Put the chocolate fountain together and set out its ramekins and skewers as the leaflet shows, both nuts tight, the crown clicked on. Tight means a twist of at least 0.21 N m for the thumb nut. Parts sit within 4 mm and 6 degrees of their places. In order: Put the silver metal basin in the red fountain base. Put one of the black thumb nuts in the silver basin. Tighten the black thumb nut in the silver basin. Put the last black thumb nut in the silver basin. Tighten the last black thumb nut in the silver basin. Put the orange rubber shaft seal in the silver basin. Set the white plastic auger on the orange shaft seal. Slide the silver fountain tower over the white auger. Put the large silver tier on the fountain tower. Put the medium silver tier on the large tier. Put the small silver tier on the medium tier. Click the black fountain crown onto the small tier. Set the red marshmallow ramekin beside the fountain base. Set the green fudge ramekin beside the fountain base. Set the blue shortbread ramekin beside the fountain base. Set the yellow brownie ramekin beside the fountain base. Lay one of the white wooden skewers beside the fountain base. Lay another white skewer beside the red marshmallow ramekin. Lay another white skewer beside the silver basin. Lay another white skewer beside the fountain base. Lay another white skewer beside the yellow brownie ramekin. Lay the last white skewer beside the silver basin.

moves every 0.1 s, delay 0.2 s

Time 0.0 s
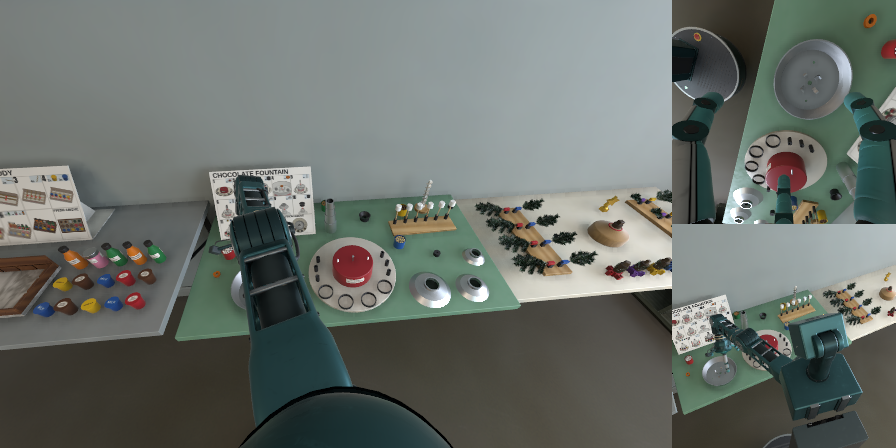C547 R443661358500600500510500599148t500416653i573542653m427542653e469583317

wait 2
R499502501501498501500
R498504504503496502500
R496506506504493503500
R494508508506489504500e498518496
R492511509507486505500e499522494
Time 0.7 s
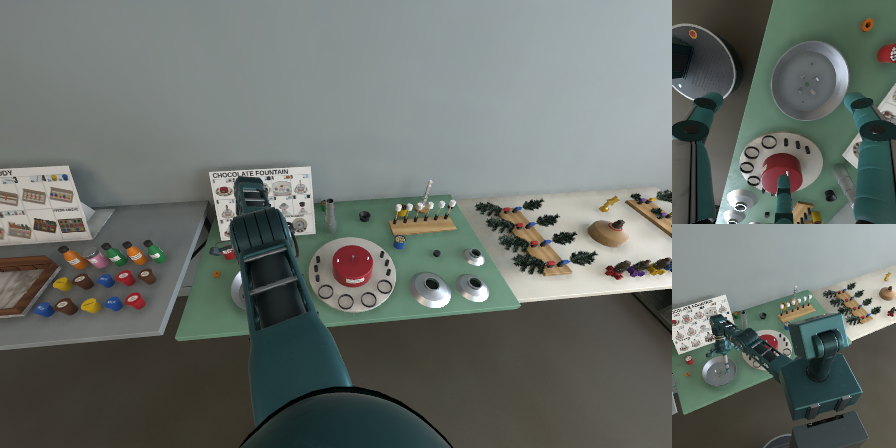C547 R443662359498600503506497600148t500416653i573542653m427542653e469583317

R490512510508484506500e499521492
R489513509509481506500e499523491
R489513508511478507500e499528490
R489514506511475507500e500531487
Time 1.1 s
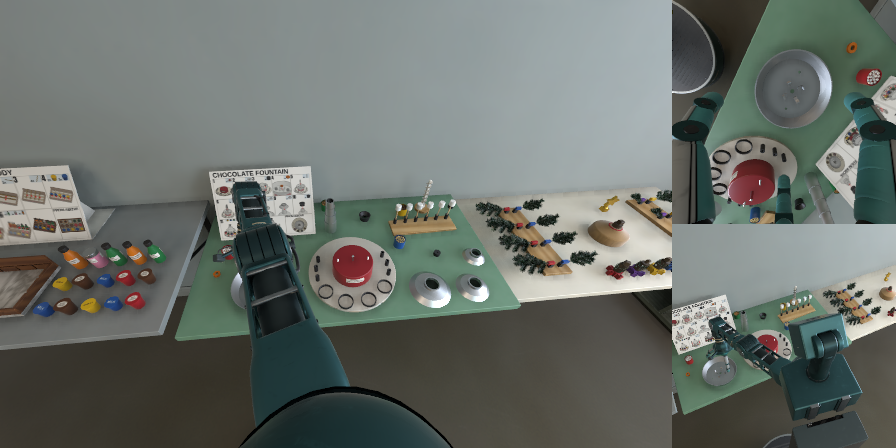C547 R439666363488599512486486598148t500416653i573542653m427542653e468591314

R489513504511473506500
R490512500512471505500
R492512496512469504500
R495512490511467502500
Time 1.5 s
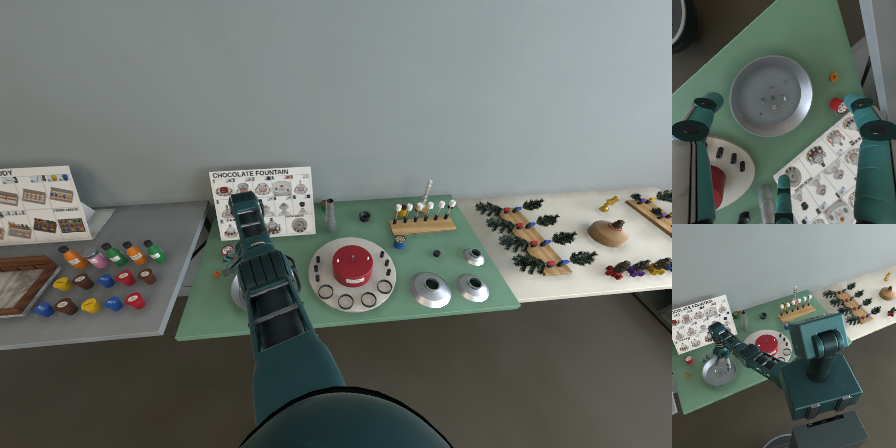C547 R434672366473594520453469582148t500416653i573542653m427542653e468603310

R498510486511466500500
R502510481510466499500
R506509477509466497500
R510507474508467495500
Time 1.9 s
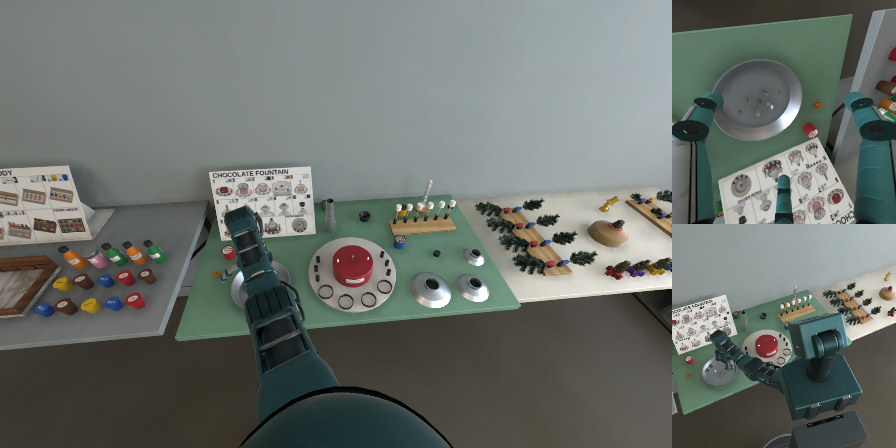C547 R432676361461590519422457545148t500416653i573542653m427542653e470618300

R515505472507468493500
R519504471506469492500
R523503470505470490500
R525501470504473489500
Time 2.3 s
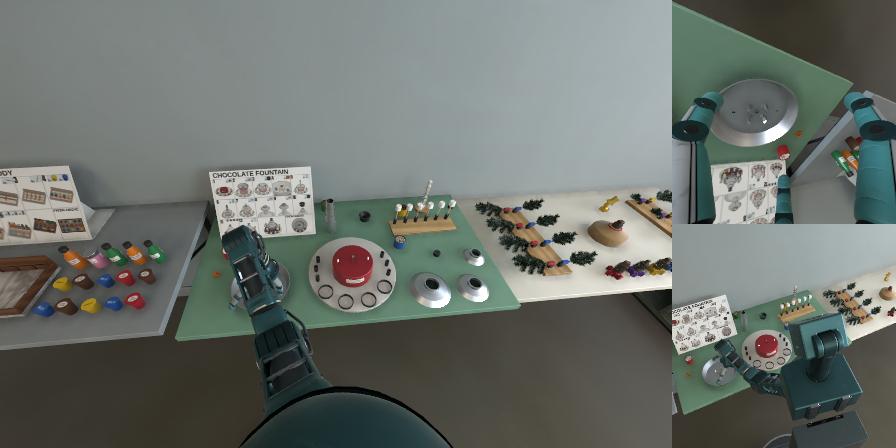C547 R437679349461592510408461497148t500416653i573542653m427542653e473631288

R527500470503475489500
R528498471502477488500
R529497473502479488500
R528495476501482489500
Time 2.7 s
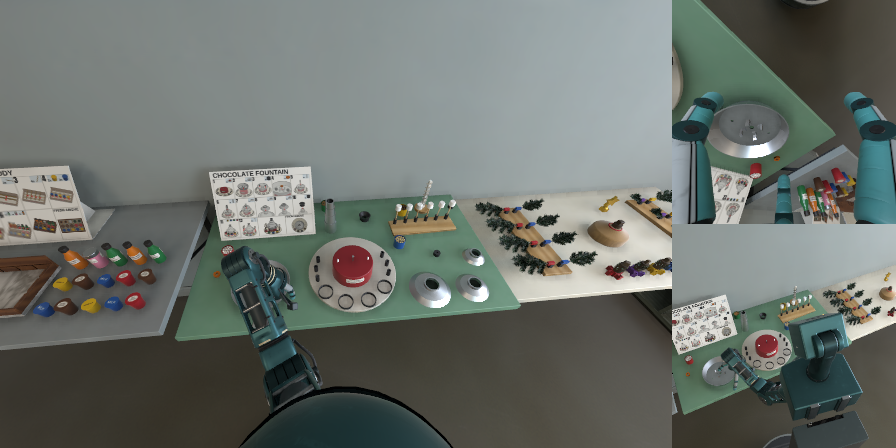C547 R448679336474597502412477459148t500416653i573542653m427542653e478641276

R526495478501485490500
R523495480500487490500
R520495484500490491500
R516495488500492493500
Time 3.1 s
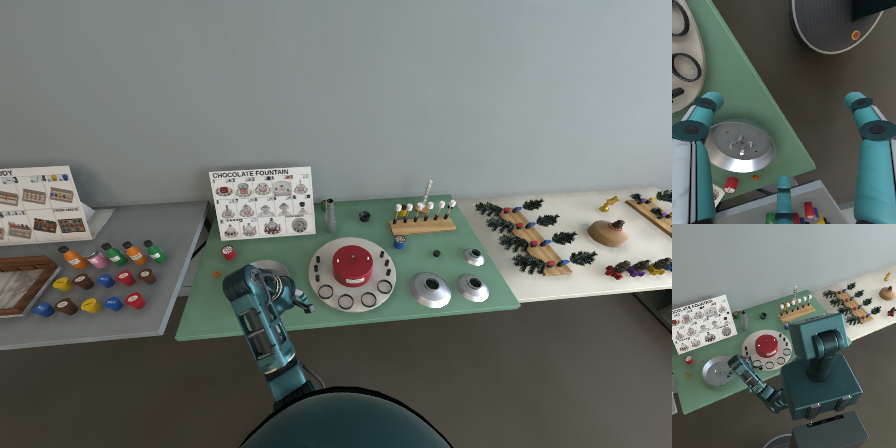C547 R460677326489599500422492438148t500416653i573542653m427542653e483647266

R512496491500495495500
R508498494500497497500
hold
hold
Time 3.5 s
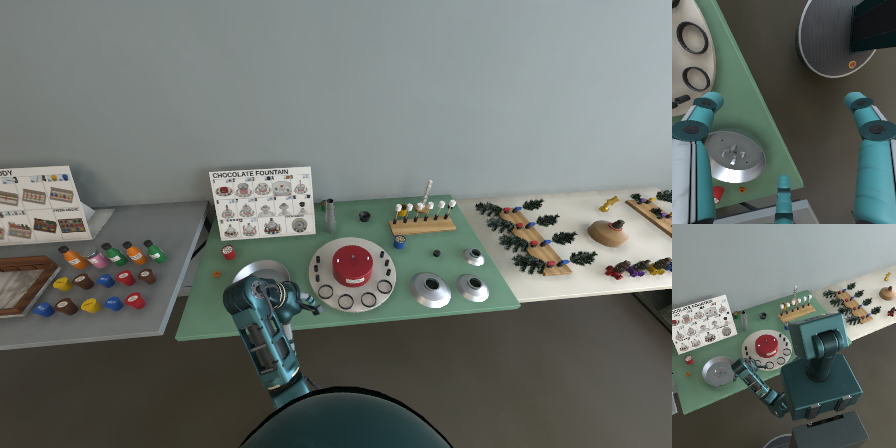C547 R467675321499600499428499430148t500416653i573542653m427542653e486649260

hold
R503498495500496500500t500504500i497498500m503498500
R505496491501493499500t500509500i492495500m508495500
R504496492t500512500i490494500m510494500
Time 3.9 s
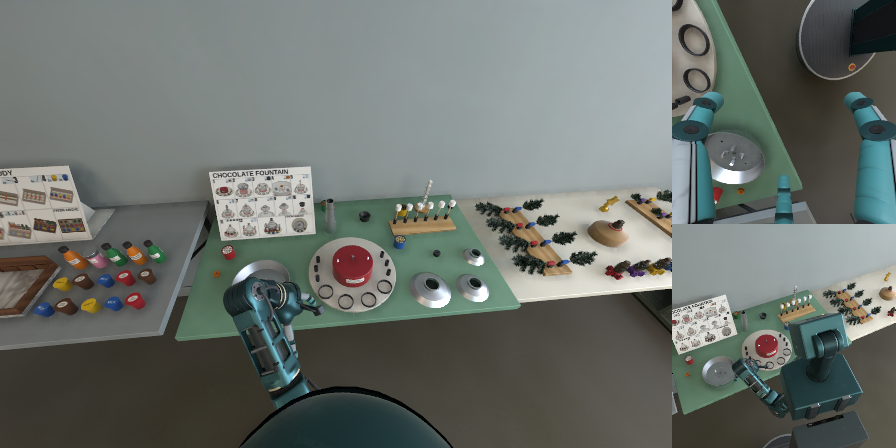C547 R467675321499600499429499429148t500416653i573542653m427542653e486649260

Rt500510500i491495500m509495500
Rt500507500i491495500m509495500
Rt500505500i491495500m509495500
Rt500505500i491495500m509495500
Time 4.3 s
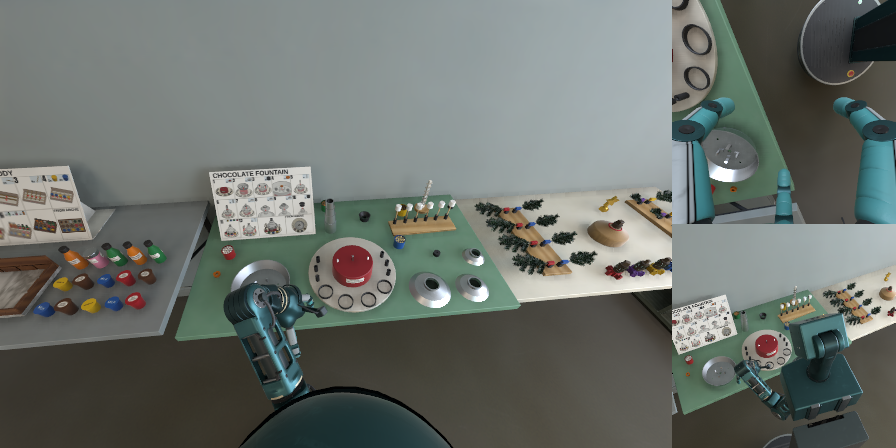C547 R469674318500600500434500425125t500430653i561535653m439535653e488650257

Rt500506500i491495500m509495500
Rt500507500i491495500m509495500
Rt500508500i496498500m504498500
Rt500508500i497498500m503498500
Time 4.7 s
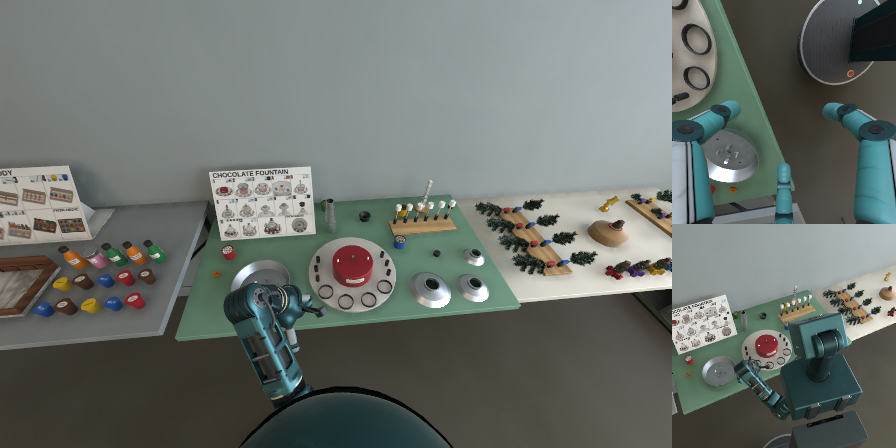C547 R469674318500600500433500425103t500437653i550529653m450529653e488650257

Rt500498500
Rt500506500i486492498m514492498 B500500493
Rt500501500i499499500m501499500 B500500477
R501500500t500504500 B500500459
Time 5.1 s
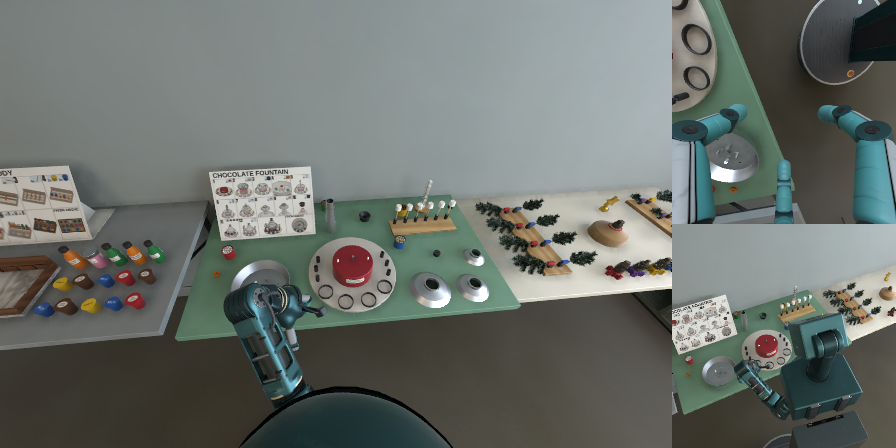C547 R469674318500600500433500425093t500442653i546526653m454526653e488650257

Rt500503499 B500500445
Rt500502500 B500500437
R501500500t500501500 B500500435
R501500500 B500500440
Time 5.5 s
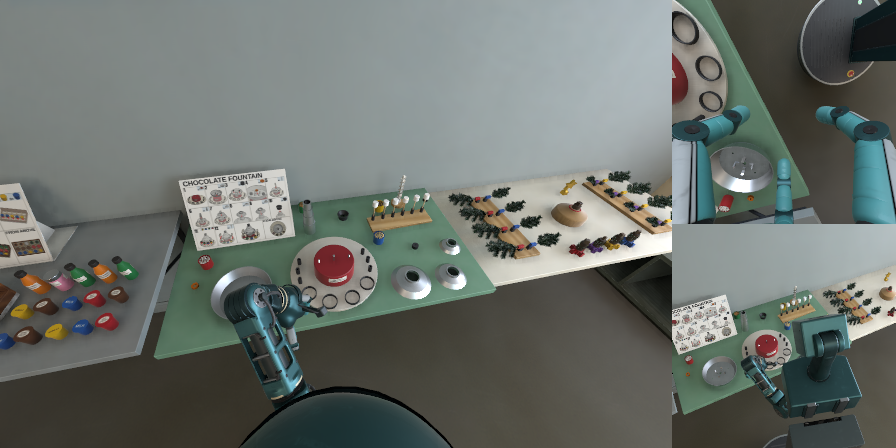C547 R469674318500600500433500425087t500448652i544526653m456526653e487650257

B500500452
B500500468
R499500500 B501500486
R498500500 B505500498
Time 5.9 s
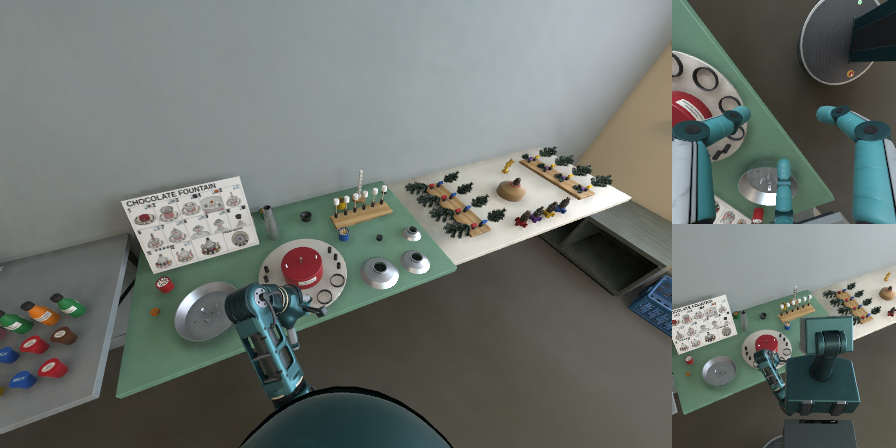C547 R469674318500600500434500425087t500448653i545526653m455526653e487650257

B512500502
B522500502
B532500501
B541500500
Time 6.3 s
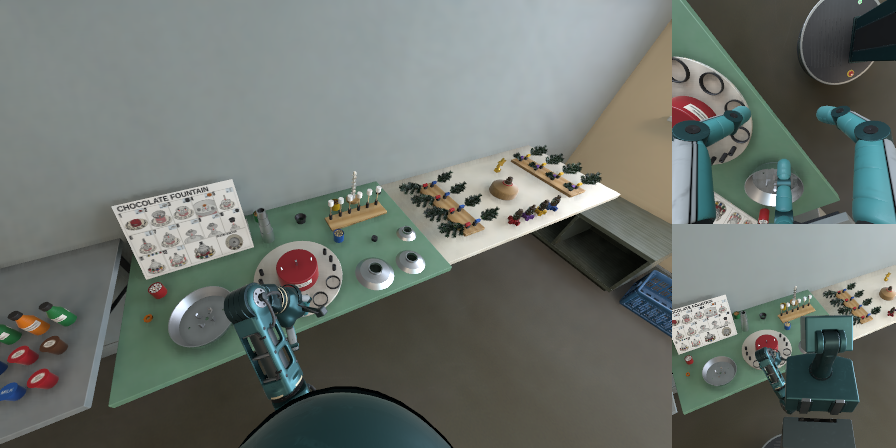C547 R469674319500600501433501425088t500448653i545526653m455526653e488650257

B548500500
B555500500
B560500500
B565500500
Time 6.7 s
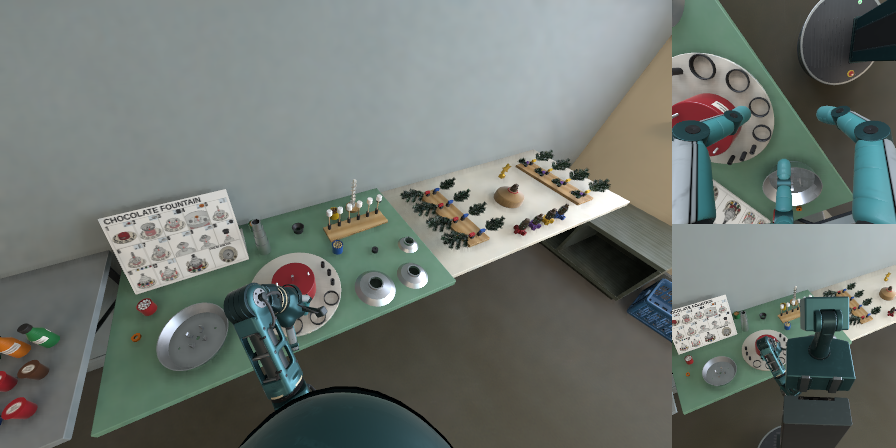C547 R469674318500600500433500425088t500448653i545526653m455526653e487650254

B568500500
B570500500
B571500499
B570500499
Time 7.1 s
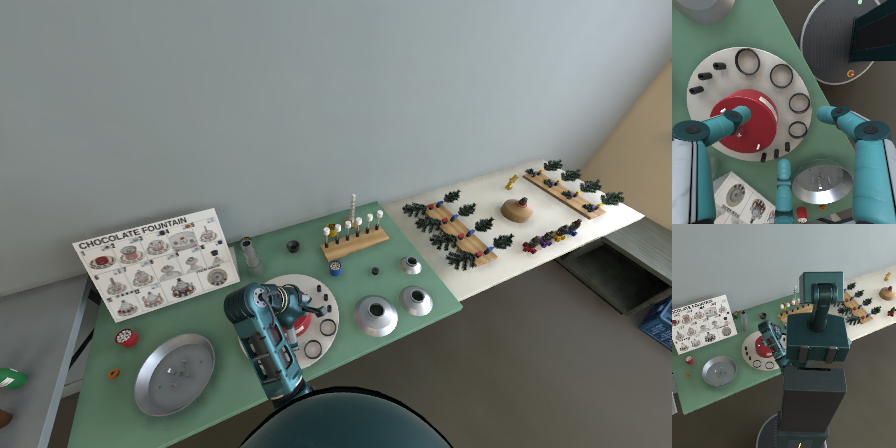C547 R469674318500600500433500425088t500448653i545526653m455526653e487650254

B568500500
B565500500
B561500500
B555500500
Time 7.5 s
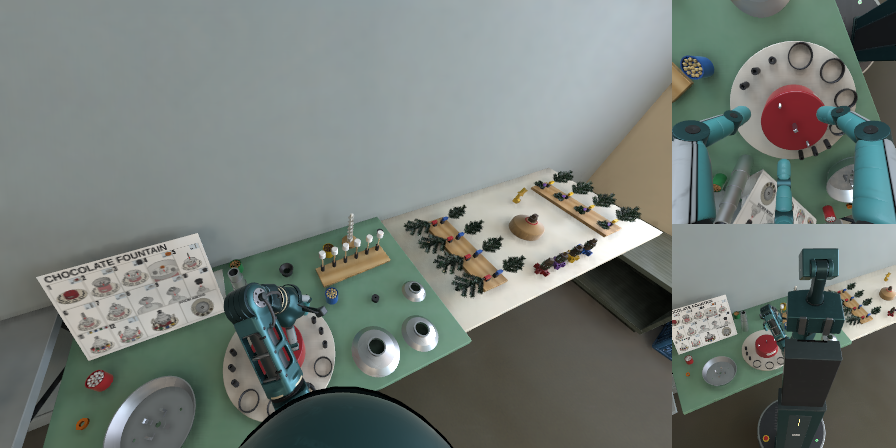C547 R469674318500600500433500425088t500448653i545526653m455526653e487650253

B547500500
B539500500
B531500500
B522500500
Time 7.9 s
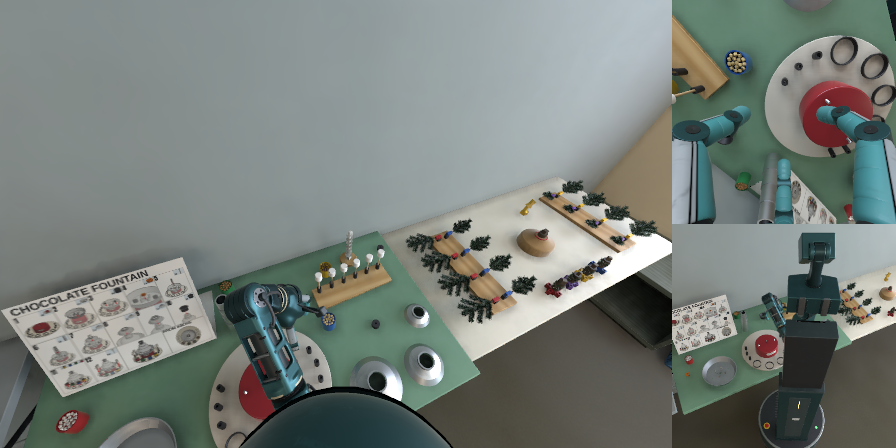C547 R469674318500600500433500425088t500448653i545526653m455526653e487650254

B513500500
B505500502
B501500509
B499500520
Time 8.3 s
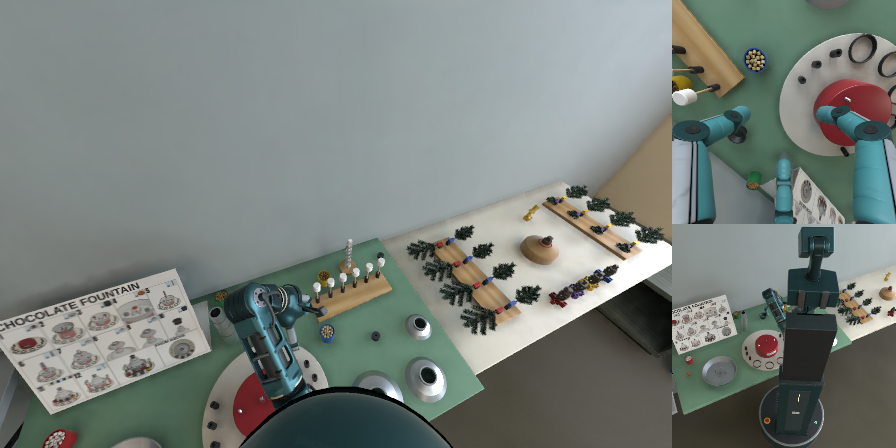C547 R469674318500600500433500425088t500448653i545526653m455526653e488650256

B499500533
R499500500 B500500544
B500500554
B500500563
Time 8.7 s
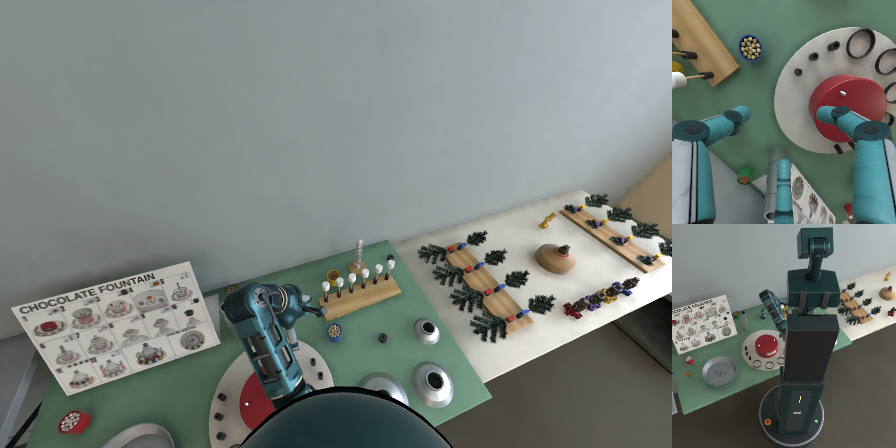C547 R469674318500600500433500425088t500448653i545526653m455526653e488650258

R499500499500499500500 B500500570
B500500575
B500500578
B500500580
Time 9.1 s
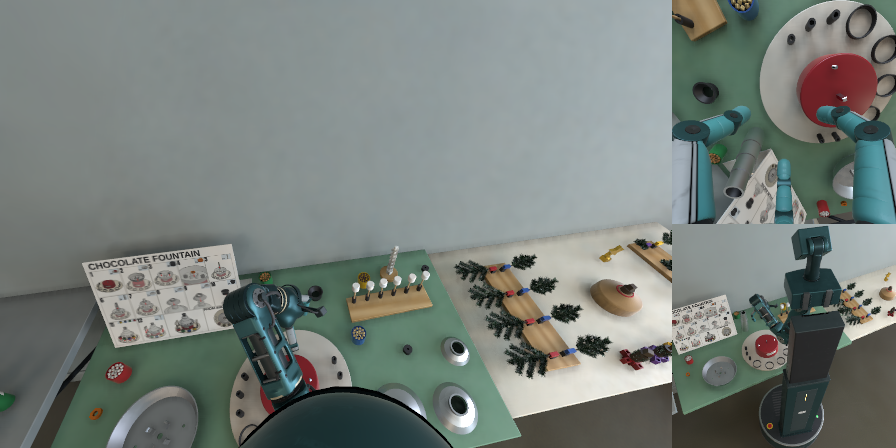C547 R468674318500600500434500425088t500448653i545526653m455526653e489650257

B500500580
B500500577
B500500572
B500500566
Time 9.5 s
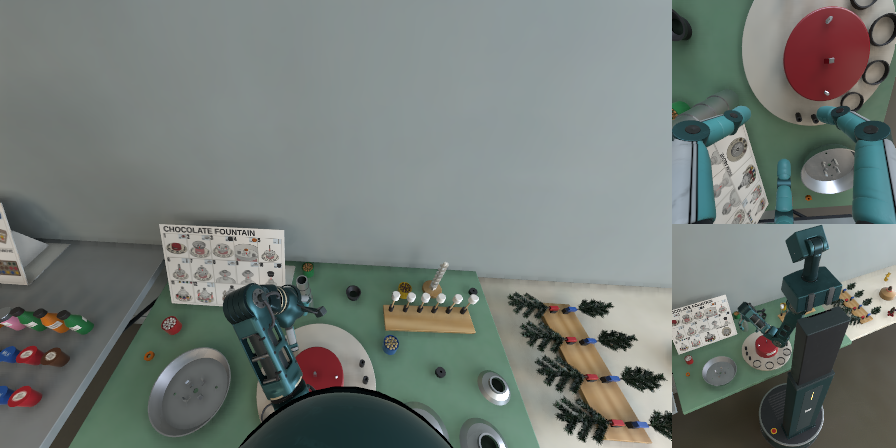C547 R468674318500600500434500425088t500448653i545526653m455526653e489650257

B500500559
B500500549
R501500501 B500500538
B500500527
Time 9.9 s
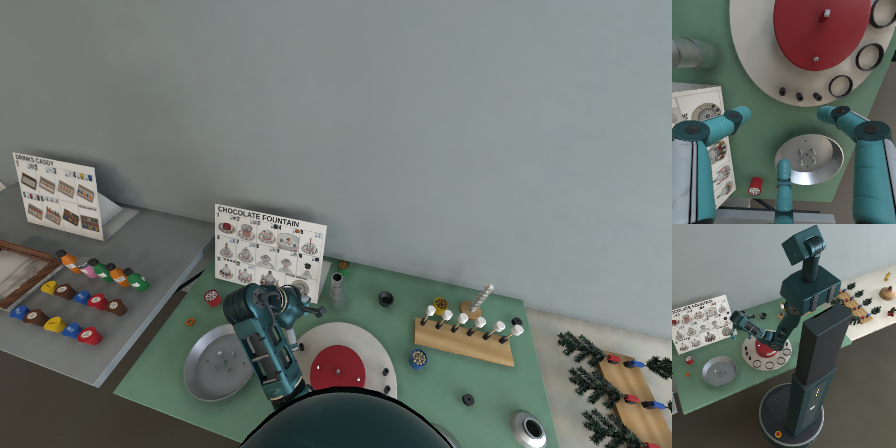C547 R468674318500600500434500425088t500448653i545526653m455526653e489650257

B500500516
R501500500500501500500
hold
hold
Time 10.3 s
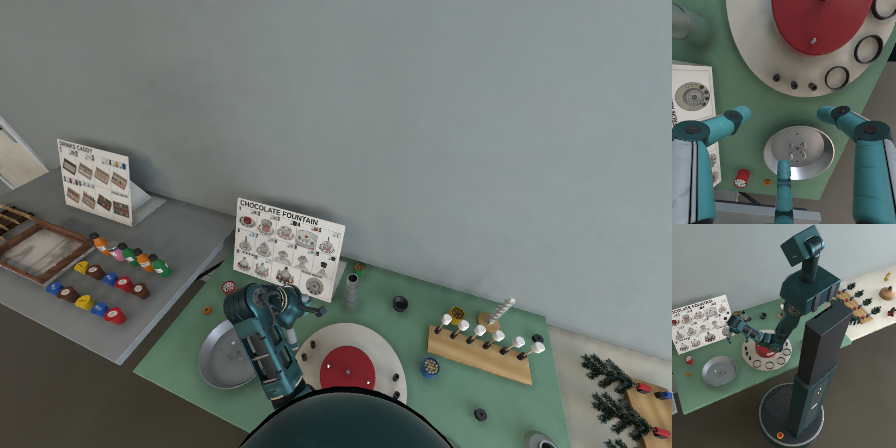C547 R469674318500600500434500425088t500448653i545526653m455526653e488650257

hold
hold
R490504503501501500500
R480510507502503501500
R469515511502505502500
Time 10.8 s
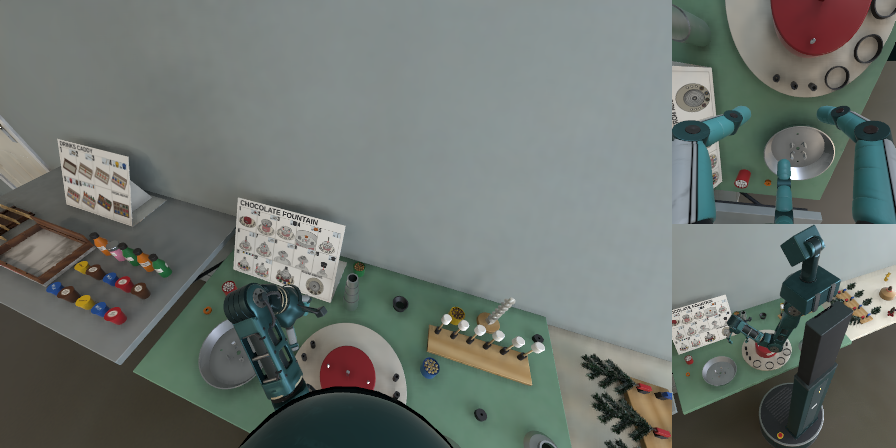C547 R469674318500600500433500425088t500448653i545526653m455526653e488650257

R462518514503506502500
R458520514503506502500
R457522512503506503500
R457525507502506503500
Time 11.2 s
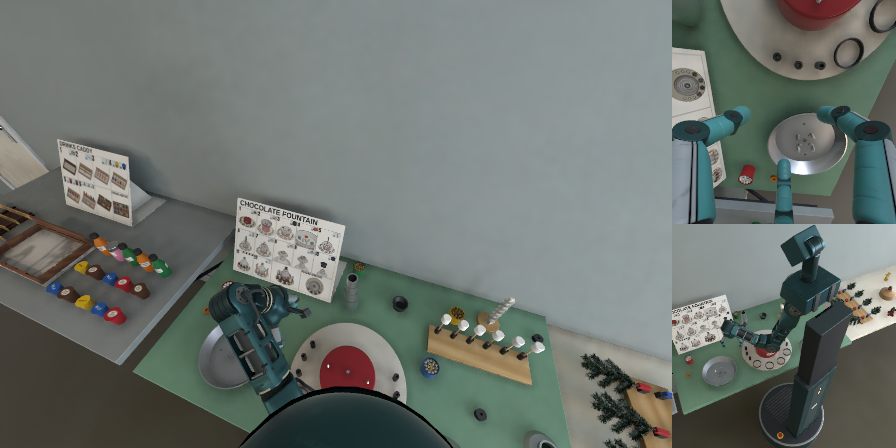C547 R457680323499600503429501430088t500448653i545526653m455526653e482648261

R459528501500505502500
R463530494498504500500
R468530488497504499500
R475527485497503499500
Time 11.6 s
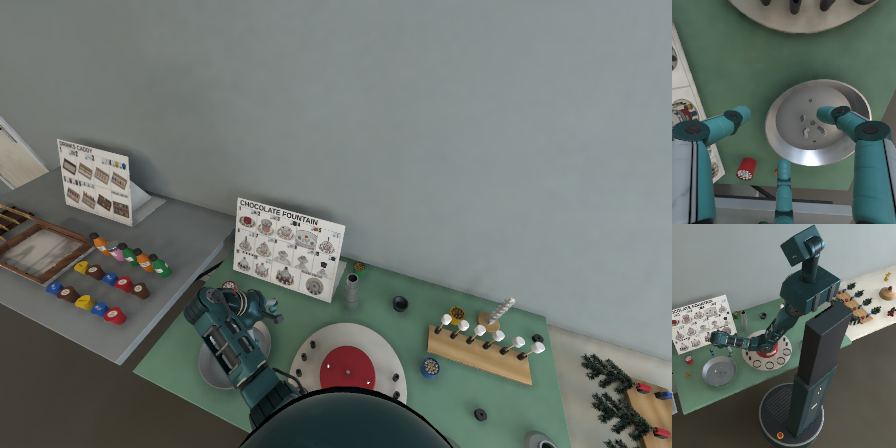C547 R439691326497600506423501436088t500448653i545526653m455526653e473644265

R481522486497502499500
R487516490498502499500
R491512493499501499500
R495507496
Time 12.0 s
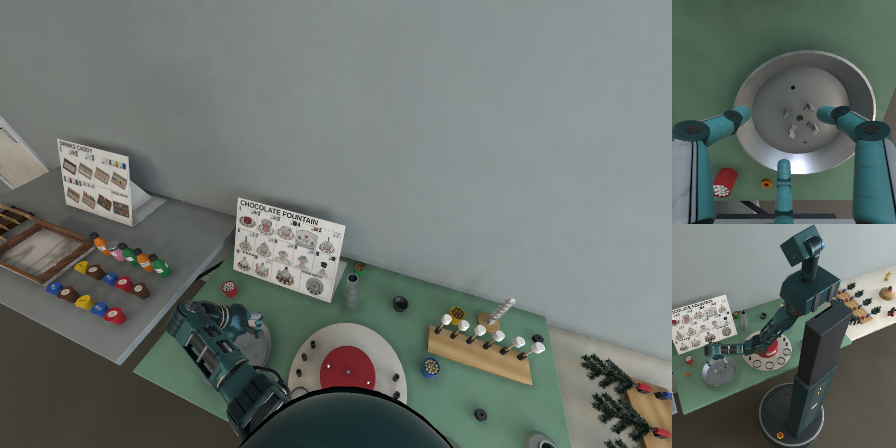C547 R427703321499600501420500440088t500448653i545526653m455526653e465640267

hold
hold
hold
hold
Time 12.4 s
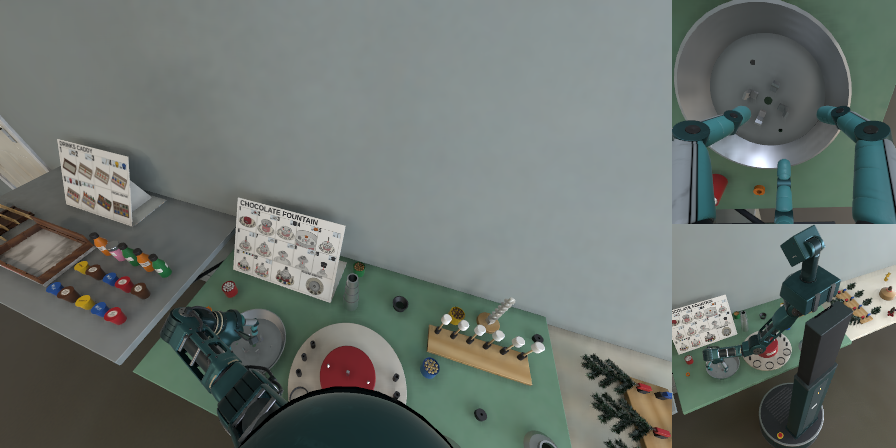C547 R425706319500600500420500440088t500448653i545526653m455526653e462638268

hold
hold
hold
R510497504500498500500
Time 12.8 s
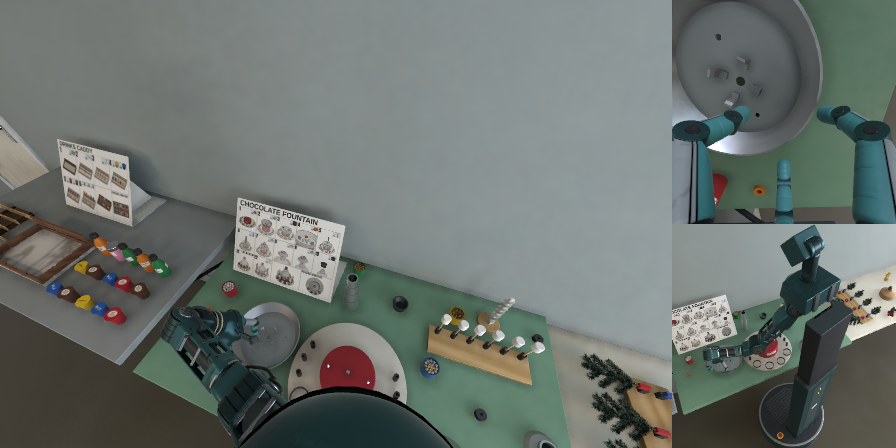C547 R425706319500600500420500440088t500448653i545526653m455526653e462638268

R521495508501495501500
R532496513501495501500
R536498517500495500500
R533501519
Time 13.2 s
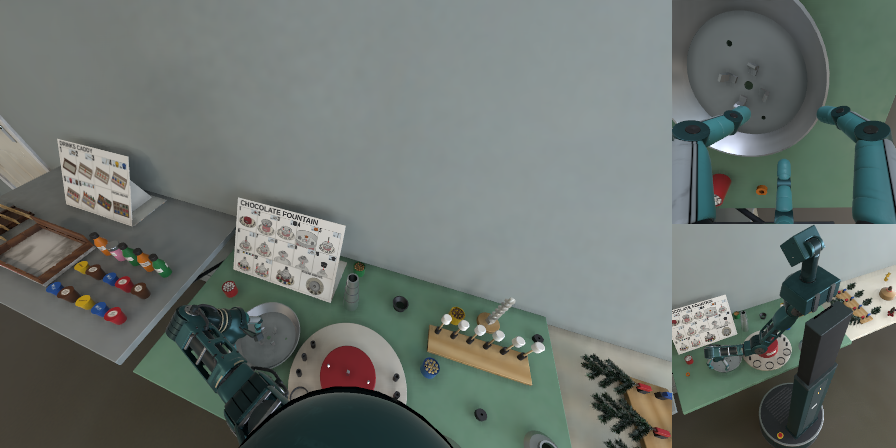C547 R429705320499600501422500438088t500448653i545526653m455526653e466641267

R527504519
R519505515500500499500
R513504510
R507502505500500499500
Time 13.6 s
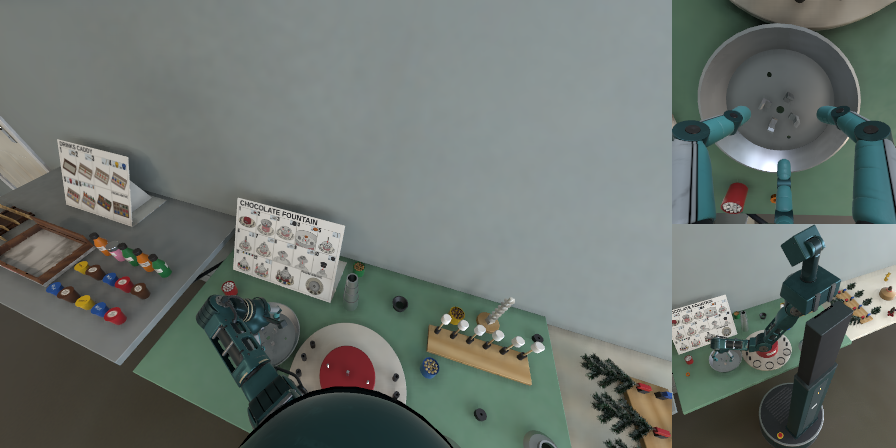C547 R442705328499600501425500434088t500448653i545526653m455526653e474644267

hold
R500499500500500500500
hold
R500501500
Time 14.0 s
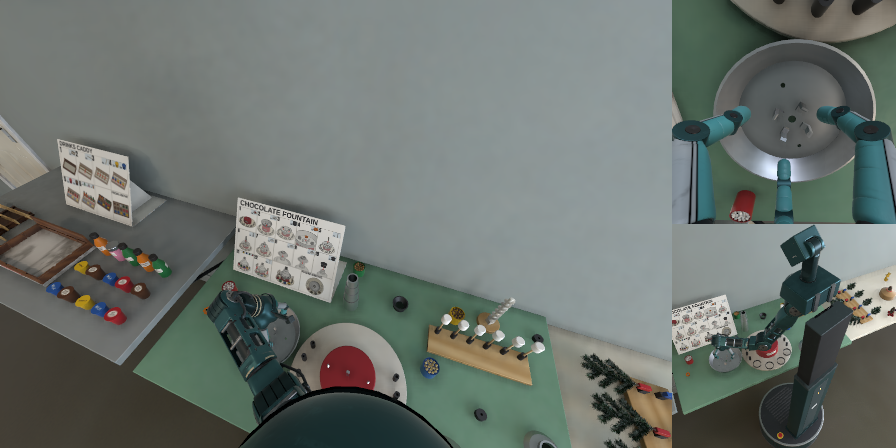C547 R446706331500600500425500434088t500448653i545526653m455526653e475643268

R501507500
R501513500
R501516500
R500516500
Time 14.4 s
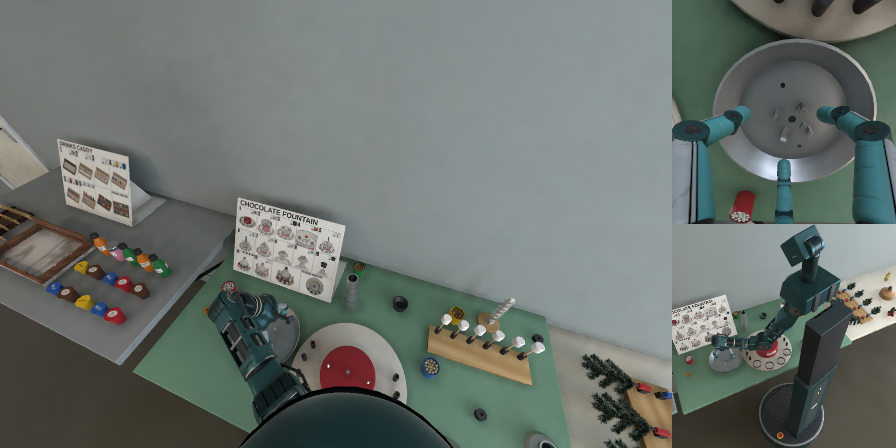C547 R446707331500600500425500434088t500448653i545526653m455526653e475644268

R500515500
R500513500t500503500i498499500m502499500
R500509500t500505500i496498500m504498500
R500504500t500505500
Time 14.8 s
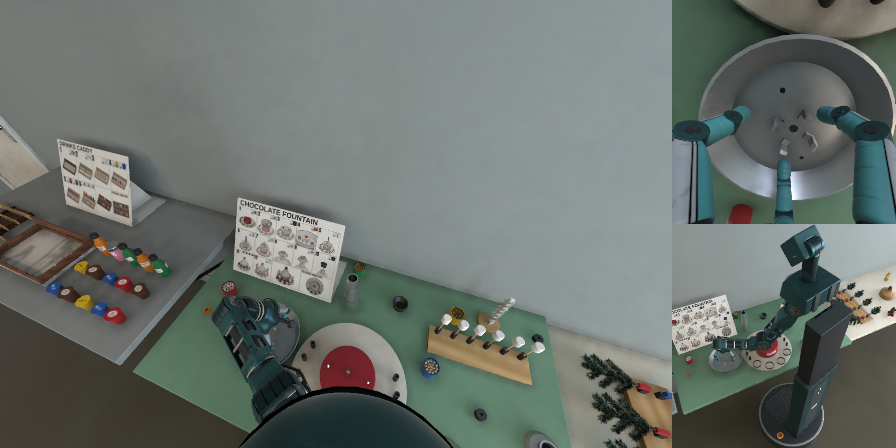C547 R446714330500600500425500434088t500448653i545526653m455526653e474643269

Rt500505500i496497500m504497500
Rt500505500i496497500m504497500
R500500500t500505500i495497500m505497500
Rt500505500i499500500m501500500
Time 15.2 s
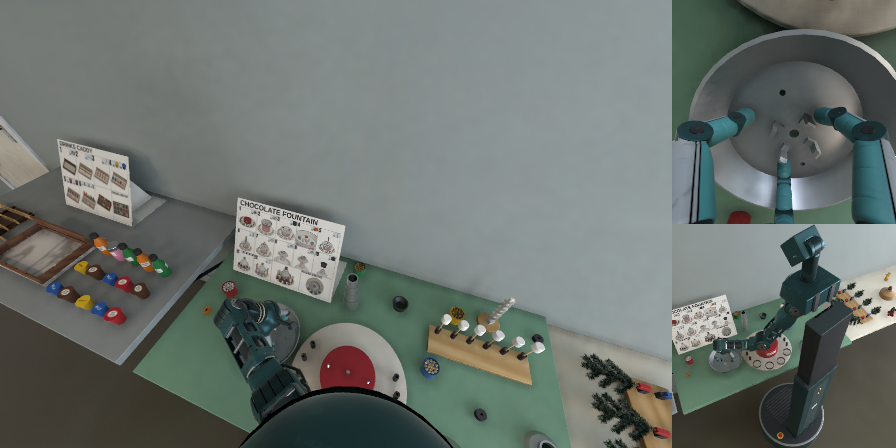C547 R446716330500600500425500434078t500453653i541524653m459524653e474643270

Rt500505500
Rt500506500
Rt500506500
Rt500506500
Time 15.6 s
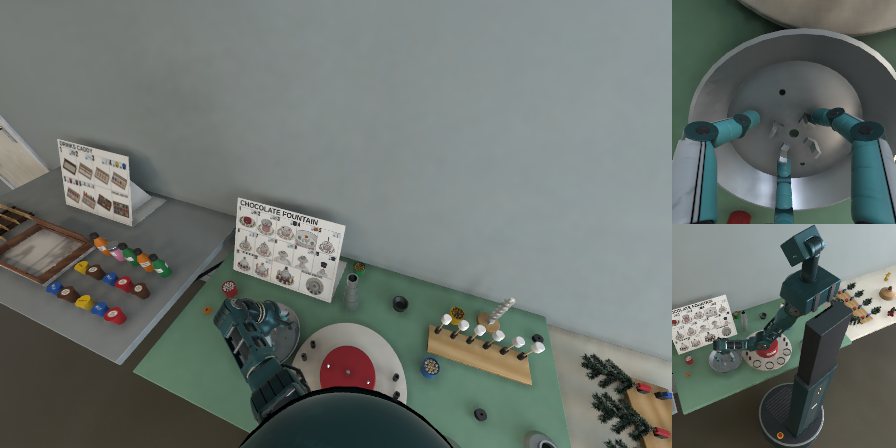C547 R446716331500600500425500434072t500460653i540523653m460523653e474643270

Rt500506500
Rt500506500
Rt500506500
Rt500506500
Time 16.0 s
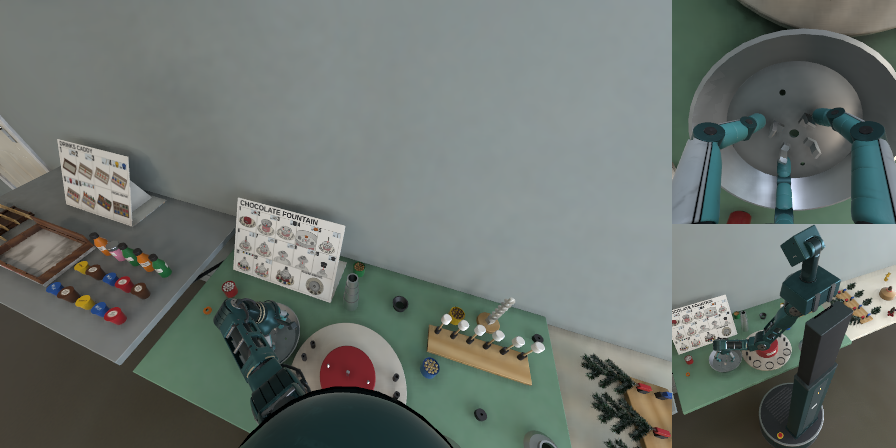C547 R446716331500600500425500434067t500467653i540523653m460523653e474643270

Rt500506500
Rt500506500
Rt500506500
Rt500504498i494496499m506496499
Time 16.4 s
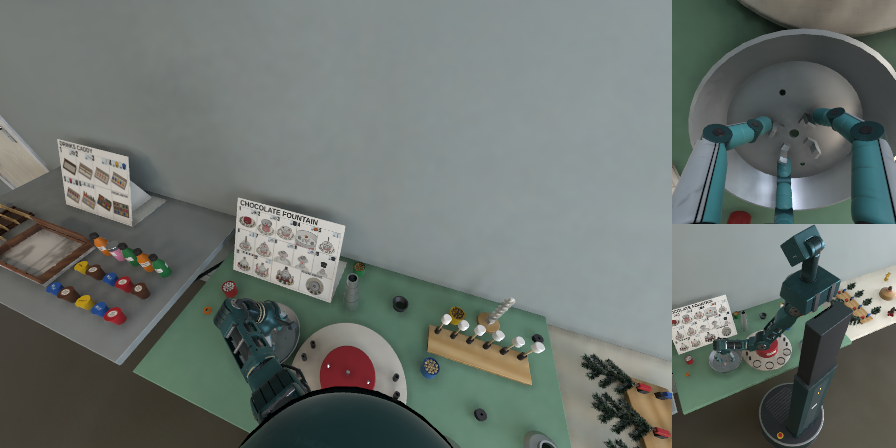C547 R446716330500600500425500434062t500475653i540523653m460523653e474643270

Rt500508496i487492497m513492497
Rt500512494i480489495m520489495
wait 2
R500498500
R500496500i481490495m519490495
R501488500500499500500i481490495m519490495
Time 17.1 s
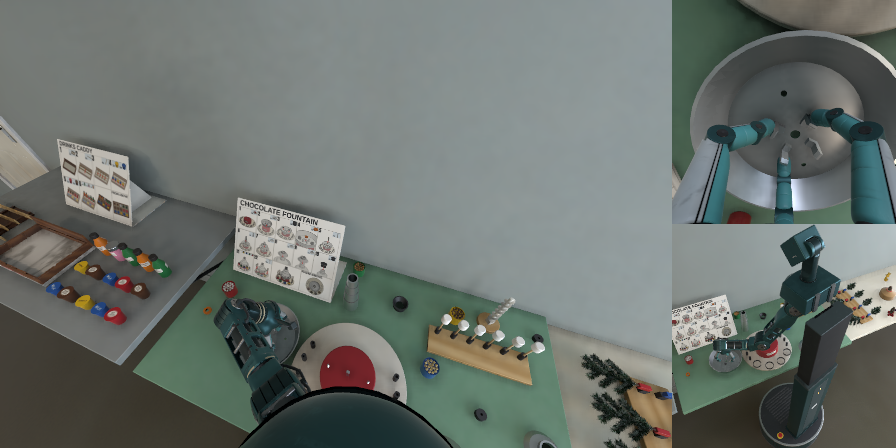C547 R446717330500600500425500434057t500479652i539522652m461522652e474643270

R501478500500496500500
R503467501500491500500
R505459501500487500500
R506454501500485500500i481491495m519491495
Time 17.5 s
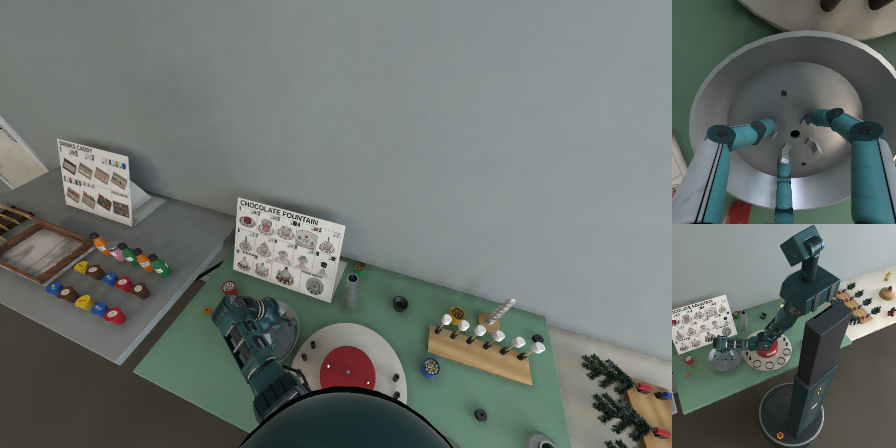C547 R447710330500600500428500431057t500479652i539522652m461522652e475644268

R505454501500485500500i481491495m519491495
R501459502500489500500t500510496i481491495m519491495
R498466503i481491495m519491495
R496475503i481491495m519491495
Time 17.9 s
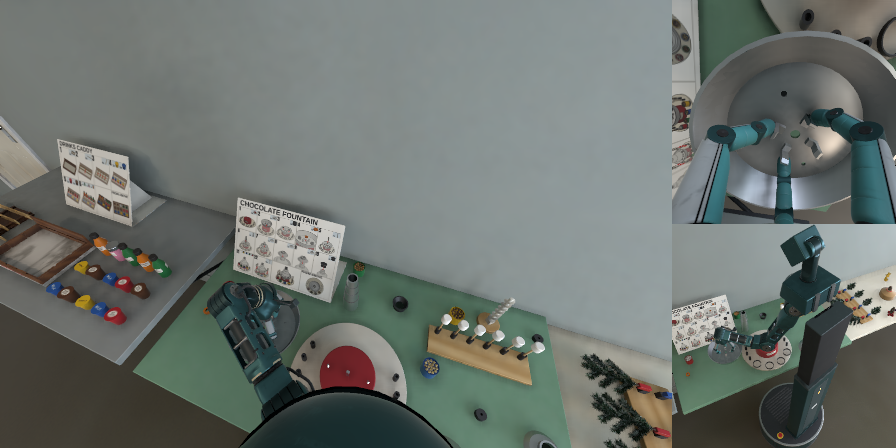C547 R449691331500600501444501417057t500479652i539522652m461522652e479646265

R496483502i481491495m519491495
R498491500500501500500i481491495m520491495
R499496500i480491495m520491495
Ri480492495m520491495
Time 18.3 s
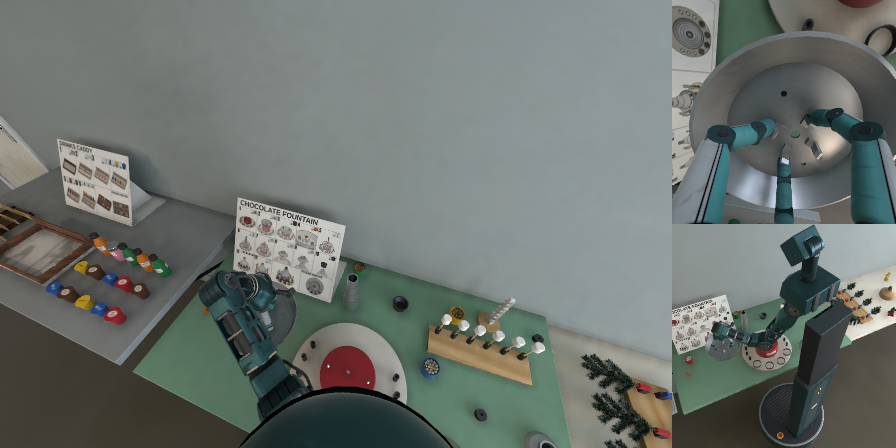C547 R447682332500600501445500416057t500479652i539522652m461522652e477644267

Ri480492495m520492495
Rt500509496i480492495m520492495 B499500501
R500499500499500500500i480492495m520492495 B492500501
Ri480492495m520492495 B480500500
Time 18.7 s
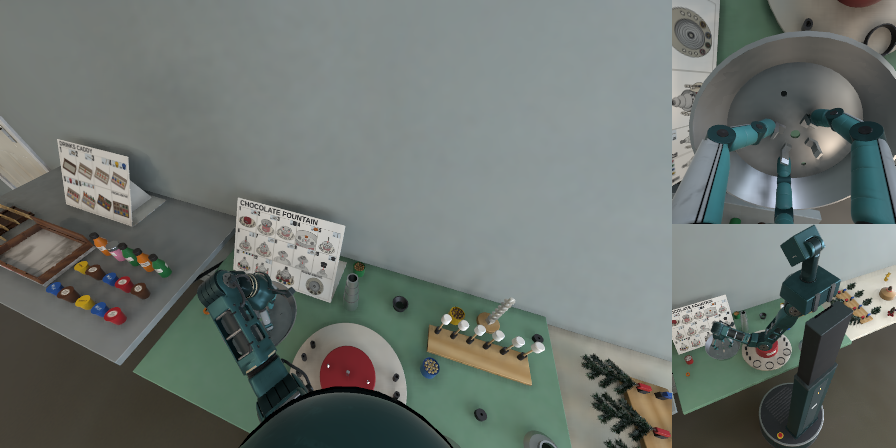C547 R447682332500600501445501417057t500479652i539522652m461522652e477644268

Ri480492495m520492495 B465500499
Ri480492495m520492495 B453500500
R500496494i480492495m520492495 B443500500
Ri480493495m520492495 B439500500
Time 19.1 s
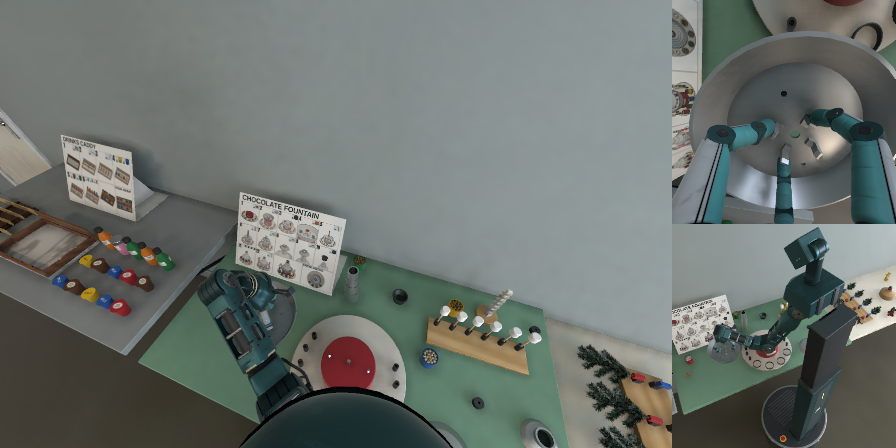C547 R447682331500600499445499417057t500479652i539522652m461522652e477644268

Ri480493495m520493495 B439500499
Ri480493495m520493495 B443500500
Ri480493495m521493495 B451500500
Ri479493495m521493495 B462500500
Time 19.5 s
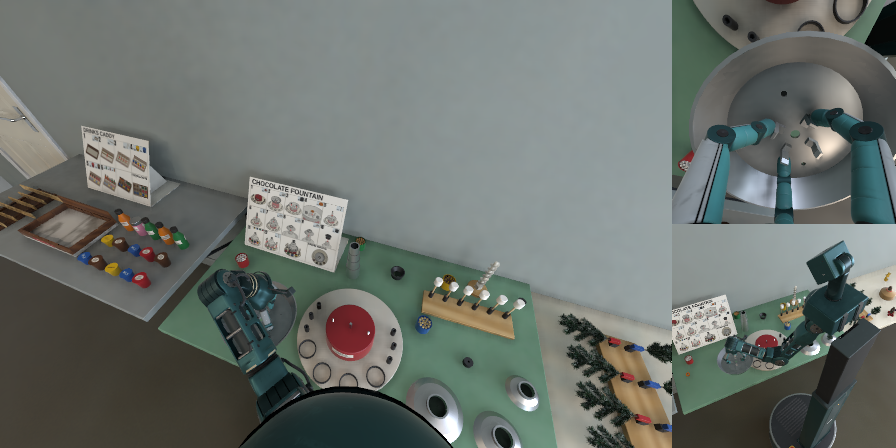C547 R447682332500600500445500417057t500479652i539522652m461522652e477644272

Ri479493495m521493495 B476500500
Ri479493495m521493495 B491500499
Ri479493495m521493495 B499500492
Ri479493495m521493495 B501500479
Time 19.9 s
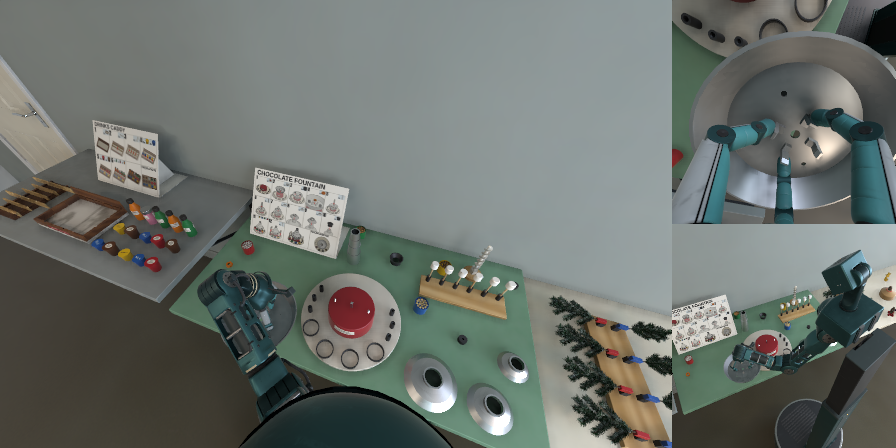C546 R447681333500600501445501417057t500479652i539522652m461522652e477644270

R501500502i479493495m521493495 B500500463
Rt500508497i479493495m521493495 B499500451
R502497497i479493495m521493495 B498500441
R502498499i479493495m521493495 B498500432
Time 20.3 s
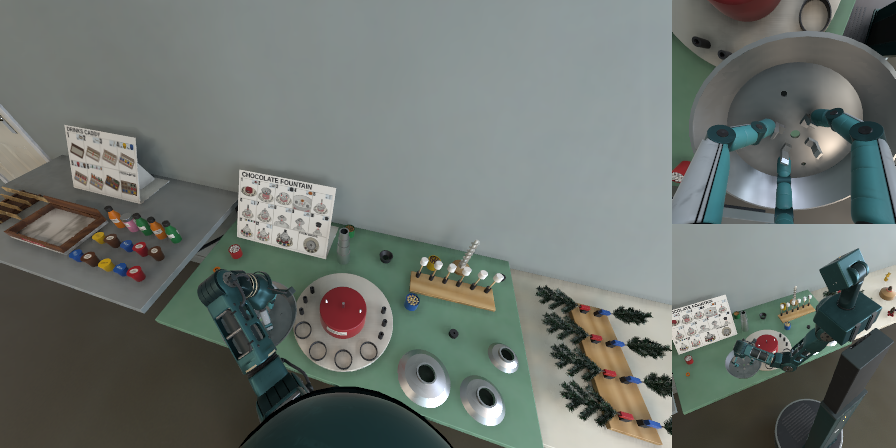C547 R448682332500600500445500417057t500479652i539522652m461522652e476644266

Ri479493495m521493495 B498500426
Ri479493494m521493494 B498500424
Ri479493494m522493494 B498500426
Ri479493495m521493495 B498500429
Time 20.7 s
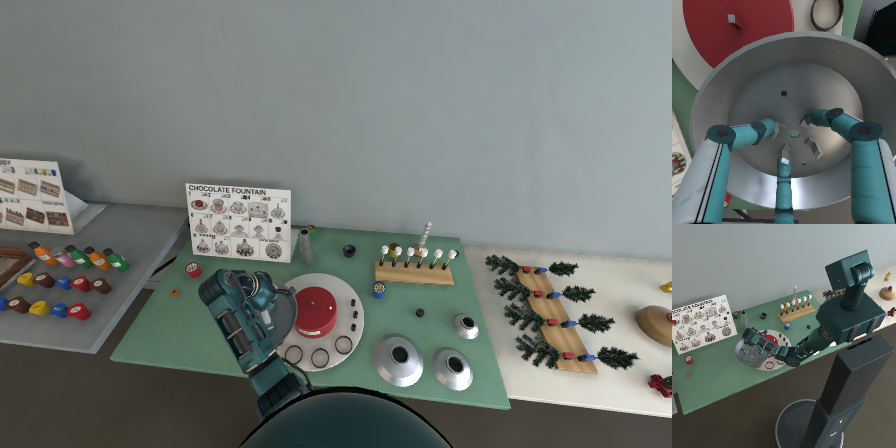C547 R448682332500600500445500417057t500479652i539522652m461522652e475644267

Ri480494495m520494495 B498500435
Ri480494495m520494495 B499500443
Ri479494495m521494495 B499500455
Rt500508497i479494495m521494495 B499500468
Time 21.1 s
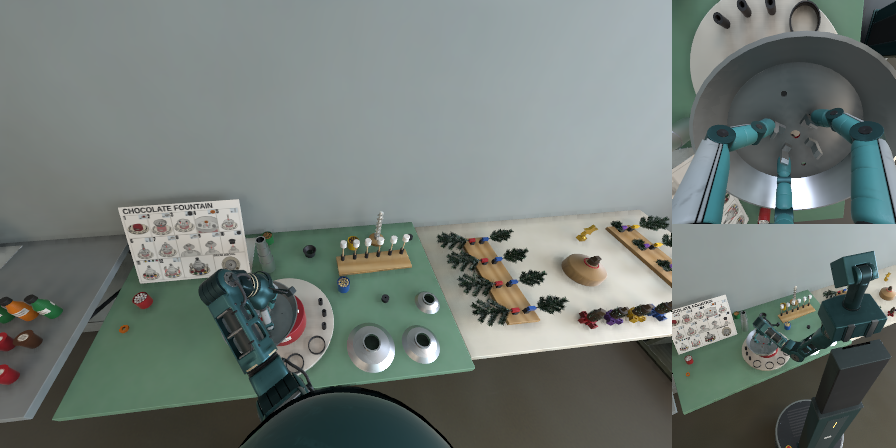C547 R448682332500600500445500417057t500479652i538522652m461522652e475644268

R499499500i479494495m521494495 B499500482
R499499499i479494495m521494495
R498499498i479494495m521494495
R499499499t500507497i479494495m521494495
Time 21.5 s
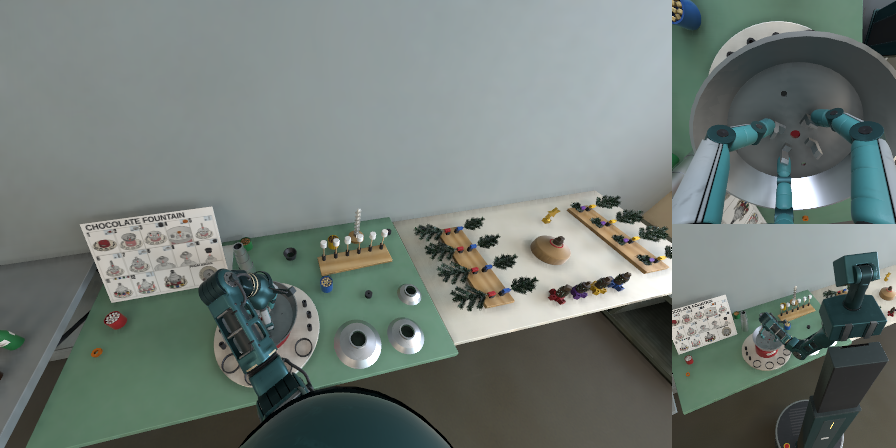C547 R448682332500600500445500417057t500479652i538522652m461522652e477644268

Ri479494495m521494495
Ri479495495m521494495
Ri479495495m521494495
Ri479495495m521495495
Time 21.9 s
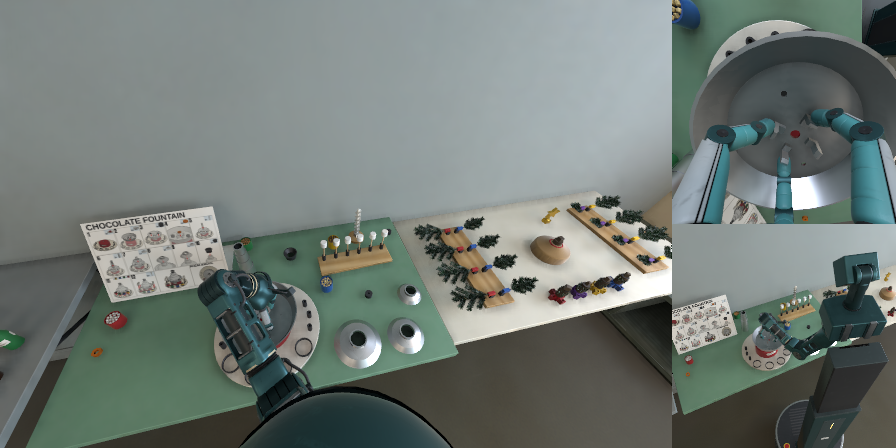C547 R447682332500600500445500417057t500479652i538522652m461522652e477644268

Ri479495495m521495495
Ri479495495m521495495
Ri479495495m521495495
R500500501i479495495m521495495
R499504506i479495495m521495495
R498508512i479495495m521495495
R494509516499500501500i479495495m521495495
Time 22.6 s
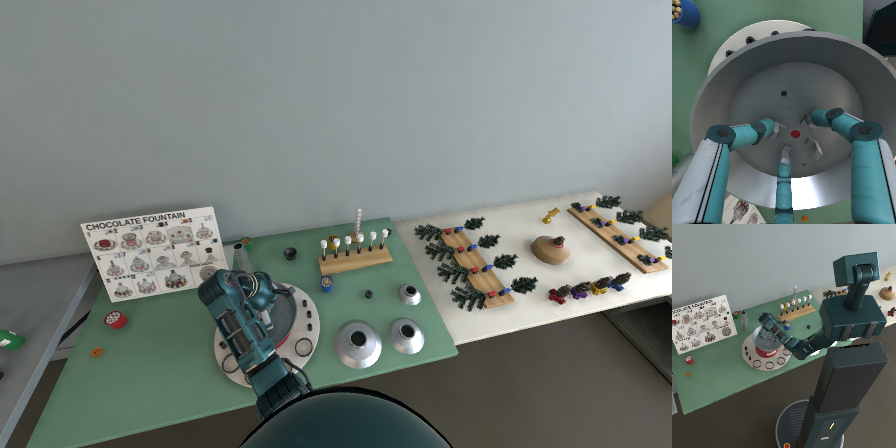C547 R447682332500600500445500417057t500479652i538522652m461522652e477644268

R491509516i479495495m521495495
R493509511500501501500i479495495m521495495
R497510504i479495495m521495495
R500506500i478495495m521495495
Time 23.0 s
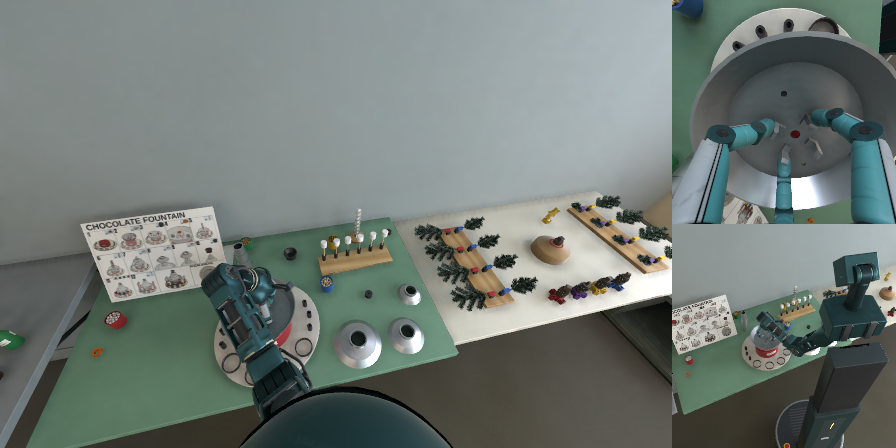C547 R445687339500600499445499417057t500479652i538522652m461522652e474641272

Rt500506498i478495495m521495495
Ri479495495m521495495
Ri479495495m521495495
Ri479496495m521495495
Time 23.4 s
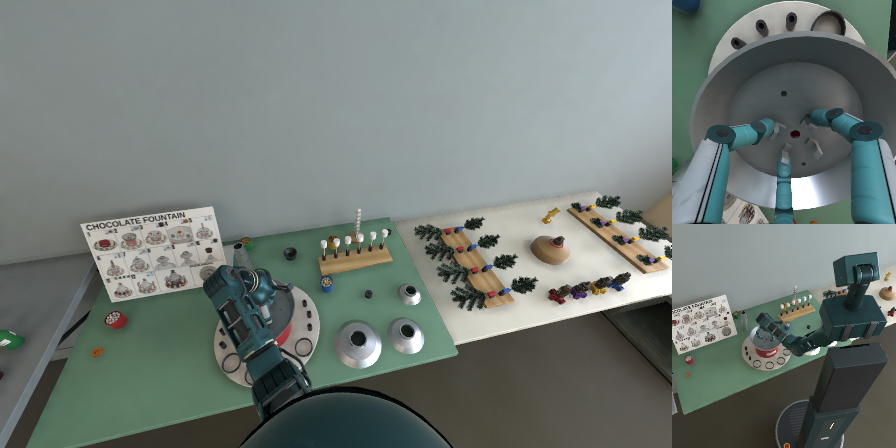C547 R444689339499600499444499417057t500479652i538522652m461522652e474641273

R500501499i479496495m521495495
R501502499500499500500i479495495m521495495
R501505499i479495495m521495495
R501507500i479496495m521495495
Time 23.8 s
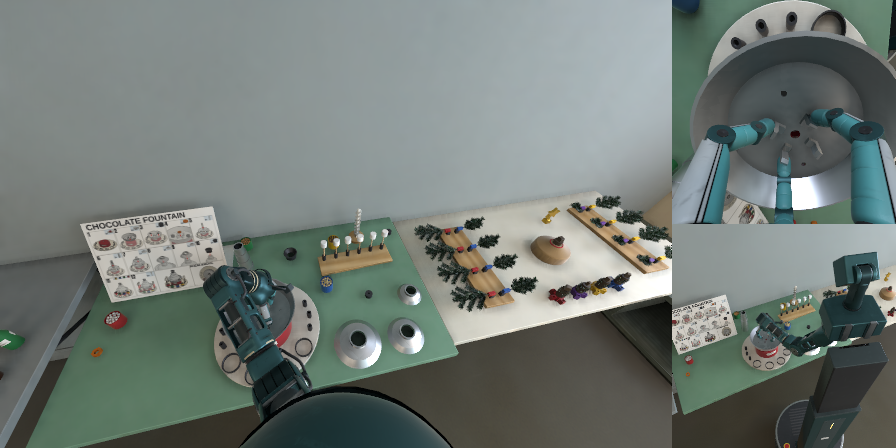C547 R444690339499600499444499417057t500479652i538522652m461522652e474641273

R501508500i479496495m521495495
R500507500i478496495m521495495
R500508499i478496495m521495495
R500507500i479496495m521496495
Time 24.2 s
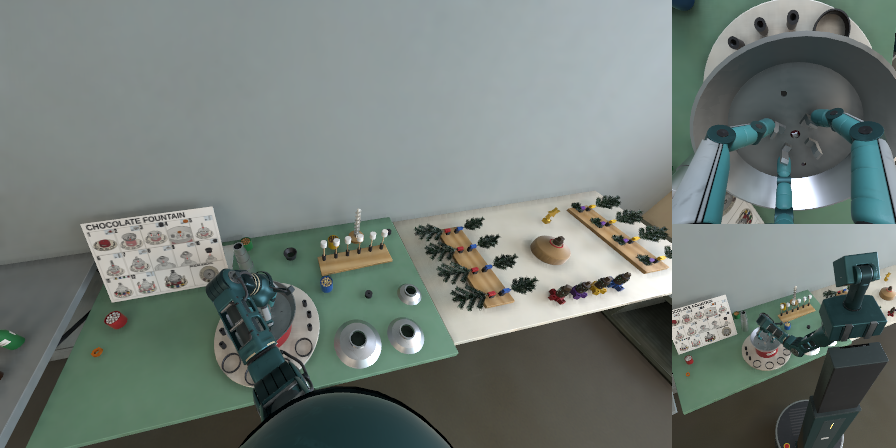C547 R445693339499600499445499417057t500479652i538522652m461522652e475642272

R501504500i479496495m521496495
R500501500i478496495m521496495
Ri478496495m522496495
Ri479496495m522496495
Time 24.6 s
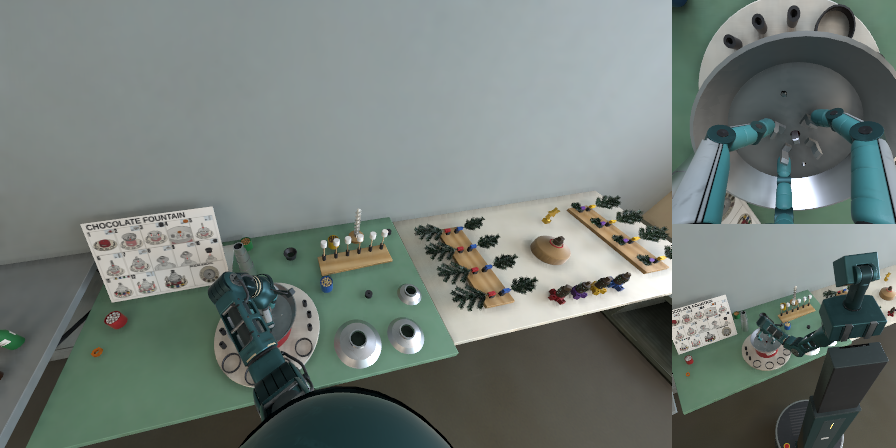C547 R445696339499600499445499417057t500479652i538522652m461522652e475642272

Ri479496495m521496495
R500503500i479496495m521496495
R501507499i478496495m522496495
R501506499i478496495m522496495
Ri479496495m521496495
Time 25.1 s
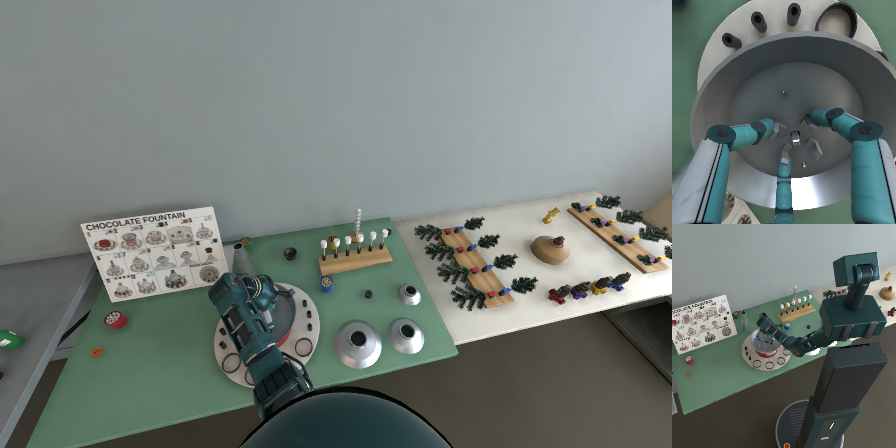C547 R444697339499600499445499417057t500479652i538522652m461522652e475642272

R500500500i479496495m521496495
Ri478495495m521496495
R500501500t500505498i484494496m516494496
Rt500502499i493499499m507499499
R500500500t500499500i501500500m499500500
Rt500499500
Rt500498500i501501500m499501500
Rt500497500i501501500m498501500
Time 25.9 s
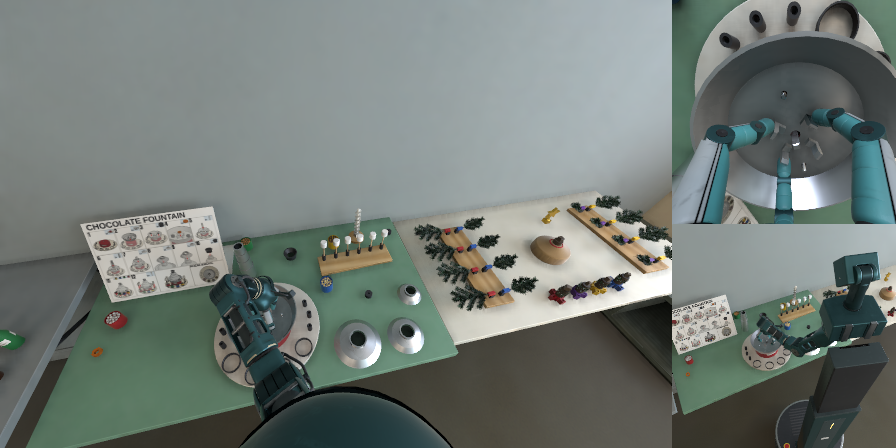C547 R445698339499600499445499417060t500478652i540523652m460523652e475642272

R500499500t500494500i504502500m496502500
R500491500t500483500i510506500m491505500
R500482499t500475500i513507500m488507500
R500478499t500478500m489506500
R502478500t500503500i497498500m503498500
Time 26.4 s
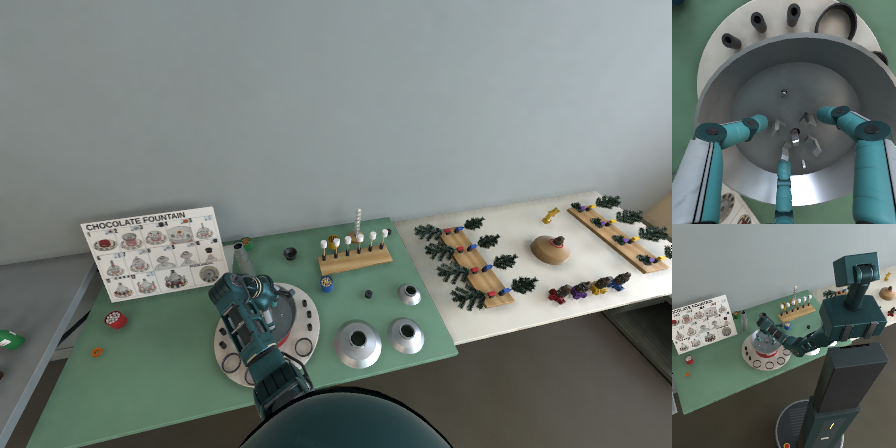C547 R445695339499600499445499417079t500465652i547527652m454527652e475642272

R514482505t500512500i490494500m510494500
R528488510500501500500i489494500
R541491513t500507500i490494500m510494500
R548491515501501500500t500505500i490494500m510494500
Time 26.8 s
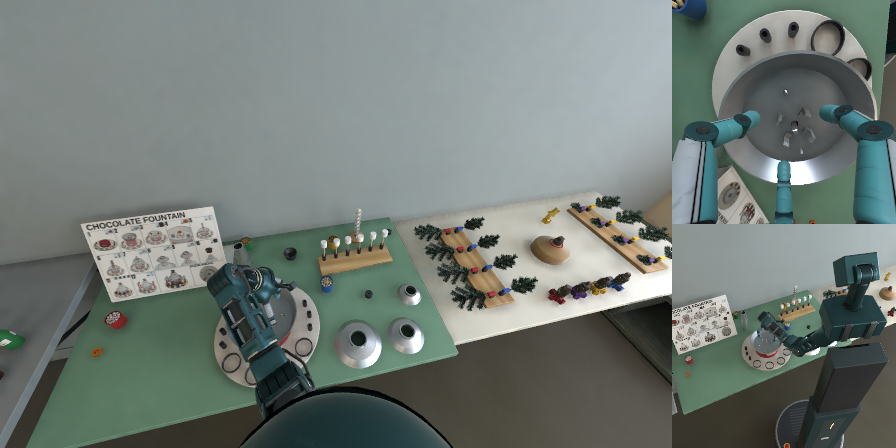C547 R449687340499600499445499417079t500462653i546526652m455526653e476642273

R550492516501501500500t500505500i490494500m510494500
R550494517501501500500t500504500i490494500m510494500
R549499517t500501500i499499500m501499500
R549505516t500506498i494497498m506497498
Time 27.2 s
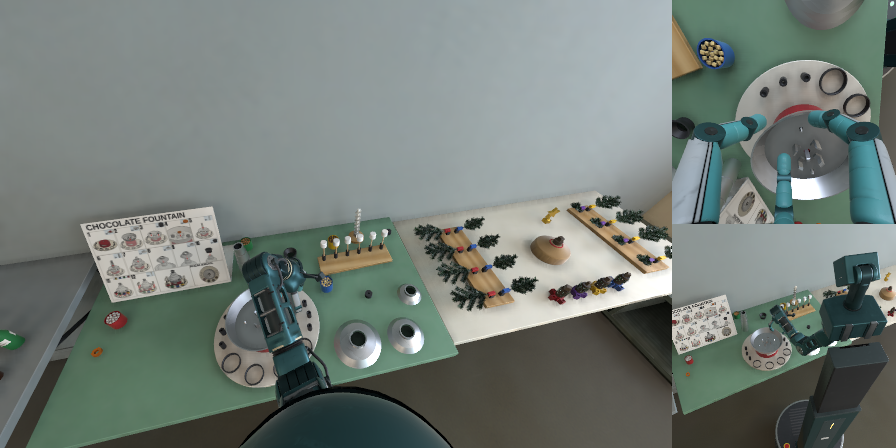C547 R468684346499600500443499418057t500468652i534520653m466520653e483644273

R549511516t500501500i496498500m504498500
R548515516t500499500
R546519515501500499500i497499501m503498501
R545522515t500504499i495497498m505497498
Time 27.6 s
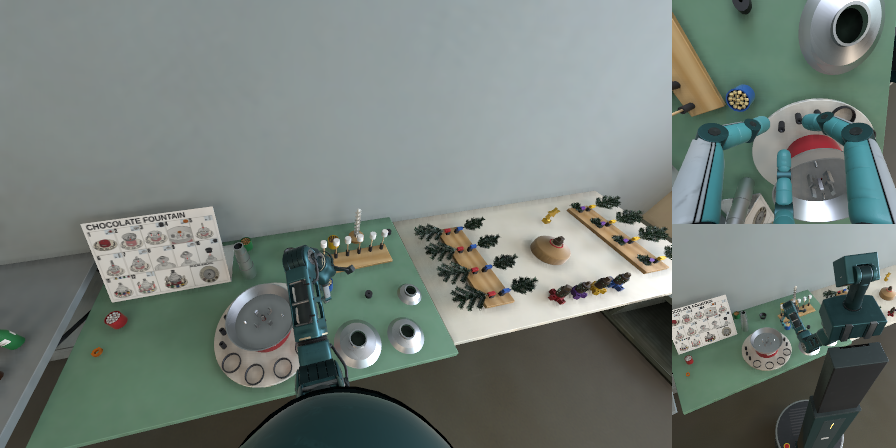C547 R489687353498600500443499418046t500472652i528516652m472516652e492644275

R544525515500499499500t500500501i499499500m501499500
R543526514
R541527513
R540526512501499499500t500499500
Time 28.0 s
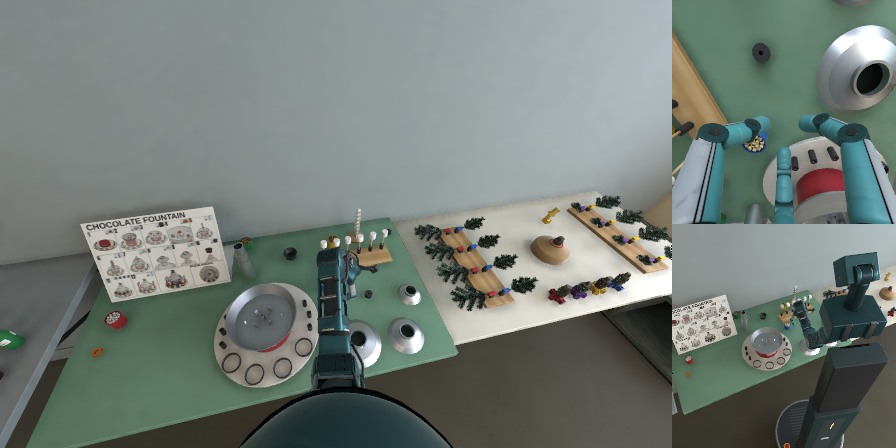C547 R509696360499600500444499417042t500471652i525515652m475515652e499643279

R535524511
R529520509
R521515507
R514511505
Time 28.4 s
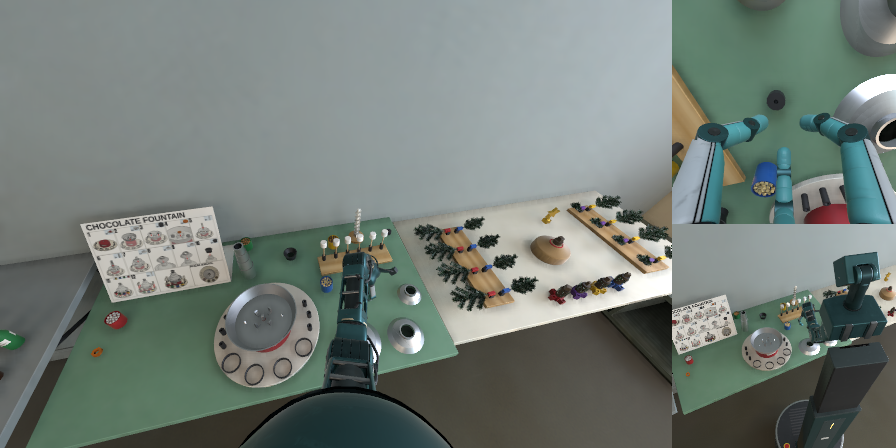C547 R525707364500600500445500417044t500470653i526515652m474515652e505639284

R507506503500499500500
hold
R500500500
hold
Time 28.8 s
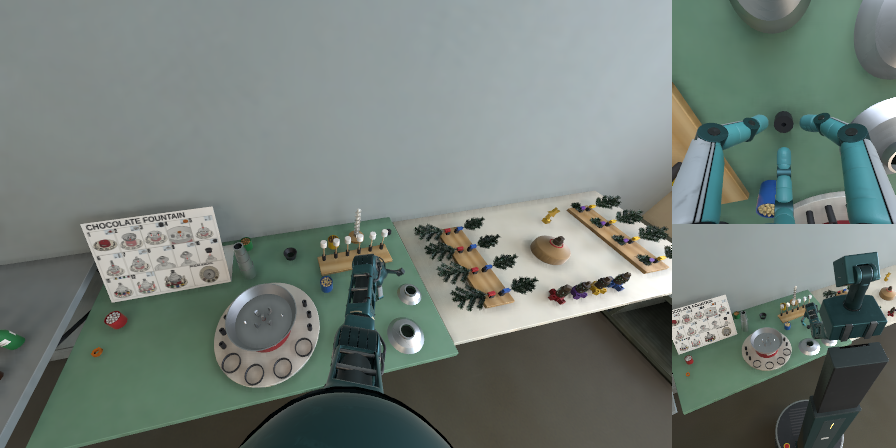C547 R530711366500600500445500416044t500470653i526515652m474515652e509636289

hold
R500506500
R501513499500500499500
R501515500
R500512501t500503500i498499500m502499500
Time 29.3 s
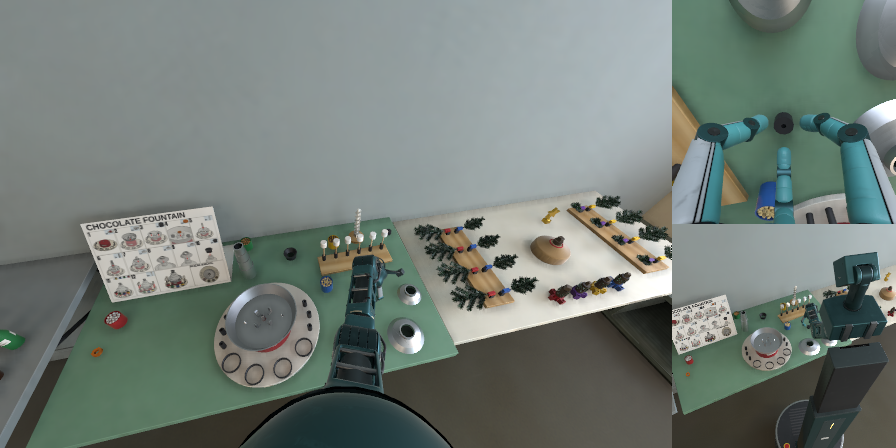C547 R530713366500600500445500416044t500470653i526515652m474515652e509636289

R500508501t500506500i496498500m504498500
Ri496498500m504498500
R500501500t500506500i496498500m504497500
Rt500506500i496498500m504497500
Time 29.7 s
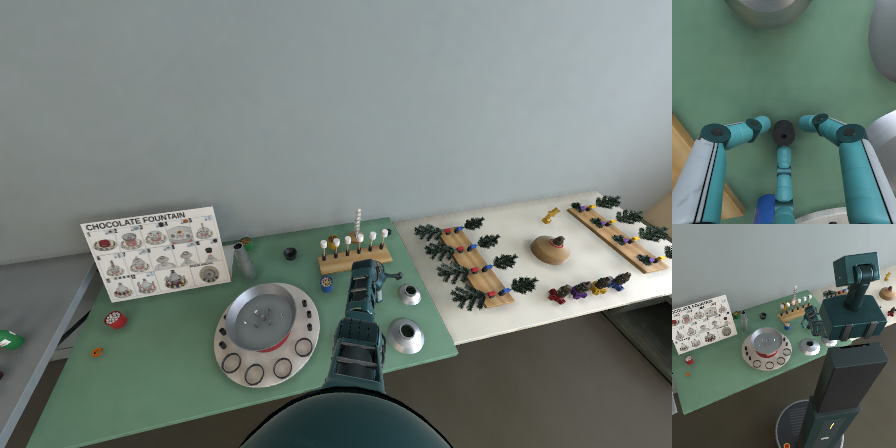C547 R530718366500600500445500416038t500474653i524514652m476514652e510634292

Rt500506500i496498500m504497500
Rt500506500i496498500m504497500
Rt500506500i496498500m505497500
Rt500502499i498499499m502499499
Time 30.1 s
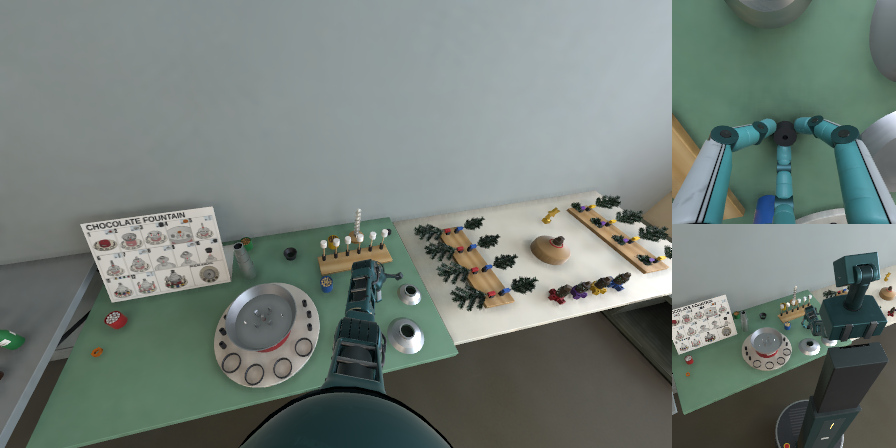C547 R530718366501600500445500416026t500481653i520511652m481511653e510634292

Rt500505497i493496496m507496496
R500499499t500510494i488493493m512493493
R500497500t500512494i486492493m514492492
R499489500t500511495m514492493
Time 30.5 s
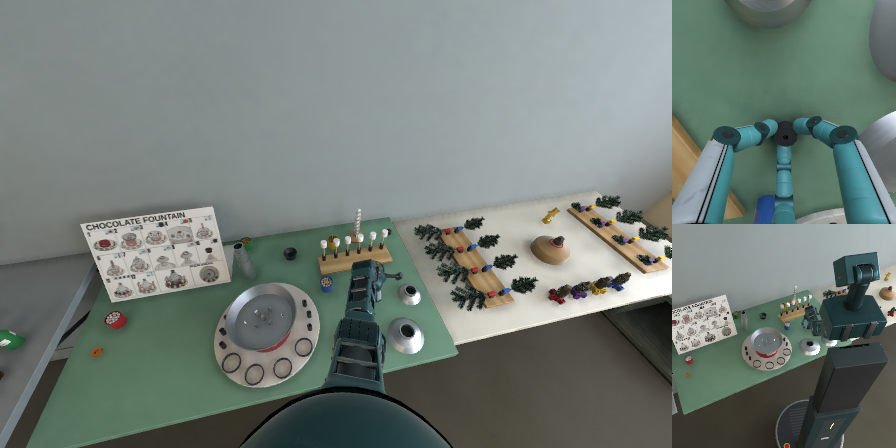C547 R530718366501600500445500416023t500482653i518510652m482510652e510634292

R496480500
R486471497500497500500
R474465495500493500500
R462466493500490500500
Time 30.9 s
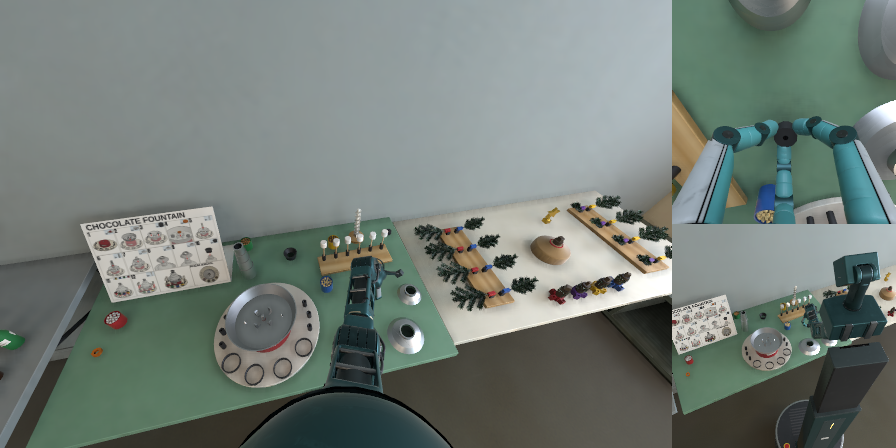C547 R529712366501600500446501416022t500483652i518510652m482510652e509636289

R454470492500488500500
R450474492499486500500
R449477491499486500500
R448480490499486501500
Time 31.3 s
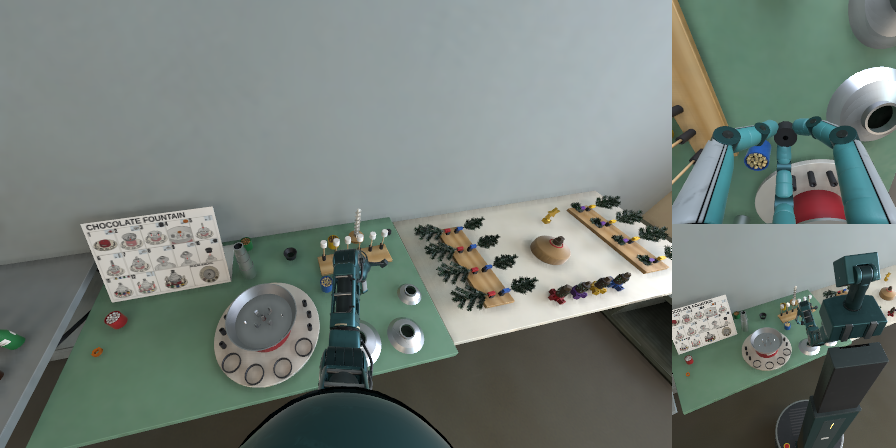C547 R512698363501600501459501409022t500483652i518510652m482510652e503641281

R448482490499486501500
R447485488499486500500
R447487486500485500500
R447489485500484501500
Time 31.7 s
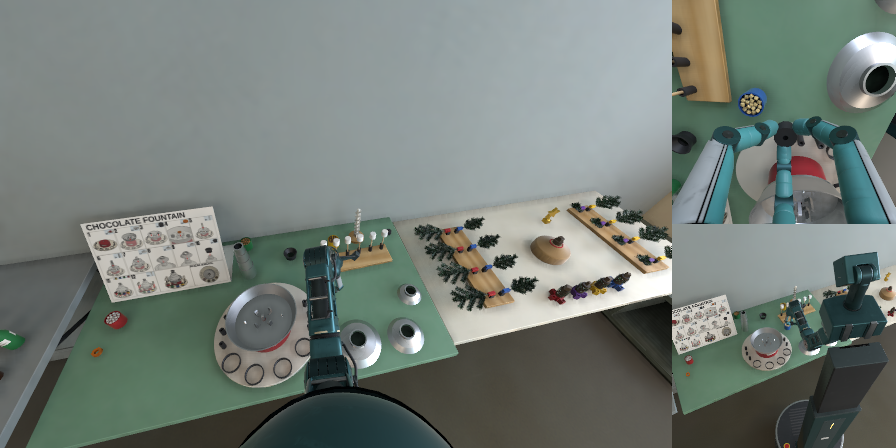C547 R490689359501600501479501402022t500483652i518510652m482510652e496643277

R447492483499484501500
R447496480499484500500
R448499479500484500500
R449503477500483501500
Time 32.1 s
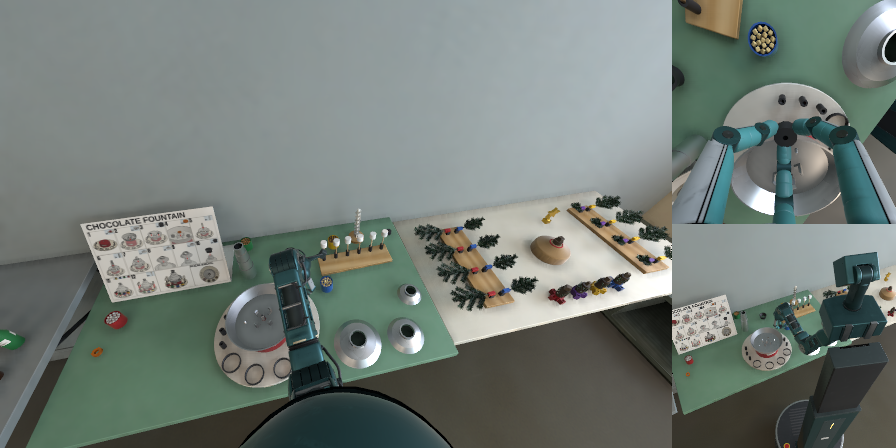C547 R467685352501600500502500400022t500483652i518510652m482510652e489644274

R449506475500483501500
R451507475500484500500
R453506475500484500500
R459505478500486501500
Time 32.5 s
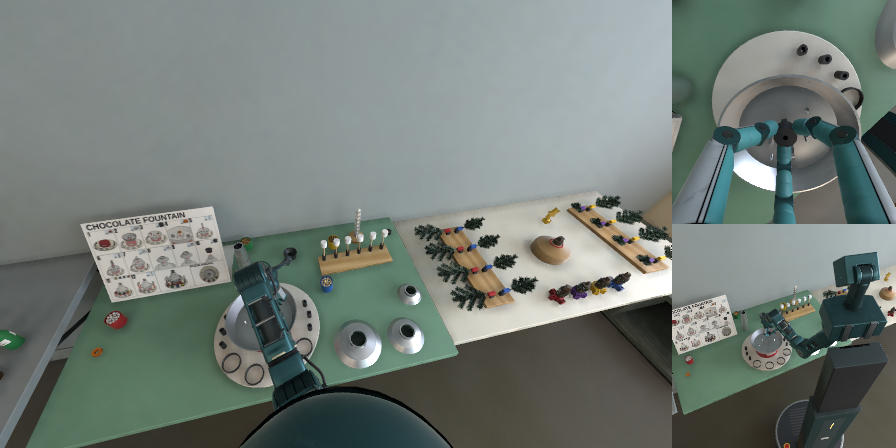C547 R445687342501600501527501404022t500483652i518510652m482510652e483645270

R466505482499488501500
R478509489499492501500
R490512496
R498510499
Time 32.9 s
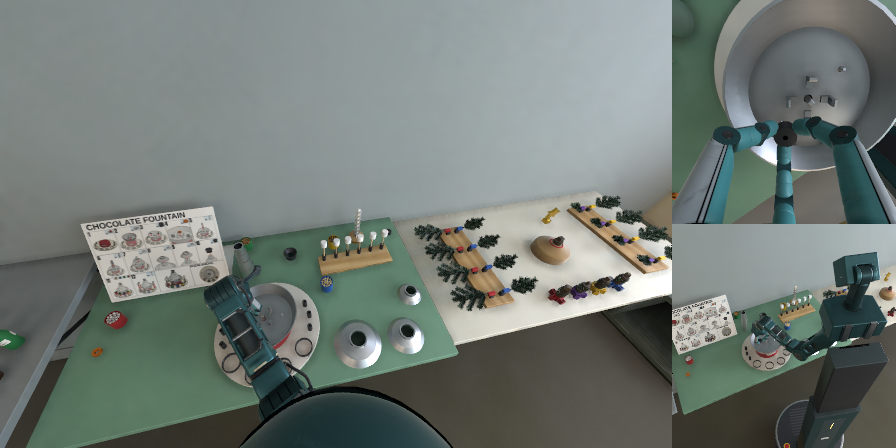C547 R429689334501600501545500411022t500483652i518510652m482510652e478645267

hold
hold
hold
R500501499501500500500
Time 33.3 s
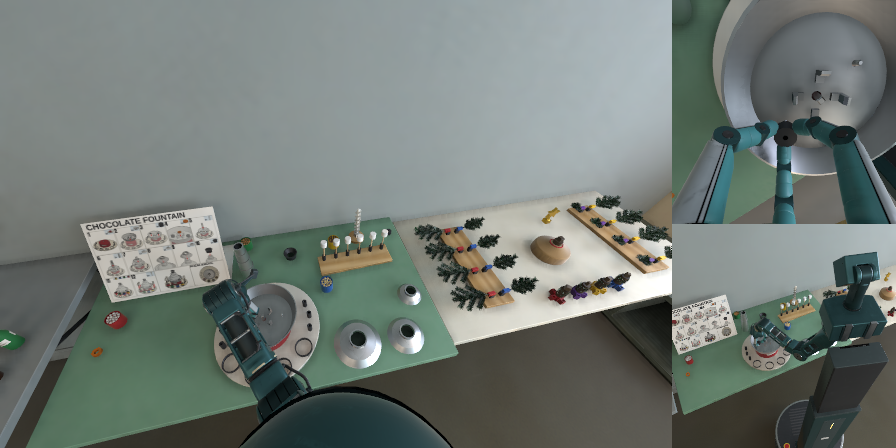C547 R428692333500600500546500411022t500483652i518510652m482510652e477645267

R500502499501499500500
R500504500
R500506501
R500507500
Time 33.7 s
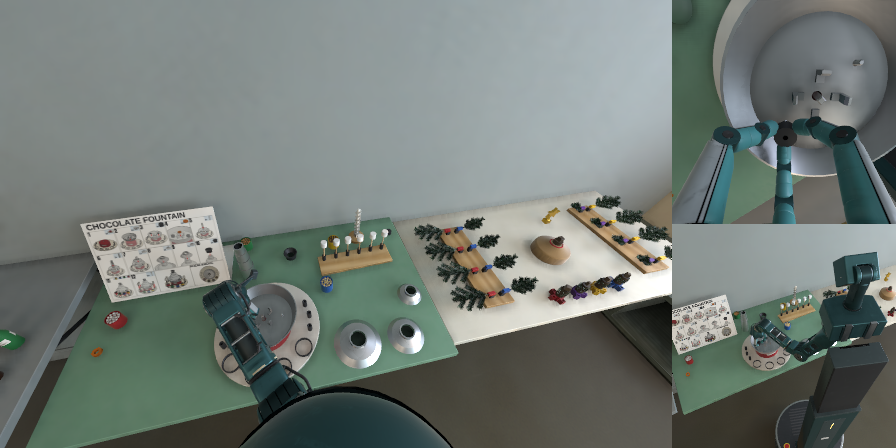C547 R428693333500600502547501412022t500483652i518510652m482510652e477645266

R500507500
R500507500
R500506500
R500504500
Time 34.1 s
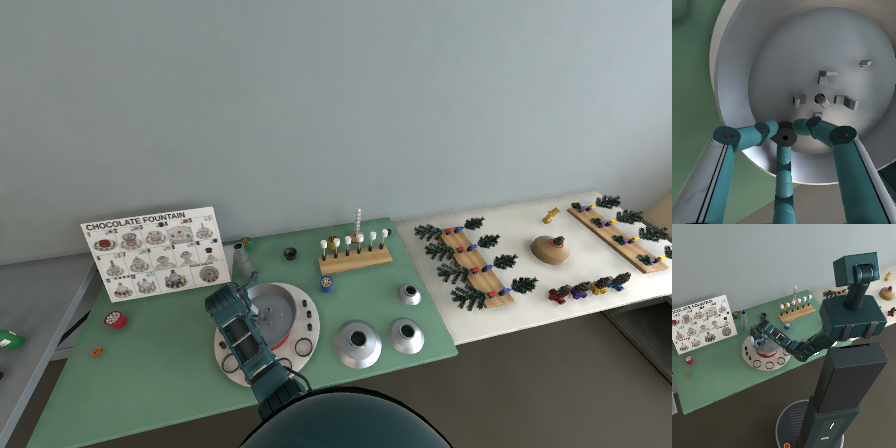C547 R428696333500600501547501412022t500483652i518510652m482510652e477645266

hold
hold
R500500500499506500500
R500500499499514500500
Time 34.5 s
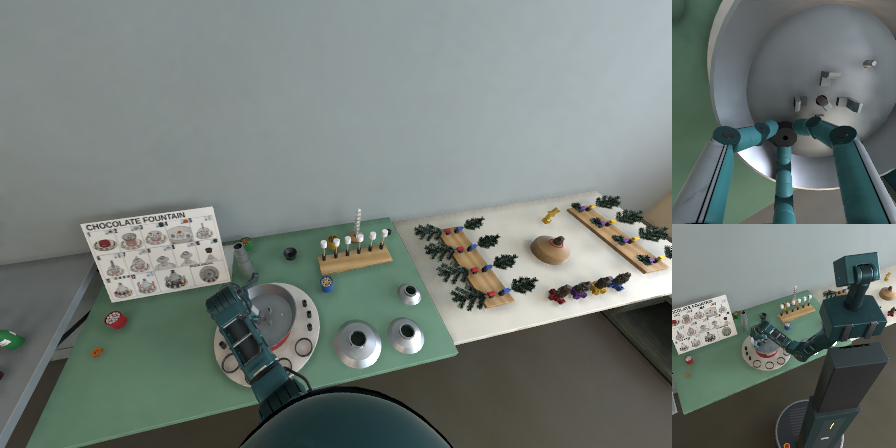C547 R427697333500600502547501412022t500483652i518510652m482510652e477645266

R500500499499530500500
R500500499499545500500
R500501498500553500500
R499502498501555500500i490494495
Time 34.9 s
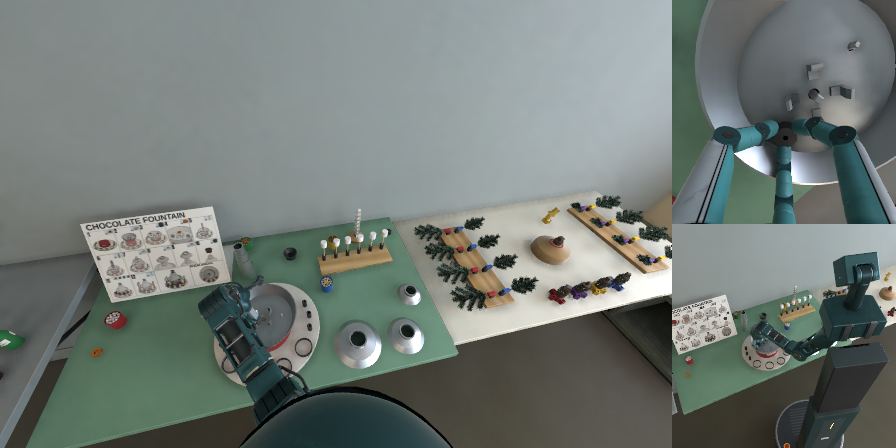C547 R428697333500600500518500402022t500484652i517510652m481511653e475644266

R498501499501555500500
R498501499500554500500
R498501500500554499500
R498501500500554499500
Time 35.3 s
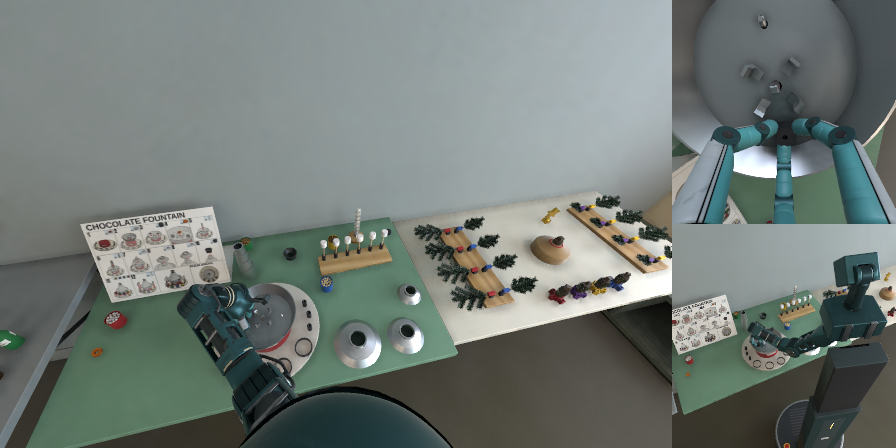C547 R428697333499600500443499418022t500483652i517510652m483510652e467639271

R497500500500554499500i488493494m513492493
R498500500499550500500t500508496i491495496m510494495
R498499501499532500500t500503499i497498499m503498499
R498498501t500499500i501500500m499500500
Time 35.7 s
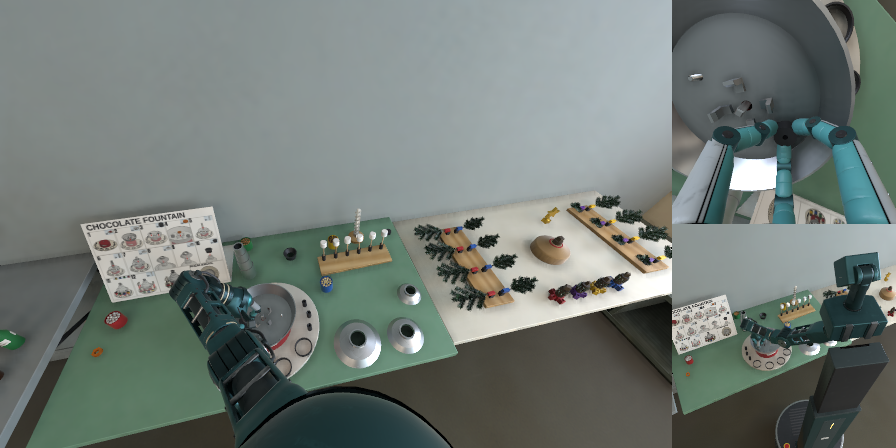C547 R428697333500600501402500482022t500483652i517510652m483510652e456627282

R498497501500494500500t500499500i501501500m499501500
R498496501500484500500t500499500i501501500m498501500
R499495500500481500500t500499500i502501500m498501500
R499494500500478501500t500495499i504502500m496502500
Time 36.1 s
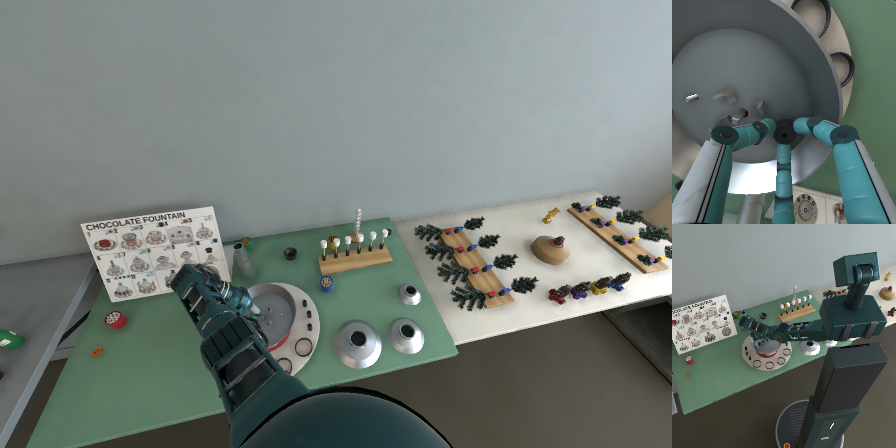C547 R428696333500600500400501493026t500480653i519511652m481511652e454622286

R499496500500465501500t500495499m498501500
R500499499500453500500i501501500
R501500499500447499500t500499500
R501500499500445500500
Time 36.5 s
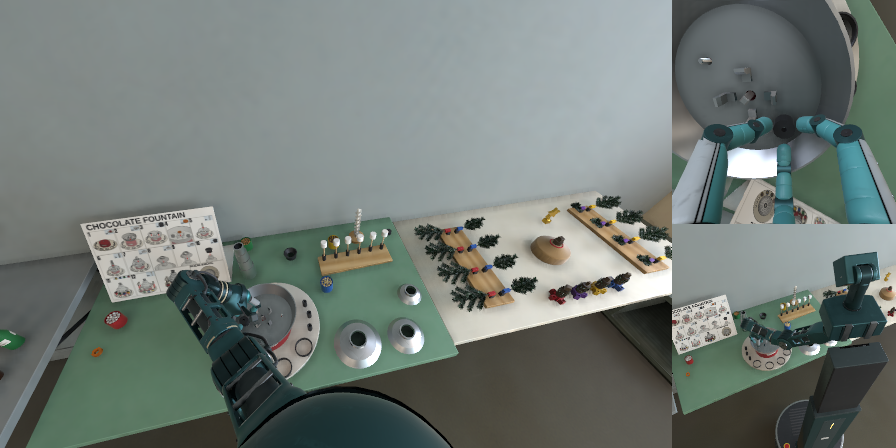C547 R427695333499600500413499451034t500475652i523513652m479512652e458630280

R500501499500444500500m498501500
R500501499500445500500
R500501500500445500500m497502501
R500502500501447500500t500503500i498499500m500500501
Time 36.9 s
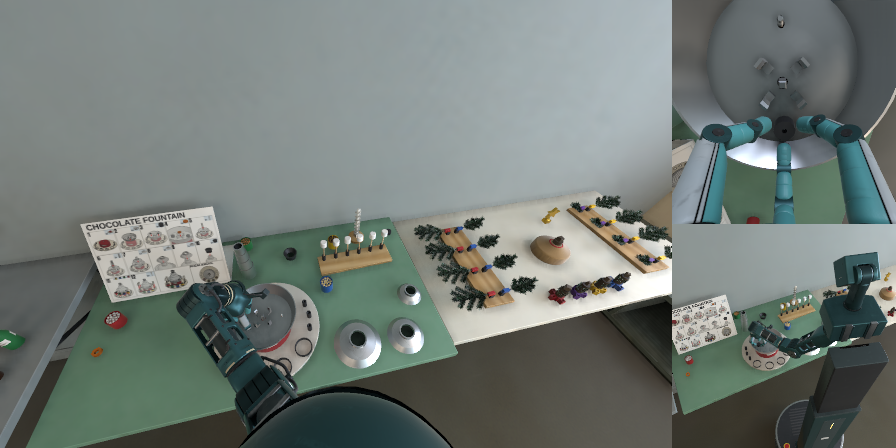C547 R427694333500600500474500403033t500474652i522513652m480511652e468640270

R500506500501460501500t500505500i496498500m502499501
R501509500501474501500t500505500i496498500m504498500
R501508500500487500500t500505500i496497500m504497500
Rt500505500i495497500m505497500
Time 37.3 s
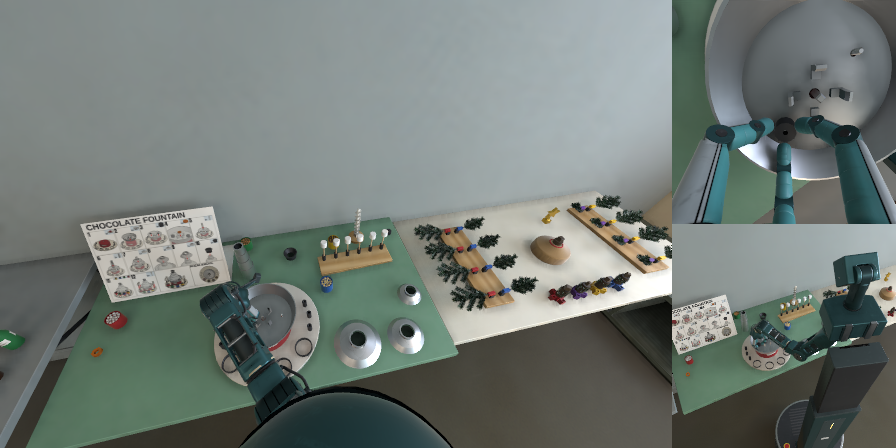C547 R427696333500600500539500408029t500478652i520512653m481511653e476645266

Rt500501499i498499499m502499499
R500501500500504500500t500504497i493496496m507496496
R501501500500523500500t500508495i488493493m512493493
R500500500499543500500t500511496i486492493m514492493
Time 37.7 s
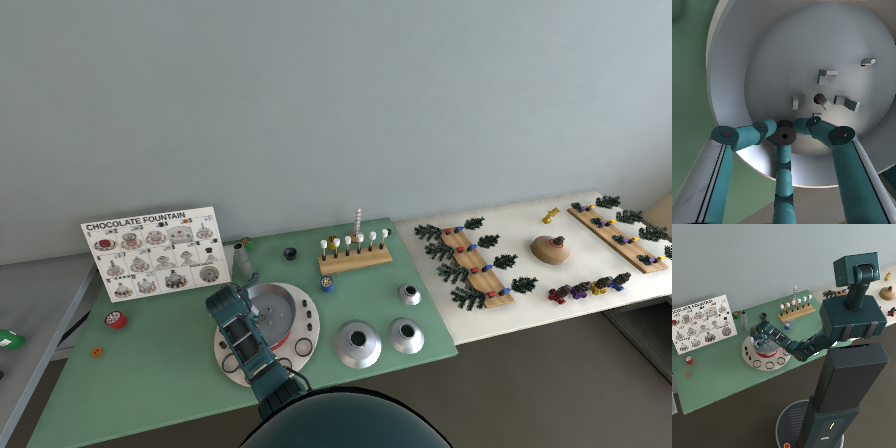C547 R427697333500600500546500411024t500480653i518511653m482510653e477645266

R500500499500554500500t500510496m514492493
R499502497500558500500t500507497i488494494m517490491
R498503499501558500500t500508496m515491492
R498501500501557500500i488494494
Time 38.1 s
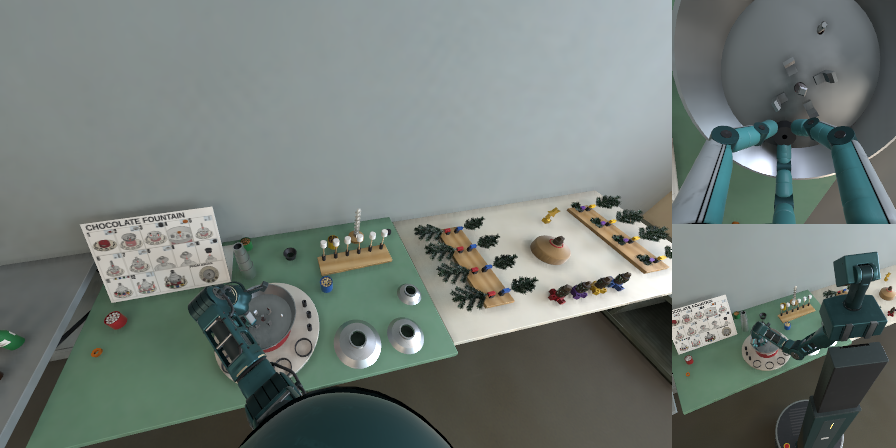C547 R428697333500600499487499401022t500482652i516509652m482510653e472643268

R498501500501558500500i488494494
R498501500500558499500
R498501501499557499500
R498501501499553499500
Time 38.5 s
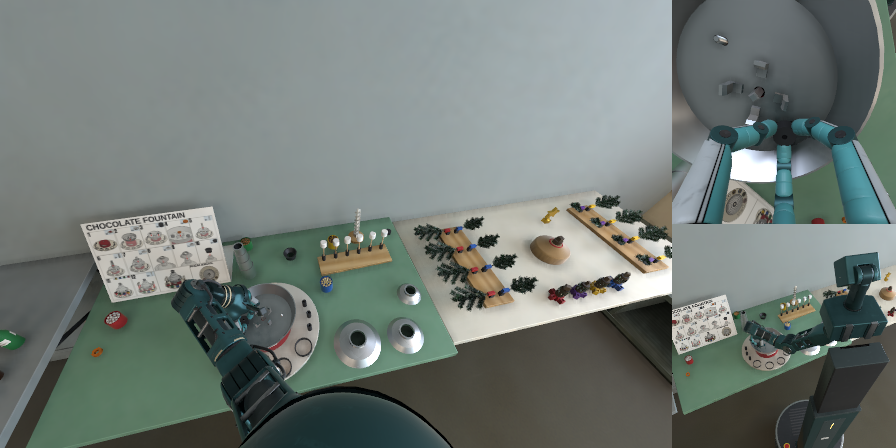C547 R428697333499600501418500443022t500482651i517510652m483510653e462635276

R499500501500533499500
R499500501500513500500
hold
hold
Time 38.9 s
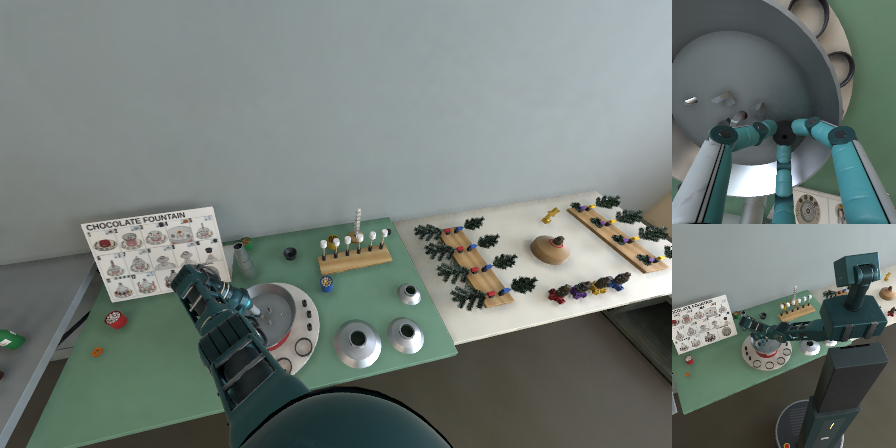C547 R428697333501600501400501500022t500482651i517510652m483510652e453621287

Rt500507497i490495495m511493494
R498499501500498500500t500502499i497498498m504498498
R498498501500492500500t500499500i501500500m499500500
R498497500500485500500t500499500
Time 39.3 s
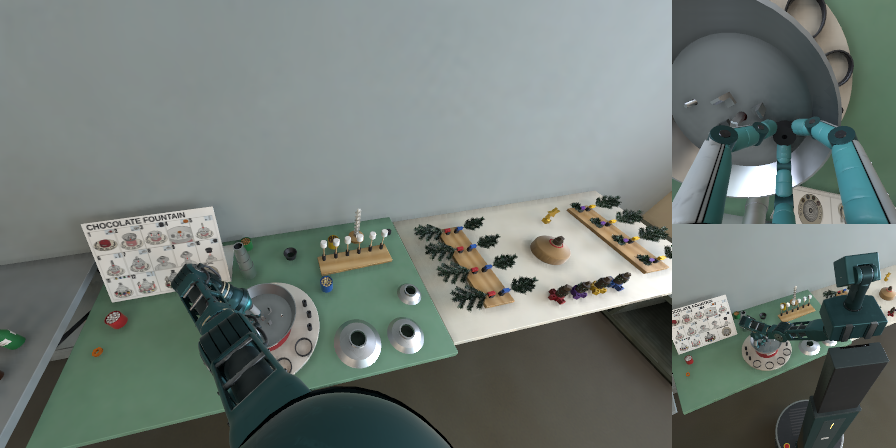C547 R428697333500600500400500501023t500481651i517510652m483510652e453621287

R499494500500481501500t500498500i501501500m498501500
R499493500500477501500t500498500i502501500m498501500
R500495500500465500500t500498499i503502500m497502500
R500499499500453500500i502501500
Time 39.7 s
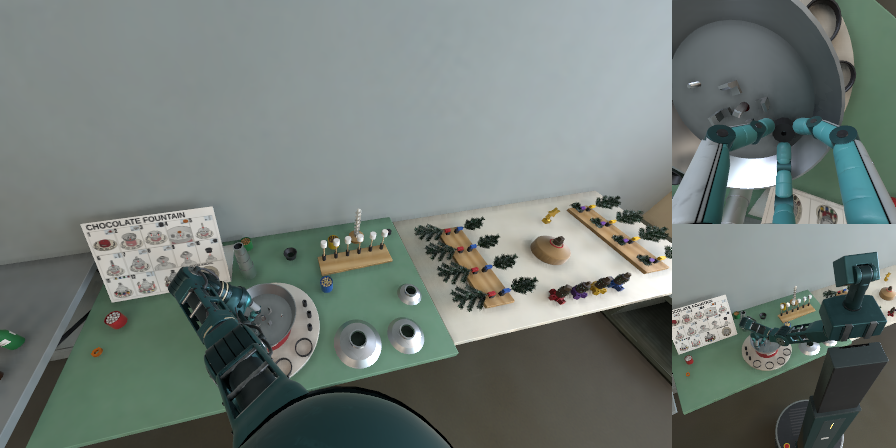C547 R428695333500600500402500479027t500478652i519511652m481511653e456625283

R501501499500446500500t500498500m498501500
R501500500500445500500i501501500
R500500499500445500500t500499501
R500501499501445500500m497502501
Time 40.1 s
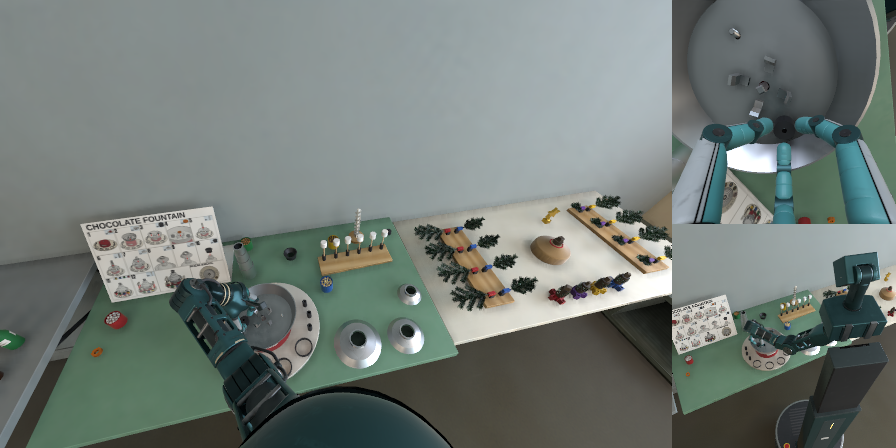C547 R428695333500600500438500421031t500476651i521512652m480511652e463636274

R500501499501445500500
R500502499500447500500t500502500i498499500m501500500
R500506500500459500500t500505500i496498500m503498500
R500510501501474500500m504498500
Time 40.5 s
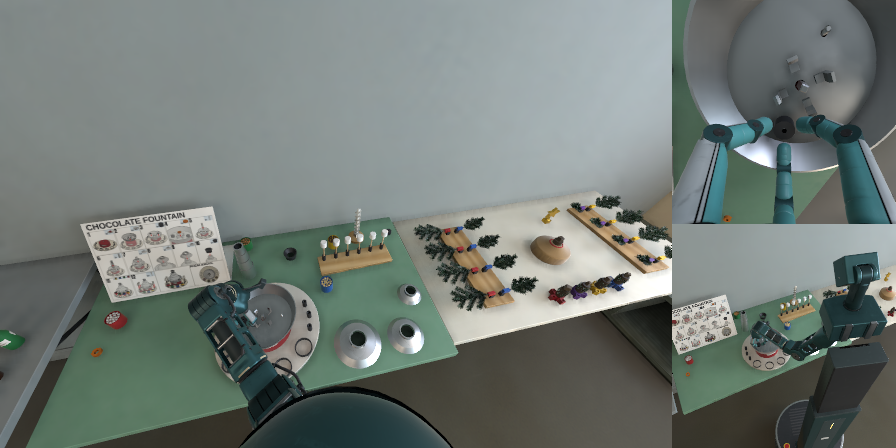C547 R427694333500600500514500401032t500475652i522513652m480512652e473643267

R500508500500487500500t500505500i496498500m504498500
Rt500504500i500500499m501499500
Rt500503499i495497498m504498498
R501501500500504500500t500506497i490495496m508495496
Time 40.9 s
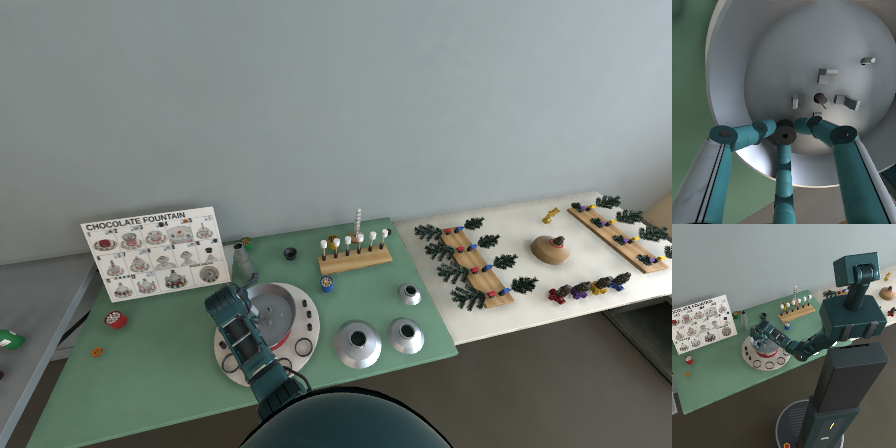C547 R427697333500600500546500411025t500480653i519511653m483510653e477645266

R501501499500523500500t500508496i487492494m512493494
R500501499500544500500t500508496
R500501499500554500500t500509496m512493494
R499503497500557500500i488494494m514492492
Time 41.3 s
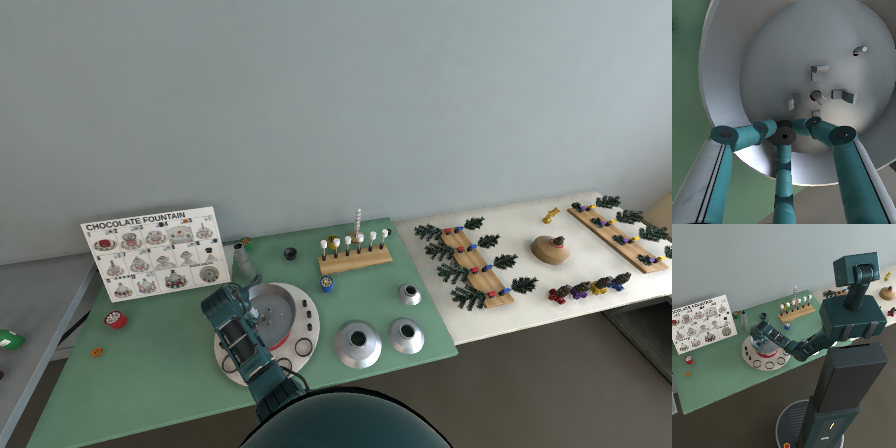C547 R428697333500600500526500404023t500482652i517510652m482510653e476645266

R499503499501558500500t500509496i489494494
R499502499501558500500
R499501499500558499500
R498501499499557499500
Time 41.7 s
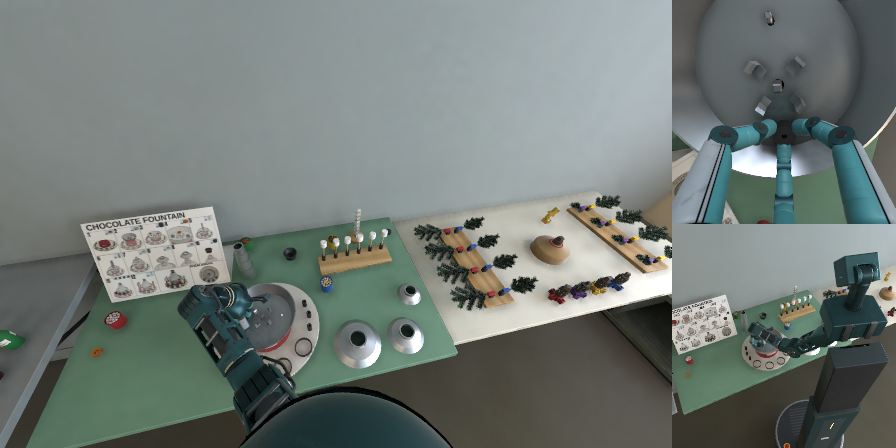C547 R427697333499600500448499415022t500481652i517510652m483510652e467640271

R498501500499558499500
R499500500500554499500t500507497i491495496m510494495
R499499499500534499500t500502499i497498499m503498499
Rt500499500i501500500m499500500
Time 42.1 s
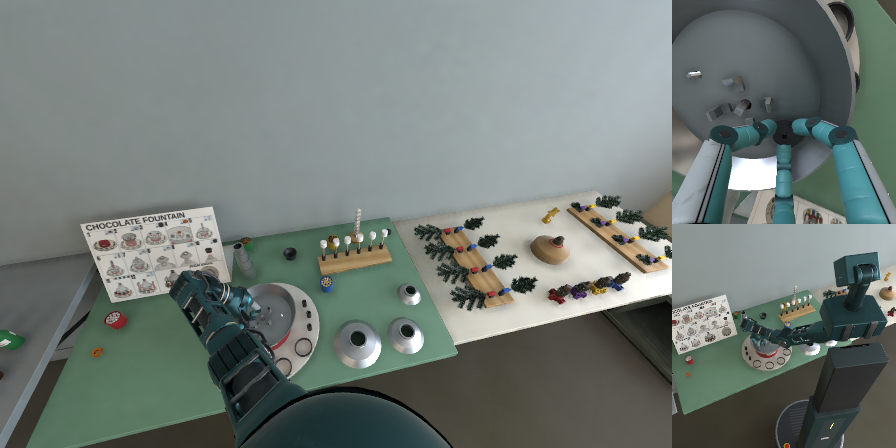C547 R427697333499600500402500481022t500481652i517510652m483510652e456628282

R499498500499494500500t500499500
R499496500499484500500t500499500i502501500m499501500
R499494500500481500500t500498500i502501500m498501500
R499494500500478500500t500498500i502501500m497501500
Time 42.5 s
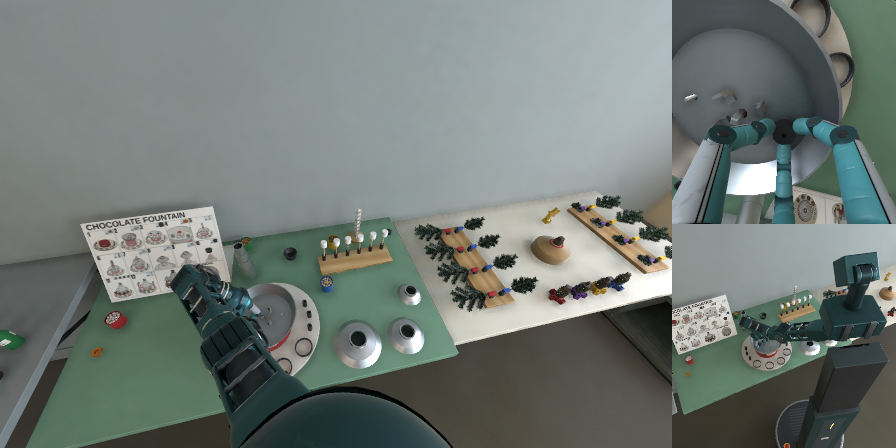C547 R428697333500600500400500493026t500479652i519511652m482511652e454622286

R500496500500466500500
R501499500500453500500t500498500i501501500
R501500499500446500500
R501500499500445500500i501501500m499501500
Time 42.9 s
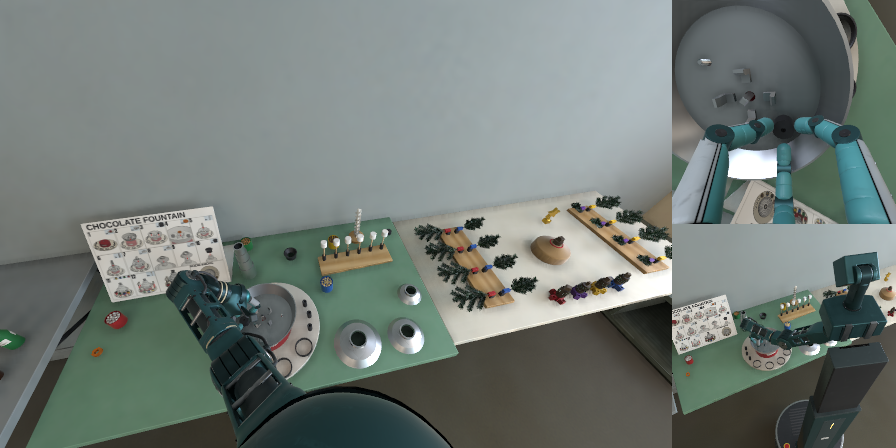C547 R428695333500600500412500452031t500477652i520512652m479512652e458629280

R500501499500445500500t500499500
R499501499500445500500m497502501
R499501500500445500500
R500502500500447501500t500502500i498499500m499500501
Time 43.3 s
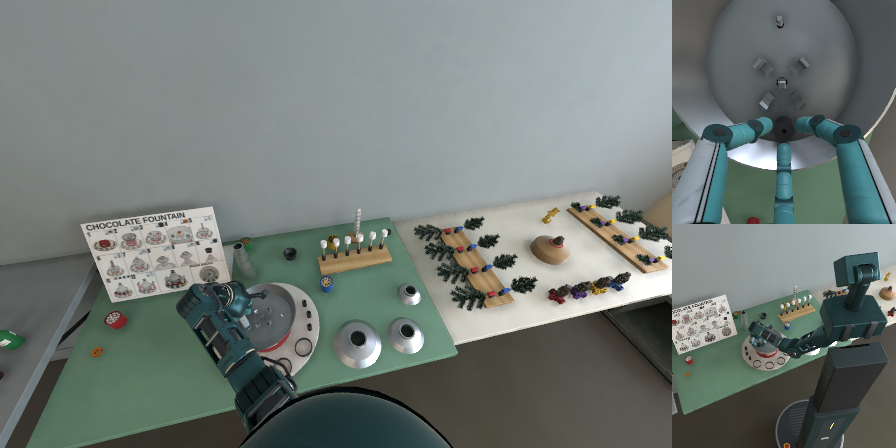C547 R427694333500600500474500403032t500475652i522512652m481511652e468640270

R500506500501459501500t500505500i496498500m502499501
R500509500501474501500
R500508499500487500500t500505500i496498500m504498500
R500503500t500505500i501500500m504497500
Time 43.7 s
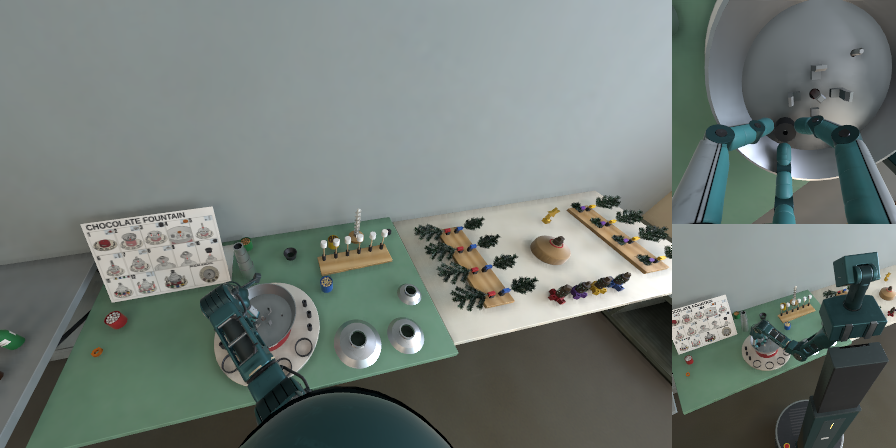C547 R427696333500600500540500408028t500478652i520511652m481511653e476645266

Rt500503499i496498498m504498498
R501501500500504500500t500506497i490494495m509495495
R501501500500523500500t500508496i487492494m511494494
R501501499499544500500t500506497i490494496m509495496
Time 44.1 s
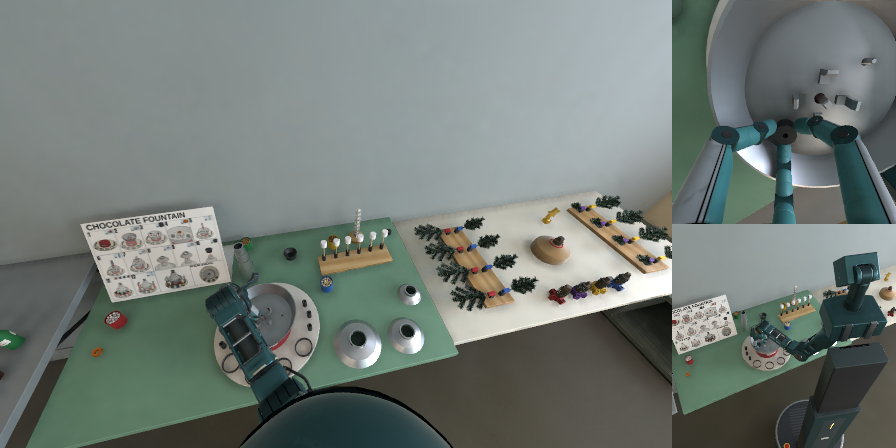C547 R427697333500600500546500411024t500481653i519511652m483510653e477645266

R500501499499554500500t500506497m510495495
R499503496500557500500t500505497i490495495m515492492
R498503497501558500500t500506497i489494494
R498502498501557500500t500508497i488494494
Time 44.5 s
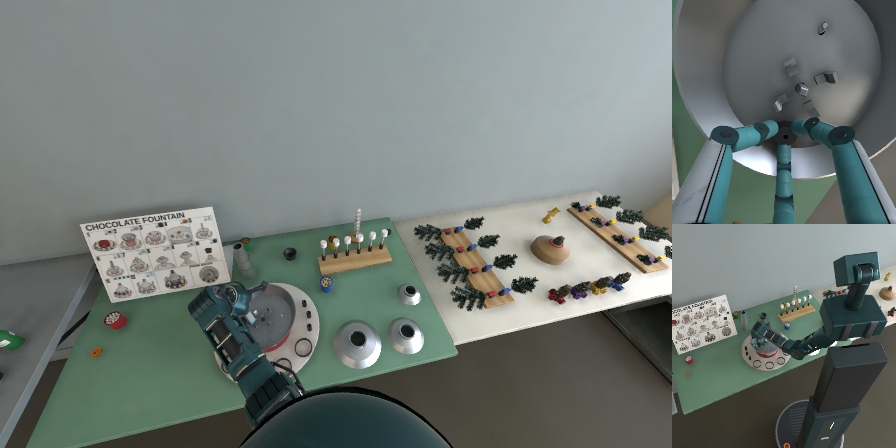C547 R427697333500600499487499401023t500482651i517510652m482510653e472643268

R498502499500557500500i488494494
R498502499499557499500i488494494
R497502500499557499500i487494494m514492493
R498501500499553499500
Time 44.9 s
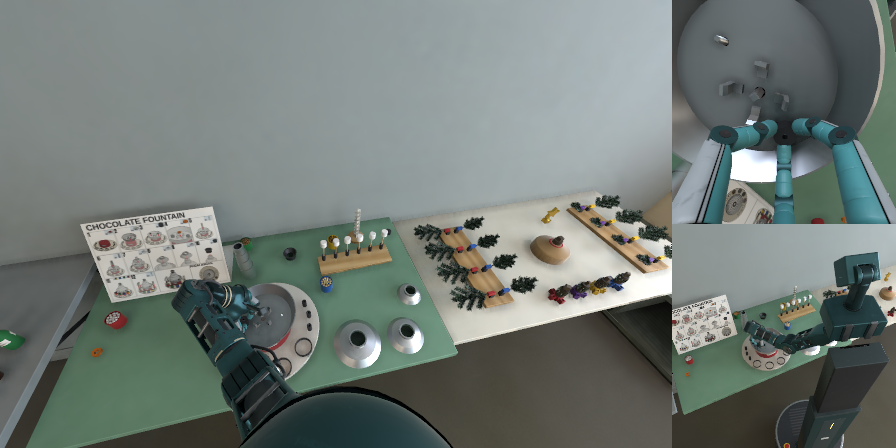C547 R428697333499600501418499443023t500482651i517510652m482510652e462635275

R498501500500534499500
R498501500i487494494
Ri487494494
R498501500499500501500i487494494
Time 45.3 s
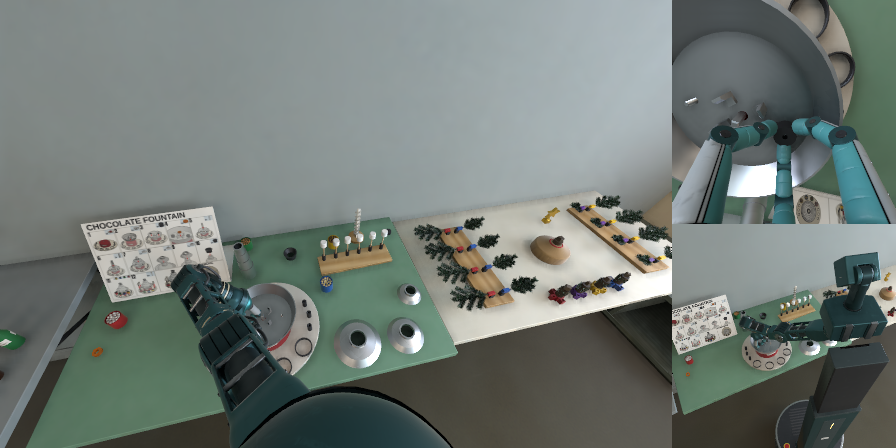C547 R428697333501600501400501500023t500482651i517510652m482510652e453621287

Ri487494494
Ri487494494
Rt500506498i490496496m511494495
R498500500t500502499i497499498m504498498
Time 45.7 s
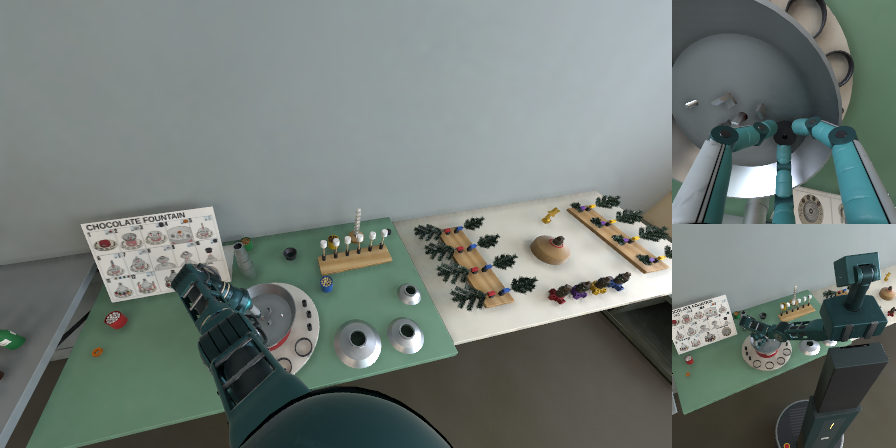C547 R428697333501600500400501501023t500482651i517510652m482510652e453620287

R498500501500498501500t500499500i501500500m499500500
R498499501500492501500t500499500
R498497501500485500500t500498500i501501500m499501500
R498495500500480500500t500498500i502501500m498501500
R499493500500477500500t500498500i502501500m497502500
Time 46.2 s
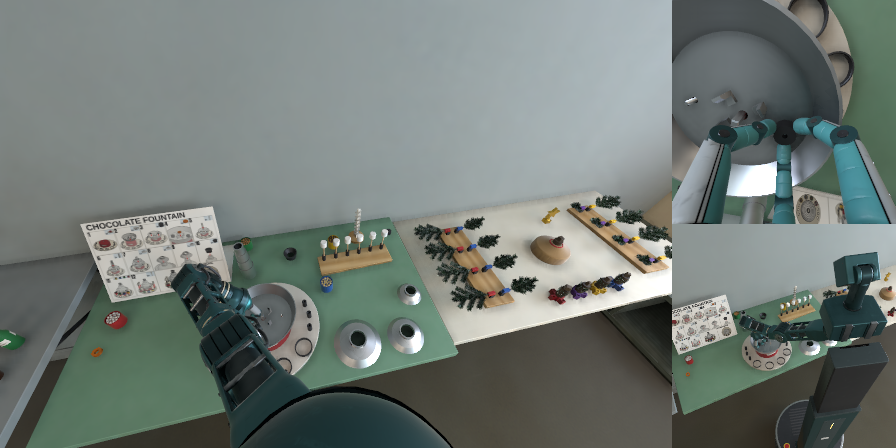C547 R428697333500600500400500496026t500480652i519511652m481511652e454622286

R500496499500466500500t500499499m498501500
R501499499500453500500t500499500
R501500499500447500500t500498500
R500500500500445500500
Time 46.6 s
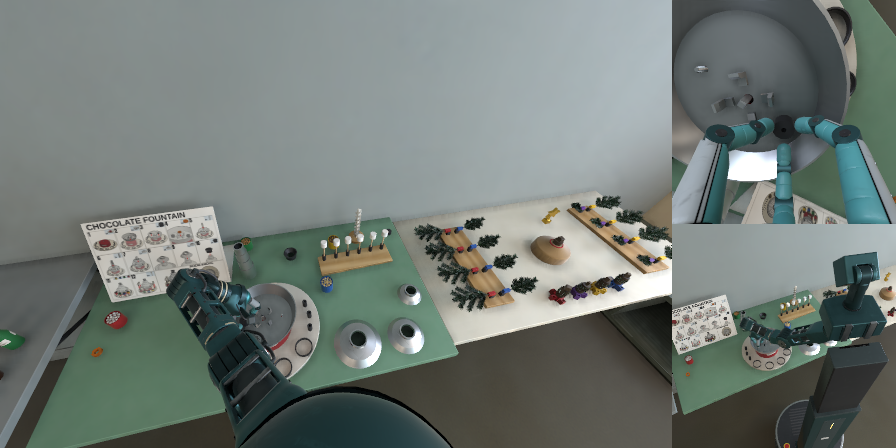C547 R427695333500600500408500460031t500477652i521512652m479512652e458629280

R500501500500445500500m498501500
R500501499500445500500m497502501
R500501499500445500500
R500502499500447501500t500501500i498499500m500500501
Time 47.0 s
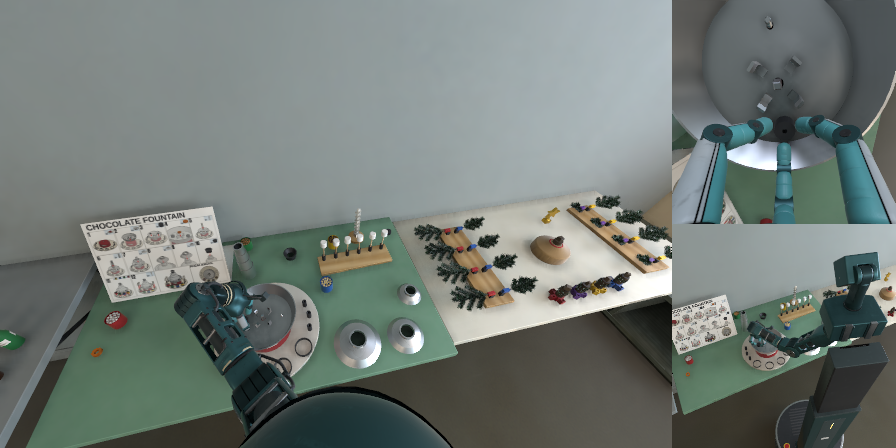C547 R427695333500600500465500406031t500476652i521512652m480511652e468640270

R500506500501459501500t500504501i496498500m502499501
R500509501501474500500i496498500m504498500
R500508500500487500500t500504500i496498500m504497500
Rt500501500i499499500m501499500
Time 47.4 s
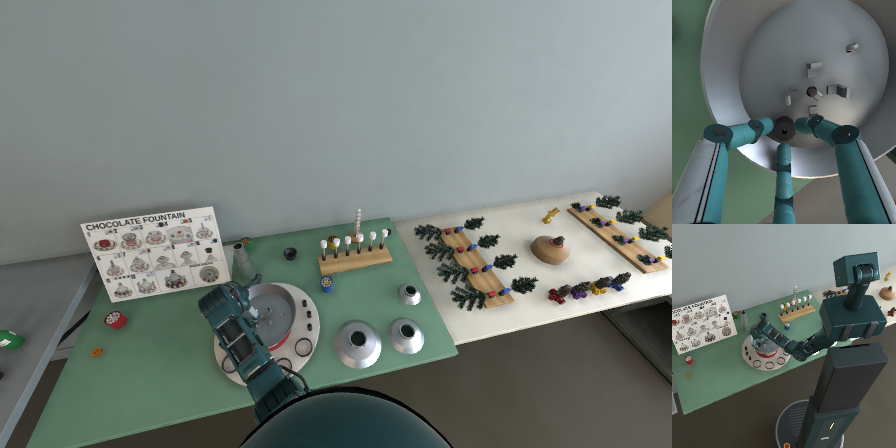C547 R427696333500600500536500407029t500477652i520511652m480511653e476645266

Rt500504498i494497497m505497497
R501501500500504500500t500508497i489494495m510494495
R500501500500523500500t500511495i485492492m513492493
R500501500500544500500
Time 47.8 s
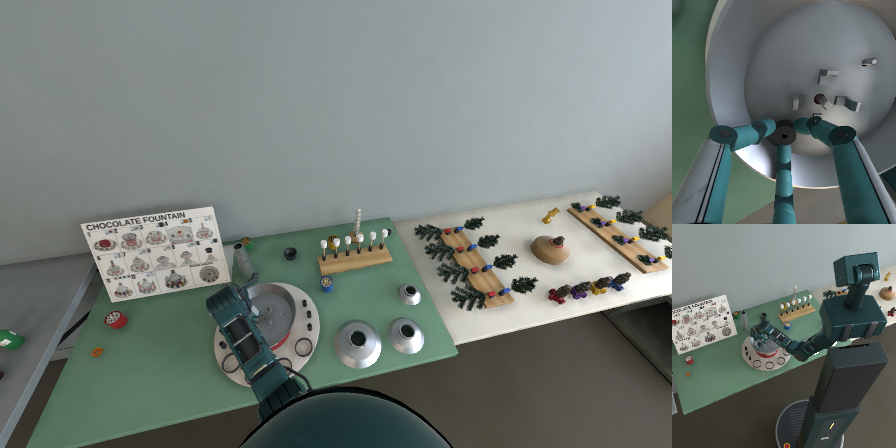C547 R427697333500600500547500412025t500480653i519511653m483510652e477645266

R500501499500555500500
R498503496500558501500t500505498m516491492
R497504497501558501500i489494494
R497502499501558500500t500507497i488494494
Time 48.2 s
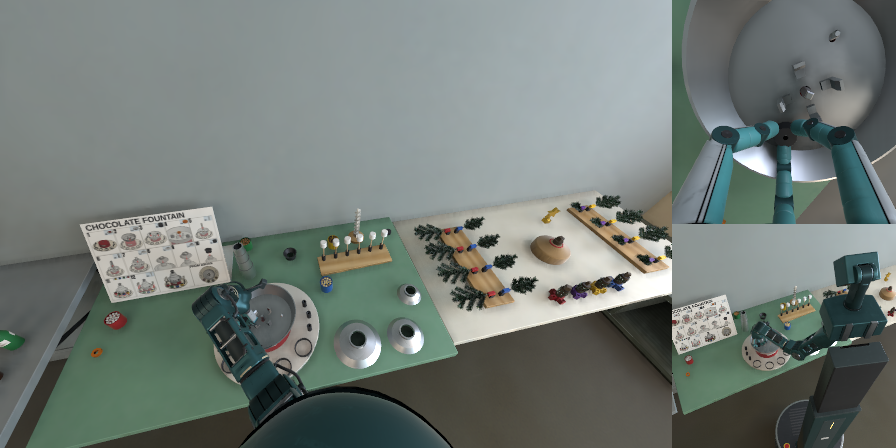C547 R428697333501600499498499400022t500483651i516509652m481511653e472643268

R497502500500558499500i488494494m515492492
R497502500499557499500i488495494
R497501501499557500500i488495494
R498501501500553500500t500505498i490496496m511494495
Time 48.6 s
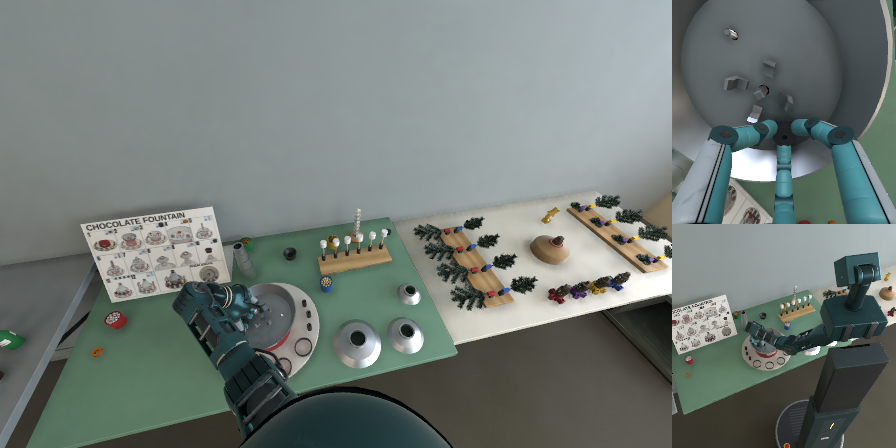C547 R428697333499600500424500435022t500482651i516509652m482510653e461635276

R498500501500534499500t500502500i497499499m504498499
R498499501499512500500t500499500i501500500m499500500
R498499501499494500500t500499500m499501500
R499497501500484500500t500499500i501501500m498501500
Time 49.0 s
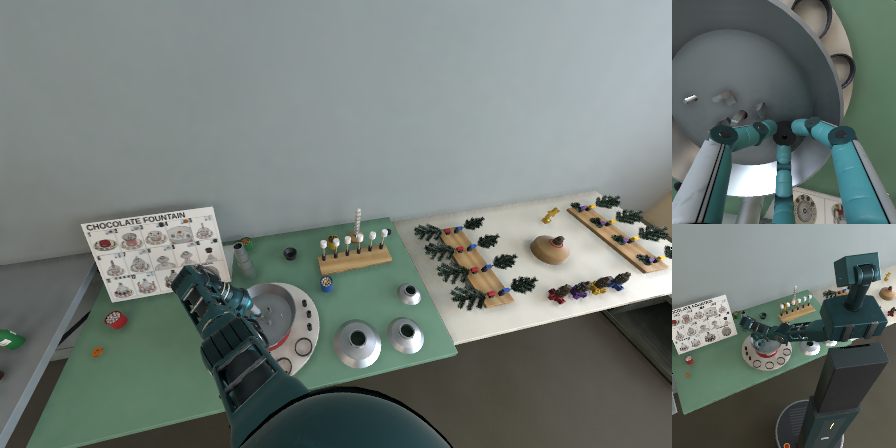C547 R428697333500600501400501498023t500481652i517510652m482510653e453621287

R499495500500481500500t500499500i502501500m498501500
R499493500500478501500t500498499i502501500m497502500
R499495500500466501500
R501499499500453500500
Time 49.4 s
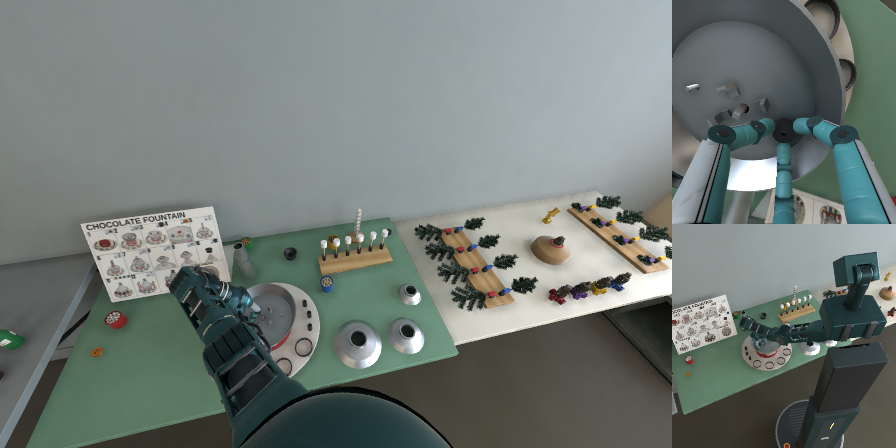C547 R428696333500600500402500482028t500478652i519511652m480511653e455625283

R501501499500447499500t500499501i501501500
R500501499500445500500t500499501
R499501499500444500500
R499501499501444500500t500499500m496502501
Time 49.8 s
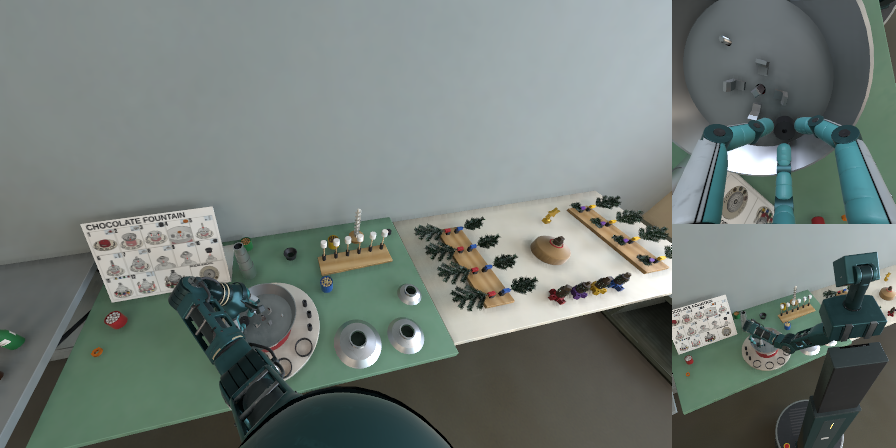C547 R428695333500600500430500428030t500477652i520512652m480512652e463635274

R500501500501445500500
R500502499500448500500t500502500i498499500m500500501
R500506500500460501500t500504500i496498500m503499501
R500509500500474501500t500504500i496498500
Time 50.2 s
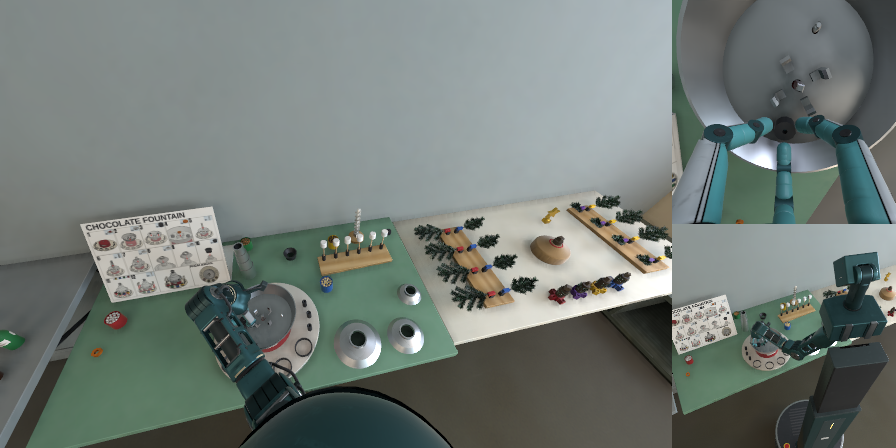C547 R428695333501600500505500400031t500476652i521512652m481511652e473643267

R501508500500487500500t500504500i496498500m505497500
Rt500504501i501500500m501500500
Rt500502499i496498498m504497498
R500501500500504500500t500505497i491495495m510494495
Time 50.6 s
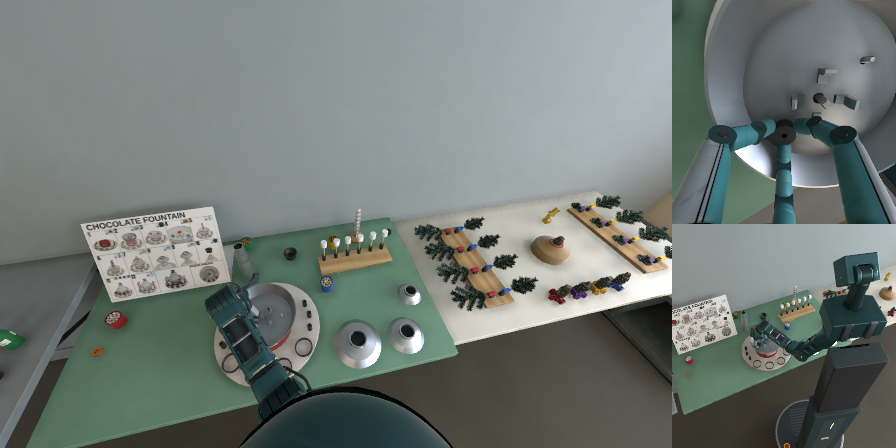C547 R427697333500600500546500411025t500480652i519511653m482510653e477645266

R501501500500523500500t500509495i485492493m515492492
R500501500499543500500m515492492
R500501499499554500500
R498503496500558501500t500506497i488494494
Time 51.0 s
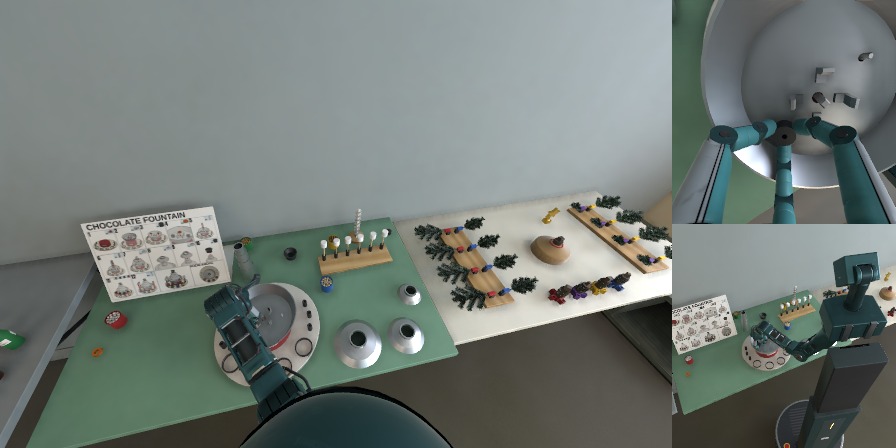C547 R428698333500600500534500406023t500481652i517510652m483510653e476645266

R498504497501559500500i489494494
R498502499501558500500i488494494
R498502500501557499500i488494494
R497502500500557499500i488494494
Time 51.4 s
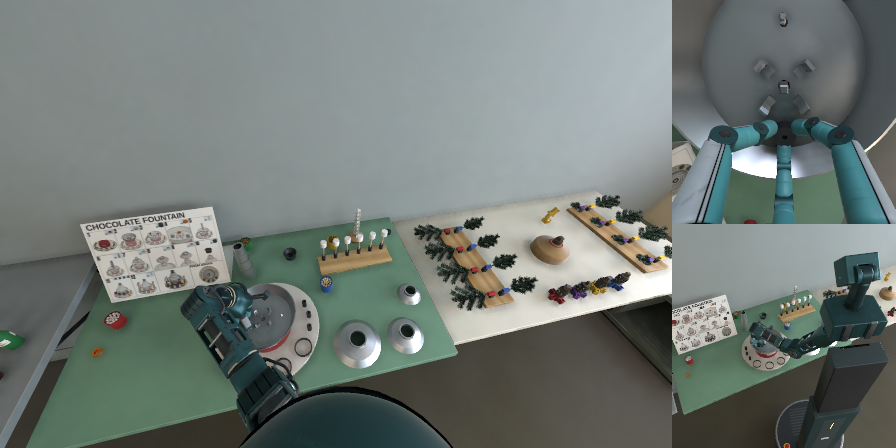C547 R428697333499600499457499410022t500482651i516509652m482510653e467639271

R497502500499557499500i487494494
R498501501499553500500i487495494
R498501501500534500500i487495494m516491492
R498501501i487495494
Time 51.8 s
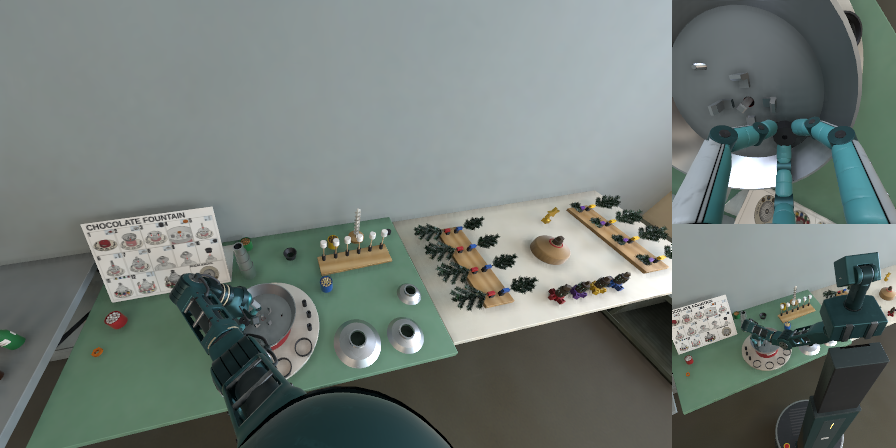C547 R428697333500600500404500471022t500482651i517510652m482510653e456627282

R498501501500503500500i487495494
Ri487495494
Ri487495494
Rt500505498i490496496m512493494
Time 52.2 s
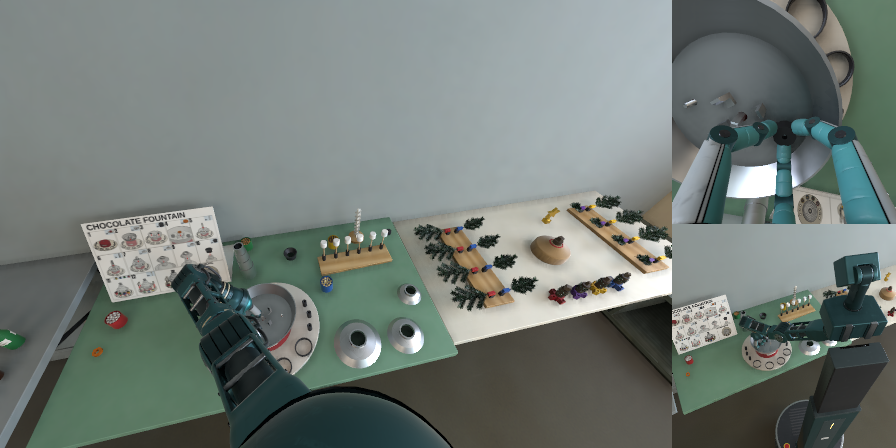C547 R428697333500600501400500501022t500482651i517510652m482510653e453621287

Rt500502499i496499498m504498498
R498500501500498500500t500499500i501500500m499500500
R498499501500491500500t500499500
R498497501500484501500t500498500i501501500m499501500
R499495500500481501500t500498500i502501500m498501500
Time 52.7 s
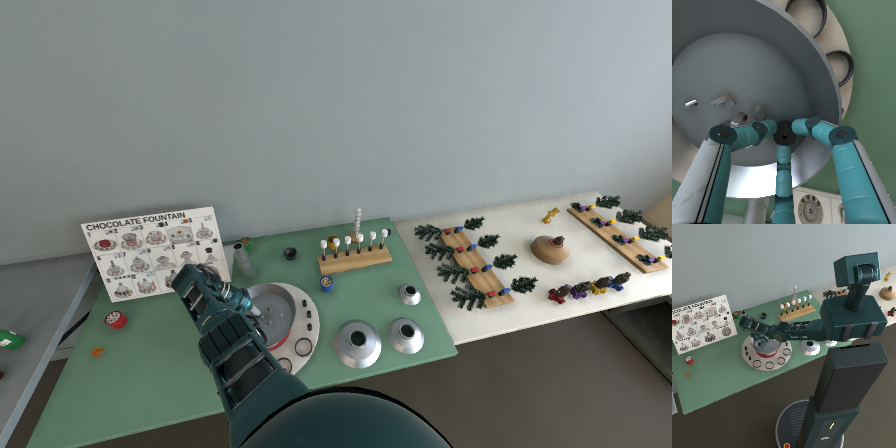C547 R428697333501600501400501500024t500481651i518510652m481511653e453621287

R499493500500478500500t500498500i502501500m497502500
R500495500500466500500
R500499500500453500500i501501500m498501500
R501501499500446500500t500499500i501501500
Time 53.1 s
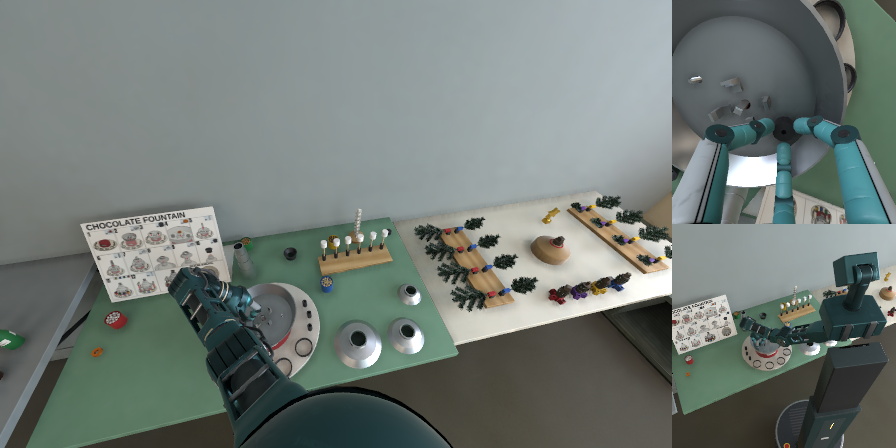C547 R427695333500600500404500474029t500478652i520511652m480512653e457627282

R500500499500445500500
R500500499500445500500t500499500
R499501499500445500500m496502500
R499502499501444500500
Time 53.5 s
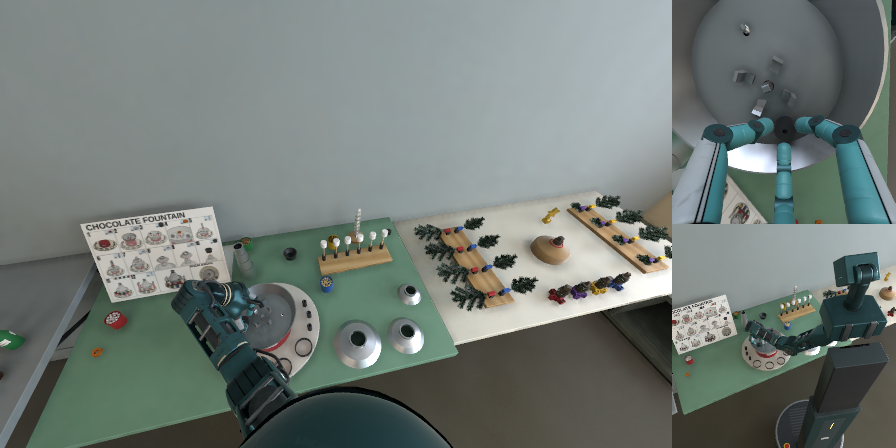C547 R427695333500600499446499416031t500477652i521512652m480511652e465638272

R499502499501447500500t500501501i498499500m500500501
R500506500500459500500t500503501i496498500m501499501
R500510501500474501500t500504500
R501508500500487501500t500505500i496498500m504498500
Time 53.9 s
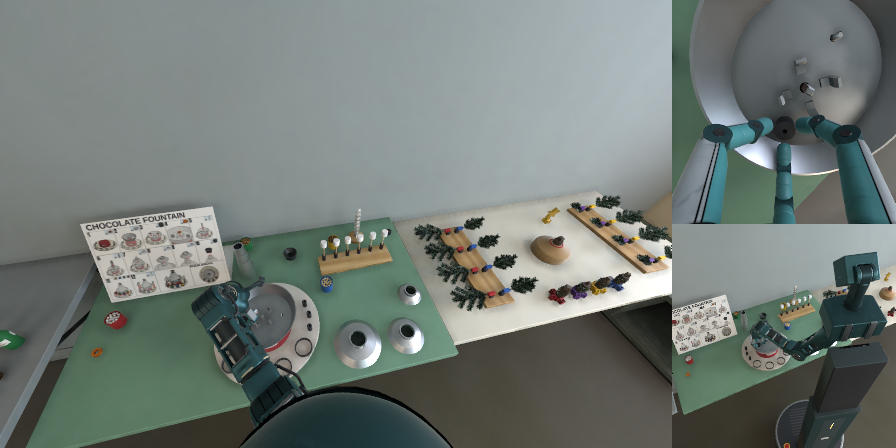C547 R427695333501600500523500403031t500476652i521512652m480511652e475644266

Rt500505500i501500500m504498500
Rt500501499i497498499m502499499
R500501500500504500500t500505497i491495496m507496496
R500501500500523499500t500506497i488493495m510495495
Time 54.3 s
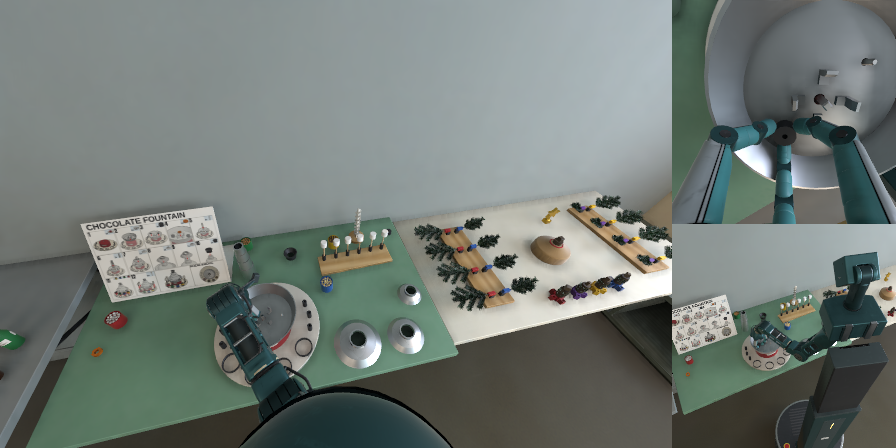C547 R427697333500600500547500412025t500481653i519511653m482510653e477645266

R500500500499544500500i490494495
R500500499500554500500t500507497m510494495
R498503495500557500500i490495495m516491492
R497504495501558500500i489495494m518490491
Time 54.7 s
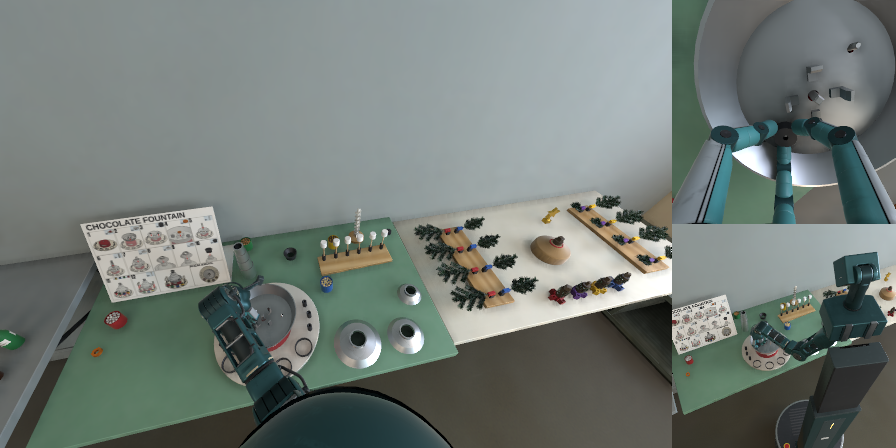C547 R428697334500600500517500401023t500483651i517510652m480512653e474644267

R497503497501558500500t500505498i487494493m515492492
R497503498500557500500i487494493m515492492
R496502499500557500500i487494494m515492492
R496502500499557500500i487495494m515492492
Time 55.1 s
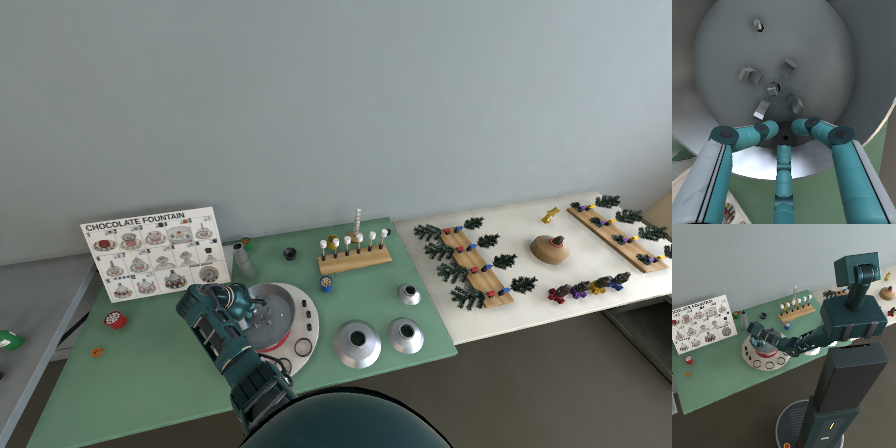C547 R428697333500600500439500420022t500483651i517510652m481511653e464637273

R496501500499553500500t500504499i490496496m512494495
R496500501500533500500t500501500i496499499m504498499
Rt500499500i501500500m499500500
R496499501499494500500m499501500
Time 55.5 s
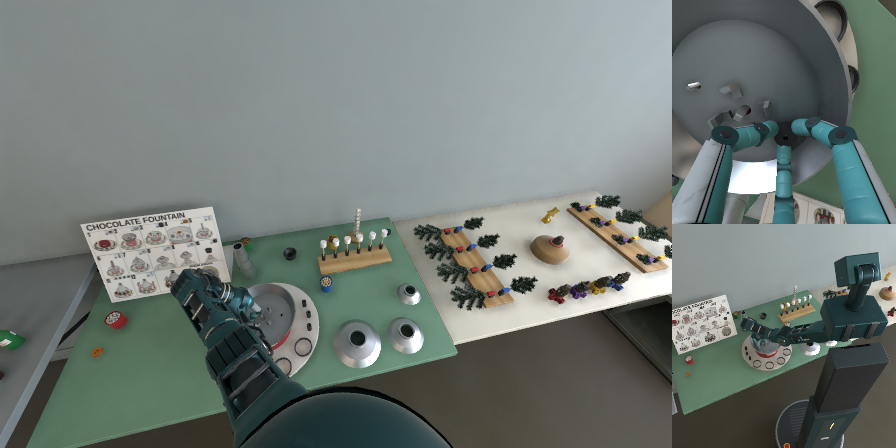C547 R428697333500600500401500488022t500483651i517510652m481511652e454624285

R497497501499485500500t500499500i501501500m498501500
R498495501500480500500t500499499i502501499m498501500
R499494501500477501500t500499499m498501500
R499495500500466501500
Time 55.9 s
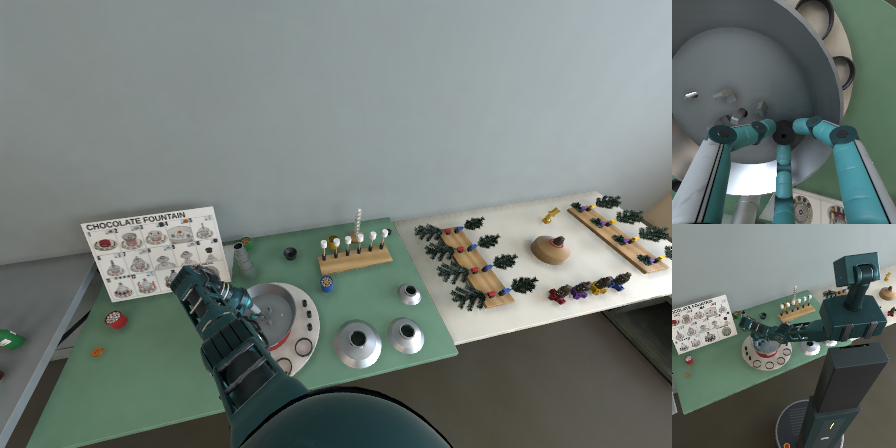C547 R428697333501600500401501489027t500480652i519511652m480512653e455623285

R500498499500453500500
R501500499500446500500t500498501i501501501
R500500499500445500500t500497501
R499501499501445500500t500498501
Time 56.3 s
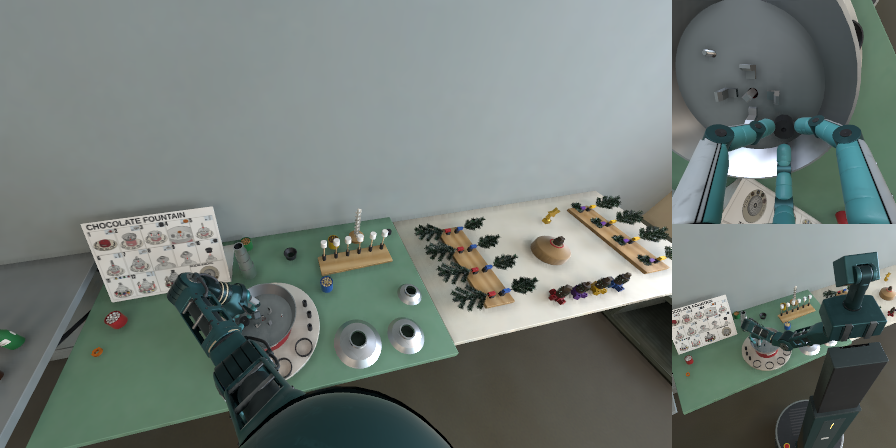C547 R427695333500600500418500443030t500479651i520512651m479512652e460633277

R499502499501445500500m497502501
R500502499500445500500m496502501
R499502499500448500500t500502500i498499500m500500501
R499506500500459501500t500504500i496498500m503499501
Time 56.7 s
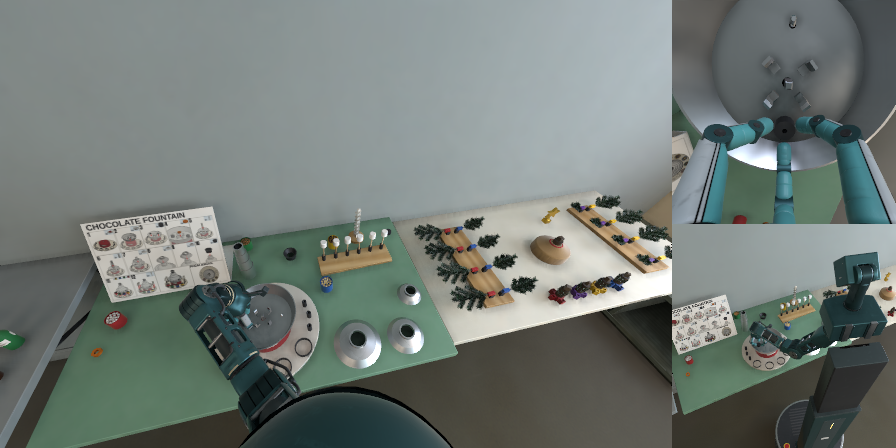C547 R427695333500600500485500401030t500476652i521512652m481511652e470642268

R500509501501474501500i496498500
R501507500500487500500t500504500i499499500m505497500
R501503500t500504501i501500500m501499500
Rt500503499i495497498m505497497
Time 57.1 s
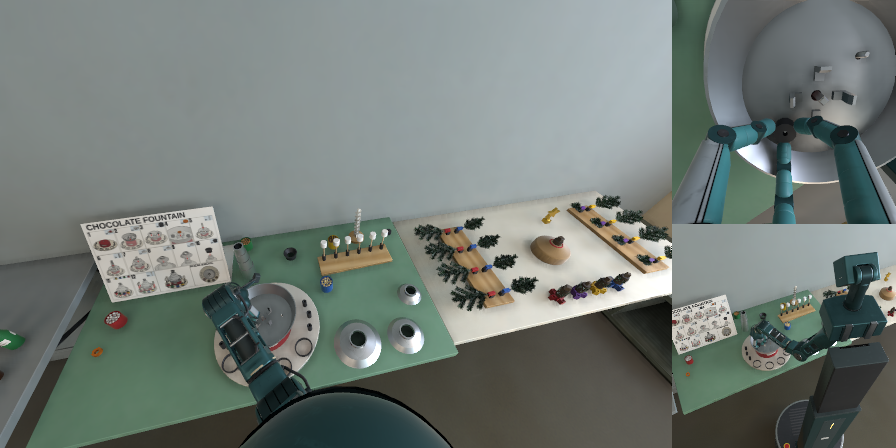C547 R427697333500600500543500410026t500480652i519511653m482510653e477645266

R501501500500504500500t500505497i490494496m510495495
R501501499500523500500t500508495i487492494m513493493
R501501499500543500500t500506497i490494496m510494495
R500501499500554500500t500506497m511494494
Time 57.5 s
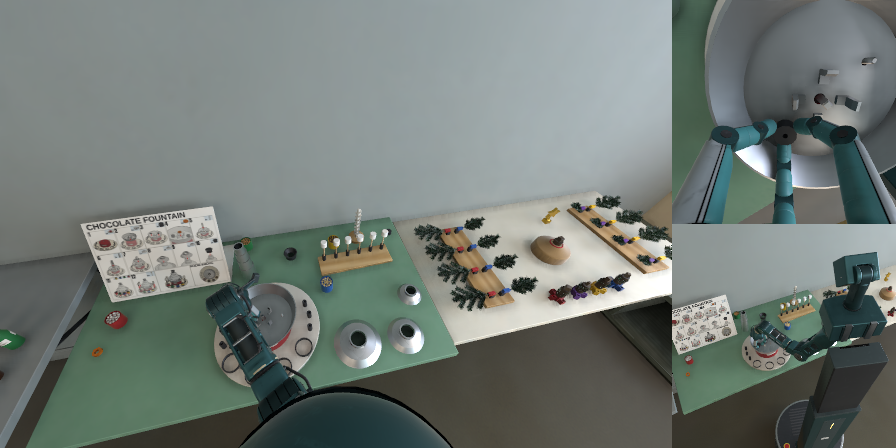C547 R428698333500600500545500411023t500481652i518511652m483510653e477645266

R498503496500558501500i491495495m516491492
R497504497501559501500t500506497i490495494m517490491
R498503499501558500500t500508497i489494494
R498502500500557499500i489495494
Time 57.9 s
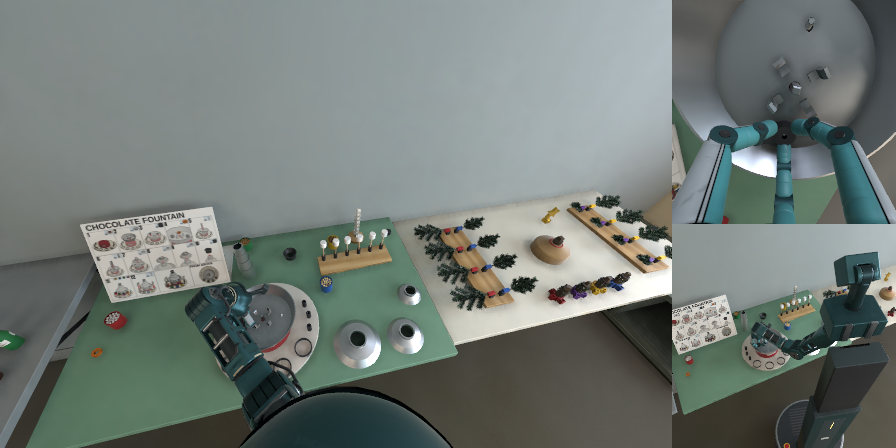C547 R427697333500600499477499403022t500482651i516509652m482511653e469641269

R497502500500557499500i489495494
R497502500500557499500i488495494
R498501500500553500500i488495494
R498501501499533500500i488495495m515491492
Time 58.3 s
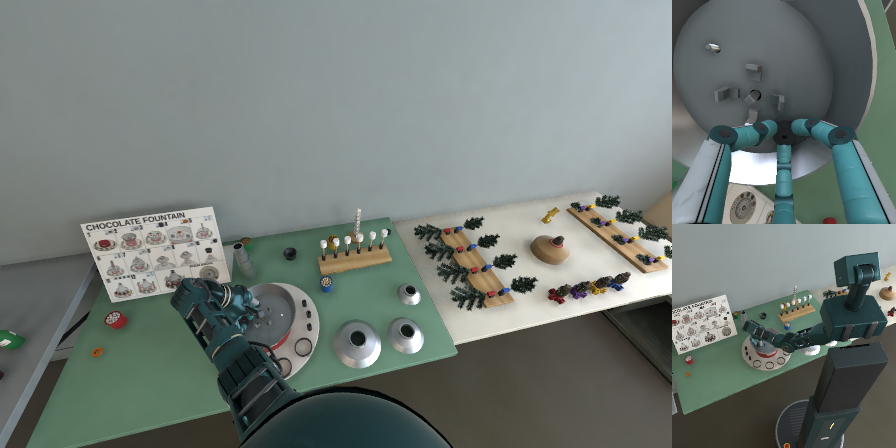C547 R428697333500600500413500451022t500482651i517510652m483510653e459631278

R499501501499513500500i488495495
Ri488495495
R498501501500501500500i488495495m515491492
Ri488495495m515491492
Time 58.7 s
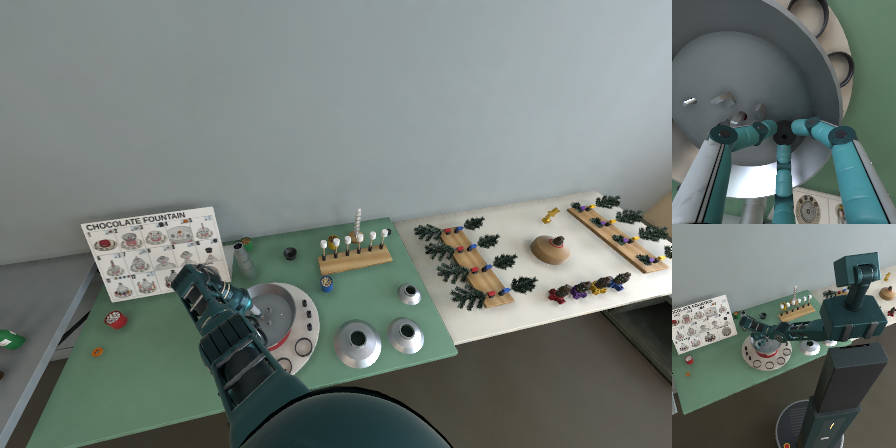C547 R428697333500600500400500499022t500482651i517510652m483510653e454621287

Ri488495495m515491492
Rt500506498i491497496m512493494
Rt500502499i497499499m504498498
R498500501500498501500t500499500i501500500m499500500
R498499501500492501500t500499500i501501500
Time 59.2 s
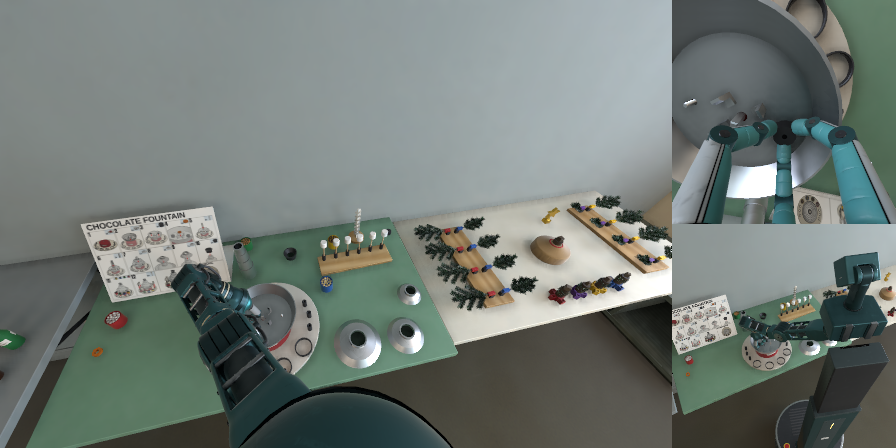C547 R428697333501600500400501500022t500482651i517510652m482510653e453620287

R499498501500485500500t500499500i502501500m499501500
R499495500500481500500t500498500i502501500m498501500
R500493500500477500500t500498500i502501500m497502500
R500495500500466500500t500498499m498501500
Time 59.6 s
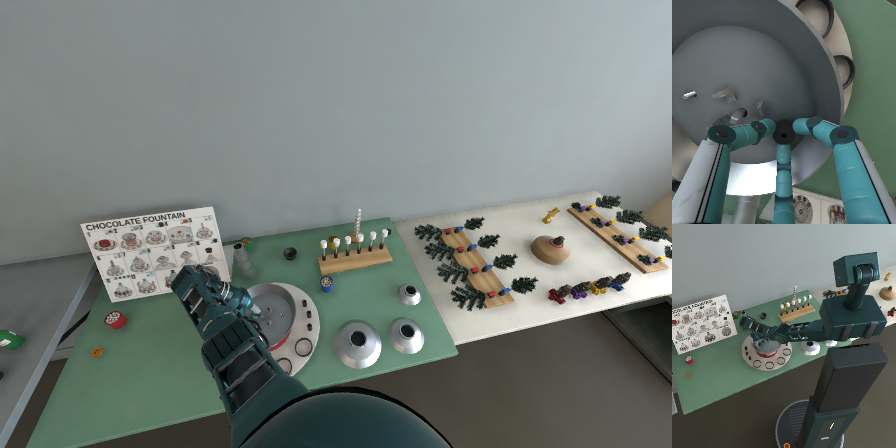C547 R428697333500600500401500489026t500479652i519511652m481511653e455623285

R500499500500453500500t500499500m498501500
R501501499501447500500t500499500i501501500
R501501499501445500500t500499501
R499501499500445500500
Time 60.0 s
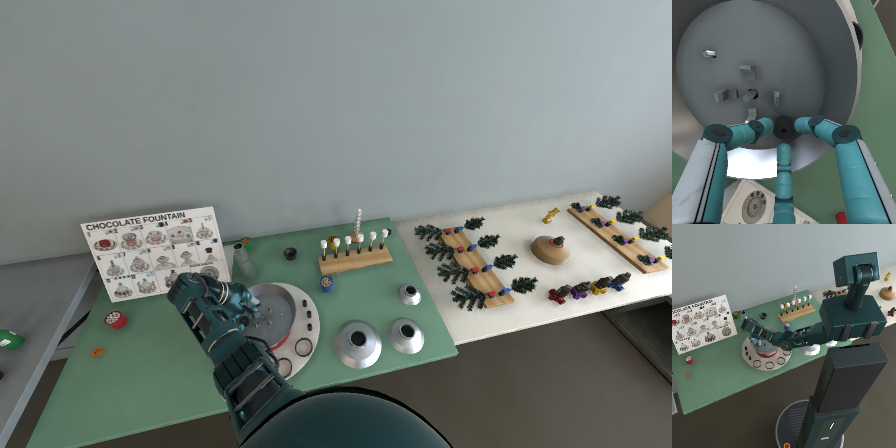C547 R427695333500600499418500443031t500477651i520512652m479512653e460632277

R499500499500445500500m496502500
R499501500500445500500m496502501
R500502499500448500500t500502500i498499500m500500501
R500506500501460501500t500505500i496498500m502499501
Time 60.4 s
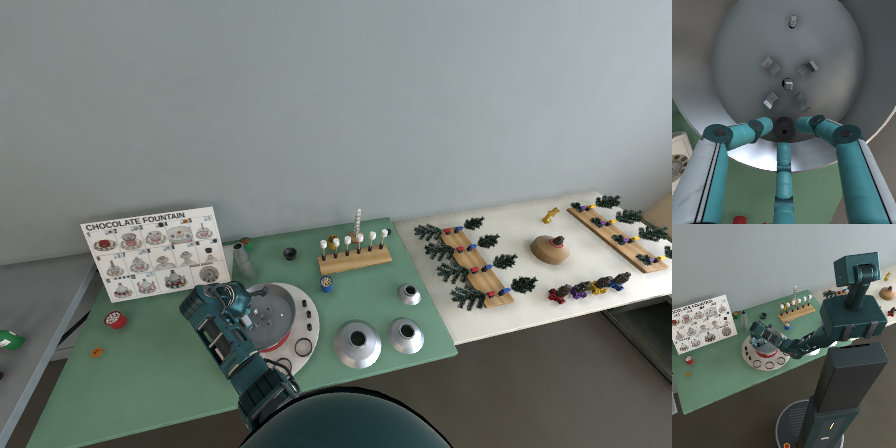C547 R427695333500600500485500401031t500476652i521512652m481511652e470642268

R500509500501474501500
R501508500500487500500t500505500i496498500m504498500
Rt500501500i499499500m501499500
Rt500504498i494497497m506497497
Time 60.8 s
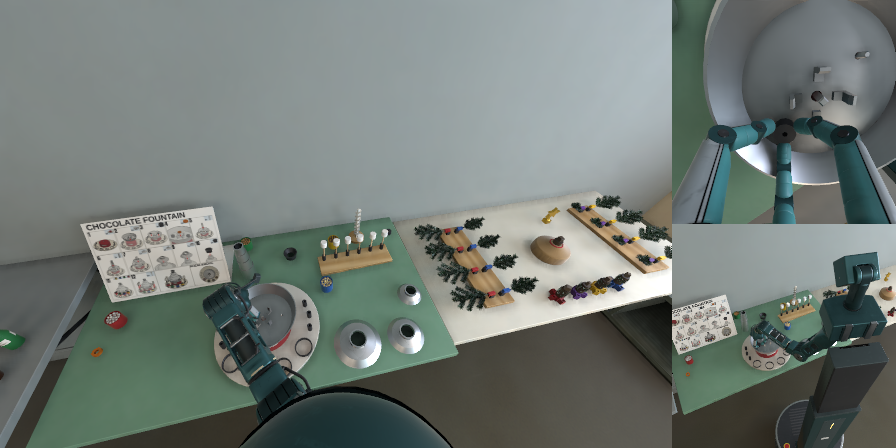C547 R427697333500600500543500410026t500480652i519511652m482511652e477645266

R501501500500504500500t500507496i489494494m511494494
R501501500500523500500t500510495i486492493m514492493
R500501500499544500500t500506497i492495496m509495496
R500500499499555500500i492495496m510494495
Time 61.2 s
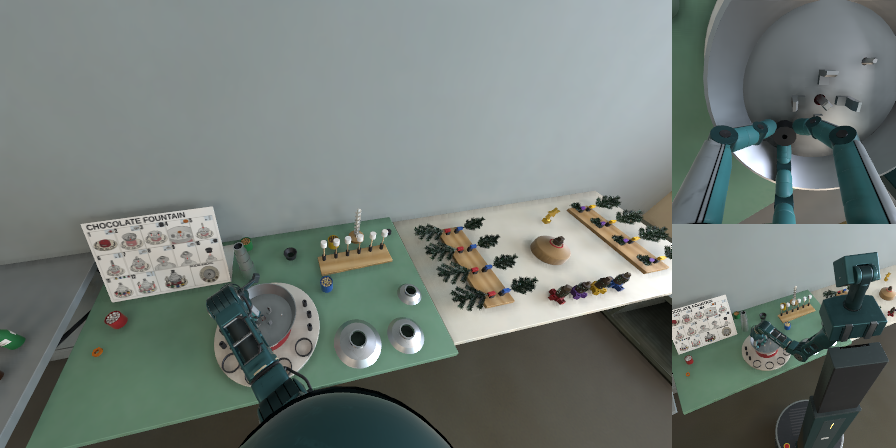C547 R428698333500600500545500411023t500481652i518510652m483510652e477645266

R498502495500558500500t500504498i491495495m515491492
R497505494501559500500t500504498i490494494m517490491
R497503497501558500500t500505498i488493494m515491492
R496503498500557500500t500506498m514492493
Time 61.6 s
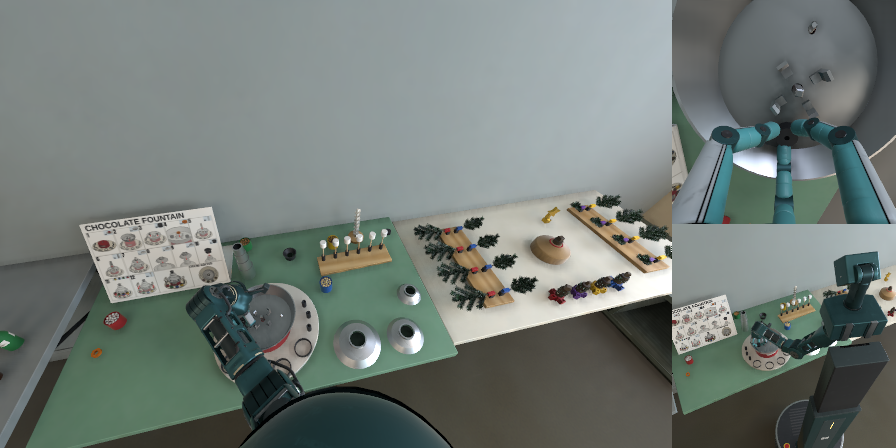C547 R428697333500600499477499403022t500485650i517510651m480511653e469641269

R495502498500557499500
R495502499500557500500
R495502500500553500500t500504498i491495496m511494495
R496501501500534500500t500502500i497498499m504498499
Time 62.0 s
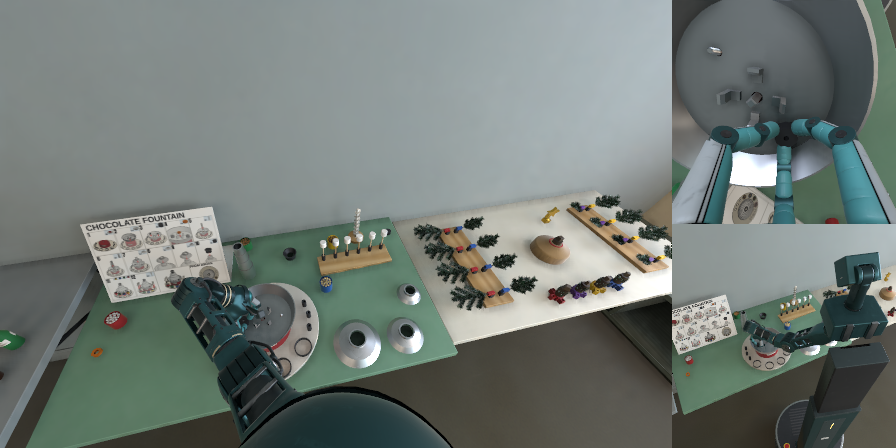C547 R428697333500600500412500452022t500485650i517510651m481511653e458631279

R496500502499512500500t500499500i501500500m499500500
R496499502499494500500t500499500m499501500
R496497502500485500500t500499500i501501500m498501500
R498495501500481500500t500499499i502501500m498501500
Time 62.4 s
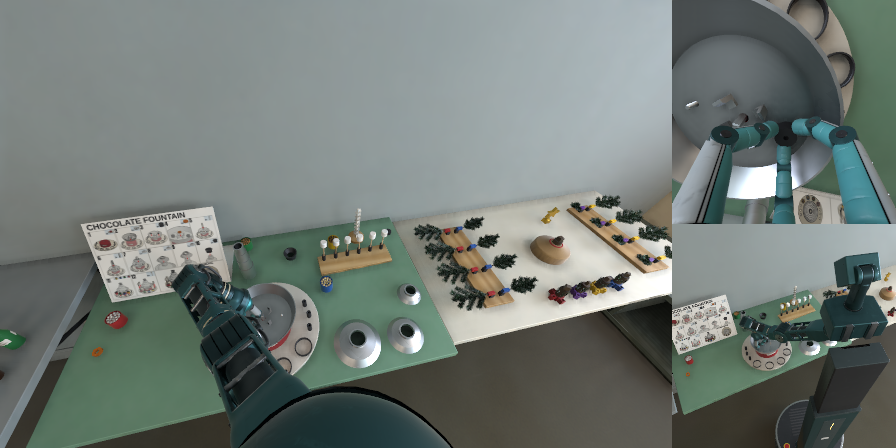C547 R428697333500600500400500500024t500483651i518510652m480511653e454621287

R498493501500477501500
R499495500500465501500
R500499499500453500500
R501500499501446500500t500497501
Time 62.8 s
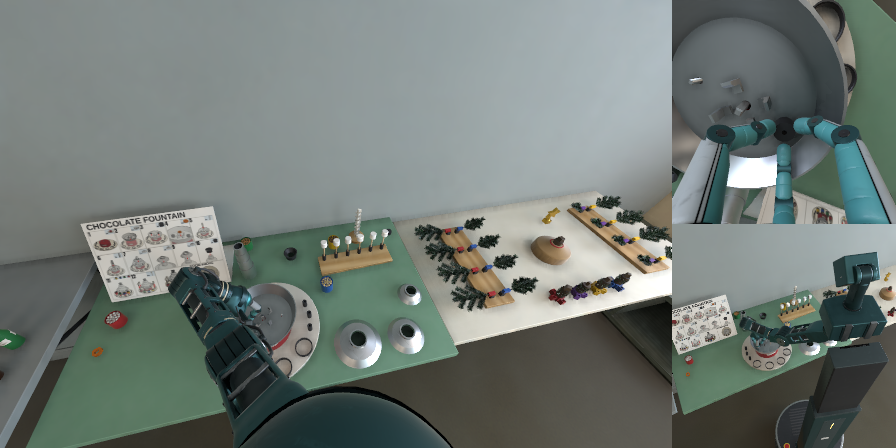C547 R428695333500600500403500474029t500480650i520511652m478513653e456627282

R500500499501445500500t500496502i501501500
R499500499500445500500
R499501500500445500500m497502500
R500501500500445500500m496502501
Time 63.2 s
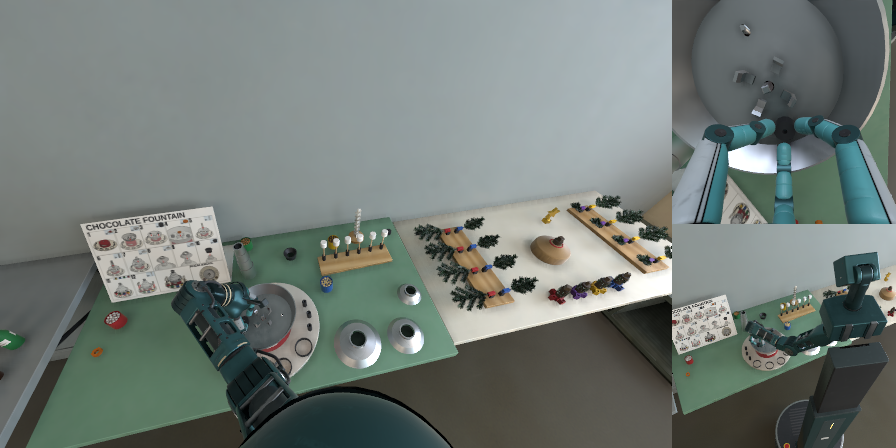C547 R428695333500600500446500416029t500478651i520512652m480511652e465638272

R500502499500447500500t500501501i499499501m500500501
R500506500501459501500t500504501i497498501m502499501
R500509500501474501500i496498500m504498500
R500508500500487500500t500506500i495497500m505497500
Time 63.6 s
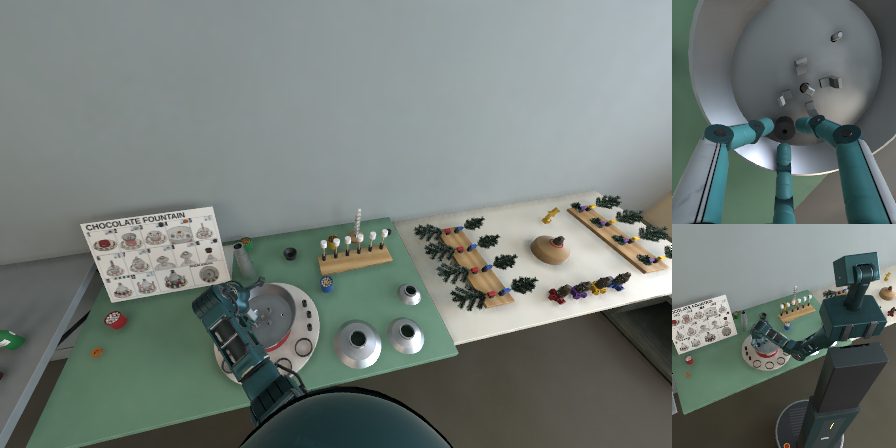C547 R427695333500600499523499403031t500477652i521512652m480512652e475644267

Rt500502499i497498499m502499499
Rt500505497i493496497m506497497
R501501500500504500500t500509495i487493493m511494494
R501501500500523500500t500511495i485491492m513492493
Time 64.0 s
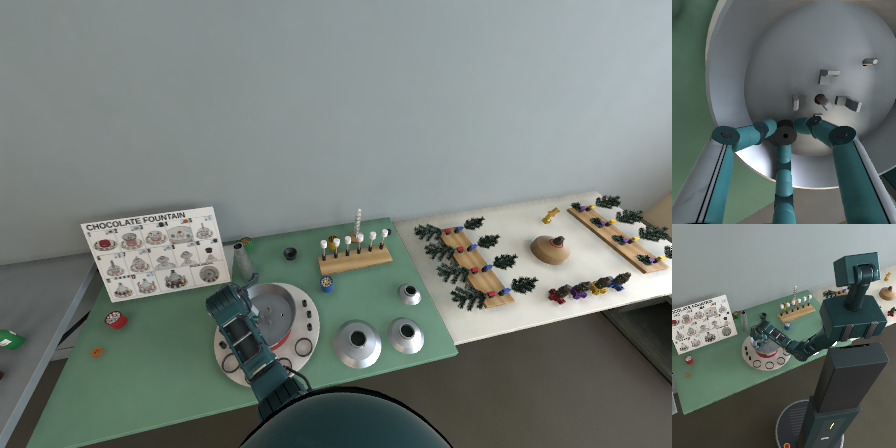C547 R427697333500600500547500412025t500481653i519511653m482510653e477645266

R500501499500544500500t500509496i488493494m511494494
R500501499500555500500t500507497i490494495m510494495
R498503495499558501500t500505498i490494495m515491493
R497504495500558500500t500506497i489494494m517490492
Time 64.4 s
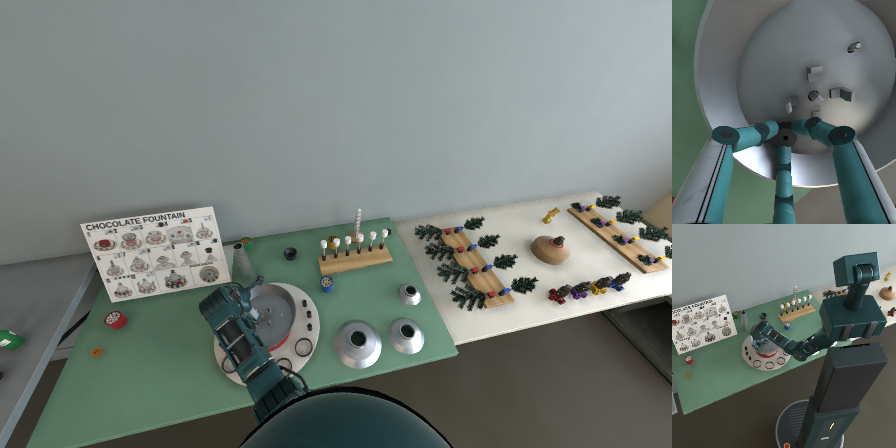C547 R428697334500600501517500401022t500485651i516509652m480512653e474644266

R497503497501558500500m515491493
R496503498501557500500
R495503498500557500500i488493494
R495502499499556500500i488492494
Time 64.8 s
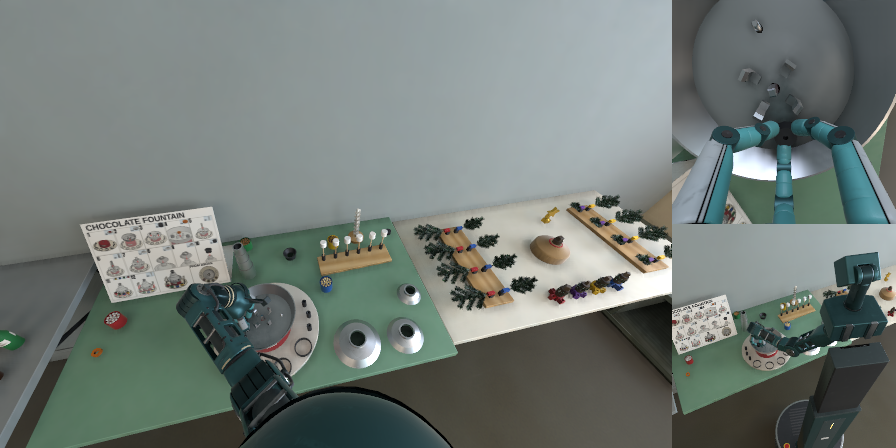C547 R428697333499600500439500421022t500484651i516510652m481511653e464637273

R495502500499553500500
R496502501500534499500
hold
hold
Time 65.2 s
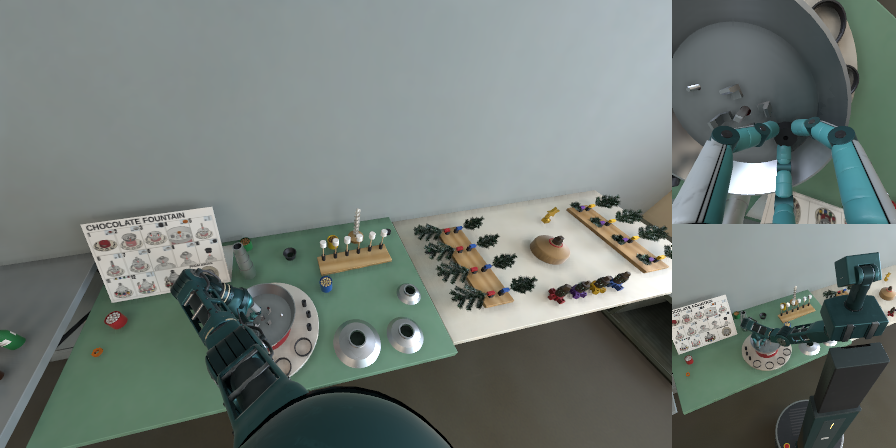C547 R428697333500600500401500490022t500484651i516509652m481511653e454624285

R496502502499500501500t500508497i489492494
Ri489492494
Ri489491494
Rt500506497i491493495m511493495
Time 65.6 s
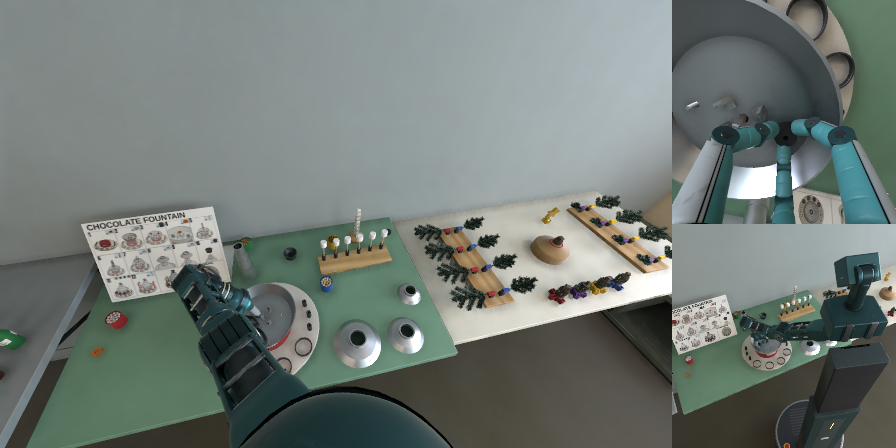C547 R428697333501600500400501501022t500484651i516509652m481511653e453620288

R496501502t500502499i497498499m504498499
R496500502500499501500t500499500i501500500m499500500
R496499502500492501500t500499500i501501500
R497498502500484500500t500499500i501501500m498501500
R498495501501480500500t500499500i502501500m498501500
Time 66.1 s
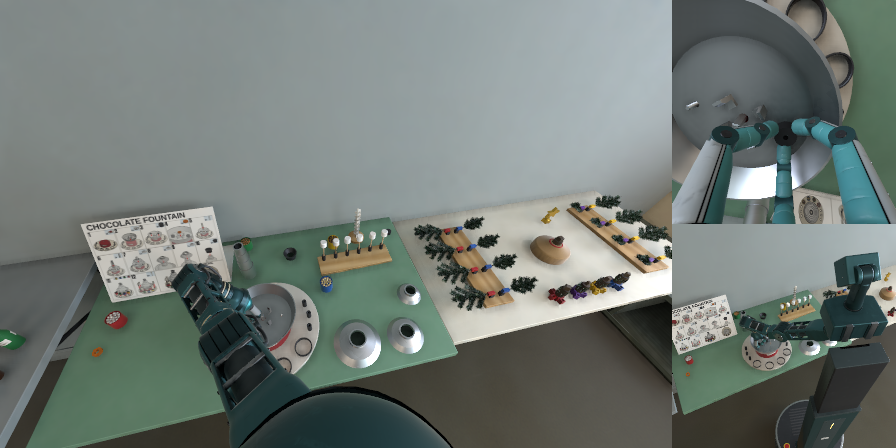C547 R428697333501600500400501501024t500483651i517510652m480512653e453621288

R498493501501477501500t500498499i503501500m497502500
R499495501500465501500
R500499500500453500500t500499499
R501500499500447500500t500498501m500500499
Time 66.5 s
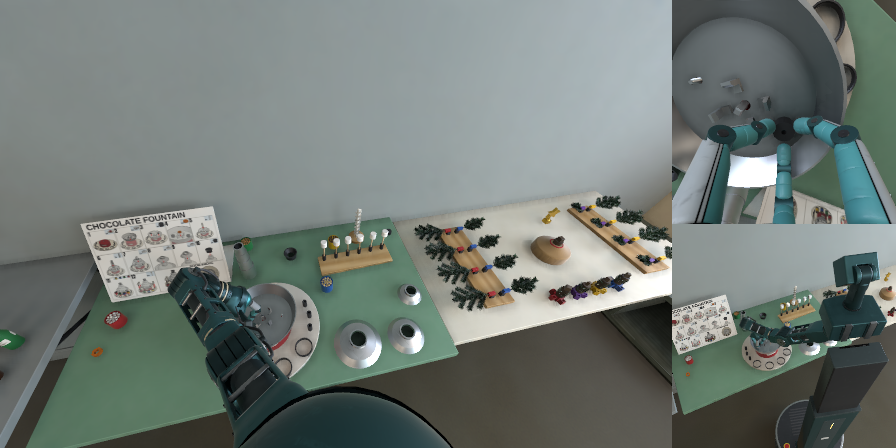C547 R428695333500600500403500474030t500479652i520511652m478513653e457627282

R500500499500445500500t500497501
R499501499501444500500t500498501
R499502499501444500500m497502501
R499502499500445500500m496502502
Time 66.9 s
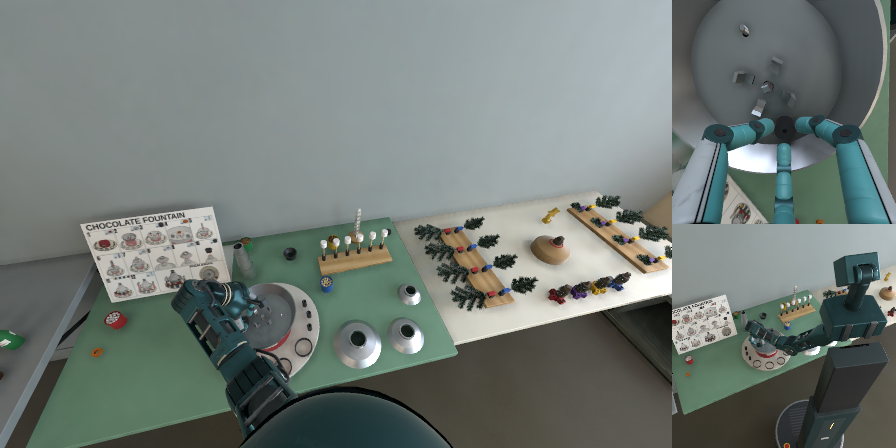C547 R427695333500600499446499416030t500477651i521512652m480511652e465638272

R499502499500447500500t500501500i498499500m499501501
R499506500500459501500t500503501i496498500m502499501
R500510500501473501500m503498500
R501508499501487500500t500504500i496498500m504498500
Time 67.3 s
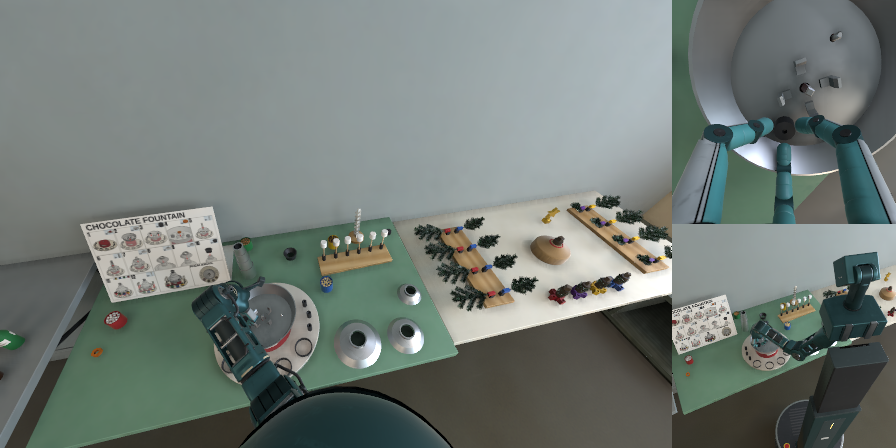C547 R427695333501600500523499403031t500476652i521512652m480512652e475644267

R500503500500496500500t500505500i501500500m504498500
Rt500503499i496498499m503498499
R500501500500504500500t500506497i490494496m508495496
R501501500500523500500t500507497i488493495m509495495
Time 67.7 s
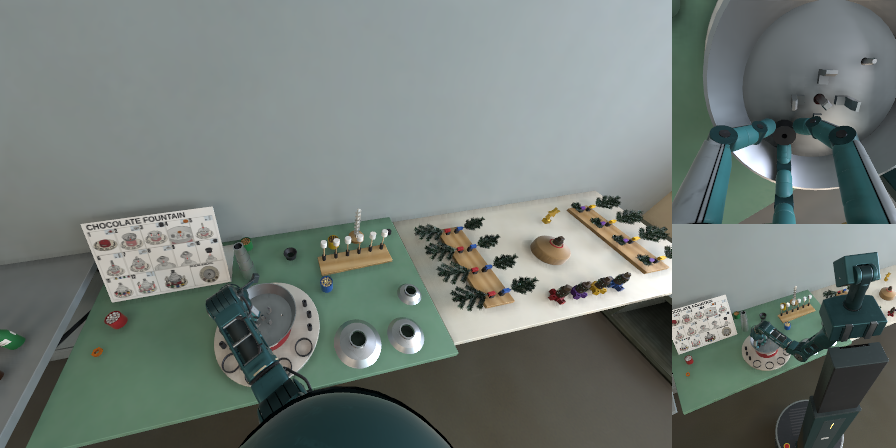C547 R427698333500600501547500412025t500480653i519511653m483510653e477645266

R500500500499544500500t500506497i490494495m509495495
R500501499499554500500t500507497i490494495m511494494
R497502495500558501500t500506497i490494494m516491492
R497504495501558500500i489494494m518489491
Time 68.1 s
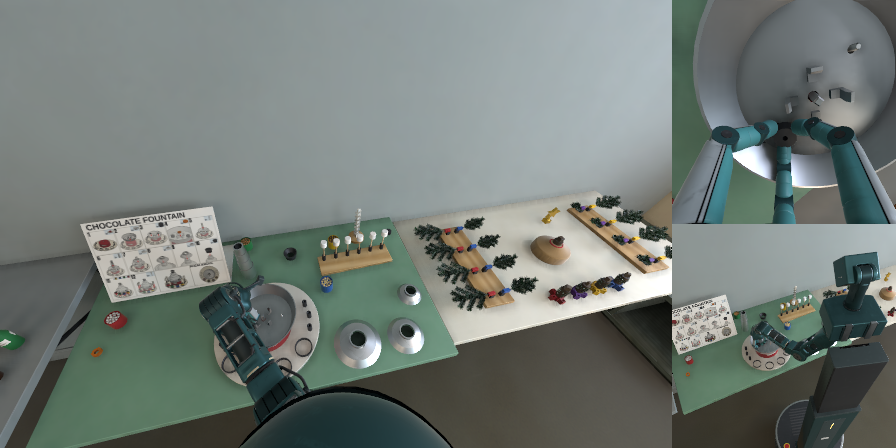C547 R428697334501600500518500402023t500484651i516509652m479512654e474644267

R497503497502557500500t500506497i488493493m516491492
R496503499501557500500
R496503500500557500500
R496502500499557500500i488493494m514492493
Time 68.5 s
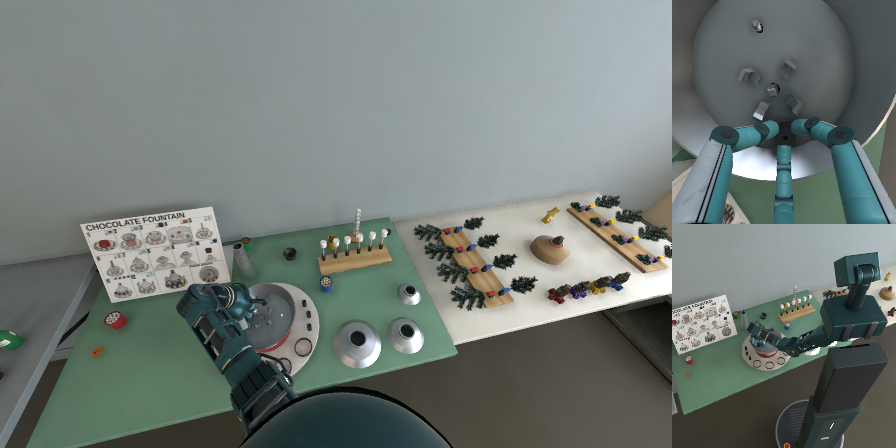C547 R428697333500600500440500420022t500484651i516509652m481511653e464637273

R496502501500553500500t500505498i491494496m511494495
R497501501500534499500t500502499i497498499m504498499
R497499502500512500500t500500499i501500500m499500500
R497498502499494501500t500499500m499501500
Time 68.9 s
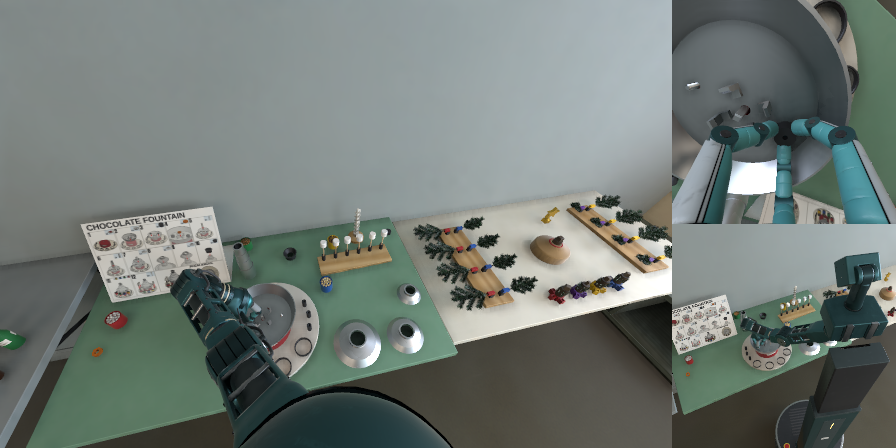C547 R428698333500600501401500488022t500483651i517510651m481511653e454624285

R498497501499485501500t500499500i501501500m498501500
R499495501500481500500t500499500i502501500m497502500
R499493501501477500500
R499495500500465500500t500500499
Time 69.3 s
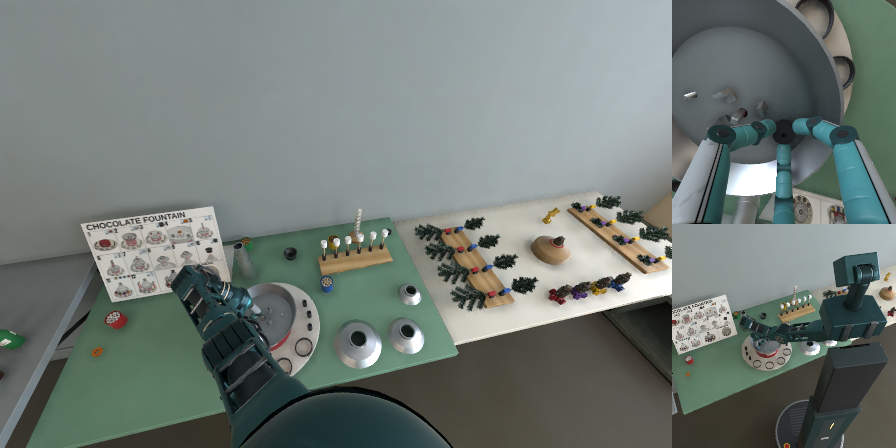C547 R428697333500600500401500489027t500480651i518511652m480512653e455624285

R500499499500453500500t500498500
R501501499500447500500t500497501i501501500
R500500499500446500500t500497501
R499501499500445500500
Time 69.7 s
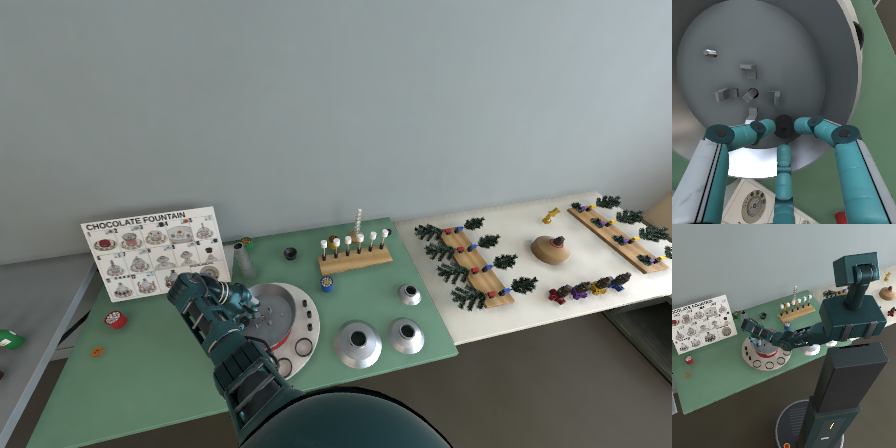C547 R428695333500600500418500443029t500479651i520511652m479512652e461633277

R499501499500445500500
R499501499500445500500m497502501
R499502499501447501500t500501501i498499501m500500501
R500506500501459501500t500503501i497498501m502499501
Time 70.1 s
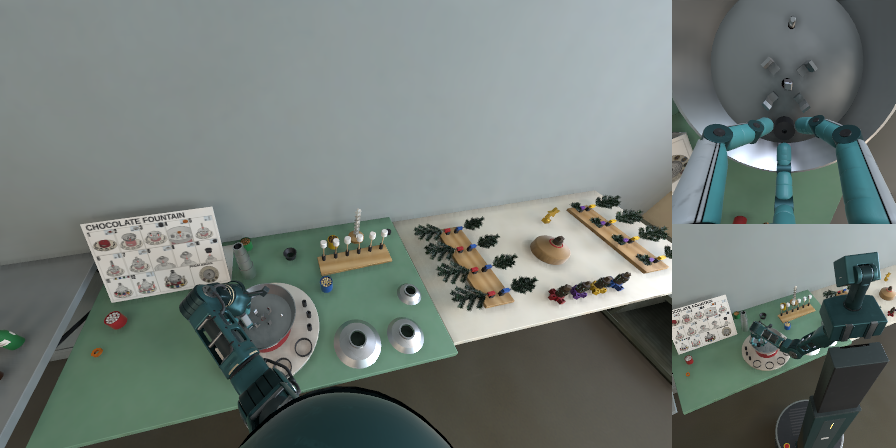C547 R428695333501600499484499401031t500476652i521512652m481511652e470642269

R501509501501474500500t500504500i496498500m503498500
R501507500500488500500t500505500i495497500m505497500
R500503500t500501500i498499499m501499500
Rt500504498i493496497m506497497
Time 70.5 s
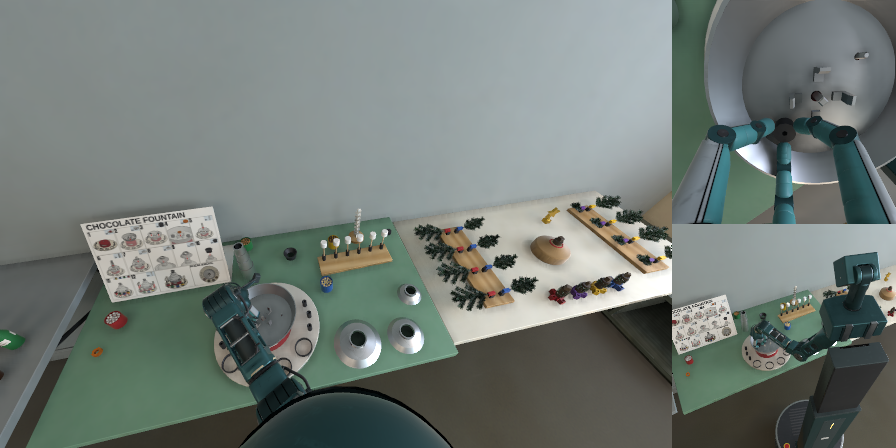C547 R427697333500600501543500410026t500479652i519511653m482511653e477645266

R500502500500504500500t500508496i488493494m511494494
R500502500500522500500t500510495i485491492m514492492
R500501500499543500500
R500501499499554500500
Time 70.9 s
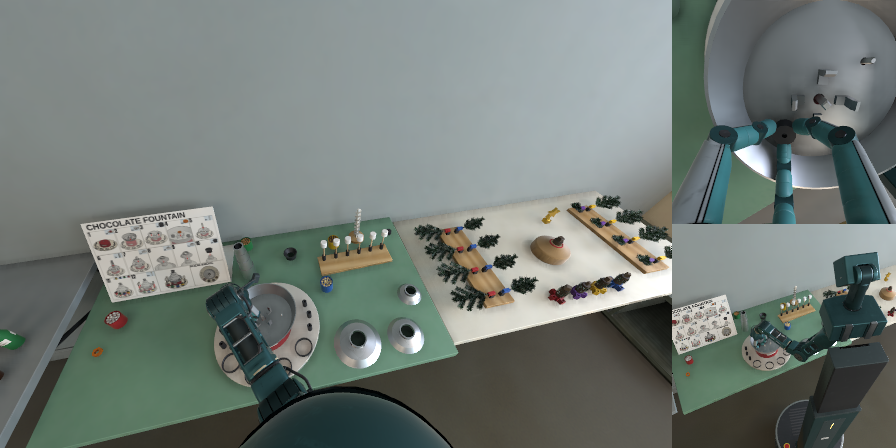C547 R427698333500600500544500410023t500481652i518510653m483510652e477645266

R498503496500558501500t500505498i488493493
R498504497501559500500
R497503499501559500500i488494494
R497503500501558499500t500507497i488494494
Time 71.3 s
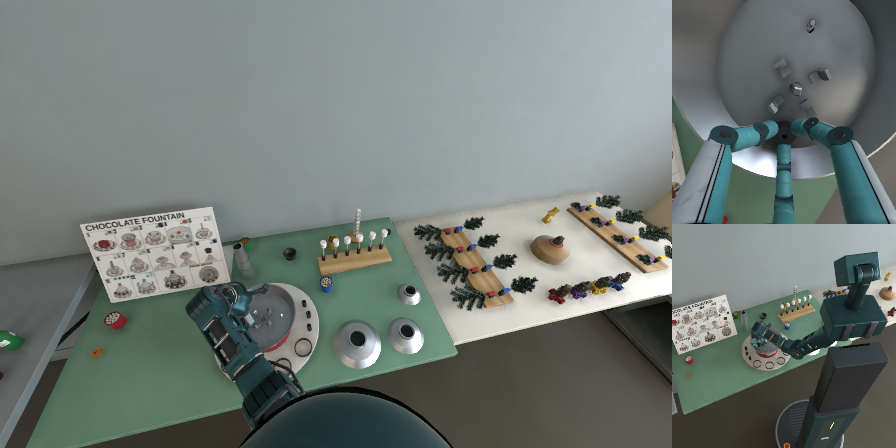C547 R428697333500600499478499402022t500482651i516509652m481511653e469641269

R497503500500557499500i488494494
R497502501500557499500i487494493
R498502501500553499500i487494493m515491492
R498501501500534499500i487495494
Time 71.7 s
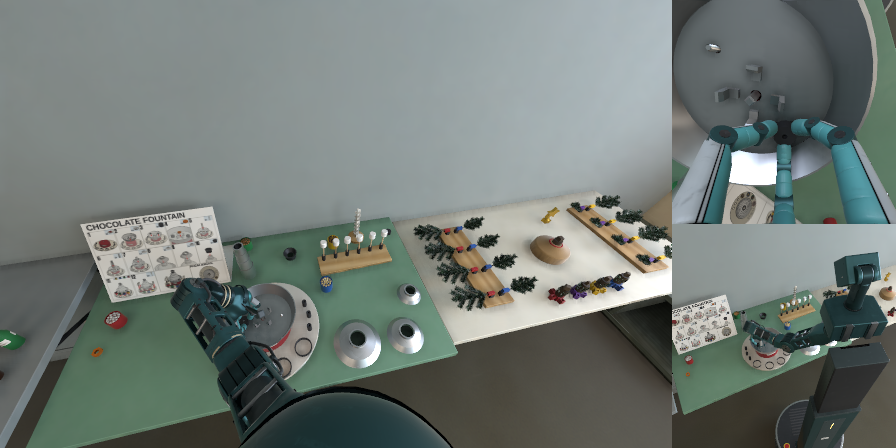C547 R428697333499600500413500451022t500482651i516509652m482510652e459632279

R498501501500514500500i487495494
Ri487495494
Ri487495494
Rt500505498i490496496m511494495
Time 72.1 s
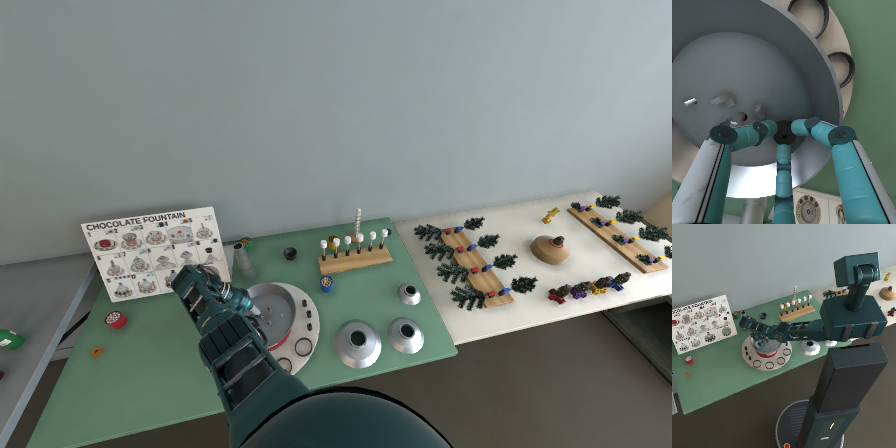C547 R428697333500600500400500500022t500482651i516509651m482510652e453621287

R498501502t500502500i496499499m504498499
R498500502500499500500t500499500i501500500m499500500
R498499501500492500500t500499500
R499497501500484500500t500498500i501501500m498501500
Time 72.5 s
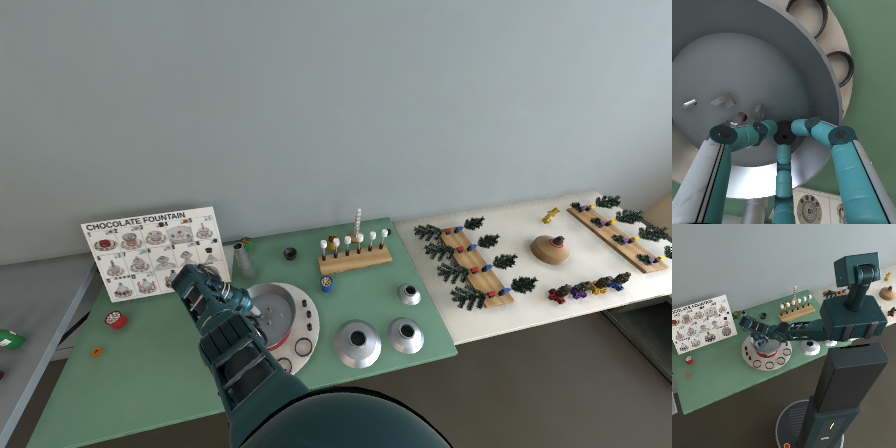C547 R428697333500600500400500500023t500481651i517510652m482511652e453621287

R499495501500481500500i502501500m498501500
R500493500500478500500t500499499m498501500
R500495499500466500500
R501499499500453500500t500499500i501501500
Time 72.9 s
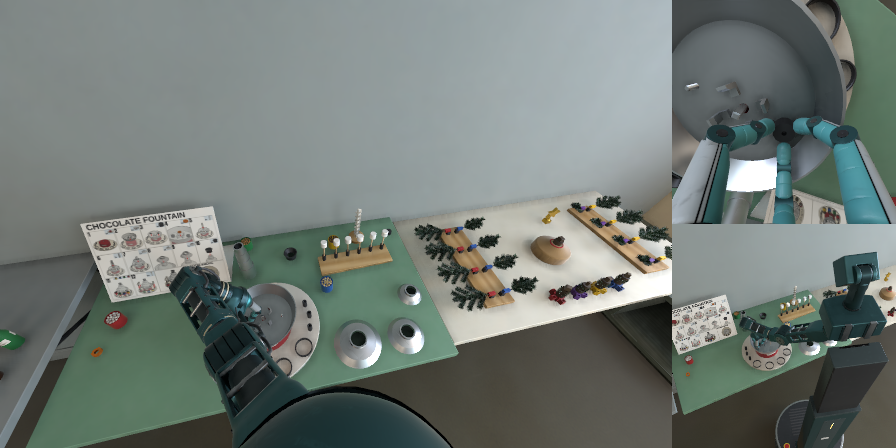C547 R428696333500600500402500481028t500478652i519511652m480512652e456625283

R501500500500447500500t500498501
R501500500501446500500t500498501i502501500m499501500
R500501499501445500500
R500501499500445500500m497502501
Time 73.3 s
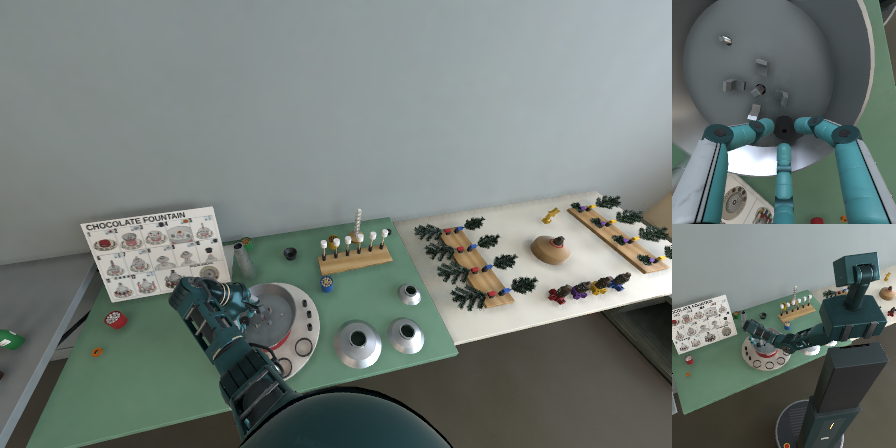C547 R428695333500600499431500428029t500477651i520512652m480511652e463635275

R500501500500446500500m496502501
R500502499500448500500t500502500i498499500m500500501
R500506500500460500500t500504501i496498501m502499501
R500509501501474501500i497498501m503498501
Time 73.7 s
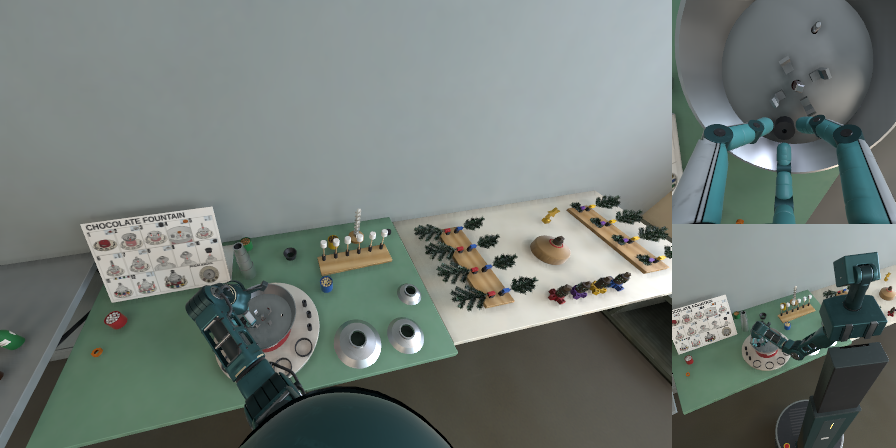C547 R428695333500600500505500400031t500476652i522512652m481511652e473643267

R501507500500487501500t500504500i496498500m504497500
R501503500500496500500t500502499i497498499m503499499
Rt500506497i492496496m507496496
R500501500500504500500t500510495i488493493m512493493
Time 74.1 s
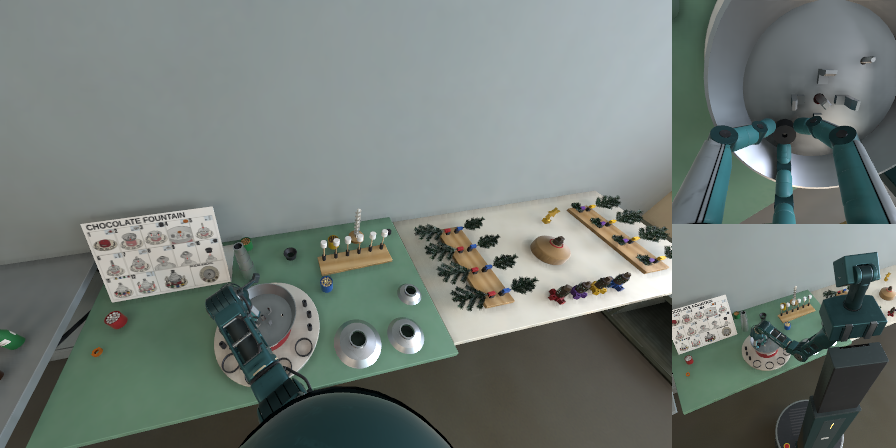C547 R428697333500600500546500411026t500480653i519511653m482510653e477645266

R501501500500523500500t500511495i486492492m514492492
R500500499500544500500i487492493m513492493
R500500499500555500500t500509496i488493494
R498502495500558501500t500505498
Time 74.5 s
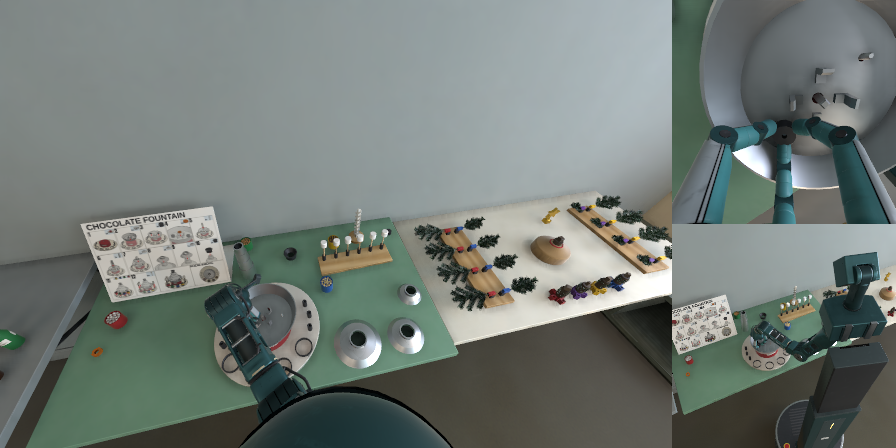C547 R428698333500600500534500406023t500481652i517510652m483510652e476645266

R497504495500559501500i489495495
R497503497500559500500i488495494m517490491
R496503498500558500500i488495495
R495503499500558499500i488495494
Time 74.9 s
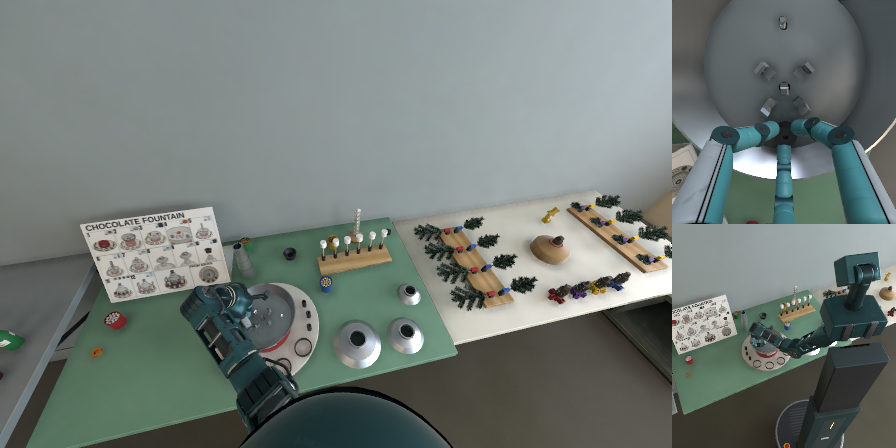C547 R428697333500600500456500410022t500484651i516509652m480511653e467639271

R495502499500557500500i487495494
R496502500500553500500i487496494m516491492
R496502501499534500500i487496495
R496502502499514500500i487496495
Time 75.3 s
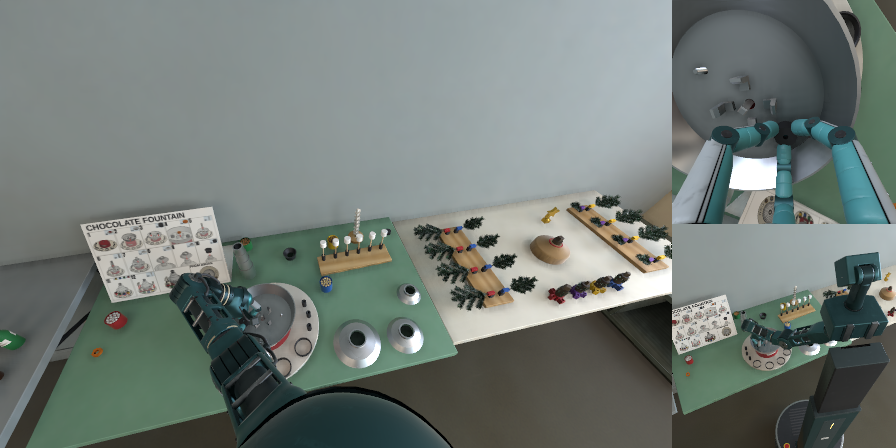C547 R428697333500600501404500473022t500484651i516509651m481511653e456627282

Ri487497495m517491492
Ri487497495m517491492
Rt500504499i490498496m513493494
R496501502t500501500i496499499m505498499
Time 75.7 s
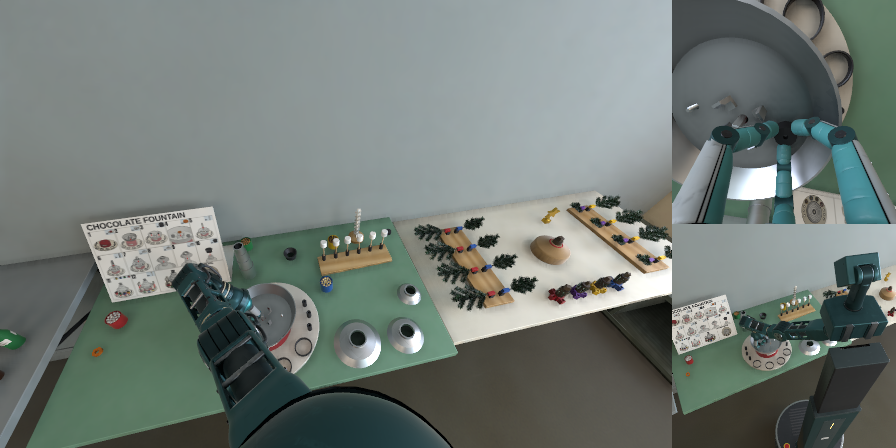C547 R428697333501600500400501504022t500484651i516510652m481511653e453620288

R496500502500498501500t500499500i501500500m499500500
R496500501500492501500t500499500
R496499501500485501500t500499500i501501500m498501500
R498496501500480500500t500499499i502501500m498501500
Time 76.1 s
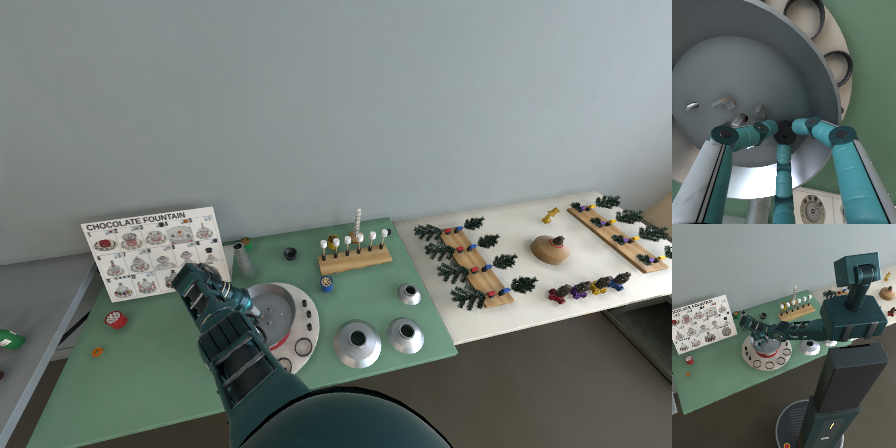C547 R428697333500600500400500501025t500482652i518510652m480512653e453620288

R498493501501480500500t500499499i503502500m498501500
R499495499500486500500i502501500
R500500499500492500500t500500501i498499500m504498499
R500506500500489500500t500502501i497498500m506497499
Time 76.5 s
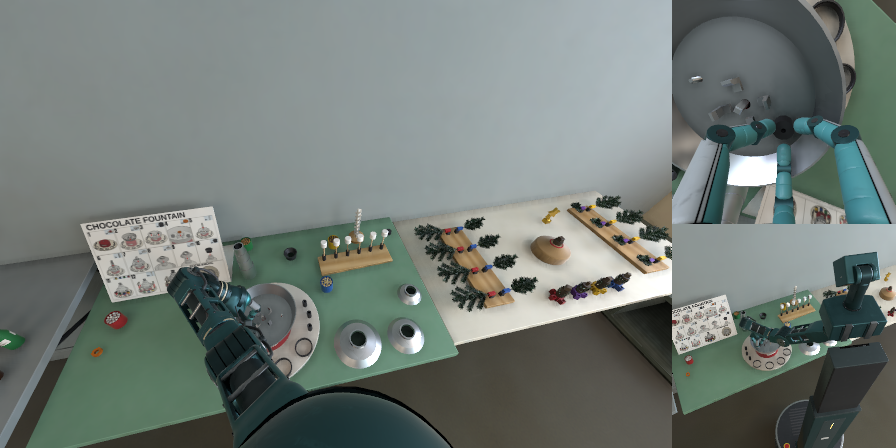C547 R427695333500600500403500475030t500479651i520512652m478513653e456626283

R500510500500485500500i496498500
R500507500500489500500t500499500i496498500m504498500
Rt500504498i496497498m504498498
Rt500514494i484491491m516491491
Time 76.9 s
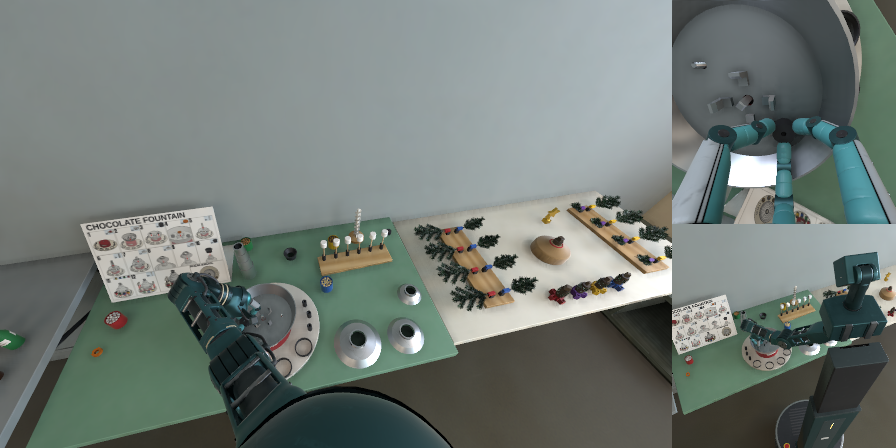C547 R427697333501600500409500460025t500479653i518510652m482510652e457629280

R500502500t500523488i474485482m526485482
Rt500526486i471483479m529483479
R500501500500502500500i472483480m528483480
R500501500500512500500t500524487
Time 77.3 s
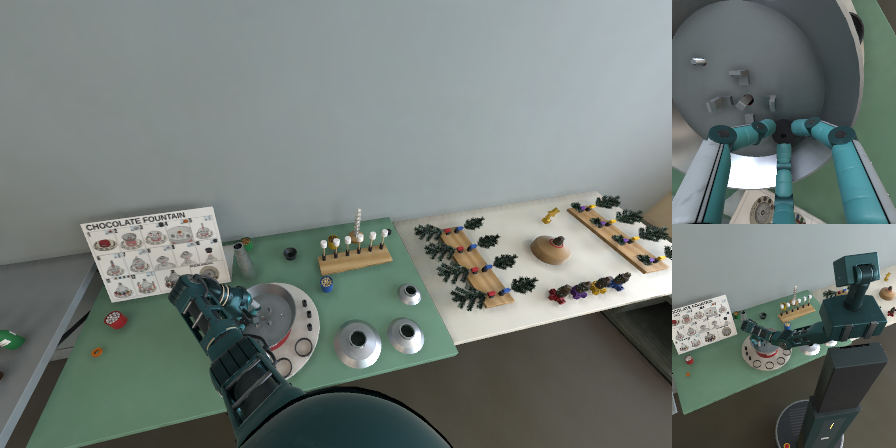C547 R428698333500600500409500458021t500480651i516509651m484509651e458629280

R499501500500523501500
R499501500500528501500
R500500500500527500500t500519491i479487487m522487487
R500500500500517500500t500506497i492495496m508495496
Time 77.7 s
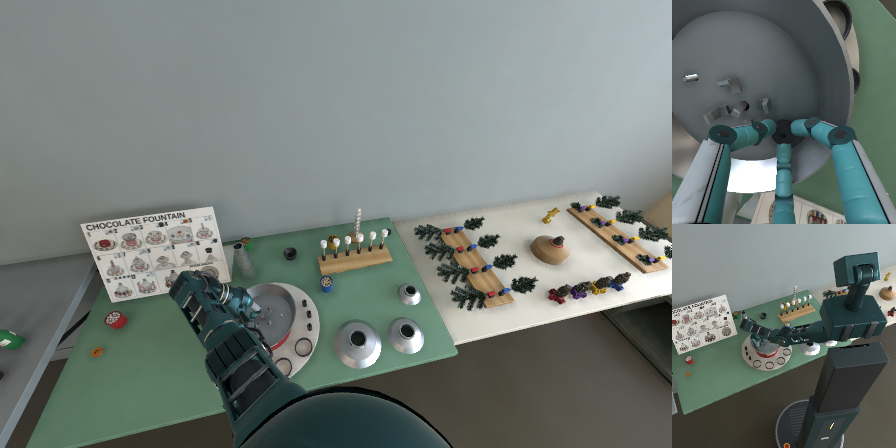C547 R427698333500600501402500479021t500481651i516509651m484509651e456626282

R499499500499505500500t500499500i501500500m499500500
R500499500499493500500t500499500
R500499500500485500500t500499500i501501500m499501500
R500499499500481500500t500498500i501501500m499501500
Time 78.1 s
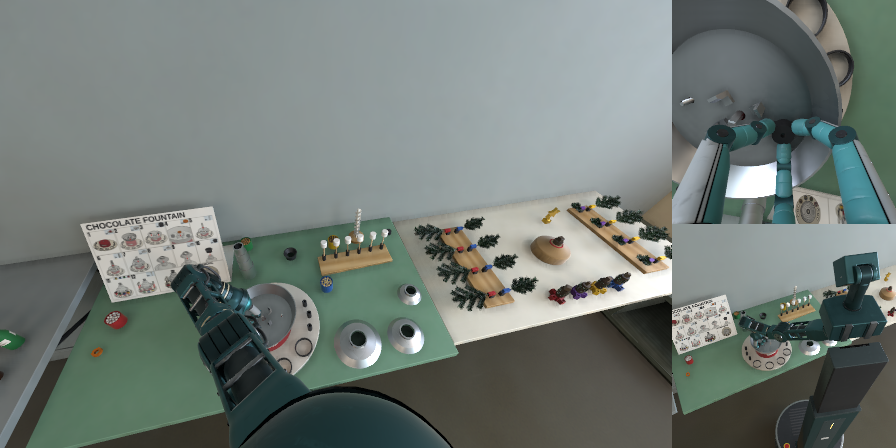C547 R428698333500600500400500498025t500478652i517510652m483510652e454621287

R500499500500480500500
R500500500500481500500t500499499m499500499
R500501500501482500500t500502501i499499501m501499501
R500501500501489500500t500503501i497498501m502499501
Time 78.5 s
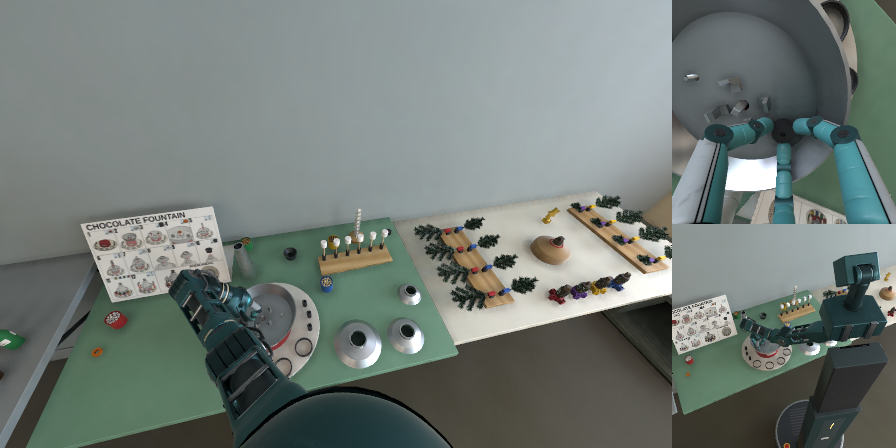C547 R427697333500600500404500471028t500476652i519511652m481511652e456626283

R500502500500496500500t500504501
Rt500501500i498499500m502499500
Rt500509496i490494494m510494495
Rt500517491i479488487m520488488
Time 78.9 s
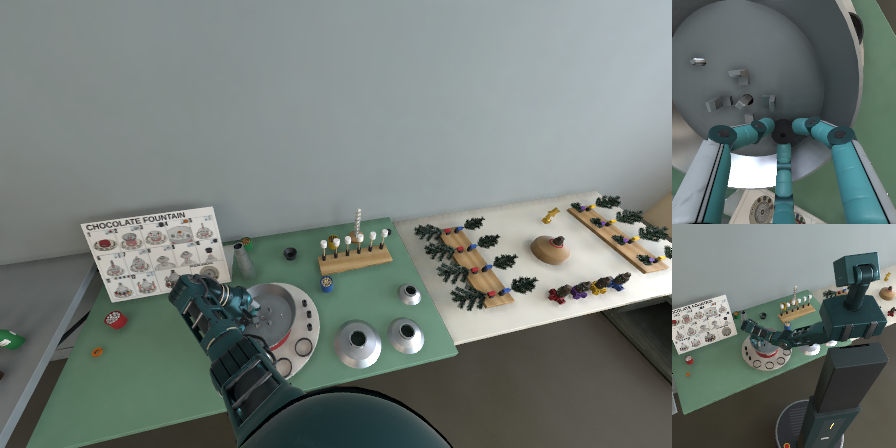C547 R427698333500600500409500458025t500478653i517510653m482510653e458629280

Rt500525486i470483478m529483479
Rt500519490i477487485m523487485
R500500500500502500500t500517492i479488488m520488488
R500500500500512500500
R500500500500523500500i479488487
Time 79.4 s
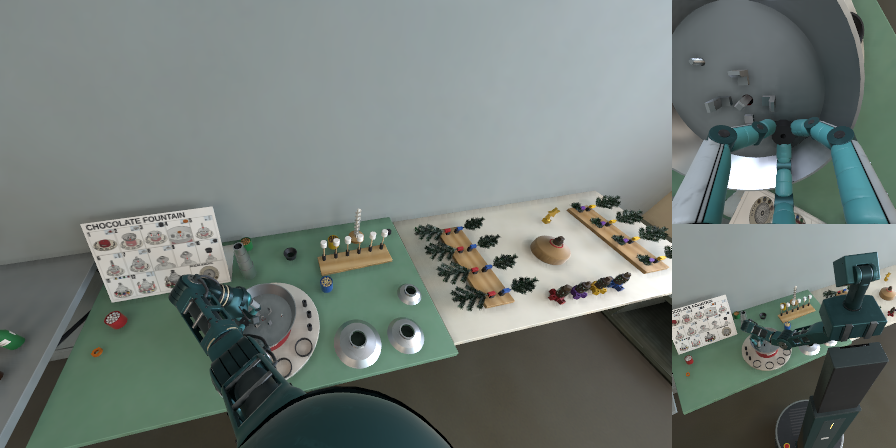C547 R427698332500600500409500458021t500480652i516509652m484509651e458629280

R500500500500528500500
R500500500500527500500
R500499500500517500500t500518491i478487486m522487486
R500499500500507500500t500521489i475485483m524486484
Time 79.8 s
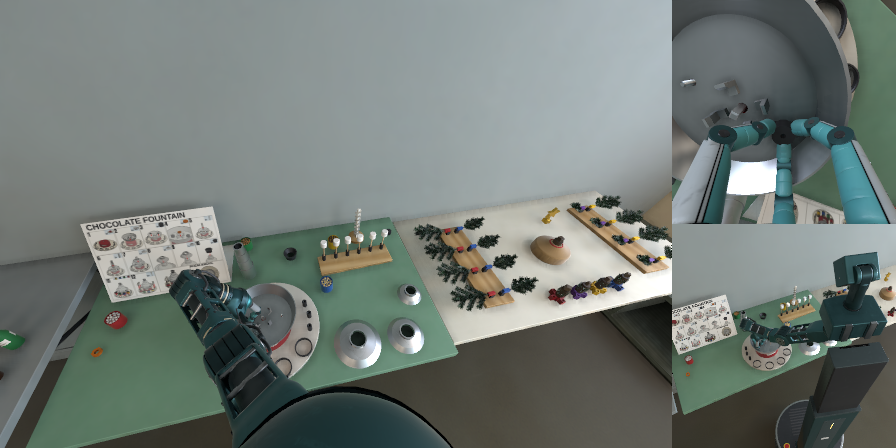C547 R427698333500600500401500484021t500480652i516509652m484509652e455624284

Rt500523487i472484480m527484481
Rt500524487i471483479m528484480
Rt500518491i477487486m522487486
Rt500506497i492495496m508495496
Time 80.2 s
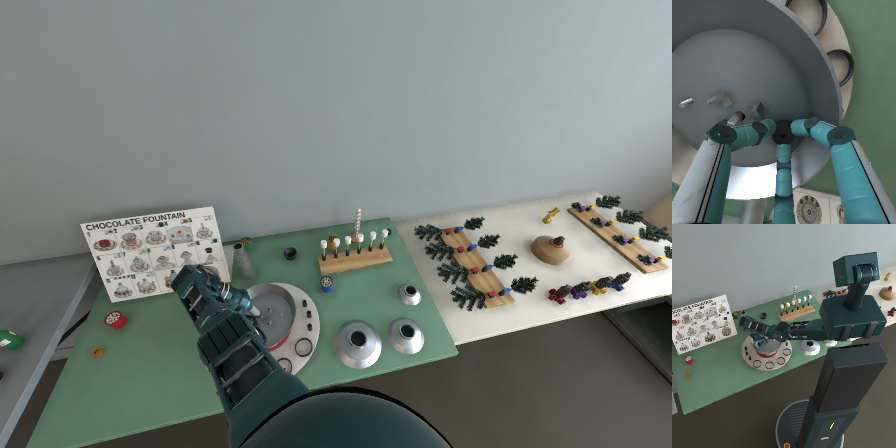C547 R428698332500600500400500500021t500480652i516509652m484509651e453620287

R500498500500499500500t500499500i501500500m499500500
R500498500500492500500t500499500
R500498500500485500500t500499500i501501500m499501500
R500498499500481500500t500498500i501501500m498501500
R500499499500481500500t500498500i502501500
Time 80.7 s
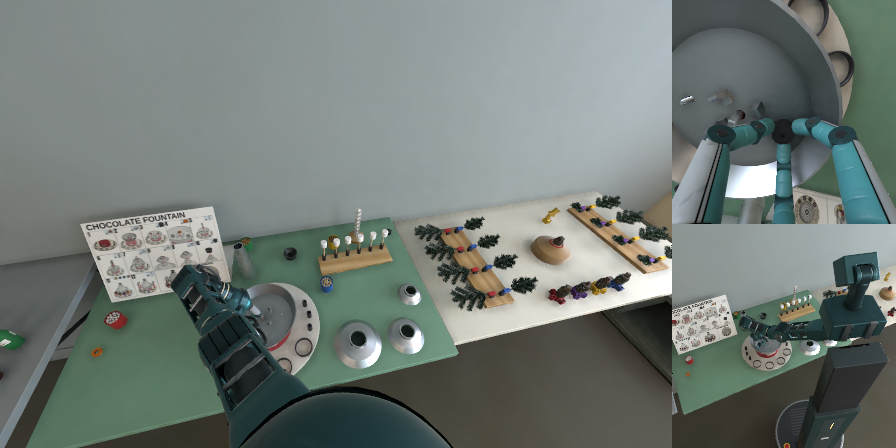C547 R428698333500600500400500495025t500478652i518510652m483510652e454621286

R500500500500481500500t500498499
R500501500500482500500t500503500i498499500m502499500
R500502500500488500500t500504500i496498500m504498500
R501503500
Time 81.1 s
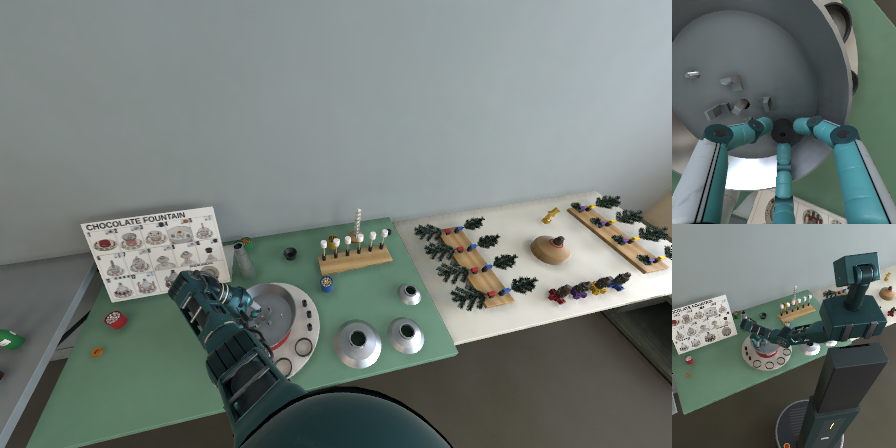C547 R427697333500600500405500468029t500476652i519511652m481511652e457627281

Rt500501500i499500500m501500500
Rt500509496i488493493m511494494
Rt500518491i477486485m522487486
Rt500521489i474485482m526485482
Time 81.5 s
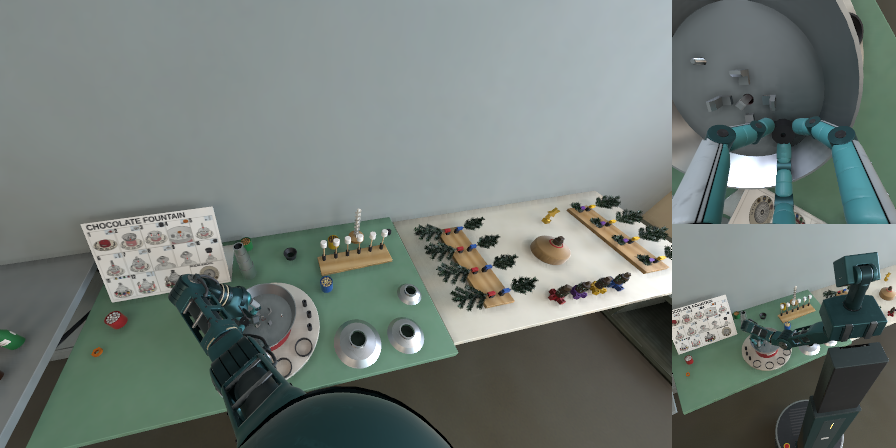C547 R427698333500600500409500458025t500478652i518510653m483510653e458629280

Rt500517491i478487486m522487486
R500500500500502500500t500519490i475486484m524486484
R500500500500512500500t500522488i473484481m527485481
R500500500500524500500t500523488i471483480m528484480
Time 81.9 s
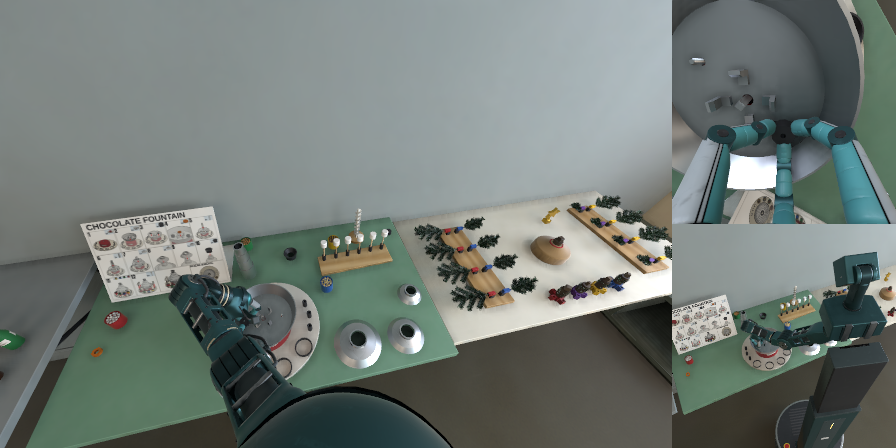C547 R428698333500600500409500458021t500480651i516509651m484509651e458629280

R500500500500529500500
R500500500500528500500i472484480
R500500500500518500500
hold
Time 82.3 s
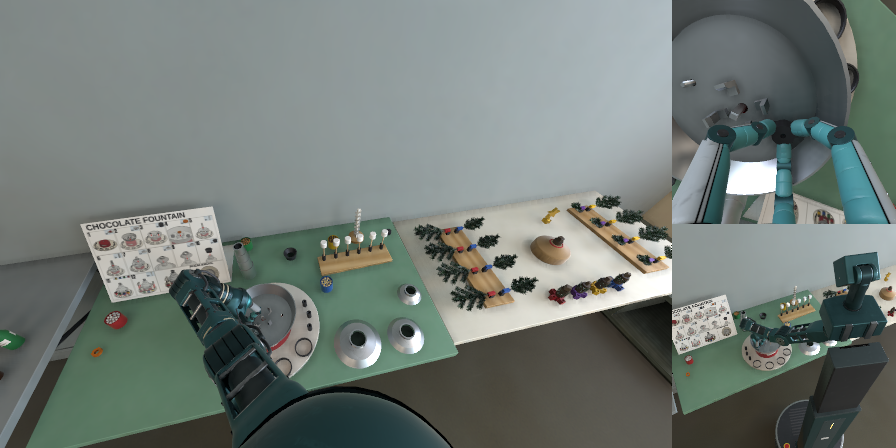C547 R427698333500600500401500485021t500480651i516509651m484509651e455624284

hold
hold
R500499500t500512495i485491492m515491492
R500498500500499500500t500499500i499500500m501500500
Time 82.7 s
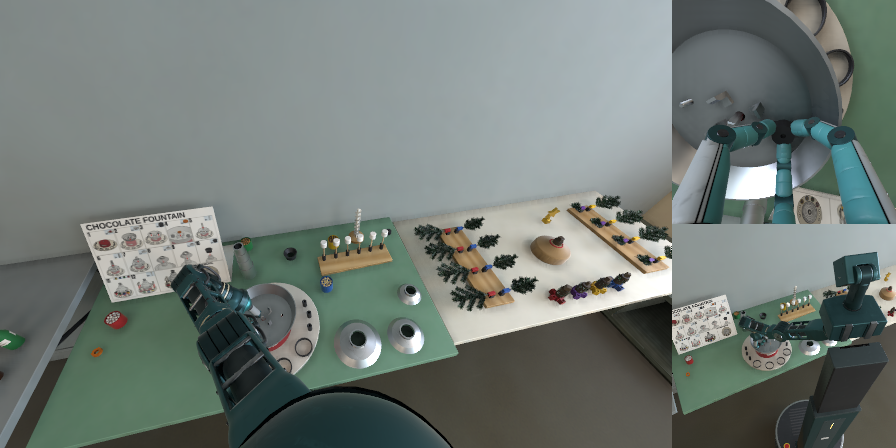C547 R427698333500600500400500500021t500480651i516509651m484509651e453620287

R500497500500492500500i501500500m499500500
R500495500500485500500t500499500i501501500m499501500
R500493500500481500500t500499499i501501499m499501499
R500493500500478500500
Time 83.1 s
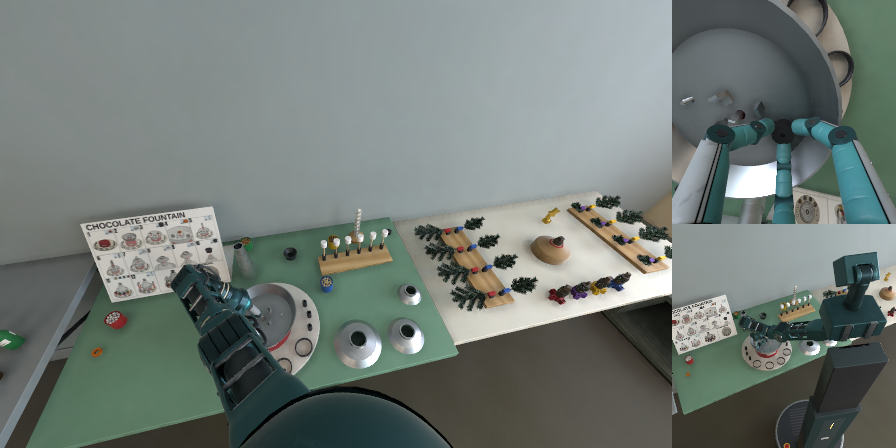C547 R428697332500600500400500496025t500478652i517510652m483510652e454621286

R500496499500466500500t500499500i502501500m498501500
R500499499500453500500t500499501i503502501m497502501
R501501500500446500500t500498501
R501500500500444500500m498501501
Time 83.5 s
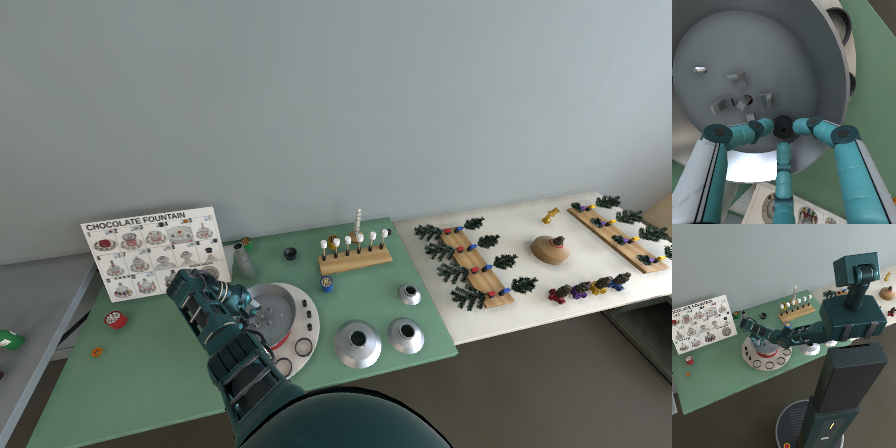C547 R427695333500600500408500460027t500477651i519511651m482511651e458629280

R500500499500445501500m496502501
R499501499501445501500
R500501500501445500500m495503501
R500502499500448500500t500502500i498499500m499501501
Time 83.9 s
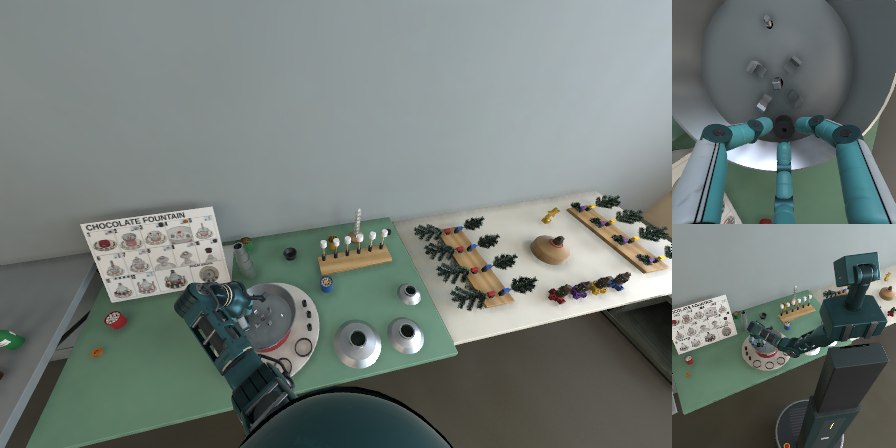C547 R427695333500600499465499406031t500475652i521512652m481511651e468640270

R500506500500459500500t500504500i496498500m502499501
R500509500501473500500
R500508500501487500500t500504500i496498500m504498500
Rt500504500i501500500m504498500
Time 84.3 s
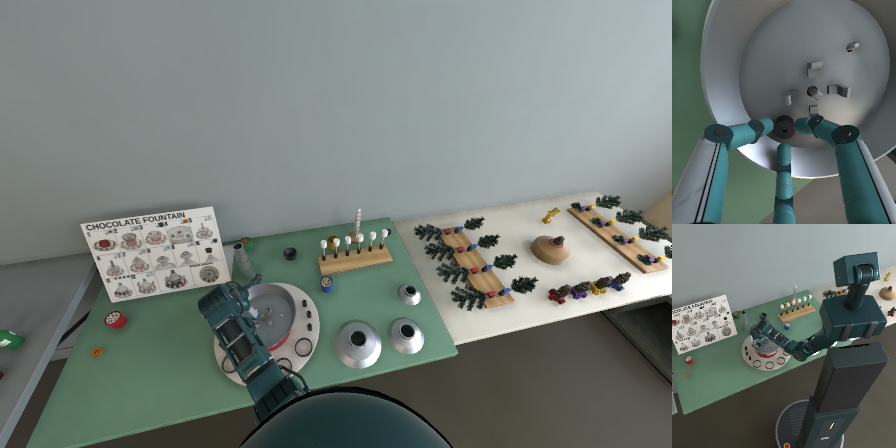C547 R427696333500600500536500407029t500477652i519511652m480511652e476645266

Rt500501500i497498499m503498499
R500501500499504500500t500504498i491495496m508496496
R500501500499520500500t500508496i485491493m512493493
R500501500500537500500t500509496i485492493m513493493
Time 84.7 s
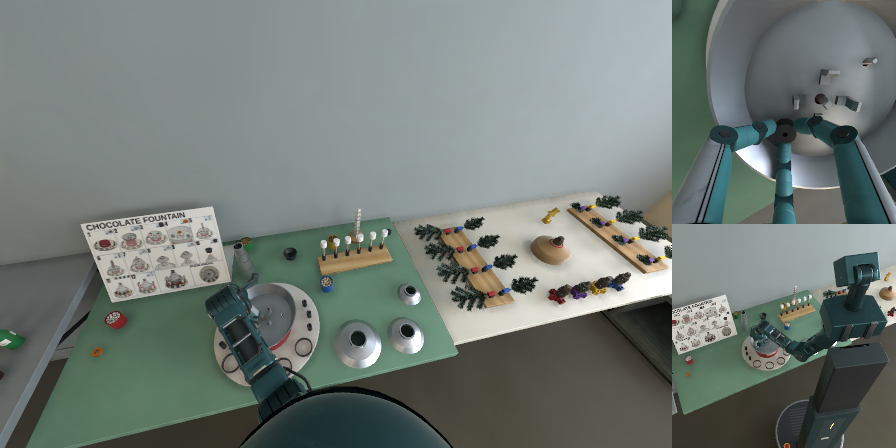C547 R427697333500600501547501412025t500480652i520511653m483510653e477645266

R500501498500546500500m514492492
R498502495500549501500t500503499
R496504494501550501500t500503498i490494494
R496505497501550501500i492496496
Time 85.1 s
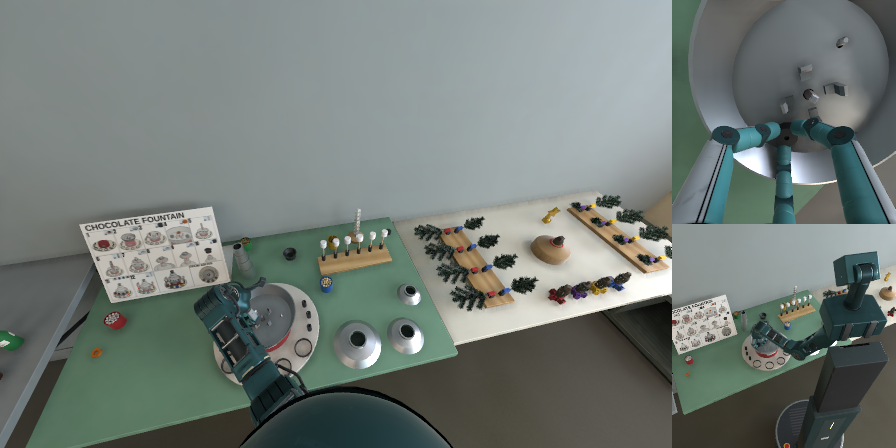C547 R428697333501600500506500400021t500486649i515508652m478513654e472643267

R496506499500550500500t500502499i498499500m510494496
R498507501499549500500t500498501m503498499
R499508501499549500500t500499501m504498499
R500508500499546499500t500501500i495497498m504498498
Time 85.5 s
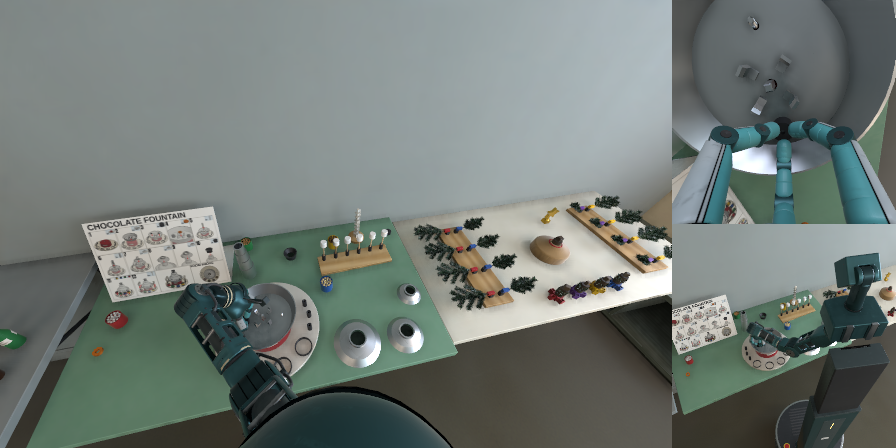C547 R427696334500600501439500420014t500485649i513508649m486508650e464637274

R501508499499529499500t500502500i494496498m505497498
R501508499499511499500i493496497m506497497
Rt500503499i492495497m507496497
Rt500504499i491495496m508495496
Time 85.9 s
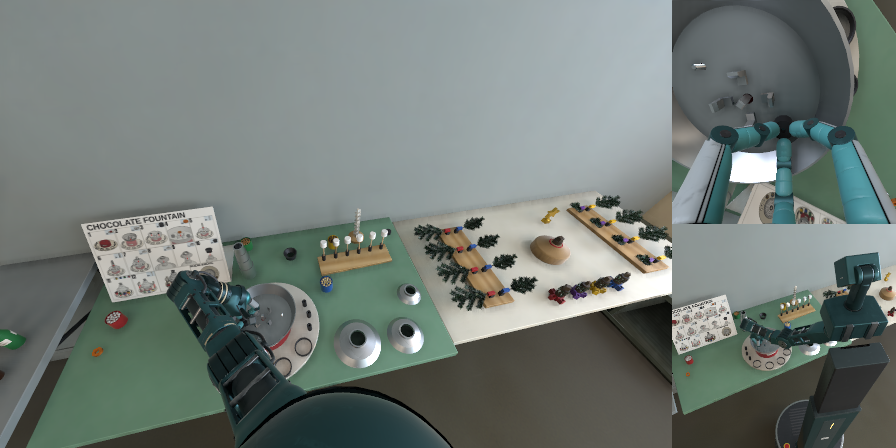C547 R427696333500600501406500467014t500485649i514508650m488507650e456628282

hold
hold
R501506499t500501500i495497498m504498498
R501504499t500494502i502501501m496502501
Rt500490503i507504503m491505503
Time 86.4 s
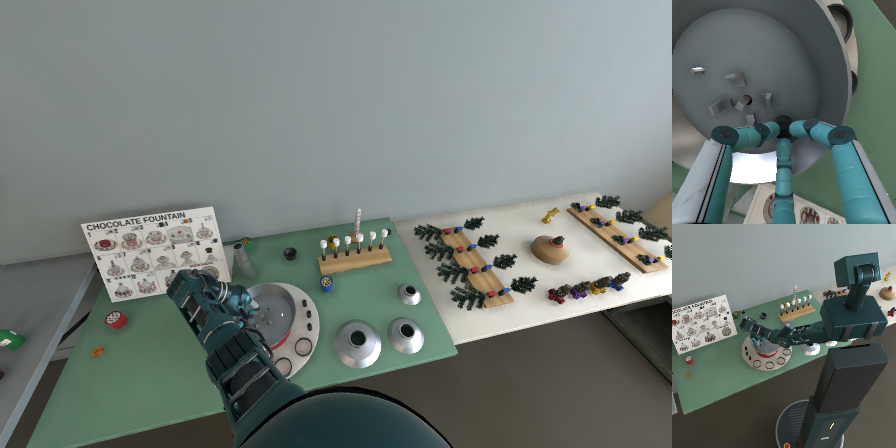C547 R427696334500600501405500469014t500485650i514508650m488507650e456627282

Rt500489503i508505503m489506503
Rt500488504i509505503m493504502
R502504499500500500500t500487504i504502500
R503505500500497500500t500486504i501500500
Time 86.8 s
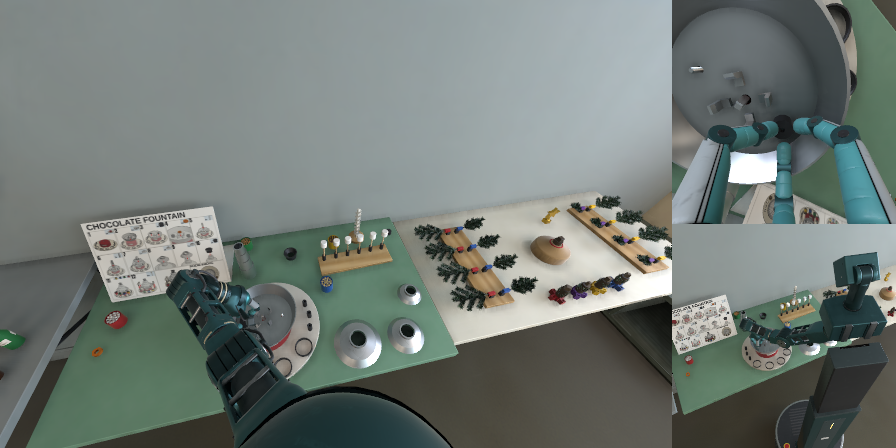C547 R427696333500600500405500469026t500483649i520512652m480512652e456627282

R501504501500494500500t500496501
R500502500500492500500t500503500
R500500499500492500500t500505499i498499500m503498500
R500501499t500509499i496497500m505497500
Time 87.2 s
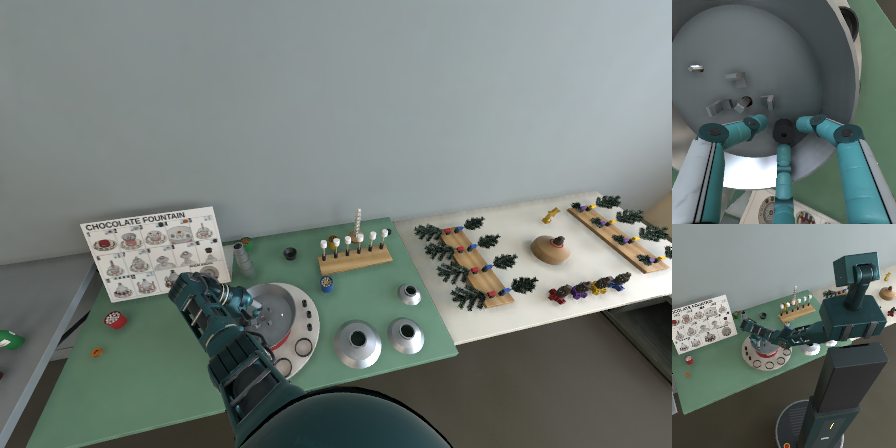C547 R427698332500600500407500464037t500470653i522513652m478512653e457628280

R500502500
Rt500505500i496497500m505497500
Rt500500499i496497500m501500500
Rt500505498i495497498m506497497
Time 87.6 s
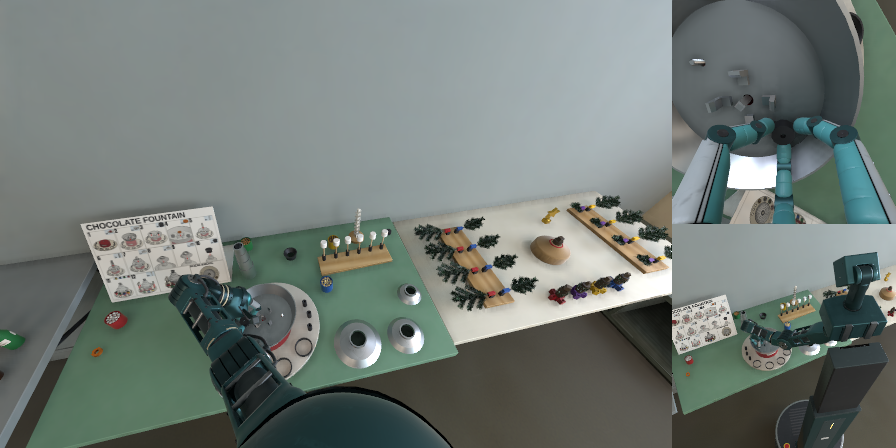C547 R428698333500600500409500458026t500478653i519511653m482510653e458629280

Rt500514494i484491491m517490490
Rt500519491i478487486m524486485
R500500500500501500500i479488487m523487486
R500500500500511500500t500519491i478487486m523486485
R500500500500523500500t500521489i475486483m526485482
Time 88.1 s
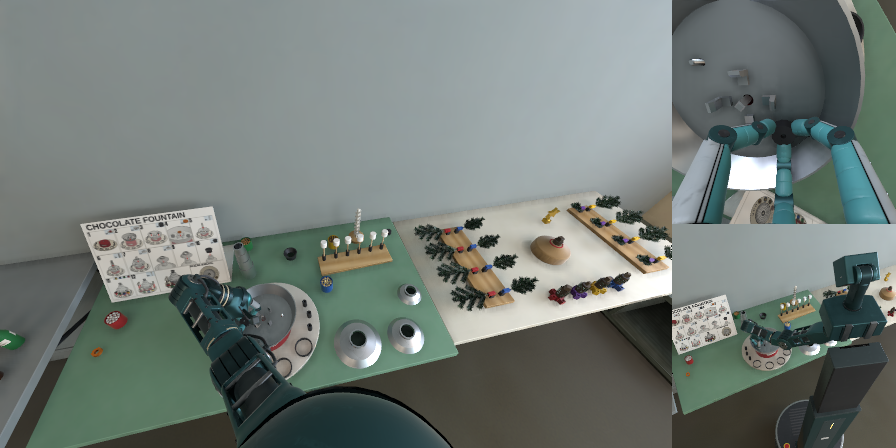C547 R428698333500600500409500459022t500480652i516509652m484509652e458629280

R500500500500529500500t500519491i478487486m523486485
R500500500500527500500t500515493i482490490m519489489
R500499500500517500500t500505498i494496497m507496497
R500498500t500499500i501500500m499500500
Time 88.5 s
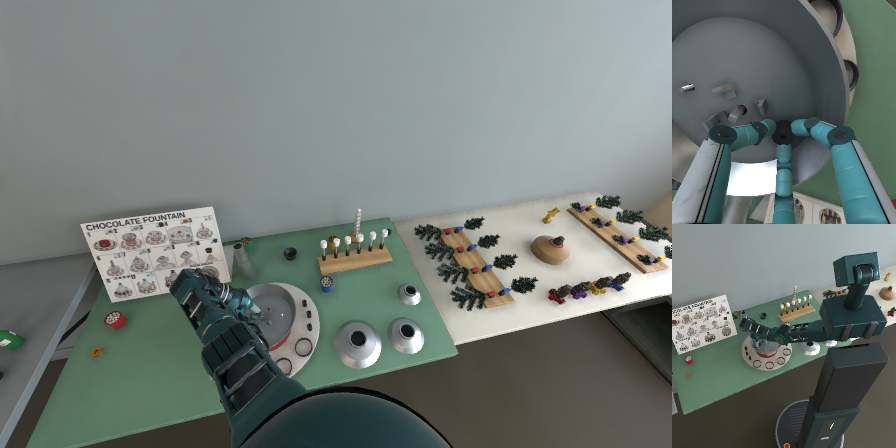C547 R427698333500600500401500490021t500480652i516509652m484509652e455624284

R500498500500494500500t500499500m499501500
R500498500500485500500t500499500i501501500m499501500
R500499499500481500500t500498500i501501500m498501500
R500499500500480500500t500497499i502501499
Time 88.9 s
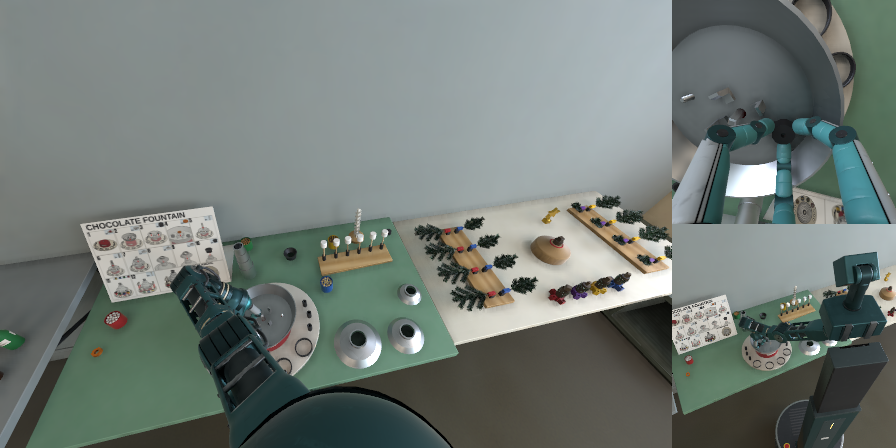C547 R428698333500600500400501492026t500478652i518510652m482510652e454621286

R500500500500480500500
R501501500500482500500t500503500i498499500m503498500
R501502500500489500500t500505501m504498500
R500502500t500505501m504497500
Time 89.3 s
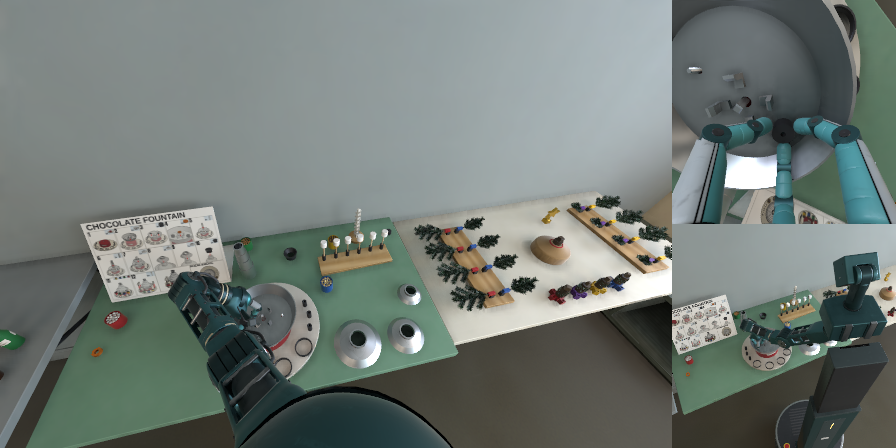C547 R427697333500600500407500464030t500475651i519511651m481511652e457628281

Rt500502500i501501500m500500499
Rt500508496i489494495m512493494
Rt500518490i477487486m523487485
Rt500521489i474485483m527484482
Rt500517491i478487486m523487485
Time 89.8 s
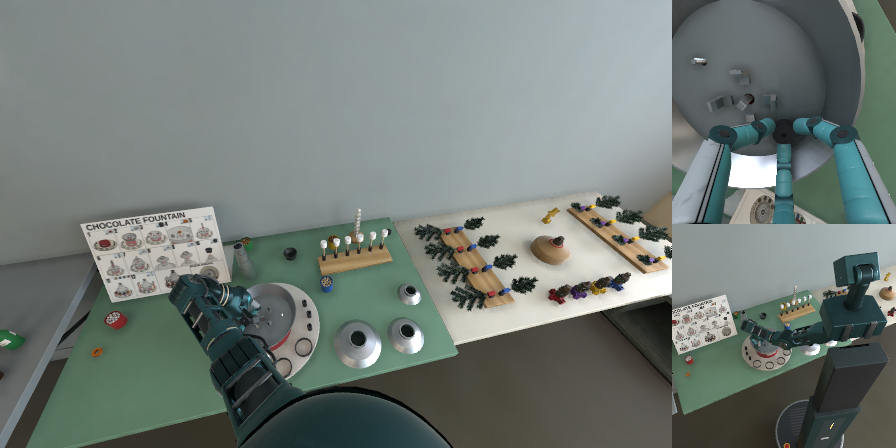C547 R427698333500600500409500458024t500480652i518510652m483510652e458629280

R500500500500502500500t500519490i475486484m526485483
R500500500500512500500t500522488i473484482m528484481
R500500500500523500500t500523487i471484480m530483479
R500500500500529500500
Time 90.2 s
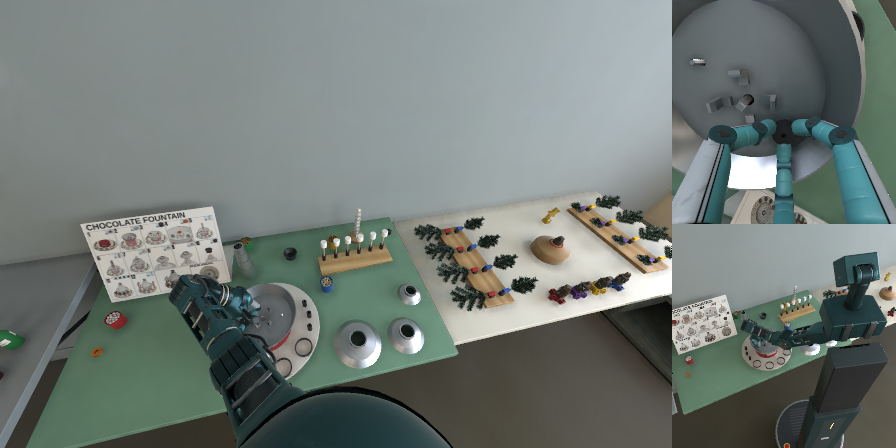C547 R427698333500600500408500461021t500481651i517510651m484509652e458629280

R500500499500528500500
R501500499499518500500m528484480
hold
hold
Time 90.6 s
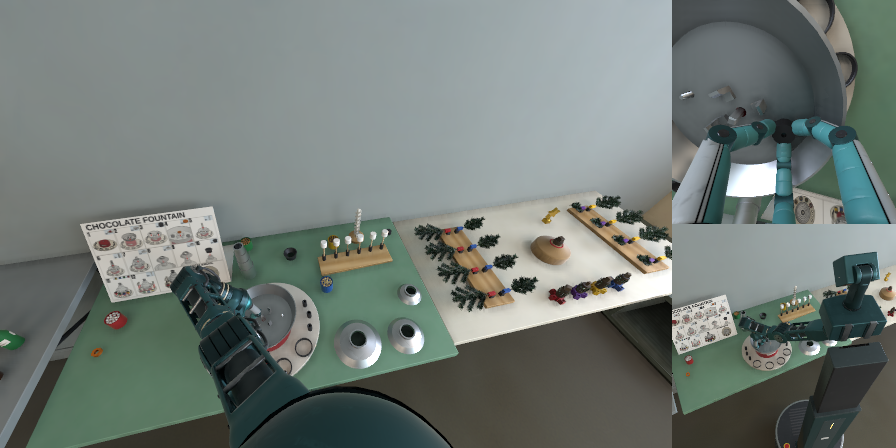C547 R428698333501600501400501497021t500480652i517510651m485508651e454621286

R500500498500501500500
hold
hold
hold
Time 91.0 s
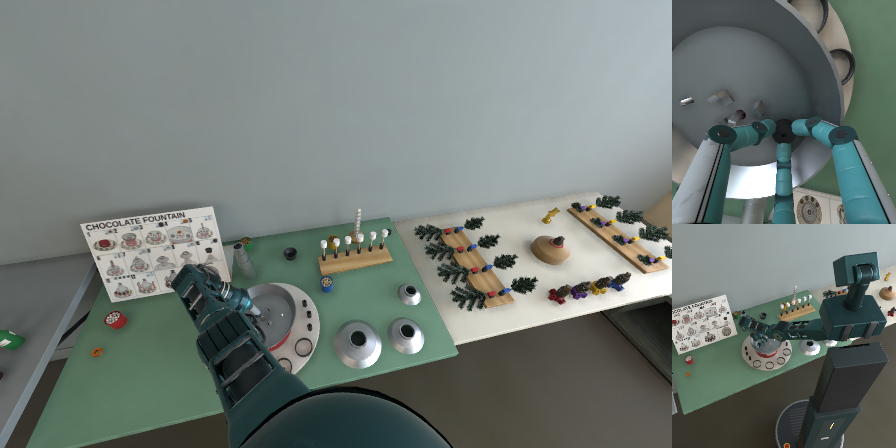C547 R428698333500600500400500500021t500480651i517510651m485508651e453619287

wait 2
R500499499t500518491i478487487m522488487
R500498499500499500500t500506497i492495496m508496496
R500498498500492500500t500499500i501500500m499500500
R500498498500485500500t500499500
R500499498500481500500t500499500i501501500m499500500
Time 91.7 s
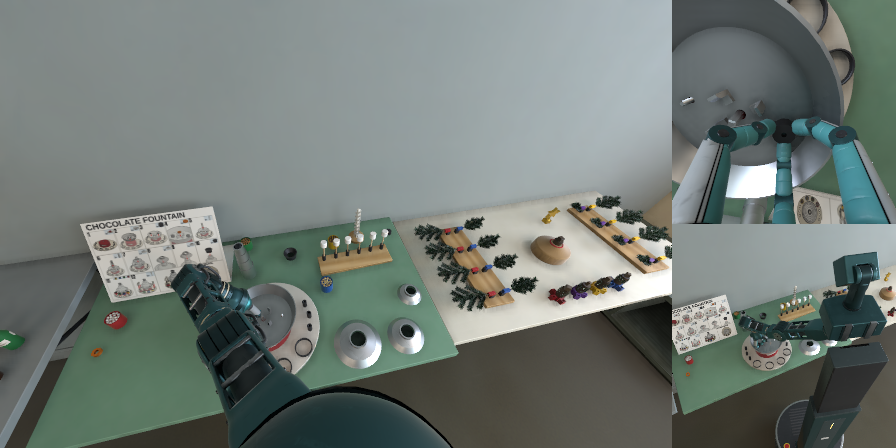C547 R428698333500600500400500500022t500480652i517510652m485509652e453620287

R500499499500480500500t500498499i501501499m499500499
R500499499500480500500
R500500500500481500500t500502501i499500501m499500500
R500502500500488500500t500504501
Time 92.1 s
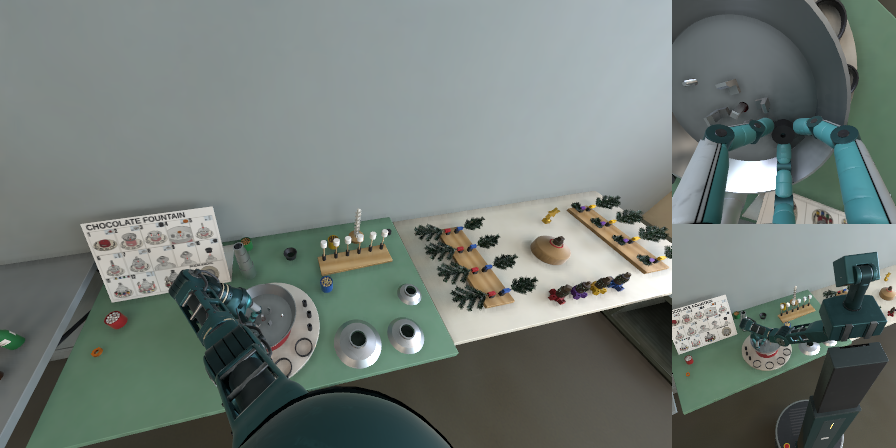C547 R427698332500600500403500475027t500477652i519511651m482510652e456626282

R500502500t500503501i498499501m499501501
Rt500499500i496498500
Ri496498500
Rt500509496i490494495m511494495
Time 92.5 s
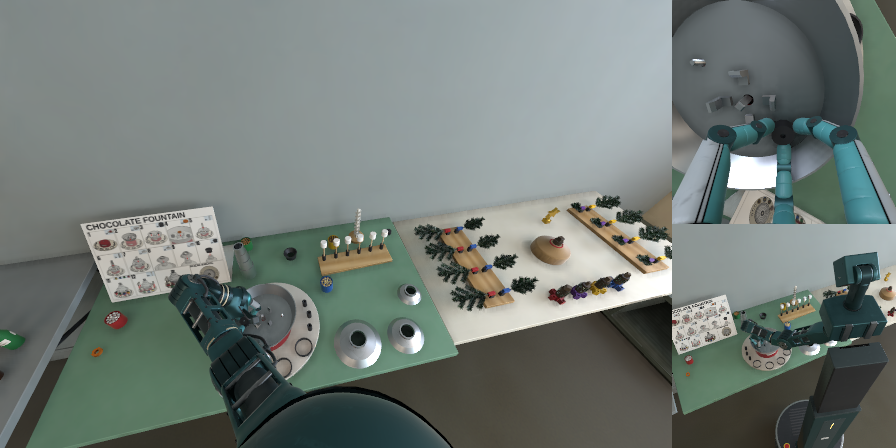C547 R428698332501600500409500458027t500479653i518511652m481511652e458629280

Rt500517493i484490490m518489490
Rt500515494i486492491m516491492
R500500501500502501500t500516493i483490490m518490490
R500500501500512501500t500518492i480488488m520488488
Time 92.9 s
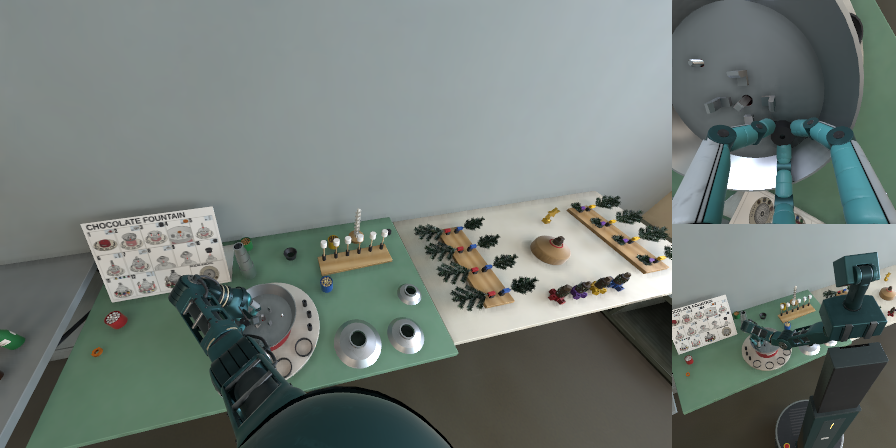C547 R428698332501600500409500458022t500480652i515509652m483510652e458629280

R500500500500523500500
R500500501500529500500t500520490i477487485m523487486
R500500501500528500500t500523488i475485482m526485483
R500499500500518500500t500525486i472484479m528484480
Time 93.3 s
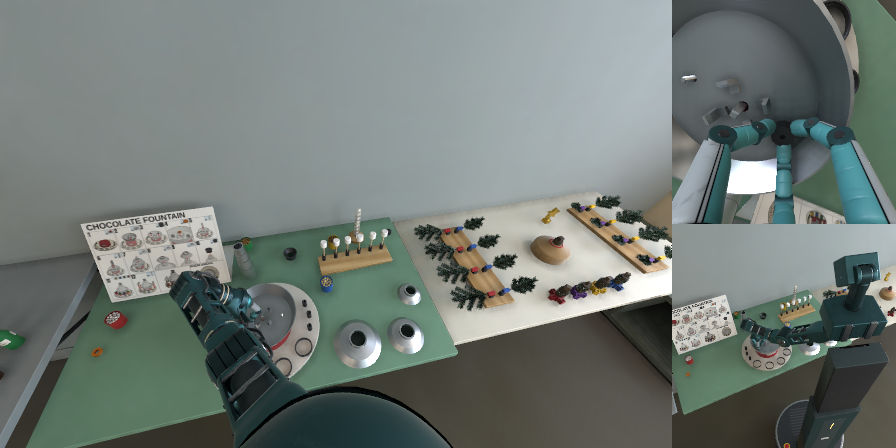C547 R427698332500600500402500479021t500480652i515509651m483510651e456626282

R500499500500508500500
Ri473484480
Rm529484480
hold
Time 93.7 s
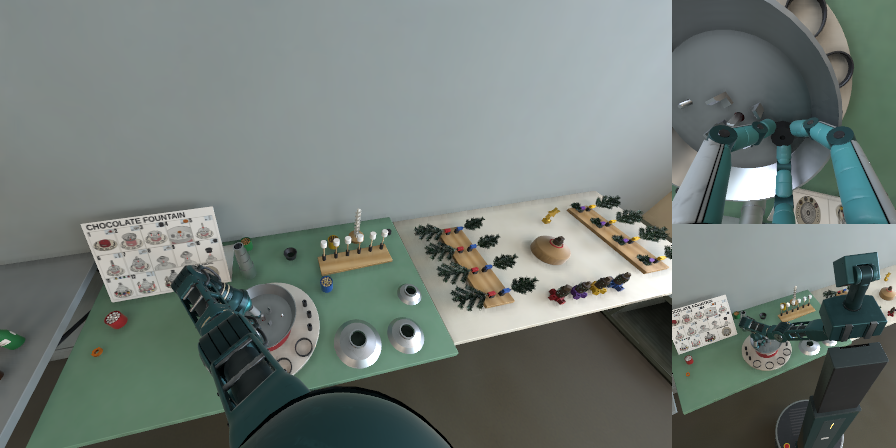C547 R428698332500600500400500500021t500480652i515509651m483510651e454621287

Rt500519490i479488486m523487486
Rt500507497i492496496m508495496
R499498501500500500500t500499500i501500500m499500500
R500498501500493500500t500499500
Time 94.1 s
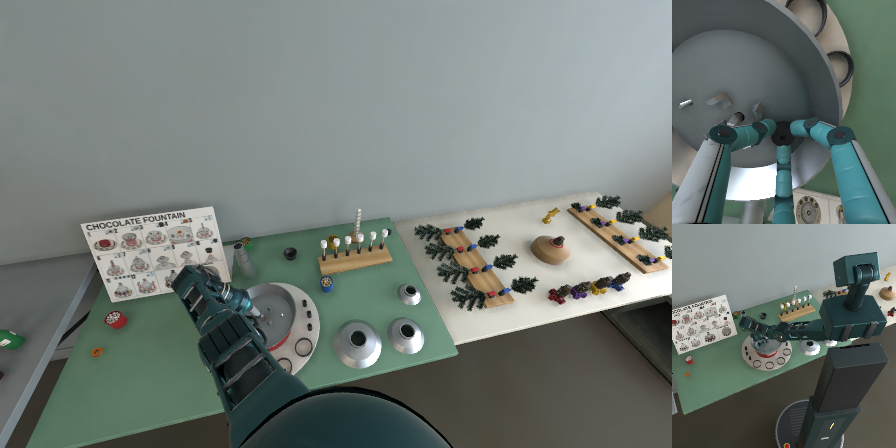C547 R428698332500600500400500500022t500480652i515509651m483510652e453621287

R500498501500485500500t500499500i501500500m499501500
R500499500500481500500t500498500i501500500m498501500
R500499500500481500500i501500499
R501500499500481500500t500498499
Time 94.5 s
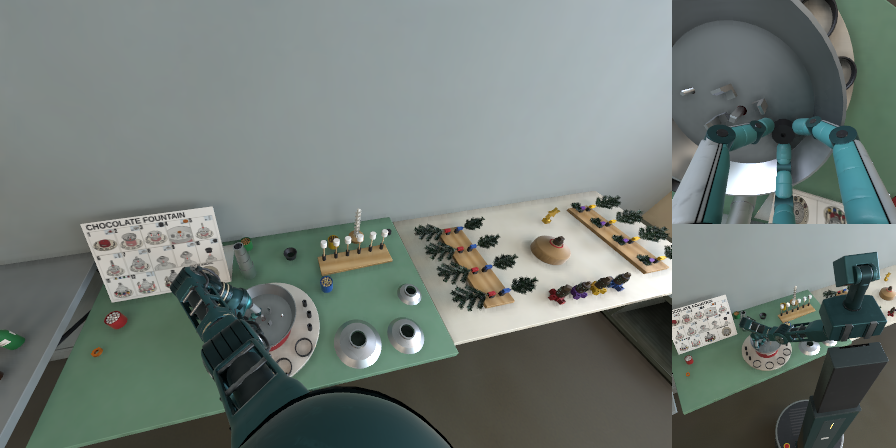C547 R427697333500600500401500485027t500478652i518511652m482511652e455623285

R501501499500482500500t500503500i498499501m501499501
R500502500500488500500t500505500i498499501m503498501
R500502500i497498501
Rt500499500i501500500m505497500
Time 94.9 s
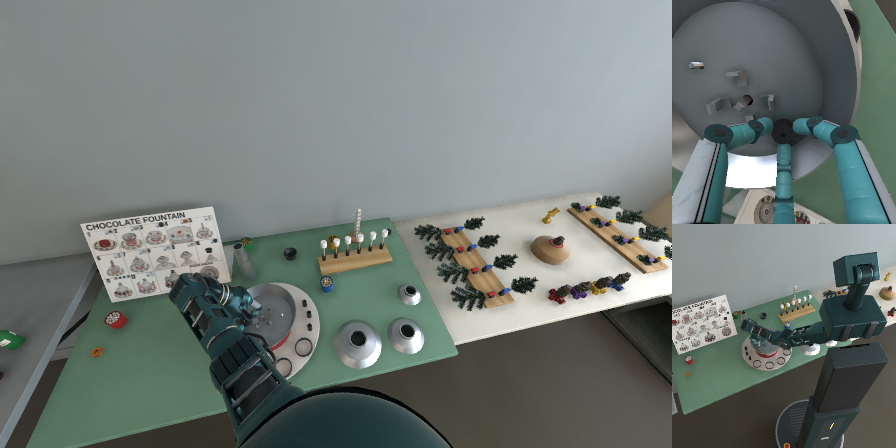C547 R427697333500600500409500460028t500477652i518511652m481511652e458629280

R500502500t500509496i488493494m512493494
Rt500519490i476486485m522487485
Rt500524488i471483481m527485481
Rt500522489i474485483m524486483
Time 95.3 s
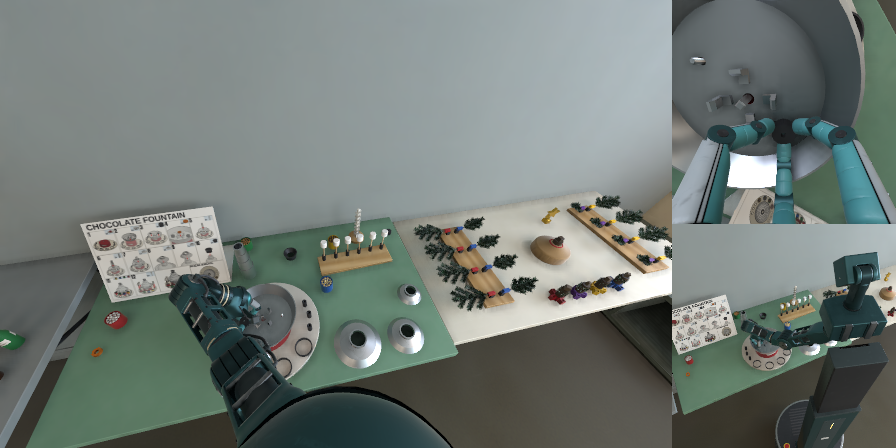C547 R427698333500600500409500458023t500479652i517510652m484509653e458629280

R500501499500502500500t500518492i479487487m519489488
R500501500500512500500
R500500500500523500500t500519491i477486486m521488487
R500500500500529500500t500521489i475485483m524486483
R500500500500528500500t500523488i472483481m527484481
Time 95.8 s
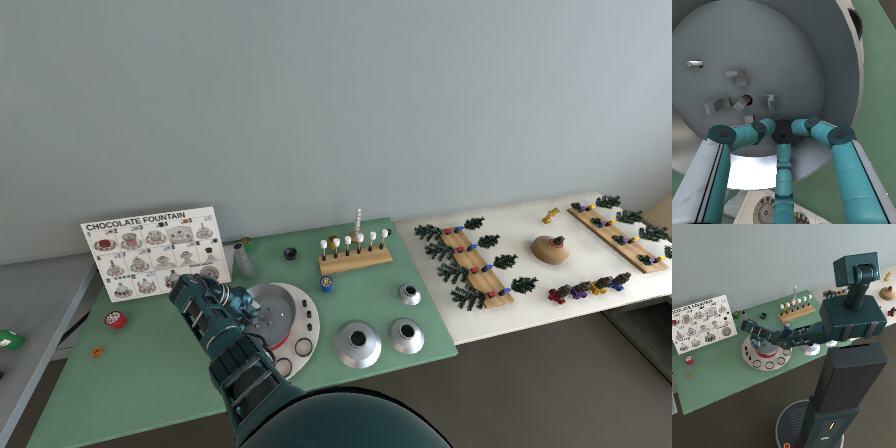C547 R427698333500600500406500465022t500480652i516509652m484509652e457628281

R500500500500518500500t500524487i472483480m528484480
hold
Ri472483480
R500500500500502500500
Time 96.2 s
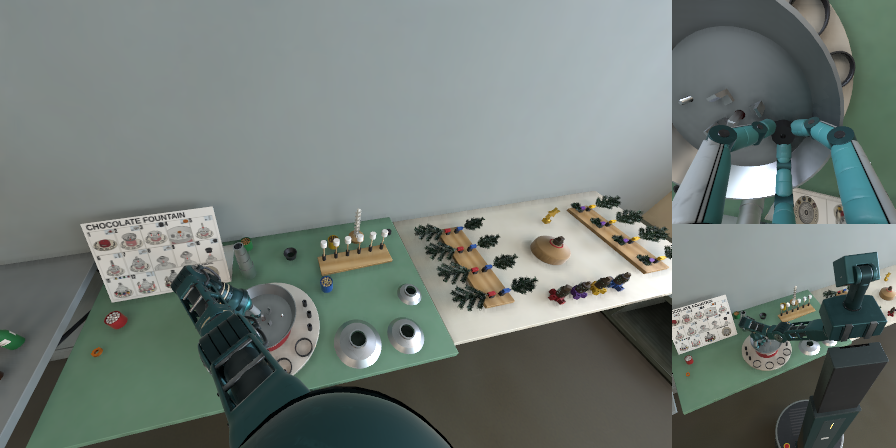C547 R428698333500600500400500498021t500480652i516509651m484509652e453620287

hold
hold
hold
R500499500t500519491i478486486m522487486
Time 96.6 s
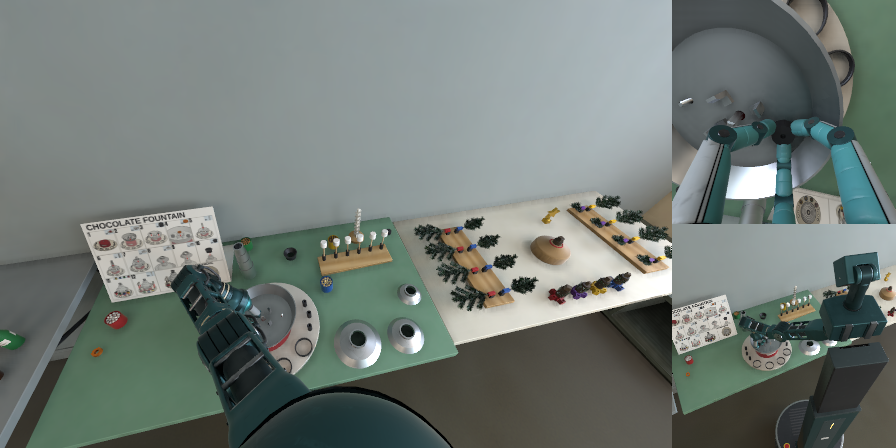C547 R427698333500600500400500499021t500480652i516509651m484509652e453620287

Rt500506497i492495496m508495496
R500499500t500499500i501500500m499500500
R500498500t500499500
R500494500t500499500i501501500m499501500
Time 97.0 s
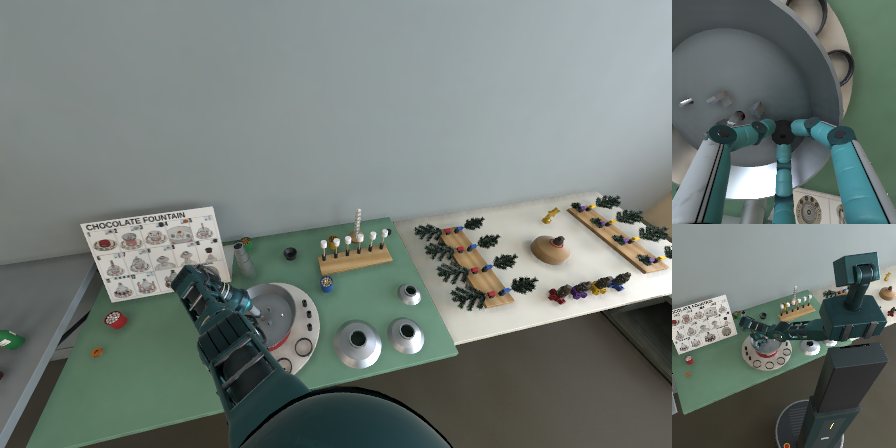C547 R427698333500600500400500500023t500479652i516509652m484509652e453620287

R500489500t500498500i501501500m499501500
R500485500t500498499i502501499m498501499
R502485501t500498500i503501500m497502500
R509486511504496501500t500493500i507504500m493504500
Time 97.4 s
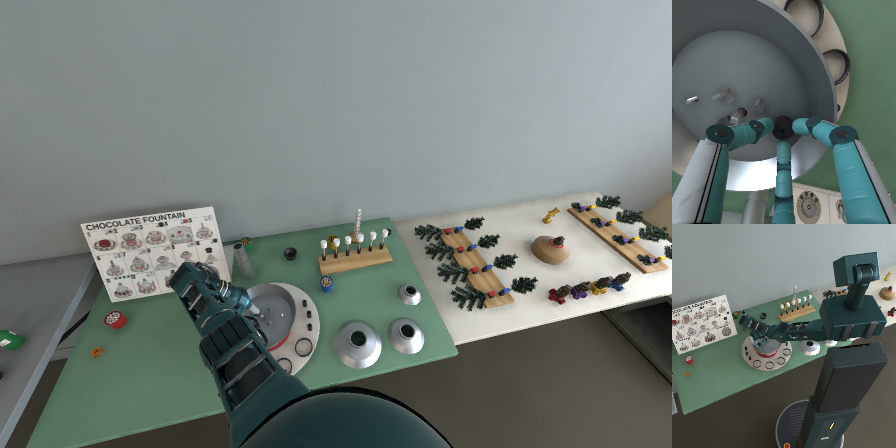C547 R427695333500600501400500501027t500477652i518511652m482510652e454621286

R518487521509492501500t500494501
R530485526511490500500m495503501
R539482525511490499500
R547482519509490499500i501501501
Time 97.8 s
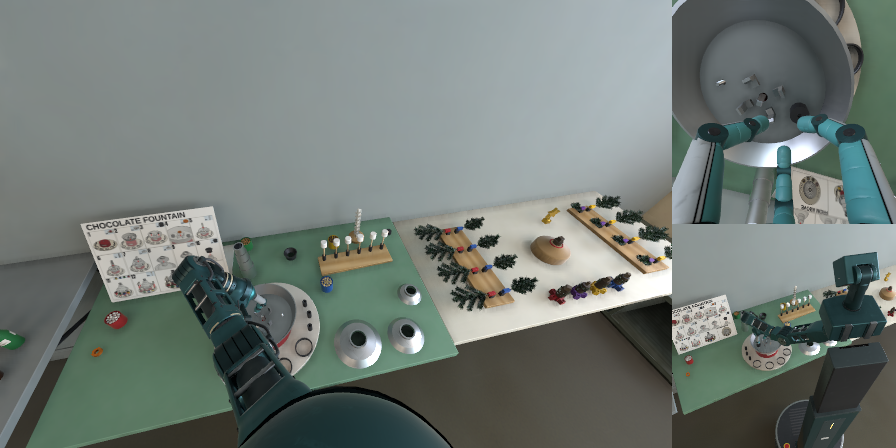C547 R433689339499600509400499493041t500471652i524514652m476514652e459627284

R550483511506491498500
R552485504504491497500
R553488499501491497500
R553491494499492497500
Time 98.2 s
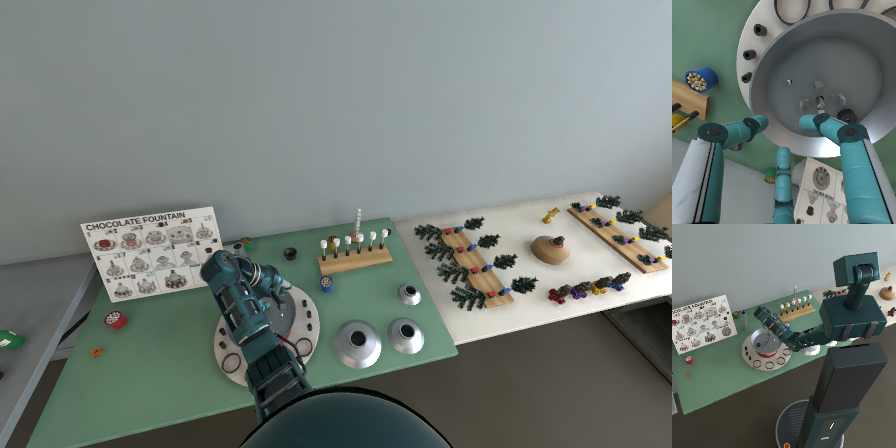C547 R452681346498598520402503479044t500470653i526515653m474515653e471637279

R553493491497492497500
R552496486496491497500
R551498482495490497500
R549499478493490498500
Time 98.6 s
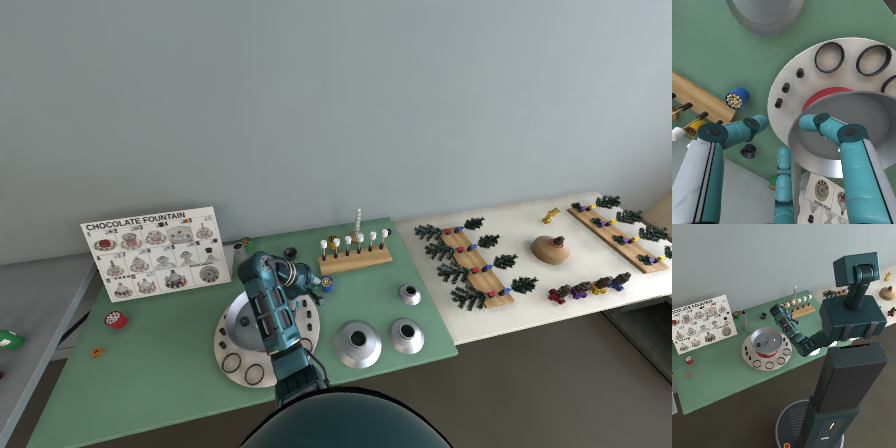C547 R475677343500599517406505467044t500470653i526515653m474515653e483644272

R545501476492490498500
R540503477493490498500
R534505479494490499500
R525505483495492500500
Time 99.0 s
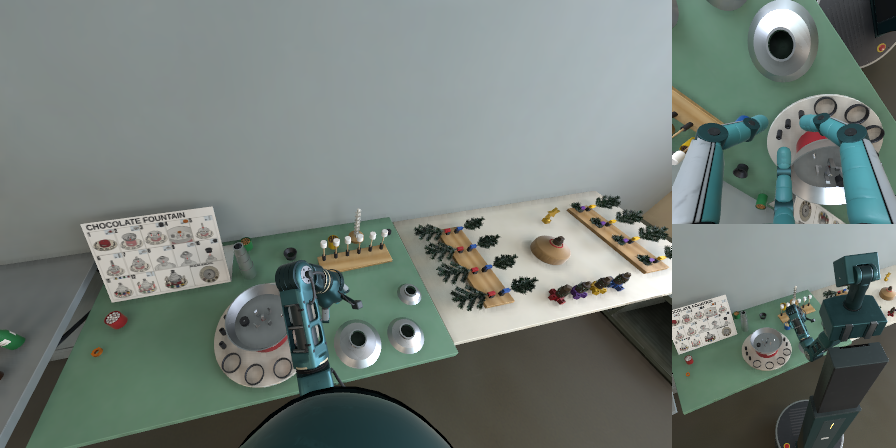C547 R495677333500600507412504452044t500470653i526515653m474515653e493649264

R518504487496494500500
R509502494
R503500498
hold
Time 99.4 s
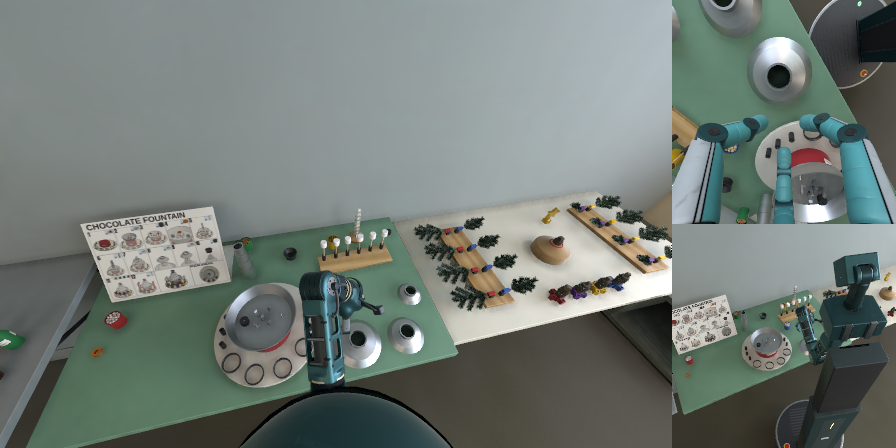C547 R505679326500600501418500443044t500470653i526515653m474515653e497651258

R500500500
hold
hold
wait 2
B502500500
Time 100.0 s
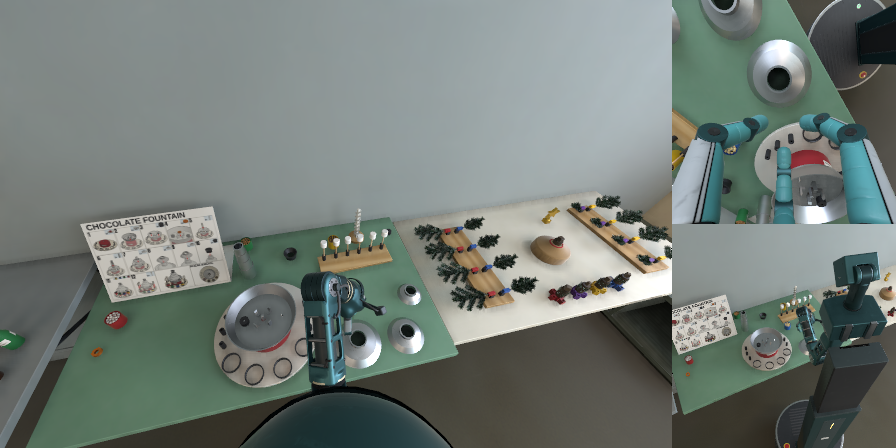C547 R506679326500600501418500443044t500470653i526515653m474515653e498651257

B509500500
B520500500
B531500501
R500502504499500500500 B541500501
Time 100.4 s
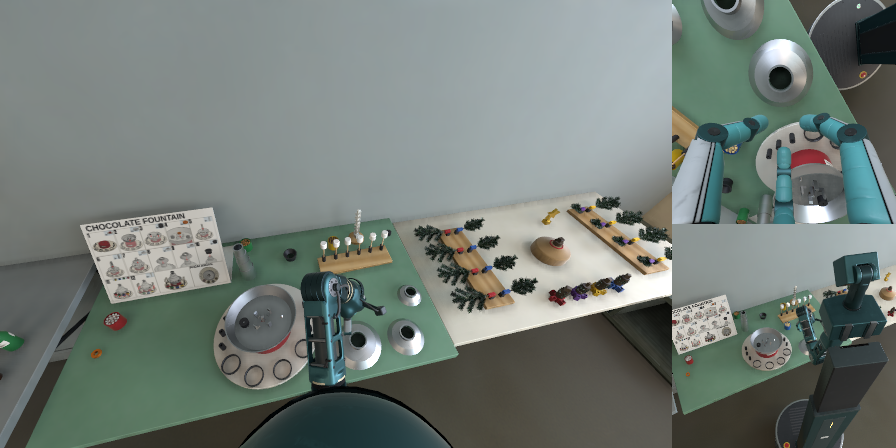C547 R506678327500600501418500443044t500470653i526515653m474515653e498651257

R500502504 B550500501
B558500501
B563500502
B566500502
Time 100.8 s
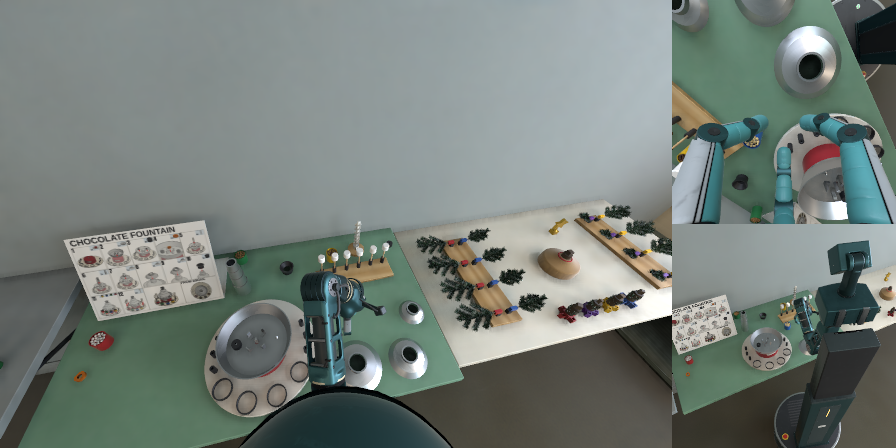C547 R505679326500600500418500443044t500470653i526515653m474515653e497651254

B568500502
B568500501
B566500501
B562500501
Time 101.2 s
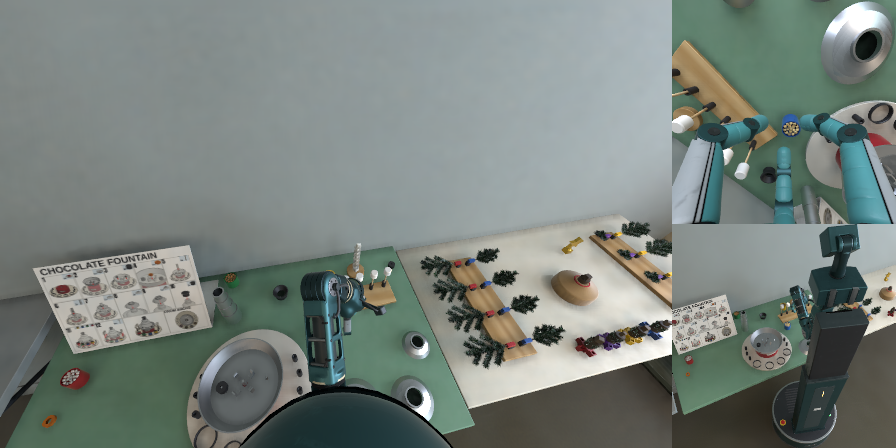C547 R505679326500600500418500443044t500470653i526515653m474515653e497651254

B556500501
B548500501
B538500501
B528500501
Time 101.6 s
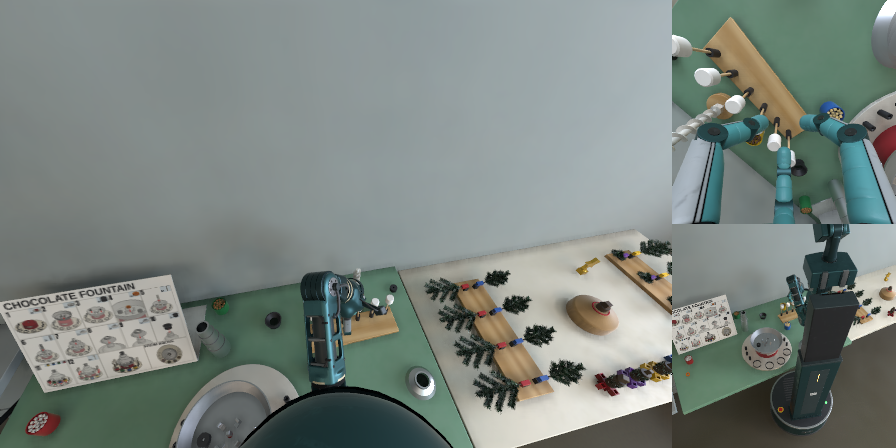C547 R505679326500600500418500443044t500470653i526515653m474515653e497651254

B518500500
hold
hold
hold
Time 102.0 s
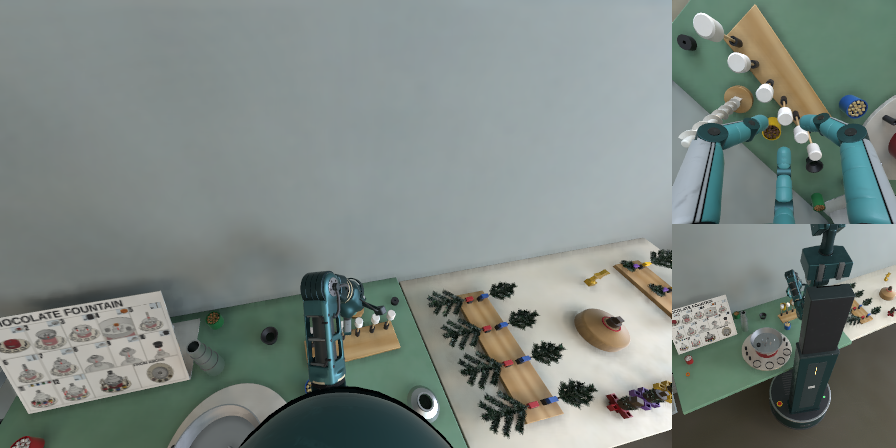C547 R505679325500600500418500443044t500470653i526515653m474515653e498651256

hold
hold
hold
hold
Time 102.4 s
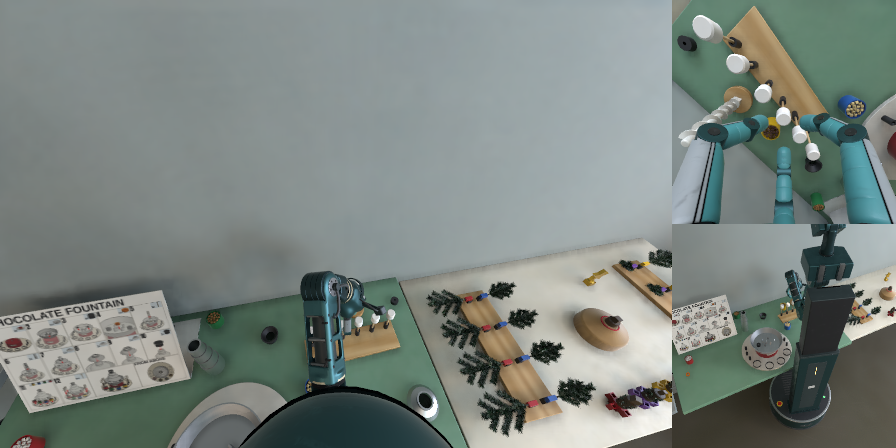C547 R505679326500600500418500443044t500470653i526515653m474515653e498651258

hold
hold
hold
hold
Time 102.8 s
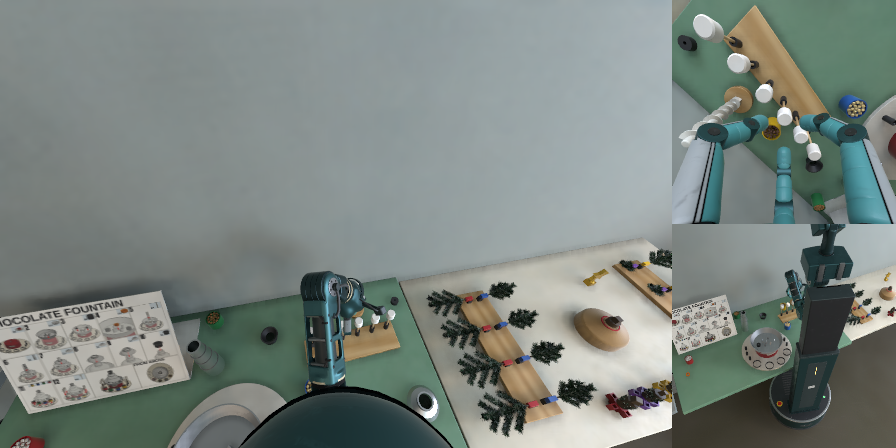C547 R505679326500600500418500443044t500470653i526515653m474515653e498651257

hold
hold
hold
hold
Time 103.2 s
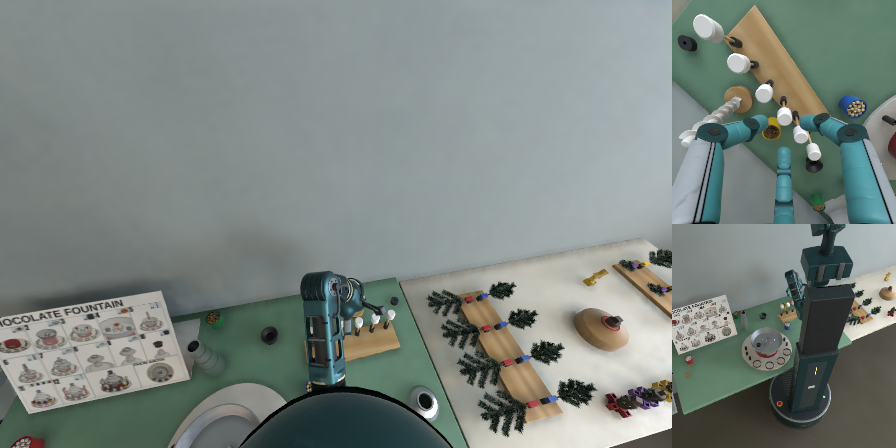C547 R505679326500600500418500443044t500470653i526515653m474515653e498651257

hold
hold
hold
hold
hold
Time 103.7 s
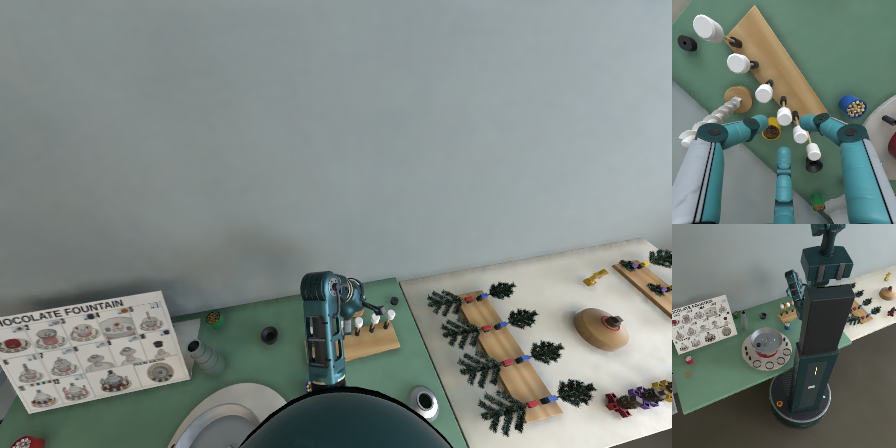C547 R505679326500600500418500443044t500470653i526515653m474515653e498651257

hold
R511501506498500500500
R524501512495499501500
R536502518493499502500
R544503523492499502500
R547504526492499502500
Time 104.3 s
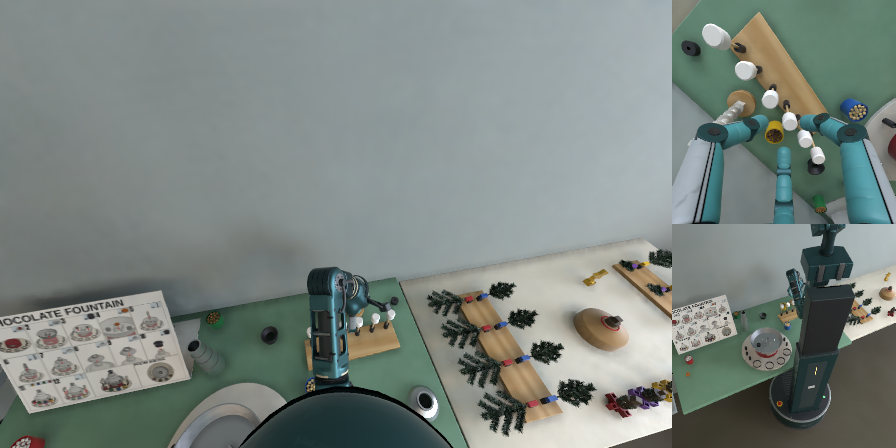C547 R510679328499600497418498443044t500470653i526515653m474515653e499650261

R547505527494498503500
R545507530498496502500
R542509533502494501500
R536514536507492499500
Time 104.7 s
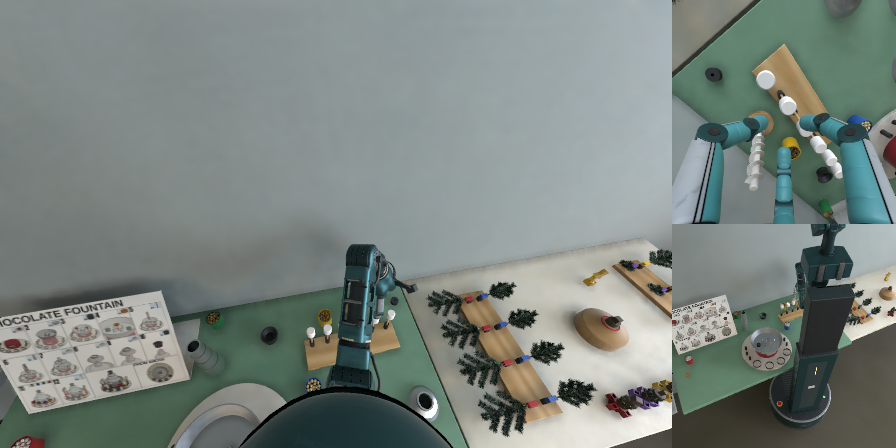C547 R529681338495599485420487442044t500470653i526515653m474515653e507644275

R530522537510491497500
R521533531510492497500
R514541523509494497500
R507544513507496498500
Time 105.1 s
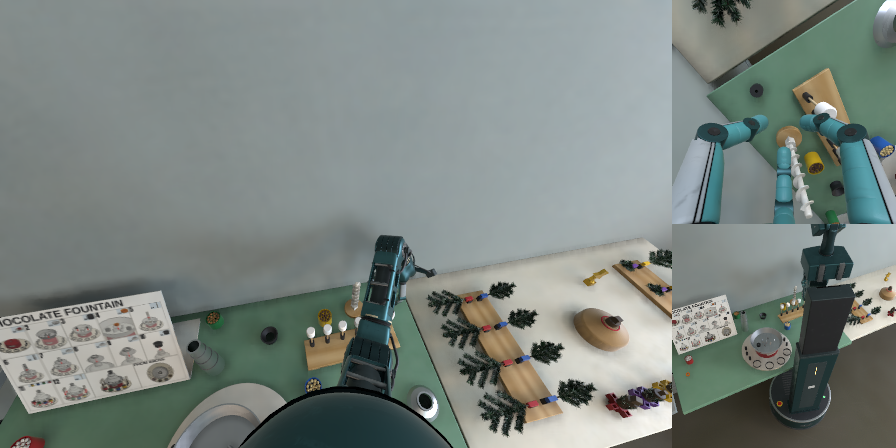C547 R545687353496600491426491433044t500470653i526515653m474515653e514638284

R502541507
R500533503503499499500
R499524502
R499514501
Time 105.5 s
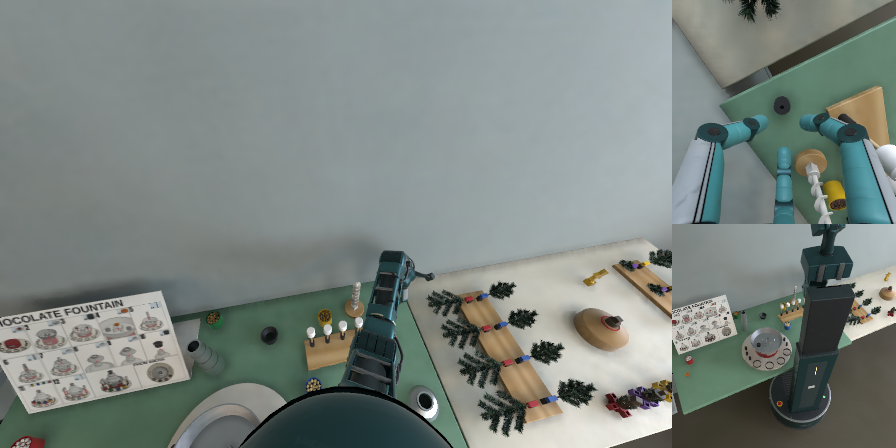C547 R550705360499600498430498428044t500470653i526515653m474515653e517636286

hold
hold
hold
hold
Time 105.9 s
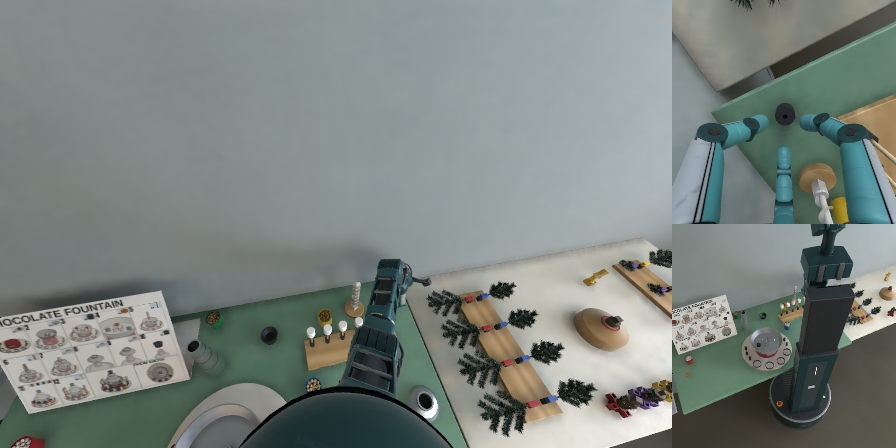C547 R550711360500600500431500428044t500470653i526515653m474515653e517635288

hold
hold
hold
hold
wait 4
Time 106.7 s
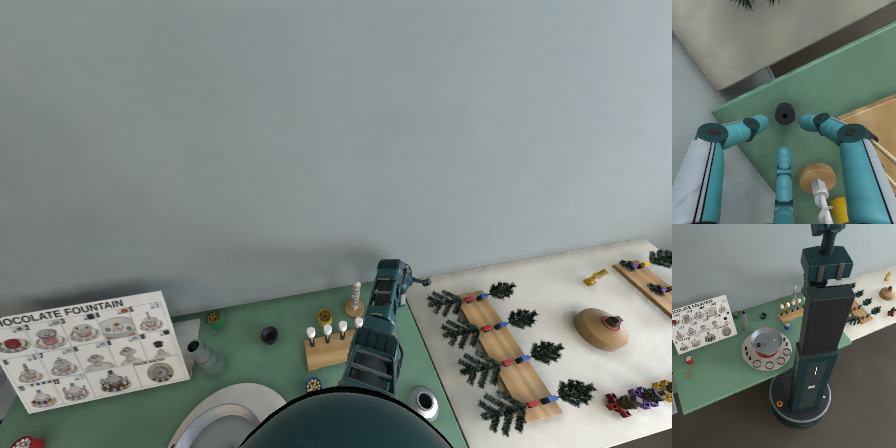C547 R550711360500600500431500428044t500470653i526515653m474515653e517635288

hold
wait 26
R506502498
R512505496499500499500
R510509497
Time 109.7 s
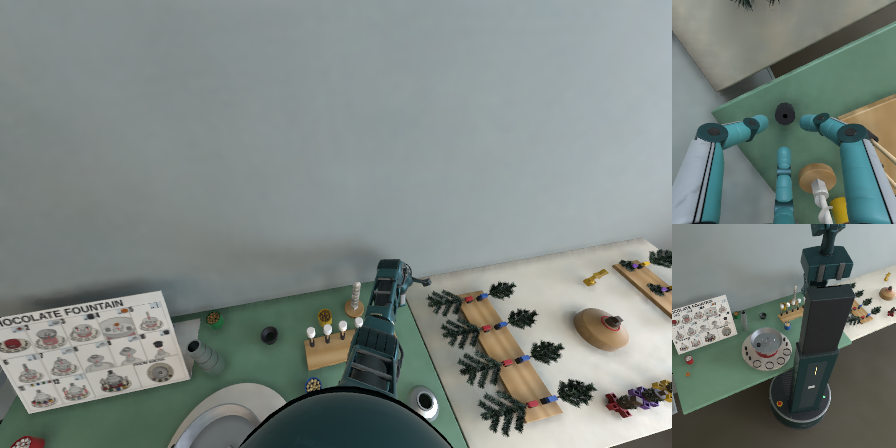C547 R550711360500600500431500428044t500470653i526515653m474515653e517635287

R504511499
R501511499
R500509500t500503500i497498500m503498500
R499506500t500506500i495497500m505497500
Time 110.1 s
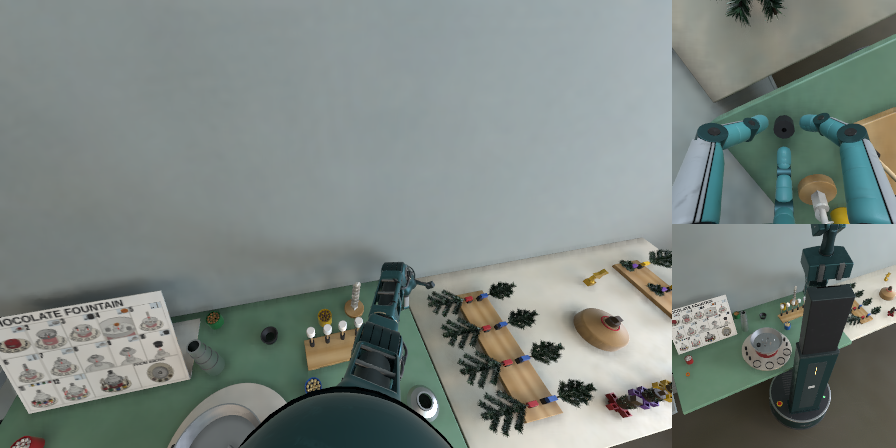C547 R553715359500600499431500428044t500470653i526515653m474515653e519634289

R499504500i495497500
Rt500506500i495497500m505497500
Rt500505500i495497500m505497500
Rt500505500i495497500m505497500
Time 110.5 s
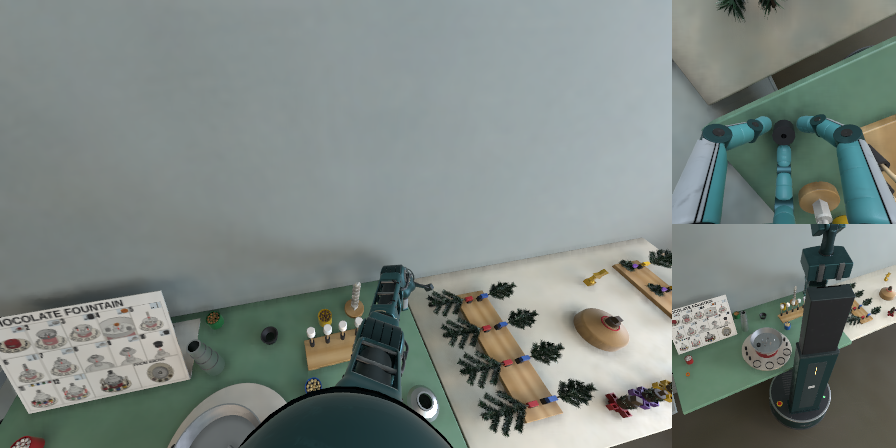C547 R553718359500600499431500428034t500475653i522513653m478513653e520632291

Rt500505500i495497500m505497500
Rt500502499i497498498m503498498
Rt500506497i492495495m508495495
Rt500510495i487492493m513492493
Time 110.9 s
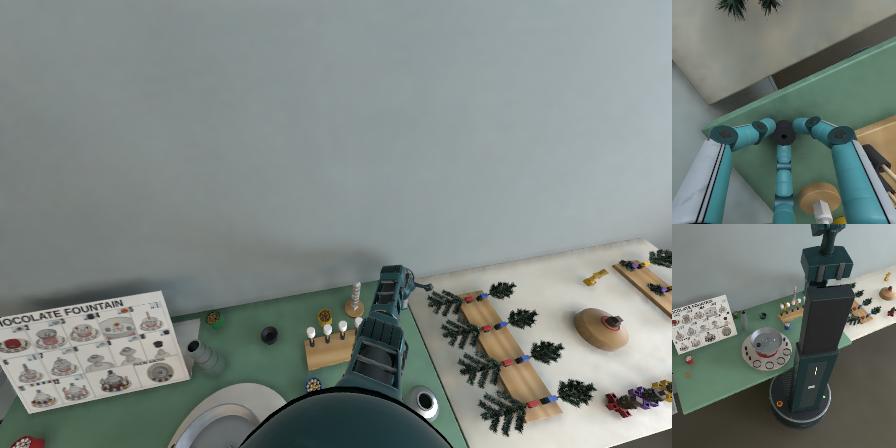C547 R553718359501600499431500428025t500480653i518510654m482510654e520632291

Rt500511495i486492493m515492493
Ri486492493m514492493
Ri487492493m513492493
Rt500505498i494496497m506496497
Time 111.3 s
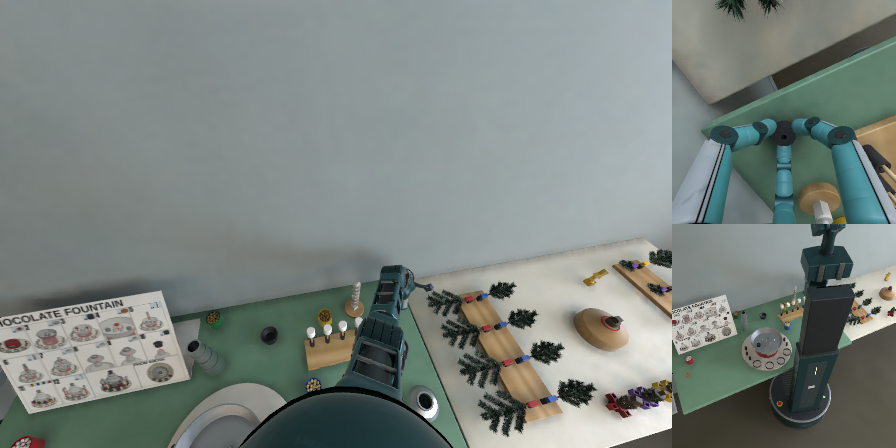C547 R553718359501600499431500428022t500481652i517510652m483510652e520632291

Rt500499500i500500501m499500500
Ri501501500
Rt500498500i501501500m499501500
Rt500498500i502501499m499501500
Rt500497500i503502500m497502500
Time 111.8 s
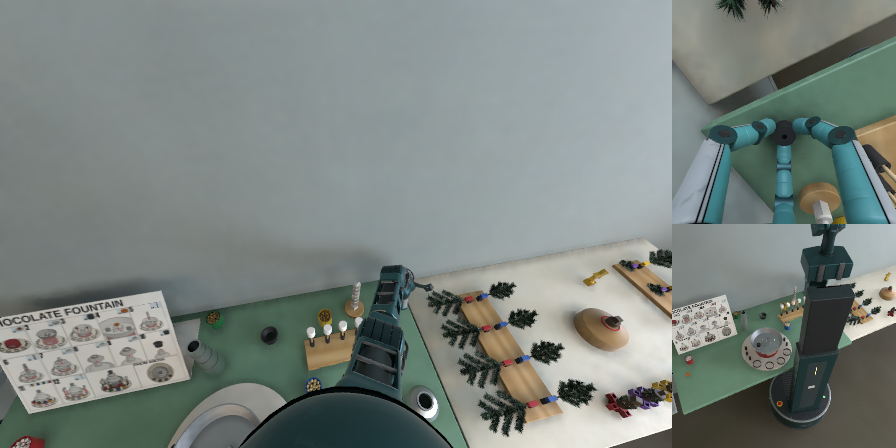C547 R553718359501600499431500428026t500479653i518510653m482511653e520632291

Rt500492500i507504500m493504500
hold
hold
hold
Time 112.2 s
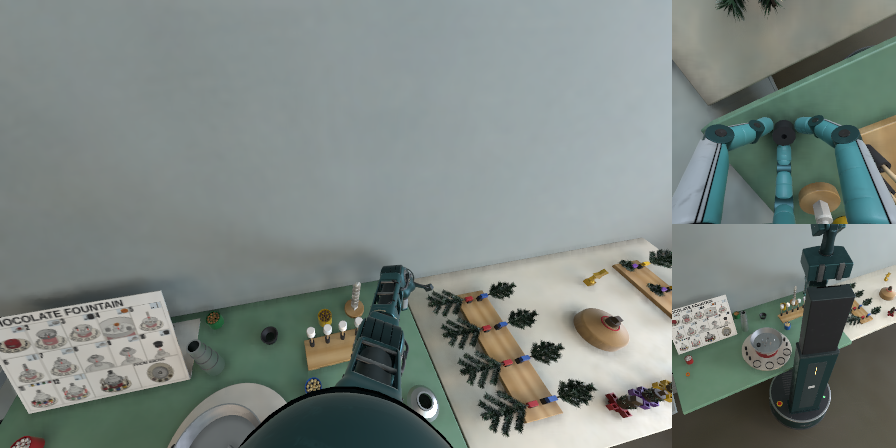C547 R553718359501600499431500428034t500475653i522512653m478512653e520632291

hold
hold
R501494500
R501485500
R500483498
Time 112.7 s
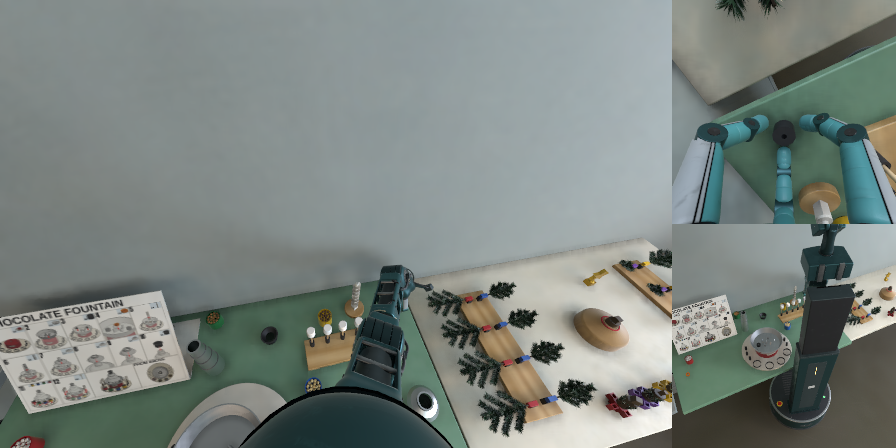C547 R553718359501600499431500428043t500470653i526515653m474515653e520632291

R499487496
R499493496500500501500
hold
R500500499
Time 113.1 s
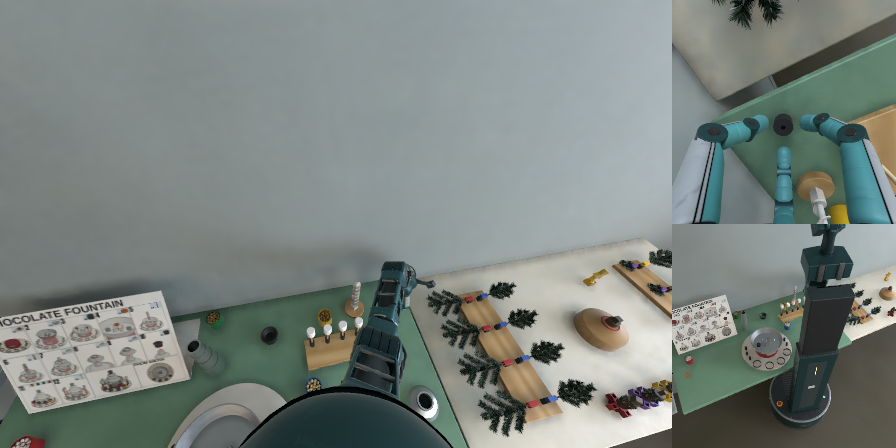C547 R553712359501600500431500428043t500470653i526515653m474515653e518636287

hold
hold
R500502501
R500504504501501500500
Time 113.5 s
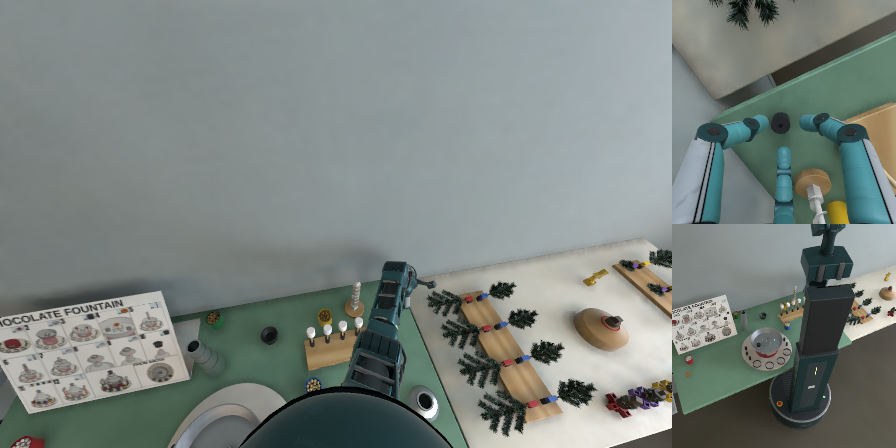C547 R553711358500600500431500428043t500470653i526515653m474515653e518636286

R500508504
R500510502
R500511501
R500510500t500501500i499499500m501499500
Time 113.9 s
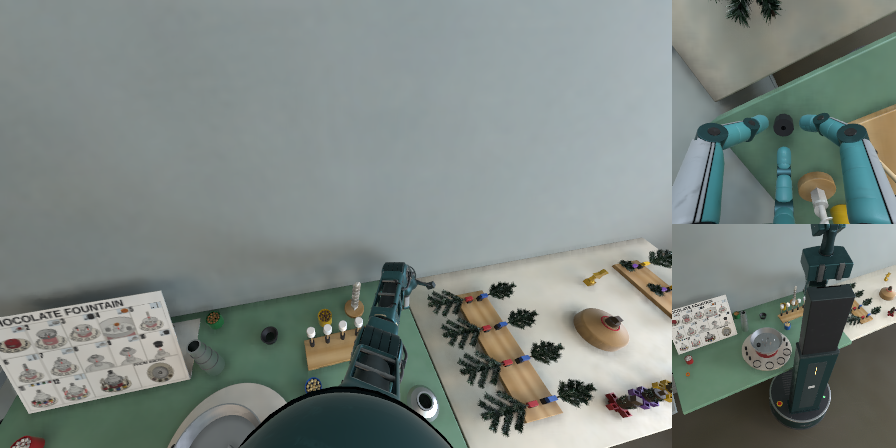C547 R553714359500600500430500428043t500470653i526515653m474515653e519635288

R500507500t500505500i495497500m505497500
R500504500
R500502500t500505500i495497500m505497500
Rt500505500i495497500m505497500
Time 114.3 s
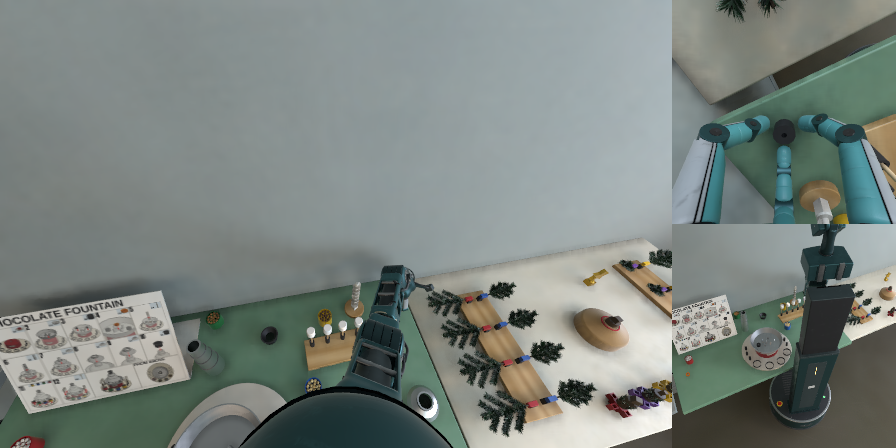C547 R553717359500600500430500428037t500473653i523513653m477513653e519633290

Rt500505500i495497500m505497500
Rt500505500i495497500m505497500
Rt500505500i499499500m503498500
Rt500503498i495497497m505497497
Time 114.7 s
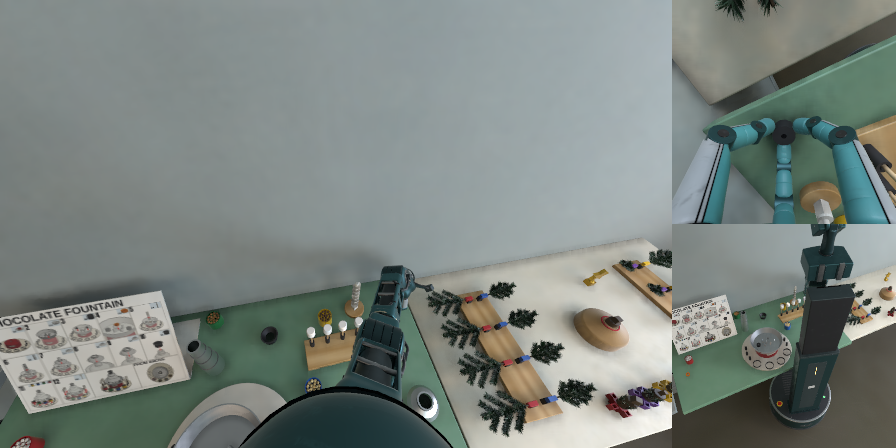C547 R553718359500600501430500428025t500479653i518510653m482510653e520633290

Rt500507496i489494494m511494494
Rt500511494i484491491m515491491
Ri486492492m514492492
Rt500510496i486492493
hold
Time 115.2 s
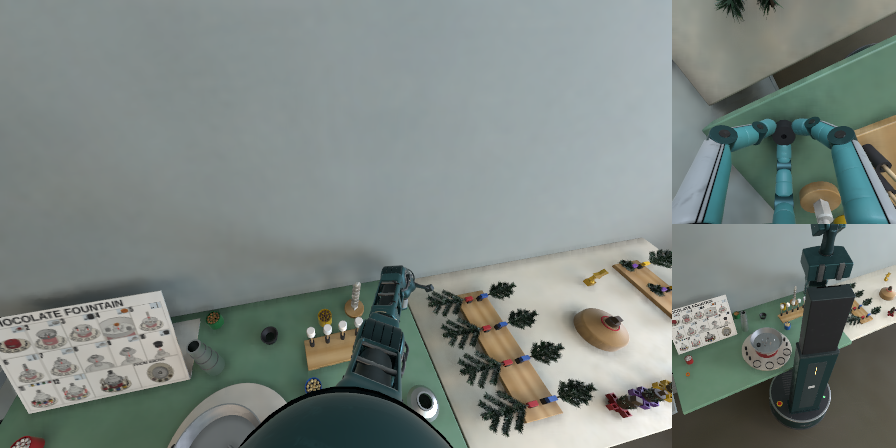C547 R553718359500600500430500428022t500480652i517510652m483510652e520633290

hold
hold
hold
hold
hold
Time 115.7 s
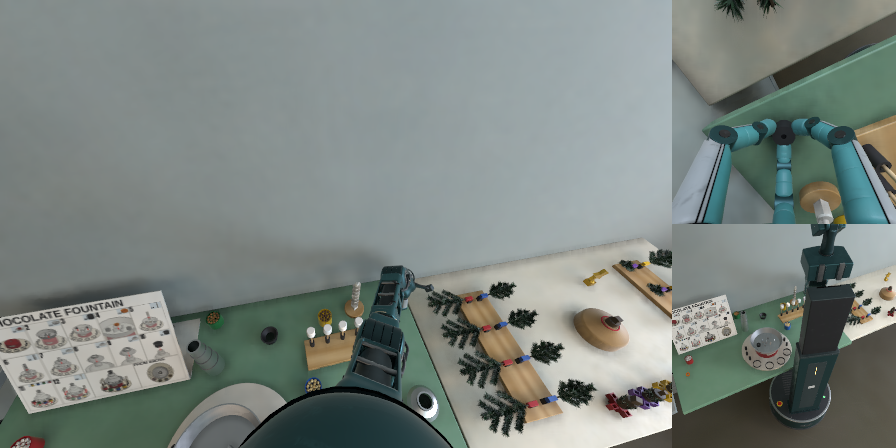C547 R553718359500600500430500428022t500480652i517510652m484510652e520633290

hold
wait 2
R500499500
R500496500
R500489500
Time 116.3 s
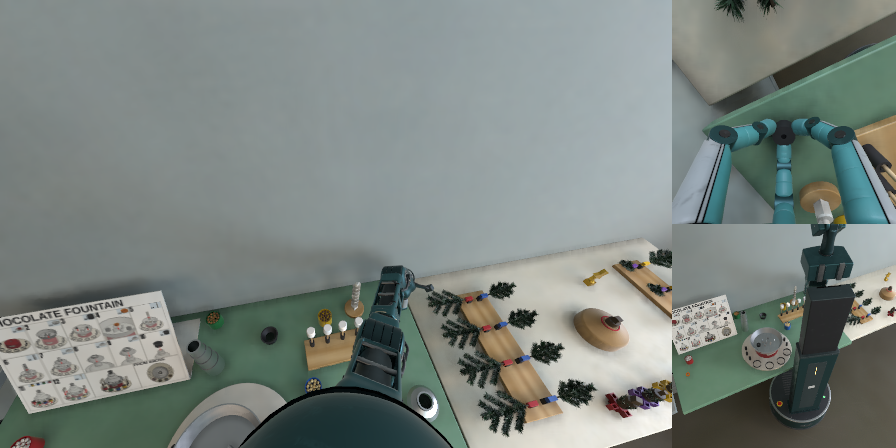C547 R553718359500600500430500428022t500480652i517510652m484510652e520633290

R500479500
R498465499
R496454499500499500500
R494448499500498500500
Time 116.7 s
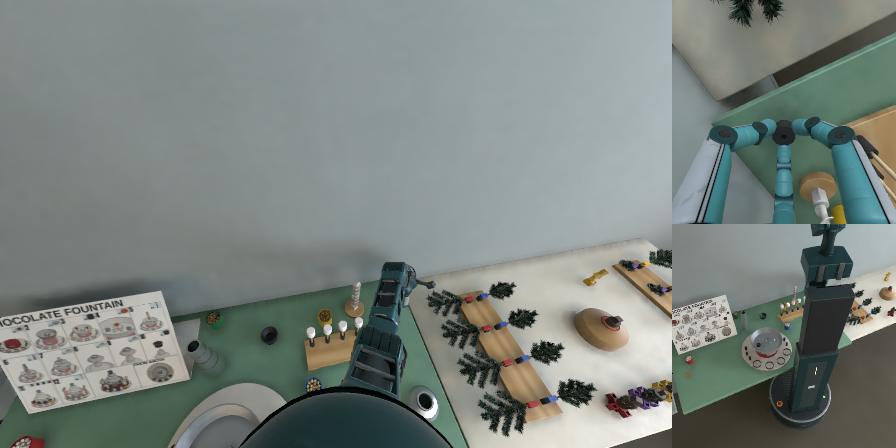C547 R553711359500600501430500428022t500480652i517510652m484510652e519635287

R491446499499498500500
R486448498499497500500
R480451498499496500500
R469458497499493501500
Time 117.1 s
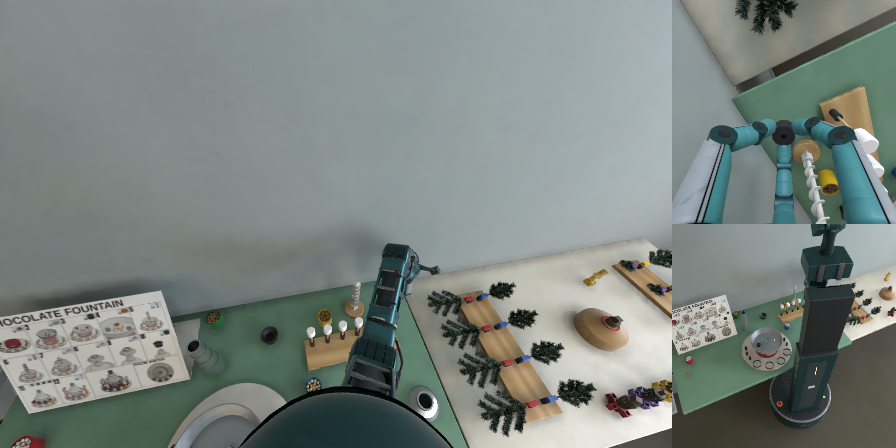C547 R550689359500600501432501427022t500480652i517510652m484509652e516638283

R459466496499491501500
R451476494499489500500
R447483493499487500500
R447488491499485500500
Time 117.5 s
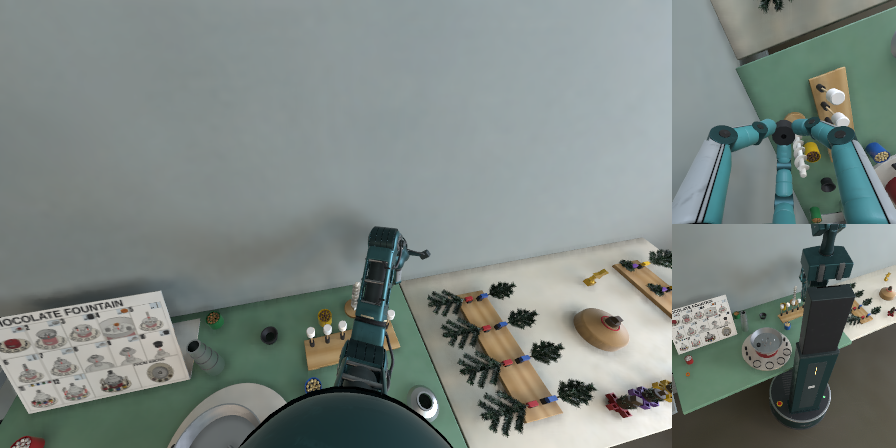C547 R536672357500600501440501420022t500480652i517510652m484509652e512639283

R447491489500484501500
R447494487500484501500
R449495487499483501500
R456496488499484501500
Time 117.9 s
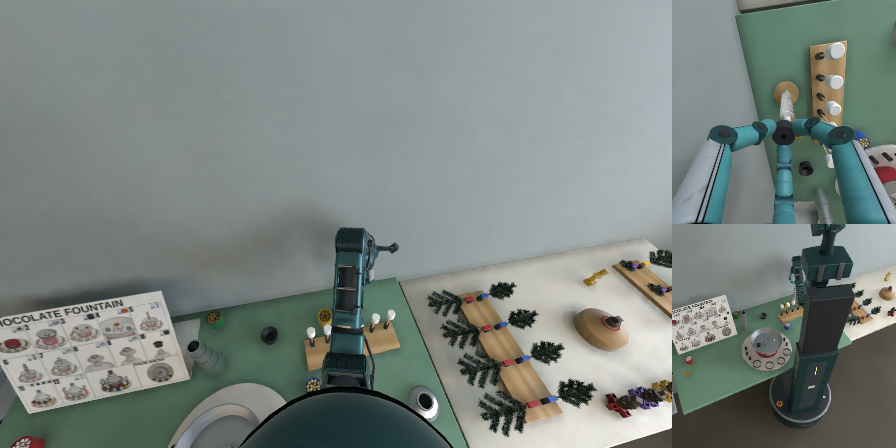C547 R514668353500600501459501409022t500480652i517510652m484509652e503642280

R465498490499487500500
R474499493500491500500
R482499495500494501500
R491500497500497501500
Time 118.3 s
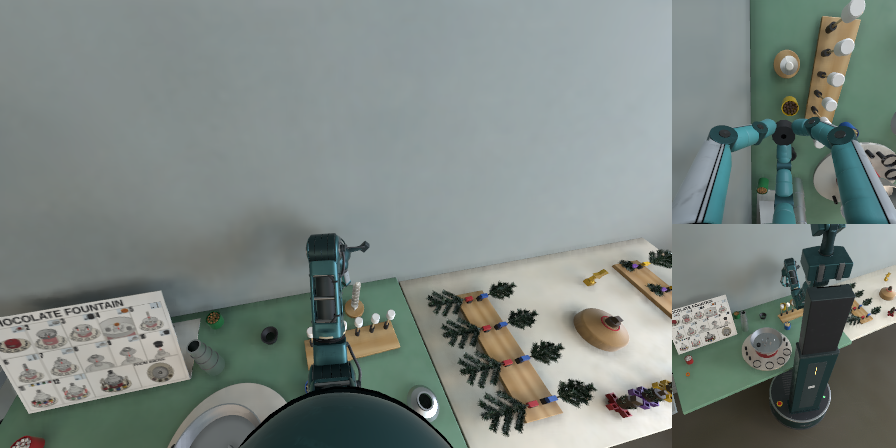C547 R496666348501600500480501402022t500480652i517510652m484509652e497644276

R497500499
hold
hold
Rt500511495i487492493m513493494
hold
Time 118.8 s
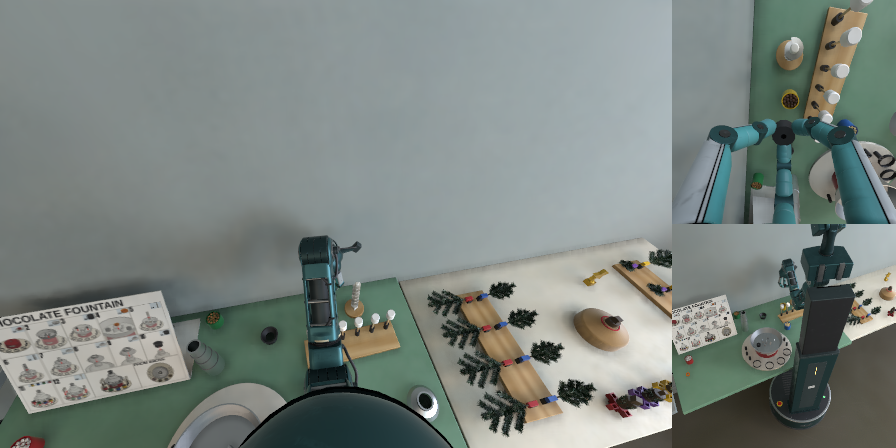C547 R492666347500600501484501401022t500480652i517510652m484509652e496645275

hold
B500500499
B497500494
B493500486
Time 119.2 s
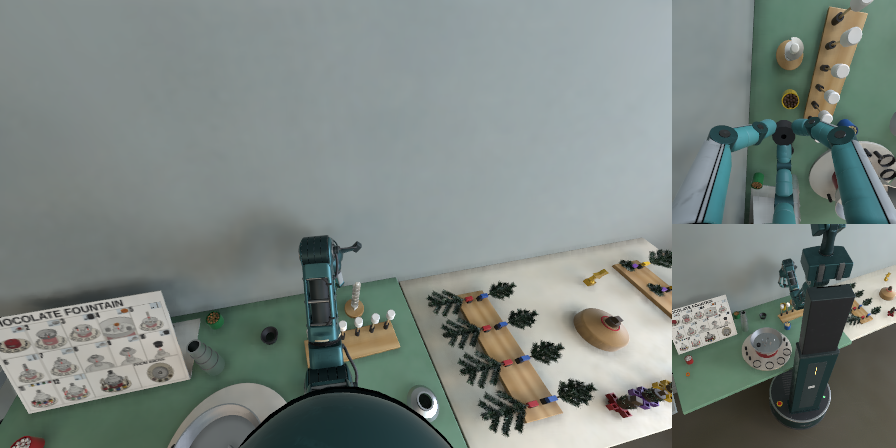C547 R492666347500600501483501401022t500481652i517510652m483510652e496645275

B489500476
B485500467
B481501459
R501499499 B477501451
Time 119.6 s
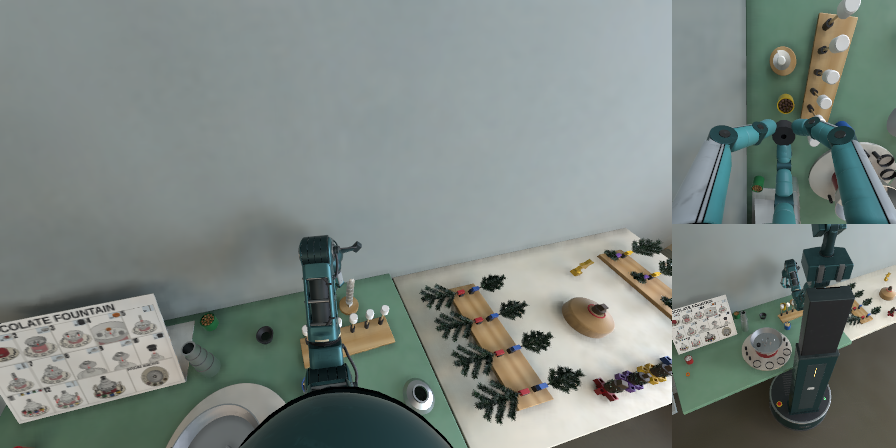C547 R492666347500600501483501401022t500481652i517510652m483510652e495645275

B474501444
B471502437
B469502431
B466502428
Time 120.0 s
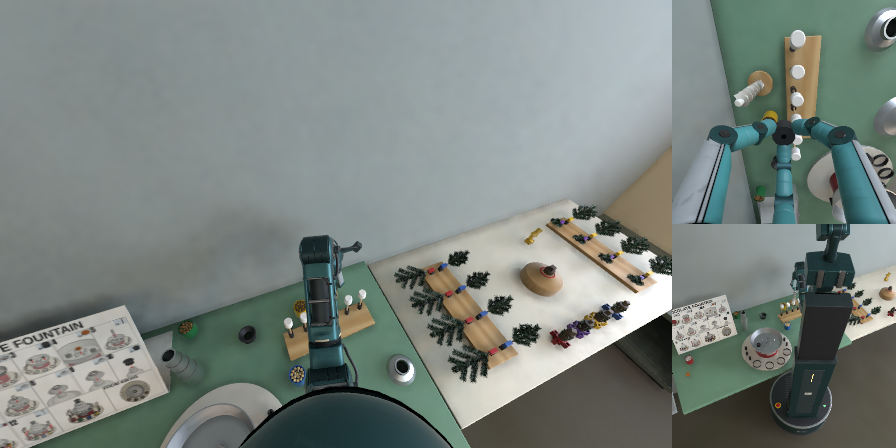C547 R493666347500600501483501401022t500481652i517510652m483510652e495645276

B464503425
R500500500 B463503420
B462503418
R500500500 B461503417
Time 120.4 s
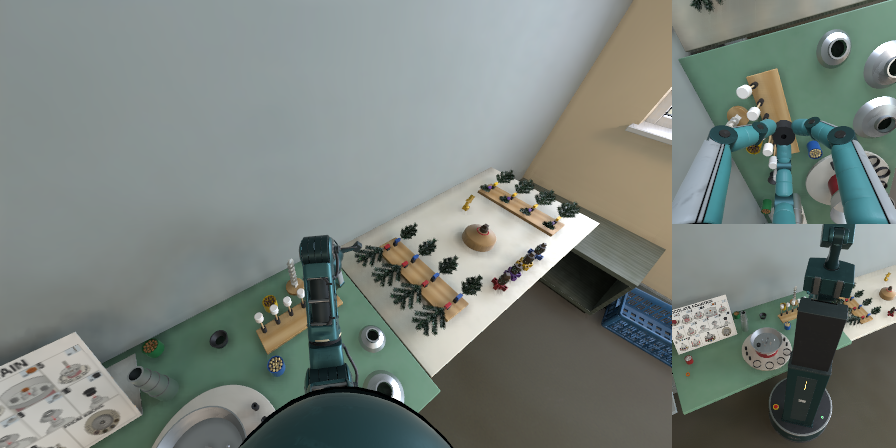C547 R493666347500600501483501401022t500481652i517510652m483510652e494645277

B460503416
B461503417
B462503420
Ri488491493 B464503423
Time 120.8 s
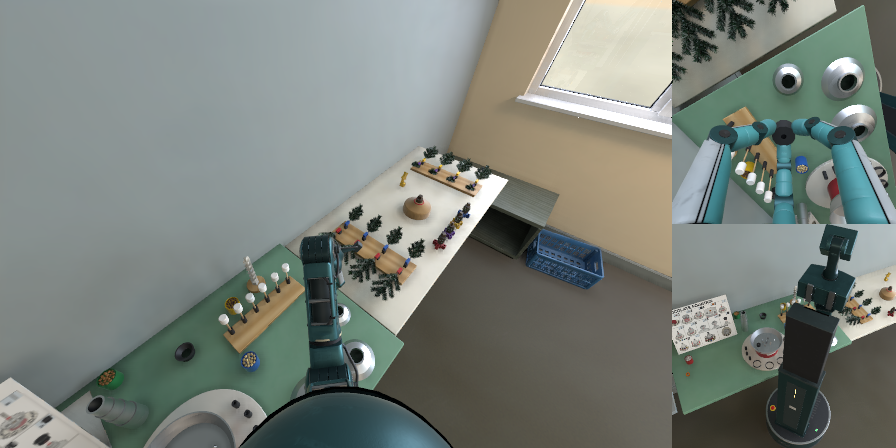C547 R493666347500600501483501401022t500481652i517510652m483510652e494645277

Ri488491494 B466503427
B468503432
B470502438
R499500500 B473502445
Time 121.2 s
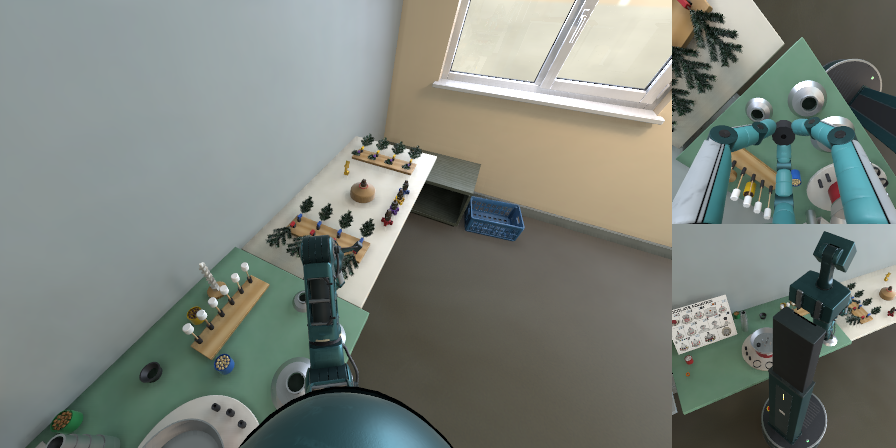C547 R493666348500600501483501401022t500480652i517510652m483510652e494645277

B477502452
Ri488491493 B480501458
Ri488491493 B484501467
Ri488491493 B488501474
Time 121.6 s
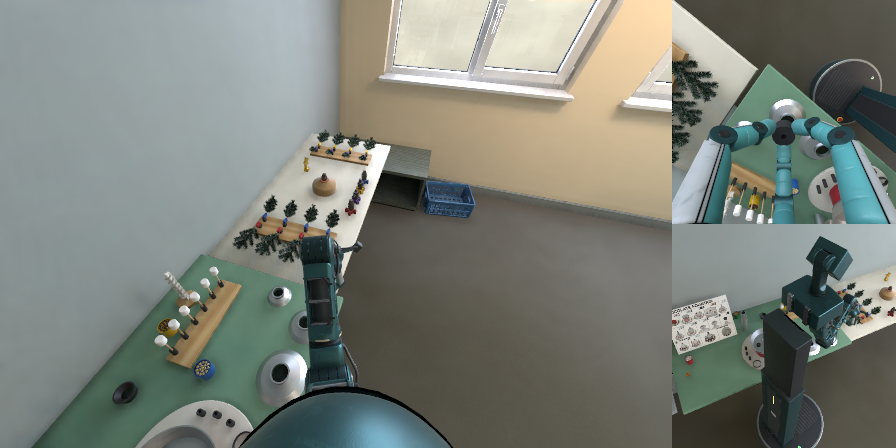C547 R493666348500600501483501401022t500480652i517510652m483510652e495645276

R499500501i488491494 B493501482
R498500501i488491494 B497501491
Ri488491494 B495501499
Ri488491493 B486501503
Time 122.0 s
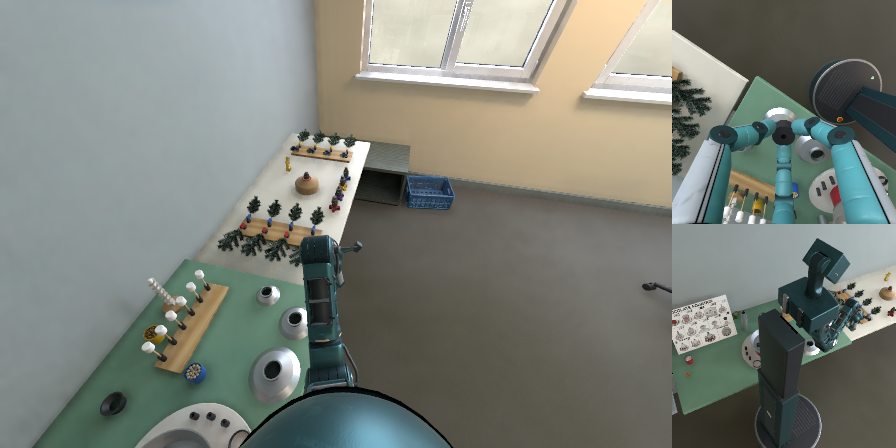C547 R492666348500600501483501401022t500480652i517510652m483510652e496645275

R500500499i488491493 B474501508
Ri488491493 B462500514
Ri488491494 B452500519
Ri488491494 B444499520
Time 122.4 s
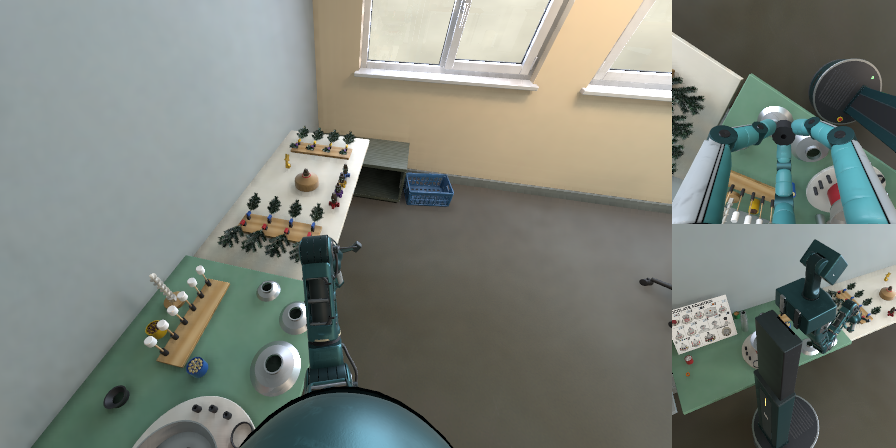C547 R492666347500600500483500401022t500480652i516510652m483510652e496644275

Ri488491494 B438499522
Ri488491493 B435499523
R500500500i488491493 B433498522
Ri488491493 B435498522
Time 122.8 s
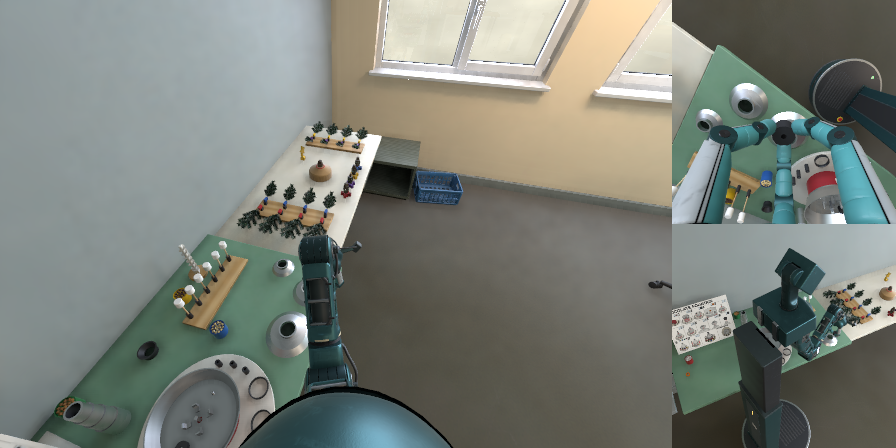C547 R492666347500600501483501401022t500480652i517510652m483510652e497645278

Ri488491494 B439498520
Ri488491494 B445498517
R501501502i488491494 B453499514
Ri488491493 B463499510
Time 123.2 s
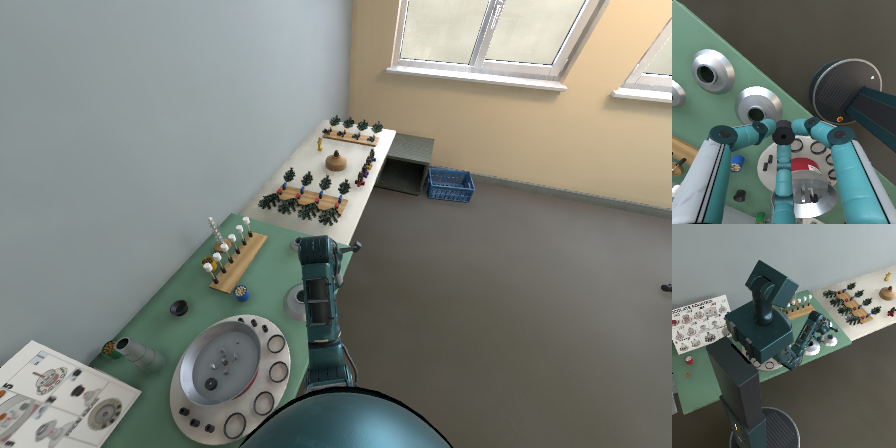C547 R492666348500600501483501401022t500480652i517510652m483510652e497645279

Ri488491493 B474499507
Ri488491493 B487499504
Ri488491494
Ri488491494
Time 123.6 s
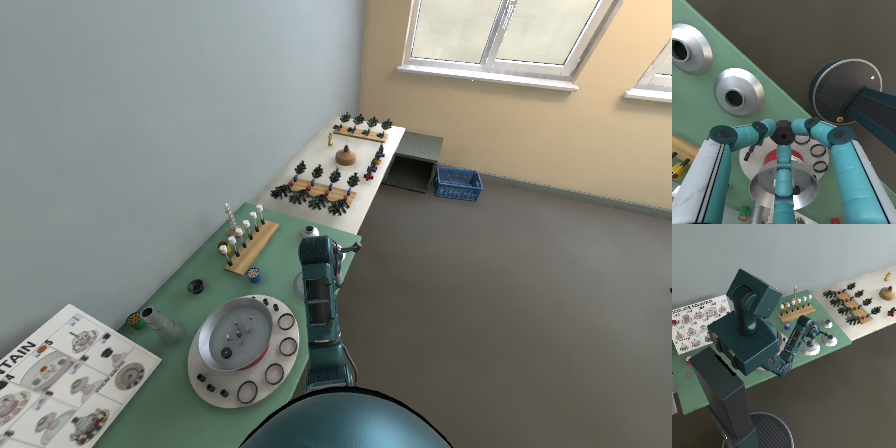C547 R492666348500600501483501401022t500480652i516510652m483510652e496645277

Ri488491494
Ri488491493
Ri488491493
Ri488491493
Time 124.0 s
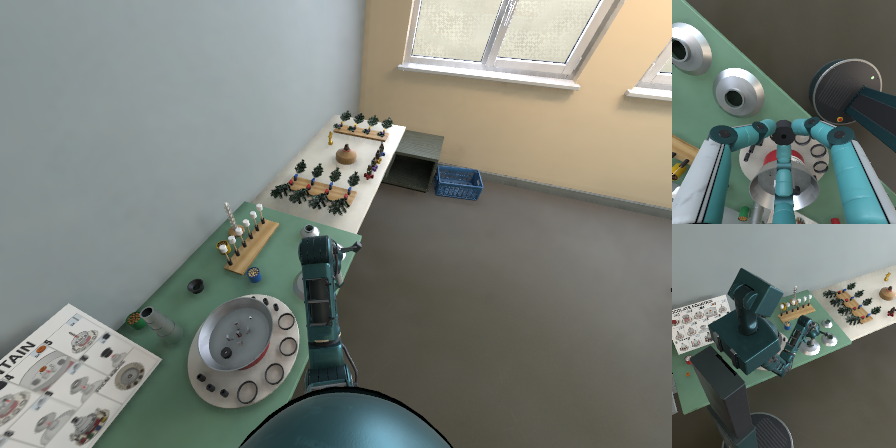C547 R492666347500600501483500401022t500480652i517510652m483510652e496645274

Ri488491494
Ri488491494
Ri488491494
Ri488491493
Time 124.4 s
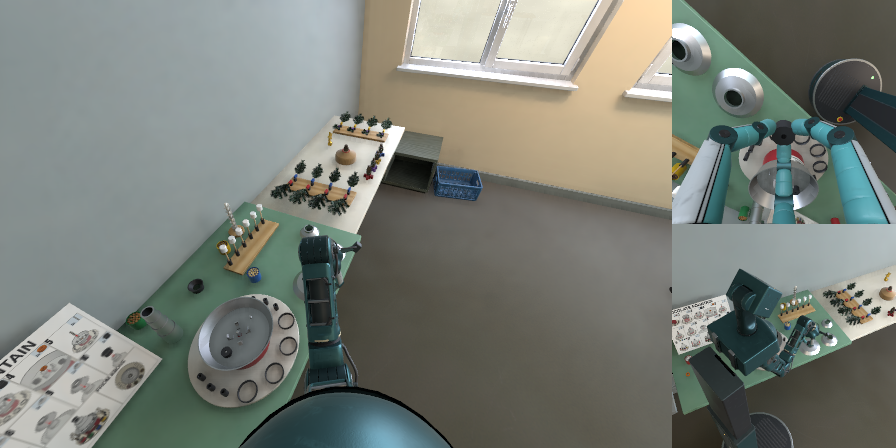C547 R492666347500600501483501401022t500480652i517510652m483510652e496645275

R497500499i488491493 B500500500
R488502499500498500500i488491493
R476506499500495500500i488491494
R464509498500493500500i488491494
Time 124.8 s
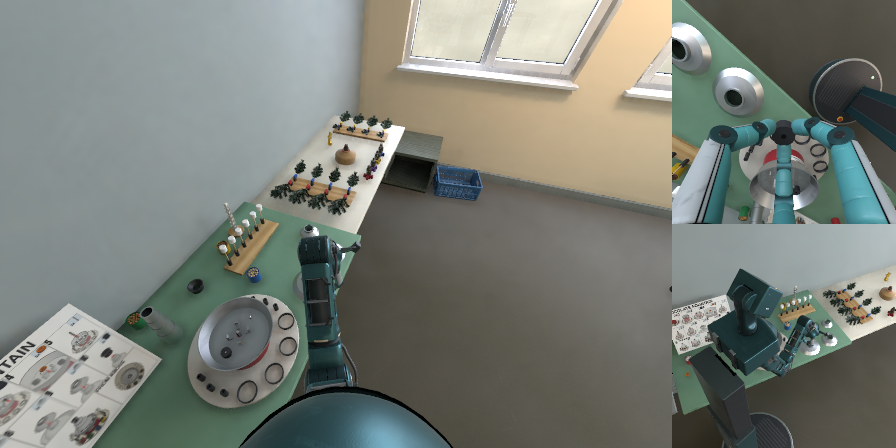C547 R491666347500600501484501401022t500480652i516510652m483510652e495645275

R456511498500492500500i488491494
R452512497500491500500i488491493
R451514495500490500500i488491493
R451516493500488501500i488491493
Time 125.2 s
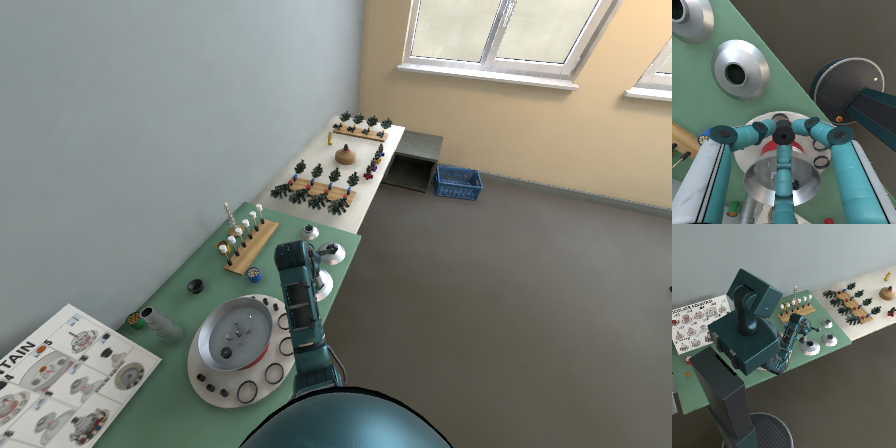C547 R475670347500600500494500400022t500480652i517510652m483510652e491645273

R452517492500487501500i488491494
R453519490500485501500i488491494
R454521489500484501500i488491494
R456522487500484500500i488491493
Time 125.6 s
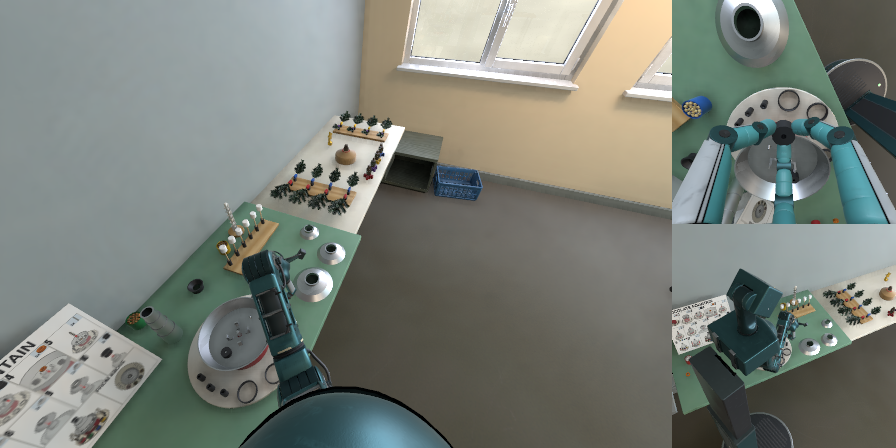C547 R455677344500600500512500401022t500480652i516510652m483510652e484645272

R460520488500484500500i488491493
R467517489500486501500i488491493
R475515491500489501500i488491493
R486515495500494501500i488491493
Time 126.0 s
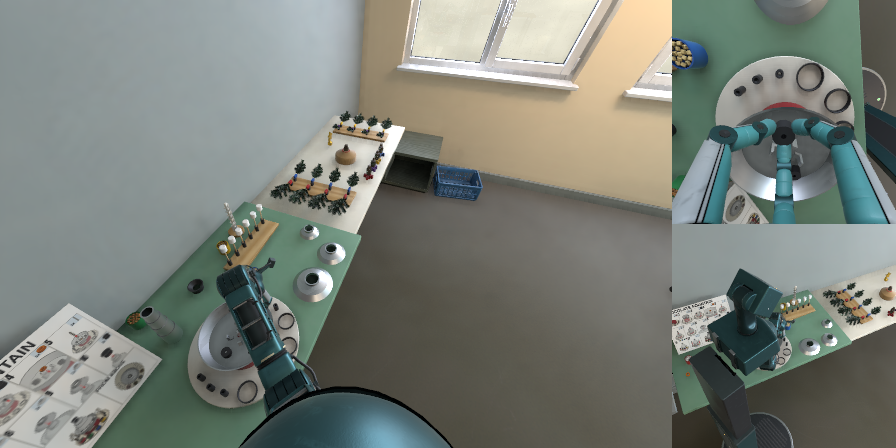C547 R437686339501600500535500406022t500480652i516509652m483510652e479644270

R495513498i488491493
R500508500i488491493
R500502500i488491494
Ri488491494m512492494
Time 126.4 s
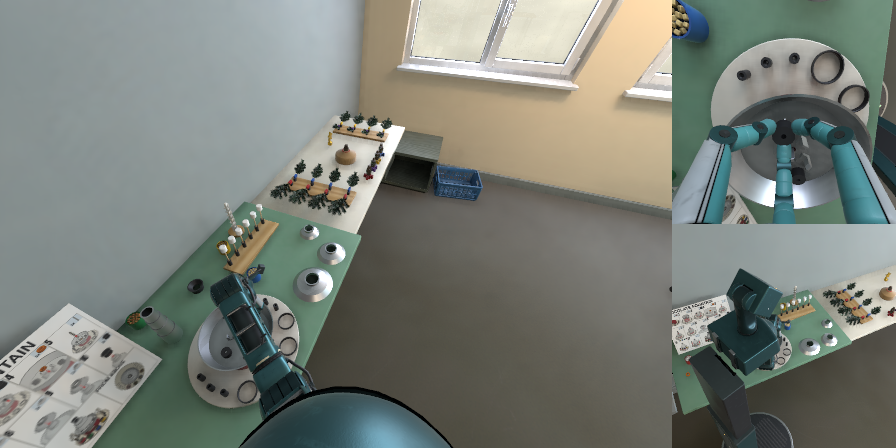C547 R431692337500600500542500409022t500480652i516509652m483510652e478644269

Ri488491493m512492494
Ri488491493m512492494
R501501499500499500500i488491493m512492494
R501503498i488491493m512492494
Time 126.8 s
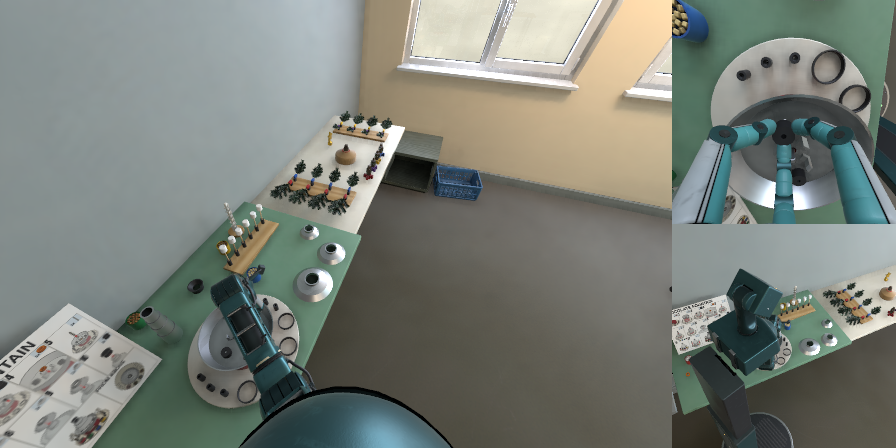C547 R431692337500600500542500409022t500480652i516510652m483510652e478644269

R501505499i488491493m512492494
R500506499i488491493m512492494
R500506500i488491493m512492494
R500507500i488491493m512492494
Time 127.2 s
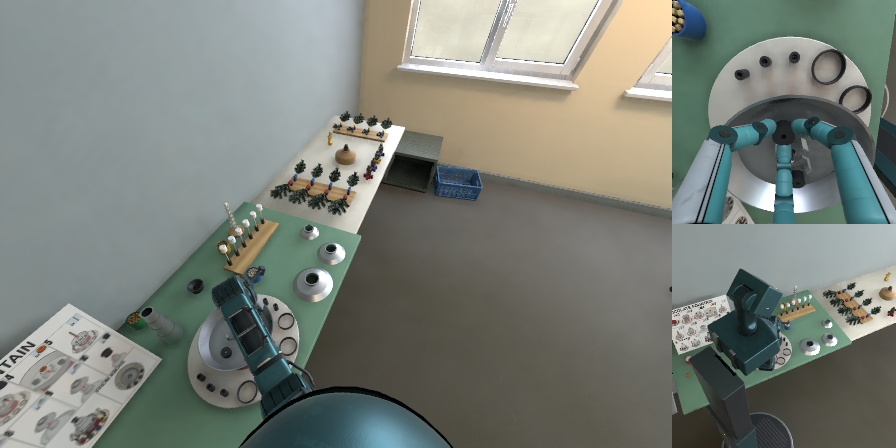C547 R431694337500600500543500410022t500480652i516509652m483510652e478645268

R500507500i488491494m512492494
R501506500i488491494m512492494
Ri488491493m512492494
R500501499i488491493m512492494
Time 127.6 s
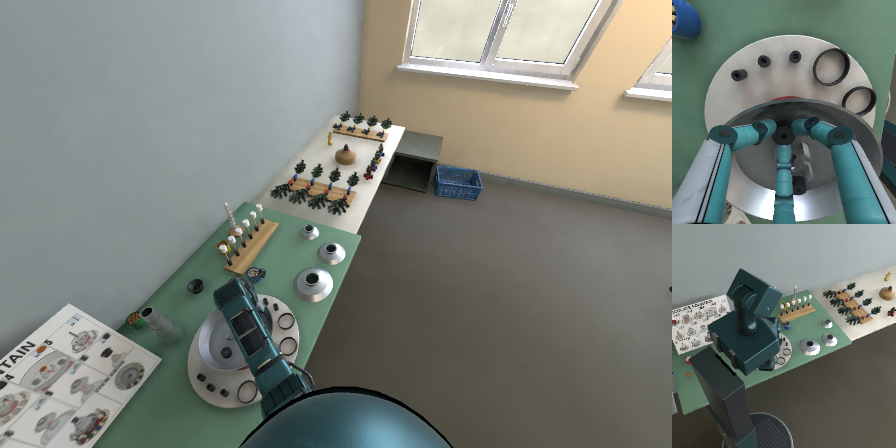C547 R431696336500600500543500410022t500480652i516509652m483510652e478645268

R501500499i488491493m512492493
Ri488491494m512492494
Ri488491494m512492494
Ri489491494m512492494
Ri488491493m512492494
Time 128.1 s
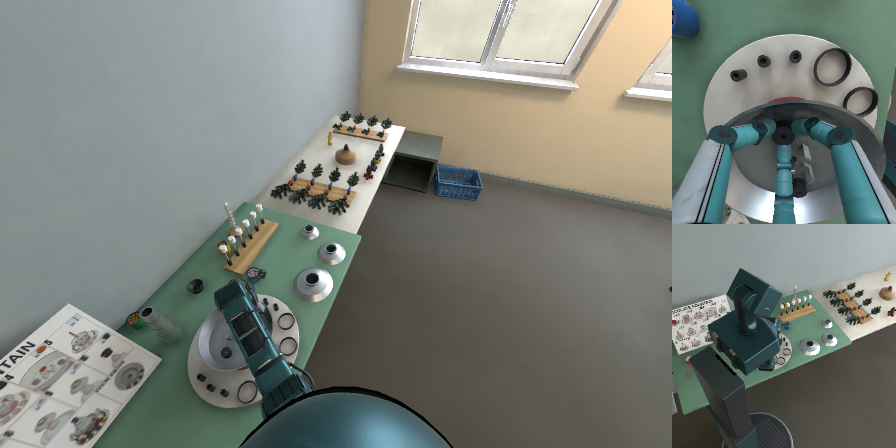C547 R431697336500600500543500410022t500480652i516509652m483510652e478645267

Ri488491493m512492494
Ri488491493m512492494
Ri489491494m512491494
Ri489491494m512491494
Ri489491494m512491494
Ri489491493m512491493
Ri489491493m512491493
Ri489491494m512491494
Ri489491494m512491494
Ri489491494m512491494
Ri489490494m512491494
R501500500500503500500i489490494m512491494
R500500501500509500500i489490494m512491494
R500500501500521499500i489490493m512491493
R500500500500538499500i489490493m512491493
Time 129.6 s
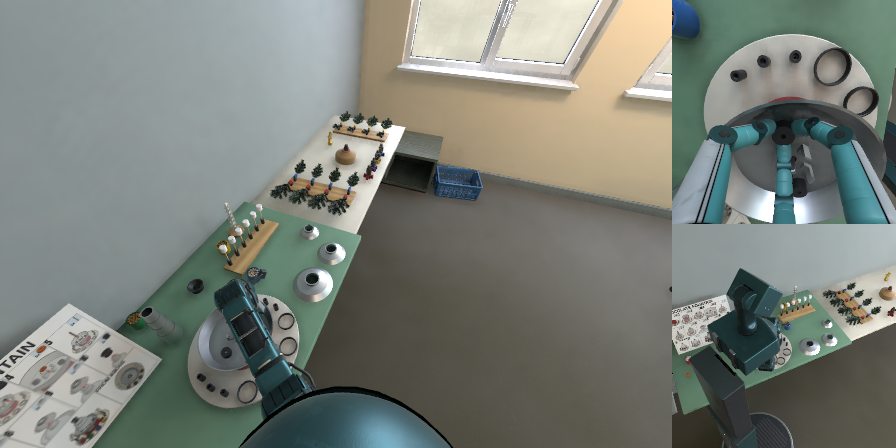C547 R431697336499600500541500409022t500480652i516509652m483510653e478645267

R500501501500549500500i489491493m512491493
R500502501500553499500i490491494m511491494
R500501501500554498500t500512494i490491494m512491493
R500500501501554498500i489490494m512490493
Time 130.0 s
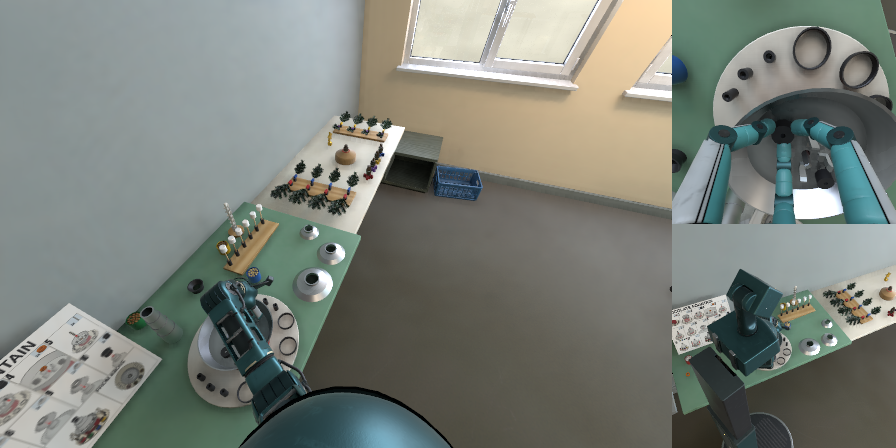C547 R431697337498600499494499400022t500480652i516509652m483510653e473643270

R500500501500554499500t500511495i489490494m512490493
R500500501500553500500i489490494m512490494
R499502501500553500500i489491493m514490492
R500501501500553499500i489490493m513490492
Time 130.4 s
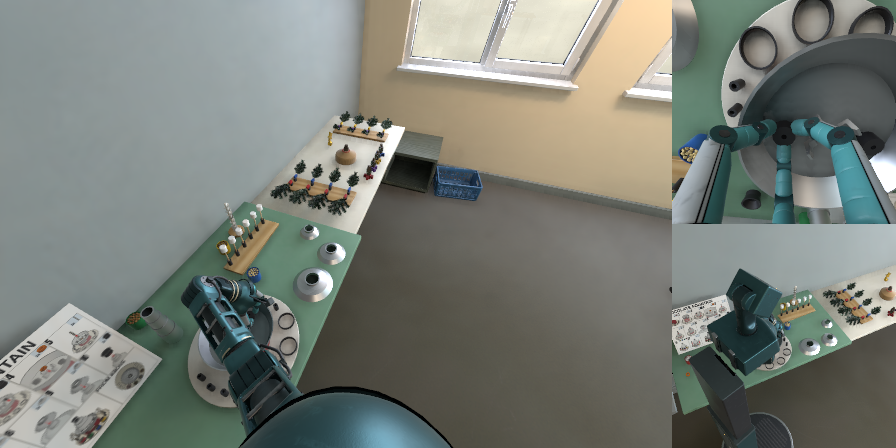C547 R431697337500600500425500433022t500481651i516509652m482510653e463634278

R500500500500542499500t500505498i494495497m506495497
R501499500500522500500t500501500i499500500m500500501
R501498500500502500500t500499500i501500500m499501500
R500497500500488500500t500499500i501501500m498501500
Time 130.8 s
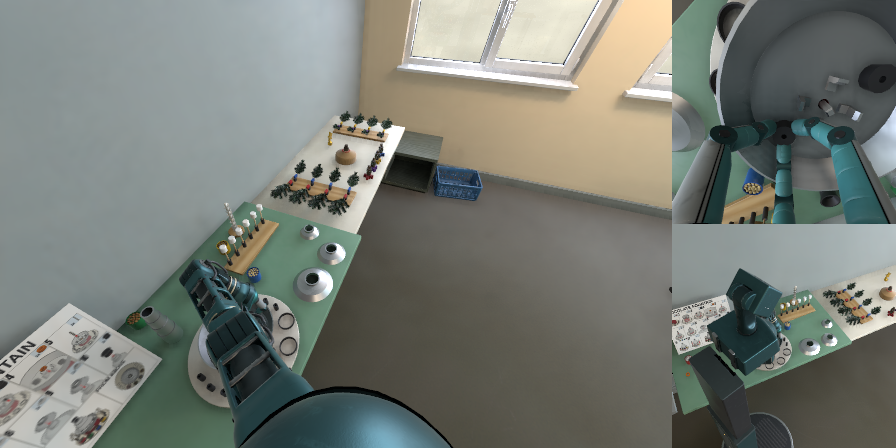C547 R431697337500600500400500499022t500481652i517510652m483510652e456620289

R500495500500482500500t500498499i501501499
R500493501500480500500t500497500i502501500m498501500
R499495500500472500500i502501500m498501500
R499498500500459501500i502501500m497502500
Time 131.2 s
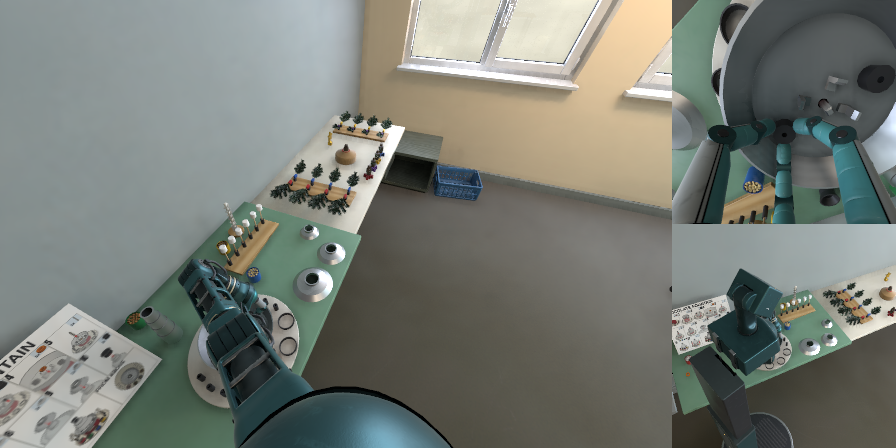C547 R431696337500600500401500489027t500479652i519511653m481511653e457623287

R500500499500449501500t500499501i502501500
R501500500500446500500t500498501m499501500
R501500500501445500500
R501500500501445500500t500499500
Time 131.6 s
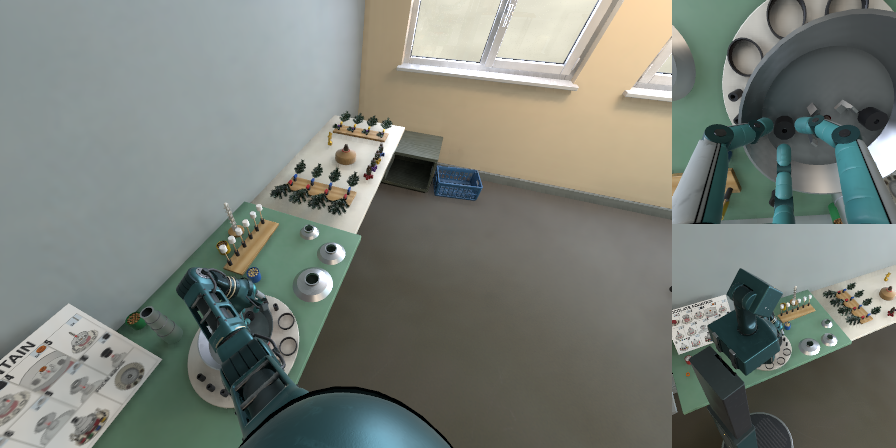C547 R431694337499600499421499438032t500476652i521512652m478513653e463633278

R501501499500446500500
R500501500500446500500
R501503501500453501500t500506500i496497500m505497500
R501508500500467501500
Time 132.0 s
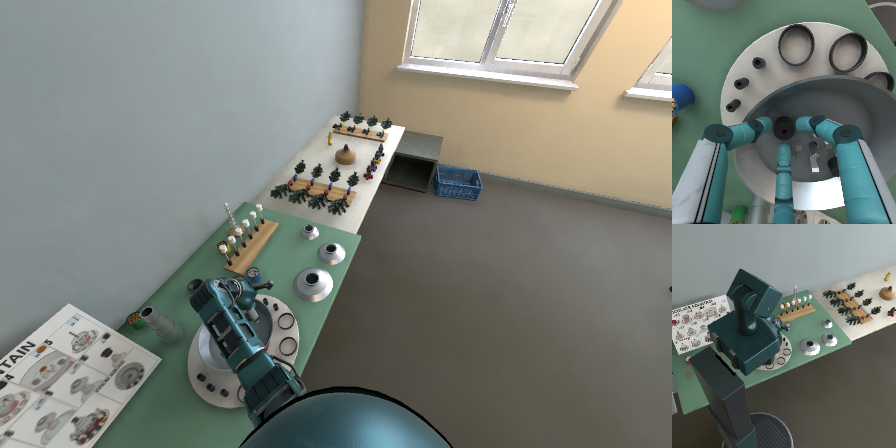C547 R431694337500600499490499400034t500475653i522513653m478513653e472642270

R501509500500481501500t500506500i495497500m505497500
R501505500500492500500t500501500i495497500m501499500
R501502499500498500500t500503498i496498498m505497497
Rt500507496i492495495m511494494
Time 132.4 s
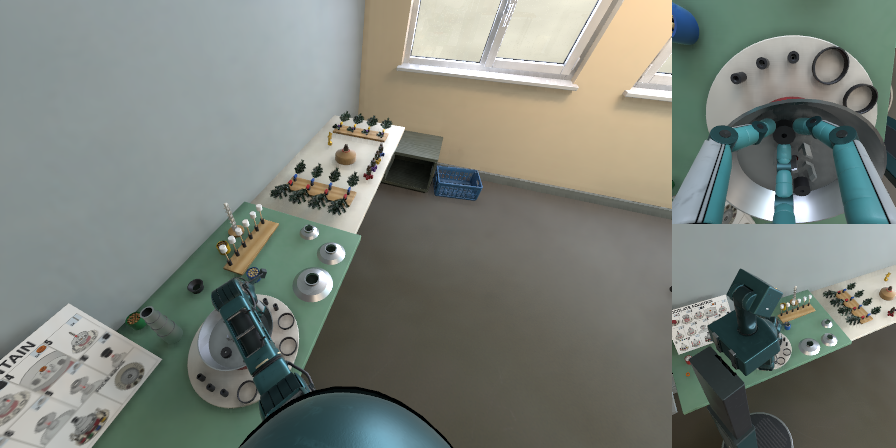C547 R431697337500600500541500409026t500480653i518510653m481511653e478644268

R500502500500513500500t500512495i488493493m515491492
R500501500499534500500t500510496i490494495m512493494
R500500499500550500500t500508497i492495496m511493495
R499502500500556499500t500511495i491495495m511493494
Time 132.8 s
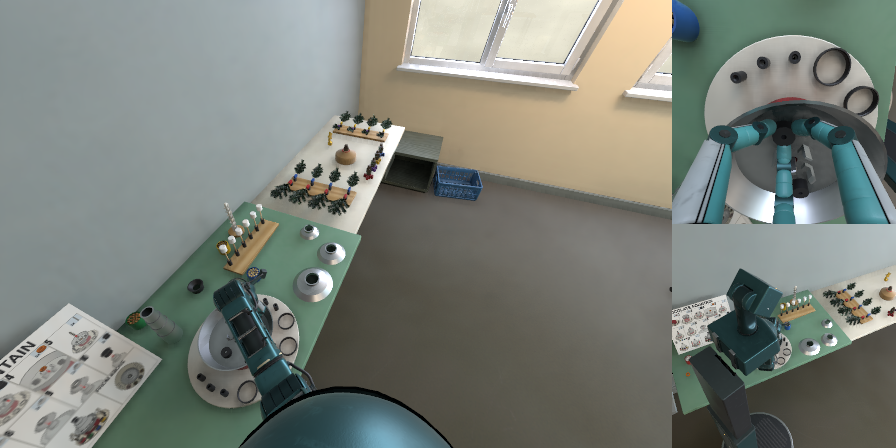C547 R431697337500600500537500407023t500481652i516509652m482510652e478644268

R499502501500558498500t500512495i490494495m513492494
R500501500500557498500i489493494m514491493
R500500500500557499500i488493494m514491493
R500500500500556499500m514491493
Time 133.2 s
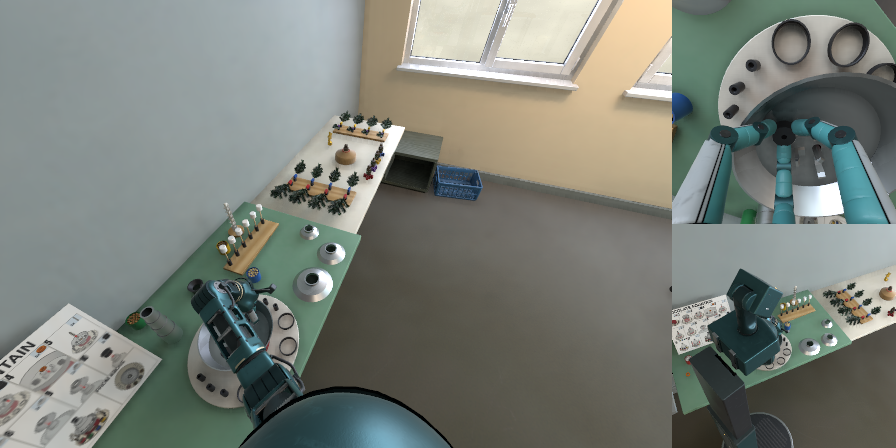C547 R431697337499600499462499407022t500481652i517510652m483510652e470640272

R499501501500555499500m514491493
R499502501500554499500m515491492
R499500501500545499500
R500500501500524500500
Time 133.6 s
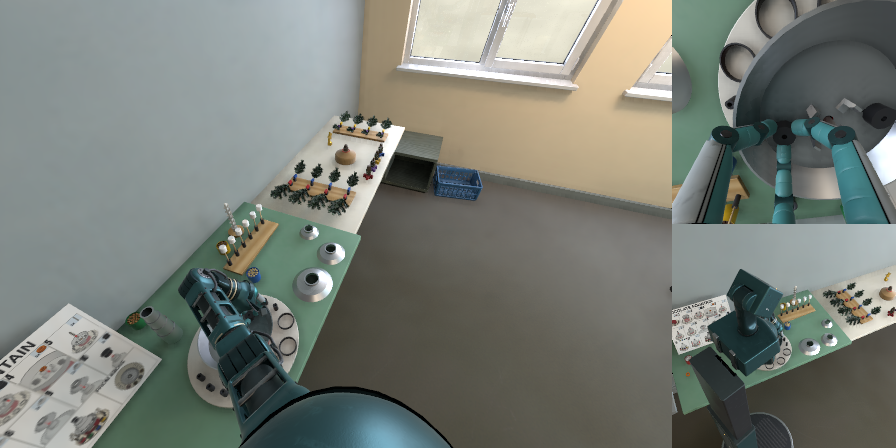C547 R431697337499600500407499464022t500482652i517510652m483510652e459628283

R500500501500507500500
R500500501500501500500
hold
hold
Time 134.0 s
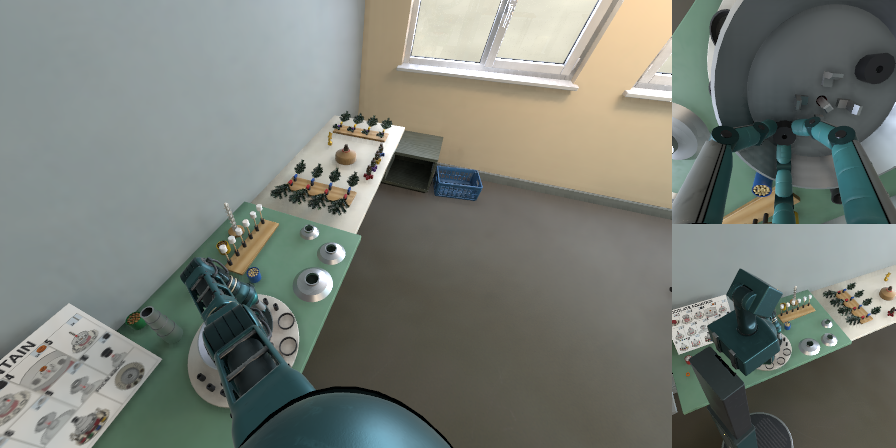C547 R431697337500600500400500504022t500482652i517510652m483510652e455619290

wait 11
Rm513491493
hold
hold
hold
R500500501t500509496i490494495m511492494
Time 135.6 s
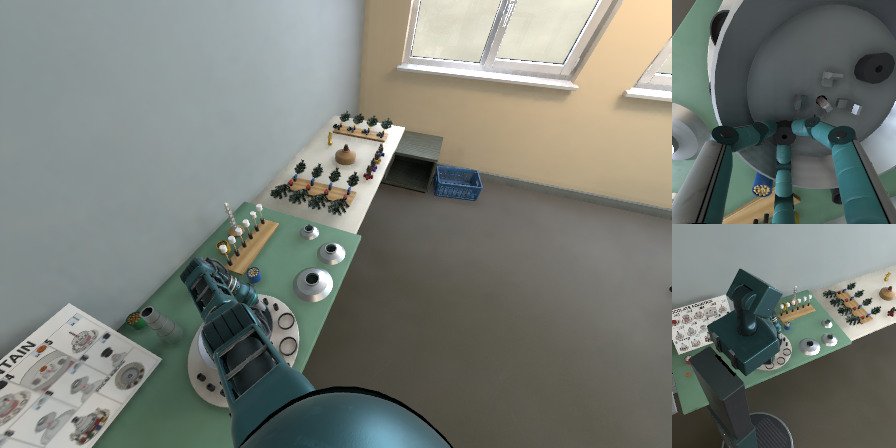C547 R431697337500600500400500504022t500481652i517510652m483510652e455618291

R500499501500499500500t500504498i496497498m505497498
R500498500500492500500t500499500i501500500m499500500
R500496500500484500500t500499500
R500494500500481500500t500499500i501501500m499501500
R500493499500478500500t500498500i501501500m498501500
R500496499500466501500t500496500i503502500m497502500
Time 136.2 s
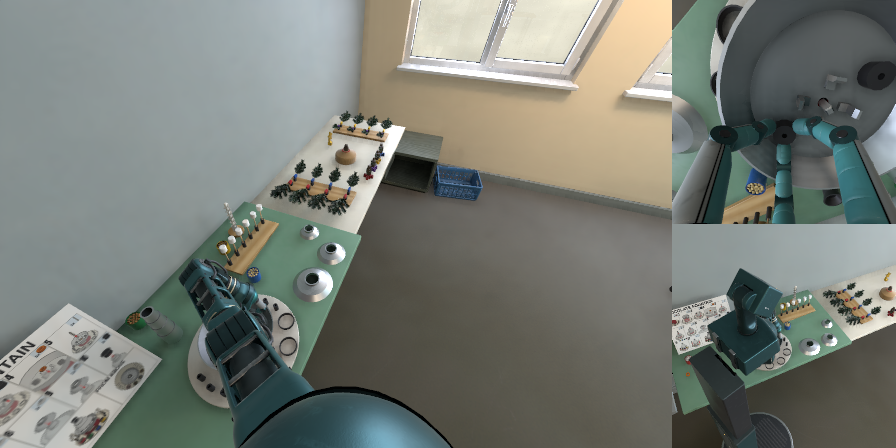C547 R431696336500600500400500493026t500480653i518511652m482511653e456622287

R500499499500453501500t500496500i502501500
R500501499500447500500
R501500500501445500500i501500500
R501500500501445500500
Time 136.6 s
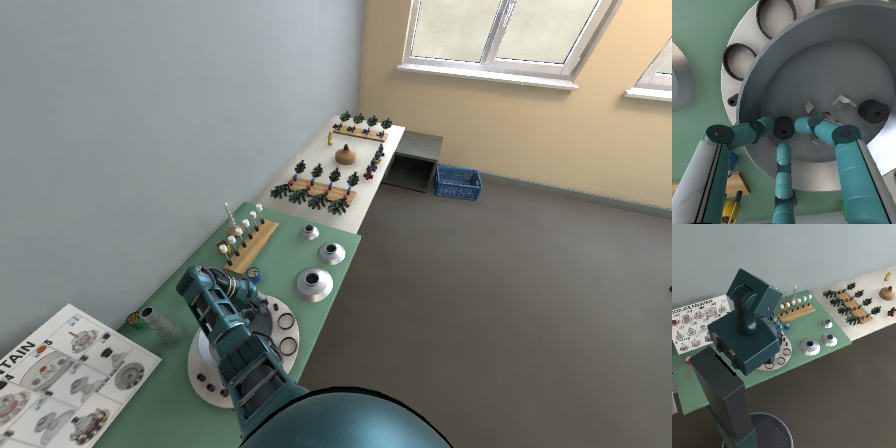C547 R431694337499600499416499447032t500476653i521512652m479512653e462632279

R501500499500445500500
R501501499500445500500
R501502500500448500500t500503500i498499500m503498500
R501506501501460500500t500505500i496498500m505497500
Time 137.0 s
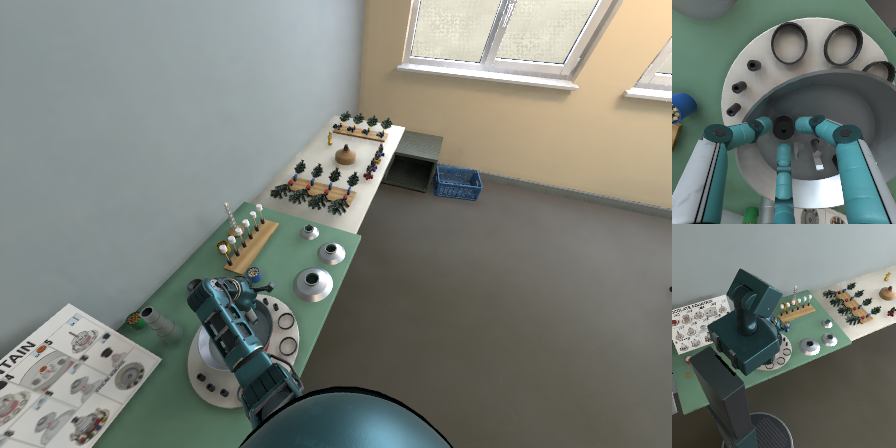C547 R431694336500600499481499402033t500475653i521512652m478512653e471641270

R501509501501474501500t500505500
R500507500500487501500t500505500i496498500m505497500
Rt500501500i499500500m501499500
Rt500504498i495497498m507496497
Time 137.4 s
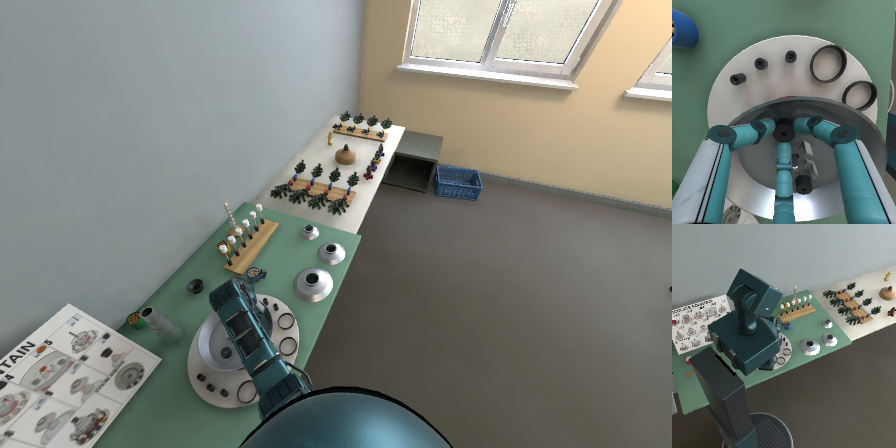C547 R431696337500600501539500408026t500479653i519511652m482511653e478645268

R501502499500504500500t500508496i490494495m511493494
R501502499499523500500t500512495i486492493m515492492
R501501499499543500500t500510495i489494494m513493493
R500501499500554499500t500511495i488493494m513492493
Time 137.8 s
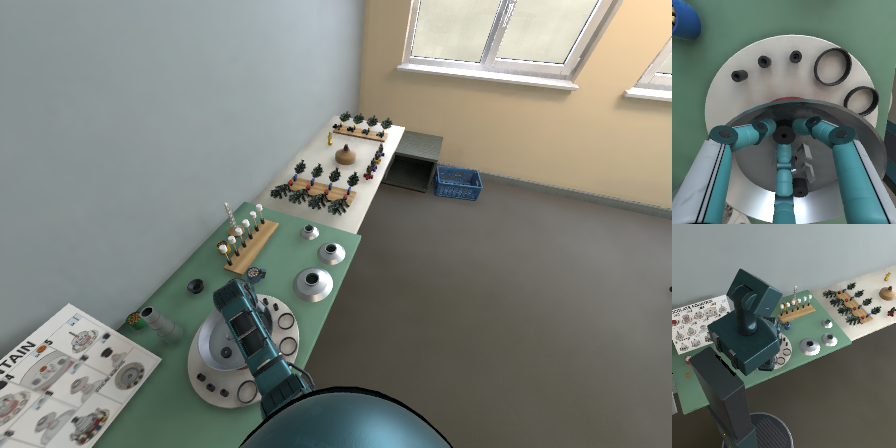C547 R431697337500600501541501409023t500480652i517510652m483510653e478645268

R499502500500557498500i489494494
R500502500500558498500
R500501500500557499500
R500501500500557499500
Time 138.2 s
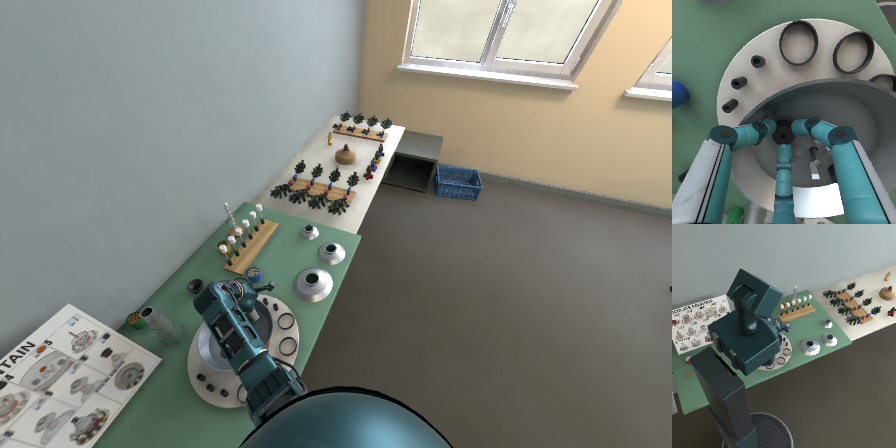C547 R431697336499600499473499404022t500480652i517510652m483510652e471641271

R500501500500557499500
R499502500500555499500m515491492
R499501500500551499500t500509496i490494495m512492493
R500500500500535499500t500504498i496497498m505497498
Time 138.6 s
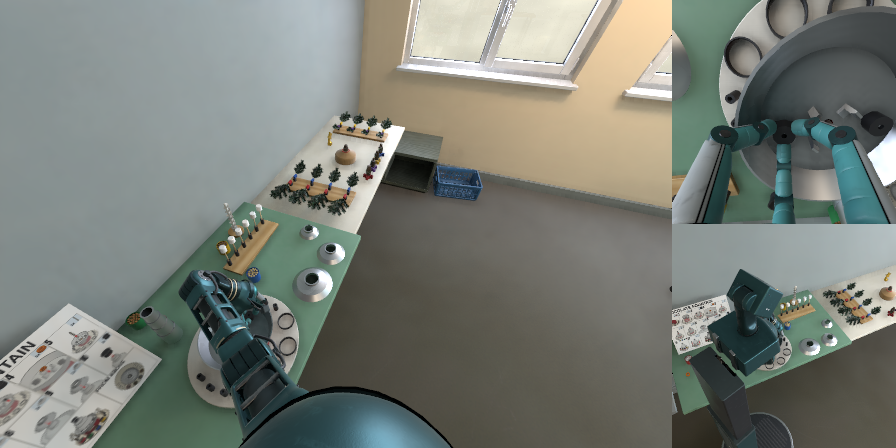C547 R431697337499600500411499455022t500481652i517510651m483510652e460630281

R500499500t500499500i500500501m499500501
R500498500499497500500i501500500m499501501
R500497500500486500500t500499500i501501500m498501500
R500495500500481500500t500498500i502501500m498501500
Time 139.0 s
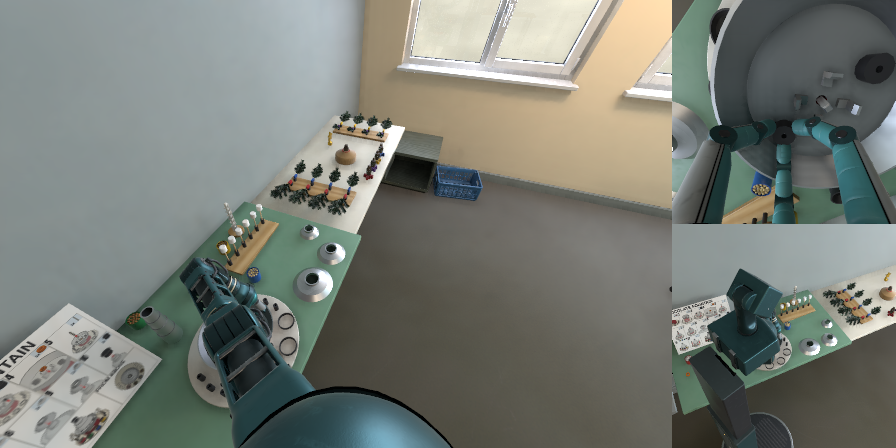C547 R431697337500600500400500504024t500480652i518510652m482510653e455619290

R500493499500479500500t500497500i502501500m497502500
R500495500500468500500m498501500
R500498500500455500500t500498500m498501500
R501500500500448500500i501501500
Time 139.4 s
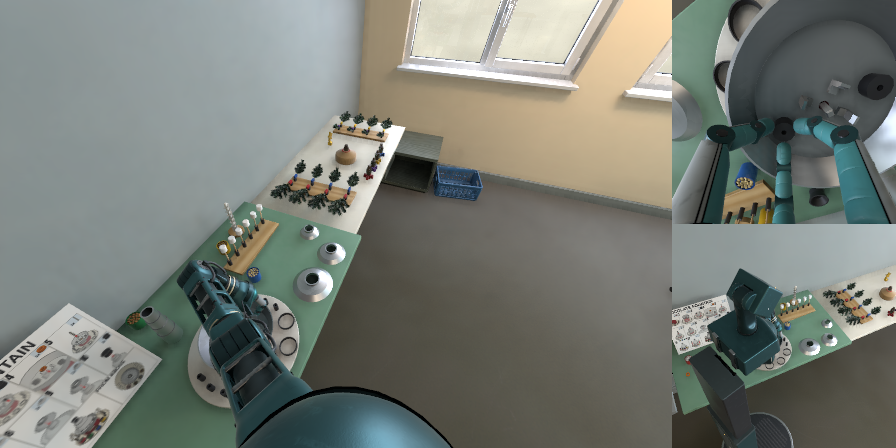C547 R431695336500600500402500479029t500477652i520511652m480512653e458625285

R501500499501445500500t500499500
R501500499501445500500i501501500
R501500500500446500500
R501500500500446500500
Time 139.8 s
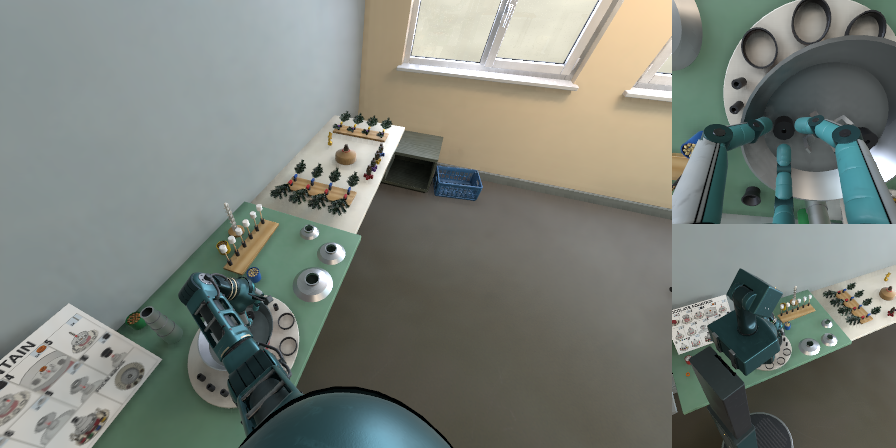C547 R431695336500600500441500420033t500475652i521512652m478513653e466637275

R501501500500446501500t500502500i499499500m503499499
R501505500500457501500t500505500i496498500m505497499
R500509501501471501500m505497500
R500508501500485500500t500505500i496498500m504498500
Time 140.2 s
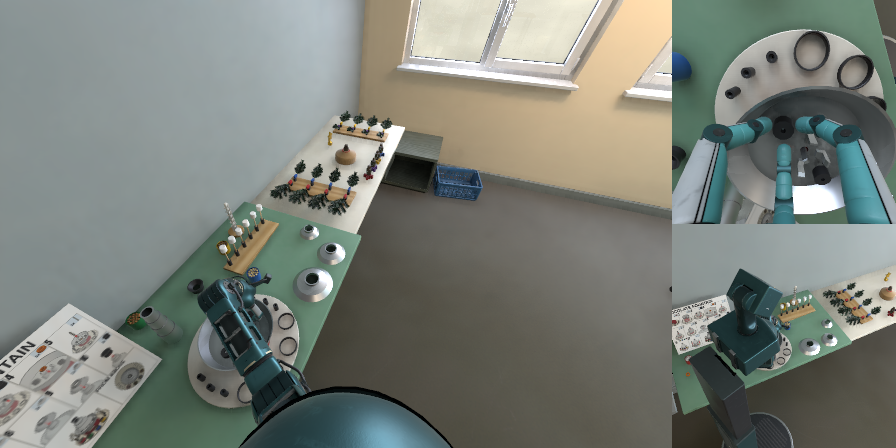C547 R431695336500600500516499401033t500475652i521512652m479512653e475644268

R501505500500495500500t500501500i499500500m501500500
Rt500504498i495497498m506497497
R501501499500502500500t500507496i490494495m511494494
R501501499499519500500t500510495i487492493m514492492
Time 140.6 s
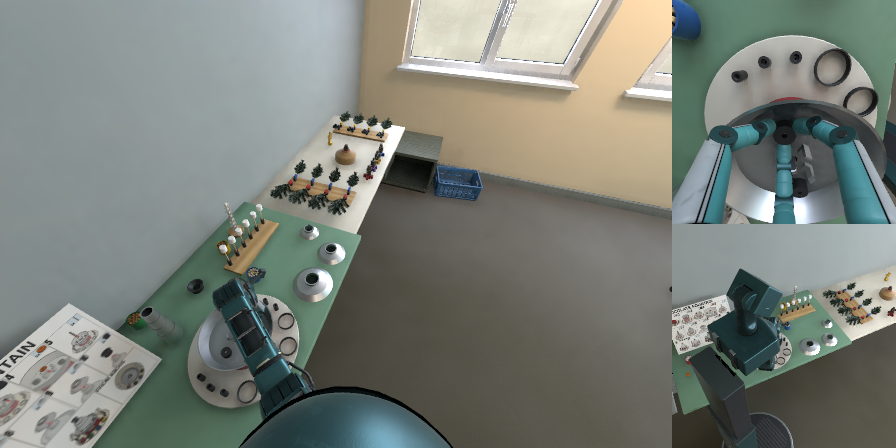C547 R431697337500600500543500410026t500480653i518511653m482511653e478645268

R500501499499540500500
R500500499500552500500t500510496m513493494
R499502501500556499500t500512495i491495495m511493494
R499502501500558498500m511493494
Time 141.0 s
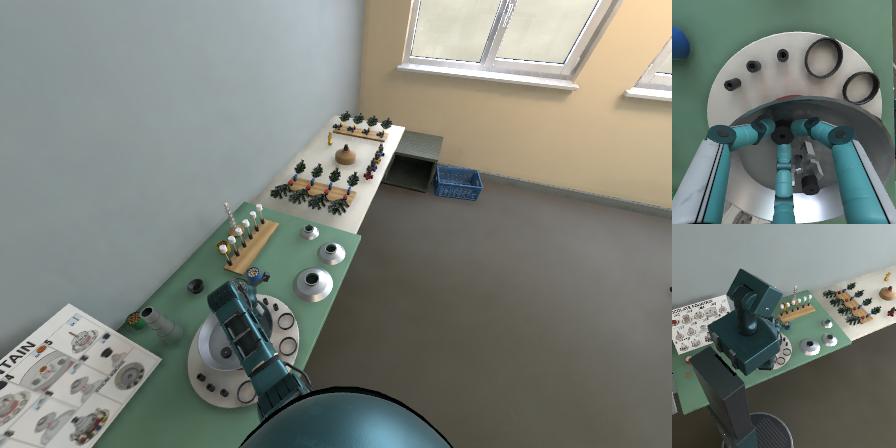C547 R431697336499600499517499401023t500479652i516509651m484509652e476644268

R499501500500557498500
R500500500500557499500
R500500500500557499500
R498502500500556499500i491494495m514491493
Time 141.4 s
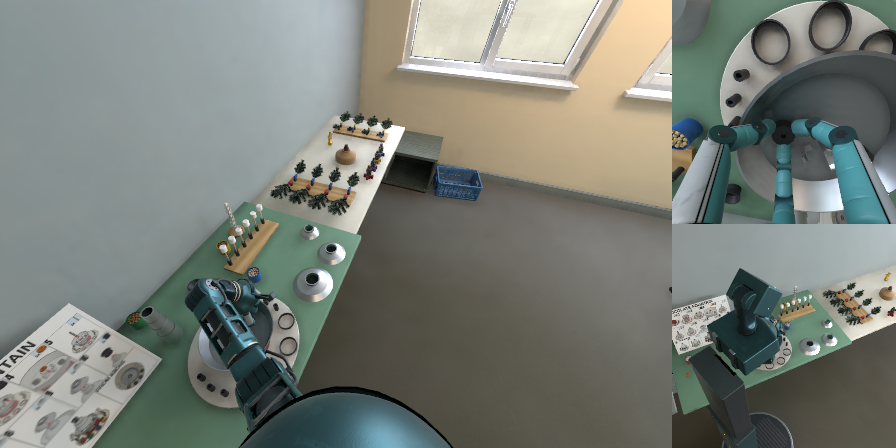C547 R431697336499600500439499420023t500480652i517510651m483510651e466637275

R499502501500553498500
R500500500500538499500m512491494
R500500500500518500500m512492494
Rt500509496i492495496m510493495
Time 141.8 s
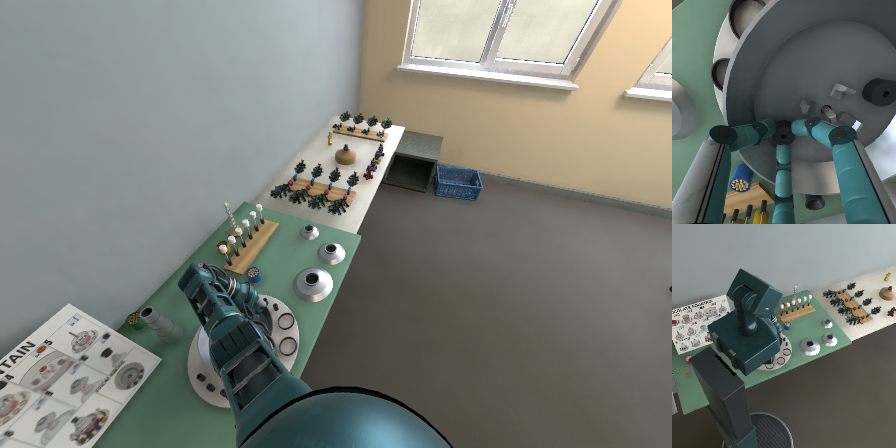C547 R431697337500600500401500488022t500480652i517510651m483510652e456622287

Rt500510496i490494496m511492494
Rm512491494
Ri490494495m512491493
Ri490494495m512491493
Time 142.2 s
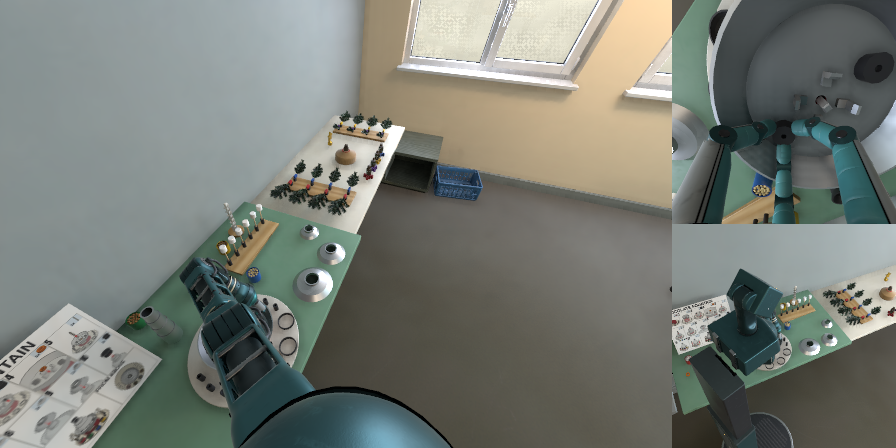C547 R431697336500600500400500504023t500480652i517510651m483510652e454618290

Rm512491493
Rm512491494
Rm511491494
R500500500t500505498i495497498m505496497
Rt500499500i500500501m501500500
R501499500500495500500i501501500m499500500
R501497500500487500500t500498500i501501500m499501500
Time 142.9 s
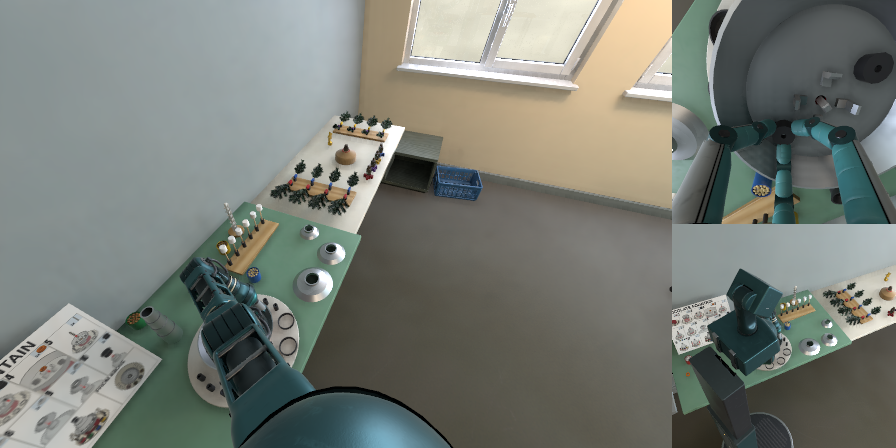C547 R431697336500600500400500504023t500480652i517510651m483510652e454618290

R501496499500482500500i502501499m498501499
R501494499500480500500t500498500
R500495499500471500500m499501500
R500498500500458500500t500498500
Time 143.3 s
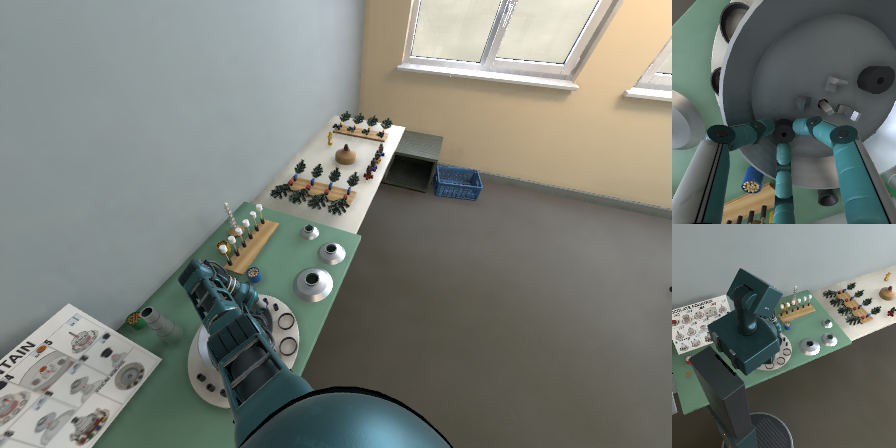C547 R431696336500600500401500488027t500478652i519511652m481511652e457623286

R500500499501449500500i502501501m499501501
R501500499501446500500m499501501
R501500499500445500500t500499500i502501501
R501500500500445500500
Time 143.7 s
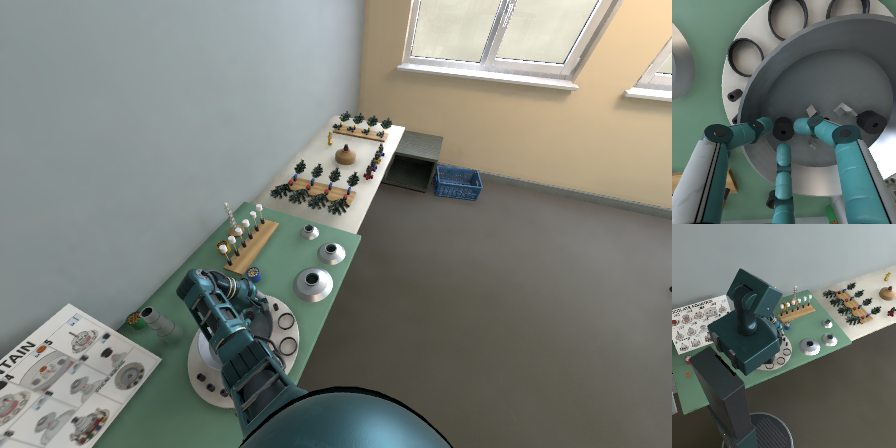C547 R431695336500600500423500436031t500476652i520511651m480512652e463634277

R501500500500446501500
R501500500500446501500m501500500
R501503501501455500500t500504500i496498500m505497500
R500509501501468500500
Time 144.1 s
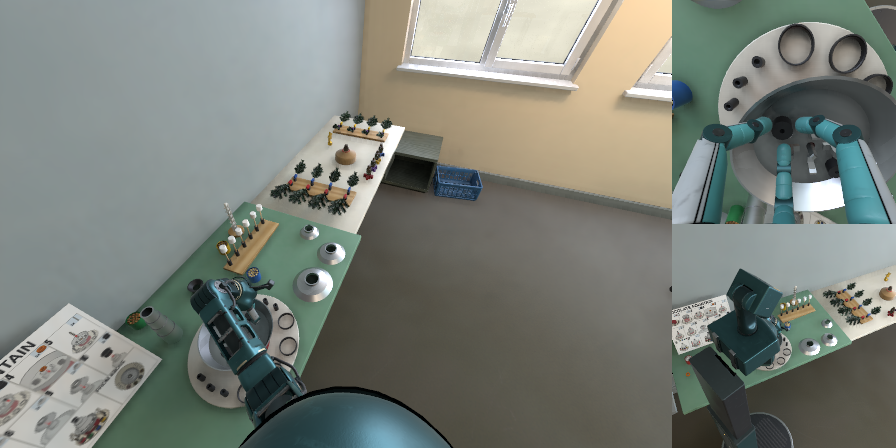C547 R431695336500600499493499400033t500475652i521512652m479512653e473642269

R500509500500482501500t500504500i496498500m505497500
R501505500t500499500i496498500m501499500
R501502500500499500500t500501500i499499500m503498499
Rt500506498i494496497m508495496
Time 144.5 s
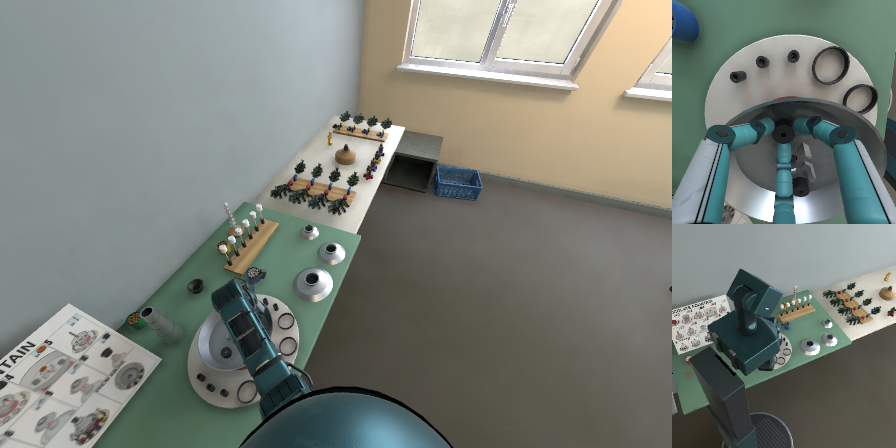C547 R431697336500600500542500409026t500478652i518511652m482510653e478645268

R500501500500514500500t500510496i489494494m513492493
R500501499499536500500t500511495i487493493m515491492
R500501499499551500500t500508497i492495496m510494495
R499502501500557499500i495497497
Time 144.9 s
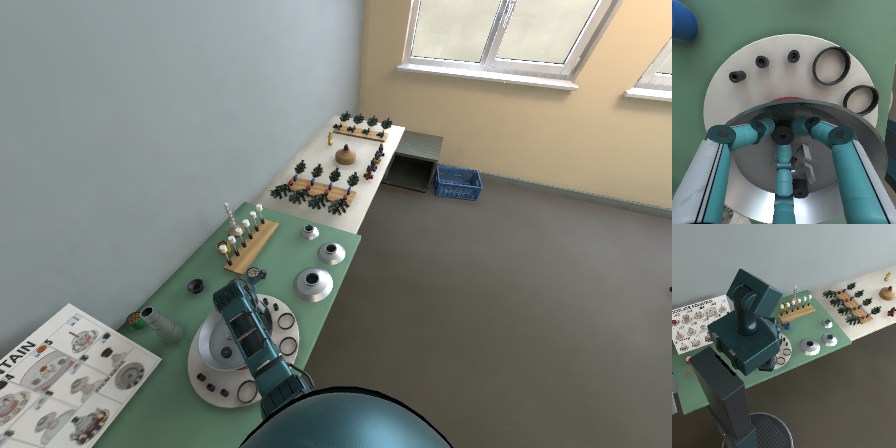C547 R431697336500600500536500407023t500479652i517510652m483510652e478645268

R499503502500558498500t500513495i495496497m509494495
R500501502500557498500t500513494i493495496m512492493
R501501501500556498500i491494496m512491493
R501501501500556499500t500512495i491494496m512491493
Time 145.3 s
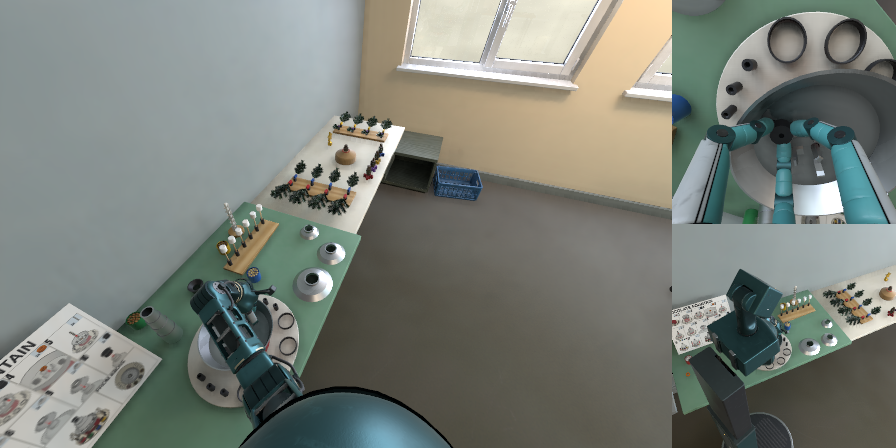C547 R431697336499600499460499408023t500478653i515509651m484509652e469640272

R500502500500557499500i492494496m515489492
R500503500500557499500t500509496i491494495m515489492
R501501500500543499500t500504499i496497498m507495497
R501499500500521499500t500499500i499500500m499500500
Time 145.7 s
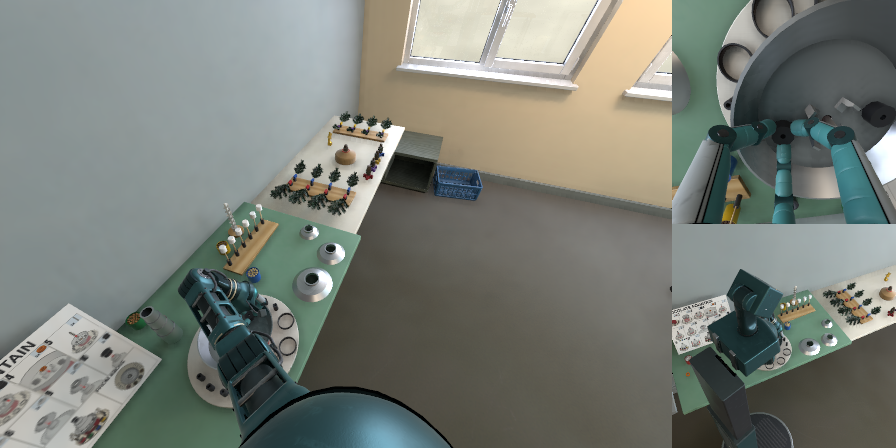C547 R431697336499600500406499466022t500480651i516509651m483510653e458628283

R502499500499501500500i501500500m498501500
R502498500499488500500t500498500i501501500m498501500
R501496500499481500500t500498500i501501500m498501500
R500494499500479500500i501501499
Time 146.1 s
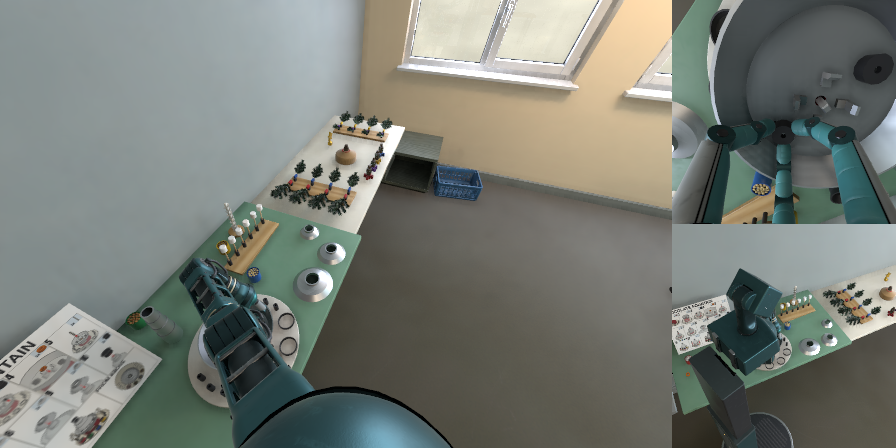C547 R431697336500600500400500502026t500479652i517510652m481511653e455620289

R499494499500471500500m499501500
R499497499500458501500i502501500m498501500
R500500500500449501500t500499501i502501501
R501501500501446500500t500498501i502501501
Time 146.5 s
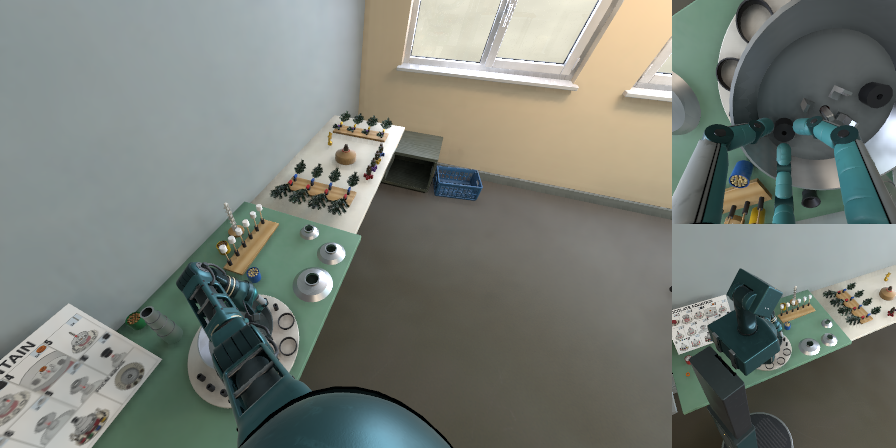C547 R431695336500600500405500469030t500477652i519511651m479512653e459628283

R501500500501445500500
R501500499500445500500t500499500i501501500
R501501500500445500500
R500501500500446500500t500501500m502499499
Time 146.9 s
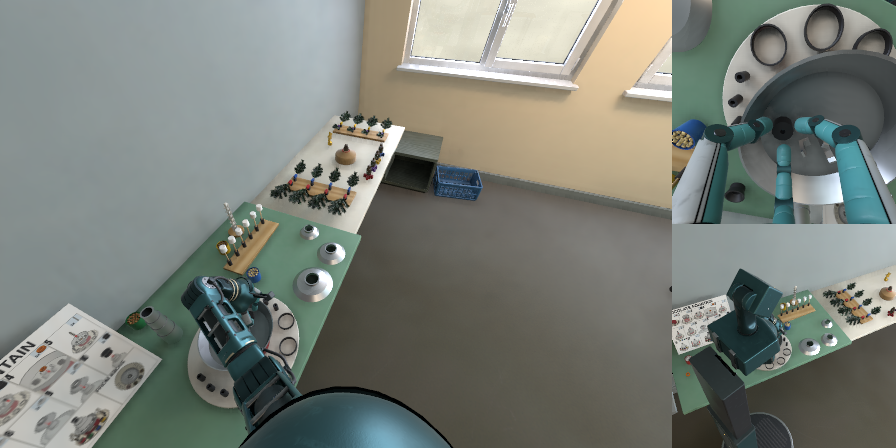C547 R431695336500600500454500411033t500475653i521512652m478513653e468639273

R500503500501455501500t500505500i496498500m505497499
R500508500501468501500t500505500
R501509500500482501500t500505500m504498500
R501506500499493500500t500500499i496498500m504498500
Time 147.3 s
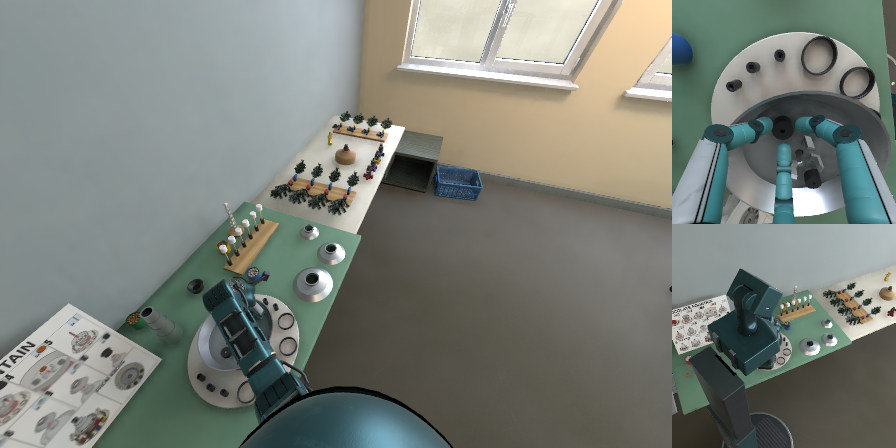C547 R431695336500600500527500404031t500477653i521512652m479512652e476644268

Rt500500499i496498500m501499500
R500501499500500500500t500506498i496497498m505497498
R501501499500514500500t500510497i491495495m509495495
R500501499500536500500t500513495i488493493m513492493
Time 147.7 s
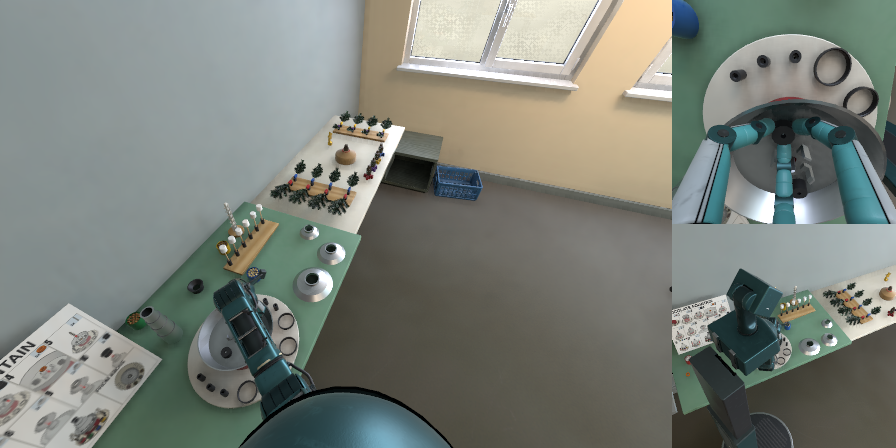C547 R431697336500600500543500410025t500478652i517510653m483510653e478645268

R500501499500551500500
R499502501500557500500i491494495m511493494
R499503501500558498500m510494494
R500501500500558497500i491494495m511493493
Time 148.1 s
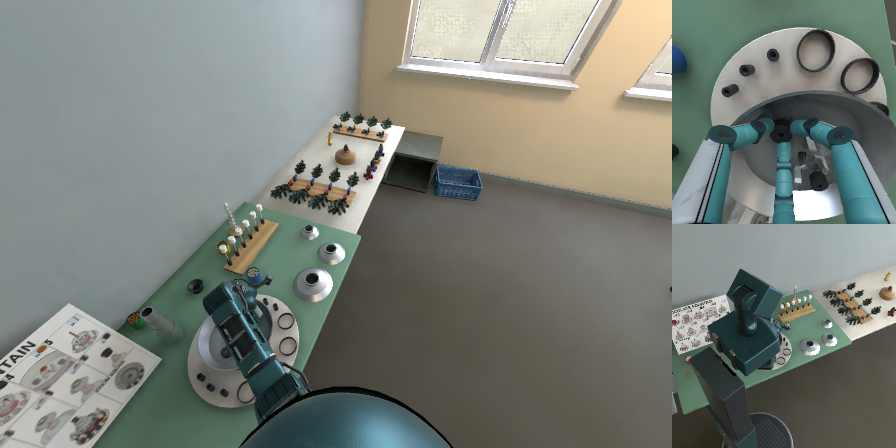C547 R431697336498600500502500400022t500478653i515509651m485509652e474643269

R501501500500557498500i490493495m511493494
R501501500500557499500
R498502500500557500500i491494495m514490493
R499503500500556498500i491494495m515490492
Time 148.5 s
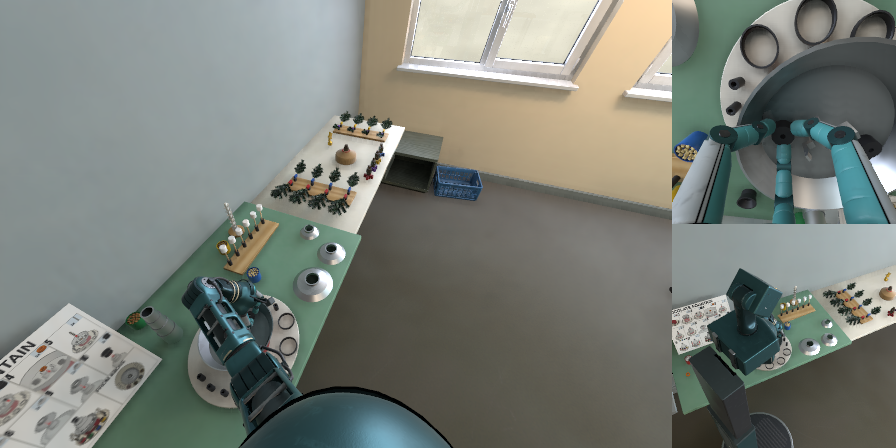C547 R432697336500600500428500431022t500481652i515509651m482511652e464635277

R500501500500543498500i490494495m514490492
R501501500500521499500m513491493
R501501500500506500500m513491493
Rm513491493
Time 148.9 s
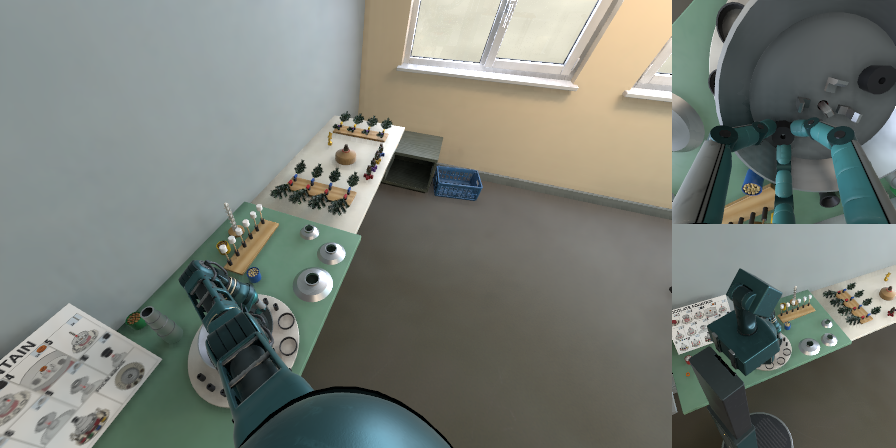C547 R431697336500600500400500499022t500481652i515509651m483510652e456620289

Rm513491493
Rm513490493
R501501500m513490493
Rm513490493
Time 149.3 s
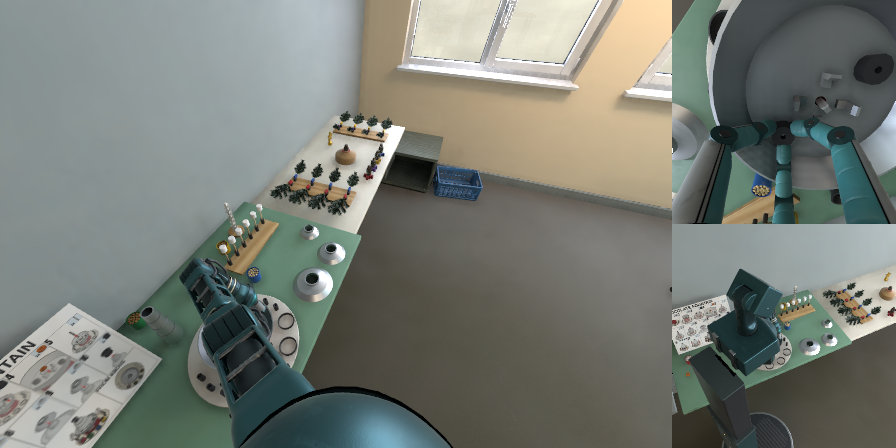C547 R431697336500600500400500504022t500481652i515509651m482510652e455619290

Rm513490493
Rm513490493
Rm513490493
Rm513490493
Rm513490493
Rm513490493
Ri490495495m513490493
Rm513490493
Rm513490493
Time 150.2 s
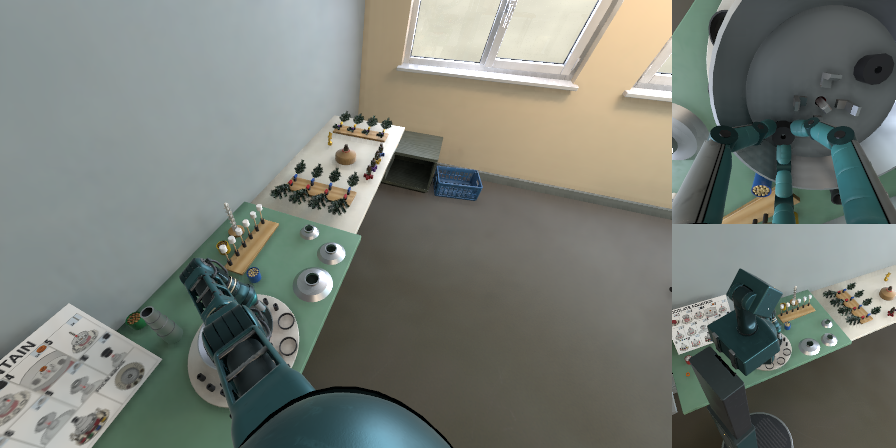C547 R431697336500600500400500504022t500481652i516509651m482510652e455619290

Ri490495495m513490493
Ri490495495m513490493
Ri490495495m513490493
Ri490495496m513490493
Ri490495496m513489493
Ri490495496m513489493
Rt499511495i490495495m513489492
Rt499511495i490495495m513489492
Rt499511495i490496495m513489492
Ri490496496m513489493
Rt499511496i490496496m513489493
Rt499511496i490496496m513489493
Ri490496496m513489493
Rt499511495i490496495m513489492
Rt499508497i492497497m510492495
R501500500t500503499i497499499m503497499
R501499500500499500500t500499500i501500500m499500500
R501499500500492500500t500499500i501501500
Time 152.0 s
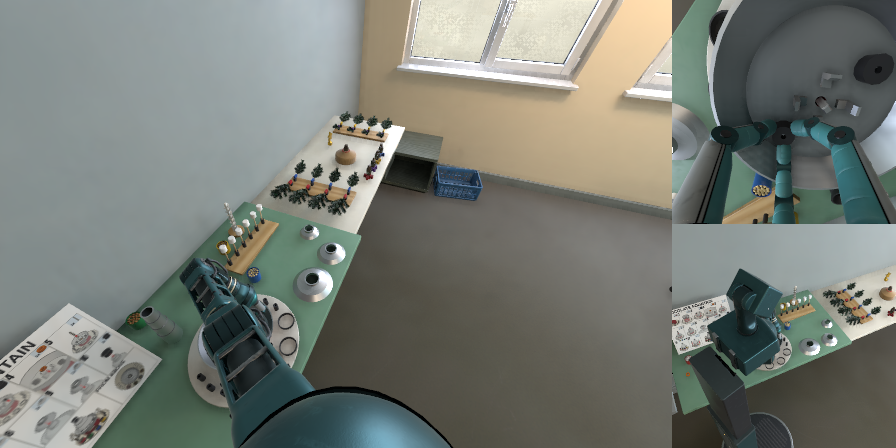C547 R431697336500600500400500504022t500481653i516509651m482510652e455619290

R500497500500484500500t500498500i502501500m499501500
R500495500500480500500t500498500i502501500m499501500
R500493500500478500500t500497500i503501500m497501500
R500496500500466501500
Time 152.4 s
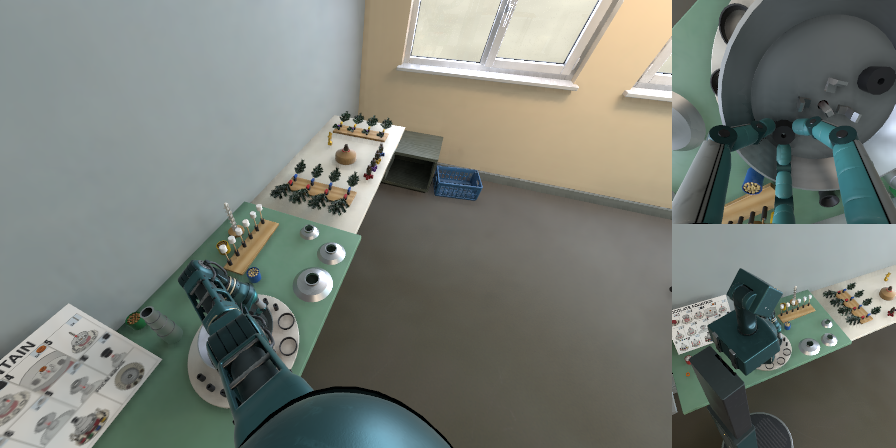C547 R431696336500600500401500489027t500479653i518510652m480511653e456622287

R499499500500453501500t500498500m499501500
R500500499500447500500i501501500
R501500500501446500500t500499500
R501500500501445500500i501501501
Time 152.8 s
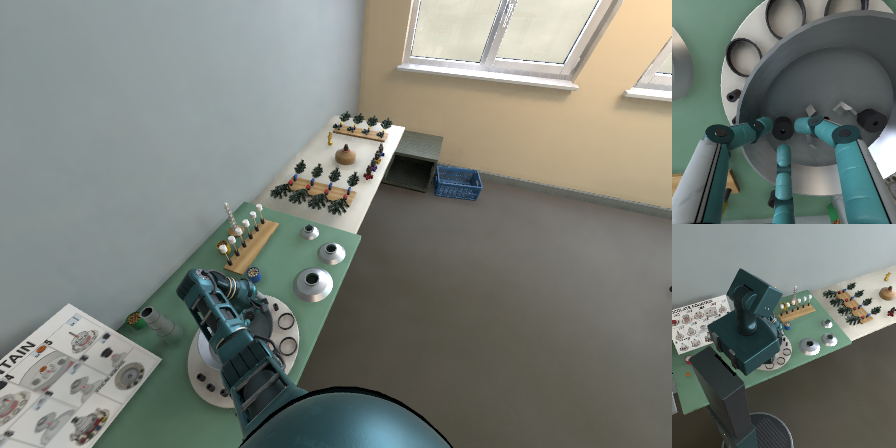C547 R431695336500600499421499438032t500476653i520512652m478513653e462632279

R501500500500445500500
R501500500500445500500
R501501500500448500500t500504500i497498500m503499500
R500506500501460501500t500506500i495497500m504497500
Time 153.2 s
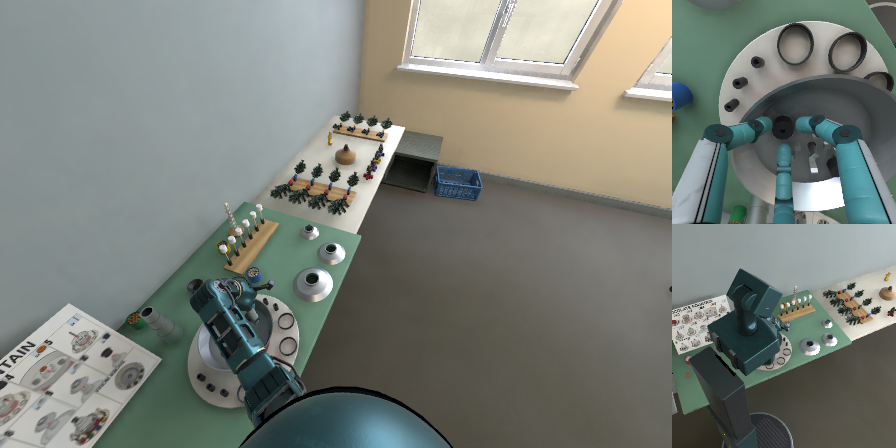C547 R431695336500600499491499400034t500475653i522513653m478513653e471641270

R500510500501474501500t500506500i495497500m504497500
R500507500500487500500t500501500i495497500m505497500
Rt500502499i498499499m502499500
Rt500507497i494496496m505497497
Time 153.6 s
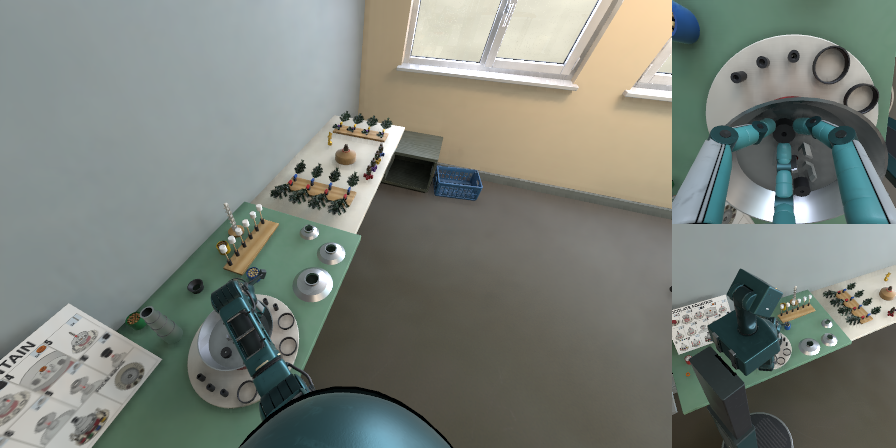C547 R431697336500600501541501409025t500479653i518510653m482510653e478645268

R500502500500504501500t500511496i489493494m510494495
R501502499499523500500t500513494i485491492m513492493
R501501499499543500500t500511495i487492493m511493494
R500501499500554500500t500513494i487492493m512493493
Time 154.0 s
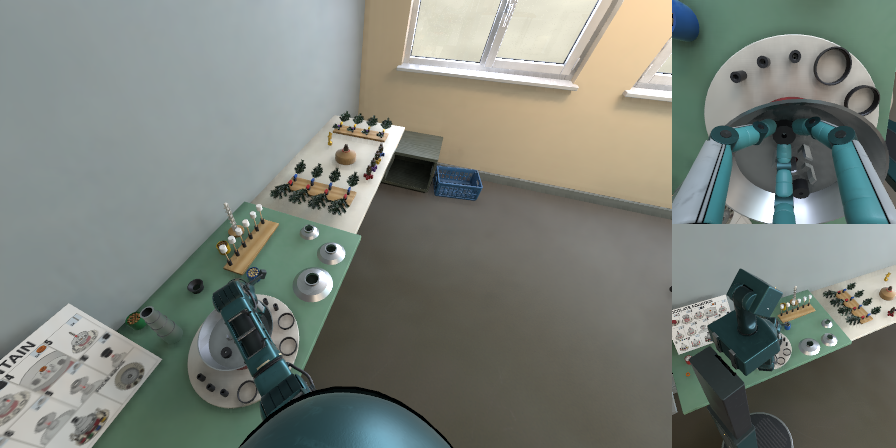C547 R431697336500600500537500407023t500481653i517510652m483510652e478645268

R499503500500558498500i488493494m511493494
R499502500500558497500
R500501499500557498500i488492494m511493494
R500501499500557499500
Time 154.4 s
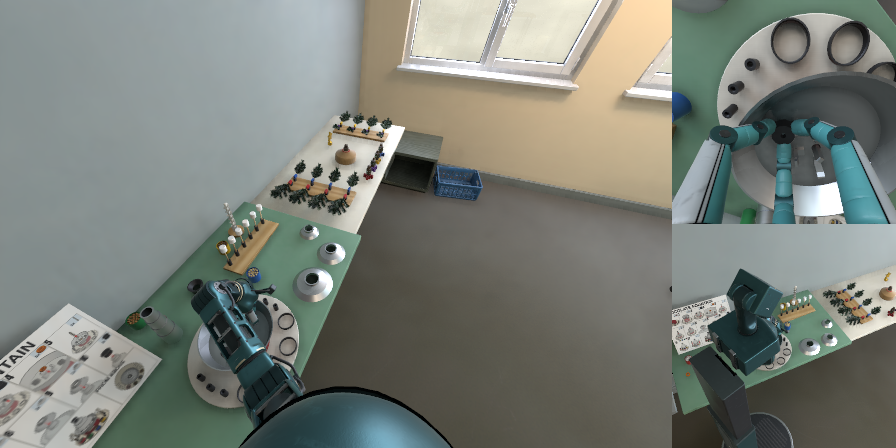C547 R431697336499600499463499407022t500480652i516509652m484509652e471641271

R500501500500557499500
R498503500500555499500t500511495i489493494m515490492
R499502500501552498500t500510496i490494495m512492494
R500500500501535499500t500504498i496497498m505497498
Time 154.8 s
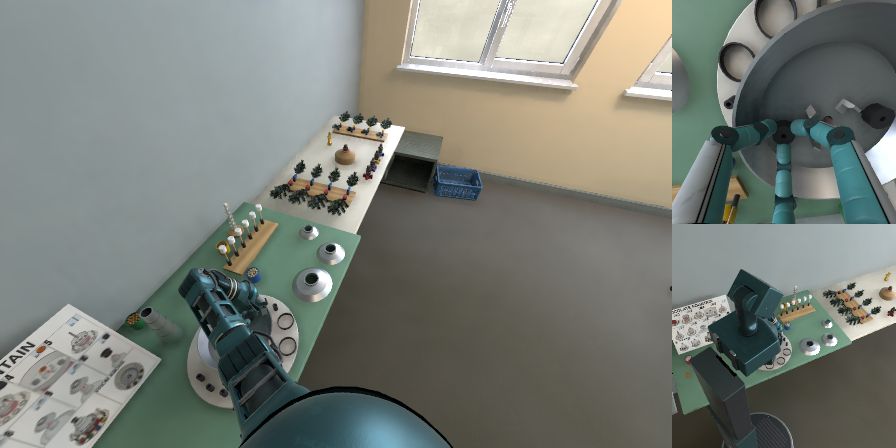C547 R430697336499600499407498464022t500481652i516509652m482510652e460630281

Rt500501500i501500500m499501501
R501499499499497500500t500499500m498501501
R500497499499486500500t500498500i501501500m498501500
R500495499500481500500t500498500i502501500m498501500
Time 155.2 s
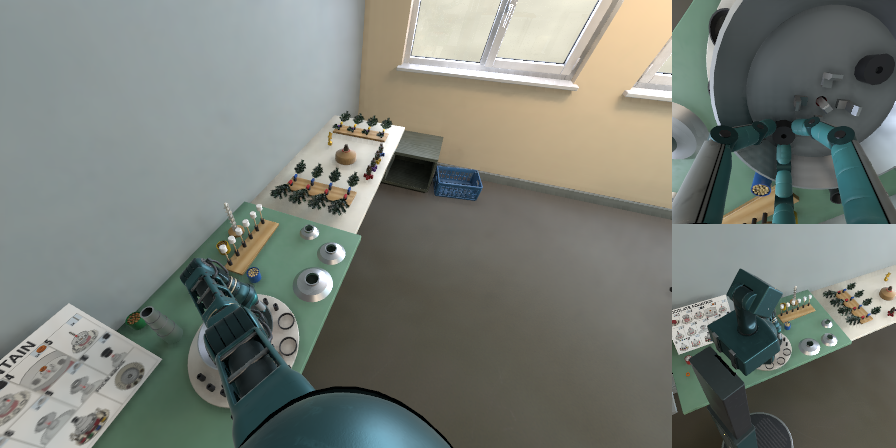C547 R431697336500600500400500503025t500480653i517510652m481511653e455620289

R500494500501479500500t500496500i503502500m497502500
R500495500500469500500m497502500
R500498500500455500500i503501500m499501500
R500500500501447500500
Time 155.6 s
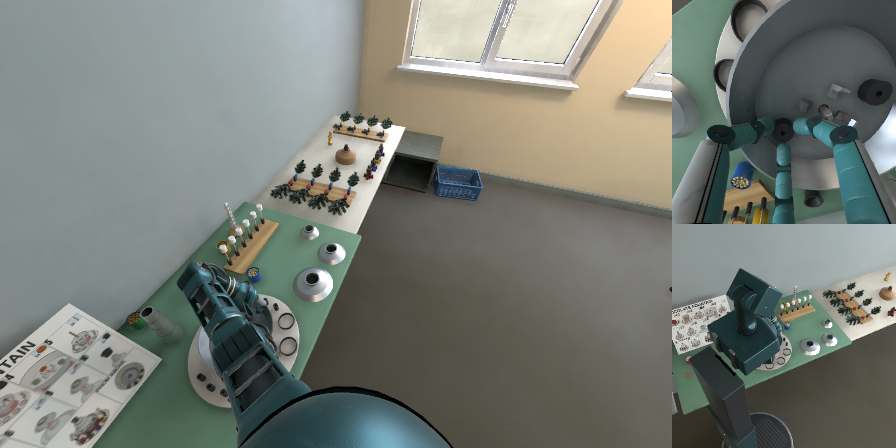C547 R431695336500600500404500474031t500476653i519511652m478513653e458626284

R501500500501445500500
R501500499500446500500
R501500500500446500500
R501500500501446500500
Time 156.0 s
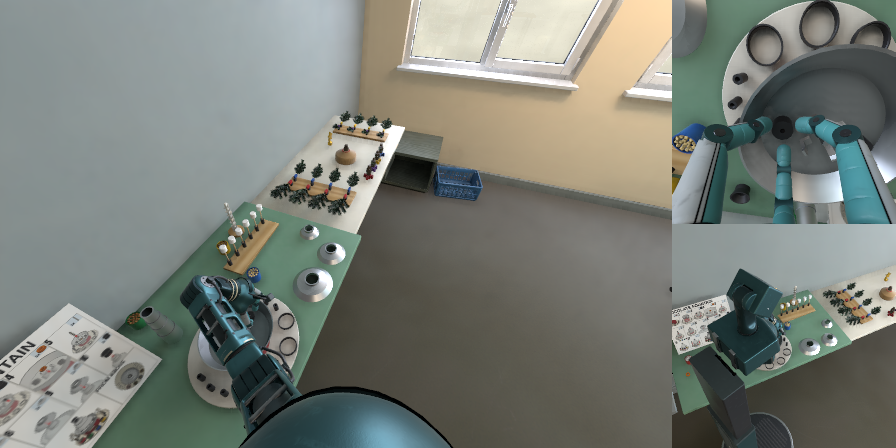C547 R431695336500600499449499414034t500475653i521512652m478513653e466637274

R501500500501446501500t500502500i499499500m502499500
R501504500500457501500t500506500i496498500m505497500
R500509501500471500500
R500509500500485500500t500506500i496497500m505497500
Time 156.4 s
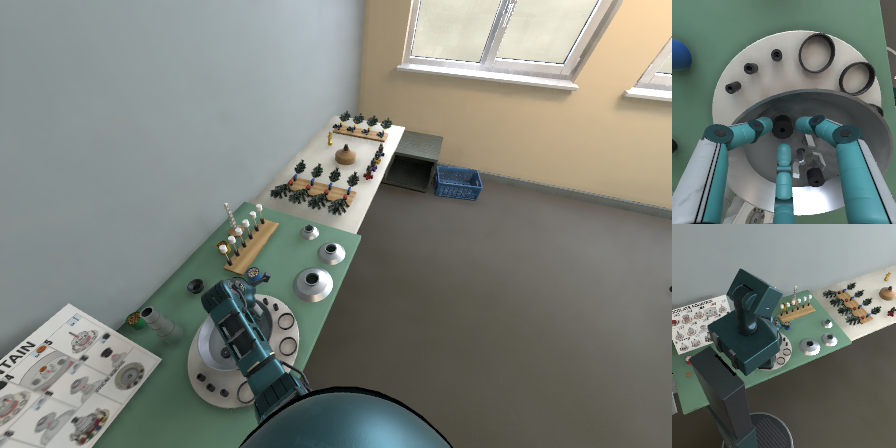C547 R431695336500600500524500403032t500476653i521512652m479512653e475644268

R501506499500494500500t500500499i498499500m504497500
Rt500505497i495497497m505497497
R501501499500502500500t500509496i490494495m510494495
R501501499499519500500t500513495i486492493m513492492
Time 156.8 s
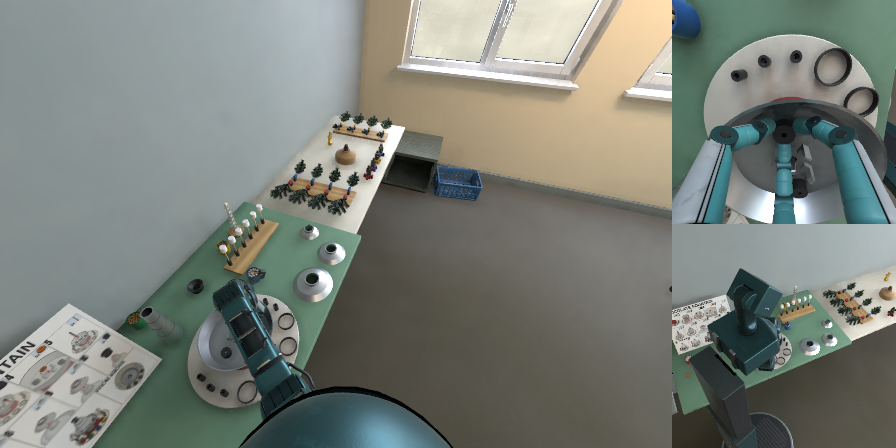C547 R431697336500600500543500410025t500479653i518511653m483510653e478645268

R501501499499540500500i487492494
R500501499500553500500i488493494
R499503500500558499500i490494495m511493494
R499503500500558498500t500514494m511493494
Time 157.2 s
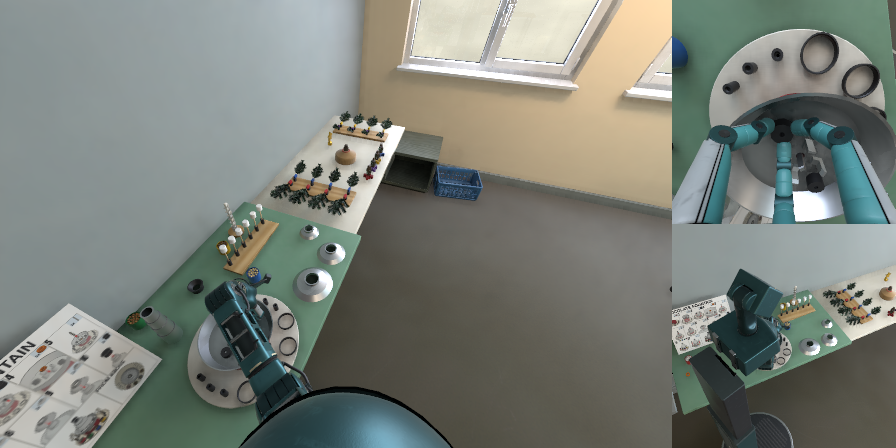C547 R431697336499600499508500400022t500478653i516509652m484509652e476644268

R500501500500558498500
R500501499500557498500i489493494m512492494
R500501499500557499500i489493494m511492494
R498503499500557499500t500510495i490493494m515490492
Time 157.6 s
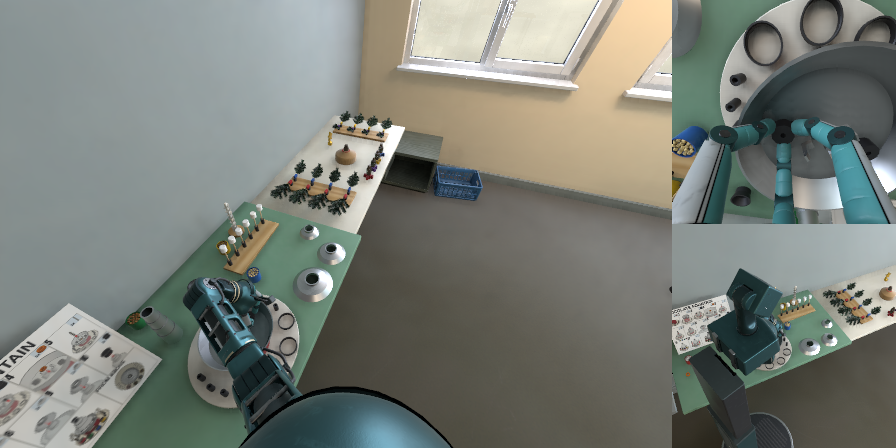C547 R431697337499600500432499427022t500481652i516509652m483510652e466637274

R499503500500556498500i491493495m515490492
R500501499500539499500i490493495m513491493
R501501499500518499500i490493495m513491493
Ri490493495m513491493
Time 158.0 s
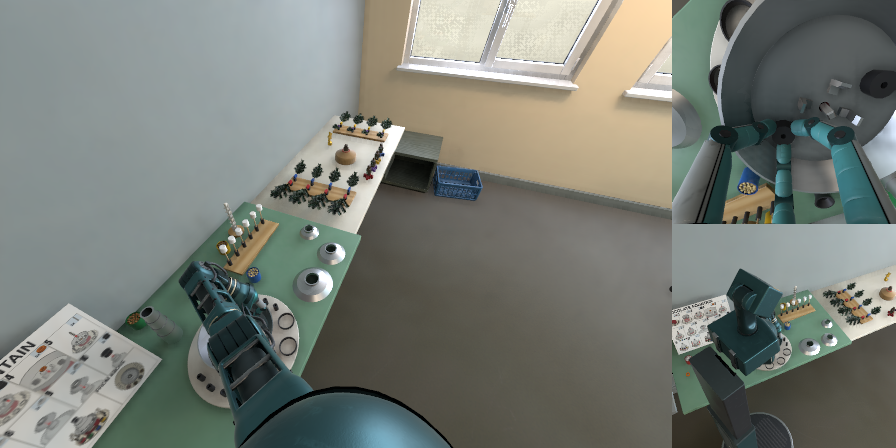C547 R431697336500600500400500496022t500481652i516509652m483510652e457623287

Ri490493494m513490493
R500501499500500500500i490493495m513490493
Ri490493495m513490493
Ri490493495m513490493
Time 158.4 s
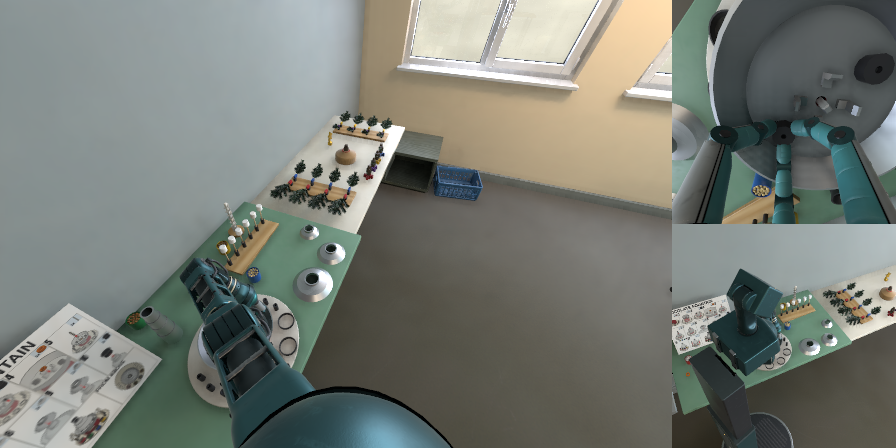C547 R431697336500600500400500504022t500481652i516509651m483510652e454618290

Ri490493495m513490493
Ri490493495m513490493
Rm513490493
Rm513490493
Rm513490493
Rm513490493
Rm513489493
Rm513489493
Rm513489493
Rm513489493
Rm513489493
Rt500508497i493495497m509492495
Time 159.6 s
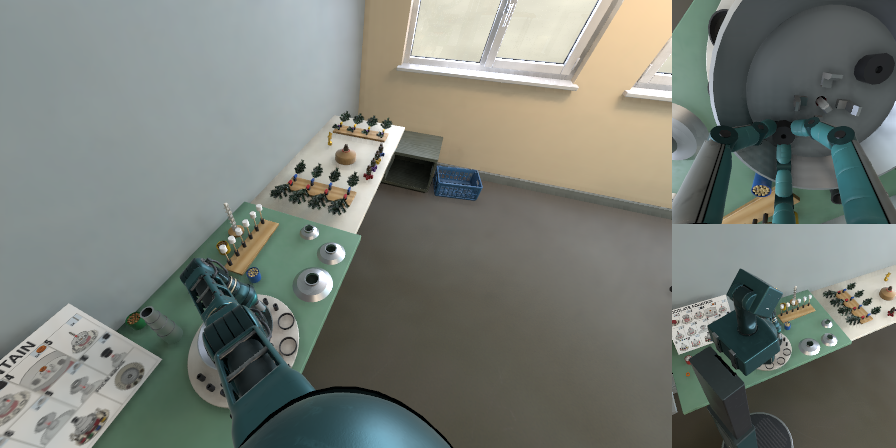C547 R431697336500600500400500504022t500481652i516509652m483510652e455619290

R500500500t500502499i498499499m503498499
R500499500500498500500t500499500i501500500m499500500
R500499500500491500500t500499500i501501500m499501500
R499498500500484500500t500498500i501501500m499501500
R499495500500481500500t500498500i502501500m498501500
R500493500500477500500t500497500i503501500m498501500
R500496500500465500500
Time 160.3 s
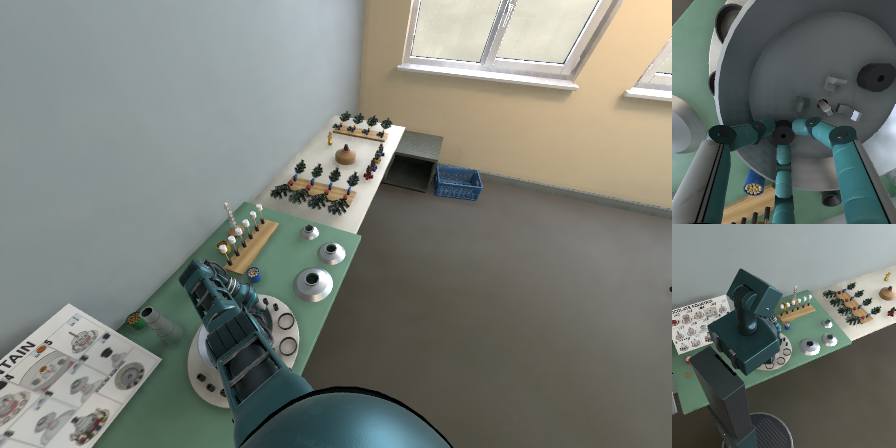C547 R431697336500600500400500492027t500478653i518510652m481511653e456622287

R500499500500452500500i502501500
R501500500501447500500m499501500
R501500500501446500500i501501501
R501500499500445500500
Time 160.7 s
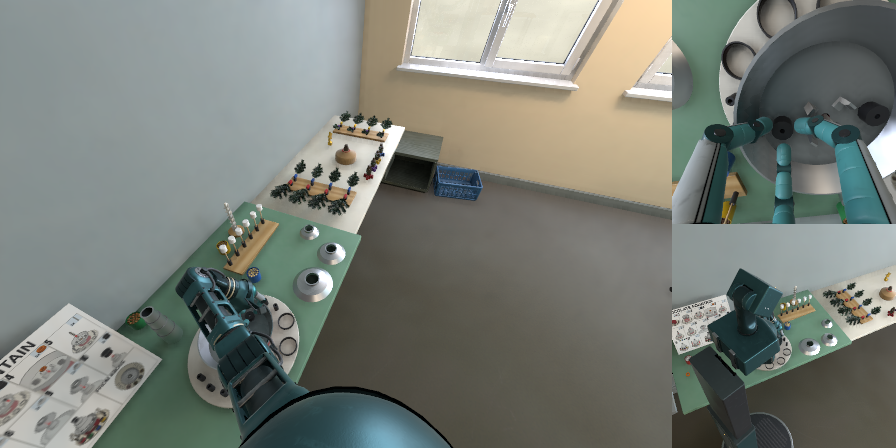C547 R431695336500600499417499444032t500475653i520512652m479512653e461632279

R501500500500445500500t500499500
R501500500500445501500
R501501500500448501500t500504500i496498500m504498500
R501506500501461500500t500505500i495497500m504497500
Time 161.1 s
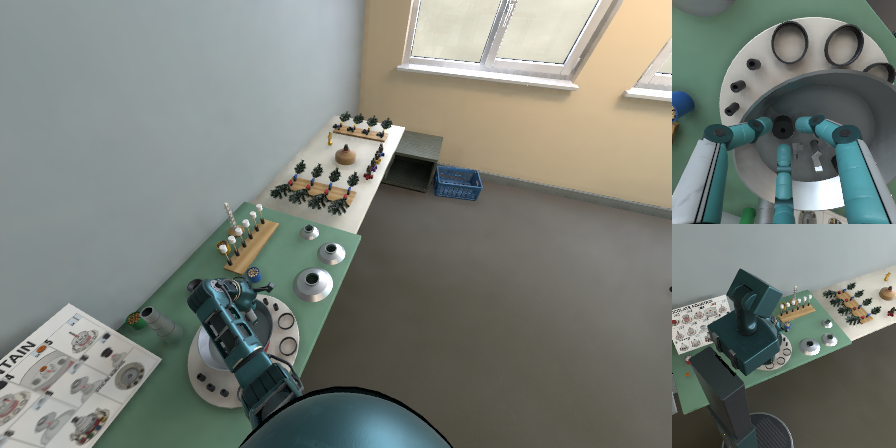C547 R431695336500600499482499402034t500475653i521512653m478513653e471641270

R500510500501476500500t500505500i495497500m505497500
R500507500500489501500t500505500i495497500m505497500
Rt500503498i495497497m504498498
Rt500507496i489494494m508495495
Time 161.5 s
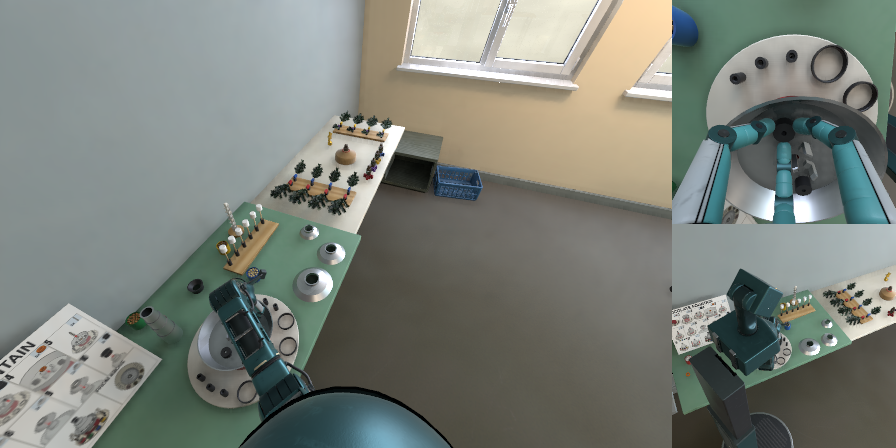C547 R431697336501600500540500408026t500479653i518511653m482510653e477644268

R500502500500505500500t500510495i485491491m513492492
R500501499499525499500t500509496i487493493m511494494
R500501499499545499500t500507497i489494495m509495496
R499501500500555500500t500509496m509495495
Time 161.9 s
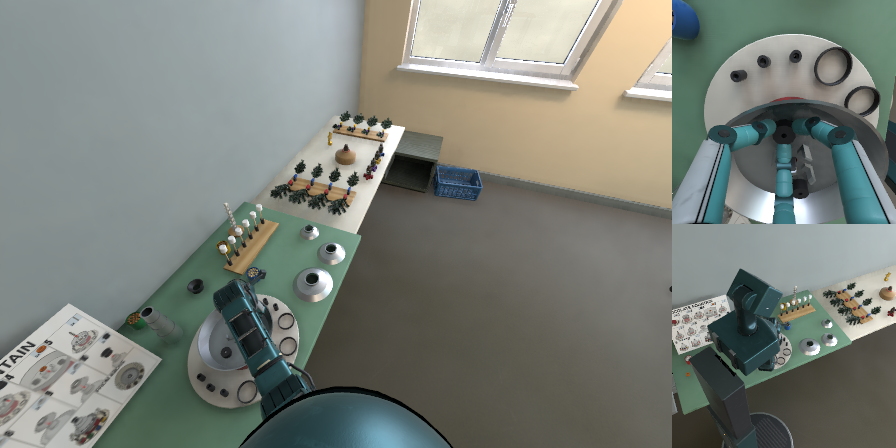C547 R431698336500600500540501408023t500480652i517510652m483510652e478645268

R499503502500557499500t500514494i490494494m509495495
R499503502500557498500i489493494m510494494
R500502501500557498500t500512495i488492494m511493495
R500501500500557498500i488492494m510493495
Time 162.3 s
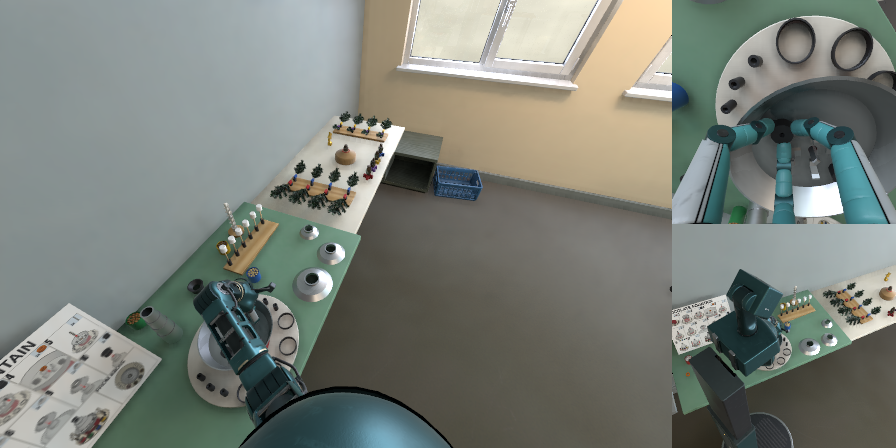C547 R431697336498600499470499404022t500479652i516509652m484509651e470641271

R499502500500556499500i489492494m512492494
R498504500501554499500t500509496i490493494m515490492
R499503501501550498500t500508496i491494495m512492493
R500501500500534499500t500504498i496497498m505497498
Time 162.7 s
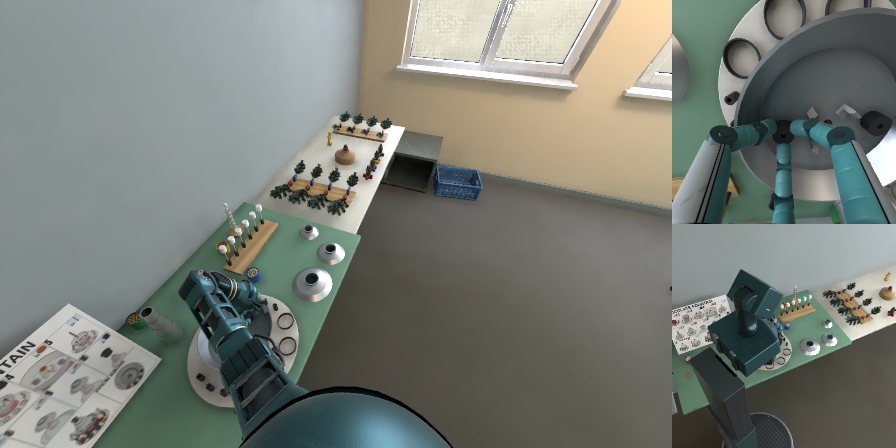C547 R430697337499600499410498456022t500481652i516509652m482510652e459630282

R500500500t500501500i500500501m499501501
R500499500499497500500t500499500i501500500m498501501
R500498500499486500500t500498500i501501500m498501500
R500496500500481500500t500498500i502501499m498501500
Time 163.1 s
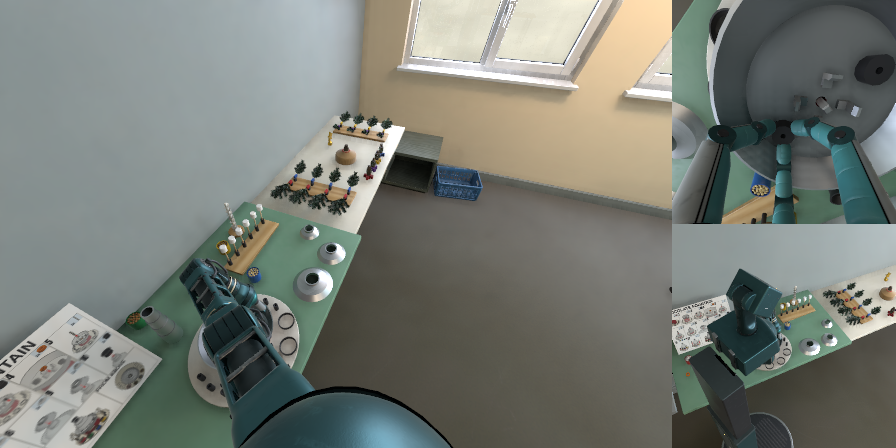C547 R431697336500600500400500503024t500480652i516509652m482510652e455619290

R500493500500479500500t500497500i502501500m497502500
R500495500500469501500t500499500i502501500m498501500
R500498500500455501500t500499500i503502500
R501500499500447500500t500499500
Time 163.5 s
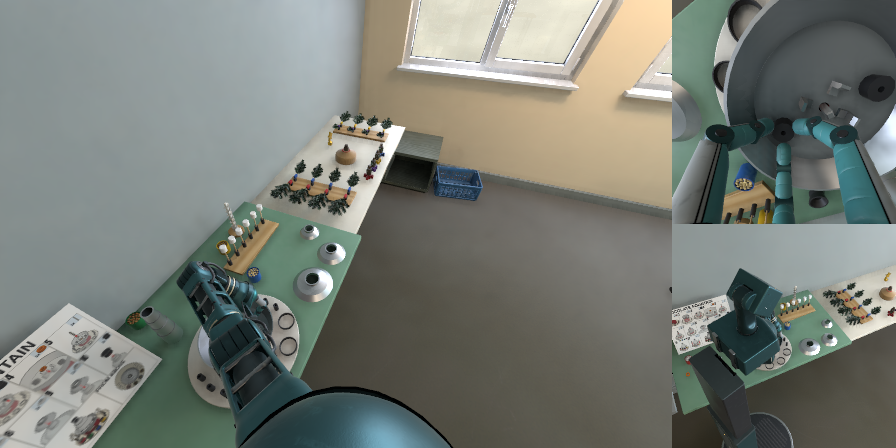C547 R431695336500600500402500479029t500477652i518511652m479512652e458625285

R501500500501445500500i502501500
R500500500501445500500
R501500500501446500500
R501500500500446500500
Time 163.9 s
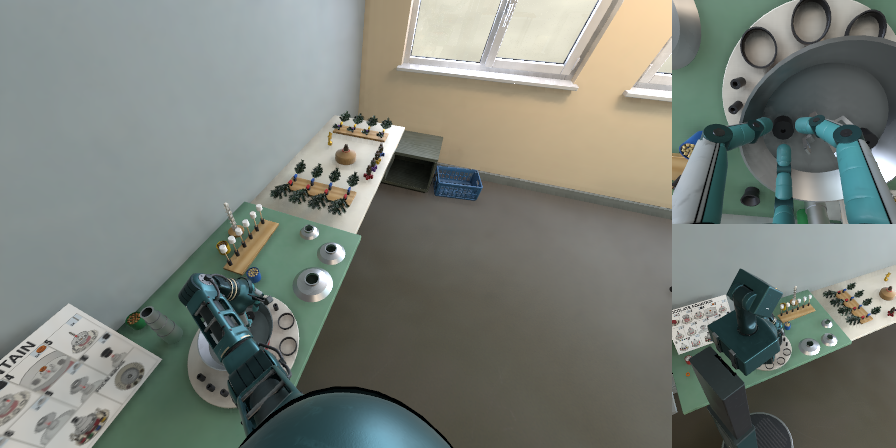C547 R431695336500600499441499419033t500475652i521512652m478512652e466637275

R501501500500446500500t500501500m501499500
R501505500500457501500t500504500i495497500m504498500
R501509500500471501500i493496500m504498500
R500508500500485501500t500504500i497498500m504498500
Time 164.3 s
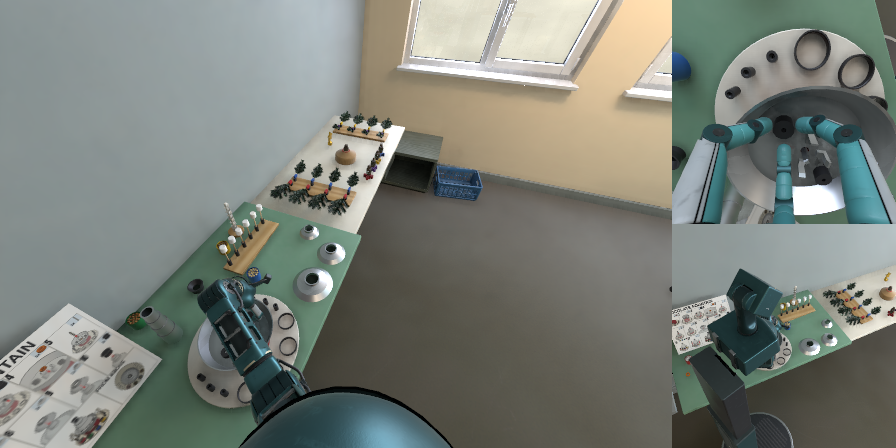C547 R431695336501600500516499401033t500475652i521512652m479512652e475643269

Rt500504500i501501500m504498500
R500502499500499500500t500501500i498499499m502499499
R500501499500502500500t500504498i491495497m507496497
R500501499500519500500t500508496i486492494m512494494
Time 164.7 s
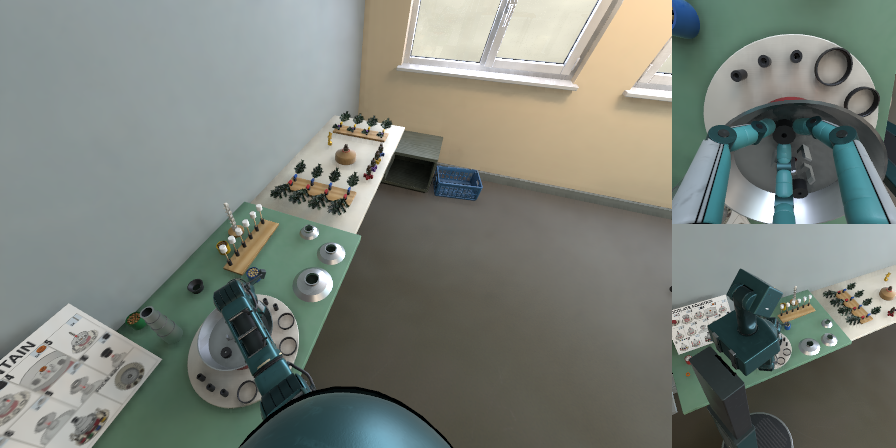C547 R431697337500600500543500410025t500480652i519511652m482510653e478645268

R500501499499540500500t500510495i485492493m513493493
R500501500500553500500i487492493
R498503502500557499500i491494495m510494495
R498504502500557497500t500514494i491494495
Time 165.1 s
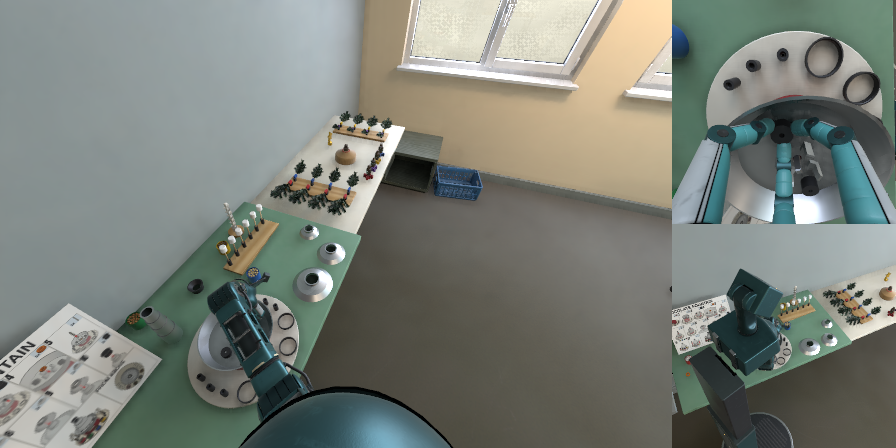C547 R431697336499600499517499402022t500477653i515509651m485509652e476644268

R499501501500557498500t500512495i490493495
R500501501500557499500
R501501501500557499500
R497503500500556499500t500508497i489493494m515491492
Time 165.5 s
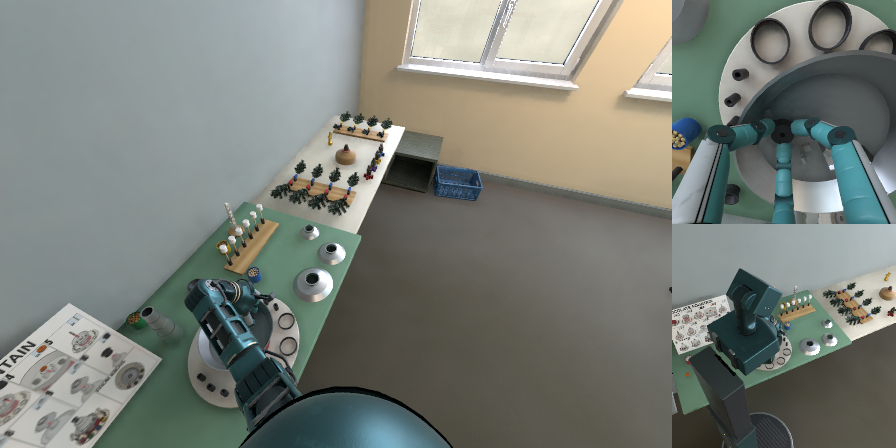C547 R431698336499600500440499420022t500479652i516509651m484509652e466637274

R497504501500554498500
R499502501500540499500m513492493
R500501501500518500500
R500501501500505500500
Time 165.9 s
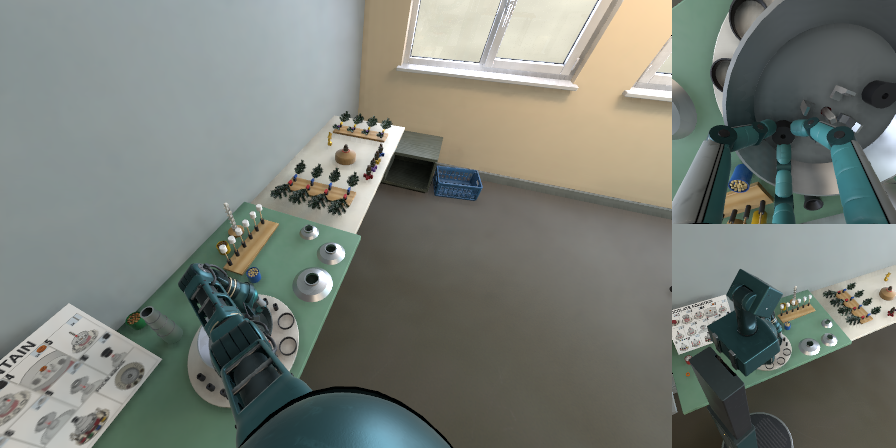C547 R431697337500600500401500488022t500480652i515509651m483510652e456623287

R500502501
hold
hold
hold
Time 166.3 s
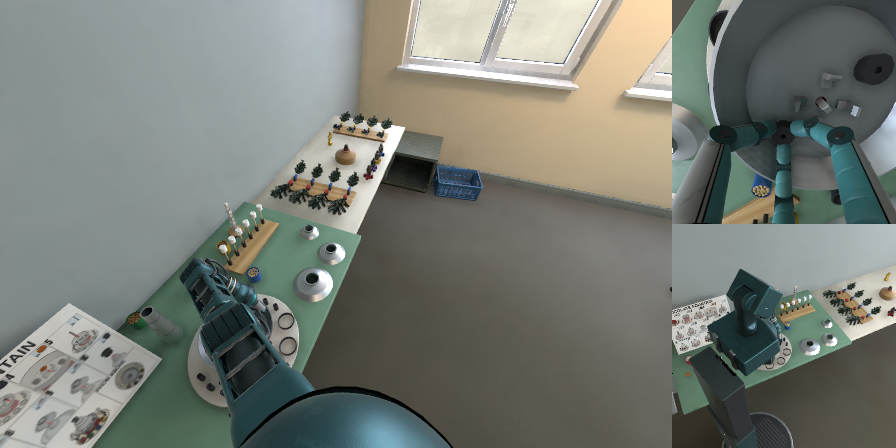C547 R431697336500600500400500504022t500481652i515509651m482510652e454618291

Rt500509496i489492494m512493495
Ri489492494
Ri489492494
Ri489492494m512492494
Ri489492494
Ri489492494
Ri489492494
Ri489491494
Ri489491494
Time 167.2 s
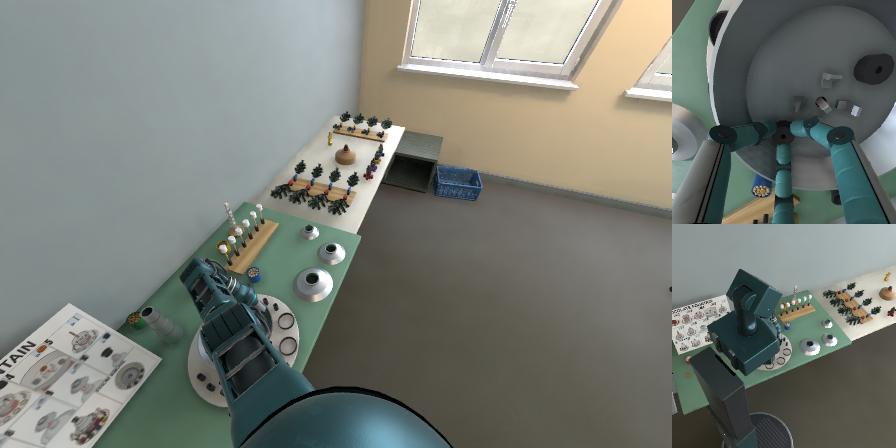C547 R431697337500600500400500504022t500481652i515509651m482510652e454618291

Ri490491494
Ri490491494
Rt500510496i490491494m512492495
Ri490491494m512492495
Ri490491494m512492495
Rt500510495i490491493m512492494
Ri490491493m512492494
Ri490490493m511492494
Ri490490494m511492495
Ri490490494m511492495
Ri490490494m511492495
Ri490490495m511492495
Ri490490495m511492495
Ri490490494m511492495
Ri490490494m511493495
Ri490490494m511493495
R500501501t500505498i495495497m506496498
Rt500500501i500500501m501500500
R500500501500495500500t500499500i501500500m499500500
R500498500500487500500t500499500i501501500m499501500
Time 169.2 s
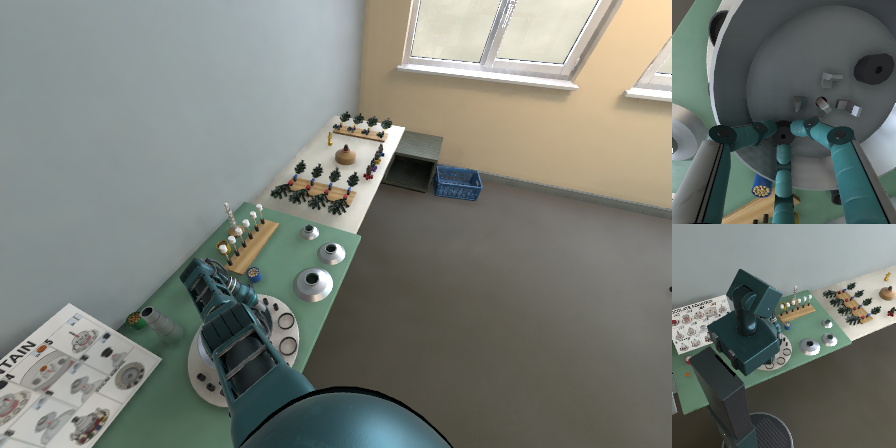C547 R431697336500600500400500504022t500481651i516509651m482510653e454618291

R500496500500482501500t500498499i501501499m498501499
R500494500500481501500t500498499i502501499
R499494500500472500500m498501500
R499497499500458500500t500499500i503502500
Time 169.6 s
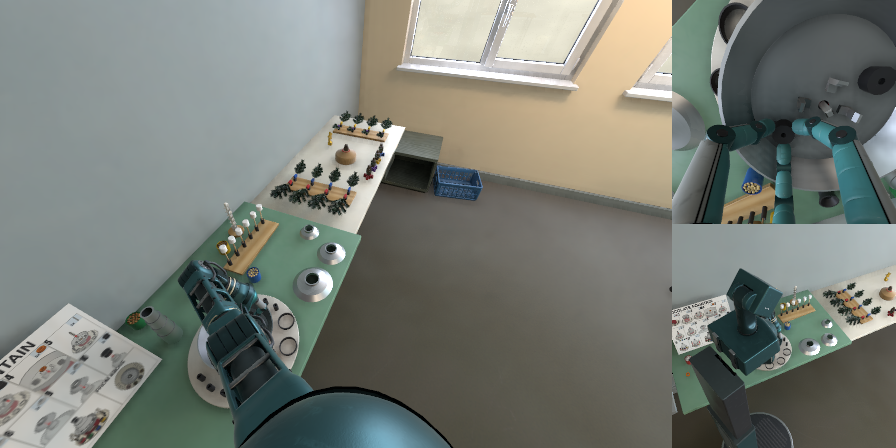C547 R431696336500600500401500489027t500478652i518510652m480511653e457623286

R500500499500449500500t500499501i503501501
R501500500500446500500t500498501
R501500500500446500500
R501500500501446500500
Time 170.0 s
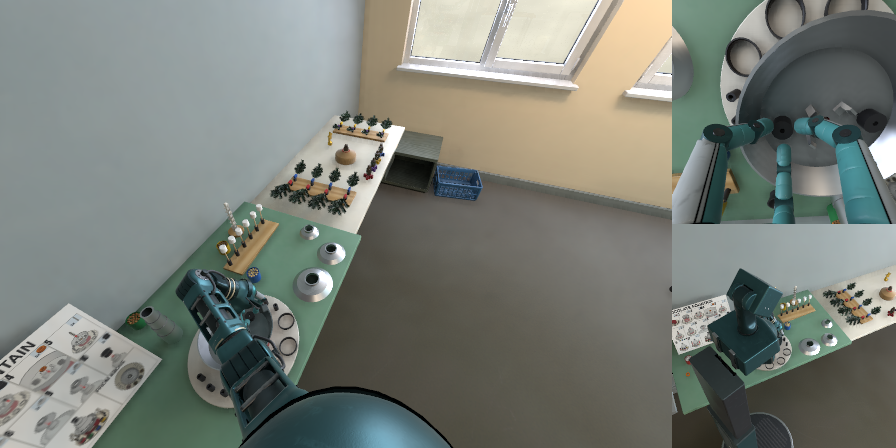C547 R431695336500600499422500438031t500477651i520512651m479512652e463634278

R501501500501445501500
R501500500500445501500
R501503500500453500500t500504501i496498501m504497500
R500508500501467500500
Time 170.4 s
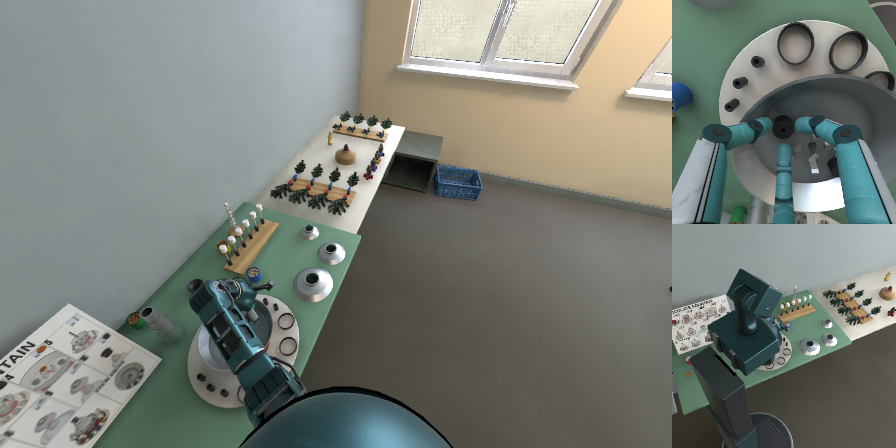C547 R431695336500600500491500400033t500475652i521512652m479512653e473642269

R500509500500481501500t500504500i496498500m505497500
R501506500500492501500t500503500i499499500m505497500
Rt500504498i494497497m504498498
Rt500507497i490494495m508495495
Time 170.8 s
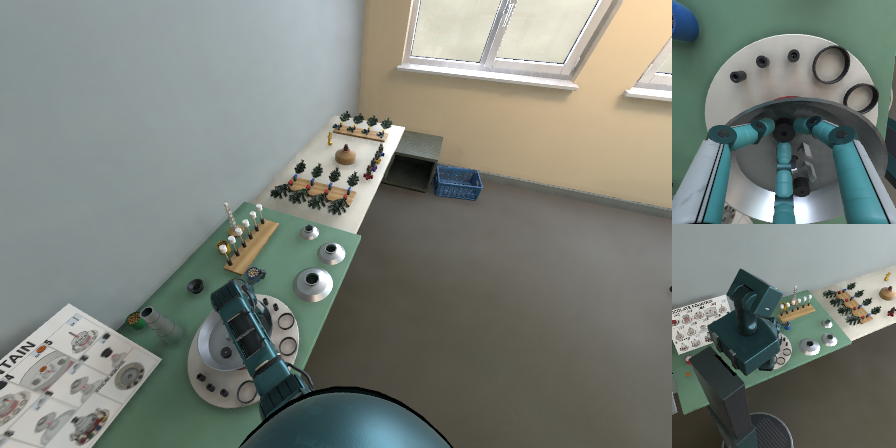C547 R431697336500600500541500409026t500479653i519511653m482510653e478645268

R501501500499513499500t500509495i487492493m511494493
R500501499499535499500t500507497i490494495m508495496
R500501499500550500500
R498501502501556500500t500511496i491495496m509495496
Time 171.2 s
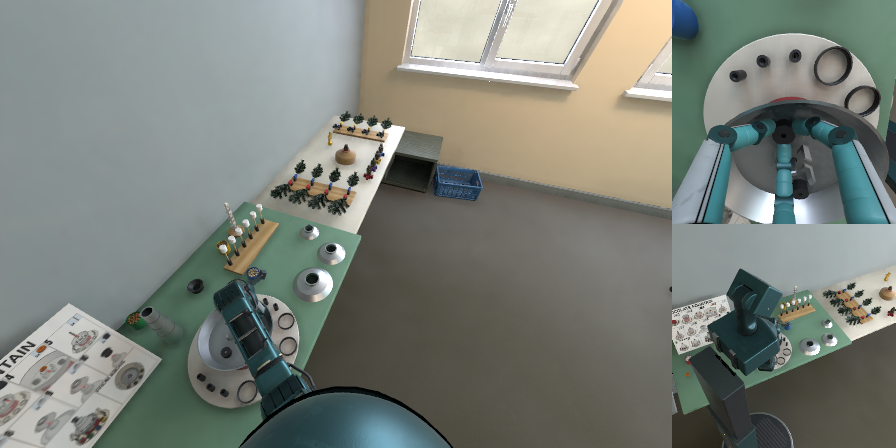C547 R431698336500600500537500407023t500480652i517510652m484509652e478645268

R498504503500558498500t500514494i490494495m509495495
R499503502500558497500t500514494i489493494m512493493
R500501501500556499500
R501501501500556499500m511494494
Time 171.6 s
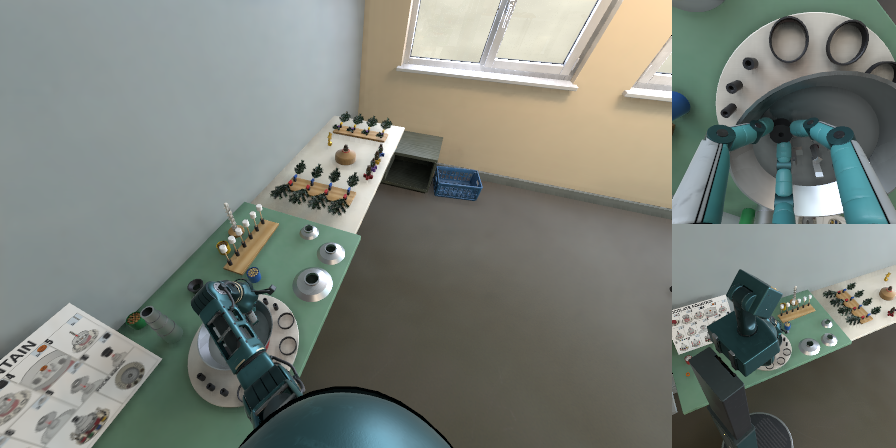C547 R431698336499600499462499407022t500477653i515509651m485509652e469640272

R498502500500556500500t500508497
R498504501500554498500i489495494m518490490
R499502501500545499500t500505498i492496497m511494495
R500501501500526500500t500502499i498499499m502499500
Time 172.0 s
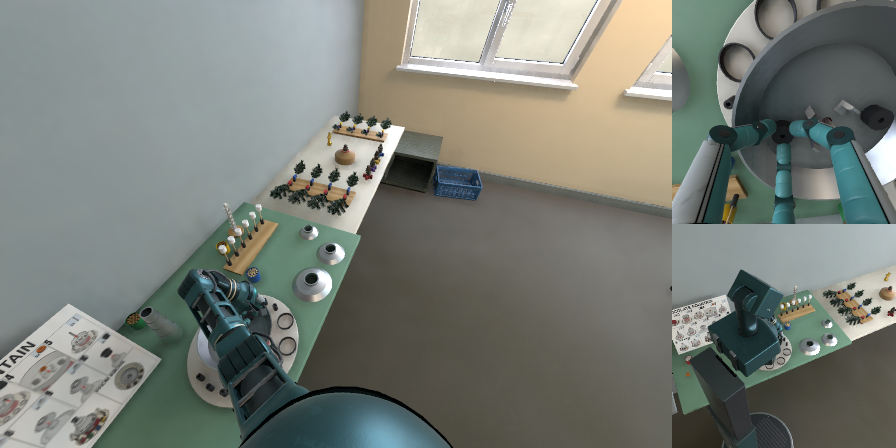C547 R430697336499600500407499463022t500480652i515508651m482511652e458629283

R501500501500507500500t500500499i501500500m498501501
R501499501500492500500t500499500m498501501
R500497500499483500500t500498500i501501500m498501500
R499495500499480500500t500498500i501501499m497502500
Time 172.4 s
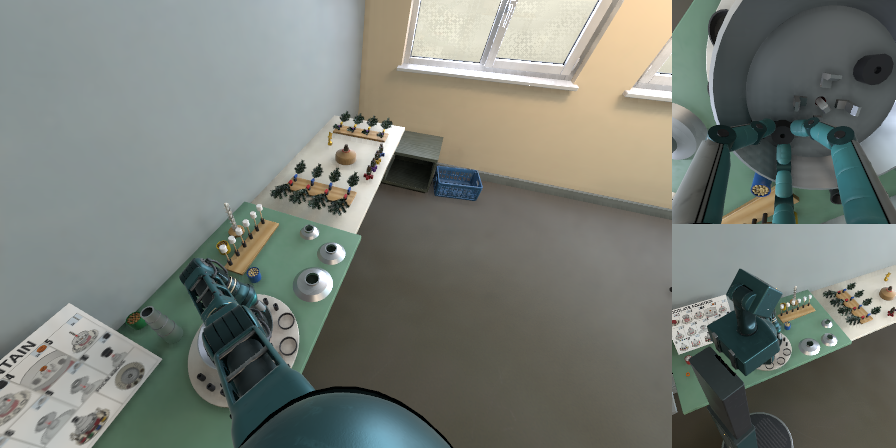C547 R431697336500600500400500503024t500479652i516509652m481511653e455619290

R500494500500475500500t500498500
R500496499500463501500i502501500
R500499499500451501500t500499500i503502501
R500500499500447500500t500499500i503502501
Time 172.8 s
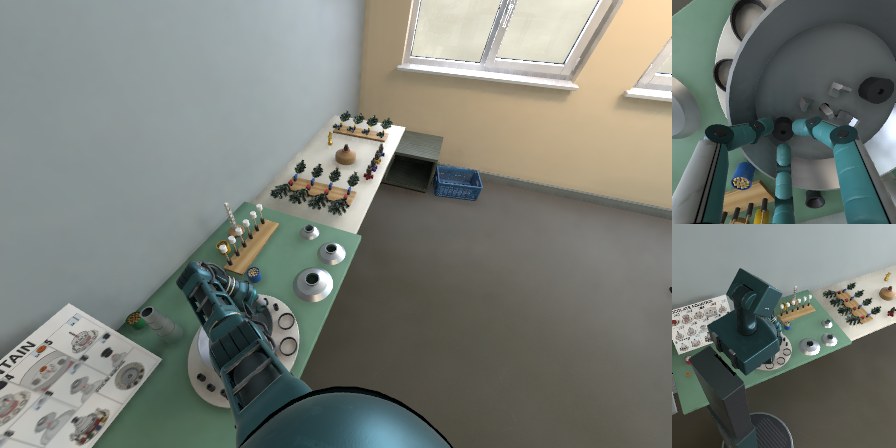C547 R431695336500600500403500474029t500477652i518510651m478513653e458626284

R500500500501445500500
R500500500501445500500t500499501i502501501
R501500500500446500500
R501500500500446500500
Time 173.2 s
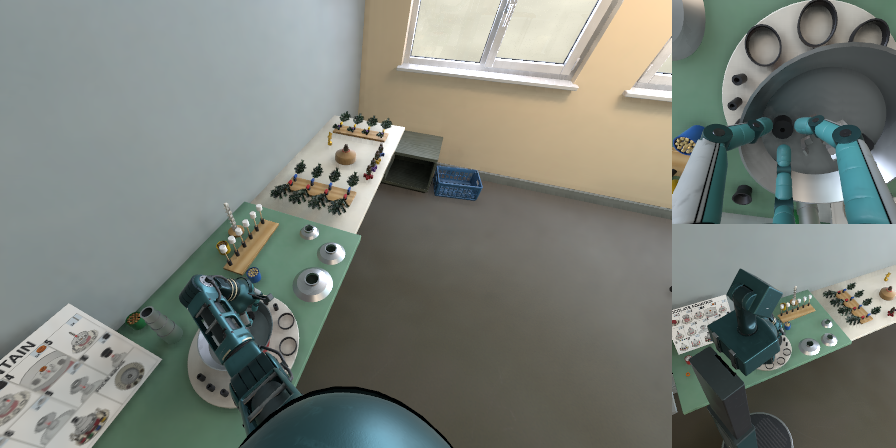C547 R431695336500600499447499415033t500476652i521512652m478513653e467638274

R501502500500450501500t500504500i497498500m504498500
R501508500500462501500t500506500i496497500m505497500
R501510501501477501500t500506500
R500507500500489500500t500503500i496497500m505497500
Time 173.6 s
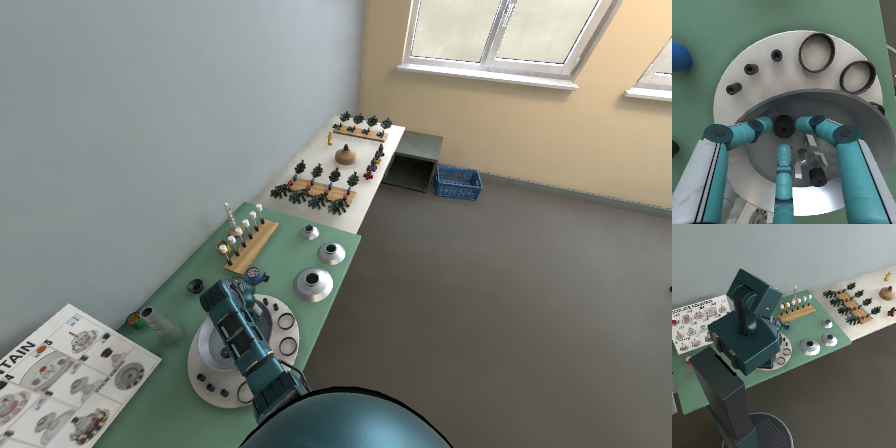C547 R431695336500600499522499403032t500476653i521512653m479512653e476644268

R500503499500497500500t500503498i496498498m504498498
Rt500507497i492495496m508495496
R501501499500507500500t500510495i487492493m512493493
R500501499499527500500t500511495i486492493m513493493
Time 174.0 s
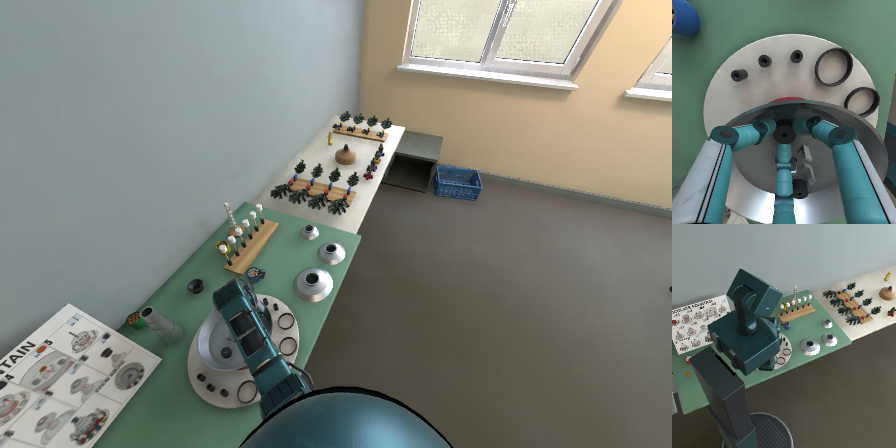C547 R431697337500600500543500410024t500480653i518511653m483510653e478645268

R500501499499546500500
R499501500500556500500
R498503502500558498500i490494494
R499502501500558497500
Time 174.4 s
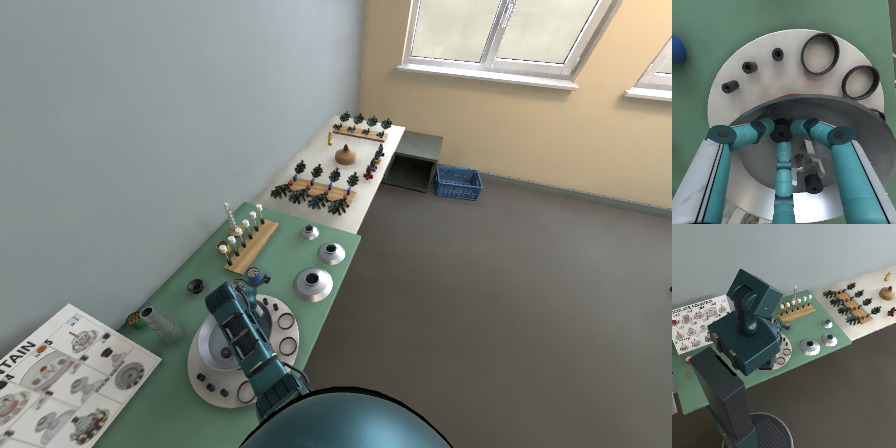C547 R431697336499600499510499401022t500477653i515509651m485509652e475644269

R500501500501558498500
R500501500500557499500
R499501500500556500500
R497504500500555499500
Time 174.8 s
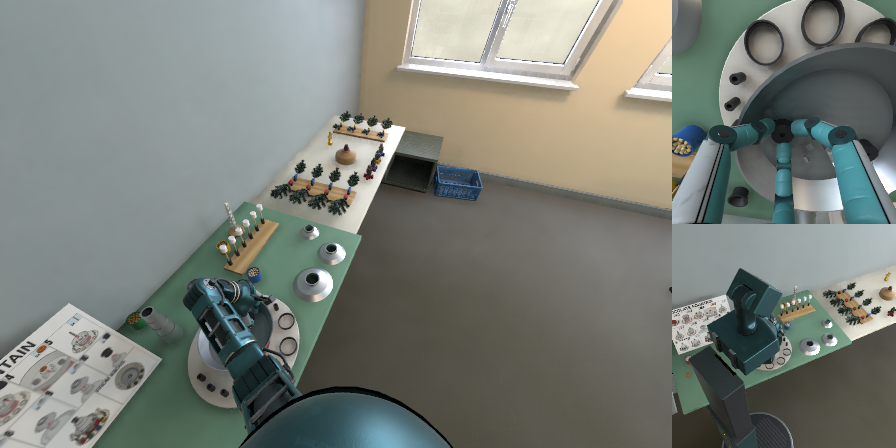C547 R431698336500600500433500426022t500480652i516509651m483510652e465636275

R497503501500550498500
R499501501500532499500
Ri490494495m513493494
R500501501500503500500
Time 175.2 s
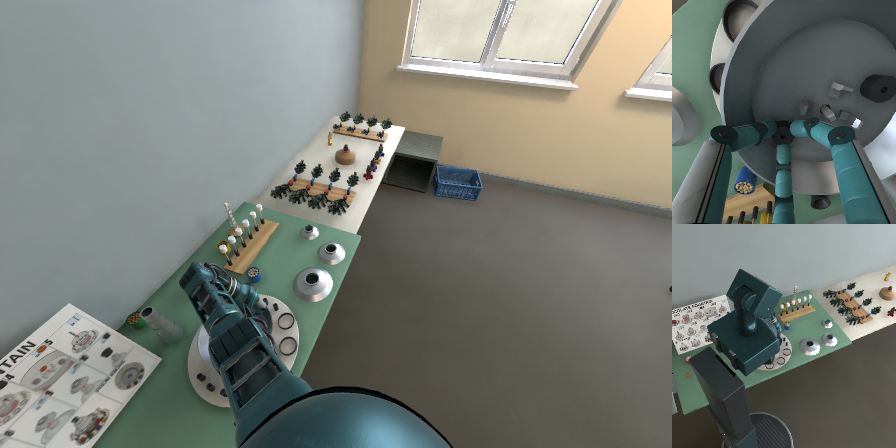C547 R431698336500600500400500493022t500481652i515509650m482510652e456622288

hold
hold
hold
hold
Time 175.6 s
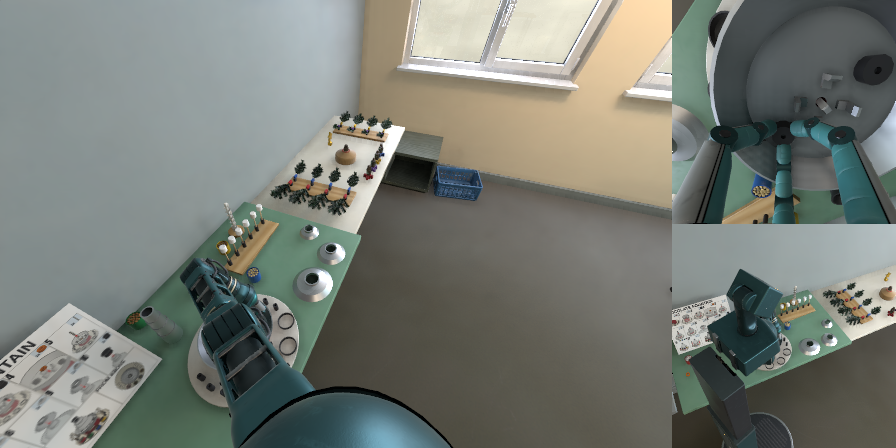C547 R431697336500600500400500504022t500481652i515509650m482511652e454618291

Rt500509496i492494496m510494495
R499500501500498500500t500503499i497498499m504497499
R499499501500491500500t500499500i501500500m499500500
R499497501500484500500t500499500
R499495501500481500500t500499500i501501500m499501500
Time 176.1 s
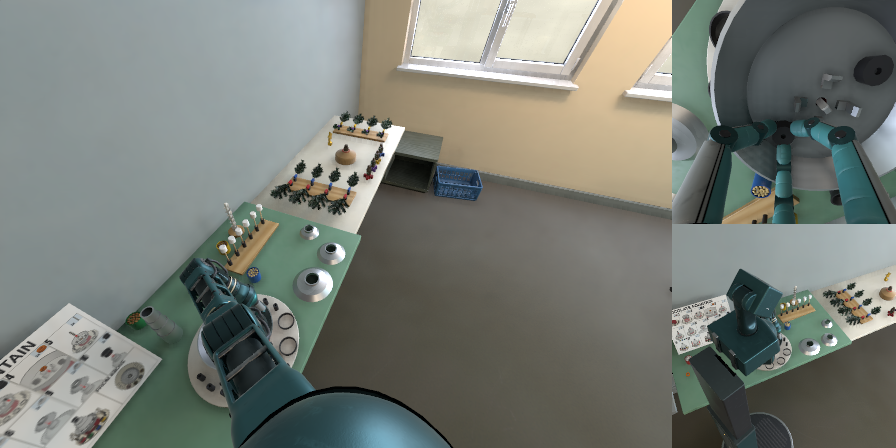C547 R431697336500600500400500502023t500480652i516509651m481511653e454618290

R500493501500478500500t500498500i502501500m498501500
R500496500500466501500
R500499499500453501500t500497500i502501500
R501500499501446500500i502501501
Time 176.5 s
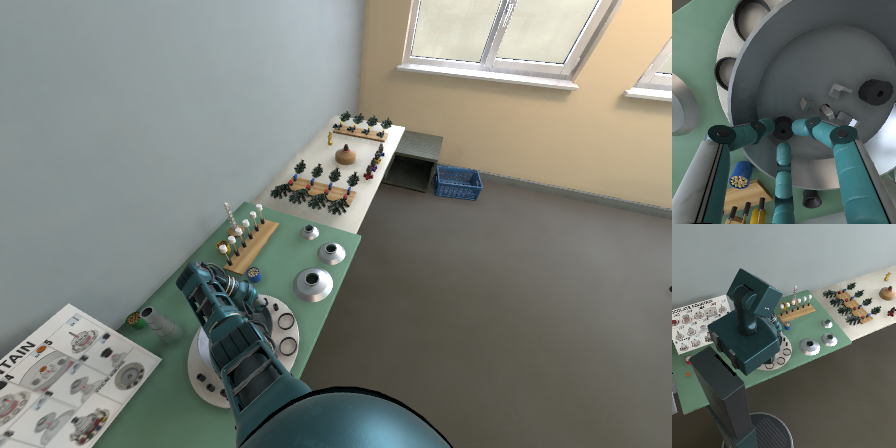C547 R431695337500600499404500471028t500478652i518510651m479512653e457625285

R501500500501445500500t500498500i503502501
R501500499500445500500
R501500500500446500500
R501500500501446500500
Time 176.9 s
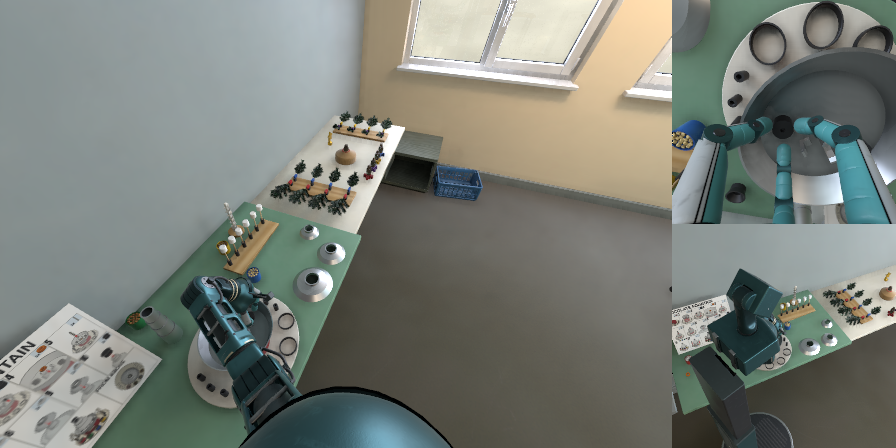C547 R431695336500600499453500412032t500475652i520512652m479512653e466637274

R501501500501447501500t500503500i498499501m503498500
R501506500500459501500t500505500i497498501m505497500
R500510500500474500500t500505500i496498500
R500508500500487500500t500505500i495497500m505497500
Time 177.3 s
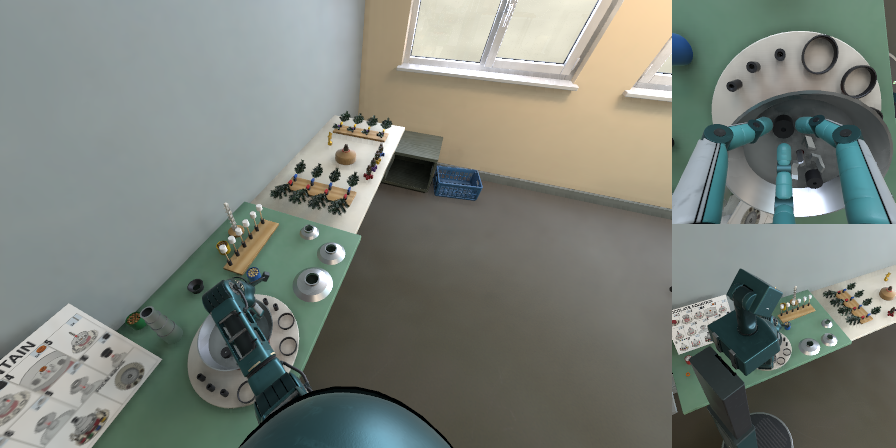C547 R431695336500600500527500404031t500476652i521512653m480512653e476644268

Rt500502499i497498499m502499499
Rt500504498i493496497m506496497
R500501499500504500500t500507496i489493494m510494494
R500501499499523500500i490494495
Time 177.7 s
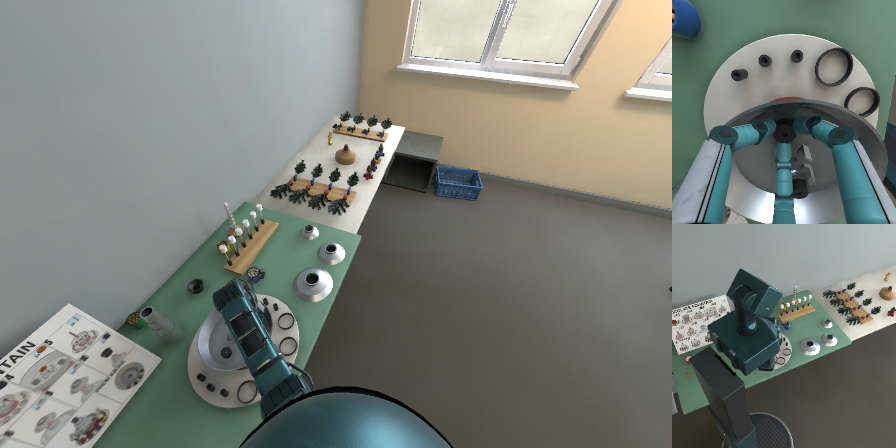C547 R431697336500600500543500410024t500480653i518511653m483510653e478645268

R500501499499544500500
R500501500500554500500t500508497m508495496
R499503502500557499500t500513495
R499504502500558497500t500514494i491494495m508494496
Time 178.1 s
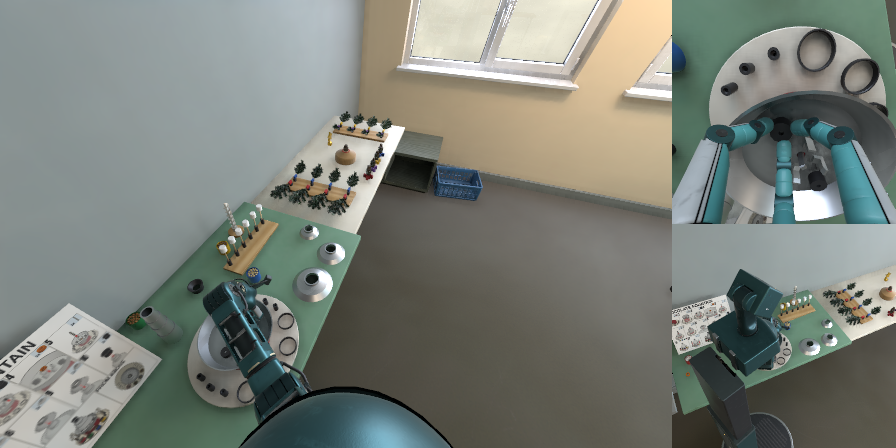C547 R430697336498600499504499400022t500477653i516509652m486508651e475644269

R500502501500557498500t500514494i490493495m510493495
R501501500500557499500t500512495i489493495m509493495
R500502499500557500500i487492493m513492493
R496504499500556499500m516491492
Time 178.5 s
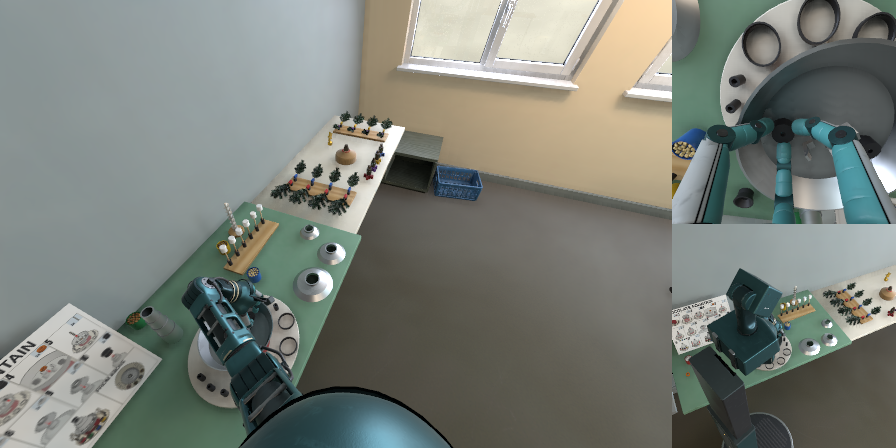C547 R431697337499600500430499429024t500479652i516509652m482511652e465637275

R497505500500552498500
R498503500500537498500
R499502500500517499500i489493495m513492494
hold
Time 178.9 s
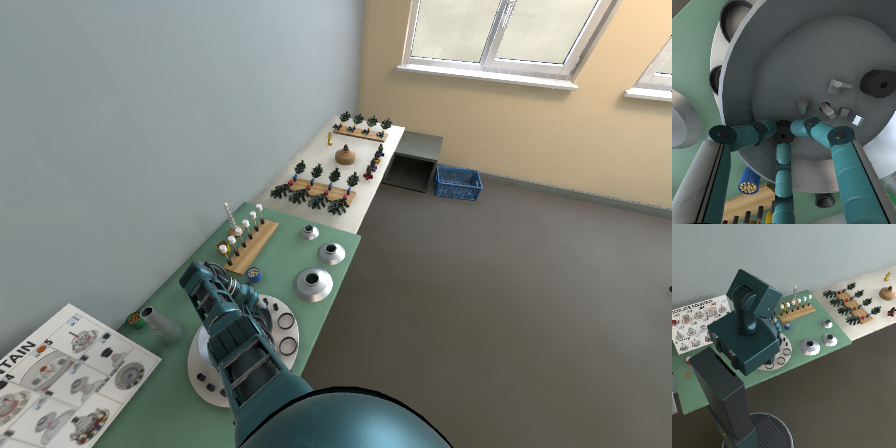C547 R431697337500600500400500496022t500481651i516509651m483510652e457623287

hold
R499502500t500506497i493495496m509495496
R499501500499499501500t500501499i498499499m502499499
R499501500499493501500t500499500i501500500m499500500
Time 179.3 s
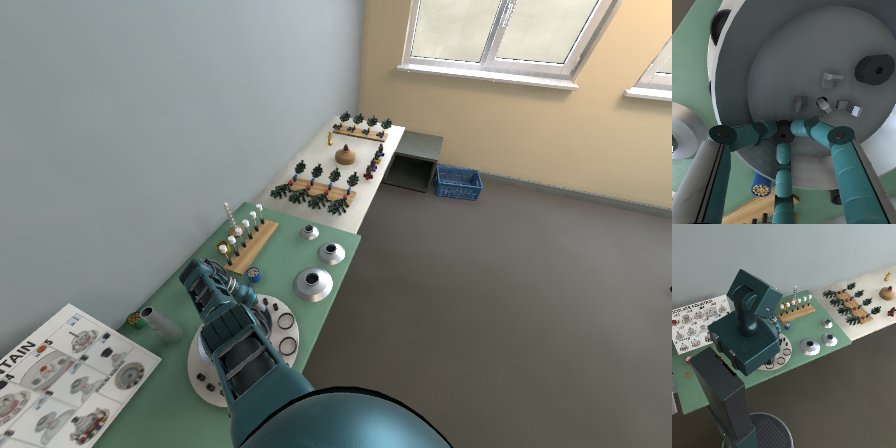C547 R431697337501600500400501503022t500481651i516509651m482510652e454618290

R500501500500486500500t500499500i501501500m499501500
R500501500500482500500t500498500i501501500m498501500
R500500500500481500500t500498500i502501500m498501500
R499500500500482500500
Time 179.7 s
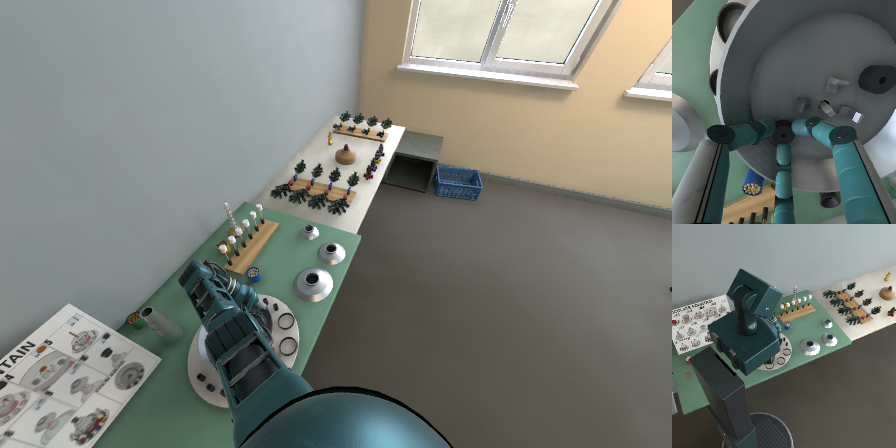C547 R431697336500600500401500490026t500479651i518510652m481511652e456621288

R499500500500483500500t500500501i499499500m502499500
R500501500500489500500t500502501i497498501m504498500
R500502500t500503501
R500502500t500499500i501500500m504498500
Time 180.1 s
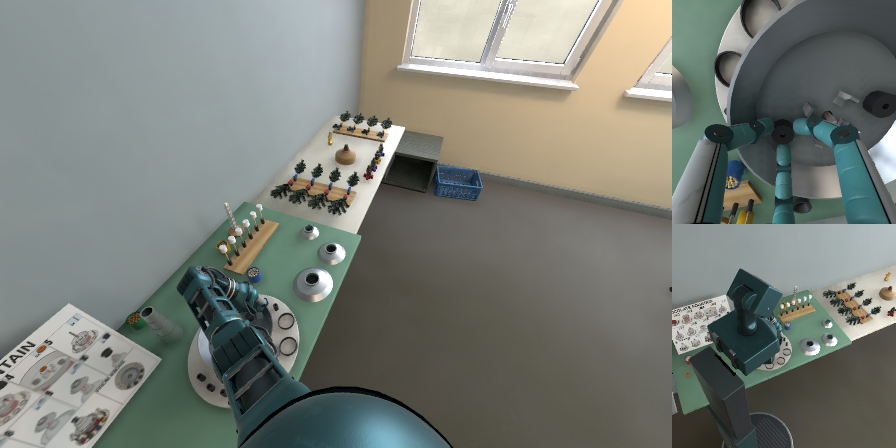C547 R431697336501600500406500465028t500477652i518511652m480511652e458627283

R500502500t500505498i493496496m506496497
Rt500515493i481489489m518490490
Rt500519491i478487486m521488486
Rm521488487
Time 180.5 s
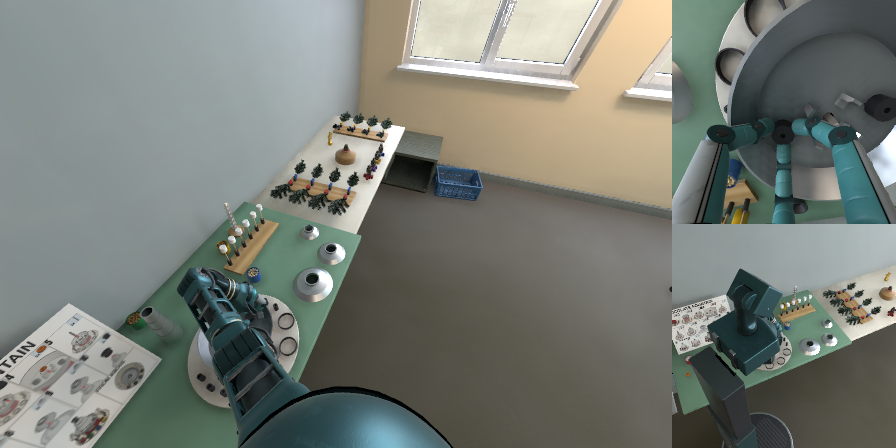C547 R431698336501600500407500464024t500479652i517510652m483510652e458628283

R501500500500502501500t500519491i477487486m522487486
R501500500500511500500t500521489i475485483m525486484
R500500500500522500500t500523487i472484480m527484481
R500500500500527500500t500524487m528484480
R500500500500526500500t500519491i479487487m522487487
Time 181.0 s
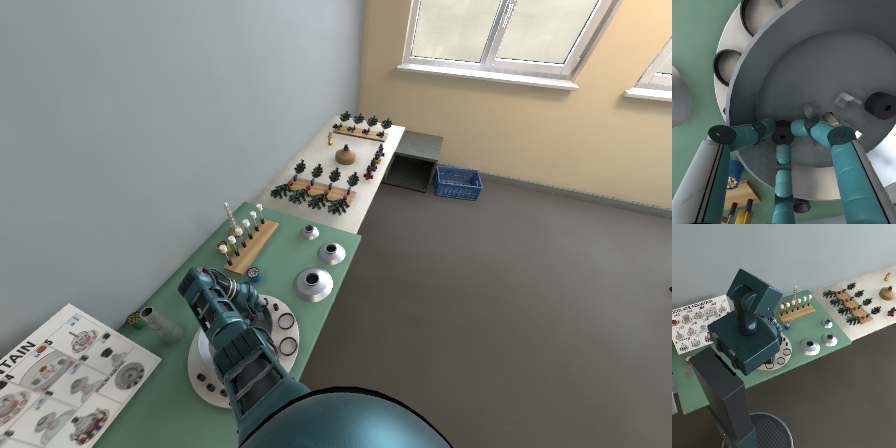C547 R431698336500600500405500470022t500480652i516509651m484509651e458627284

R501499500500517500500t500506497i492495496m508495496
R501498500500506500500t500499500i501500500m499500500
R501498500500494500500t500498500
R500498500500486500500t500498500i501501500m499501500
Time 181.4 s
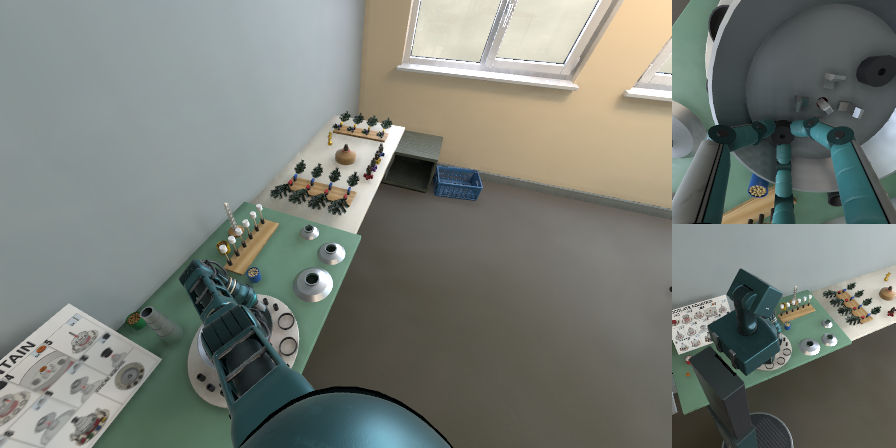C547 R431698336500600500400500502022t500480652i515509651m483510652e454618290

R500499500500482500500t500498500i501501500
R501499500500481500500i501501499m499500499
R501499500500481500500
R500500500500483500500t500502501i499499501m501499501
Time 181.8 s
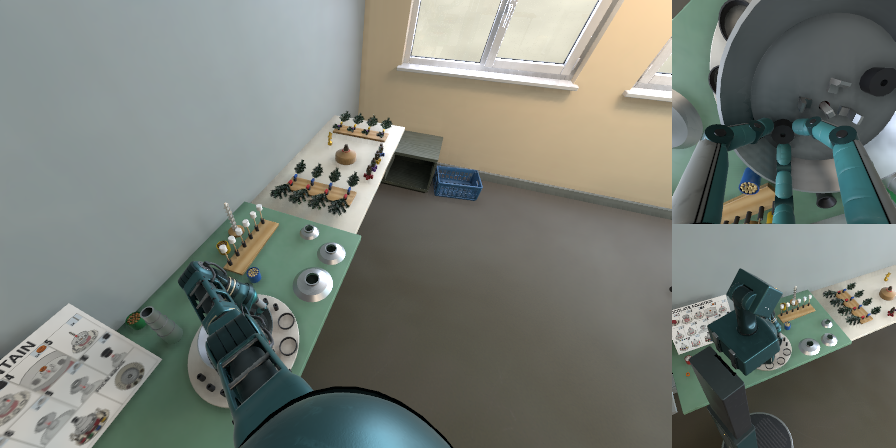C547 R431697336500600500401500486028t500477652i518510652m481511652e456623287

R499502499500489500500t500504500m502499501
R500503500t500504500i498499501m503499501
R500502500i496498500m504498500
Rt500504498i494496497m506496497
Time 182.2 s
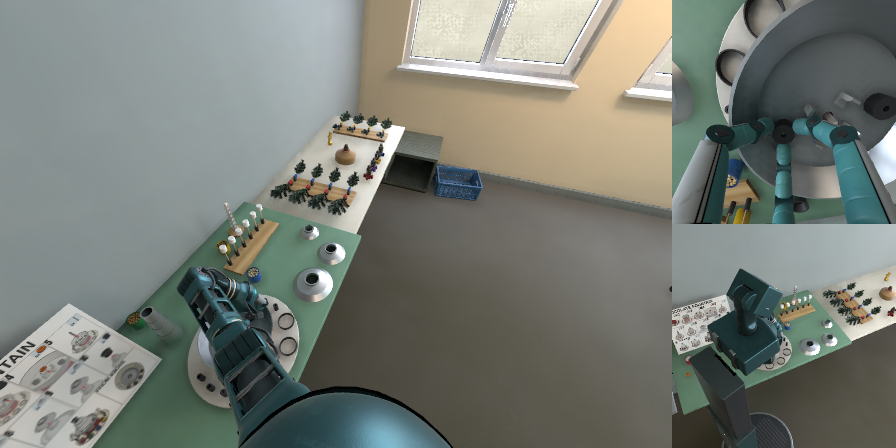C547 R431698336500600500407500464027t500478652i518510652m481511652e459628283

Rt500514493i482490489m518490489
Rt500522489i474485482m527485482
Rt500517492i479488487m521488487
R500500500500502500500
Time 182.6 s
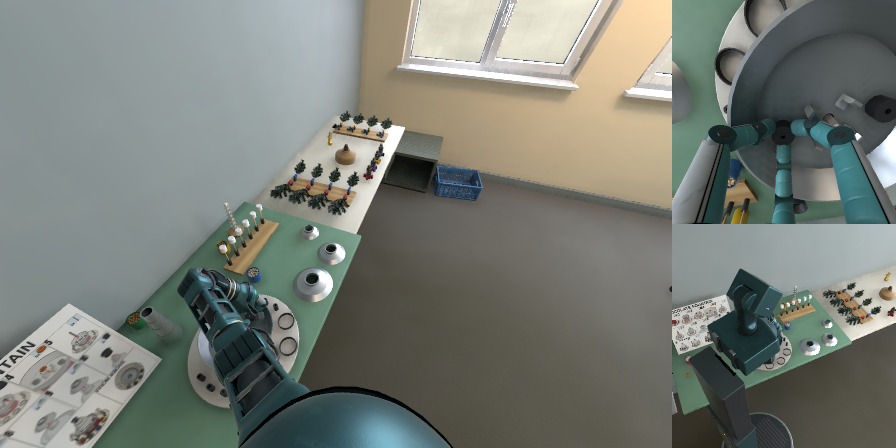C547 R431698336500600500407500463022t500480652i516509652m483510652e459628282

R500500500500512500500
R500500500500522500500
R500500500500527500500t500519491i477487485m524486485
R500500500500526500500t500521489i474485482m526485482
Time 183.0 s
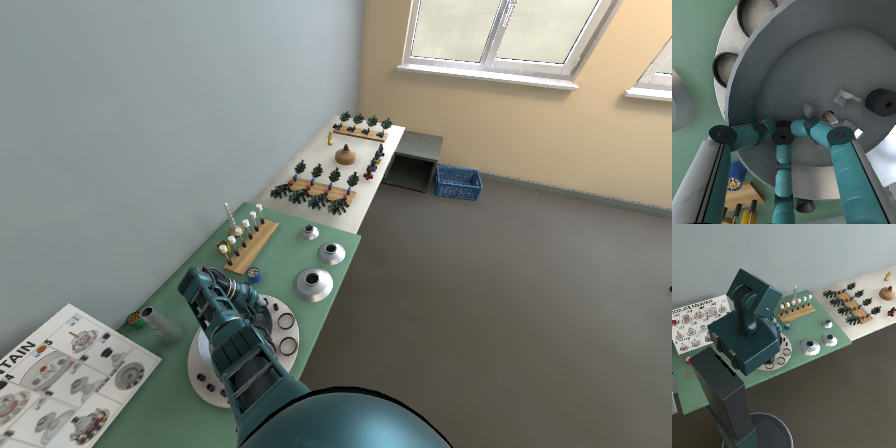C547 R431698336500600500403500474021t500480652i516509652m483510652e458627284

R500500500500517500500t500523487i472484480m529483479
hold
hold
hold
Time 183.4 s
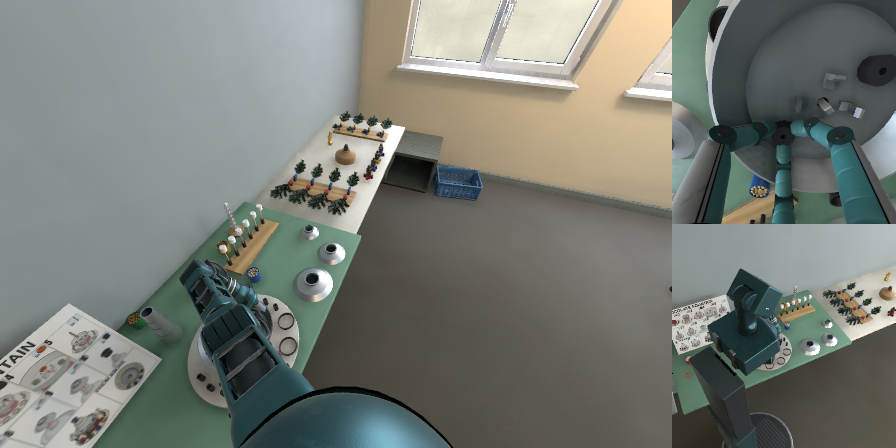C547 R431698336500600500400500502021t500481651i515509651m484509651e454618290

R500499500t500512495i485491492m516491492
R500498500t500500501i499500500m501500500
R499498500500494500500t500499500i501500500m499500500
R499498499500487500500t500499499i501501499m499501499
R500499499500483500500t500499499i501501499m499501499
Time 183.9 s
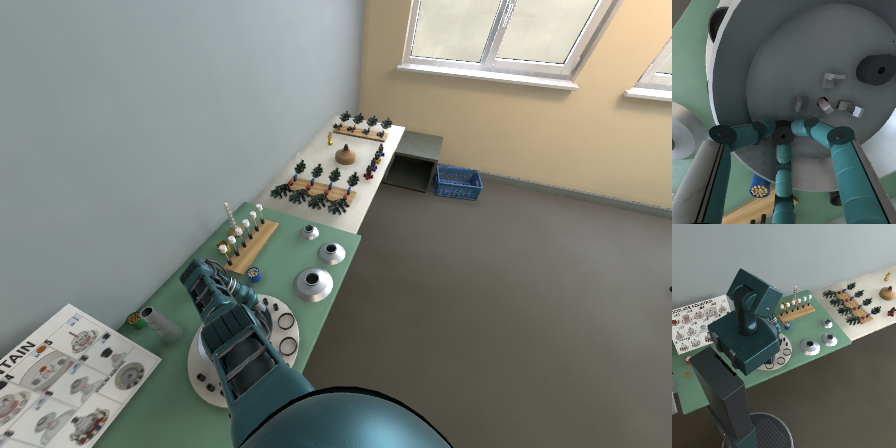C547 R431698336500600500400500501024t500479653i517510652m483510652e454618290

R500499499500482500500t500499499m498501499
R500500500500481500500i501501500m498501500
R500500500500482500500t500501501i500500501m501500501
R500501500500489500500t500503501i498499501m502499501
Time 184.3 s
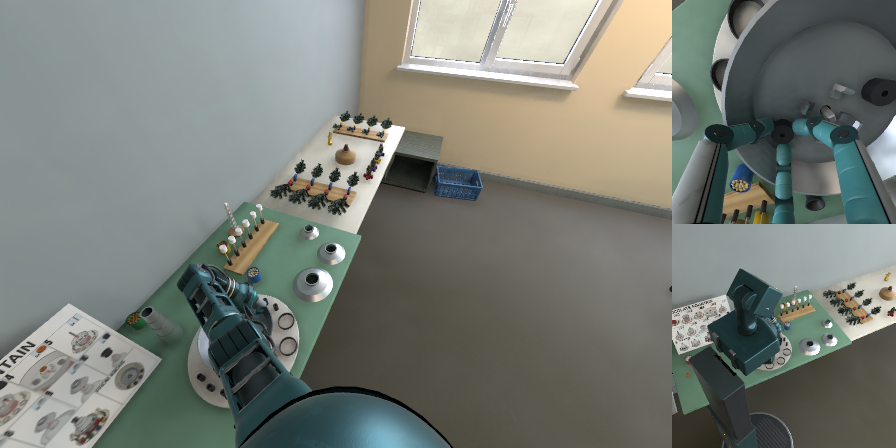C547 R431697336500600500403500476028t500477652i518510651m481511651e457624285

R500502500t500501501i497498501m503498501
Rt500498500i496498500m504498500
R500502500t500502500i499499500m501500500
Rt500512496i488493494m512493494
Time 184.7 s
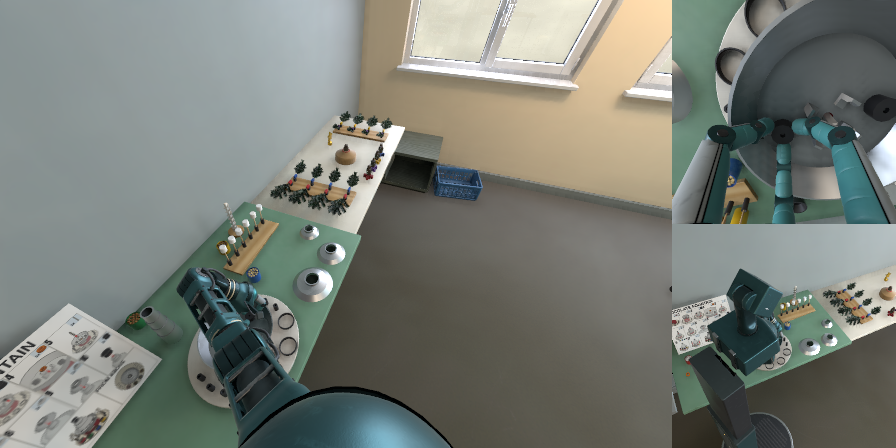C547 R431698336500600500407500463026t500477653i517510653m482511653e458628283

Rt500521490i477487485m523487485
Rt500526485i470483477m530483478
R500500500500502500500i471483478
R500500501500511500500t500525486i472484479
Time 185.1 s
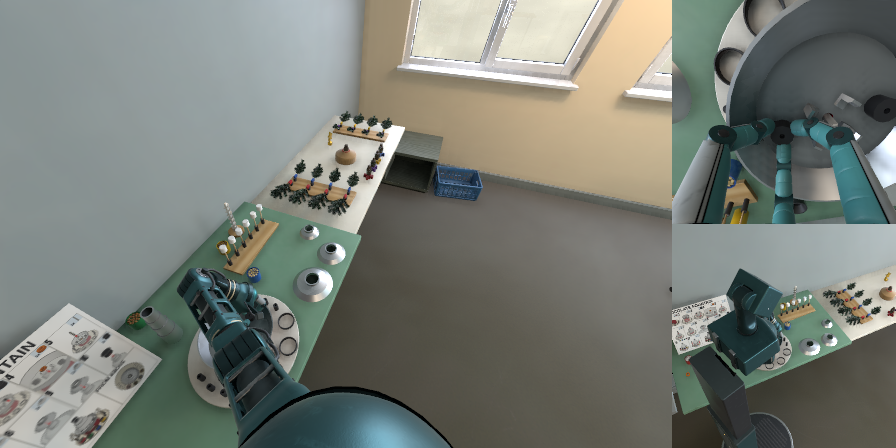C547 R431698336500600500407500463022t500479652i515509652m484509652e459628283

R500499501500522500500i472484480
R500499501500527500500m529484480
R500500500500526500500
R500499500500517500500
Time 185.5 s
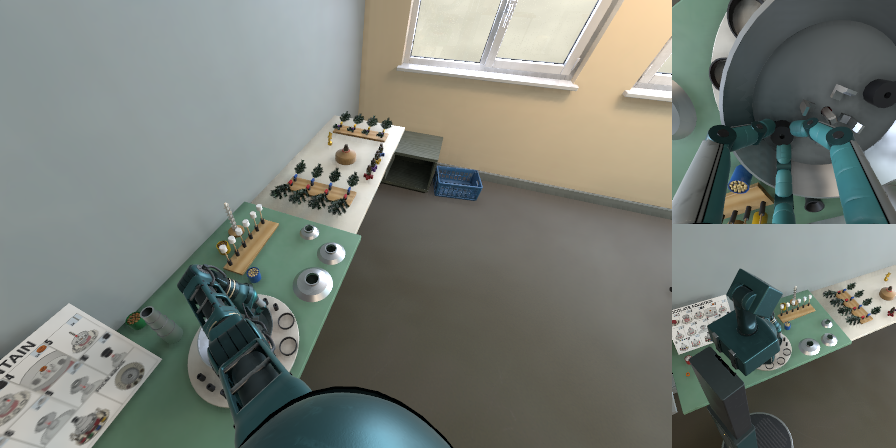C547 R431698336500600500401500484021t500480652i515508651m484509651e457624286

hold
hold
hold
hold
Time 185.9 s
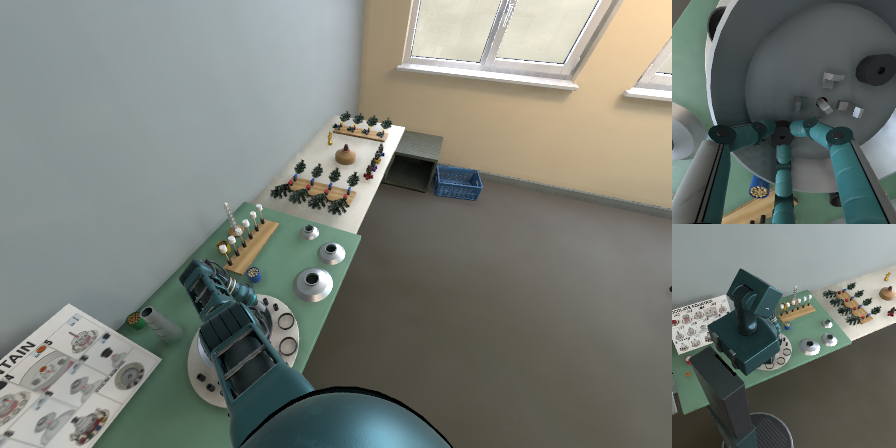C547 R431698336501600500400501502021t500480652i515508651m484509651e454617290

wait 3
R500498500t500513494i485492491m516491491
Rt500501500i499500500m501500500
R500498500t500499500i501500500m499500500
R500497499t500499500i501500500m499501500
R500494499t500499499i501500499m499501499
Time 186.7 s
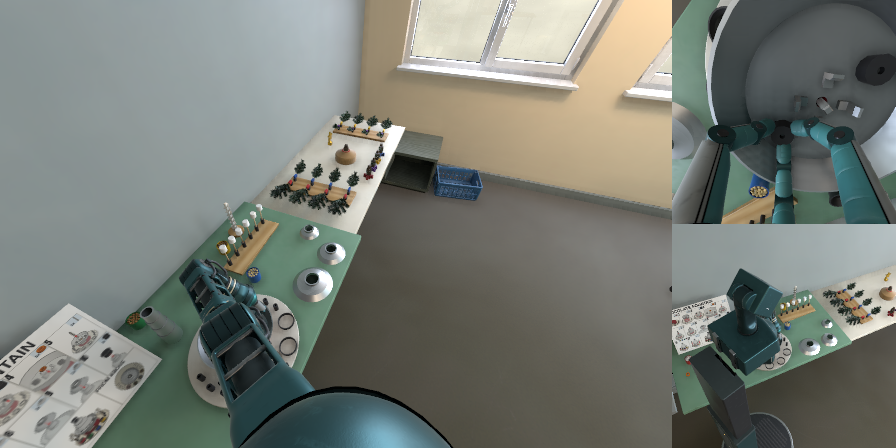C547 R431698336500600500400500502024t500478652i516509652m483510652e454618290

R500490499500501500500t500498499i501501499m498501499
R501486500
R500485500500500501500t500499500i503502500m498501500
R497487500501496503500i504502501m498501501
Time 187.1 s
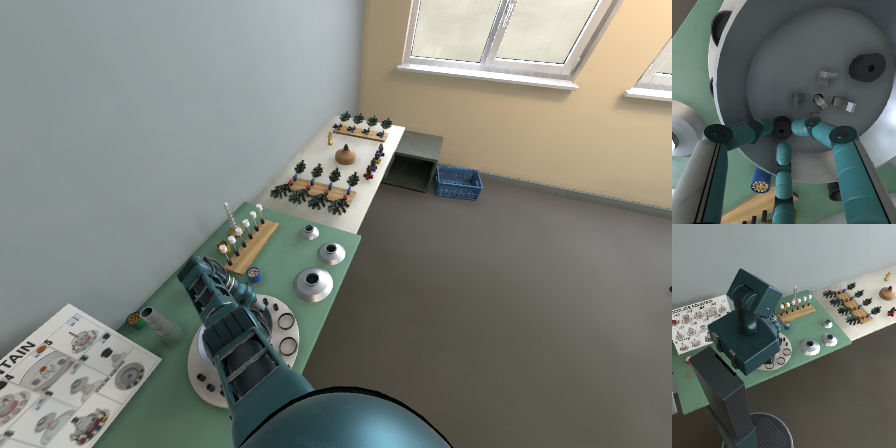C547 R431695336500600500400500503028t500476652i517510651m481511651e455619289

R494492500502491506500t500500501m498501501
R491495500503488509500
R489495499504488511500
R489495497506493513500t500499500
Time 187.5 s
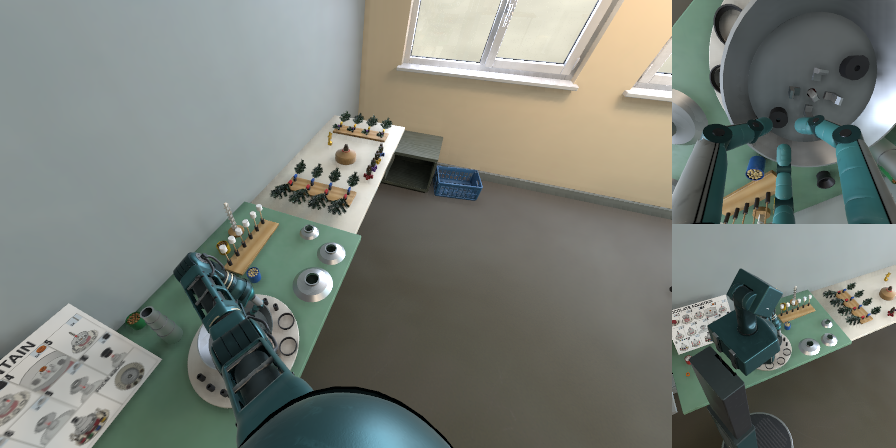C547 R429690336494600502400494495032t500475652i521512652m479512652e458625286

R490494495507500514500
R493494493507506513500
R495495492507509511500
R496497493506509509500
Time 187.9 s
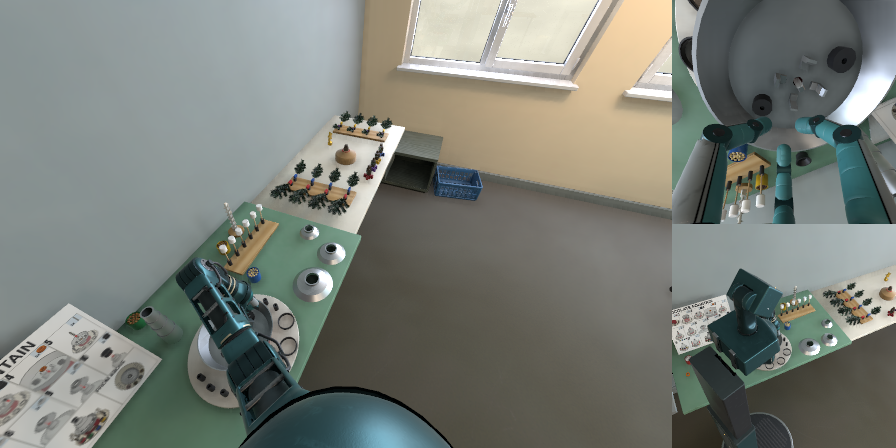C547 R424687335475596510404477487033t500475652i521512652m479512652e464633279

R497499494505508507500
R498501495504506506500
R499503497503504504500
R500502499501502502500
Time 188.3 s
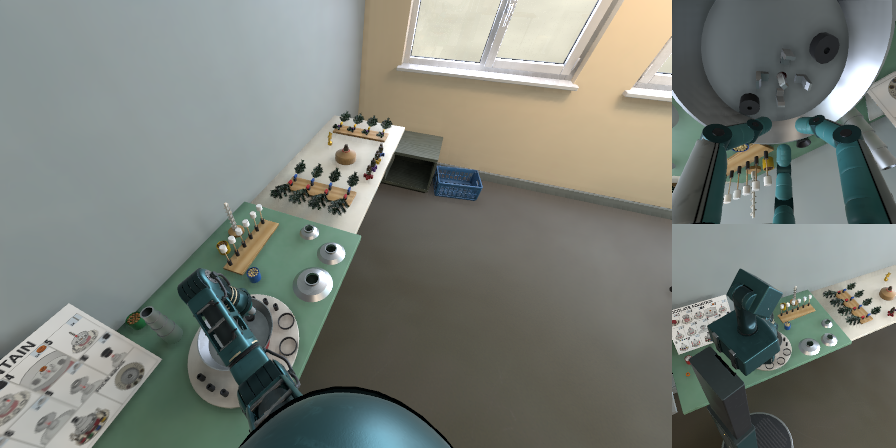C547 R422686333466591522406466497033t500474652i521512652m479512652e469639272

hold
hold
hold
hold
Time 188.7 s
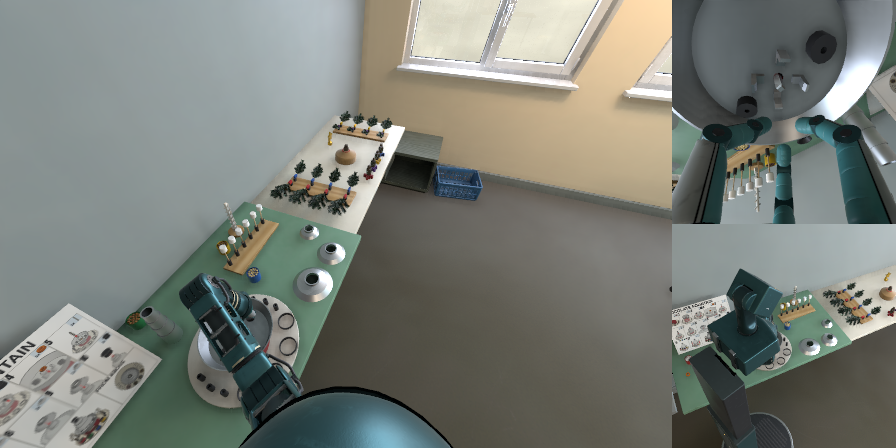C547 R422687332464590525407463498033t500474652i521512652m479512652e470641270

R500501500
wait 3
Rt500497501i503502501m497502501
Rt500483505i515509505m485509505
R500500500t500463505i533519505m467519505
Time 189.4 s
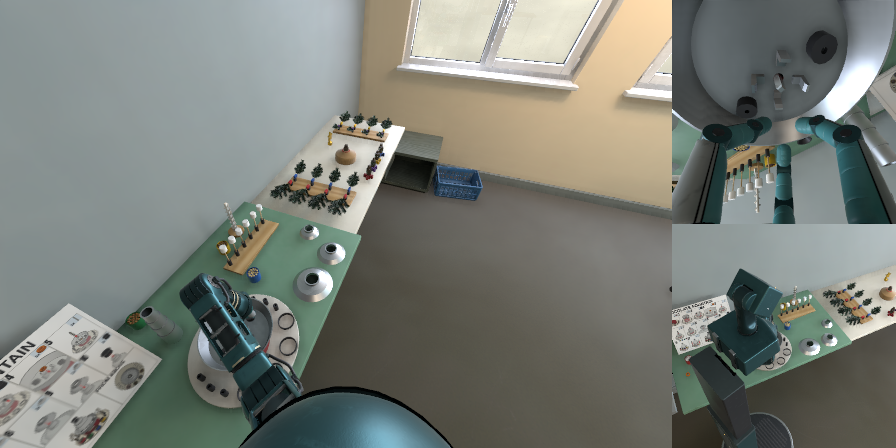C547 R422687332464590525407463498034t500474652i521512652m479512652e470641270

Rt500453500i543525500m457525500
Rt500463495i537521495m464521495
Rt500477495
Rt500488497
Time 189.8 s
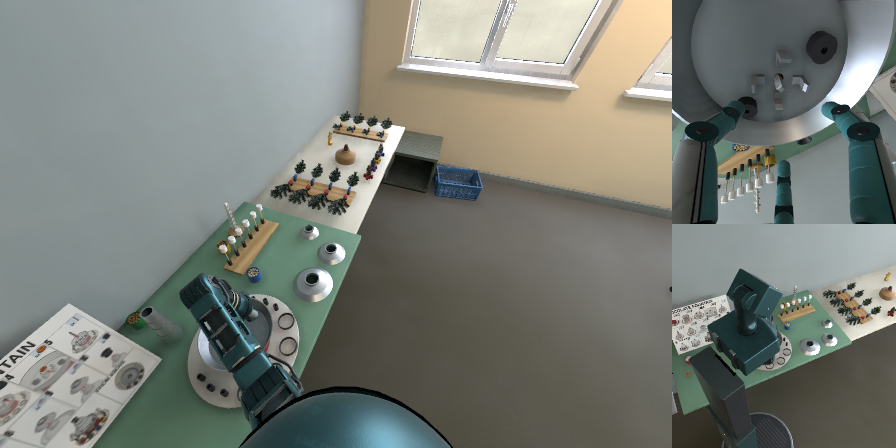C547 R422687332464590525407463498120t500431657i558534657m442534657e470641270

hold
hold
Rt500501500
R498500498500498500500t500512500i495497500m505497500
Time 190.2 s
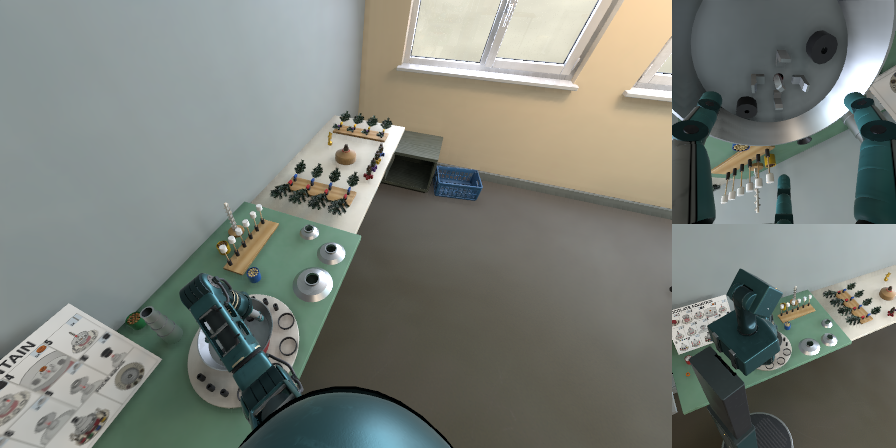C547 R422687332464590525407463498148t500414652i573542652m428542652e470641270

R494499495501493499500t500514500i490494500m510494500
R490498491501488498500t500511500i490494500m511494500
R487497488501484497500t500507500i490494500m510494500
R486497486502482497500t500505500i490494500m510494500
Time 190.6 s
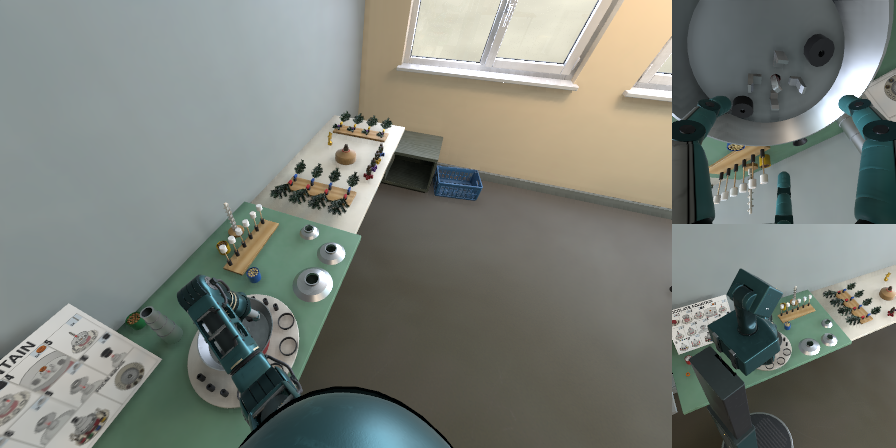C547 R420687331463590523407464492133t500426653i565538653m435537653e470641270

R486498486502481497500t500505500i490494500m510494500
R486499485501481497500t500506500i490494500m510494500
R486499484501481497500t500507500i490494500m510494500
R486500483501481497500t500508500i490494500m510494500
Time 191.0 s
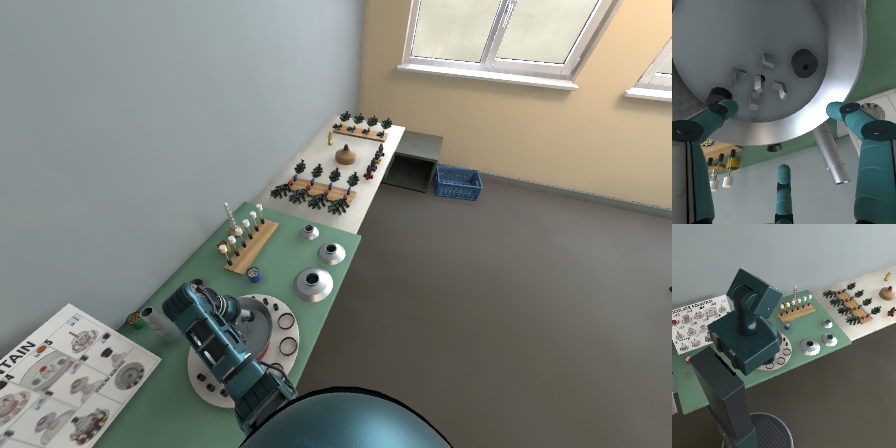C547 R414686325462592515411469467109t500434653i553531653m448530652e468641268

R487501483501482497500t500508500i490494500m510494499
R488501483501482497500t500509500i490494495m510494494
R488501482500481497500t500509499i490494490m510494489
R489501482500481497500t500508500i490494486m511494486
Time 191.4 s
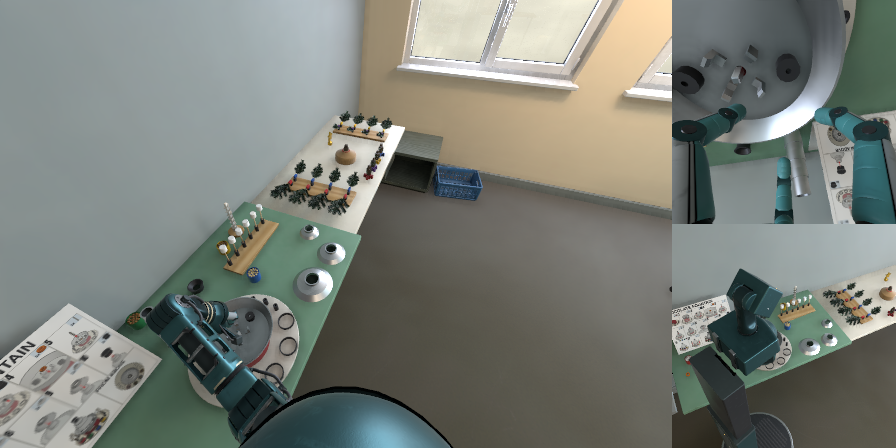C547 R408686317464593506422473443084t500443653i541524652m460523652e466641265

R489502481501481497500t500511496i490494489m509495490
R490503481501482497500t500512491i496498494m503498495
R490503481501482497500t500511488i497498497m503498498
R490503481501481497500t500511488i498499499
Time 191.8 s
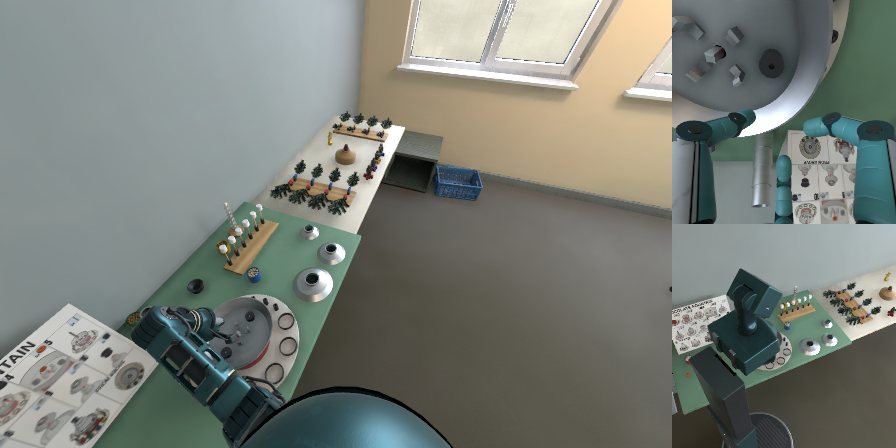C547 R403687309468595497440477423054t500457650i527516638m473515637e465642262

R491503480501481497500t500508496i496498498m503498498
R491503480501482498500t500505502i490494495m510494495
R491504480502482498500t500497502i500500501m500500501
R492504480502481497500t500500497i503502502
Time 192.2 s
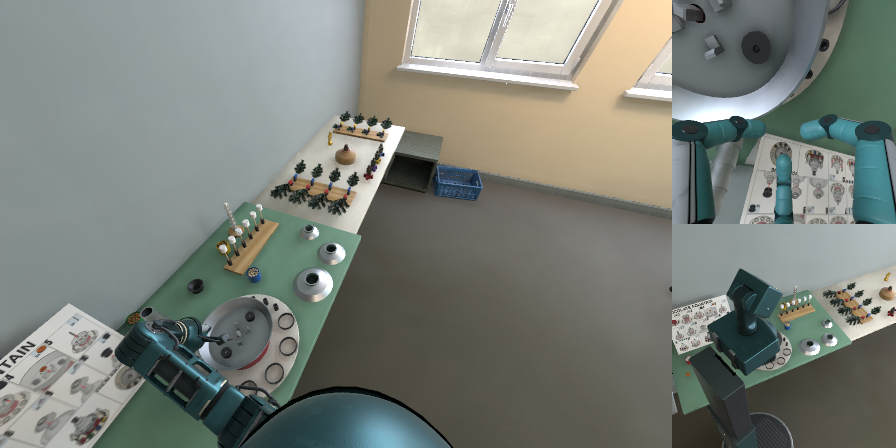C547 R399688301475596490462481409041t500470639i524514635m476514635e464642259

R492504480501481497500t500502496
R491505480501481498500t500504496i495497497m504497497
R492506479502481498500t500499499i501500500m499501500
R493505479502482498500t500500499
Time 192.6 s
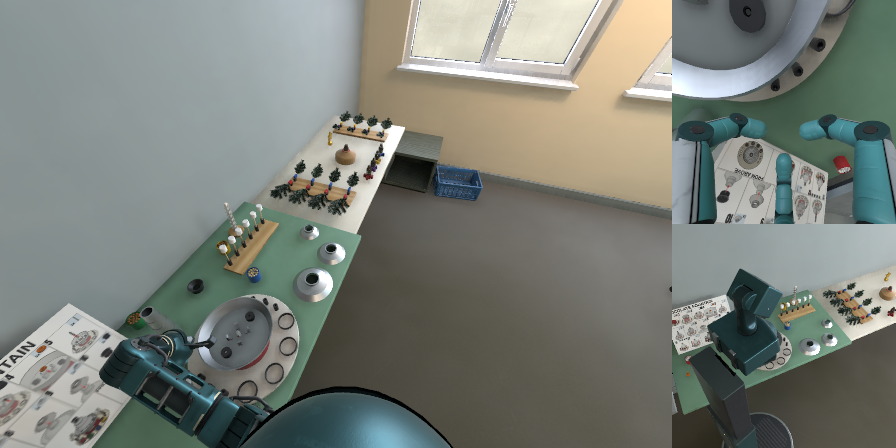C547 R396690292482597486488484402040t500470637i524514636m476514637e463643256

R493504480502482498500
R493505480502482498500t500501500
R493506479502481498500
R494506478502481499500
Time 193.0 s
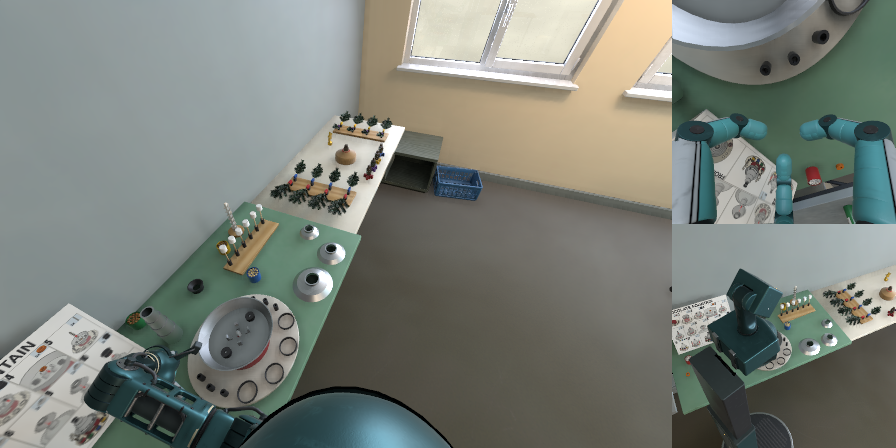C547 R393692284489598486515487402041t500471636i524514636m476514636e463643252

R494506478502481499500
R494507478502482499500
R493508478502482499500
R494509478502481499500
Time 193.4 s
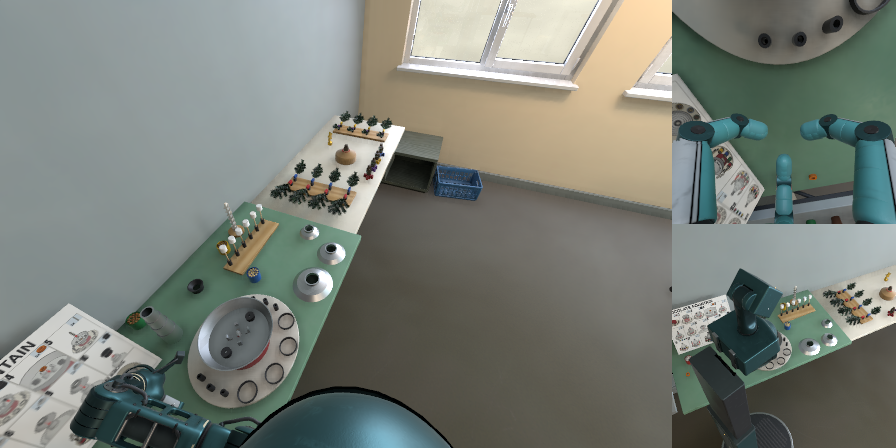C547 R390695274496599487542490410041t500471636i525514636m475514636e463644249

R494509477502481500500
R495510476502482500500
R495511476503481500500
R495512476503481500500
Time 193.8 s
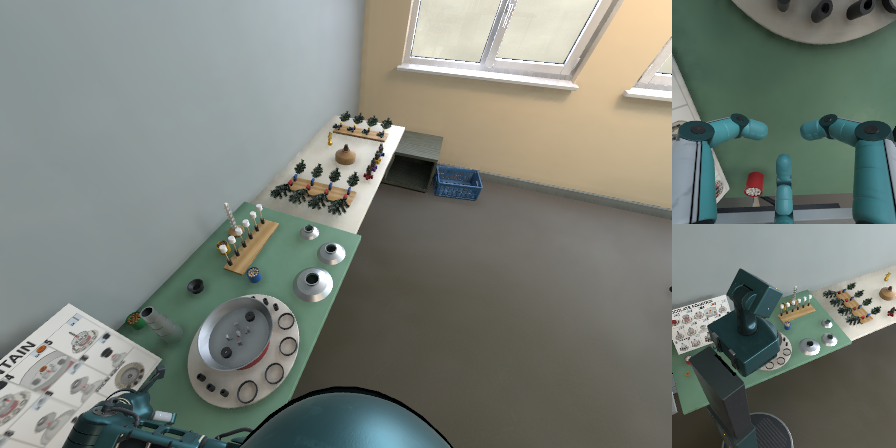C547 R387699265500599490565492424041t500471636i525514636m475514636e463644246

R495513476502481501500
R495514475502482501500
R495515474503482502500
R496514475503482502500
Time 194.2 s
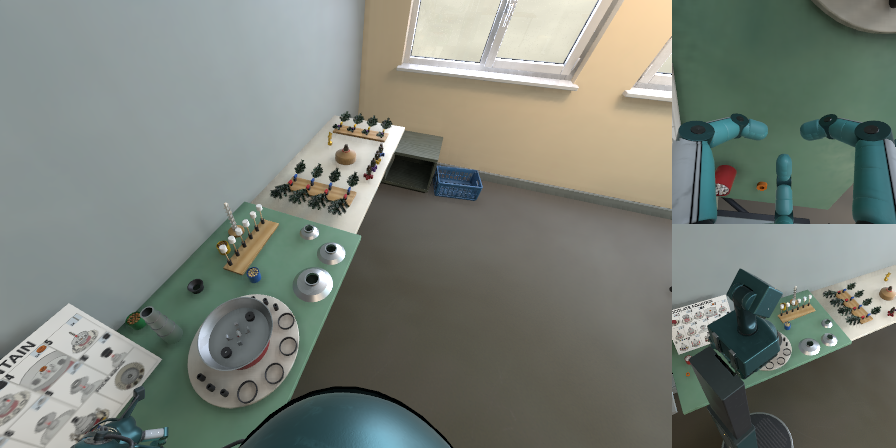C547 R385704254502600494583495445041t500471636i525514636m475514636e464645242

R497514476502483502500
R497513479501486502500
R498511483501489502500
R499507489501493501500
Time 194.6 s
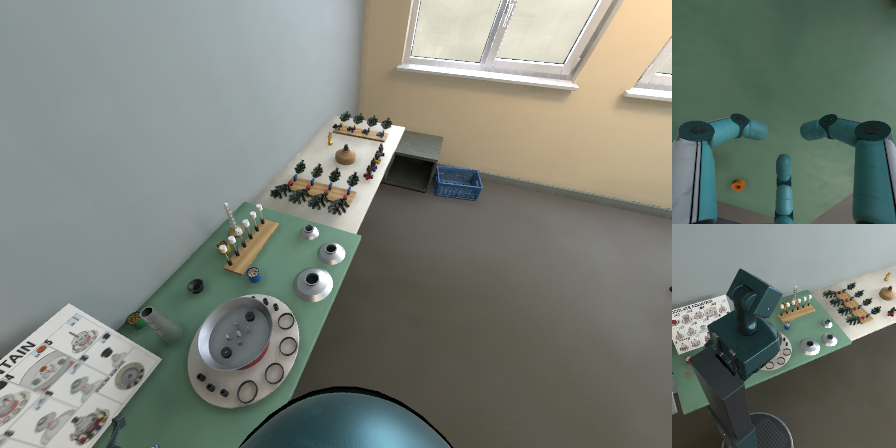C547 R383710244501600499595499468041t500471636i525514636m475514636e465645239

R499503494
R500500499500499500500
hold
R500500501
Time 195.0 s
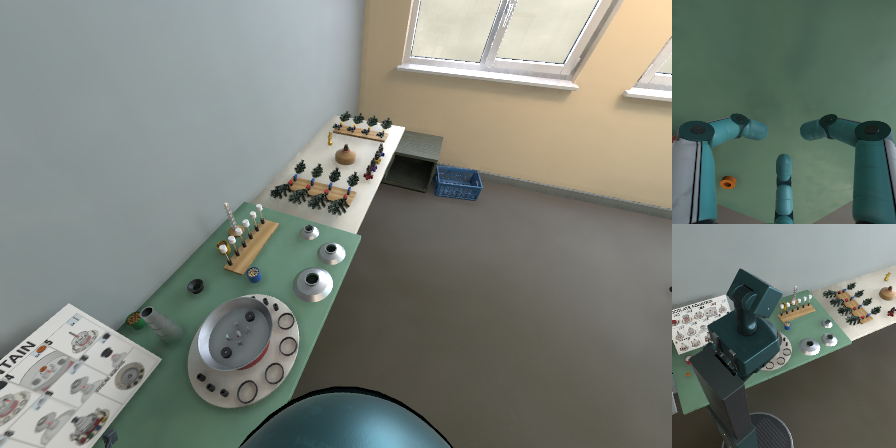C547 R383713240500600500597500476041t500471636i525514636m475514636e465645237

B497500498
B487500491
B472500482
B458501473
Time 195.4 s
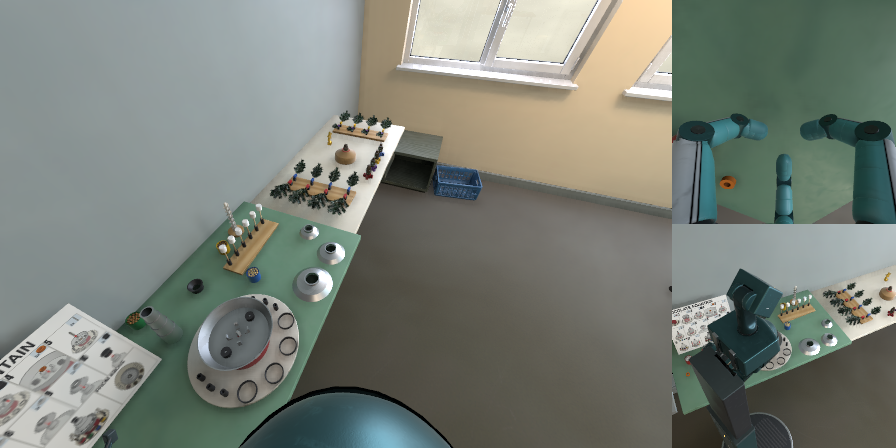C547 R383713240500600500597500477041t500471636i525514636m475514636e465645237

B448502465
B441502461
R500500499 B439502462
B441502462
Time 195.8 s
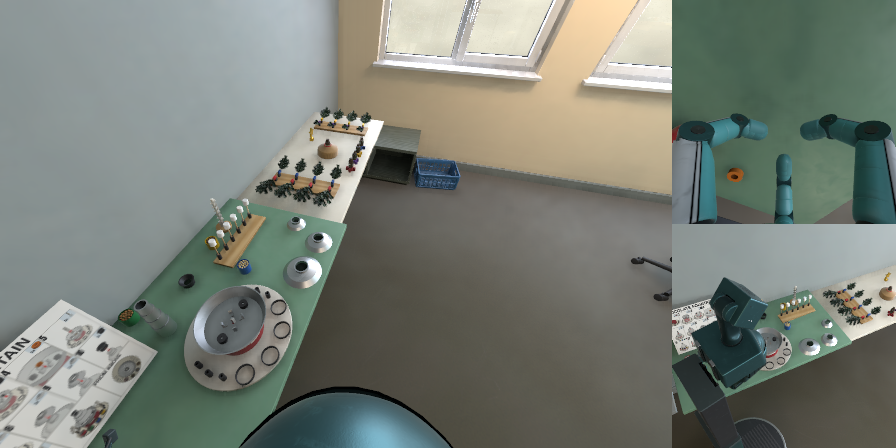C547 R382713240500600500597500476041t500471636i525514636m475514636e465645240

B446502464
B456501471
B468501480
B482500489
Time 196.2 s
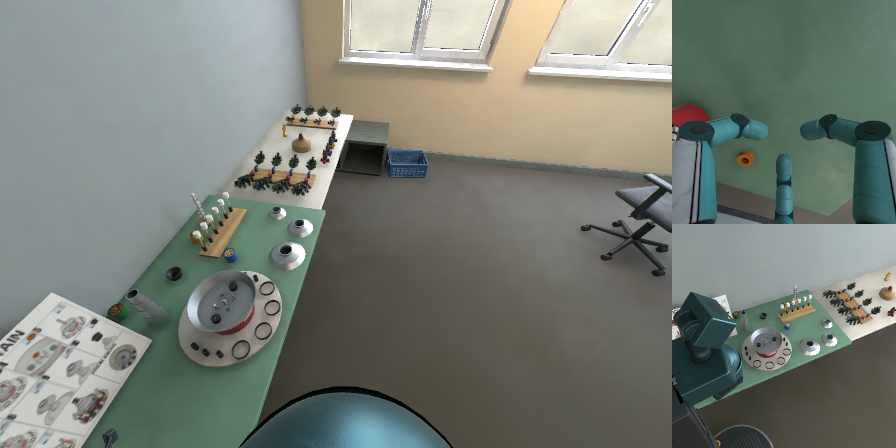C547 R383713241500600501597500476041t500471636i525514636m475514636e465645240

R500500502 B491500502
B490500518
B483500531
B480500533
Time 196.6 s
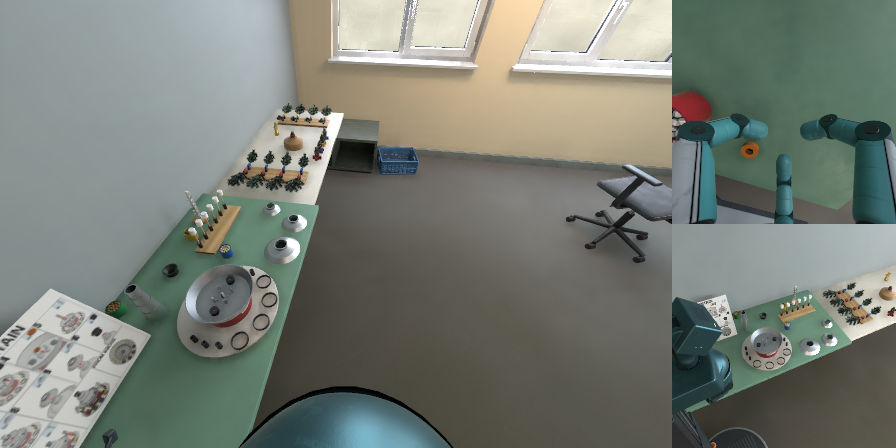C547 R383713240500600500597500476041t500471636i525514636m475514636e465645238

B487500521
hold
hold
hold
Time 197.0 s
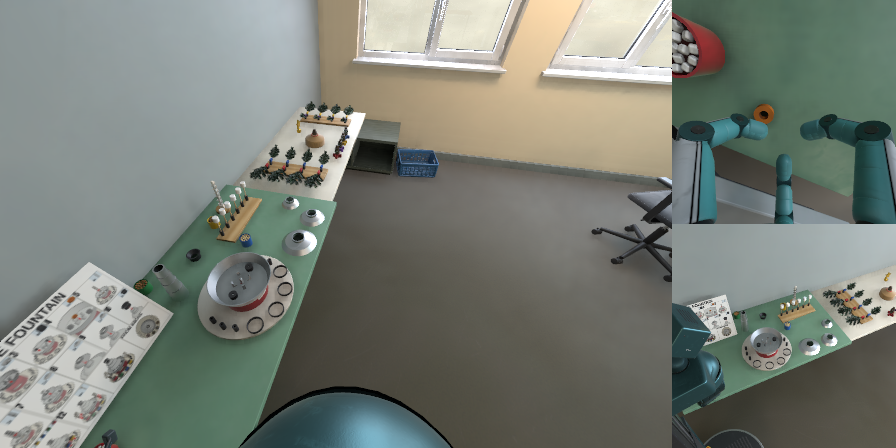C546 R383713242500600501597500476041t500471636i525514636m475514636e466646241

hold
hold
hold
hold
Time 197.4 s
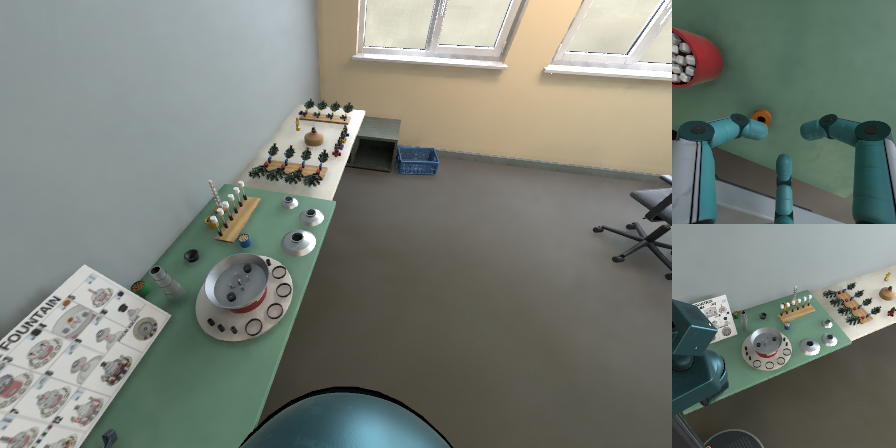C547 R382713239500600500597500476041t500471636i525514636m475514636e465645236

hold
hold
hold
R489501498500500501500
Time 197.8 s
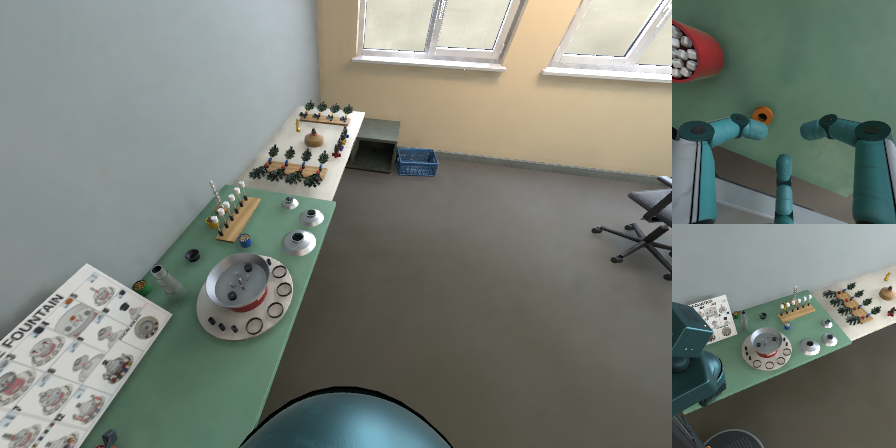C547 R382713240500600500597500476041t500471636i525514636m475514636e465645237

R479503498
R479509501
R487516504
R494518503500500500500
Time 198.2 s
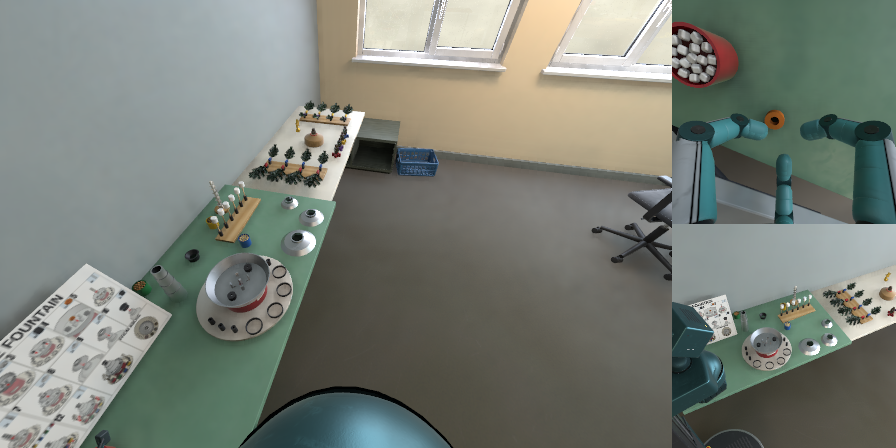C547 R377714240499600500597501477041t500471636i525514636m475514636e460643238

R498515501
R500512499
R501511499
hold
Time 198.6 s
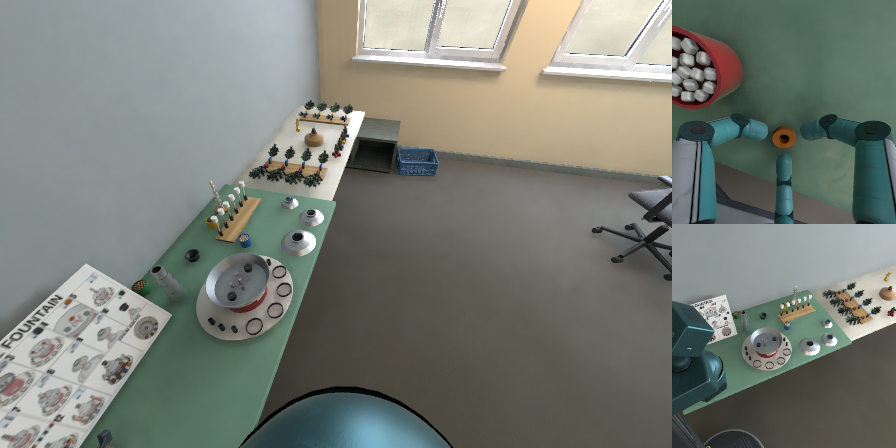C547 R375721240500600500597500476041t500471636i525514636m475514636e454639237

R500503500
Rt500503501i498499501m502499501
Rt500505501i496498501m504498501
hold
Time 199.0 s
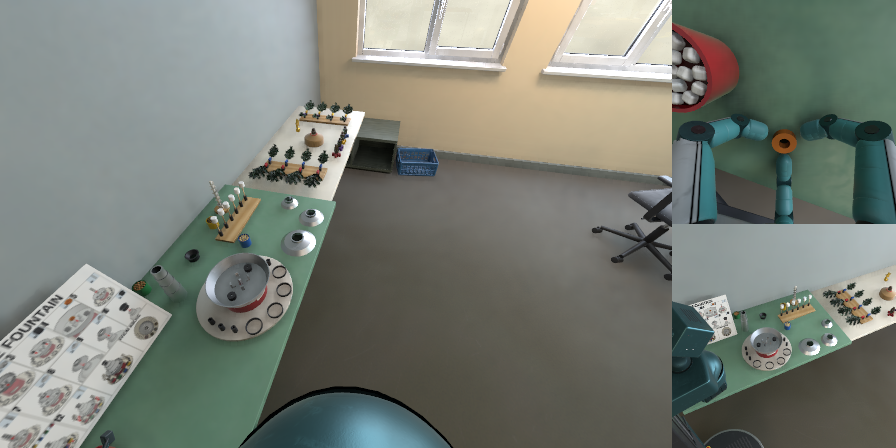C547 R374723240499600500597501477040t500472636i525514636m476514636e452638237

Rt500504500i496498500m504498500
Ri496498500m504498500
Rt500503500i496498500m504498500
Ri496498501m504498501
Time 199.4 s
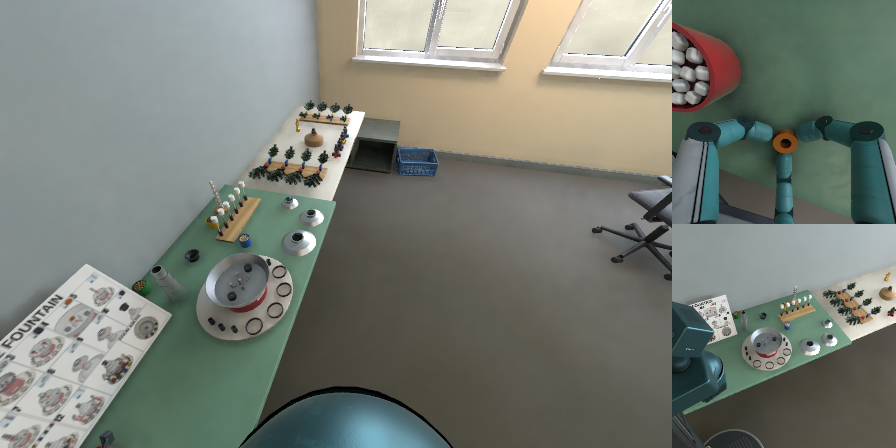C547 R374723240499600500597501477030t500477636i521512636m480512636e452638237

Rt500503501i496498501m504498501
Rt500503500i501501500m499501500
Rt500504500
Rt500500499i498499499m502499499
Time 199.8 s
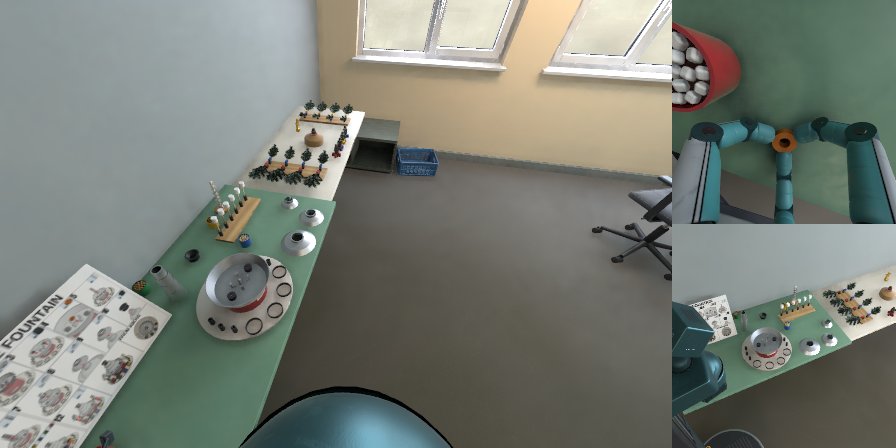C547 R374723240499600500597501477024t500480637i518510637m483510637e452638237

Ri496498499m504498499
hold
hold
R502501500t500501500
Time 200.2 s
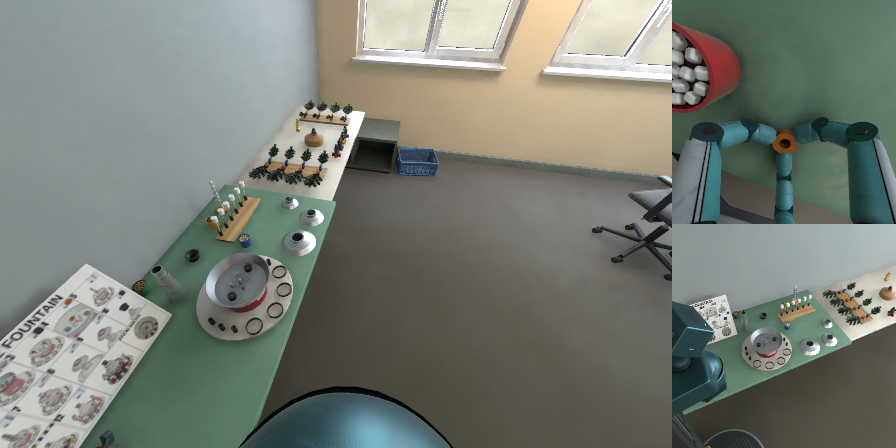C547 R374723240499600500597501477023t500481636i518510636m483510636e452638237

R502499500
R501497500
R501494500
R501491501
R504490503500501500500
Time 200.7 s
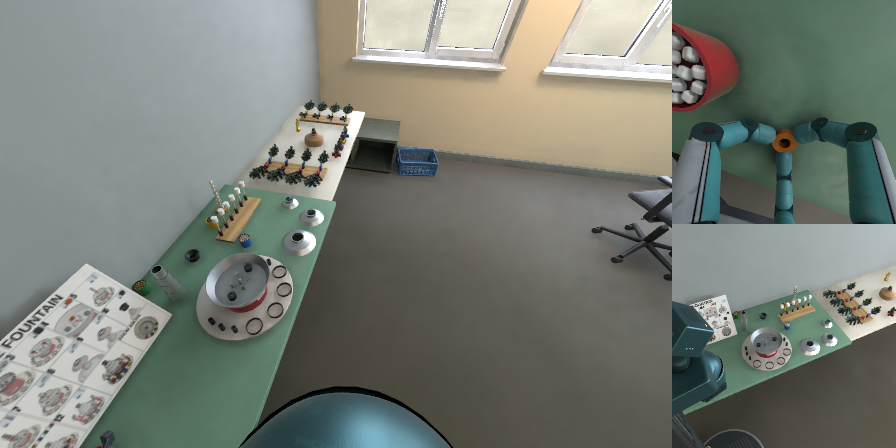C547 R375722240500600500597500477023t500481636i518510636m483510636e453639237

R509486510500505500500
R516481517500509500500
R525477526500513500500
R532476533500515499500
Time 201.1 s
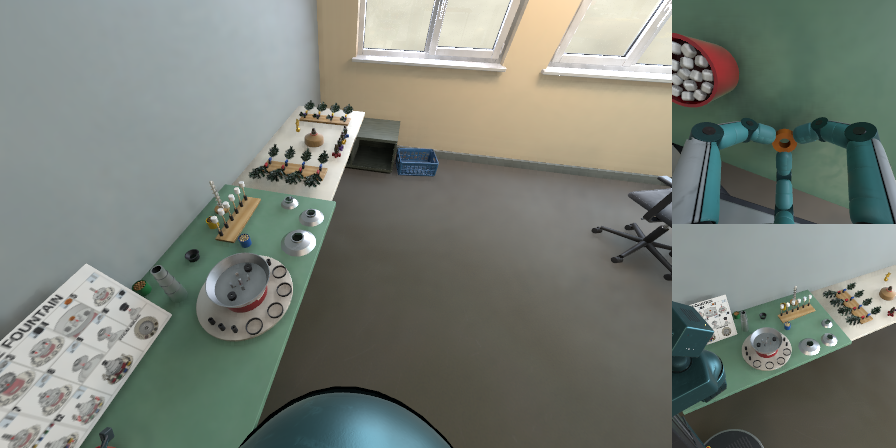C547 R377718242499600500596501474023t500481636i518510636m483510636e457641238

R535475536500517499500
R535476536501518500500
R535477536501518500500
R537479536500518499500
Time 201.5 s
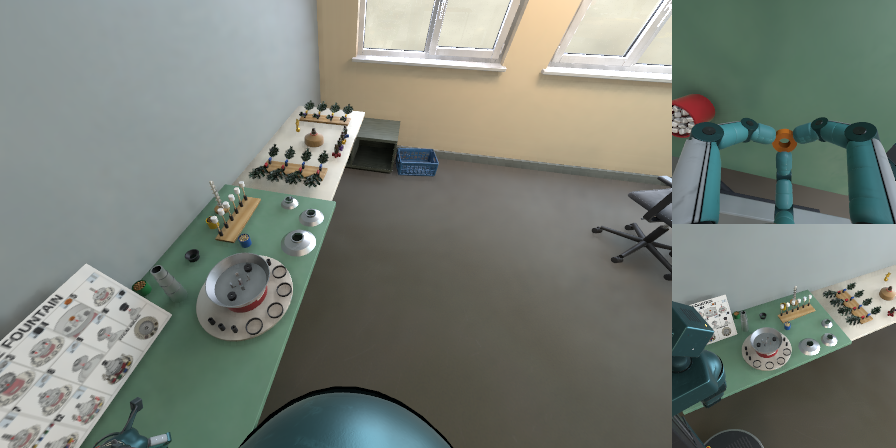C547 R389707255499600500589501454023t500481636i518510636m483510636e471648241

R538480536500517499500
R538482535501517499500
R539483535501517499500
R540484534501516499500
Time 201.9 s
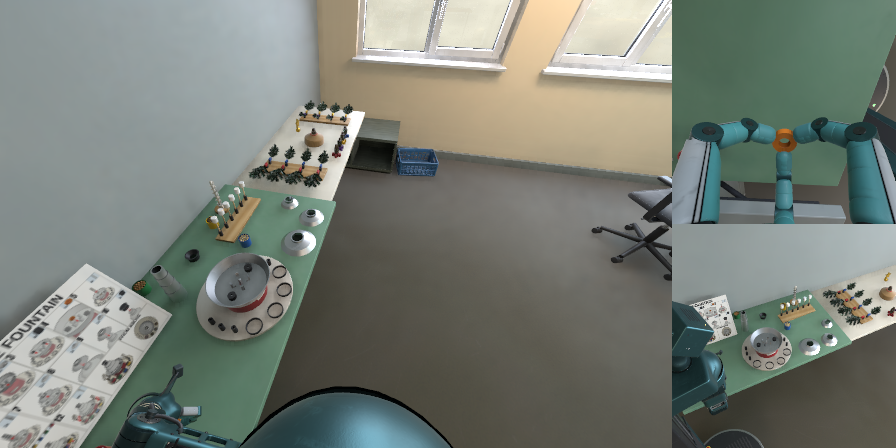C547 R404698270499600500574501433023t500481636i518510636m483510636e482651243

R542485534500515499500
R543486534500515499500
R544487533501515499500
R544488532501514499500
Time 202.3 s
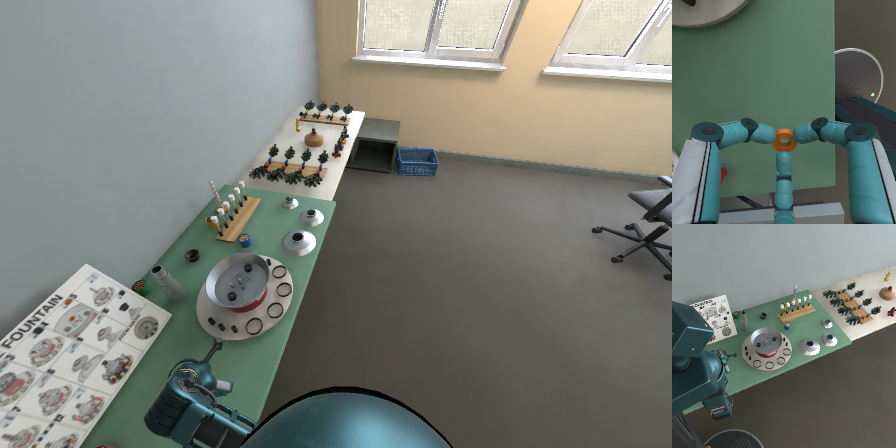C547 R422691284499600501556501417023t500481636i518510636m483510636e490652243

R544489531501513499500
R542489531501513499500
R536491527500512499500
R530492523500510499500
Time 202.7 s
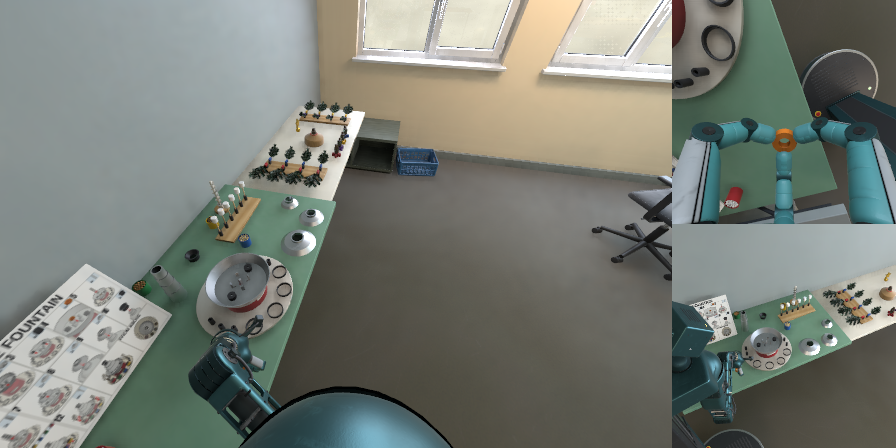C547 R441686298499600501538502407023t500481636i518510636m483510636e495653242

R523494518501507499500
R516496512501505499500
R508498506
hold
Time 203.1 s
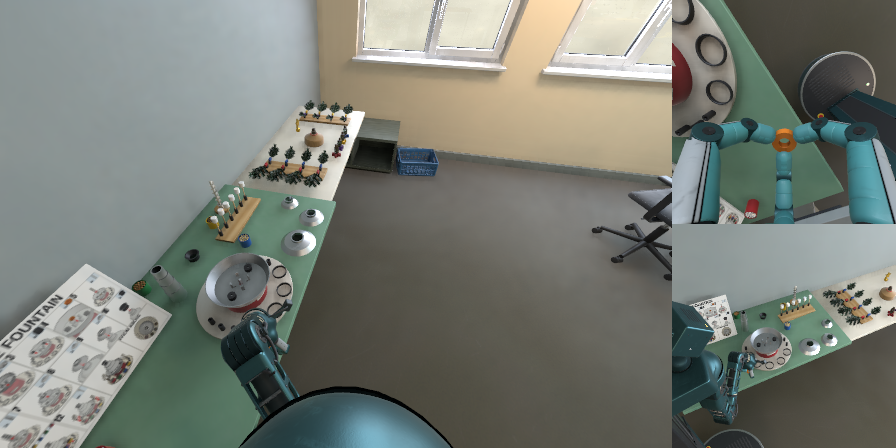C547 R454682307500600501523501403023t500481636i518510636m483510636e496653243

hold
R500500500
hold
B503500499
B509500498
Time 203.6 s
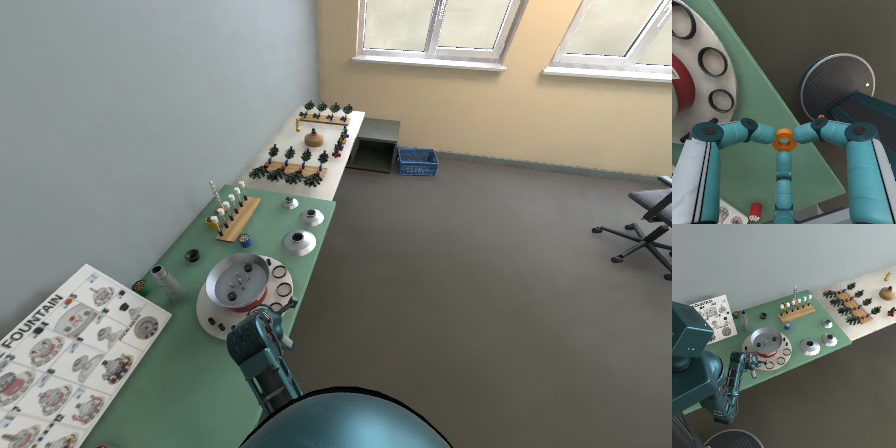C547 R456682309501600502521502402023t500481636i518510636m483510636e496653244

B516500497
B522500495
B528500492
B534499490
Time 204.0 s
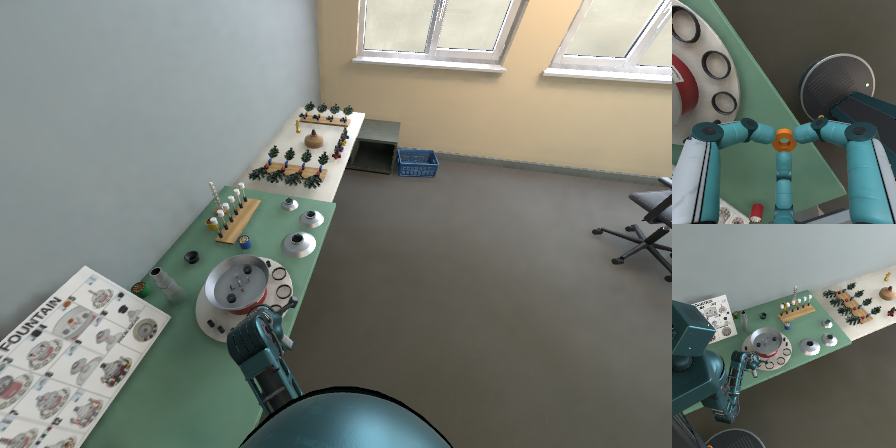C547 R456681310501600502521502402023t500481636i518510636m483510636e496653245

B540499489
B546499490
B551499491
B555499490
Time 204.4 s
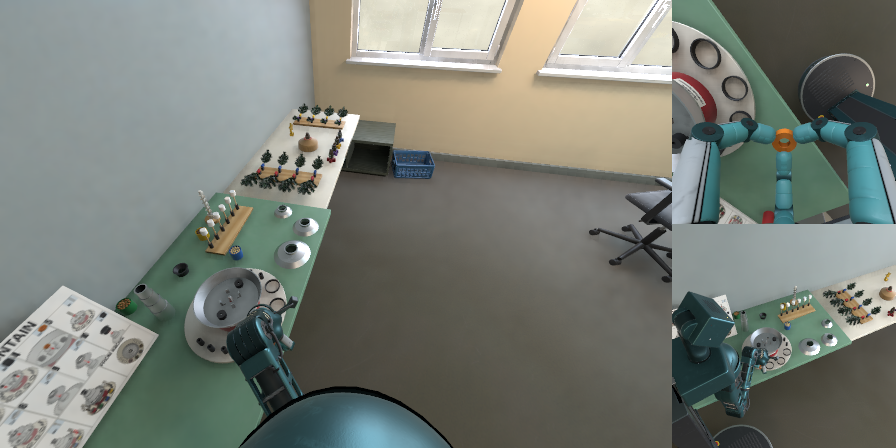C547 R456682309501600502521502402023t500481636i518510636m483510636e496653244

B560499489
B563499489
B567499489
B569499488
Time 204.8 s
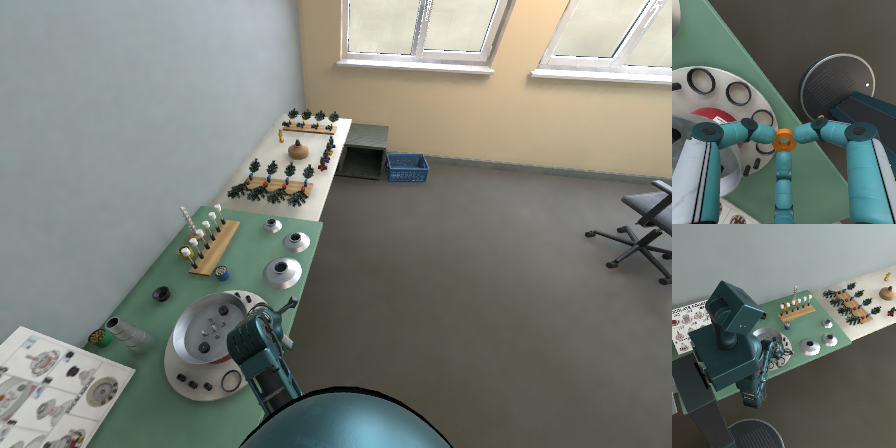C547 R456682309501600502521502402023t500481636i518510636m483510636e496653244

B572499487
B573499488
B574499488
B574499487
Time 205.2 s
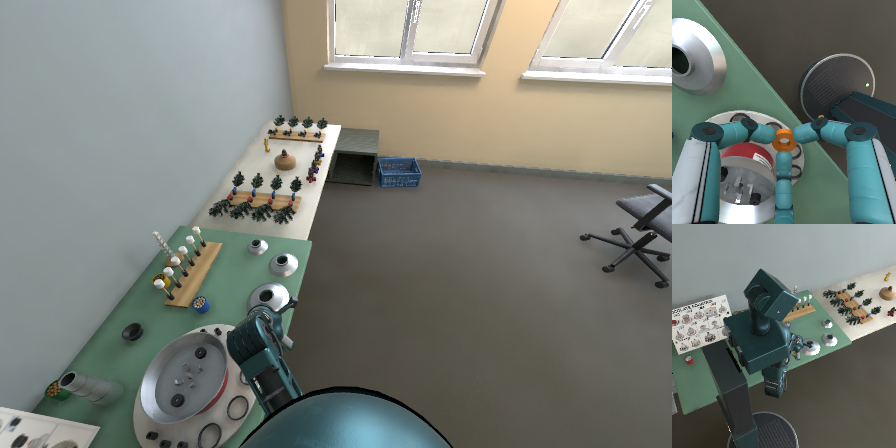C547 R456682309501600502521502402023t500481636i518510636m483510636e496653244

B575499487
B575499487
B573499487
B570499487
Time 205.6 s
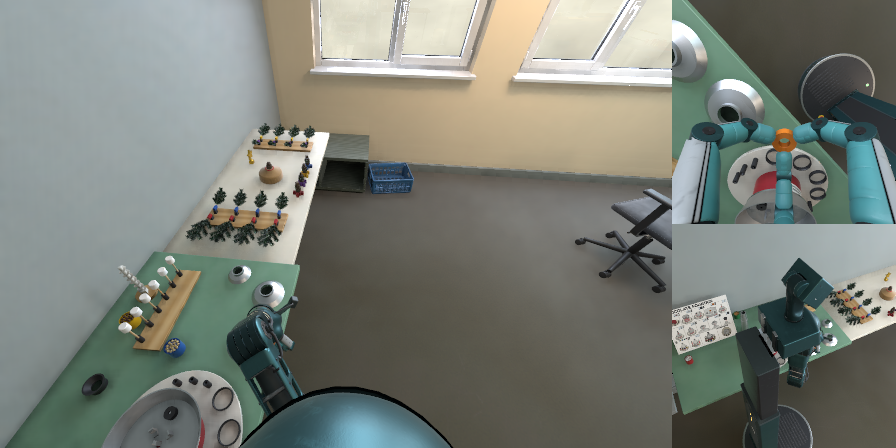C547 R456682309501600502521502402023t500481636i518510636m483510636e496653244

B568499488
B566499489
B562499490
B559499490
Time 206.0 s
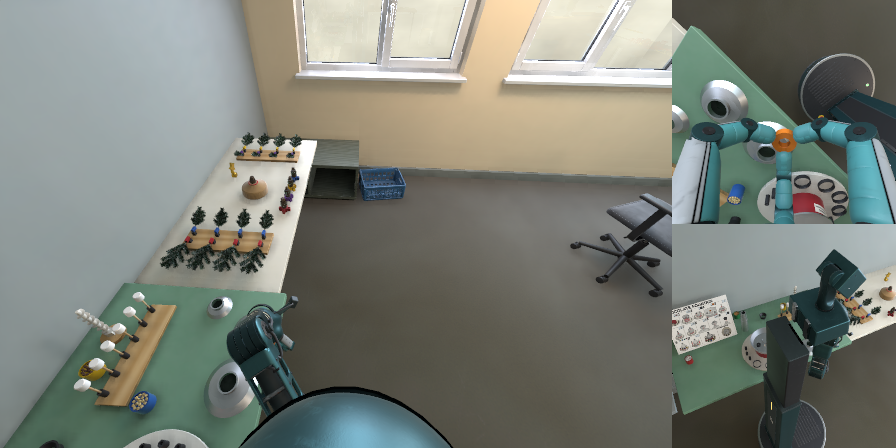C547 R456682309501600502521502402023t500481636i518510636m483510636e496653243

B554499491
Rt500499500i496499498m504499498 B549499493
B543500494
Ri496499498m504499498 B538500494
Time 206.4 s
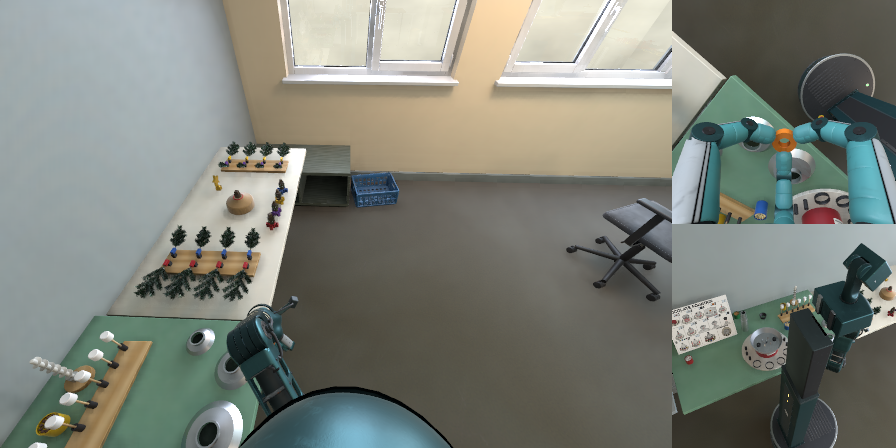C547 R456682309501600502521501402023t500481636i518510636m483510636e496653243

Rt500501500i496499499m504499499 B532500494
Ri497499499m503499499 B526500495
Ri497499499 B519500497
Ri497499498m503499498 B513500497
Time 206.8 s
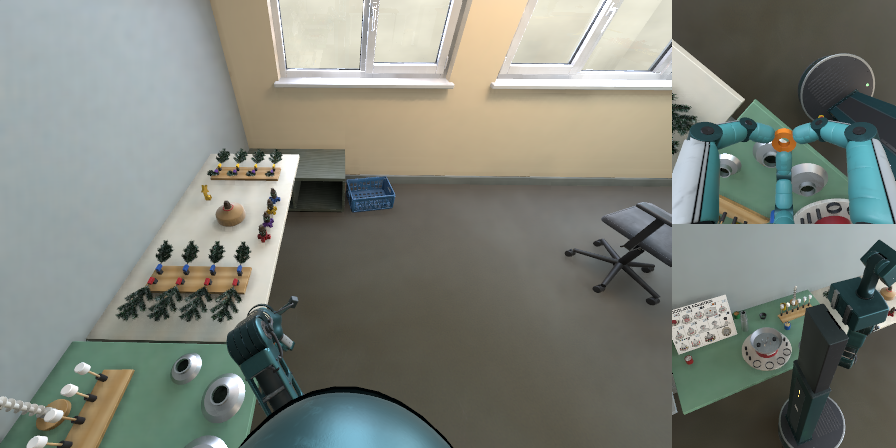C547 R456682309501600502521502402024t500480636i517510636m483510636e496653243

Ri496499498m503499498 B507500498
Ri497499498m503499498 B502500501
Ri497499498m503499498 B501500506
Ri497499498 B502500512
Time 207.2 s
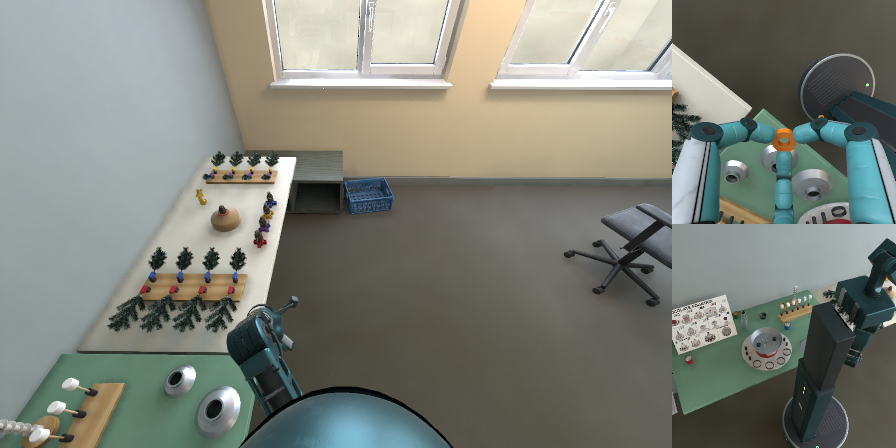C547 R456682309501600502521501402023t500480637i517510636m483510636e496653243

Ri497499499 B503500518
Ri497499499m503499499 B504500525
Rt500501499i497499499m503499499 B505500530
Ri496499498m503499499 B506500536
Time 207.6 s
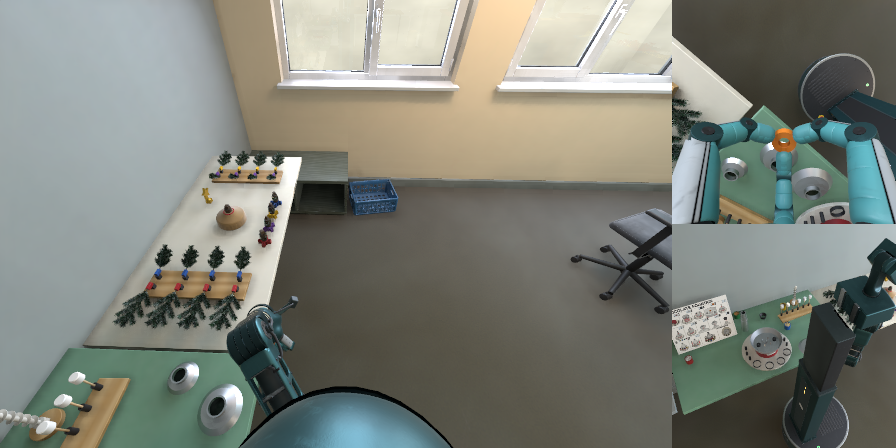C547 R456682309501600502521502402023t500480637i517510636m483510636e496653244

Ri496499498 B507500541
R499500500i496499498 B508500547
Ri497499499 B509500552
Ri497499499 B510500557
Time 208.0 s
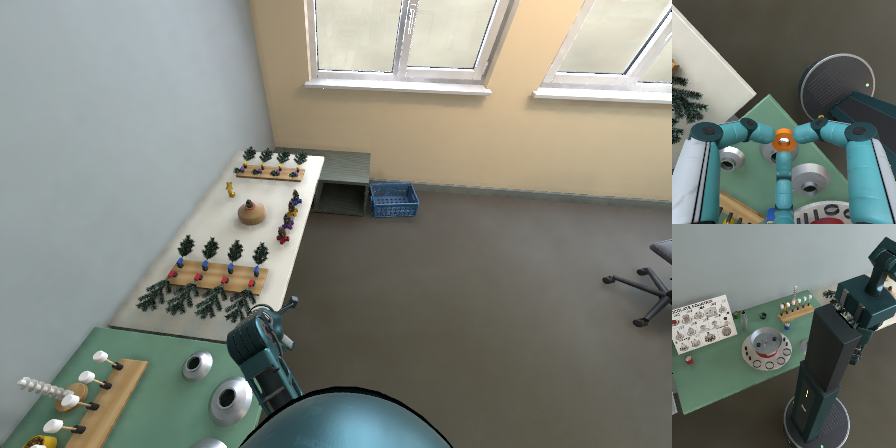C547 R456682309501600502521502402023t500480636i517510636m483510636e496653244

R500500500 B511500561
Ri496499498 B511500566
Ri496499498 B512501569
Ri496499498 B513501573
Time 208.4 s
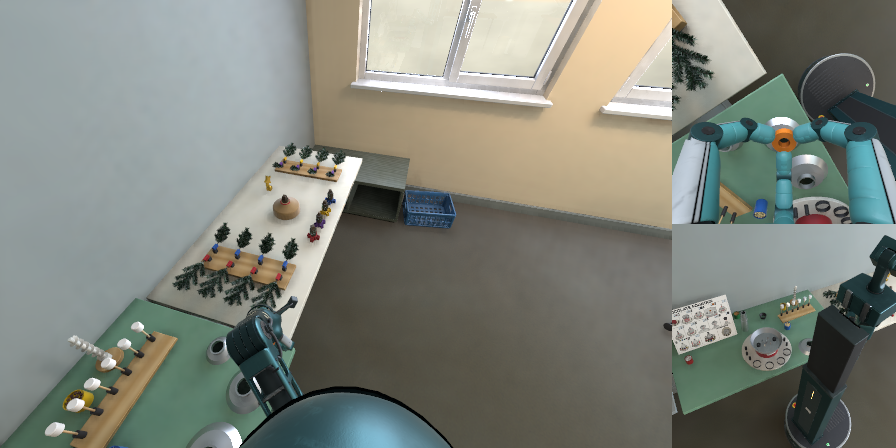C547 R456682309501600502521502402023t500480636i518510636m483510636e496653244

Ri497499498 B514501576
Ri497499498 B514501579
R499500500i497499498 B514501582
Ri497499499 B514501584
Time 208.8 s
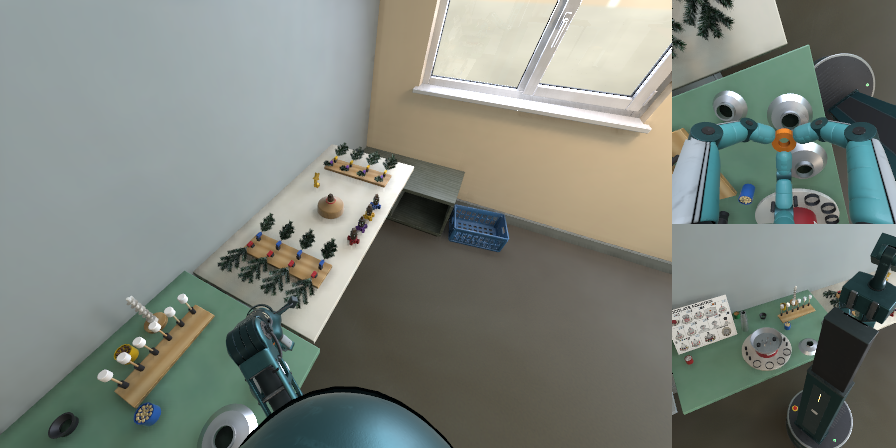C547 R456682309501600502521502402023t500480636i517510636m483510636e496653244

Ri497499499 B515501586
Ri497499499 B515501588
B515501588
B516501589
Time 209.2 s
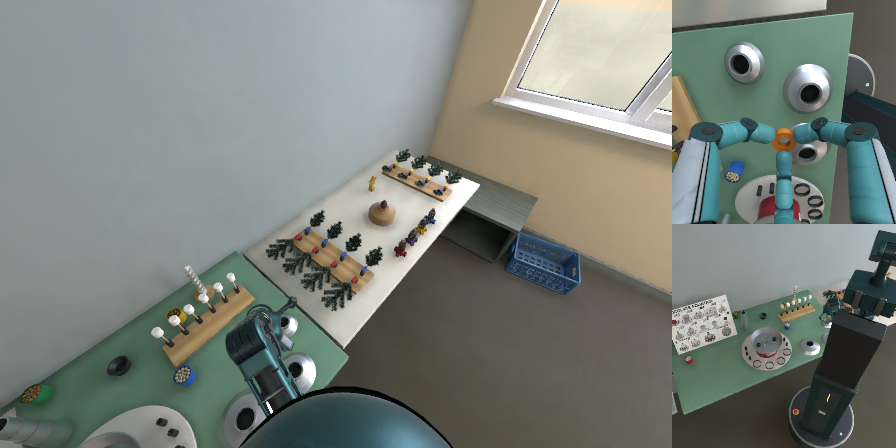C547 R456682309501600502521502402023t500480636i517510636m483510636e496653244

B516501588
B515501588
B515501588
B515501587
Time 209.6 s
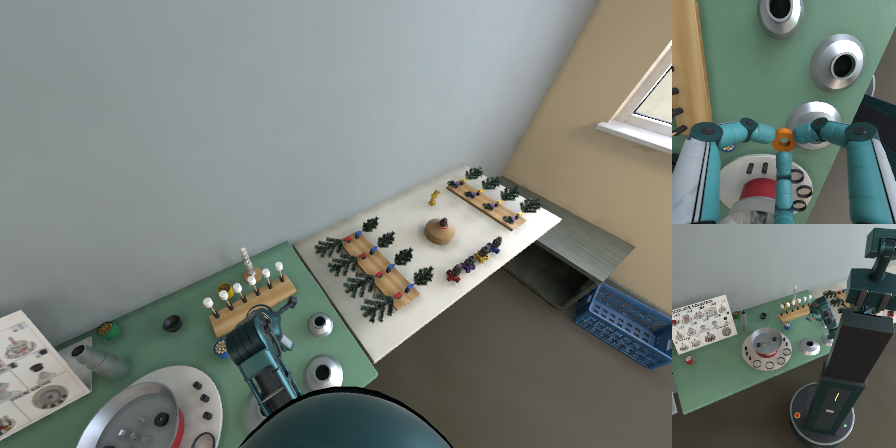C547 R456682309501600502521502402023t500480636i517510636m483510636e496653244

B515501585
B514501583
B514501580
Rt500501500m503499498 B513501577
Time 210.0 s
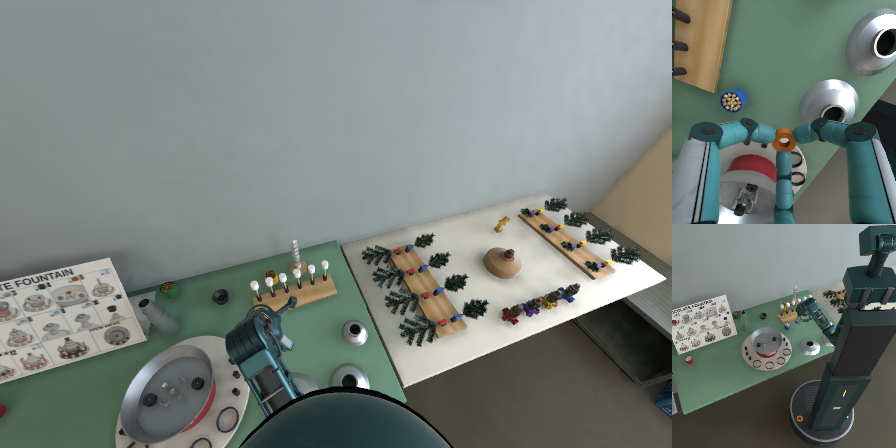C547 R456682309501600502521502402023t500480636i517510636m483510636e496653244

Rm503499498 B513501574
Rm503499498 B512501571
B512501566
Rm503499499 B511501561
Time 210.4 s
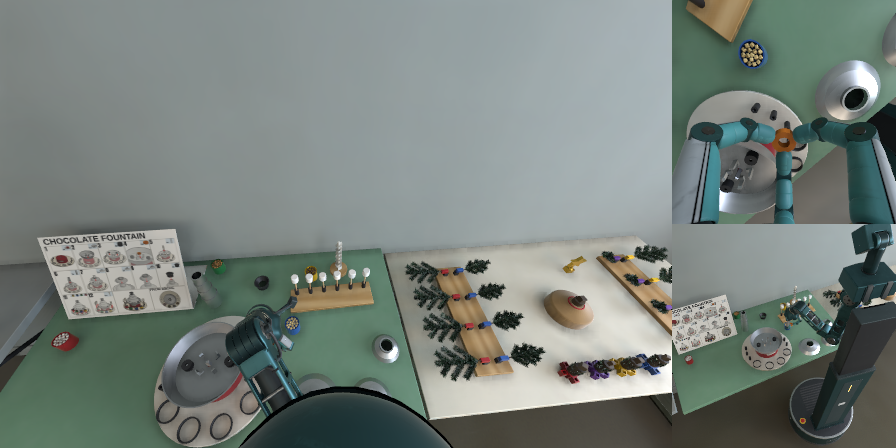C547 R456682309501600502521502402023t500480636i517510636m483510636e496653244

R501500500m503499499 B510501556
Rm503499499 B509501552
B508501546
B507501541
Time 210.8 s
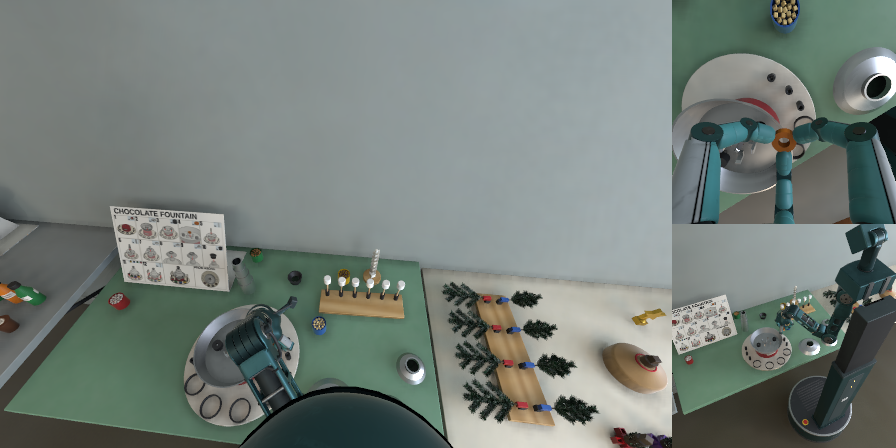C547 R456682309501600502521502402023t500480637i517510636m483510636e496653243

B506501535
B506501530
B505501524
B503501518
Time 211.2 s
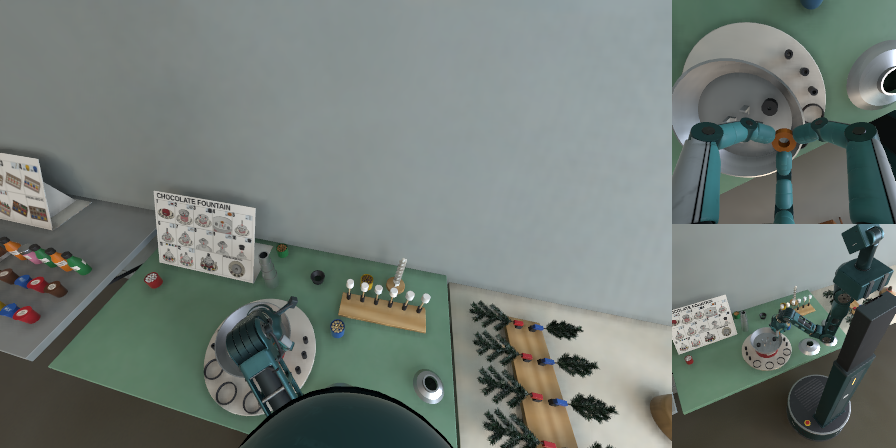C547 R456682309501600502521502402023t500480637i517510636m483510636e496653243

R501500501 B502501512
hold
hold
hold
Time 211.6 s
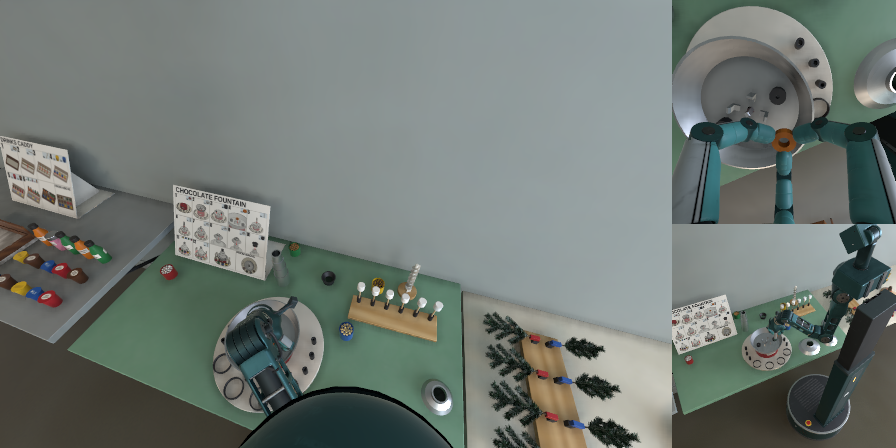C547 R456682309501600502521502402023t500480637i517510636m483510636e496653243

R495504507500497500500 B500500500
R489509514500495500500
R483511520
R480512523500501500500
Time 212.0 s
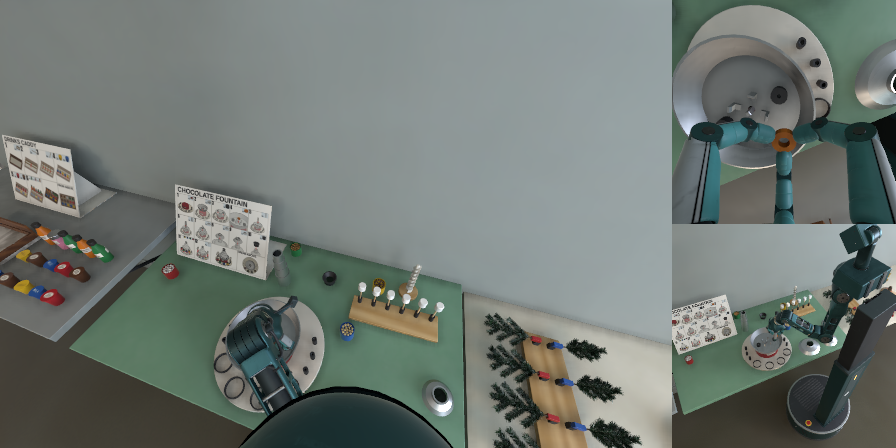C547 R455682310501600502523502403023t500480637i517510636m483510636e495653244

R482513520500504500500
R487514514500504500500
R494514507t500501499
R499512502
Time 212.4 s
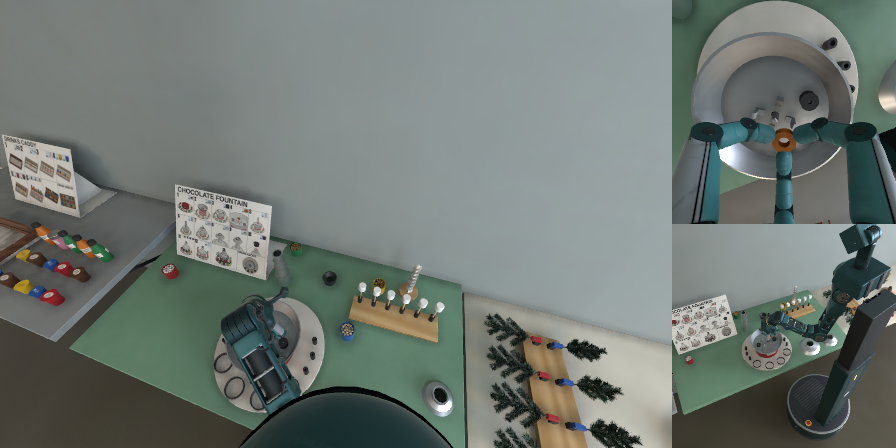C547 R448688319501600501523501403023t500480637i517510636m483510636e490651251

R501507500
R500503500
R500501500500501500500
hold
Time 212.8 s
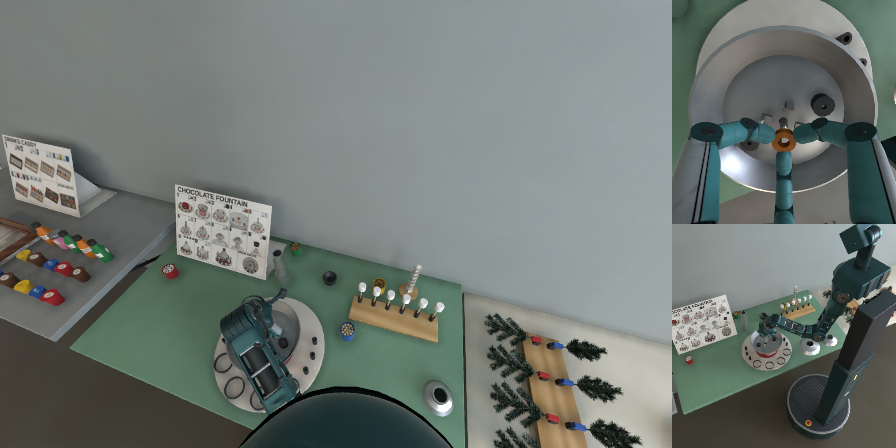C547 R446692321501600501521501402023t500480636i517510636m483510636e489651252

hold
R500501500
R499503500
R499507500
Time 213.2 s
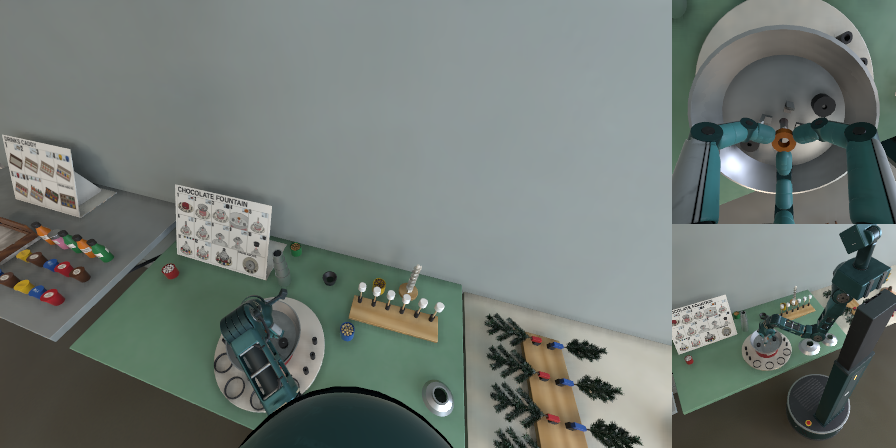C547 R447693321501600501520501402023t500480636i517510636m483510636e489651252

R500509500
R500506500
hold
R500500500
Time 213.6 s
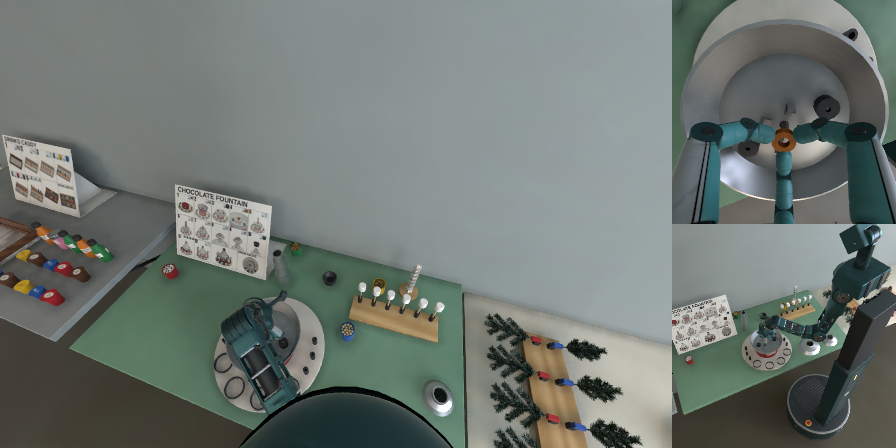C547 R446696321501600501521501402023t500480636i517510636m483510636e489651252

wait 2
R500500500501499500500
R501501500501499499500
R501504500
R500506500
R500505500
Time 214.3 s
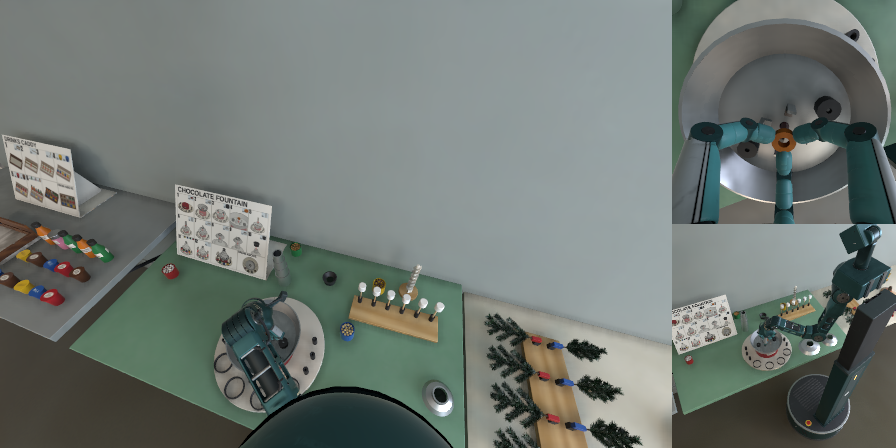C547 R446696321502600502521502402023t500480636i517510636m483510636e490651251

hold
hold
Ri499499499m501499500
R500500500t500501500i499500500m500500501
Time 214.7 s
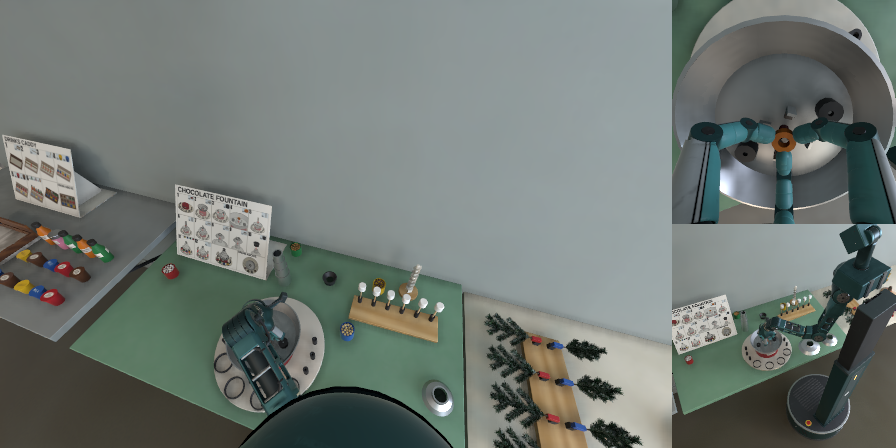C547 R446698321502600502521502402023t500480636i517510636m483510636e490651251

Rt500499500i501500500m499501500
Rt500498500i501501500m498501500
Rt500497500i502501500m498501500
R499498500t500497500i503502500m497502500
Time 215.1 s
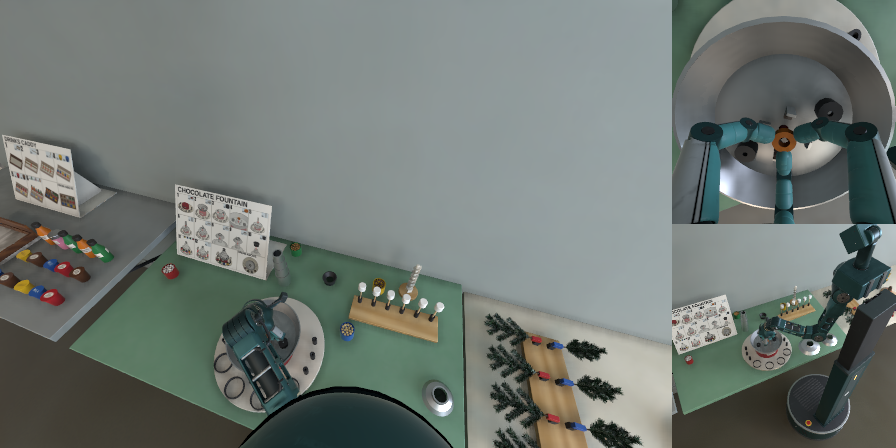C547 R446698321502600502521502402025t500479636i518511637m483510636e490651251

R499491500t500496500i503502500m496503500
R499483501
R498480503501499501500
R498483505501498501500
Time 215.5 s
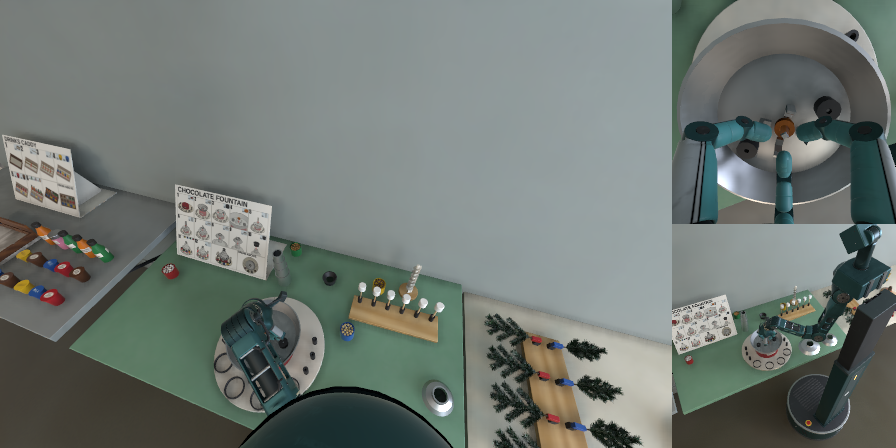C547 R446695321502600502521502402033t500475636i521512637m479512636e489651252

R500488502500499500500
R502493497499501499500
R502497496499502499500
hold
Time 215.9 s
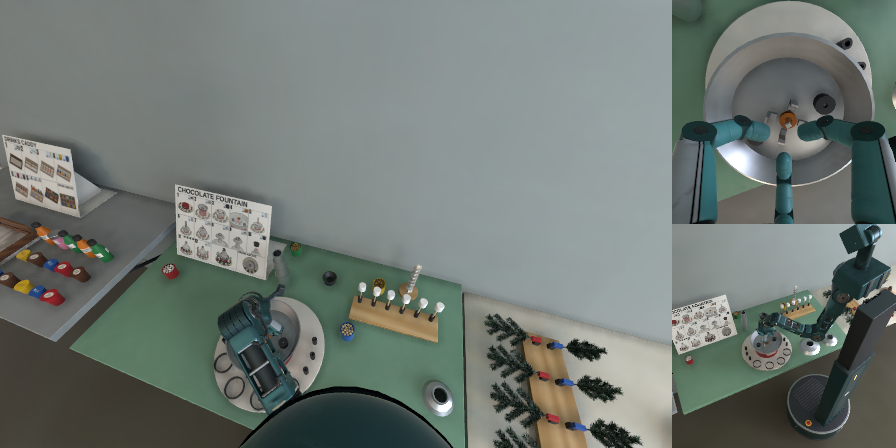C547 R446689322501600503523503403035t500474636i522513637m478513636e488651253

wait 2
Rt500498503i502501502m498501503
Rt500487511i513507511m487507512
Rt500466517i531518517m469518518
Rt500453513i541524513m459524513
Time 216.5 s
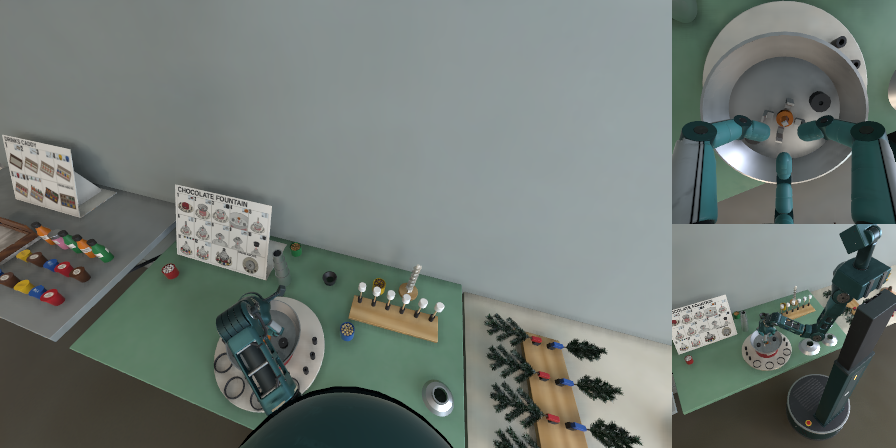C547 R446688321502600502521502402036t500474637i522513637m477513637e488651253

Rt500459504i536521504m464521504
Rt500475498i522513498m478513498
hold
hold
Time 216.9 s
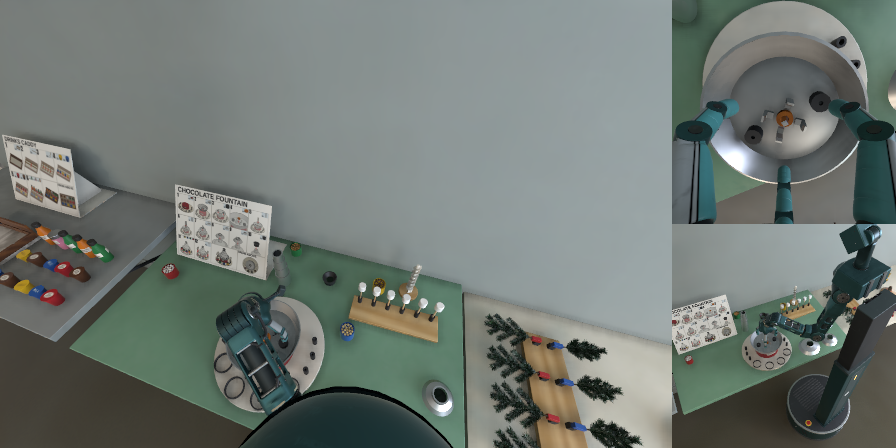C547 R446688321502600502521502402130t500426654i563536654m437537655e488651253

hold
hold
R511496506500504500500t500510500i495497500m505497500
R523493513500509500500t500513500i490494500m510495500
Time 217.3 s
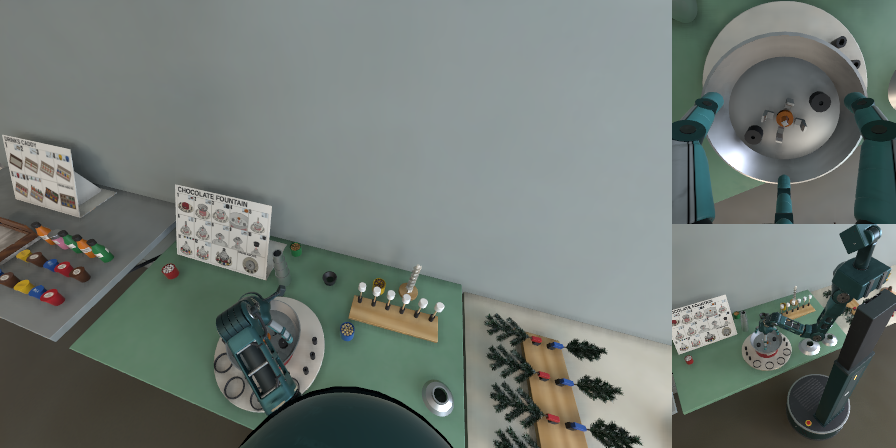C547 R446688321502600502521502402148t500416652i573542652m427542653e488651253

R535491520500513500500t500512500i489494500m510494500
R542490524499516500500t500507500i490494500m509495500
R546489525499518500500t500505500i490494500m509495500
R547489526500519500500t500504500i490494500m509495500
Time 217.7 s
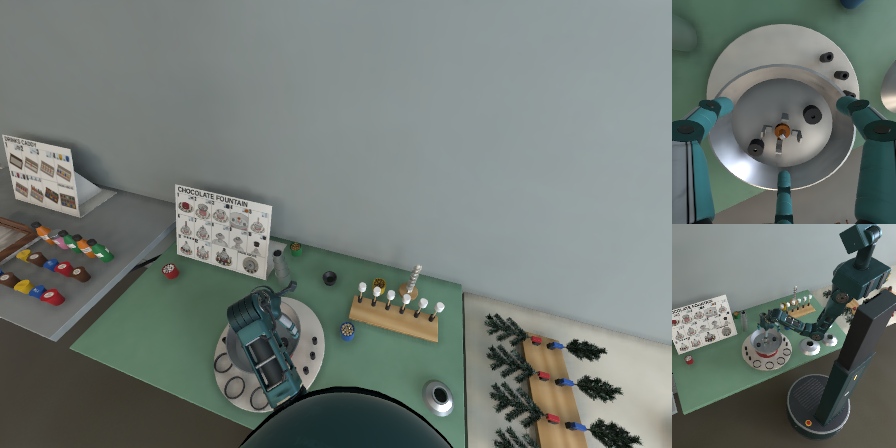C547 R455686326502600502510502401129t500428652i563536653m436537653e490651255

R547489526500519499500t500505500i490494500m509495500
R547489526500518499500t500507500i490494500m509495500
R547489526500518500500t500508500i490494500m510494500
R548489525500519500500t500508500i490494500m510494500
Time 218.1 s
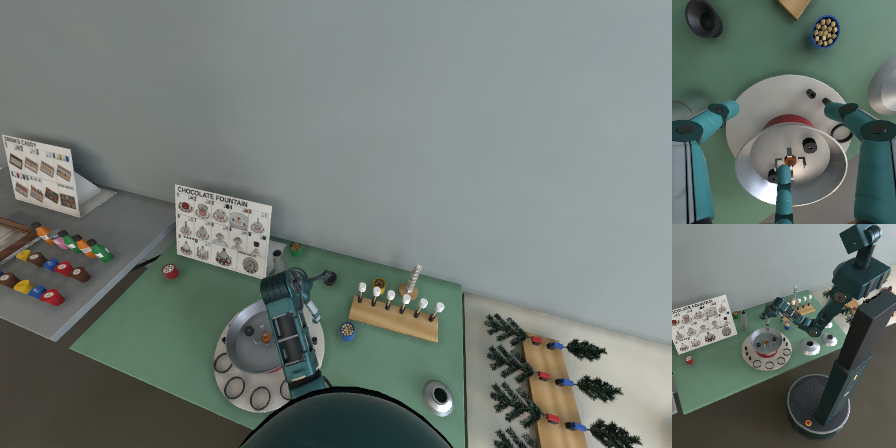C547 R475681336502600500483500401107t500435653i551530652m447531653e492649262

R548489524500519499500t500508500i490494500m510494500
R548489524500518499500t500508500i490494500m510494500
R549489522500518499500t500508500i490494500m511494500
R549490521500519500500t500511500i489494500m511494500
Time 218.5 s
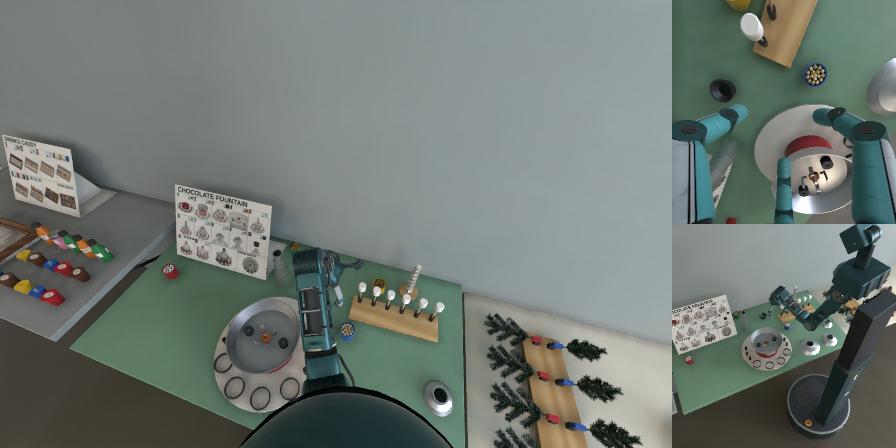C547 R495677347501600499456500410082t500445653i539523653m459524653e495646272

R550491520500519500500t500512500i495497500m511494500
R550492519501519499500t500512500i495497500m505497500
R551493517501519499500t500512500m504498500
R551494515501519500500t500502499i497498499m504498499
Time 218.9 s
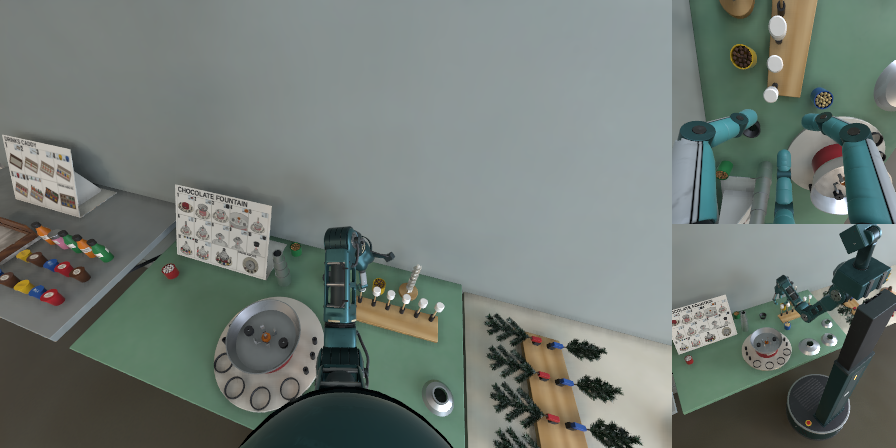C547 R517673356500600498433499425055t500458653i528516653m471516653e502640283

R553494514501519500500t500502499i494497498m506496498
R554495513500518500500t500505500i499500500m501500500
R554496512500518499500t500504501
R551497511501518499500t500504501
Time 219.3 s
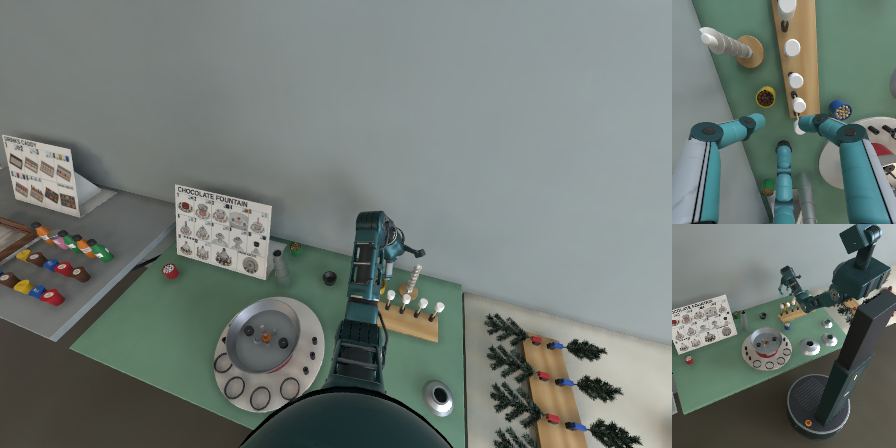C547 R539670363500600499415499447043t500466652i524514652m477513652e511633292

R544499510501516499500t500502500
R535502508501513500500
R524505506501509499500
R515507504501505499500
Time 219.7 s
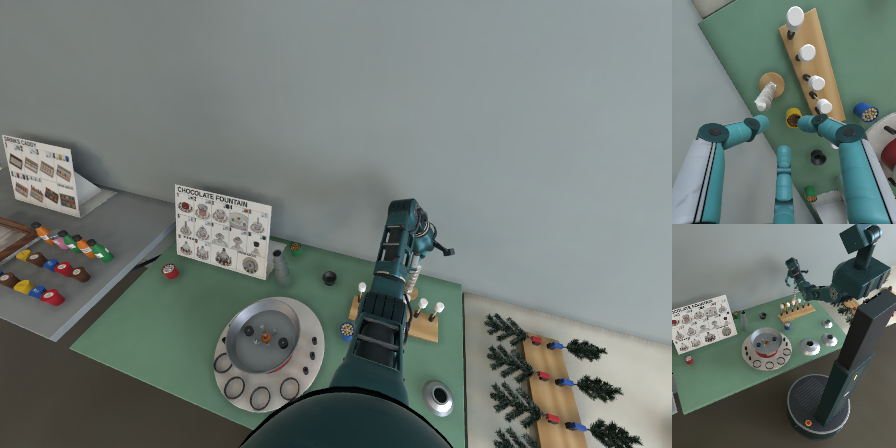C547 R560669367500600499404499470040t500471653i524514652m476514653e522621301

R506505502
hold
hold
hold
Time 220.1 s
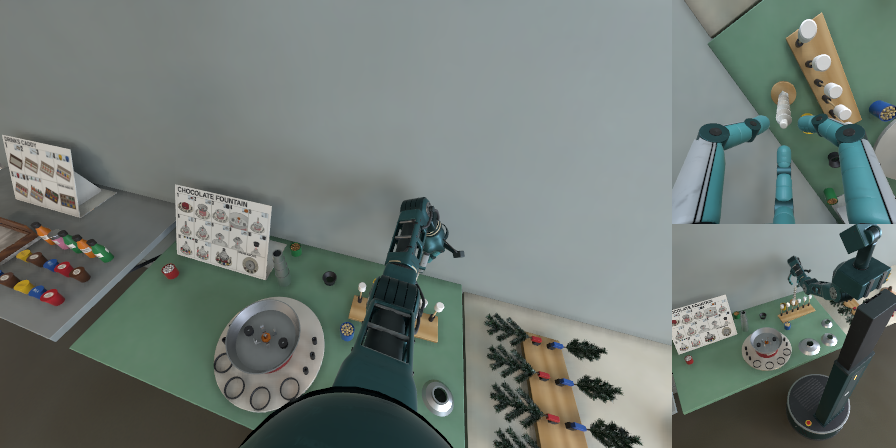C547 R568671369500600500402500479040t500472653i524514652m476514653e526616304

hold
R500500500500497500500
R500499500500493500500
R499499499500489500500
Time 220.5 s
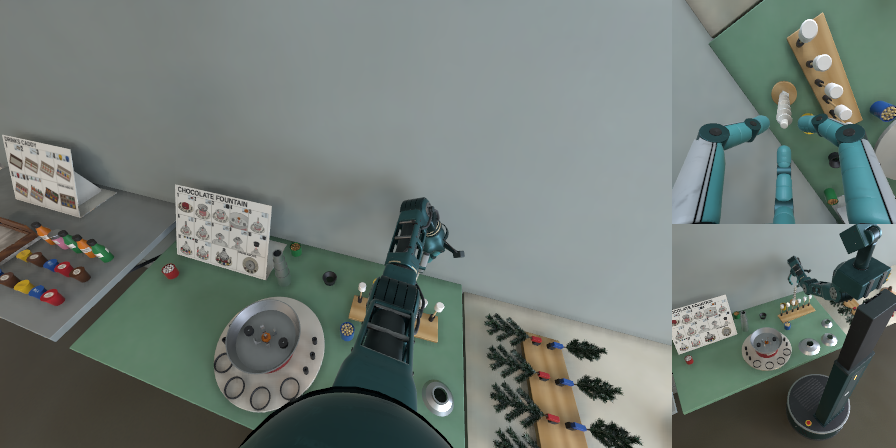C547 R568671369500600500402500478040t500472653i524514652m476514653e526616304

R499500499500486500500
R500501499501484500500
R500501499501484500500
R500503500500486500500
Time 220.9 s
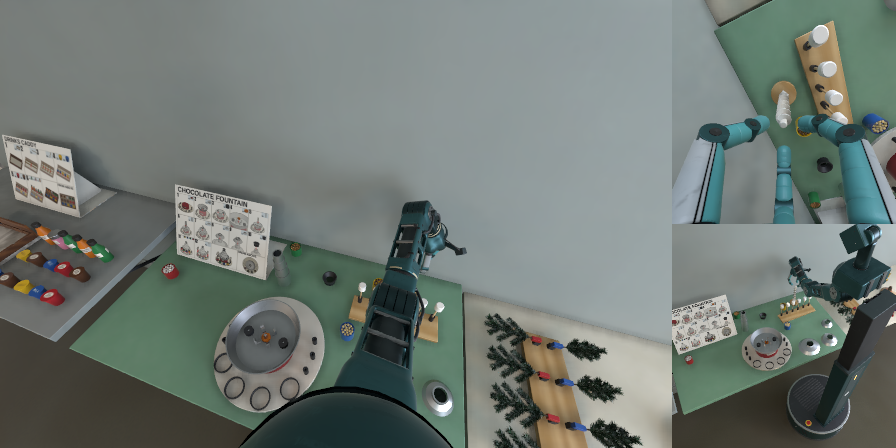C547 R568671369500600500408500462040t500472652i524514652m476514653e526619302

R500504501499489500500
R500506501499492500500
R500508501500495500500
R500511500500497500500
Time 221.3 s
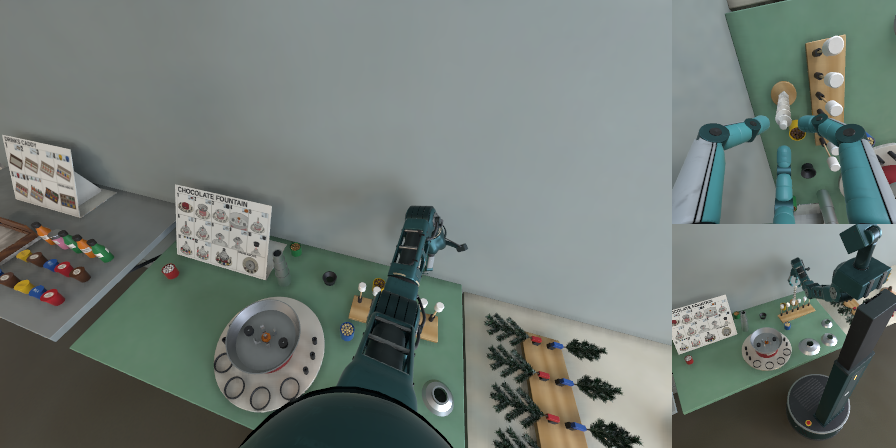C547 R567672369500600500417500445040t500472653i524514652m476514653e526622299

R500513500
R500513500
R500512500t500503500i498499500m503498500
R499508501t500505500i496498500m505497500
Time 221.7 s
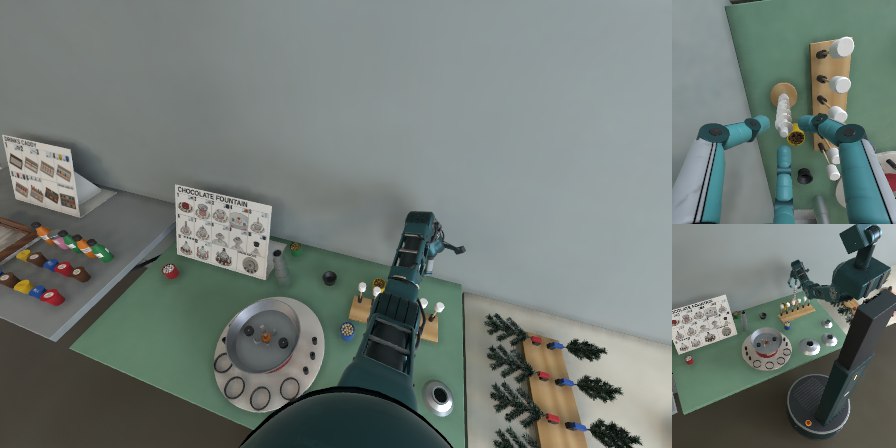C547 R568677369500600499419500442040t500472652i524514652m476514653e526622299

R499504501t500505500
Rt500505500i496498500m505497500
Rt500505500i496498500m505497500
Rt500505500i496498500m505497500
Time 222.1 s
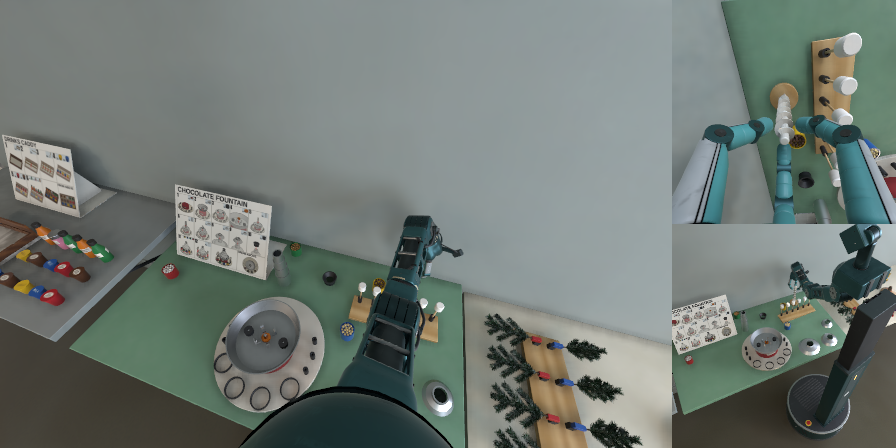C547 R567680369500600500419500442030t500477652i521512652m480511653e526622299

Rt500505500i496498500m505497500
Rt500501500i499500500m501499500
Rt500504497i494497497m506496496
Rt500508495i489494494m511493493
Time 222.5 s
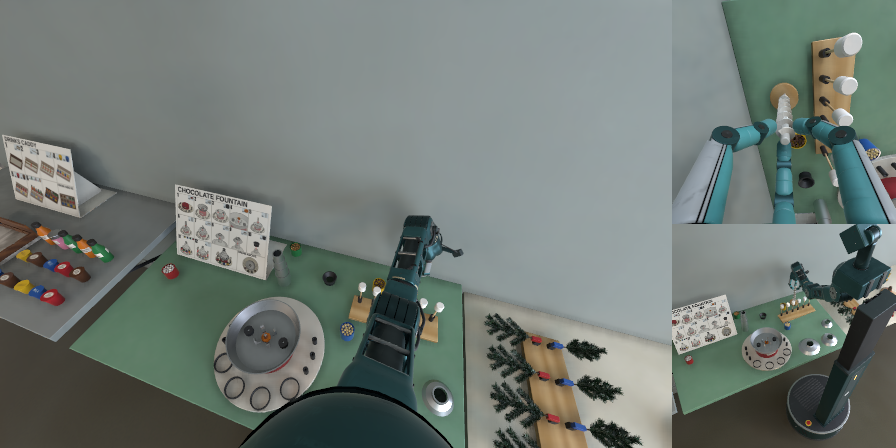C547 R567680369500600500419500442022t500481653i518510653m484509654e526622299

R500499500t500511495i486492493m514492492
R501496500
R500490500
R500484500
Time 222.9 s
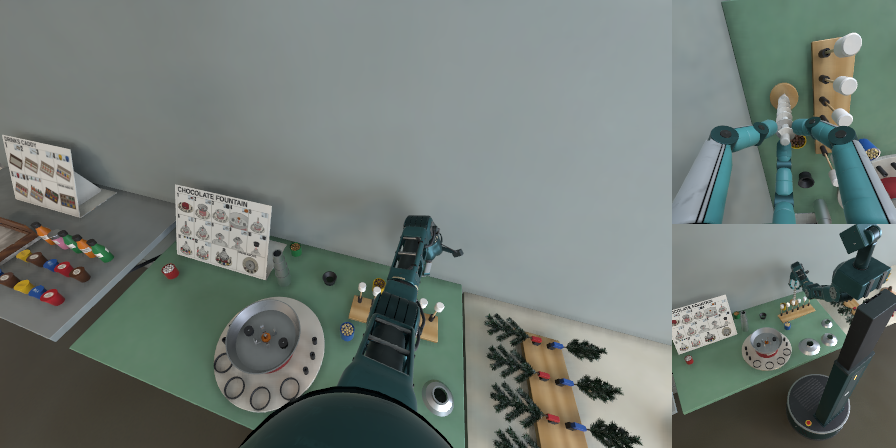C547 R567680369500600500419500442020t500482652i517510652m486508652e526622299

R499481500
R499478500
R495472500500499500500
R488466500500498500500
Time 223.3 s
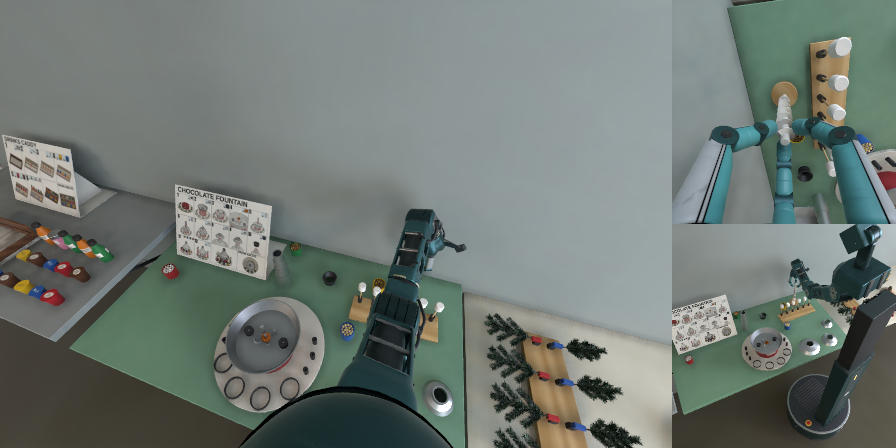C547 R567673369500600500419500442020t500482652i517510652m486508652e526622299

R474465501499495500500
R461468502499493501500
R453474502499491501500
R449480501500490500500
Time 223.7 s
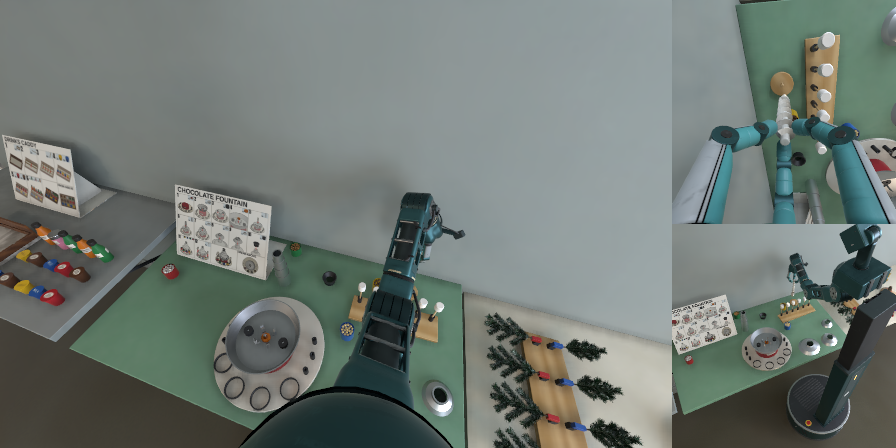C547 R559659370501600500422500438019t500482652i517510652m486508652e524622300

R447486499500489500500
R447490496499489500500
R448492493499488501500
R448493488499487501500
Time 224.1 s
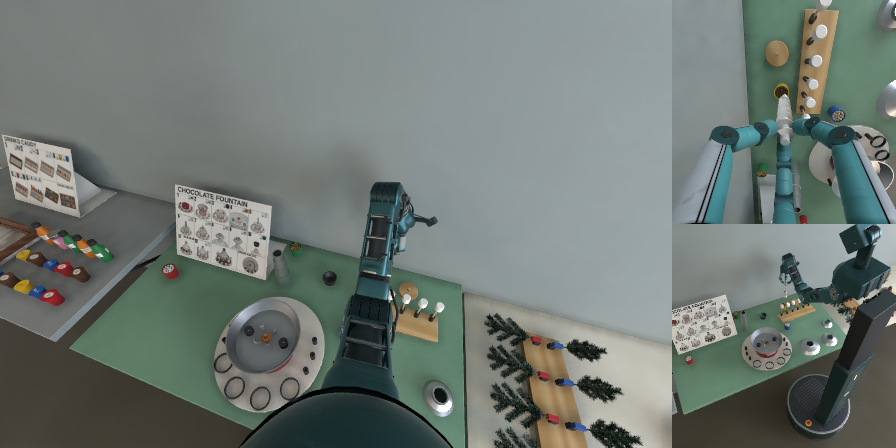C547 R538652370501600500432501427019t500482652i517510652m486508652e515625300

R449495484500487500500
R450497481500487500500
R451498478499486501500
R451498476499486501500
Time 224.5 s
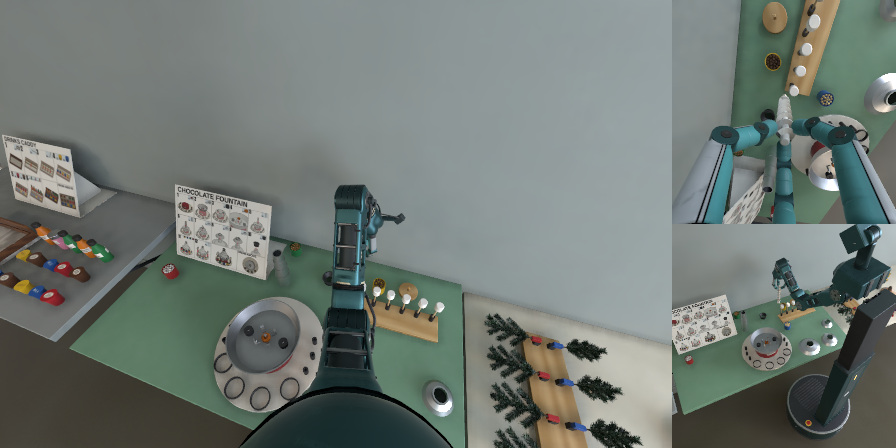C547 R516649364501600500447501415019t500482652i517510652m486508652e504630297

R452499474499486500500
R453500472499486500500
R454501471500486501500
R455501470500486501500
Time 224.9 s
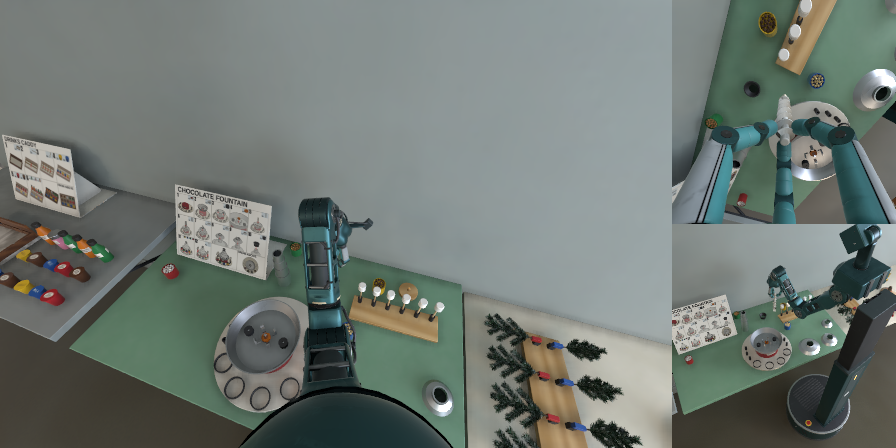C547 R495648354501600500465500406019t500482652i517510652m486508652e495635290

R456501469499485500500
R456502469499485500500
R456502469499486501500
R456502469499486501500
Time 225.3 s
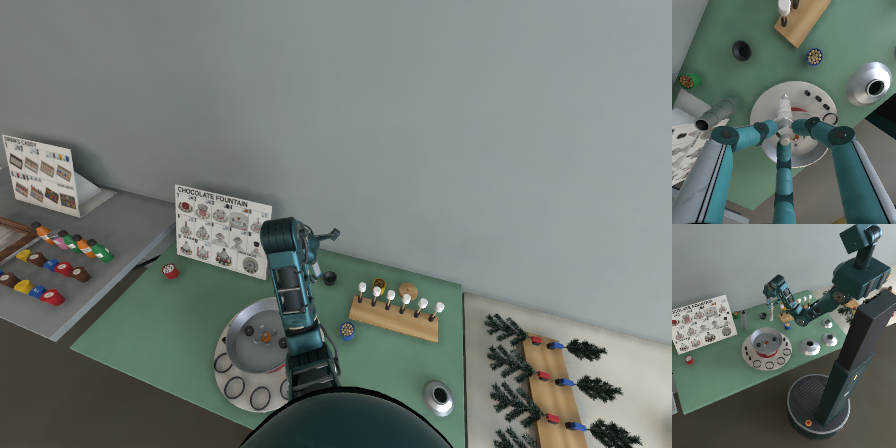C547 R476649341502600500487501401019t500482652i517510652m486508652e487640282

R457502470499486500500
R458503471500486500500
R463502474500488501500
R471503479499491501500
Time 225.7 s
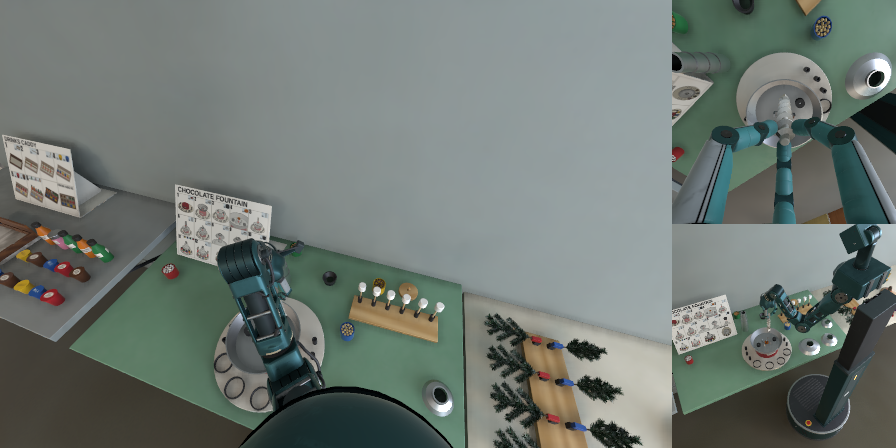C547 R457650328502600500507500400019t500482652i516510652m486508652e480642275

R483507488499495501500
R493511495
R499508499500499500500
hold
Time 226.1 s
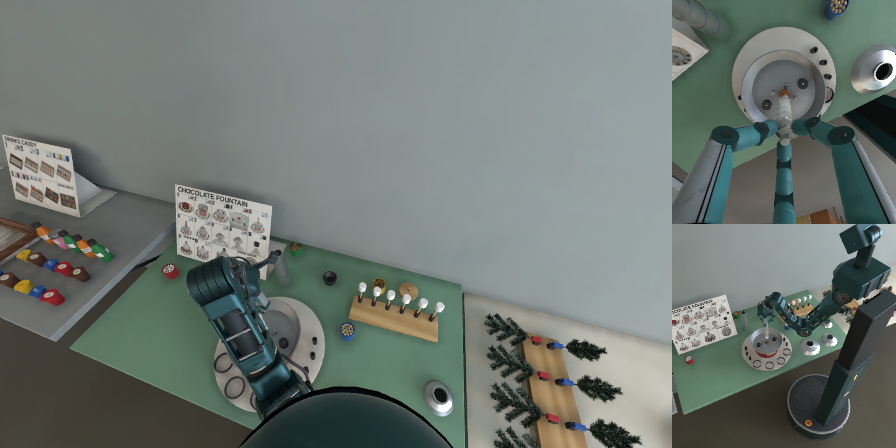C547 R446652321501600500519500402019t500482652i516510652m486508652e476643269

hold
hold
R500502500500501501500
R500504500
R500507500
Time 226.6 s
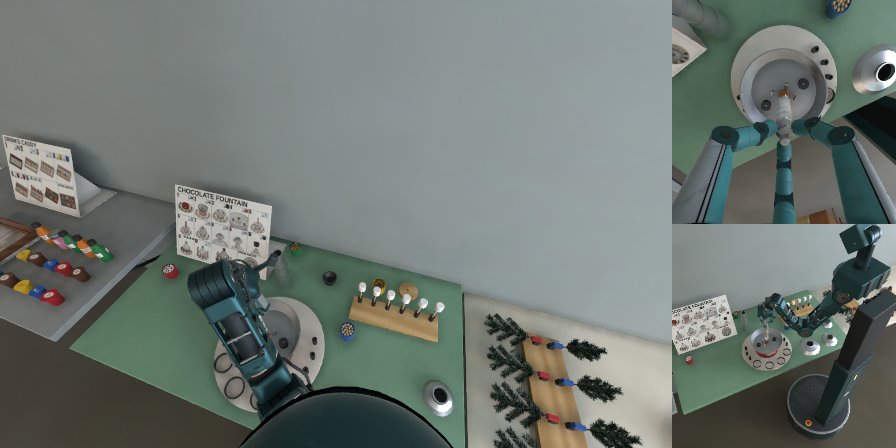C547 R446653321501600500519500402019t500482652i516510652m486508652e477644268

R500509500
R500506500
hold
hold
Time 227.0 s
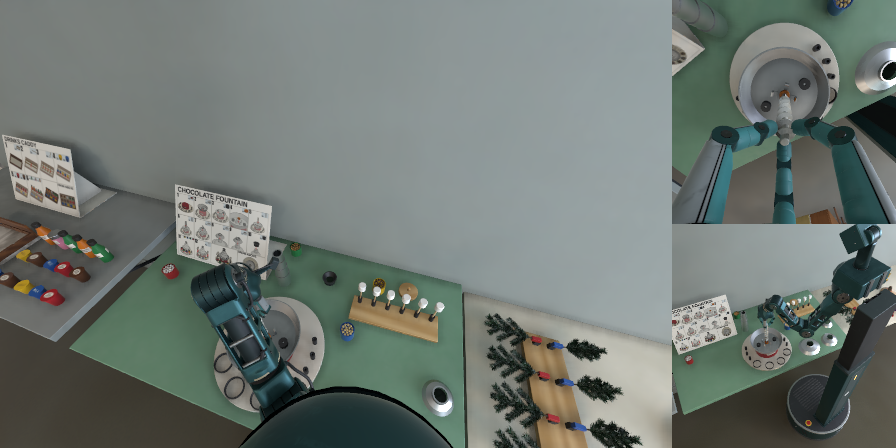C547 R446657321500600500519500402019t500482652i516510652m486508652e478645266

hold
R501501500500501500500
R501503500
R501506500
R500507500
R500506500
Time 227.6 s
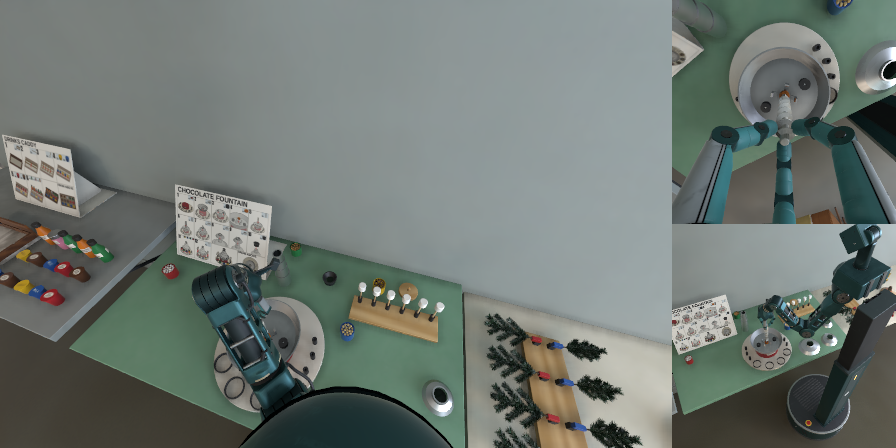C547 R446657321500600500518500402019t500482652i516510652m486508652e479645266

R500503500
R500502500
hold
hold
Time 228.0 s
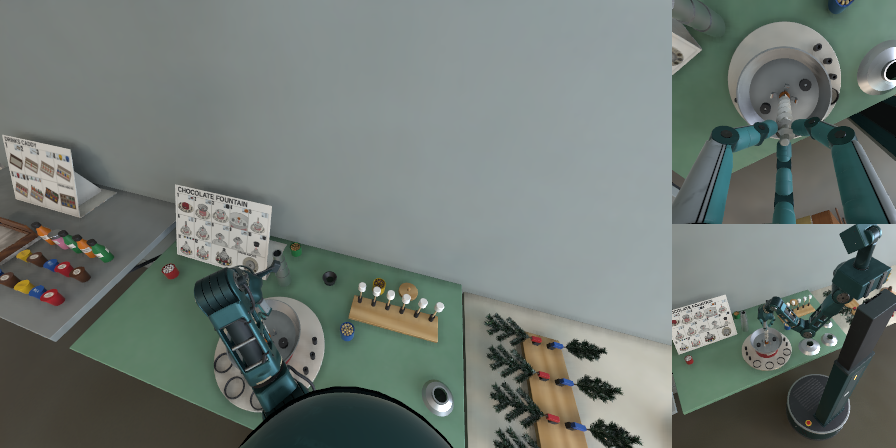C547 R446659321500600500518500402019t500482652i516509652m486508652e479646265

R500506500
R500509500i488492493m512492493
R500509500
hold
Ri488492494m512492494
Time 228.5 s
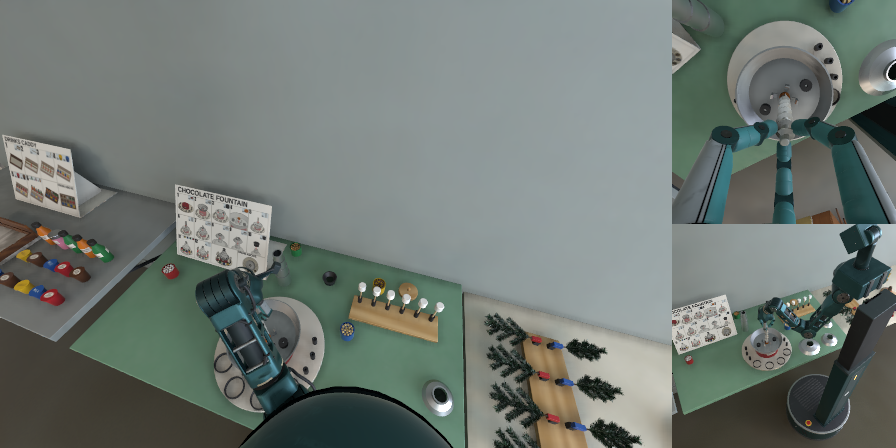C547 R446661321500600500518500402019t500482652i516509652m486508652e480646264

Ri488492494m512492494
Rt500508497i491494496m509494496
Rt500503499i497498499m503498499
R500501499t500499500i501500500m499500500
Rt500499500
R500499500t500498500i501501500m499501500
R500493500t500498500i502501500m498501500
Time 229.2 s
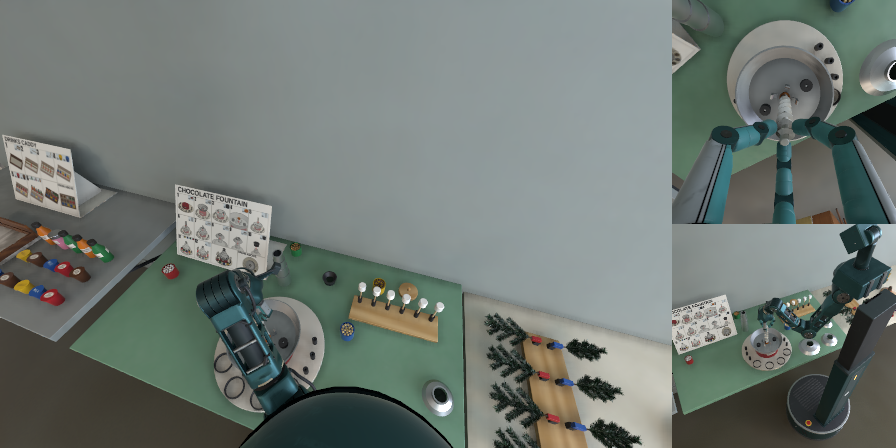C547 R446661321500600500518500402022t500481652i517510652m485509653e480647264

R500486500t500494500i505503500m494504500
R500482500
R500482503t500498500i501501500m497502500
R499489516t500495500i505503500m495503500
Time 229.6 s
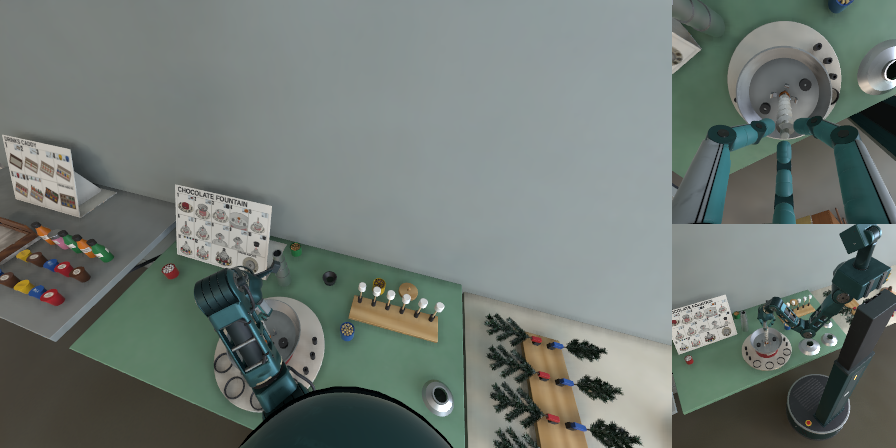C547 R446659321500600500518500402028t500478652i520511652m482510653e479646265

R498496530500501500500t500490500i509505500m491505500
R498500541500502500500i508505500
R498501548500503500500
R498502551500503500500
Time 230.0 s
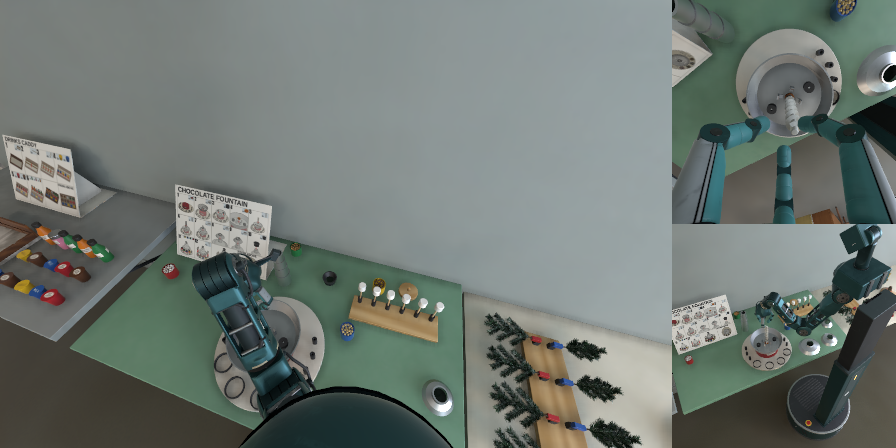C547 R446654327500600500517500402043t500470653i526515652m475514653e476643272

R498502551501503500500
R499502550501503501500
R501504550501503501500
R503507550501504500500
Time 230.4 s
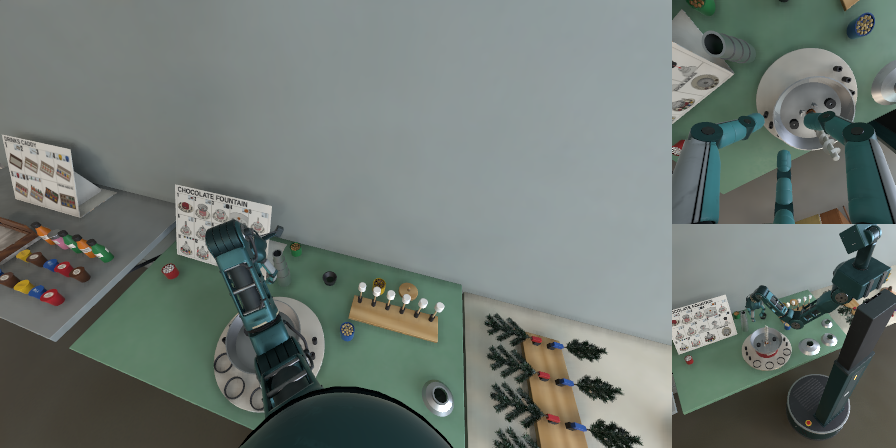C547 R445655348501600499513499401054t500465652i531518652m470517653e474635284

R505510549501504500500
R507515545501504501500
R508520540501504501500
R506523529
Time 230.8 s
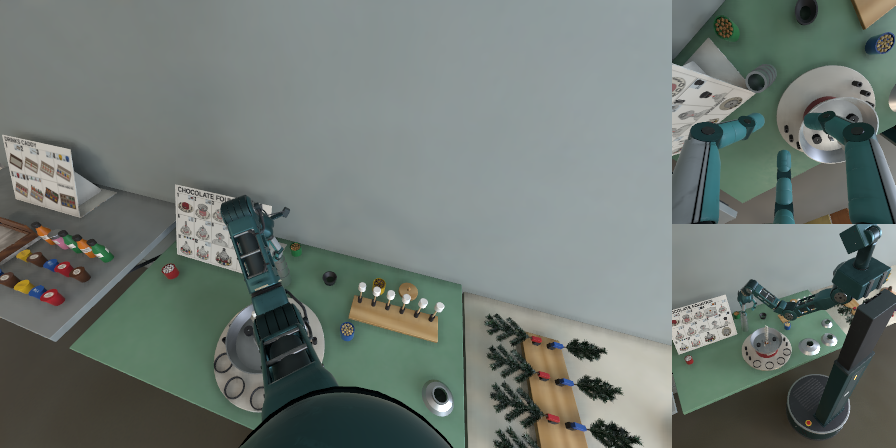C547 R446657369501600499508499400054t500465652i531518652m470517653e473624296

R504525518502502500500
R502524509
R501518504
R500510501
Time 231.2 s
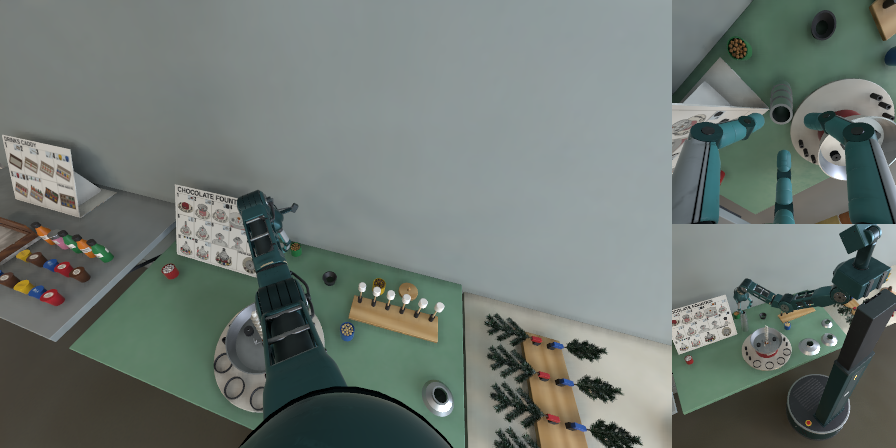C547 R449667382500600499504499400054t500465652i531518652m470517653e474616304

hold
hold
hold
R500505500
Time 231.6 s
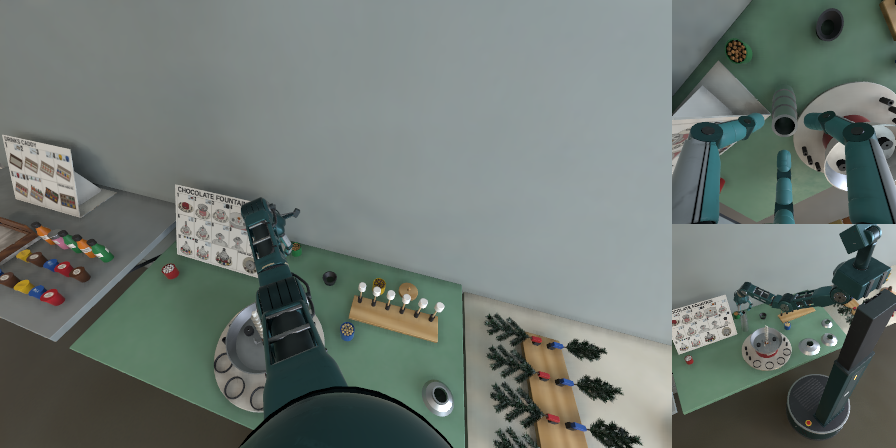C547 R449672383500600500503500400054t500465652i531518652m470517653e474616304

R500511500
R501514500
R501513500
R500512500
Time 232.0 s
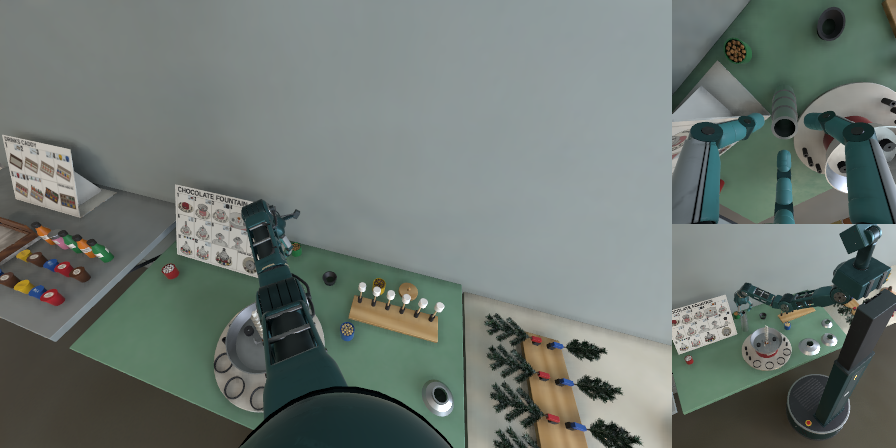C547 R449674383500600500503500400054t500465652i531518652m470517653e474616304

R500511500t500503500i498499500m503498500
R500507500t500505500i496498500m505497500
R500503500t500505500
R500501500t500505500i496498500m505497500
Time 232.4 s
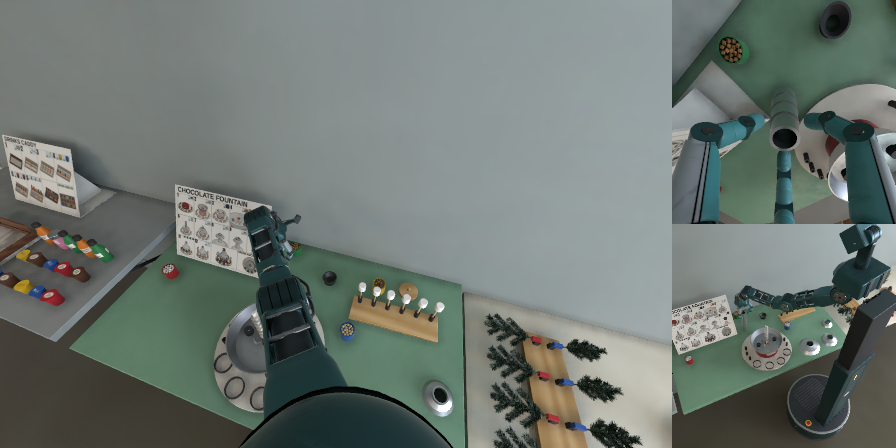C547 R449679383500600500503500400053t500465652i531518652m470517653e474616304

Rt500505500i496498500m505497500
R500500500t500505500m505497500
Rt500505500i496498500m505497500
Rt500505500i496498500m505497500
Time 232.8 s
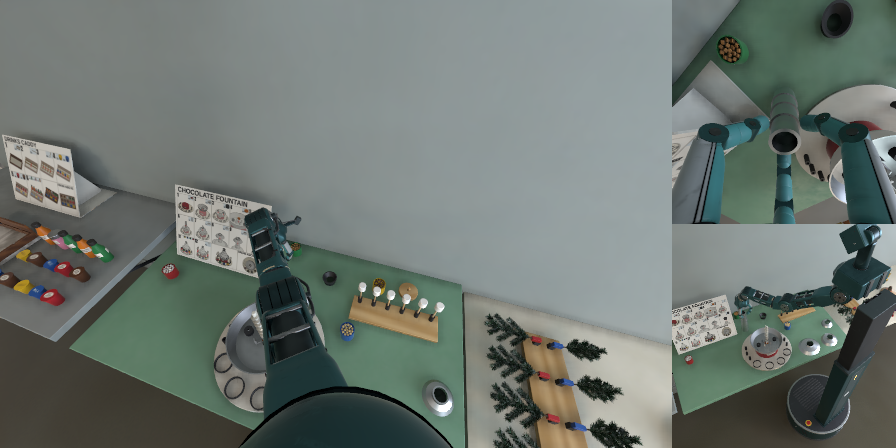C547 R449680383500600500503500400040t500472652i526515652m476514653e474616304

Rt500505500m501500499
Rt500501500i500500501m502499499
Rt500506497i493496497m510494496
Rt500511495i486492494m516491493
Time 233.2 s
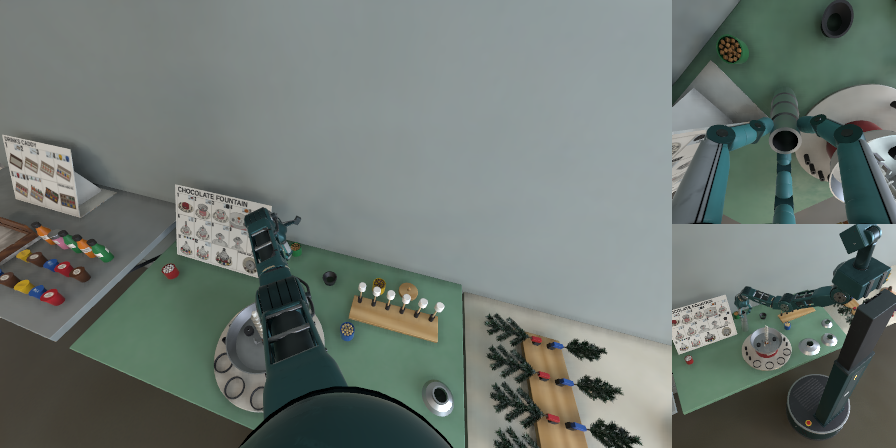C547 R449680383500600500503500400033t500477653i523513653m479512653e474616304

R500499500i486492493
R501496500
R507489500i487493494
R515481499500502500500
R527475499500505500500
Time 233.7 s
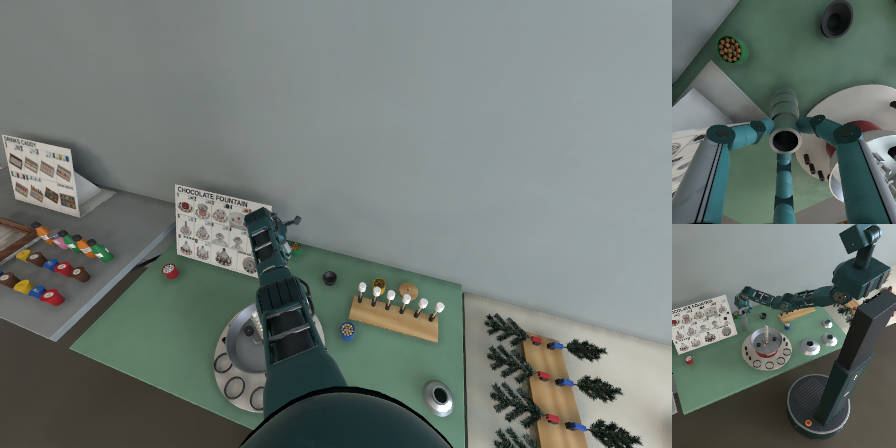C547 R450680383500600500503500400030t500478652i522512652m481511653e474616304

R536472498500507500500t500512495i486492493m516491492
R543470498500508500500t500513494i484491492m518490491
R545469498500508500500t500515493i482490491m520489489
R546470498499508500500
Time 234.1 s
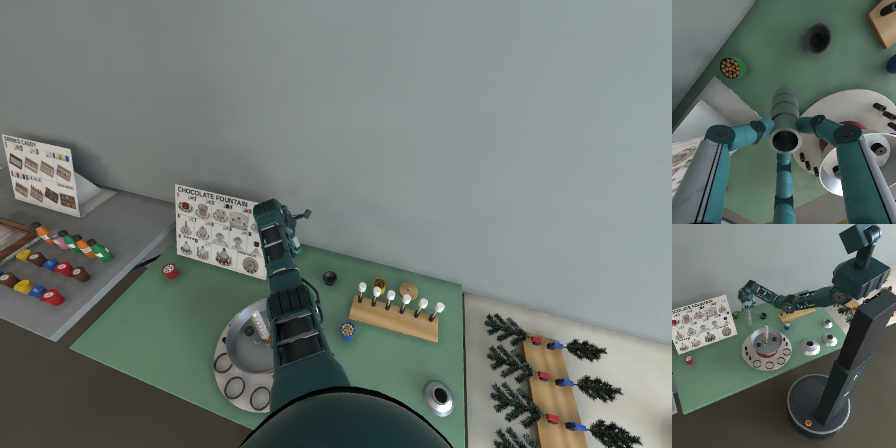C547 R460670382500600500497500400030t500478652i521512652m481511653e480621302

R546471498499508500500
R546471499500509499500
R546472498500509499500
R547472498499509499500
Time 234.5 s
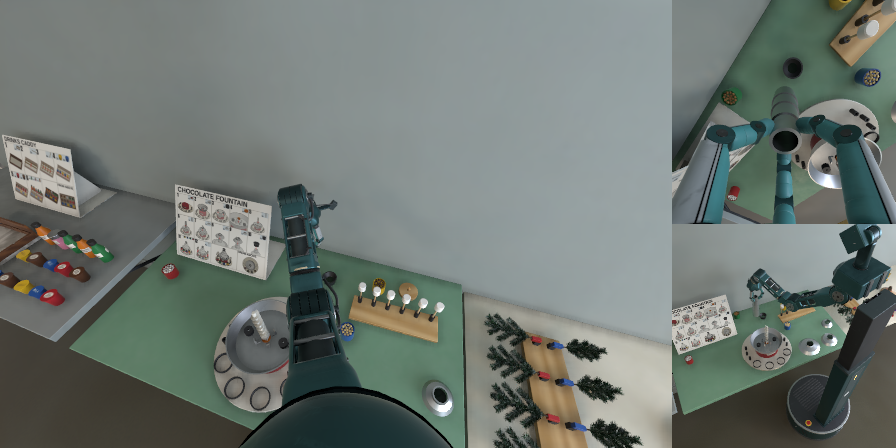C547 R479658381499600500485500401029t500478652i521512652m481511652e488623302

R547472497499510500500
R547473495500510500500
R547474494500510500500
R547474493500511499500
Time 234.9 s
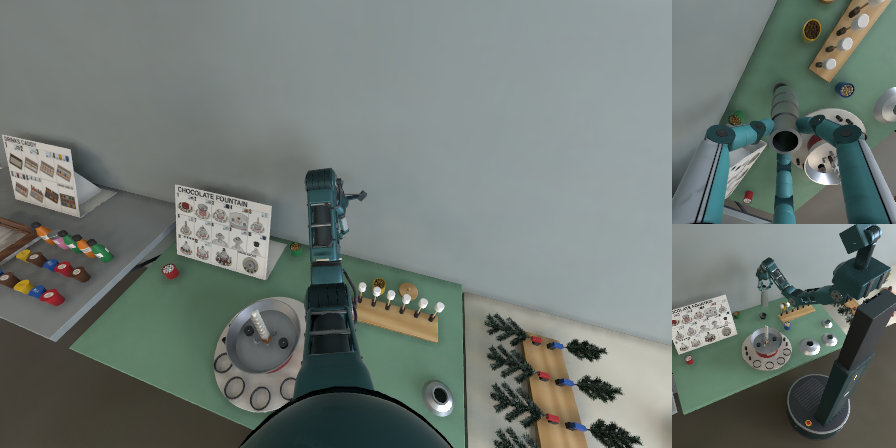C547 R499646380500600500472500404029t500478652i521512652m481511652e497621305

R547474493499511499500
R547475492499512500500
R547476491500512500500
R548478490500512499500
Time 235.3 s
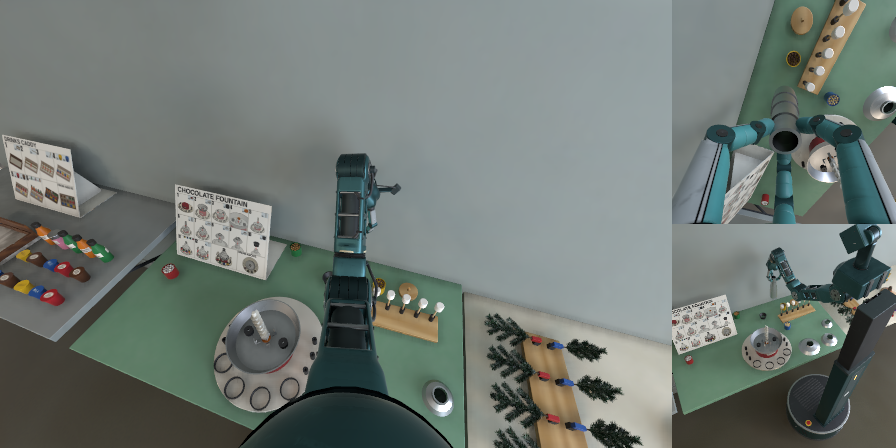C547 R519636377500600500457500410029t500478652i521512652m481511652e506617308

R549478490500513499500
R548477490499514500500
R547477490500513500500
R546479489500513500500
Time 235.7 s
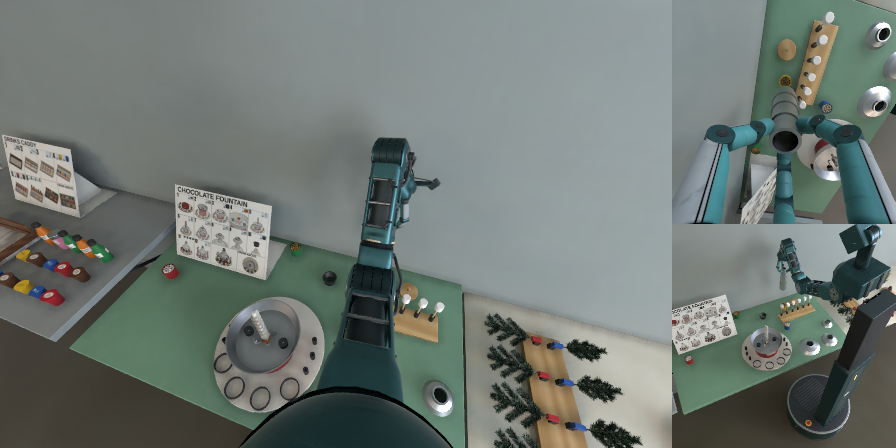C547 R540626373501600500441501419029t500478652i521512652m481511652e517611310

R544480490500513499500
R539481491500511499500
R532484492500509499500
R524488494500507500500
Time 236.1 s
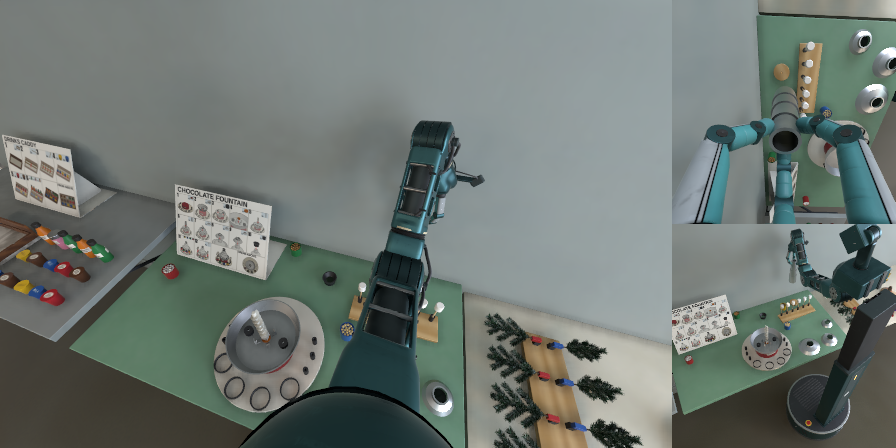C547 R559617369500600500426500433029t500478652i521512652m481511652e528603311

R517491497500505500500
R509495499
hold
hold
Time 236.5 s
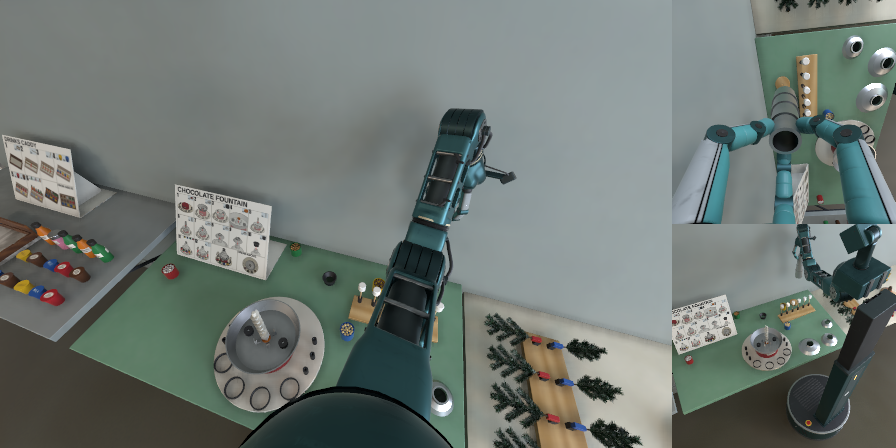C547 R570612366500600500419500441029t500478652i521512652m481511652e534597311

hold
hold
hold
R499499499i481490491
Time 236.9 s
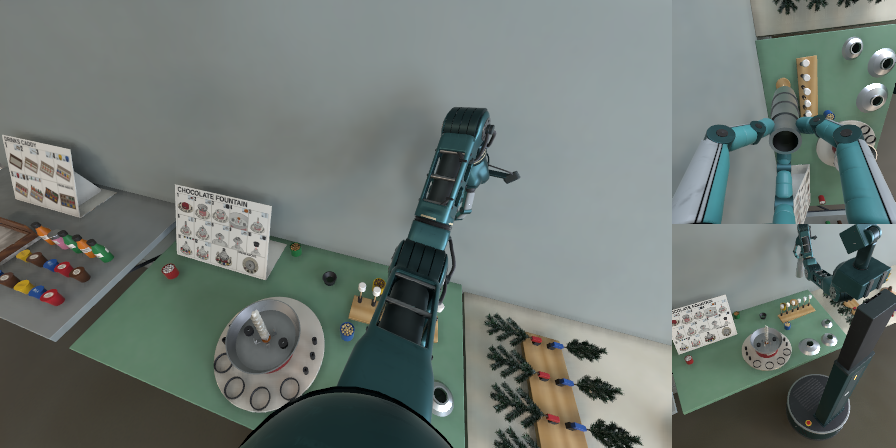C547 R571612366501600500419500441029t500478652i521512652m481511652e535597311

hold
hold
hold
B499500503
B496500510
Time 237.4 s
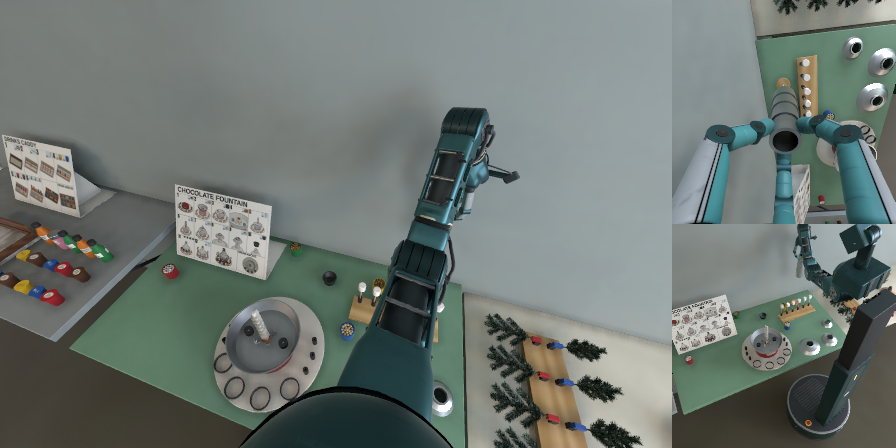C547 R571612366501600500419500441029t500478652i521512652m481511652e535597311

B492500520
R498498499 B488500531
B483499541
Ri481490490m519489490 B479499551
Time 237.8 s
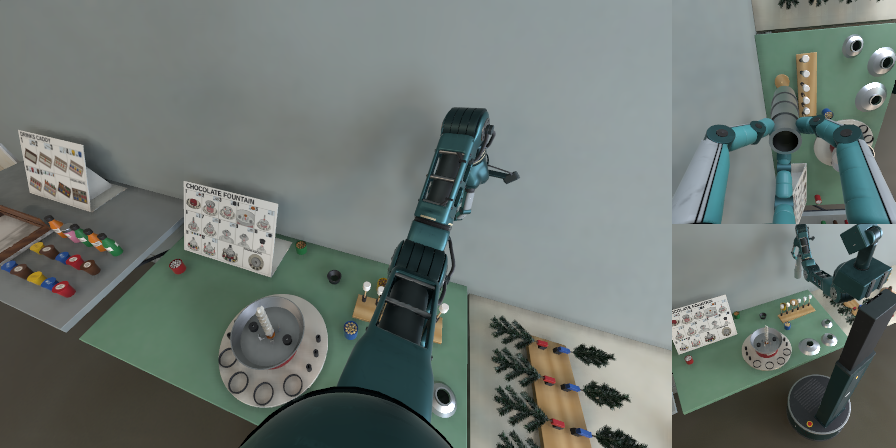C547 R571612366500600500419500441029t500478652i521512652m481511652e535597310

R498498499 B476499558
R499498499 B474498565
B471498572
B469498576
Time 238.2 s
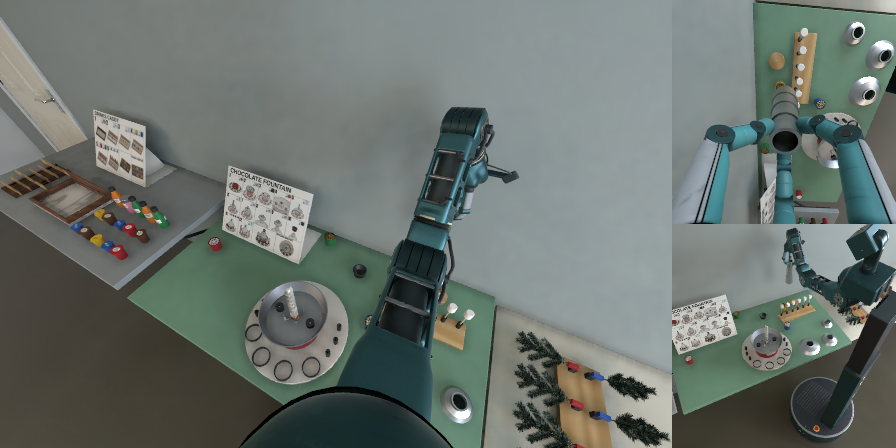C547 R571612366501600500419500441029t500478652i521512652m481511652e537597311

B468498578
R499498499i481491491 B467497582
Ri481491490 B467497582
Ri481491490 B468497579
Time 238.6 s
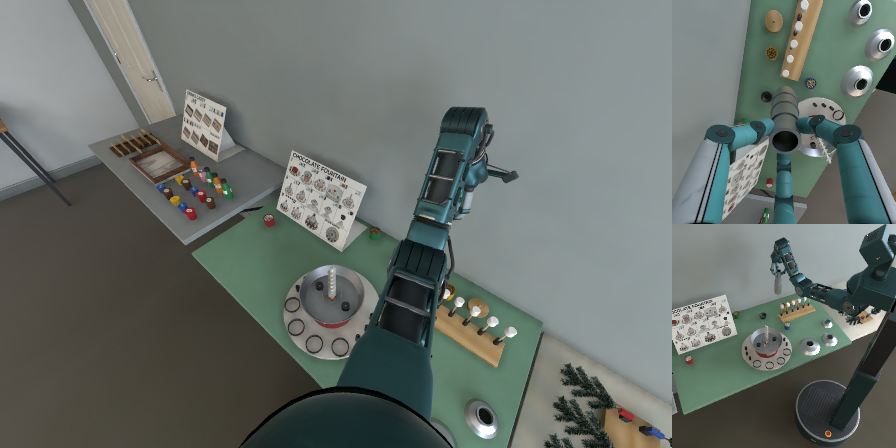C547 R571612366501600500419500441029t500478652i521512652m481511652e538597311

Ri481491490 B469497576
Ri481491491 B470498571
R502500499i481491491 B473498565
Ri481491491 B475498560
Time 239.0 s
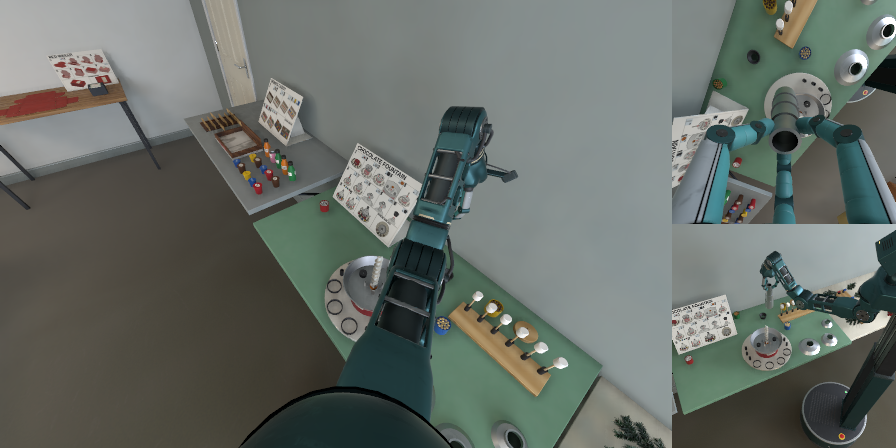C547 R570611367501600500419500441029t500478652i521512652m481511652e537597312

Ri481491491 B479498553
Ri481491490 B482499543
Ri481491490 B486499534
R502500500i481491490 B490499524
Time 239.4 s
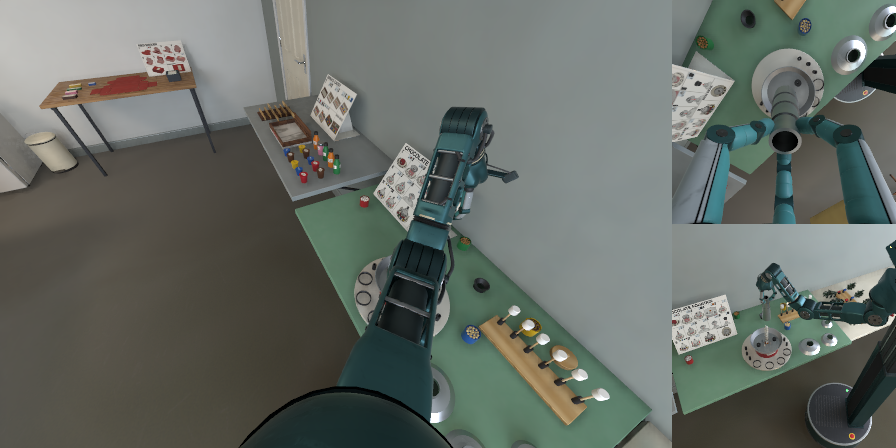C547 R571612366501600500419500441029t500478652i521512652m481511652e536597312

Ri481491491 B495499514
R502500500i481491490
Ri481491490
Ri481491490
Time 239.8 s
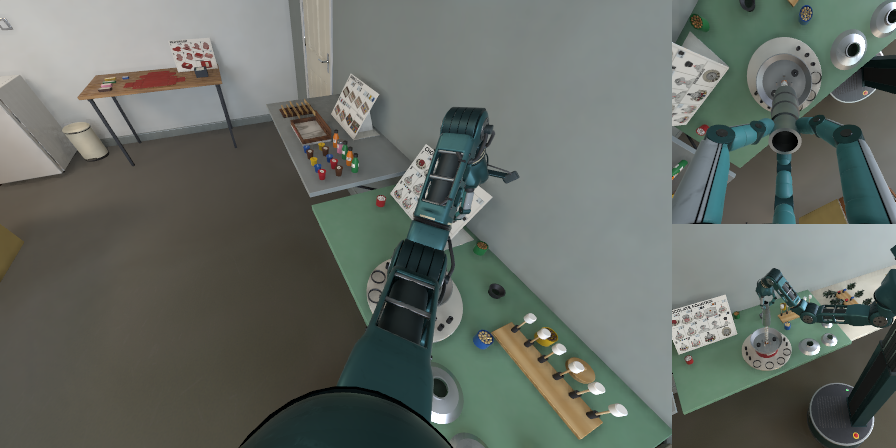C547 R571612366501600500419501441029t500478652i521512652m481511652e535597311

Ri481491491
R499498499i481491490
Ri481491490
Ri481491490
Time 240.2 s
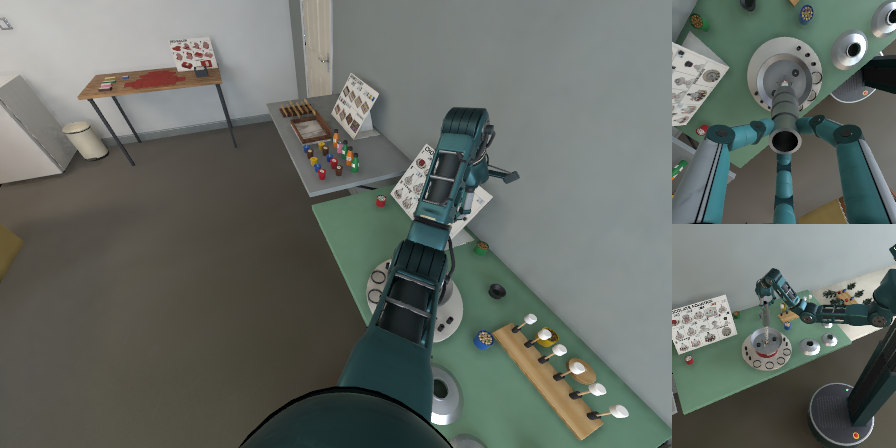C547 R571612366501600500419500441029t500478652i521512652m481511652e535597310

Ri481491490
Ri481491490
Ri481491490
R500500499i481491490 B500500500
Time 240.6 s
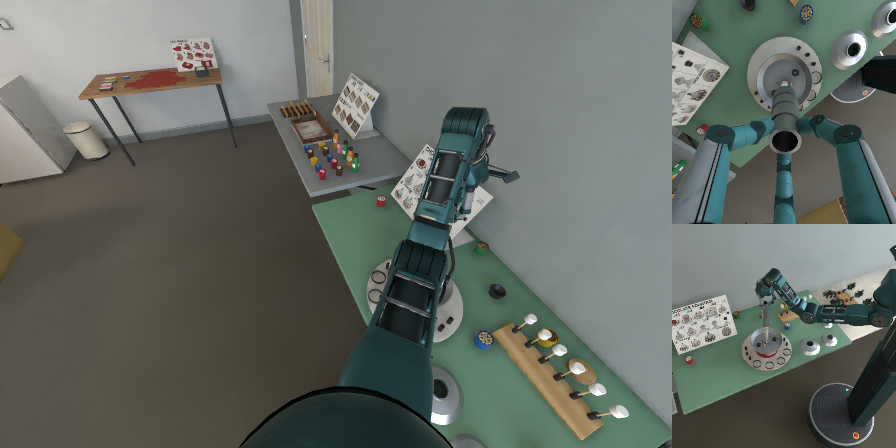C547 R571612366501600500419500441029t500478652i521512651m481511652e535597311

R500507498501500500500i481491490
R501516497502501500500i481491490
R500518498i481491491
R500515499i481491491
R500517500i481491490
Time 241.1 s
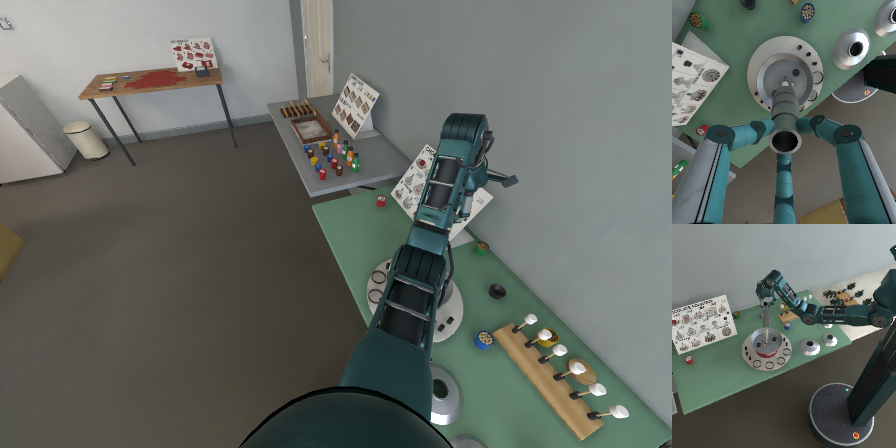C547 R571615366501600501419501442029t500478652i521512651m481511652e535600309

R500523499i481491490
R499529499i481491490
R499533500i481491490
R500535500i481491491
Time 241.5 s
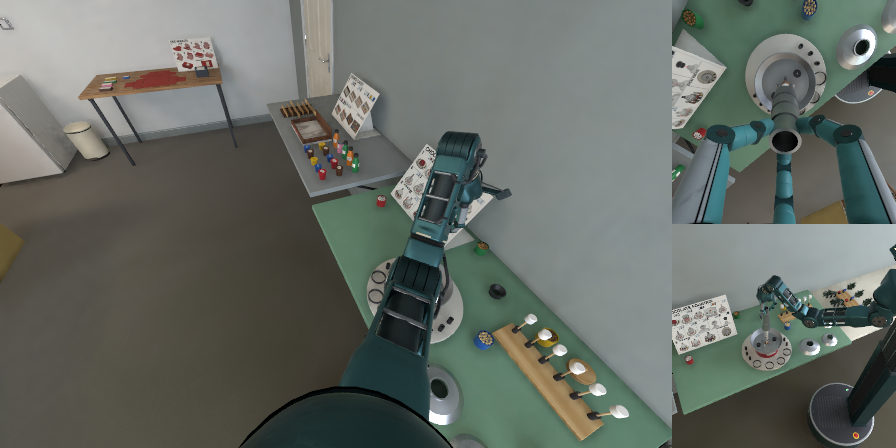C547 R571624365500600501419501442029t500478652i521512651m481511652e534606307

R501534500i481491491
R500532499i481491491
R499529499i481491490
R500523500i481491490
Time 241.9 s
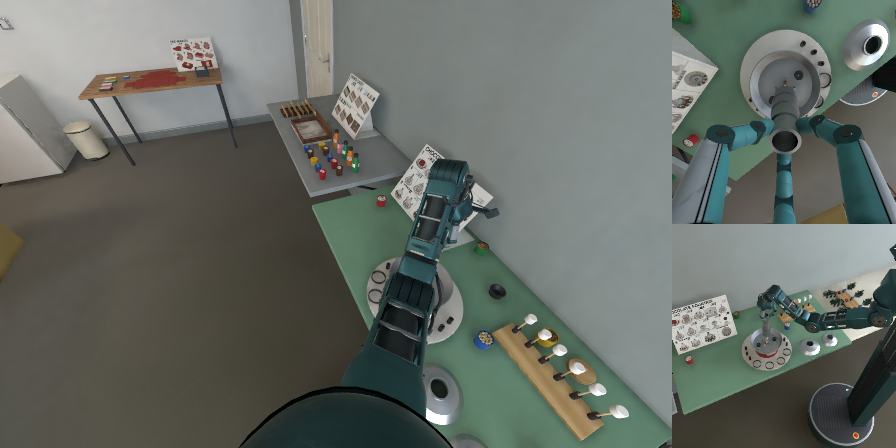C547 R572638366500600501419501442029t500478652i521512652m481511652e532614303

R500517500i481491490
R500513500i481491490
R500510500i481491490
R500506500i481491491
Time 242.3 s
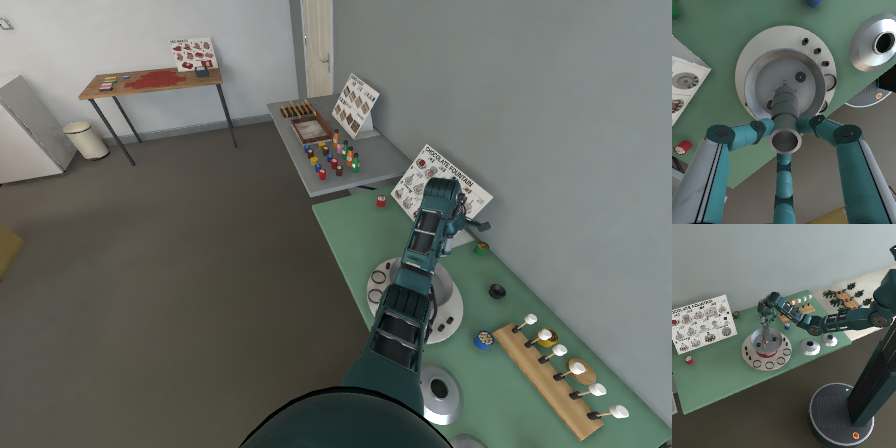C547 R572649365500600501419501442029t500478652i521512651m481511652e530618300

Ri481491491
Ri481491491
Ri481491490
Ri481491490
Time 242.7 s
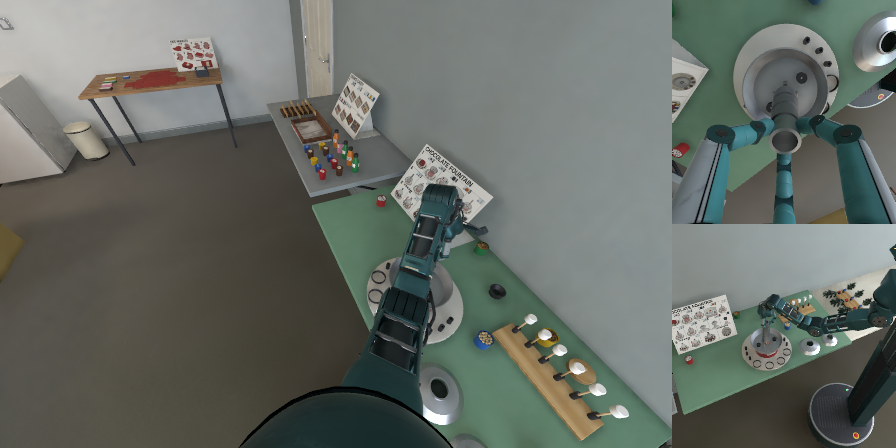C547 R572652366501600501419501442029t500478652i521512652m481511652e530619299

Ri481491490
R501499500500500501500i481491491
R501503500i481491491
R500507499i481491490
R499510499i481491490
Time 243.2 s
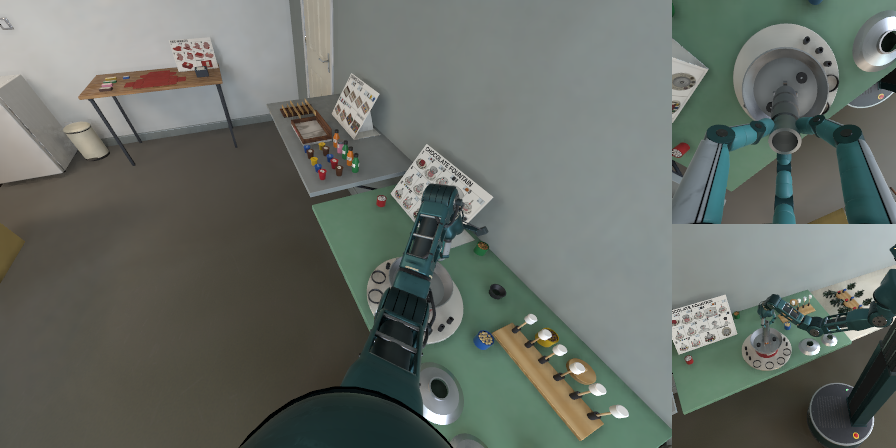C547 R572652366500600501419501442029t500478652i521512651m481511652e530619300

R500511500i481491490
R500510500i481491491
R500509499i481491491
R500505500i481491491
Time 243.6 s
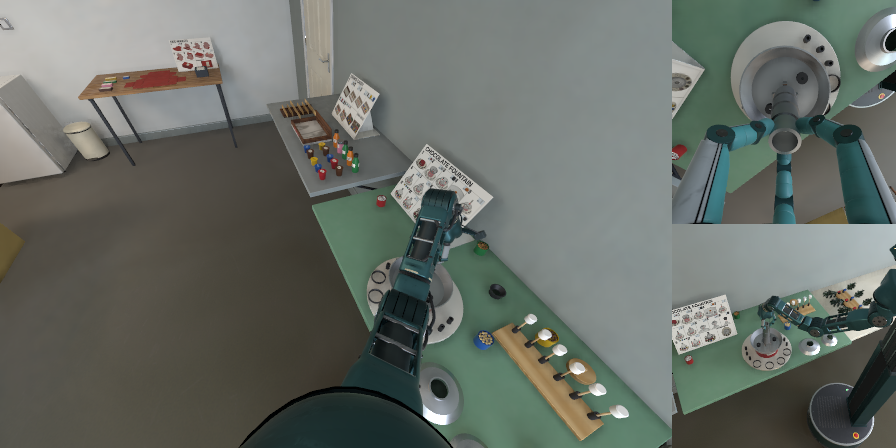C547 R572656366500600501419501442029t500478652i521512651m481511652e530620299

Ri481491491
Ri481491490
Ri481491490
R499500500t500512495i484493493m515491493
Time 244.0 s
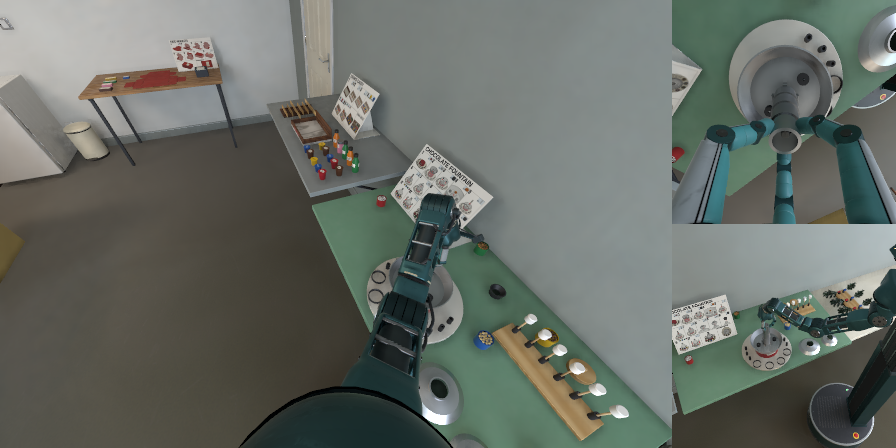C547 R572659366500600501419501442029t500478652i521512652m481511652e529621298

Rt500505499i494497498m506496498
R500499499t500499500i501500500m499500500
Rm498501500
R500499500t500498500i502501500m498501500
R500493500t500498500i502501500m498501500
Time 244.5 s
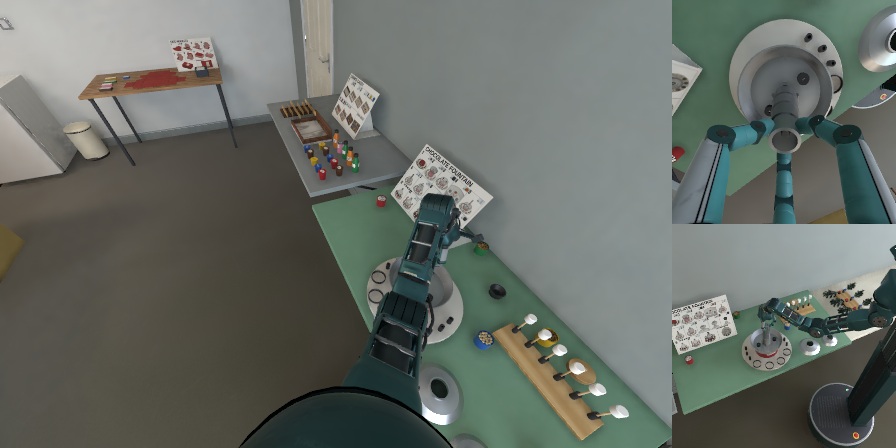C547 R572659366500600502419501442030t500478652i521512652m481511653e529621298

R500486500t500495500i504503500m495503500
R500482500t500491499i507504500m492504499
R500482499t500498500i501500501m498501500
R500488488500501500500t500496500i503502500m496502500
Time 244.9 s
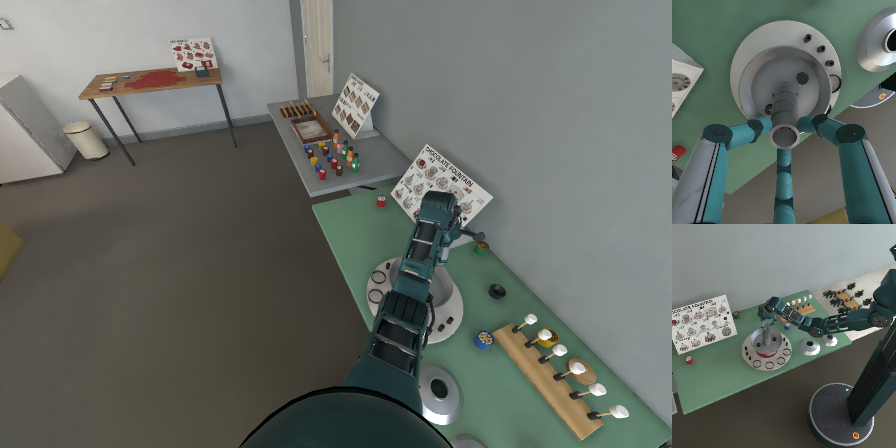C547 R572656366500600502419501442037t500474653i524514652m477513653e530620299

R500497475501504499500t500492500i507504500m493504500
R500510462502506499500t500485500i513507500m488507500
R500520456502507499500t500487500m489507500
R500527454501507499500
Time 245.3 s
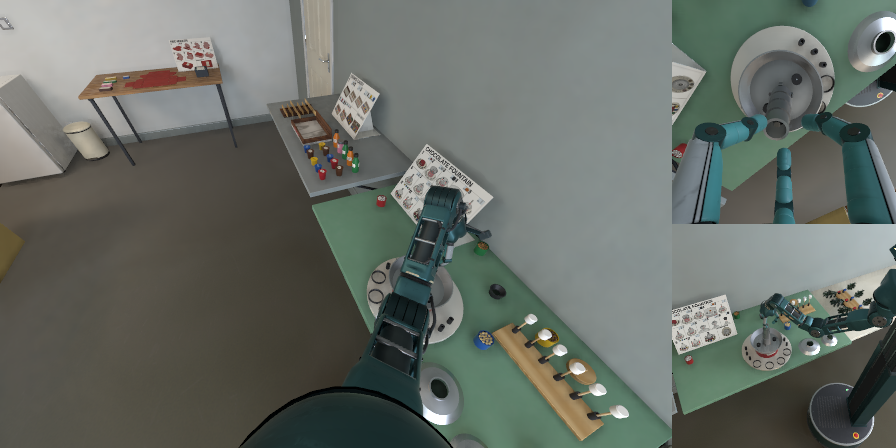C547 R572651360501600502417502444051t500466652i530517652m471517653e530623296

R501529456501507499500
R501530458500507499500
R501531458500507500500
R500532458499507500500
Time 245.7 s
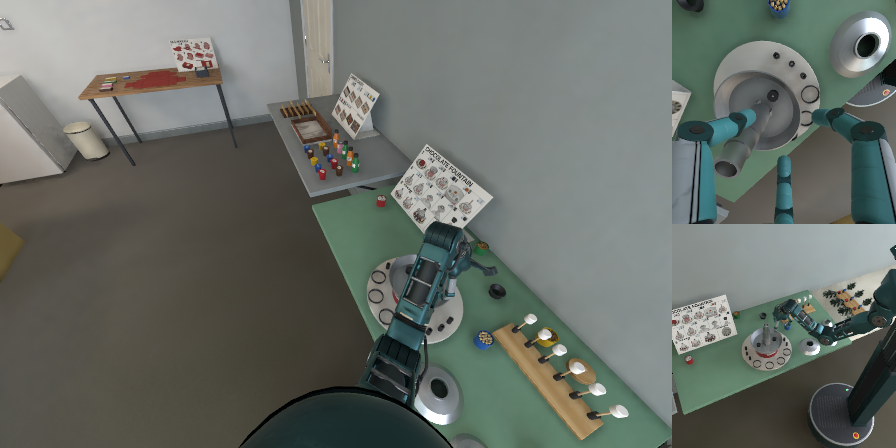C547 R572661342503600506412505453075t500454652i540523652m461523653e525637281

R500532459499506500500
R499533459499506501500
R500534460499507501500
R500534460498507501500
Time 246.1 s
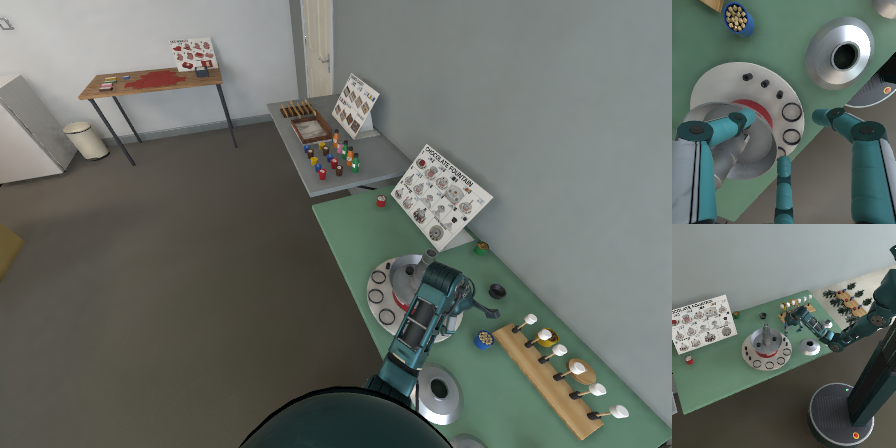C547 R572675324504600505408505462076t500454652i540523652m460523653e519646266

R500534460498507501500
R501534462498507501500
R501533463498506501500
R500529468498505501500
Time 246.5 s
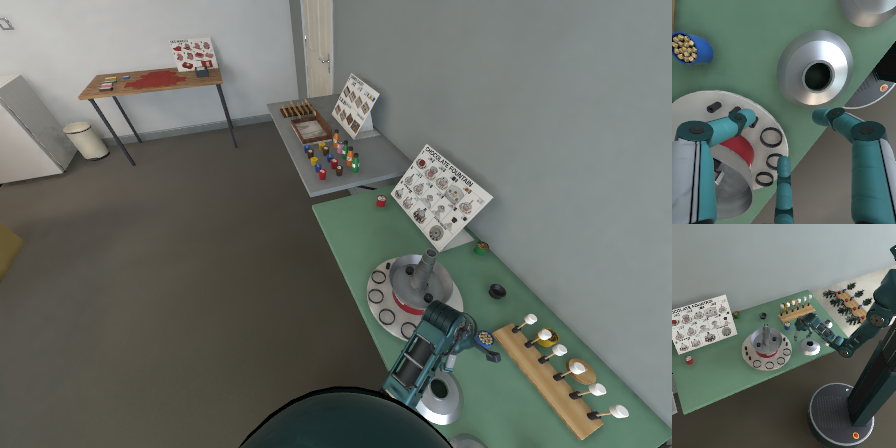C547 R572689307502600503404503471076t500454652i540523652m460523653e512651252

R500525473499505501500
R500519480
R500514486499502500500
R500507493
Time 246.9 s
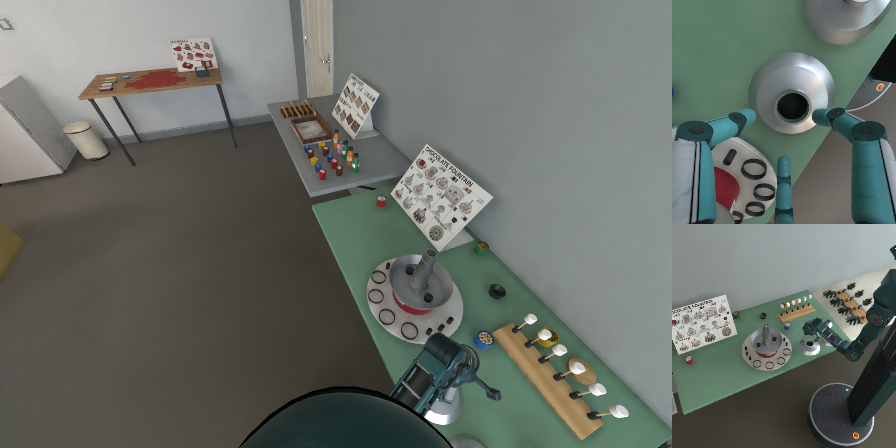C547 R572702293500600501402500479076t500454652i540523652m460523653e506652244

hold
hold
hold
R501507501
R502513501500501500500
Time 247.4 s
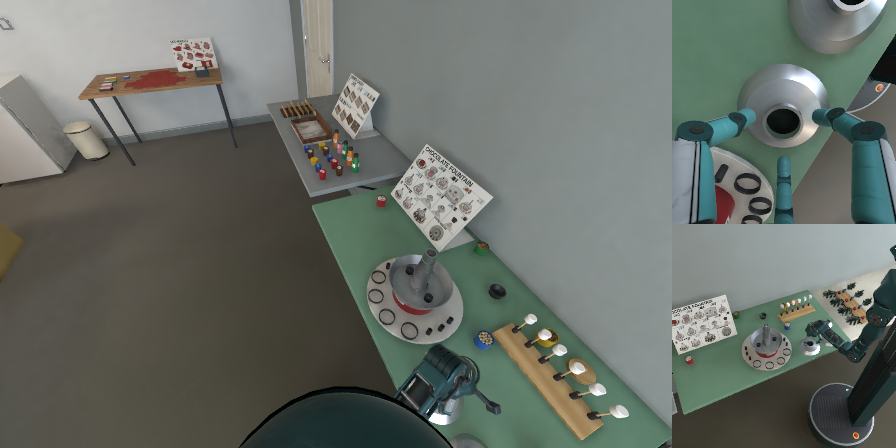C547 R572706289500600500402500481076t500454652i540523652m460523653e505653243

R502514500
R501512500t500503500i498499500m503499500
R500508500t500505500i496497500m504497500
R499504500
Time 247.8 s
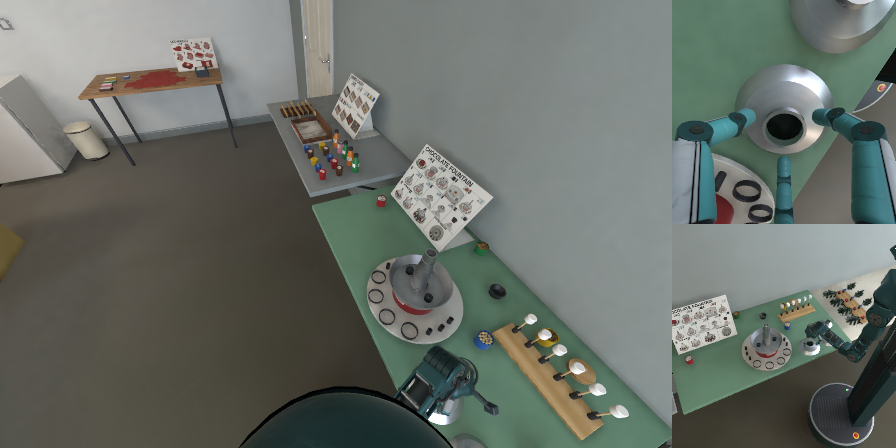C547 R572710289500600500402500482076t500454652i540523652m460523653e505653243

Rt500505500i496497500m505497500
Rt500505500i496497500m505497500
Rt500505500i496497500m505497500
Rt500505500i496497500m505497500
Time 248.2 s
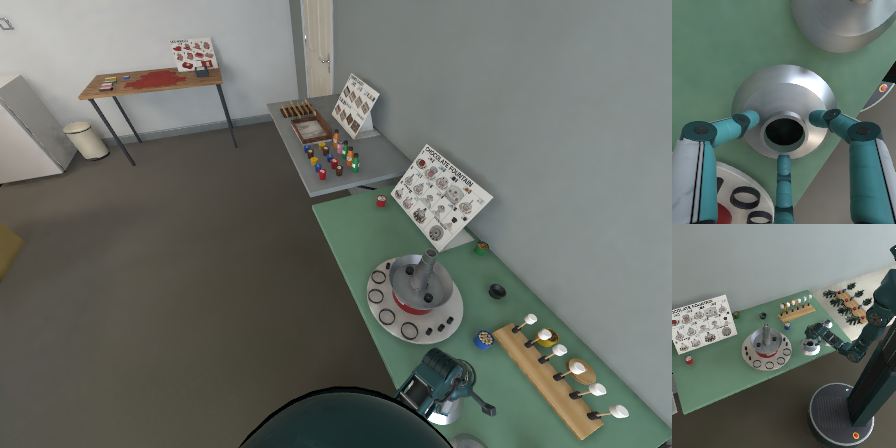C547 R572712289500600500402500482066t500459652i536521653m464521653e505653243

Rt500505500i495497500m505497500
R500500500t500505500i496497500m505497500
Rt500499500i499499500m505497500
Rt500501499m502499499
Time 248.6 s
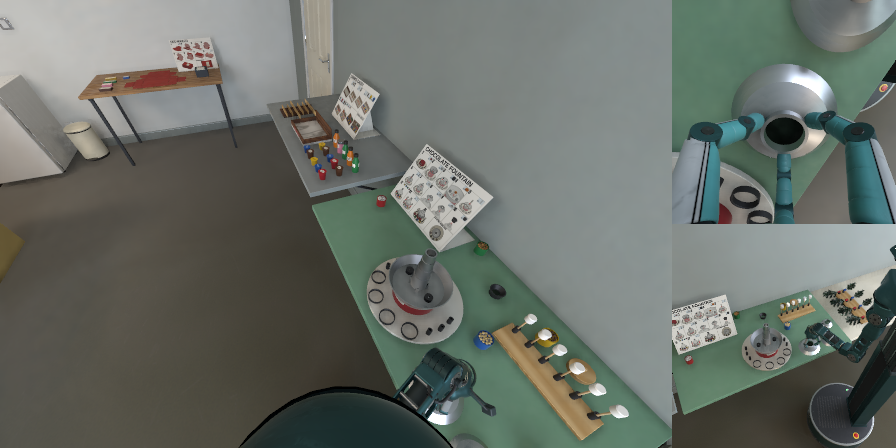C547 R572712289500600500402500482055t500465652i531518653m469518653e505653243

Rt500511497i486492495m514492495
Rt500521492i474485488m525486488
Rt500527489i466480482m533481482
R501499500i468481482
R501496500i468481483
R501487501
R500476503500499500500
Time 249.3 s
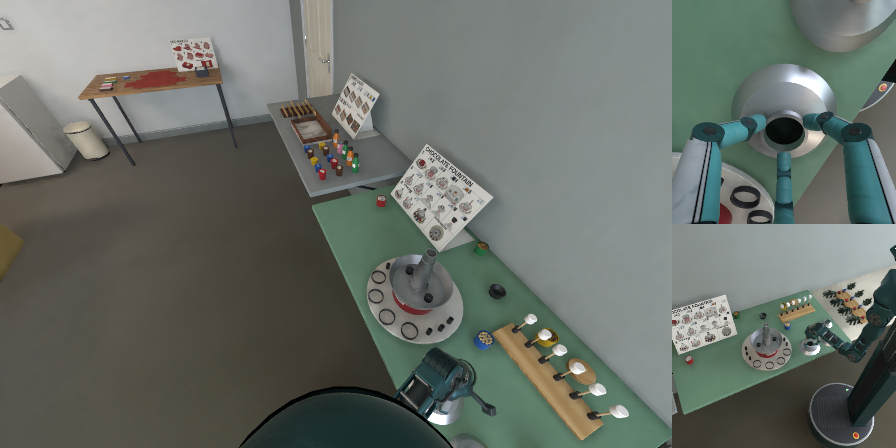C547 R572712289500600500402500482049t500468652i529517652m472516652e505653243

R500463508500496500500
R500455514500494500500
R499451519500492500500
R498450522500491500500
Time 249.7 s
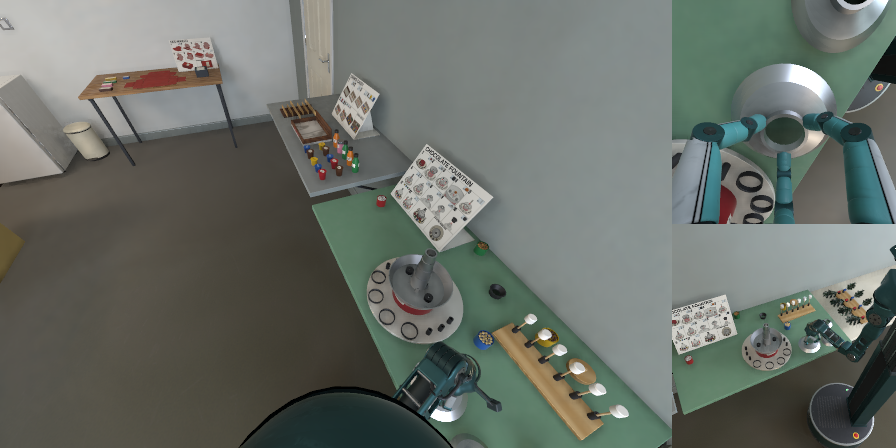C547 R572702291500600500402500480049t500468652i529517652m472516652e506652244

R499450525500490500500
R499451527500489501500
R498453530500489501500
R498455532500490500500
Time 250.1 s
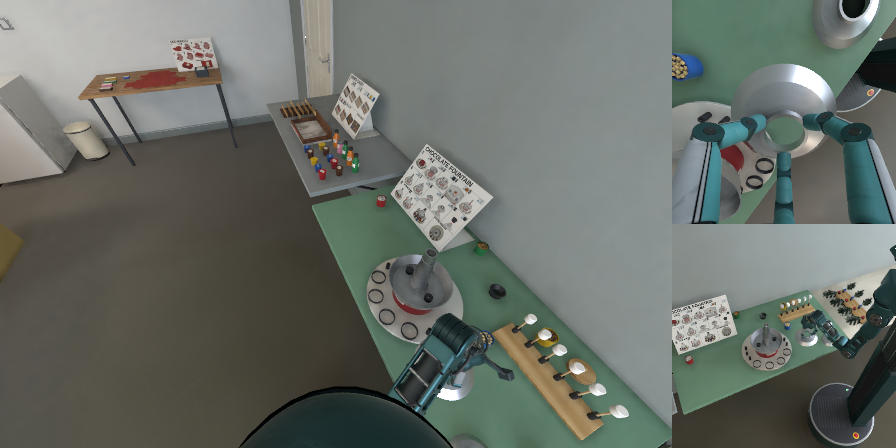C547 R572681300501600500405501467049t500468652i529517652m472516652e512651251

R499458535500492500500
R499460538500492500500
R499463541500493501500
R498466544500494501500
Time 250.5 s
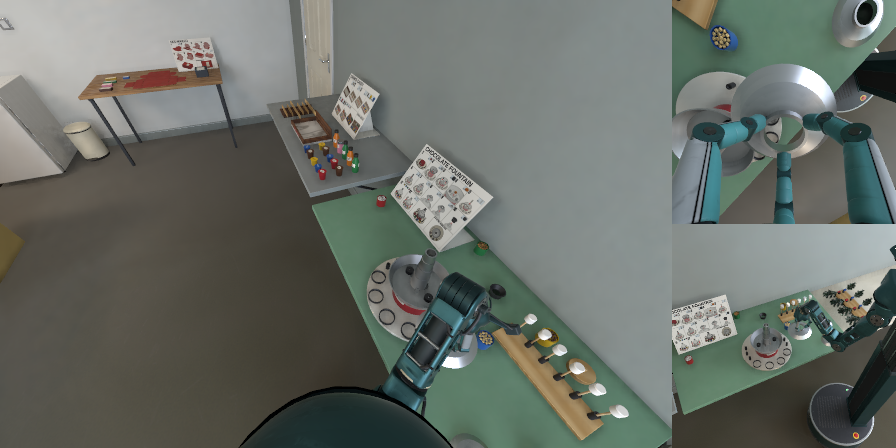C547 R571662313501600500411501454049t500468652i529517652m472516652e522645265

R499469546500496500500
R499472547500497500500
R500474549501497500500
R500477550
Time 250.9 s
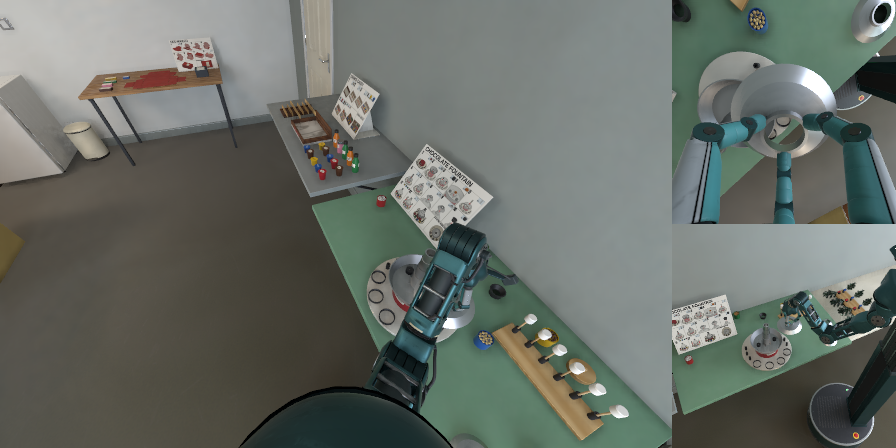C547 R571648331500600499416500446049t500467652i529517652m472516652e529635282

R500482550501498499500
R500488548501498499500
R500501540501498499500
R500513528
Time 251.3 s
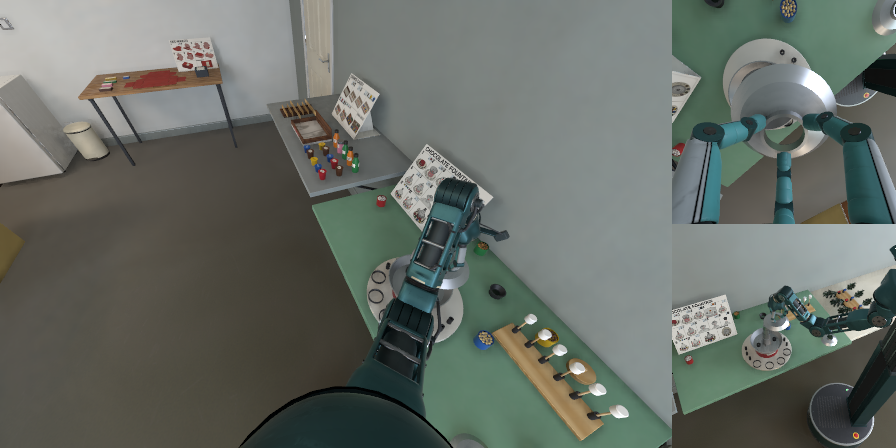C547 R571638353500600499418499443049t500467652i529517652m472516652e532621297

R500519514
R500517504501500500500
R500510500
hold
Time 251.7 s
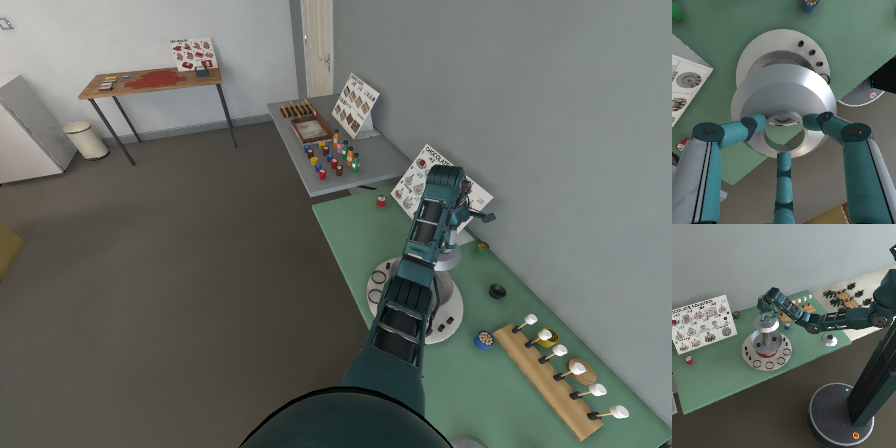C547 R571642365500600499419500442049t500467652i529517652m472516652e531614302

Rt500526489i469481483m531481483
Ri469481483m531481483
R500500499i469481483m531481483
R501501499i469481483m531481483
R502504499499499500500i469480483m531481483
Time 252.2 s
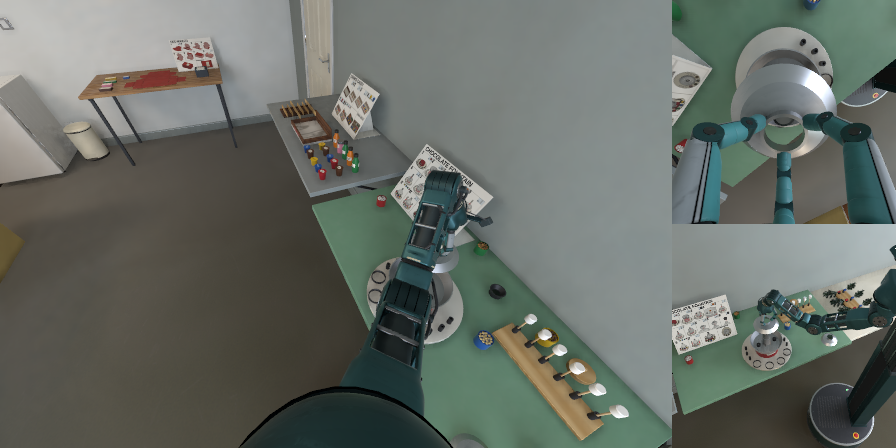C547 R571644366500600500419500442049t500467652i529517652m472516652e531616302

R502509500i469480483m531481483
R501514500i469480483m531481483
R500521500i469480483m531481483
R500527500i469480483m531481483
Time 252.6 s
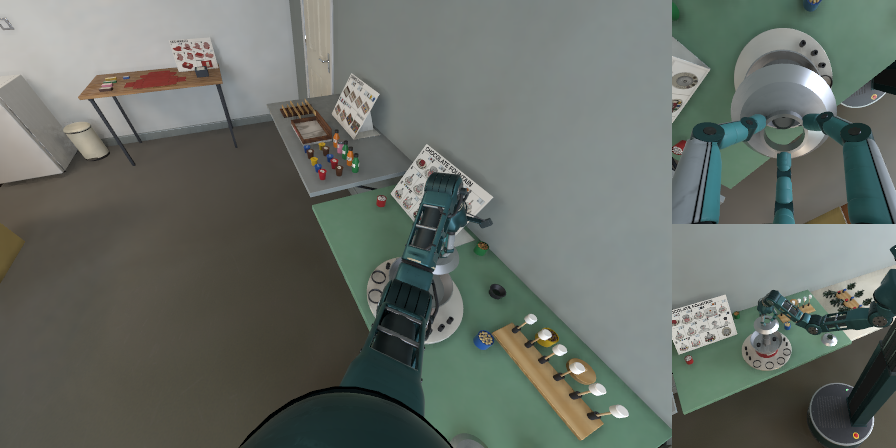C547 R572646365500600499419500441049t500467652i529517652m472516652e531616302

R500530499i469480483m531481483
R500530499i469480483m531481483
R500527499i469480483m531481483
R500521500i469480483m531481483
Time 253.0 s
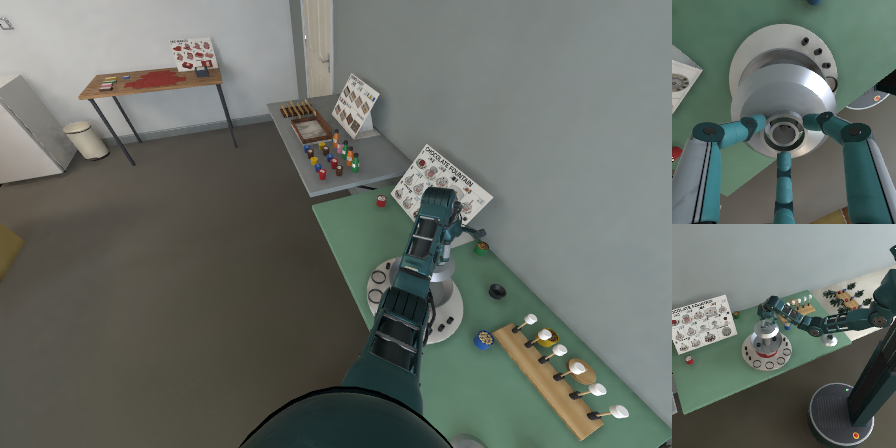C547 R572657365500600499419500441049t500467652i529517652m472516652e530620299

R499516500i469480483m531481483
R499513500i469480483m531481483
R500508500i469480483m531481483
Ri469480483m531481483
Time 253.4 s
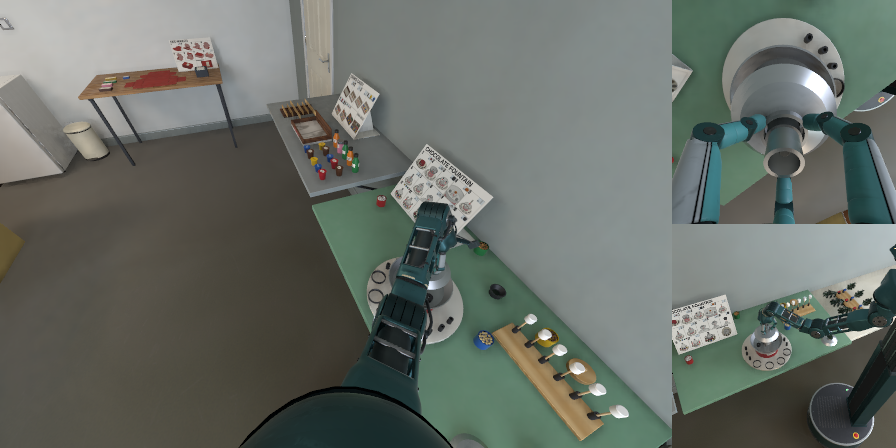C547 R572667365500600499419499441049t500467652i529517652m472516652e529622297

Ri469480483m531481483
Ri469480483m531481483
Ri469480483m531481483
R499499500500501501500i469480483m531481483
R499499501i470480483m531481483
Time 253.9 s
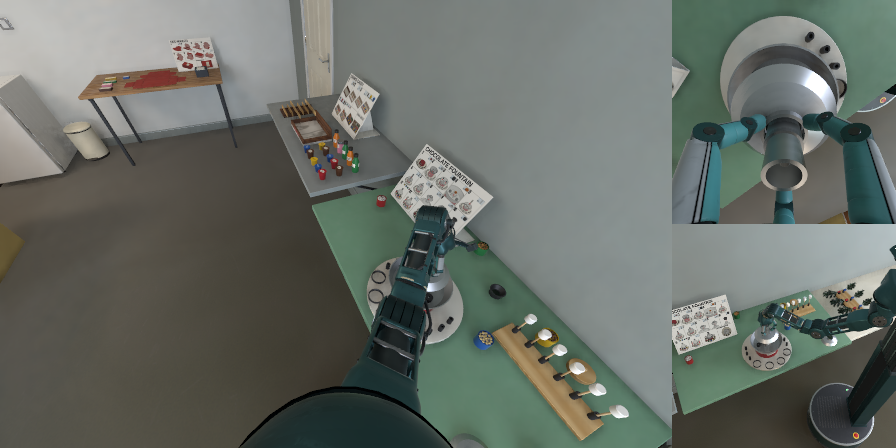C547 R572669365500600499419500441049t500467652i529517652m472516652e529623297

R500502501i470480483m531481483
R500504501i470480483m531481483
R500506500i470480483m531481483
R500505499i470480483m531481483
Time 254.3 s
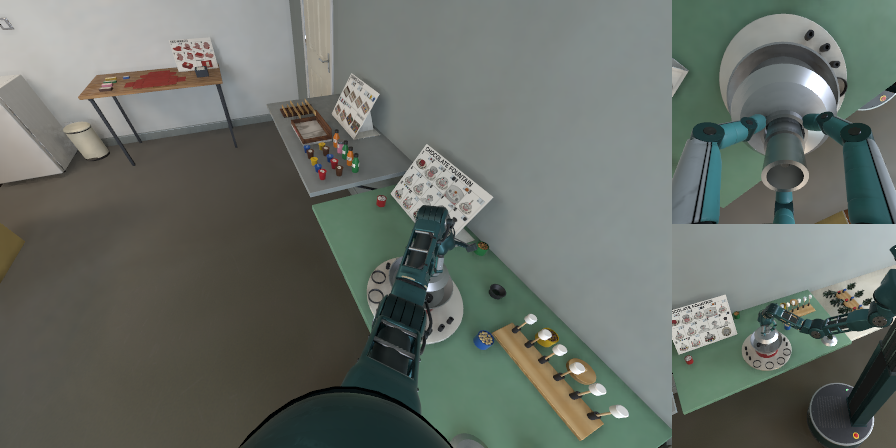C547 R572670366499600499419499442049t500467652i529517652m472516652e529622297

R500504499i470480483m531480483
R500501500i470480483m531480483
Ri470480483m531480483
Ri470480483m531480483
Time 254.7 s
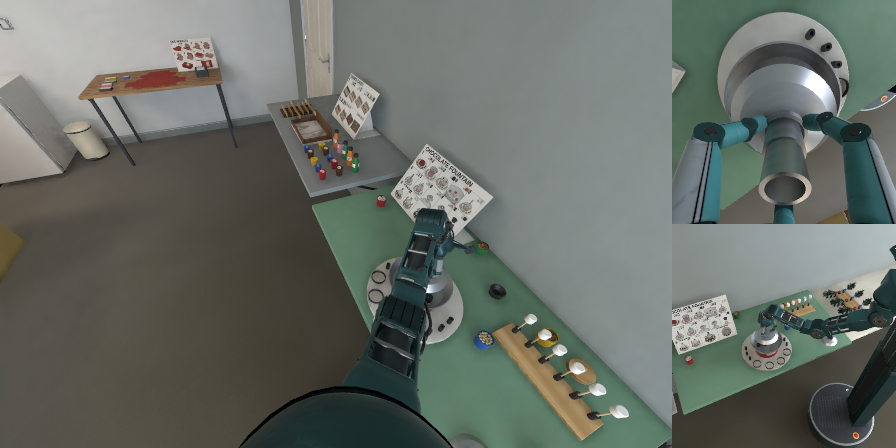C547 R572672365499600499419499442048t500469652i528516652m472516652e529623297

R500500500i470480483m531480483
R499504500i470480483m531480483
R499510500i470480483m531480483
R500513500i470480483m531480483
R500514500i470480483m531480483
R500512500i470480483m531480483
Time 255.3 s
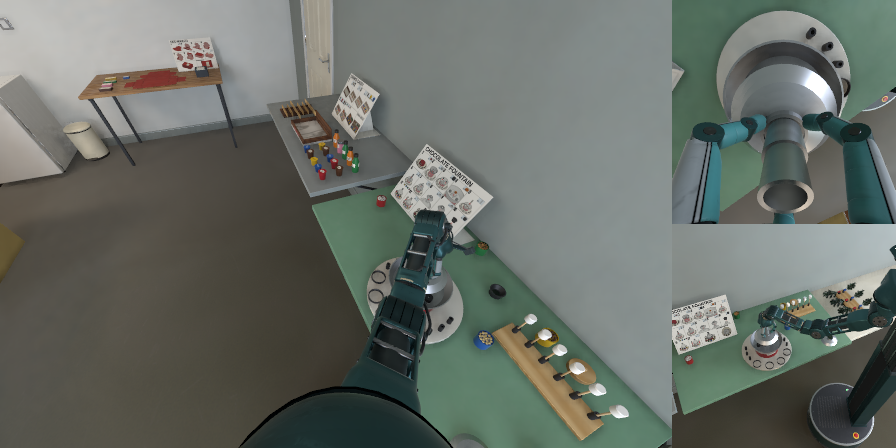C547 R572674366499600499419499442049t500468652i528516652m472516652e529623297

R500510499i470480483m531480483
R500506499i470480483m531480483
Ri470480483m531480483
Ri470480483m531480483
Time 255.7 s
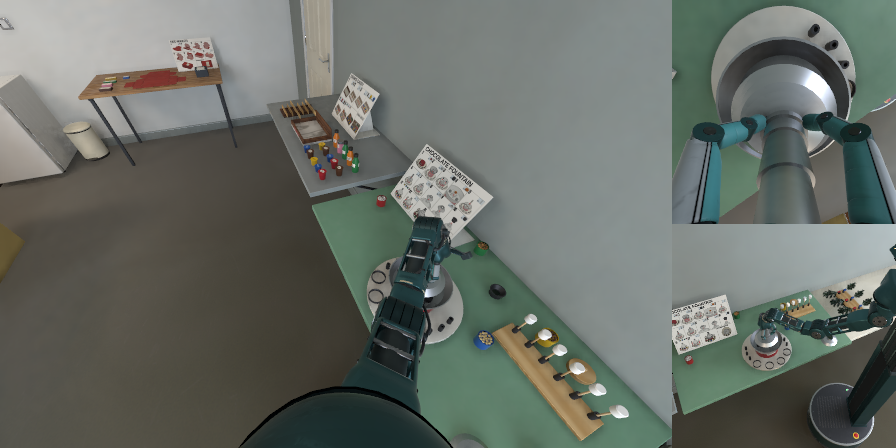C547 R572679366499600499419499442049t500468652i528516652m472516652e528623296

Ri470480483m531480483
Rt500520493i477484489m524484489
Rt500507498i492494497m509494497
R500498500t500499500i501500500m499500500
Rt500499500
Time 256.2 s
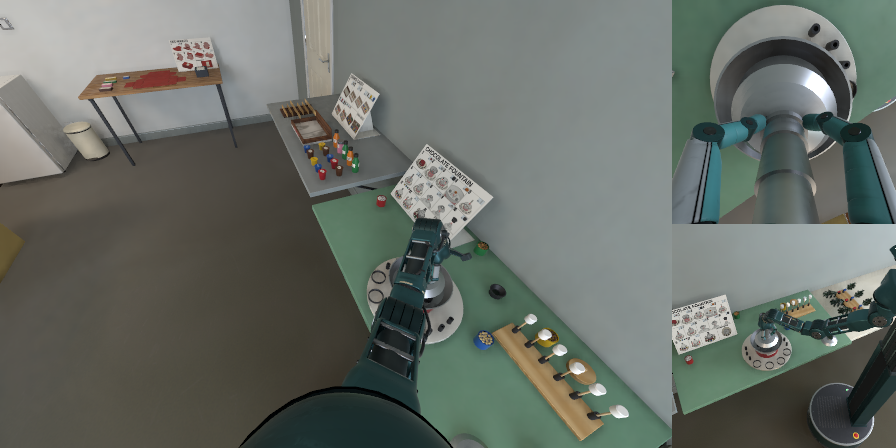C547 R572680365499600499419499442049t500467652i529517652m472516652e528623296

R500497500t500499500i501501500m499501500
R499490500t500499500i501501500m499501500
R499482500t500495500i505503500m495503500
R499474500t500492500i508504500m492505500
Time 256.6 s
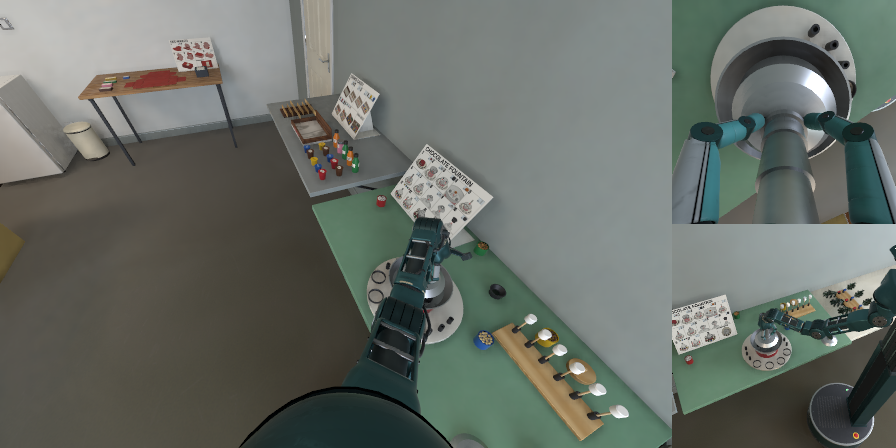C547 R572679365499600499419499442054t500465652i531518652m470518653e528623296

R500467500t500493500
R501460499
R501456499t500498500
R500459500
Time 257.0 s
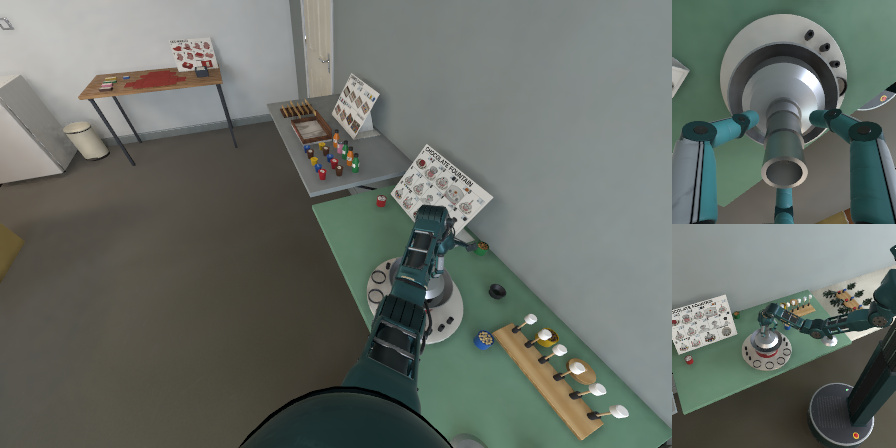C547 R572667366500600499419499442070t500457652i537522652m462522653e529622297

R500467497m501500500
R503484483t500504500i495497500m506497499
R506500466500501501500t500502500i498499500m502499500
R508509453t500505499i494496499m506496499
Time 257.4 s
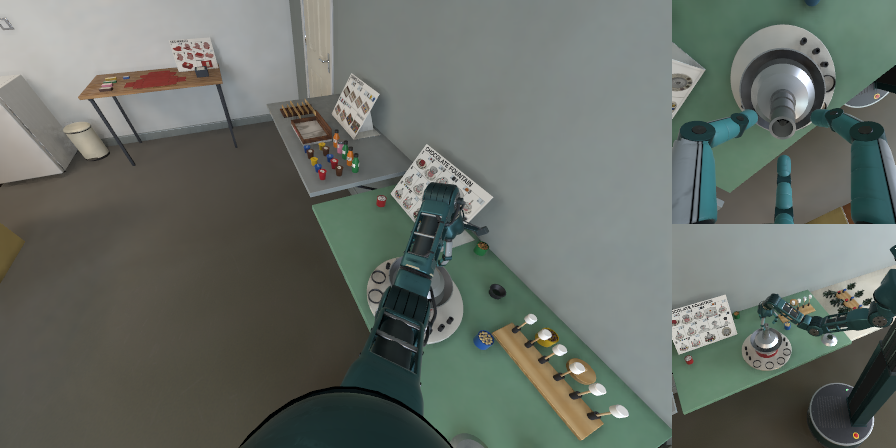C547 R572651364500600500419500442071t500456652i538522652m462522653e530618300

R509511447500501500500t500499500i501501500m499501500
R509512444500502500500
R509513444499503500500
R508516446499504500500
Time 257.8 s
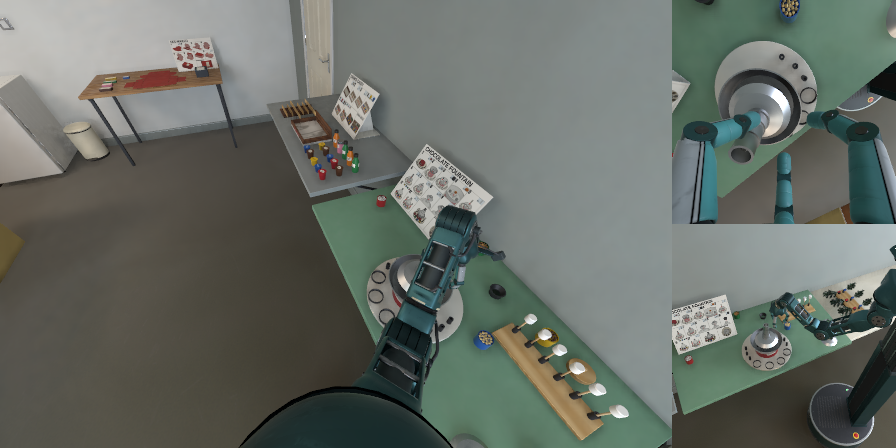C547 R575654344500600500418500443064t500459652i535520652m466520652e531629289

R507519447499506500500
R507521448499509500500
R507523449499511500500
R506525449500513500500
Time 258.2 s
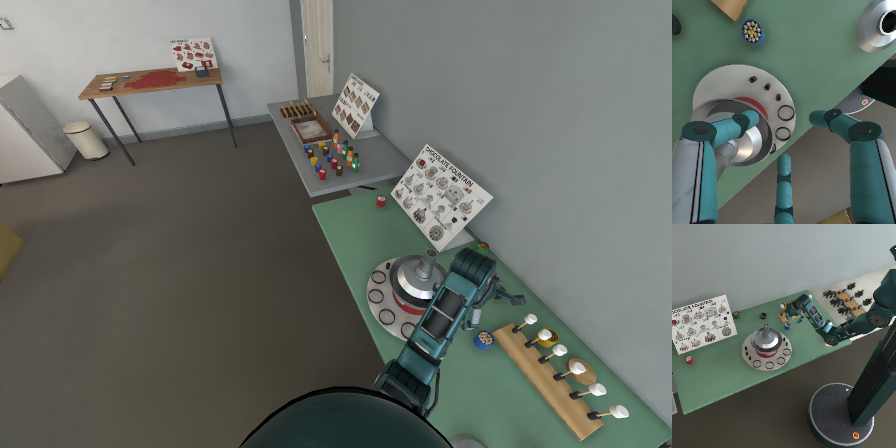C547 R578661321500600500414500449068t500458652i536521652m464521652e528640273

R505526449500514500500
R504528449499516500500
R503530450499517500500
R503531451499518500500
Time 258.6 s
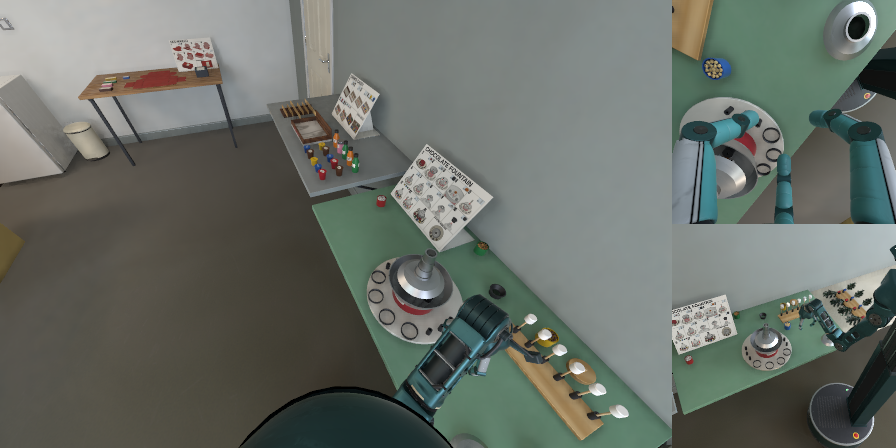C547 R581672299500600501406500467068t500458652i536521652m464521652e522648258

R503532452500518500500
R504533453499518500500
R504533455499518499500
R504532455499519499500
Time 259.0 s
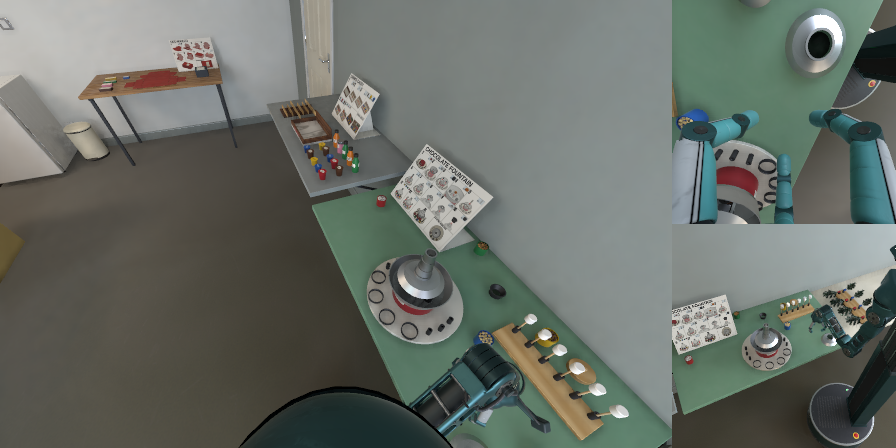C547 R582685278499600501400499493068t500458652i536521652m464521652e513651246

R503531456500518499500
R503529460499516500500
R502525467499514500500
R502519476499510499500
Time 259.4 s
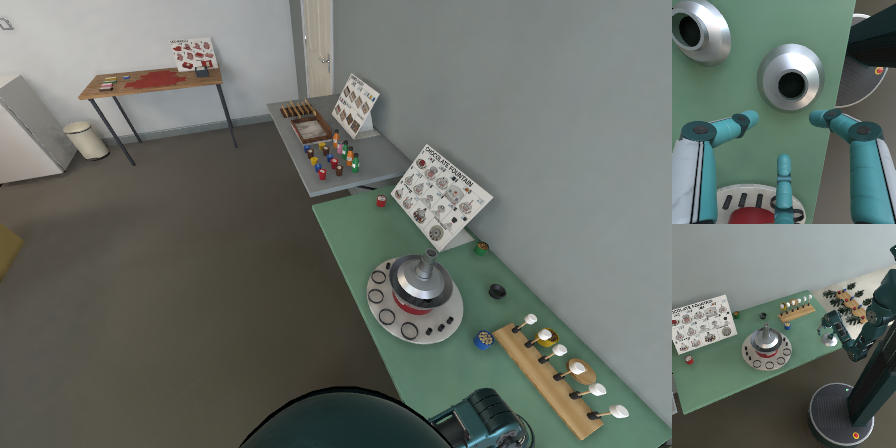C547 R583699259500600501402499520068t500458652i537521652m464521652e506653241

R502514484499506499500
R501507493500503500500
R500502498500501500500
hold
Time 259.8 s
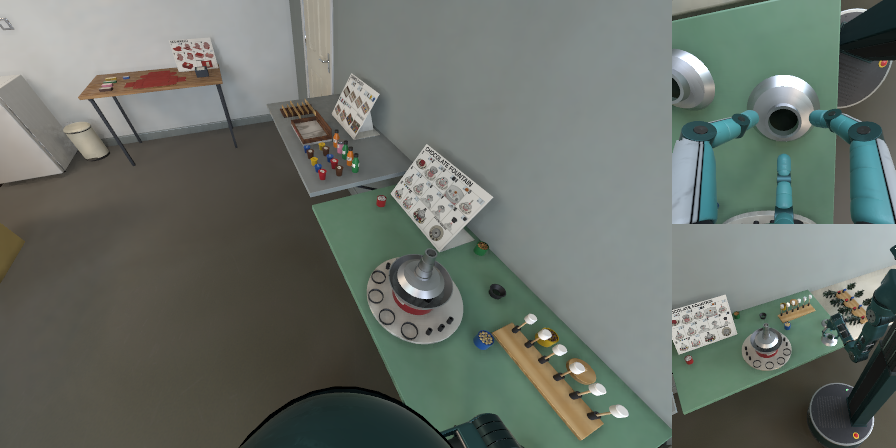C547 R584707250500600500405500533068t500458652i537521652m464521652e503653239

hold
R501506500
R501512500
R501514500499500499500
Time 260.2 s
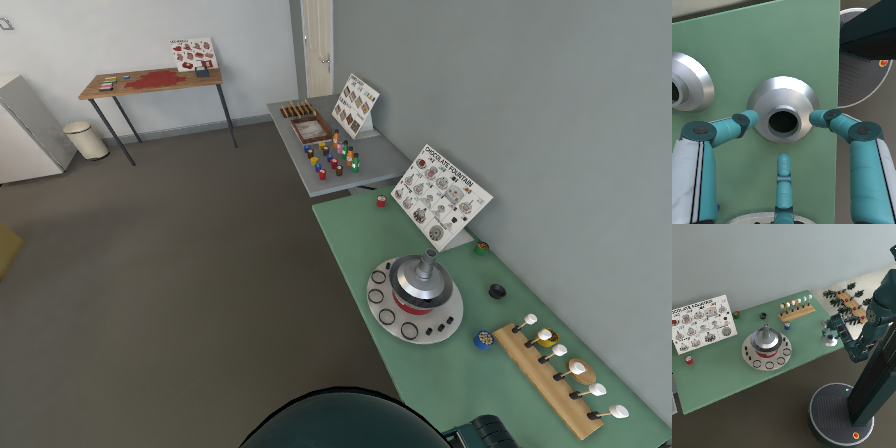C547 R584707250500600500406500533068t500458652i537521652m464521652e504653239

R500512500t500502500i498499500m502499500
R500508500500500500500t500505500i496498500m504498500
R500504500
Rt500505500i496498500m504498500
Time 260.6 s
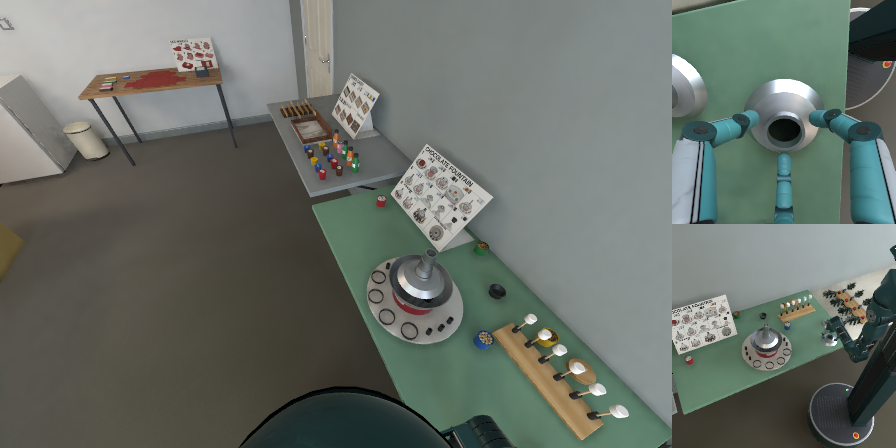C547 R584712250500600499406501533066t500459652i536521652m465520652e503653239

Rt500505500i496498500m504498500
Rt500505500i496498500m504498500
Rt500505500i496498500m504498500
Rt500504500i496498500m504498500
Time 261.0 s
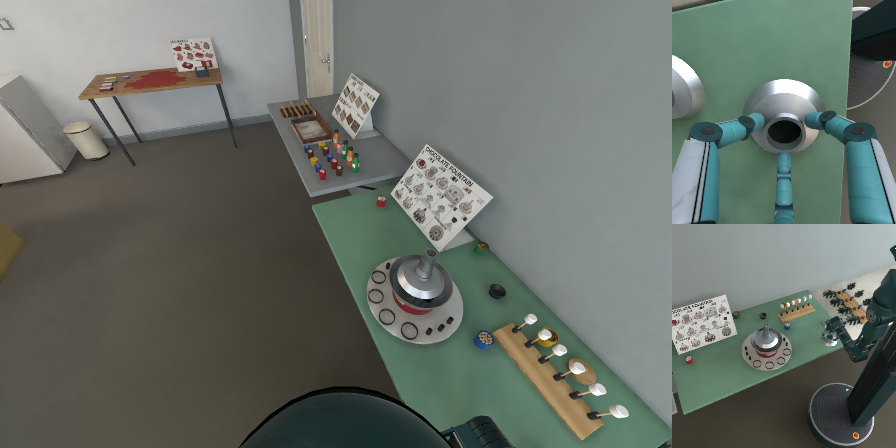C547 R584713250500600500406500533054t500466652i531518652m469518652e504653239

Rt500502500i496498500m504498500
Rt500504499i495497499m505497499
Rt500513495i484491493m516491493
Rt500522491i474485487m526485487
R500499500t500524489i471483484m529483484
R500497501t500523490i472484485m528484485
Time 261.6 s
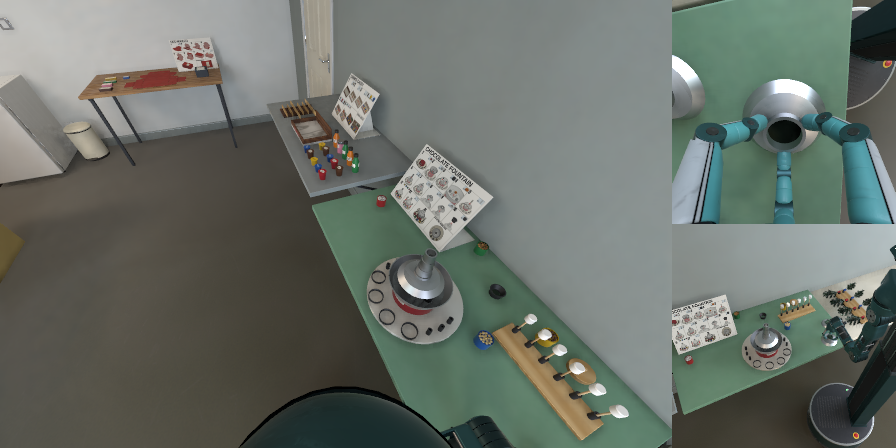C547 R584713250500600500406500533046t500469652i528516652m473516652e504653239

R499489506500498500500
R498481513500496500500
R496475525500493500500
R494471536500489500500
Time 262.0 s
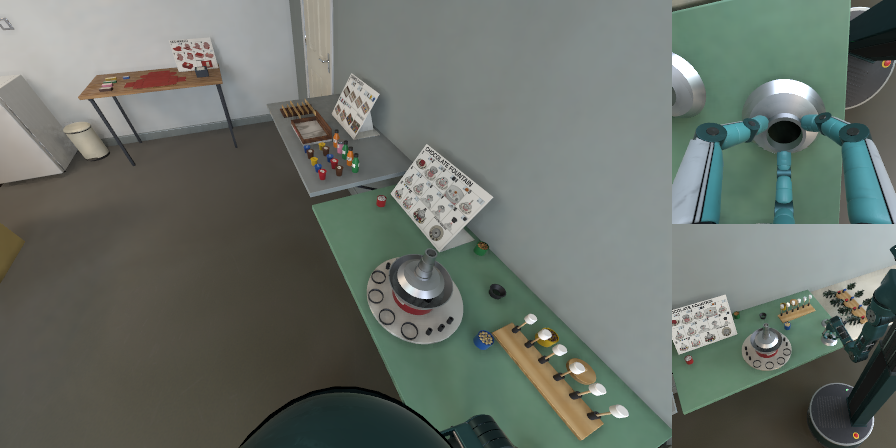C547 R584711251500600500405500532044t500471652i527515652m473515652e504653239

R492468543500487500500
R492467545500487500500
R492468545501486501500
R492468545501486501500
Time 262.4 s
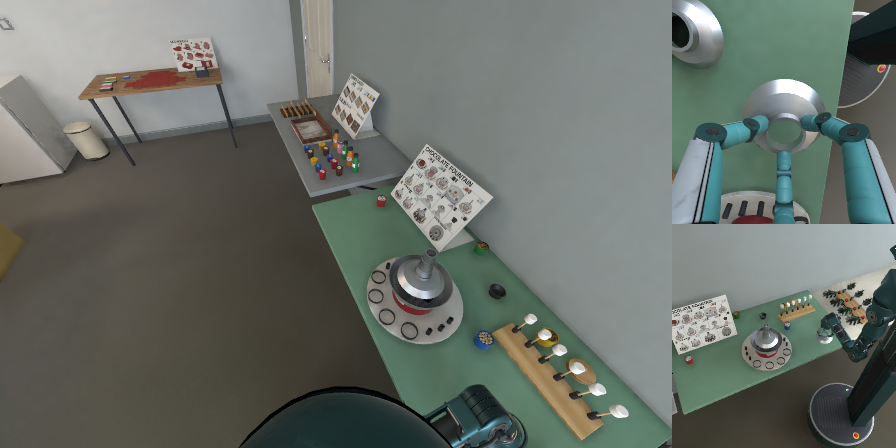C547 R582699264501600499402501518044t500471652i527515652m473515652e505653241

R492468545500487501500
R492467546500488500500
R492467546501488500500
R493468546501488501500
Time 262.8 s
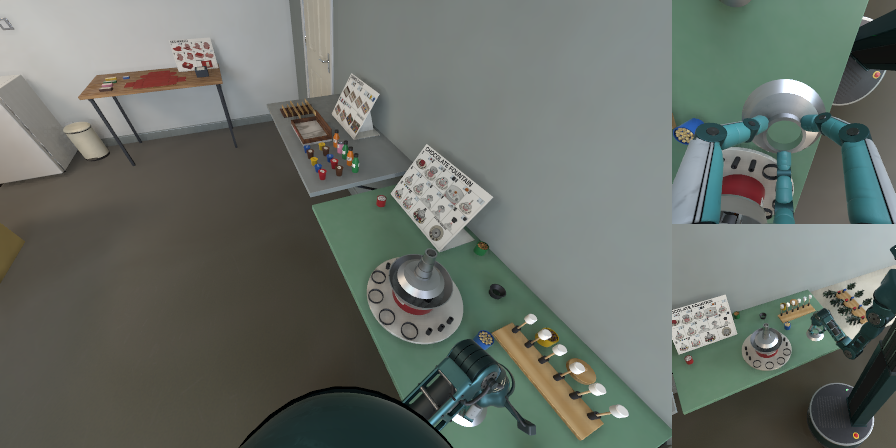C547 R578686283501600499400501499044t500471652i527515652m473515652e511652247

R494468545500489501500
R495468546500490500500
R495467546501490500500
R495467545501491501500
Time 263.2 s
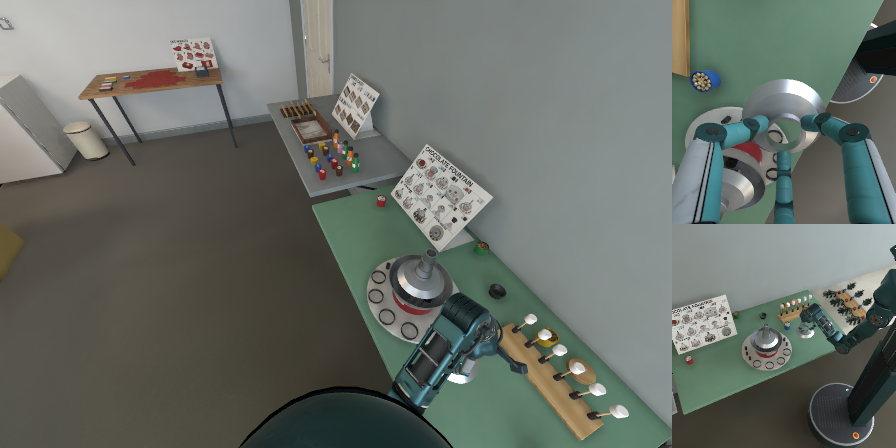C547 R576672303501600499402500481044t500471652i527515652m473515652e519648259

R496468545500492501500
R497469546500492500500
R497469546501493500500
R496469546501493500500
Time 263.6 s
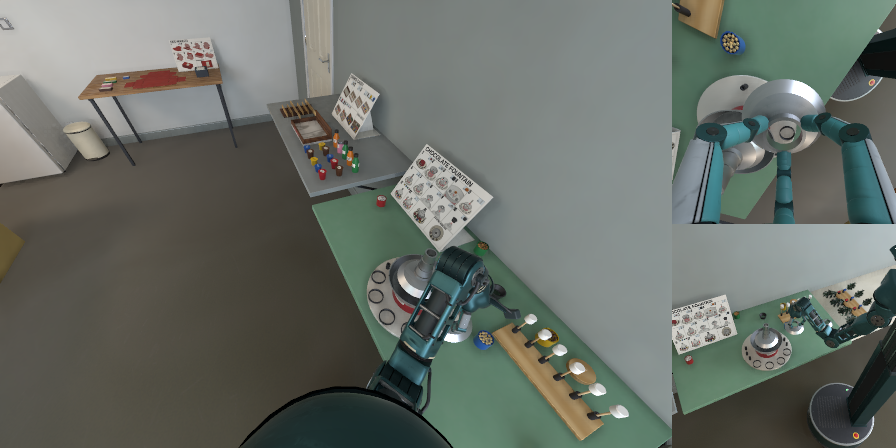C547 R574658322500600499405500468044t500471652i527515652m474515652e526640275

R496470547500493500500
R497472548500494500500
R498476549501494500500
R497482548501493500500
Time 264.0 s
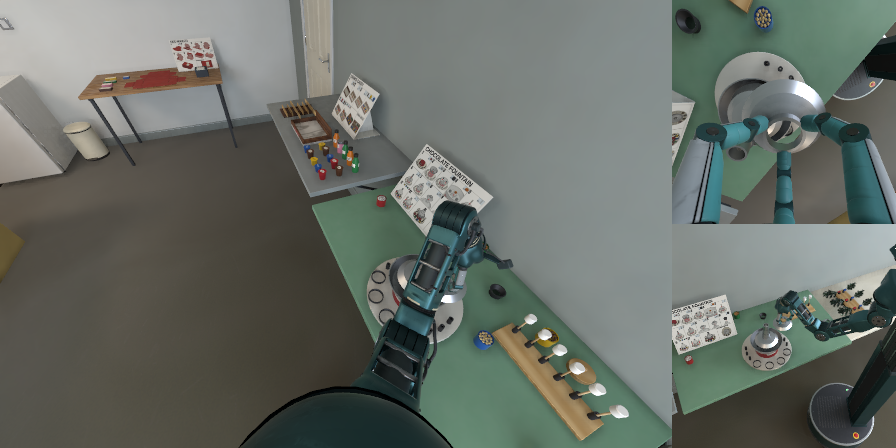C547 R572645342500600499409500458044t500471652i527515652m474515652e530628290

R497498539501494500500
R498513528501496500500
R499520514
R500517505
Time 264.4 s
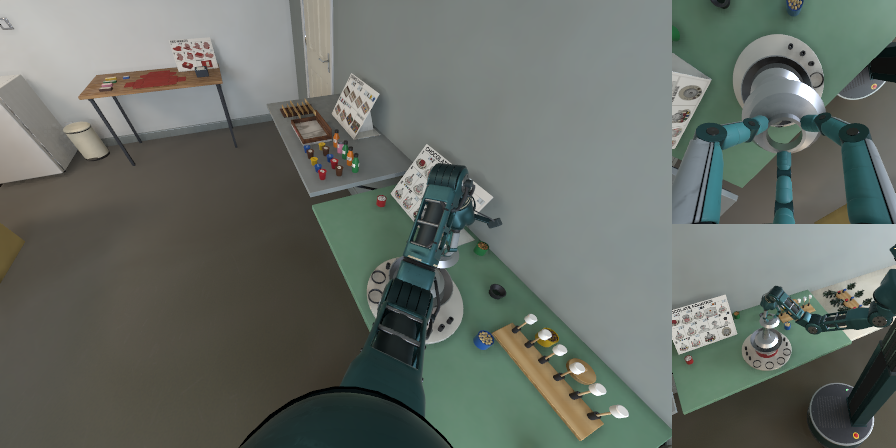C547 R571639362500600499413499450044t500471652i527515652m474515652e531615302

R500510499
R500504499
hold
hold
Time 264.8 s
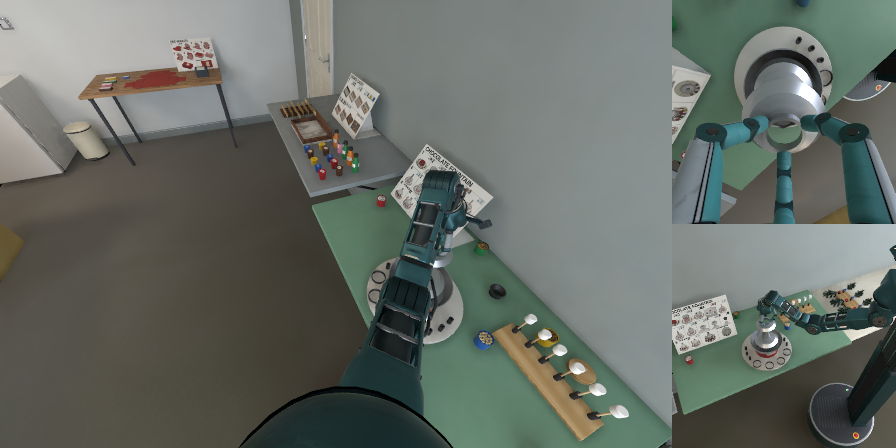C547 R571645366500600499414500449044t500471652i526515652m474515652e530615303

hold
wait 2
R501499499
hold
hold
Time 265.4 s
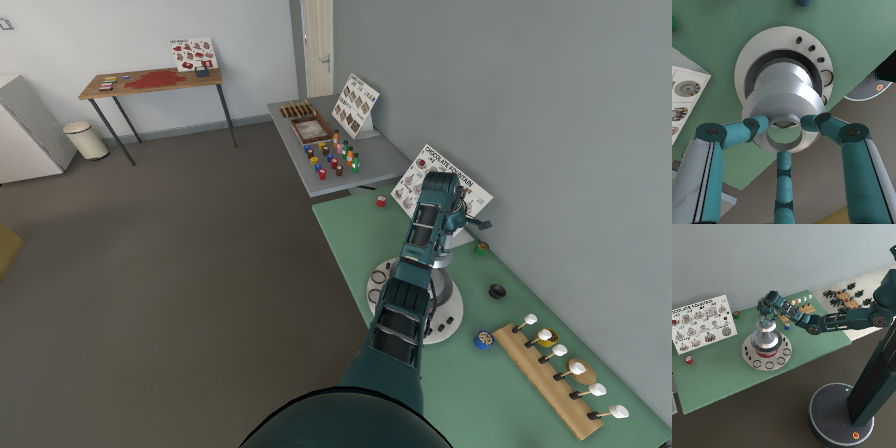C547 R571646366500600500414500449044t500471652i526515652m474515652e530615302

hold
R500501501
R501504501
R501510500
R501517499
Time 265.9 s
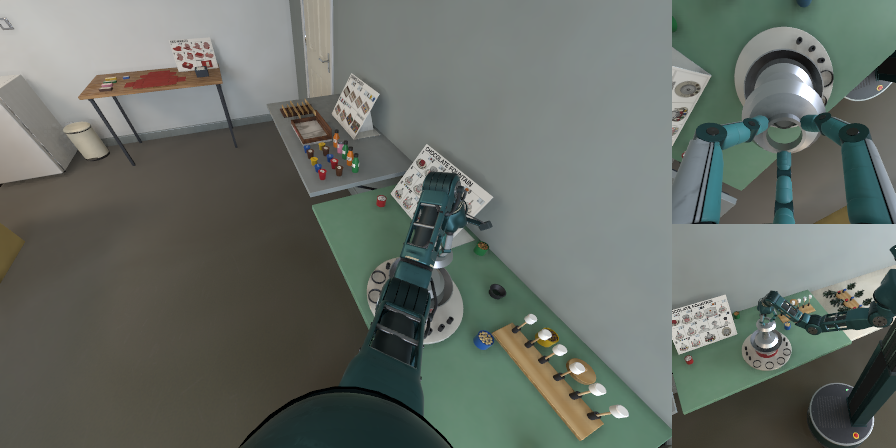C547 R572646366500600500414500449044t500471652i526515652m474515652e530615302

R501522500
R500523500
R500521499
R500517500
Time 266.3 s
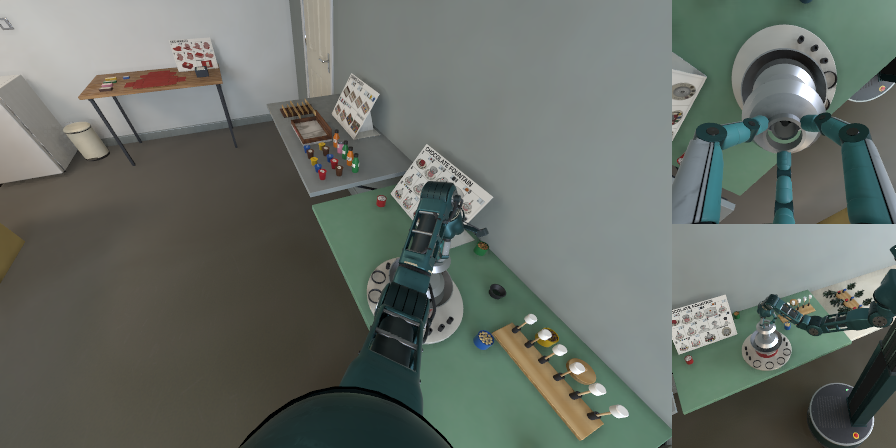C547 R572653366500600500414500449044t500471652i526515652m474515652e530617301

R500509500
hold
Rt500522491m527483485
R500500500m527483485
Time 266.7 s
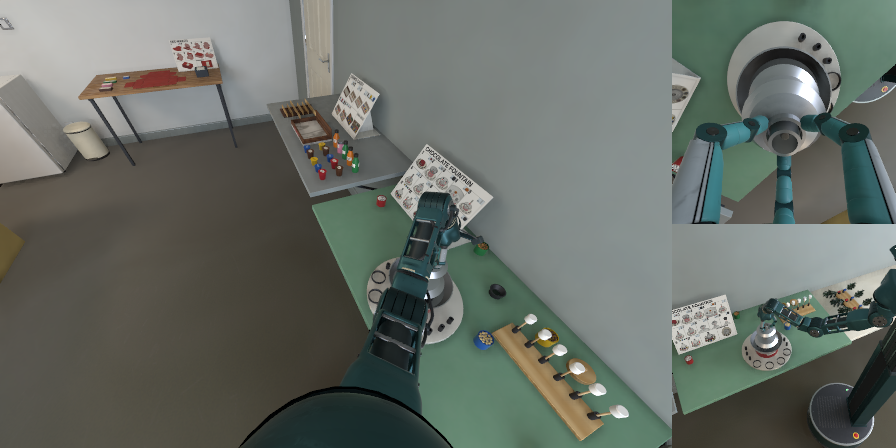C547 R572659366500600500414500449044t500471652i526515652m474515652e529620299

Rm527483485
Rm527483485
R499501500499499501500m527483485
R499503499m527483485
R500505499m527483485
R500506499m527483485
R500505500m527483485
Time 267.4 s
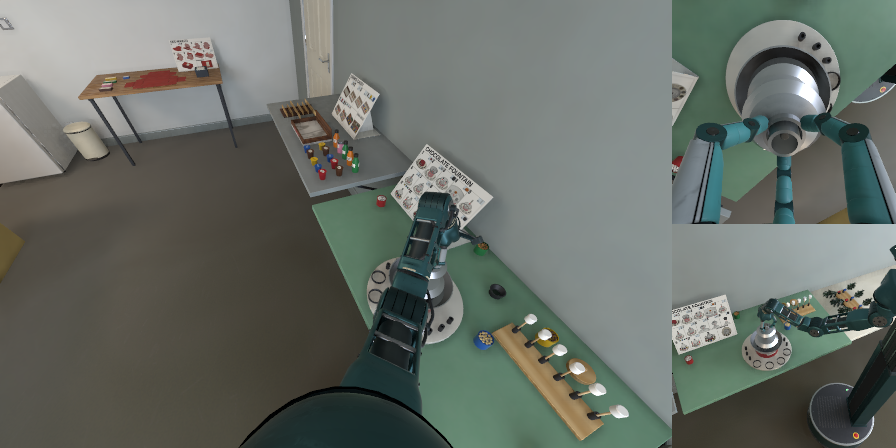C547 R572660365499600499414499448044t500470652i526515652m474515652e529619300

R500503500m527483485
Rm527483485
Rm527483485
Ri474485486m527483485
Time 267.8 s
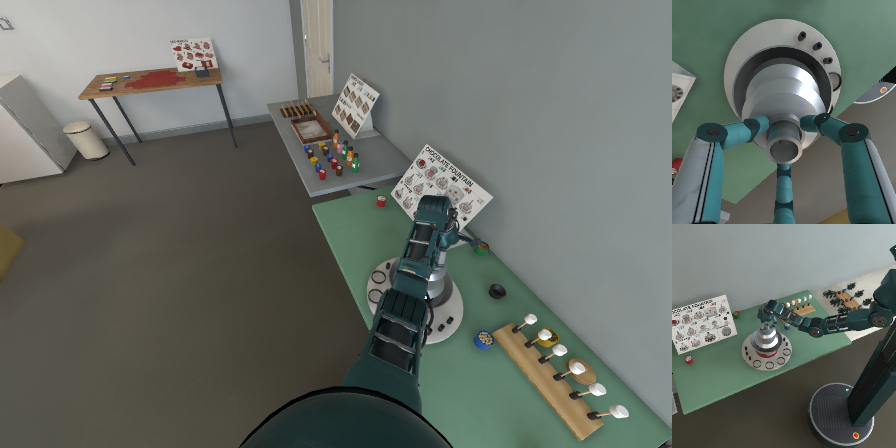C547 R572662365499600499414499448043t500471652i526515651m474515651e529620299

R500501500m527483485
R500508500m527483485
R500516500m527482485
R499518500m527482485
R499517500m527482485
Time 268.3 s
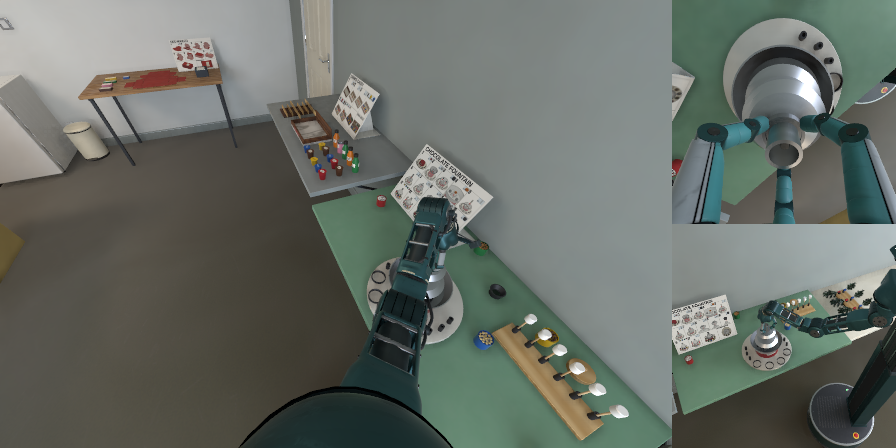C547 R572665365499600499414499448043t500471652i526515651m474515651e529620299

R500510500m527482485
R500504500m527482485
Rm527482485
Rm527482485
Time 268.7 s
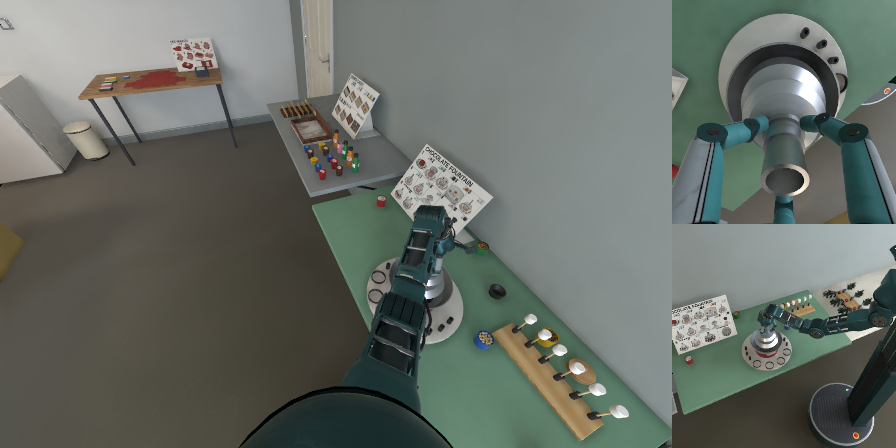C547 R572670366499600499414499448043t500471652i526515651m474515651e529621298

Rt500517494i480488491m521486490
R500500500t500506498i493496497m507495497
Rt500499500i501500500m499500500
hold
R500499500t500499500i501501500m499501500
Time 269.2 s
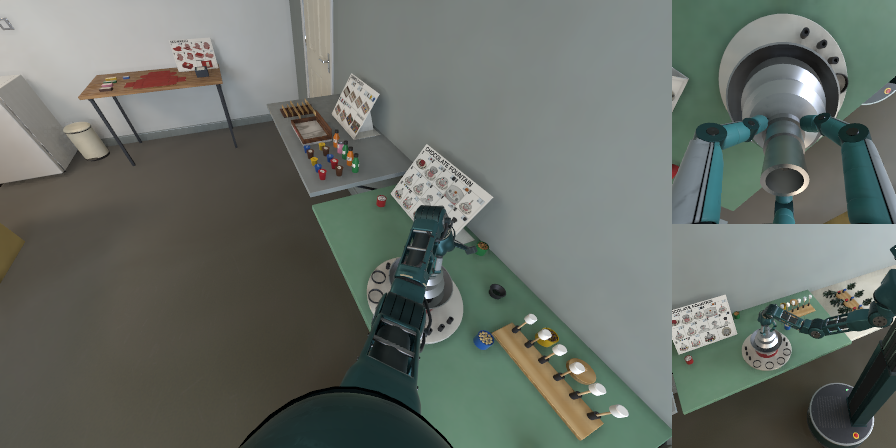C547 R572670366499600499414499448045t500469652i526515651m473516652e529622298

R500490500t500498500i501501500m499501500
R500481500t500494500i505503500m496503500
R500472500t500492500i506504500m494503500
R500467500t500494500
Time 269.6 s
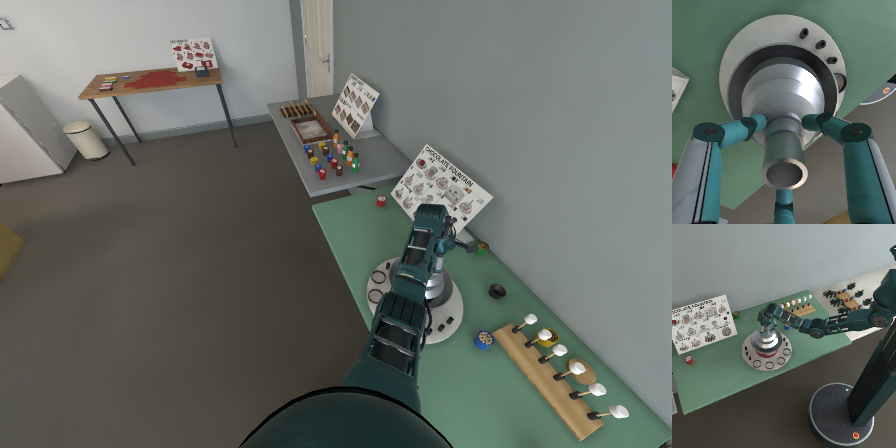C547 R572667365499600499414499448050t500467652i528516652m471517652e529621298

R500465500
R501468497500501500500t500501500i501500500m500500501
R506476487500505500500t500501500
R512485474499508501500i500500501
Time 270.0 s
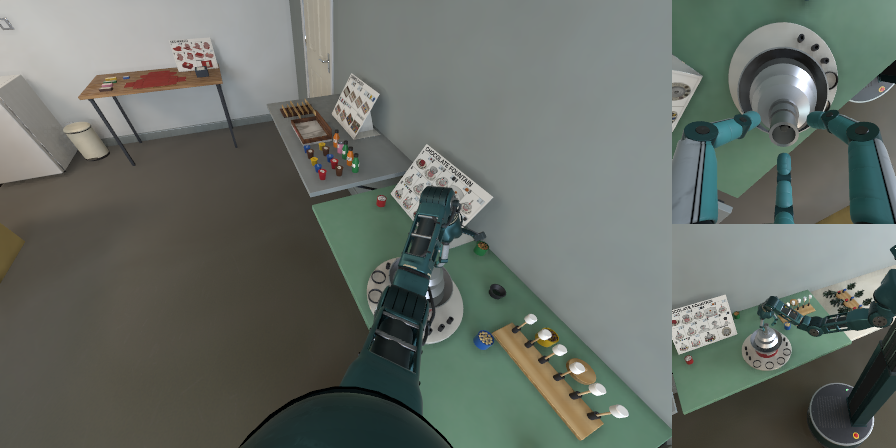C547 R572654365499600499414499448063t500460652i534520652m466520652e530618300

R518498462499512501500
R521508455499514500500
R521515453499515500500
R521518453499515501500
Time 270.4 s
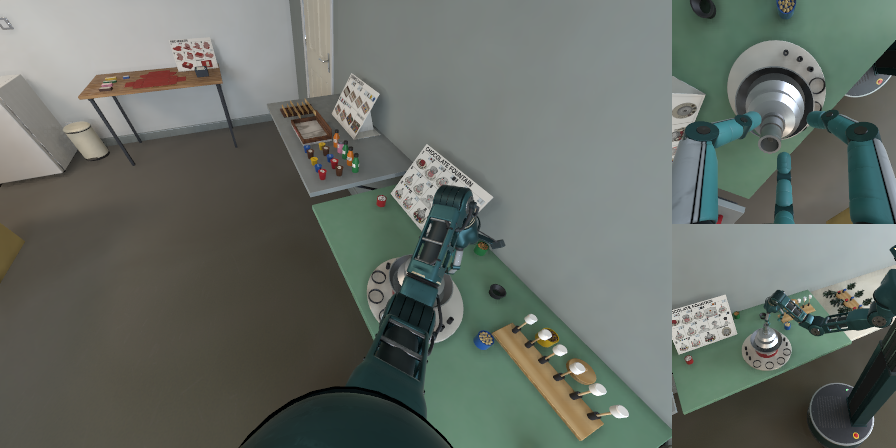C547 R577650353499600499408499461062t500461652i534520653m466520653e532621297

R520519454499515501500
R520519454499515500500
R520519454499514500500
R520520454499513500500
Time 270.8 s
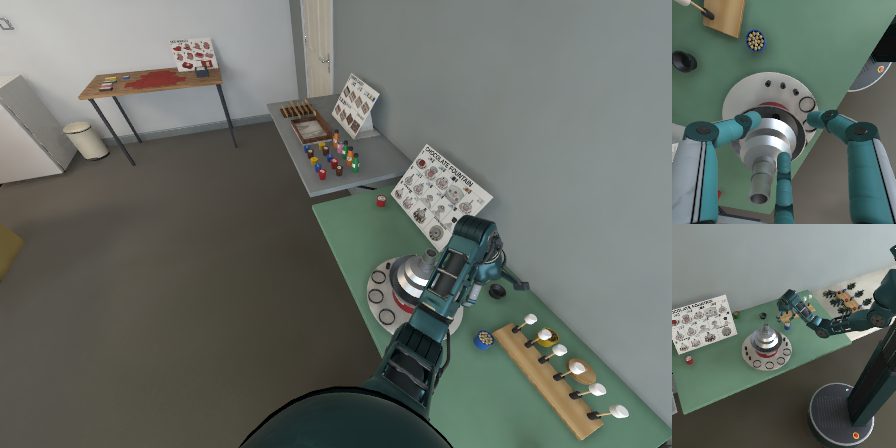C547 R586657333498600499402498482062t500461652i534520653m466519653e535630286

R520521454499513500500
R521522454499512500500
R520523456500512500500
R520524456500511499500
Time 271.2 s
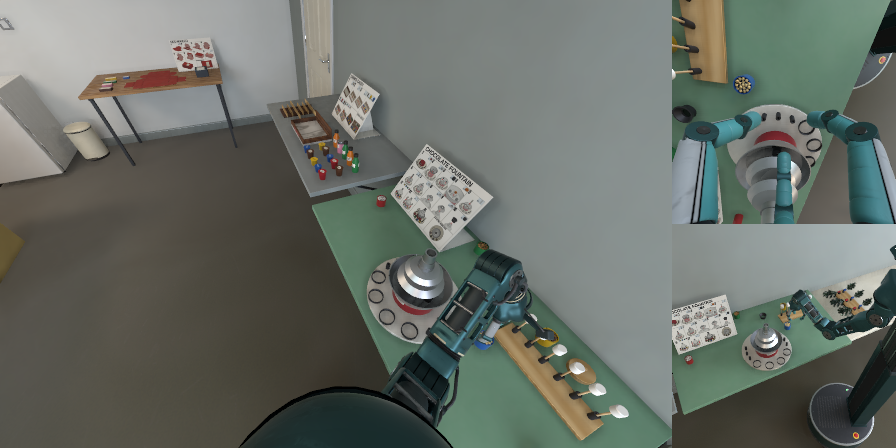C547 R595666313497600499400497502062t500461652i534520653m466519653e536636274

R519525456499511499500
R519525456499510500500
R519525457500509500500
R518526457500509499500
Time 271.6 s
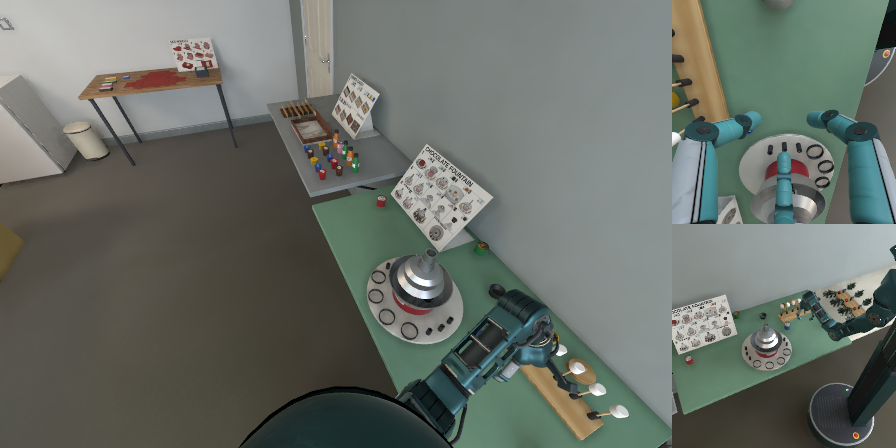C547 R603676294497600499402498518062t500461652i534520653m466519653e536641264

R518527457500509498500
R518527457500508499500
R518527458500508499500
R518528458500508499500
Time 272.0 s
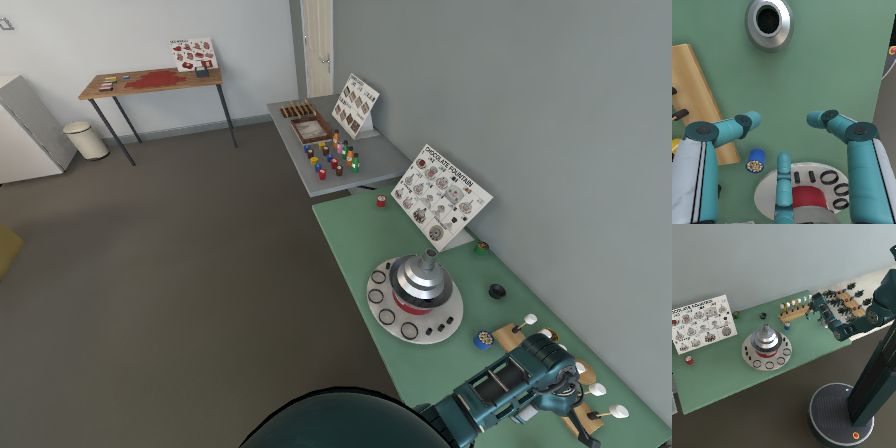C547 R611688276498600500405498531062t500461652i534520653m466519653e536643256

R518527458500507498500
R517525460500507498500
R514522464499507499500
R512519470499505499500
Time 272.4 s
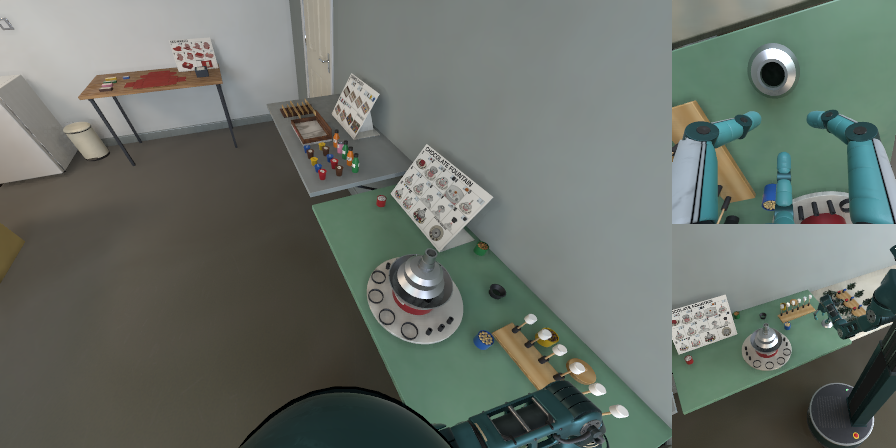C547 R618699258499600501409499541062t500461652i534520653m466519653e539643249

R509514478500504499500
R506510485500503499500
R504505492
R501502498
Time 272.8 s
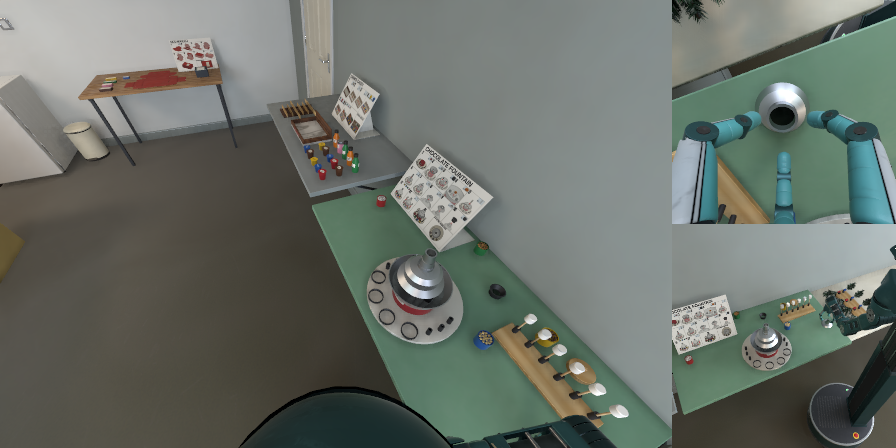C547 R623707246499600501412499548062t500461652i534520653m466519653e543641245

hold
hold
hold
R499506500
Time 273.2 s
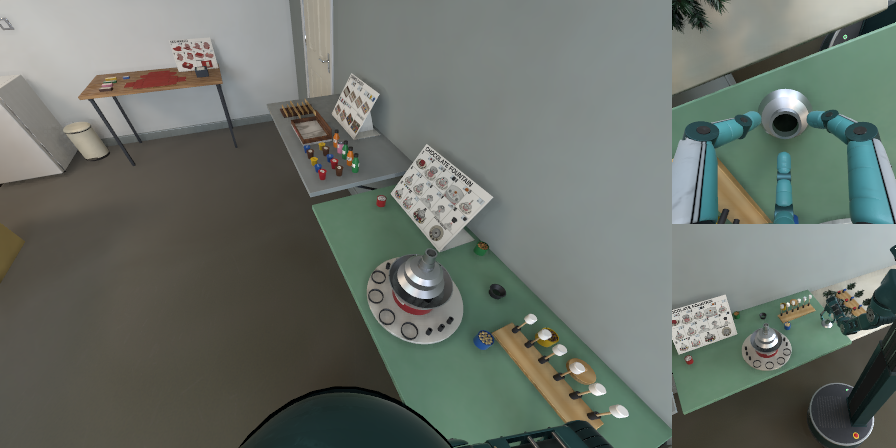C547 R624708245500600500413500549062t500461652i534520653m466519653e544641244

R498512501
R498514501
R499512500t500502501i497498500m503498500
R500508500t500504501i495497500m505497500
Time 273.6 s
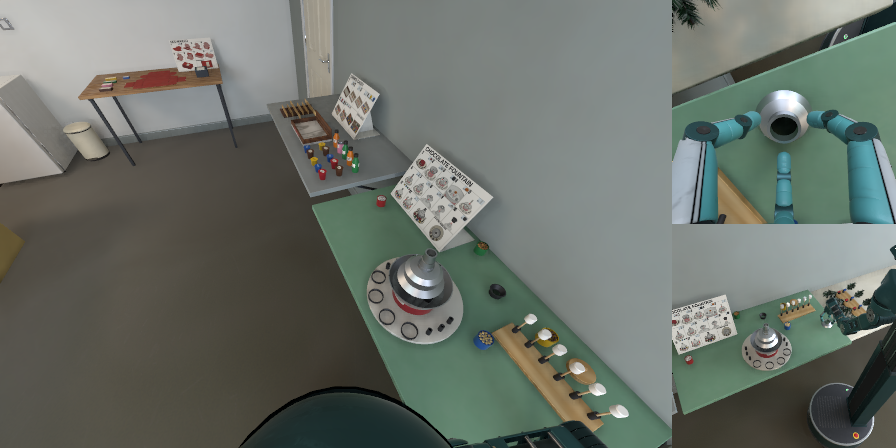C547 R623711245500600500413500549062t500461652i534520653m466519653e543641245

Rt500505500m505497500
R501501500t500506500i495497500m505497500
Rt500506500i495497500m505497500
Rt500506500i495497500m505497500
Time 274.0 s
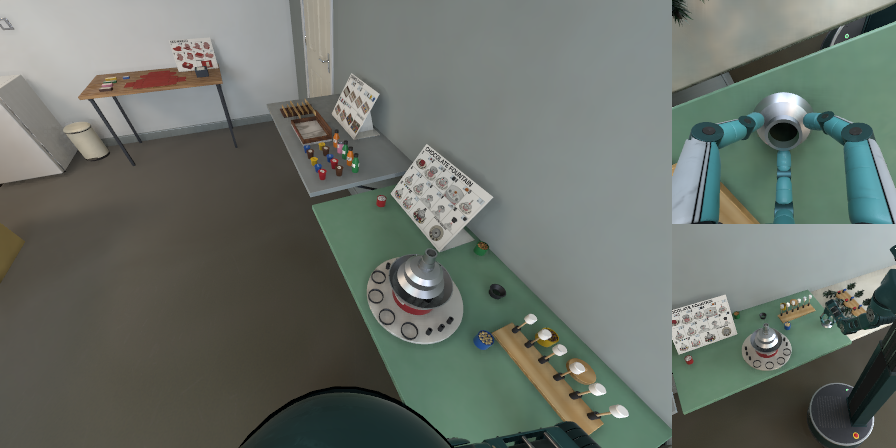C547 R623714245500600500413500549052t500465653i530517653m471517653e544640245

Rt500506500i495497500m505497500
Rt500506500i495497500m503498500
Rt500505498i494496498m507496497
R499500500t500513494i483490492m518490491
Rt500521490i474485485m527485485
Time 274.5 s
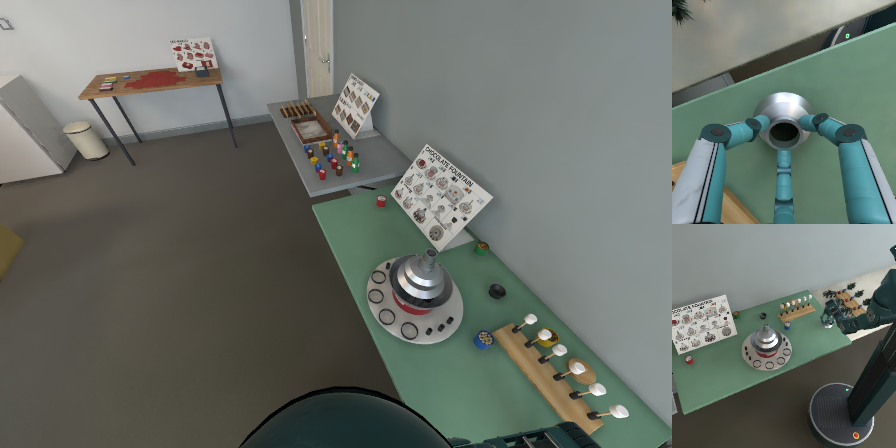C547 R623714245500600500413500549041t500472654i525515653m475515654e544640245

Rt500522490i472484484m528484484
hold
R500499500
R500497501i473485485
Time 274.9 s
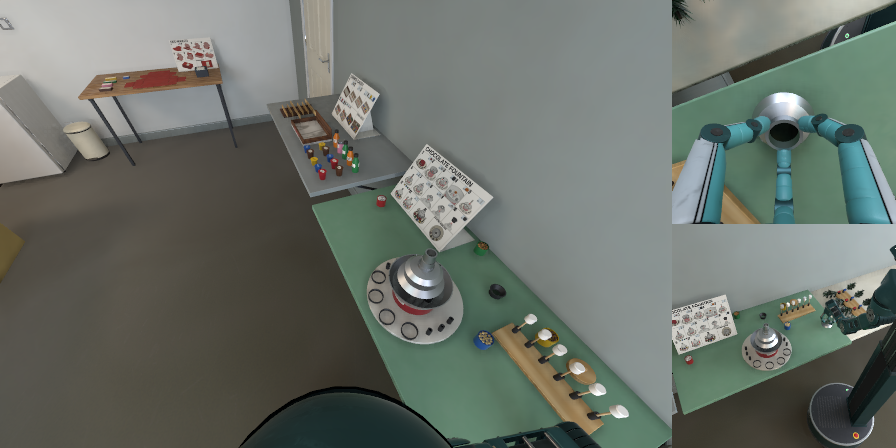C547 R623714245500600500413500549038t500473652i524514652m476514652e544640245

R498489504499499499500
R495480510499497499500
R490473521500493500500
R487470532500489501500
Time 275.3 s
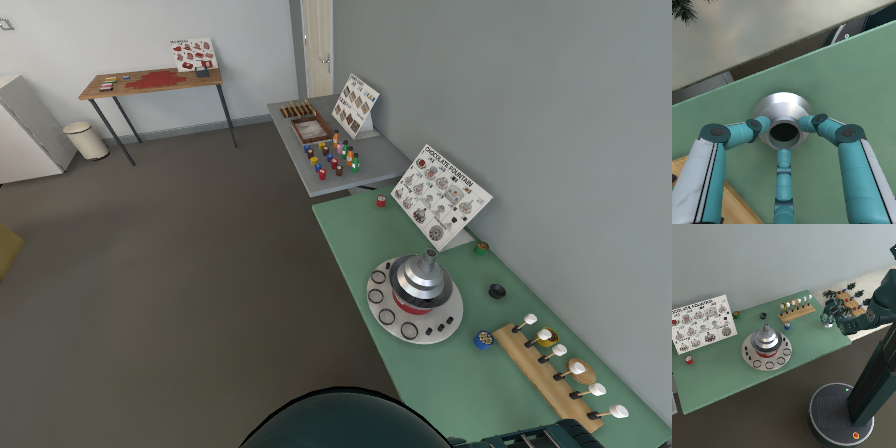C547 R622711246500600500412500548038t500473652i524514652m476514652e543641245

R483470540500486501500
R482471542500486501500
R481471543501486501500
R482471543501485501500
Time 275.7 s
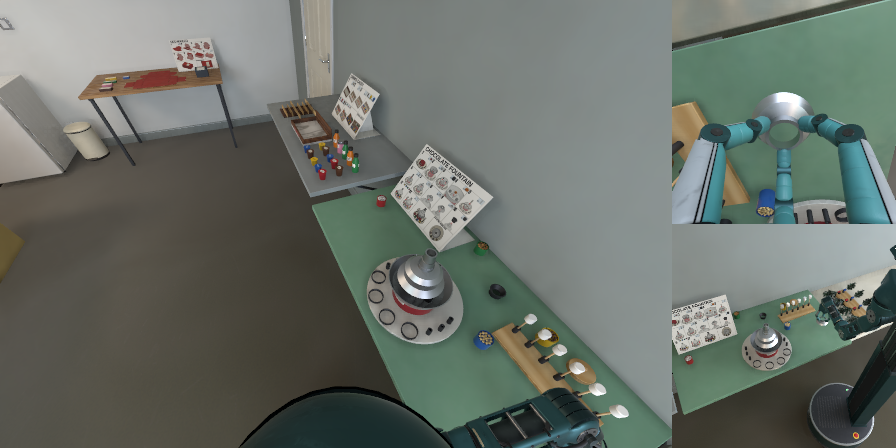C547 R616698260500600499405500533038t500473652i524514652m476514652e537644248

R481472542500485501500
R482472542500486501500
R482472543500487501500
R481472544501487501500
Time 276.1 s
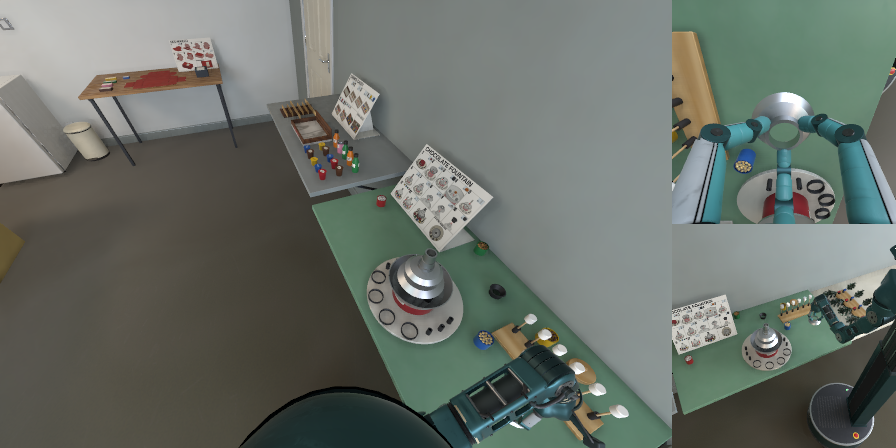C547 R609686278500600499401500512038t500473652i524514652m476514652e533645253

R481473544501487501500
R482474543500488501500
R481474544500489501500
R481473545500490501500
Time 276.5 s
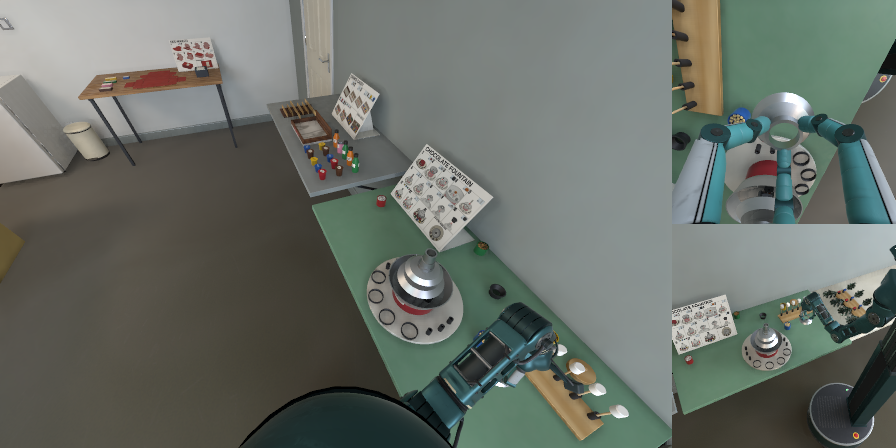C547 R601674297499600500400499493038t500473652i524514652m476514652e533643260

R481473545501491500500
R481474545501491500500
R480475545500492501500
R480475545500493501500
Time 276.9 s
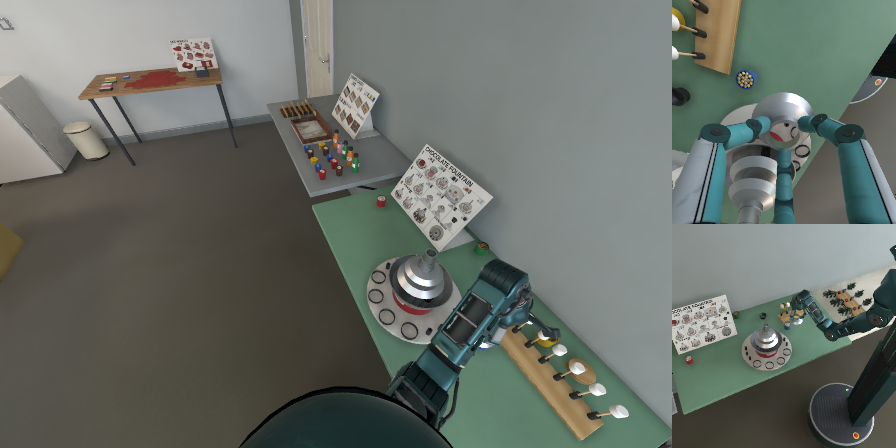C547 R593663316499600500402499478038t500473652i524514652m476514652e535638271

R481476544500494500500
R481476544500494500500
R480476545501494501500
R480477545501494501500
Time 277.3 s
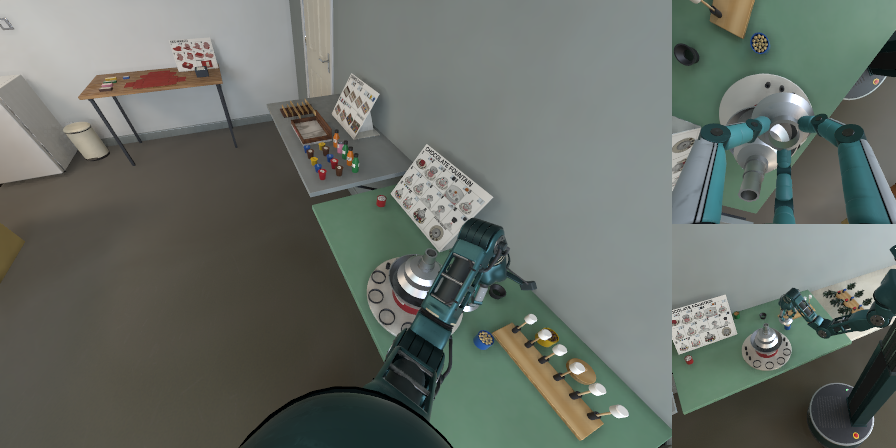C547 R585653335499600499405499468038t500473652i524514652m476514652e535631284

R480480545500495500500
R480483544500495500500
R482492539501496500500
R486501530501496500500i473486484
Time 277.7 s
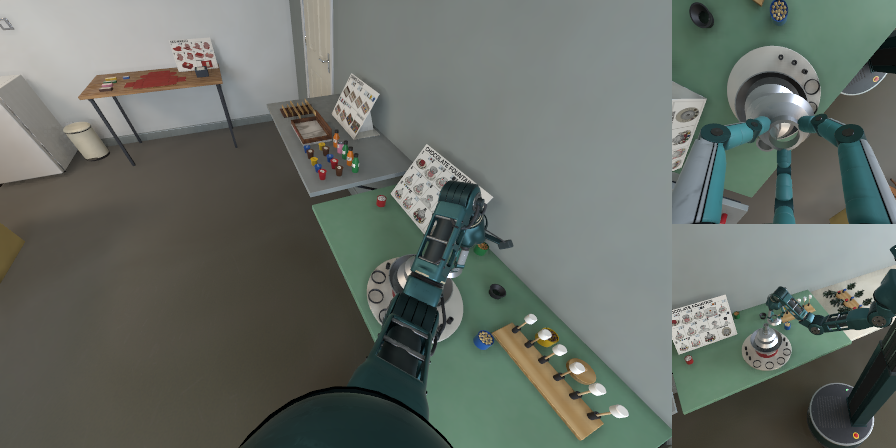C547 R576644355498600499408498461038t500473652i524514652m476514652e534620297

R492509517i473486484
R498512506i473486485
R500509500i473486485
Ri473486485
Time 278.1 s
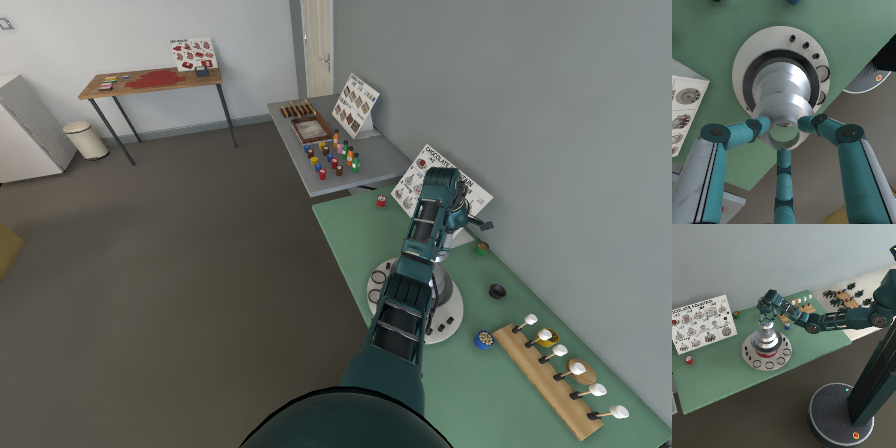C547 R571645365498600499410498456038t500473652i523514652m476514652e531613304

Ri473486485
R500500500i473486485
Ri473486485
R502502500i473486485
R502503500i473486485
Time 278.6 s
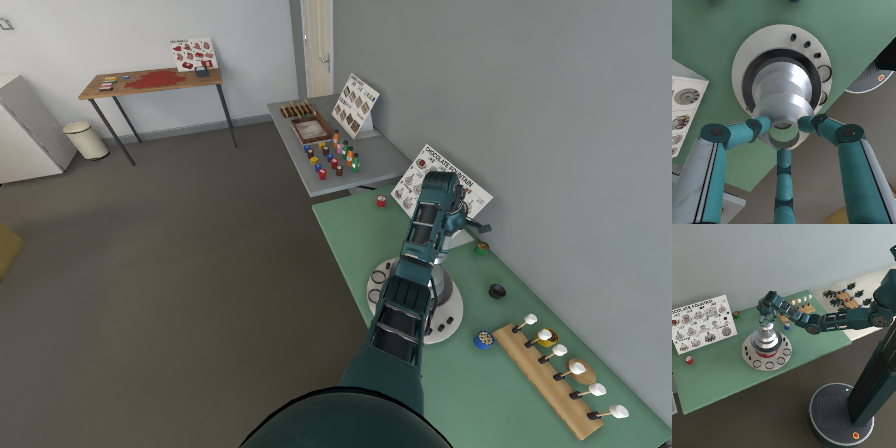C547 R571647365498600499410498456038t500473652i523514652m476514652e531614303

R502506500i473486485
R501510500i473486485
R500511500i473486485
R499509500i473486485
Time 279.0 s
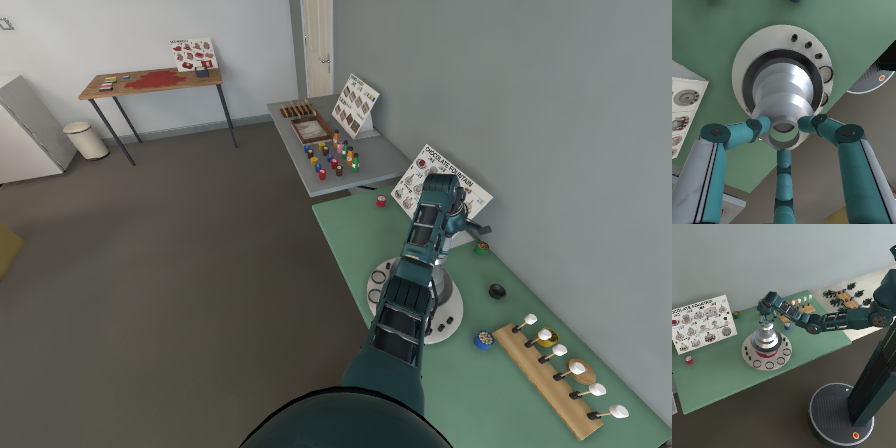C547 R572649365498600499410498456038t500473652i523514652m476514652e531615303

R499505500i473486485
Ri473486485
Ri473486485
Ri473486485
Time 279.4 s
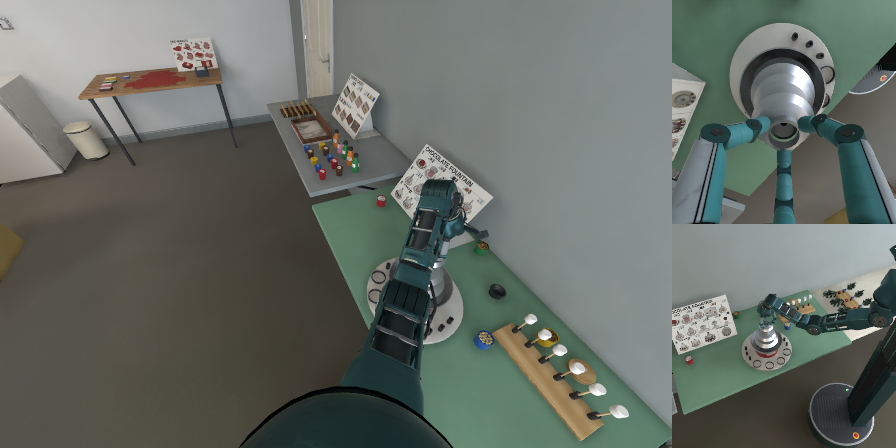C547 R572652365498600499410498456038t500473652i523514652m476514652e530616302

Ri473486485
R500500500500500501500i473486485
Ri473486485
R500502500499500501500i473486485
R500505500i473486485
R500506500i473487485
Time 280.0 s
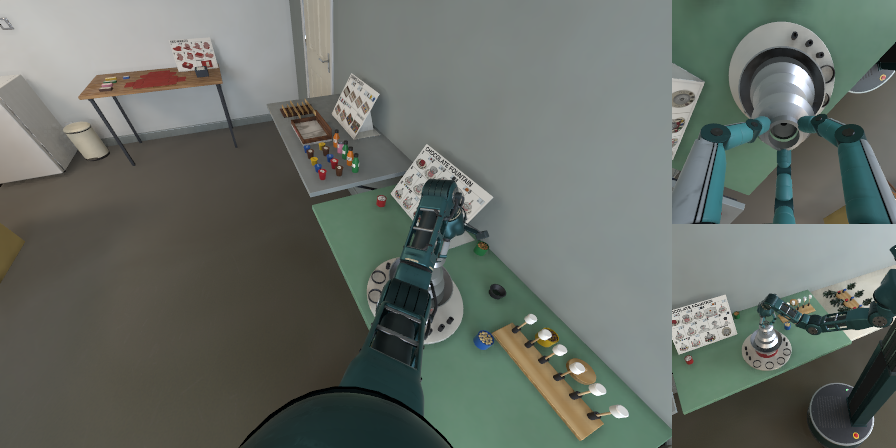C547 R572652365497600499410497456038t500473652i523514652m476514652e531616302

R500506499i473487485
Ri473487485
R500501500
hold
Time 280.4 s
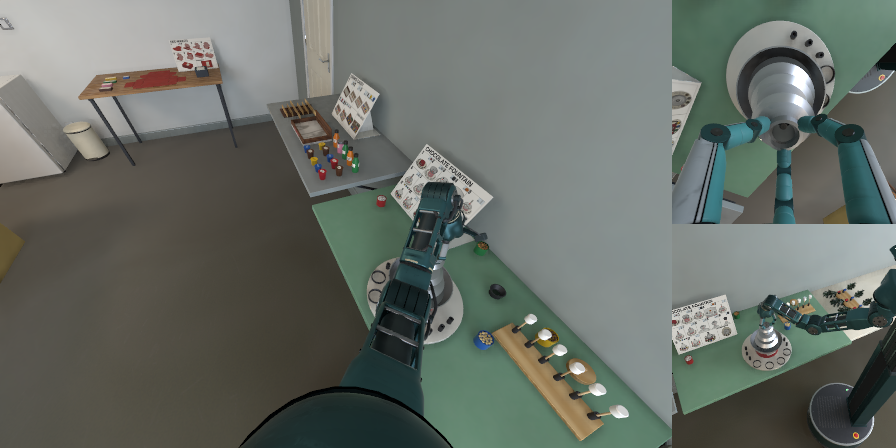C547 R572655365497600498410496456037t500474652i523513652m477513652e531616302

hold
R500506500
R500512500
R499515500
R500514500
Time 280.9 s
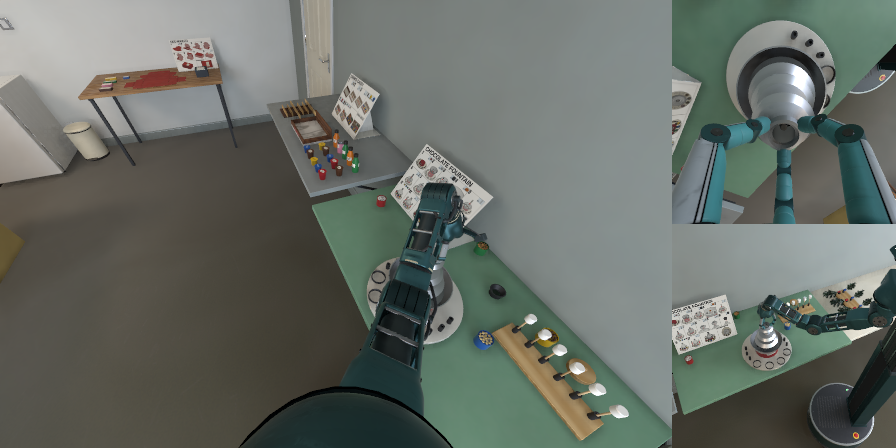C547 R572656365497600498410496456037t500473652i523513652m477514652e530616302

R500509499
hold
hold
hold
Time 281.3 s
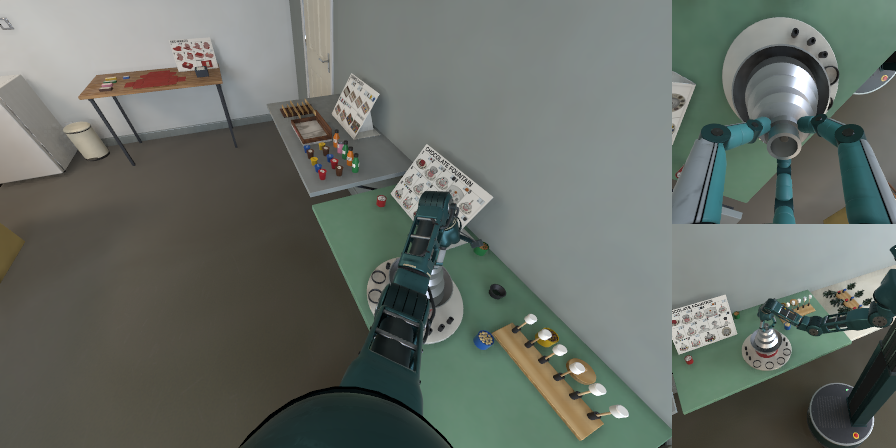C547 R572661365497600498410496456037t500474652i523513652m476514652e530618301

Rt500511496i487492494m515491494
R500500500t500501500i499500500m501500500
Rt500499500i501500500m499500500
R500498500i501501500m499501500
R500490500t500499499i501501499m499501499
R500481501t500498499i502501499m499501499
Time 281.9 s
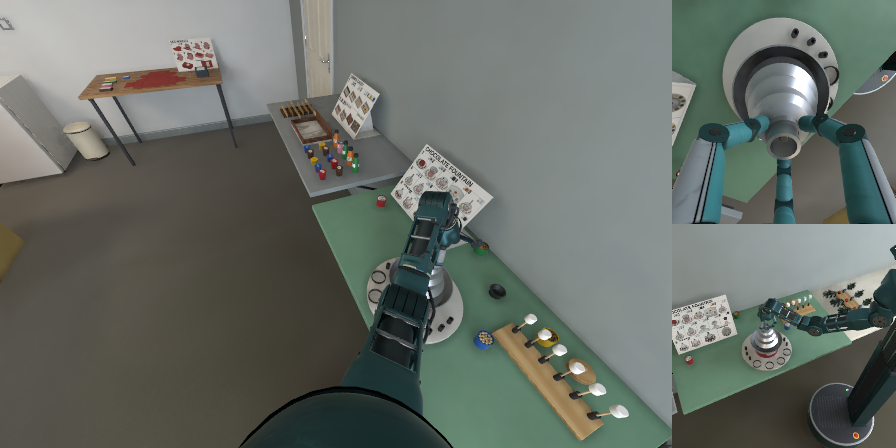C547 R572661365497600498410496456042t500471653i525514652m474515653e530618301

R500476500t500492500i507504500m493504499
R501475498501501500500t500497501i503502501m497502500
R506474491502502499500t500493501i506504501m494504501
R512473483503505498500t500490500i509505500m492505500
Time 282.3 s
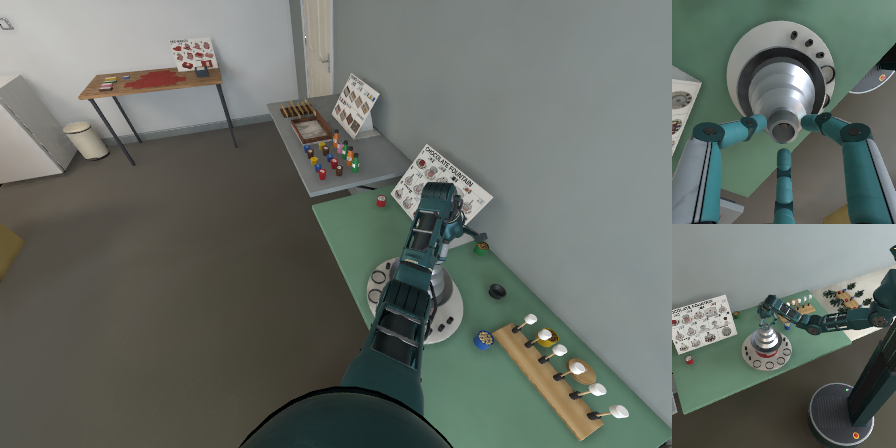C547 R572653365497600499410496457051t500466652i529517652m471517652e530616302

R519479471505508496500t500491500
R526485462507510495500
R527490457507510495500
R527491456505510495500
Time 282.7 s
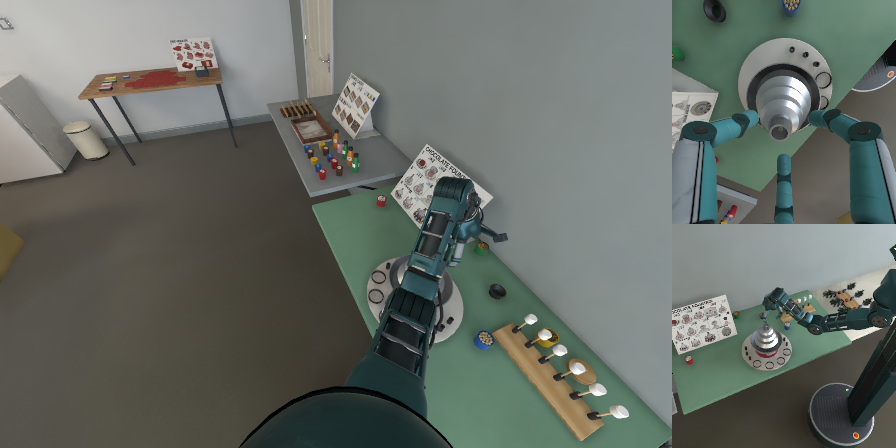C547 R578643356502600505407503465070t500457653i537521652m463521652e533618299

R526493456502508497500
R525494456498507500500
R522495456496505502500
R518496457494504504500
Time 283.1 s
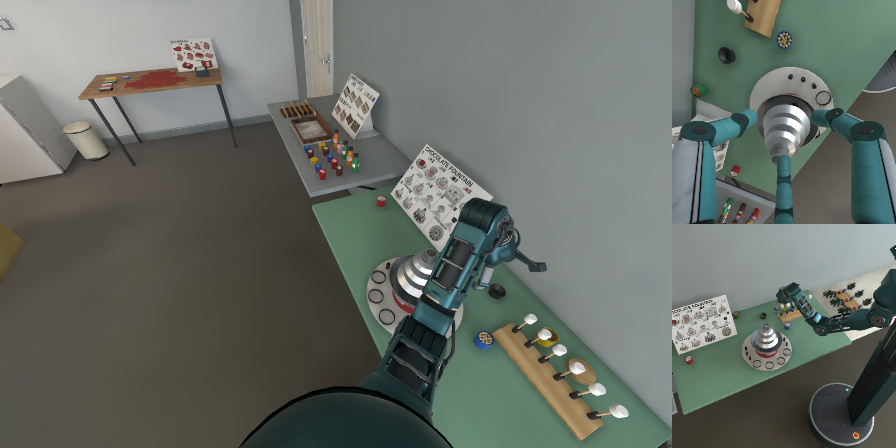C547 R590639338508599511403511478072t500456653i538522652m462522652e536627288

R515497462494503505500
R513496469494502504500
R509497477495501503500
R506498484497501503500
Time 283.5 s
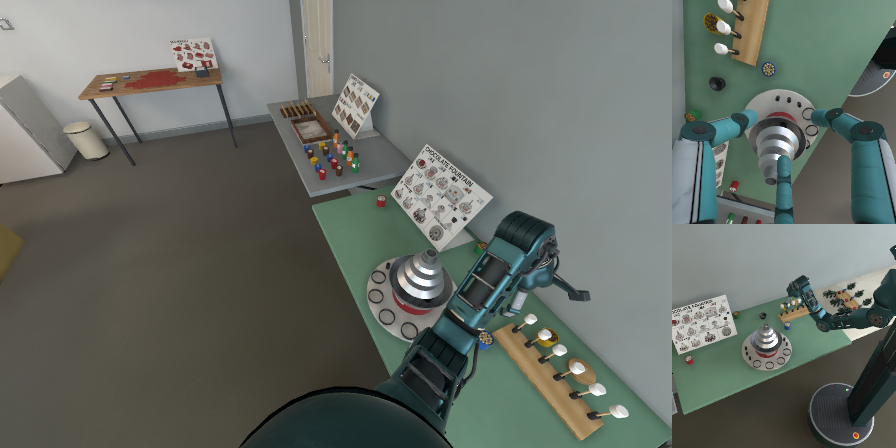C547 R597638320503600504402504483072t500456653i538522652m462522652e543627282

R503499491
R501500497
hold
hold
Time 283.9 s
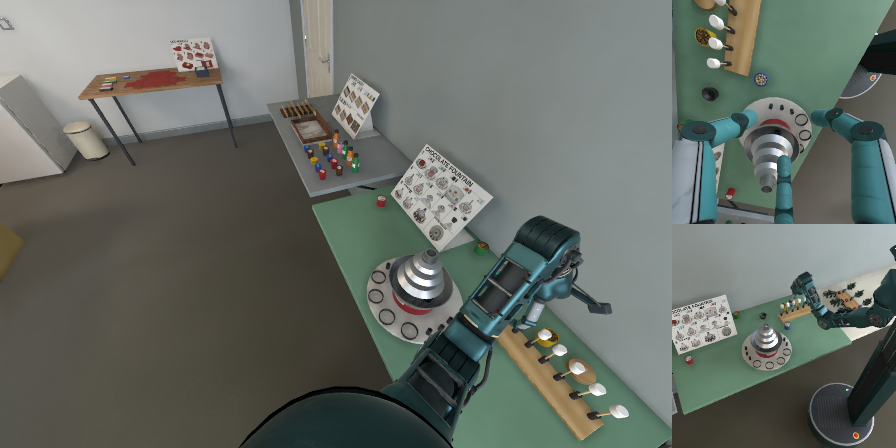C547 R599637314500600500401500484072t500456653i538522652m462522652e547626280

hold
B505500503
B513500508
B523500514
B533501521
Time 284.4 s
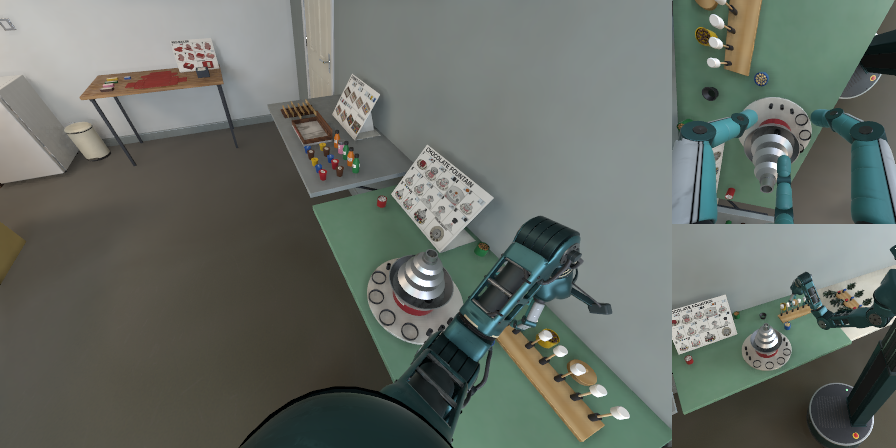C547 R599637315500600500401500484072t500456653i538522652m462522652e547626280

R499502505 B542501526
B550501530
B556502533
B561502538
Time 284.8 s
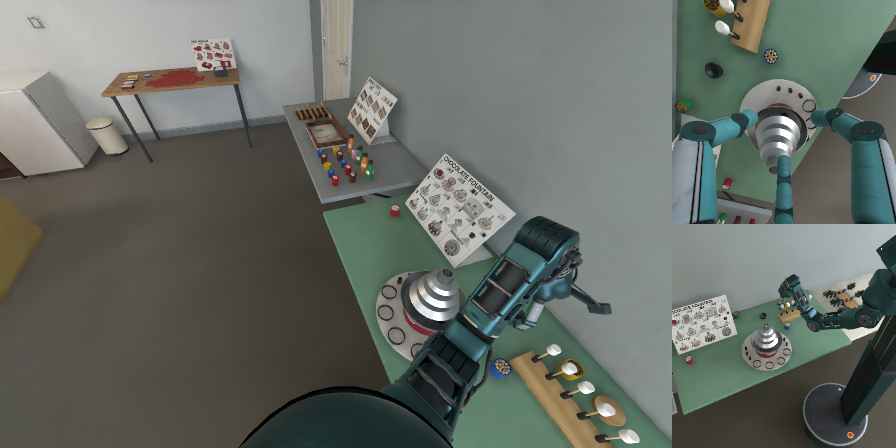C547 R599637314500600500401500484072t500456653i538522652m462522652e547626277

B566502540
R499500502 B569503542
B571503544
B570503542
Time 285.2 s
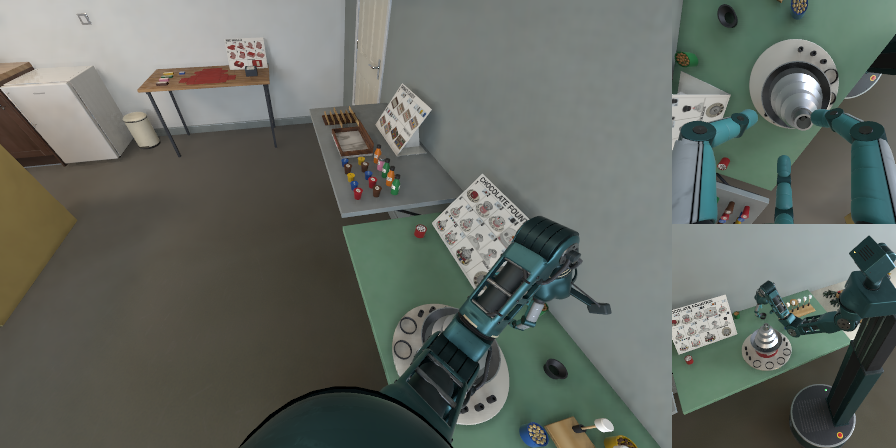C547 R599637314500600500401500484072t500456653i538522652m462522652e547626276

B569503541
R499499499500499500500 B566503540
B563502537
B557502533
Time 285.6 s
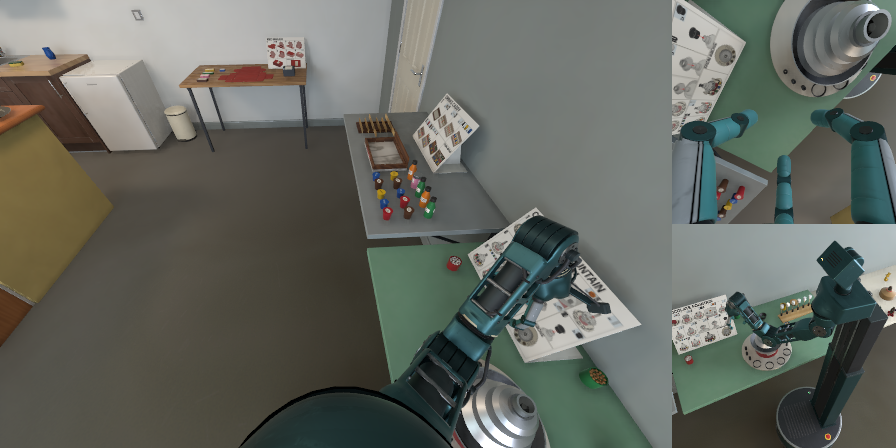C547 R599637314500600500401500484072t500456653i538522652m462522652e547626275

B550502530
R500499498 B542501526
B534501520
B525501515
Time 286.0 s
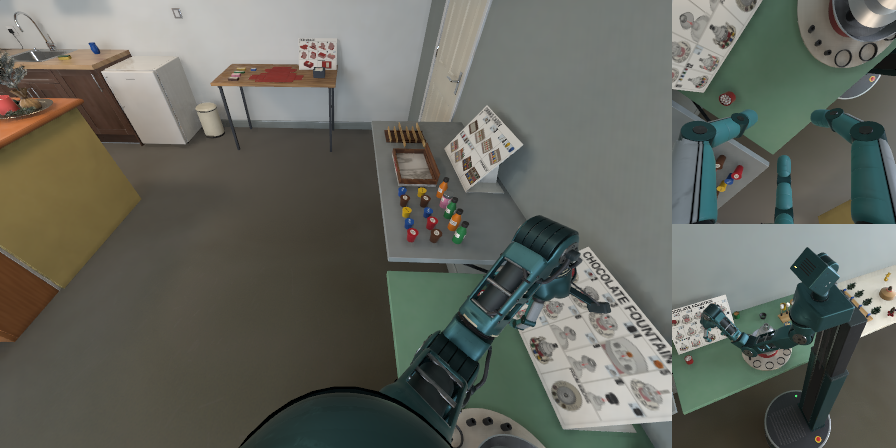C547 R599637314500600500401500483072t500456653i538522652m462522652e547626276

R500499496 B515501509
B506500502
B503500497
B504500490
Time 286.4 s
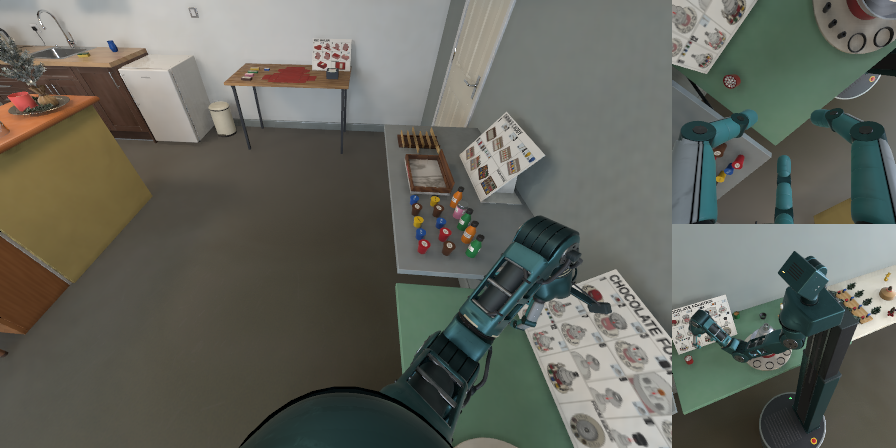C547 R599637314500600500401500483072t500456653i538522652m462522652e547626279

B508500482
B512500474
R501501503500501500500 B515500466
B518500459
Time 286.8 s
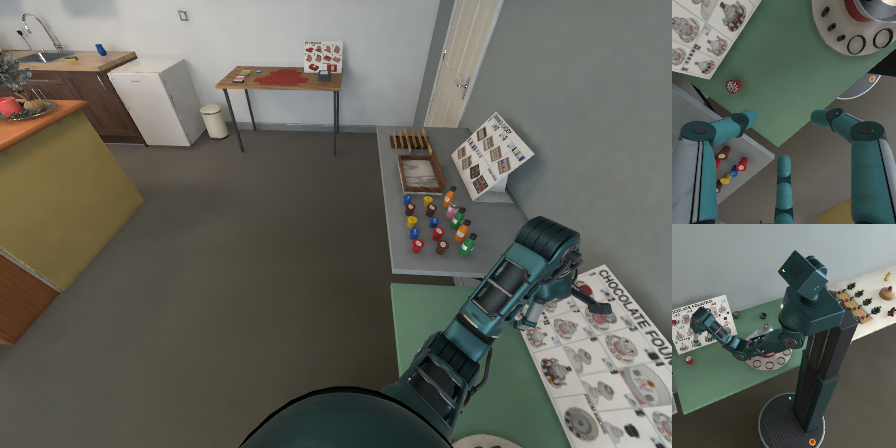C547 R599637314500600500401500483072t500456653i538522652m462522652e546626281

B521499452
B524499446
R501500499 B527499440
B529499434
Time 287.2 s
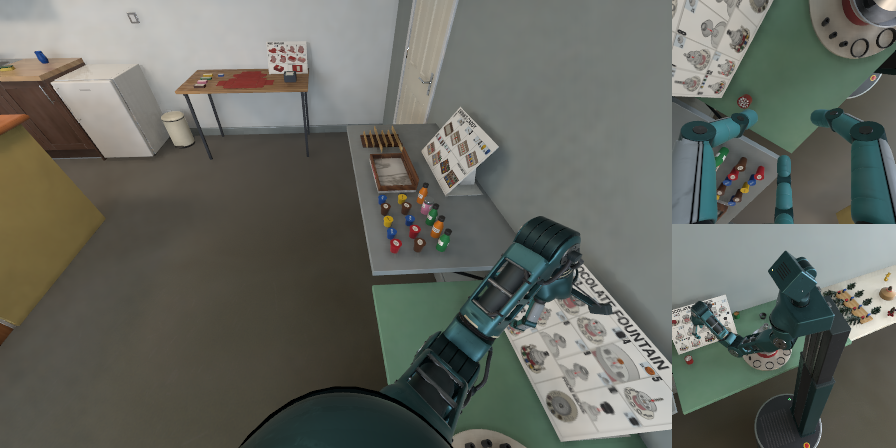C547 R599637314500600500401500484072t500456653i538522652m462522652e545626280

B531498428
B533498423
B535497420
B537497417
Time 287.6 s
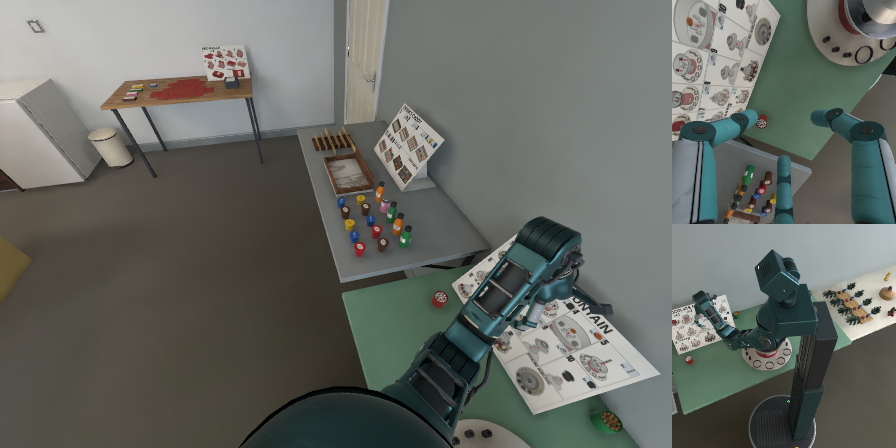C547 R599637314500600500401500484072t500456653i538522652m462522652e545626279

B538497416
B538497415
R501500500 B539496412
B539496412
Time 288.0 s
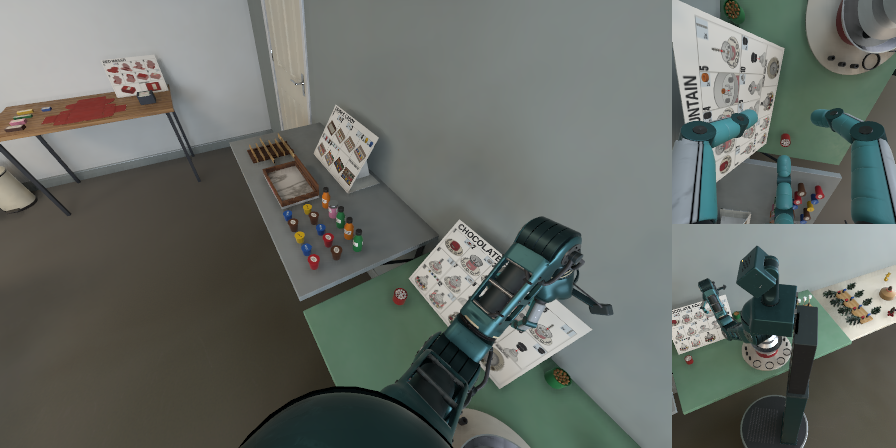C547 R599637314500600500401500484072t500456653i538522652m462522652e545626279

B539496413
B539496416
B538497418
B537497421
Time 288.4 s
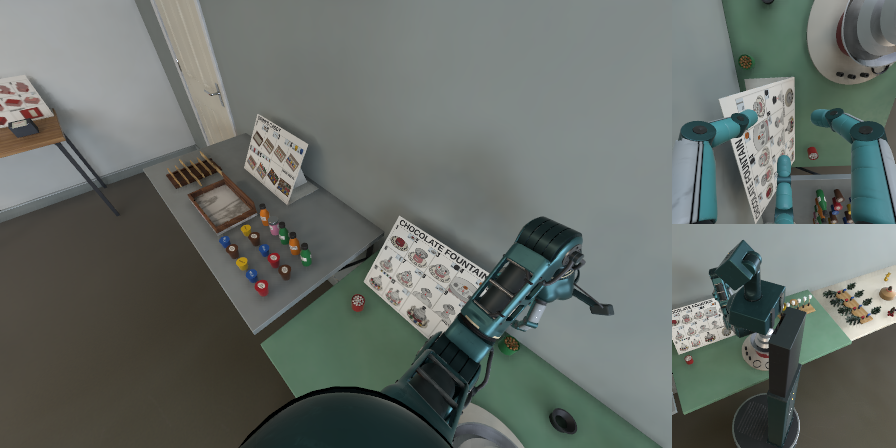C547 R600637314500600500401500484072t500456653i538522652m462522652e545626279

B536497422
B534497425
B532497430
R500500499 B530497435
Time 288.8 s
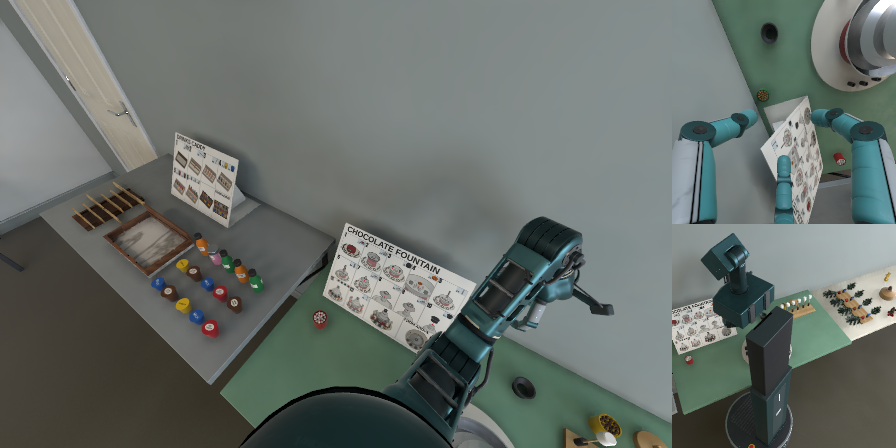C547 R600637314500600500401500484072t500456653i538522652m462522652e545626279

B528498441
R499500500 B525498447
B523498451
B520498457
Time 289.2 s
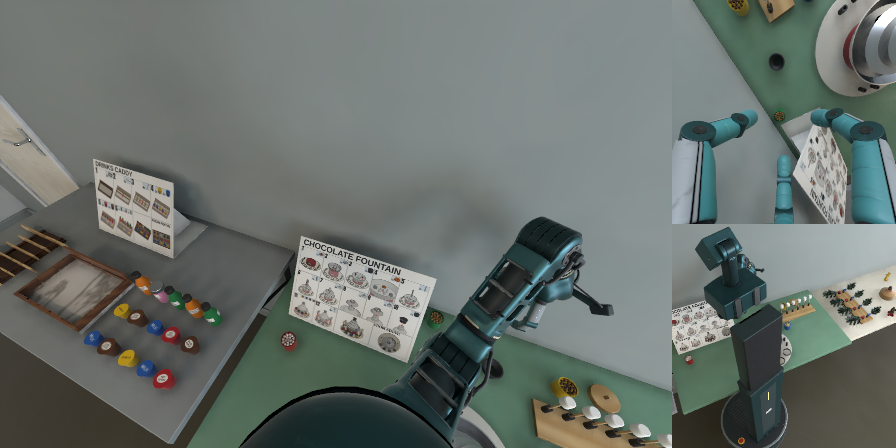C547 R599637314500600500401500484072t500456653i538522652m462522652e545626279

B517498464
B513499471
R499499500 B510499478
B506499485
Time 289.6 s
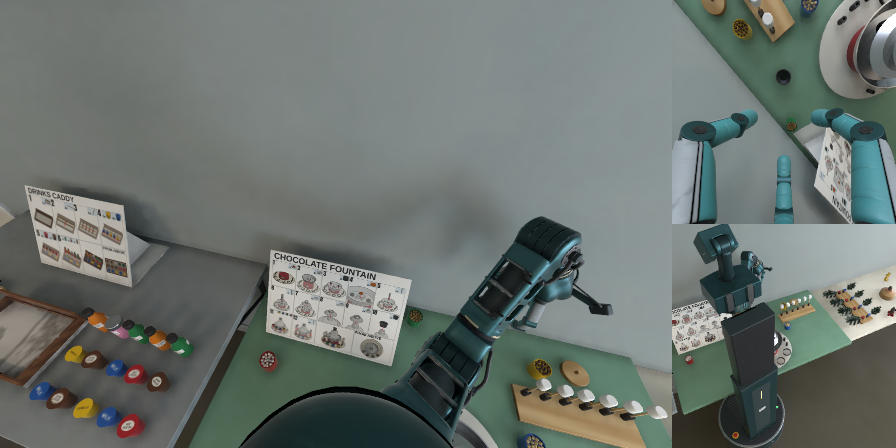C547 R599637314500600500401500484072t500456653i538522652m462522652e546626279

R498499500 B503499491
hold
hold
hold
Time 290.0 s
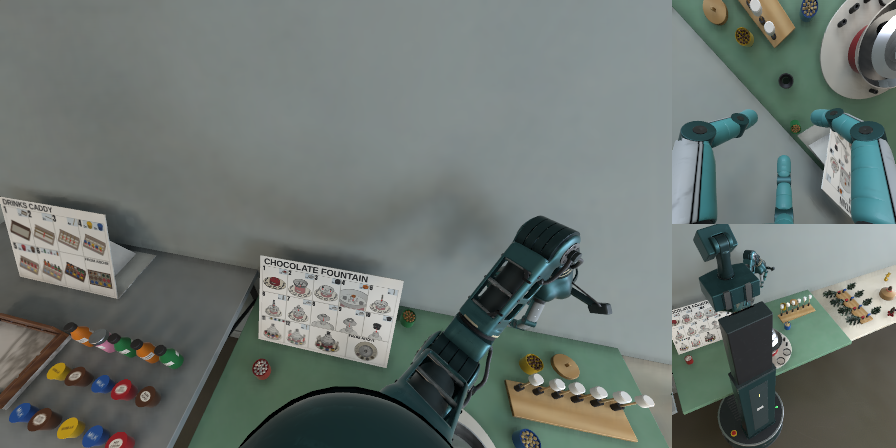C547 R599637314500600500401500484072t500456653i538522652m462522652e547626280

hold
hold
hold
R500502500 B500500500
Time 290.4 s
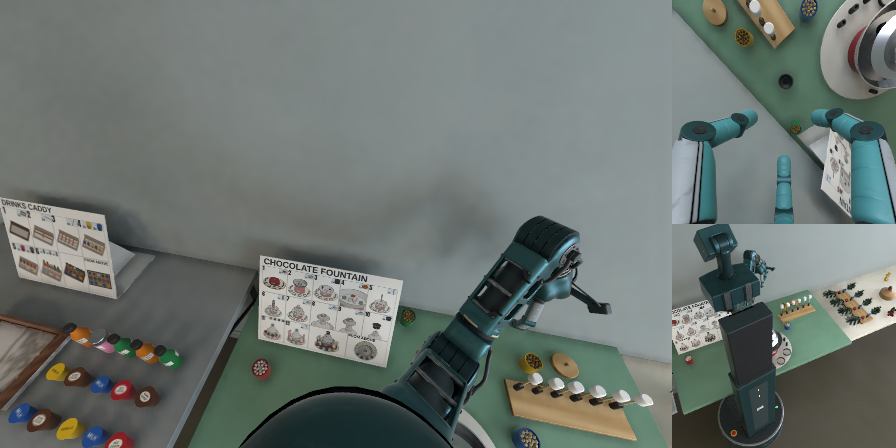C547 R599637314500600500401500484072t500456653i538522652m462522652e547626280

R500511500
R501523501
R502536502
R502545502
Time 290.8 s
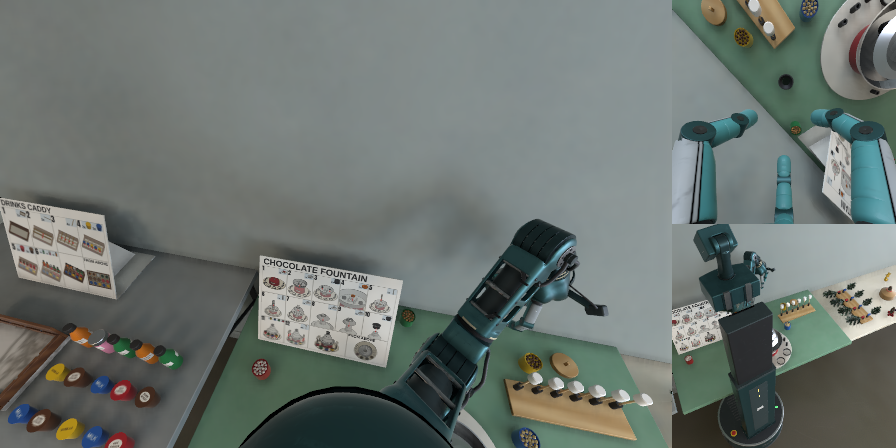C547 R599640314500600500401500484072t500456653i538522652m462522652e546627280

R502550501
R502553501
R502553500
R501553498
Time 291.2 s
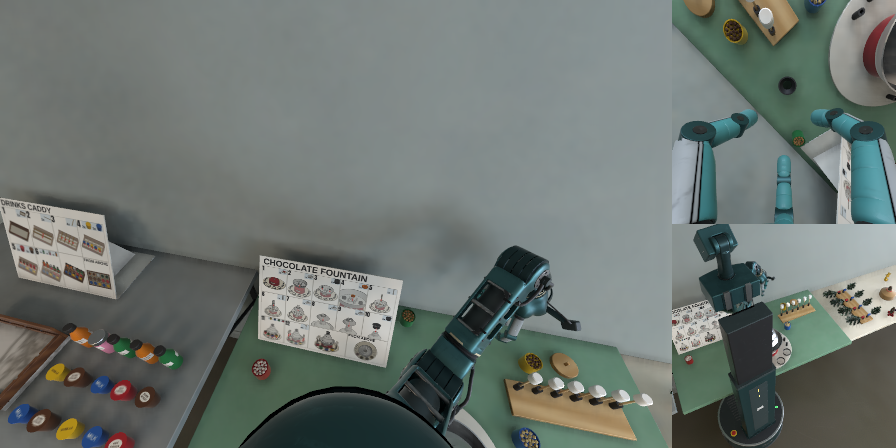C547 R600660315500600500401500484072t500456653i538522652m462522652e541633275

R501553496
R500552494501501499500
R499551492500502499500
R499548491
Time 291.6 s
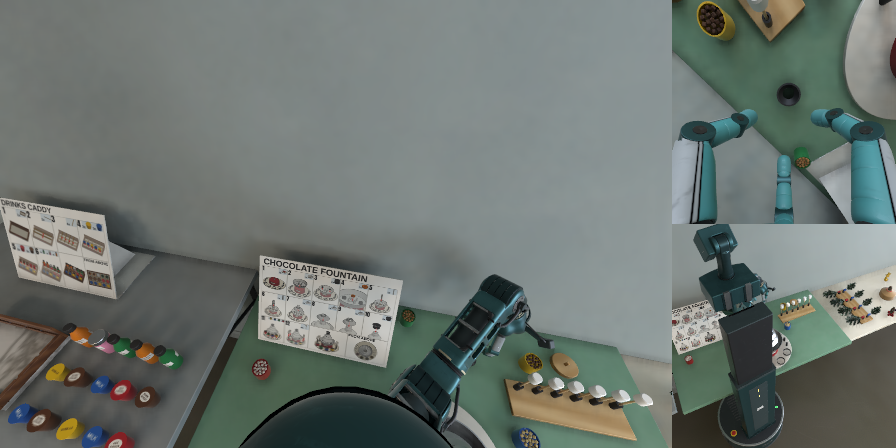C547 R601682314499600500401499484072t500456653i538522652m462522652e535639270

R499542493
R499537495
R500527498
R500519499500501500500
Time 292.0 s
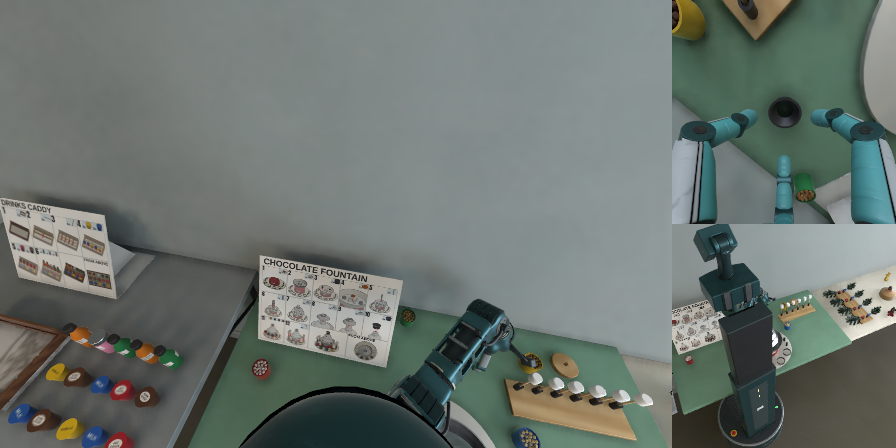C547 R600702311500600500401500485072t500456653i538522652m462522652e533641266

R500510500
hold
hold
hold
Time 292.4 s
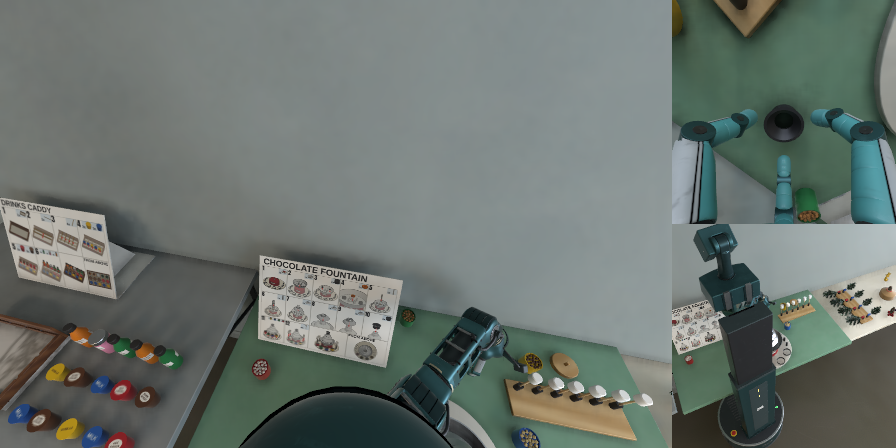C547 R600709310500600500401500486072t500456653i538522652m462522652e533641266

R499506500
R499512500501500499500
R499514500
R500513500
R500512500
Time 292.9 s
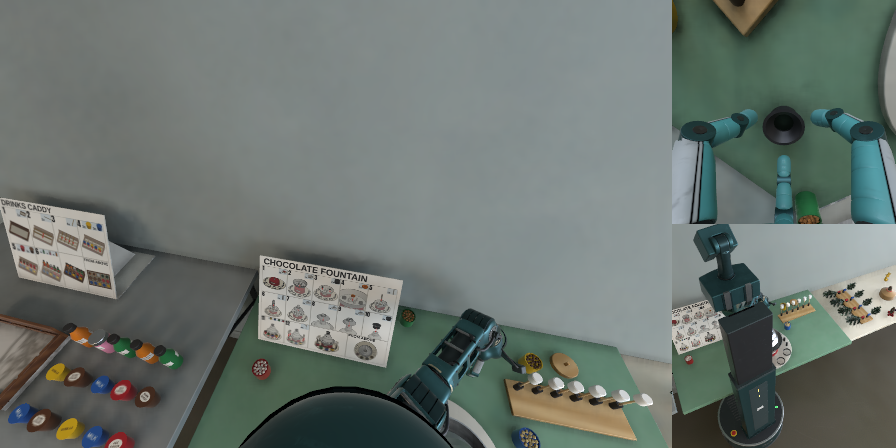C547 R600711310500600500401500486072t500456653i538522652m462522652e533641266

R500511500t500503500i498499500m502499500
R500508500t500505500i496498500m504498500
Rt500505500
R500501500t500505500i496498500m504498500
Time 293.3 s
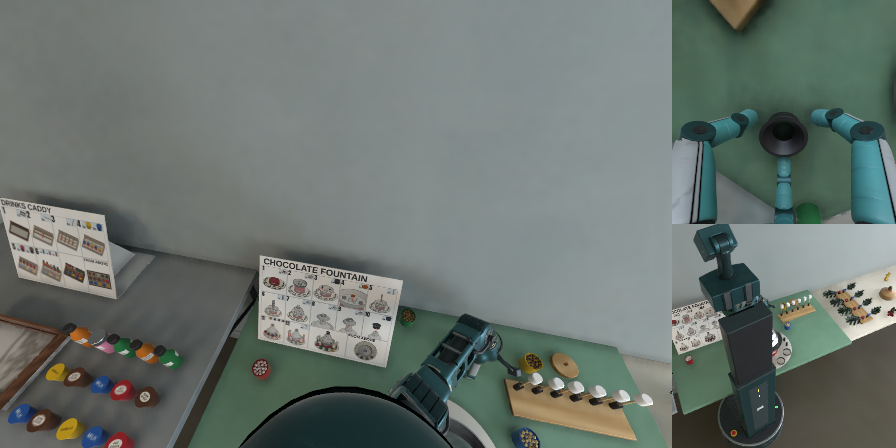C547 R600717310501600500401501486071t500457653i538522652m462522652e534641267

Rt500505500i496498500m504498500
Rt500505500i496498500m504498500
Rt500505500i496498500m504498500
Rt500505500i496498500m504498500
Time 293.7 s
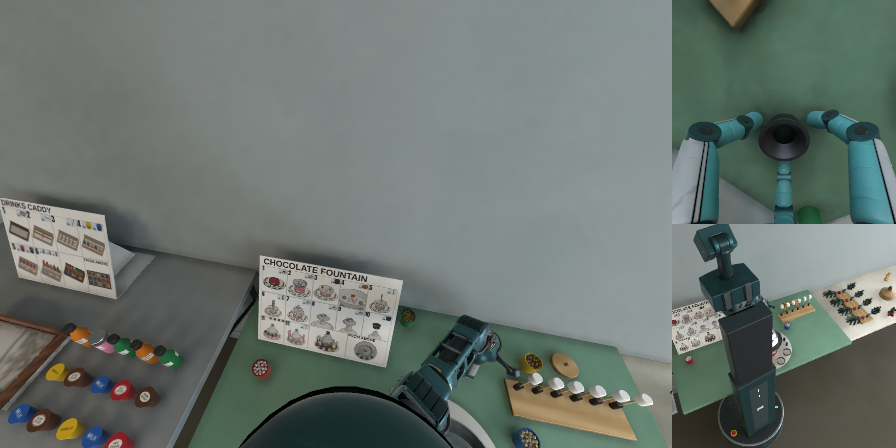C547 R600718311501600501401501486060t500463653i533519652m466519652e534640267

Rt500505500i496498500m504498500
Rt500505500i496498500m504498500
Rt500505500i496498500m504498500
Rt500505500i496498500m504498500
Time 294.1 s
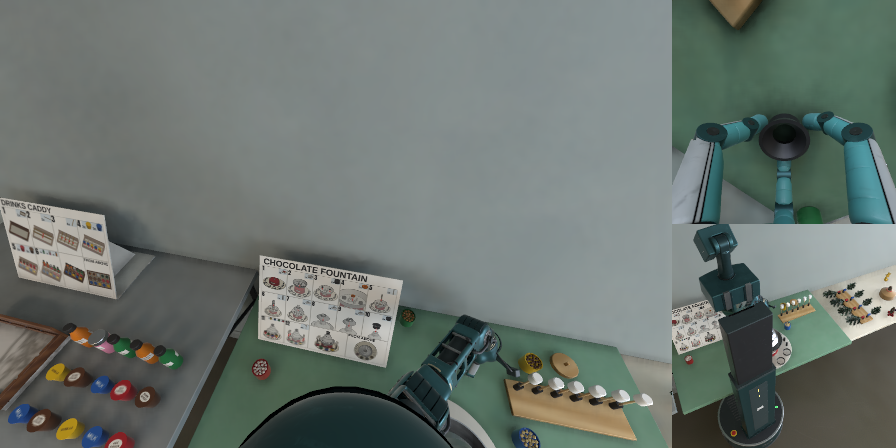C547 R600718311501600501401501486048t500470653i529517652m471517652e534640267

Rt500501500i499500500m501499500
Rt500506498i494496498m507496498
R500499500t500512495i486492494m514492494
R499496500t500516493i481489491m519489491
R497489501
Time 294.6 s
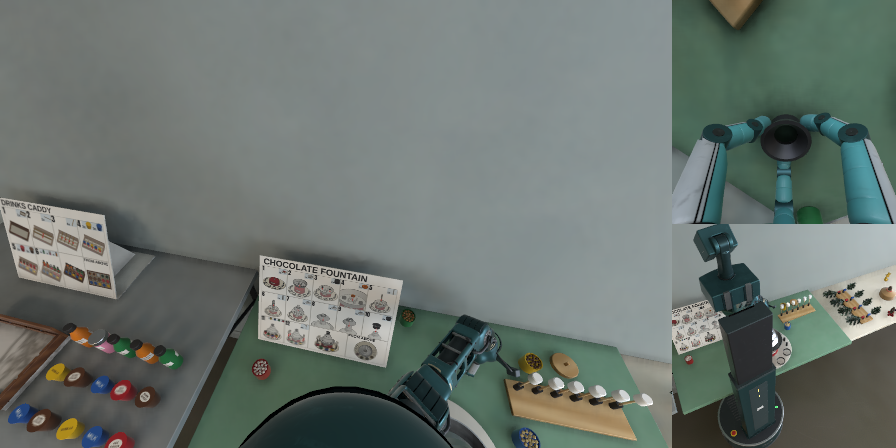C547 R600718311501600501401501486041t500474653i526515652m474515653e534640267

R494480503500499500500
R488470509500498500500
R481463513500497500500
R477459514500496501500
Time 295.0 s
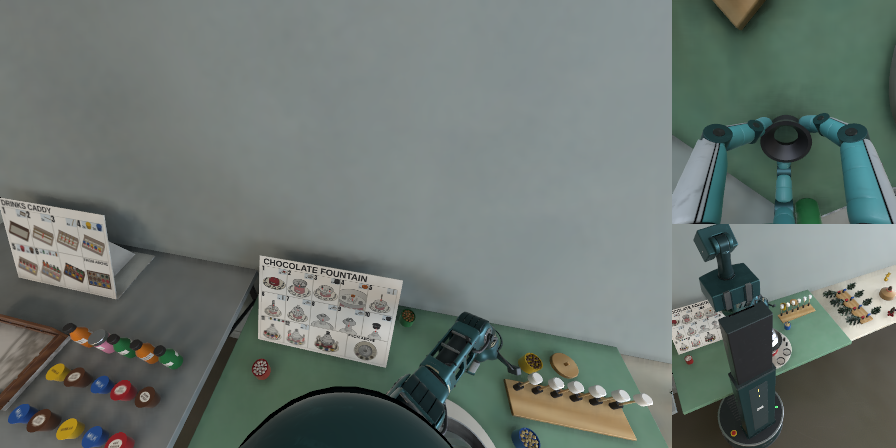C547 R599713311501600501401501486038t500475652i525514651m475514652e532642266

R475458514499495501500
R474458514499494500500
R473458513500493500500
R471457510500492501500
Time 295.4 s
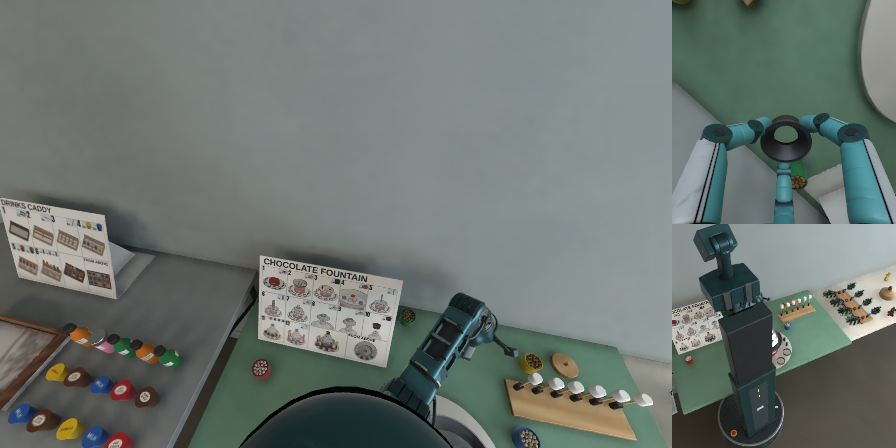C547 R590696317501600501402501480038t500475652i525514651m475514652e526644266

R471456507499491501500
R471458506499490501500
R473461506500490501500
R477466506500492501500
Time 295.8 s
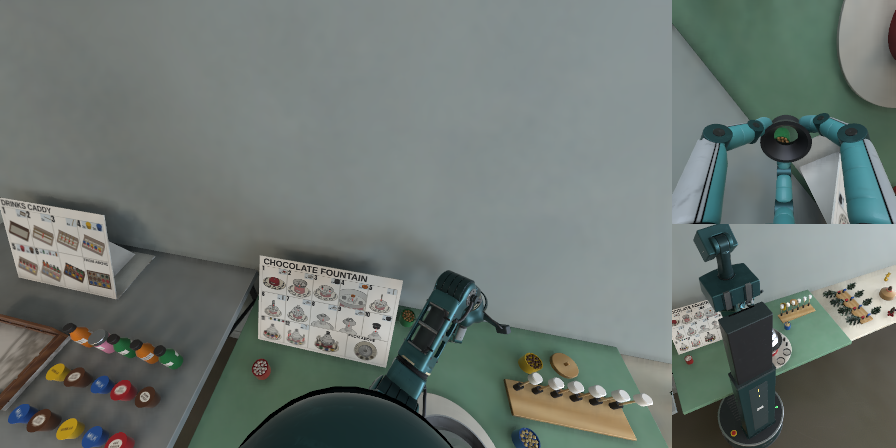C547 R578678321501600501405502469038t500475652i525514651m475514652e522645267

R481471505499493501500
R486479504499495501500
R490485503500496501500
R495493501
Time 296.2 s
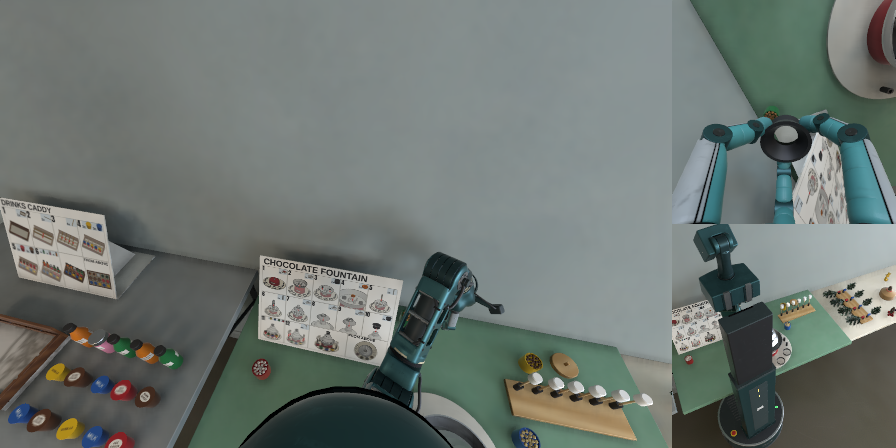C547 R568663323501600500409501458038t500475652i525514651m475514652e521644271

R498497500
hold
hold
hold
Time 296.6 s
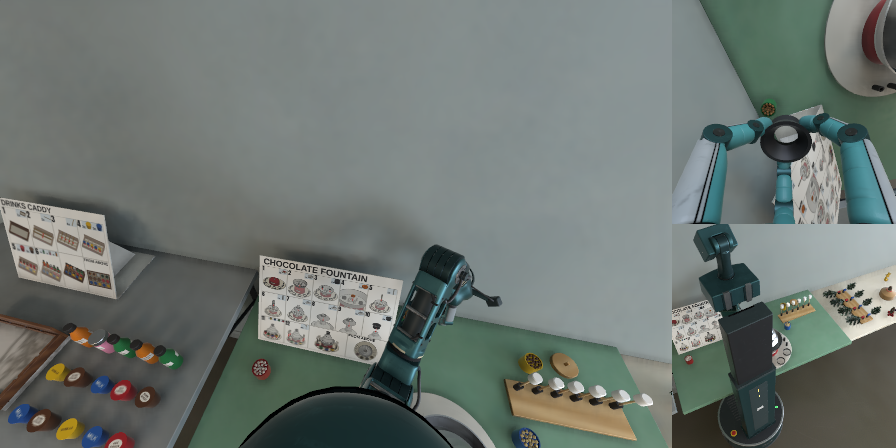C547 R565659324500600501411500454038t500475652i525514651m475514652e521643272

B494500493
B482500482
R501500498 B469501467
B458502454
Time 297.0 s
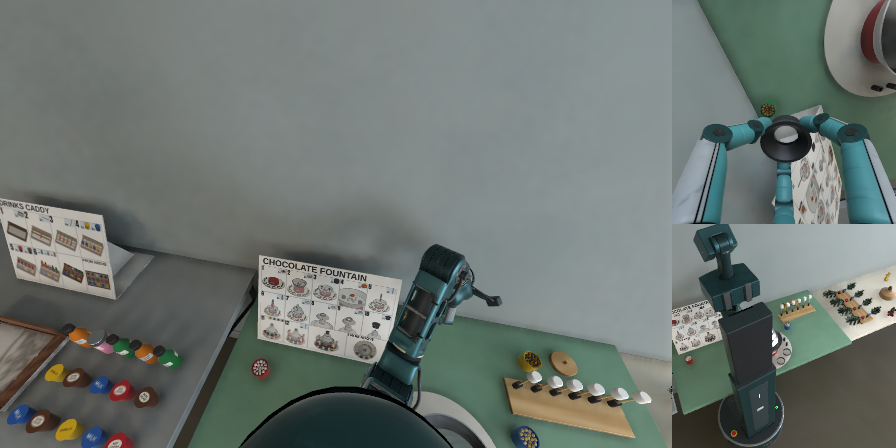C547 R565660323500600500411500454038t500475652i525514651m475514652e521643272

R501497493 B449503444
B441503439
R500499499 B436504434
B435504432
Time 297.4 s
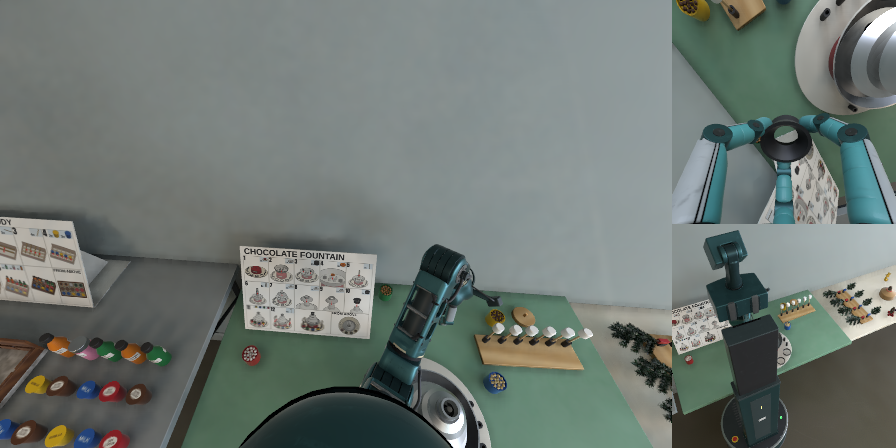C547 R565659324500600500411500454038t500475652i525514651m475514652e520643276

B435504433
B438504436
B444504442
B453503452
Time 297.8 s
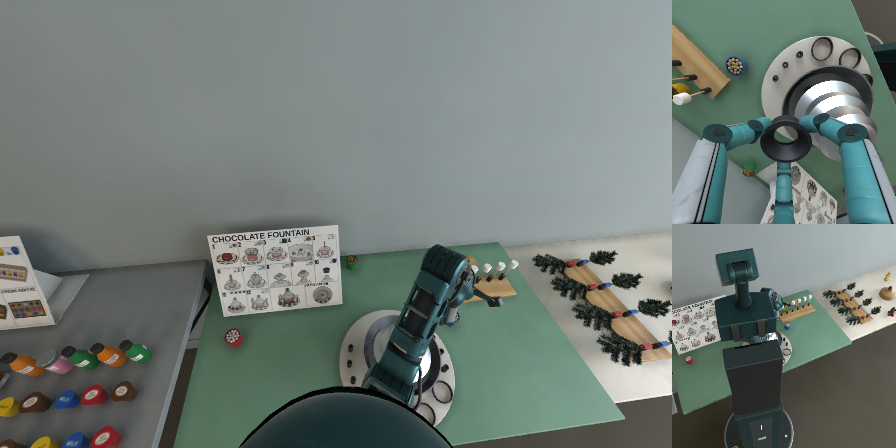C547 R565659324500600500411500454038t500475652i525514651m475514652e520643276

R498501503 B462502464
B475501476
R498501504499500499500 B487501488
hold
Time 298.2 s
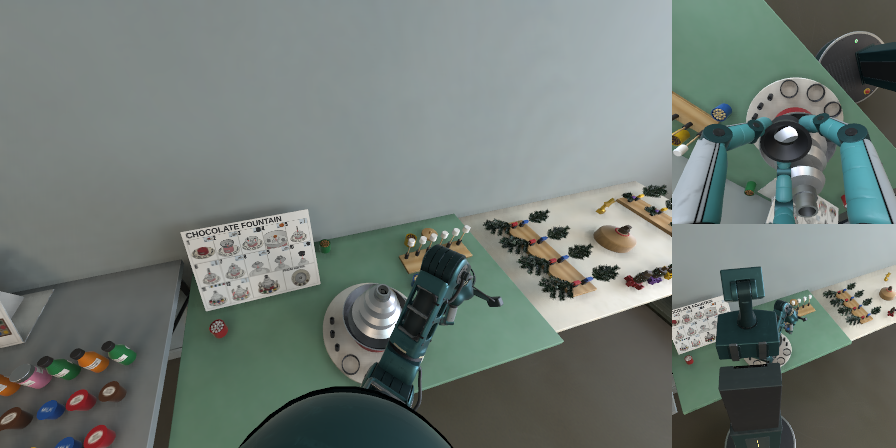C547 R565659325500600501411500454038t500475652i525514651m475514652e521643275

R500502504
hold
hold
hold
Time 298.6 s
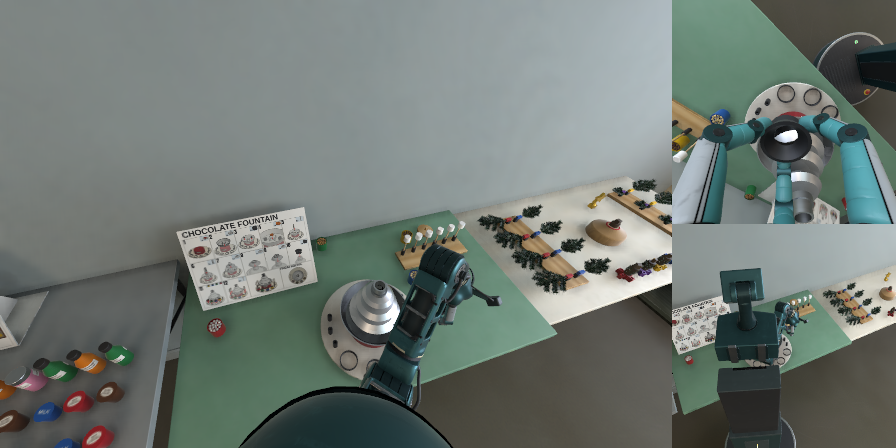C547 R565659324501600500411501454038t500475652i525514651m475514652e521643272

hold
hold
hold
R492494505500497500500 B500500500
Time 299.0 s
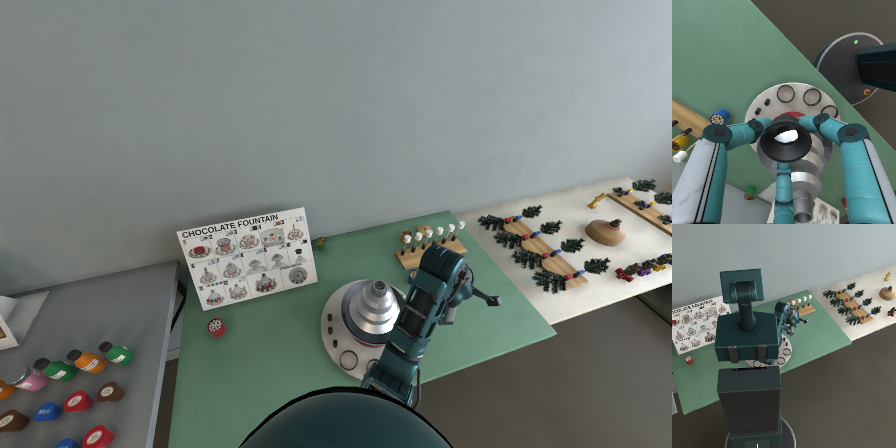C547 R565659324501600500411501454038t500475652i525514651m475514652e521643273

R483487508500493500500
R474481512500488500500
R467478515500486500500
R462480516500486500500
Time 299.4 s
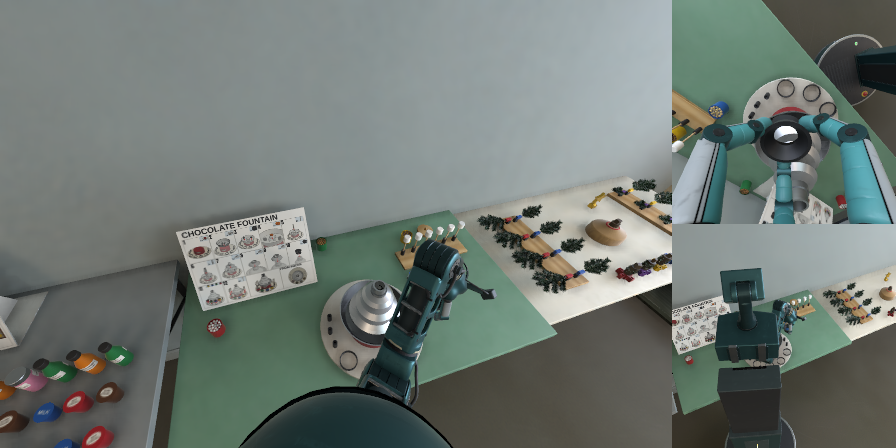C547 R560656326501600500414501448038t500475652i525514651m475514652e520642274

R459484517500488500500
R458488516500491501500
R459492514500493501500
R464495512500495500500
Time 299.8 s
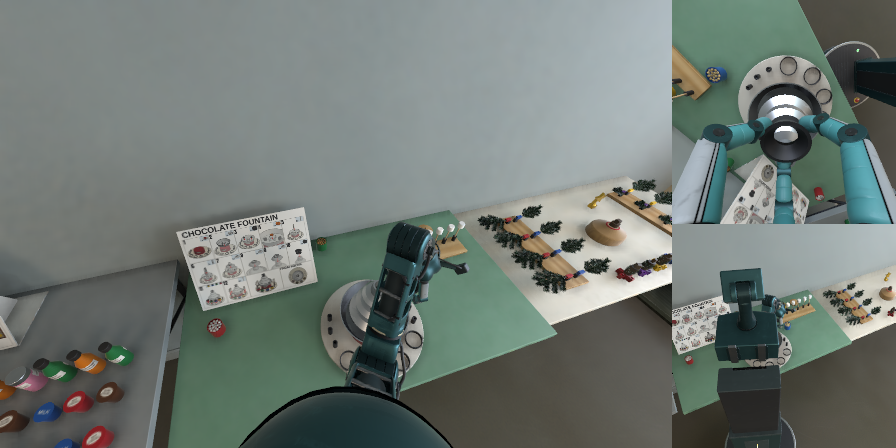C547 R544648334501600501426501433038t500475652i525514651m475514652e516640280

R472497509500496500500
R484504505
R495510502
R500508500500500501500
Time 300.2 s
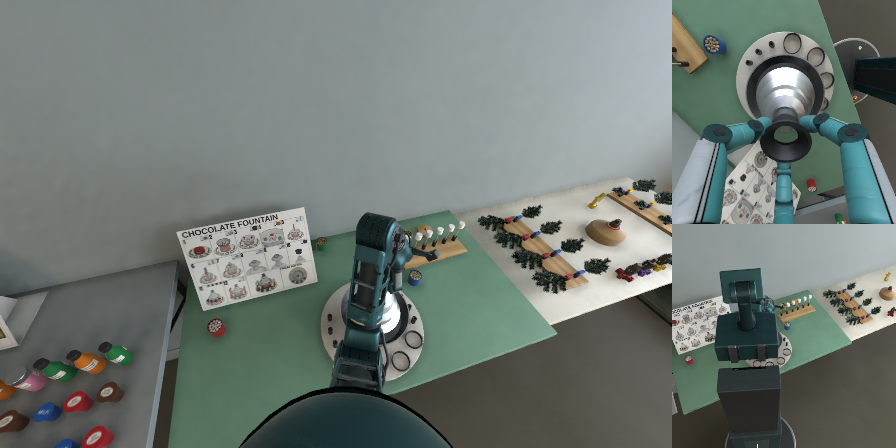C547 R530646338501600501431502428038t500475652i525514651m475514652e510639284

hold
hold
hold
R500502500
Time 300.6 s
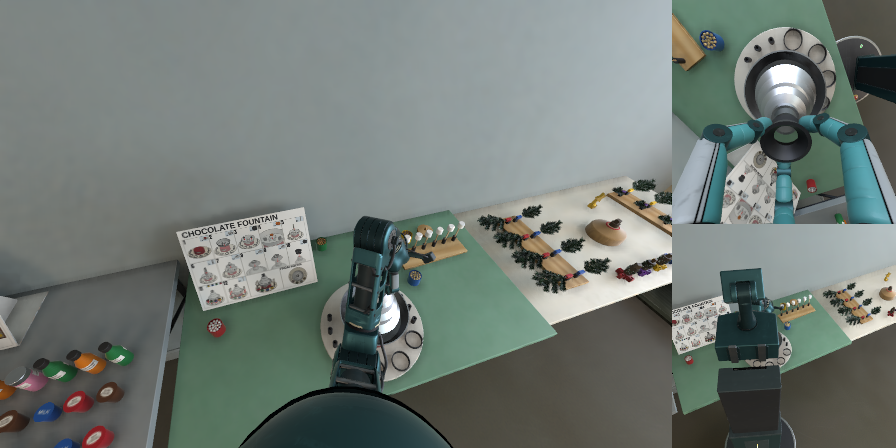C547 R530649338501600501431501428038t500475652i525514651m475514652e508640282

R500504500
R500507500
R500509500
R499507500
hold
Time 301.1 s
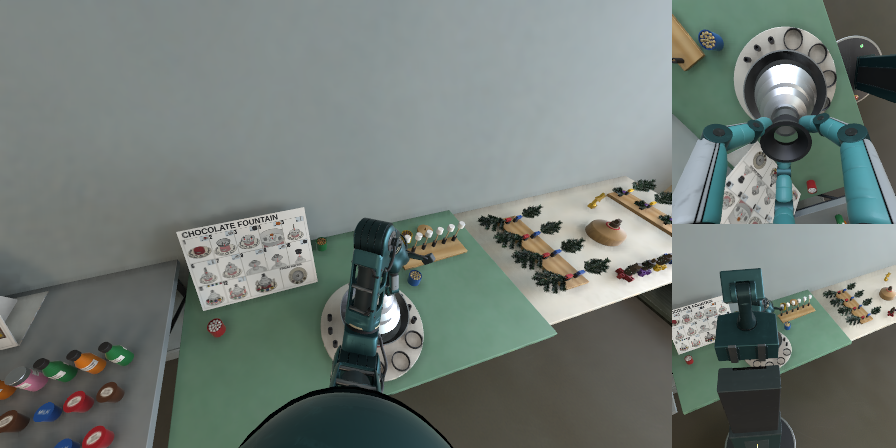C547 R530650338501600501431501428038t500475652i525514651m475514652e508641281

hold
hold
hold
R501500500
R501503500
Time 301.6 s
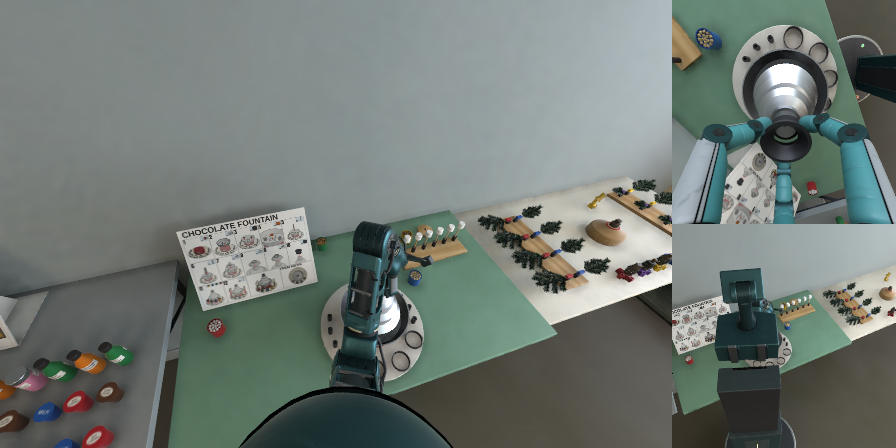C547 R530652338501600501431501428038t500475652i525514651m475514652e508642280

R500506500
R499508500
R499507500
R500507500
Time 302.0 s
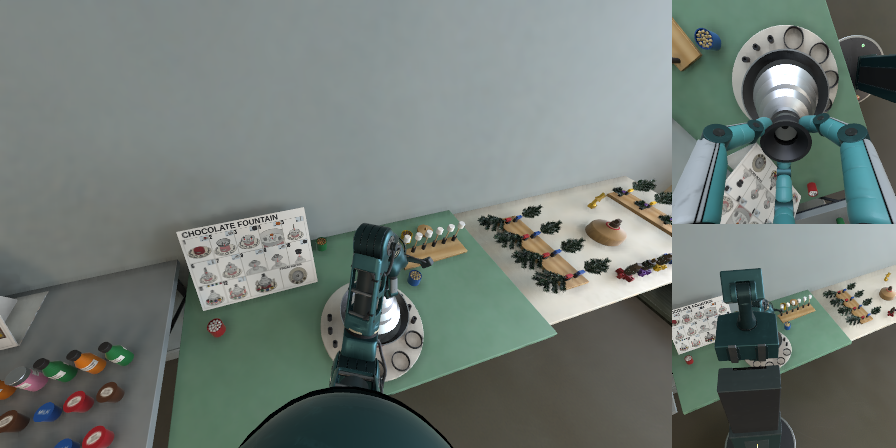C547 R530654339501600501431501428038t500475652i525514651m475514652e508642279

R500507500
hold
hold
hold
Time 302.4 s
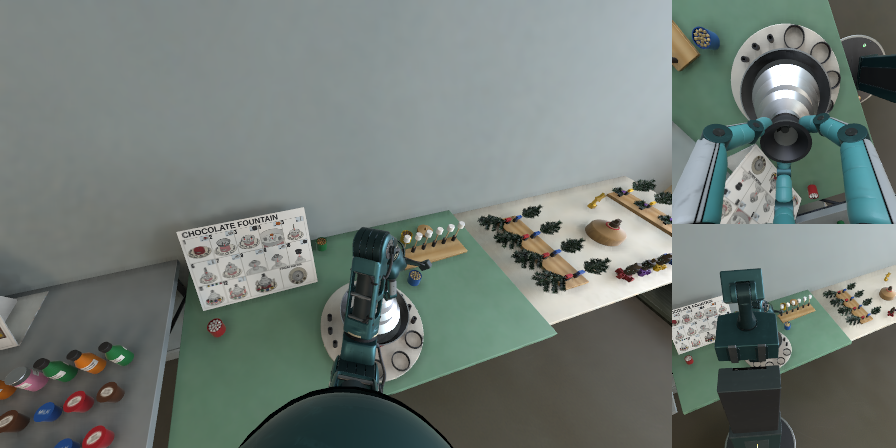C547 R530656339501600501431501428038t500475652i525514651m476514651e508643278

R500501500
R500499500
R500496500
R500494500
hold
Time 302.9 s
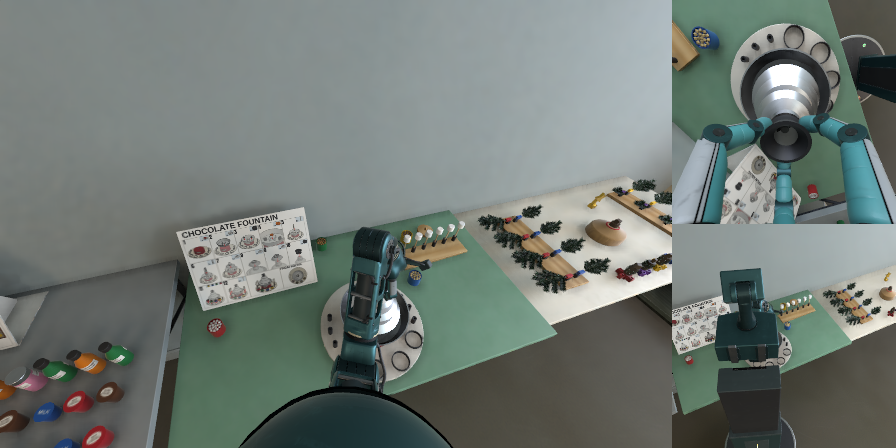C547 R530656338500600501431501428038t500475652i525514651m475514651e508643278

hold
hold
hold
R500501500
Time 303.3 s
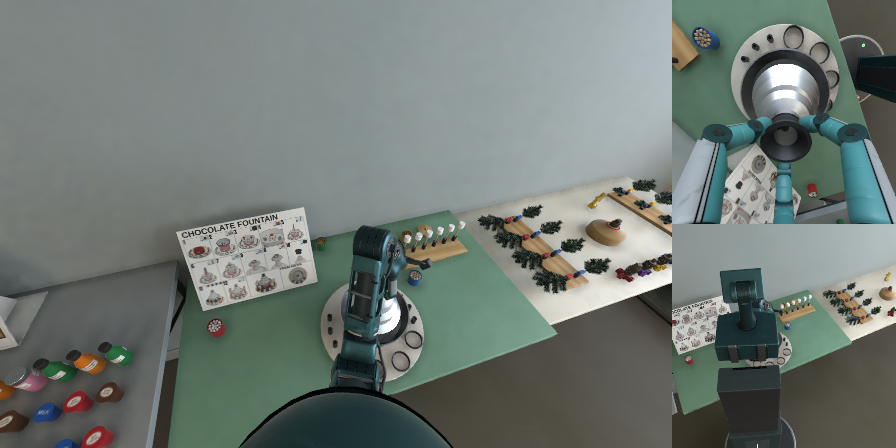C547 R530655338501600501431501428038t500475652i525514651m475514651e508643278

R500504500
hold
Rt500511495i487493495m514493494
Rt500504499i495497499m505498499
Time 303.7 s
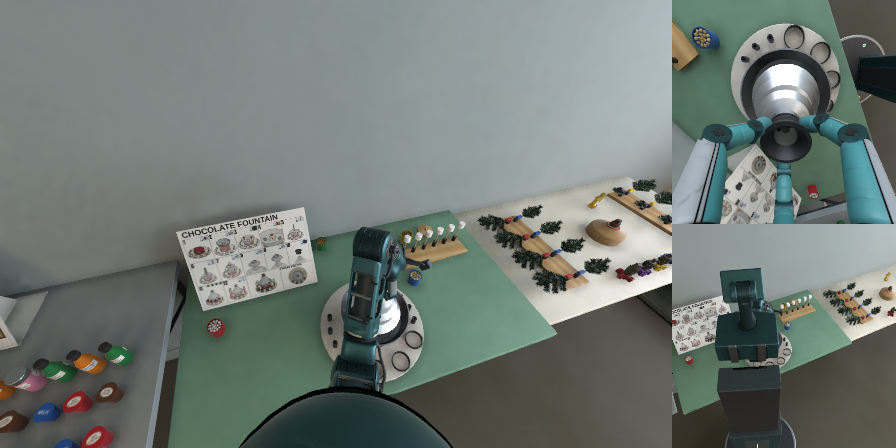C547 R530656339501600501431501428038t500475652i525514651m475514651e508643277

Rt500499500i501500500m499500500
R500499500t500499500m499501500
Rt500499500i501501500m499501500
Rt500498500i502501500m498501500
R499499500t500493500i505503500m495503500
R499492500t500486500i510506500m490506500
R500485500t500486499i510506500m490506500
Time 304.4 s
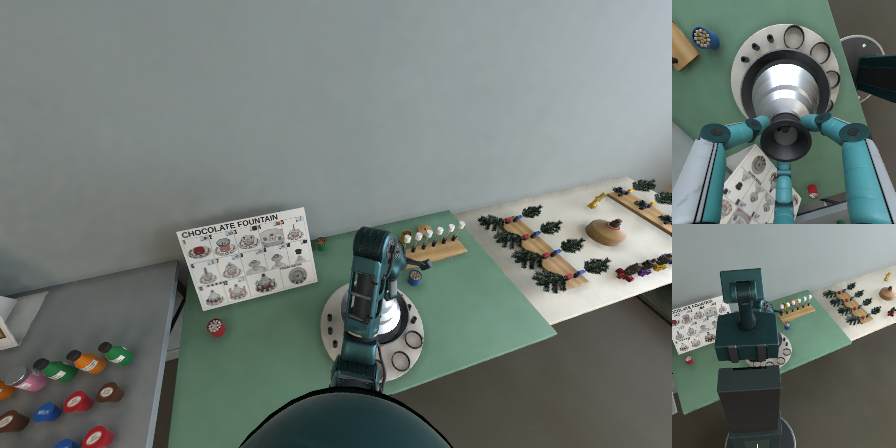C547 R530656339501600501431501428044t500472653i527516652m473516652e508643278

R501481500t500491499i506503500m494503500
R498481500500499500500t500499500i499500500m500500501
R485483505501496500500t500502500m502499500
R470486511503492500500m502499500
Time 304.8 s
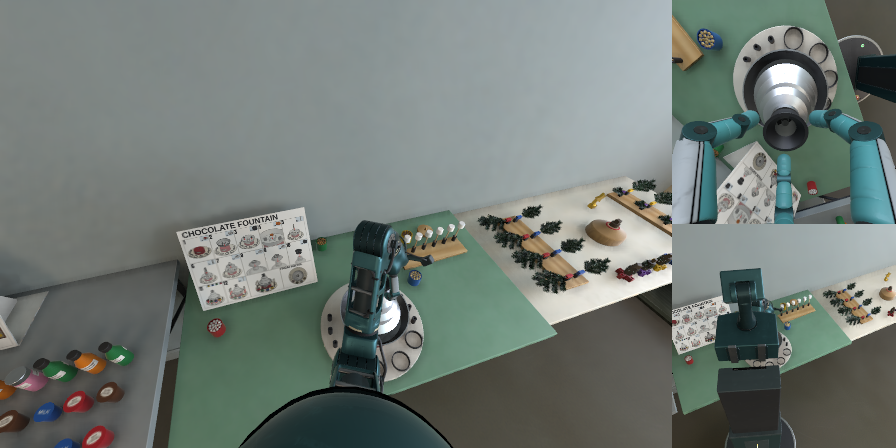C547 R530650339501600501431501428069t500457652i537521652m463521652e508641281

R457493516504489500500t500501500
R450499519505487501500
R447504519505486501500
R447507519505486501500
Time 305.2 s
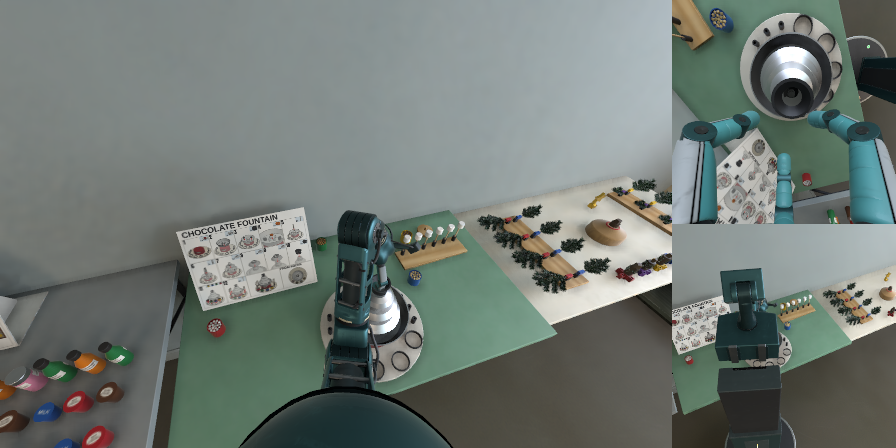C547 R519645343501600505439504421065t500459652i535520652m465520652e504639285

R447509519505487502500
R447510518505487503500
R446513514504486502500
R445515510503486502500
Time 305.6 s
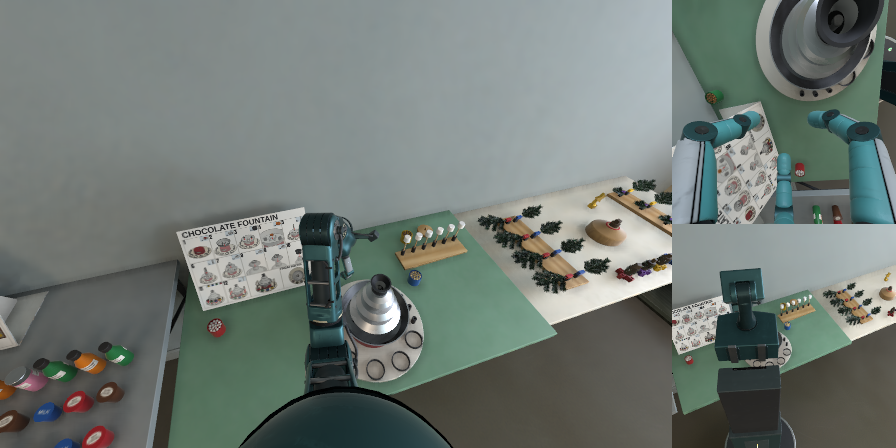C547 R496647352498599511456509411064t500459652i535520652m465520652e495640284

R446518507503486502500
R447520504503486503500
R449523499502487503500
R450525495501488502500
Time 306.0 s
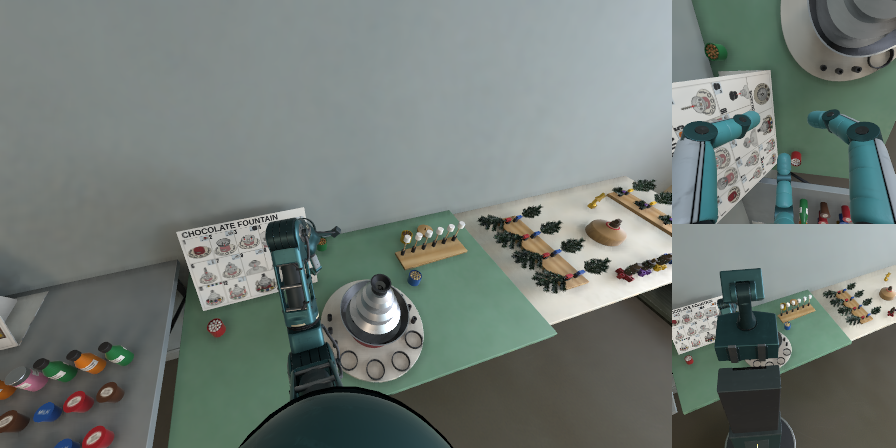C547 R473654357493599515474512404064t500459652i535520652m465520652e487640282

R451526492501488501500
R453527490501488501500
R455529487500488502500
R456530484499489502500
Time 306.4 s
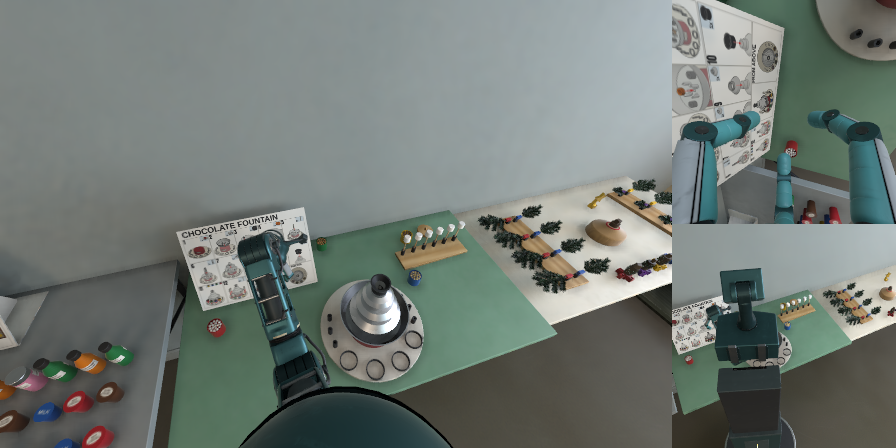C547 R451664355488598514493514401064t500459652i535520652m465520652e481641277

R457531482499489501500
R457532481499489500500
R458533481499490500500
R458532481499490500500
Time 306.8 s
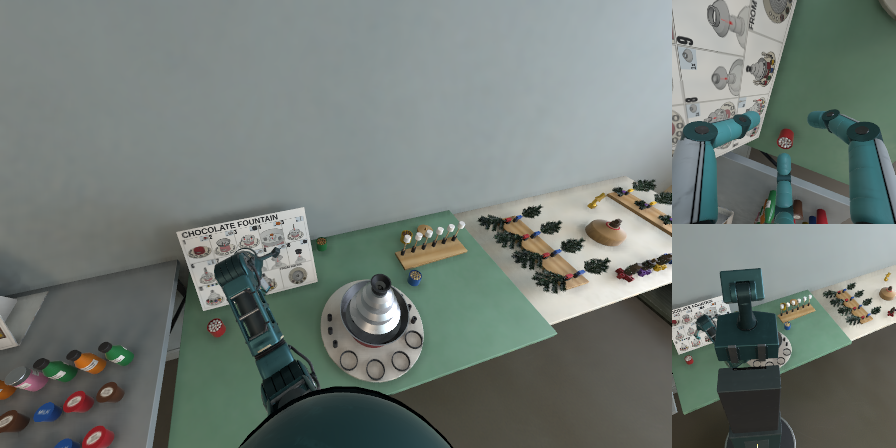C547 R431677349484598511509513401064t500459652i535520652m465520652e477642273

R459533481498490501500
R460533482498490501500
R466530484499492501500
R473526487499493500500
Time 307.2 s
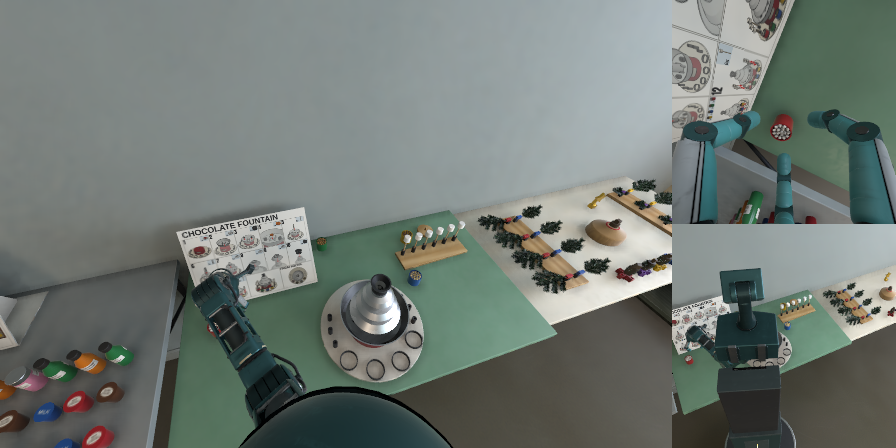C547 R413691341484598506524510404064t500459652i535520652m465520652e471641271

R481521491500495500500
R488516495500497501500
R495510497
hold
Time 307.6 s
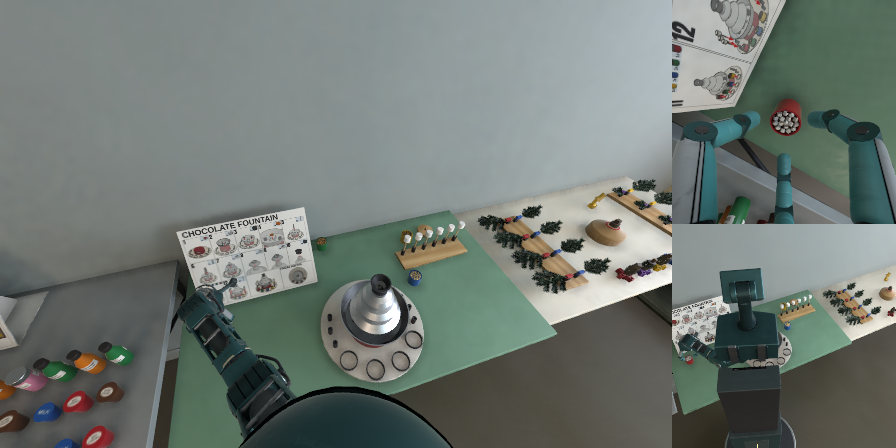C547 R401703335484599503534508407064t500459652i535520652m465520652e464637272

hold
hold
R502505501
R502509502
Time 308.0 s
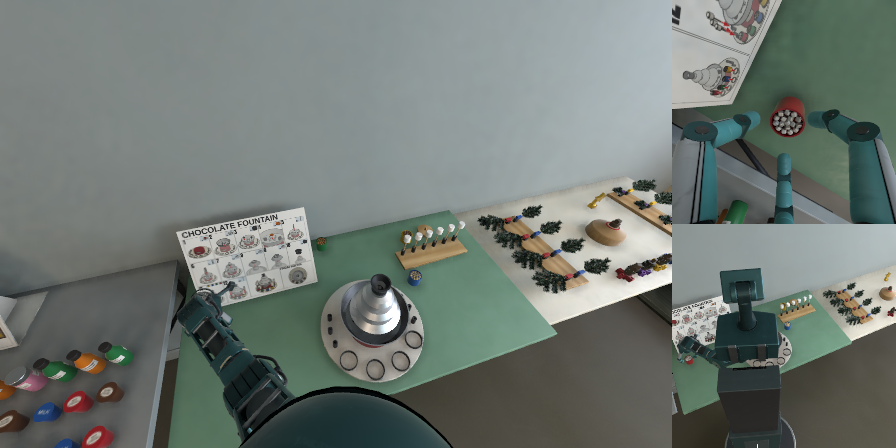C547 R400705334483598503535509407064t500459652i535520652m465520652e463637272

R502511501
R500511501
R500511500
R500509500t500502500i498499500m502499500
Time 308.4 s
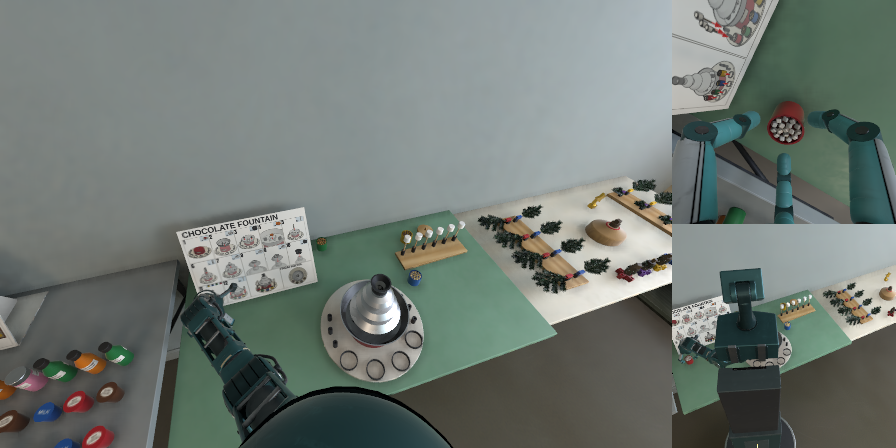C547 R400709334483598502535509407064t500459652i535520652m465520652e463636273

R500506500t500504500i496498500m504498500
Rt500504500m504498500
Rt500504500i496498500m504498500
R501501500t500504500i497498500m504498500
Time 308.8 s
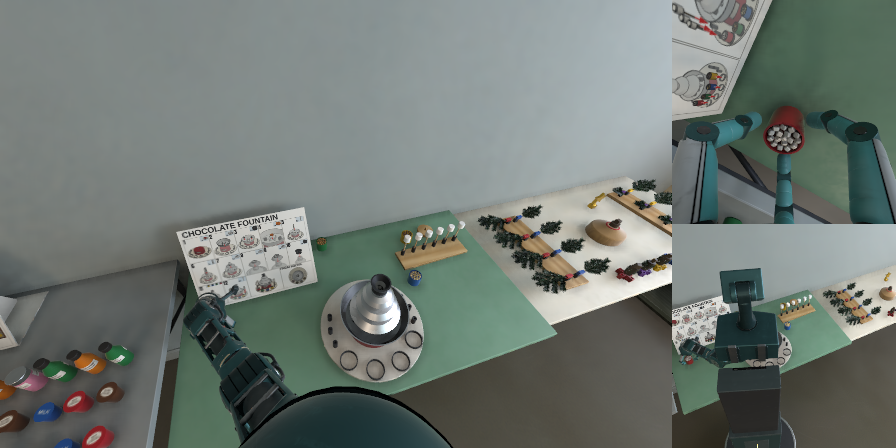C547 R400712335483598503535509407059t500462652i532519652m467519652e462635274

R501501500t500504500i497498500m504498500
Rt500504500i497498500m504498500
Rt500504500i497498500m504498500
Rt500504500i497498500m500500501
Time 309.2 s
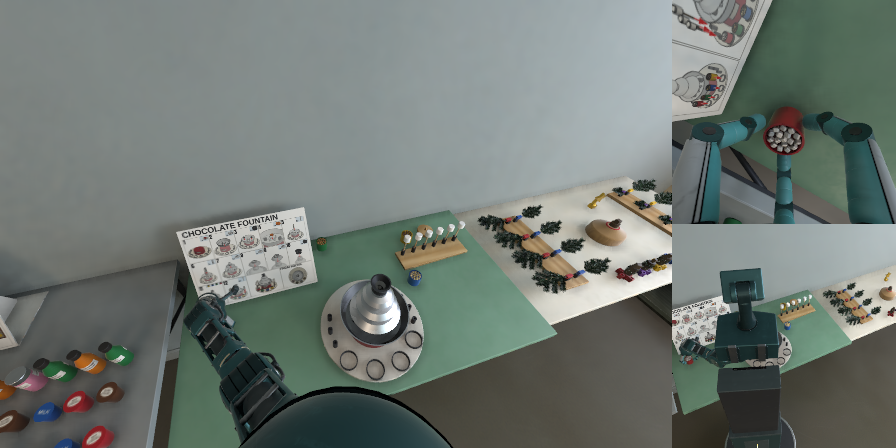C547 R400713335483598503535509407049t500467652i529517652m472516652e462635274

Rt500504500i501500500m499500500
Rt500502499i497498499m505497498
Rt500505498i491495497m511494496
Rt500509497i486492495m515491494
Rt500510497i486492495
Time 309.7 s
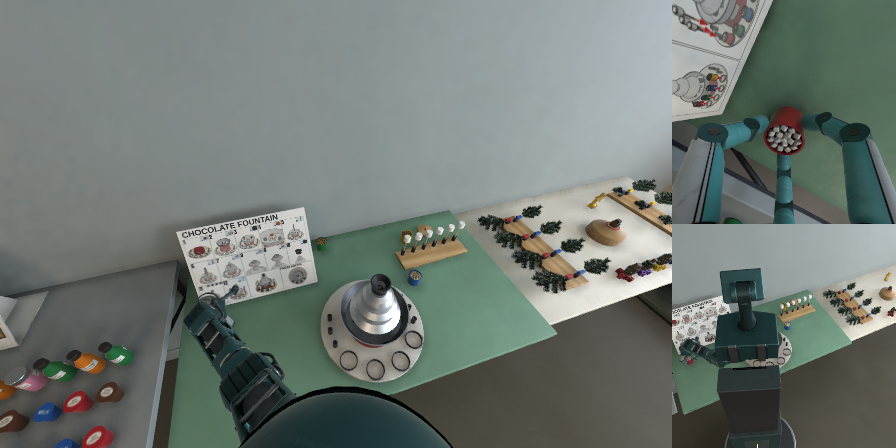C547 R400713335483598503535509407045t500470652i527516652m473516652e462635274

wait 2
R500498500
R500496500
R500489500
R503481498500501500500
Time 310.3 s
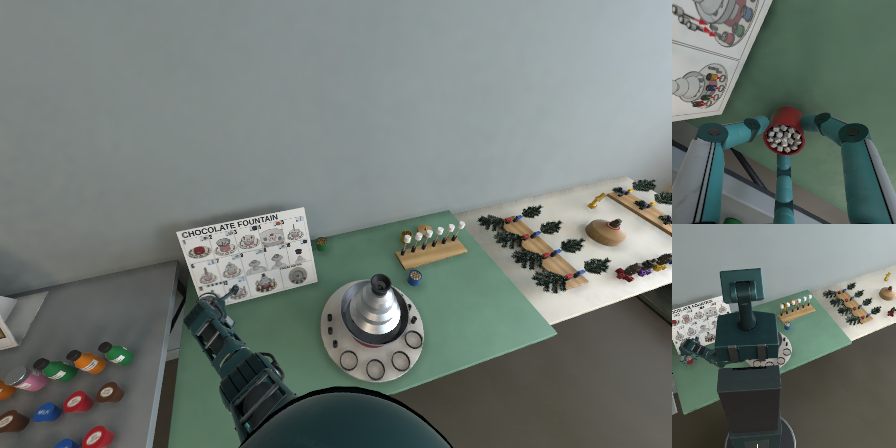C547 R400712335483598503535509407043t500471652i526515652m474515652e462635274

R512476493500506500500
R522477487500512500500
R529482482500516500500
R533489480500518500500
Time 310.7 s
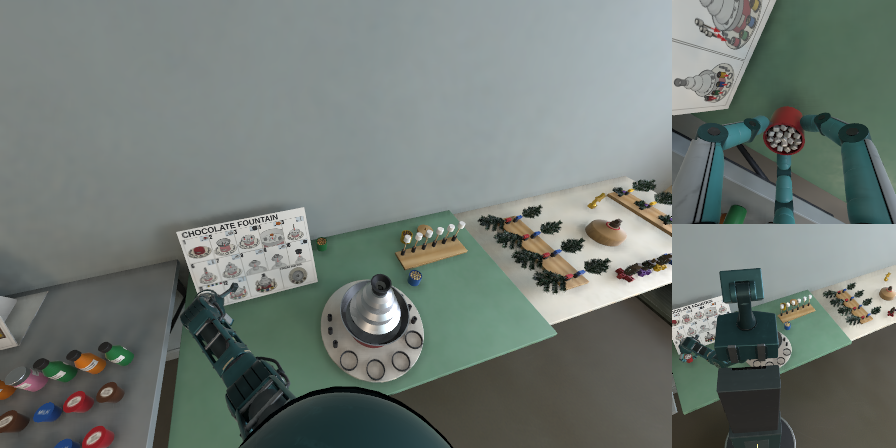C547 R402706333483598503532509406043t500471652i526515652m474515652e466639270

R534494480499518500500
R534497480499519499500
R534499480499519499500
R534500481500519500500
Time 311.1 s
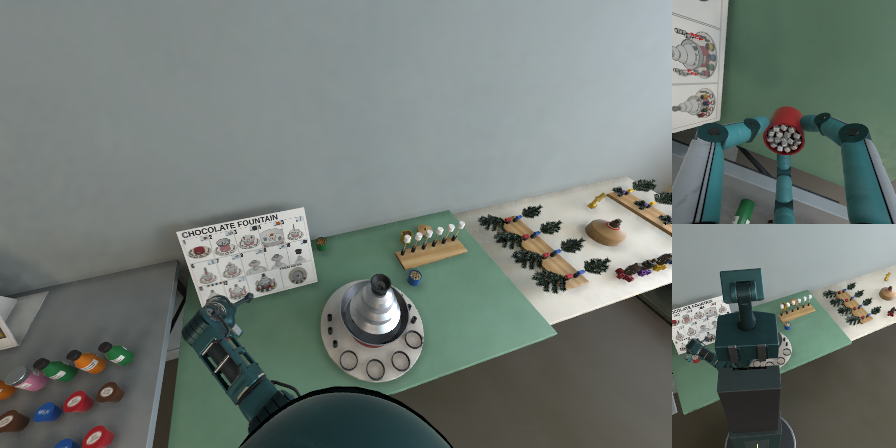C547 R415700326483598508508509401043t500471652i526515652m474515652e476647260

R535501481500519500500
R535501481500519499500
R535502482499519499500
R534502485499519500500
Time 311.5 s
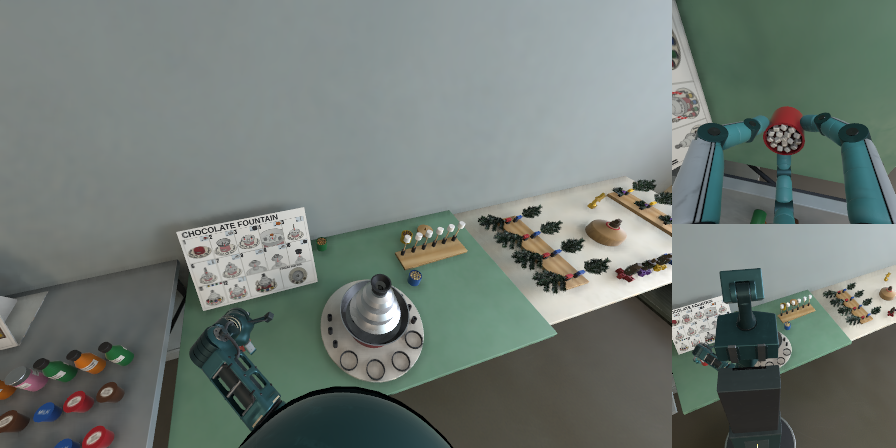C547 R430699318486598512480509402043t500471652i526515652m474515652e485651251

R535502487499519500500
R535501488500518499500
R535501489500518499500
R535501491500519500500
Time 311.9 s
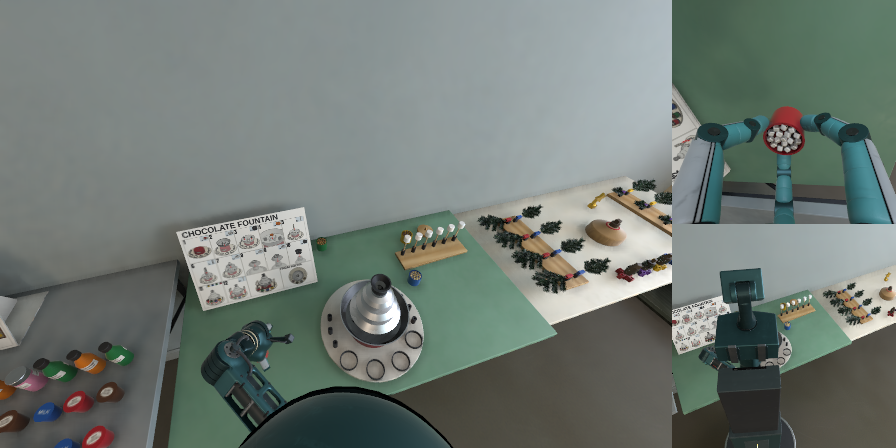C547 R445700311489598514454508412043t500471652i526515652m474515652e493652244

R535501493499519500500
R535500495499519500500
R535500497500519500500
R536501498500519500500
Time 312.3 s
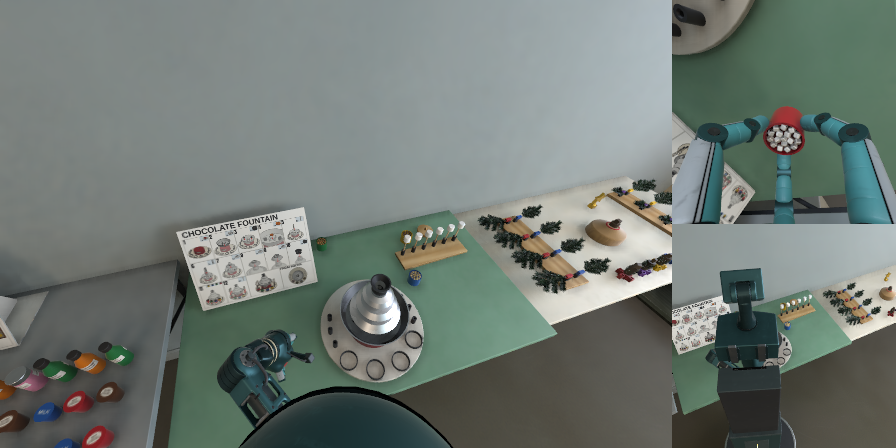C547 R460701307493598517431508428043t500471652i526515652m474515652e499653239

R536501499500518499500
R535501501500518499500
R535501502500519500500
R536501503500519500500
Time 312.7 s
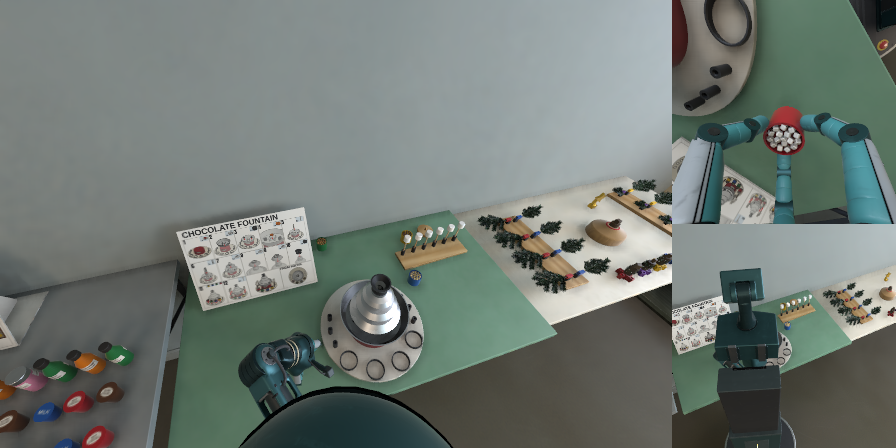C547 R475701306498598518414507449043t500471652i526515652m474515652e503653235

R537501503500519500500
R537500504500518500500
R536501504500518499500
R534501504500518499500m514493496
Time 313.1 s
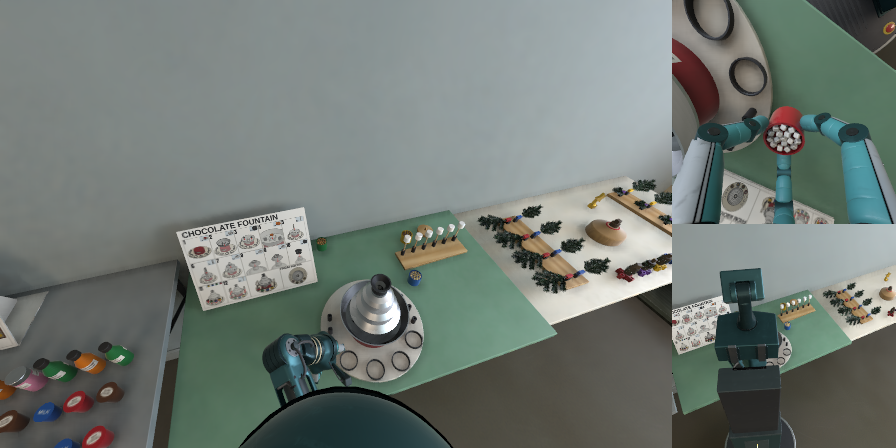C547 R491701307502598518403506475043t500471652i526515652m474515652e503653233

R530501504500516499500m514493496
R524501503500512499500m513494495
R514506502501507500500m514493495
R506510500501503500500m514493495
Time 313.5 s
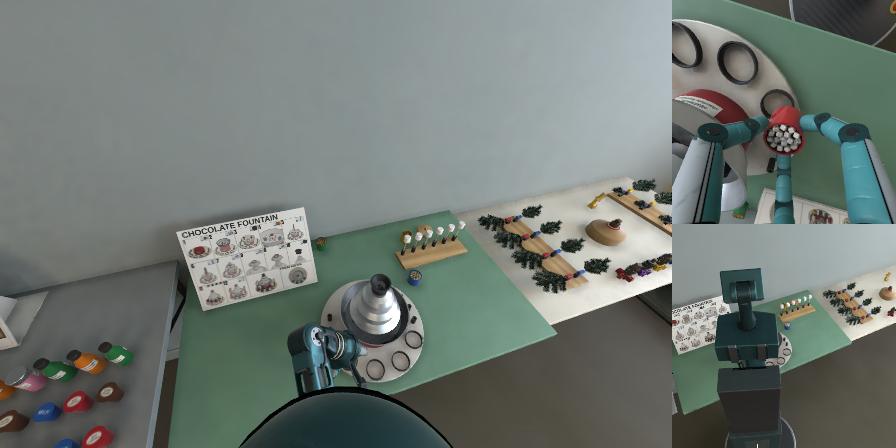C547 R506702308506598516400506501043t500471652i526515652m474515653e501653235

R501508499m514494495
hold
Rm514494495
Rm514494495
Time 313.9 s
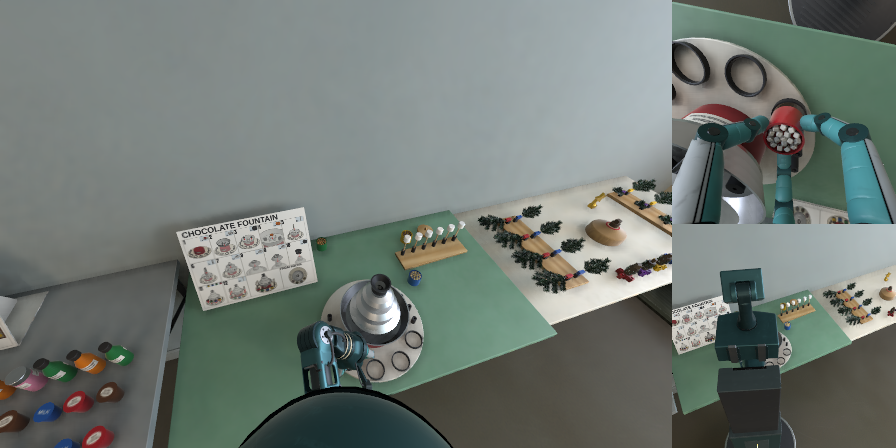C547 R510705308507598517400506507043t500471652i526515652m474515652e501653235

Rm514494495
Rm514494495
R500500500m514494495
R499501501500501500500m514494495
R499504501m514494495
R499507501m514494495
R500509500m514494495
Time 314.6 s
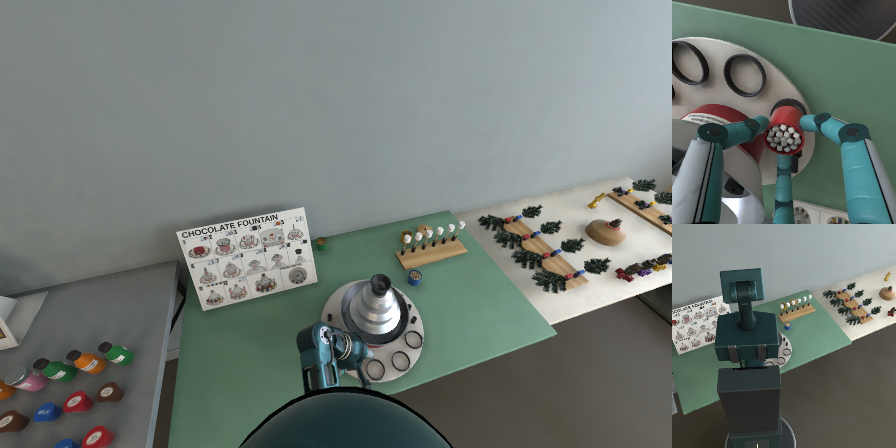C547 R509705309508598517400506508043t500471652i526515652m474515652e500653236

R500509500m514494495
R500507500m514494495
Rm514494495
Rm514494495
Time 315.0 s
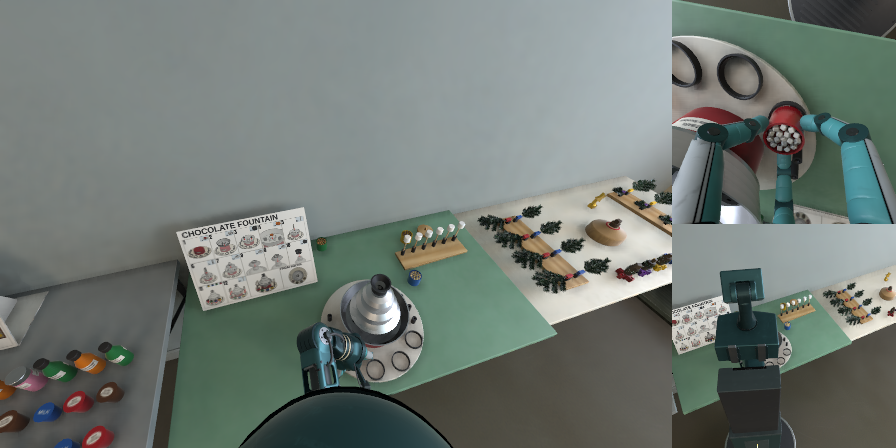C547 R509709309508598517401506508043t500471652i526515652m474515652e500653236

Rm514494495
Rm514494495
Rt500505499i493496498m507497498
Rt500499500i499500500m501500500
R500500500i501500500m499500500
Rt500498500i501501500m499501500
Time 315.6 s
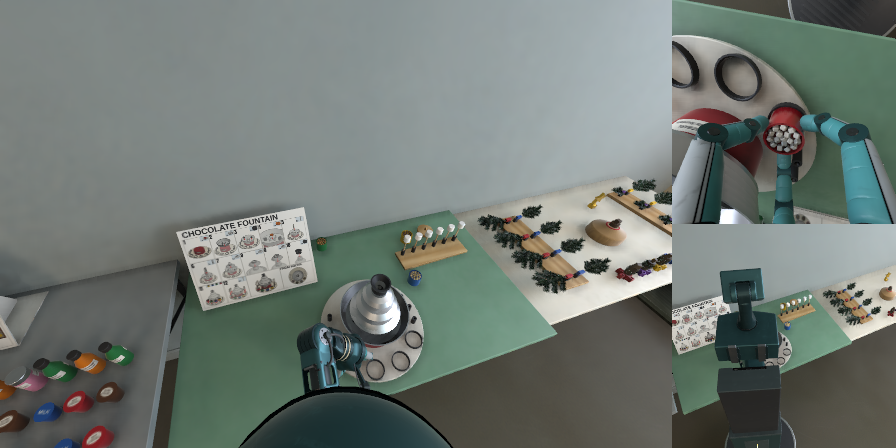C547 R509709309508598517401506508043t500471652i526515652m474515653e500653236

R500496500t500498500i502501500m499501500
R500489500t500497500i502501500m498501500
R500483500t500497500i503502500m497502500
R500481500t500497500i502501500m497502499
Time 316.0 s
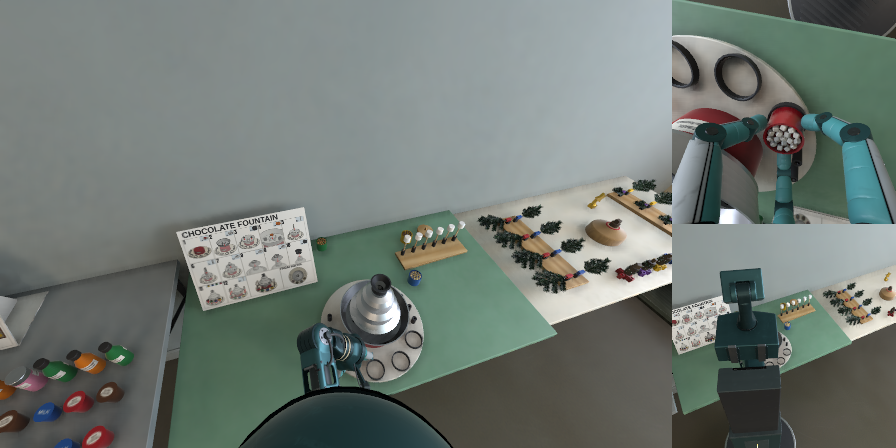C547 R509709309508598517401506508048t500468652i528516652m472516653e500653236

R493480497500497500500t500496500i503502500m496502499
R482479493500491499500t500495500i504502500m495503499
R475478491501486497500t500496500i504502500m496502500
R474475494502483497500t500497500
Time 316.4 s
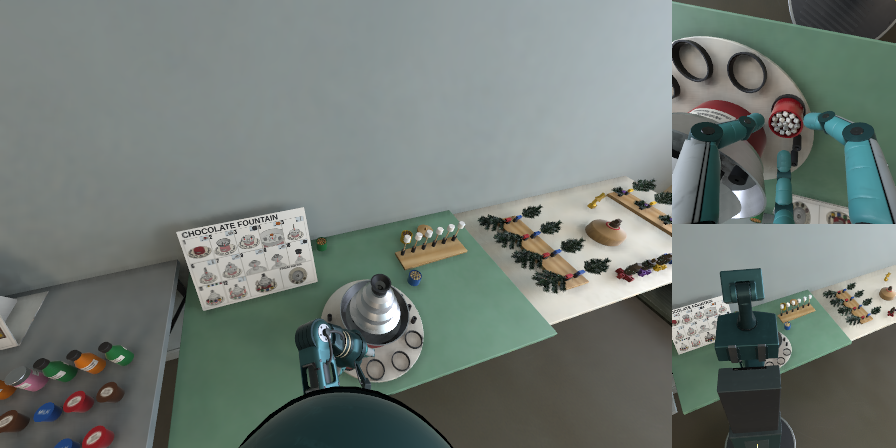C547 R508701308507598517400506506055t500464652i531518652m469518652e501653236

R482475501501483498500
R494478511502485499500
R503484516502488499500
R505490514502492499500
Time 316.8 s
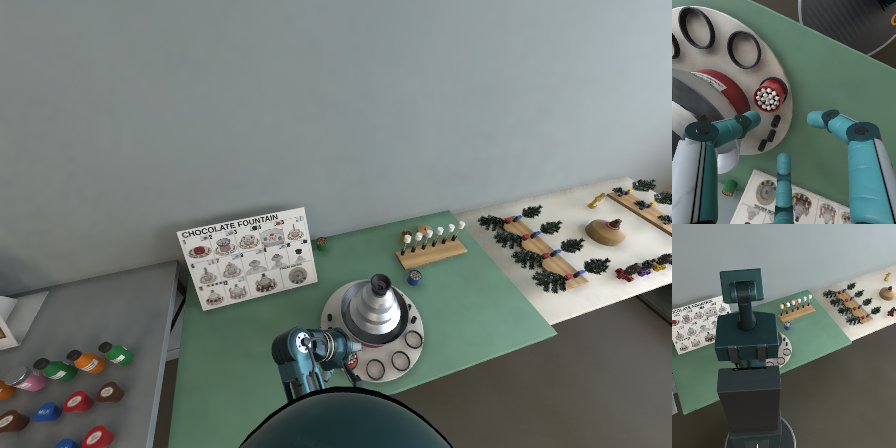C547 R499691307507598520402510484064t500460652i535520652m465520652e502653233

R503495508501495499500
R501498503
hold
hold
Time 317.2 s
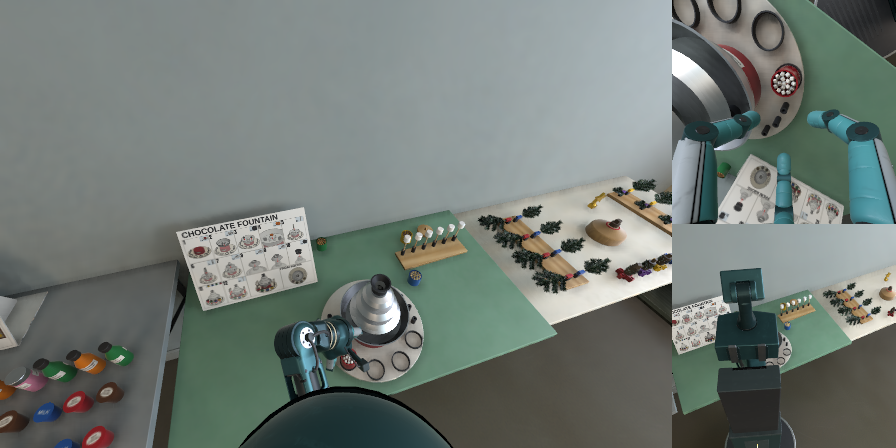C547 R500686312506597523405512471064t500460652i535520652m465520652e501653234

hold
hold
B503500503
B513500510
B526500522
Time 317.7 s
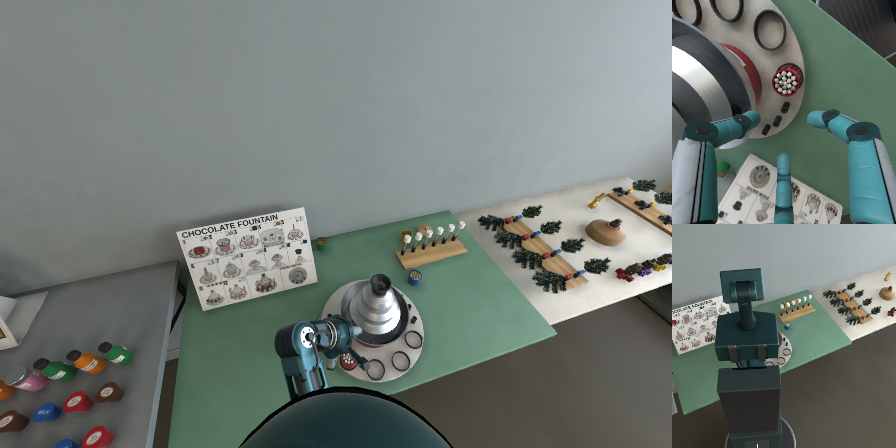C547 R500686312506597523405513471064t500460652i535520652m465520652e501653234

B540501533
B550502543
B558503548
R499501502 B562503550
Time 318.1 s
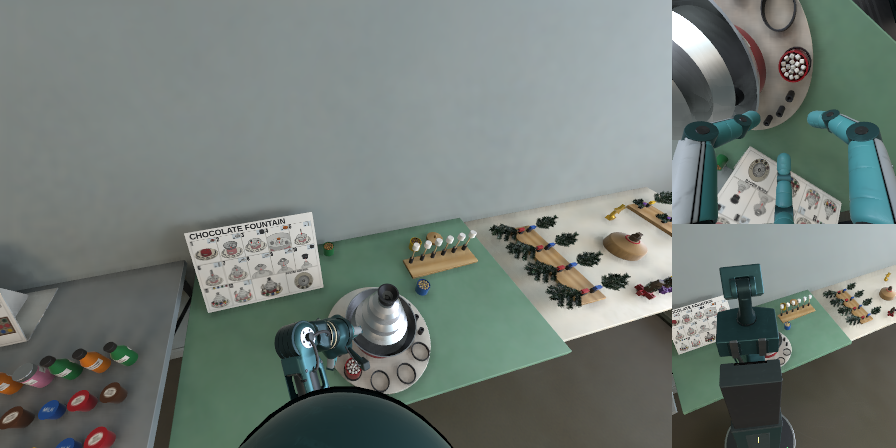C546 R500685313506597524405513471064t500460652i535520652m465520652e501653237

B563503550
B560503549
B554502544
B545502536
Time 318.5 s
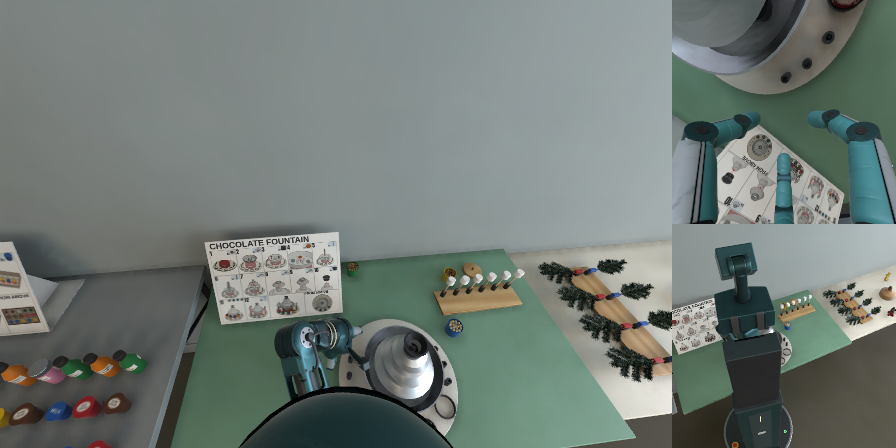C547 R499686312506597523405513471064t500460652i535520652m465520652e501653234

B533501527
B519501515
R500498496
hold
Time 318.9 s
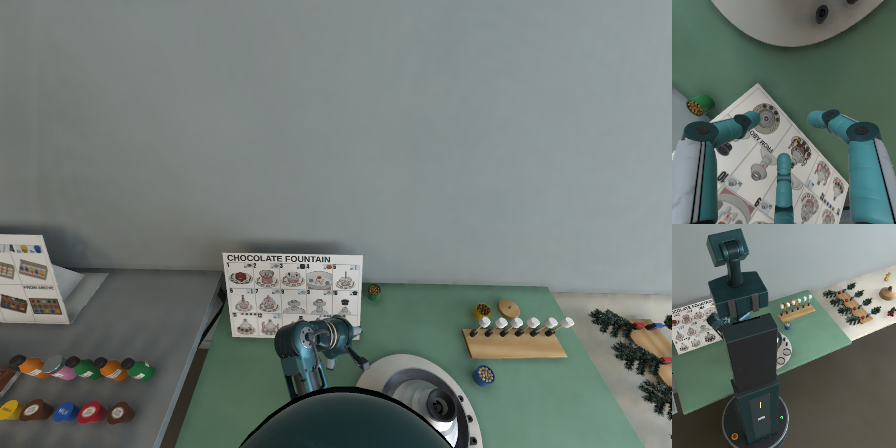C547 R499686311506597523405512471064t500460652i535520652m465520652e501653233

hold
hold
hold
R510501508500499500500
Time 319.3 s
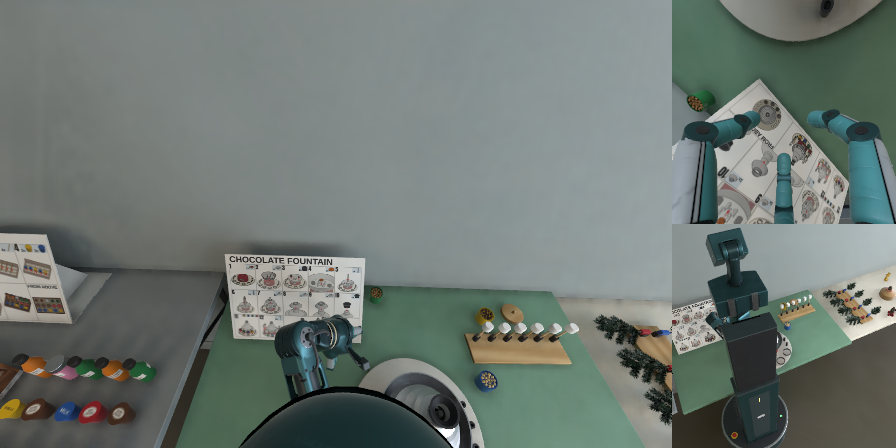C547 R500686312506597524405513471064t500460652i535520652m465520652e501653236

R522500512500498500500
R534500516501497500500
R541501520501496500500
R546502524501496499500
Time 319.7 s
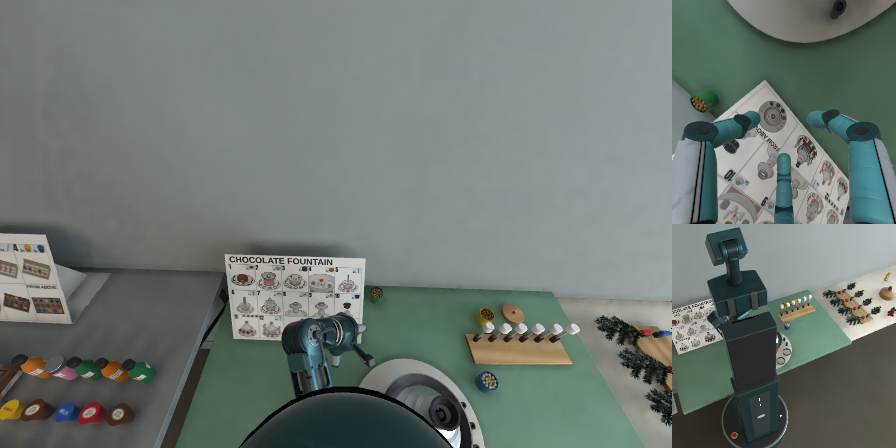C547 R504686314505597523406512469064t500460652i535520652m465520652e501653234

R547502526501496499500
R547502527501496499500
R547502526501496499500
R547503527502495499500
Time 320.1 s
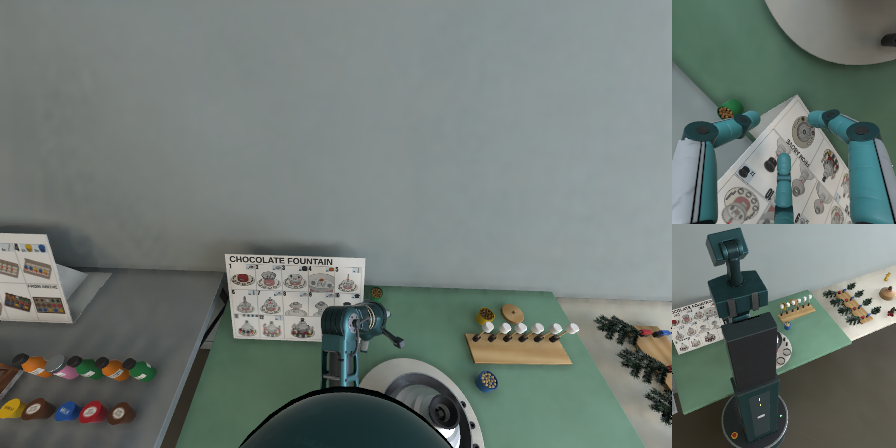C547 R523687324503597525408512464064t500460652i535520652m465520652e500653241

R544505530502494499500
R537509536501491499500
R526513541500489499500
R503517540499488499500
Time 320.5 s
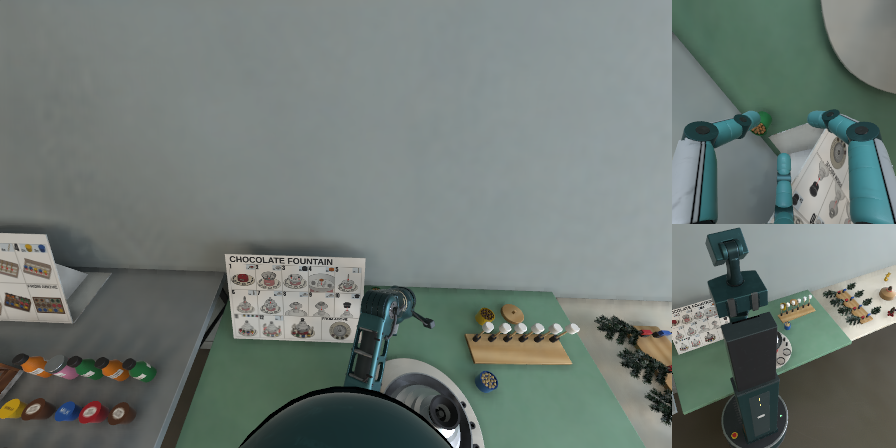C547 R542688336502596526410513457064t500460652i535520652m465520652e505652253

R482518535499487500500
R471516528500488500500
R473513521500491500500
R479510514500493500500
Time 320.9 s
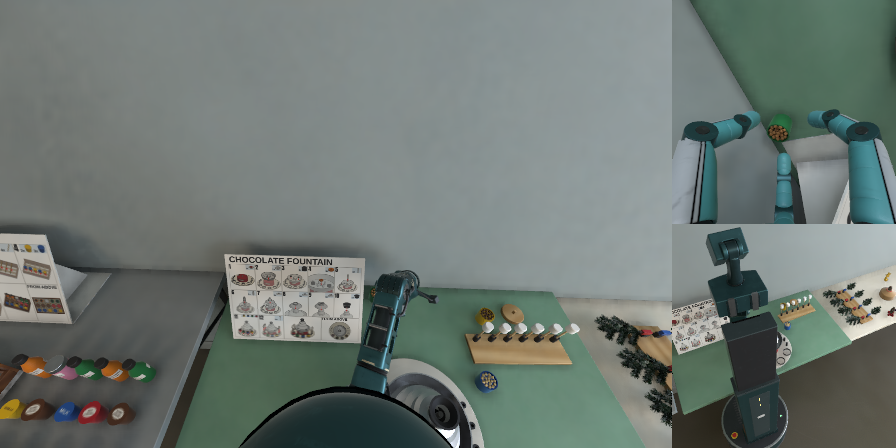C547 R545695351497597525419512442064t500460652i535520652m465520652e509648265

R486507510500495500500
R493504505
hold
hold
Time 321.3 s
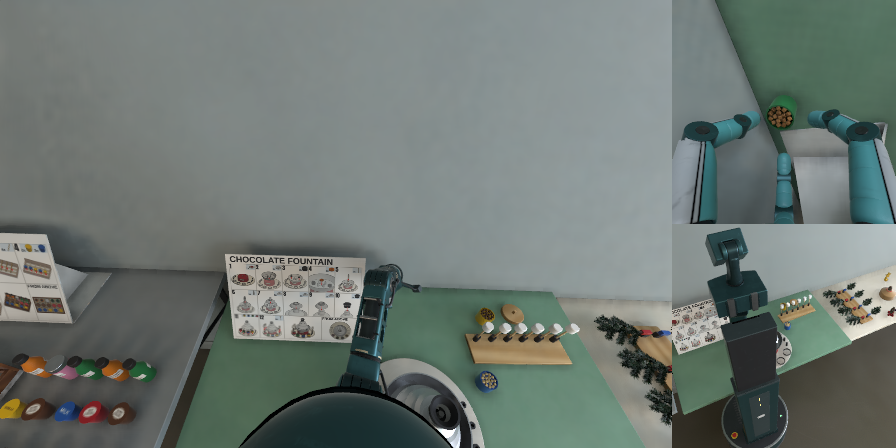C547 R536699359495597524426512434064t500460652i535520652m465520652e509646270

hold
R504503503503500499500
R506506507505500499500
R502513508502500500500
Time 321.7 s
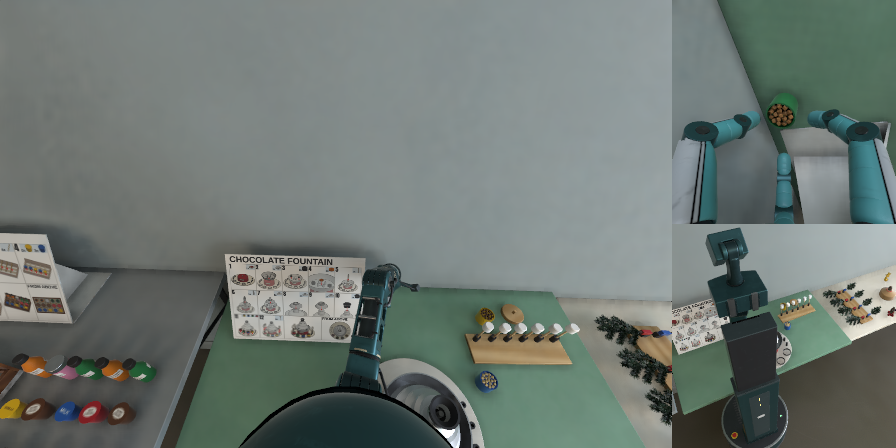C547 R536700359495597524426513434064t500460652i535520652m465520652e508646270

R497519509497500501500
R496520506496500501500
R498517503
R499515500
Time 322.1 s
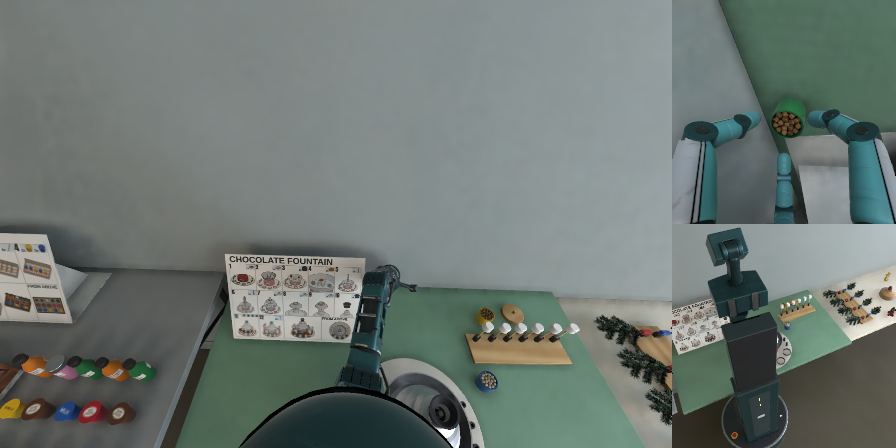C547 R536706363495597525426513434064t500460652i535520652m465520652e509645273

R500513499t500503500i498499500m502499500
R501508499500500500500t500505500i496498500m504498500
R501504500t500505500
Rt500505500i496498500m504498500
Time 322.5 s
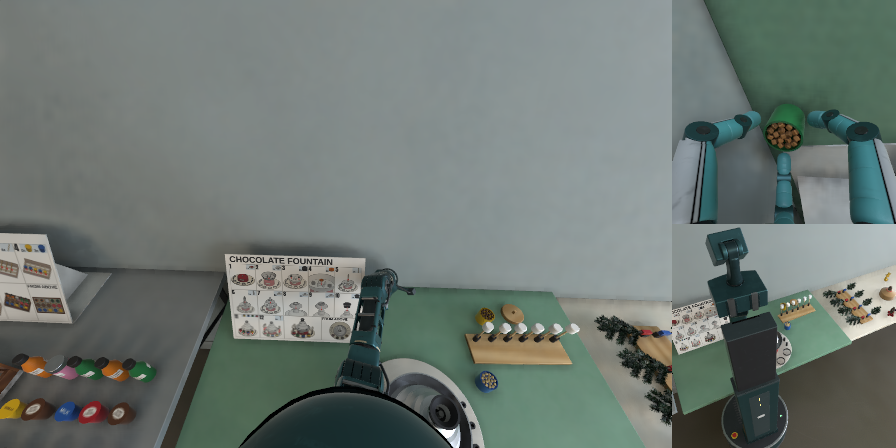C547 R536712363494597524426512433062t500461652i534520652m466520652e510644275

Rt500505500i496498500m504498500
Rt500505500i496498500m504498500
Rt500505500i496498500m504498500
Rt500505500i496498500m504498500
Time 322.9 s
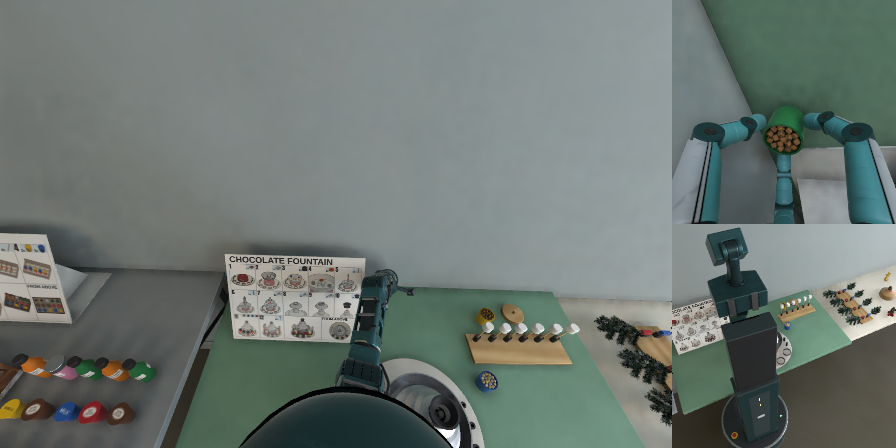C547 R536713363494597524426512434050t500468652i529517652m471517652e510644275

Rt500499500i500500501m501499500
Rt500504498i495497498m505497498
R499499500t500509497i489494496m510494496
R500496500t500512496i485491494m514492495
R501488499500501500500
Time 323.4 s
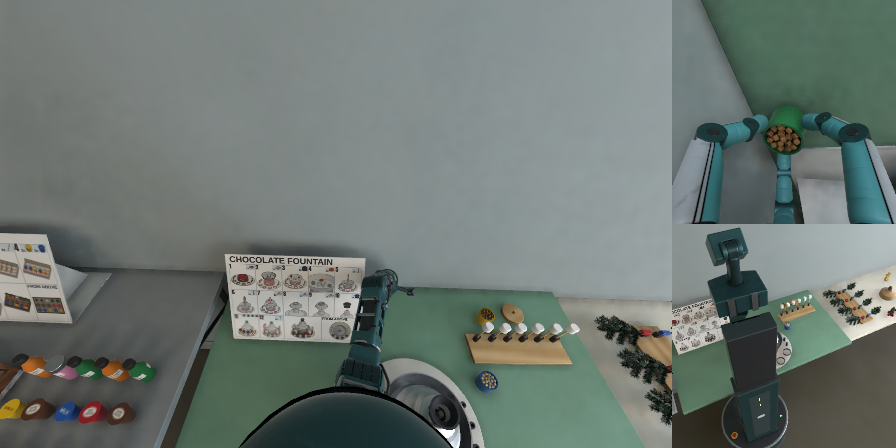C547 R536713363494597524426512433045t500470652i527516653m473515652e510644275

R503479496500503500500
R509474487500508500500
R515475477500513500500
R519479472500516500500
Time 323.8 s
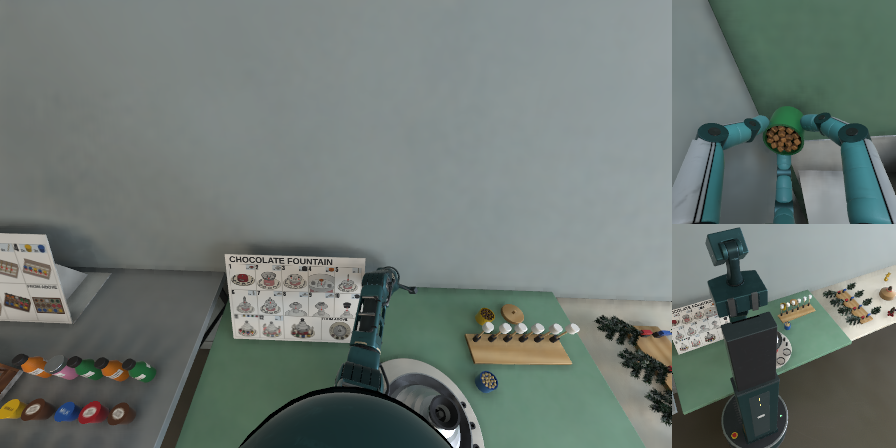C547 R537706361495597524424512436043t500471652i527515652m474515652e509645274

R521484471499518500500
R518485472499518500500
R514484473499518500500
R509481475500518500500
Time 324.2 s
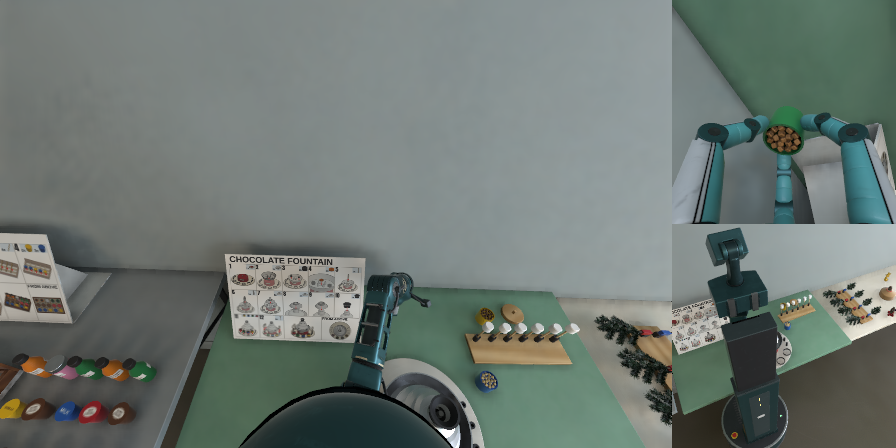C547 R545698350501597524411512456043t500471652i527515652m474515652e509648266

R504478476499519500500
R497474479499519500500
R492471481499518500500
R488469483499517500500
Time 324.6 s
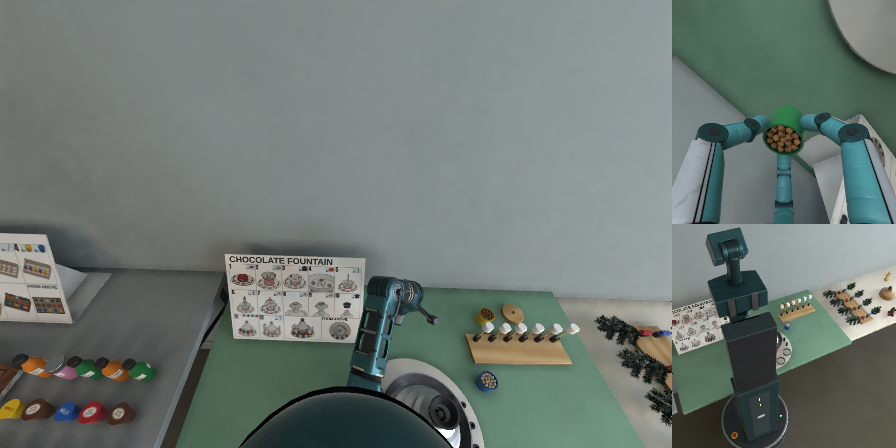C547 R548689339507597523402512482043t500471652i527515652m474515652e507649261

R486469485499517500500
R487473488499515500500
R488477490499513501500
R491483493499509501500
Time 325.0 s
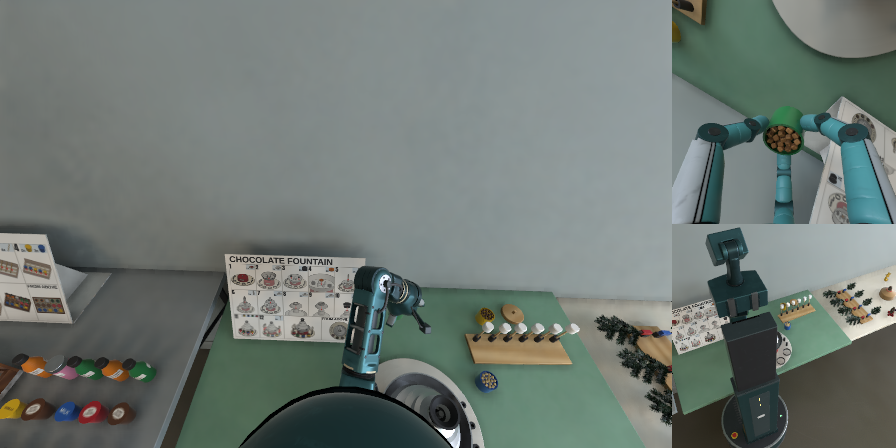C547 R543677332513597520401512507043t500471652i527515652m474515652e505649262

R494488495499506500500
R497494498500503500500
hold
hold
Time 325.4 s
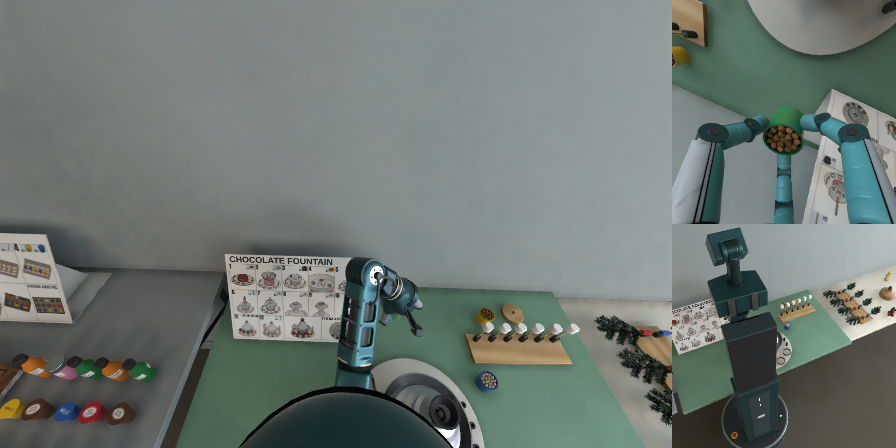C547 R540670329515597518402511519043t500471652i527515652m474515652e505649265

R500500500499500500500
hold
hold
B499500503
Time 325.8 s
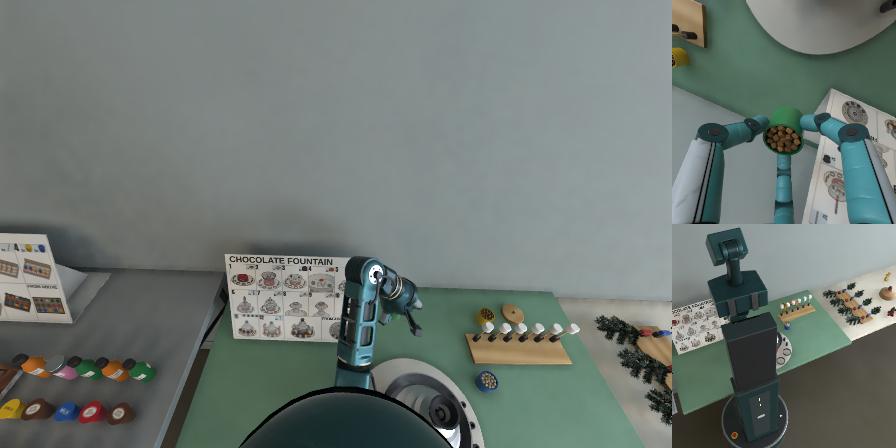C547 R540670329515597518402511519043t500471652i527515652m474515652e504648265

B497500510
B495500520
R499499499 B493500529
B491500537
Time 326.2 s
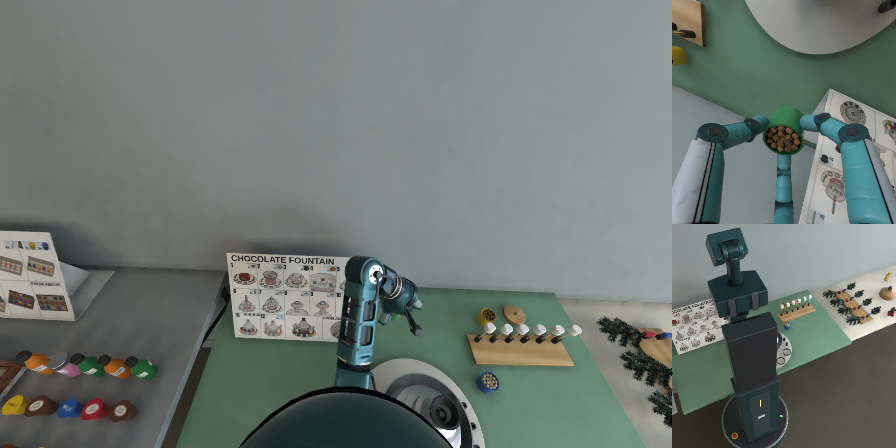C547 R540670329515597518402511519043t500471652i527515652m474515652e505648265

B489500544
R499500500 B488499552
B486499559
B484499565
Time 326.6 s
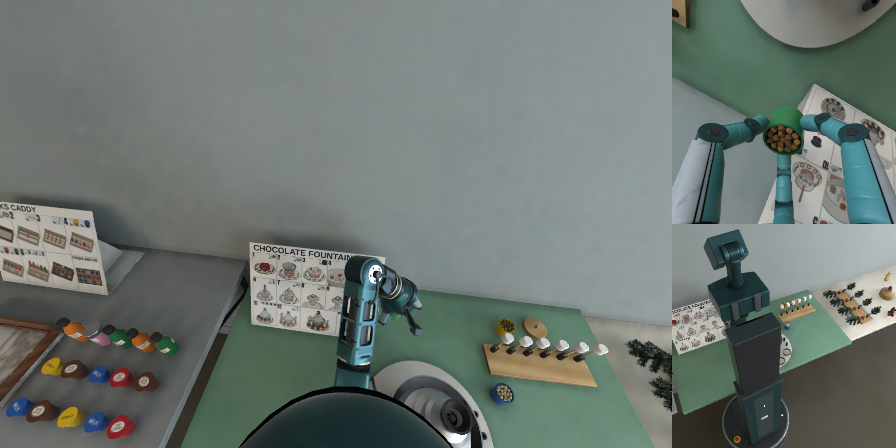C547 R540670329515597518402511519043t500471652i527515652m474515652e505648266

B483499570
R499499499 B481498577
B480498582
B479498585
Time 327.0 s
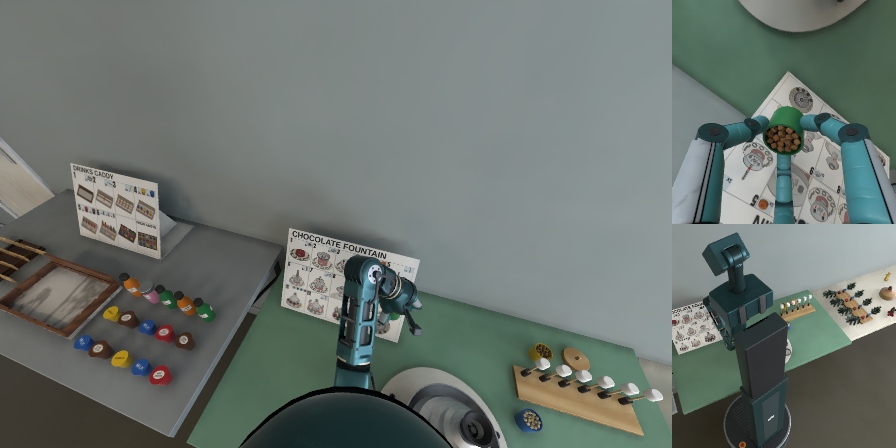C547 R540670329515597518402511519043t500471652i527515652m474515652e506648266

B479498587
B478498590
B477498591
B477497591
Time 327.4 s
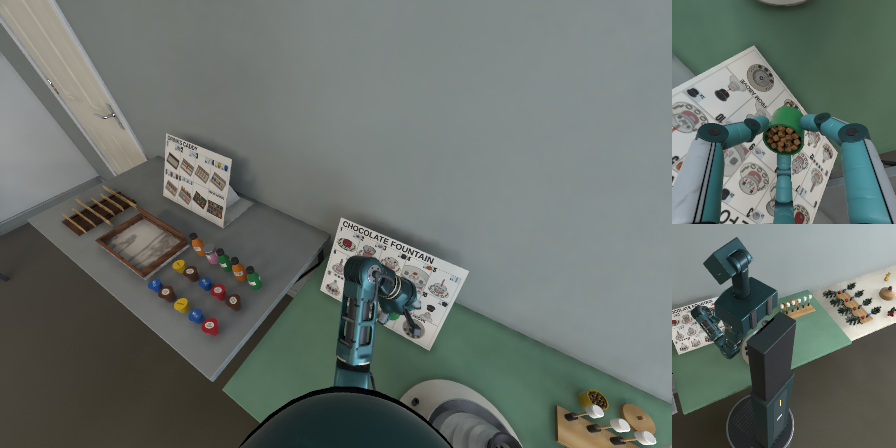C547 R539670329515597518402511519043t500471652i526515652m474515652e506648266

B478497591
B478497589
B478497585
B479498583
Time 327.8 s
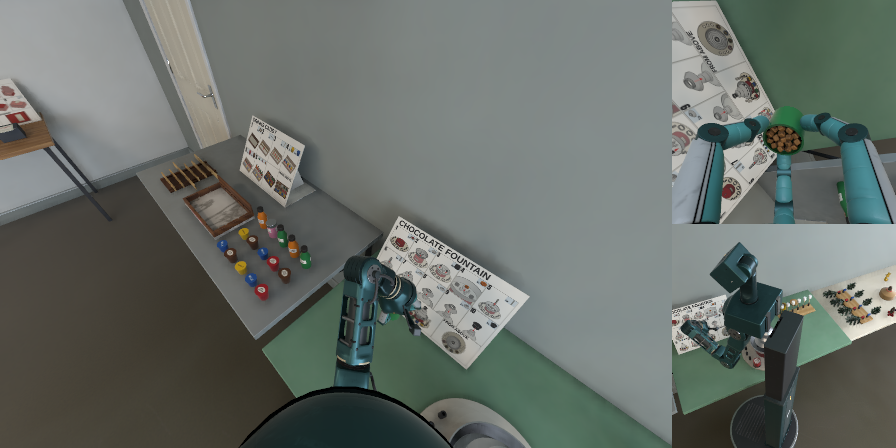C547 R539670329515597518402511519043t500471652i526515652m474515652e506648266

B480498579
B480498575
B481498570
B483498565
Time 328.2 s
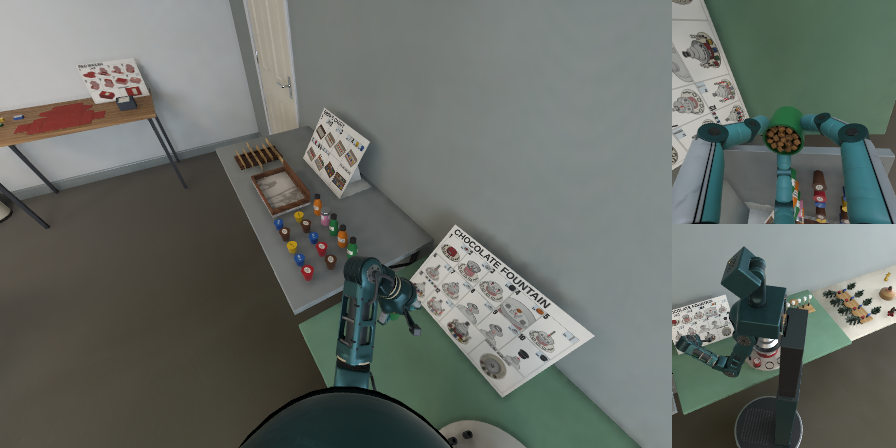C547 R539670329515597518402511519043t500471652i526515652m474515652e506648266

B485498559
B487498552
R501500501 B488498545
B490499537
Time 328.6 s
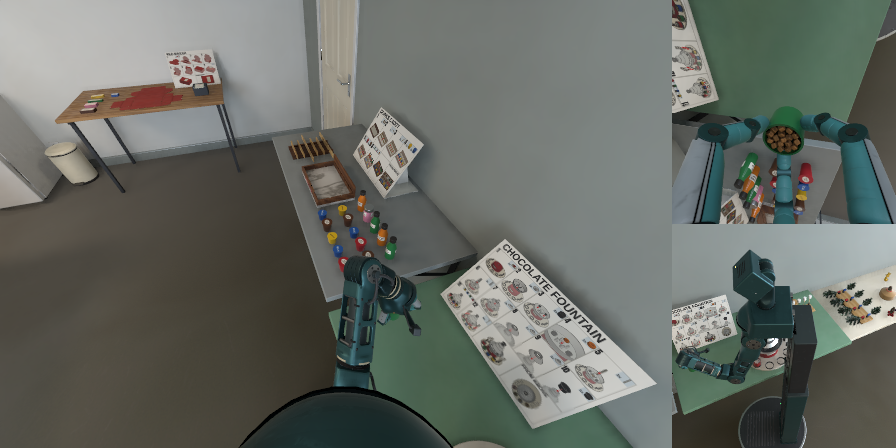C547 R539670329515597518402511519043t500471652i526515652m474515652e505648266

R501500500 B492499530
B494499523
R501500500 B496499516
B498499508
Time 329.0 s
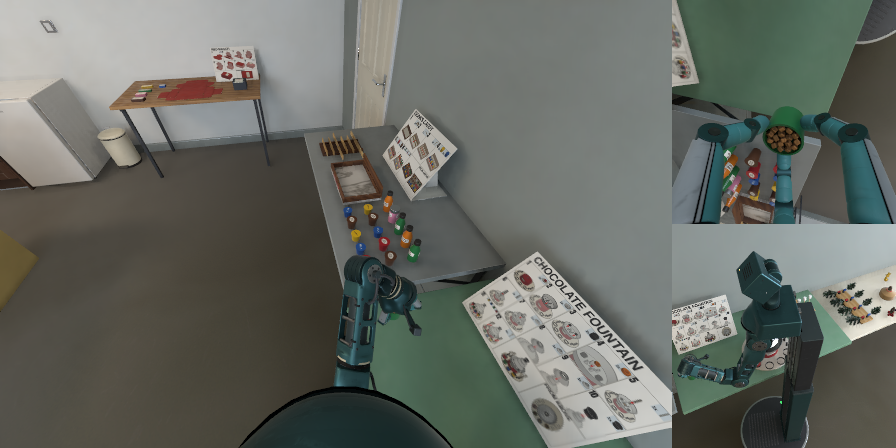C547 R540670329515597518402511519043t500471652i526515652m474515652e505648266

B497499503
B491499501
R500499499 B482499501
B473499500
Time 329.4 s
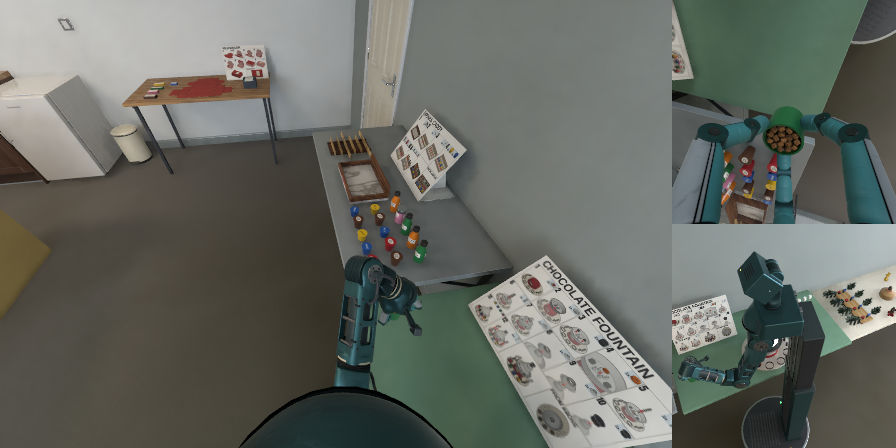C547 R540670329515597518402511519043t500471652i526515652m474515652e504648265

R500497496501500500500 B465499498
B457499497
R500499498 B450500498
B443500499
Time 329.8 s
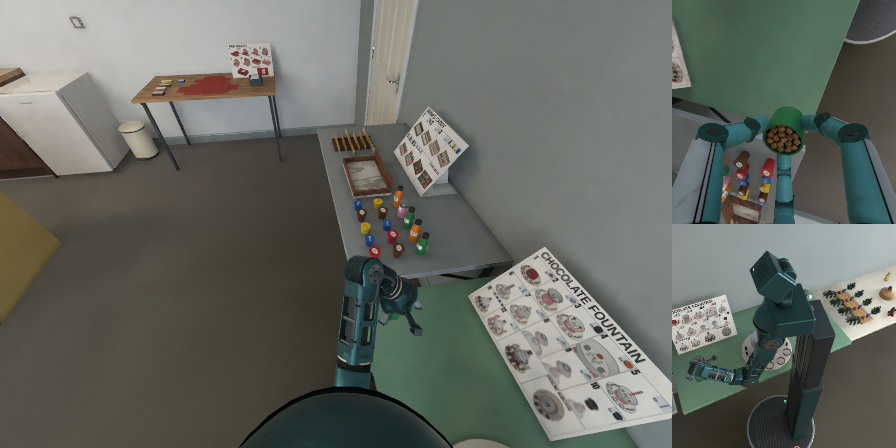C547 R540670329515597518402511519043t500471652i526515652m474515652e505648267

B439500500
Ri487491494m513492495 B434500501
B431500501
B429500502
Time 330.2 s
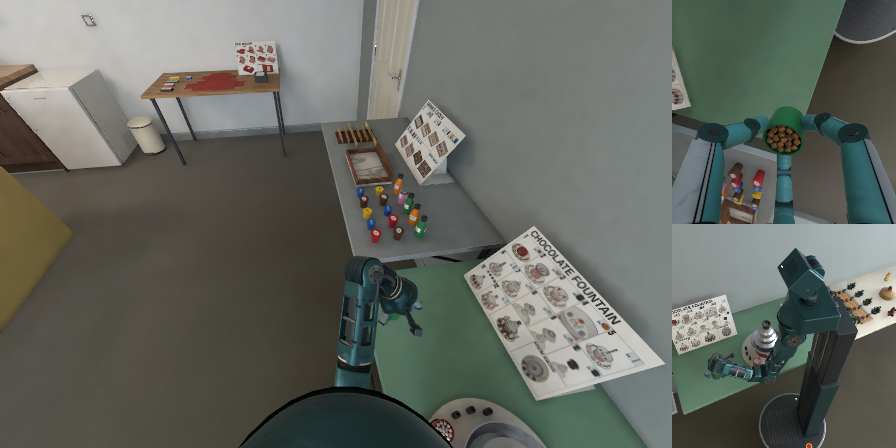C547 R540670328515597518402511519043t500471652i526515652m474515652e505648268

B429500503
B429500503
B431500503
B433500503
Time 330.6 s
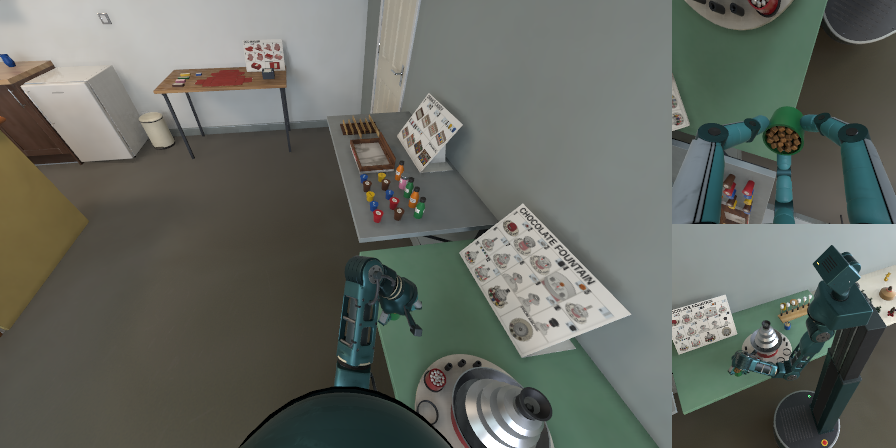C547 R540670329515597518402511519043t500471652i526515652m474515652e505649269

B439500503
Ri487491495m513492495 B443501503
Ri487491495m513492495 B449501503
Ri487491495m513492495 B456500504
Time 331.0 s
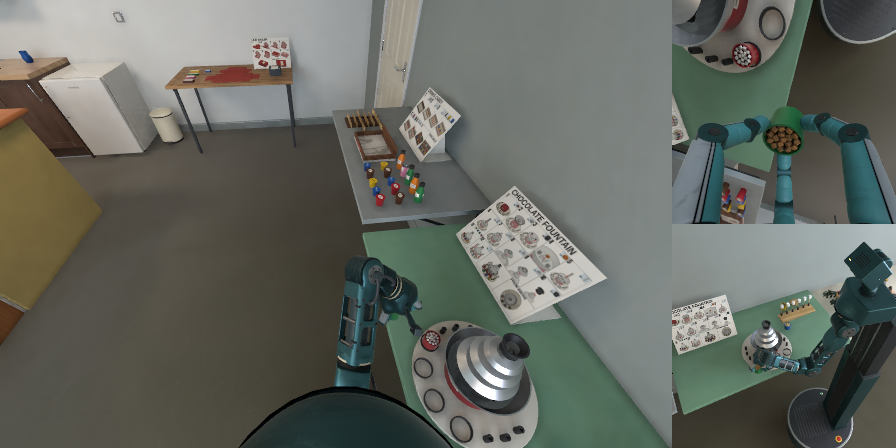C547 R540670329515597518402511519043t500471652i526515652m474515652e505649269

Ri487491494m513492495 B465500504
Ri487491494m513492495 B473500502
Rt500510497i487491494m513492495 B482501501
Ri487491495m513492495 B490501501
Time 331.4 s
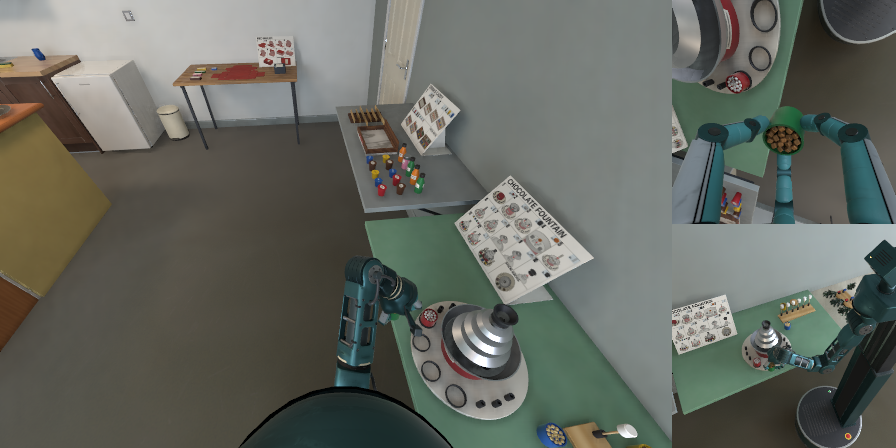C547 R540670329515597518402511519043t500471652i526515652m474515652e505649267

Ri487491495m513492495
Ri487491495m513492495
Ri487491494
Ri487491494m513492495
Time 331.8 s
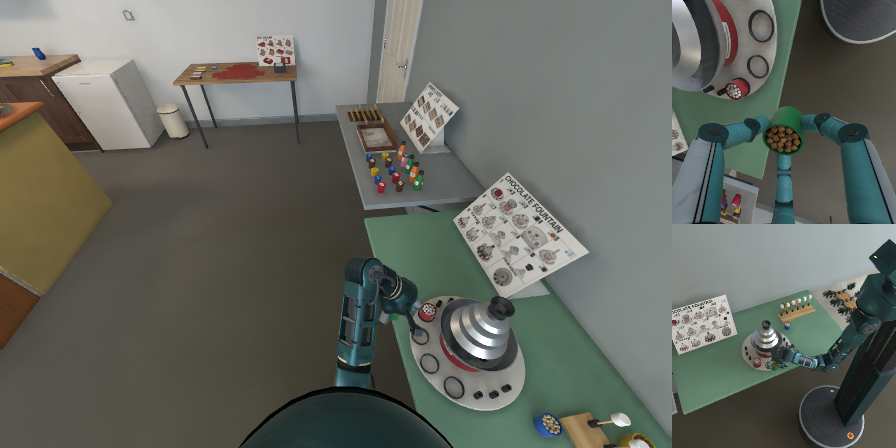C547 R540670329515597518402511519043t500471652i526515652m474515652e504649265

Ri487491494
Ri487491495m513492495
Ri487491495m513492495
Ri487491495m512491495
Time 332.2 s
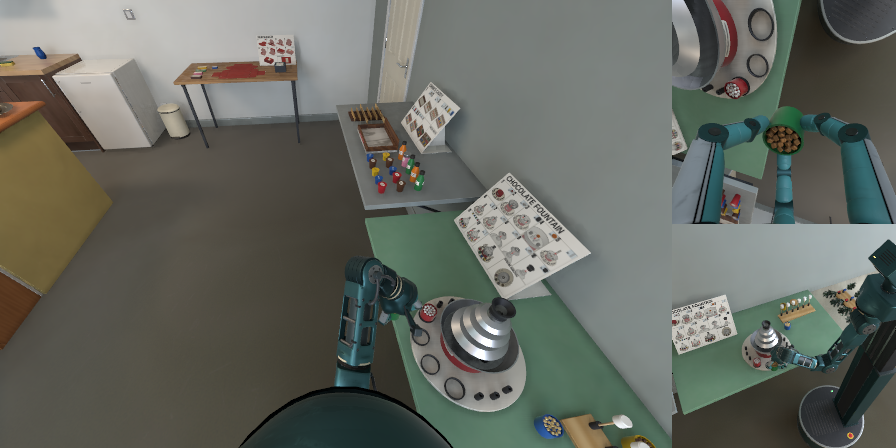C547 R540670329515597518402511519043t500471652i526515652m474515652e505649265

Ri487491494m512491494
Ri487491494m512491494
R501500499500501500500i487491494m512491495 B500500500
R507501499500504500500i487491494m512492495
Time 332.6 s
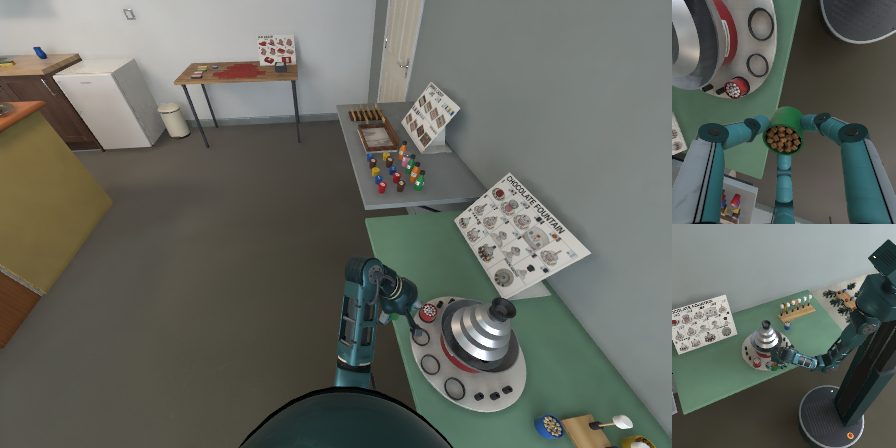C547 R540670329515597518402511519043t500471652i526515652m474515652e504648265

R514503500500508500500i487491494m512492495
R521506501500513500500i487491494m512491495
R525509501499516500500i487491494m512491495
R524513500499517500500i487491494m512491495
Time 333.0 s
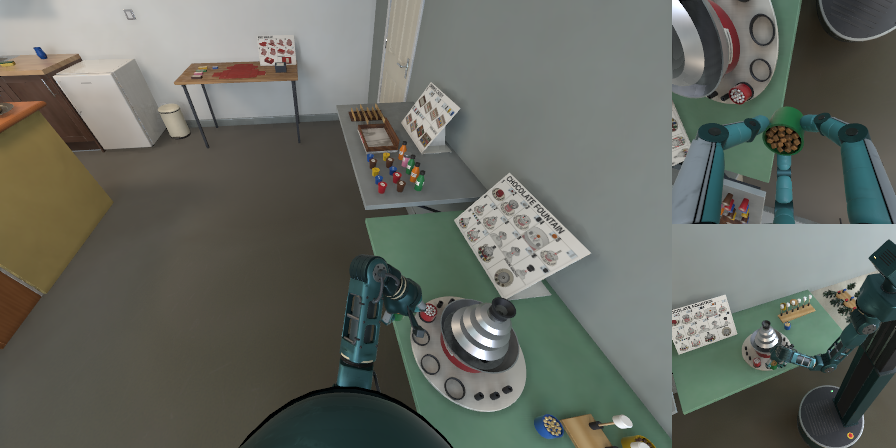C547 R544671329516597517404511527043t500471652i526515652m474515652e506648266

R522517499500517500500i487491494m512491495
R519520498500518500500i488491494m512491495
R517522498500518500500i488491494m512491495
R516523498500518500500i487491494m512491495
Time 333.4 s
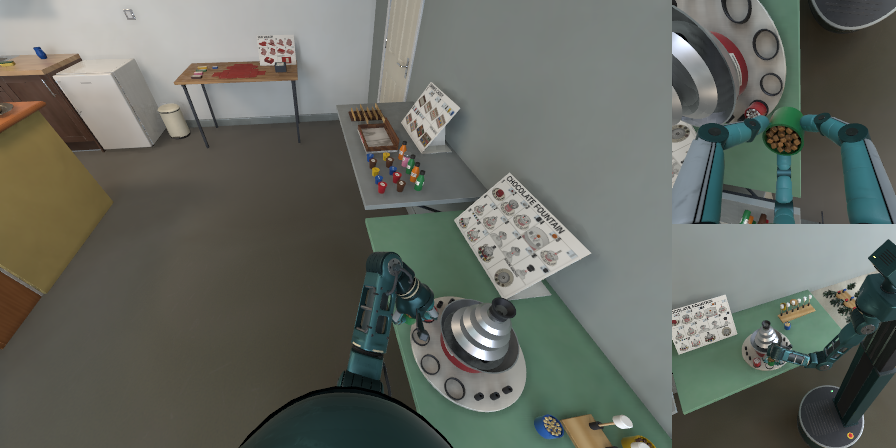C547 R554678328519597511414511550043t500471652i526515652m474515652e509646270

R515524499500517500500i487491494m512491495
R514524499500517500500i488491495m512491496
R514524498499518500500i488491495m512491496
R514524498499517500500i488491494m512491495
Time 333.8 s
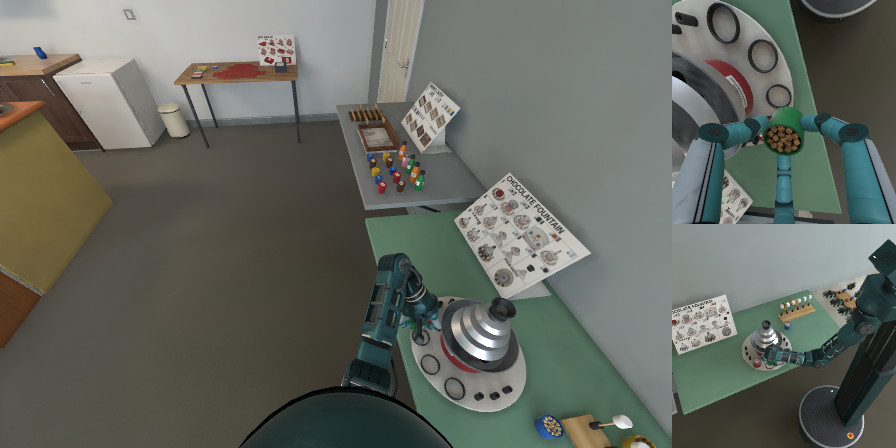C547 R561688327521598506430511571043t500471652i526515652m474515652e513644275

R513523499500516500500i488491495m512491495
R511521498500514500500i488491495m512491495
R509518498500511500500i488491495m512491495
R505516499500506500500i488491495m512491495
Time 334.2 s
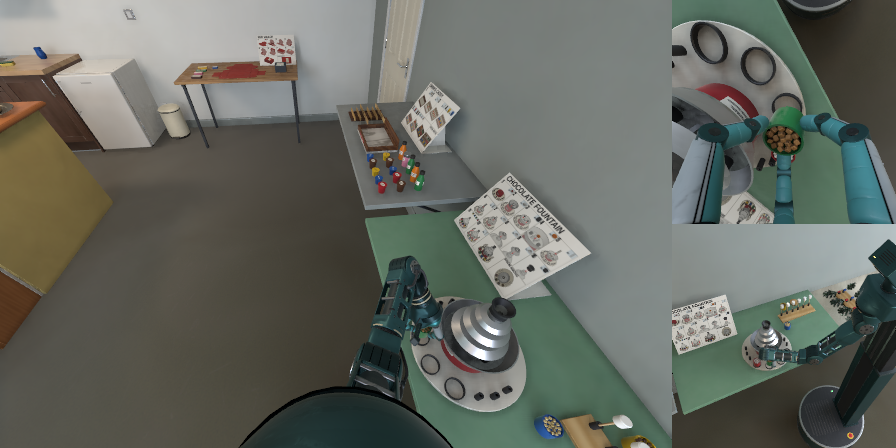C547 R566698326522598500450512586043t500471652i526515652m474515652e518639281

R501513500i488491495m512491495
R500507500i488491495m512491495
Ri488491495m512491495
Ri488491495m512491495
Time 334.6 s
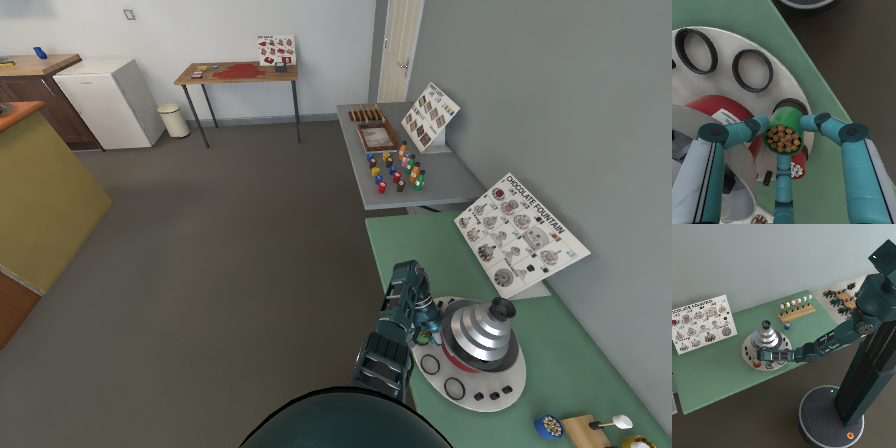C547 R568705326522598498457512589043t500471652i526515652m474515652e521636284

Ri488491495m512491495
Ri488491495m512491495
R500502501501500500500i488491495m512491495
R500504502501500501500t500510496i488491495m512491495
R500507501i488491495m512491495
R500508500i488491495m512491495
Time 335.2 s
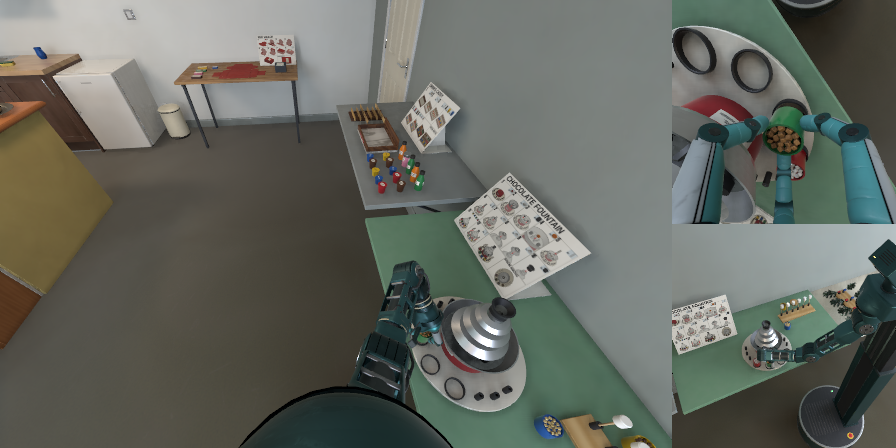C547 R568705326522598498456511589043t500471652i526515652m474515652e521636284

R500509500i488491495m512491495
R499507500i488491495m512491495
R499504500i488491495m512490495
Ri488491495m512490495
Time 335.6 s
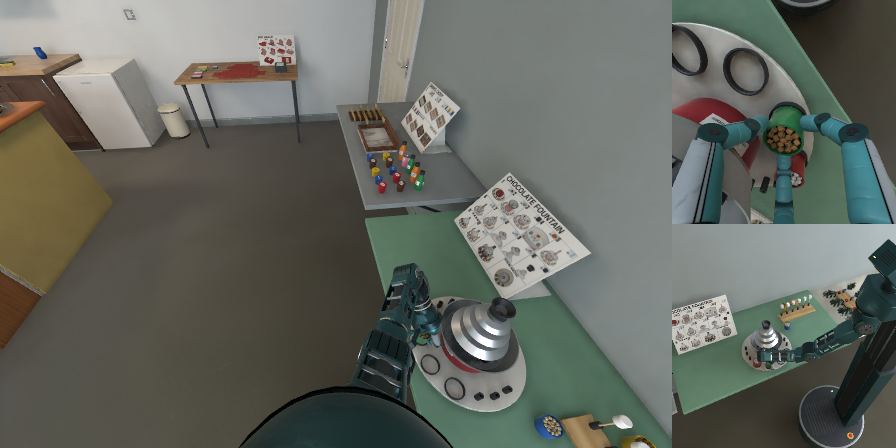C547 R568709326521598498456511589043t500471652i526515652m474515652e522635286

Ri488491495m512491495
Ri488491495m512490495
Rt500507498i491494497m509493497
R500500500t500502499i497498499m503498499
R500499500t500499500i501500500m499500500
Rt500499500i501501500m499501500
R500498500t500498500i501501500m499501500
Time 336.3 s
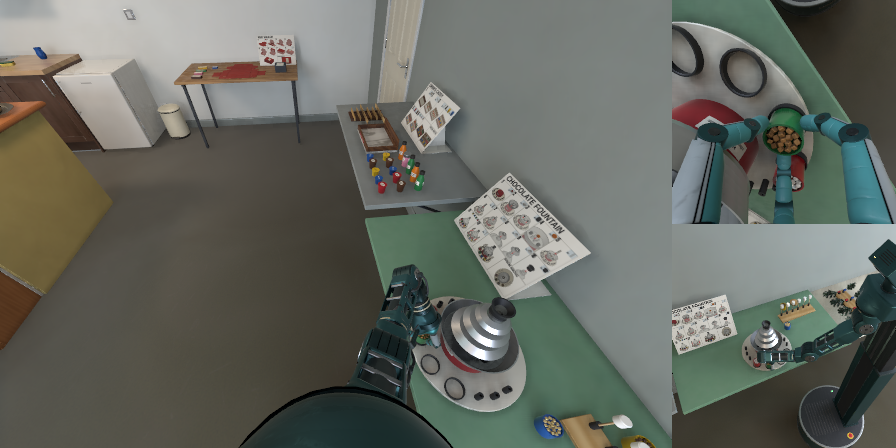C547 R568710326521598499456511589045t500470652i527515652m473516652e522635286

R500492500t500498500i502501500m498501500
R500486500t500497500i503502500m497502500
R500482500t500497500i502501500m498501500
R500482497500499500500t500497500i502501500m498501500
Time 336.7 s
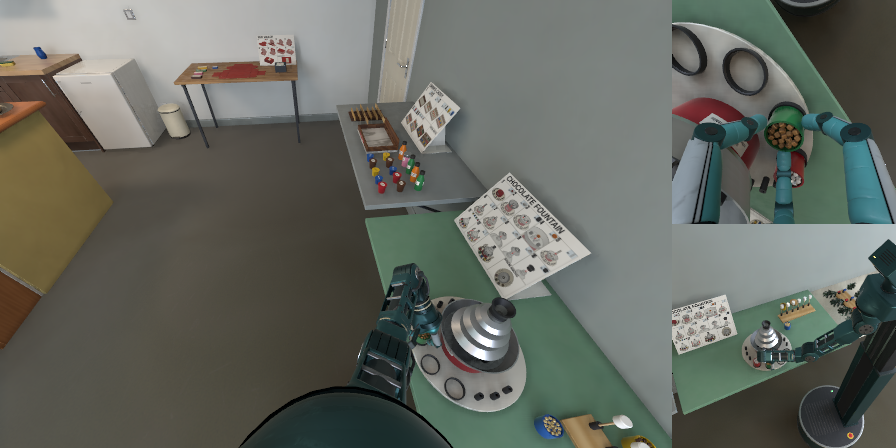C547 R568708326521598499456511589050t500468652i529517652m471517652e522635285

R498487485499496501500t500494500i504503500m496502500
R496493472498492502500
R495496458498487502500t500496500m497502500
R494495450498484503500
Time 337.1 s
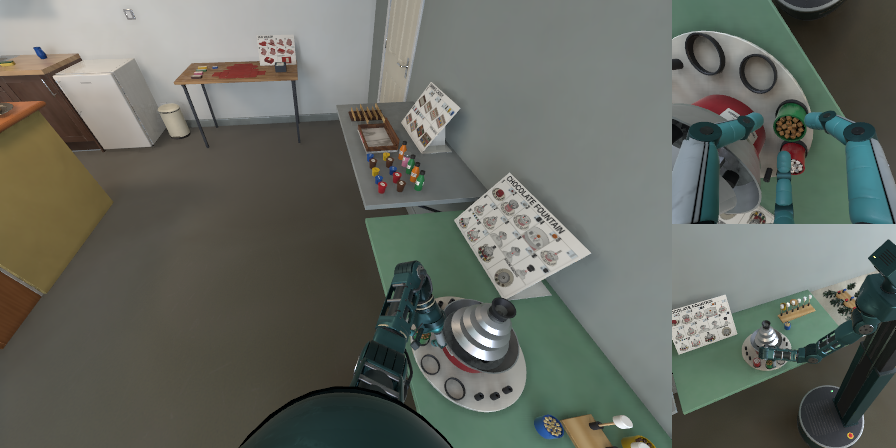C547 R568701322520598499453511587059t500462652i533519652m467519652e520639281

R493495446498484504500
R493495446498483504500
R493495447498483504500
R494495446498483505500
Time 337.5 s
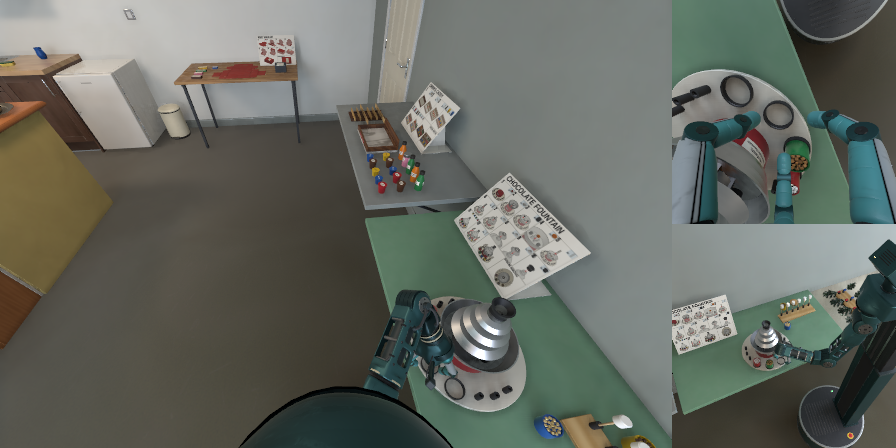C547 R565699302515599501434510574064t500460652i534520652m465520652e513649261

R497496446500483506500
R503496447501483505500
R511495451502484504500
R520495457502485504500
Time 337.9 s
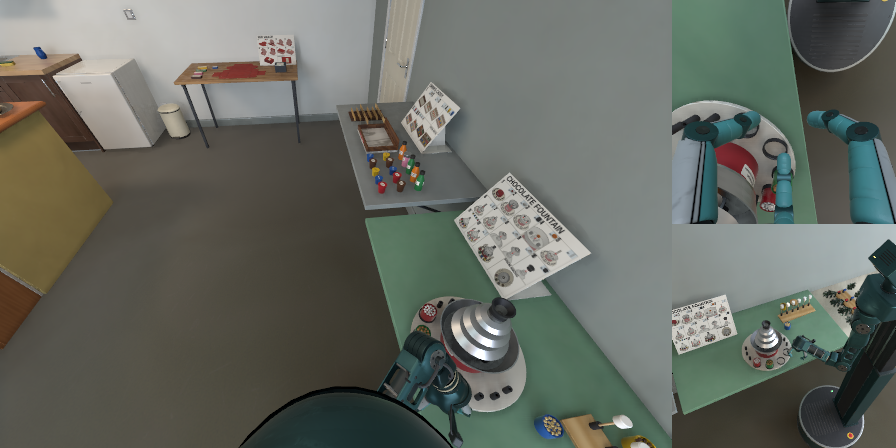C547 R563697279506600503416504555064t500460652i534520652m465520652e502653241

R532497465503486503500
R543497473503489501500
R550498484502492499500
R553498494501495497500
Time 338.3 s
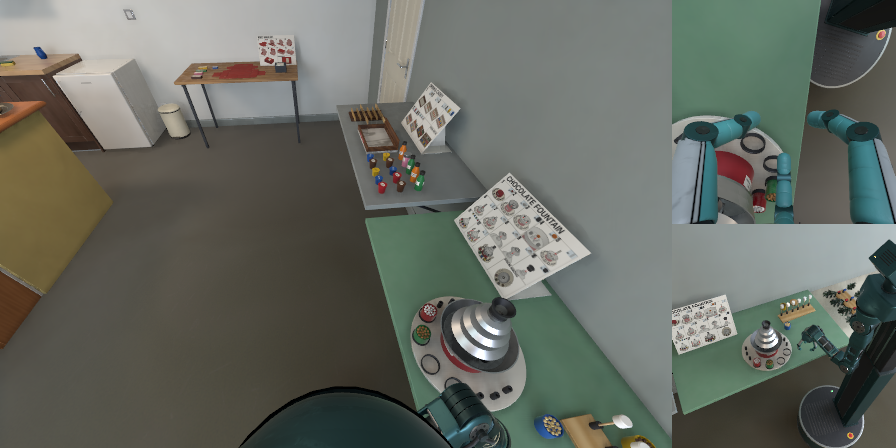C547 R573695262500600508407497536064t500460652i534520652m465520652e497653237

R553499501500498496500
R552500505500500496500
R552500509500501496500
R553500510500501496500
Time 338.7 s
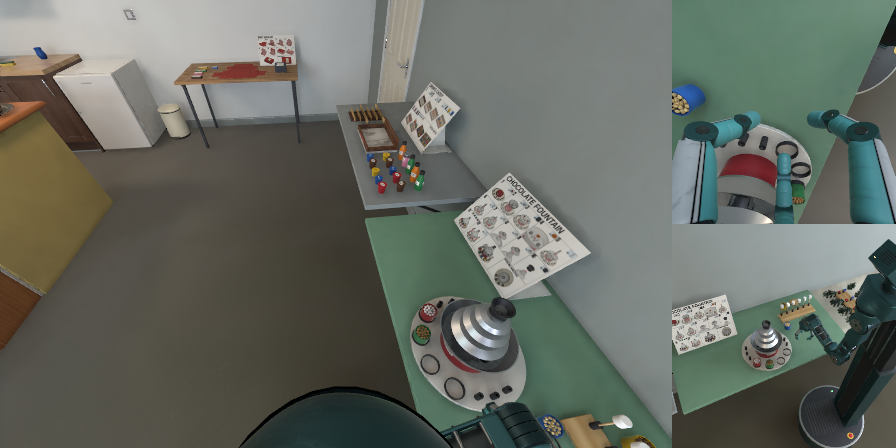C547 R595695259502599510404499530064t500460652i534520652m465520652e512652242

R553502510501501496500
R552504511501501496500
R550508511500501496500
R546511511500501496500
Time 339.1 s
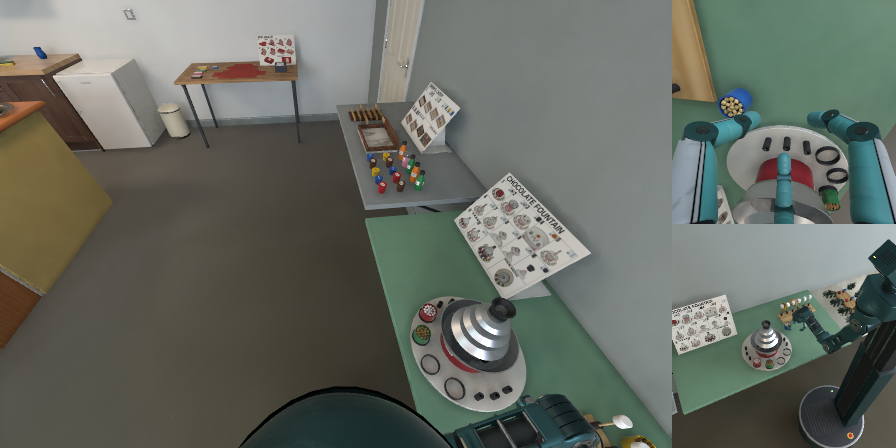C547 R618695263507599511405503531064t500460652i534520652m465520652e531647246

R537514509501501496500
R525516507
R514516505
R506513503500500498500
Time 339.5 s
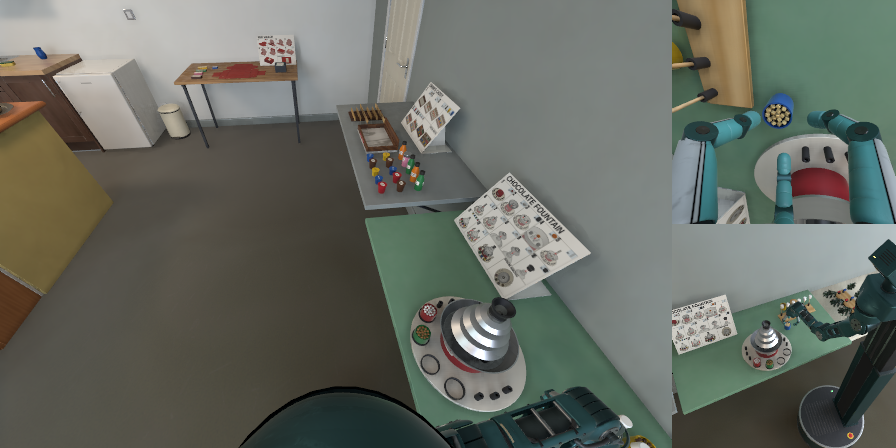C547 R636701266511599512405507532064t500460652i534520652m465520652e547637250

R502508501
R500503501
hold
hold
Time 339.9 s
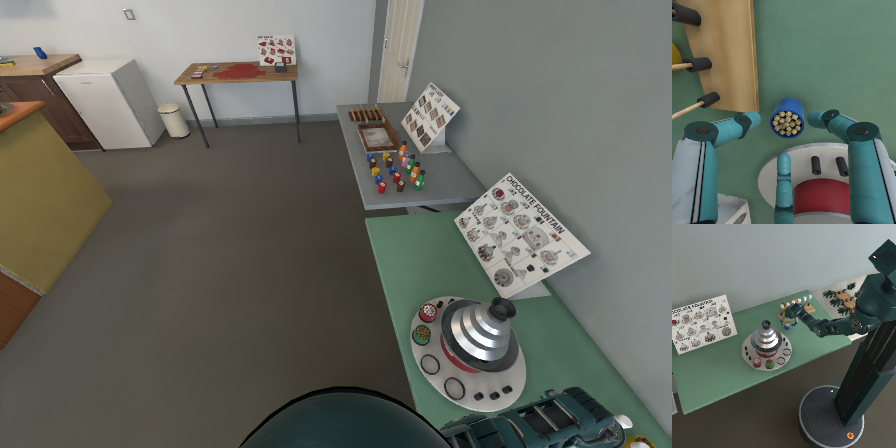C547 R639705267513598512406509532064t500460652i534520652m465520652e552634251

R500506500
R500511499
R500513499
R499512500
R499510500
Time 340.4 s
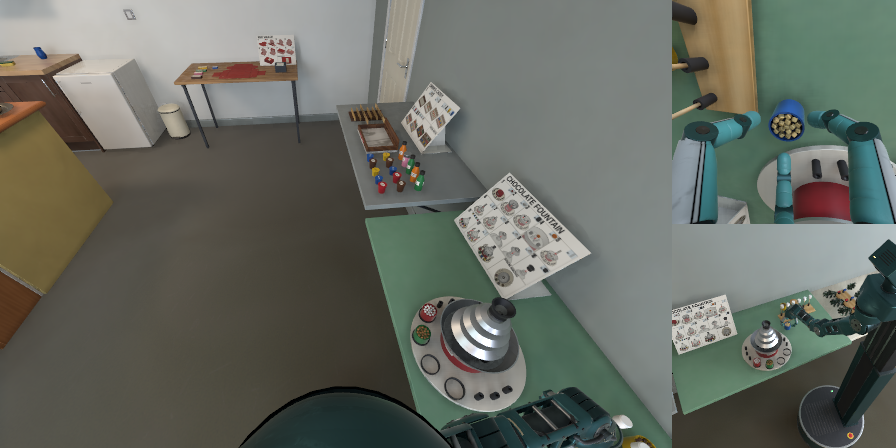C547 R639707267513598512406509532064t500460652i534520652m465520652e553633251

R500508500t500502500i498499500m502499500
R500505500t500505500i496498500m504497500
R500503500
Rt500505500i496498500m504497500
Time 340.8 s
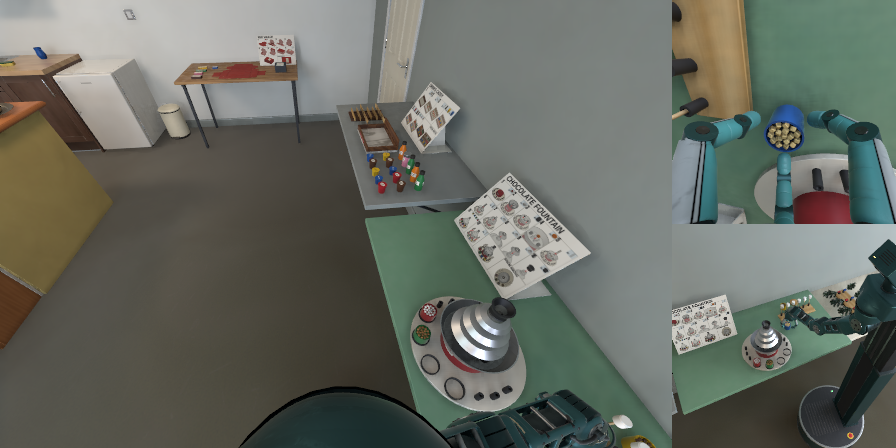C547 R639712267513598512406509532063t500460652i534520652m466520652e555631252

R500500500t500505500i496498500m504498500
Rt500504500i496498500m504498500
Rt500504500i496498500m504498500
Rt500504500i496498500m504498500
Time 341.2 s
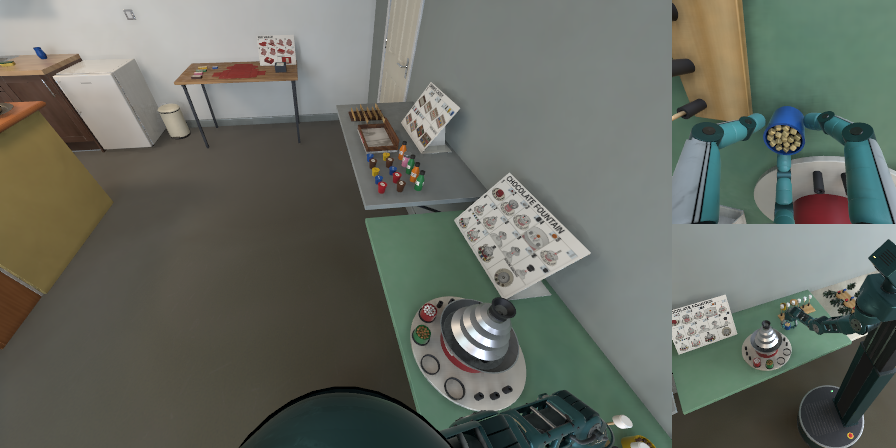C547 R639713267513598512406509532051t500467652i530517652m471517652e556631252

Rt500500501i499500500m501500500
Rt500504499i495497498m506497498
R500499500t500508497i489494496m511494496
R500497500t500511495i486492494m514492494
R499492501
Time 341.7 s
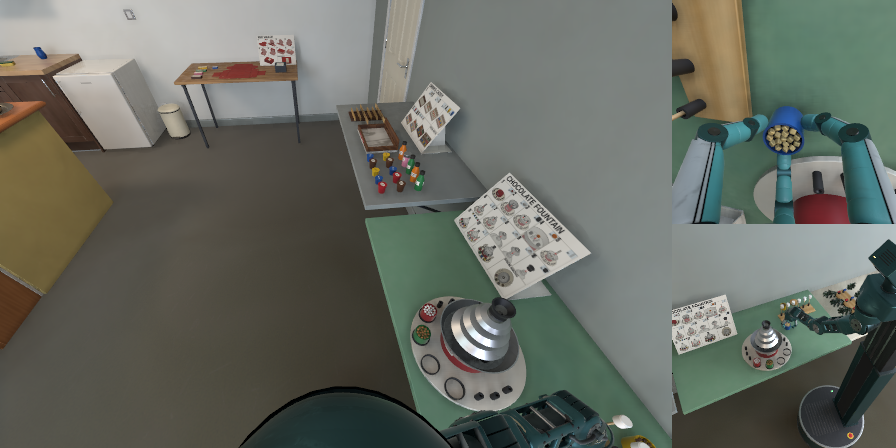C547 R639713267513598512406509532045t500470653i527516652m474515652e556631252

R496489501
R487489502
R476490502499498501500
R465489503499497501500
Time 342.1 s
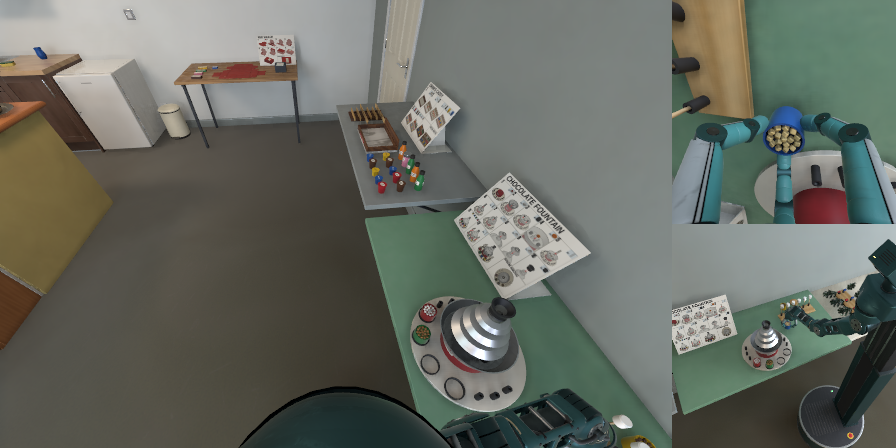C547 R637709267513598512406509532043t500471652i526515652m474515652e553633251

R457487503500497500500
R451486504500497500500
R450486504500496500500
R450487506500496501500
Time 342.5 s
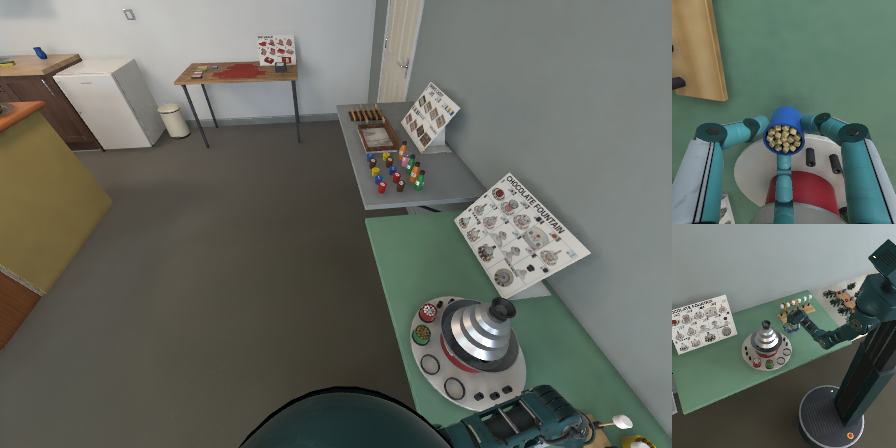C547 R622705269513599511405509528043t500471652i526515652m474515652e537644249

R450488507500497501500
R451489510
R451490514
R454492522500503501500
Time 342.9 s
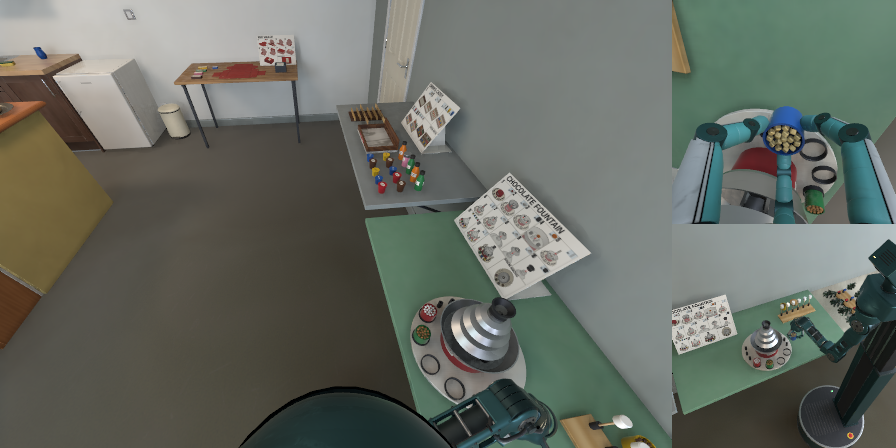C547 R600699272512599512403509524043t500471652i526515652m474515652e517651245

R458494529500506501500
R465498537500510501500
R472501543500514501500
R479505546501516501500
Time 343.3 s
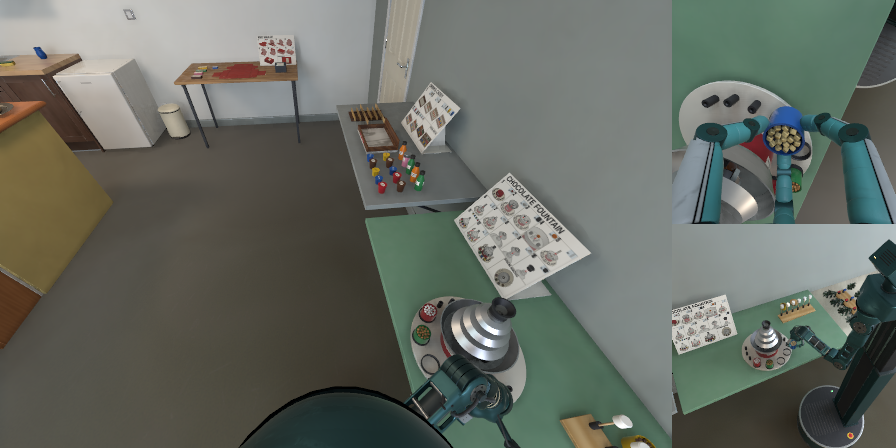C547 R581696282513599511405509529043t500471652i526515652m474515652e506653242

R484508545501516501500
R488512538500513501500
R491515528500509500500
R495516515500505500500
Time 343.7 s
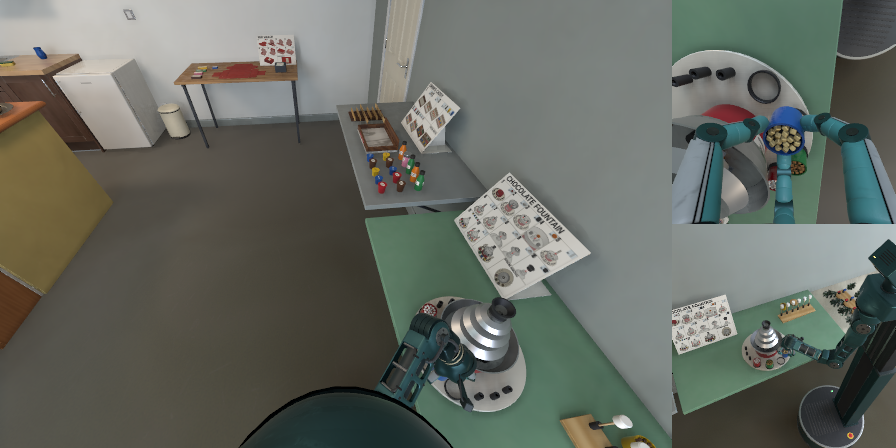C547 R573698300514599508414508550043t500471652i526515652m474515652e509652250

R498514504
R500508500
hold
hold
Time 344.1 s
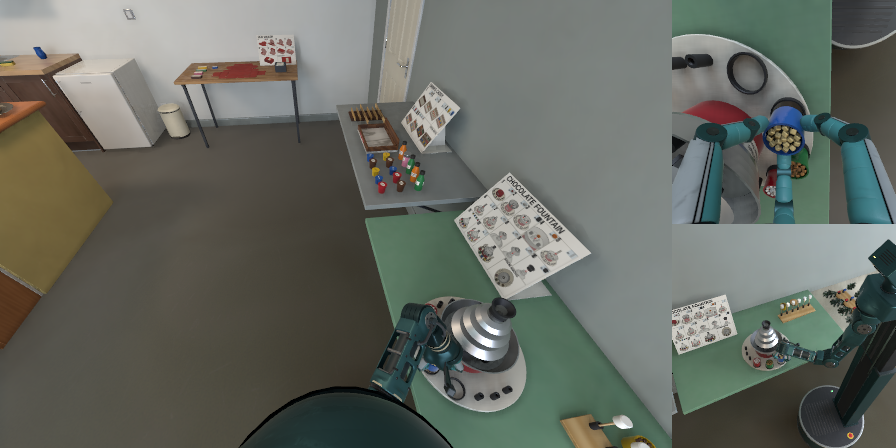C547 R571705305515599507417508555043t500471652i526515652m474515652e512650256

hold
R500501500500500501500
R501503500
R501506500500500501500
R500508500
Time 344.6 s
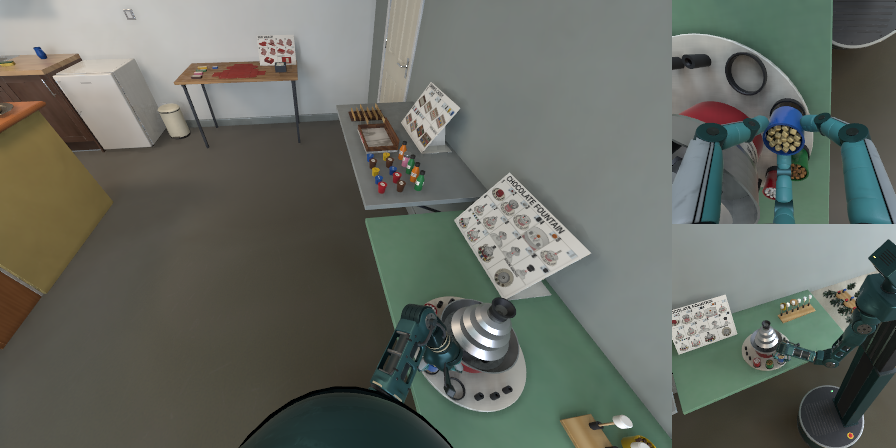C547 R571705305514599507417508555043t500471652i526515652m474515652e512650256

R500508500
R500508499
R500505499
hold
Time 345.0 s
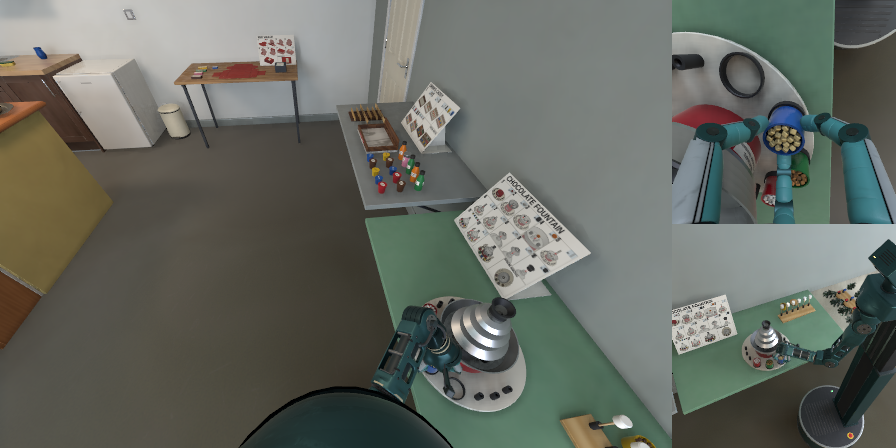C547 R571708305513599507417507555043t500471652i526515652m474515652e512650256

hold
Rt500507498i490494496m510495496
R500499500t500502499i497498499m503498499
Rt500499500i501500500m499500500
R500498500t500499500i501501500
R500492500t500498500i501501500m499501500
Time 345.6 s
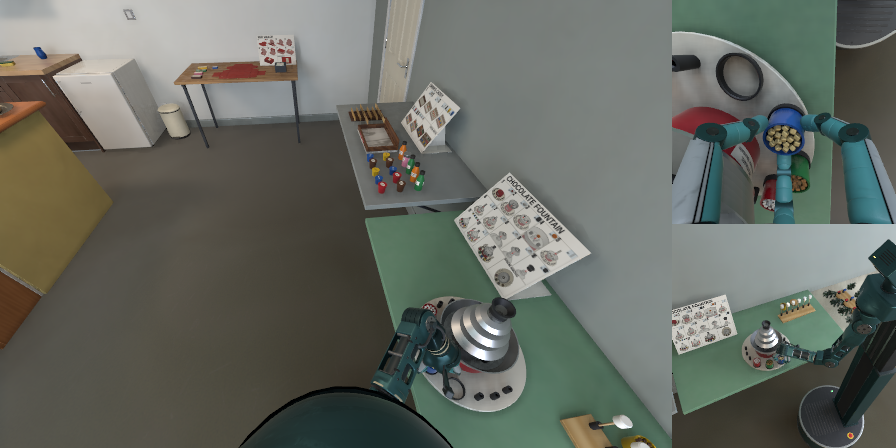C547 R571710305513599507417507555045t500470652i527515652m474515652e512650256

R499486500t500498500i502501500m498501500
R499482500t500497500i502501500m497502500
R499481500500499500500t500498500i502501500
R494477500500495500500t500494500i505503500m494503500
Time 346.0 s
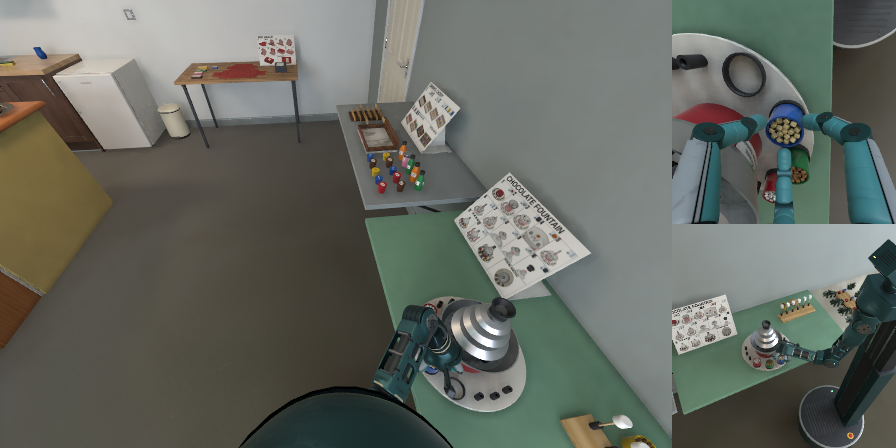C547 R571706305513599507417507555049t500467652i529517652m472516652e512650256

R486473500500490501500t500494500i505503500
R480470500499486501500
R477469500499484501500m498501500
R478472502499483501500
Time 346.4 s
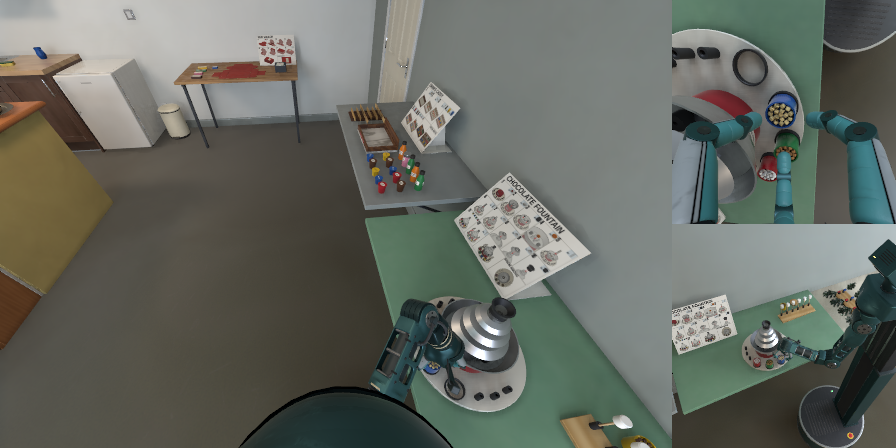C547 R567695305512599508412507547061t500461652i534519652m467519652e510651254

R479477503499482502500
R480483504498482502500
R482488505498483501500
R483493507499483501500
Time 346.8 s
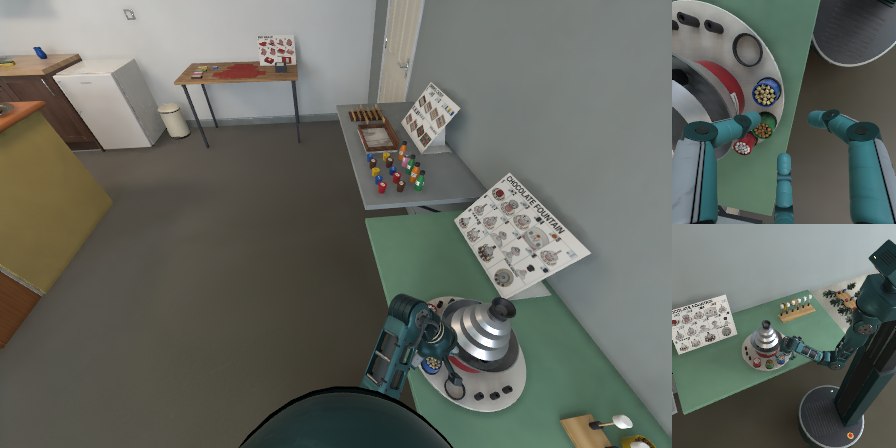C547 R558684306508599509403506523064t500460652i535520652m465520652e507652251

R484495507499483501500
R485497507499483501500
R486499507499484501500
R487500506499486501500
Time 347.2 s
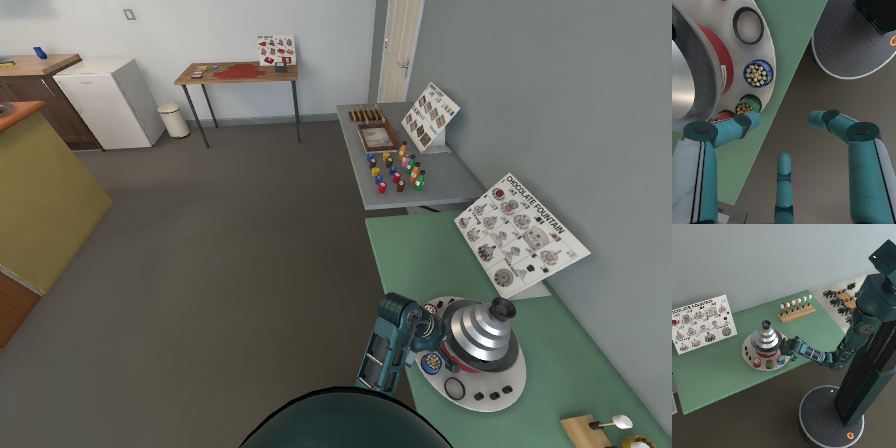C547 R550681309505600509400505497064t500460652i535520652m465520652e505652249

R489500505499488501500
R493500504499492501500
R495501503500494500500
R497501501500497500500
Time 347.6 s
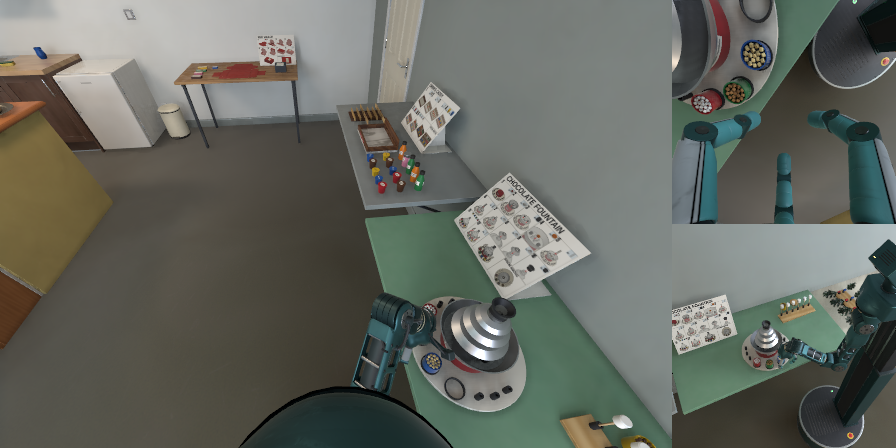C547 R545681311502600507403504478064t500460652i535520652m465520652e504652248

hold
hold
hold
B500500498
B499500492
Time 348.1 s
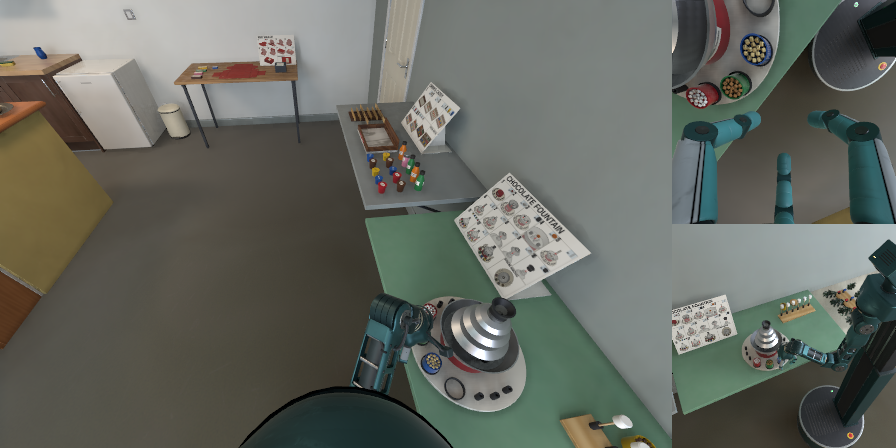C547 R544681312502600507403504474064t500460652i535520652m465520652e504652248

B498500483
B498500473
R501500500 B497500464
R501500500 B496500456
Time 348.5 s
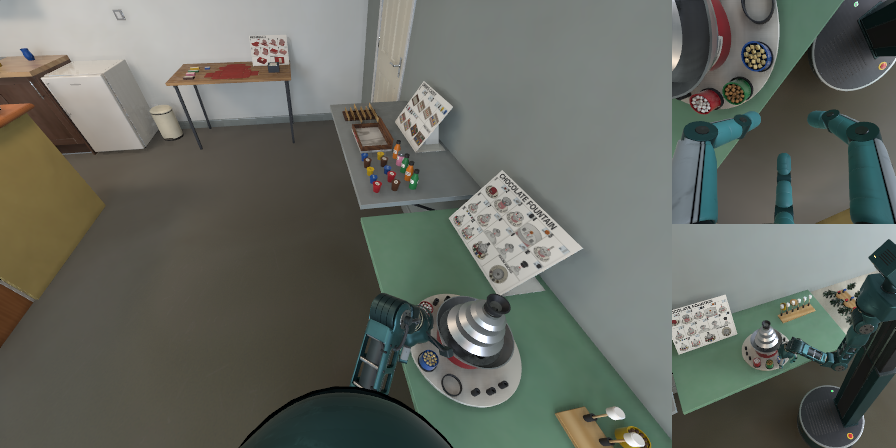C547 R544681312502600507403504474064t500460652i535520652m465520652e504652248

B495500449
B495500442
R501500499 B494500435
B493500430
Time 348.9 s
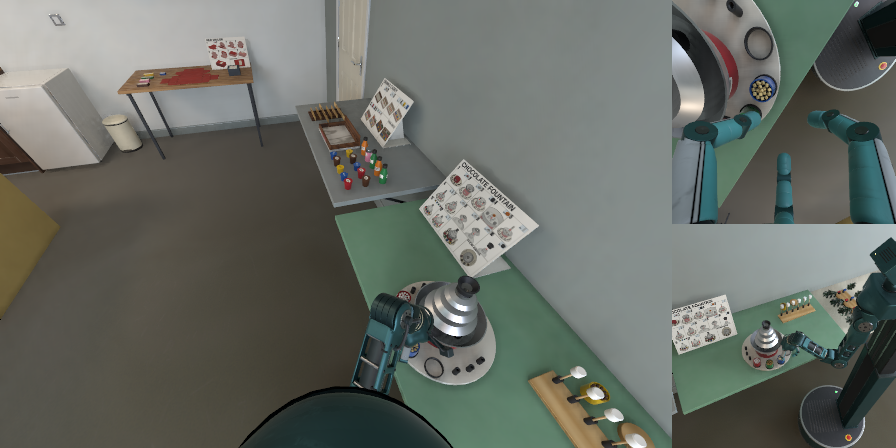C547 R544681312502600507403504474064t500460652i535520652m465520652e503652248

B493500426
B493501421
B492501418
B492501417
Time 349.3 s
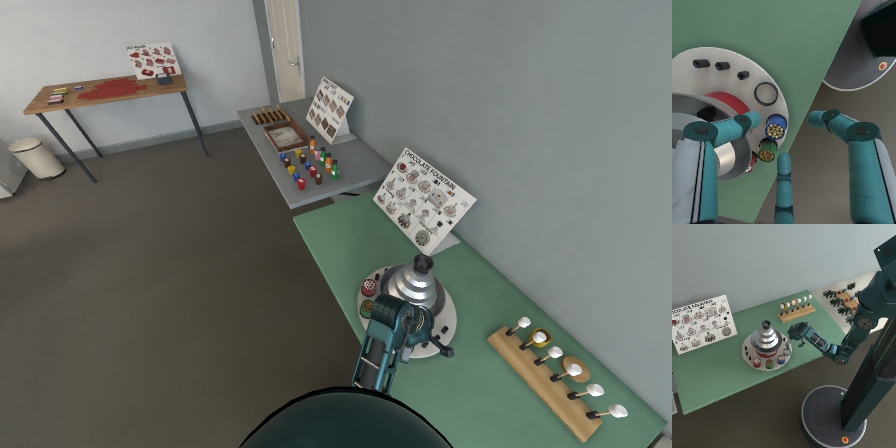C547 R545681312502600507403504474064t500460652i535520652m465520652e503652248

B492501416
B492501416
B492501418
B493501420
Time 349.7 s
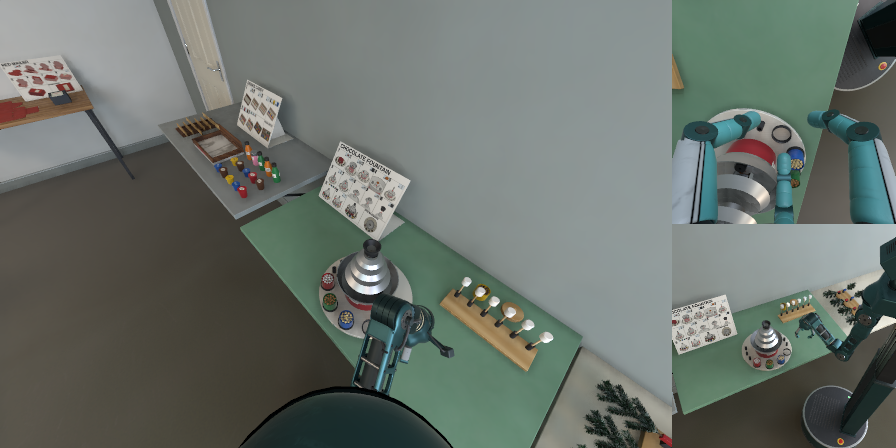C547 R545681312502600507403503474064t500460652i535520652m465520652e503652249

B493501424
B493501428
B494501433
B495501439
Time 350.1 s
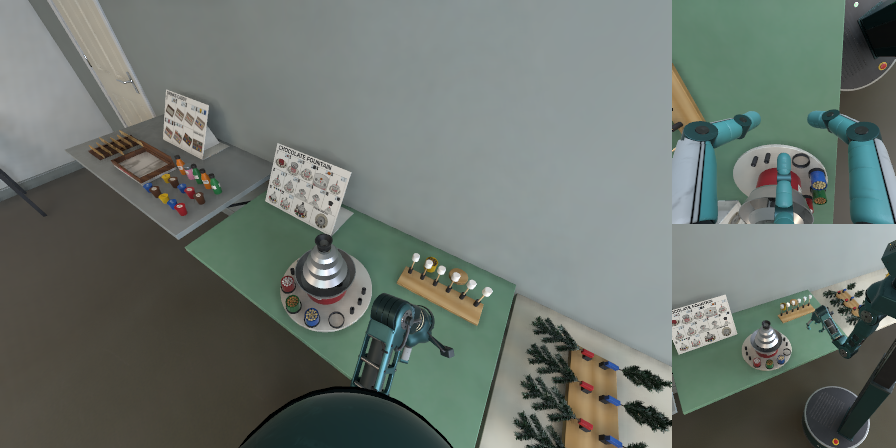C547 R545681312502600507403503474064t500460652i535520652m465520652e503652248

B495500446
B496500454
R499500500 B496500461
B497500469
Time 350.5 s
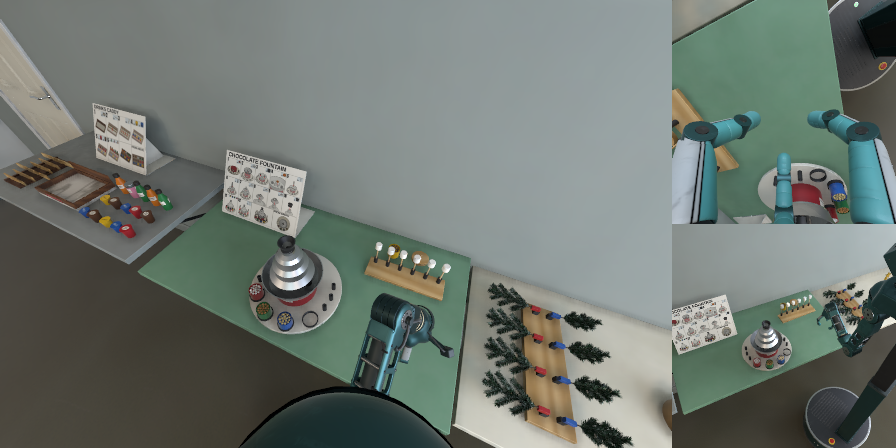C547 R545681312502600507403503474064t500460652i535520652m465520652e503652248

B498500478
R499500501 B499500488
B502500496
B510500499
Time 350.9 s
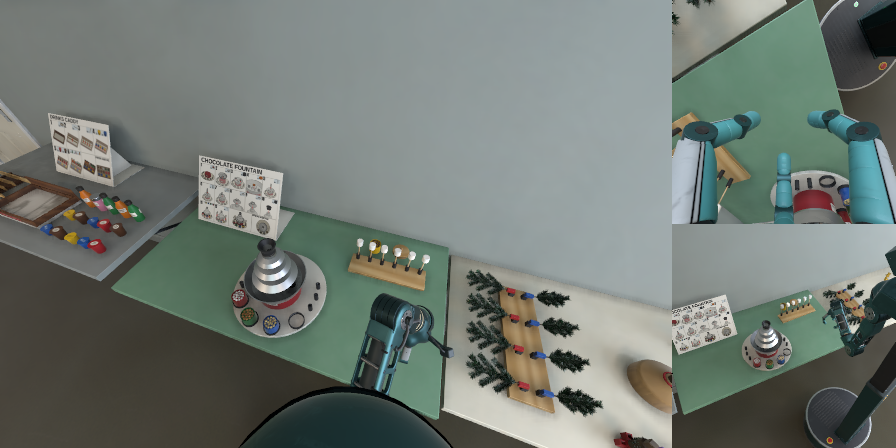C547 R544681312502600507403504474064t500460652i535520652m465520652e504652248

B522500499
B535500497
B546500495
B555500494
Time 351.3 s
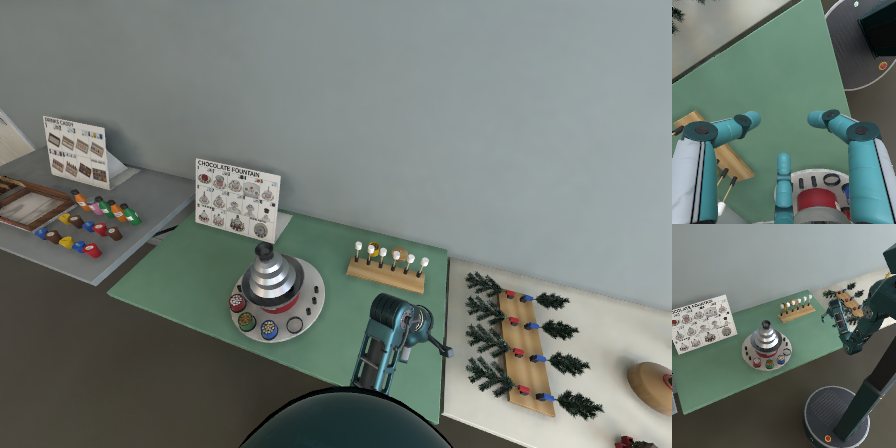C546 R544681313502600508403504474064t500460652i535520652m465520652e504652248

B561500494
B565500494
B565500494
B562500494
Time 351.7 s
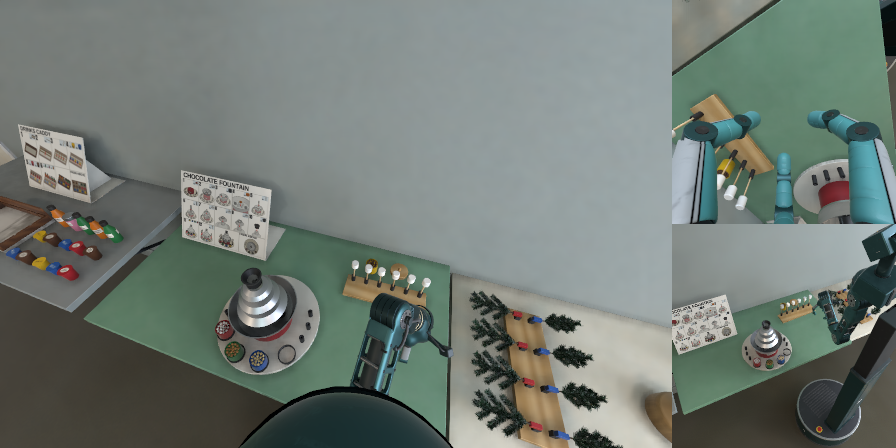C547 R544681312502600507403504474064t500460652i535520652m465520652e503652244

B557500494
B549500495
B538500497
B526500498
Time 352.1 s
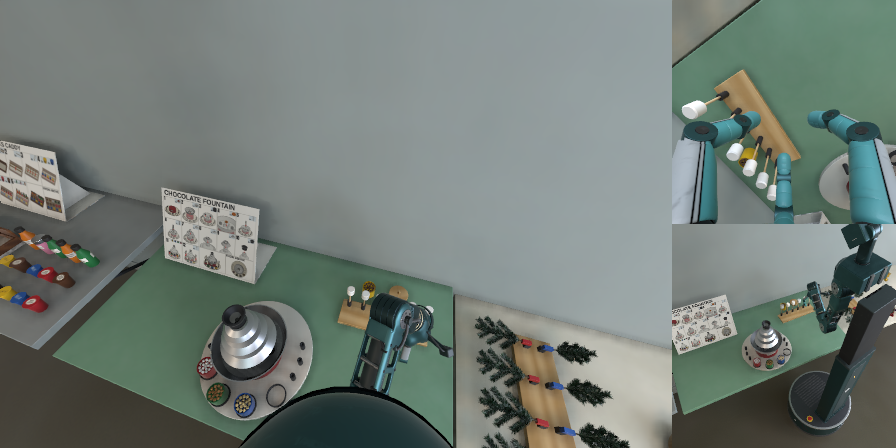C547 R544681312502600507403504474064t500460652i535520652m465520652e503652244

B513500499
hold
hold
hold
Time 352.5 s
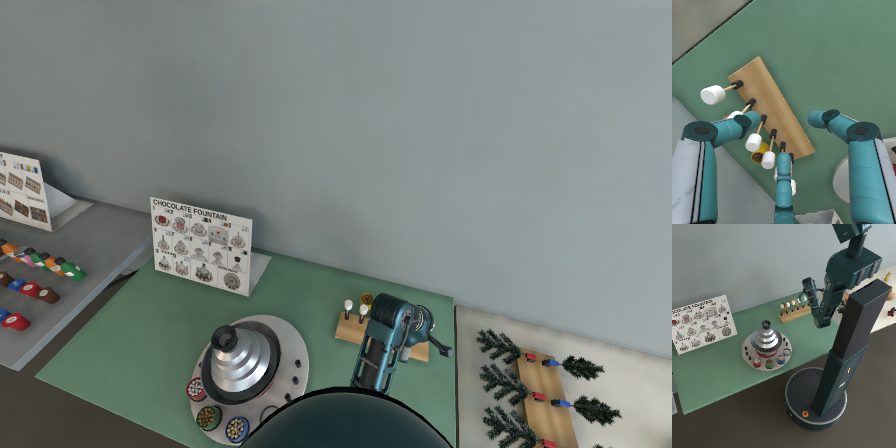C547 R544681311502600507403503474064t500460652i535520652m465520652e504652247

hold
hold
hold
hold
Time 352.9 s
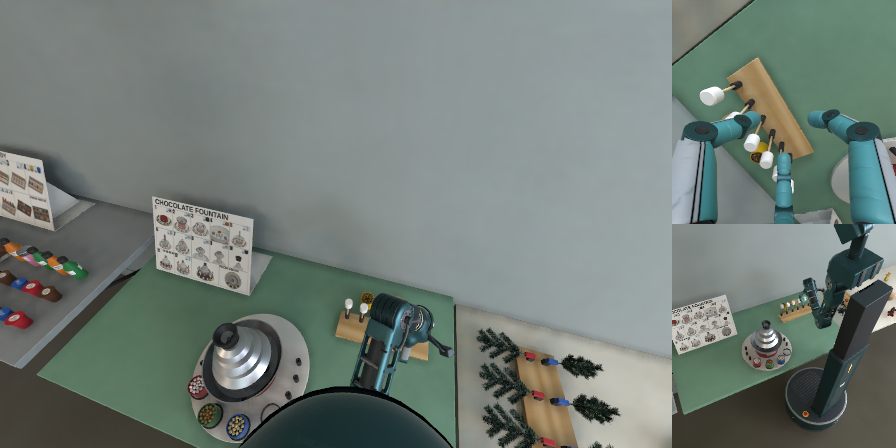C547 R544681312502600507403504474064t500460652i535520652m465520652e504652248

hold
R498500511500496500500
R496500525499491500500
R495500538499486500500
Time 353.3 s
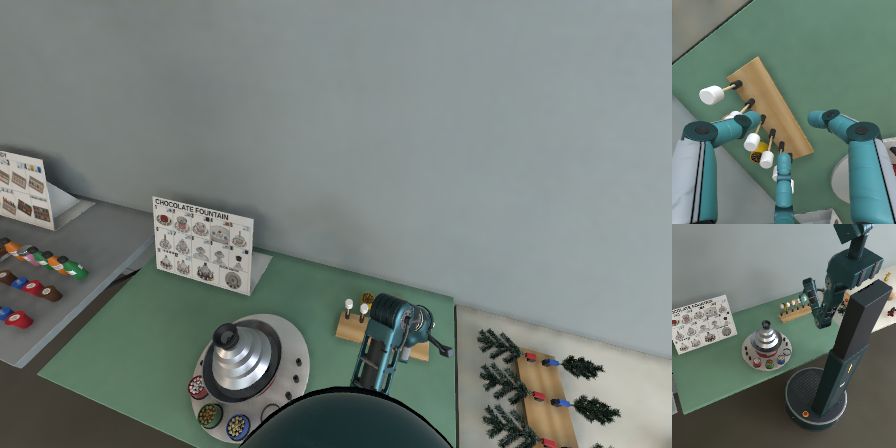C547 R544681312502600507404504474064t500460652i535520652m465520652e504652248

R494501546499483500500
R493501550499482500500
R491501549499482500500
R490503546499481500500
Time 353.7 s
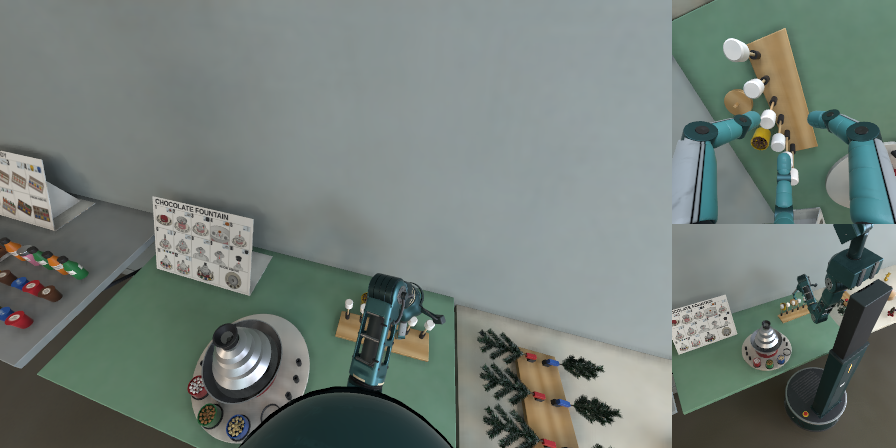C547 R542681329500600505411503454064t500460652i535520652m465520652e507650258

R489506541499481500500
R487511535499481500500
R484516529499481500500
R482523522500482499500
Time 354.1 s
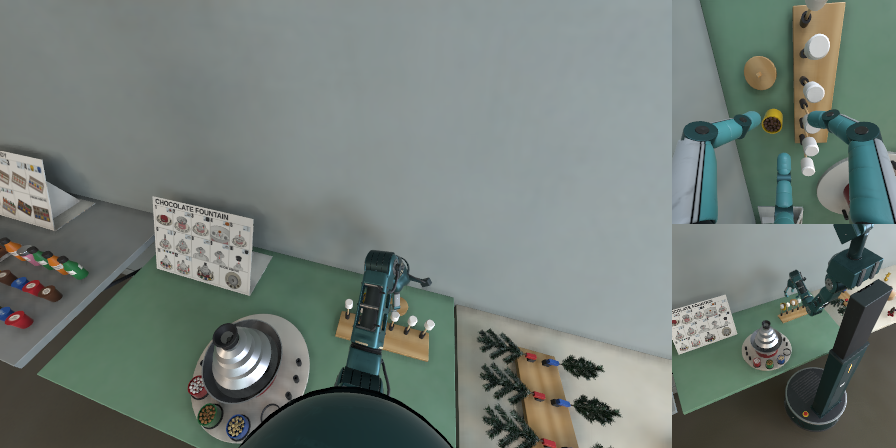C547 R538683348499600502427501431064t500460652i535520652m465520652e509645272

R481529515500483499500
R484533509500486499500
R489533505500489500500
R493529502500494500500
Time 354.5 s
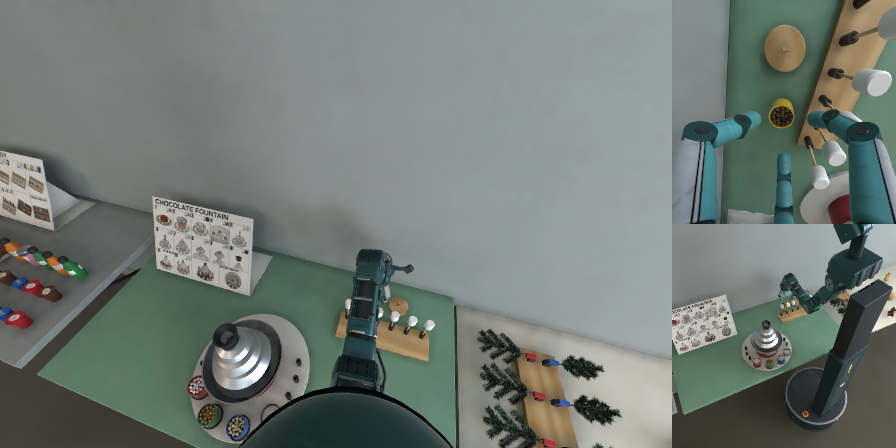C547 R530694357500600500448500415064t500460652i535520652m465520652e508643277

R497522501
R499512500501499500500
hold
R500500499500500500500
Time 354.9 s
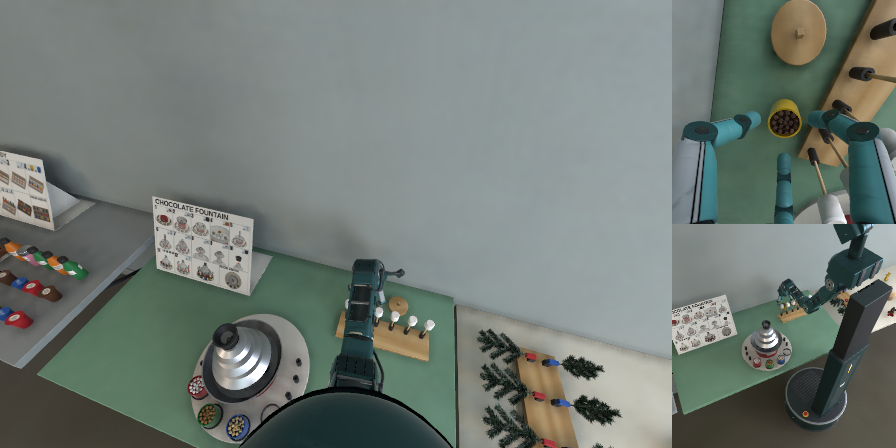C547 R528705358500600500454500411064t500460652i535520652m465520652e507643277

hold
hold
R501507500
R502514500
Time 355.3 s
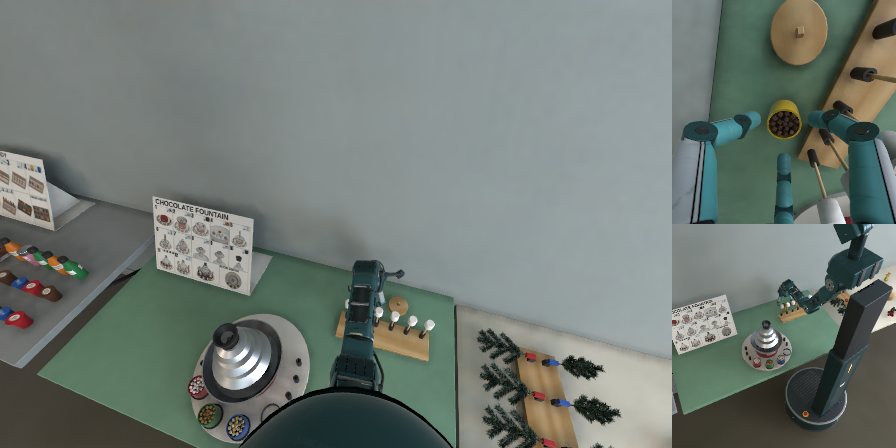C547 R528705358500600500455500411064t500460652i535520652m465520652e507643277

R501517500
R500515500t500502500i498499500m502499500
R500510500t500504500i496498500m504498500
R500505500
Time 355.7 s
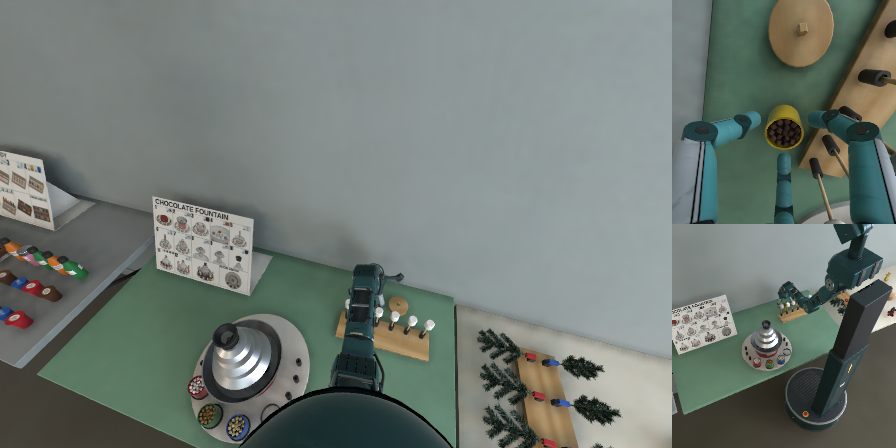C547 R528711358500600500455500411064t500460652i535520652m465520652e508643278

Rt500504500i496498500m504498500
Rt500504500i496498500m504498500
Ri496498500m504498500
Rt500504500i496498500m504498500
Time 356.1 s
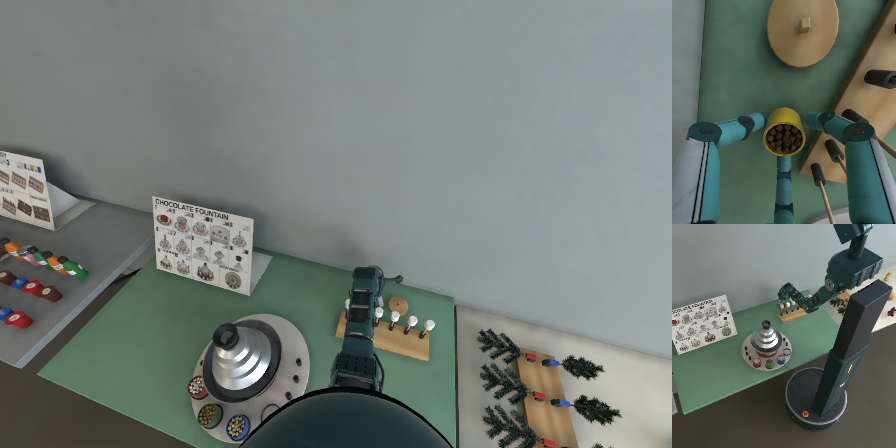C547 R528713358500600500455500411054t500465652i530518652m470517652e508643278

Ri496498500m504498500
Rt500503500i496498500m504498500
Rt500504501i501500500m499500500
Rt500502499i495497498m505497498
Rt500506498i490494496m511494496
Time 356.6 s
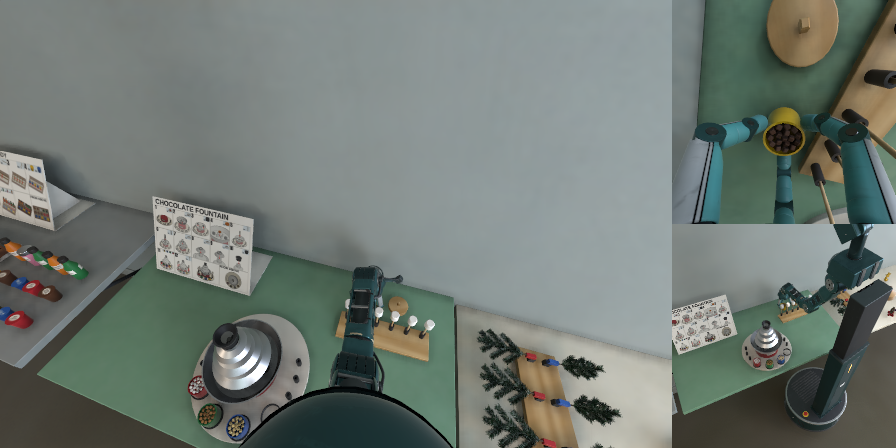C547 R528713358500600500455500411045t500470652i527516653m473516653e508643278

Rt500509496i485491494m515491494
hold
Rt500509497
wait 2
R500498500
R500495500
R500485500
R500474499
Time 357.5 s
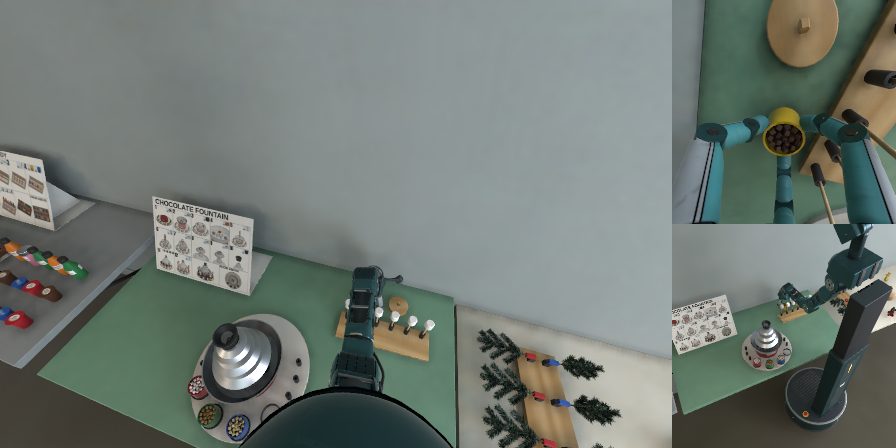C547 R528713358500600500455500411043t500471652i526515652m474515652e508643278

R500460497
R499451494
R498447490
R496447485499501500500
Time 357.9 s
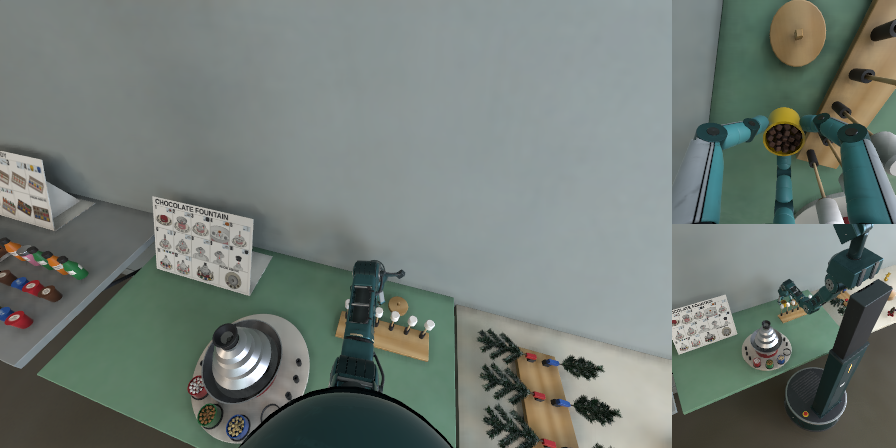C547 R528702357500600500455500411043t500471652i526515652m474515652e507644276

R493450477
R491456469499501500500
R489464461499501500500
R486472455499501500500
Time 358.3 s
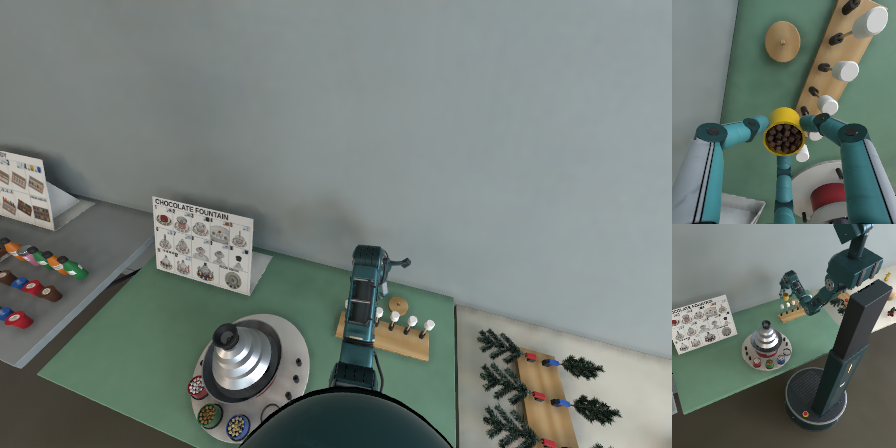C547 R526680351500600501454501411043t500471652i526515652m474515652e506645274

R480482452499501500500
R474490452
R469498453499501501500
R465503455
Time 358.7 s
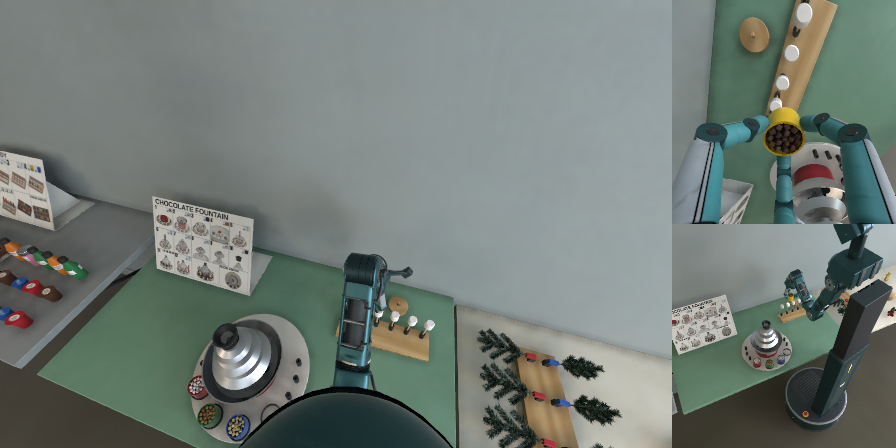C547 R520667333501600501453501412043t500471652i526515652m474515652e504649264

R463507458499500500500
R461509461
R460512463
R459515465
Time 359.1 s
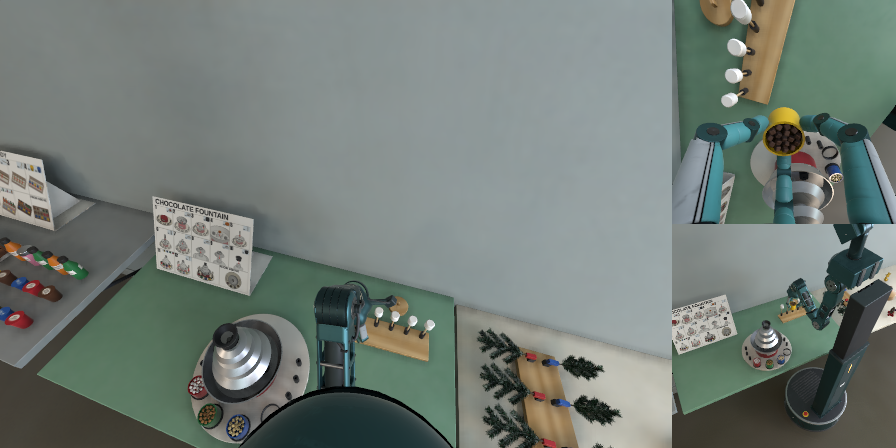C547 R506668314501600501452501412043t500471652i526515652m474515652e500652247

R459516466499499500500
R459517467
R458520468
R458522469500499501500
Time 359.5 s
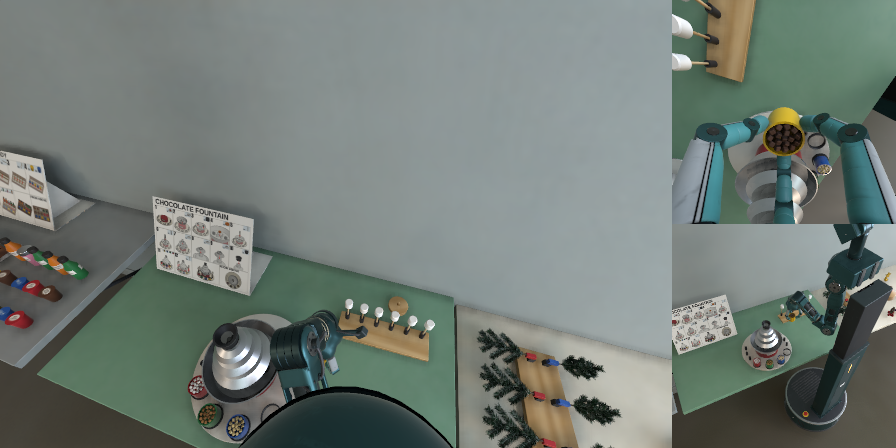C547 R489673299501600501453501412043t500471652i526515652m474515652e502653233

R458525470
R460528471499499501500
R462531473
R466534475
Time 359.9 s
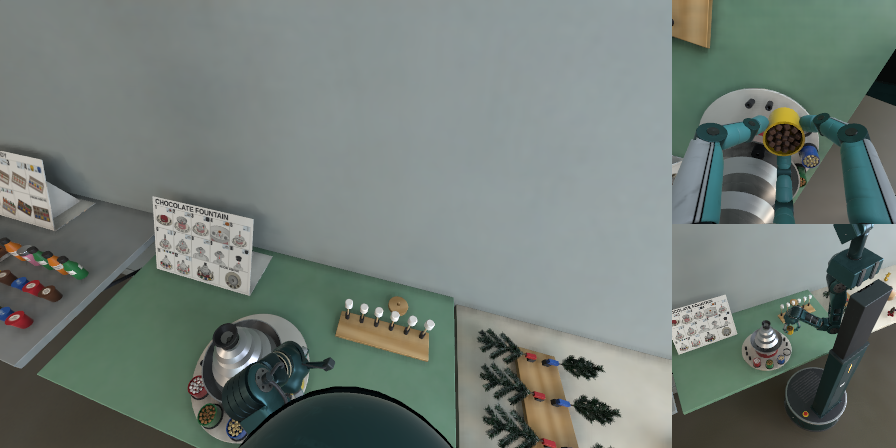C547 R471683286502600501454502411043t500471652i525515652m474515652e509652231

R476536482
R485535489
R493528495
R498519498
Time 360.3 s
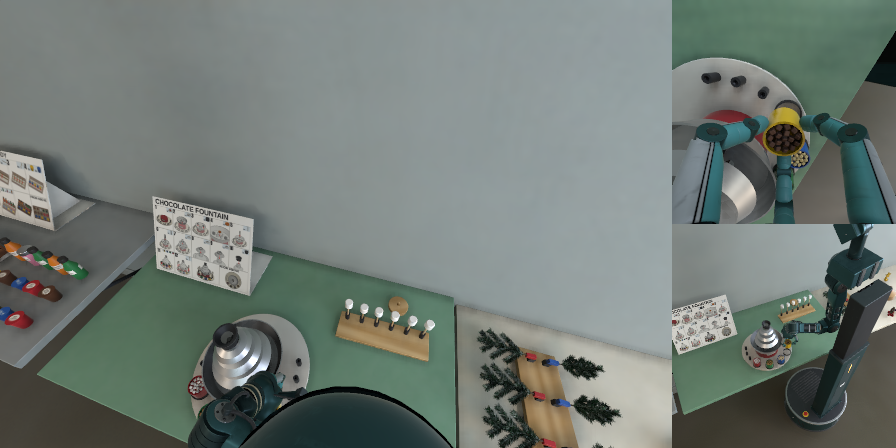C547 R457697276502600501454502411043t500471652i525515652m474515652e508652235

R500510500
hold
hold
hold
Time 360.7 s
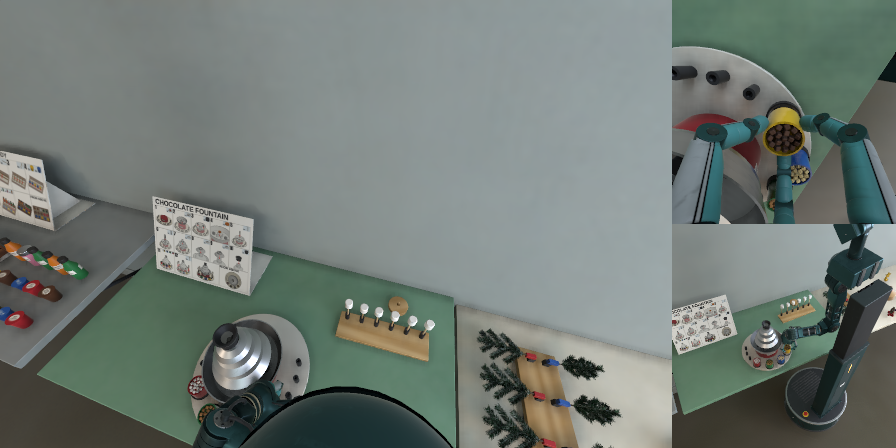C547 R455705274501600501454501411043t500471652i525515652m474515652e508652235

R499501500500499500500
R499502500
R499505500
R500508500
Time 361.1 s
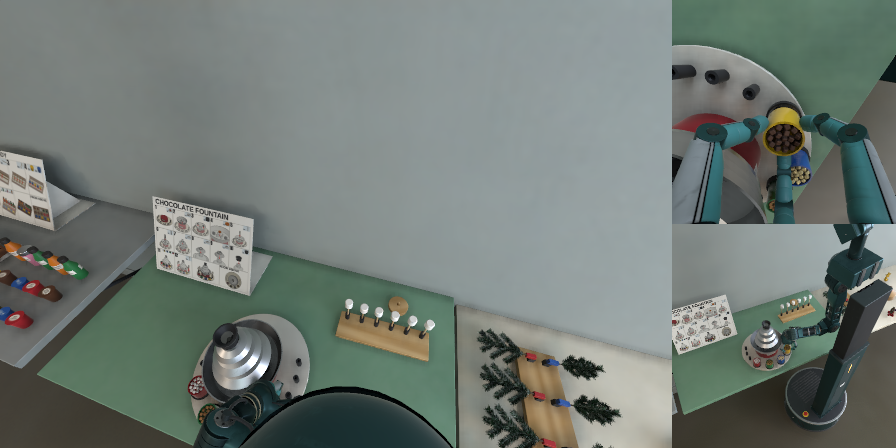C547 R455706275501600500455501411043t500471652i525515652m474515652e508652235

R500509500i487493495m513492495
R500508500
hold
hold
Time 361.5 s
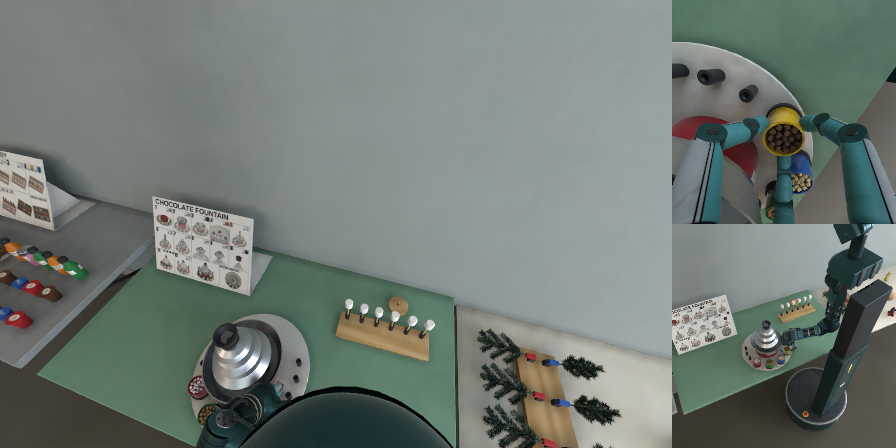C547 R455709275501600500455501411043t500471652i525515652m474515652e508652235

hold
Rt500507498i490494497m510494497
Rt500502499i497498499m503498499
Rt500499500i501500500m499500500
R501498500t500499500
R501492499t500498500i501501500m499501500
R500486499t500498500i502501500m498501500
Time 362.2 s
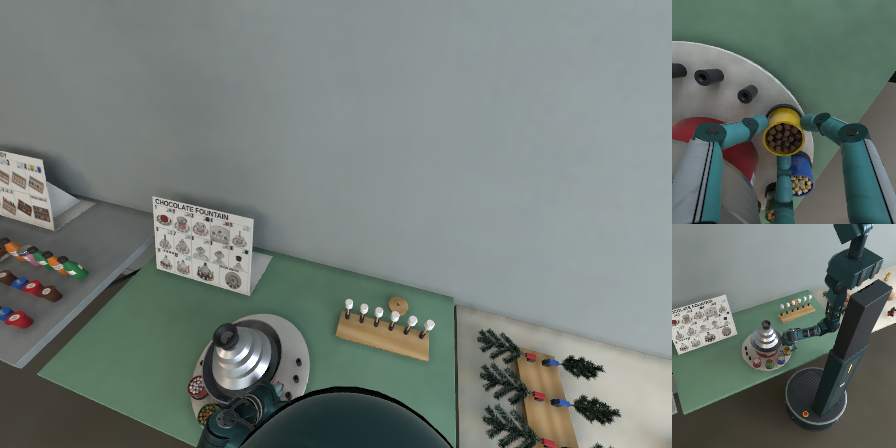C547 R455710275501600500455501411046t500469652i527515652m473516652e508652235

R500483500t500496500i503502500m497502500
R501480501t500502500i498499500m503499500
R505473503t500504500i496498500
R512467506499501499500m504497500
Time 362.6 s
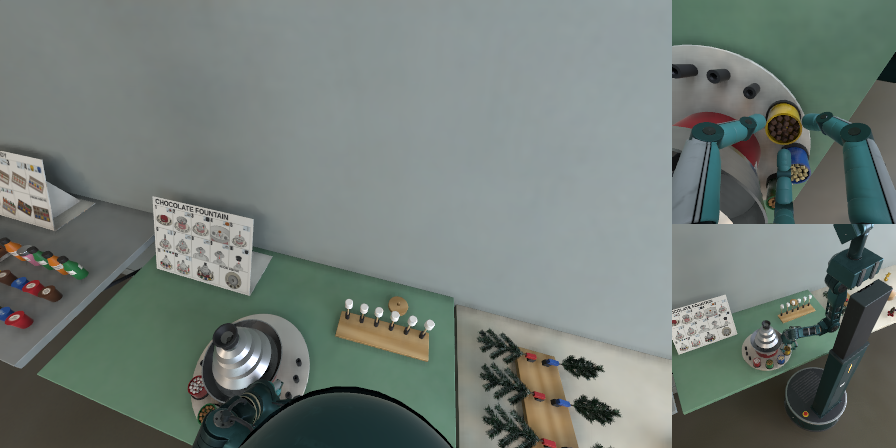C547 R455704274501600501455501411051t500466652i529517652m471517652e509652235

R524466510498502498500t500504500i496498500m504498500
R535467513497503498500t500501500i497498499m503498499
R542471515497504498500t500506498i492495497m508495497
R545476517496504498500t500499500i499500500m501500500
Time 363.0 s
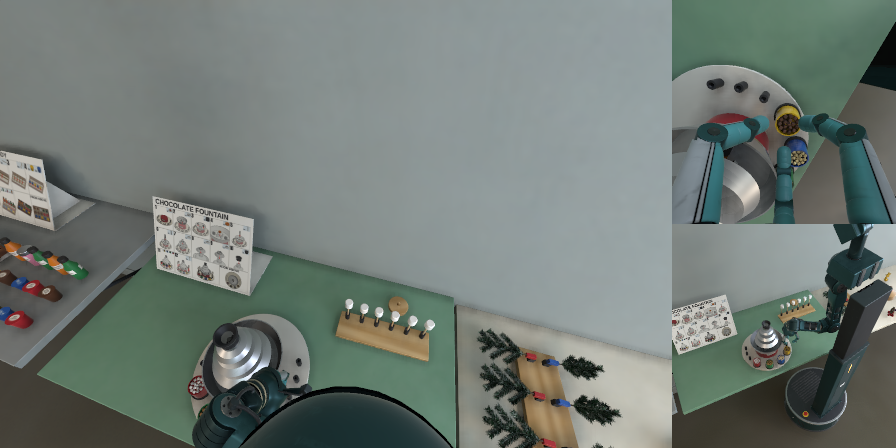C547 R463690277502600498453500412040t500472652i524514652m476514652e509652234

R545480520496504498500t500503499i496498499m504498499
R545483523496505499500t500499502i503502502m497502502
R543485528497508500500t500501500i498499500m502499500
R540487533498510500500t500499501i503502501m497502501
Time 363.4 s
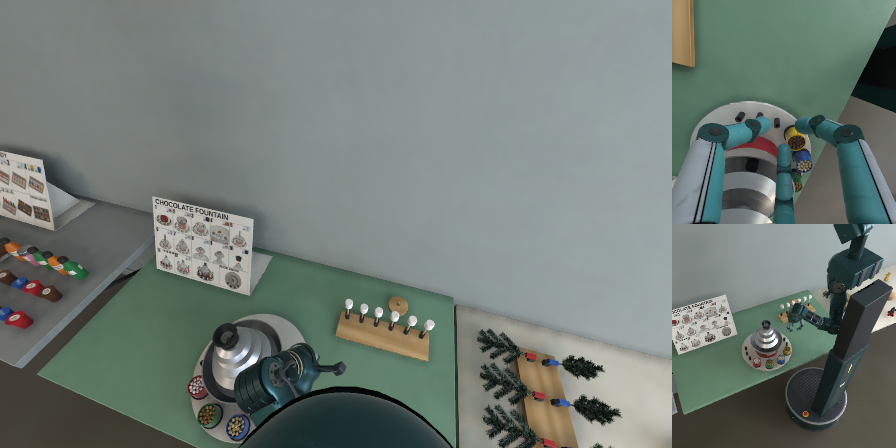C547 R481680285503600492448495415032t500474651i520512651m480512651e508652229

R535491540500512499500
R530494545501514499500
R524498549502516499500
R518501550503518498500
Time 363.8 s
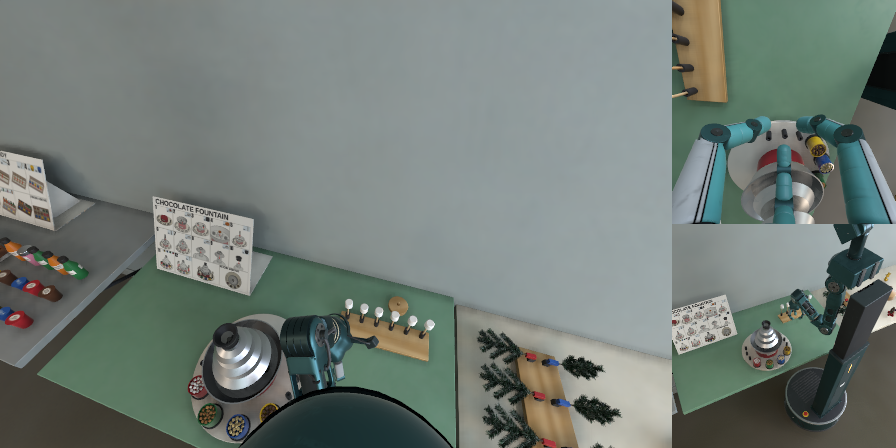C547 R498675299500599489435492424036t500473652i523513652m477513652e500653237

R514503551504518498500
R511505551505518498500
R509508550505518498500
R508511549504517499500
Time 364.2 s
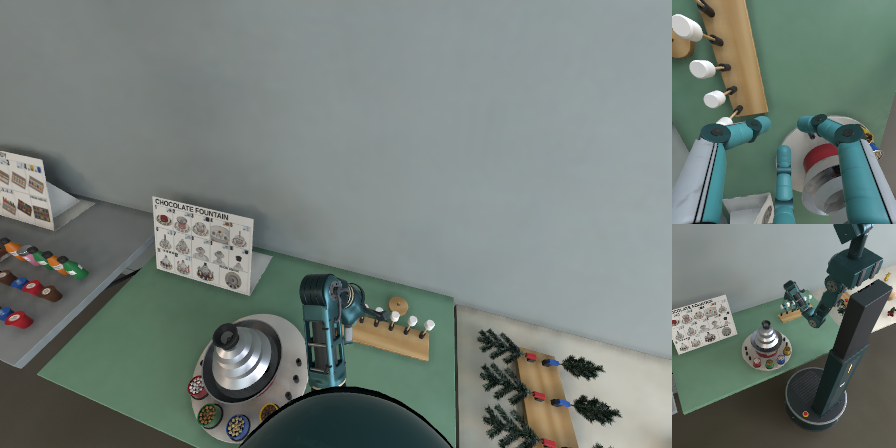C547 R506675320499600493418495443037t500473652i523513652m477513652e498651256

R508514542504515499500
R506516534504512499500
R503516521503508499500
R501514510502504500500
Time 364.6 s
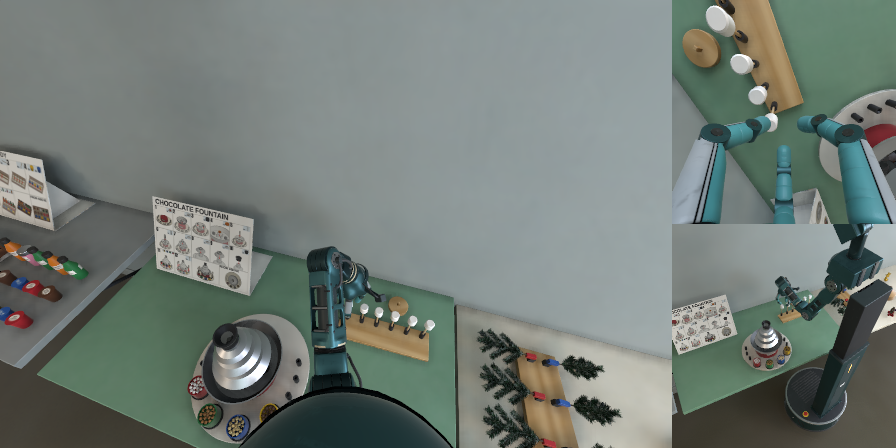C547 R509681339500600498407499464037t500473652i523513652m477513652e498646271

R500509504
hold
hold
hold
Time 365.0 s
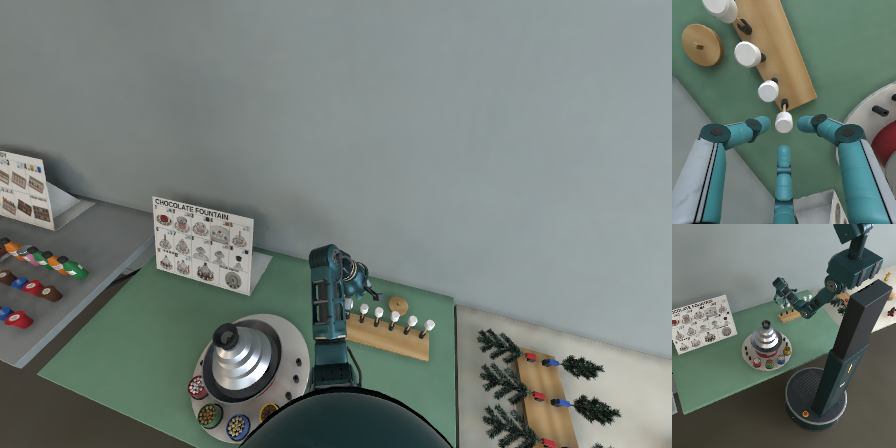C547 R510685344500600500405500469037t500473652i523513652m477513652e498645275

R500506499500501500500
R500511499
R500512499
R500511500
R500511500
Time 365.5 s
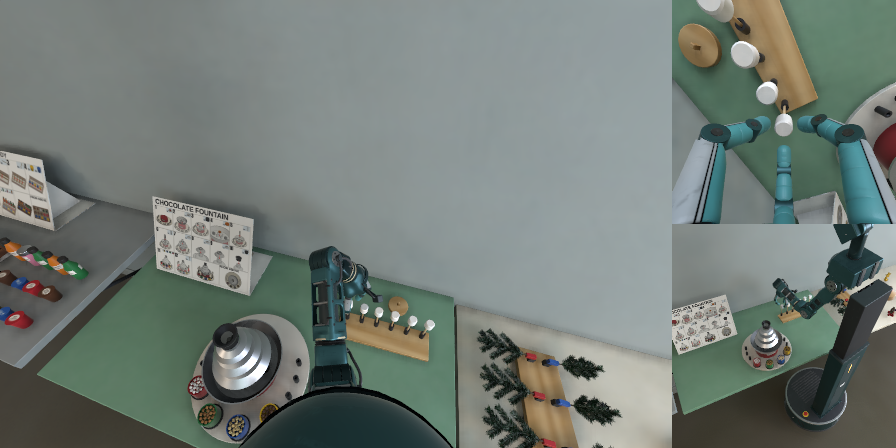C547 R510688344500600500405500470037t500473652i523513652m477513652e498645274

R500510500
R500507500
hold
hold
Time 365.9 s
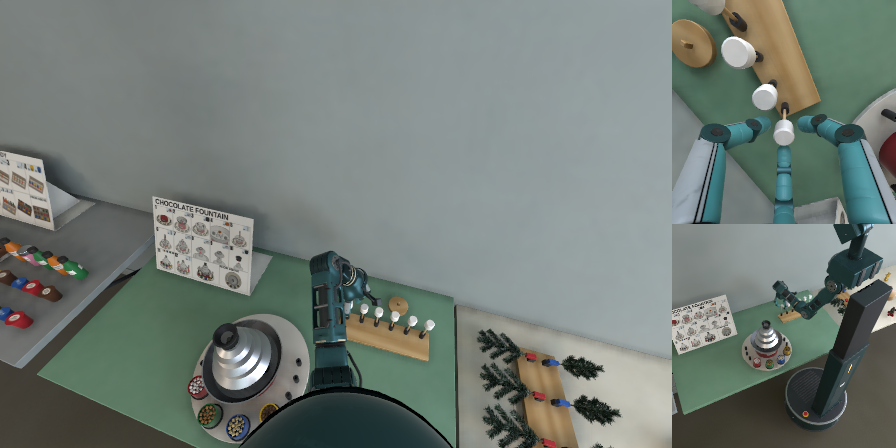C547 R510692344500600500405500470037t500473652i523513652m477513652e498645273

Rt500503500i498499500m502499500
Rt500505500i496498500m504498500
Rt500505500
Rt500505500i496498500m504498500
Rt500505500i496498500m504498500
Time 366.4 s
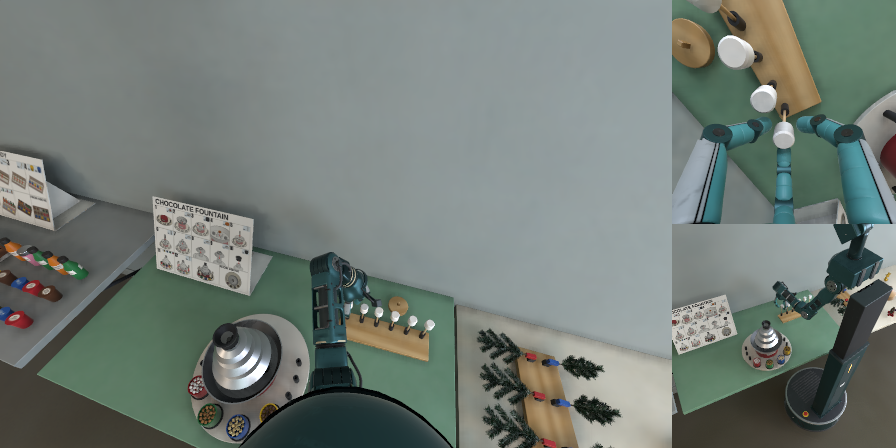C547 R510693344500600500405500470033t500476652i522513652m478513652e498645273

Rt500505500i496498500m504498500
Rt500505500i496498500m504498500
Rt500501499i498499499m502499499
Rt500504498i494496497m506496497
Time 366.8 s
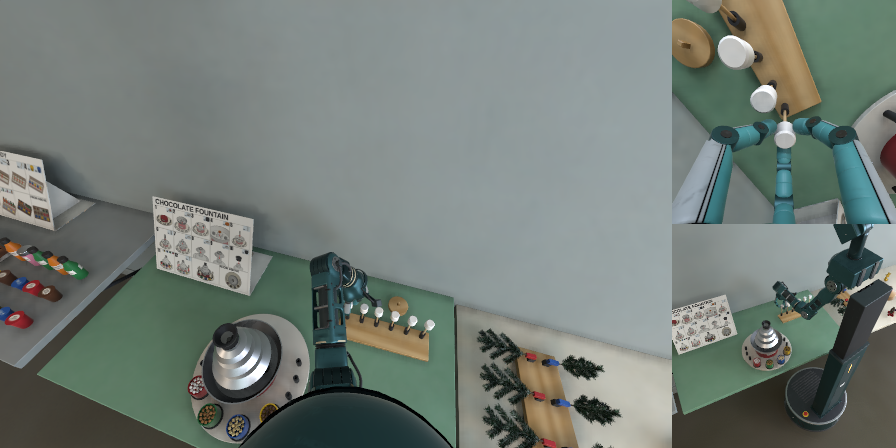C547 R510693344500600500405500470023t500482653i518510653m482510653e498645273

Rt500505497i493496496m507496496
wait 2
R500498500
R501496500
R501488500
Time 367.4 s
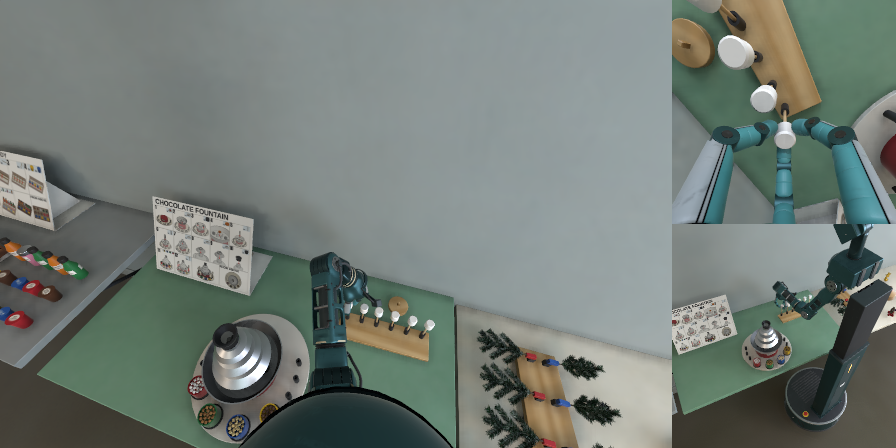C547 R510693344500600500405500470021t500483652i517510652m483510652e498645273

R500480500
R500475500
R497475500499499500500
R484482503499496500500
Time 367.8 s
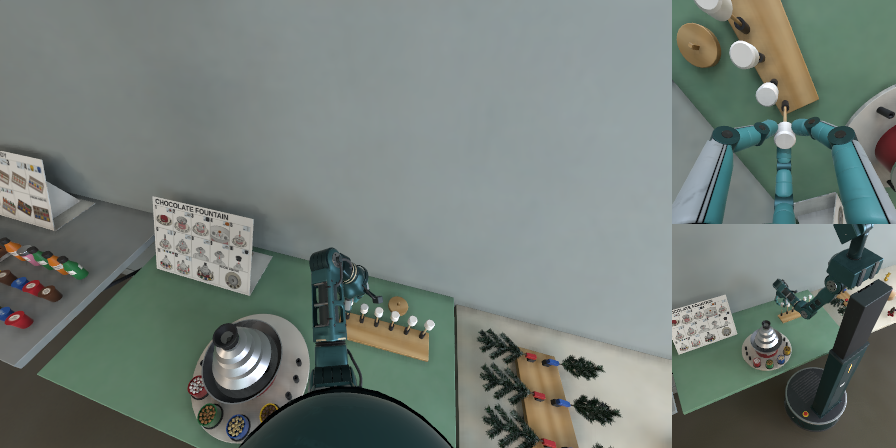C547 R510687344500600500405500470021t500483652i517510652m483510652e498645274

R468490505500492500500
R455494507500489499500
R448495508500488499500
R446495507500488500500
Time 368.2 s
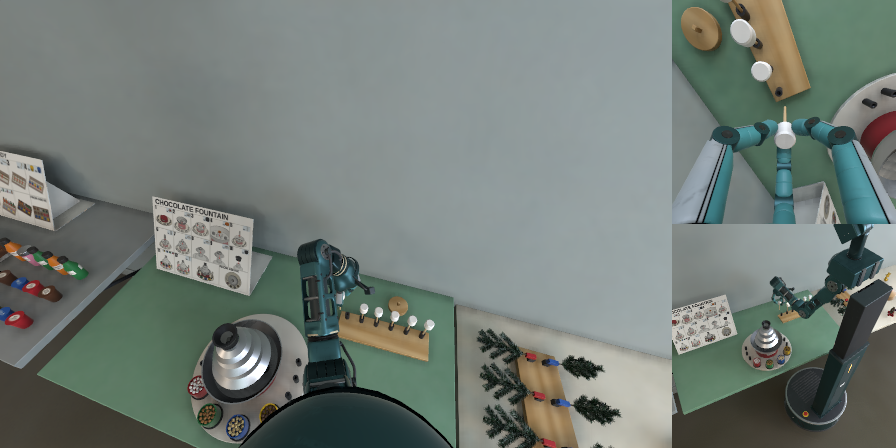C547 R501680345500600500407500462021t500483652i517510652m483510652e495644276

R447495507500487501500
R448495506500487501500
R448495505500488500500
R446495504501488500500
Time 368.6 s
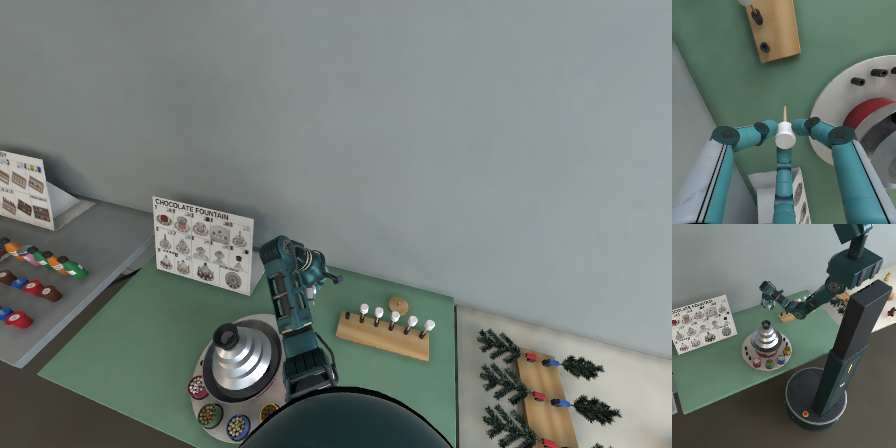C547 R479678349501600500416501446021t500483652i517510652m483510652e486641279

R445496502501488501500
R446498497500488501500
R447499493500489500500
R448500487500490500500
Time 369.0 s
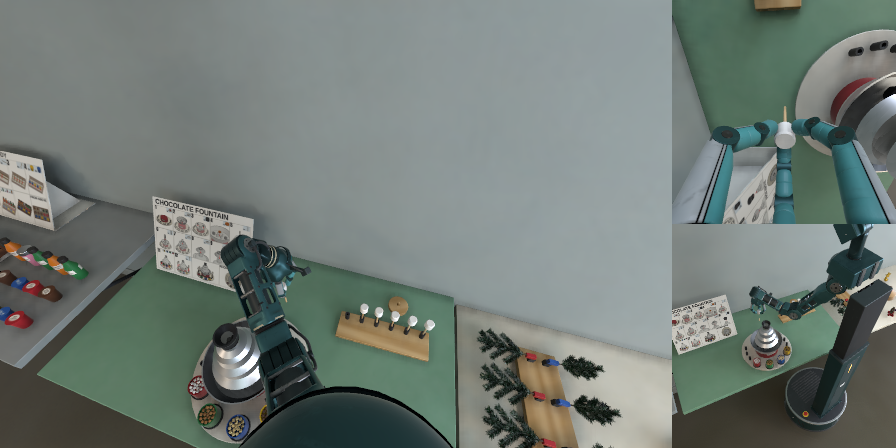C547 R456676350501600501427501432021t500483652i517510652m483510652e476637282

R448500482501491501500
R451502476501492501500
R455503471500494501500
R459505468500495500500
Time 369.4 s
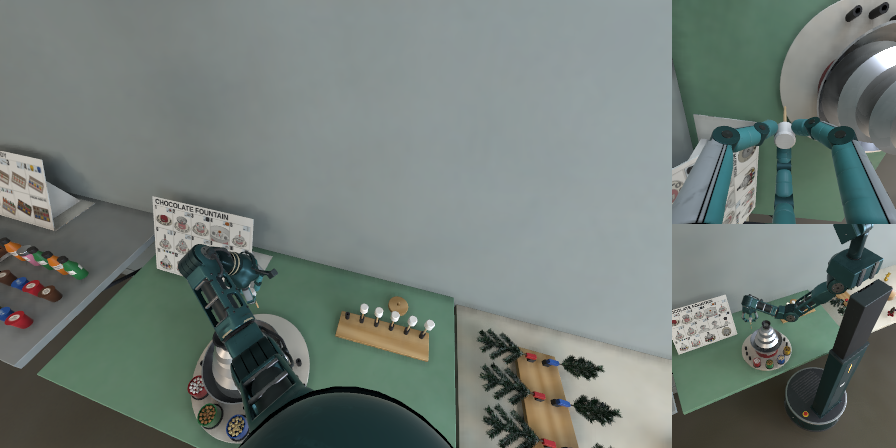C547 R433676344501600502438502422021t500483652i517510652m483510652e465633281

R460505466500496500500
R462506464500497500500
R464506465500497501500
R469506469500497501500
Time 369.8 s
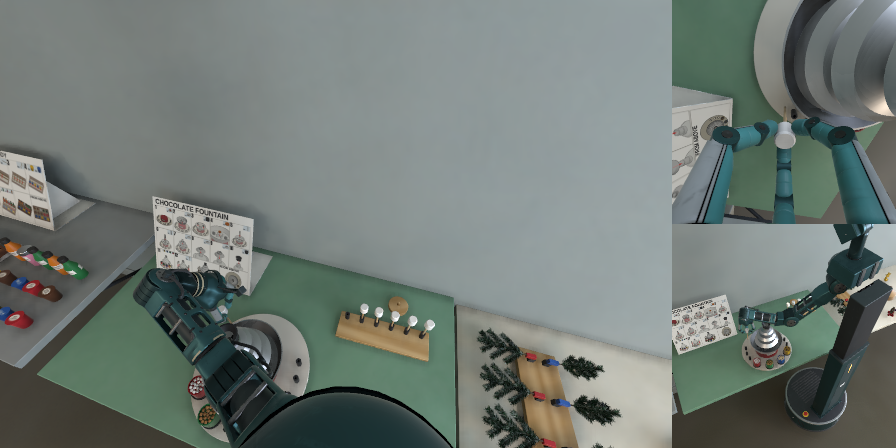C547 R415679330501600502443502418021t500483652i516510652m483510652e457632275

R476506476499498500500
R486509486499499500500
R494511494
R499508499
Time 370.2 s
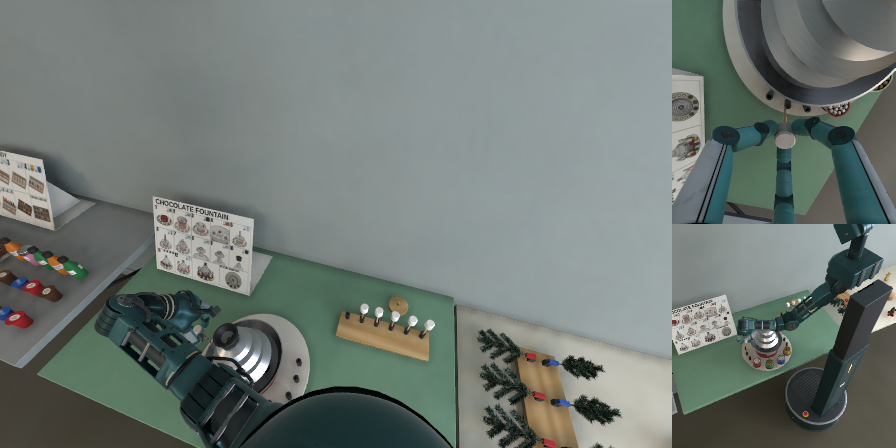C547 R403681318501600502446502416021t500483652i516510652m483510652e450630269

R500503500
hold
hold
R501502501500499501500
R502504501
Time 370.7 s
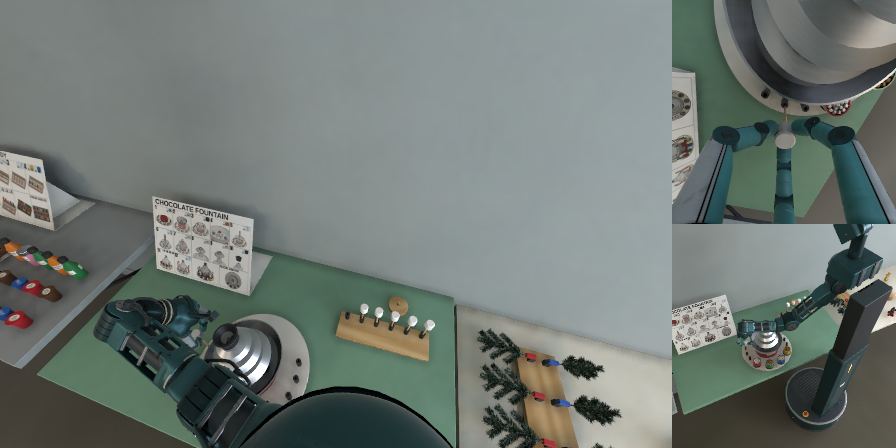C547 R402684317501600502447502415021t500483652i516510652m483510652e449629268

R502508501
R500511500
R500513500
R500512499
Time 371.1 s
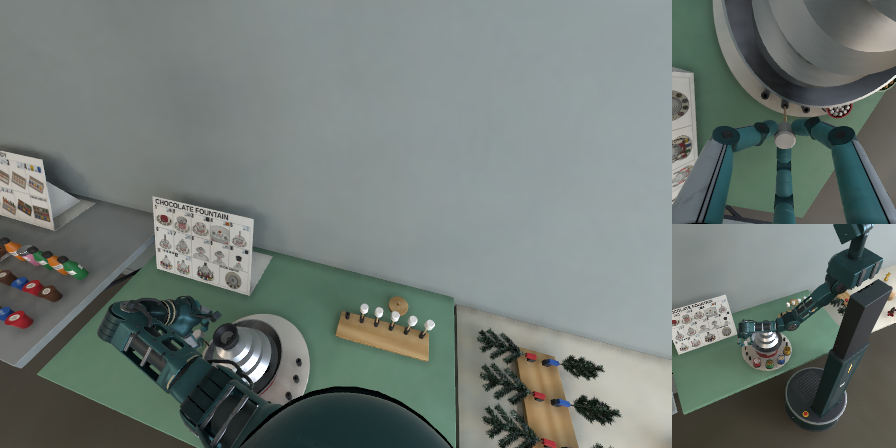C547 R403686318500600501447501415021t500483652i516510652m483510652e450630268

R500512500
R500512500
R500507500
R500502500
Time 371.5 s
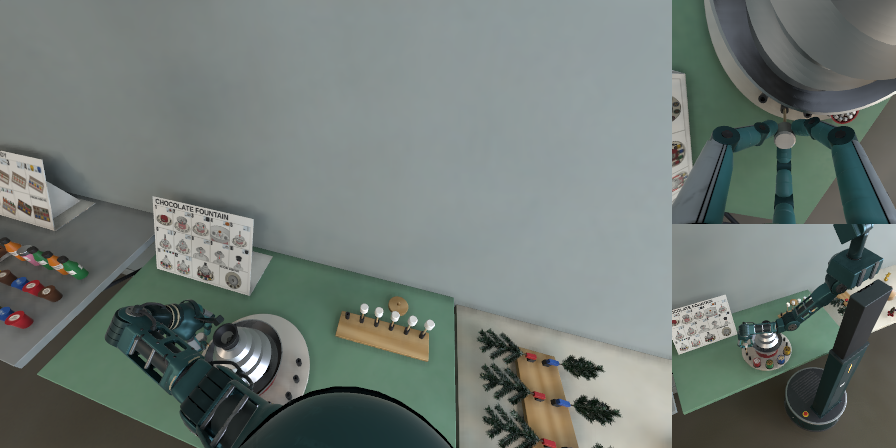C547 R403692317500600501447501415021t500483652i516510652m483510652e450630268

hold
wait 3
R500501501
hold
hold
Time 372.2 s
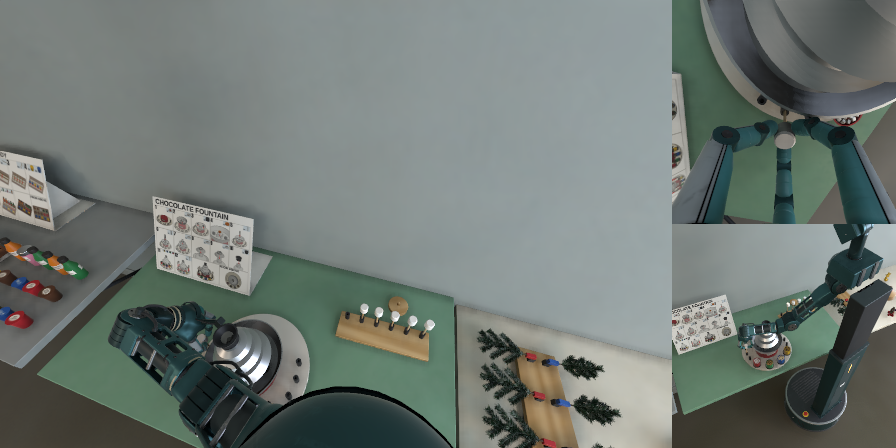C547 R403693317500600502447501415021t500483652i516509652m483510652e450630268

hold
R500500500t500502499i497499499m503498499
Rt500499500i499500500m501500500
Ri501500500m499500500
R500498500t500499500i501501500m499501500
R500492500t500498500i502501500m498501500
R500485500t500497500i503501500m498501500
R501481500t500496500i503502500m497502500
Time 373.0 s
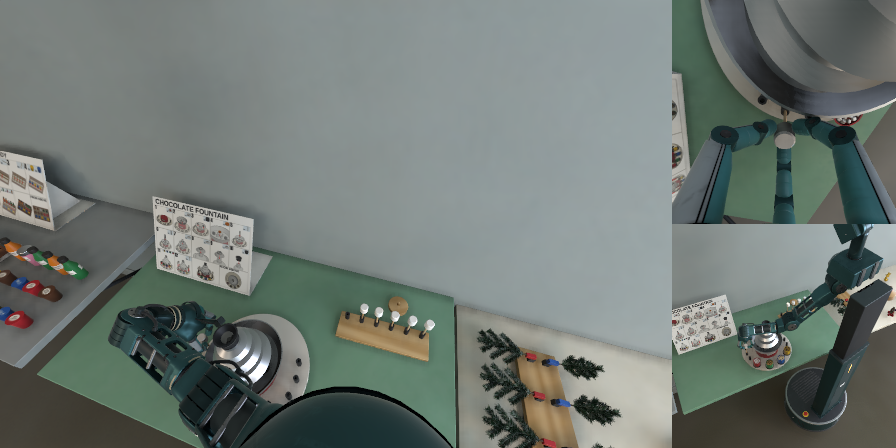C547 R402693318500600501447501415024t500481652i518510652m482510652e450630268

R501479500i501501500m499501500
R506473503500501499500t500496500i503502500m497502500
R512467508
R524467516499503498500t500497500
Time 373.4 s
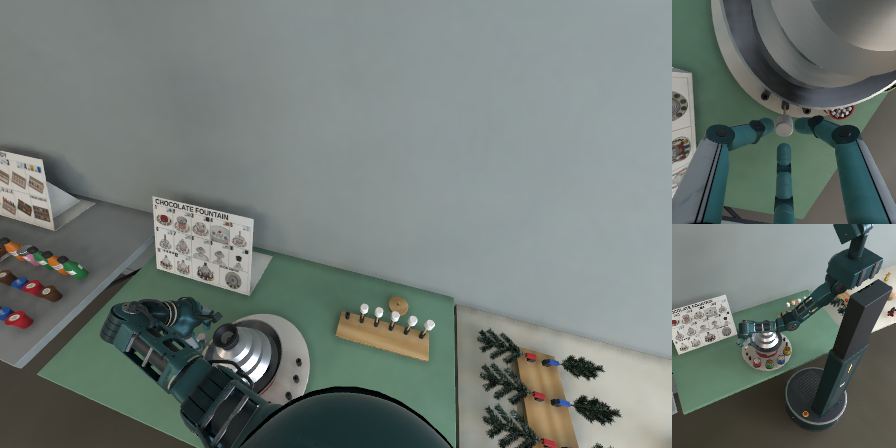C547 R403686318500600502447501415031t500477652i520512652m479512652e450630268

R535472523498505497500
R542480527497506496500
R545487529496506496500
R546493529496506496500
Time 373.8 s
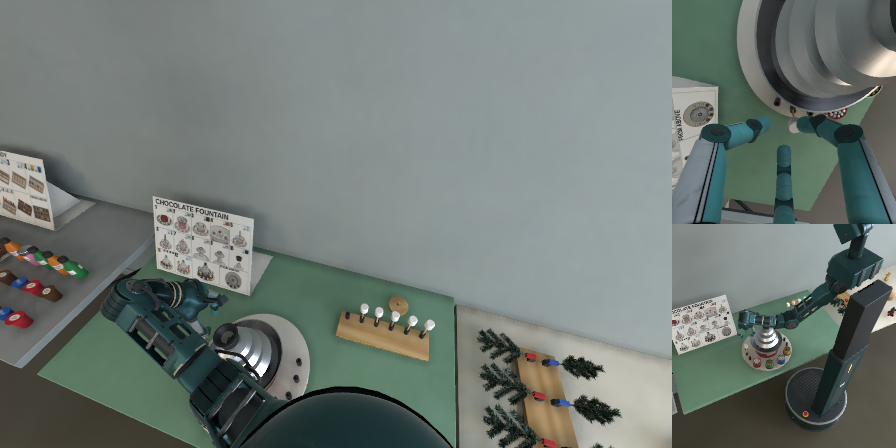C547 R412672324502600501444502417037t500473652i523513652m477513652e453631272

R546496528497506496500
R547499525498506497500
R549500523498507497500
R551502520498508498500
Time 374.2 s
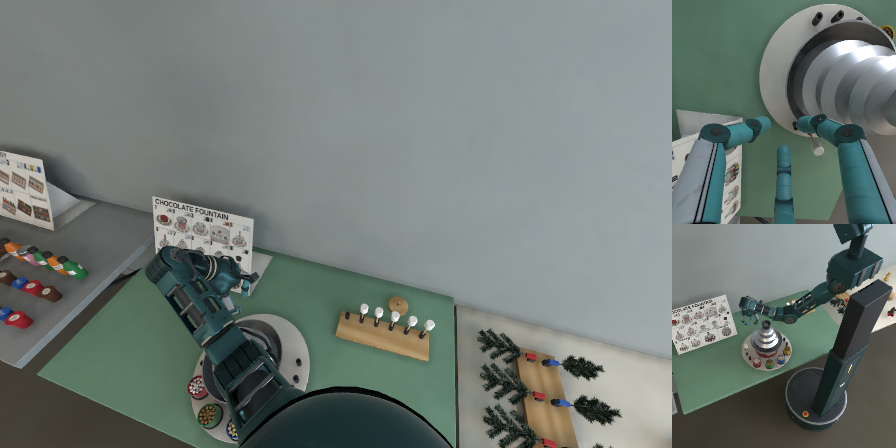C547 R432669335507600495437501423037t500473652i523513652m477513652e460631280

R552503517499508499500
R552506513500507499500
R552508509501507499500
R552509505501508499500
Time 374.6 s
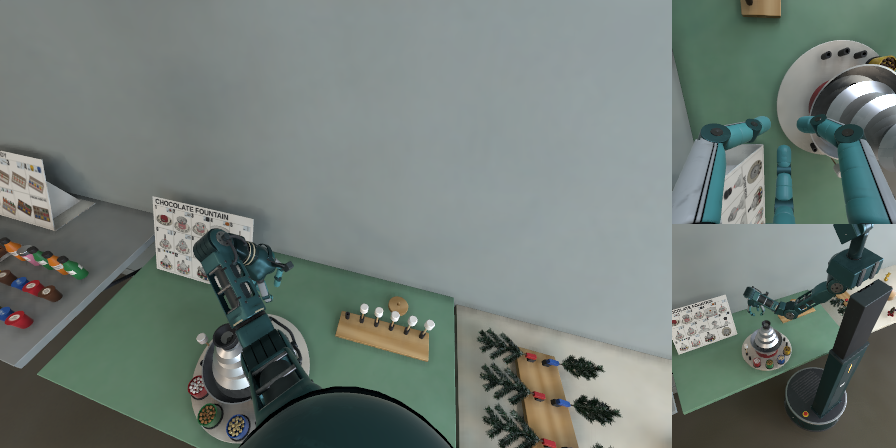C547 R453669344509599491428500430037t500473652i523513652m477513652e470633284

R553510501502508500500
R553512498502508500500
R553513495503508499500
R553514494503509499500
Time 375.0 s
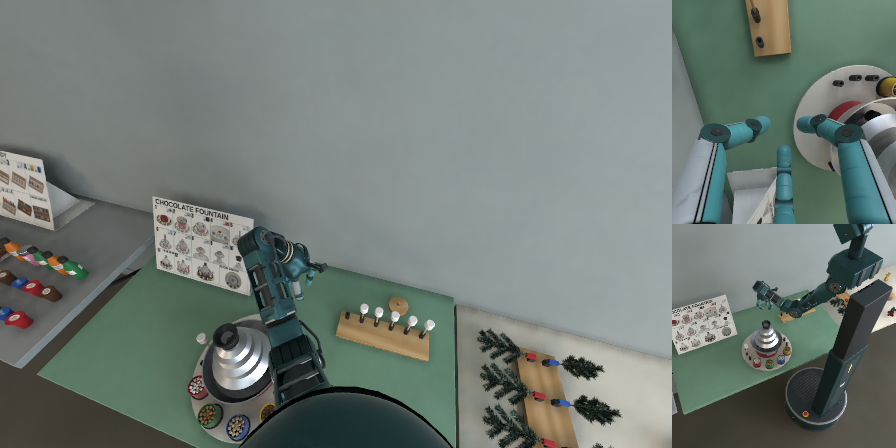C547 R476673346508599491421501439037t500473652i523513652m477513652e481638283

R552514493503509499500
R550514493504508499500
R548513493504507499500
R543511494503507499500
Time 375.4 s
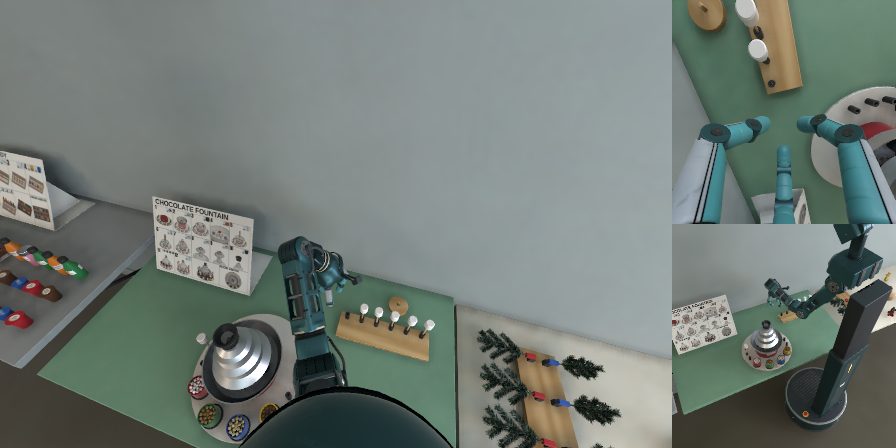C547 R498679344507600494414503449037t500473652i523513652m477513652e492643277

R536510495502506499500
R527508496502504499500
R518506497501503499500
R509503498
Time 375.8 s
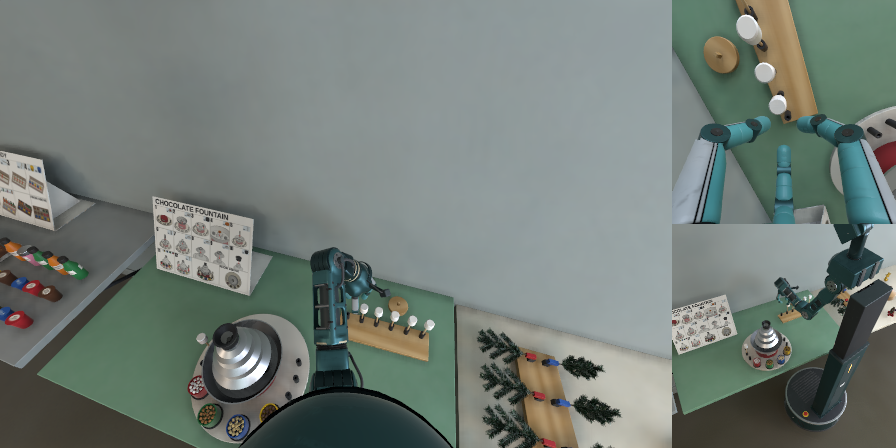C547 R517684341508600498409506459037t500473652i523513652m477513652e498646272

hold
hold
hold
R500505499500500499500
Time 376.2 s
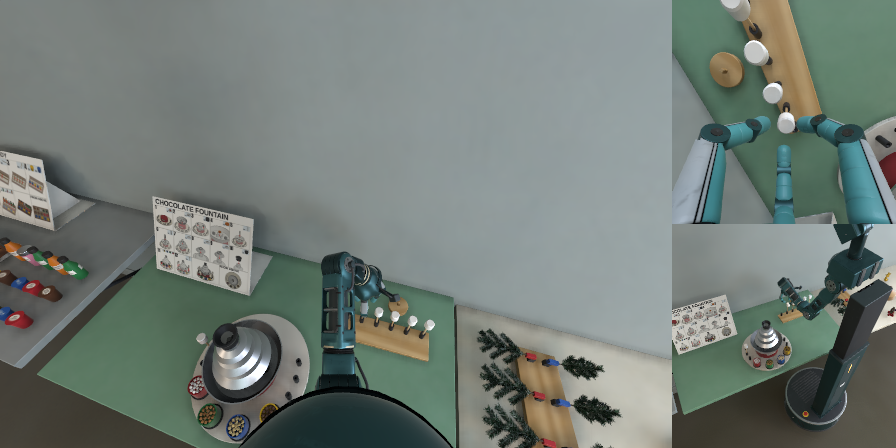C547 R522685340508600499408507461037t500473652i523513652m477513652e500647271

R501511498
R501513498
R500512499
R500511500
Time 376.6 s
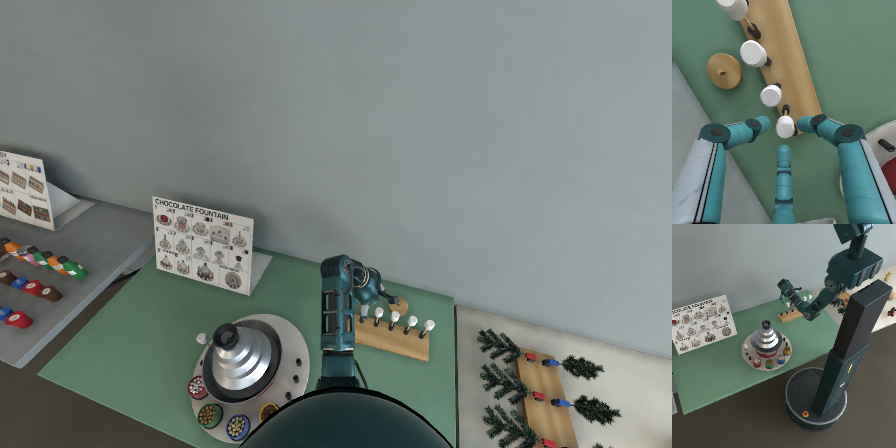C547 R522688340509600499408508461037t500473652i523513652m477513652e500647270

R500510500501499500500
R500506500
R500502500500500500500
hold
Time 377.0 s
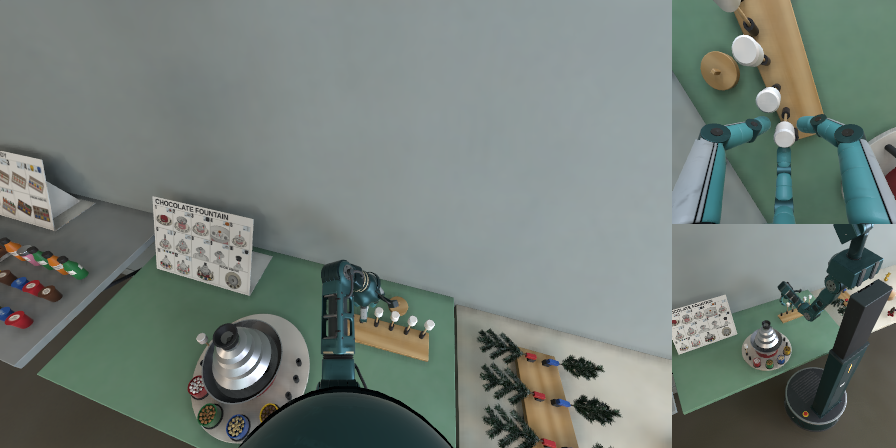C547 R522693340509600499409508460037t500473652i523513652m477513652e500647268

Rt500503500i498499500m502499500
Rt500505500i496498500m504497500
Rt500505500
Rt500505500i496498500m504497500
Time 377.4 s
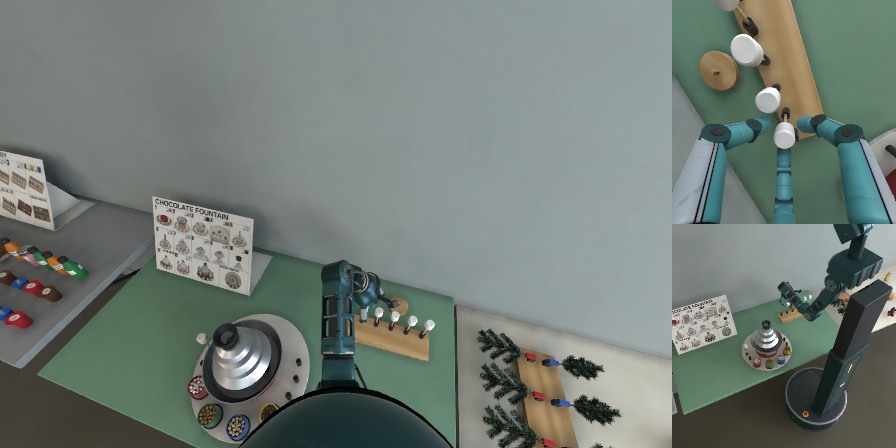C547 R522693340509600499408508461035t500475652i522513652m478513653e500647268

Rt500505500i496498500m505497500
Rt500505500i496498500
Rt500505500i496498500m505497500
Rt500502499i497498499m504498498
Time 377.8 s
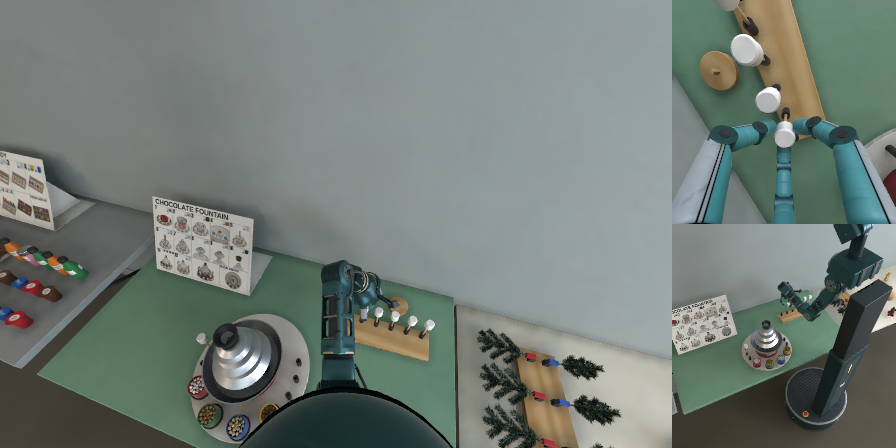C547 R522693340509600499408508461023t500481653i518510652m483510653e500647268

Rt500505497i493496496m508496495
hold
Rm507496496
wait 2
R500499500
R500496500
R500488500
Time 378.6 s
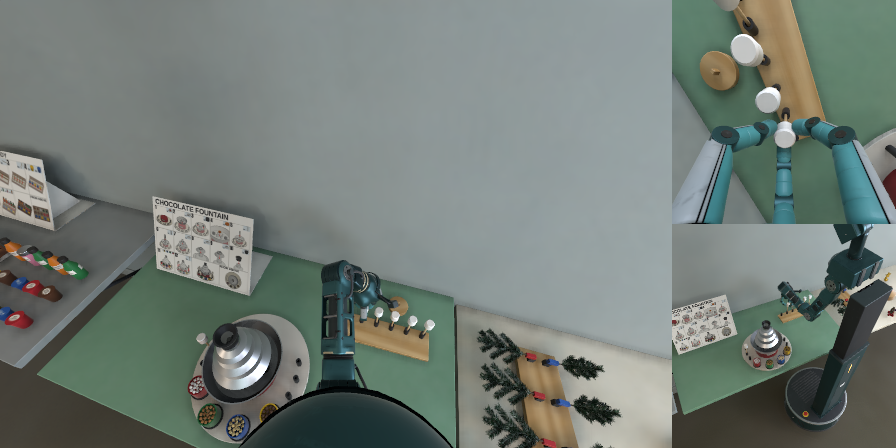C547 R522693340509600499408508461021t500482652i517510652m484509652e500647268

R500480500
R500475499
R498475500
R484481505500498500500
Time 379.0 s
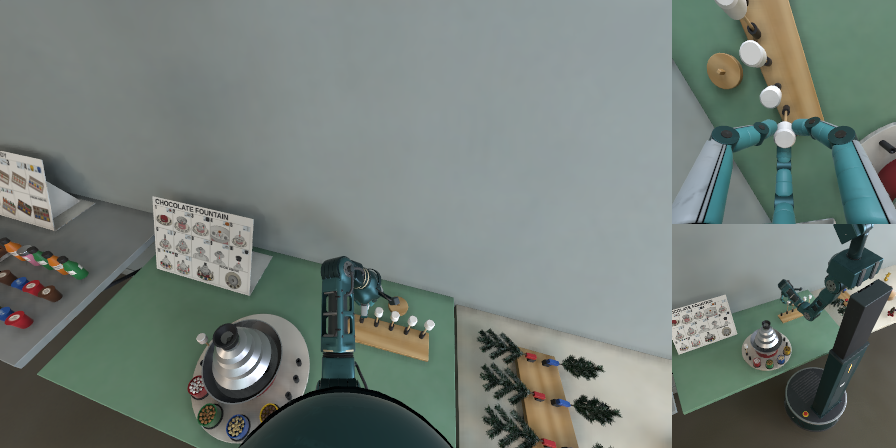C547 R522687340509600499408508461021t500482652i517510652m484509652e500647269

R468488509500495500500
R455491511499490500500
R448490511499486500500
R446489509500484500500
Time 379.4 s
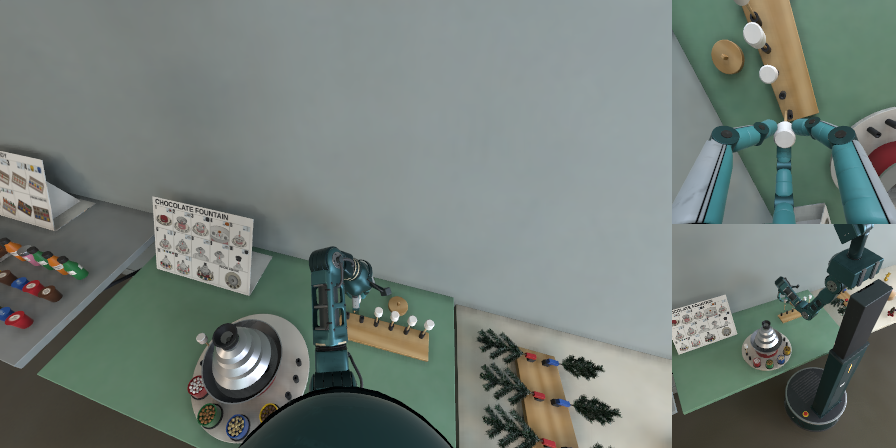C547 R513680342509600500411508456021t500482652i517510652m484509652e498646272

R446489508500483500500
R447489506500481500500
R447489506500480500500
R447490505500481501500
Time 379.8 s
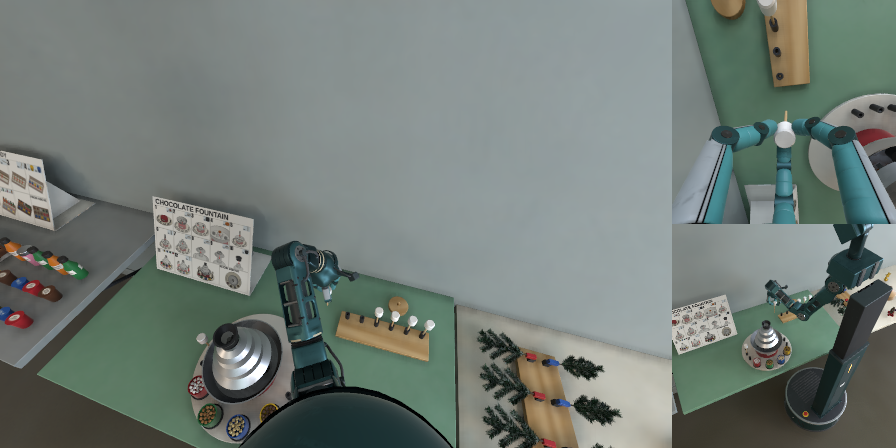C547 R490675346510599501424509436021t500482652i517510652m484509652e490644275

R446490503500483501500
R446490501500485500500
R446491499500487500500m506497498
R446492496500489500500
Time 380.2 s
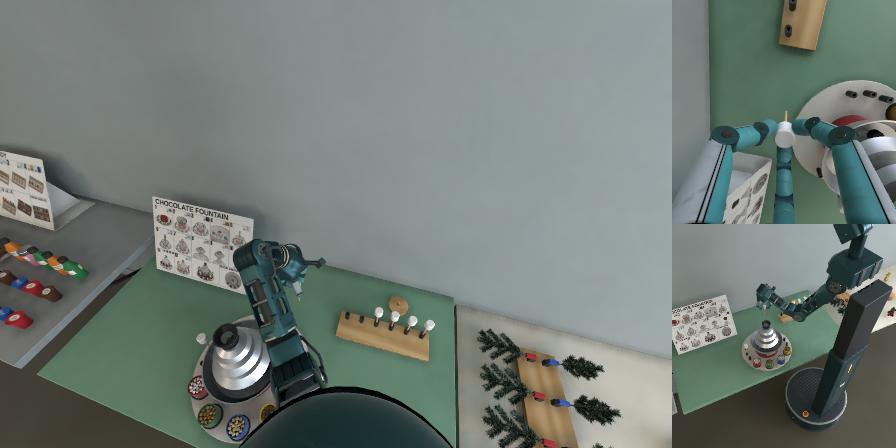C547 R467671348509599504444509418021t500482652i517510652m484509652e481641277

R446493493500492501500
R446493490
R446493488
R446494485500502500500
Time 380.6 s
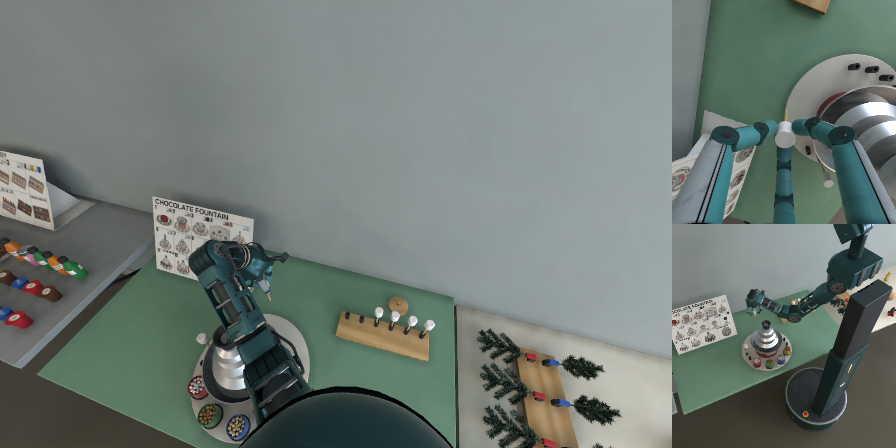C547 R444668346509599505456509410021t500482652i517510652m484509653e470637279

R447494483500505500500
R448494480500508500500
R449494478500510500500
R451498475499512500500
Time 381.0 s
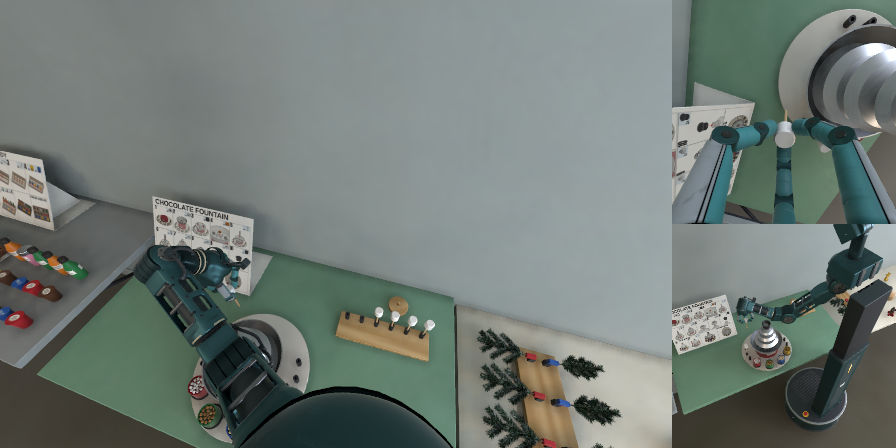C547 R421665340510599505452509413021t500482652i517510652m484509653e456629279

R453502472499513500500
R459508466500513500500
R468515461500512500500
R486524459500510500500
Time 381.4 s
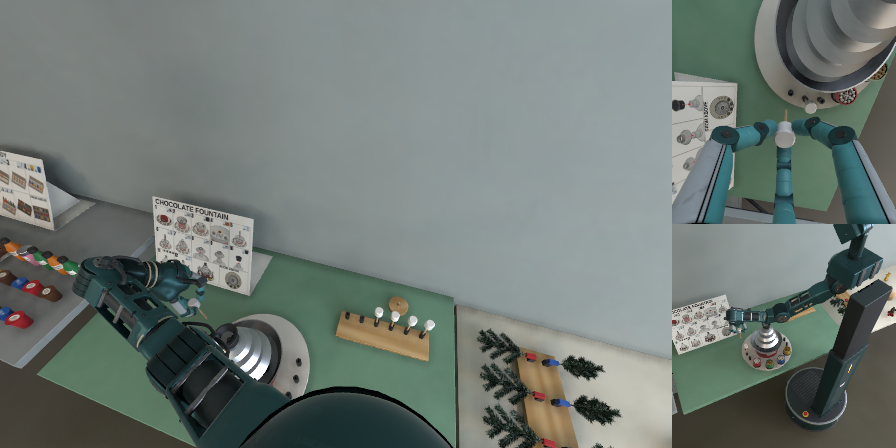C547 R400665329511599503437509422021t500482652i517510652m484509653e440614278

R502530461500507501500
R513531467499504501500
R517526476
R513521487
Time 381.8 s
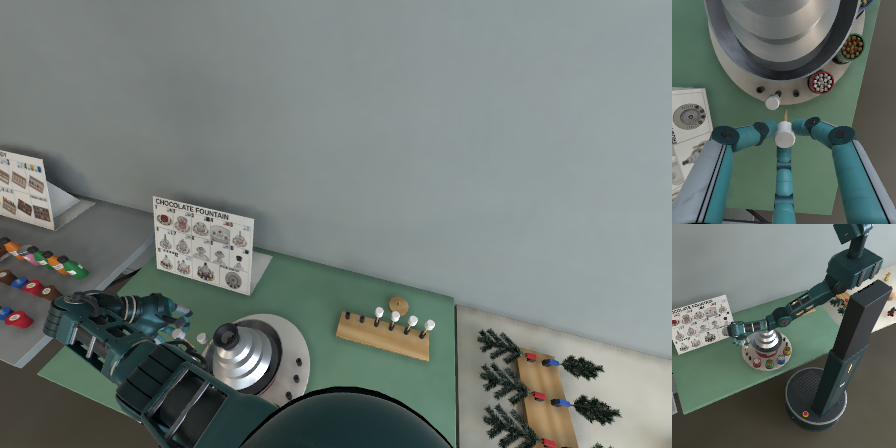C547 R396676312511599502428509431021t500482652i517510652m484509653e435612271

R506517495
R501510499
hold
hold
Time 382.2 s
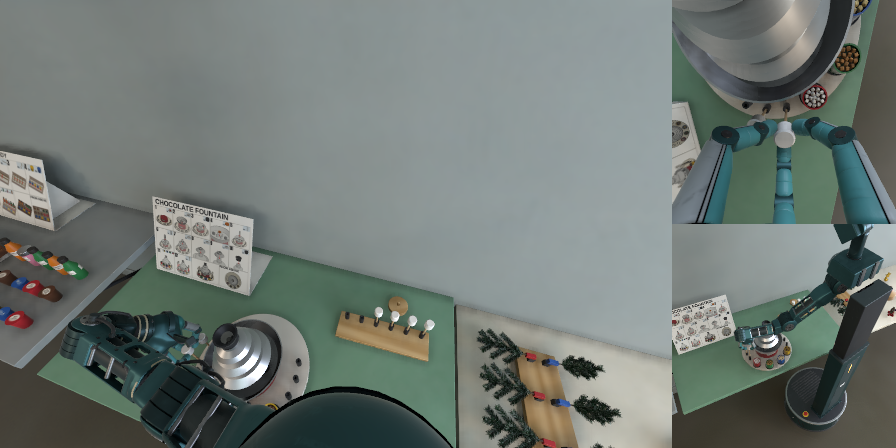C547 R400684307511599501427508432021t500482652i517510652m484509653e440622266

hold
hold
hold
R500502500501501501500
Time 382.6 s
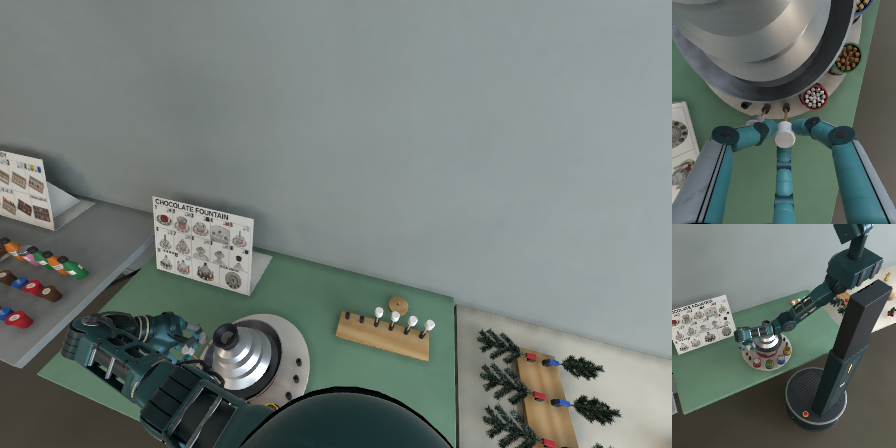C547 R400684307511599501428508432021t500482652i517510652m484509653e440622266

R501504500
R501508499
R500511500500500501500
R500513500
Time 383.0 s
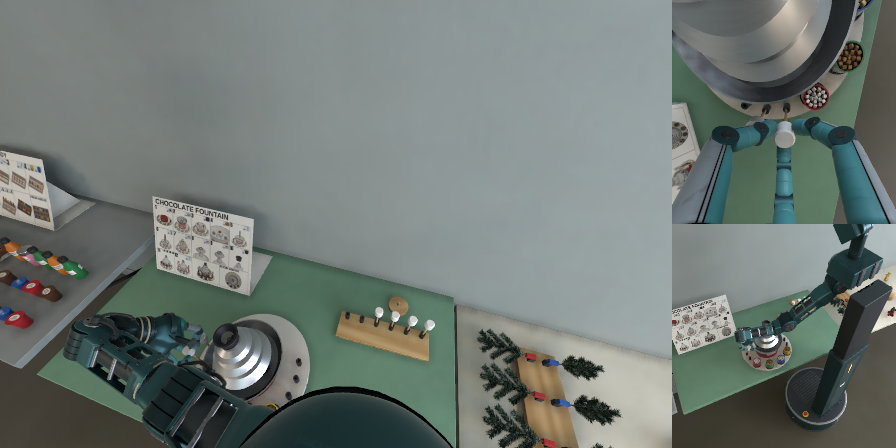C547 R400685307510600501427508432021t500482652i517510652m484509653e441623266

R500513500m507496497
R500512500
R500511500
R500507500
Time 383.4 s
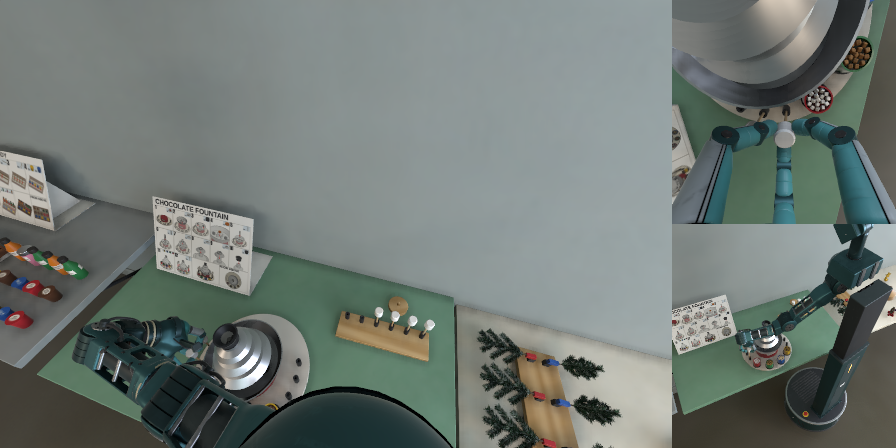C547 R400691307509600501427508432021t500482652i517510652m484509653e440622266

hold
hold
hold
R500500500t500504498i496498498m505497497
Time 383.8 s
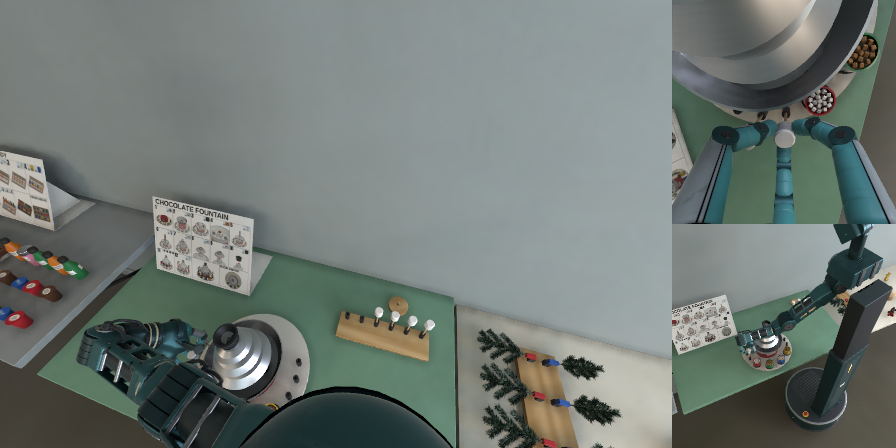C547 R400693307509600501427508432021t500482652i517510652m484509653e440621267

R500499500t500501499i499499499m502499499
Rt500499500i501500500m499500500
R500498500t500499500m499501500
R500493500t500498500i501501500m498501500
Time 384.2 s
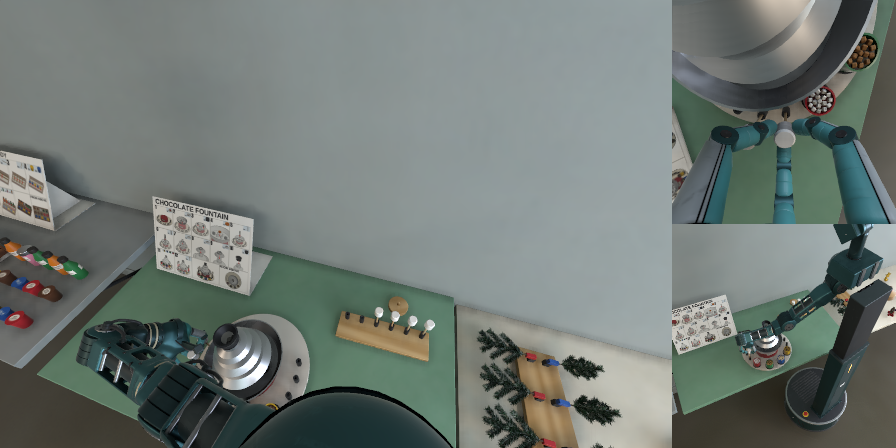C547 R400693307509600501427508432022t500481652i517510652m483510652e440621267

R501486500t500497500i502501500m498501500
R501481500t500496500i503502500m497502500
R501479502
R505476510500497500500t500496500i503502500m496502500
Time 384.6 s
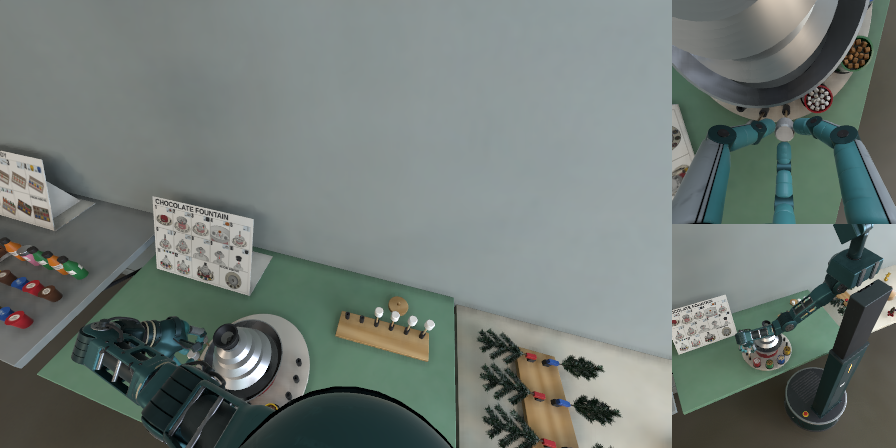C547 R400689307509600501427508432027t500478652i519511652m481511653e441622266

R510475521500494500500
R516478532500491500500
R521482542500488500500t500499500
R524487547500487500500
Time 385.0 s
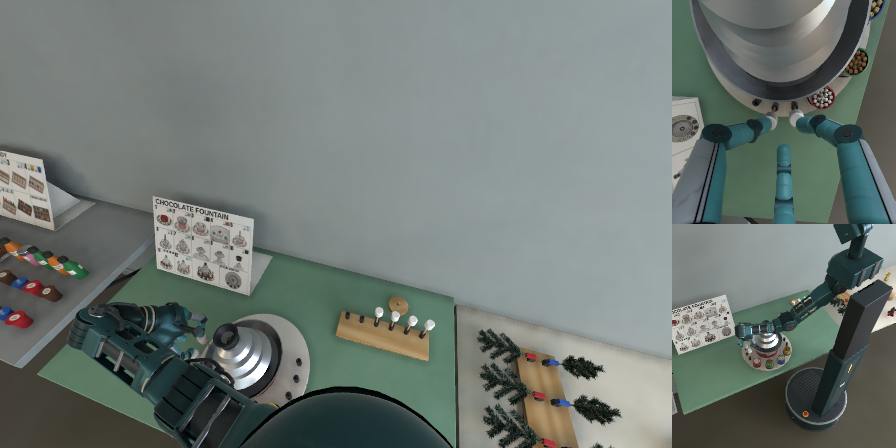C547 R403679313509600502431507428035t500474652i522513652m477513653e443625268

R525491548501487500500
R524493548501487501500
R524494548501487501500
R524495549501486501500
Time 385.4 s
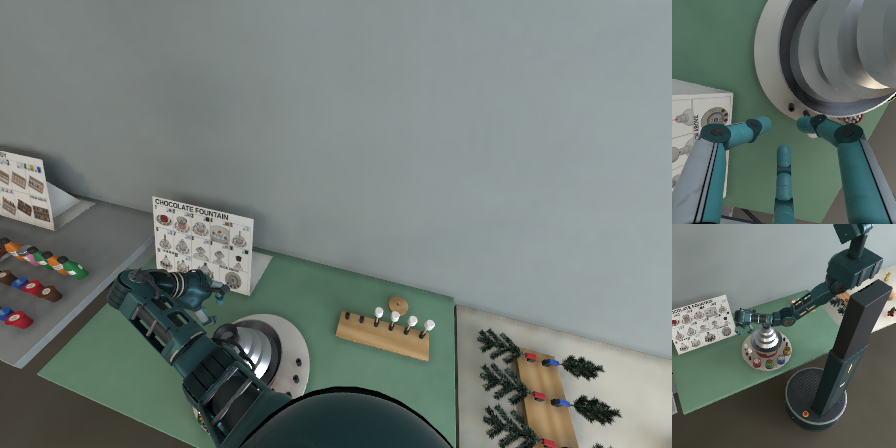C547 R413674332508600504446507416036t500474652i523513652m477513653e450626275

R524496548501486500500
R525497547501487500500
R527498546501488501500
R530498545501489501500
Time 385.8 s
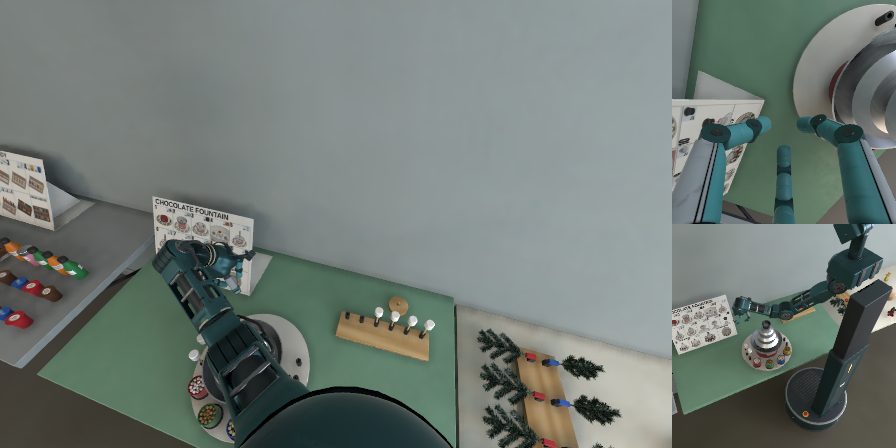C547 R423672353506600505464507407036t500473652i523513652m477513653e456625284

R534499542501491501500
R539500537500494501500
R543501532500496501500
R548501524500500501500
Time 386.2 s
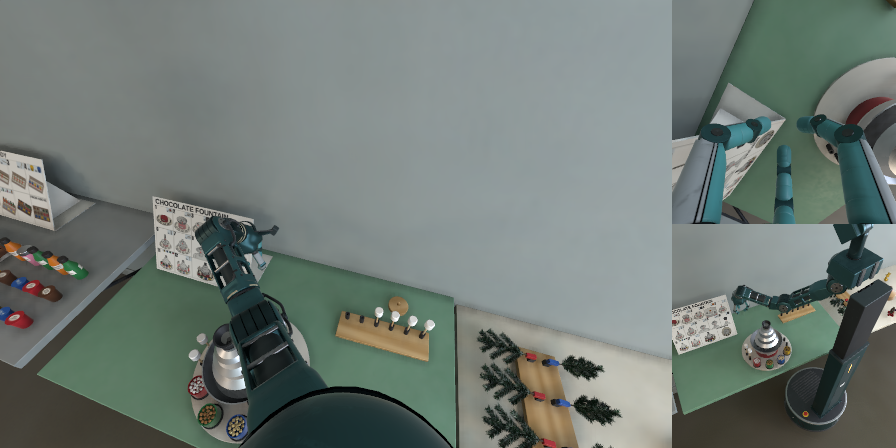C547 R437671372505600506478507403036t500473652i523513652m477513653e464622294

R551502515500504500500
R553503504500507500500
R554504496500511501500
R552505488499514501500
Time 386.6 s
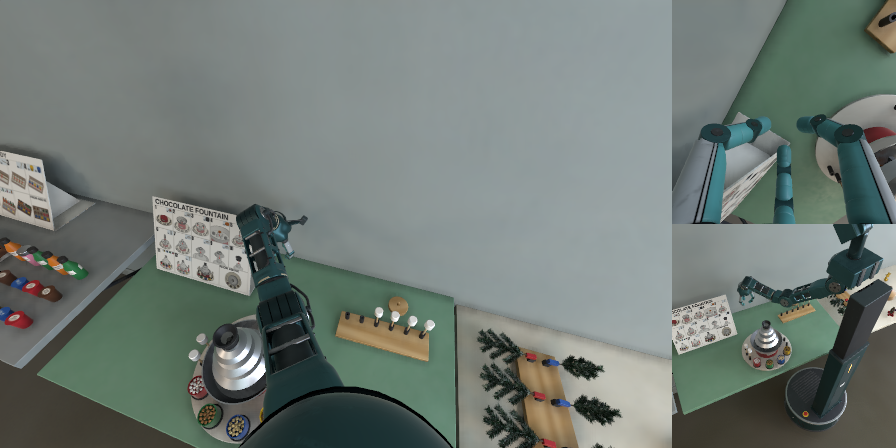C547 R458672380504600505476506403036t500473652i523513652m477513653e474622299

R551505482499516501500
R548506477499517500500
R546506474499518500500
R543505472499518501500
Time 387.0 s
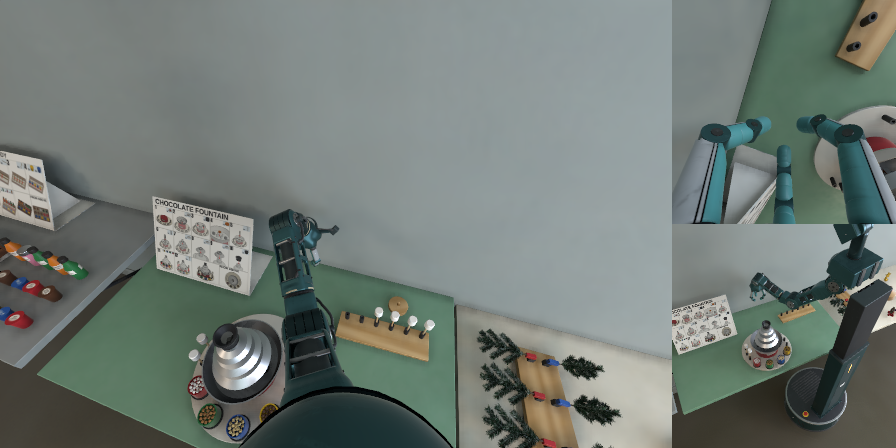C547 R480674374503600504456505410036t500473652i523513652m477513653e485630295

R542505471499518501500
R542506470499519500500
R543507470498519500500
R543507470498518501500
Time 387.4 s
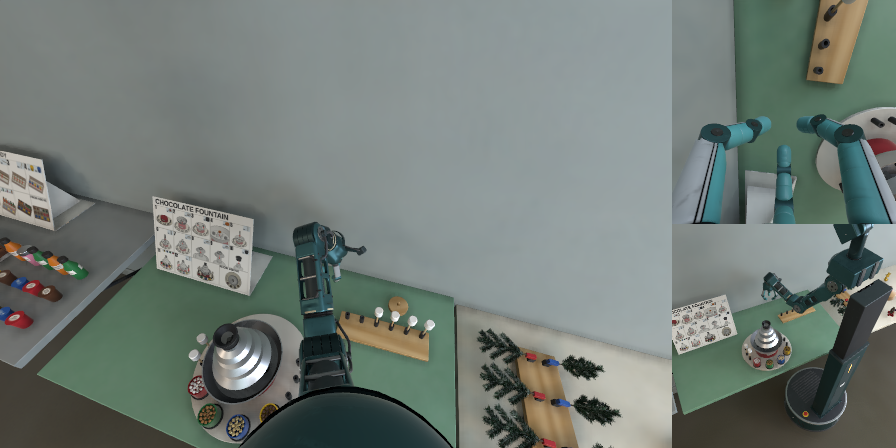C547 R498676362502600503434503425036t500473652i523513652m477513653e493638286

R543507470499518501500
R542508470499519501500
R541509471499518500500
R536509475499515500500
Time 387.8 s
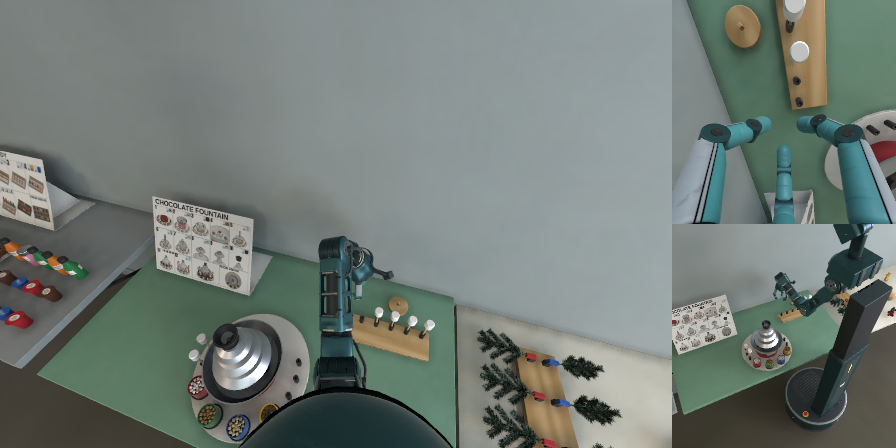C547 R517679349501600501416501446036t500473652i523513652m477513653e500643278

R530509479499513500500
R522510485500510500500
R514509491500506500500
R506506495
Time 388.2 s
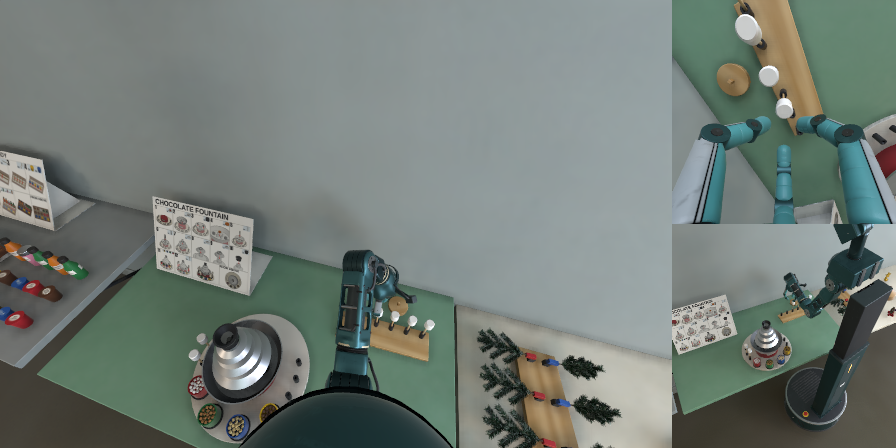C547 R531683339500600500406500466036t500473652i523513652m477513653e504646271

hold
hold
R500500501
R500501501500501500500
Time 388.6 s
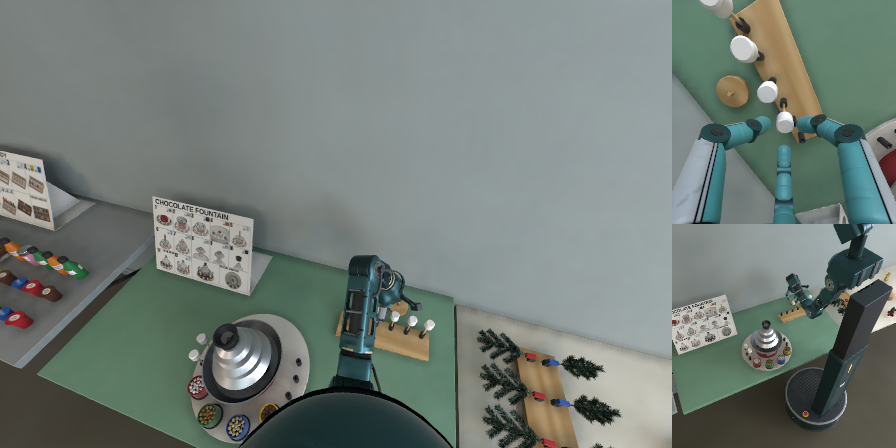C547 R533685337500600500405500469036t500473652i523513652m477513653e505647269

R500506500
R499511499
R499513499
R500512499
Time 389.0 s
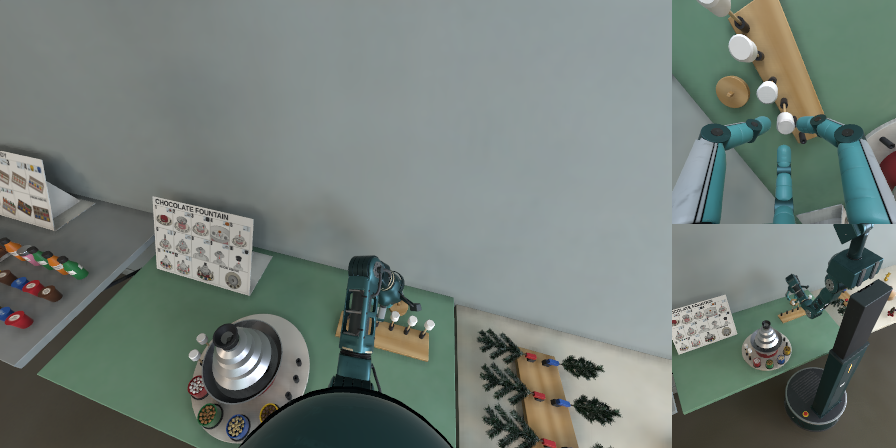C547 R533687337500600500405500470036t500473652i523513652m477513653e505647269

R500511499
R500510499
R500506500
hold
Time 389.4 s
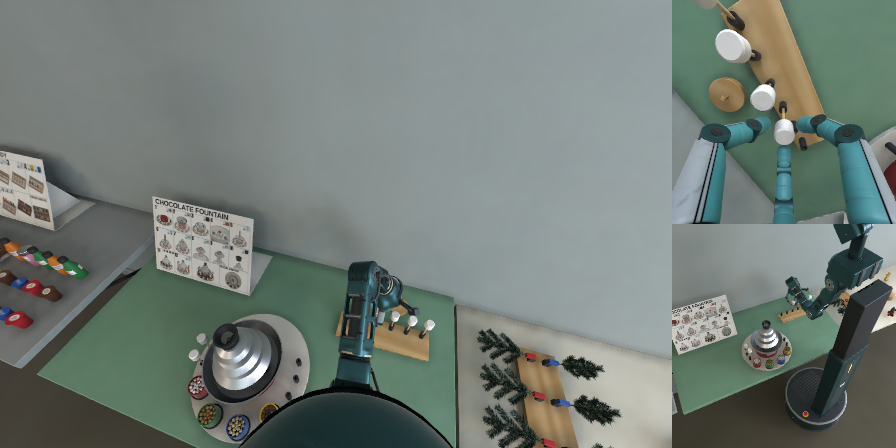C547 R533692337500600500405500470036t500473652i523513652m477513653e505647268

R500500500
Rt500502501i499499501m503498500
Rt500504501i497498501m505497500
Rt500505500i496498500
Rt500506500i495497500m505497500
Rt500506500i495497500m505497500
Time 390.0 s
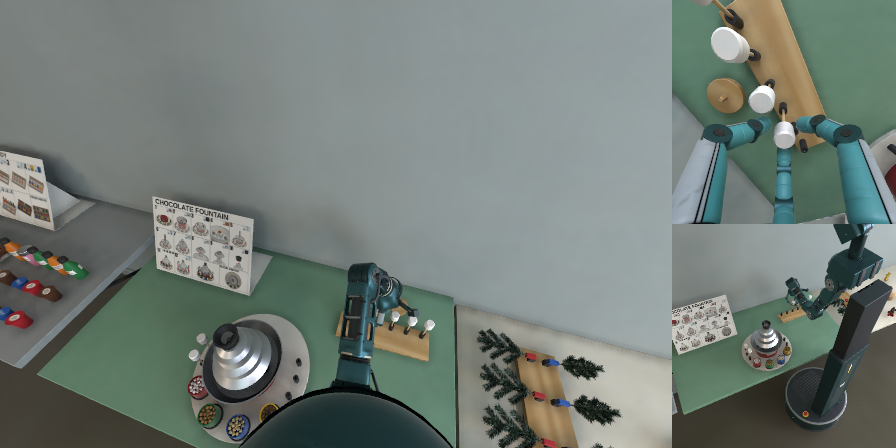C547 R533693337500600500405500470033t500475653i522513653m479512653e505648267

Rt500506500i495497500m505497500
Rt500502499i498499499m502499499
Rt500505498i494497497m506497497
Rt500506496i492495495m508495495
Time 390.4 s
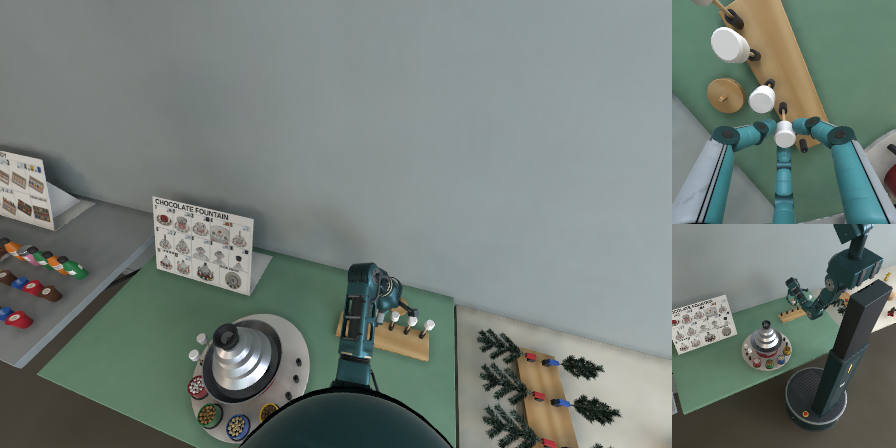C547 R533693337500600500405500470022t500481654i517510654m484510654e505648267

Rt500506497
hold
Ri493496497m507496497
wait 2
R500499500
R500496500
R500488500
R500480500
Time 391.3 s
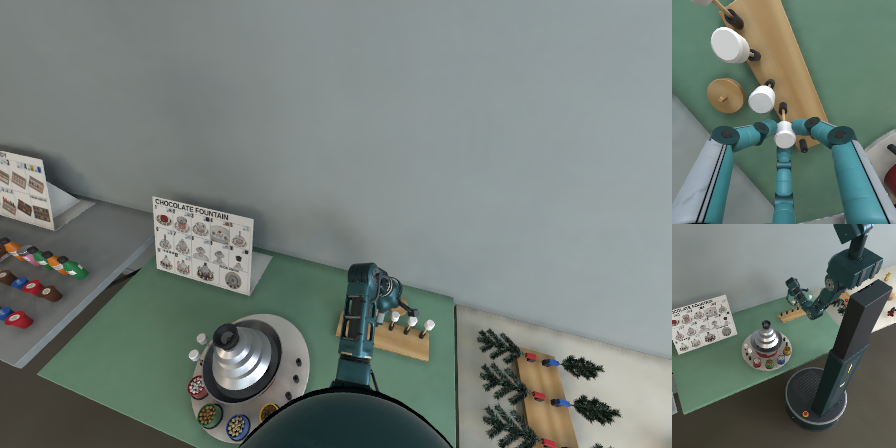C547 R533693337500600500405500470021t500482652i517510652m484509652e505648267

R500475501
R498476501
R484484503500497500500
R469494506500494500500
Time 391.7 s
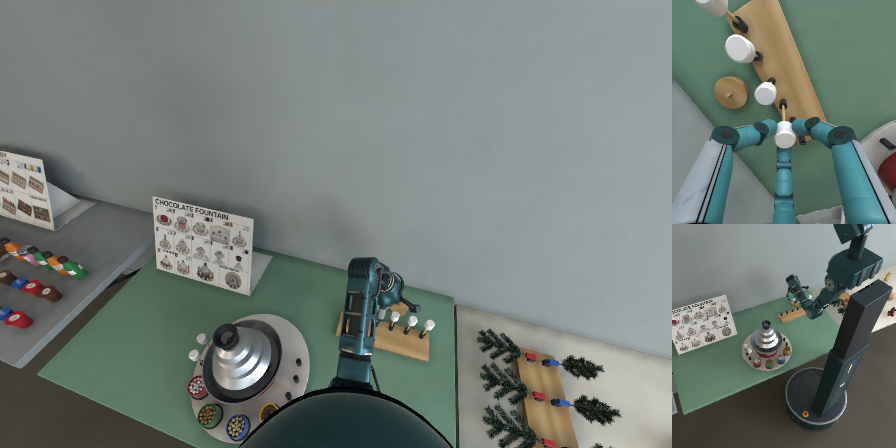C547 R533686337500600500405500470021t500482652i517510652m484509652e505647269

R456500508499492500500
R450502509499491500500
R447502510500491501500
R447501510500491501500
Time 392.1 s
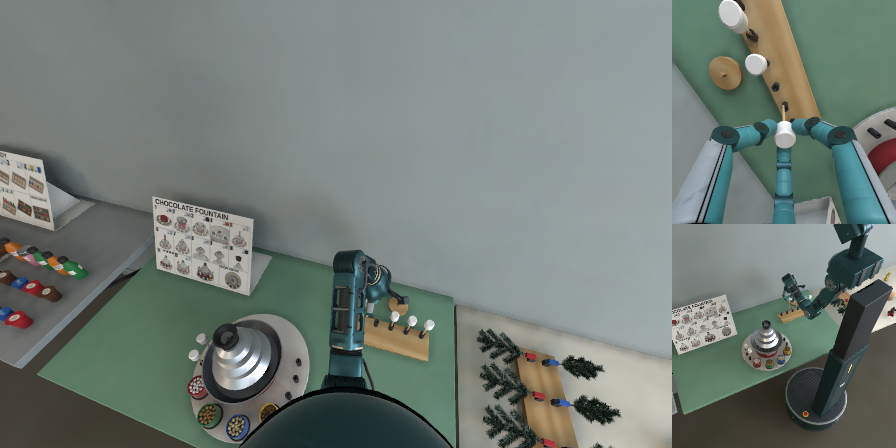C547 R522682339500600500407500463021t500482652i517510652m484509652e502647271

R448501510500490501500
R447501509500490501500
R447501507500491501500
R447501505500492501500
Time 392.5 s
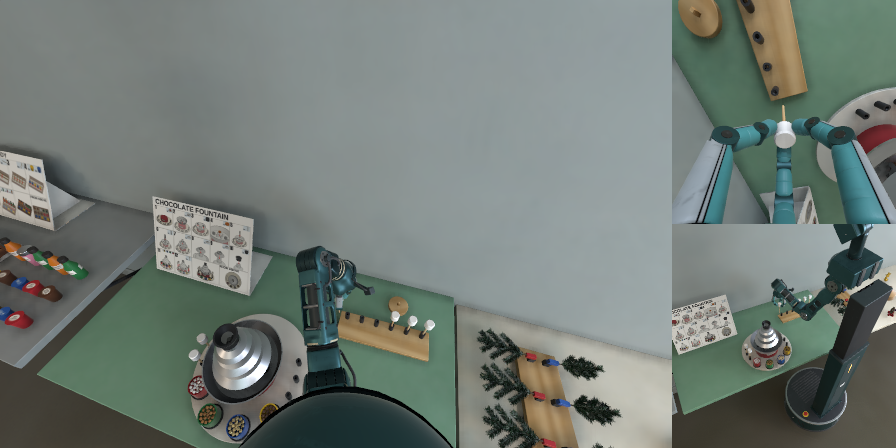C547 R499682343500600500413500450021t500482652i517510652m484509652e494645273

R447501502500492501500
R447500500500493501500
R447499498500494501500
R447499496500495501500
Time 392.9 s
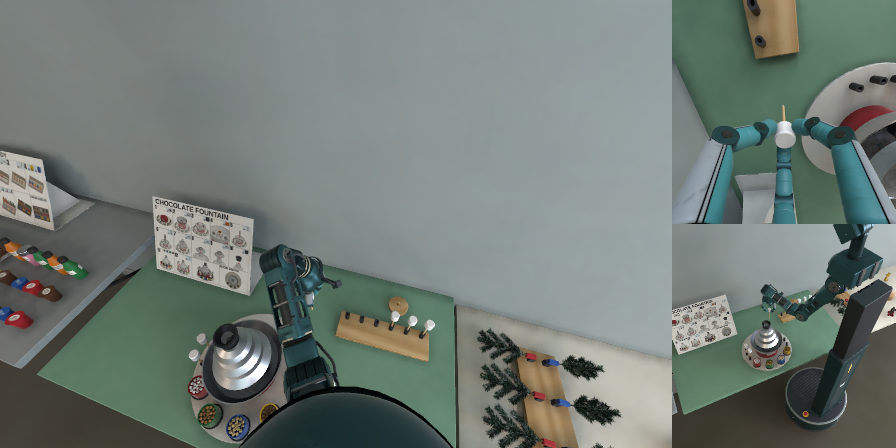C547 R477683346500600499420499440021t500482652i517510652m484509652e486643276

R447499492500496501500
R447499489500496500500
R449498486
R450497483499499501500
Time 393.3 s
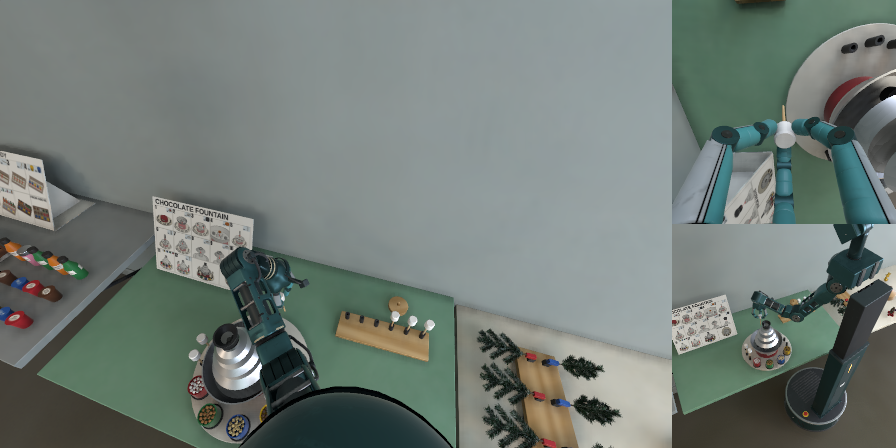C547 R454683344499600499425499434021t500482652i517510652m484509652e475639278

R451497481
R451497479
R453498479
R455498480
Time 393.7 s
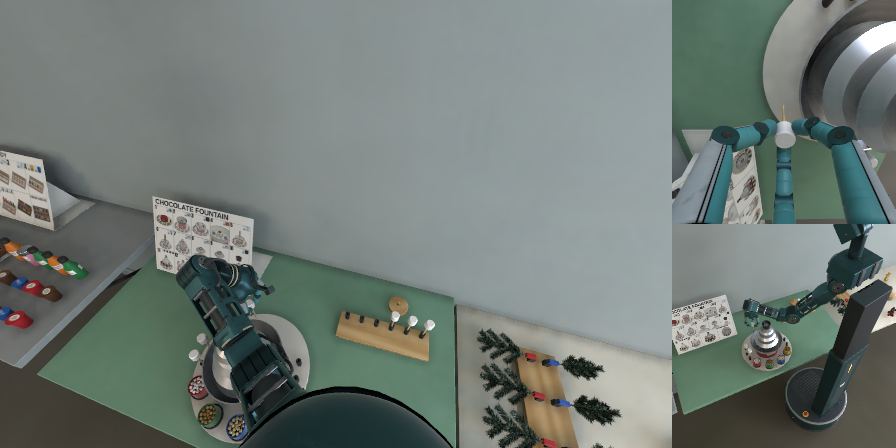C547 R432682337499600499427498432021t500482652i517510652m484509652e464634278

R461499483
R468501487
R481507493
R493511497
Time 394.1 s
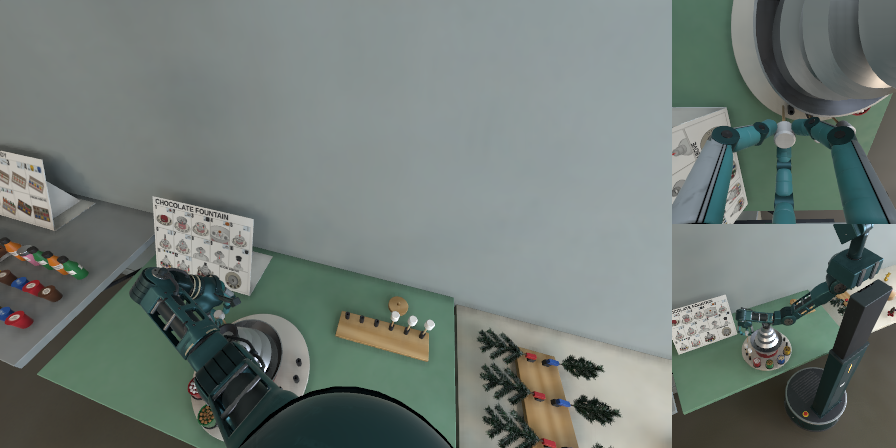C547 R413681329499600499427499432021t500482652i517510652m484509653e452627277

R500508499
R501503500
hold
hold
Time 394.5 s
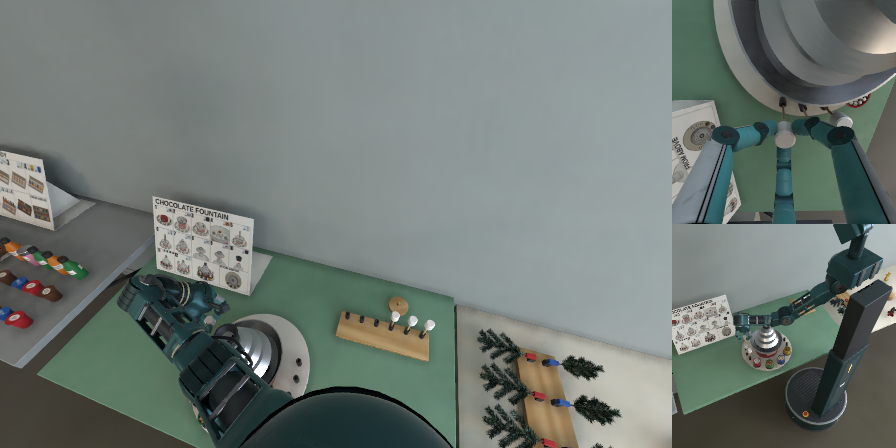C547 R408684327499600498427498432021t500482652i517510652m484509653e449624276

R500501501
R500503501500500501500
R500507500
R500511499
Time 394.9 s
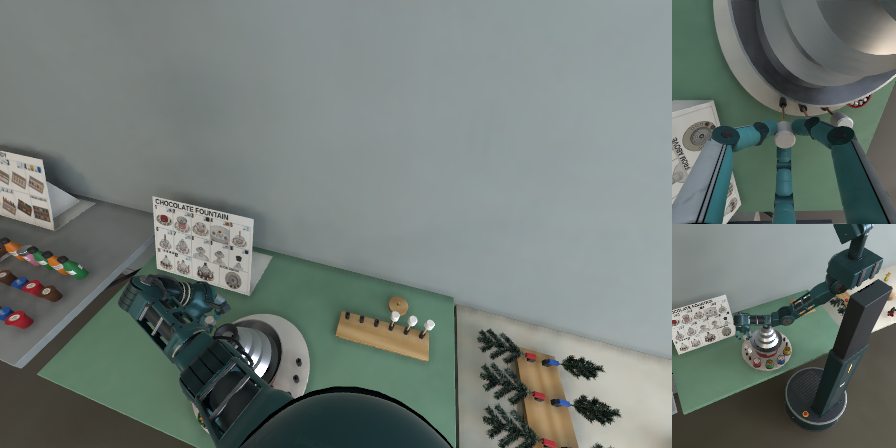C547 R408685327499600498427498432021t500482652i517510652m484509653e449624277

R500512499
R500512500
R500512500
R500511500
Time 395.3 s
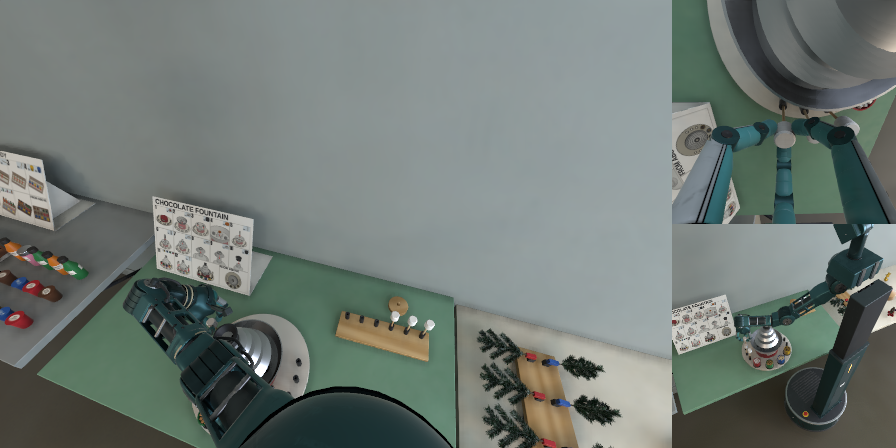C547 R408689327498600498427497432021t500482652i517510652m484509653e449624277

R500507500
hold
hold
Rt500504498i495498498m506497497
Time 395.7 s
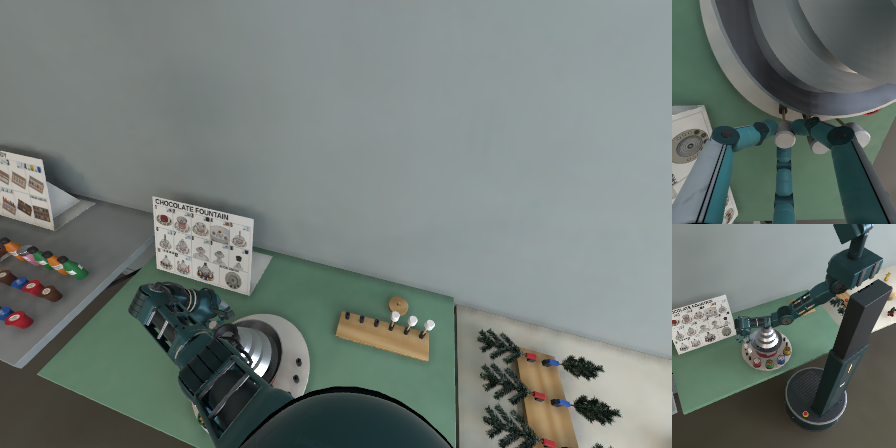C547 R408693327498600498427497432021t500482652i517510652m484509653e448624277

R500499500t500501499i498499499m502499499
Rt500499500i501500500m499500500
R500498500t500499500i501501500m499501500
R500492500t500498500i502501500m498501500
R500485500t500498500i502501500m498501500
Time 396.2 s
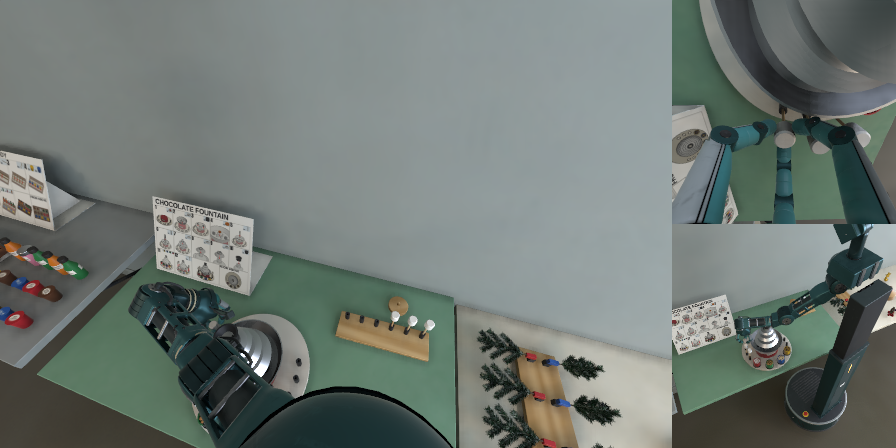C547 R408693327498600498427497432023t500480652i518510653m483510653e448624277

R500481500t500496500i504502500m496502500
R503481501t500498500i502501500m498501500
R515486508500501499500t500495500i503502500m496502500
R530491516499502499500
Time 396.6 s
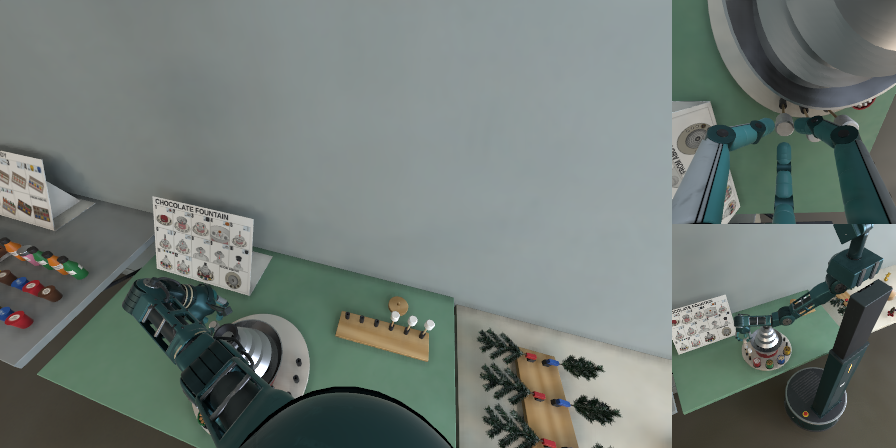C547 R408687327498600499427497432030t500477653i520512653m480511653e449625276

R541492521499502499500
R546492523499502499500
R548492524499502499500
R548492524499502499500
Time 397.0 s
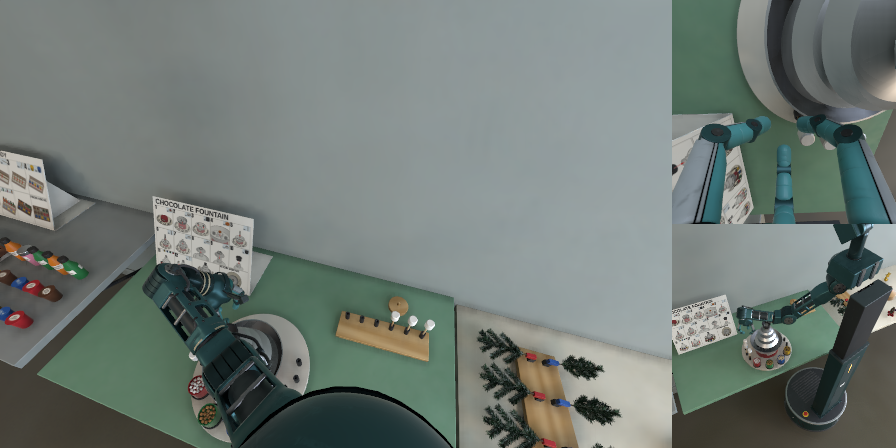C547 R421682334499600498425498434037t500473653i523513653m477513653e456629278

R548492523499502499500
R548492522499502499500
R550493520499503499500
R551494518499503499500
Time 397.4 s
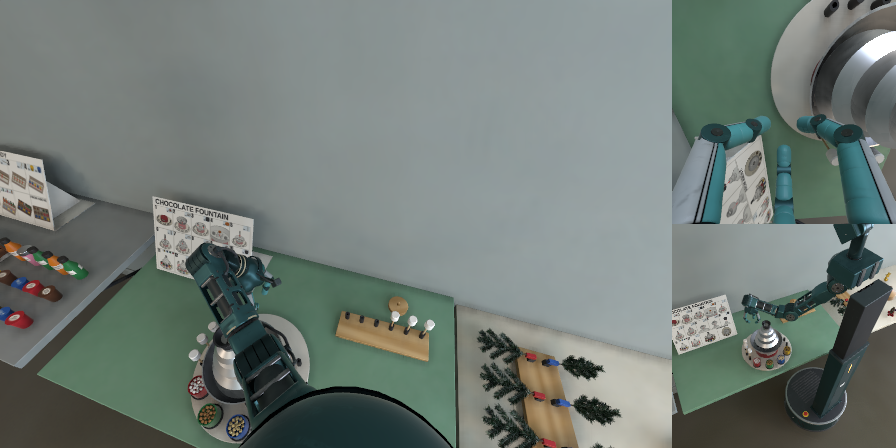C547 R442679344499600496423497436037t500473653i523513653m477513653e466633282

R552495514500504499500
R554497510500504499500
R554499506500504500500
R554499503500505500500
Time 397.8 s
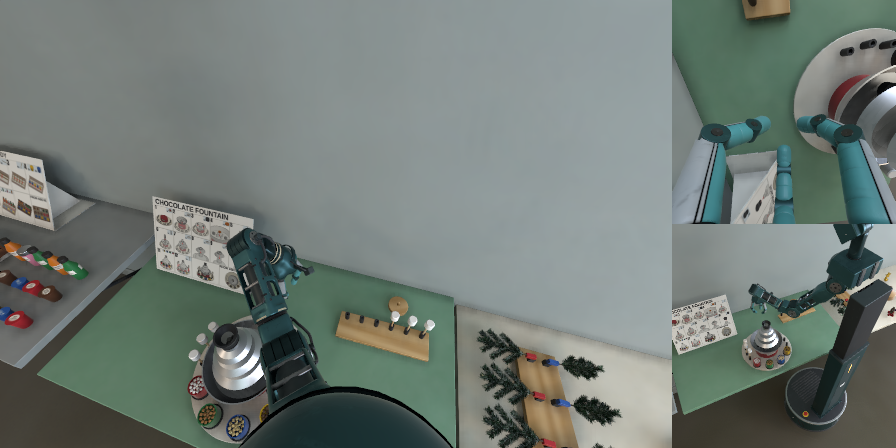C547 R464676350500600495420497440037t500473653i523513653m477513653e476635285

R554500499500505499500
R553502496501505499500
R553504492501506500500
R552505489501507500500
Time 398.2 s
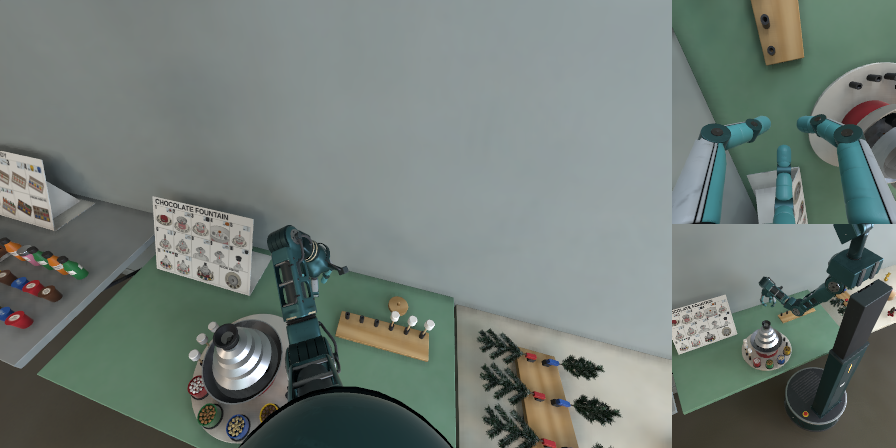C547 R487676351500600495416497446037t500473653i523513653m477513653e487638284

R552506486501507499500
R551507484501506499500
R551507483501506499500
R550507483501507499500
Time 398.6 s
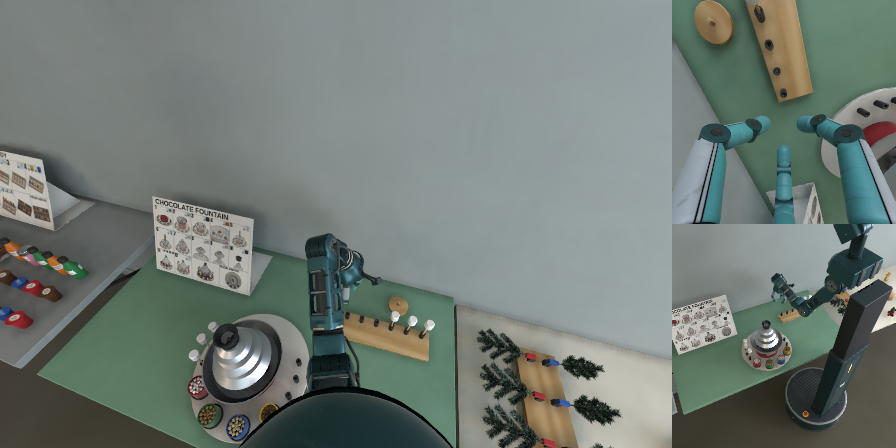C547 R509679346499600497411498454037t500473653i523513653m477513653e497643279

R549508484502507499500
R548508484502506499500
R543508485501506499500
R535507488500505499500
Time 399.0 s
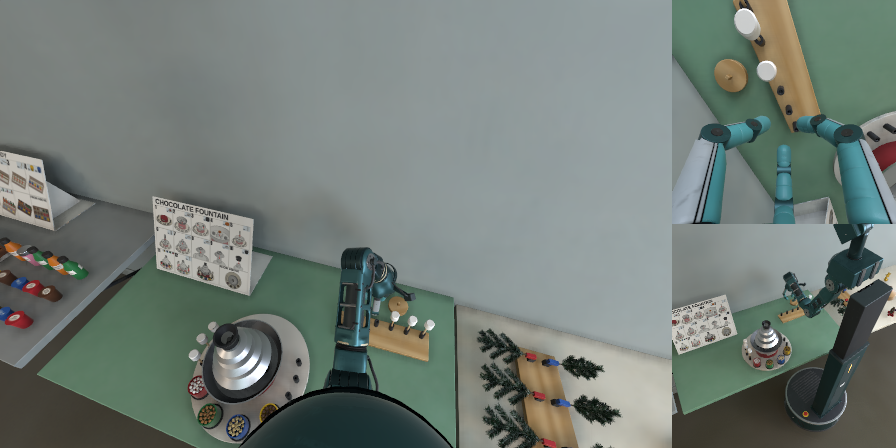C547 R531682339499600499407499463037t500473653i523513653m477513653e504646272

R525507491500503499500
R517507494500502499500
R508504497
hold
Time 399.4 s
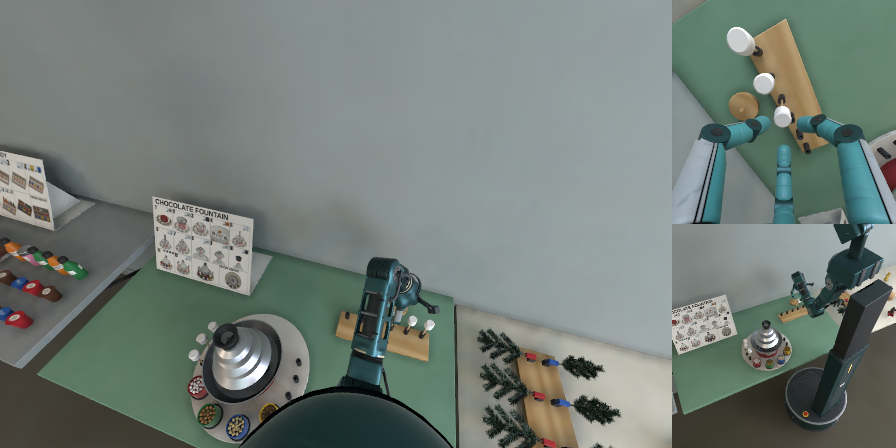C547 R544685334500600500405500468037t500473653i523513653m477513653e509647269

hold
hold
R499506500501501500500
R499511500
R499513500
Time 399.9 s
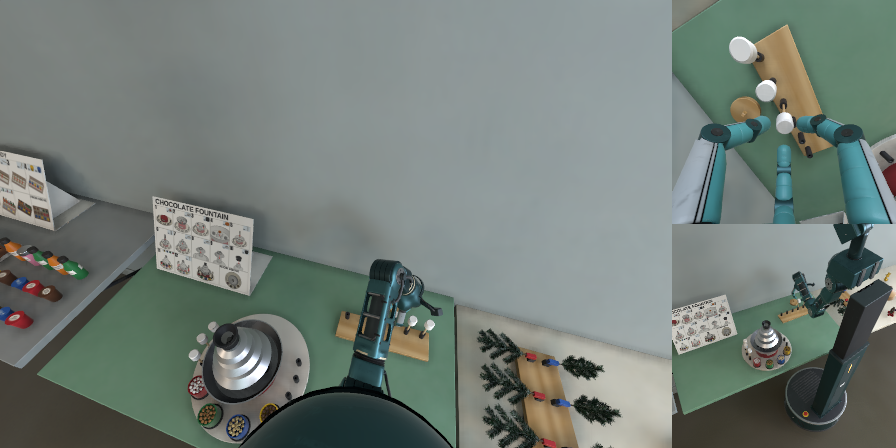C547 R546686333500600500405500469037t500473653i523513653m477513653e509647268

R499512500
R500512500
R500510499
R500506500
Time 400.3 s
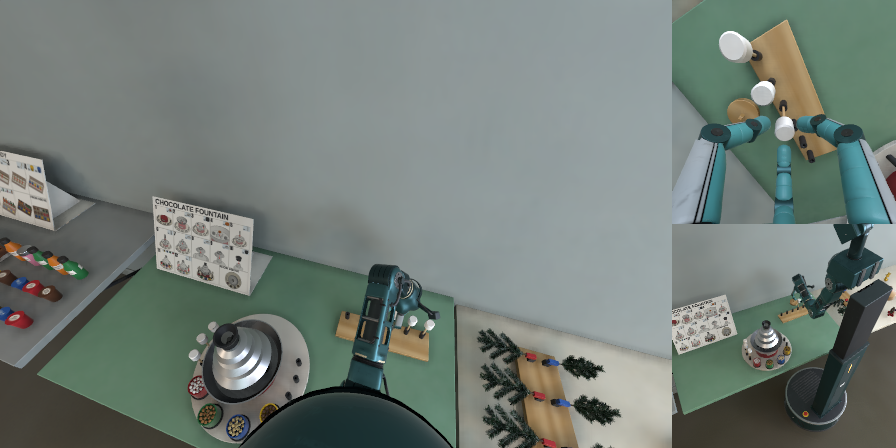C547 R545690333500600500405500470037t500473653i523513653m477513653e509648267

hold
hold
Rt500503500i497498500m503498500
Rt500505500i495497500m505497500
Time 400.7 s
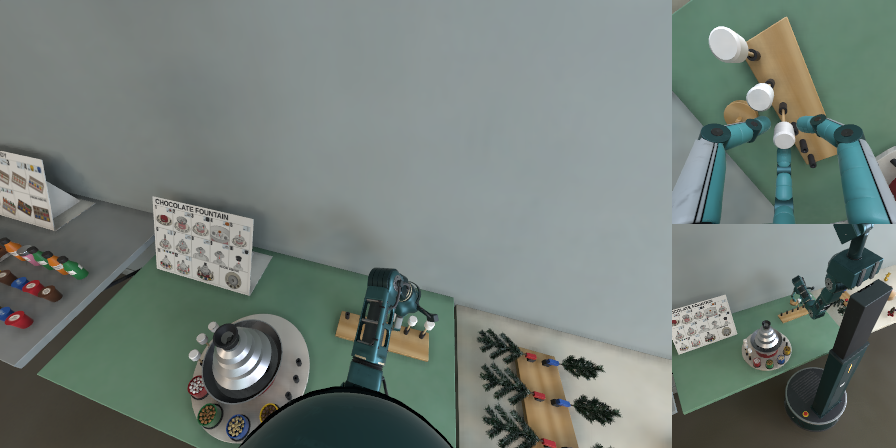C547 R545693333500600500405500470037t500473653i523513653m477513653e509648266

Rt500505500
Rt500505500i495497500m505497500
Rt500505500i495497500m505497500
Rt500505500i495497500m505497500
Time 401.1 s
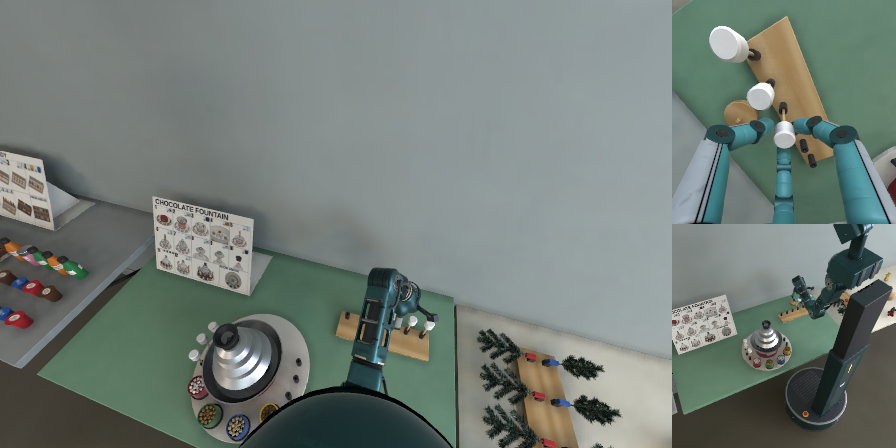C547 R545693333500600500405500470027t500478653i518511653m481511653e509648266

Rt500502499i498499498m503498498
Rt500504497i494496496m507496496
Rt500506497i492496495m508495495
Ri493496497
Rt500505498
Rm507496497
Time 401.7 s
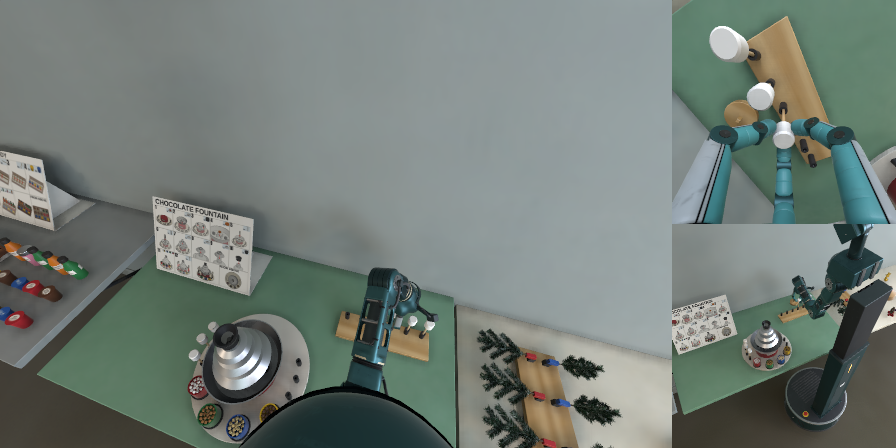C547 R545693333500600500405500470021t500481652i516509652m484509652e509648266

R500499500
R500496500
R500488500
R500479500
R500474500
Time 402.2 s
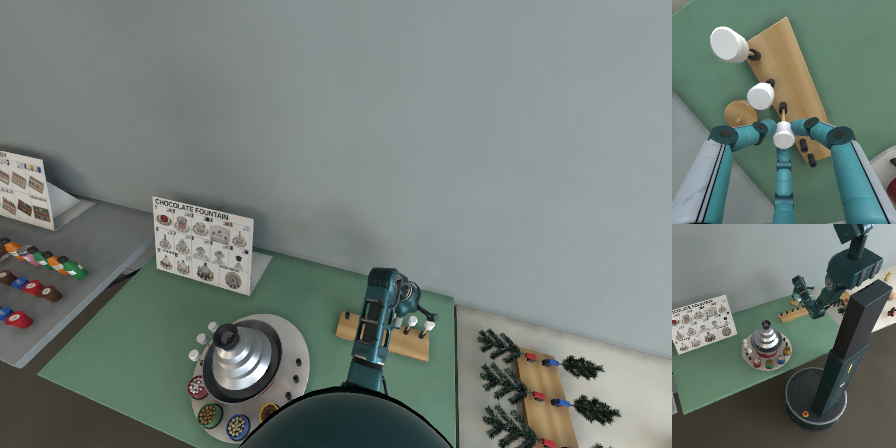C547 R545693333500600500405500470021t500481652i516509652m484509653e509648266

R498475499500499500500
R488483496500494500500
R476490492499488501500
R467494487499484501500
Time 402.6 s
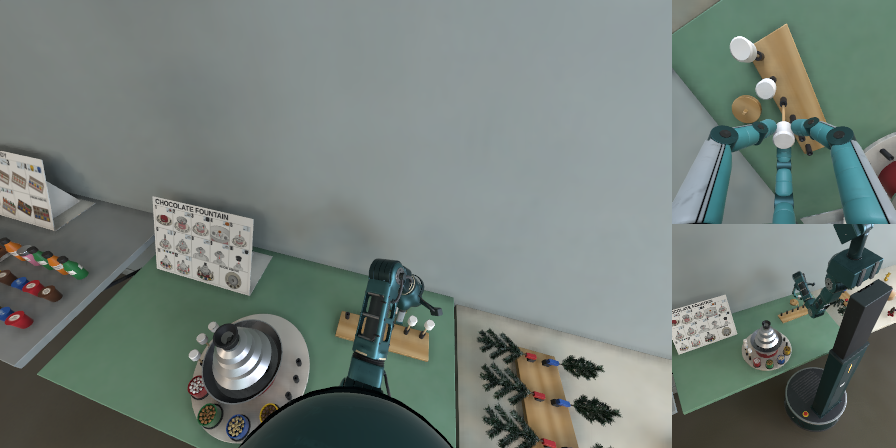C547 R545683333500600501405500469021t500481652i516509652m484509653e509647268

R462494486500482500500
R460494485500482500500
R460494485499481501500
R462495485499481501500
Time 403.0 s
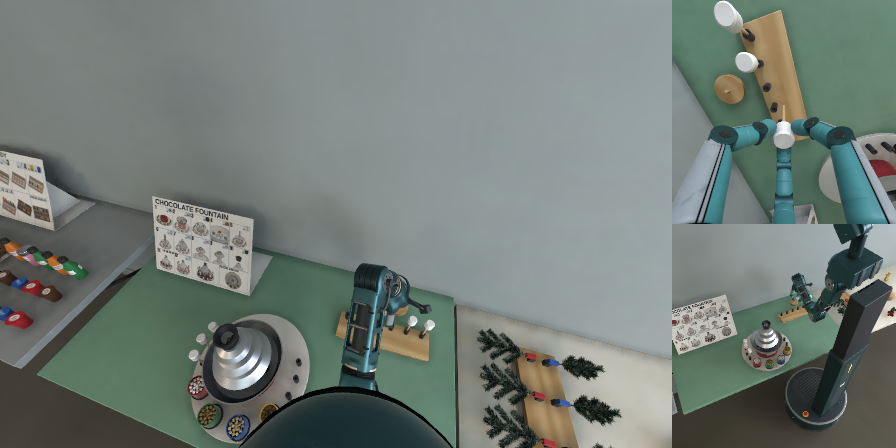C547 R532679329500600500413500450021t500481652i516509652m484509653e505650261

R462496484499481501500
R463498482499482501500
R463499481500482501500
R463501481500481501500
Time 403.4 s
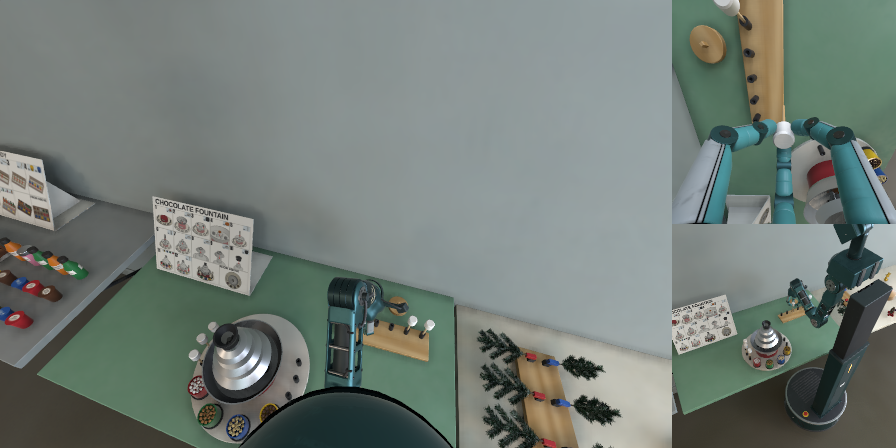C547 R515677322500600500431500428021t500481652i516509652m484509653e501652252

R463502480499481501500
R464503479499481501500
R465504478499481501500
R465505478499481501500
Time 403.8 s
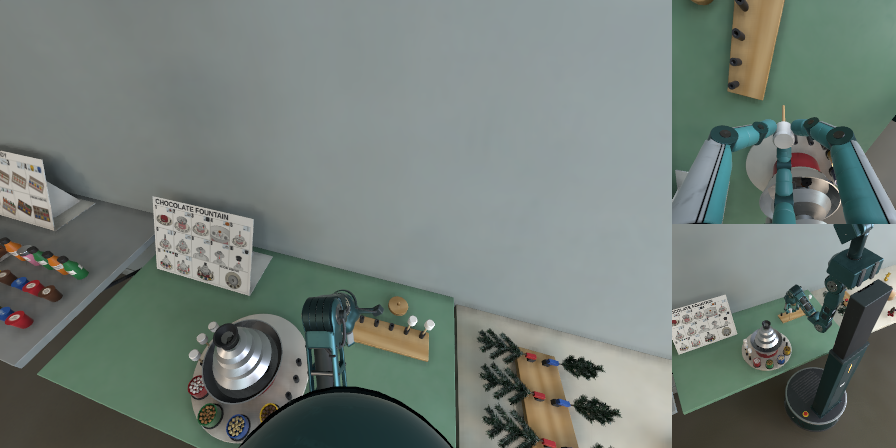C547 R499677314500600499453499412021t500481652i516509652m484509653e499653243

R465505478500482501500
R466506478500482501500
R467506479499482501500
R471505482499484501500
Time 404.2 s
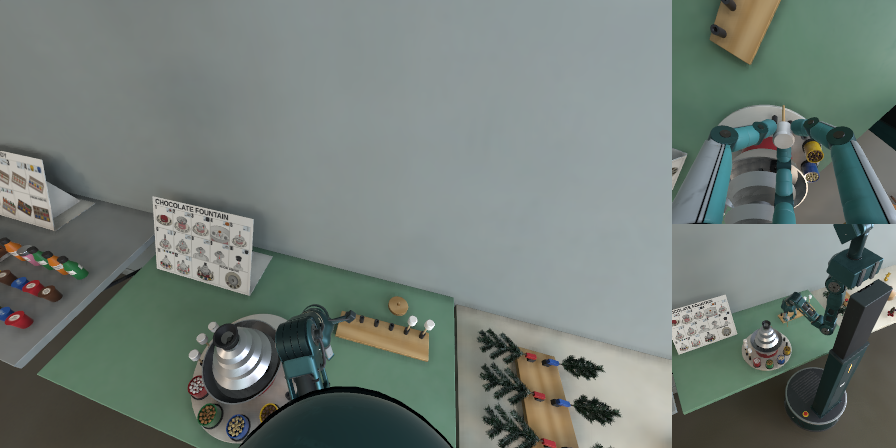C547 R484679305500600498479498402021t500481652i516509652m484509653e502653234

R477505485500488501500
R486509491500493501500
R494512496
R499508500
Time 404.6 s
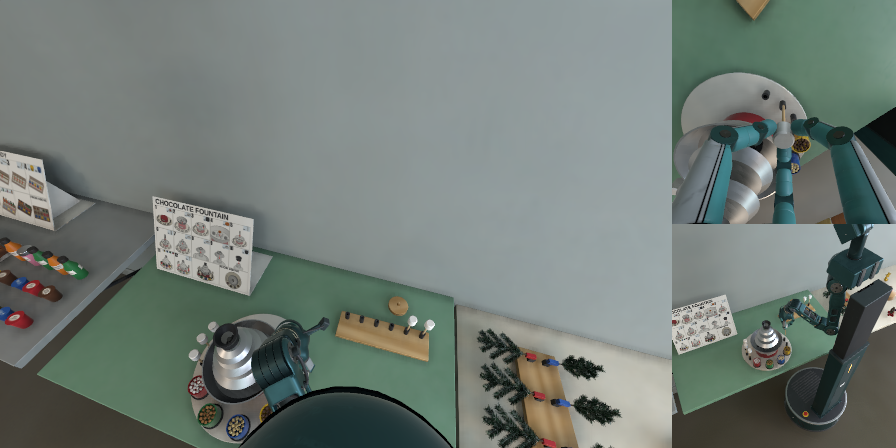C547 R472681297500600498502498400021t500481652i516509652m484509653e505652231

R500503500
hold
R500500500500499500500
hold
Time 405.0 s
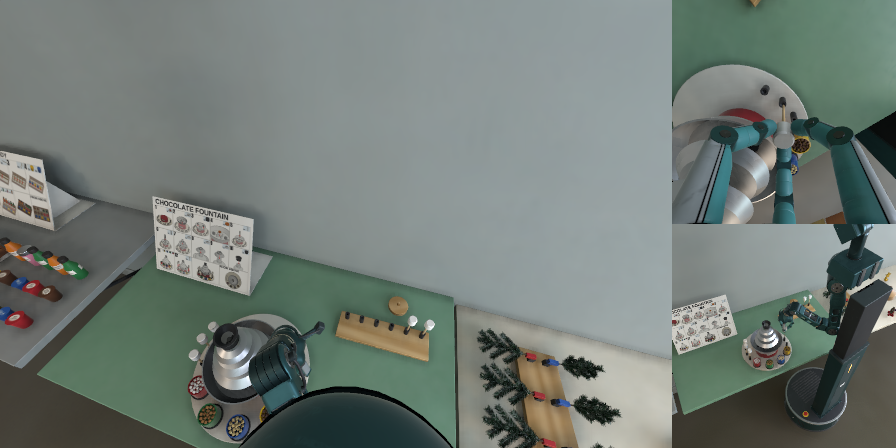C547 R470685296500600498505498400021t500481652i516509652m484509653e506652230

hold
R501500500500503500500
R501501501500506501500
R500501501501506501500
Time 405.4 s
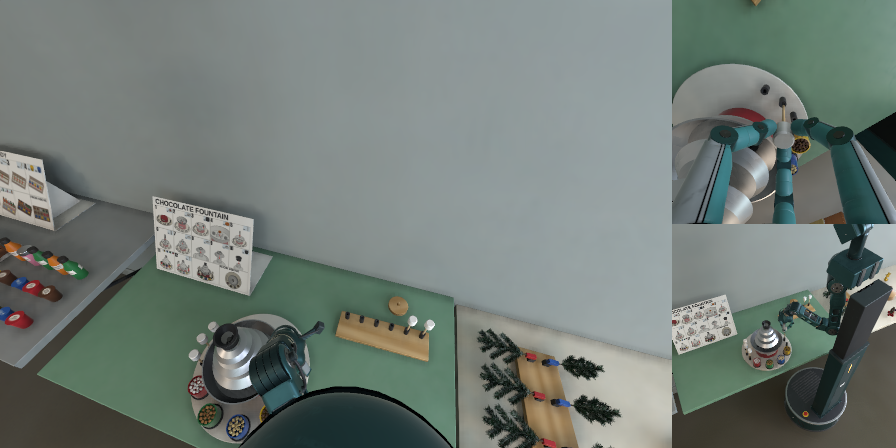C547 R470685296500600498506498400021t500481652i516509652m484509653e506652230

R500502500501505501500
R500501500500503500500
hold
R499500500
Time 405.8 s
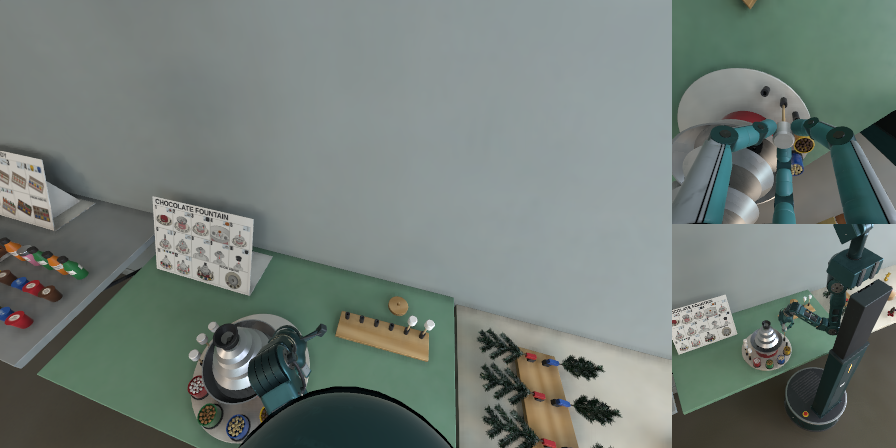C547 R471685296499600499498499400021t500481652i516509652m484509653e506652229

hold
hold
hold
hold
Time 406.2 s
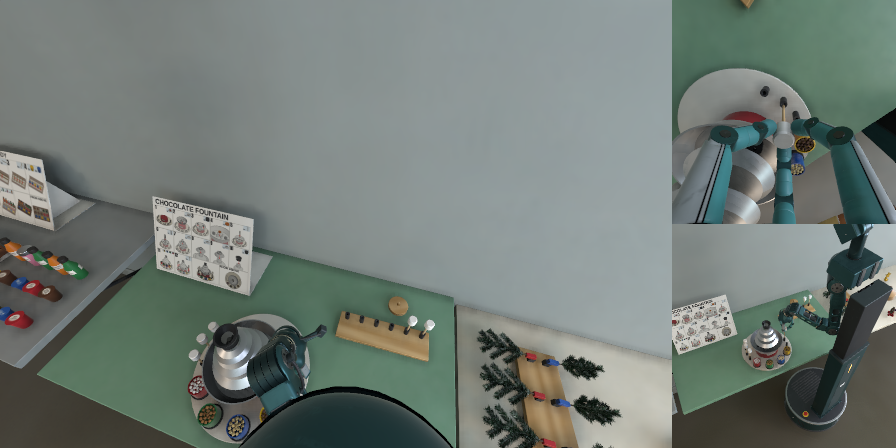C547 R470685296499600498497498400021t500481652i516509652m484509653e506652230

hold
R501501500501501500500
R501503499
R500505499
R499506500
R499505500
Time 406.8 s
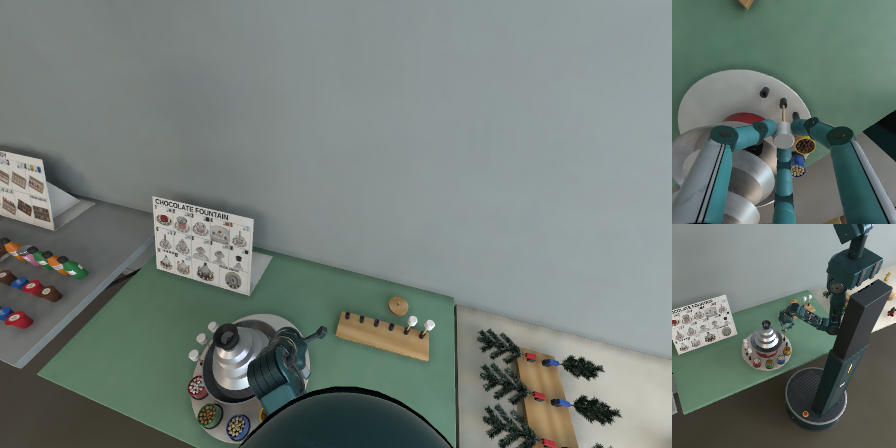C547 R471686296499600499496499400021t500481652i516509652m484509653e507652229

R500503500
hold
hold
hold
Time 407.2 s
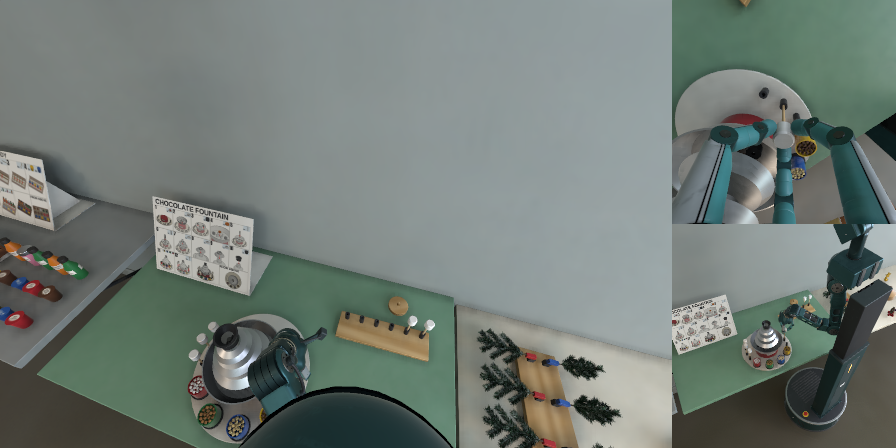C547 R470688296499600499496499400021t500481652i516509652m484509653e507652228

hold
R500506500
R500511500
R500514500
R500512500500500501500
R500507500
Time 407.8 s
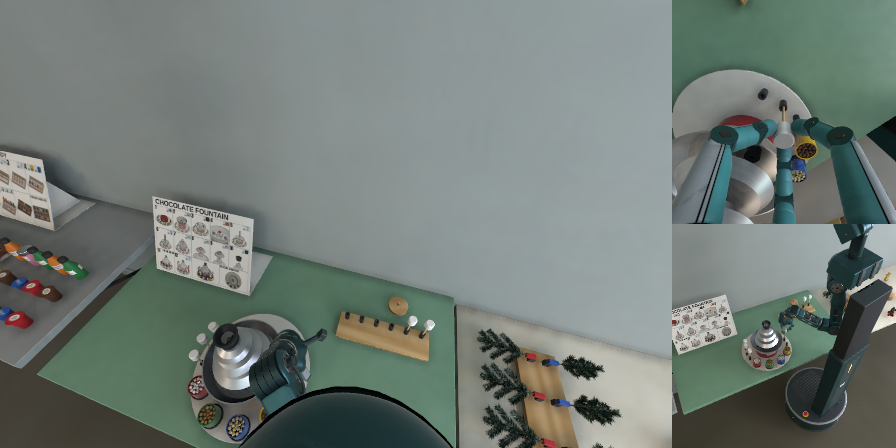C547 R470690296499600499496499400021t500481652i516509652m484509653e508652228

hold
R500501500
hold
Rt500504498i496497498m506496497
R500500500t500501499i498499499m502499499
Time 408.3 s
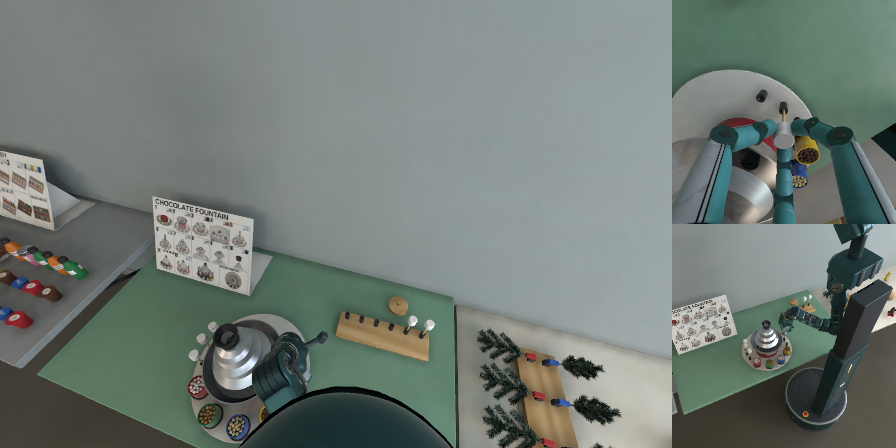C547 R470694296498600499496499400022t500481652i516509652m484509653e508652227

Rt500499500i501500500m499500500
Rt500499500i501501500m499501500
R500498501t500498500i502501500m498501500
R500492501t500497500i502501500m498501500
R500485500t500496500i503502500m497502500
R500481500t500498500i503502500m497502500
R503481501500501500500t500498500i503502500
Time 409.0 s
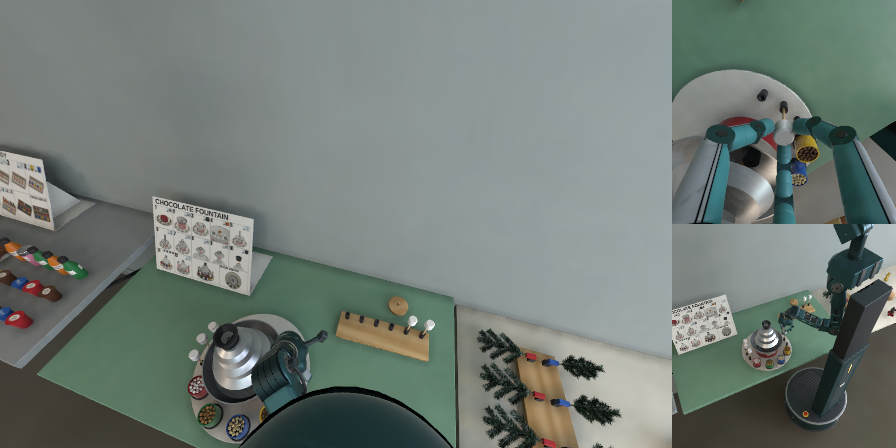C547 R470691296498600499496499400027t500477652i518511652m481511653e508652227

R515486506500505500500t500498500i503502500m497502500
R527491512501511500500t500498500
R537494516501515500500
R542495519501517500500
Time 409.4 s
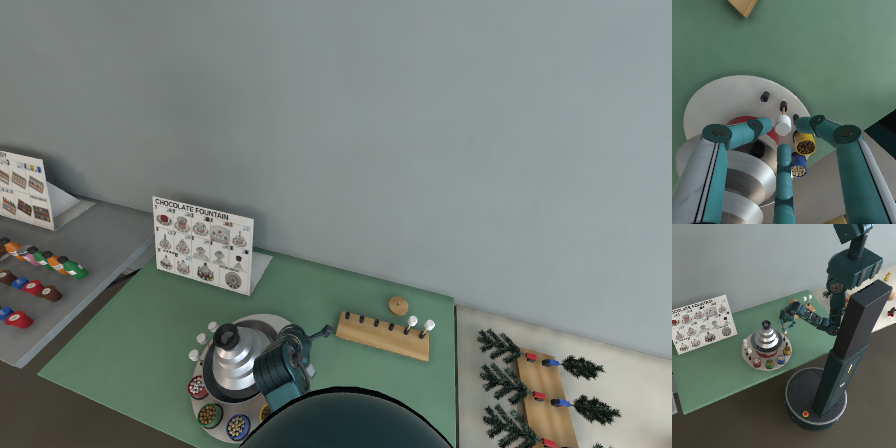C547 R475684298498600500491500400035t500474652i522513652m478513653e507652228

R545495520502518499500
R546495519502518499500
R547496519502518499500
R547496519502518499500
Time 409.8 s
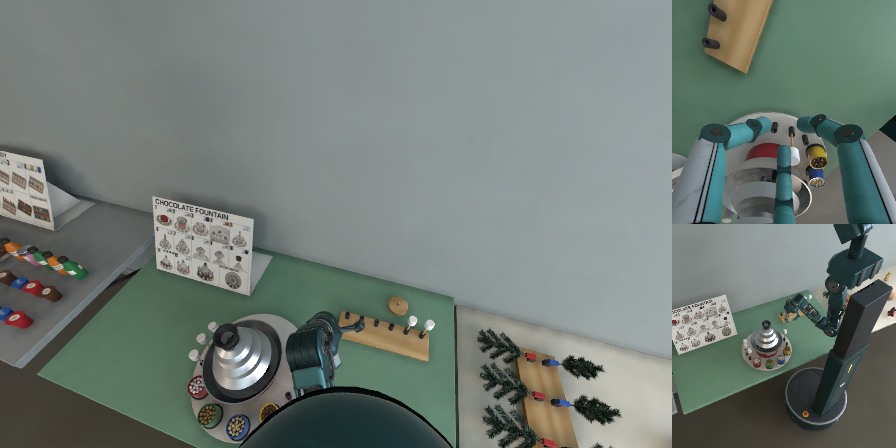C547 R493682306497600502466501406037t500474652i523513652m477513653e503652229

R548496520501518498500
R549497520501518498500
R549498520500517499500
R549500520500517499500
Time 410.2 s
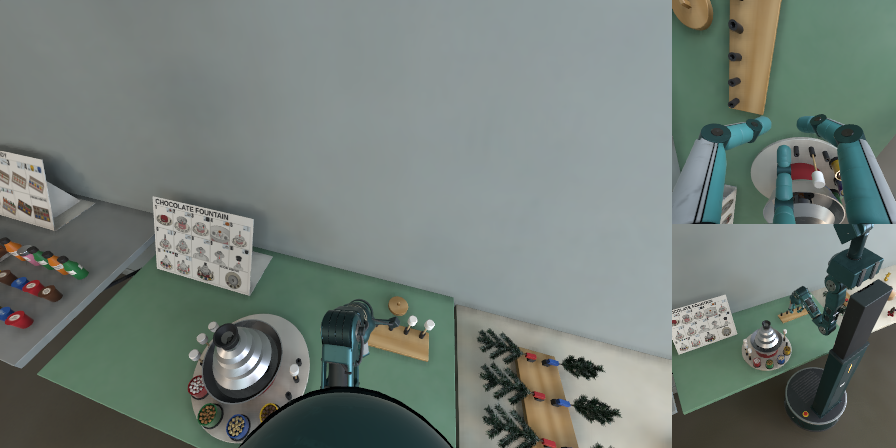C547 R513680314499600505443503418037t500474652i523513652m477513653e500653236

R549501520499516499500
R549503519499515499500
R548505519498514499500
R545506517498512499500
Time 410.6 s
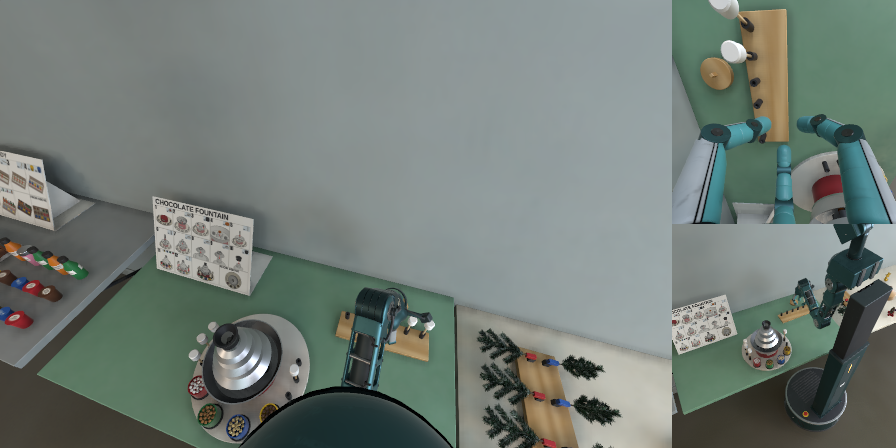C547 R534681322500600504425502434037t500474652i523513652m477513653e503652249

R539507515498511500500
R533507512499509500500
R523507509499506499500
R515507505500504499500
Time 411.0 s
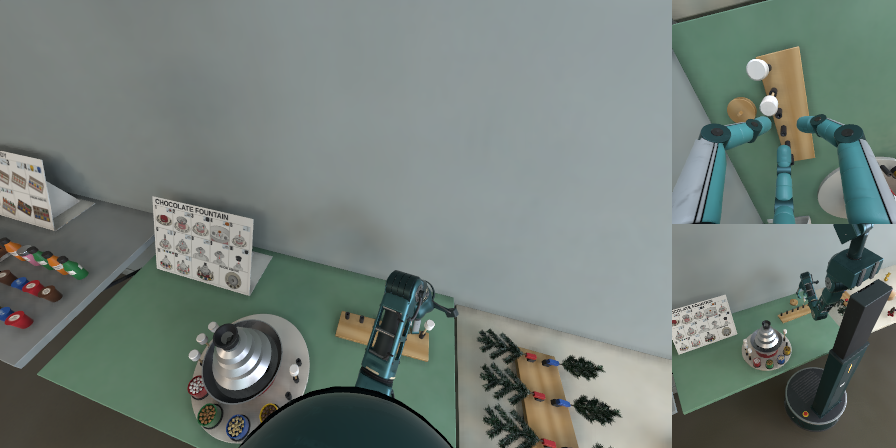C547 R552683328499600500414500449037t500474652i523513652m477513653e510649261

R507504502
hold
hold
hold
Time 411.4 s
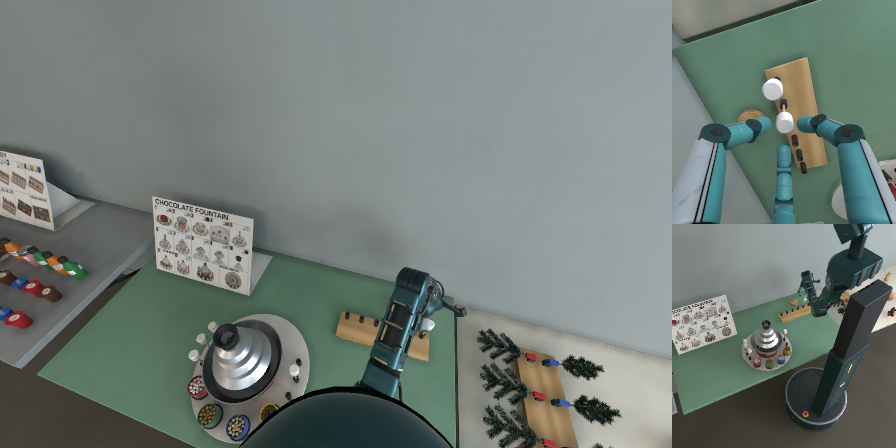C547 R558686330500600500412500453037t500474652i523513652m477513653e514647265

hold
R500506500
R500511500499501500500
R500513499
R500511500500500500500
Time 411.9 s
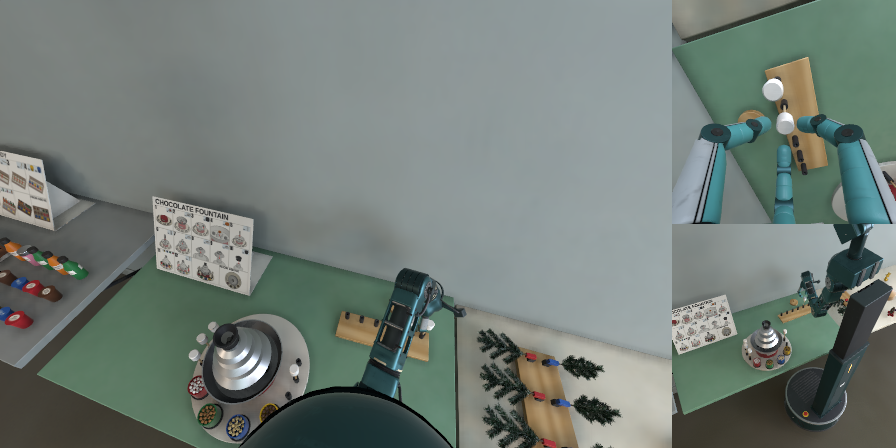C547 R558687330500600500412500453037t500474652i523513652m477513653e513647265

R500511499
R500510500
R500506500
hold
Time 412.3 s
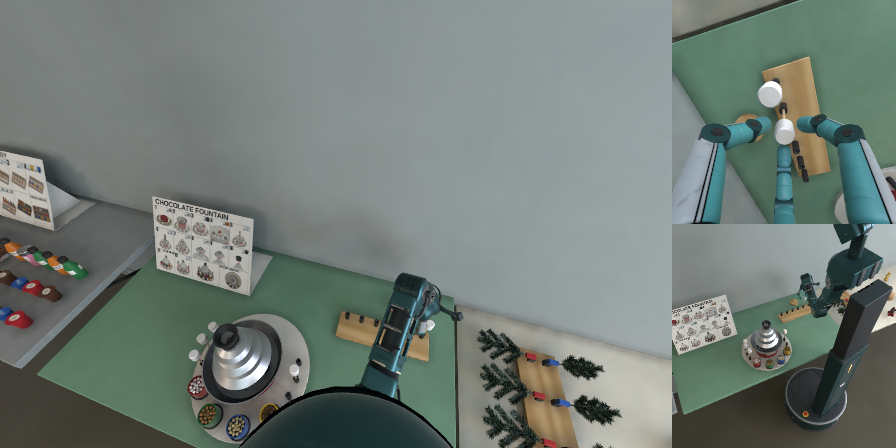C547 R558692330500600499412500453037t500474652i523513652m477513653e513648264

hold
Rt500502500i498499500m503498499
Rt500504500i496498500m505497499
Rt500504500i496498500m505497500
Rt500504500i496498500m504498500
Rt500504500i496498500m504498500
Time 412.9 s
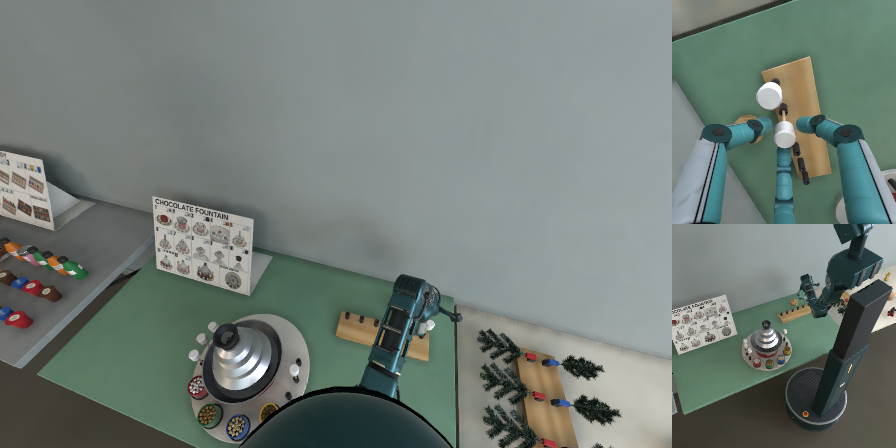C547 R558693330500600500412500453032t500476652i521512652m479512652e513648264

Rt500504500i496498500m504498500
Rt500504500i496497500m504498500
Rt500501500i497498499m502499499
Rt500504497i493496496m506496496
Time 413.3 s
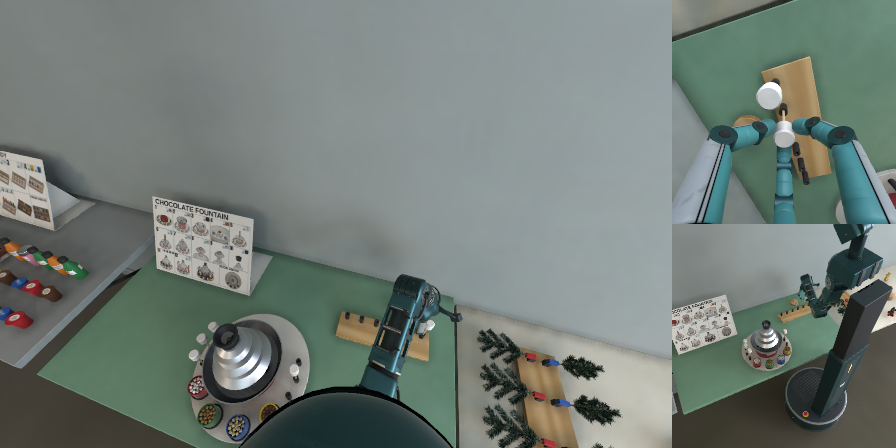C547 R558693330500600500412500453023t500480652i517510653m483510653e513648264

Rt500505497m507496496
hold
hold
R500499500
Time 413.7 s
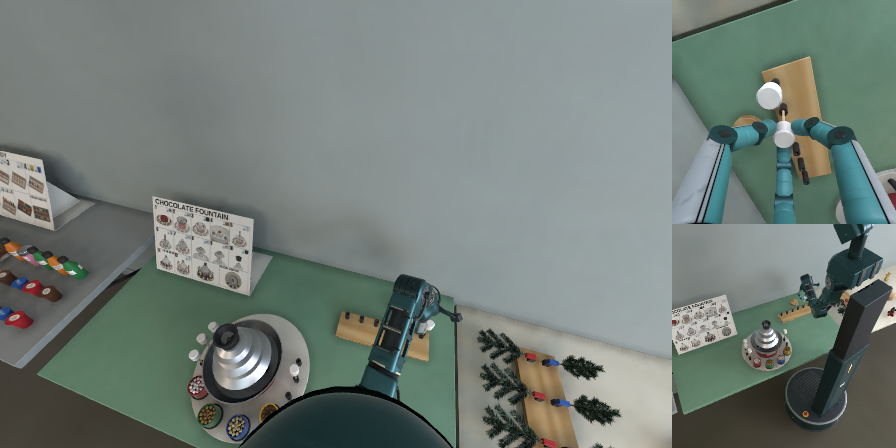C547 R558693330500600500412500453021t500481652i516509652m484509652e513648264

R500496500
R500488500
R500480500
R500475500
R498475500500499500500
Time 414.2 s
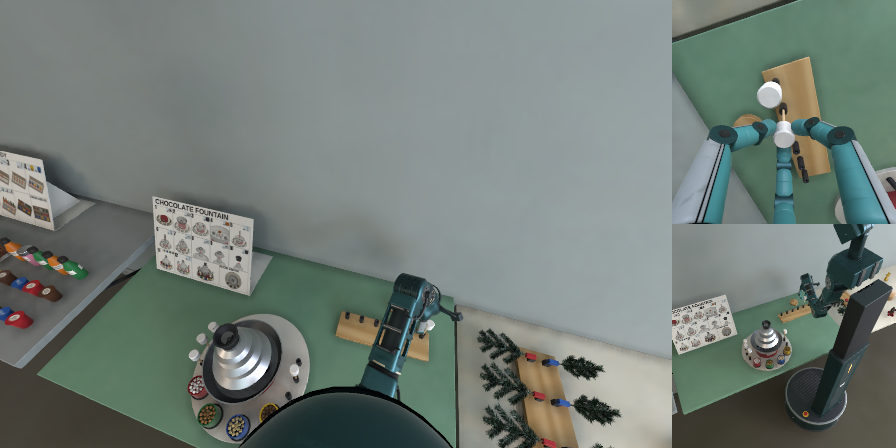C547 R558691330500600500412500453021t500481652i516509652m484509652e513648264

R485481500500495500500
R470488500499490500500
R458492499499486500500
R451491499500484500500
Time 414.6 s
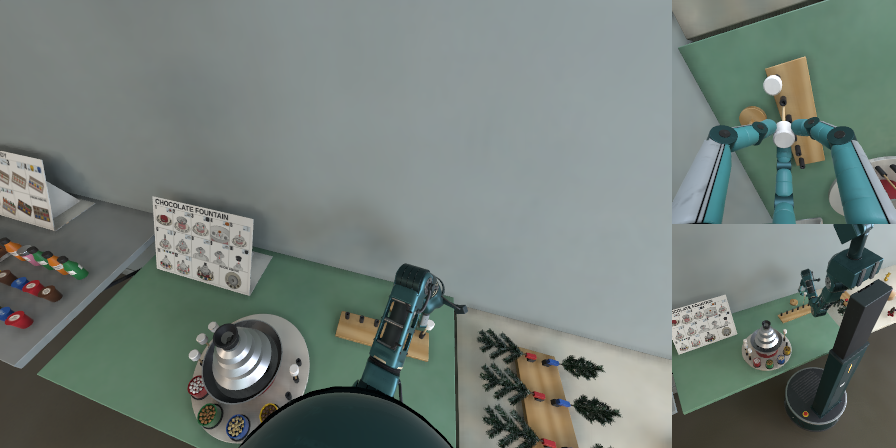C547 R555681330500600500413500451021t500481652i516509652m484509652e513647266

R449489498500483501500
R449488497499483501500
R450486496499484501500
R451485495500484500500
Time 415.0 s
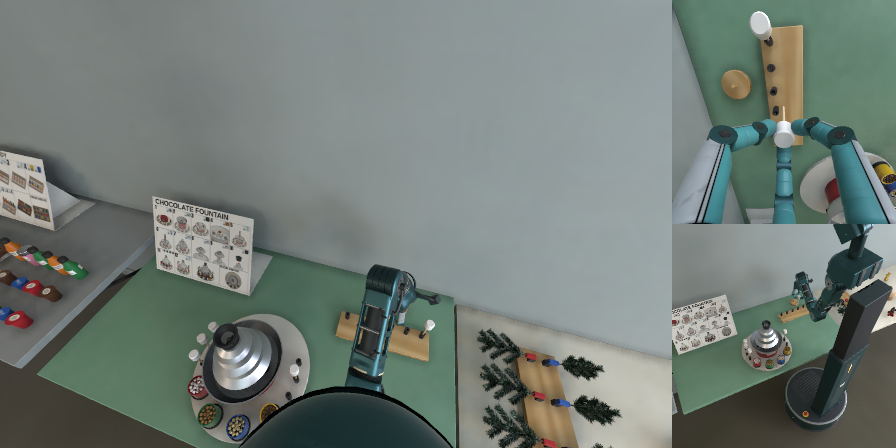C547 R536677330501600500426501433021t500481652i516509652m484509652e507649261

R451484493500484500500
R452483491499484501500
R453482490499485501500
R456483490499486501500
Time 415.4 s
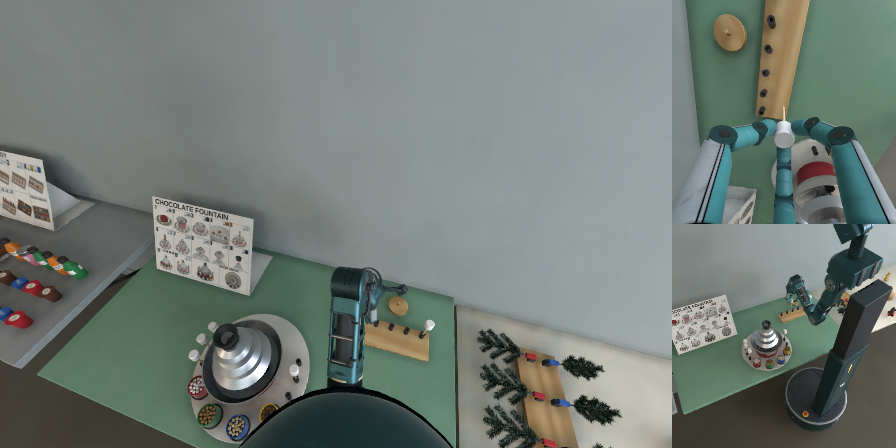C547 R515671327502600500444501417021t500481652i516509652m484509652e501650258

R461484492499487501500
R468487493500489501500
R475490495500492501500
R483494497500495500500
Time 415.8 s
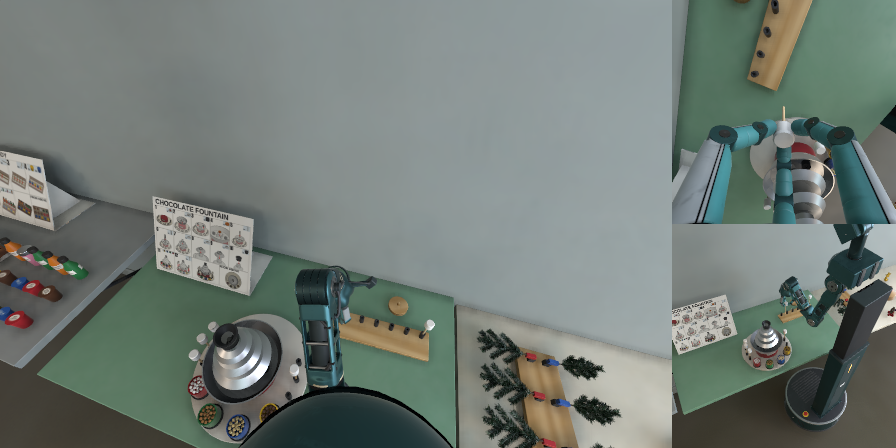C547 R496663323502600499463500407021t500481652i516509652m484509652e497650259

R492497499499497500500
R497499500499499501500
hold
Ri495496497m505495497
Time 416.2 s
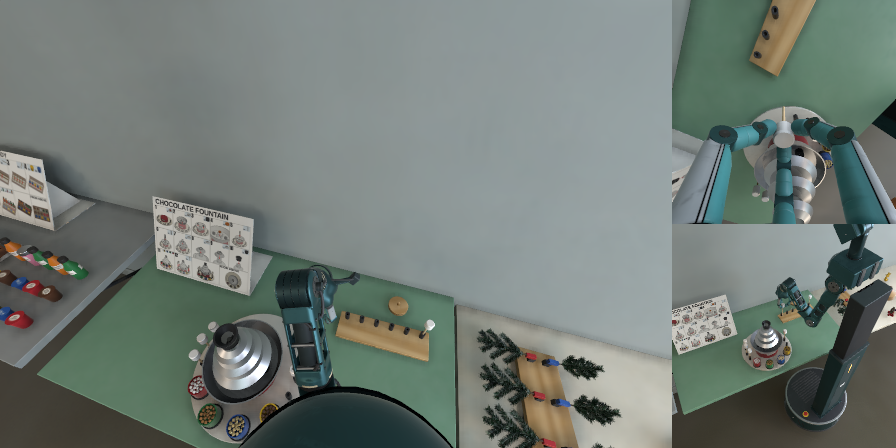C547 R488661322502600499472500404021t500481652i516509652m484509652e494650260

R501500500i495496497m505495497 B500500499
Ri495496497m505495497 B497500490
Rm505495497 B491500473
Ri495496498m505495498 B486501455
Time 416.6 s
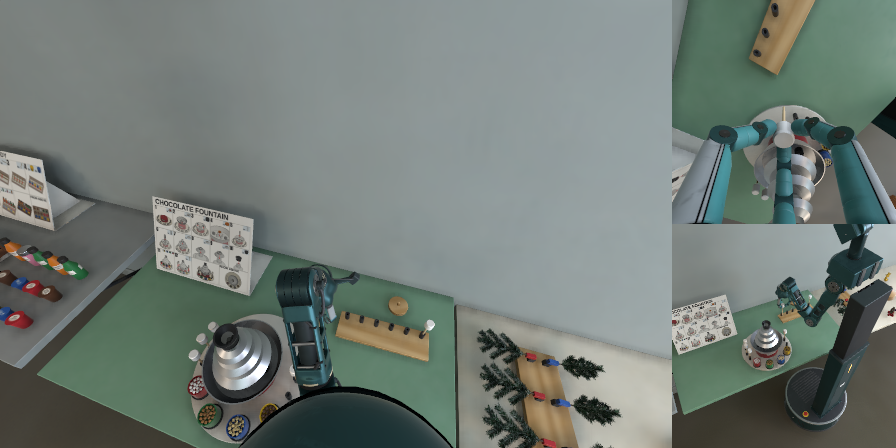C547 R488661322501600499472499404021t500481652i516509652m484509652e494650261

Ri495496498m505495497 B482501442
R502499498i495496498m505495497 B480501437
Ri495496497m505495497 B480501438
Ri495496497m505495497 B483501446
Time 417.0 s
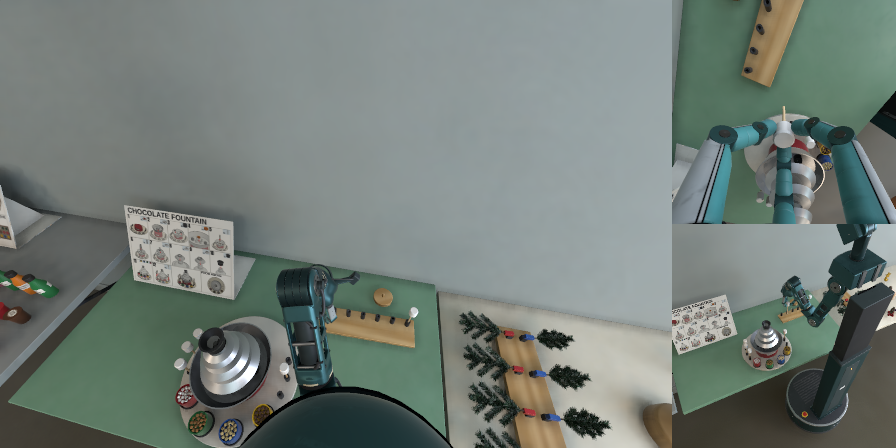C547 R488661322501600499471499404021t500481652i516509652m484509652e494650260

Ri495496497m505495497 B488501461
Ri495496498m505495497 B494500481
R499500501i495496498m505495497
R498500501i495496498m505495497
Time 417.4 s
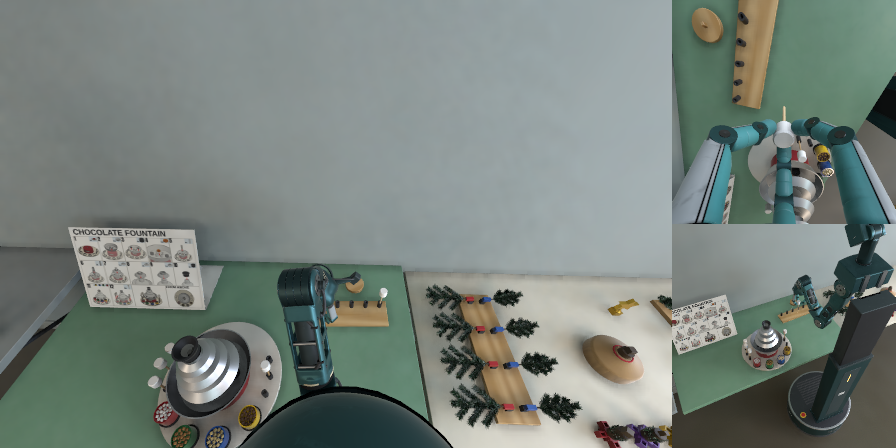C547 R489660322501600499471499404021t500481652i516509652m484509652e494650261

Ri495496497m505495497
R500500500i495496497m505495497
Ri495496497m505495497
Ri495496498m505495497
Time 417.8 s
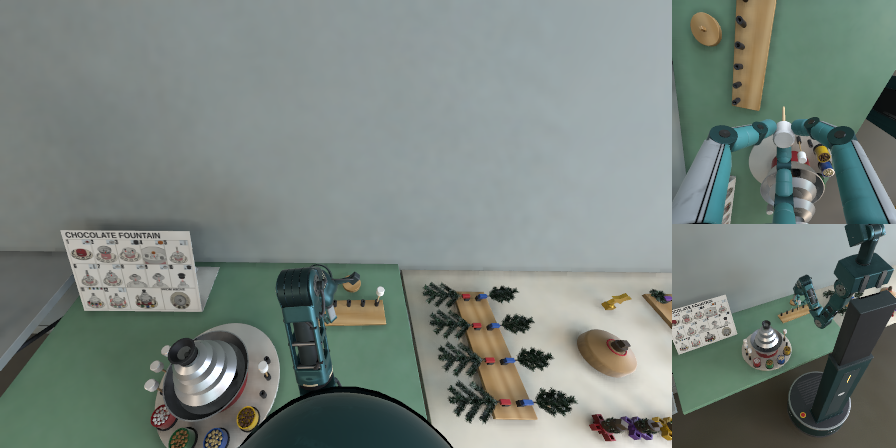C547 R488660321501600499472499404021t500481652i516509652m484509652e494650260

Ri495496498m505495497
Ri495496498m505495497
Ri495496498m505495498
Ri495496497m505495497
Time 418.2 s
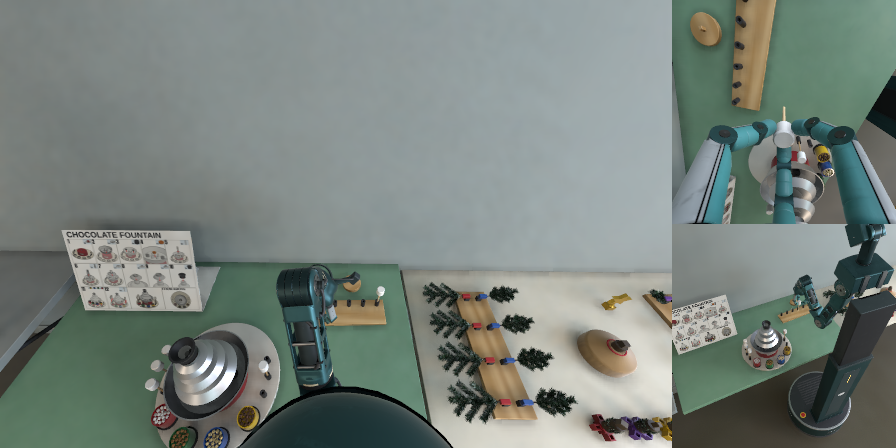C547 R488660322501600499471499404021t500481652i516509652m484509652e494650261

R498500497500499500500i495496497m505495497
R491501491500495500500i495496498m505495497
R482502484500491500500i495496498m505495497
R473504477500487500500i495496498m505495497
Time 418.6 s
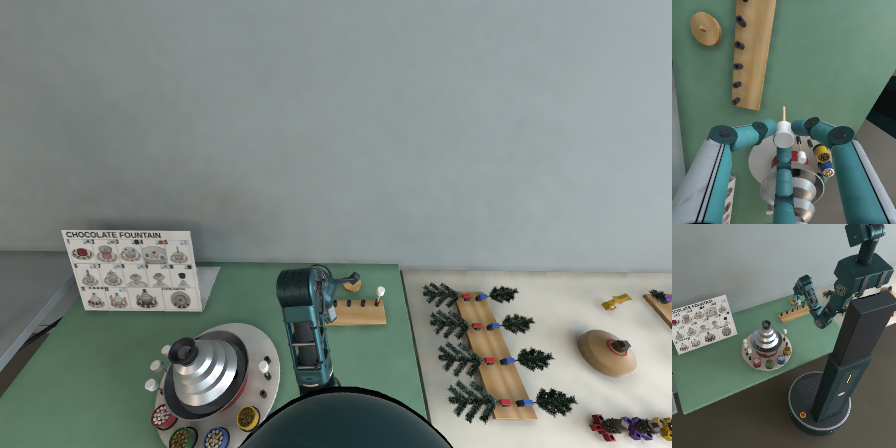C547 R488660321501600499472499404021t500481652i516509652m484509652e494650260

R468505473500484500500i495496497m505495497
R467508470500483500500i495496497m505495497
R468510471501482500500i495496497m505495497
R469513472501482500500i496496498m505495497
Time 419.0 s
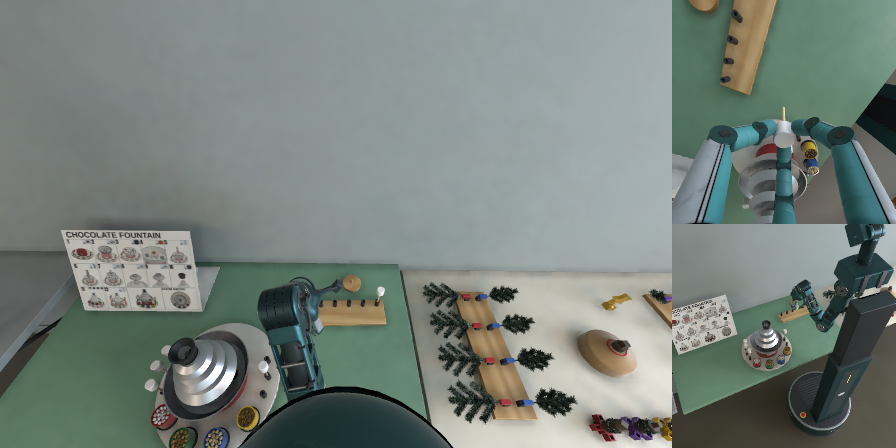C547 R478662313502600499490500401021t500481652i516509652m484509652e493651253

R470516473500482500500i496496498m505495497
R471519474500482501500i496496498m505495497
R471521475500482501500i496496498m505495498
R472522476500483501500i496496498m505495498
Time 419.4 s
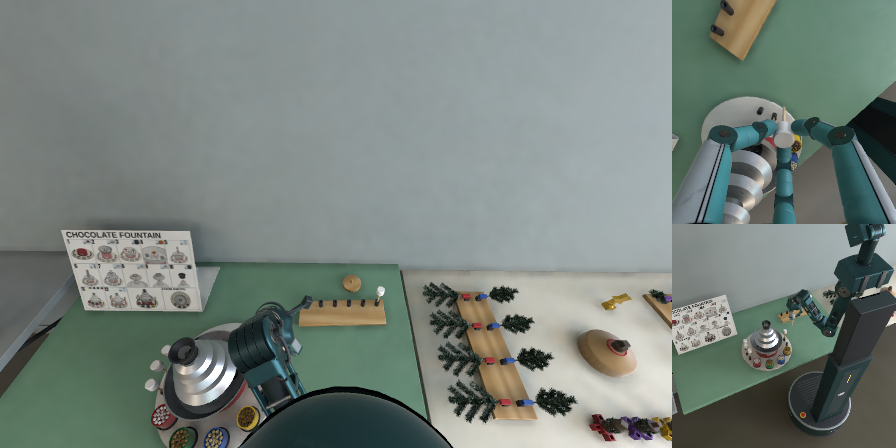C547 R464667301503600501516501401021t500481652i516509652m484509652e496653243

R474522478500484500500i496496498m505495497
R478521481500487500500i496496498m505495497
R484519486500490501500t500505498i496496498m505495497
R492517493i496496498m505495497
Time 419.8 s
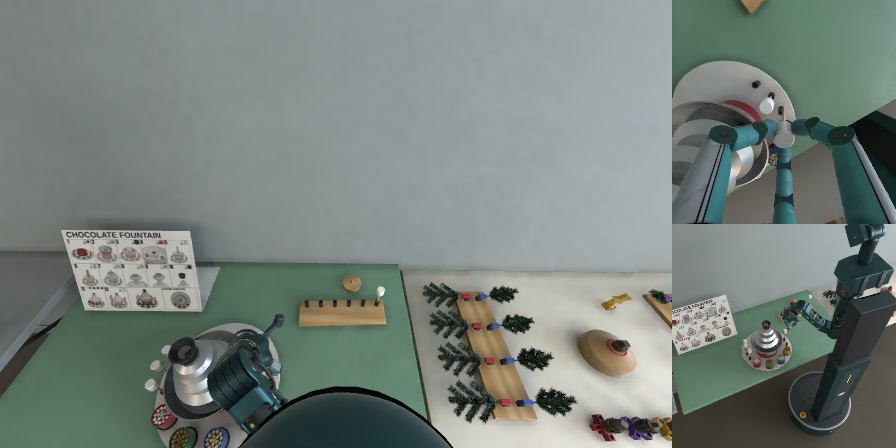C547 R452676291503600502540501409021t500481652i516509652m484509652e502653237

R498514498i496496498m505495497
R500508500i496496498m505495497
Ri496496498m504495497
Ri496496498m504495497
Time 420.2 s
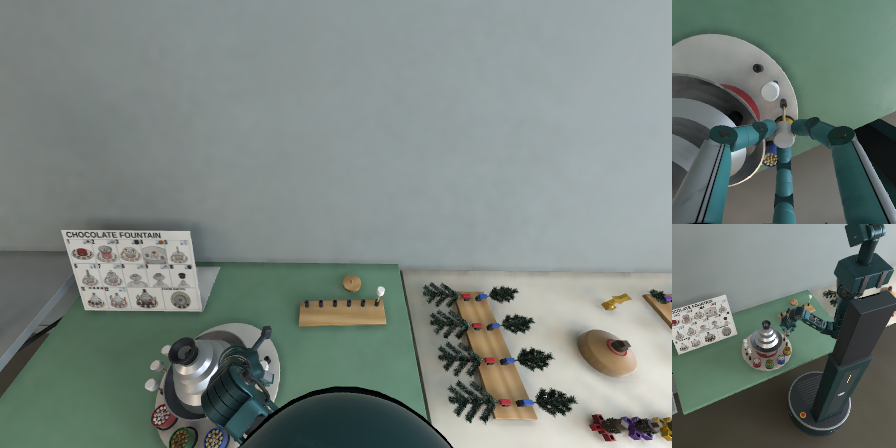C547 R448684287502600503548501412021t500481652i516509652m484509652e505653235

Ri496496498m505495497
Ri496496498m505495498
Ri496496498m504495498
R501501500500499500500i496496498m505495498
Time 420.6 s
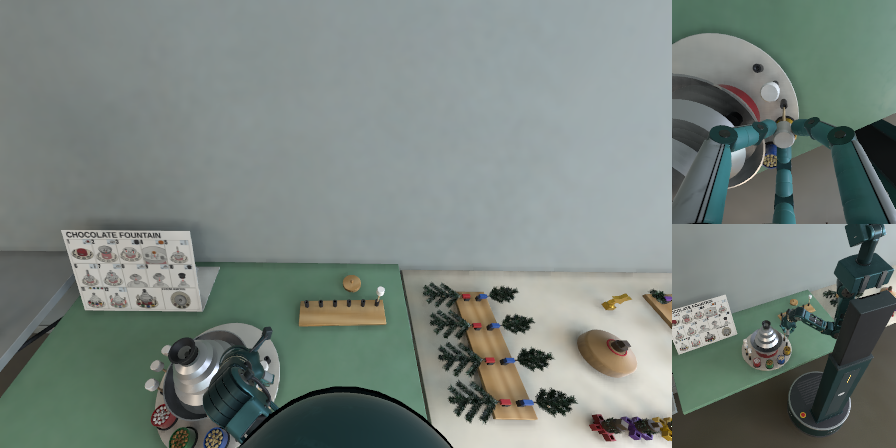C547 R448684287502600503548501412021t500481652i516509652m484509652e505653235

R501503500i496496498m505495497
R500507500i496496498m505495497
R500510500i496496498m505495497
R500512500i496496499m504495498
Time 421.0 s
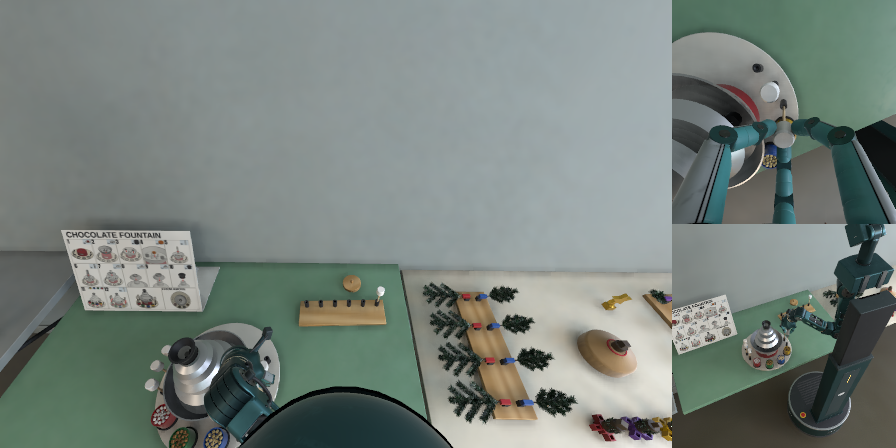C547 R448685287502600503549501413021t500481652i516509652m484509652e506653234

R500513500i496496499m504495498
R500513500t500506498i496495498m504495498
R500513500i496495498m505494498
R500509500501500501500i496495498m505494498
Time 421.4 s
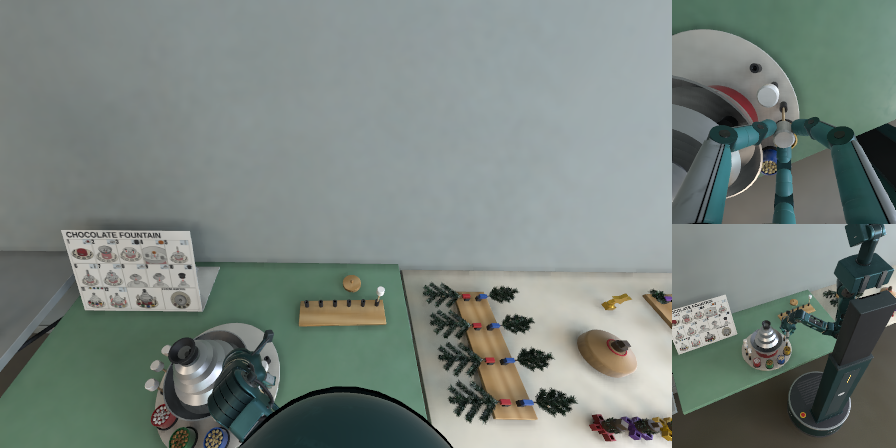C547 R448690287502600503549501413021t500481652i516509652m484509652e507652233

Rt500505498i496496498m505494497
Ri496495498m504494497
Ri496495498m504495497
Rt500504498i496496498m504495498
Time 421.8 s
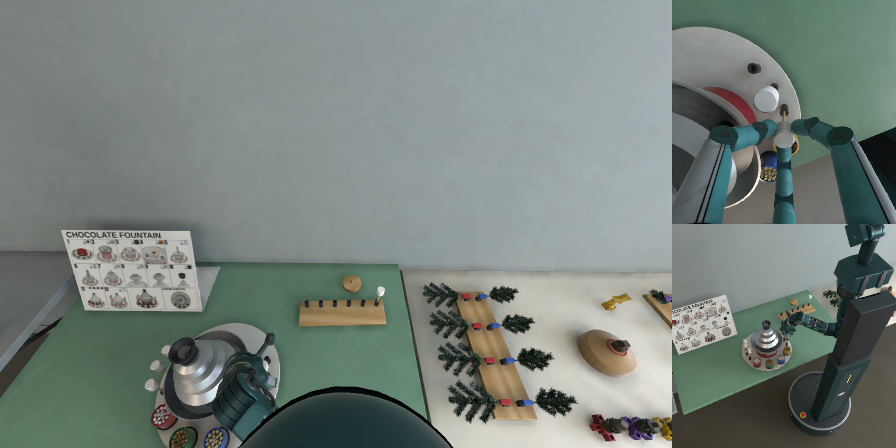C547 R448693287501600503549502413021t500481652i516509652m484509652e508652233

R500500500t500502499i498498499m502498499
R500499500t500499500i501500500m500500501
Rm499500500
Rt500498500i502501500m499501500
R500495500t500498500i502501500m498501500
R500487500t500497500i503502500m497502500
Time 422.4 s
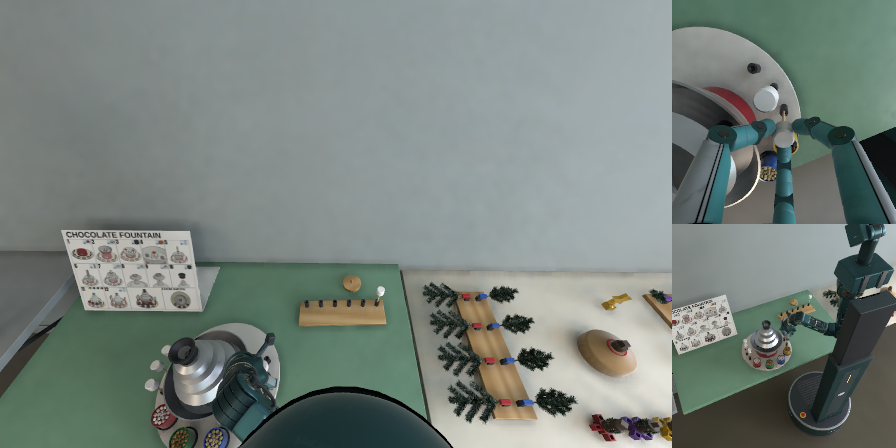C547 R448693287501600503549502413024t500479652i517510653m483510653e508652233

R500482500i503502500m496502500
R500480501t500499500i501501500m499501500
R507483509499504499500t500497500i503502500m496502500
R518489520497510499500
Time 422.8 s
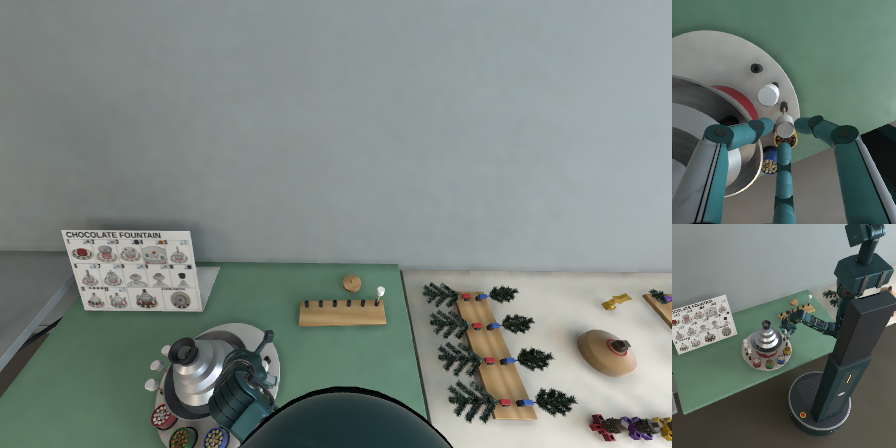C547 R448688287501600503549503413031t500476652i520512653m480512653e507652233

R527493530496515498500
R532493536496517498500
R534493538496518498500
R535493538495519499500
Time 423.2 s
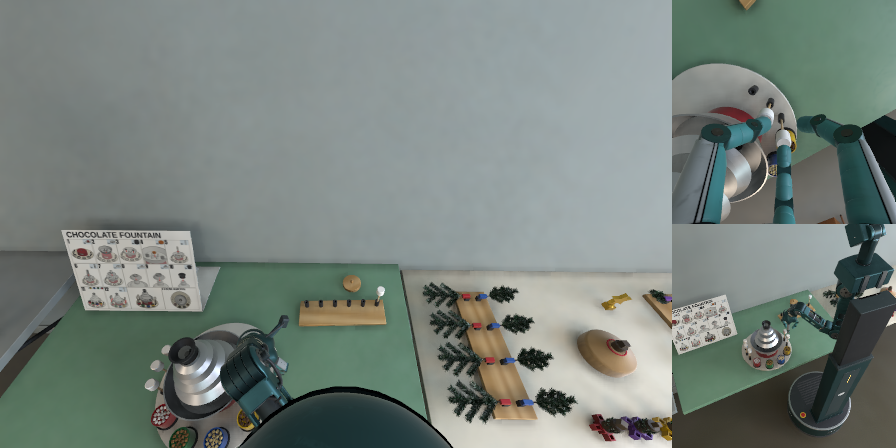C547 R457683296503600499535498406037t500474652i523513653m477513653e503653236

R536494539496519499500
R538495539497519499500
R540496538498519499500
R542497538498518500500
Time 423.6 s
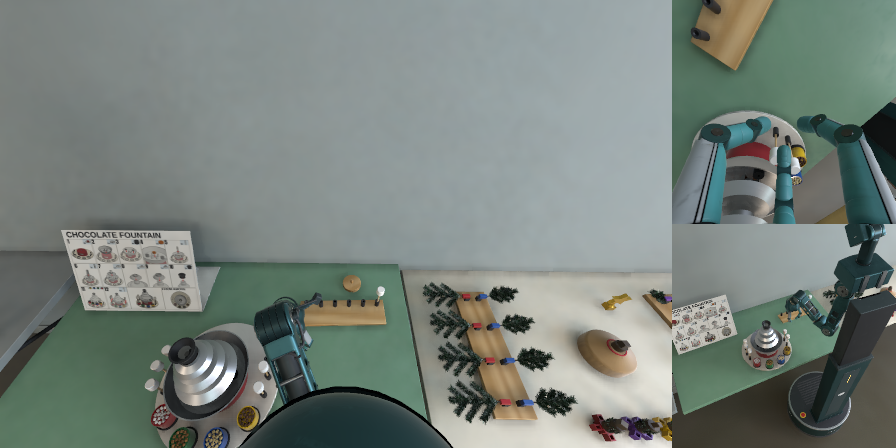C547 R472680312502600491508491401037t500474652i523513653m477513653e497653245

R544499537500517501500
R546501535502517501500
R547503533503516500500
R547504531504515500500
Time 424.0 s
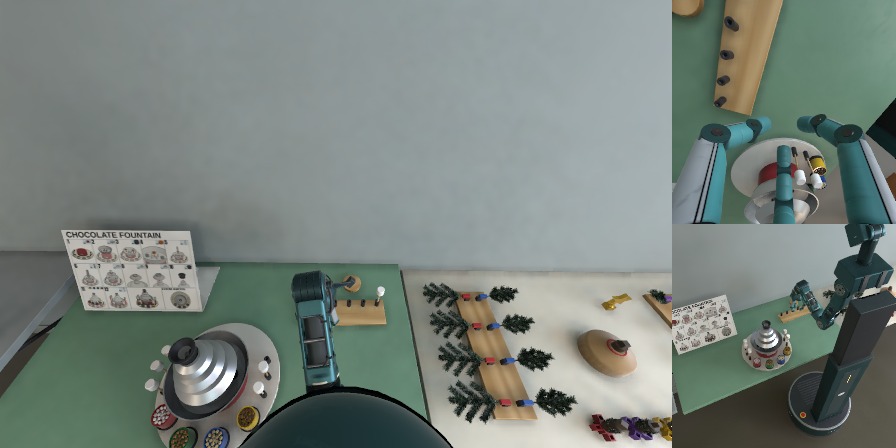C547 R490679327497599489482489402037t500474652i523513653m477513653e496651257

R547505529505513500500
R547506528506513500500
R547507527506512499500
R548507527507512499500
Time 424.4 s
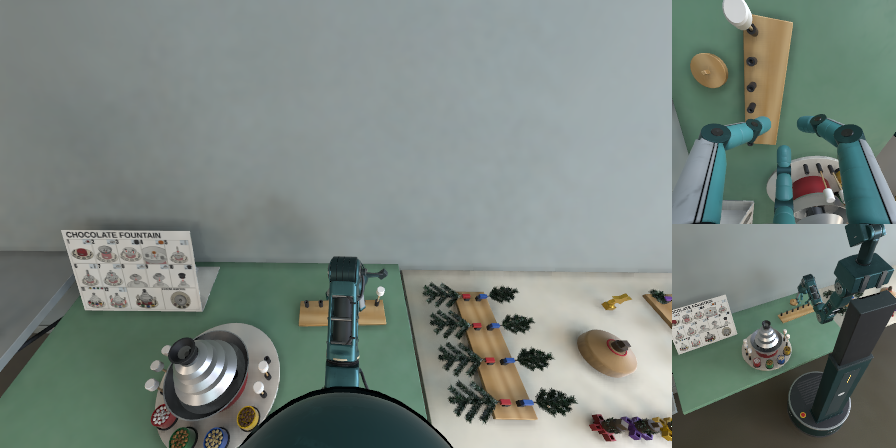C547 R510681340494600495462493408037t500473652i523513653m477513653e501648266

R543507524507511499500
R537507520506509498500
R528506516504507498500
R519506512503505499500
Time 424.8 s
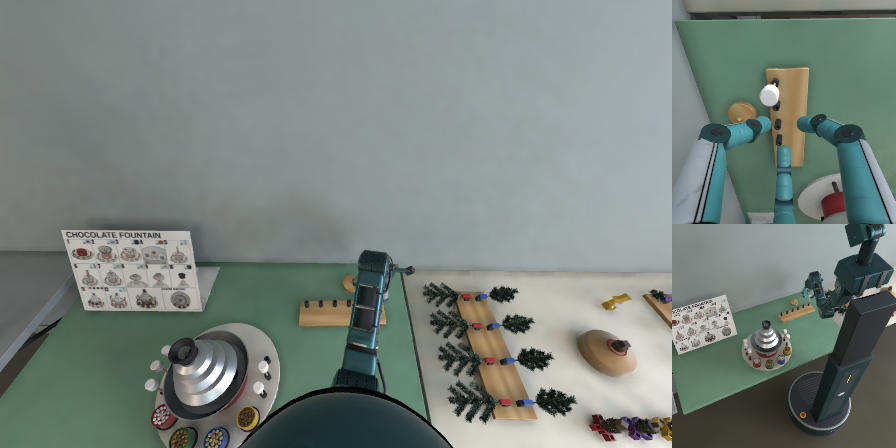C547 R529684351495600504447501415037t500473652i523513653m477513653e507646272

R510504507502503499500
R504502502
hold
hold
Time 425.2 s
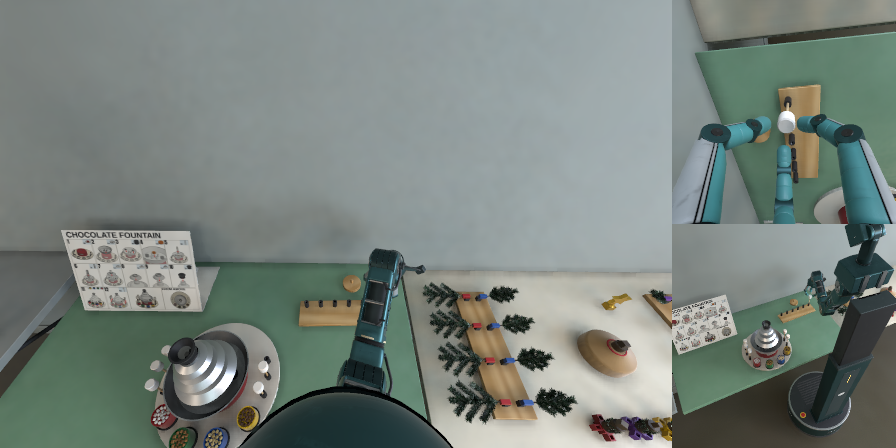C547 R537686355496600508441504419037t500473652i523513653m477513653e510644275

hold
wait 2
R499499500
hold
hold
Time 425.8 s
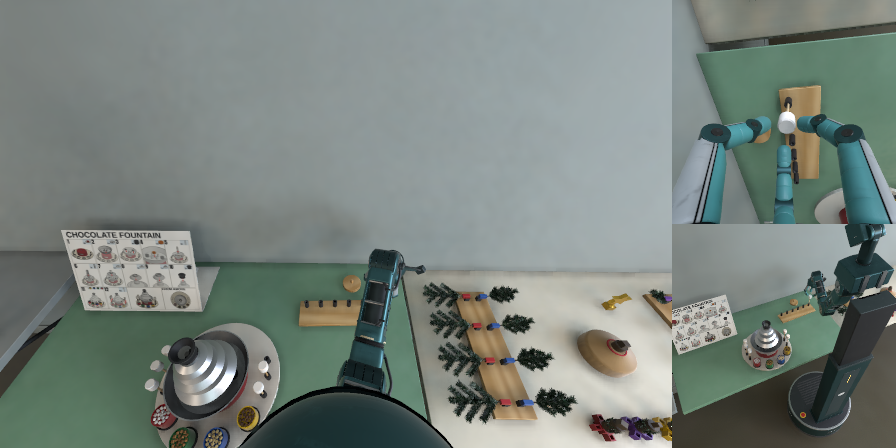C547 R537686355497600508441504419037t500473652i523513653m477513653e510644275

R500505499
R500511498
R500513498
R500512499
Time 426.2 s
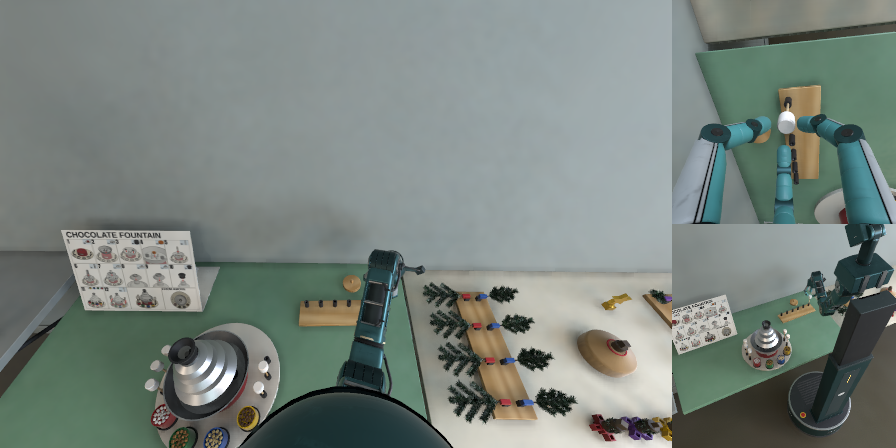C547 R537687355497600508441504419037t500473652i523513653m477513653e510644275

R500511500
R500510500
hold
hold
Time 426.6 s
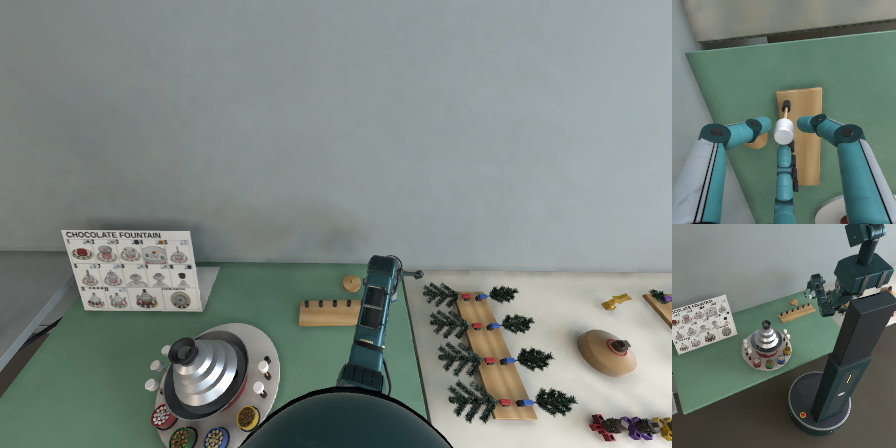C547 R537692355497600508441504419037t500473652i523513653m477513653e510645273

R500500500
Rt500504500i495497500m505497500
hold
Rt500504500i495497500
Rt500504500i495497500m505497500
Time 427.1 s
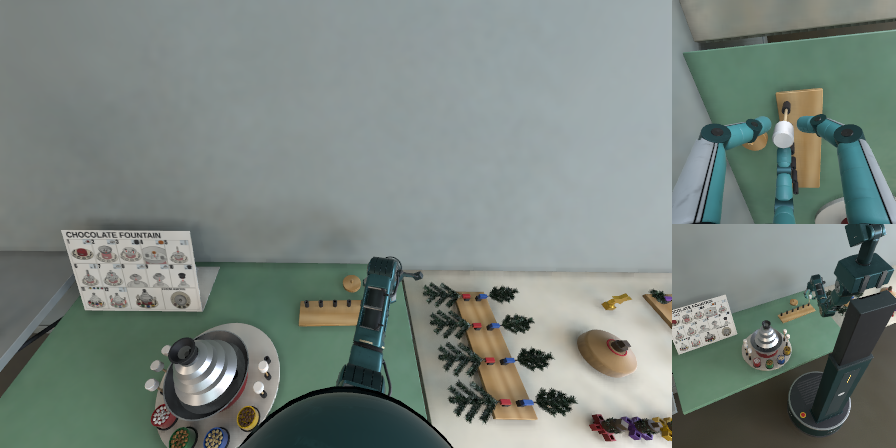C547 R537693355497600508441504419035t500474652i522513653m478513653e510645273

Rt500504500i495497500m505497500
Rt500504501i495497500m505497500
Rt500501499i497498498m503498498
R500500500500500501500t500504498i493496496m507496496
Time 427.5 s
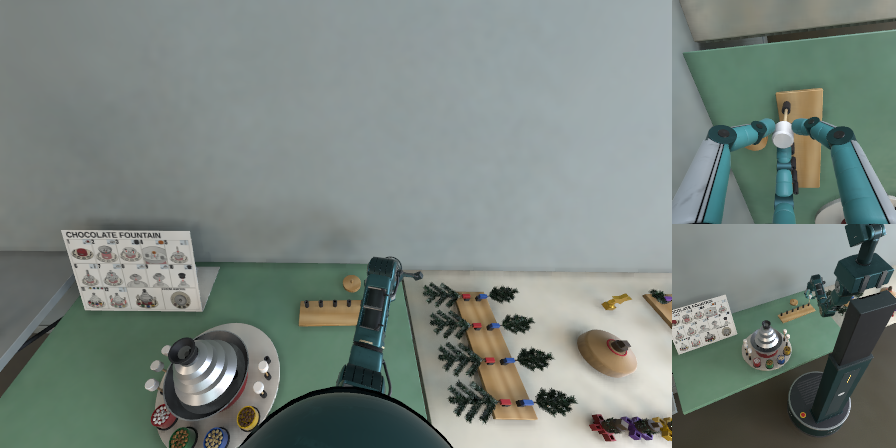C547 R537693355497600508441504419023t500479652i516510653m483510653e510645273

Rt500505497i492495495m508496495
Ri493496496m507496496
hold
hold
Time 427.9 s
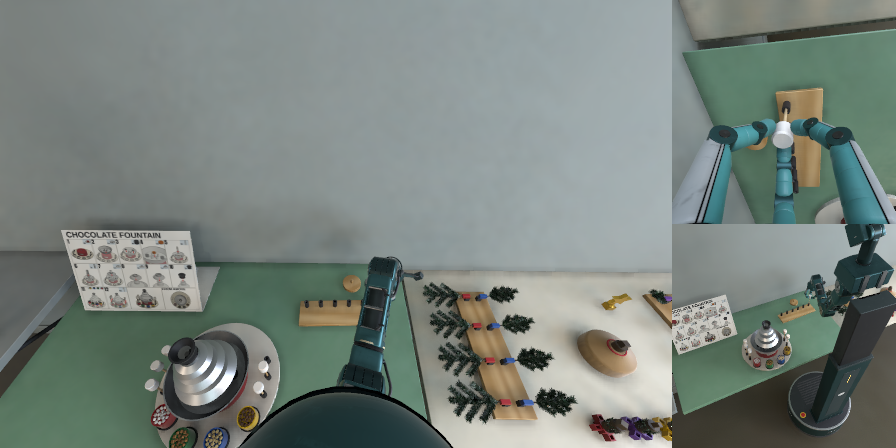C547 R537693355496600508441504419021t500480652i515509652m484509652e510645273

R500498500
R500496500
R500488501
R499480501
R499475500
R497475498500499500500
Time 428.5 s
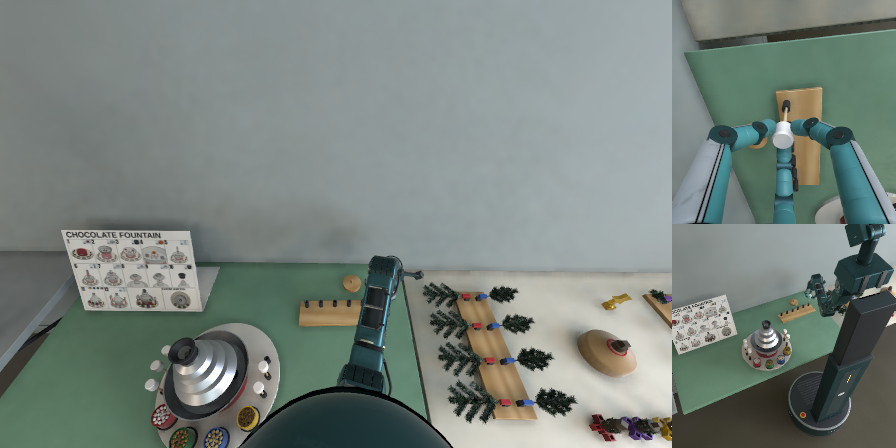C547 R537691355496600508441504419021t500480652i515509652m484509652e510645273

R484481494500496500500
R469487489500492500500
R456490483499489499500
R450490481499487499500
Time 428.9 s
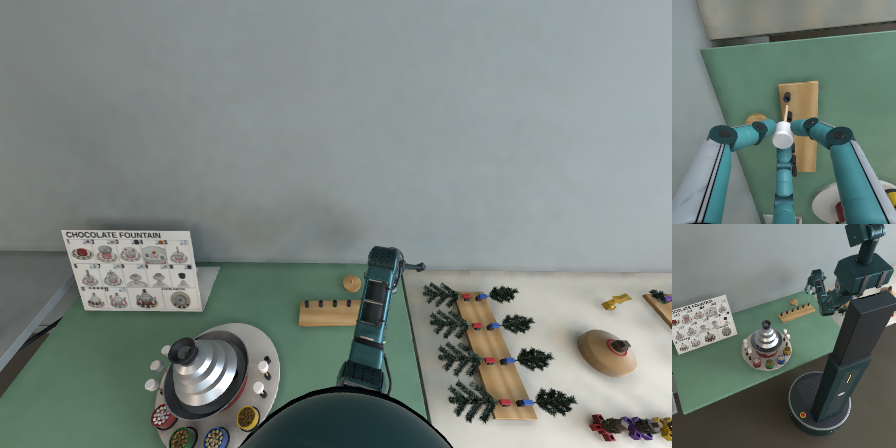C547 R534681354496600509443505418021t500480652i515509652m484509652e509645274

R448491480499486500500
R448492479499486501500
R448494478500485501500
R448496477500484500500
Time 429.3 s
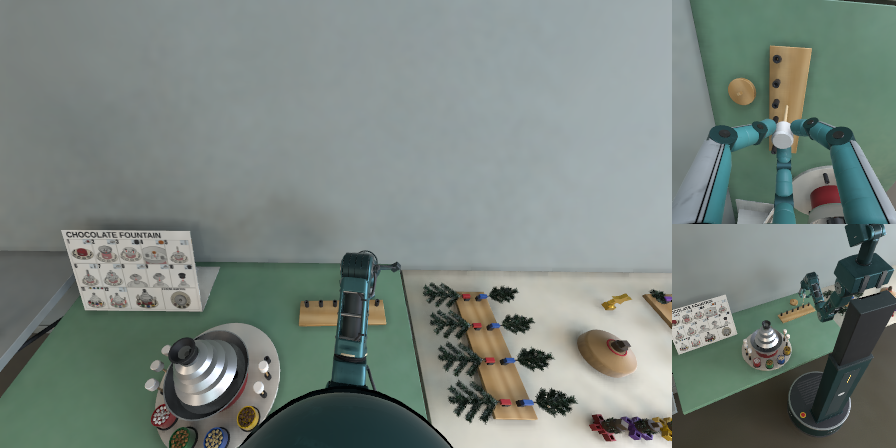C547 R514677347496600507459505409021t500480652i515509652m484509652e503648267

R448498476499483500500
R450500475499483500500
R451502473499483501500
R451504471499482501500
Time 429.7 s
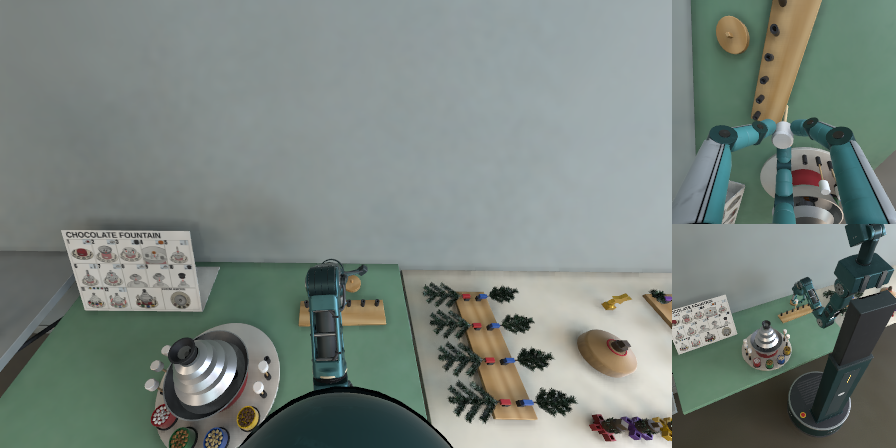C547 R491675337495600506481505402021t500480652i515509652m484509652e497650259

R452506470500481501500
R454507470500481500500
R455508470500481500500
R457508471500482501500
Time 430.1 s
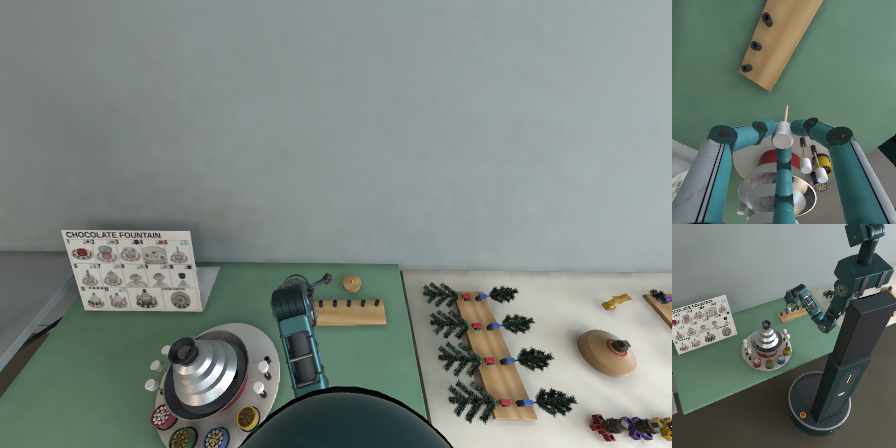C547 R470676325494600504507505400021t500480652i515509652m484509652e495652251

R462509474499484501500
R469509479499487501500
R481512487500492501500
R492513495500496501500t500505498i494496498m506495498
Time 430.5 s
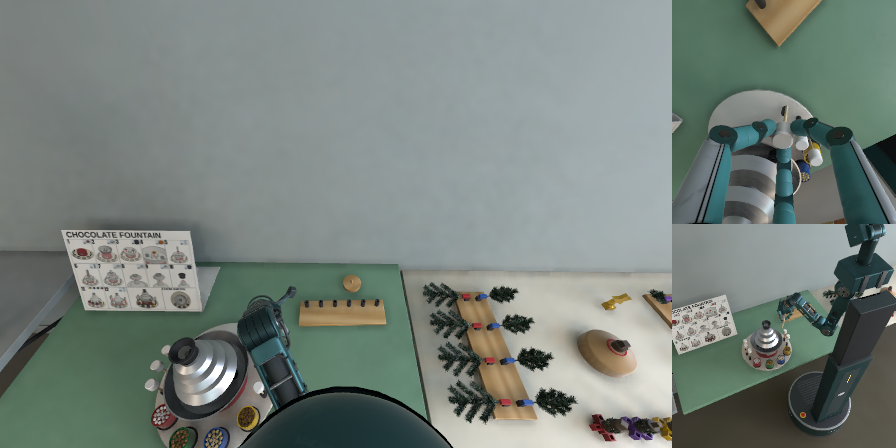C547 R452680313493600503533505406021t500480652i515509652m484509652e495652246

R499509499
hold
Ri494496497m506495497
hold
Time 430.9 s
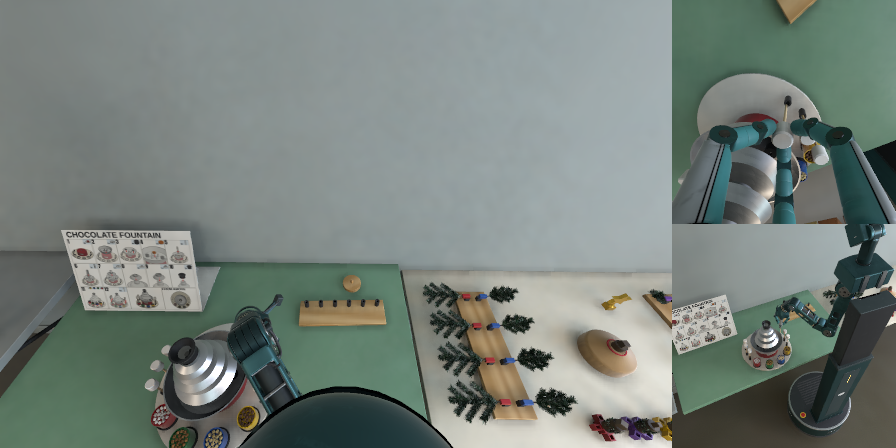C547 R447684309493600502541505409021t500480652i515509653m484509653e496653244

Ri494496497m506495497
R500501499499500499500i494496497m506495497
R500504499498500499500i494496497m506495497
R500508500i494496497m506495497
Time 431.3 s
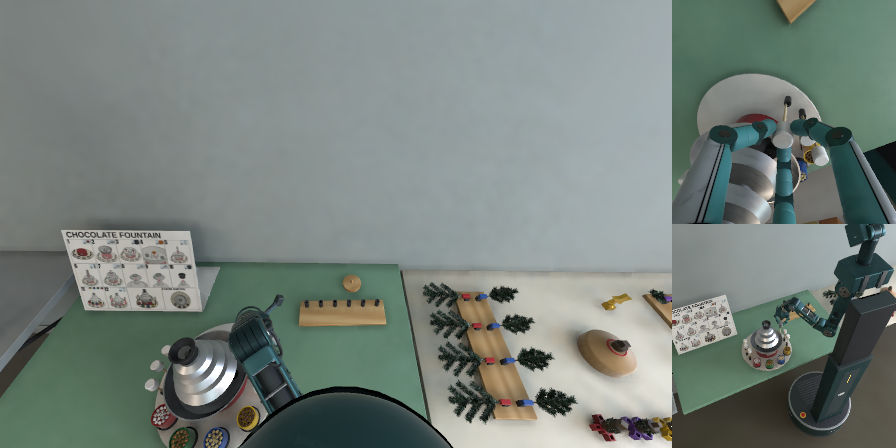C547 R447684309493600502541504409021t500480652i515509653m484509653e496653244

R500511500i494496497m506495497
R500513499i494496497m506495497
R500513499i494496497m506495497
R500513500i494496497m506495497
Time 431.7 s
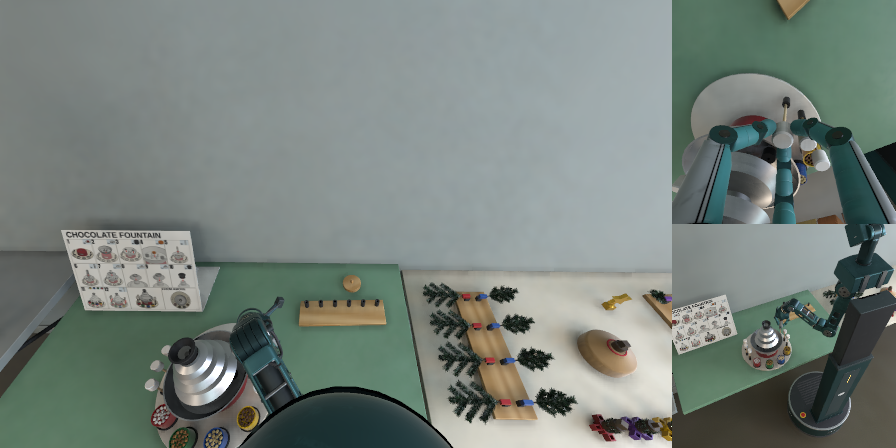C547 R447688309493600500541503409021t500480652i515509653m484509653e496653243

R500512501i494496497m506495497
R500507500i494496497m506495497
R500502500i494496497m506495496
Rm506495496
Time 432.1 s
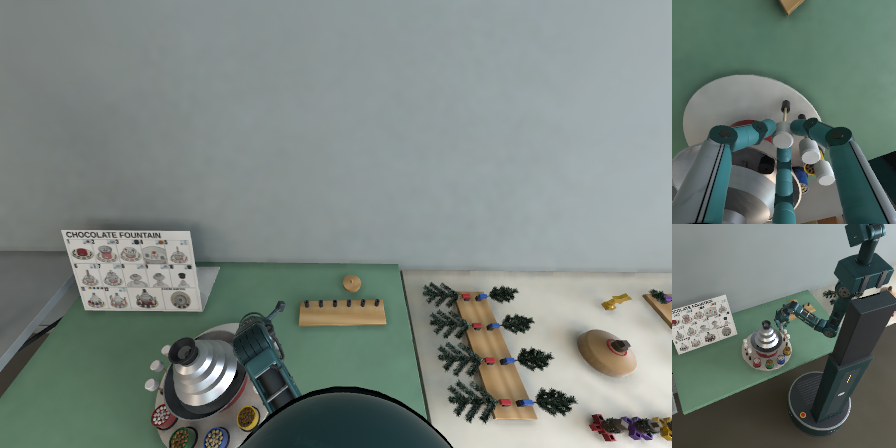C547 R447693309493600500541503409021t500480652i515509653m484509653e497653242

Rm506495497
Rt500504498i496497498m505496498
Rt500501499i499499499m502499499
R500499500t500499500i501500500m499500500
Rt500499500i501501500
R499498500t500498500i502501500m498501500
R499492500t500497500i502501500m498501500
R500485500t500496500i503502500m497502500
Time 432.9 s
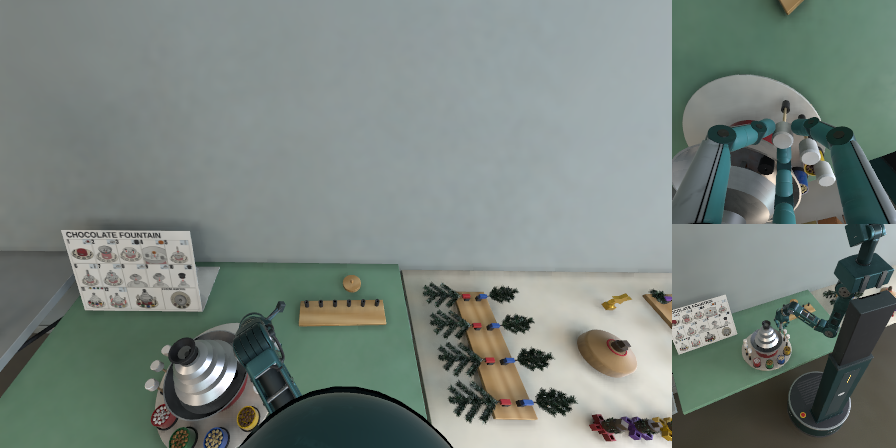C547 R447693309493600500541503409024t500479652i516510653m482510653e497653242

R501481500t500498500i504502500m497502500
R501479500
R501474499
R502469497500501500500
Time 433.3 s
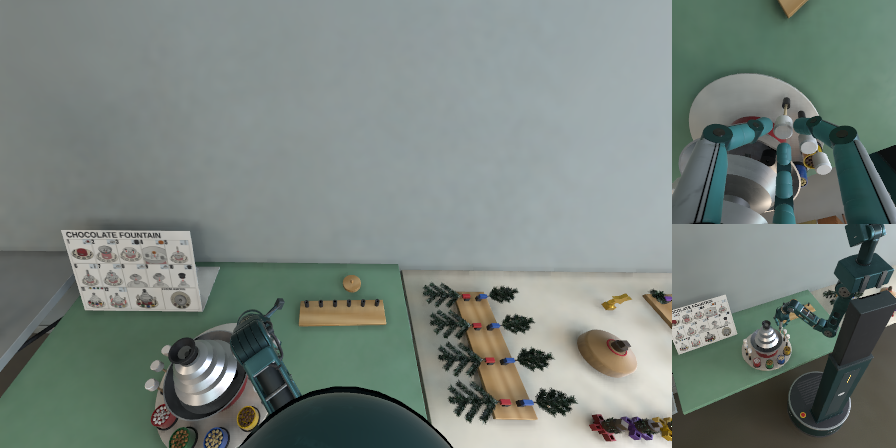C547 R447688309493600500541503409031t500475652i519511653m480512653e496653243

R505470491500502500500
R507477486501502500500t500497501i503502500m498501500
R504486485500500500500t500491501i507504500m493504500
R500494487498498499500t500486500i512507500m488507500
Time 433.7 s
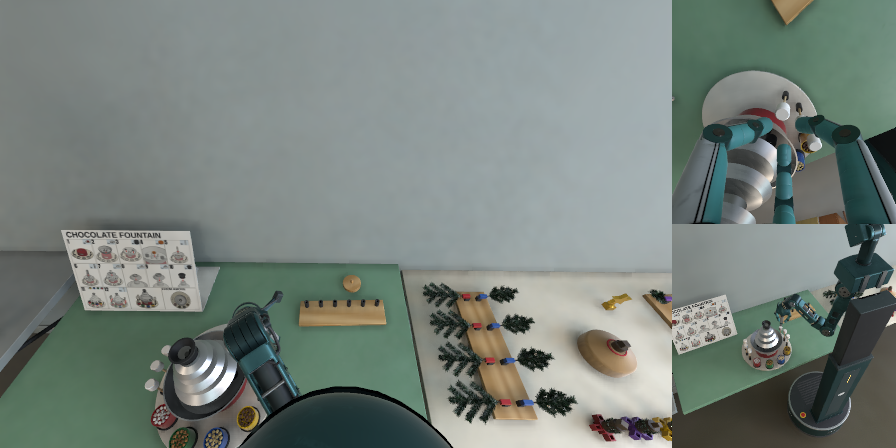C547 R448676307493600501539504408033t500475652i521512653m478512653e494652245

R498498492t500484500i514508500m485509500
Rt500483500i516509500m484509500
Rt500483500i516509500m484509500
Rt500483500i516509500m484509500
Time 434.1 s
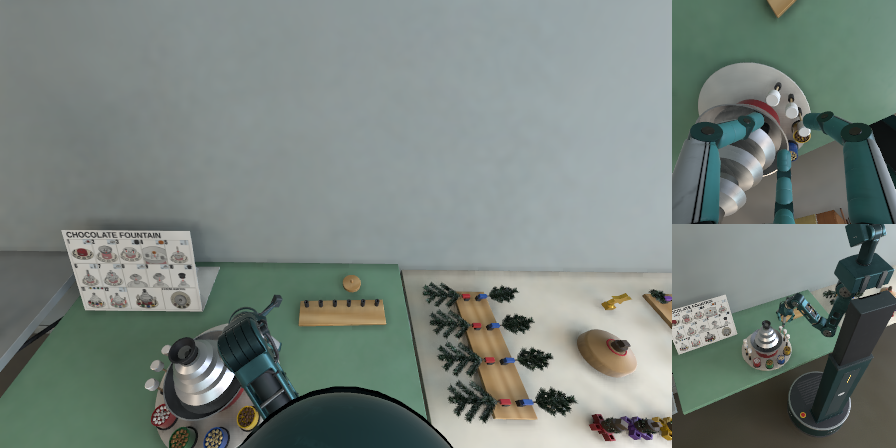C547 R449672302493600500540503409059t500461653i532519653m468519653e495653245

Rt500486499i513508499m487507499
hold
hold
Rt500499500
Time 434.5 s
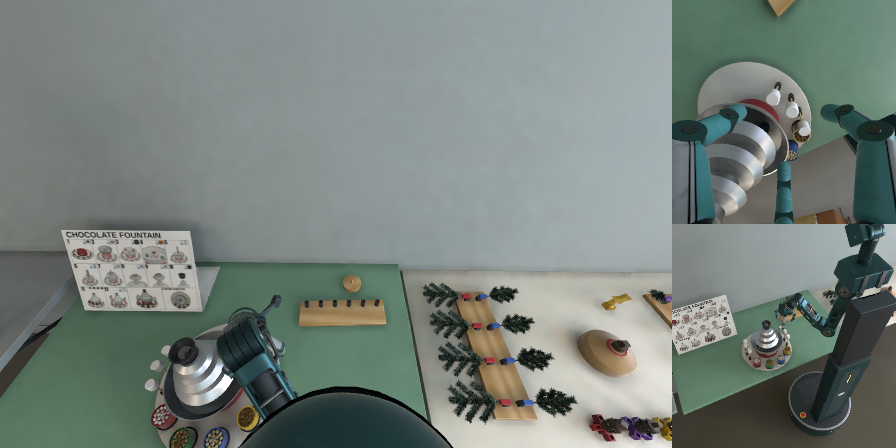C547 R449672302494600500540502409102t500440653i551529653m449529653e495652244

hold
hold
hold
hold
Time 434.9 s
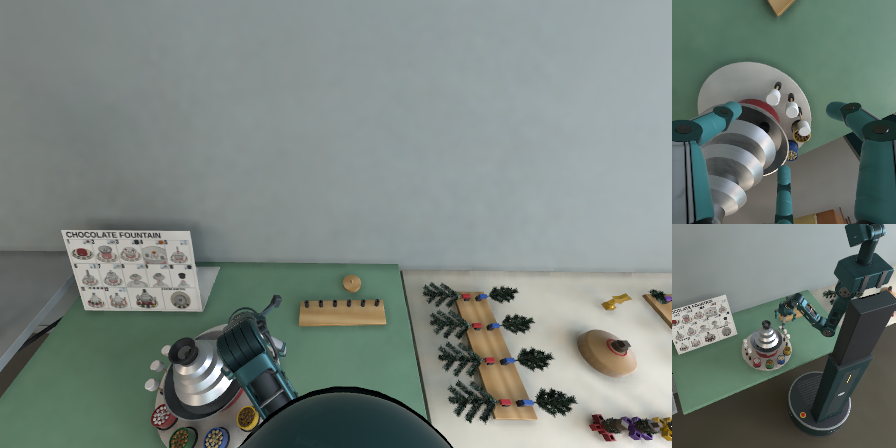C547 R449672302494600500540502409110t500437652i555532652m446531652e495652244

hold
hold
hold
hold
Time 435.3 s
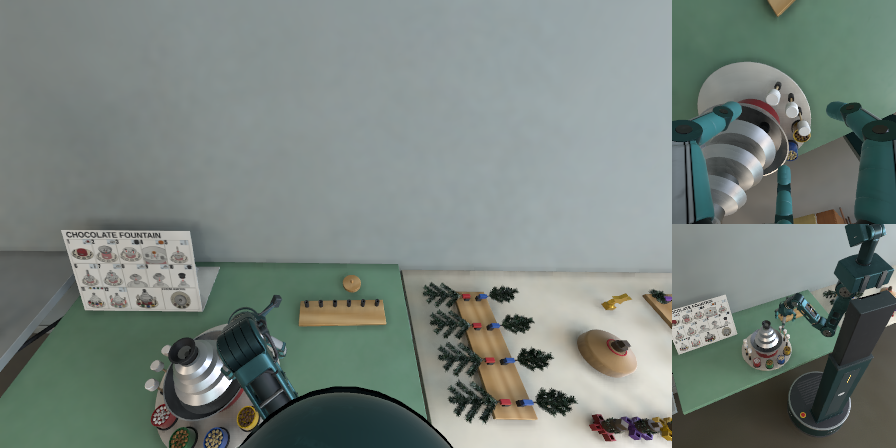C547 R449672302494600500540502409110t500437652i555532652m445531652e495652245

done
